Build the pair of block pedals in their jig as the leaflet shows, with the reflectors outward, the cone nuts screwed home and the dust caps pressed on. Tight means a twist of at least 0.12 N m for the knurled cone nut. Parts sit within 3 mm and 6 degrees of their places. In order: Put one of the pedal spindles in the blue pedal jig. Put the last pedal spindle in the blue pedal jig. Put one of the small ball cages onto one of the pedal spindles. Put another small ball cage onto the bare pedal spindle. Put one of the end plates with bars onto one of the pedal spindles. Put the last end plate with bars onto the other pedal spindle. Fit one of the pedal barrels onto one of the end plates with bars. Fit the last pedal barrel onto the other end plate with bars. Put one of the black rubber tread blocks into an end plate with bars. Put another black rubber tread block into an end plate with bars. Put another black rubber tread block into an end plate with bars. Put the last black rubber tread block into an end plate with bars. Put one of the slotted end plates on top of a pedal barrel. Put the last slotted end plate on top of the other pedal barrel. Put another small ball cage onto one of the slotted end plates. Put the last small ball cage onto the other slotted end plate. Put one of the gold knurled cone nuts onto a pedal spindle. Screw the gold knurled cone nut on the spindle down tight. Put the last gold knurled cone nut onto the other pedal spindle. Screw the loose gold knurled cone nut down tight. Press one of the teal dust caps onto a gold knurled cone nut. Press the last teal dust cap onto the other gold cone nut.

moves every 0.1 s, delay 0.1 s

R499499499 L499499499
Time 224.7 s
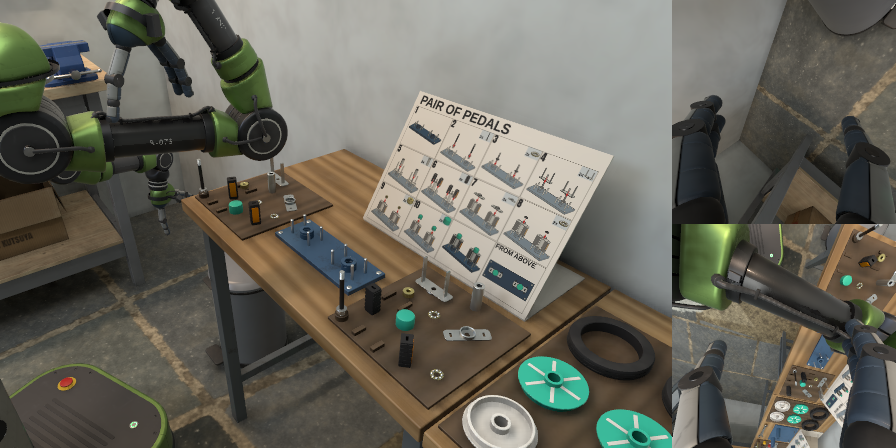C532 R424568450500600501550499586126t500425646i512574647m488574647e460591479 L365729630524588542455548425126t500575645i512426647m488426647e317642549

L499498499
R499496499e499498502 L499496499e501494502
R499493500e498495502 L499492499e501490502
R498488500e498490502 L499488500e501486502
R498485499e498487502 L499484499e501482502
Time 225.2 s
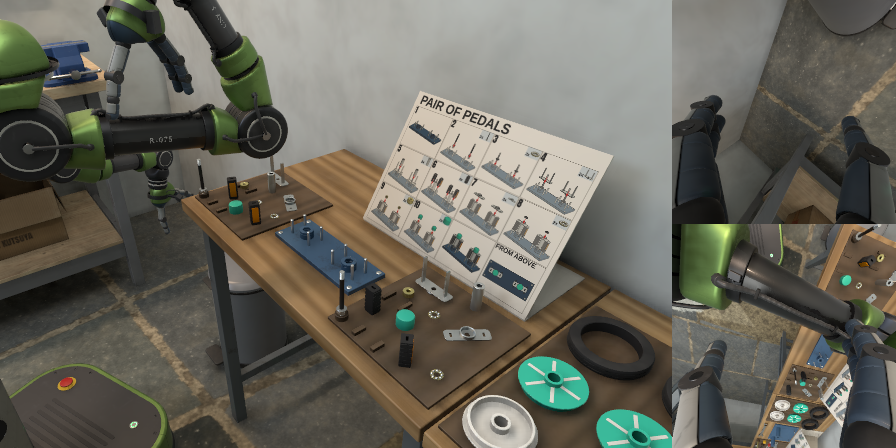C532 R424566450500600501550499586126t500425646i512574647m488574647e460589479 L365726630524588542455548425126t500575645i512426647m488426647e317640549

R498481499e499483502 L499480499e501479502
R499477499e499480502 L499477499e501475502
R499474499e499477502 L499474499e501475501
R499471499e499473502 L499470499e500476500
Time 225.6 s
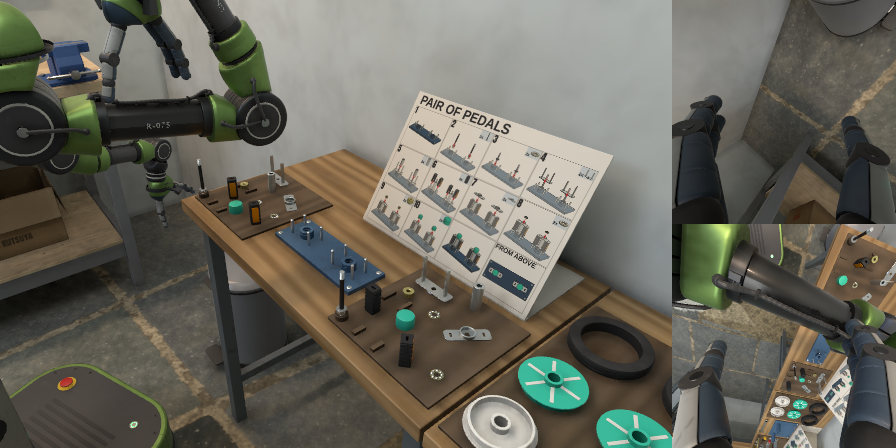C532 R424558450500600501550499586126t500425646i512574647m488574647e460581479 L365719630524588542455548425126t500575645i512426647m488426647e317632549

R499470499e499472502 L499469499e500476500
R498472499e499473502 L499471499e500474501
R498473500e499475502 L499473499e501473502
R499474500e498476502 L499474499e501472502
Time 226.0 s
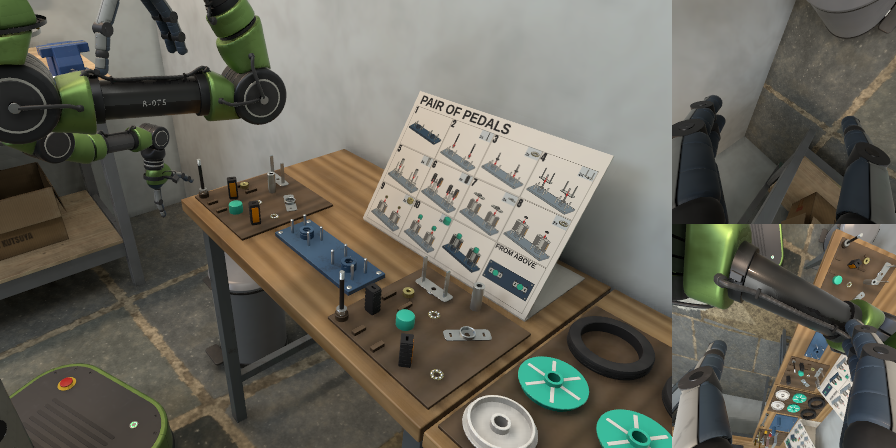C532 R424548450500600501550499586126t500425646i512574647m488574647e460571479 L364708630524588542455548425126t500575645i512426647m488426647e317624548

R499473500e499475502 L499473500e501472502
R499475499e499477502 L499474500e501472502
R498475499e499477502 L499474499e501473502
R498474499e499476502 L499473499e501473502
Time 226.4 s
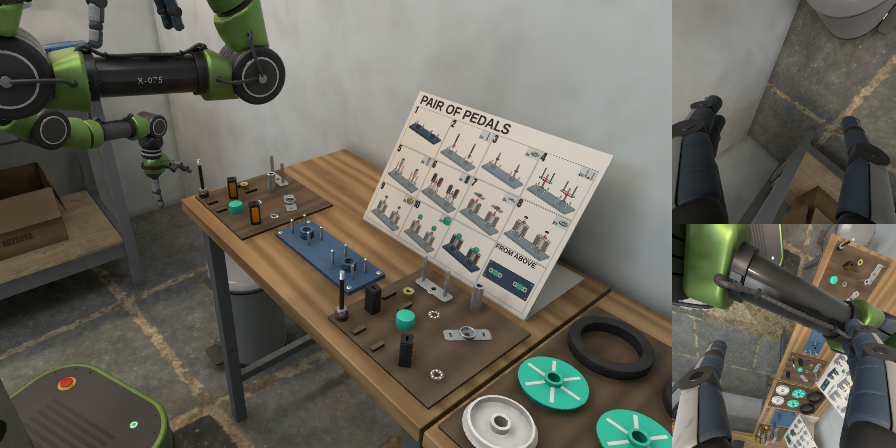C532 R424538450500600501550499586126t500425646i512574647m488574647e460562479 L364699630524588542455548425126t500575645i512426647m488426647e317615548

R498474499e499477502 L500474499e501472502
R499475499e499478502 L499475499e502472503
R499475499e499477502 L499475499e501473502
R499475499e499477502 L499474499e501473502
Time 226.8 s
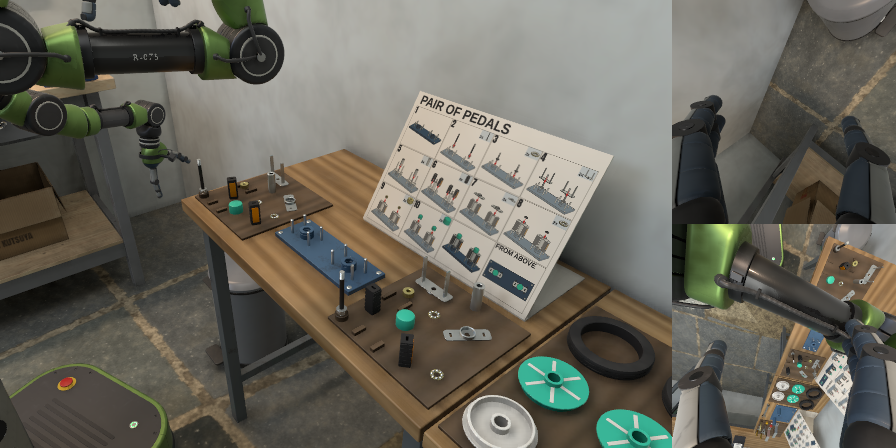C532 R424529450500600501550499586126t500425646i512574647m488574647e460553479 L365690630524588542455548425126t500575645i512426647m488426647e317606548

R498475499e498477502 L499475499e501473502
R498476499e498478502 L499475499e501472502
R498474500e498477502 L499474499e501473502
R499474500e499477502 L499473500e501473502
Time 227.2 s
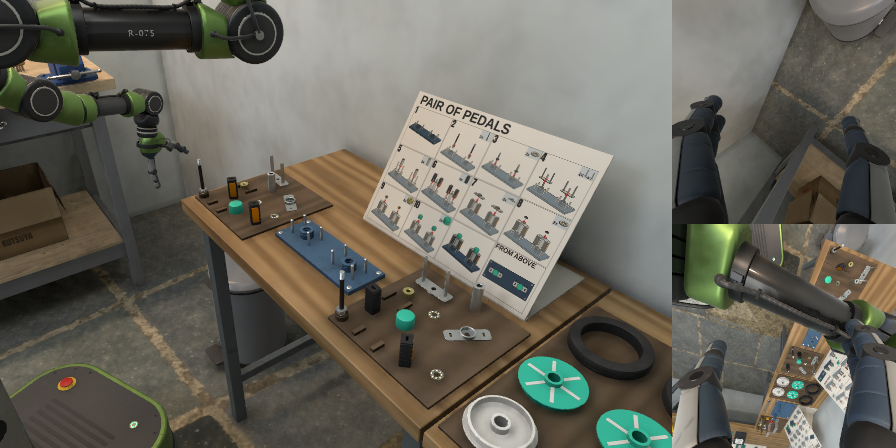C532 R424520450500600501550499586126t500425646i512574647m488574647e460544479 L365681630524588542455548425126t500575645i512426647m488426647e317597548

R499474500e499477502 L499474499e501474502
R499476499e499478502 L499475499e501473502
R498476499e499478502 L499476499e501473502
R498476499e499478502 L499476499e501473502
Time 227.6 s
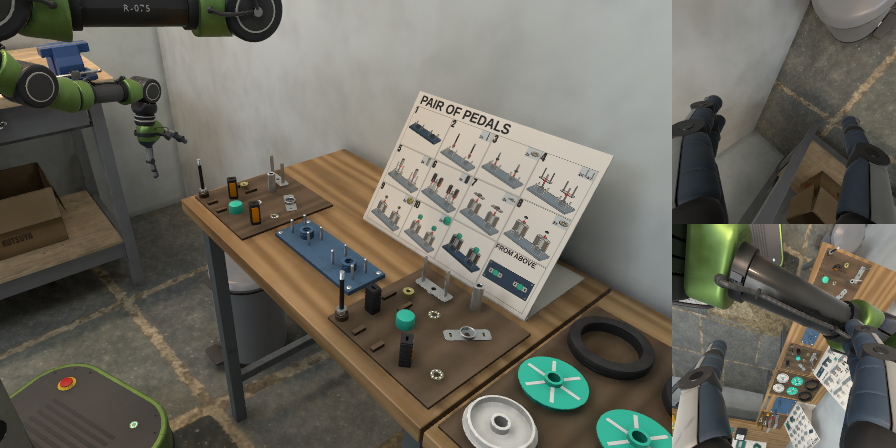C532 R424512450500600501550499586126t500425646i512574647m488574647e460535479 L365672630524588542455548425126t500575645i512426647m488426647e317588548

R498476499e499478502 L499476499e501473502
R499476499e498479502 L499475499e501473502
R499477499e498479502 L499476499e501472503
R499475499e499478502 L499475499e501473502
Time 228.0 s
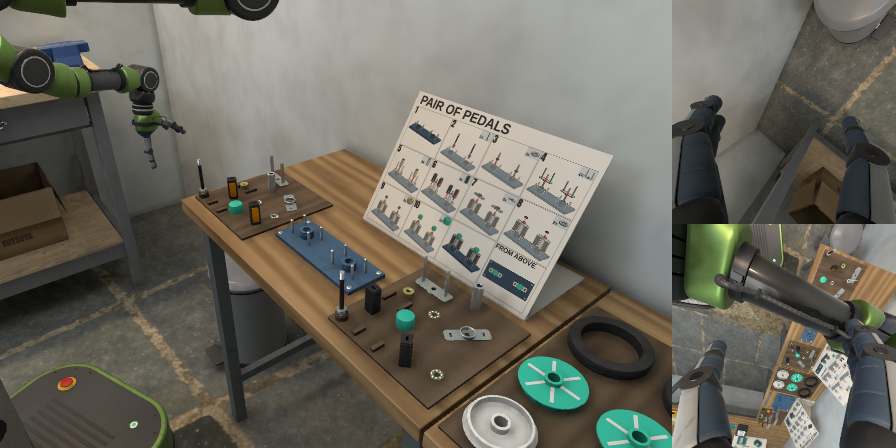C532 R424503450500600501550499586126t500425646i512574647m488574647e460527479 L365664630524588542455548425126t500575645i512426647m488426647e317580548

R498476499e498478502 L499475499e501473502
R498475499e498477502 L499474499e501473502
R498475499e498477502 L498474499e501473502
R498474499e498477502 L498474499e501472502
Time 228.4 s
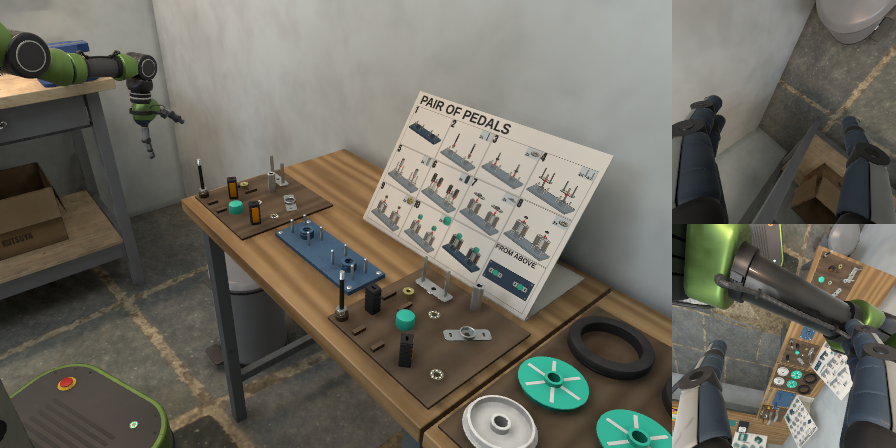C532 R424494450500600501550499586126t500425646i512574647m488574647e460518479 L365655630524588542455548425126t500575645i512426647m488426647e317571548

R498474499e498476502 L498474499e501472502
R498475499e498477502 L499475499e502471503
R499475500e498477502 L499475499e502472503
R499475500e498478502 L499475499e502472503
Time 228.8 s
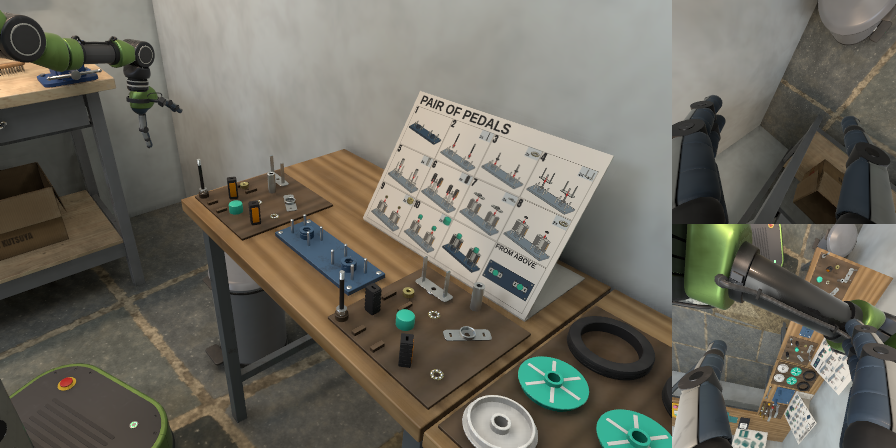C532 R424485450500600501550499586126t500425646i512574647m488574647e460509479 L365646630524588542455548425126t500575645i512426647m488426647e317562548

R499475499e498477502 L499474499e501472503
R498474499e499477502 L499474499e501472502
R498475499e498477502 L499474499e501472503
R498476499e498478502 L499475499e502472503
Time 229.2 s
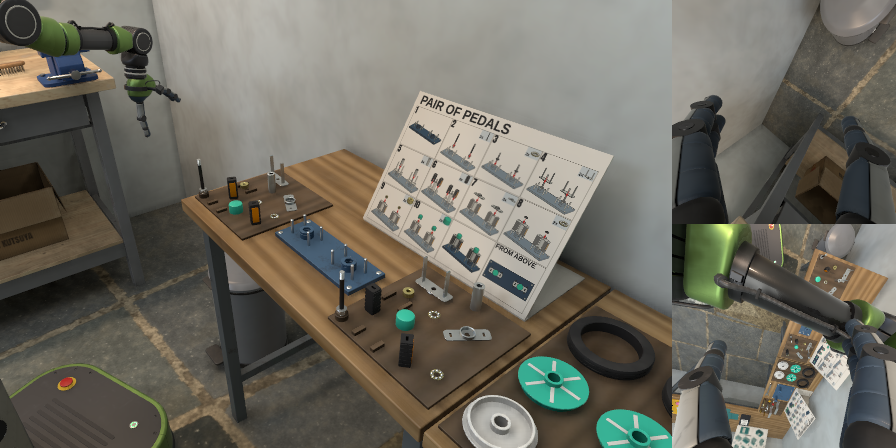C532 R424476450500600501550499586126t500425646i512574647m488574647e460500479 L365637630524588542455548425126t500575645i512426647m488426647e317553548

R498478499e498481502 L498477499e502471504
R498481499e498484502 L498481499e503469505
R498485499e498488502 L499485499e503475505
R499490499 L499489499e502483504
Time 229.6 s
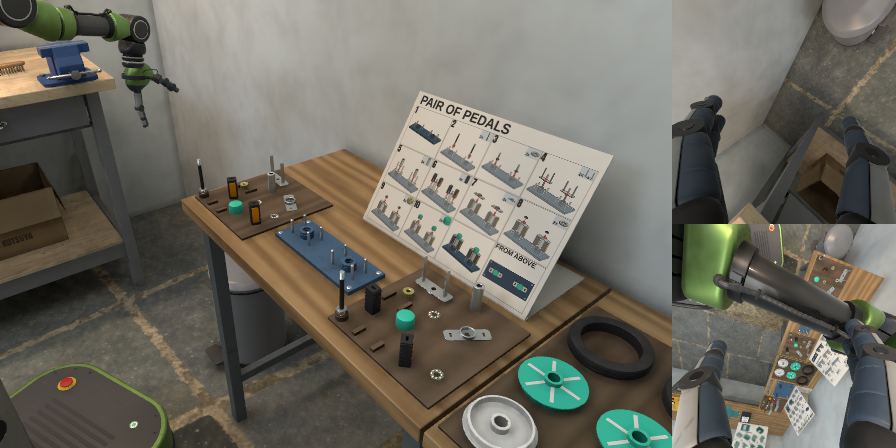C532 R424469450500600501550499586126t500425646i512574647m488574647e460493479 L365630630524588542455548425126t500575645i512426647m488426647e317543549

R499493499 L499492499
hold
hold
hold
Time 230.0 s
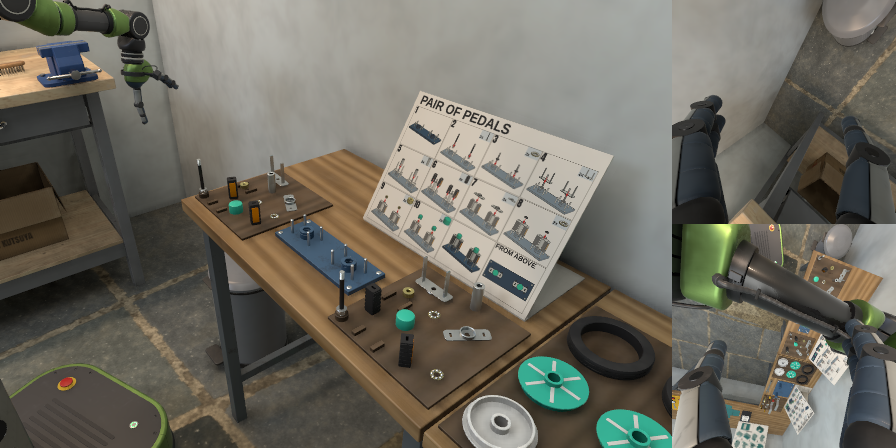C532 R424468450500600501550499586126t500425646i512574647m488574647e460491479 L365629630524588542455548425126t500575645i512426647m488426647e317542549

hold
B503498500
B511489500
B522478500
B530470499
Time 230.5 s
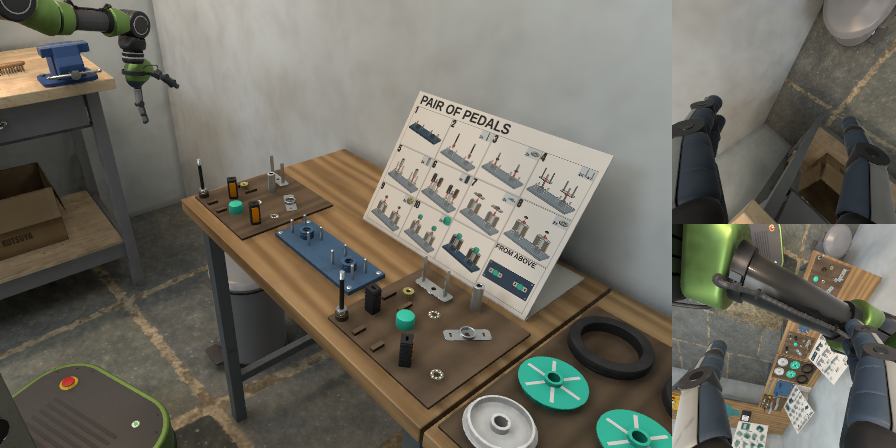C532 R427467451501600501550499586126t500425646i512574647m488574647e466492481 L369628631524588542455548425126t500575645i512426647m488426647e324542551

B534466499
R507502500 B532468499
B525476500
B512488500
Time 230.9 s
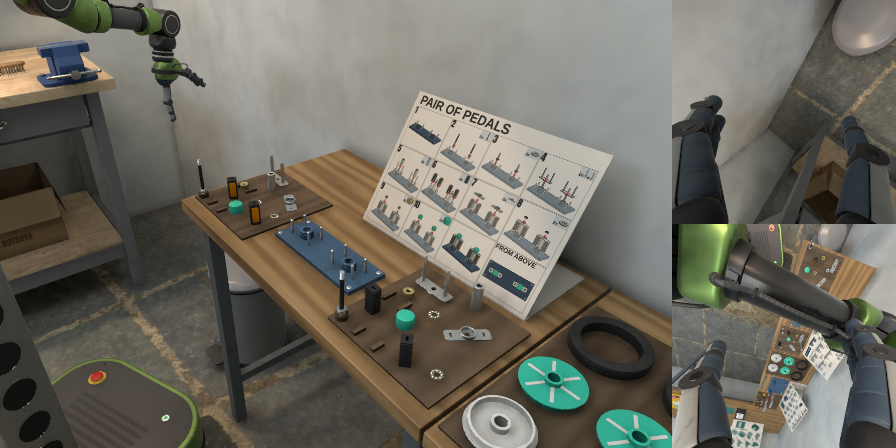C532 R450469457499600500550500586126t500425646i512574647m488574647e484492486 L390629636523588541454547425126t500575645i512426647m488426647e342542556

hold
hold
hold
hold
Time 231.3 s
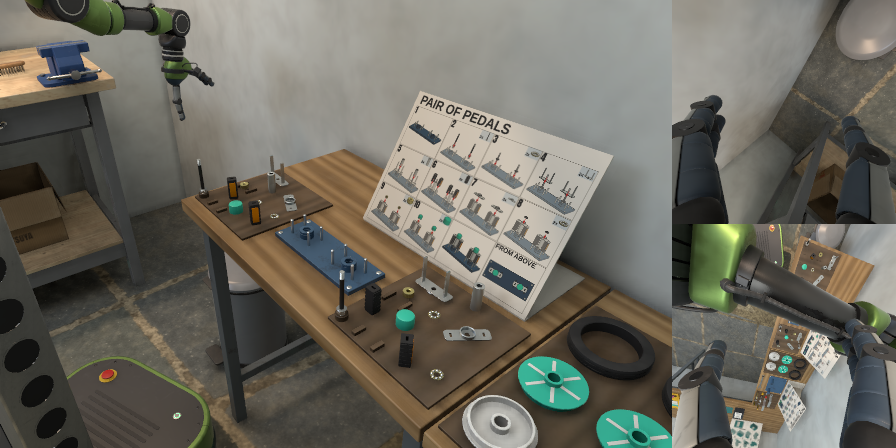C532 R447467456501600501550499586126t500425646i512574647m488574647e485490486 L389628636524588542455548425126t500575645i512426647m488426647e342543555

hold
hold
hold
hold
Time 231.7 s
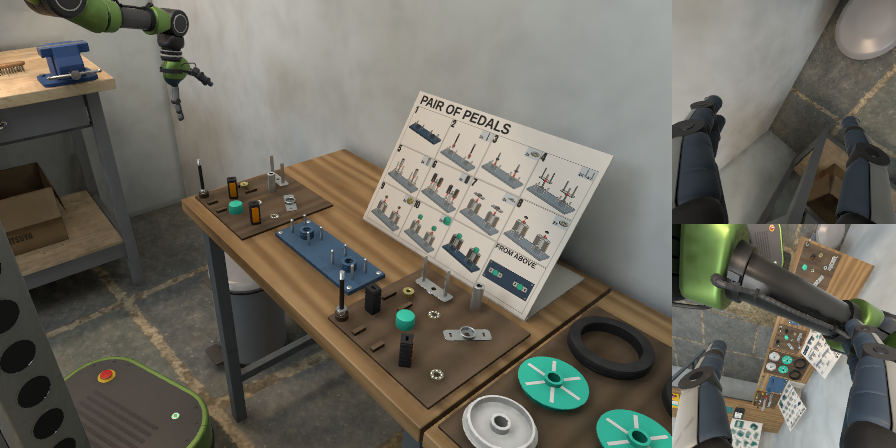C532 R450468457500600500550500586126t500425646i512574647m488574647e485492486 L391629637523588541454548425126t500575645i512426647m488426647e343542556

hold
hold
hold
hold
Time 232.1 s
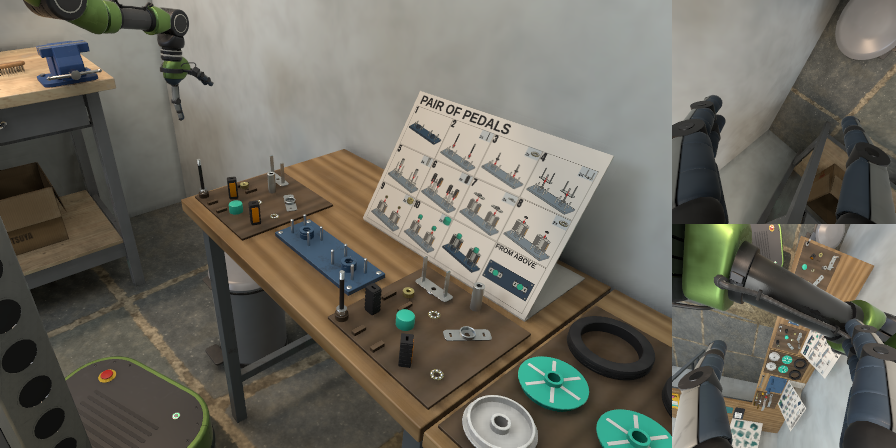C532 R448468456501600501550499586126t500425646i512574647m488574647e485491486 L390628636524588542455548425126t500575645i512426647m488426647e343543556

hold
R500500498499500500500
R499500496498501501500
R499501494497501501500
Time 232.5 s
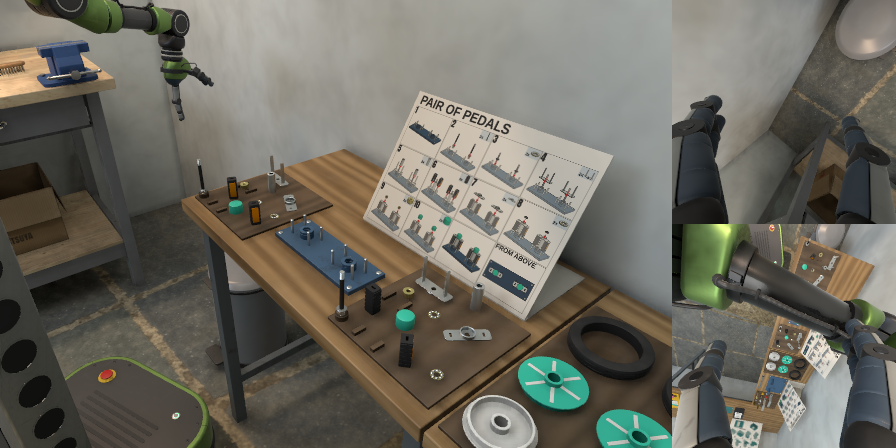C532 R450468457500600500550500586126t500425646i512574647m488574647e485492486 L391629636524588542454548425126t500575645i512426647m488426647e343543556

R500502492496502502500
R502503491494502503500
R503504490492502504500
R505505488491502504500 L499499499
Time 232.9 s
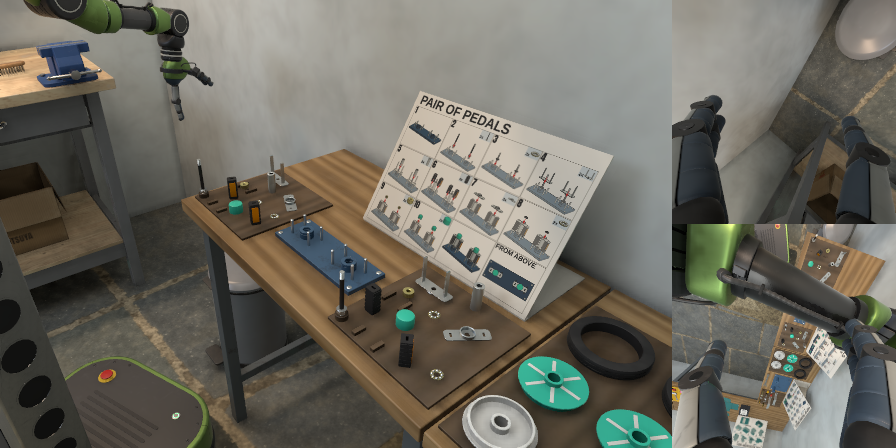C532 R450469454497600494552507585126t500425646i512574647m488574647e485496484 L390629636524588542454548425126t500575645i512426647m488426647e343543556

R506505486489503504500
R506505484488503505500
R507505482486503505500
R508506480485502506500
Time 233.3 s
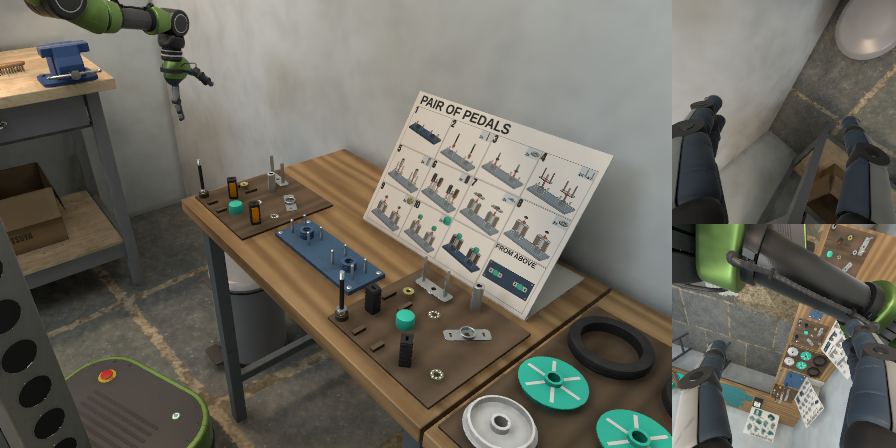C532 R453471448490597479554524580126t500425646i512574647m488574647e484505481 L391629636524588542454548425126t500575645i512426647m488426647e343543556

R510506479484502506500
R511506478483502507500
R513506477482501507500
R514506475480500508500
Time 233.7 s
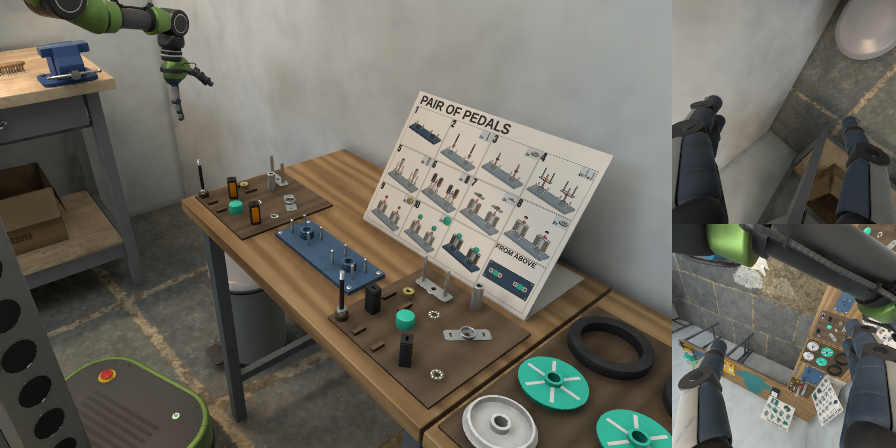C532 R457473440482591462554542573126t500425646i512574647m488574647e482517476 L391629636524588542454548425126t500575645i512426647m488426647e343543556

R516507474479499508500
R518508473479498508500
R520509473479496508500
R523510472479495508500
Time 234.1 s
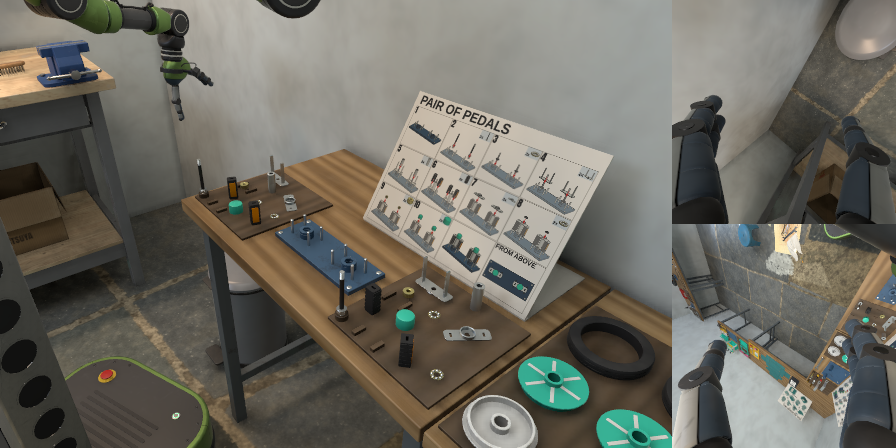C532 R464476429473573438546567558126t500425646i512574647m488574647e475532469 L391629636524588542454548425126t500575645i512426647m488426647e343543556

R525512472478493509500
R527514472478492509500
R529517472479490510500
R532522473481488510500
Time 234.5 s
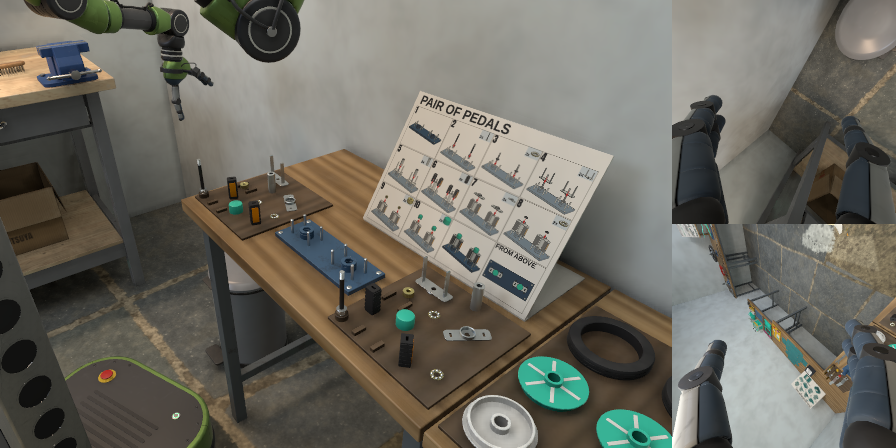C532 R473480420472553420534583543126t500425646i512574647m488574647e464547461 L391629636524588542454548425126t500575645i512426647m488426647e343543556

R533527473482486511500
R534533473483484511500
R534539474485482511500
R533547475488480512500
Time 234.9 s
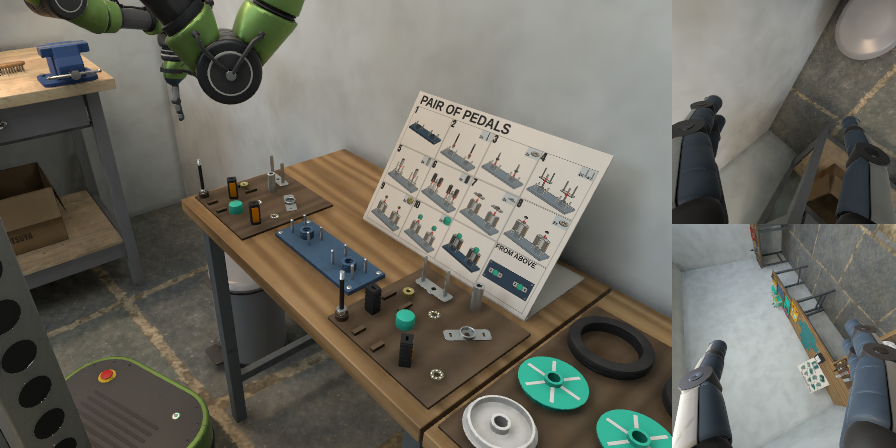C532 R486490410481530407515595527126t500425646i512574647m488574647e447560452 L391629636524588542454548425126t500575645i512426647m488426647e343543556

R531554476491479512500
R528563477494478513500
R524571479497478513500
R518579481501478513500
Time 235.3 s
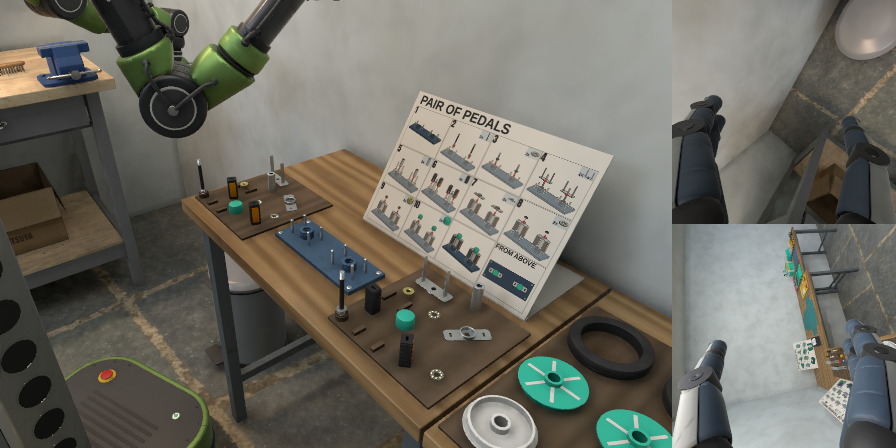C532 R498510401502518402494598518126t500425646i512574647m488574647e425569445 L391629636524588542454548425126t500575645i512426647m488426647e343542556

R513586483504476513500
R512595489509472512500
R519604502517463509500
R527605523527455504500
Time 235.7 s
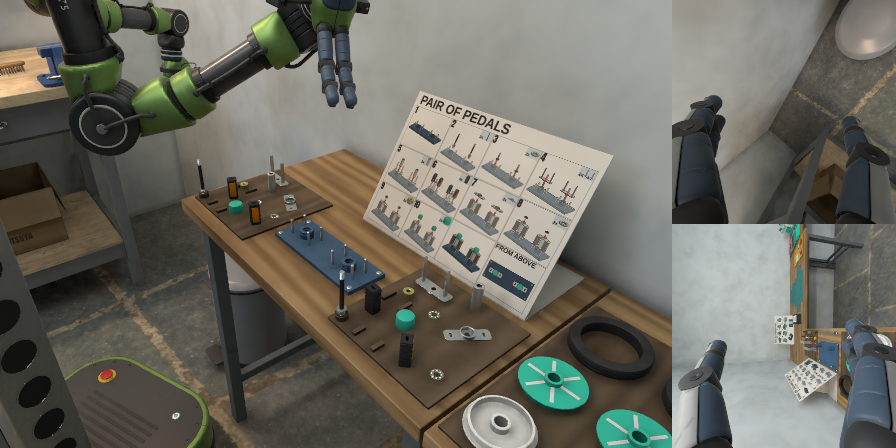C532 R505542395530526408473595518126t500425646i512574647m488574647e399572440 L391629636524588542454548425126t500575645i512426647m488426647e343542556

R529596546535451499500
R524581566542451495500
R512565579546454493500
R500546586548457492500
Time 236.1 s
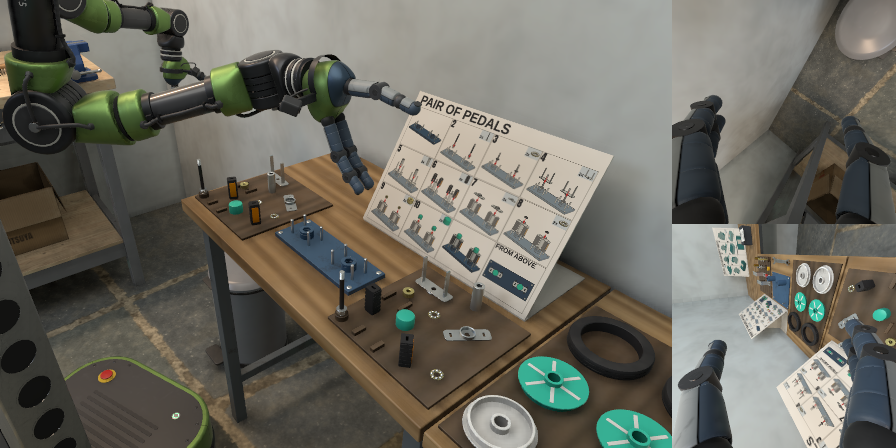C532 R516577414572555457458583536126t500425646i512574647m488574647e381569440 L390629636524588542454548425126t500575645i512426647m488426647e343542556

R491523583543460491500
R491498573530463490500
R496480558511465488500
R504470544491467486500
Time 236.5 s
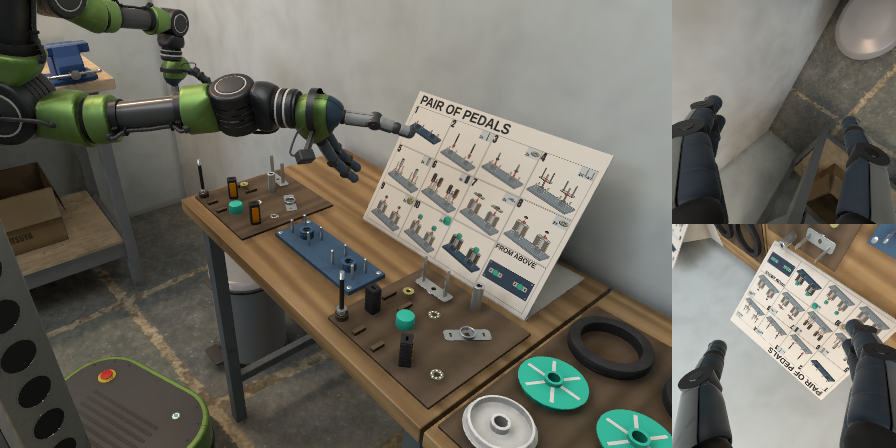C532 R515585444583552522445568548126t500425646i512574647m488574647e372567441 L390628636524588542454548425126t500575645i512426647m488426647e343542556

R509471533475469486500
R511477526465471486500
R510486519461472488500
R507495513460474491500
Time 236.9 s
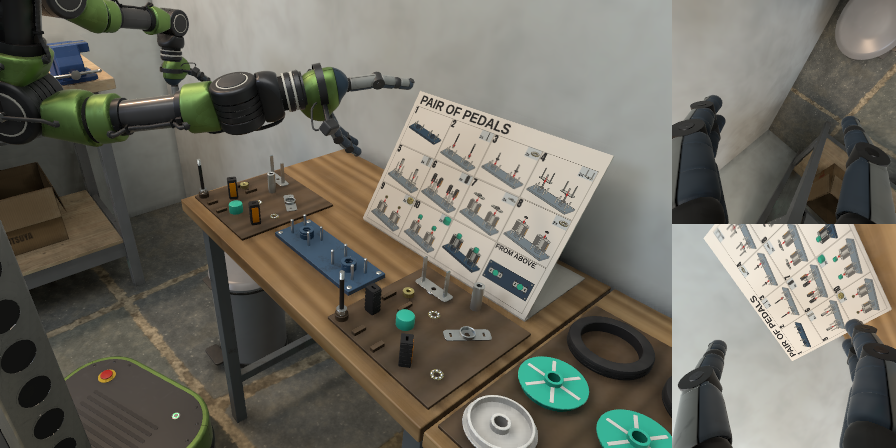C532 R518576458578549538448585496126t500425646i512574647m488574647e379568443 L390629636524588542454548425126t500575645i512426647m488426647e343542556

R504503506460475495500
R501510499460477498500
R498517492461478501500
R495521484463480505500
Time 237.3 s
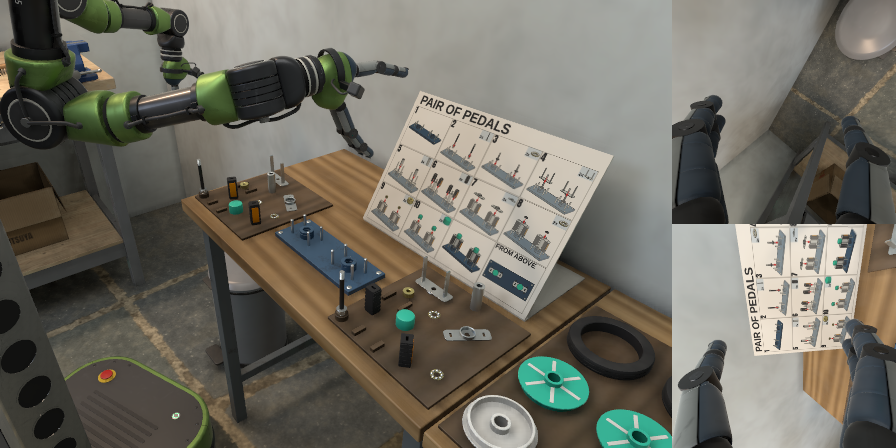C532 R519578459571562533459575448126t500425646i512574647m488574647e388571443 L390629636524588542454548425126t500575645i512426647m488426647e343542556

R492524477465482508500
R489523469466484510500
R487522464468486512500
R484520459470488514500
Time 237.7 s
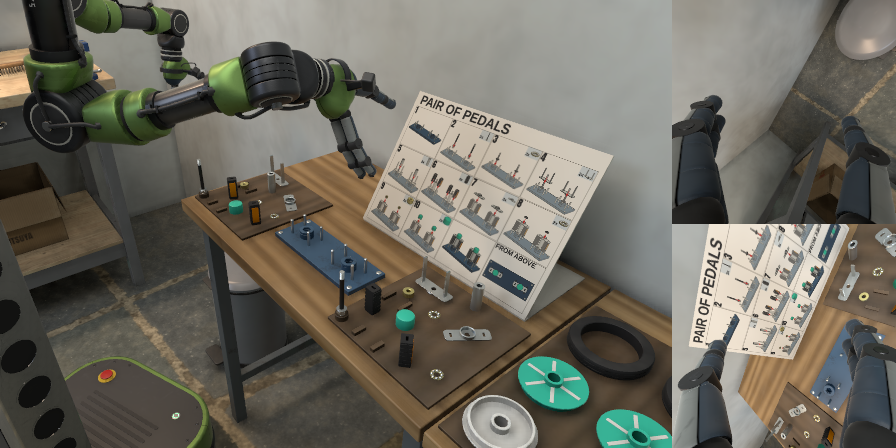C532 R516587450559579516469540414126t500425646i512574647m488574647e396572443 L390629636524588542454548425126t500575645i512426647m488426647e343542556

R481517456472489516500
R479513454474492518500
R477509452477495519500
R475504448481502522500
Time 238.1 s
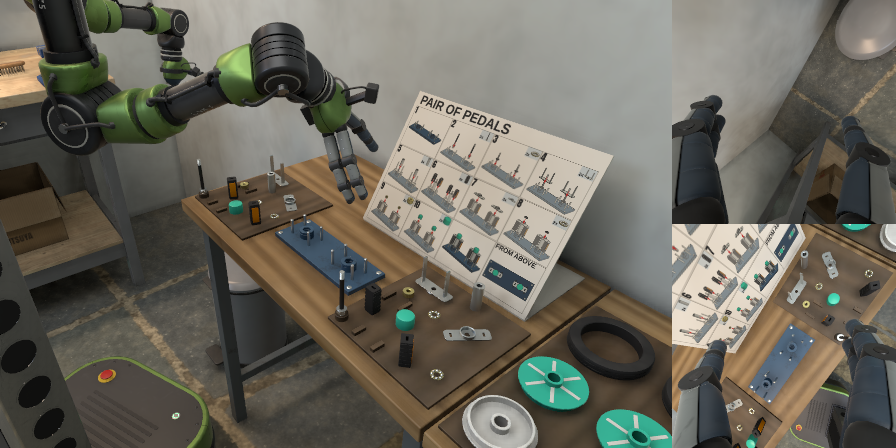C532 R509594434541591493477503403126t500425646i512574647m488574647e403572441 L390629636524588542454548425126t500575645i512426647m488426647e343542556

R475499447488512522500
R481496457496521519500
R489495470503525513500
R496494482507525508500
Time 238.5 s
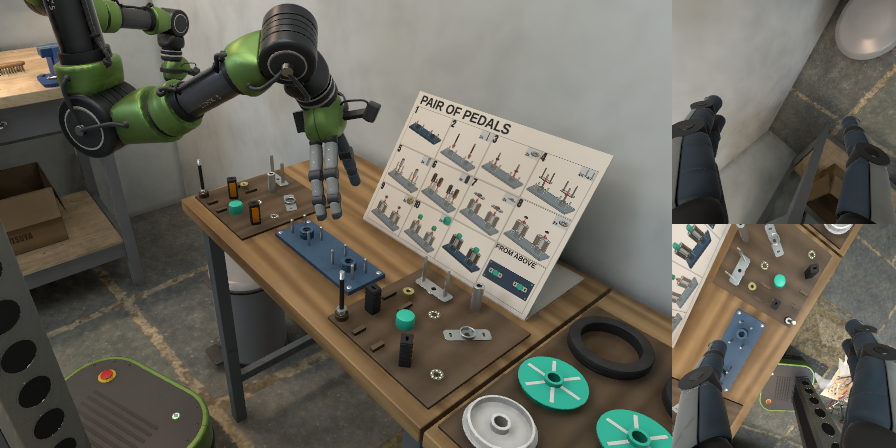C532 R500594416515596477464484408126t500425646i512574647m488574647e411572438 L390629636524588542454548425126t500575645i512426647m488426647e343542556

R499495490509524505500
R501495493509522503500
R502496495509519502500
R502495496508517501500
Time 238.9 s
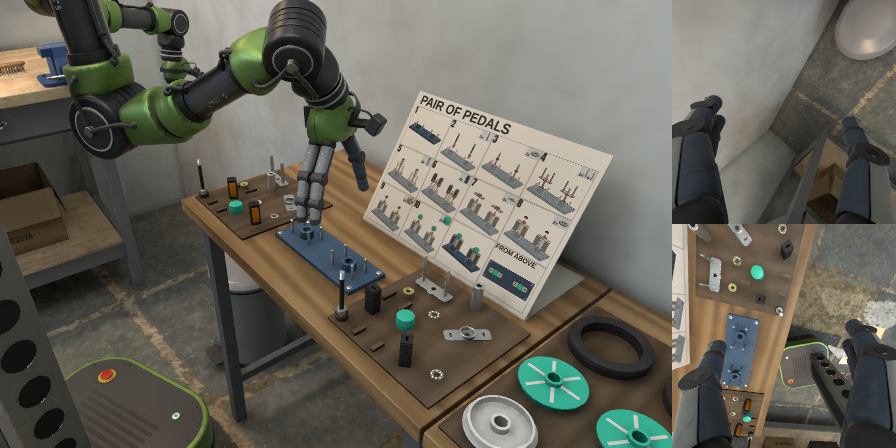C532 R500593413503599485440490421126t500425646i512574647m488574647e414571436 L391629636524588542454548425126t500575645i512426647m488426647e343542556

R502495497507515501500
R502496498507513501500
R502496498506511500500
R501497498505509500500
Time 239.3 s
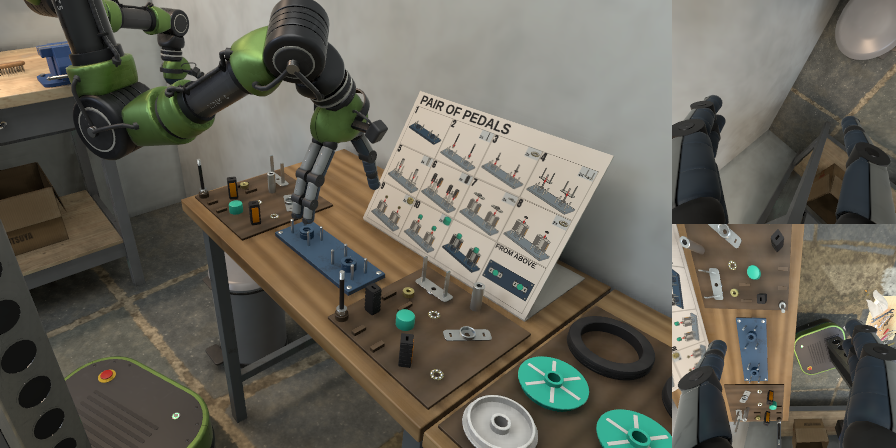C532 R501591412500600494426496433126t500425646i512574647m488574647e416571435 L391628636524588542454548425126t500575645i512426647m488426647e343542556

R501497499504507500500
hold
R500498499501503500500
hold
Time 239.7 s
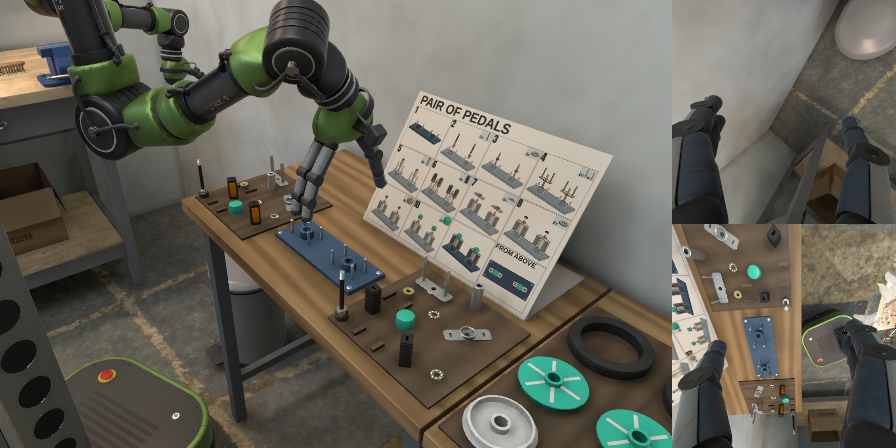C532 R501591412499600499421499439126t500425646i512574647m488574647e416571435 L391629636524588542454548425126t500575645i512426647m488426647e343542556

hold
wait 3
R498499499
R497499499
hold
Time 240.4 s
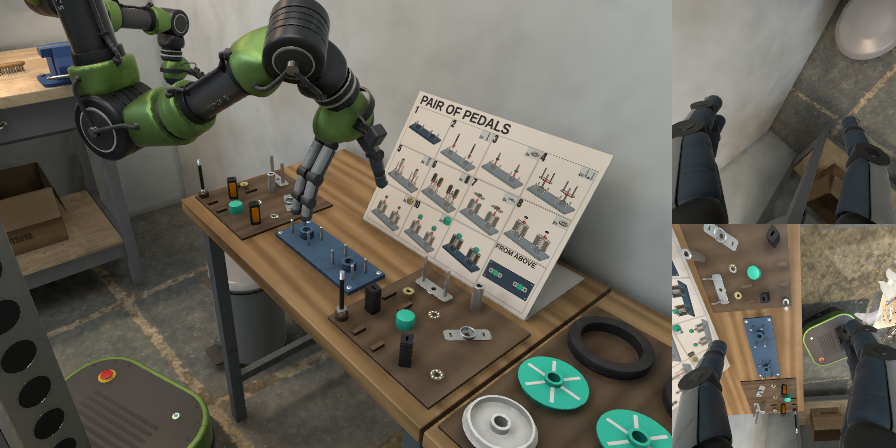C532 R501591411499600499420499440126t500425646i512574647m488574647e416571435 L391629636524588542454548425126t500575645i512426647m488426647e343542556

hold
hold
R499499500
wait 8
R498503499t500503500i500497500m500497500
R498509499t500512500i500489500m500488500
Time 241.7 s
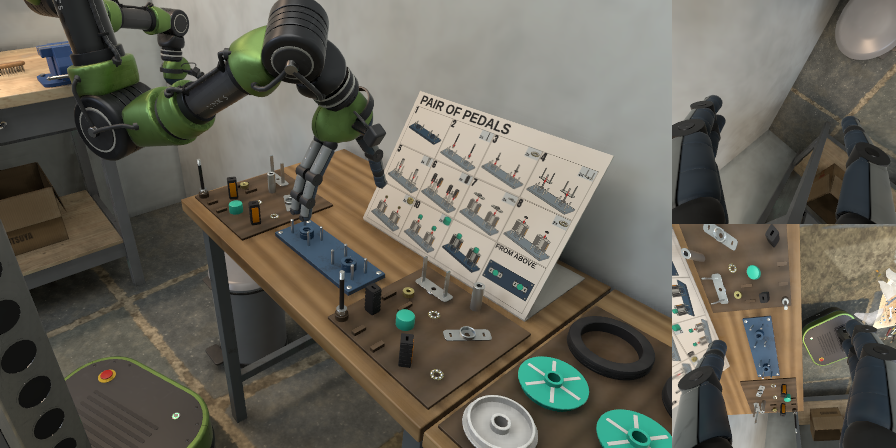C532 R501591412499600499420499440126t500425646i512574647m488574647e416571435 L391629636524588542454548425126t500575645i512426647m488426647e343542556

R498519499501500500500i500488500
R499528498t500511499i500489499m500489499
R499534498t500511499i500490499m500490499
R498537498t500511500i500489500m500489500
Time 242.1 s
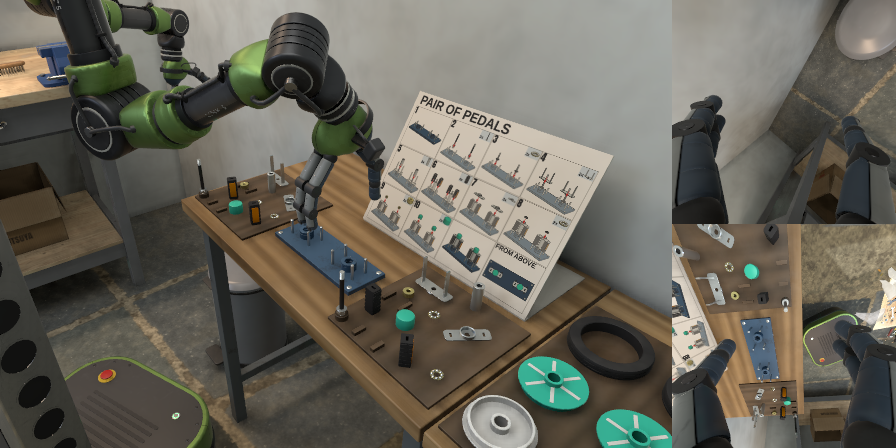C532 R501598411499600500420499439104t500438645i512560647m488560647e413571436 L390629636524588542454548425126t500575645i512426647m488426647e343542556

R499537498500499500500t500512500i500488500m500488500
R499535498t500513500i500487500m500487500
R499530498t500512500i500488500m500488500
R498524498t500512500i500488500m500488500
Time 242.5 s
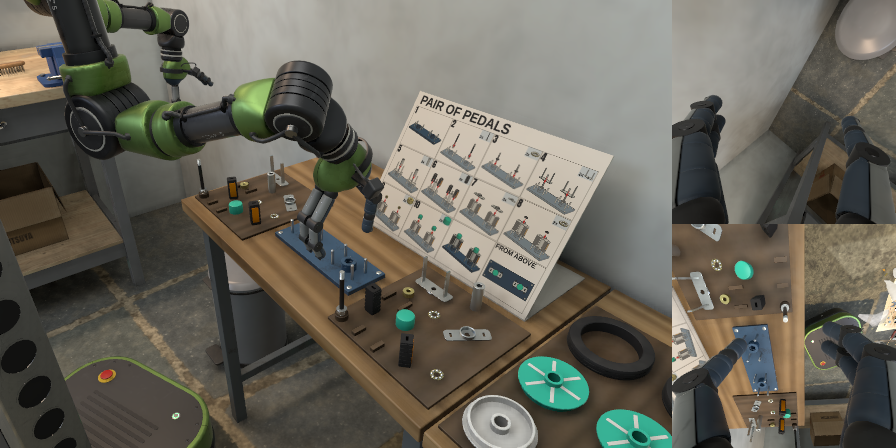C532 R501612411498600500421499439075t500453645i512546646m488546646e411572437 L390629636524588542454548425126t500575645i512426647m488426647e343542556

R498516499t500512500i500488500m500488500
R499509500t500512500i500488500m500488500
R499504500t500512500i500488500m500488500
R499501500t500512500i500488500m500488500
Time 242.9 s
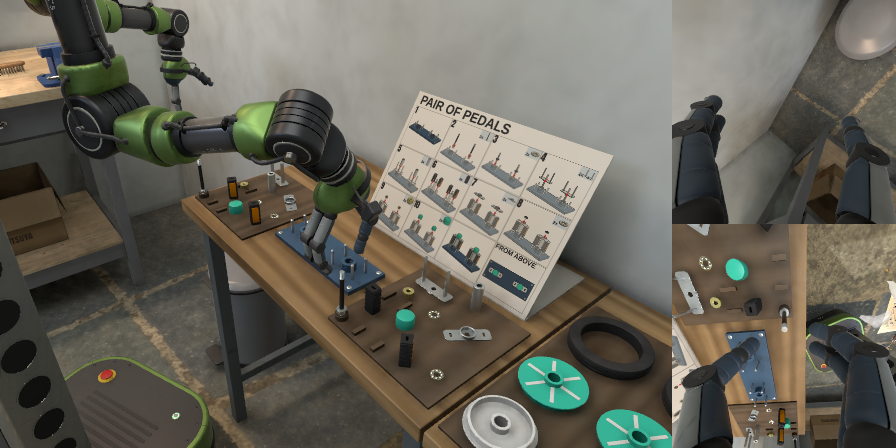C532 R501617411499600500421499439047t500467646i512532647m488532647e410572438 L391628636524588542454548425126t500575645i512426647m488426647e343542556

Rt500503500i500498500m500498500
Rt500510497i500492498m500492498
Rt500502500i500499500m500499500
Rt500510497i500492498m500492498
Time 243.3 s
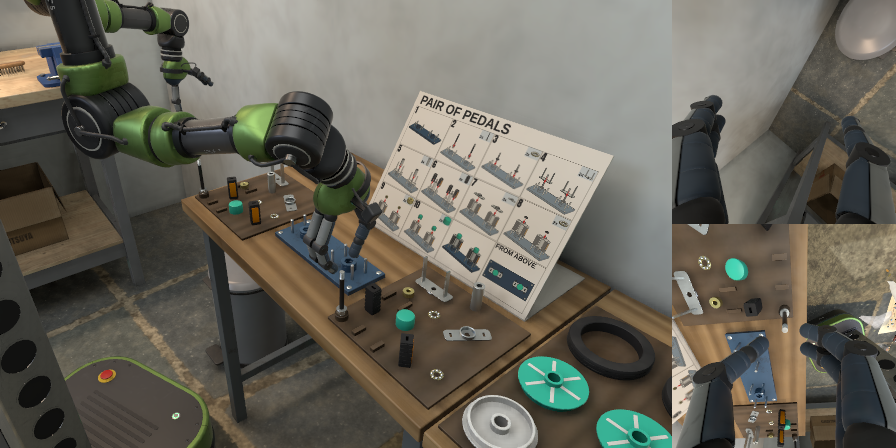C532 R501618411499600500421499439029t500477644i512523646m488523646e410572438 L391629636524588542454548425126t500575645i512426647m488426647e343542556

Rt500499501i500499501m500499501
Rt500504499i500497499m500497499
Rt500509497i500493498m500493498
Rt500497502i500501501m500501501
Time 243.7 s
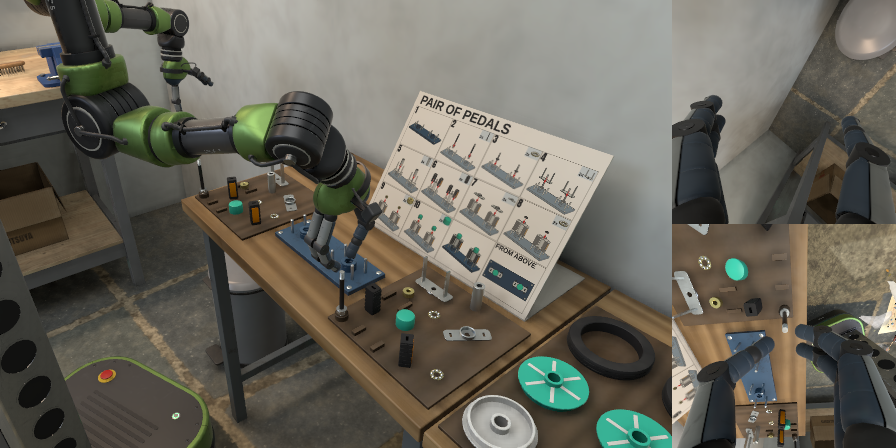C532 R501618411499600500421499439022t500481644i512520646m488520646e410572438 L391629636524588542454548425126t500575645i512426647m488426647e343542556

Rt500495502
hold
R498501500
R498503500
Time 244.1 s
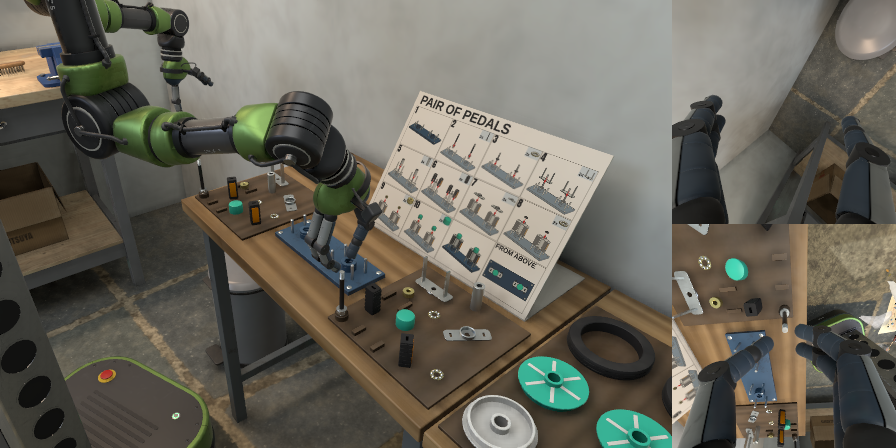C532 R501618411499600500421499439025t500479645i512521647m488521647e410572438 L390629636524588542454548425126t500575645i512426647m488426647e343542556

R497508500500501500500t500499500
R497513500
R497517500
R498520500
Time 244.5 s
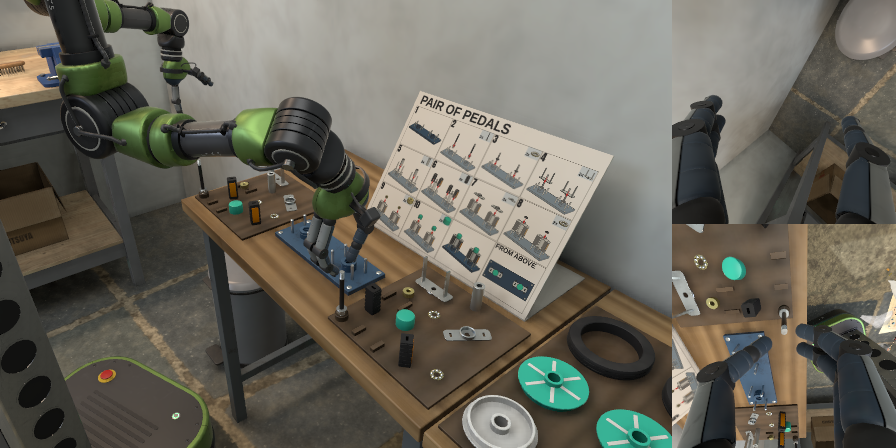C532 R500621411499600500420499439026t500478645i512521647m488521647e409572438 L390629636524588542454548425126t500575645i512426647m488426647e343542556

R499520499
R499519500
R499516500
R498513500500500499500
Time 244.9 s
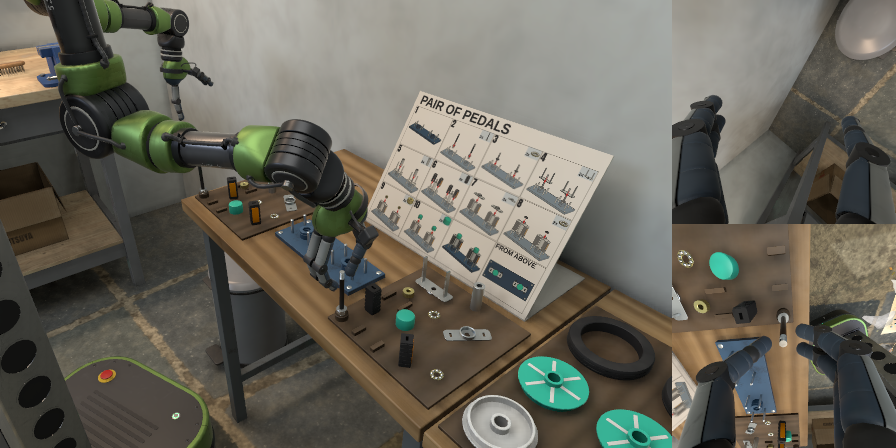C532 R500628411499600500420499440026t500478645i512521647m488521647e409572438 L391629636524588542454548425126t500575645i512426647m488426647e343542556

R498510500
R499506499
R499503499
R500501499
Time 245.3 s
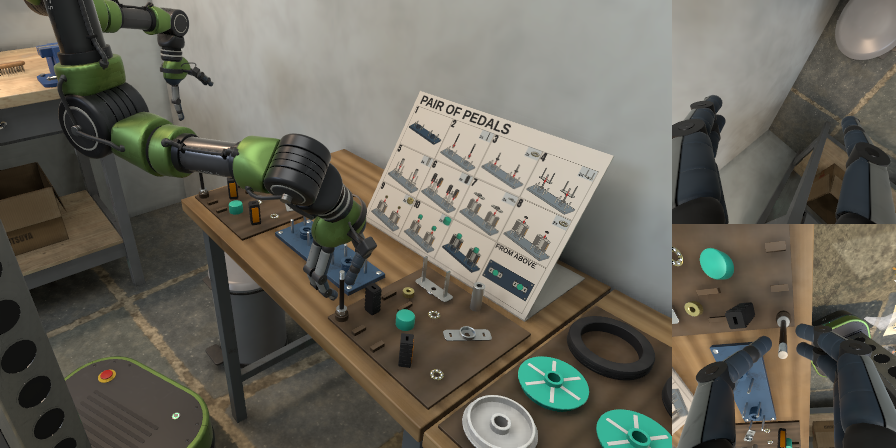C532 R500632411499600500420499439026t500478645i512521647m488521647e409572438 L390629636524588542454548425126t500575645i512426647m488426647e343542556

hold
hold
hold
Rt500505500i500495500m500495500
hold
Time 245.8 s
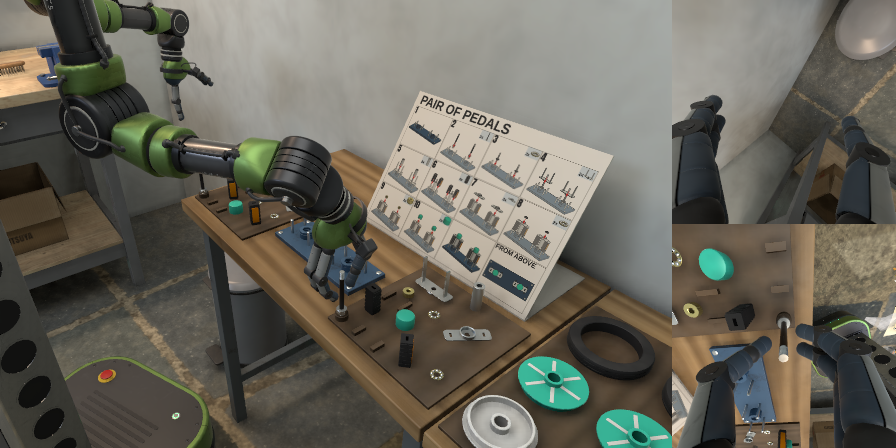C532 R500632411499600500420499440025t500478645i512521647m488521647e409572438 L390629636524588542454548425126t500575645i512426647m488426647e343542556

Ri500494500m500495500
Rt500505500i500494500m500494500
Rt500505500i500494500m500495500
Rt500505500i500494500m500494500
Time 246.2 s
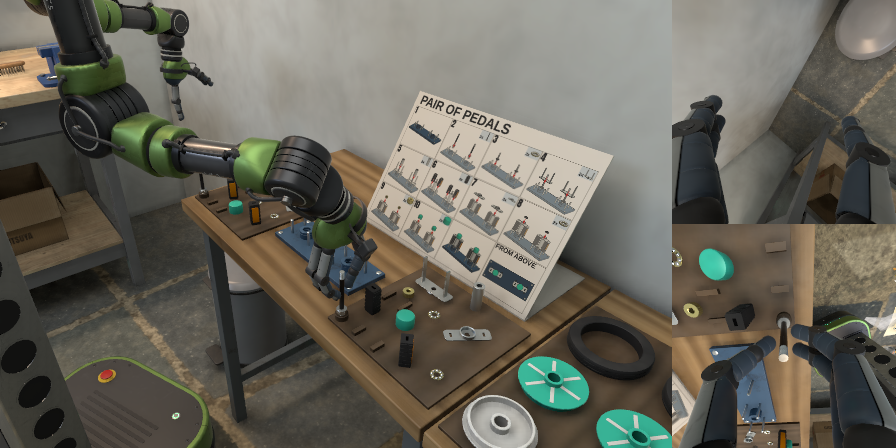C532 R500632411499600500420499440013t500484645i512514647m488515647e409572438 L390629636524588542454548425126t500575645i512426647m488426647e343542556

Rt500505500i500494500m500494500
Rt500505500i500494500m500494500
Rt500505500i500494500m500494500
Rt500501499i500498499m500499499
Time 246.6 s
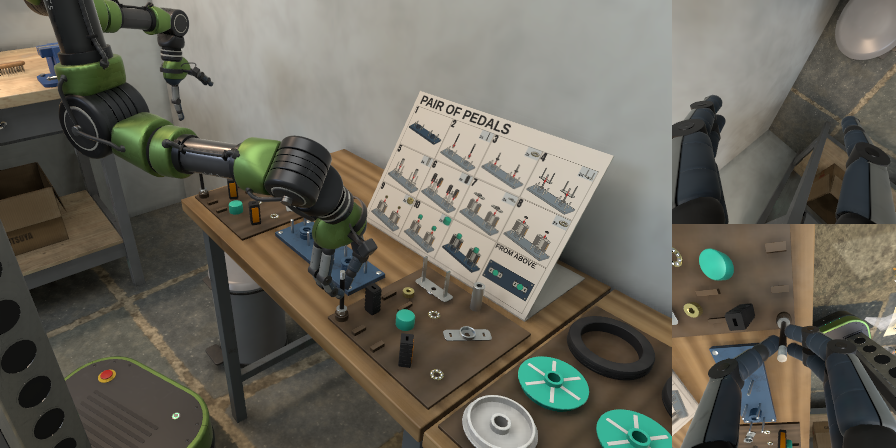C532 R500632411499600500420499440002t500489646i512509647m488508647e409572438 L390629636524588542454548425126t500575645i512426647m488426647e343542556

Rt500504498i500495497m500497498
Rt500508496i500492496m500495497
Rt500510495i500491495m500494497
Ri500491496
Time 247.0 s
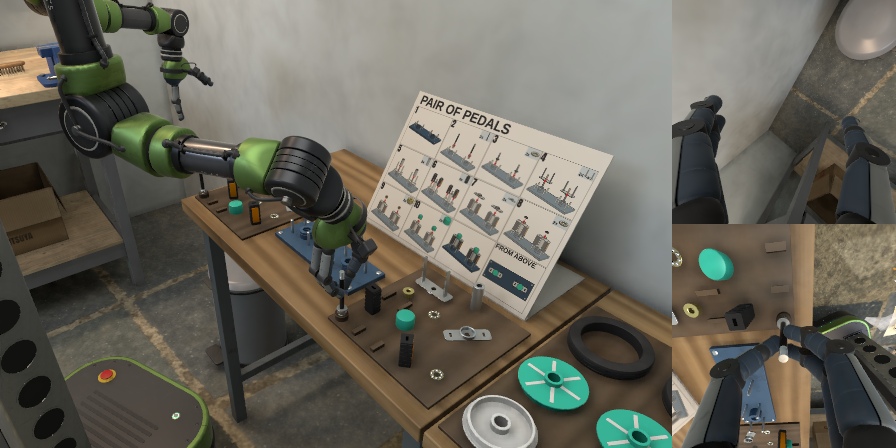C532 R500632411499600500420499440000t500491645i512508647m488504645e409572438 L391629636524588542454548425126t500575645i512426647m488426647e343542556

Rt500508497i500490496m500497499
Rt500507497
Ri500489496
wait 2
R498496500
R498492500
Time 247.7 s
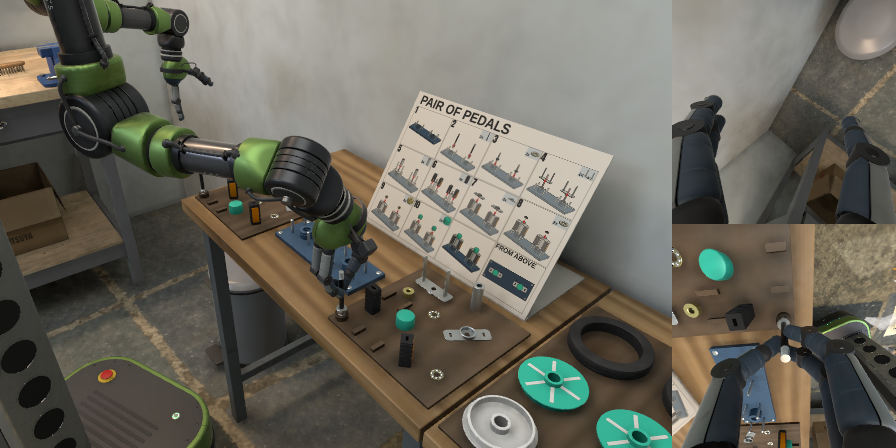C532 R500632411499600500420499440000t500492644i512508647m488502644e409572438 L391629636524588542454548425126t500575645i512426647m488426647e343542556

R498484500
R498478501
R499474502
R499474505500501500500
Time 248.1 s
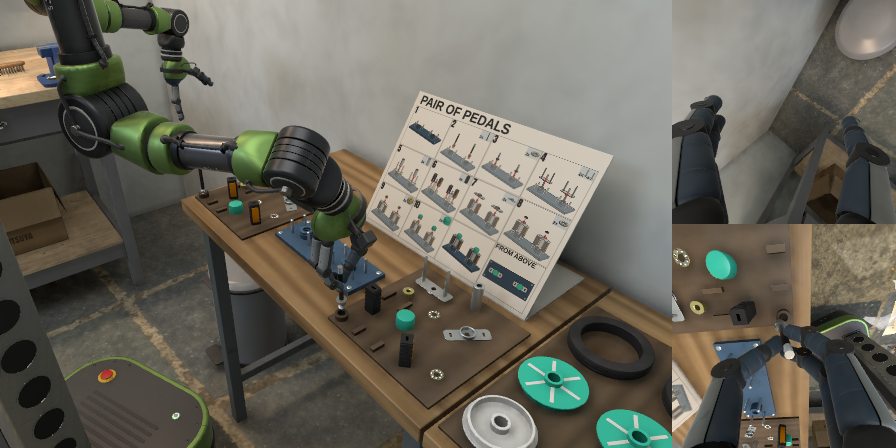C532 R500627411499600500420499440000t500492644i512508647m488502644e408572439 L391629636524588542454548425126t500575645i512426647m488426647e343542556

R500479512500503500500
R501486519500506500500
R502492524500507500500
R502496526500507500500
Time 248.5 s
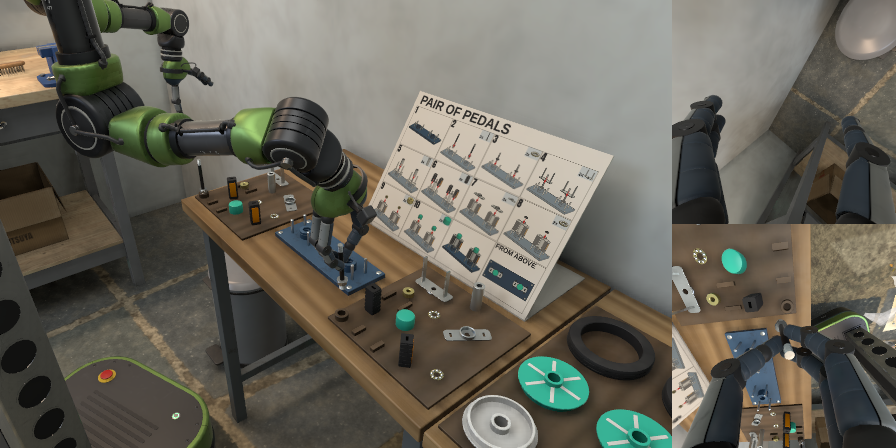C532 R501620416499600499418499443000t500492644i512508647m488502644e406572440 L390628636524588542454548425126t500575645i512426647m488426647e343542556

R502498527500507500500
R503499527501507500500
R503500527501508500500
R503500526500508500500t500506498i500488495
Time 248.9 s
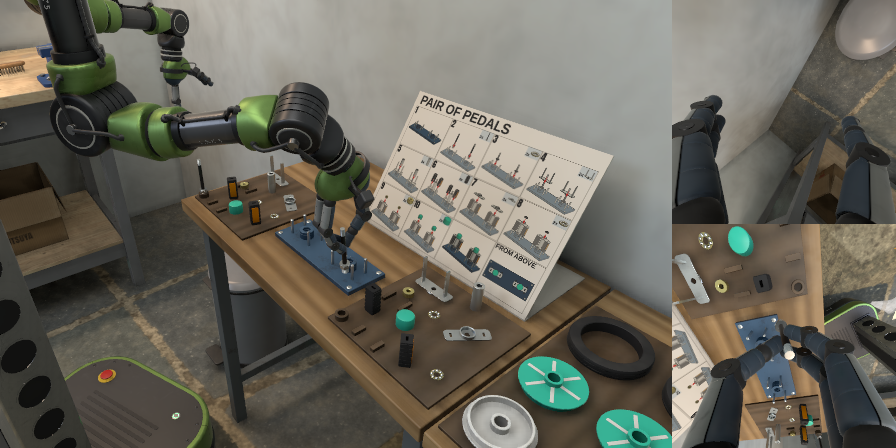C532 R502619426499600500413499451000t500492644i512508647m488502644e404572441 L390629636524588542454548425126t500575645i512426647m488426647e343542556

R504500526500507499500
R504500525500507499500
R503500526500508499500
R503500526500508500500
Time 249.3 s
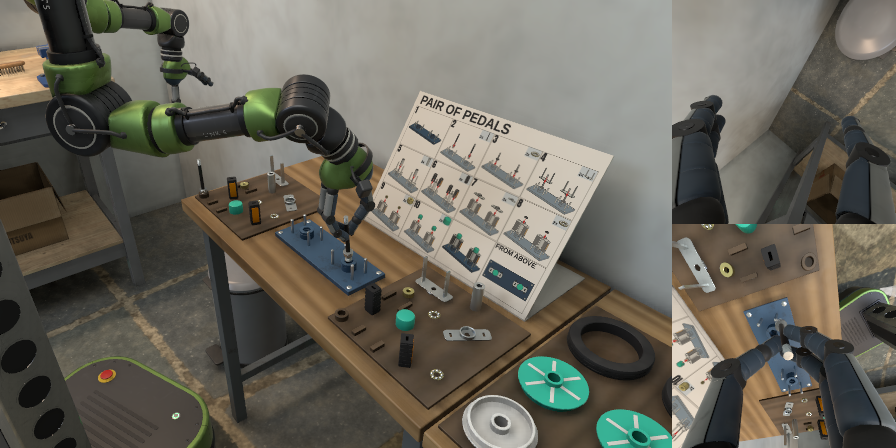C532 R503620435499600499409499459000t500492644i512508647m488502644e402572441 L390629636524588542454548425126t500575645i512426647m488426647e343542556

R502503524501506500500
R502507519501505500500
R501511512
R500512505
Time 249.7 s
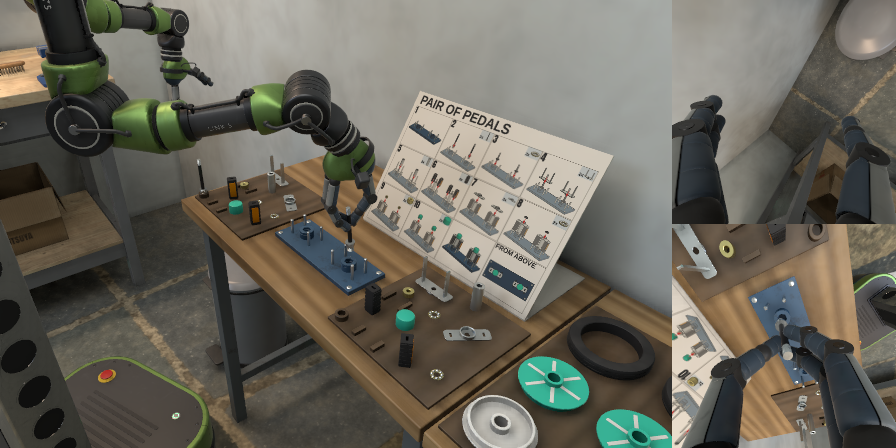C532 R505622444499600500406499467000t500492644i512508647m488502644e402572441 L390629636524588542454548425126t500575645i512426647m488426647e343542556

R499510501
R499507499
hold
R499501499
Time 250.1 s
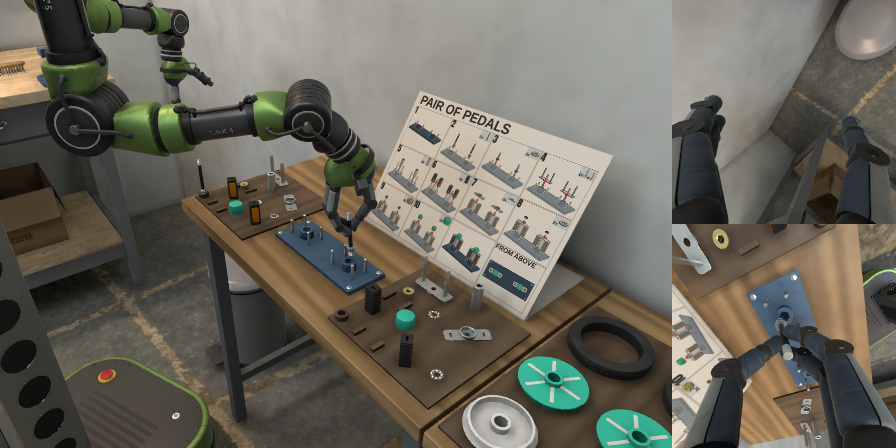C532 R505626445499600500406499467000t500492644i512508647m488502644e402572441 L390629636524588542454548425126t500575645i512426647m488426647e343542556

hold
hold
R499499500499500500500
R499499500498500501500
R499500499497499502500
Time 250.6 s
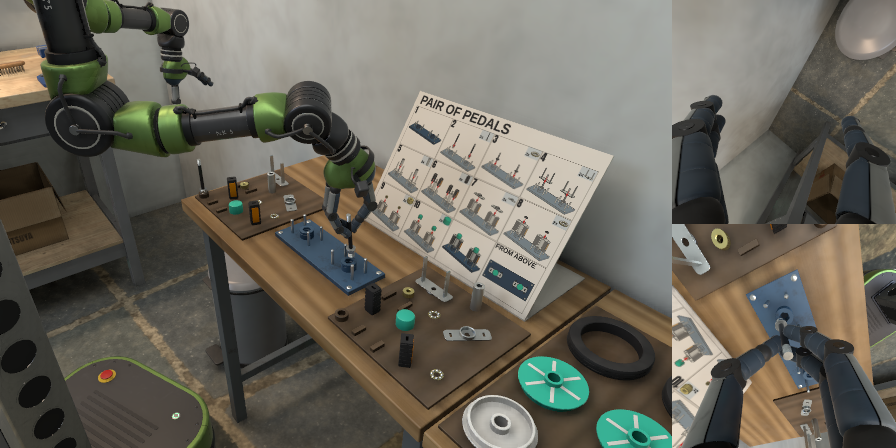C532 R505626445499600499406498467000t500492644i512508647m488502644e402572441 L390629636524588542454548425126t500575645i512426647m488426647e343542556

R500500499496499503500
R500500499495499503500
R500500499495499504500
R499501500496499503500
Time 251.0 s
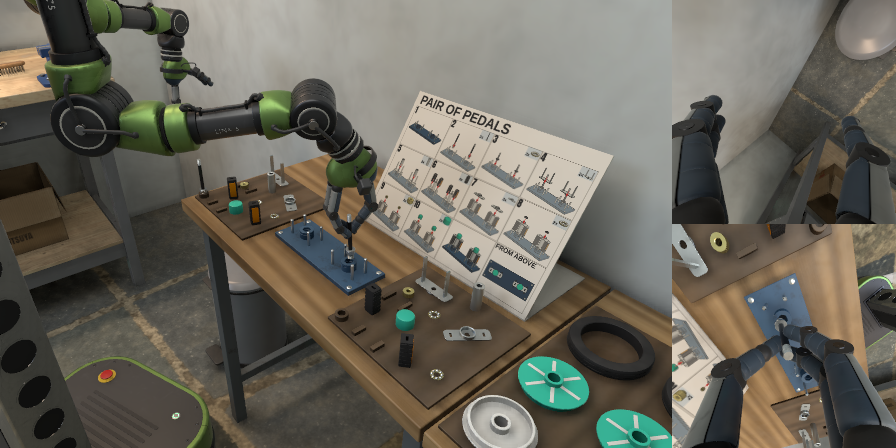C532 R505626444494600493406493466000t500492644i512508647m488502644e404572441 L390629636524588542454548425126t500575645i512426647m488426647e343542556

R499501500497499503500
hold
R499500499499500501500
hold
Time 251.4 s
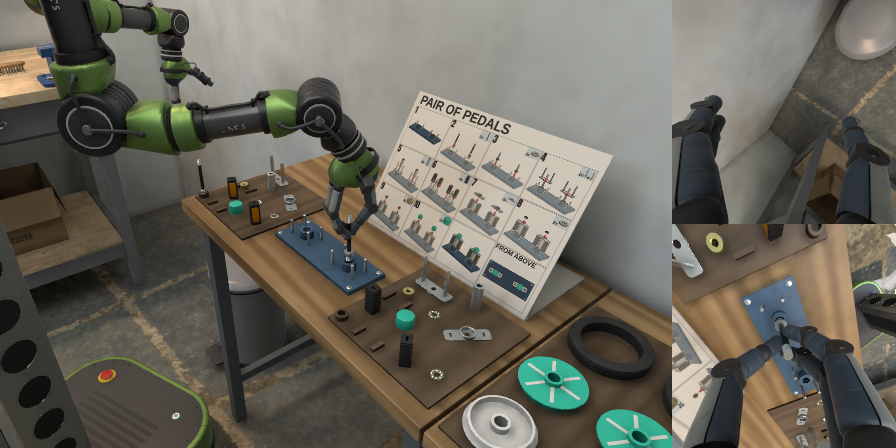C532 R505627444492599490407489466000t500492644i512508647m488502644e406572441 L391629636524588542454548425126t500575645i512426647m488426647e343542556

Ri500488494
hold
hold
R499500500
R499501501
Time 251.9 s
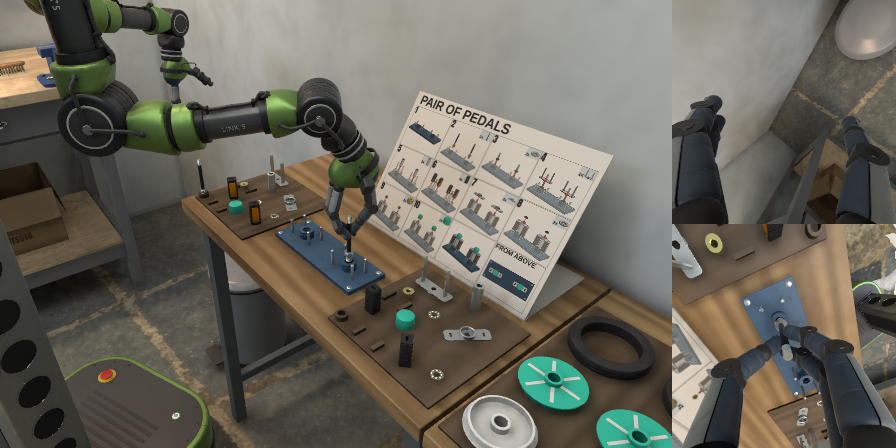C532 R505627444492599490407489466000t500492645i512508647m488502644e406572441 L390629636524588542454548425126t500575645i512426647m488426647e343542556

R499503501
R500504500
R500504500
R499504499
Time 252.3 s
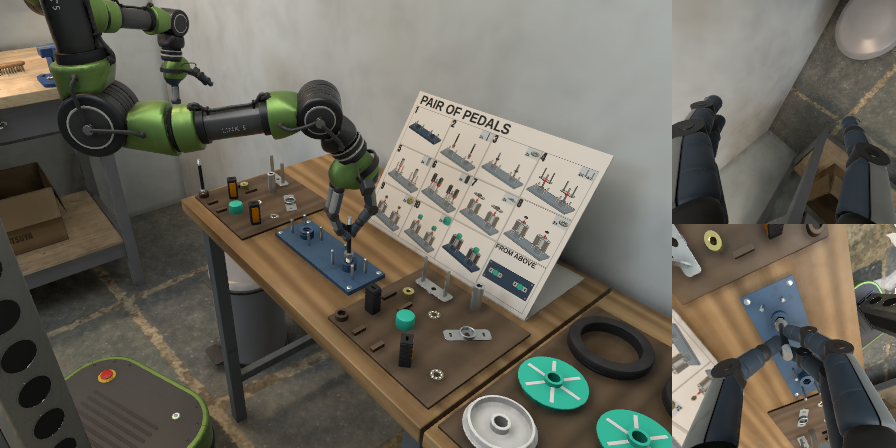C532 R505628445492599490407489466000t500492645i512508647m488502644e406572441 L390629636524588542454548425126t500575645i512426647m488426647e343542556

R499504499
R499504499
R499504499
R499504499
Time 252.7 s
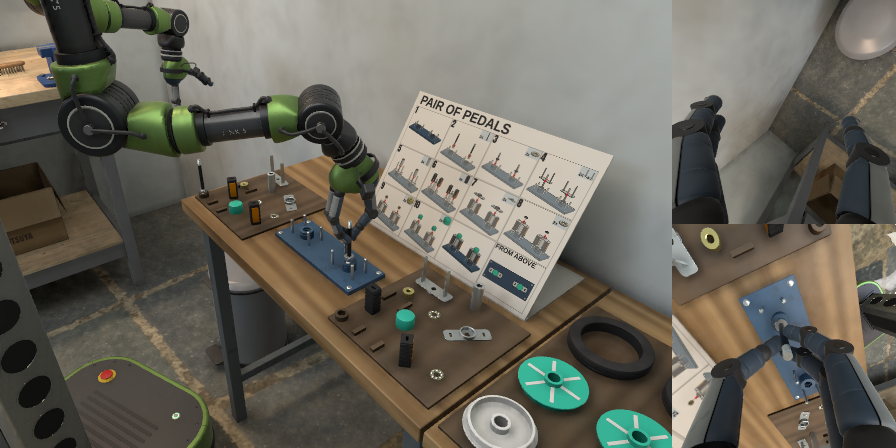C532 R505630445492599490407489466000t500492645i512508647m488502644e406572441 L390629636524588542454548425126t500575645i512426647m488426647e343542556

R498505499
R499505499
R499504499
hold
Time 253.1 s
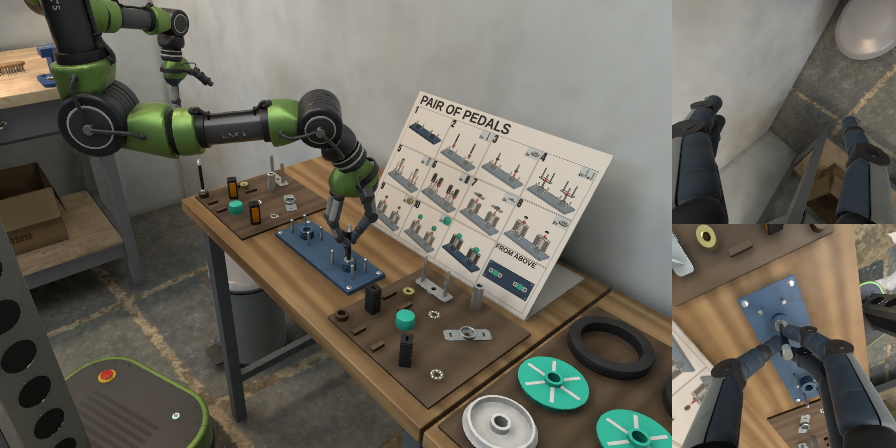C532 R505632444492599490407489466000t500492644i512508647m488502644e406572441 L390629636524588542454548425126t500575645i512426647m488426647e343542556

R499499499
hold
hold
hold
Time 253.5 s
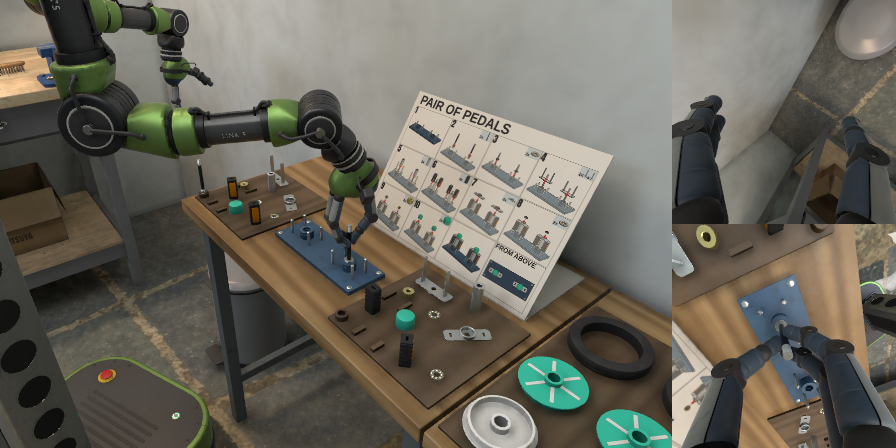C532 R505631444492599490407489466000t500492644i512508647m488502644e406572441 L390629636524588542454548425126t500575645i512426647m488426647e343542556

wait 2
Rt500503499i500492497
R499500500t500501500i500499500m500499500
Rt500499500i500501500m500501500
Rt500497500i500502500m500503500
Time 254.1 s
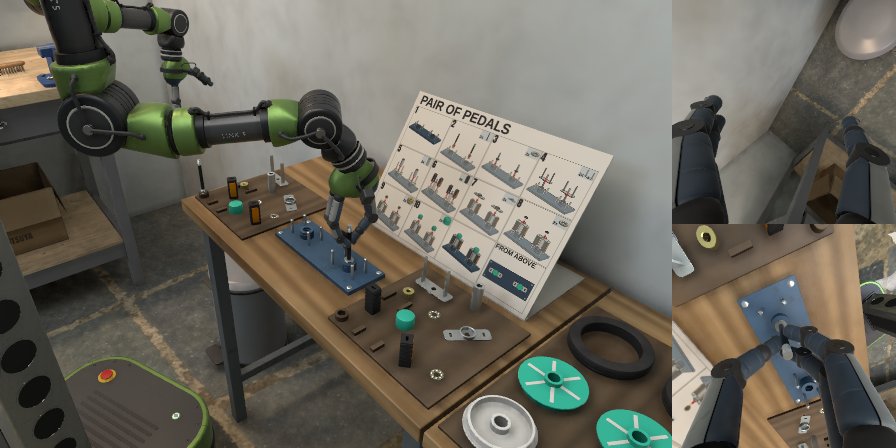C532 R505631444492599490407489466000t500491645i512509647m488502644e406572441 L390629636524588542454548425126t500575645i512426647m488426647e343542556

Rt500496500i500503499m500504500
Rt500493500i500507499m500509501
Rt500488500i500512499m500515501
Rt500491501i500510500m500514502
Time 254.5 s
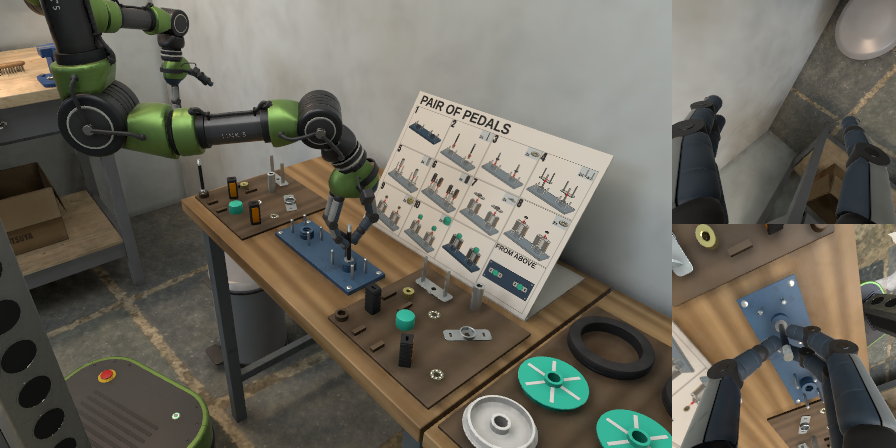C532 R505632444492599490407489466007t500486645i512513646m488508645e406572441 L391629636524588542454548425126t500575645i512426647m488426647e343542556

Rm500511501
Rm500506501
R499497499t500499500
R499491498501498499500
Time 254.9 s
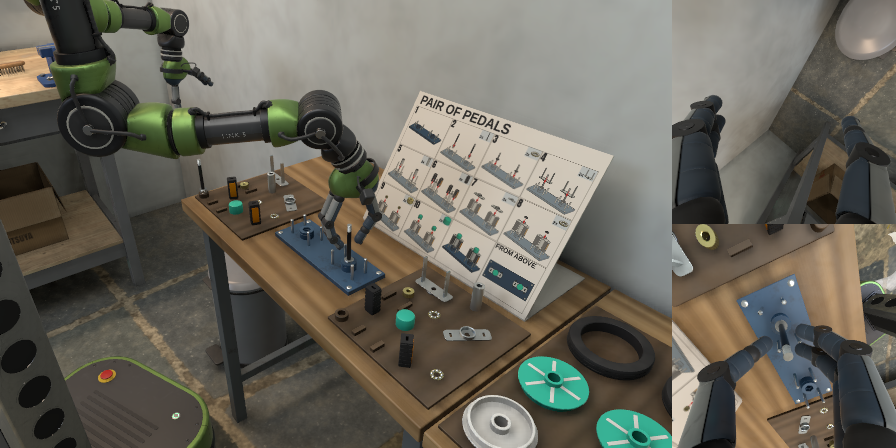C532 R505631444492599490407489466025t500478646i512521646m488520646e406572441 L390629636524588542454548425126t500575645i512426647m488426647e343542556

R499481498502497498500
R499468499505494497500
R497459501506492496500
R493458506506490496500
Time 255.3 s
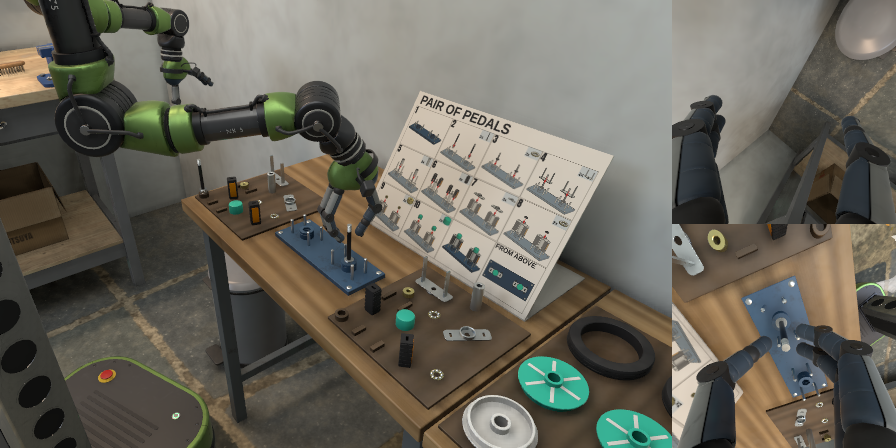C532 R505624444495600494408493461026t500478646i512521646m488521646e404572441 L391629636524588542454548425126t500575645i512426647m488426647e343542556

R487466513505487497500
R482479522504484498500
R478491529502481500500
R475498535501480500500
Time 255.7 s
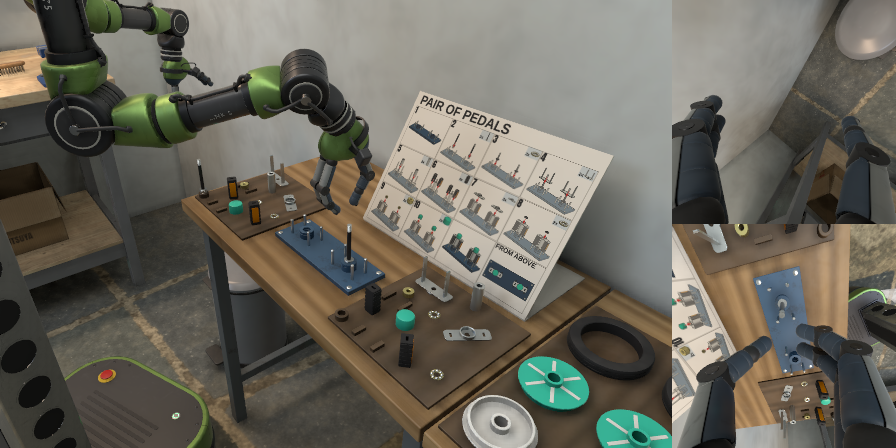C532 R500613450499600499416499446026t500478646i512521646m488521646e400572441 L390629636524588542454548425126t500575645i512426647m488426647e343542556

R474500538500480500500
R474500538500480500500
R474500538501480501500
R473501537501480501500
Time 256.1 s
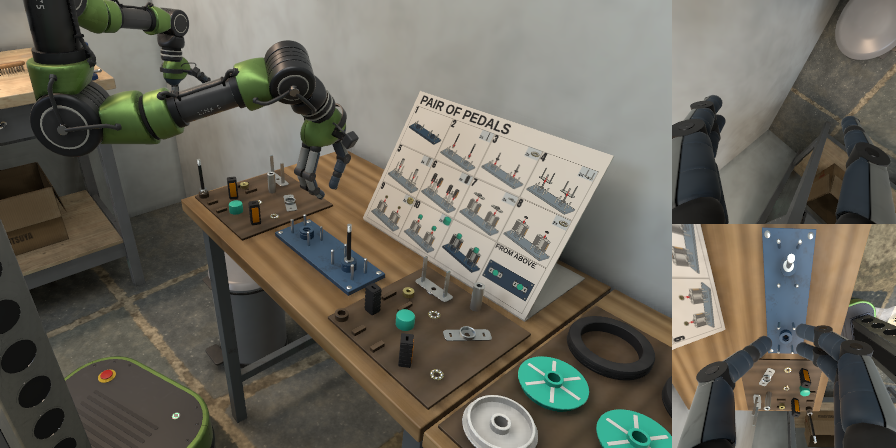C532 R492613464500600498432499426026t500478646i512521646m488521646e394571439 L390629636524588542454548425126t500575645i512426647m488426647e343542556

R472502537501479501500
R473502537501479500500
R473501536501479500500
R471500534501480500500
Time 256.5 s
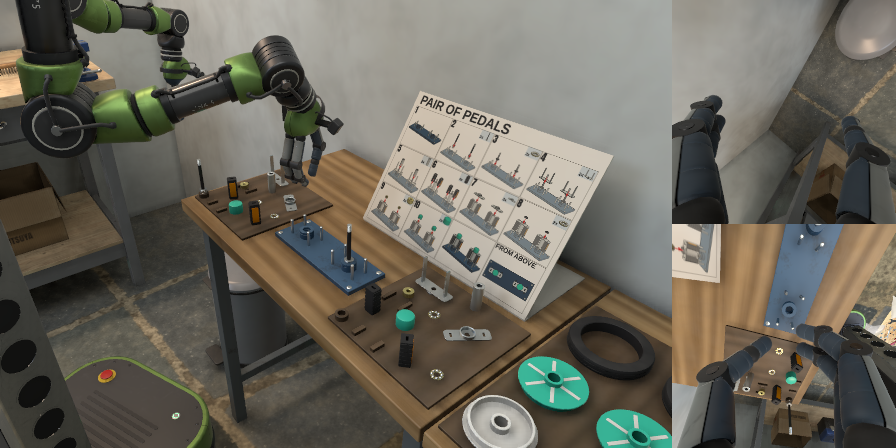C532 R482614478500600498454498411026t500478646i512521646m488521646e392571437 L390629636524588542454548425126t500575645i512426647m488426647e343542556

R469500531500480500500
R468500530501480501500
R467500530501481501500
R465500531501483501500
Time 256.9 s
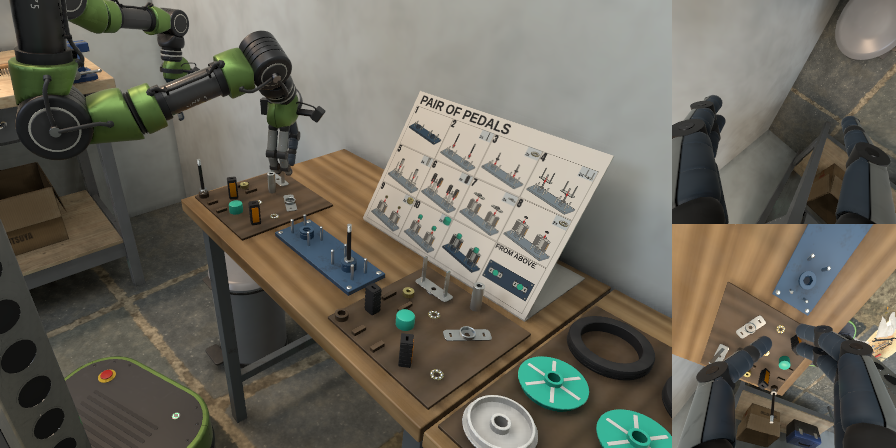C532 R470614491500600498480498402026t500478646i512521646m488521646e391571434 L390629636524588542454548425126t500575645i512426647m488426647e343542556

R461500531500485500500
R457499529501486500500
R453499526501487500500
R451500522501488501500
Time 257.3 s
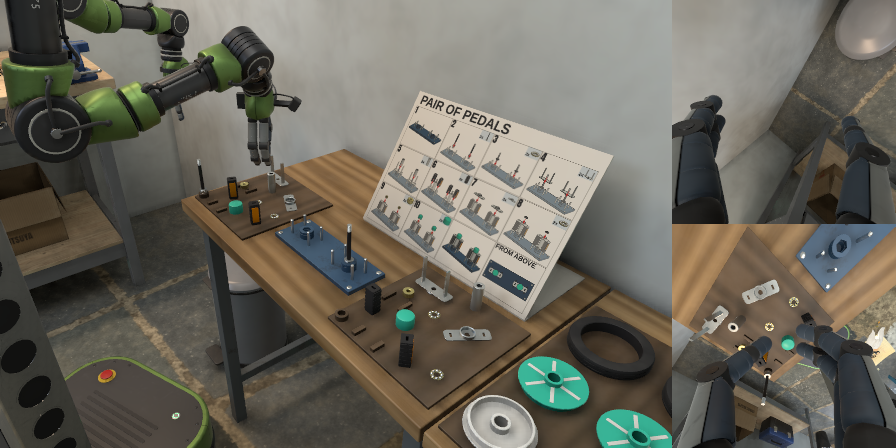C532 R457614501501600498497498400026t500478646i512521646m488521646e389570429 L390629636524588542454548425126t500575645i512426647m488426647e343542556

R451501519501488501500
R452502517501488501500
R453502517501488501500
R451501517500488501500
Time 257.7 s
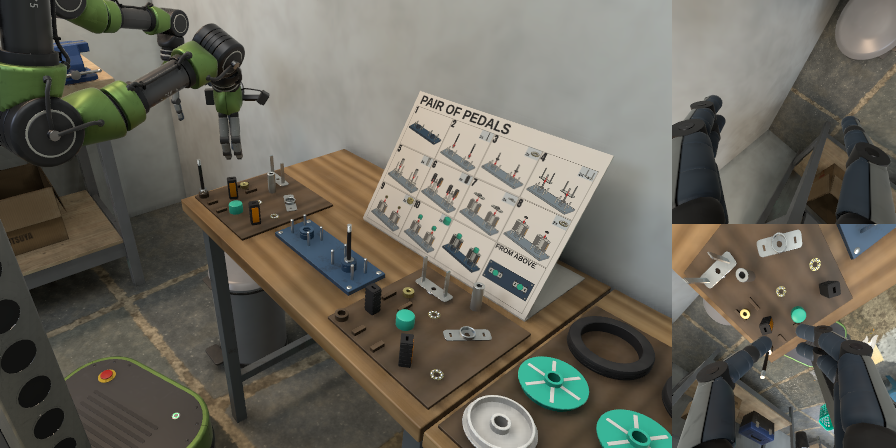C532 R438615509501600498514498401026t500478646i512521646m488521646e390569422 L390629636524588542454548425126t500575645i512426647m488426647e343542556

R451503517500488501500
R454508516500489500500
R462517513501491501500
R475529507501494501500
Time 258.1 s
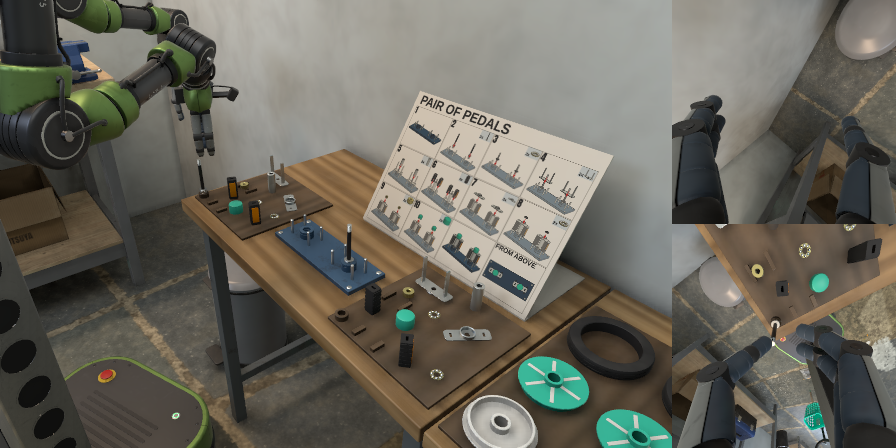C532 R423617515501600498526498404026t500478646i512521646m488521646e395569418 L390629636524588542454548425126t500575645i512426647m488426647e343542556

R488536503
R496535500
R500528499
R500518500
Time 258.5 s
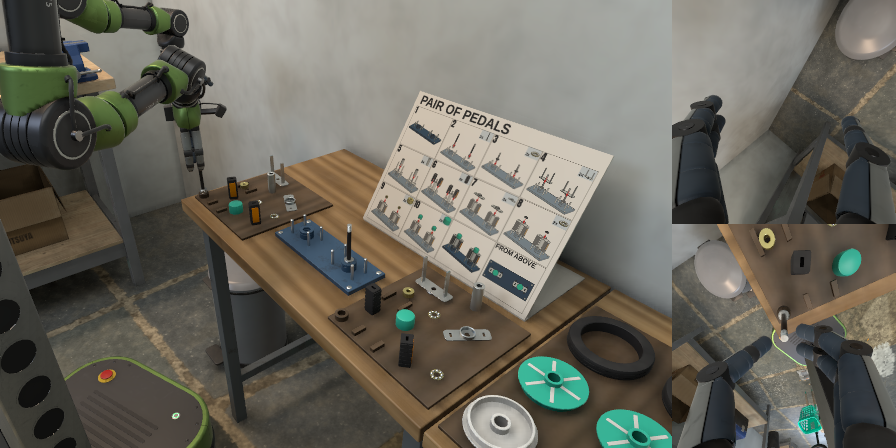C532 R419629516500600498530498405026t500478646i512521646m488521646e396569418 L390629636524588542454548425126t500575645i512426647m488426647e343542556

R500510500
hold
hold
hold
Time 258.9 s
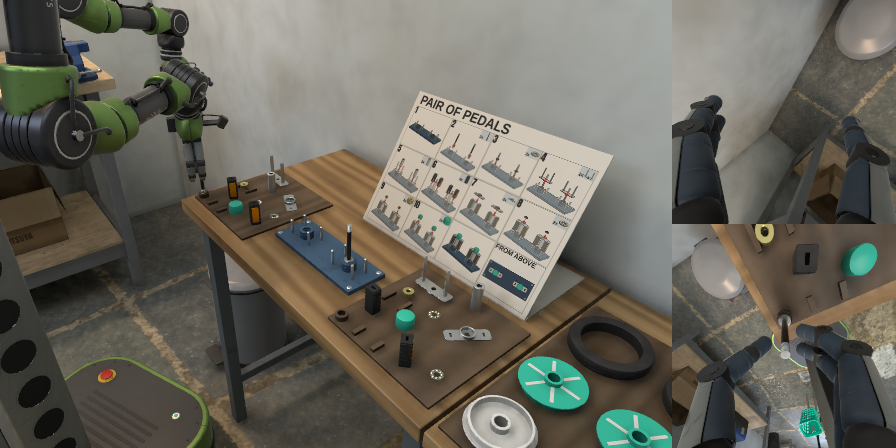C532 R419632517500600499530499405026t500478646i512521646m488521646e396569418 L390629636524588542454548425126t500575645i512426647m488426647e343542556

hold
hold
R501500499
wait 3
R501500499t500503500i500498500m500498500
Rt500505500i500495500m500496500
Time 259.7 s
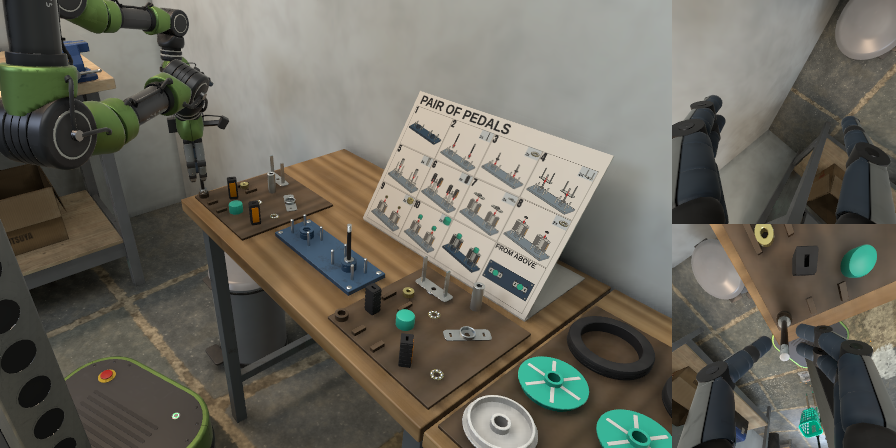C532 R419633516500600499530499405026t500478646i512521646m488521646e396569418 L390629636524588542454548425126t500575645i512426647m488426647e343542556

R501500499t500505500
Rt500505500i500495500m500496500
Rt500505500i500495500m500496500
Rt500505500i500495500m500496500
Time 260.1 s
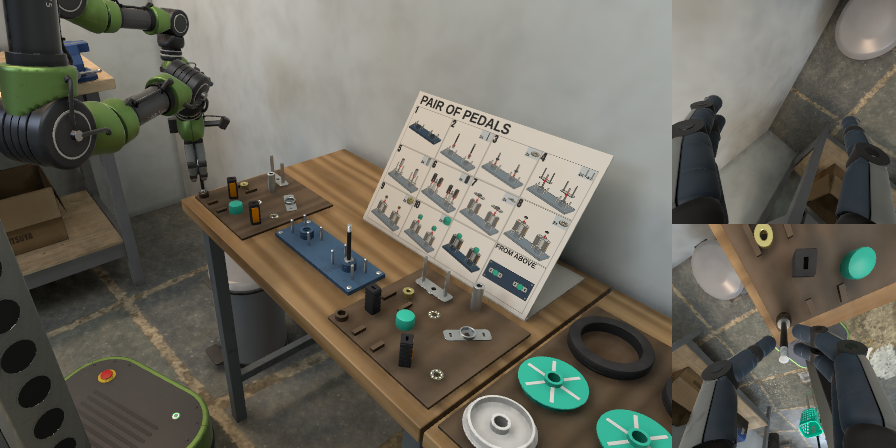C532 R420633516500600499530499405016t500484646i512516646m488517646e396569418 L390629636524588542454548425126t500575645i512426647m488426647e343542556

Rt500505500i500495500m500496500
Rt500505500i500495500m500496500
Rt500505500i500495500m500496500
Rt500505500i500495500m500496500
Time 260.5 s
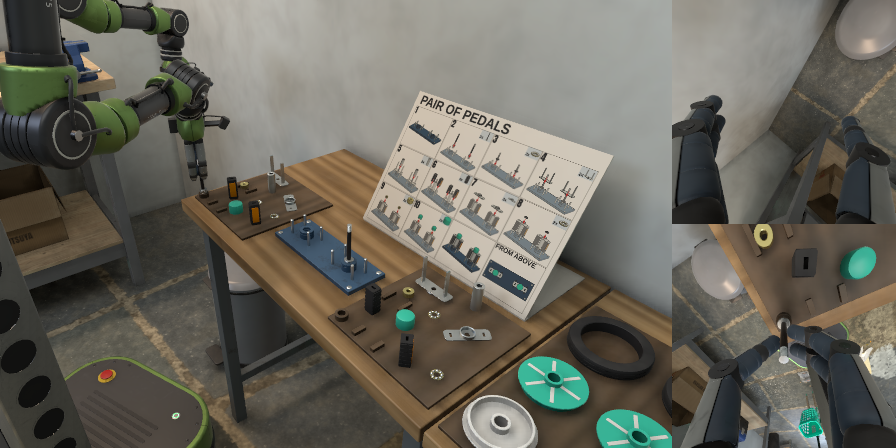C532 R420633516500600499530499405005t500490646i512511647m488512646e396569418 L390629636524588542454548425126t500575645i512426647m488426647e343542556

Rt500501500i500499500m500496500
Ri500500499m500496500
Rt500499499i500500499m500495500
Rt500503499i500497499m500499500
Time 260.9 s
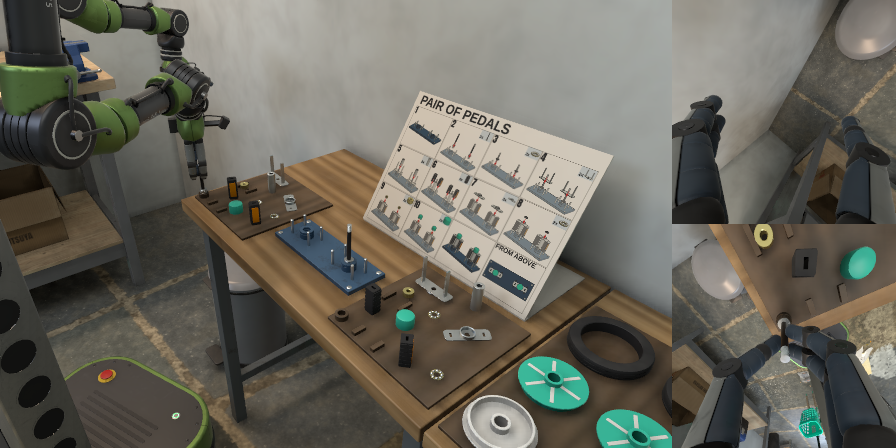C532 R420633516500600499530499405001t500490646i512510647m488508646e396569418 L390629636524588542454548425126t500575645i512426647m488426647e343542556

Rt500507497i500494498m500498498
Rt500511495i500491497m500496497
Rt500511495i500490496m500495497
Ri500489496
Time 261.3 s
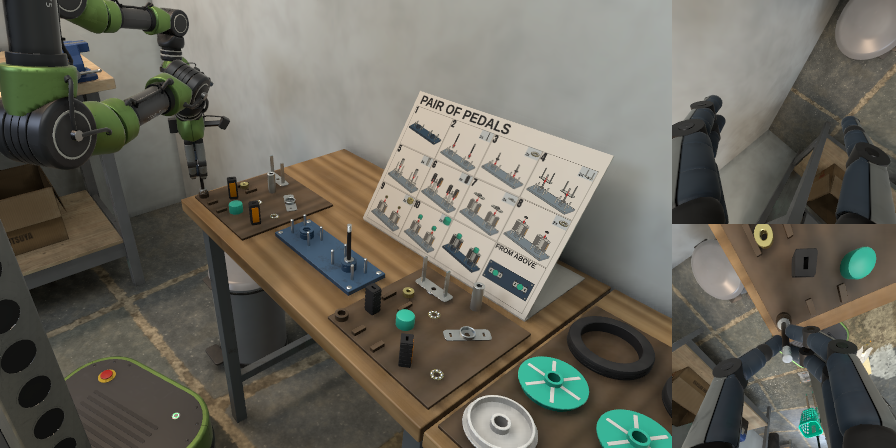C532 R420633516500600499530499405000t500493644i512510647m488504645e396569418 L390629636524588542454548425126t500575645i512426647m488426647e343542556

Rt500508497
hold
hold
R500495499
R501489499
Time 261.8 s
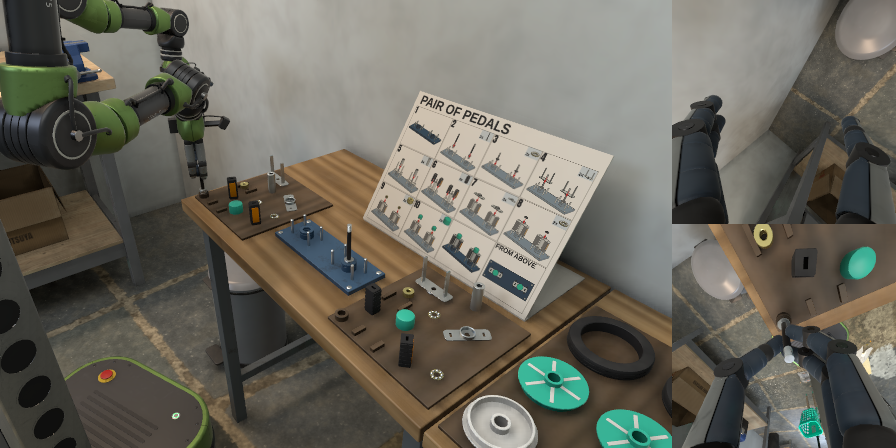C532 R420633516500600499530499405000t500494645i512510647m488503644e396569418 L390629636524588542454548425126t500575645i512426647m488426647e343542556

R501479499
R501470499
R503465498
R507465496500501500500
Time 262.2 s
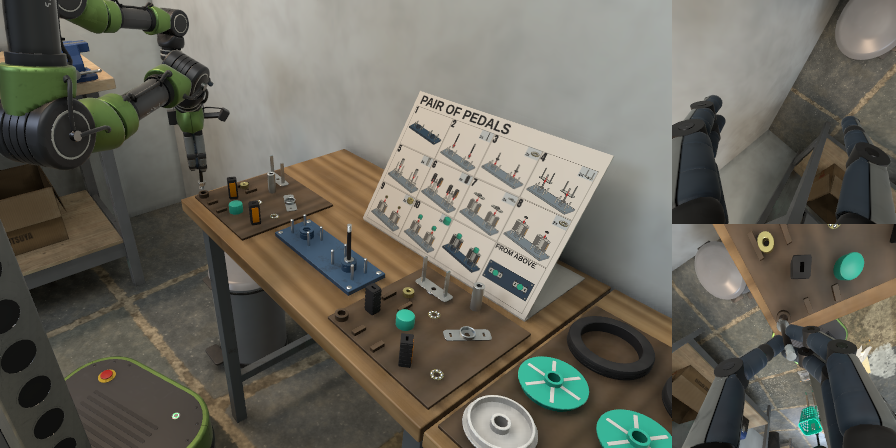C532 R420625516500600499530499405000t500494645i512510647m488503644e395569418 L390629636524588542454548425126t500575645i512426647m488426647e343542556

R515472493500504500500
R522481489500508500500
R528491487500510500500i500488495
R532496486500511500500
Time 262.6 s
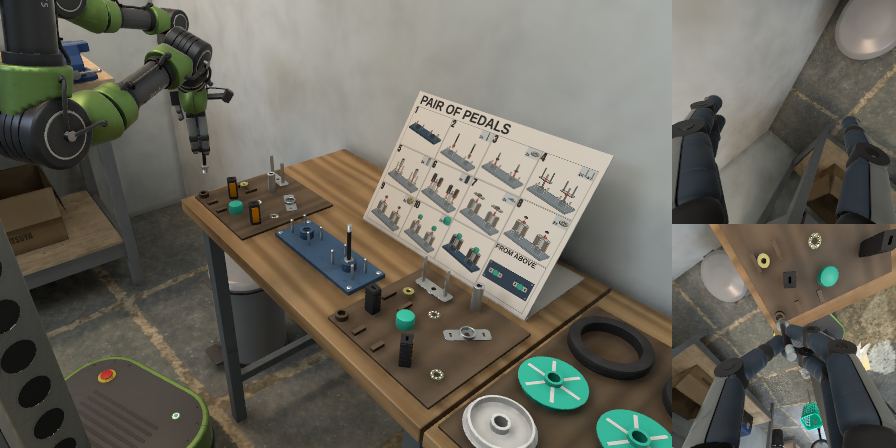C532 R426616514500600499524499403000t500494645i512510647m488503644e392569419 L390629636524588542454548425126t500575645i512426647m488426647e343542556

R534499485499511499500
R535500486499511499500
R536500486500511499500
R537500486500511500500
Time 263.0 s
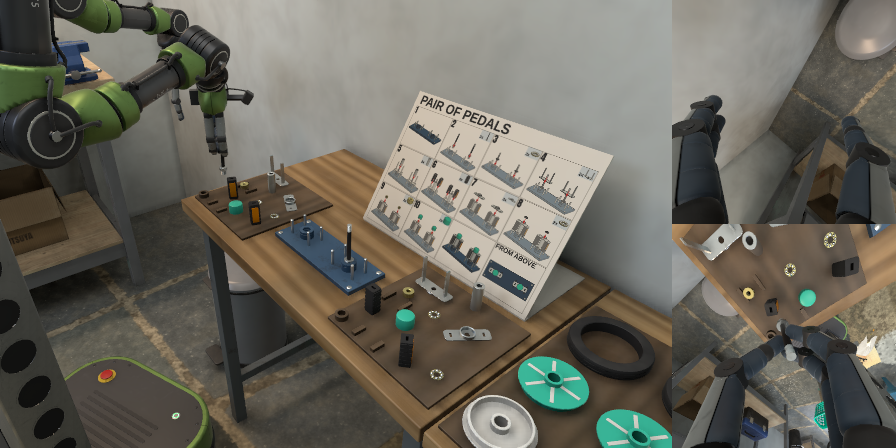C532 R440615508500600499509499400000t500494645i512510647m488503644e389569422 L390629636524588542454548425126t500575645i512426647m488426647e343542556

R536500484500511500500
R535500483500511499500
R534500483500512499500
R533500484500513499500
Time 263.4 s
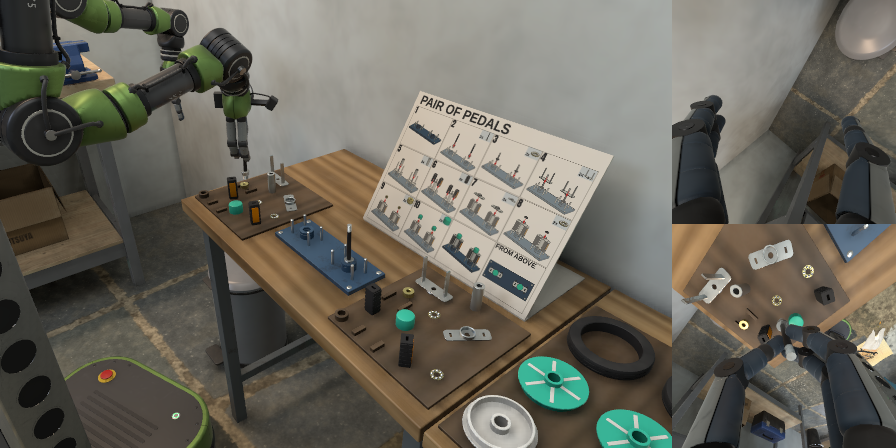C532 R452616503499600499496499400000t500494645i512510647m488503644e388570427 L390629636524588542454548425126t500575645i512426647m488426647e343542556

R532500481499513499500
R532500478499514499500
R530500476500515499500
R527500476500515500500
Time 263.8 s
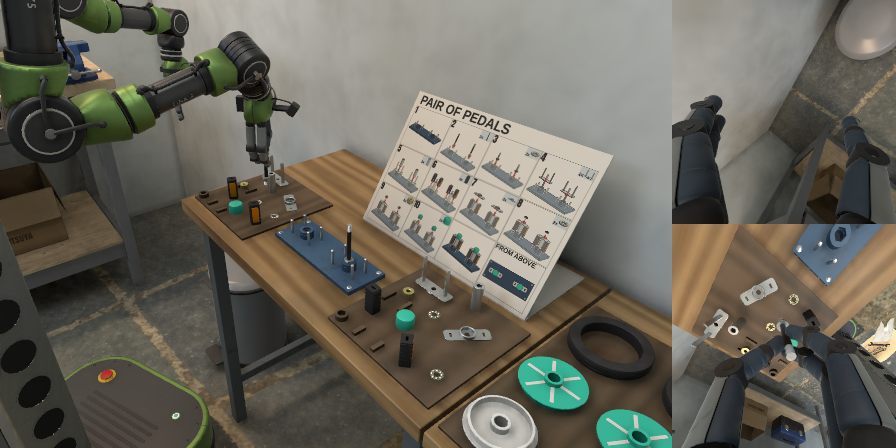C532 R465616495500600499477499403000t500494645i512510647m488503644e389570431 L390629636524588542454548425126t500575645i512426647m488426647e343542556

R524500475500515500500
R522500475499515500500t500507497i500487494
R521501474499516499500
R519501474499516499500
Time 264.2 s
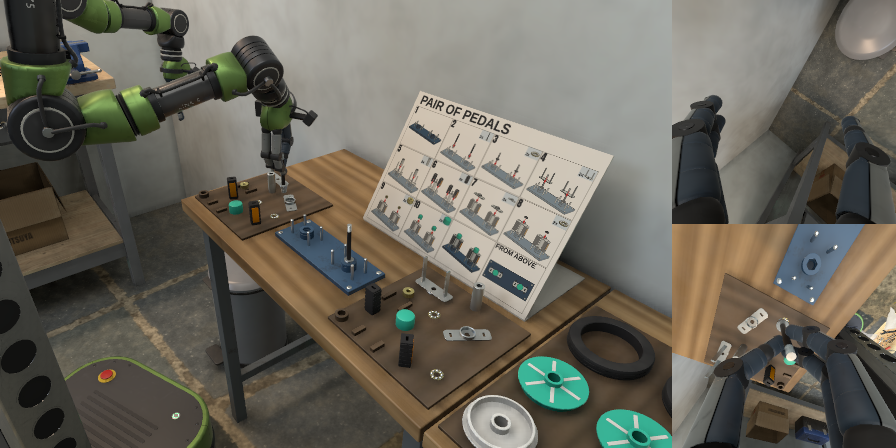C532 R473616487499600499461499408000t500494645i512510647m488503644e388570434 L390629636524588542454548425126t500575645i512426647m488426647e343542556

R518501473500515499500
R516502473500515499500
R514502475500515500500
R513503477499515500500
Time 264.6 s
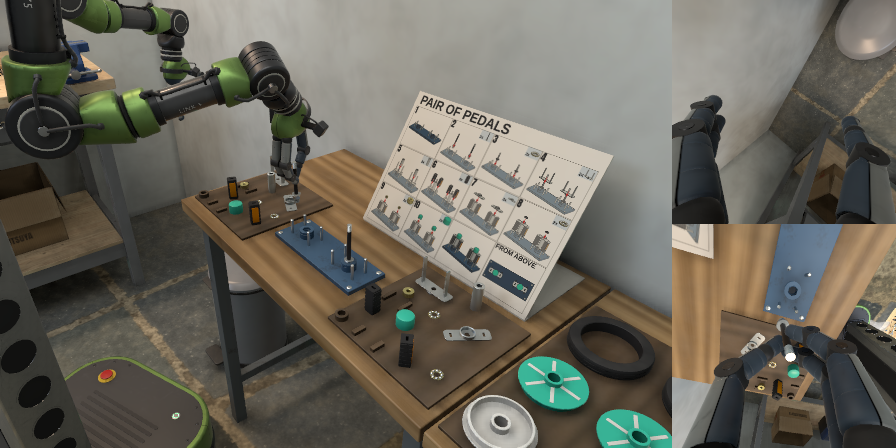C532 R479617478499600500444499417000t500494645i512510647m488503644e388570436 L390629636524588542454548425126t500575645i512426647m488426647e343542556

R512507481499512500500
R509513485500509500500
R505517491500505499500
R502518496
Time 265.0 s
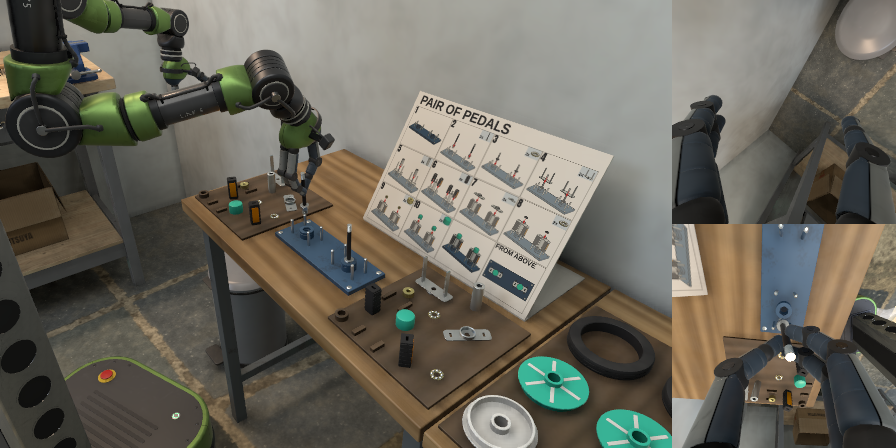C532 R483621472499600500433499426000t500494645i512510647m488503644e388570437 L390629636524588542454548425126t500575645i512426647m488426647e343542556

R500515499
R499510499
R499505499
hold
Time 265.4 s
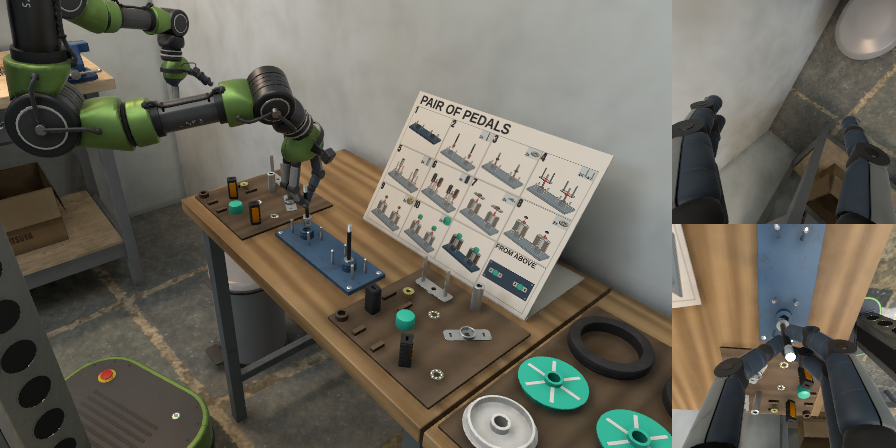C532 R484626471499600499432499427000t500494645i512510647m488503644e387570437 L390629636524588542454548425126t500575645i512426647m488426647e343542556

hold
hold
R499499500499500500500
R499499500499501501500
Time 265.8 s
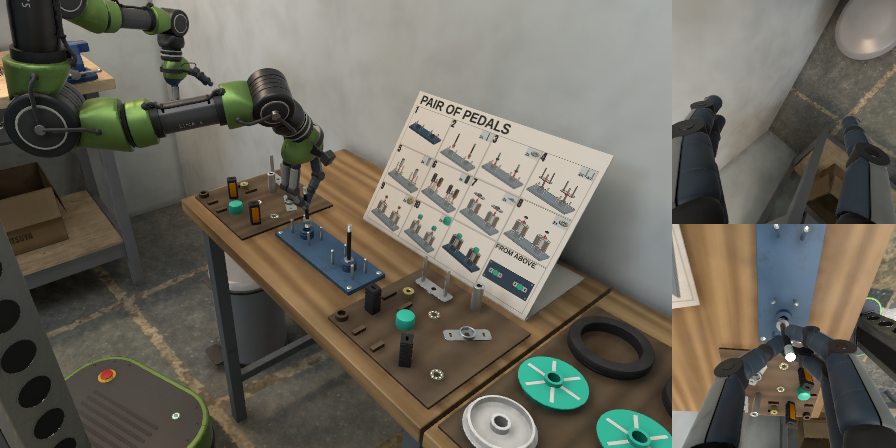C532 R484626471500600499432499427000t500494645i512510647m488503644e387570437 L390629636524588542454548425126t500575645i512426647m488426647e343542556

R499499501497502501500
R499500502496503501500
R499500502495504501500
R499500502495504501500
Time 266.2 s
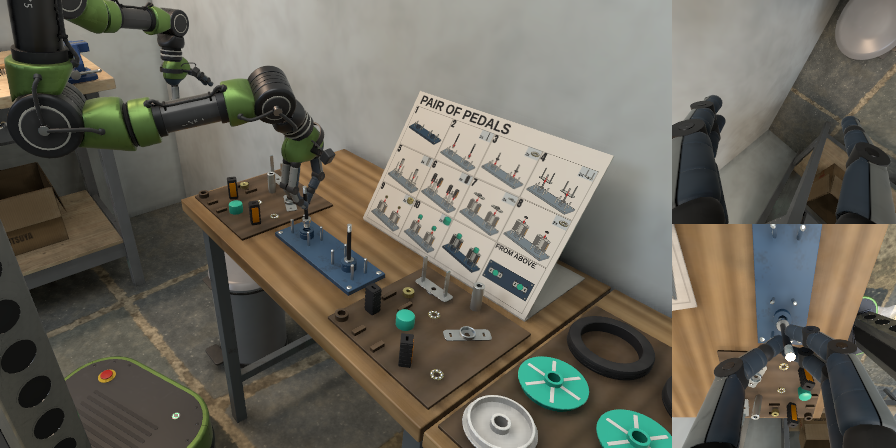C532 R483626472498600495430495429000t500494645i512510647m488503644e389571436 L390629636524588542454548425126t500575645i512426647m488426647e343542556

R499500502496503502500
R499501502497503501500
R499500500498502501500
R499500500
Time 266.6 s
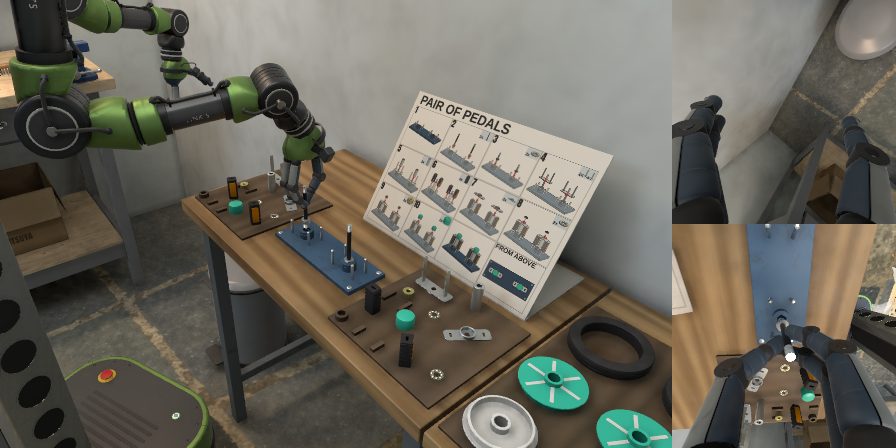C532 R483627472496599490427490432000t500494645i512510647m488503644e391571436 L390629636524588542454548425126t500575645i512426647m488426647e343542556

R499499500499500500500
Rt500506498i500486494
hold
hold
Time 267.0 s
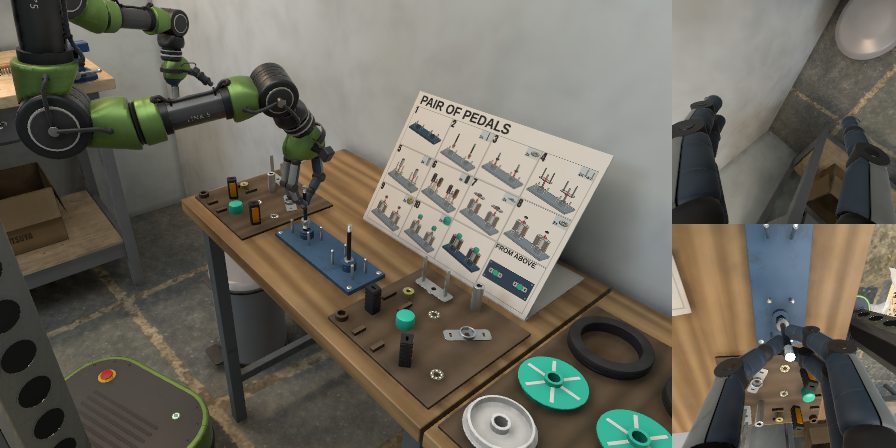C532 R483627473496599489427490432000t500493645i512509647m488503644e391571436 L390629636524588542454548425126t500575645i512426647m488426647e343542556

R500500499
R501502499
R501503499
R501504499
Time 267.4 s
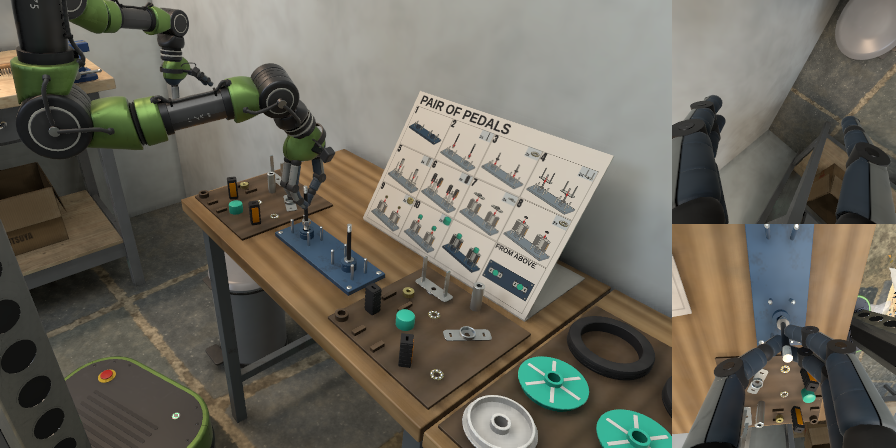C532 R484628472496599489427490432000t500493645i512509647m488503644e391571436 L390629636524588542454548425126t500575645i512426647m488426647e343542556

R500504499
R499505499
R499505499
R499505499
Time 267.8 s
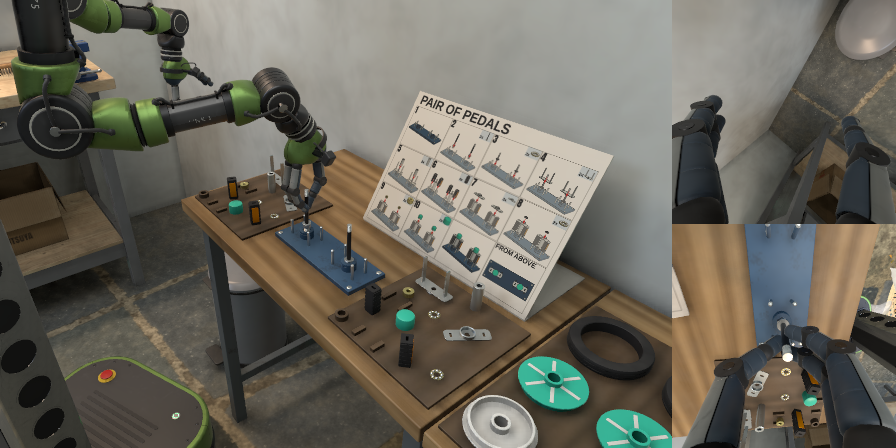C532 R484629472496599489427490432000t500493645i512509647m488503644e391571436 L390629636524588542454548425126t500575645i512426647m488426647e343542556

R499504499
R499504499
R499505499
R499505500
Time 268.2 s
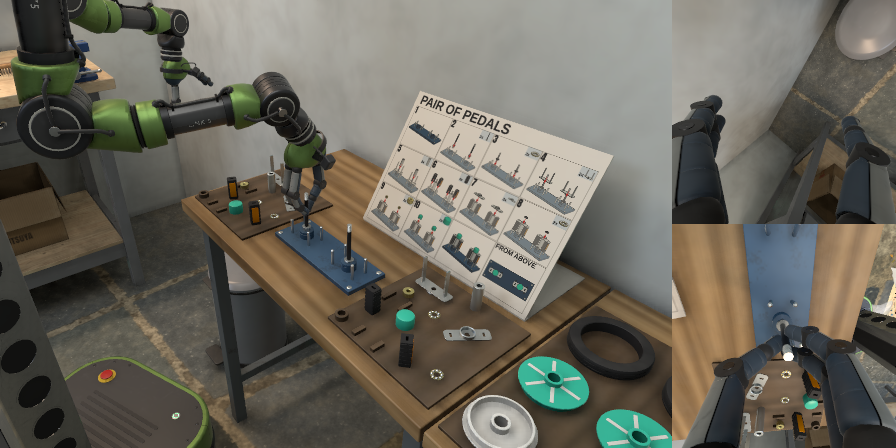C532 R484631472496599489427490432000t500493645i512509647m488503644e391571436 L390629636524588542454548425126t500575645i512426647m488426647e343542556

R499504500
hold
R499499499
hold
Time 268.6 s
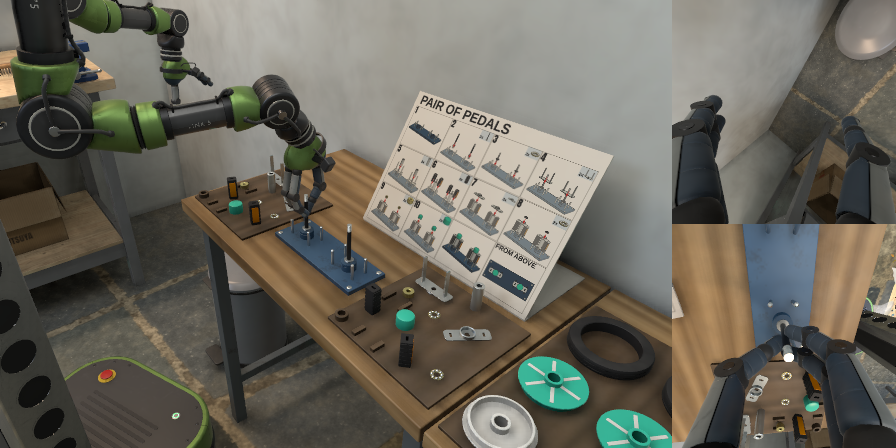C532 R483632473496599489427490432000t500493645i512509647m488503644e391571436 L390629636524588542454548425126t500575645i512426647m488426647e343542556

R500500499
hold
hold
hold
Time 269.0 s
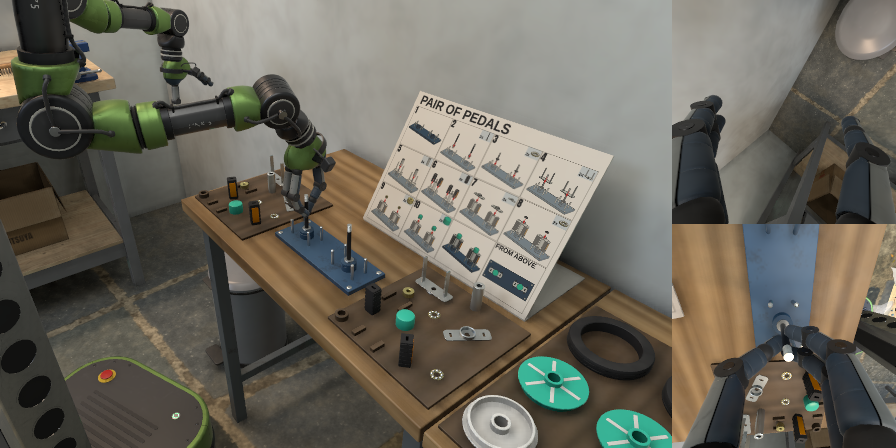C532 R484632472496599489427490432000t500493645i512509647m488503644e391571436 L390629636524588542454548425126t500575645i512426647m488426647e343542556

Rt500507497i500488494
Rt500501500i500493497m500503502
Rt500483506i500513504m500517507
Rt500461507i500541506m500545508
Rt500441501i500552503m500553504
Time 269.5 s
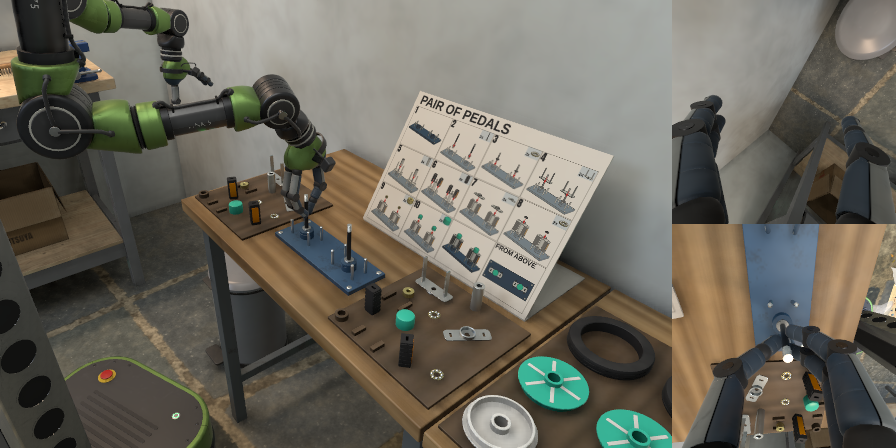C532 R484632472496599489427490432025t500478651i512521651m488519651e391571436 L390629636524588542454548425126t500575645i512426647m488426647e343542556

Rt500455498i500550497m500553497
Rt500472495i500531494m500534494
Rt500484495i500518495m500519495
Rt500490496m500508497
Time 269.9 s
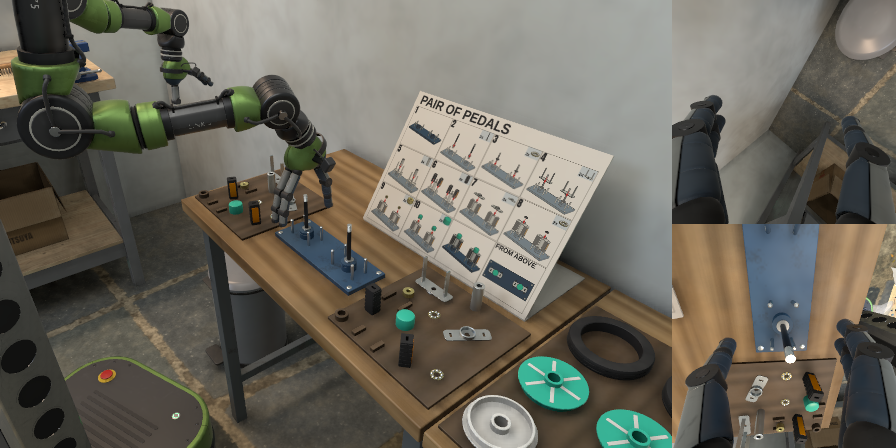C532 R484632472496599489427490432121t500432648i512570648m488570648e391571436 L390629636524588542454548425126t500575645i512426647m488426647e343542556

hold
hold
R499494499501500500500t500506500i500494500m500494500
R499488499502499500500t500512500i500489500m500488500
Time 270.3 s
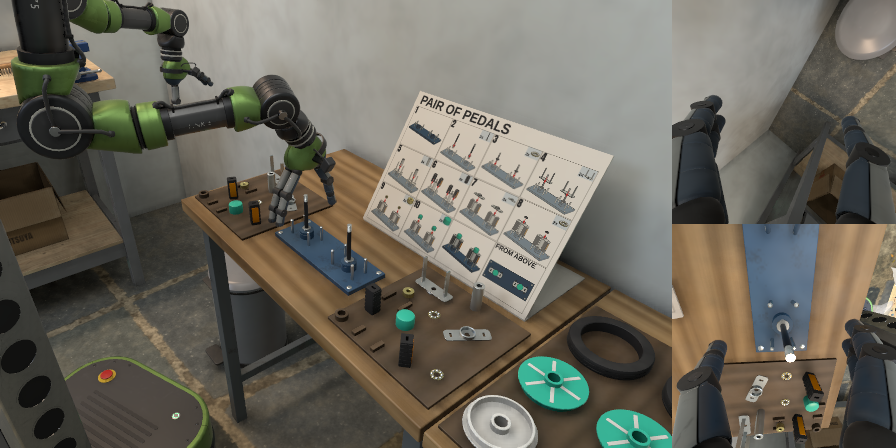C532 R484631472496599490427490432126t500427646i512572647m488572647e391571436 L390629636524588542454548425126t500575645i512426647m488426647e343542556

R499476499504497499500t500512500i500489500
R498468501506495499500t500511499i500490499m500490499
R496466504507493498500t500511499i500490499m500490499
R492470509506491499500t500511500i500490500m500489500
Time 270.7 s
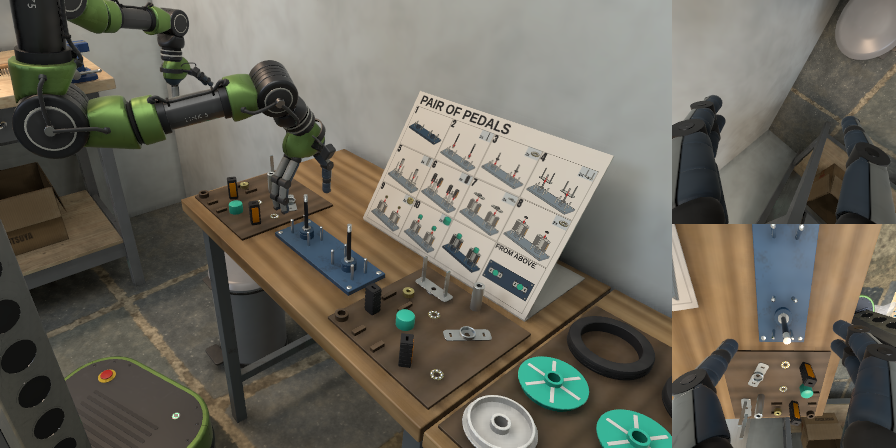C532 R483622473498600496431496428098t500442645i512558647m488557647e389571436 L390629636524588542454548425126t500575645i512426647m488426647e343542556

R488481513504486499500t500512500i500489500m500489500
R486490516502483500500t500513496i500488498m500488498
R483497519501481500500t500512492i500489495m500488494
R481500521501480500500t500513485i500488489m500488488
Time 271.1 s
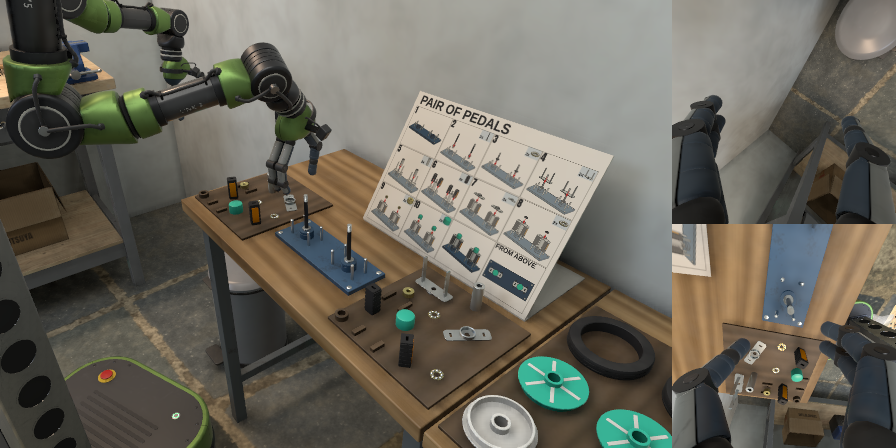C532 R479617479499600499446499416068t500458642i512543645m488543645e388570435 L390629636524588542454548425126t500575645i512426647m488426647e343542556

R480500522501480500500t500512488i500487486m500488486
R479499522500480501500t500511492i500489489m500489490
R479500522500480501500t500510497i500490494m500490495
R480501523500480500500t500499499i500502500m500501500
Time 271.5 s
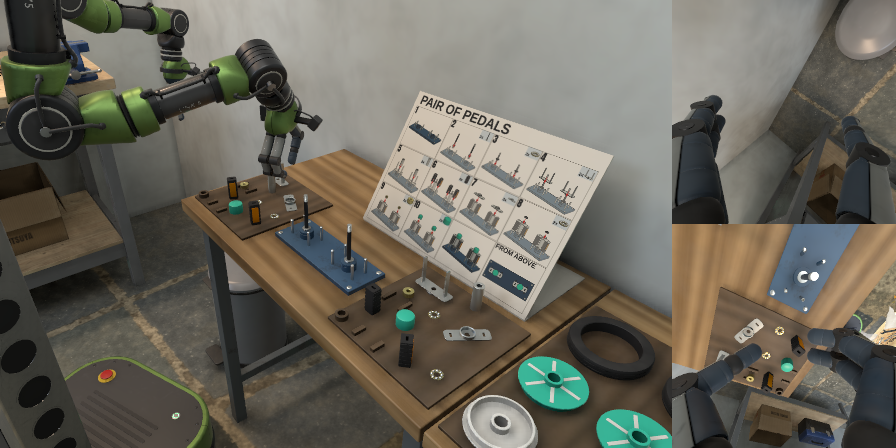C532 R472617487499600498469498405040t500471630i512529631m488529631e389570434 L390629636524588542454548425126t500575645i512426647m488426647e343542556

R480501523501480500500t500505497i500496498m500496498
R480501523501480500500t500502499i500499499m500498499
R479501522501480501500t500506498i500495498m500495498
R478501522501480501500t500506499i500495499m500495499
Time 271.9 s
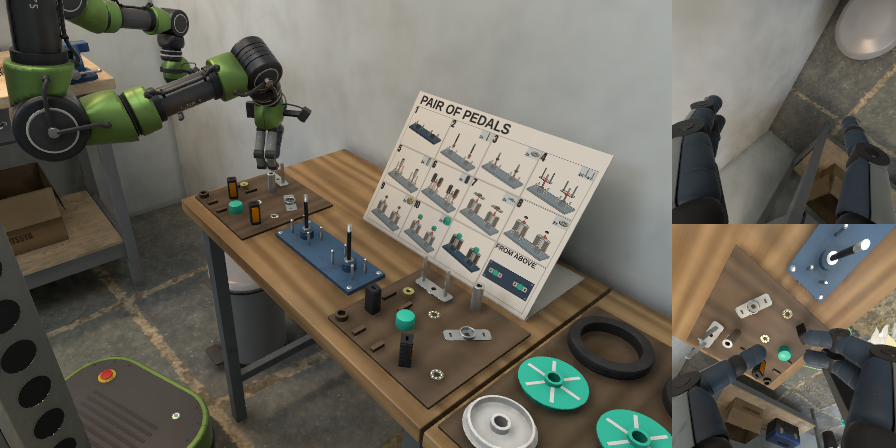C532 R464618496500600499493499400034t500475628i512527630m488526630e390571432 L390629636524588542454548425126t500575645i512426647m488426647e343542556

R480501521501480501500t500500501i500497500m500498500
R482501519501480500500t500500501i500499500m500499500
R485502516500480500500t500498502i500500501m500500501
R487505514500482500500t500499501
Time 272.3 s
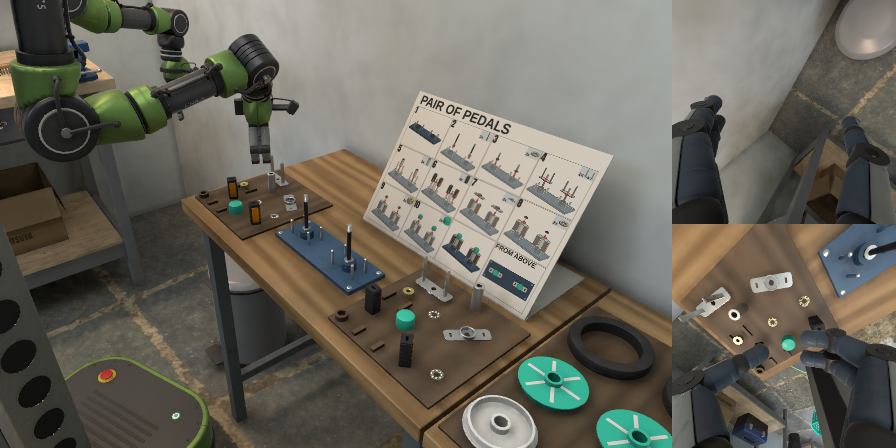C532 R458618504500600499519499402030t500476629i512524630m488523630e393571433 L390629636524588542454548425126t500575645i512426647m488426647e343542556

R489514512500488501500
R491522511
R494526506
R497524502
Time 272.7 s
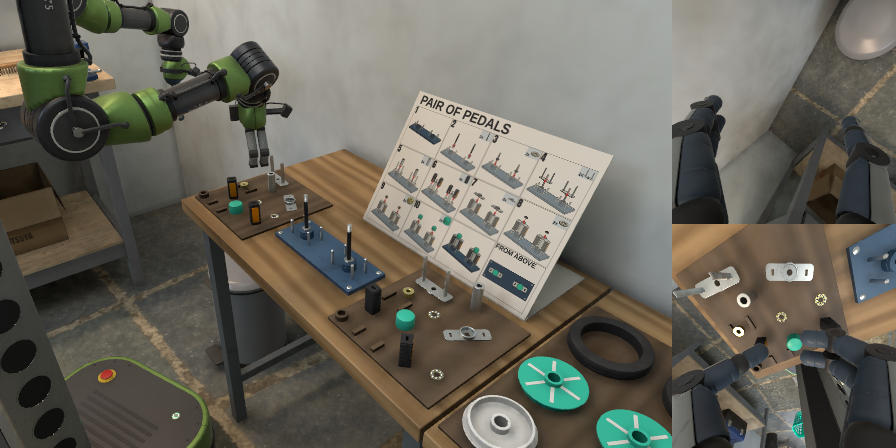C532 R455625508500600498529499404031t500476630i512524631m488523631e395571434 L390629636524588542454548425126t500575645i512426647m488426647e343542556

R499518500
R499512499
R500506499
hold
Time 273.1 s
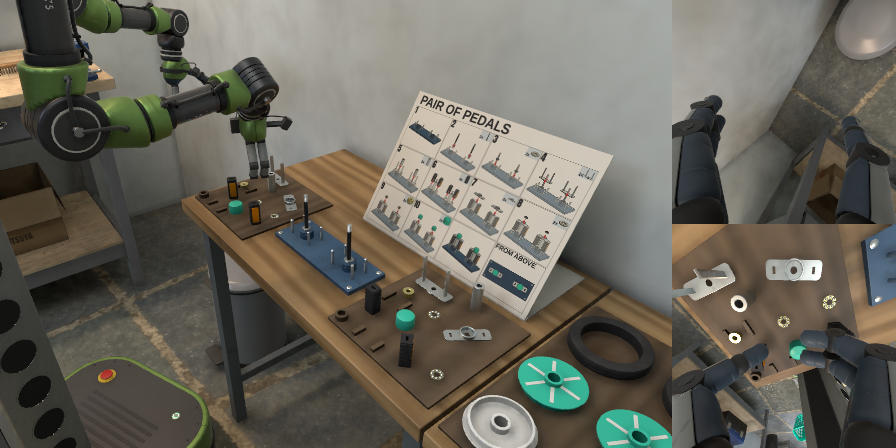C532 R455630508499600499529499404031t500476630i512524631m488523631e395571434 L390629636524588542454548425126t500575645i512426647m488426647e343542556

hold
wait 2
R498500499500498499500
R498502499500496499500
R497505499500493499500
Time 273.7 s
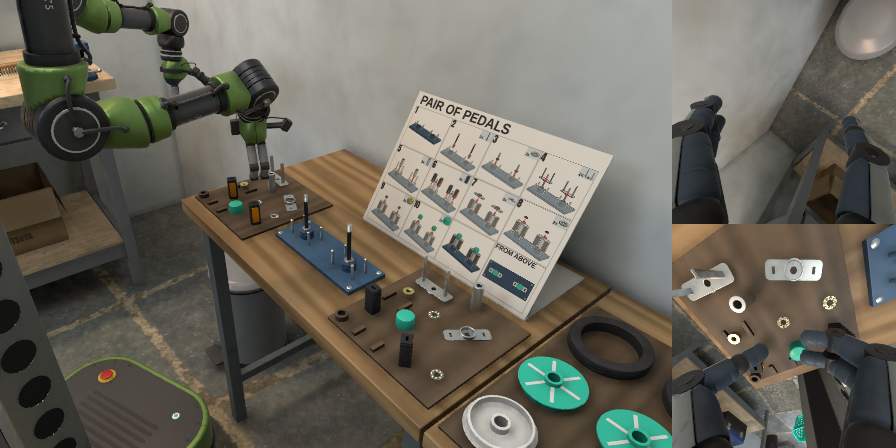C532 R455631508500600499530499405031t500476630i512524631m488523631e395571433 L390629636524588542454548425126t500575645i512426647m488426647e343542556

R497509499501490500500
R497511500501488500500
R498513500500489500500
R499517501500492499500
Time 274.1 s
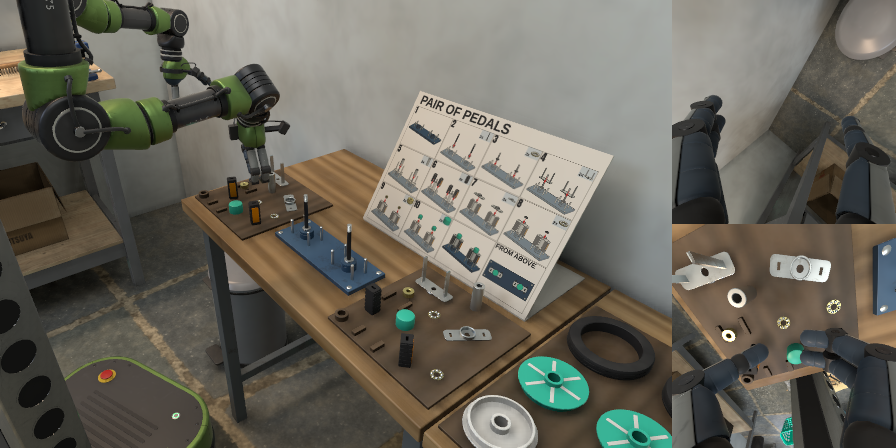C532 R454634508500600499542499409031t500476630i512524631m488523631e396571434 L390629636524588542454548425126t500575645i512426647m488426647e343542556

R500522501
R501524501
R500523500
R500520500
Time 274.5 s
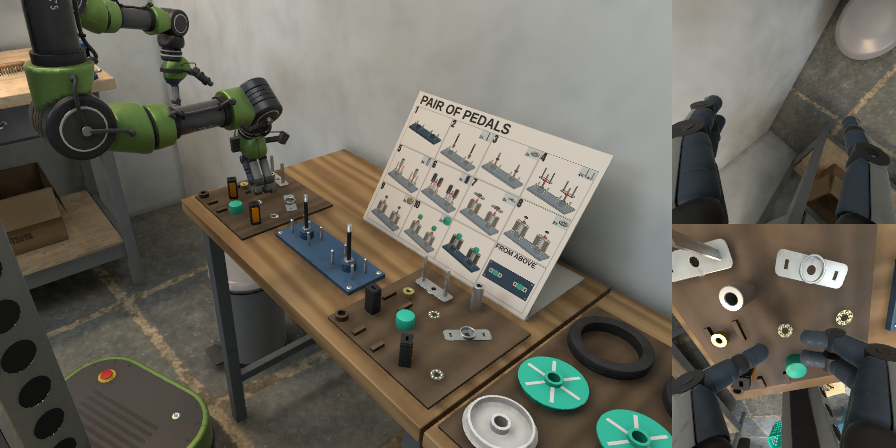C532 R454642509501600499546499411031t500476630i512524631m488523631e398572436 L390629636524588542454548425126t500575645i512426647m488426647e343542556

R499516500
R499510500
R499506500
hold
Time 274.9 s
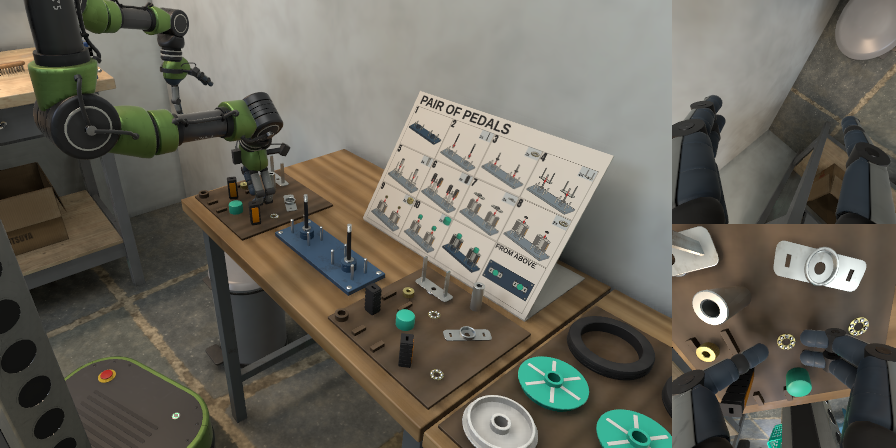C532 R454648509501600499546499411031t500476630i512524631m488523631e399572436 L390629636524588542454548425126t500575645i512426647m488426647e343542556

hold
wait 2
R500501498
R500502497
R500502497
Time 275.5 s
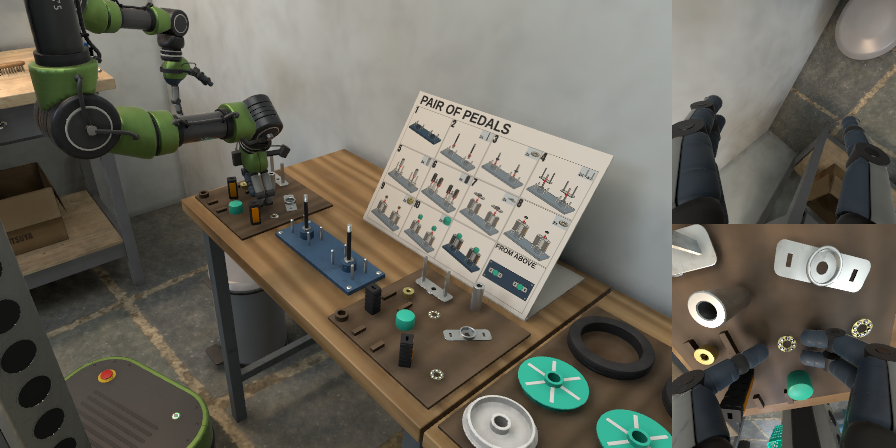C532 R454648509501600499546499411031t500476630i512524631m488523631e399572436 L390629636524588542454548425126t500575645i512426647m488426647e343542556

R500501498
R500501499
hold
hold
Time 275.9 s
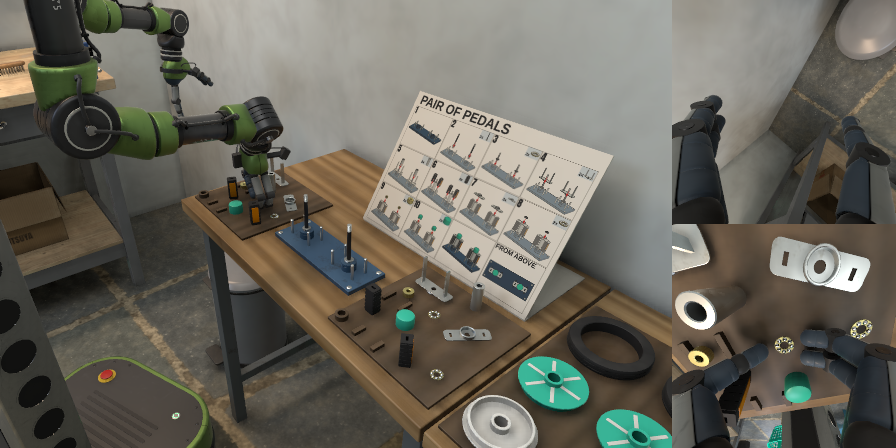C532 R454649508501600499546499411031t500476630i512524631m488523631e399572436 L390629636524588542454548425126t500575645i512426647m488426647e343542556

hold
Rt500505500i500495500m500495500
hold
Rt500505500i500495500m500495500
Rt500505500i500495500m500495500
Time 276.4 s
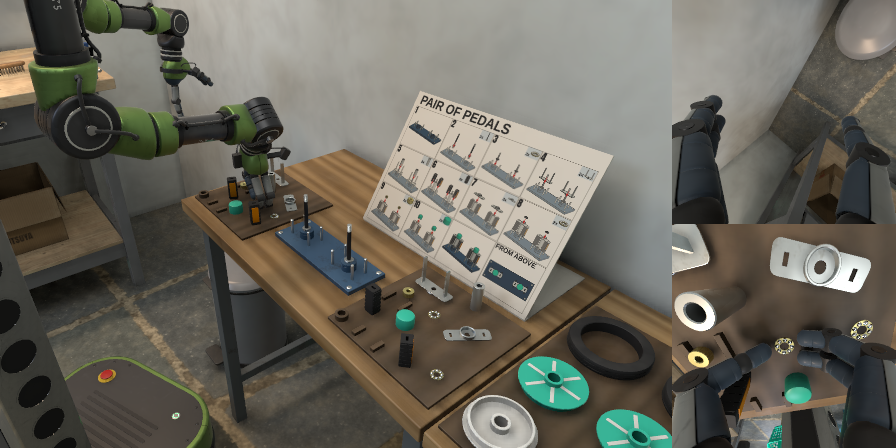C532 R454649508501600499546499411022t500480630i512520631m488519631e399572436 L390629636524588542454548425126t500575645i512426647m488426647e343542556

Rt500505500i500495500m500495500
Rt500505500i500495500m500495500
Rt500505500i500495500m500495500
Rt500505500i500495500m500495500
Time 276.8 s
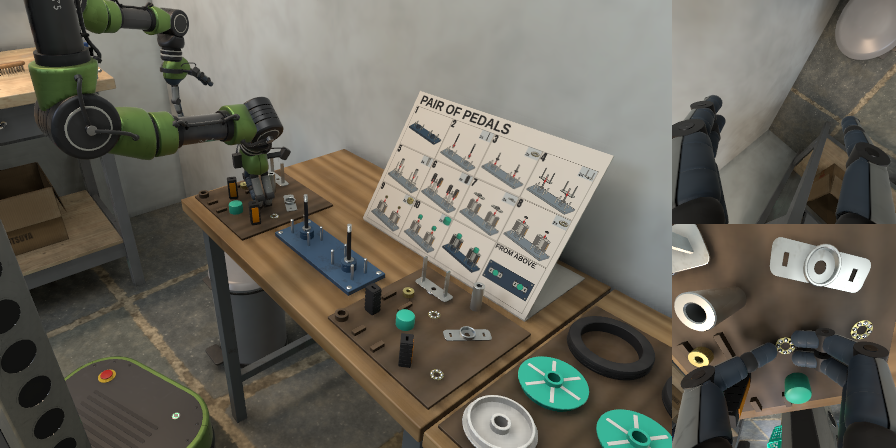C532 R454649508501600499546499411011t500486630i512514631m488514631e399572436 L390629636524588542454548425126t500575645i512426647m488426647e343542556

Rt500501500i500498500m500498500
R499501499t500502499i500499499m500499499
Rt500503497i500497497m500497497
Rm500498498
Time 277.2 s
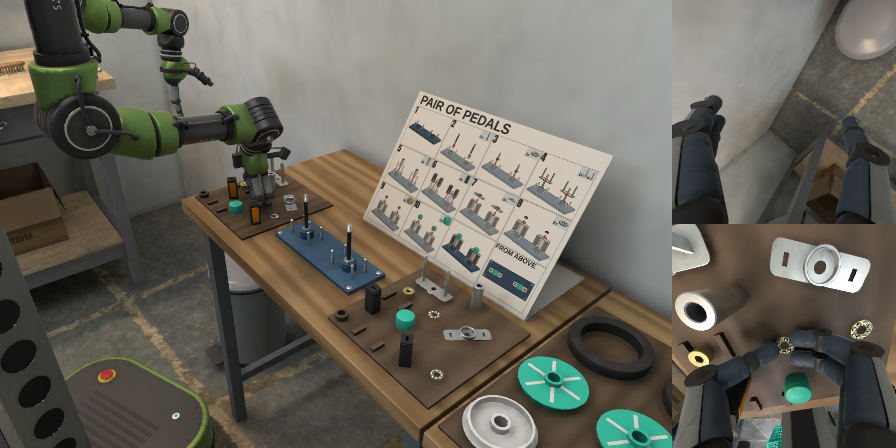C532 R454649508501600499546499411009t500487629i512514631m488513631e399572436 L390629636524588542454548425126t500575645i512426647m488426647e343542556

Rt500504498i500496498m500496498
R500500499m500497499
hold
hold
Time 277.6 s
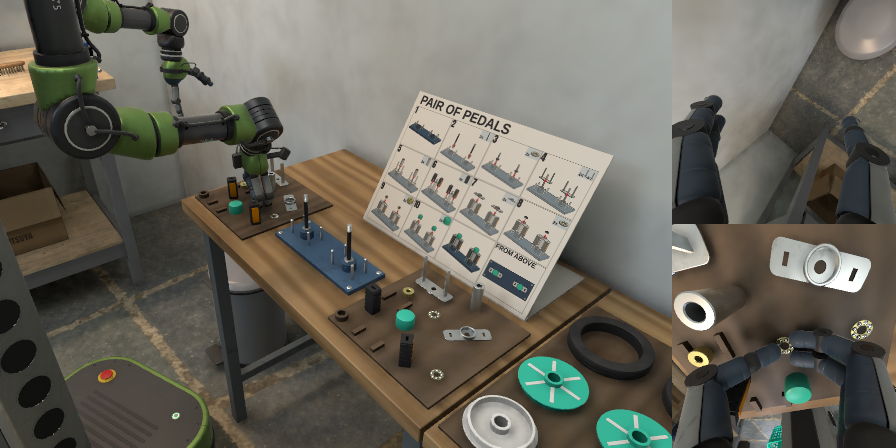C532 R454649508501600499546499411007t500488628i512513631m488512631e399572436 L390629636524588542454548425126t500575645i512426647m488426647e343542556

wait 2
R500499500
R500497500
R500494499
R500492499
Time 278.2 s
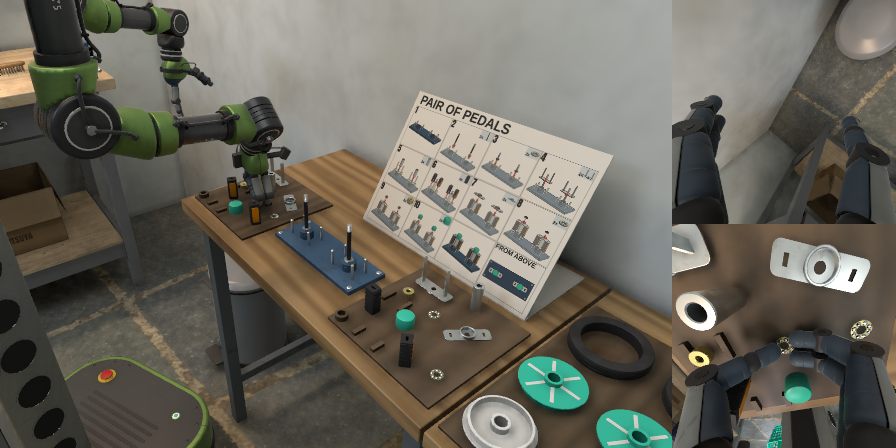C532 R454649508501600499546499411007t500488629i512513630m488512631e399572436 L390629636524588542454548425126t500575645i512426647m488426647e343542556

R500490499
R500489499
R500487499
R499486499
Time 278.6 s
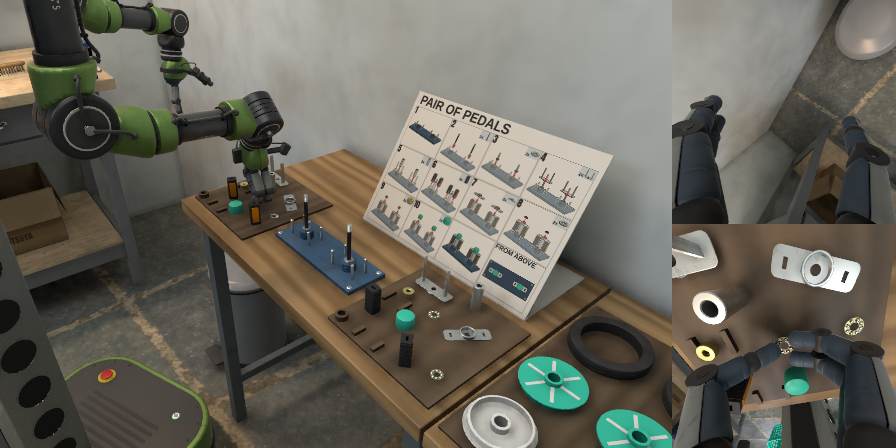C532 R454645508501600499546499411007t500488629i512513630m488512631e398572436 L390629636524588542454548425126t500575645i512426647m488426647e343542556

R499487499500501501500
R498488499500503501500
R498482499500505500500i500498499
R499475500500507500500
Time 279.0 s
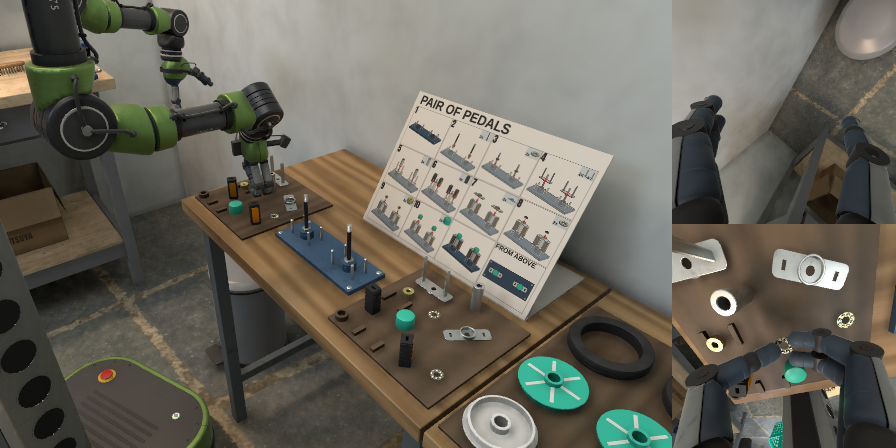C532 R454641508501600499544499410007t500488629i512513630m488512631e397571435 L390629636524588542454548425126t500575645i512426647m488426647e343542556

R499469500500509500500
R499466499500510500500
R500466497500511500500
R502466495500511500500
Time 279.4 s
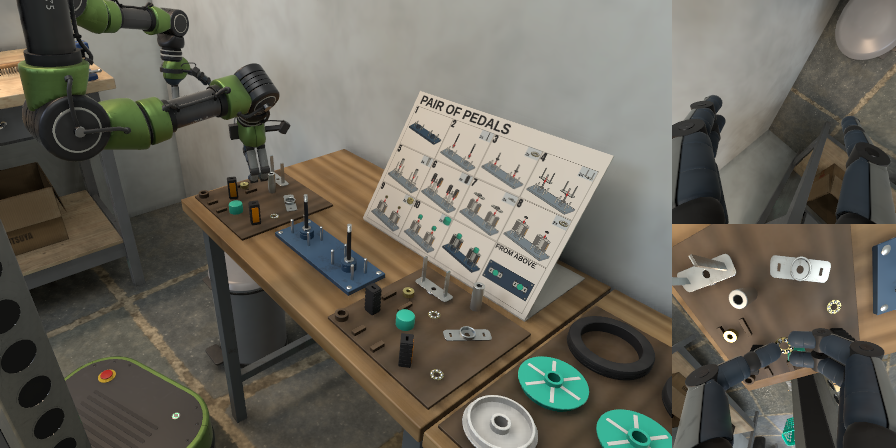C532 R454628508501600499532499405007t500488629i512513630m488512631e395571433 L390629636524588542454548425126t500575645i512426647m488426647e343542556

R507470492500512500500
R510475489500512500500
R511482486499514501500
R511488485499515500500
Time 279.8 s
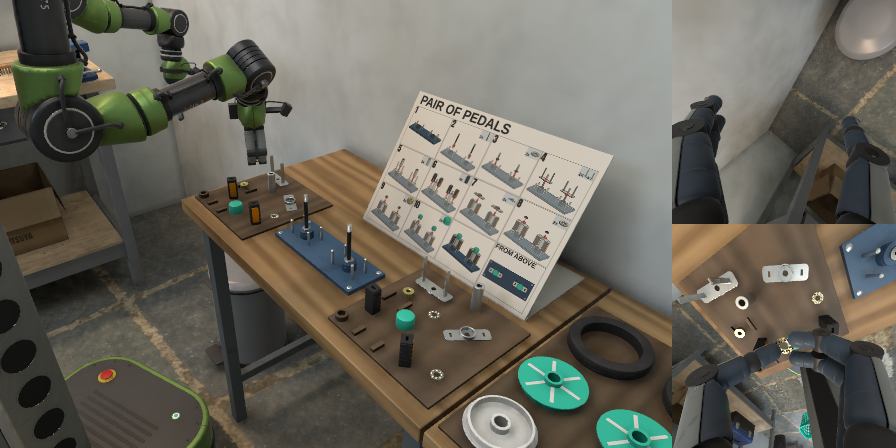C532 R457619505500600499520499402007t500488629i512513630m488512631e393571432 L390629636524588542454548425126t500575645i512426647m488426647e343542556

R512493483500516500500
R514496481500516500500
R516497478500516500500
R517497476500515500500
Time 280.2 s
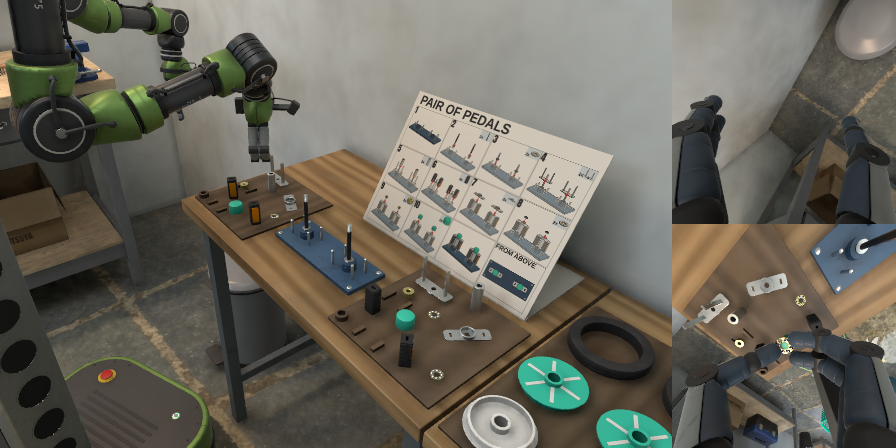C532 R461617499499600499500499400007t500488629i512513630m488512631e390571432 L390629636524588542454548425126t500575645i512426647m488426647e343542556

R518497476500515499500
R518497476499516499500
R518497477499516499500
R519498477499516500500
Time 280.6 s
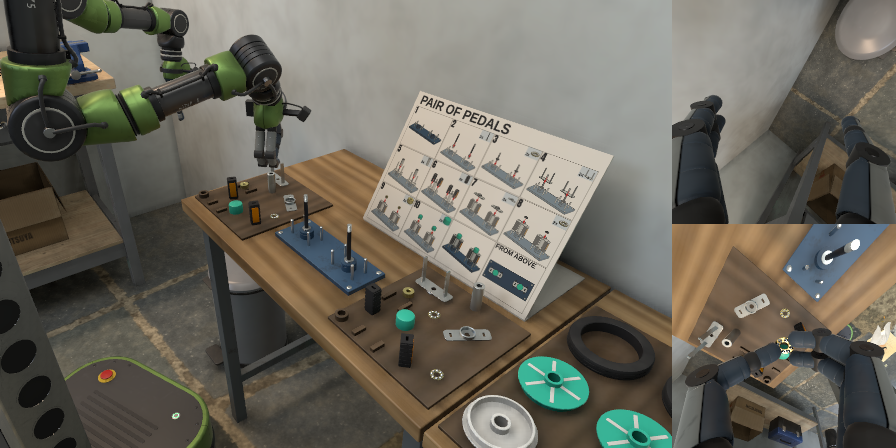C532 R468616490500600499480499402007t500488629i512513630m488512631e388570433 L390629636524588542454548425126t500575645i512426647m488426647e343542556

R519499476500516500500t500504497i500499500
R519500475500516500500
R519500475500516499500
R519499476499516499500
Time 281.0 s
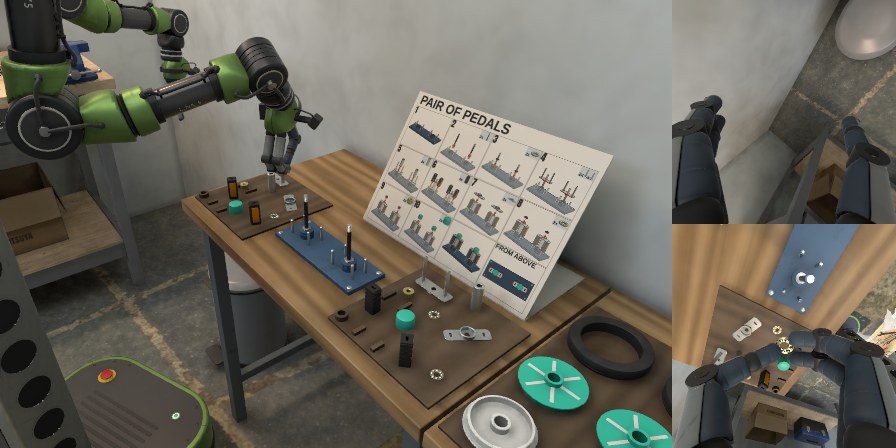C532 R475616482499600499461499408007t500489628i512513631m488512631e388570435 L390629636524588542454548425126t500575645i512426647m488426647e343542556

R518499477499516500500
R516499478500515500500
R514503482500512500500
R510507485500509499500
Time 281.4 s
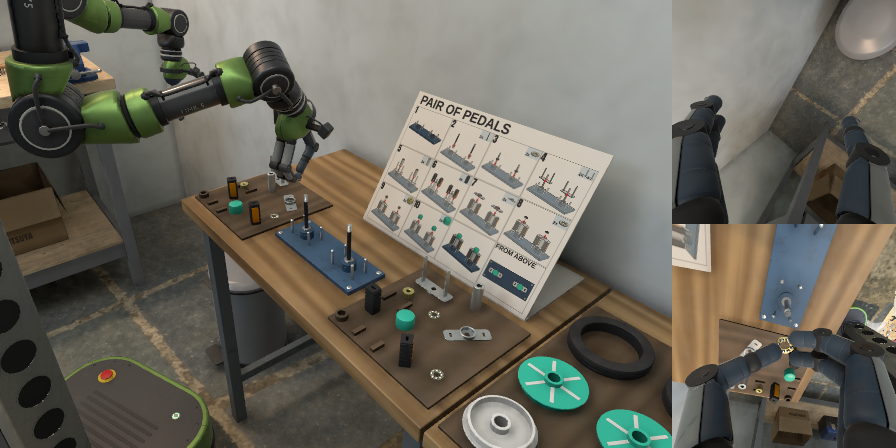C532 R481616474499600500444499417006t500489628i512513631m488512631e389571437 L390629636524588542454548425126t500575645i512426647m488426647e343542556

R507513491
R503515495
R501513499
R500509499
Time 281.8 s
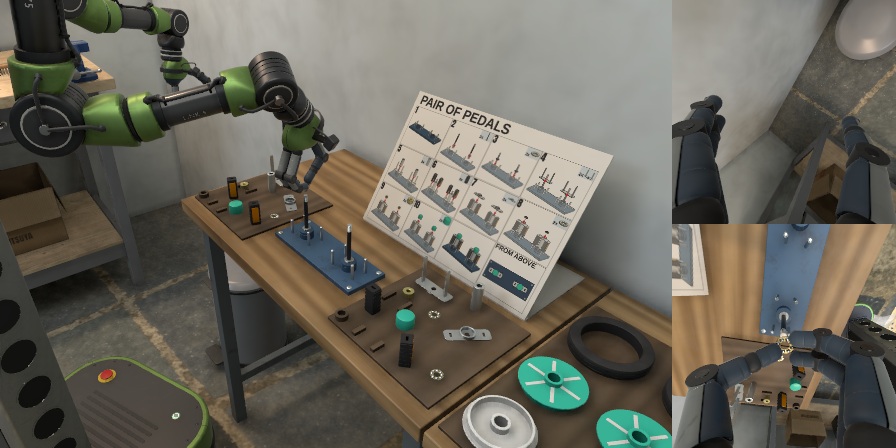C532 R484621471499600499439499421006t500489628i512513631m488512631e389571438 L390629636524588542454548425126t500575645i512426647m488426647e343542556

hold
Rt500503499i500497499
R499500500
hold
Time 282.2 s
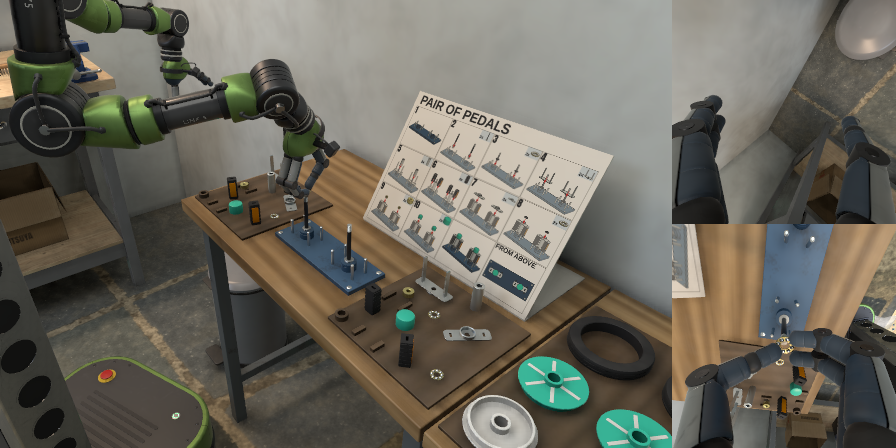C532 R484622471499600499439499421006t500489628i512513631m488512631e389571438 L390629636524588542454548425126t500575645i512426647m488426647e343542556

hold
hold
R499501500
R499503500
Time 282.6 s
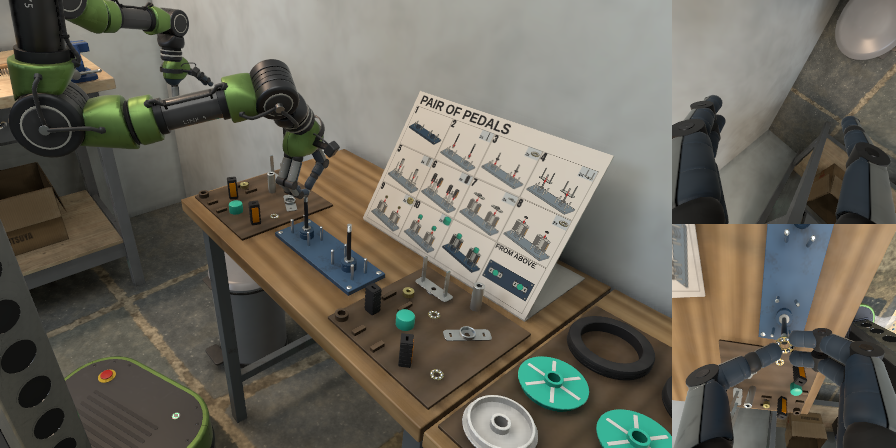C532 R484622471500600499439499421006t500489628i512513631m488512631e389571438 L390629636524588542454548425126t500575645i512426647m488426647e343542556

R499504500
R499505499
R499505499
R499505499
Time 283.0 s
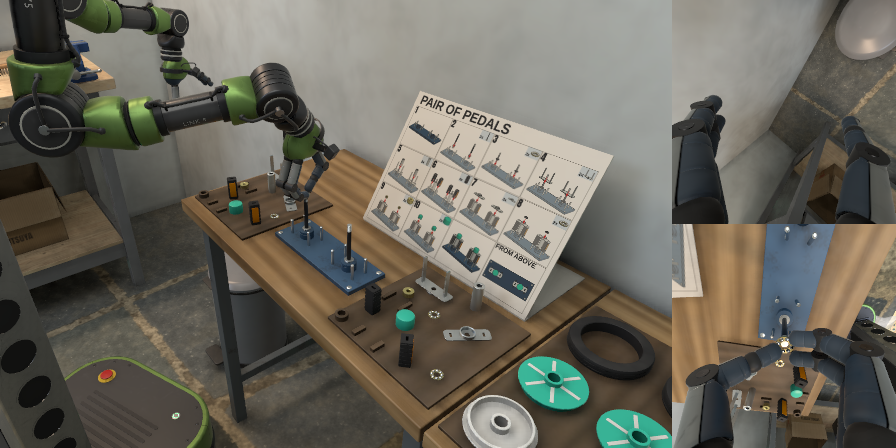C532 R484624471499600499439499421006t500489628i512513631m488512631e389571437 L390629636524588542454548425126t500575645i512426647m488426647e343542556

R499505499
R499505500
R500505500
R500504500
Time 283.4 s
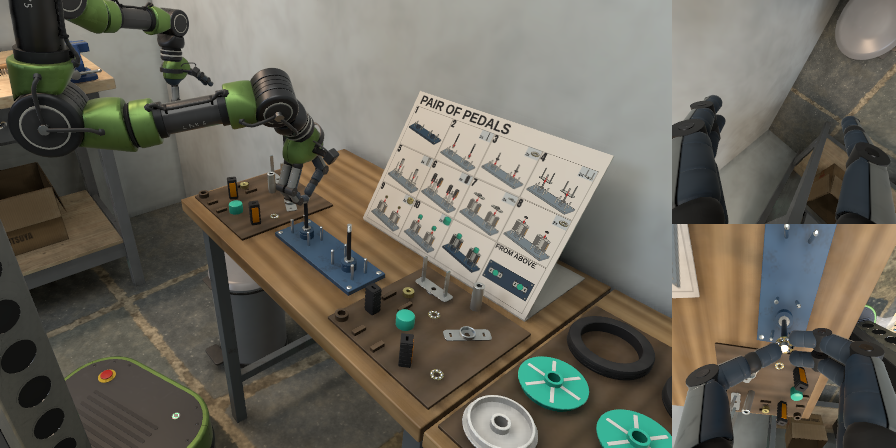C532 R484627471499600499439499421006t500489628i512513631m488512631e389571437 L390629636524588542454548425126t500575645i512426647m488426647e343542556

hold
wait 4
R499500499
R499501499t500502499i500496498 L499500499
L499501499
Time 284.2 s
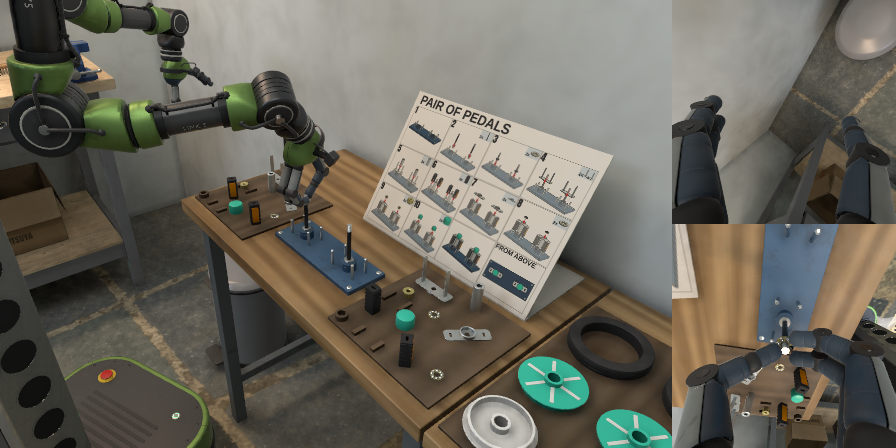C532 R484627471499600499439499421006t500489628i512513631m488512631e389571437 L390629636524588542454548425126t500575645i512426647m488426647e343542556

R500502500e502503500 L499502499e501501501
R500503500 L499502499
R500503500 L499503499e500504501
R499503499 L499502499
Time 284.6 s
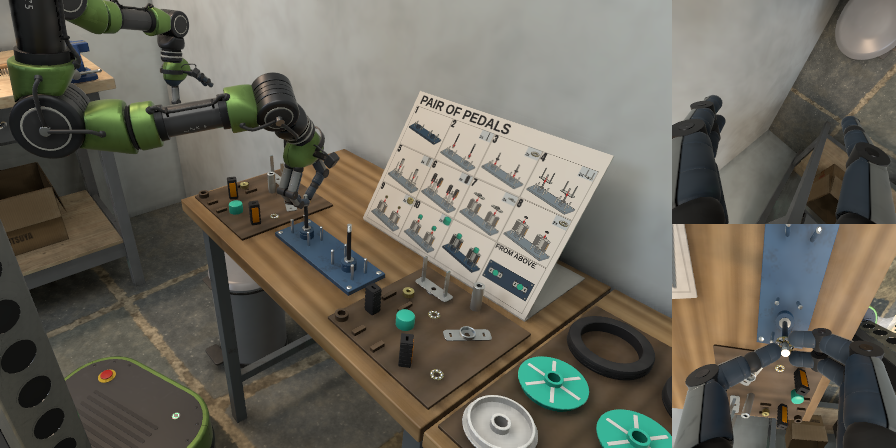C532 R484628471499600499439499421006t500489629i512513631m488512631e389572437 L390630636524588542454548425126t500575645i512426647m488426647e343543556

R499503499 L499503499e501504501
R499504499 L499503499
R499505499e502506500 L499504499e501504501
R499505499 L500504499
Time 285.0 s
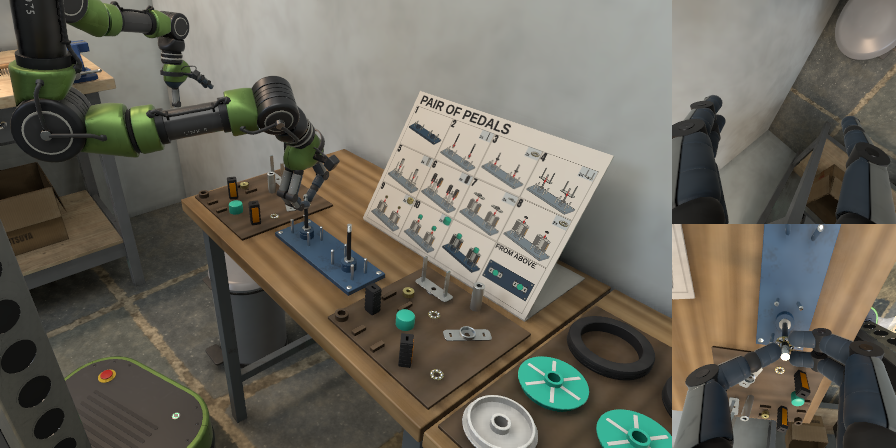C532 R484630471499600499439499421006t500489629i512513631m488512631e389573437 L390631636524588542454548425126t500575645i512426647m488426647e343545556

R500505499e502507500 L499505499e501505501
R500505499 L499504499
R500505500e502508500 L499505498e500507501
R499505500 L499505499
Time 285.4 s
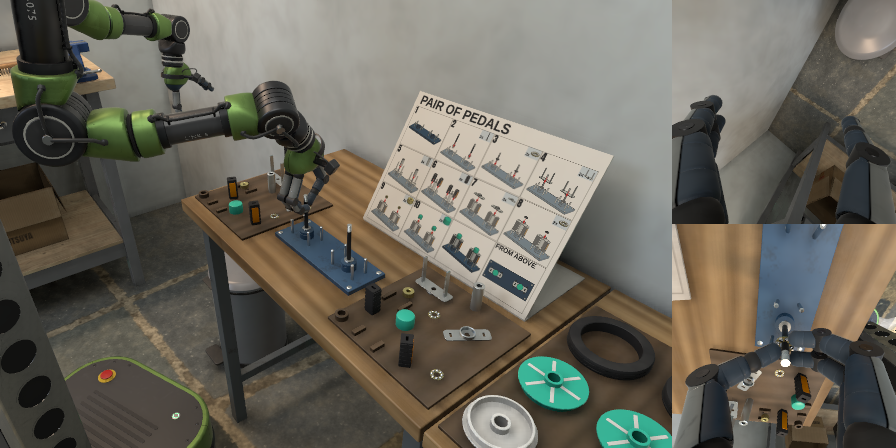C532 R484632471499600499439499421006t500489629i512513631m488512631e389575437 L390633636524588542454548425126t500575645i512426647m488426647e343547556

R499506499e501508500 L499506499e501506501
R499506499 L499505499
R499506499e501508500 L499505499e501507501
R499505500t500503498i500497498m500499500 L499505499
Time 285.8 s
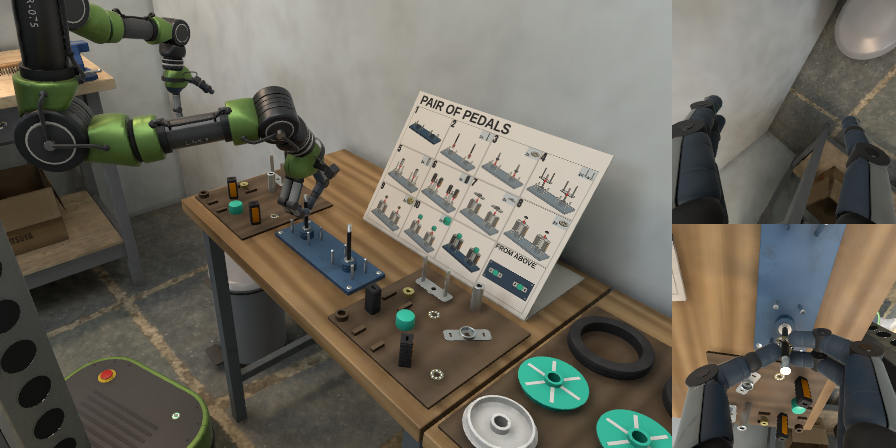C532 R484634471499600499439499421006t500489629i512513631m488512631e389578437 L390636636524588542454548425126t500575645i512426647m488426647e343549556

R499505499e501507500 L499505499e501506501
R500505499 L499504499
R500505499t500502499e502507500 L499504499e501505501
R500505500i500497498m500499500 L500504499
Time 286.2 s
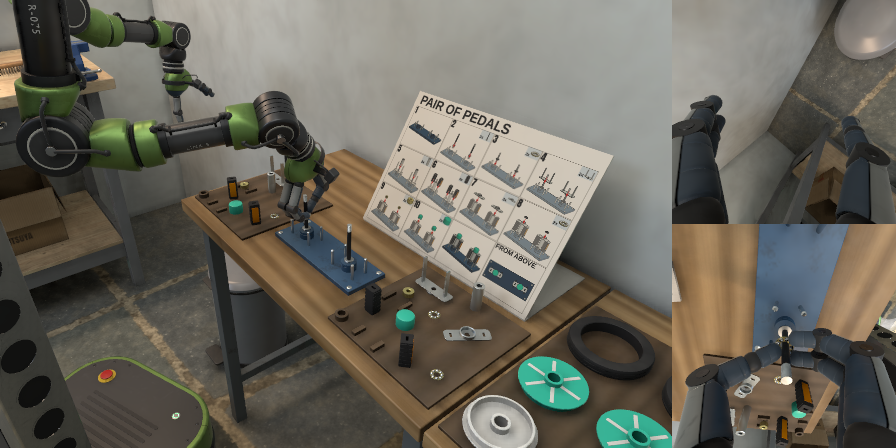C532 R484636471499600499439499421006t500489628i512513631m488512631e389580437 L390638636524588542454548425126t500575645i512426647m488426647e343551556

R499505500e501506500 L500504499e501505501
R499504499 L500503499
R499503499 L499503499e500505501
R499502499 L499502499
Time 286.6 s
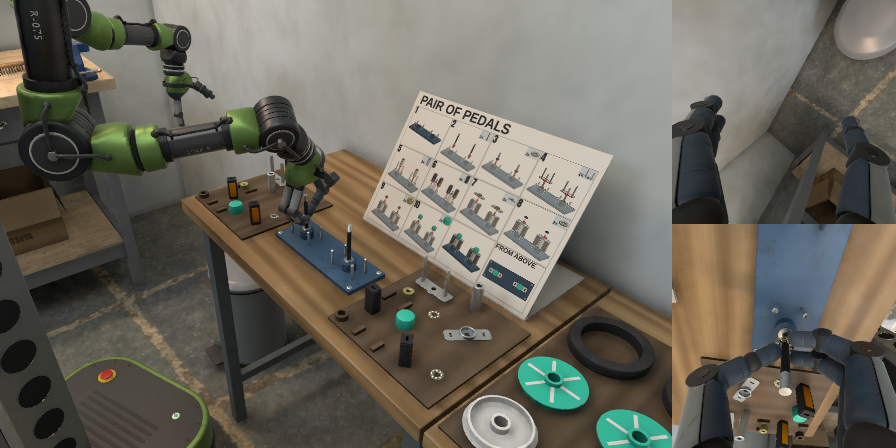C532 R484638471499600499439499421006t500489628i512513631m488512631e389581437 L391639636524588542454548425126t500575645i512426647m488426647e343553556

R499503499 L499502499
L499502499
R499502499 Le501501501
L499501499
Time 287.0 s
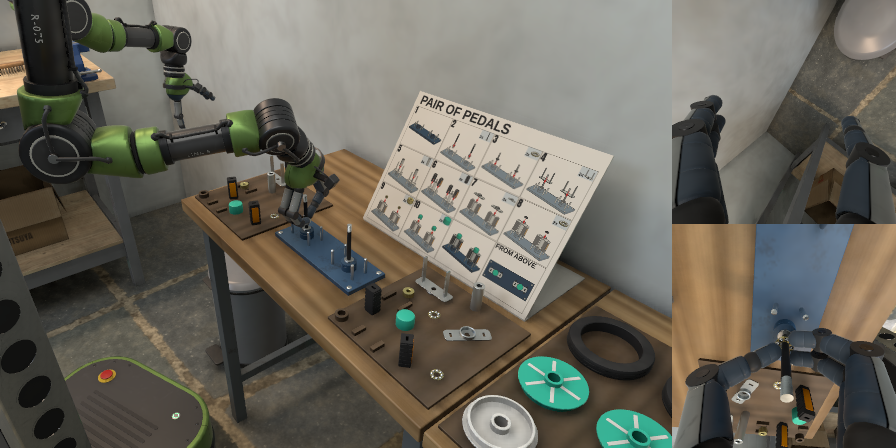C532 R484639471499600499439499421006t500489628i512513631m488512631e389582437 L391640636524588542454548425126t500575645i512426647m488426647e343554556

hold
L499499499
R500500500
hold
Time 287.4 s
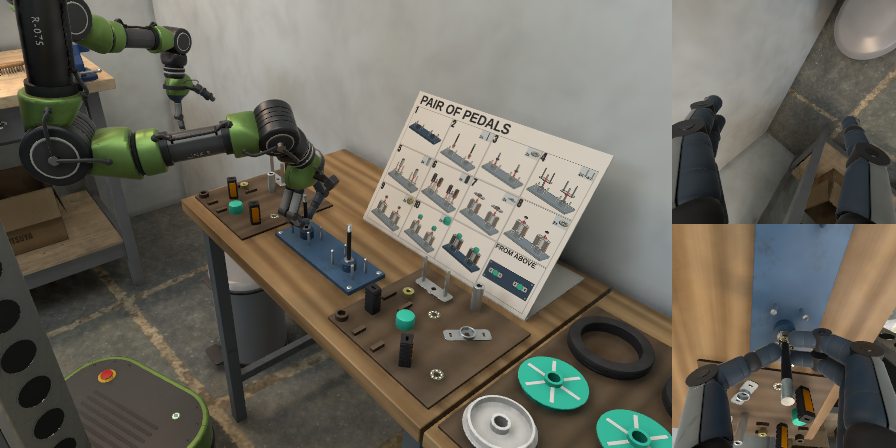C532 R484639471499600499439499421006t500489628i512513631m488512631e389583437 L390641636524588542454548425126t500575645i512426647m488426647e343554556

hold
hold
Rt500501499i500499499
Rt500501500i500499500m500499500
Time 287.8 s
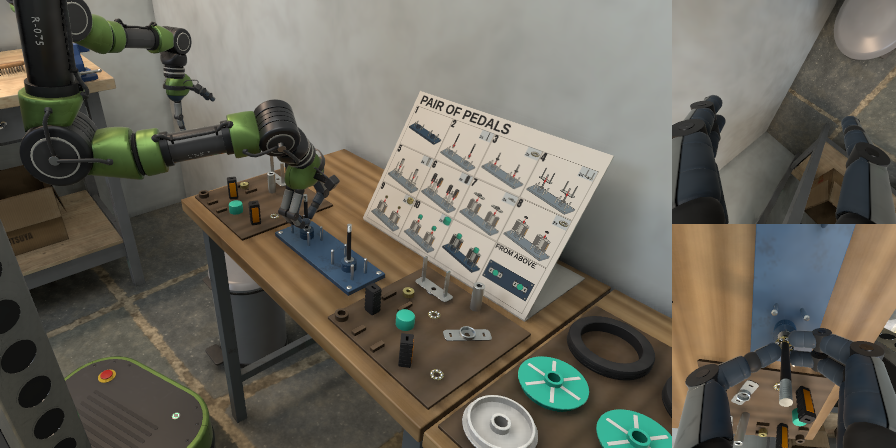C532 R484639471499600499439499421006t500489628i512513631m488512631e389583437 L390641636524588542454548425126t500575645i512426647m488426647e343554556

Rt500499500i500501500m500501500
Rt500497500i500503500m500503500
Rt500495500i500505500m500505500
R499499499t500491501i500508500m500509500
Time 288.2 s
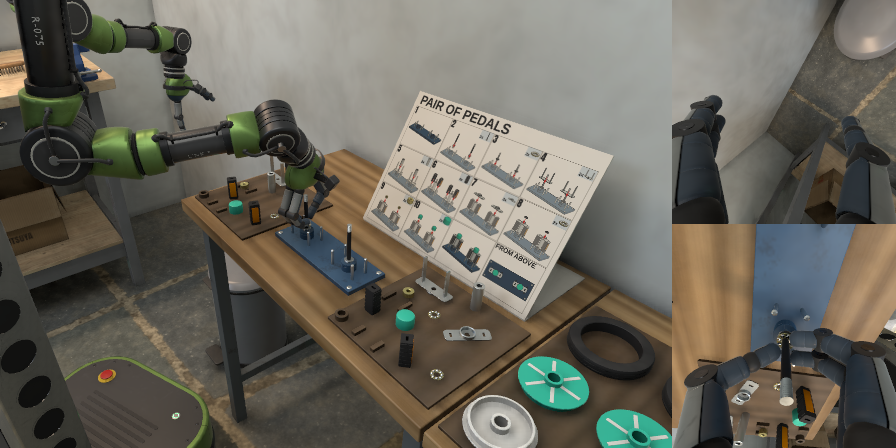C532 R484639471499600499439499421013t500485629i512516631m488515631e389583437 L390641636524588542454548425126t500575645i512426647m488426647e343554556

Rt500490501i500508500m500510500
Rt500492501
Rt500495500m500504499
hold
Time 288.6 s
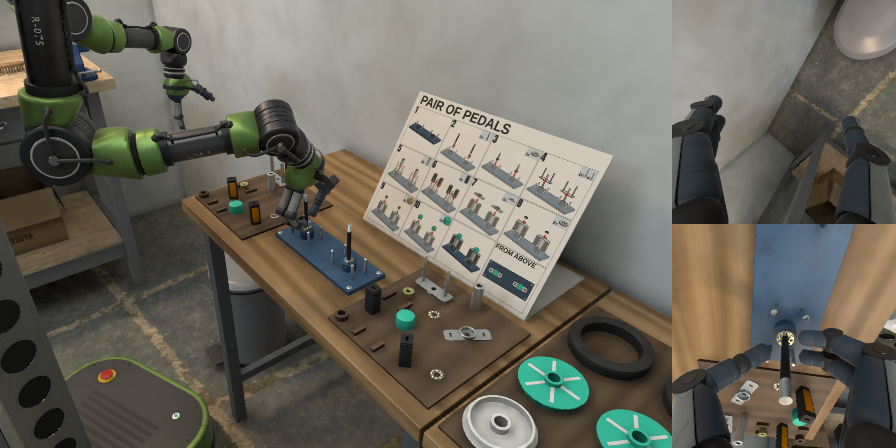C532 R484639471499600499439499421030t500476629i512523631m488523631e389583437 L390641636524588542454548425126t500575645i512426647m488426647e343554556

R499497499500501500500
R499492499
R499483499500501500500
R499471499500502500500
R500460499500503500500
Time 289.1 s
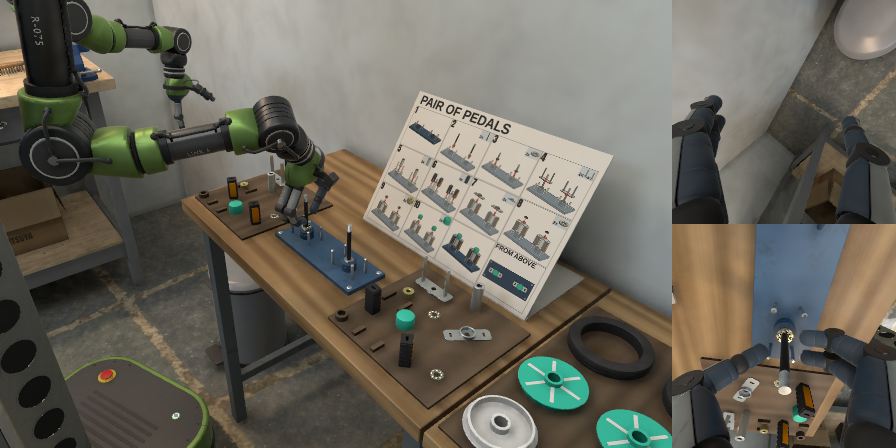C532 R484634471499600499438499422031t500476629i512523631m488524630e389583437 L390641636524588542454548425126t500575645i512426647m488426647e343554556

R501453498500503500500
R504456492500503500500
R510466481500503500500
R516479470500503501500
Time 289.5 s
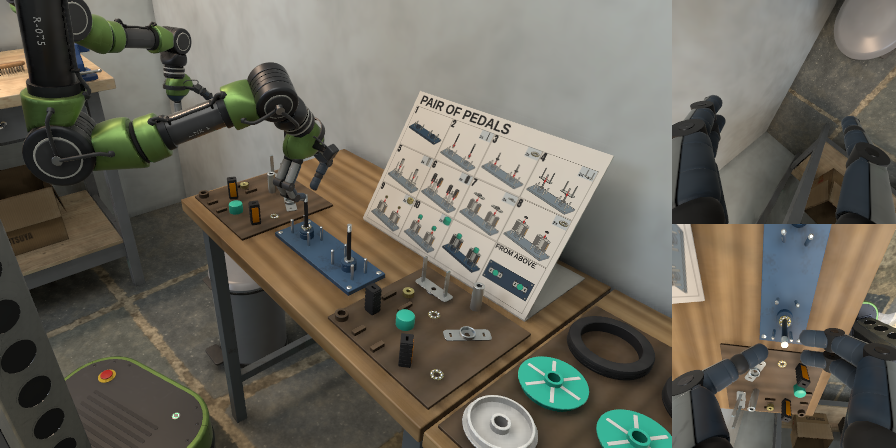C532 R485620470500600499435499424031t500475629i512523631m488524630e391583438 L390641636524588542454548425126t500575645i512426647m488426647e343554556

R521490463500503501500
R523497460499503500500
R523501459499503500500
R522502458
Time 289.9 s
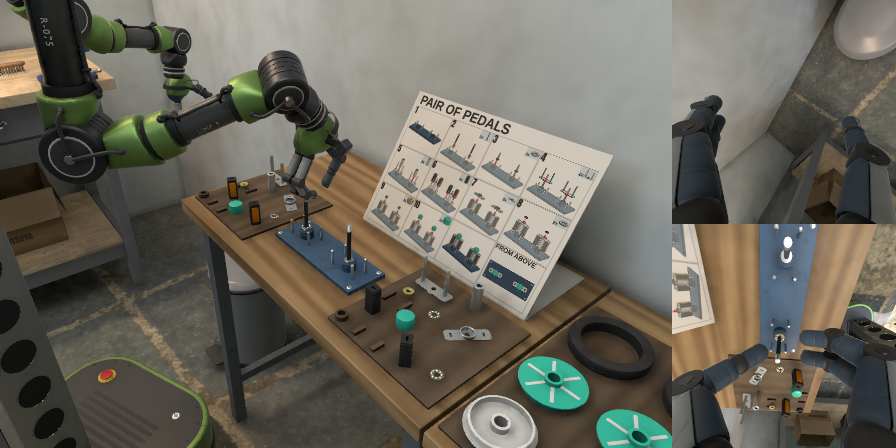C532 R493616457499600500432499427031t500475629i512523631m488524630e398584441 L390641636524588542454548425126t500575645i512426647m488426647e343554556

R520503459500503500500
R520502459
R521501458500503500500
R523500457499503500500
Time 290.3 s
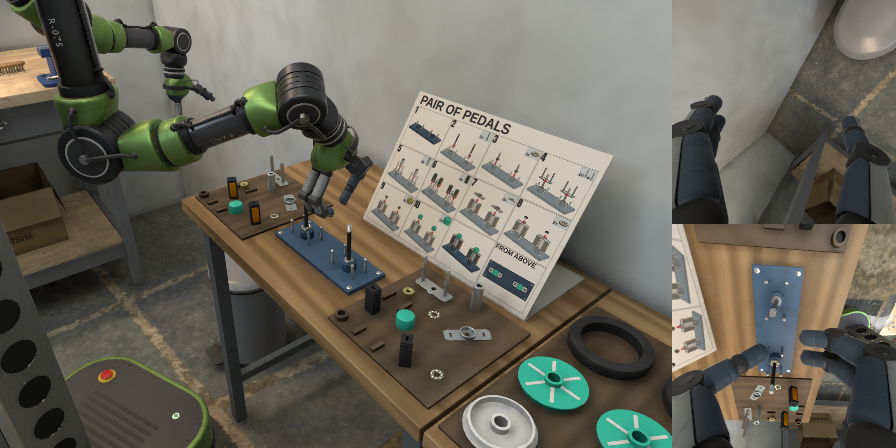C532 R500618442499600500430499429031t500475629i512523631m488524630e407584440 L390641636524588542454548425126t500575645i512426647m488426647e343554556

R523500457499503500500
R522500458
R521499459500503500500
R521499459500503499500
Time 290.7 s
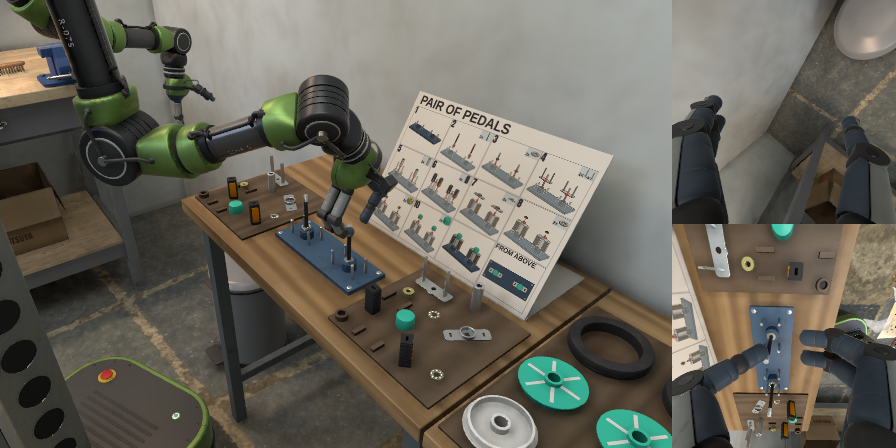C532 R509618427499600500428499431031t500475629i512523631m488524630e417583437 L391641636524588542454548425126t500575645i512426647m488426647e343554556

R522499459499503499500
R522500459499503500500
R522499460
R522499460500503500500
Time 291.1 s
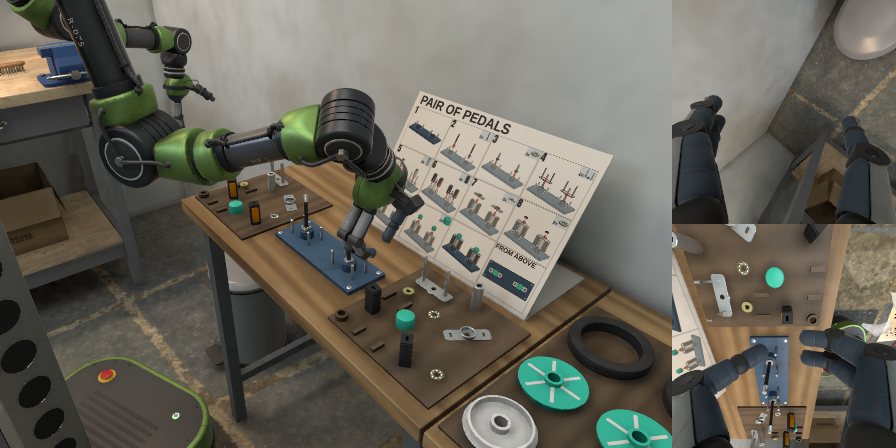C532 R518618410499600500425499434031t500475629i512523631m488524630e427580431 L391641636524588542454548425126t500575645i512426647m488426647e343554556

R522500460
R522501460500503499500
R522501460499503499500
R522502459499503499500
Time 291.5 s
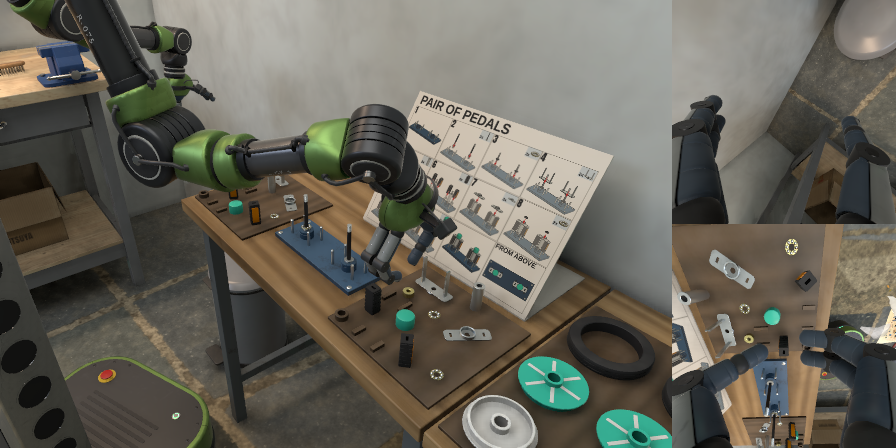C532 R526619398499600500423499436031t500475629i512523631m488524630e437576423 L391641636524588542454548425126t500575645i512426647m488426647e343554556

R522503458499503499500
R519508460
R516518465500502500500
R511530475
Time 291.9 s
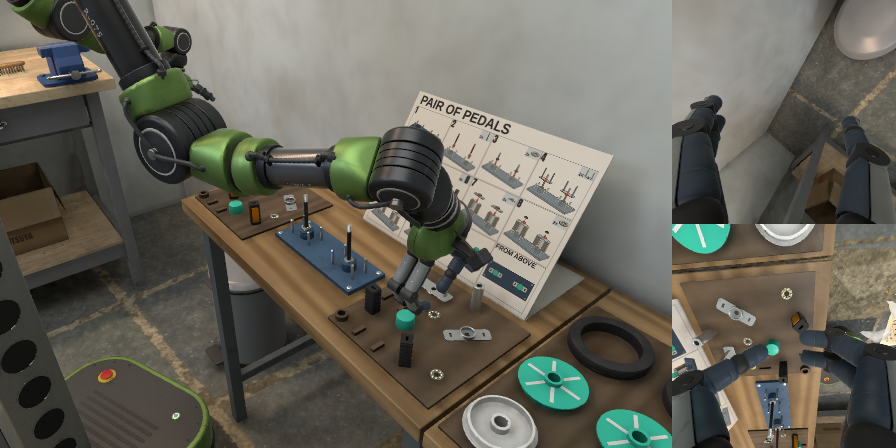C532 R534621383499600500421499439031t500475629i512523631m488524630e446570415 L391641636524588542454548425126t500575645i512426647m488426647e343554556

R507539486
R502542495
R500541499
R498538500
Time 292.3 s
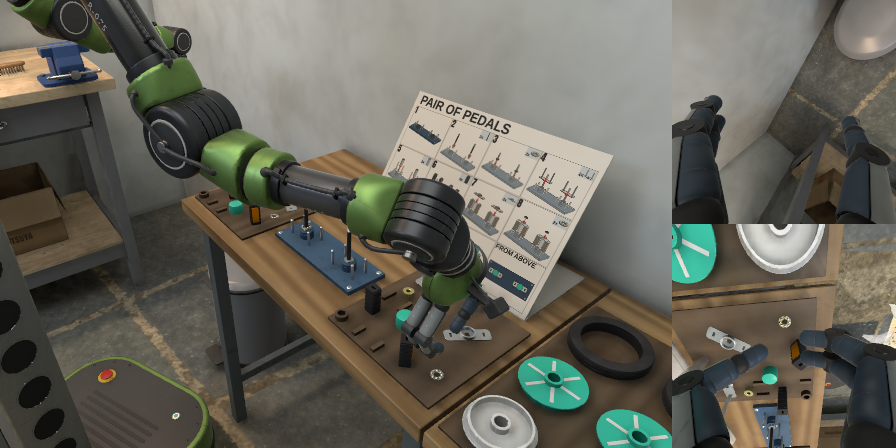C532 R536635378498600500421499439031t500475629i512523631m488524630e450567412 L391641636524588542454548425126t500575645i512426647m488426647e343554556

R498532500499500499500
R498526500
R498518499
R498510499
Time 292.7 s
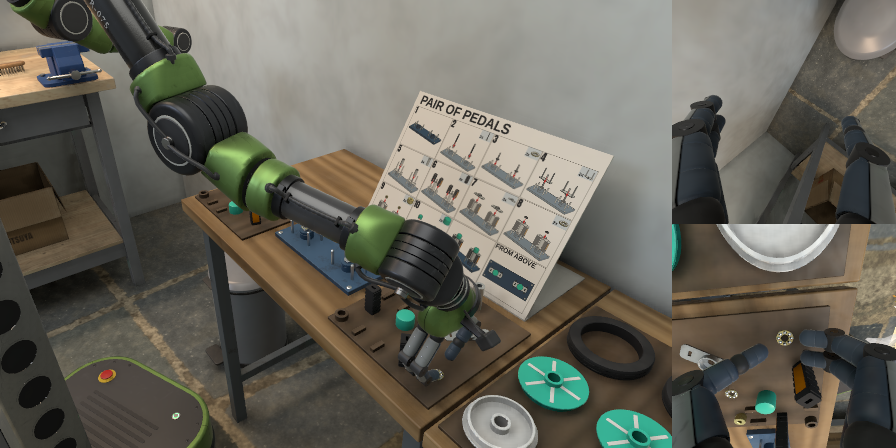C532 R536647378499600499420498439031t500475629i512523631m488524630e452565411 L391641636524588542454548425126t500575645i512426647m488426647e343554556

hold
hold
hold
R499499499
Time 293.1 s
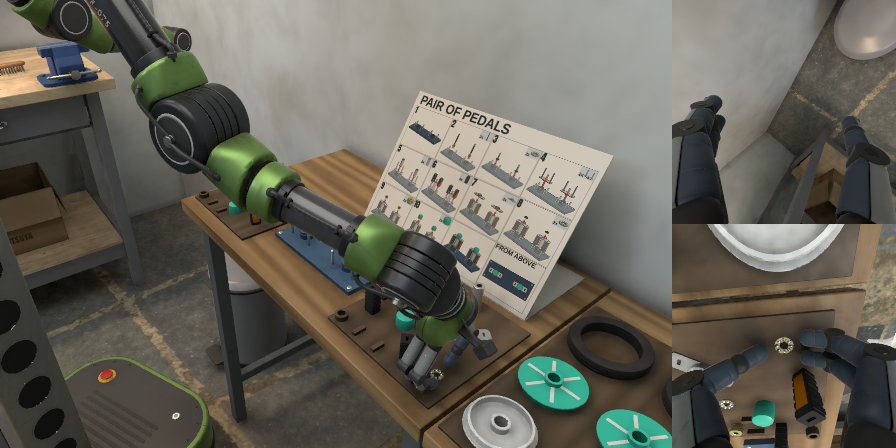C532 R536649378499600499420499439031t500475629i512523631m488524630e452565410 L391641636524588542454548425126t500575645i512426647m488426647e343554556

hold
R499500500
R499501500
R499502501
hold
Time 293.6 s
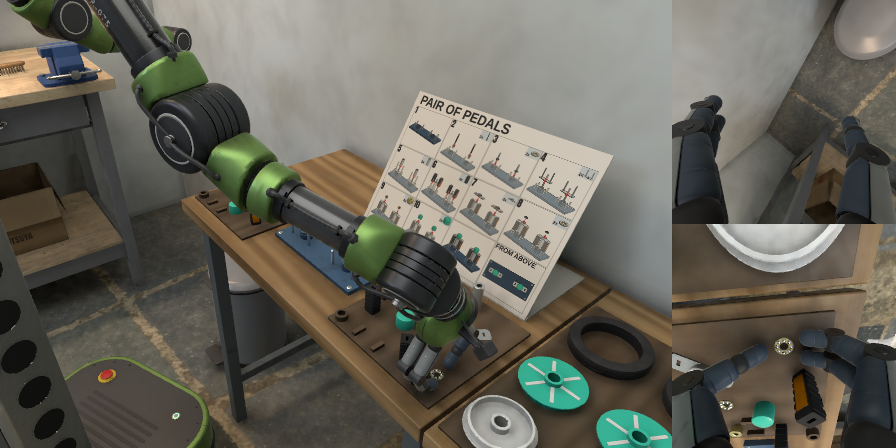C532 R536649378499600499420499439030t500476629i512523631m488524630e453564410 L391641636524588542454548425126t500575645i512426647m488426647e343554556

R499501500
hold
Rt500499501
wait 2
Rt500504501i500495500m500495500
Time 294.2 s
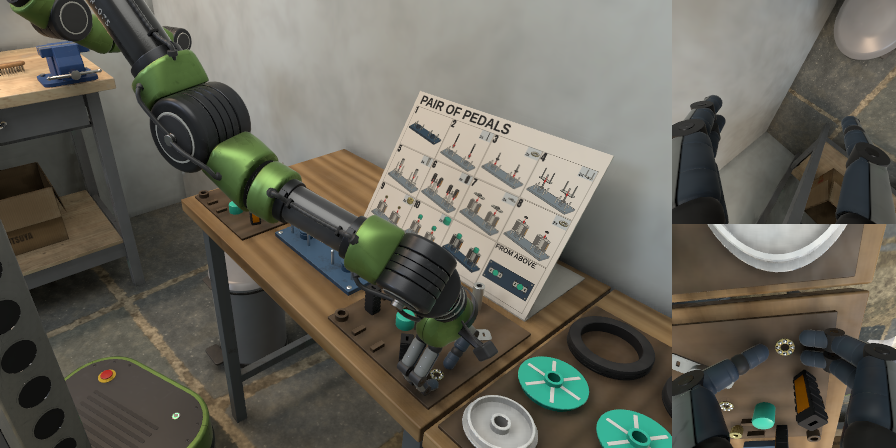C532 R536649378499600499421499439030t500476629i512523631m488524630e453564410 L390641636524588542454548425126t500575645i512426647m488426647e343554556

hold
Ri500495499
Rt500505500i500495499m500495500
Rt500505500i500495500m500495500
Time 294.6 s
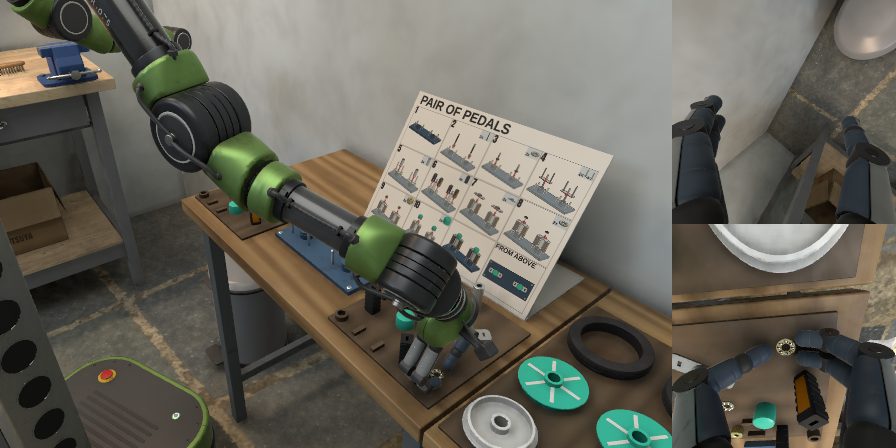C532 R537649378499600499421499439019t500481629i512517630m488518630e453564410 L391641636524588542454548425126t500575645i512426647m488426647e343554556

R497500500i500495500m500495500
Rt500504500i500495500m500495500
Rt500504501i500495500m500495500
Rt500504501i500495500m500495500
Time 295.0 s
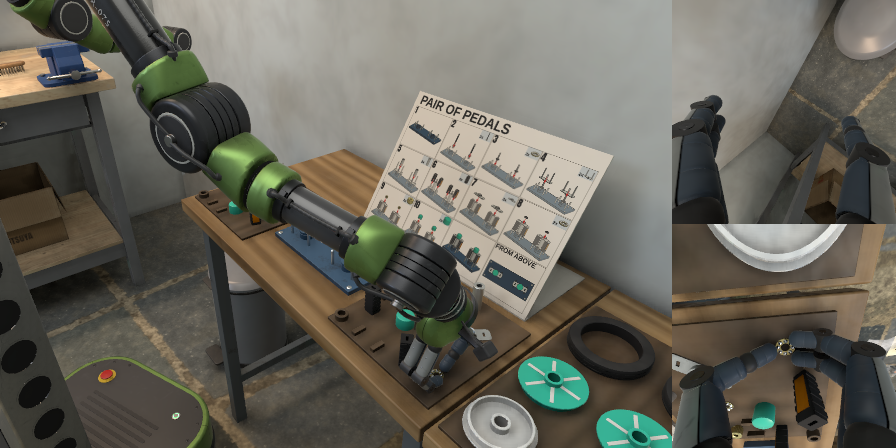C532 R536649378499600499420499439010t500485629i512513631m488513631e453564410 L391641636524588542454548425126t500575645i512426647m488426647e343554556

Rt500500499i500500499m500499500
Rt500502498i500498498m500498498
R499501500
Rt500503499i500497499m500497498
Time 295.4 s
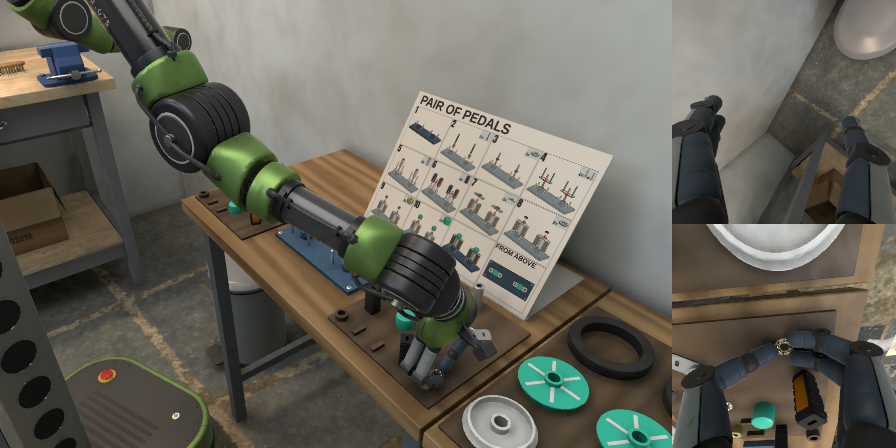C532 R536650378499600499420499439009t500486628i512512630m488513631e453564410 L391641636524588542454548425126t500575645i512426647m488426647e343554556

hold
hold
hold
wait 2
R499498499
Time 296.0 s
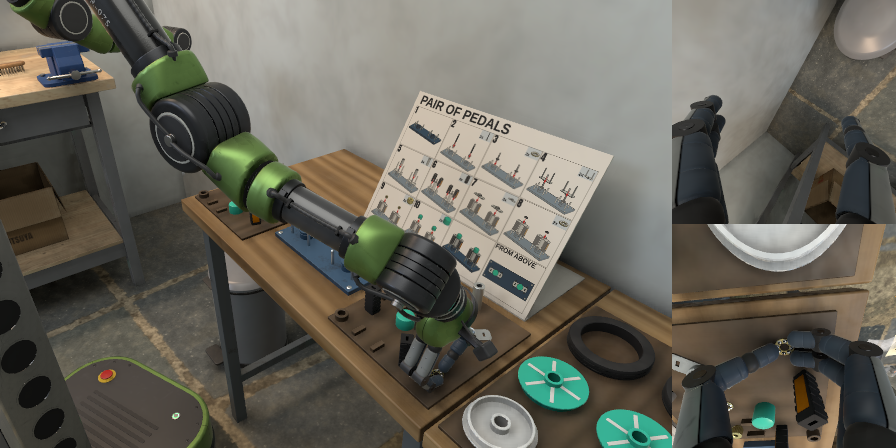C532 R536649378499600499420499439009t500486628i512512631m488513631e453564410 L391641636524588542454548425126t500575645i512426647m488426647e343554556

R499496499
R498494499
R499492500
R499489500
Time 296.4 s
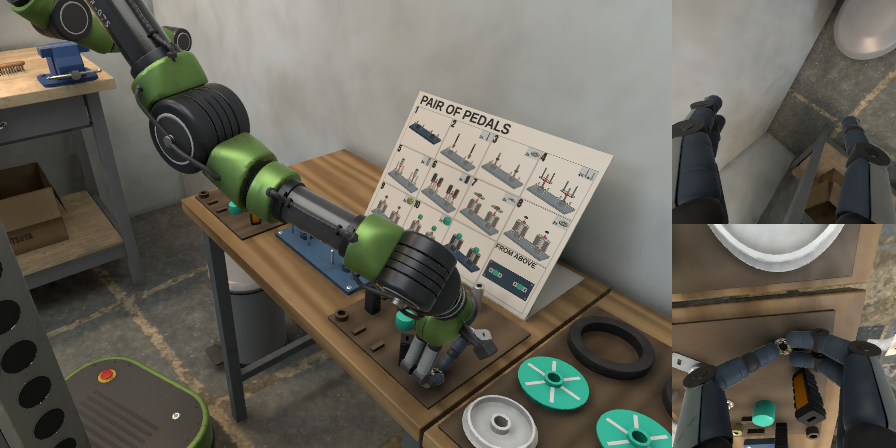C532 R536648378499600499420499439007t500487629i512511630m488512630e452565411 L391641636524588542454548425126t500575645i512426647m488426647e343554556

R499488500
R499487500t500503498
R499486500
R499486500
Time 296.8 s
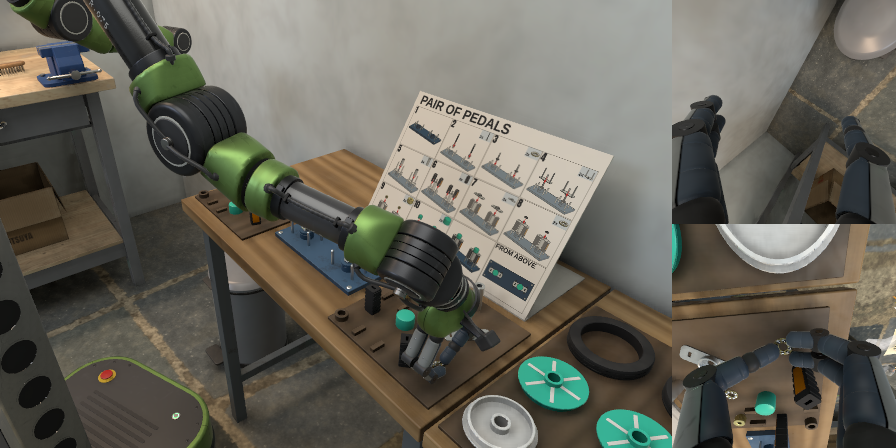C532 R536644378499600499420499439007t500487628i512511630m488512630e451566412 L391641636524588542454548425126t500575645i512426647m488426647e343554556

R499485500
R499478501
R500471502
R500465502
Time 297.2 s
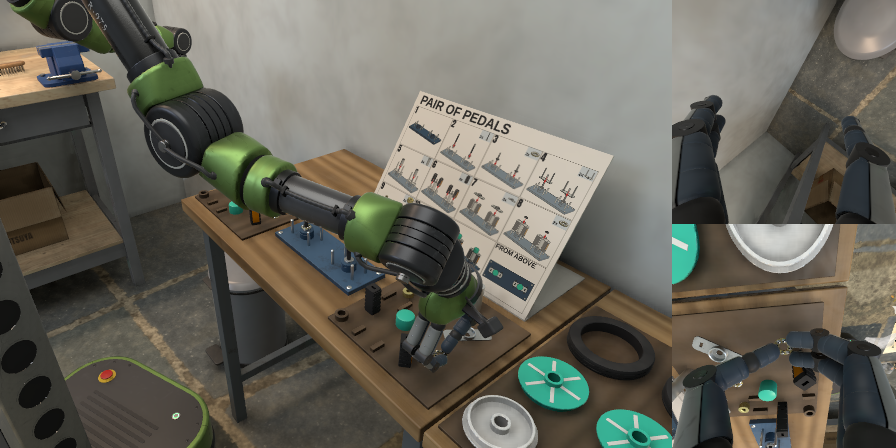C532 R536637378499600499420499439007t500487628i512511630m488512630e449567413 L391641636524588542454548425126t500575645i512426647m488426647e343554556

R498463502
R496463502
R494465504
R492469510
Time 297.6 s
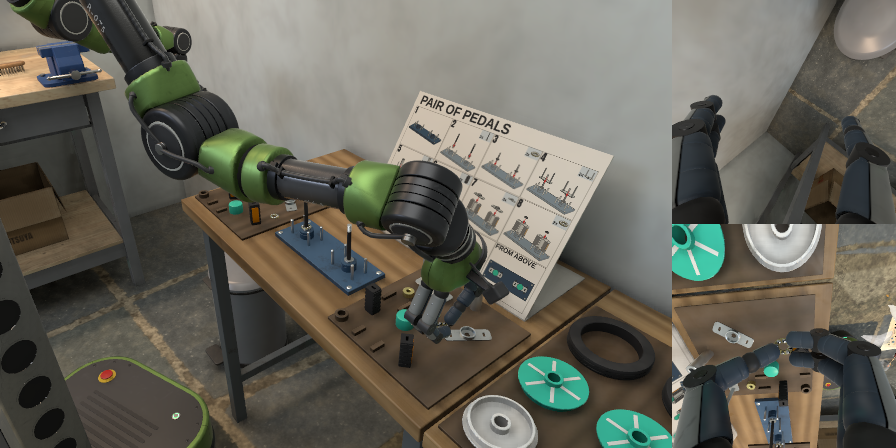C532 R535622380499600499420499439007t500487628i512511630m488512630e447569414 L391641636524588542454548425126t500575645i512426647m488426647e343554556

R489474517
R486483525
R484490529
R482496533
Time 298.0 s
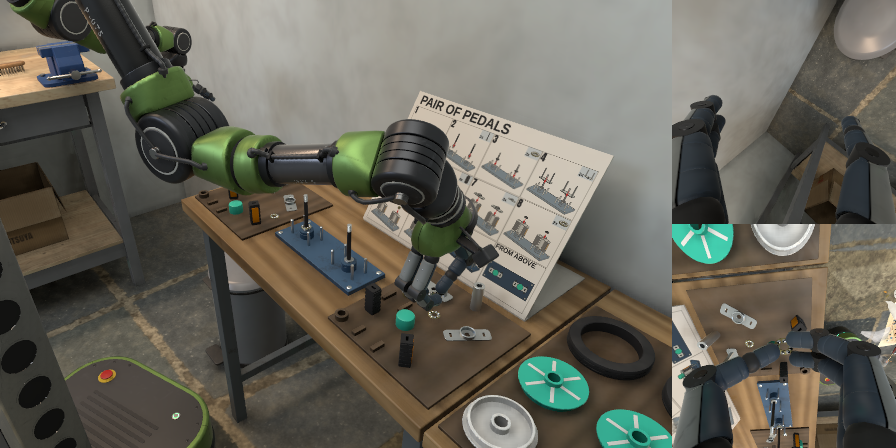C532 R532617387499600499420499439007t500487628i512511630m488512630e443573419 L391641636524588542454548425126t500575645i512426647m488426647e343554556

R482498533
R482499533
R482500531
R482500531
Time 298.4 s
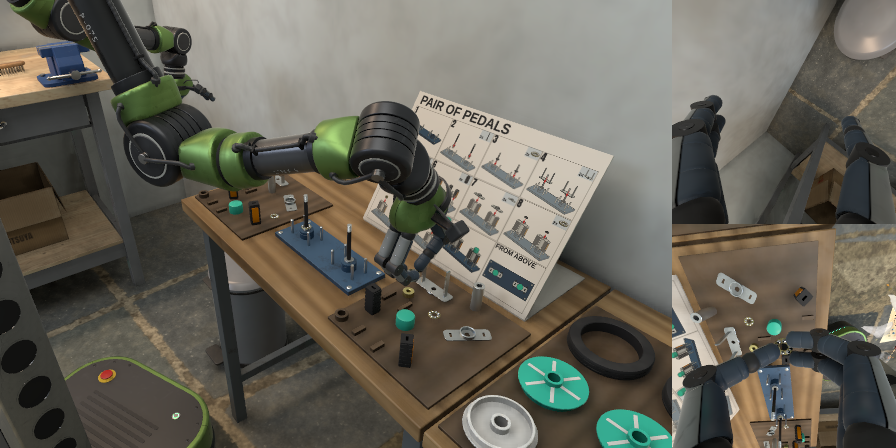C532 R526616399499600499420499439007t500487628i512511630m488512630e435577426 L391641636524588542454548425126t500575645i512426647m488426647e343554556

R483500532
R483499533
R483499533
R484499534
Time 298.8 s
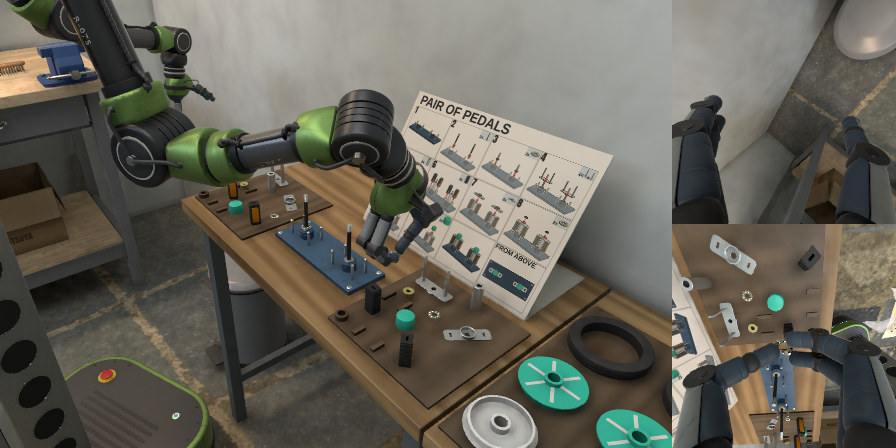C532 R520617411499600499420499439007t500487628i512511630m488512630e427580432 L391641636524588542454548425126t500575645i512426647m488426647e343554556

R485500534
R484500533
R484499533
R484498533
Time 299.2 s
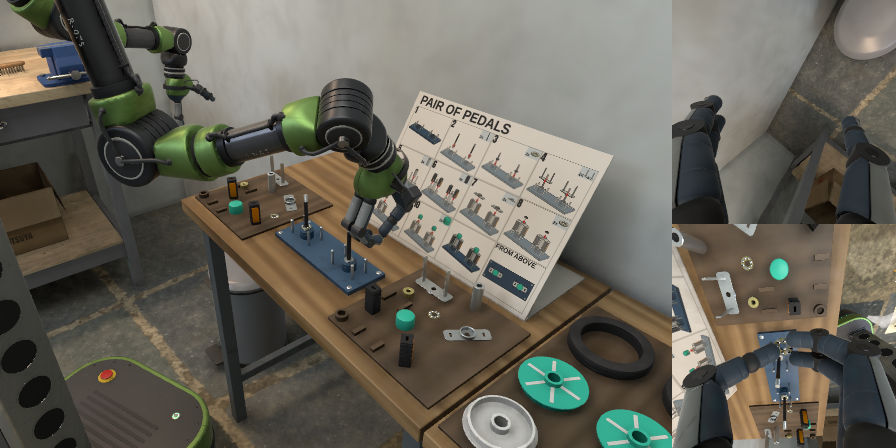C532 R514617423499600499420499439007t500487628i512511630m488512630e420582436 L391641636524588542454548425126t500575645i512426647m488426647e343554556

R484498533
R484497533
R484497532
R484501529
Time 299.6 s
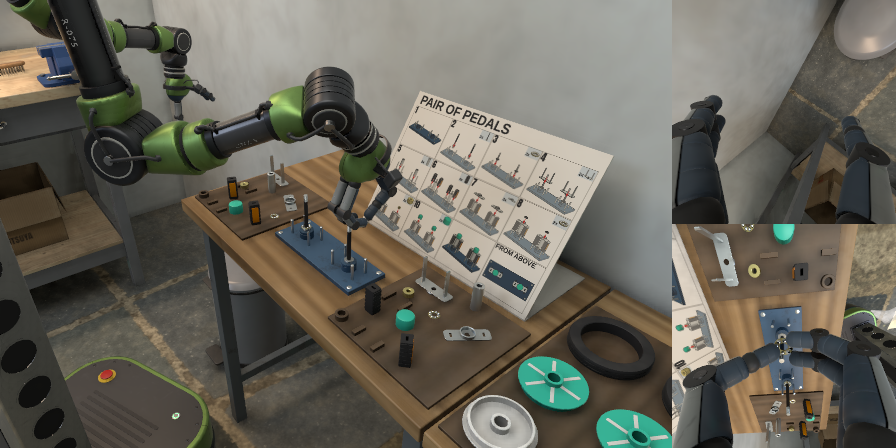C532 R509616436499600499420499439007t500487628i512511630m488512630e413584439 L391641636524588542454548425126t500575645i512426647m488426647e343554556

R485505524
R489511516
R494515508
R498514502
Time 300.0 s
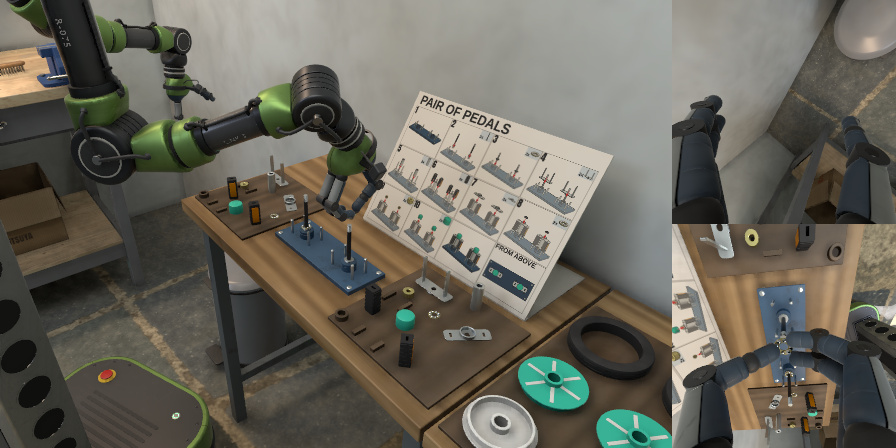C532 R505619442499600499420499439007t500487628i512511630m488512630e408584440 L390641636524588542454548425126t500575645i512426647m488426647e343554556

R499510500
R499505500
R499502500
hold
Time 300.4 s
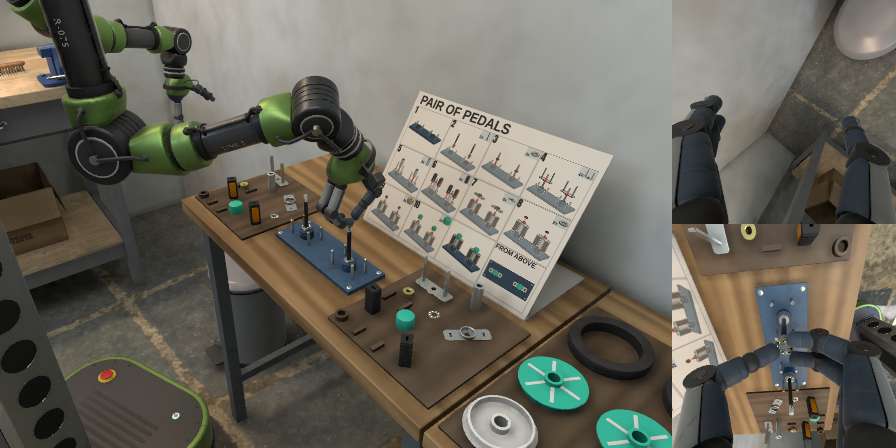C532 R505622443499600499420499439007t500487628i512511630m488512630e407584441 L391641636524588542454548425126t500575645i512426647m488426647e343554556

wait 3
R499501499
R499502499
R498503500
R499503500
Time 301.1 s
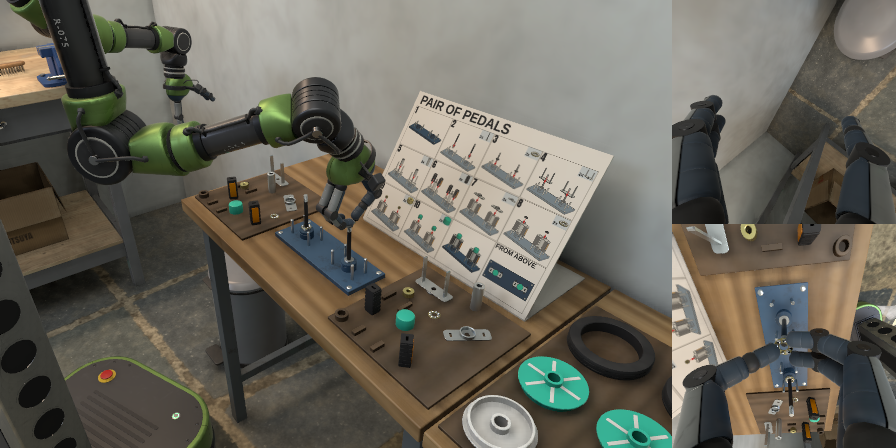C532 R505623443499600499420499439007t500487628i512511630m488512630e407584441 L390641636524588542454548425126t500575645i512426647m488426647e343554556

R499503500
R499503500
R499503500
R499504500
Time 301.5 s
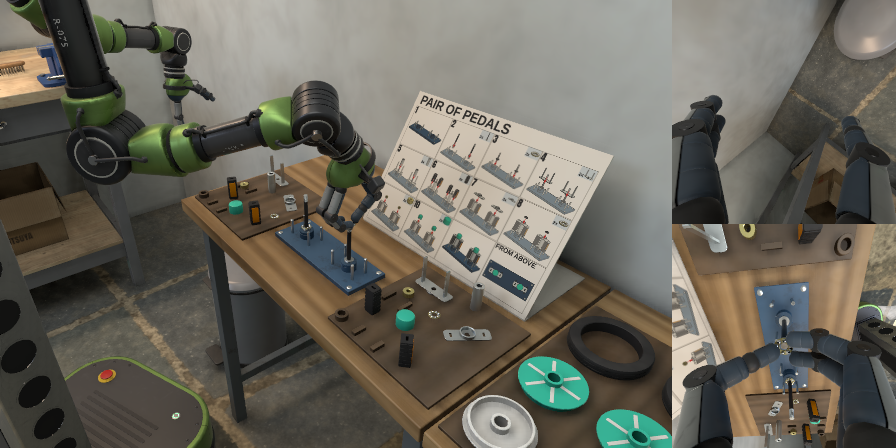C532 R505624443499600499420499439007t500487628i512511630m488512630e407584441 L390641636524588542454548425126t500575645i512426647m488426647e343554556

R498504500
R498505500
R499505499
R499505499
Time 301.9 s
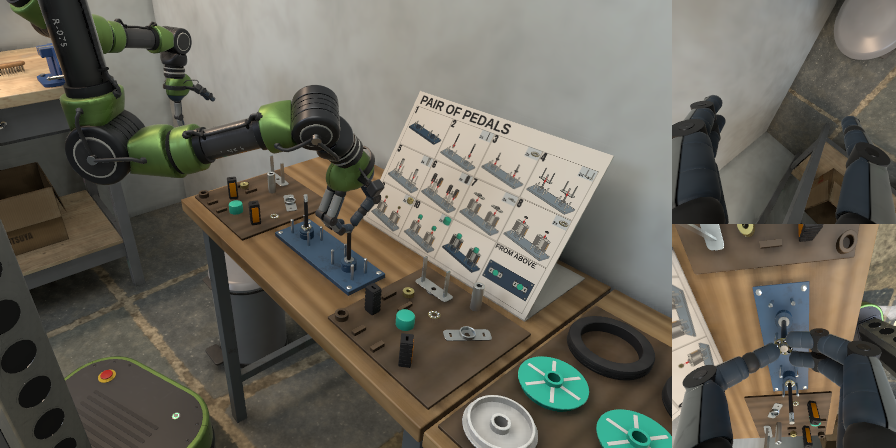C532 R505626443499600499420499439007t500487628i512511630m488512630e406584441 L390641636524588542454548425126t500575645i512426647m488426647e343554556

R500505499
R500506499
R500506499
R499506499
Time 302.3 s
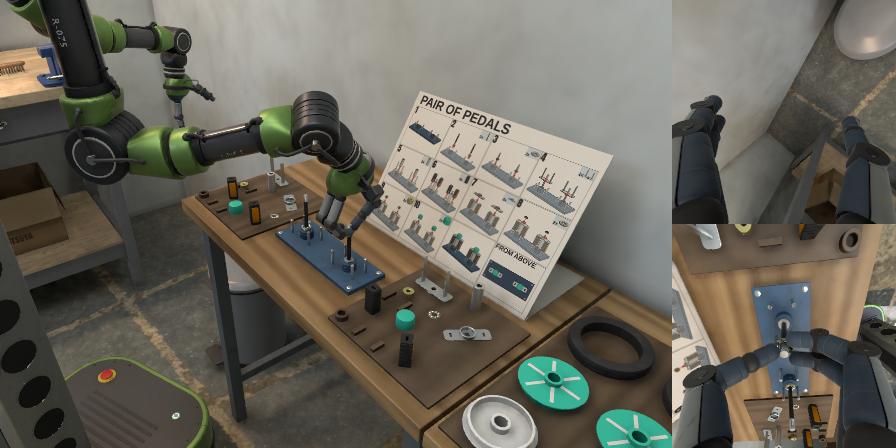C532 R505629443499600499420499439007t500487628i512511630m488512630e406584441 L390641636524588542454548425126t500575645i512426647m488426647e343554556

R498506499
R498507500
R499507500
R499507500
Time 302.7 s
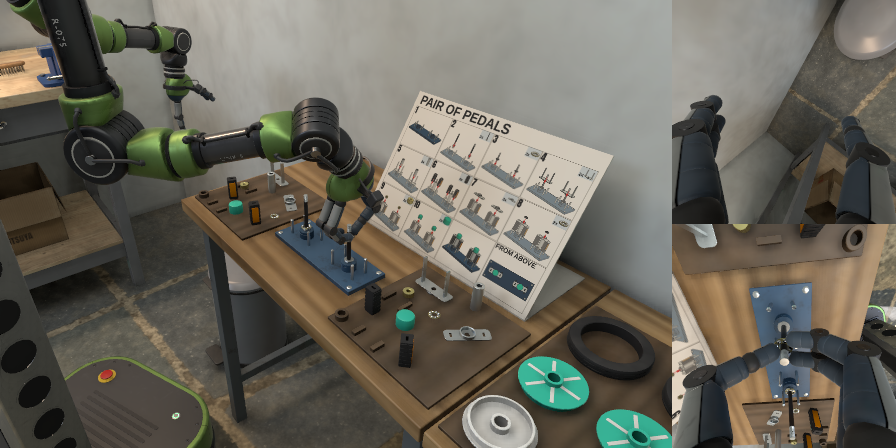C532 R505632443499600499420499439007t500487628i512511630m488512630e405584441 L390641636524588542454548425126t500575645i512426647m488426647e343554556

R499506500
R499505500
R499505500
R499506500
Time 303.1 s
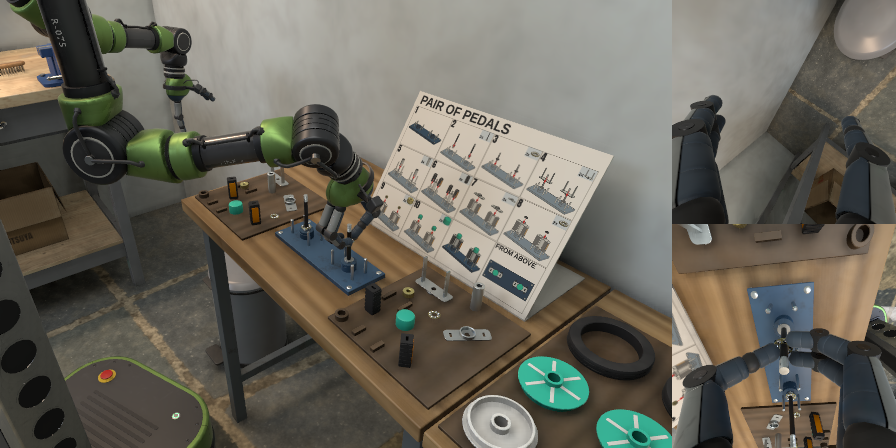C532 R505634443499600499420499439007t500487628i512511630m488512630e405584441 L390641636524588542454548425126t500575645i512426647m488426647e343554556

R499507500
R499507500
R499506499
R499506499
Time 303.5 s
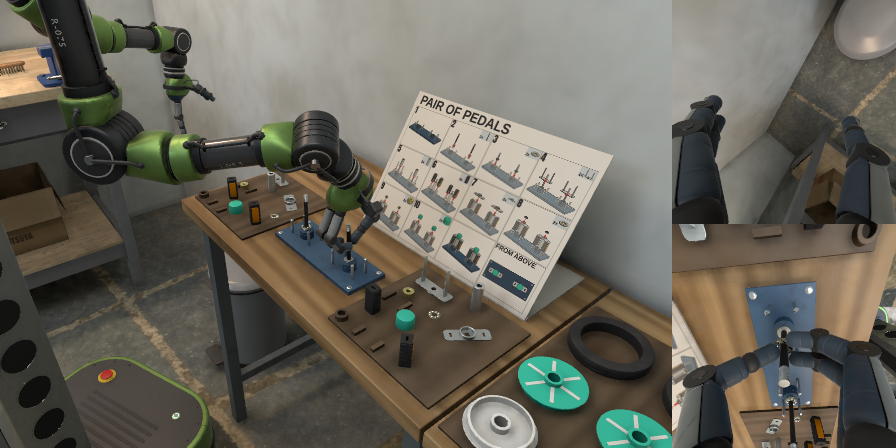C532 R505636443499600499420499439007t500487628i512511630m488512630e405584441 L390641636524588542454548425126t500575645i512426647m488426647e343554556

R499506499
R499506499
R500506499
R500506499
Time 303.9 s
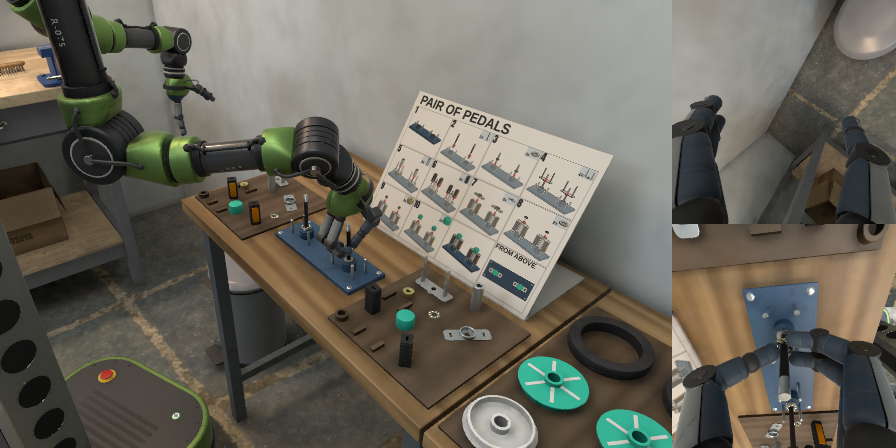C532 R505639443499600499420499439007t500487628i512511630m488512630e405584441 L390641636524588542454548425126t500575645i512426647m488426647e343554556

R499506499
R499505500
R499503500
hold
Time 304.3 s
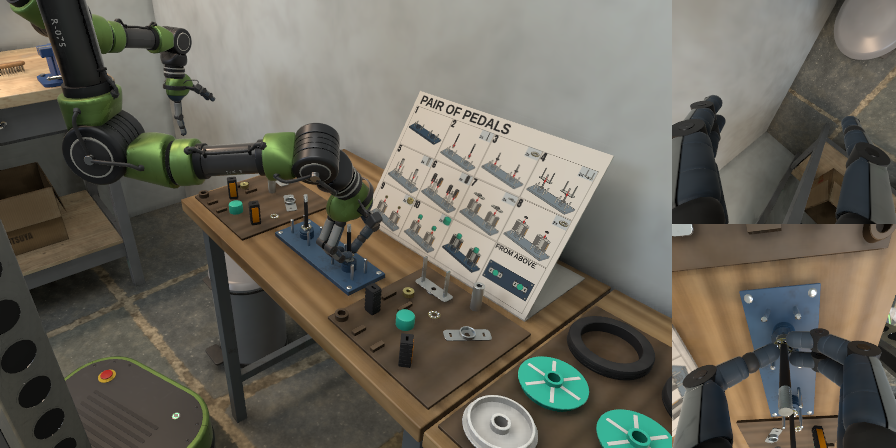C532 R505641443499600499420499439007t500487628i512511630m488512630e405584441 L390641636524588542454548425126t500575645i512426647m488426647e343554556

hold
hold
Rt500501499i500499500m500499500
Rt500501500i500499500m500499500
Rt500498500i500502500m500502500
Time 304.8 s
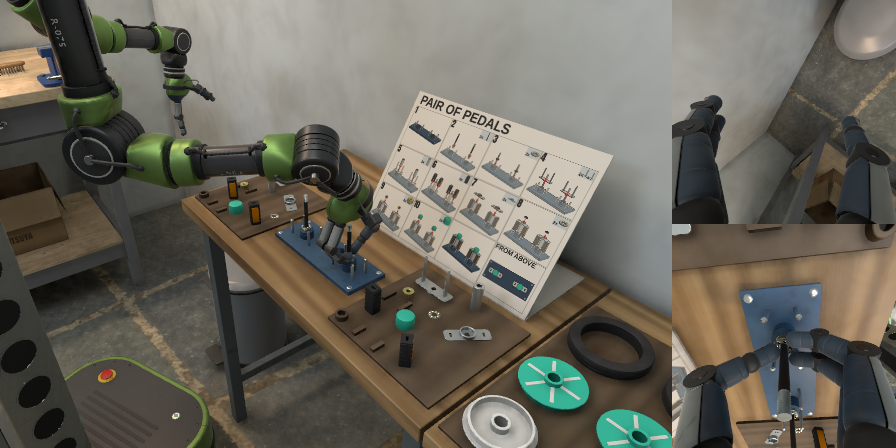C532 R505641443499600499420499439007t500487628i512511630m488512630e405584441 L390641636524588542454548425126t500575645i512426647m488426647e343554556

Rt500497500i500503500m500503500
Rt500495500i500505500m500505500
Rt500492501i500509500m500508500
Rt500494501
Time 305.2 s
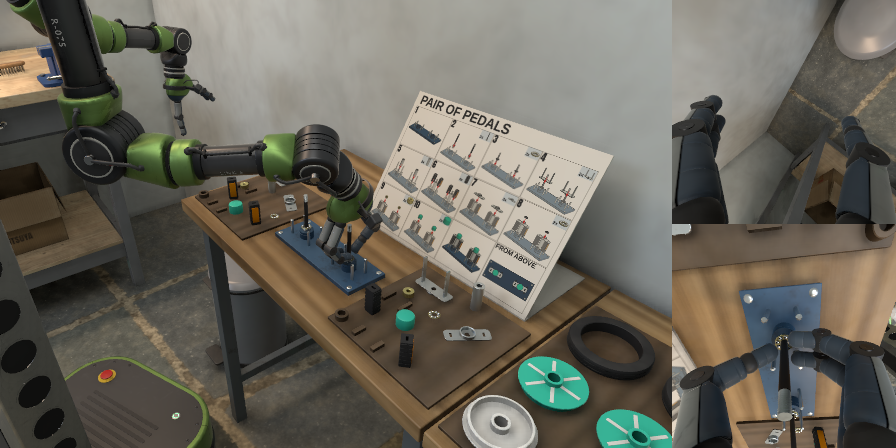C532 R505641443499600499420499439014t500484628i512514630m488515630e405584441 L390641636524588542454548425126t500575645i512426647m488426647e343554556

Rt500496501
Rt500498501
hold
R499497499i500501500
R500493499
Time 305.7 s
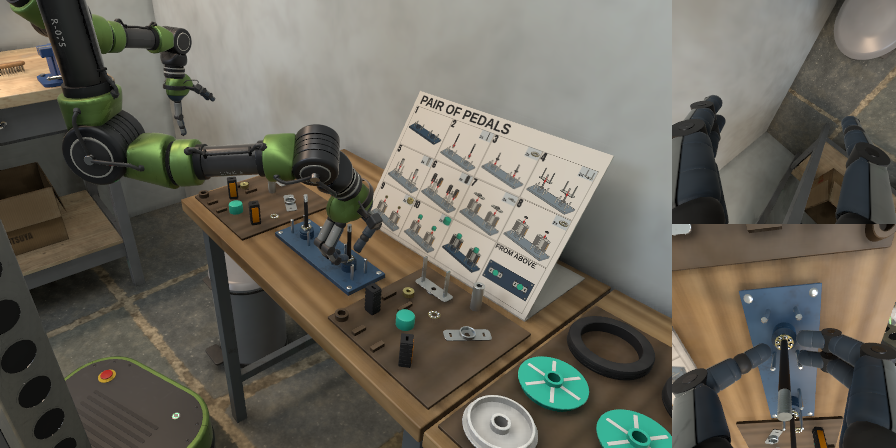C532 R505641443499600499420499439025t500478630i512521630m488521630e405584441 L390641636524588542454548425126t500575645i512426647m488426647e343554556

R500485499
R499476500
R498469500
R498466500
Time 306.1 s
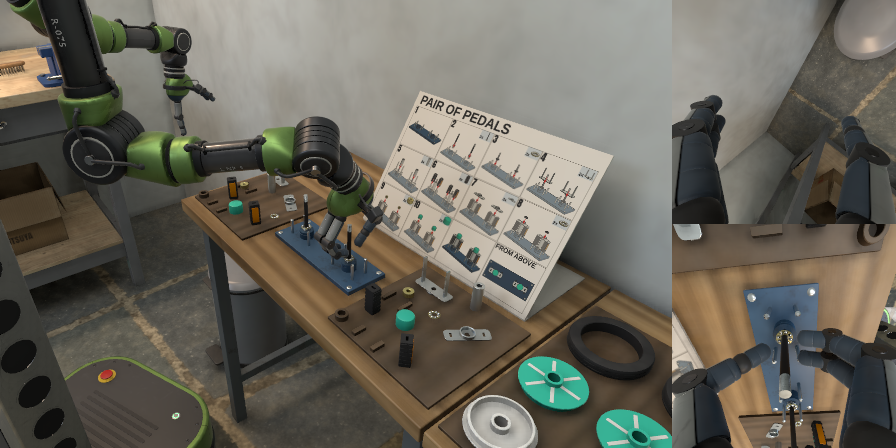C532 R505635443499600499420499439026t500478630i512521630m488521630e405584441 L391641636524588542454548425126t500575645i512426647m488426647e343554556

R498465500
R499466499
R499468499
R499473499
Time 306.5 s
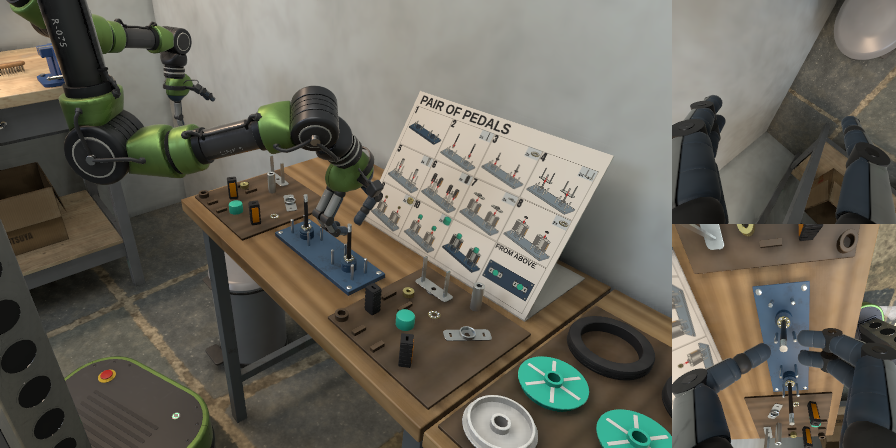C532 R505623443499600499420499439026t500478630i512521630m488521630e407584441 L390641636524588542454548425126t500575645i512426647m488426647e343554556

R499479499
R499485499
R499491499
hold
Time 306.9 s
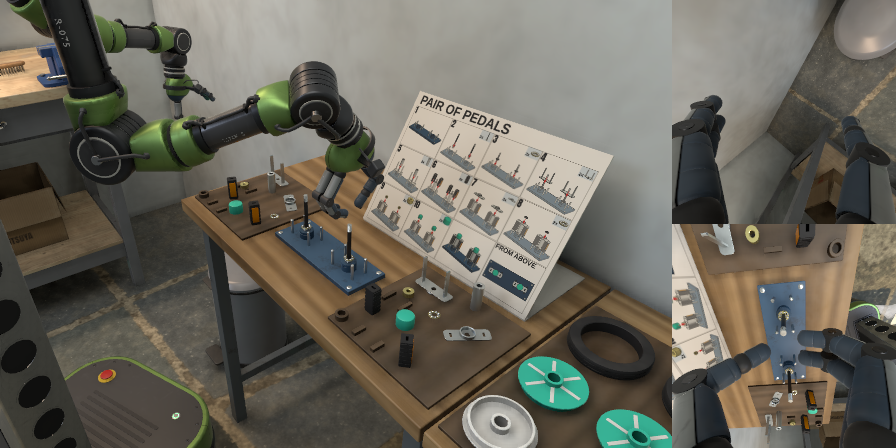C532 R505616443499600499420499439026t500478630i512521630m488521630e408584440 L390641636524588542454548425126t500575645i512426647m488426647e343554556

R499498499
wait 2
Rt500497502i500502502m500502502
Rt500486511i500513511m500513511
Rt500467517i500532517m500532517
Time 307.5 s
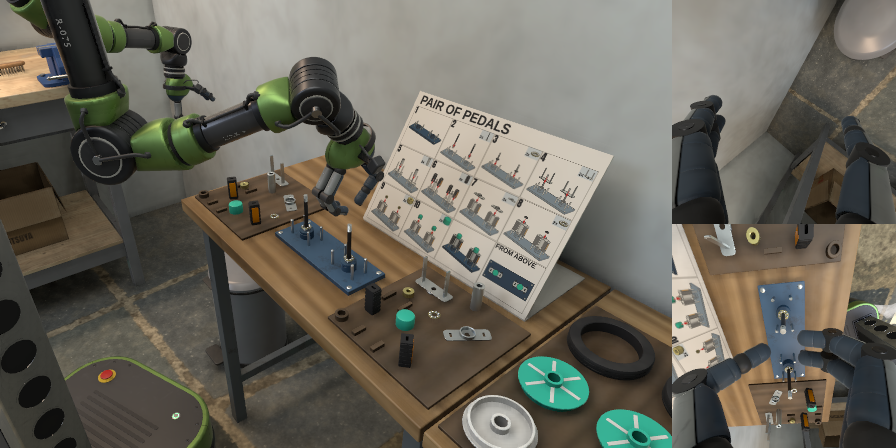C532 R505615443499600499420499439028t500477631i512522632m488522632e408584440 L390641636524588542454548425126t500575645i512426647m488426647e343554556

Rt500456514i500541514m500541514
Rt500462506i500536506m500536506
hold
Rt500490498i500513498m500513498
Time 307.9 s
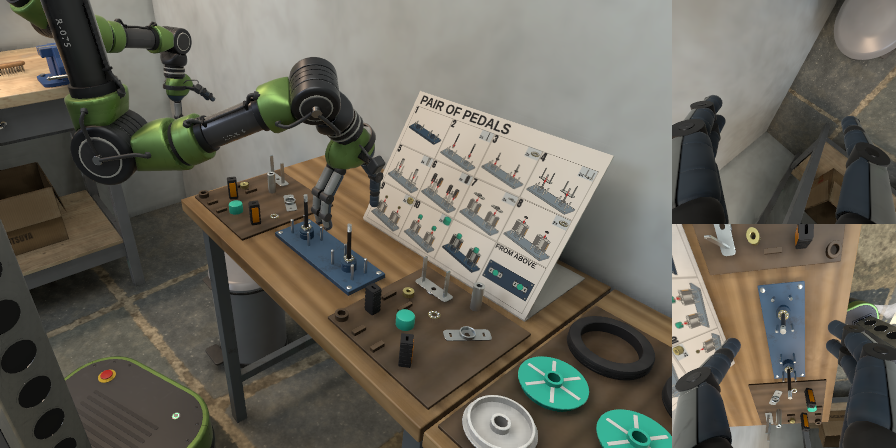C532 R505615443499600499420499439117t500431647i512565648m488565648e408584440 L390641636524588542454548425126t500575645i512426647m488426647e343554556

hold
Ri500504499
R501499499t500508500i500491500m500491500
R504500498t500512500i500488500m500488500
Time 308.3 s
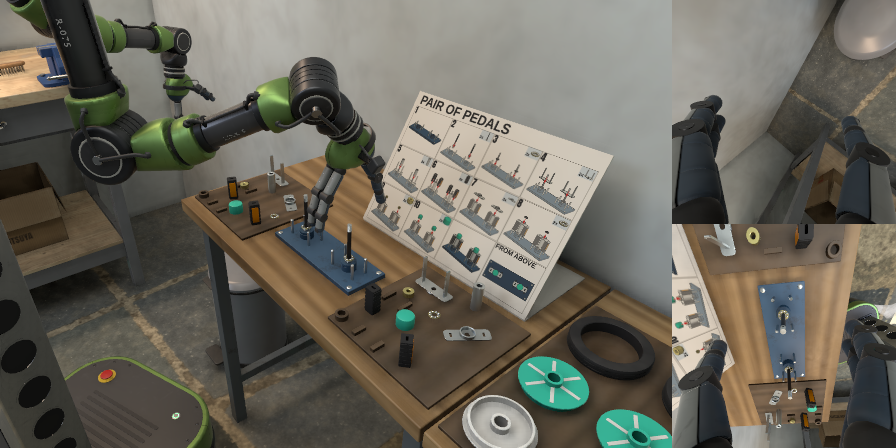C532 R505615443499600499420499439126t500425646i512573647m488573647e409584440 L390641636524588542454548425126t500575645i512426647m488426647e343554556

R510500495t500511500i500489500m500489500
R516501492t500510499i500490499m500490499
R522501489t500510500i500489500m500489500
R526501488t500511500i500489500m500489500
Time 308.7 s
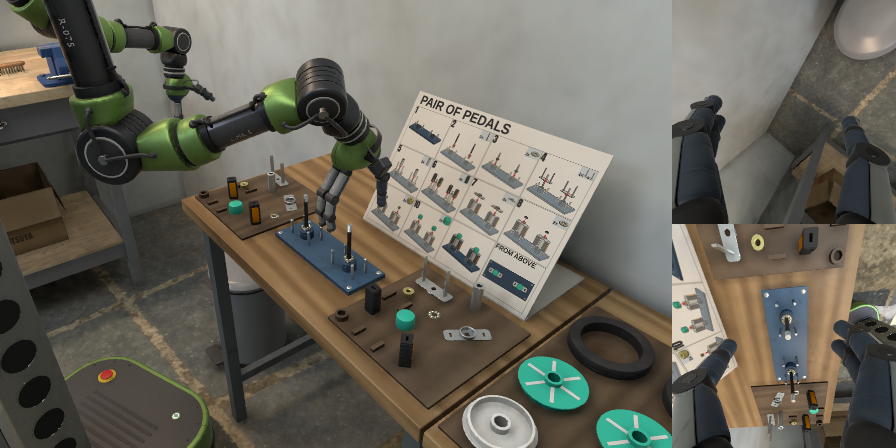C532 R511616441499600499421499439097t500442646i512556647m488556647e414583440 L390641636524588542454548425126t500575645i512426647m488426647e343554556

R527501487500501500500t500511500i500488500m500488500
R527501487t500511500i500488500m500488500
R527501487t500511500i500488500m500488500
R527501487t500511500i500488500m500488500
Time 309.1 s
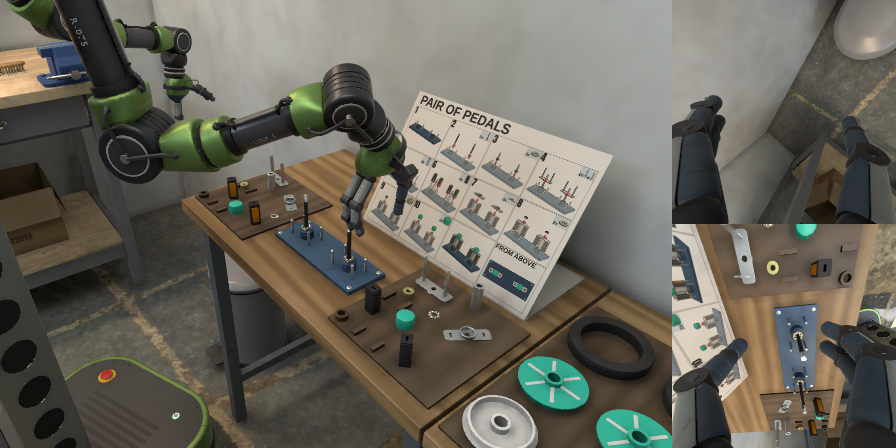C532 R520617437498600499420498440074t500453646i512544647m488544647e424582438 L391641636524588542454548425126t500575645i512426647m488426647e343554556

R527501488t500511500i500488500m500488500
R526502488t500512500i500488500m500488500
R525502488t500512500i500488500m500488500
R525502487t500502500i500498500m500498500
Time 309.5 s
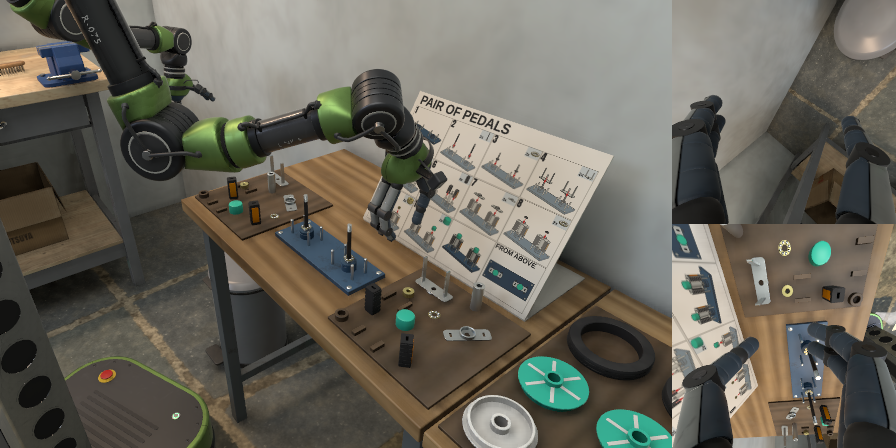C532 R530618432498600499420498440047t500467646i512530647m488530647e433579436 L391641636524588542454548425126t500575645i512426647m488426647e343554556

R525503487500501499500t500506498i500495499m500495499
R525506487t500502500i500499500m500499500
R522512489t500506499i500496499m500496499
R517519491t500502500i500498500m500498500
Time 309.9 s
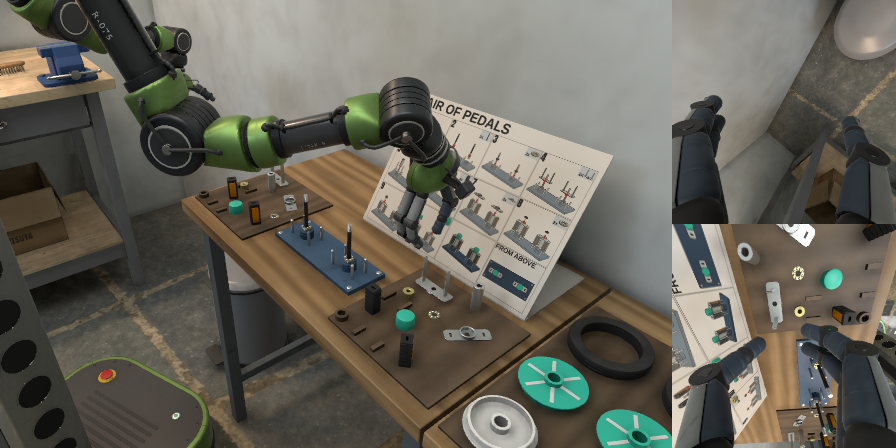C532 R539620428499600499419498441036t500472645i512526646m488526646e442576433 L391641636524588542454548425126t500575645i512426647m488426647e343554556

R510526495t500502500
R503529498t500504499i500496499m500496499
R499529500t500501500i500499500m500499500
R499527501t500504499i500497499m500497499
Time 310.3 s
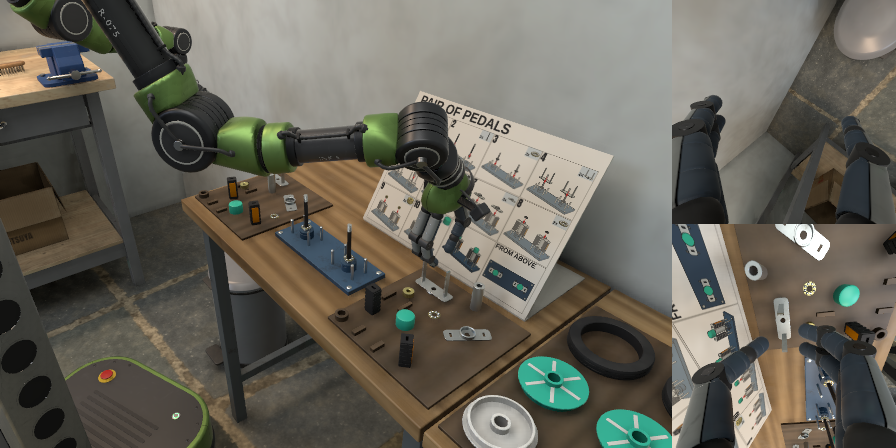C532 R543629426499600499419498441030t500476645i512523646m488523646e444575433 L391641636524588542454548425126t500575645i512426647m488426647e343554556

R499524501t500499501i500501501m500502501
R499519500
R499514499i500502501m500502501
R500509499
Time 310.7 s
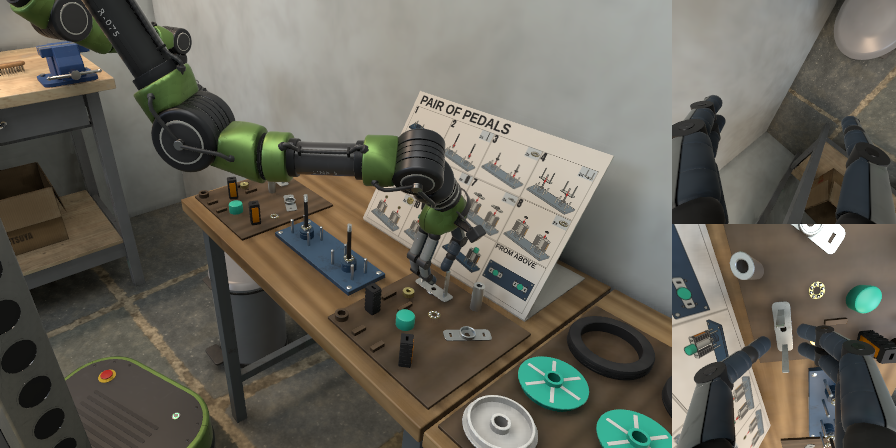C532 R543638426499600499419499441030t500476645i512523647m488523646e444574433 L391641636524588542454548425126t500575645i512426647m488426647e343554556

R500505499
hold
R499500500
hold
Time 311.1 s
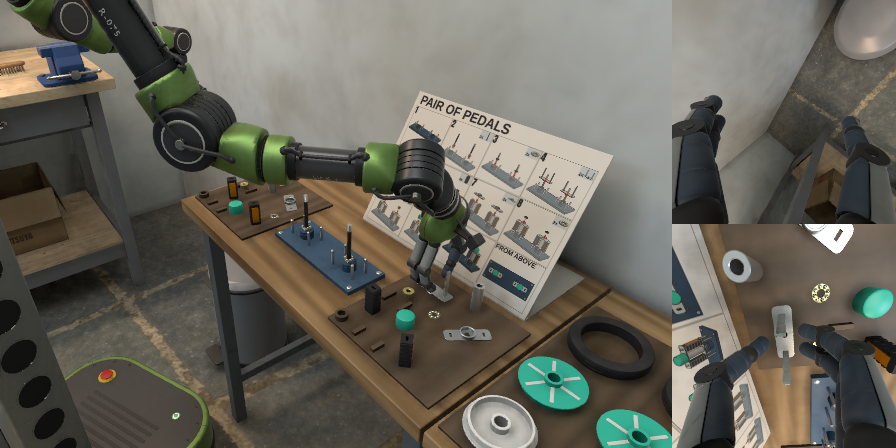C532 R543640426499600499419499441031t500475646i512524647m488524647e445574433 L391641636524588542454548425126t500575645i512426647m488426647e343554556

hold
hold
hold
R498499499
R497498500
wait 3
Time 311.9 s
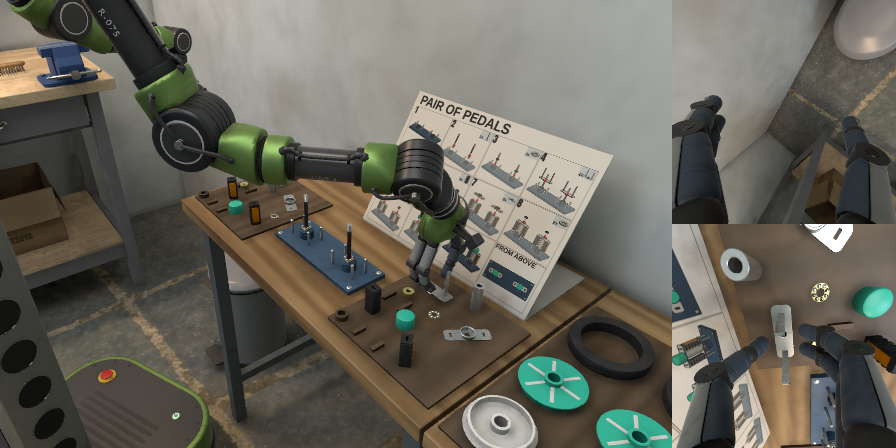C532 R543640426499600499419499441031t500475646i512524647m488524647e444574433 L391641636524588542454548425126t500575645i512426647m488426647e343554556

R499500500t500501500i500499500m500499500
R500501499t500504499i500497499m500497499
R501502499t500501500i500499500m500499500
R501503498m500499500
R501504499
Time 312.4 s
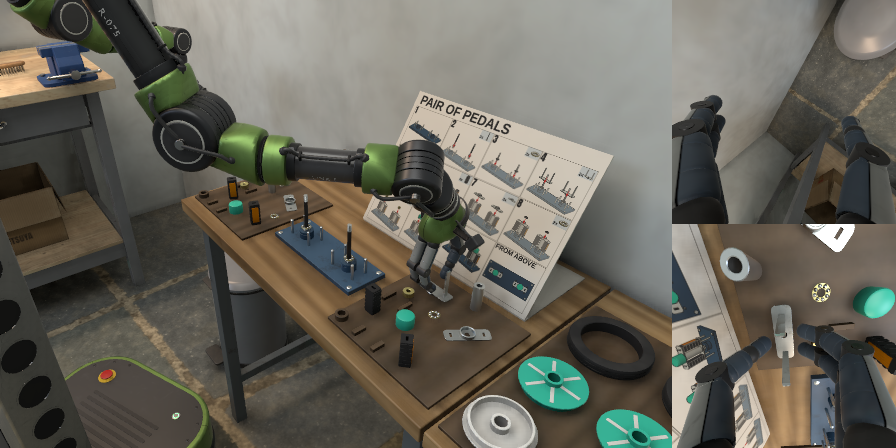C532 R543641426499600499419499441028t500477645i512522646m488522646e445574433 L391641636524588542454548425126t500575645i512426647m488426647e343554556

R500505499
R500505500
R499505500
R499504500
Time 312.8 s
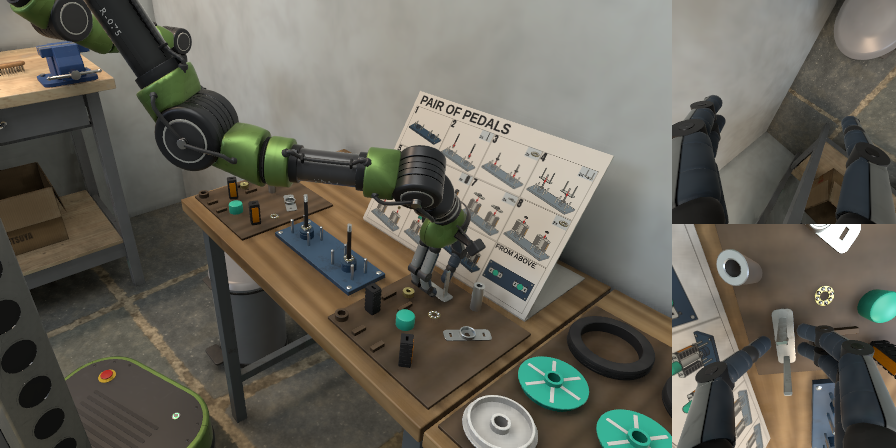C532 R544643426499600499419499441028t500477646i512523647m488522646e446574432 L391641636524588542454548425126t500575645i512426647m488426647e343554556

R498504500
hold
R499501500
hold
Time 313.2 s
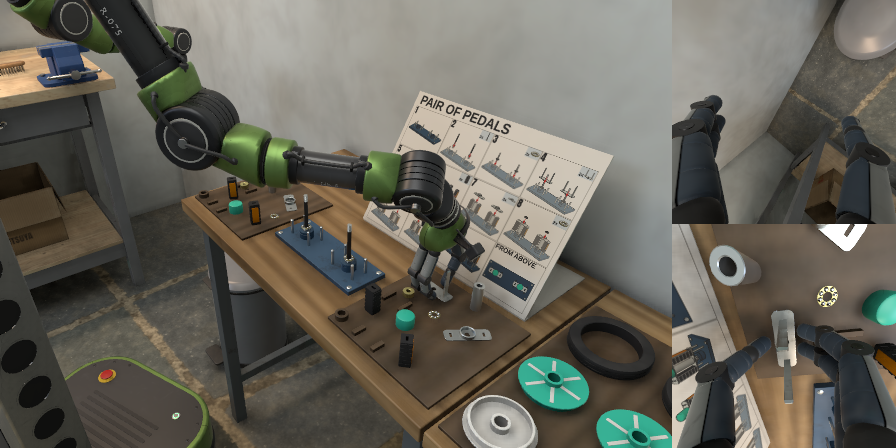C532 R544645426499600499419499441028t500477646i512523647m488522646e446574432 L391641636524588542454548425126t500575645i512426647m488426647e343554556

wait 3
R499499499
hold
R499500499
hold
R498500500
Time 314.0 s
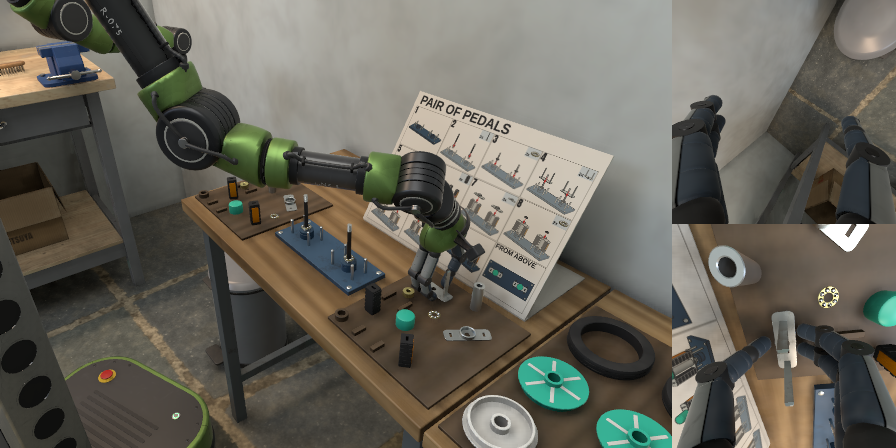C532 R544645426499600499419499441028t500477646i512523647m488522646e446573432 L391641636524588542454548425126t500575645i512426647m488426647e343554556

R498500500
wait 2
Rt500505500i500495500m500495500
hold
Rt500505500i500495500
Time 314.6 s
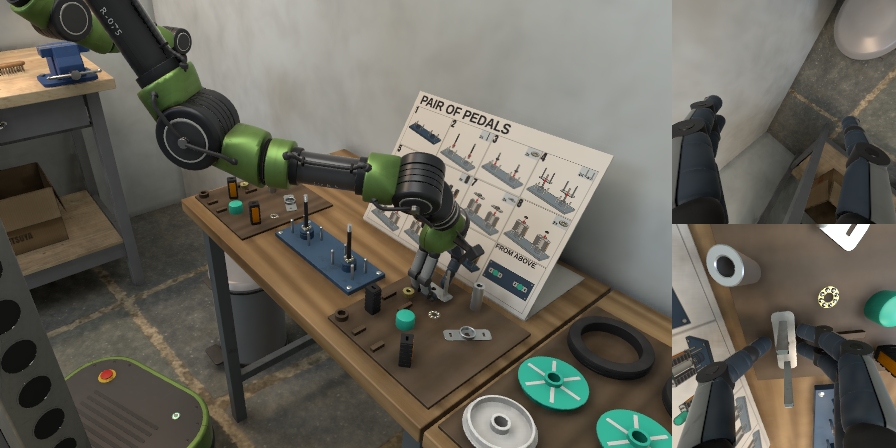C532 R544645426499600499419499441023t500479646i512520647m488519647e446574432 L391641636524588542454548425126t500575645i512426647m488426647e343554556

Rt500505500i500495500m500495500
Rt500505500i500495500m500495500
Rt500503499i500498499m500498499
Rt500505497i500496498m500497498
hold
Rt500507498i500494499m500495499
R499499500
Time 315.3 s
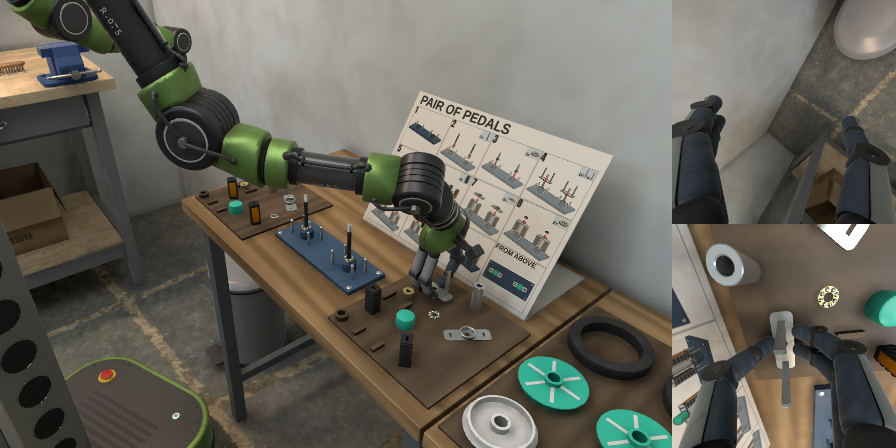C532 R544645426499600499419499441017t500483644i512517646m488517646e446574432 L391641636524588542454548425126t500575645i512426647m488426647e343554556

hold
hold
hold
hold
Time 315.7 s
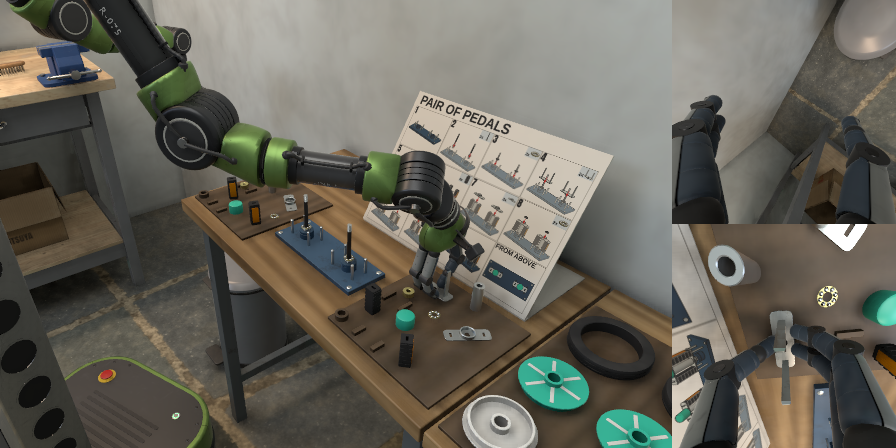C532 R544645426499600499419499441011t500487644i512515647m488514646e446573432 L390641636524588542454548425126t500575645i512426647m488426647e343554556

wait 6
R499501500
R498500499
hold
R498499499
hold
Ri500498499
R499499500t500504499i500497499m500497499
Ri500497499
Rt500505498i500497499m500497499
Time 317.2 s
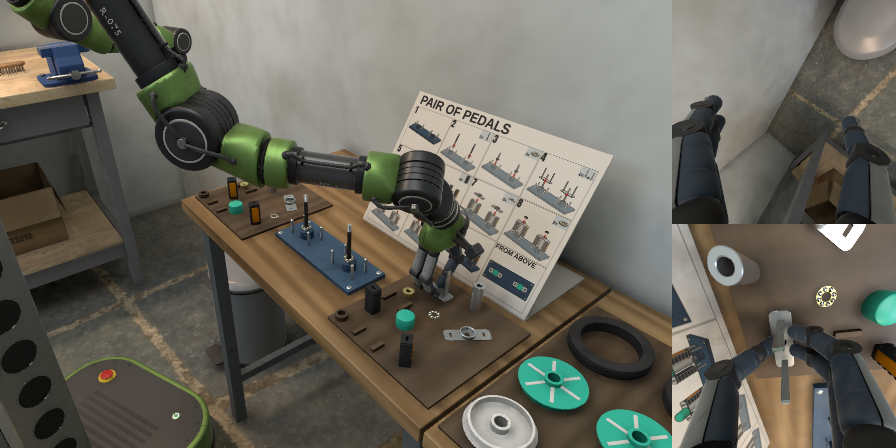C532 R544645426499600499419499441008t500487644i512512646m488512646e446574432 L391641636524588542454548425126t500575645i512426647m488426647e343554556

Rt500506498i500496499m500496499
Rt500507497i500495498
Rt500508497m500495498
Ri500494498m500494498
Rt500509496i500493497
Rt500510496m500493497
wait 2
R499497500
R500495500
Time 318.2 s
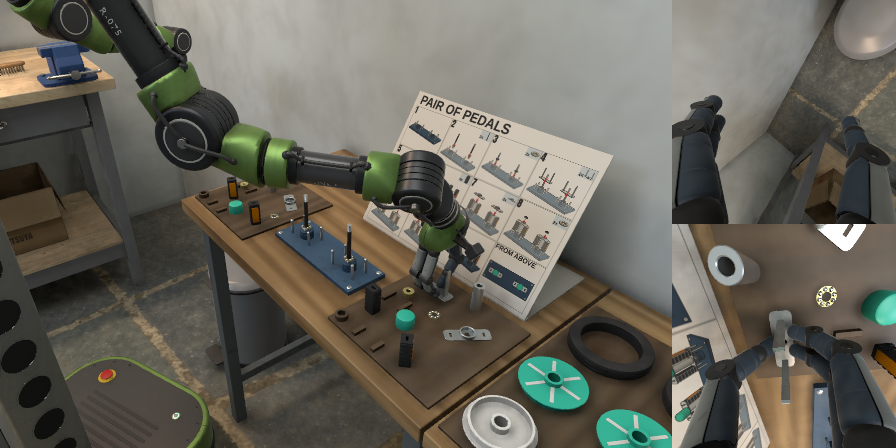C532 R544644426499600499419499441008t500487644i512512646m488512646e446574432 L391641636524588542454548425126t500575645i512426647m488426647e343554556

R500493500
R499492500
R498491500
R498490500
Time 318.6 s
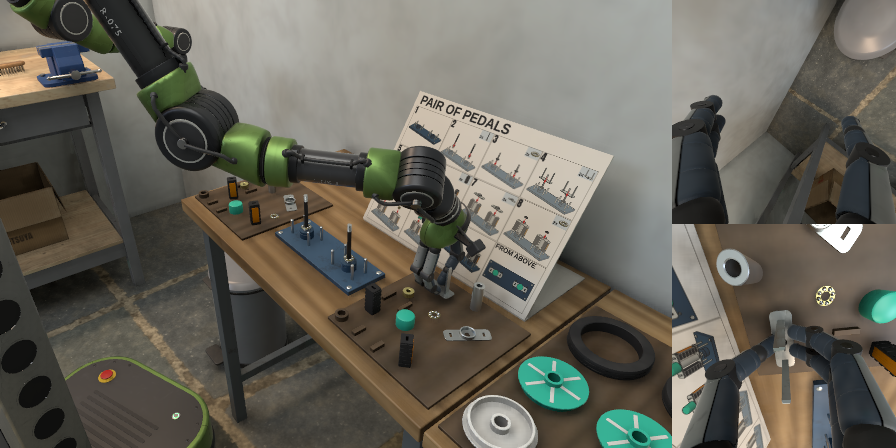C532 R544642426499600499419499441008t500487644i512512646m488512646e445574433 L391641636524588542454548425126t500575645i512426647m488426647e343554556

R499489500
R499490500
R499491500
R499494500
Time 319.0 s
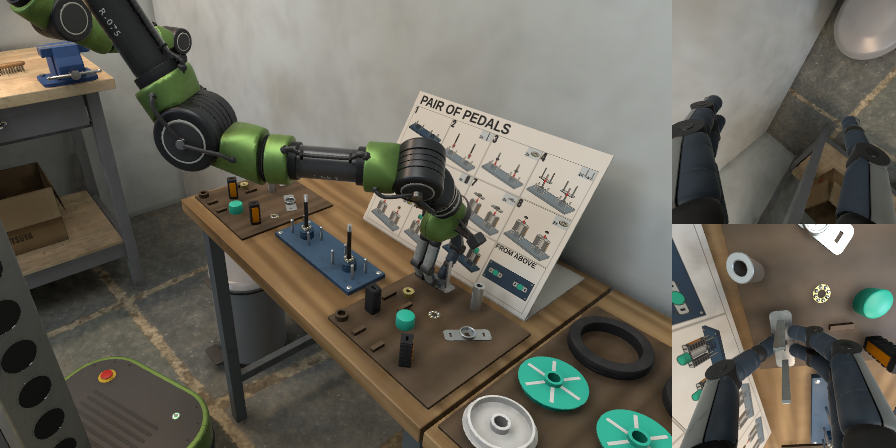C532 R544639426499600499419499441008t500487644i512512646m488512646e445574433 L391641636524588542454548425126t500575645i512426647m488426647e343554556

hold
hold
hold
R498495500
R496492501
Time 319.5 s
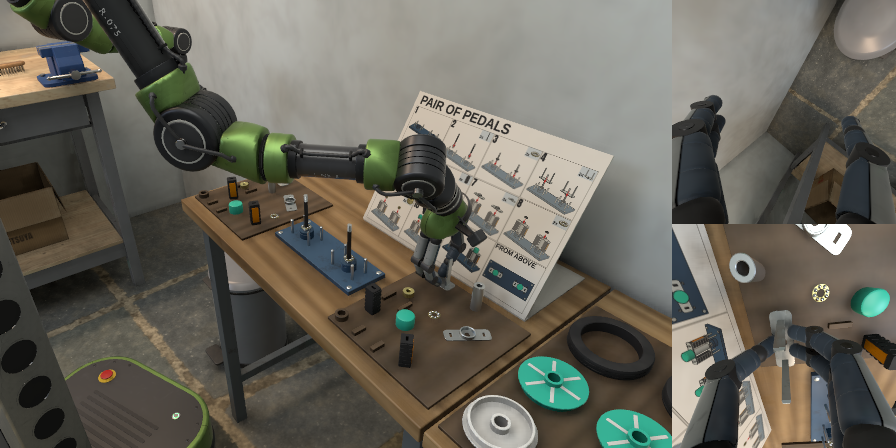C532 R544638426499600499419499441008t500487644i512512646m488512646e445574433 L391641636524588542454548425126t500575645i512426647m488426647e343554556

R493486502
R490482502
R488477503
R486475504500499501500
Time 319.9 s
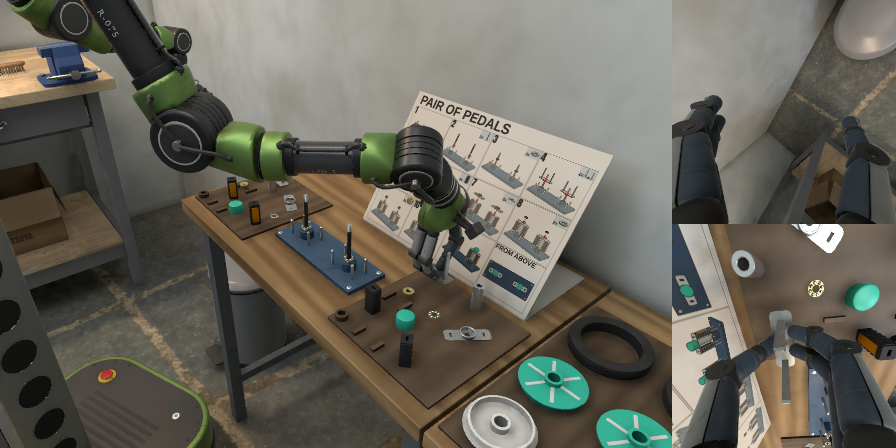C532 R542634427499600499419499441008t500487644i512512646m488512646e442576433 L391641636524588542454548425126t500575645i512426647m488426647e343554556

R487474505
R488474505
R489474505
R488473505
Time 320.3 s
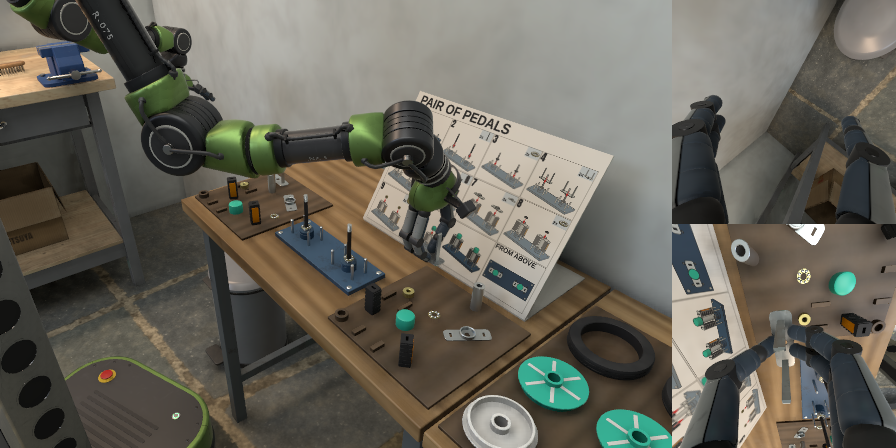C532 R537625429499600499420498440008t500487644i512512646m488513646e438577434 L391641636524588542454548425126t500575645i512426647m488426647e343554556

R485475506
R482476507
R479480507
R477485507
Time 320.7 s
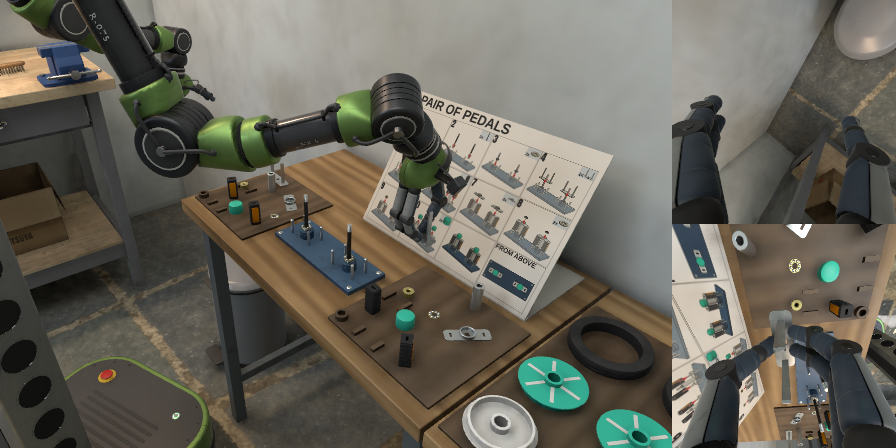C532 R532616431499600499420498440008t500487644i512512646m488513646e434579436 L391641636524588542454548425126t500575645i512426647m488426647e343554556

R476490508
R474494509
R474497510
R473499510
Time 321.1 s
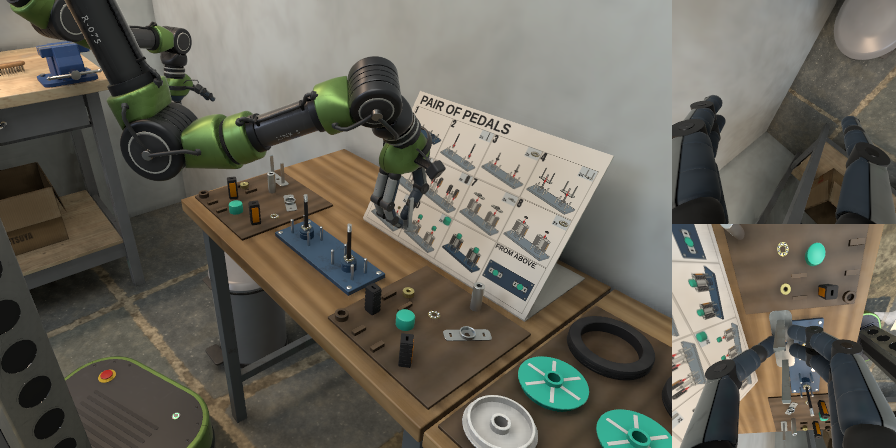C532 R524613434499600499420498440008t500487644i512512646m488513646e427581437 L391641636524588542454548425126t500575645i512426647m488426647e343554556

R473500510
R473500509
R473500510
R473500511
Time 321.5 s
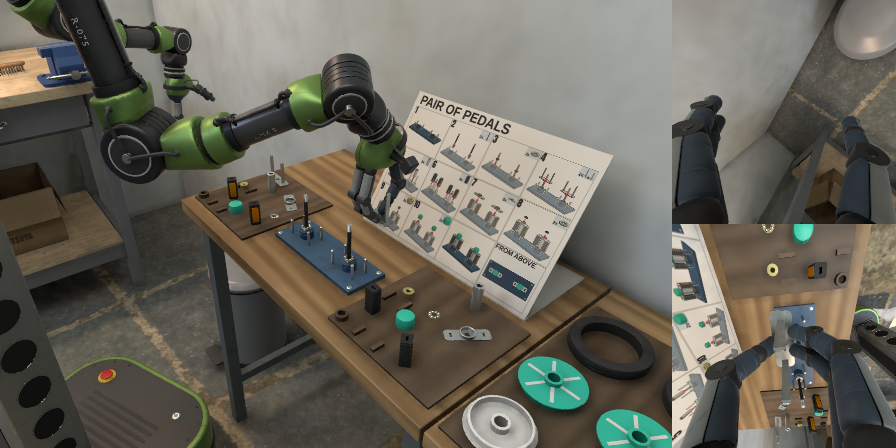C532 R515613438499600499420498440008t500487644i512512646m488513646e418583439 L391641636524588542454548425126t500575645i512426647m488426647e343554556

R475503511
R478507509
R485511505
R492512501
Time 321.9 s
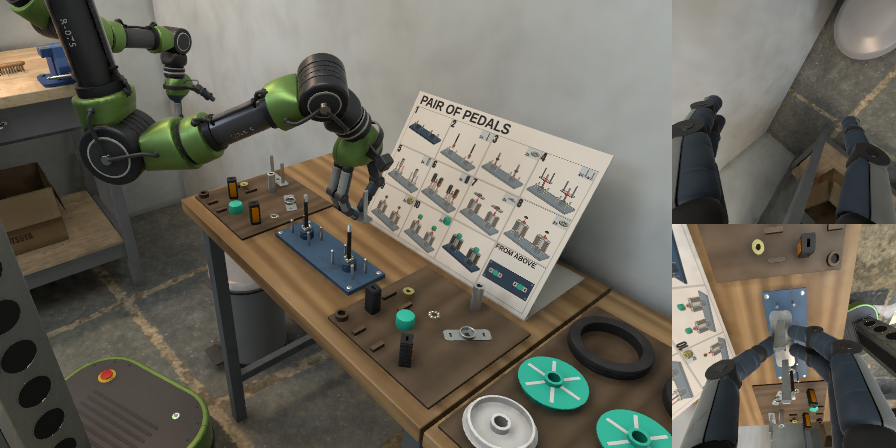C532 R506615442498600499420498440008t500487644i512512646m488513646e410584440 L390641636524588542454548425126t500575645i512426647m488426647e343554556

R497510499
R499507499
hold
hold
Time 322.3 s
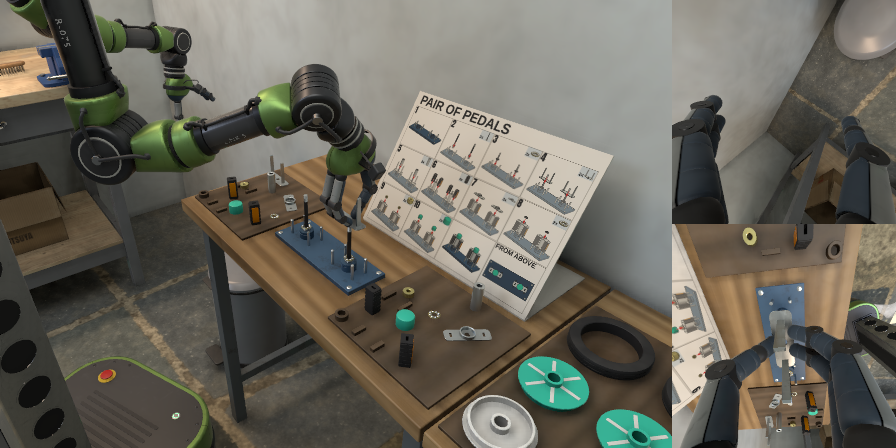C532 R505618442498600499420498440008t500487644i512512646m488513646e408584440 L391641636524588542454548425126t500575645i512426647m488426647e343554556

hold
R499499499
R500501499
R500502499
R500504499
R499504499
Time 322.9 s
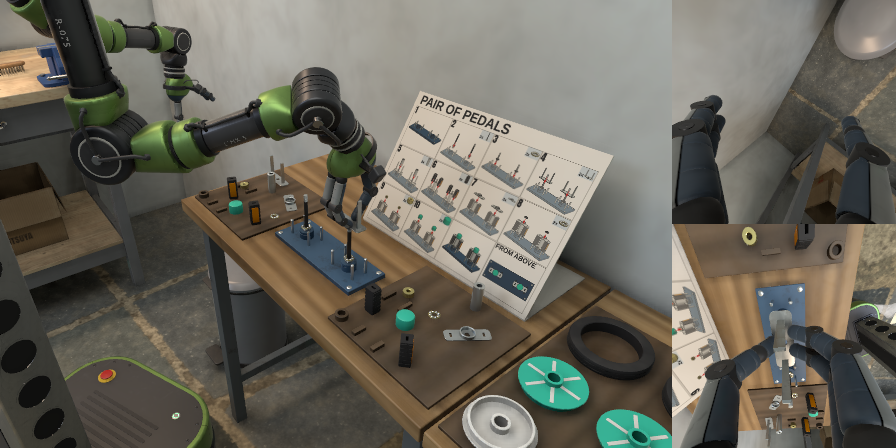C532 R506619442498600499420498440008t500487644i512512646m488513646e408584440 L391641636524588542454548425126t500575645i512426647m488426647e343554556

R499504499
R499503499
R499503500
R499503500
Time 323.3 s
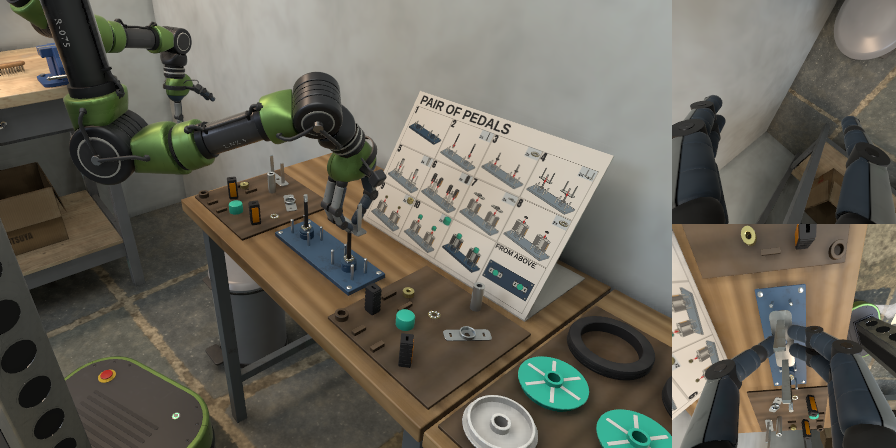C532 R506621442498600499420498440008t500487644i512512646m488513646e408584440 L390641636524588542454548425126t500575645i512426647m488426647e343554556

R499503500
R499503499
R499502499
hold
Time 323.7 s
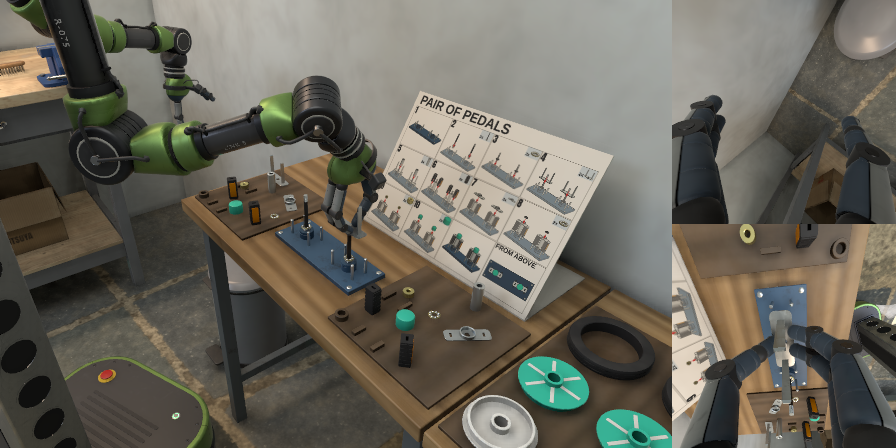C532 R506622442498600499420498440008t500487644i512512646m488513646e408584440 L390641636524588542454548425126t500575645i512426647m488426647e343554556

hold
hold
R499500500
R499502500
R499504500
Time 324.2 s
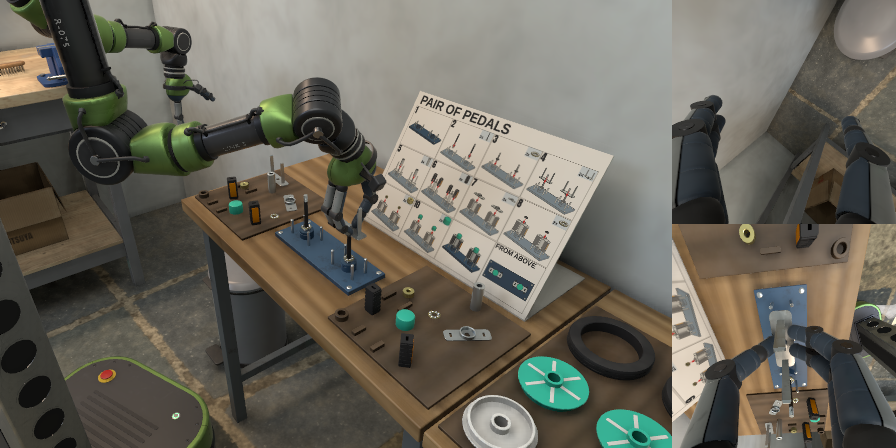C532 R506623442498600499420498440008t500487644i512512646m488513646e408584440 L390641636524588542454548425126t500575645i512426647m488426647e343554556

R500505499
R500505499
R500505498
R499505499
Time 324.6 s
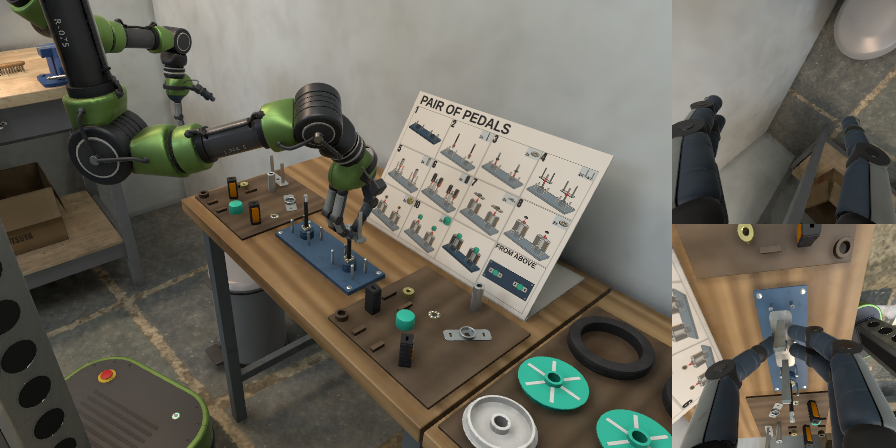C532 R506625442498600499420498440008t500487644i512512646m488513646e407584440 L390641636524588542454548425126t500575645i512426647m488426647e343554556

R499505500
R499505500
R499506501
R498506501
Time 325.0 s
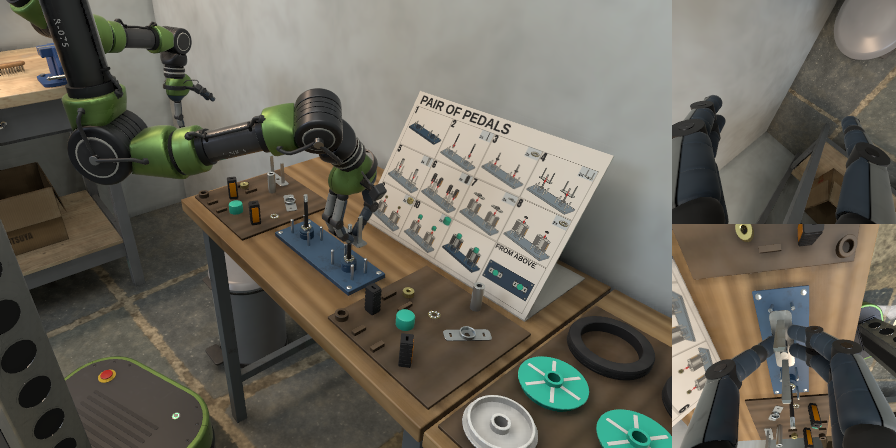C532 R506627442498600499420498440008t500487644i512512646m488513646e407584441 L390641636524588542454548425126t500575645i512426647m488426647e343554556

R498506500
R498505499
R499505499
R499505499
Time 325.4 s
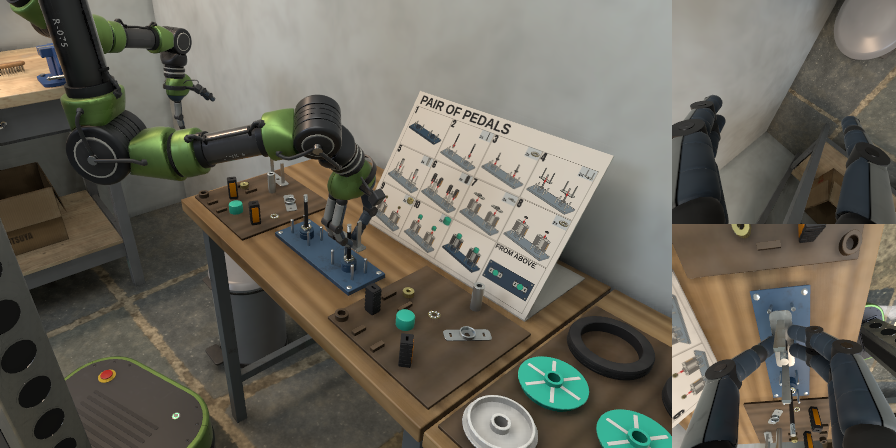C532 R506630442498600499420498440008t500487644i512512646m488513646e406584441 L390641636524588542454548425126t500575645i512426647m488426647e343554556

R499505499
R498505499
R498505499
R499505499
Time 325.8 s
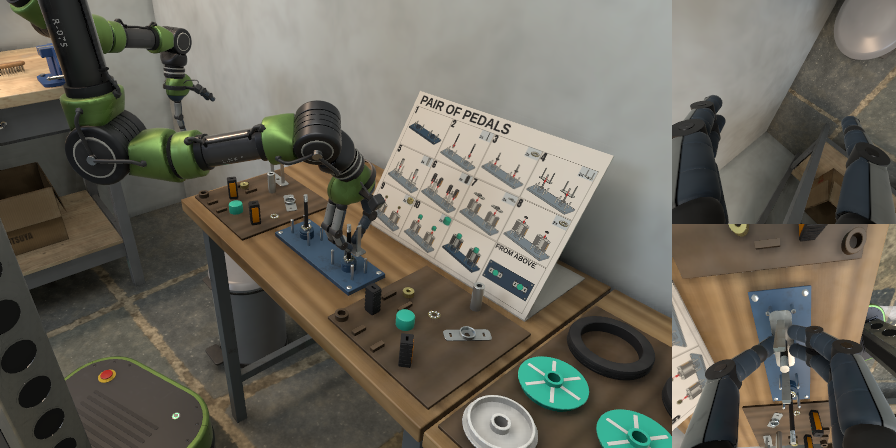C532 R505632442498600499420498440008t500487644i512512646m488513646e406584441 L391641636524588542454548425126t500575645i512426647m488426647e343554556

R499505500
R500506500
R499506500
R499505500
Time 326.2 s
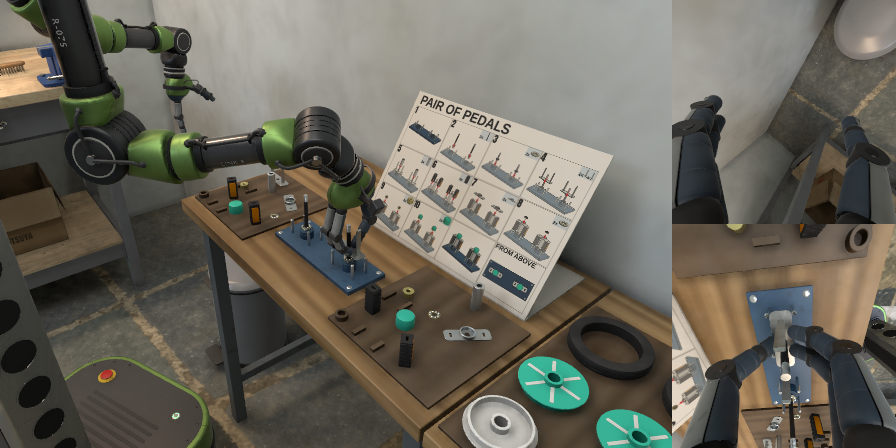C532 R506634442498600499420498440008t500487644i512512646m488513646e406584441 L390641636524588542454548425126t500575645i512426647m488426647e343554556

R499503500
R499502500
R500502499
R500502499
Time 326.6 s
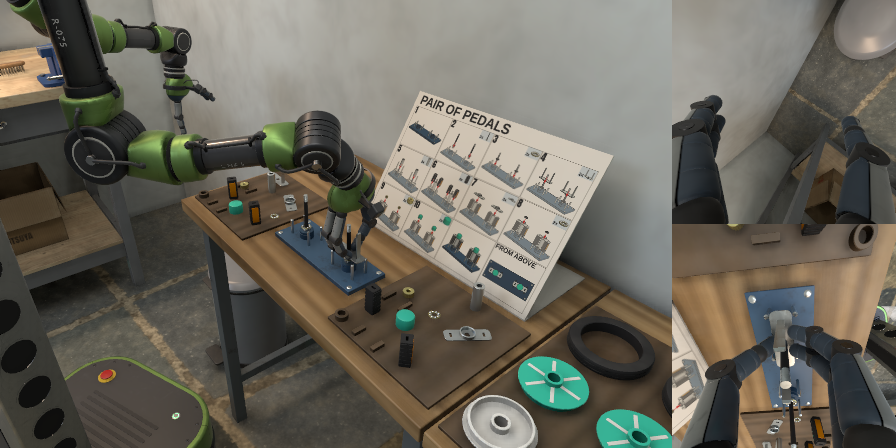C532 R506636442498600499420498440008t500487644i512512646m488513646e406584441 L390641636524588542454548425126t500575645i512426647m488426647e343554556

R500502499
R499502500
R499503500
R499503500
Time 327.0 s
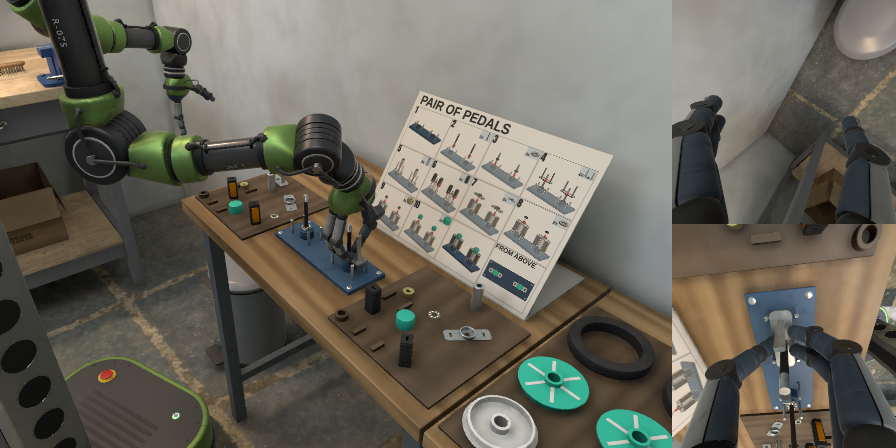C532 R506637442498600499420498440008t500487644i512512646m488513646e406584441 L390641636524588542454548425126t500575645i512426647m488426647e343554556

R499502499
R499502499
R499502499
R499502500
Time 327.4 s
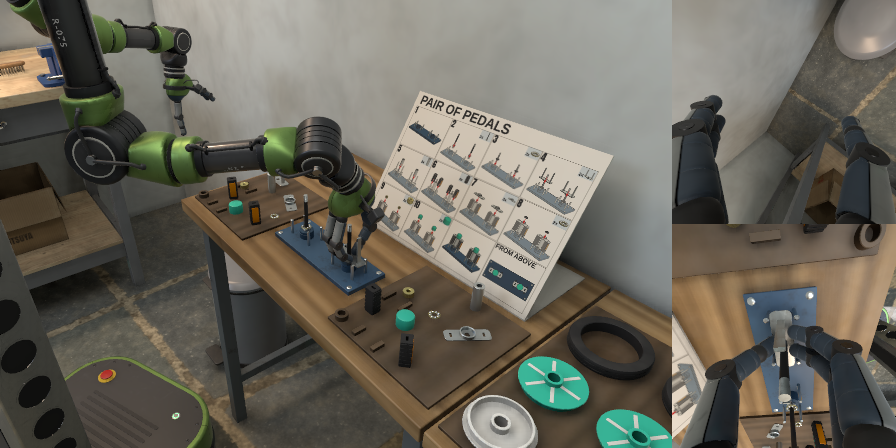C532 R506638442498600499420498440008t500487644i512512646m488513646e406584441 L390641636524588542454548425126t500575645i512426647m488426647e343554556

R499499499
hold
hold
hold
hold
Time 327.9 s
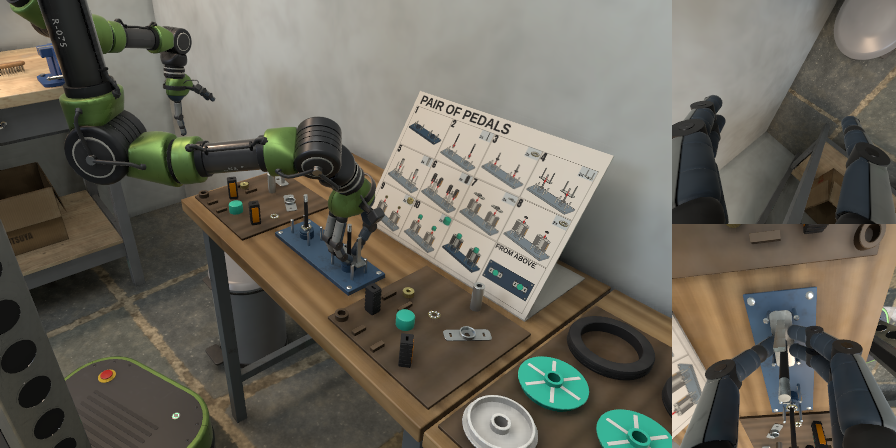C532 R506638442498600499420498440008t500487644i512512646m488513646e406584441 L391641636524588542454548425126t500575645i512426647m488426647e343554556

hold
Rt500508497i500494498m500494498
R499499500t500501498i500500499m500500499
Rt500493501i500507501m500507501
Rt500489501i500510501m500510501
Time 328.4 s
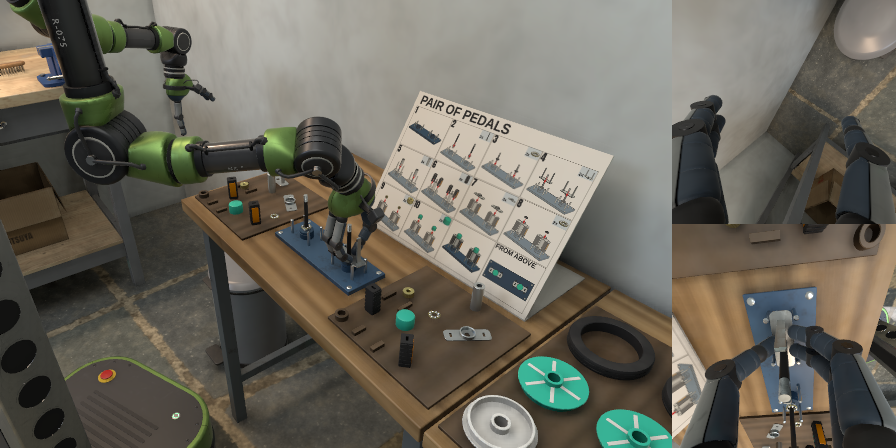C532 R506638442498600499420498440010t500487644i512513646m488514645e406584441 L390641636524588542454548425126t500575645i512426647m488426647e343554556

Rt500489502
Rt500494501
hold
hold
hold
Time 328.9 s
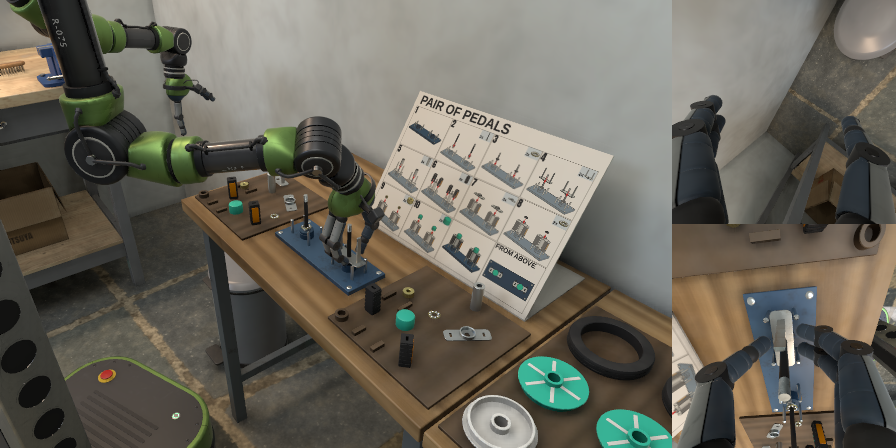C532 R506638442498600499420498440029t500477645i512522647m488522647e406584441 L390641636524588542454548425126t500575645i512426647m488426647e343554556

hold
R499498499 L499497499
R499493499e501493500 L499492499e501491502
R499484499e501484500 L499484499e501482502
R499475500e501477500 L499475499e501475501
R499469500e501475500 L498469499e500475499
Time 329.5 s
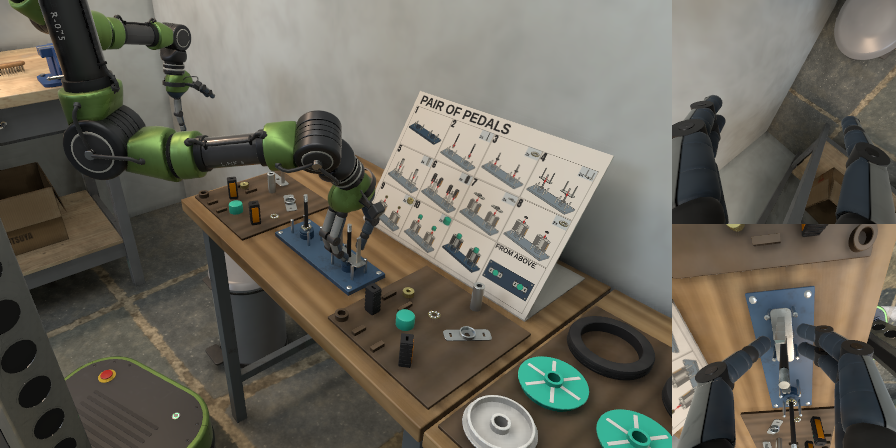C532 R506633442498600499420498440029t500477645i512522647m488522647e406580441 L391636636524588542454548425126t500575645i512426647m488426647e343550556

R499469500e501475500 L498469499e500475499
R499471499e501475500 L498471499e500475500
R499474499e501475500 L499474499e501474501
R499476499e501475500 L499476499e501473502
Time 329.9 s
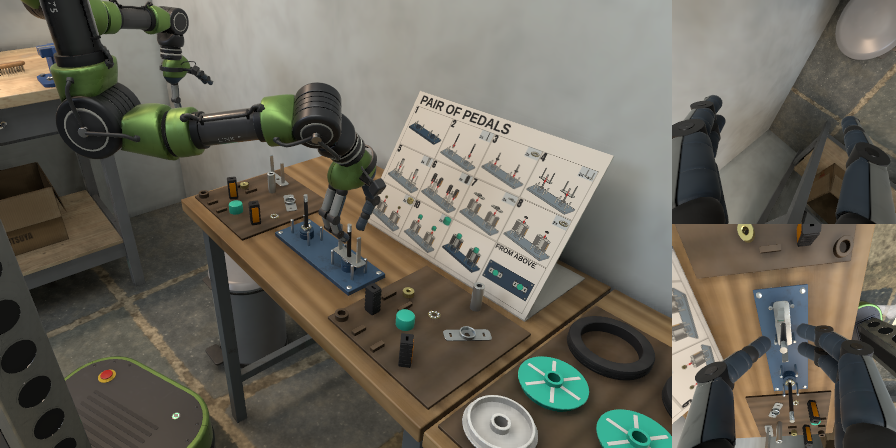C532 R506622442498600499420498440029t500477645i512522647m488522647e406570441 L390625636524588542454548425126t500575645i512426647m488426647e343542555

R499476500e501475500 L499476499e501473502
R499477500e501475500 L499477499e502472503
R499482500e501476500 L499482499e503471504
L499490499
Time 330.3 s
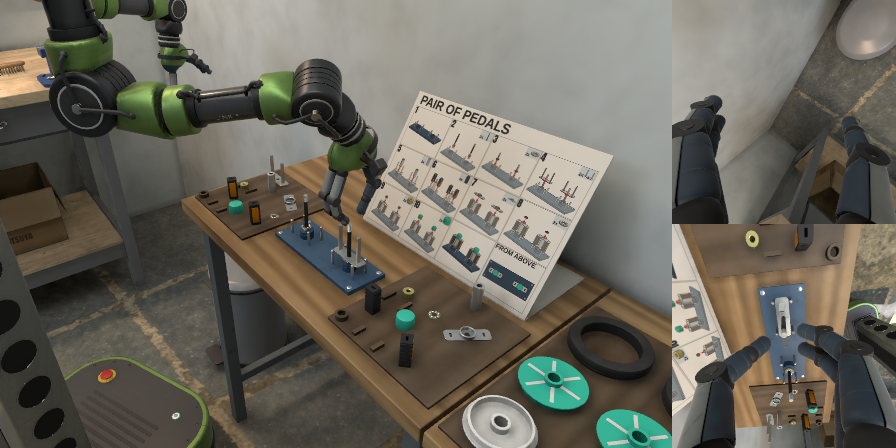C532 R506614442498600499420498440029t500477645i512522647m488522647e406562441 L390618636524588542454548425126t500575645i512426647m488426647e343532556

hold
hold
hold
hold
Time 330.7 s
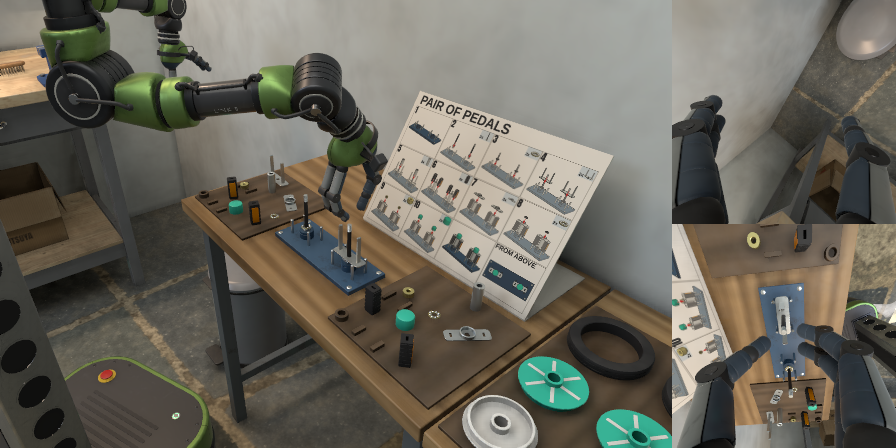C532 R506614442498600499420498440029t500477645i512522647m488522647e406560441 L391617636524588542454548425126t500575645i512426647m488426647e343530556

R498499500500499500500t500499500i500501500
R497499504500497500500t500491500i500509500m500509500
R494499510500495500500t500482500i500517500m500517500
R489500520500491500500t500476500i500524500m500524500
R483500530500486500500t500479500i500521500m500522500
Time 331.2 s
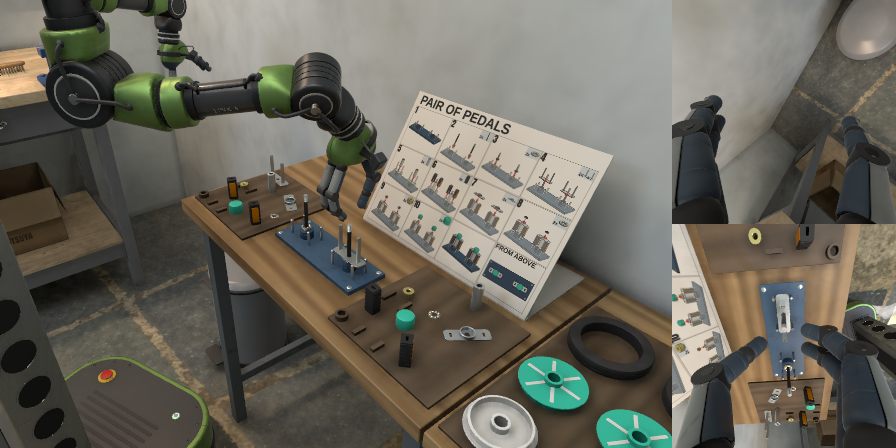C532 R505614444498600499423498437050t500465646i512533647m488533647e405560441 L391617636524588542454548425126t500575645i512426647m488426647e343530556

R480500537501483500500
R479499541501481500500
R480499542501481499500
R480500543501481500500
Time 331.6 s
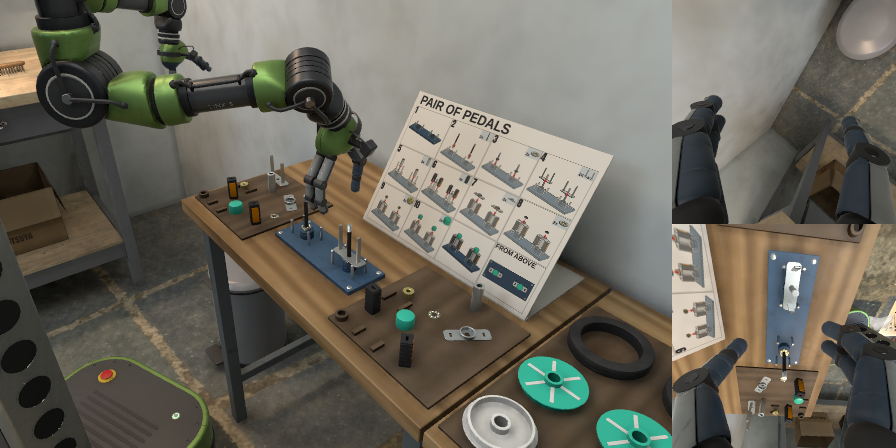C532 R497614460499600498440498420085t500448646i512550647m488551647e400560441 L390617636524588542454548425126t500575645i512426647m488426647e343530556

R479500543501481500500
R478499543501482500500
R478499542501482500500
R479499541501482500500
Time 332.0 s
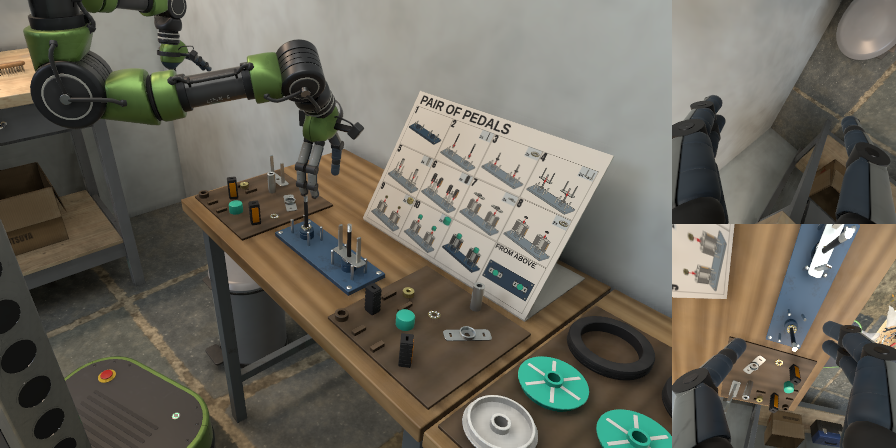C532 R491614474500600498458498409085t500448646i512550647m488551647e399560440 L391617636524588542454548425126t500575645i512426647m488426647e343530556

R480501540501481500500
R480502540501481500500
R481503540501481500500
R483503539501481500500
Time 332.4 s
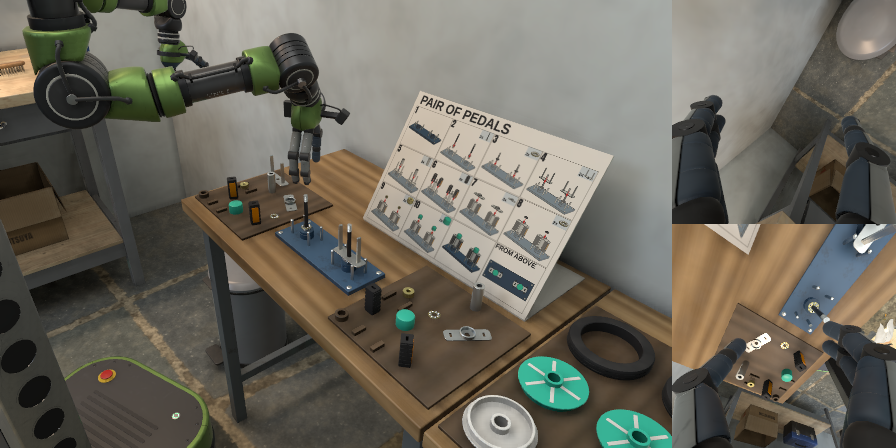C532 R484615489500600498480499402085t500448646i512550647m488551647e400560439 L390617636524588542454548425126t500575645i512426647m488426647e343531556

R484503539500481500500
R483503539500480501500
R482503540501480501500
R481503541501480501500
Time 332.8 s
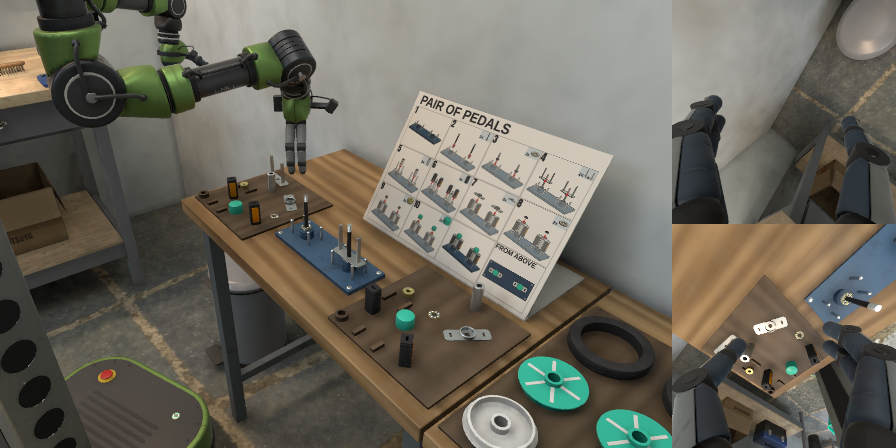C532 R478616504500600498505498400085t500448646i512550647m488551647e405560442 L390617636524588542454548425126t500575645i512426647m488426647e343531556

R480503541501481500500
R478502541501481500500
R478502541501481500500
R479502539501481500500
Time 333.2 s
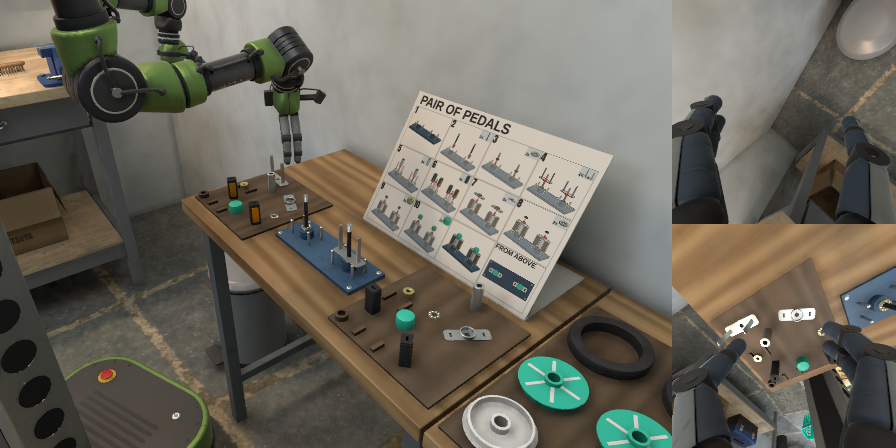C532 R471618519501600498529498404085t500448646i512550647m488551647e410560447 L390617636524588542454548425126t500575645i512426647m488426647e343531556

R483503535501480500500
R485507530500481501500
R487516525500486501500
R489526521501491500500
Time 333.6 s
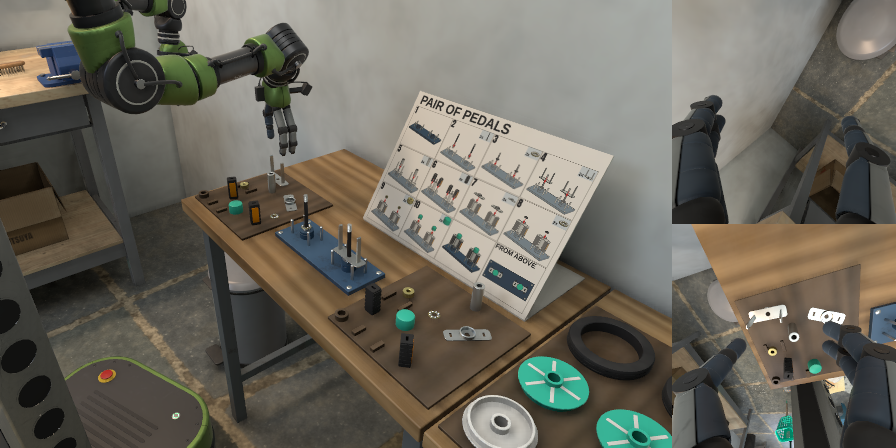C532 R465620532501600499551498414085t500448646i512550647m488551647e415558454 L390617636524588542454548425126t500575645i512426647m488426647e343531556

R493533513501496500500
R497536506
R500533502
R500529500
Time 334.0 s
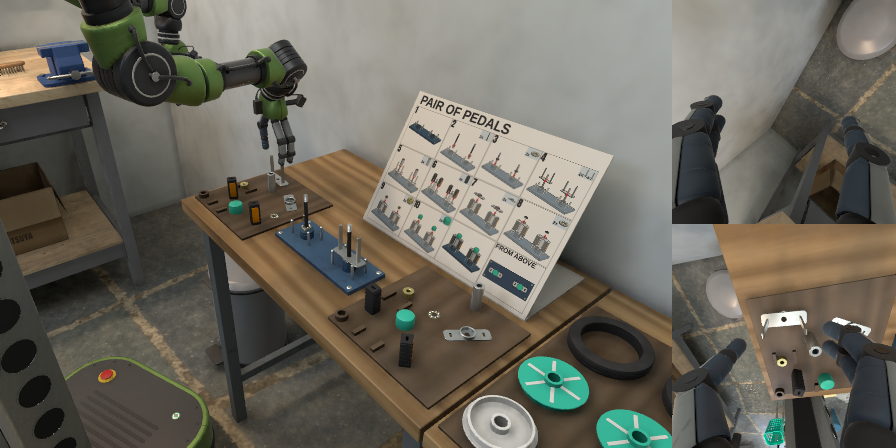C532 R463633537500600499555499417085t500448646i512550647m488551647e418558458 L390617636524588542454548425126t500575645i512426647m488426647e343531556

R499520499
R499512499
R499505499
hold
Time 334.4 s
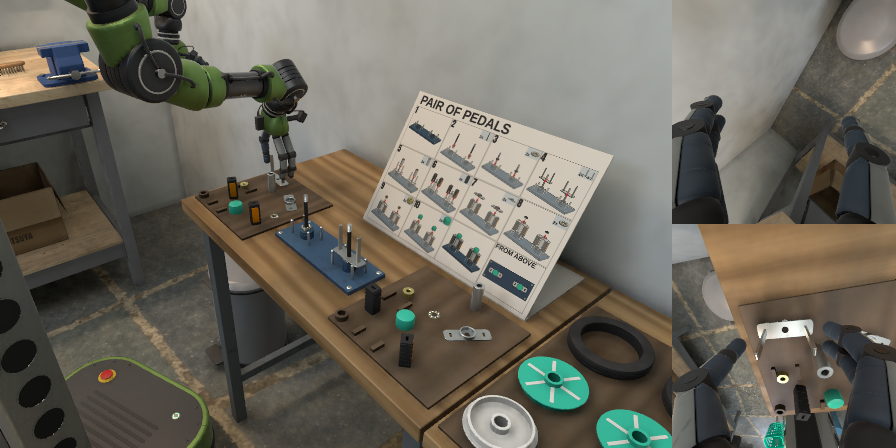C532 R463639537500600499555499417085t500448646i512550647m488551647e419557459 L390617636524588542454548425126t500575645i512426647m488426647e343531556

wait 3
R500499499
hold
R500500499
hold
R500499499
hold
hold
R500500499
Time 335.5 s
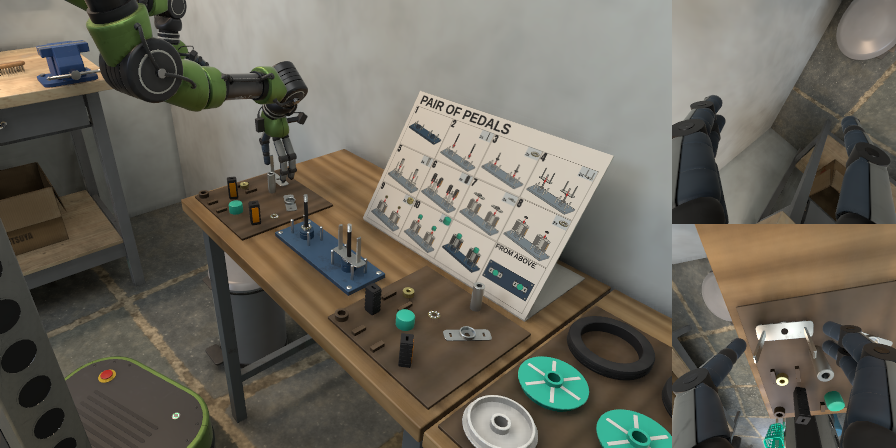C532 R463639537501600499555499417085t500448646i512550647m488551647e419557459 L390617636524588542454548425126t500575645i512426647m488426647e343531556

R500502499
R500504498
R499505498
R499506498
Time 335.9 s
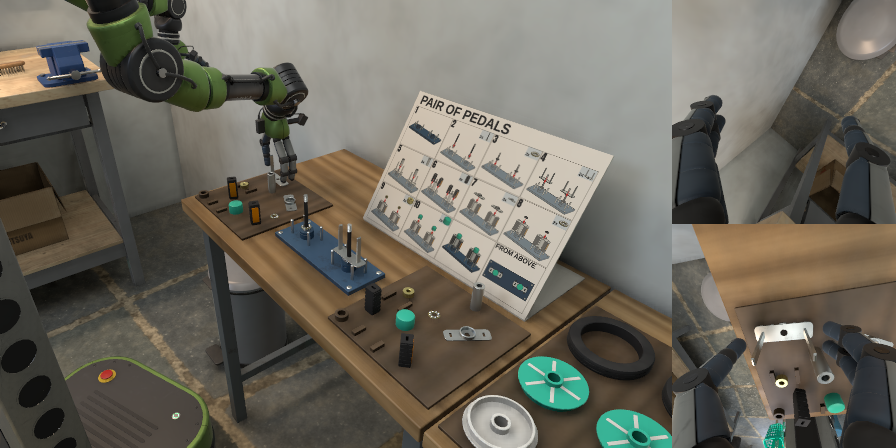C532 R463641536500600499555499417085t500448646i512550647m488551647e419557459 L390617636524588542454548425126t500575645i512426647m488426647e343531556

R499506499
R499506499
R499506499
R499506499
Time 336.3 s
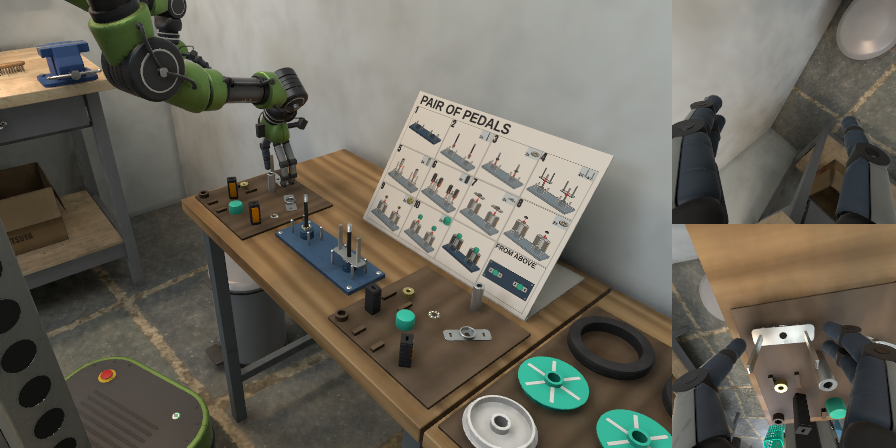C532 R463643536500600499555499417085t500448646i512550647m488551647e420557460 L390617636524588542454548425126t500575645i512426647m488426647e343531556

R499504500
R499502500
hold
hold
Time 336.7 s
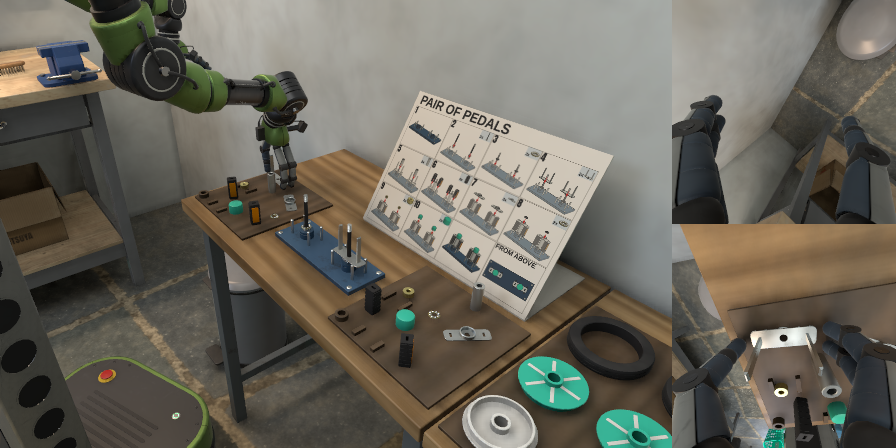C532 R463645536501600499555499417085t500448646i512550647m488551647e420557460 L390617636524588542454548425126t500575645i512426647m488426647e343531556

hold
R500500499
hold
hold
R499500500
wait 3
Rt500504500i500497500m500496500
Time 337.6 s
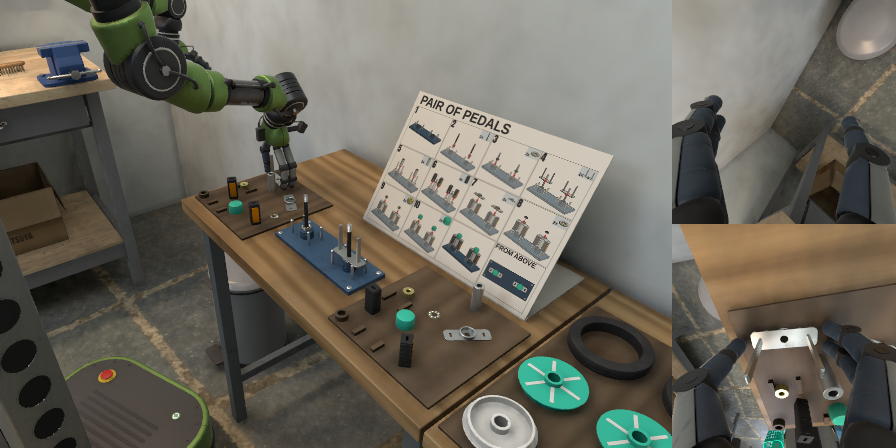C532 R463645537501600499555499417085t500448646i512550647m488551647e420557460 L390617636524588542454548425126t500575645i512426647m488426647e343531556

Ri500496500
Rt500504500m500495500
Rt500504500i500496500m500495500
Rt500505500i500496500m500495500
Ri500496500m500495500
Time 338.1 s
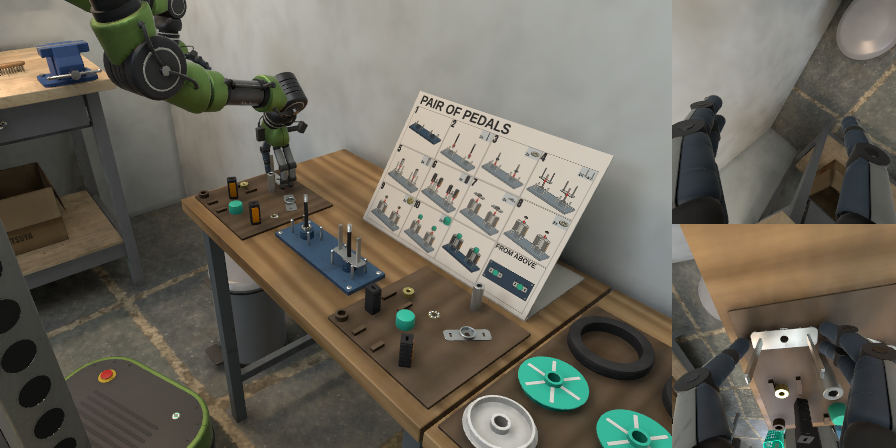C532 R463645537501600499555499417075t500453646i512546647m488545647e420557460 L390617636524588542454548425126t500575645i512426647m488426647e343531556

Rt500505500i500495500m500495500
Rt500505500m500495500
R500500499t500500499i500500499m500499500
Rt500504500i500497500m500497500
Rt500505500i500496500m500496500
Rt500506500i500495500m500495500
R499500499t500506500
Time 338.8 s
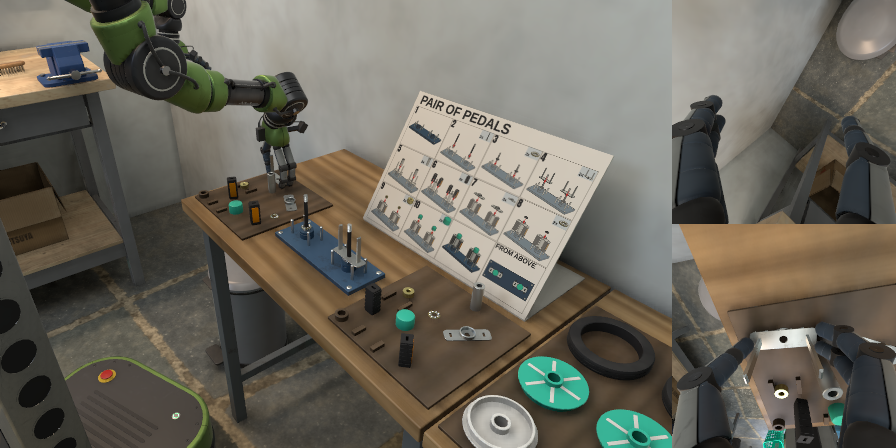C532 R463645537501600499555499417065t500459645i512541647m488541647e420557460 L390617636524588542454548425126t500575645i512426647m488426647e343531556

R499500499i500495500m500494500
Rt500506500
R499500499
hold
Rt500505499i500494499m500494499
Rt500506499i500493499m500493499
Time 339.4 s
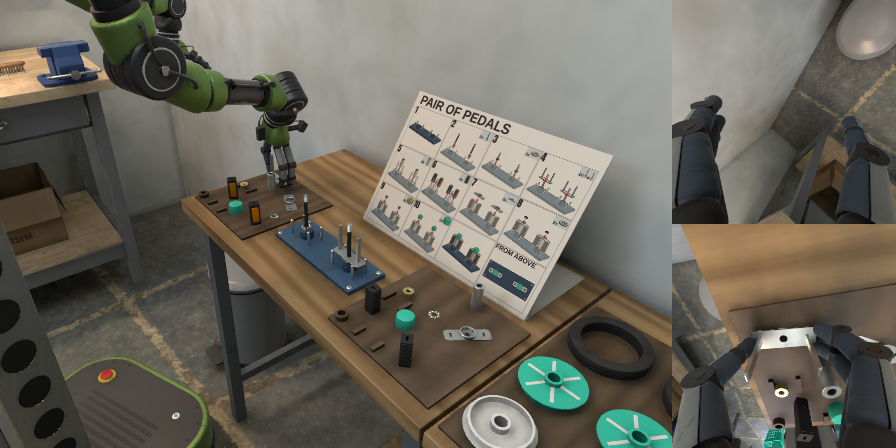C532 R463644537501600499555499417060t500462645i512539647m488539647e420557460 L390617636524588542454548425126t500575645i512426647m488426647e343531556

Rt500507499i500493499m500492499
Rt500508499i500493499m500493499
hold
Rt500510498i500491499m500491499
Rt500511498m500490499
Rt500511498i500490499m500489499
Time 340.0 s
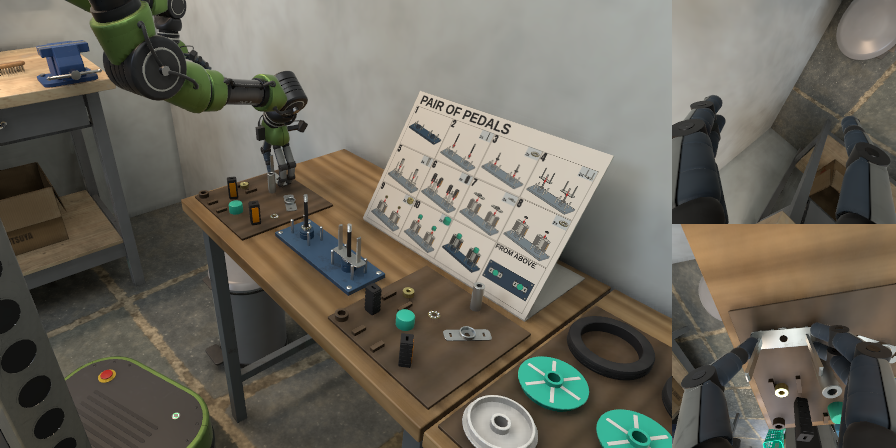C532 R463645537501600499555499417055t500465645i512537646m488537646e420557460 L390617636524588542454548425126t500575645i512426647m488426647e343531556

R499500498t500512498i500489499
hold
hold
R499499499
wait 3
R499498499
hold
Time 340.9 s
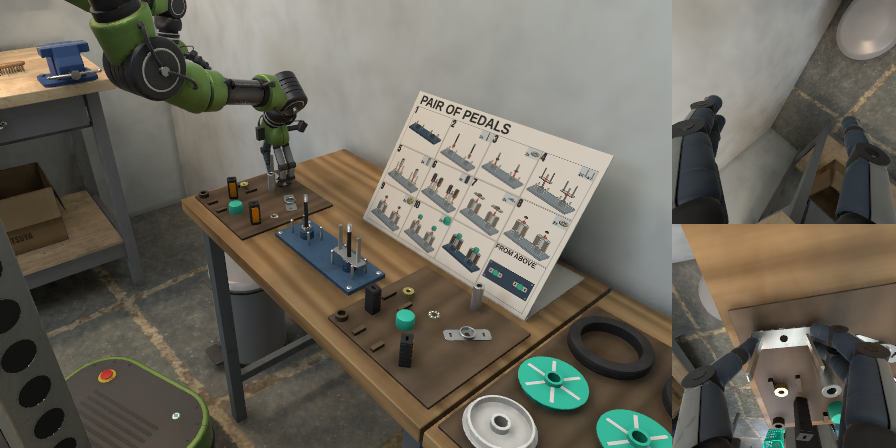C532 R463644536501600499555499417054t500465645i512537647m488536647e420557460 L390617636524588542454548425126t500575645i512426647m488426647e343531556

R500497499
R500496499
R500495500
R499494500
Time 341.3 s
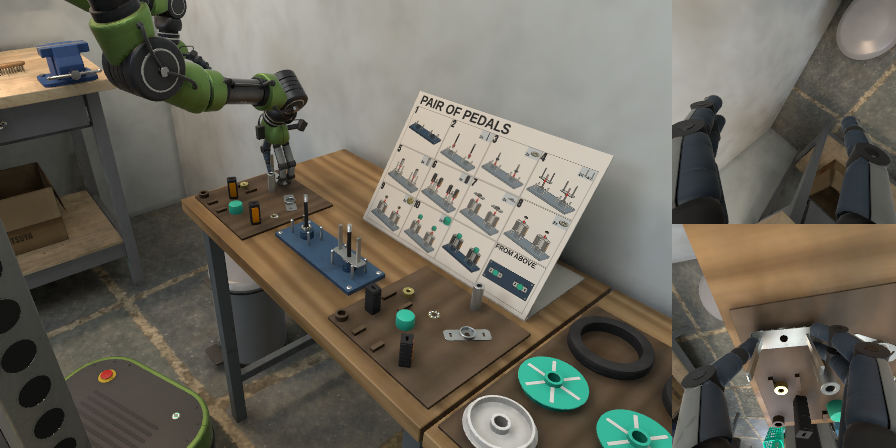C532 R463643536501600499555499417054t500465645i512537647m488536647e420557460 L390617636524588542454548425126t500575645i512426647m488426647e343531556

R499493500
R499492499
R499493499
R499493499
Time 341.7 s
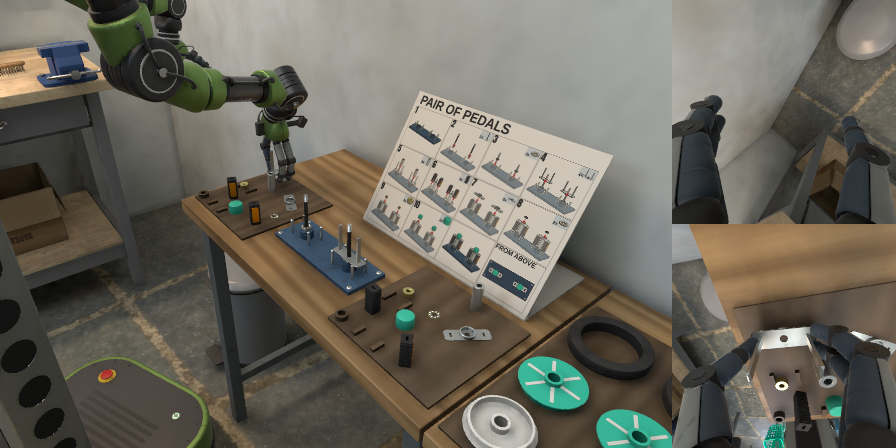C532 R463641537501600499555499417054t500465645i512537647m488536647e419557459 L390617636524588542454548425126t500575645i512426647m488426647e343531556

hold
hold
hold
R500495499
R500490499
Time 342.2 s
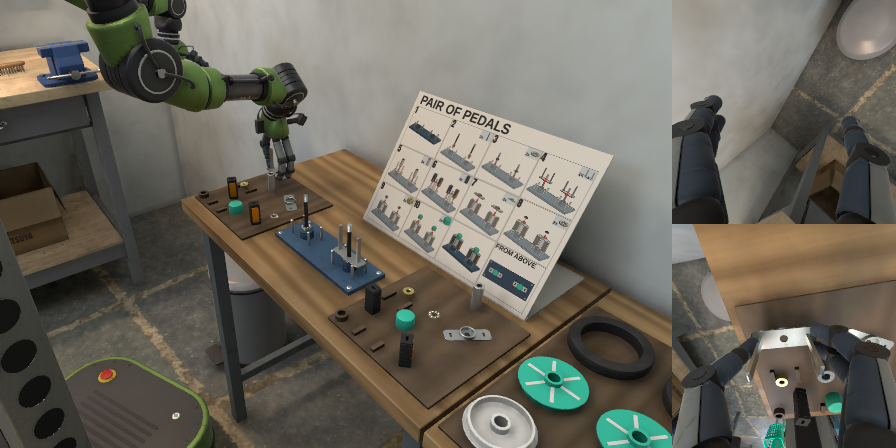C532 R463640537501600499555499417054t500465645i512537647m488536647e419557459 L390617636524588542454548425126t500575645i512426647m488426647e343531556

R500481499
R500472500
R500466500
R499465498
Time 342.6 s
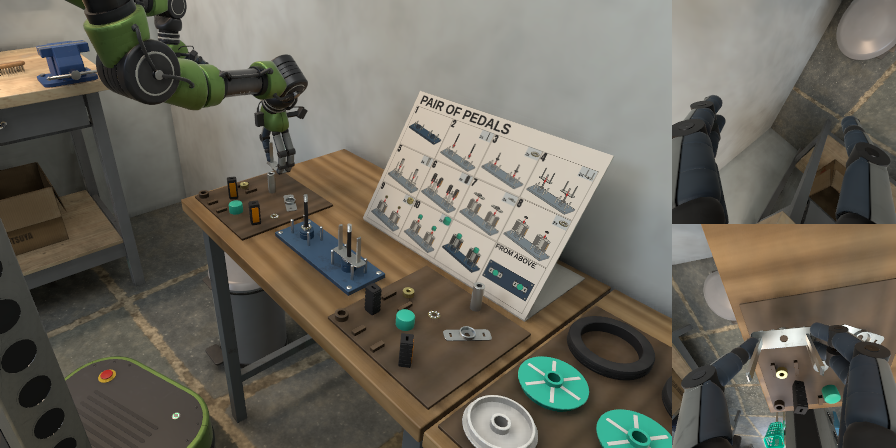C532 R463633537501600499555499417054t500465645i512537647m488536647e417558457 L390617636524588542454548425126t500575645i512426647m488426647e343531556

R500467492
R503470486
R506477478500499500500
R508485473
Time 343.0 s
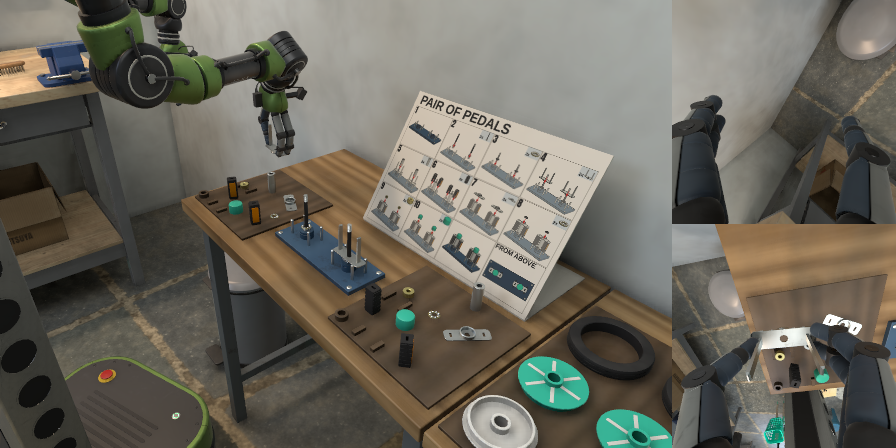C532 R464621534501600500555499417054t500465645i512537647m488536647e415559453 L390617636524588542454548425126t500575645i512426647m488426647e343531556

R510492468499499500500
R511496467499499500500
R511498465
R511498465499499500500
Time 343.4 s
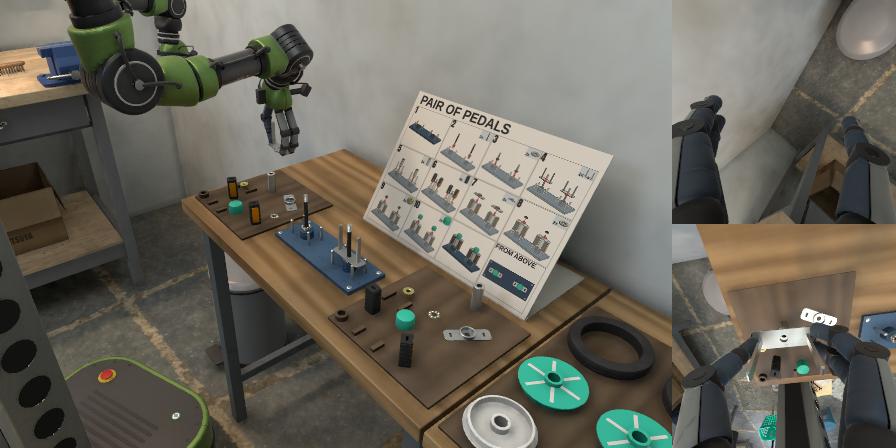C532 R468619523501600499556499417054t500465645i512537647m488536647e413559449 L390617636524588542454548425126t500575645i512426647m488426647e343531556

R510498465499499499500
R510497466
R510497465500499499500
R510497465500499500500
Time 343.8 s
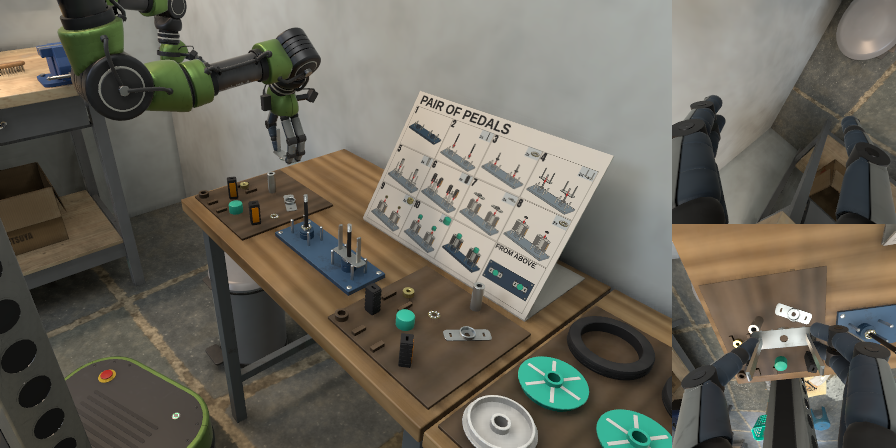C532 R472618508502600499557498418054t500465645i512537647m488536647e410560445 L390617636524588542454548425126t500575645i512426647m488426647e343531556

R510497465499499500500
R510496465499499500500
R509495465
R508495465499499500500
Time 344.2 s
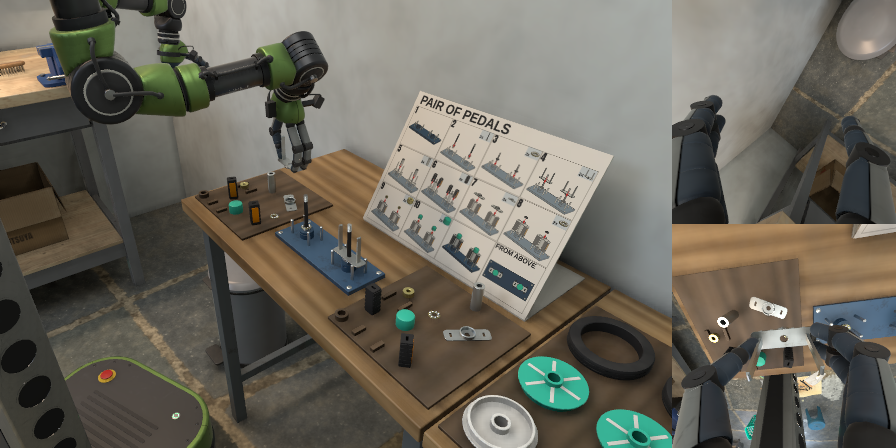C532 R476617497501600499558498419054t500465645i512537647m488536647e408560443 L390617636524588542454548425126t500575645i512426647m488426647e343531556

R508496466499499499500
R509497467
R510498467499499500500
R511497466499499500500
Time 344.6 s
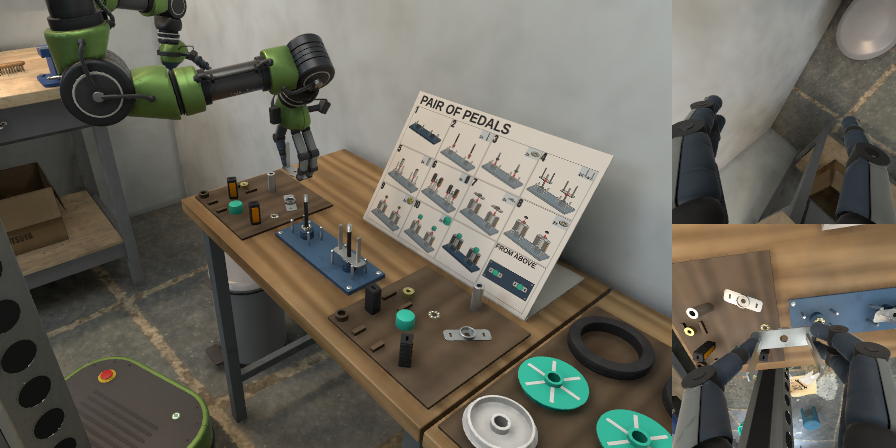C532 R479616485502600499559498419054t500465645i512537647m488536647e407560442 L390617636524588542454548425126t500575645i512426647m488426647e343531556

R511497467
R510497470499499500500
R507502477
R505507484
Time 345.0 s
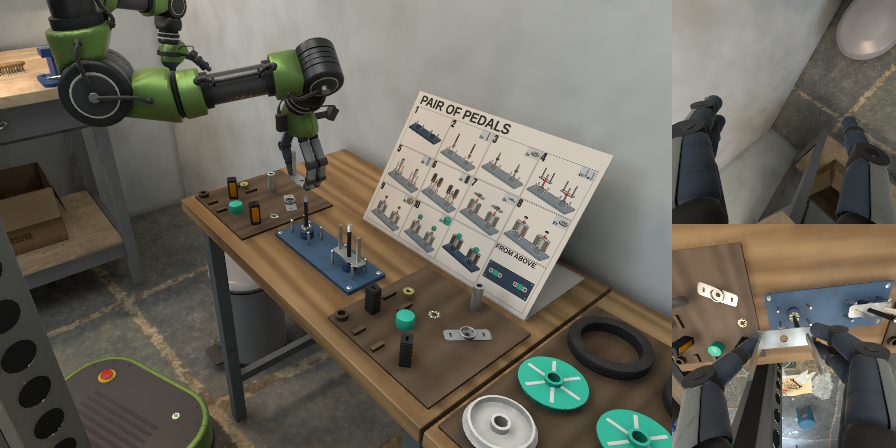C532 R483615474502600498560497420054t500465645i512537647m488536647e408560442 L391617636524588542454548425126t500575645i512426647m488426647e343531556

R502509491
R501507497500500499500
R499504499
hold
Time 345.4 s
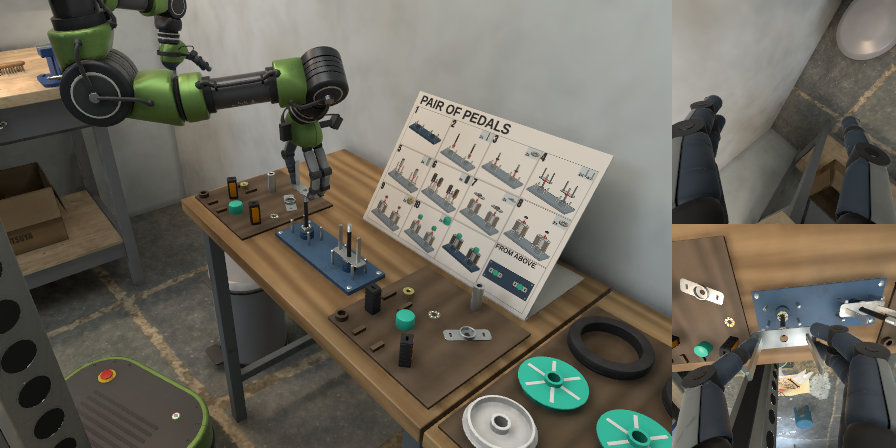C532 R484618471502600498560497420054t500465645i512537647m488536647e408560442 L391617636524588542454548425126t500575645i512426647m488426647e343531556

hold
hold
hold
R500501500
R500502501
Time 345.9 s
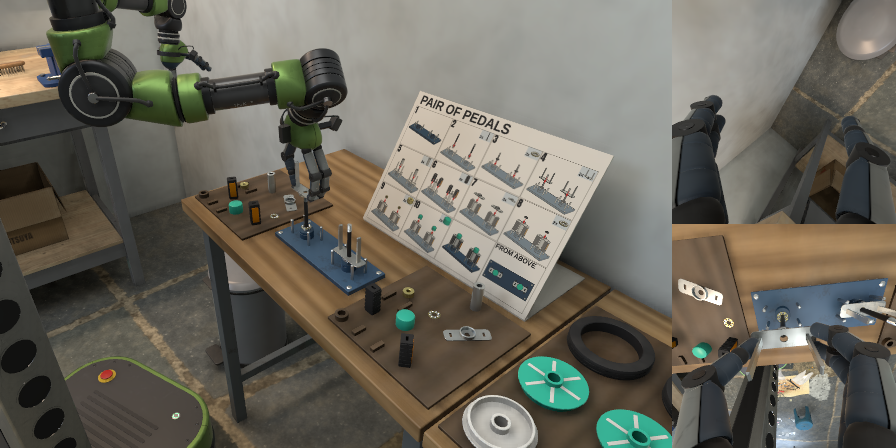C532 R484619471502600498560497420054t500465645i512537647m488536647e408560442 L391617636524588542454548425126t500575645i512426647m488426647e343531556

R500503500
R499503500
R499503499
R499503500
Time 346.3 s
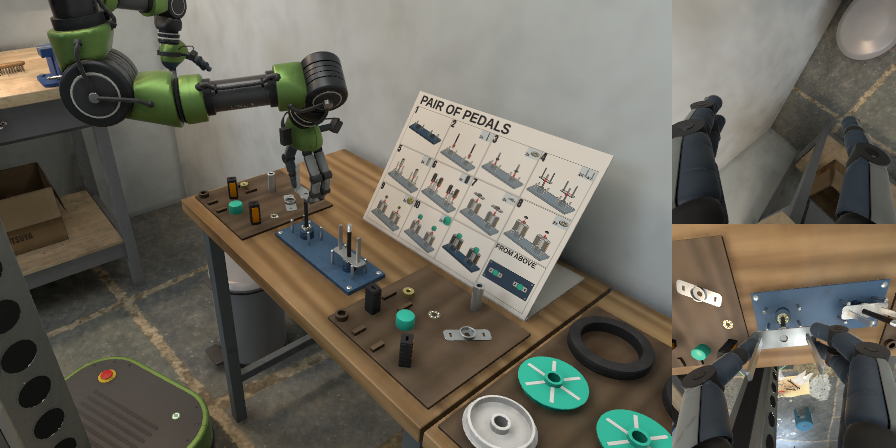C532 R484620471502600498560497420054t500465645i512537647m488536647e408560442 L391617636524588542454548425126t500575645i512426647m488426647e343531556

R499503500
R499503500
R499503500
R499503500
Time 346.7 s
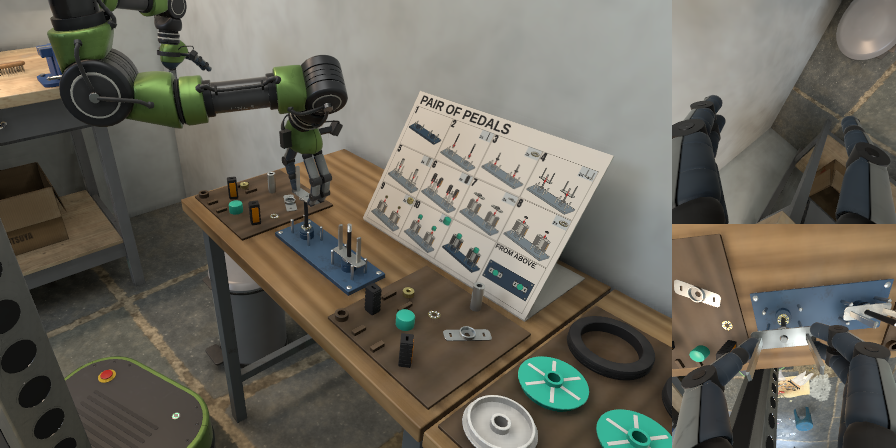C532 R484622472502600498560497420054t500465645i512537647m488536647e409560442 L391617636524588542454548425126t500575645i512426647m488426647e343531556

R499502499
R499502499
hold
hold
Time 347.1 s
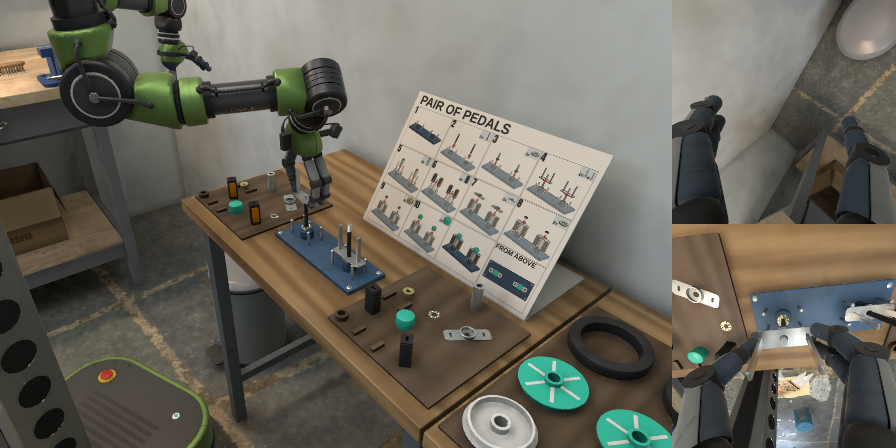C532 R484623472502600498560497420054t500465645i512537647m488536647e409560442 L391617636524588542454548425126t500575645i512426647m488426647e343531556

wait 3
R499500499
L499500499
R499501499
R499501500 L499501499e501500502
R499502500 L499501499
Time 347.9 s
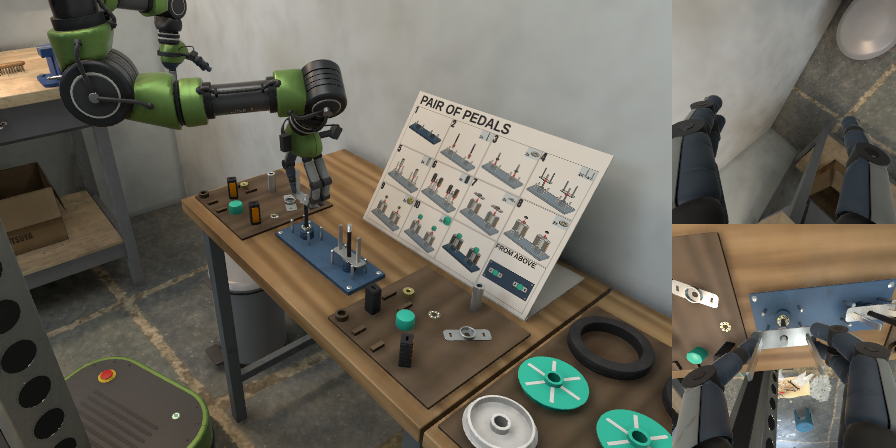C532 R484623472502600498560497420054t500465645i512537647m488536647e409560442 L391617636524588542454548425126t500575645i512426647m488426647e343530556

R499502500 L498502499
R499502499e501504500 L499502499e501502501
R499503499 L499503499
R499503499 L499504498e501505501
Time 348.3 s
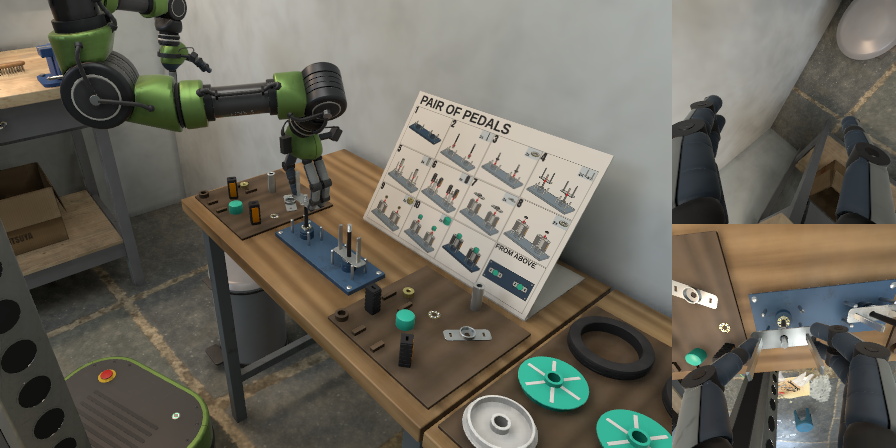C532 R484625472502600498560497420054t500465645i512537647m488536647e409561442 L391619636524588542454548425126t500575645i512426647m488426647e343532556

R499504499 L499503499
R499504499e501506500 L498504499e501504501
R499504500 L499503499
R499505500e501506500 L498504499e501505501
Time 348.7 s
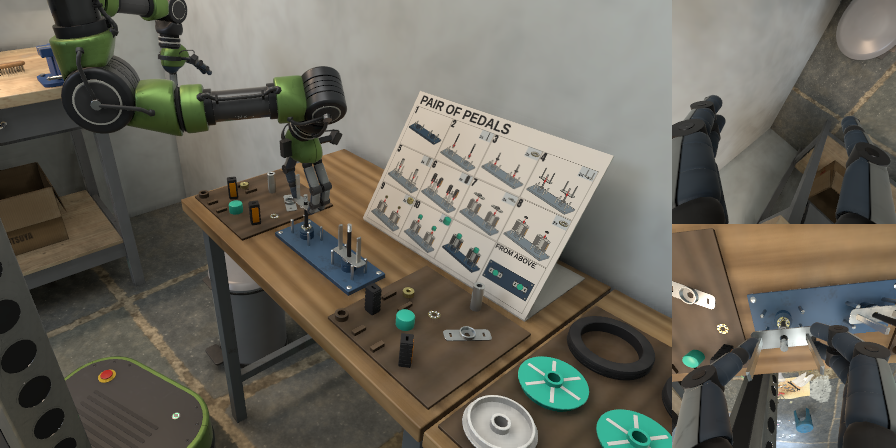C532 R484626471502600498560497420054t500465645i512537647m488536647e408563442 L390620636524588542454548425126t500575645i512426647m488426647e343534556

R499505500 L499504499e501505501
R499505499 L499505499
R499504499e501506500 L499505499e501504502
R499505499 L499505499e501504502
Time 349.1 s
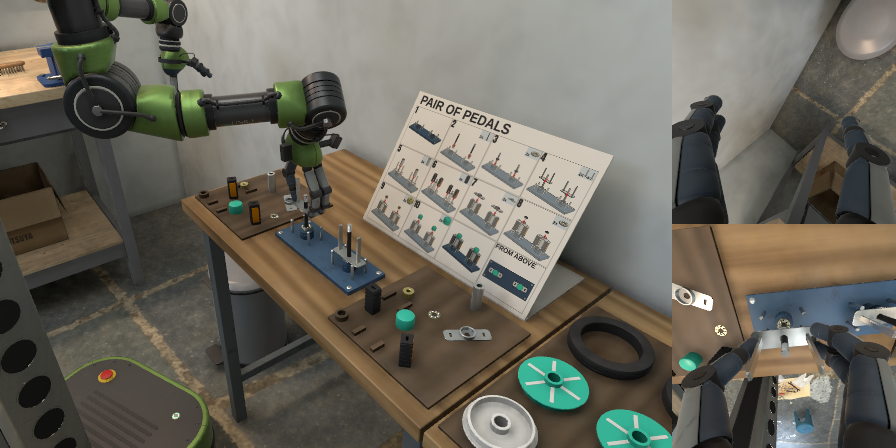C532 R484628472502600498560497420054t500465645i512537647m488536647e408565442 L391622636524588542454548425126t500575645i512426647m488426647e343535556

R499506499 L499506499e501506501
R499505500 L499505499
R499505500e502506500 L499505499e501504502
R499505500 L499505499e501505501
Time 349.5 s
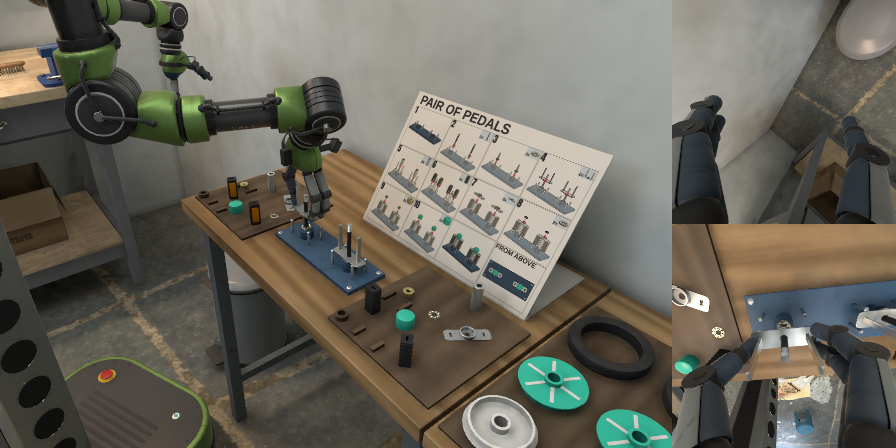C532 R484630472502600498560497420054t500465645i512537647m488536647e408567442 L391625636524588542454548425126t500575645i512426647m488426647e343538556

R499506499 L499505499
R499505499e502506500 L499505499e501505501
R500505499 L499505499
R500505499e502507500 L498505498e500506501
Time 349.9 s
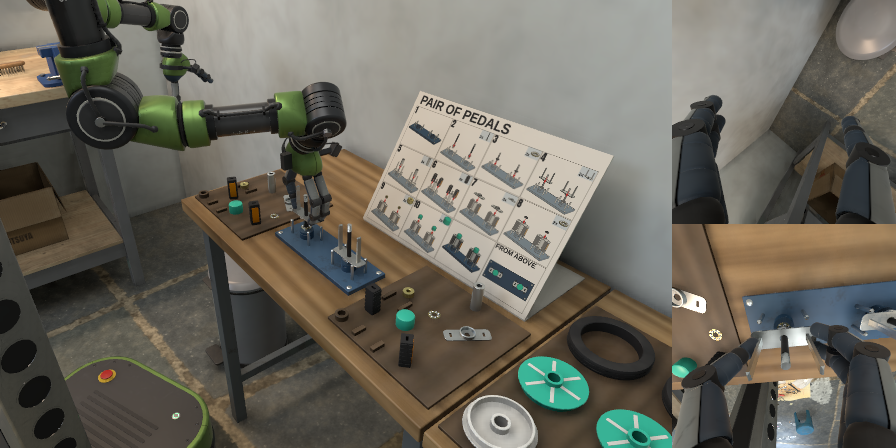C532 R484633472502600498560497420054t500465645i512537647m488536647e408570442 L391627636524588542454548425126t500575645i512426647m488426647e343540556

R499505500 L499504499
R499505500e501507500 L498505499e501505501
R499504500 L499504499
R499504499e501506500 L499504499e501505501
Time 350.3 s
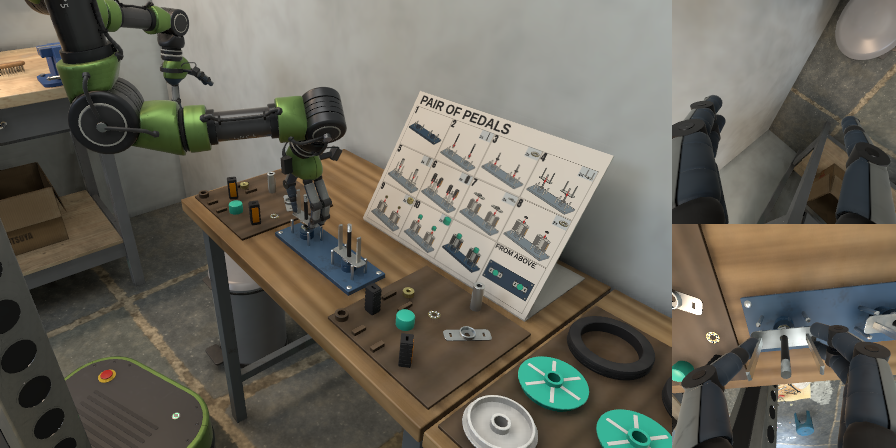C532 R484635472502600498560497420054t500465645i512537647m488536647e409572442 L390629636524588542454548425126t500575645i512426647m488426647e343542556

R499503499 L499503499
R499504499 L499503499e501503502
L499502499
R499503500 L499502499
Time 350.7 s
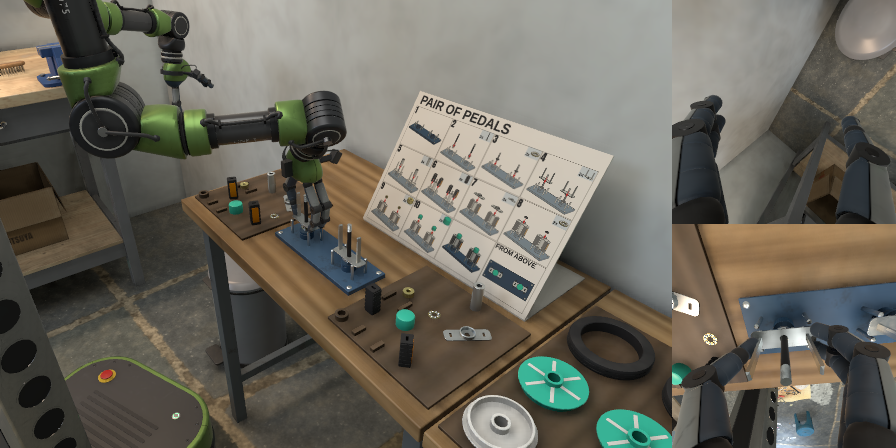C532 R484636472502600498560497420054t500465645i512537647m488536647e408573442 L391630636524588542454548425126t500575645i512426647m488426647e343544556

R499502500e502503500 L499502499e501501502
R499502499
R499501499 L498501499
L499500499
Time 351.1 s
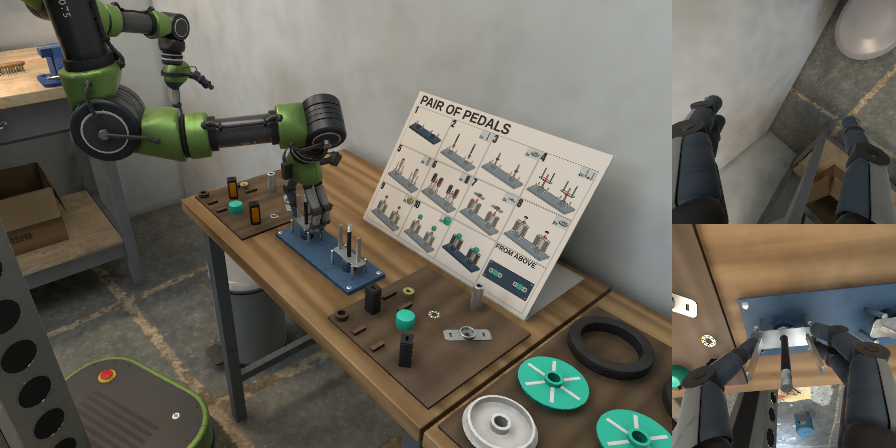C532 R484637472502600498560497420054t500465645i512537647m488536647e408574442 L390631636524588542454548425126t500575645i512426647m488426647e343545556

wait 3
Rm500489498
Rt500504500i500496500m500496500
Rt500490501i500508500m500508500
Rt500482501i500516500m500516500
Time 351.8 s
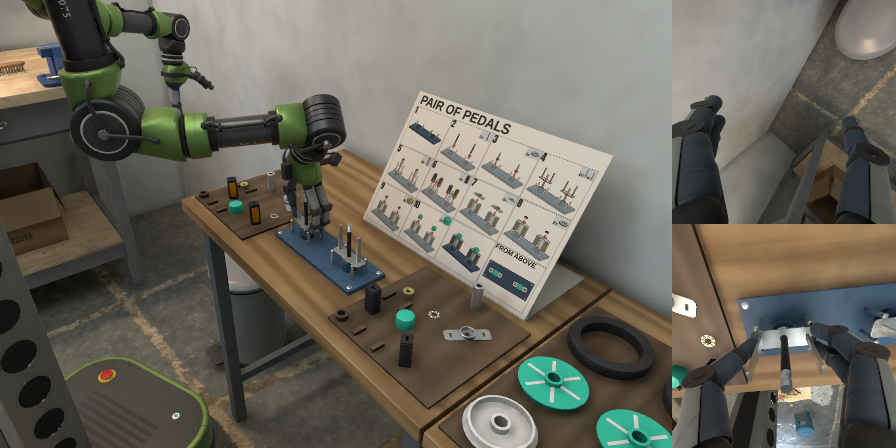C532 R484637472502600498560497420055t500465645i512537647m488537647e408574442 L391631636524588542454548425126t500575645i512426647m488426647e343544556

Rt500480500i500517499m500517499
Rt500488500i500511500
Rm500504500
Ri500501500m500501500
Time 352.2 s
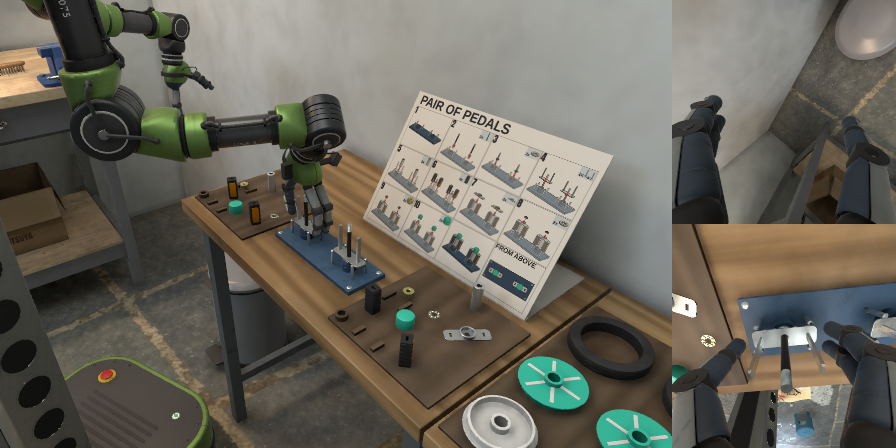C532 R484637472502600498560497420089t500446645i512553647m488553646e408574442 L391631636524588542454548425126t500575645i512426647m488426647e343544556

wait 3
R499496500
R499492500
R499484500500501500500
R498479501500504500500
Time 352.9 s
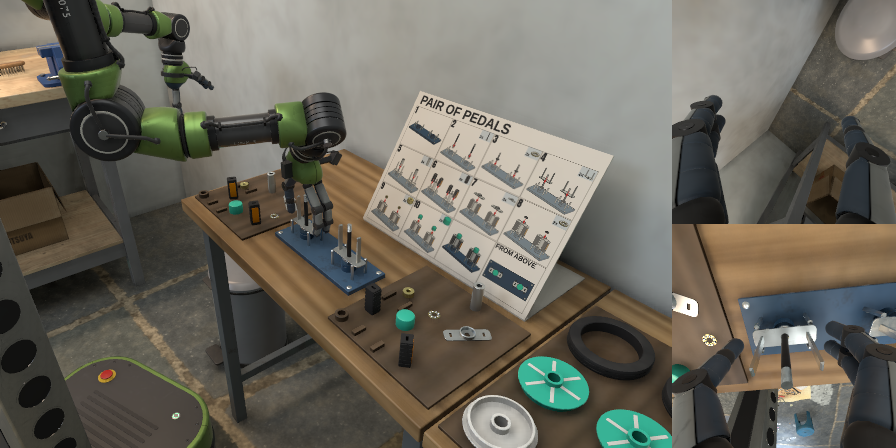C532 R484636472502600498560497420090t500446646i512553647m488553647e408574442 L391631636524588542454548425126t500575645i512426647m488426647e343544556

R497477504500510500500
R495479506501516501500
R494480507501519501500
R494480507501520500500
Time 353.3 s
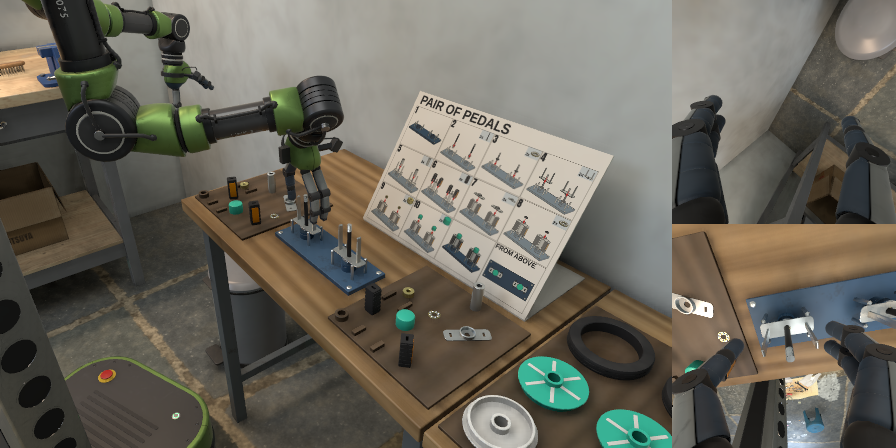C532 R483627474501600498546498411090t500446646i512553647m488553647e405574441 L391631636524588542454548425126t500575645i512426647m488426647e343544556

R495480507501520500500
R495480507501520500500
R496481506501519500500
R496482506501518500500
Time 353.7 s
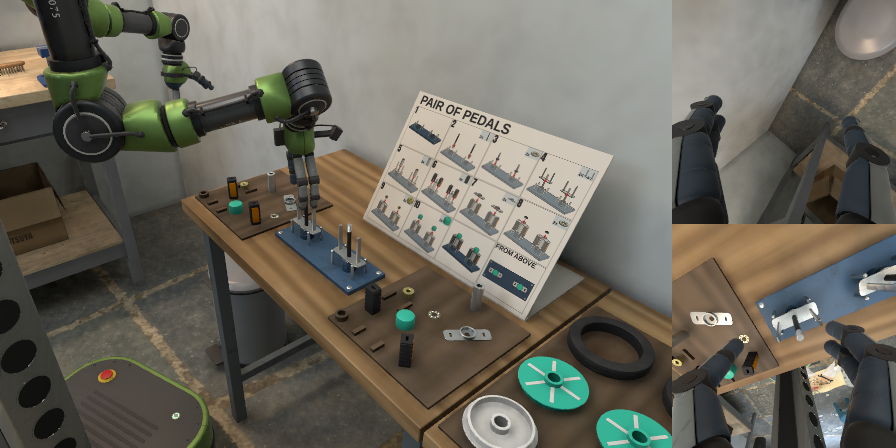C532 R482621476501600498525498403090t500446646i512553647m488553647e401574440 L391631636524588542454548425126t500575645i512426647m488426647e343544556

R496485505500515501500
R498488505500512500500
R499492503500508500500
R499495502501505500500
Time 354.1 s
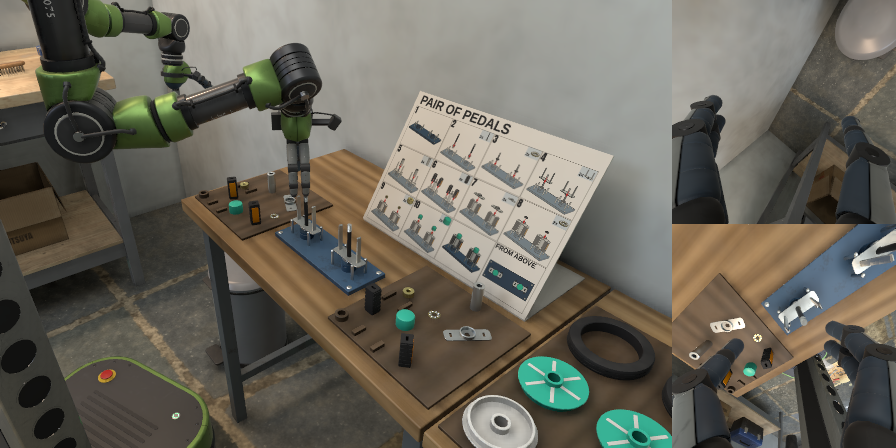C532 R481616478500600498507498400090t500446646i512553647m488553647e399574440 L391631636524588542454548425126t500575645i512426647m488426647e343544556

hold
hold
R500499499500501500500
hold
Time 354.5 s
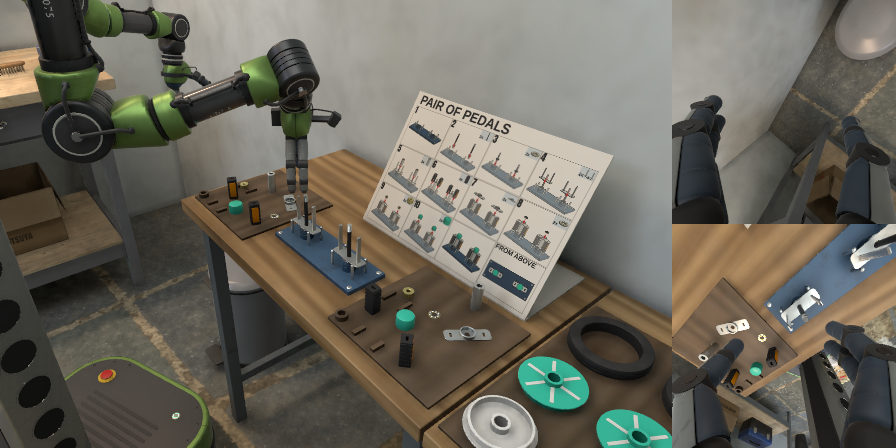C532 R481615478500600499504499400090t500446646i512553647m488553647e399574440 L391631636524588542454548425126t500575645i512426647m488426647e343544556

hold
R498499502t500505500i500495500m500495500
R496499506t500512500i500488500m500488500
R492500513500501500500i500488500m500488500
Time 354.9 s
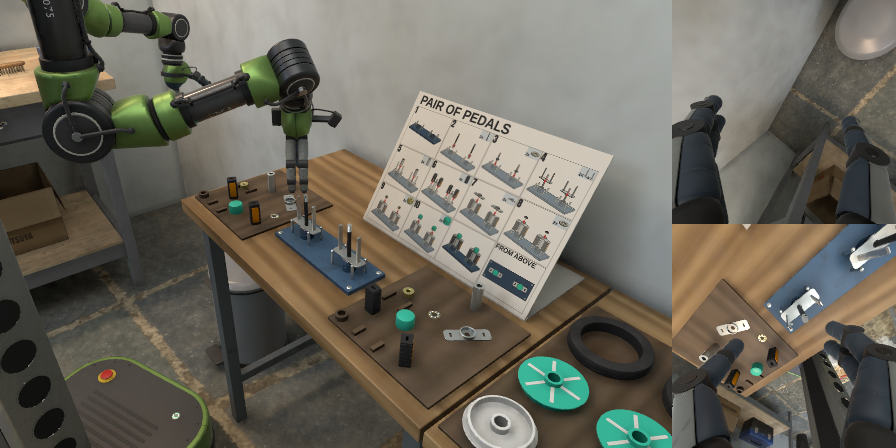C532 R481615479500600499503499400086t500448646i512551647m488551646e398574440 L391631636524588542454548425126t500575645i512426647m488426647e343544556

R490500520500502500500t500512500i500488500m500488500
R488500525500503500500t500512500i500488500m500488500
R487500527500503500500t500512500i500488500m500488500
R487501526500503500500t500512500i500488500m500488500
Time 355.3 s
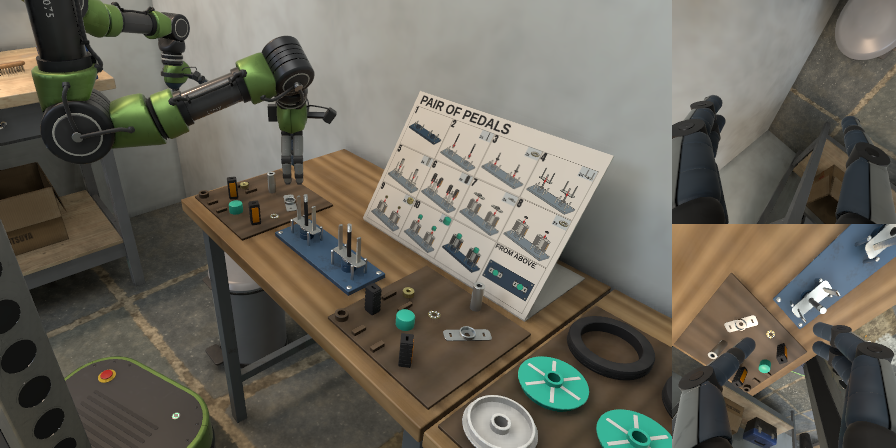C532 R477615486500600499501499400056t500463646i512536647m488536647e398574438 L391631636524588542454548425126t500575645i512426647m488426647e343544556

R487501525501503499500t500502500i500499500m500499500
R487501525501503500500t500506498i500496499m500496499
R487500526501503500500t500505500i500495500m500495500
R487500526501503500500t500506499i500495499m500495499
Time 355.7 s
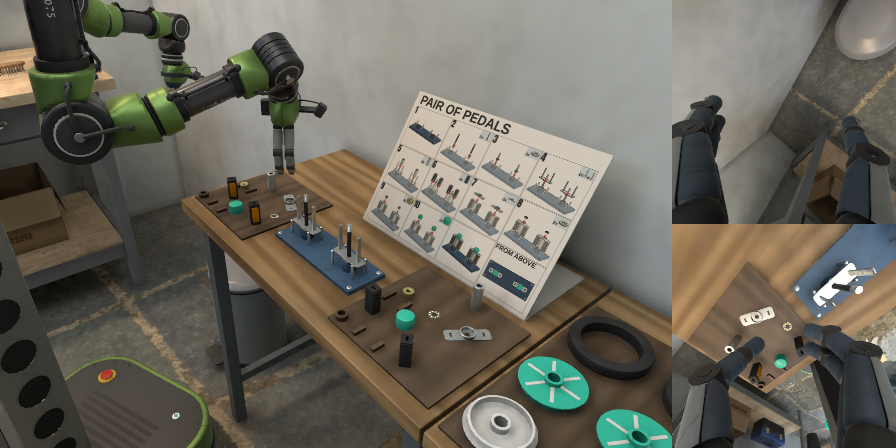C532 R473616496500600498497498400041t500471645i512529646m488529646e397574437 L391631636524588542454548425126t500575645i512426647m488426647e343544556

R487500526500503500500t500501501i500498501m500498501
R487501525500503500500t500502500i500498500m500498500
R487501525501503500500t500507498i500495499m500495499
R487501525501504500500t500502500i500498500m500498500
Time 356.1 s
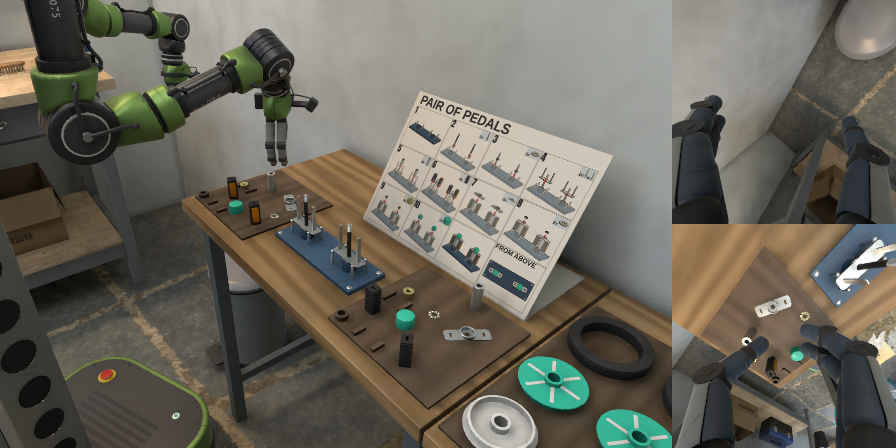C532 R468616505500600498493498400033t500475645i512525647m488525646e399574437 L391632636524588542454548425126t500575645i512426647m488426647e343544556

R488501525501504500500t500499500
R487503526500504500500
R486506527500504500500
R487511524t500499501
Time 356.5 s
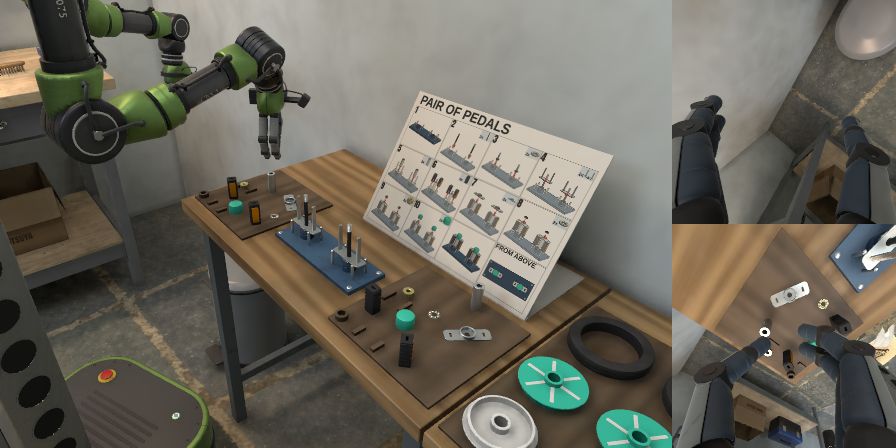C532 R464617515500600498488498401031t500476645i512524647m488524646e401574438 L391631636524588542454548425126t500575645i512426647m488426647e343544556

R490516519
R493521511
R496523506
R498521502
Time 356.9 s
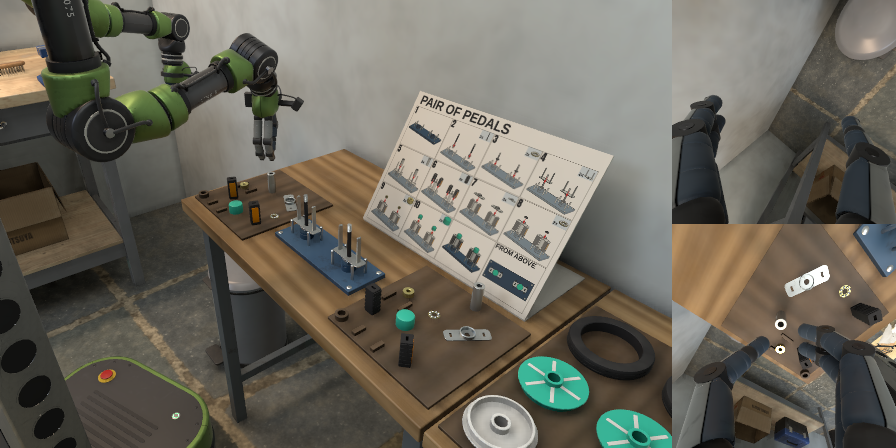C532 R461623522500600498487498401031t500475646i512524647m488524646e402574439 L391632636524588542454548425126t500575645i512426647m488426647e343545556

R499517501
R500511500
R500507500 L499499499
hold
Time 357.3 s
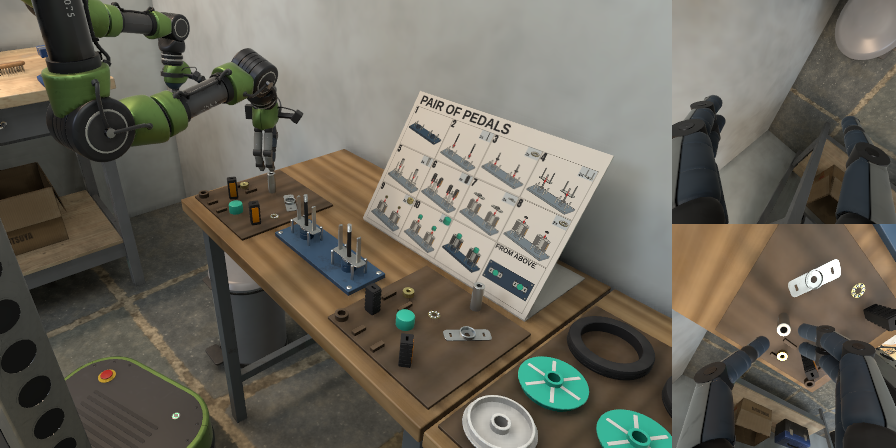C532 R461629522499600498487498401031t500475646i512524647m488524646e402574439 L391632636524588542454548425126t500575645i512426647m488426647e343544556

hold
hold
R501501499
R502502499
R502506500
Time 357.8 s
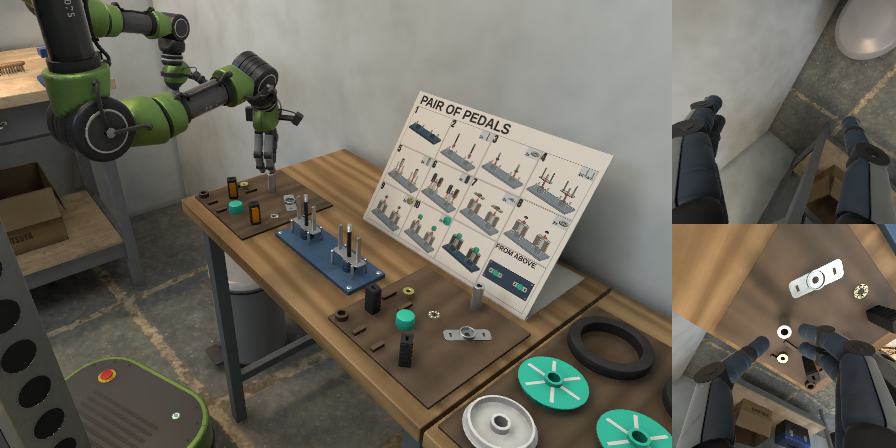C532 R461630522500600499487498401031t500475646i512524647m488524646e402574439 L390632636524588542454548425126t500575645i512426647m488426647e343544556

R501509499
R500512499
R500512499
R499512500
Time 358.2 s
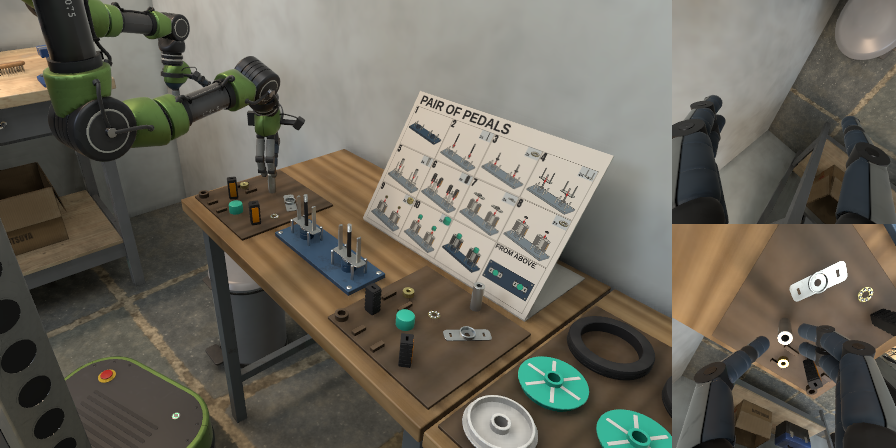C532 R461635522499600498487498401031t500475646i512524647m488524646e402574440 L390632636524588542454548425126t500575645i512426647m488426647e343544556

R499511500
R499510499
R500507499
R500505499
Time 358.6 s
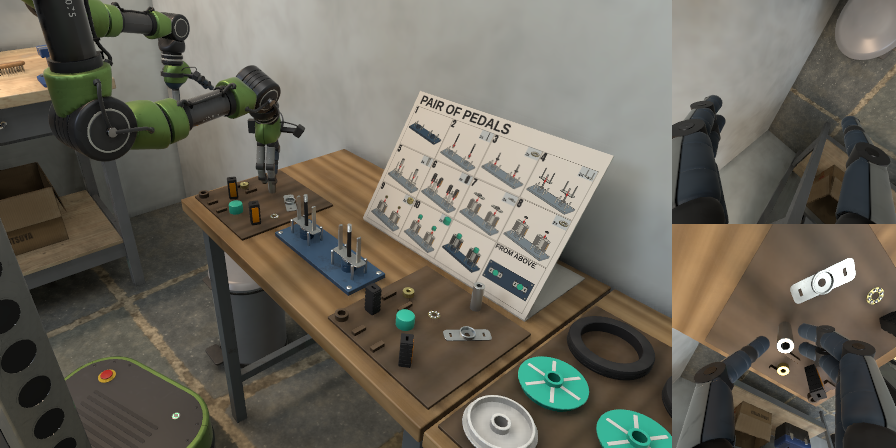C532 R461638523499600499487498401031t500475646i512524647m488524646e403574440 L390632636524588542454548425126t500575645i512426647m488426647e343544556

hold
R500501500
hold
hold
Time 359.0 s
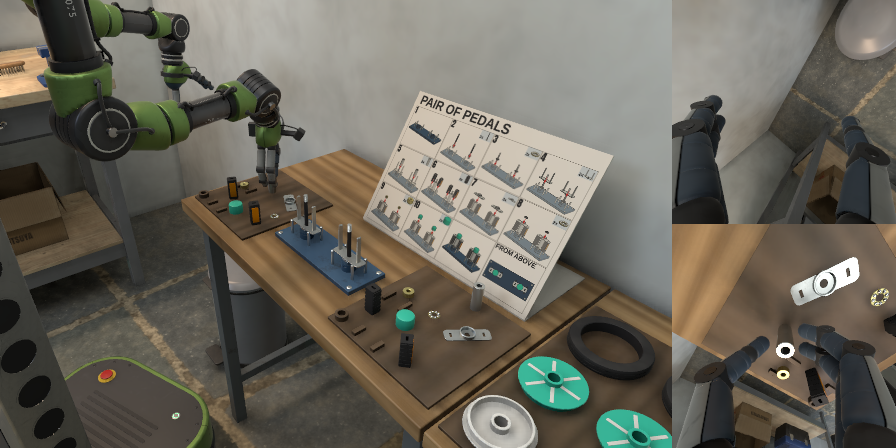C532 R462639523500600499487498401031t500475646i512524647m488524646e403574440 L390632636524588542454548425126t500575645i512426647m488426647e343544556

R499499499
hold
Rt500505500i500496500m500496500
R499500499t500506500i500495500m500495500
Rt500506500i500495500
R499500499t500506500i500495500m500495500
Rt500506500i500495500m500495500
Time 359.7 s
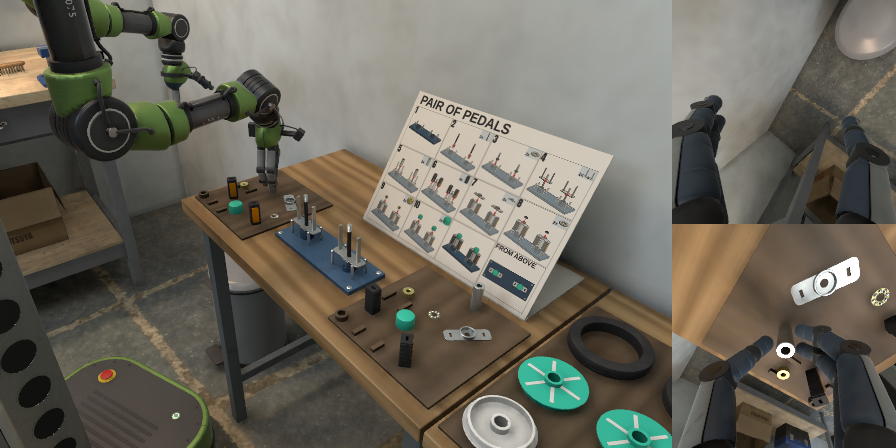C532 R461639523500600499487498401021t500481646i512519647m488519646e403574440 L390632636524588542454548425126t500575645i512426647m488426647e343544556

Rt500506500i500495500m500495500
Rt500506500i500495500m500495500
Rt500506500i500495500m500495500
Rt500502499i500499500m500499500
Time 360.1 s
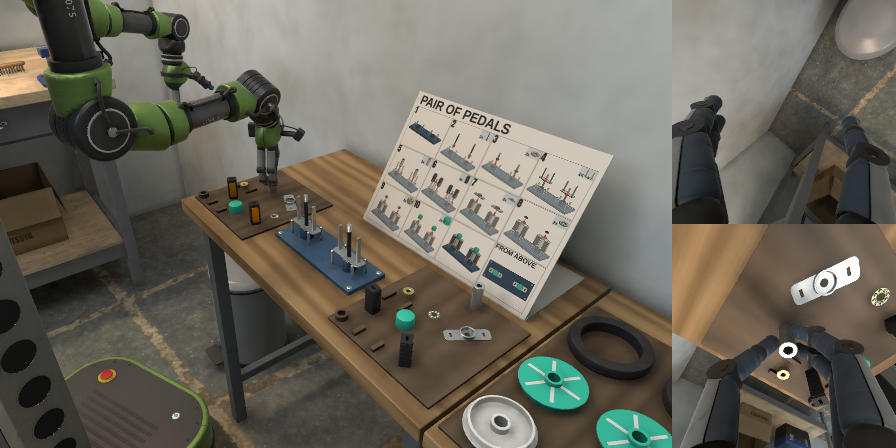C532 R461639522500600499487498401010t500487646i512514647m488515647e403574440 L390632636524588542454548425126t500575645i512426647m488426647e343544556

Rt500505497i500497498m500497498
Rt500509495i500494497m500494497
Rt500511495i500492497m500491497
Ri500492497m500491497
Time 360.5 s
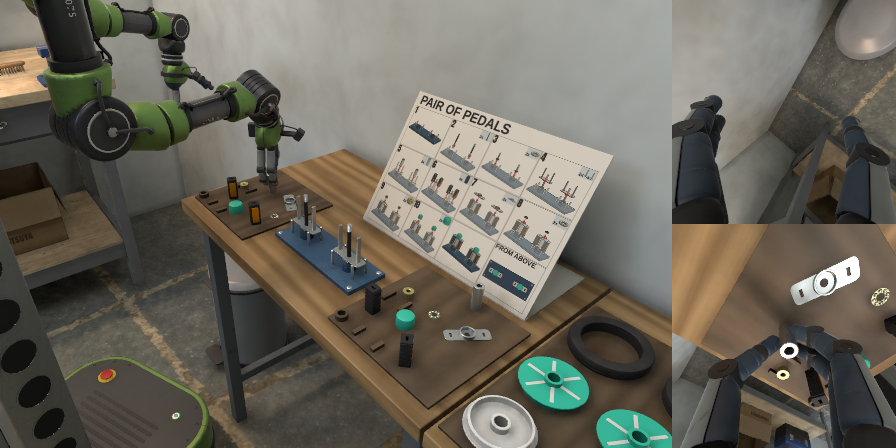C532 R461639522500600499487498401008t500489645i512513646m488514646e403574440 L390632636524588542454548425126t500575645i512426647m488426647e343544556

hold
hold
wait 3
R499495499
R499490500
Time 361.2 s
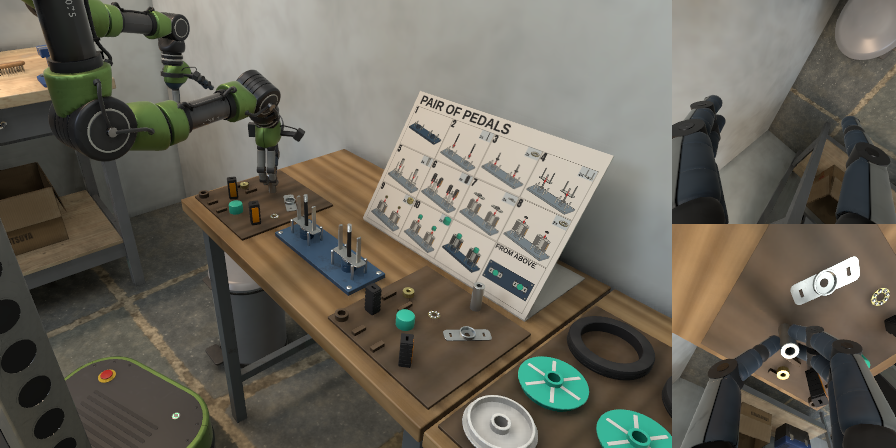C532 R461639522500600499487498401007t500489645i512513646m488514646e403574440 L390632636524588542454548425126t500575645i512426647m488426647e343544556

R500480499
R501472499
R502466499
R501464498
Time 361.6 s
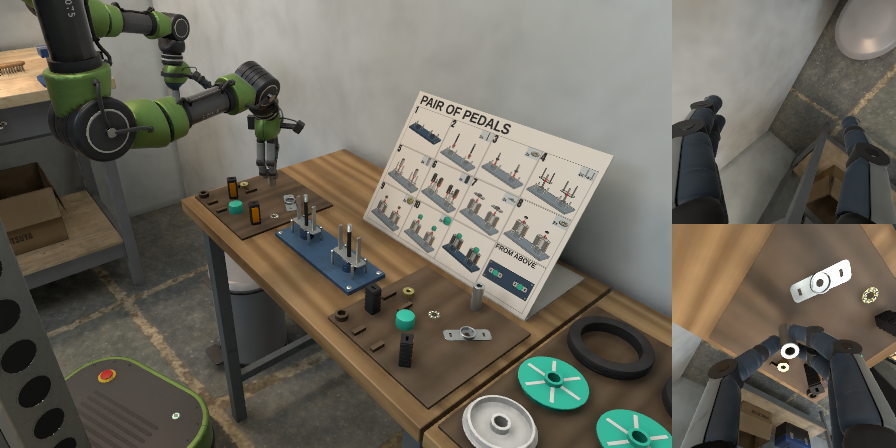C532 R462632522500600499487499401007t500489645i512513646m488514646e402574440 L390632636524588542454548425126t500575645i512426647m488426647e343544556

R501465496
R502466494
R504469489500501500500
R505472484500503500500
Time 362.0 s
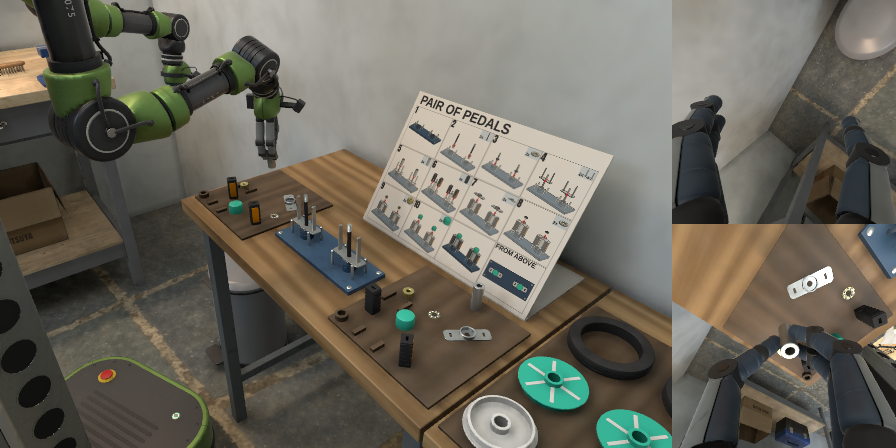C532 R462619521500600499487499401007t500489645i512513646m488514646e402574440 L390632636524588542454548425126t500575645i512426647m488426647e343544556

R507477478499508501500
R510482474498514501500
R513488470498516501500
R514493468498516502500
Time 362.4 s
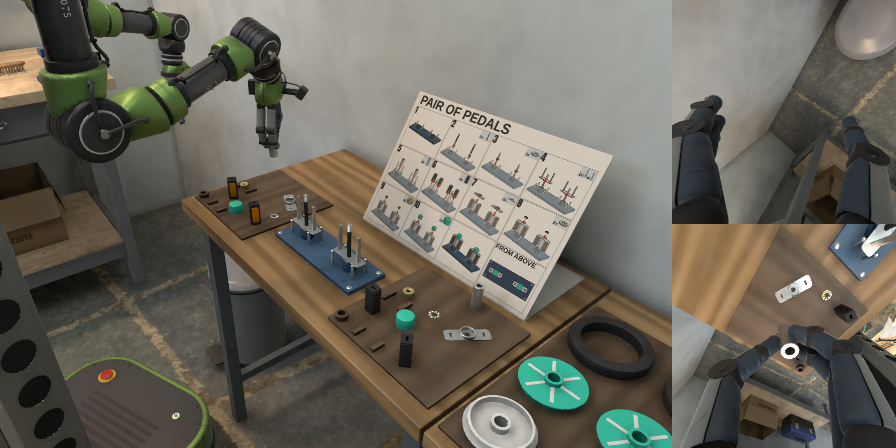C532 R465612513499600498475498403007t500489645i512513646m488514646e400574438 L390632636524588542454548425126t500575645i512426647m488426647e343544556

R515495466499515502500
R515496465499515501500
R515497466498514501500
R515497468498514501500
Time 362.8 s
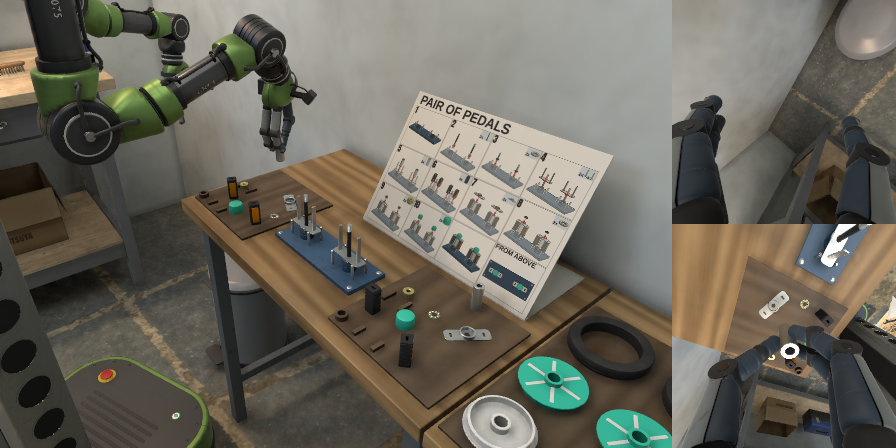C532 R471610501496600498457496410007t500489645i512513646m488514646e397574436 L391632636524588542454548425126t500575645i512426647m488426647e343544556

R514497469498514501500
R514497468498514501500
R514497468498514501500t500508497m500491496
R514496468498514501500
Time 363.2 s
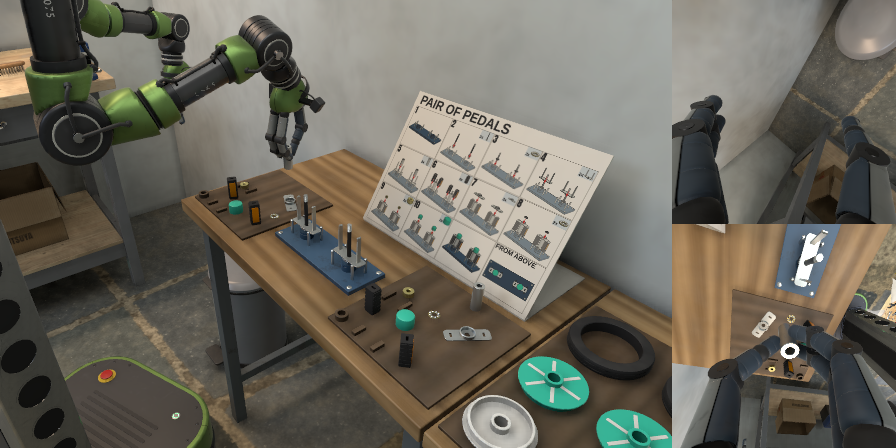C532 R476609490493600496442493419007t500489645i512513646m488514646e396574437 L390632636524588542454548425126t500575645i512426647m488426647e343544556

R514496467498513501500
R514497467498513501500
R514498469498513501500
R514500473499512501500
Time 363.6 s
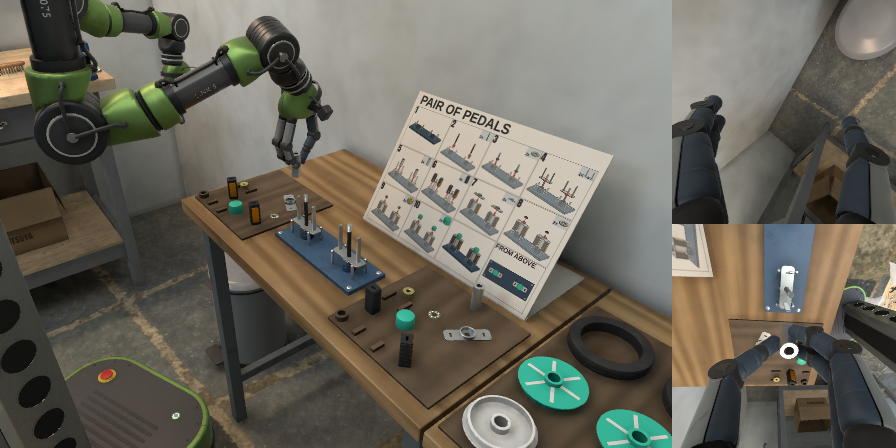C532 R481608478491600496429491430007t500489645i512513646m488513646e396574438 L390631636524588542454548425126t500575645i512426647m488426647e343544556

R510506480499508500500
R505511487
R501512494
R500509498
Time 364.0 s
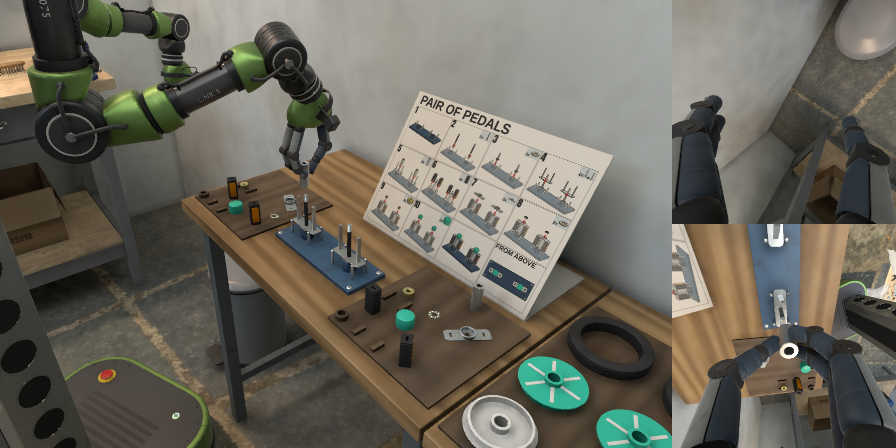C532 R485611471490599496423490437007t500489645i512513646m488513646e396574439 L391632636524588542454548425126t500575645i512426647m488426647e343544556

hold
hold
R499500499
hold
hold
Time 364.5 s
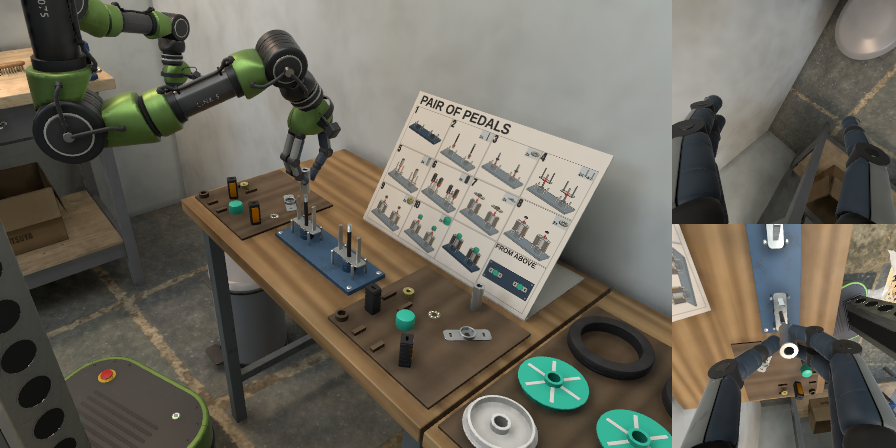C532 R485613471490599496423490437007t500489645i512513646m488513646e395574438 L391632636524588542454548425126t500575645i512426647m488426647e343544556

hold
R499500500
R499500500500501499500
R498501500500500498500
R498501500500500498500
R498501500500500498500
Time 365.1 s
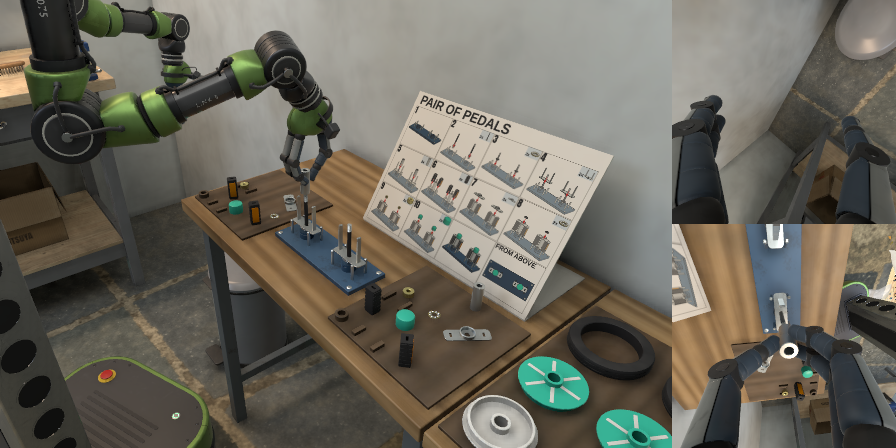C532 R485613471492600496423491437007t500489645i512513646m488513646e394574438 L391632636524588542454548425126t500575645i512426647m488426647e343544556

R499500500500500498500
R499502500
R499503500
R499504499
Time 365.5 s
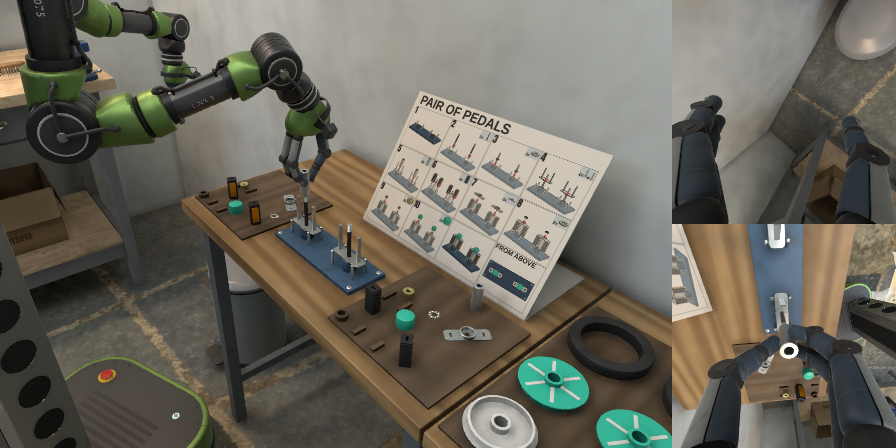C532 R485614472494600495423492437007t500489645i512513646m488513646e393574438 L390632636524588542454548425126t500575645i512426647m488426647e343544556

R499505499
R499505499
R500504499
R500503499
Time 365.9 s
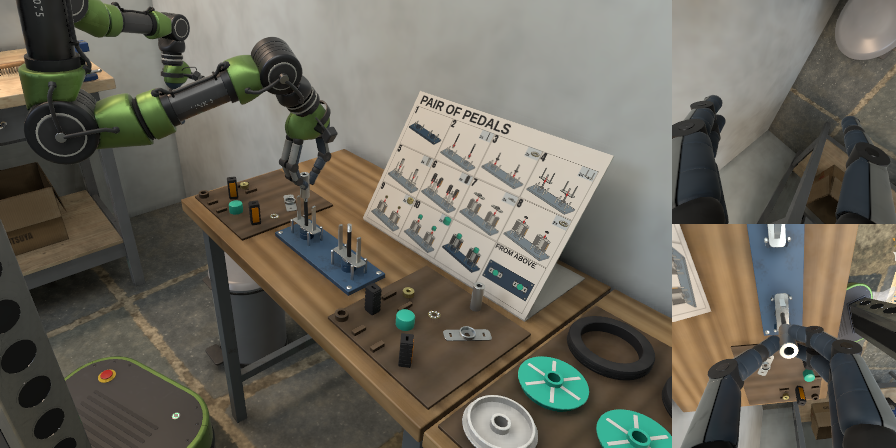C532 R485616472494600495423492437007t500489645i512513646m488513646e393574438 L391632636524588542454548425126t500575645i512426647m488426647e343544556

R499503499
R499503499
R499503499
hold
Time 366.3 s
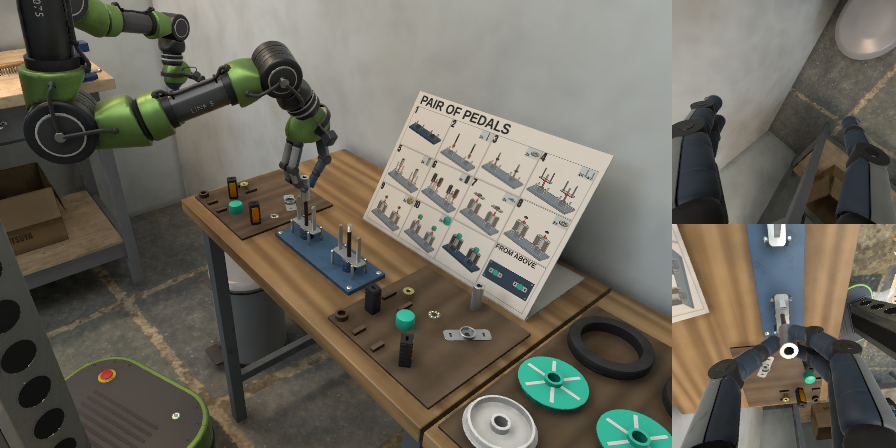C532 R485617472494600495423492437007t500489645i512513646m488513646e393574437 L391632636524588542454548425126t500575645i512426647m488426647e343544556

hold
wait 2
R500501499
R500503499
R499505499
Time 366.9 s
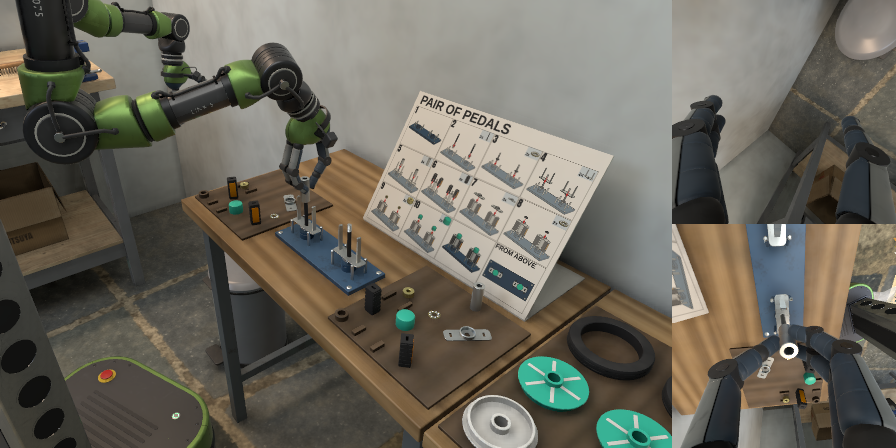C532 R485618472494600495423492437007t500489645i512513646m488513646e393574437 L391632636524588542454548425126t500575645i512426647m488426647e343544556

R499505499
R498505499
R499505499
R499505499
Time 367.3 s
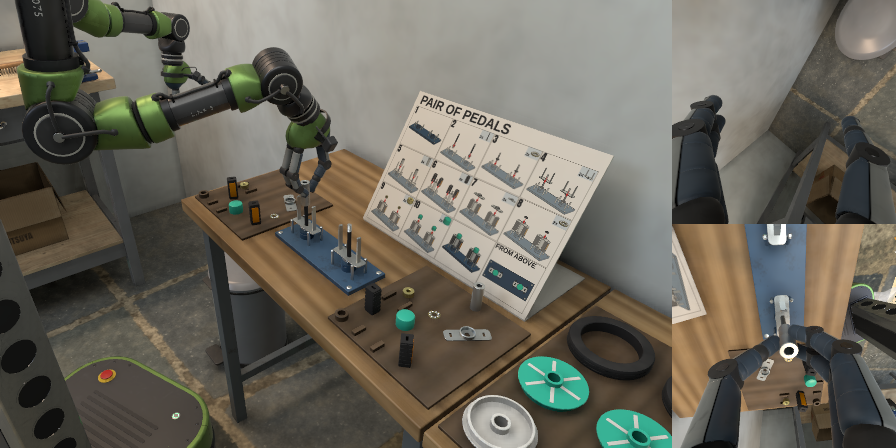C532 R485620471494600495423492437007t500489645i512513646m488513646e392574437 L391632636524588542454548425126t500575645i512426647m488426647e343544556

R499505499
R499506499
R499506499
R500506500
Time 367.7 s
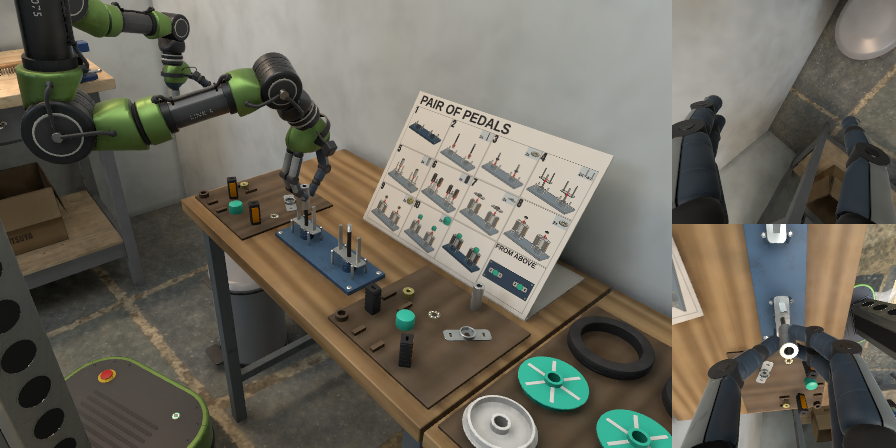C532 R484622471493600495423492437007t500489645i512513646m488513646e392573437 L391632636524588542454548425126t500575645i512426647m488426647e343544556

R500505500
R500505500
R499505500
R499506500
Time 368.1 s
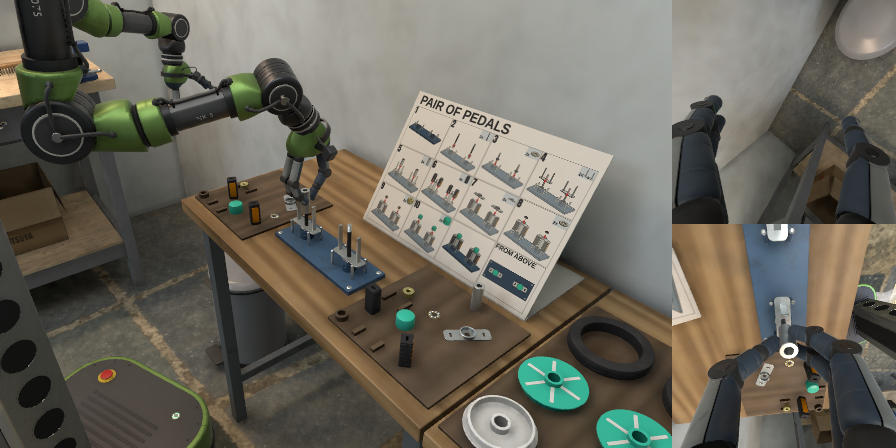C532 R485624472494600495423492437007t500489645i512513646m488513646e392573437 L391632636524588542454548425126t500575645i512426647m488426647e343544556

R499506500
R499505500
R499505500
R499506500
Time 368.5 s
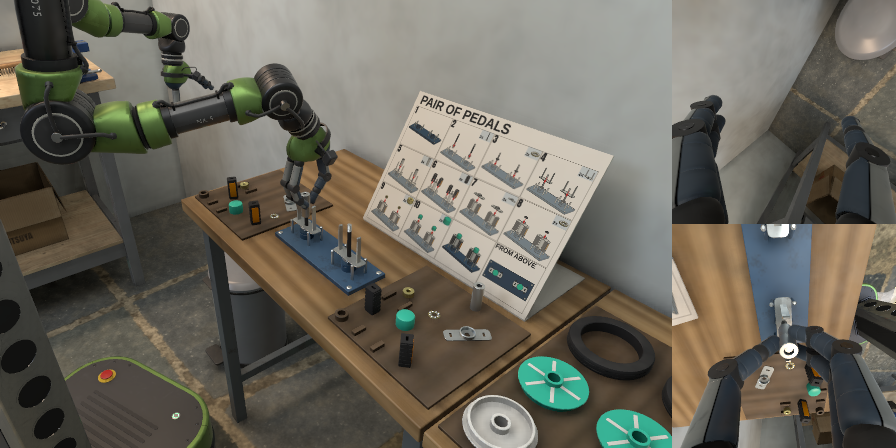C532 R485627472494600495423492437007t500489645i512513646m488513646e392573437 L391632636524588542454548425126t500575645i512426647m488426647e343544556

R500506500
R500505500
R500505500
R499504500
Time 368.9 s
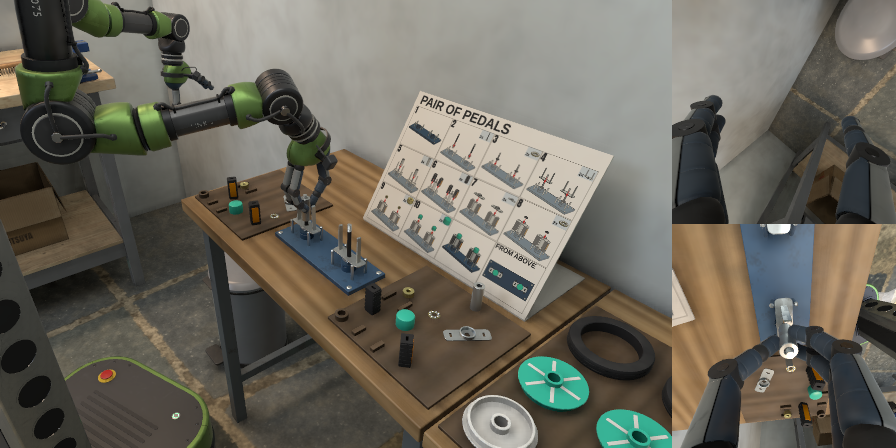C532 R485629472494600495423492437007t500489645i512513646m488513646e392573437 L391632636524588542454548425126t500575645i512426647m488426647e343544556

R499503500
R499503499
R500503499
R500502499
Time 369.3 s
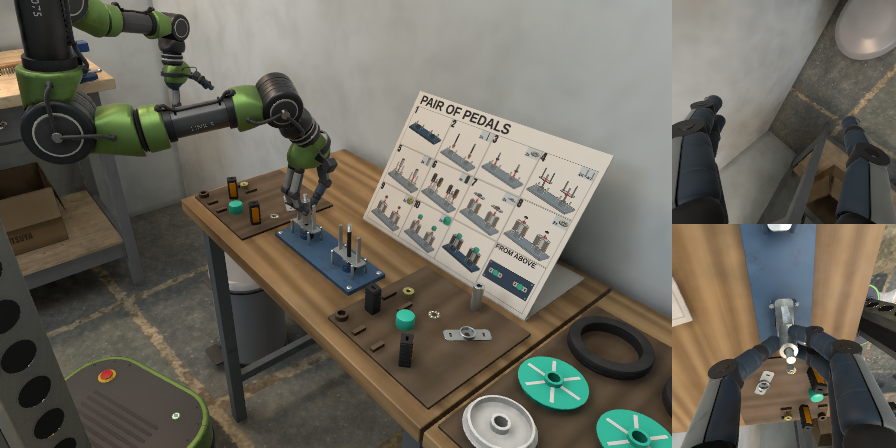C532 R485630472494600495423492437007t500489645i512513646m488513646e392573437 L391632636524588542454548425126t500575645i512426647m488426647e343544556

R500502499
R499502499
R499502499
hold
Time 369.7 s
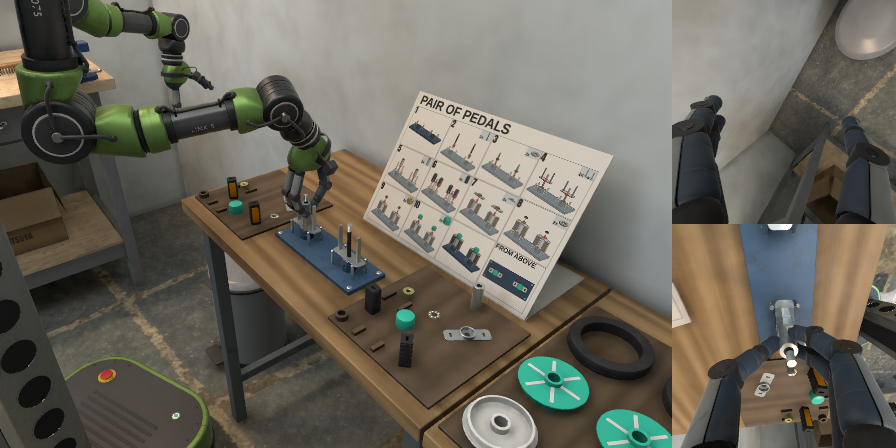C532 R485631472494600495423492437007t500489645i512513646m488513646e392573437 L391632636524588542454548425126t500575645i512426647m488426647e343544556

hold
Rt500506498i500494498m500494498
Rt500502499i500498499m500498499
R499500499t500499500i500501500m500501500
Rt500498500i500502500m500502500
Rt500497500i500503500m500503500
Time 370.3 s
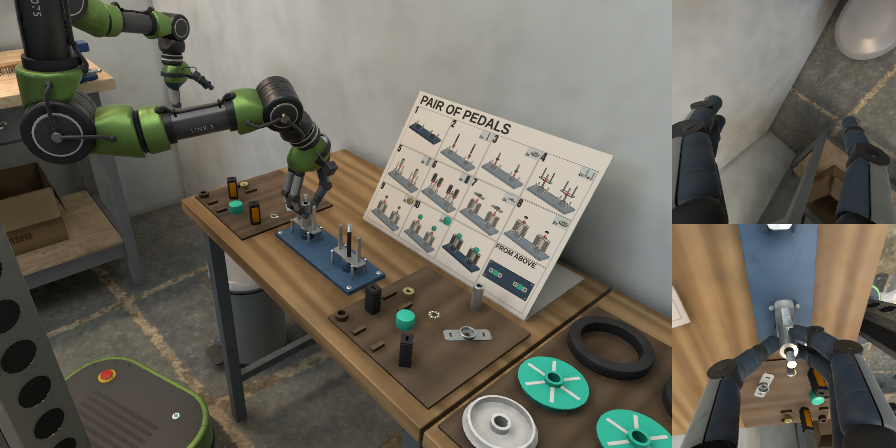C532 R485632472494600495423492437010t500487645i512514646m488515646e392573437 L390632636524588542454548425126t500575645i512426647m488426647e343544556

Rt500496500i500504500m500504500
Rt500489500i500511500m500510500
Ri500509500m500507500
Ri500505500
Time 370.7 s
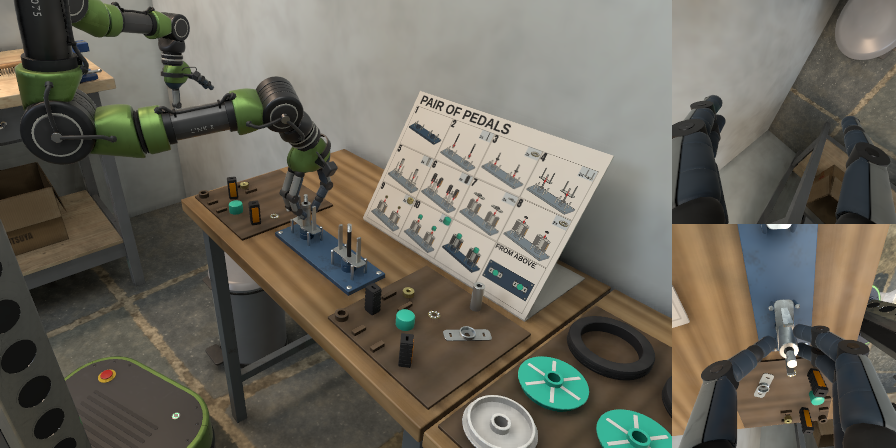C532 R485632472494600495423492437027t500478645i512522646m488522646e392573437 L391632636524588542454548425126t500575645i512426647m488426647e343544556

hold
hold
R499494499501500499500
R499488499
R499475499502500498500
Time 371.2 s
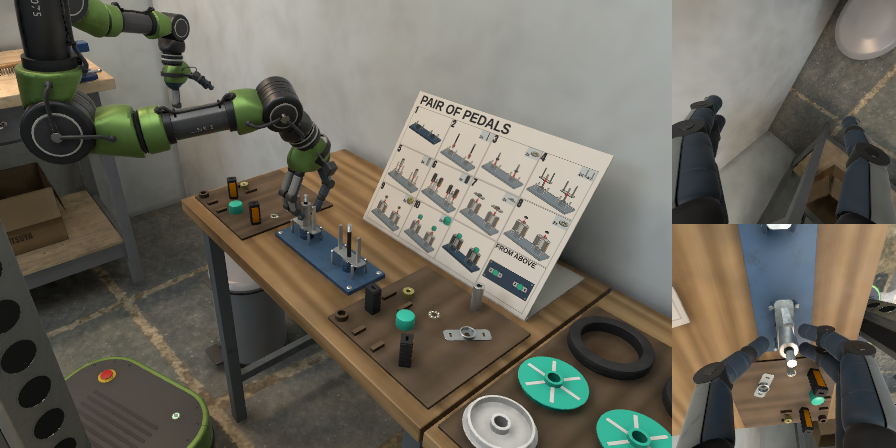C532 R485631472494600496423493437031t500475645i512524646m488523646e391573437 L391632636524588542454548425126t500575645i512426647m488426647e343544556

R500465498502500497500
R504458495502500496500
R510459490502501497500
R522472482501503498500
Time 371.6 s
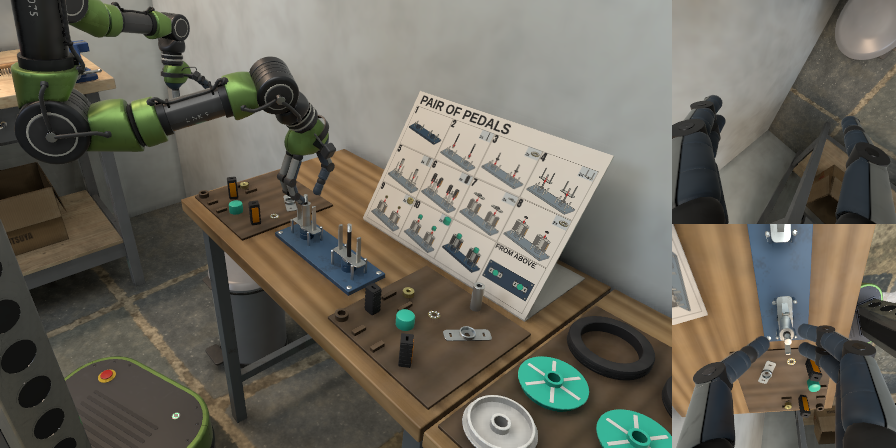C532 R486617471498600499422498437031t500475645i512524646m488523646e390573437 L390632636524588542454548425126t500575645i512426647m488426647e343544556

R533488476501505499500
R539499472500506500500
R540502470500506500500
R538502468500506500500
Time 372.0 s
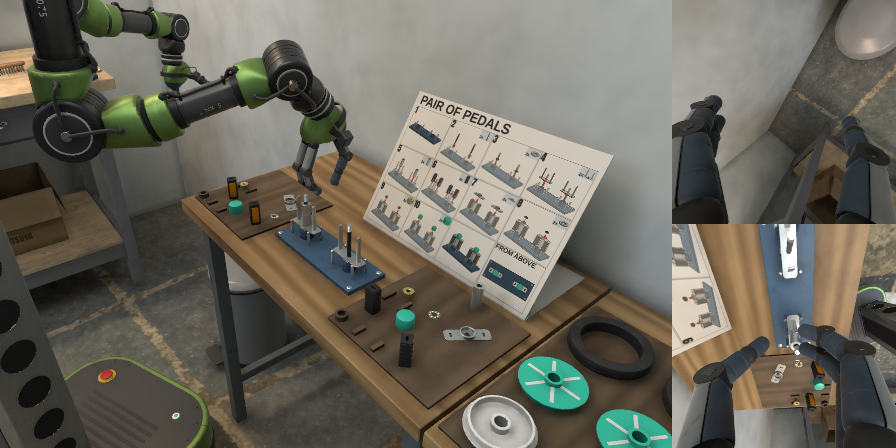C532 R497614463499600500419499441031t500475645i512524646m488523646e401574441 L390632636524588542454548425126t500575645i512426647m488426647e343544556

R537501467500506500500
R537501469499506499500
R537501471499506499500
R537501472499506499500
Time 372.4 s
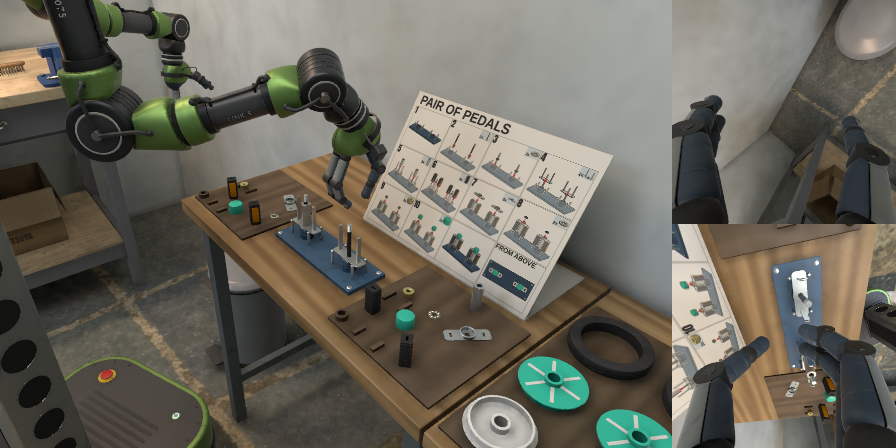C532 R511615452499600500415499448031t500475645i512524646m488523646e413574441 L391631636524588542454548425126t500575645i512426647m488426647e343544556

R538501472500506500500
R537500472500505500500
R536499473500505499500
R534499472500506499500
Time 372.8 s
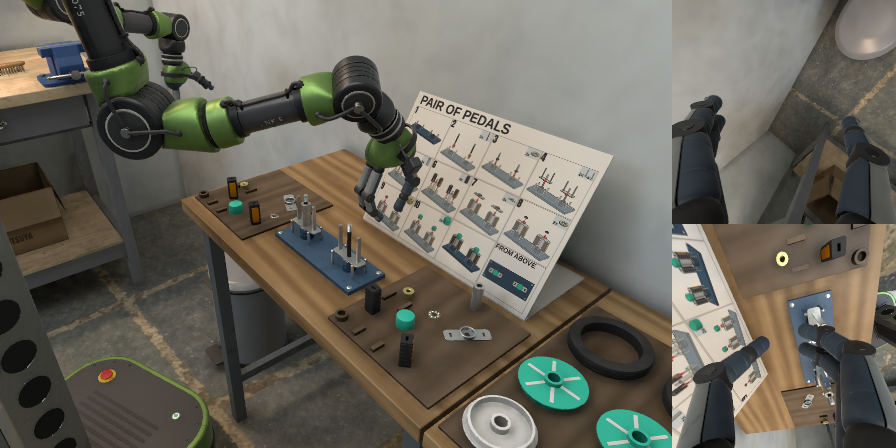C532 R525616441498600500411498454031t500475645i512524646m488523646e426572439 L391632636524588542454548425126t500575645i512426647m488426647e343544556

R534499471500506499500
R536499470499506500500
R537499470499506500500
R538499470499506499500
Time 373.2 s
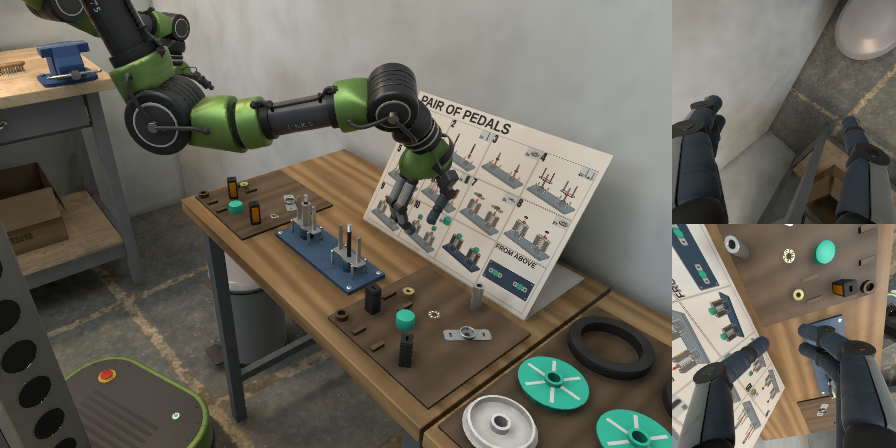C532 R538616431498600500408498460031t500475645i512524646m488523646e439567436 L391631636524588542454548425126t500575645i512426647m488426647e343544556

R537500470500506499500
R537502470500506499500
R535505471500506499500
R527516477
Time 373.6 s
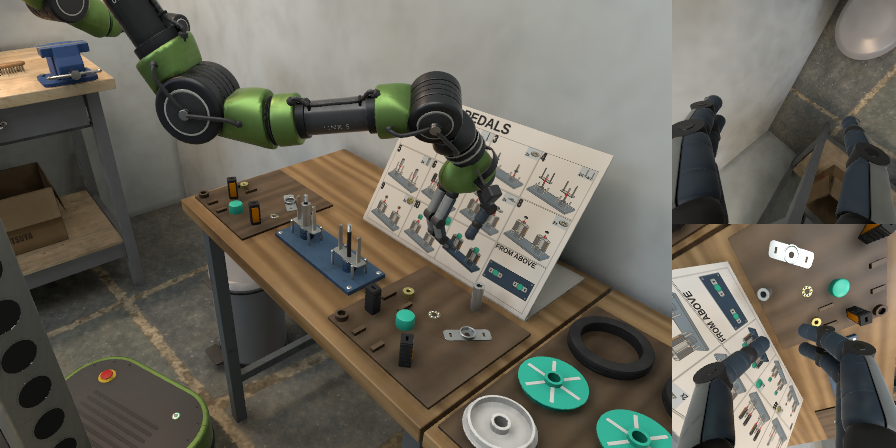C532 R552617420498600500405498468031t500475645i512523646m488523646e453560431 L391631636524588542454548425126t500575645i512426647m488426647e343544556

R518527485
R509532493500501499500
R504528498
R500520501
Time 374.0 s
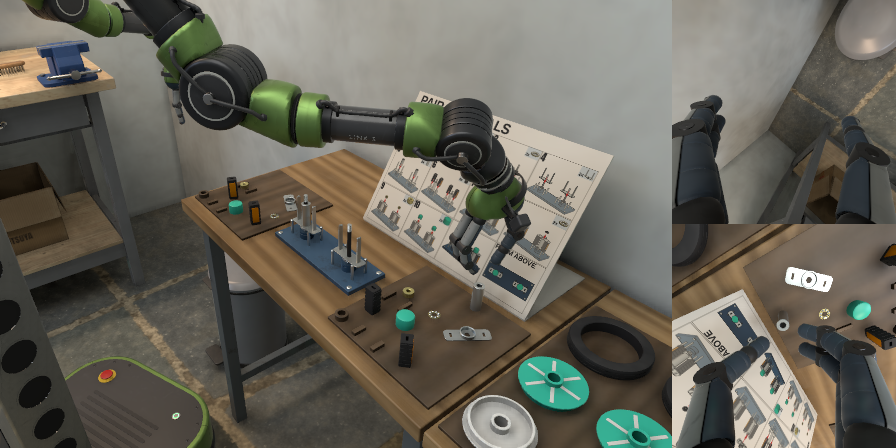C532 R559626415498600500405499470031t500475645i512523646m488523646e460555428 L391631636524588542454548425126t500575645i512426647m488426647e343544556

R499512501
R498506501
hold
R499500500
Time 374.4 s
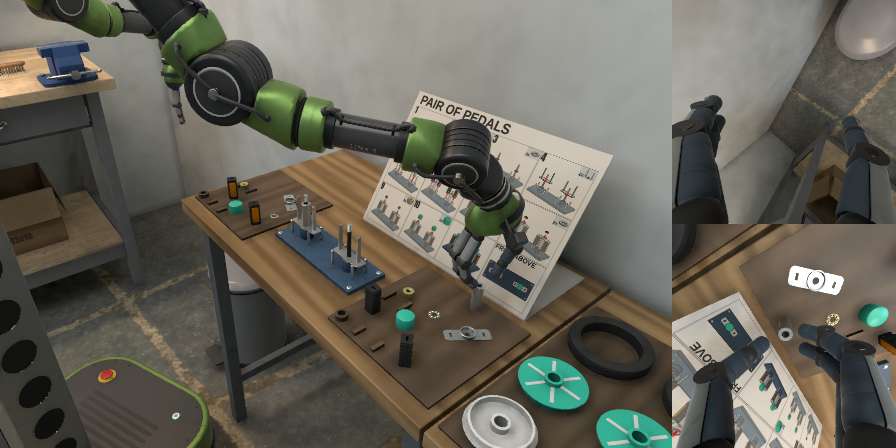C532 R559631415499600500405499470031t500475645i512523646m488523646e460554428 L391631636524588542454548425126t500575645i512426647m488426647e343544556

hold
hold
hold
R499501499
R499504499
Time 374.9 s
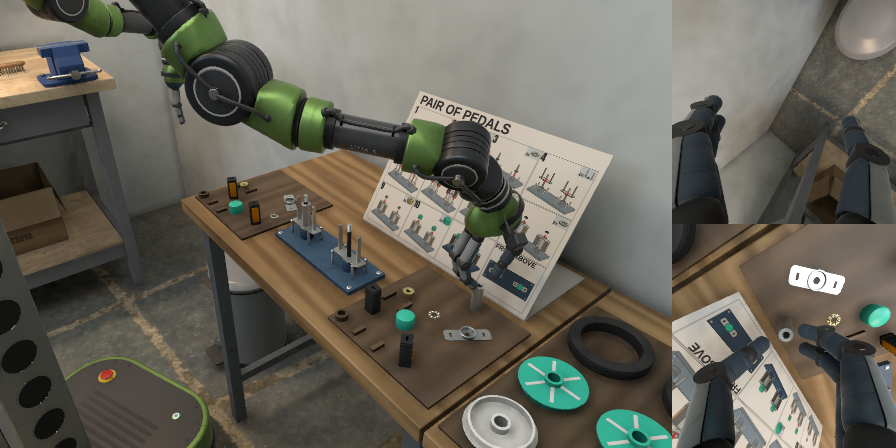C532 R560632415499600500405499470031t500475645i512523646m488523646e460554428 L391632636524588542454548425126t500575645i512426647m488426647e343544556

R500507499
R500508499
R500509500
R499508500
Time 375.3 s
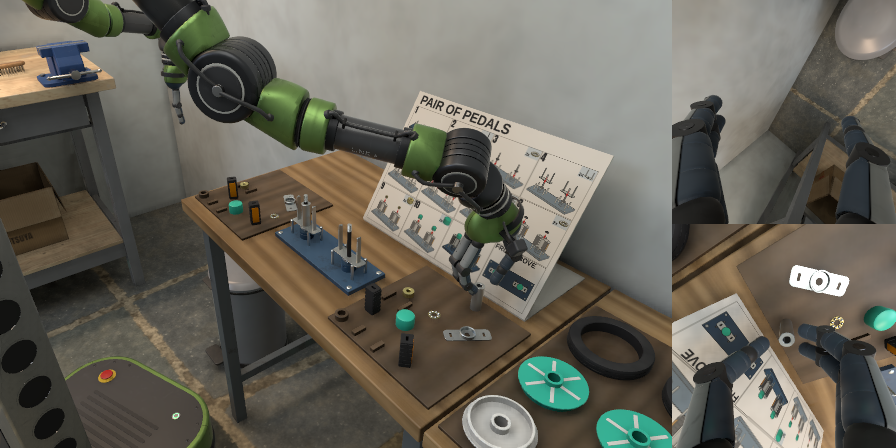C532 R560635415499600500404499470031t500475645i512523646m488523646e462553428 L391631636524588542454548425126t500575645i512426647m488426647e343544556

R498508501
R498507500
R498505500
R499504500
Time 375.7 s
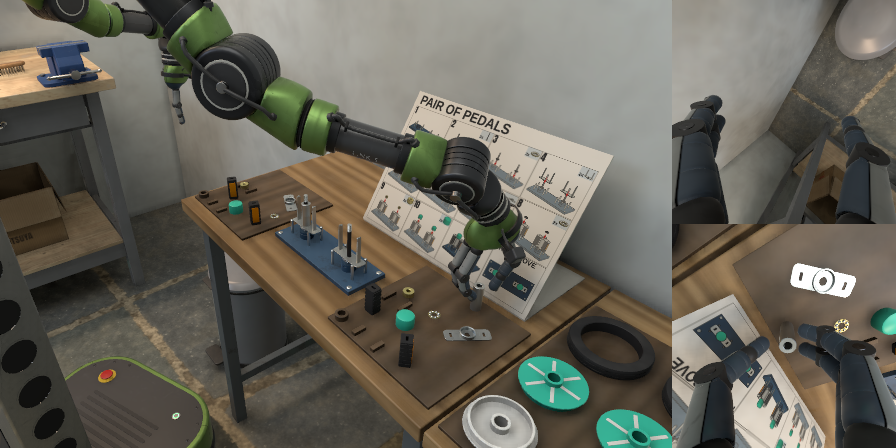C532 R560638416499600500405499470031t500475645i512523646m488523646e463552428 L391631636524588542454548425126t500575645i512426647m488426647e343544556

R499502500
hold
hold
hold
hold
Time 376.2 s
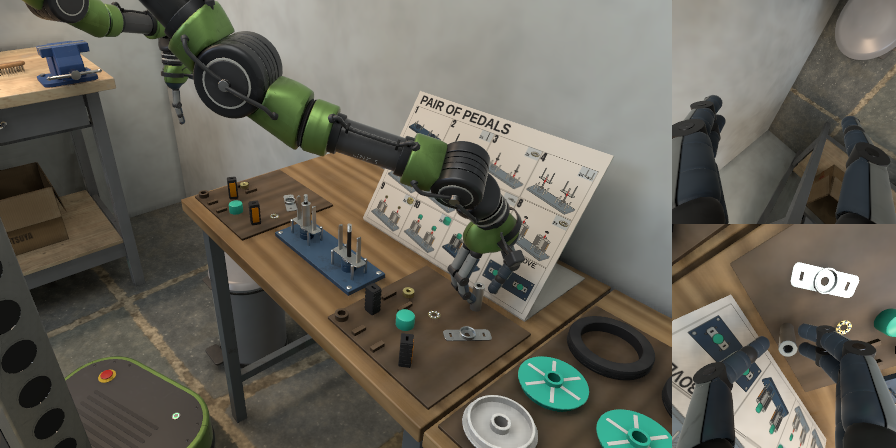C532 R560639416499600500405499470031t500475645i512523646m488523646e464551428 L391631636524588542454548425126t500575645i512426647m488426647e343544556

hold
hold
R498498500
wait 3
Rt500505500i500496500m500496500
hold
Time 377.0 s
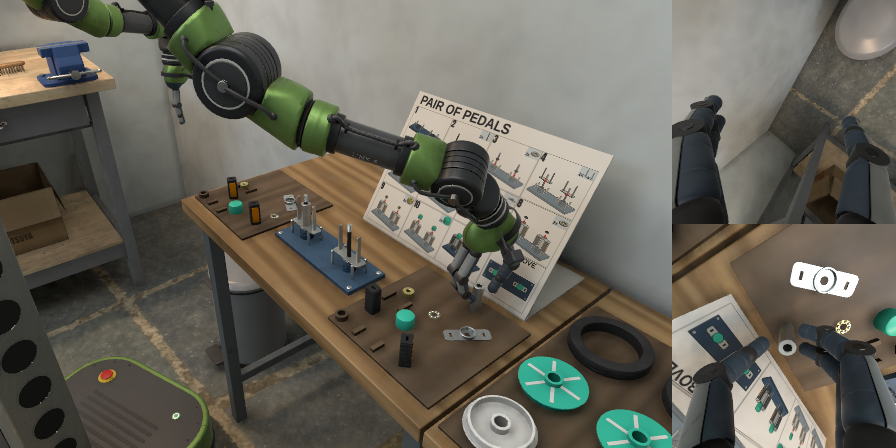C532 R560639416499600500405499470031t500475645i512523646m488523646e464551428 L391631636524588542454548425126t500575645i512426647m488426647e343544556

Ri500496500
Rt500505500i500496500m500496500
Rt500505500i500496500m500496500
Ri500496500
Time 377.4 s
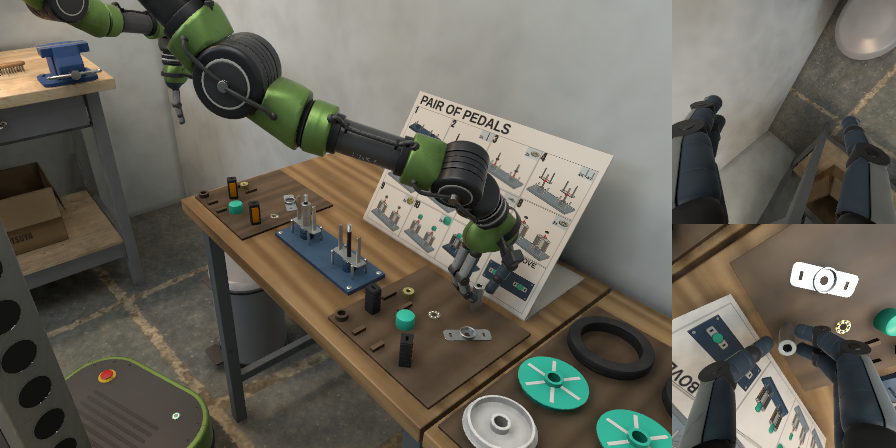C532 R560639416499600500405499470020t500481645i512519646m488519646e464551428 L391631636524588542454548425126t500575645i512426647m488426647e343544556

Rt500505500i500496500m500496500
Rt500505500i500496500m500496500
Rt500505500i500496500
Rt500499500i500501500m500496500
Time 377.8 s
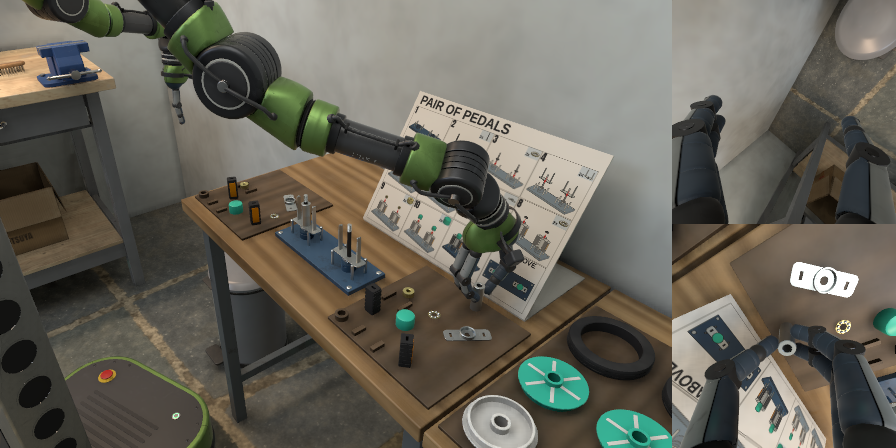C532 R560639416499600500405499470011t500486646i512515646m488515646e464551428 L391631636524588542454548425126t500575645i512426647m488426647e343544556

Rt500502499i500499500m500499500
Rt500506497i500495498m500497498
Rt500510496i500492498m500495498
Rt500507497i500494498m500496498
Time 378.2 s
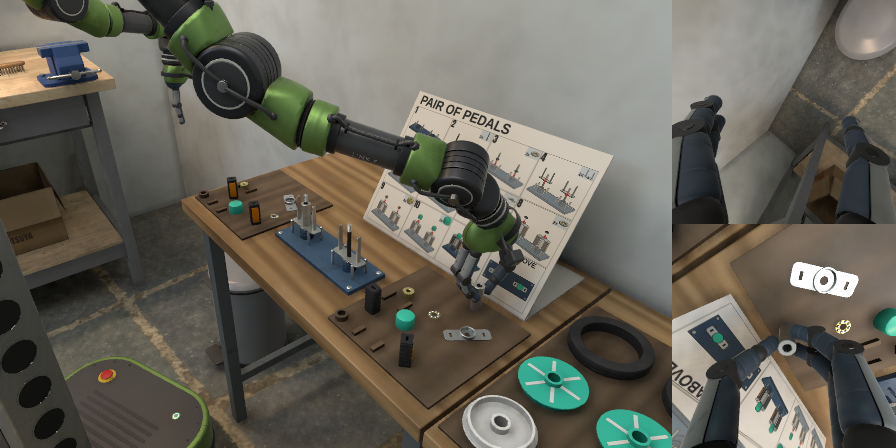C532 R560639416499600500405499470009t500488645i512514646m488514646e464551428 L391631636524588542454548425126t500575645i512426647m488426647e343544556

hold
Rm500496499
Rt500506498i500494498
Rm500495499
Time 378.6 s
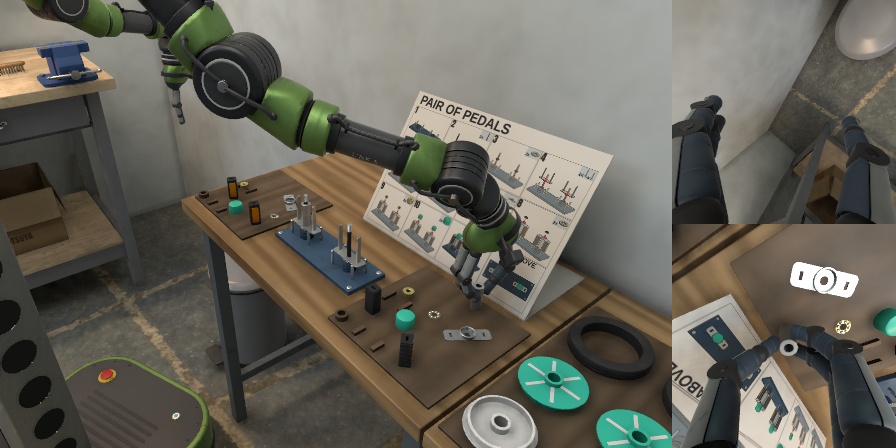C532 R560639416499600500405499470008t500488645i512514647m488514646e464551428 L391631636524588542454548425126t500575645i512426647m488426647e343544556

R498497500m500495498
R496493501i500493497
R494486502t500507497m500495498
R491477503
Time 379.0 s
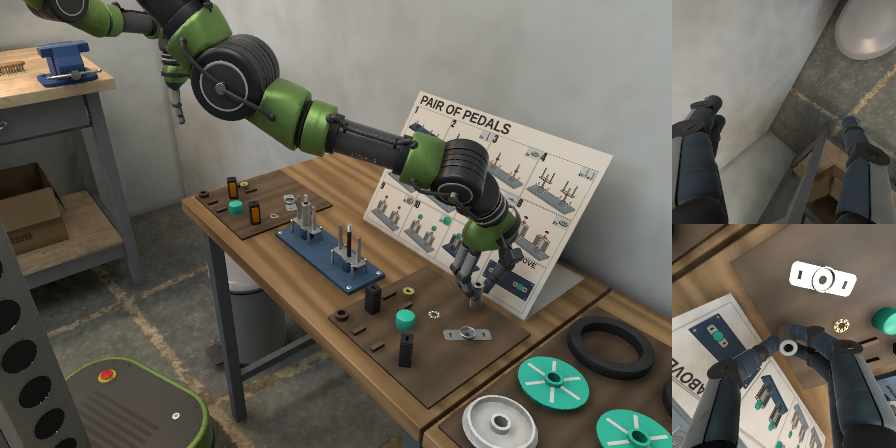C532 R559636416499600500405499470008t500488645i512514646m488513646e462553428 L391631636524588542454548425126t500575645i512426647m488426647e343544556

R489470504m500495498
R487466505
R485466506t500508497i500492497m500494498
R483467507
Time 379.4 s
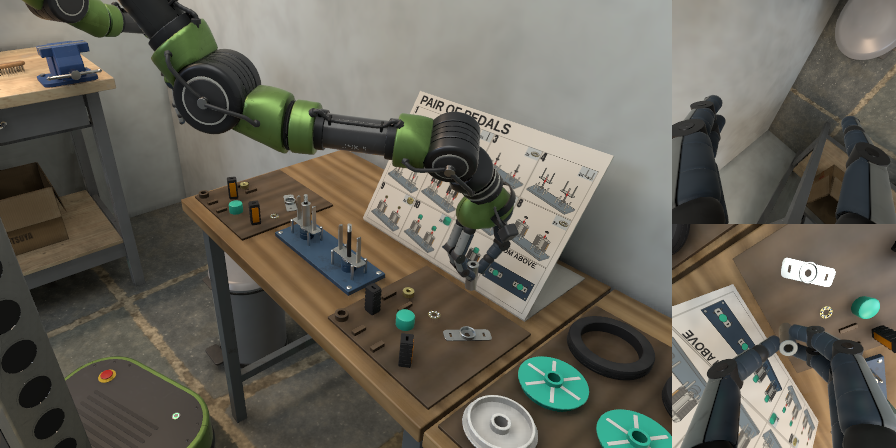C532 R555626418500600500405500470008t500489645i512514646m488513646e454559430 L391631636524588542454548425126t500575645i512426647m488426647e343544556

R481470508500500501500
R478473510500499501500
R475477511499496501500
R471481513499494501500
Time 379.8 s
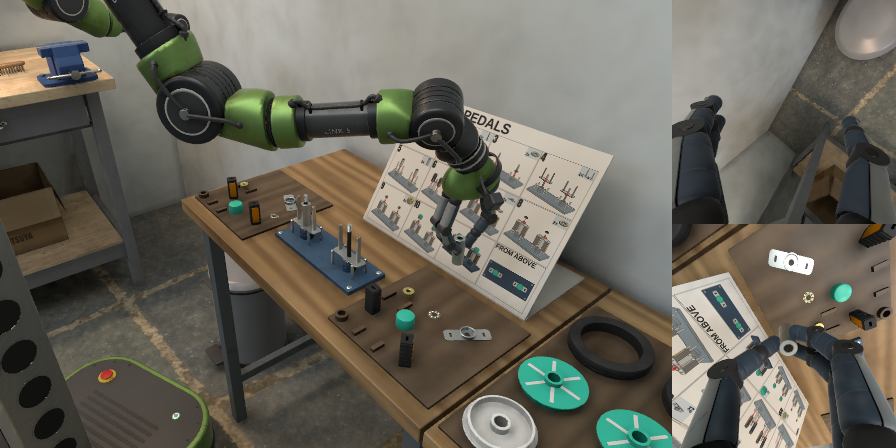C532 R548616421499600499405499469008t500489645i512514646m488513646e446564433 L391631636524588542454548425126t500575645i512426647m488426647e343544556

R469486515499492501500
R468490517499492501500
R468493518499492501500
R467494518499493501500
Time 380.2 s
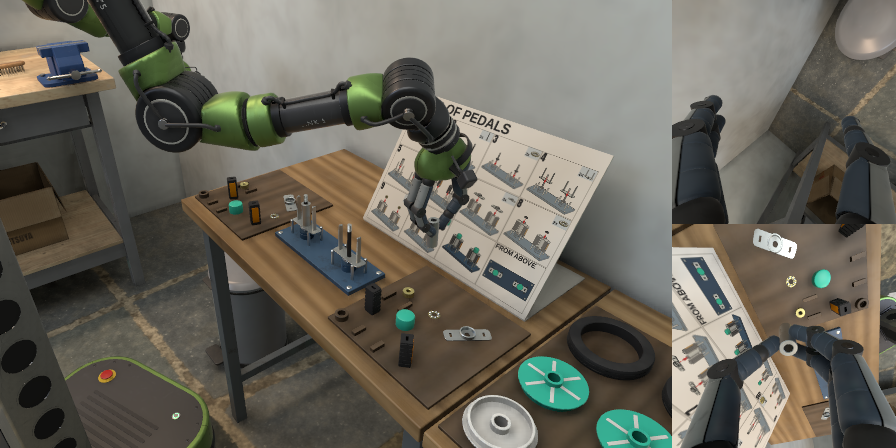C532 R537612427499600498408498460008t500489645i512514646m488513646e437568435 L391631636524588542454548425126t500575645i512426647m488426647e343544556

R466494518499493501500
R466494518500493501500
R465494517500493502500
R465494517499493502500
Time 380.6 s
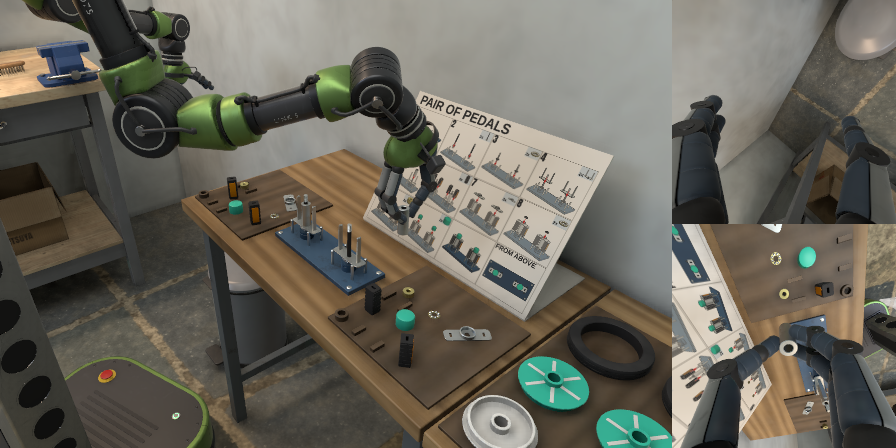C532 R525610434498600496412496452008t500489645i512514646m488513646e426571438 L391631636524588542454548425126t500575645i512426647m488426647e343544556

R466495517499493501500
R466495517499493501500
R467495515500493501500
R468496514500492501500
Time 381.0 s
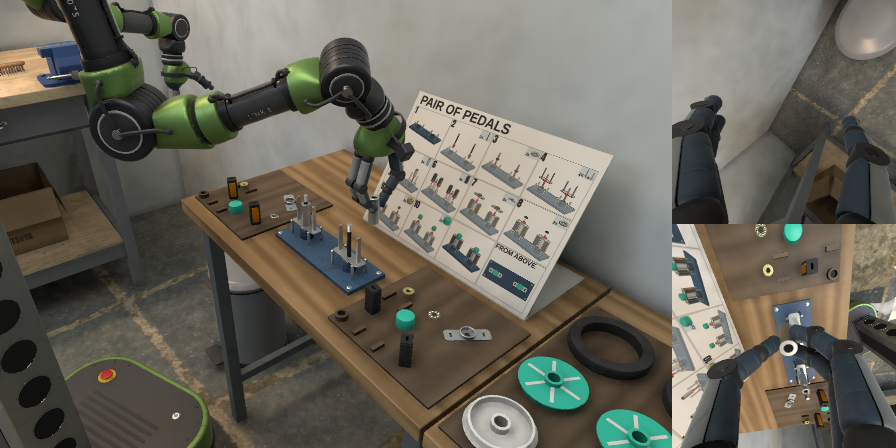C532 R513608440497600495417495444008t500489645i512514646m488513646e416573440 L391632636524588542454548425126t500575645i512426647m488426647e343544556

R473501511500494501500
R481507508
R490509505
R496509502
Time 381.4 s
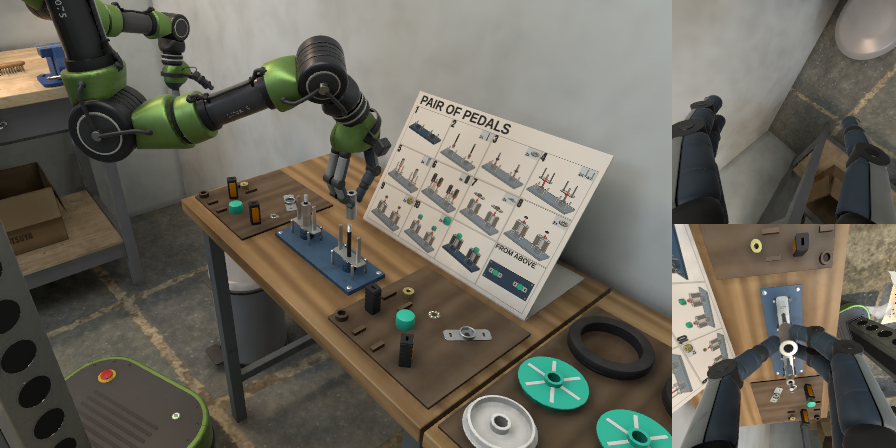C532 R506610444497600494420494440008t500489645i512514646m488513646e409574441 L390631636524588542454548425126t500575645i512426647m488426647e343544556

R499506500
hold
R499500499
hold
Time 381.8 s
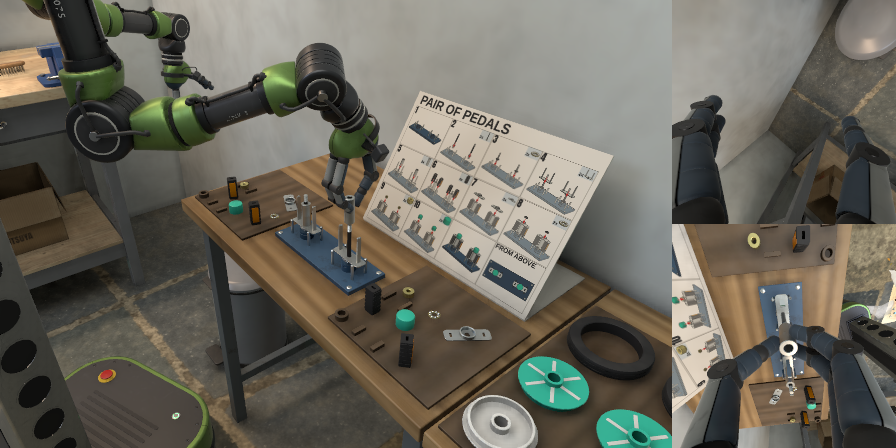C532 R506612444496600494420494440008t500489645i512514646m488513646e409574441 L391631636524588542454548425126t500575645i512426647m488426647e343544556

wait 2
R499501500
R499503500
R499504500
R499504500
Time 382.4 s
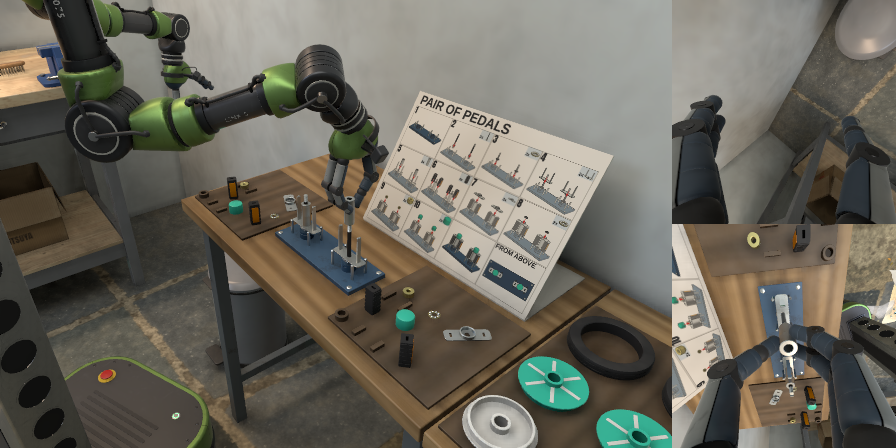C532 R506613444497600494420494440008t500489645i512514646m488513646e409574441 L391632636524588542454548425126t500575645i512426647m488426647e343544556

R499504499
R500504499
R500504499
R500504499
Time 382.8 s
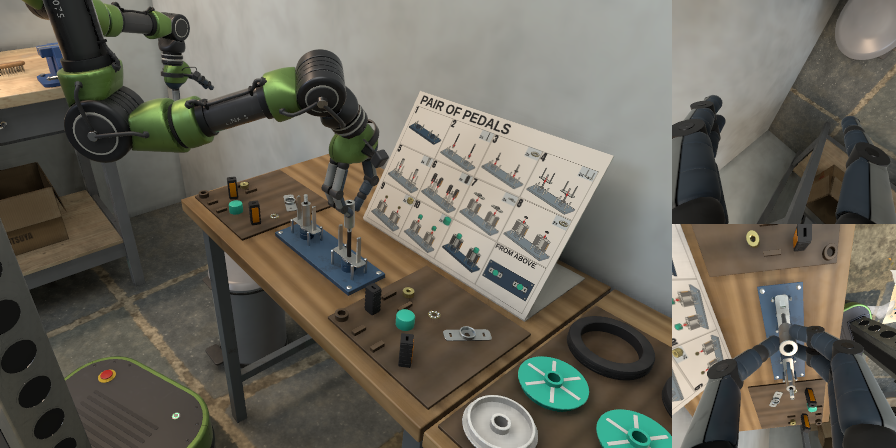C532 R506615444496600494420494440008t500489645i512514646m488513646e408574441 L391631636524588542454548425126t500575645i512426647m488426647e343544556

R499505500
R499506500
R499506499
R499506498
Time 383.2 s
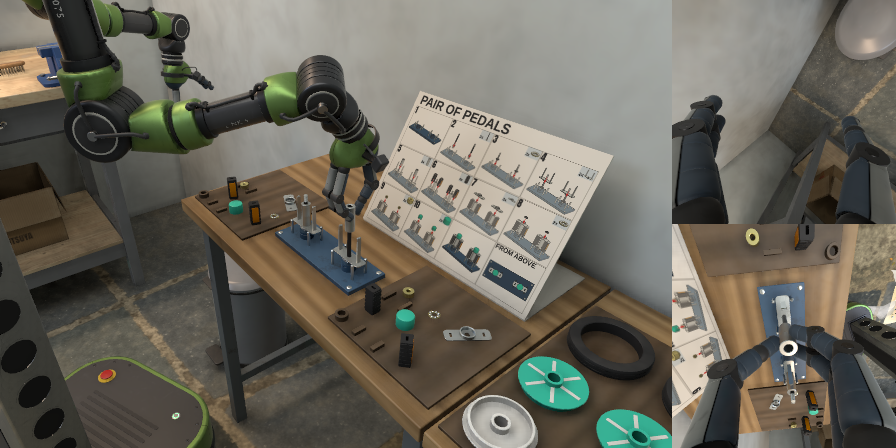C532 R506617444496600494420494440008t500489645i512514646m488513646e408574441 L391632636524588542454548425126t500575645i512426647m488426647e343544556

R499505498
R499505499
R499505500
R499506500
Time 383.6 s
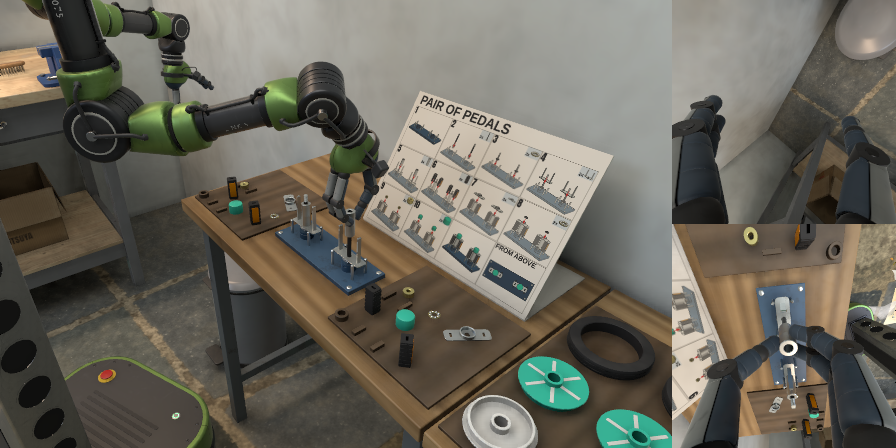C532 R506619444496600494420494440007t500489645i512514646m488513646e408574441 L391631636524588542454548425126t500575645i512426647m488426647e343544556

R499506500
R498506500
R498506499
R499506499i500491496m500493497
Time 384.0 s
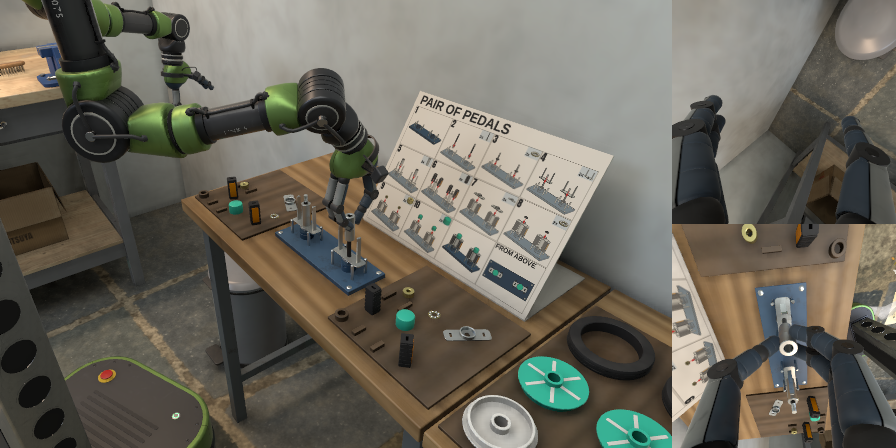C532 R506622444496600494420494440007t500489645i512514646m488513646e407574441 L391632636524588542454548425126t500575645i512426647m488426647e343544556

R499506498
R499506499
R498506499
R499505499
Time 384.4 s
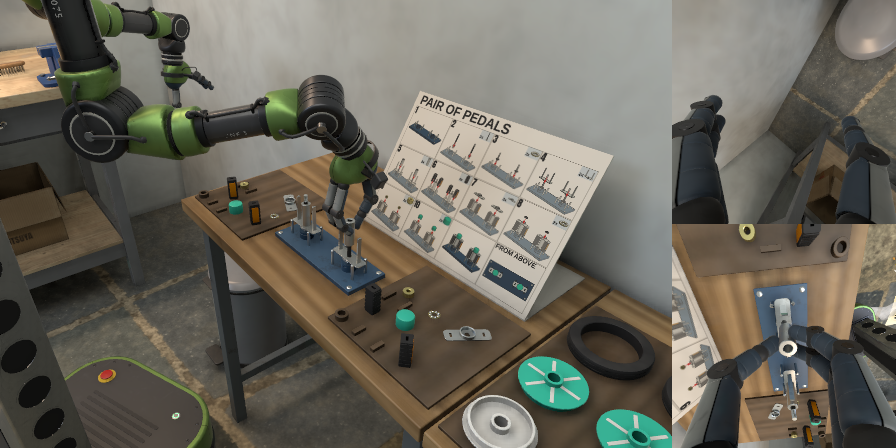C532 R506624443496600494420494440007t500488645i512513646m488513645e407574441 L391632636524588542454548425126t500575645i512426647m488426647e343544556

R499505499
R499506500
R499507500
R499507500
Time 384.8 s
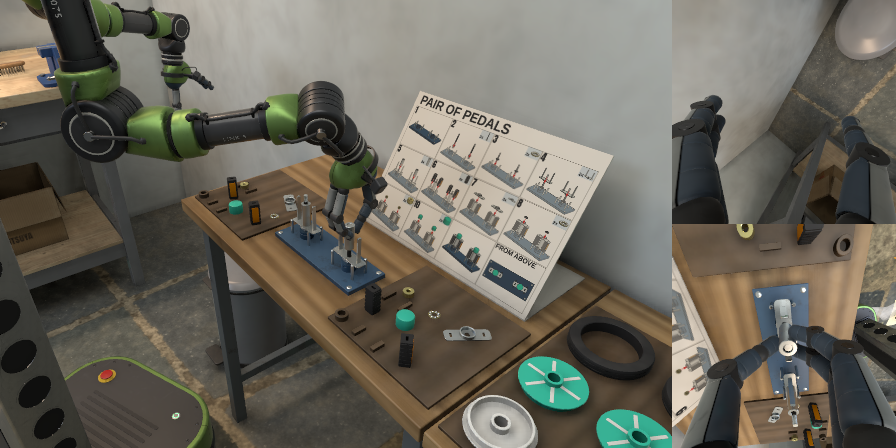C532 R506627444496600495420494440007t500488645i512513646m488513645e407574441 L391631636524588542454548425126t500575645i512426647m488426647e343544556

R499505500
R499504500
R499504499
R499504499
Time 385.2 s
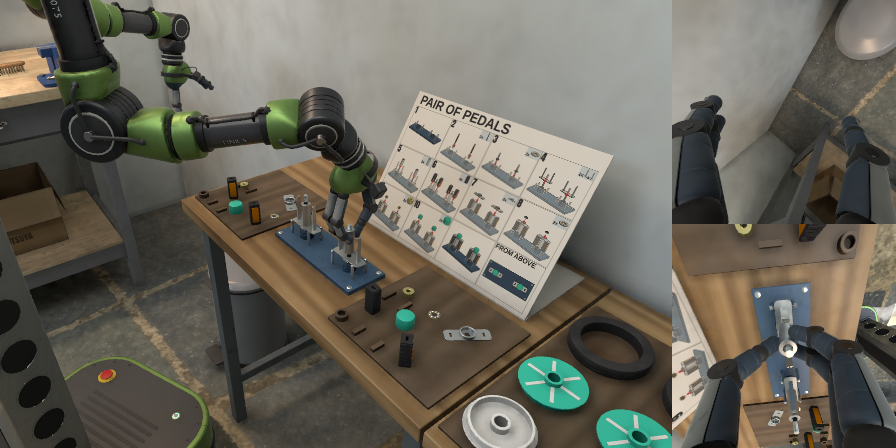C532 R506629444496600494420494440007t500488645i512513646m488513645e407574441 L391632636524588542454548425126t500575645i512426647m488426647e343544556

R499503499
R499502500
R499502500
R499503500
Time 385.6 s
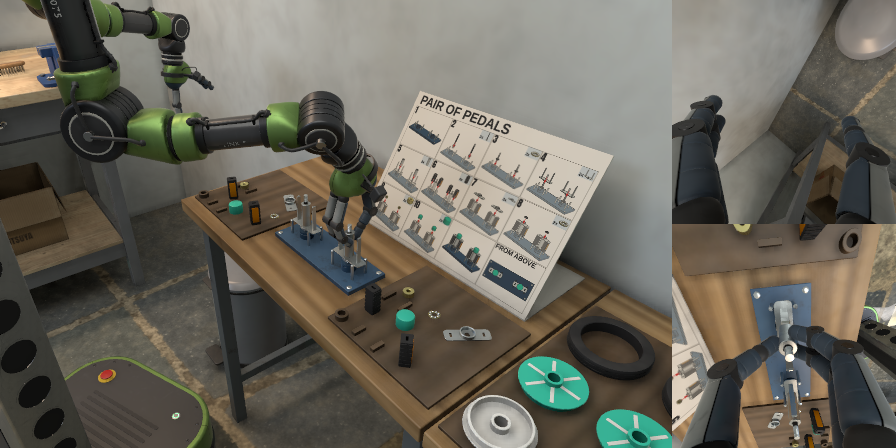C532 R506630444496600495420494440007t500488645i512513646m488513645e407574441 L391632636524588542454548425126t500575645i512426647m488426647e343544556

R499503499
R499503499
hold
R499499499
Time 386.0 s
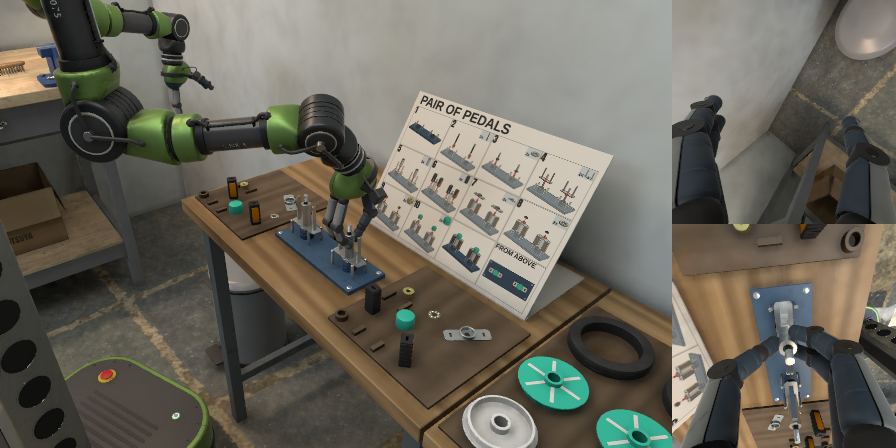C532 R506631444497600495420494440007t500488645i512513646m488512645e407574441 L390631636524588542454548425126t500575645i512426647m488426647e343544556

hold
hold
R499500500
hold
hold
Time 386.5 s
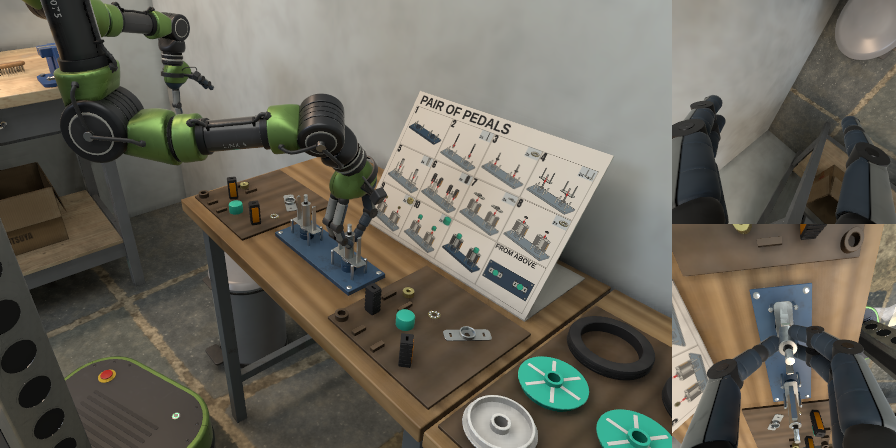C532 R506631444497600495420494440007t500488645i512513646m488512645e407574441 L391631636524588542454548425126t500575645i512426647m488426647e343544556

Rt500507498i500493497m500495498
Rt500503499i500497499m500498499
Rt500499500i500501500m500501500
R499500499t500498500i500502500m500502500
Rt500497500i500503500m500503500
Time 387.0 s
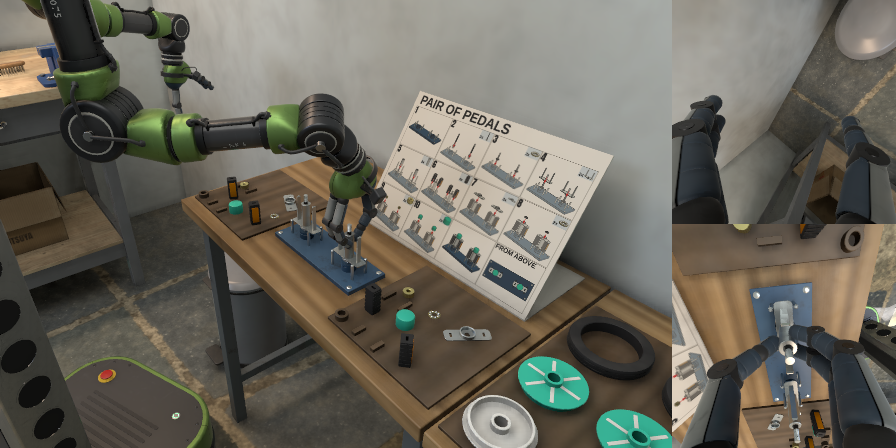C532 R506631444497600494420494440010t500487645i512514646m488514646e407574441 L391632636524588542454548425126t500575645i512426647m488426647e343544556

Rt500496500i500504500m500504500
Rt500489500i500510500m500510500
Rm500508501
Ri500505501
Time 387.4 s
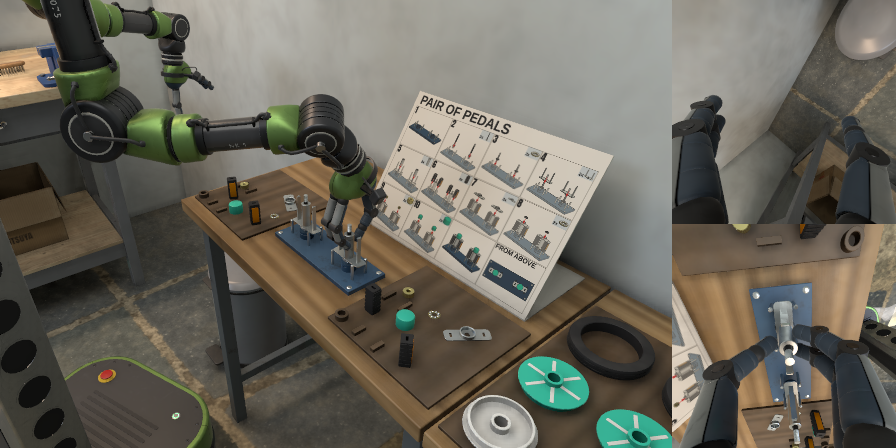C532 R506631444496600494420494440027t500478645i512522646m488522646e407574441 L391631636524588542454548425126t500575645i512426647m488426647e343544556

Ri500502501
Rm500501500
R499496500500499500500t500499500m500501500
R499490500
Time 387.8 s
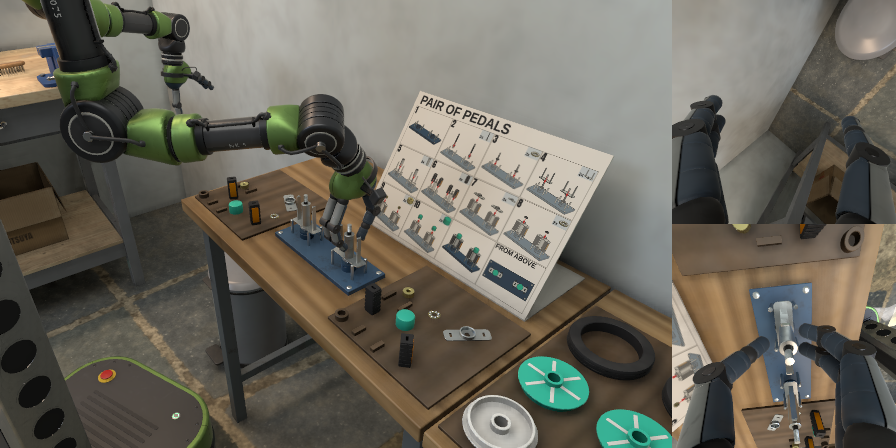C532 R506631444496600494420494440032t500475645i512525647m488524646e407574441 L391631636524588542454548425126t500575645i512426647m488426647e343544556

R499479500501498499500
R500468499503498498500
R502464494504497498500
R505464488504496499500
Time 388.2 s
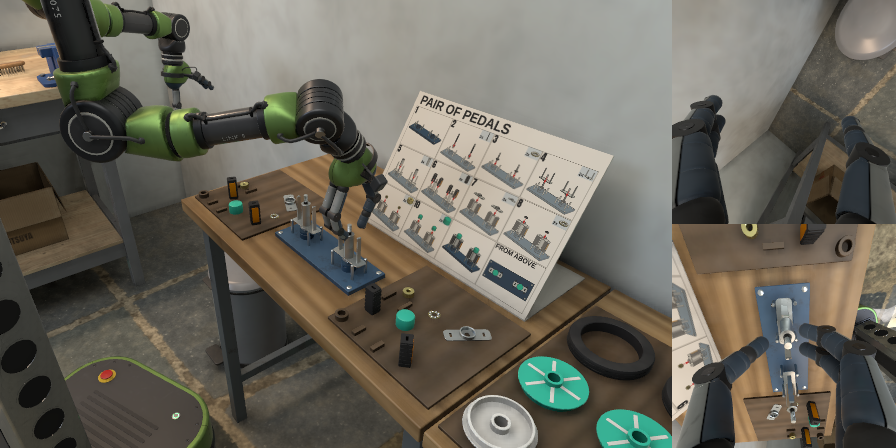C532 R506621443498600497422497438033t500475645i512525647m488524646e407574441 L391632636524588542454548425126t500575645i512426647m488426647e343544556

R508474478503492499500
R512487469501488500500
R513497462500486500500
R512501460500485500500
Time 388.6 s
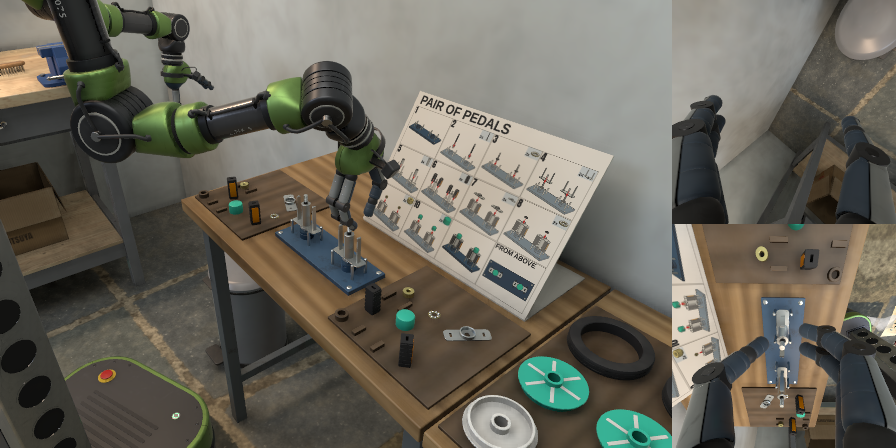C532 R511615432499600499432499427033t500474645i512525647m488524646e414574439 L391632636524588542454548425126t500575645i512426647m488426647e343544556

R512502459500485500500
R512502459500485500500
R512503458500485500500
R512504458500485500500
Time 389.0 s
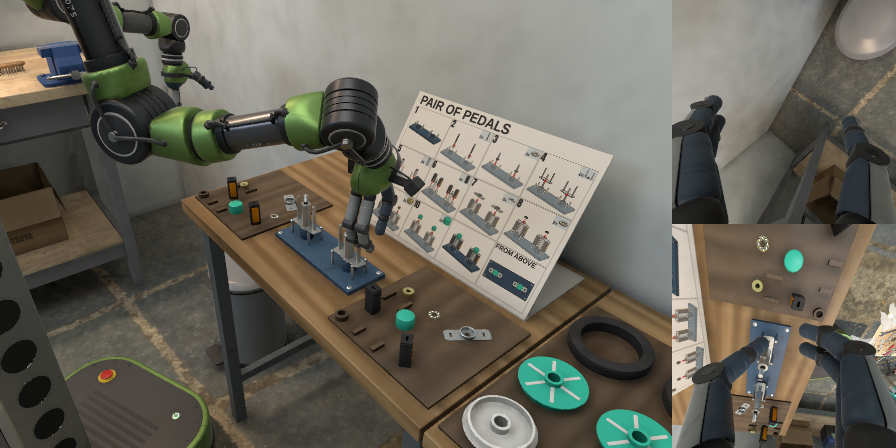C532 R515616419499600499445499416033t500474645i512525647m488524646e424572433 L391631636524588542454548425126t500575645i512426647m488426647e343544556

R512504458500486500500
R512502458500486500500
R511502457499486500500
R511502456499485500500
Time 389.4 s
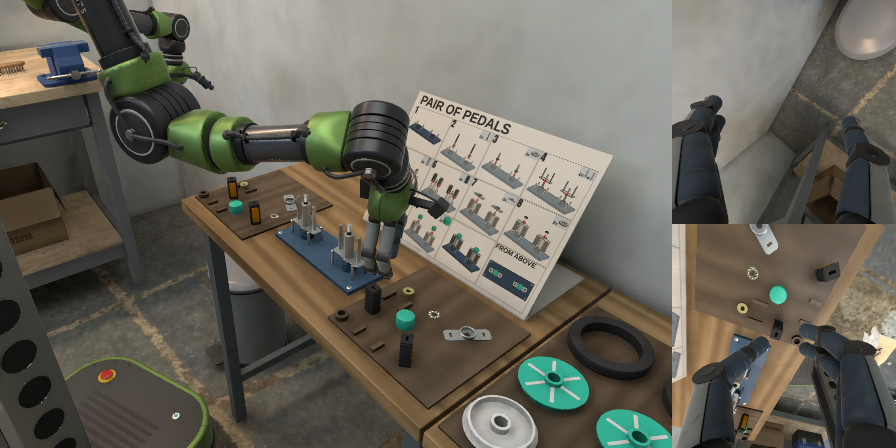C532 R520618404500600499461499408033t500474645i512525647m488524646e435568425 L391631636524588542454548425126t500575645i512426647m488426647e343544556

R510503458500484500500
R509504461500483500500
R508510467500486500500
R506518473
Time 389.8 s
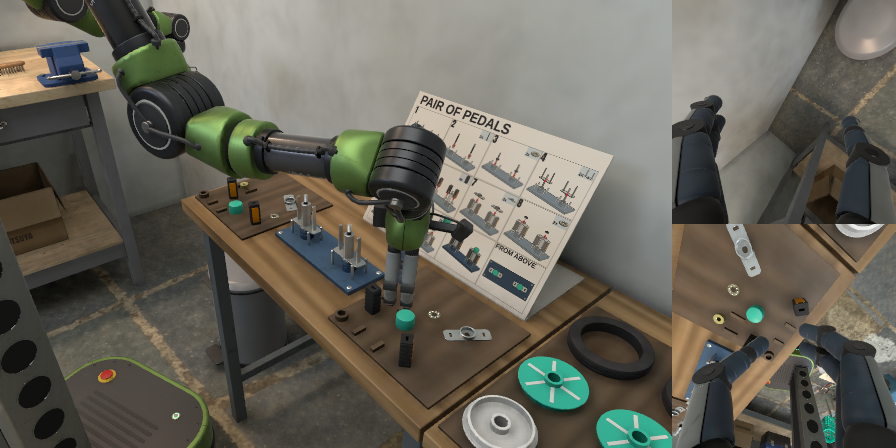C532 R524620390500600499480499402033t500474645i512525647m488524646e445561416 L391631636524588542454548425126t500575645i512426647m488426647e343544556

R503523482
R501523491
R500519497
R499513500
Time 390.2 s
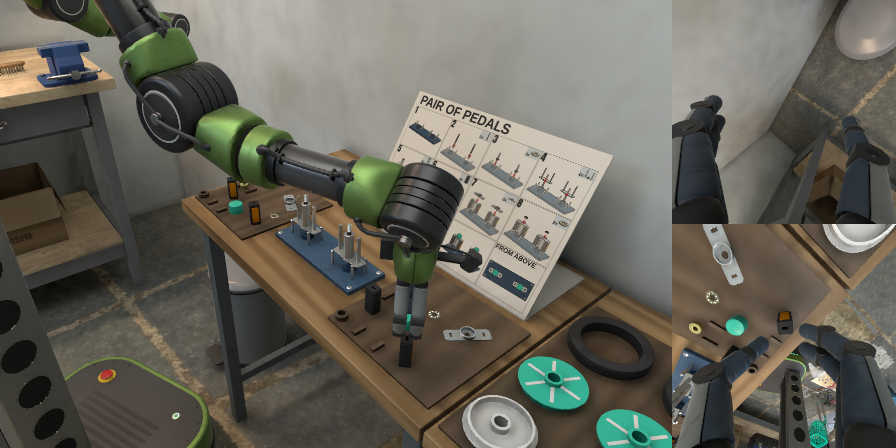C532 R525629385499600499482499402033t500474645i512525647m488524646e449557412 L391631636524588542454548425126t500575645i512426647m488426647e343544556

R499507500
hold
hold
hold
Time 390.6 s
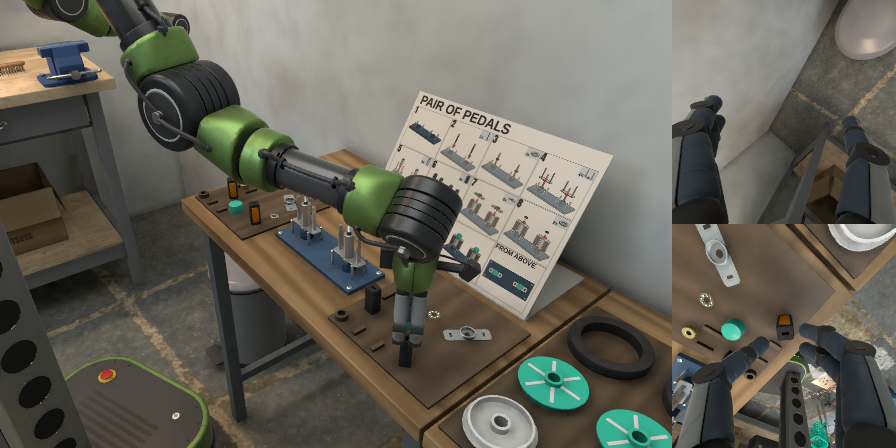C532 R525631385500600499482499402033t500474645i512525647m488524646e449557412 L391631636524588542454548425126t500575645i512426647m488426647e343544556

R499501500
R500503499
R500506499
R500508499
R499510499
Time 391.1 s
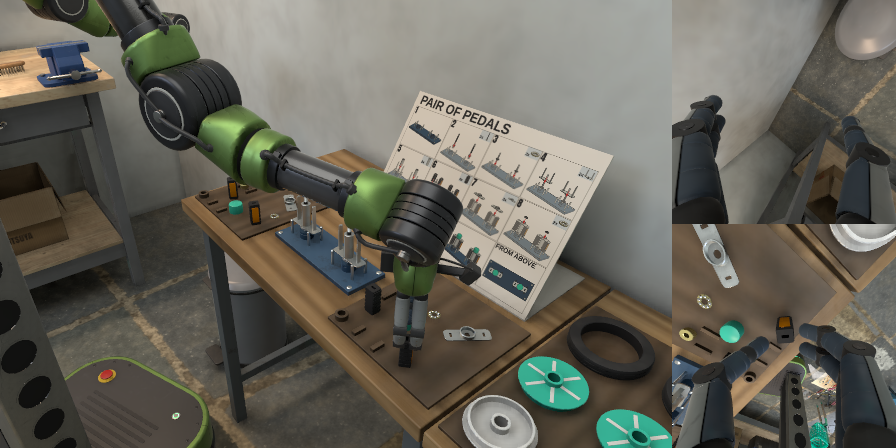C532 R525633385499600499482499402033t500474645i512525647m488524646e450556412 L391631636524588542454548425126t500575645i512426647m488426647e343544556

R499511499
R498511499
R498510499
R498508499
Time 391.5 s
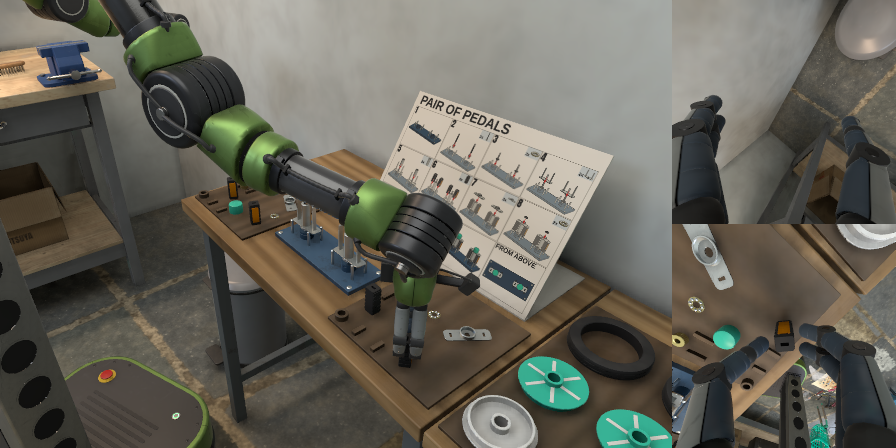C532 R525637385499600499482499402033t500474645i512525647m488524646e452555411 L391631636524588542454548425126t500575645i512426647m488426647e343544556

R499505499
R499503500
hold
hold
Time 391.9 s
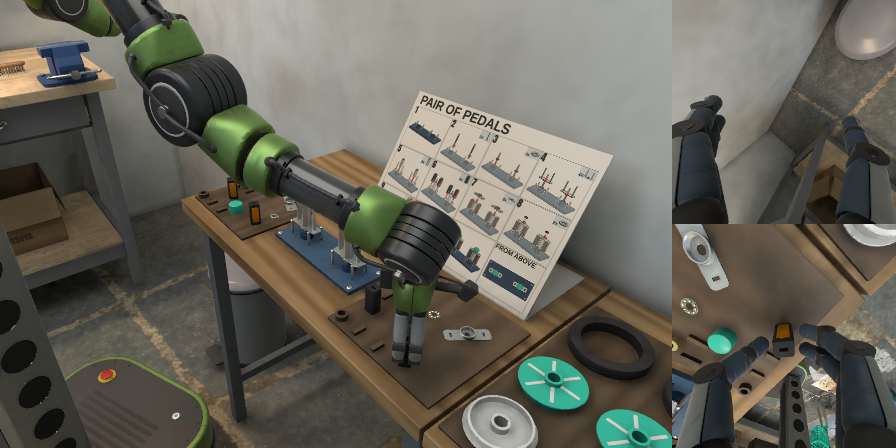C532 R525639385499600499482499402033t500474645i512525647m488524646e452555410 L391631636524588542454548425126t500575645i512426647m488426647e343544556

R499500500
hold
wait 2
Rt500504500i500495500m500496500
hold
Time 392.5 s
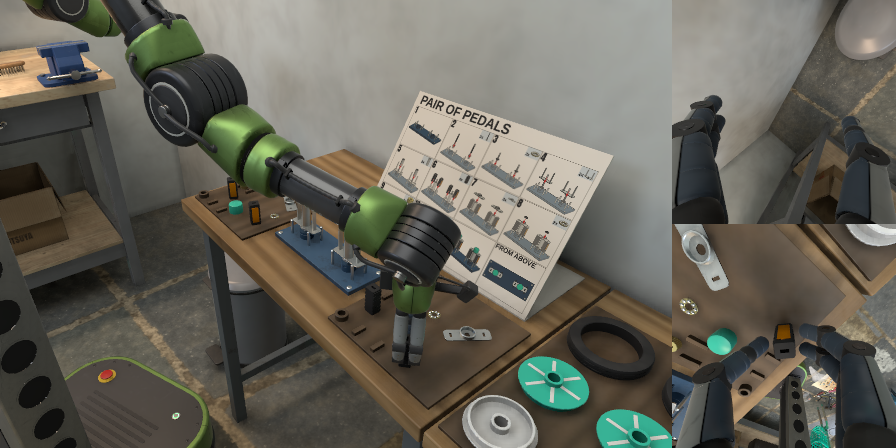C532 R525639385500600499482499402029t500476645i512523647m488523646e452555410 L391631636524588542454548425126t500575645i512426647m488426647e343544556

Rt500504500i500494499m500495500
Rt500504500i500494499m500495500
Rt500504500i500495500m500496500
Rt500504500i500496500m500496500
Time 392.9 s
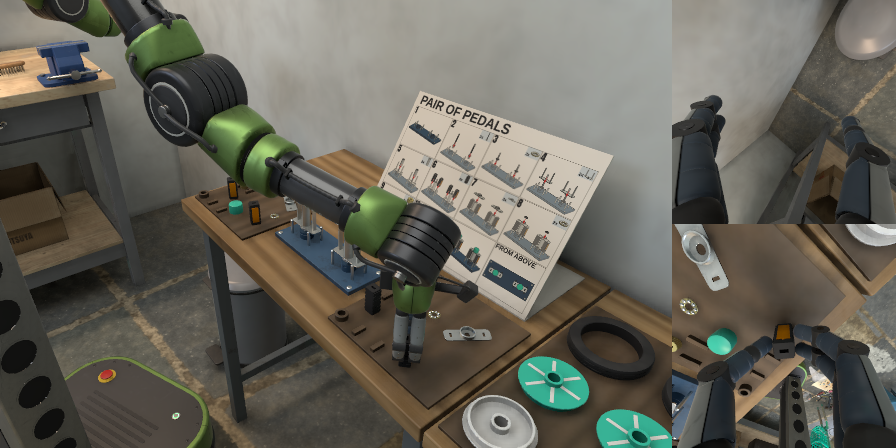C532 R525639385500600499482499402020t500480645i512517646m488518646e452555410 L391631636524588542454548425126t500575645i512426647m488426647e343544556

Rt500499500i500501500m500495500
Rt500502499i500498499m500498499
Rt500506498i500495498m500496498
Rt500511496i500492497m500494497
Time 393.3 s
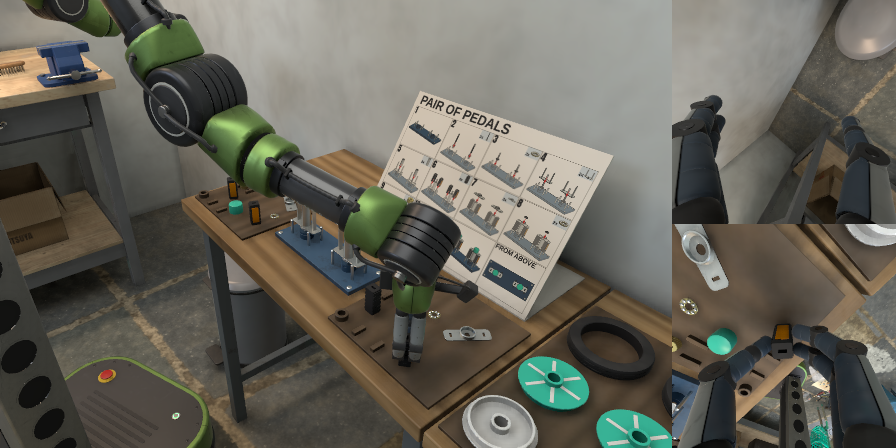C532 R525639385500600499482499402019t500481645i512517646m488517646e452555410 L391631636524588542454548425126t500575645i512426647m488426647e343544556

hold
Rm500493498
hold
Ri500492498
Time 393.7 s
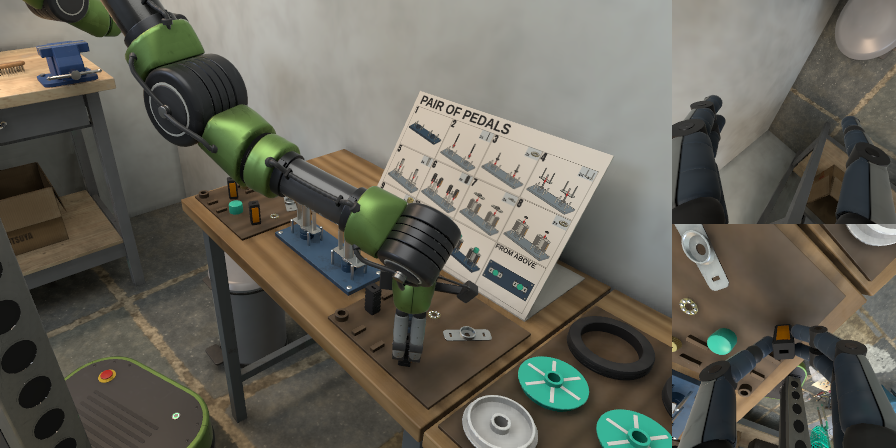C532 R525639385500600499482499402017t500482644i512516646m488516646e452555410 L391631636524588542454548425126t500575645i512426647m488426647e343544556

hold
hold
R499495500500501500500
R499490500500503500500
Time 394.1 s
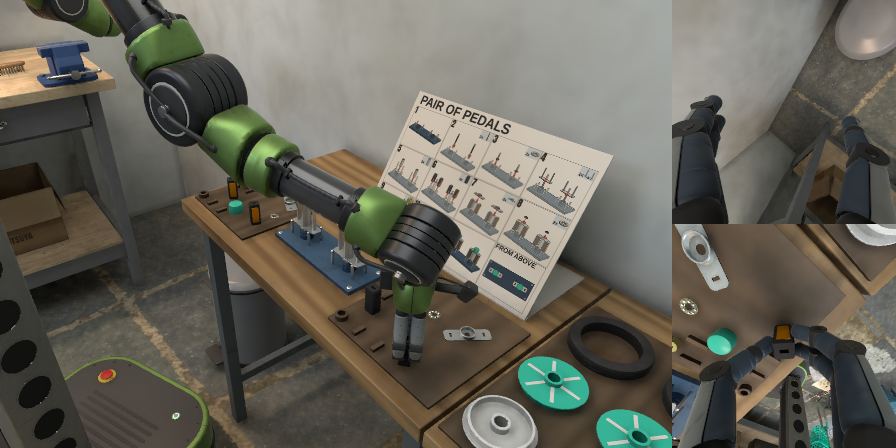C532 R525639385500600499482499402017t500482644i512516646m488516646e452555410 L391631636524588542454548425126t500575645i512426647m488426647e343544556

R500480500500505500500
R500471499500508500500
R499464499500509500500
R498462501500510500500
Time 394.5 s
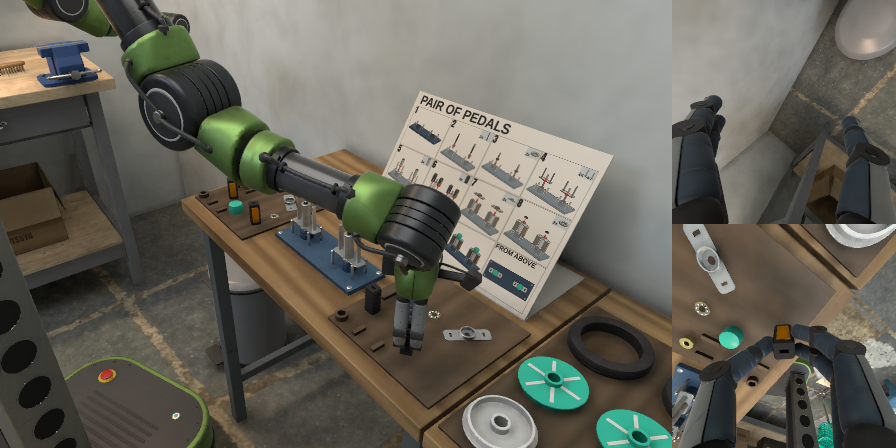C532 R526630384499600499474499404017t500482644i512516646m488516646e449558413 L391631636524588542454548425126t500575645i512426647m488426647e343544556

R496464507500510500500
R495468513500511500500
R493475521500512500500
R491481527500513500500
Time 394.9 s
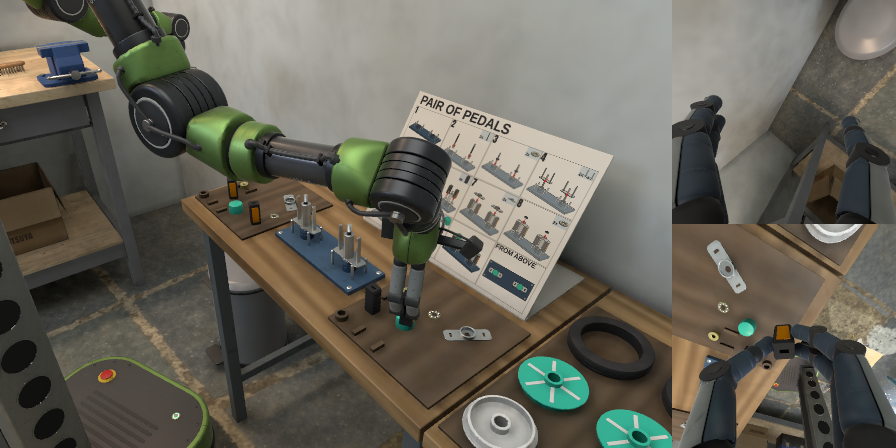C532 R525619389499600499461498408017t500482644i512516646m488516646e443562417 L391631636524588542454548425126t500575645i512426647m488426647e343544556

R489487531500512500500
R488490533500511500500
R487492533500510500500
R487493534500510500500
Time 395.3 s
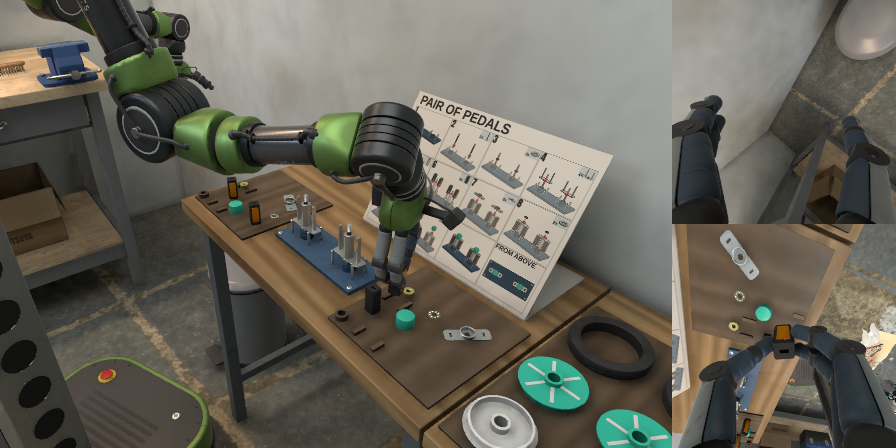C532 R521615400499600498448498415017t500482644i512516646m488516646e435567425 L391631636524588542454548425126t500575645i512426647m488426647e343544556

R487494534500510500500
R487495534500510500500
R487496534500509500500
R486497534500509500500
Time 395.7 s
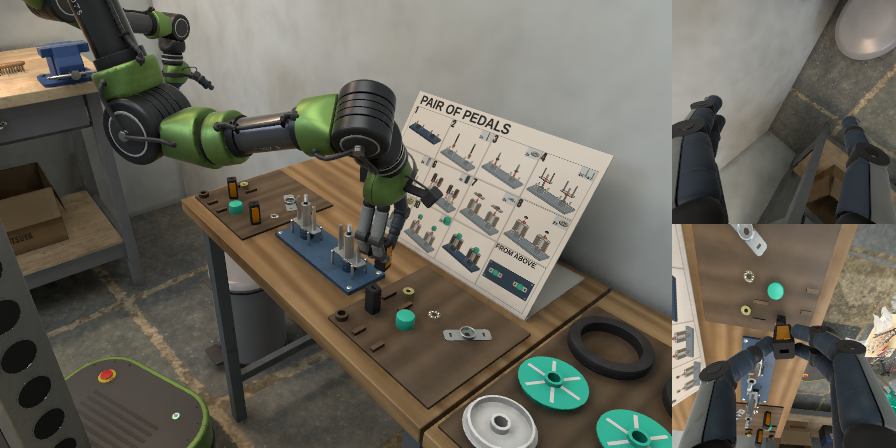C532 R516613413499600498438498422017t500482644i512516646m488516646e427571432 L391631636524588542454548425126t500575645i512426647m488426647e343544556

R487496535500509500500
R488496535500510500500
R489495536501510500500
R488496535501510500500
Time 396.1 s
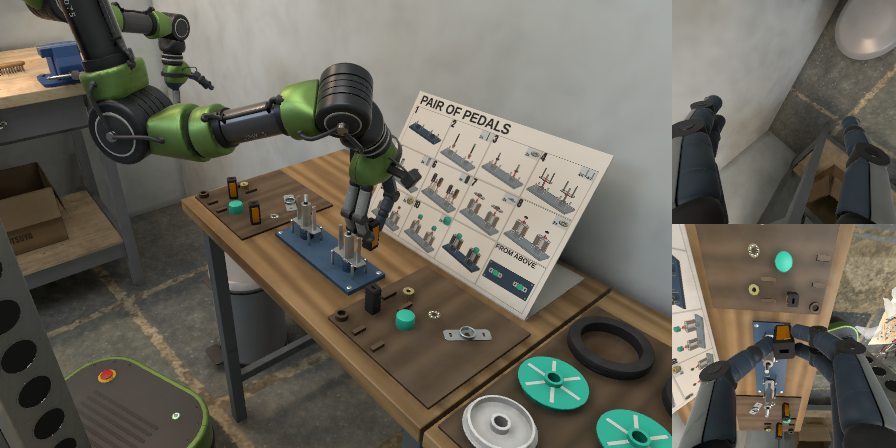C532 R512612426498600498429497430017t500482644i512516646m488516646e419573437 L391631636524588542454548425126t500575645i512426647m488426647e343544556

R490498533500509500500
R491501529500508500500
R494507520500506500500
R496511511
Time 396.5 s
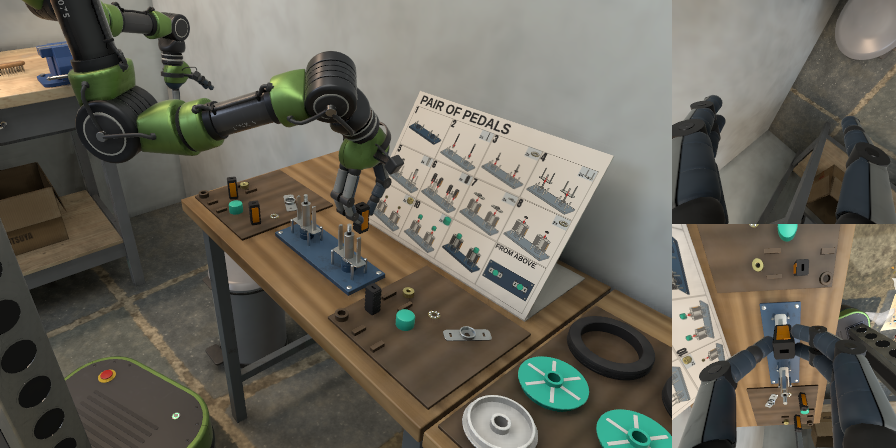C532 R510612436498600498422497438017t500482644i512516646m488516646e413574439 L391632636524588542454548425126t500575645i512426647m488426647e343544556

R497512504
R498509501
R499505499
hold
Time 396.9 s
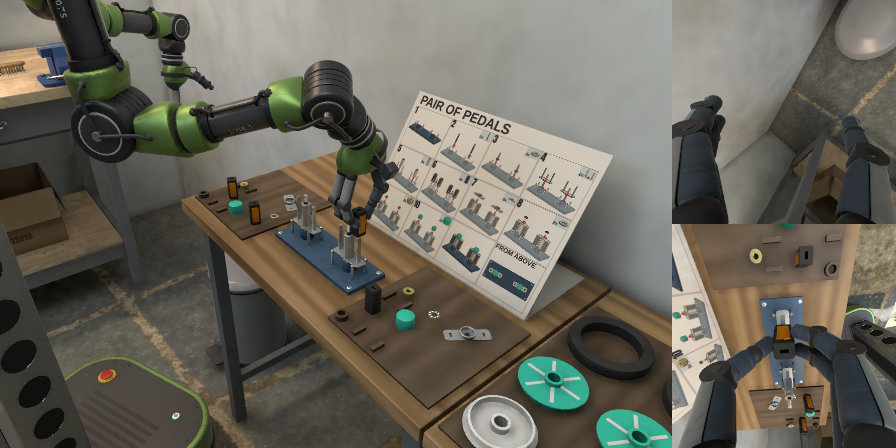C532 R509616438498600498421497438017t500482644i512516646m488516646e411574440 L391631636524588542454548425126t500575645i512426647m488426647e343544556

hold
Rt500508498i500491496
hold
hold
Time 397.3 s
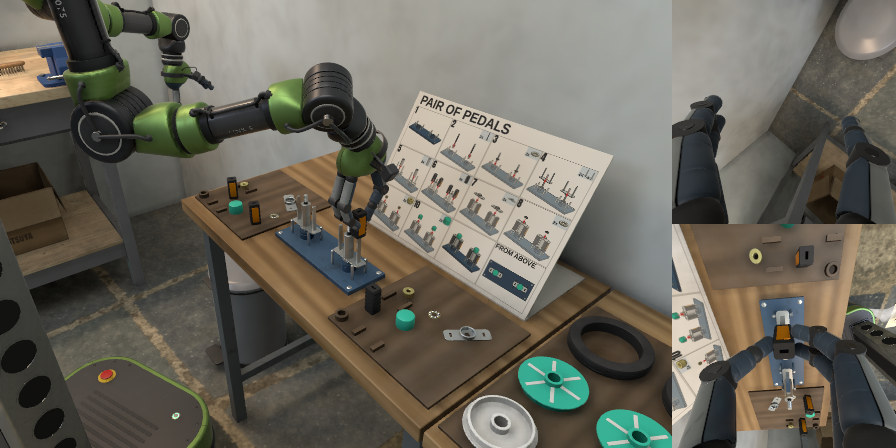C532 R509616437498600498421497438017t500482645i512516646m488516646e411574440 L391632636524588542454548425126t500575645i512426647m488426647e343544556

hold
hold
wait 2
R500499499500500499500
R500500499501499498500
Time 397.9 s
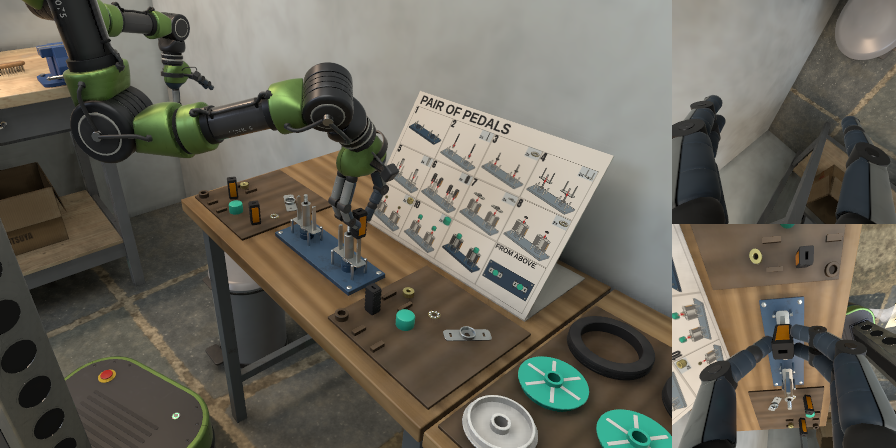C532 R509616437498600498421497438017t500482645i512515646m488516646e411574440 L391631636524588542454548425126t500575645i512426647m488426647e343544556

R499500499
R498500500502499498500i500493498
hold
R499501500
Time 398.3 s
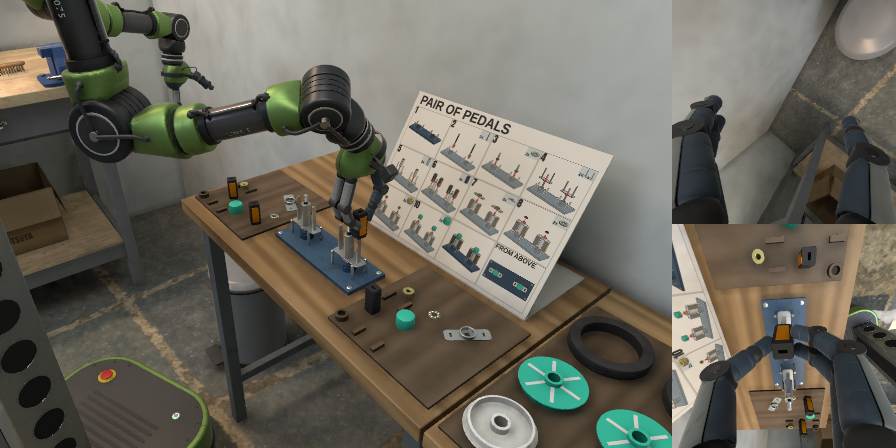C532 R509617437500600500422500437017t500482645i512516646m488516646e410574440 L391631636524588542454548425126t500575645i512426647m488426647e343544556

R499503499
R499504499
R499504499
R499504499
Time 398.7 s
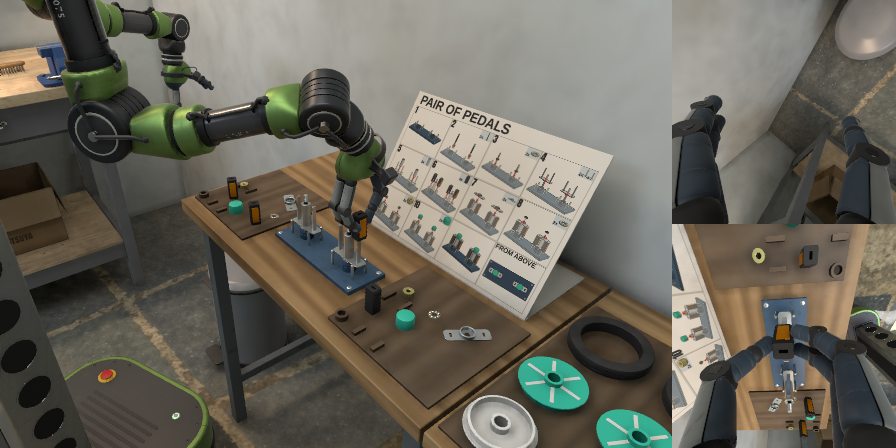C532 R509618437500600500422500437017t500482645i512516646m488516646e410574440 L391632636524588542454548425126t500575645i512426647m488426647e343544556

R499504499
R499504499
R499503500
R499502500
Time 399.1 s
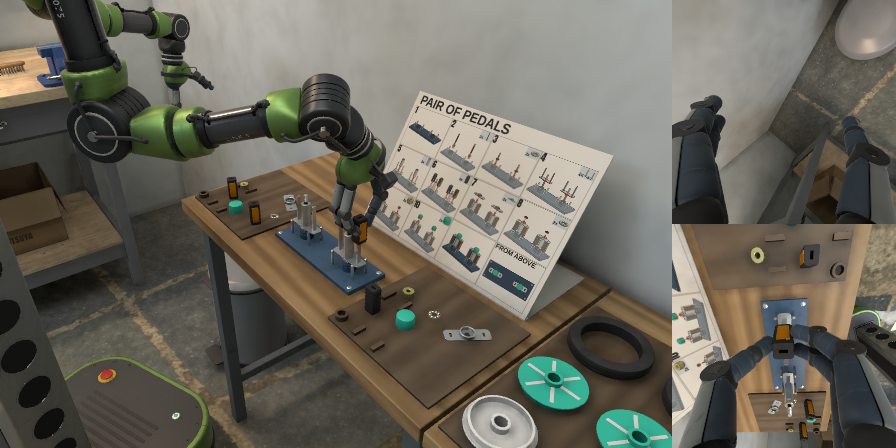C532 R509620437500600500422500437017t500482645i512516646m488516646e410574440 L391631636524588542454548425126t500575645i512426647m488426647e343544556

hold
hold
hold
R499500499
R499502499
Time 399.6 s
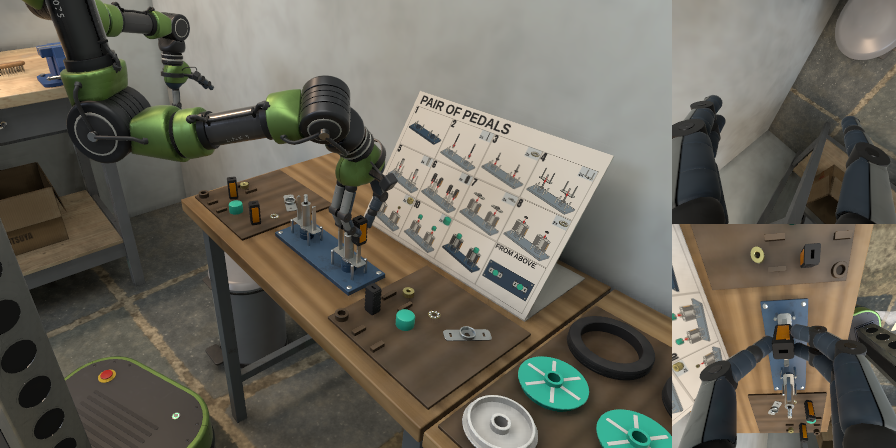C532 R509620437500600500422500437017t500482645i512516646m488516646e410574440 L391631636524588542454548425126t500575645i512426647m488426647e343544556

R499504500
R498505500
R498505500
R499505500
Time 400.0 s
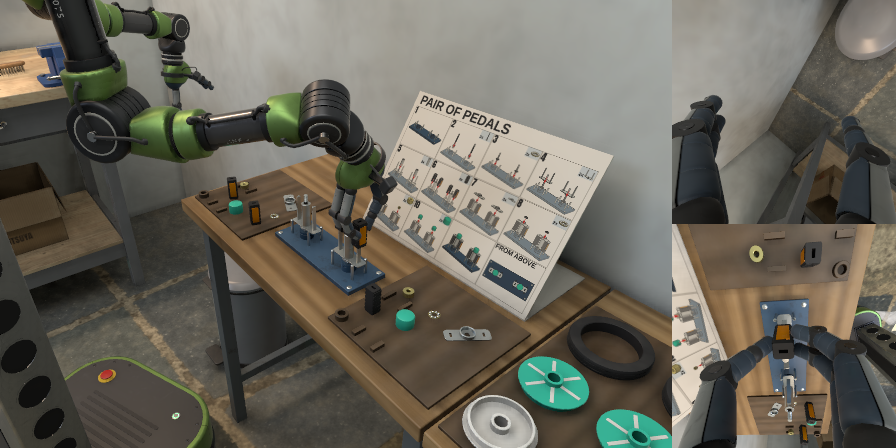C532 R509622437500600500422500437017t500482645i512516646m488516646e410574440 L391631636524588542454548425126t500575645i512426647m488426647e343544556

R499505500
R499505499
R498505499
R498505499
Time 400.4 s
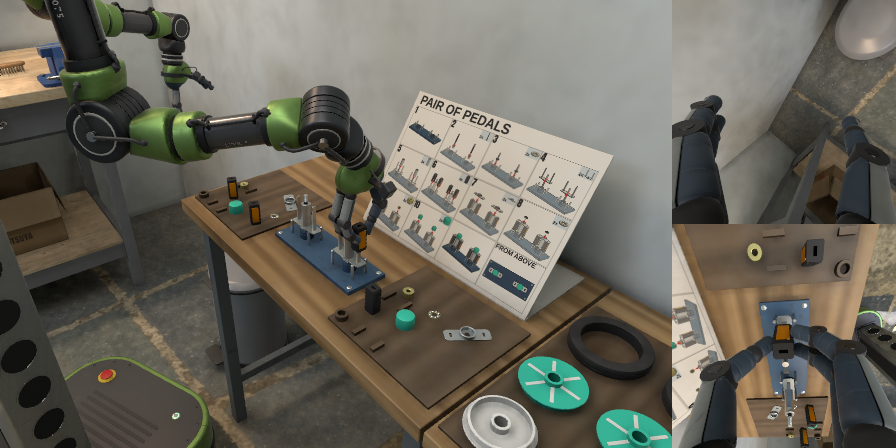C532 R509624437500600500422500437017t500482645i512516646m488516646e410574440 L391631636524588542454548425126t500575645i512426647m488426647e343544556

R498506499
R499506499
R499506499
R499505499
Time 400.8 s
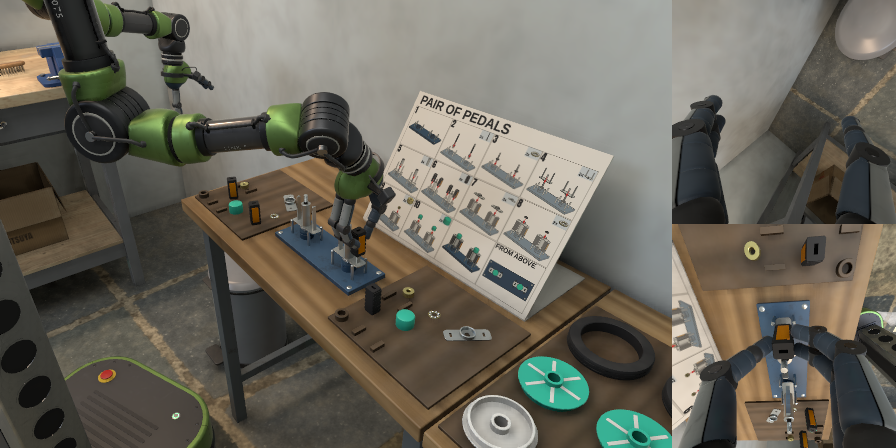C532 R509627437500600500422500437017t500482645i512516646m488516646e409574440 L391631636524588542454548425126t500575645i512426647m488426647e343544556

R499506499
R499506499
R499506499
R499504499
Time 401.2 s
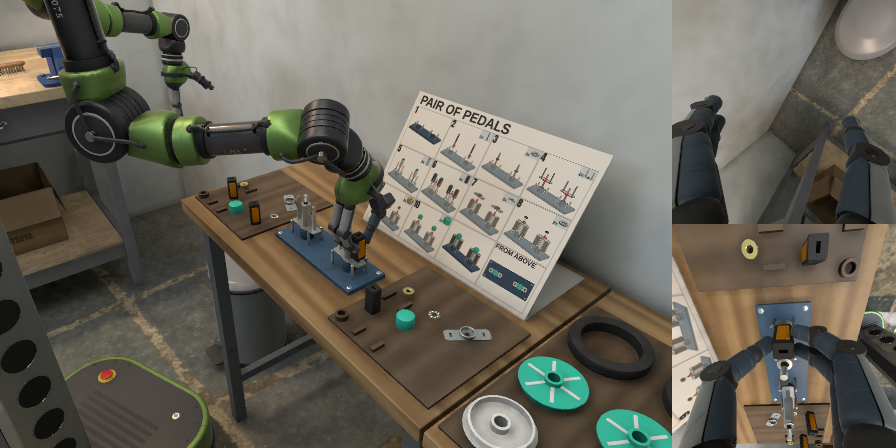C532 R509629437500600500422500437017t500482645i512516646m488516646e409574440 L391631636524588542454548425126t500575645i512426647m488426647e343544556

R499503499
R499502499
R499503500
R498503501
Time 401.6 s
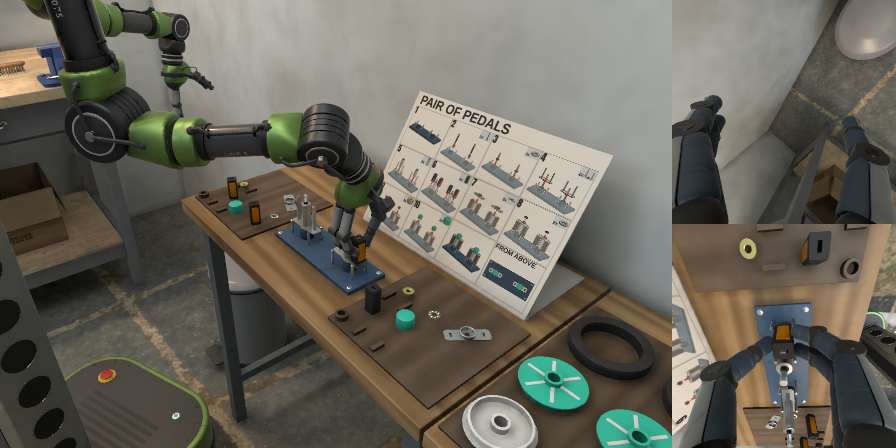C532 R509630437500600500422500437017t500482645i512516646m488516646e409574440 L391631636524588542454548425126t500575645i512426647m488426647e343544556

R498502501
hold
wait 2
Rt500504499i500496499m500497499
Rt500500501i500499500m500499500
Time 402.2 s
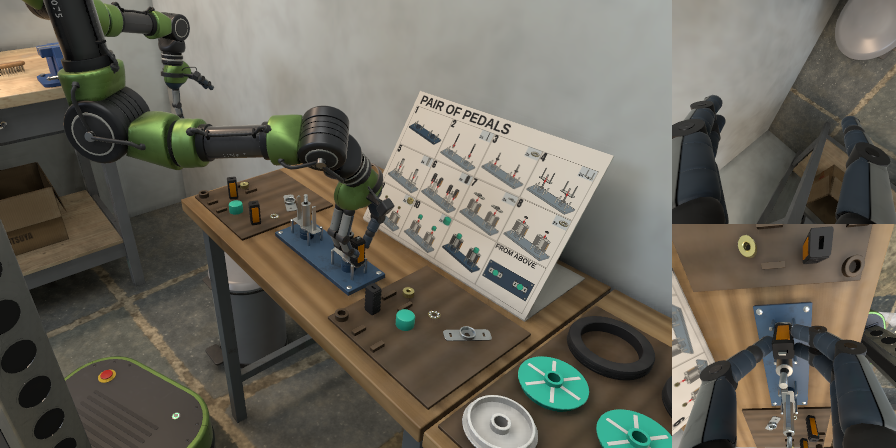C532 R509631437500600500422500437017t500482645i512516646m488516646e409574440 L391631636524588542454548425126t500575645i512426647m488426647e343544556

Rt500498500i500502500m500502500
Rt500497500i500503500m500503500
R499500499t500497499i500504500m500504500
Rt500495500i500506500m500506500
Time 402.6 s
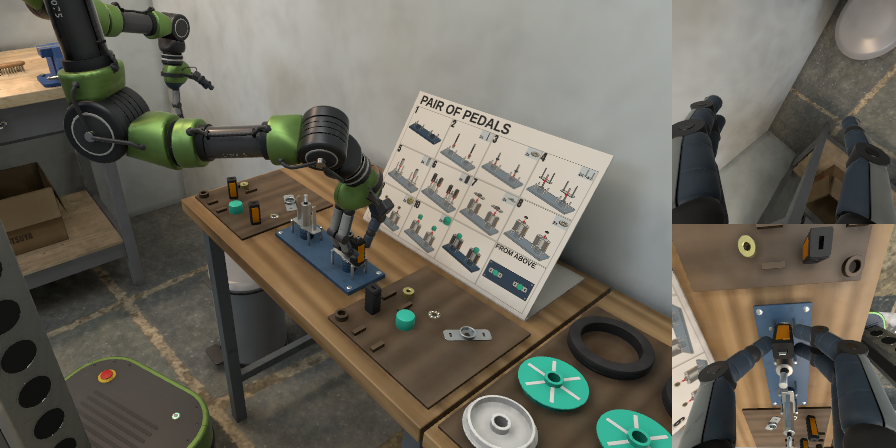C532 R509631437500600500422500437023t500479645i512519646m488519646e409574440 L391632636524588542454548425126t500575645i512426647m488426647e343544556

hold
Ri500504500m500504500
hold
hold
hold
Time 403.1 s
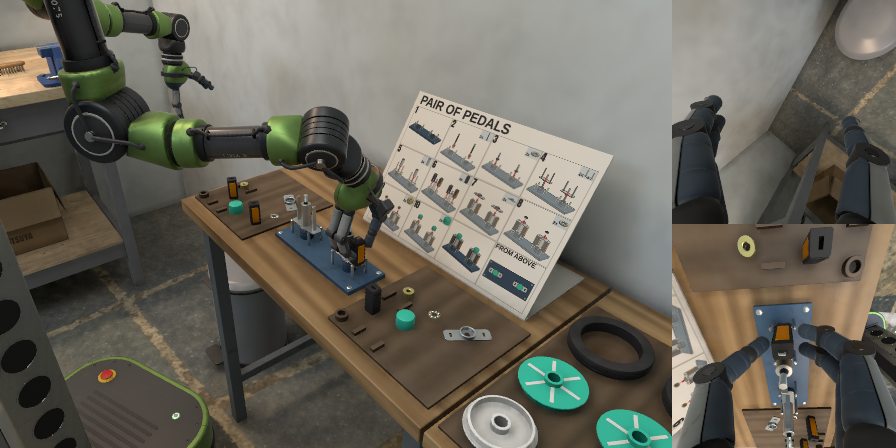C532 R509631437500600500422500437032t500475645i512524646m488524647e409574440 L391631636524588542454548425126t500575645i512426647m488426647e343544556

hold
R499497500 L499497499
R499491500e500492500 L499491499e501490502
R499482500e500483500 L499482499e501481501
R499473499e500476500 L499472499e500475501
R499468499e500474500 L498468499e499476499
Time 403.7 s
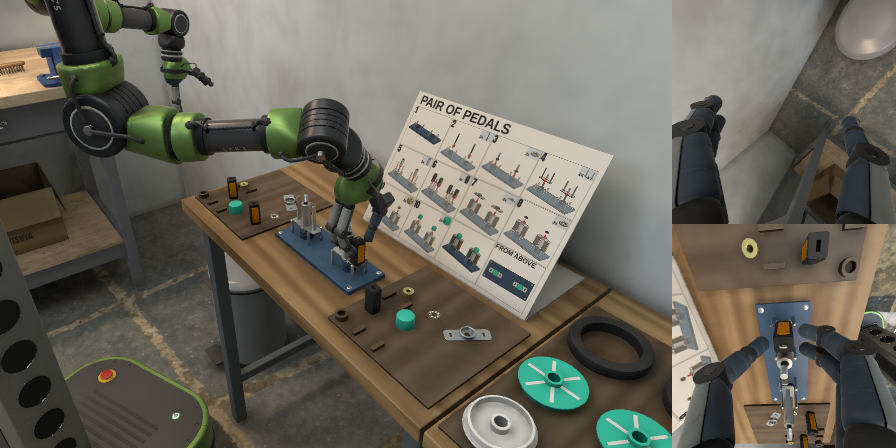C532 R509626437500600500422500437032t500475645i512524646m488524647e409569440 L391626636524588542454548425126t500575645i512426647m488426647e343540556

R499470499e500475500 L498470499e500475500
R499474499e500475500 L498473499e501474502
R499477500e500475500 L499476499e502472503
R499481500e500475500 L499481499e503469505
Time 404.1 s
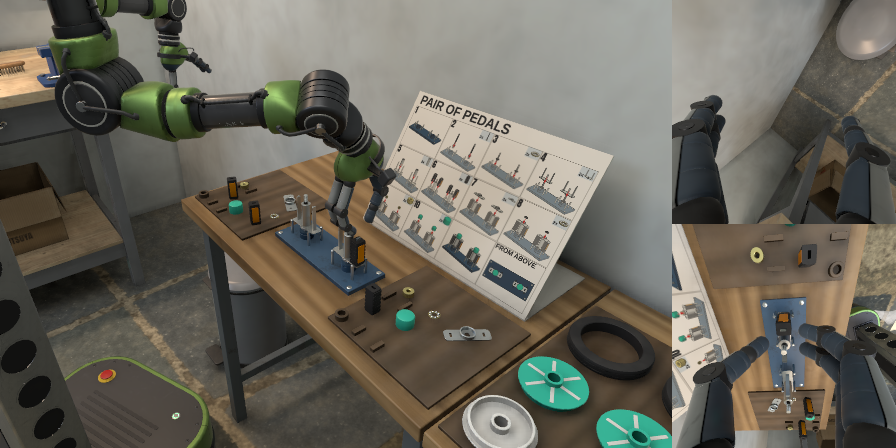C532 R509616437500600500422500437032t500475645i512524646m488524647e409560440 L390616636524588542454548425126t500575645i512426647m488426647e343531555

L499489499
L499495499
R499499499
hold
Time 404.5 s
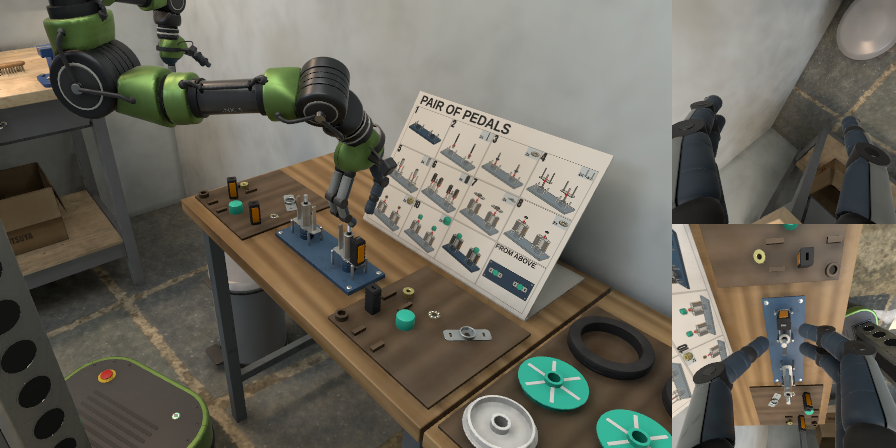C532 R509613437500600500422500437032t500475645i512524646m488524647e409556440 L391613636524588542454548425126t500575645i512426647m488426647e343526556

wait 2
R499499498500498500500
R499499496500495500500
R501501491500490500500
R502502487500486500500
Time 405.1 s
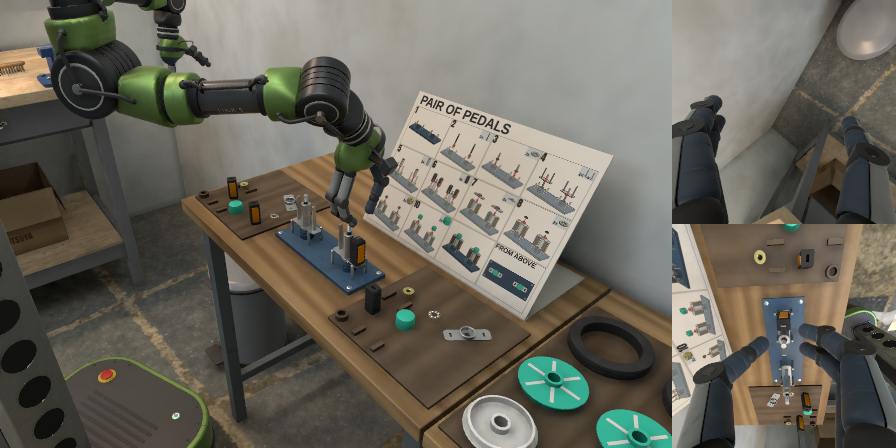C532 R509613436500600500426500433032t500475645i512524646m488524647e410556440 L391613636524588542454548425126t500575645i512426647m488426647e343527556

R503503484500483500500
R504504483500482500500
R503504482500481500500
R503503482500481500500
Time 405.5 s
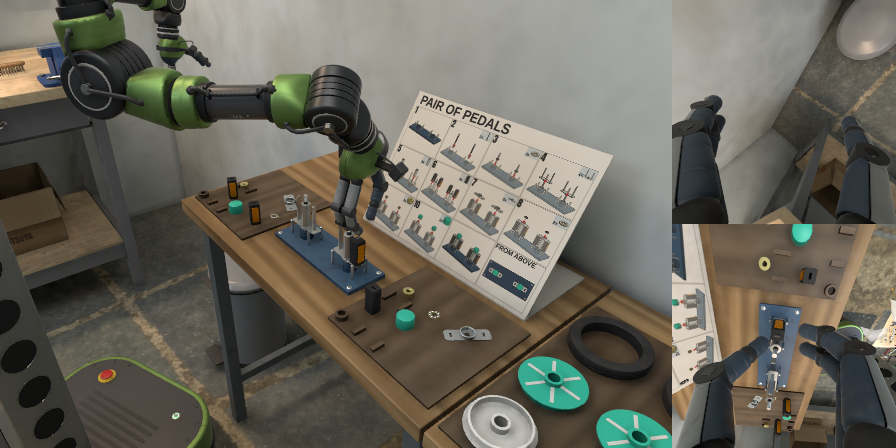C532 R510615431500600500440500420032t500475645i512524646m488524647e416556438 L391613636524588542454548425126t500575645i512426647m488426647e343527556

R502503482500481500500
R503503483500481500500
R503504484500481500500
R503503485499481500500
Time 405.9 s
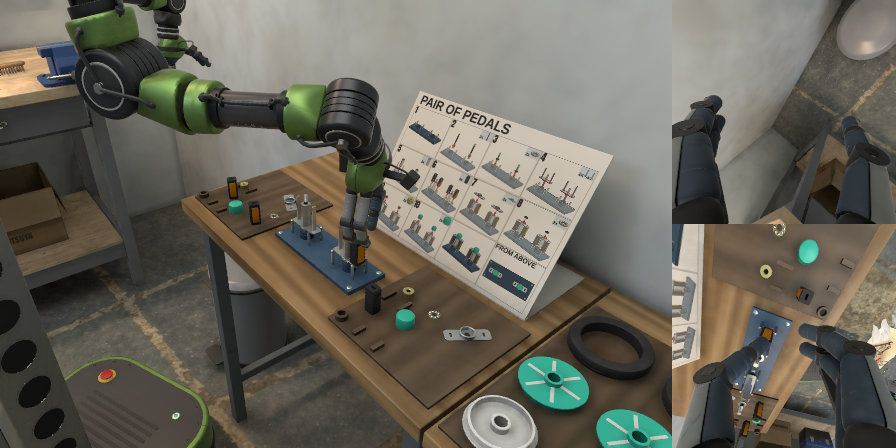C532 R512617424500600500463500407032t500475645i512524646m488524647e423554434 L391613636524588542454548425126t500575645i512426647m488426647e343527556

R503503485499481500500
R503504485499481501500
R502504487500481501500
R501504489500481501500
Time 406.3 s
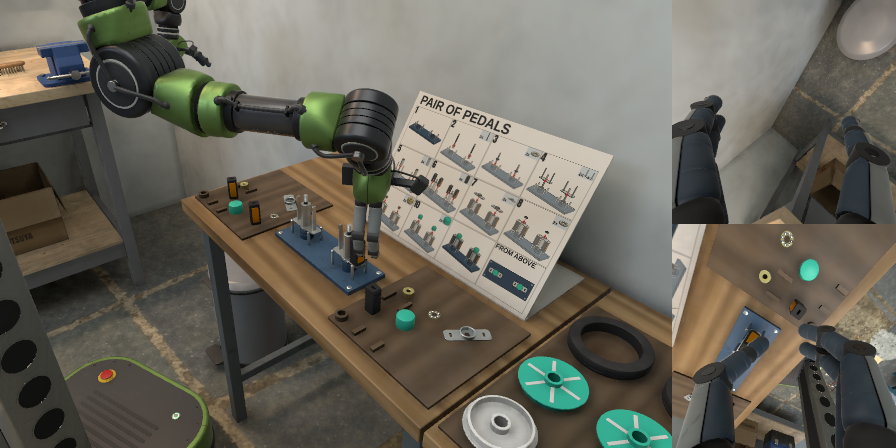C532 R514618420500600499484499401032t500475645i512524646m488524647e430552431 L391613636524588542454548425126t500575645i512426647m488426647e343527556

R500504491500481500500
R501505491500481500500
R501507492500481500500
R501509493500481500500
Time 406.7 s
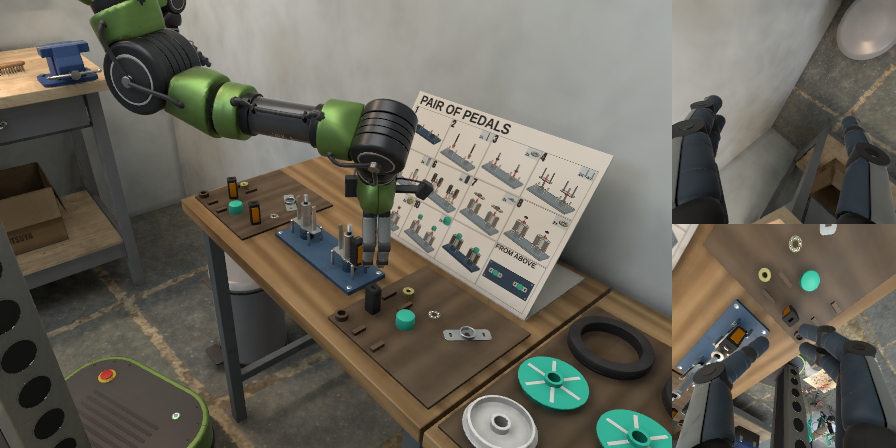C532 R514620416500600499508499400032t500475645i512524646m488524647e436550428 L391613636524588542454548425126t500575645i512426647m488426647e343527556

R500510494500481500500
R499510496500481500500
R499510498500481500500
R499510499500481500500
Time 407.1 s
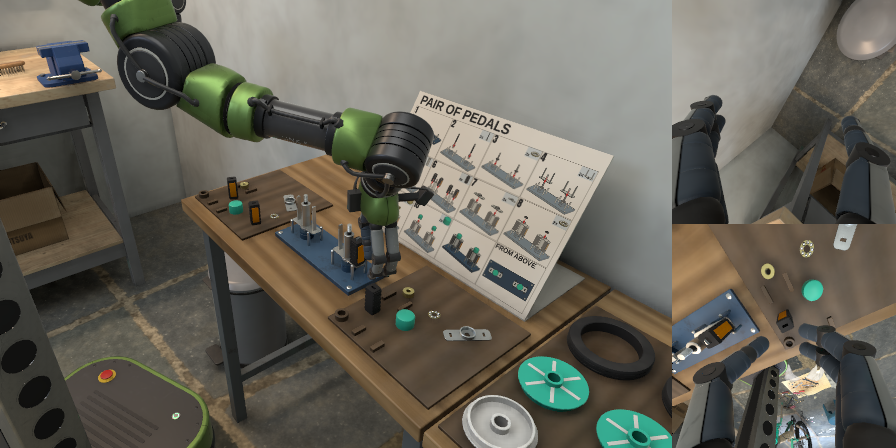C532 R515625415500600499531499405032t500475645i512524646m488524647e442547427 L391613636524588542454548425126t500575645i512426647m488426647e343527556

R499510500500482500500
R498510499499483500500
R498509499499485500500
R498507500500488500500
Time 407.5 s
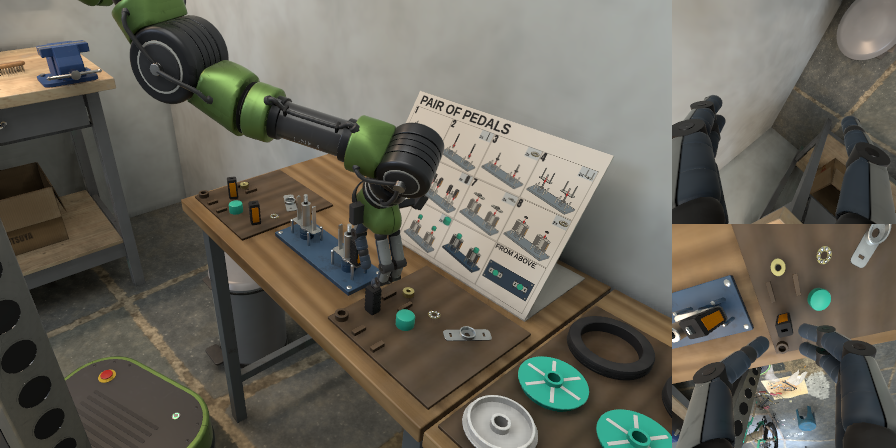C532 R515629415500600499552499414032t500475645i512524646m488524647e446545426 L391613636524588542454548425126t500575645i512426647m488426647e343527556

R498504500500492500500
R498502500500495500500
hold
R499500500
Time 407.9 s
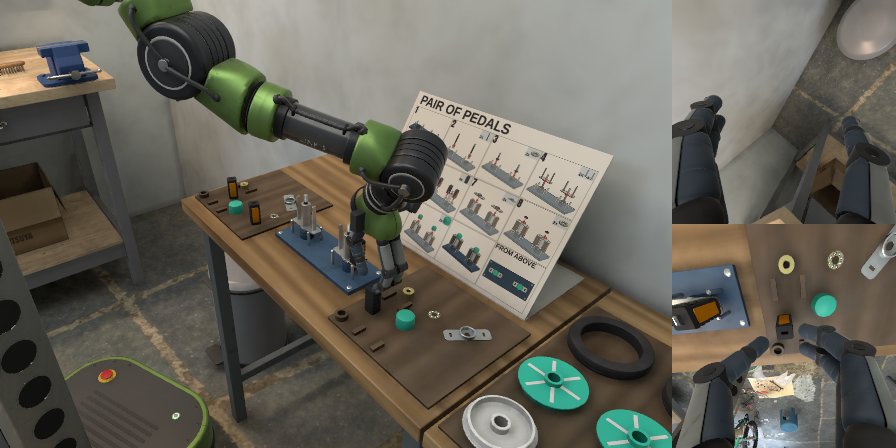C532 R514631415500600499560499420032t500475645i512524646m488524647e448544426 L391613636524588542454548425126t500575645i512426647m488426647e343527556

hold
hold
hold
R499500499
R500501499
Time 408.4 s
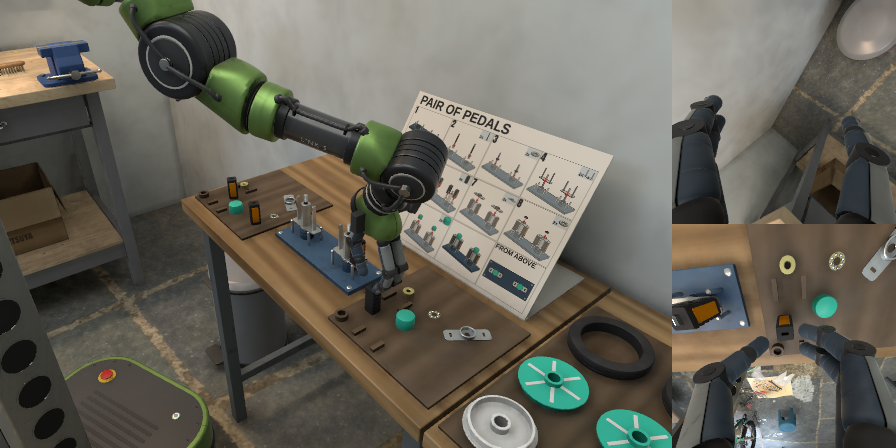C532 R515631415500600499560499420032t500475645i512524646m488524647e448544426 L391613636524588542454548425126t500575645i512426647m488426647e343527556

R500504499
R500507499
R499510499
R499511499
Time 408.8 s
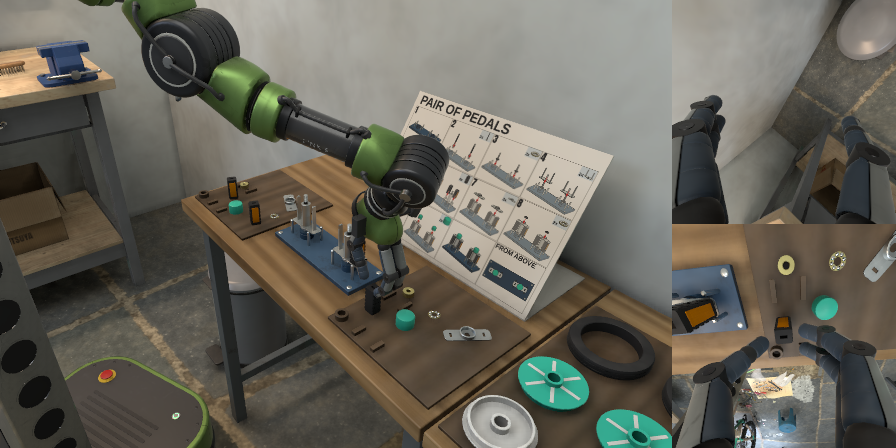C532 R515633415500600499560499420032t500475645i512524646m488524647e450543425 L391613636524588542454548425126t500575645i512426647m488426647e343527556

R499511499
R499509500
R499507500
R499506501
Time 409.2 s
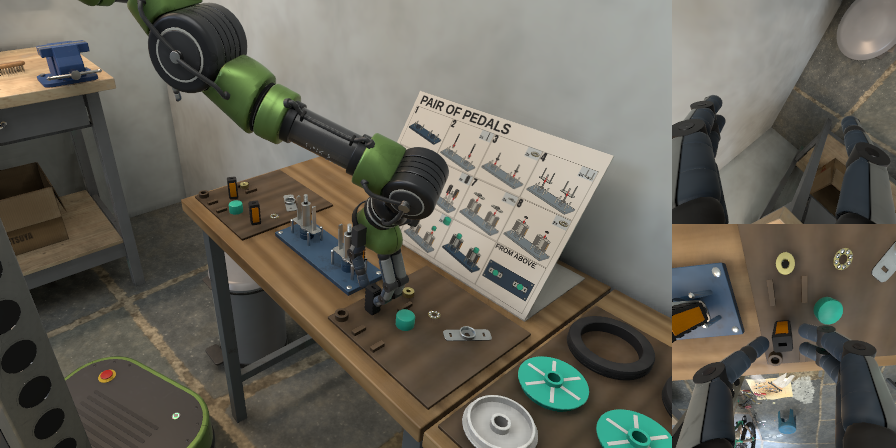C532 R515637414500600499560499420032t500475645i512524646m488524647e452541424 L391613636524588542454548425126t500575645i512426647m488426647e343527556

R499504500
R498502500
hold
hold
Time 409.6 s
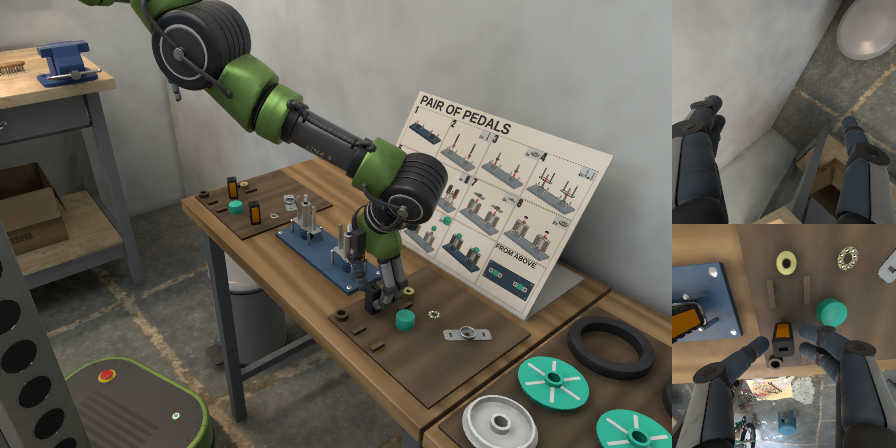C532 R515639415500600499560499420032t500475645i512524646m488524647e453540424 L391613636524588542454548425126t500575645i512426647m488426647e343527556

hold
Rt500504500i500496500m500496500
Rt500505500i500495500m500495500
hold
Rt500505500i500495500m500495500
Rt500505500i500495500m500495500
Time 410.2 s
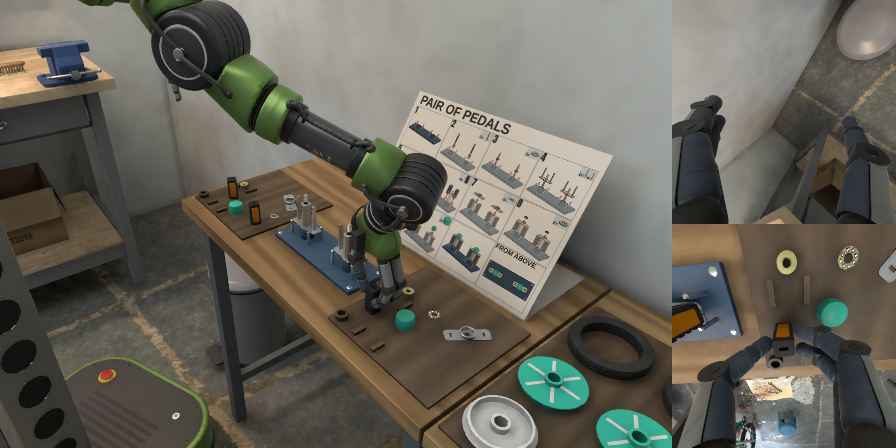C532 R515639415500600499560499420022t500480645i512519646m488519647e453540424 L391613636524588542454548425126t500575645i512426647m488426647e343527556

Rt500505500i500495500m500495500
Rt500501500i500499500m500499500
Rt500504498i500497499m500497499
Rt500509496i500494497m500494497
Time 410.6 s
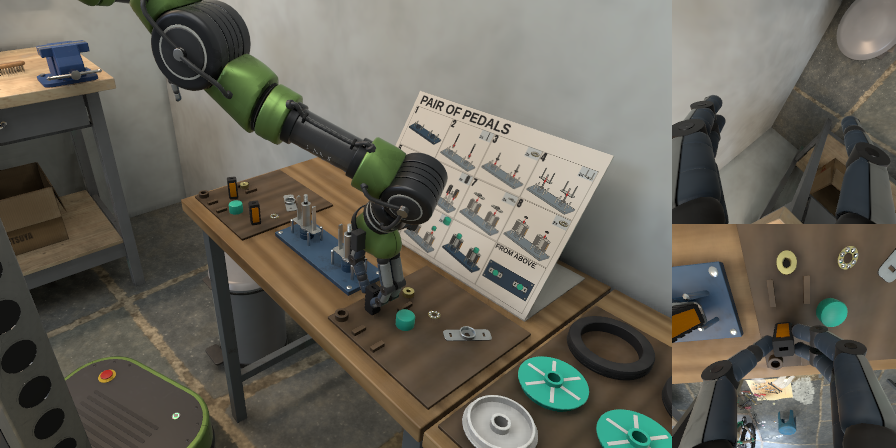C532 R515639415500600499560499420019t500481646i512518647m488518647e453540424 L391613636524588542454548425126t500575645i512426647m488426647e343527556

Rt500511496i500492497m500492497
Rt500510496
R499499500i500492497m500492497
hold
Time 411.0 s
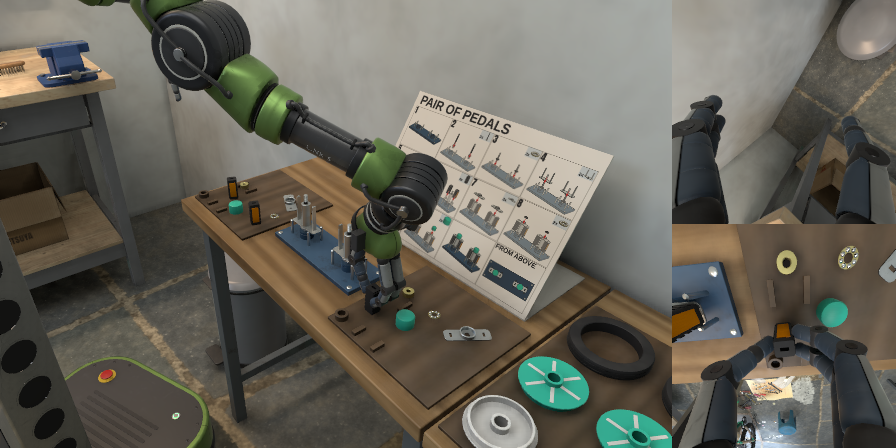C532 R515639415500600499560499420017t500483645i512517646m488517646e453540424 L391613636524588542454548425126t500575645i512426647m488426647e343527556

hold
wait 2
R498496499
R498491499
R499480499
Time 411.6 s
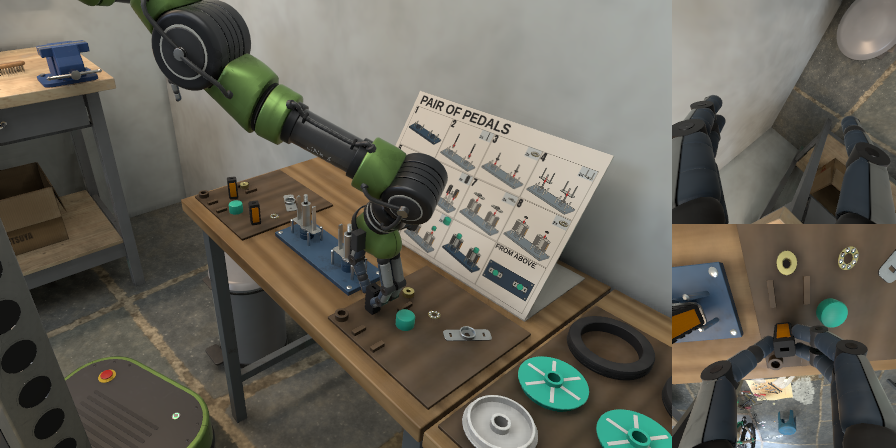C532 R515638415500600499560499420017t500483645i512517646m488517646e452541424 L391613636524588542454548425126t500575645i512426647m488426647e343527556

R499471500
R497471501500505500500
R496476502500512500500
R496480502500517500500
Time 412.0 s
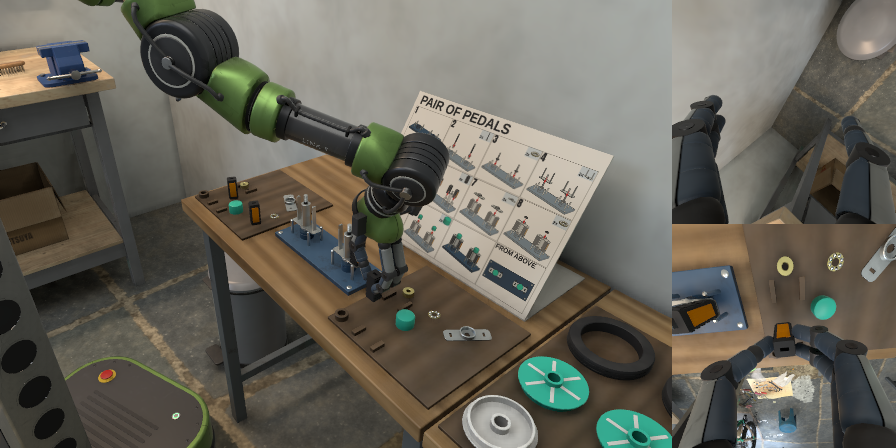C532 R515629415501600499555499417017t500483645i512517646m488517646e446545426 L391613636524588542454548425126t500575645i512426647m488426647e343527556

R496480503500519500500
R496480504500519500500
R495479505500519500500
R494479505501520500500
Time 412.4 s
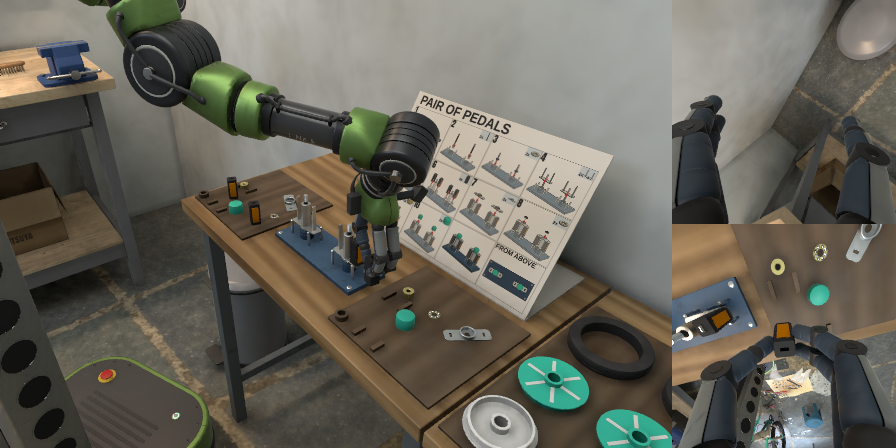C532 R514622416500600498537499407017t500483645i512517646m488517646e439548428 L391613636524588542454548425126t500575645i512426647m488426647e343527556

R494479505501520500500
R494480507500520500500
R493480509500519500500
R493482512500519499500
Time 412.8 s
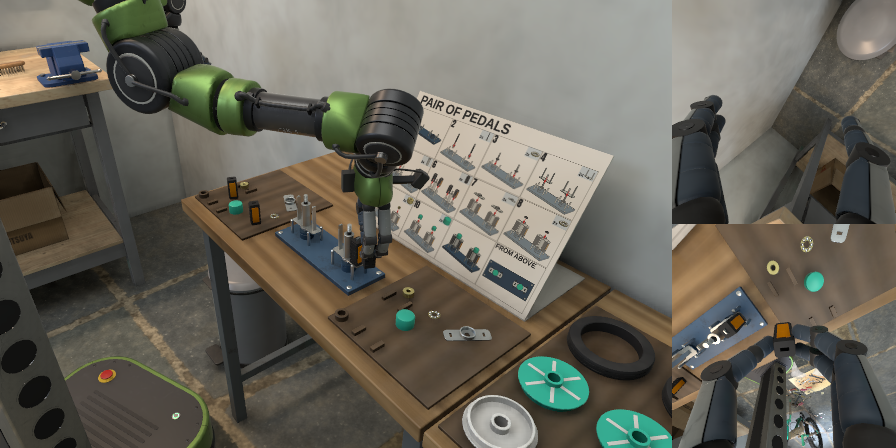C532 R512615418500600499513499401017t500483645i512517646m488517646e432551430 L391613636524588542454548425126t500575645i512426647m488426647e343527556

R492484514500520499500
R490489518500520500500
R488492522500520500500
R486495526500519500500
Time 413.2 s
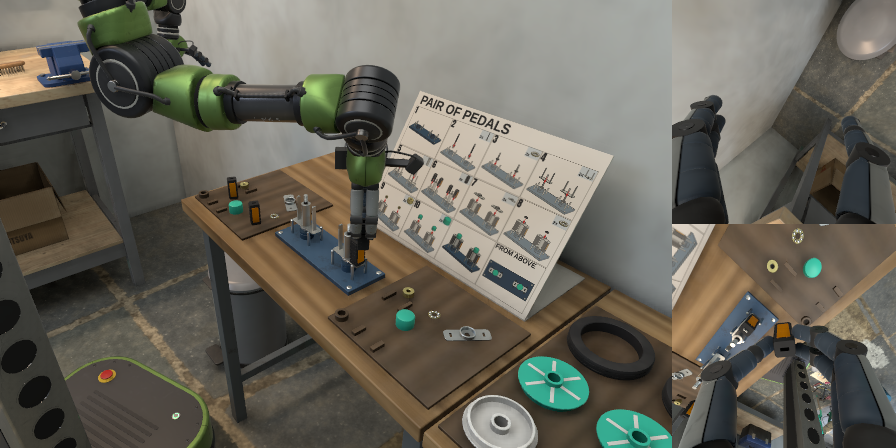C532 R509610424500600498488498401017t500483645i512517646m488517646e424554434 L391613636524588542454548425126t500575645i512426647m488426647e343527556

R484497529500518500500
R483499531500517500500
R482499532500517500500
R482499532500517500500
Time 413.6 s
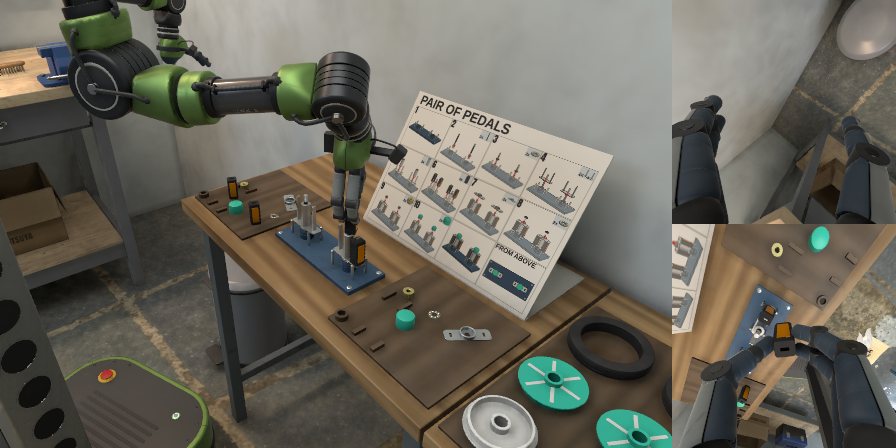C532 R503609436499600498463498407017t500483645i512517646m488517646e413556439 L391613636524588542454548425126t500575645i512426647m488426647e343527556

R482499532500517500500
R483499532500517500500
R483499532500518500500
R483499532500518500500
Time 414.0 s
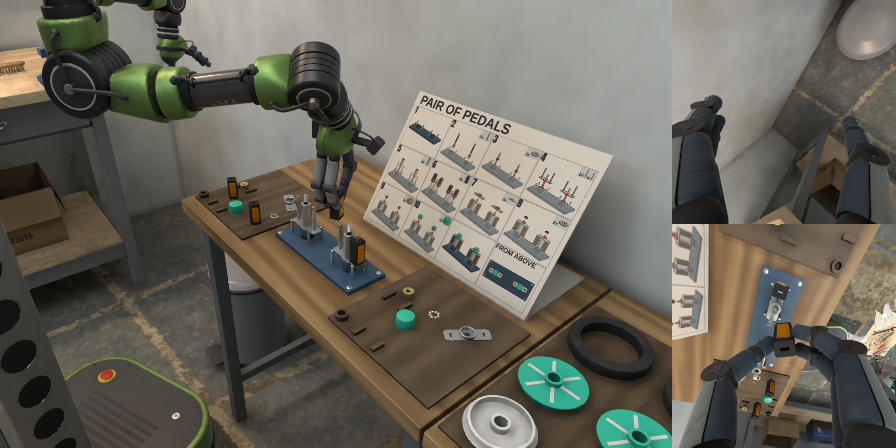C532 R498609446498600498446497416017t500483645i512517646m488517646e402556441 L391613636524588542454548425126t500575645i512426647m488426647e343527556

R483499533500517500500
R482498533500517500500
R482498532500517500500
R485501528500515500500
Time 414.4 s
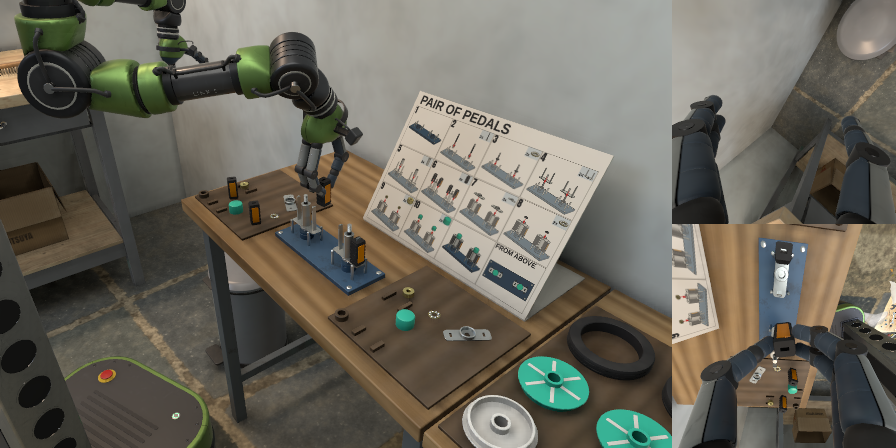C532 R492609458497600498429496430017t500483645i512517646m488517646e393556440 L391613636524588542454548425126t500575645i512426647m488426647e343527556

R489506522500512500500
R492513513
R495516506501503500500
R498515501
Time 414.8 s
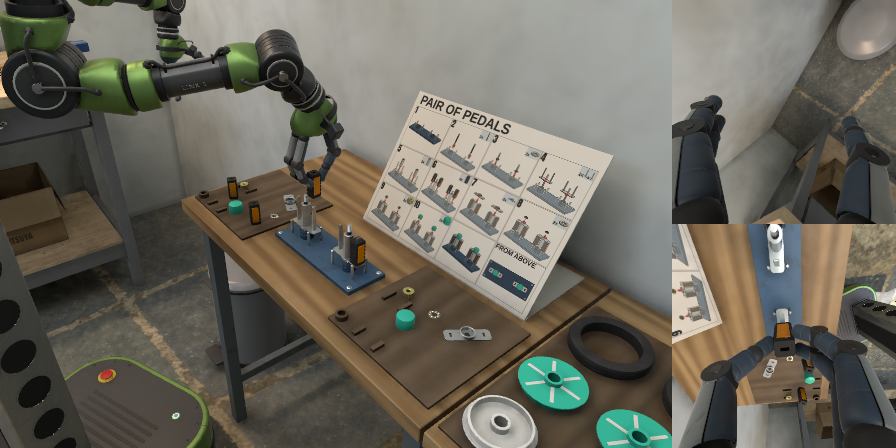C532 R488612466496600498420496440017t500483645i512517646m488517646e391556438 L391613636524588542454548425126t500575645i512426647m488426647e343527556

R500510500
hold
hold
hold
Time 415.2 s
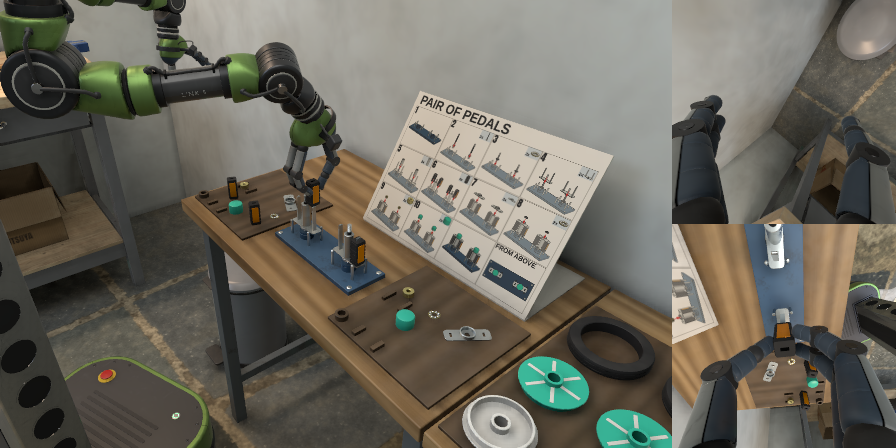C532 R488616466496600499420496440017t500483645i512517646m488517646e391556438 L391613636524588542454548425126t500575645i512426647m488426647e343527556

hold
R499500499
R500501499
R500502499
R500502498
R499502498
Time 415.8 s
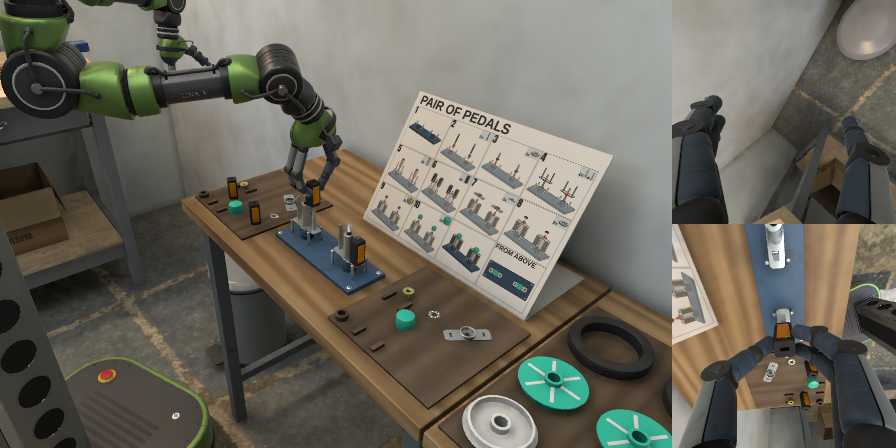C532 R488616466496600499420496440017t500483645i512517646m488517646e391556438 L391613636524588542454548425126t500575645i512426647m488426647e343527556

R499503499
R499504499
R499504499
R499504499
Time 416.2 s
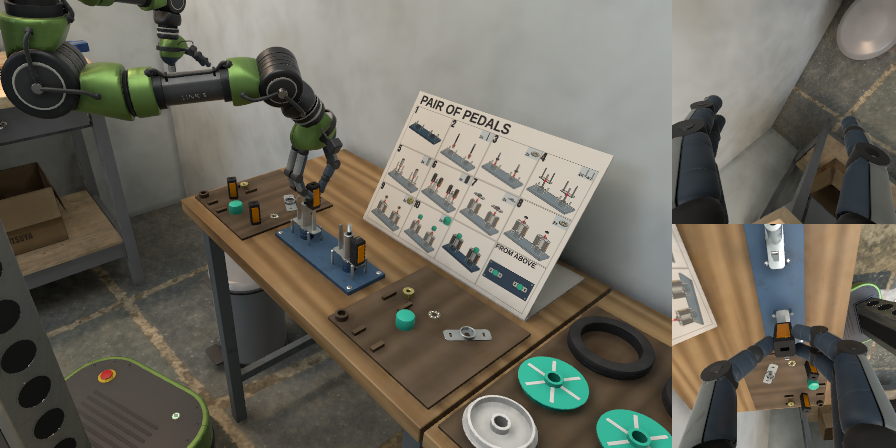C532 R488618466496600499420496440017t500483645i512517646m488517646e391556438 L391613636524588542454548425126t500575645i512426647m488426647e343527556

R500503500
R500504500
R500503500
R499502499
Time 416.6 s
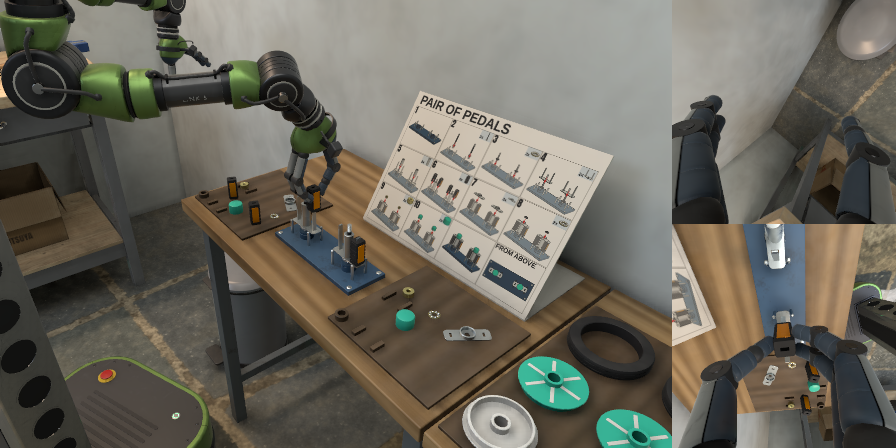C532 R488619466496600499420496440017t500483645i512517646m488517646e391556438 L391613636524588542454548425126t500575645i512426647m488426647e343527556

hold
hold
R499501499
R499503499
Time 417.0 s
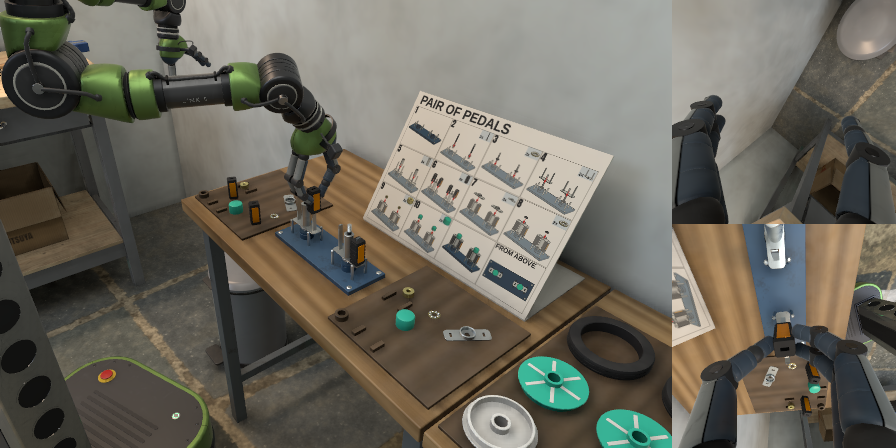C532 R488620466496600499420496440017t500483645i512517646m488517646e391556438 L391613636524588542454548425126t500575645i512426647m488426647e343527556

R499504499
R499505499
R499505498
R500506498
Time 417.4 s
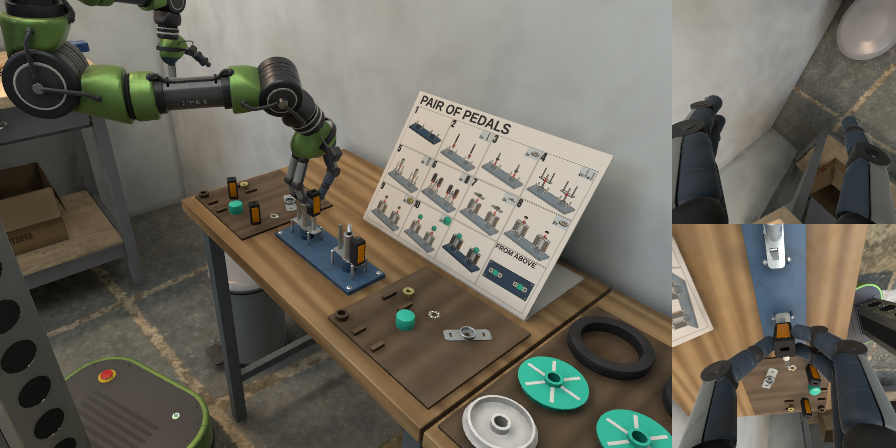C532 R488622466496600499420496440017t500483645i512517646m488517646e391556438 L391613636524588542454548425126t500575645i512426647m488426647e343527556

R500506498
R500505499
R500505499
R499505499t500508498i500491497m500491497
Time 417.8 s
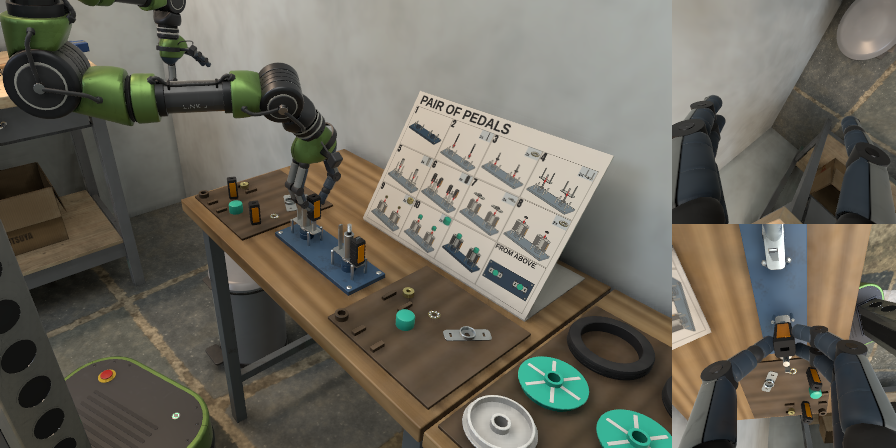C532 R488624465496600499420496440017t500483645i512517646m488517646e392556439 L391613636524588542454548425126t500575645i512426647m488426647e343527556

R499506499
R499506499
R499506500
R499506500
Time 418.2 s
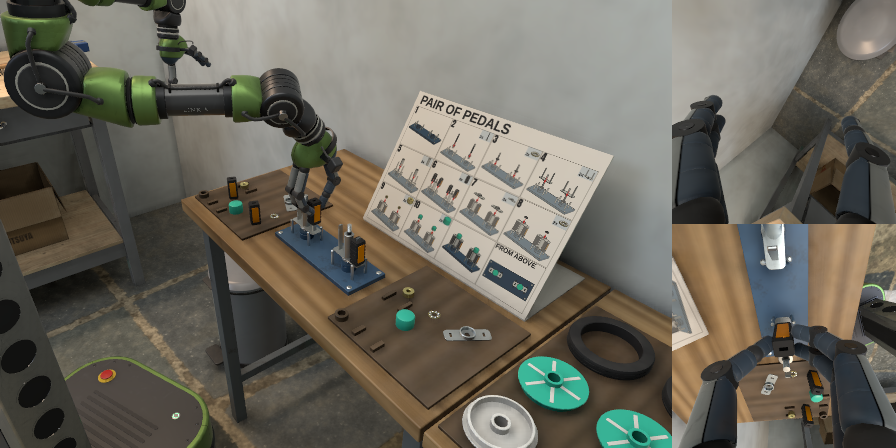C532 R488626465496600499420496440017t500482645i512516646m488516646e392556439 L391613636524588542454548425126t500575645i512426647m488426647e343527556

R499506500
R499506499
R499505499
R499504500
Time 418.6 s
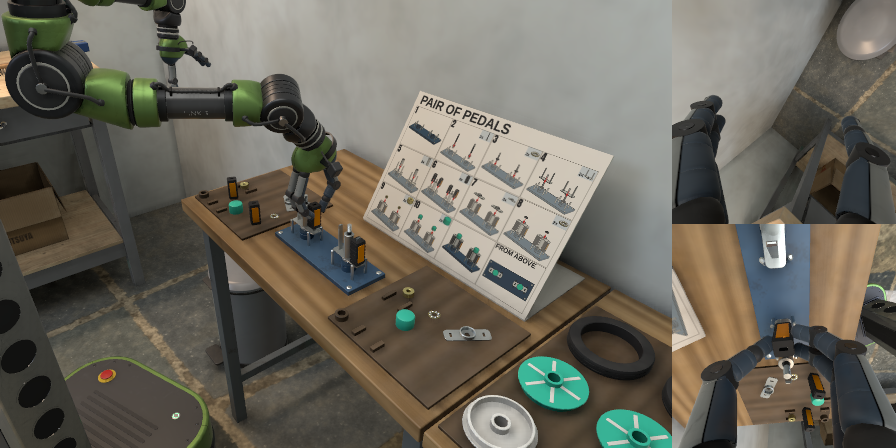C532 R488629465496600499420496440017t500482645i512516646m488516646e392556439 L391613636524588542454548425126t500575645i512426647m488426647e343527556

R499503500t500510496i500493497m500492497
R499503500
R499503499
R500503499
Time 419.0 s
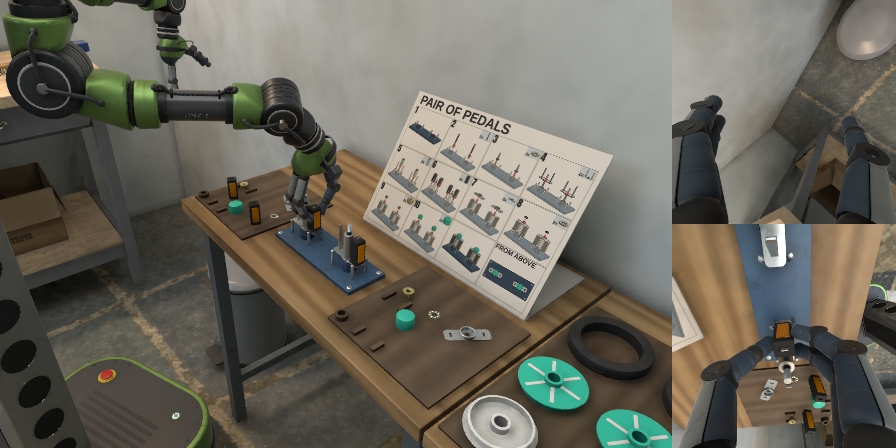C532 R488630466496600499420496440017t500483645i512517646m488516646e393556439 L391613636524588542454548425126t500575645i512426647m488426647e343527556

R500502499
R500501499
hold
R499500499
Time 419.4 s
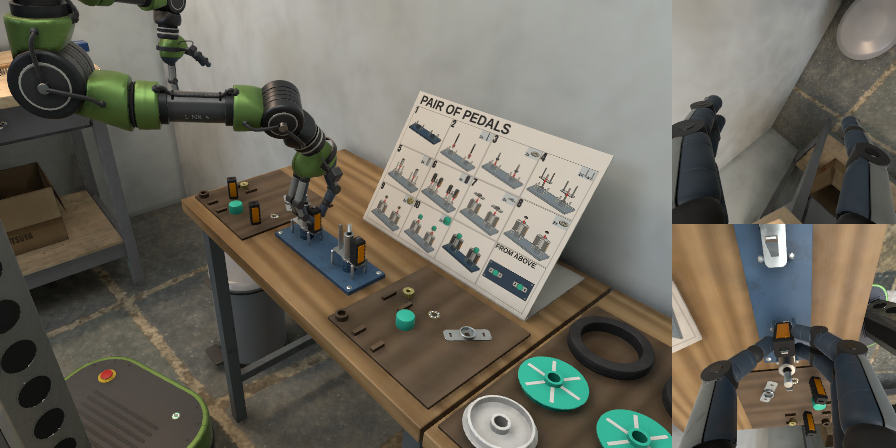C532 R488631465496600499420496440017t500483645i512517646m488517646e393556439 L391613636524588542454548425126t500575645i512426647m488426647e343527556

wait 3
Rt500507498i500494498m500494498
Rt500502499i500498499m500498499
Rt500499500i500501500m500501500
Rt500498500i500502500m500502500
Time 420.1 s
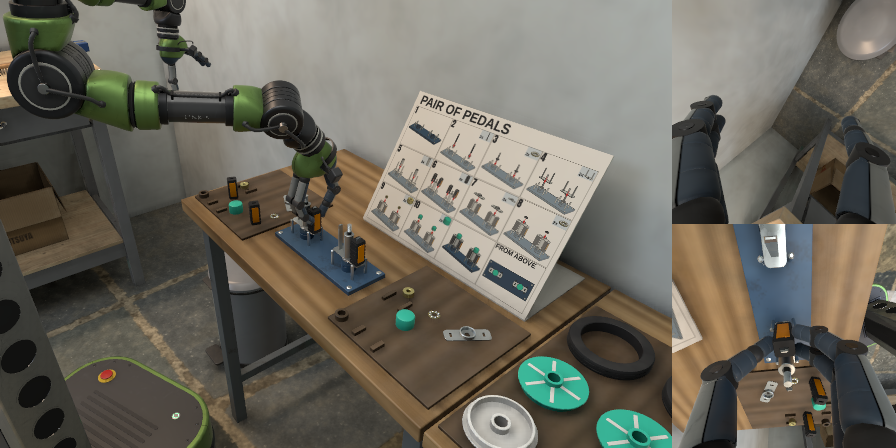C532 R488631465496600499420496440019t500482645i512518646m488517646e393556439 L391613636524588542454548425126t500575645i512426647m488426647e343527556

Rt500497500i500503500m500503500
Rt500496500i500504500m500504500
Rt500495500i500505500m500505500
hold
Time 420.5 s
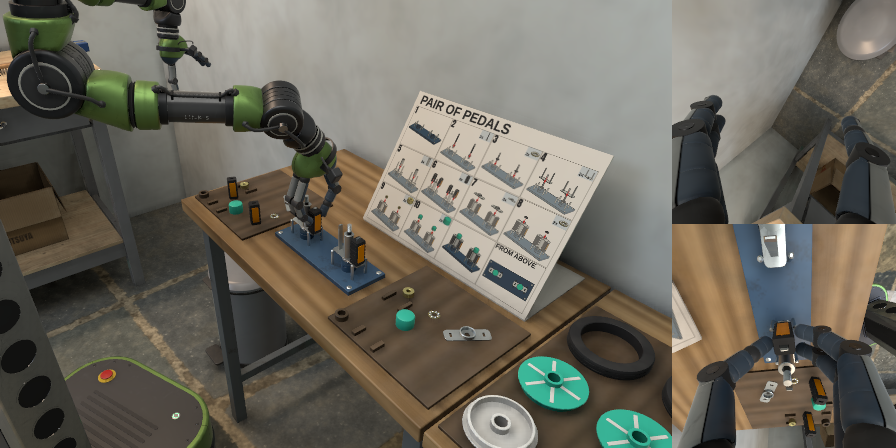C532 R488631465496600499420496440027t500477645i512521646m488521646e393556439 L391613636524588542454548425126t500575645i512426647m488426647e343527556

Rt500497500m500503500
hold
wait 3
R499494499e501495500 L499494499e501492502
R499487499e501487500 L499487499e501485502
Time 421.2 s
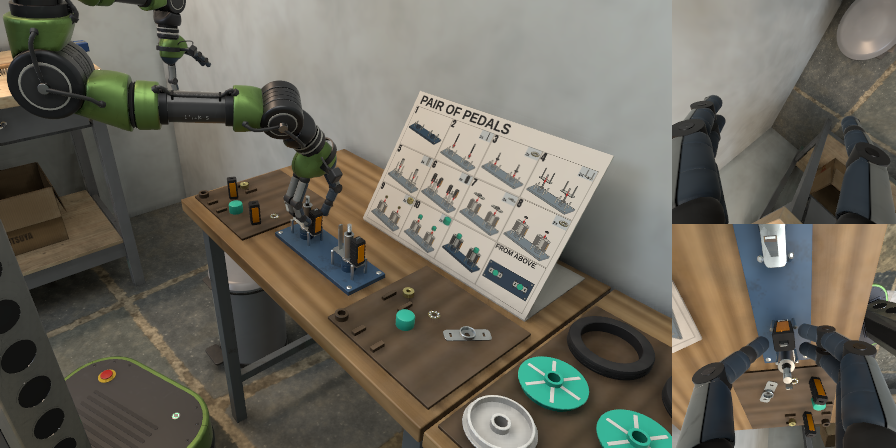C532 R488630465496600499420496440032t500475645i512524646m488524646e393555439 L391613636524588542454548425126t500575645i512426647m488426647e343526556

R499481499e501481500 L499481499e501478502
R499482499e501482500 L499481499e501479502
R499488500 L499487498
R500495500
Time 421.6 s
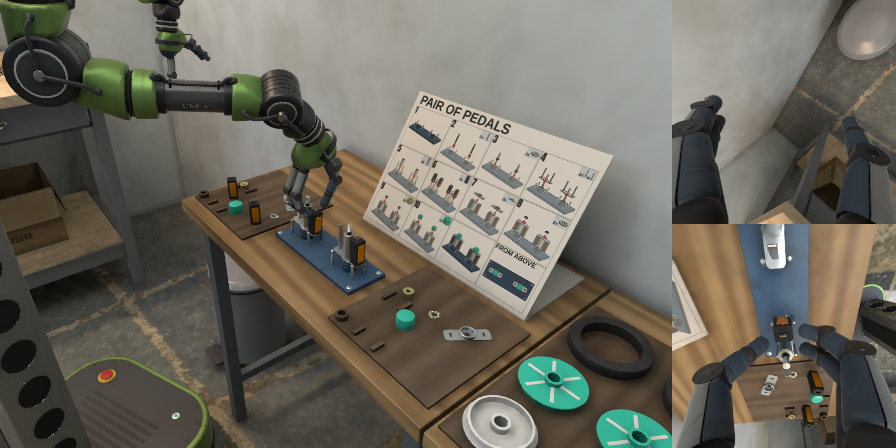C532 R488625465496600499420496440032t500475645i512524646m488524646e393550439 L391607636524588542455548425126t500575645i512426647m488426647e343520556

hold
L499499500
hold
R499499499
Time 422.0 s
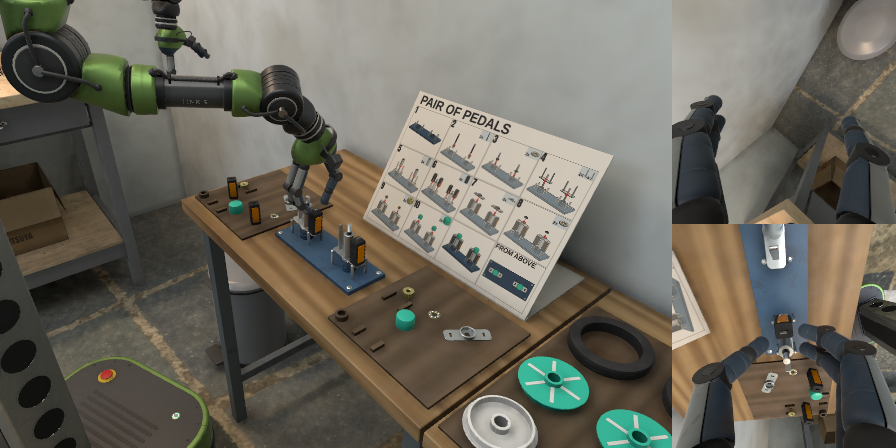C532 R488624466496600499420496440032t500475645i512524646m488524646e393550439 L391607636524588542454548425126t500575645i512426647m488426647e343521556

hold
R499495499500499499500
R499490499500496499500
R497484500501491498500
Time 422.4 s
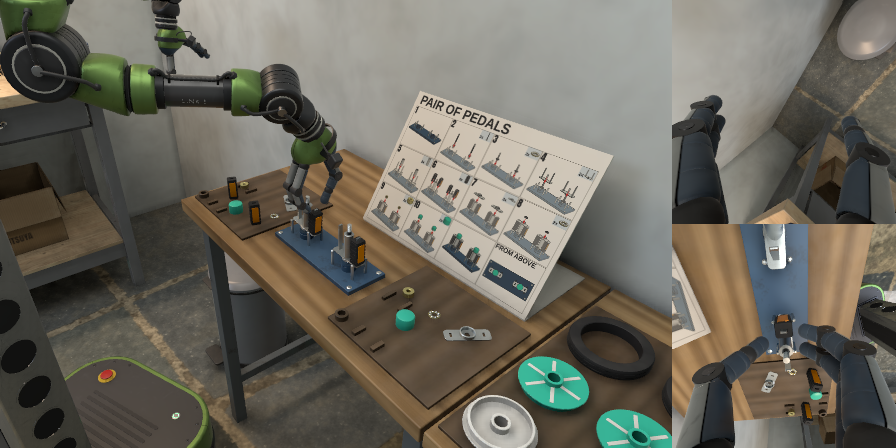C532 R488622465497600499422497438032t500475645i512524646m488524646e392550439 L390607636524588542454548425126t500575645i512426647m488426647e343521556

R494479502501486498500
R492482504501482498500
R490489506500480499500
R488496509500479500500
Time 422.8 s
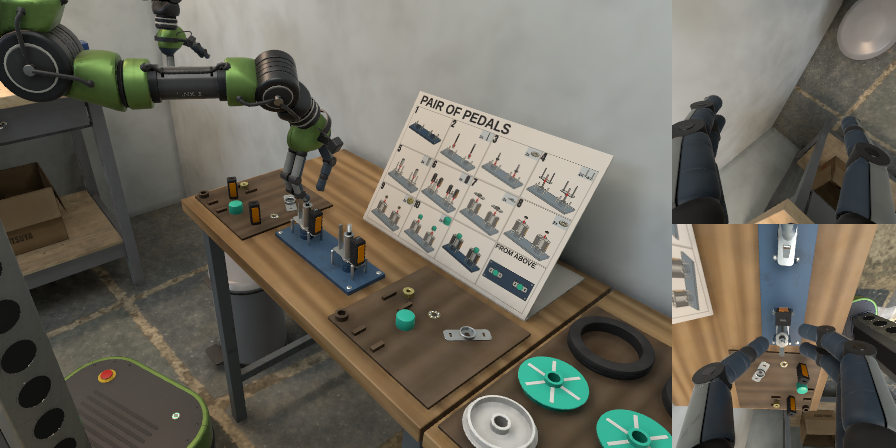C532 R486617467500600499435499424032t500475645i512524646m488524646e390549438 L390607636524588542454548425126t500575645i512426647m488426647e343521556

R486500511500478500500
R486501511500478500500
R486500510501478501500
R486500510501479501500
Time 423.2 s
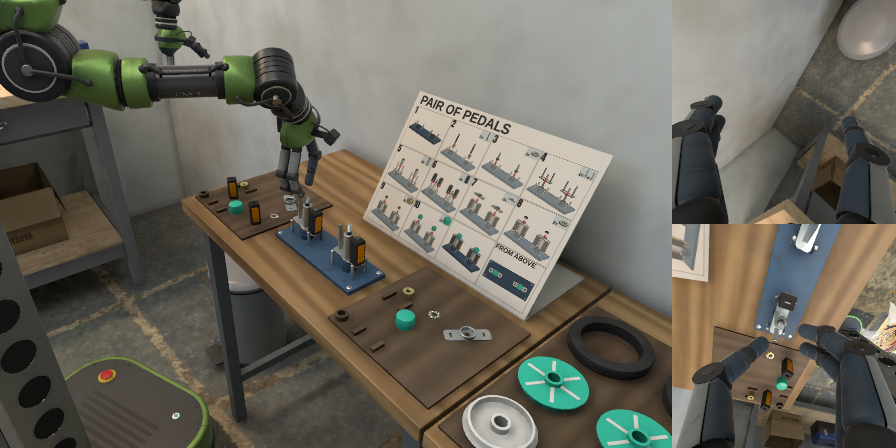C532 R481617472500600499461499408032t500475645i512524646m488524646e390549438 L391607636524588542454548425126t500575645i512426647m488426647e343521556

R486500510501479500500
R486501510500479500500
R486500510500479500500
R487500510500478501500
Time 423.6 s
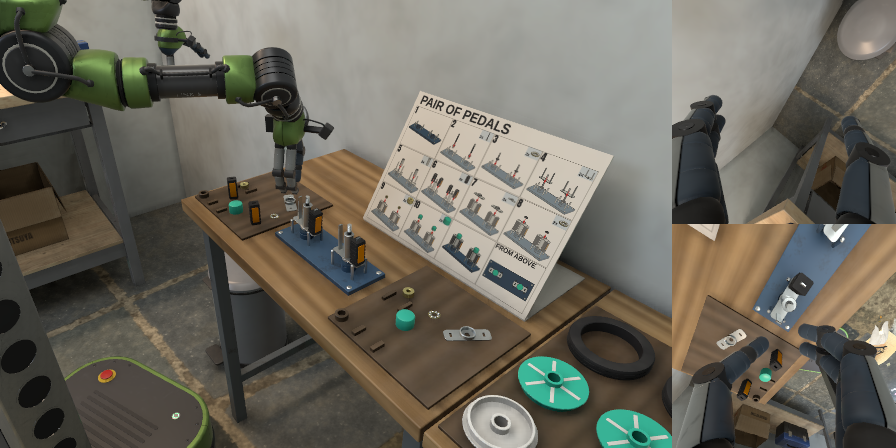C532 R477618475500600499484499401032t500475645i512524646m488524646e390549438 L390607636524588542454548425126t500575645i512426647m488426647e343521556

R487500510500478501500
R488500510500479500500
R488500509500479500500
R488500508501479500500
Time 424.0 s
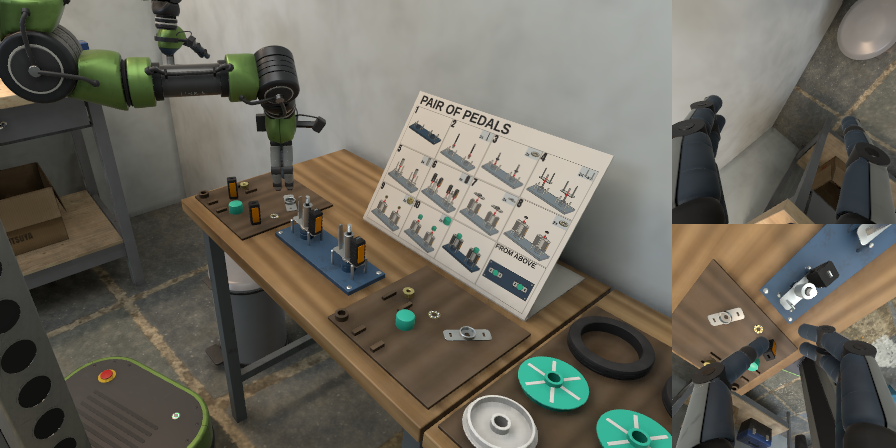C532 R472618479501600498514498401032t500475645i512524646m488524646e391549437 L391607636524588542454548425126t500575645i512426647m488426647e343521556

R488501507501479501500
R488502506500479501500
R488502505500479500500
R487502505499478499500
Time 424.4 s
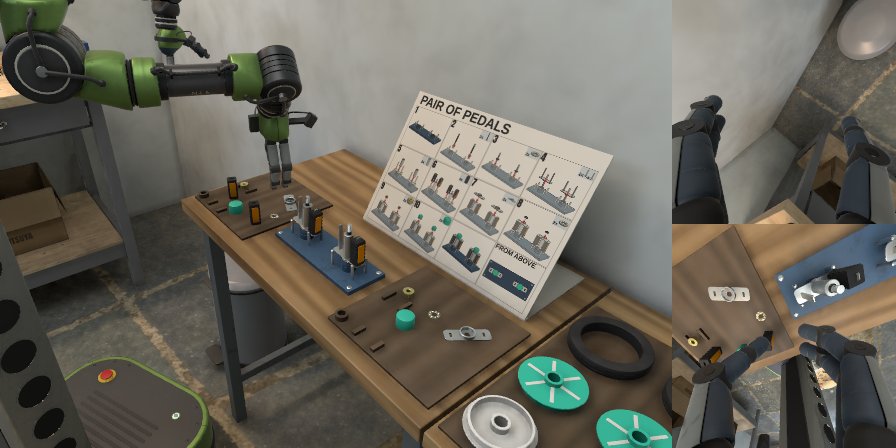C532 R468619482501600499540498408032t500475645i512524646m488524646e393550437 L390607636524588542454548425126t500575645i512426647m488426647e343521556

R487502505499478499500
R488503505499479499500
R489503503499479499500
R490503503499479499500
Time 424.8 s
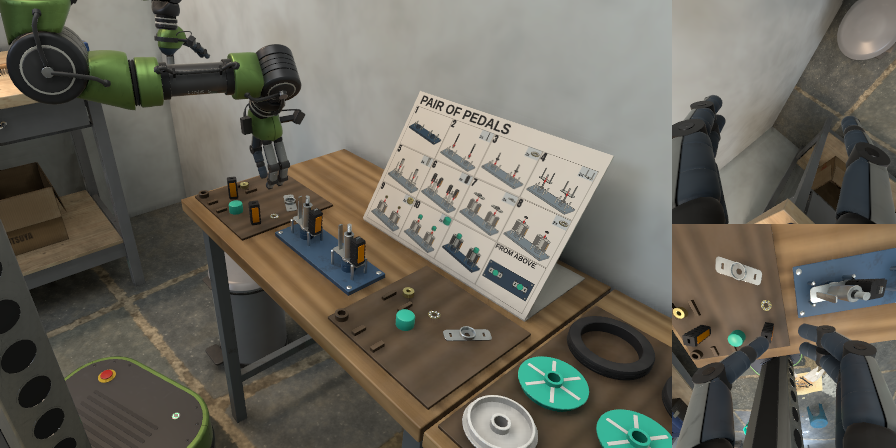C532 R464620484503600498560496420032t500475645i512524646m488524646e394550437 L390607636524588542454548425126t500575645i512426647m488426647e343521556

R490503503499479499500
R491503503499479499500
R491504503499479499500
R491505503499479499500
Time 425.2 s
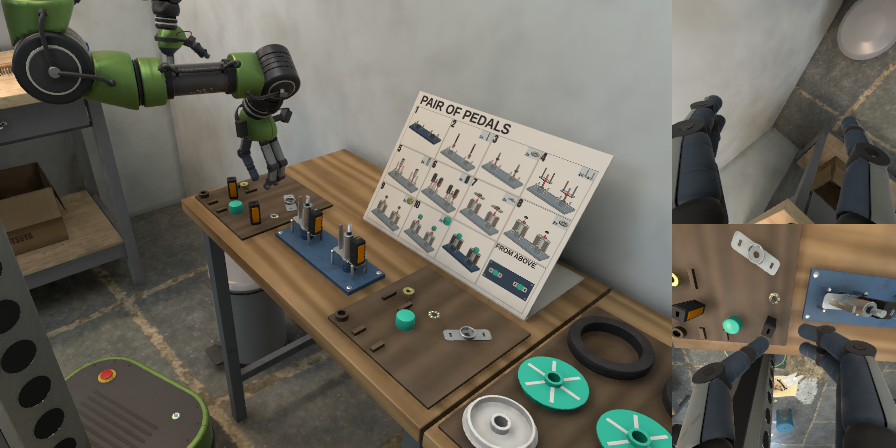C532 R461621485505600498579494439032t500475645i512524646m488524646e396550437 L390607636524588542454548425126t500575645i512426647m488426647e343521556

R491505502499479499500
R491505502499478499500
R491505501499478499500
R492504501499479498500
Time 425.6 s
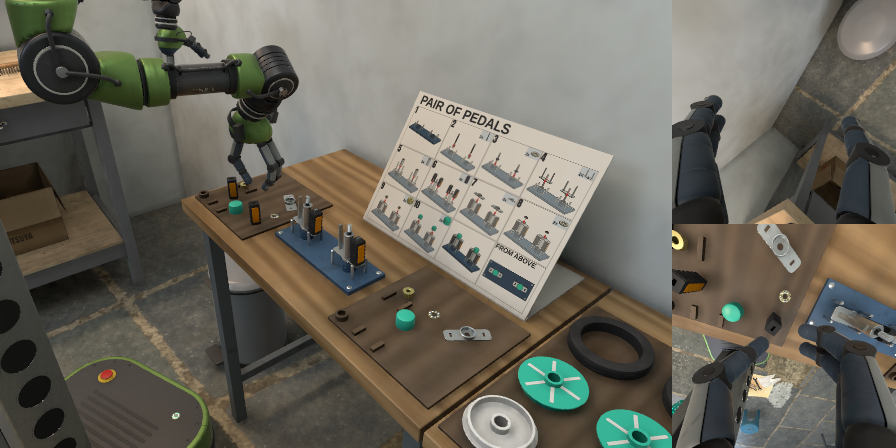C532 R458623486508600498594492466032t500475645i512524646m488524646e397550437 L390607636524588542454548425126t500575645i512426647m488426647e343521556

R493504500499479498500
R493505500499479499500
R494507500499479500500
R495508500500479500500
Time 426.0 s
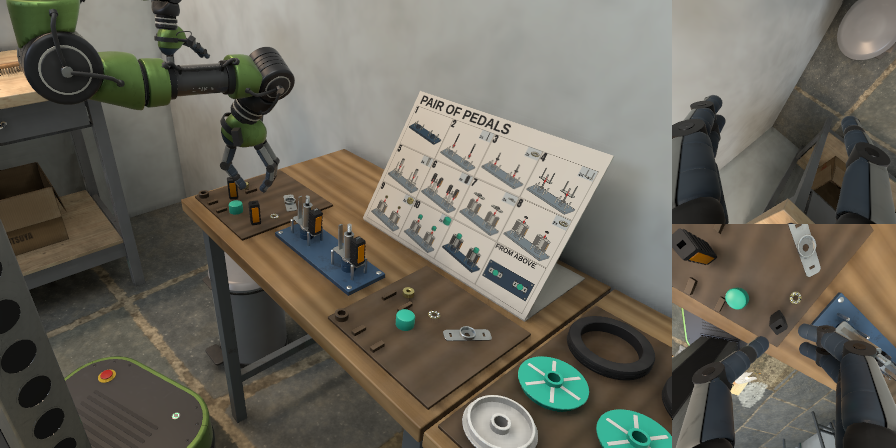C532 R456625487509600499599490488032t500475645i512524646m488524646e398550437 L390607636524588542454548425126t500575645i512426647m488426647e343521556

R497509500500479500500
R498508499500479500500
R499508499500480500500
R499507499500483500500
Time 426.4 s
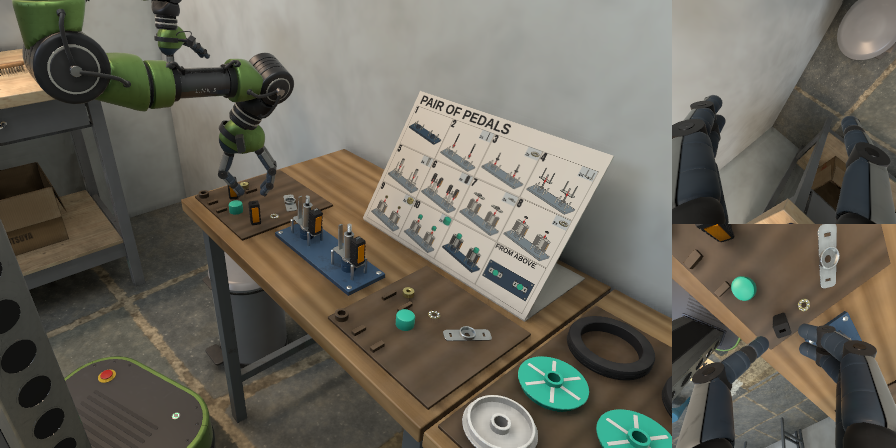C532 R455628487509600502598490515032t500475645i512524646m488524646e400550438 L390607636524588542454548425126t500575645i512426647m488426647e343521556

R500506499500486500500
R500504499500490500500
R500503499500493500500
hold
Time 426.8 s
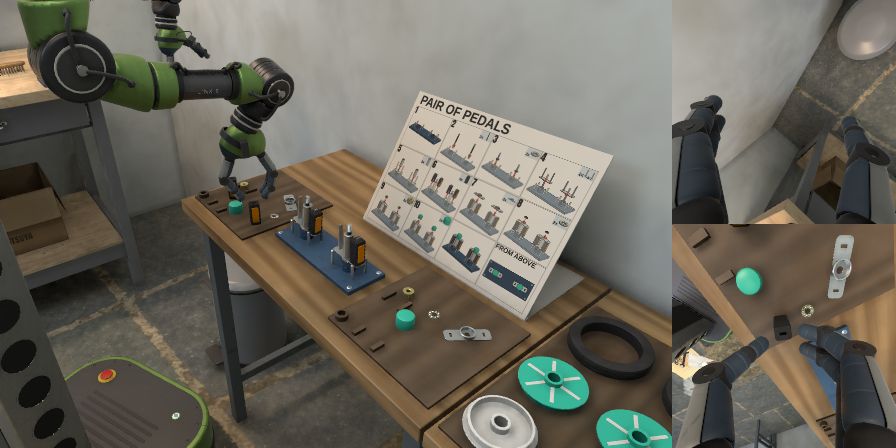C532 R455631487509600503595491529032t500475645i512524646m488524646e401550439 L390607636524588542454548425126t500575645i512426647m488426647e343521556

hold
hold
R499501500
R499502500
R499505500
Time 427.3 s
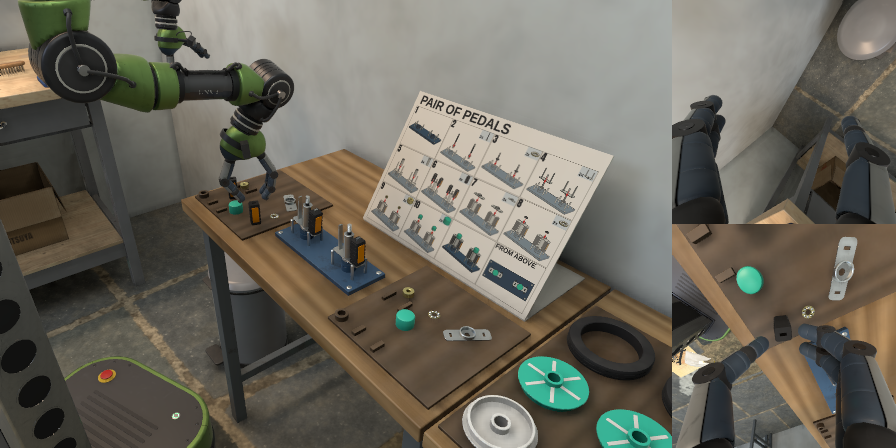C532 R455631487509600503595491530032t500475645i512524646m488524646e401550439 L390607636524588542454548425126t500575645i512426647m488426647e343521556

R498508500
R498510500
R499511500
R500510500
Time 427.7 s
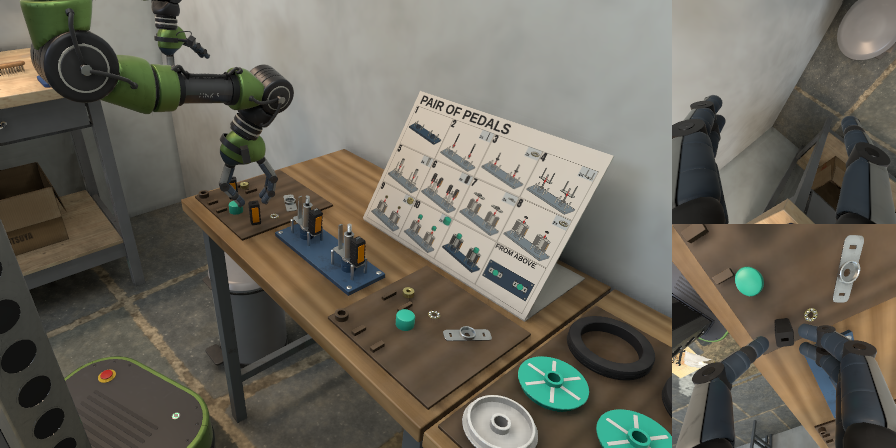C532 R455635487509600503595491530032t500475645i512524646m488524646e402550440 L390607636524588542454548425126t500575645i512426647m488426647e343521556

R500509500
R500508500
R500507499
R500504499
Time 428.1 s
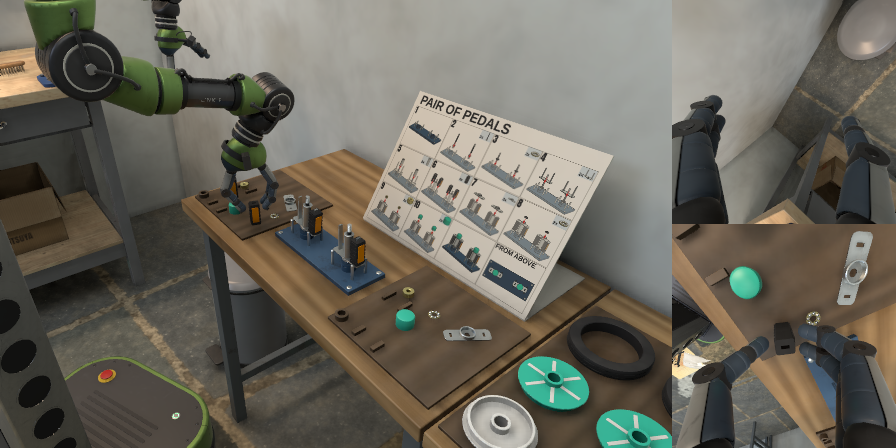C532 R455638487509600503595491530032t500475645i512524646m488524646e403550441 L390607636524588542454548425126t500575645i512426647m488426647e343521556

R499502499
R499501499
hold
hold
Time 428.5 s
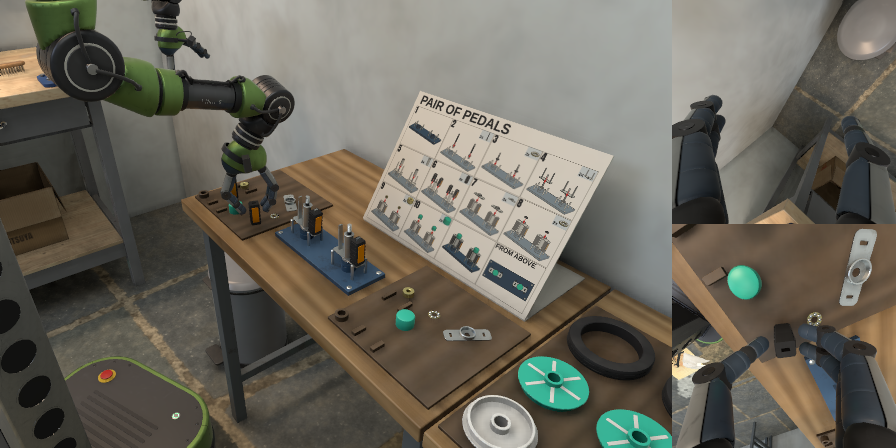C532 R455639487509600503595491530032t500475645i512524646m488524646e403550441 L390607636524588542454548425126t500575645i512426647m488426647e343521556

hold
R500499499t500504500i500496500m500496500
hold
Rt500504500m500496500
R500499499t500504500i500496500m500496500
Rt500504500m500496500
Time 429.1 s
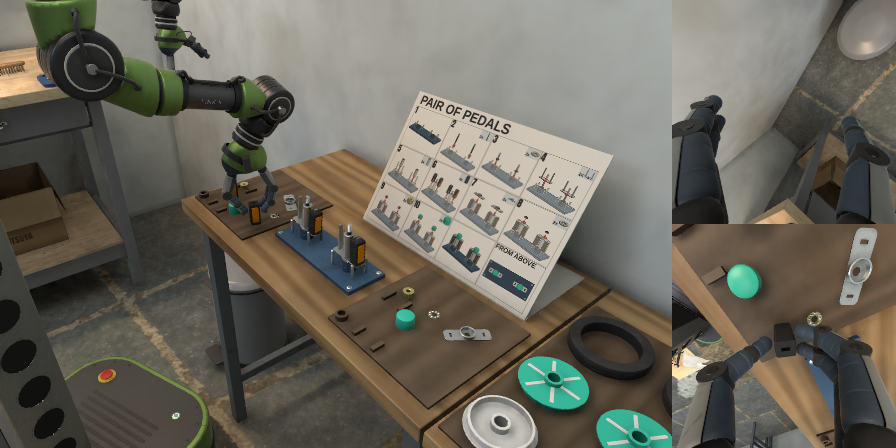C532 R455639487509600503595491530024t500479645i512520646m488520646e403550441 L390607636524588542454548425126t500575645i512426647m488426647e343521556

Rt500504500i500496500m500496500
Rt500504500i500496500m500496500
Rt500500501i500501500m500499500
Rt500504499i500498499m500497499
Rt500508497i500495498m500494498
Rt500511495i500492497m500492497
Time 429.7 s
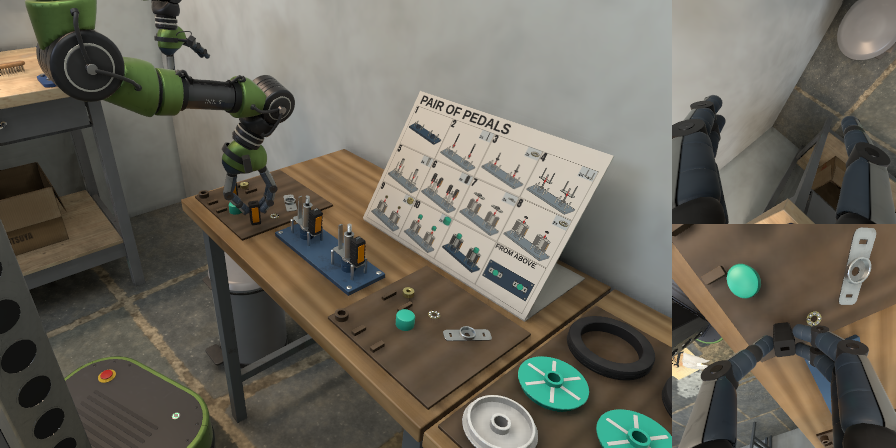C532 R455639487509600503595491530018t500482645i512518646m488517647e403550441 L390607636524588542454548425126t500575645i512426647m488426647e343521556

hold
Ri500491498m500491497
Rt500509497
hold
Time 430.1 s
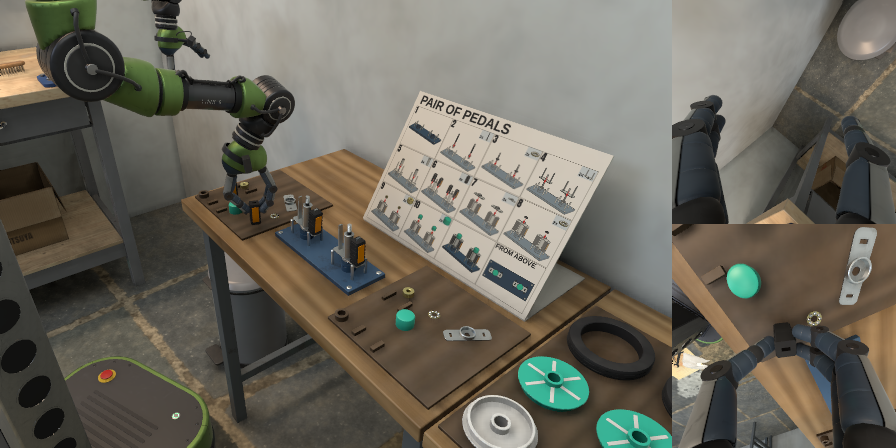C532 R455639487509600503595491530017t500483644i512517646m488517646e403550441 L390607636524588542454548425126t500575645i512426647m488426647e343521556

hold
hold
hold
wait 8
R499494499
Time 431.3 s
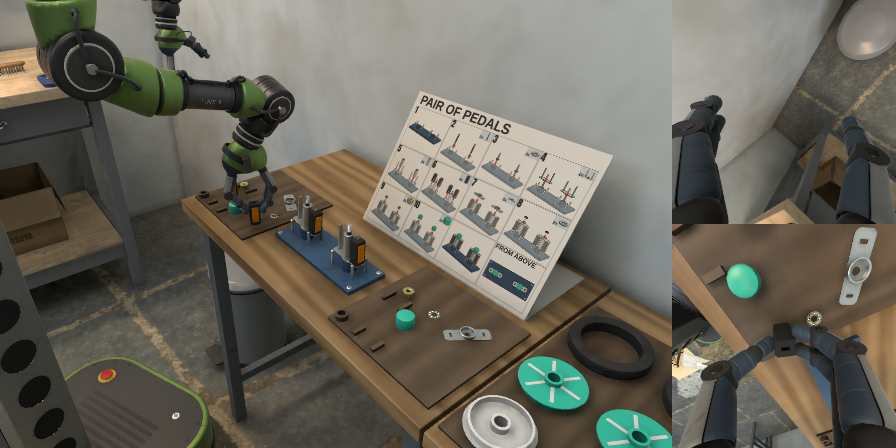C532 R455639487509600503595491530017t500483645i512517646m488517646e403550441 L390607636524588542454548425126t500575645i512426647m488426647e343521556

R499487499
R500481498500505499500
R501478498500510500500
R501479498500516500500
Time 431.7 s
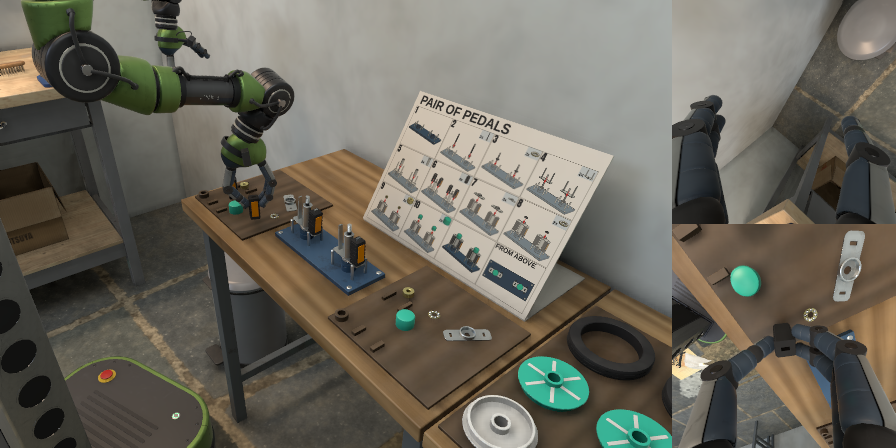C532 R455633487510600503596490525017t500483645i512517646m488517646e401550439 L390607636524588542454548425126t500575645i512426647m488426647e343521556

R501482499500519500500
R502485499500521500500
R503487499500521500500
R504487498500522500500
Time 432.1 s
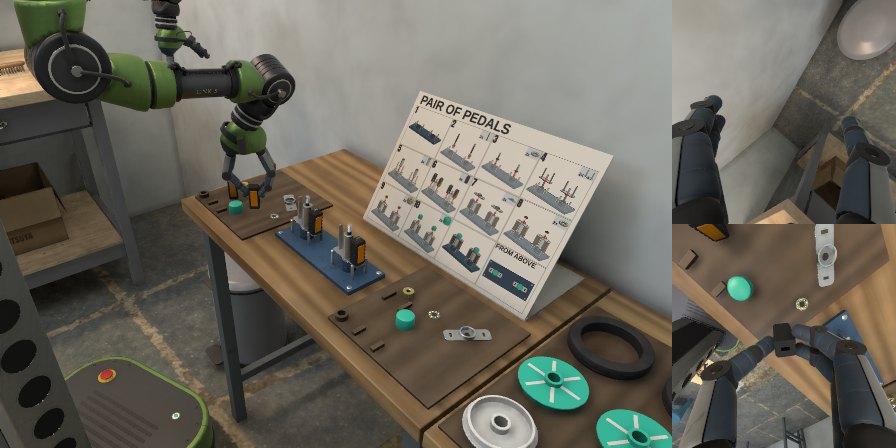C532 R456627487510600500600490500017t500483645i512517646m488517646e399550438 L390607636524588542454548425126t500575645i512426647m488426647e343521556

R505487497500522501500
R505489497501522501500
R505490497501521501500
R505491497502521501500
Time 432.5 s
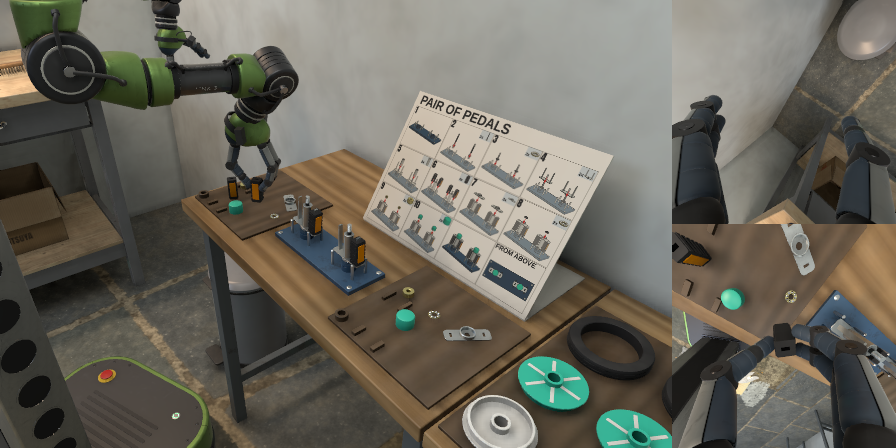C532 R458623486508600498596492473017t500483645i512517646m488517646e398550437 L390607636524588542454548425126t500575645i512426647m488426647e343521556

R506491497502521501500
R506492497501522502500
R507492497501522502500
R507492496501522502500
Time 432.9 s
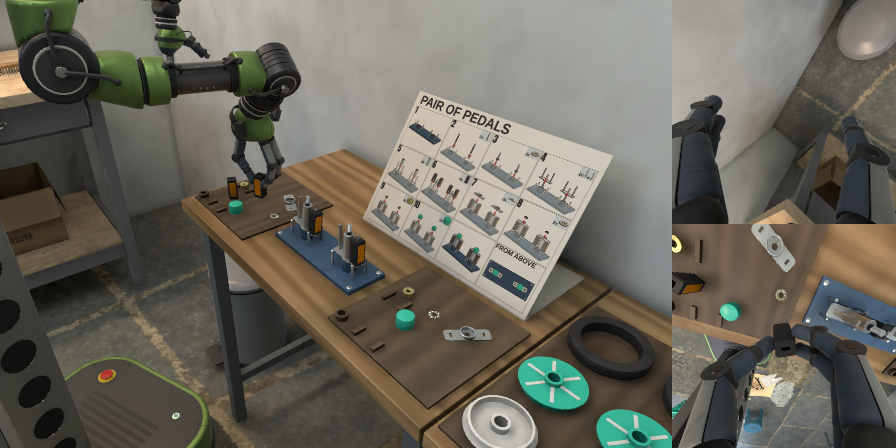C532 R461620485505600497585494448017t500483645i512517646m488517646e397550437 L390607636524588542454548425126t500575645i512426647m488426647e343521556

R507491496502521501500
R507492495501521501500
R507492495501521501500
R507492494501522501500
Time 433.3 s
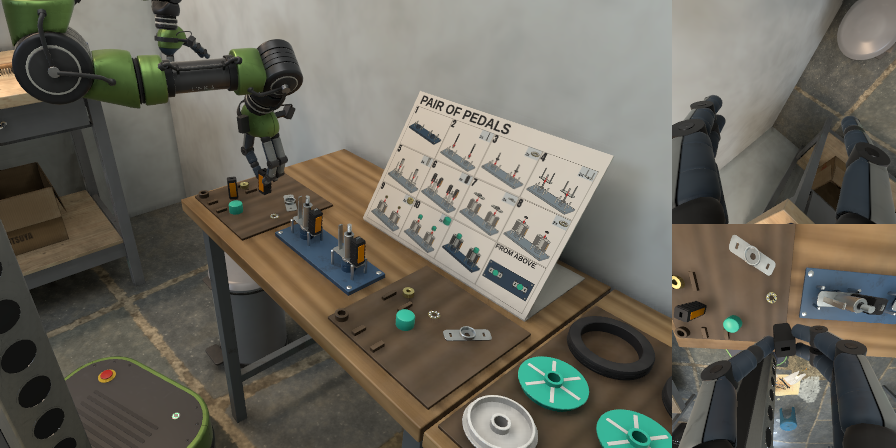C532 R464618483503600498568496427017t500483645i512517646m488517646e395550437 L390607636524588542454548425126t500575645i512426647m488426647e343521556

R508492494501522501500
R508491493501522501500
R508492491501521501500
R509493489501521500500
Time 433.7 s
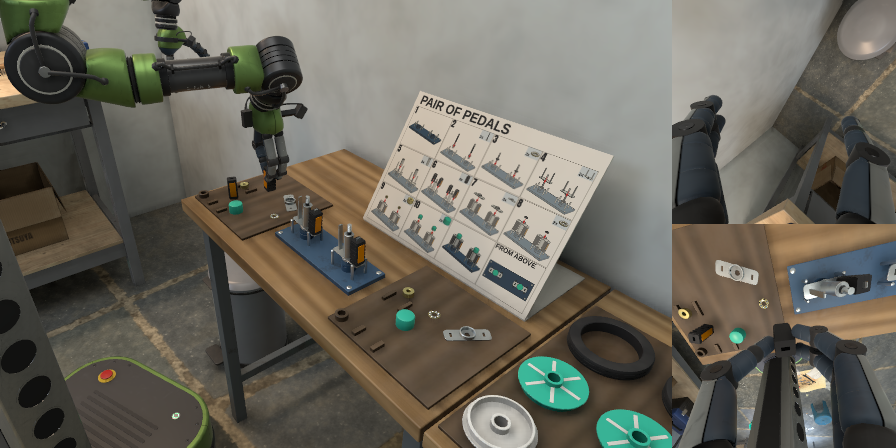C532 R467615481501600498546498411017t500483645i512517646m488517646e393550437 L390607636524588542454548425126t500575645i512426647m488426647e343521556

R510493488501522500500
R510493486500522500500
R511493485500522500500
R511494483500521499500
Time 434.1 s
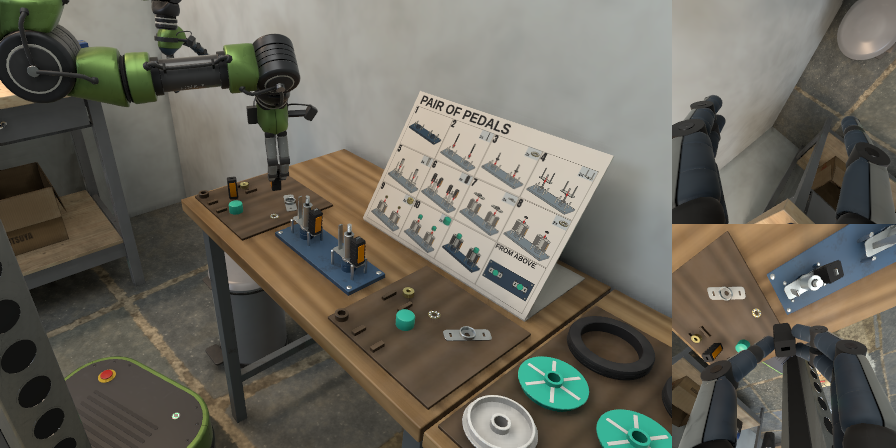C532 R471612476500600499520499402017t500483645i512517646m488517646e390549438 L390607636524588542454548425126t500575645i512426647m488426647e343521556

R511495482500521499500
R511496482500522499500
R511496482500522500500t500509497i500491496
R512496483500522500500
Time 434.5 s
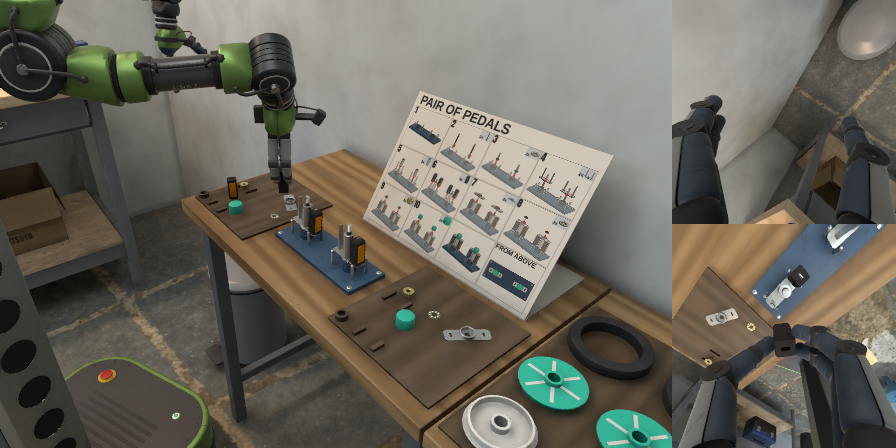C532 R475611470500600499493499400017t500483645i512517646m488517646e388549438 L390607636524588542454548425126t500575645i512426647m488426647e343521556

R514496483499521500500
R515496482499521500500
R517496481498521500500
R518497480497522500500
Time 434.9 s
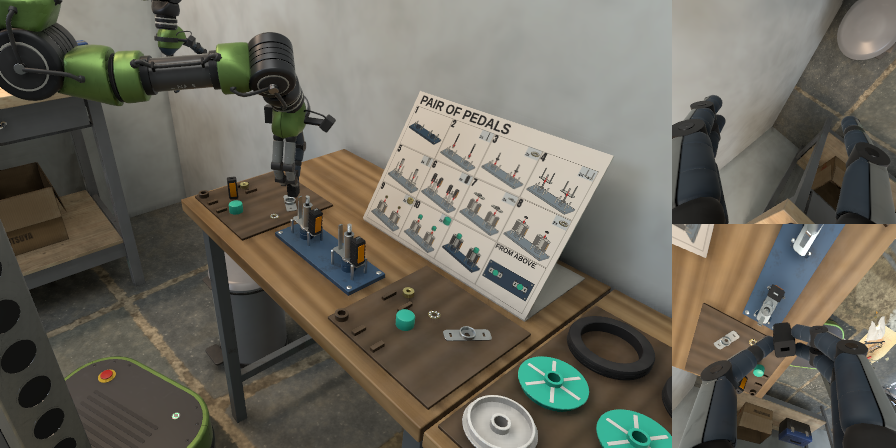C532 R480610464499600499466498406017t500483645i512517646m488517646e388549440 L390607636524588542454548425126t500575645i512426647m488426647e343521556

R519498480496522501500
R519499480496521501500
R520499481497521501500
R521499482497521501500
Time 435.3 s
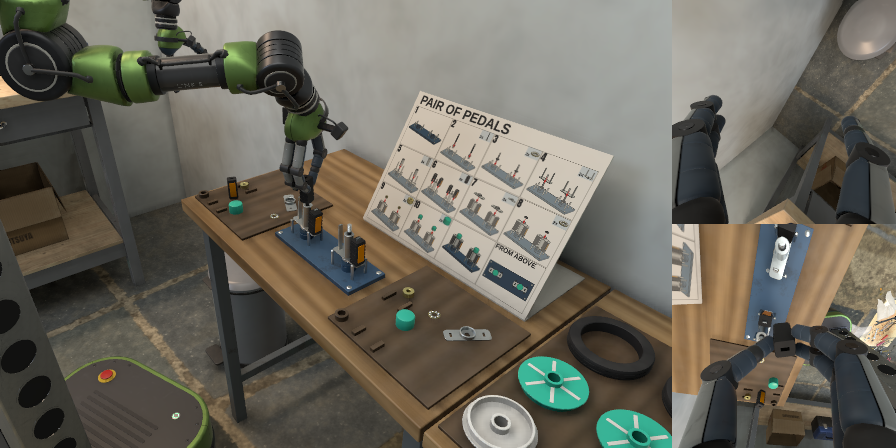C532 R487609456496600495442494418017t500483645i512517646m488517646e392550440 L390607636524588542454548425126t500575645i512426647m488426647e343521556

R520500484497521502500
R520501485496520502500
R519504487497517501500
R520509489498511500500
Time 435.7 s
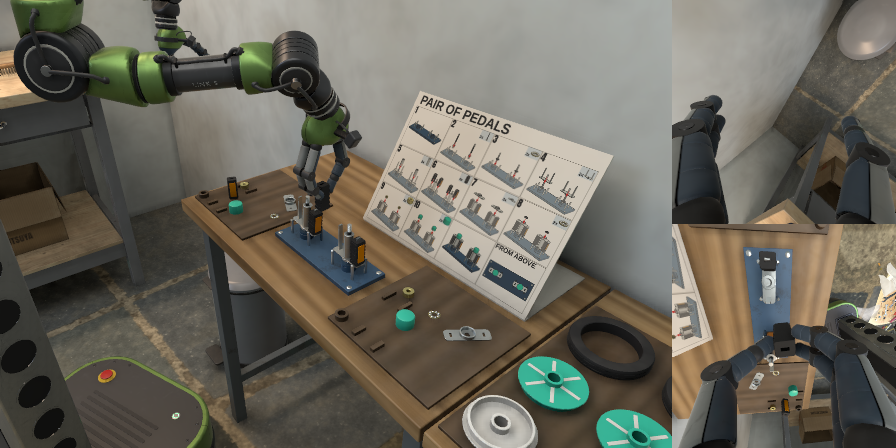C532 R495610451492599493424489436017t500483645i512517646m488517646e399550441 L391607636524588542454548425126t500575645i512426647m488426647e343521556

R519513491
R515512494
R509510496
R504505498
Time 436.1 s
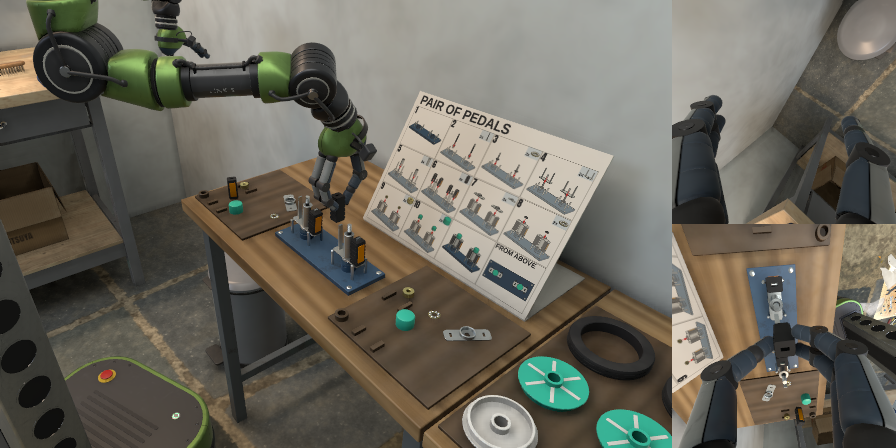C532 R501615448492599492422489439017t500483645i512517646m488517646e404550441 L391607636524588542454548425126t500575645i512426647m488426647e343521556

hold
hold
hold
R499500500500501500500
hold
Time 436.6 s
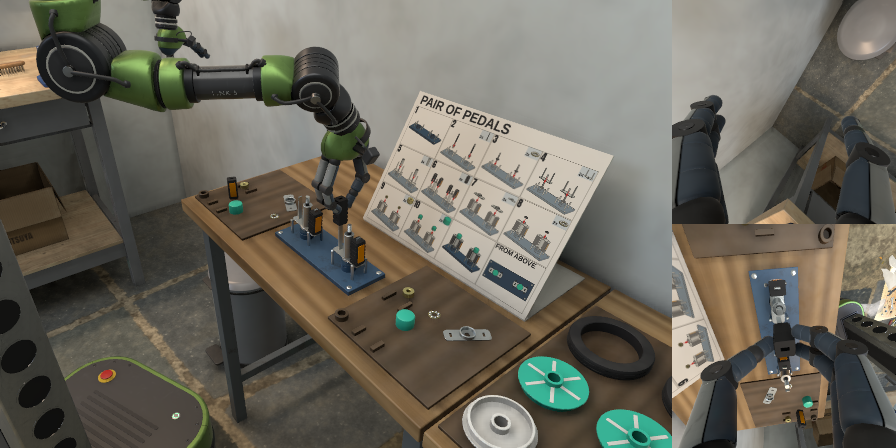C532 R501615448492599492421489439017t500483645i512517646m488517646e405550441 L390607636524588542454548425126t500575645i512426647m488426647e343521556

R500500500501502500500
R500500500
R499501499502502500500
R499501499
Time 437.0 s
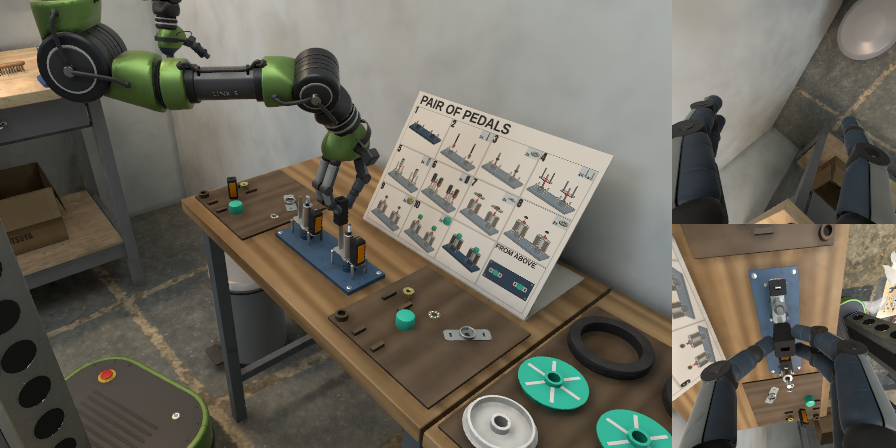C532 R501616449492599493420489441017t500483645i512517646m488517646e405550441 L391607636524588542454548425126t500575645i512426647m488426647e343521556

R499501499501502500500
R499502500
R499504500
R499504500
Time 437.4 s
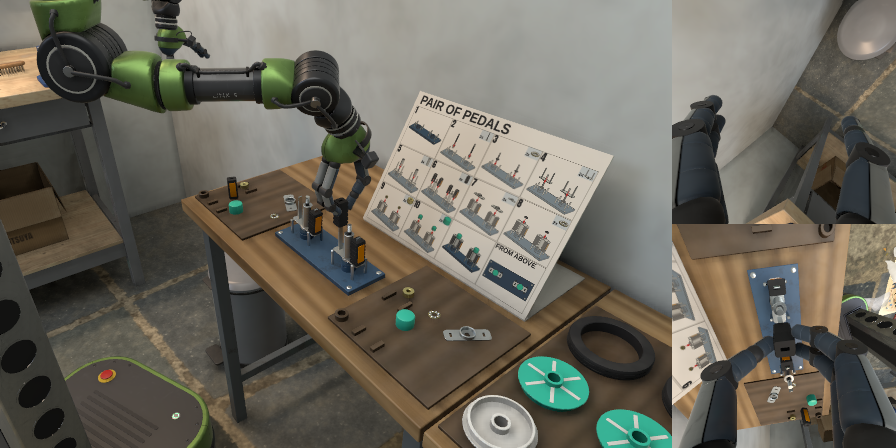C532 R501617449492599494419490442017t500483645i512517646m488517646e405550441 L391607636524588542454548425126t500575645i512426647m488426647e343521556

R499504500
R499504499
R499504499
R499504499
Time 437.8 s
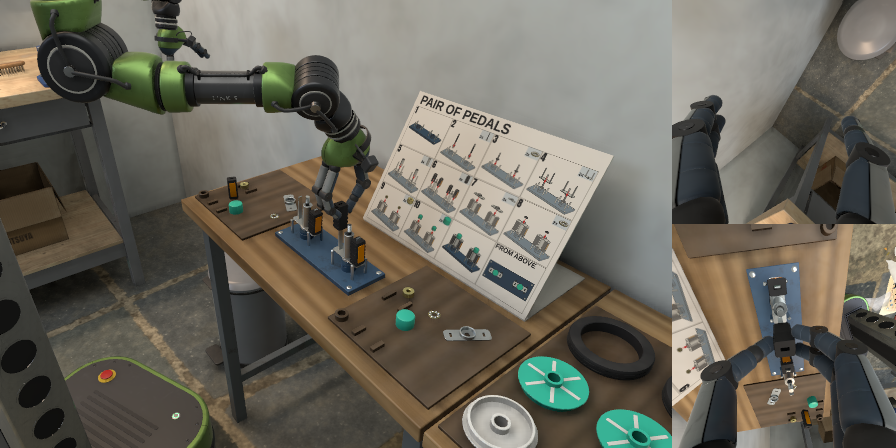C532 R501619449491599494419490442017t500483645i512517646m488517646e405550441 L391607636524588542454548425126t500575645i512426647m488426647e343521556

hold
R499501500
hold
hold
hold
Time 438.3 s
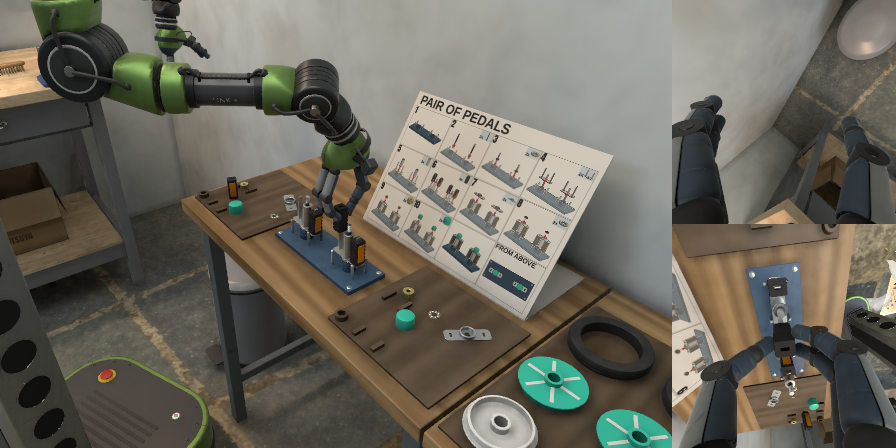C532 R501620449492599494419490442017t500483645i512517646m488517646e405550441 L391607636524588542454548425126t500575645i512426647m488426647e343521556

R499500500
R499502500
R499504499
R499505499
R499505498
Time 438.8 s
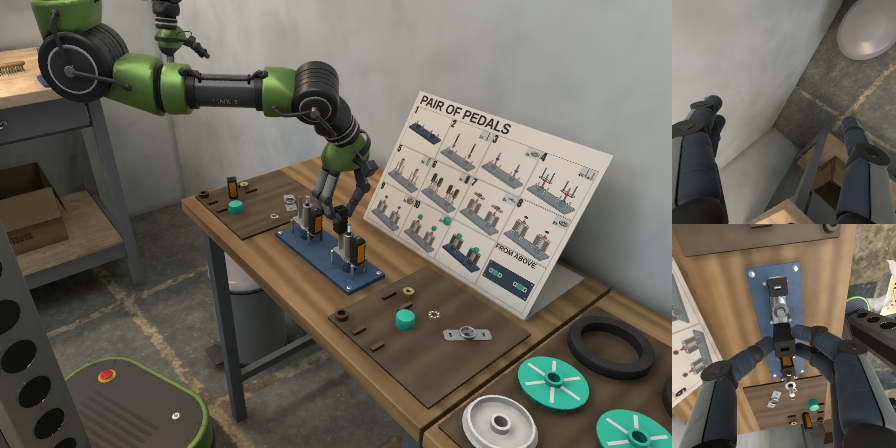C532 R501621449491599494419490442017t500483645i512517646m488517646e405550441 L391607636524588542454548425126t500575645i512426647m488426647e343521556

R499505498
R499506499
R498506500
R498506500
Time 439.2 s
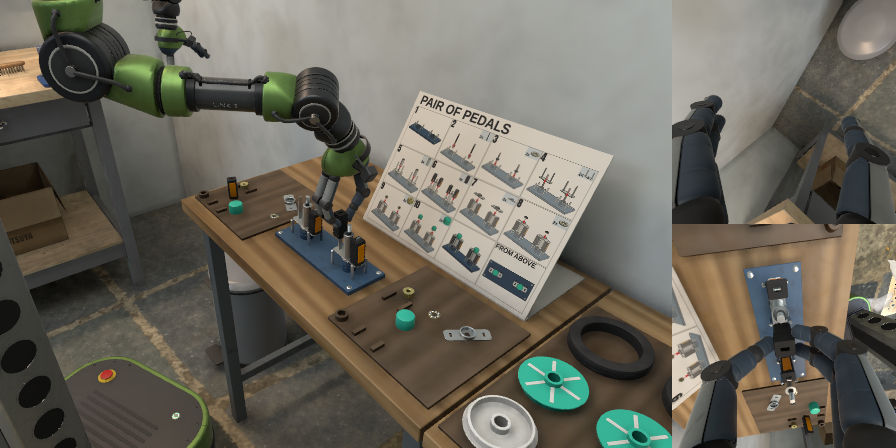C532 R501623449492599494419490442017t500483645i512517646m488517646e406550441 L391607636524588542454548425126t500575645i512426647m488426647e343521556

R498506499
R499506499
R499506499
R499506500
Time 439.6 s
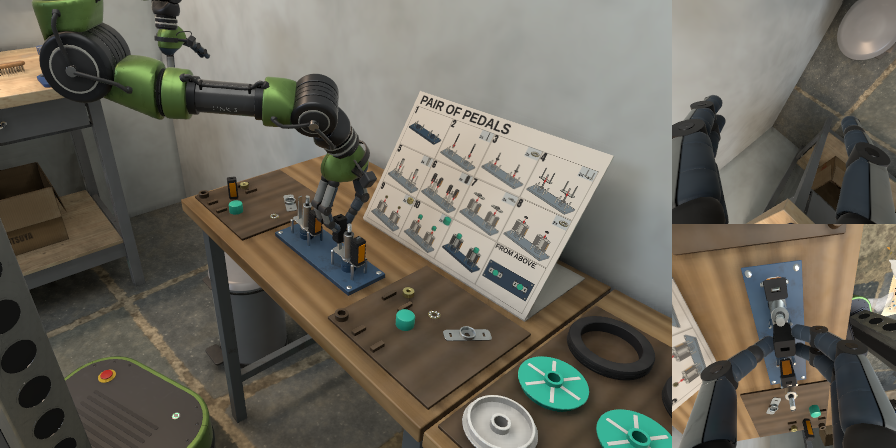C532 R501626449492599494419490442017t500483645i512517646m488517646e406550441 L391607636524588542454548425126t500575645i512426647m488426647e343521556

R499506500
R499505499
R499505499
R499505499
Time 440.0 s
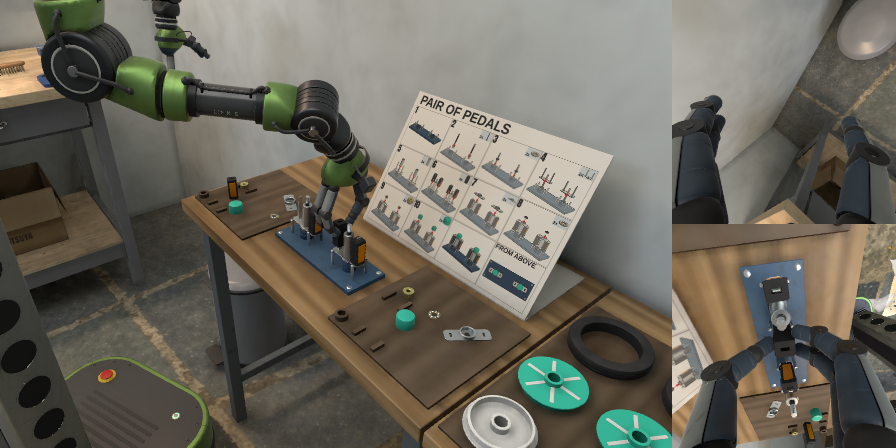C532 R501628448492599494419490442017t500483645i512517646m488517646e407550441 L391607636524588542454548425126t500575645i512426647m488426647e343521556

R499504500
R499503500
R499502500
R500502499
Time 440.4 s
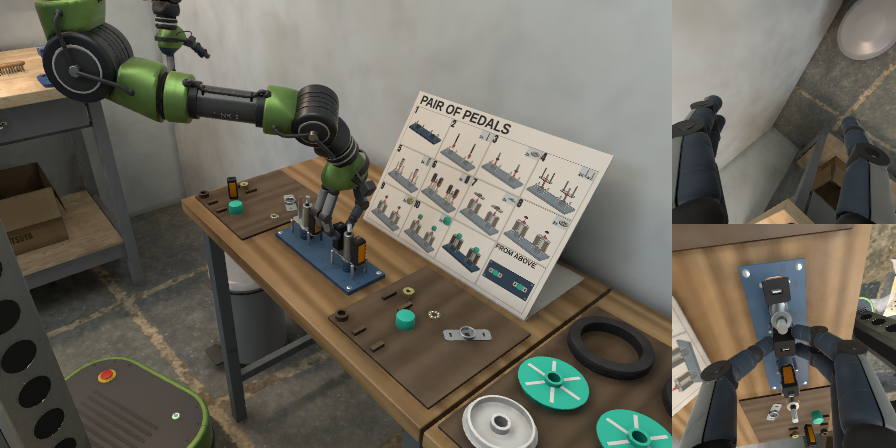C532 R501630449492599494419490442017t500483645i512517646m488517646e407550441 L391607636524588542454548425126t500575645i512426647m488426647e343521556

R500502499
hold
R499500500
R499500500
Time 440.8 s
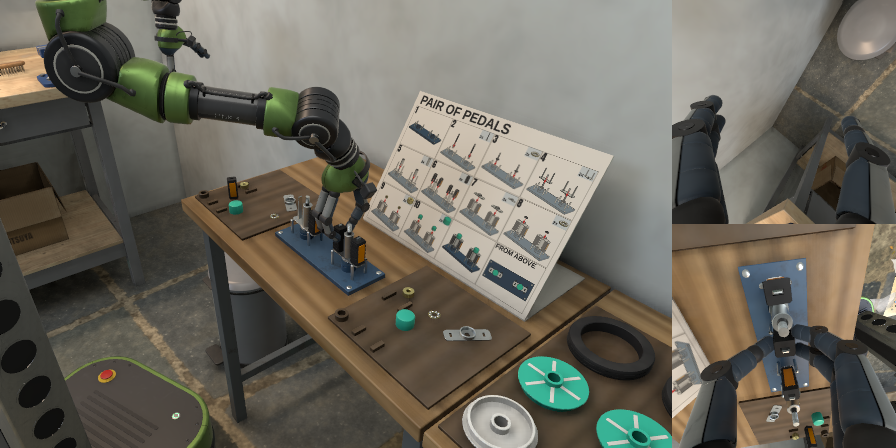C532 R501630449492599494419490442017t500483645i512517646m488517646e407550441 L391607636524588542454548425126t500575645i512426647m488426647e343521556

hold
Ri500492498m500491497
hold
Rt500504499i500496499m500495499
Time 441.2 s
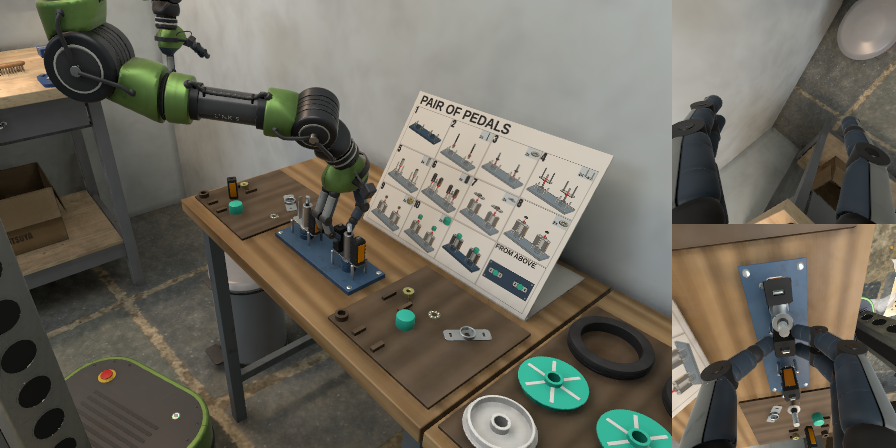C532 R501631449492599494419490442017t500483645i512517646m488517646e407550441 L391607636524588542454548425126t500575645i512426647m488426647e343521556

Rt500499500i500500499m500500501
Rt500498500i500501500m500502500
Rt500498500i500503500m500503500
Rt500497500i500504500m500504499
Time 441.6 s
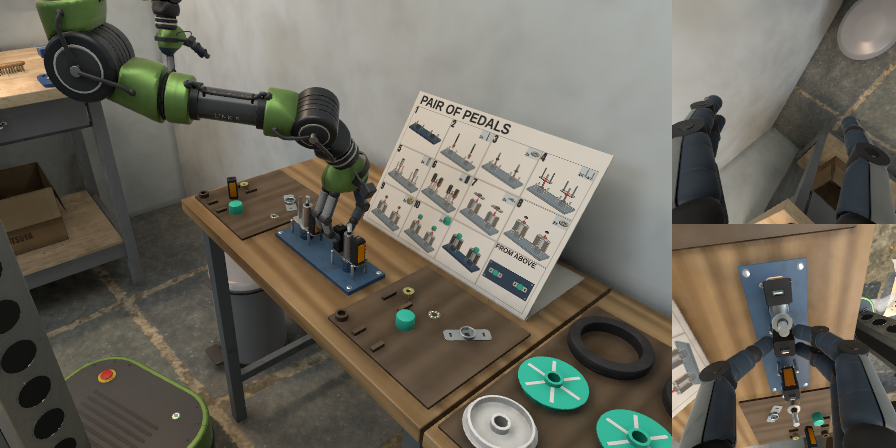C532 R501630449492599494419490442021t500480645i512518646m488518647e407550441 L391607636524588542454548425126t500575645i512426647m488426647e343521556

Rt500495500i500506500m500506500
Ri500504500
Ri500503500
Rt500498500
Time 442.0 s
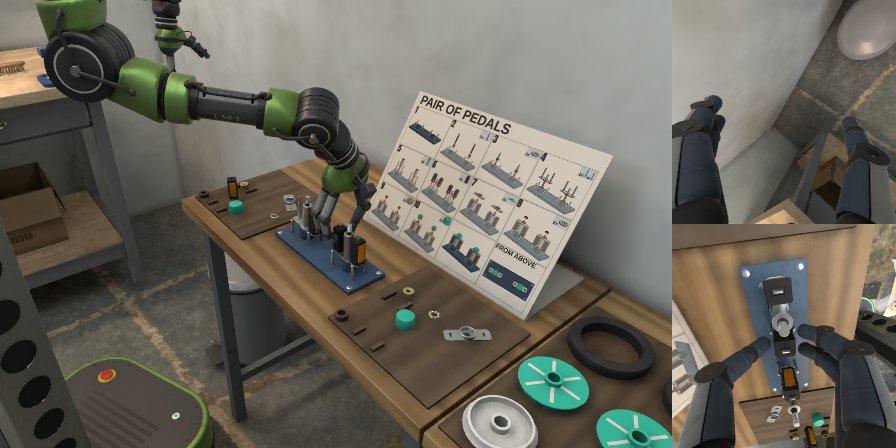C532 R501631449492599494419490442032t500475645i512524646m488524647e407550441 L391607636524588542454548425126t500575645i512426647m488426647e343521556

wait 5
R499493499
R499485500
R498470502
R495460505500499500500
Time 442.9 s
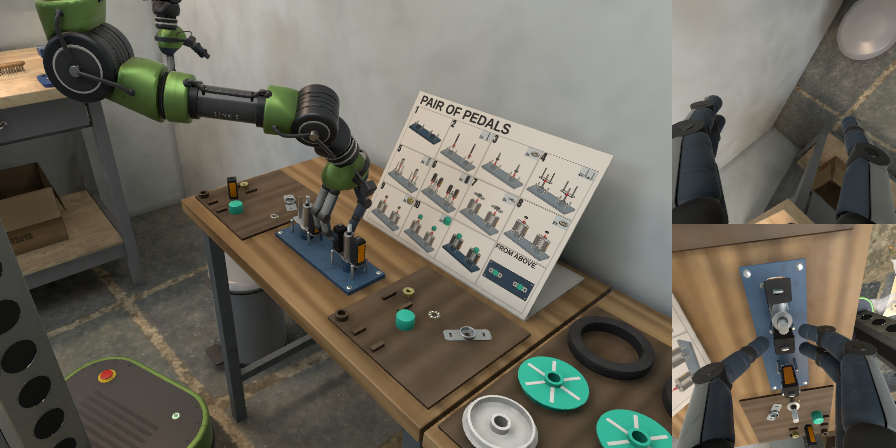C532 R501627449492599494419490442032t500474645i512524646m488524647e406550441 L391607636524588542454548425126t500575645i512426647m488426647e343521556

R492464509501493500500
R489476513501487500500
R486489518502482500500
R484496522502479500500
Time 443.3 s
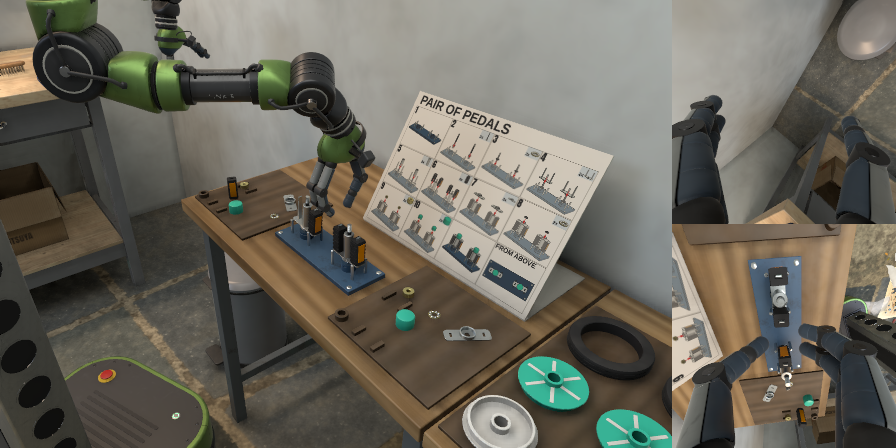C532 R498616453493600494425491434032t500474645i512524646m488524647e402550441 L390607636524588542454548425126t500575645i512426647m488426647e343521556

R482500524502478500500
R481501524502477500500
R481500524502477500500
R482499524502478499500
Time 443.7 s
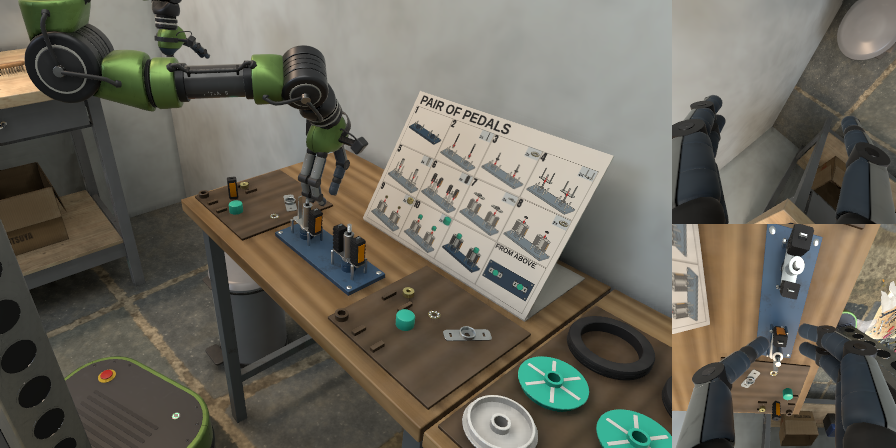C532 R493616461495600494446492416032t500474645i512524646m488524647e400550440 L391607636524588542454548425126t500575645i512426647m488426647e343521556

R483498524502478499500
R483498523502478500500
R482499524502477500500
R481500524502478500500
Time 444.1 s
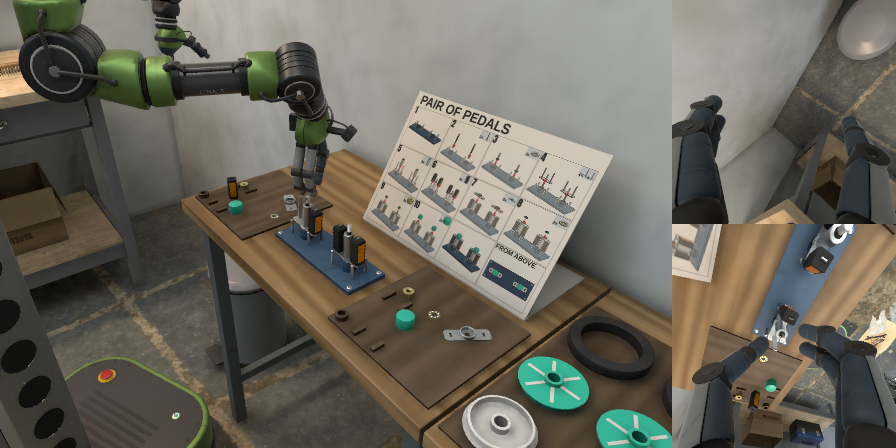C532 R487616470497600495472494404032t500474645i512524646m488524647e398550440 L390607636524588542454548425126t500575645i512426647m488426647e343521556

R480500525502478500500
R480500524502478500500
R481500524502477500500
R482500523502477500500
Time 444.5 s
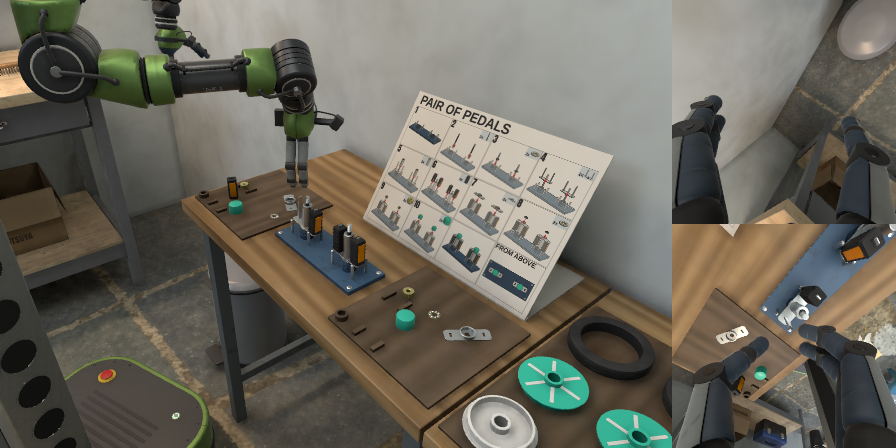C532 R480616480499600496500496400032t500474645i512524646m488524647e398550439 L391607636524588542454548425126t500575645i512426647m488426647e343521556

R482499522502478500500
R482500520502478500500
R481501519502478500500
R481502518502478500500
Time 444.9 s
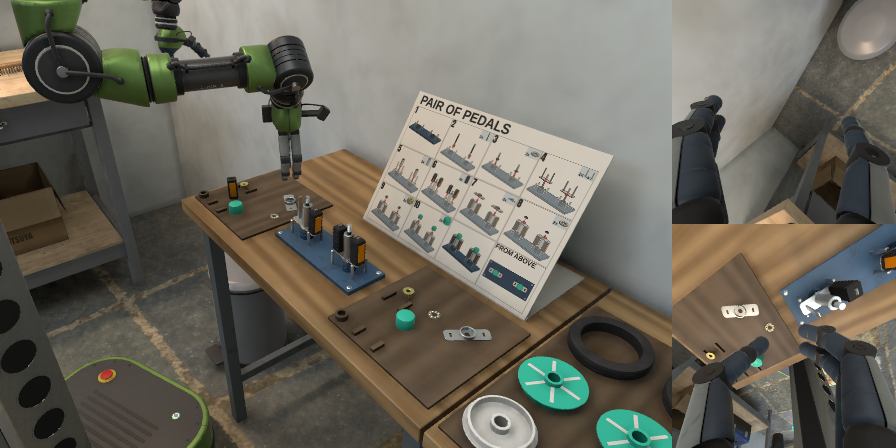C532 R474616488500600498528498404032t500474645i512524646m488524647e399550439 L391607636524588542454548425126t500575645i512426647m488426647e343521556

R481502518501478500500
R481503519501477500500
R482503519500477500500
R482504518500478501500
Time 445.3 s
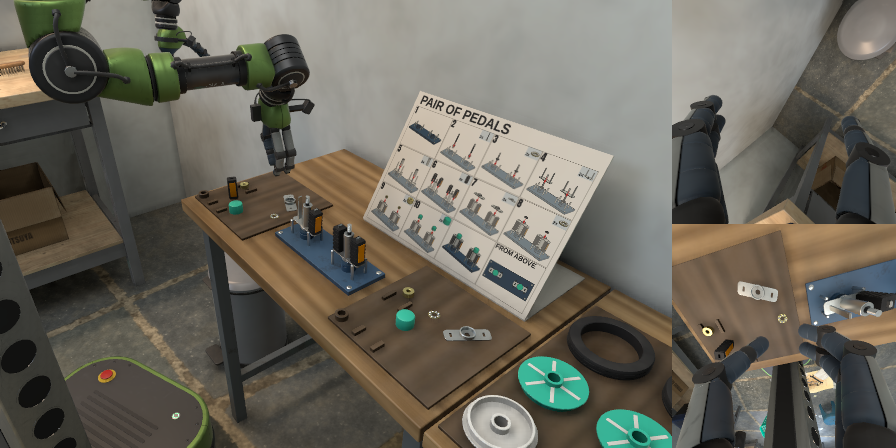C532 R467617495501600499554498416032t500474645i512524646m488524647e401550439 L390607636524588542454548425126t500575645i512426647m488426647e343521556

R482505517500478501500
R481506516501478501500
R481506515501477500500
R481506514501477500500
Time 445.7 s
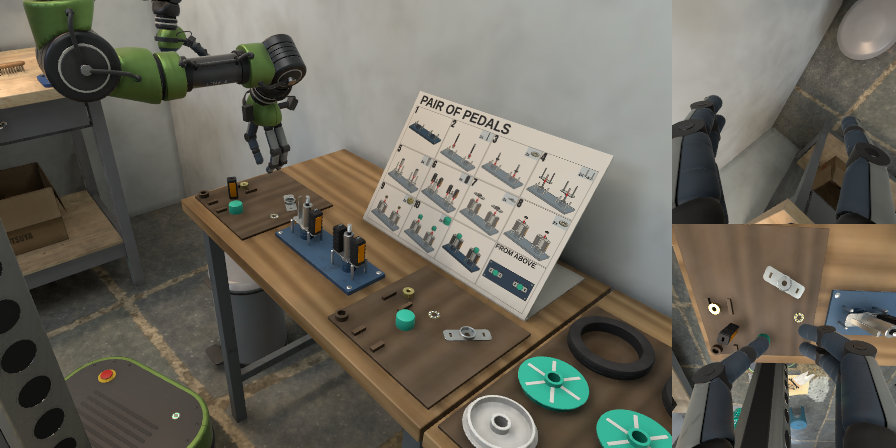C532 R461619502501600499575499434032t500474645i512524646m488524647e403550441 L391607636524588542454548425126t500575645i512426647m488426647e343521556

R481506514500478500500
R481506513500478501500
R482506513500478500500
R483506512500478500500
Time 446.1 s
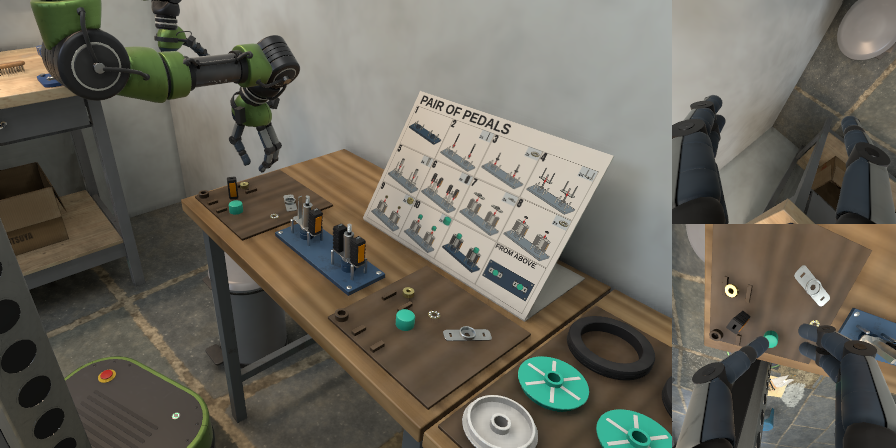C532 R454622507501600499591499458032t500474645i512524646m488524647e406550443 L390607636524588542454548425126t500575645i512426647m488426647e343521556

R484505511500477500500
R485505509500477501500
R483507510500478501500
R479511511500478501500
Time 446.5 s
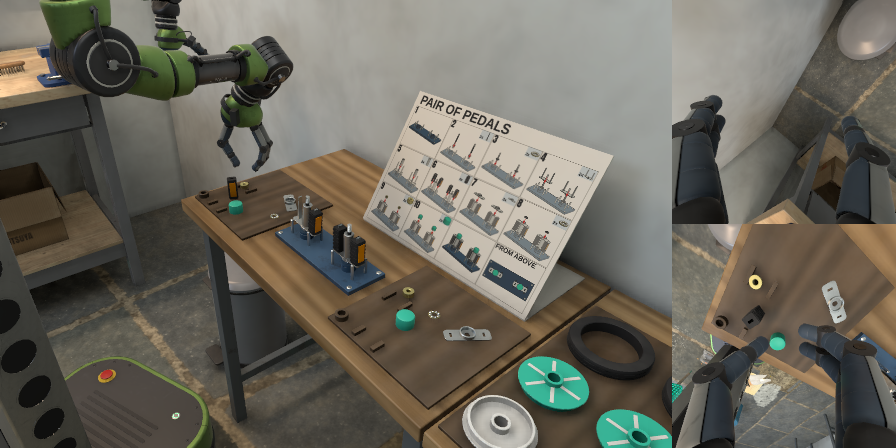C532 R448624511501600500599499485032t500474645i512524646m488524647e408550446 L390607636524588542454548425126t500575645i512426647m488426647e343521556

R479513510500479500500
R481512508500480500500
R485510506500482500500
R488508504501486500500
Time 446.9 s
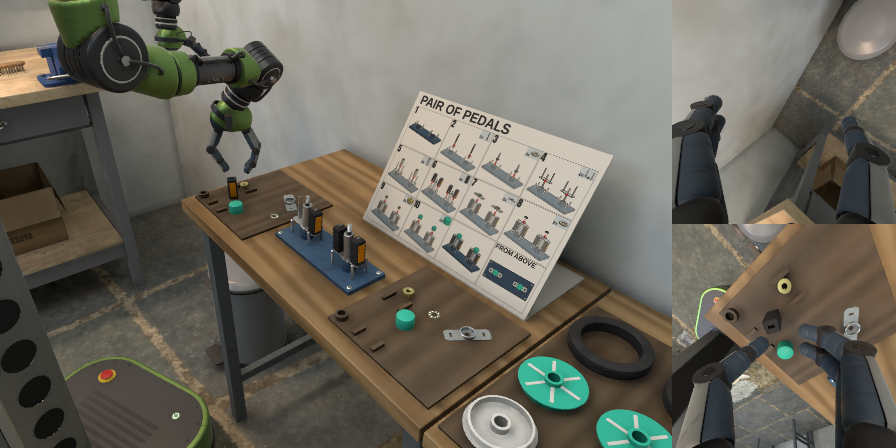C532 R441629515501600500599499511032t500474645i512524646m488524647e409550449 L390607636524588542454548425126t500575645i512426647m488426647e343521556

R492506503501490500500
R495503501500494500500
R498501500500497500500
hold
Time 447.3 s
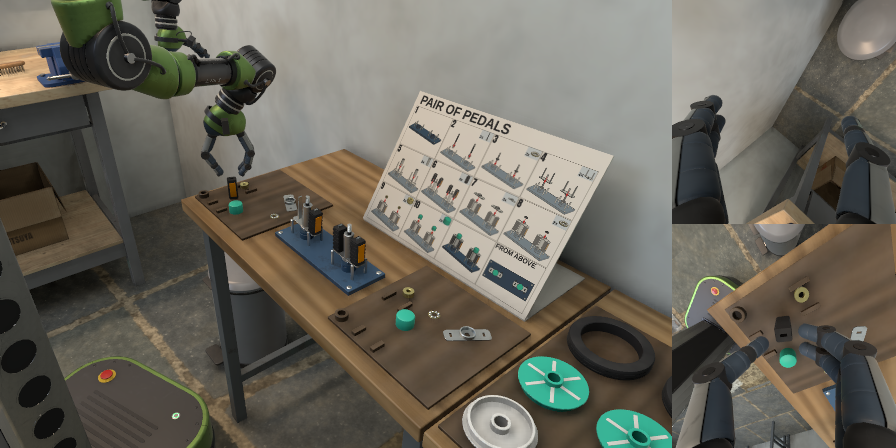C532 R438631516501600500597499523032t500474645i512524646m488524647e410550450 L390607636524588542454548425126t500575645i512426647m488426647e343521556

hold
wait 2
R499501499
R499502499
R499505498
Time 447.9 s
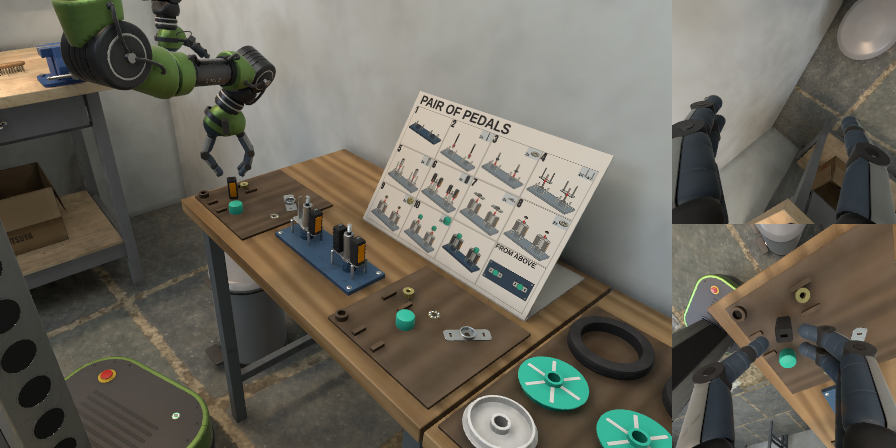C532 R438631516501600500597499523032t500474645i512524646m488524647e410550451 L390607636524588542454548425126t500575645i512426647m488426647e343521556

R499507498
R499509499
R499510500
R499511499
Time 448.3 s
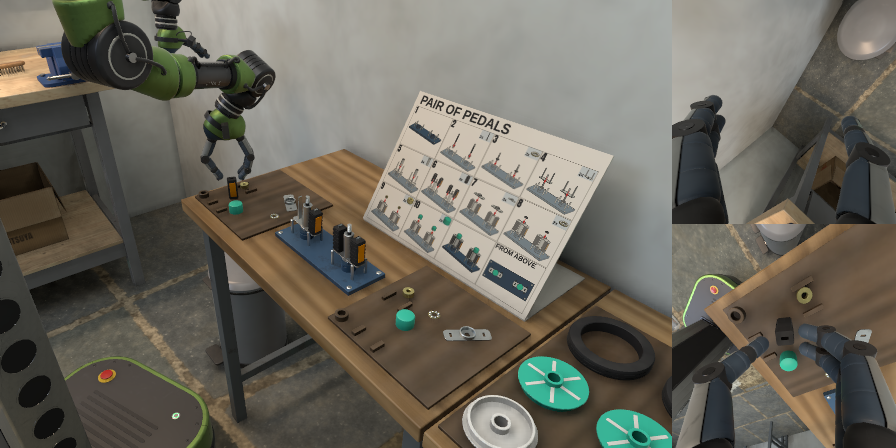C532 R438634516501600500597499523032t500474645i512524646m488524647e410549451 L390607636524588542454548425126t500575645i512426647m488426647e343521556

R499511499
R499509498
R500507499
R500504499
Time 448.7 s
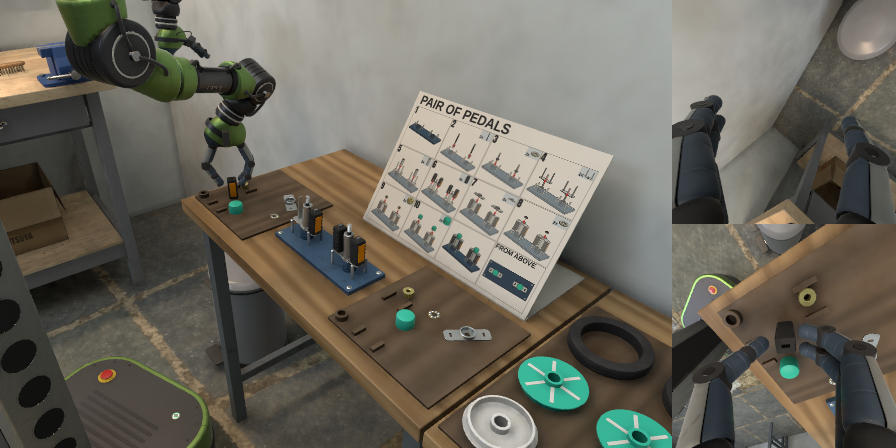C532 R438638516501600500597499523032t500474645i512524646m488524647e411549452 L390607636524588542454548425126t500575645i512426647m488426647e343521556

R500503499
R499501499
hold
hold
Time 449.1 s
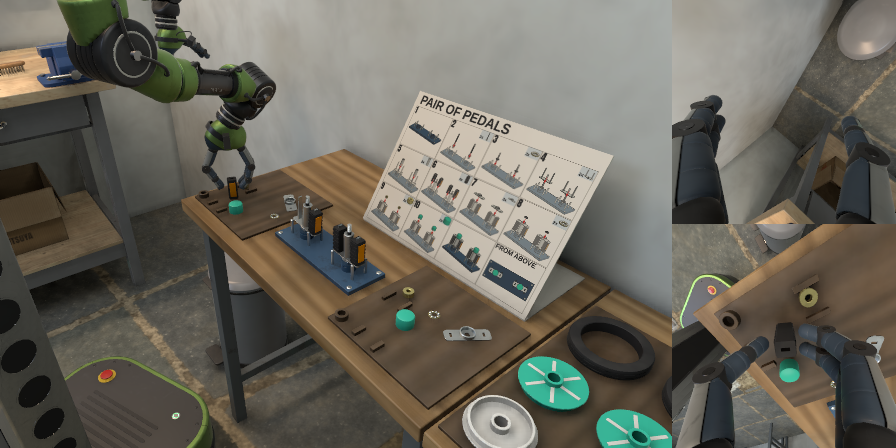C532 R438639516501600500597499523032t500474645i512524646m488524647e411549453 L390607636524588542454548425126t500575645i512426647m488426647e343521556

Rt500504500i500496500m500495500
R500499500
Rt500504501m500495500
Rt500504501i500496501m500495500
R500500499t500505500i500496501m500495500
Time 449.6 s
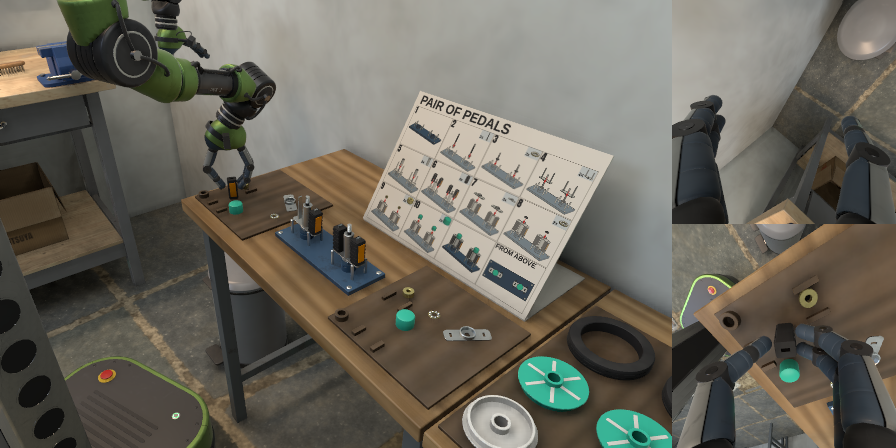C532 R438639516501600500597499523024t500478646i512520646m488520647e411549453 L390607636524588542454548425126t500575645i512426647m488426647e343521556

Rt500506500i500496501m500494500
Rt500502500i500494500m500499500
Rt500502499i500498499m500498499
Rt500506498i500495498m500495498
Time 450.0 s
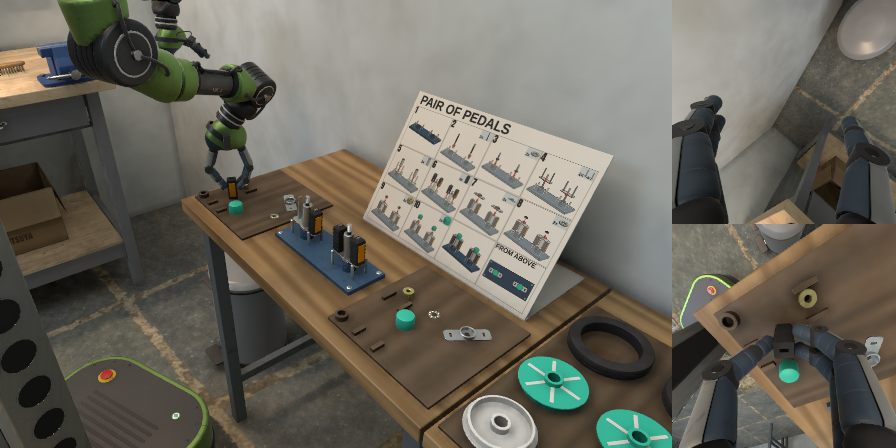C532 R438639516501600500597499523019t500481646i512517648m488517647e411549453 L390607636524588542454548425126t500575645i512426647m488426647e343521556

Rt500510496i500493497m500492497
Rt500509497i500494498
Ri500494498
hold
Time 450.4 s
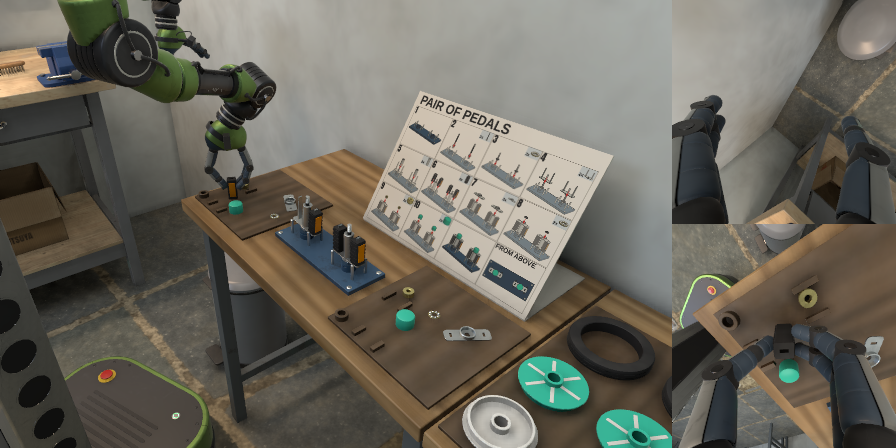C532 R438639516501600500597499523017t500482645i512517647m488517647e411549453 L390607636524588542454548425126t500575645i512426647m488426647e343521556

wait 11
R500493499
R502486499
R504478497500503500500
R506474496500507500500
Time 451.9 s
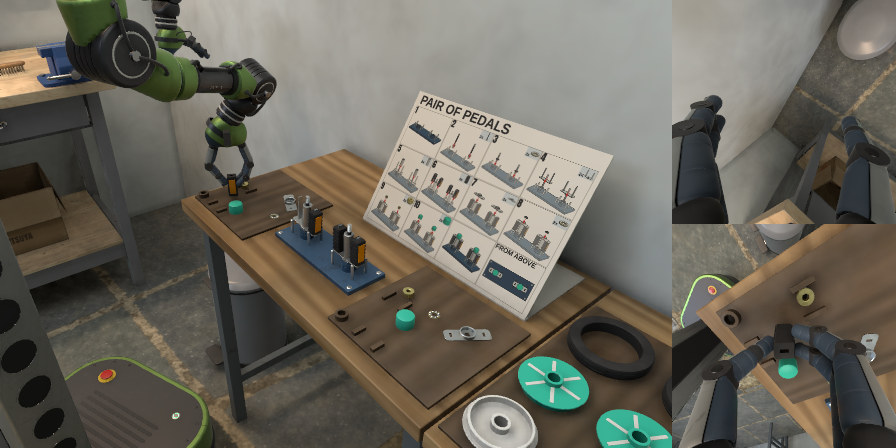C532 R439634516501600500598499521017t500482645i512517647m488517647e411549451 L390607636524588542454548425126t500575645i512426647m488426647e343521556

R508477495500514500500
R510481495500518500500
R512485494500521500500
R512486492500522500500
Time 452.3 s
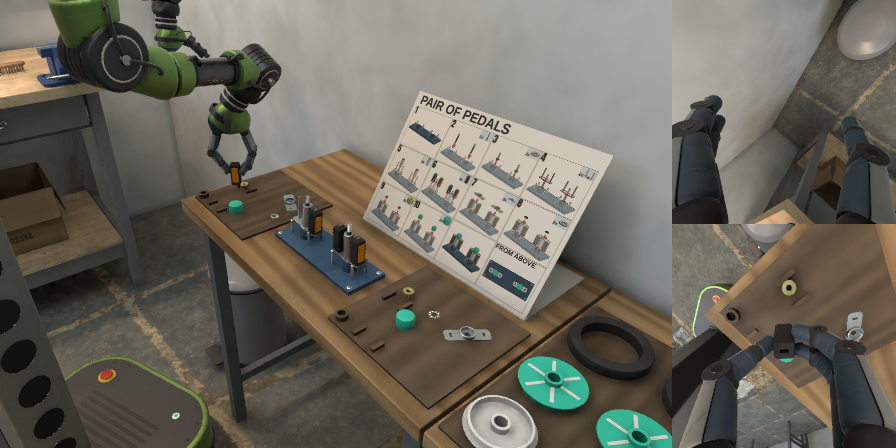C532 R443628514501600500600499503017t500482645i512517647m488517647e409550448 L390607636524588542454548425126t500575645i512426647m488426647e343521556

R514487490500523500500
R514488489500522500500
R512490489500522500500
R510492491500522500500
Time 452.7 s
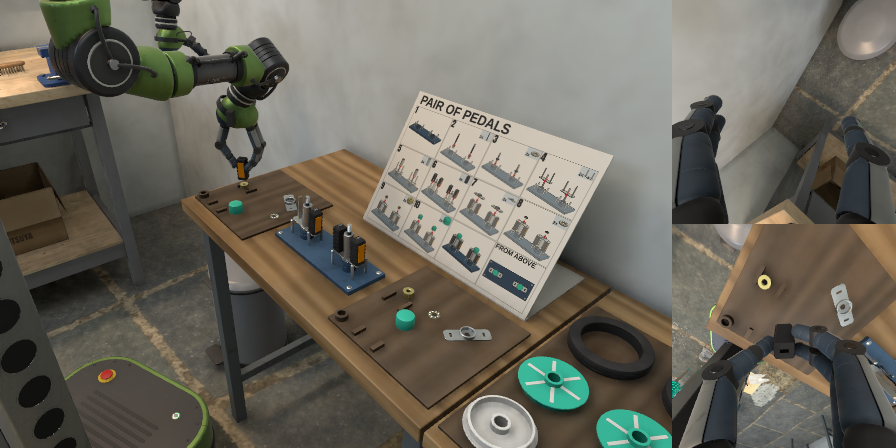C532 R448623510501600500596499471017t500482645i512517647m488517647e406550444 L390607636524588542454548425126t500575645i512426647m488426647e343521556

R508493492500522500500
R508493492500522500500
R509493491500522499500
R510494490500522499500
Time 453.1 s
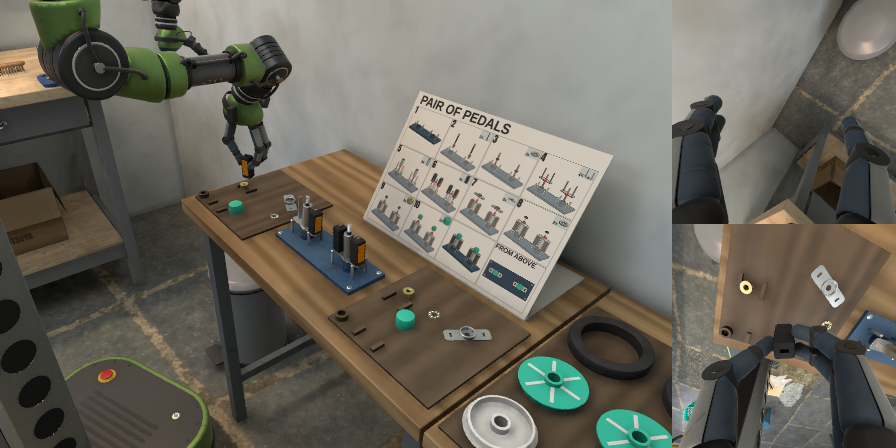C532 R451621508501600499586499449017t500482645i512517647m488517647e403550441 L390607636524588542454548425126t500575645i512426647m488426647e343521556

R511494489500522500500
R512493489500522500500
R512493489500522500500
R512493489500522499500
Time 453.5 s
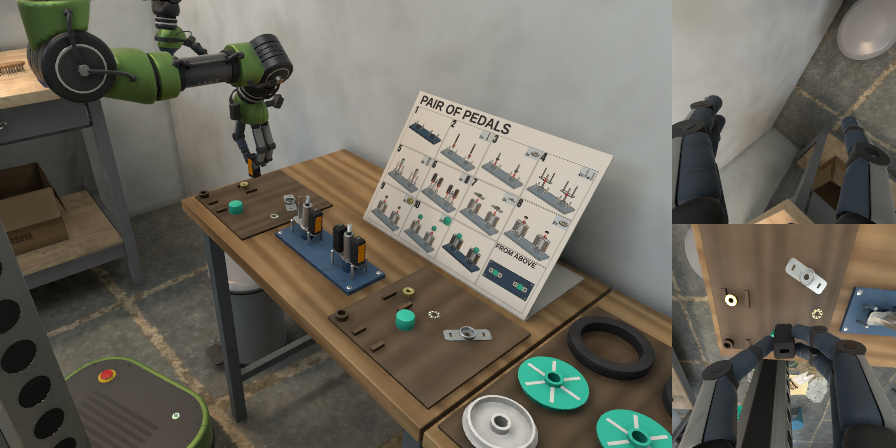C532 R456619504500600499569499427017t500482645i512517647m488517647e400550438 L390607636524588542454548425126t500575645i512426647m488426647e343521556

R512494489500523499500
R512494489500523499500
R511494490500522500500
R511494490500522500500
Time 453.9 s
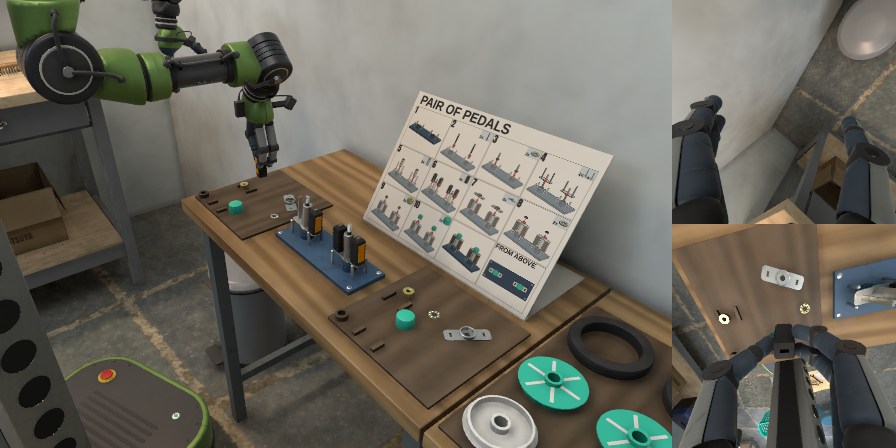C532 R461617500500600499542499409017t500482645i512517647m488517647e397550436 L390607636524588542454548425126t500575645i512426647m488426647e343521556

R510495490500522500500
R509496490500522499500
R509495490500522499500
R510496488500522499500
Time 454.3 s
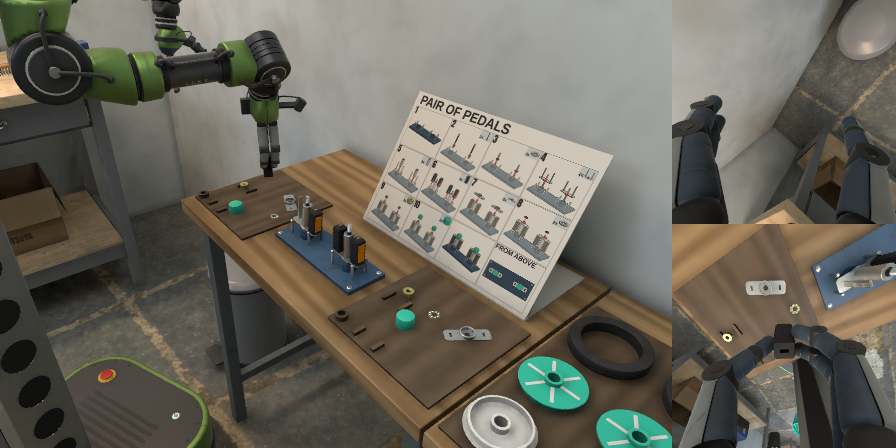C532 R464615497500600499519499402017t500482645i512517647m488517647e394550435 L391607636524588542454548425126t500575645i512426647m488426647e343521556

R511495486500522499500
R512496485500522500500
R512497485500522500500
R512498485500522500500
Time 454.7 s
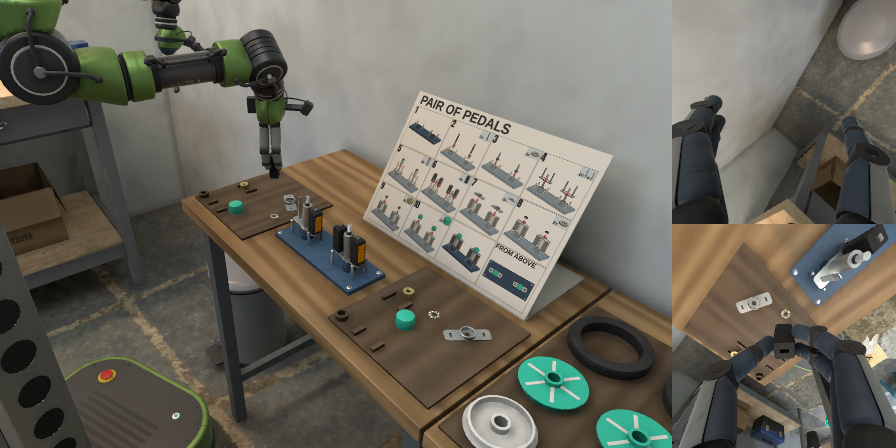C532 R468614492499600499491499400017t500482645i512517647m488517647e391549434 L390607636524588542454548425126t500575645i512426647m488426647e343521556

R511498485500522499500
R510497486500522499500
R510497487500522499500
R510498487500522499500
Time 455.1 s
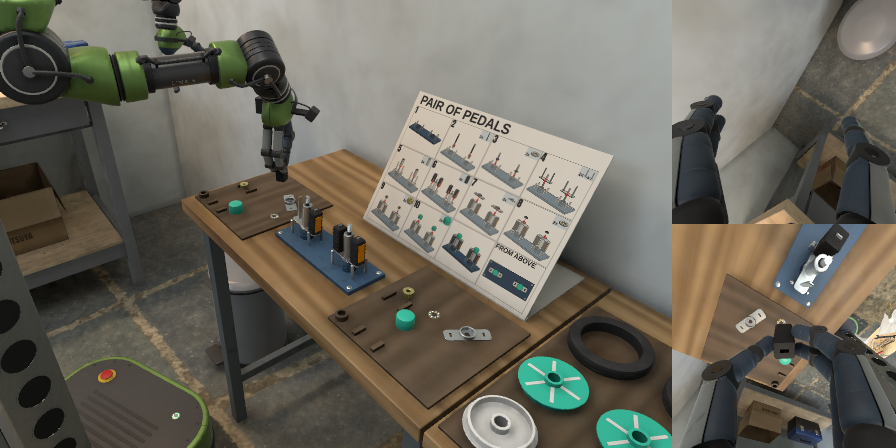C532 R472613487499600499464499407017t500482645i512517647m488517647e388549434 L390607636524588542454548425126t500575645i512426647m488426647e343521556

R509499487500522500500
R509499486500522500500
R512500483499522500500
R515503480499520500500
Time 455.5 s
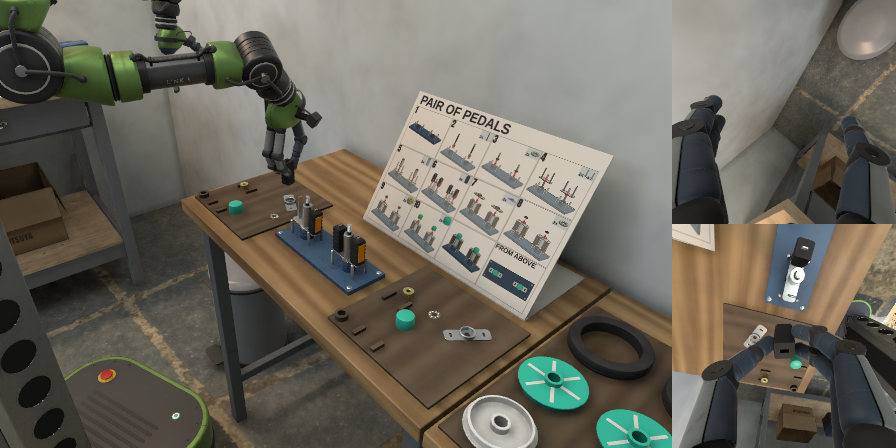C532 R476613482499600499440499420017t500482645i512517647m488517647e386548434 L390607636524588542454548425126t500575645i512426647m488426647e343521556

R515504481499517500500
R512504483500514499500
R508502489500510499500
R504501492500506500500
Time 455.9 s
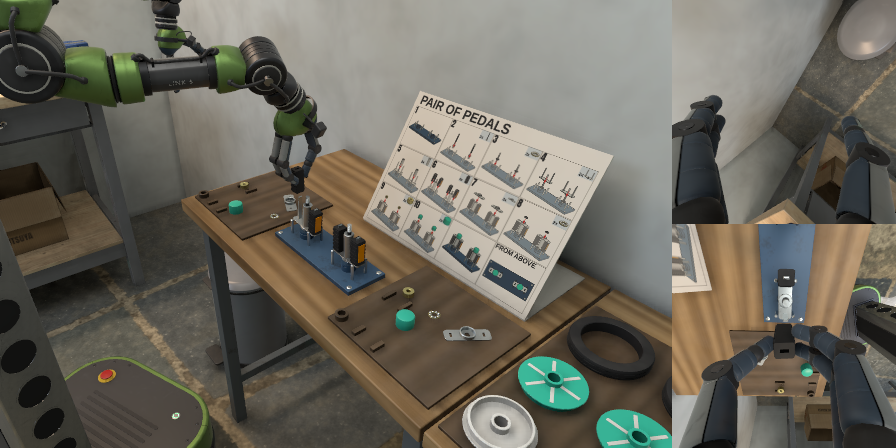C532 R481615476499600499425499434017t500482645i512517647m488517647e387549435 L391607636524588542454548425126t500575645i512426647m488426647e343521556

R501499496499503500500
hold
hold
hold
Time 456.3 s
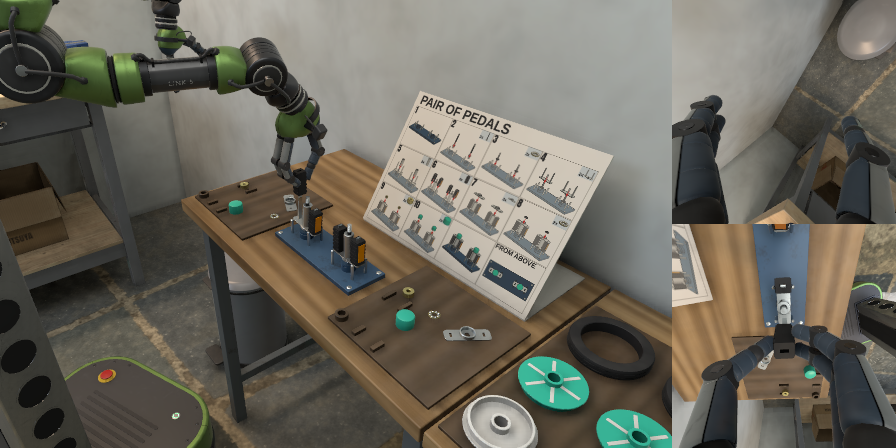C532 R481615475499600499424498435017t500482645i512517647m488517647e387549435 L390607636524588542454548425126t500575645i512426647m488426647e343521556

Ri500493497
hold
R499500499
R499501499
R499502498
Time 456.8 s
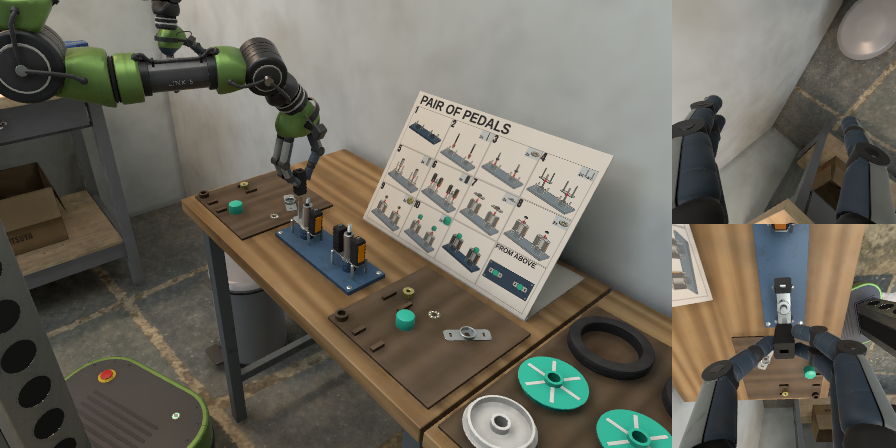C532 R481615475499600499424498435017t500482646i512517646m488516647e387549435 L390607636524588542454548425126t500575645i512426647m488426647e343521556

hold
hold
R499501499
hold
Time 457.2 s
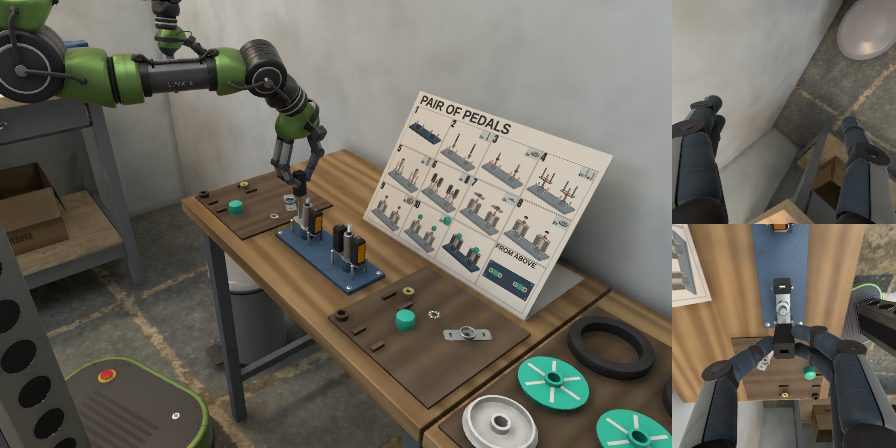C532 R481616475499600499424498435017t500482646i512517646m488516647e387549435 L390607636524588542454548425126t500575645i512426647m488426647e343521556

R499502499
R499502499
R499502499
R499502499
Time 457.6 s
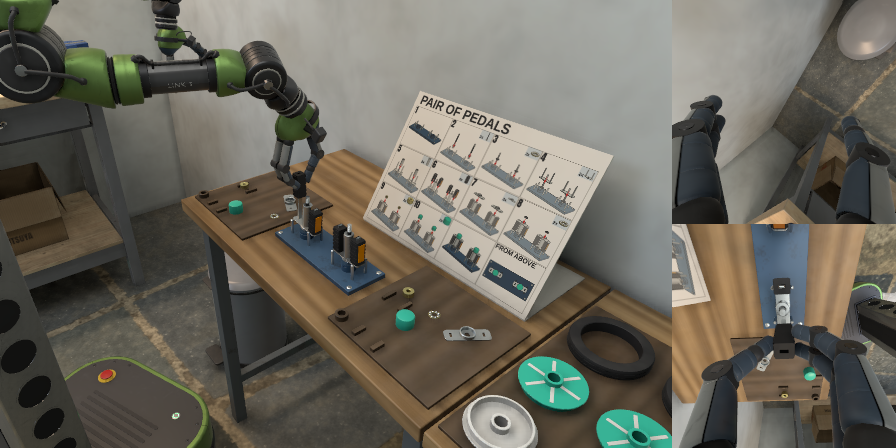C532 R481616475499600499424498435017t500482646i512517646m488516647e387549435 L390607636524588542454548425126t500575645i512426647m488426647e343521556

R499502500
R500502500
hold
R500501499
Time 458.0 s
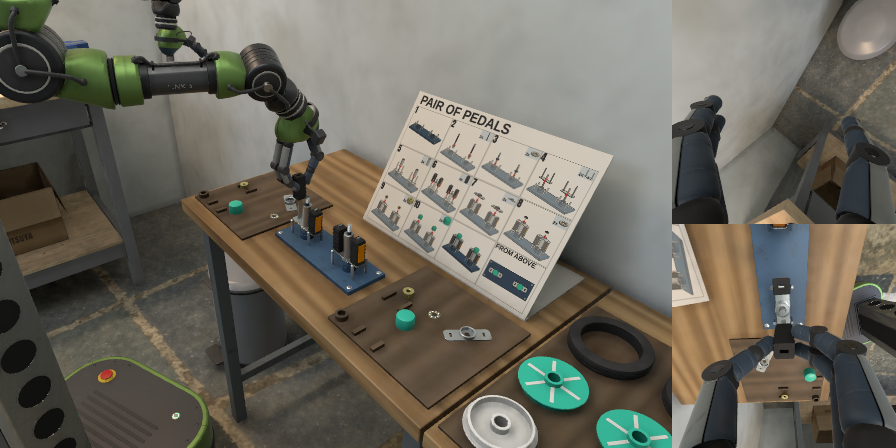C532 R481617475499600499424498435017t500482646i512517646m488516647e387549435 L390607636524588542454548425126t500575645i512426647m488426647e343521556

R499502499
R499502499
hold
R499500499
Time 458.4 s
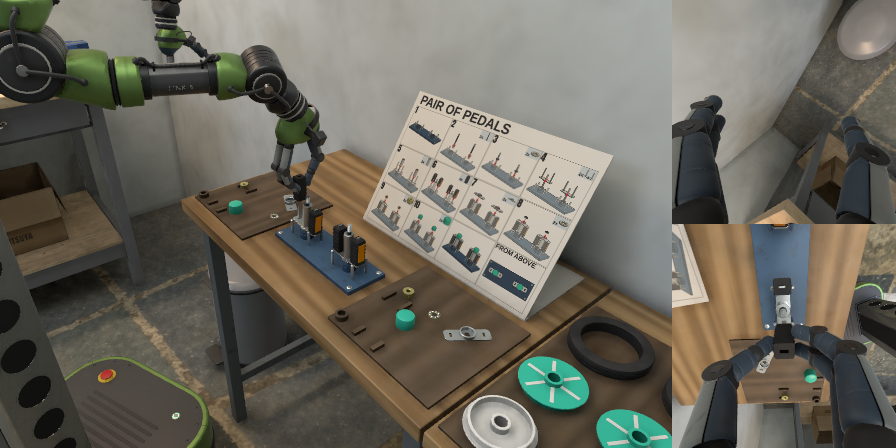C532 R481618475499600499424498435017t500482646i512517646m488516647e387549435 L390607636524588542454548425126t500575645i512426647m488426647e343521556

R499500499
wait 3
R499500500
R499501501
R498501501
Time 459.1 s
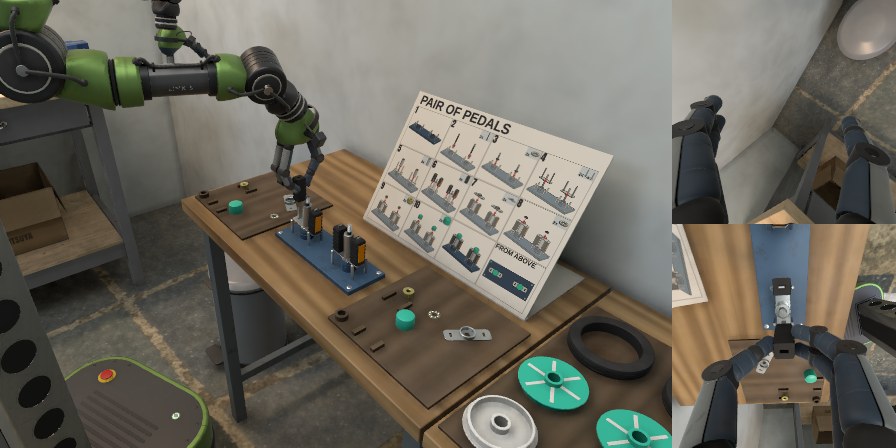C532 R481619475499600499424498435017t500482646i512517646m488516647e387549435 L390607636524588542454548425126t500575645i512426647m488426647e343521556

R498502501
R498502501
R499502501
R499502501
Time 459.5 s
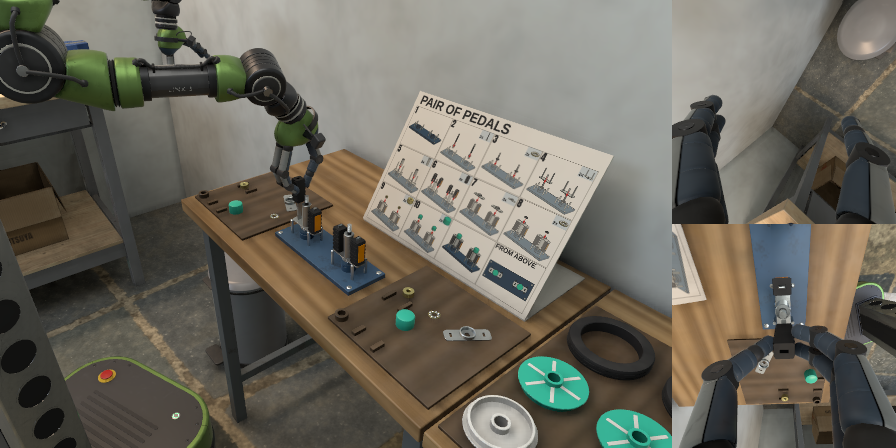C532 R481620476499600498424498435017t500482646i512517646m488516647e387549435 L390607636524588542454548425126t500575645i512426647m488426647e343521556

R498502501
R498502500
R498503500
R499504500
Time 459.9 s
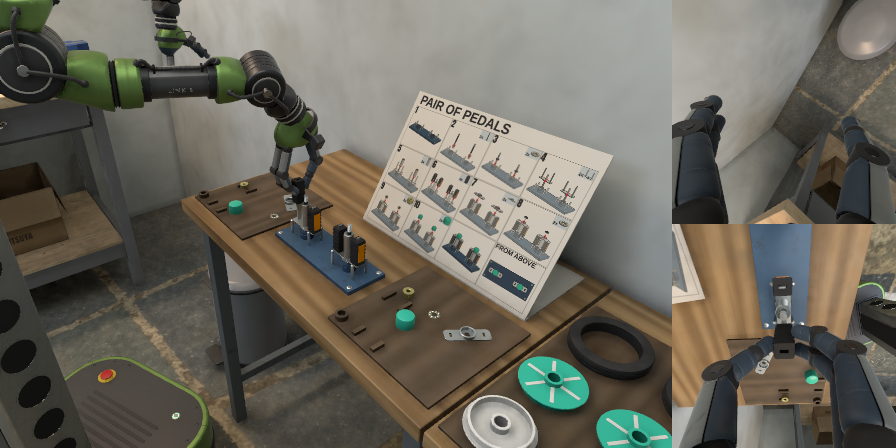C532 R480621476499600498424498435017t500482646i512517646m488516647e387549435 L390607636524588542454548425126t500575645i512426647m488426647e343521556

R499505500
R500505500
R500504499
hold
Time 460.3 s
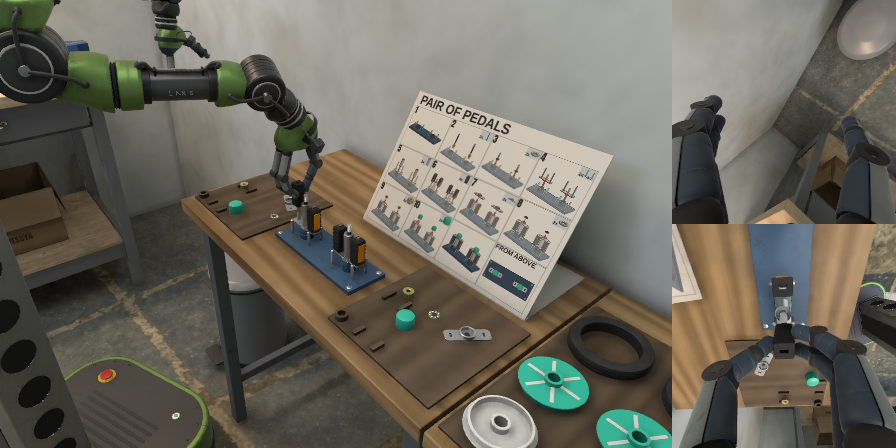C532 R480623476499600499424498435017t500482645i512517646m488516647e388549435 L390607636524588542454548425126t500575645i512426647m488426647e343521556

hold
hold
R499500499
R499502499
R499504499
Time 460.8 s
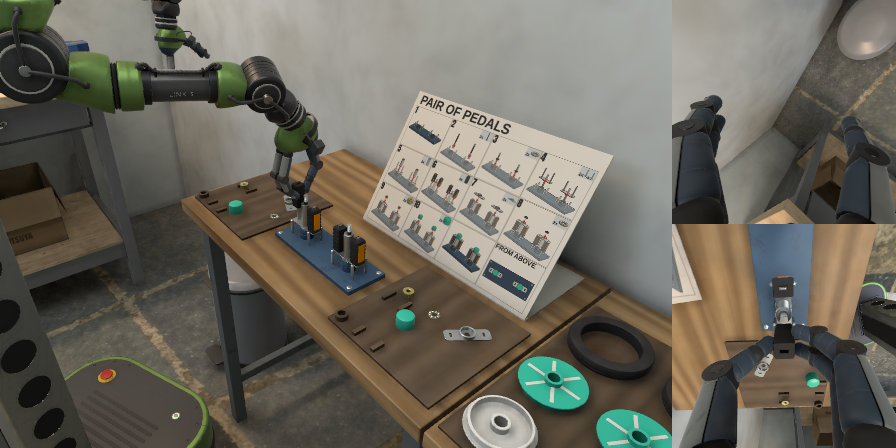C532 R480623476499600499424498435017t500482645i512517646m488516647e388549435 L390607636524588542454548425126t500575645i512426647m488426647e343521556

R499504499
R499504499
R499505499
R500505499
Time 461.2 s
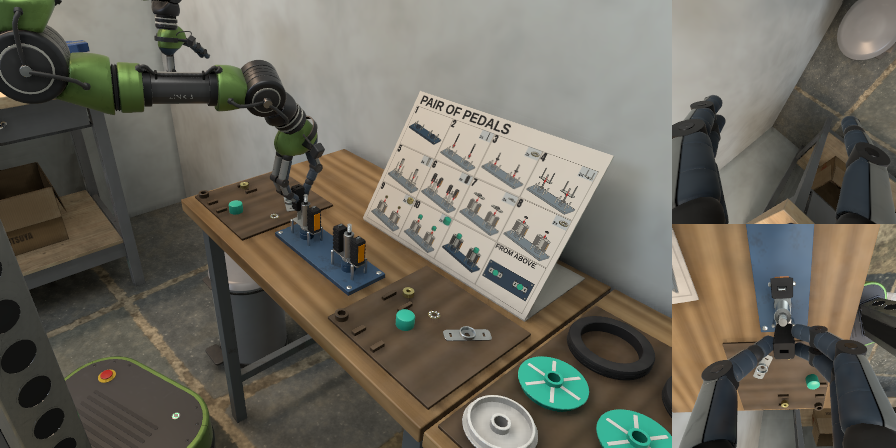C532 R480625476499600499424498435017t500482646i512517646m488516647e388549435 L390607636524588542454548425126t500575645i512426647m488426647e343521556

R500505499
R500505499
R500506499
R500505500
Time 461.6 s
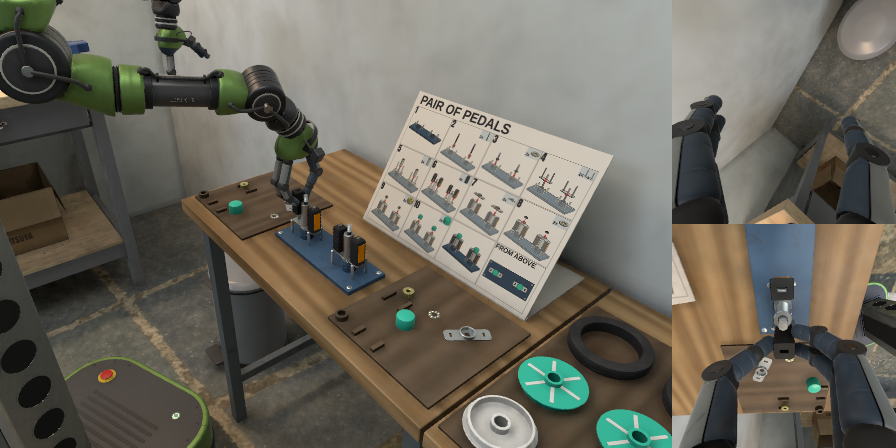C532 R480627476499600498424498435017t500482646i512517646m488516647e389549435 L390607636524588542454548425126t500575645i512426647m488426647e343521556

R499505500i500494499
R499505500
R499504499
R499503499
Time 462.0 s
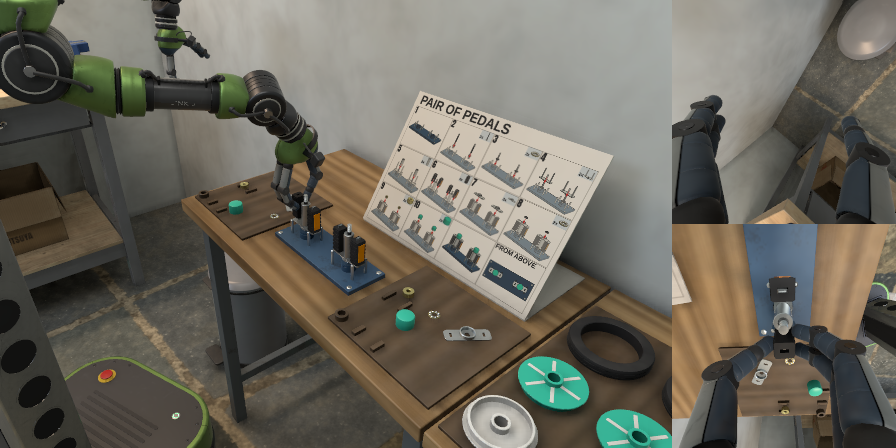C532 R480629476499600498424498435017t500482645i512517647m488516647e389549435 L390607636524588542454548425126t500575645i512426647m488426647e343521556

R499502499
R499503499
hold
R499502500
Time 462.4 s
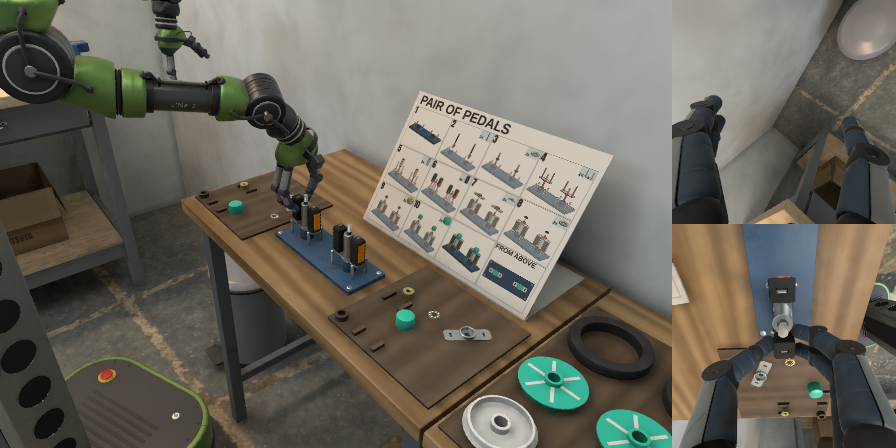C532 R480630476499600499424498435017t500482645i512517647m488516647e389549435 L390607636524588542454548425126t500575645i512426647m488426647e343521556

hold
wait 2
R499500499t500506498i500495498m500494498
Rt500502499i500498499m500498499
R499501499t500499500i500501500m500501500
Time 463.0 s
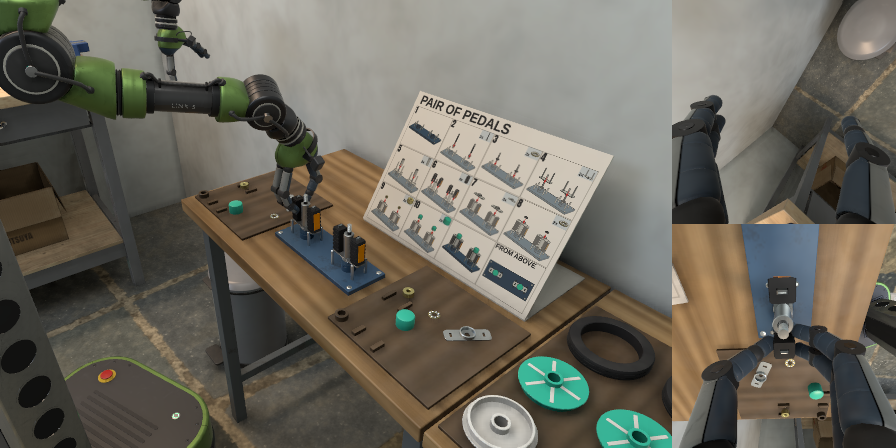C532 R480631476499600499424498435018t500482646i512517647m488517647e390549436 L390607636524588542454548425126t500575645i512426647m488426647e343521556

Rt500498500i500502500m500502500
Rt500497500i500504500m500503500
Rt500496500i500505500m500504500
Rt500493500i500508500m500507500
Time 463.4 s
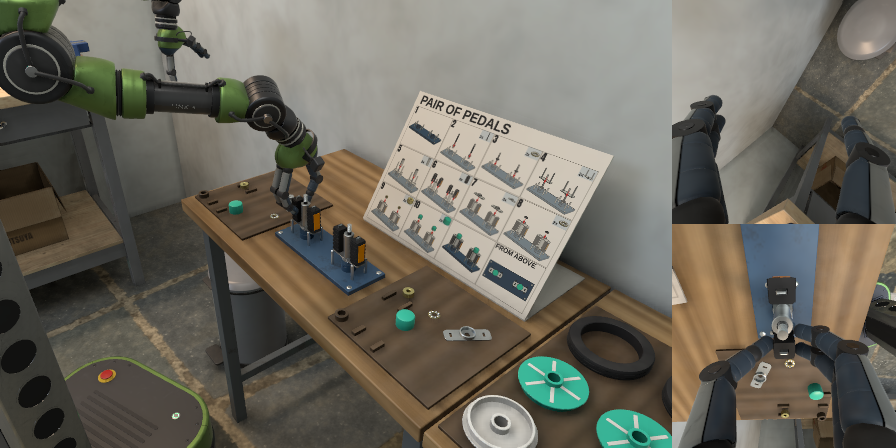C532 R480631476499600499424498435024t500479646i512521647m488520647e390549436 L390607636524588542454548425126t500575645i512426647m488426647e343521556

Ri500506500
hold
Ri500501500
hold
hold
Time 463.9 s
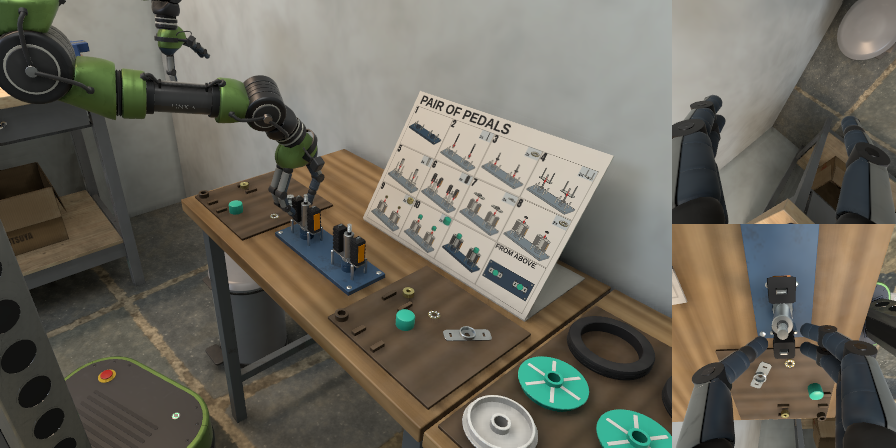C532 R480631476499600499424498435035t500473646i512526647m488525647e390549436 L390607636524588542454548425126t500575645i512426647m488426647e343521556

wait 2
R499493499
R499484500
R499469500
R499460501500499500500
R498466503500493500500
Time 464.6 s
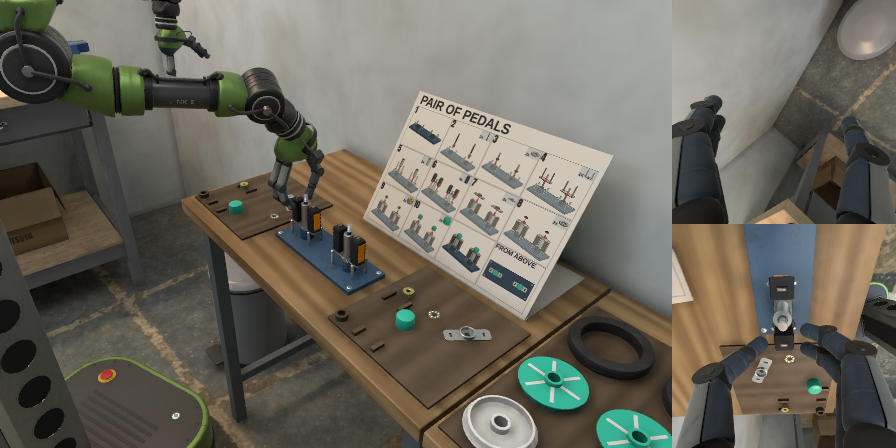C532 R480624476499600499424498435035t500473646i512526647m488525647e388549435 L391607636524588542454548425126t500575645i512426647m488426647e343521556

R497481506500486500500
R498493508500481500500
R498498509501478500500
R498501510501477501500
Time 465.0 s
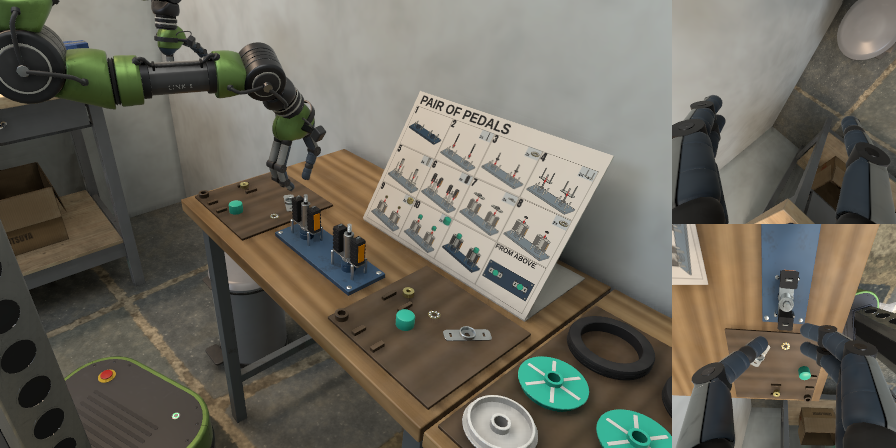C532 R479617479499600498436498423035t500473646i512526647m488525647e388549435 L390607636524588542454548425126t500575645i512426647m488426647e343521556

R497503511501477501500
R497503511500478500500
R496503511500478500500
R495503511500478500500
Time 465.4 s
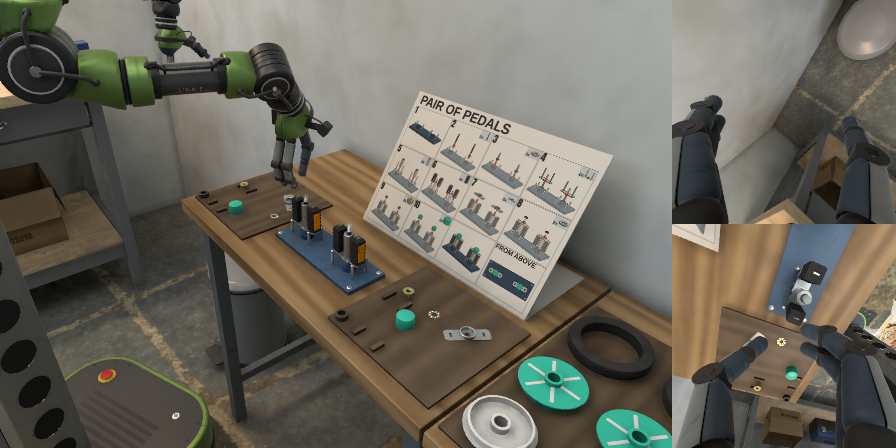C532 R479618483499600498461498408035t500473646i512526647m488525647e392549436 L391607636524588542454548425126t500575645i512426647m488426647e343521556

R496502511501477500500
R496502511501477500500
R496502511501477500500
R496501512500478500500
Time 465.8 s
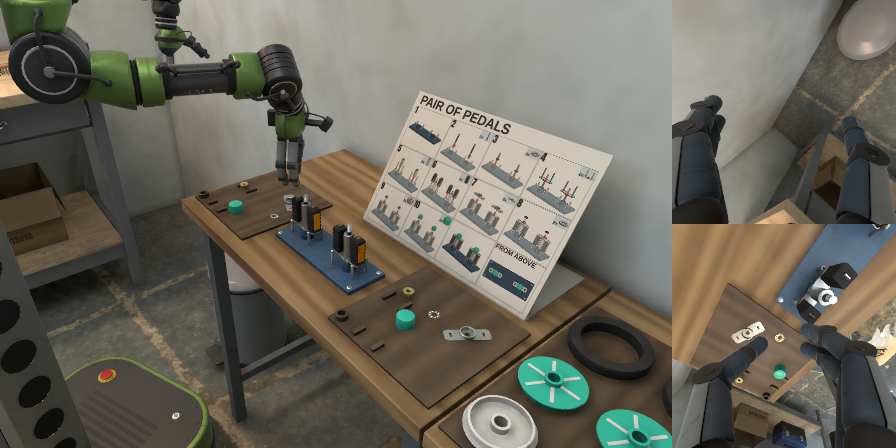C532 R477619487500600499489499401035t500473646i512526647m488525647e396550438 L390607636524588542454548425126t500575645i512426647m488426647e343521556

R496502511500478501500
R497502511500478501500
R496502510500477501500
R497502510501477500500
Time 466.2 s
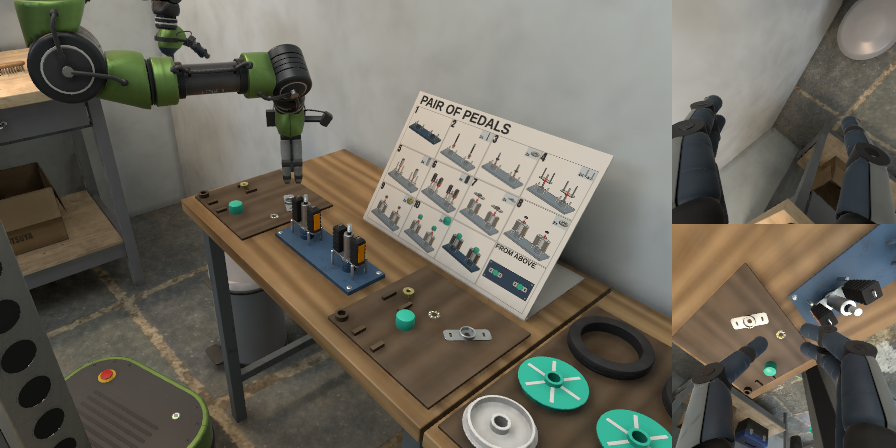C532 R476620492500600498517498401035t500473646i512526647m488525647e402550440 L390607636524588542454548425126t500575645i512426647m488426647e343521556

R497503510501477500500
R497503510501478500500
R496504510500478500500
R496504509500478500500
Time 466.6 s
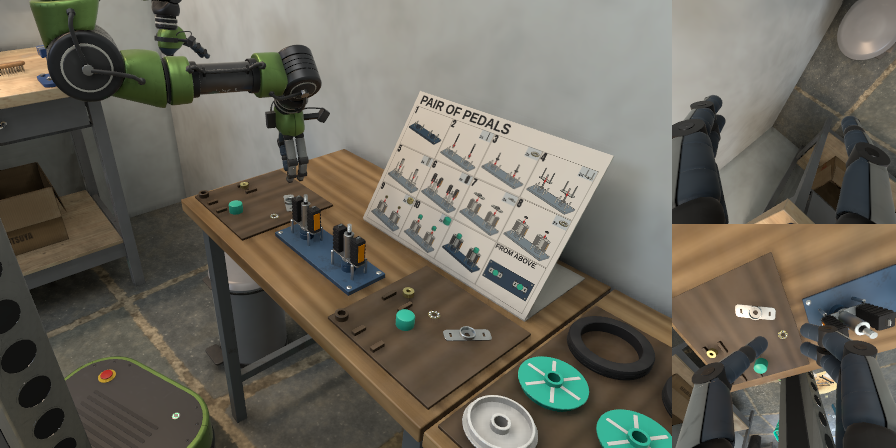C532 R475622496501600499547499412035t500473646i512526647m488525647e407550442 L391607636524588542454548425126t500575645i512426647m488426647e343521556

R496505509500477500500
R497506509500477500500
R497507509499477499500
R498508509499478499500
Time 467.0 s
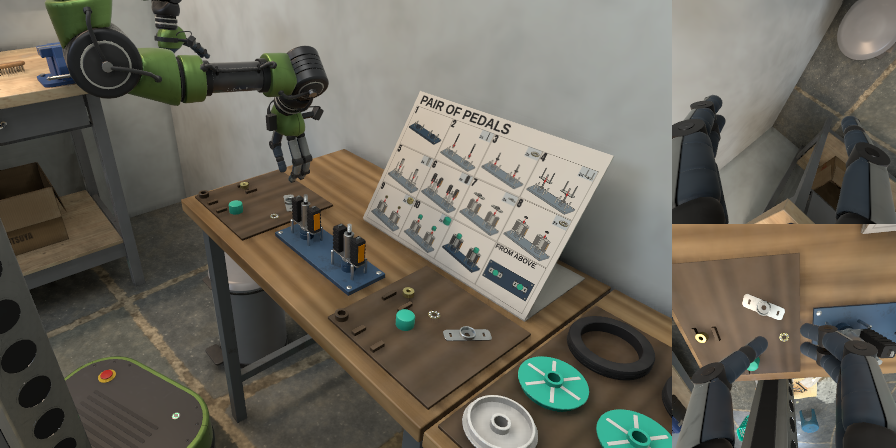C532 R474624500501600499568499426035t500473646i512526647m488525647e412550446 L391607636524588542454548425126t500575645i512426647m488426647e343521556

R497508508500478499500
R498507507500478500500
R497507506500477500500
R497507506499477499500
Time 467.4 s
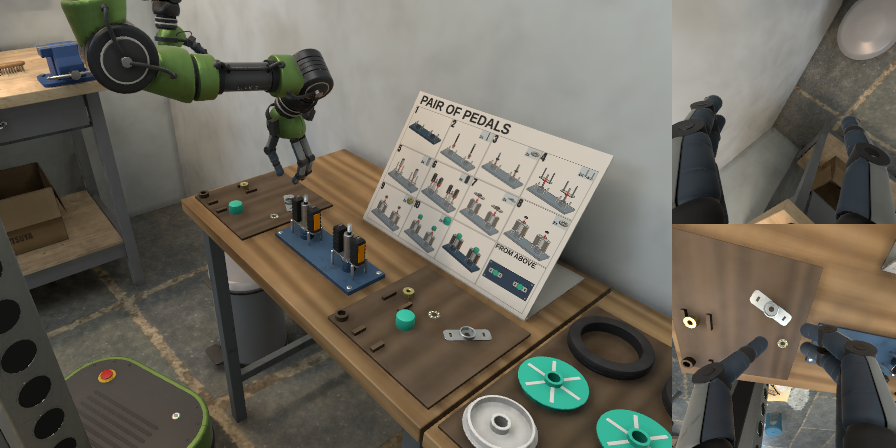C532 R474627503503600499587497451035t500473646i512526647m488525647e417549449 L391607636524588542454548425126t500575645i512426647m488426647e343521556

R497508506499478499500
R498508506500478499500
R497507506500478500500
R497507506500477500500
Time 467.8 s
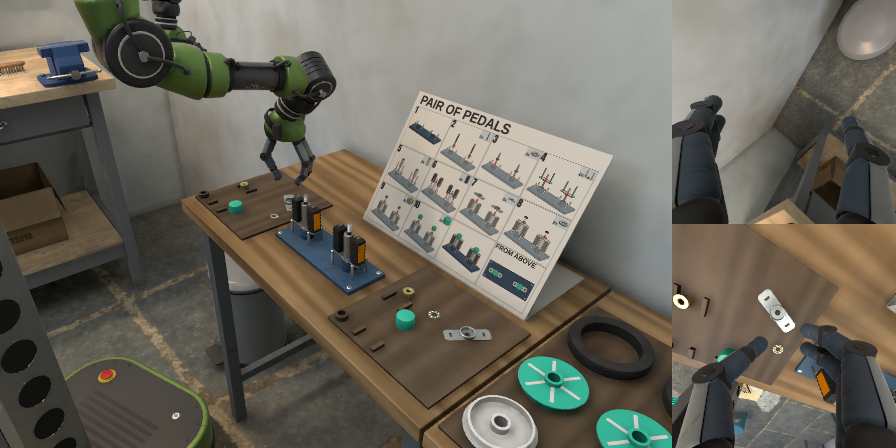C532 R473630505504600500596496474035t500473646i512526647m488525647e421548453 L391607636524588542454548425126t500575645i512426647m488426647e343521556

R498507506499477499500
R498507505499478499500
R498507504500480499500
R498510503500483500500
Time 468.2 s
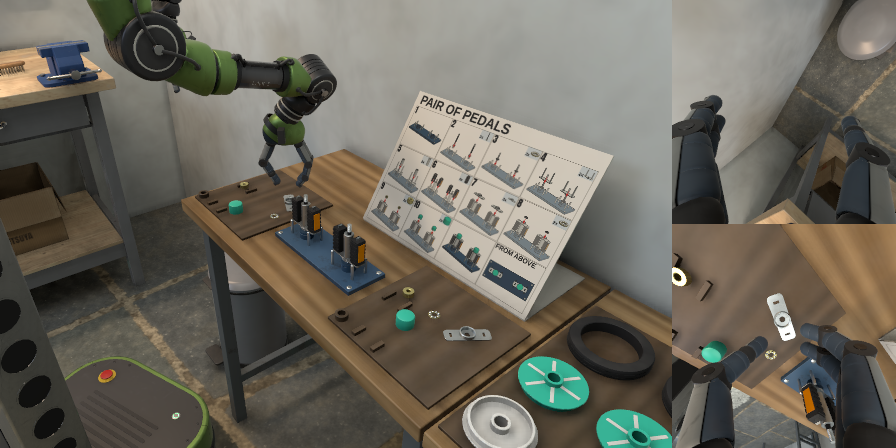C532 R472633508505600500600495502035t500473646i512526647m488525647e424547457 L391607636524588542454548425126t500575645i512426647m488426647e343521556

R498514502500487500500
R499515500500491500500
R499512500500495500500
R500506499500497500500
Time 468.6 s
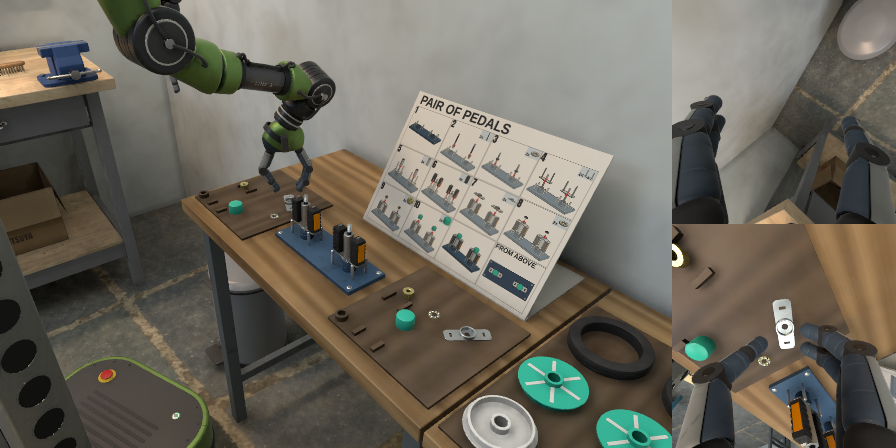C532 R472638509505600501598495518035t500473646i512526647m488525647e427545460 L391607636524588542454548425126t500575645i512426647m488426647e343521556

R499502499
hold
hold
R499500500
R500502500
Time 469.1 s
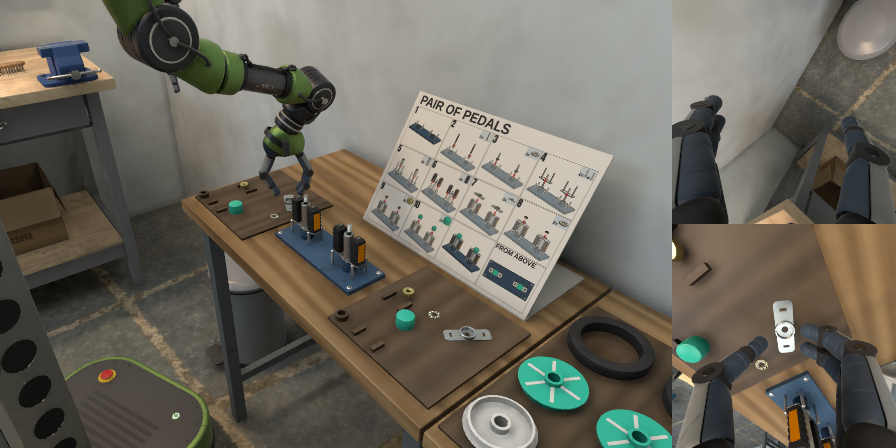C532 R472639508505600501598495519035t500473646i512526647m488525647e427545461 L391607636524588542454548425126t500575645i512426647m488426647e343521556

R500505500
R499507500
R498508500
R498507499
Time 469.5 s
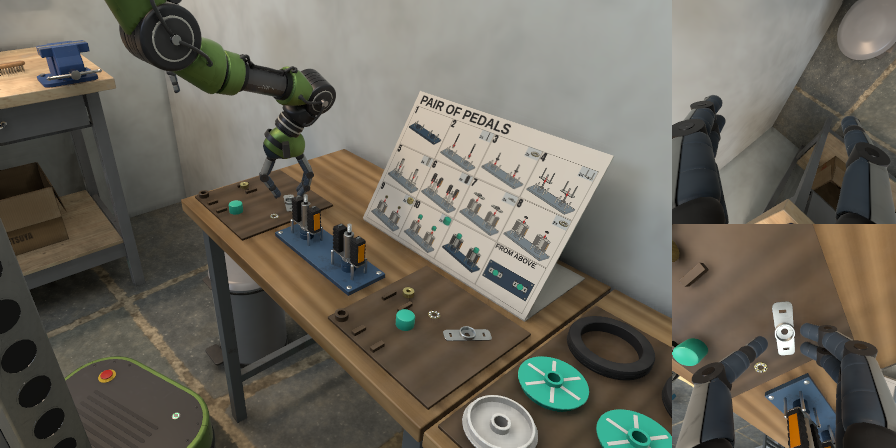C532 R472641509505600501598495519035t500473646i512526647m488525647e429544462 L391607636524588542454548425126t500575645i512426647m488426647e343521556

R498506498
R499504498
R500503499
R500502499
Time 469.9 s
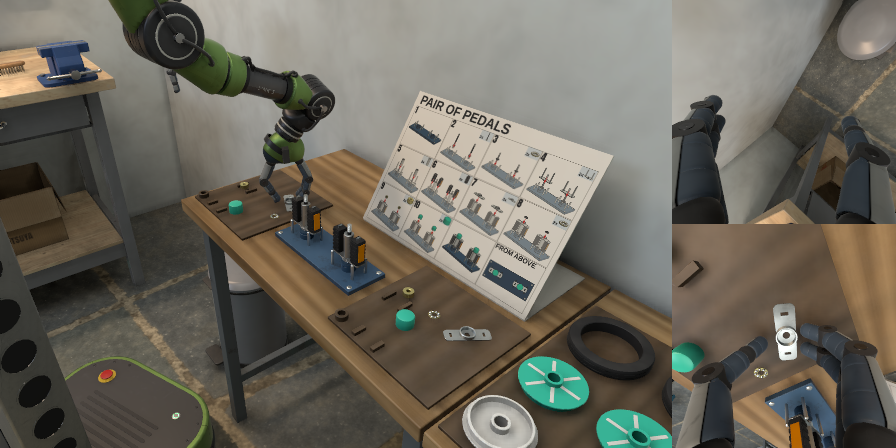C532 R472644509505600501598495519035t500473646i512526647m488525647e429544462 L391607636524588542454548425126t500575645i512426647m488426647e343521556

hold
hold
R499499500
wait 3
R500500499
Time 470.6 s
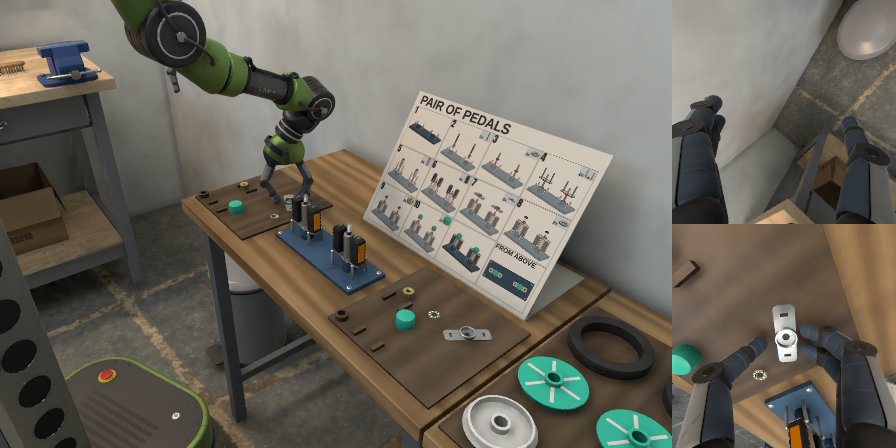C532 R472644509505600501598495519035t500473646i512526647m488525647e430544463 L391607636524588542454548425126t500575645i512426647m488426647e343521556

R500501500
hold
R499501499
R499501499
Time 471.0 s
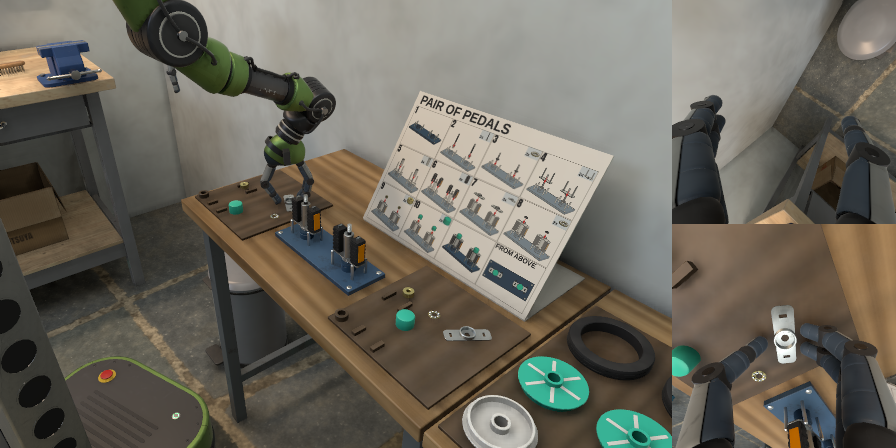C532 R472645509505600501598495519035t500473646i512526647m488525647e430544463 L391607636524588542454548425126t500575645i512426647m488426647e343521556

R499501499
hold
hold
hold
R499501499500500499500t500505500i500494500m500494500
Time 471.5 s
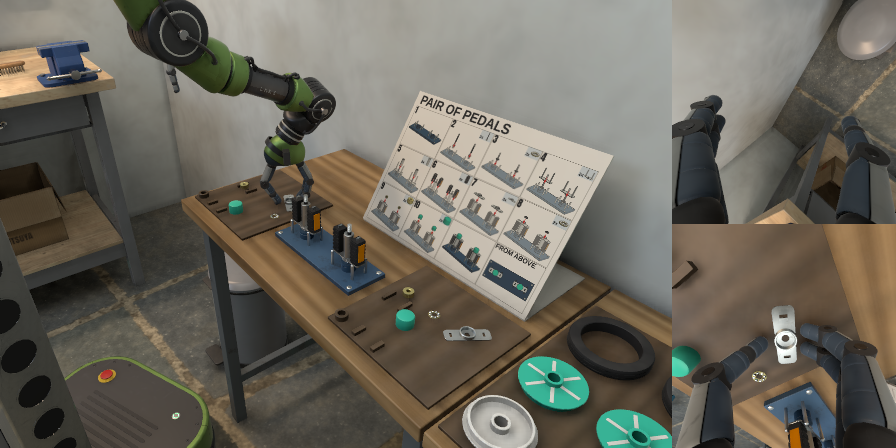C532 R472645509504600501598496519035t500473645i512526647m488525647e431543464 L390607636524588542454548425126t500575645i512426647m488426647e343521556

R499500499
Ri500494500
Rt500505500i500494500m500494500
Rt500505500i500494500m500494500
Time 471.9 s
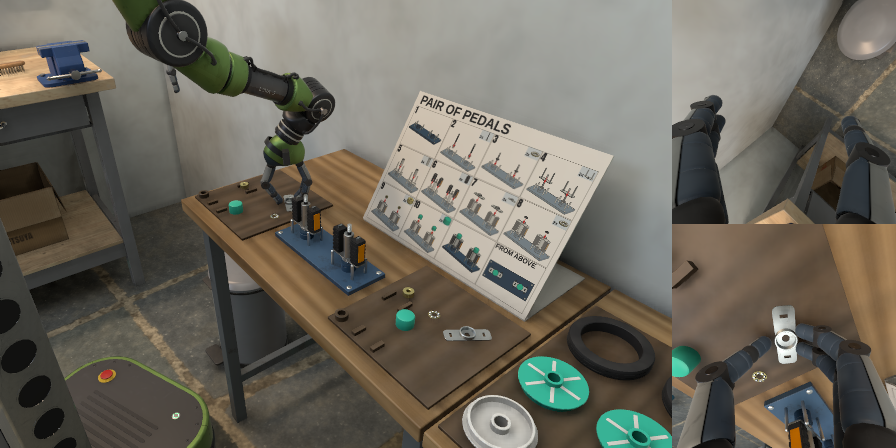C532 R472645509505600501598495519024t500478645i512520647m488519647e430544463 L390607636524588542454548425126t500575645i512426647m488426647e343521556

Rt500505500i500494500m500494500
Rt500502500i500494499m500494499
Rt500502499i500497499m500497499
Rt500507498i500495498m500495498
Rt500511496i500492497m500493497
Rt500512496i500492497m500492497
Ri500491497m500492497
hold
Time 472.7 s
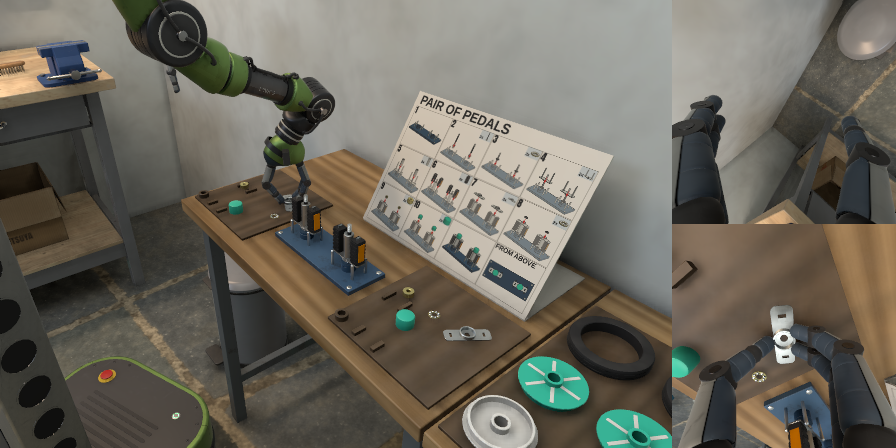C532 R472645509505600501598495519016t500481645i512515647m488515647e430544463 L390607636524588542454548425126t500575645i512426647m488426647e343521556

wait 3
R499498499
R499496499
R500494499
R501492499t500507498i500494498m500495499
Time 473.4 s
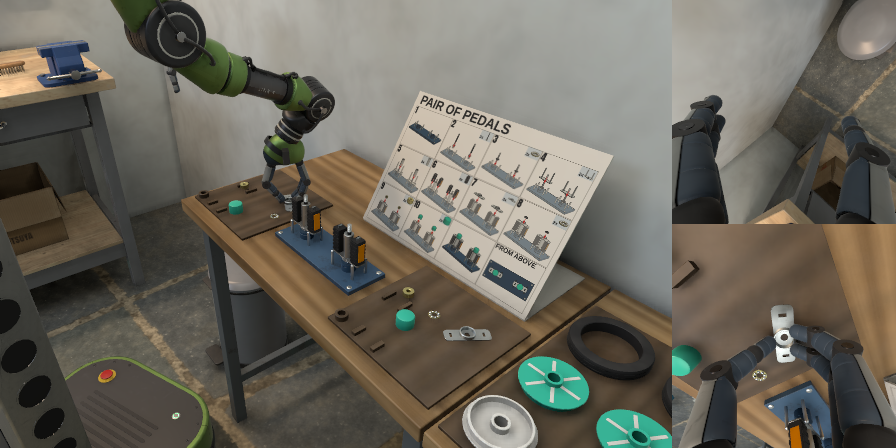C532 R472644509505600501598495519008t500486643i512512646m488512645e429544463 L391607636524588542454548425126t500575645i512426647m488426647e343521556

R500491500i500495498m500496499
R499488500t500505498m500495498
R498487500i500494498m500495498
R498486499t500506498m500494498
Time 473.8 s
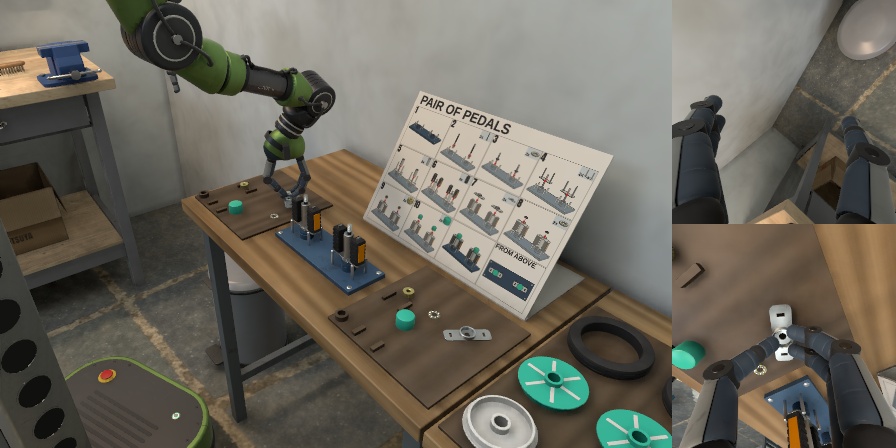C532 R472641509505600501598495519008t500486644i512511646m488511646e428545461 L391607636524588542454548425126t500575645i512426647m488426647e343521556

R498490500
R499494500
hold
Rm500495498
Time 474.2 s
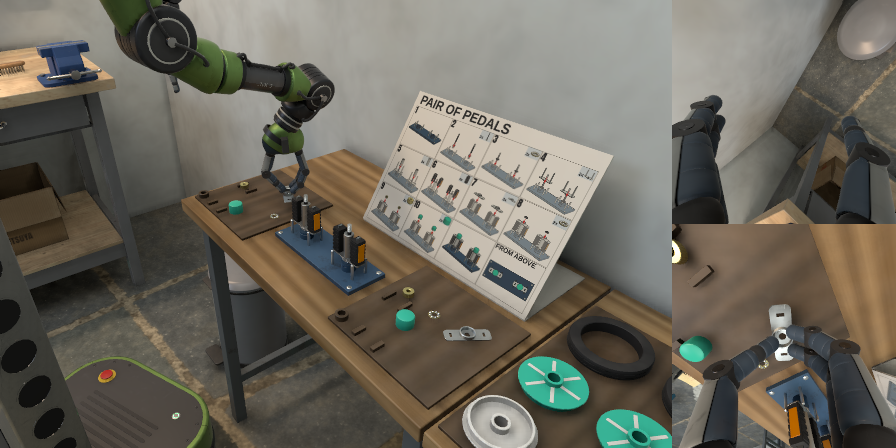C532 R472638509505600501598495519008t500486644i512511646m488511646e427545460 L390607636524588542454548425126t500575645i512426647m488426647e343521556

hold
R499499499
R499498498500503500500
R500496497500506500500
R500493496500511501500
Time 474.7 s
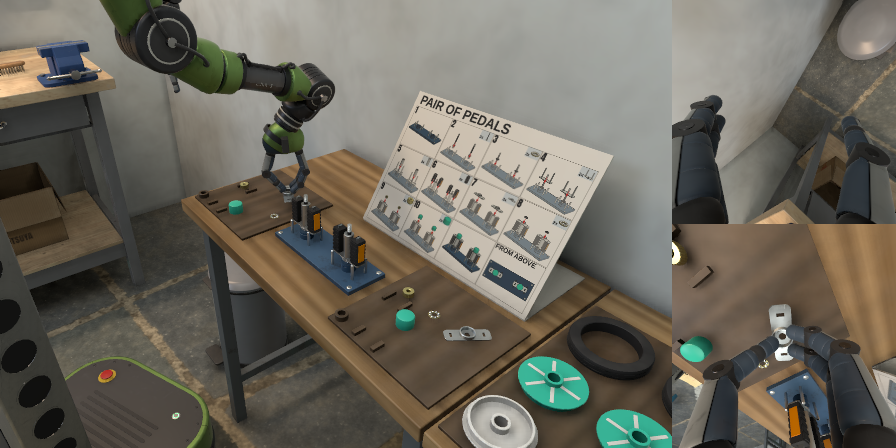C532 R472638509505600501599495516008t500486644i512511646m488511646e426546460 L391607636524588542454548425126t500575645i512426647m488426647e343521556

R501490494500516501500
R501488493500519501500
R501487492501521501500
R501486492501521501500
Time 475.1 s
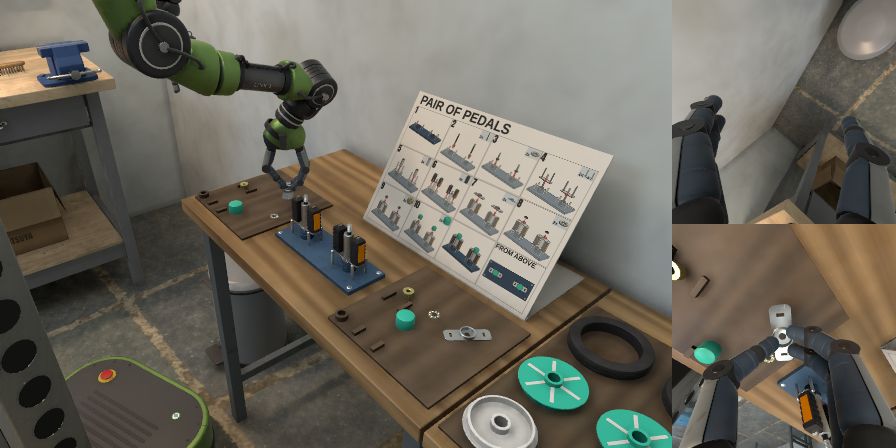C532 R473634507504600500600496494008t500486644i512511646m488511646e424547456 L391607636524588542454548425126t500575645i512426647m488426647e343521556

R501486492500521501500
R502487492500521501500
R503488492500522501500
R503488491501522501500
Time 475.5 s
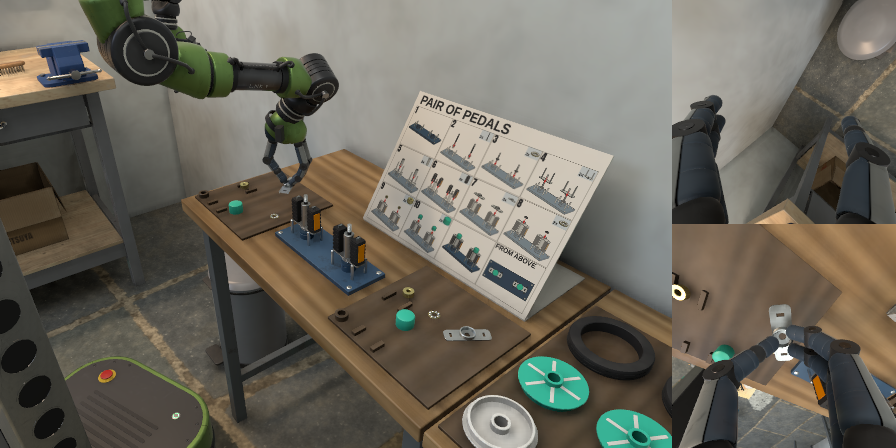C532 R474629504502600499595498468008t500486644i512511646m488511646e420548452 L391607636524588542454548425126t500575645i512426647m488426647e343521556

R502488491501521501500
R501489491500521501500
R501491491500522501500
R501492491500522500500
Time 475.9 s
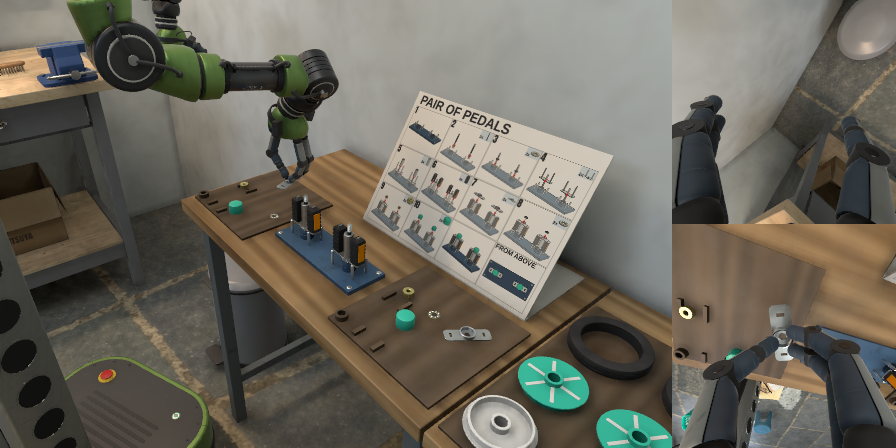C532 R475626501501600499583499444008t500486644i512511646m488511646e416549448 L391607636524588542454548425126t500575645i512426647m488426647e343521556

R501493491500521500500
R502493491500521500500
R502493491500521500500
R502493490500522499500
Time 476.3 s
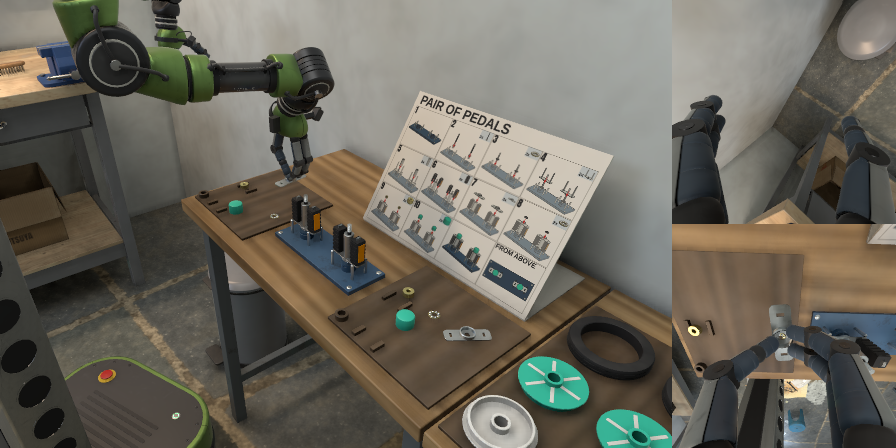C532 R476623498500600499565499424008t500486644i512511646m488511646e411550445 L391607636524588542454548425126t500575645i512426647m488426647e343521556

R501494490500522499500
R502494490500521499500
R502494489500521500500
R502494489500521500500
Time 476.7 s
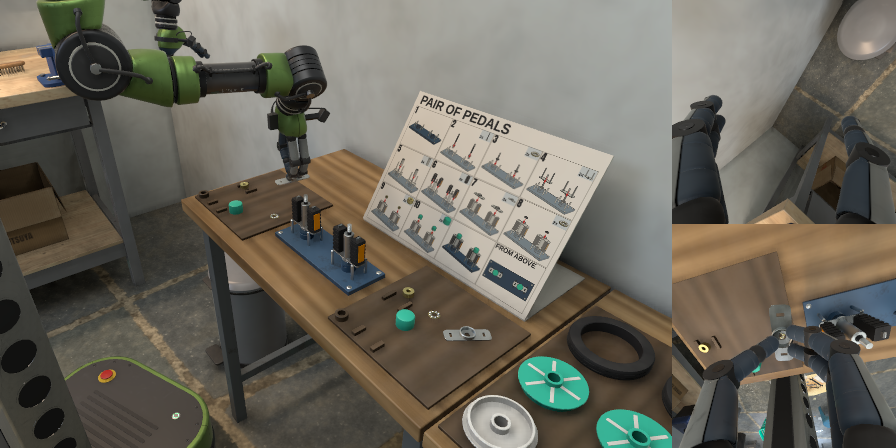C532 R477621494500600499542499409008t500486644i512511646m488511646e406550442 L390607636524588542454548425126t500575645i512426647m488426647e343521556

R502494489500522500500
R502494489500522499500
R502494488500521499500
R502494488500521499500
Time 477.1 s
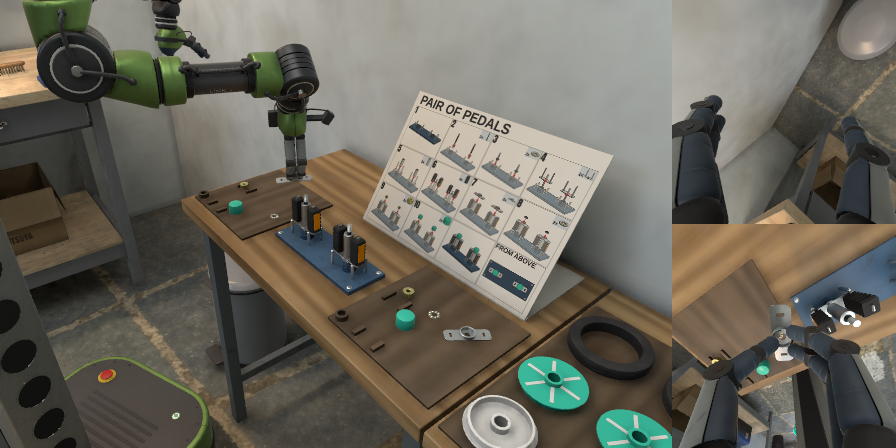C532 R478619490500600499516499401008t500486644i512511646m488511646e401550440 L391607636524588542454548425126t500575645i512426647m488426647e343521556

R501495489500521500500
R501496490500521500500
R501496490500522500500
R502496490500522499500
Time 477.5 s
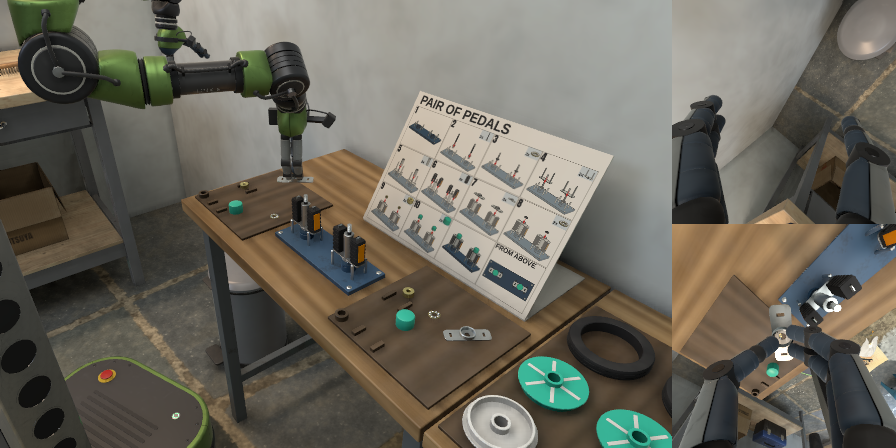C532 R478618486499600499489499401008t500486644i512511646m488511646e396550438 L390607636524588542454548425126t500575645i512426647m488426647e343521556

R502496490500522499500
R503497487500521500500
R505497485499521501500
R506498483498521501500
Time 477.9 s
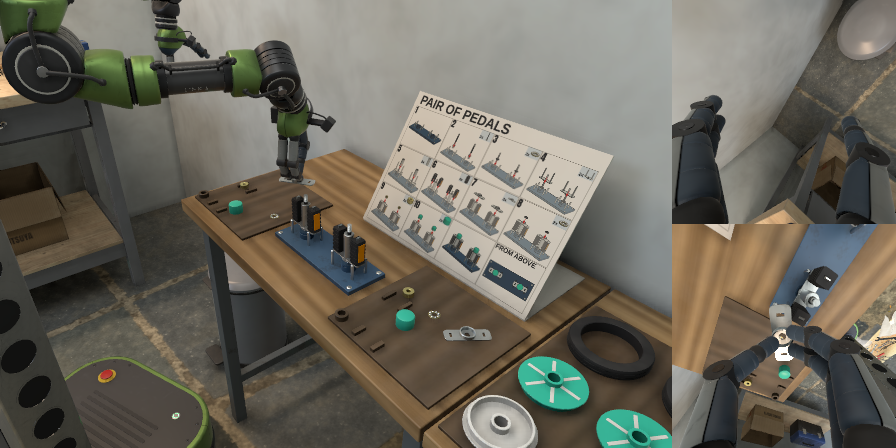C532 R480617481498600498459498409008t500486644i512511646m488511646e392549437 L390607636524588542454548425126t500575645i512426647m488426647e343521556

R506498483498521501500
R507499483498521501500
R507499484498521501500
R506500485498521501500
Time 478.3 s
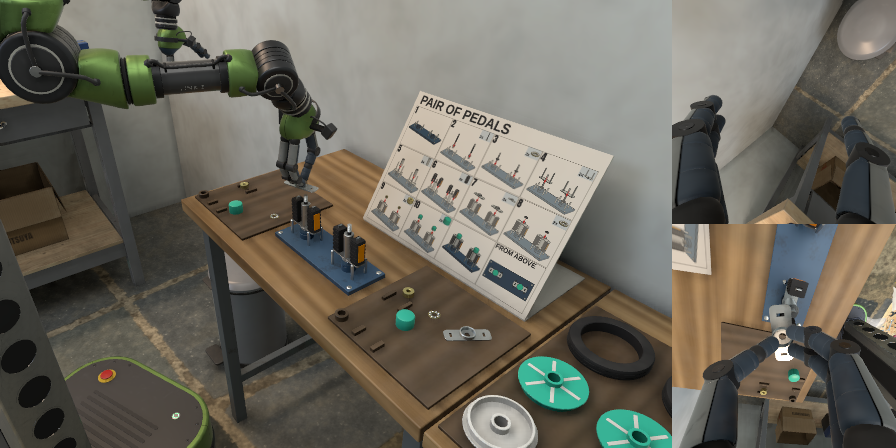C532 R482617476496600497439495421008t500486644i512511646m488511646e391549437 L391607636524588542454548425126t500575645i512426647m488426647e343521556

R506500486498520500500
R504500489498517500500
R503500492499513500500
R501501495499508500500
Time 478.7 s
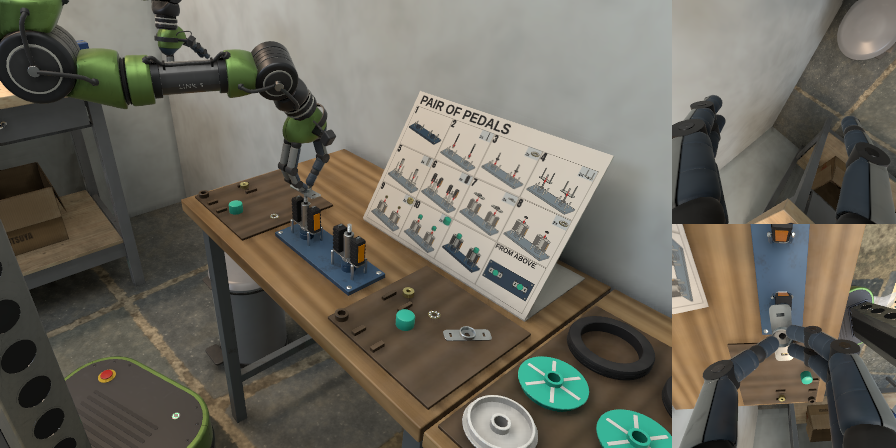C532 R484617472495600496423494436008t500486644i512511646m488511646e391549437 L390607636524588542454548425126t500575645i512426647m488426647e343521556

R500503496
hold
hold
hold
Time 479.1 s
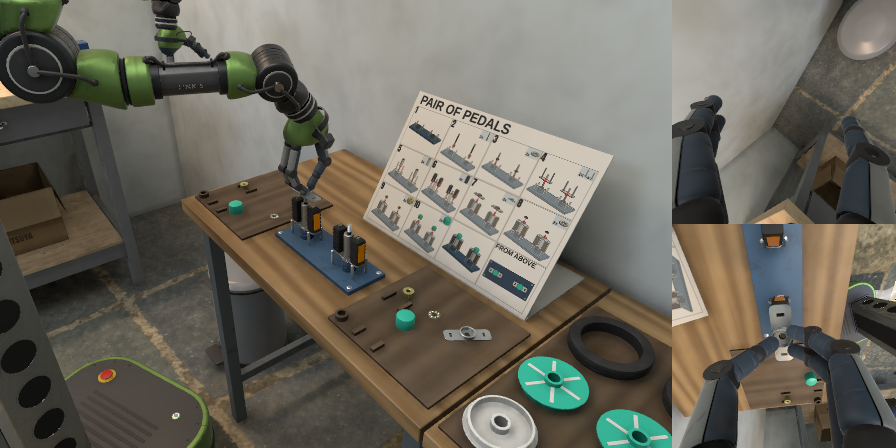C532 R484618471495600495421493439008t500486644i512511646m488511646e391549437 L390607636524588542454548425126t500575645i512426647m488426647e343521556

hold
R499499499501500500500
R499499499502500499500
R499500498503500498500
R499500498503500498500
R498499498503500498500
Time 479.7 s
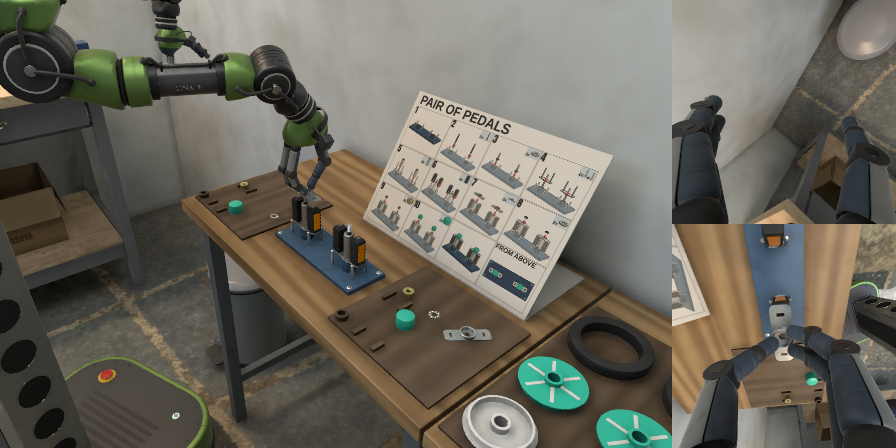C532 R484618471496600498421496438008t500486644i512511646m488511646e389549437 L391607636524588542454548425126t500575645i512426647m488426647e343521556

R498499498503500498500
hold
hold
hold
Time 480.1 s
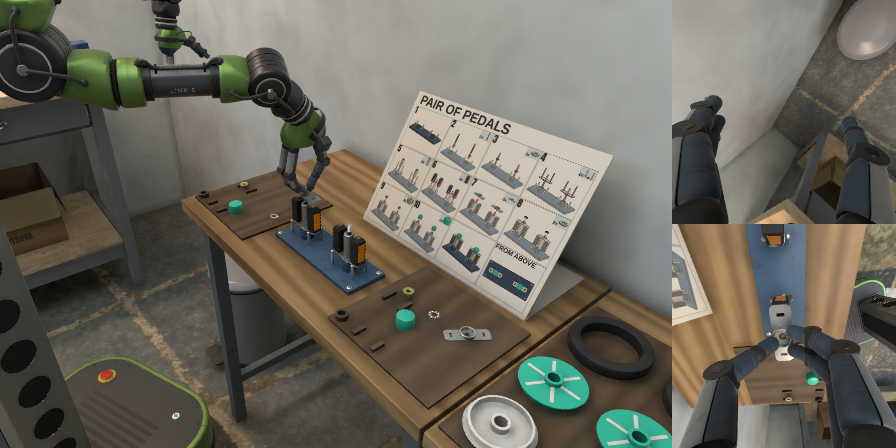C532 R484618470498600501421499438008t500486644i512511646m488511646e388549437 L390607636524588542454548425126t500575645i512426647m488426647e343521556

hold
R499500500
hold
R498500500
R498500500
R498501500
R499502500
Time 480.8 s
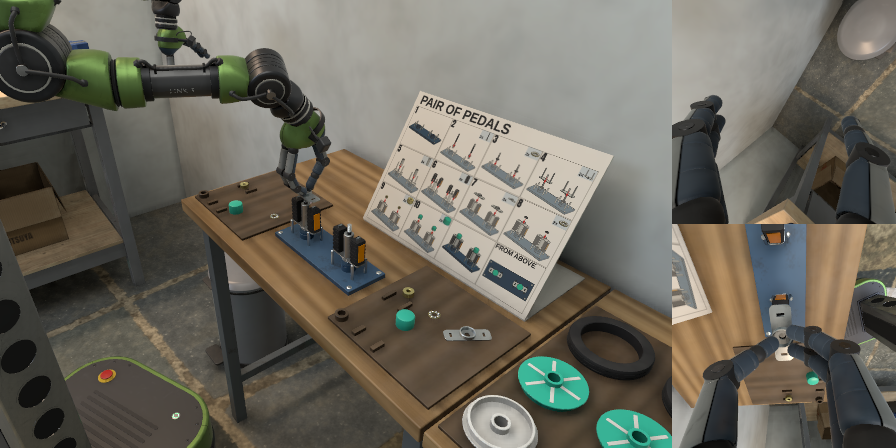C532 R483618471498600501421499438008t500486644i512511646m488511646e388549437 L390607636524588542454548425126t500575645i512426647m488426647e343521556

R499502500
R500502500
R500502499
R500502499
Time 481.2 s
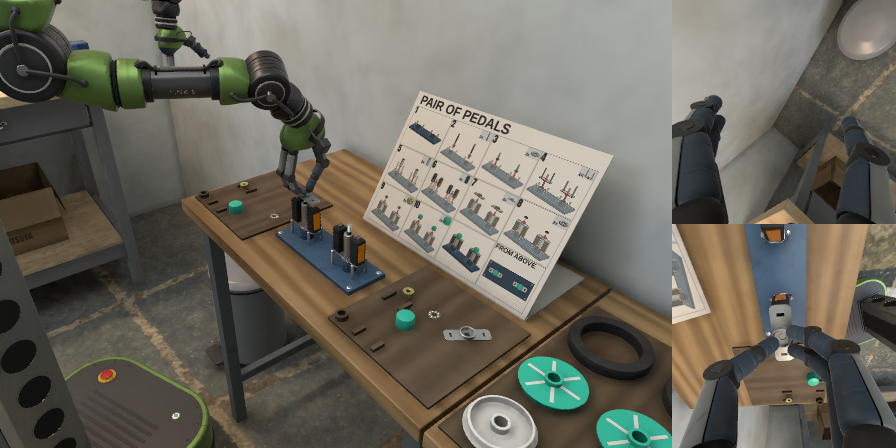C532 R483619471498600501421499438008t500486644i512511646m488511646e388549437 L390607636524588542454548425126t500575645i512426647m488426647e343521556

R500502499
R500503499
hold
R499502499
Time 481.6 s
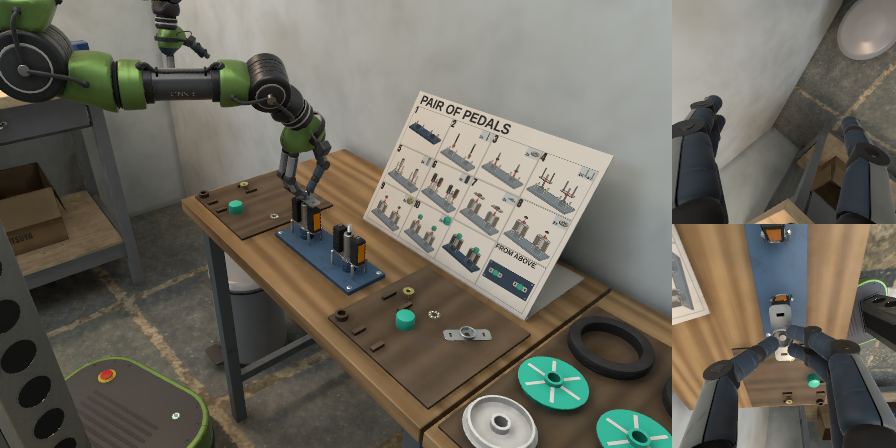C532 R484620471498600501421499438008t500486644i512511646m488511646e388549437 L390607636524588542454548425126t500575645i512426647m488426647e343521556

hold
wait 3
R499500499
hold
R499501499
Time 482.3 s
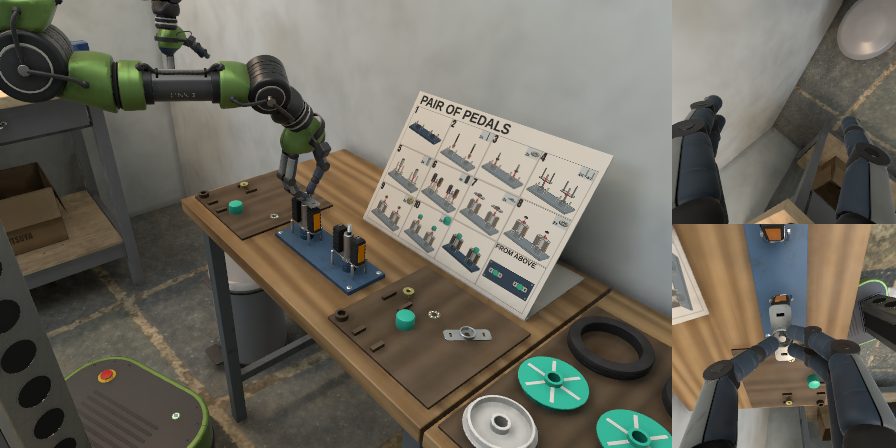C532 R484621471498600501421499438008t500486644i512511646m488511646e388549437 L390607636524588542454548425126t500575645i512426647m488426647e343521556

hold
R499501499
R500501499
R499501499
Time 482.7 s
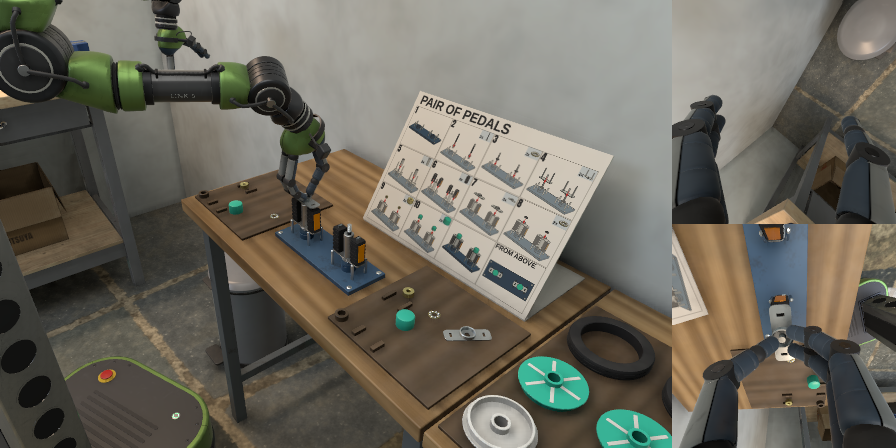C532 R483622471498600501421499438008t500486644i512511646m488511646e388549437 L390607636524588542454548425126t500575645i512426647m488426647e343521556

R499501499
R499501499
R499502499
hold
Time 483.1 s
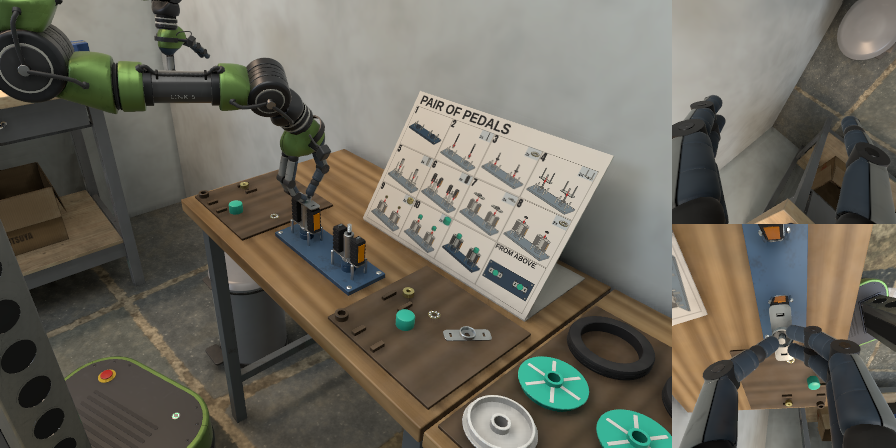C532 R483622471498600501421499438008t500486644i512511646m488511646e388549437 L390607636524588542454548425126t500575645i512426647m488426647e343521556

R500502499
hold
R500501499
hold
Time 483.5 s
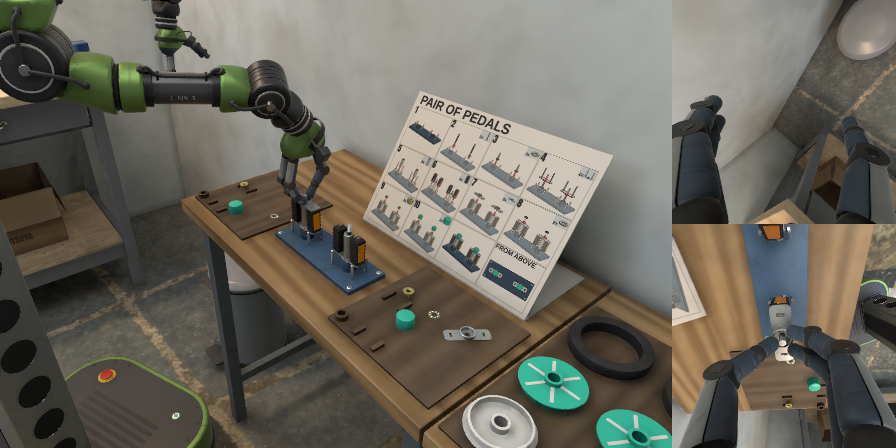C532 R484623471498600501421499438008t500486644i512511646m488511646e389549437 L390607636524588542454548425126t500575645i512426647m488426647e343521556

hold
hold
Rt500505498i500496498m500497498
Rt500498500i500504500m500504500
Rt500490501i500512501m500512501
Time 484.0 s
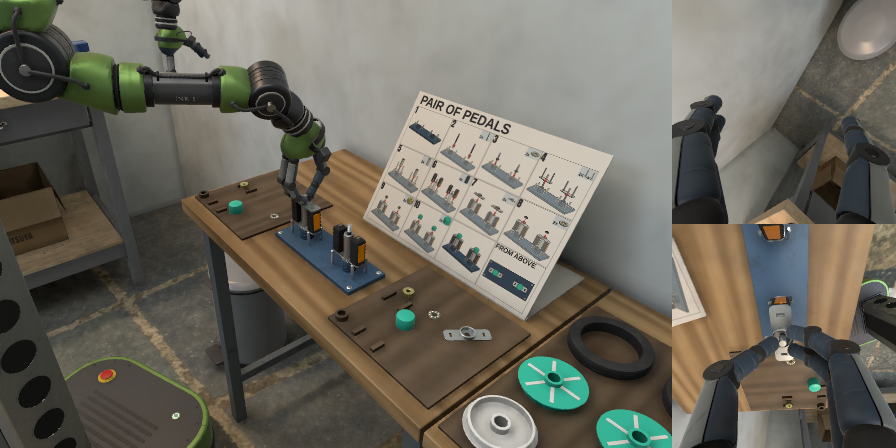C532 R484623471498600501421499438008t500486644i512511646m488511645e389549437 L390607636524588542454548425126t500575645i512426647m488426647e343521556

Rt500487502i500515501m500515501
Rt500488502
R499500499t500494501i500506500
Rt500498500
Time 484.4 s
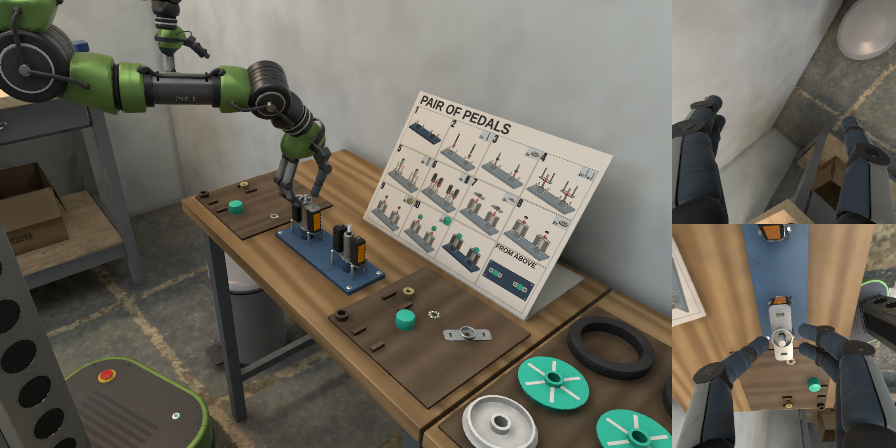C532 R484623471498600501421499438035t500473646i512525647m488525646e389549437 L390607636524588542454548425126t500575645i512426647m488426647e343521556

hold
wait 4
R499493500
R500487499
R504478495500498500500
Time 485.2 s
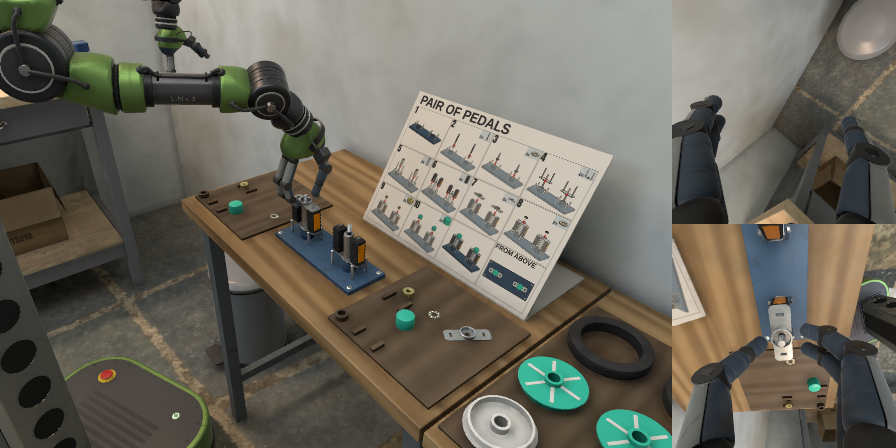C532 R484622471498600501421499438036t500473646i512526647m488526646e388549437 L391607636524588542454548425126t500575645i512426647m488426647e343521556

R509474487500496500500
R518479476500492500500
R526489467500488499500
R533497461499486499500
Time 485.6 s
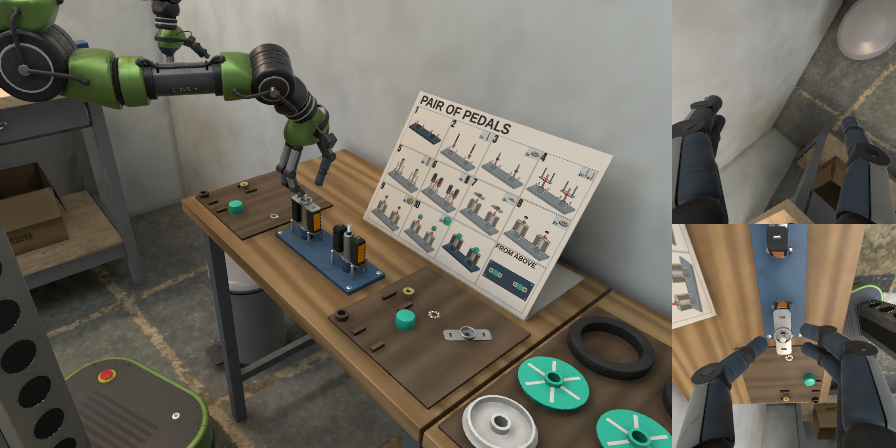C532 R488614465498600501425499433036t500473646i512526647m488526646e391549439 L390607636524588542454548425126t500575645i512426647m488426647e343521556

R535500458499485499500
R536501459499485500500
R535501461499485500500
R535501462499486500500
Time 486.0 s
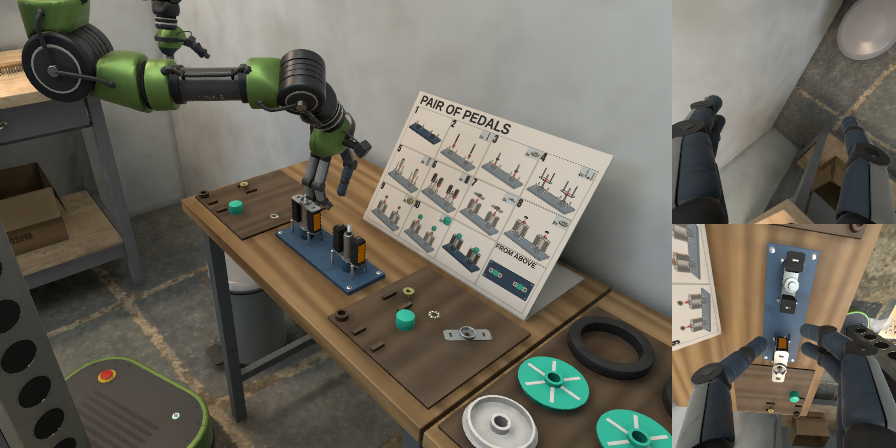C532 R501615451499600500439499421036t500473646i512526647m488526646e406550441 L391607636524588542454548425126t500575645i512426647m488426647e343521556

R536501462499487499500
R537501462500487499500
R537502462500487500500
R536503463500488500500
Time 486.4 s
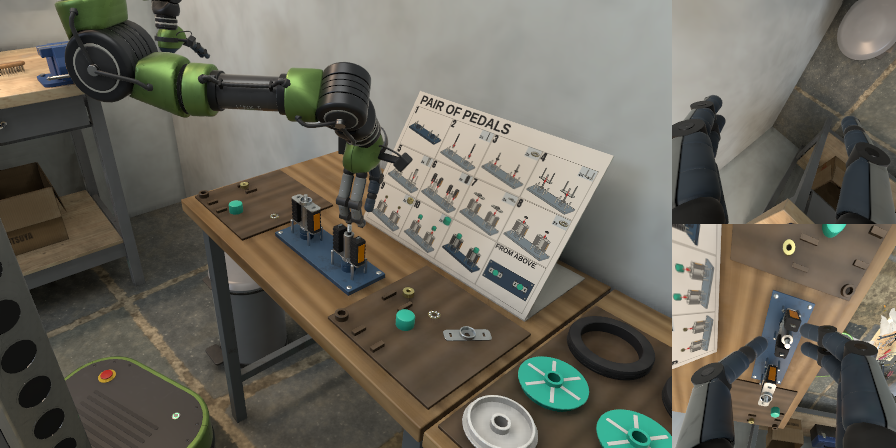C532 R514616437500600499453499412036t500473646i512526647m488526646e424548437 L391607636524588542454548425126t500575645i512426647m488426647e343521556

R533504464500489500500
R527504470499491500500
R521503475499493500500
R514501483499495500500
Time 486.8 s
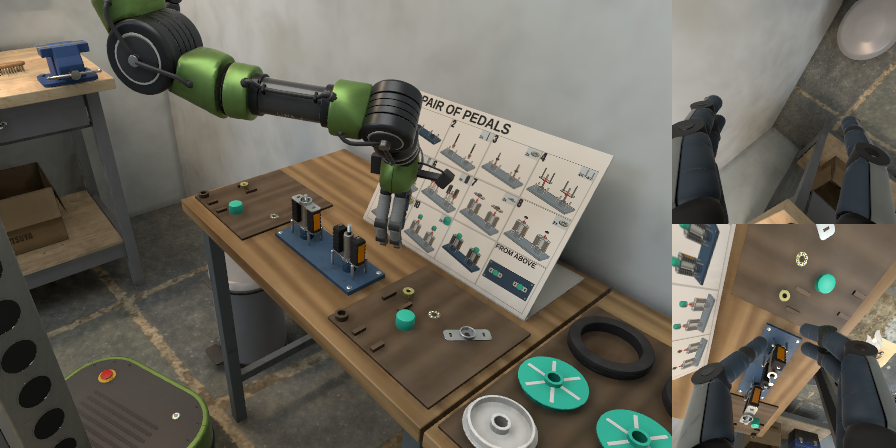C532 R526618425499600499466499406036t500473646i512526647m488526646e439543431 L391607636524588542454548425126t500575645i512426647m488426647e343521556

R509499489500497499500
R504498494500498499500
hold
R499499499
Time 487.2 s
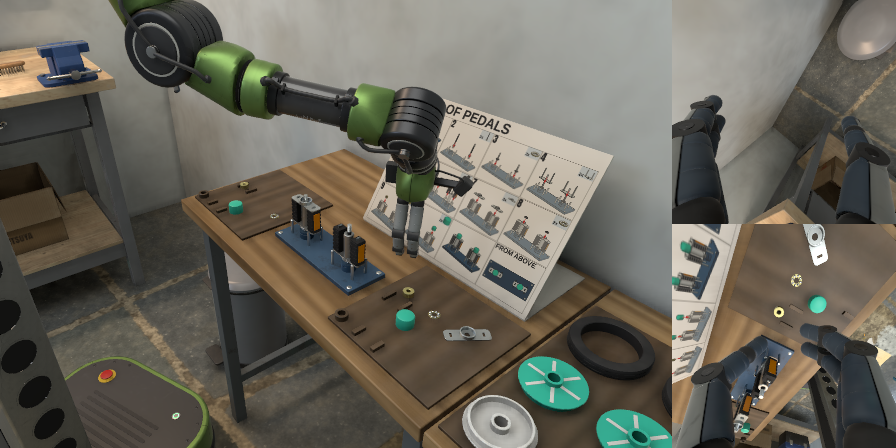C532 R530618421500600499469499405036t500473646i512526647m488526646e443541429 L391607636524588542454548425126t500575645i512426647m488426647e343521556

hold
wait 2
L499501499
L498503499e502499502
Re500506501 L498506499e501503502
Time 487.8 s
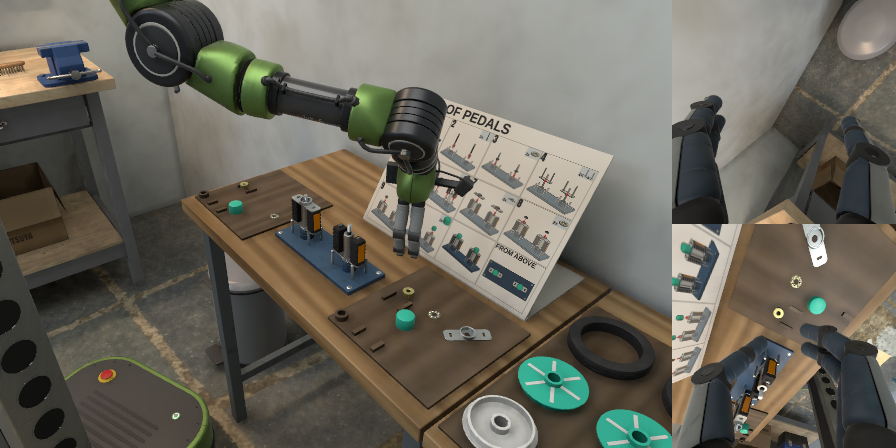C532 R530618421500600499470499405036t500473646i512526647m488526646e443541429 L391608636524588542454548425126t500575645i512426647m488426647e343520556

Re499510501 L498508499e501507501
R498498500e498513501 L498511499e501510501
Re498515501 L499512499e501512502
Re498517501 L499515499e501514502
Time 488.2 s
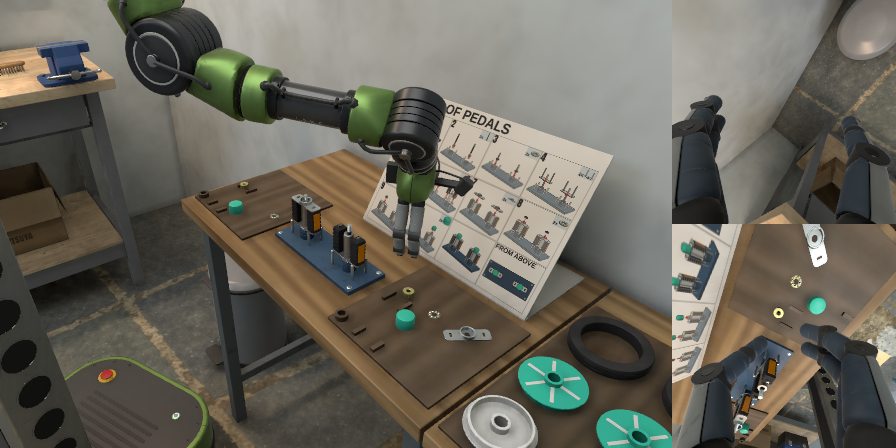C532 R530618421500600499470499405036t500473646i512526647m488526646e442545429 L391612636524588542454548425126t500575645i512426647m488426647e343524556

Re499519501 L499517499e501516502
Re499521501 L498519499e501518502
Re499522501 L498520500e501520501
Re500524501 L498521500e501522501
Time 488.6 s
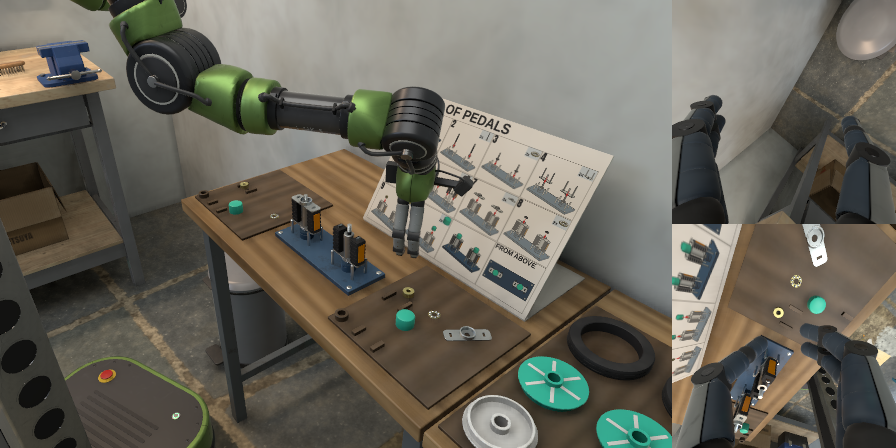C532 R530618421500600499469499405036t500473646i512526647m488526646e441553429 L391619636524588542454548425126t500575645i512426647m488426647e343531556

Re501525500 L498523499e501523501
Re501524500 L499524499e501522502
Re502524500 L499525499e502521502
Re502524500 L499525499e502521503
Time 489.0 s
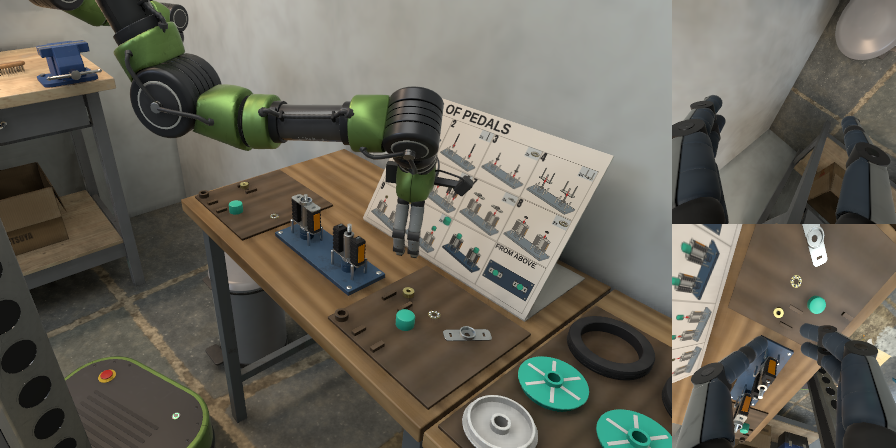C532 R530618421500600499470499405036t500473646i512526647m488526646e441562430 L391628636524588542454548425126t500575645i512426647m488426647e343540556

Re503523500 L498526499e502521503
Re504523499 L498526499e502520504
Re504522499 L498526500e502519504
Re505522499 L499525499e502520503
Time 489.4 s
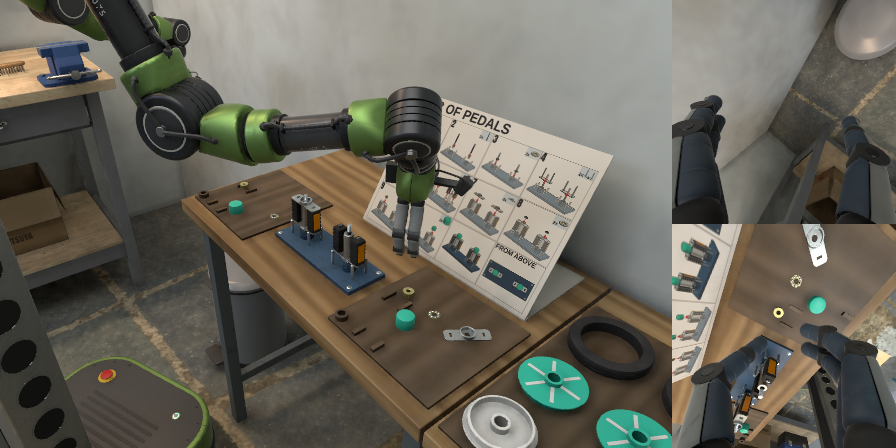C532 R530618421500600499470499405036t500473646i512526647m488526646e441570429 L391637636524588541454548425126t500575645i512426647m488426647e344548557

Re505522499 L499523500e501521502
Re505522499 L499523499e501522502
Re506522499 L499523499e501522502
Re506521499 L498523499e501523501
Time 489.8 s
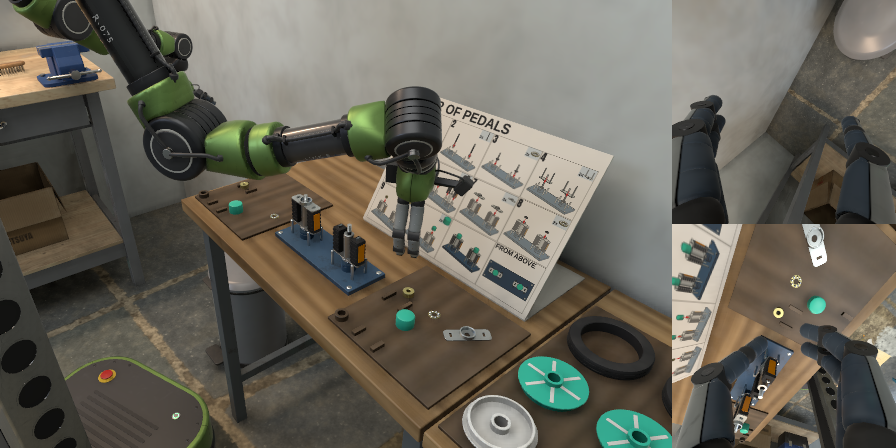C532 R530618421500600499470499405036t500473646i512526647m488526646e442578429 L391646636524588542454548425126t500575645i512426647m488426647e344556557

Re507521499 L498521499e500524500
Re507521498 L498519499e500525499
Re507520498 L499518500e499526499
Re507518498 L499516499e500522499
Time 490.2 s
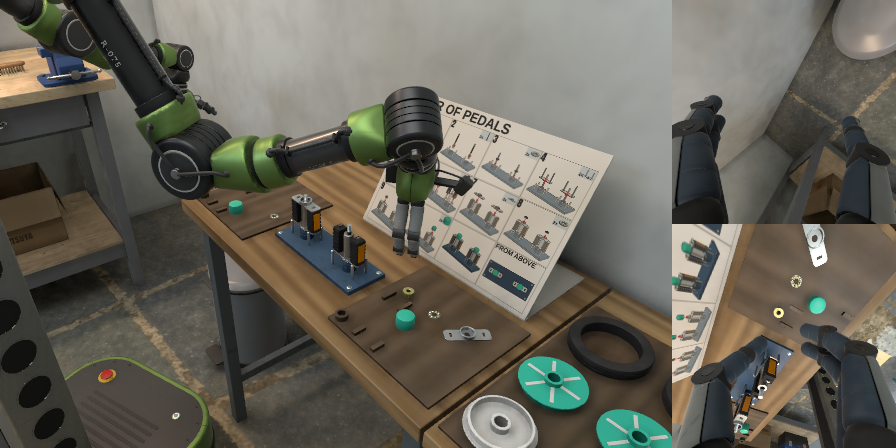C532 R530618421500600499470499405036t500473646i512526647m488526646e444586429 L391654636524588542454548425126t500575645i512426647m488426647e343566557

Re506514499 L499514499e500517500
R499500499e505510499 L499511499e501511501
Re504508499 L498510499e501508502
L498507499
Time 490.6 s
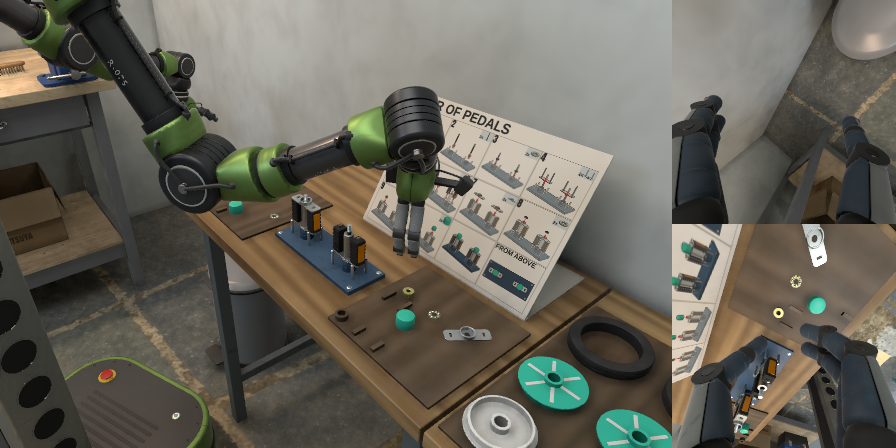C532 R530618421500600499469499405036t500473646i512526647m488526646e446591428 L391659636524588542454548425126t500575645i512426647m488426647e343572556

Re503504500 L498505499e501503502
hold
hold
hold
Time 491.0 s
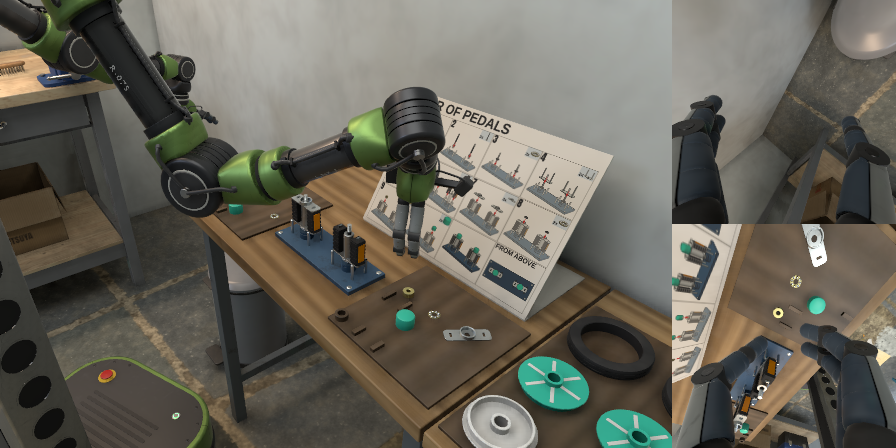C532 R530618421500600499470499405036t500473646i512526647m488526646e446592428 L390660636524588542454548425126t500575645i512426647m488426647e343573556

hold
R502501497500499500500
R506504492500497500500 L499499500
R514509484500494500500
R522515478500491500500
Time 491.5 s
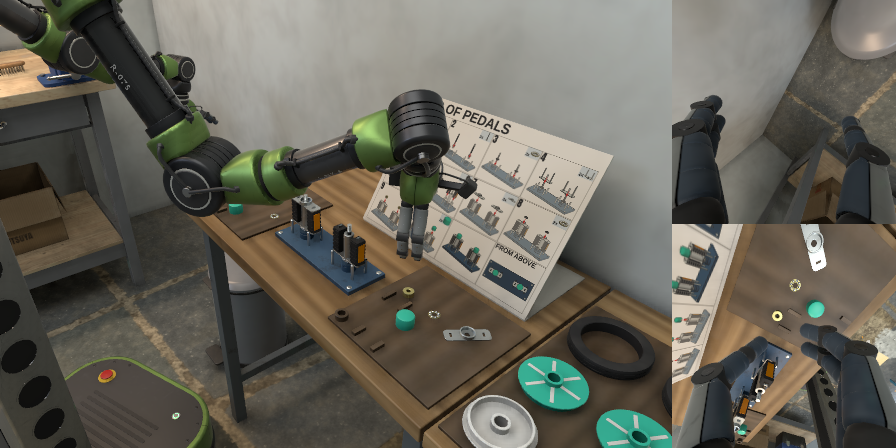C532 R533620418500600499474499403036t500473646i512526647m488526646e449590426 L391660636524588542454548425126t500575645i512426647m488426647e343573556

R527517473499489500500
R528517471499488500500
R528517470499487500500
R528517470499487499500
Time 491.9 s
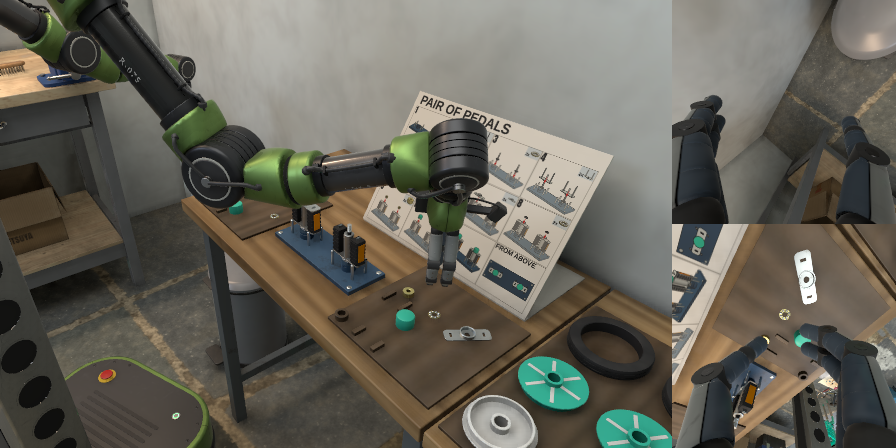C532 R543626409499600498487498401036t500473646i512526647m488526646e460582421 L391660636524588542454548425126t500575645i512426647m488426647e343573556

R527517472499488499500
R523517474499489499500
R514518482
R505519490
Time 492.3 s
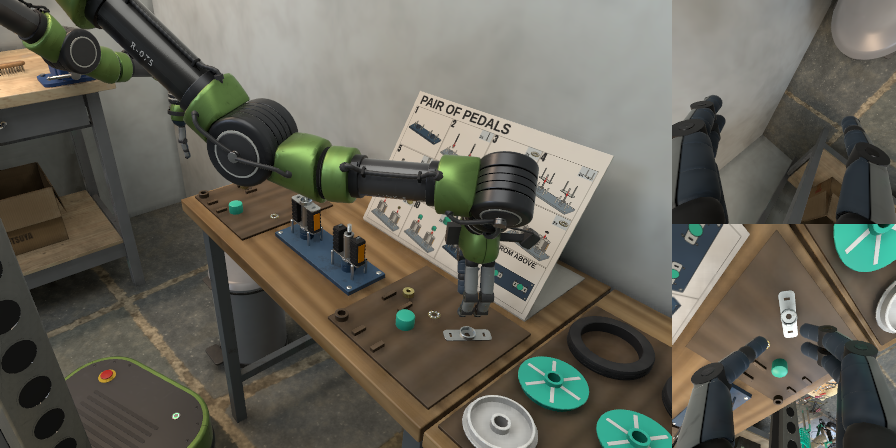C532 R552633400500600497501497400036t500473646i512526647m488526646e471569414 L391660636524588542454548425126t500575645i512426647m488426647e343573556

R500517496
R498512499500499500500
R499506499
hold
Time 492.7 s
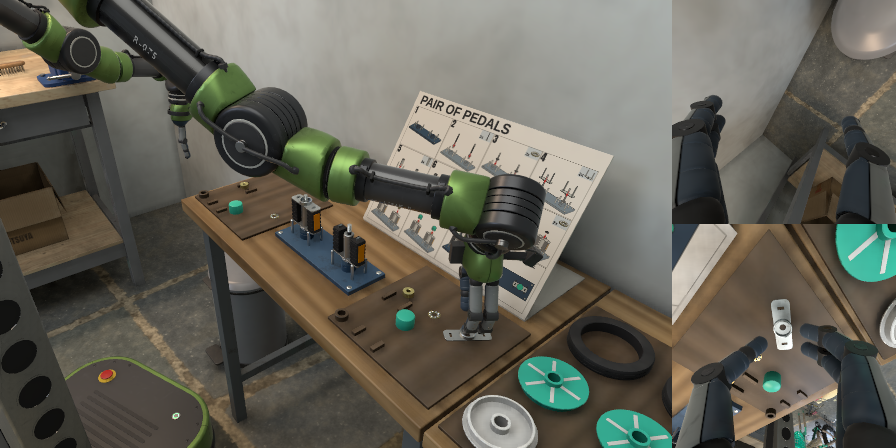C532 R552638399499600497502497400036t500473646i512526647m488526646e473566413 L390660636524588542454548425126t500575645i512426647m488426647e343573556

hold
R498499500
hold
hold
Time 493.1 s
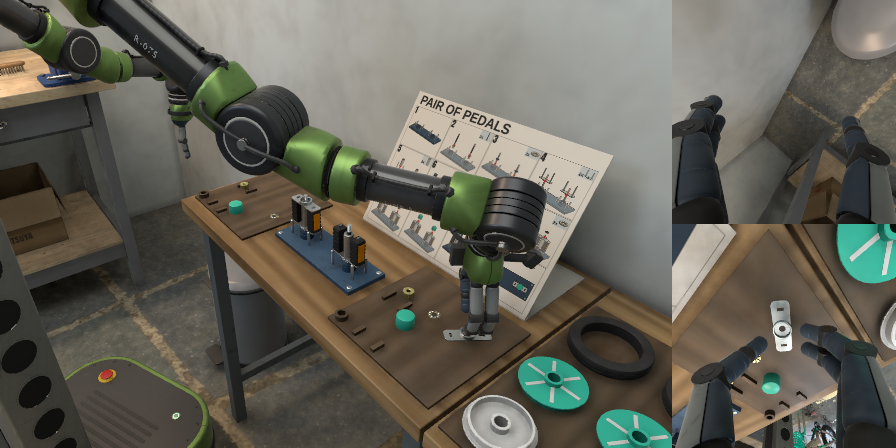C532 R552638398500600497502497400036t500473646i512526647m488526646e473566413 L391660636524588542454548425126t500575645i512426647m488426647e343573556

hold
hold
R499501500
R500502500
R500505500
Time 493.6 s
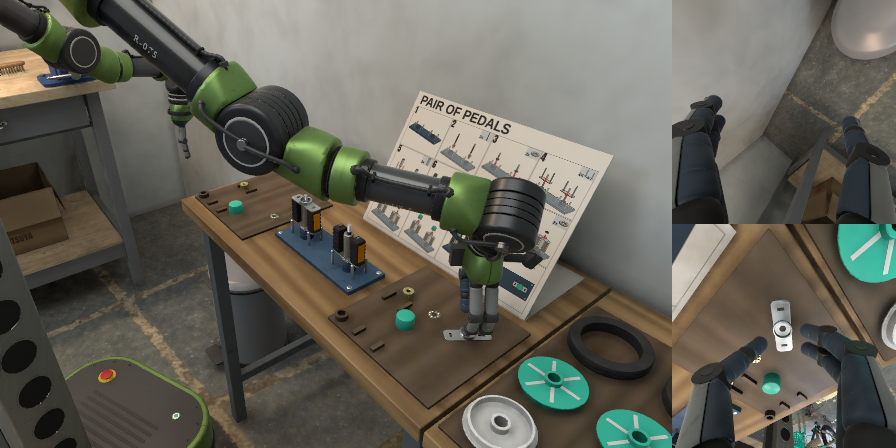C532 R552639399500600497502497400036t500473646i512526647m488526646e473566413 L391660636524588542454548425126t500575645i512426647m488426647e343573556

R499508501
R499509501
R499509500
R499507500
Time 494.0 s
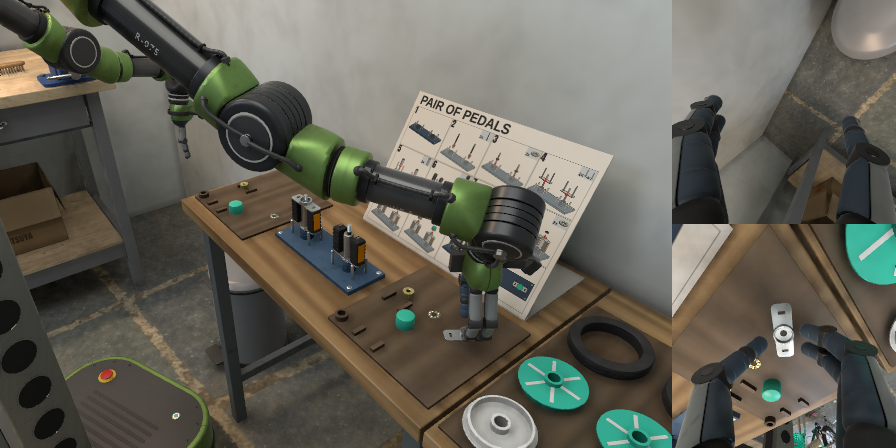C532 R552642399499600497502497400036t500473646i512526647m488526646e475564413 L391660636524588542454548425126t500575645i512426647m488426647e343573556

R499506499
R499503500
R499501500
hold
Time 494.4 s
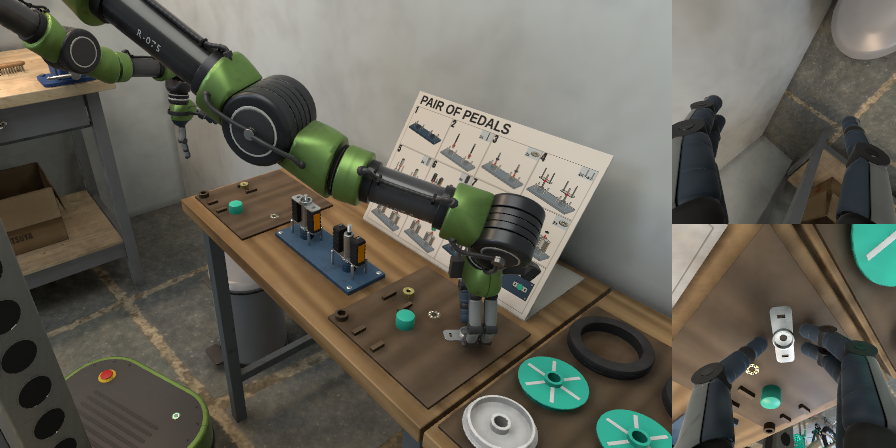C532 R553644399499600497502497400036t500473646i512526647m488526646e476562412 L391660636524588542454548425126t500575645i512426647m488426647e343573556

hold
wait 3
R497498500
hold
hold
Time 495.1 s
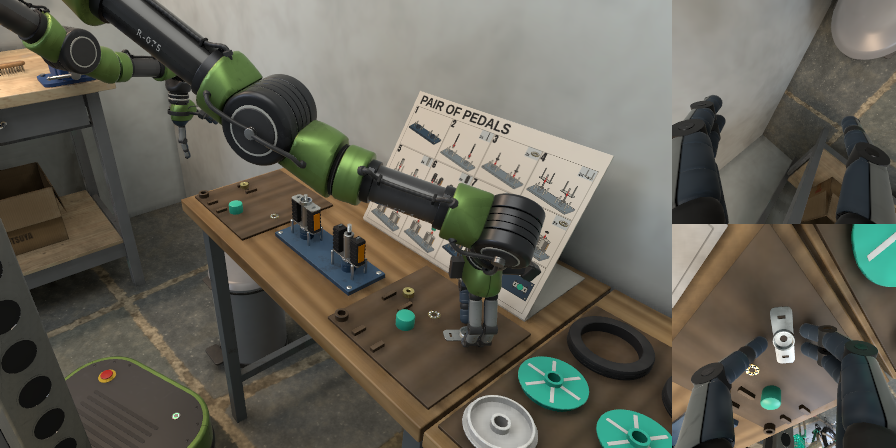C532 R553644399500600497502497400036t500473646i512526647m488526646e475563412 L391660636524588542454548425126t500575645i512426647m488426647e343573556

hold
Rt500504500i500496500m500496500
Rt500505500i500495500m500495500
Rt500505500i500495500
Rt500505500i500495500m500495500
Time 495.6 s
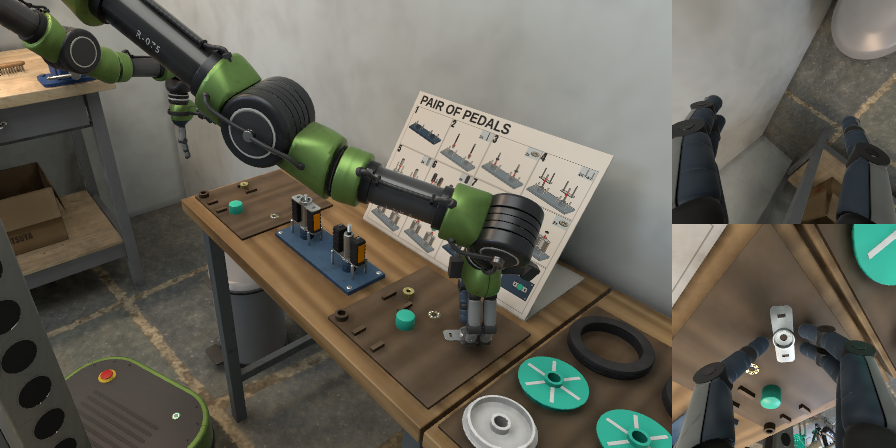C532 R552644399500600497502497400029t500476646i512522647m488523646e475563412 L391660636524588542454548425126t500575645i512426647m488426647e343573556

Rt500505500i500495500m500495500
Rt500505500i500495500
Rt500505500i500495500m500495500
Rt500505500i500495500m500495500
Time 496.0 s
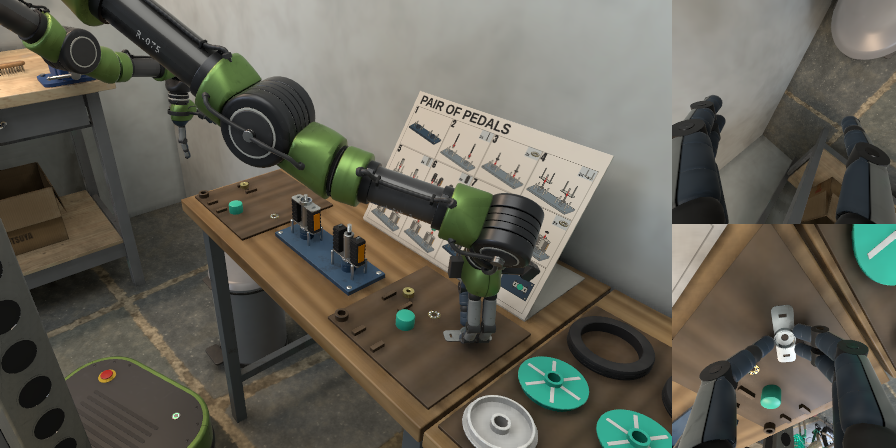C532 R552644399500600497502497400018t500482646i512517647m488518646e475563412 L391660636524588542454548425126t500575645i512426647m488426647e343573556

Rt500500499i500498500
Rt500503498i500498499m500499499
Rt500506497i500496498m500497498
Rm500498499
hold
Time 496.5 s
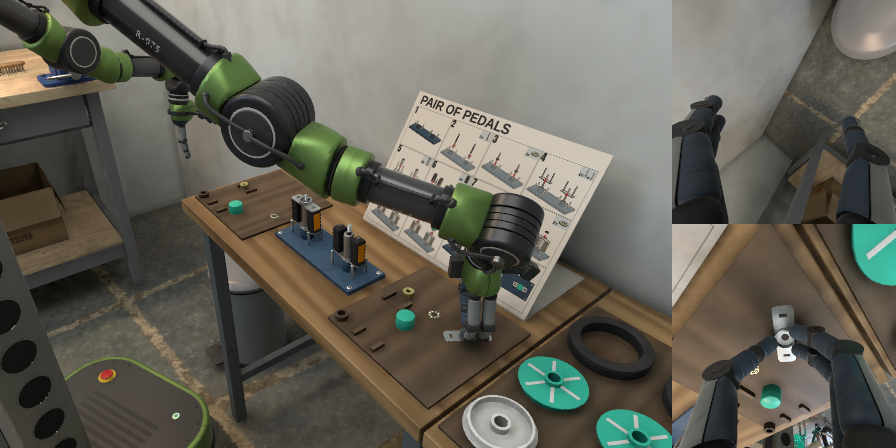C532 R552644399500600497502497400011t500486644i512514646m488515646e475563412 L391660636524588542454548425126t500575645i512426647m488426647e343573556

Rt500503499i500497499m500497499
Rt500503500
Rt500503500i500496499m500496499
Rt500504499
R499500501t500505498i500495498m500495498
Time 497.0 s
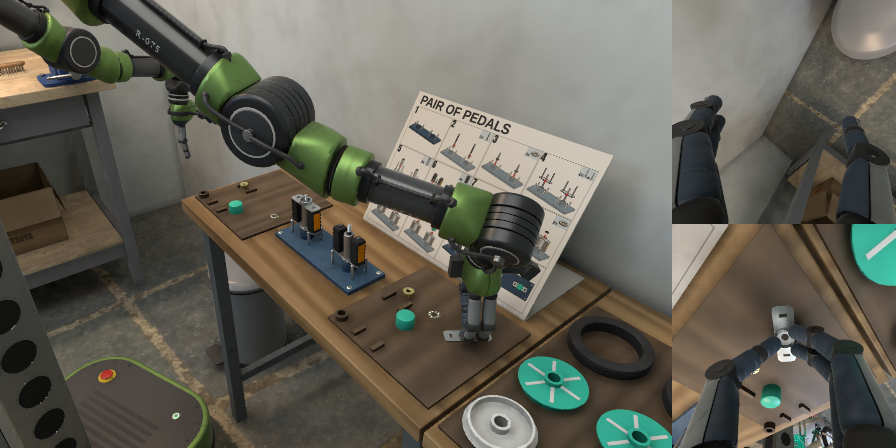C532 R552644399500600497502497400008t500488644i512513646m488514646e475563412 L390660636524588542454548425126t500575645i512426647m488426647e343573556

Rt500506498i500494498m500494498
R498499500
hold
hold
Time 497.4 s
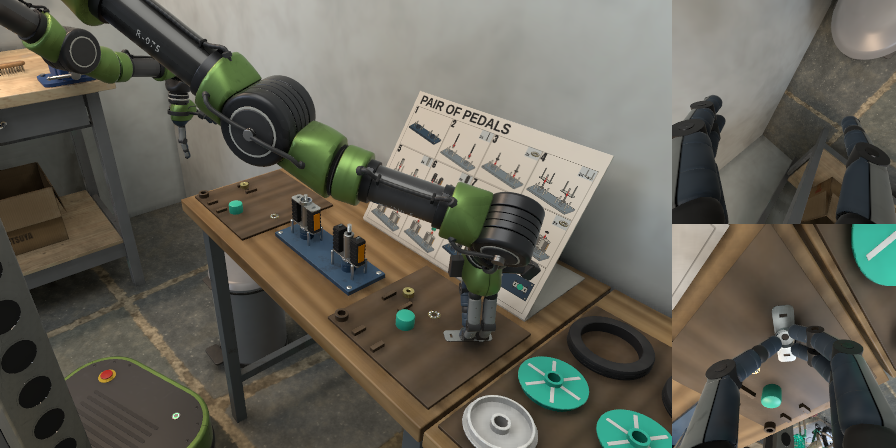C532 R552644399500600497502497400008t500489644i512513646m488514646e475563412 L391660636524588542454548425126t500575645i512426647m488426647e343573556

R498499500
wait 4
R498498500
R499497501
R499496500
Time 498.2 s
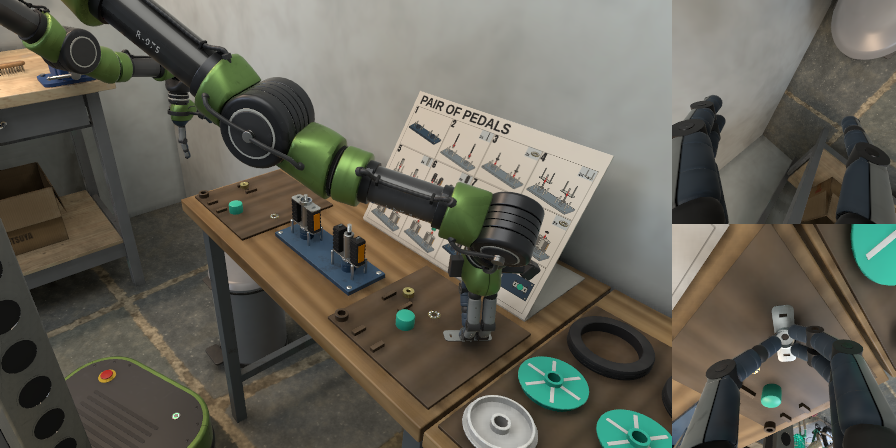C532 R552644399500600497502497400008t500488644i512513646m488514646e475563413 L391660636524588542454548425126t500575645i512426647m488426647e343573556

R499495500
R498494499
R498493500
R498492500
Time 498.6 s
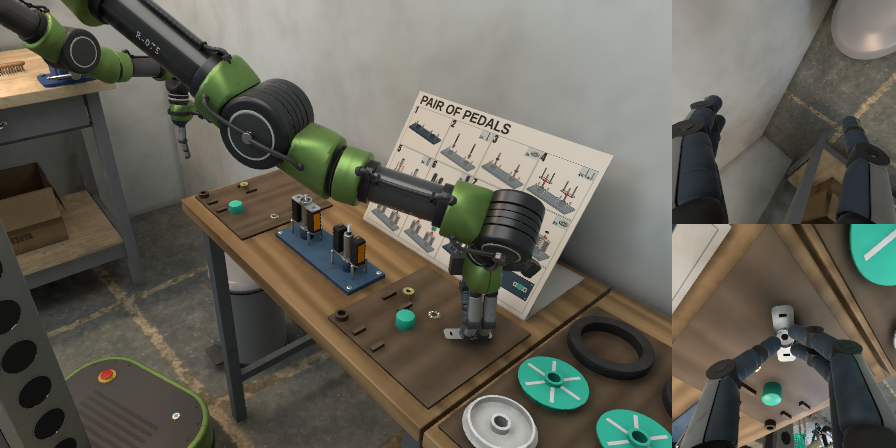C532 R552643399499600497502497400008t500488644i512513646m488514646e474564413 L391660636524588542454548425126t500575645i512426647m488426647e343573556

R498491501
hold
hold
hold
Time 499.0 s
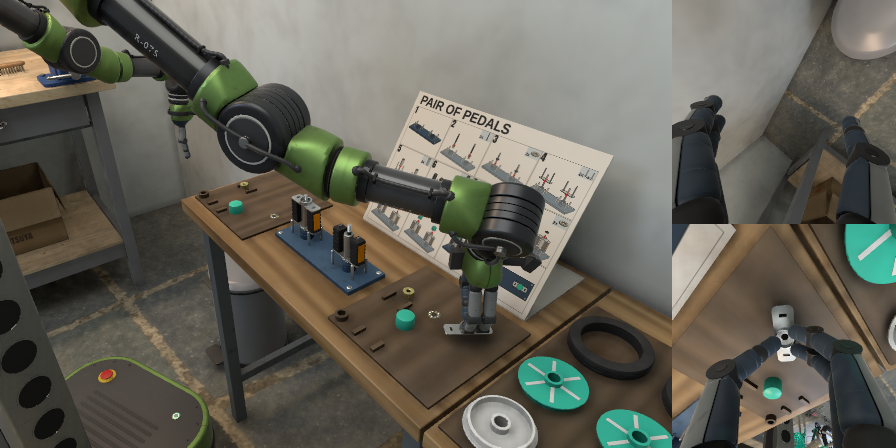C532 R552640399500600497502497400008t500488644i512513646m488514646e473566413 L391660636524588542454548425126t500575645i512426647m488426647e343573556

hold
R497494501500501499500
R495489503500502499500
R491481507500503500500
R487474511500504500500
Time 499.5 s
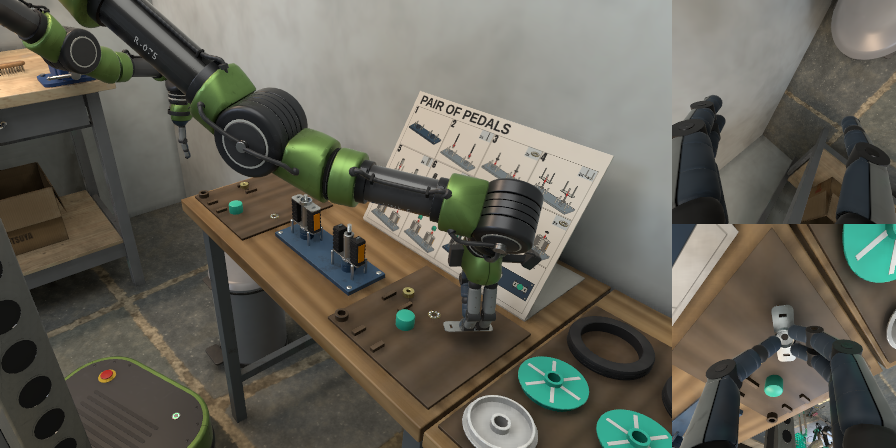C532 R552638400500600497500497400008t500488644i512513646m488514646e470570415 L391660636524588542454548425126t500575645i512426647m488426647e343573556

R482473515500506500500
R479476518500508500500
R479480518500512500500
R479484517501515500500
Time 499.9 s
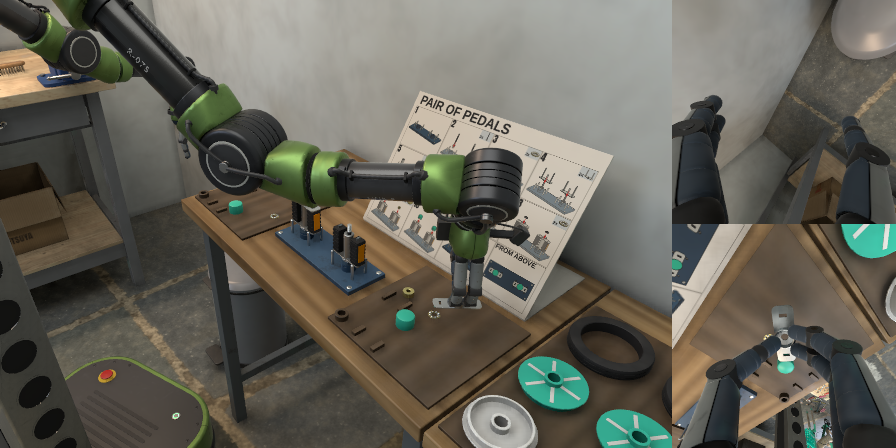C532 R546629405500600497492497400008t500488644i512513646m488514646e461580419 L391660636524588542454548425126t500575645i512426647m488426647e343573556

R478486518501517500500
R475486520501518500500
R473486523501518500500
R471486524501517500500
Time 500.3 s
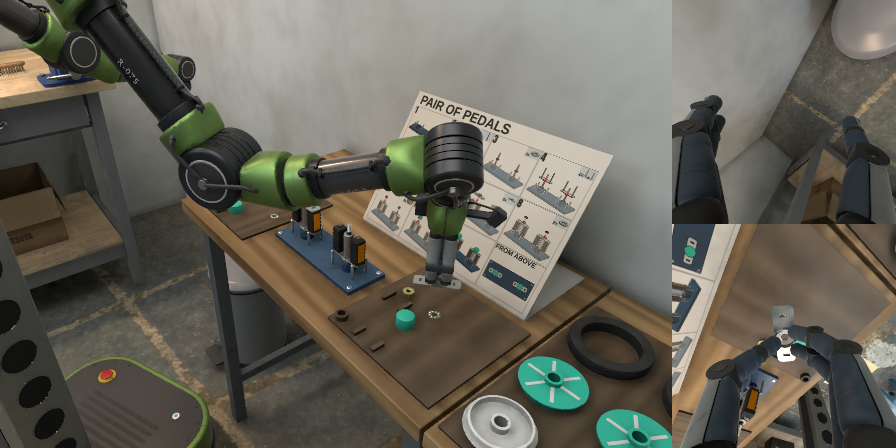C532 R538624412500600498471498404008t500488644i512513646m488514646e451588424 L391660636524588542454548425126t500575645i512426647m488426647e343573556

R471486524501517500500
R471487523501517500500
R472488522501518500500
R473490521501518500500
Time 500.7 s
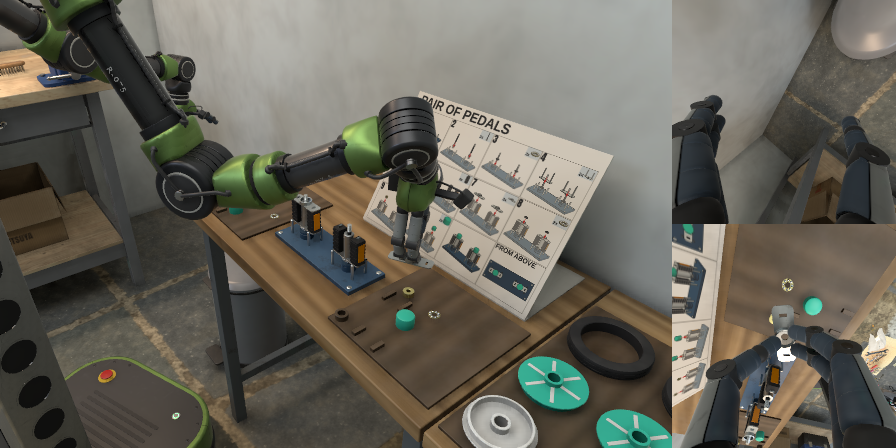C532 R527619422500600499449499414008t500488644i512513646m488514646e440595430 L391660636524588542454548425126t500575645i512426647m488426647e343573556

R474491522501516500500
R474493523500514500500
R473494526500513500500
R471496528501513500500
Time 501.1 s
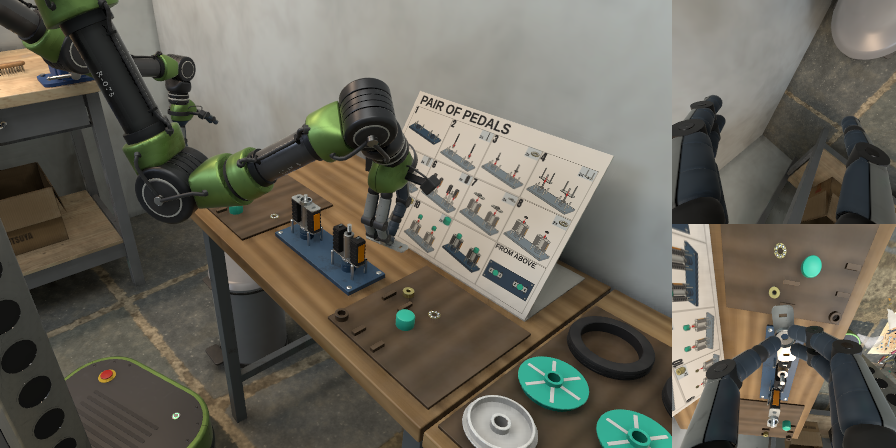C532 R519617429500600499435499424008t500488644i512513646m488514646e430599435 L391660636524588542454548425126t500575645i512426647m488426647e343573556

R471497528501513499500
R473498526501512499500
R477498521501510499500
R483500516501508500500
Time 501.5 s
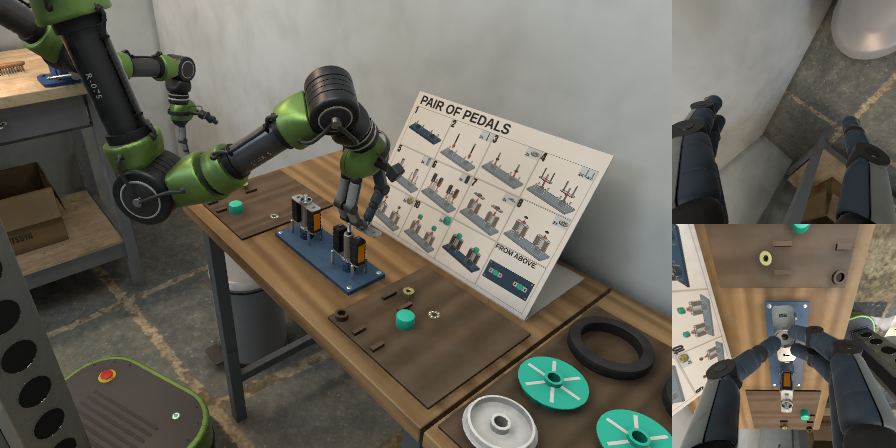C532 R509616439501600500424501435008t500488644i512513646m488514646e418602439 L391660636524588542454548425126t500575645i512426647m488426647e343573556

R490502510500505500500
R495503505
hold
R499501500
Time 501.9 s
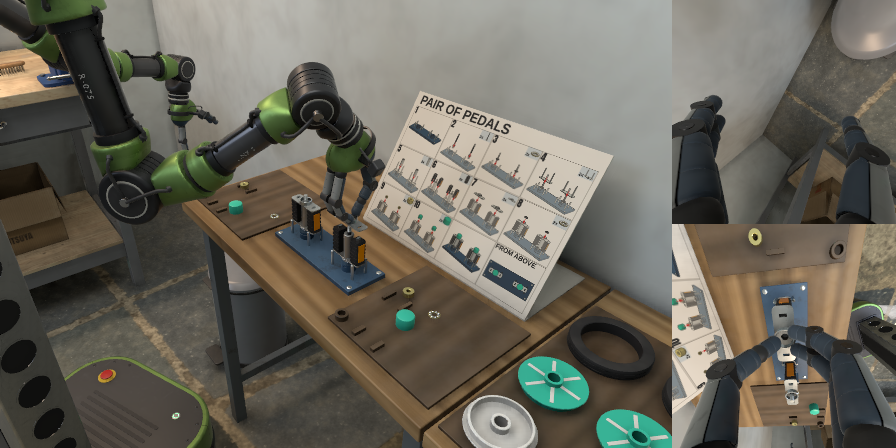C532 R505617443501600500420501440008t500488644i512513646m488514646e415602440 L390660636524588542454548425126t500575645i512426647m488426647e343573556

L499499499
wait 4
R499500499
hold
hold
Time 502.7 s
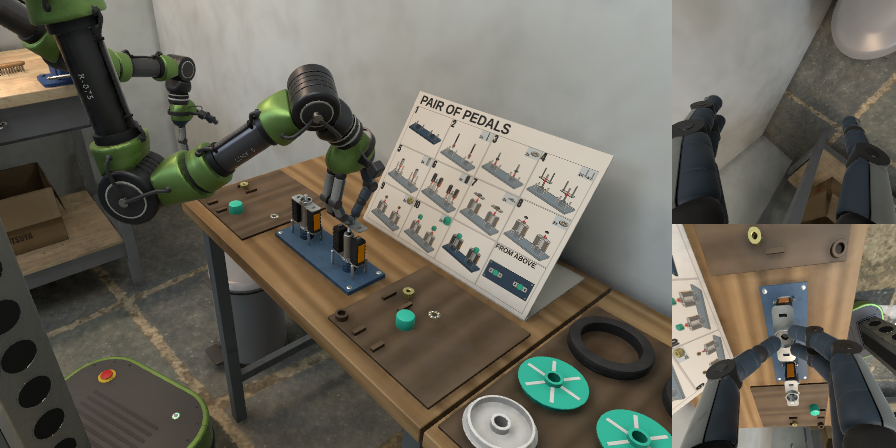C532 R506618443501600500420501440008t500488644i512513646m488514646e415602440 L391660636524588542454548425126t500575645i512426647m488426647e343573556

R499499499
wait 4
R498500499
hold
R498500499
R499500499
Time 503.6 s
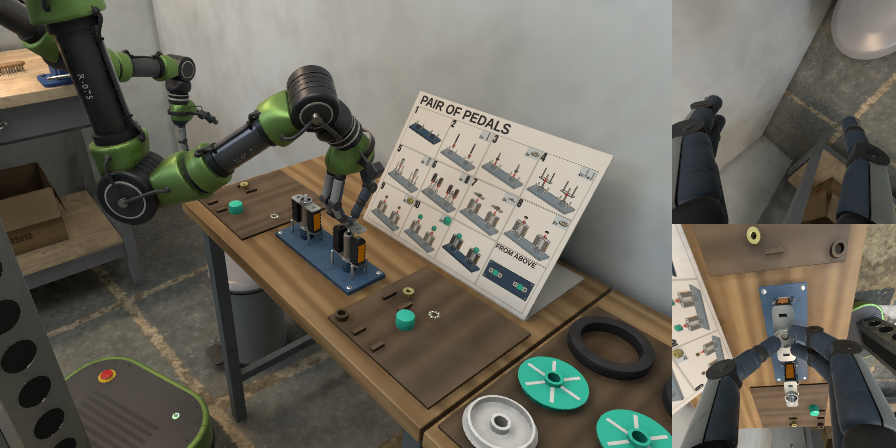C532 R505618443501600500420501440008t500488644i512513646m488514646e414602440 L391660636524588542454548425126t500575645i512426647m488426647e343573556

R499501499
R499502500
R499502500
R499502500
hold
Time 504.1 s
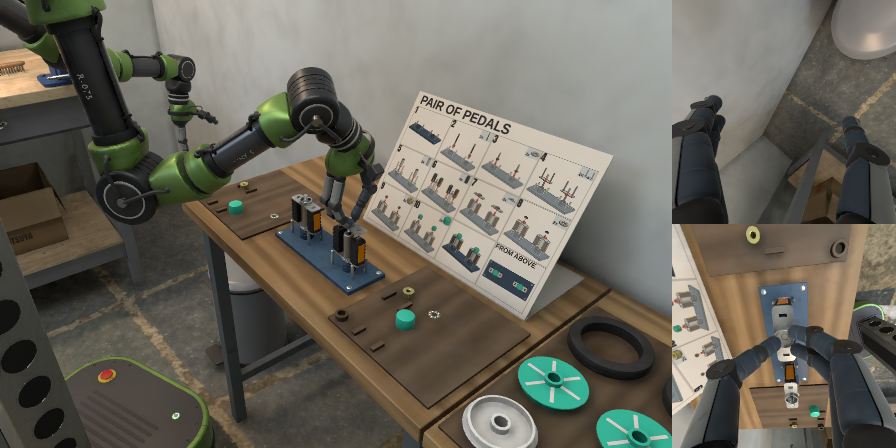C532 R505619443501600500420501440008t500488644i512513646m488514646e414602440 L391660636524588542454548425126t500575645i512426647m488426647e343573556

R499502500
hold
R499502500
R499502499
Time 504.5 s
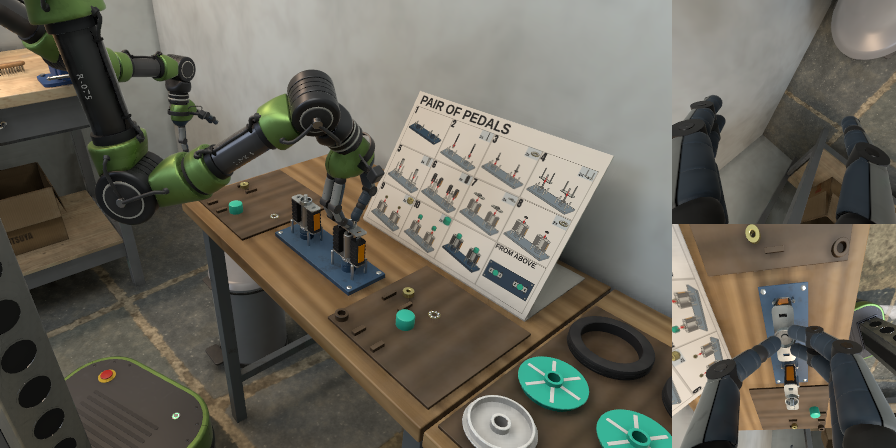C532 R505620443501600500420501440008t500488644i512513646m488514646e413602440 L391660636524588542454548425126t500575645i512426647m488426647e343573556

hold
R499501499
hold
hold
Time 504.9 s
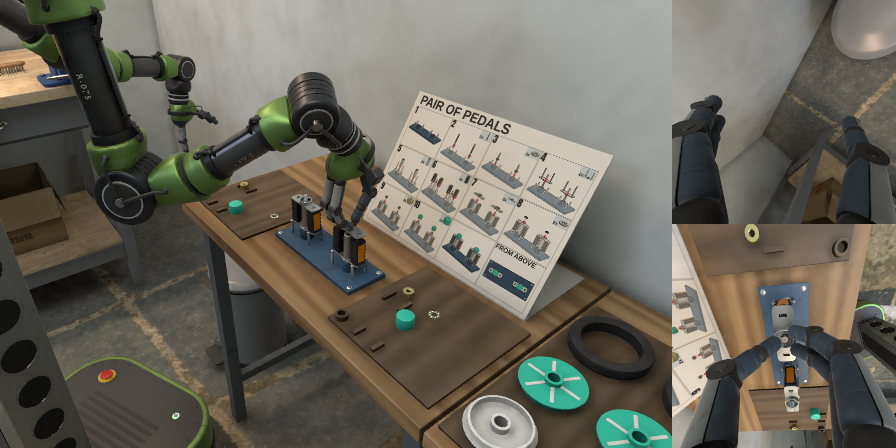C532 R505620443501600500420501440008t500488644i512513646m488514646e413602440 L391660636524588542454548425126t500575645i512426647m488426647e343573556

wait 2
R499499500
hold
R498500500
hold
R498501500
R499501499
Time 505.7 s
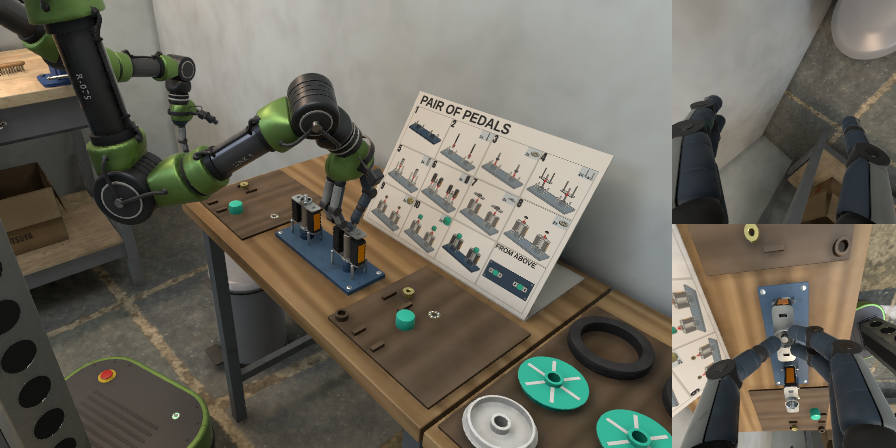C532 R505621443501600500420501440008t500488644i512513646m488514646e413602440 L391660636524588542454548425126t500575645i512426647m488426647e343573556

R499501499
R499501499
R499502499
R499502500
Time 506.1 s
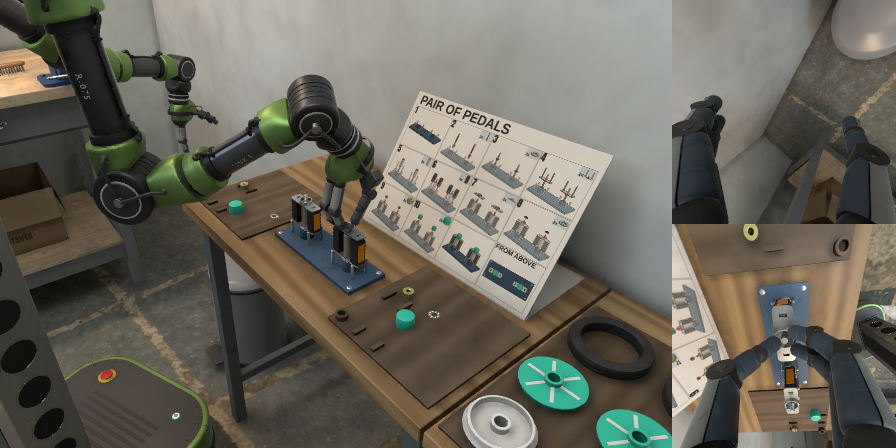C532 R505622443501600500420501440008t500488644i512513646m488514646e412602440 L391660636524588542454548425126t500575645i512426647m488426647e343573556

hold
R499501499
R499501499
R499502500
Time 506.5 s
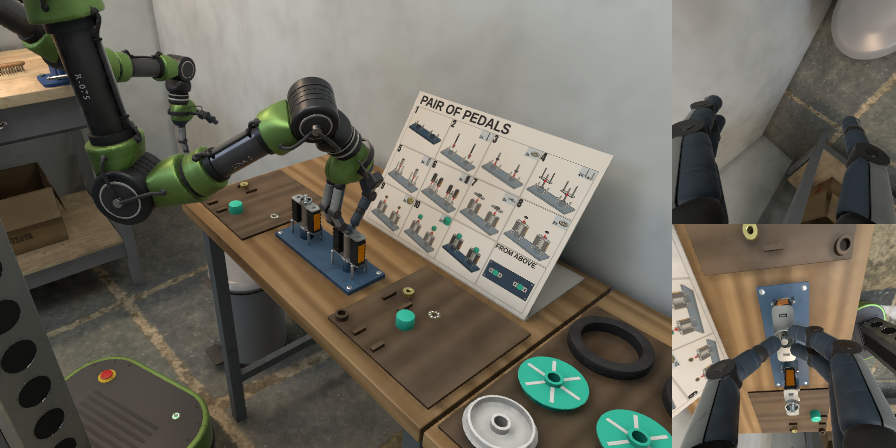C532 R505622443501600500420501440008t500488644i512513646m488514646e412603440 L391660636524588542454548425126t500575645i512426647m488426647e343573556

hold
R499501500
hold
hold
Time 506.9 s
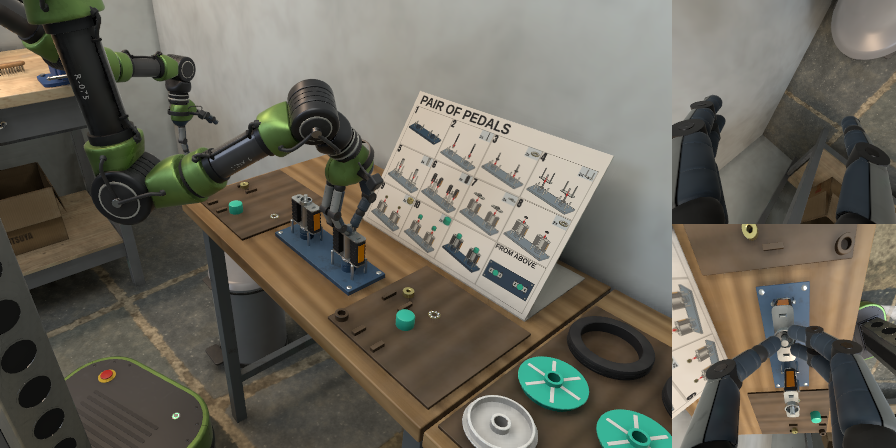C532 R505623443501600500420501440008t500488644i512513646m488514646e412603440 L391660636524588542454548425126t500575645i512426647m488426647e343573556

hold
R499500500t500504498i500496498m500496498
Rt500497500i500503500m500502500
Rt500488501i500511500m500509500
Rt500485502i500513501m500512501
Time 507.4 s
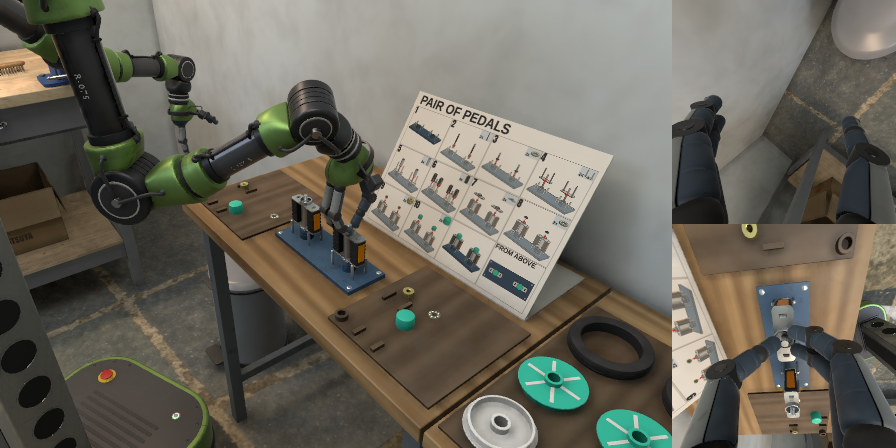C532 R505623443501600500420501440013t500485644i512515646m488516646e412603440 L391660636524588542454548425126t500575645i512426647m488426647e343573556

R499499499t500485502
Rt500490501
Rt500497500
Rt500501500
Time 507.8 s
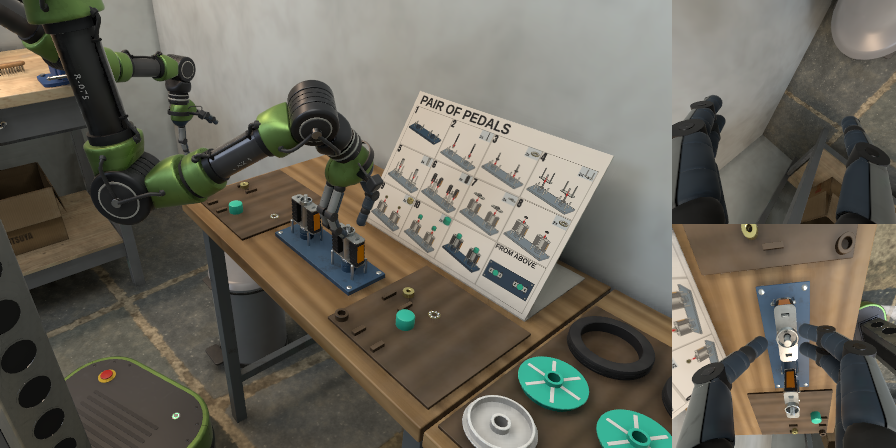C532 R505623443501600500420501440037t500471646i512525646m488525646e412603440 L391660636524588542454548425126t500575645i512426647m488426647e343573556

hold
hold
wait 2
R499497499
R498494499
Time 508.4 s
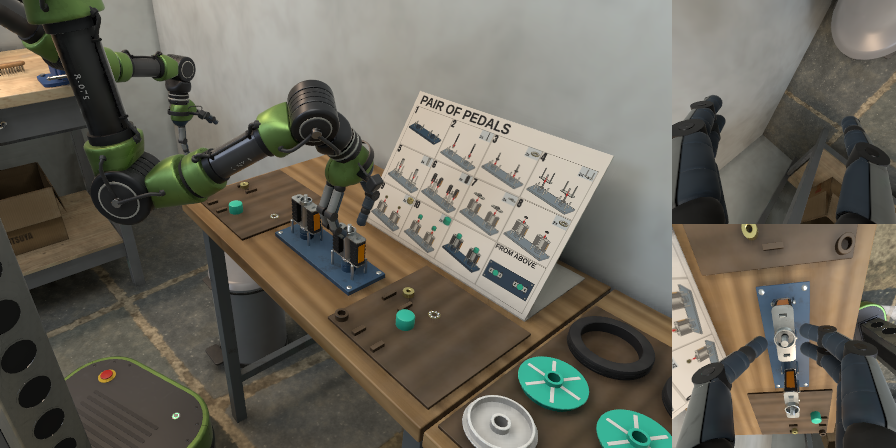C532 R505623443501600500420501440035t500473646i512525647m488525647e412603440 L391660636524588542454548425126t500575645i512426647m488426647e343573556

R498488498
R499484498
R499483499
R499486499
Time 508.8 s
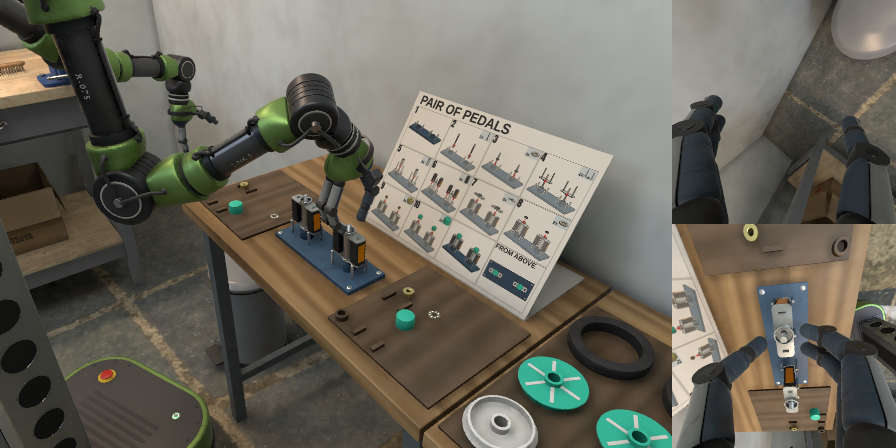C532 R505619443501600500420501440035t500473646i512525647m488525647e414602440 L391660636524588542454548425126t500575645i512426647m488426647e343573556

R499490499
R500493499
hold
hold
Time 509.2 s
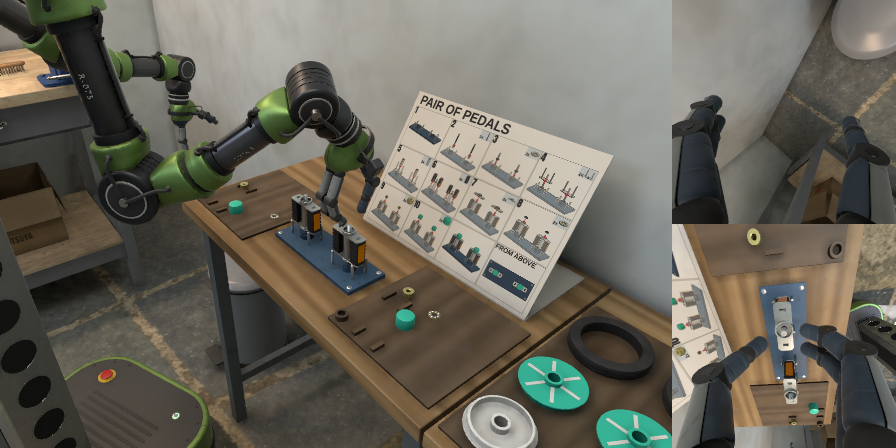C532 R505616443501600500420501440035t500473646i512525647m488525647e415602440 L391660636524588542454548425126t500575645i512426647m488426647e343573556

R499499500
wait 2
Rt500498501i500503501m500503501
Rt500486503i500514503m500514503
Rt500469503i500526503m500526503
Rt500459500i500540500m500540500
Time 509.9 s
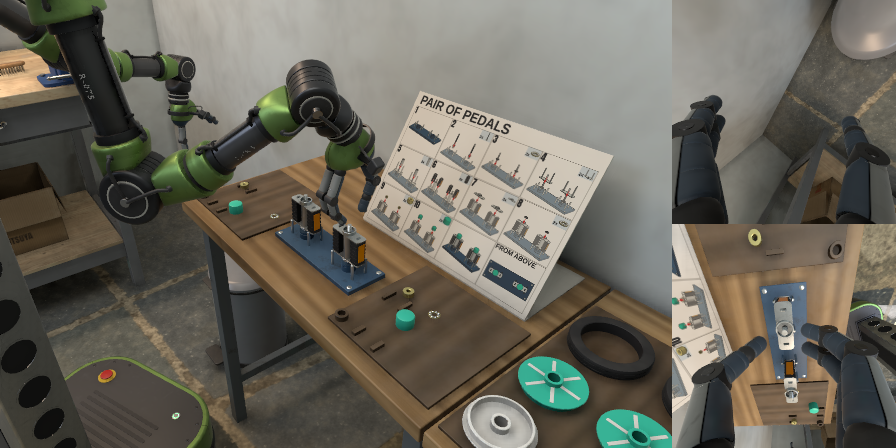C532 R505616443501600500420501440050t500466648i512533649m488533649e415602440 L391660636524588542454548425126t500575645i512426647m488426647e343573556

Ri500537497m500536497
Rt500480496
Rt500491497m500511497
Rt500495498m500504499
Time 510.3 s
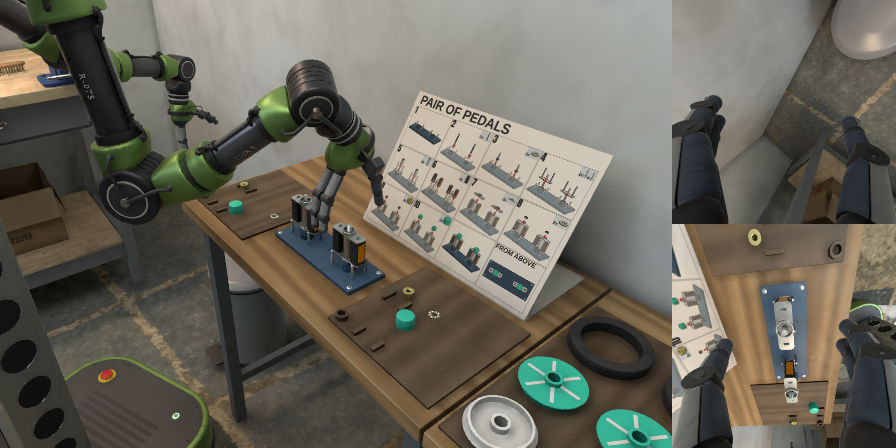C532 R505616443501600500420501440126t500428647i512572647m488571647e415602440 L391660636524588542454548425126t500575645i512426647m488426647e343573556

hold
R501499498500499500500t500508500i500492500m500491500
R504500494500498500500t500512500i500488500m500488500
R511501488500494500500t500512500i500489500m500489500
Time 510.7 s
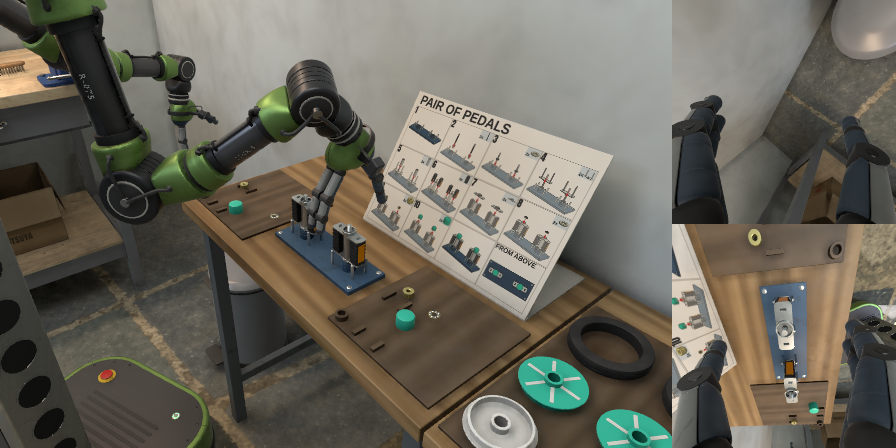C532 R506616442501600500420501439122t500430646i512569647m488569647e416602439 L391660636524588542454548425126t500575645i512426647m488426647e343573556

R518503481500490501500t500510499i500490499m500490499
R526503474500486501500t500511500i500489500m500489500
R530503470500484501500t500511500i500489500m500489500
R531504469499484500500t500512500i500488500m500488500
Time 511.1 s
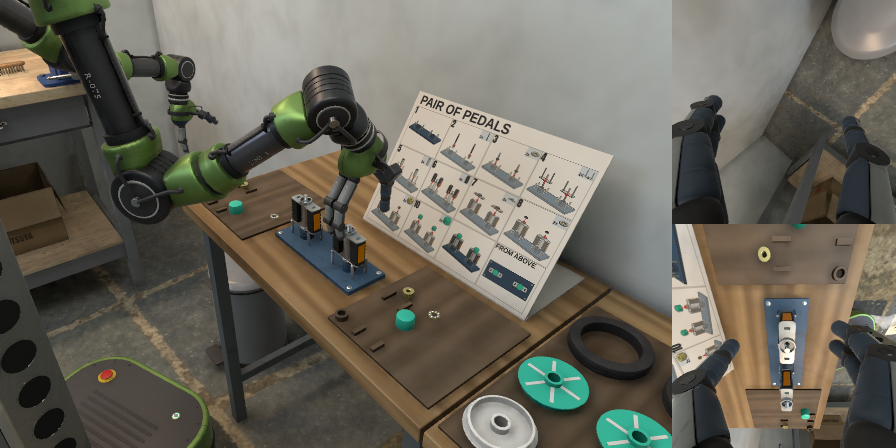C532 R514617434499600500431499428090t500446646i512554647m488553647e426600436 L391660636524588542454548425126t500575645i512426647m488426647e343573556

R530506470499484500500t500511497i500488497m500488497
R528510472499483500500t500511493i500488493m500488493
R527512473500483500500t500513486i500487486m500487486
R527515475500483499500t500512487i500488487m500488487
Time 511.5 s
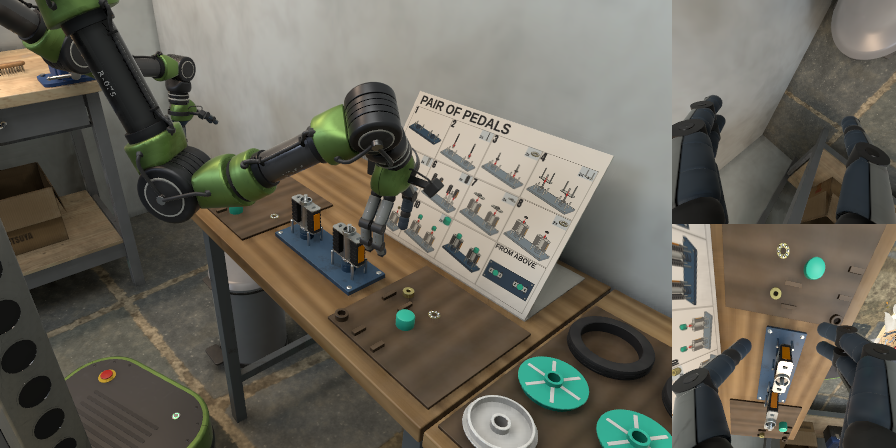C532 R526621424499600499448499415060t500460639i512537640m488537640e439596431 L391660636524588542454548425126t500575645i512426647m488426647e343573556

R528518475500483499500t500511491i500490491m500490491
R527521476500483499500t500510496i500490496m500491496
R525521478500483500500t500500499i500501500m500501500
R521523481500485500500t500504499i500497499m500497499
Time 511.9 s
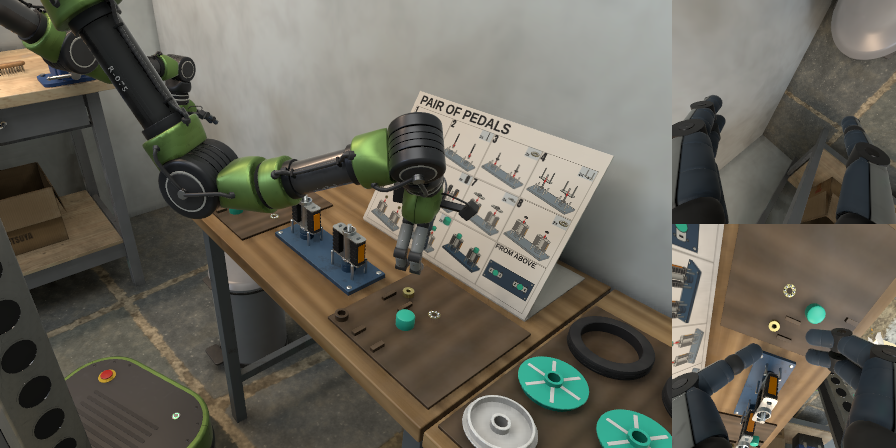C532 R535627416499600499465499406038t500472630i512527631m488527631e450589425 L391660636524588542454548425126t500575645i512426647m488426647e343573556

R515525485500489499500t500503498i500498499m500498499
R509527490500493499500t500507497i500494498m500495498
R503524494t500501500i500499500m500499500
R500519497t500503500i500498500m500498500
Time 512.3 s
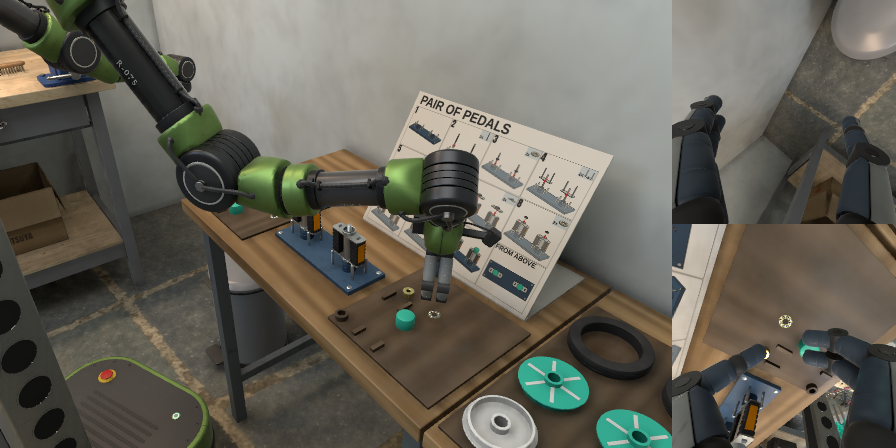C532 R540638411499600499478499403031t500476628i512524630m488524630e455586422 L391660636524588542454548425126t500575645i512426647m488426647e343573556

R499513499t500499502i500501501m500501501
R499508499t500502500i500498500m500498500
Rt500499500i500499500m500499500
hold
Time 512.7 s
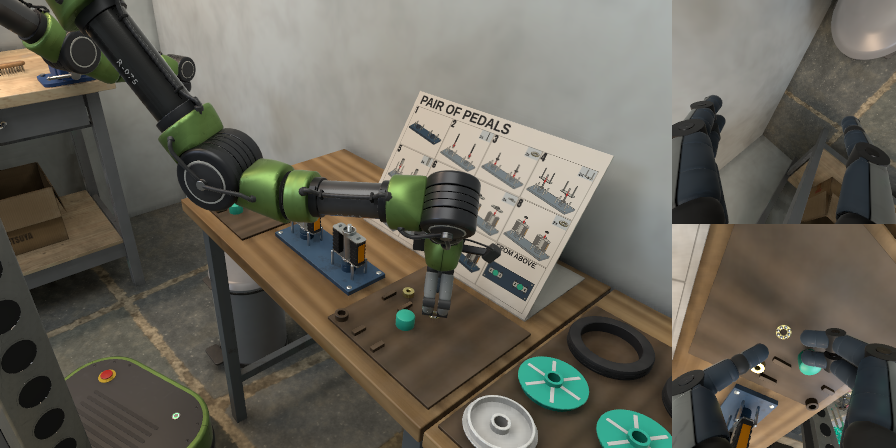C532 R540642411499600499478499403030t500476629i512523630m488524630e455586422 L391660636524588542454548425126t500575645i512426647m488426647e343573556

Rt500499500
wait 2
R499499500
R499501500
R499503500
R499504500
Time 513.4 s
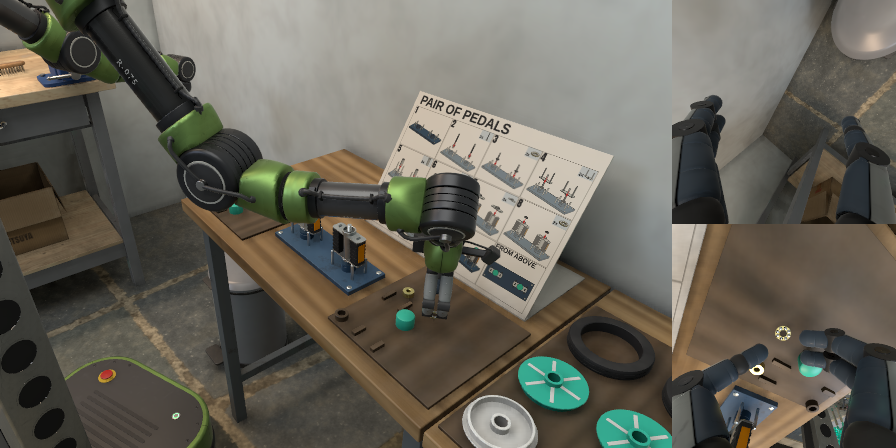C532 R540643411500600499478499403031t500476629i512523630m488524630e455586422 L391660636524588542454548425126t500575645i512426647m488426647e343573556

R499506500
R499508501
R499508501
R499507500
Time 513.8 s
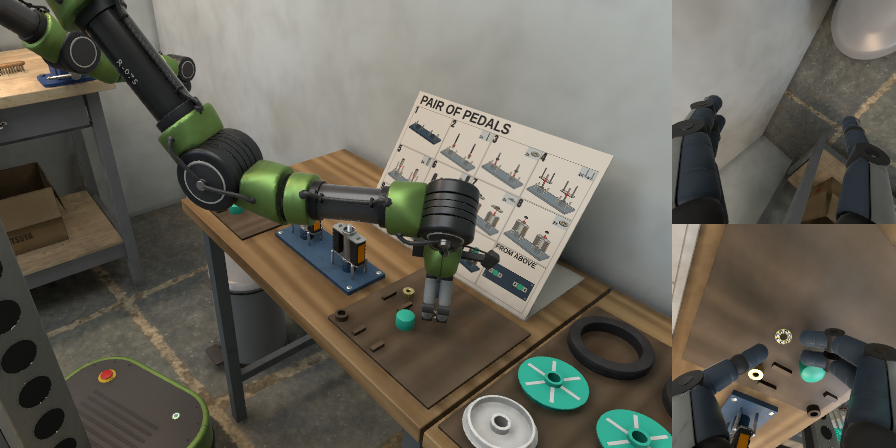C532 R541645411500600499478499403031t500476629i512523630m488524630e455586423 L391660636524588542454548425126t500575645i512426647m488426647e343573556

R499506500
R499505499
R499503499
R499502499
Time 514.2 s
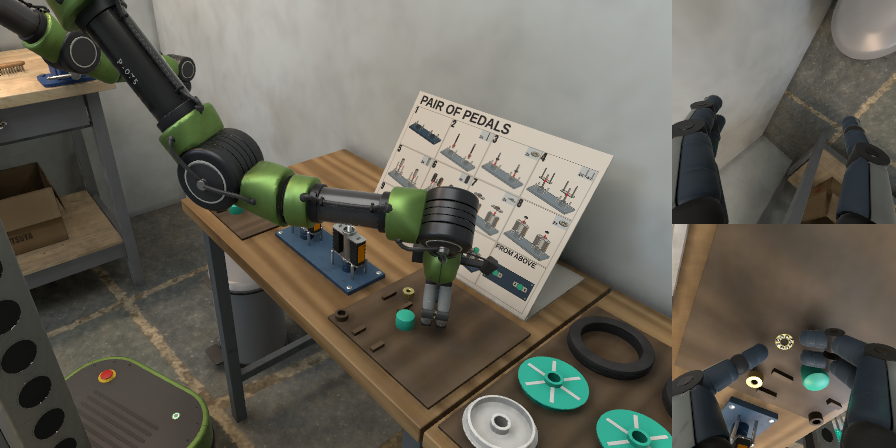C532 R541648411500600499478499403031t500476629i512523630m488524630e455585422 L391660636524588542454548425126t500575645i512426647m488426647e343573556

hold
hold
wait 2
R499500500
R499501500
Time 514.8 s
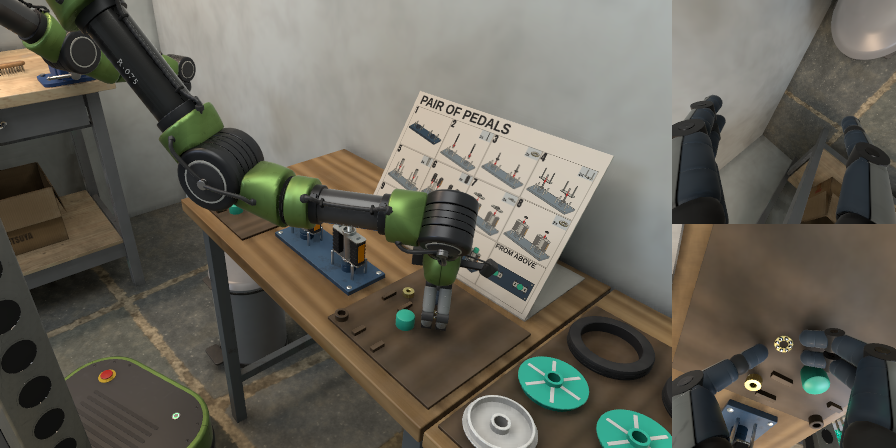C532 R541649411500600499478499403031t500476629i512523630m488524630e455585422 L391660636524588542454548425126t500575645i512426647m488426647e343573556

R499502500
hold
R498501500
hold
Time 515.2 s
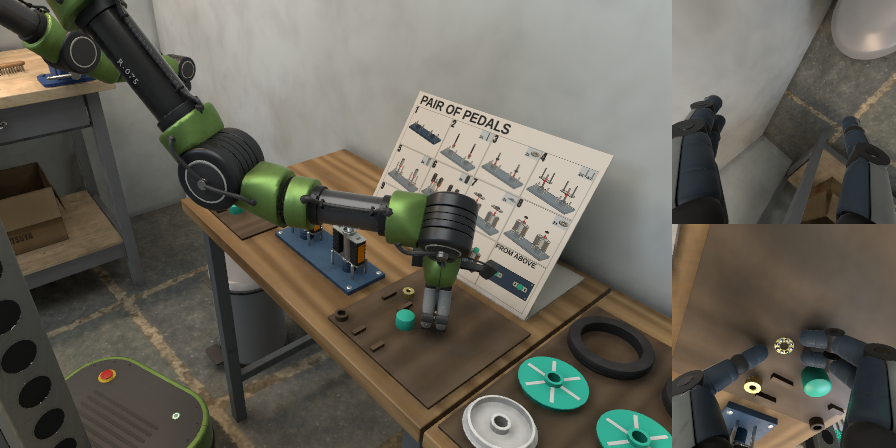C532 R541649411500600499478499403031t500476629i512523630m488524630e455585422 L391660636524588542454548425126t500575645i512426647m488426647e343573556

hold
R499500500
Rt500500501
hold
Rt500499501
Rt500503501i500496500m500496500
Rt500504500i500495500m500495500
Rt500505500i500495500
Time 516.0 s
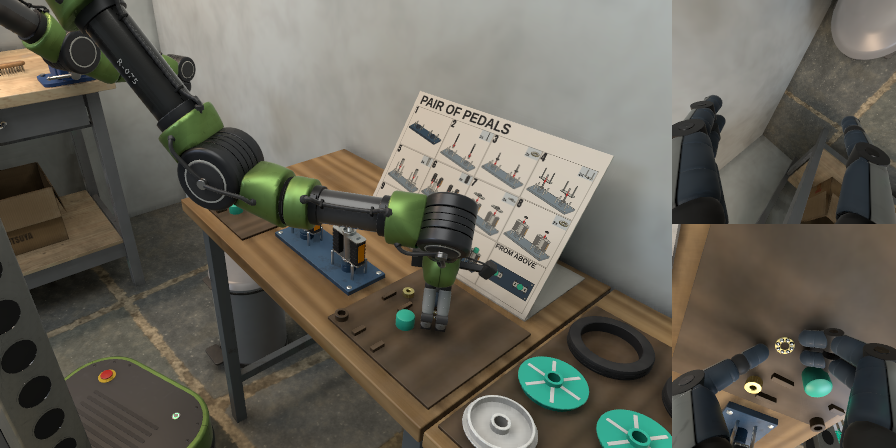C532 R541649411500600499478499403026t500478629i512521630m488521630e455585422 L391660636524588542454548425126t500575645i512426647m488426647e343573556

Rt500505500i500495500m500495500
Rt500505500i500495500m500495500
Rt500504500i500495500m500495500
Rt500504500i500495500m500495500
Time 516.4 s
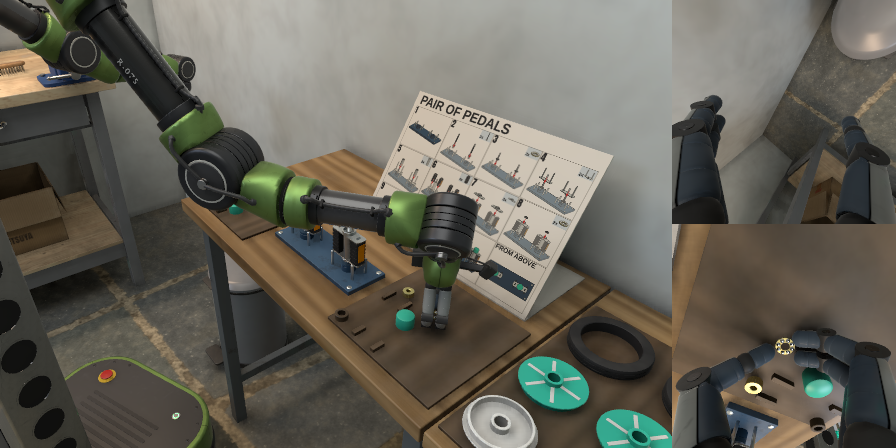C532 R541650411500600499478499403014t500484629i512515630m488515630e455585422 L391660636524588542454548425126t500575645i512426647m488426647e343573556

Rt500504501i500495500m500495500
Rt500504501i500495500m500495500
Rt500500501i500499500m500499500
Rt500501498i500498498m500499498
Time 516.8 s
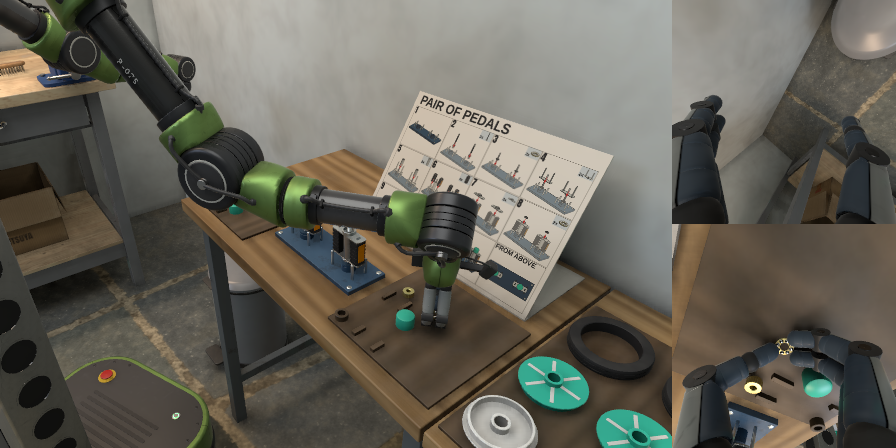C532 R541649411500600499478499403009t500486630i512512632m488512631e455585422 L391660636524588542454548425126t500575645i512426647m488426647e343573556

Rt500502498m500498498
Rt500504498i500497498m500497498
Rt500503499
hold
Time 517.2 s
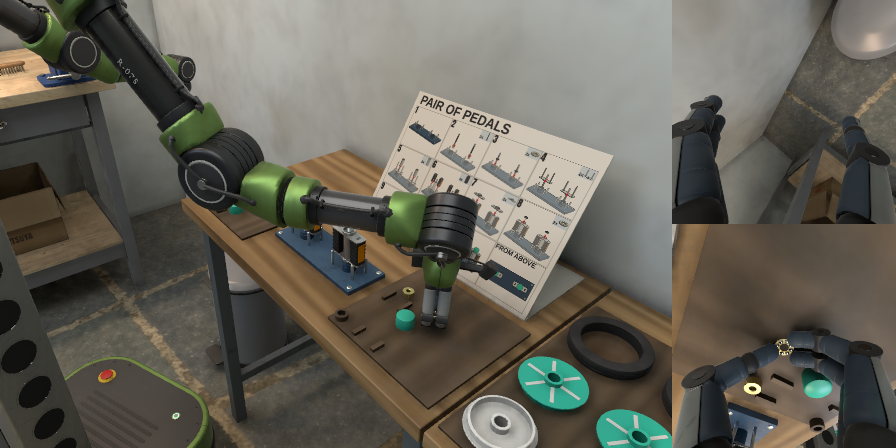C532 R541650411500600499478499403008t500487628i512512631m488512630e455585422 L391660636524588542454548425126t500575645i512426647m488426647e343573556

hold
hold
hold
R499498500
R499496500
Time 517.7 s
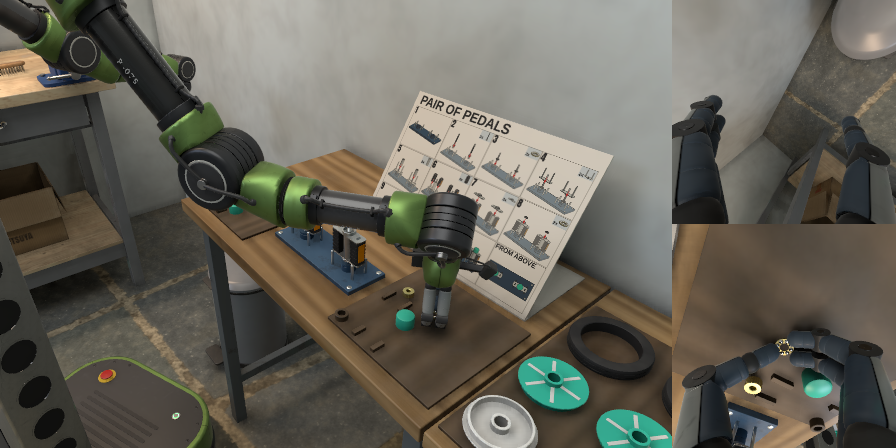C532 R541649411500600499478499403008t500487628i512512631m488512630e455585422 L391660636524588542454548425126t500575645i512426647m488426647e343573556

R498493499
R498492499
R497490499
R497489500
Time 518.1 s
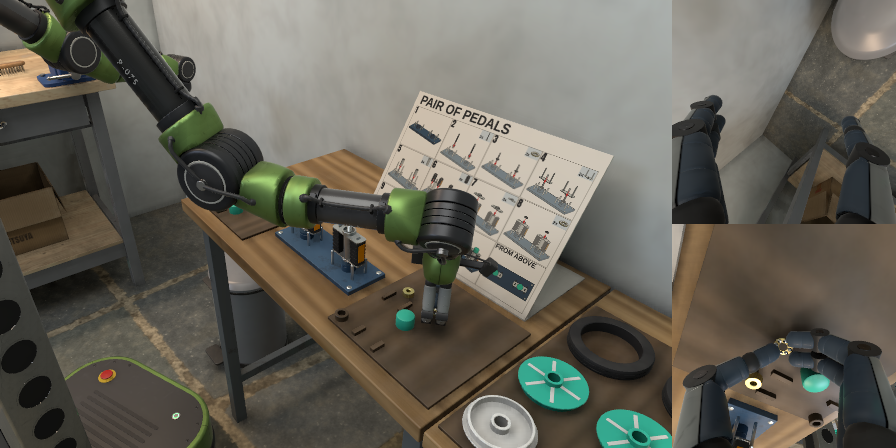C532 R540647411500600499478499403007t500487628i512511630m488511630e455586423 L391660636524588542454548425126t500575645i512426647m488426647e343573556

R498487500
R498486500
R498485501
R497485503500501500500
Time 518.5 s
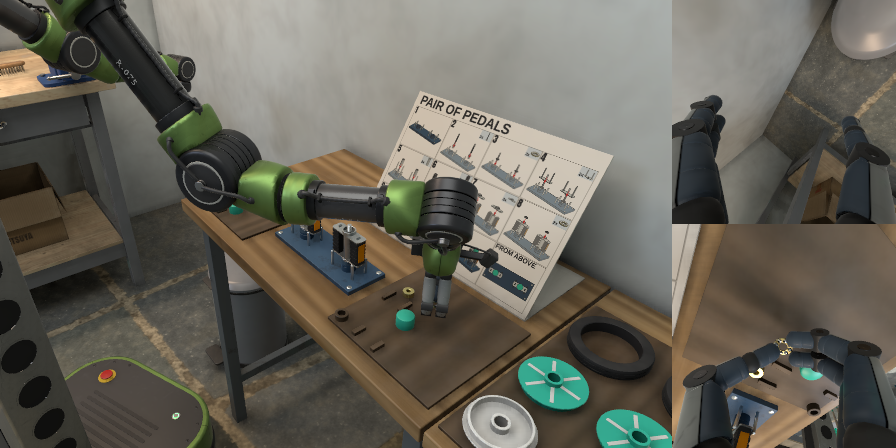C532 R540643411500600499478499403007t500487628i512511630m488511630e454586423 L391660636524588542454548425126t500575645i512426647m488426647e343573556

R494480506500503500500
R489474510500506500500
R483472513500508500500
R479475515500510500500
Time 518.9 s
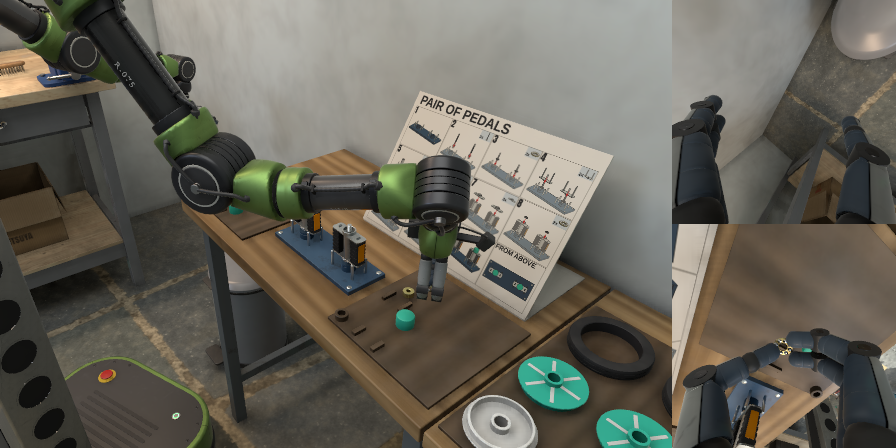C532 R537635414500600499472499404007t500487628i512511630m488511630e450589425 L391660636524588542454548425126t500575645i512426647m488426647e343573556

R476479518500513500500
R474481521500516500500
R471482524500518500500
R469482526501518500500
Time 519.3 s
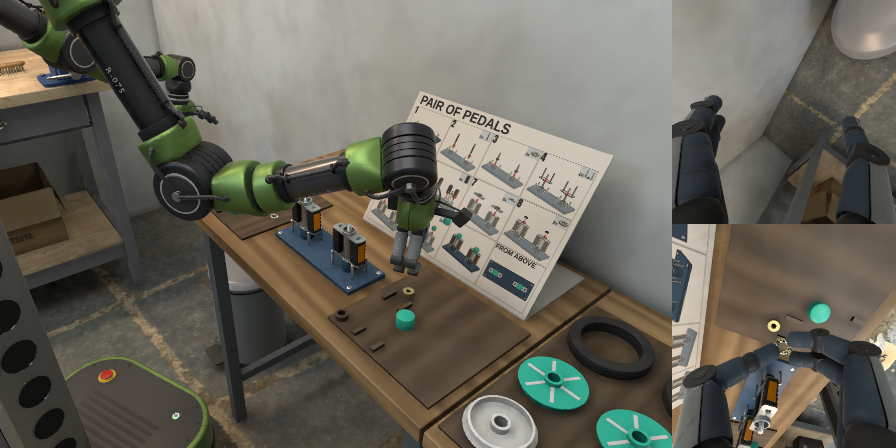C532 R528627421500600498454499411007t500487628i512511630m488511630e440595430 L391660636524588542454548425126t500575645i512426647m488426647e343573556

R468482527501518500500
R468483528501517501500
R471485525500517501500
R473488523500516500500
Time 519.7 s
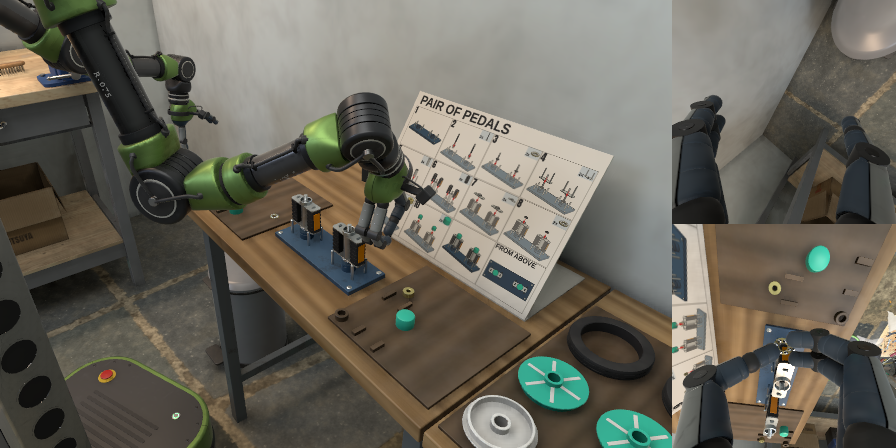C532 R517622431499600499436499423007t500487628i512511630m488511630e428599435 L391660636524588542454548425126t500575645i512426647m488426647e343573556

R474493523500514500500t500503498i500499500m500499500
R474498524500511500500
R477502522500509500500
R482503517500507500500
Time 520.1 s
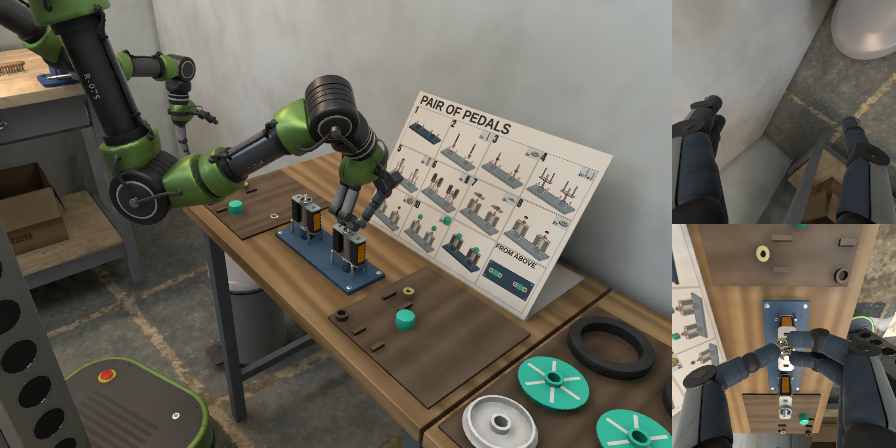C532 R507621441499600499424499435007t500488628i512511631m488512631e418602439 L391660636524588542454548425126t500575645i512426647m488426647e343573556

R488505510
R494506504
hold
hold
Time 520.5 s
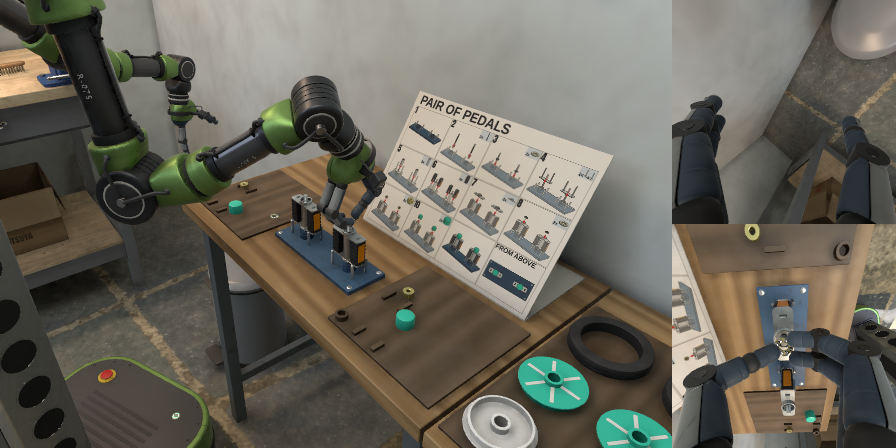C532 R505622442499600499423499437007t500488628i512511631m488512631e414602440 L391660636524588542454548425126t500575645i512426647m488426647e343573556

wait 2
R499500500
hold
R499501501
R498501501
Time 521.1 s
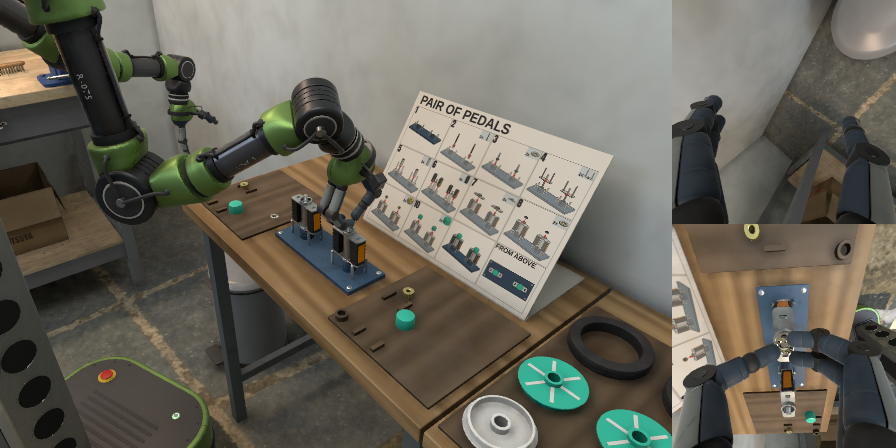C532 R506623443499600499423499437007t500488628i512511631m488512631e414602440 L391660636524588542454548425126t500575645i512426647m488426647e343573556

R498501500
R498501500
hold
hold
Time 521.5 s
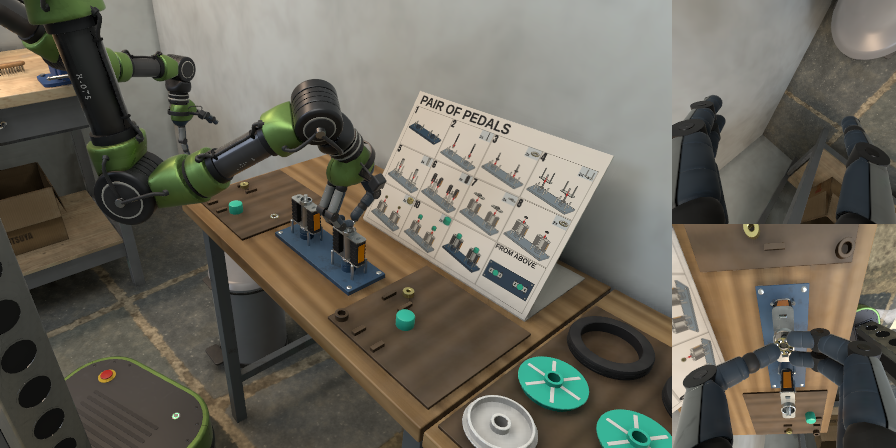C532 R505623443499600499423499437007t500488628i512511631m488512631e413602440 L391660636524588542454548425126t500575645i512426647m488426647e343573556

Rt500502499i500497498m500498499
hold
hold
hold
R499500499t500501500i500498499m500499500
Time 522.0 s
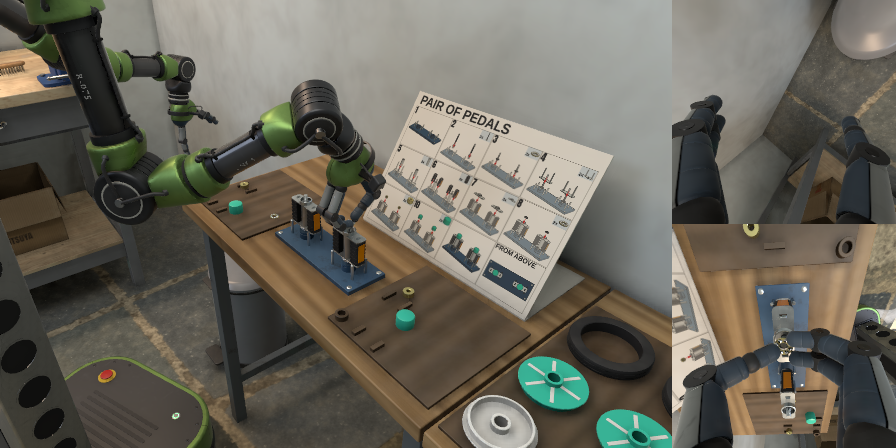C532 R505623443499600499423499437007t500488628i512511631m488512630e413602440 L391660636524588542454548425126t500575645i512426647m488426647e343573556

hold
hold
R499501500
hold
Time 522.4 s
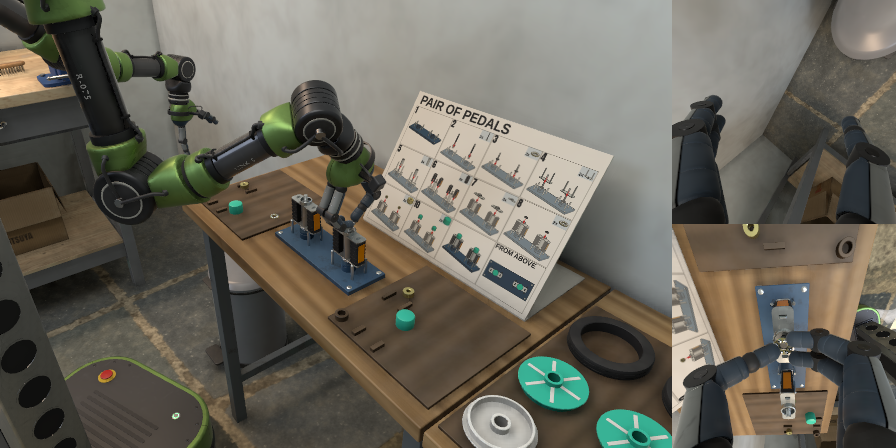C532 R505624443499600499423499437007t500487628i512511631m488511631e413602440 L391660636524588542454548425126t500575645i512426647m488426647e343573556

R499502500
R498502500
R498502500
R498502500
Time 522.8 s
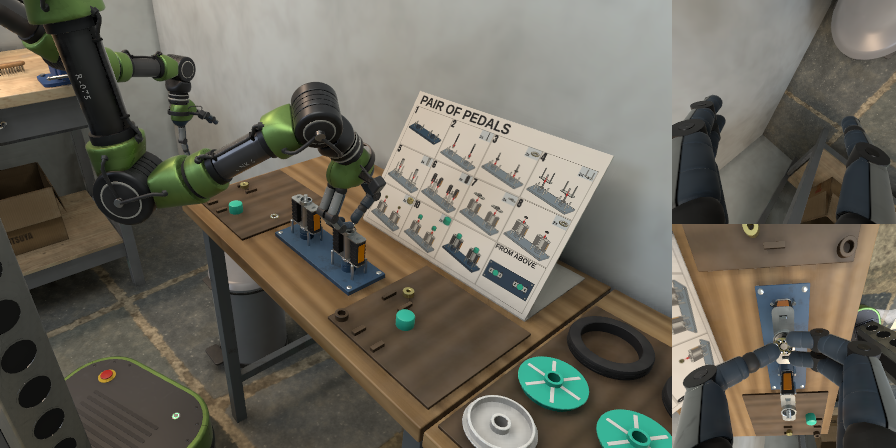C532 R505625443499600499423499437007t500487628i512511630m488511631e412602440 L391660636524588542454548425126t500575645i512426647m488426647e343573556

R499502499
R499502499
hold
R499501500
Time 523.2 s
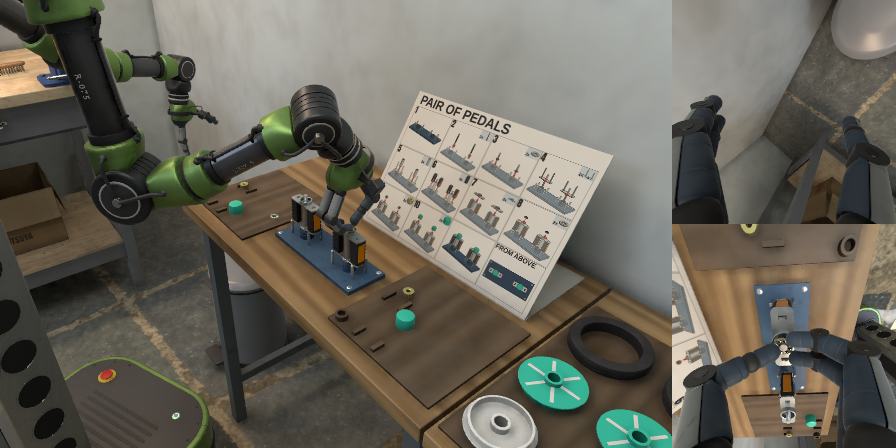C532 R505626443499600499423499437007t500487628i512511630m488511631e412603440 L391660636524588542454548425126t500575645i512426647m488426647e343573556

hold
R499501500
hold
R499500499
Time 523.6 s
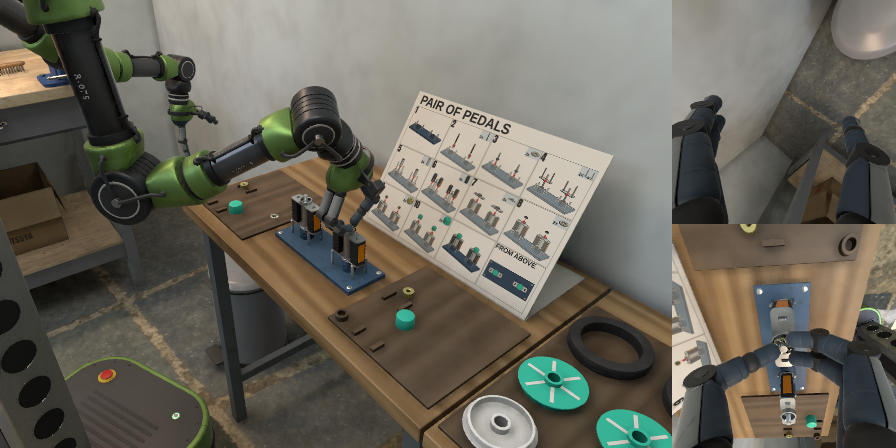C532 R505626443499600499423499437007t500487628i512511630m488511631e412603440 L391660636524588542454548425126t500575645i512426647m488426647e343573556

hold
hold
Ri500499500
Rt500501500
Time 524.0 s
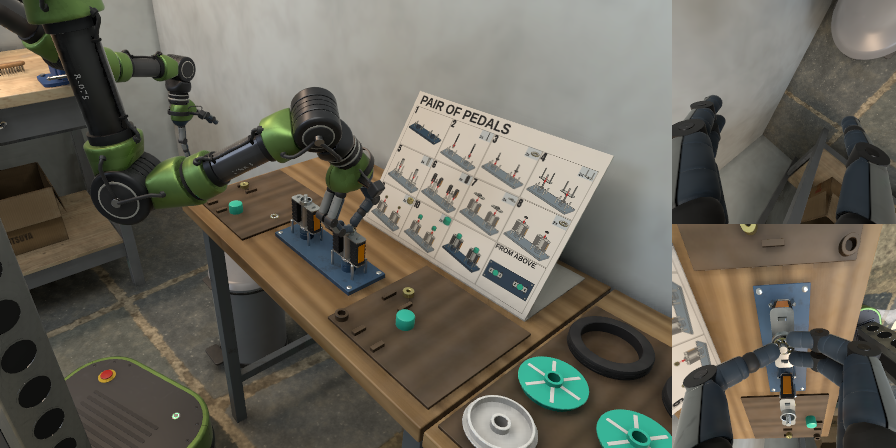C532 R505626443499600499423499437007t500487628i512511631m488511631e412603440 L391660636524588542454548425126t500575645i512426647m488426647e343573556

Rt500499500i500501500m500501500
Rt500498500i500502500m500502500
Rt500496500i500504500m500504500
Rt500490501i500511500m500511500
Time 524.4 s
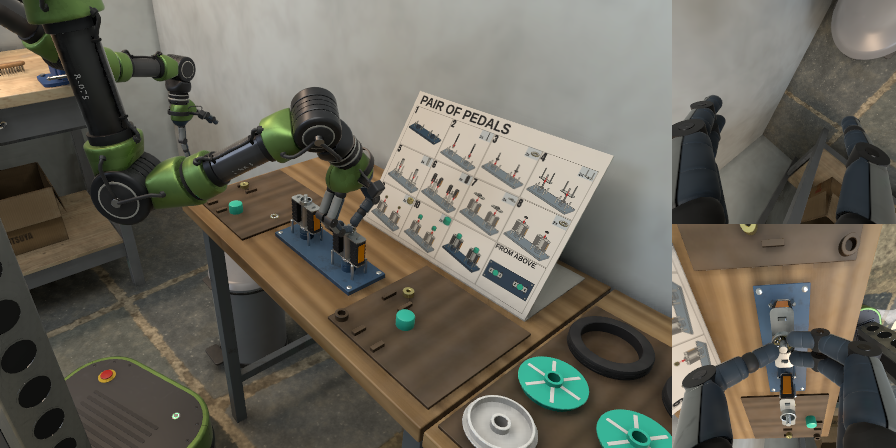C532 R505626443499600499423499437010t500486629i512512631m488513631e412603440 L391660636524588542454548425126t500575645i512426647m488426647e343573556

Rt500490501i500511500
Rm500508500
hold
hold
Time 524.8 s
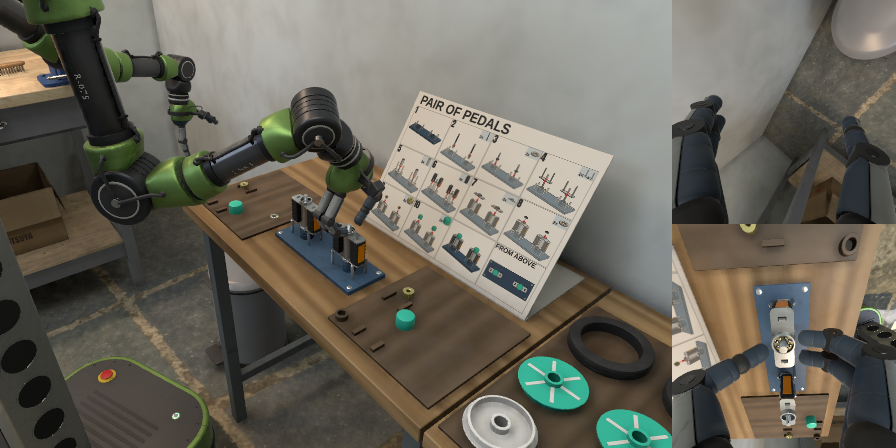C532 R505626443499600499423499437030t500476630i512523631m488523631e412603440 L391660636524588542454548425126t500575645i512426647m488426647e343573556

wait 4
R499494500
R498487500
R496479504500498500500
R491475511500495500500
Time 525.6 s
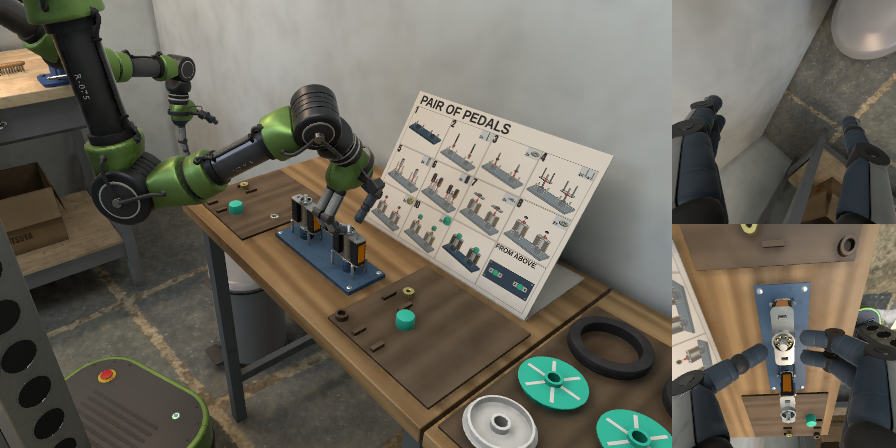C532 R505624443499600499423499437031t500476630i512523631m488523631e413602440 L391660636524588542454548425126t500575645i512426647m488426647e343573556

R482480523500490500500
R474489533500486500500
R470496539500483500500
R469498541501482500500
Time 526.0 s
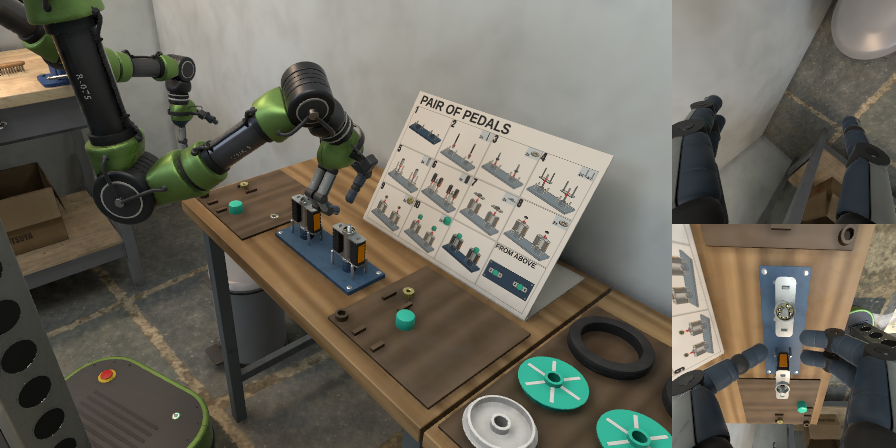C532 R499618452500600499432499427031t500476630i512523631m488523631e409603441 L391660636524588542454548425126t500575645i512426647m488426647e343573556

R470499541501482501500
R472499541501482501500
R471499539500482500500
R469499538501482500500
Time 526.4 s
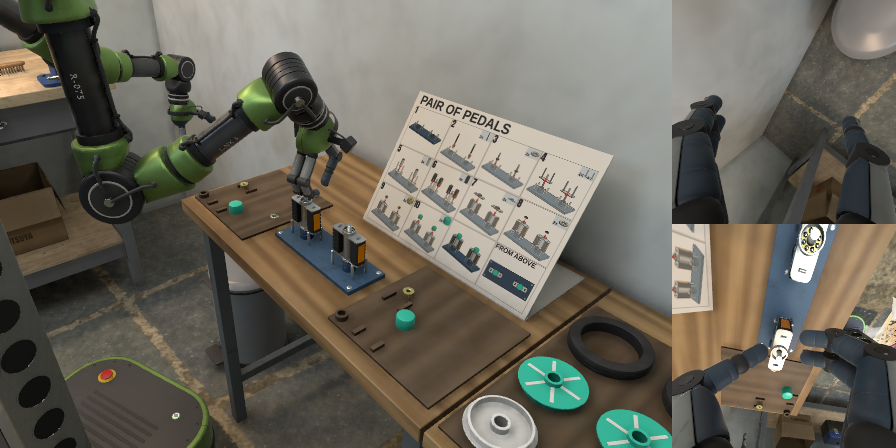C532 R488617467500600498450499413031t500476630i512523631m488523631e404603441 L390660636524588542454548425126t500575645i512426647m488426647e343573556

R467501537501482501500
R468503536501483501500
R467507536501482501500
R468511535501482500500
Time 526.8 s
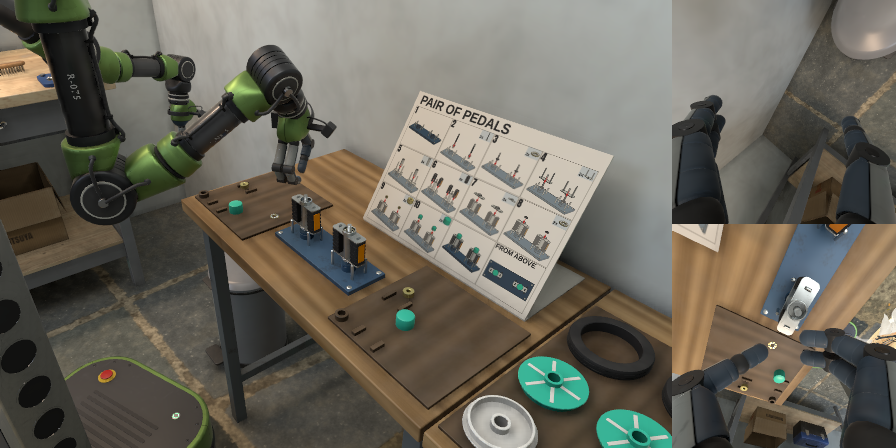C532 R477618481500600498470498405031t500476630i512523631m488523631e399603439 L390660636524588542454548425126t500575645i512426647m488426647e343573556

R470519531501484500500
R475528524501488500500
R483536514501493500500
R491541504
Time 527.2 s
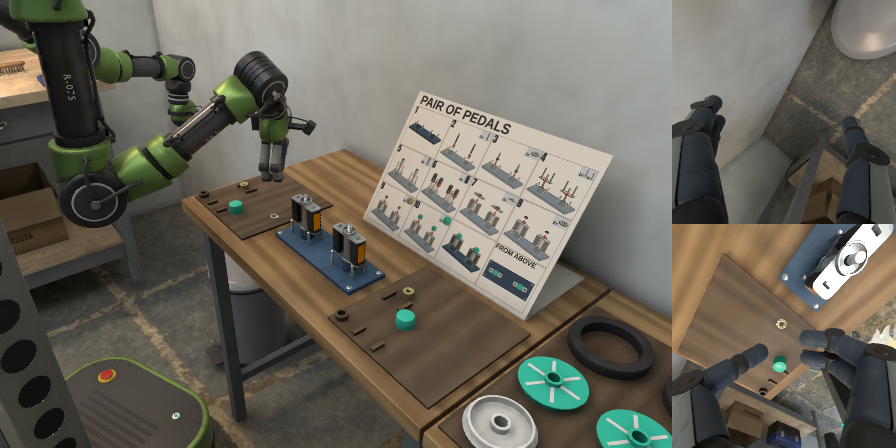C532 R467626492500600498488498401031t500476630i512523631m488523631e394602435 L390660636524588542454548425126t500575645i512426647m488426647e343573556

R495538499
R497532499
R498522499
R499514499500500500500
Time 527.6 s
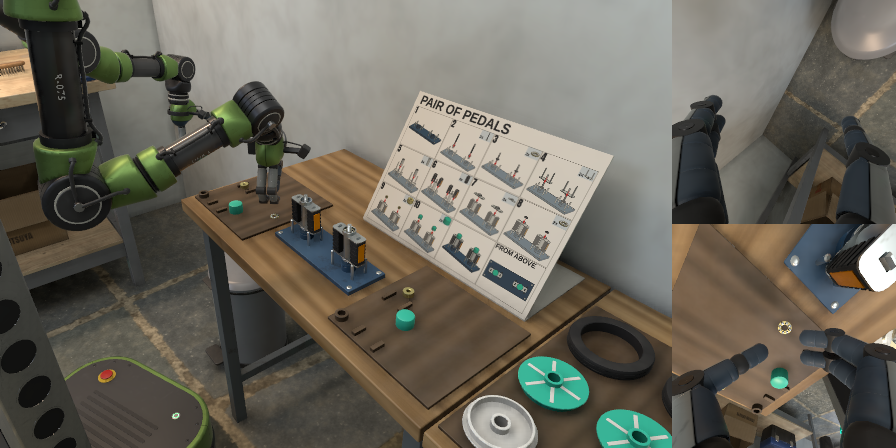C532 R465639493500600499490499401031t500476630i512523631m488523631e390602433 L390660636524588542454548425126t500575645i512426647m488426647e343573556

R499507499
hold
hold
hold
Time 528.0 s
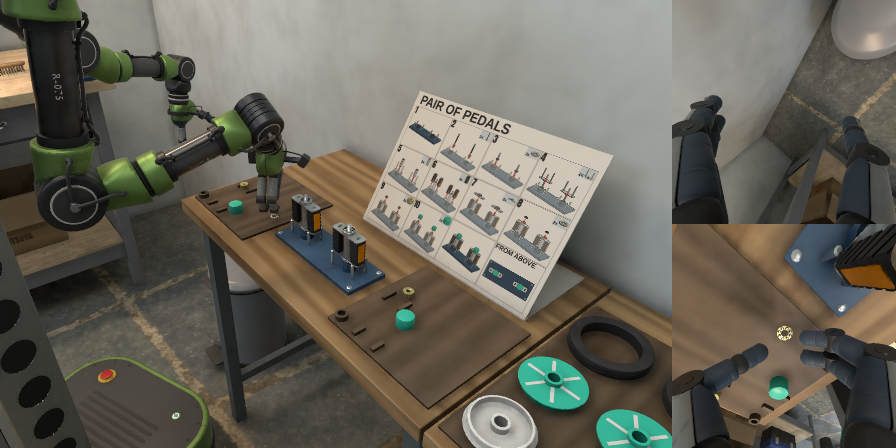C532 R465642493500600499490499401031t500476630i512523631m488523631e389601433 L390660636524588542454548425126t500575645i512426647m488426647e343573556

R500500499
R500501499
R500503500
R500506500
R500508499
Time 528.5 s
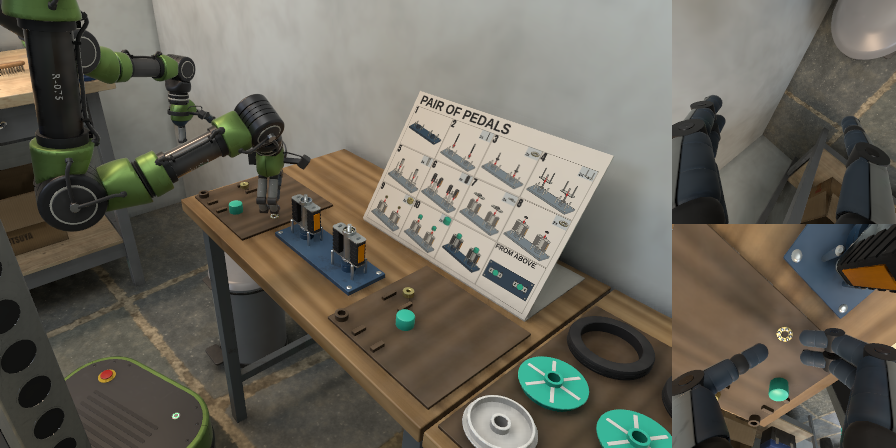C532 R465644493500600499490499401031t500476630i512523631m488523631e389601433 L390660636524588542454548425126t500575645i512426647m488426647e343573556

R499509499
R499509499
R498508499
R499507499
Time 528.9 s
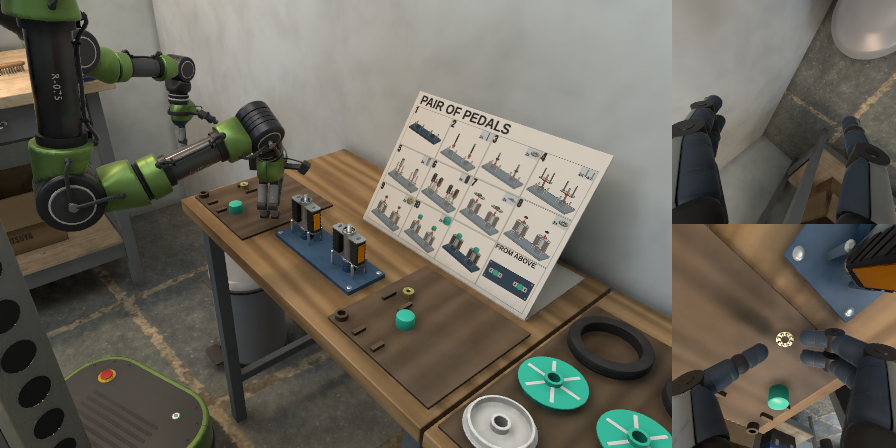C532 R465646493500600499490499401031t500476630i512523631m488523631e389601432 L390660636524588542454548425126t500575645i512426647m488426647e343573556

R499505499
R500503499
R500502499
hold
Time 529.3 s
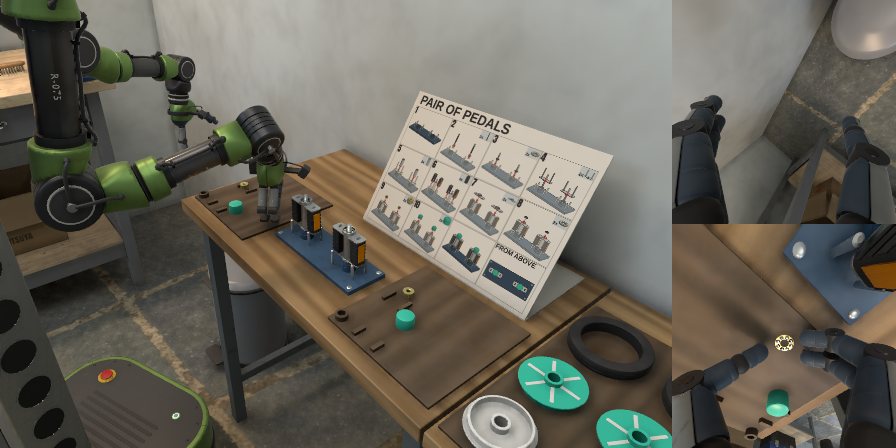C532 R465648492500600499490499401031t500476630i512523631m488523631e389601432 L390660636524588542454548425126t500575645i512426647m488426647e343573556

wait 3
R499500500
R499502500
hold
R500502499
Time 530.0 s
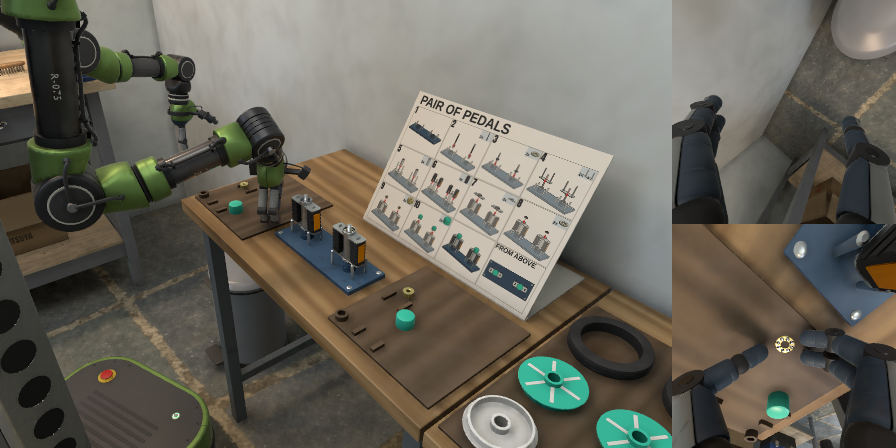C532 R465649493500600499490499401031t500476630i512523631m488523631e389601432 L390660636524588542454548425126t500575645i512426647m488426647e343573556

hold
R500501499
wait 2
Rt500505500i500495500m500495500
hold
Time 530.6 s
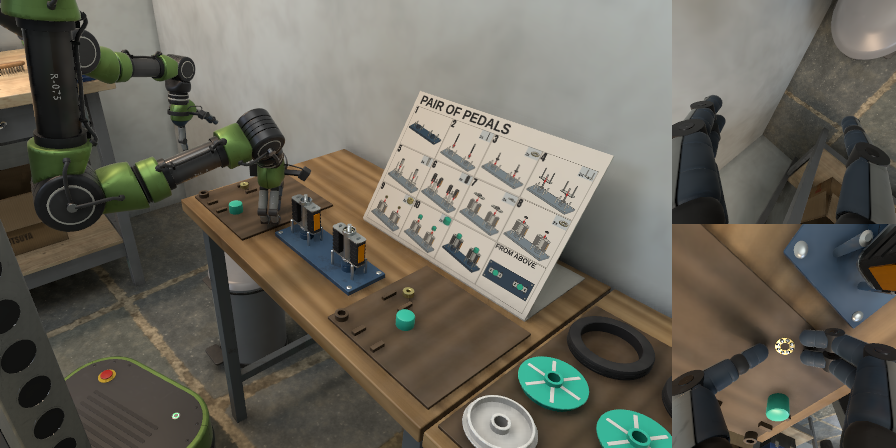C532 R465649493500600499490499401029t500476629i512523631m488523631e389601432 L390660636524588542454548425126t500575645i512426647m488426647e343573556

Rt500505500i500495500m500495500
Rt500505500i500495500m500495500
Rt500505500i500495500m500495500
Rt500505500i500495500m500495500
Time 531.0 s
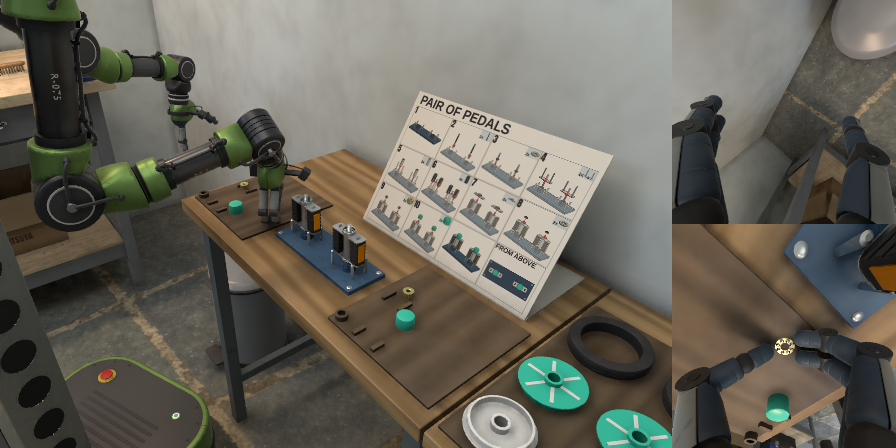C532 R465649493500600499490499401016t500483629i512516631m488516631e389601432 L390660636524588542454548425126t500575645i512426647m488426647e343573556

Rt500505501i500495500m500495500
Rt500504501i500495500m500495500
Ri500495500m500495500
Rt500501499i500499499m500499499
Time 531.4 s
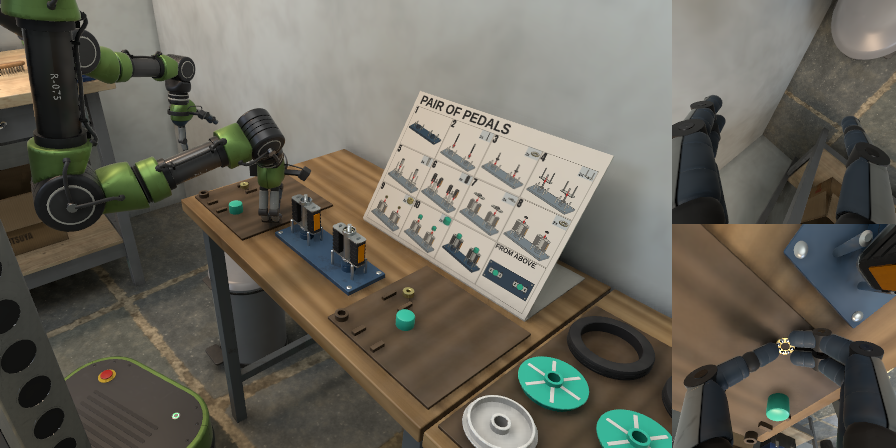C532 R465649493500600499490499401008t500487630i512512632m488512632e389601432 L390660636524588542454548425126t500575645i512426647m488426647e343573556

R499501499t500503497i500498497m500498497
hold
Rt500504498i500496498m500496498
hold
hold
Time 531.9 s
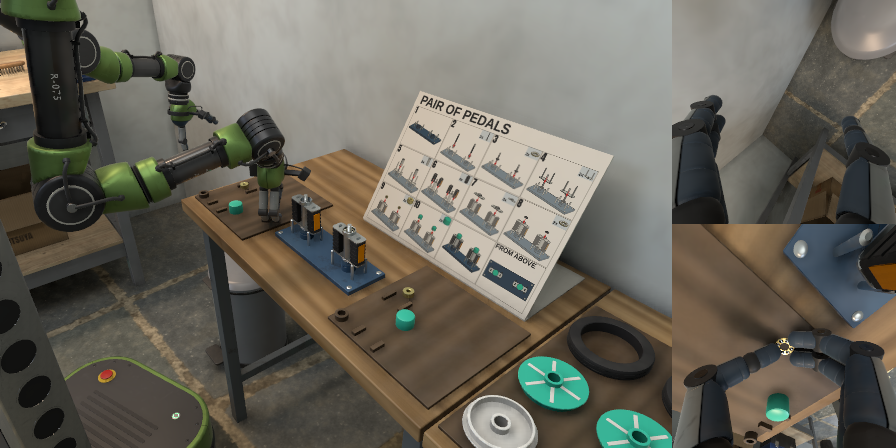C532 R465649492500600499490499401007t500488628i512512630m488512630e388601432 L390660636524588542454548425126t500575645i512426647m488426647e343573556

hold
hold
hold
R500499500
R500497500
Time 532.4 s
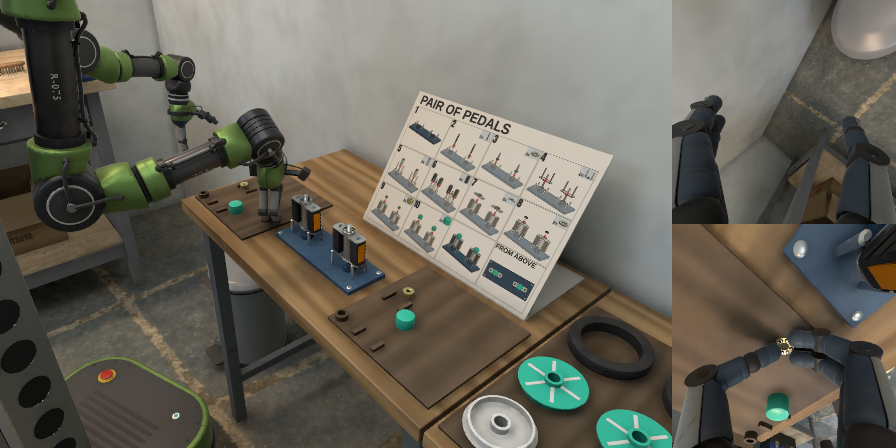C532 R465649492500600499490499401007t500488628i512512631m488512631e388601432 L390660636524588542454548425126t500575645i512426647m488426647e343573556

R499495500
R499493500
R499490500
R499488500
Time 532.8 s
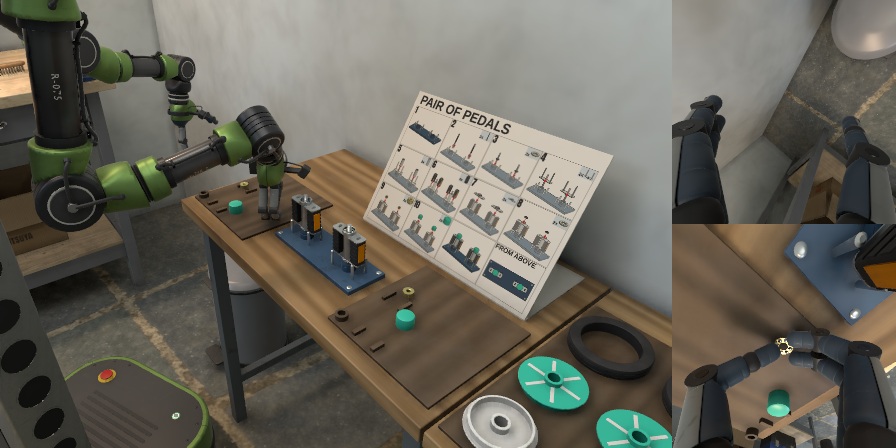C532 R465647493500600499490499401006t500488629i512511631m488511631e389601432 L390660636524588542454548425126t500575645i512426647m488426647e343573556

R499487499
R499487499
R500486499
R500485499
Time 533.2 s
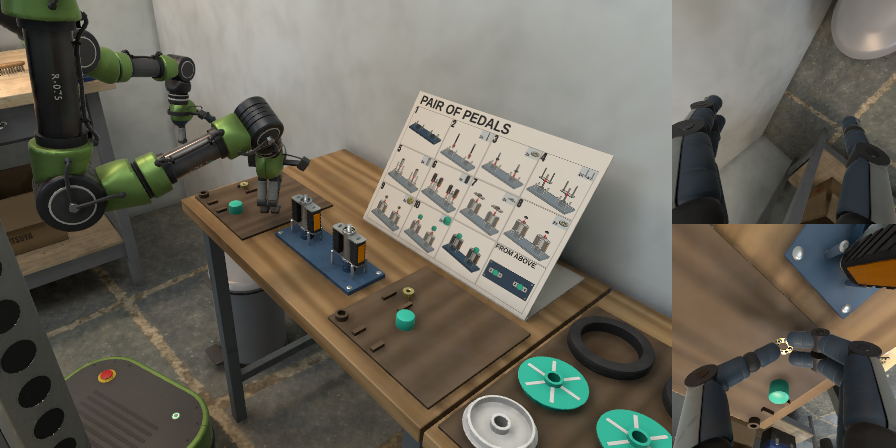C532 R465643493500600499490499401006t500488629i512511631m488511631e389601433 L390660636524588542454548425126t500575645i512426647m488426647e343573556

R499478498500501500500
R498471498500502500500
R500465497500502500500
R502464496500503500500
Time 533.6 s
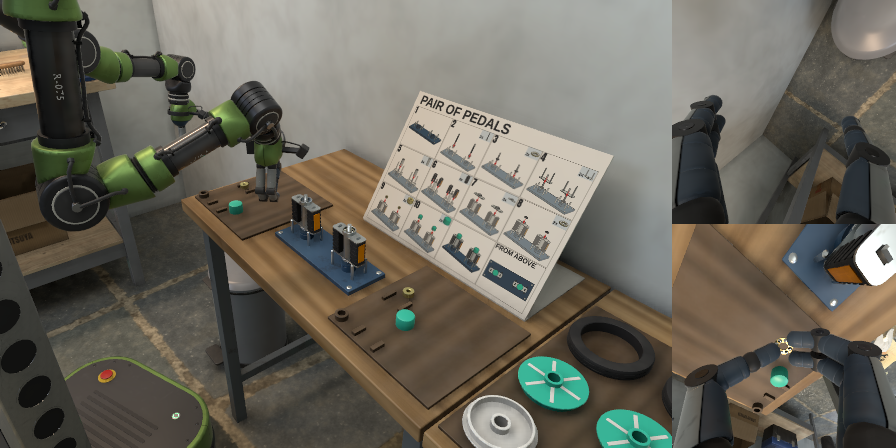C532 R465633492500600499488499401006t500488629i512511631m488511631e391602433 L390660636524588542454548425126t500575645i512426647m488426647e343573556

R506469493500507500500
R508476489500511500500
R511483487500514500500t500504498i500498499m500498499
R512488485500516500500
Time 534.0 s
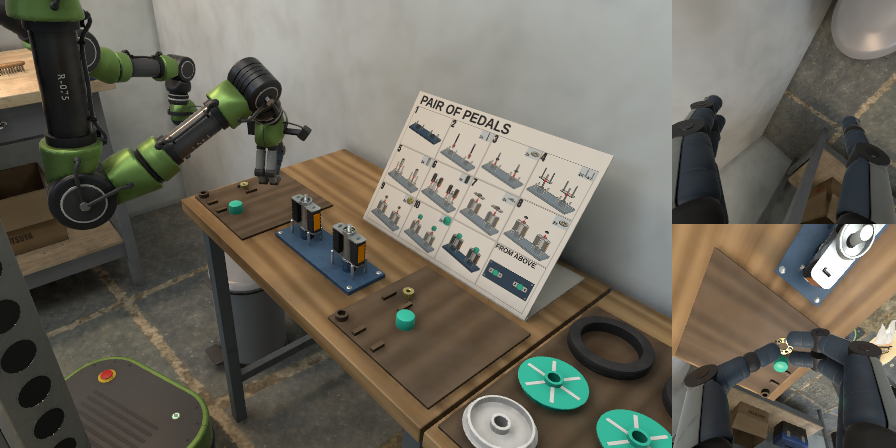C532 R468624489500600499477499403006t500488629i512511631m488511631e393602435 L390660636524588542454548425126t500575645i512426647m488426647e343573556

R514492484500517500500
R515493483500518500500
R515494483500518500500
R515495483499518500500
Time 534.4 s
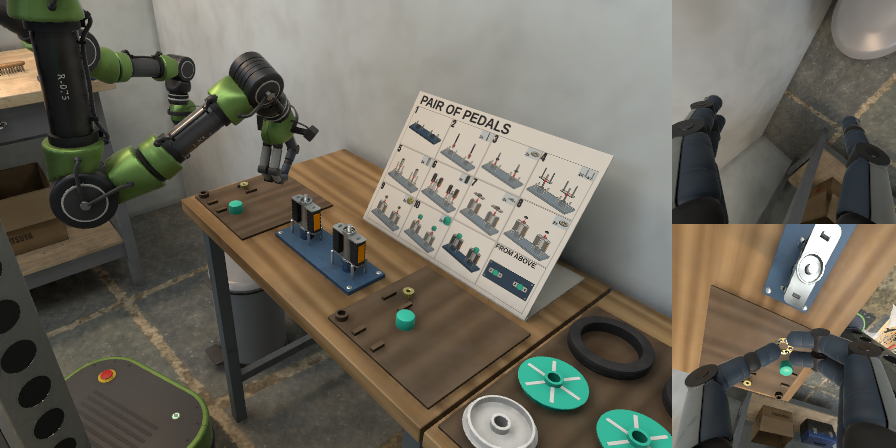C532 R473621483499600500456499410006t500488629i512511631m488512631e393602437 L390660636524588542454548425126t500575645i512426647m488426647e343573556

R515495484499518500500
R516496483499517500500
R518498481500516499500
R520502479500515499500
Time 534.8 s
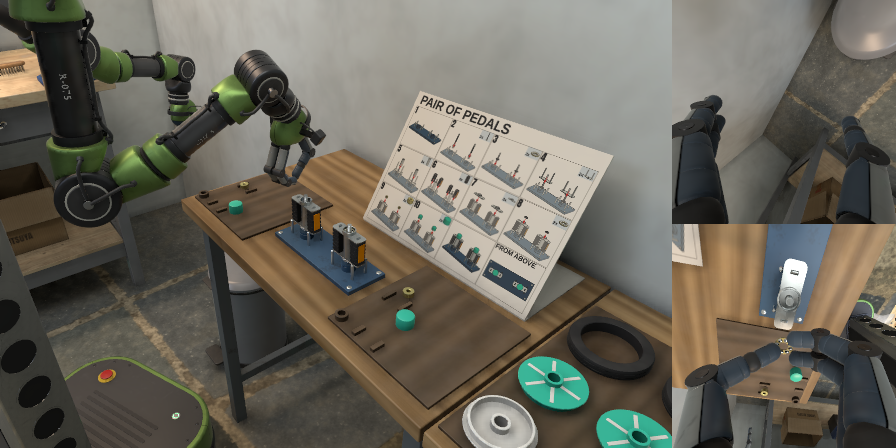C532 R479620477499600499438499422006t500488629i512511631m488512631e395602438 L390660636524588542454548425126t500575645i512426647m488426647e343573556

R517504480500513500500
R512504484500510500500
R507504489
R503505494499503499500
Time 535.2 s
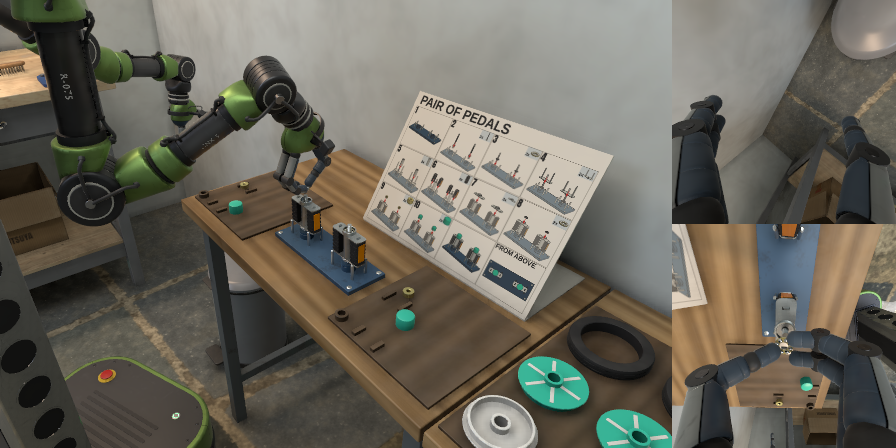C532 R484622471499600500428499431006t500488629i512511631m488512631e396603439 L391660636524588542454548425126t500575645i512426647m488426647e343573556

hold
hold
hold
hold
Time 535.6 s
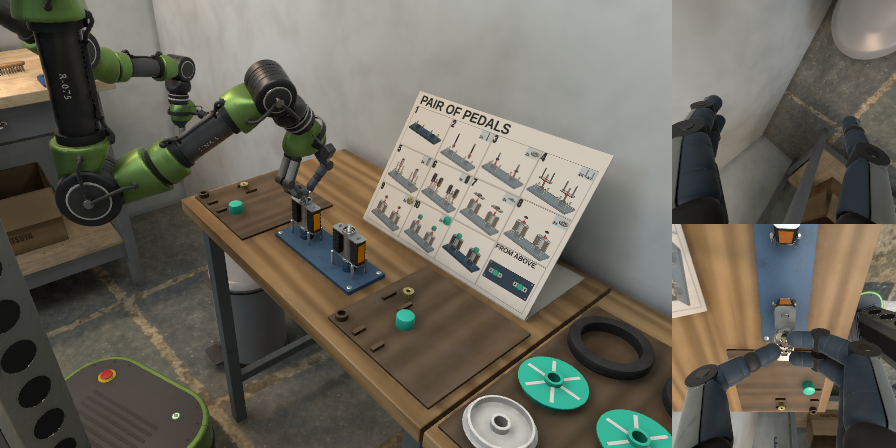C532 R485623471499600499427499432006t500488629i512511631m488512631e396603439 L390660636524588542454548425126t500575645i512426647m488426647e343573556

R499500500
R498501500
hold
R498501500
R498501500
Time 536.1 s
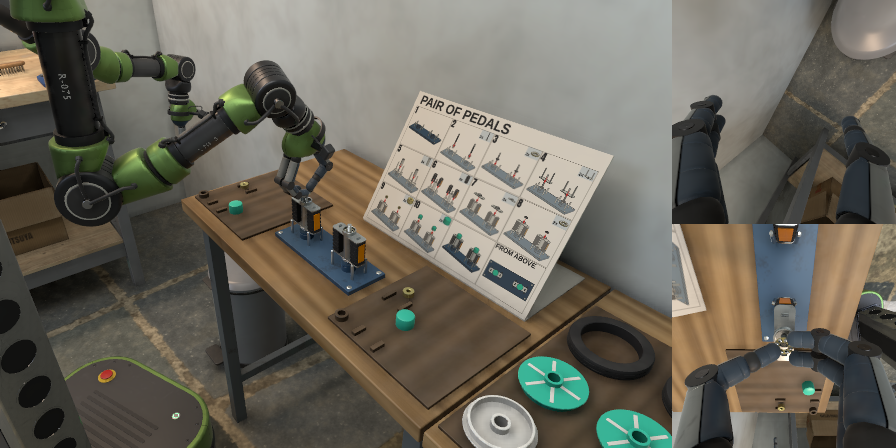C532 R484623471499600499427499432006t500488629i512511631m488512631e395602439 L390660636524588542454548425126t500575645i512426647m488426647e343573556

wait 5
R499500499
hold
hold
R499500499
hold
hold
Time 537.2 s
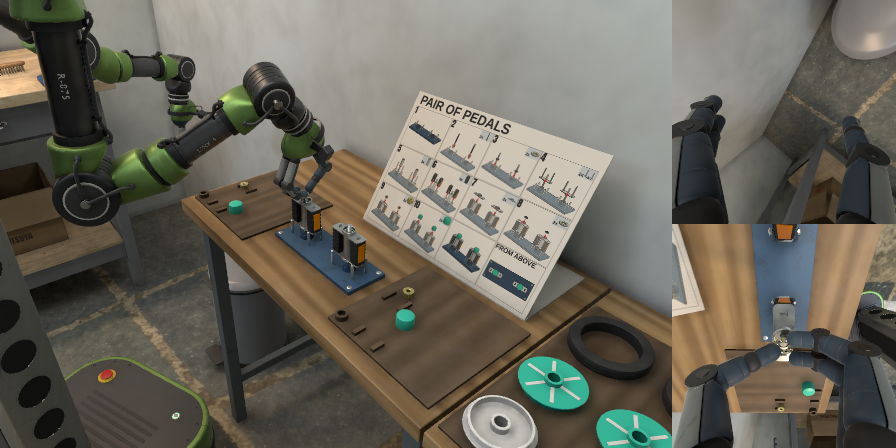C532 R484624471499600499427499432006t500488629i512511631m488512631e395602438 L390660636524588542454548425126t500575645i512426647m488426647e343573556

hold
hold
R500499499
hold
hold
R499500499
hold
Rt500504497i500499500m500498500
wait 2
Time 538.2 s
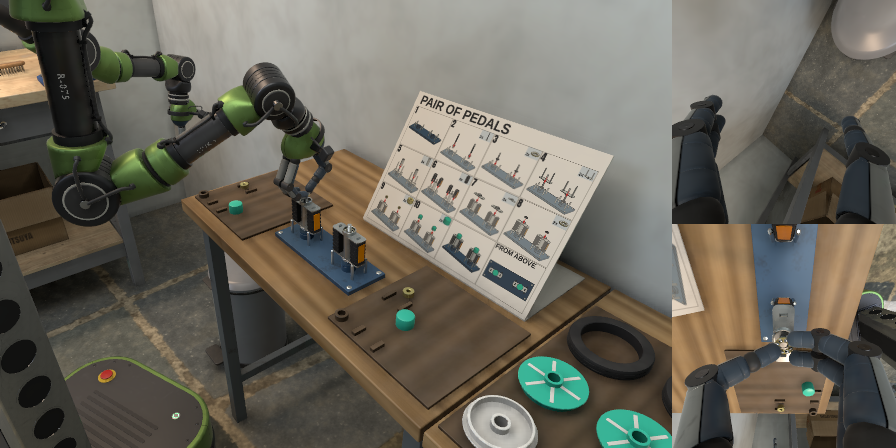C532 R484624471499600499427499432006t500489628i512512631m488512632e395602438 L390660636524588542454548425126t500575645i512426647m488426647e343573556

hold
hold
R500500499
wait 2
R499500499t500503499i500497498m500497498
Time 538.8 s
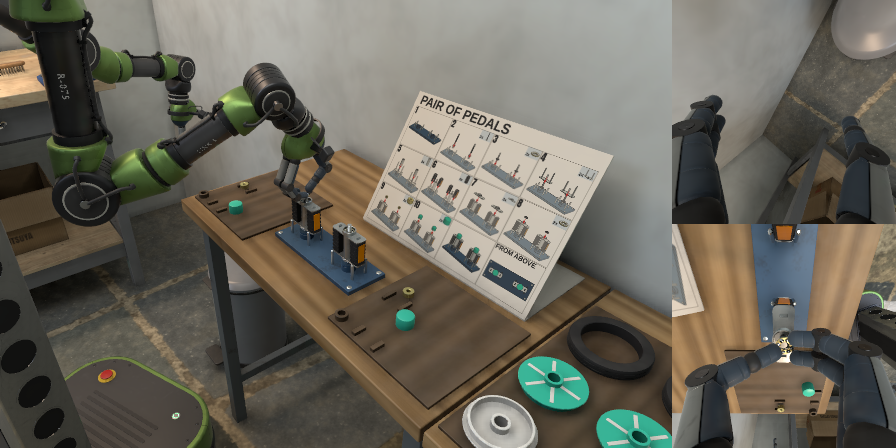C532 R484624471499600499427499432006t500489628i512512632m488512632e395602438 L390660636524588542454548425126t500575645i512426647m488426647e343573556

hold
R499501499
hold
R500502499
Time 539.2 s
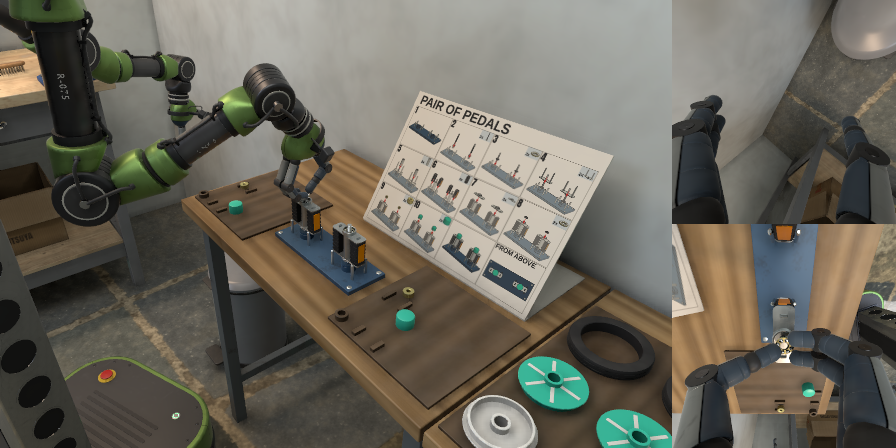C532 R484624471499600499427499432006t500489628i512512631m488512631e394602438 L390660636524588542454548425126t500575645i512426647m488426647e343573556

R500502499
R499503499
hold
R499502499
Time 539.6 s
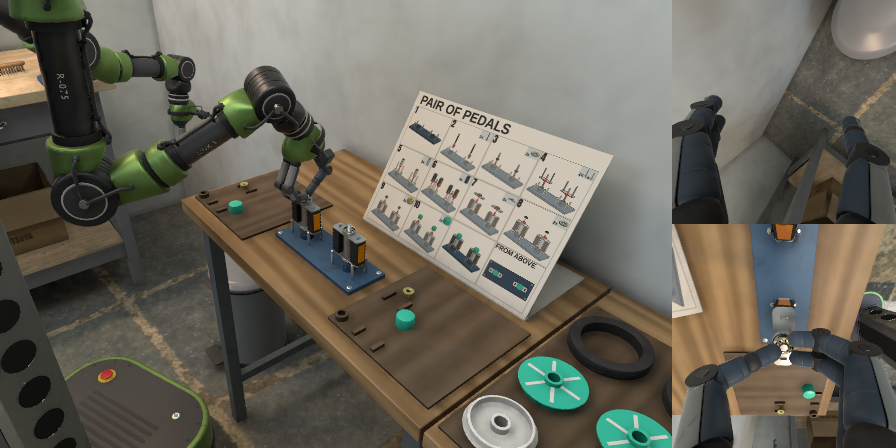C532 R484625471499600499427499432006t500489628i512512631m488512631e394602438 L390660636524588542454548425126t500575645i512426647m488426647e343573556

R499502499
hold
R499501499
hold
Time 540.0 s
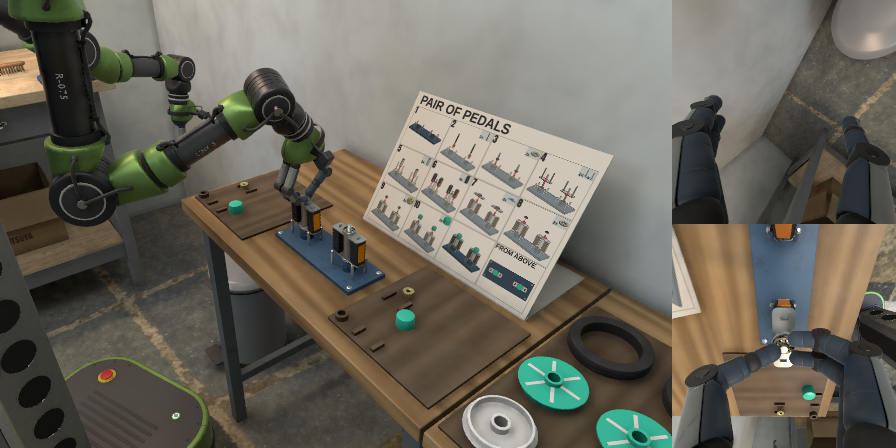C532 R484626471499600499427499432006t500489628i512512631m488512631e394602438 L390660636524588542454548425126t500575645i512426647m488426647e343573556

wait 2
Rt500502499i500499499m500498499
Rt500501500i500499500m500499500
Rt500498500i500502500m500502500
Rt500497500i500503500m500503500
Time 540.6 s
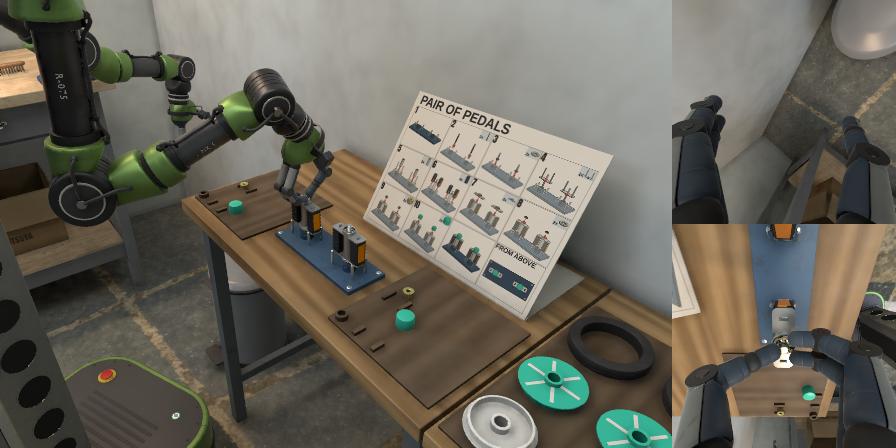C532 R484626471499600499427499432007t500488628i512512631m488512631e393602438 L390660636524588542454548425126t500575645i512426647m488426647e343573556

Rt500495500i500505500m500505500
Rt500492501i500508500m500508500
Rt500490501i500509500m500509500
Rm500507499
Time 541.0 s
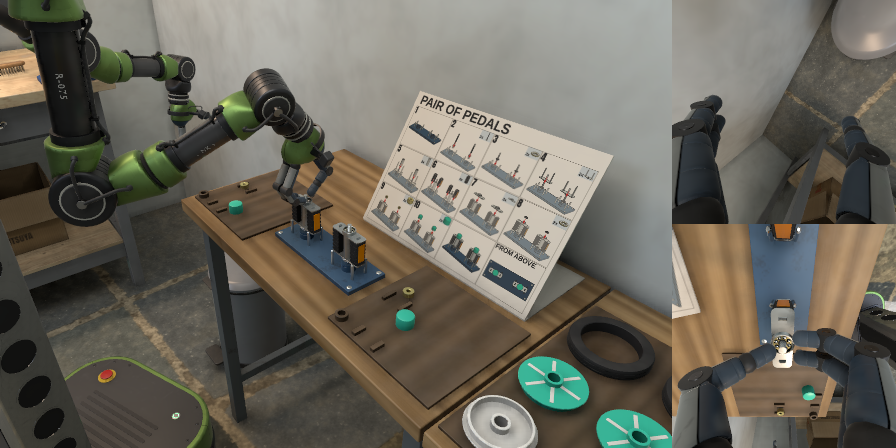C532 R484626471499600499427499432022t500480629i512520631m488520631e393602438 L390660636524588542454548425126t500575645i512426647m488426647e343573556

hold
Rt500498500
hold
Ri500500499
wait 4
R500496499
R499492499
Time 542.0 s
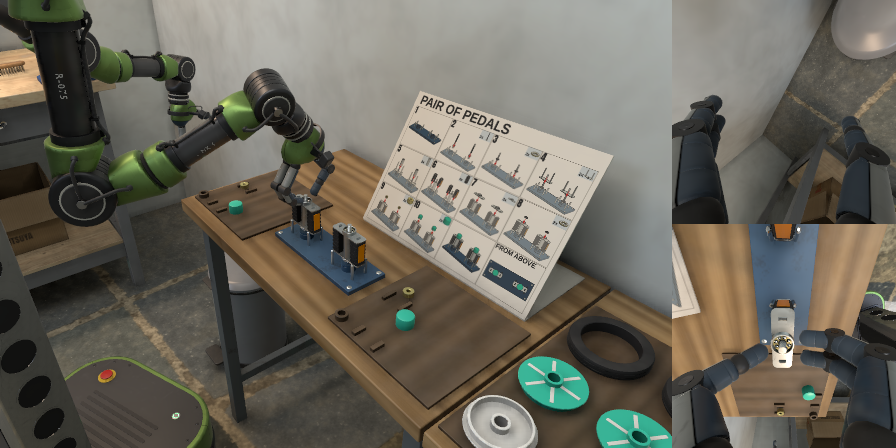C532 R484626471499600499427499432031t500476629i512523630m488524631e394602438 L390660636524588542454548425126t500575645i512426647m488426647e343573556

R499485499
R499480499
R500478499
R500481499
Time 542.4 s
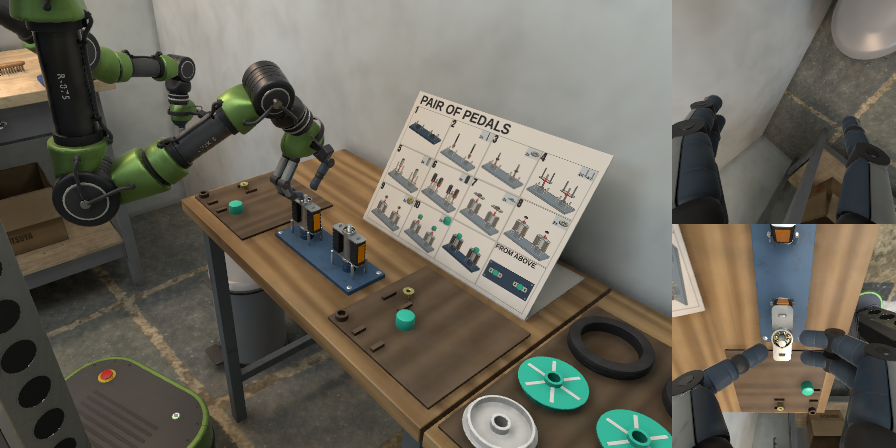C532 R484620470499600499427499432031t500476629i512523630m488524631e396603439 L390660636524588542454548425126t500575645i512426647m488426647e343573556

R500487499
R500492499
R500495499
hold
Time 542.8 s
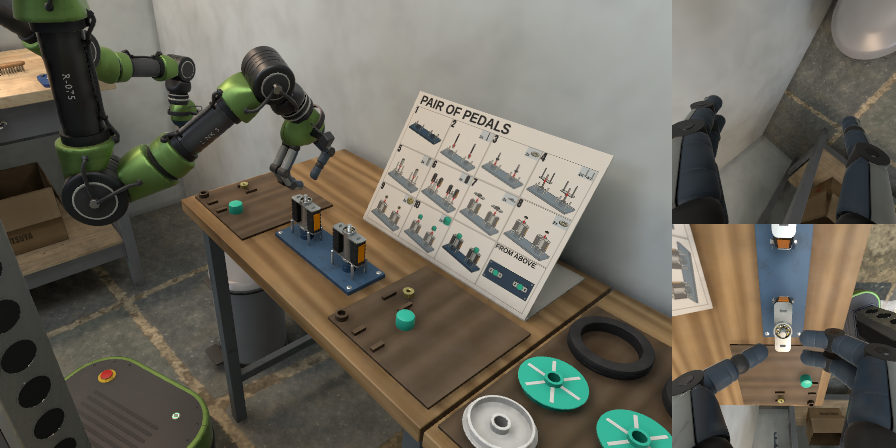C532 R484616470499600499427499432031t500476629i512523630m488524631e398603440 L390660636524588542454548425126t500575645i512426647m488426647e343573556

hold
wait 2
Rt500493506i500506506m500506506
Rt500478515i500522515m500521515
Rt500461517i500539517m500539517
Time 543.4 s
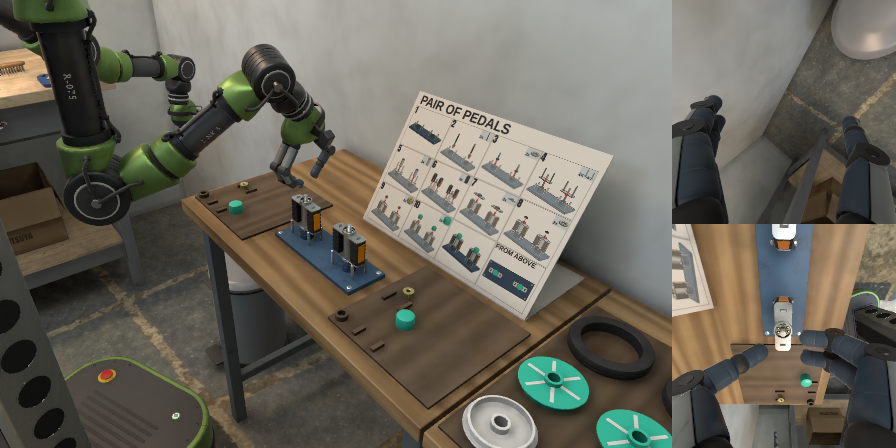C532 R484616470499600499427499432037t500472633i512526634m488527634e399603440 L390660636524588542454548425126t500575645i512426647m488426647e343573556

Rt500460511i500543510m500543510
hold
Rt500488499i500514498m500514498
Rt500494498
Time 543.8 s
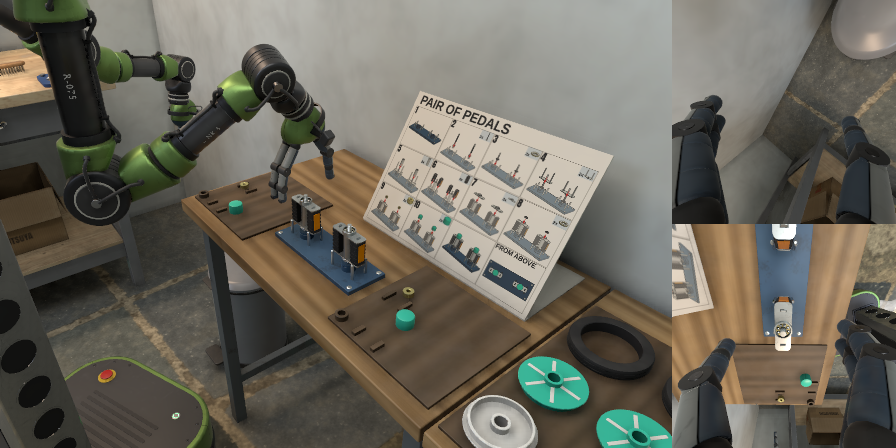C532 R484616470499600499427499432125t500430647i512572647m488572648e399603440 L390660636524588542454548425126t500575645i512426647m488426647e343573556

hold
R499500500t500497499i500501500
L499498499
L499496499e501496501
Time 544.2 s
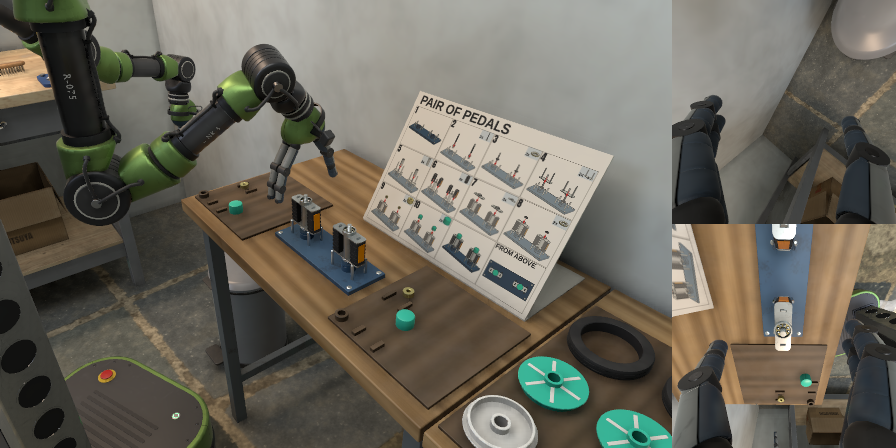C532 R484616470499600499427499432126t500425646i512574646m488574647e399603440 L390660636524588542454548425126t500575645i512426647m488426647e343573556

L499494499e501493501
Re496492499 L499491499e501490502
R499500499e495489499 L499489499e501488502
Re494487498 L499486499e501485502
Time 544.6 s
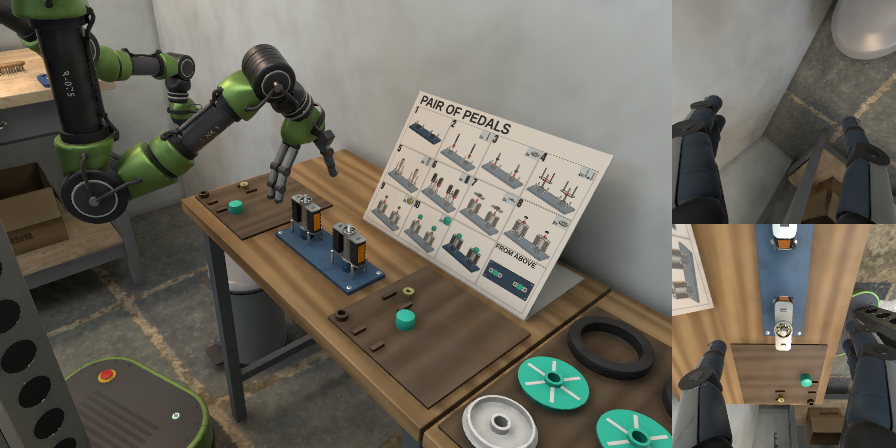C532 R484616470499600499427499432126t500425646i512574647m488574647e397600439 L390658636524588542454548425126t500575645i512426647m488426647e343571556

Re493484498 L499484499e501483502
Re492482498 L499482499e501481502
Re492480498 L499480499e501479502
Re491478498 L499479499e501477502
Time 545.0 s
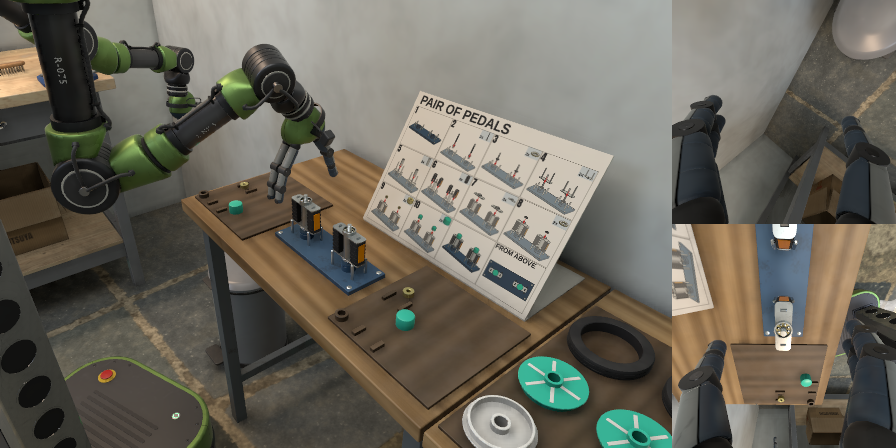C532 R484616470499600499427498432126t500425646i512574647m488574647e394594438 L390652636524588542454548425126t500575645i512426647m488426647e343565556

R499500499e492477498 L499477499e501475502
Re492475498 L499476499e501474502
Re492474498 L499474499e501474501
Re493474498 L499473499e501474501
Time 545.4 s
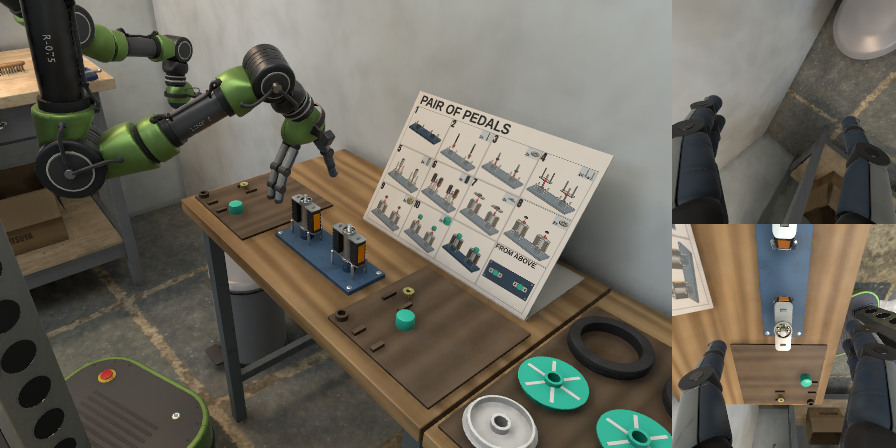C532 R484616470499600499427498432126t500425646i512574647m488574647e391585438 L390644636524588542454548425126t500575645i512426647m488426647e343556556

Re494474498 L499473498e501475500
Re495474499 L500472499e501474500
Re495474499 L500472499e501474500
Re496475499 L499471499e500474501
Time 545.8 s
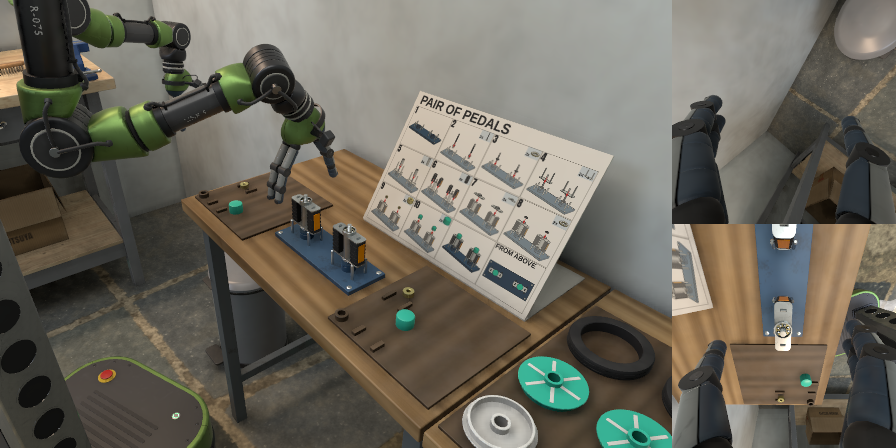C532 R484616470499600499427498432126t500425646i512574647m488574647e389576437 L390635636524588542454548425126t500575645i512426647m488426647e343548556

Re497474499 L499472499e500474501
Re498475499 L499473499e500474501
Re498475500 L499473499e501474501
Re499475500 L499474499e501474501
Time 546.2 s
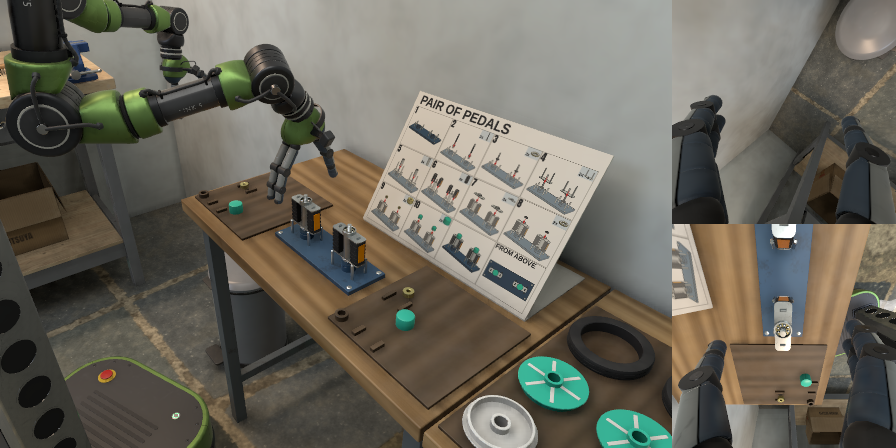C532 R484616470499600499427498432126t500425646i512574647m488574647e388567437 L390625636524588542454548425126t500575645i512426647m488426647e343539555

Re500475500 L499475499e501473502
Re500475500 L499477499e502472503
Re501475500 L499478499e502471503
Re502476500 L499480499e503470504
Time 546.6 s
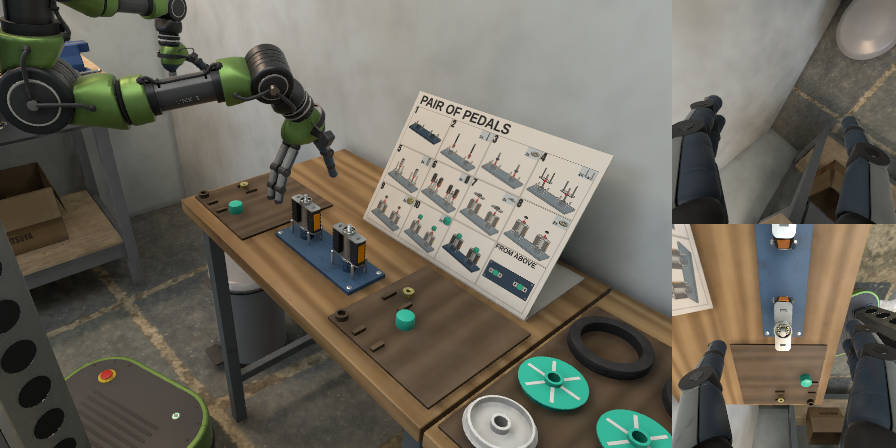C532 R484616470499600499427498432126t500425646i512574647m488574647e388558437 L390616636524588542454548425126t500575645i512426647m488426647e343530556

Re502479501 L499481499e502475503
R500499499e502483501 L499483499e502480502
R500498499e502487501 L499486498e501485502
L499489498e501488502
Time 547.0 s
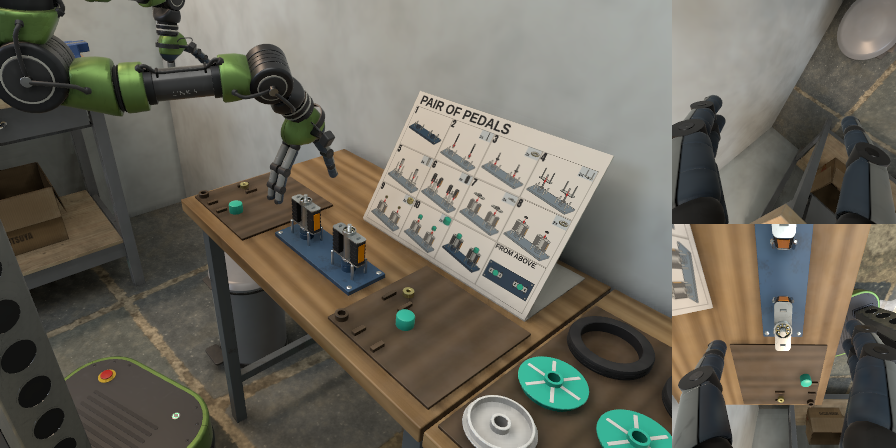C532 R484617470499600499427498432126t500425646i512574647m488574647e388551437 L390610636524588542454548425126t500575645i512426647m488426647e343522556

L499491499
Re501495500 L499493499e501492502
hold
hold
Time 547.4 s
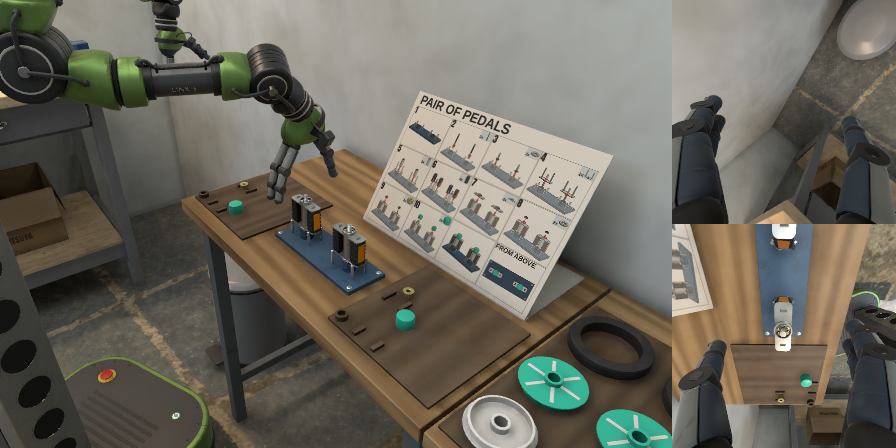C532 R484616470499600499427499432126t500425646i512574647m488574647e388549437 L390608636524588541454548425126t500575645i512426647m488426647e343520556

hold
hold
R498499503501498500500t500506500i500494500m500494500
R495499506501495500500t500512500i500488500m500488500
R492499511500489500500t500511500i500489500m500488500
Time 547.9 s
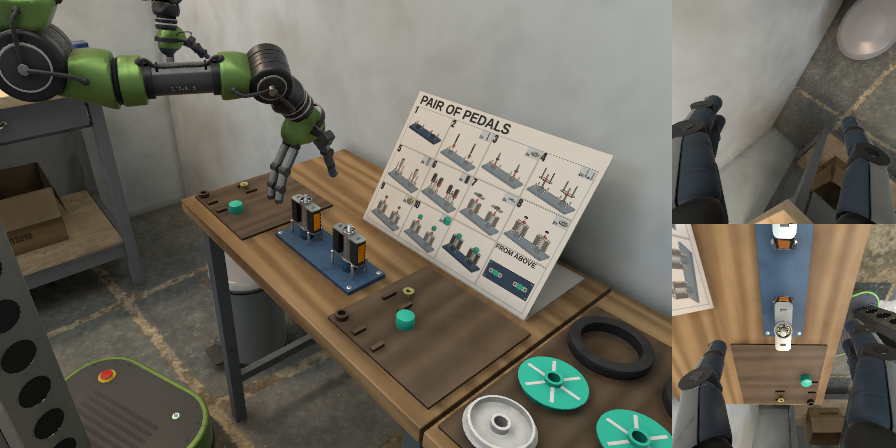C532 R484616471499600499428499431125t500428646i512570647m488570647e388549437 L390607636524588542454548425126t500575645i512426647m488426647e343520556

R489499516500484500500t500511499i500490499m500489499
R486501520500481500500t500511500i500489500m500489500
R485502522500480500500t500511500i500489500m500489500
R484503522500480500500t500512500i500488500m500488500
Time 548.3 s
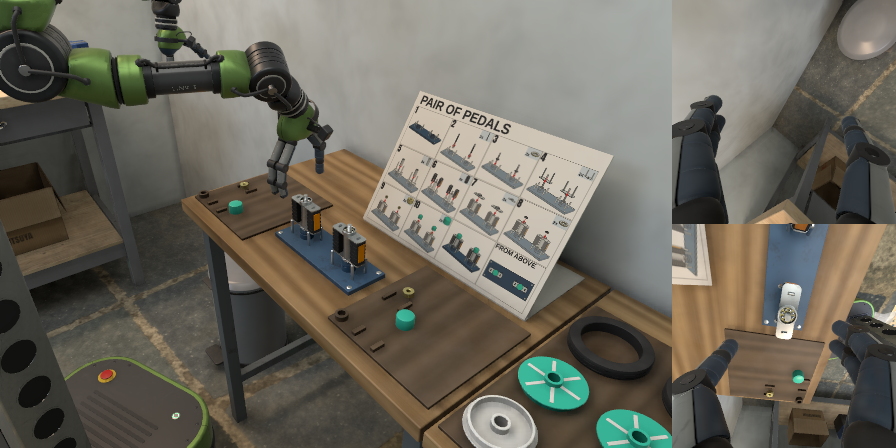C532 R480617477500600499443499418096t500443646i512556647m488555647e388549436 L390607636524588542454548425126t500575645i512426647m488426647e343520556

R484502523501480500500t500511500i500489500m500488500
R484501523501479501500t500511500i500489500m500488500
R485500523501479501500t500512500i500488500m500488500
R485501523501479500500t500512500i500488500m500488500
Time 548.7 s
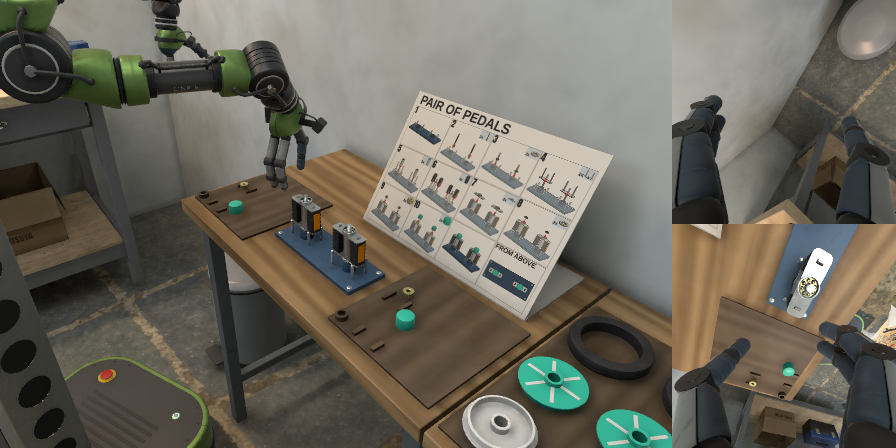C532 R475617486500600499466499406069t500456646i512543647m488541647e390549435 L390607636524588542454548425126t500575645i512426647m488426647e343520556

R485502522500479500500t500512500i500488500m500488500
R484502522500479500500t500512500i500488500m500488500
R483502523500480501500t500502500i500499500m500499500
R481504525501480501500t500505499i500496499m500496499
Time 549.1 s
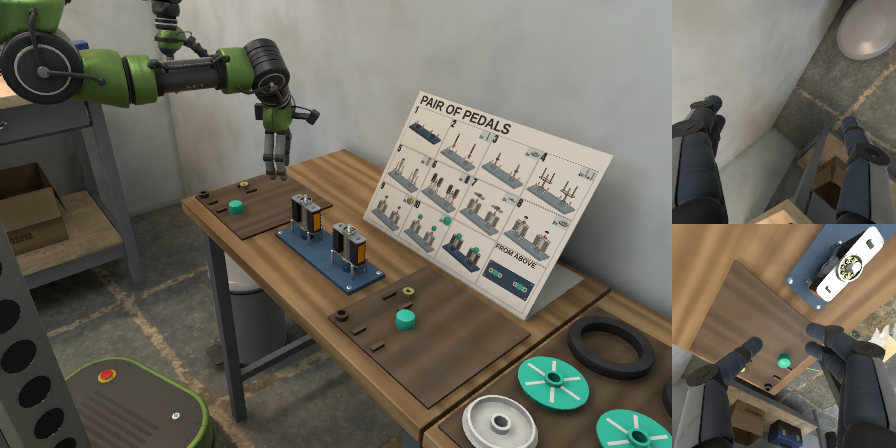C532 R469618494500600498492498400041t500470646i512529647m488528647e393549435 L390607636524588542454548425126t500575645i512426647m488426647e343520556

R479505527501479500500t500504500i500496500m500496500
R477506528501479500500t500505500
R476506529500479500500t500504500i500495500
R475507528500480501500t500503499i500497499m500498499
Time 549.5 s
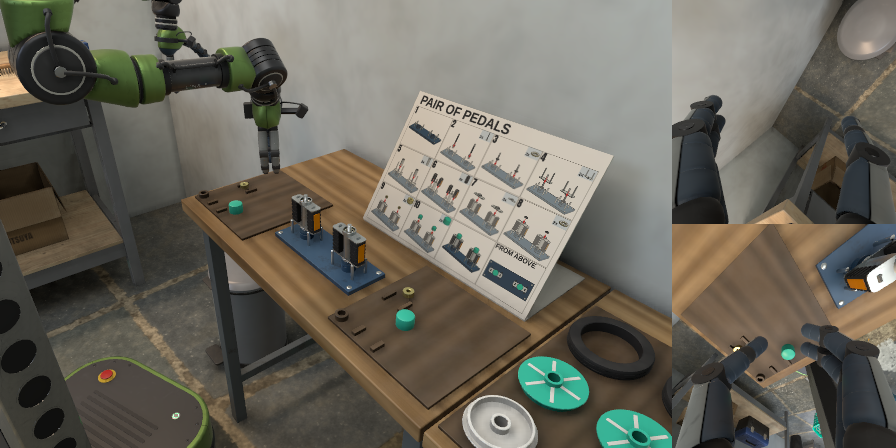C532 R462620505501600499518499402034t500474646i512526647m488524647e397550436 L390607636524588542454548425126t500575645i512426647m488426647e343520556

R474509528501480501500t500501500i500499500m500499500
R474511528501480501500i500499500
R475512528501479500500
R476512528500479500500
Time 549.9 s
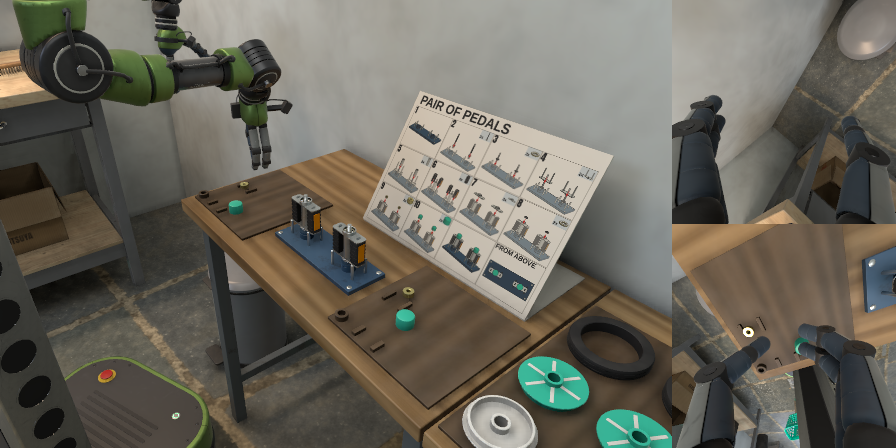C532 R453624515501600499542498409031t500476645i512524646m488523647e402550439 L390607636524588542454548425126t500575645i512426647m488426647e343520556

R478511527500480500500
R480512524501482501500
R483514519501485501500
R490518513
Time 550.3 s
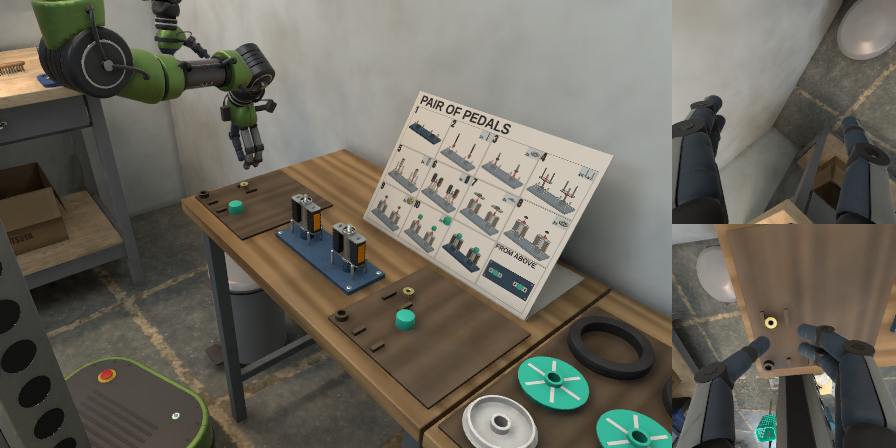C532 R445629525501600499563498422030t500476646i512523646m488523647e406550445 L390607636524588542454548425126t500575645i512426647m488426647e343520556

R495521506500496500500
R499519501
R500514499
R500507499
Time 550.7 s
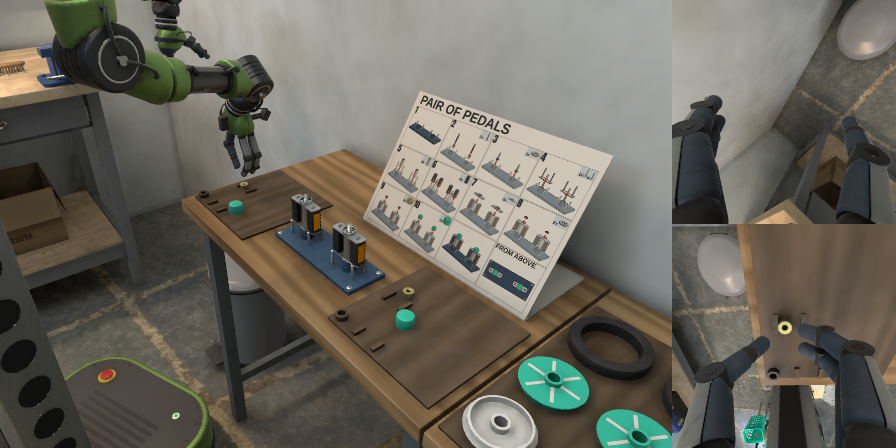C532 R444636528501600499567498426030t500476646i512523646m488523647e409550448 L390607636524588542454548425126t500575645i512426647m488426647e343520556

hold
hold
hold
R499501498
R500502498
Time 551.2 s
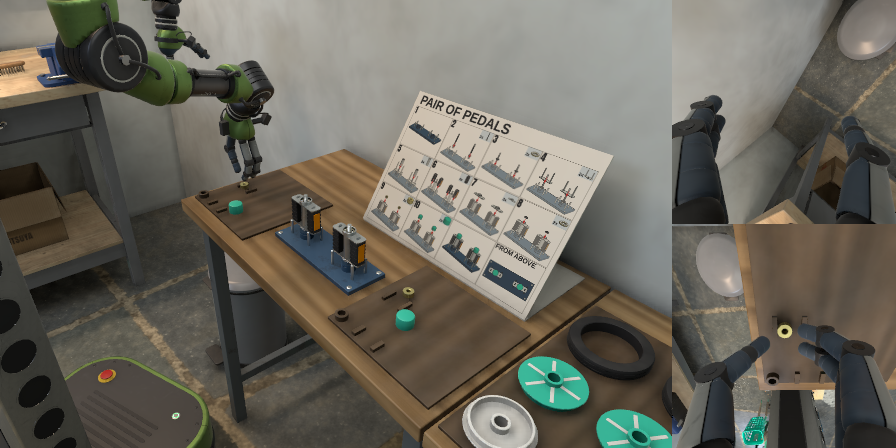C532 R444637528501600499567499426030t500476646i512523646m488523647e409550448 L390607636524588542454548425126t500575645i512426647m488426647e343520556

R500505498
R499507498
R499509498
R499509498
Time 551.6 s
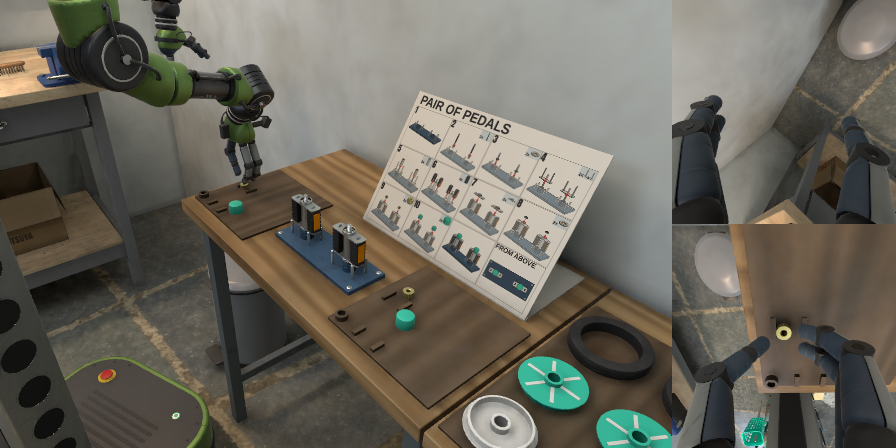C532 R444640527501600499567499426030t500476646i512523646m488523647e409550449 L390607636524588542454548425126t500575645i512426647m488426647e343520556

R499508499
R500507499
hold
R500502499
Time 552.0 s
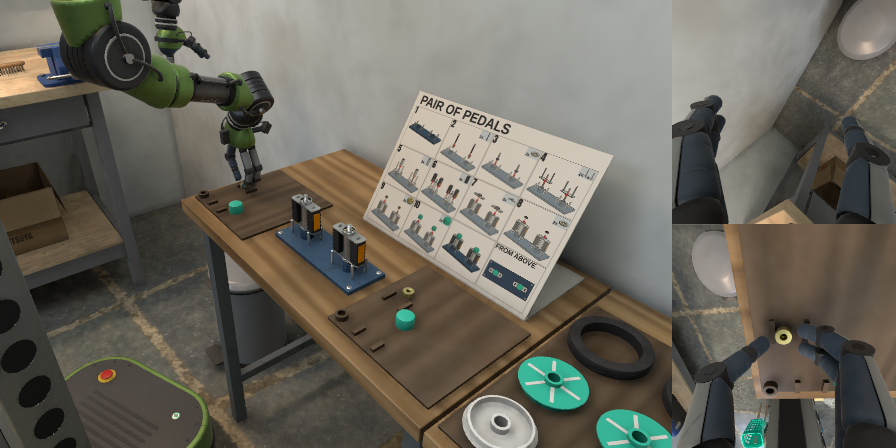C532 R444643527501600499567499426030t500476646i512523646m488523647e410549450 L390607636524588542454548425126t500575645i512426647m488426647e343520556

hold
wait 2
R500500500t500505500i500495500m500495500
hold
Rt500505500m500495500
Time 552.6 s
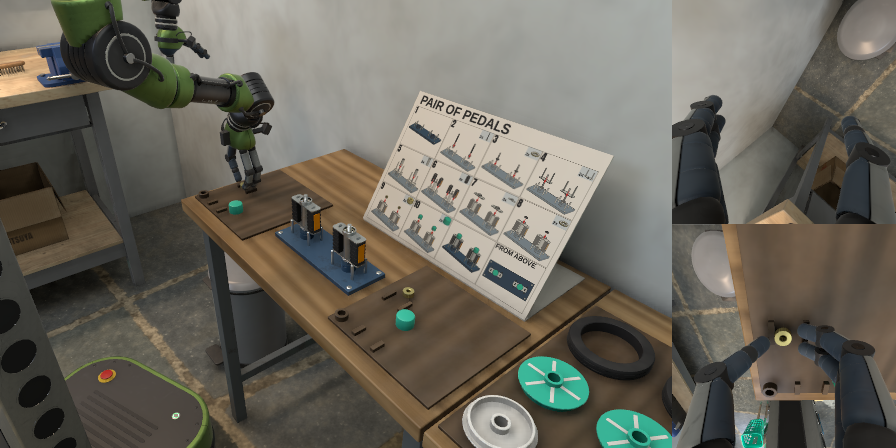C532 R444643527501600499567499426026t500478646i512521647m488521647e410549450 L390607636524588542454548425126t500575645i512426647m488426647e343520556

R500500499t500505500i500495500m500495500
Rt500505500i500495500m500495500
Rt500505500i500495500m500495500
Rt500505500i500495500m500495500
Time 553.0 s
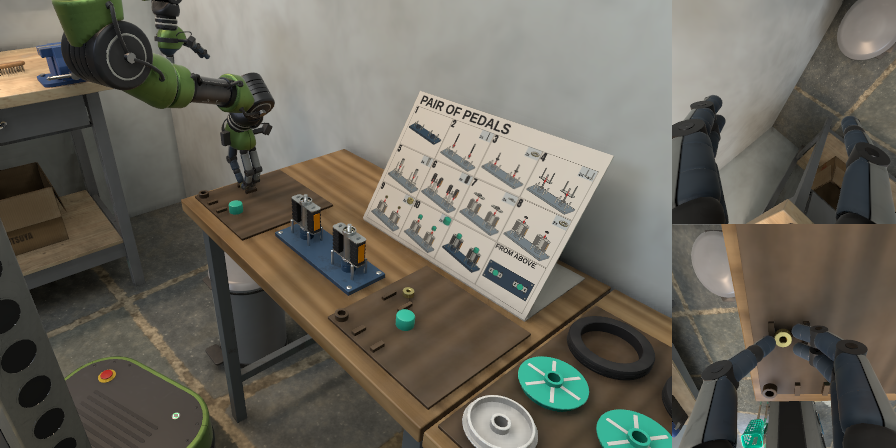C532 R444643527501600499567499426015t500484646i512516647m488515647e410549450 L390607636524588542454548425126t500575645i512426647m488426647e343520556

Rt500505500i500495500m500495500
Rt500505500i500495500m500495500
Rt500500499i500498500m500499500
Rt500505498i500498499m500496498
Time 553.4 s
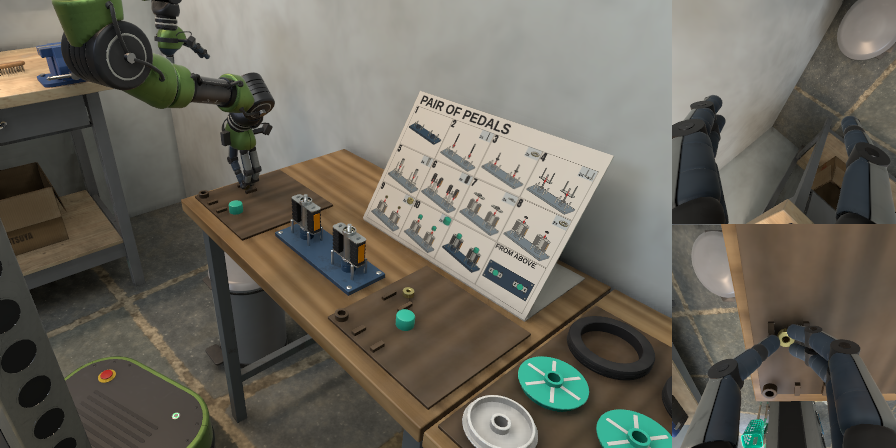C532 R444643527501600499567499426007t500487646i512511647m488512647e410549450 L390607636524588542454548425126t500575645i512426647m488426647e343520556

Rt500506497i500497498m500495497
Ri500496498m500495498
Rt500505498
Rt500504499i500496499m500496499
hold
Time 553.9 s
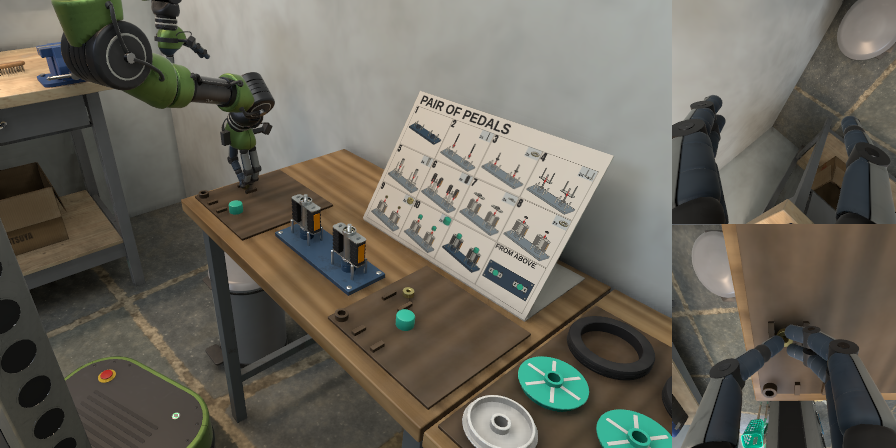C532 R444643527501600499567499426001t500492644i512510646m488510646e410549450 L390607636524588542454548425126t500575645i512426647m488426647e343520556

R499500499t500500499i500500499m500499499
R499499499t500493501i500506500m500505500
R498499499t500488501i500510500m500510500
R497499500t500487502i500509501m500510501
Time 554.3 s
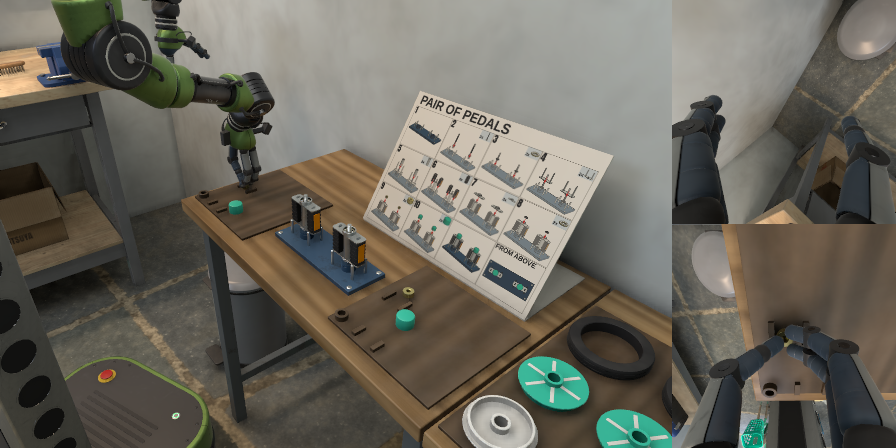C532 R444643527501600499567499426006t500489644i512512646m488511646e410549450 L390607636524588542454548425126t500575645i512426647m488426647e343520556

Rt500492501i500506501
hold
hold
hold
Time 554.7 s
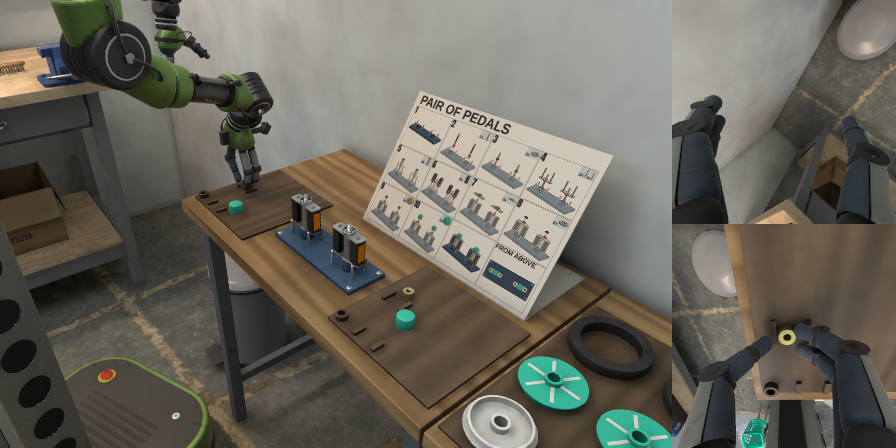C532 R443643527501600499567499426024t500479645i512520647m488520647e410549450 L390607636524588542454548425126t500575645i512426647m488426647e343520556

R500500499
R500501499
hold
R499501500
R499501500
R500502500
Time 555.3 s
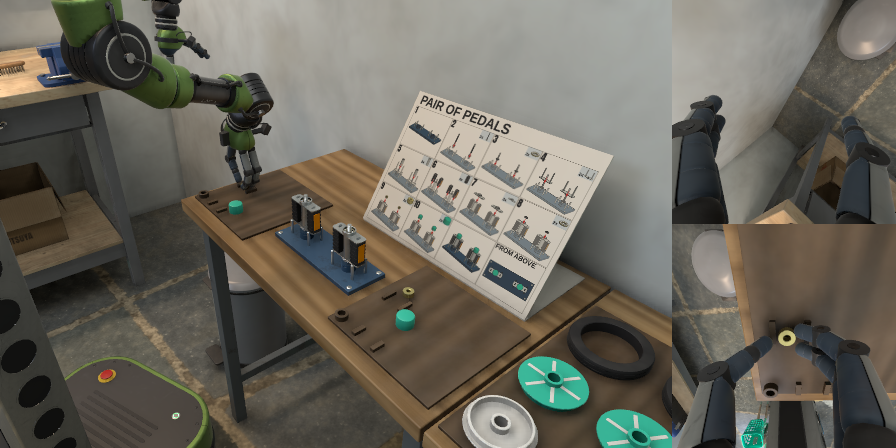C532 R443644527501600499567499426024t500479645i512520647m488520647e410549450 L390607636524588542454548425126t500575645i512426647m488426647e343520556

hold
R500501499
hold
hold
hold
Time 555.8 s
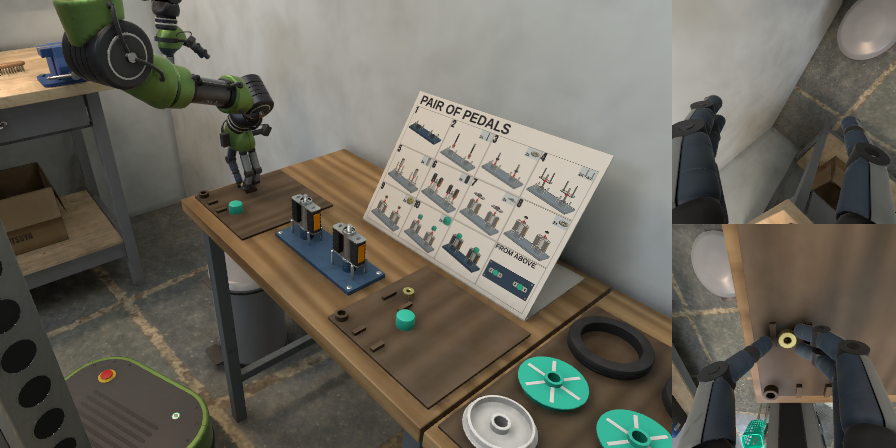C532 R443644527501600499567498426023t500479645i512520647m488519646e410549451 L390607636524588542454548425126t500575645i512426647m488426647e343520556

hold
R500501498
hold
R500499499
R499499499t500501500m500502501
hold
Rm500502501
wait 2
Rm500502500
Rm500503500
R499501499
R499501500m500503501
R500501500
R500502500
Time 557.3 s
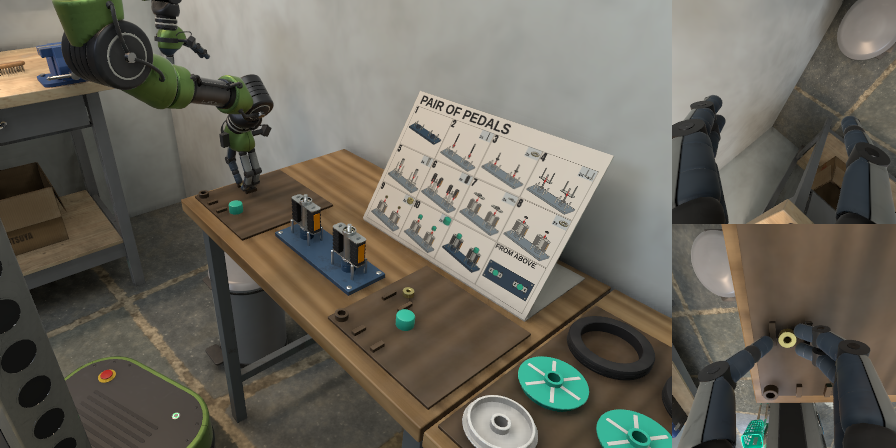C532 R443644527501600499567498426023t500479645i512520647m488520646e410549451 L390607636524588542454548425126t500575645i512426647m488426647e343520556

hold
hold
hold
Ri500495500m500497501
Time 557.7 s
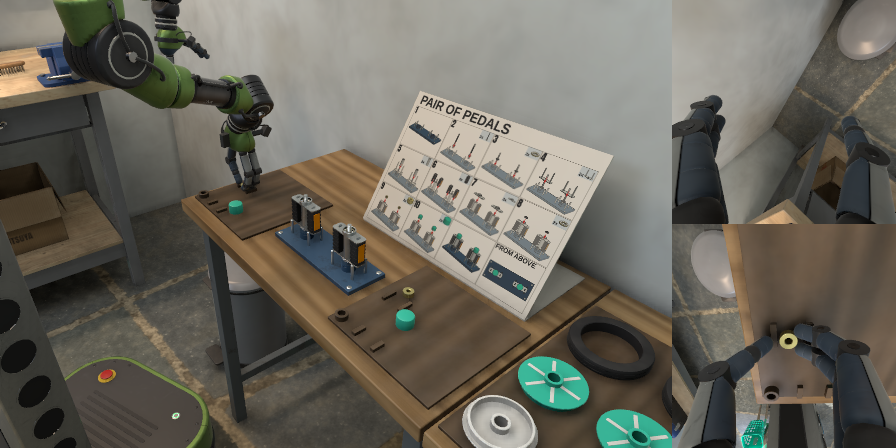C532 R443645528501600499567498426023t500479645i512520647m488519646e411549451 L390607636524588542455548425126t500575645i512426647m488426647e343520556

hold
Ri500495500m500496500
Ri500495500m500495500
Ri500495500m500494500
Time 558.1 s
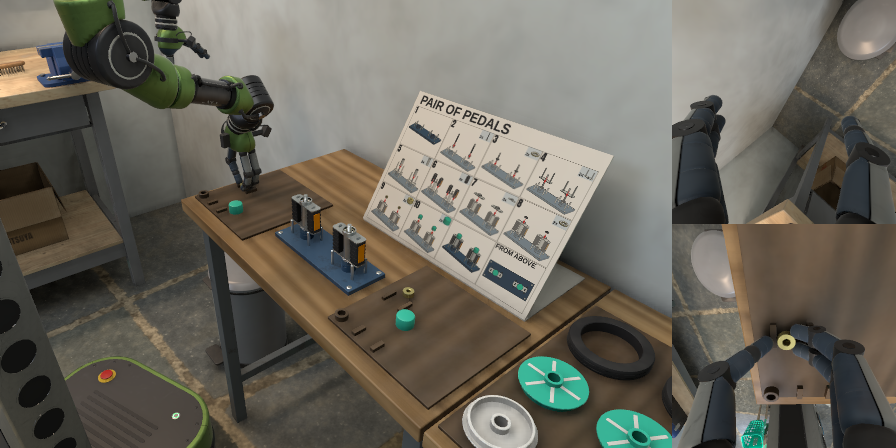C532 R443645528501600499567499426019t500479645i512514647m488515647e411549451 L390607636524588542454548425126t500575645i512426647m488426647e343520556

Ri500495500m500495500
Ri500499500m500499500
Rt500504499i500497499m500497499
Rt500507498i500496498m500496498
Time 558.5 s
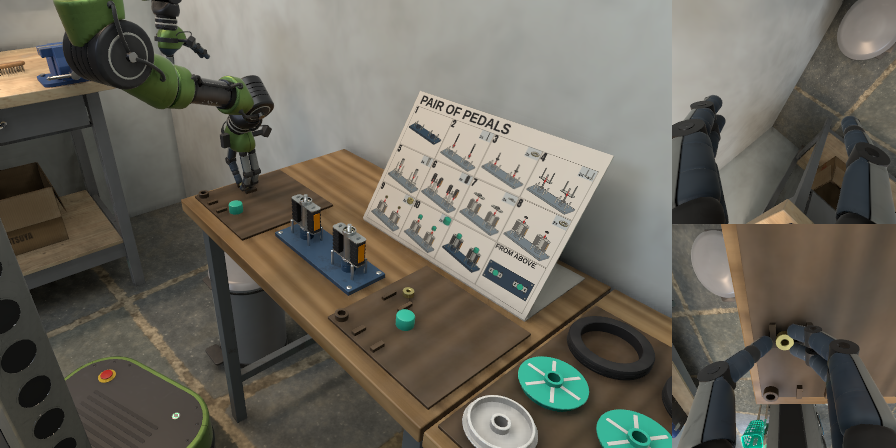C532 R443645527501600499567499426017t500479645i512512647m488513647e411549451 L390607636524588542454548425126t500575645i512426647m488426647e343520556

hold
Ri500495498m500495498
hold
Rt500504499m500495498
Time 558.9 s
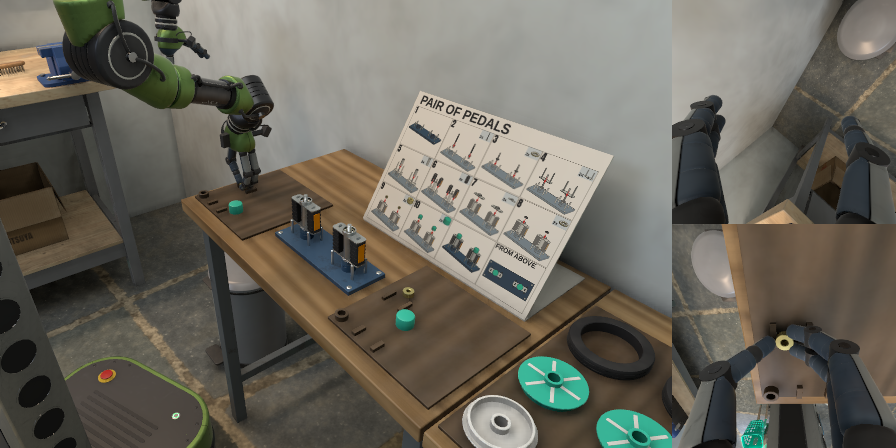C532 R443645527501600499567499426012t500483644i512511646m488512646e411549451 L390607636524588542454548425126t500575645i512426647m488426647e343520556

R499501499t500504499i500495498m500495498
R498501498m500495498
R497501497
R495501496i500496499m500496499
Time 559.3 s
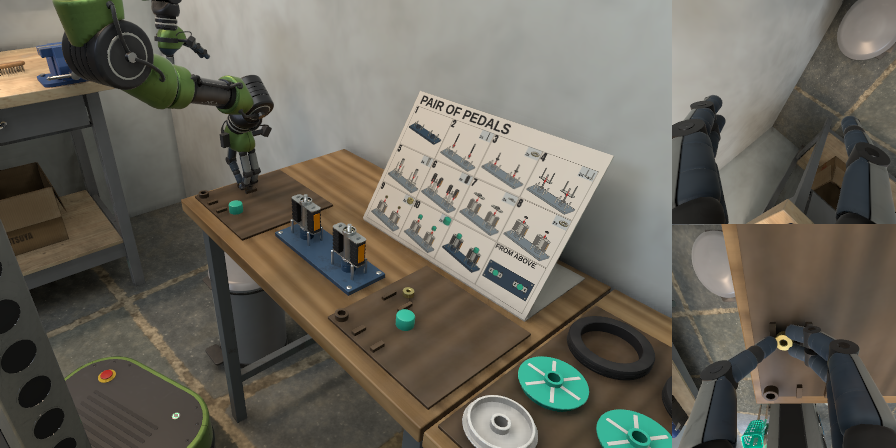C532 R443645527501600499567499426009t500484644i512510646m488511646e410549450 L390607636524588542454548425126t500575645i512426647m488426647e343520556

R494501496m500497499
R494501495t500502500
R494501495
R493501495
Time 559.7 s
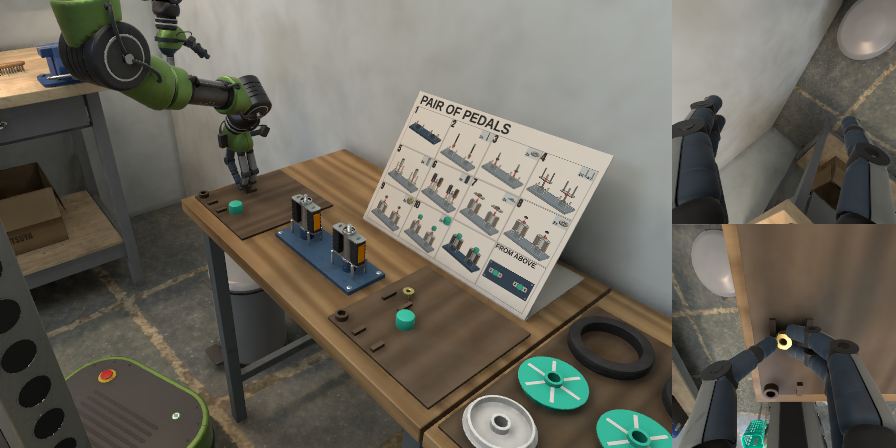C532 R442644526501600499567499426009t500484644i512511646m488510646e409550449 L390607636524588542454548425126t500575645i512426647m488426647e343520556

R493501495
R494501496m500498500
R494501496
R495501496
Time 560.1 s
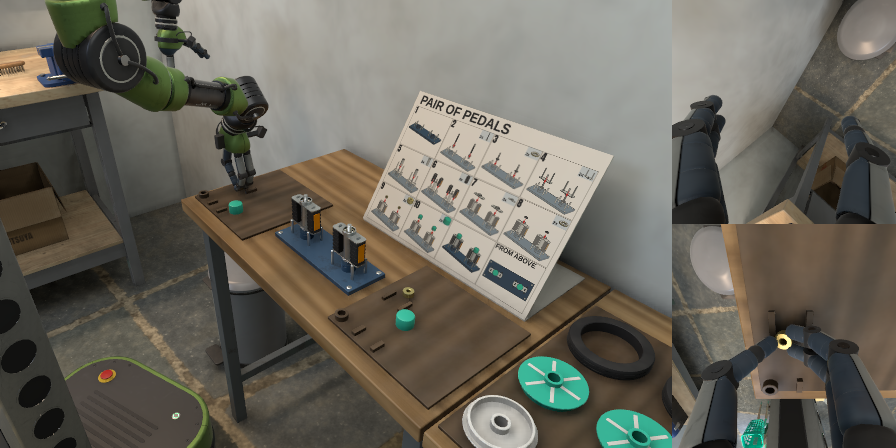C532 R440645525501600499567499426009t500485644i512511646m488510646e408550448 L390607636524588542454548425126t500575645i512426647m488426647e343520556

hold
R497500498
hold
Ri500497499
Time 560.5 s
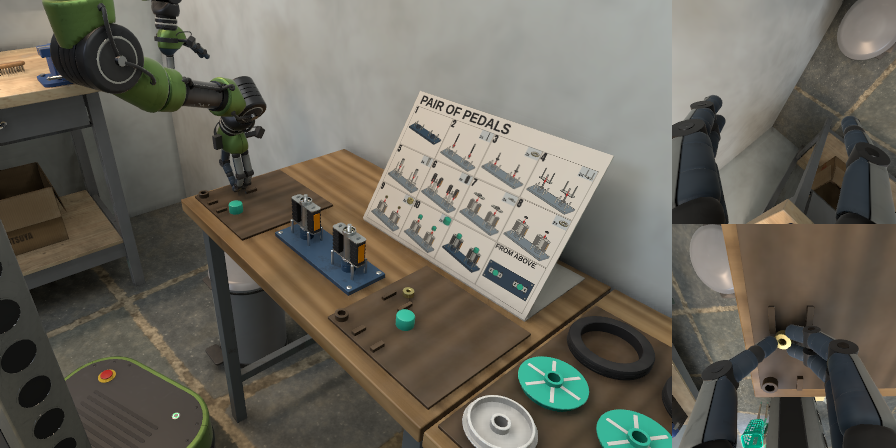C532 R440644525501600499567499426008t500484644i512510646m488510646e408550447 L390607636524588542454548425126t500575645i512426647m488426647e343520556

hold
hold
Rt500501500i500498500m500499500
Rt500501500i500499500m500499500
Rt500499500i500501500m500501500
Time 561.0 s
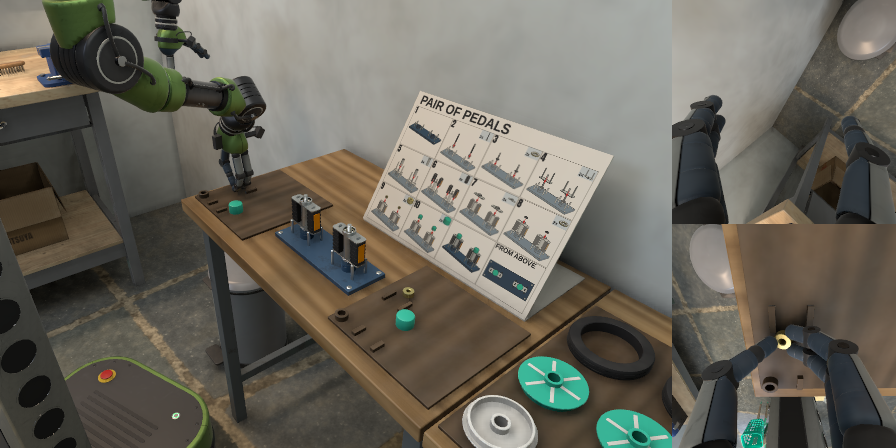C532 R440644525501600499567499426009t500484644i512510646m488510646e408550447 L390607636524588542454548425126t500575645i512426647m488426647e343520556

Rt500497500i500503500m500503500
R499501499t500496500i500504500m500504500
Rt500496500i500504500m500504500
Rm500503500
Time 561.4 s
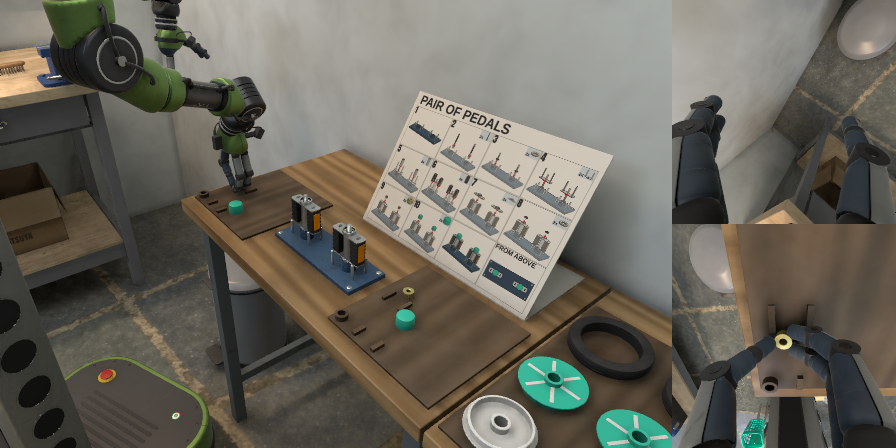C532 R439645524501600499567499426015t500481644i512514647m488513646e408550447 L390607636524588542454548425126t500575645i512426647m488426647e343520556

Rt500501500i500502500m500503500
Ri500504500m500505500
Rt500501501i500504500
Rt500499501
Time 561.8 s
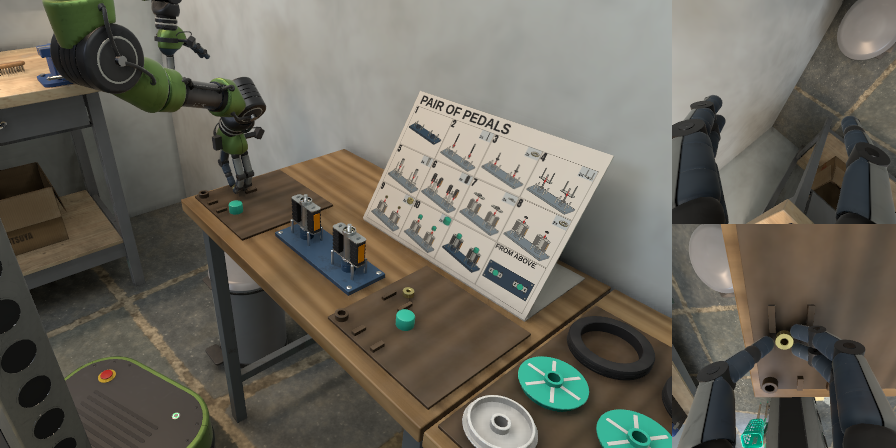C532 R439645524501600499567499426019t500481644i512517647m488517646e408550447 L390607636524588542454548425126t500575645i512426647m488426647e343520556

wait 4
R499500499
R499501499
hold
hold
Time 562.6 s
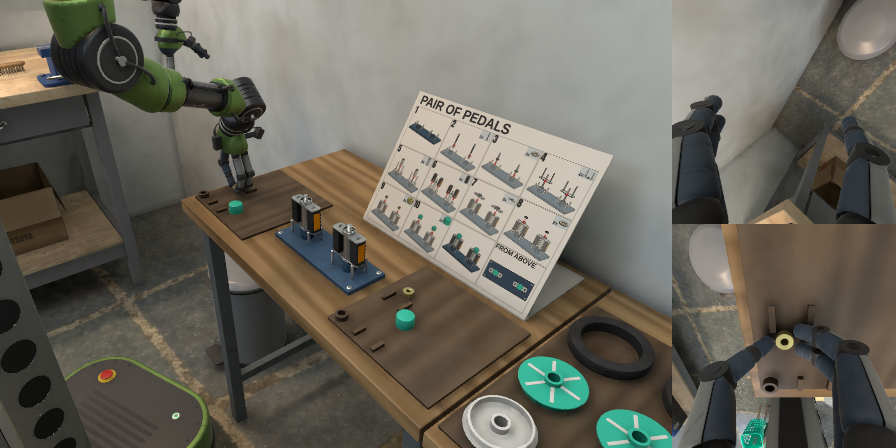C532 R439645524501600499567499426022t500480645i512519646m488519646e408550447 L390607636524588542454548425126t500575645i512426647m488426647e343520556

R500500499
Ri500502500
hold
Ri500502501
hold
Rt500503500i500499501m500497500
Rt500505500i500496500m500495500
Ri500496500
Rt500505500i500495500m500495500
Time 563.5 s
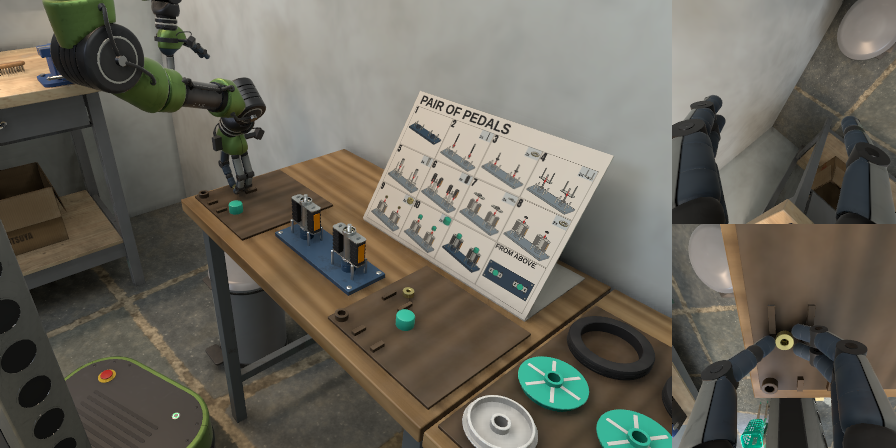C532 R439645524501600499567498426015t500484645i512516646m488515647e408550447 L390607636524588542454548425126t500575645i512426647m488426647e343520556

Rt500505500i500496500m500495500
Rt500499500i500501500m500495500
Rt500502499i500498499m500499499
R499501499t500505497i500495498m500497498
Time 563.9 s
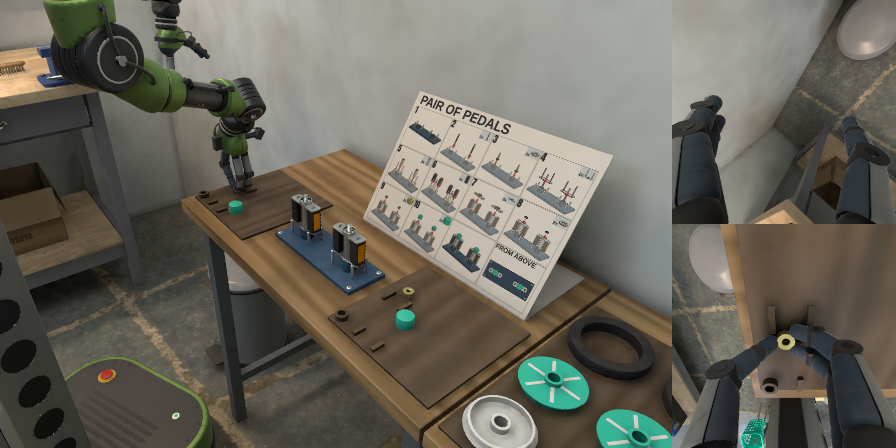C532 R439645524501600499567499426013t500484646i512515647m488513647e408550447 L390607636524588542454548425126t500575645i512426647m488426647e343520556

Rt500507497
Rt500506498i500496499
Rm500497499
Ri500496499
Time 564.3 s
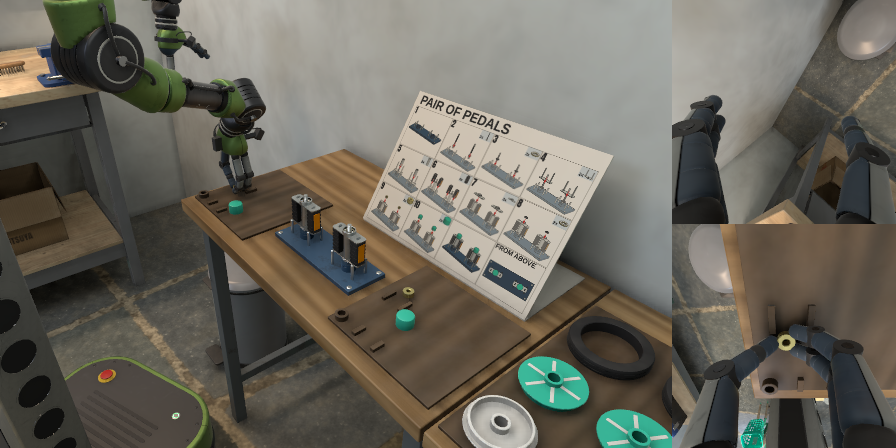C532 R439645524501600499567499426010t500486645i512514646m488513646e408550447 L390607636524588542454548425126t500575645i512426647m488426647e343520556

Rm500496499
hold
Ri500495499
Ri500495498
Rt500506498
Ri500494498m500495498
Rt500507498
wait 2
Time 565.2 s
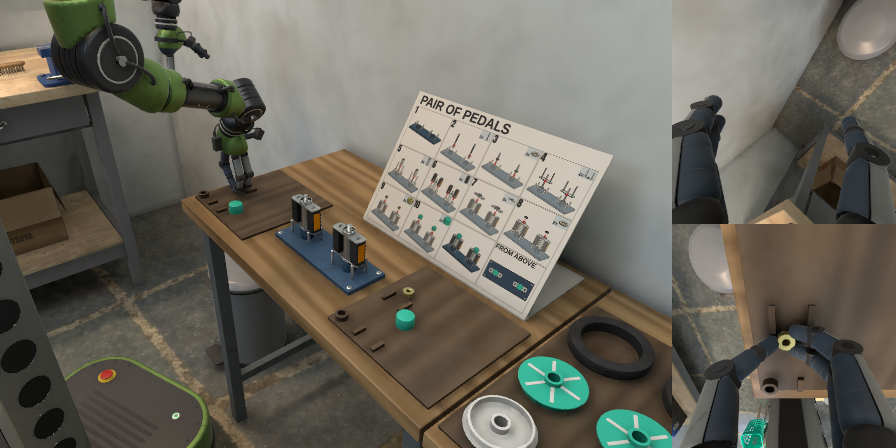C532 R439645524501600499567499426010t500486645i512514646m488513646e408550447 L390607636524588542454548425126t500575645i512426647m488426647e343520556

R500498499
R500496499
R500494499
R499492499
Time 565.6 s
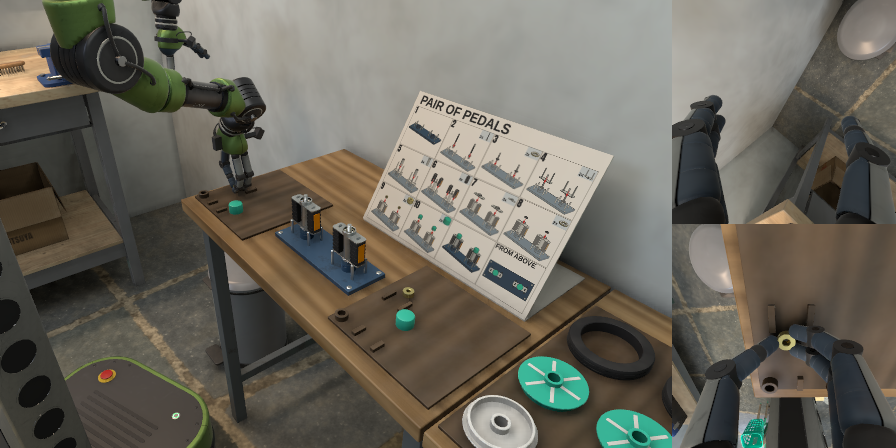C532 R439644524501600499567499426010t500486645i512514646m488513646e407550447 L390607636524588542454548425126t500575645i512426647m488426647e343520556

R499490499
R499488499
R500487500
R500486500
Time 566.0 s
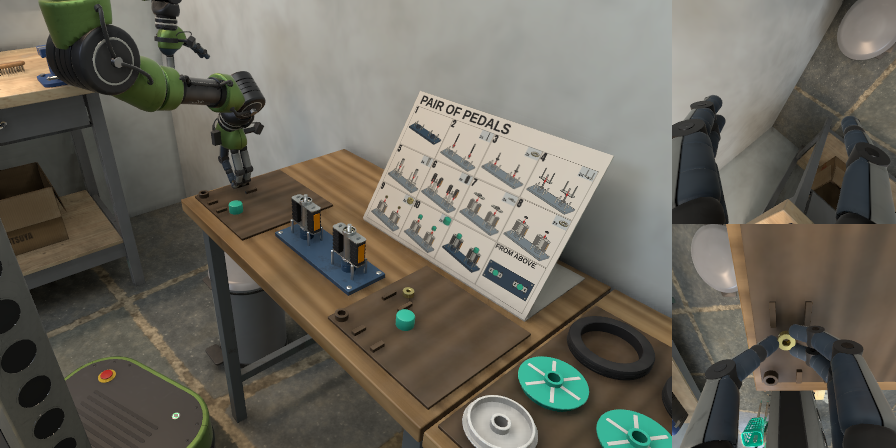C532 R439641524501600499567499426010t500486645i512514646m488513646e406550445 L390607636524588542454548425126t500575645i512426647m488426647e343520556

R502487498
R504487495
R511481489500499500500
R516475482500498500500
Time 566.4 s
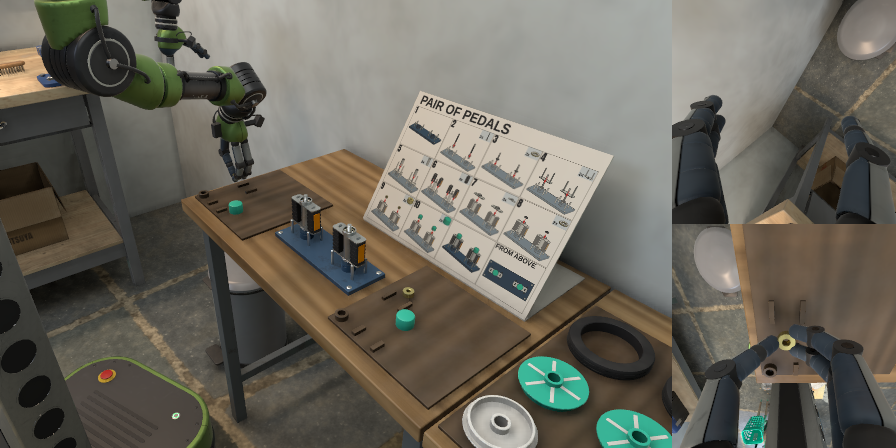C532 R441635523501600499567499426010t500486645i512514646m488513646e405550443 L390607636524588542454548425126t500575645i512426647m488426647e343520556

R522474475
R525478469500499500500
R528482466500499500500
R530485465
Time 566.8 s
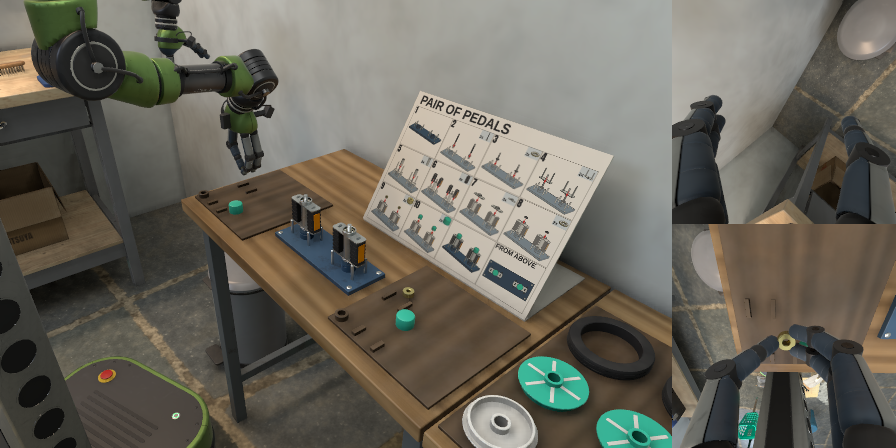C532 R450627513501600500569499427010t500486645i512514646m488513646e402550440 L390607636524588542454548425126t500575645i512426647m488426647e343520556

R531485466499499500500
R532486466499499500500
R532487466499498500500
R531488465
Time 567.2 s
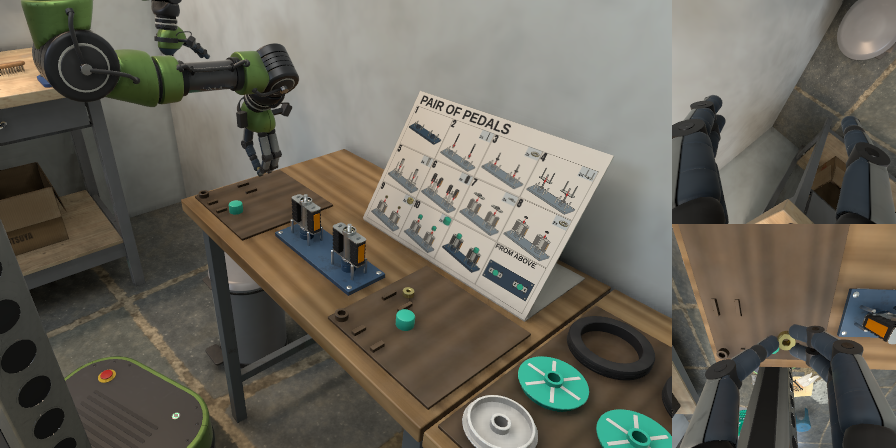C532 R461622501500600500570500428010t500486645i512514646m488513646e403550440 L390607636524588542454548425126t500575645i512426647m488426647e343520556

R529488465
R528488465499499499500
R527491465
R527493464
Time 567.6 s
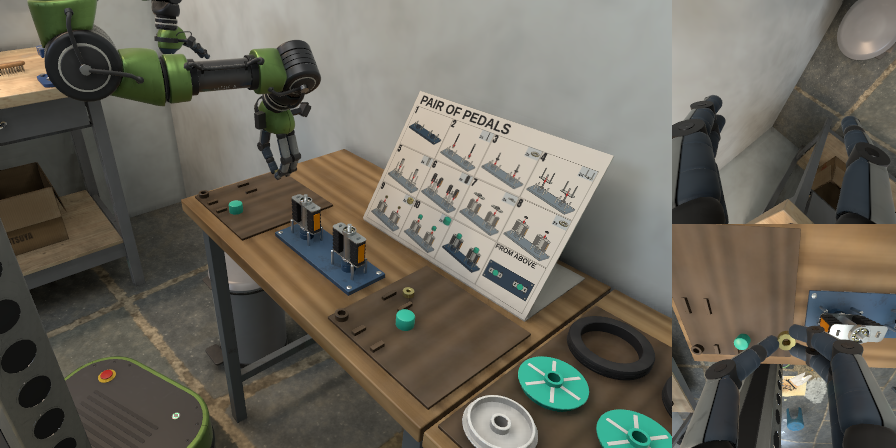C532 R472618488501600500571499429010t500486645i512514646m488513646e405550441 L390607636524588542454548425126t500575645i512426647m488426647e343520556

R526496464
R524497465
R520500469
R517501475
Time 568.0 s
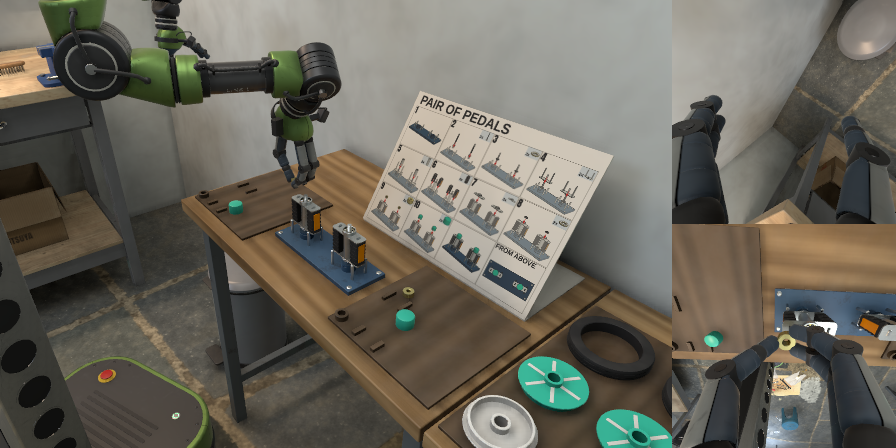C532 R481617476501600500571499429010t500486645i512514646m488513646e409550442 L391607636524588542454548425126t500575645i512426647m488426647e343520556

R510503485
R505504493
R501503498
hold
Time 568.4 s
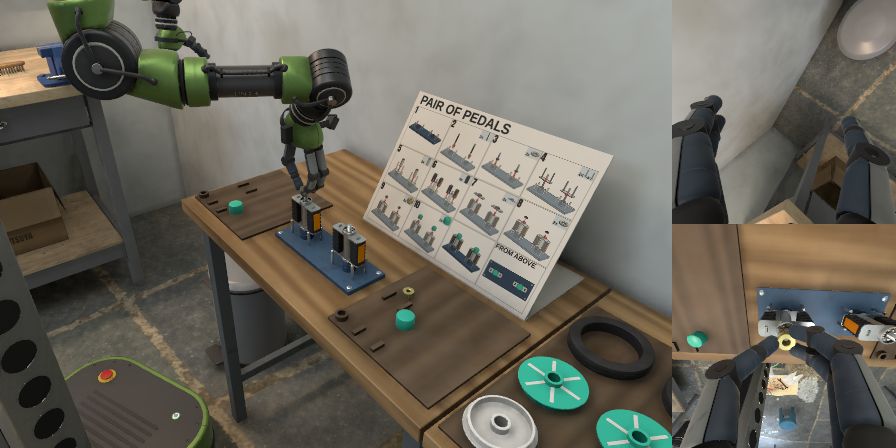C532 R484619472501600499571499429010t500486645i512514646m488513646e412550443 L391607636524588542454548425126t500575645i512426647m488426647e343520556

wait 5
R499499500
hold
hold
hold
hold
R499500499
hold
R499501499
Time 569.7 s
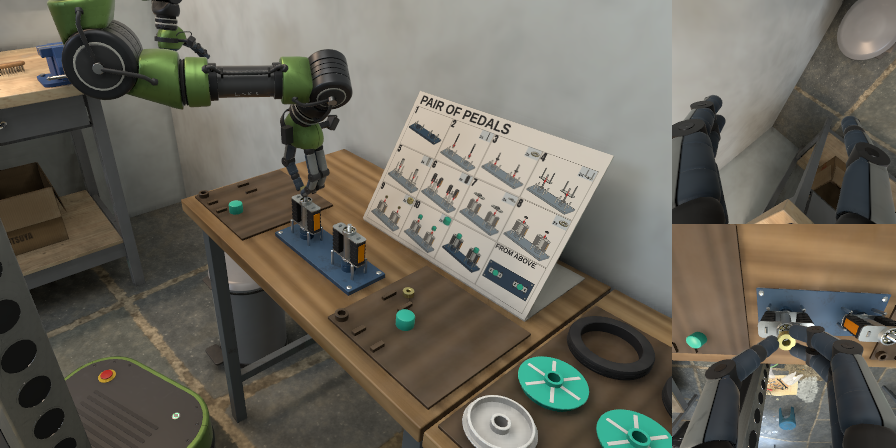C532 R484619472501600499571499429010t500486645i512514646m488513646e412550443 L391607636524588542454548425126t500575645i512426647m488426647e343520556

hold
R500501500
hold
hold
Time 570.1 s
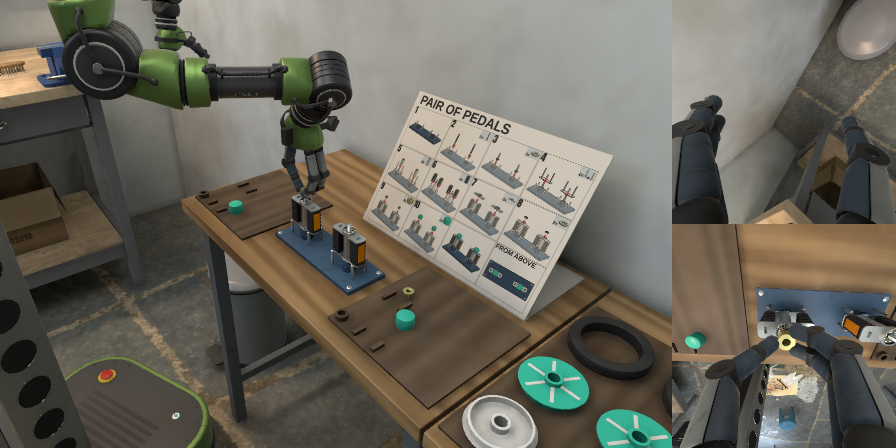C532 R484620472501600499571499429010t500486645i512514646m488513646e412550443 L390607636524588542454548425126t500575645i512426647m488426647e343520556

R499501499
R499501499
R499501499
R499501499
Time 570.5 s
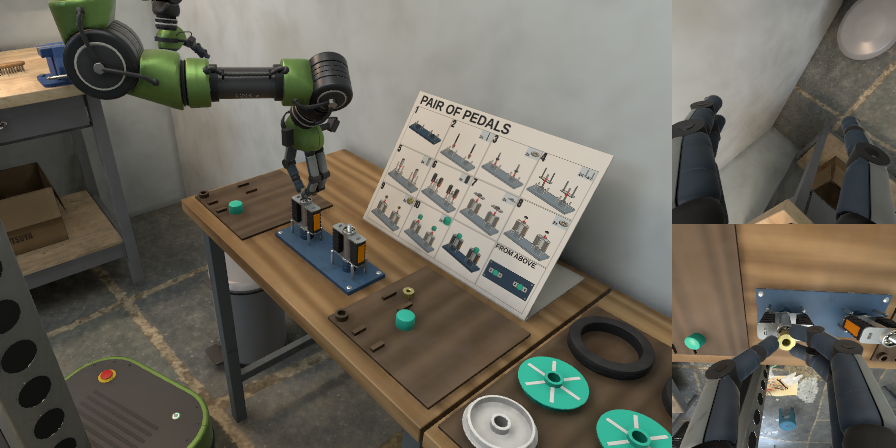C532 R484620472501600499571499429010t500486645i512514646m488513646e412550443 L391607636524588542454548425126t500575645i512426647m488426647e343520556

R499499499
hold
hold
hold
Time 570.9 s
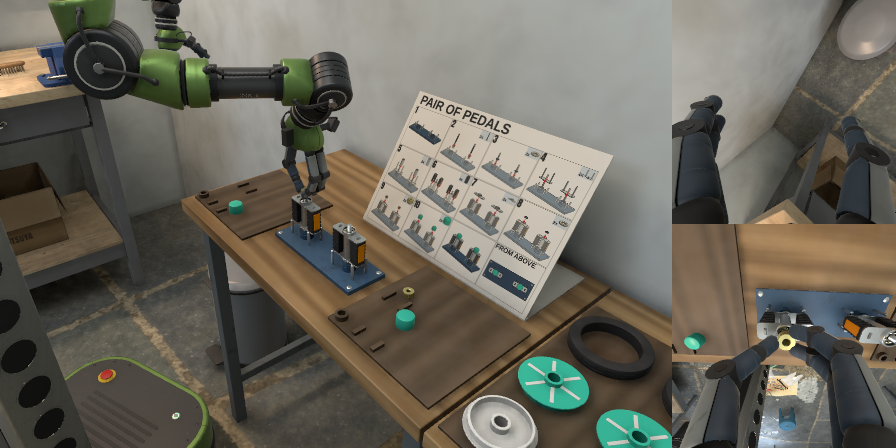C532 R484620472501600499571499429010t500486645i512514646m488513646e412550443 L391607636524588542454548425126t500575645i512426647m488426647e343520556

hold
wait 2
R499500500
hold
R499501500500505500500
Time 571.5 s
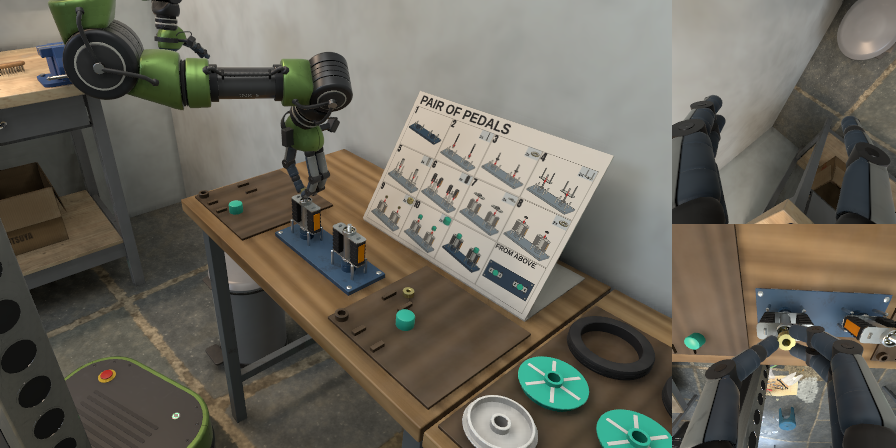C532 R484620472501600499571499429010t500486645i512514646m488513646e412550443 L390607636524588542454548425126t500575645i512426647m488426647e343520556

R499501499500513500500
R499501499500519500500
R499500499500522500500
R499500500501523500500
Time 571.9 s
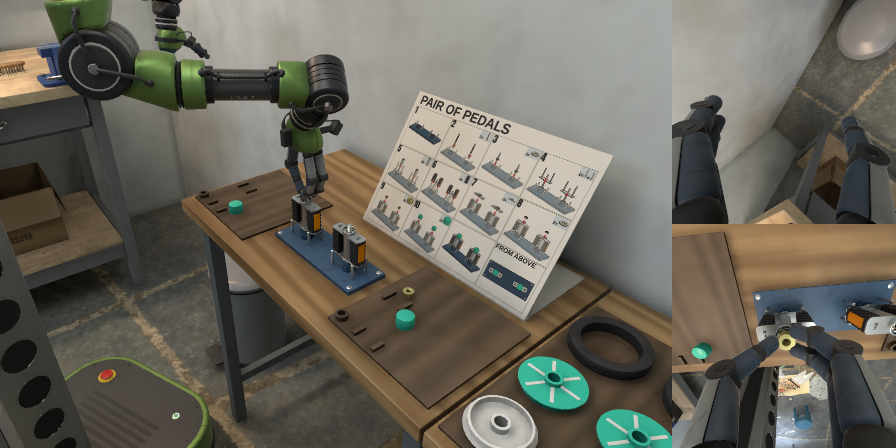C532 R484621472500600498556499417010t500486645i512514646m488513646e410550442 L391607636524588542454548425126t500575645i512426647m488426647e343520556

R499500500501523500500
R499500500500523499500
R500500499500523499500
R500501499500523499500
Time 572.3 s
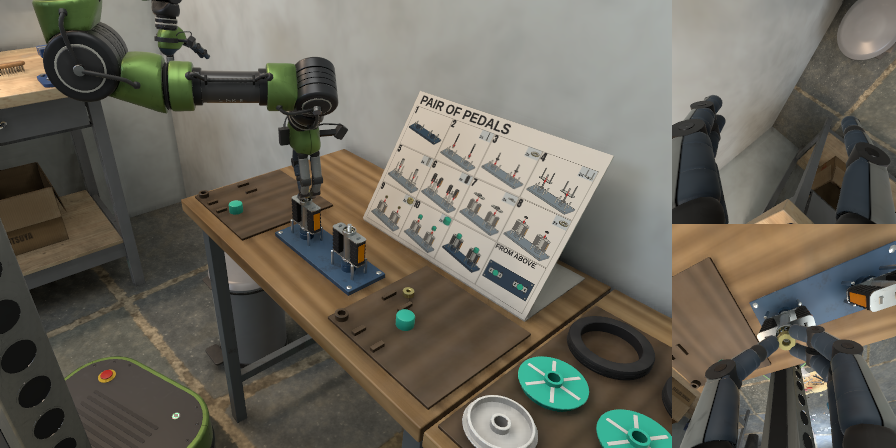C532 R484621472500600499529499404010t500486645i512514646m488513646e405550441 L391607636524588542454548425126t500575645i512426647m488426647e343520556

R500500500500523500500
R499500500500523500500
R499500500500523500500
R499501499500523499500
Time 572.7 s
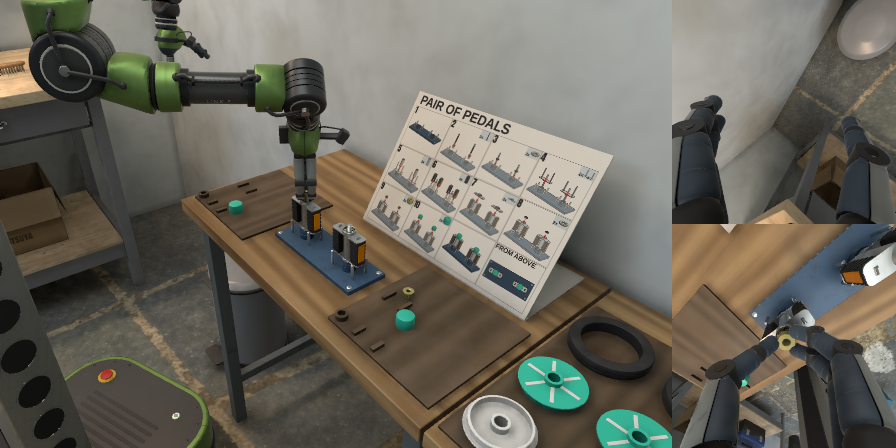C532 R484621472499600498497498400010t500486645i512514646m488513646e400550440 L390607636524588542454548425126t500575645i512426647m488426647e343520556

R500501499500523499500
R500500499500523499500
R499501499500523500500
R500501499500523500500
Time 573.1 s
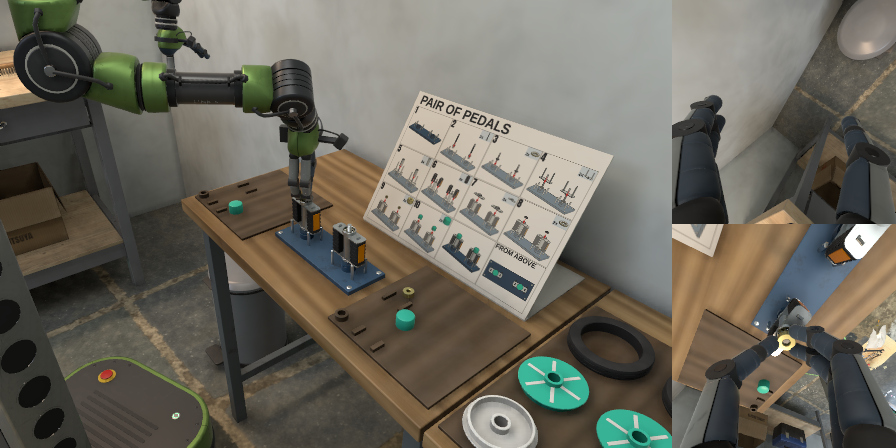C532 R484622472499600498472498404010t500486645i512514646m488513646e396550439 L390607636524588542454548425126t500575645i512426647m488426647e343520556

R500501500500523499500
R499500500500523499500
R499500499500523499500
R500500499500523500500
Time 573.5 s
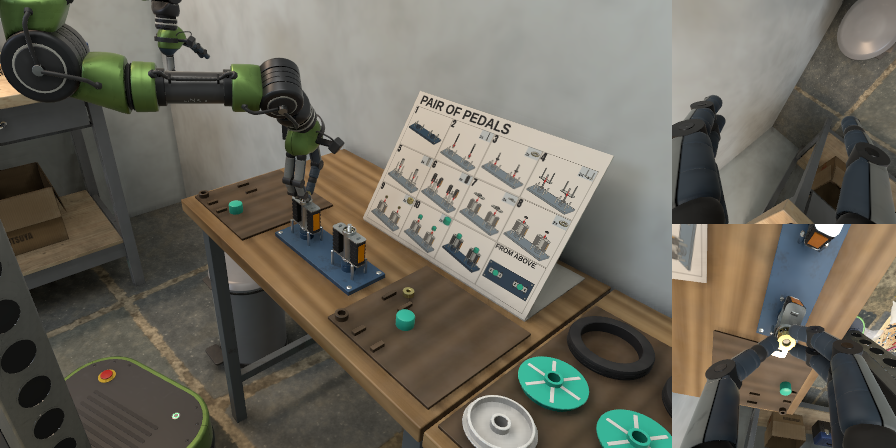C532 R484622472499600499445498416010t500486645i512514646m488513646e392549438 L390607636524588542454548425126t500575645i512426647m488426647e343520556

R500501499500523500500
R500500499500523500500
R499500499500523499500
R499500499500518499500
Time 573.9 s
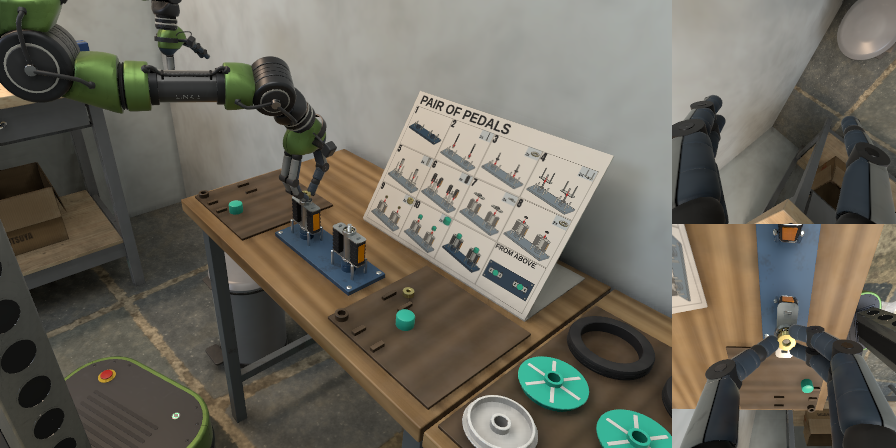C532 R484622472499600499424498436010t500486645i512514646m488513646e390549437 L390607636524588542454548425126t500575645i512426647m488426647e343520556

hold
hold
hold
Rt500506498i500494498m500496499
R499500498t500503499i500497499m500498499
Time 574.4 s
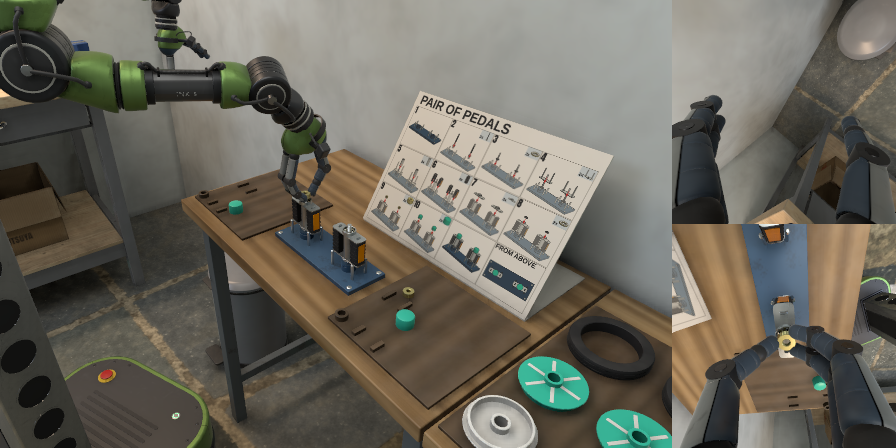C532 R484622472499600499418499442010t500486645i512514646m488513646e389549436 L390607636524588542454548425126t500575645i512426647m488426647e343520556

R498500497500499500500t500499500i500501500m500501500
R498499497500490500500t500498500i500502500m500502500
R498500498500479500500t500497500i500503500m500503500
R499500499500463500500t500496500i500504500m500504500
R500500499500451500500t500494500i500506500m500506500
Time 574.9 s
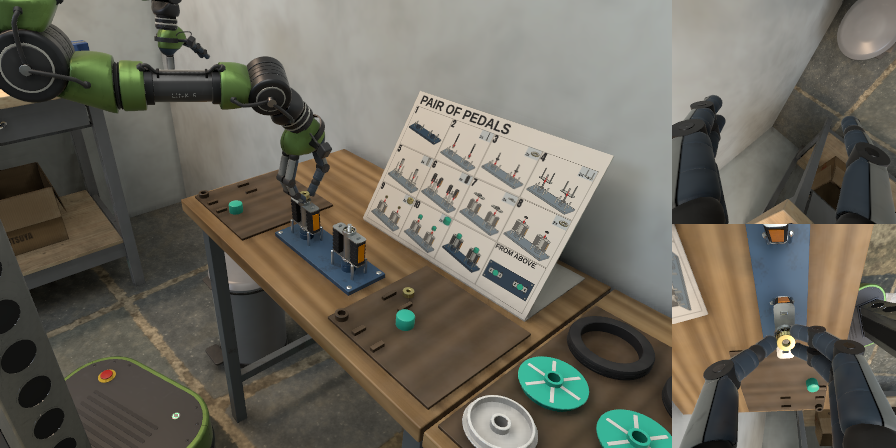C532 R484622471499600498429498430015t500483645i512516646m488515646e390549437 L390607636524588542454548425126t500575645i512426647m488426647e343520556

R500499500501444500500
R501498500501442500500i500503500
R500498500501441501500
R500499499501441501500m500501500
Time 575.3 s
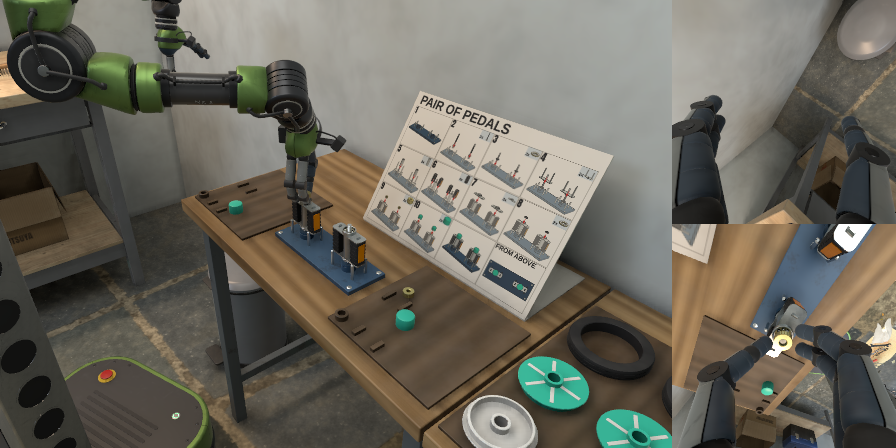C532 R484622471501600498499498400025t500478645i512521646m488520646e399550440 L390607636524588542454548425126t500575645i512426647m488426647e343520556

R500499499500441501500
R500499499500443501500
R499499500500452501500
R499499500500463501500
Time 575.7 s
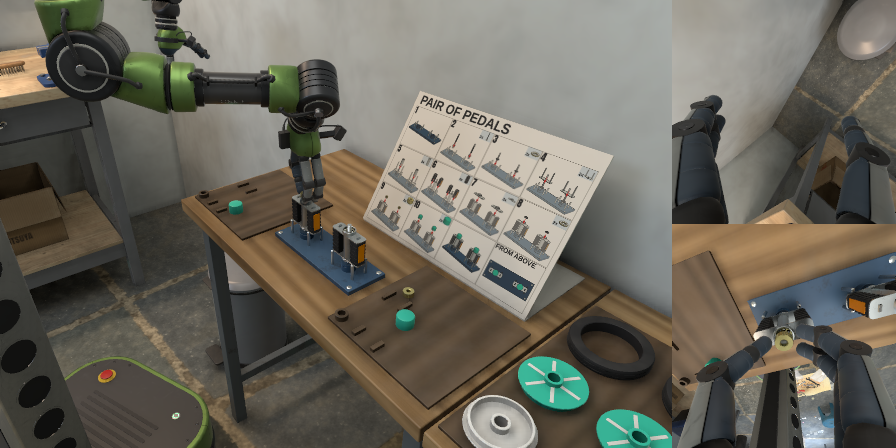C532 R484622472501600499563499422026t500478645i512521646m488521646e411550442 L391607636524588542454548425126t500575645i512426647m488426647e343520556

R499499499500478501500
hold
hold
hold
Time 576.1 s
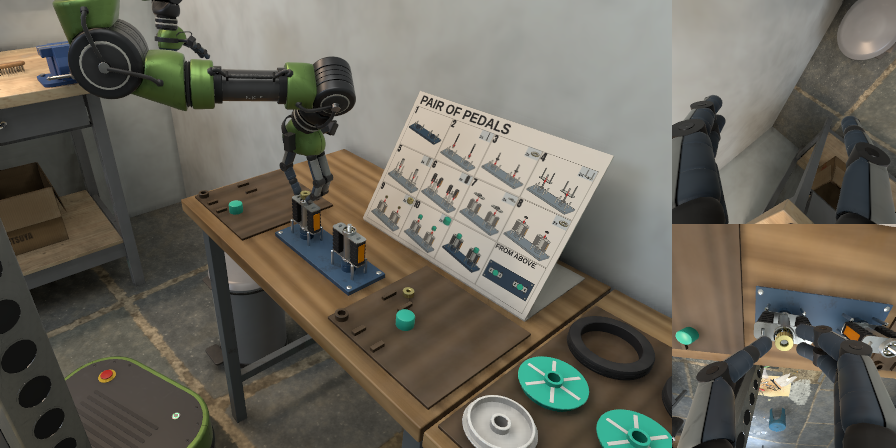C532 R484622472501600500577499436026t500478645i512521646m488521646e414549443 L391607636524588542454548425126t500575645i512426647m488426647e343520556

Rt500504500i500496500m500496500
Rt500505500i500495500
Rt500505500m500496500
R499499500t500505500i500495500m500496500
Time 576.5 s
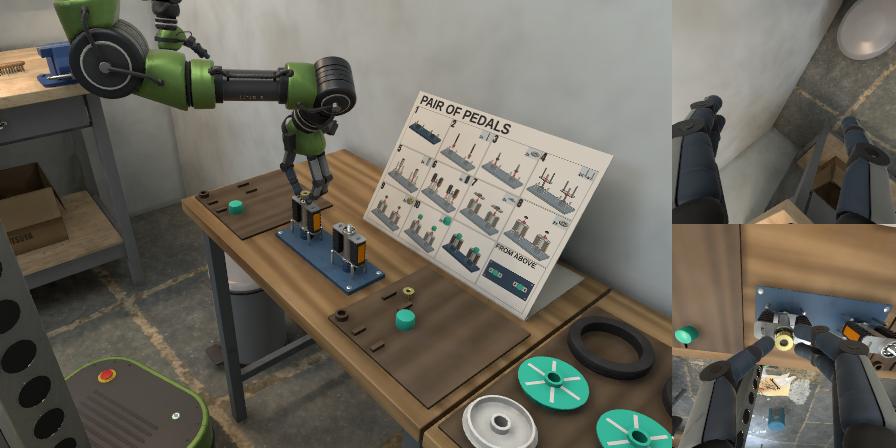C532 R484622472500600499577499436018t500482645i512517646m488518646e414549443 L391607636524588542454548425126t500575645i512426647m488426647e343520556

Rt500505500i500495500m500496500
Rt500505500i500495500m500496500
Rt500501500i500499500m500499500
Rt500504498i500498499m500498499
R499500499t500507497i500495498m500495498
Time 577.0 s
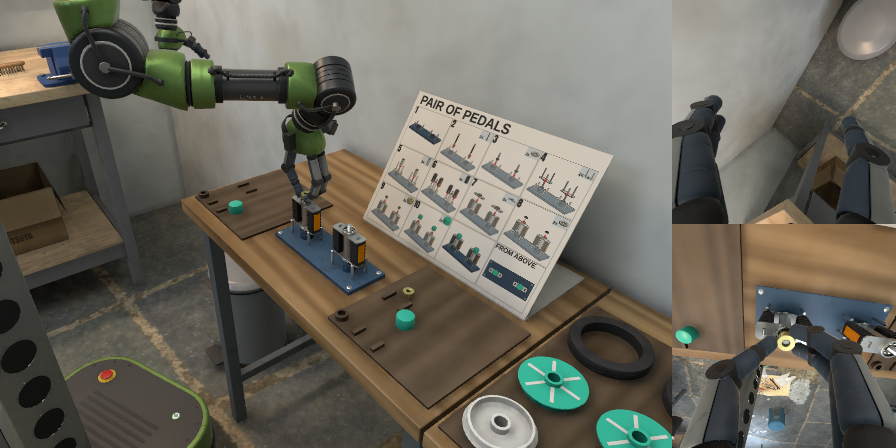C532 R484622472500600499577499436013t500485646i512515647m488516647e414549443 L390607636524588542454548425126t500575645i512426647m488426647e343520556

Rt500509496i500493497m500494497
hold
R499500500t500508497m500493498
hold
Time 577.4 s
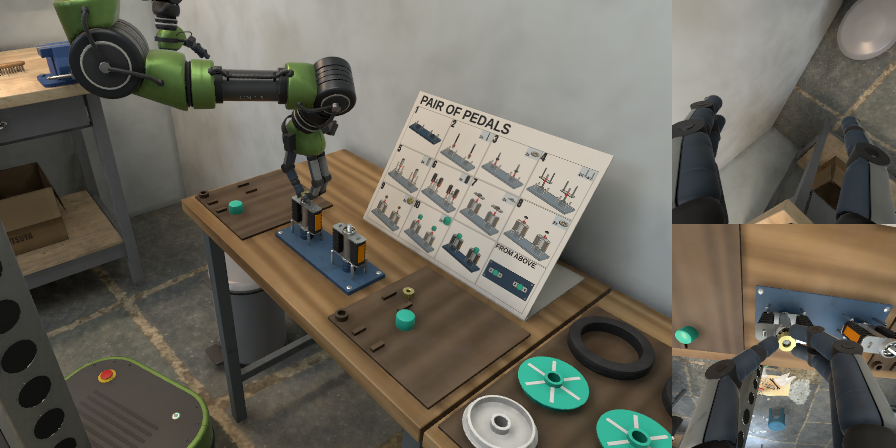C532 R484622472500600499577499436011t500486645i512514646m488514646e414549443 L391607636524588542454548425126t500575645i512426647m488426647e343520556

R499500500
Ri500493498m500494498
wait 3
R500500499500501500500
R499500499500508500500
R499500499500518500500
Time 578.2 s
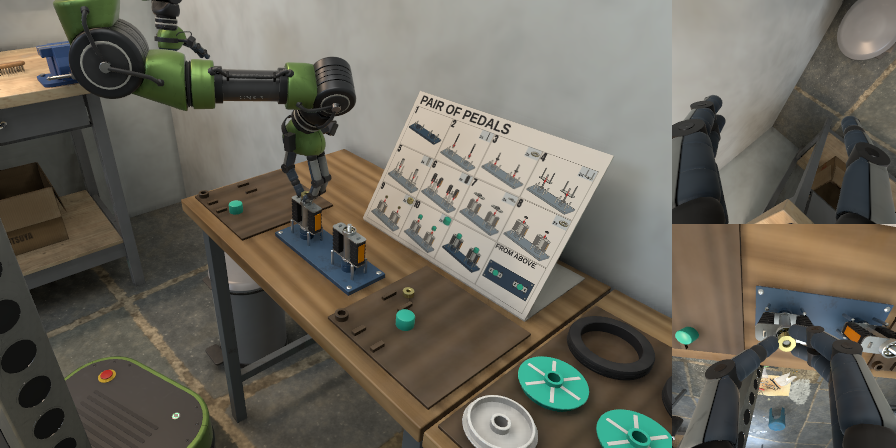C532 R484622472501600499575499434010t500486645i512513646m488514646e414549443 L390607636524588542454548425126t500575645i512426647m488426647e343520556

R499500499500532500500
R499500499500542500500
R499500499500548499500
R498500499500550499500
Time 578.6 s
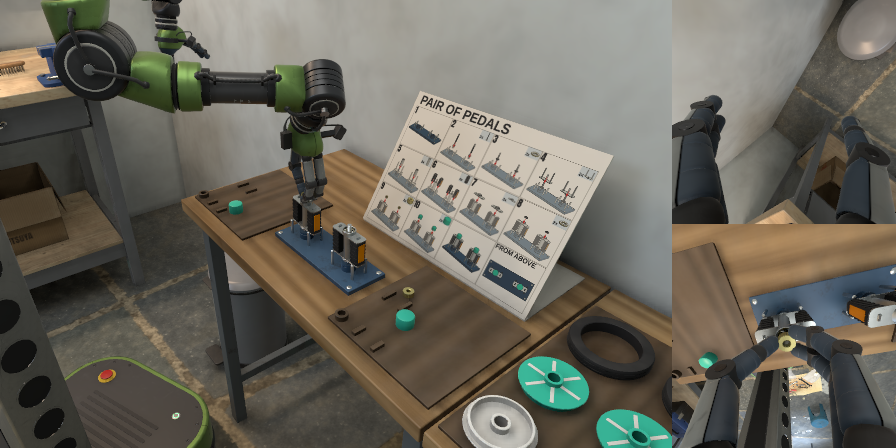C532 R485622471500600499537499407010t500487645i512513646m488514646e407550441 L390607636524588542454548425126t500575645i512426647m488426647e343520556

R498500499500550499500
R498500500500550500500
R499500500500550500500
R499500500500550499500
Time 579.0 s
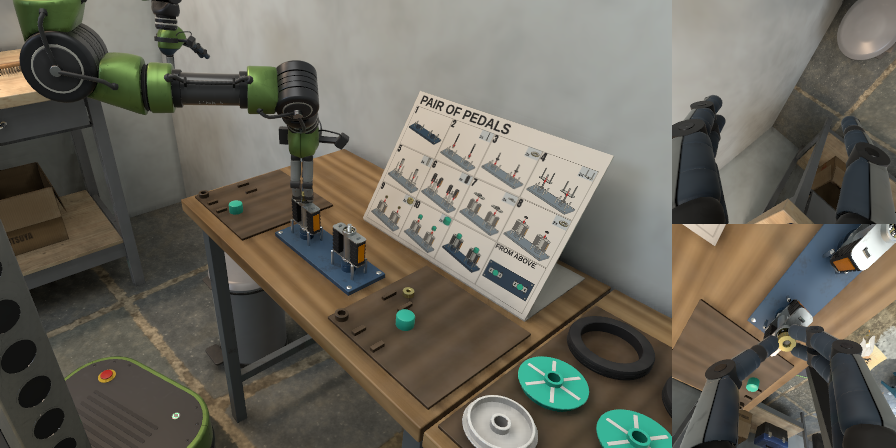C532 R484622471498600498476498403010t500487645i512513646m488514646e396550440 L390607636524588542454548425126t500575645i512426647m488426647e343520556

R499500499500550499500
R498500499500549499500
R499500499500541498500
R500500500500531498500
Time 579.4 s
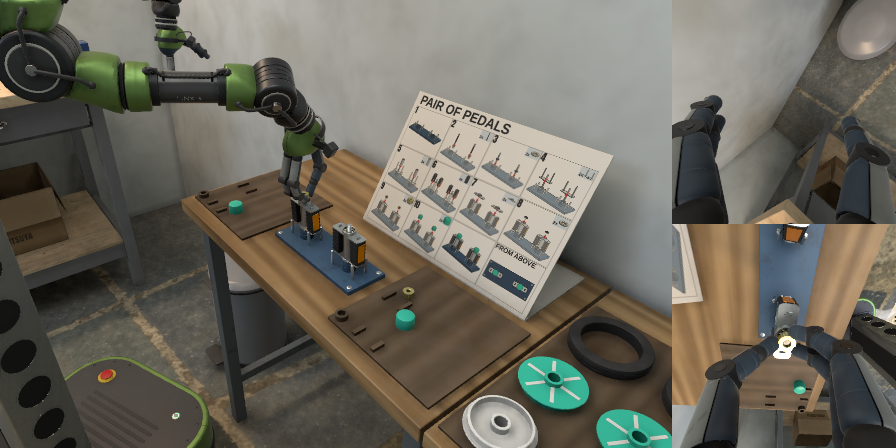C532 R484622471498600499425498434010t500487645i512513646m488514646e389549437 L390607636524588542454548425126t500575645i512426647m488426647e343520556

R500500500500519499500
hold
hold
hold
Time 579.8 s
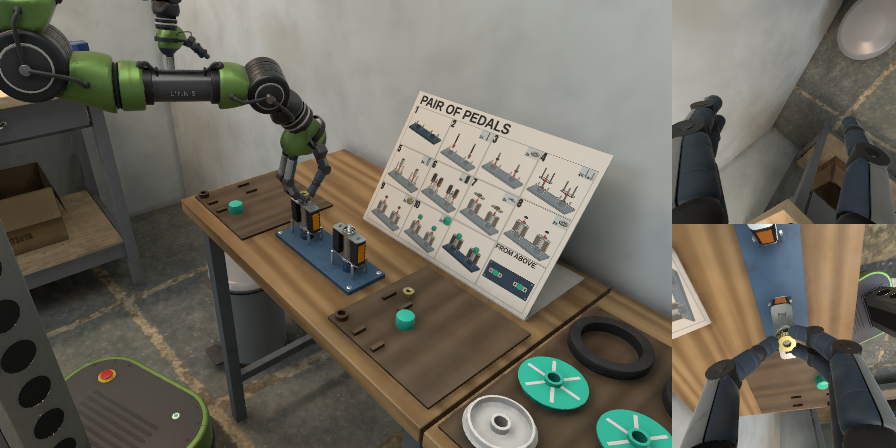C532 R484622471499600499415498447010t500487645i512513646m488514646e388549436 L390607636524588542454548425126t500575645i512426647m488426647e343520556

hold
R500499500t500503499i500497499m500497499
R501499501500498500500t500501500i500499500m500499500
R501499501500489500500t500498500i500502500m500502500
R500499500500478500500t500497500i500503500m500503500
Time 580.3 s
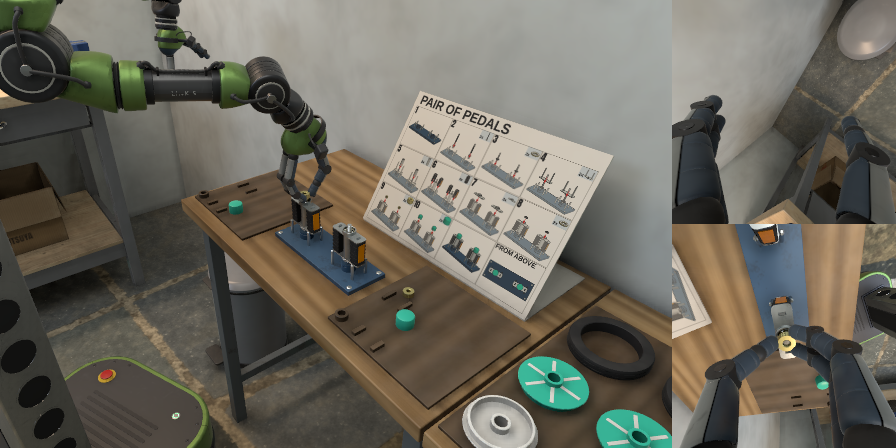C532 R484622472499600499420498440013t500485645i512515647m488515646e389549436 L390607636524588542454548425126t500575645i512426647m488426647e343520556

R499499499500463500500t500496500i500504500m500504500
R499499499501450500500t500494500i500506500m500506500
R499499500501443500500t500495500
R499499500501440500500m500503500
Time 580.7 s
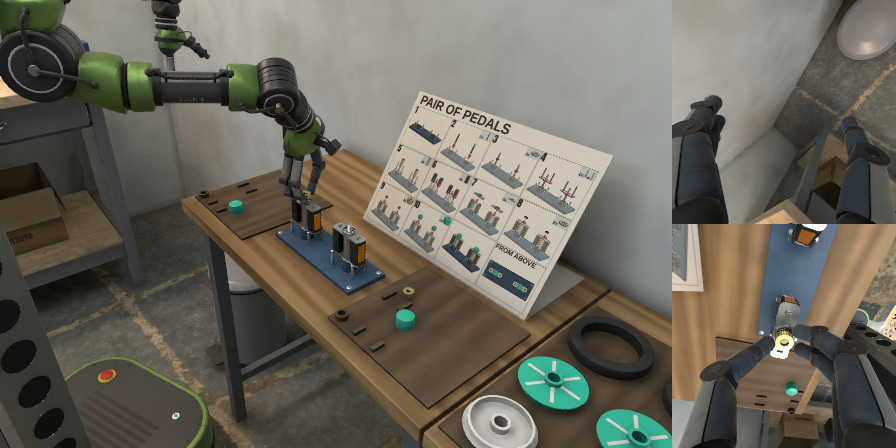C532 R484622471499600498459498409023t500480645i512520647m488520646e394550439 L390607636524588542454548425126t500575645i512426647m488426647e343520556

R499499500501439500500
R499499500501439500500
R499498499501440501500
R498499499500442501500
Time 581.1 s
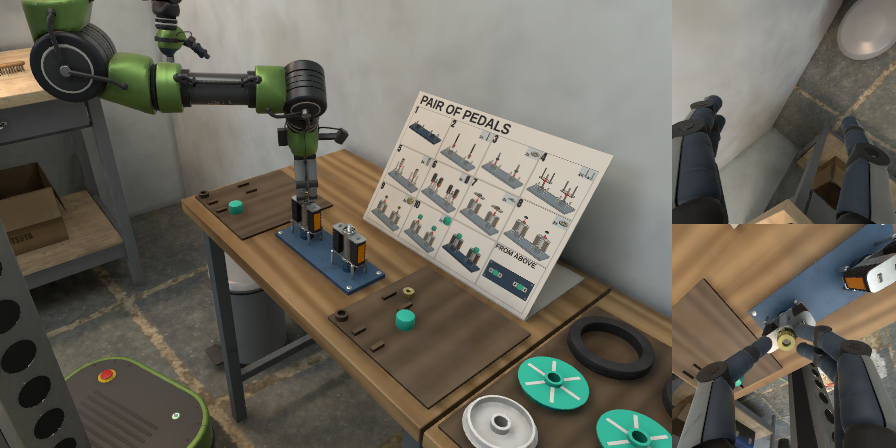C532 R484622472501600499542499409026t500478645i512521647m488521646e405550441 L391607636524588542454548425126t500575645i512426647m488426647e343520556

R498499499500450501500
R498499498499462501500
R499499498499477501500
R499499499
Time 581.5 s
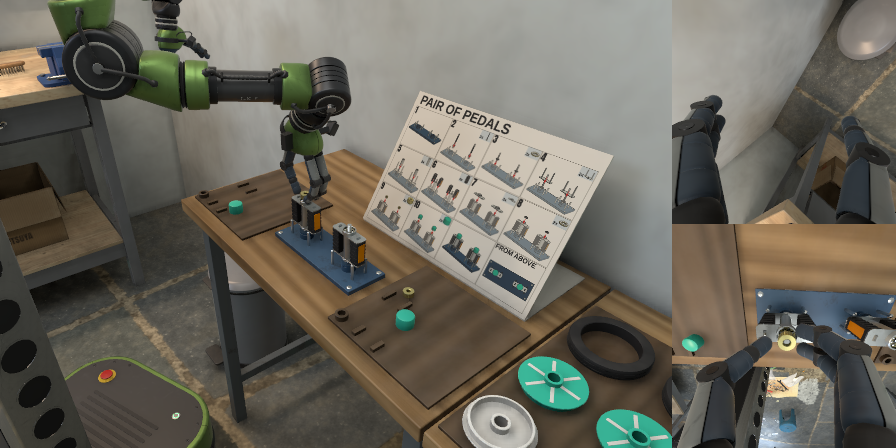C532 R484622472501600499575499434026t500478645i512521647m488521646e413550443 L391607636524588542454548425126t500575645i512426647m488426647e343520556

hold
hold
hold
Rt500504500i500495500m500496500
hold
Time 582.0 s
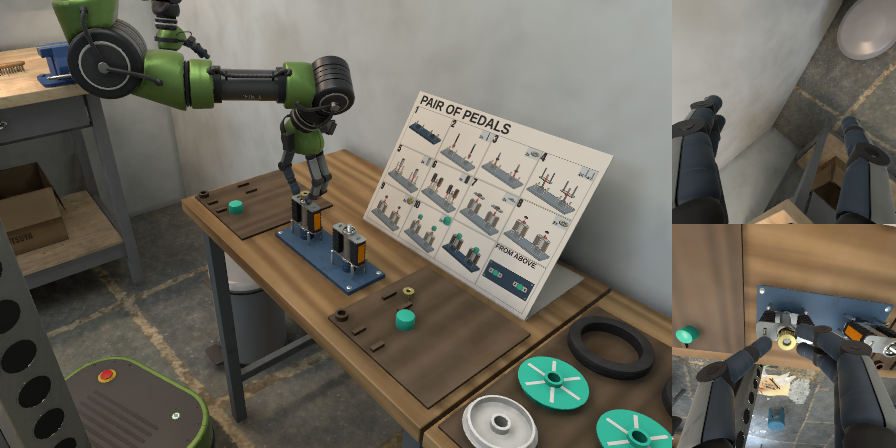C532 R484622472501600499577499436025t500479645i512520647m488521646e414550443 L390607636524588542454548425126t500575645i512426647m488426647e343520556

Rt500504500i500495500m500496500
Rt500504500i500495500m500496500
Rt500504500i500495500m500496500
Rt500504500i500495500m500496500
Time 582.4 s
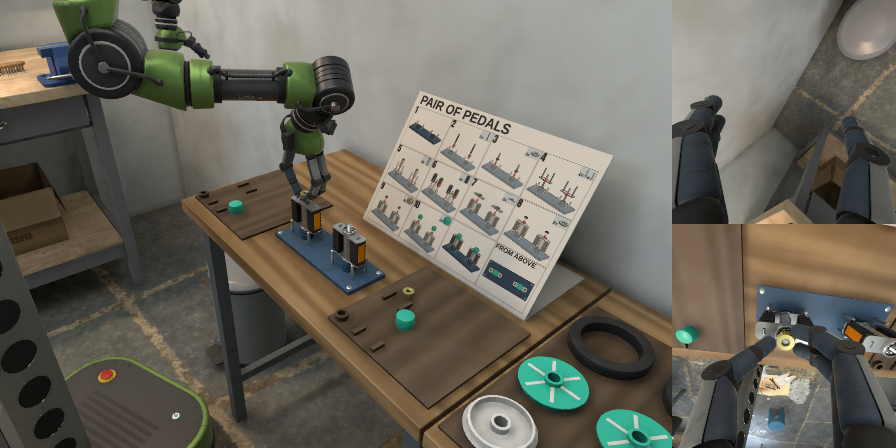C532 R484622472501600499577499436014t500484646i512515647m488515646e414550443 L391607636524588542454548425126t500575645i512426647m488426647e343520556

Rt500499500i500500499m500496500
Rt500501500i500498499m500501500
Rt500504498i500495498m500498499
Rt500509497i500493498m500497498
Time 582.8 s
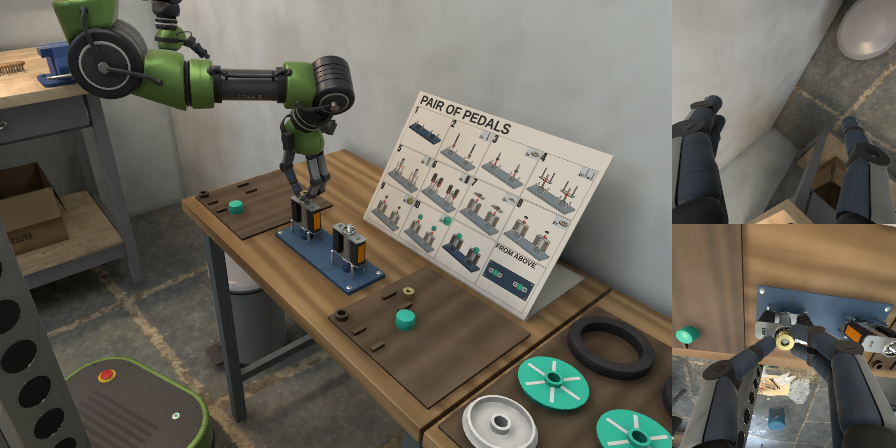C532 R484622472501600499577499436014t500483646i512515647m488515646e414550443 L391607636524588542454548425126t500575645i512426647m488426647e343520556

R499500499t500507497
Rm500496499
R499500499t500506498
R499500500
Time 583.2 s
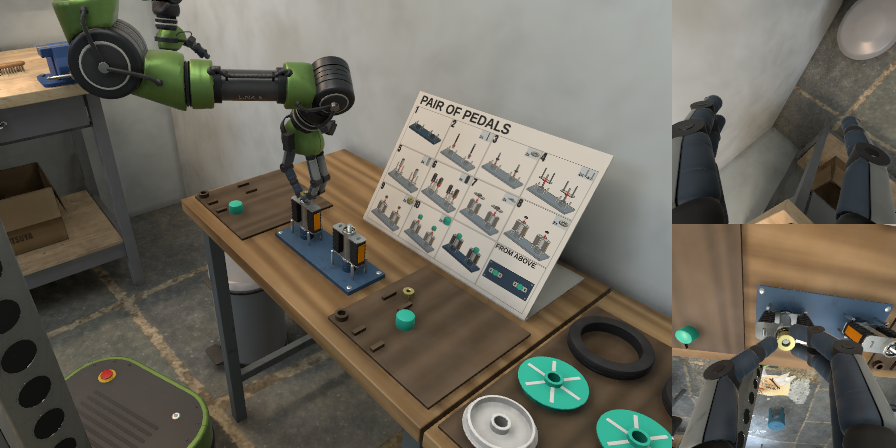C532 R484622472501600499577499436012t500485645i512514647m488514646e414550443 L391607636524588542454548425126t500575645i512426647m488426647e343520556

Ri500493498
hold
R499500499500505500500
R499500499500513500500
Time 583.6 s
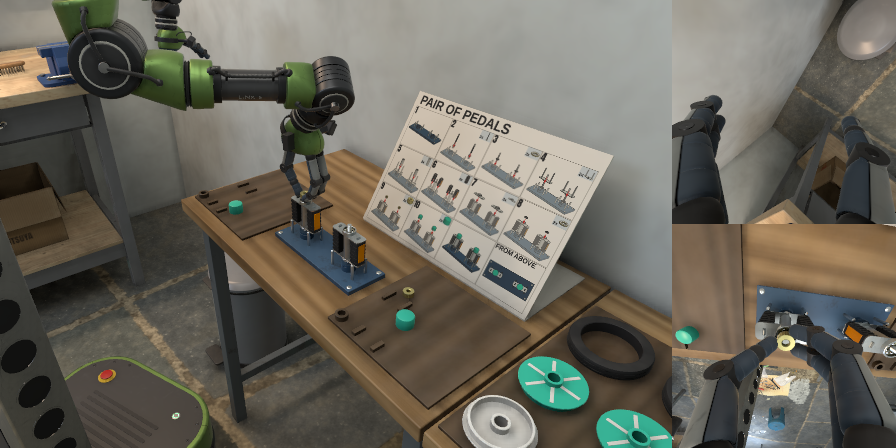C532 R484622472501600499574499433012t500485645i512514647m488514646e413550443 L390607636524588542454548425126t500575645i512426647m488426647e343520556

R499500500500525500500
R499500500500537500500t500507498m500495498
R500500500500545499500i500493498
R500500500501549499500t500507497m500494498
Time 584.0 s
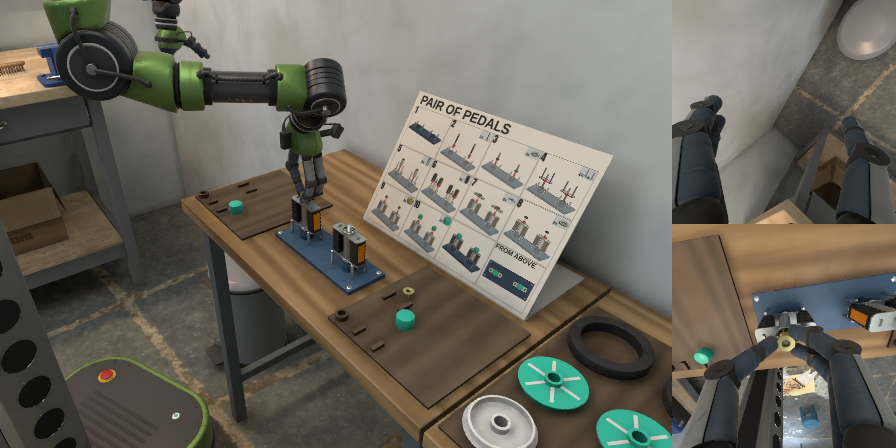C532 R484622472500600498537498407010t500486645i512513646m488513646e408550442 L391607636524588542454548425126t500575645i512426647m488426647e343520556

R500499500501550499500
R499499499501550500500
R500500499500550500500
R500500499500550499500
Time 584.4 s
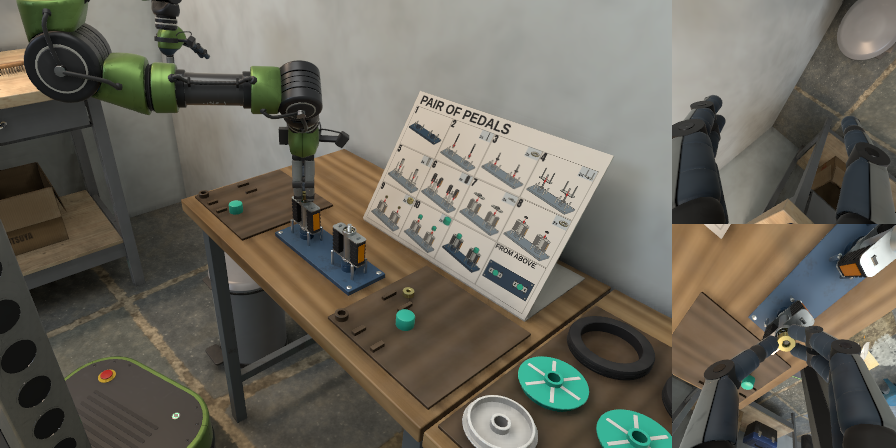C532 R484622472499600499483498401010t500486644i512513647m488513646e398550440 L390607636524588542454548425126t500575645i512426647m488426647e343520556

R500500500500550499500
R499500499500550499500
R500500499500546499500
R500500499500537498500
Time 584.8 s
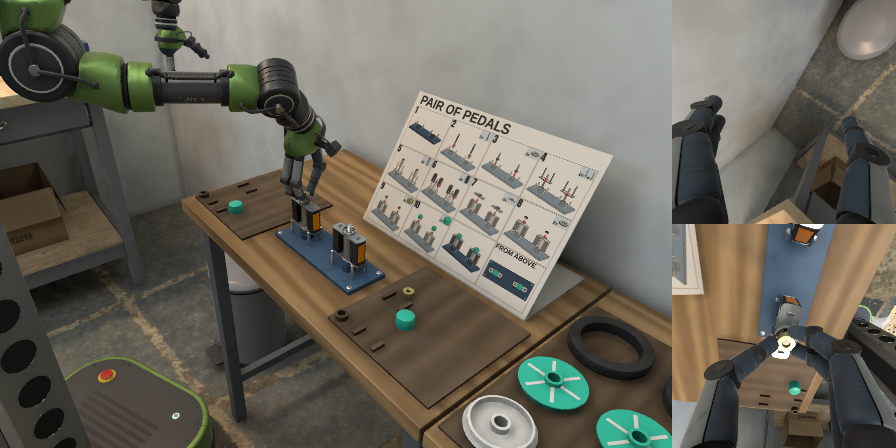C532 R484622471498600499430498429010t500486644i512513647m488513646e390549437 L390607636524588542454548425126t500575645i512426647m488426647e343520556

R500500500500525498500
R500500500500513499500
hold
hold
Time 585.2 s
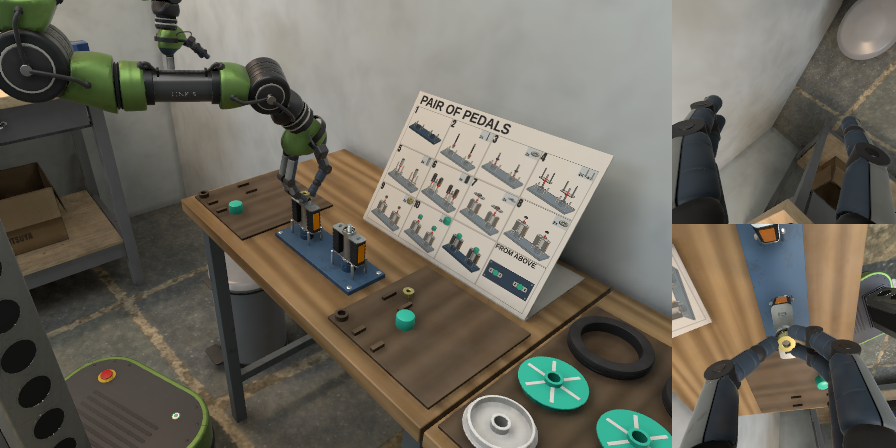C532 R484622471499600499415499447010t500486644i512513647m488513646e389549436 L390607636524588542454548425126t500575645i512426647m488426647e343520556

hold
R500499499t500505498i500495498m500496498
R500499498500498500500t500502500i500498500m500498500
R499499498500490500500t500499500i500501500m500501500
R499499499500478500500t500498500i500502500m500502500
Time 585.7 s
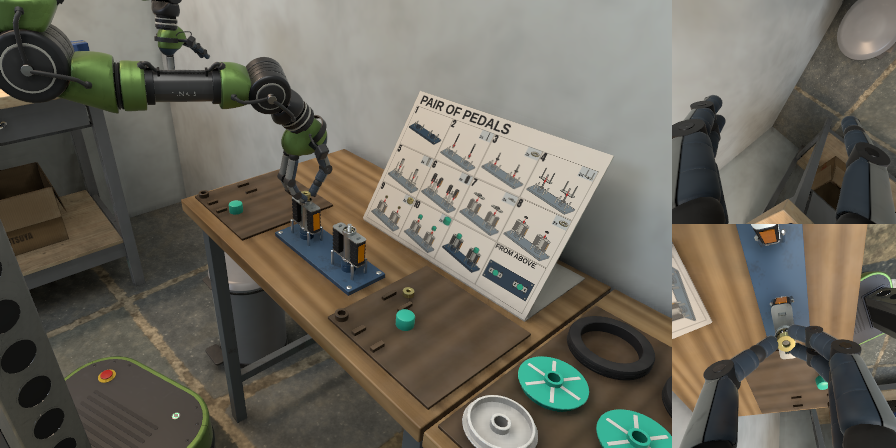C532 R484622471499600499418498443011t500485645i512513647m488514646e389549436 L390607636524588542454548425126t500575645i512426647m488426647e343520556

R499500499500463500500t500497500i500504500m500504500
R499500500500450500500t500496500i500504500m500505500
R499499500501443500500t500494500i500507500m500506500
R499498500501440500500i500505500
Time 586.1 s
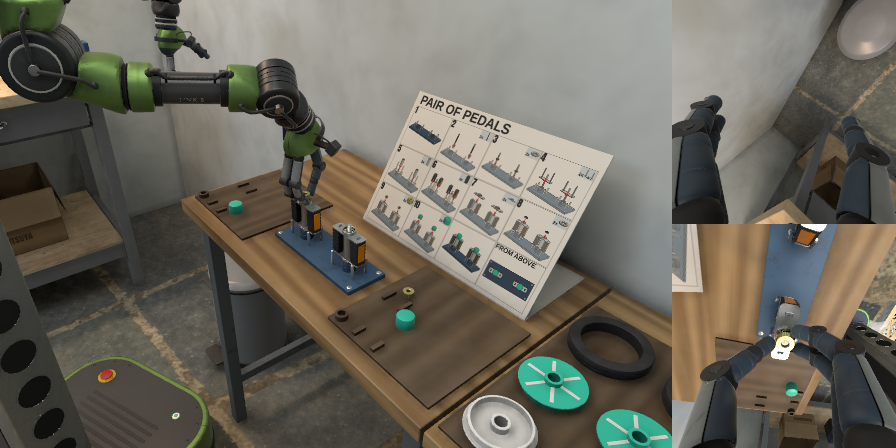C532 R484622471499600498459498409021t500480645i512518647m488519646e394550439 L390607636524588542454548425126t500575645i512426647m488426647e343520556

R499499500501439500500t500498501
R499499500501439500500
R499499499501440501500
R499499499500442501500
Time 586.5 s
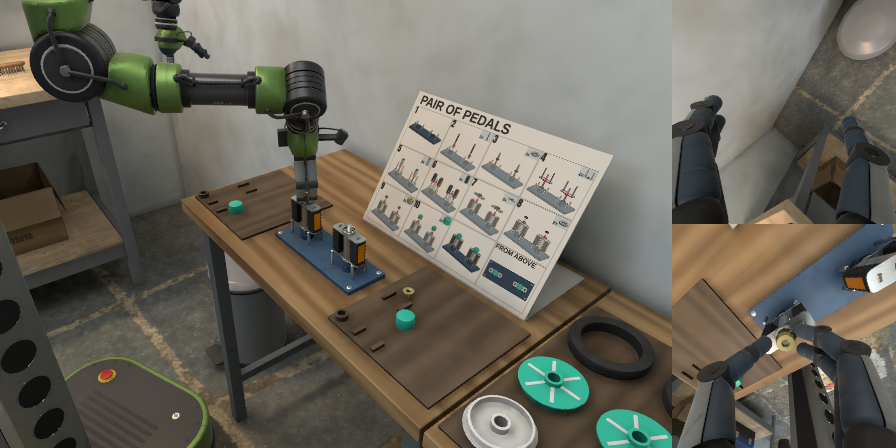C532 R484622472501600499533499406026t500478646i512521647m488521646e405550441 L390607636524588542454548425126t500575645i512426647m488426647e343520556

R499499499500450501500
R498499498499461501500t500499500
R498499498499477501500
hold
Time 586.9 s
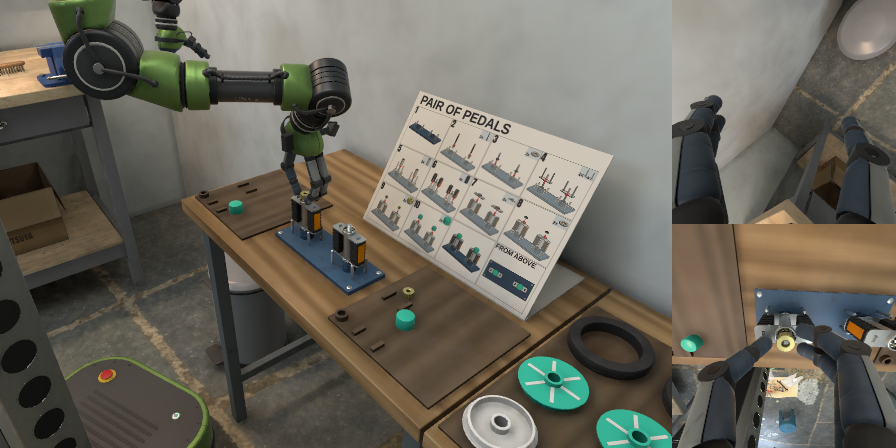C532 R484622472501600500575499434026t500478646i512521647m488521646e413550443 L391607636524588542454548425126t500575645i512426647m488426647e343520556

R499499499
hold
hold
Rt500505500i500495500m500497501
Rt500506500i500494500m500496501
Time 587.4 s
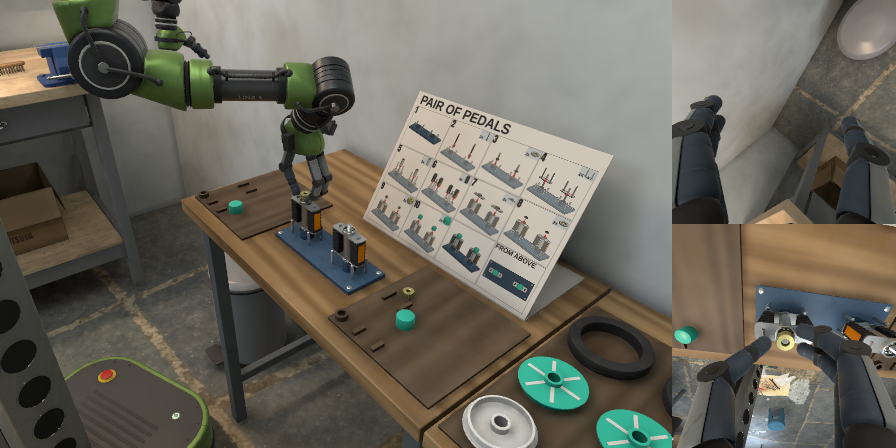C532 R484622472501600499577499436025t500478646i512520647m488521646e414550443 L390607636524588542454548425126t500575645i512426647m488426647e343520556

Rt500506500
Rt500506500i500494500m500494500
Rt500506500i500494500m500494500
Rt500501499i500499499m500494499
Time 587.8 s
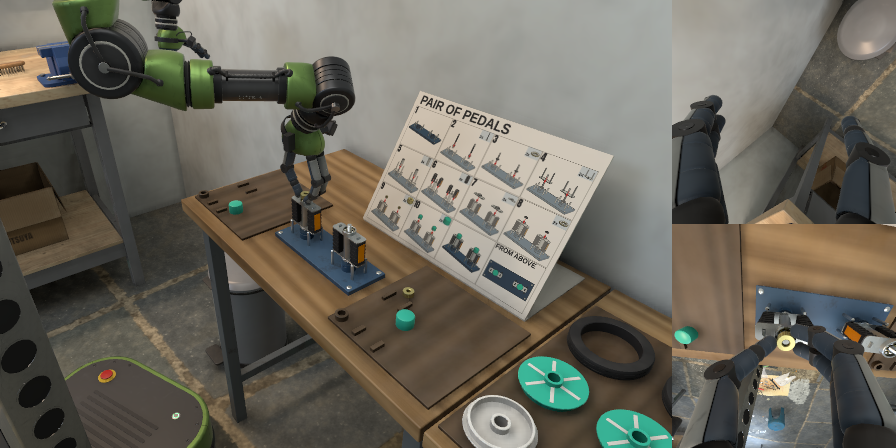C532 R484622472501600499577499436014t500484646i512515647m488516647e414549443 L391607636524588542454548425126t500575645i512426647m488426647e343520556

Rt500503499i500497499m500498499
Rt500506497i500495498m500497498
Rt500510497i500493498m500495498
R499500500t500509497
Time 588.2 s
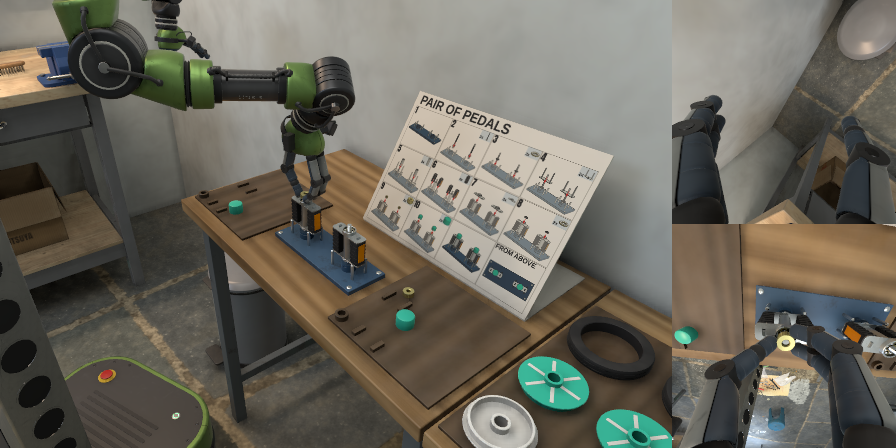C532 R484622472501600499577499436012t500485646i512514647m488515647e414550443 L391607636524588542454548425126t500575645i512426647m488426647e343520556

hold
R499500499t500507497
R499500499
hold
R499500500500501500500
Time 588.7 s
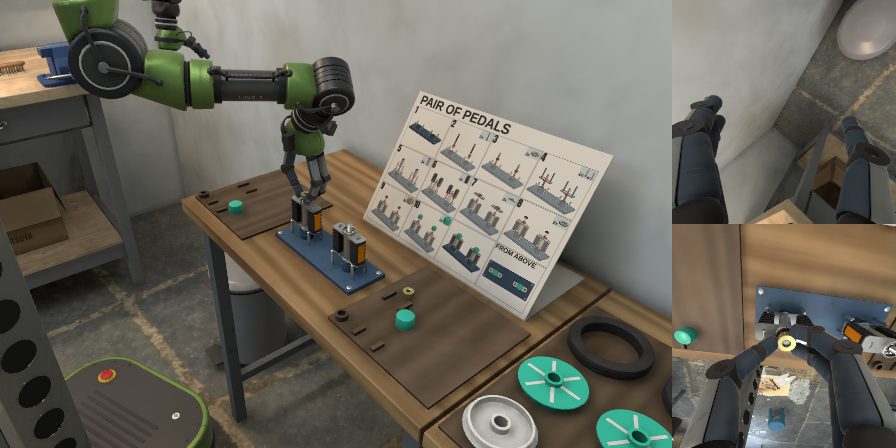C532 R484622472501600499577499436012t500486645i512515647m488515647e414549443 L390607636524588542454548425126t500575645i512426647m488426647e343520556

R499500500500508500500
R499500500500518500500
R499500499500532500500
R499500499500542500500
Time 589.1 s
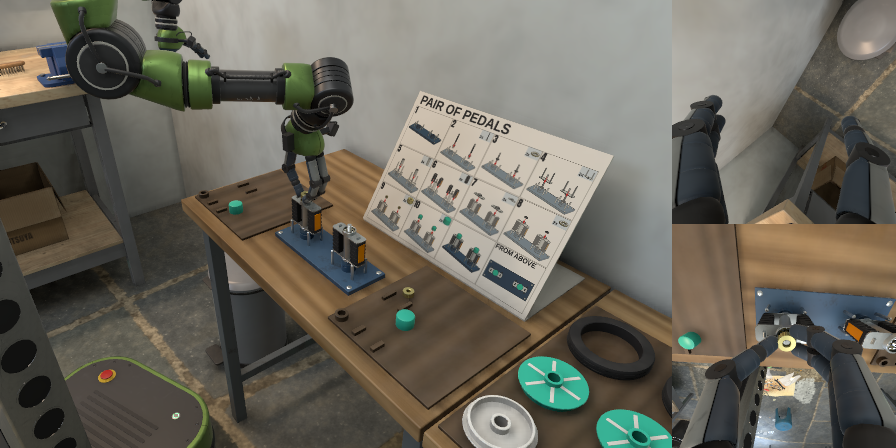C532 R484622472501600498562498422010t500486645i512514647m488514647e411550442 L391607636524588542454548425126t500575645i512426647m488426647e343520556

R500499500501548500500m500494498
R500500500501549500500t500508498i500493498
R500500500500550499500t500508497i500493497m500493497
R500500499500550499500
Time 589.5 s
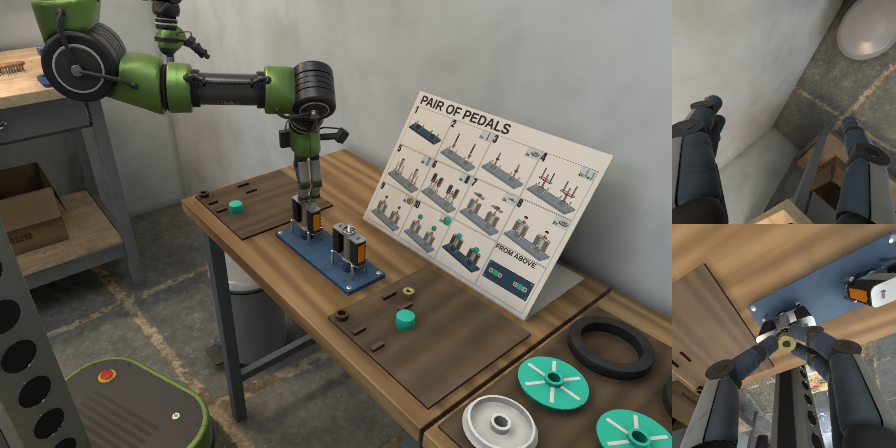C532 R484622472499600499515499401010t500486645i512513647m488514647e402550441 L390607636524588542454548425126t500575645i512426647m488426647e343520556

R500500499500550499500
R500500499500550499500
R500500499500550499500
R499500499500549499500
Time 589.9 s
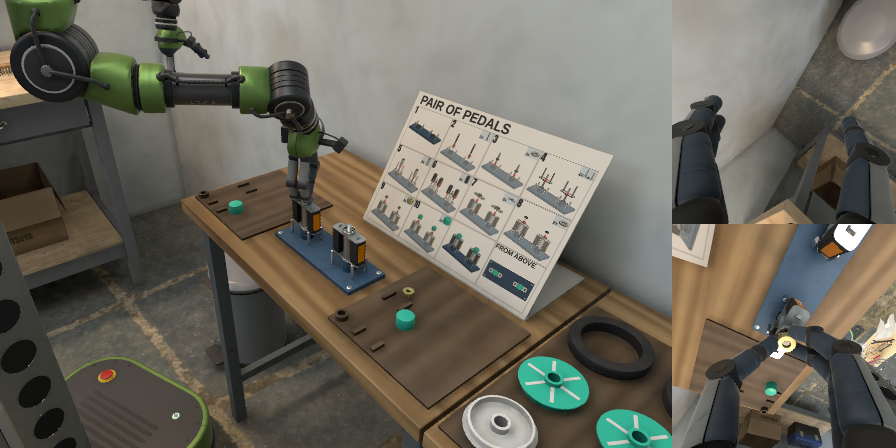C532 R485622471498600498454498411009t500487645i512513646m488514646e393549439 L390607636524588542454548425126t500575645i512426647m488426647e343520556

R500499499500542499500
R500500499500532498500
R500500500500518499500
R500500500500508499500
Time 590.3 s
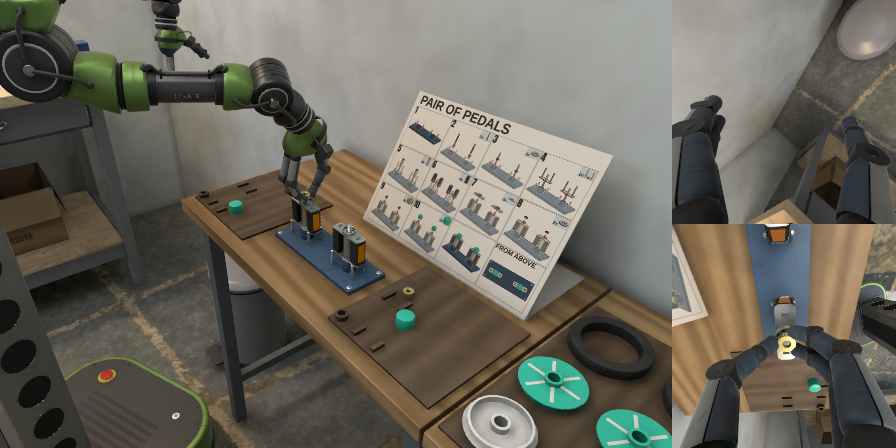C532 R484622471499600499418498443009t500487645i512513646m488513646e389549436 L390607636524588542454548425126t500575645i512426647m488426647e343520556

hold
hold
hold
R499499499t500506498i500495499m500495499
R498498499500498500500t500502499i500498499m500498499
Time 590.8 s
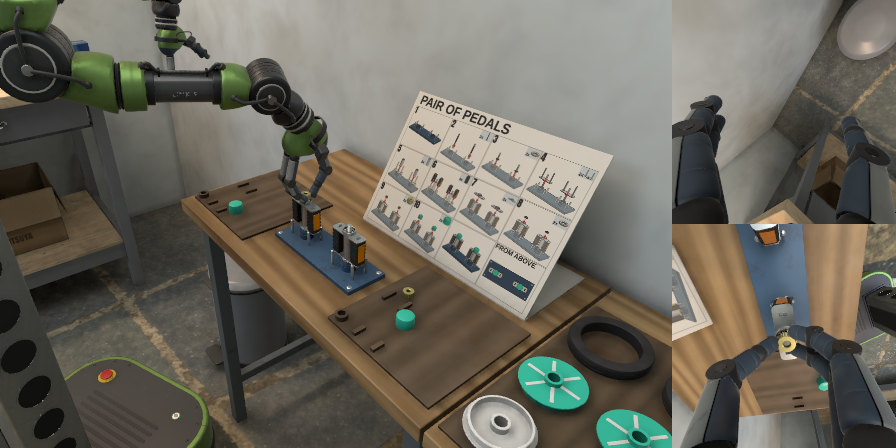C532 R485622471499600499415499447010t500487645i512513646m488514646e389549436 L390607636524588542454548425126t500575645i512426647m488426647e343520556

R498498499500490500500t500499500i500501500m500501500
R498499500500478500500t500498500i500502500m500502500
R499499500500463500500t500497500i500503500m500503500
R499499500500450500500t500496500i500504500m500504500
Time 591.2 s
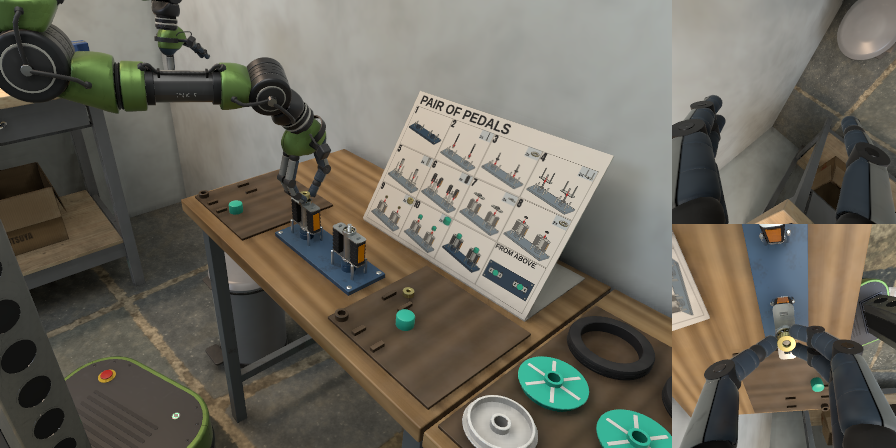C532 R484622471499600499426498433014t500484645i512515647m488515646e390549437 L390607636524588542454548425126t500575645i512426647m488426647e343520556

R499499500501443500500t500493500i500506500m500507500
R500499501501440500500m500504500
R499499500501439501500t500497500i500503500
R499499500501439501500
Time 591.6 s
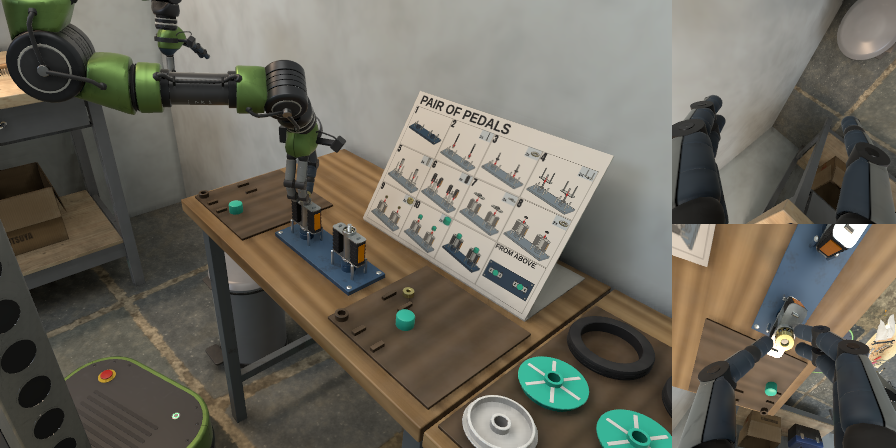C532 R484622472500600498486498401026t500478645i512520647m488521646e399550440 L390607636524588542454548425126t500575645i512426647m488426647e343520556

R499499499501440501500
R498499499500441501500
R498499498500450501500
R498499498500462501500
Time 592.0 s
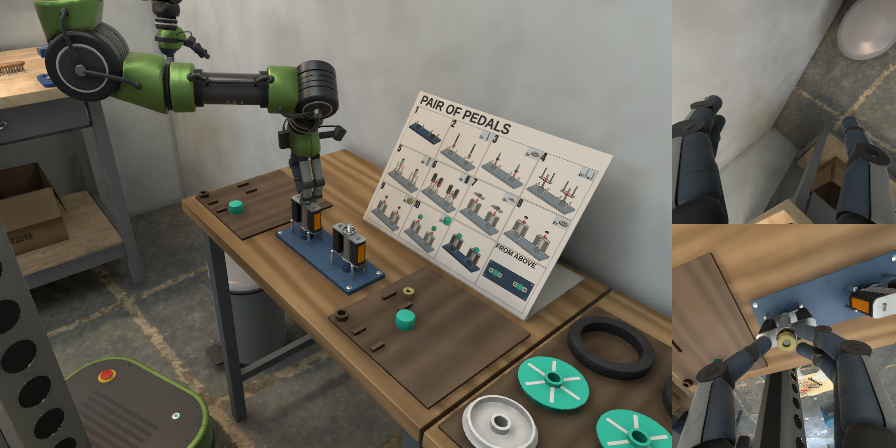C532 R484622472501600499557499418026t500478645i512521647m488521646e410550442 L391607636524588542454548425126t500575645i512426647m488426647e343520556

R499499499500478501500
hold
R499500499499497500500
hold
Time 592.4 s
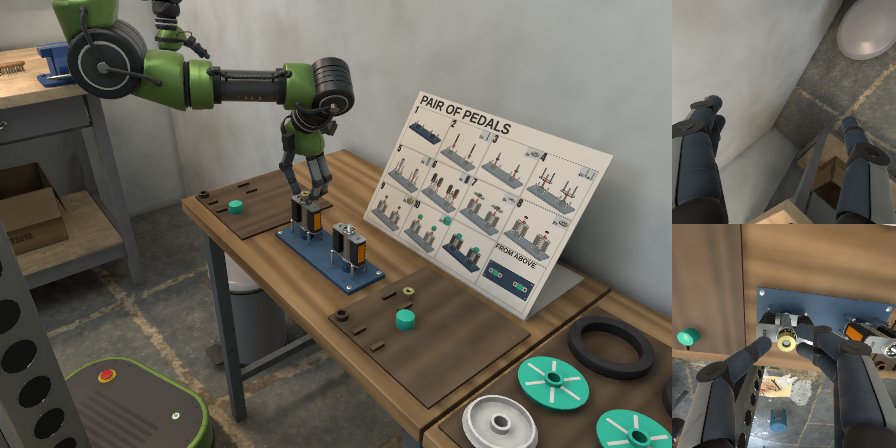C532 R484622472501600500577499436026t500478645i512521647m488521646e414550443 L391607636524588542454548425126t500575645i512426647m488426647e343520556

hold
Rt500504500i500496500m500496500
Rt500505500i500495500m500495500
Rt500505500i500495500
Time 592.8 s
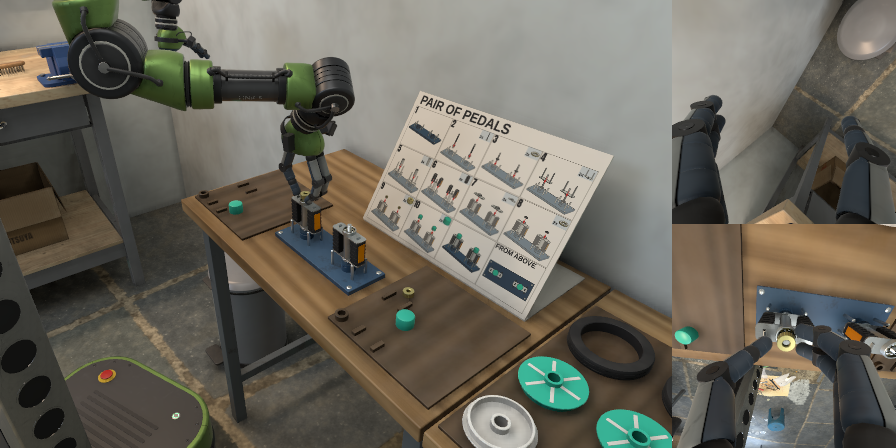C532 R484622472501600499577499436021t500480645i512518647m488518647e414550443 L390607636524588542454548425126t500575645i512426647m488426647e343520556

Rt500505500i500495500m500495500
Rt500505500i500495500m500495500
Rt500505500i500495500m500495500
Rt500502499i500498499m500499499
Rt500505498i500496498m500497498
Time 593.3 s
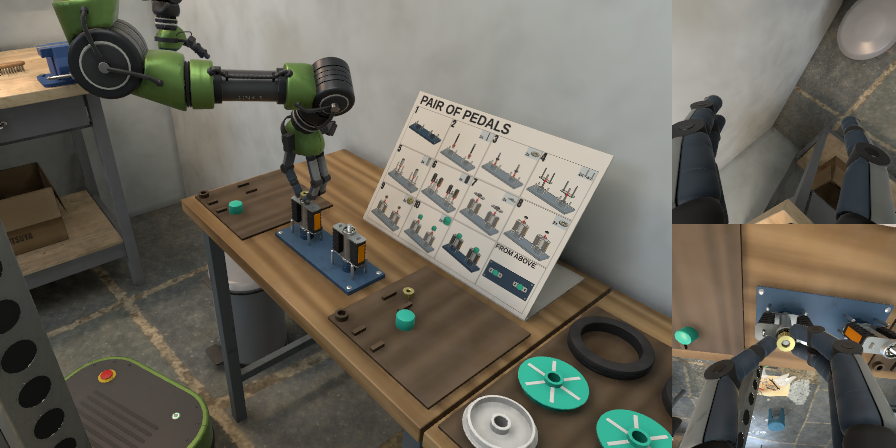C532 R484622472501600499577499436013t500485646i512514647m488515646e414549443 L391607636524588542454548425126t500575645i512426647m488426647e343520556

Rt500508496i500494497m500494497
Ri500493497
Rt500508497m500493498
hold
R498500500
hold
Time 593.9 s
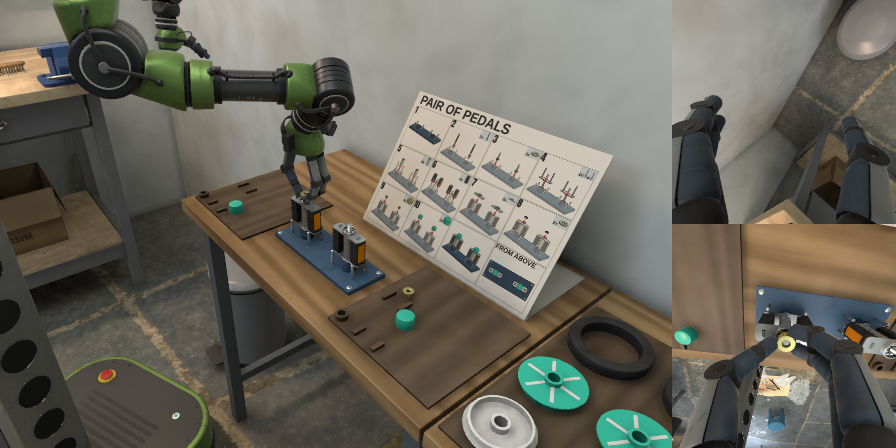C532 R484622472501600499577499436012t500485645i512514646m488514646e414550443 L391607636524588542454548425126t500575645i512426647m488426647e343520556

hold
R499500499
R499500499500501500500
R499500499500509500500
R499500500500518500500
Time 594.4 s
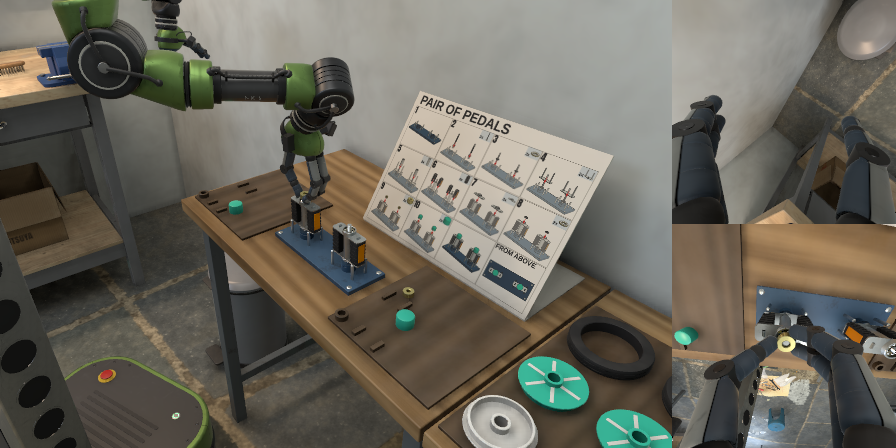C532 R484622472501600499576499435012t500485645i512514646m488514646e413550443 L391607636524588542454548425126t500575645i512426647m488426647e343520556

R499500500500531500500
R500500500500541500500
R500500500500548500500
R499499500501550500500
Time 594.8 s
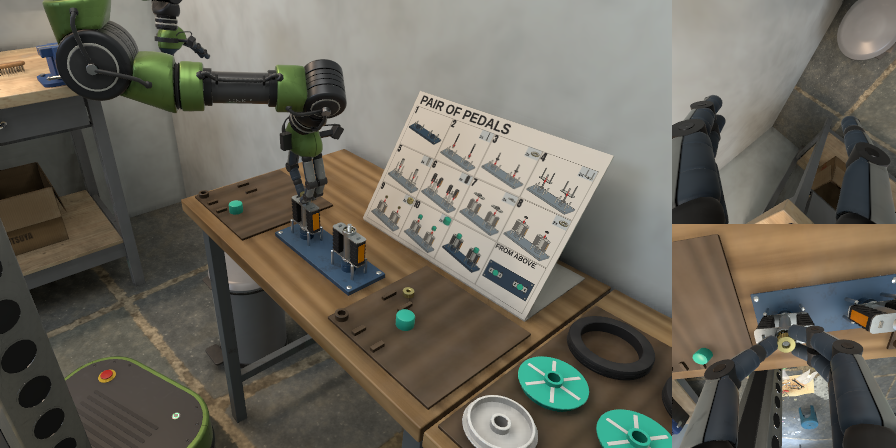C532 R484623472500600498545498411011t500486645i512513646m488515647e407550441 L391607636524588542454548425126t500575645i512426647m488426647e343520556

R499500500501551499500
R500500499501551499500i500497499m500491496
R499500499500551499500i500499500m500491497
R499500499500550500500i500502501m500489496
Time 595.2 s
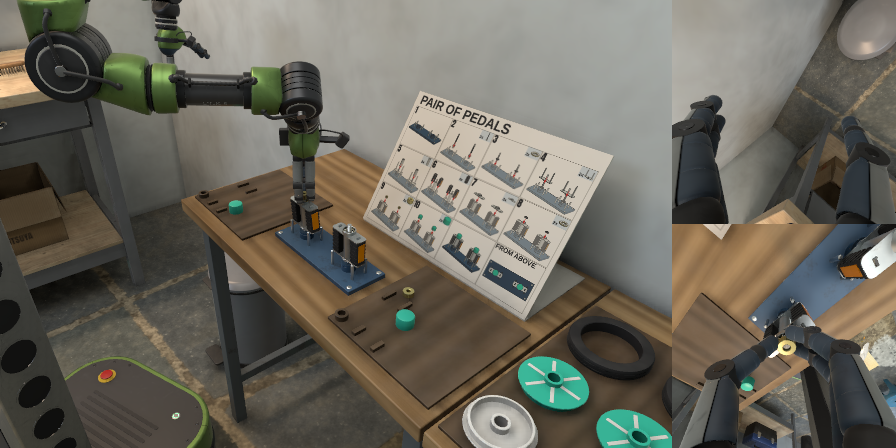C532 R484623472499600498483498401009t500486645i512509644m488516647e396550440 L390607636524588542454548425126t500575645i512426647m488426647e343520556

R500500499500550499500
R500500499500549499500
R500499500500542498500
R501499500501532498500i500497499
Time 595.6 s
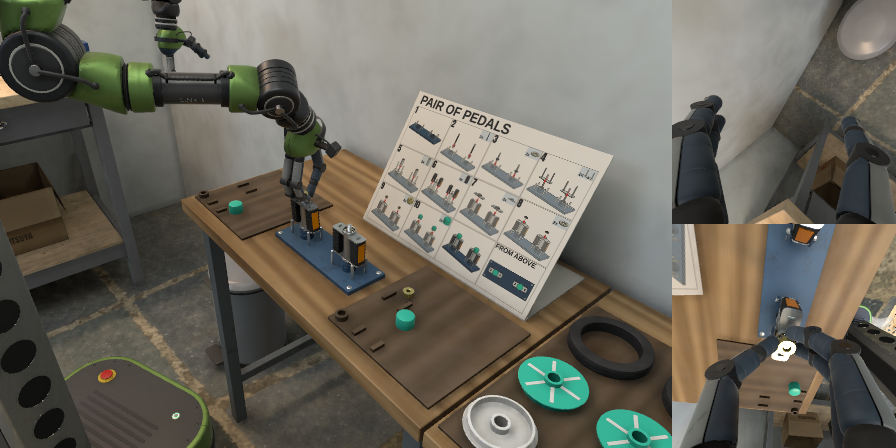C532 R484623471498600499429497429010t500486645i512511645m488516647e390549437 L390607636524588542454548425126t500575645i512426647m488426647e343520556

R501500500501519499500
hold
hold
Rt500505498i500499500m500490497
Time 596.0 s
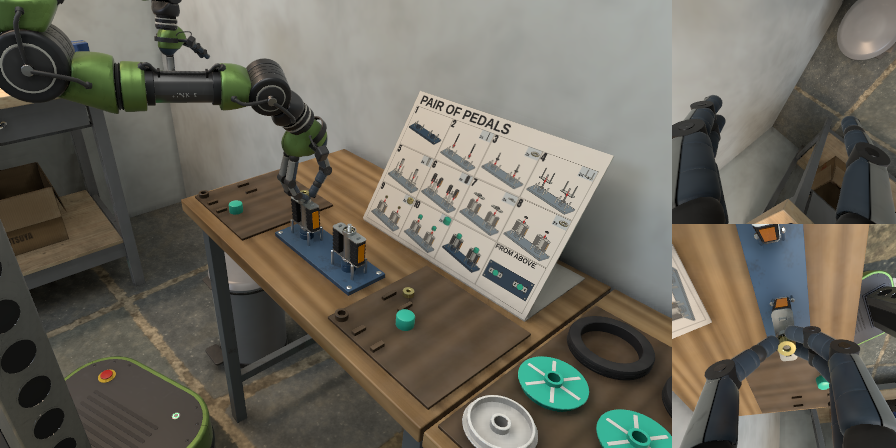C532 R484623471499600500415499447009t500486645i512509645m488516647e389549436 L390607636524588542454548425126t500575645i512426647m488426647e343520556

Rt500504499i500501500m500491497
Rt500503499m500493498
R499498499t500501500i500501500m500498499
R500497499500498500500t500499500m500501500
R499498499500490500500t500498500i500502500m500502500
R500498499500478500500t500497500i500503500m500503500
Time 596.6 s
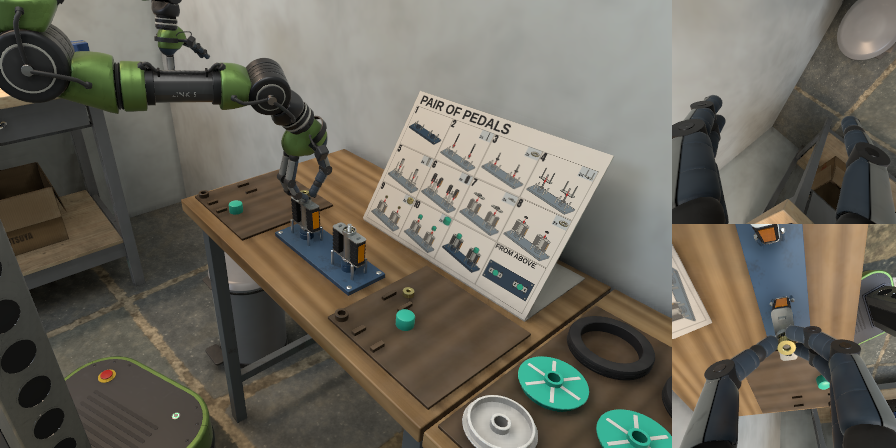C532 R484622471499600500418499443013t500484645i512510645m488518647e389549436 L390607636524588542454548425126t500575645i512426647m488426647e343520556

R499499499500462500500t500496499i500505500m500504499
R499499500500450500500t500495500i500508501m500504500
R498499500501443500500t500496500i500507501m500502500
R499499500501440499500i500506501
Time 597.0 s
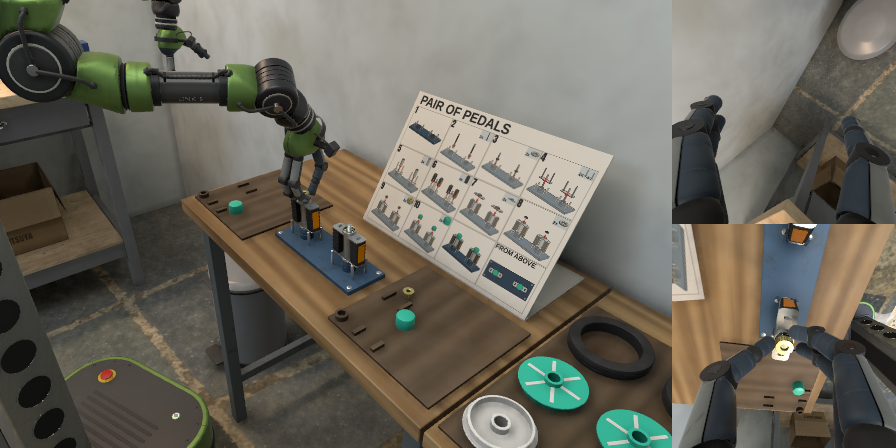C532 R484622471499600498451498413021t500480645i512516645m488521647e394550439 L390607636524588542454548425126t500575645i512426647m488426647e343520556

R499499500501439500500
R498499500501439500500i500502501
R498499499500440501500
R498499498500442501500t500499501
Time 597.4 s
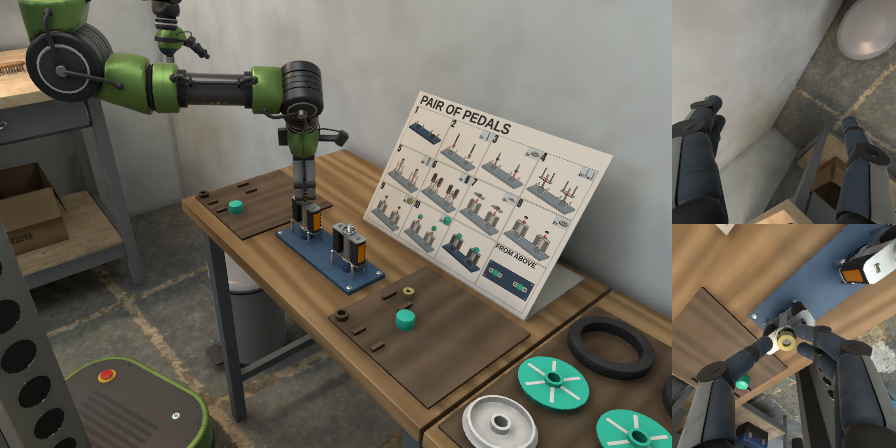C532 R484622472501600499524499403025t500479645i512521646m488522647e405550441 L391607636524588542454548425126t500575645i512426647m488426647e343520556

R499499498500450501500t500499500
R498499499500462501500t500499500
R498500499500477501500
hold
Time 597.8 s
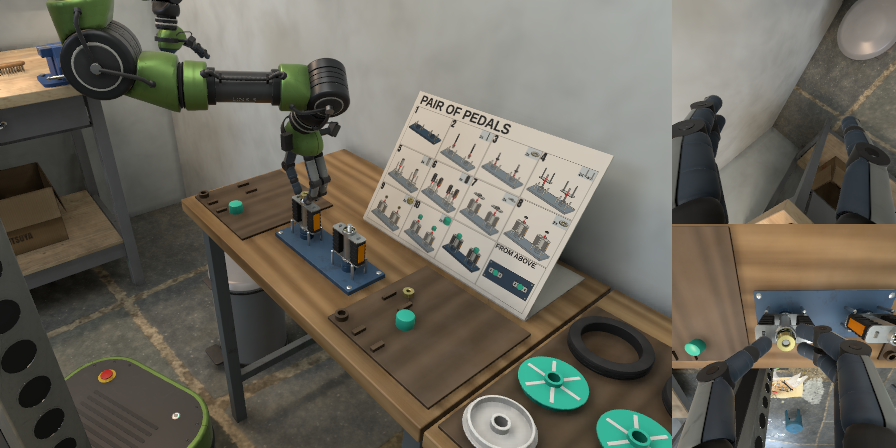C532 R484622472501600500575499434026t500478645i512521647m488522647e413550443 L391607636524588542454548425126t500575645i512426647m488426647e343520556

hold
hold
hold
Rt500504500i500495500m500495500
hold
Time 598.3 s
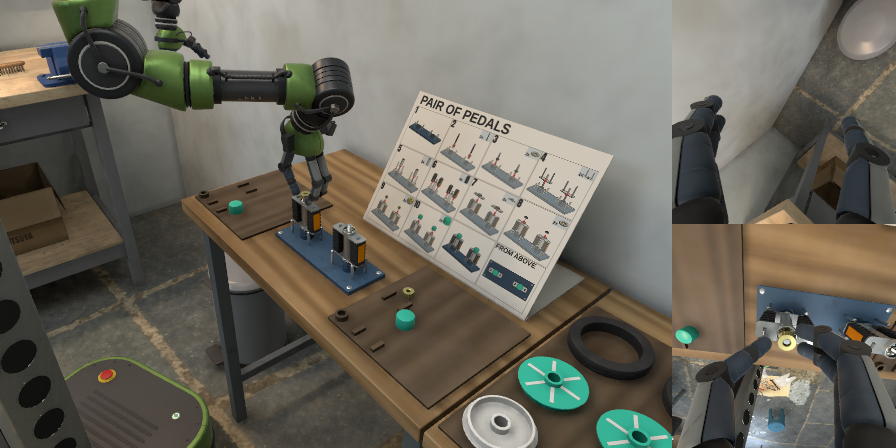C532 R484622472501600500577499436026t500478645i512521647m488521647e414550443 L390607636524588542454548425126t500575645i512426647m488426647e343520556

Rt500504500i500495500m500495500
Rt500504500i500495500m500494500
Rt500504500i500495500m500495500
Rt500504500i500494500m500494500
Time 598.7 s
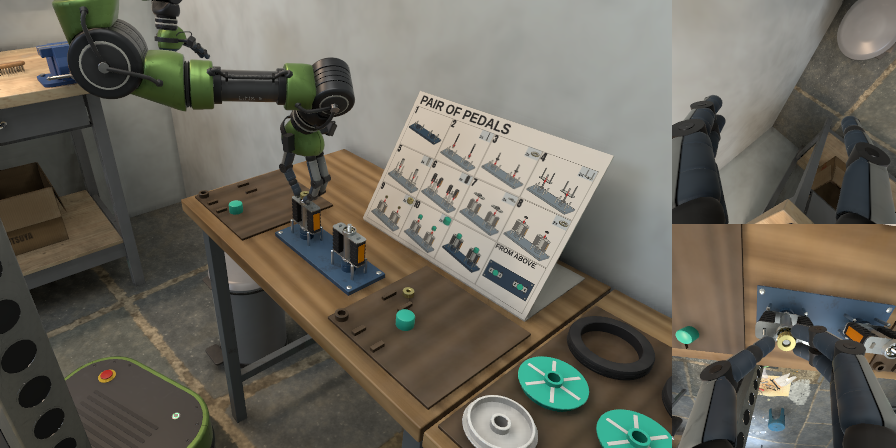C532 R484622472501600500577499436015t500483645i512515647m488515647e414550443 L391607636524588542454548425126t500575645i512426647m488426647e343520556

Rt500502500i500499500m500494500
Rt500499500m500494500
R499499500500505500500t500503499i500496499m500498499
R499499500500513500500t500507497i500493497m500496497
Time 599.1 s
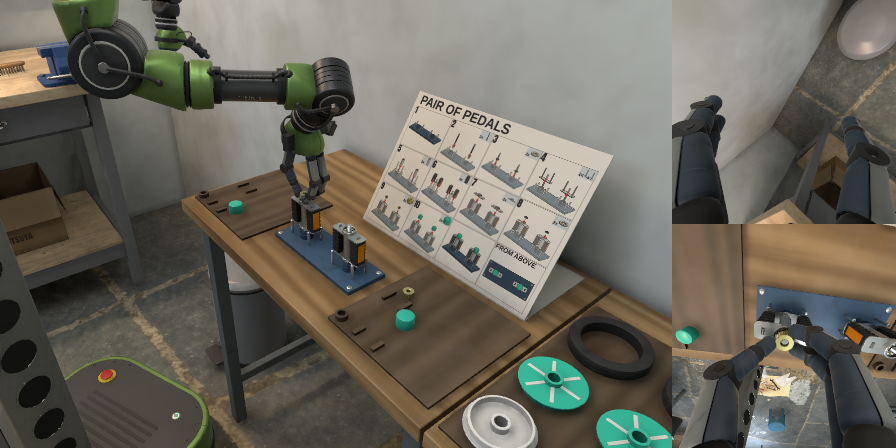C532 R484622472501600500577499436012t500483646i512514647m488511648e413550443 L391607636524588542454548425126t500575645i512426647m488426647e343520556

R500499500500525500500t500508497i500494498
R500499500500537500500t500508497
R500499500500545500500t500507498m500495498
R499499500500549500500t500507498i500494498
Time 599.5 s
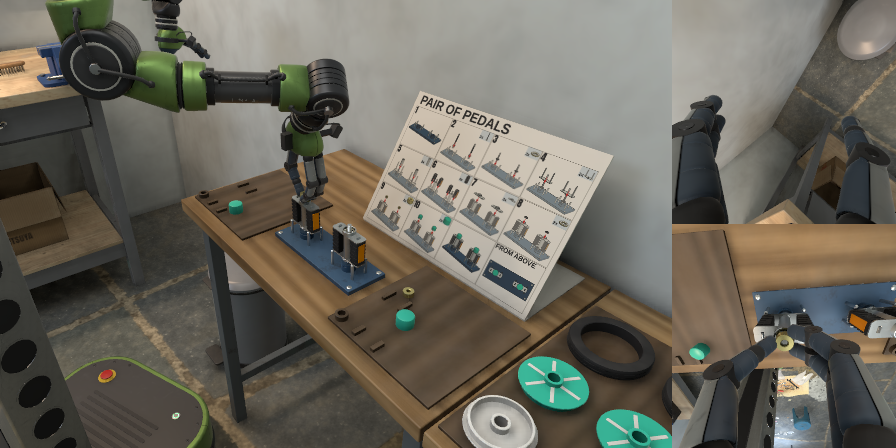C532 R484622472500600499551499414010t500485645i512512647m488512646e408550442 L391607636524588542454548425126t500575645i512426647m488426647e343520556

R499499500500550499500t500507498i500493498m500494498
R500499500500550499500t500508497m500493498
R500499500500550499500t500509497i500492497
R500499500500550499500
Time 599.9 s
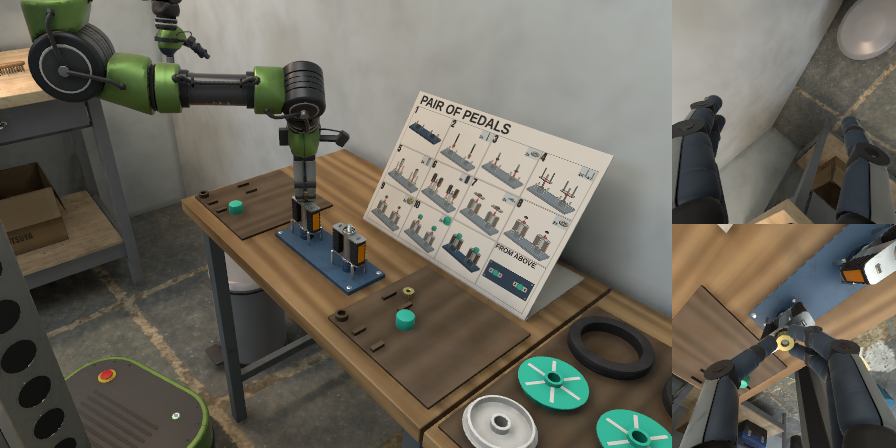C532 R484622472499600498491498400010t500485645i512512647m488511647e398550440 L390607636524588542454548425126t500575645i512426647m488426647e343520556

R500500499500550499500
R500500499500550499500m500493497
R500500499500545499500
R500499500501537499500
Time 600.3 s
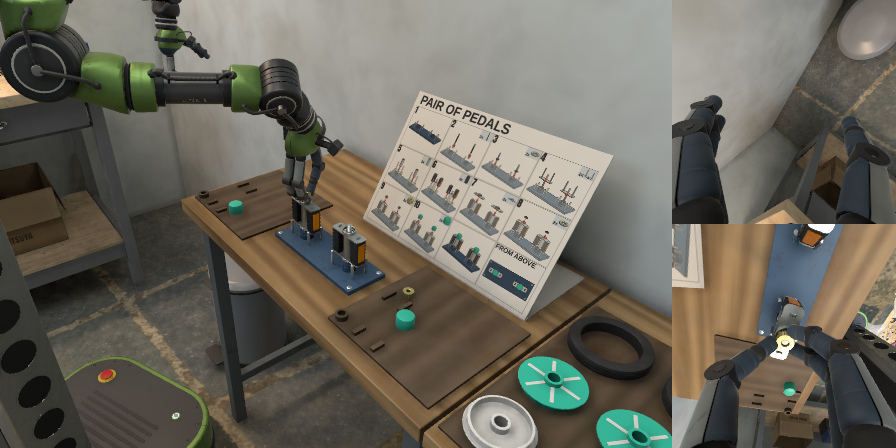C532 R484622471498600499434498425009t500485645i512512647m488511647e390549437 L390607636524588542454548425126t500575645i512426647m488426647e343520556

R500499500501525499500
R500499500500513499500
hold
hold
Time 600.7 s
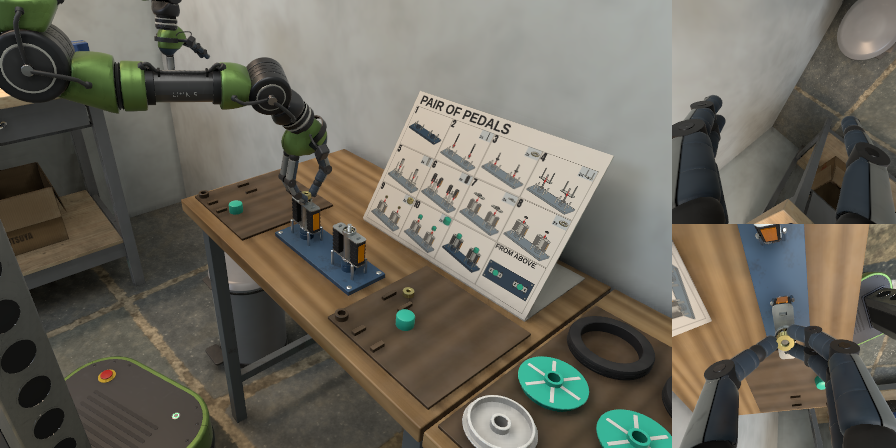C532 R484622471499600499416499446009t500485645i512512647m488511647e389549436 L390607636524588542454548425126t500575645i512426647m488426647e343520556

hold
Rt500505498i500495498m500496498
Rt500502499i500498499m500499499
Rt500499500i500501500m500501500
Rt500498500i500502500m500502500
Rt500497500i500503500m500503500
Rt500496500i500504500m500504500
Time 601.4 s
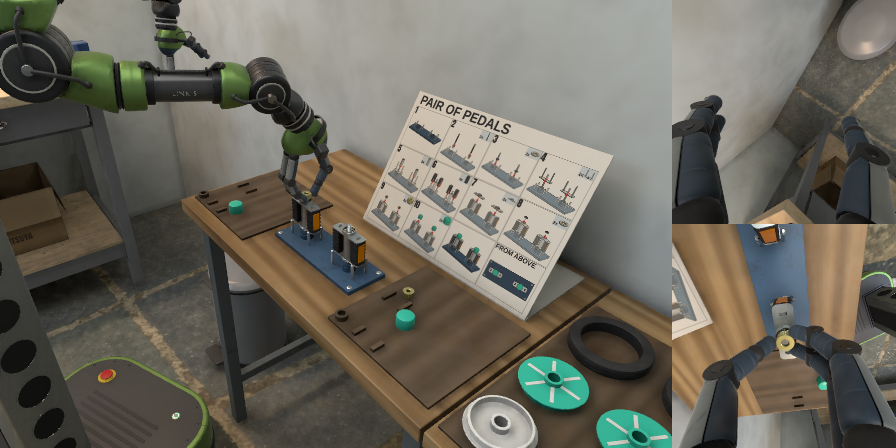C532 R485622472499600499415499447014t500483645i512514647m488514647e389549436 L390607636524588542454548425126t500575645i512426647m488426647e343520556

Rt500494500i500509500m500509500
Rt500496500i500507500m500507500
Ri500504500
Rm500501500
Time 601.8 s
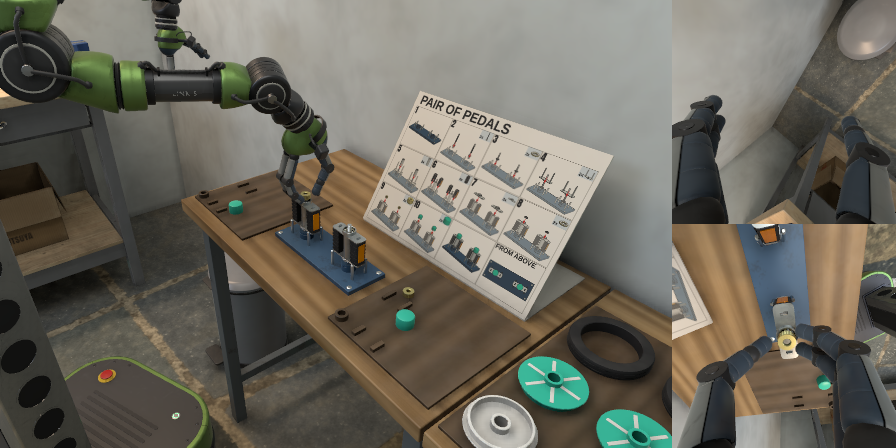C532 R485622472499600499415499447026t500478645i512522647m488521647e389549436 L390607636524588542454548425126t500575645i512426647m488426647e343520556

R499500499500498500500
R498499499500490500500
R498499500500478500500
R498499499500463500500
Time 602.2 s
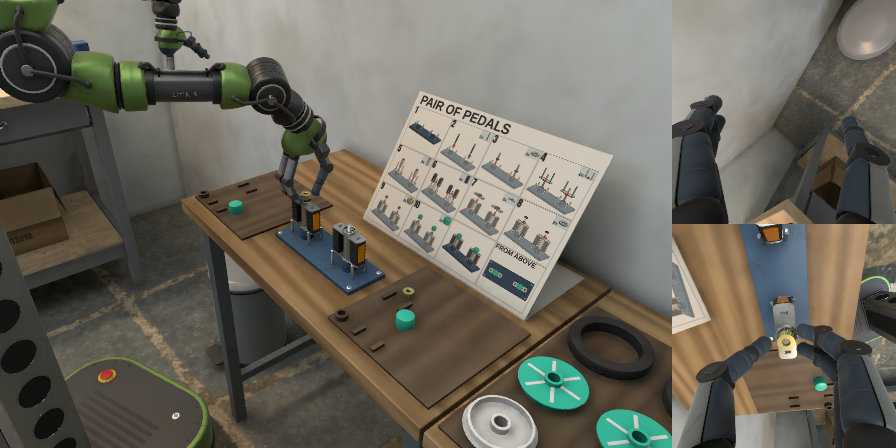C532 R484622472499600499422498437027t500478645i512522647m488521647e389549437 L390607636524588542454548425126t500575645i512426647m488426647e343520556

R499500499500450500500
R499499499501443500500
R500499500501440500500
R499499500501439500500
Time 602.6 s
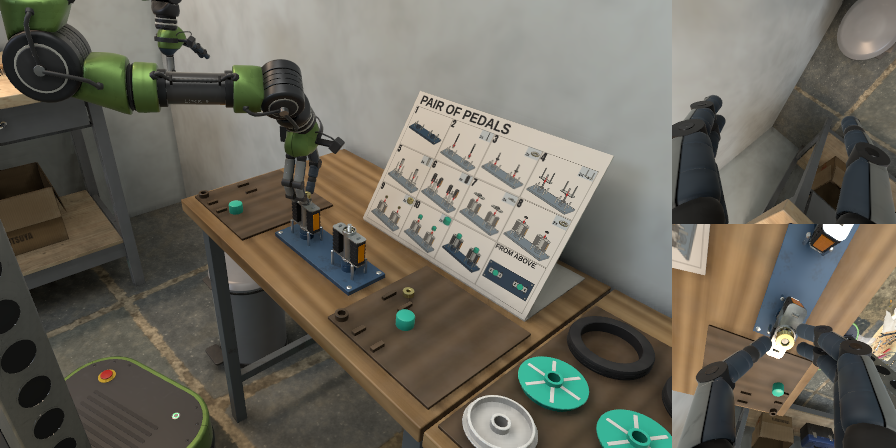C532 R484622472500600498477498403027t500478645i512522647m488521647e396550439 L390607636524588542454548425126t500575645i512426647m488426647e343520556

R499499499501439501500
R499499498500440501500
R499499498500442501500
R498499499500450501500
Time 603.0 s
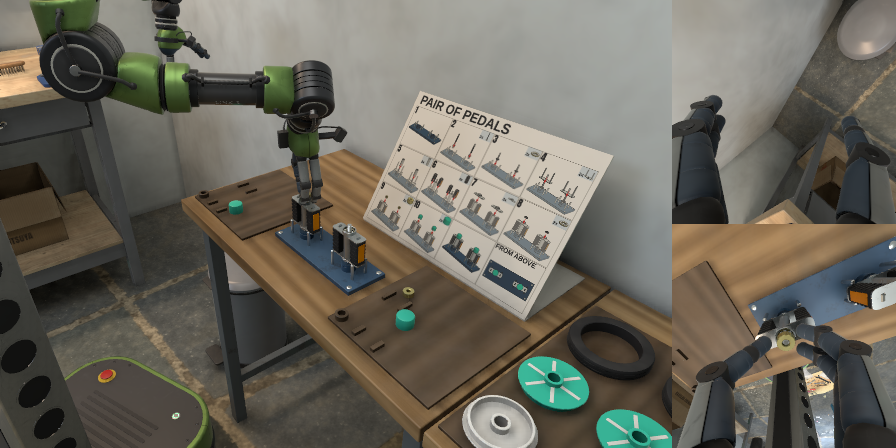C532 R484622472502600499550498413027t500478645i512522647m488521647e408550442 L391607636524588542454548425126t500575645i512426647m488426647e343520556

R498499499500462501500
R498499499500477501500
hold
hold
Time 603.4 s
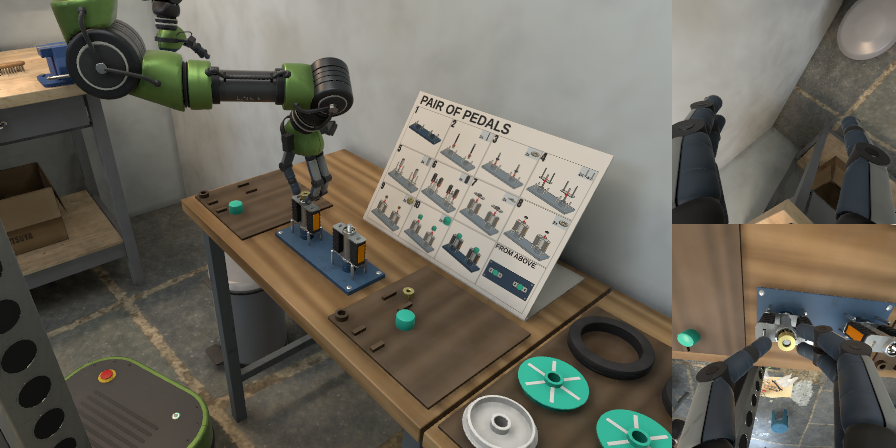C532 R484622472501600500577499436027t500478645i512522647m488521647e413550443 L391607636524588542454548425126t500575645i512426647m488426647e343520556

hold
hold
Rt500505500i500494500m500495500
hold
Rt500505500i500494500m500495500
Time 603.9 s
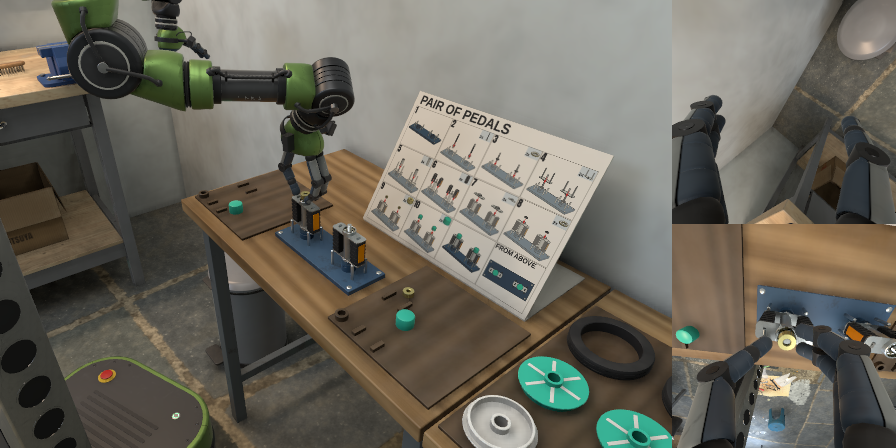C532 R484622472501600500577499436020t500481645i512518647m488518647e414550443 L391607636524588542454548425126t500575645i512426647m488426647e343520556

Rt500505500i500494500m500495500
Rt500505500i500494500m500495500
Rt500505500i500497499m500495500
R499499499500505500500t500499500i500499499m500497500
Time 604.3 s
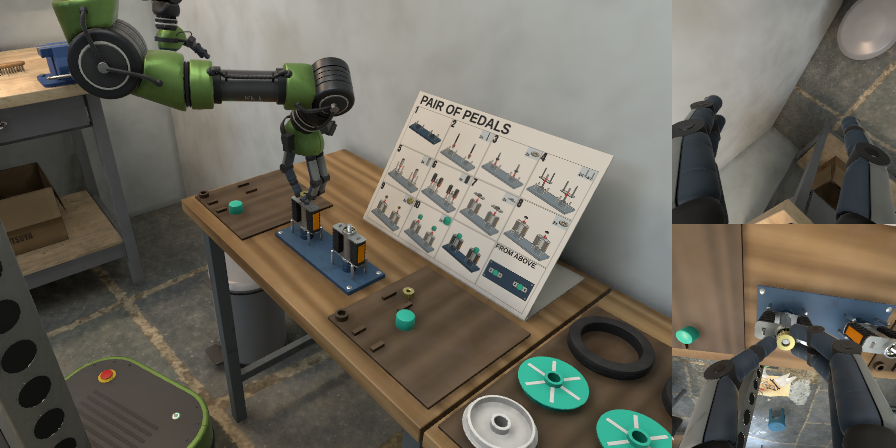C532 R484622472501600500577499436013t500484646i512515648m488514647e414550443 L391607636524588542454548425126t500575645i512426647m488426647e343520556

R499499499499513500500t500504498i500495498m500498499
R499500500499525500500t500507497i500492498m500496498
R499500500500537500500i500493498
R499499500500545499500m500496498
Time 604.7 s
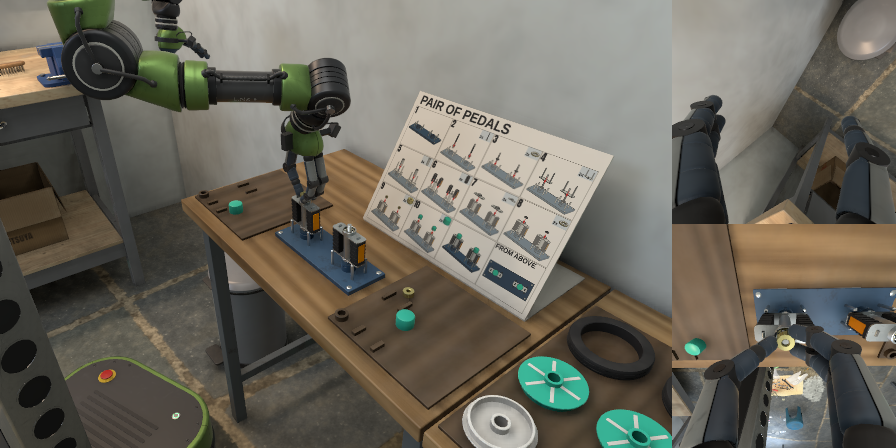C532 R484622472500600498557499418010t500485645i512513647m488513647e410550442 L391607636524588542454548425126t500575645i512426647m488426647e343520556

R499499500501549499500t500507498i500494498m500495498
R500499500501550499500t500508497i500493498
R500499500501550500500i500493497m500494498
R500499500500550500500
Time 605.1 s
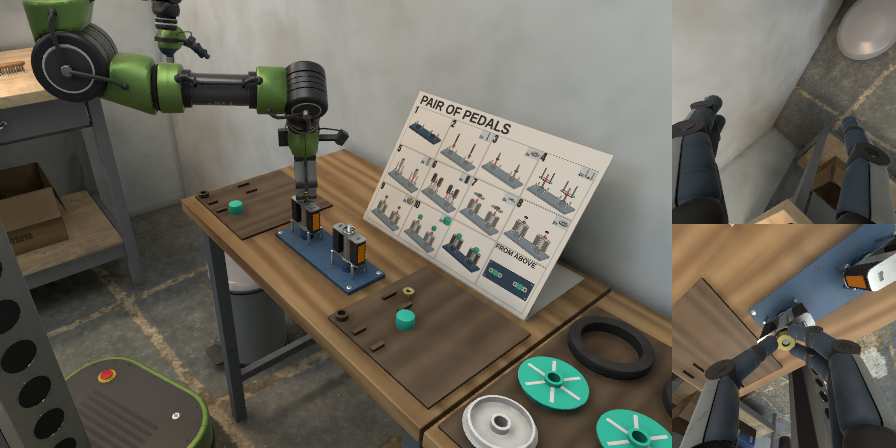C532 R484622472499600499491499400010t500486645i512513647m488512646e400550440 L390607636524588542454548425126t500575645i512426647m488426647e343520556

R500500500500550499500
R500500500500550499500
R500499499500550499500
R500499499500546499500
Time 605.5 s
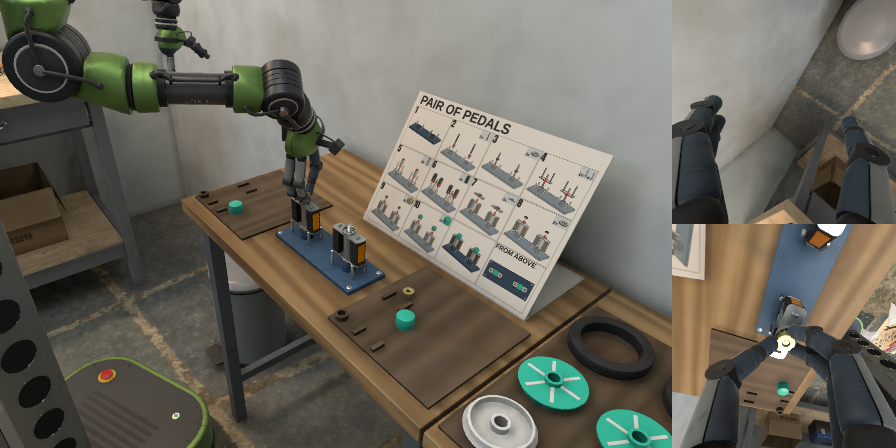C532 R484622471498600499435498424009t500486645i512513647m488512646e392549438 L390607636524588542454548425126t500575645i512426647m488426647e343520556

R500499499500537498500
R500499500500525498500
R500499500500513499500
hold
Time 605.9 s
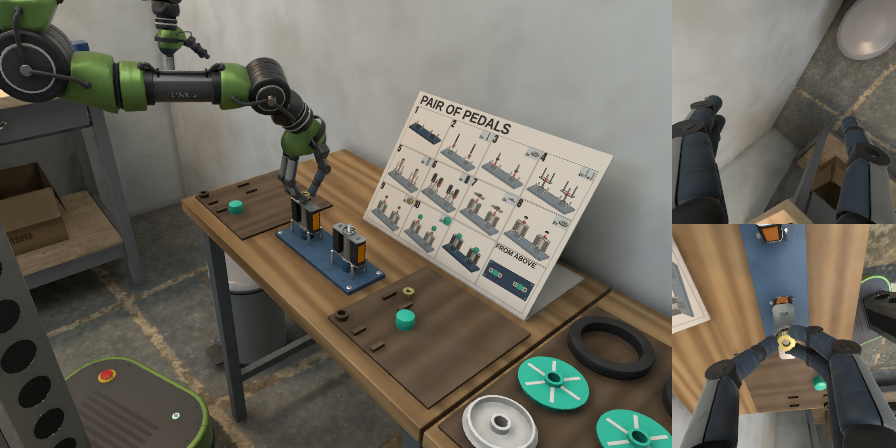C532 R484622472499600500416499446009t500486645i512513647m488512646e389549436 L390607636524588542454548425126t500575645i512426647m488426647e343520556

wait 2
R499499499t500506498i500495499m500496499
Rt500502499i500498499m500499499
Rt500499500i500501500m500501500
Rt500498500i500502500m500502500
Rt500497500i500503500m500503500
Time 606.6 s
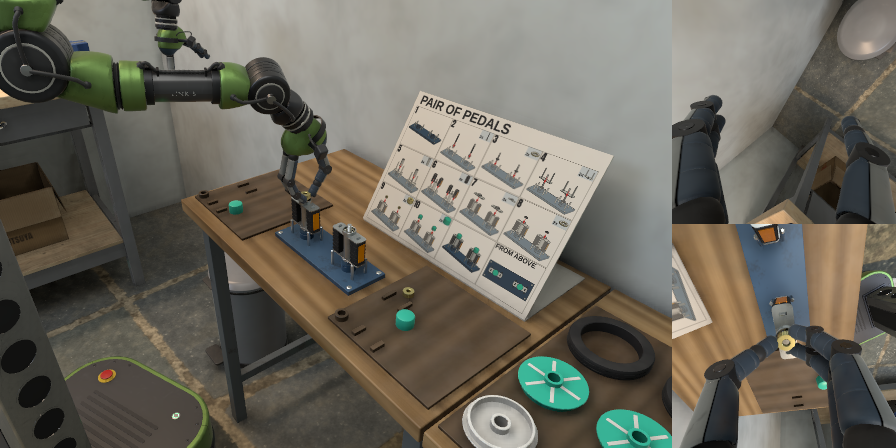C532 R484622471499600499415499447013t500484645i512514647m488514647e389549436 L390607636524588542454548425126t500575645i512426647m488426647e343520556

Rt500496500i500504500m500504500
Rt500494500i500507500m500507500
Ri500505500
Rm500504500
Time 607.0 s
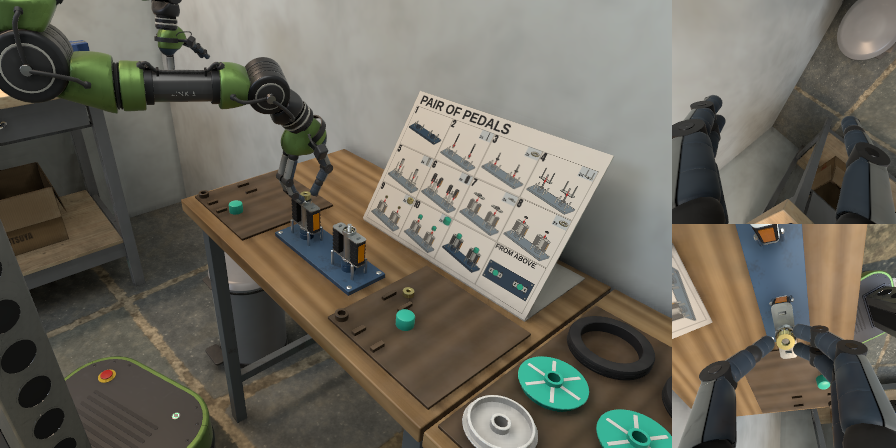C532 R484622471499600499415499447024t500479645i512520647m488520647e389549436 L390607636524588542454548425126t500575645i512426647m488426647e343520556

hold
R500499499500498500500
R500499499500490500500
R499499500500478500500
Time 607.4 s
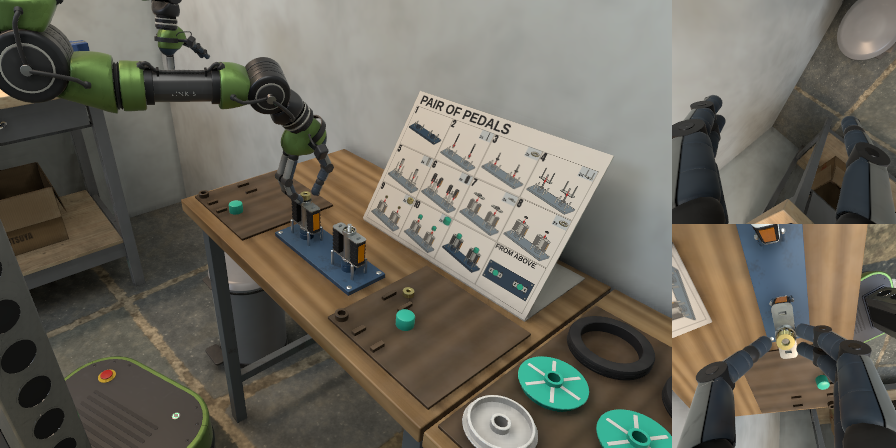C532 R484622471499600499418499443026t500478645i512521647m488521647e389549436 L390607636524588542454548425126t500575645i512426647m488426647e343520556

R499500500500463500500
R499500500500450500500
R500499500501443500500
R500499500501440500500
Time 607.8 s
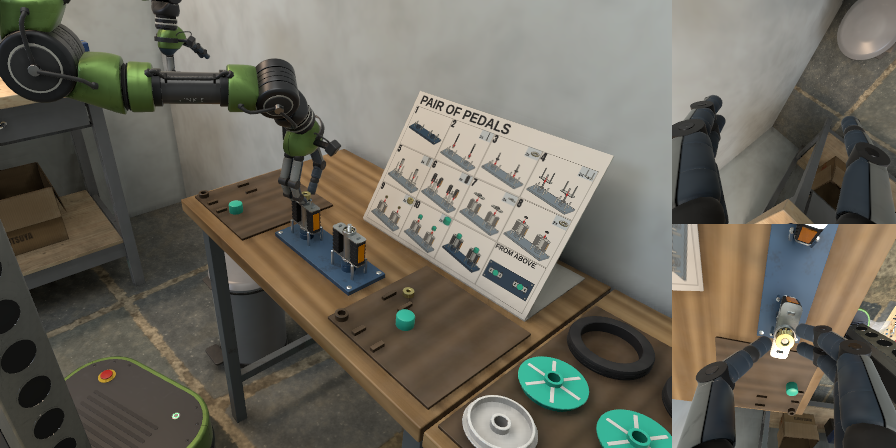C532 R484622472499600498459498409026t500478645i512521647m488521647e394550439 L390607636524588542454548425126t500575645i512426647m488426647e343520556

R500499499501439500500
R499500499501439500500
R498499499500440501500
R498499499500442501500
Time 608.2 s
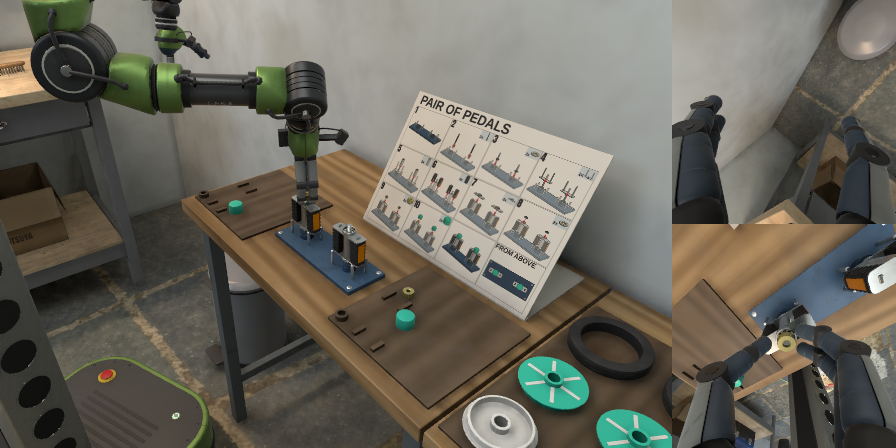C532 R484622472501600499533499406026t500478645i512521647m488521647e405550441 L391607636524588542454548425126t500575645i512426647m488426647e343520556

R498499499500450501500
R498499498500462501500
R498499498499477501500
hold
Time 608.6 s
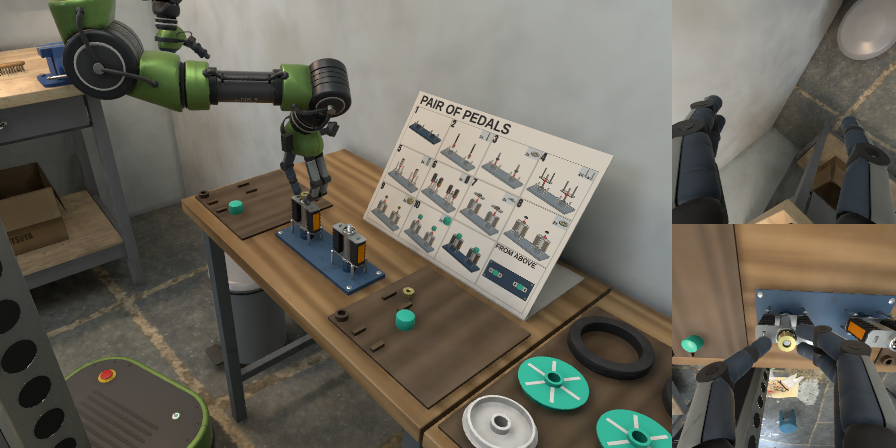C532 R484622472501600500575499434026t500478645i512521647m488521647e413550443 L391607636524588542454548425126t500575645i512426647m488426647e343520556

hold
hold
hold
Rt500505500i500494500m500495500
hold
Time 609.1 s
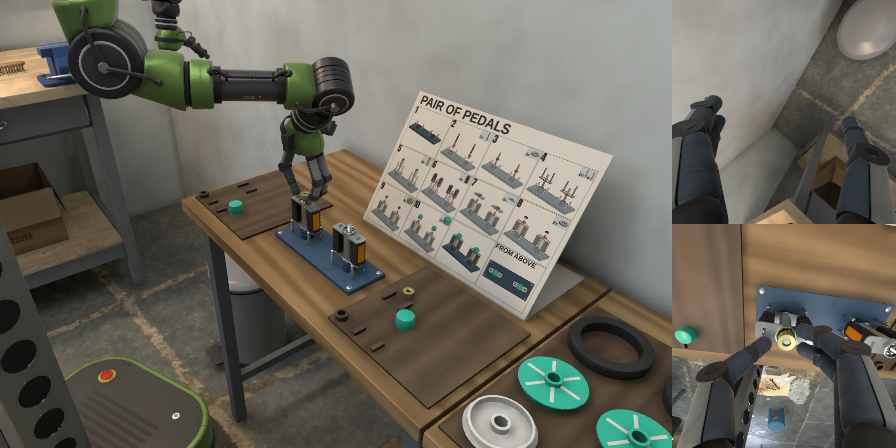C532 R484622472501600499577499436025t500478645i512520647m488521647e414550443 L390607636524588542454548425126t500575645i512426647m488426647e343520556

Ri500494500m500495500
Rt500505500i500494499m500495500
Rt500504500i500494499m500495500
Rt500505500i500499500m500495500
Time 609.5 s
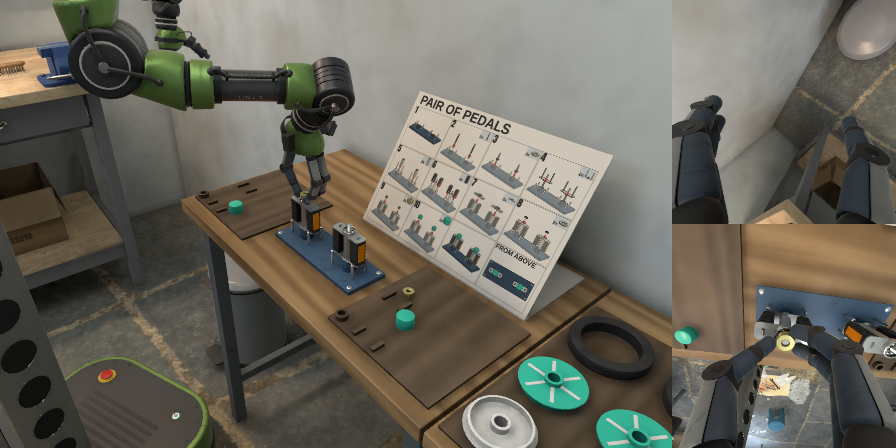C532 R484622472501600499577499436014t500484646i512514647m488514647e414550443 L391607636524588542454548425126t500575645i512426647m488426647e343520556

R499500500500505500500t500501500i500499500m500499500
R499500500500513500500t500504498i500496498m500497498
R499500500500525500500t500507497i500493497m500495497
R499500499500537500500t500506498m500495498
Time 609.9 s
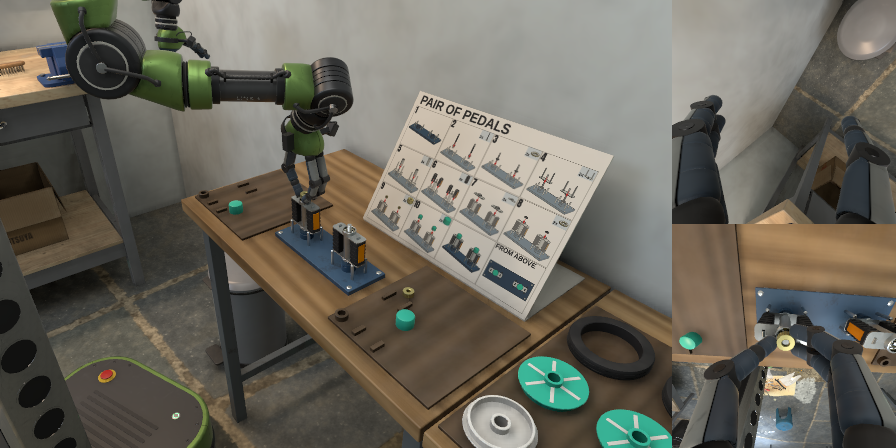C532 R484622472500600499567499425012t500485645i512514647m488513646e412550442 L391607636524588542454548425126t500575645i512426647m488426647e343520556

R499499499500545500500t500506498i500494498
R500499499501549499500
R500499500501550499500t500507497m500495498
R500499500500550499500i500494498m500494498
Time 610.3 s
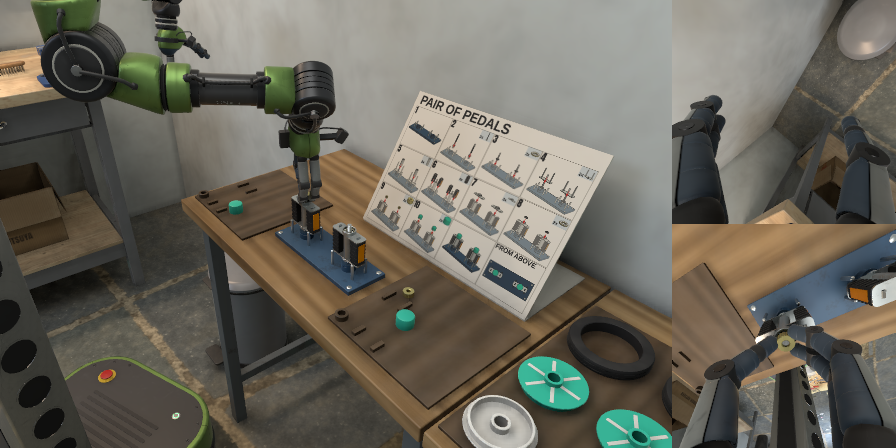C532 R484622472500600499514499401010t500486645i512513646m488513646e403550441 L391607636524588542454548425126t500575645i512426647m488426647e343520556

R500499500500550499500
R500499500500550499500
R500499499500550499500
R501499499500550499500
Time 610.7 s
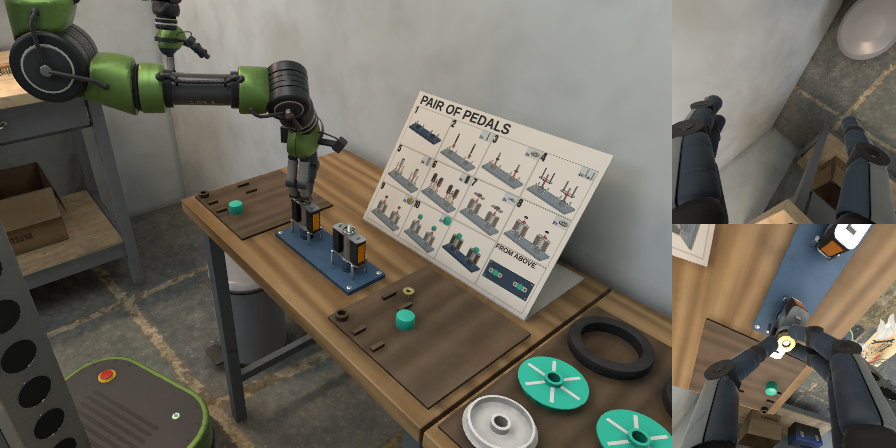C532 R484623471498600498454498411010t500486645i512513646m488513646e393549439 L390607636524588542454548425126t500575645i512426647m488426647e343520556

R501499499500546499500
R500499500500537498500
R500499500501525498500
R499499500501513499500
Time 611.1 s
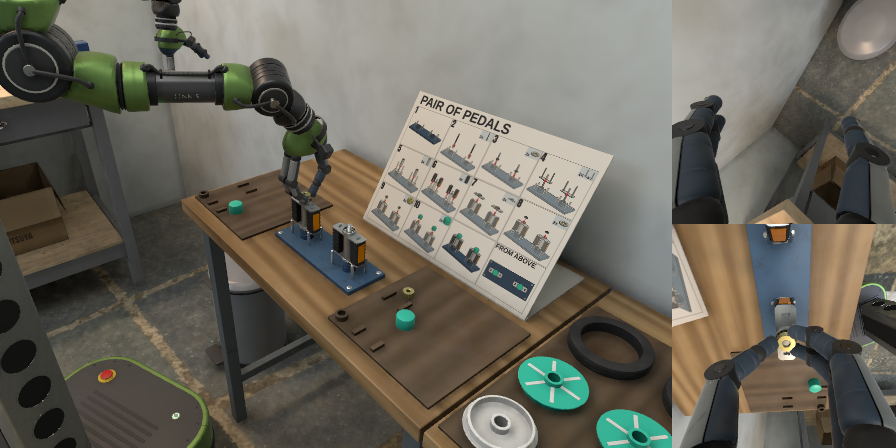C532 R484622471499600500417499445010t500486645i512513646m488513646e389549436 L390607636524588542454548425126t500575645i512426647m488426647e343520556

hold
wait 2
Rt500505498i500495498m500495498
Rt500502500i500498500m500498500
R499499500t500499500i500501500m500501500
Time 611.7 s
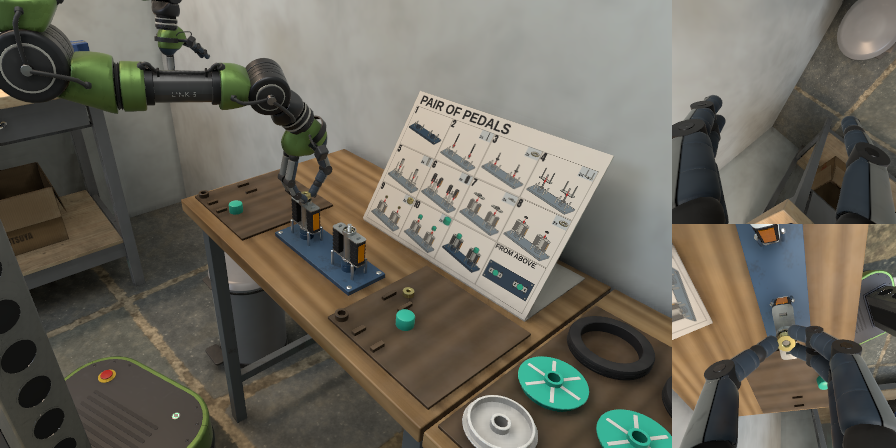C532 R484622471499600500415499447011t500485645i512513646m488514646e389549436 L390607636524588542454548425126t500575645i512426647m488426647e343520556

Rt500498500i500502500m500502500
Rt500497500i500504500m500504500
Rt500496500i500505500m500504500
Rt500495500i500507500m500506500
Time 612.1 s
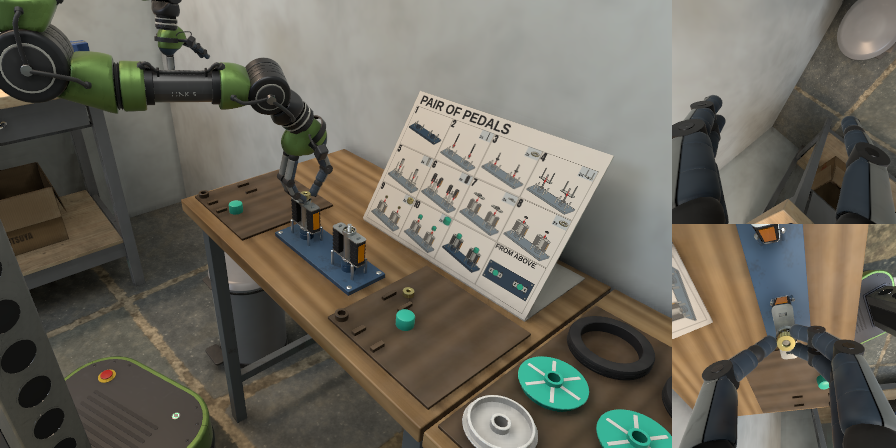C532 R484622472499600500415499447018t500482645i512517646m488517647e389549436 L390607636524588542454548425126t500575645i512426647m488426647e343520556

Rt500496500i500505500
hold
hold
R499499499499498500500t500499500
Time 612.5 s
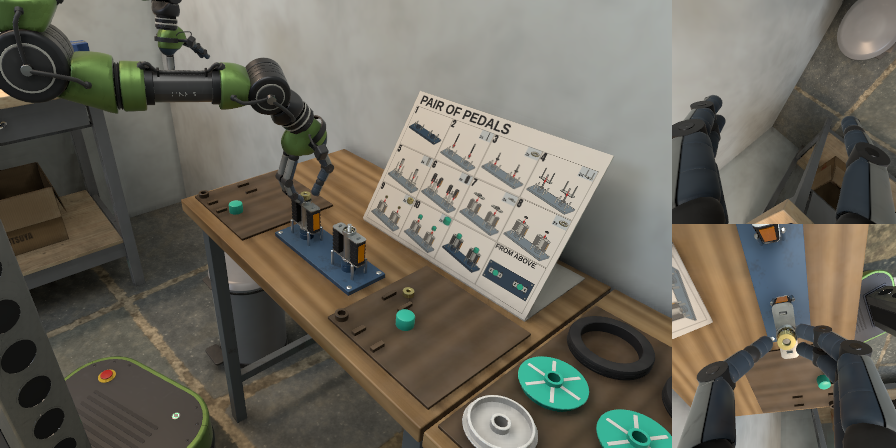C532 R484622472499600500415499447025t500479645i512521646m488521646e389549436 L390607636524588542454548425126t500575645i512426647m488426647e343520556

R499499499499490500500
R499499500500478500500
R498500499500463500500
R498500499500450500500
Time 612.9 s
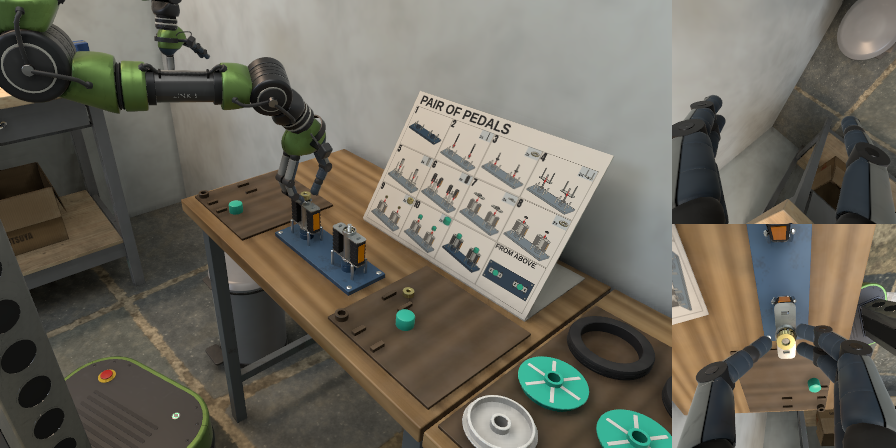C532 R484622471499600498436498423026t500478645i512521646m488521646e390549437 L390607636524588542454548425126t500575645i512426647m488426647e343520556

R499499499501443500500
R500499500501440500500
R500499500501439500500
R499499499501439501500
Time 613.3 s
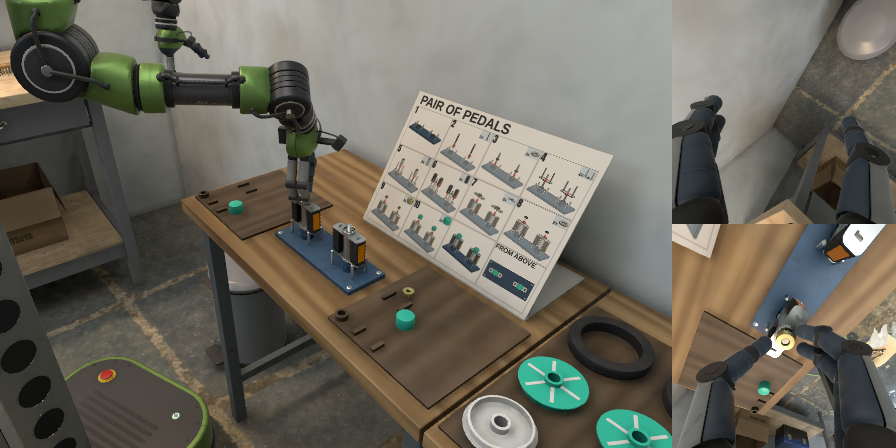C532 R484623472501600498496498400026t500478645i512521646m488521646e399550440 L390607636524588542454548425126t500575645i512426647m488426647e343520556

R499499499500439501500
R498499499500441501500
R498499499500450501500
R498498498500462501500
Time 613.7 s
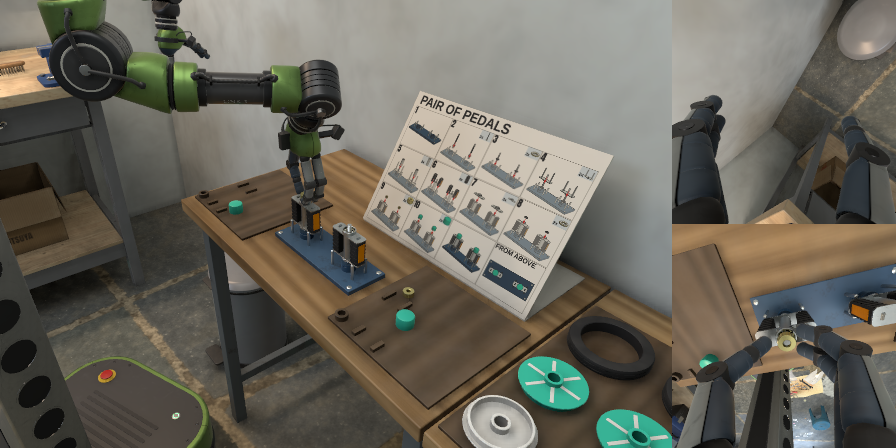C532 R484622472502600499563499422026t500478645i512521646m488521646e410550442 L391607636524588542454548425126t500575645i512426647m488426647e343520556

R499499498500478501500
R499499499
hold
hold
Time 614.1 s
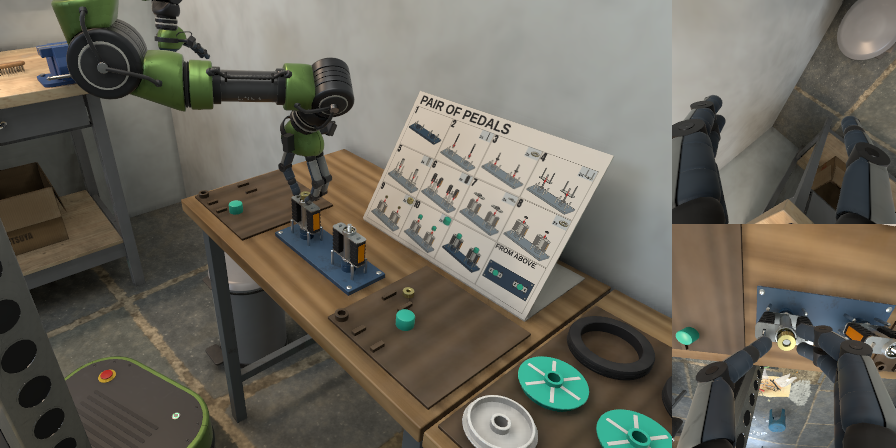C532 R484622472501600500577499436026t500478645i512521646m488521646e413550443 L391607636524588542454548425126t500575645i512426647m488426647e343520556

R499499499499500500500
hold
hold
Rt500503500i500496500m500496500
Rt500504500i500495500m500495500
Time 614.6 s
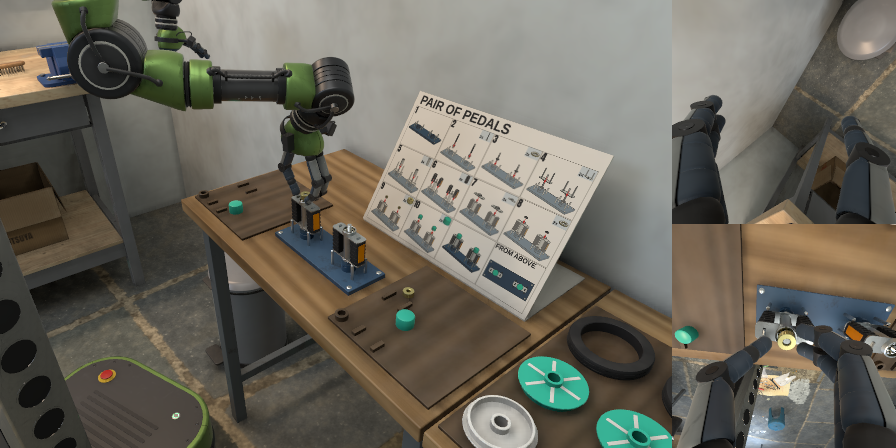C532 R484622472501600499577499436025t500478645i512521646m488521646e414550443 L391607636524588542454548425126t500575645i512426647m488426647e343520556

Rt500504500
Rt500504500i500495500m500495500
Rt500504500i500495500m500495500
Rt500504500i500495500m500495500
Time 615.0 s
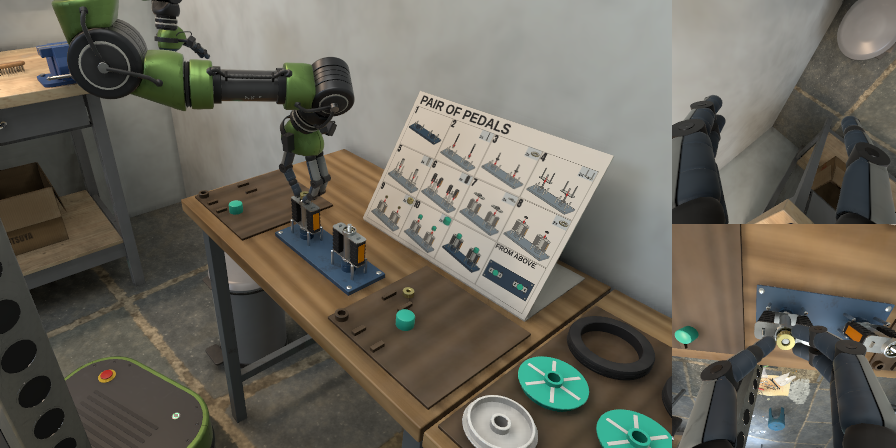C532 R484622472501600499577499436015t500483645i512515647m488515647e414550443 L391607636524588542454548425126t500575645i512426647m488426647e343520556

Rt500499500i500500499m500495500
Rt500501500i500498500m500499500
Rt500504499i500496499m500498499
Rt500508497i500494498m500497498
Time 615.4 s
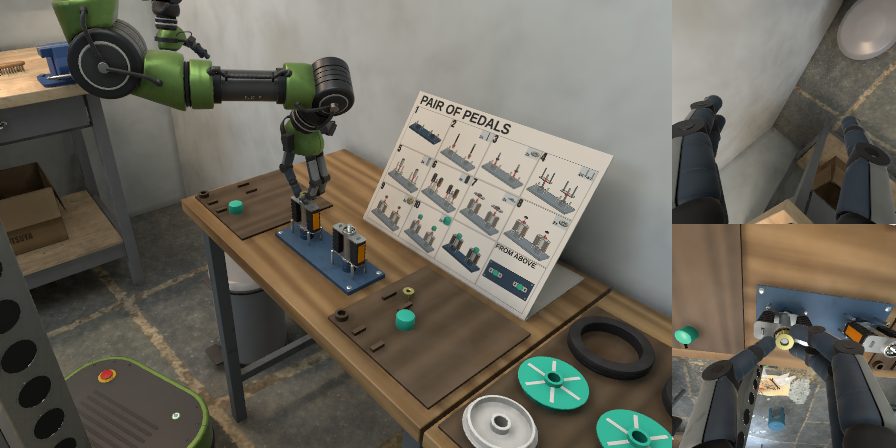C532 R484622472501600499577499436013t500483646i512515647m488513647e414550443 L391607636524588542454548425126t500575645i512426647m488426647e343520556

R499499500500501500500
R500499500500508500500i500494498m500496499
R500499500500518500500t500506498
R499500500500532500500i500493498
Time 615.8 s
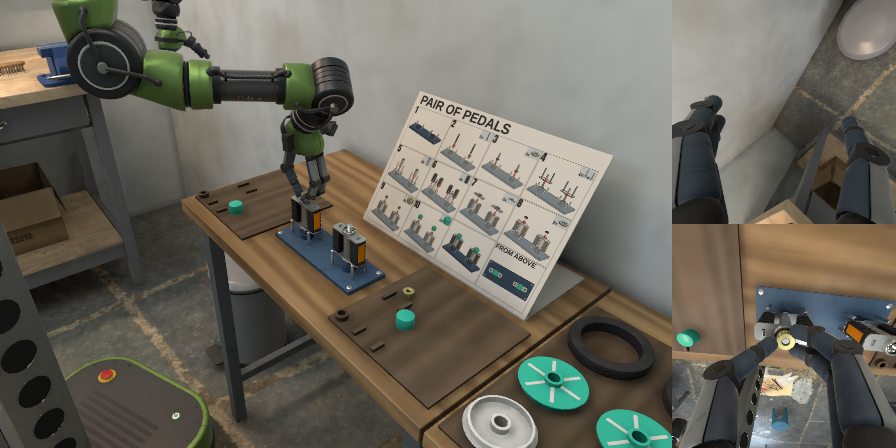C532 R484622472500600499567499426011t500485645i512515647m488512646e413550443 L391607636524588542454548425126t500575645i512426647m488426647e343520556

R499500500500542500500
R499499500501548499500m500496498
R499499500501549499500t500507498i500493498
R500499500500550499500i500492497m500495498
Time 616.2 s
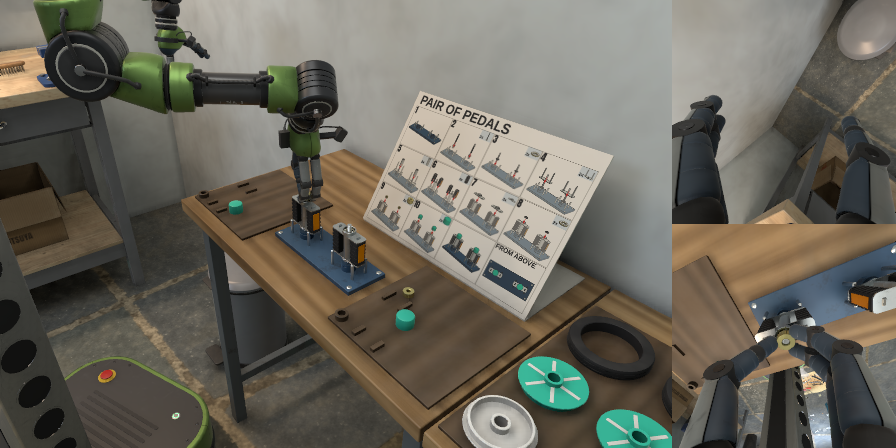C532 R484622472500600499522499403011t500485645i512514647m488512646e404550441 L390607636524588542454548425126t500575645i512426647m488426647e343520556

R500499500500550500500t500508497
R501500500500550499500
R500500500500550499500
R500500499500550499500
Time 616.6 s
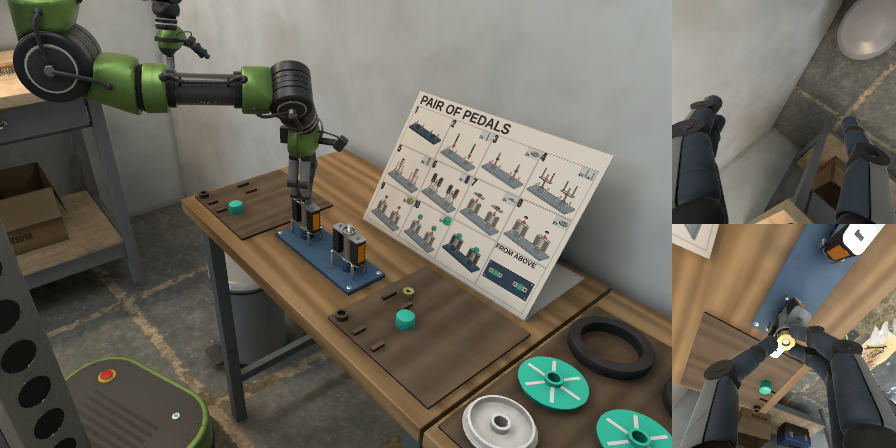C532 R484622472499600498461498408010t500485645i512514647m488512646e394550439 L390607636524588542454548425126t500575645i512426647m488426647e343520556

R500499499501549499500
R500499500501541498500
R501499500500531498500
R500499500500518499500t500506498i500493498m500496499
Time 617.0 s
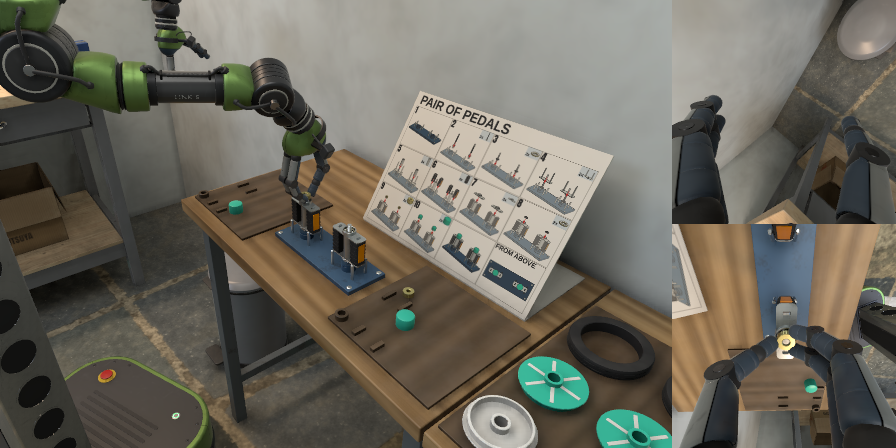C532 R484622472499600499420499440010t500486645i512514646m488512646e389549437 L390607636524588542454548425126t500575645i512426647m488426647e343520556

Rt500504499i500494498m500497499
R500499499500503500500
Ri500495498
Rt500505498
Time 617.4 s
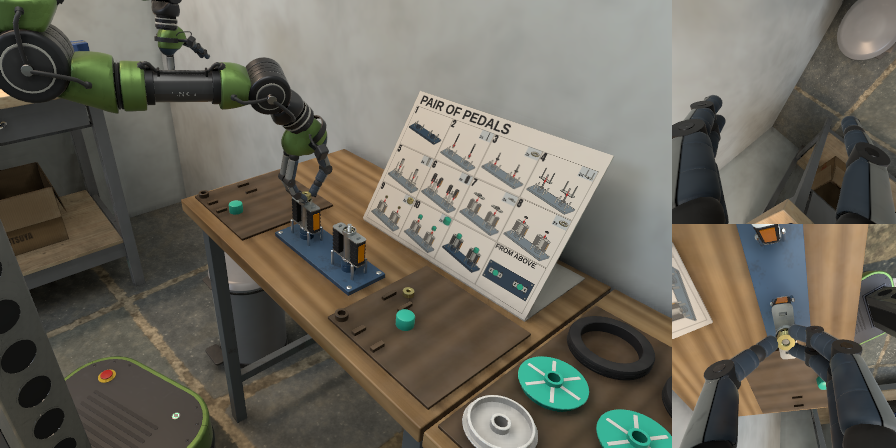C532 R485622471499600499415499447010t500485645i512513647m488512646e389549436 L390607636524588542454548425126t500575645i512426647m488426647e343520556

hold
Rt500504499i500496499m500497499
R499500499t500501500i500499500m500499500
R499500498t500499500i500501500m500501500
Rt500498500i500502500m500502500
Rt500496500i500504500m500504500
Rt500495500i500504500m500505500
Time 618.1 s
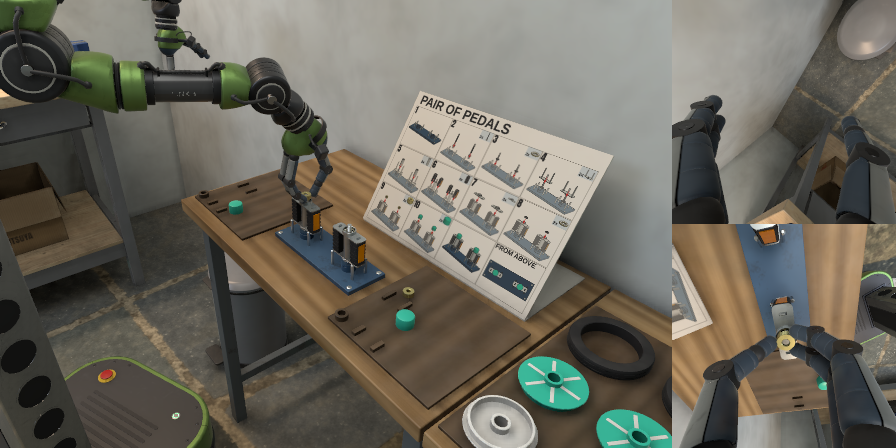C532 R484622471499600499415499447015t500483645i512516647m488514646e389549436 L390607636524588542454548425126t500575645i512426647m488426647e343520556

Rt500495500i500506500m500508500
Rm500509500
Ri500503500m500504500
hold
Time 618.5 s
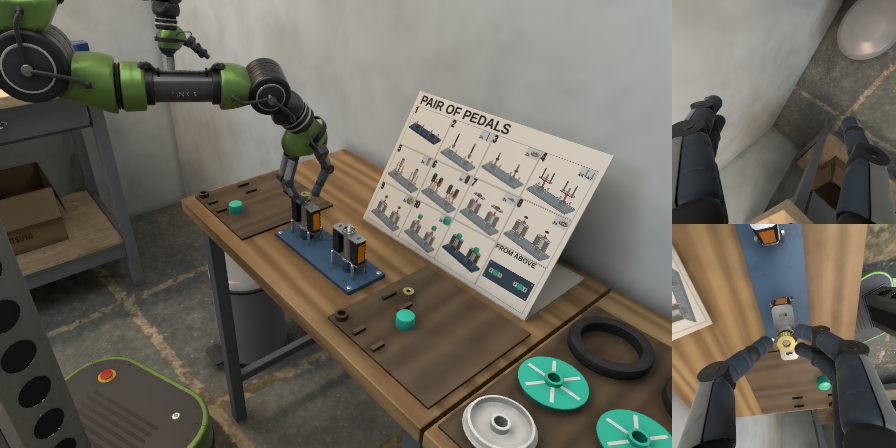C532 R485622471499600499415499447026t500478645i512521647m488521646e389549436 L390607636524588542454548425126t500575645i512426647m488426647e343520556

R499499499500498500500
R499499499500489500500
R499500499500478500500
R499500499500463500500
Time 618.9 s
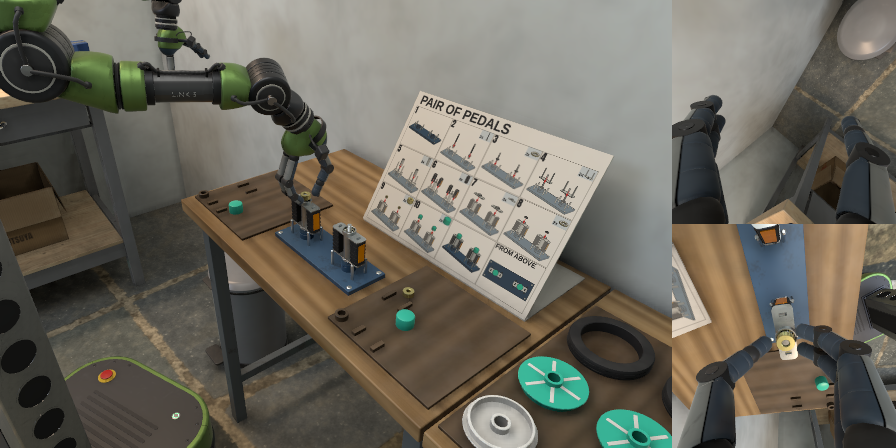C532 R484622471499600499420499440026t500478645i512521647m488522646e389549437 L390607636524588542454548425126t500575645i512426647m488426647e343520556

R499500500500450500500
R500499500501443500500
R500499500501440500500
R499499500501440500500
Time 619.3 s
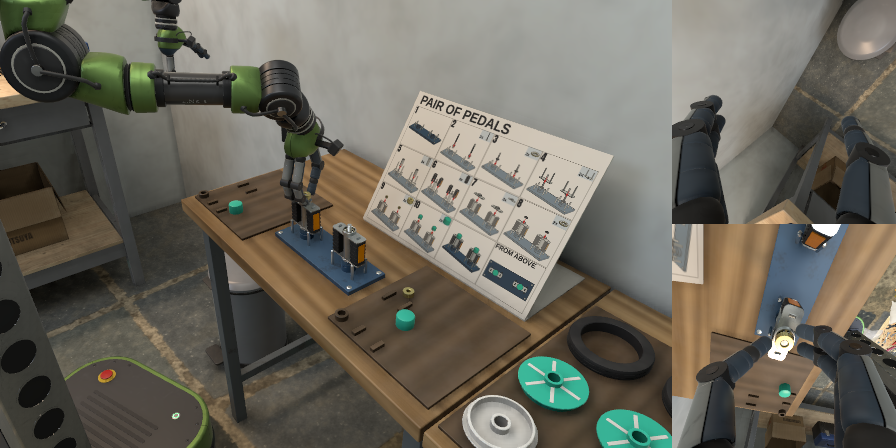C532 R484623471500600498468498405026t500478645i512521647m488522646e396550440 L390607636524588542454548425126t500575645i512426647m488426647e343520556

R498499500501439501500
R498499499500439501500
R498499499500441501500
R497499499500450501500
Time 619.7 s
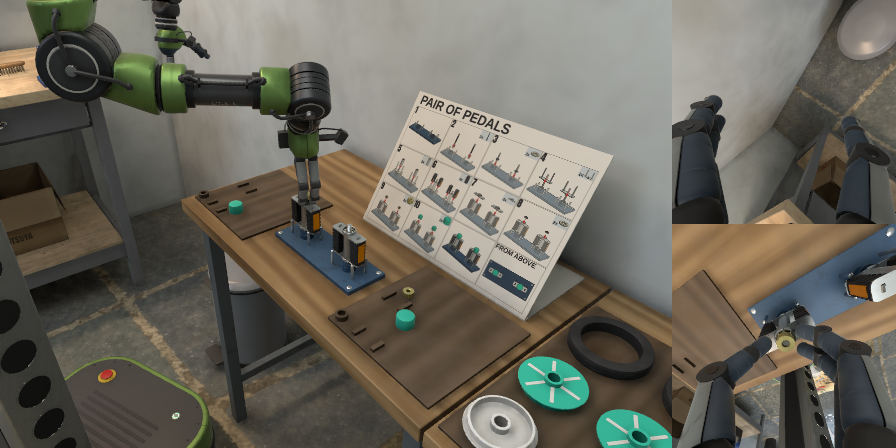C532 R484623472502600499550498413026t500478645i512521647m488522646e408550442 L391607636524588542454548425126t500575645i512426647m488426647e343520556

R498499498500462501500
R498499498500478501500
R499498499499490501500
hold
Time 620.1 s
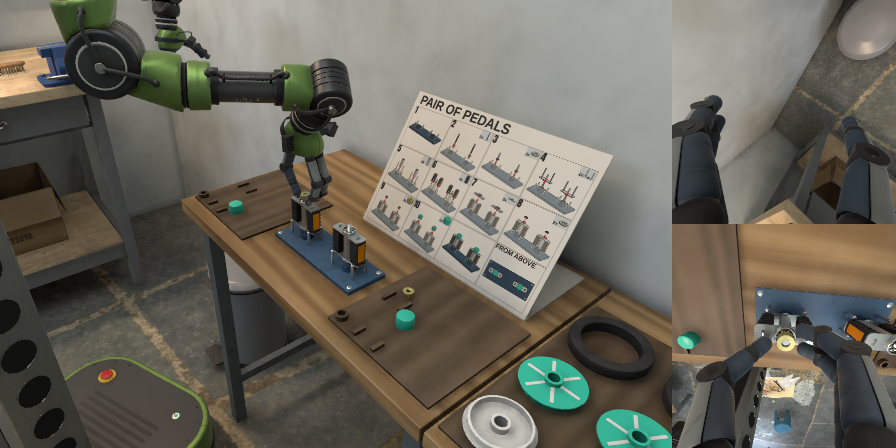C532 R484623472501600500576499435026t500478645i512521647m488522646e413550443 L391607636524588542454548425126t500575645i512426647m488426647e343520556

hold
hold
Rt500504500i500495500m500496500
Rm500495500
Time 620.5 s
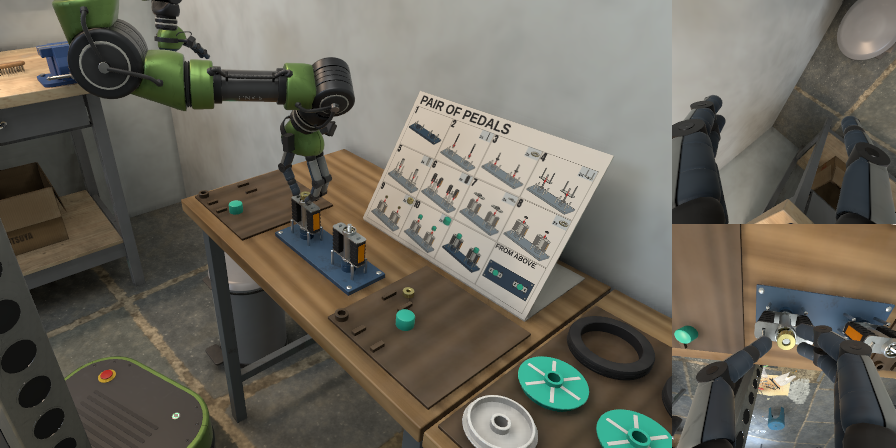C532 R484622472500600499577499436025t500478645i512521647m488521646e414549443 L390607636524588542454548425126t500575645i512426647m488426647e343520556

Rt500505500i500494500
Rt500505500i500494500m500495500
Rt500505500i500494500m500495500
Rt500502500i500499499m500495500
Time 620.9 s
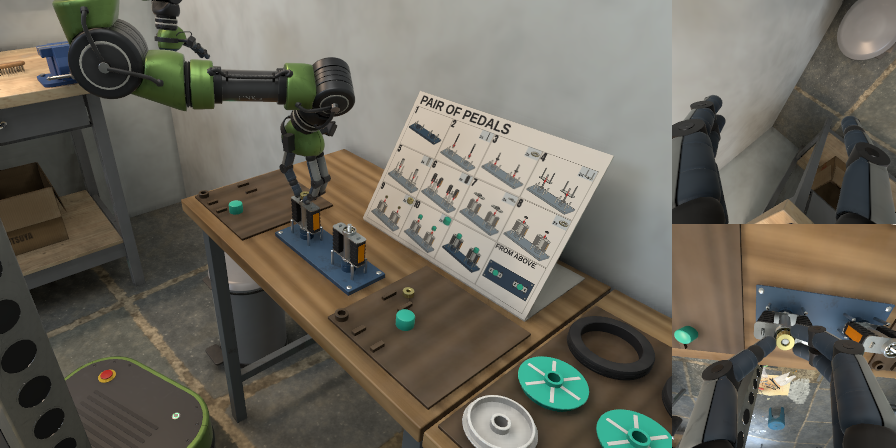C532 R484622472501600499577499436014t500484646i512515647m488515647e414549443 L391607636524588542454548425126t500575645i512426647m488426647e343520556

R499500499501501500500t500499500m500495500
R499500499500509500500t500502500i500497499m500499500
R499500500500518500500t500505498i500494499m500498499
R499499500500531500500t500509497i500493498m500497498
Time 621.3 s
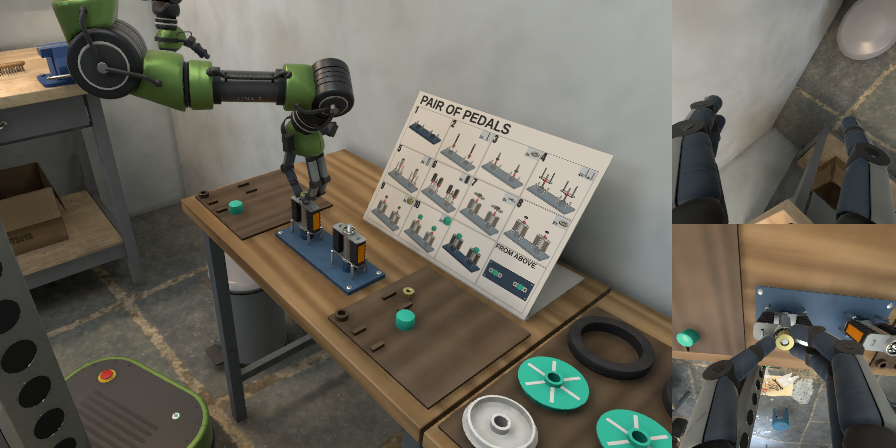C532 R484622472500600499570499429013t500484646i512515647m488513647e413550443 L391607636524588542454548425126t500575645i512426647m488426647e343520556

R499499500500541499500
R500499500500548499500t500507498
R500499500500550500500t500506498i500493498m500494498
R500499500501551500500t500507498
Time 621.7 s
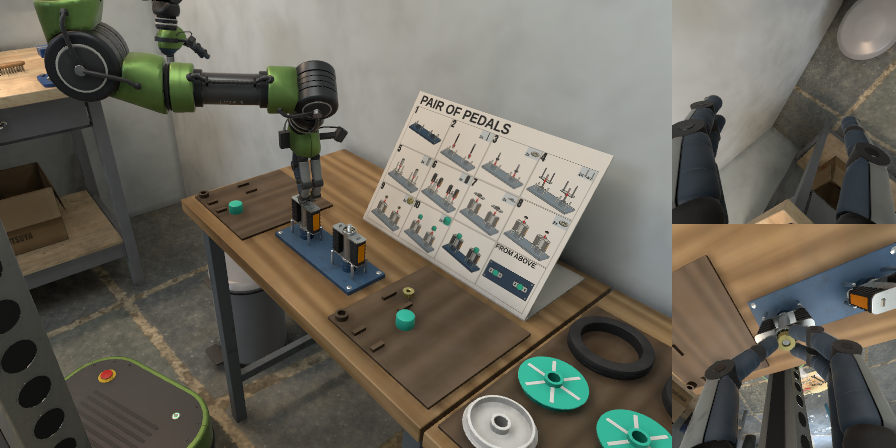C532 R484622472500600498522498403010t500486645i512513647m488513646e404550441 L391607636524588542454548425126t500575645i512426647m488426647e343520556

R500499500501550499500t500508497i500493498m500493498
R500499499500550499500
R500499499500550499500
R500499499500550499500
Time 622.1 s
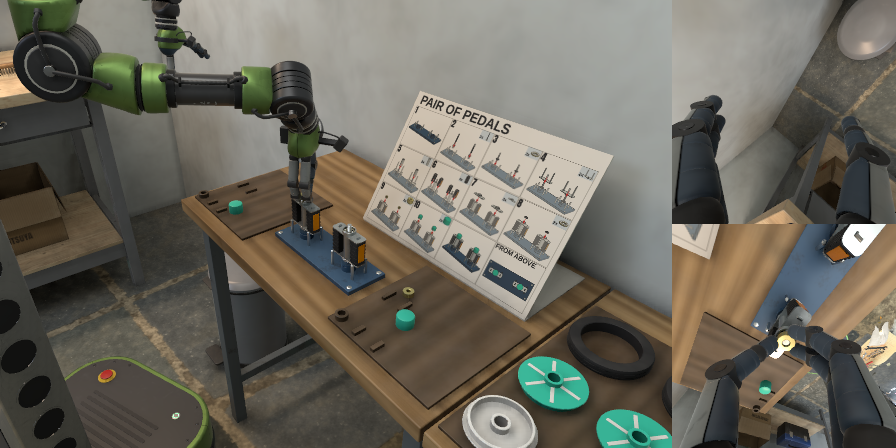C532 R484622471498600499461498408010t500486645i512513647m488513647e394550439 L390607636524588542454548425126t500575645i512426647m488426647e343520556

R500499500500549499500
R500499500500542499500
R500499500500532498500
R500499500500518498500
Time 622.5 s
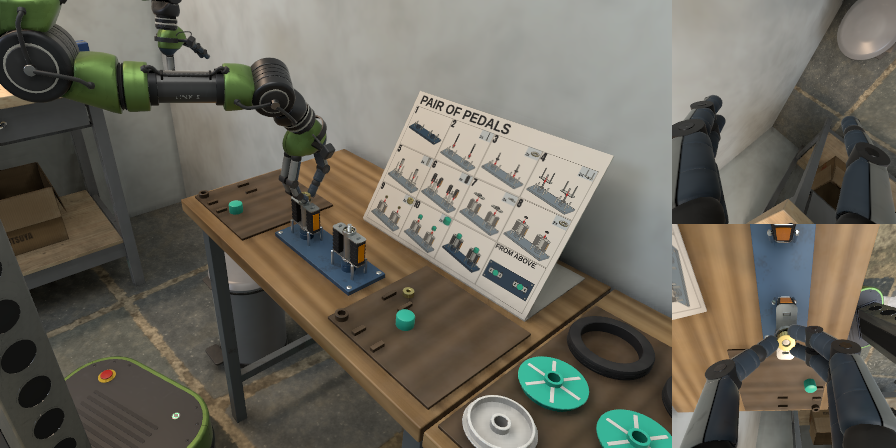C532 R484622471498600499419498441010t500486645i512513647m488513647e389549437 L390607636524588542454548425126t500575645i512426647m488426647e343520556

R500499500500508499500
hold
hold
hold
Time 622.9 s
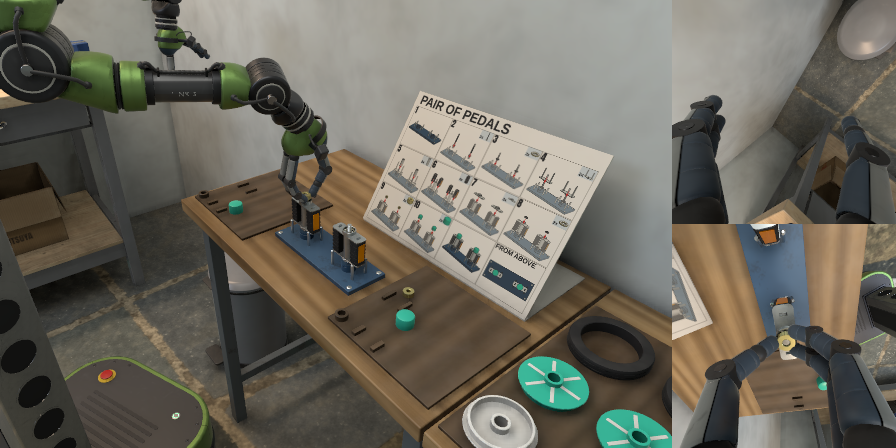C532 R485622471499600499416499447011t500485645i512513647m488513647e389549436 L390607636524588542454548425126t500575645i512426647m488426647e343520556

Rt500506498i500495499m500495498
Rt500502499i500498499m500498499
R499499499t500499500i500501500m500501500
Rt500498500i500502500m500502500
Rt500497500i500504500m500503500
Rt500496500i500504500m500504500
Rt500494500i500507500m500507500
Ri500505500
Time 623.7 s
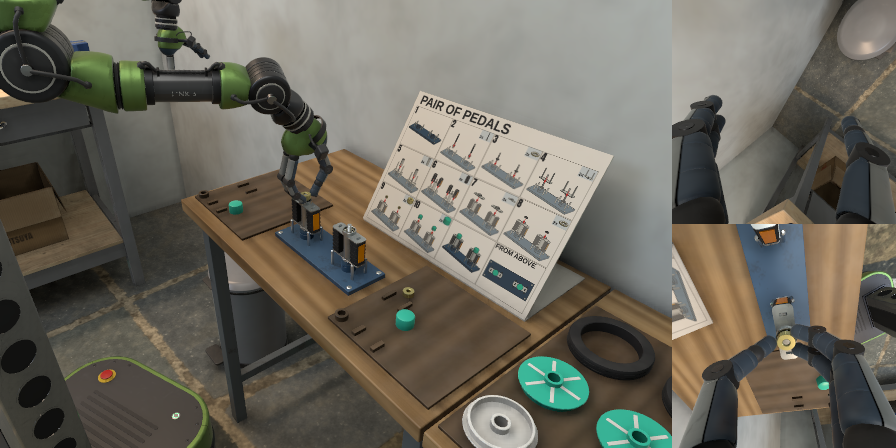C532 R484622471499600499415499447018t500482645i512517647m488517647e389549436 L390607636524588542454548425126t500575645i512426647m488426647e343520556

Rm500503500
Rm500501500
R499500499500499500500
R499500499500490500500
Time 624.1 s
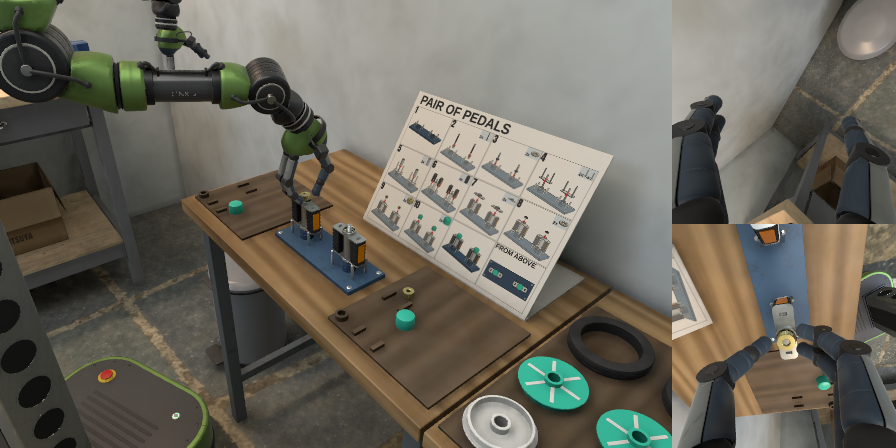C532 R484622471499600499416499446026t500478645i512521647m488521647e389549436 L390607636524588542454548425126t500575645i512426647m488426647e343520556

R499500499500478500500
R499499500500462500500
R499499500500450500500
R499498500501443500500
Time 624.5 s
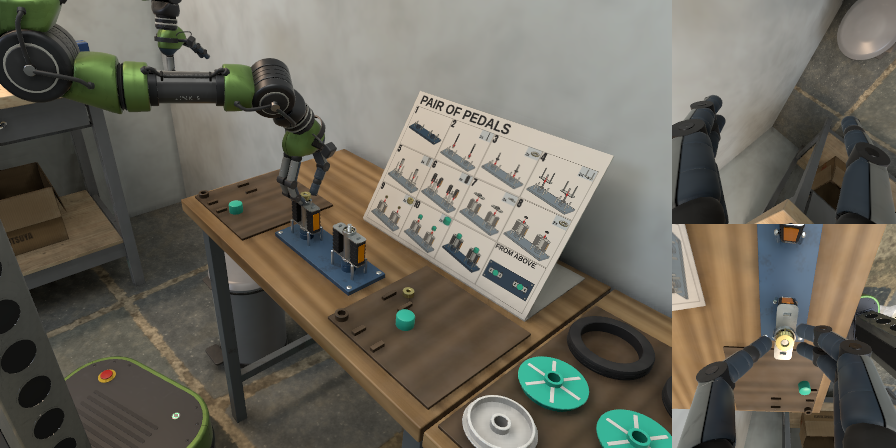C532 R484622471499600498443498418026t500478645i512521647m488521647e391549438 L390607636524588542454548425126t500575645i512426647m488426647e343520556

R500498500501440500500
R499499500501439500500
R498499500501439501500
R498500499500440501500
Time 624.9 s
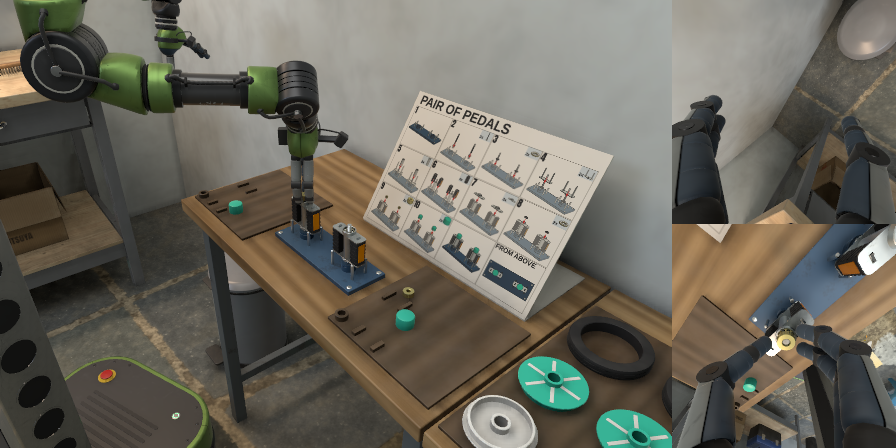C532 R484622472501600499515499401026t500478645i512521647m488521647e402550441 L391607636524588542454548425126t500575645i512426647m488426647e343520556

R499499498500442501500
R498499498500450501500
R499499498500462501500
R498499499499477501500
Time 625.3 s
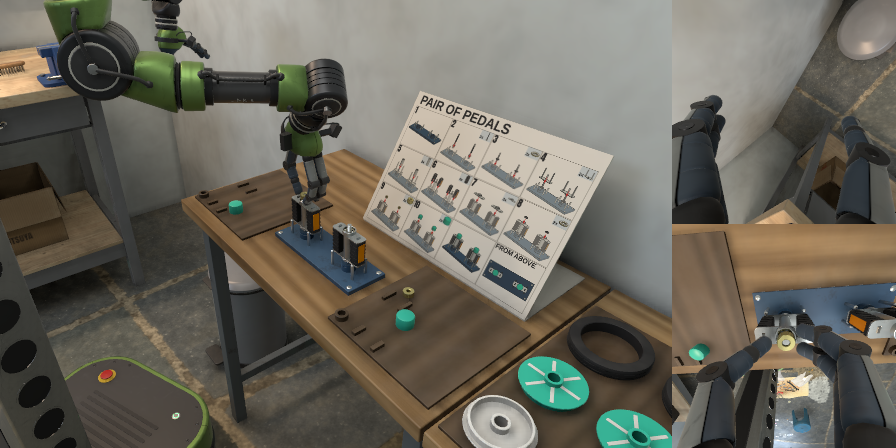C532 R484622472501600500571499429026t500478645i512521647m488521647e412550442 L391607636524588542454548425126t500575645i512426647m488426647e343520556

hold
hold
hold
hold
Rt500505500i500494500m500495500
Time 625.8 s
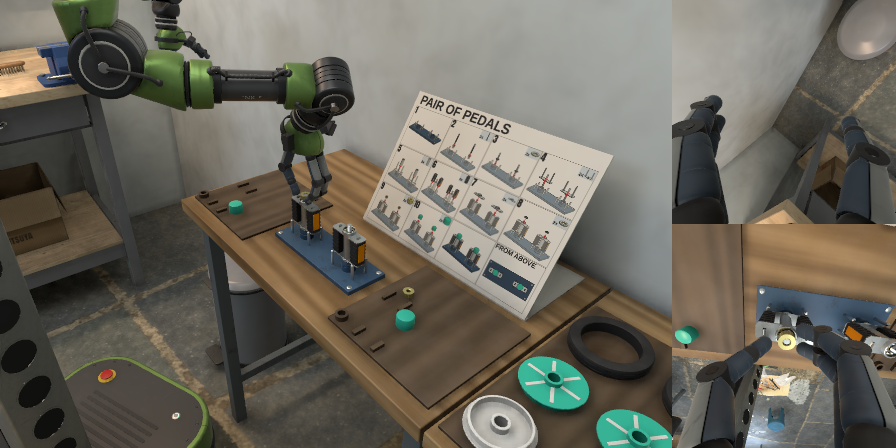C532 R484622472501600499577499436026t500478645i512521647m488521647e414550443 L390607636524588542454548425126t500575645i512426647m488426647e343520556

hold
Rt500505500i500494500m500495500
Rt500505500i500494500m500494500
Rt500505500i500494500m500495500
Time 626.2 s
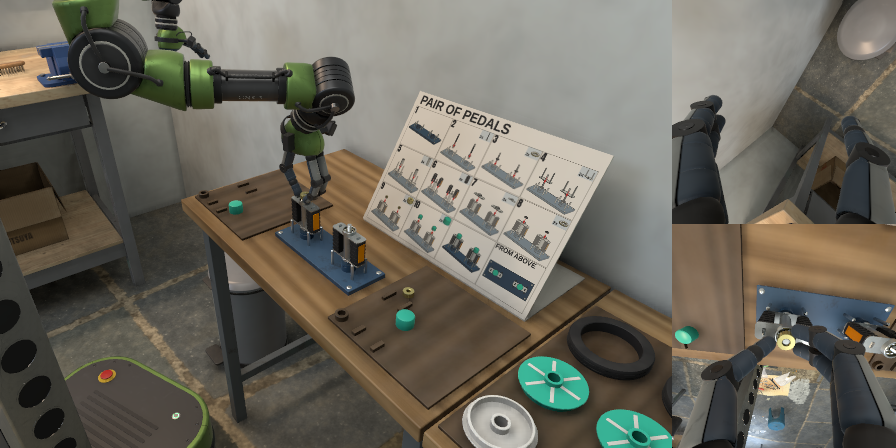C532 R484622472501600499577499436015t500483645i512516647m488516647e414550443 L391607636524588542454548425126t500575645i512426647m488426647e343520556

Rt500500501i500499499m500494500
R499500499500505500500t500502499i500497498m500498499
R499500500500513500500t500506497i500495497m500496498
R500500500500525500500t500509496i500493498m500495498
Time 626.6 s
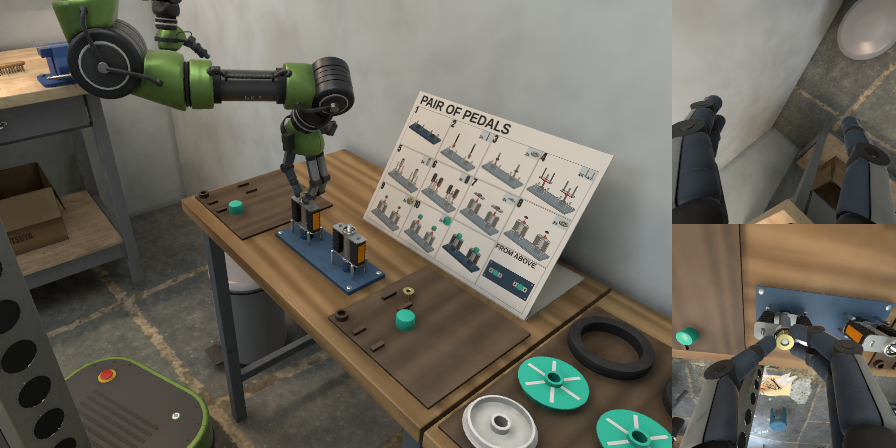C532 R484622472500600499573499431013t500484646i512514647m488513647e413550443 L391607636524588542454548425126t500575645i512426647m488426647e343520556

R500500500500537500500t500507497i500494498m500496498
R499500500500545499500
R499499500501549499500t500506498m500495498
R499499500501550499500t500507498i500494499m500494498
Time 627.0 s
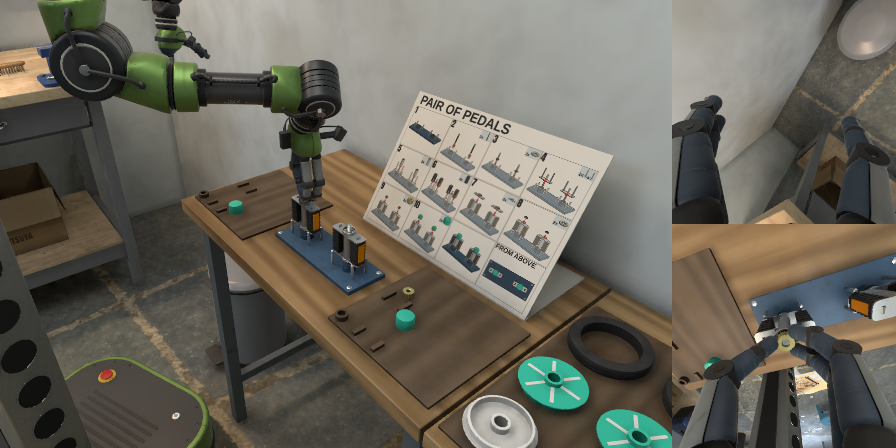C532 R484622472500600498522498402010t500486645i512513646m488513646e405550441 L390607636524588542454548425126t500575645i512426647m488426647e343520556

R500499500501550499500i500494498
R500499500500550499500
R499500500500550499500t500507497
R499500499500550499500
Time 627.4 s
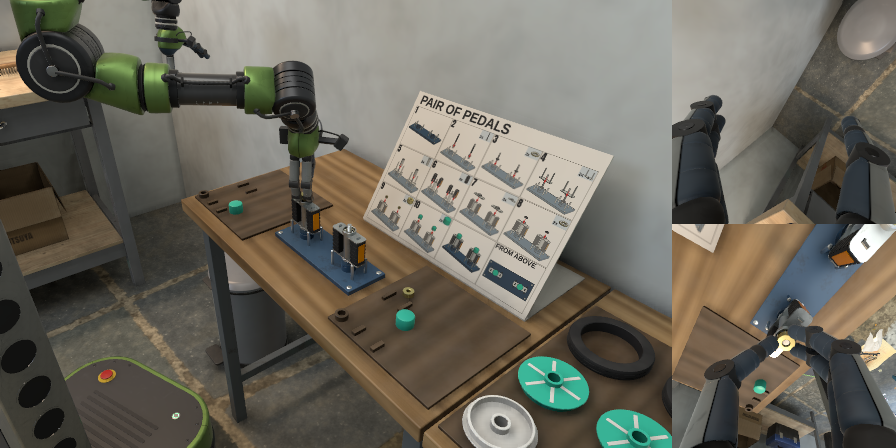C532 R484622472499600498468498405010t500486645i512513646m488513646e395550439 L390607636524588542454548425126t500575645i512426647m488426647e343520556

R499499499500550499500
R500499499500545499500
R501499499500537499500
R501499500500525499500
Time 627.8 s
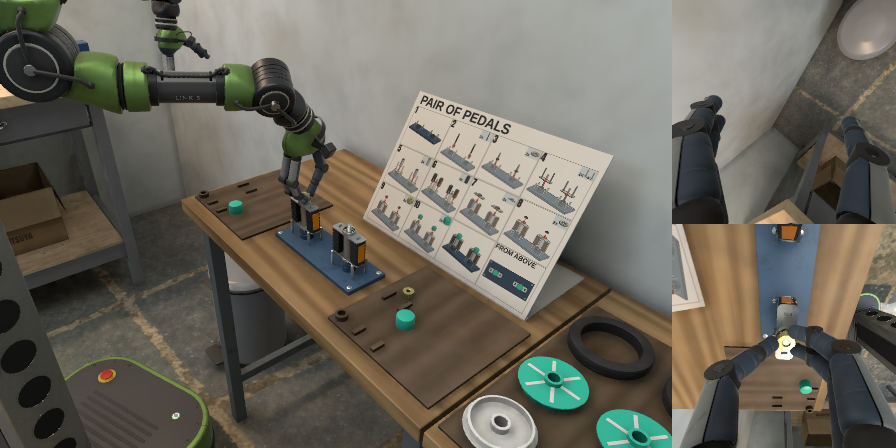C532 R484622471498600499422498437010t500486645i512513646m488513646e389549437 L390607636524588542454548425126t500575645i512426647m488426647e343520556

R500499500500513499500t500504499i500496499m500495498
hold
hold
hold
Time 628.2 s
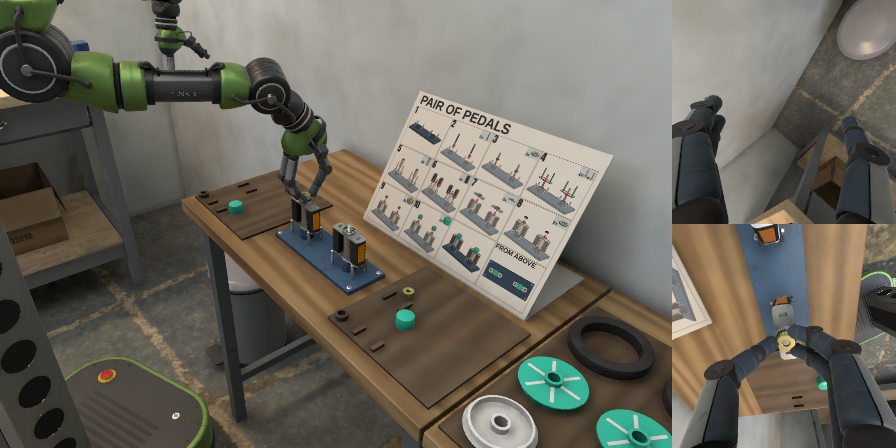C532 R484622471499600499415499447010t500485645i512513647m488513646e389549436 L390607636524588542454548425126t500575645i512426647m488426647e343520556

Rt500504499i500497499m500497499
R500500498t500501500i500499500m500499500
R501500498t500499500i500501500m500501500
Rt500498500i500502500m500502500
Rt500497500i500504500m500504500
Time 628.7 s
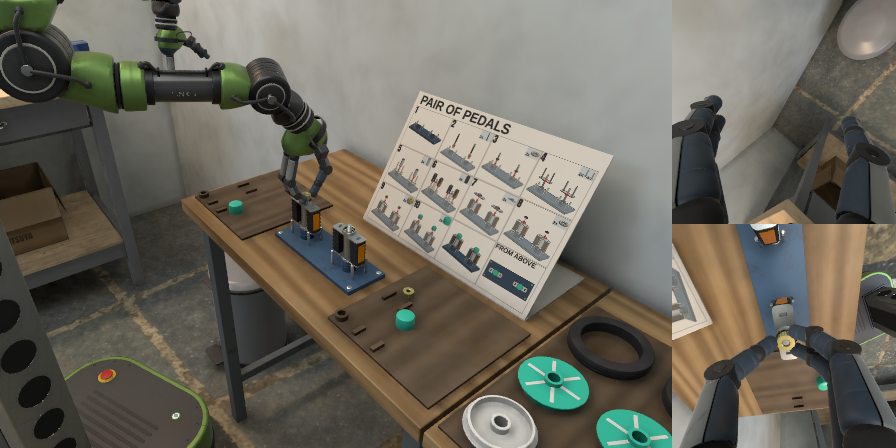C532 R485622471499600499415499447013t500484645i512514647m488514647e389549436 L390607636524588542454548425126t500575645i512426647m488426647e343520556

Rt500496500i500505500m500505500
Rt500495500i500508500m500507500
R499500499i500507500m500507500
Ri500504500m500504500
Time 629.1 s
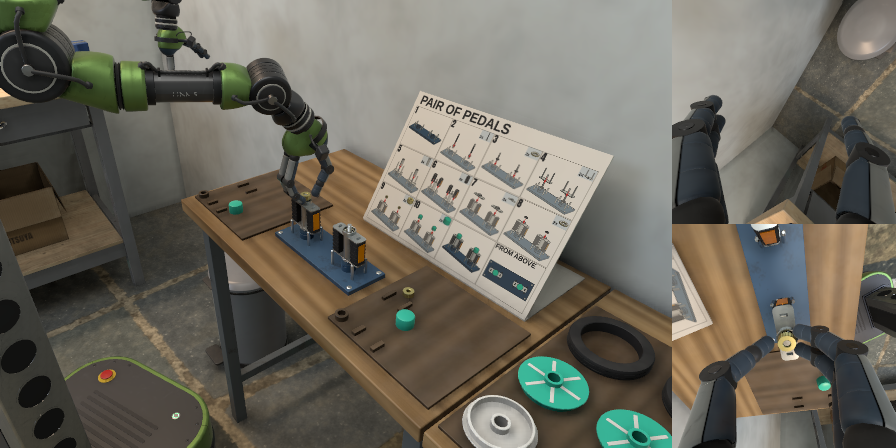C532 R485623471499600499415499447024t500479645i512521647m488521646e389549436 L390607636524588542454548425126t500575645i512426647m488426647e343520556

Ri500501500m500501500
R499500499500498500500t500499500i500499500
R499499499500490500500m500499500
R499499500500478500500
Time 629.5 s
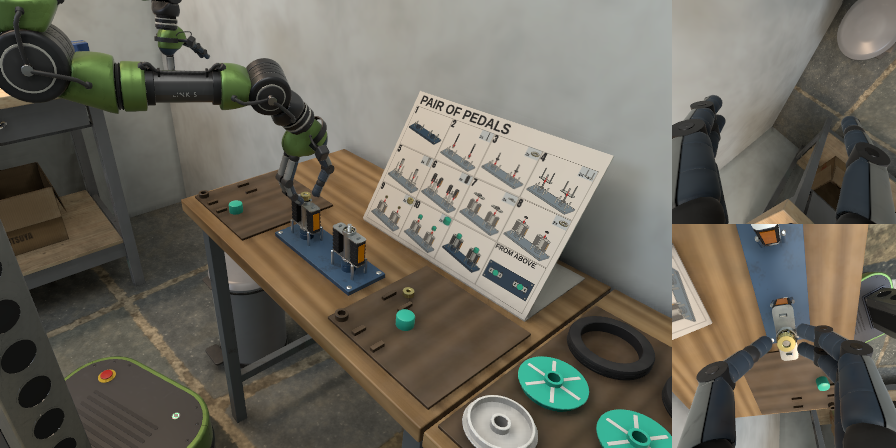C532 R484623471499600499420498441026t500478645i512521647m488522646e389549436 L390607636524588542454548425126t500575645i512426647m488426647e343520556

R499499500500463500500
R499499500501450500500
R500499500501443500500
R500499500501440500500
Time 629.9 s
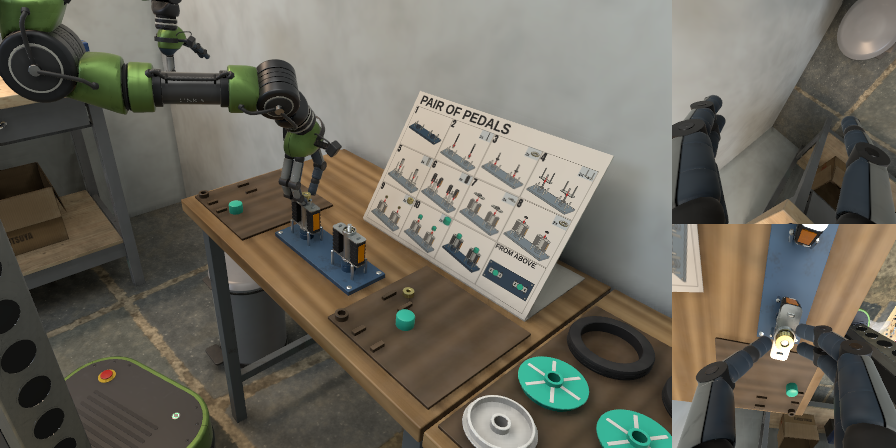C532 R484623471500600498459498409026t500478645i512521647m488521646e394550439 L390607636524588542454548425126t500575645i512426647m488426647e343520556

R499499500501439500500
R498499499501439501500
R498499499500440501500
R498499499500442501500
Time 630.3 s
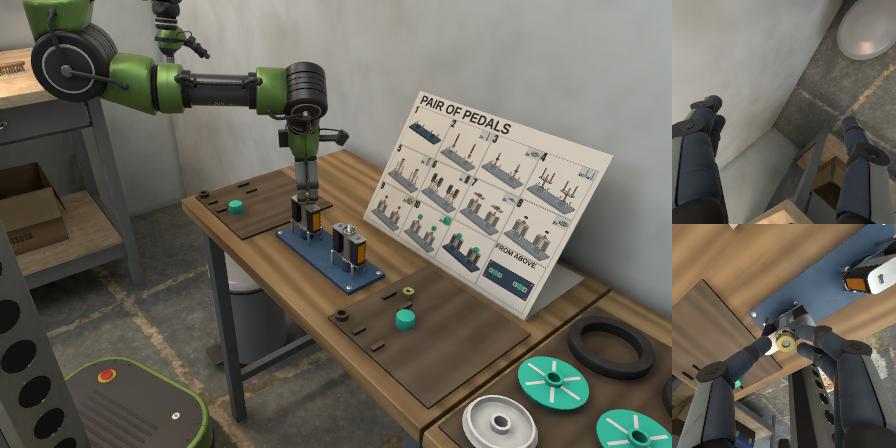C532 R484623472501600499533499406026t500478645i512521647m488521646e405550441 L391607636524588542454548425126t500575645i512426647m488426647e343520556

R498499499500450501500
R498499499500461501500
R498499499499477501500
hold
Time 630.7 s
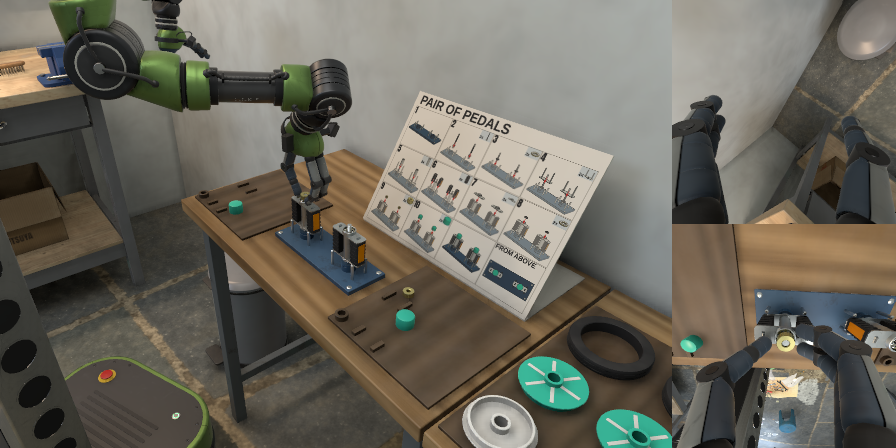C532 R484622472501600500575499434026t500478645i512521647m488521646e413550443 L391607636524588542454548425126t500575645i512426647m488426647e343520556

hold
hold
Rt500504500i500496500m500496500
Rt500505500i500495500m500495500
Ri500495500
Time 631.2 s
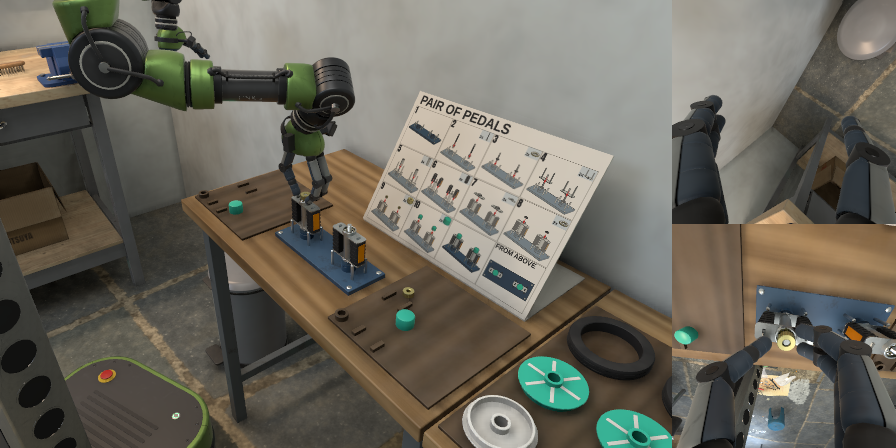C532 R484622472501600499577499436023t500479645i512520647m488520646e414549443 L390607636524588542454548425126t500575645i512426647m488426647e343520556

Rt500505500i500495500m500495500
Rt500505500i500495500m500495500
Rt500505500i500495500m500495500
R499499499500501500500t500501500i500499500m500499500
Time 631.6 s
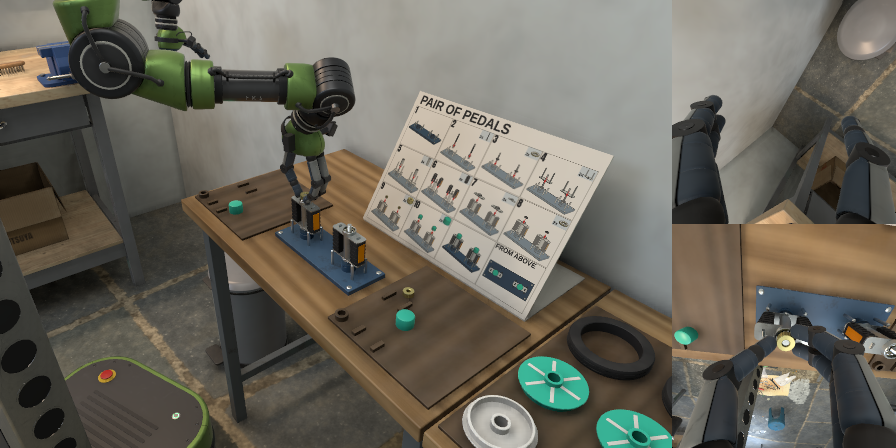C532 R484622472501600499577499436013t500484646i512515647m488515647e414549443 L391607636524588542454548425126t500575645i512426647m488426647e343520556

R499499499500509500500t500505497i500496498m500496498
R499500499500518500500t500510495i500492496m500493496
R499500500500531500500t500513494i500490496m500490496
R500499501500541499500
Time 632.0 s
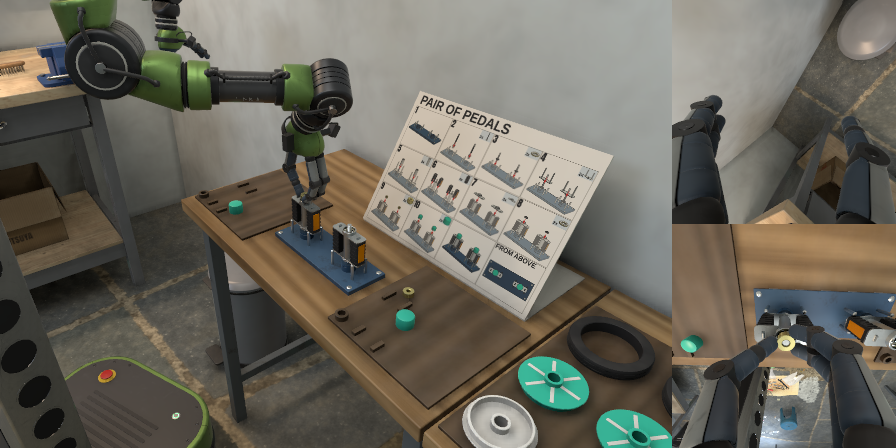C532 R484623472500600498557499418010t500486644i512513646m488514646e411550442 L391607636524588542454548425126t500575645i512426647m488426647e343520556

R500499500500548499500
R499499500501550499500t500510496
R499499499501551500500
R500499500501550500500
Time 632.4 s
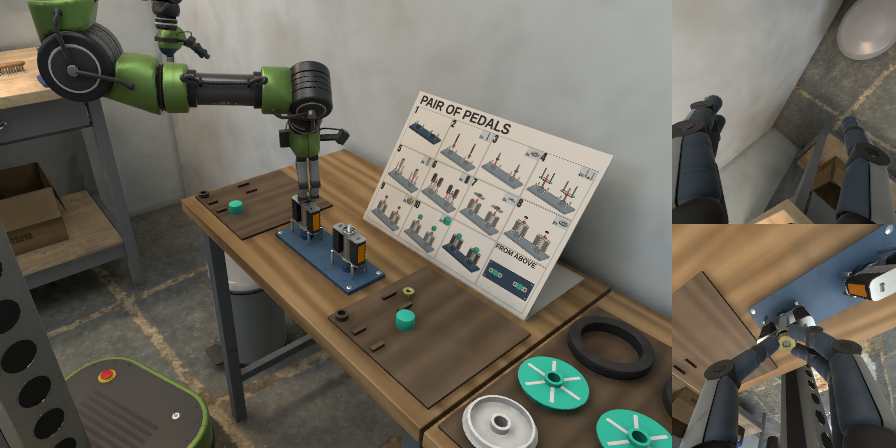C532 R484623472499600498499498400009t500487644i512512646m488514646e402550441 L390607636524588542454548425126t500575645i512426647m488426647e343520556

R500499500500550499500
R500500500500550499500
R500500499500551499500
R500500499500549499500
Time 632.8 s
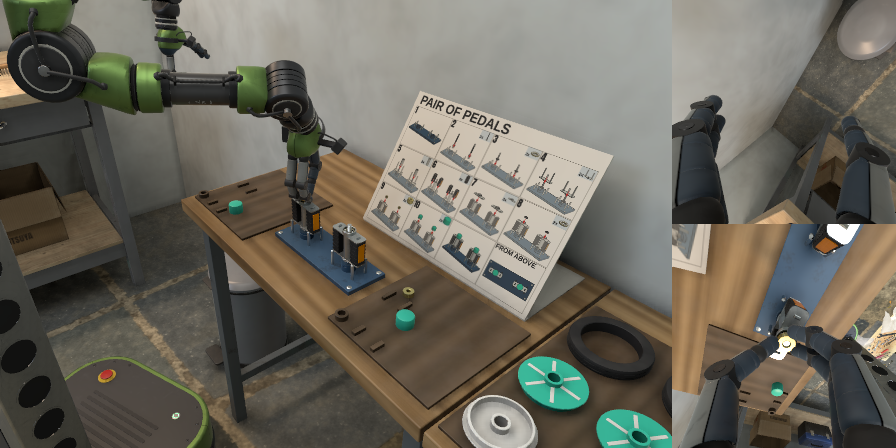C532 R485623471498600499447498415009t500487644i512512646m488514646e393549439 L390607636524588542454548425126t500575645i512426647m488426647e343520556

R500499499500541498500
R500499500500531498500
R500499500500519498500
hold
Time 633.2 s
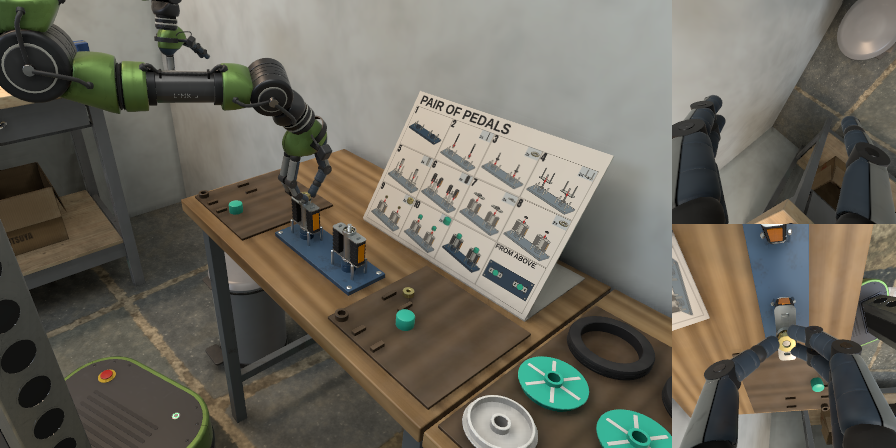C532 R485623471499600499417499445009t500487644i512512646m488514646e389549436 L390607636524588542454548425126t500575645i512426647m488426647e343520556

hold
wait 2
Rt500505498i500496498m500495498
R499500499t500501500i500499500m500499500
Rt500498500i500501500m500502500
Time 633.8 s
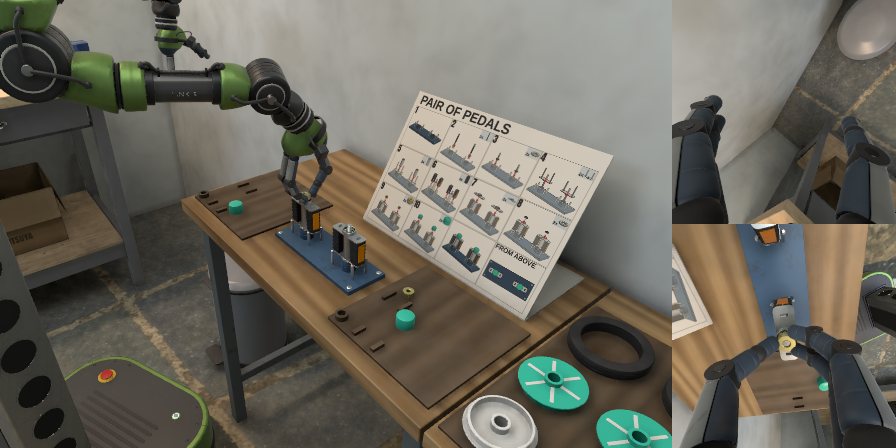C532 R485623471499600499415499447010t500486644i512513646m488514646e389549436 L390607636524588542454548425126t500575645i512426647m488426647e343520556

Rt500497500i500503500m500503500
Rt500496500i500504500m500504500
R499500499t500495500i500507500m500505500
Ri500508501m500506501
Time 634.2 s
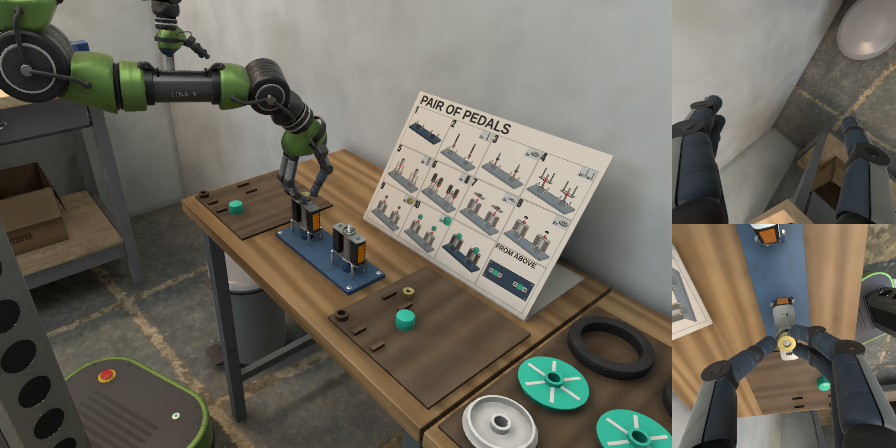C532 R485623471500600499415499447018t500482645i512516646m488517646e389549436 L390607636524588542454548425126t500575645i512426647m488426647e343520556

Rt500497501i500508501m500506501
Rt500498501i500503501m500502501
hold
R499499499500494501500t500499500i500499500m500499500
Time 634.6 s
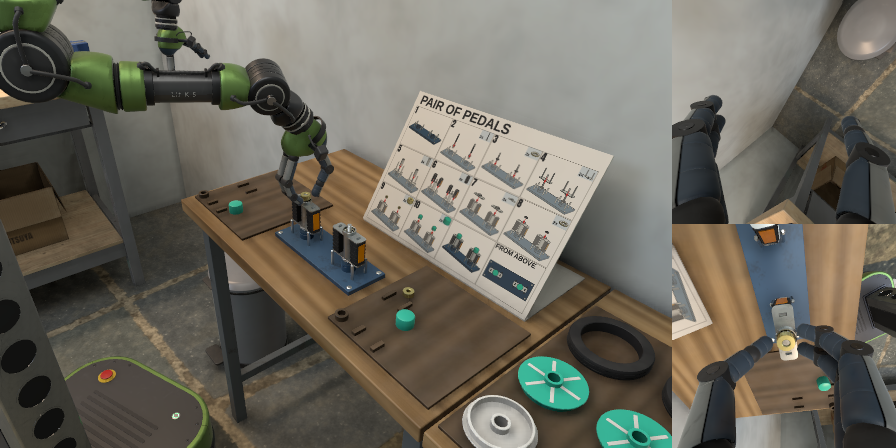C532 R484623471499600499415499447026t500478645i512522647m488522647e389549436 L390607636524588542454548425126t500575645i512426647m488426647e343520556

R499499500500484501500
R499499500500470500500
R498500499500456500500
R498499499501446500500
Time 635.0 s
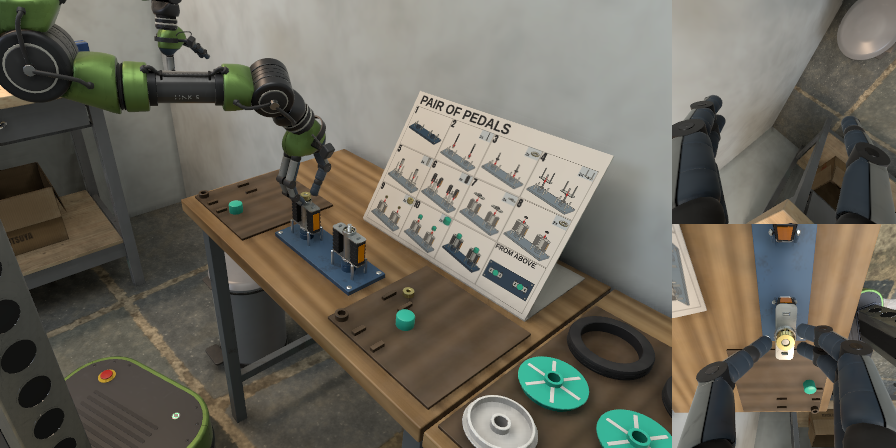C532 R484623471499600498437498423026t500478645i512522647m488521647e391549438 L390607636524588542454548425126t500575645i512426647m488426647e343520556

R499499499501441500500
R500499500501440500500
R499499500501440500500
R498499499501440501500
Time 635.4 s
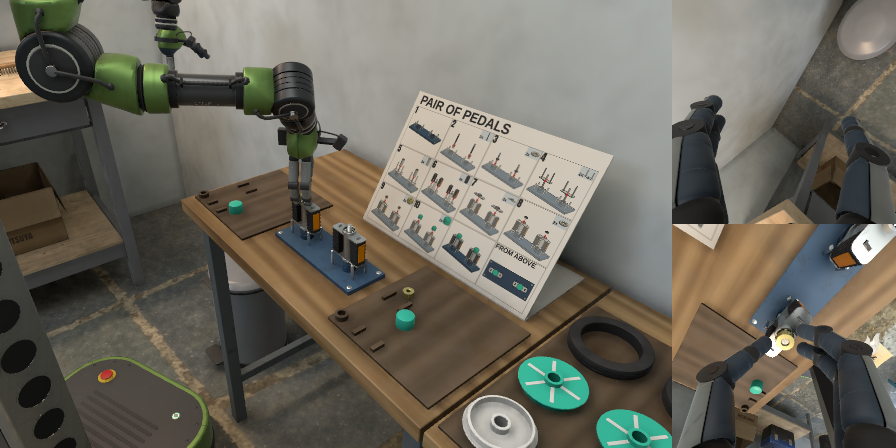C532 R484623472501600498505498400026t500478645i512522647m488521647e400550440 L390607636524588542454548425126t500575645i512426647m488426647e343520556

R498499499500439501500
R498499499500445501500
R499499499500455501500
R499499498499470501500
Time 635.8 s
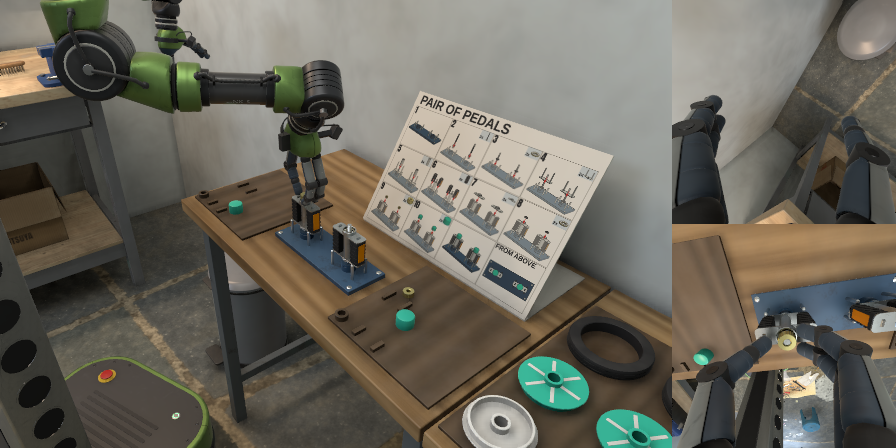C532 R484623472501600500571499429026t500478645i512522647m488521647e411550442 L391607636524588542454548425126t500575645i512426647m488426647e343520556

R499499498499484501500
hold
hold
hold
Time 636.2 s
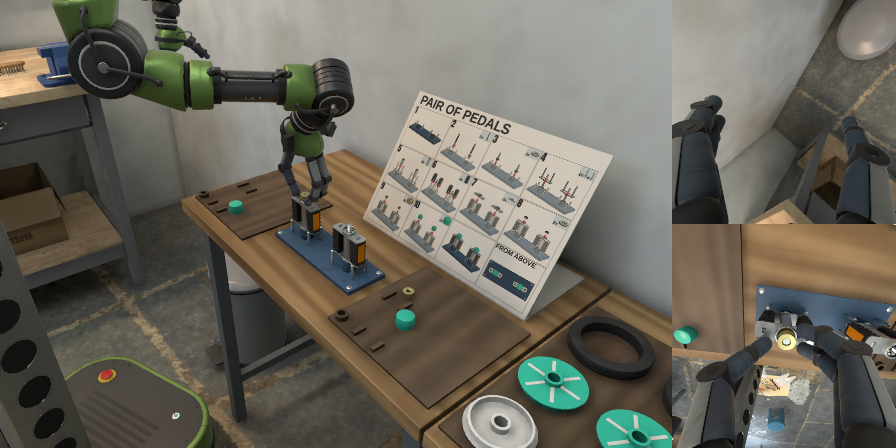C532 R483623472500600499577499436026t500478645i512522647m488521647e414550443 L390607636524588542454548425126t500575645i512426647m488426647e343520556

Rt500504500i500495500m500495500
Rt500505500i500494500m500494500
Rm500494500
Rt500505500i500494500m500494500
Rt500505500i500494500m500494500
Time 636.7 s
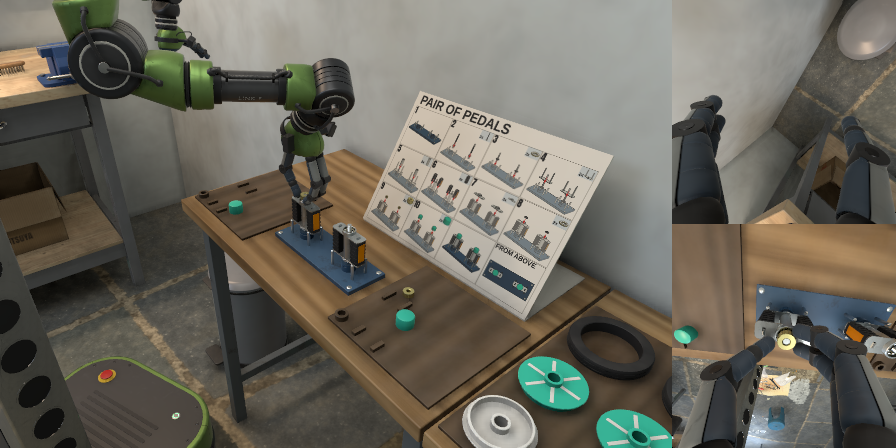C532 R484623472500600499577499436017t500482645i512517647m488516647e414550443 L391607636524588542454548425126t500575645i512426647m488426647e343520556

Rt500505500i500497500m500494500
R499499500500502500500t500499500i500500499m500497499
R499500500500509500500t500505498i500494498m500496498
R499500500500518499500t500510496i500490497m500493497
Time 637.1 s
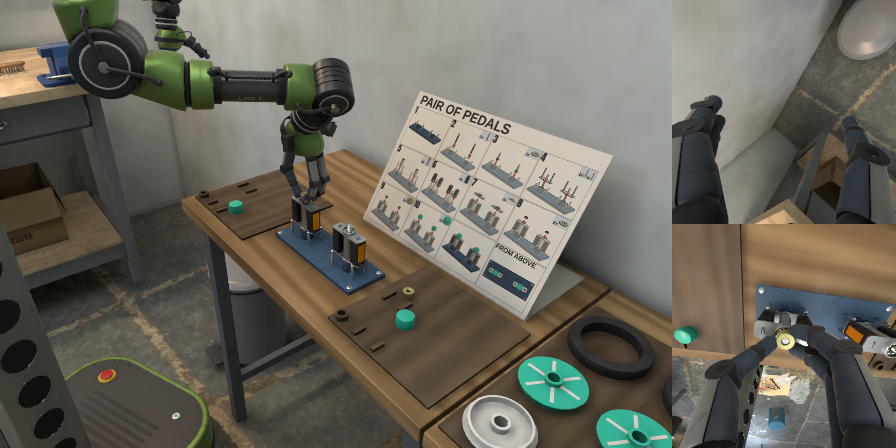C532 R484623472500600499576499435013t500484646i512516647m488512647e413550443 L390607636524588542454548425126t500575645i512426647m488426647e343520556

R499500500500531499500i500491497m500494497
R499500500500541500500t500510496m500493497
R500500500501548500500i500491496m500493497
R500499500501550500500t500511495i500490496m500491496
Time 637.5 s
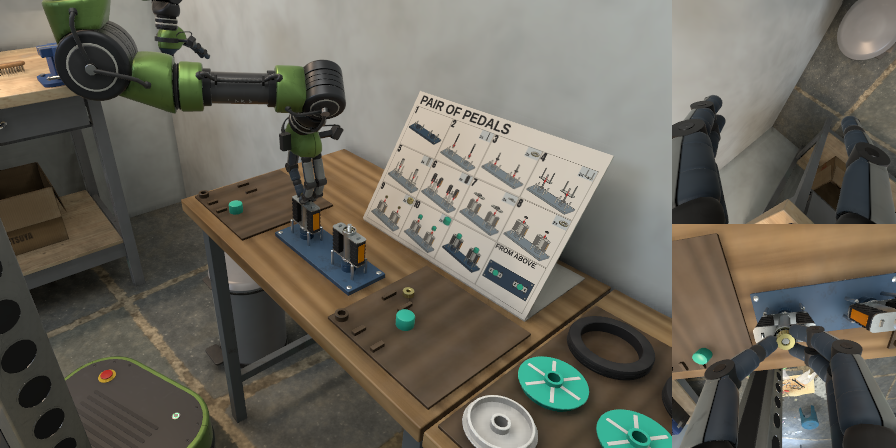C532 R484623472500600498537499407011t500485645i512514647m488512647e406550441 L391607636524588542454548425126t500575645i512426647m488426647e343520556

R500499500500550499500t500512495i500489496m500490496
R500499500500550499500m500488495
R500499499500550499500
R499499499501550499500i500490496m500487495
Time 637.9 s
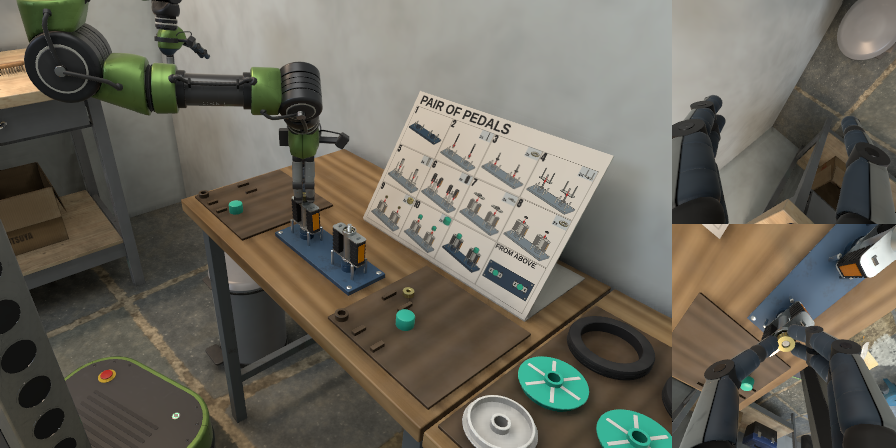C532 R484623471499600498476498403010t500486645i512511646m488515647e396550440 L391607636524588542454548425126t500575645i512426647m488426647e343520556

R499499500501550499500
R499499500501548499500t500512495i500494497
R500499500501536499500i500496499
R500499500500522499500i500499500m500484494
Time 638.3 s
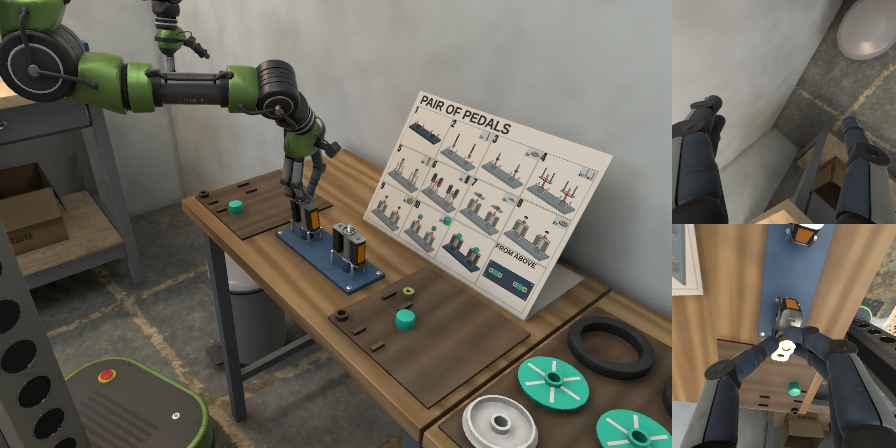C532 R484623471498600499430498429007t500487644i512506644m488516648e390549437 L390607636524588542454548425126t500575645i512426647m488426647e343520556

R500499500500512499500i500501501
R500499500500509499500t500507498i500504502m500486495
R500499499500508499500
R500499499500508500500t500507497
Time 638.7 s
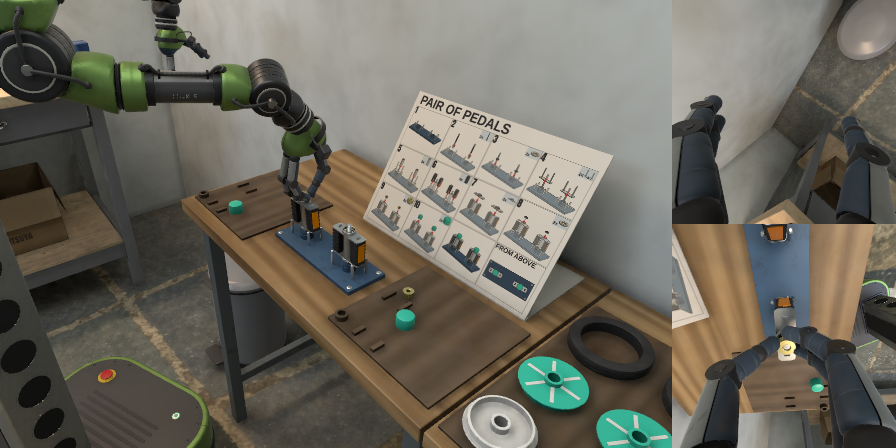C532 R484623471499600500419499442007t500487645i512507645m488516648e389549436 L390607636524588542454548425126t500575645i512426647m488426647e343520556

hold
hold
hold
hold
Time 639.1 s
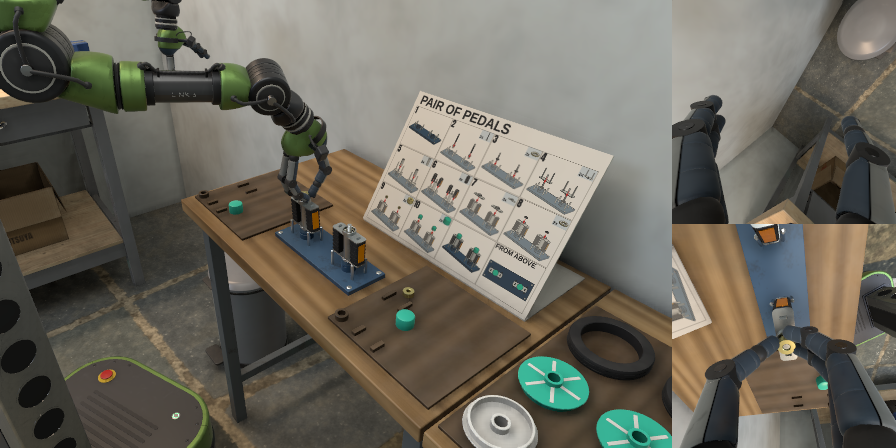C532 R484623471499600500416499446008t500487645i512507645m488516648e389549436 L390607636524588542454548425126t500575645i512426647m488426647e343520556

Rt500504499i500502501m500493498
Rt500500501i500499500m500499500
Rt500498500i500502500m500501500
Rt500497500i500503500m500503500
Rt500496499i500505500m500504499
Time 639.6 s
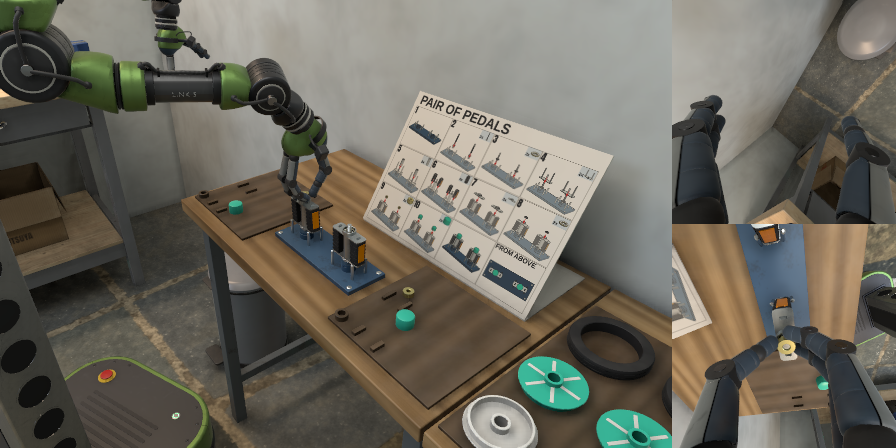C532 R484622471499600500416499446012t500484645i512508645m488518648e389549436 L390607636524588542454548425126t500575645i512426647m488426647e343520556

Rt500493500i500510501m500506499
Rt500495500i500510501m500504499
Ri500508501m500502499
Ri500505500m500499499
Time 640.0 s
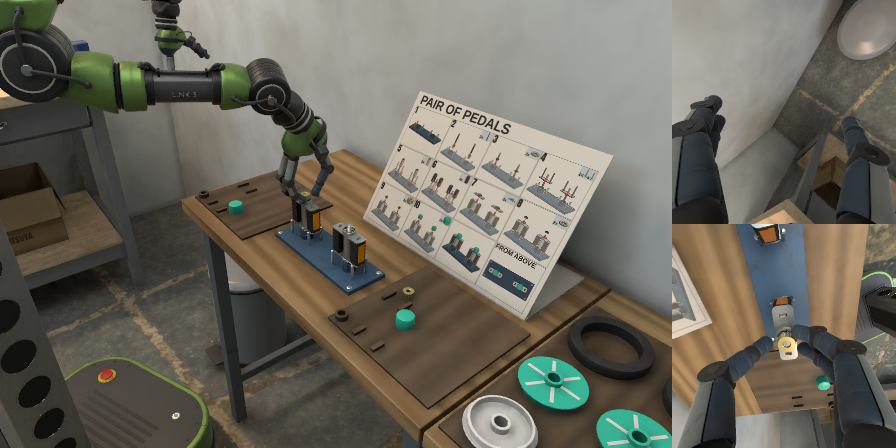C532 R484623471499600500416499446025t500479645i512518646m488522647e389549436 L390607636524588542454548425126t500575645i512426647m488426647e343520556

Ri500503500
R499499499500495500500t500499500
R499499499500485500500
R499499500500470500500
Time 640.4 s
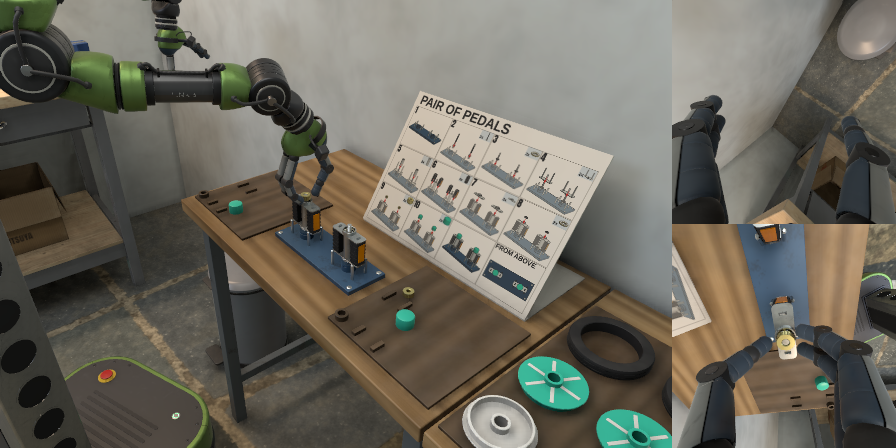C532 R484622471499600499422499437026t500478645i512521646m488522646e389549437 L390607636524588542454548425126t500575645i512426647m488426647e343520556

R499499500500456500500
R499500501500446500500
R499500500501441500500
R499500500501439500500
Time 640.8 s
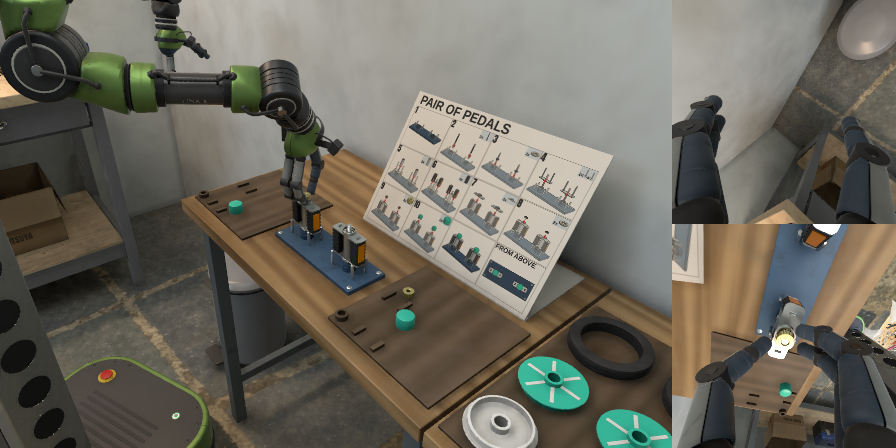C532 R484623472499600498468498405027t500478645i512521646m488521646e395550439 L390607636524588542454548425126t500575645i512426647m488426647e343520556

R499499500501439500500
R498499499501440500500
R498498499500440501500
R498498499500445501500
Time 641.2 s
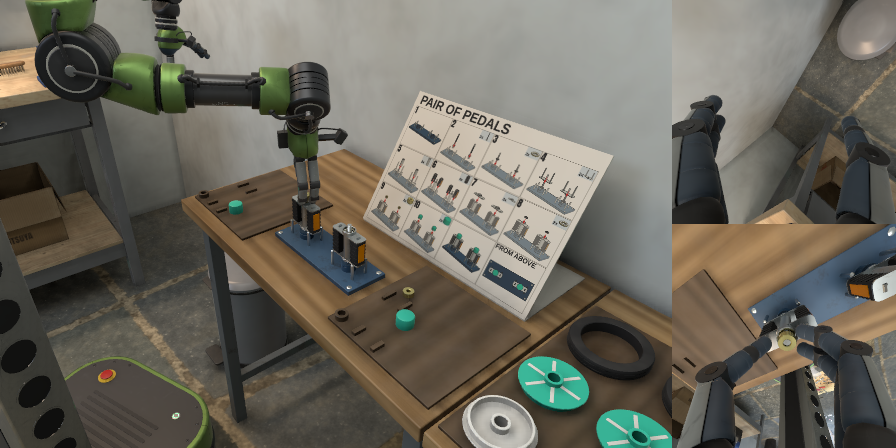C532 R484623472501600499542499409027t500478645i512521646m488521646e406550441 L391607636524588542454548425126t500575645i512426647m488426647e343520556

R498498499500455501500
R498499498500470501500
R499499499499484501500
R499500499
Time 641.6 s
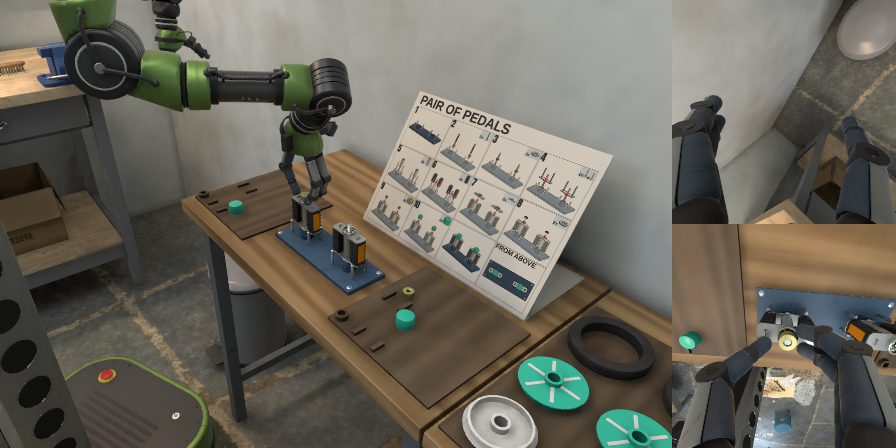C532 R484622472501600500576499435027t500478645i512521646m488521646e413550443 L391607636524588542454548425126t500575645i512426647m488426647e343520556

hold
hold
hold
Rt500504500i500496500m500495500
hold
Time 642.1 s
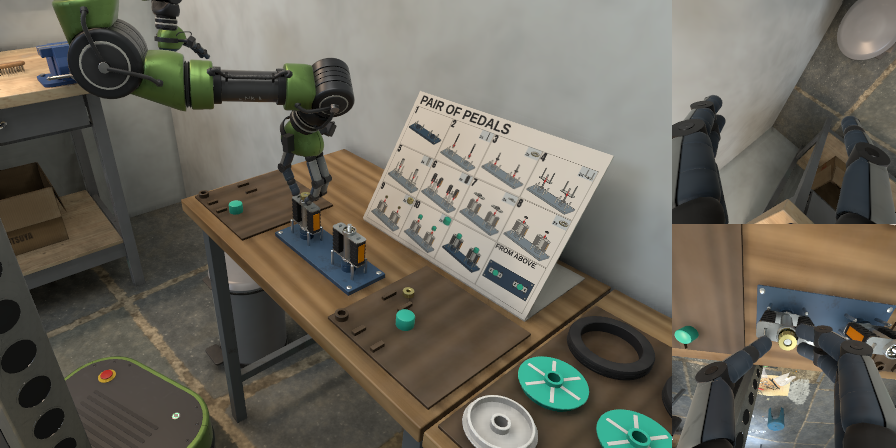C532 R483623472501600499577499436025t500478645i512521646m488521646e414550443 L390607636524588542454548425126t500575645i512426647m488426647e343520556

hold
Rt500504500i500496500m500495500
Rt500504500i500496500m500495500
Rt500504500i500496500
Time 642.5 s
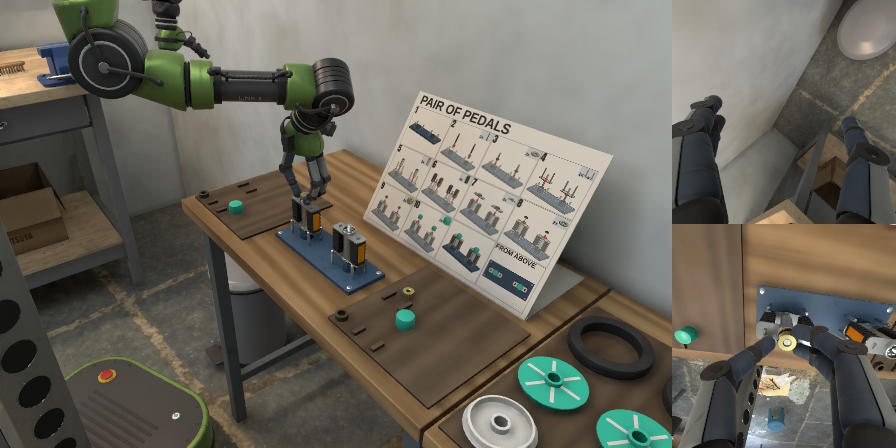C532 R484623472501600499577499436015t500483645i512516646m488515646e414550443 L391607636524588542454548425126t500575645i512426647m488426647e343520556

Rt500504500i500496500m500495500
Rt500499500i500501500m500499500
Rt500504499i500497499m500497499
Rt500509496i500493497m500493497
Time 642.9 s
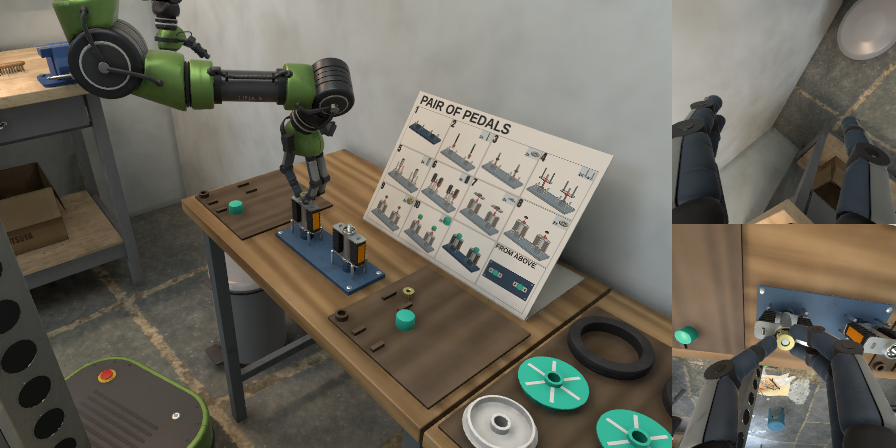C532 R484623472501600499577499436013t500484645i512515646m488513647e414550443 L391607636524588542454548425126t500575645i512426647m488426647e343520556

Rt500513494i500490496m500491496
Rt500511495m500491496
R499499500500505500500t500511496m500490496
R500499500500513500500i500490497m500489496
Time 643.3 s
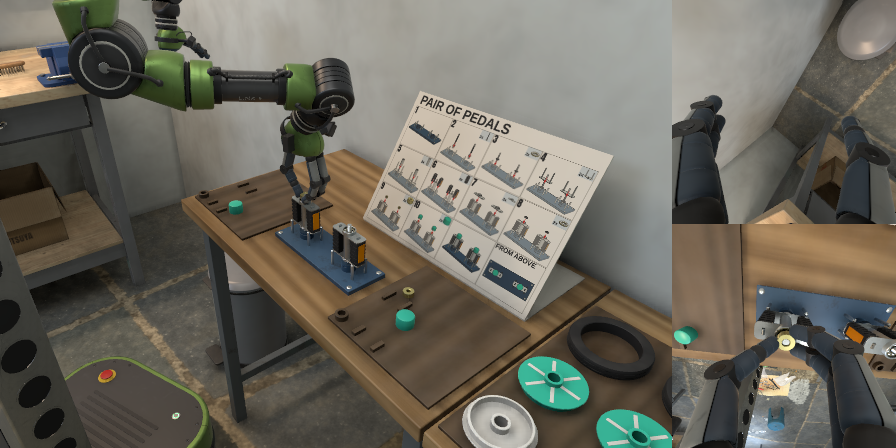C532 R484623472501600499576499435010t500486644i512514646m488513647e413550443 L391607636524588542454548425126t500575645i512426647m488426647e343520556

R500498500501525500500
R500498500501537500500
R499499500500545500500
R500499500500549500500
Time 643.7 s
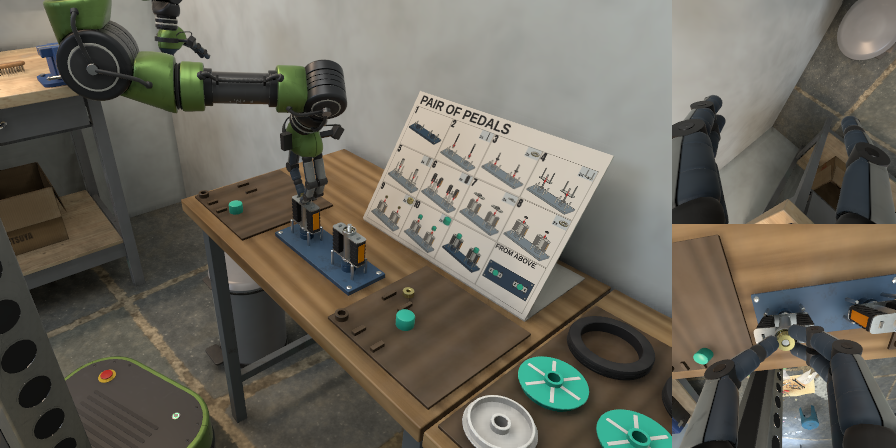C532 R484623472500600498545499411010t500486645i512513646m488514647e408550442 L391607636524588542454548425126t500575645i512426647m488426647e343520556

R499499499500551499500
R499499499501551499500
R499499500501544499500t500511495i500495497
R499499500501533500500i500497498
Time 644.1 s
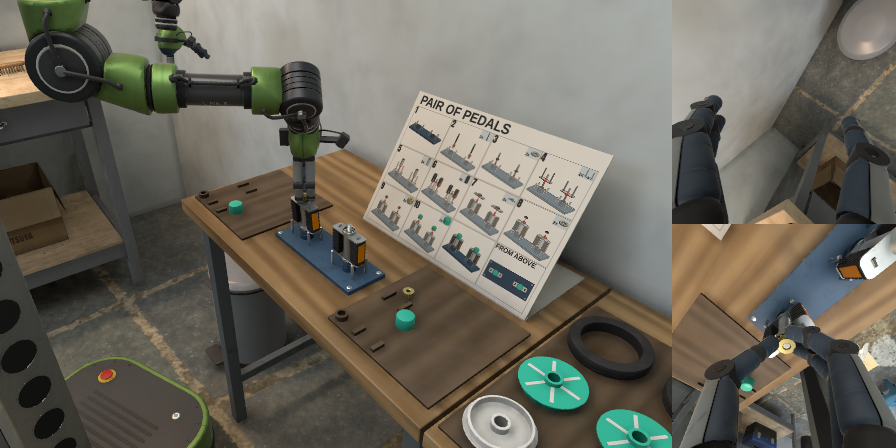C532 R484622472500600498486498401008t500487645i512508645m488516648e398550440 L390607636524588542454548425126t500575645i512426647m488426647e343520556

R499500500501524500500i500500499m500485494
R500499499500519499500t500508497i500503501
R500500500500517499500m500485494
R500500499500516499500i500501501
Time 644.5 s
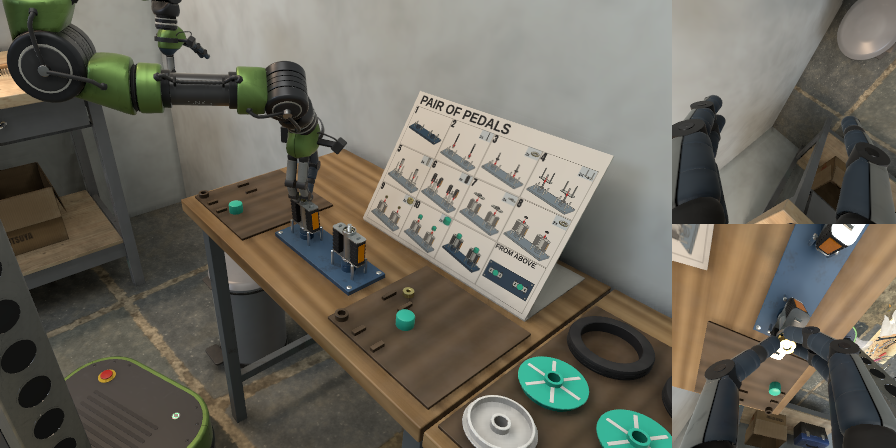C532 R484623472499600499459499409008t500487644i512509644m488516648e394550439 L390607636524588542454548425126t500575645i512426647m488426647e343520556

R500500499500522500500t500509497
R500500498500534500500i500496499m500486495
R500500498500539500500
R499499499500535499500t500510496i500496498m500485494
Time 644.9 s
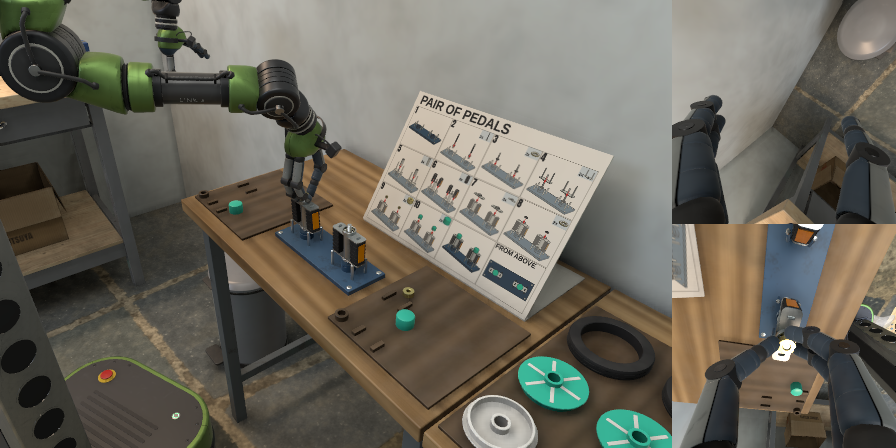C532 R485623471498600499429498429008t500487644i512508644m488516648e390549438 L390607636524588542454548425126t500575645i512426647m488426647e343520556

R499499499500525499500
Ri500498499
R500499500500505499500i500499500
hold
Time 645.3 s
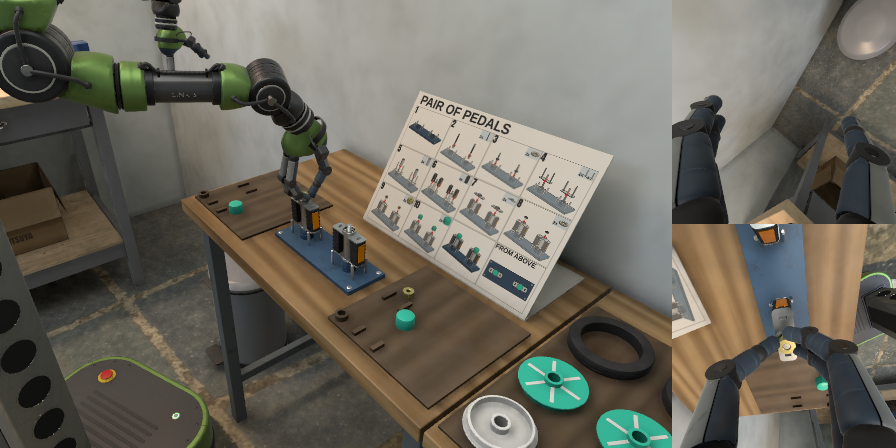C532 R484623471499600499416499446007t500487644i512507644m488516648e389549436 L390607636524588542454548425126t500575645i512426647m488426647e343520556

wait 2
Rt500505498i500499500m500492497
R499500499t500501500i500500499m500499500
Rt500498500i500502500m500501500
Rt500497500i500503500m500502500
Rt500496500i500504501m500503500
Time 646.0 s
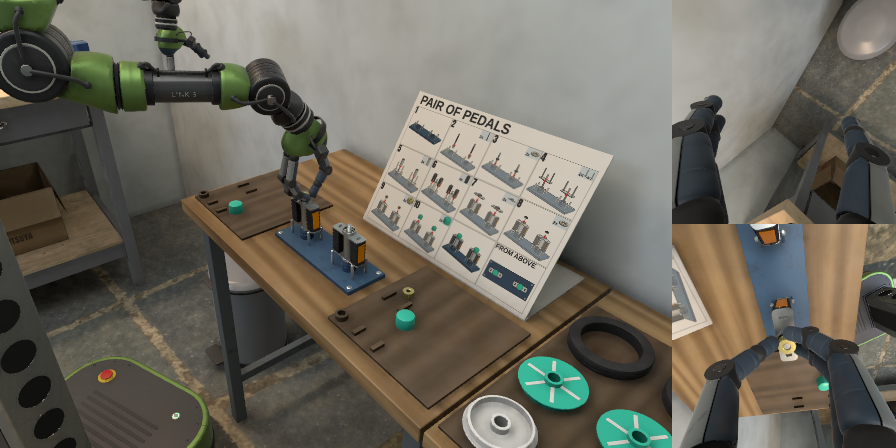C532 R484623471499600499415499447012t500484645i512509644m488518648e389549436 L390607636524588542454548425126t500575645i512426647m488426647e343520556

Rt500493500i500509501m500506499
Ri500510501m500504499
Ri500509501m500502499
Rt500498501
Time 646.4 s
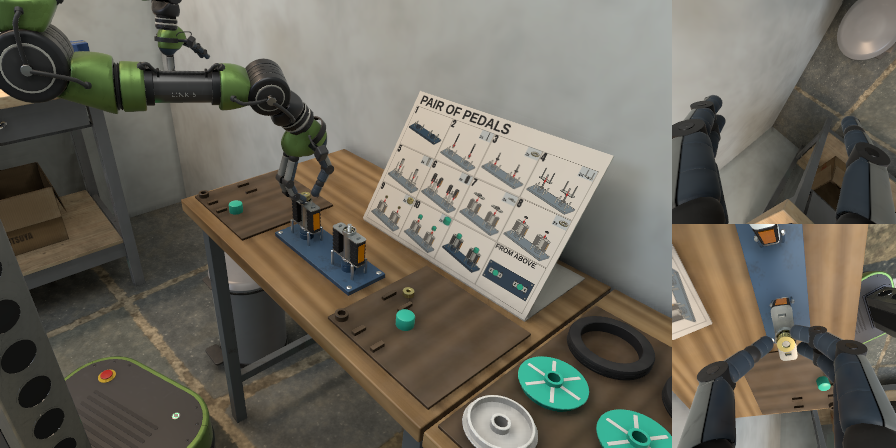C532 R484623471499600499415499447024t500478645i512518645m488522647e389549436 L390607636524588542454548425126t500575645i512426647m488426647e343520556

Ri500503501
R499499500500495500500
R499500500500485500500i500501501
R499500500500470500500
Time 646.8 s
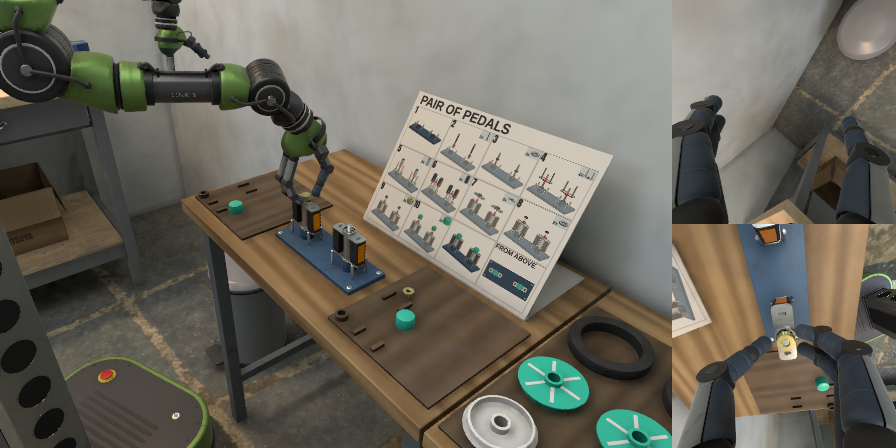C532 R484623471499600499419499441027t500477646i512521646m488522647e389549436 L390607636524588542454548425126t500575645i512426647m488426647e343520556

R499500500500455500500m500499500
R499499500501445500500
R499498500501441500500
R499498500501440500500
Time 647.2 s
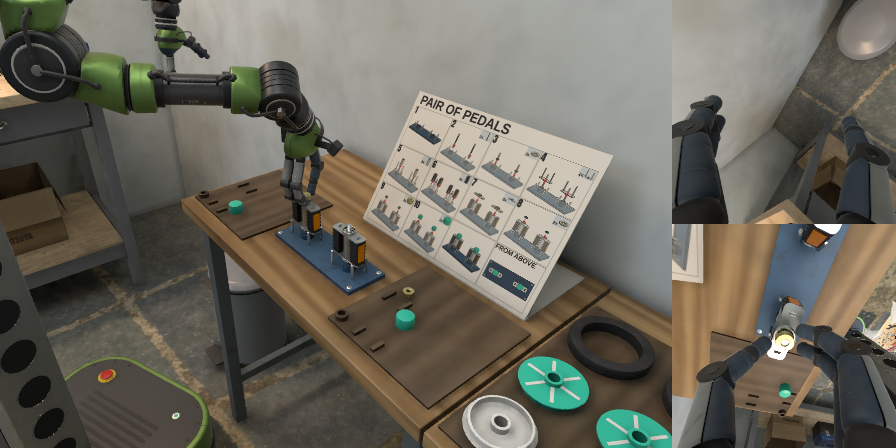C532 R484623472500600498468498405026t500477646i512521647m488521647e395550439 L390607636524588542454548425126t500575645i512426647m488426647e343520556

R499498499500440500500
R499499499500439501500
R499499498500439501500
R499499499500445501500
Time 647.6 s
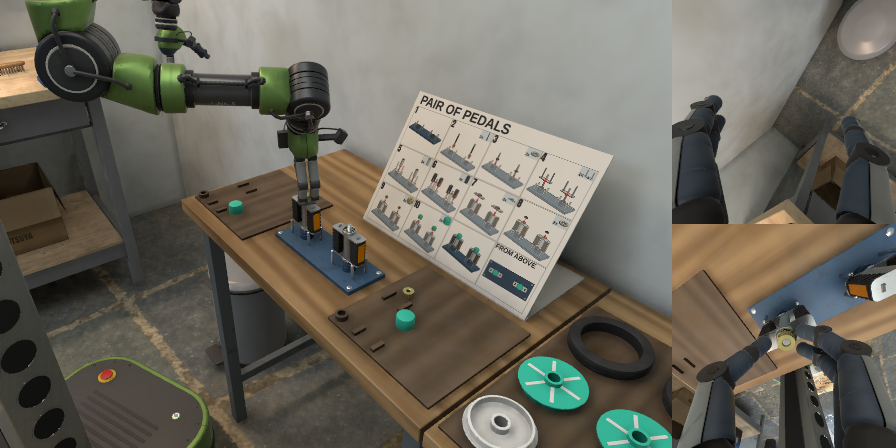C532 R484623472502600499550498413026t500477646i512521647m488521647e407550441 L391607636524588542454548425126t500575645i512426647m488426647e343520556

R498499498500456501500
R498500499499470501500
R498500499499484501500
hold
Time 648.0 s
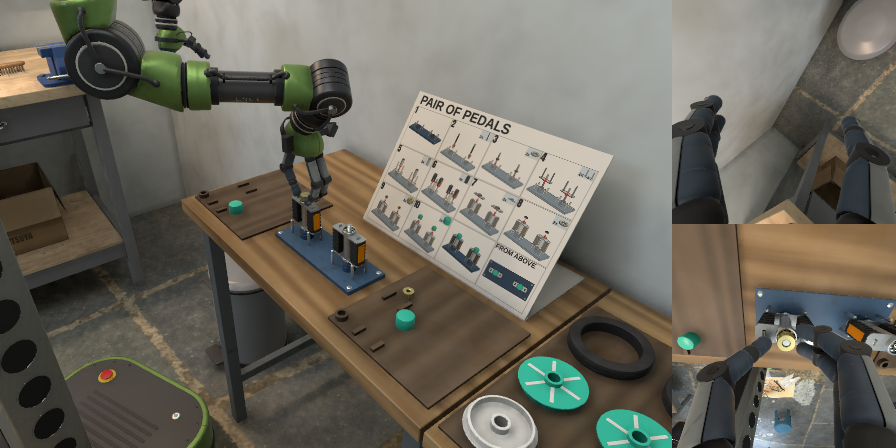C532 R484623472501600499576499435026t500477646i512521647m488521647e413550443 L391607636524588542454548425126t500575645i512426647m488426647e343520556

hold
R499499499
hold
Rt500506500i500495500m500495500
hold
Rt500506500i500495500m500495500
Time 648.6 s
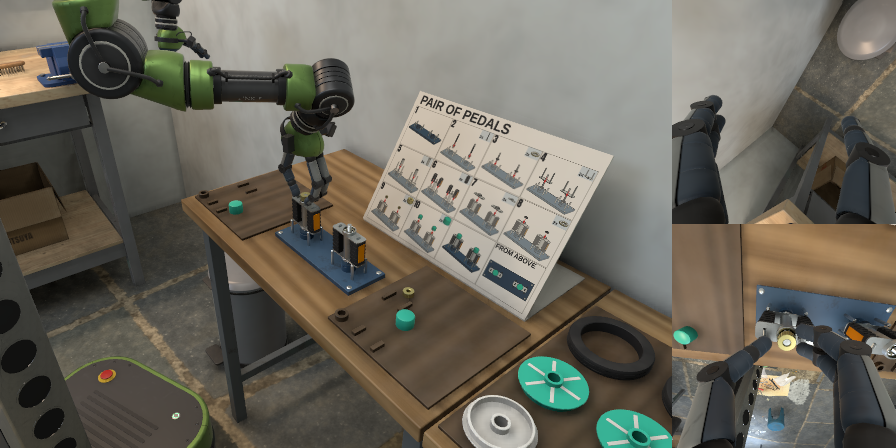C532 R484623472501600499577499436019t500481646i512518647m488518647e414550443 L391607636524588542454548425126t500575645i512426647m488426647e343520556

Rt500506500i500495500m500494500
Rt500506500i500495500m500495500
Rt500506500i500495500m500494500
R499499499500505500500t500503499i500498499m500498499
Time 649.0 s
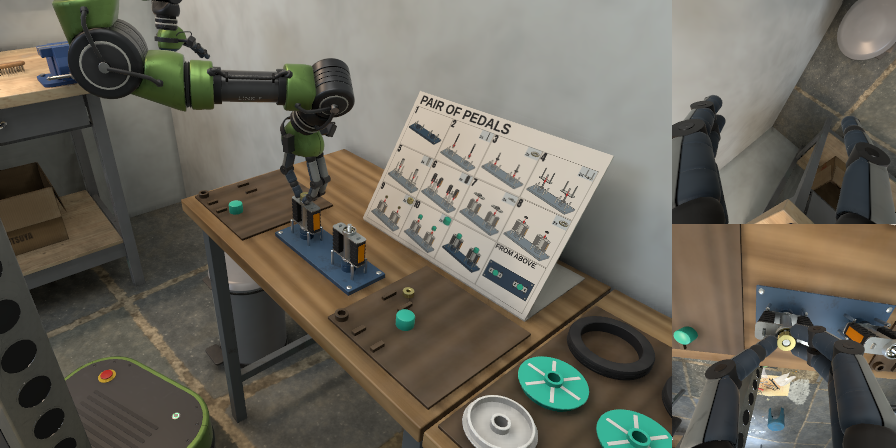C532 R484623472501600499577499436011t500486647i512515647m488514647e414549443 L391607636524588542454548425126t500575645i512426647m488426647e343520556

R499499499500513500500t500507496i500494497m500494497
R500499500500525500500t500512494i500491496m500491496
R500499500500537500500t500513494i500489496m500489496
R500499500501545500500
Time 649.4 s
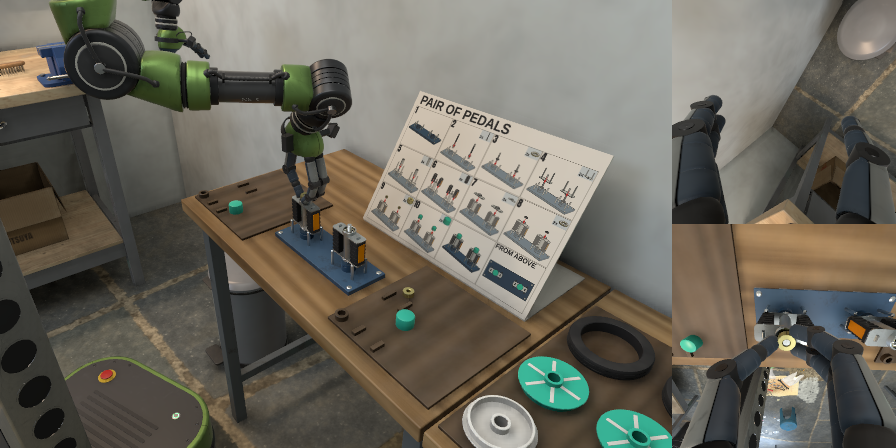C532 R484623472500600498562499422010t500487645i512514647m488514647e410550442 L391607636524588542454548425126t500575645i512426647m488426647e343520556

R499498500501549499500m500488495
R499498500500550499500i500491497m500487495
R499499500500551500500i500493497m500486494
R499499500501544500500m500487495
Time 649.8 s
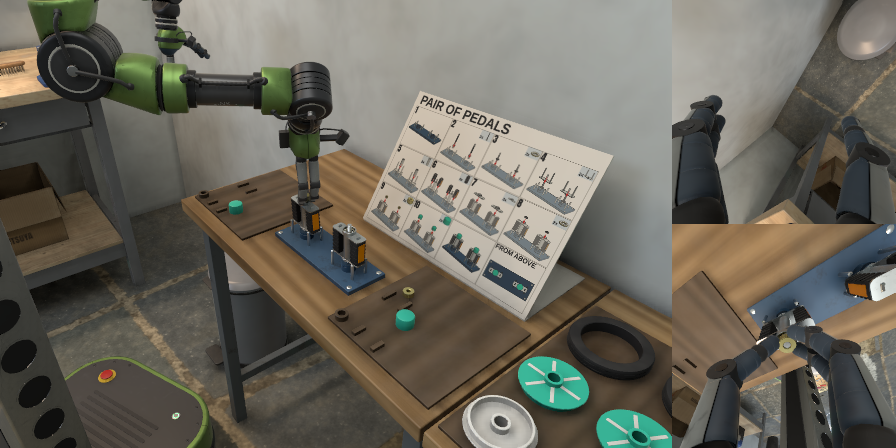C532 R485623472500600498499498400009t500487645i512510646m488516648e400550440 L391607636524588542454548425126t500575645i512426647m488426647e343520556

R499499500501533499500i500497498
R500499500501523499500m500484493
R500499500500519499500i500500501m500484494
R499499500500517499500i500501501m500482493
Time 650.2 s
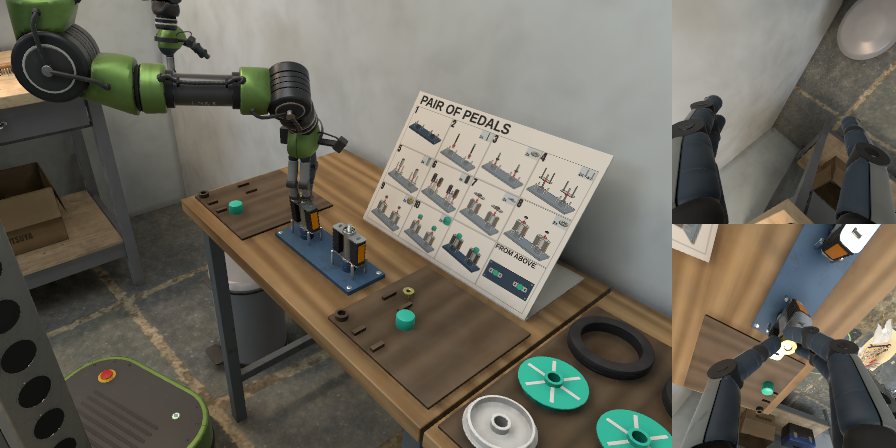C532 R485623472499600499467499406007t500489645i512508644m488518648e395550439 L390607636524588542454548425126t500575645i512426647m488426647e343520556

R499499500500517499500
R499500499500523500500
R500500498500534500500
R500500499500539500500
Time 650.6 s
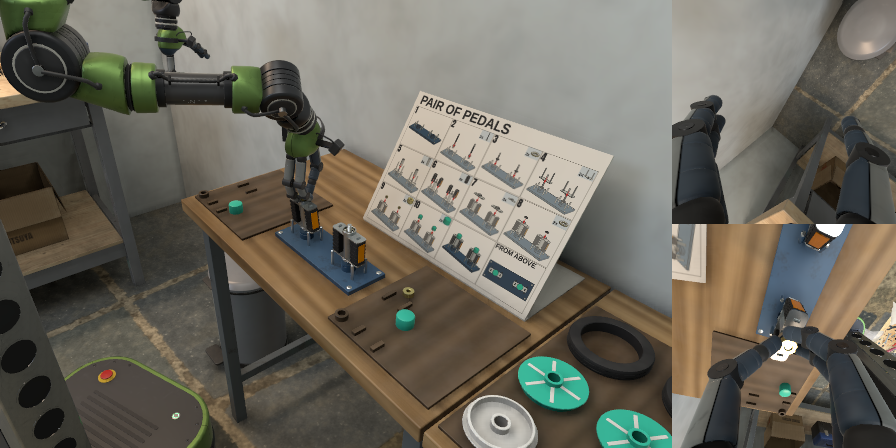C532 R484623471499600499439498421006t500489644i512507645m488518648e391549438 L390607636524588542454548425126t500575645i512426647m488426647e343520556

R501499500501535499500
R501499500501525499500t500509496i500502501m500483493
R500499500
Ri500504502
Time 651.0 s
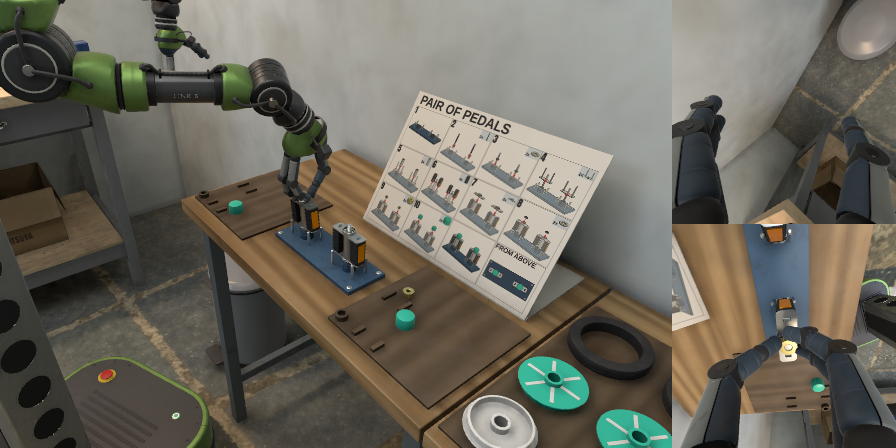C532 R485623471499600500417499445006t500489644i512506644m488518648e389549436 L390607636524588542454548425126t500575645i512426647m488426647e343520556

hold
hold
Rt500507497m500486495
Rt500502499i500501500m500495498
Rt500499500m500501500
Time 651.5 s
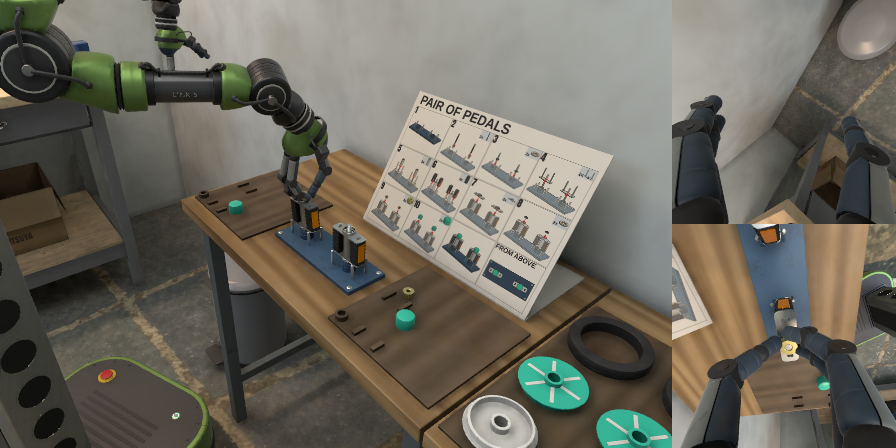C532 R485623471499600500416499446006t500489644i512506644m488518648e389549436 L390607636524588542454548425126t500575645i512426647m488426647e343520556

Rt500498500i500502500m500502500
Rt500497500i500504500m500503500
Rt500496500i500505501m500504500
Rt500492500i500510501m500505499
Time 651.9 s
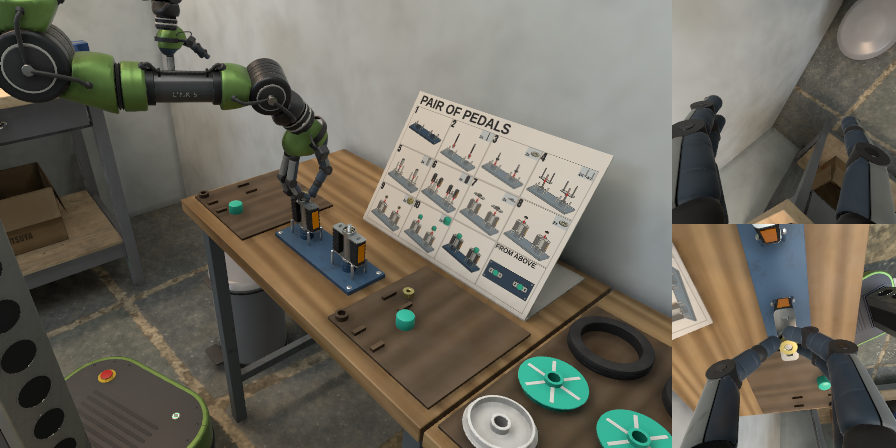C532 R485623471499600500416499446011t500486644i512509644m488521648e389549436 L390607636524588542454548425126t500575645i512426647m488426647e343520556

Rt500493501i500510502m500500499
Rt500494501i500509502
hold
R499500499500499500500
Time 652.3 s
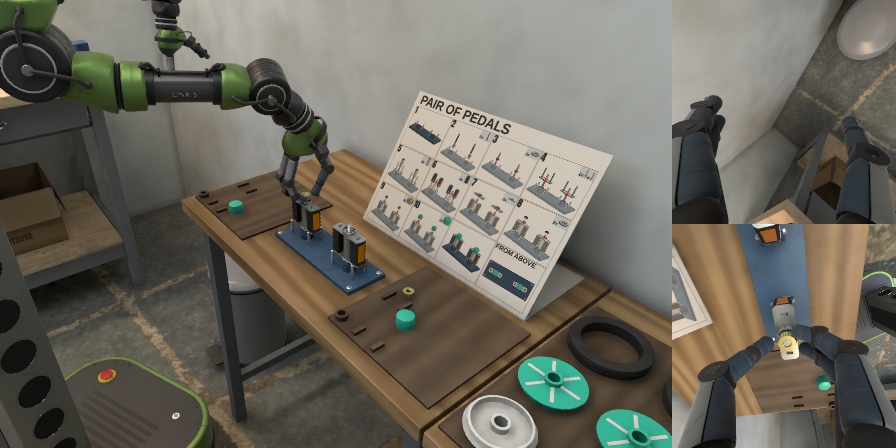C532 R485623471499600500416499446025t500479645i512520647m488522647e389549436 L390607636524588542454548425126t500575645i512426647m488426647e343520556

R499500499500490500500
R499500499500478500500i500501500
R499499500500462500500
R499499500500450500500
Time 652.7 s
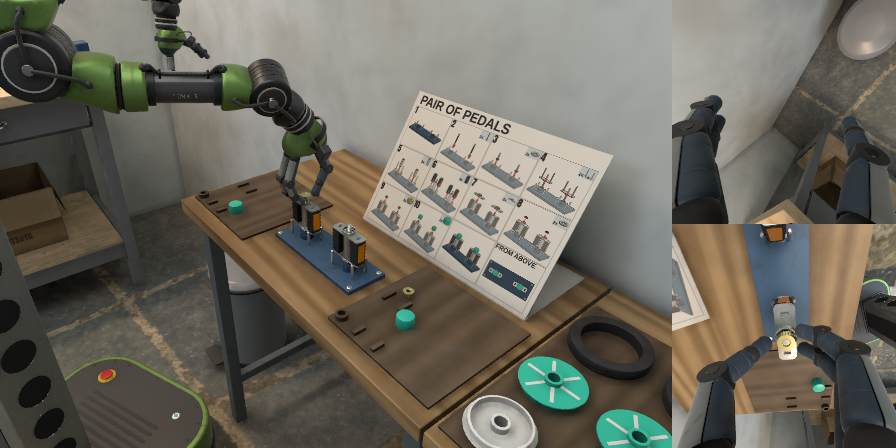C532 R484623471499600499431498428026t500478645i512521647m488522647e390549437 L390607636524588542454548425126t500575645i512426647m488426647e343520556

R499499500500443500500
R500499500501440500500
R499499500501440500500
R499499499501439500500
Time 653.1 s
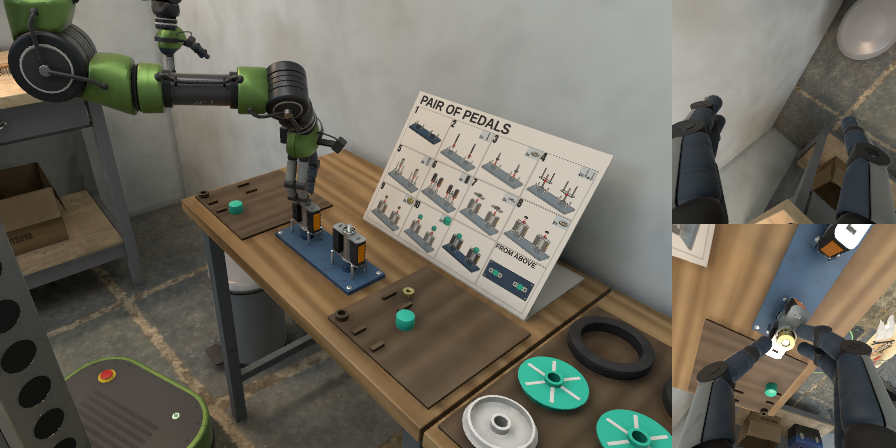C532 R484623472500600498487498401026t500478645i512521647m488522647e399550440 L390607636524588542454548425126t500575645i512426647m488426647e343520556

R498500498500440501500
R498500498500441501500
R498499499500450501500
R498499499500462501500
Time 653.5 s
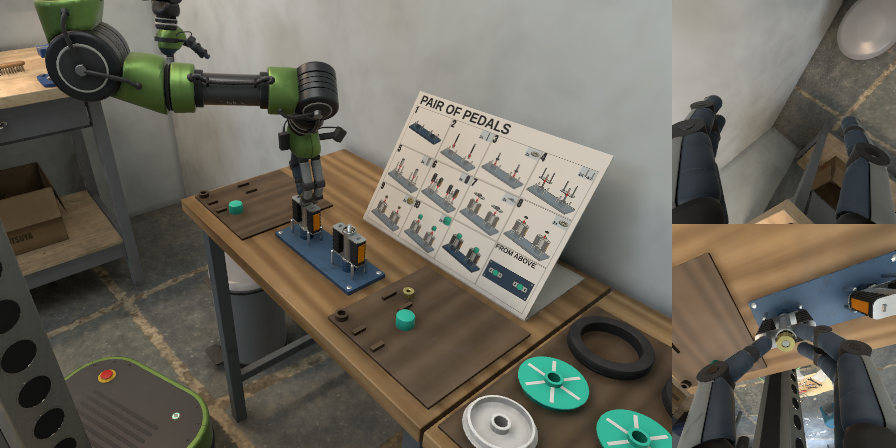C532 R484623472502600499557499418026t500478645i512521647m488522647e411550442 L391607636524588542454548425126t500575645i512426647m488426647e343520556

R498499499500478501500
R499499499499490501500
hold
hold
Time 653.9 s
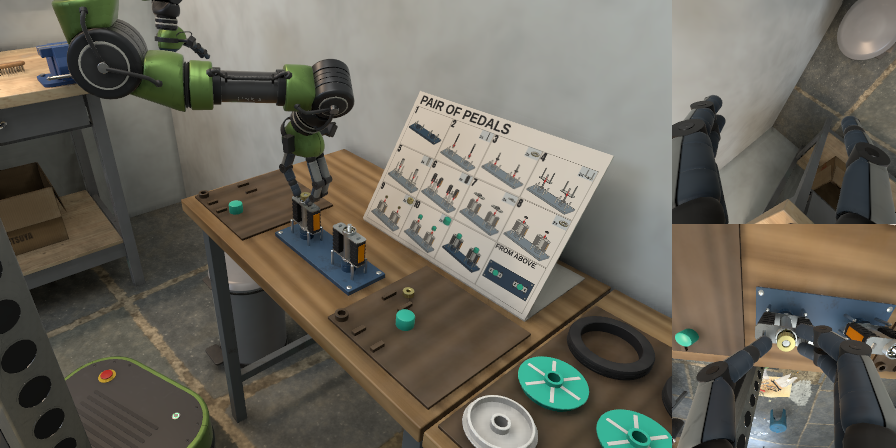C532 R484623472501600499577499436026t500478645i512521647m488522647e414549443 L391607636524588542454548425126t500575645i512426647m488426647e343520556

R499499499500500500500
hold
Rt500504500i500496500m500495500
Rt500505500i500495500m500494500
Rt500505500i500495500m500494500
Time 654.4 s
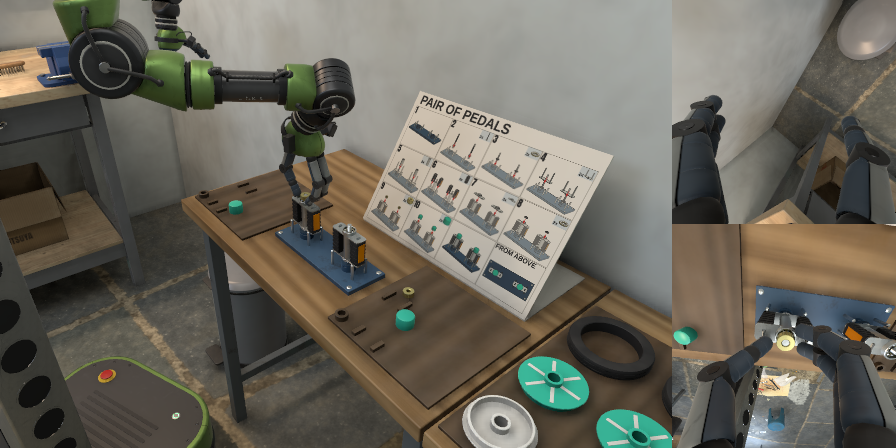C532 R484623472501600499577499436021t500481645i512519647m488519647e414549443 L391607636524588542454548425126t500575645i512426647m488426647e343520556

Rt500505500i500495500m500494499
Rt500505500i500495500m500494499
Rt500505500i500495500m500494500
R499500500500501500500t500501500i500499500m500499500
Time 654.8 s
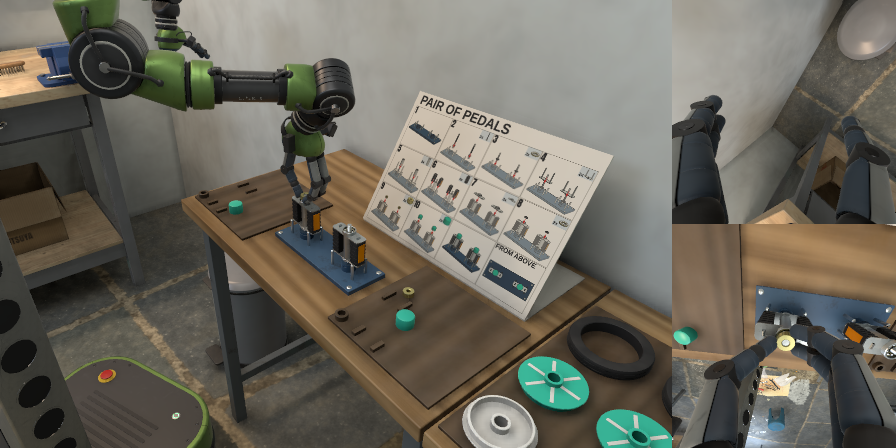C532 R484623472501600499577499436012t500485646i512514647m488514647e414549443 L390607636524588542454548425126t500575645i512426647m488426647e343520556

R499500500500509500500t500505497i500496498m500496498
R500500500500518500500t500510495i500493496m500493496
R500499500500532500500t500513494i500490496m500490496
R500499500500542500500m500490496
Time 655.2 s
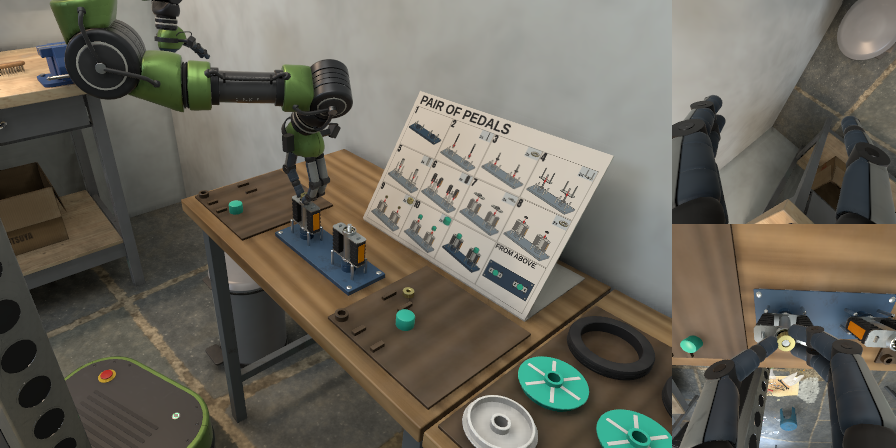C532 R484623472500600499562499422010t500486645i512513646m488514647e411550442 L391607636524588542454548425126t500575645i512426647m488426647e343520556

R499499500500548500500m500489496
R499499500501549499500i500492497
R499499500501550499500m500487495
R499499500501549499500
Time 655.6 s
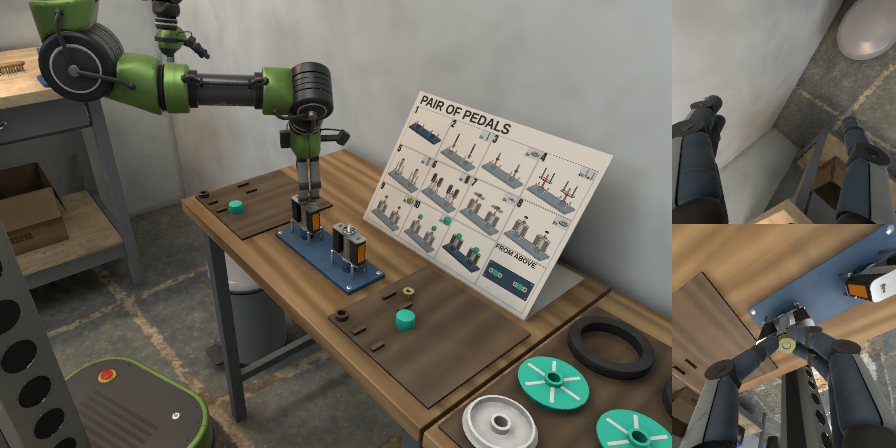C532 R485623472500600498499498400009t500487644i512510645m488516647e402550441 L391607636524588542454548425126t500575645i512426647m488426647e343520556

R499499500501539500500i500496498m500487495
R499500500501528500500
R499500499500520499500t500510496i500501500m500485494
R499500499500517499500
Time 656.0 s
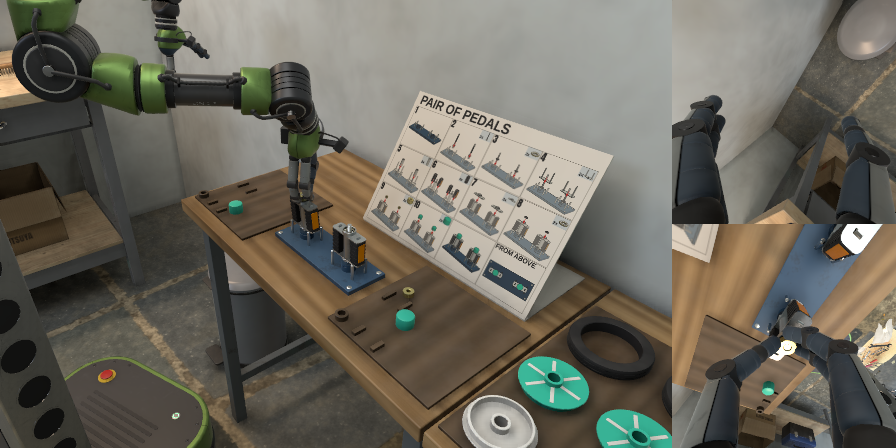C532 R485623472499600499467499406007t500488644i512507644m488517647e395550439 L390607636524588542454548425126t500575645i512426647m488426647e343520556

R499500499500516499500
R499500499500519500500t500507498i500502502
R499500499500529500500t500508497i500501501m500484494
R499500499500538500500m500482493
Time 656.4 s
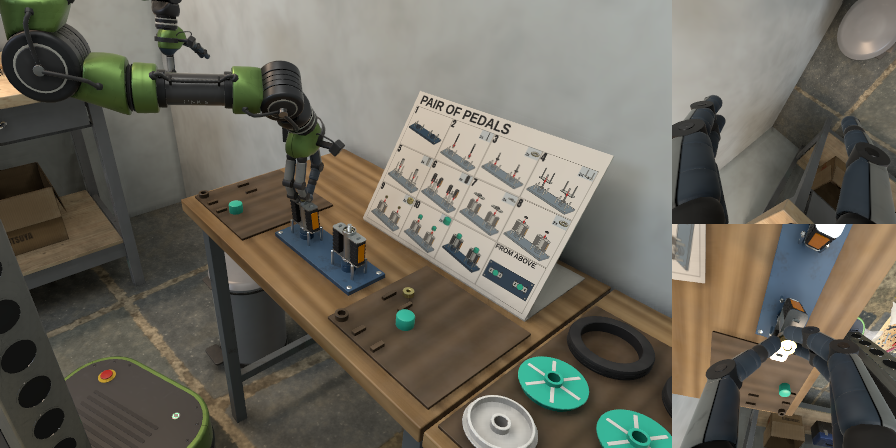C532 R484623471498600499439498421008t500488644i512509645m488517647e392549438 L390607636524588542454548425126t500575645i512426647m488426647e343520556

R499499499500538499500t500509497i500499500
R500499500500531499500t500509496
R500499500501519499500i500502501m500483493
Rt500507497i500503501m500483493
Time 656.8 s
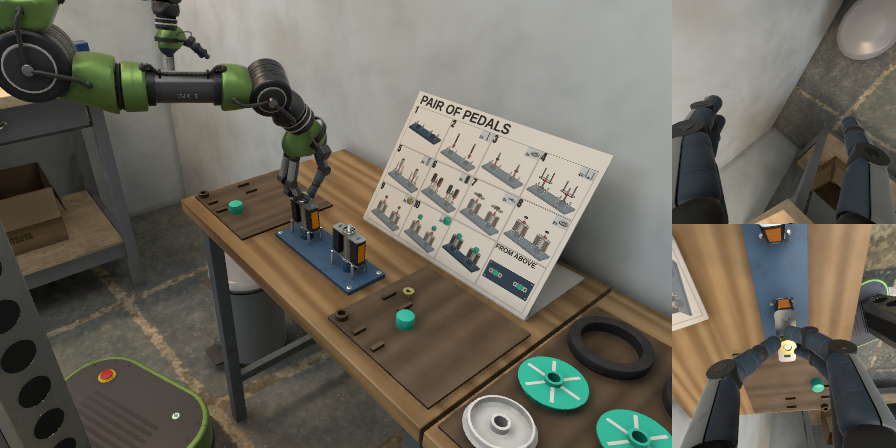C532 R484623471499600500416499446007t500488644i512508645m488517647e389549436 L390607636524588542454548425126t500575645i512426647m488426647e343520556

Rt500505498i500504501m500485494
Rm500484494
hold
Rt500506498i500496498m500486494
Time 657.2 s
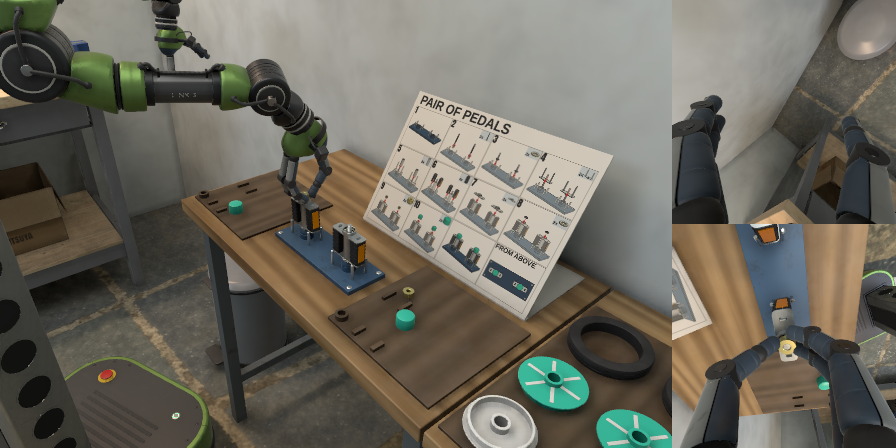C532 R484623471499600500415499447009t500487644i512511646m488516647e389549436 L390607636524588542454548425126t500575645i512426647m488426647e343520556

Rt500506498m500488495
Rt500503499i500498499m500494498
R500500499t500500499i500503501m500501500
Rt500498500i500505501m500502500
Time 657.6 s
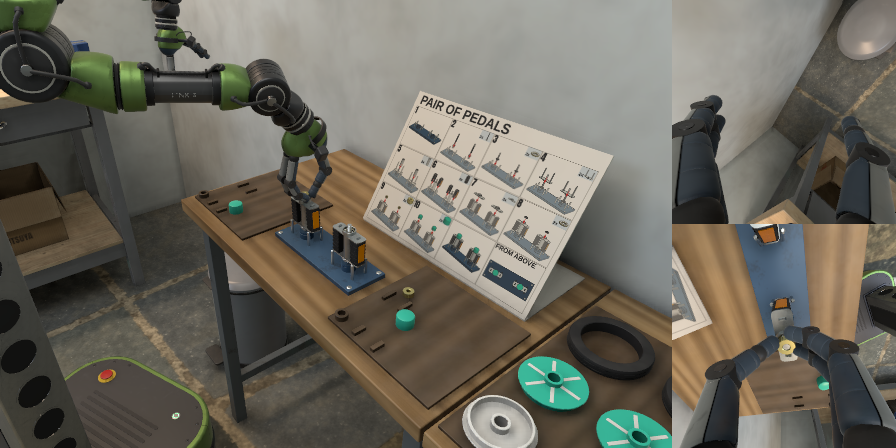C532 R484623471499600500415499447009t500486645i512509645m488517647e389549436 L390607636524588542454548425126t500575645i512426647m488426647e343520556

Rt500497500i500506501m500503500
Rt500496500i500506501m500503500
Rt500494501i500508501m500505500
Rm500502500
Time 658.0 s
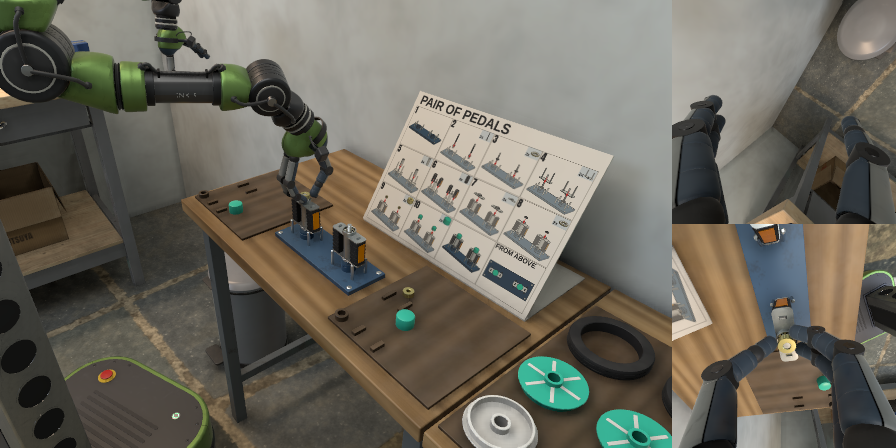C532 R485623471499600500415499447021t500481645i512517646m488521647e389549436 L390607636524588542454548425126t500575645i512426647m488426647e343520556

Rt500496501
Ri500503500
hold
R499500499499492500500t500499500
R499500500499482500500
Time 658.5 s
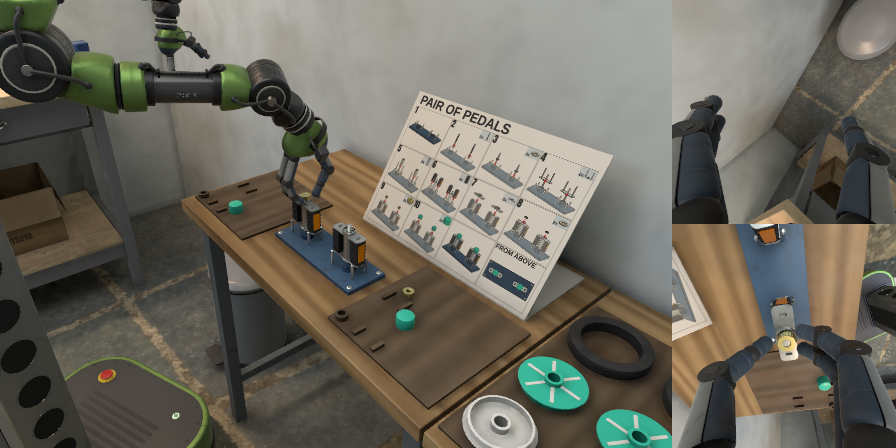C532 R485623471499600500416499446026t500478646i512521646m488522647e389549436 L390607636524588542454548425126t500575645i512426647m488426647e343520556

R499500500500467500500
R499499500500453500500
R499499500501444500500
R499499501501440500500
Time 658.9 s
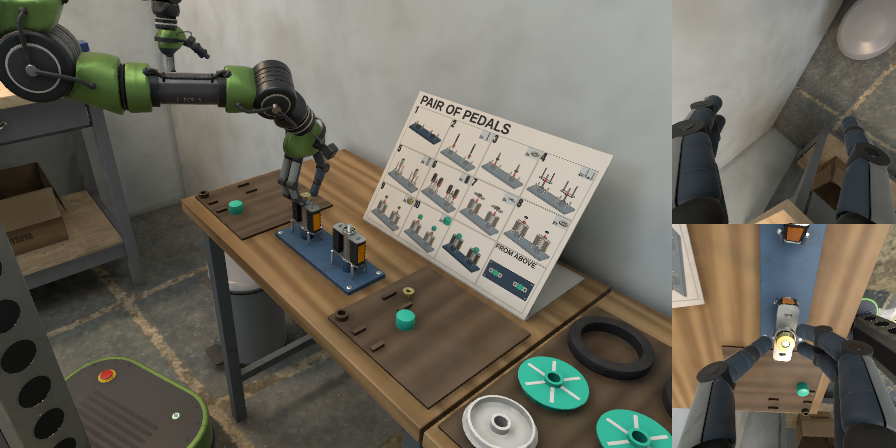C532 R484623471499600498446498416026t500478646i512521646m488521647e393549439 L390607636524588542454548425126t500575645i512426647m488426647e343520556

R499499500501440500500
R499499500501440500500
R499499499500440501500
R499499499500440501500
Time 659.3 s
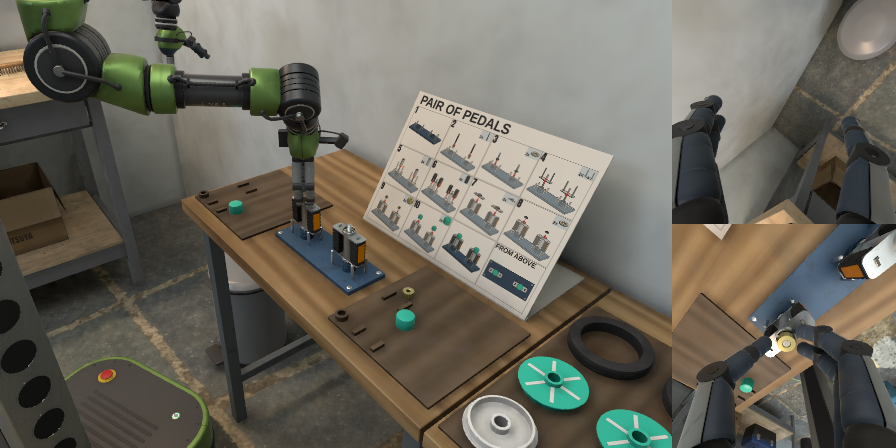C532 R484623472501600499518499402026t500478646i512521646m488521647e404550441 L391607636524588542454548425126t500575645i512426647m488426647e343520556

R498498499500447501500
R498498498500457501500
R498498498500473501500
R499499499499487501500
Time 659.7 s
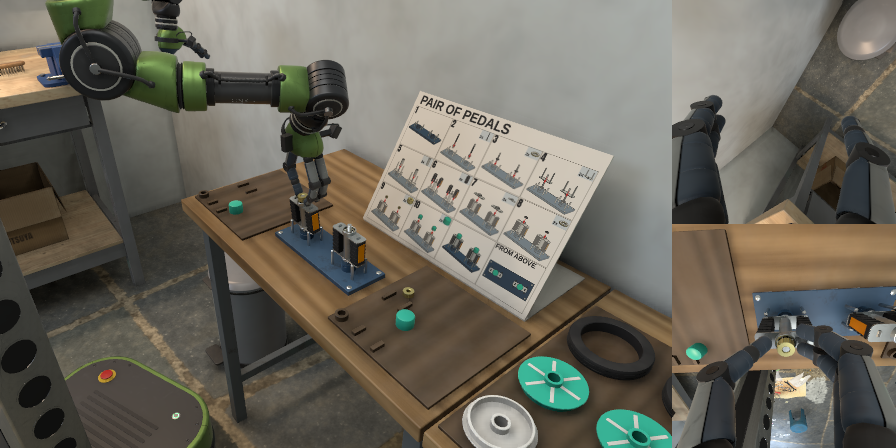C532 R484623472502600500572499431026t500478646i512521646m488521647e413550443 L391607636524588542454548425126t500575645i512426647m488426647e343520556

hold
hold
R499499499500500500500t500502500i500499500m500497499
Rt500505500i500496500m500494499
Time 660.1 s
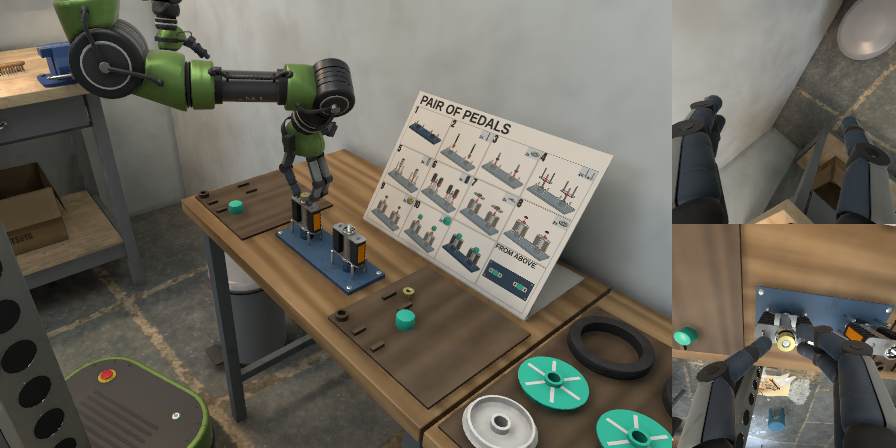C532 R484623472501600499577499436026t500478646i512521646m488521647e414549443 L390607636524588542454548425126t500575645i512426647m488426647e343520556

Rt500505500
Rt500505500i500496500m500495500
Rt500505500i500496500m500496500
Rt500505500i500496500m500496500
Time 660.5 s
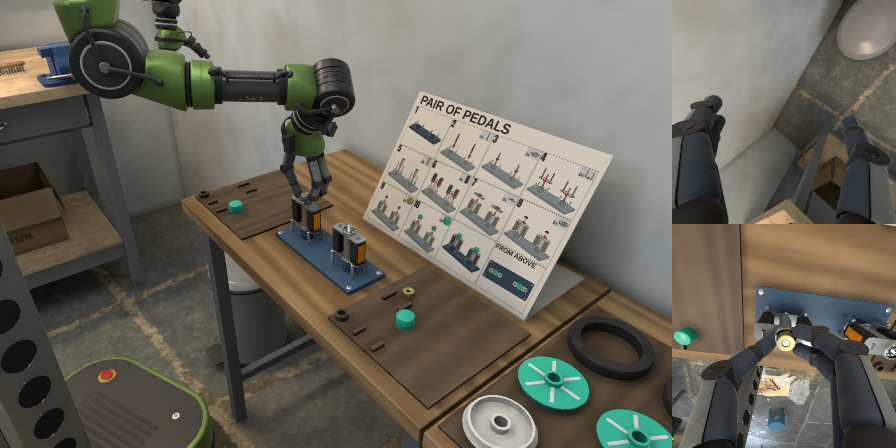C532 R484623472501600499577499436015t500484646i512517646m488515646e414549443 L391607636524588542454548425126t500575645i512426647m488426647e343520556

Rt500505500i500496500m500495500
R500499500500506500500t500500499i500496500m500501500
R500500500500515500500t500503499i500499500m500498499
R500500500500528500500t500508497i500496499m500495498
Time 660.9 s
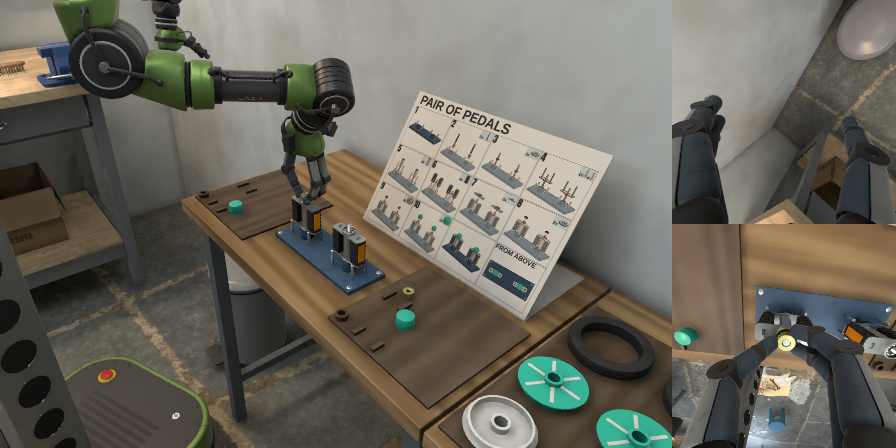C532 R484623472501600499574499433012t500485646i512514647m488515647e413550443 L390607636524588542454548425126t500575645i512426647m488426647e343520556

R500500500500539500500t500511496i500495498m500492497
R500500500500546500500i500494497m500491497
R500500500500549499500t500511496i500493497m500490496
R500499500501550499500t500511495i500491496m500488495
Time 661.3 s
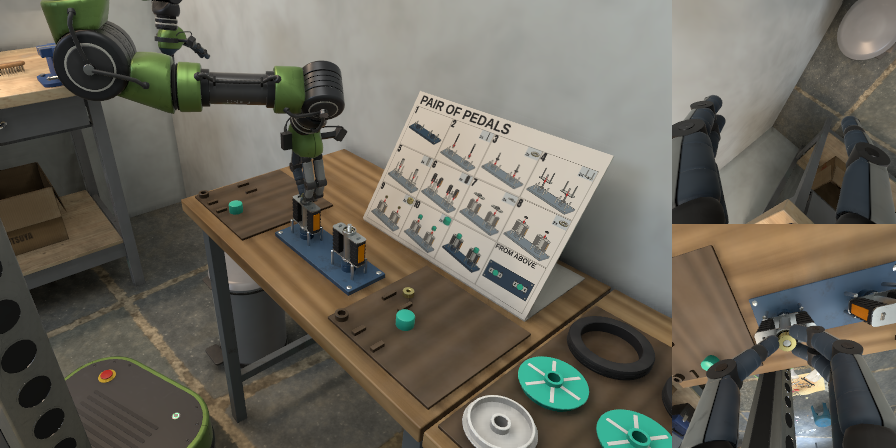C532 R485623472500600498527498404010t500487645i512514646m488515647e406550441 L390607636524588542454548425126t500575645i512426647m488426647e343520556

R499499500501550499500t500512495
R499499500501550499500m500487495
R499499499500550499500
R499499499500542499500m500485494
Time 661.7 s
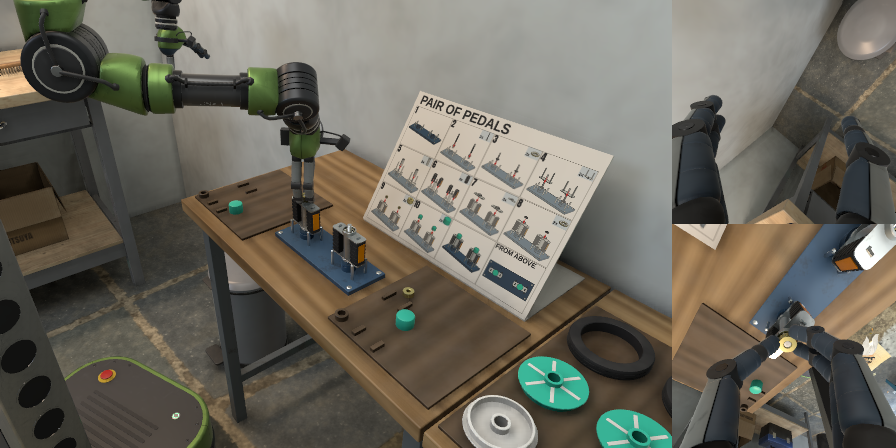C532 R485623472499600498465498406009t500488645i512511645m488517647e395550439 L391607636524588542454548425126t500575645i512426647m488426647e343520556

R499499500501531499500i500496499m500484494
R499499500501522499500
R499499500500518499500i500499500m500485495
R499499500500497500500
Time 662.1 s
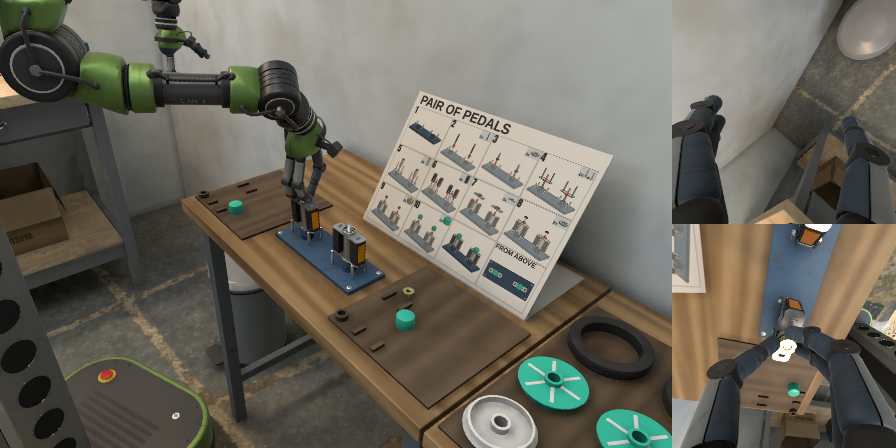C532 R485623472499600500438499421009t500488645i512509645m488518647e391549438 L390607636524588542454548425126t500575645i512426647m488426647e343520556

Rm500483494
R500500499m500481493
hold
Rm500484494
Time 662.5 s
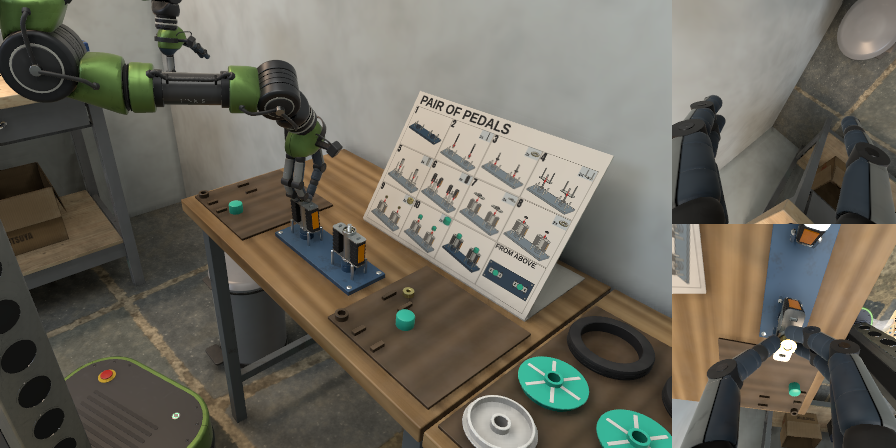C532 R485623472499600499443499418009t500488645i512509645m488518648e392549438 L390607636524588542454548425126t500575645i512426647m488426647e343520556

Rt500508497m500488496
R498499499t500503499m500496499
R498499500500499500500t500499500i500501500m500501500
R498500500500490500500t500498500i500502500m500502500
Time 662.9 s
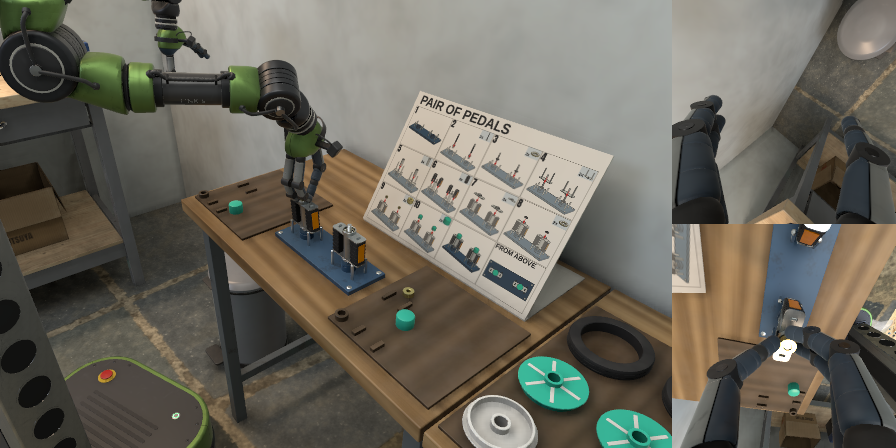C532 R485623472499600499443499418010t500487645i512509645m488519648e392549438 L390607636524588542454548425126t500575645i512426647m488426647e343520556

R498500500500478500500t500497500i500504500m500503500
R498500499500463500500t500496500i500505501m500504500
R498499499501451500500t500492500i500508501m500504499
R499499499501444500500t500494500i500508501m500500499
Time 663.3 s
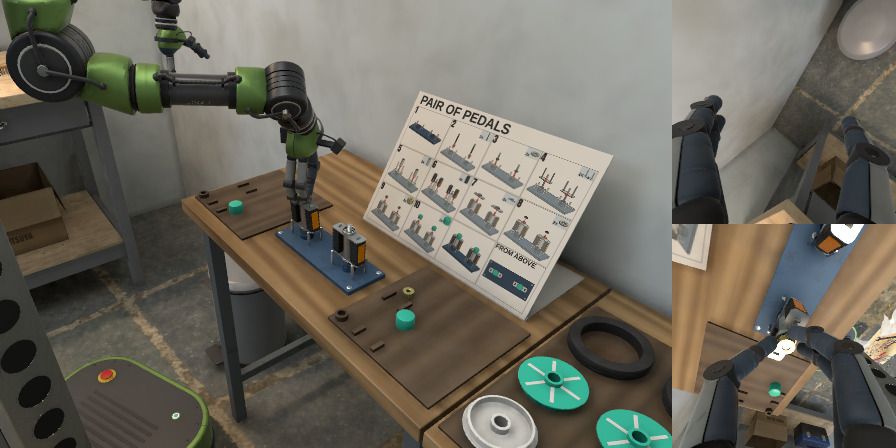C532 R484623472500600499488499401022t500481645i512516646m488523647e397550440 L390607636524588542454548425126t500575645i512426647m488426647e343520556

R499499499501441500500
R499499499500440500500
R499498498500442501500t500499500
R498498499500451501500
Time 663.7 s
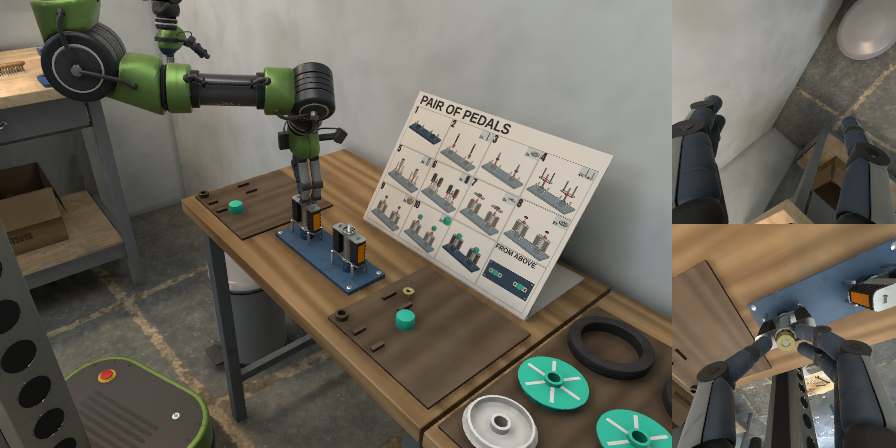C532 R484623472501600499557499418026t500478645i512520646m488522647e408550442 L391607636524588542454548425126t500575645i512426647m488426647e343520556

R498499499500463501500
R498499499500478501500i500501500
hold
hold
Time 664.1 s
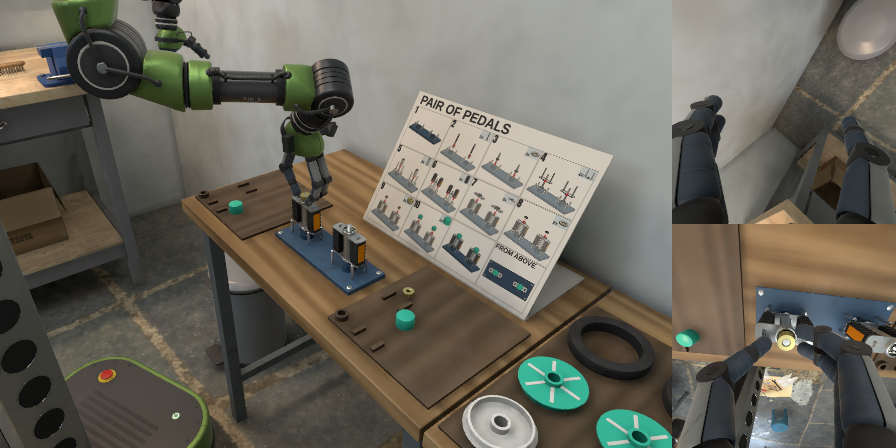C532 R484623472501600500577499436027t500478645i512521646m488522647e414550443 L391607636524588542454548425126t500575645i512426647m488426647e343520556

hold
R499499500500500500500
Rt500504500i500497500m500495499
Rt500505500i500496500m500494499
Rm500495500
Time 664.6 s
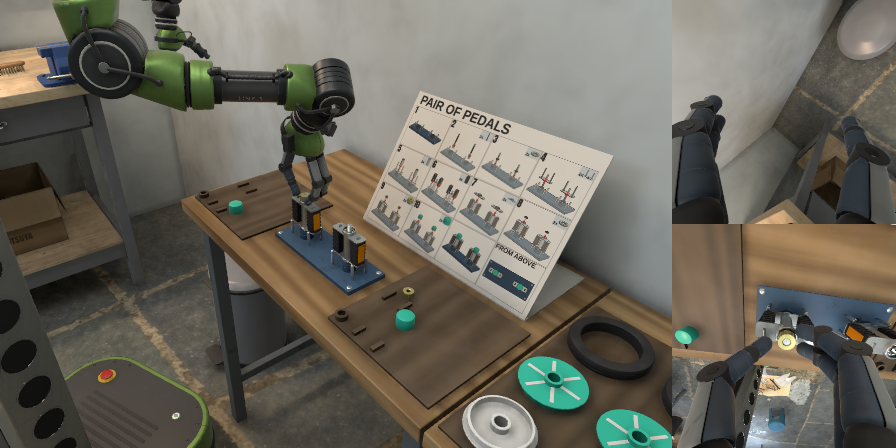C532 R484623472500600500577499436022t500480645i512519646m488519646e414549443 L391607636524588542454548425126t500575645i512426647m488426647e343520556

R499500499t500505500i500496500m500496500
Ri500496500m500496500
Rt500501500i500500501m500499500
Rt500505498i500497499m500496499
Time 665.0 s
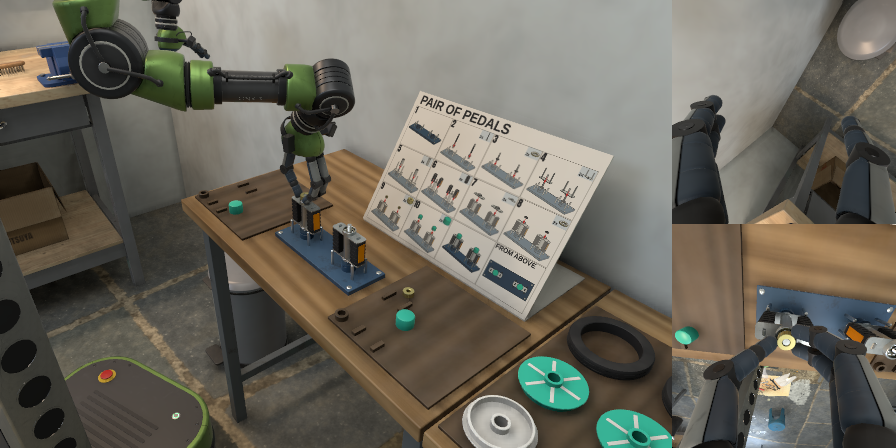C532 R484623472500600500577499436014t500485645i512516647m488515646e414549443 L391607636524588542454548425126t500575645i512426647m488426647e343520556

Rt500508497i500495498m500494498
R499499499500501500500t500505498i500496498m500496498
R499499500500509500500t500505498i500496498m500495498
R499499500500518500500i500495499
R499499500500531500500t500506498
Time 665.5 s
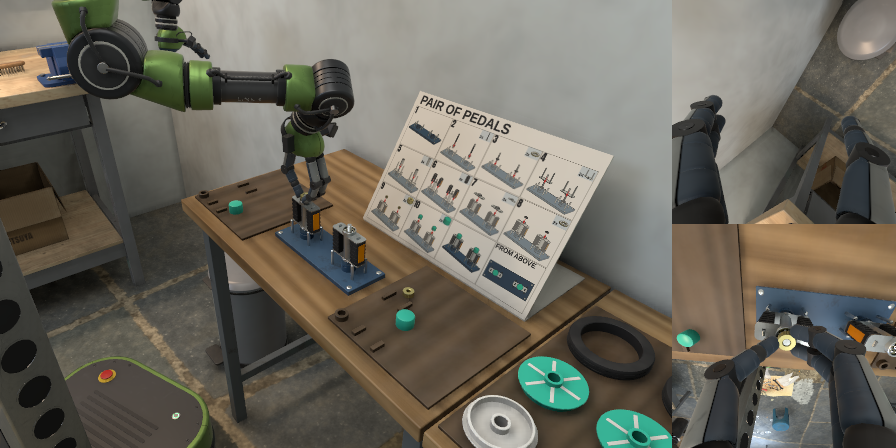C532 R484623472500600499570499429011t500486645i512515646m488514646e413550443 L391607636524588542454548425126t500575645i512426647m488426647e343520556

R499499500500541500500i500495499m500494498
R500499500500548500500t500508497i500495498m500492497
R499499499500548500500i500494498m500491497
R499499500500539499500i500495498
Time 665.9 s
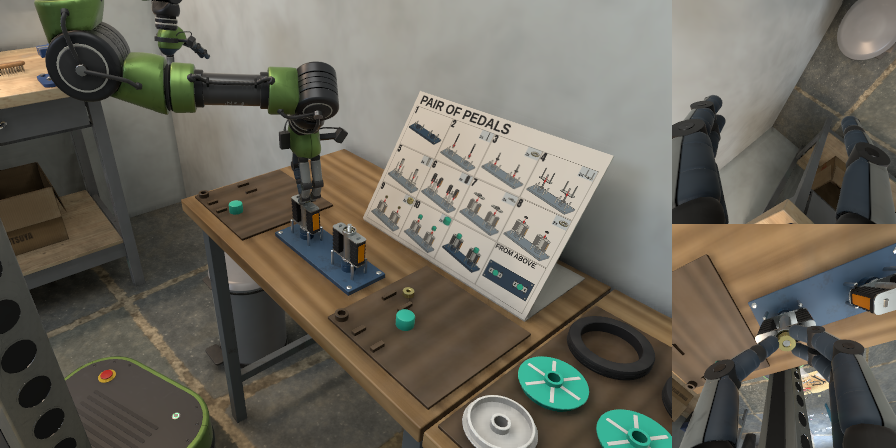C532 R484623472499600499523499403011t500486645i512514646m488515646e404550441 L390607636524588542454548425126t500575645i512426647m488426647e343520556

R499499500501528499500
R499499500501520499500i500496499
R499500500500518500500
R499500500500517500500t500507497
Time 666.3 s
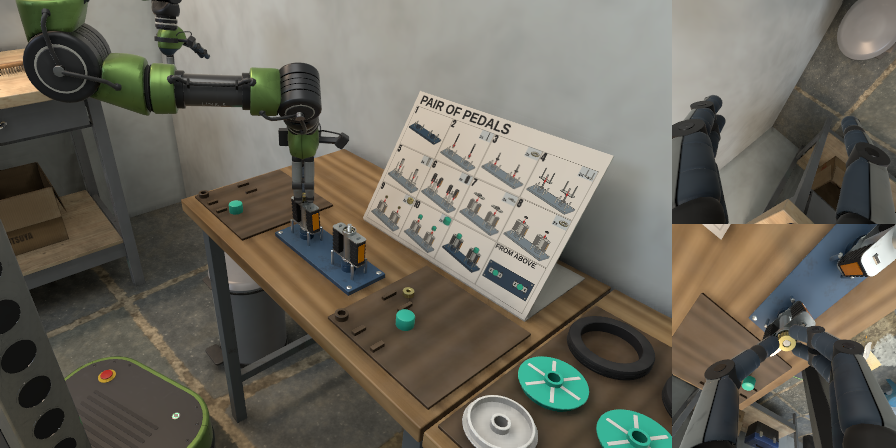C532 R484623472499600499493499400011t500486645i512514646m488516647e399550440 L391607636524588542454548425126t500575645i512426647m488426647e343520556

R499499499500496500500i500495498m500492497
hold
hold
hold
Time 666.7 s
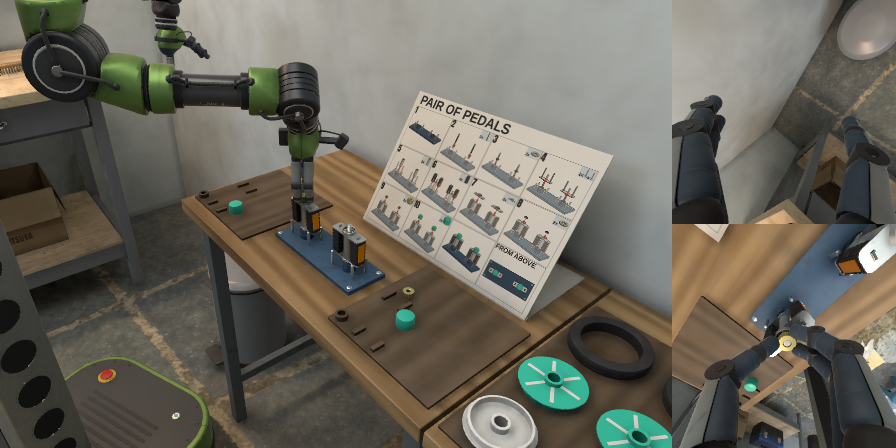C532 R484623472499600499496499400011t500487644i512514646m488515647e399550440 L390607636524588542454548425126t500575645i512426647m488426647e343520556

hold
Rt500504499i500497499m500496499
Rt500501500i500499500m500499500
Rt500499500i500501500m500501500
Rt500497500i500503500m500503500
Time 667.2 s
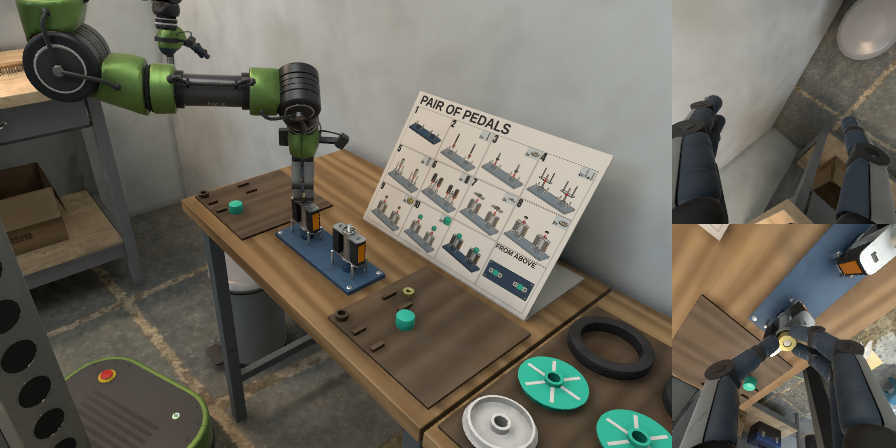C532 R484623472499600499496499400012t500486645i512515646m488516647e400550440 L390607636524588542454548425126t500575645i512426647m488426647e343520556

Rt500496500i500504500m500504500
Rt500496500i500505500m500504500
Rt500496500
Rt500497500
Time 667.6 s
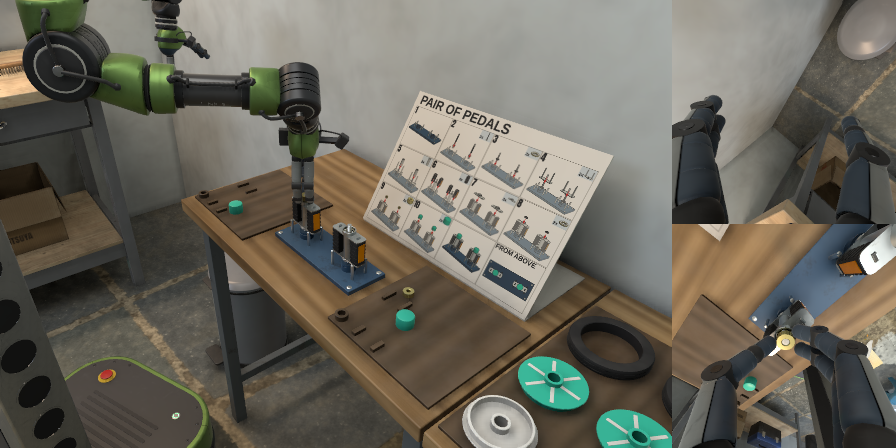C532 R484623472499600499496499400020t500482645i512519646m488520647e400550440 L390607636524588542454548425126t500575645i512426647m488426647e343520556

Rt500497500
Rt500498501
R499499500500498500500
R499499500500495499500i500501501
R500499499499491499500t500499500i500501500
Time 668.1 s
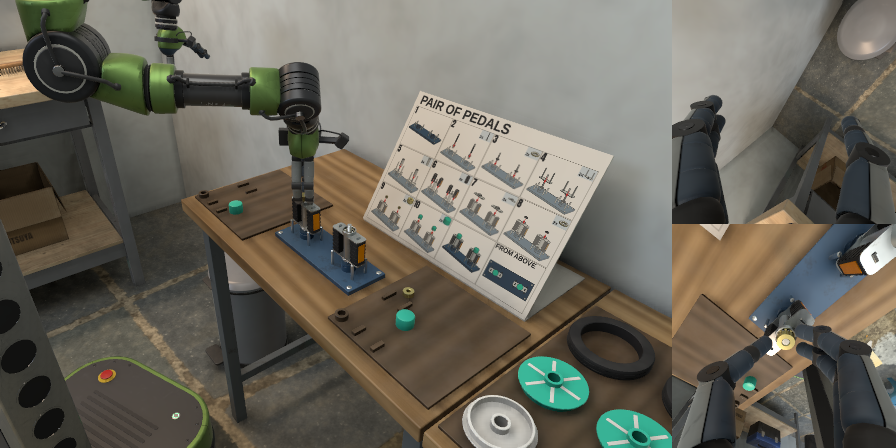C532 R484622472500600499499499400025t500478646i512520646m488521647e400550440 L390607636524588542454548425126t500575645i512426647m488426647e343520556

R499500499499486499500
R499500499498482499500
R498500500498480499500
R498499500498479499500
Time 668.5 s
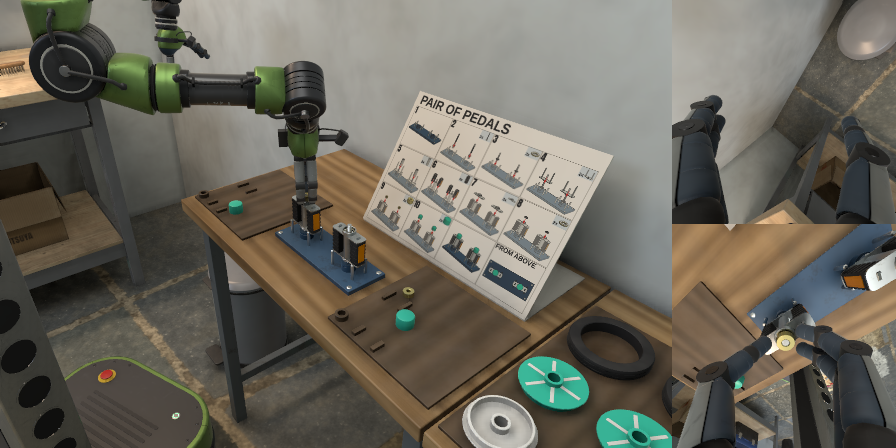C532 R484623472502600497519497402026t500477645i512521646m488521647e402550441 L390607636524588542454548425126t500575645i512426647m488426647e343520556

R499498500498479499500
R499499499498480499500
R498499500497480499500
R498500499497480499500
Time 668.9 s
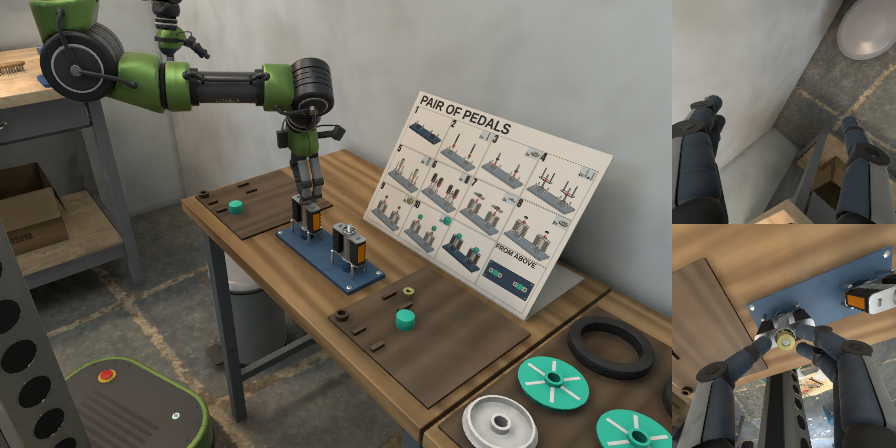C532 R484623472504600495543494410026t500477645i512521646m488521647e405550441 L390607636524588542454548425126t500575645i512426647m488426647e343520556

R499499500498480499500
R499499499498480499500
R499499499498479499500
R498500499497479499500
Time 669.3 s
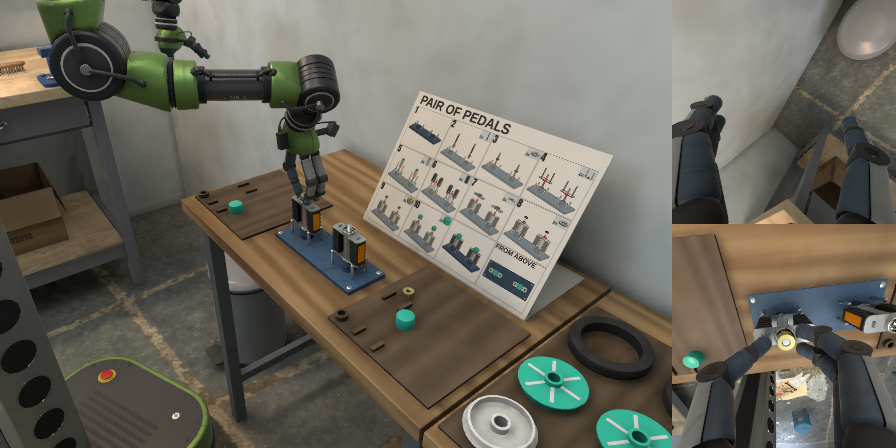C532 R484622472507600494565490424026t500477645i512521646m488521647e408550442 L390607636524588542454548425126t500575645i512426647m488426647e343520556

R498500499498480499500
R499500499498481499500
R499499499498484499500
R499499499498489499500
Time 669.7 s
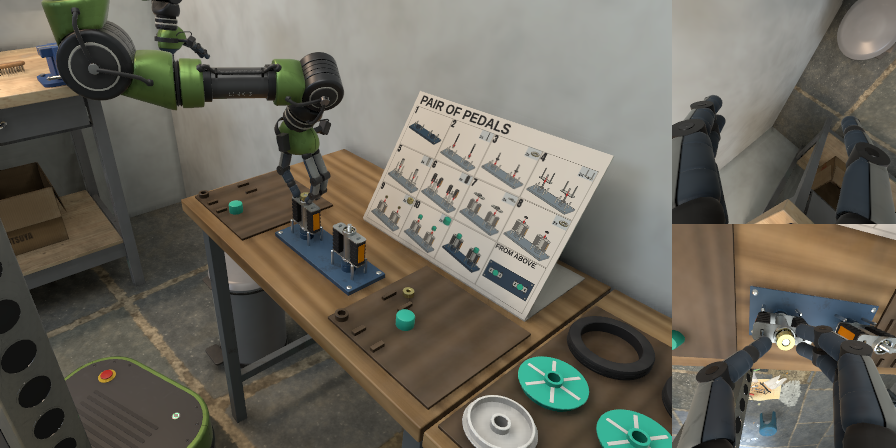C532 R484623472510599493581487442026t500478645i512521646m488521647e410550443 L390607636524588542454548425126t500575645i512426647m488426647e343520556

hold
R499500499500498500500
hold
hold
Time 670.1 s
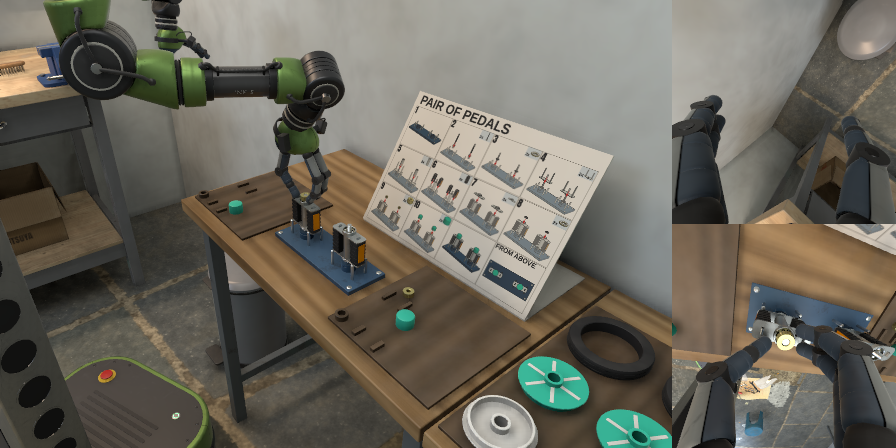C532 R484623472511599493583487446026t500478645i512521646m488521647e410550443 L390607636524588542454548425126t500575645i512426647m488426647e343520556

hold
Rt500505500i500496500m500494500
hold
Rt500505500i500496500m500494500
Rt500505500i500496500
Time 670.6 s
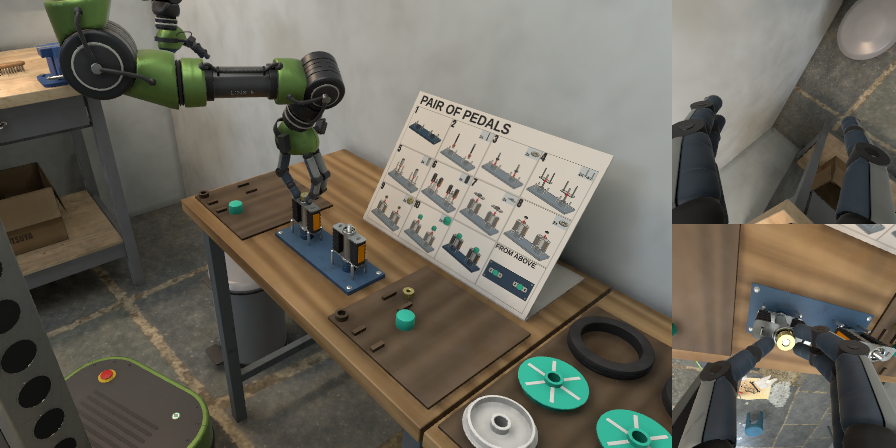C532 R484623472511599493583487446017t500482645i512518646m488516647e410550443 L390607636524588542454548425126t500575645i512426647m488426647e343520556

Rt500501500i500499500m500498499
Rt500506498i500496499m500494498
R499499499500501500500t500510496i500493498m500491497
R499499500500505500500t500507497i500495498m500494498
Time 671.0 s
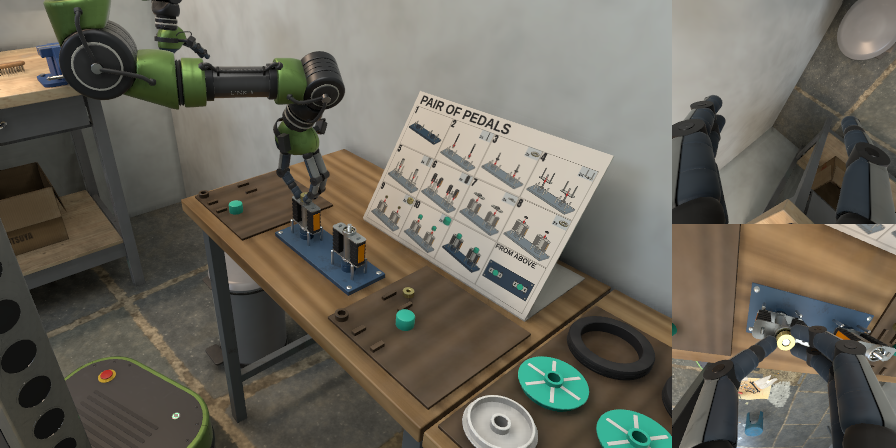C532 R484623472511599493583487446011t500486645i512515646m488513646e410550443 L390607636524588542454548425126t500575645i512426647m488426647e343520556

R499499501500510500500i500496499
R499499501500515500500t500503499i500497499m500496499
R499499500500519500500t500504499
R499499500500522500500m500495498
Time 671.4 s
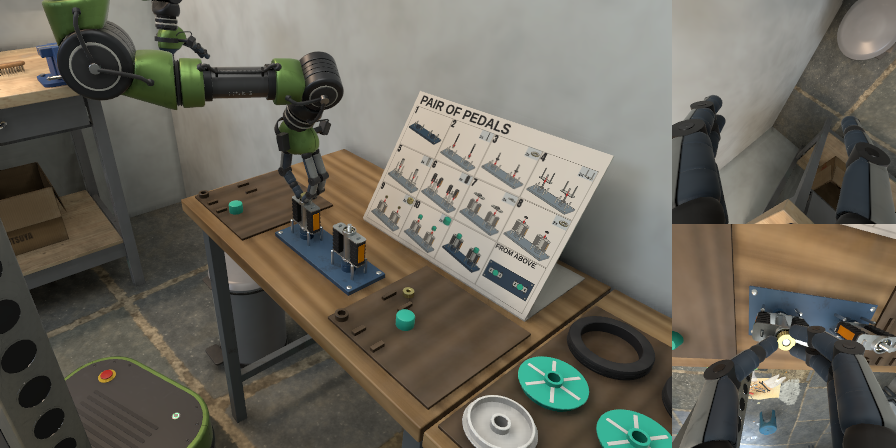C532 R484623472509599491573487433011t500486645i512514646m488513646e409550442 L391607636524588542454548425126t500575645i512426647m488426647e343520556

R499499500500523499500
R500499500500522499500t500505498m500494498
R500499499500522500500
R500499499501522500500t500506498m500492497
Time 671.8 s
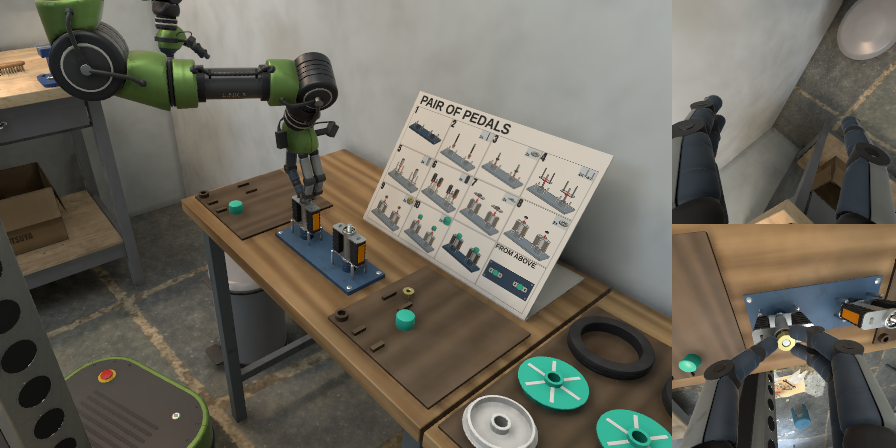C532 R484623472507599488552487416012t500485645i512513646m488514647e407550442 L390607636524588542454548425126t500575645i512426647m488426647e343520556

R500499499501521500500m500491497
R500499499500516499500
R499499499500511499500t500504499i500501500m500492497
R499499500500508499500
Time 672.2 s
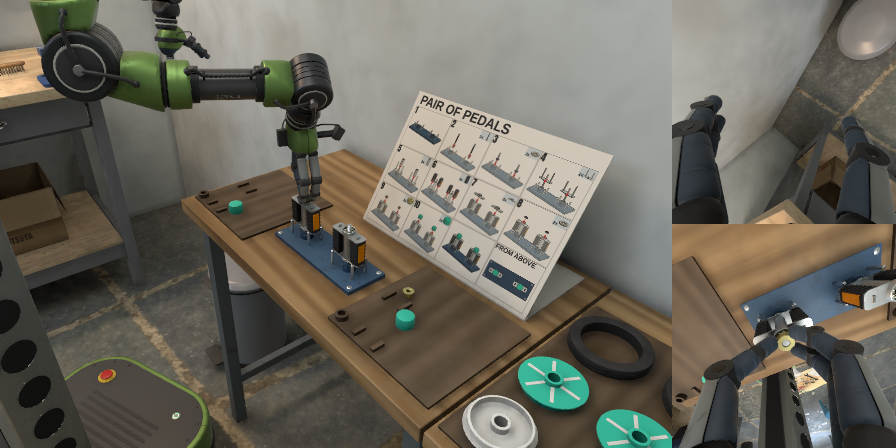C532 R484623472504599487533487406011t500485645i512514646m488513647e404550441 L390607636524588542454548425126t500575645i512426647m488426647e343520556

R499499500500507500500i500499500m500495498
R500499500500507500500
R500499499500509500500
R500499499500514500500
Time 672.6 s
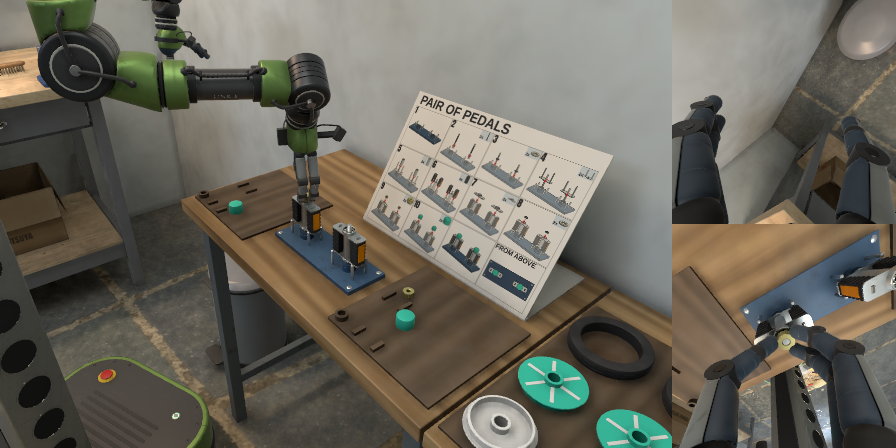C532 R484623472503599487523487404011t500485645i512515646m488513646e404550441 L390607636524588542454548425126t500575645i512426647m488426647e343520556

R500499499500519500500
R500499500500521499500t500503499
R500499500500522499500t500502499
R499499500500522500500m500496499
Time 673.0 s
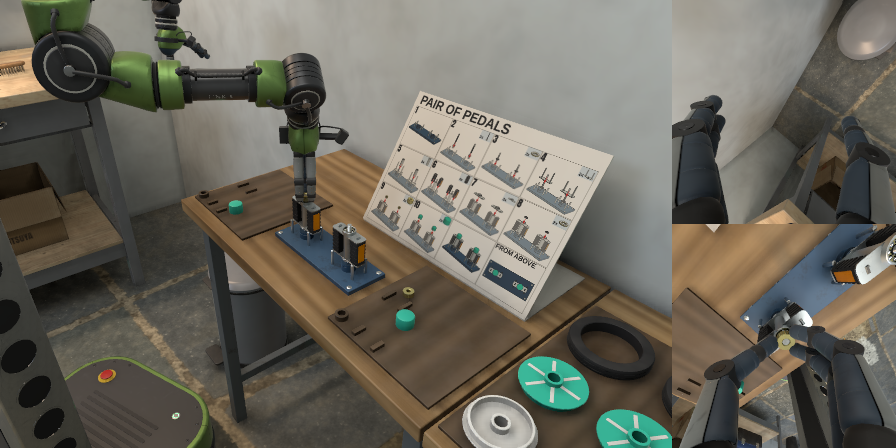C532 R484623472500599487499487401011t500485645i512514646m488513646e401550440 L390607636524588542454548425126t500575645i512426647m488426647e343520556

R499499500500522500500t500503499
R500499500500522500500t500505498m500494498
R500499499500523499500t500506498i500498499
R500499499500523499500i500497499
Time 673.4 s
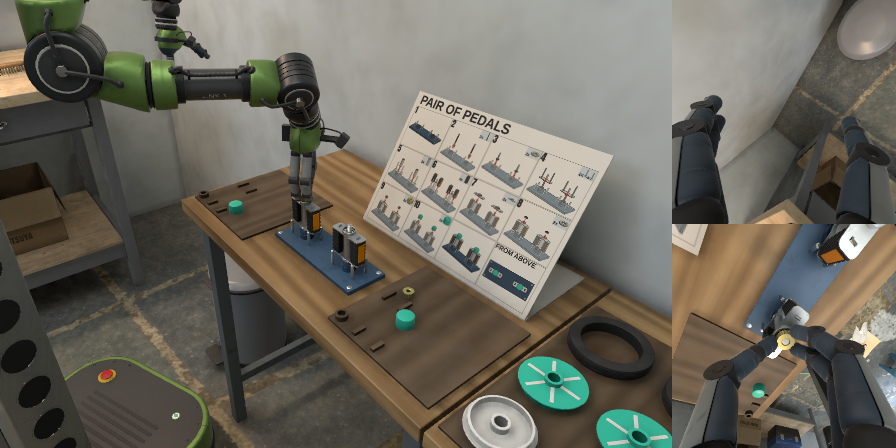C532 R484622472496599487472486405011t500485645i512516646m488511646e399550440 L390607636524588542454548425126t500575645i512426647m488426647e343520556

R500499499500522499500i500495498
R500499499500522500500i500494498m500497499
R500500499500522500500t500504499i500495498m500498499
R500500499500522500500t500502500i500497499m500499500
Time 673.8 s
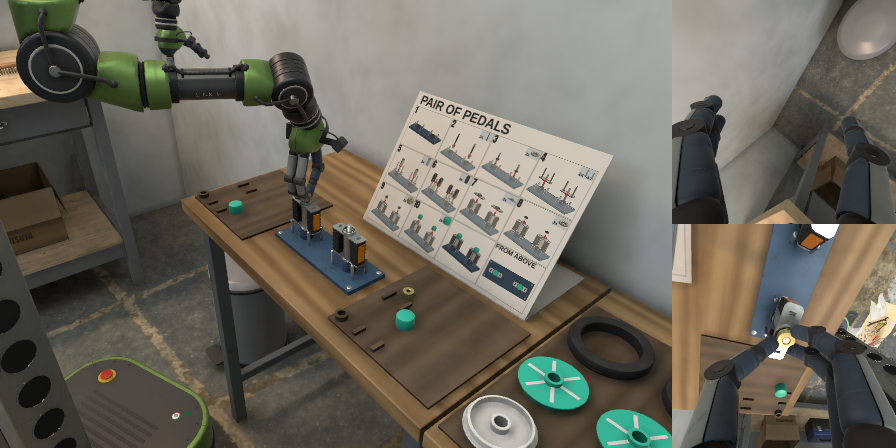C532 R484622472492599489447486417010t500486645i512515646m488511646e397550439 L390607636524588542454548425126t500575645i512426647m488426647e343520556

R499500498500522499500m500498499
R500500498500522499500m500497499
R500500498500521499500i500499500
R500500499500517500500t500502499m500497499
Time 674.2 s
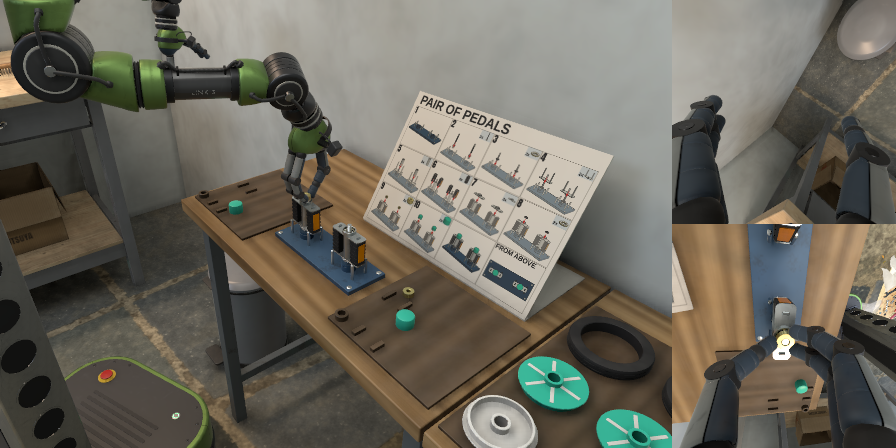C532 R484623471490599491426487434011t500485646i512514646m488513647e395550438 L390607636524588542454548425126t500575645i512426647m488426647e343520556

R500499499500512500500
R500499499500507500500t500503499
Rt500504499m500495499
Rm500495498
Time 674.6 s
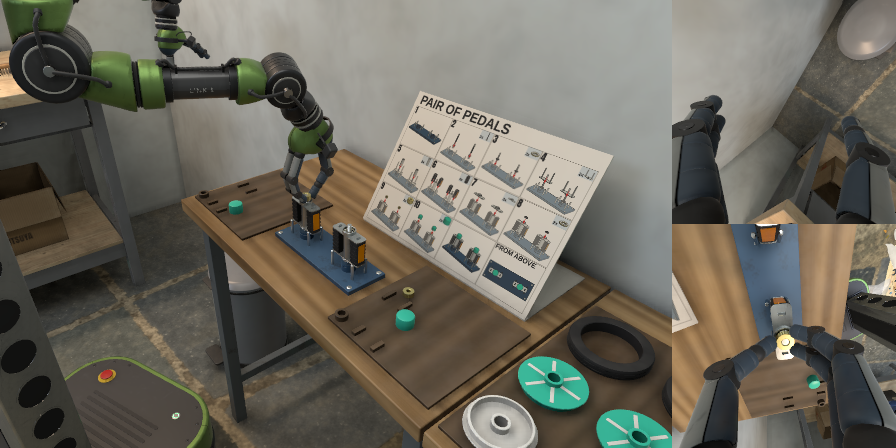C532 R484622471489599493419487443012t500484646i512514646m488513647e395550438 L390607636524588542454548425126t500575645i512426647m488426647e343520556

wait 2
R500500499t500502499m500497499
Rt500501500i500499500m500499500
Rt500499500i500501500m500501500
Rt500497500i500503500m500503500
Rt500496500i500504500m500504500
R499500500t500494500i500506500m500507500
Rt500496500i500504500
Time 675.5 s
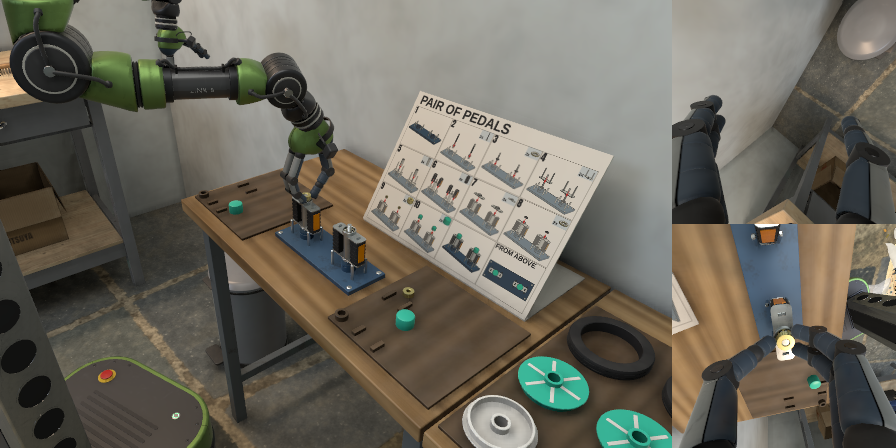C532 R485623471489599493419487443021t500480646i512518646m488518647e395550438 L390607636524588542454548425126t500575645i512426647m488426647e343520556

hold
hold
hold
R499499499500498500500
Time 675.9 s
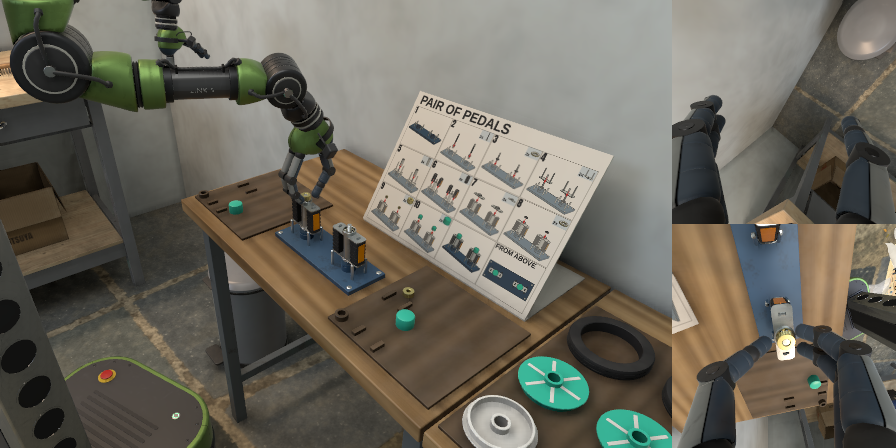C532 R485623471489599493419487443026t500478646i512521646m488522647e395550438 L390607636524588542454548425126t500575645i512426647m488426647e343520556

R499500499500495500500
R499500500500490500500
R499500500500484500500
R499500500500480500500
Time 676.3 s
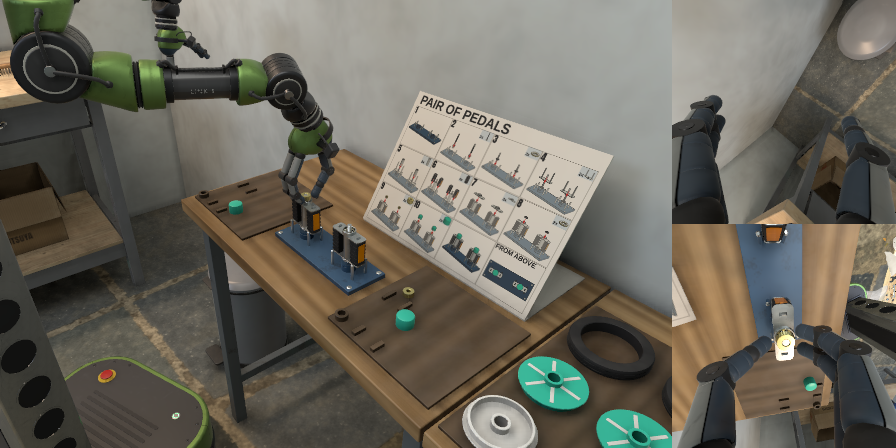C532 R484623472490599491426486434026t500478646i512521646m488522647e395550438 L390607636524588542454548425126t500575645i512426647m488426647e343520556

R498500499500478500500
R498499499500478500500
R498498499500478500500
R499498500501478500500
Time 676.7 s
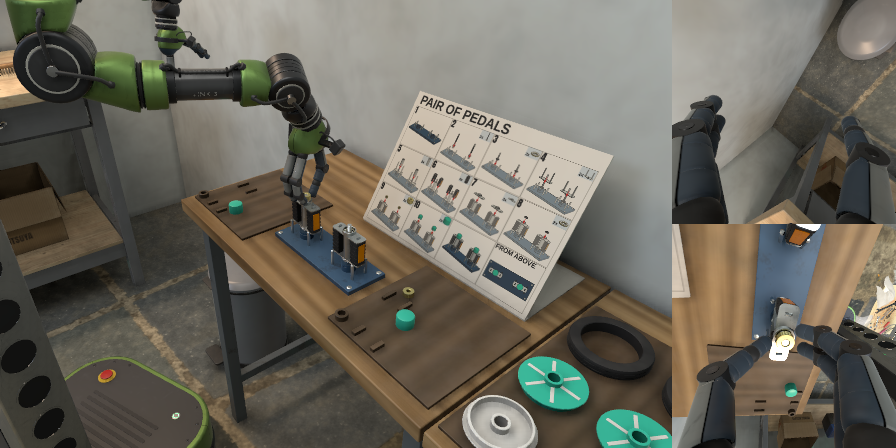C532 R484623471493599488449486415026t500478646i512521646m488522647e396550439 L390607636524588542454548425126t500575645i512426647m488426647e343520556

R499499500501477500500
R499500500500477500500
R499500500500477500500
R498499499500478500500
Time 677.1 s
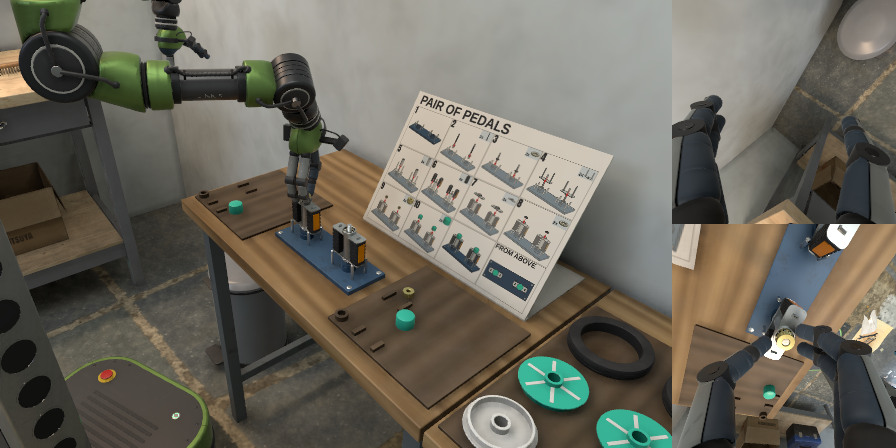C532 R484623472497599487473487405026t500478646i512521646m488522647e399550440 L390607636524588542454548425126t500575645i512426647m488426647e343520556

R498499499500478500500
R498499499500478500500
R499500499500477500500
R499500499500477501500
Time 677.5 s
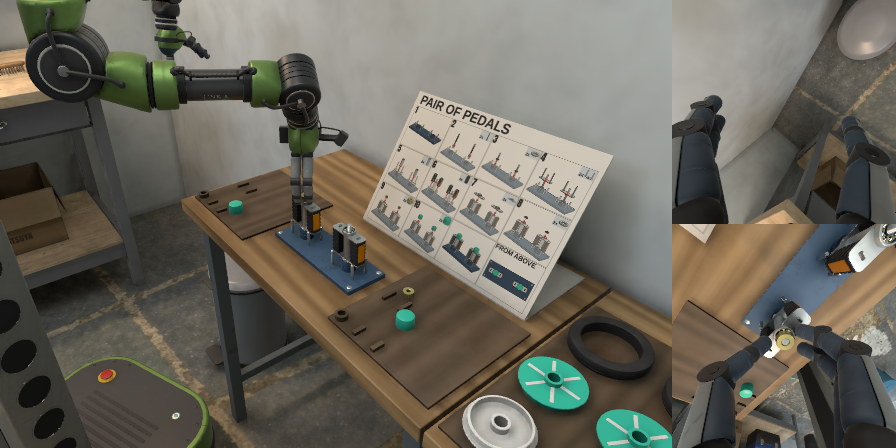C532 R484623472501599486500486401026t500478646i512521646m488522647e401550440 L390607636524588542454548425126t500575645i512426647m488426647e343520556

R499499499500478501500
R499499499500478501500
R499499499500478500500
R499499500500478500500
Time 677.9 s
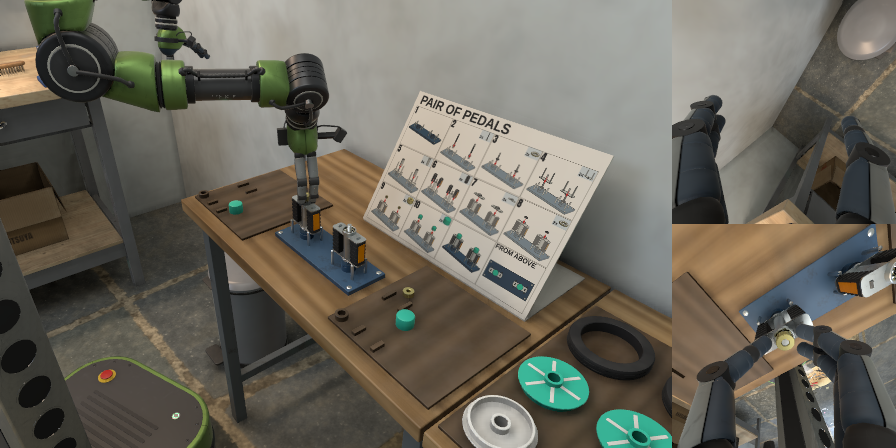C532 R484623472504599487528486405026t500478646i512521646m488522647e404550441 L391607636524588542454548425126t500575645i512426647m488426647e343520556

R498499500500478500500
R498499499500477500500
R498499499500477500500
R499499499500478501500
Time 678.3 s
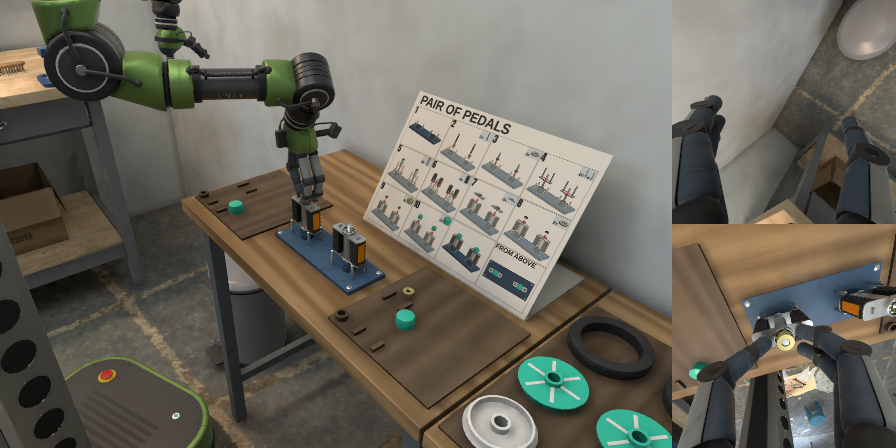C532 R484623472508599489557486419026t500478646i512521646m488522647e406550442 L390607636524588542454548425126t500575645i512426647m488426647e343520556

R499500499500478501500
R499500499500478500500
R498500498500477500500
R498499499500479500500
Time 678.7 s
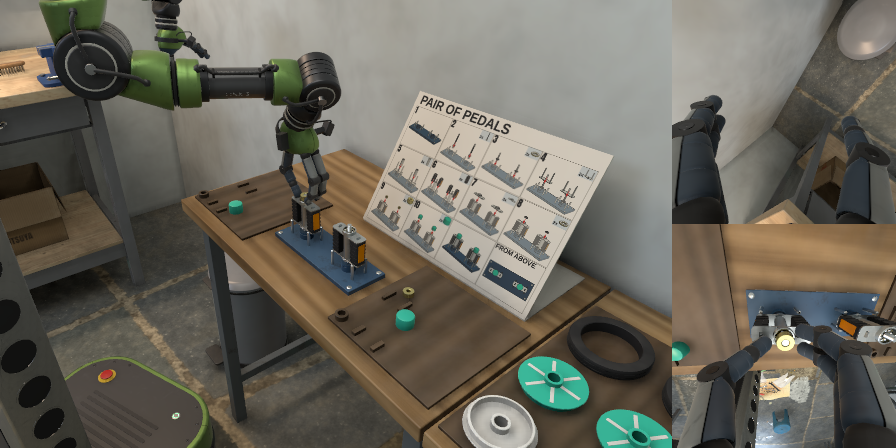C532 R484623472510599491575486435026t500478646i512521646m488522647e409550442 L391607636524588542454548425126t500575645i512426647m488426647e343520556

R499499499500483500500
R499499499500488500500
hold
hold
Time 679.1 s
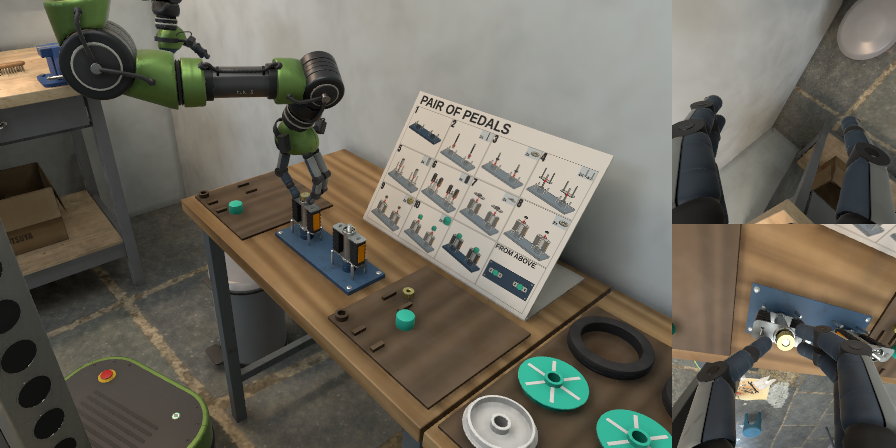C532 R484623472512599493585487449026t500478646i512521646m488522647e410550443 L390607636524588542454548425126t500575645i512426647m488426647e343520556

R499499499500499500500
hold
hold
Rt500506500i500495500m500494500
hold
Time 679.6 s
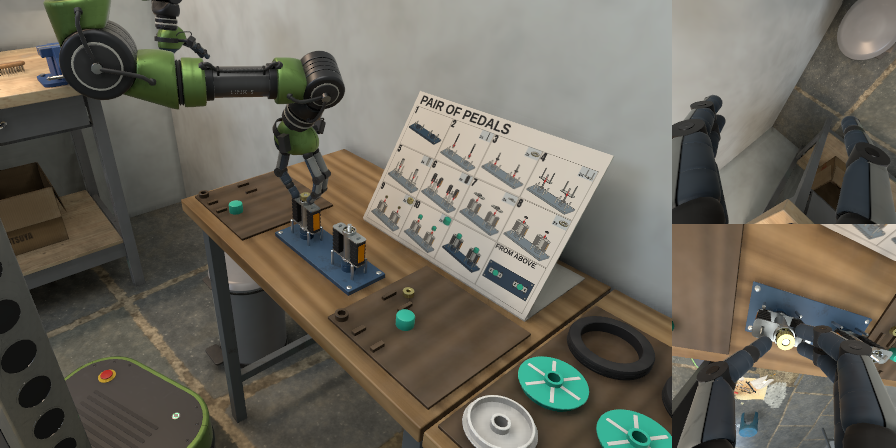C532 R484623472512599493585487450025t500479646i512520646m488521647e410550443 L390607636524588542454548425126t500575645i512426647m488426647e343520556

Rm500494500
Rt500505500i500495500m500494500
Rt500502499i500499500m500498499
Rt500507497i500495498m500494498
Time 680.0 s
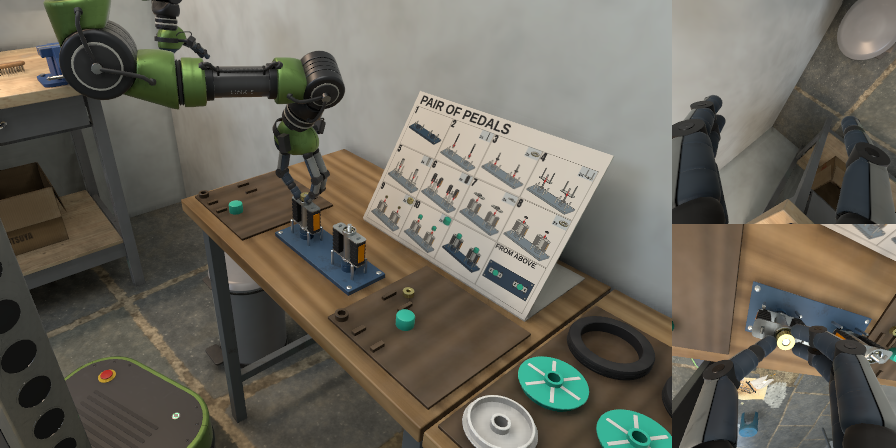C532 R484623472512599493585487449013t500484646i512515647m488514647e410550443 L390607636524588542454548425126t500575645i512426647m488426647e343520556

Rt500512494i500491496m500491496
Rt500514494i500489496m500490496
R499499500500502500500t500514494i500489496m500489496
R499499500500505500500t500515493i500488495m500488495
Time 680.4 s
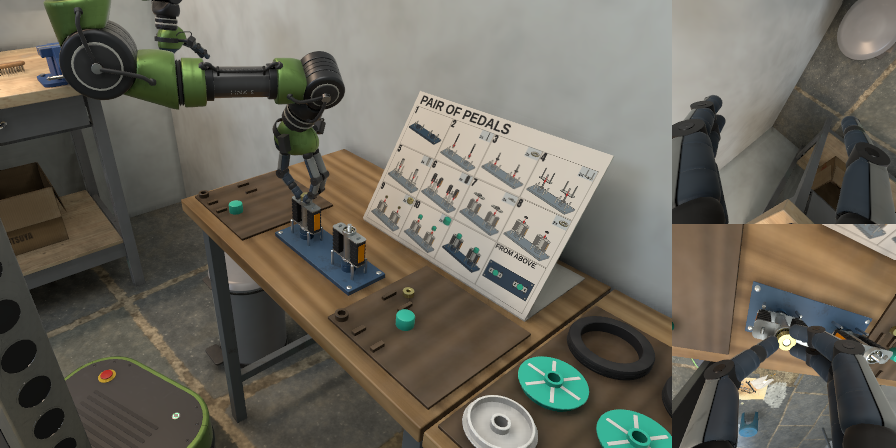C532 R484623472511599493585487449009t500487644i512514646m488513646e410550443 L391607636524588542454548425126t500575645i512426647m488426647e343520556

R499499500500510500500i500487495
R500499500500516500500t500514494
R500499500500520500500
R500499501500523500500
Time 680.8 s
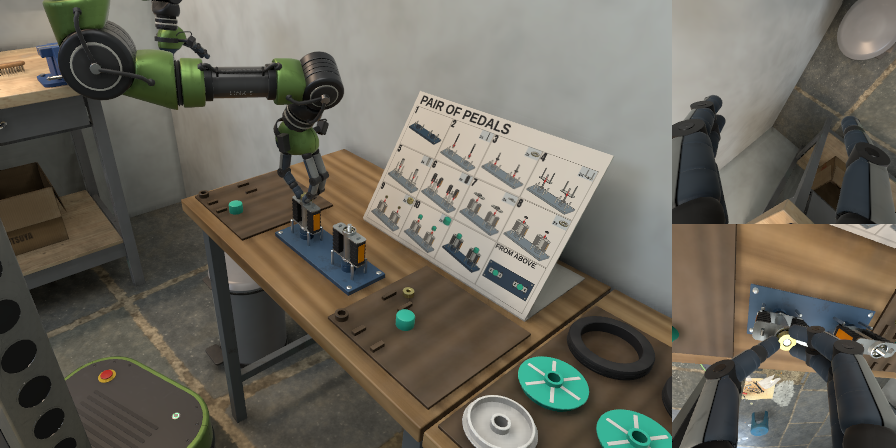C532 R484623472510599491575487435008t500487644i512513646m488513646e409550442 L390607636524588542454548425126t500575645i512426647m488426647e343520556

R500499501500523500500
R500499500501523500500
R500499500501521499500
R499499499500500500500
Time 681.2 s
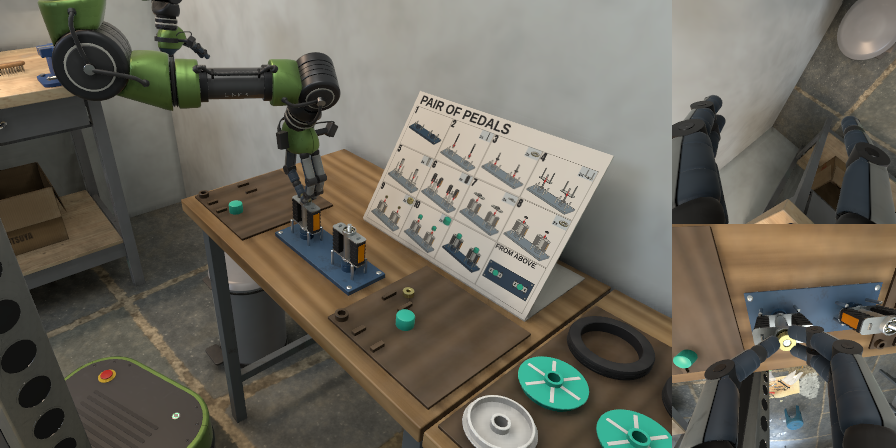C532 R484623472507599489557487419009t500487644i512512645m488514646e407550442 L390607636524588542454548425126t500575645i512426647m488426647e343520556

Ri500490496m500486494
hold
hold
hold
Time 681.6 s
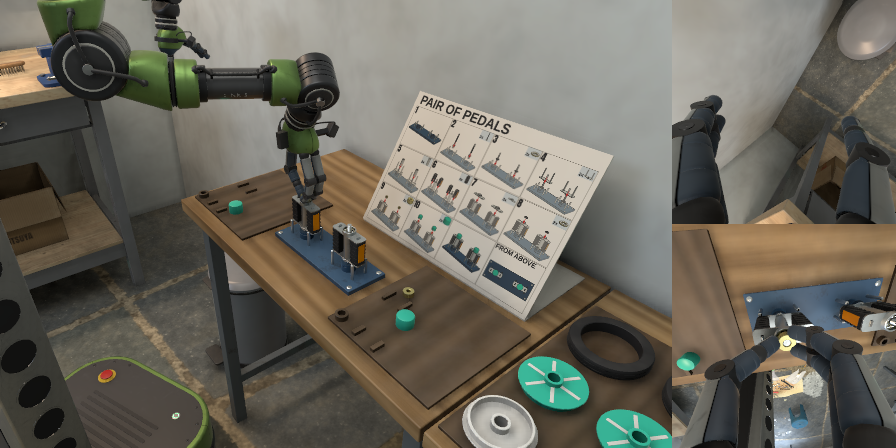C532 R484623472507599489560487421008t500487644i512513646m488513646e408550442 L391607636524588542454548425126t500575645i512426647m488426647e343520556

hold
R500499500500503500500t500517492i500487494m500484493
R500500500500505500500m500483493
R500500500500507500500t500518492i500486494
R499499500500507500500
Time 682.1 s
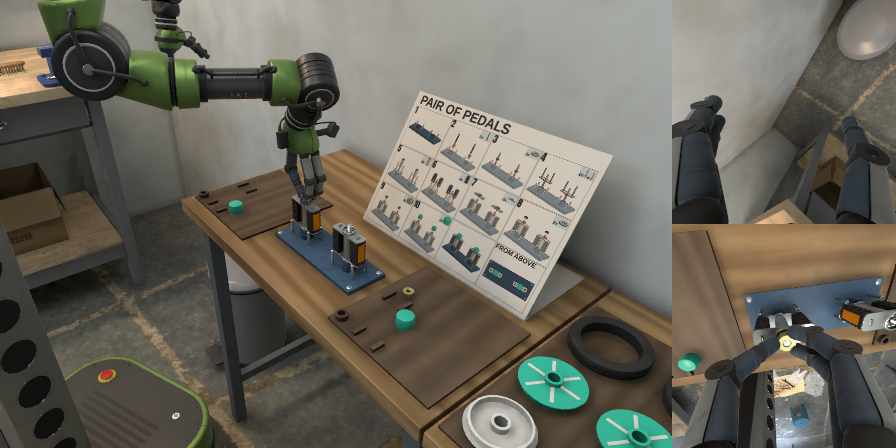C532 R484623472507599489557487419008t500487644i512512645m488513646e408550442 L390607636524588542454548425126t500575645i512426647m488426647e343520556

R499499500500507500500i500487494
R499500500500507499500t500517492
R499499499500506499500m500482492
hold
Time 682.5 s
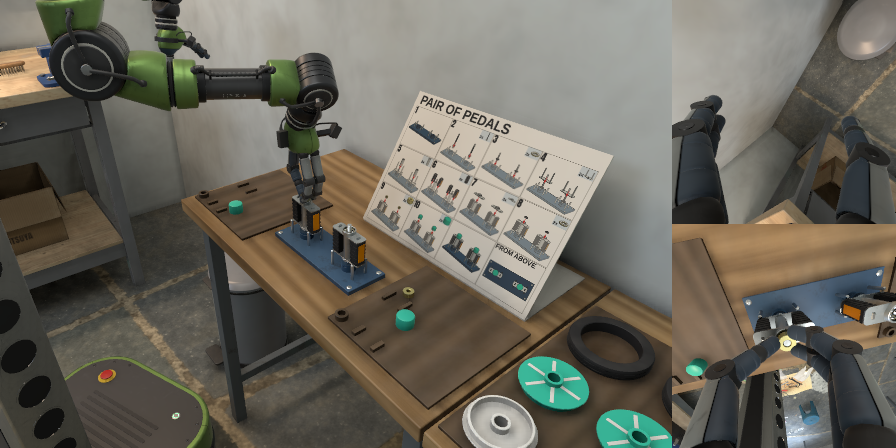C532 R484623472506599488550487414008t500488644i512512645m488514646e407550442 L391607636524588542454548425126t500575645i512426647m488426647e343520556

R499499499500503500500
R499499499500503500500
R499499500500503500500
R499499500500503500500
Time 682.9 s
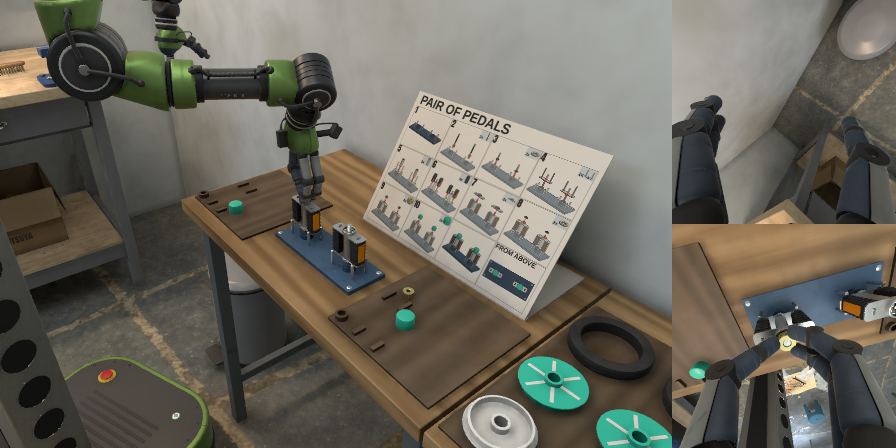C532 R484623472505599488547487413008t500488644i512512645m488514646e406550442 L391607636524588542454548425126t500575645i512426647m488426647e343520556

R499499499500503500500
R499499499501503500500
R499499499501503500500
R499499500500503500500
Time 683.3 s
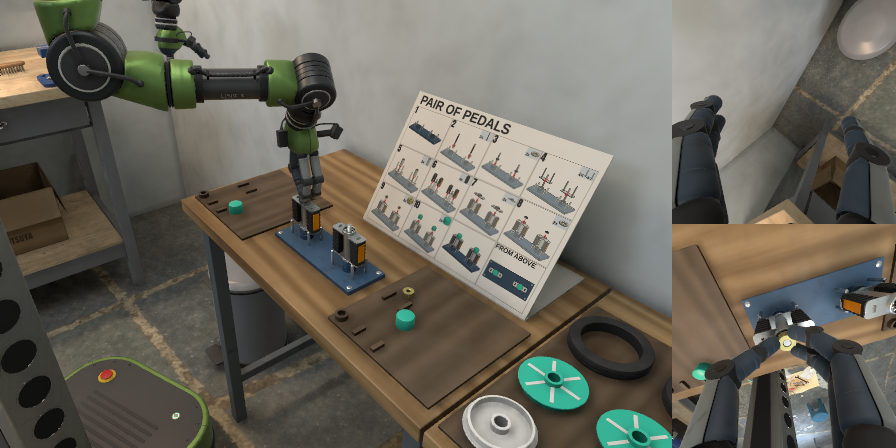C532 R484623472505599488545487411008t500487644i512512645m488514646e406550442 L390607636524588542454548425126t500575645i512426647m488426647e343520556

R500499500500503499500
R500499499500503499500
R500499499500503500500
R499499499500503500500
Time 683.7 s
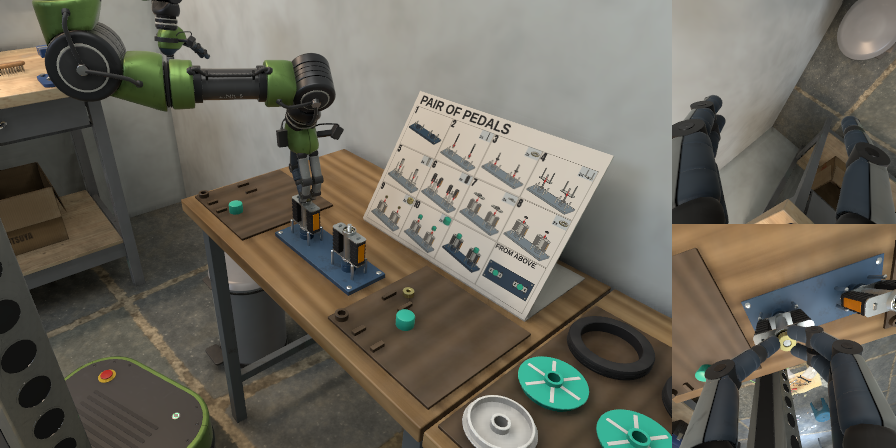C532 R484623472505599488542487410008t500487644i512512645m488514646e406550441 L390607636524588542454548425126t500575645i512426647m488426647e343520556

R499499499500503500500
R499499499500503500500
R500499499500504500500
hold
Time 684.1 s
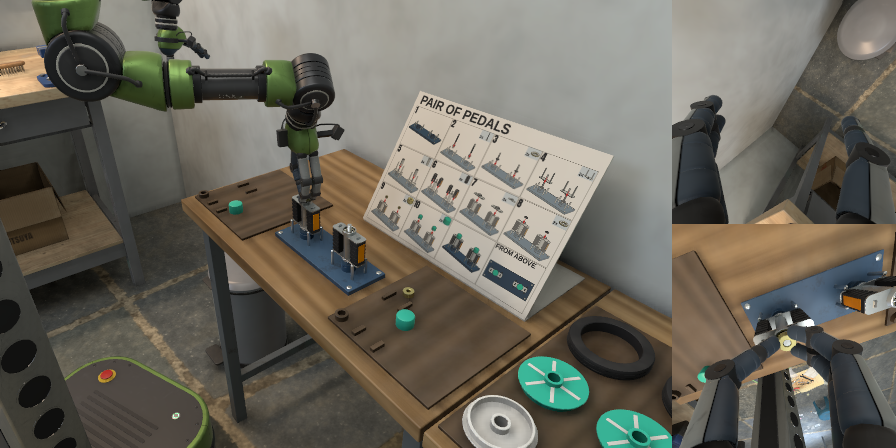C532 R484623472504599488540487409008t500487644i512512645m488514646e406550441 L391607636524588542454548425126t500575645i512426647m488426647e343520556

R500499499500505499500
R500499500500506499500
R500499499500507500500
R500499499500508500500
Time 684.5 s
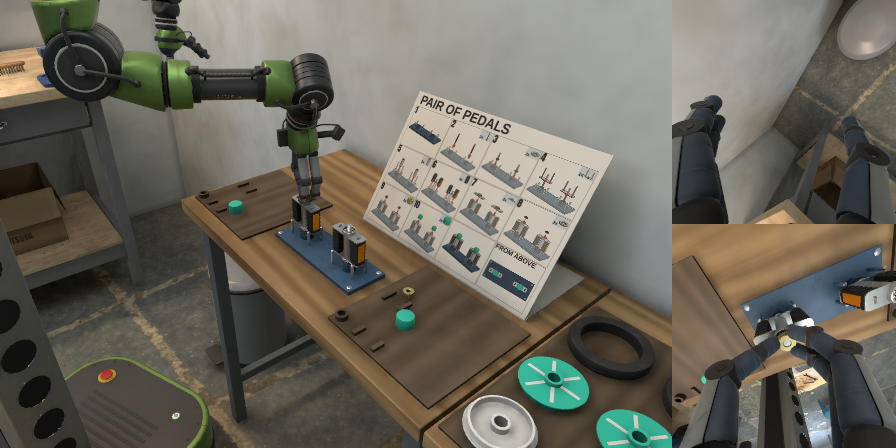C532 R484623472504599487534487407008t500487644i512512645m488514646e405550441 L390607636524588542454548425126t500575645i512426647m488426647e343520556

R500500499500508500500
R499499499500499500500
hold
hold
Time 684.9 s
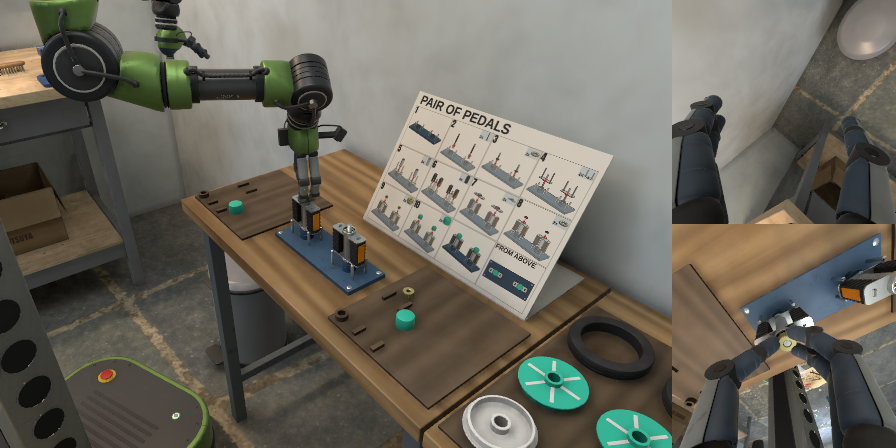C532 R484623472503599487531487406008t500487644i512512645m488514646e405550441 L390607636524588542454548425126t500575645i512426647m488426647e343520556

hold
Rt500517493m500481491
Rt500512495i500491496m500486494
Rt500503499i500497499m500496499
Rt500499500i500501500m500501500
Rt500498500i500502500m500502500
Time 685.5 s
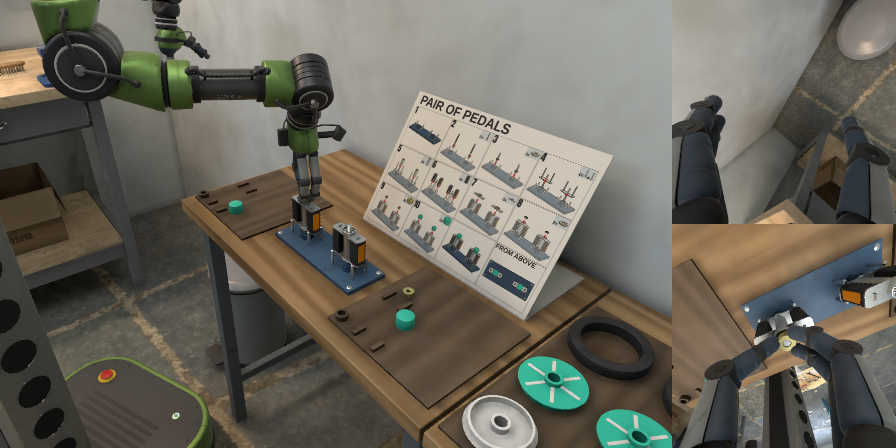C532 R484623472503599487533487406010t500486644i512512645m488515647e405550441 L390607636524588542454548425126t500575645i512426647m488426647e343520556

Rt500497500i500504500m500503500
Ri500504500m500503500
Rt500498500m500503500
Ri500502500
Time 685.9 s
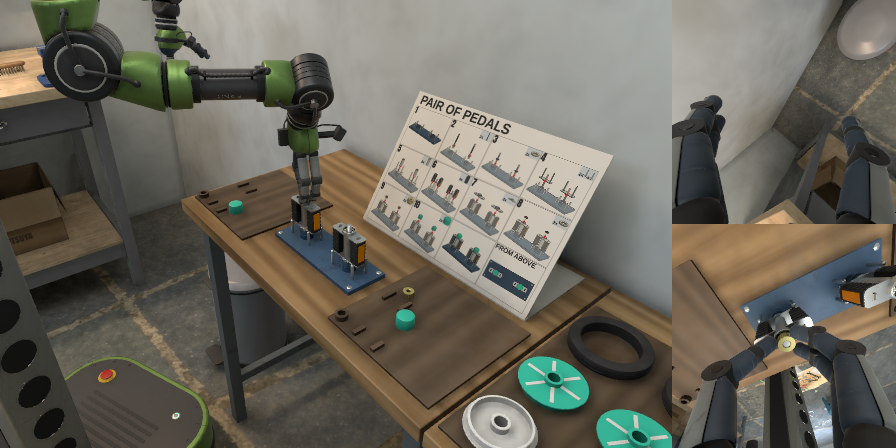C532 R484623472503599487532487406017t500483644i512516645m488518647e405550441 L391607636524588542454548425126t500575645i512426647m488426647e343520556

hold
Rt500498501i500502501
Rt500497501i500502501
Ri500502501
hold
Rt500499500i500501500m500501500
Ri500501500
hold
R499498500
R499493500
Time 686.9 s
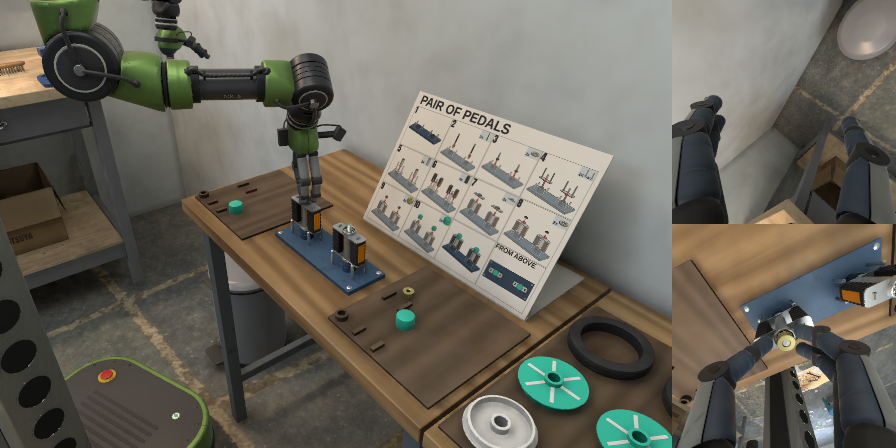C532 R484623472503599487532487406024t500479645i512520646m488520647e405550441 L390607636524588542454548425126t500575645i512426647m488426647e343520556

R501487498
R508480490501502500500
R516478480501504500500
R525483469501506500500
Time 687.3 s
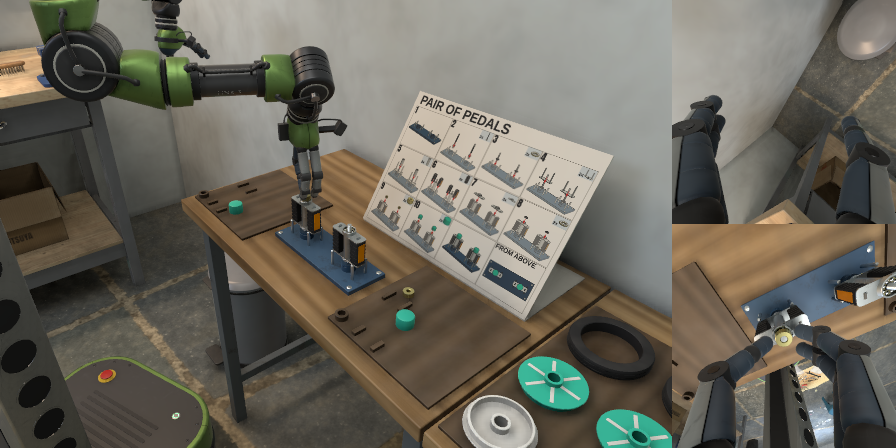C532 R486618470503599488531487406024t500479645i512520646m488520647e406550441 L390607636524588542454548425126t500575645i512426647m488426647e343520556

R530491462501508500500
R533497458502509500500
R534499457502510500500
R534499458502510500500
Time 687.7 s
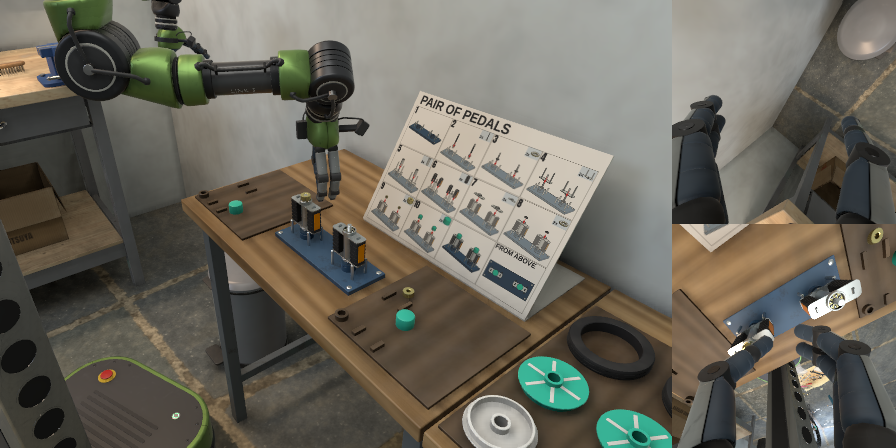C532 R497615457502599490521490403024t500479645i512520646m488520647e415549441 L390607636524588542454548425126t500575645i512426647m488426647e343520556

R533500458501509500500
R534500458501509499500
R536501458501509499500
R539504460502509500500
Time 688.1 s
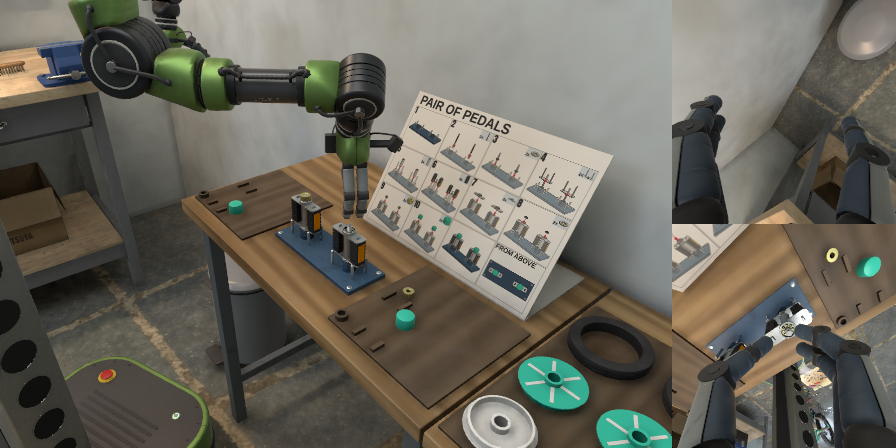C532 R510615442500600492510492401024t500479645i512520646m488520647e427547438 L391607636524588542454548425126t500575645i512426647m488426647e343520556

R541506463502508500500
R541508466501508500500
R538509471501507499500
R529511479501505499500
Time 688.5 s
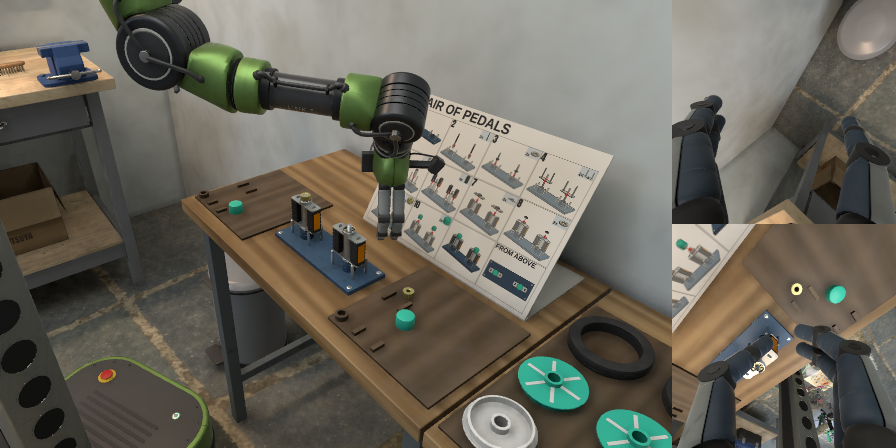C532 R525618429499600495499495400024t500479645i512520646m488520647e444540431 L391607636524588542454548425126t500575645i512426647m488426647e343520556

R518513487501503499500
R508512494500502499500
R502509499
hold
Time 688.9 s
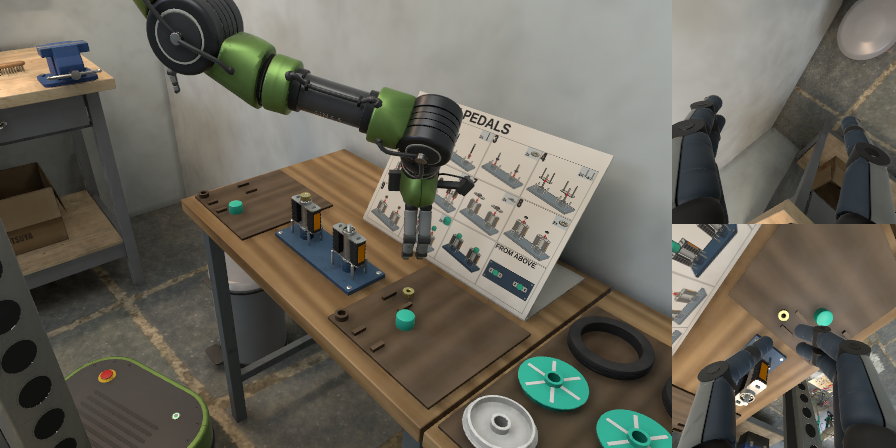C532 R531623424499600496495496400024t500479645i512520646m488520647e452536429 L391607636524588542454548425126t500575645i512426647m488426647e343520556

R498501501
hold
hold
R499499499
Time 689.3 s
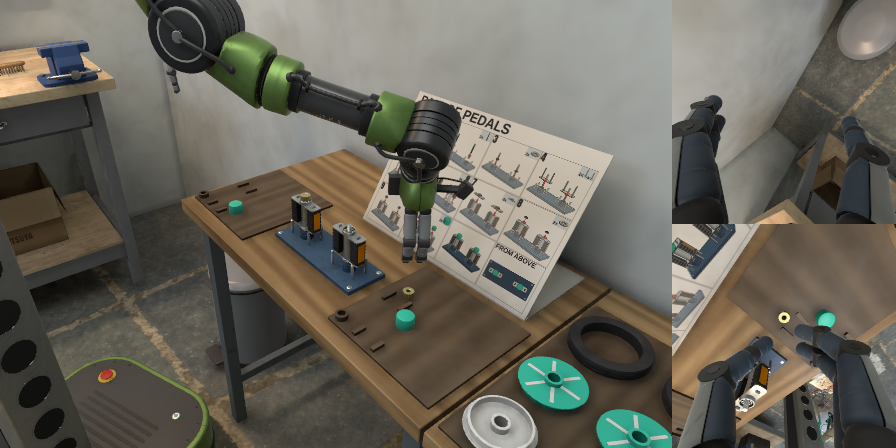C532 R531624425500600495495495400024t500479645i512520646m488520647e451536429 L391607636524588542454548425126t500575645i512426647m488426647e343520556

R499500499 L498500499
R499504499e502504500 L498505499e501503502
R499513500e502513500 L498513499e501512502
R499522500e502520500 L498522499e502518503
R499527500e504522500 L499527499e503519504
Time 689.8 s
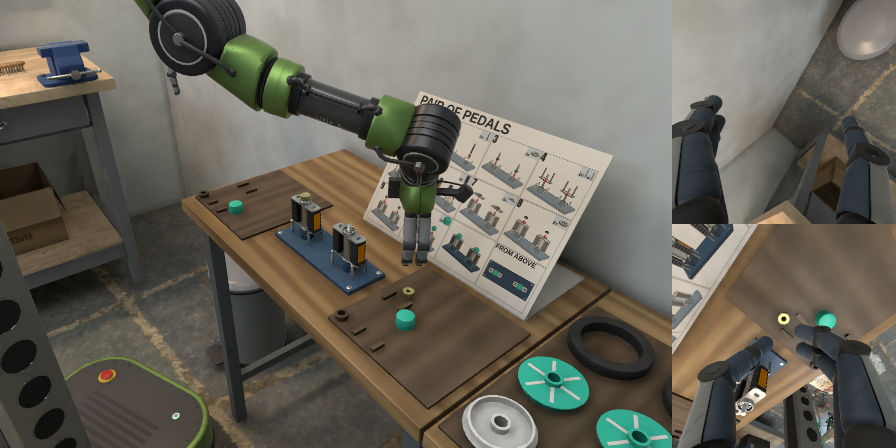C532 R531627424500600495495495400024t500479645i512520646m488520647e452540428 L390611636524588542454548425126t500575645i512426647m488426647e343524556

R499527500e504522500 L499528500e503518505
R498525500e502523500 L499525499e502520503
R498519500e499525501 L498519499e500525499
Re498520501 Le499520498
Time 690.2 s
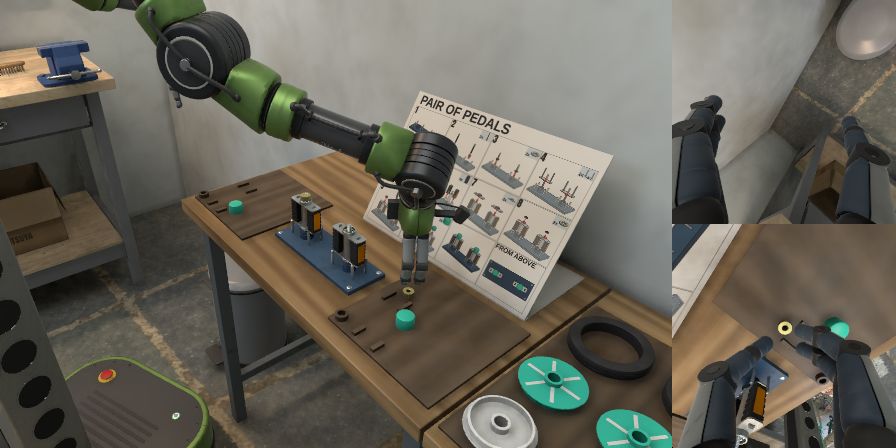C532 R531637425500600495495495400024t500479645i512520646m488520647e452548428 L391621636524588542454548425126t500575645i512426647m488426647e343532557

L498503499
hold
hold
hold
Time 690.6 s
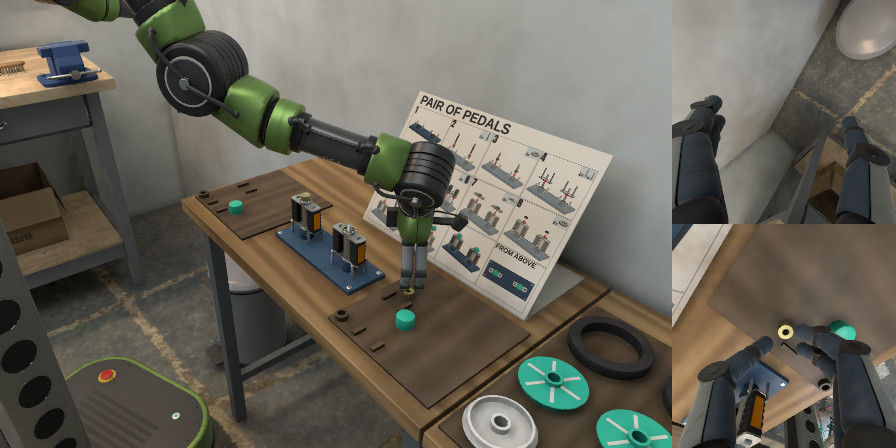C532 R531639425500600495495495400024t500479645i512520646m488520647e451551429 L390622636524588542454548425126t500575645i512426647m488426647e343535556

hold
R499501499
R498503499
R498504499
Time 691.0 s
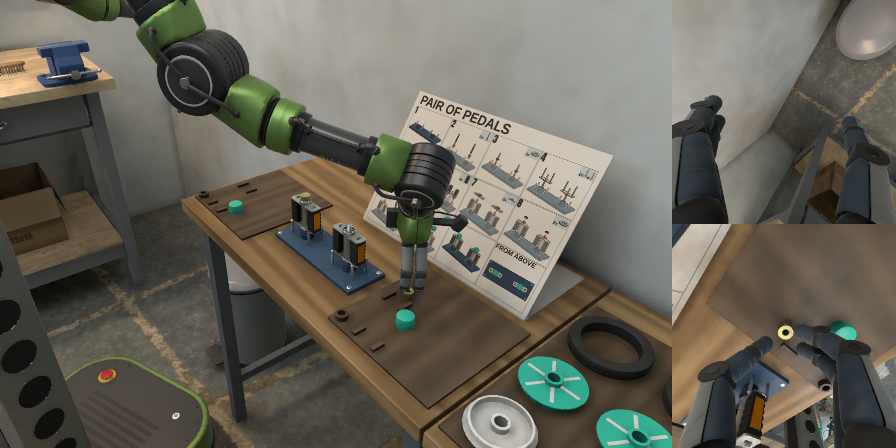C532 R531640424500600495495495400024t500479645i512520646m488520647e452551429 L391622636524588542454548425126t500575645i512426647m488426647e343535556

R499505500
R500505500
R500505500
R499504499
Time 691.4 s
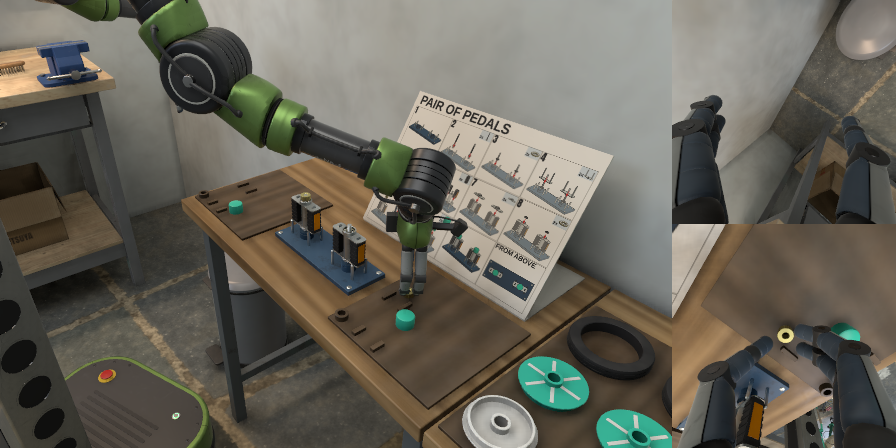C532 R531642424500600495495495400024t500479645i512520646m488520647e453550428 L391622636524588542454548425126t500575645i512426647m488426647e343535556

R499504499
R499503499
R499502500
R499502500
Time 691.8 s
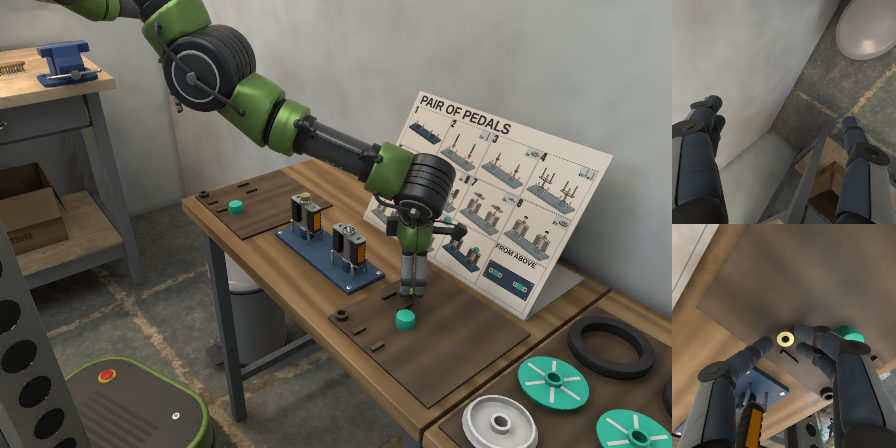C532 R532643424500600495495495400024t500479645i512520646m488520647e455549428 L391622636524588542454548425126t500575645i512426647m488426647e343535556

hold
R499502500
hold
R498502501
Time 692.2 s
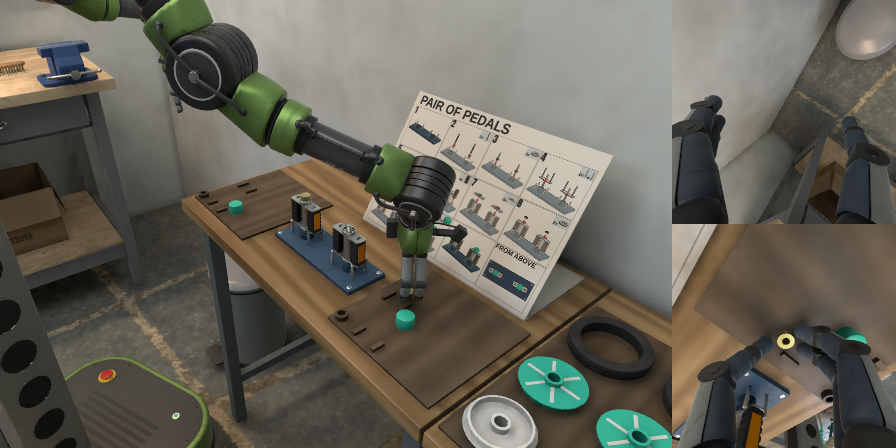C532 R532644424500600495495495400024t500479645i512520646m488520647e455548428 L391622636524588542454548425126t500575645i512426647m488426647e343535556

R498502500
R498502500
hold
hold
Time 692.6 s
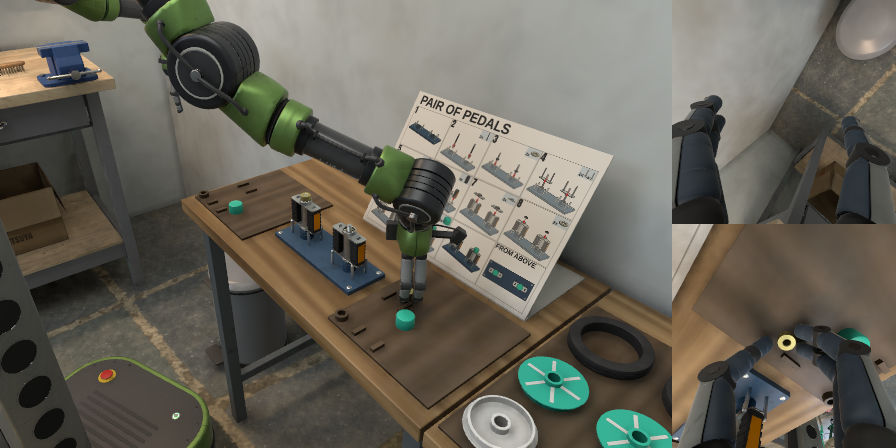C532 R532645425500600495495495400024t500479645i512520646m488520647e456548428 L391622636524588542454548425126t500575645i512426647m488426647e343535556

R499499500t500499500
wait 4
Rt500499501
R498499499t500504500i500496500m500495500
hold
Rt500505500i500496500m500495500
Rt500505500i500495500m500494500
Rt500504500m500494500
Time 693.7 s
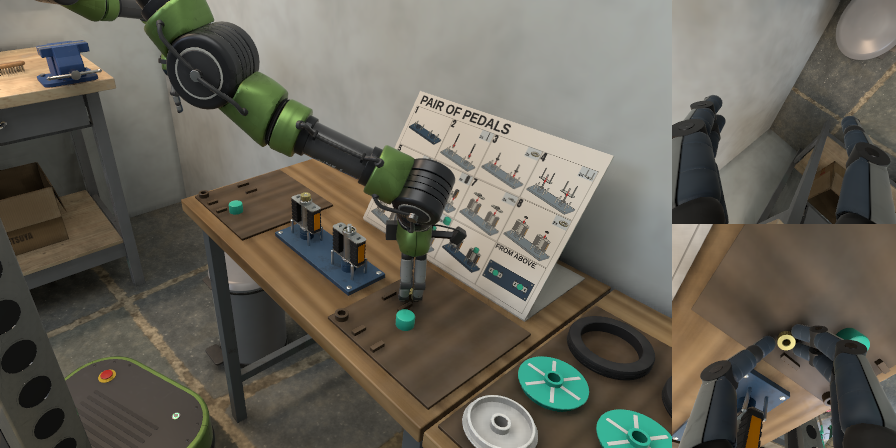C532 R531645424500600495495495400016t500483645i512516646m488516647e456548427 L391622636524588542454548425126t500575645i512426647m488426647e343535556

Rt500505500i500495500m500494500
Rt500502499i500499499m500498499
Rt500505498i500497499m500497498
Rt500508497i500495498m500495497
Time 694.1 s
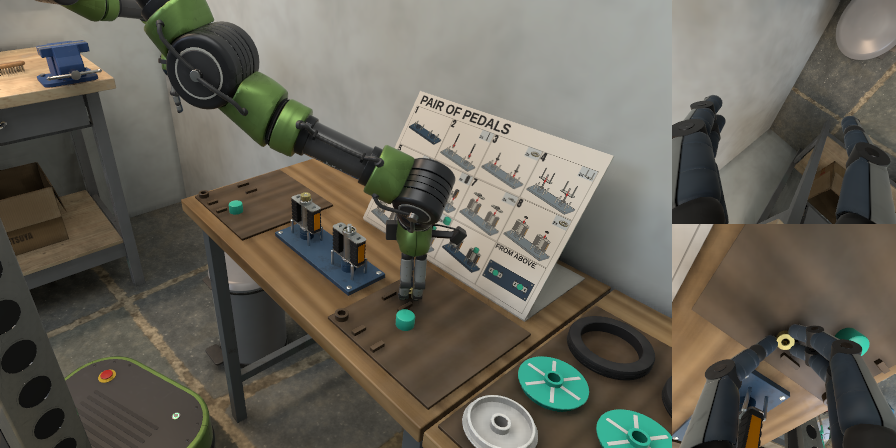C532 R531645424500600495495495400012t500485646i512514647m488513647e456548427 L390622636524588542454548425126t500575645i512426647m488426647e343535556

hold
R499499500i500494498m500494498
hold
hold
hold
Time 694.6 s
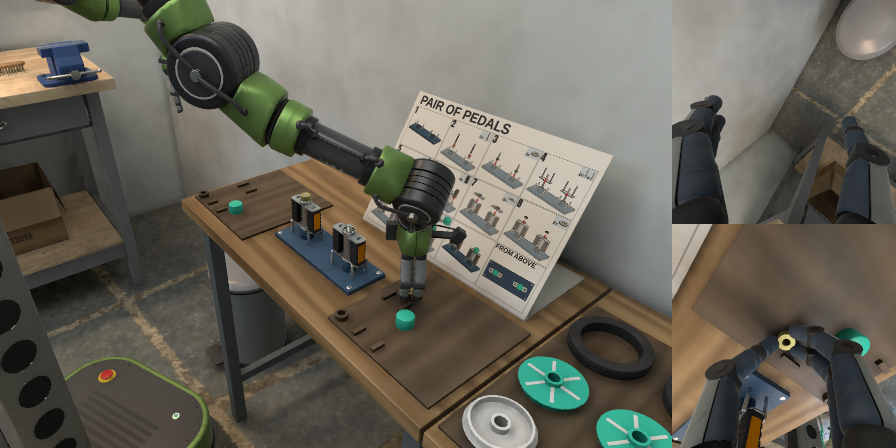C532 R531645424500600495495495400010t500486645i512514646m488513647e456548428 L390622636524588542454548425126t500575645i512426647m488426647e343535556

R499500500
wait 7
R499499500
hold
hold
hold
R498495499e502495500 L498495499e501494502
R498488499e502487500 L498488499e501486502
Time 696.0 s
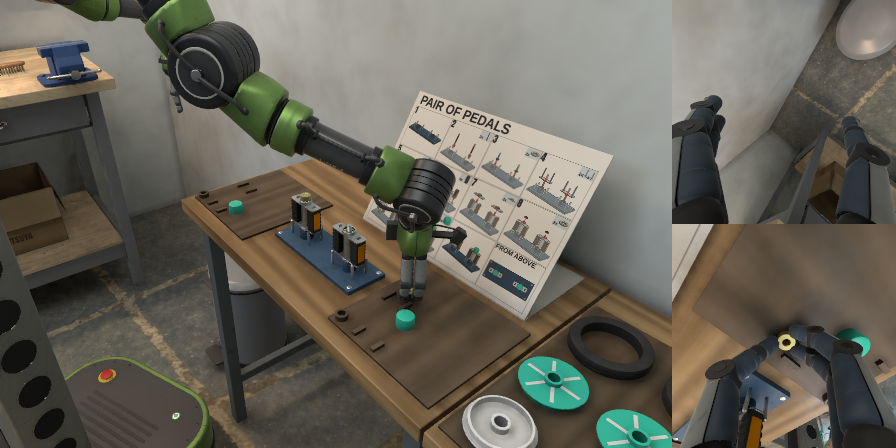C532 R531645425500600495495495400010t500486645i512514646m488513647e456548428 L391622636524588542454548425126t500575645i512426647m488426647e343535556

R499478499e501479500 L498478499e501478501
R498471500e500476501 L498472499e501475501
R498468500e499475501 L498469499e500474500
R498470500e500474501 L499470499e501473501
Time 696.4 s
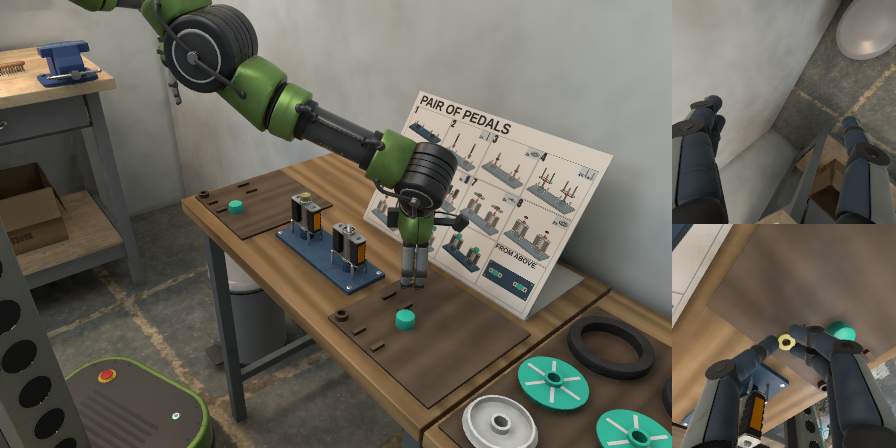C532 R531635424500600495495495400010t500486645i512514646m488513647e455540428 L390612636524588542454548425126t500575645i512426647m488426647e343528555

R498476500e505471500 L499476499e503470504
R499485500 L499486499
hold
hold
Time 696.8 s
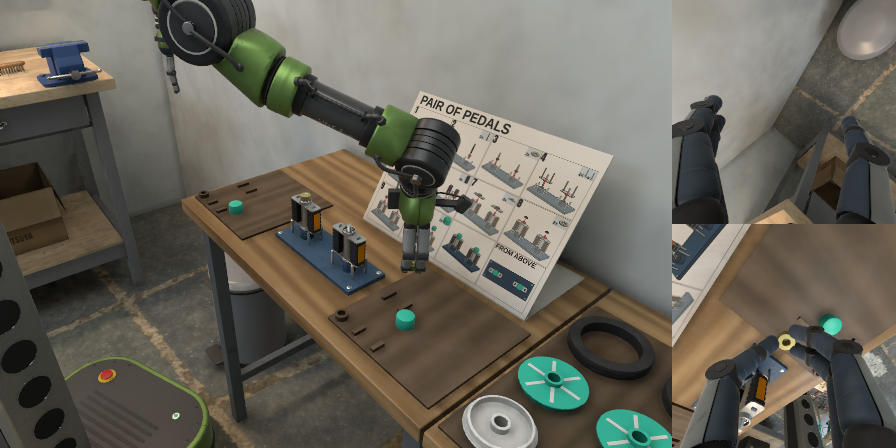C532 R531630424500600495495495400010t500486645i512514646m488513647e456533428 L391607636524588542454548425126t500575645i512426647m488426647e343520556

hold
hold
R496494501500498500500
R494489503500495500500
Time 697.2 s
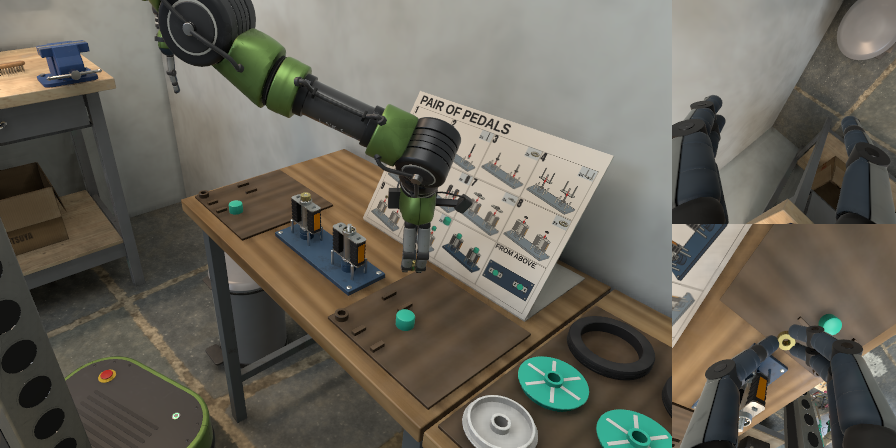C532 R531630425500600495496495400010t500486645i512514646m488513647e455534428 L391607636524588542454548425126t500575645i512426647m488426647e343521556

R488481507500490500500
R483475510500486500500
R478475513499484500500
R476479514499483500500
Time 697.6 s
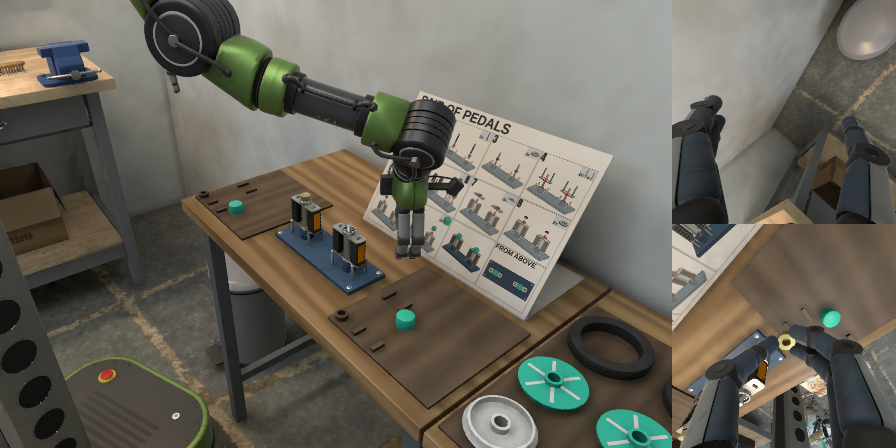C532 R527622428501600495511495401010t500486645i512514646m488513647e447539431 L391607636524588542454548425126t500575645i512426647m488426647e343521556

R477485514500482501500
R478489514500481501500
R478492514500481501500
R476494515500481500500
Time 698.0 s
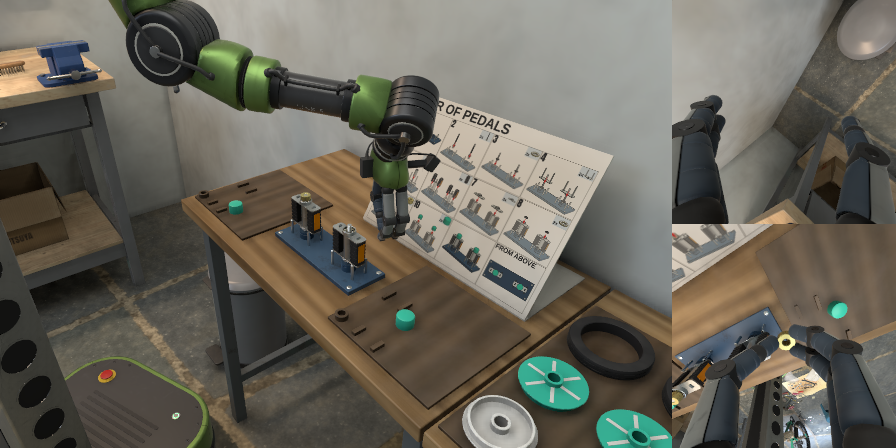C532 R519618433502600495533494406010t500486645i512514646m488513647e440542434 L391607636524588542454548425126t500575645i512426647m488426647e343521556

R475494516500481500500
R476494516500482500500
R479495516500483500500
R480498514500486500500
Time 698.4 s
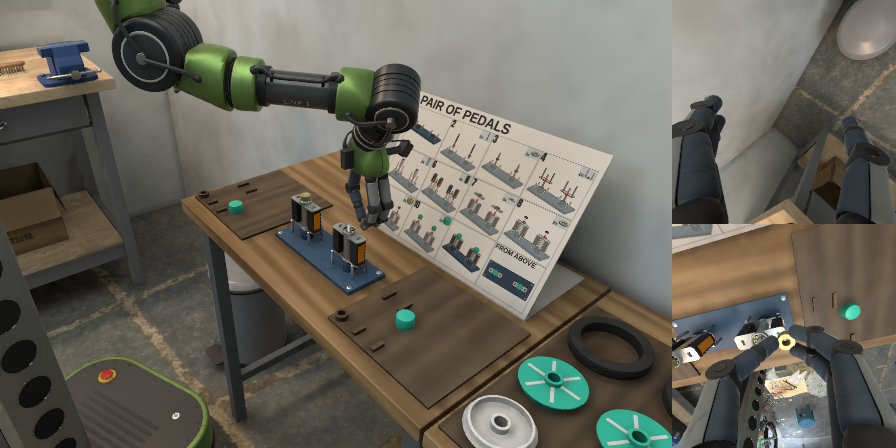C532 R511616439503600495554494416010t500486645i512514646m488513647e433545437 L391607636524588542454548425126t500575645i512426647m488426647e343521556

R482502513500491500500
R483506512
R489507508
R494506504
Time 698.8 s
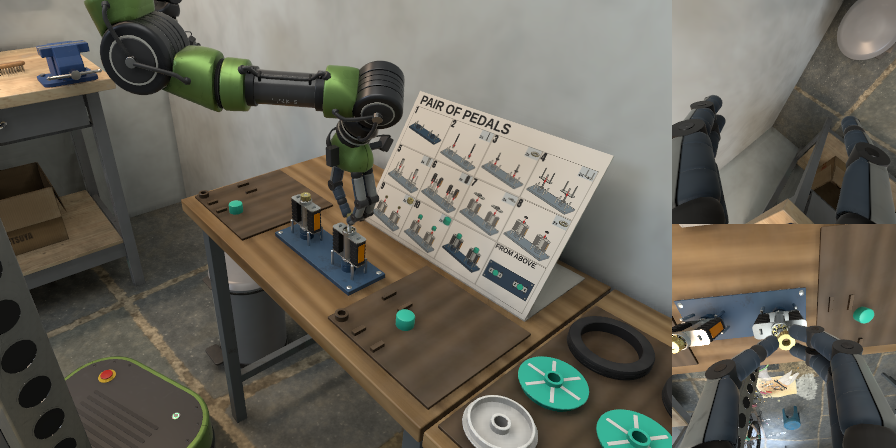C532 R505618444504600495560494421010t500486645i512514646m488513647e429547439 L391607636524588542454548425126t500575645i512426647m488426647e343521556

R497503501
R498501500
hold
hold
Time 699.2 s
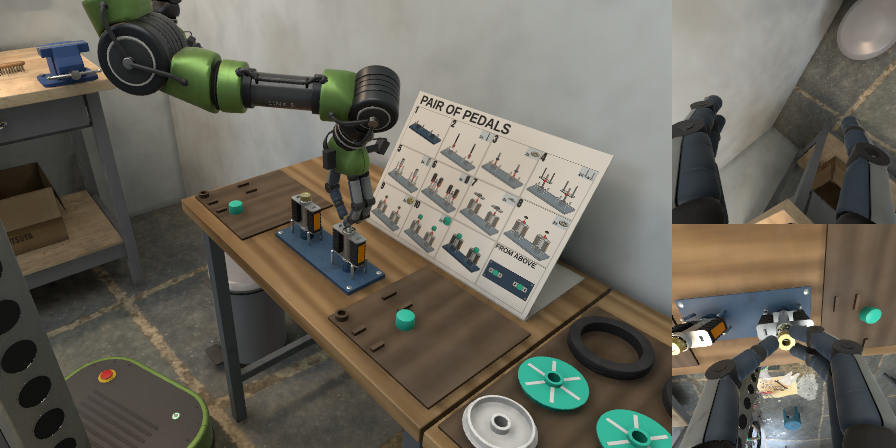C532 R505619444504600495560494421010t500486645i512514646m488513647e428547439 L391607636524588542454548425126t500575645i512426647m488426647e343521556

hold
hold
R499500499
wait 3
R499499500
R499500500
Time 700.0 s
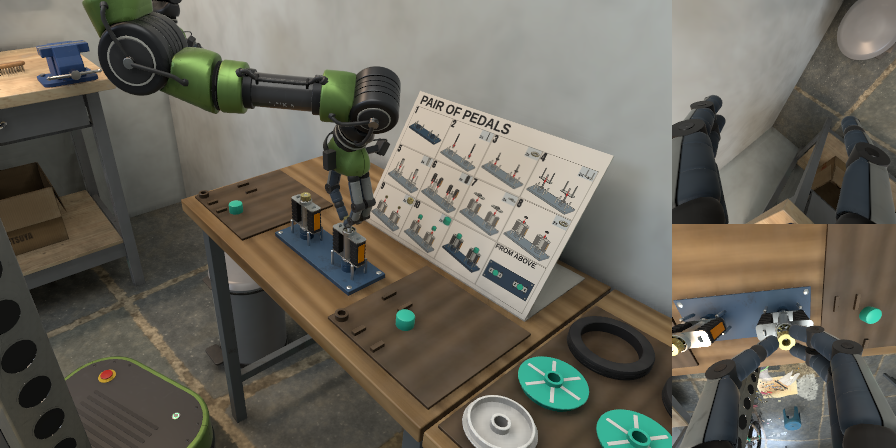C532 R505619444504600495560494420010t500486645i512514646m488513647e428547439 L391607636524588542454548425126t500575645i512426647m488426647e343521556

R499501499
hold
R499500499
R499501500
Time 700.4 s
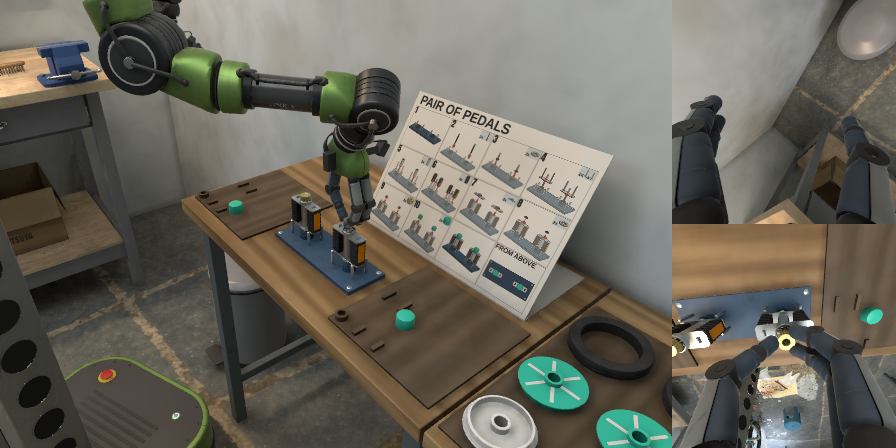C532 R505620444504600495560494421010t500486645i512514646m488513647e429547439 L391607636524588542454548425126t500575645i512426647m488426647e343521556

R499501500
R499501500i500493497
R499501500
R499502500
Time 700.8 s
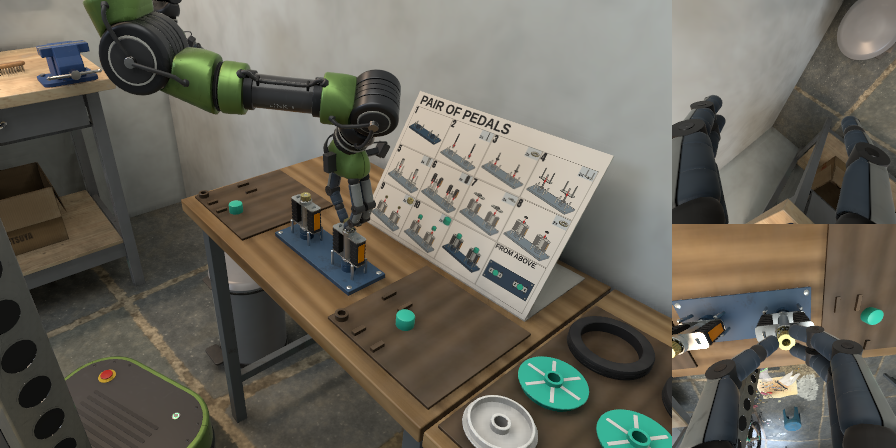C532 R505621444504600495560494420010t500486645i512513646m488513647e429547439 L391607636524588542454548425126t500575645i512426647m488426647e343521556

R499502499
hold
hold
R498500499
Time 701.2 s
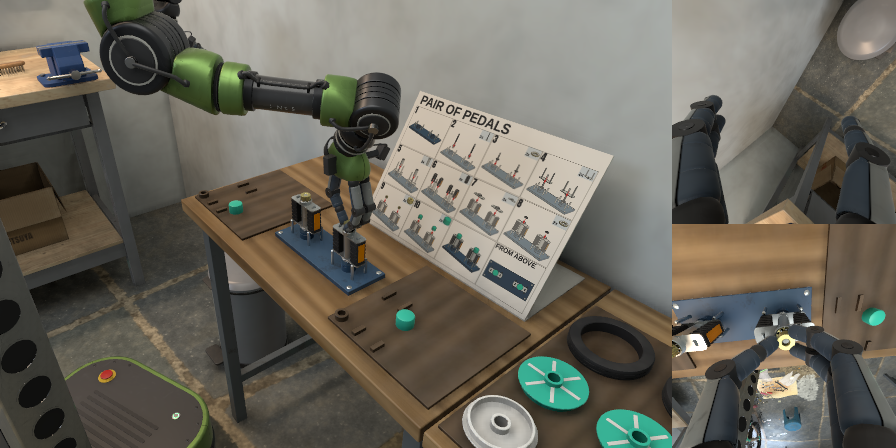C532 R505622444504600495560494420010t500486645i512513646m488513647e429547439 L391607636524588542454548425126t500575645i512426647m488426647e343521556

R498501499
hold
R499499500
hold
hold
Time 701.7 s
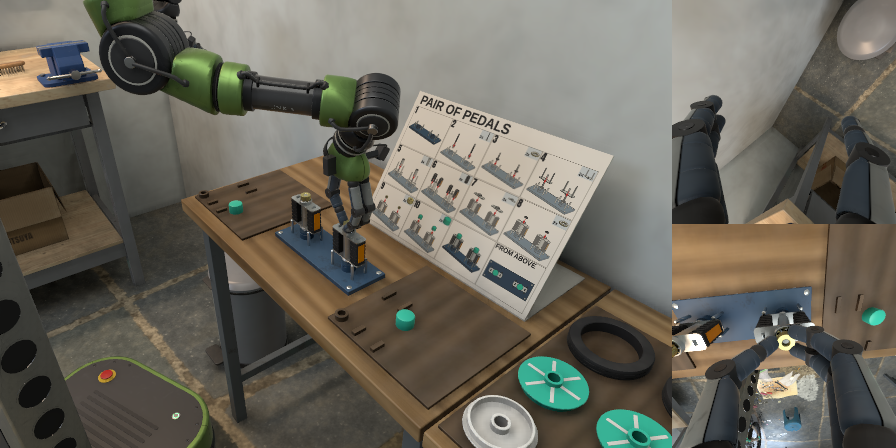C532 R505622444504600495560494420010t500486645i512513646m488512647e429547439 L390607636524588542454548425126t500575645i512426647m488426647e343521556

hold
hold
hold
R499499499500504500500
R499499500500508500500
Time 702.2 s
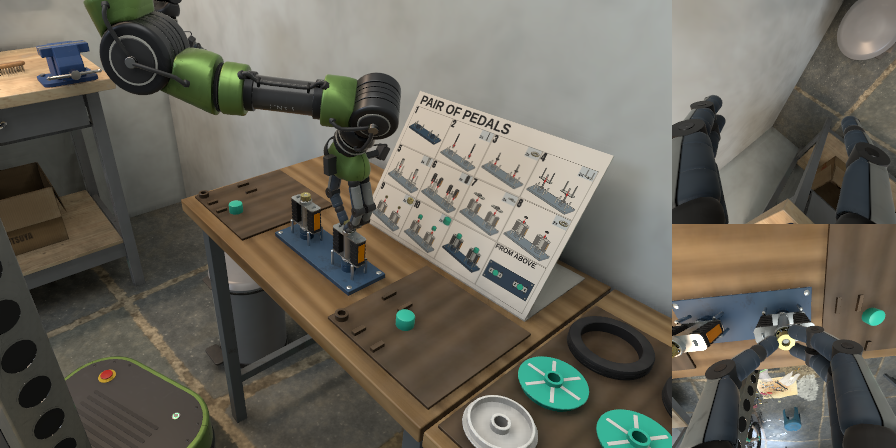C532 R505622444503600495558494419010t500486645i512513646m488513647e429547439 L391607636524588542454548425126t500575645i512426647m488426647e343521556

R499499500500514500500
R499499500500518500500
R499499499500521500500
R500499499500522500500
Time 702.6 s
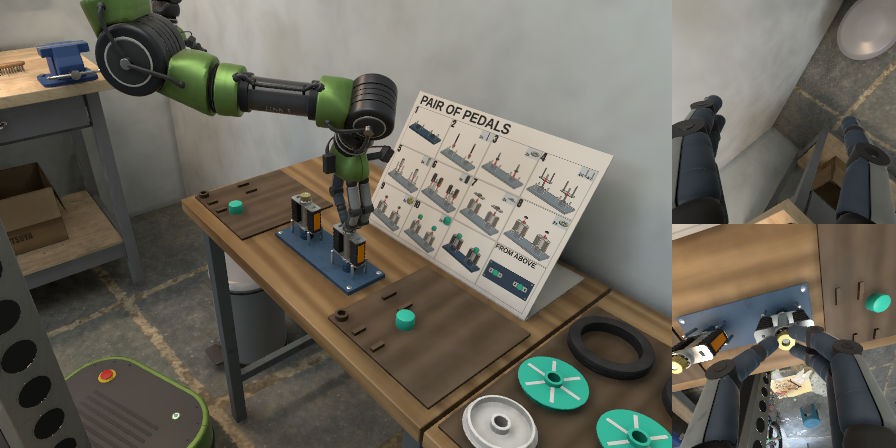C532 R505622444502600495542494409010t500486645i512513646m488513647e427547439 L391607636524588542454548425126t500575645i512426647m488426647e343521556

R500499500500522500500
R500499500500522499500
R500499500500522499500
R499499500500522499500
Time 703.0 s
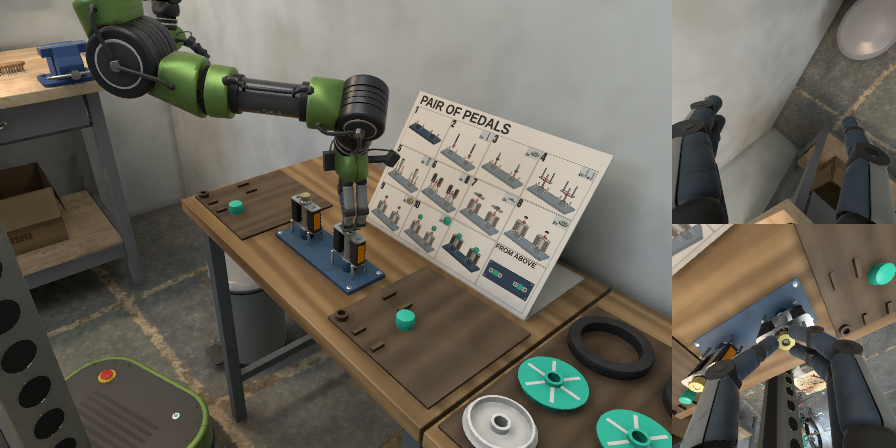C532 R505622444501600494515494401010t500486645i512513646m488513647e423548439 L391607636524588542454548425126t500575645i512426647m488426647e343521556

R500499500500521500500
R499499500500521500500
R500499499500522499500
R500499499500522499500
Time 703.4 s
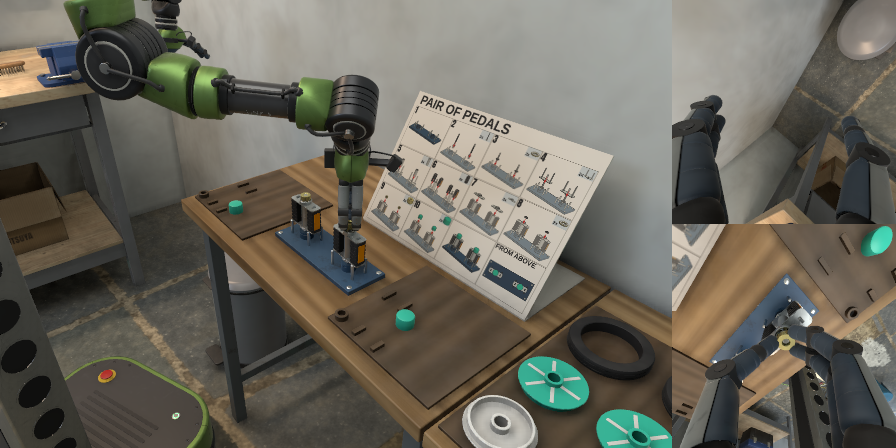C532 R506622444499600494485494401010t500486645i512513646m488513647e419549439 L391607636524588542454548425126t500575645i512426647m488426647e343521556

R500499499500522499500
R499499500500521500500
R499499500500521500500
R499499500500522500500
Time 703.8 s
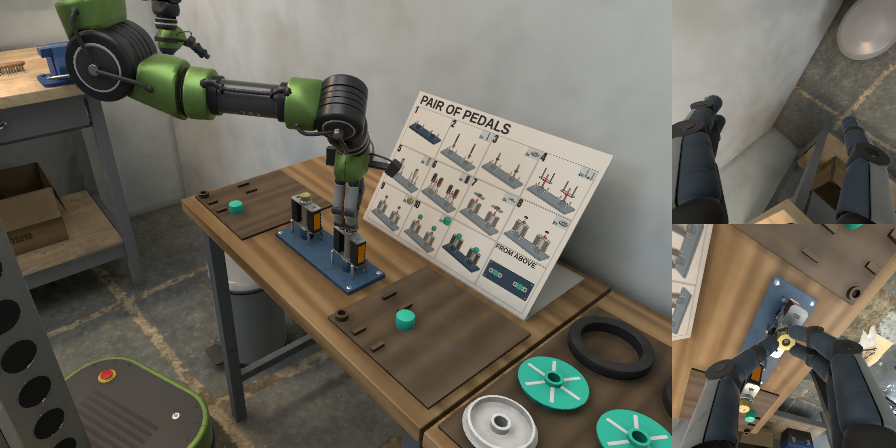C532 R506622444497600495462494408010t500486645i512513646m488513647e415549440 L390607636524588542454548425126t500575645i512426647m488426647e343521556

R499499499500522499500
R499499499500522499500
R499499499500522499500
R499499499500522500500
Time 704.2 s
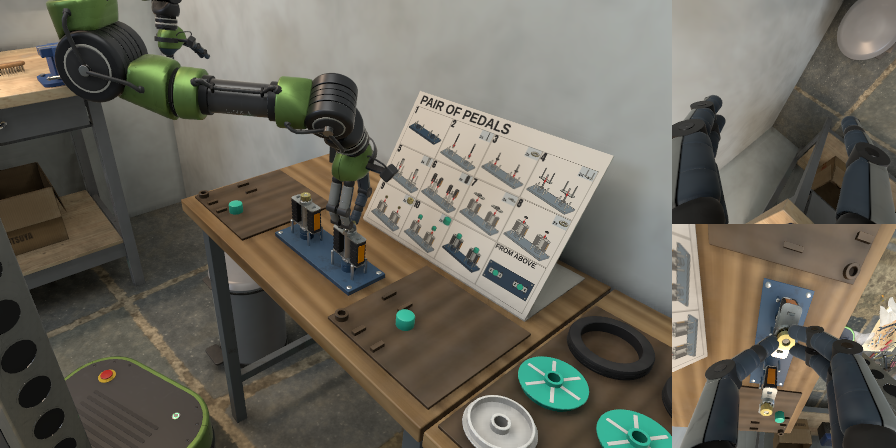C532 R506622444496600496438494422010t500486645i512513646m488513647e411550440 L391607636524588542454548425126t500575645i512426647m488426647e343521556

R499499499500521500500t500507497i500495498
R499499499500521500500
R500499499500521499500
R500499499500522499500
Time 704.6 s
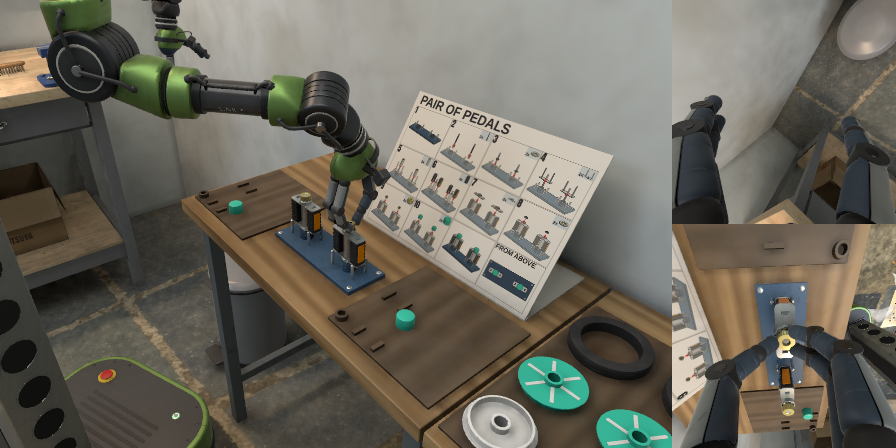C532 R506622443495600497420494441010t500486645i512513646m488513647e409550441 L391607636524588542454548425126t500575645i512426647m488426647e343521556

R499499499499522499500
R499499499499521500500
R499499499500518500500
R499500499500514500500
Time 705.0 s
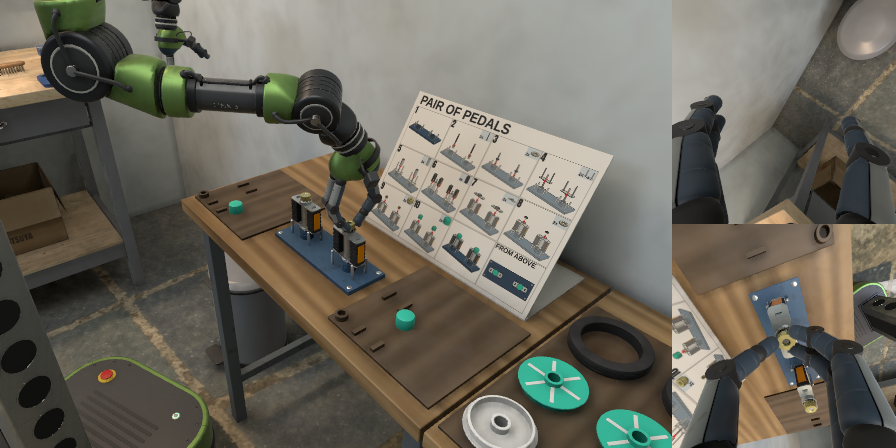C532 R506622443494600498407494464010t500486645i512513646m488513647e407550441 L390607636524588542454548425126t500575645i512426647m488426647e343521556

hold
hold
R499499499500501500500
hold
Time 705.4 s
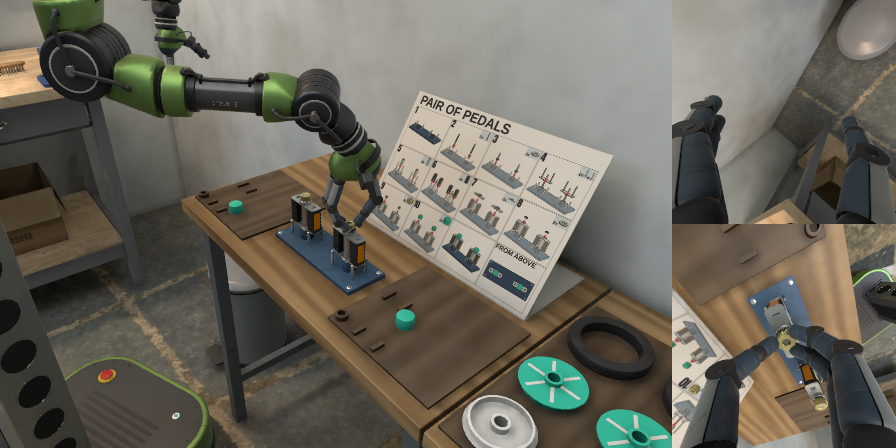C532 R506622443494600498405494470010t500486645i512513646m488513647e406550441 L390607636524588542454548425126t500575645i512426647m488426647e343521556

hold
R499499499501500497500t500505499i500496499m500496499
R498499499501498495500t500502500i500499500m500499500
R498500499502489496500t500499500i500501500m500501500
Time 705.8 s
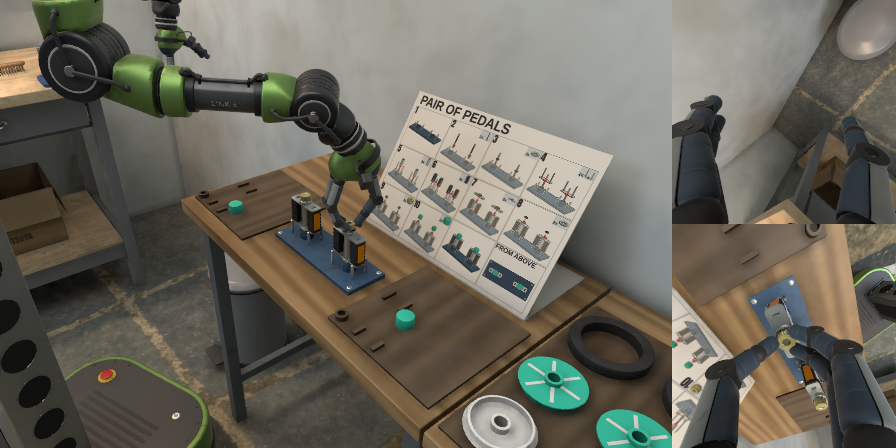C532 R506622443497600499405497470010t500486645i512514646m488513647e405550441 L391607636524588542454548425126t500575645i512426647m488426647e343521556

R498500500501477498500t500498500i500502500m500502500
R498500500500462499500t500497500i500503500m500504500
R498500500500449500500t500496500i500504500m500505500
R499500500501441500500t500494500i500506500m500508500
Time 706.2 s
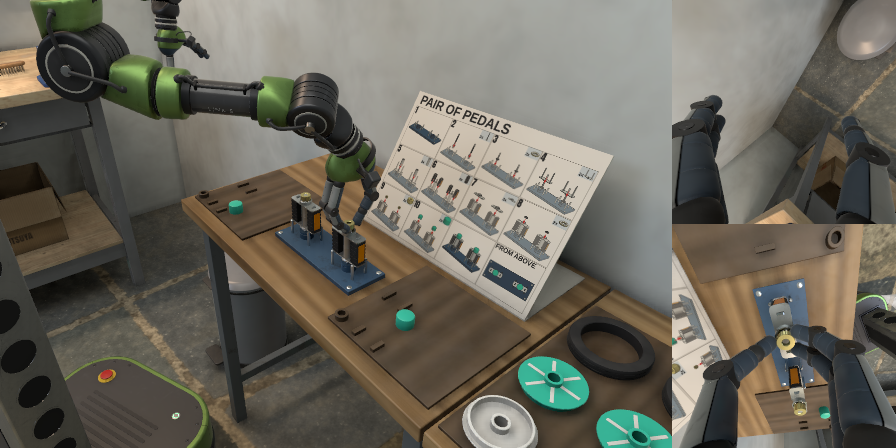C532 R505622443499600498431498428018t500482646i512517646m488517647e407550441 L390607636524588542454548425126t500575645i512426647m488426647e343521556

R500499500501438500500i500504500m500505500
R500499500501438500500
R499498499501438500500i500501500
R499498499501438501500
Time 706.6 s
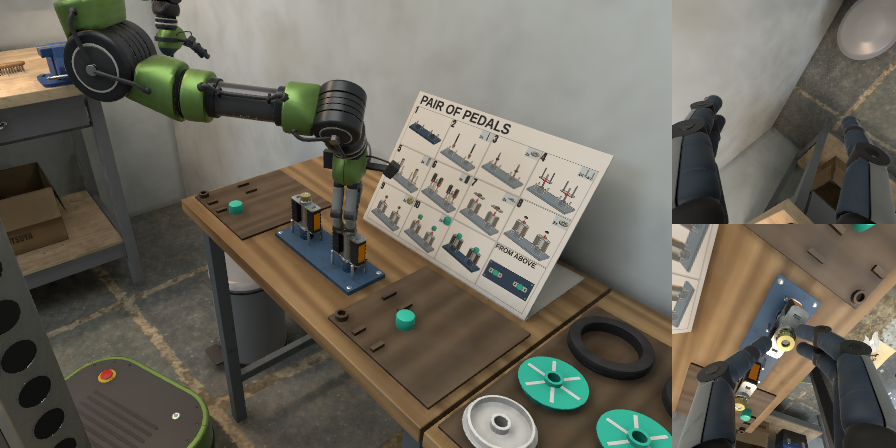C532 R505622444501600498502498400026t500478646i512521646m488521647e419549439 L391607636524588542454548425126t500575645i512426647m488426647e343521556

R498498499500440501500
R498499499500449501500
R497499499500461501500
R498499499500477501500
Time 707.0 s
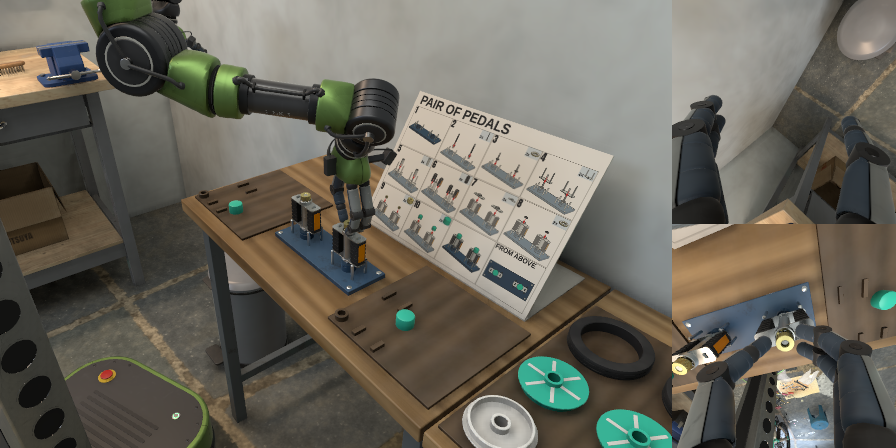C532 R505622444501600499557499418026t500478646i512521646m488521647e430546438 L391607636524588542454548425126t500575645i512426647m488426647e343521556

R498498499500489501500
hold
hold
R499499500
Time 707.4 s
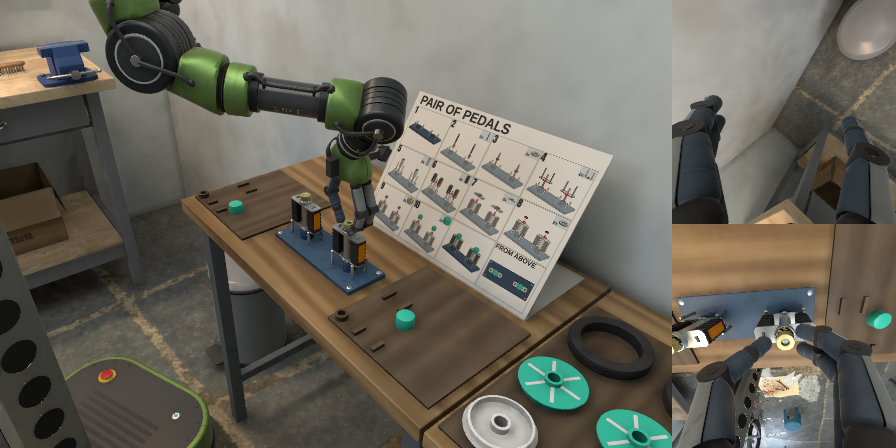C532 R505622444500600499562499422026t500478646i512521646m488521647e432546438 L391607636524588542454548425126t500575645i512426647m488426647e343521556

Rt500505500i500496500m500495500
Rm500494500
Rt500505500i500496500m500494500
Rt500505500i500495500m500494500
Rt500505500
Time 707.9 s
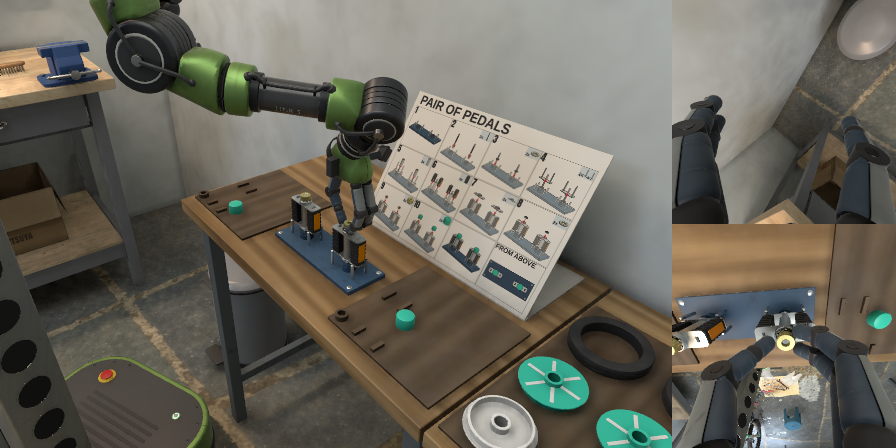C532 R505622444500600499562499422017t500482646i512517646m488516647e432546438 L391607636524588542454548425126t500575645i512426647m488426647e343521556

Rt500501500i500495500m500498499
Rt500503498i500499499m500496498
Rt500506497i500497498m500494497
R499500499500502500500t500507497m500495498
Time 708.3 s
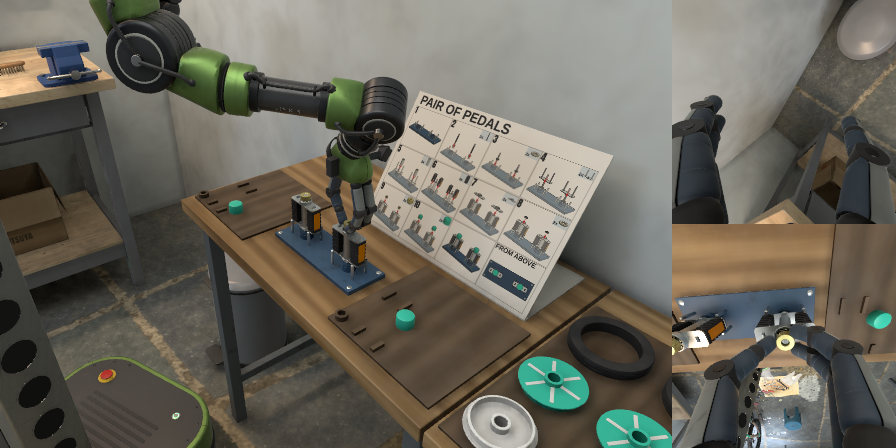C532 R505622444500600499562499421013t500484646i512515647m488514647e432546438 L391607636524588542454548425126t500575645i512426647m488426647e343521556

R499499500500509500500
R499499500500519499500i500497499
R499499501500533499500i500496499
R500499500500544499500m500495498
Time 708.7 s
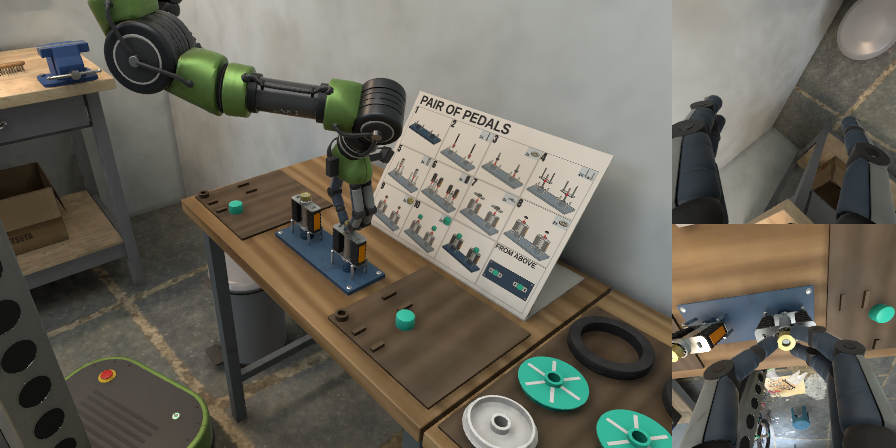C532 R505622444500600499549499413011t500485645i512515646m488513646e429547438 L391607636524588542454548425126t500575645i512426647m488426647e343521556

R500499500500550500500
R500499500500552500500
R499499500500553499500t500504499
R499499500500553499500
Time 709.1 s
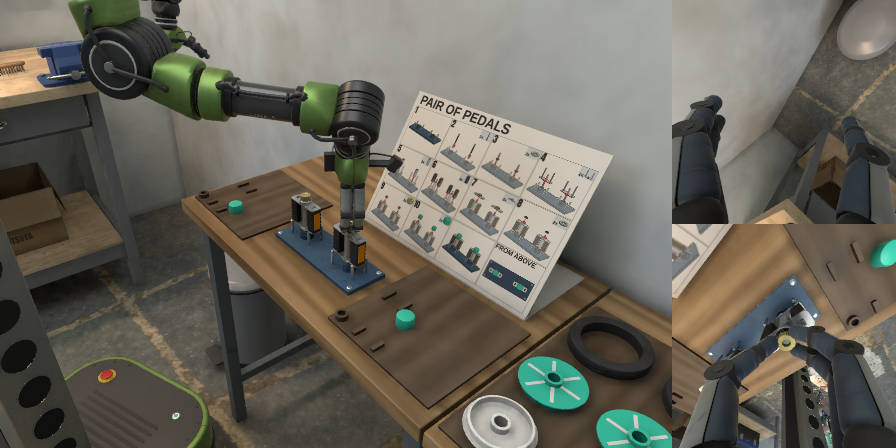C532 R506622444499600498490498401011t500486645i512514646m488513646e418549439 L390607636524588542454548425126t500575645i512426647m488426647e343521556

R499499499501553499500t500505498
R499499499500553499500t500506498i500496499m500494499
R499499499500553499500t500507497m500494498
R499498499500551499500
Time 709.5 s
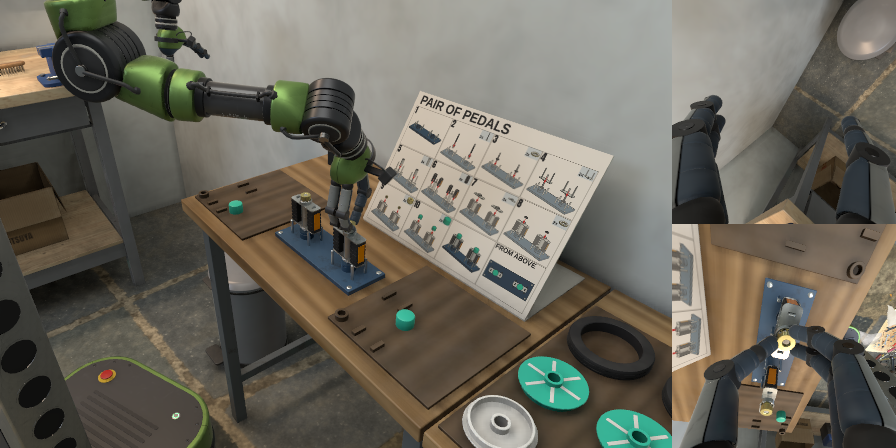C532 R506622443498600499430498428010t500486645i512514646m488513646e408550440 L390607636524588542454548425126t500575645i512426647m488426647e343521556

R500498499500543499500
R500498500500533499500i500495498m500494498
R500498500500520499500t500504499i500497499m500496499
hold
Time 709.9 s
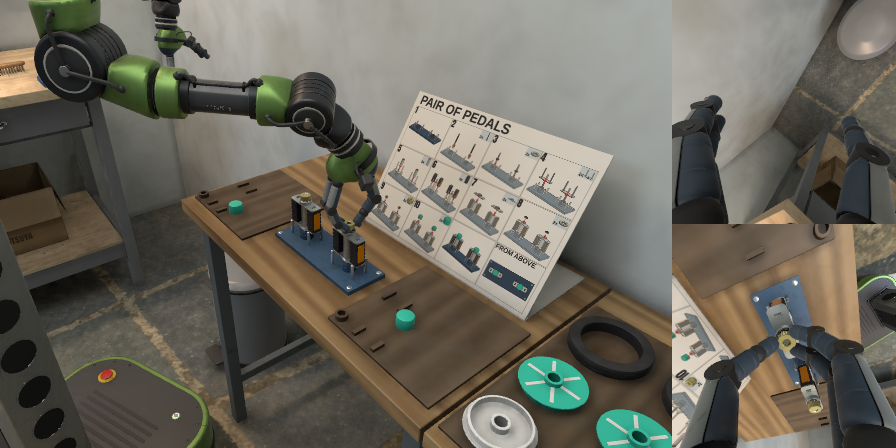C532 R505622443498600500404498471010t500486644i512514646m488513647e404550441 L390607636524588542454548425126t500575645i512426647m488426647e343521556

Rm500495498
hold
hold
R499499500t500502499i500499499m500498499
R500499500499498500500t500501500i500500501m500501500
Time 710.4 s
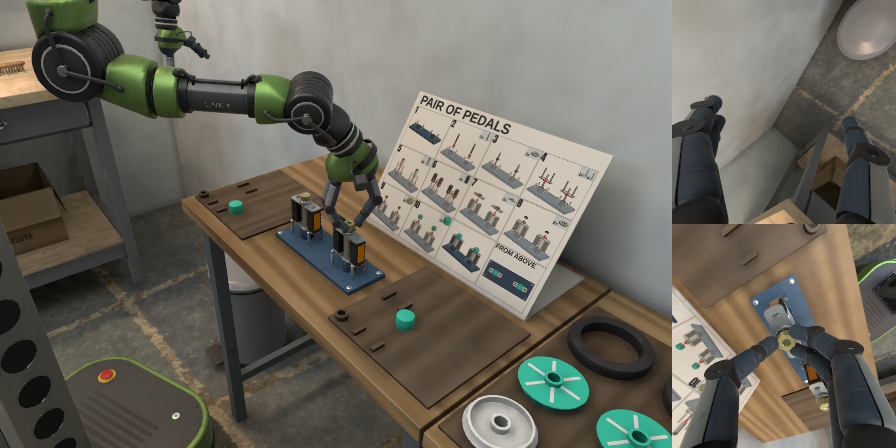C532 R505622443499600500403499475011t500486645i512514646m488513647e403550441 L391607636524588542454548425126t500575645i512426647m488426647e343521556

R500499501499489500500t500498500i500502500m500502500
R499499501500477500500t500497500i500503500m500503500
R498500500500460500500t500496500i500504500m500504500
R498500499501447500500t500495500i500506500m500507500
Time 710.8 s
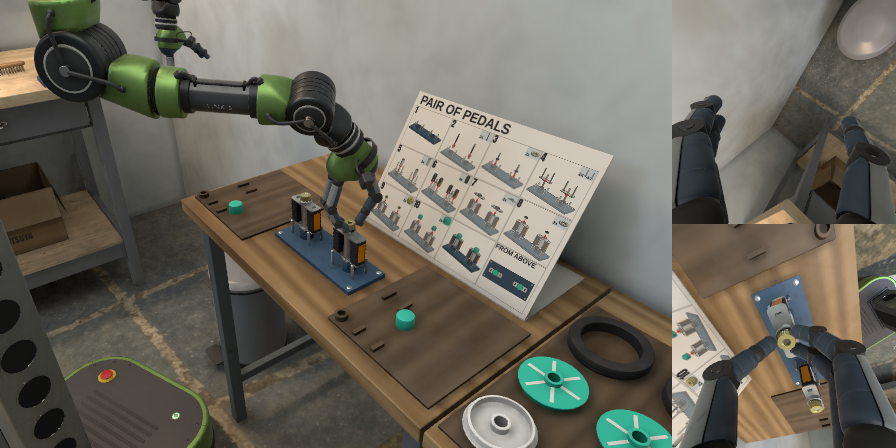C532 R505622444498600499412498452017t500483645i512517646m488516647e405550441 L390607636524588542454548425126t500575645i512426647m488426647e343521556

R499500500501439500500i500504500m500505500
R499499500501436500500t500497500
R499499500501436500500t500498500
R498499500501436500500
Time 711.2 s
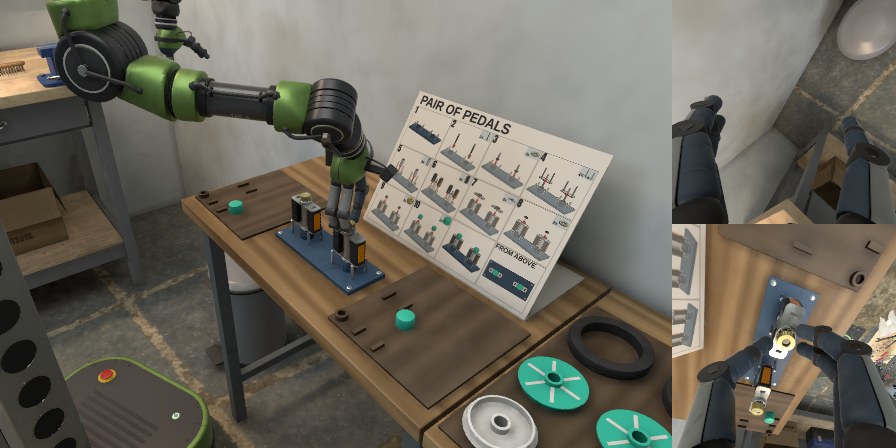C532 R505622444500600498471498404025t500479645i512521646m488521647e416549439 L390607636524588542454548425126t500575645i512426647m488426647e343521556

R498499499501436501500
R498499499500437501500
R498498499500447501500
R498498499500459501500
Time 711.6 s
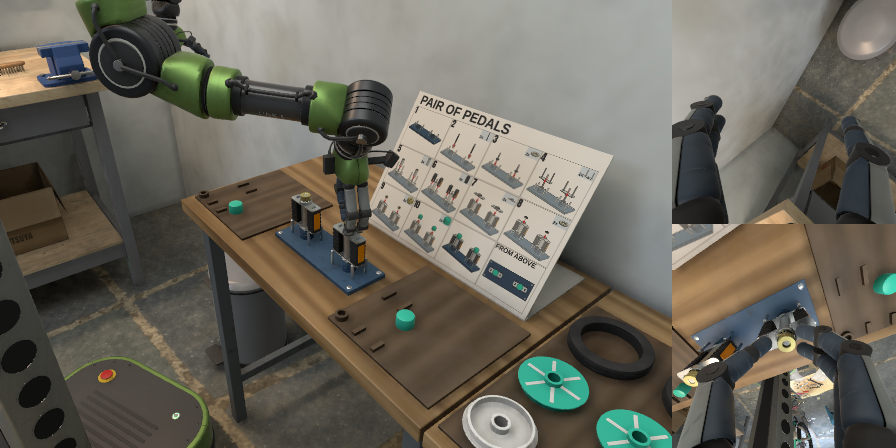C532 R505622444502600499545498411026t500478645i512521646m488521647e428547438 L391607636524588542454548425126t500575645i512426647m488426647e343521556

R498499499500476501500
R498499499500489501500
hold
hold
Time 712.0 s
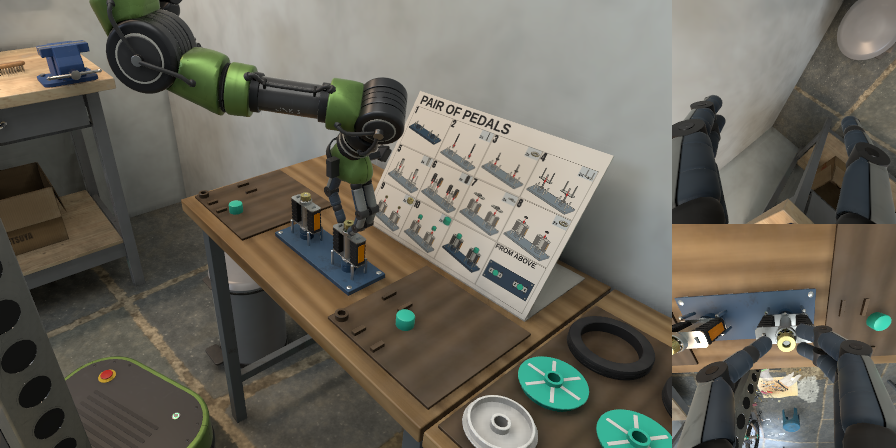C532 R505622444501600499563499423026t500478645i512521646m488521647e432546438 L391607636524588542454548425126t500575645i512426647m488426647e343521556

hold
Rt500504500i500495500m500494500
hold
Rt500504500
Rt500504500i500495500m500494499
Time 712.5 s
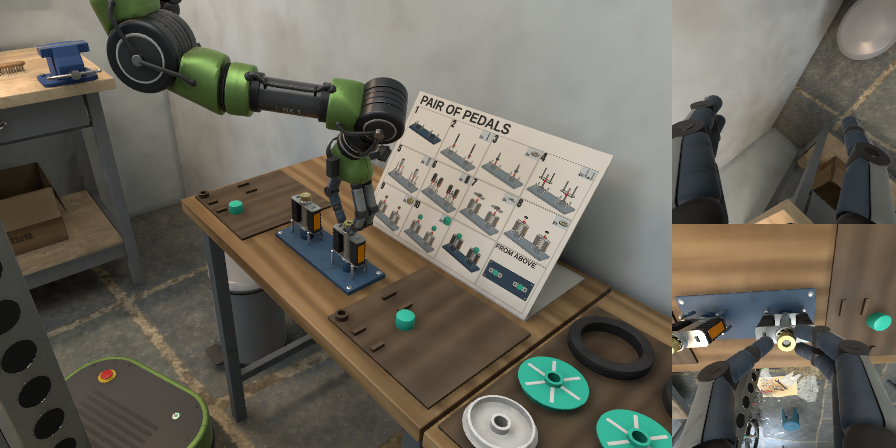C532 R505622444500600499563499423019t500481645i512517646m488517647e432546438 L391607636524588542454548425126t500575645i512426647m488426647e343521556

Rt500504500i500495500
Rt500504500m500497500
Rt500501499i500499499
Rt500504498i500498498m500496498
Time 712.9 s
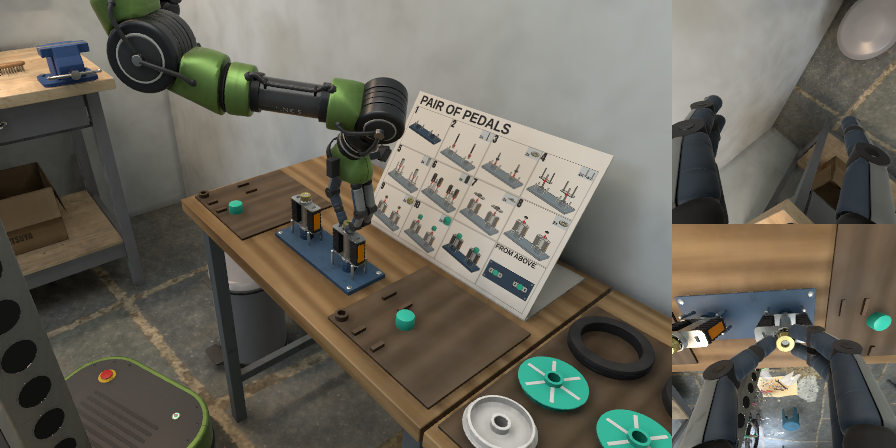C532 R505622444501600499563499422013t500484646i512514647m488514647e432546438 L391607636524588542454548425126t500575645i512426647m488426647e343521556

Rt500507497i500495498m500493497
hold
R499498499500505500500
R499498499500514500500t500507498
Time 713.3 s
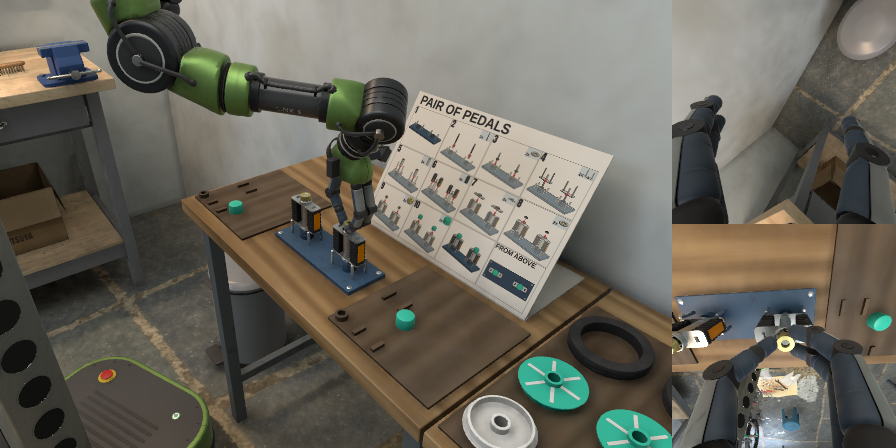C532 R505622444500600499562499422011t500485645i512513646m488513646e432546438 L391607636524588542454548425126t500575645i512426647m488426647e343521556

R499498500500527500500
R499498501500539499500m500493498
R499498501500548499500i500495498
R500498500500552499500
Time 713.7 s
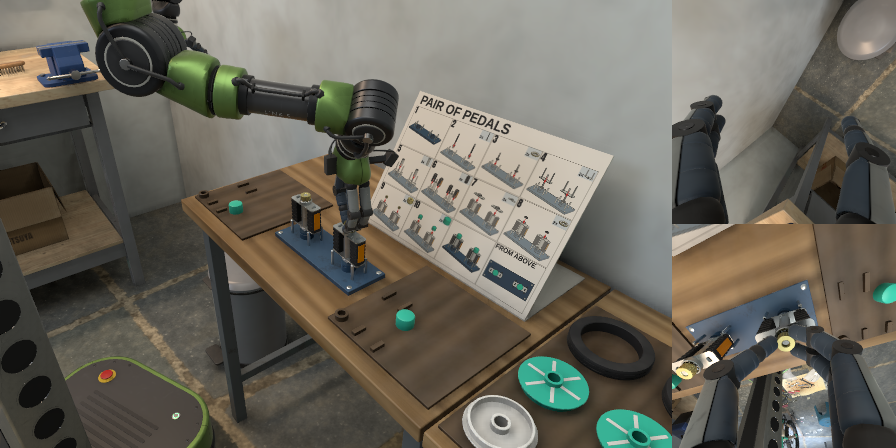C532 R505622444500600498524498403011t500485645i512513646m488513647e425548438 L391607636524588542454548425126t500575645i512426647m488426647e343521556

R500498500500553500500
R500498499500553500500
R500499499500554499500
R499499499500554499500
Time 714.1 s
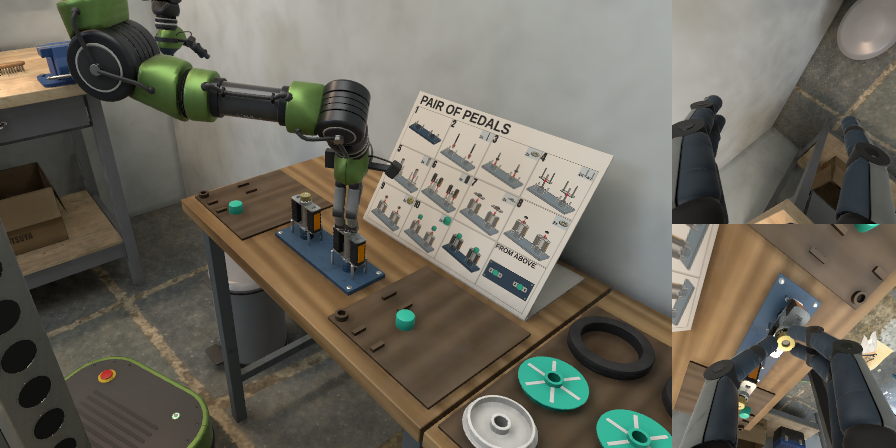C532 R506622444498600499451498413011t500485645i512513646m488513647e414549439 L391607636524588542454548425126t500575645i512426647m488426647e343521556

R499499499500553498500
R499499499500553499500
R500498500500548499500
R500498500500539499500
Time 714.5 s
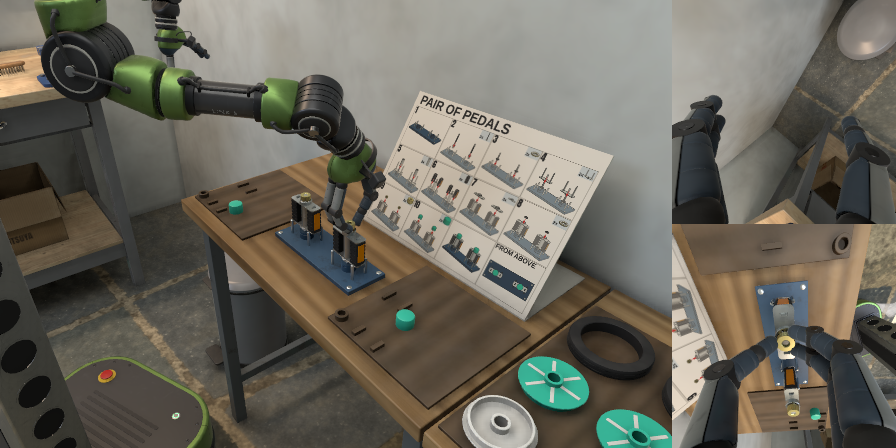C532 R505622443498600500412498453011t500485645i512513646m488513647e406550441 L390607636524588542454548425126t500575645i512426647m488426647e343521556

R501498500500527498500
hold
hold
hold
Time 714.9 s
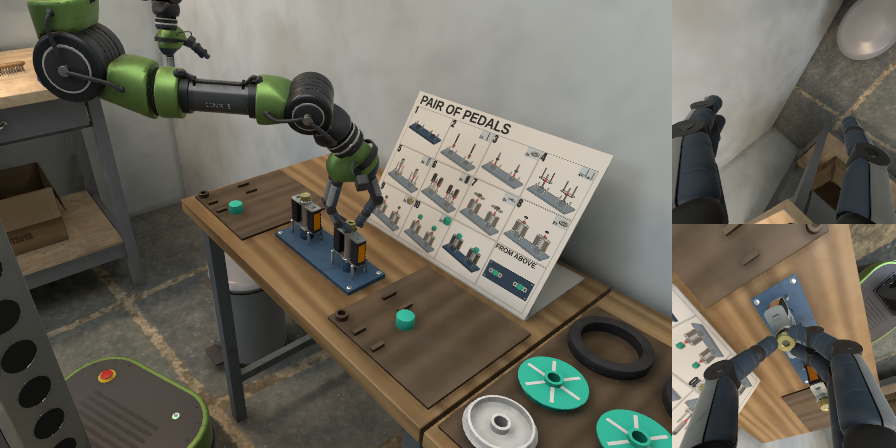C532 R506622443499600500403499475011t500485645i512513646m488513647e404550441 L391607636524588542454548425126t500575645i512426647m488426647e343521556

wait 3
R498499499t500503499i500498500m500496499
Rt500499500i500499500m500500501
Rt500498500i500502500m500502500
Rt500497500i500503500m500503500
Rt500497500i500504500m500504500
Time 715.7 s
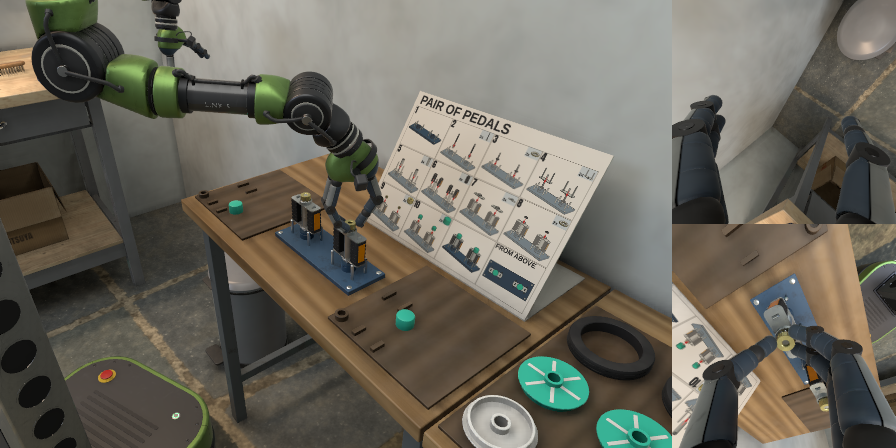C532 R506622443499600500403499475014t500483645i512514646m488514647e403550441 L390607636524588542454548425126t500575645i512426647m488426647e343521556

Rt500495500i500506500m500507500
Ri500505500m500505499
hold
hold
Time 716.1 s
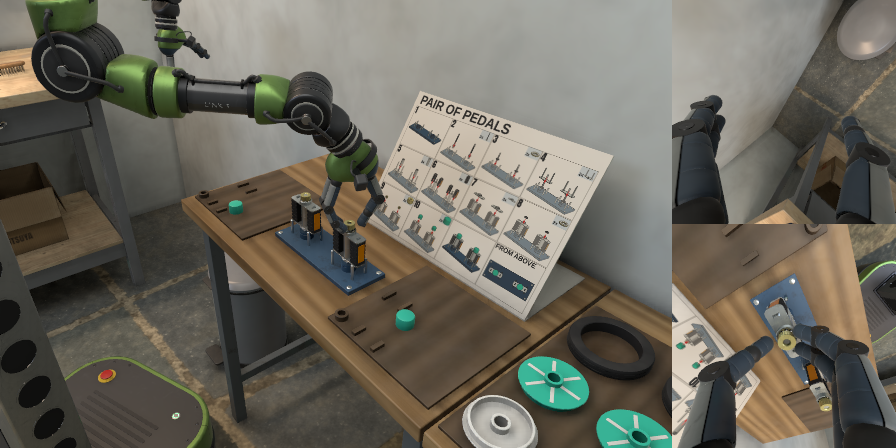C532 R506622443499600500403499475024t500478645i512520646m488520647e403550441 L390607636524588542454548425126t500575645i512426647m488426647e343521556

Ri500501500m500501500
R498500499500495501500
R499500500500484501500
R499500500500468500500
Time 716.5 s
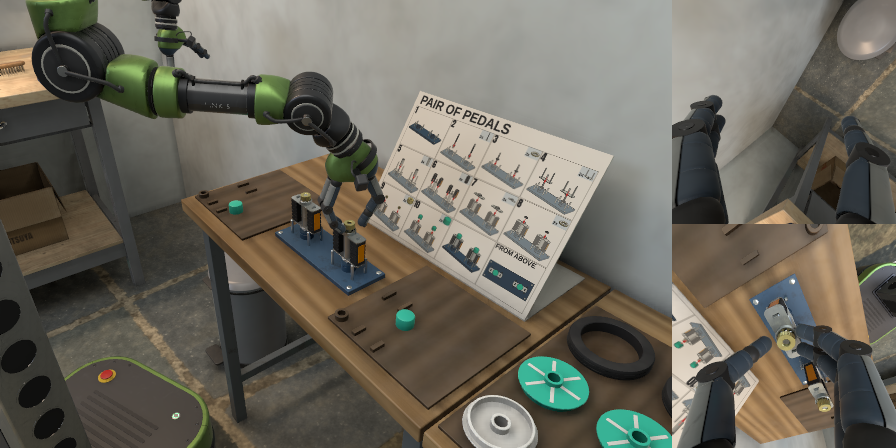C532 R505622443498600500405498468026t500478645i512521646m488521646e404550441 L390607636524588542454548425126t500575645i512426647m488426647e343521556

R498500500500453500500
R498500500500442500500
R499499500501437499500
R499499500501436500500
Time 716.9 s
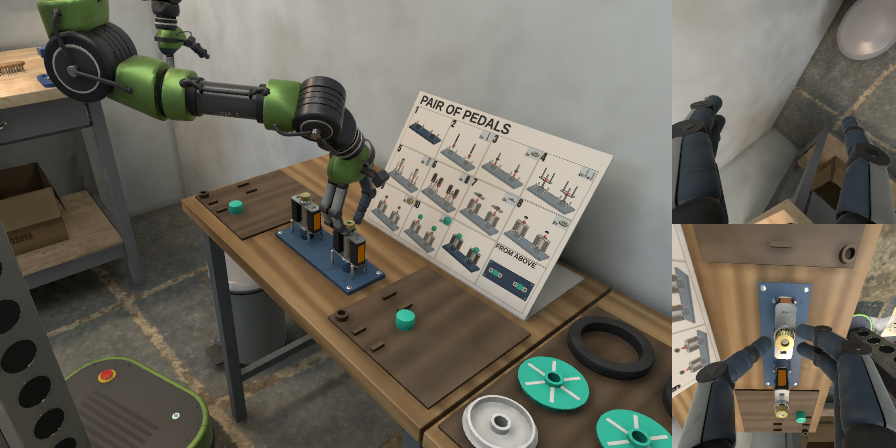C532 R505622444499600498444498417026t500478645i512521646m488521646e411550440 L390607636524588542454548425126t500575645i512426647m488426647e343521556

R499498500501436500500
R499498499501436501500
R498498499501435501500
R498498499500441501500
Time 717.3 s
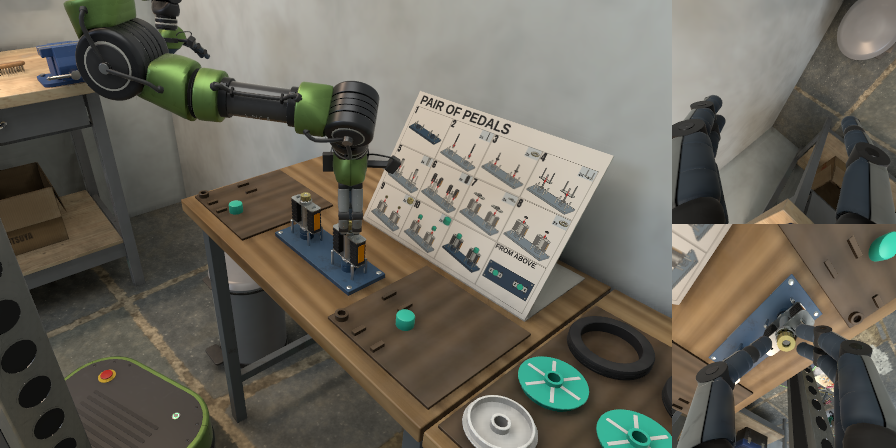C532 R505622444501600499521498402026t500478645i512521646m488521646e424548438 L391607636524588542454548425126t500575645i512426647m488426647e343521556

R497498500500452501500
R498498500500468501500
R498498499500483501500
R498499499
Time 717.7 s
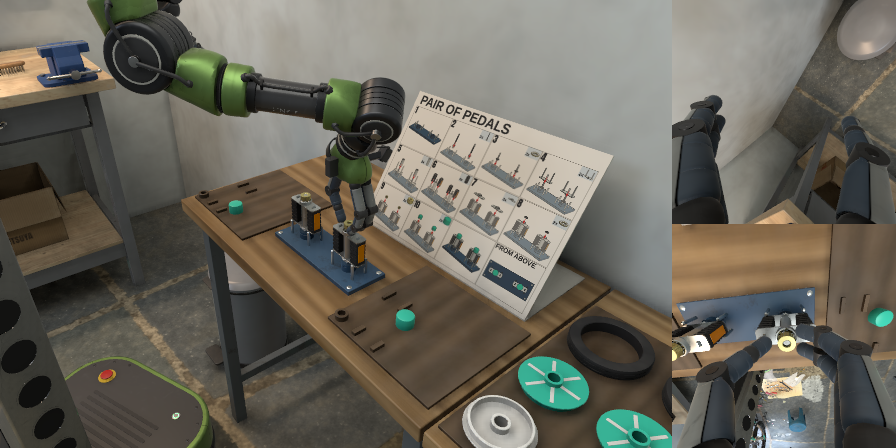C532 R505622444501600500562499422026t500478645i512521646m488521646e431546438 L391607636524588542454548425126t500575645i512426647m488426647e343521556

hold
hold
Rt500503500i500496500m500496500
Rt500504500
Rt500504500i500496500m500495500
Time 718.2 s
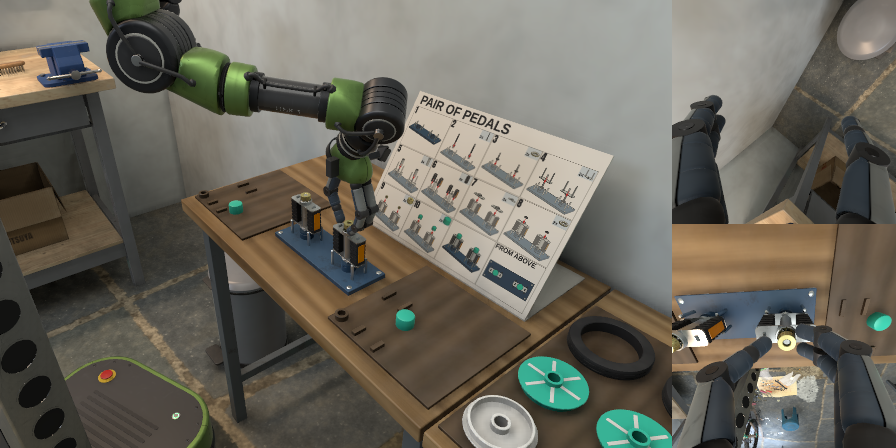C532 R505622444501600499563499423023t500479645i512519646m488520646e432546438 L391607636524588542454548425126t500575645i512426647m488426647e343521556

Rt500504500i500496500m500495500
Rt500504500i500496500m500495500
Rt500504500i500496500m500495500
Rt500501500i500499500m500499500
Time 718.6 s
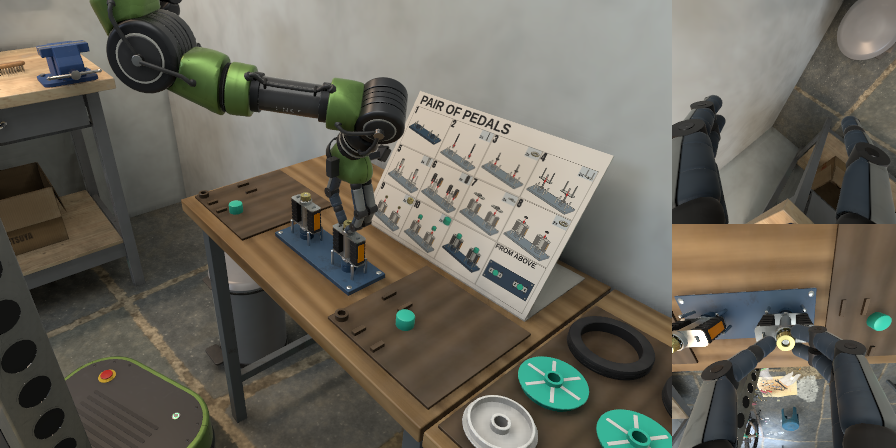C532 R505622444500600499563499423014t500484645i512515647m488514647e432546438 L391607636524588542454548425126t500575645i512426647m488426647e343521556

Rt500503499i500498499m500498499
Rt500506497i500496498m500495498
Ri500495498
R499499500500502500500t500507497i500494498m500494498
R499499500500510500500t500505499i500495499m500495499
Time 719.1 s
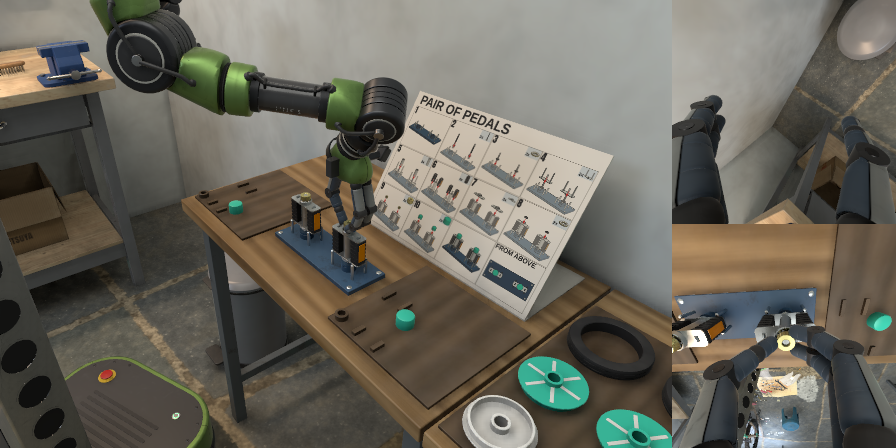C532 R505622444500600499563499423011t500485644i512514646m488513646e432546438 L391607636524588542454548425126t500575645i512426647m488426647e343521556

R499499500500520500500t500504499i500496499m500496499
R499499500500533499500
R499499500500544499500
R498499500500551500500
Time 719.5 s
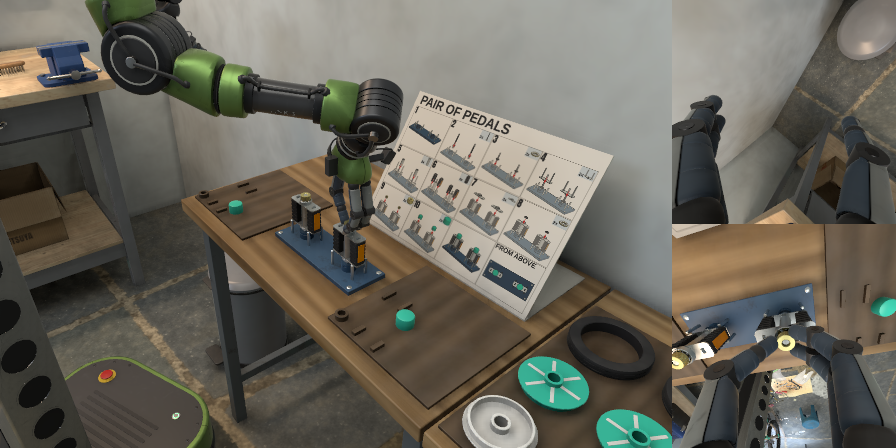C532 R505622444500600499539499408011t500485645i512514646m488513646e426547438 L391607636524588542454548425126t500575645i512426647m488426647e343521556

R498499501500553500500t500505498i500496498m500496498
R499499500500553499500t500506498i500495498m500495498
R500499500500553499500t500507497
R500499499500553499500m500495498
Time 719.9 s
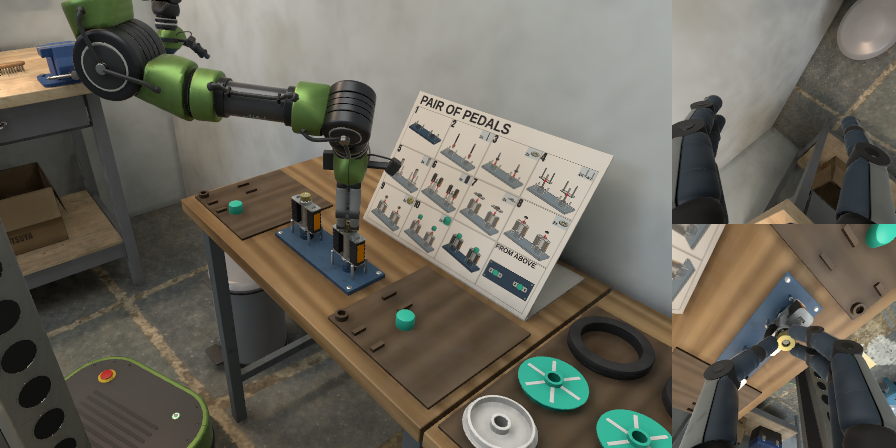C532 R505622444499600498474498403010t500486645i512513646m488513646e415549439 L391607636524588542454548425126t500575645i512426647m488426647e343521556

R500499499500554499500
R500498499500554499500t500506498i500495498m500494498
R500498499500552498500
R500498499500544498500
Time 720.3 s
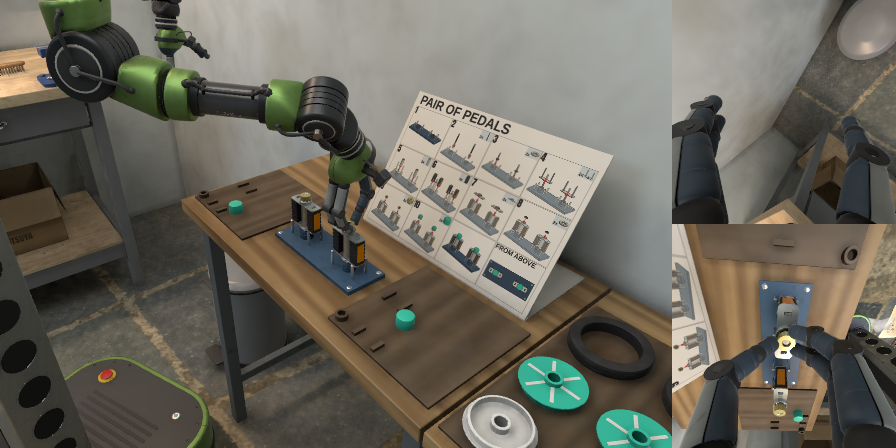C532 R505622444498600499420498441010t500486644i512513646m488513646e406550441 L391607636524588542454548425126t500575645i512426647m488426647e343521556

R500498500500533498500
R500498500500519499500
Rt500504499i500497499m500496499
R499499500499503500500
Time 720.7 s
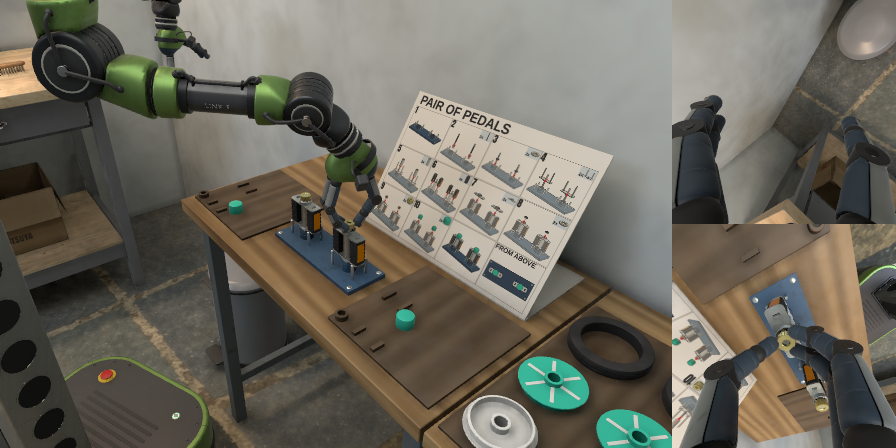C532 R505622444499600500403499474010t500486644i512513646m488513646e403550441 L391607636524588542454548425126t500575645i512426647m488426647e343521556

R499499500
Rm500496498
hold
Rt500503499m500497499
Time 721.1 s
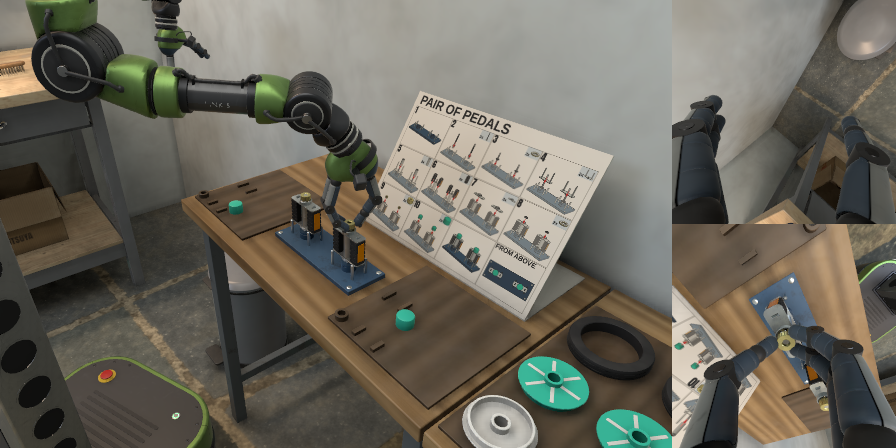C532 R505622444499600499403499476011t500485645i512513646m488513647e403550441 L390607636524588542454548425126t500575645i512426647m488426647e343521556

R499498499t500501500i500499500m500499500
R499498498t500499500i500501500m500501500
Rt500498500i500502500m500502500
R499499499t500497500i500504500m500503500
Rt500496500i500504500m500505500
Rt500495500i500506500m500506500
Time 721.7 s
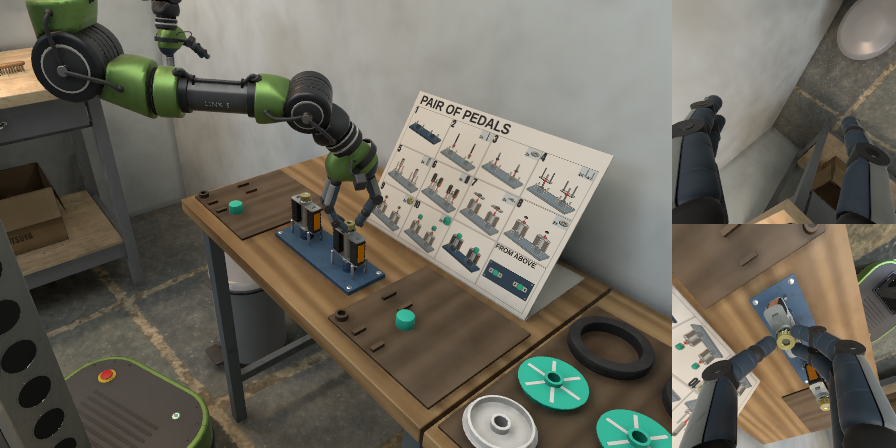C532 R505622443499600499403499476017t500482645i512517646m488516647e403550441 L390607636524588542454548425126t500575645i512426647m488426647e343521556

Ri500504500m500505500
hold
hold
R499499499500498500500t500499500
R499500499500489500500
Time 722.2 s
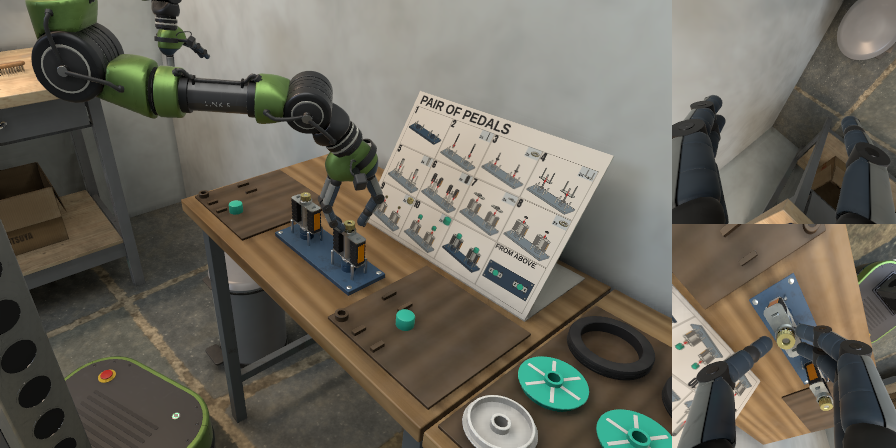C532 R505622443499600499403499476025t500478645i512521646m488521647e403550441 L390607636524588542454548425126t500575645i512426647m488426647e343521556

R499500500500476500500
R499500500500460500500
R499499500501447500500
R500499500501439500500
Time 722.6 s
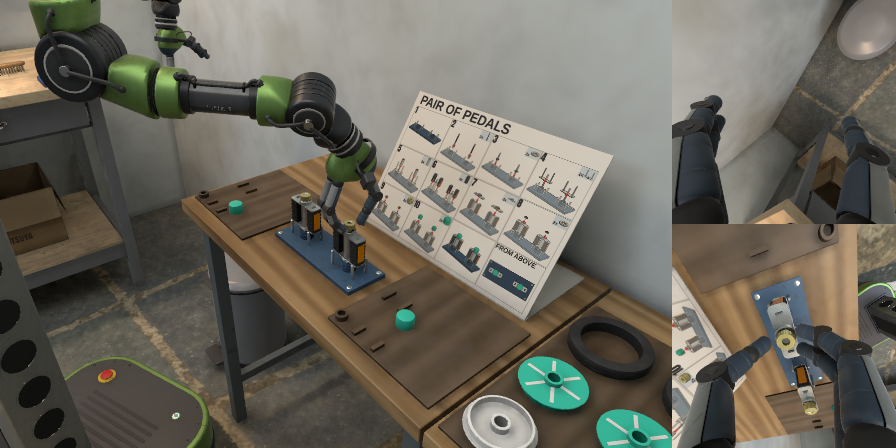C532 R505622444498600498417498445026t500478645i512521646m488521647e407550441 L390607636524588542454548425126t500575645i512426647m488426647e343521556

R500499500501436500500
R499499500501435500500
R498499500501435500500
R498498499501436500500
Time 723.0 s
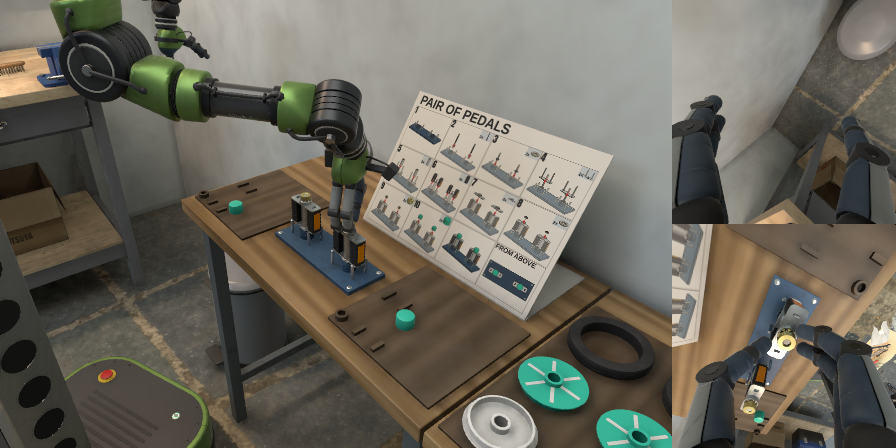C532 R505622444500600498481498402026t500478645i512521646m488521647e419549439 L391607636524588542454548425126t500575645i512426647m488426647e343521556

R497498499500438501500
R497499499500447501500
R498499499500459502500
R498499499500476501500
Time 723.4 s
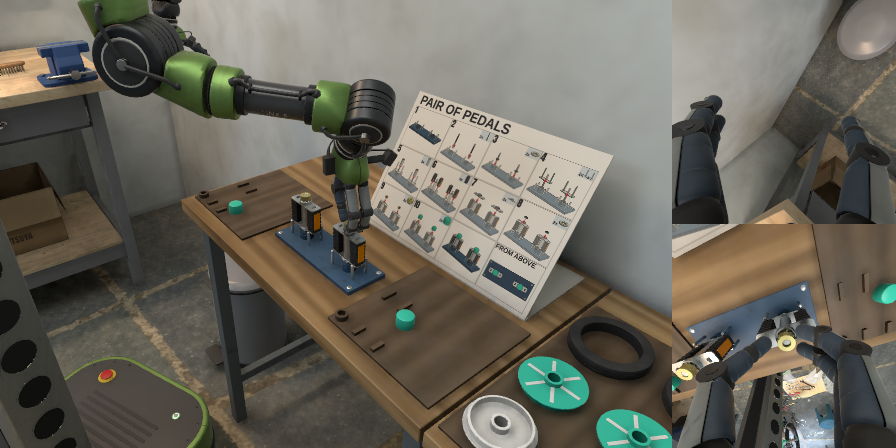C532 R505622444502600499551499414026t500478645i512521646m488521647e430546438 L391607636524588542454548425126t500575645i512426647m488426647e343521556

R499499499500489501500
hold
R499499499
hold
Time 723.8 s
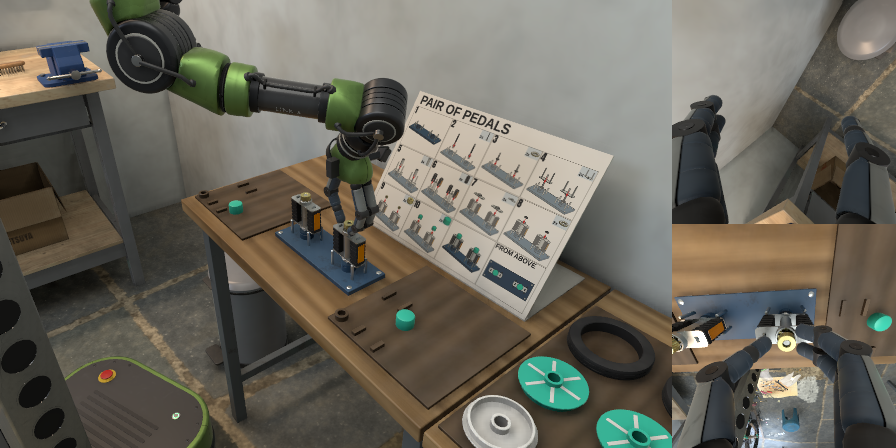C532 R505622444501600500563499423026t500478645i512521646m488521647e432546438 L391607636524588542454548425126t500575645i512426647m488426647e343521556

Rt500503500i500496500m500496500
Rt500504500m500495500
Rt500504500i500496500m500495500
Rt500504500i500496500m500495500
Rt500504500i500496500m500495500
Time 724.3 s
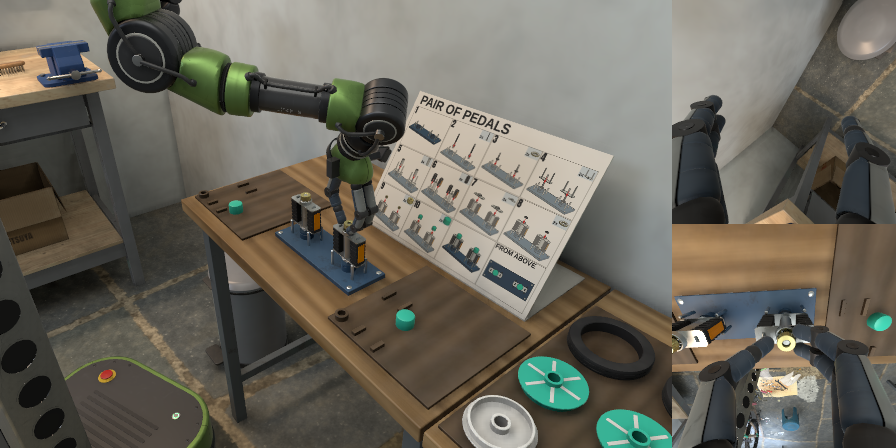C532 R505622444500600499563499423017t500482645i512517646m488516647e432546438 L391607636524588542454548425126t500575645i512426647m488426647e343521556

Rt500504500i500496500
Rt500501500i500499500m500499499
Rt500503498i500498499m500497498
Rt500506497i500496498m500494497
Rt500508497i500495498
R499499500500502500500i500495498m500494498
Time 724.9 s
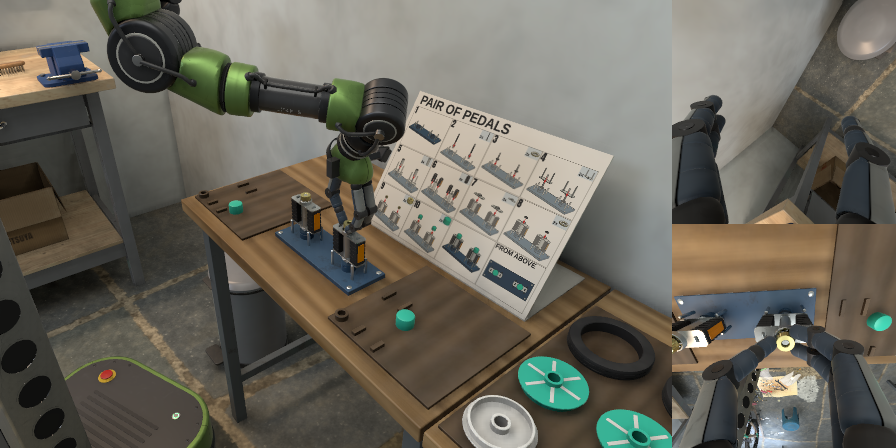C532 R505622444500600499563499423012t500484645i512514646m488514646e432546438 L391607636524588542454548425126t500575645i512426647m488426647e343521556

R499499500500509500500
R499499499500520500500t500506498i500495498m500493498
R499499499500534499500
R499499500500544499500
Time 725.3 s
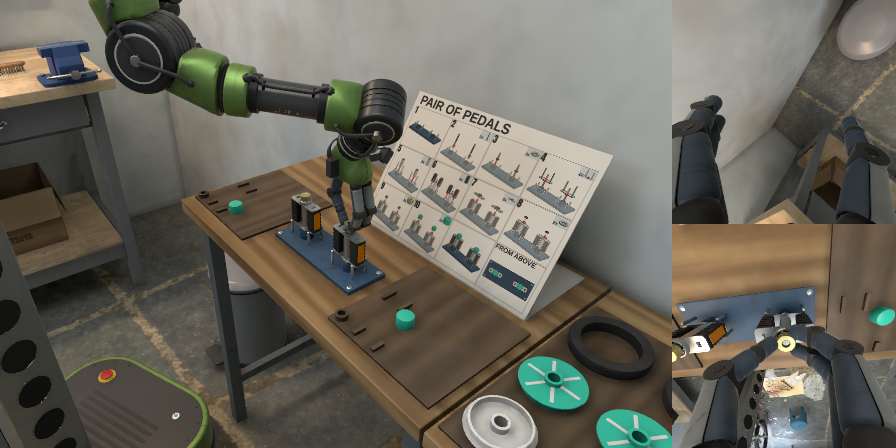C532 R505622444500600499551499414011t500485644i512514646m488513646e429547438 L391607636524588542454548425126t500575645i512426647m488426647e343521556

R499498500500550500500
R499498501500553500500
R500498500500554499500
R500498500500554499500
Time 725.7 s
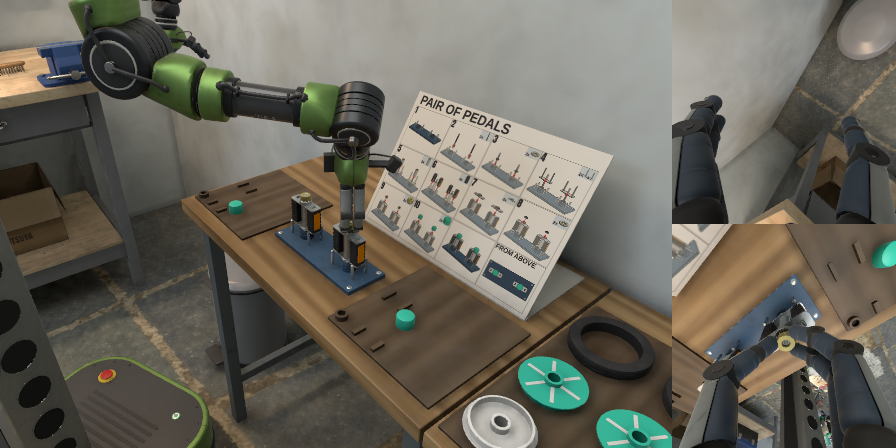C532 R505622444499600498491498400011t500485644i512514646m488513646e418549439 L391607636524588542454548425126t500575645i512426647m488426647e343521556

R500498500500553499500
R499498500500553499500
R499499499500553499500
R499499499500552499500
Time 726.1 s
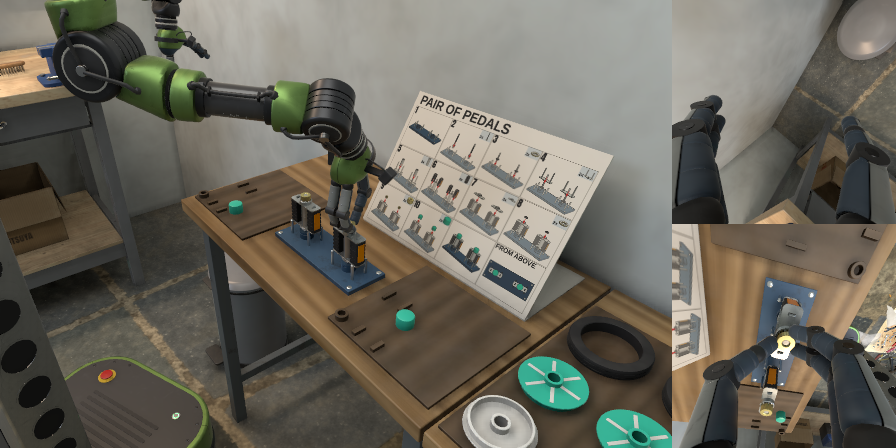C532 R505622444498600499431498428011t500485644i512514646m488513646e408550440 L391607636524588542454548425126t500575645i512426647m488426647e343521556

R500498499500544498500
R500498499499533498500
R500499499499520499500
hold
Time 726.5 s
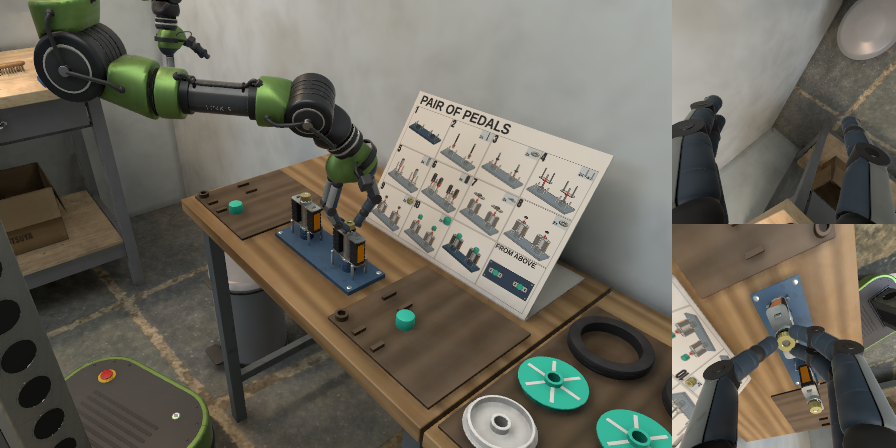C532 R505622443499600500404499471011t500485644i512513646m488513646e403550441 L390607636524588542454548425126t500575645i512426647m488426647e343521556

hold
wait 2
Rt500503499i500498499m500497499
Rt500501500i500499500m500499500
R498499500t500498500i500502500m500502500
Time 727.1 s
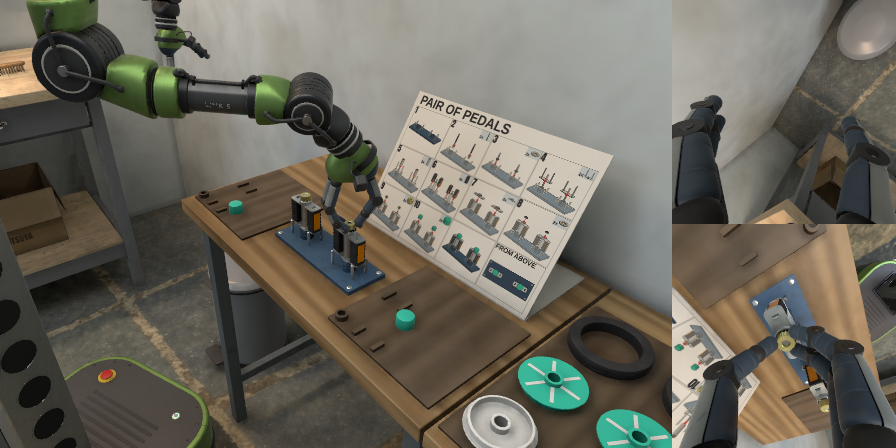C532 R505622443499600499403499476012t500485645i512514646m488513647e403550441 L390607636524588542454548425126t500575645i512426647m488426647e343521556

Rt500497500i500503500m500503500
Rt500496500i500504500m500504500
R499499499t500496500i500504500m500504500
Rm500505500
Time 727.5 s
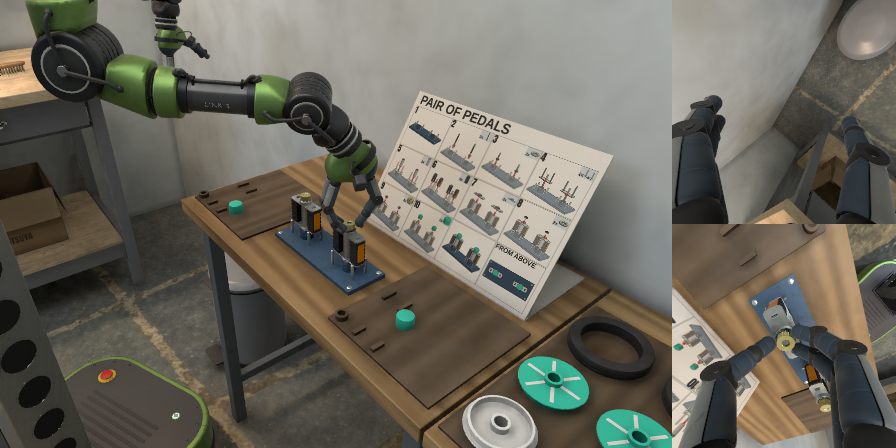C532 R505622443499600499403499476020t500480645i512518646m488518647e403550441 L390607636524588542454548425126t500575645i512426647m488426647e343521556

Rt500498500i500503500
hold
Rt500499501i500502501
R499499500500494500500t500499501
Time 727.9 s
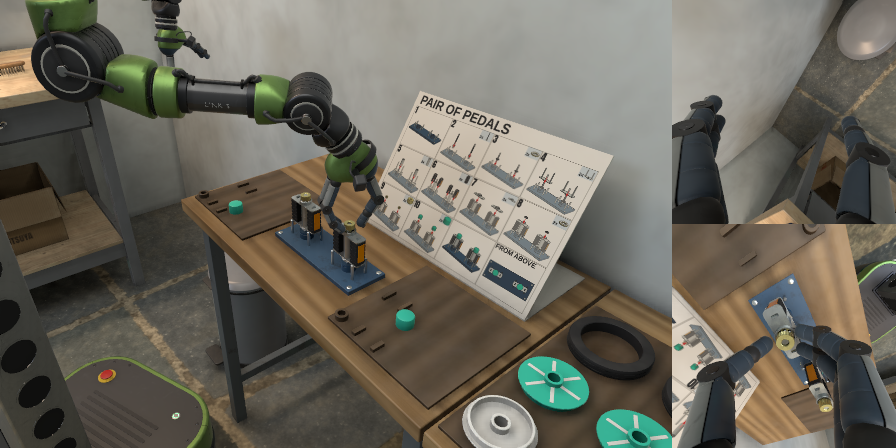C532 R505622443499600499403499475025t500479645i512521646m488521647e403550441 L390607636524588542454548425126t500575645i512426647m488426647e343521556

R499499500500483500500
R498499500500468500500
R498499500501453500500
R498499500501442500500
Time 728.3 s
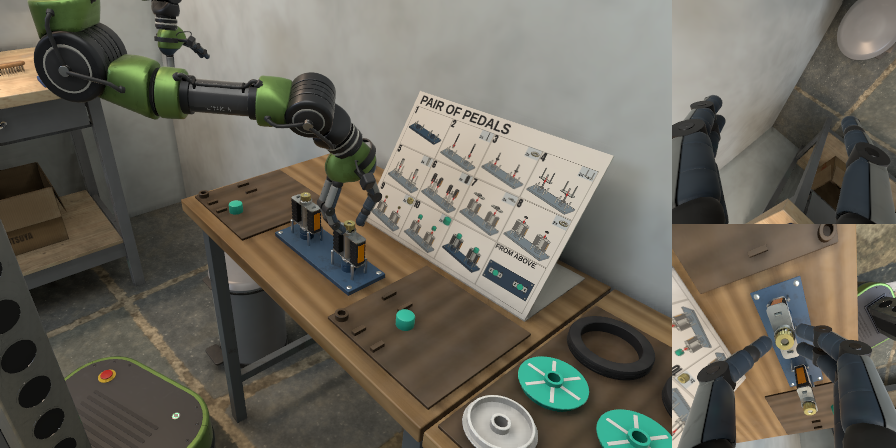C532 R505622443498600499417498444026t500478646i512521647m488521647e406550441 L390607636524588542454548425126t500575645i512426647m488426647e343521556

R500499500501437500500
R500499500501436500500
R499498500501436500500
R498498500501436500500
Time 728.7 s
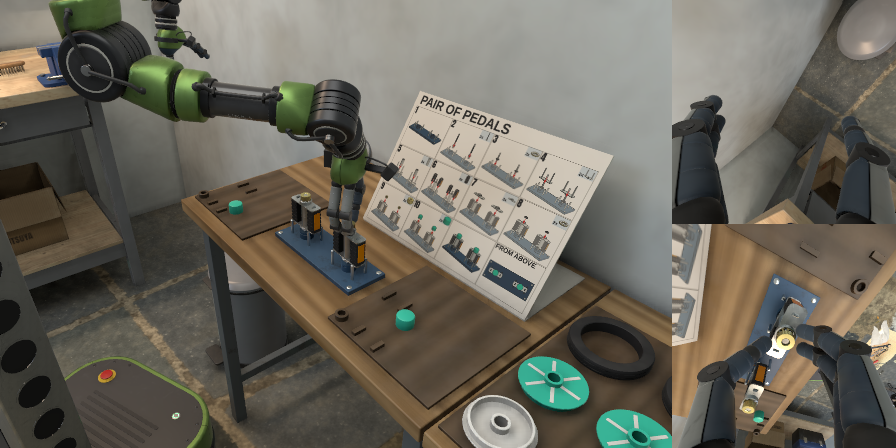C532 R505622444500600498481498402026t500478646i512521647m488521647e417549439 L391607636524588542454548425126t500575645i512426647m488426647e343521556

R498499500500435501500
R498499499500441501500
R498499499500452501500
R498499499500468501500
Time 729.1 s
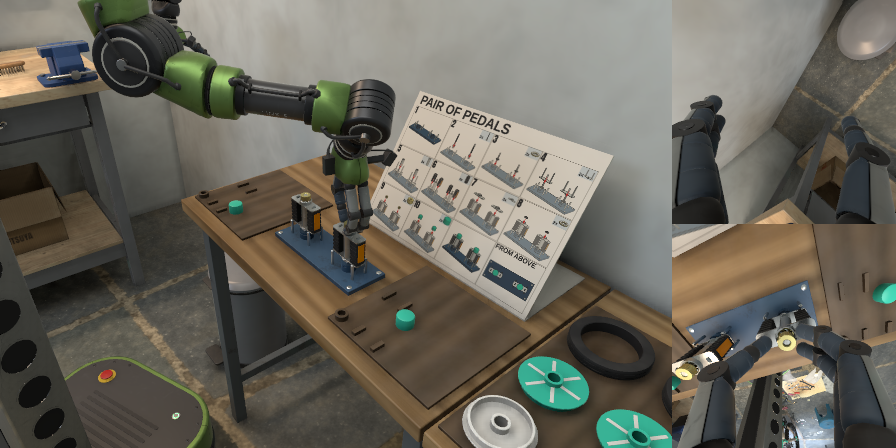C532 R505622444502600499551498414026t500478646i512521647m488521647e429547438 L391607636524588542454548425126t500575645i512426647m488426647e343521556

R498499499500483501500
hold
hold
hold
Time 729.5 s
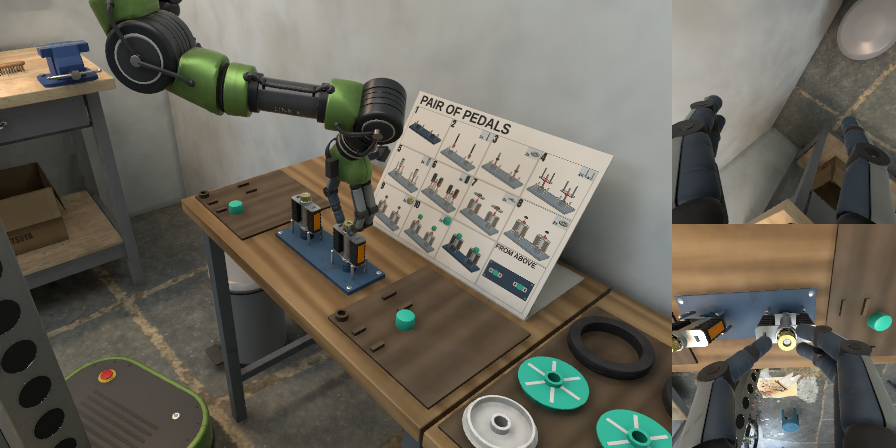C532 R505622444501600499564499423026t500478646i512521647m488521647e432546438 L391607636524588542454548425126t500575645i512426647m488426647e343521556

R499499500t500505500i500495500m500496500
Rt500506500m500495500
Rt500506500i500494500m500495500
Rt500505500i500494500m500495500
Rt500502500i500498500m500498500
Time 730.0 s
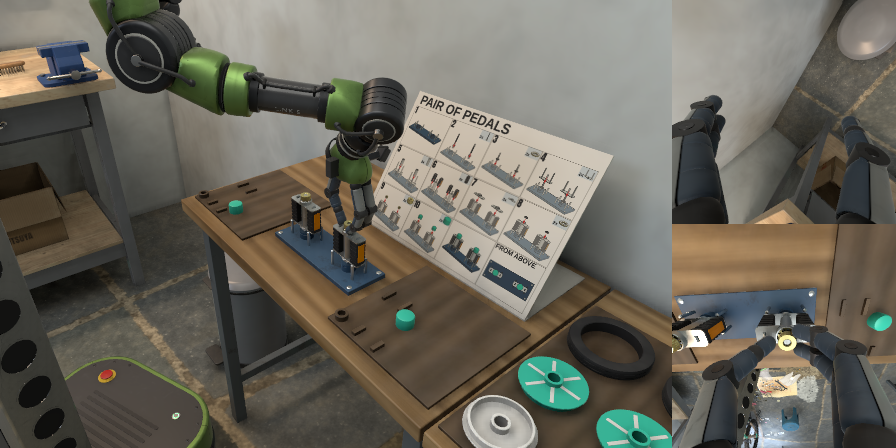C532 R505622444501600499563499423015t500484646i512516647m488516647e432546438 L391607636524588542454548425126t500575645i512426647m488426647e343521556

Rt500504498i500497499m500498499
Rt500507497i500495498m500496498
Rt500509496i500493497m500494498
R499499500500502500500
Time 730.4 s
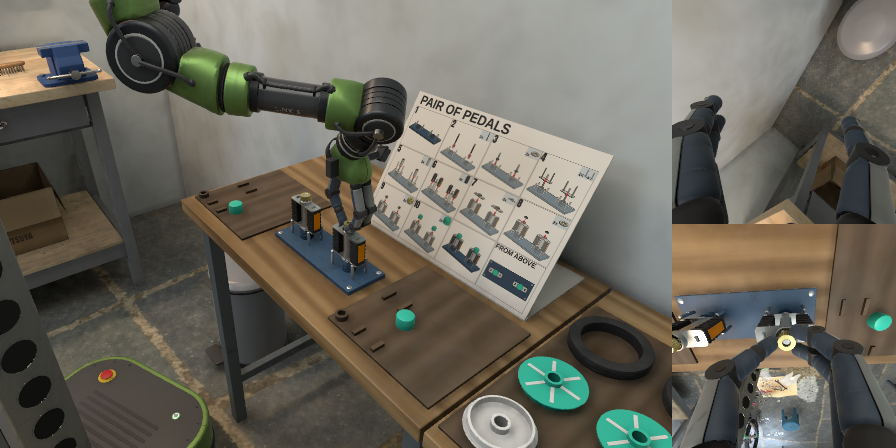C532 R505622444501600499563499423011t500486645i512515647m488515646e432546438 L391607636524588542454548425126t500575645i512426647m488426647e343521556

R499498500500510500500i500493497m500494498
R498498500500520500500
R499499500500533500500
R499499500500544500500
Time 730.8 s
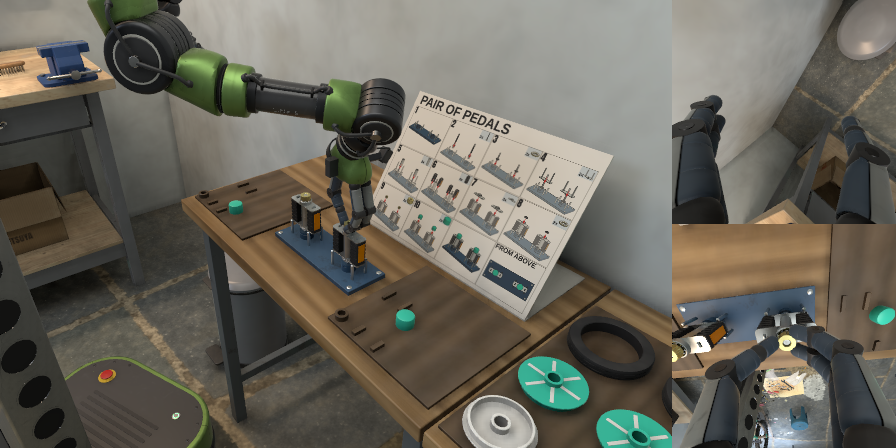C532 R505622444500600499550499414010t500487645i512514646m488514646e429547438 L391607636524588542454548425126t500575645i512426647m488426647e343521556

R500498499500551499500
R499498499500553499500
R499498499500553499500
R500498499500553499500
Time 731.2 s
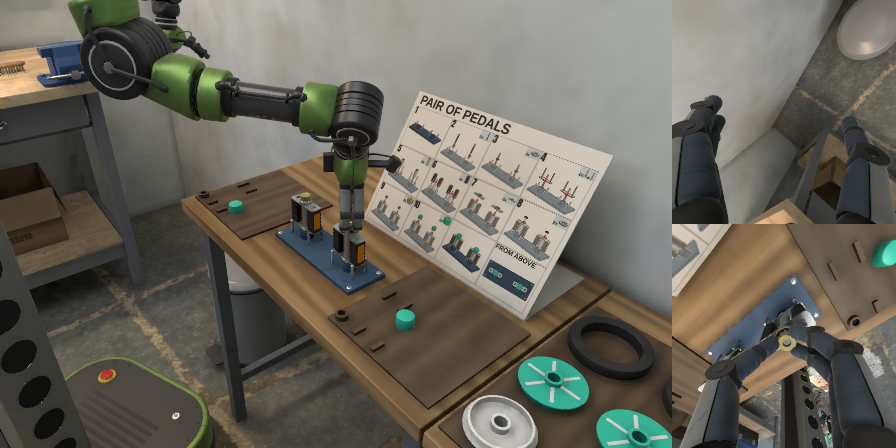C532 R505622444499600498491498400010t500487645i512514646m488514646e418549439 L391607636524588542454548425126t500575645i512426647m488426647e343521556

R500498500500553499500
R500498500500554499500
R500498499500554499500
R500498499500552498500
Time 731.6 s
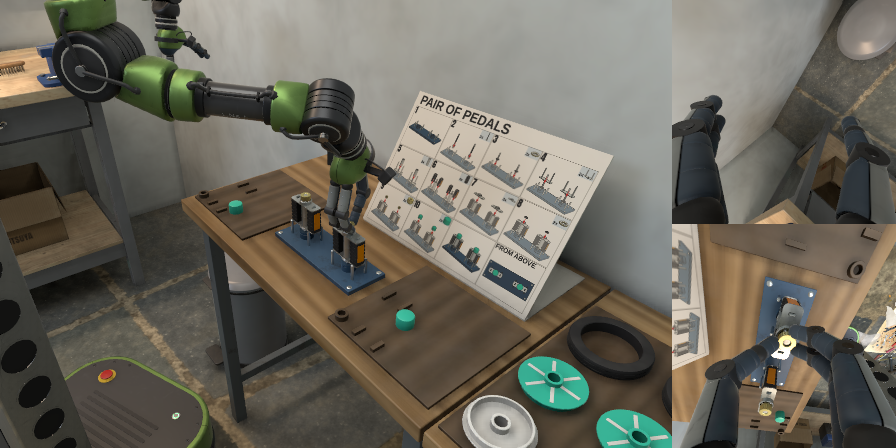C532 R505622444498600499431498428010t500487645i512514646m488514646e408550440 L391607636524588542454548425126t500575645i512426647m488426647e343521556

R500498499500544498500
R500498499500533498500
R500498499499520499500
hold
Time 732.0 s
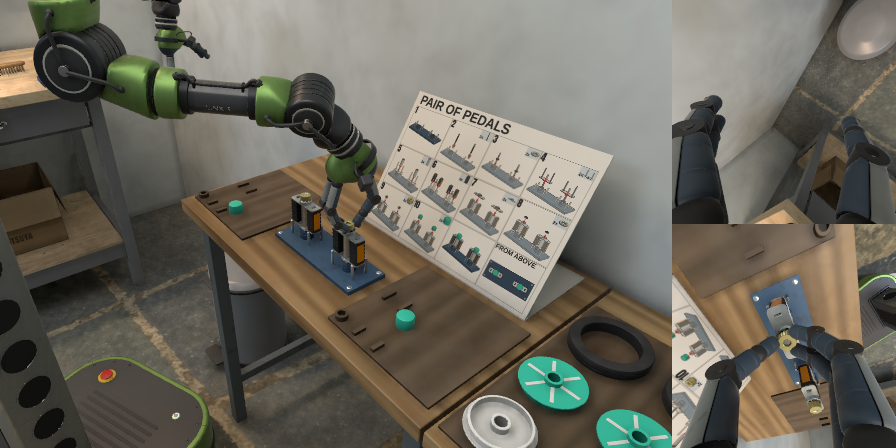C532 R505622443499600500404499471010t500487645i512514646m488514646e403550441 L390607636524588542454548425126t500575645i512426647m488426647e343521556

hold
hold
hold
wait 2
R498498499
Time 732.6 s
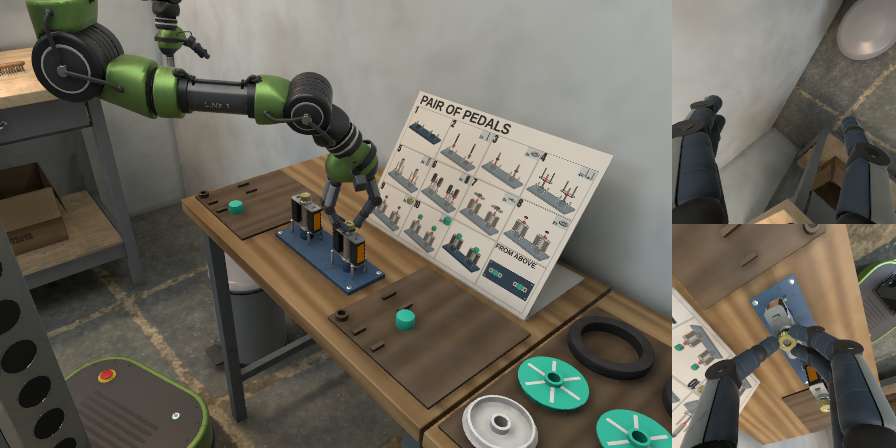C532 R505622443499600499403499476010t500487645i512514646m488514646e403550441 L391607636524588542454548425126t500575645i512426647m488426647e343521556

hold
hold
hold
Rt500505499i500495499m500496499
R500499499500498500500t500502500i500498500m500499500
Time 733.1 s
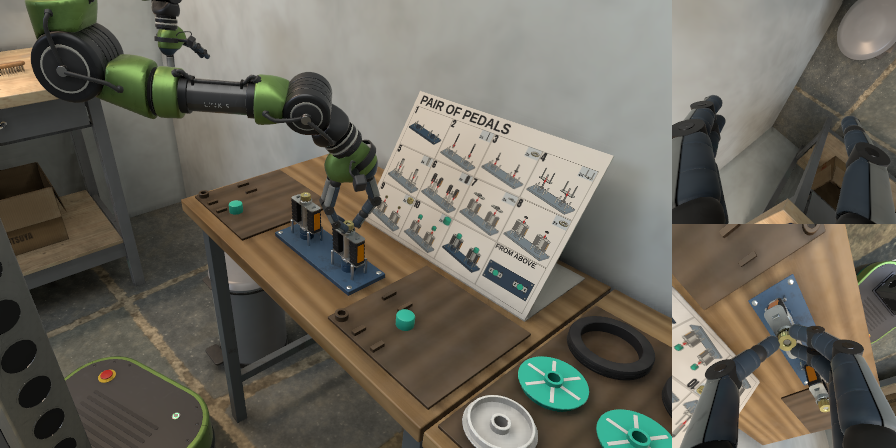C532 R505622443499600499403499476010t500487645i512514646m488514646e403550441 L391607636524588542454548425126t500575645i512426647m488426647e343521556

R500499500500489500500t500499500i500501500m500501500
R499499500500477500500t500498500i500502500m500502500
R498499500500460500500t500497499i500503499m500503499
R498499500501447500500t500496500i500504500m500505500
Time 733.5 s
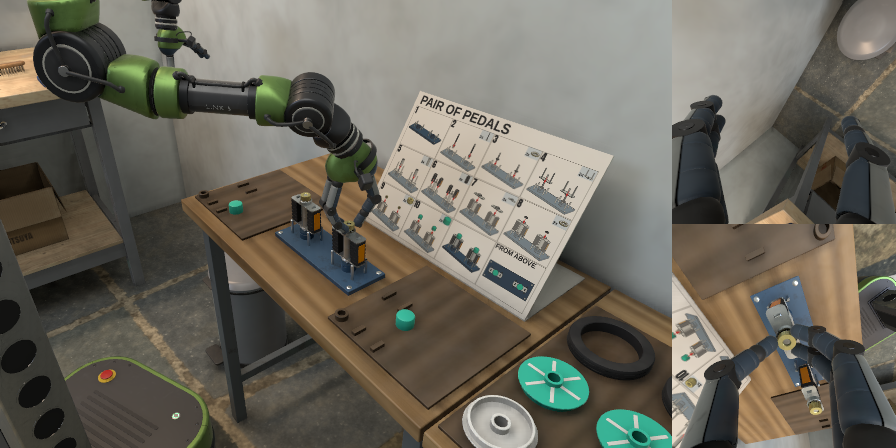C532 R505622443499600499412498452015t500484645i512516647m488516646e405550441 L390607636524588542454548425126t500575645i512426647m488426647e343521556

R499499501501439500500t500494500i500505500m500506500
R499499501501436500500
R499499500501435500500i500502500m500502500
R498499500501435501500
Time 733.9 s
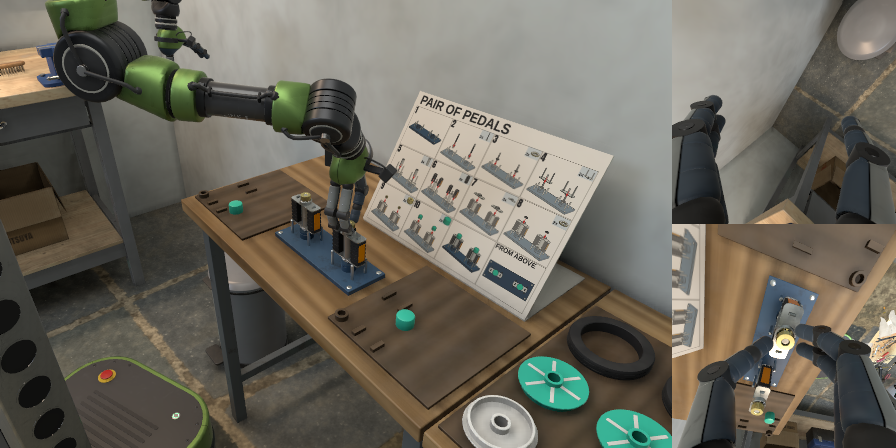C532 R505622444500600498471498404025t500479645i512521647m488521646e415549439 L390607636524588542454548425126t500575645i512426647m488426647e343521556

R498499500501436501500
R498499499500438501500
R498499499500447501500
R498499499500459501500
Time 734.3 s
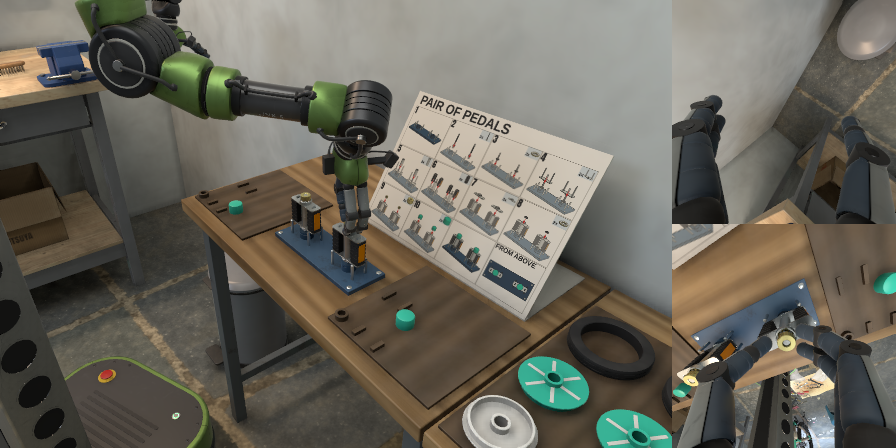C532 R505622444501600499545498411026t500478645i512521647m488521646e428547438 L391607636524588542454548425126t500575645i512426647m488426647e343521556

R498499499500476501500
R498499499500489501500
hold
hold
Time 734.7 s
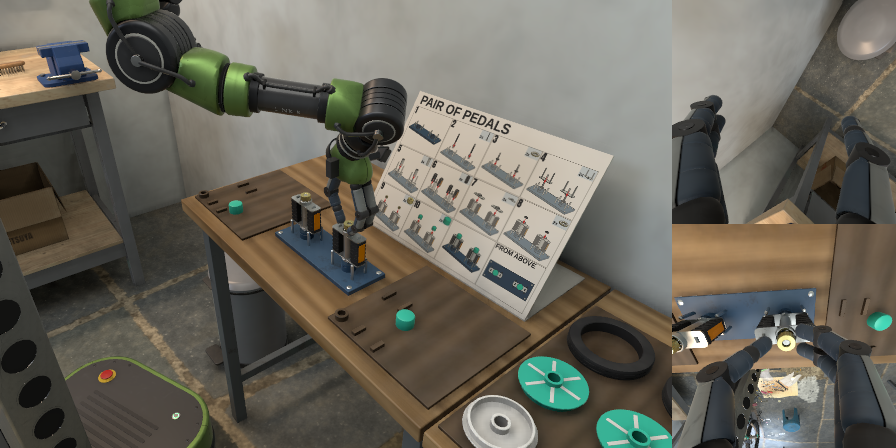C532 R505622444501600500563499423026t500478645i512521647m488521646e432546438 L391607636524588542454548425126t500575645i512426647m488426647e343521556

hold
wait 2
R500500500
hold
hold
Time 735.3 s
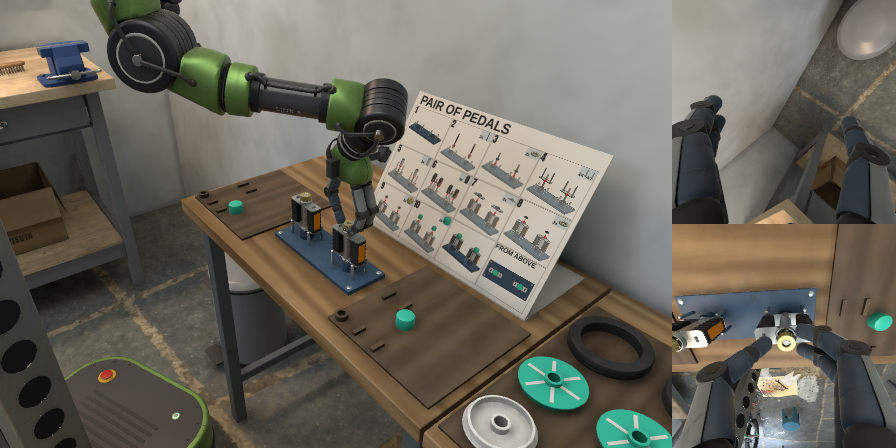C532 R505623444500600499563499423026t500478645i512521647m488521646e432546438 L391607636524588542454548425126t500575645i512426647m488426647e343521556

hold
Rt500503500i500496500m500497500
Rt500504500i500495500m500491500
Rt500504500i500495500m500494500
Rt500504500i500495500
Rt500504500i500495500m500497500
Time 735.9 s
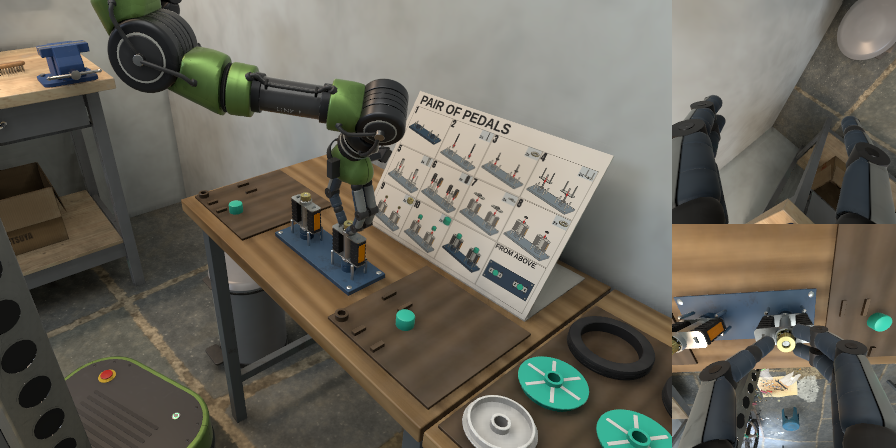C532 R505623444500600499563499423017t500482645i512516647m488515646e432546438 L391607636524588542454548425126t500575645i512426647m488426647e343521556

Rt500504500
Rt500501499i500499499m500499499
Rt500504498i500497498m500496498
Rt500507496i500494497m500494497
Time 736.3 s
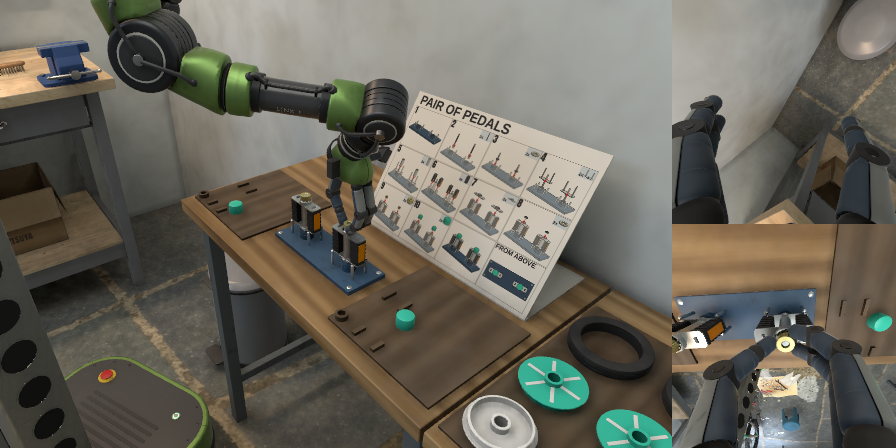C532 R505623444500600499563499423013t500484645i512514646m488515646e432546438 L391607636524588542454548425126t500575645i512426647m488426647e343521556

Rt500507497i500495498m500494498
R498499499500502500500
R499498500500509500500m500494498
R499498500500519500500
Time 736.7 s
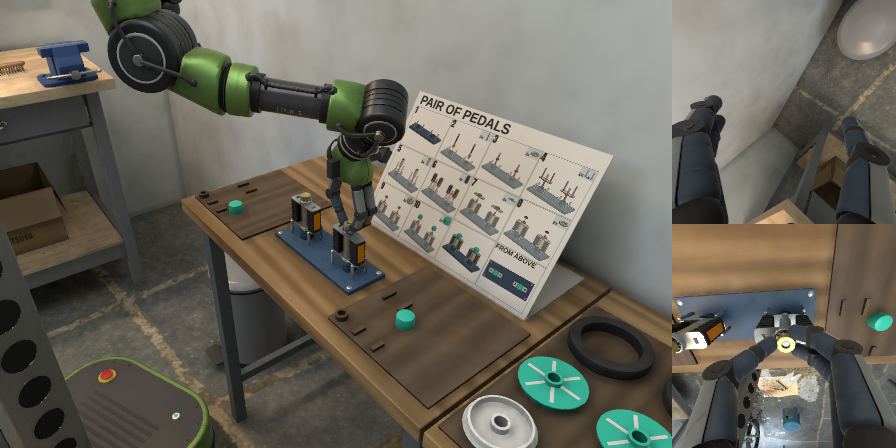C532 R505623444500600499560499420012t500485644i512513646m488514646e432546438 L391607636524588542454548425126t500575645i512426647m488426647e343521556

R500498500500533499500
R499498500500545499500
R499498500500551500500
R499498500500553500500
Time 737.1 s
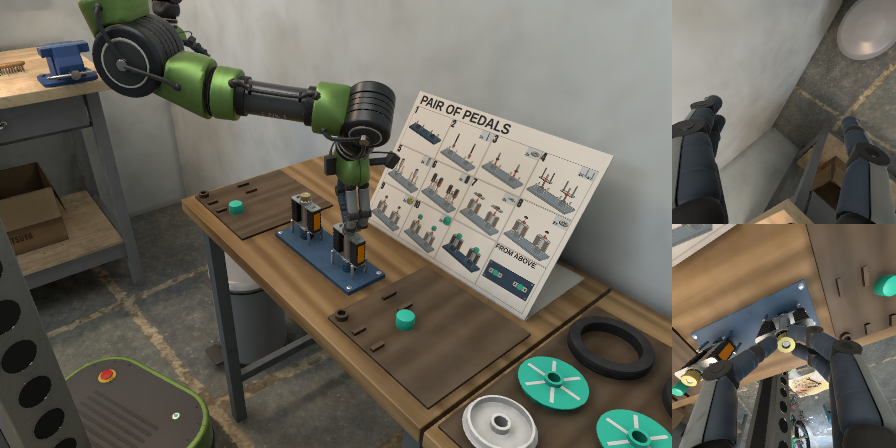C532 R506623444500600498516498401011t500485644i512512646m488515646e424548438 L391607636524588542454548425126t500575645i512426647m488426647e343521556

R500498500500553499500
R500498500500554499500
R499498500500554499500
R499498500500553499500
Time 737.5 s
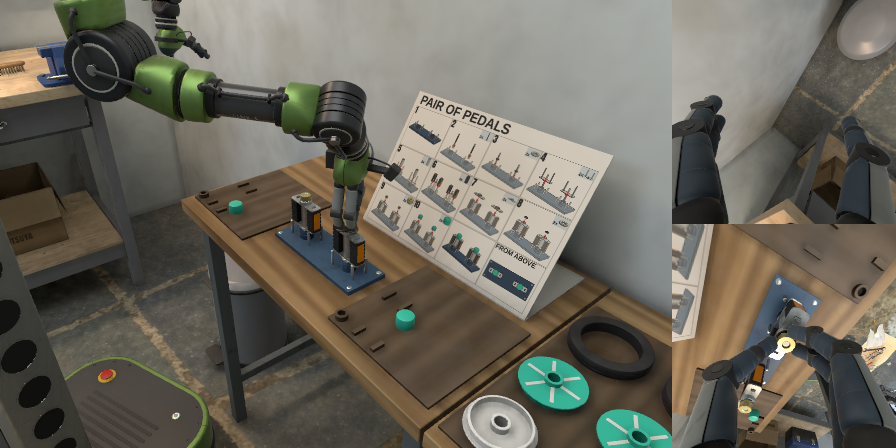C532 R506623444498600499451498413011t500485644i512512646m488515646e413550440 L391607636524588542454548425126t500575645i512426647m488426647e343521556

R499498499500553498500
R500498499500552498500
R500498499500544498500
R500498499500533499500
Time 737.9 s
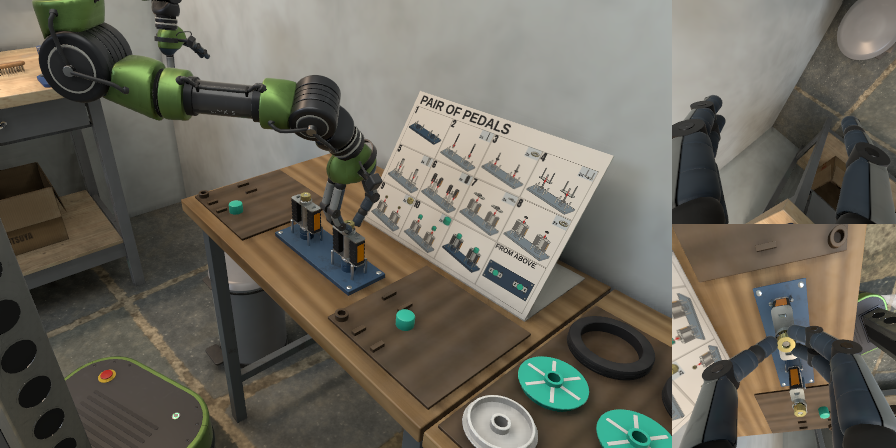C532 R505623443498600500409498459011t500485644i512512646m488514646e405550441 L390607636524588542454548425126t500575645i512426647m488426647e343521556

R500498500500520499500
Rt500503499i500499500m500495498
hold
R499498499
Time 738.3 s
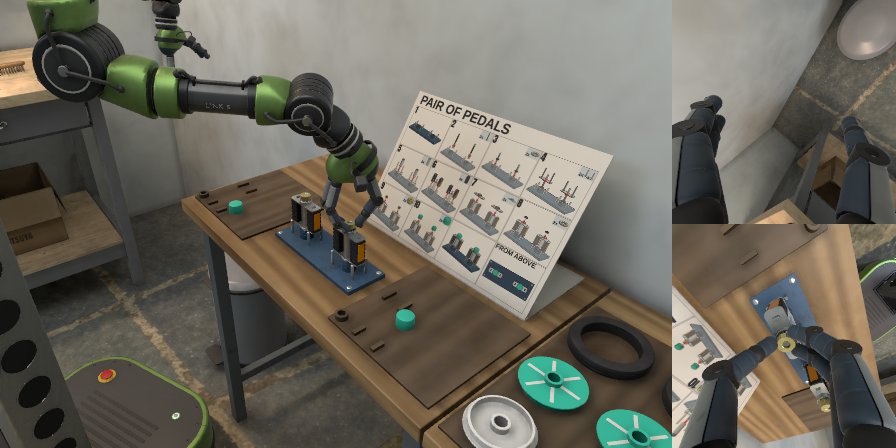C532 R506622444499600500403499476012t500485644i512512646m488515646e403550441 L391607636524588542454548425126t500575645i512426647m488426647e343521556

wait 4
R499498499
hold
hold
Rt500502500i500499500m500497499
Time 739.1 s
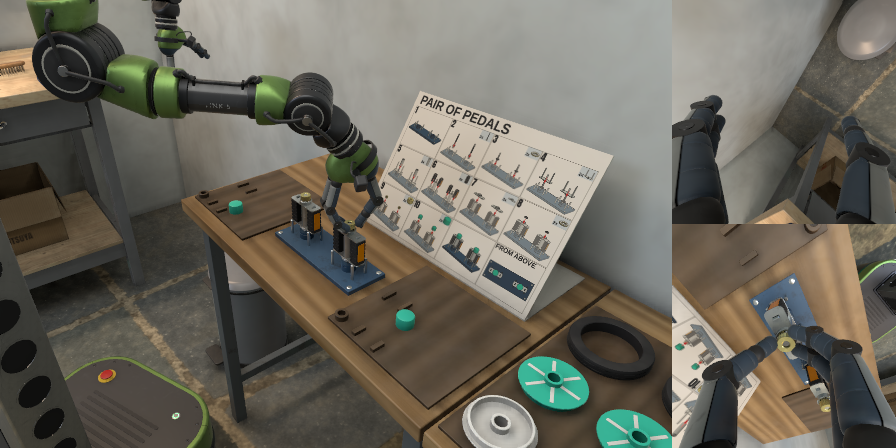C532 R506622443499600500403499475012t500484645i512513646m488515646e403550441 L391607636524588542454548425126t500575645i512426647m488426647e343521556

R498498499t500499500i500499500m500499500
Rt500499500i500502500m500502500
Rt500497500i500503500m500503500
Rt500497500i500505500m500504500
Rt500497500
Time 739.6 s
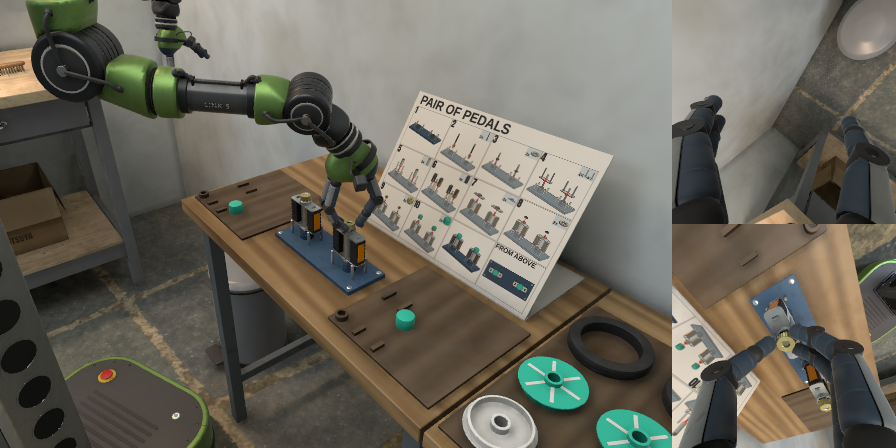C532 R505622443499600500403499476018t500482645i512515646m488517646e403550441 L390607636524588542454548425126t500575645i512426647m488426647e343521556

Rt500499500
Rt500499500i500504500m500502500
Rt500498500m500502500
hold
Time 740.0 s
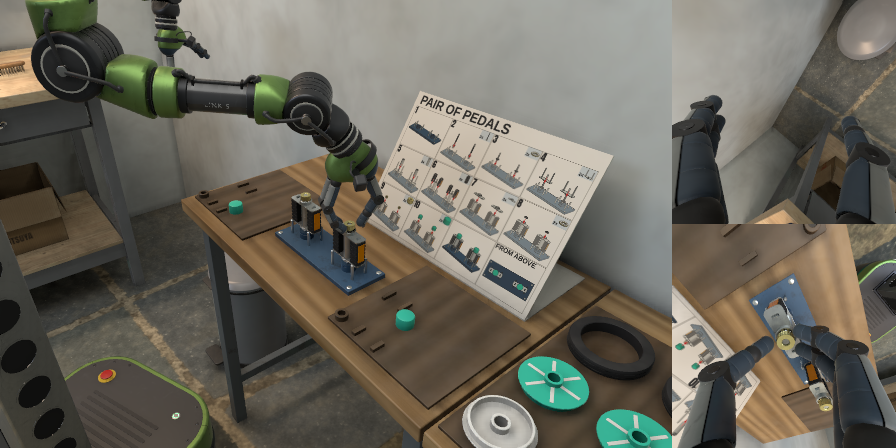C532 R505622443499600500403499476023t500480645i512519646m488520646e403550441 L390607636524588542454548425126t500575645i512426647m488426647e343521556

R499499500500494500500
R499499500500483500500i500501500
R498499500500468500500
R498500500500453500500
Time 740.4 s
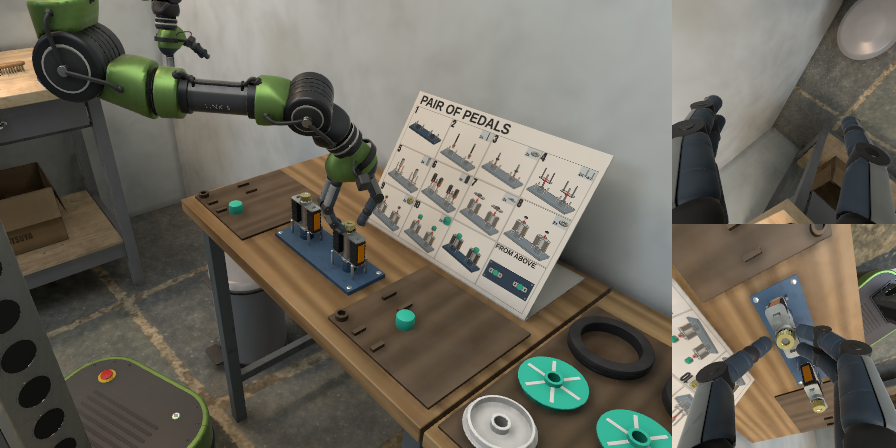C532 R505622443499600499409499458025t500478645i512521646m488521646e404550441 L390607636524588542454548425126t500575645i512426647m488426647e343521556

R499500500500443500500
R500499500500437500500
R499499500501436500500
R499499500501435500500
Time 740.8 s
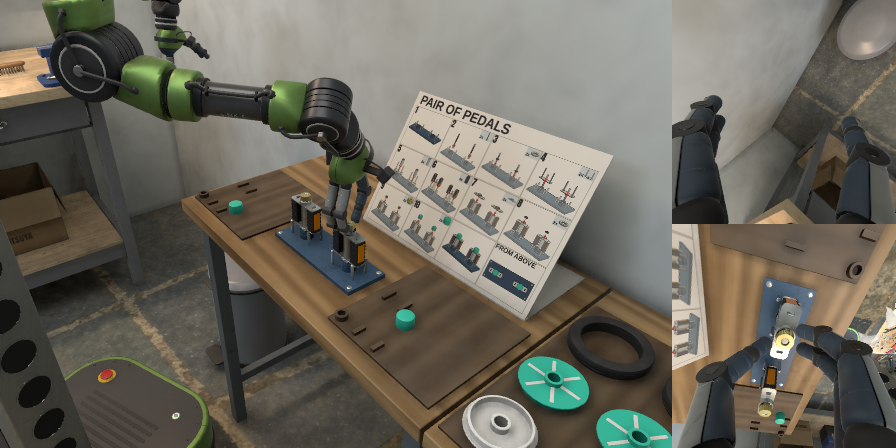C532 R505622444500600498462498408025t500478645i512521646m488521646e414550439 L390607636524588542454548425126t500575645i512426647m488426647e343521556

R498499500501436500500
R498498500501436501500
R498498500500442501500
R498498499500452501500
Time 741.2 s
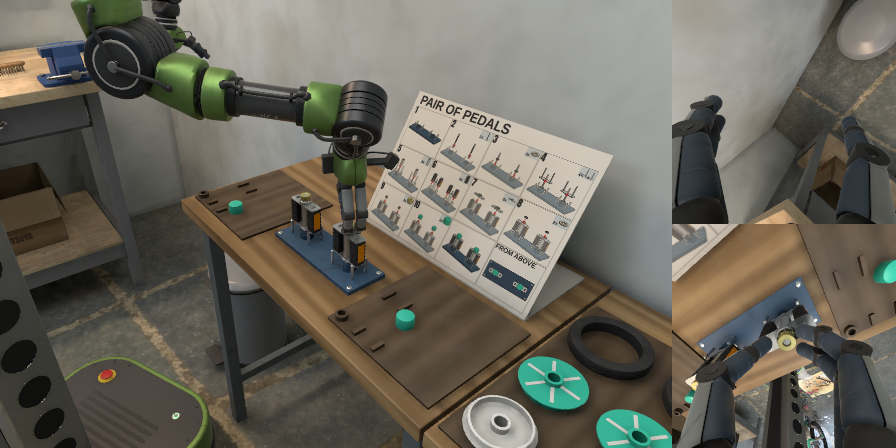C532 R505622444502600499538498408025t500478645i512521646m488521646e427547438 L391607636524588542454548425126t500575645i512426647m488426647e343521556

R498499499500467501500
R498499499500483501500
hold
hold
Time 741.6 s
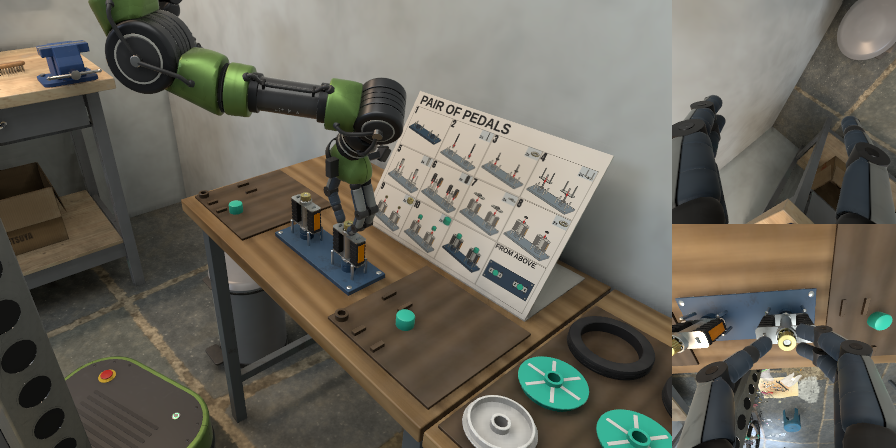C532 R505622444501600500563499422025t500478645i512521646m488521646e431546438 L391607636524588542454548425126t500575645i512426647m488426647e343521556

hold
R499499500t500503500i500496500m500496500
Rt500509500
Rt500504500i500496500m500496500
Rt500504500i500496500m500495500
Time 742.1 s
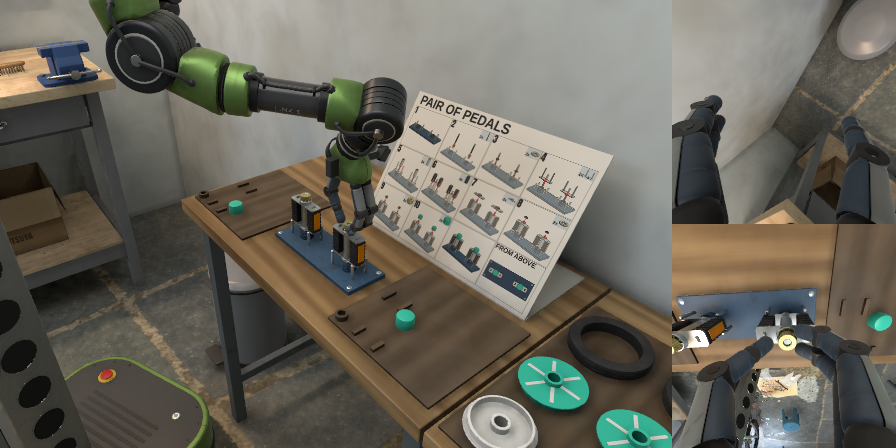C532 R505622444501600499563499422018t500483645i512518646m488518646e432546438 L391607636524588542454548425126t500575645i512426647m488426647e343521556

Rt500503500i500496500
Ri500496500m500495500
Rt500501500i500499500m500499500
Rt500503498i500498498m500497498
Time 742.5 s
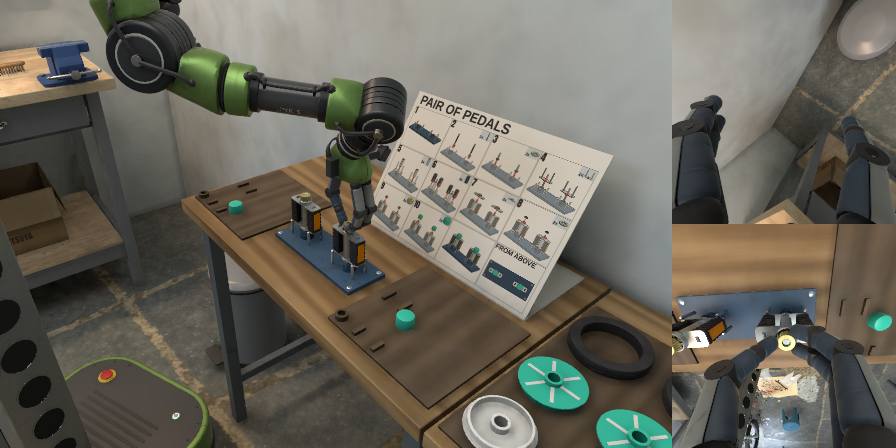C532 R505622444501600499563499422013t500485645i512515646m488515647e432546438 L391607636524588542454548425126t500575645i512426647m488426647e343521556

R499499500500501500500t500504498i500497499m500496498
R499499499500509500500t500506498i500495499m500494498
R499498499500520500500
R499498499500534500500
R499498499500544500500i500497499m500496499
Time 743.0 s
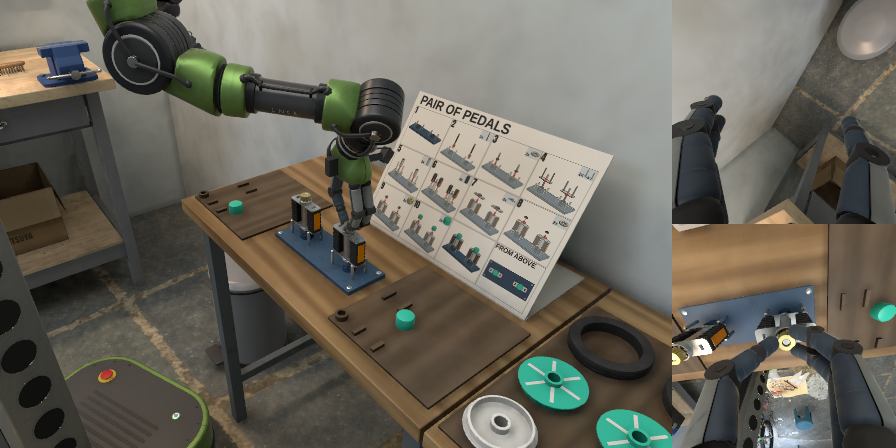C532 R505622444500600499545499411010t500486645i512514646m488514646e429547438 L391607636524588542454548425126t500575645i512426647m488426647e343521556

R500499500500550500500
R500499500500553499500t500506498i500496498m500495498
R500499500500554499500i500495498m500494498
R499498500500554499500t500507497
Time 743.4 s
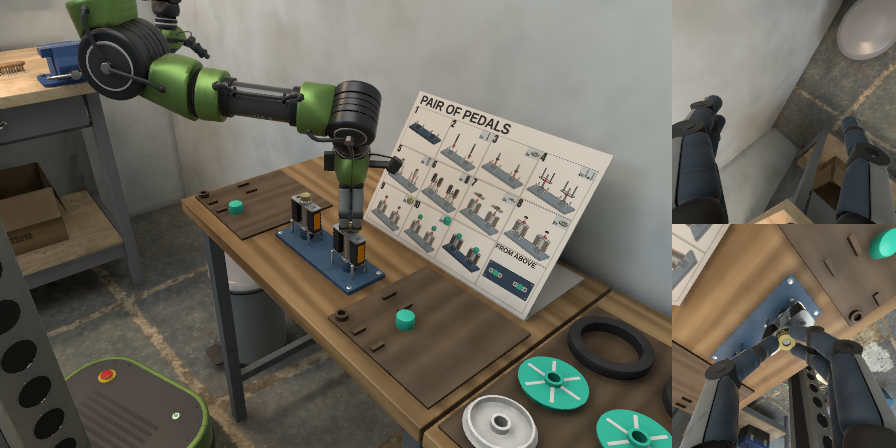C532 R506622444499600498482498402010t500486645i512514646m488514646e418549439 L390607636524588542454548425126t500575645i512426647m488426647e343521556

R499498500500553499500
R500499499500553499500
R500499499500553499500m500494498
R501499499500552499500
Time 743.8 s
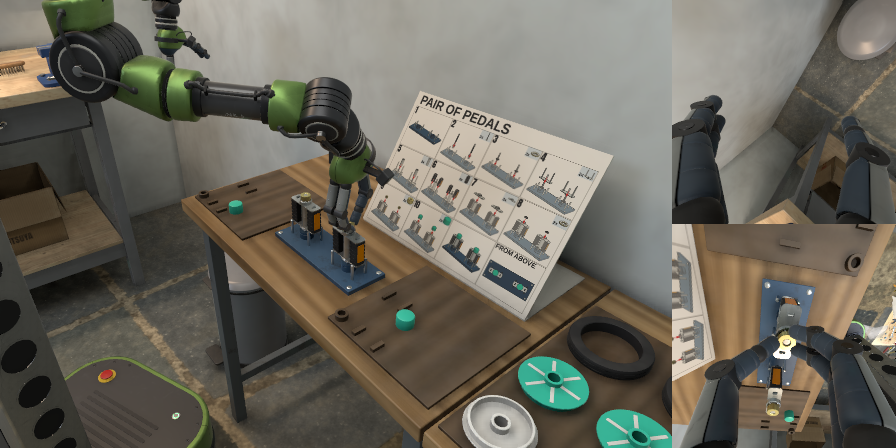C532 R505622443498600499425498434010t500487644i512514646m488514646e408550440 L391607636524588542454548425126t500575645i512426647m488426647e343521556

R500499499499544498500
R500499499499534498500
R500499499500520499500
Rt500504499i500497499m500496499
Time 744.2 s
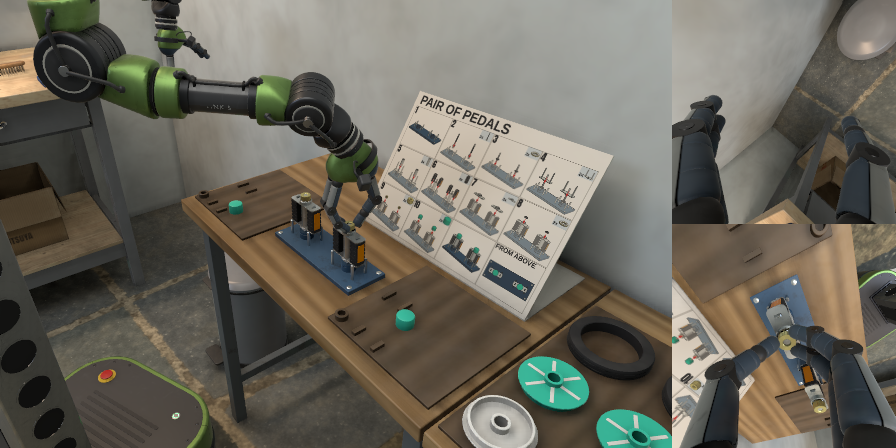C532 R506622443499600500404499474010t500487644i512514646m488514646e404550441 L390607636524588542454548425126t500575645i512426647m488426647e343521556

hold
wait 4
R498500499
hold
hold
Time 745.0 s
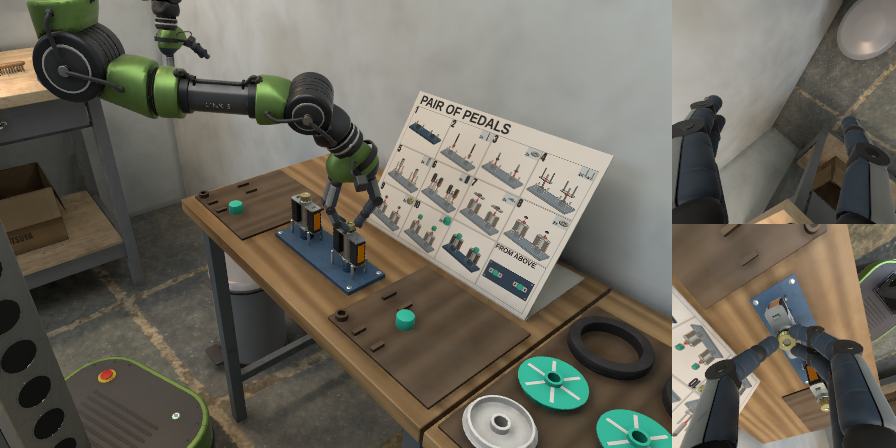C532 R506622443499600500403499475010t500486645i512514646m488514647e404550441 L390607636524588542454548425126t500575645i512426647m488426647e343521556

hold
R499500500t500502499i500498499m500498499
Rt500499500i500499500m500499500
Rt500498500i500502500m500502500
R499500499t500497500i500503500m500503500
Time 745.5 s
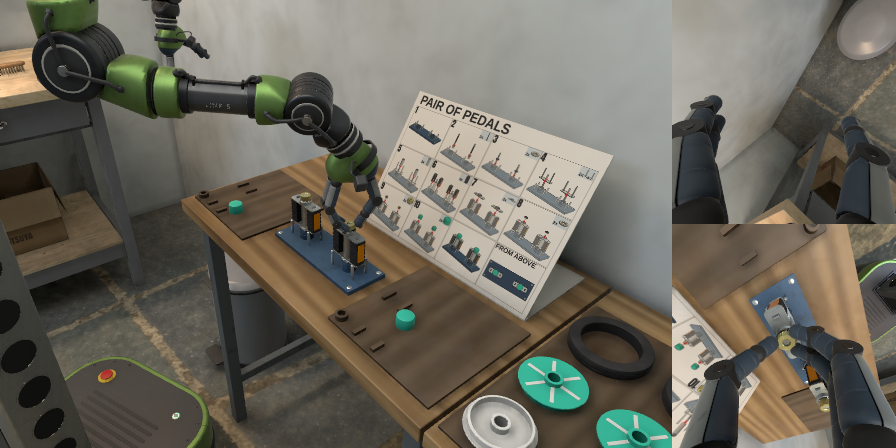C532 R505622443499600500403499475012t500485645i512514646m488514647e404550441 L390607636524588542454548425126t500575645i512426647m488426647e343521556

Rt500497500i500505500m500505500
R499500499t500495500i500506500m500506500
Rt500495500
hold
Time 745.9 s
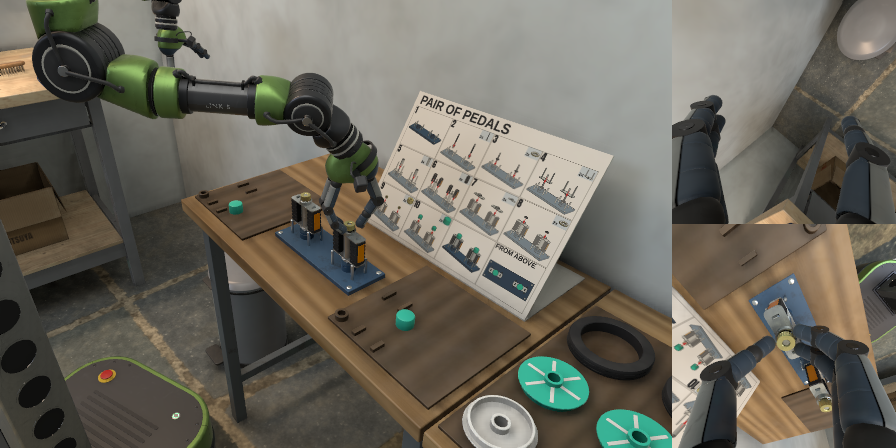C532 R505622443499600500403499475023t500480645i512520646m488520647e404550441 L391607636524588542454548425126t500575645i512426647m488426647e343521556

hold
hold
R499499500500494500500
R499499500500483500500
R498499500500468500500
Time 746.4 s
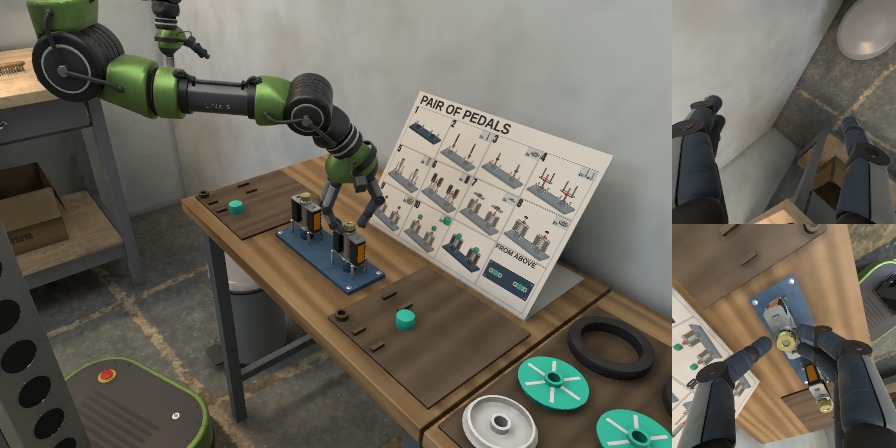C532 R505622443499600500404499471026t500478645i512521646m488521647e404550441 L390607636524588542454548425126t500575645i512426647m488426647e343521556

R498499500500453500500
R499499500500443500500
R500498499501437499500
R499498499501436500500
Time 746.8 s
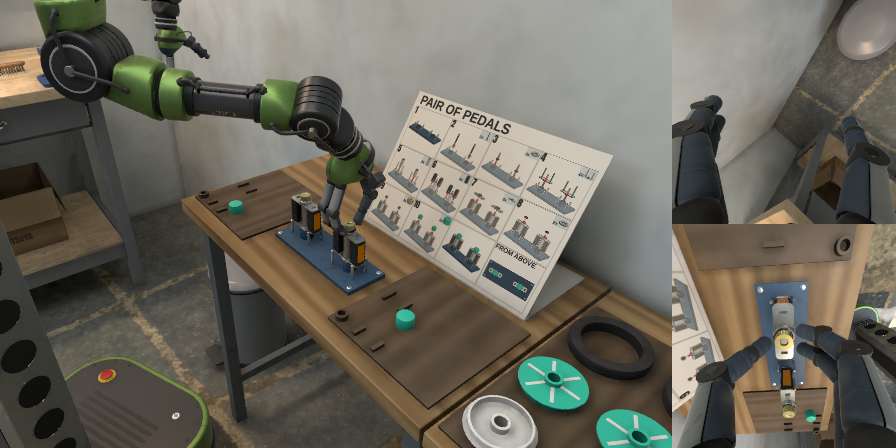C532 R505623443499600498436498423026t500478645i512521646m488521647e411550440 L390607636524588542454548425126t500575645i512426647m488426647e343521556

R499498499501435500500
R498498500501436500500
R498499500501436501500
R497499499500442501500
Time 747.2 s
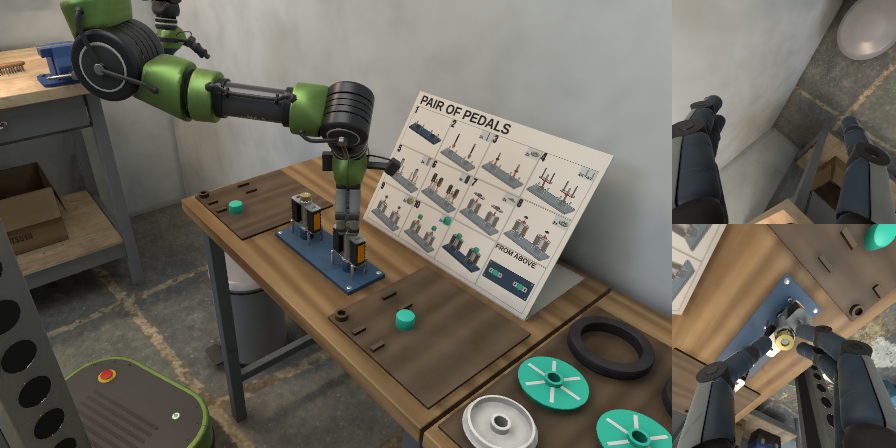C532 R505622444501600499511499401026t500478645i512521646m488521647e424548438 L391607636524588542454548425126t500575645i512426647m488426647e343521556

R498499499500452501500
R498498499500467501500
R499498499500483501500
hold
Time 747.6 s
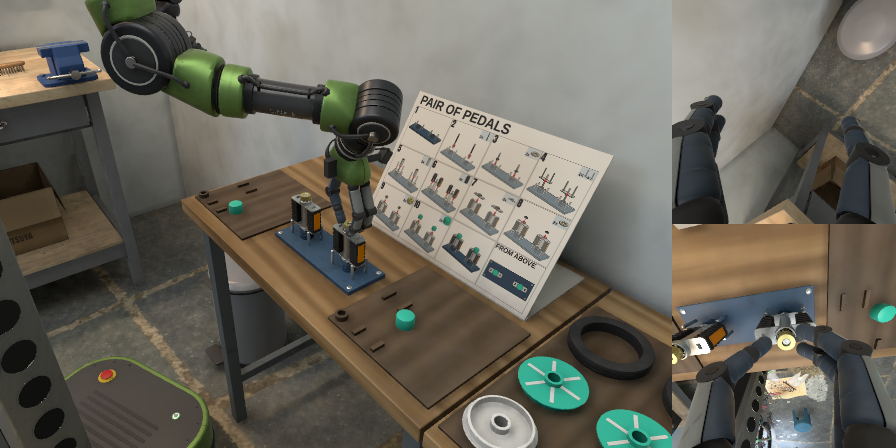C532 R505622444501600500561499421026t500478645i512521646m488521647e431546438 L391607636524588542454548425126t500575645i512426647m488426647e343521556

hold
hold
Rt500503500i500496500m500496500
Rt500504500m500495500
Ri500496500m500495500
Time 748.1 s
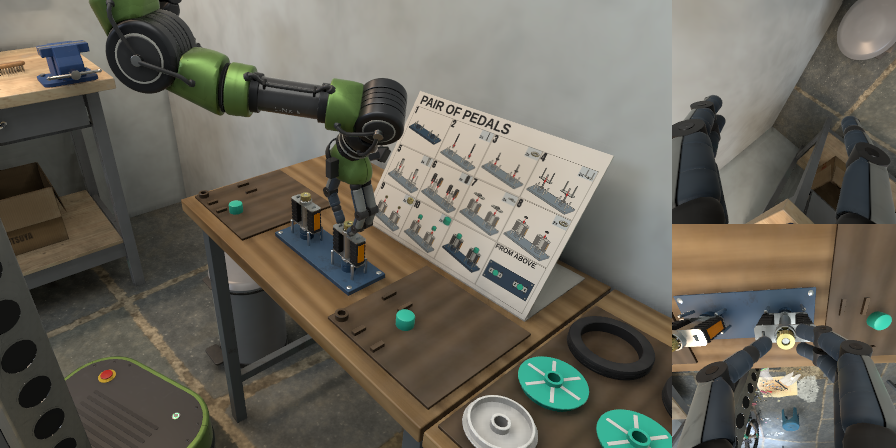C532 R505622444501600499563499423023t500479645i512520646m488520647e432546438 L391607636524588542454548425126t500575645i512426647m488426647e343521556

Rt500504500i500496500m500495500
R498499500t500504500i500496500m500495500
Ri500496500
Rt500499500i500499500m500499500
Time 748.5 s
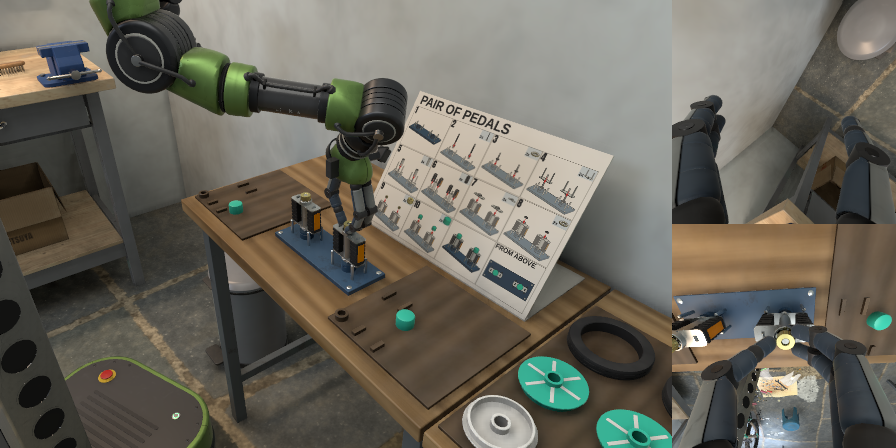C532 R505622444501600499563499422014t500484645i512516647m488514647e432546438 L391607636524588542454548425126t500575645i512426647m488426647e343521556

Rt500503499i500497499m500498499
Rt500506498i500495498m500495498
Rt500508497i500494498
R499499500500501500500m500495498
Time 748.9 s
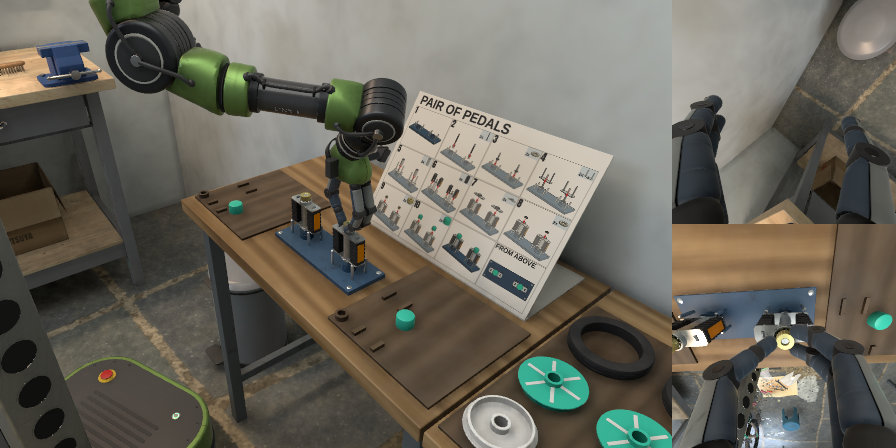C532 R505622444501600499563499422012t500485645i512515646m488513646e432546438 L391607636524588542454548425126t500575645i512426647m488426647e343521556

R499499500500509500500t500508497i500493498m500494498
R500499500500520500500
R500499500500534500500m500495498
R500499500500544500500
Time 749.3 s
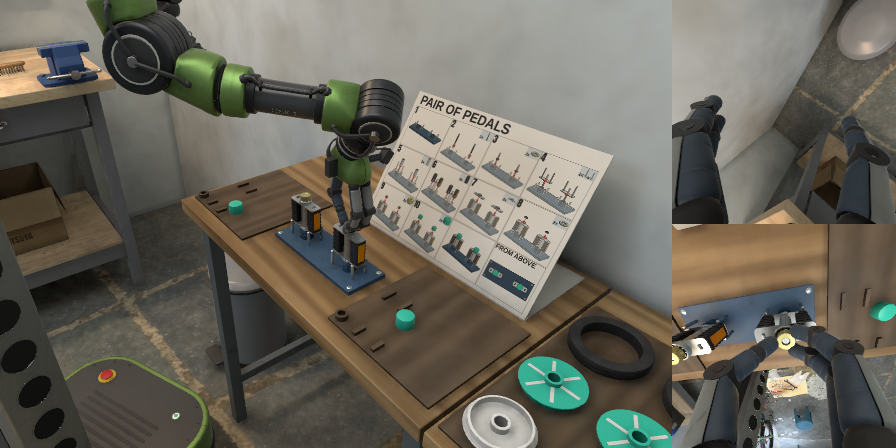C532 R505622444500600499545499411010t500485644i512515647m488511646e429547438 L391607636524588542454548425126t500575645i512426647m488426647e343521556

R499499500500551499500
R499499501500553499500
R499499500500553499500
R500499500500553499500
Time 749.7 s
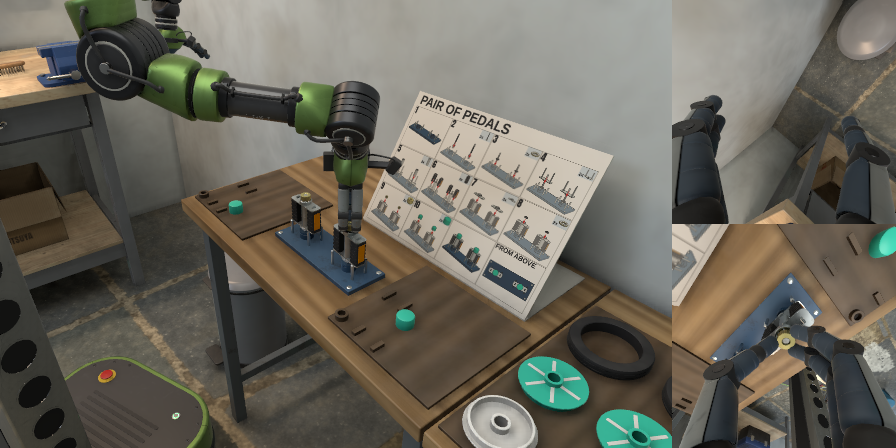C532 R505622444499600498482498402010t500485644i512515647m488511646e418549439 L390607636524588542454548425126t500575645i512426647m488426647e343521556

R500499499500553499500
R500500498500553499500
R500500498500553499500
R500499498500552499500i500492497m500497499
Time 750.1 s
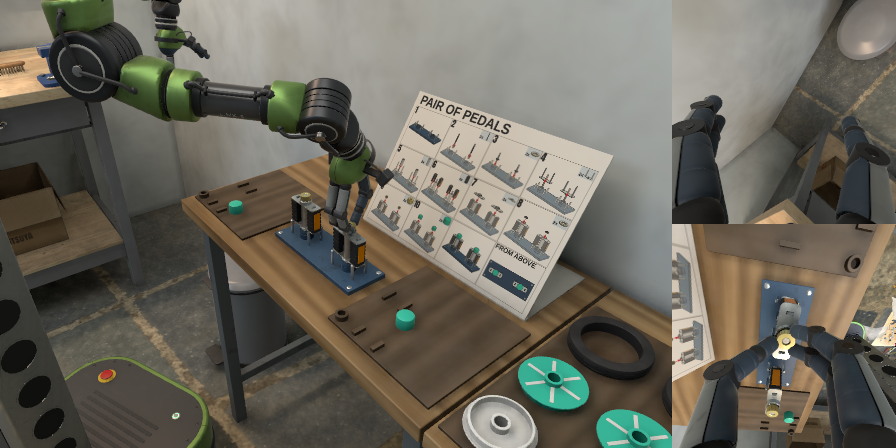C532 R505622443498600499420498440010t500486644i512515647m488511646e408550440 L390607636524588542454548425126t500575645i512426647m488426647e343521556

R500499499500544499500
R499499500500534499500
R500499500500520499500
hold
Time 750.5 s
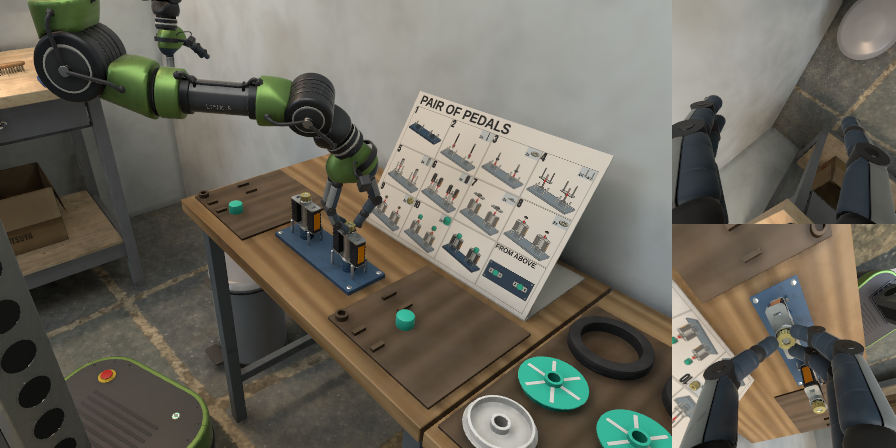C532 R505622443499600500404499473010t500486644i512515647m488511646e404550441 L390607636524588542454548425126t500575645i512426647m488426647e343521556

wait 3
Rt500503499i500496499m500499500
R498500499t500501500i500499500m500499500
Rt500498500i500502500m500502500
Rt500497500i500503500m500503500
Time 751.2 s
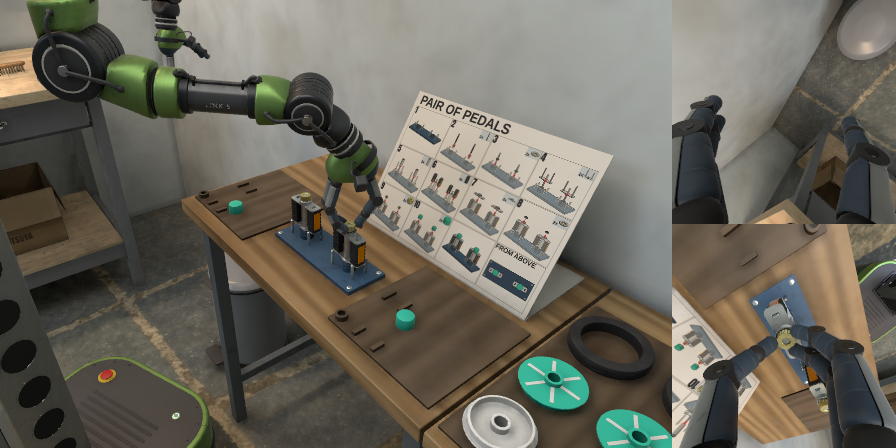C532 R505622443499600500403499475012t500484645i512516647m488512646e403550441 L390607636524588542454548425126t500575645i512426647m488426647e343521556

Rt500496500i500504500m500504500
Rt500495500i500505500m500508500
Rm500507500
Ri500502500
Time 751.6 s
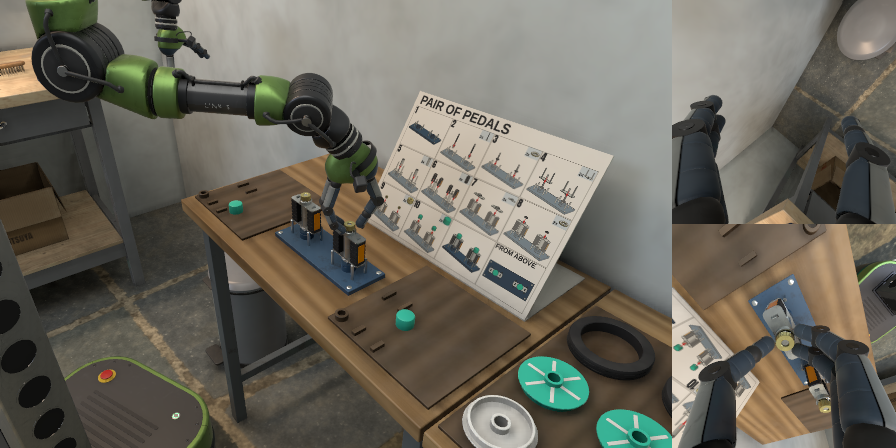C532 R505623443499600500403499475023t500479645i512520647m488518646e403550441 L390607636524588542454548425126t500575645i512426647m488426647e343521556

Rt500499501
Rt500499501
R499499500500494500500
R499499500500484500500
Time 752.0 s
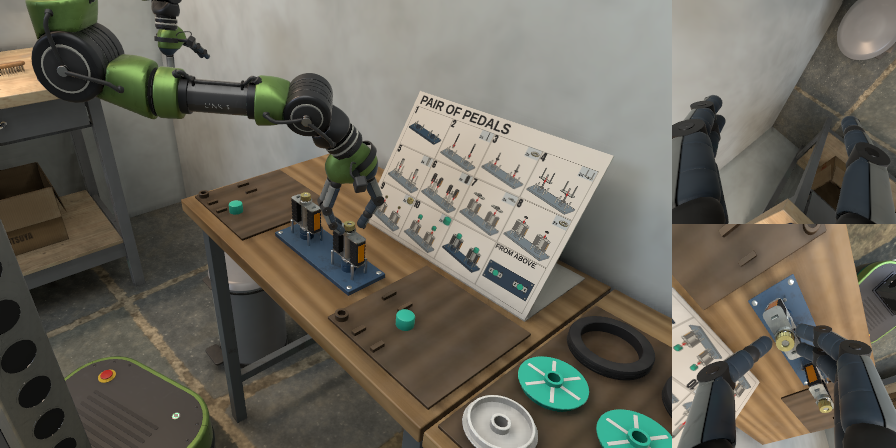C532 R505622443499600500404499473026t500478646i512521647m488520646e403550441 L390607636524588542454548425126t500575645i512426647m488426647e343521556

R499499500500468500500
R498499500500453500500
R499499500500442500500
R500498500501437499500
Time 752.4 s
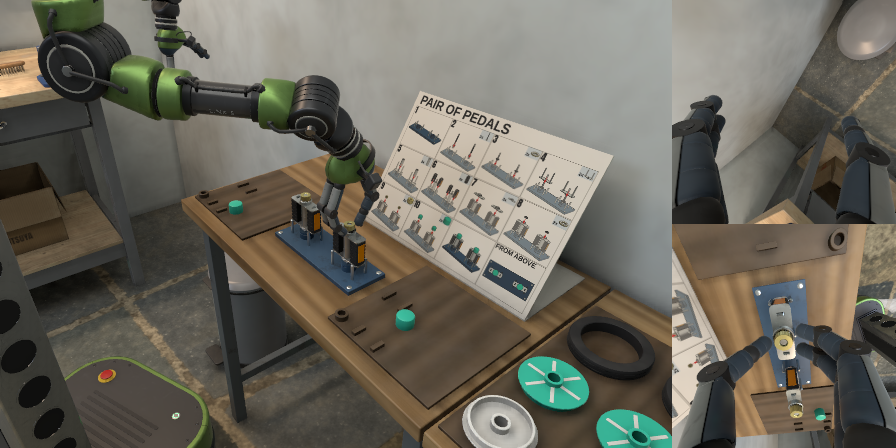C532 R505623443499600498436498423026t500478646i512521647m488521646e408550440 L390607636524588542454548425126t500575645i512426647m488426647e343521556

R500498501501436500500
R499498500501436500500
R498498500501436501500
R498499499501436501500
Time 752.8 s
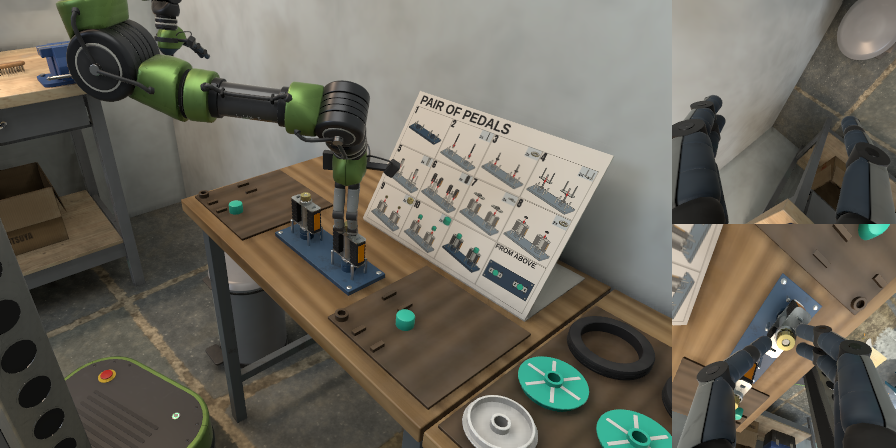C532 R505622444501600498501498400026t500478646i512521647m488521646e420549438 L391607636524588542454548425126t500575645i512426647m488426647e343521556

R498499499500441501500
R498499498500452501500
R498498499500468501500
R498498499500483501500
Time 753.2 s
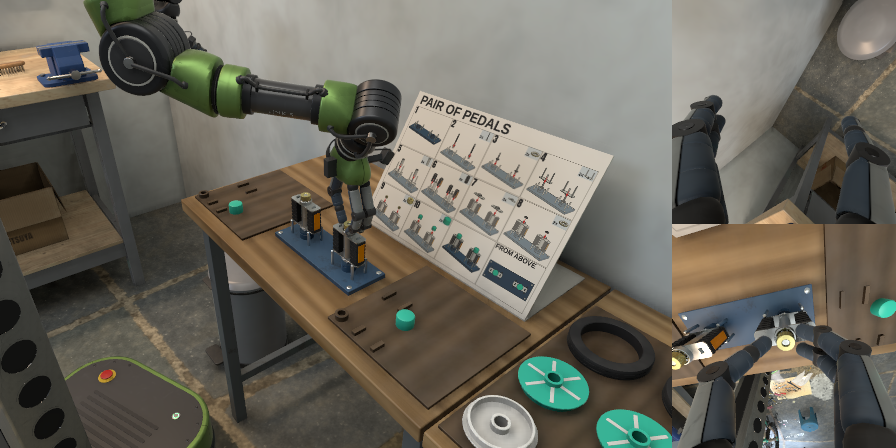C532 R505622444501600499559499419026t500478646i512521647m488521646e431546438 L391607636524588542454548425126t500575645i512426647m488426647e343521556

hold
hold
hold
Rt500505500i500495500m500497501
Rt500506500i500494500m500496501
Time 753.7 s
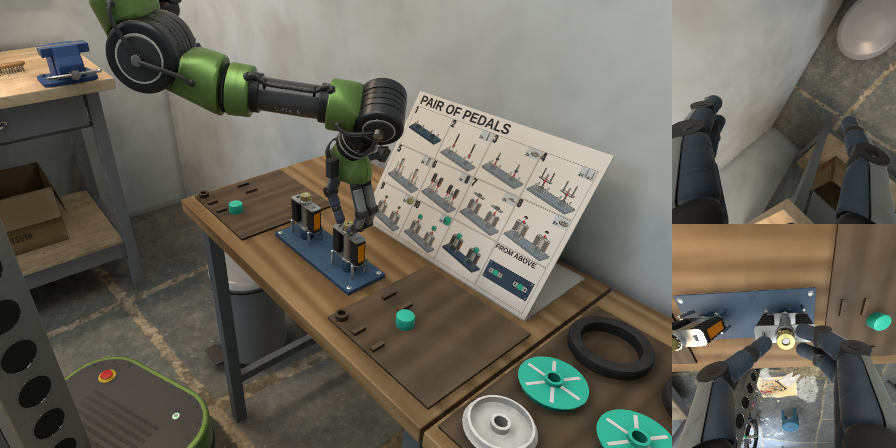C532 R505622444501600499563499423026t500478646i512521647m488521646e432546438 L390607636524588542454548425126t500575645i512426647m488426647e343521556

Rt500506500
Rt500506500i500494500m500494500
Rt500502499i500498499m500498499
Rt500504498i500496498m500496498
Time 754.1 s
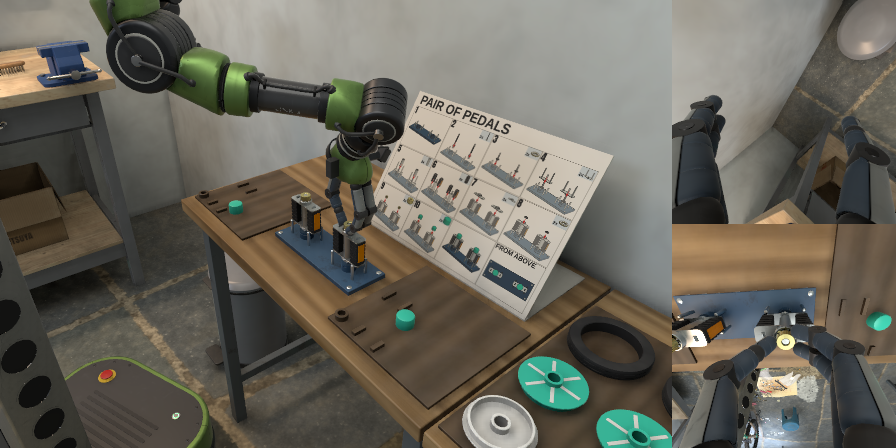C532 R505622444501600499563499423013t500485646i512515647m488515647e432546438 L391607636524588542454548425126t500575645i512426647m488426647e343521556

R499499500500502500500t500505498i500496498
R499499500500509500500m500497499
R499499500500520500500i500496499
R499499500500533500500t500505498m500497499
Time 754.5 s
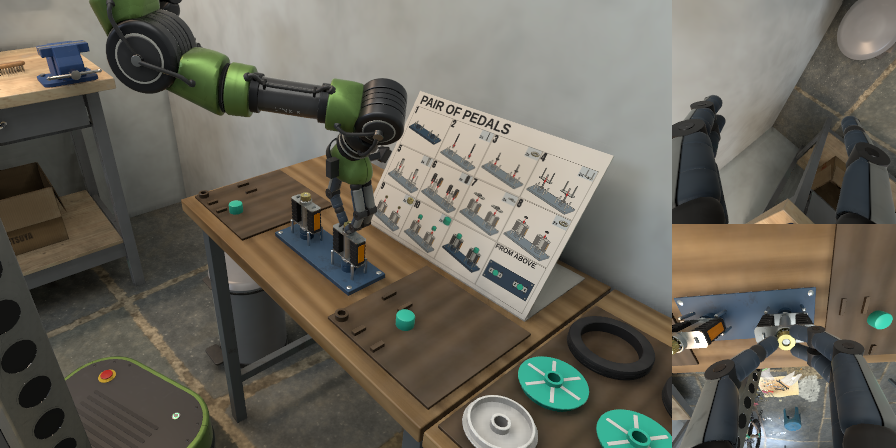C532 R505622444500600499558499419011t500486645i512515646m488514646e431546438 L391607636524588542454548425126t500575645i512426647m488426647e343521556

R499499500500544500500i500495499
R499499500500551499500m500496499
R499499501500553499500t500505498i500494498
R499499500500554499500t500506498m500495499
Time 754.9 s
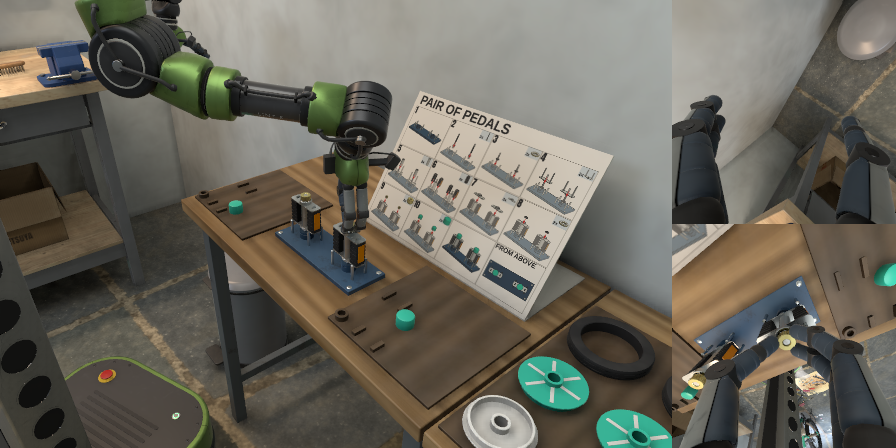C532 R505622444499600498499498400011t500486645i512514647m488514646e421548438 L391607636524588542454548425126t500575645i512426647m488426647e343521556

R500499500500553499500t500507497i500493497m500495498
R500499500500553499500
R500499499500553499500m500495498
R500499499500554499500i500494498
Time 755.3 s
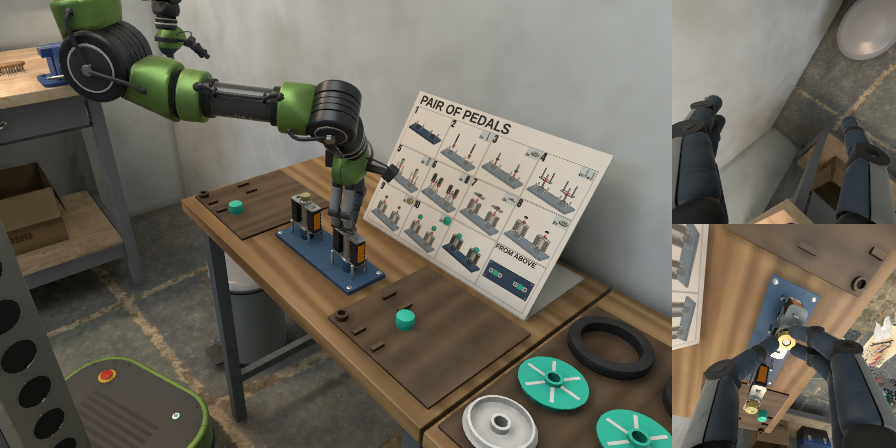C532 R505622444498600499444498417010t500486645i512514646m488513646e410550440 L391607636524588542454548425126t500575645i512426647m488426647e343521556

R500499499500552499500
R500498499500544498500
R499498499499533498500
R500498499499520499500t500505499m500496499
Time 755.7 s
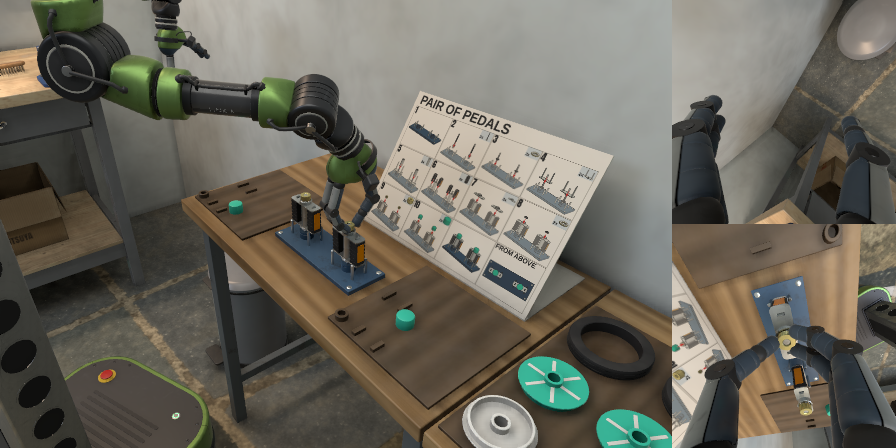C532 R505622443498600500407498464010t500487645i512514646m488513646e404550441 L390607636524588542454548425126t500575645i512426647m488426647e343521556

Rt500504499i500496499m500497499
hold
hold
R499499499500500499500
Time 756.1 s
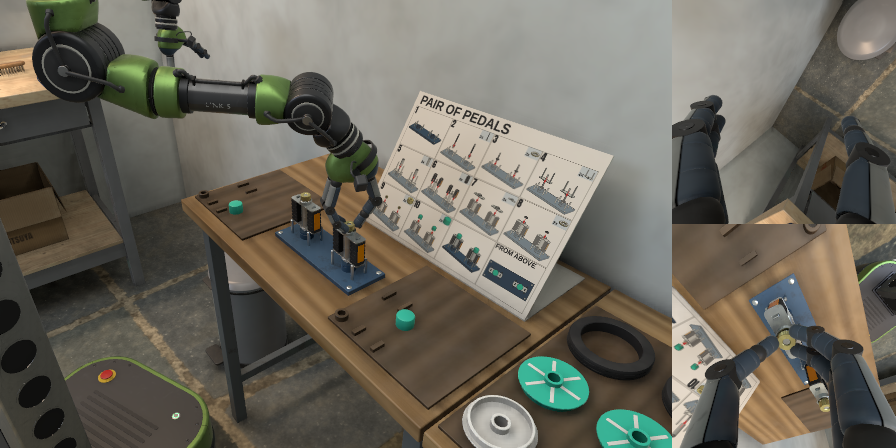C532 R506622443499600500403499475011t500486645i512514647m488513646e404550441 L391607636524588542454548425126t500575645i512426647m488426647e343521556

hold
hold
Rt500503499i500497499m500497499
R498499500t500501500i500499500m500499500
Rt500499500i500501500m500501500
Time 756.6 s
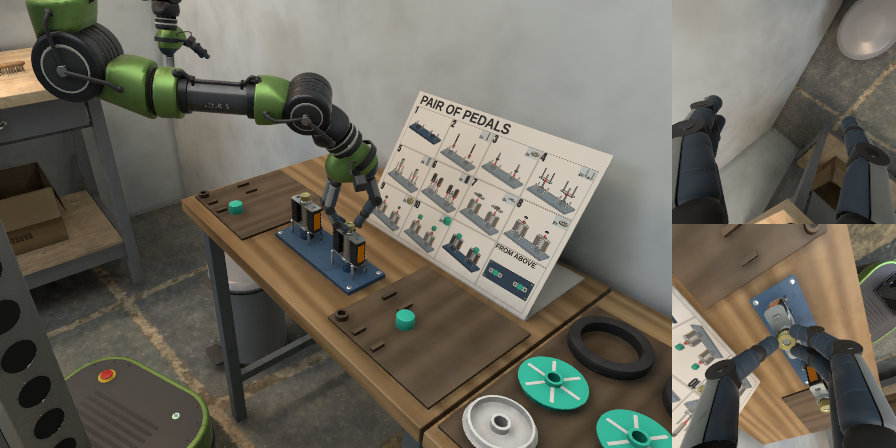C532 R505622443499600500403499475011t500486645i512514647m488514646e403550441 L390607636524588542454548425126t500575645i512426647m488426647e343521556

Rt500498500i500502500m500502500
Rt500497500i500504500m500504500
Rt500496500i500505500m500505500
Rt500494500i500506500m500505500
R499499499i500504500
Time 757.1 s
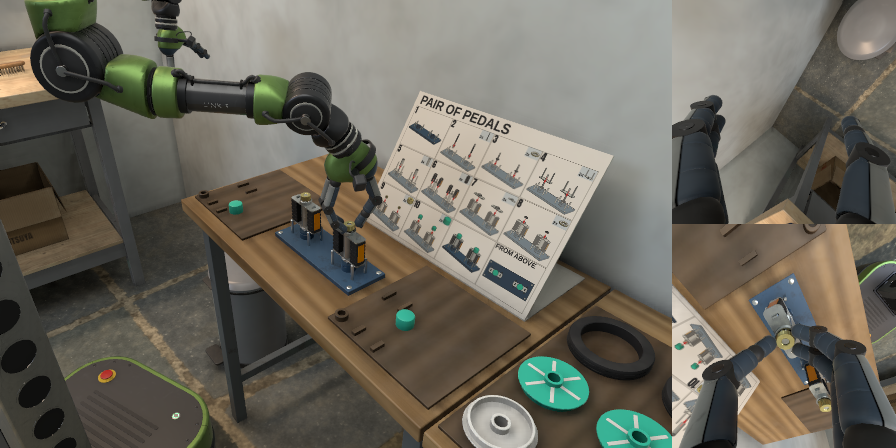C532 R505622443499600500403499475019t500482645i512518647m488518646e403550441 L390607636524588542454548425126t500575645i512426647m488426647e343521556

hold
Rm500502501
R499499499500498501500
R499499499500489501500
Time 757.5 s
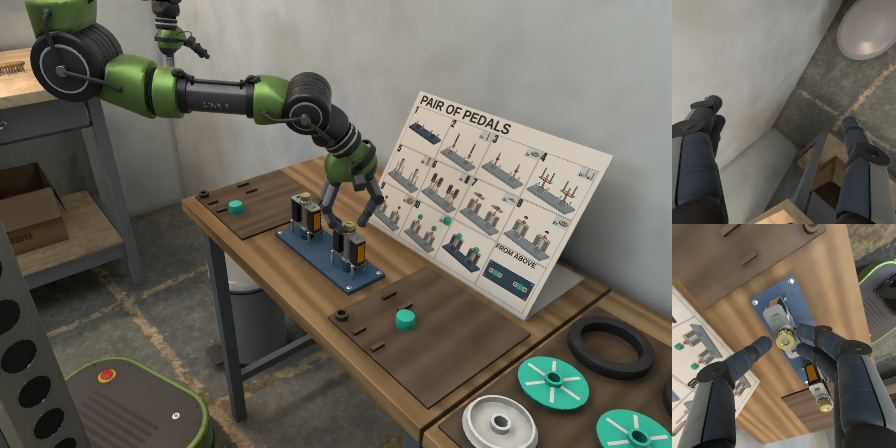C532 R505622443499600500403499475026t500478645i512521647m488521647e403550441 L390607636524588542454548425126t500575645i512426647m488426647e343521556

R499499500500477500500
R499500500500460500500
R499500500500447500500
R499499500501439500500
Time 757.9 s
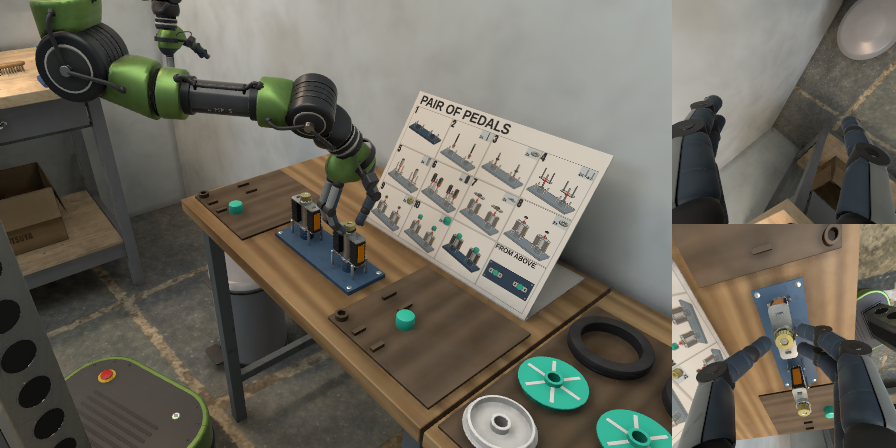C532 R505622443498600498422498437027t500478645i512521647m488521647e407550441 L390607636524588542454548425126t500575645i512426647m488426647e343521556

R500499500501436500500
R499499500501435500500
R499499500501435500500
R498498500501436501500
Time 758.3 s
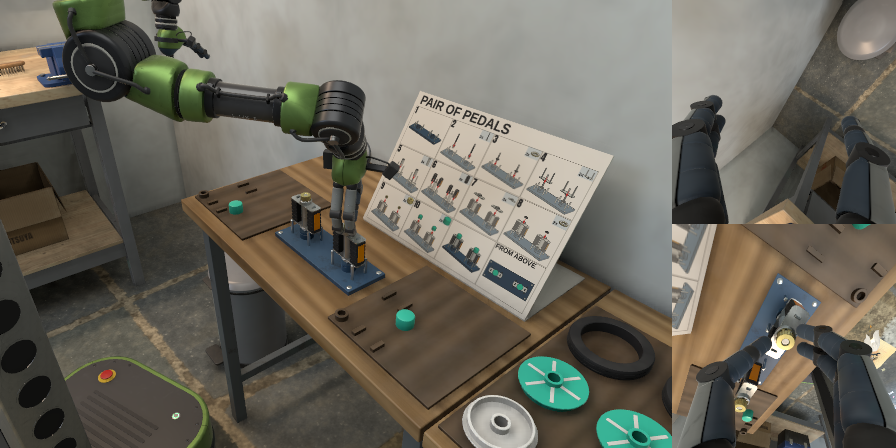C532 R505622444501600498491498400027t500478645i512521647m488521647e419549439 L391607636524588542454548425126t500575645i512426647m488426647e343521556

R498498499501438501500
R498498499500447501500
R498499499500459501500
R498499499500476501500
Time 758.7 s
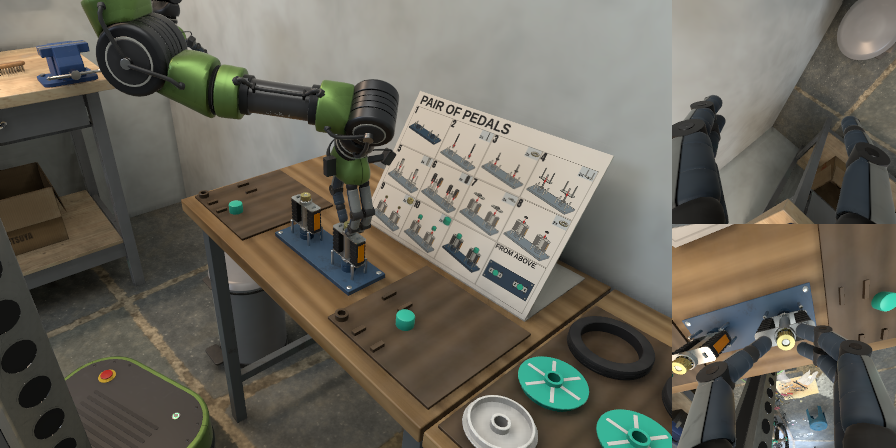C532 R505622444502600499556499417027t500478645i512521647m488521647e430546438 L391607636524588542454548425126t500575645i512426647m488426647e343521556

R498499499500489501500
hold
hold
hold
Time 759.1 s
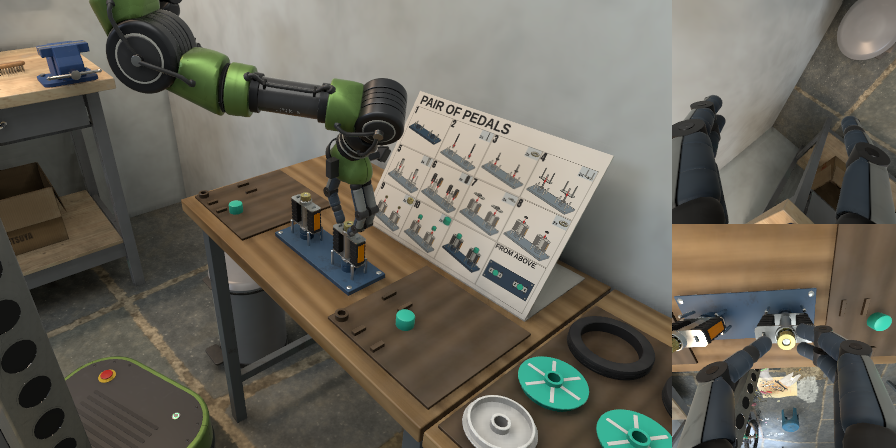C532 R505622444501600500563499423027t500478645i512521647m488521647e432546438 L391607636524588542454548425126t500575645i512426647m488426647e343521556

Rt500505500i500494500m500494500
hold
Rt500505500m500494500
Rt500505500i500494500m500494500
Rt500501499i500498499m500498499
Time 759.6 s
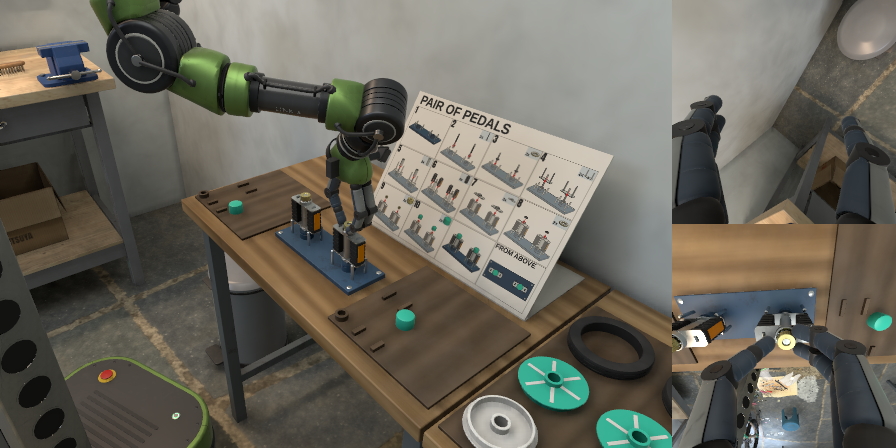C532 R505622444501600499563499423016t500483645i512516647m488516647e432546438 L391607636524588542454548425126t500575645i512426647m488426647e343521556

Rt500504498i500496498m500496498
Rt500507497i500494497m500495497
Rt500509497m500494498
R499498500500505500500i500494498
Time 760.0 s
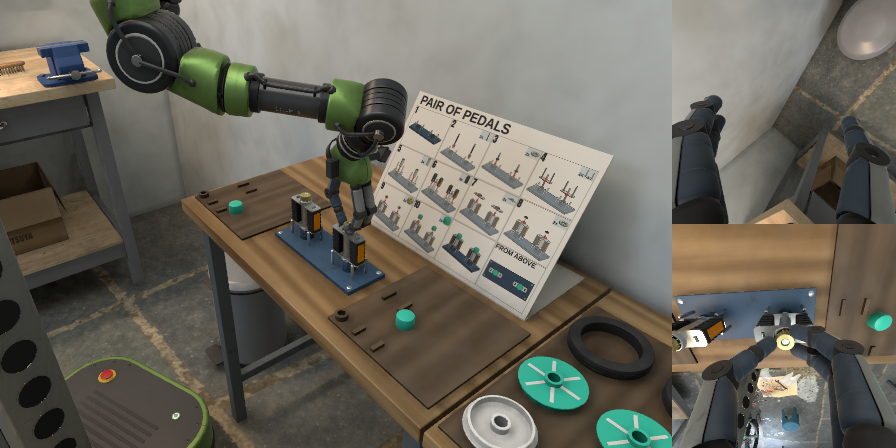C532 R505622444501600499563499423012t500485645i512514646m488513646e432546438 L391607636524588542454548425126t500575645i512426647m488426647e343521556

R499498500500514500500t500507498
R499499500500527500500t500506498
R500499500500539500500i500493498
R500499500500548499500
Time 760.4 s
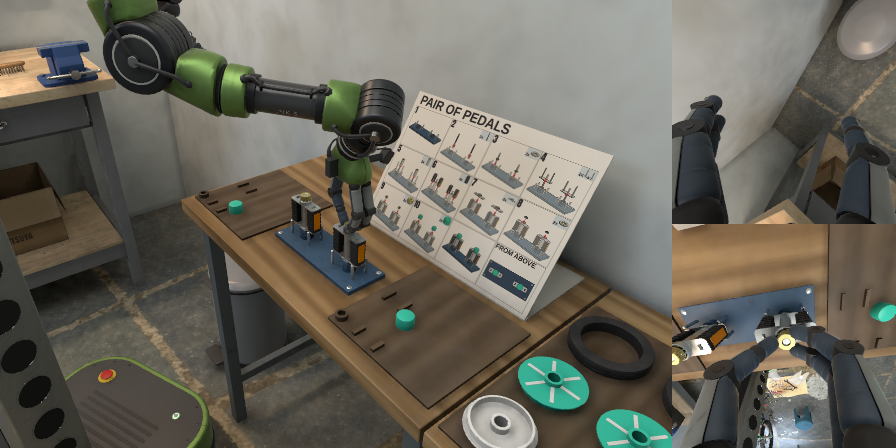C532 R505622444500600499545499411011t500486645i512514646m488513646e428547438 L391607636524588542454548425126t500575645i512426647m488426647e343521556

R500499500500552499500
R499499500500553499500
R499499500500553499500
R499499500500554499500
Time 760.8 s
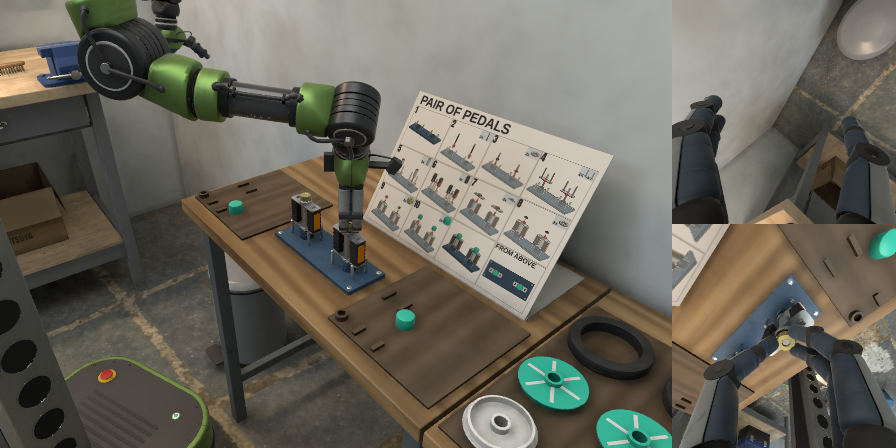C532 R506622444499600498483498402010t500486645i512513646m488513646e417549439 L390607636524588542454548425126t500575645i512426647m488426647e343521556

R500499500500554499500
R500499499500553499500
R499499499500553499500
R499499499500548499500
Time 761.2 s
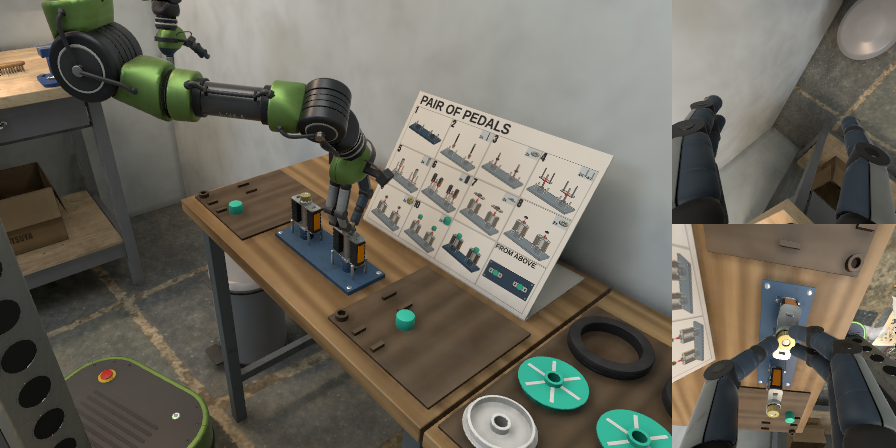C532 R506622443498600499425498434010t500486645i512513646m488513646e407550441 L390607636524588542454548425126t500575645i512426647m488426647e343521556

R499499500500539499500
R500499500500527499500
R499499500500514499500
hold
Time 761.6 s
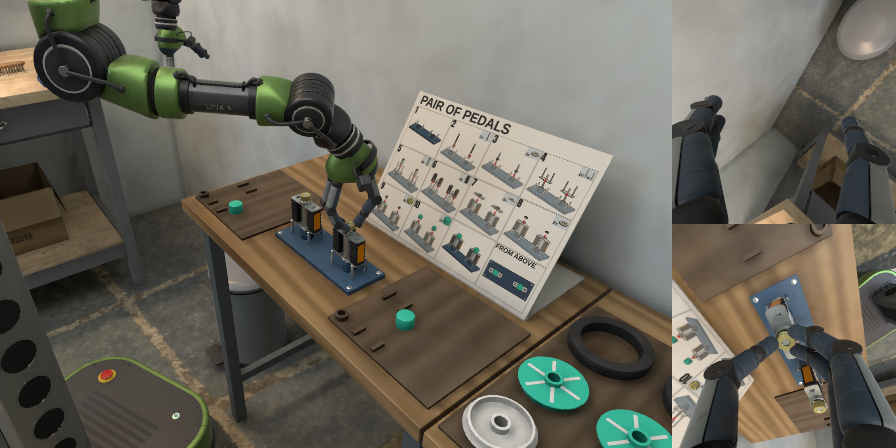C532 R505622443499600500404499473010t500486645i512513646m488513646e404550441 L390607636524588542454548425126t500575645i512426647m488426647e343521556

hold
Rt500504499i500498499m500497499
hold
Rt500502499i500499499m500499499
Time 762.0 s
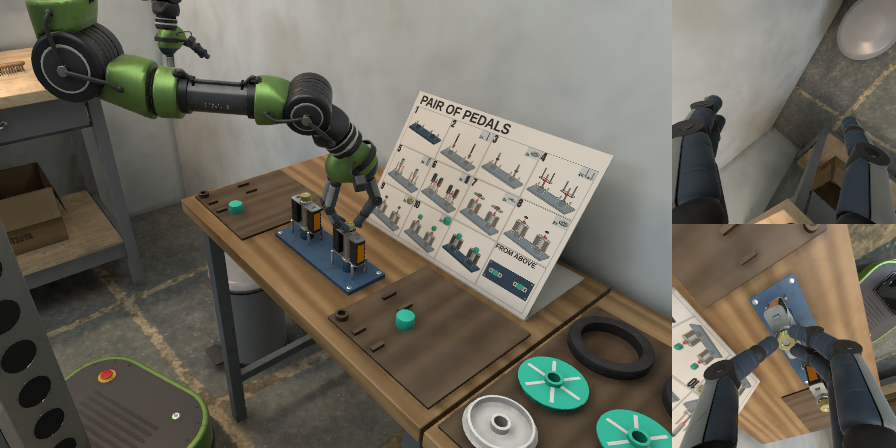C532 R505622443499600500403499475011t500485645i512513646m488513646e403550441 L390607636524588542454548425126t500575645i512426647m488426647e343521556

R500499499t500500499i500499500m500499500
Rt500499500i500501500m500501500
Rt500497500i500502500m500503500
R499499499t500496500i500504500m500504500
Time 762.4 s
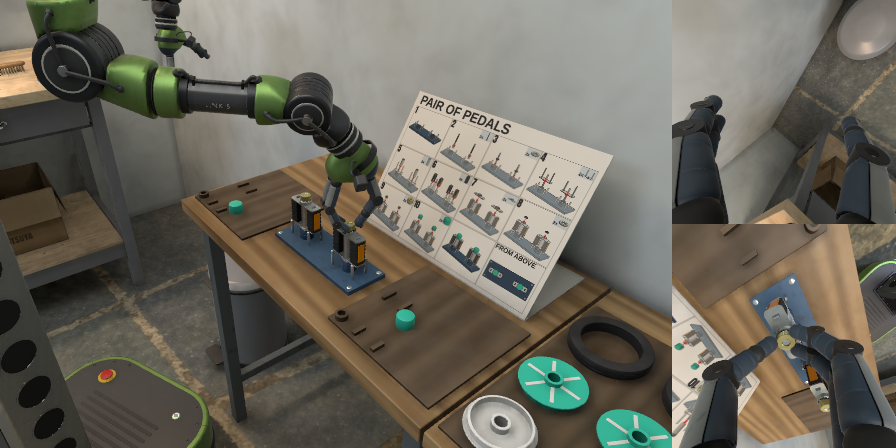C532 R506622443499600500403499475015t500483645i512515646m488515646e403550441 L390607636524588542454548425126t500575645i512426647m488426647e343521556

Rt500495500i500506500m500506500
Rm500505500
Rt500497501
hold
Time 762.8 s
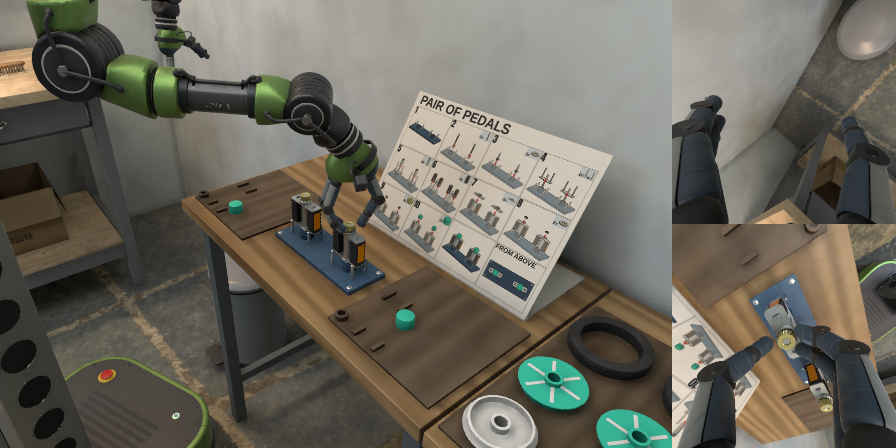C532 R506622443499600500403499475024t500479645i512520646m488520646e403550441 L390607636524588542454548425126t500575645i512426647m488426647e343521556

hold
R499499499500494500500
R499499499500484500500
R499500500500468500500
R499500501500453500500
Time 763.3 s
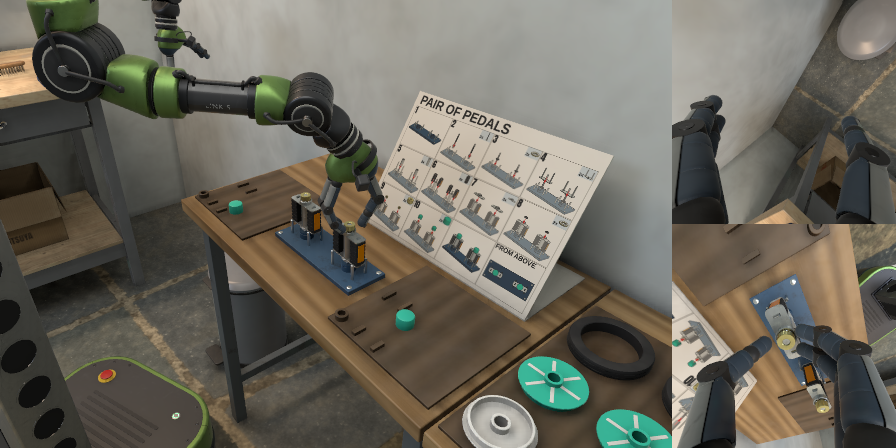C532 R505622443499600499407499464025t500478646i512521646m488521646e405550441 L390607636524588542454548425126t500575645i512426647m488426647e343521556

R499500501500442500500
R499498501501437500500
R498499500501436500500
R498499500501436500500
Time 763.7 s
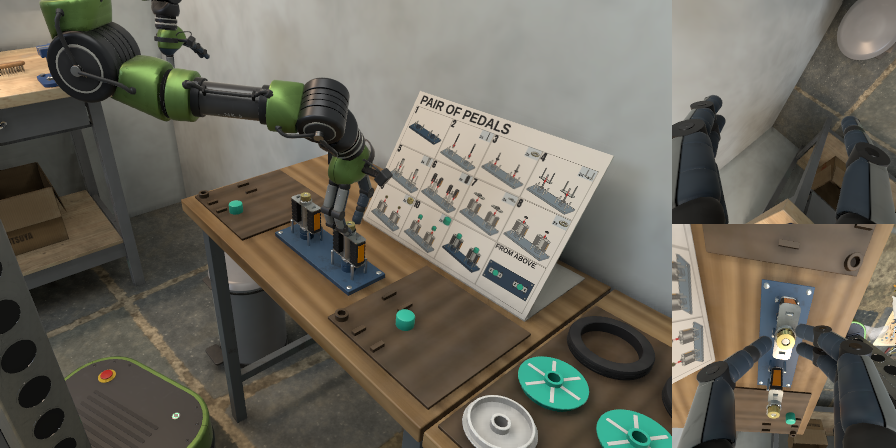C532 R505623444499600498453498412026t500478646i512521646m488521646e414550439 L390607636524588542454548425126t500575645i512426647m488426647e343521556

R498499499501436500500
R498498499501435501500
R498498499500441501500
R498498499500452501500
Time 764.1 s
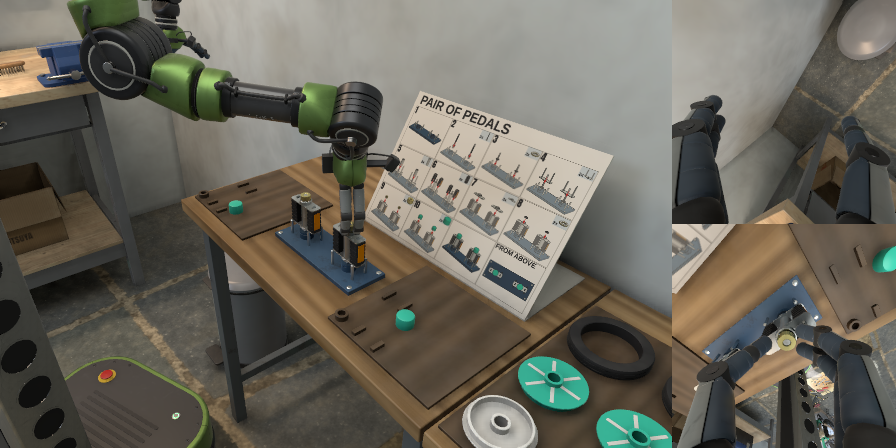C532 R505622444502600499530499405026t500478646i512521646m488521646e427547438 L391607636524588542454548425126t500575645i512426647m488426647e343521556

R498499499500468501500
R498499499500484501500
R498499499500494501500
hold
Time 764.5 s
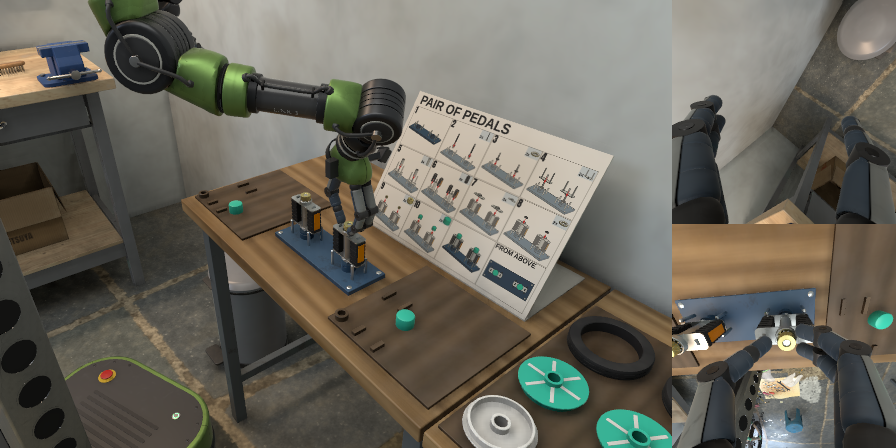C532 R505622444501600500563499422026t500478646i512521646m488521646e432546438 L391607636524588542454548425126t500575645i512426647m488426647e343521556

hold
hold
Rt500505500i500496500m500496500
hold
Rt500505500i500496500m500496500
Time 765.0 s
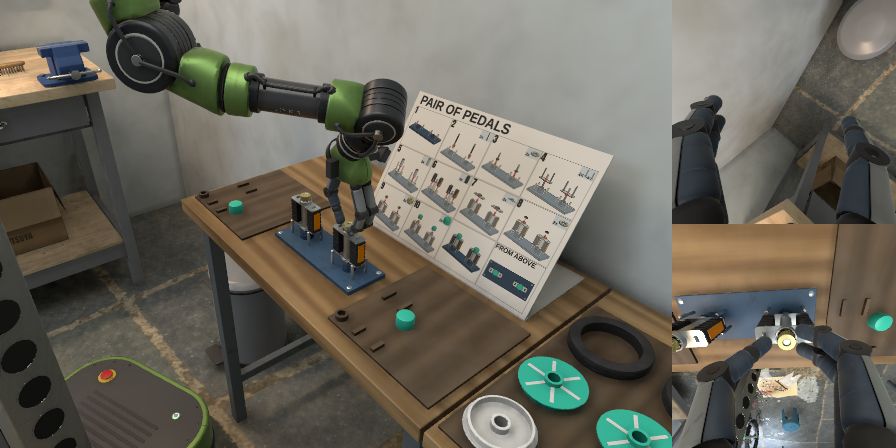C532 R505622444501600500563499423022t500480646i512519646m488519646e432546438 L391607636524588542454548425126t500575645i512426647m488426647e343521556

Rt500505500i500496500m500496500
Rt500504500i500496500m500496500
Ri500495500m500496500
Rt500502499i500499500m500499500
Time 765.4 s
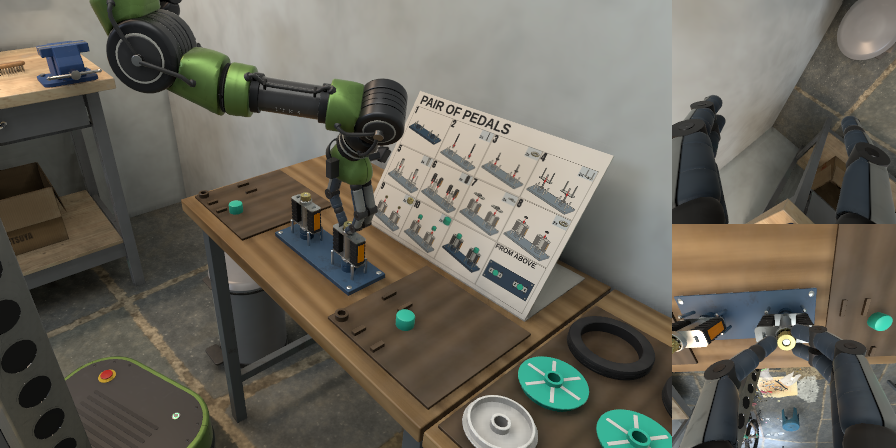C532 R505622444501600500563499423013t500485646i512515647m488515647e432546438 L391607636524588542454548425126t500575645i512426647m488426647e343521556

Rt500506497i500497498m500498498
Rt500509496i500495497m500495498
hold
R499499500500505500500i500493498m500494498
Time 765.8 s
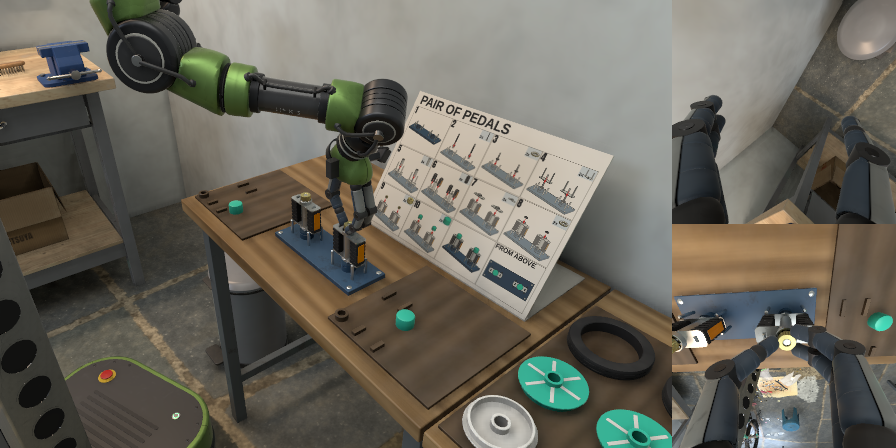C532 R505623444501600500563499423011t500487645i512515646m488515646e432546438 L391607636524588542454548425126t500575645i512426647m488426647e343521556

R500498500500514500500i500494498
R500498500500527500500
R500498500500539500500
R499498500500548500500
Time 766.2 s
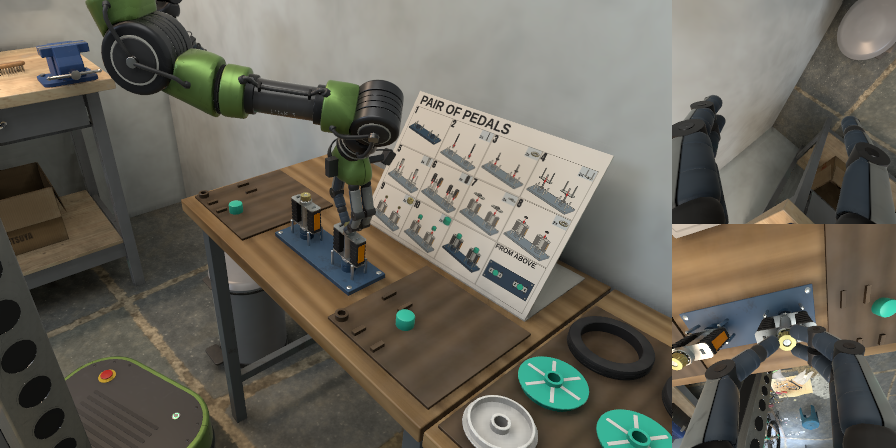C532 R505623444500600499539499408011t500487645i512515646m488515646e428547438 L391607636524588542454548425126t500575645i512426647m488426647e343521556

R499498500500552499500
R499498500500553499500
R499499500500554499500
R499499500500554499500
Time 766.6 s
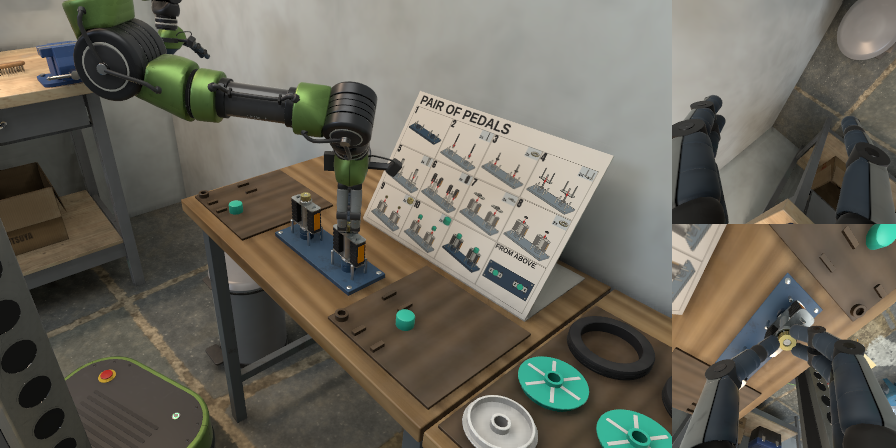C532 R506622444499600499474498403011t500487645i512515646m488515646e417549439 L391607636524588542454548425126t500575645i512426647m488426647e343521556

R499498500500553499500
R499498499500553499500
R500498499500553499500
R500499499500548499500
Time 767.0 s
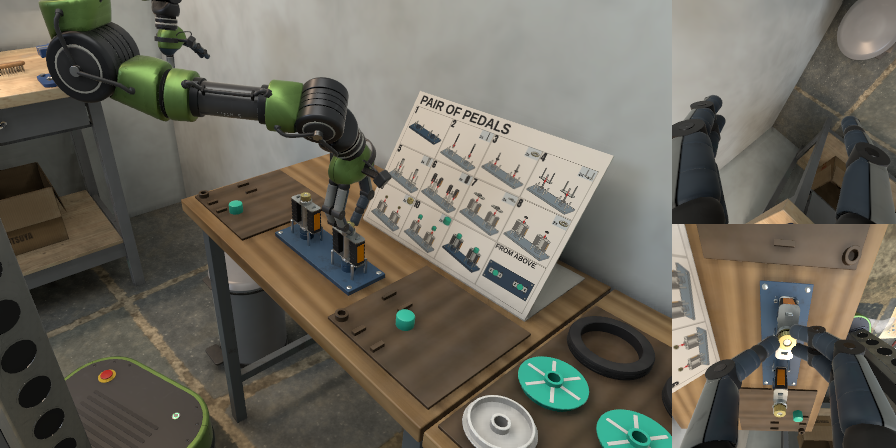C532 R505622443498600500415498447011t500487645i512515646m488515646e407550441 L391607636524588542454548425126t500575645i512426647m488426647e343521556

R500499499500539499500
R500498499499527499500
R499499500499514499500
R499499500
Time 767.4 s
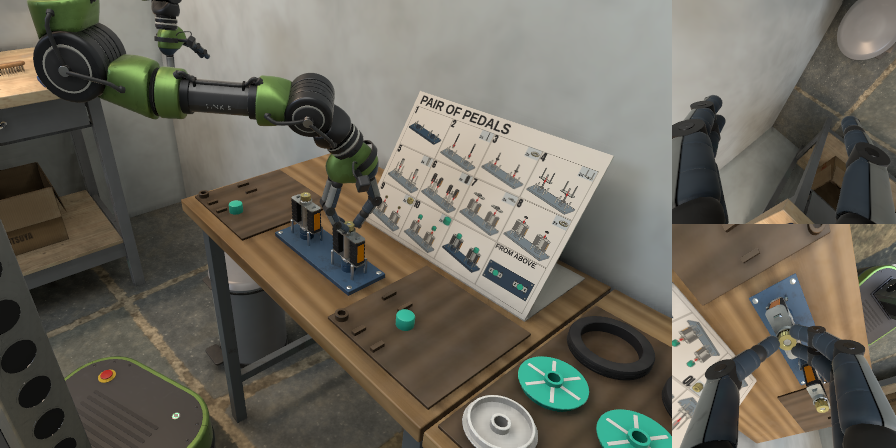C532 R506622443499600500403499475011t500487645i512515646m488515646e404550441 L391607636524588542454548425126t500575645i512426647m488426647e343521556

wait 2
Rt500505499i500496499m500495499
Rt500502500i500499500m500498500
R499499498t500499500i500501500m500501500
Rt500498500i500502500m500502500
Rt500497500i500503500m500504500
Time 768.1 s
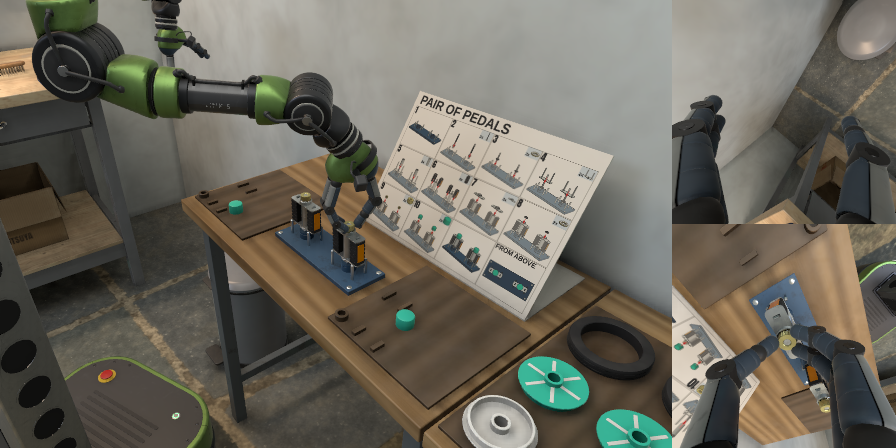C532 R506622443499600499403499475013t500485645i512516646m488515646e403550441 L390607636524588542454548425126t500575645i512426647m488426647e343521556

Rt500496500i500505500m500505500
Rt500494500i500505500
Ri500503500
hold
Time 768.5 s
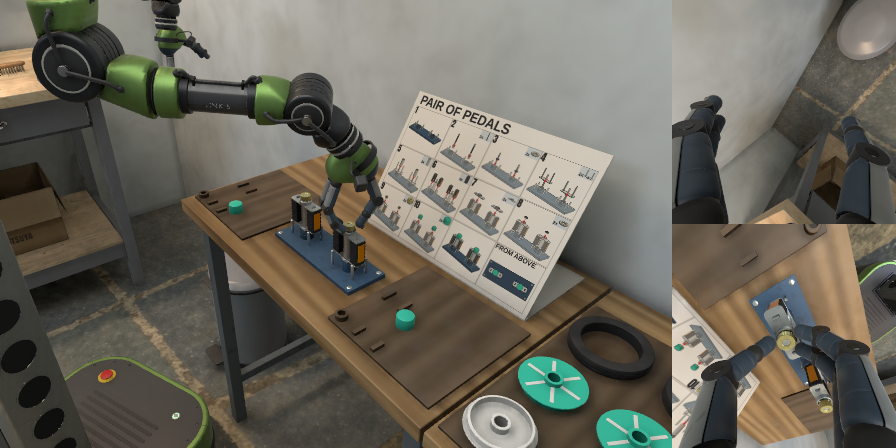C532 R506622443499600499403499475023t500480645i512520646m488520646e403550441 L390607636524588542454548425126t500575645i512426647m488426647e343521556

hold
Rt500499500
R499500500500496500500
R498500500500492500500
R498500500499486500500
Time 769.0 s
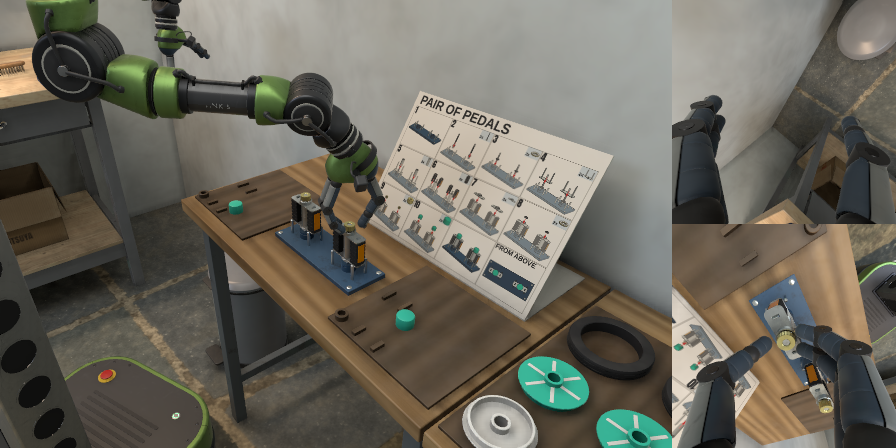C532 R505623443499600499404499473026t500478645i512521646m488521646e404550441 L390607636524588542454548425126t500575645i512426647m488426647e343521556

R498499500499482500500
R499499500499479500500
R499499500499478500500
R499499500499477500500
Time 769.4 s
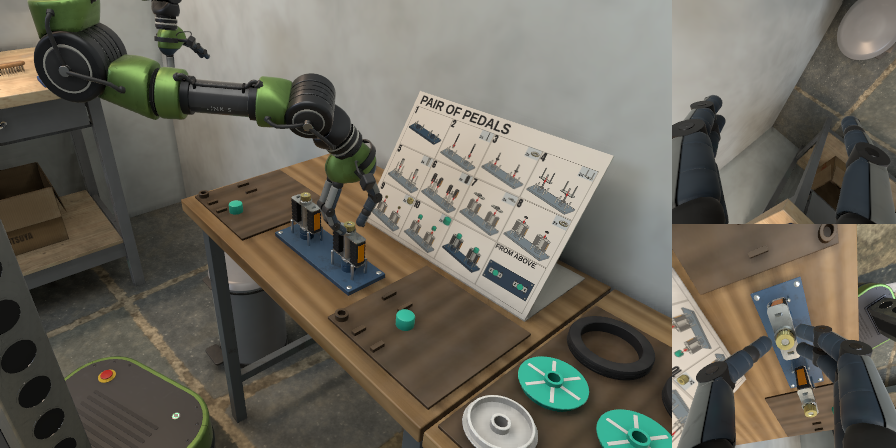C532 R505623443499600498412498452026t500478645i512521646m488521646e405550441 L390607636524588542454548425126t500575645i512426647m488426647e343521556

R499499500499477501500
R499499500499478501500
R499499500499478500500
R498499500499478500500
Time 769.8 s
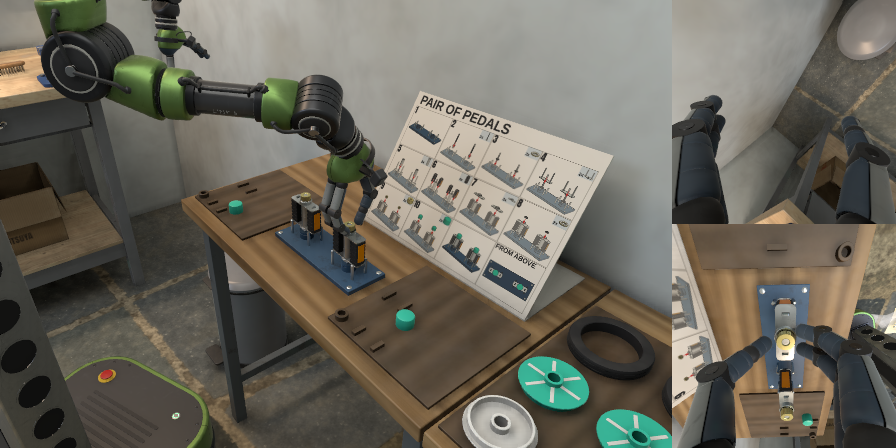C532 R505623444499600496429496429026t500478645i512521646m488521646e408550440 L390607636524588542454548425126t500575645i512426647m488426647e343521556

R499499500499478500500
R499499500498478501500
R498499500498478501500
R498499500499478501500
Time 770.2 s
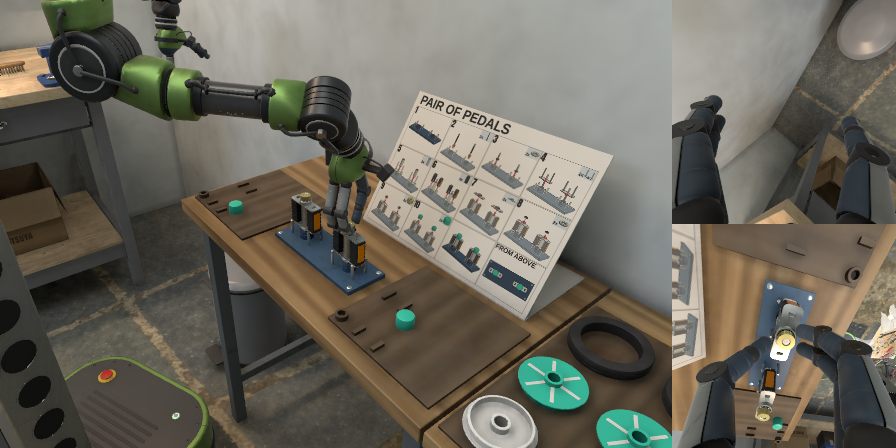C532 R505623444501600493455494411026t500478645i512521646m488521646e412550440 L390607636524588542454548425126t500575645i512426647m488426647e343521556

R499499500499478500500
R499499499499478500500
R498500499499478501500
R499499499499478501500
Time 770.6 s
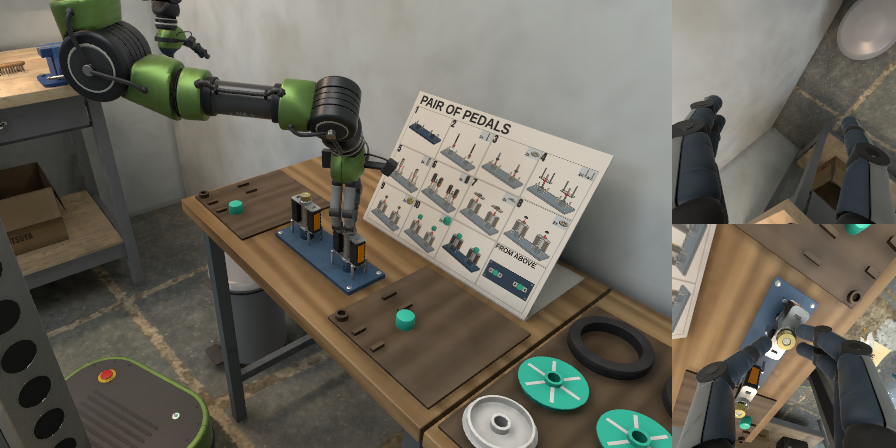C532 R505623444502600492478493403026t500478645i512521646m488521646e415549440 L391607636524588542454548425126t500575645i512426647m488426647e343521556

R499500500499478500500
R498500500498477500500
R499499499498478500500
R498499499499478501500
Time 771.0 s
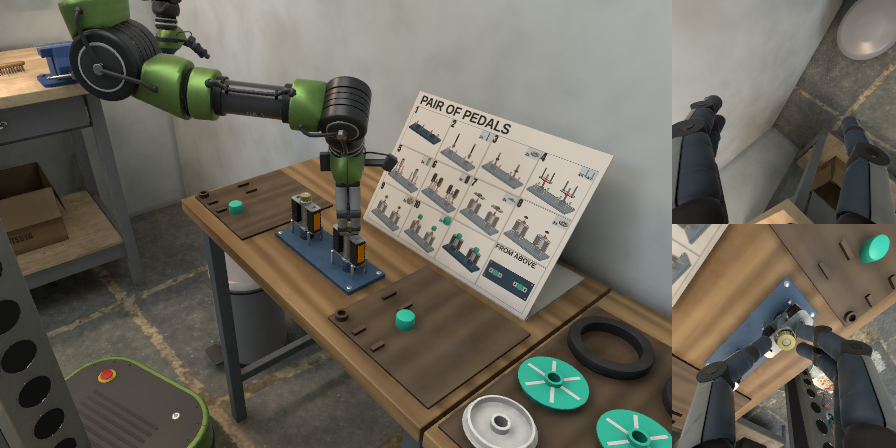C532 R505623444505599491506491401026t500478645i512521646m488521646e419549439 L391607636524588542454548425126t500575645i512426647m488426647e343521556

R498499499499478501500
R499499500499478501500
R499499500498478500500
R498499500498478500500
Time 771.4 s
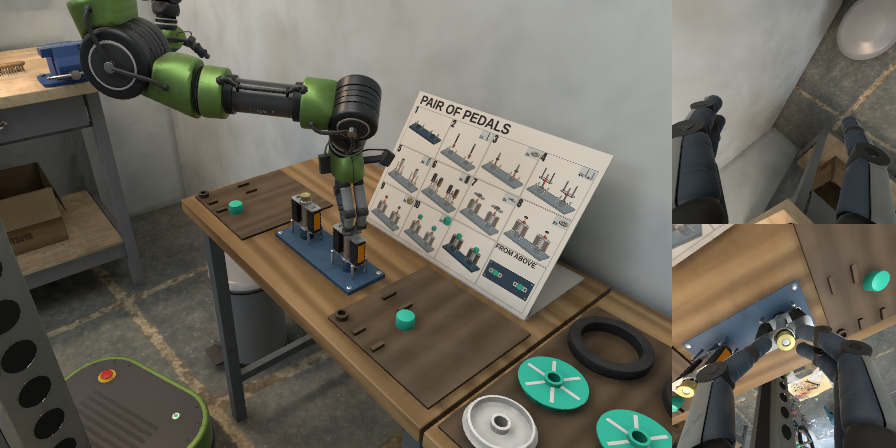C532 R505623444506599491533489406026t500478645i512521646m488521646e423548439 L391607636524588542454548425126t500575645i512426647m488426647e343521556

R498499499498478500500
R499500499499478501500
R499500499499478501500
R499499500499478501500
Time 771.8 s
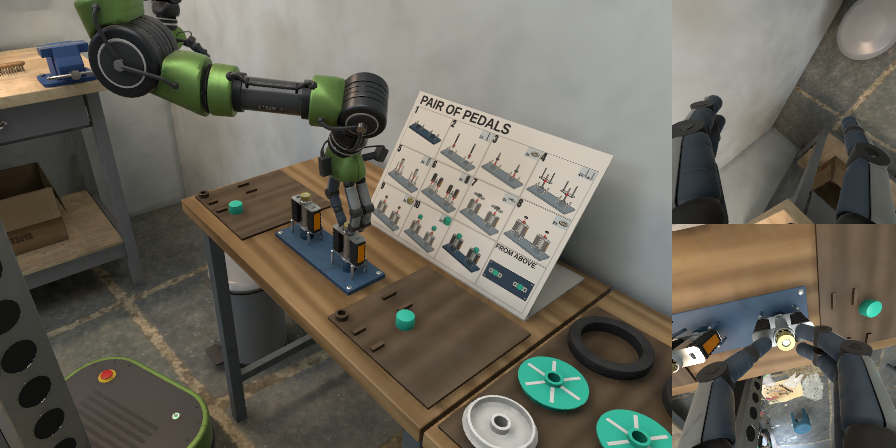C532 R505623444509599491558488419026t500478645i512521646m488521646e426547439 L391607636524588542454548425126t500575645i512426647m488426647e343521556

R498498500498478501500
R498498500498481500500
R498499500499486500500
R498499500500492500500
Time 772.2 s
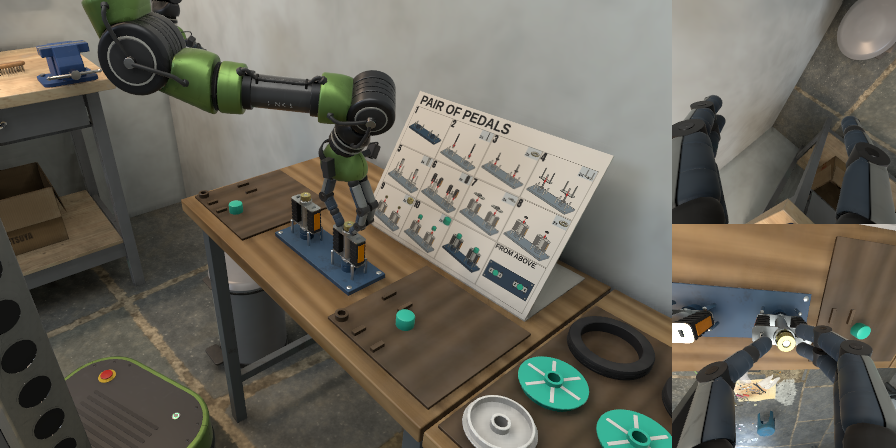C532 R505623444510599492576487437026t500478645i512521646m488521646e428547440 L391607636524588542454548425126t500575645i512426647m488426647e343521556

hold
hold
hold
Rt500505500i500496500m500495500
hold
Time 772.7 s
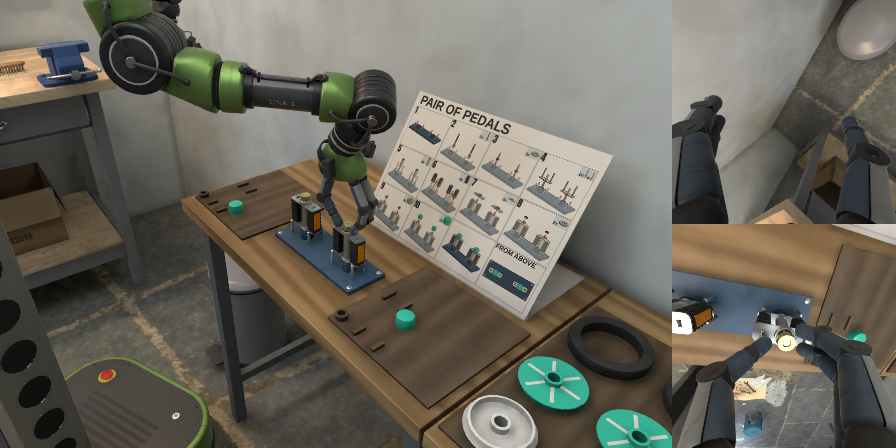C532 R505623444511599492579487441026t500478645i512521646m488521646e428547440 L391607636524588542454548425126t500575645i512426647m488426647e343521556

Ri500496500
Rt500505500i500496500m500495500
Rt500505500i500496500m500495500
Ri500496500
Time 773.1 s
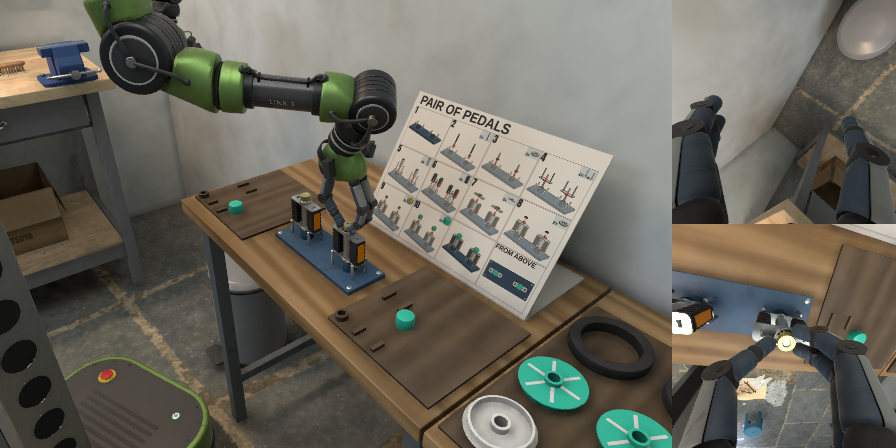C532 R505623444511599492579487441014t500484646i512515647m488515647e428547440 L391607636524588542454548425126t500575645i512426647m488426647e343521556

Rt500504498i500498499m500497498
R499500499t500511495i500492497m500491496
R499500499500502500500t500516492i500488495m500487494
R499499500500506500500i500489496
R499499500500511500500i500489495m500486494
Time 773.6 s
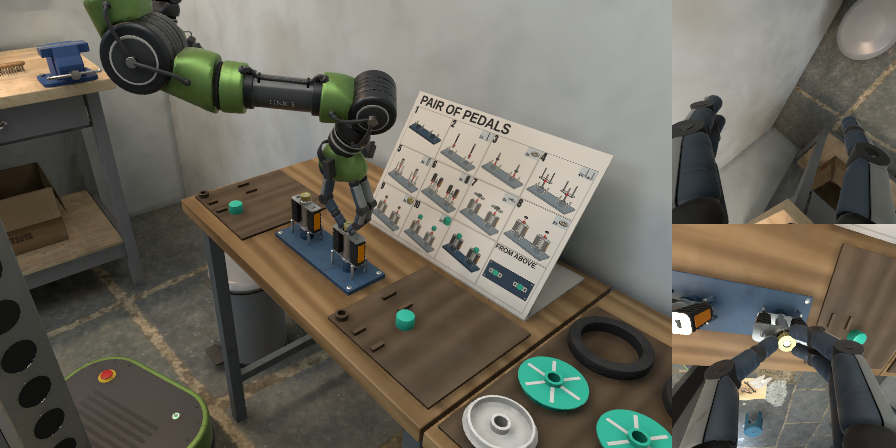C532 R505623444510599492578487439010t500487644i512513646m488514646e428547440 L391607636524588542454548425126t500575645i512426647m488426647e343521556

R499499500500516500500t500515493i500488495m500485494
R499499500500520500500
R499499500500521500500t500516492i500488495m500484494
R499499500500522499500
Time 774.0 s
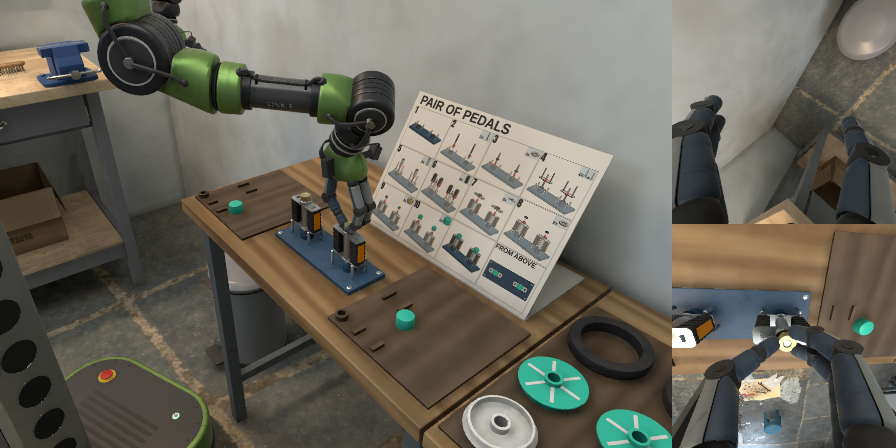C532 R505623444508599490565487425009t500487644i512513646m488514646e427547440 L391607636524588542454548425126t500575645i512426647m488426647e343521556

R499499500500522499500
R499498500500522500500i500487495m500483493
R500498500500522500500
R500498500500522500500
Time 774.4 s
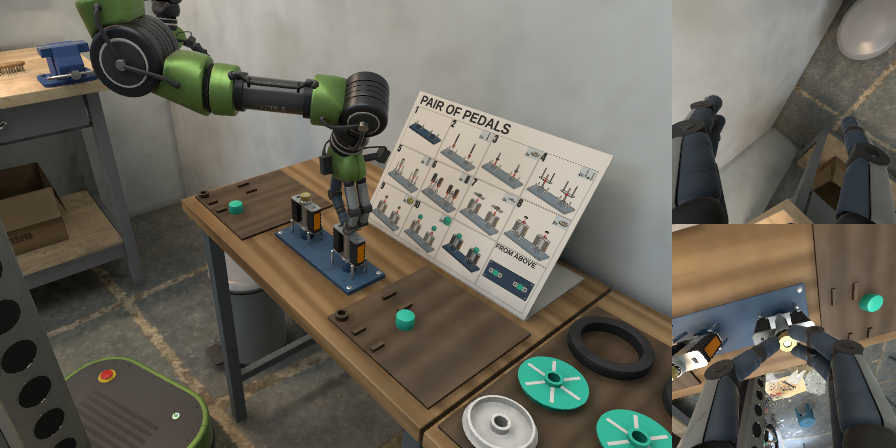C532 R505623444505599488542487410009t500488644i512513646m488514646e424548440 L391607636524588542454548425126t500575645i512426647m488426647e343521556

R500498500500522499500
R499498500501522499500
R499498500501522499500
R499498499500521500500
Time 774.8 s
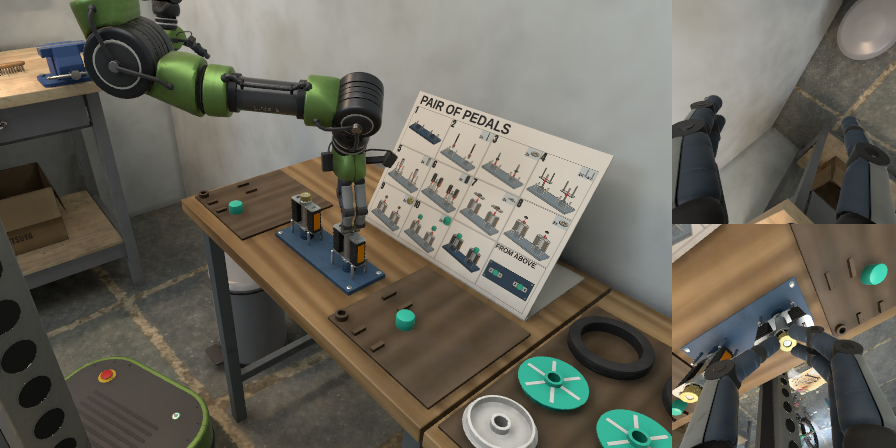C532 R505623444502599487516487402009t500488644i512513646m488514646e421548440 L391607636524588542454548425126t500575645i512426647m488426647e343521556

R499498500500521500500
R500498499500522500500t500515493m500485493
R500498499500522499500
R500498499500522499500
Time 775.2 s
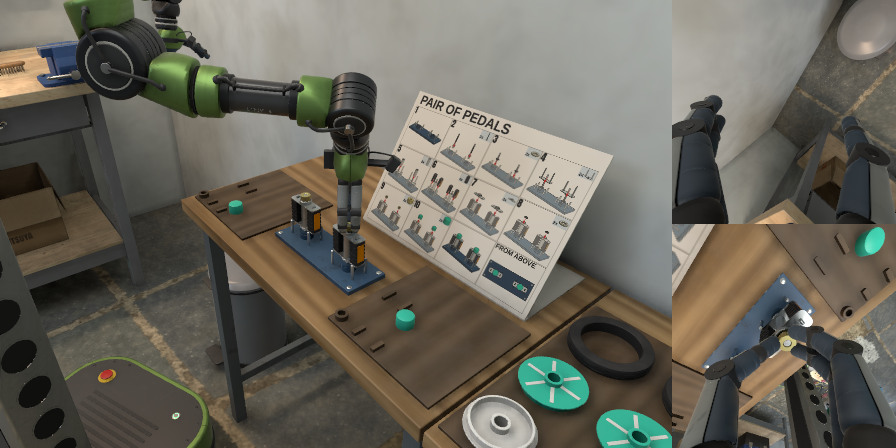C532 R505623444498599487489487402009t500488644i512513646m488514646e419549440 L391607636524588542454548425126t500575645i512426647m488426647e343521556

R499499500500522499500
R499499500500522500500
R499499500500521500500
R499499499500521500500
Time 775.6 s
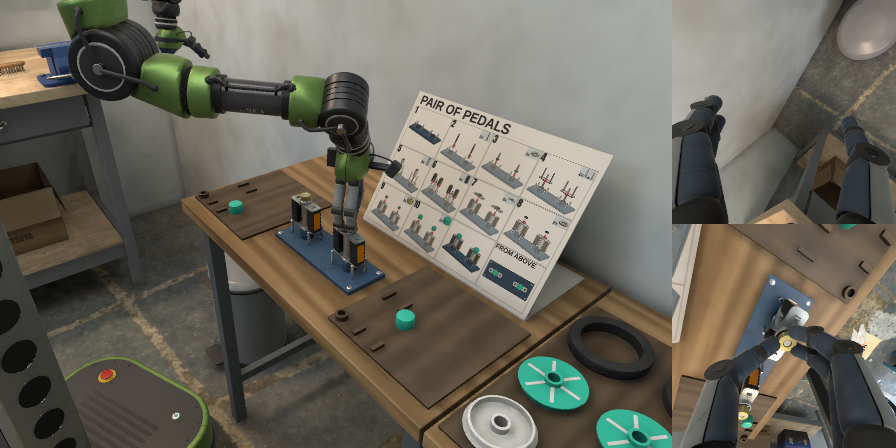C532 R505623444494599488462487408008t500488644i512513646m488514646e416549440 L391607636524588542454548425126t500575645i512426647m488426647e343521556

R499498499500522499500
R499498499500522499500
R499498499500522499500
R499498499500521500500
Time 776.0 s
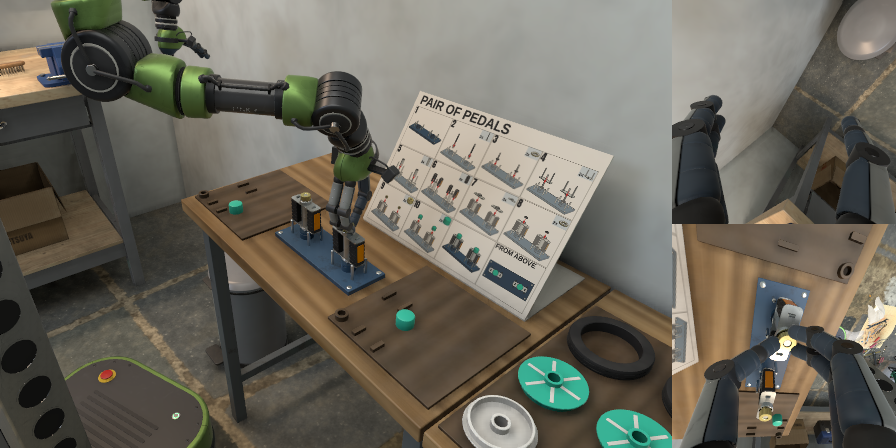C532 R505623444492599490439487422008t500488644i512513646m488514646e413550440 L391607636524588542454548425126t500575645i512426647m488426647e343521556

R500498500500521500500
R500498500500522500500
R500499499499522500500
R500499499499522500500
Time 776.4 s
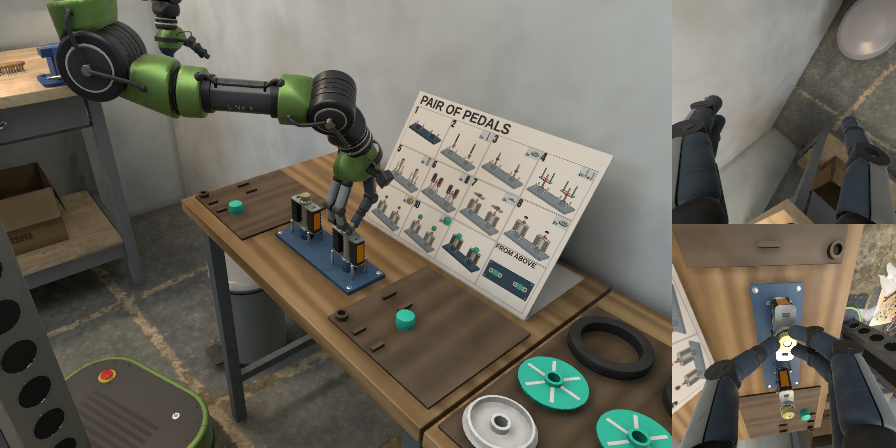C532 R506623444489599493418487444009t500488644i512513646m488514646e412550441 L391607636524588542454548425126t500575645i512426647m488426647e343521556

R499499499500522499500
R499499499500518499500
R499499499500512499500t500514494m500483493
R499499499500507500500
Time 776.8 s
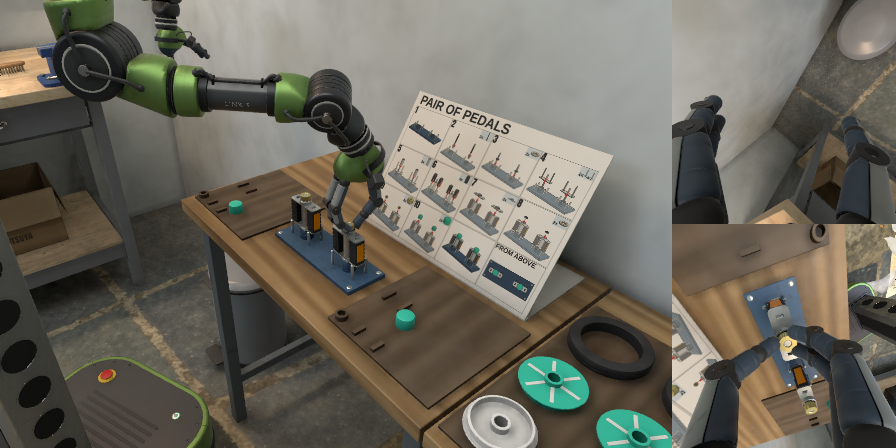C532 R506623443488599495408487464009t500487644i512512645m488515646e410550441 L391607636524588542454548425126t500575645i512426647m488426647e343521556

R499499499500505500500t500515494m500482492
R499499500500499500500
hold
hold
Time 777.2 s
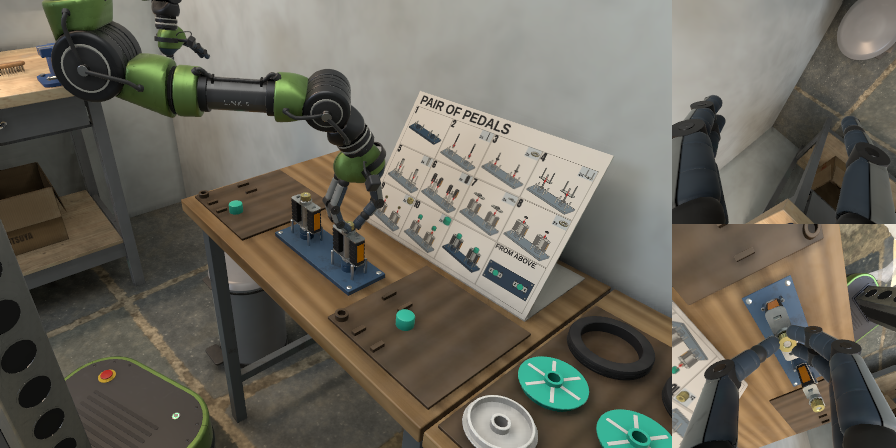C532 R506623444488599495407487465009t500487644i512511645m488515646e410550441 L391607636524588542454548425126t500575645i512426647m488426647e343521556

hold
hold
R499499499500503500500t500515493i500490495
R499499499500504500500
R499499499500506500500t500514494i500491496
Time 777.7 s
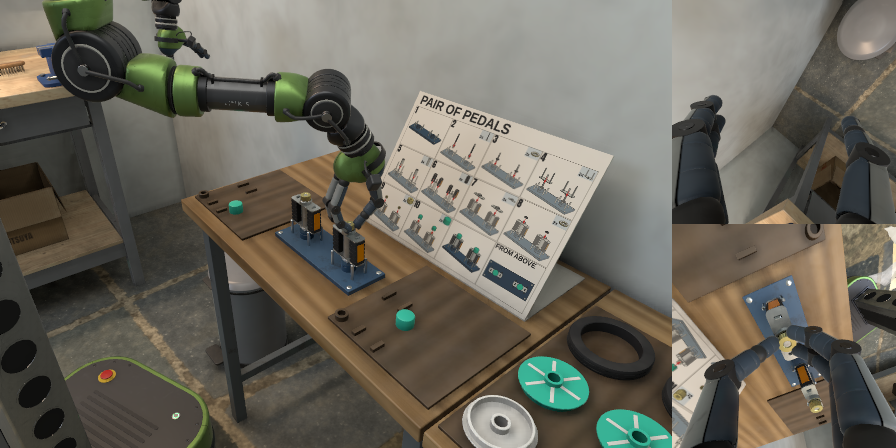C532 R506623443488599496407487466009t500487644i512511645m488515646e410550441 L391607636524588542454548425126t500575645i512426647m488426647e343521556

R499499499500506500500
R499499499500506500500
R499499499500505500500
R499499499500505500500
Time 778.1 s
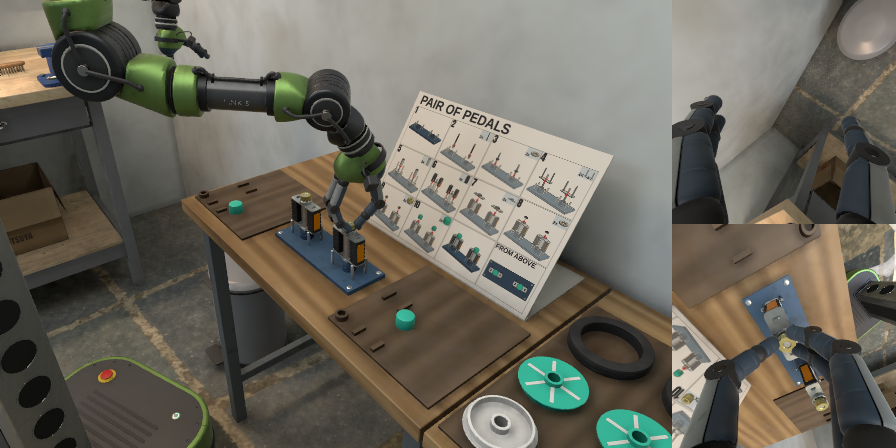C532 R506623443487599496405487472008t500487644i512510645m488515646e410550441 L391607636524588542454548425126t500575645i512426647m488426647e343521556

R499499500500506500500
R499499500500506500500i500494497
R499499500500506499500
R499499500500506499500
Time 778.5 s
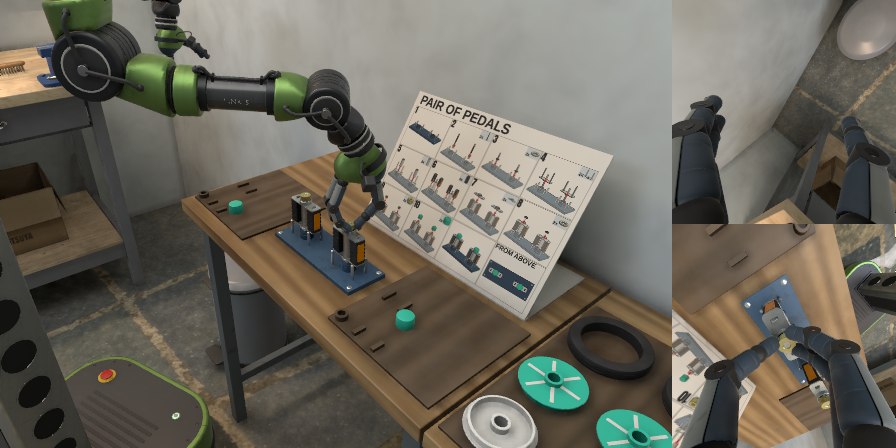C532 R506623443487599497403487479008t500487644i512510644m488515646e410550441 L391607636524588542454548425126t500575645i512426647m488426647e343521556

R499499500500505500500
R499499500500504500500
hold
hold
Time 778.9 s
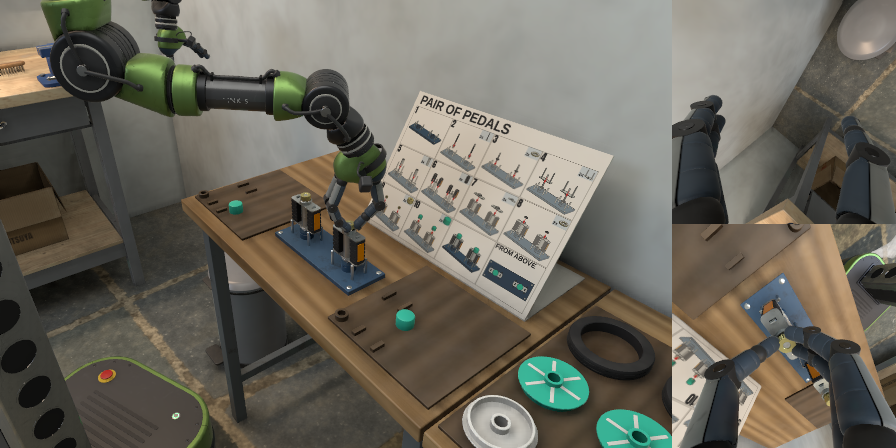C532 R506623443487599498402487485008t500487644i512509644m488515646e410550441 L390607636524588542454548425126t500575645i512426647m488426647e343521556

hold
R499499499500500500500t500511496i500496499m500485494
Rt500504499i500499500m500495499
Rt500499500i500501500m500501500
Rt500498500i500502500m500502500
R498499499t500497500i500503500m500503500
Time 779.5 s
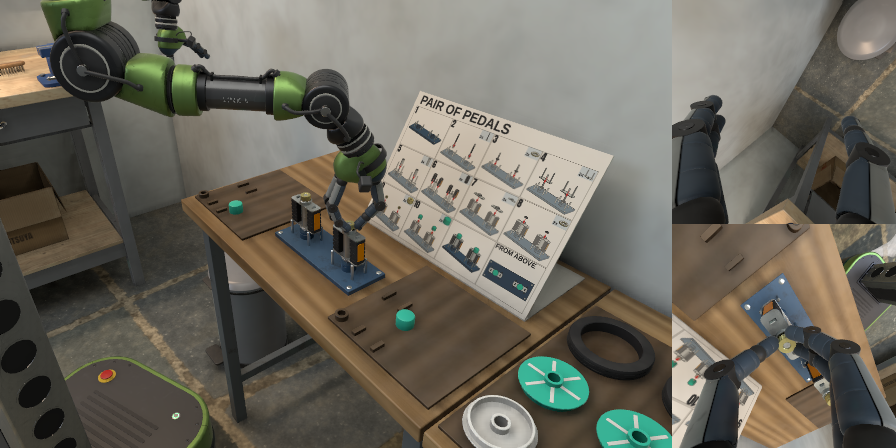C532 R506623443487599498402487485011t500485644i512510645m488518647e410550441 L390607636524588542454548425126t500575645i512426647m488426647e343521556

Rt500496500i500505500m500503500
Rt500494500i500509501m500504499
Rt500495501m500502500
Ri500506502m500501500
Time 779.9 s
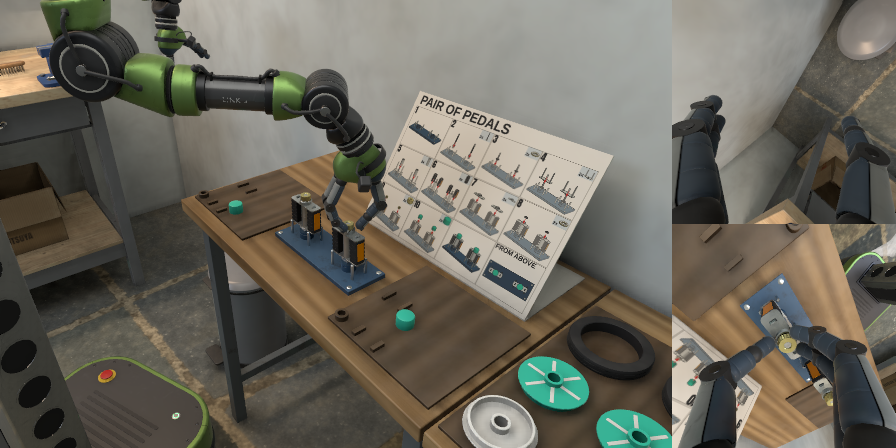C532 R505623443487599498402487485022t500480645i512517645m488521646e409550441 L390607636524588542454548425126t500575645i512426647m488426647e343521556

Rt500498501
R499499500500499500500i500502501
R499499499500496500500
R499499499500492500500
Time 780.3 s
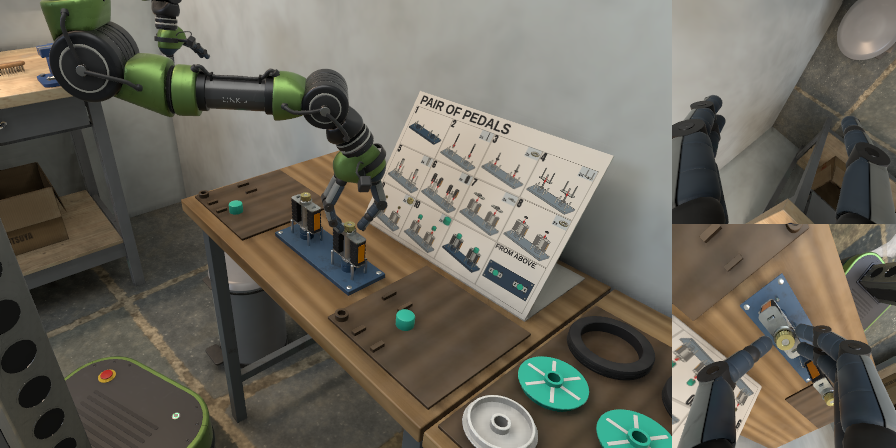C532 R505623443487599498402487483026t500478646i512521647m488521647e409550441 L390607636524588542454548425126t500575645i512426647m488426647e343521556

R499499499500486500500
R499499500500481500500
R499499500500478500500
R499499500500478500500
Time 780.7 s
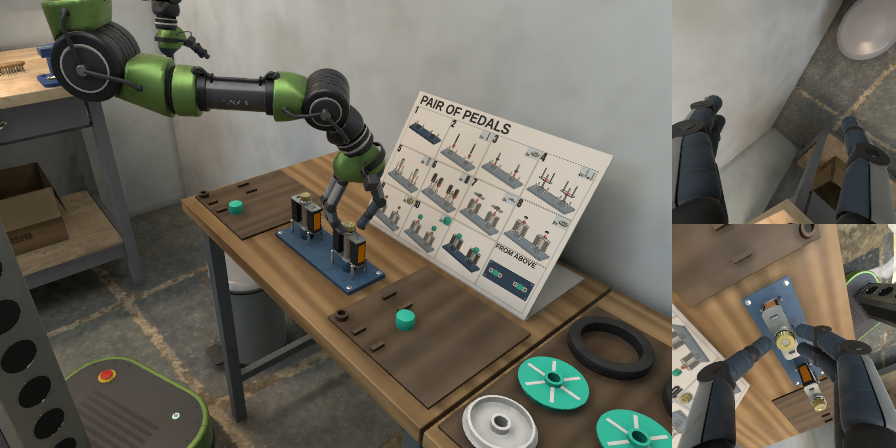C532 R505623443488599494409487460026t500478646i512521647m488521647e410550441 L390607636524588542454548425126t500575645i512426647m488426647e343521556

R499499500500478500500
R499499500501477500500
R498499500501477500500
R498499501500477500500
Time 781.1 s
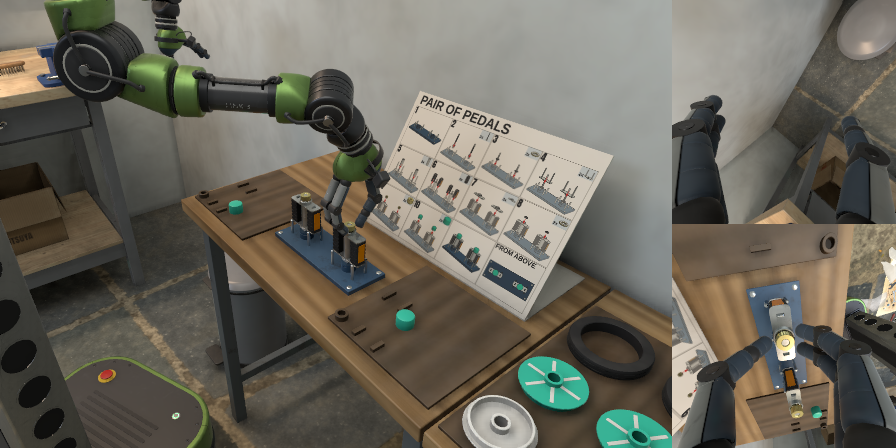C532 R505623443490599492424487436026t500478646i512521647m488521647e412550441 L391607636524588542454548425126t500575645i512426647m488426647e343521556

R498499500500478500500
R499499500500478500500
R499499500500478500500
R498499500500477500500
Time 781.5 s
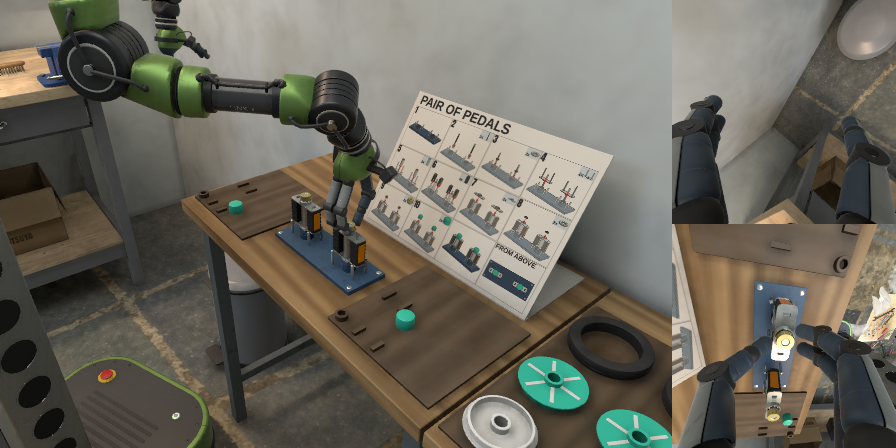C532 R505623444493599489442487420026t500478646i512521647m488521647e414550440 L390607636524588542454548425126t500575645i512426647m488426647e343521556

R498499500500477500500
R498499499501478500500
R499499499501478501500
R499500499500478501500
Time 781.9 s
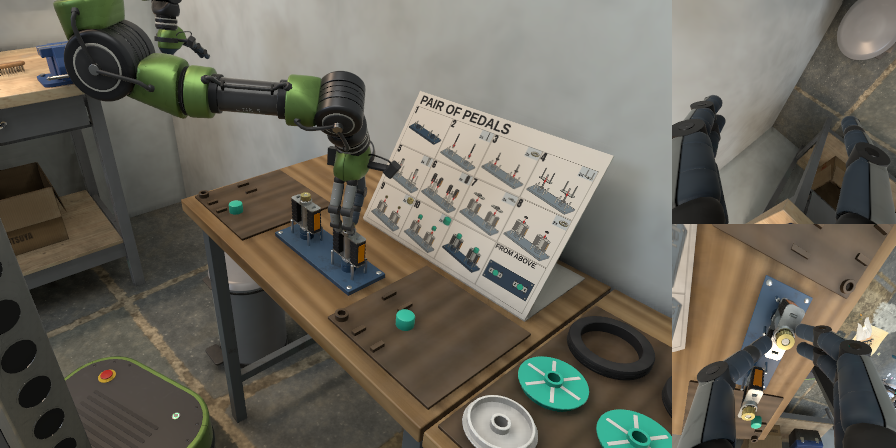C532 R505623444496599488467487406026t500478646i512521647m488521647e416549440 L391607636524588542454548425126t500575645i512426647m488426647e343521556

R498500499500481500500
R498499500500486500500
R498499500500492500500
R499499500
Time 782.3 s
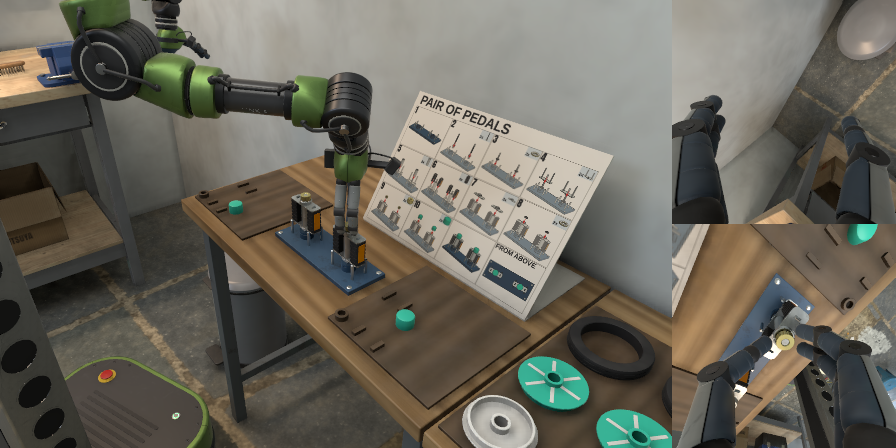C532 R505623444498599487486487402026t500478646i512521647m488521647e418549440 L391607636524588542454548425126t500575645i512426647m488426647e343521556

hold
hold
Rt500505500i500495500m500495500
hold
Rt500505500i500495500m500495500
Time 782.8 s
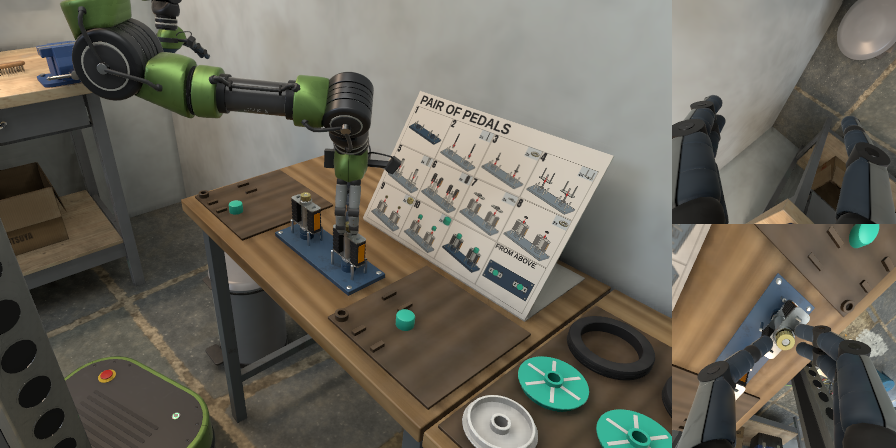C532 R505623444498599487487487402020t500481646i512518647m488518647e419549440 L391607636524588542454548425126t500575645i512426647m488426647e343521556

Rt500505500i500495500m500494500
Rt500505500i500495500m500495500
Rt500504499i500497499m500497499
Rt500510495i500492496m500493496
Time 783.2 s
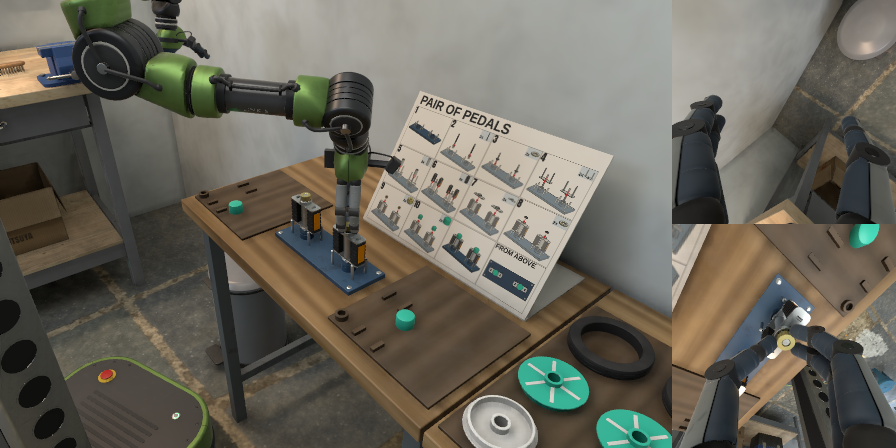C532 R505623444498599487487487402012t500485646i512515647m488514647e419549440 L391607636524588542454548425126t500575645i512426647m488426647e343521556

Rt500515493i500488495m500489495
R499499499500502500500t500512494i500490496m500491496
R499498499500504500500m500491497
R499498500500507500500t500512495i500489496
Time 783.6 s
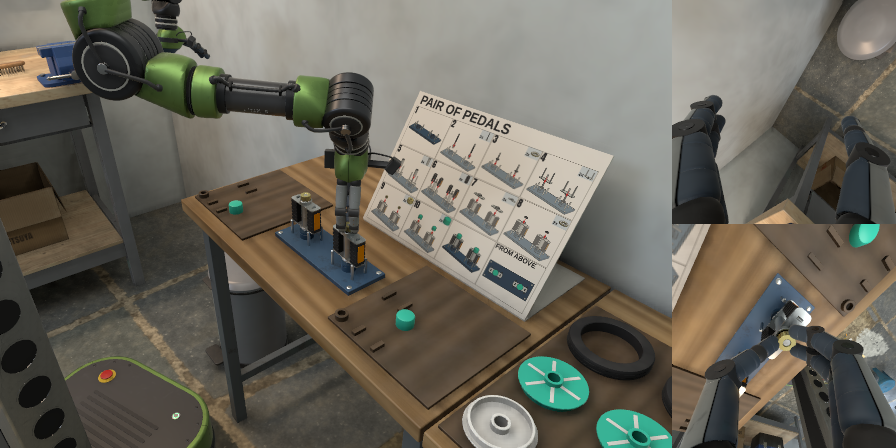C532 R505623444498599487485487402009t500487644i512514646m488513646e418549440 L391607636524588542454548425126t500575645i512426647m488426647e343521556

R499498500500508500500m500490496
R499498500500508500500t500515494i500487495m500487495
R499498499500508500500t500516492i500486494m500486494
R499498499500509499500t500518491i500485493m500484493
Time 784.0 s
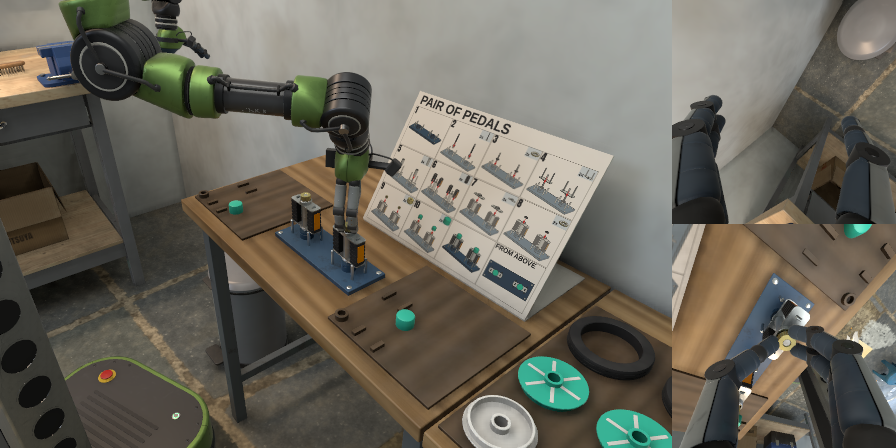C532 R505623444496599487474486404009t500487644i512513646m488513646e418549440 L391607636524588542454548425126t500575645i512426647m488426647e343521556

R500498500500509499500i500485494m500485494
R500498500500508499500
R500498500500506500500
R499498500500504500500
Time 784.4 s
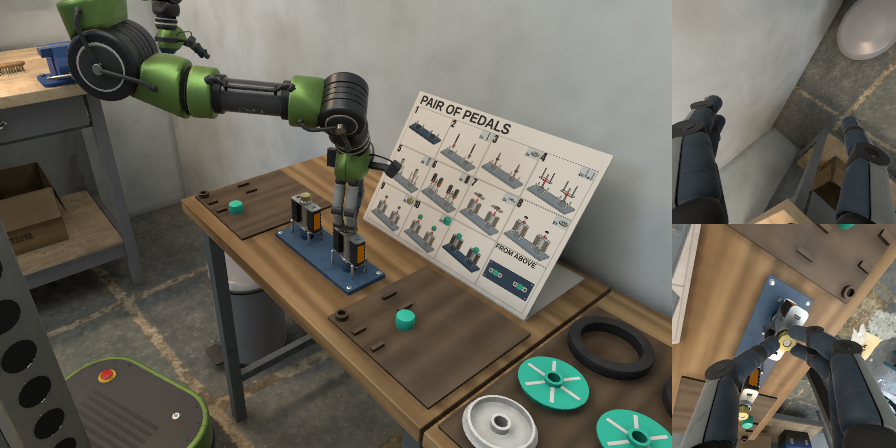C532 R505623444495599487466487407009t500487644i512513646m488513646e417549440 L391607636524588542454548425126t500575645i512426647m488426647e343521556

R499498500500503500500
R499498499500503500500
R499498499500503500500
R499498499500504500500t500517492
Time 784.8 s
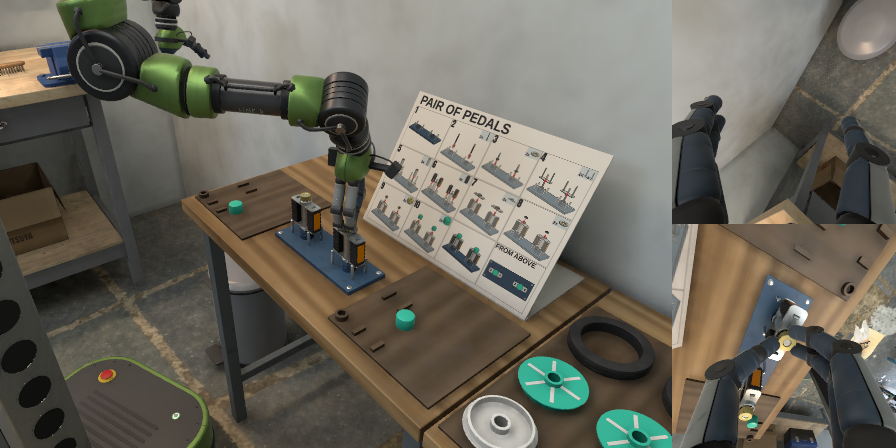C532 R506623444495599488463486408009t500487644i512513646m488514646e417549440 L391607636524588542454548425126t500575645i512426647m488426647e343521556

hold
R499498499500503499500
R499498500500503499500
R499498500500504500500
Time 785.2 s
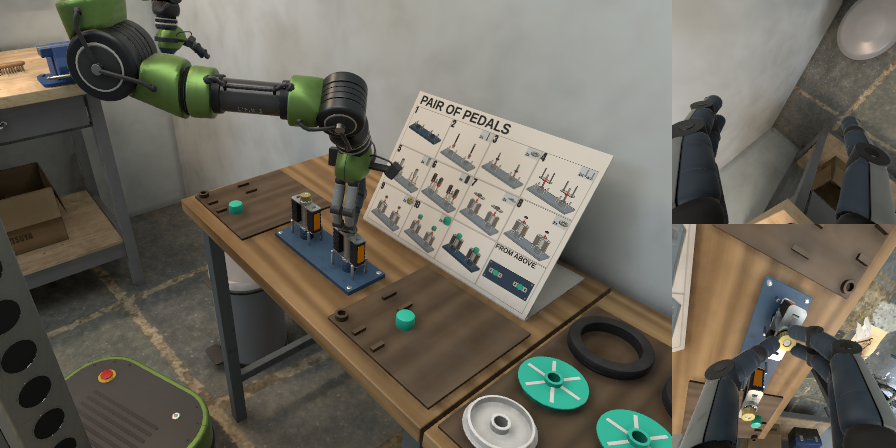C532 R506623444495599488460487409009t500487644i512513646m488514646e416549440 L391607636524588542454548425126t500575645i512426647m488426647e343521556

R499499499500500500500
hold
hold
hold
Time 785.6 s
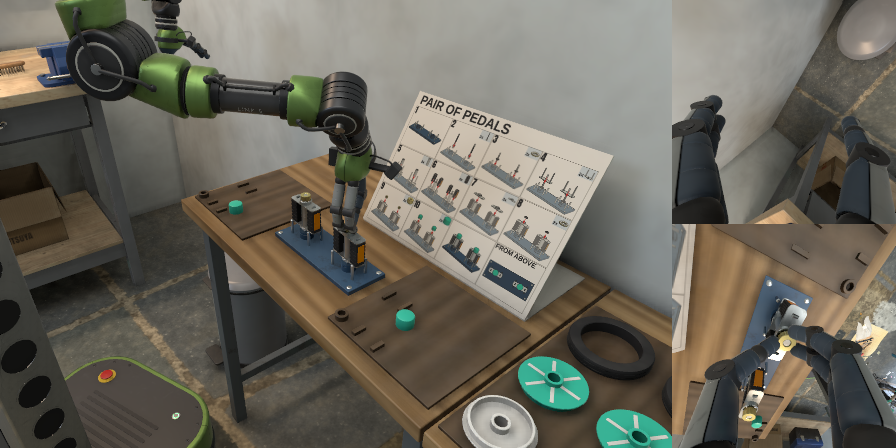C532 R506623444495599488461486409009t500487644i512513646m488514646e416549440 L390607636524588542454548425126t500575645i512426647m488426647e343521556

hold
Rt500512495i500489496m500488495
Rt500504499i500496499m500496499
Rt500499500i500501500m500501500
Rt500498500i500502500m500502500
Rt500497500i500503500m500503500
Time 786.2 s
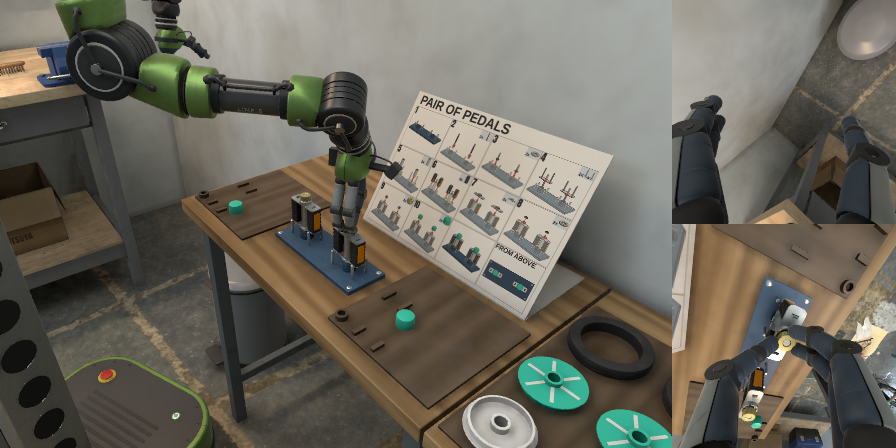C532 R506623444495599488461487409012t500485645i512514647m488515647e416549440 L390607636524588542454548425126t500575645i512426647m488426647e343521556

Rt500497500i500504500m500504500
Rt500493500i500508500m500507500
Rt500493500
Rt500495501m500504500
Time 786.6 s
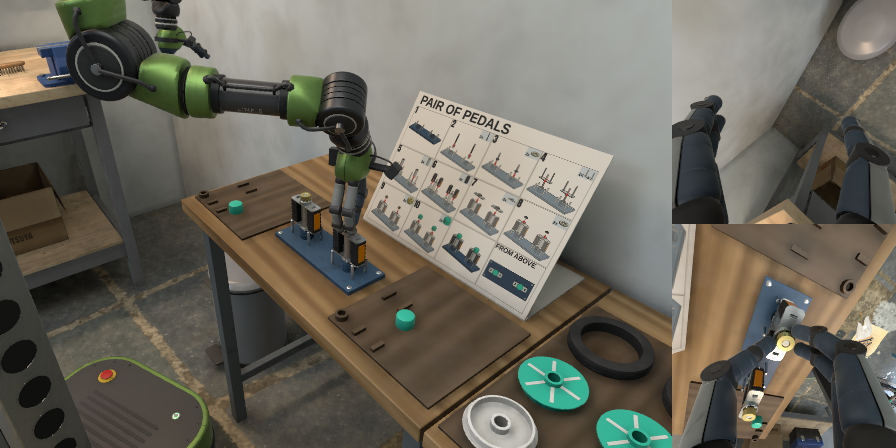C532 R506623444494599488460487409023t500480645i512519646m488520647e416549440 L391607636524588542454548425126t500575645i512426647m488426647e343521556

Ri500502500m500501500
hold
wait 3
R499493500501501500500t500493500i500507500m500507500
R499486499501503499500
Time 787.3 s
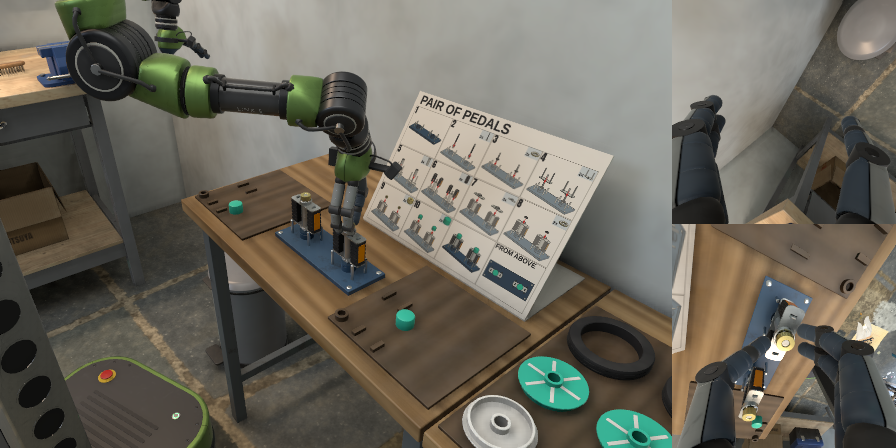C532 R506622444494599488460487409031t500475646i512523647m488523647e416549440 L391607636524588542454548425126t500575645i512426647m488426647e343521556

R502477494502506498500
R505473487503510498500m500502500
R514481474504513498500
R521494464504516498500
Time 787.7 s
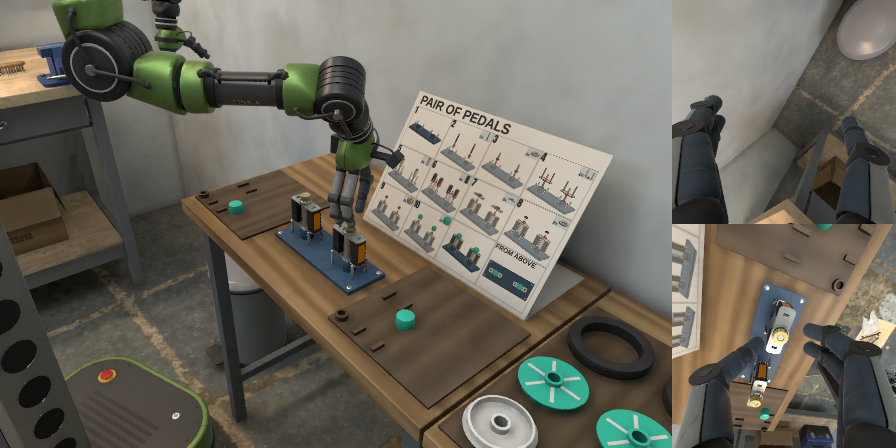C532 R508614440496600492450491414042t500470646i512529647m488529647e415549439 L390607636524588542454548425126t500575645i512426647m488426647e343521556

R525504457503517498500
R526507456502517498500
R526508456502516498500
R526508456502516497500
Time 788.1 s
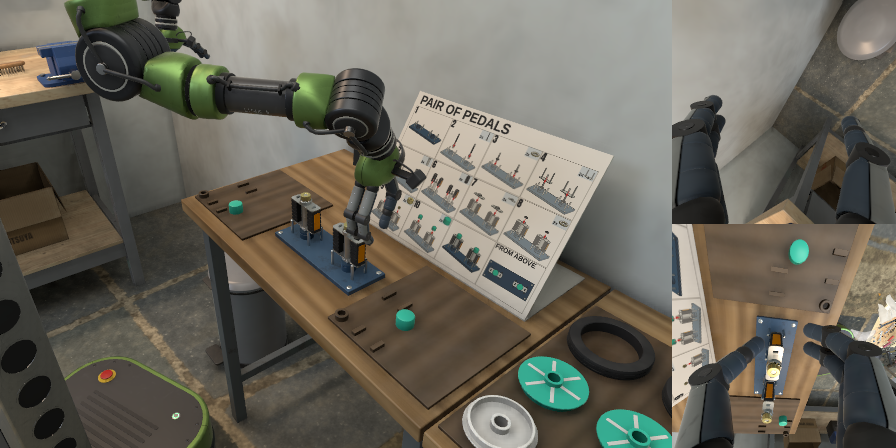C532 R517617424496600497433495426042t500470646i512529647m488529647e424548435 L391607636524588542454548425126t500575645i512426647m488426647e343521556

R524511458502516497500
R520515462501516497500
R514524470501513498500
R509532478500510499500
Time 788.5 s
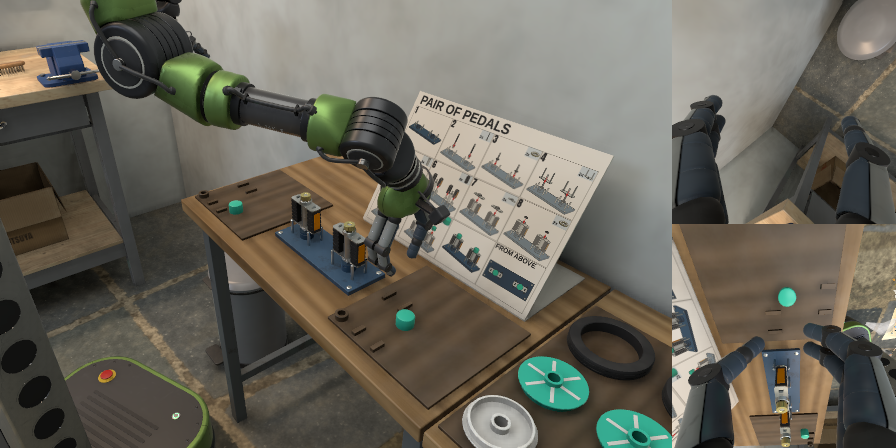C532 R525623410499600500420499440042t500470646i512529647m488529647e433545430 L391607636524588542454548425126t500575645i512426647m488426647e343521556

R505533485500507500500
R502529490499505500500
R500521494499503499500
R499515497
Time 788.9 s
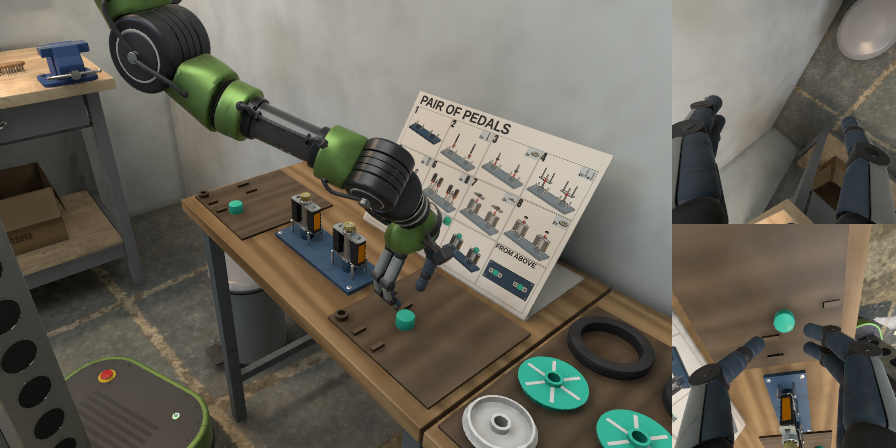C532 R527634406498600500416498446042t500470646i512529647m488529647e439542426 L391607636524588542454548425126t500575645i512426647m488426647e343521556

R499508498500501499500
hold
hold
hold
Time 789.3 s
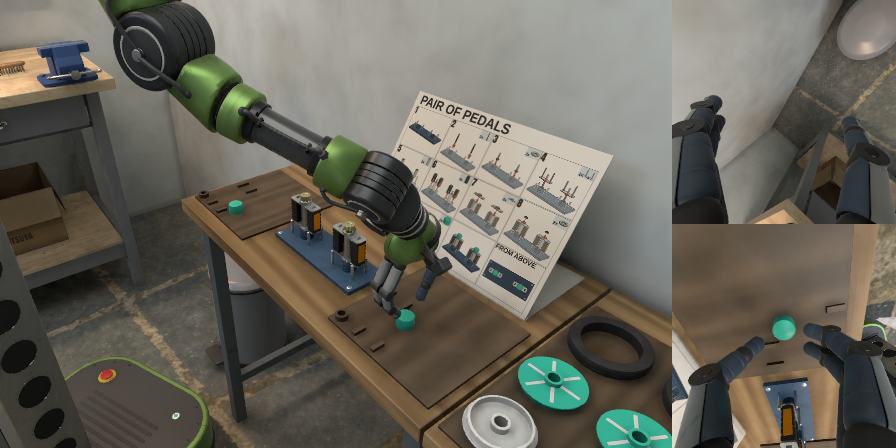C532 R527636406499600500415499447042t500470646i512529647m488529647e441541426 L391607636524588542454548425126t500575645i512426647m488426647e343521556

hold
hold
R499498501
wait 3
R500501499
R500504499
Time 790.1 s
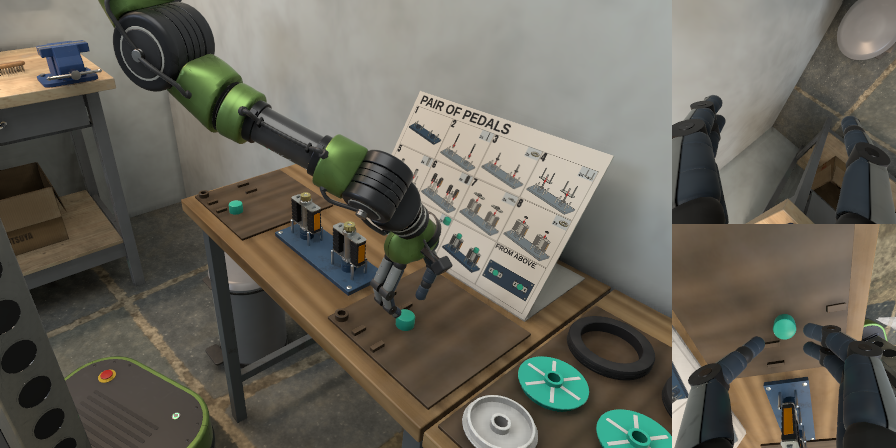C532 R527636406499600500415499447042t500470646i512529647m488529647e441541426 L391607636524588542454548425126t500575645i512426647m488426647e343521556

R501508498
R500512498
R501513498
R501513498
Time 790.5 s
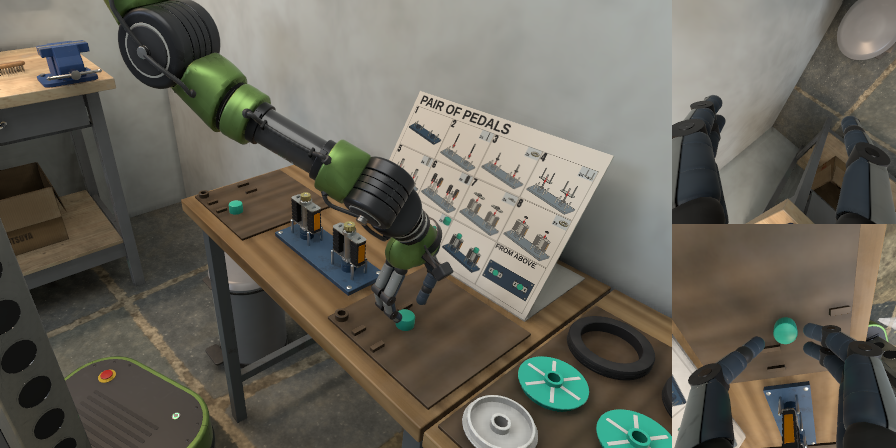C532 R528640405499600500415499447042t500470646i512529647m488529647e445539424 L391607636524588542454548425126t500575645i512426647m488426647e343521556

R500511498
R499508498
R498505499
R498503499
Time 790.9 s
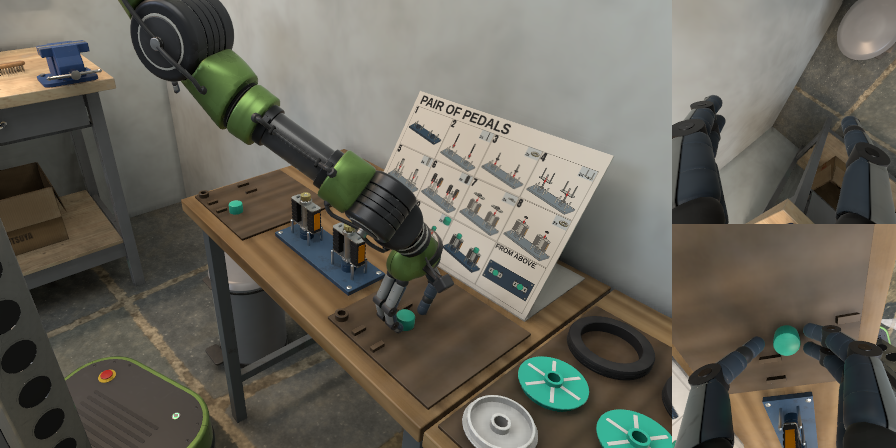C532 R529644405499600500415499447042t500470646i512529647m488529647e449536422 L391607636524588542454548425126t500575645i512426647m488426647e343521556

R498501499
hold
hold
hold
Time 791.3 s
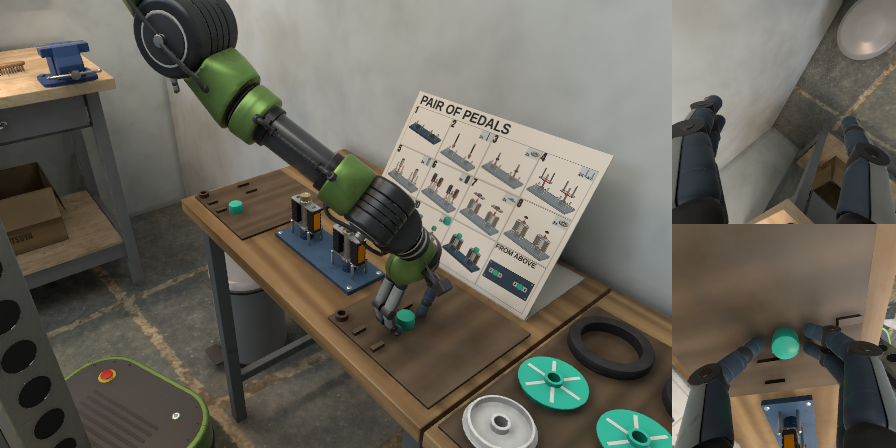C532 R528645405499600500415499447042t500470646i512529647m488529647e449536422 L391607636524588542454548425126t500575645i512426647m488426647e343521556

R498498501t500503500i500499500m500498500
R498498502t500510498i500493499m500493499
R497498503t500503499i500498499m500498499
R497498502t500510497i500492498m500492498
Rt500498501i500500501m500501501
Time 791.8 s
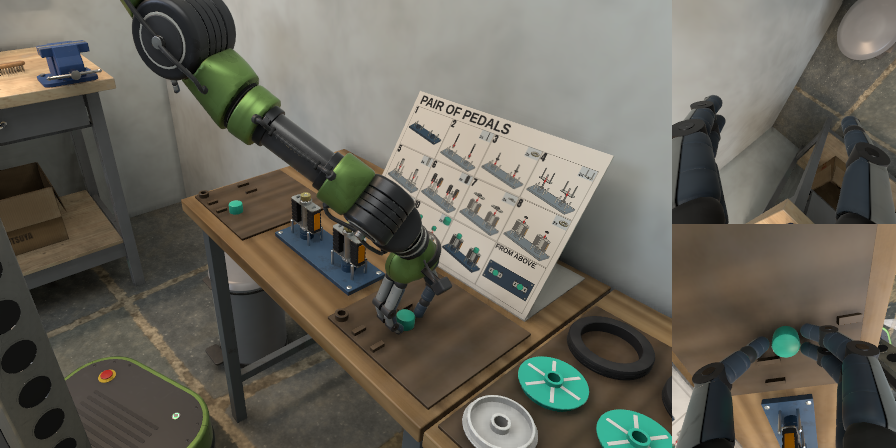C532 R528644405499600500415499447033t500475645i512526646m488525646e448537423 L391607636524588542454548425126t500575645i512426647m488426647e343521556

Rm500501501
hold
hold
Rt500505500i500495500m500495500
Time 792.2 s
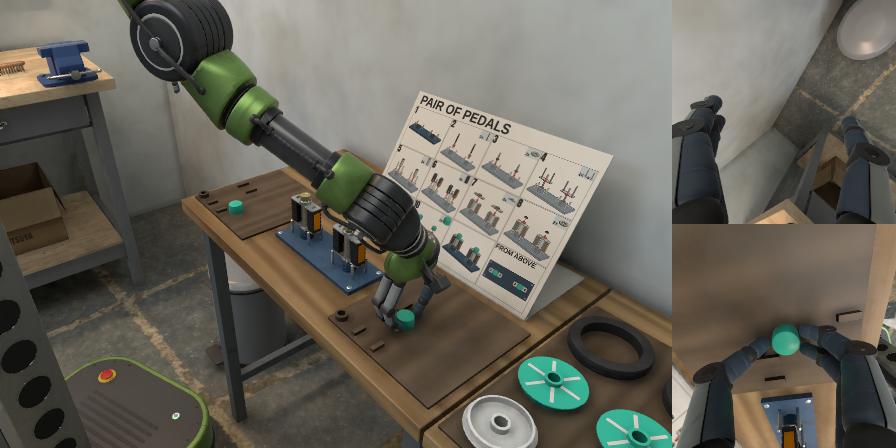C532 R528644406499600500415499447034t500474646i512526647m488525647e448537423 L391607636524588542454548425126t500575645i512426647m488426647e343521556

hold
Rt500505500i500494500m500495500
Rt500504500i500494500m500495500
Rt500507497i500494498m500495498
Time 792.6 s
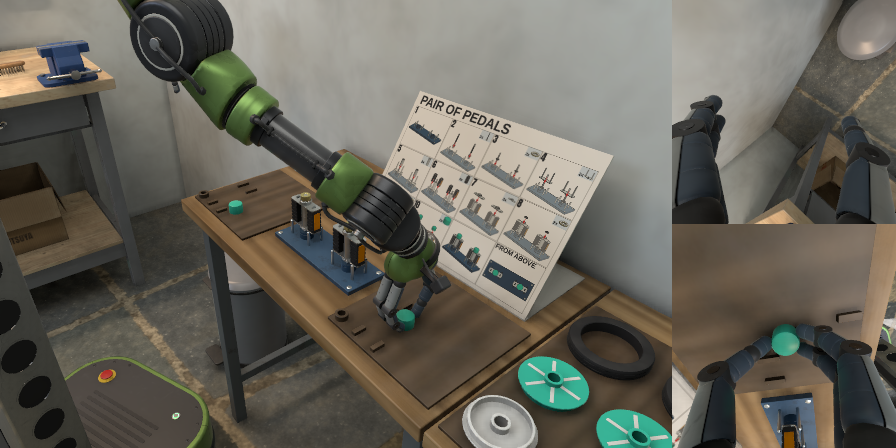C532 R528644406499600500415499447024t500479646i512521647m488520647e448537423 L391607636524588542454548425126t500575645i512426647m488426647e343521556

Rt500515494i500489496m500490496
Rt500519492i500486494m500487495
Rt500516494m500488496
Rt500517493i500485494m500487495
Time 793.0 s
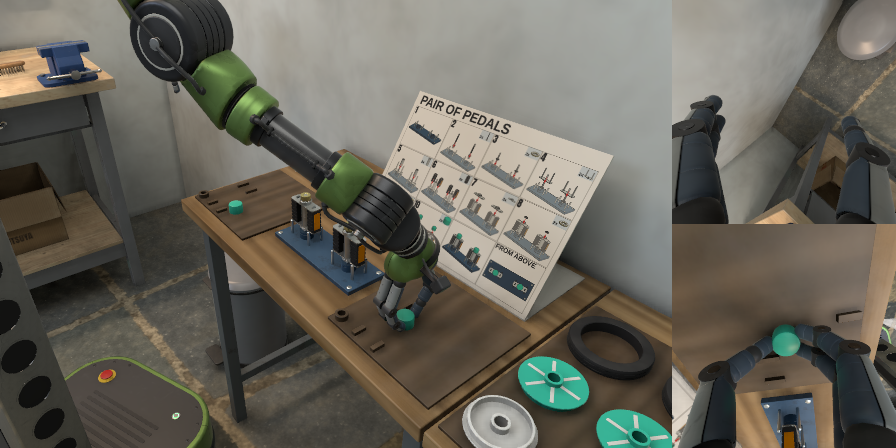C532 R528644406499600500415499447021t500482644i512520646m488518646e448537423 L391607636524588542454548425126t500575645i512426647m488426647e343521556

Ri500484494
Rt500517493m500486495
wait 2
R499495500
R499488500
R499477500
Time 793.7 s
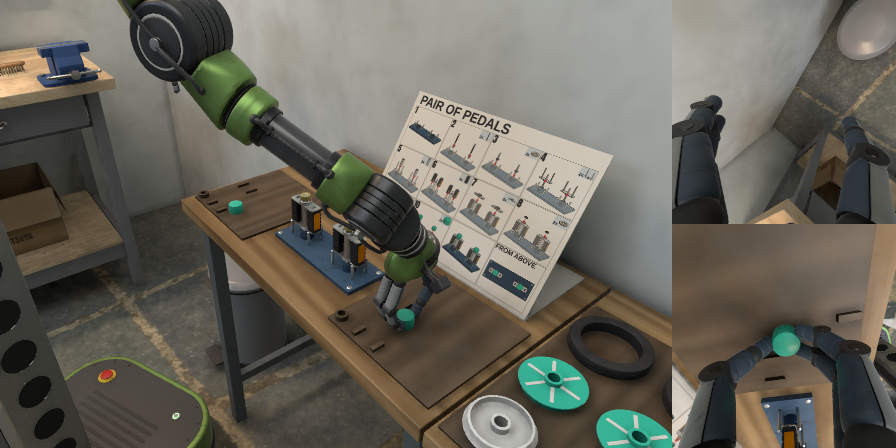C532 R528644406499600500415499447020t500482644i512520646m488518646e446538423 L391607636524588542454548425126t500575645i512426647m488426647e343521556

R498466501500499500500
R494460507500498500500
R490460514500497500500
R487463521500495500500
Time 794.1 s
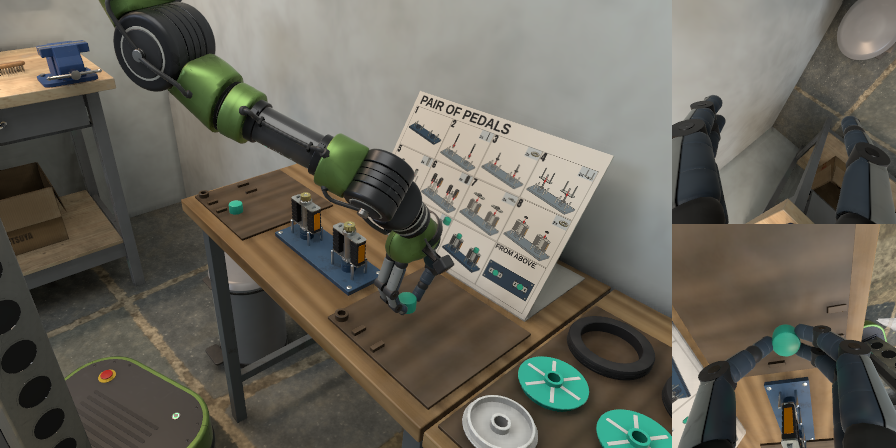C532 R527632407499600499416499446020t500482644i512520646m488518646e436543428 L391607636524588542454548425126t500575645i512426647m488426647e343521556

R486466525500494500500
R483469529500493500500
R480472532500493501500
R478478534500494501500
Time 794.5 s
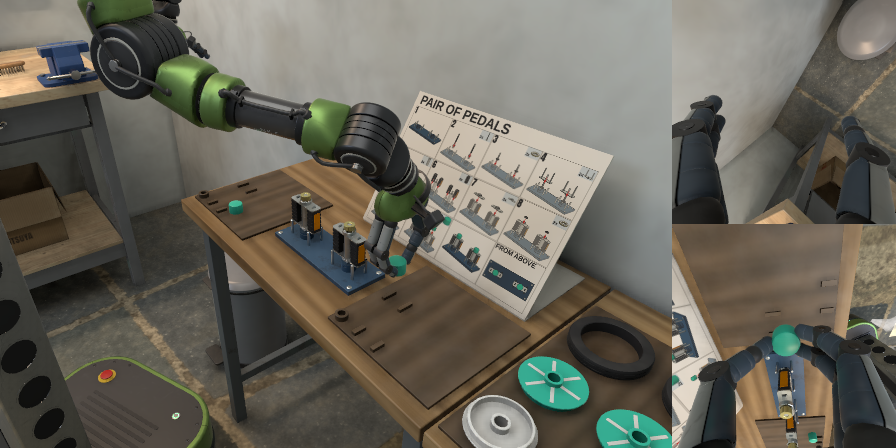C532 R522620416500600499420499439020t500482644i512520646m488518646e426547434 L391607636524588542454548425126t500575645i512426647m488426647e343521556

R476483536500494501500
R475489537499495501500
R476493538499495501500
R477497537499495501500
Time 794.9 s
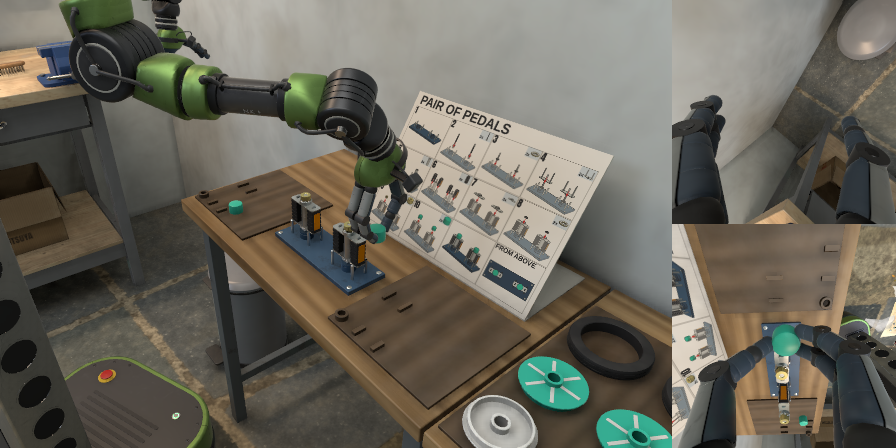C532 R514614430499600498425497434020t500482644i512520646m488518646e416549438 L391607636524588542454548425126t500575645i512426647m488426647e343521556

R479500535499495501500
R482503528499496501500
R485505521499497500500
R490507512500498500500
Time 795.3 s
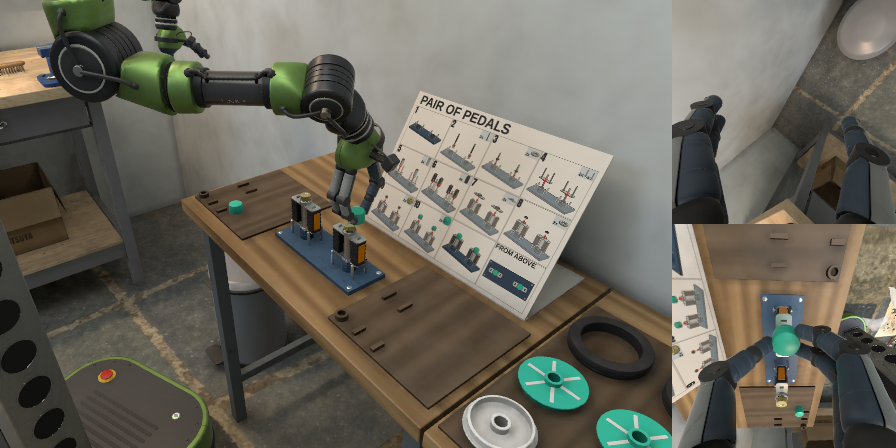C532 R507615441498600495429495430020t500482644i512520646m488518646e409550440 L390607636524588542454548425126t500575645i512426647m488426647e343521556

R496507505
hold
hold
R499500499
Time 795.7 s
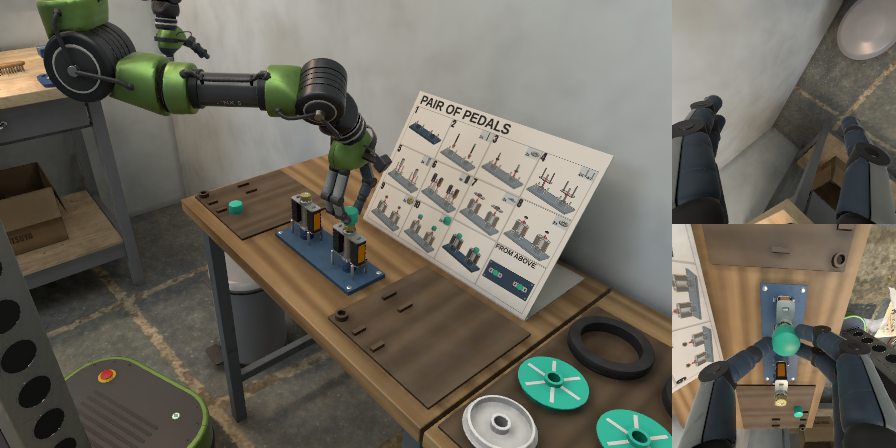C532 R506617444498600495430495429020t500482644i512520646m488518646e408550441 L390607636524588542454548425126t500575645i512426647m488426647e343521556

hold
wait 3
R499500499
R499501499
R499503500
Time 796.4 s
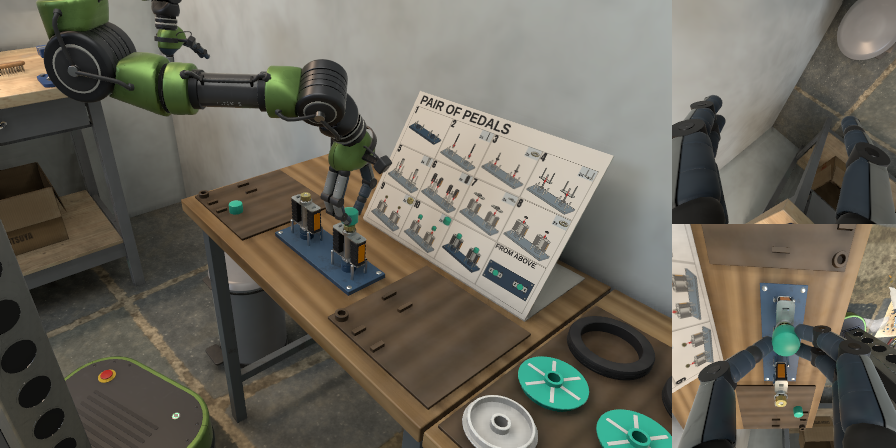C532 R505617443498600496430495429020t500482644i512520646m488518646e408550441 L390607636524588542454548425126t500575645i512426647m488426647e343521556

R499504500
R498505500
R498505500i500483494
R499505499
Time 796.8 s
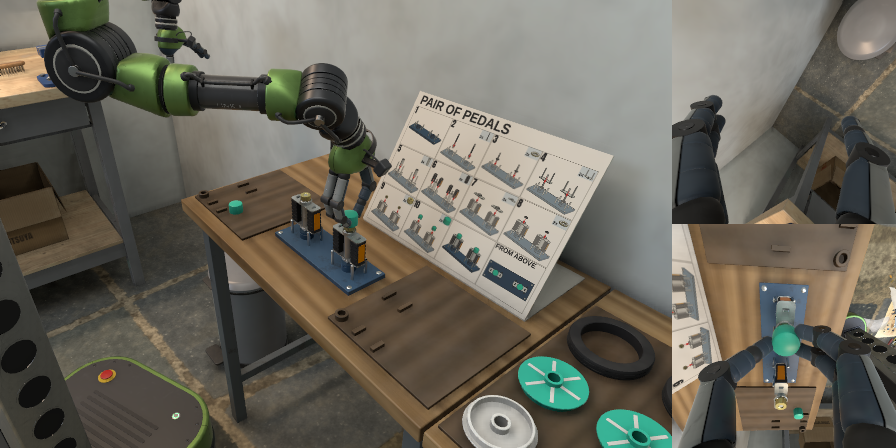C532 R505619444498600496430495429020t500482644i512520646m488518646e408550440 L390607636524588542454548425126t500575645i512426647m488426647e343521556

R499505499
R500504499
R499503500
R499502500
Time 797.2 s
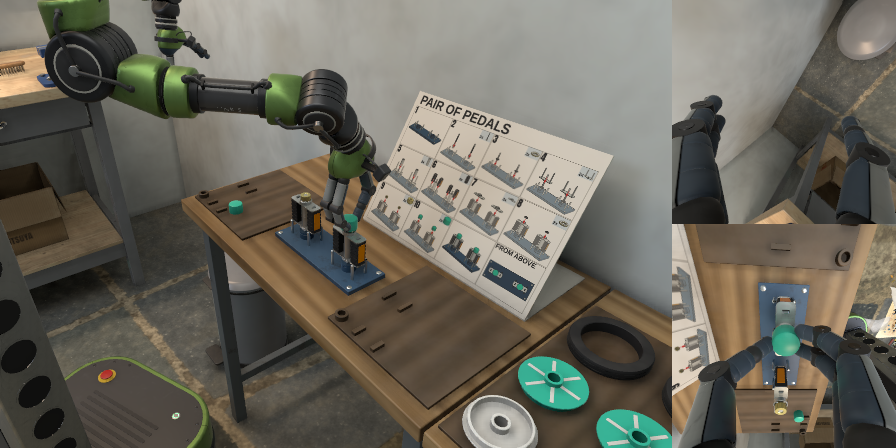C532 R505621444498600496430495429020t500482644i512520646m488518646e409550440 L390607636524588542454548425126t500575645i512426647m488426647e343521556

hold
R499501499
hold
hold
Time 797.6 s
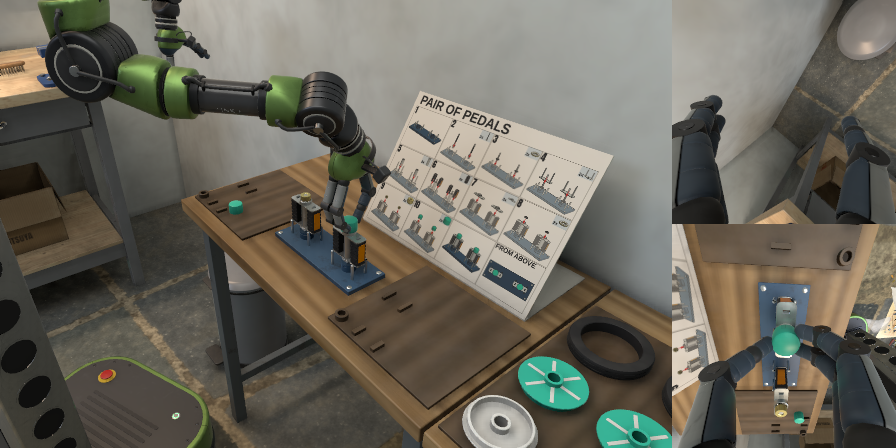C532 R505622444498600496430495429020t500482644i512520646m488518646e409550440 L390607636524588542454548425126t500575645i512426647m488426647e343521556

hold
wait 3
R499499499
hold
R500499500
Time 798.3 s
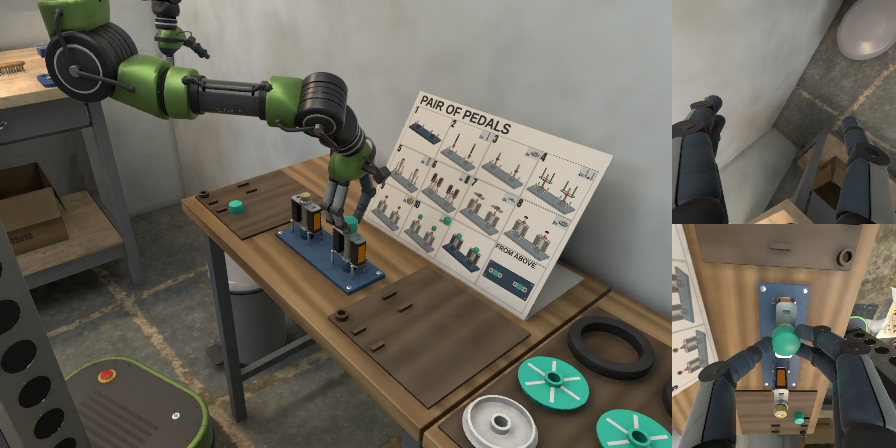C532 R505622444498600496430495429020t500482644i512520646m488518646e409550440 L390607636524588542454548425126t500575645i512426647m488426647e343521556

R500500500
hold
R499501499
hold
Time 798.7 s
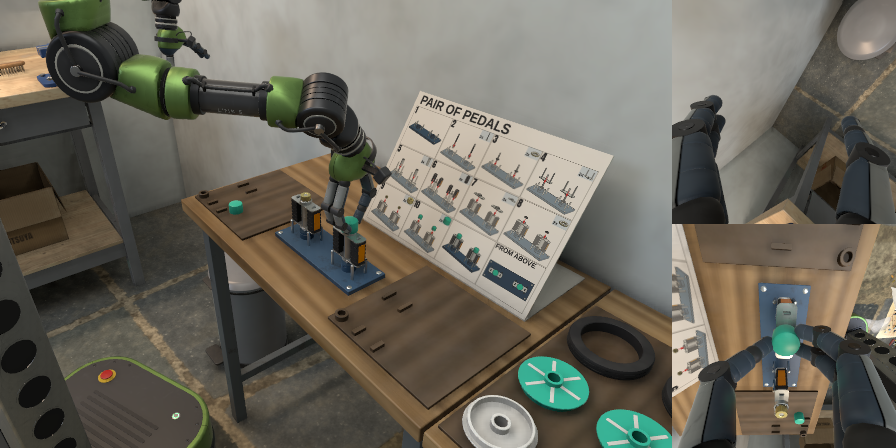C532 R506622444498600496430495429020t500482644i512520646m488518646e409550440 L391607636524588542454548425126t500575645i512426647m488426647e343521556

R499501499
hold
R499501500
hold
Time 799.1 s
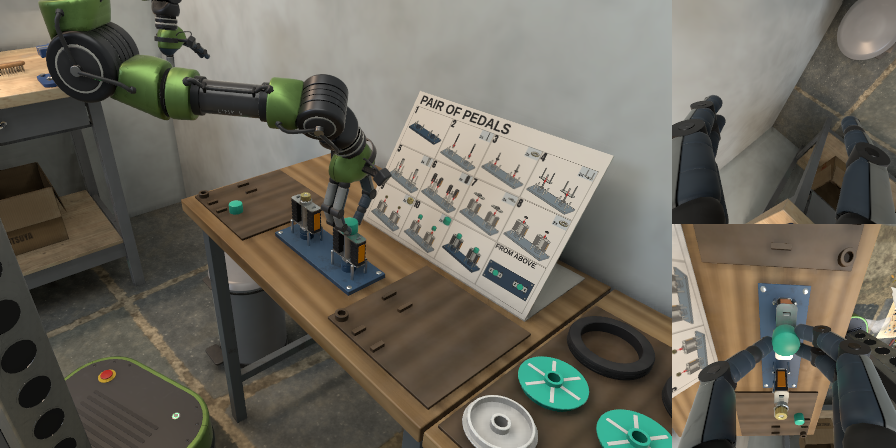C532 R506623444498600496430495429020t500482644i512520646m488518646e409550440 L390607636524588542454548425126t500575645i512426647m488426647e343521556

R499501500
hold
R499501499
R499501499
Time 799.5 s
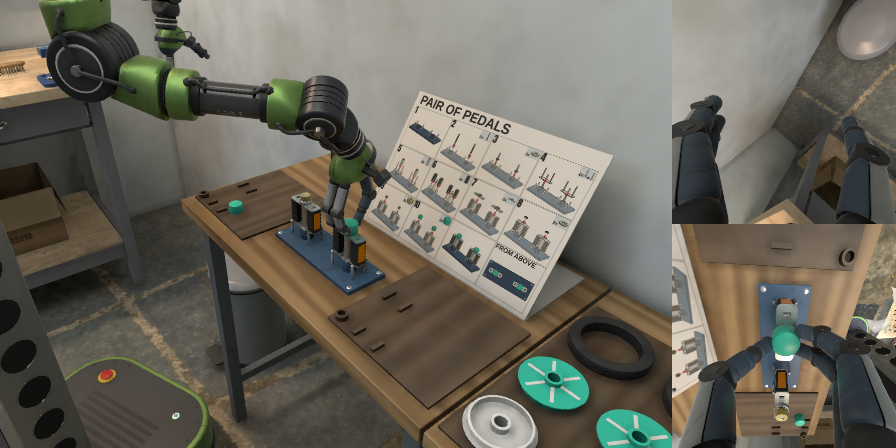C532 R506623444498600496430495429020t500482644i512520646m488518646e409550440 L390607636524588542454548425126t500575645i512426647m488426647e343521556

R499501499
hold
hold
Rt500517494i500482493m500487496
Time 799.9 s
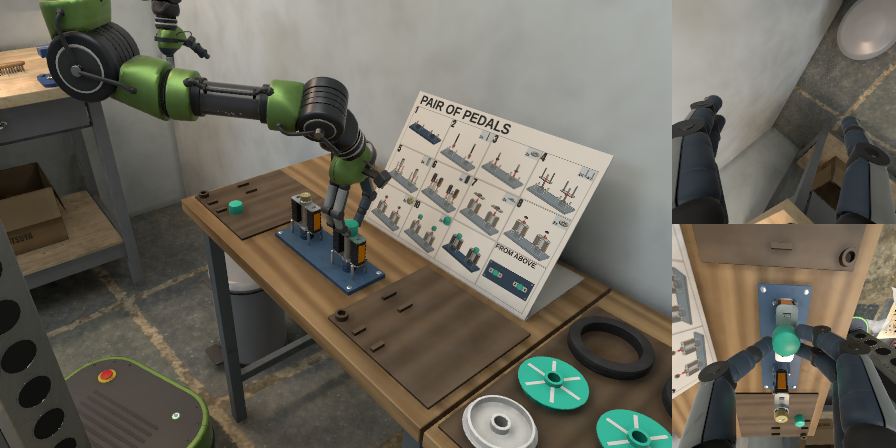C532 R506623444498600496430495429016t500484644i512518646m488516645e409550440 L390607636524588542454548425126t500575645i512426647m488426647e343521556

R499501500t500517493i500486495
R499501499t500515494i500488496
hold
Rt500513495i500489496m500490496
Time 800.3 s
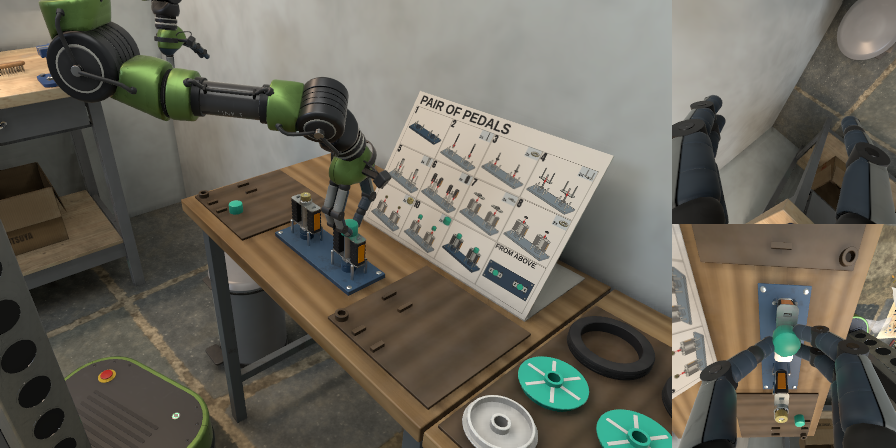C532 R506623443498600495430495429016t500484644i512518646m488517645e409550440 L390607636524588542454548425126t500575645i512426647m488426647e343521556

Rt500512495
Ri500490497m500490497
Rt500512496m500491497
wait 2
R499499500t500511496
hold
R498498499
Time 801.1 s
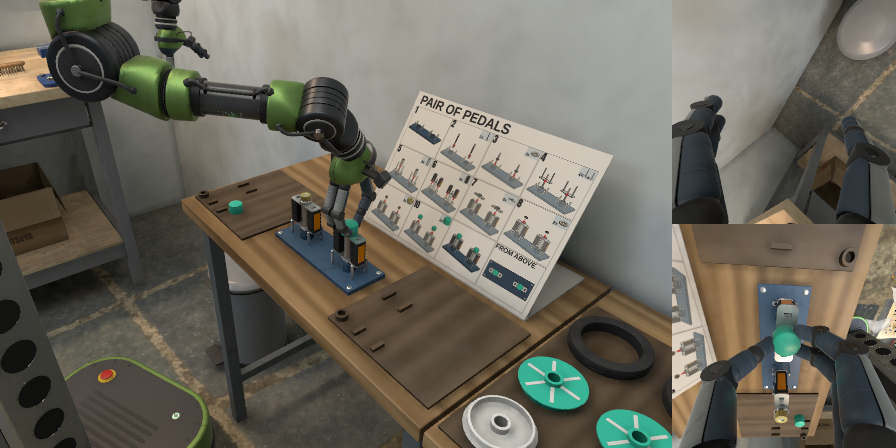C532 R506623444498600496430495429016t500484644i512518646m488517645e409550440 L390607636524588542454548425126t500575645i512426647m488426647e343521556

hold
R499498499t500510497i500491497m500492498
hold
Rt500510496
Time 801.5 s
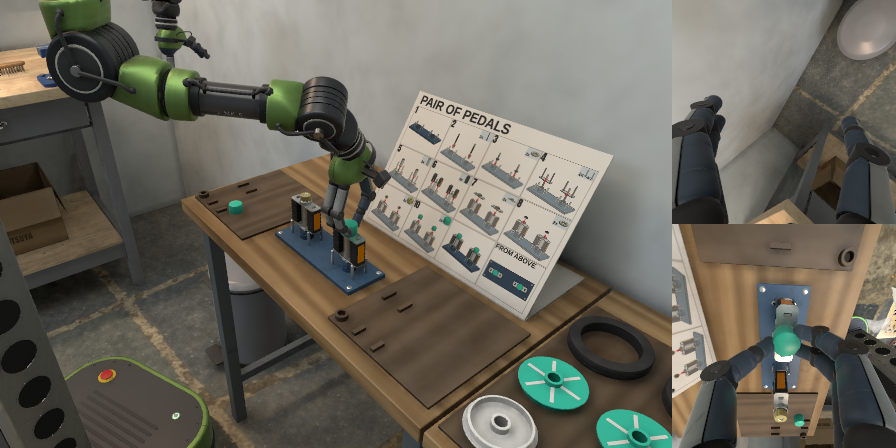C532 R505623443498600496430495429017t500484644i512518646m488517646e409550440 L391607636524588542454548425126t500575645i512426647m488426647e343521556

Rt500509496
Rt500509497i500492498m500493498
Rt500508497
hold
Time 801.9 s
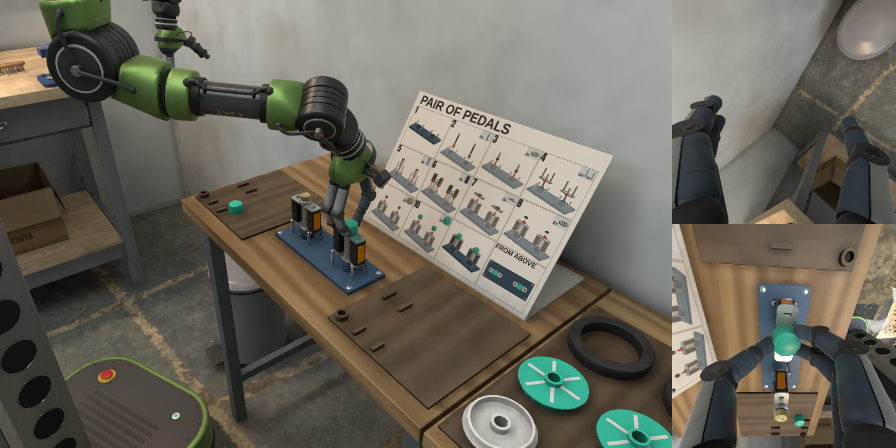C532 R506623443498600496430495429017t500484644i512518646m488517646e409550440 L390607636524588542454548425126t500575645i512426647m488426647e343521556

Ri500492497
Rt500507498m500494498
Ri500493498
R499500500
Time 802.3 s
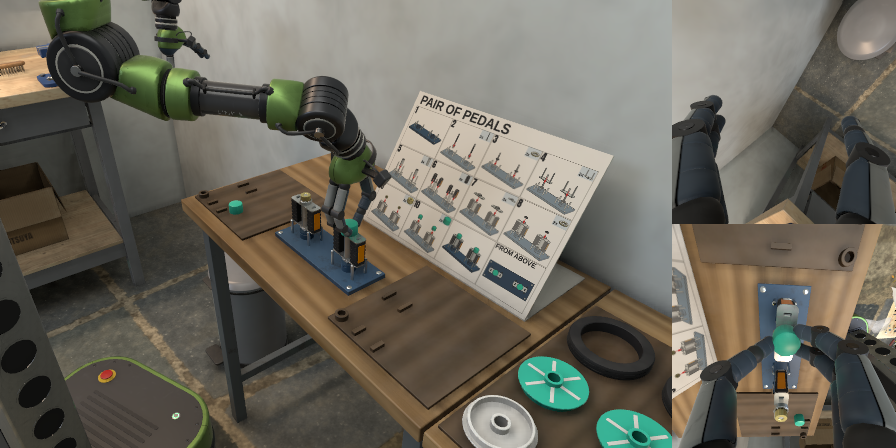C532 R506623443498600496430495429017t500483644i512518646m488517646e409550440 L390607636524588542454548425126t500575645i512426647m488426647e343521556

hold
Ri500494498m500495498
hold
Rt500507498
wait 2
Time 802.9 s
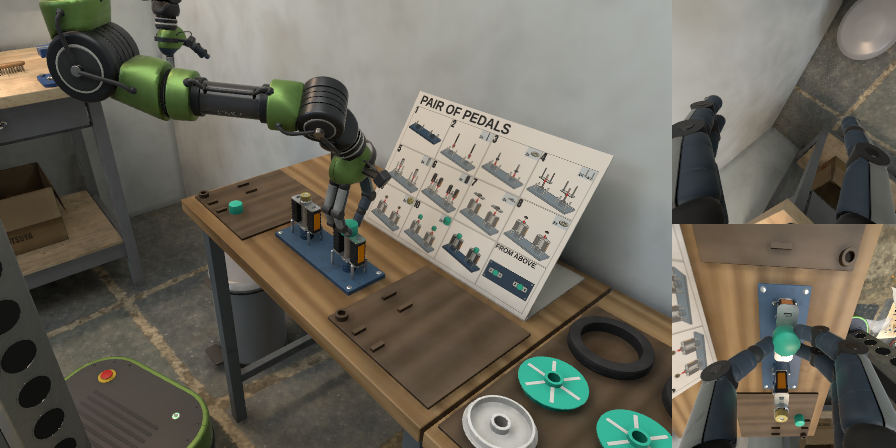C532 R506623444498600496430495429019t500482644i512519647m488518646e409550440 L390607636524588542454548425126t500575645i512426647m488426647e343521556

Rt500503499i500497499m500497499
Rt500500499i500499500m500500501
Rt500498500i500502500m500502500
Rt500497500i500503500m500503500
Rt500497500i500504500m500504500
Rt500492500i500508500m500509500
Rt500491501i500508500m500509500
Rt500492501m500507500
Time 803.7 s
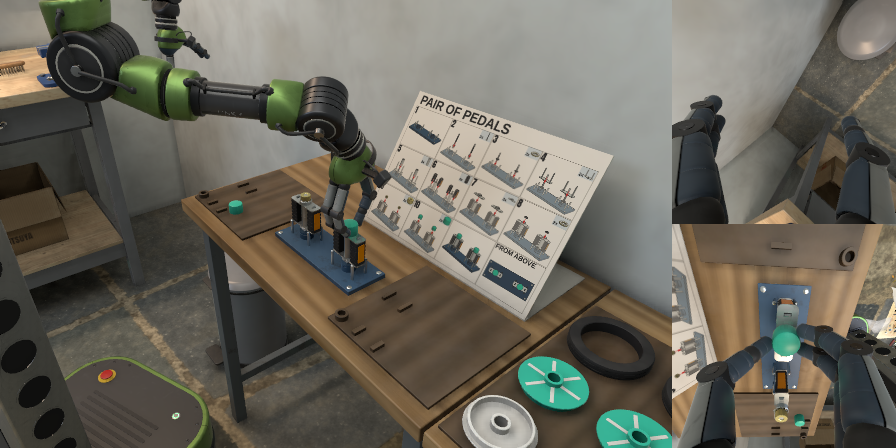C532 R506623444498600496430495429030t500476645i512525647m488524646e409550440 L391607636524588542454548425126t500575645i512426647m488426647e343521556

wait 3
Rt500499500
hold
hold
R499494499
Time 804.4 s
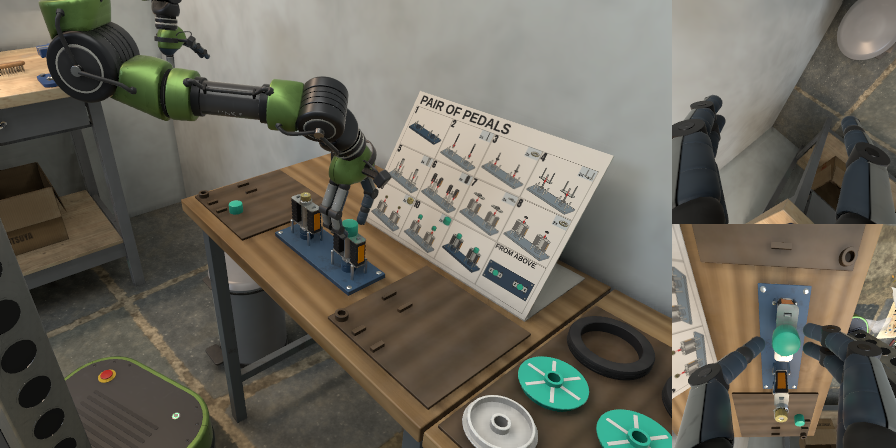C532 R506623444498600496430495429042t500470645i512529647m488529646e409550440 L390607636524588542454548425126t500575645i512426647m488426647e343521556

R499487499501499499500
R496475503503497499500
R492467509504495499500
R486472517503490499500
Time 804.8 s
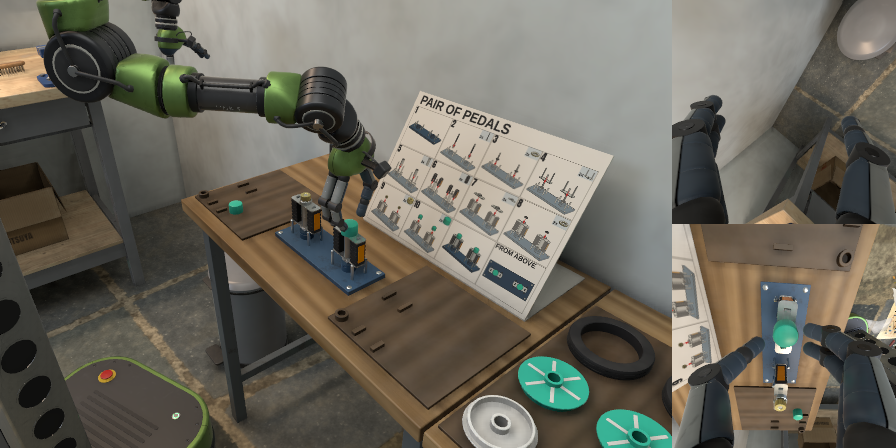C532 R505616445499600498432498427042t500470645i512529647m488529646e407550441 L391607636524588542454548425126t500575645i512426647m488426647e343521556

R480485524501485500500
R476495532500482500500
R475499538500481500500
R474500540501480500500
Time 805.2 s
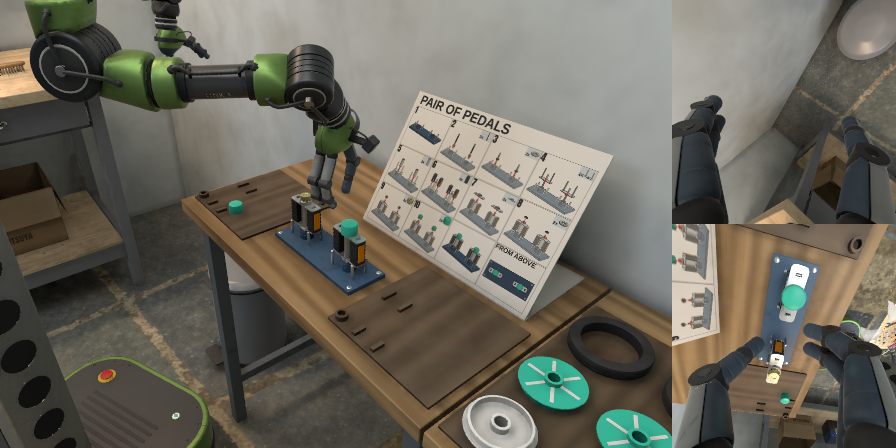C532 R497612456500600498448498415042t500470645i512529647m488529646e401550441 L390607636524588542454548425126t500575645i512426647m488426647e343521556

R474501539501480500500
R472502538501480500500
R471502538501481500500
R471501538501481501500
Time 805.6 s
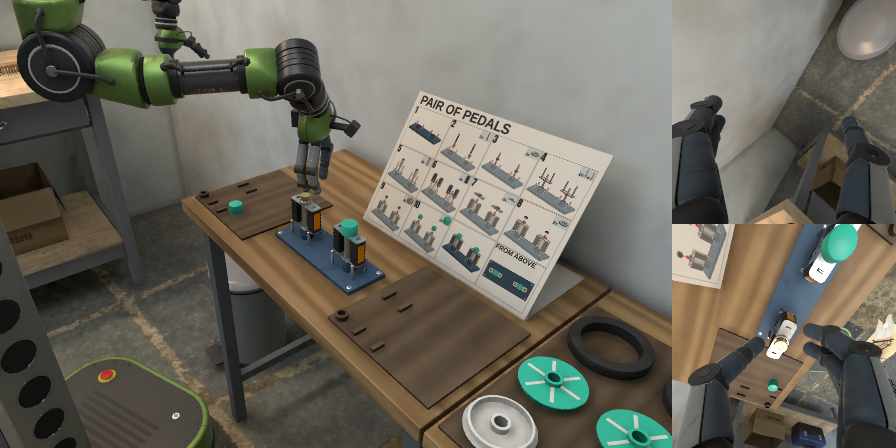C532 R488613470500600499471499404042t500470645i512529647m488529646e397550440 L390607636524588542454548425126t500575645i512426647m488426647e343521556

R471501536500481501500
R472501536500480501500
R473501534501480500500
R474501531501481500500
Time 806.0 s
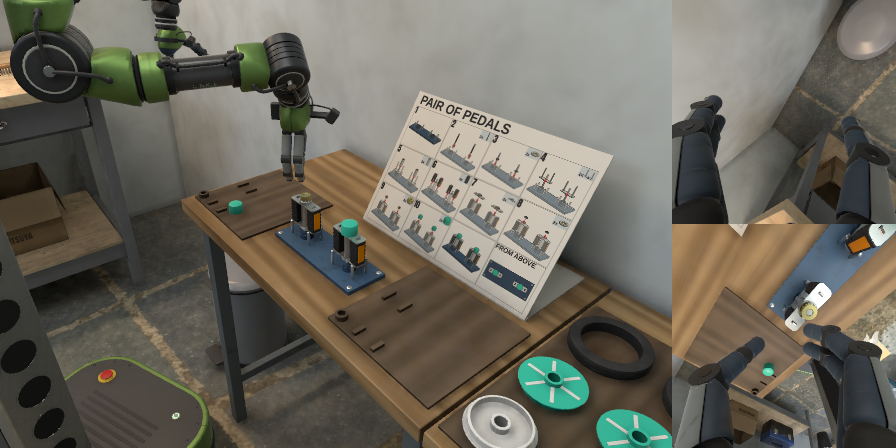C532 R478614484500600498495498400042t500470645i512529647m488529646e395550438 L390607636524588542454548425126t500575645i512426647m488426647e343521556

R474502528501481500500
R471506526501484500500
R466511524501487501500
R459515519501490501500
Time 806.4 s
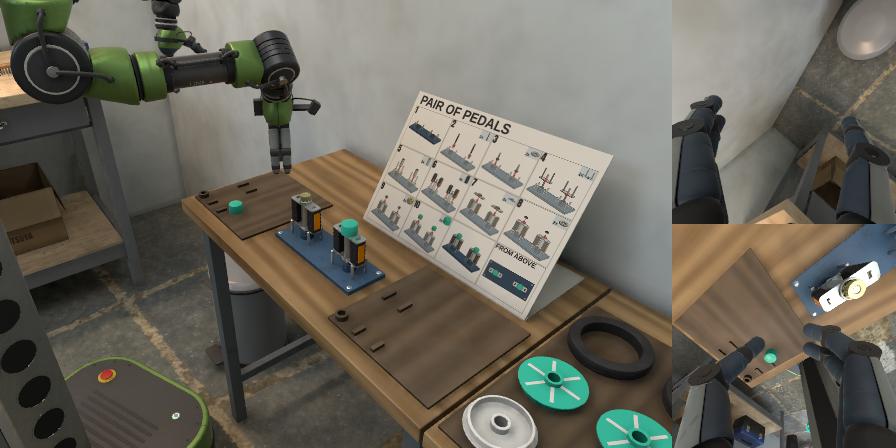C532 R468616494500600498516498401042t500470645i512529647m488529646e394550436 L390607636524588542454548425126t500575645i512426647m488426647e343521556

R455517515501492500500
R451519510500493500500
R452521507500493500500
R459526504501494500500
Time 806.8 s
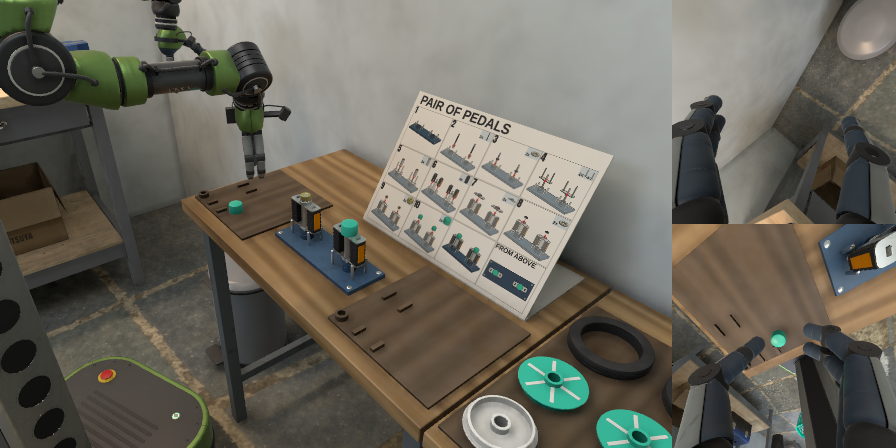C532 R451623499501600498526498403042t500470645i512529647m488529646e389548429 L390607636524588542454548425126t500575645i512426647m488426647e343521556

R470531501501496500500
R483533500
R492530499501499501500
R497522500
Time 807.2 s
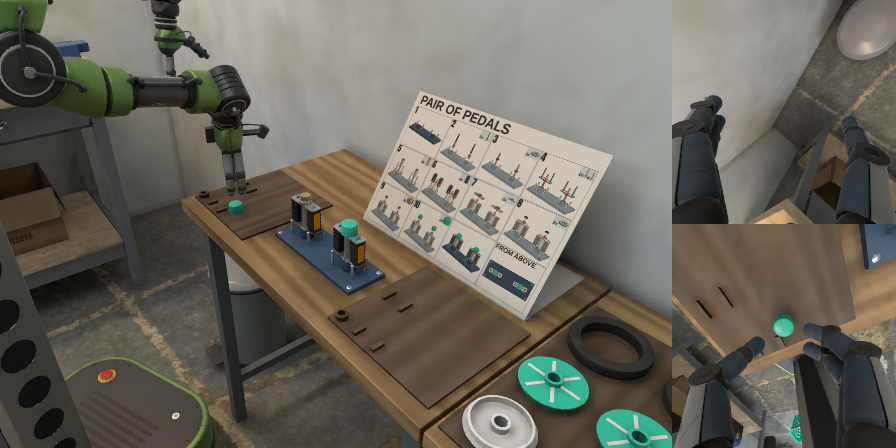C532 R443635500500600499529499404042t500470645i512529647m488529646e389548427 L390607636524588542454548425126t500575645i512426647m488426647e343520556

R498514500
R499507500500500500500
hold
R499500499
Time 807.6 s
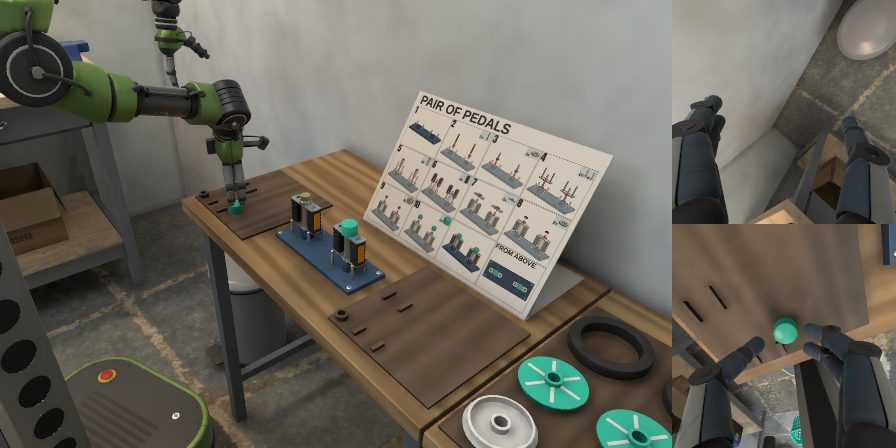C532 R443638500500600499529499404042t500470645i512529647m488529646e390548428 L390607636524588542454548425126t500575645i512426647m488426647e343521556

hold
hold
R500501499t500502500i500498500m500499500
R500502500t500508498i500494499m500495499
R500505500t500503500i500498500m500498500
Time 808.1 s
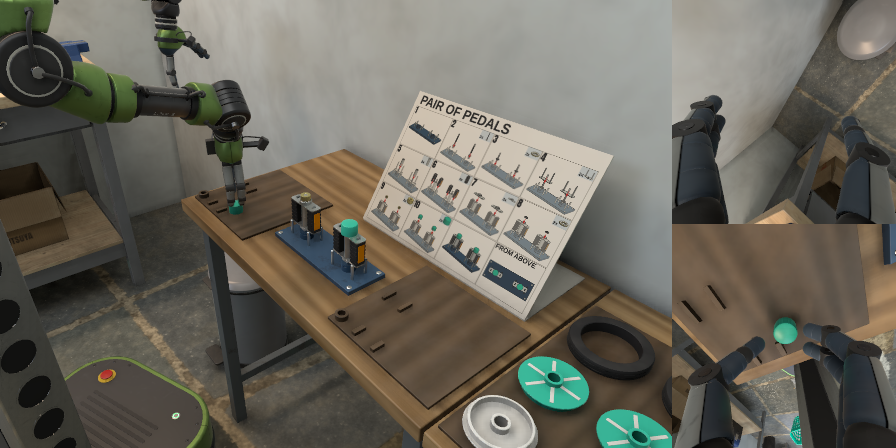C532 R443638500500600499529499404038t500472645i512527647m488528646e390548428 L390607636524588542454548425126t500575645i512426647m488426647e343521556

R500507499t500509498i500493499m500493499
R499510499t500498501i500501500m500500501
R499510499
R499509499
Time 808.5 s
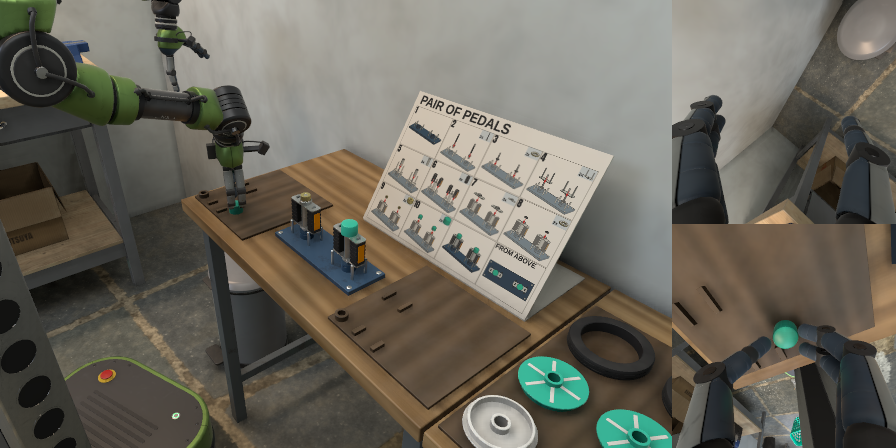C532 R443642500500600499529499404034t500474645i512526646m488525647e391548429 L390607636524588542454548425126t500575645i512426647m488426647e343521556

R500507499
R500505500
hold
hold
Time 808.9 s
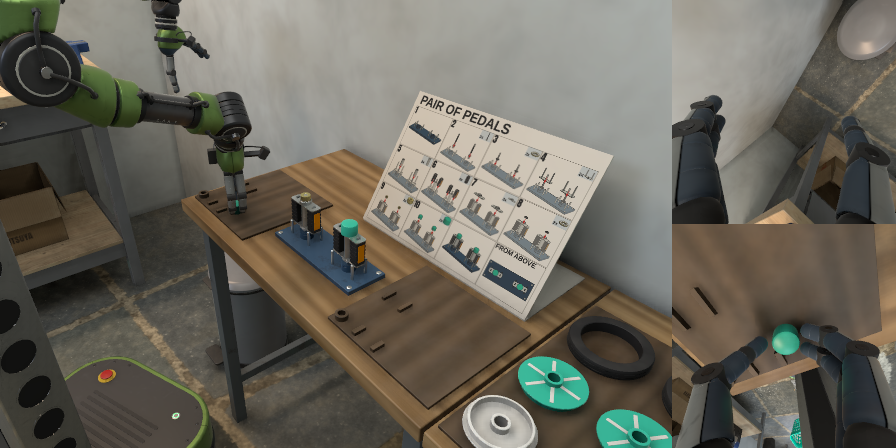C532 R443644500500600499529499404036t500473645i512526646m488526647e392549430 L390607636524588542454548425126t500575645i512426647m488426647e343521556

R499500499
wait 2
Rt500505500i500492500m500495500
Ri500491500
Rt500505500i500496500m500495500
Rt500505500i500496500m500495500
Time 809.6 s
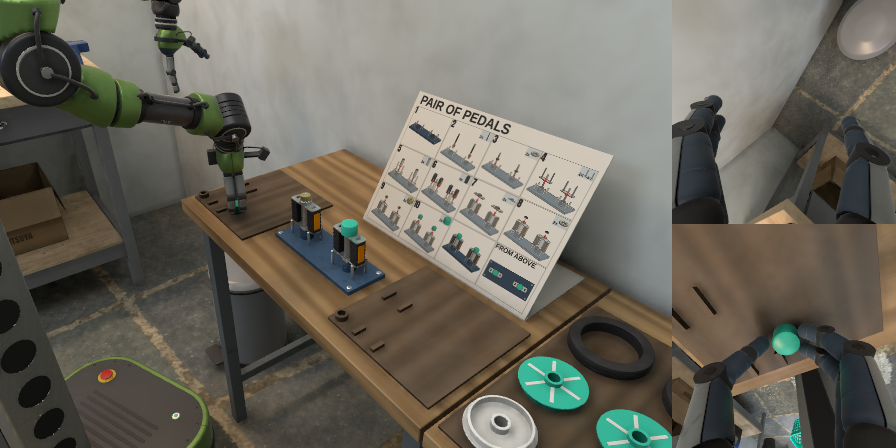C532 R443644500500600499529499404027t500477645i512520646m488522647e392549430 L390607636524588542454548425126t500575645i512426647m488426647e343521556

Rt500504499m500497499
Rt500511496i500491498m500491497
Rt500518492i500486495m500485494
Rt500518492i500486494m500485494
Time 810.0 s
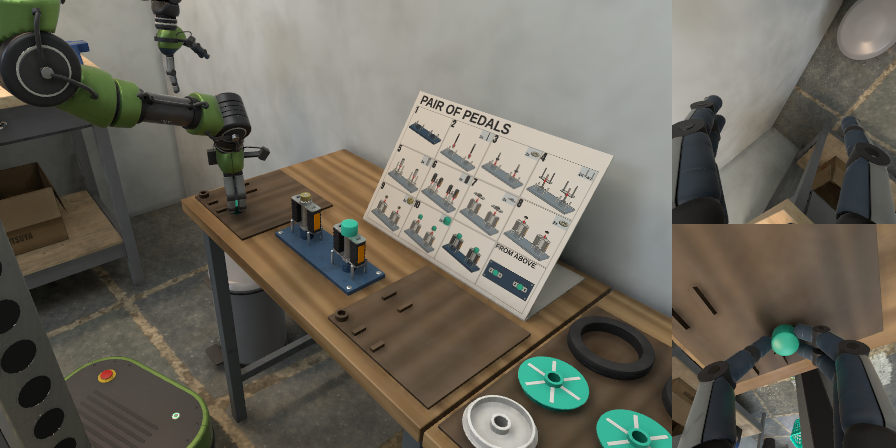C532 R443644500500600499529499404021t500481645i512518646m488520646e392549430 L390607636524588542454548425126t500575645i512426647m488426647e343521556

Ri500486495m500484495
Rt500511496i500490496m500488496
Rt500512496
Ri500489497m500487496
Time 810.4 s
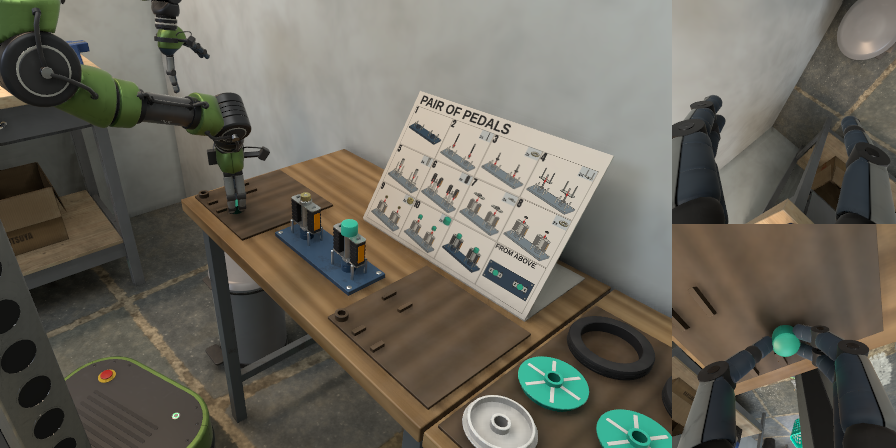C532 R443644500500600499529499404021t500481644i512518646m488520646e392549430 L390607636524588542454548425126t500575645i512426647m488426647e343521556

hold
hold
hold
hold
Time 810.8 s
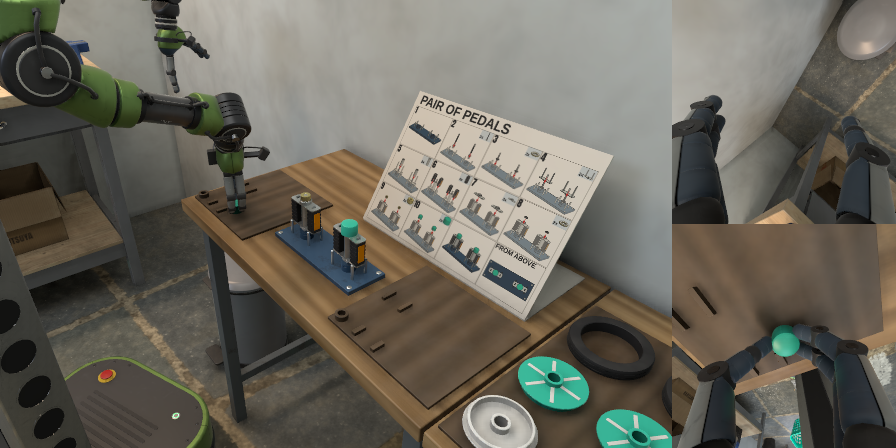C532 R443644500500600499529499404021t500481644i512518646m488520646e392549430 L390607636524588542454548425126t500575645i512426647m488426647e343521556

R500499499
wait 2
R500494499t500511496i500490496m500489496
R500487498
R500476498
R502467498
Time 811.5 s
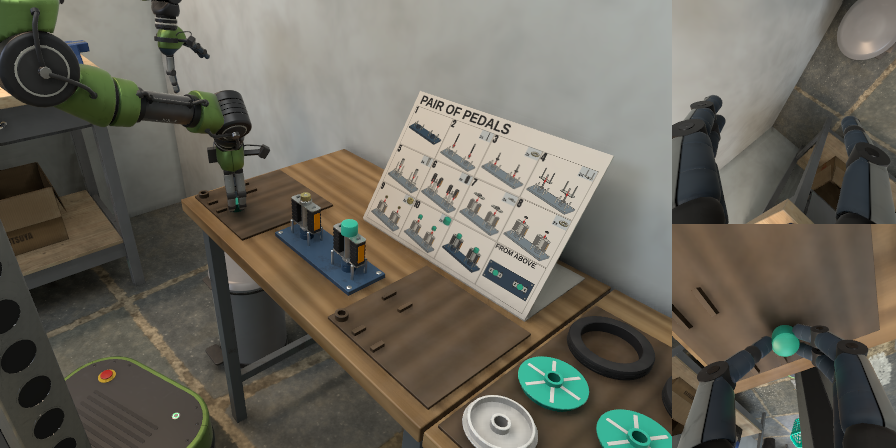C532 R443641500500600499529499404021t500480644i512517646m488519646e390548428 L390607636524588542454548425126t500575645i512426647m488426647e343521556

R509462498500502500500
R518462496500504500500t500513496m500488496
R528467494500506500500t500515495i500488496m500486496
R535472493500507500500t500517494i500486495m500485495
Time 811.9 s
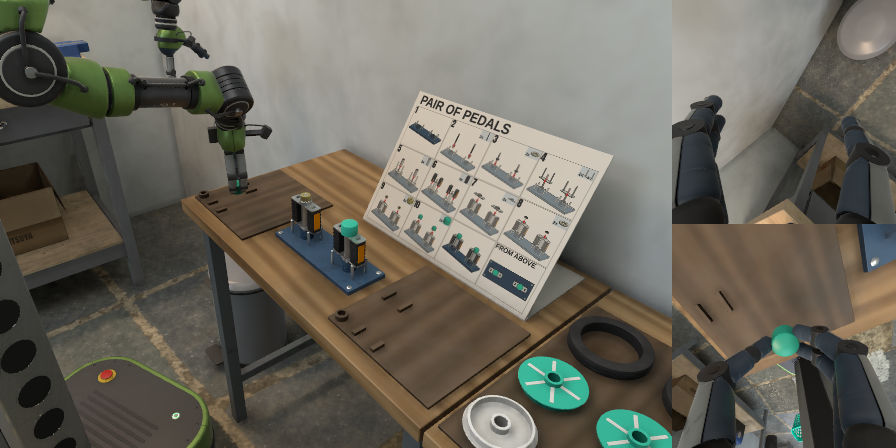C532 R449627498500600499526499403021t500480644i512517646m488519646e388548428 L390607636524588542454548425126t500575645i512426647m488426647e343521556

R540476492500507500500t500519493i500485494m500483494
R541478491499508500500t500513496i500489496m500488496
R540480487499509500500t500511496i500490496
R537483484499511499500m500489496
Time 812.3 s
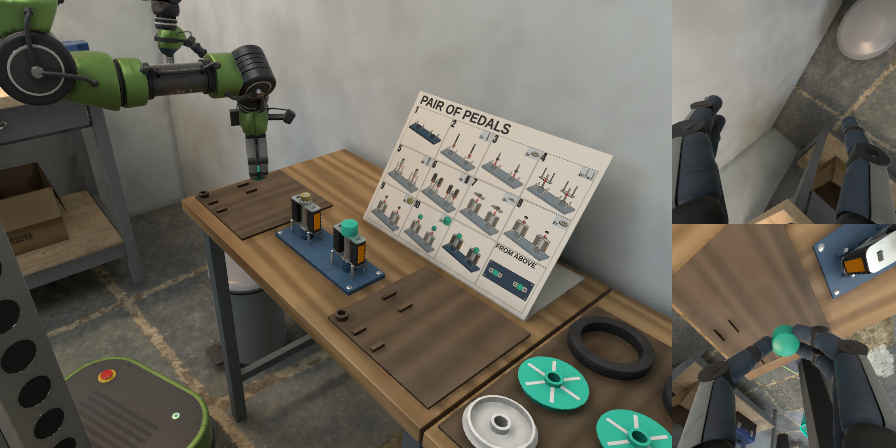C532 R463619495500600499516499401021t500480645i512517646m488519646e392549434 L390607636524588542454548425126t500575645i512426647m488426647e343521556

R529487481499514499500i500491497
R522489481498517499500
R517492480498519500500
R516493479498519499500
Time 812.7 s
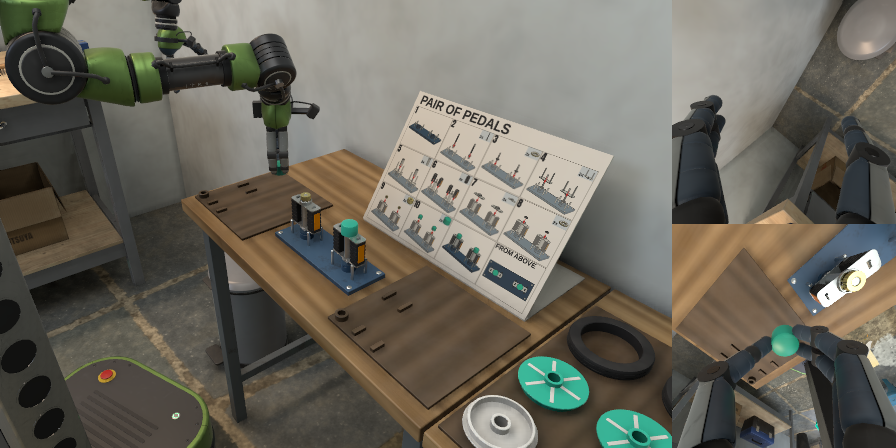C532 R472615489500600498499498400021t500480645i512517646m488519646e393549436 L390607636524588542454548425126t500575645i512426647m488426647e343521556

R516496478498519499500
R517497477497519499500
R517499476497520500500
R516499476498520499500
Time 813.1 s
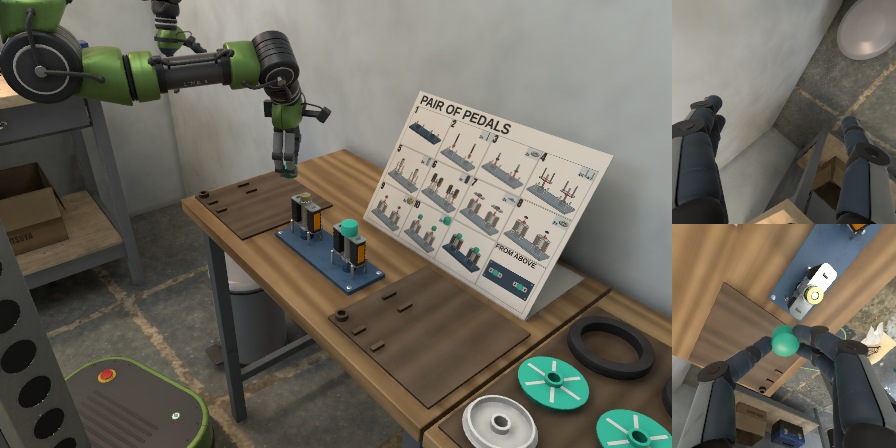C532 R478614481499600495475495403021t500480645i512517646m488519646e393549437 L390607636524588542454548425126t500575645i512426647m488426647e343521556

R514499478498519499500
R513500480498517499500
R510502484498513500500
R507506488499508500500
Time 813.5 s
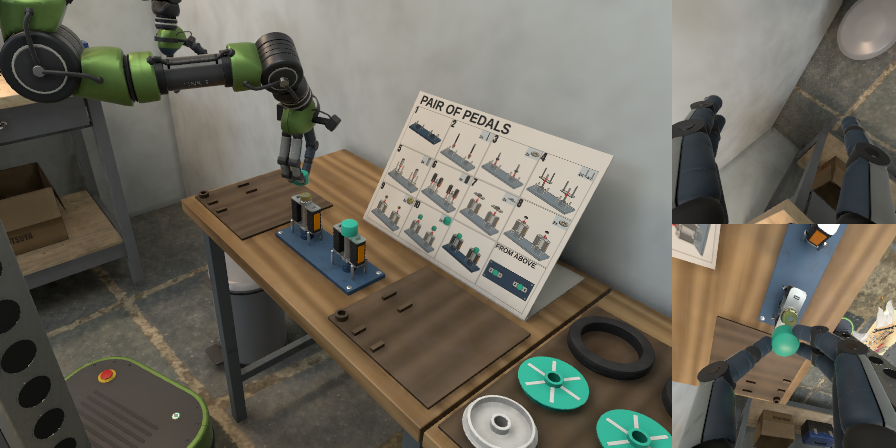C532 R483614474498600493454493412021t500480645i512517646m488519646e393549438 L390607636524588542454548425126t500575645i512426647m488426647e343521556

R503508492499504500500
R501509496
hold
R499502500500500499500
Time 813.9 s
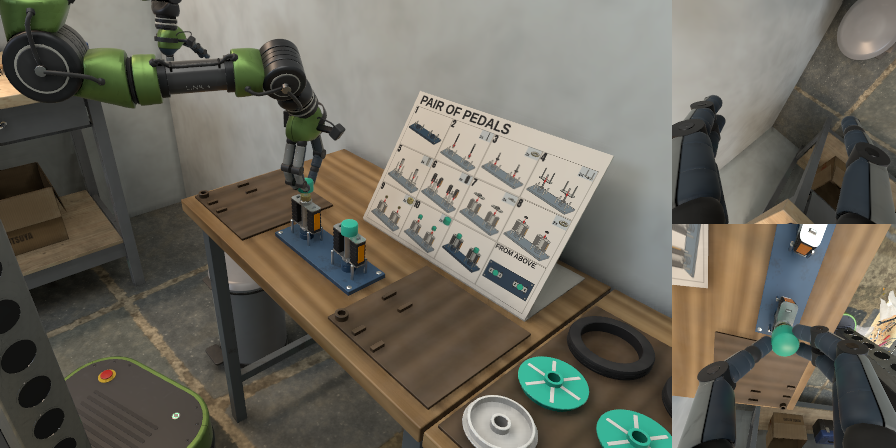C532 R485617471498600493449492414021t500480645i512517646m488519646e393550438 L390607636524588542454548425126t500575645i512426647m488426647e343521556

hold
hold
hold
hold
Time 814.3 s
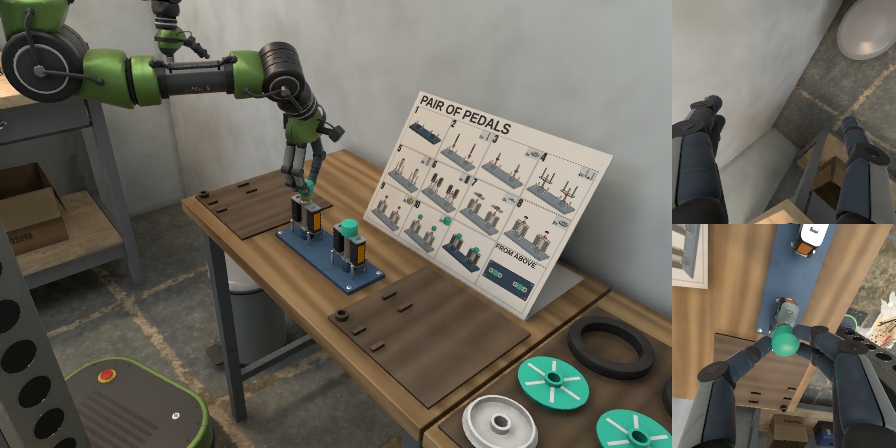C532 R485617471498600493449493414021t500480645i512517646m488519646e393549438 L390607636524588542454548425126t500575645i512426647m488426647e343521556

R499500499
R499501499501500500500
R498503499502500501500
R498504499503500501500
R499505499
R499505499
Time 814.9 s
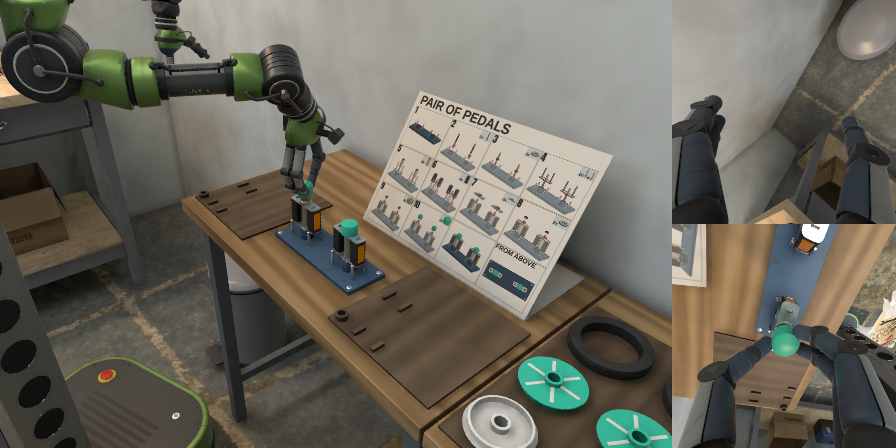C532 R484618471497600495449494414021t500480645i512517646m488519646e393549438 L390607636524588542454548425126t500575645i512426647m488426647e343521556

R499504499
R498503499
R499503499
R499503499
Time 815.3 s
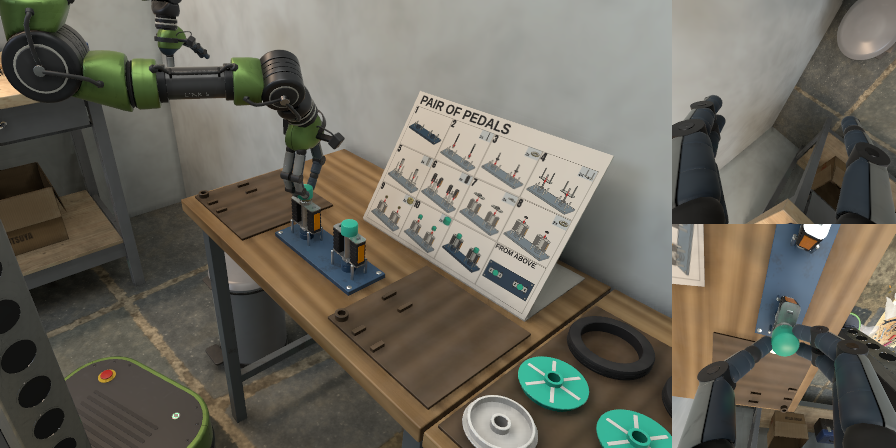C532 R484620471497600495449495414021t500480645i512517646m488519646e393549438 L390607636524588542454548425126t500575645i512426647m488426647e343521556

R500502499
R500501499
hold
hold
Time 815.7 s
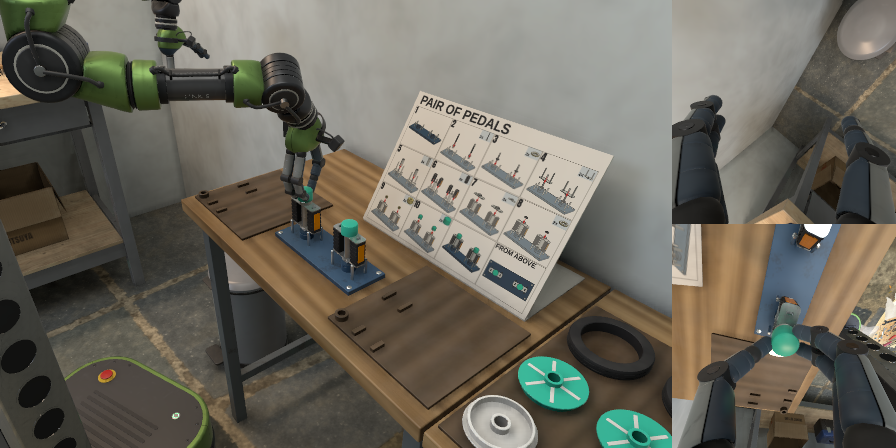C532 R484621471497600495449495414021t500480645i512517646m488519646e393550438 L390607636524588542454548425126t500575645i512426647m488426647e343521556

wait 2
R499500500t500511497i500490496
R500501500
hold
R500501500
R499502500
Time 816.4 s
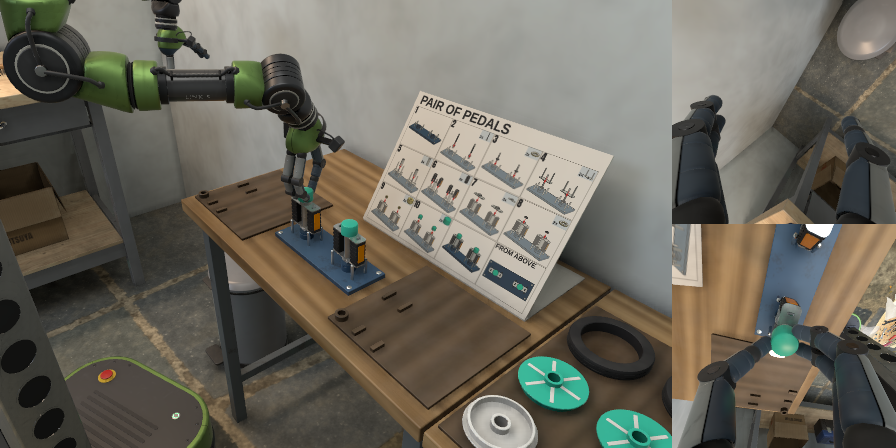C532 R485621471497600495449495414021t500480645i512517646m488519646e393550438 L390607636524588542454548425126t500575645i512426647m488426647e343521556

hold
R499501499
R499501499i500492497m500490497
R499501499
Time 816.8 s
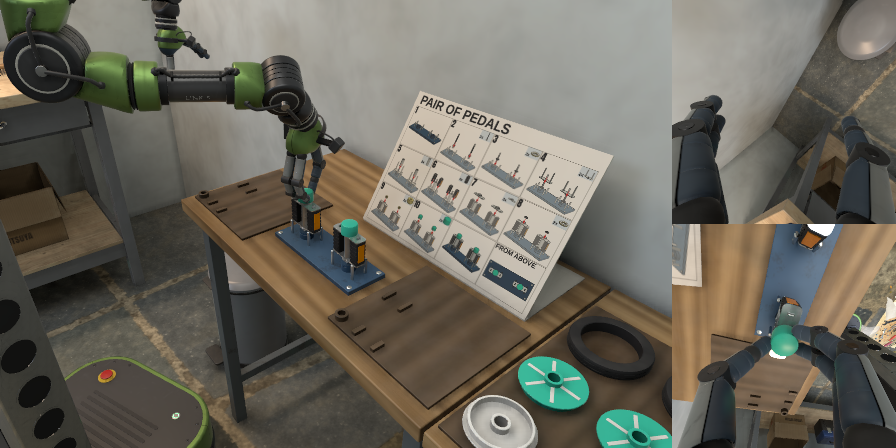C532 R484622471497600495449495414021t500479645i512517645m488519646e393550438 L390607636524588542454548425126t500575645i512426647m488426647e343521556

R500501499
R500501499
R500501499
R499501500
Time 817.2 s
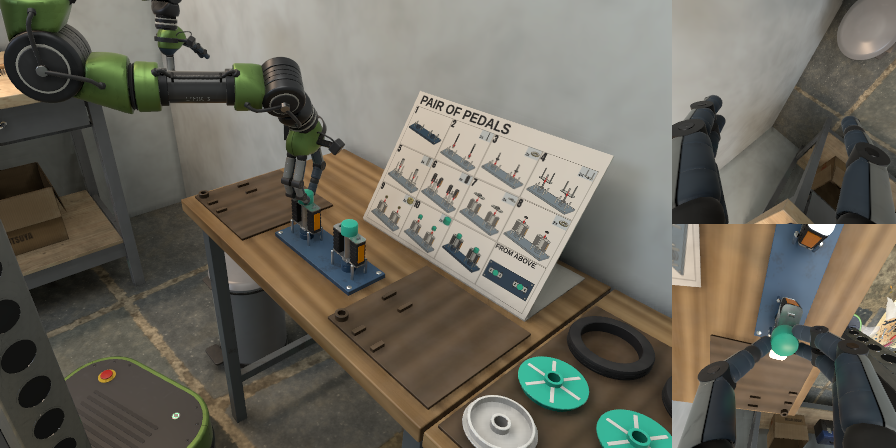C532 R485623471497600495449495414021t500480645i512517645m488519646e394550439 L390607636524588542454548425126t500575645i512426647m488426647e343521556

R499501500
Ri500493498
Rt500508497
R499500499
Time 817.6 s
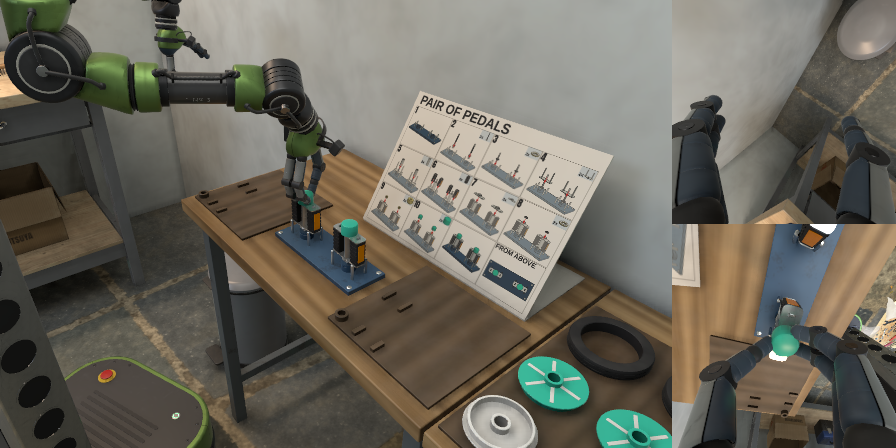C532 R484623472497600495449495414018t500482645i512515645m488518646e394550439 L390607636524588542454548425126t500575645i512426647m488426647e343521556

Ri500494498
Rt500508498m500492498
Rt500508498i500495499m500494499
Rm500495499
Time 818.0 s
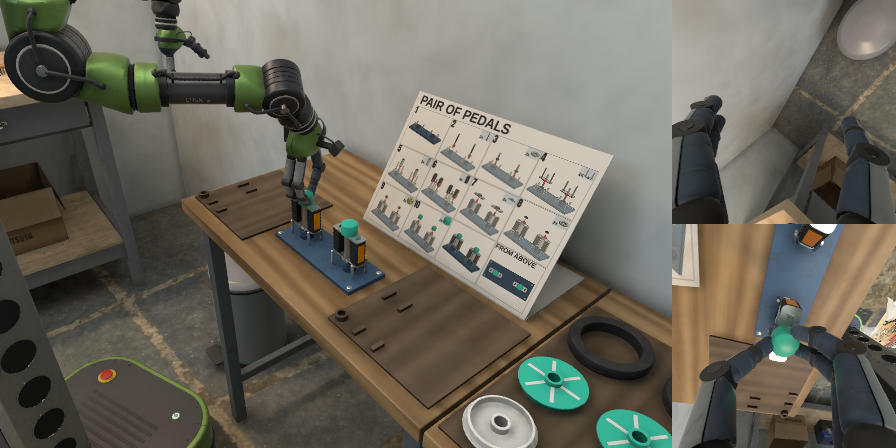C532 R484623471497600495449495414015t500483644i512515645m488516646e394550439 L390607636524588542454548425126t500575645i512426647m488426647e343521556

Rt500507498
Rt500505498i500495499
Rt500503499i500498499m500497499
Rt500501500i500500499m500499500
Rt500499500i500502500m500502500
Rt500497500i500503500m500503500
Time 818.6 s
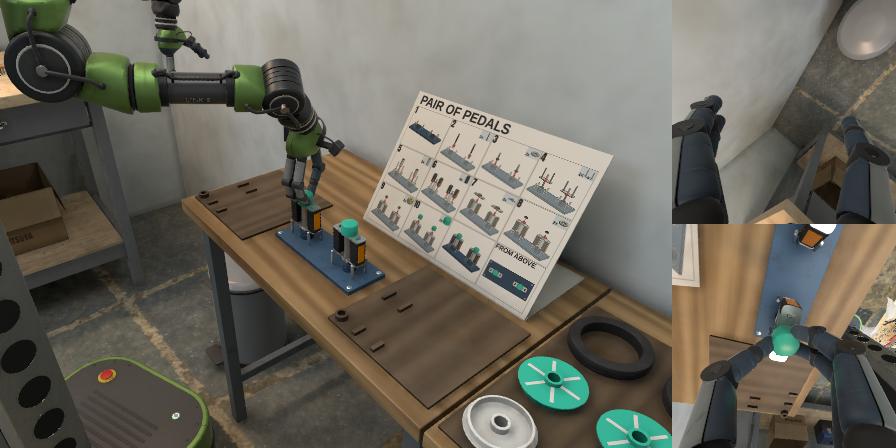C532 R484623471497600495449495414018t500482645i512516645m488518646e394550439 L390607636524588542454548425126t500575645i512426647m488426647e343521556

Rt500496500i500504500m500504500
Rt500491500i500509500m500508500
Rt500490501i500510501m500509500
Ri500509501
hold
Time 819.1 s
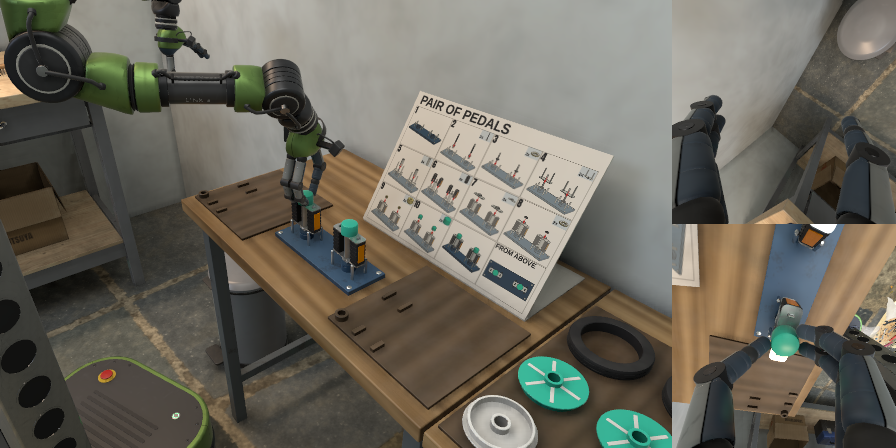C532 R484623471497600495449495414035t500473645i512525646m488526646e394550439 L390607636524588542454548425126t500575645i512426647m488426647e343521556

Rt500498500m500502500
hold
Ri500501500
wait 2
R499495499t500492500i500509500m500508500
R500489499t500483500i500517500m500517500
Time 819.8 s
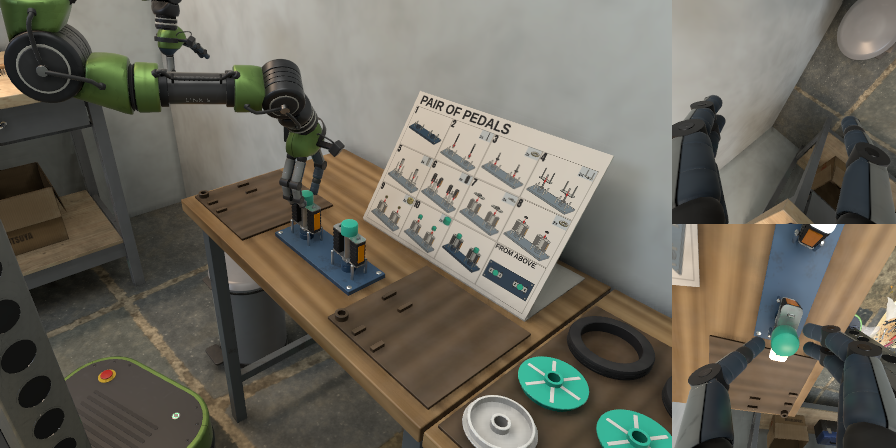C532 R484623471497600495449495414042t500470645i512529646m488529646e394550439 L390607636524588542454548425126t500575645i512426647m488426647e343521556

R500478499t500482500i500518500m500518500
R500468498t500488500i500512500
R499462493501501500500m500506500
R499461487501502500500
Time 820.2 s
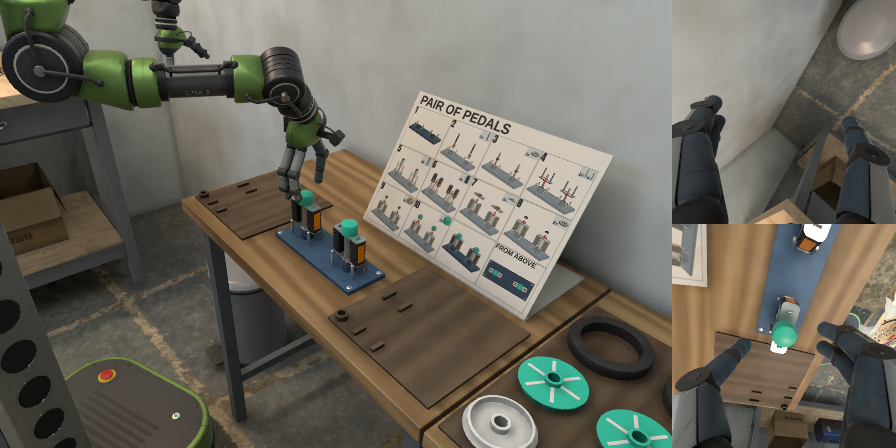C532 R485615471498600495449495414077t500452646i512546647m488547647e392549438 L390607636524588542454548425126t500575645i512426647m488426647e343521556

R498464479501504500500
R498467473501505499500
R498471469501506499500
R498474469501506499500
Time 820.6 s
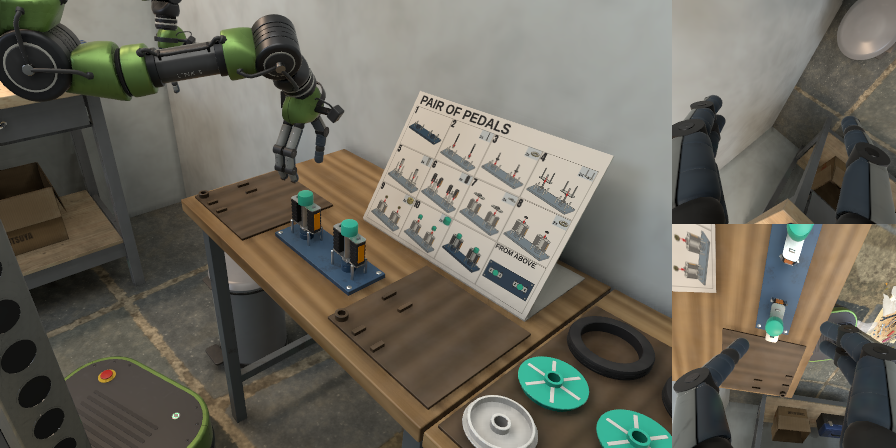C532 R484602464498600497444497417079t500452646i512547647m488548647e389549439 L390607636524588542454548425126t500575645i512426647m488426647e343521556

R498478473501505499500
R499482479501504500500
R499487484
R500491488500502500500
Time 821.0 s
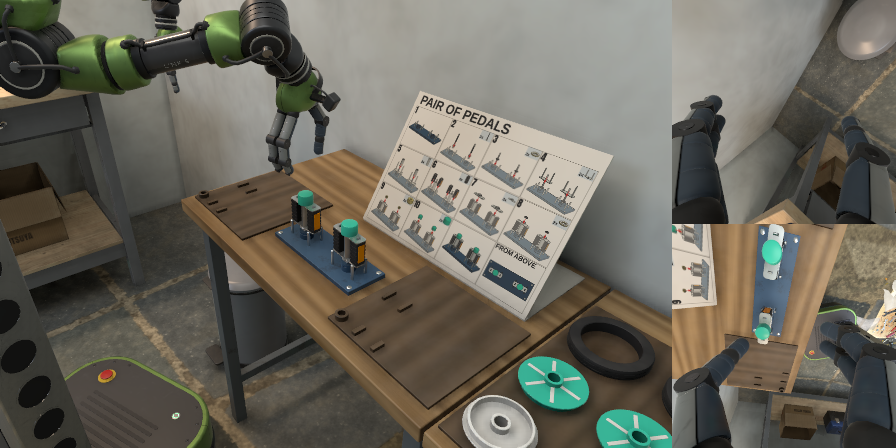C532 R484595455499600499439499420079t500452646i512547647m488548647e387549441 L390607636524588542454548425126t500575645i512426647m488426647e343521556

R500495493
hold
hold
hold
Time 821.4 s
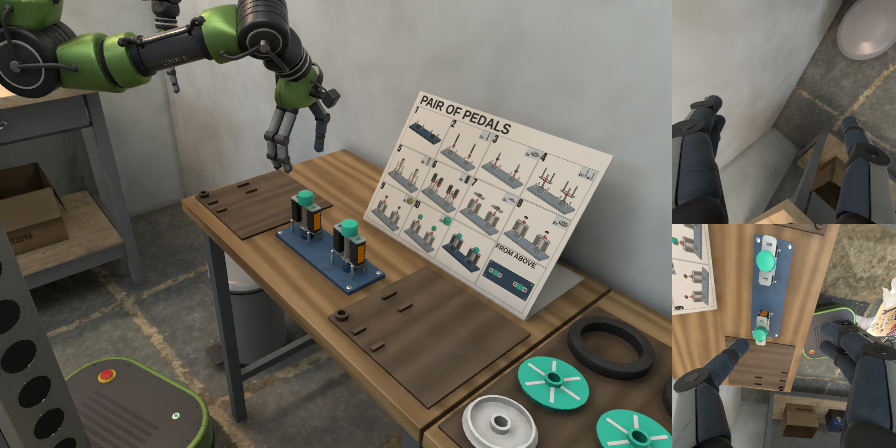C532 R484593452499600499438499421079t500452646i512547647m488548647e387549441 L390607636524588542454548425126t500575645i512426647m488426647e343521556

hold
hold
hold
hold
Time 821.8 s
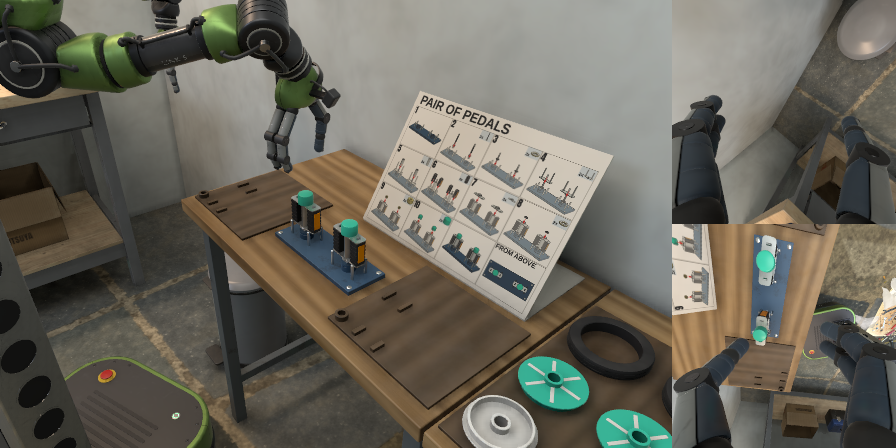C532 R484593453499600499439499421079t500452646i512547647m488548647e387549441 L390607636524588542454548425126t500575645i512426647m488426647e343521556

hold
hold
hold
hold
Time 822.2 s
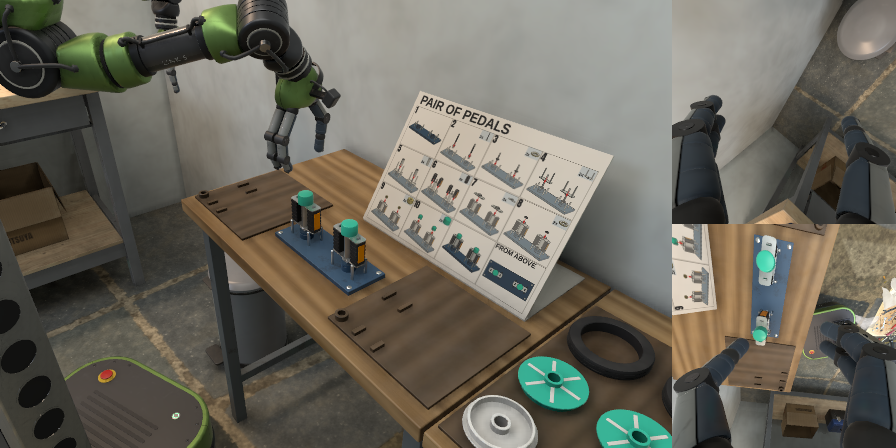C532 R484593453499600499439499421079t500452646i512547647m488548647e387549441 L390607636524588542454548425126t500575645i512426647m488426647e343521556

done
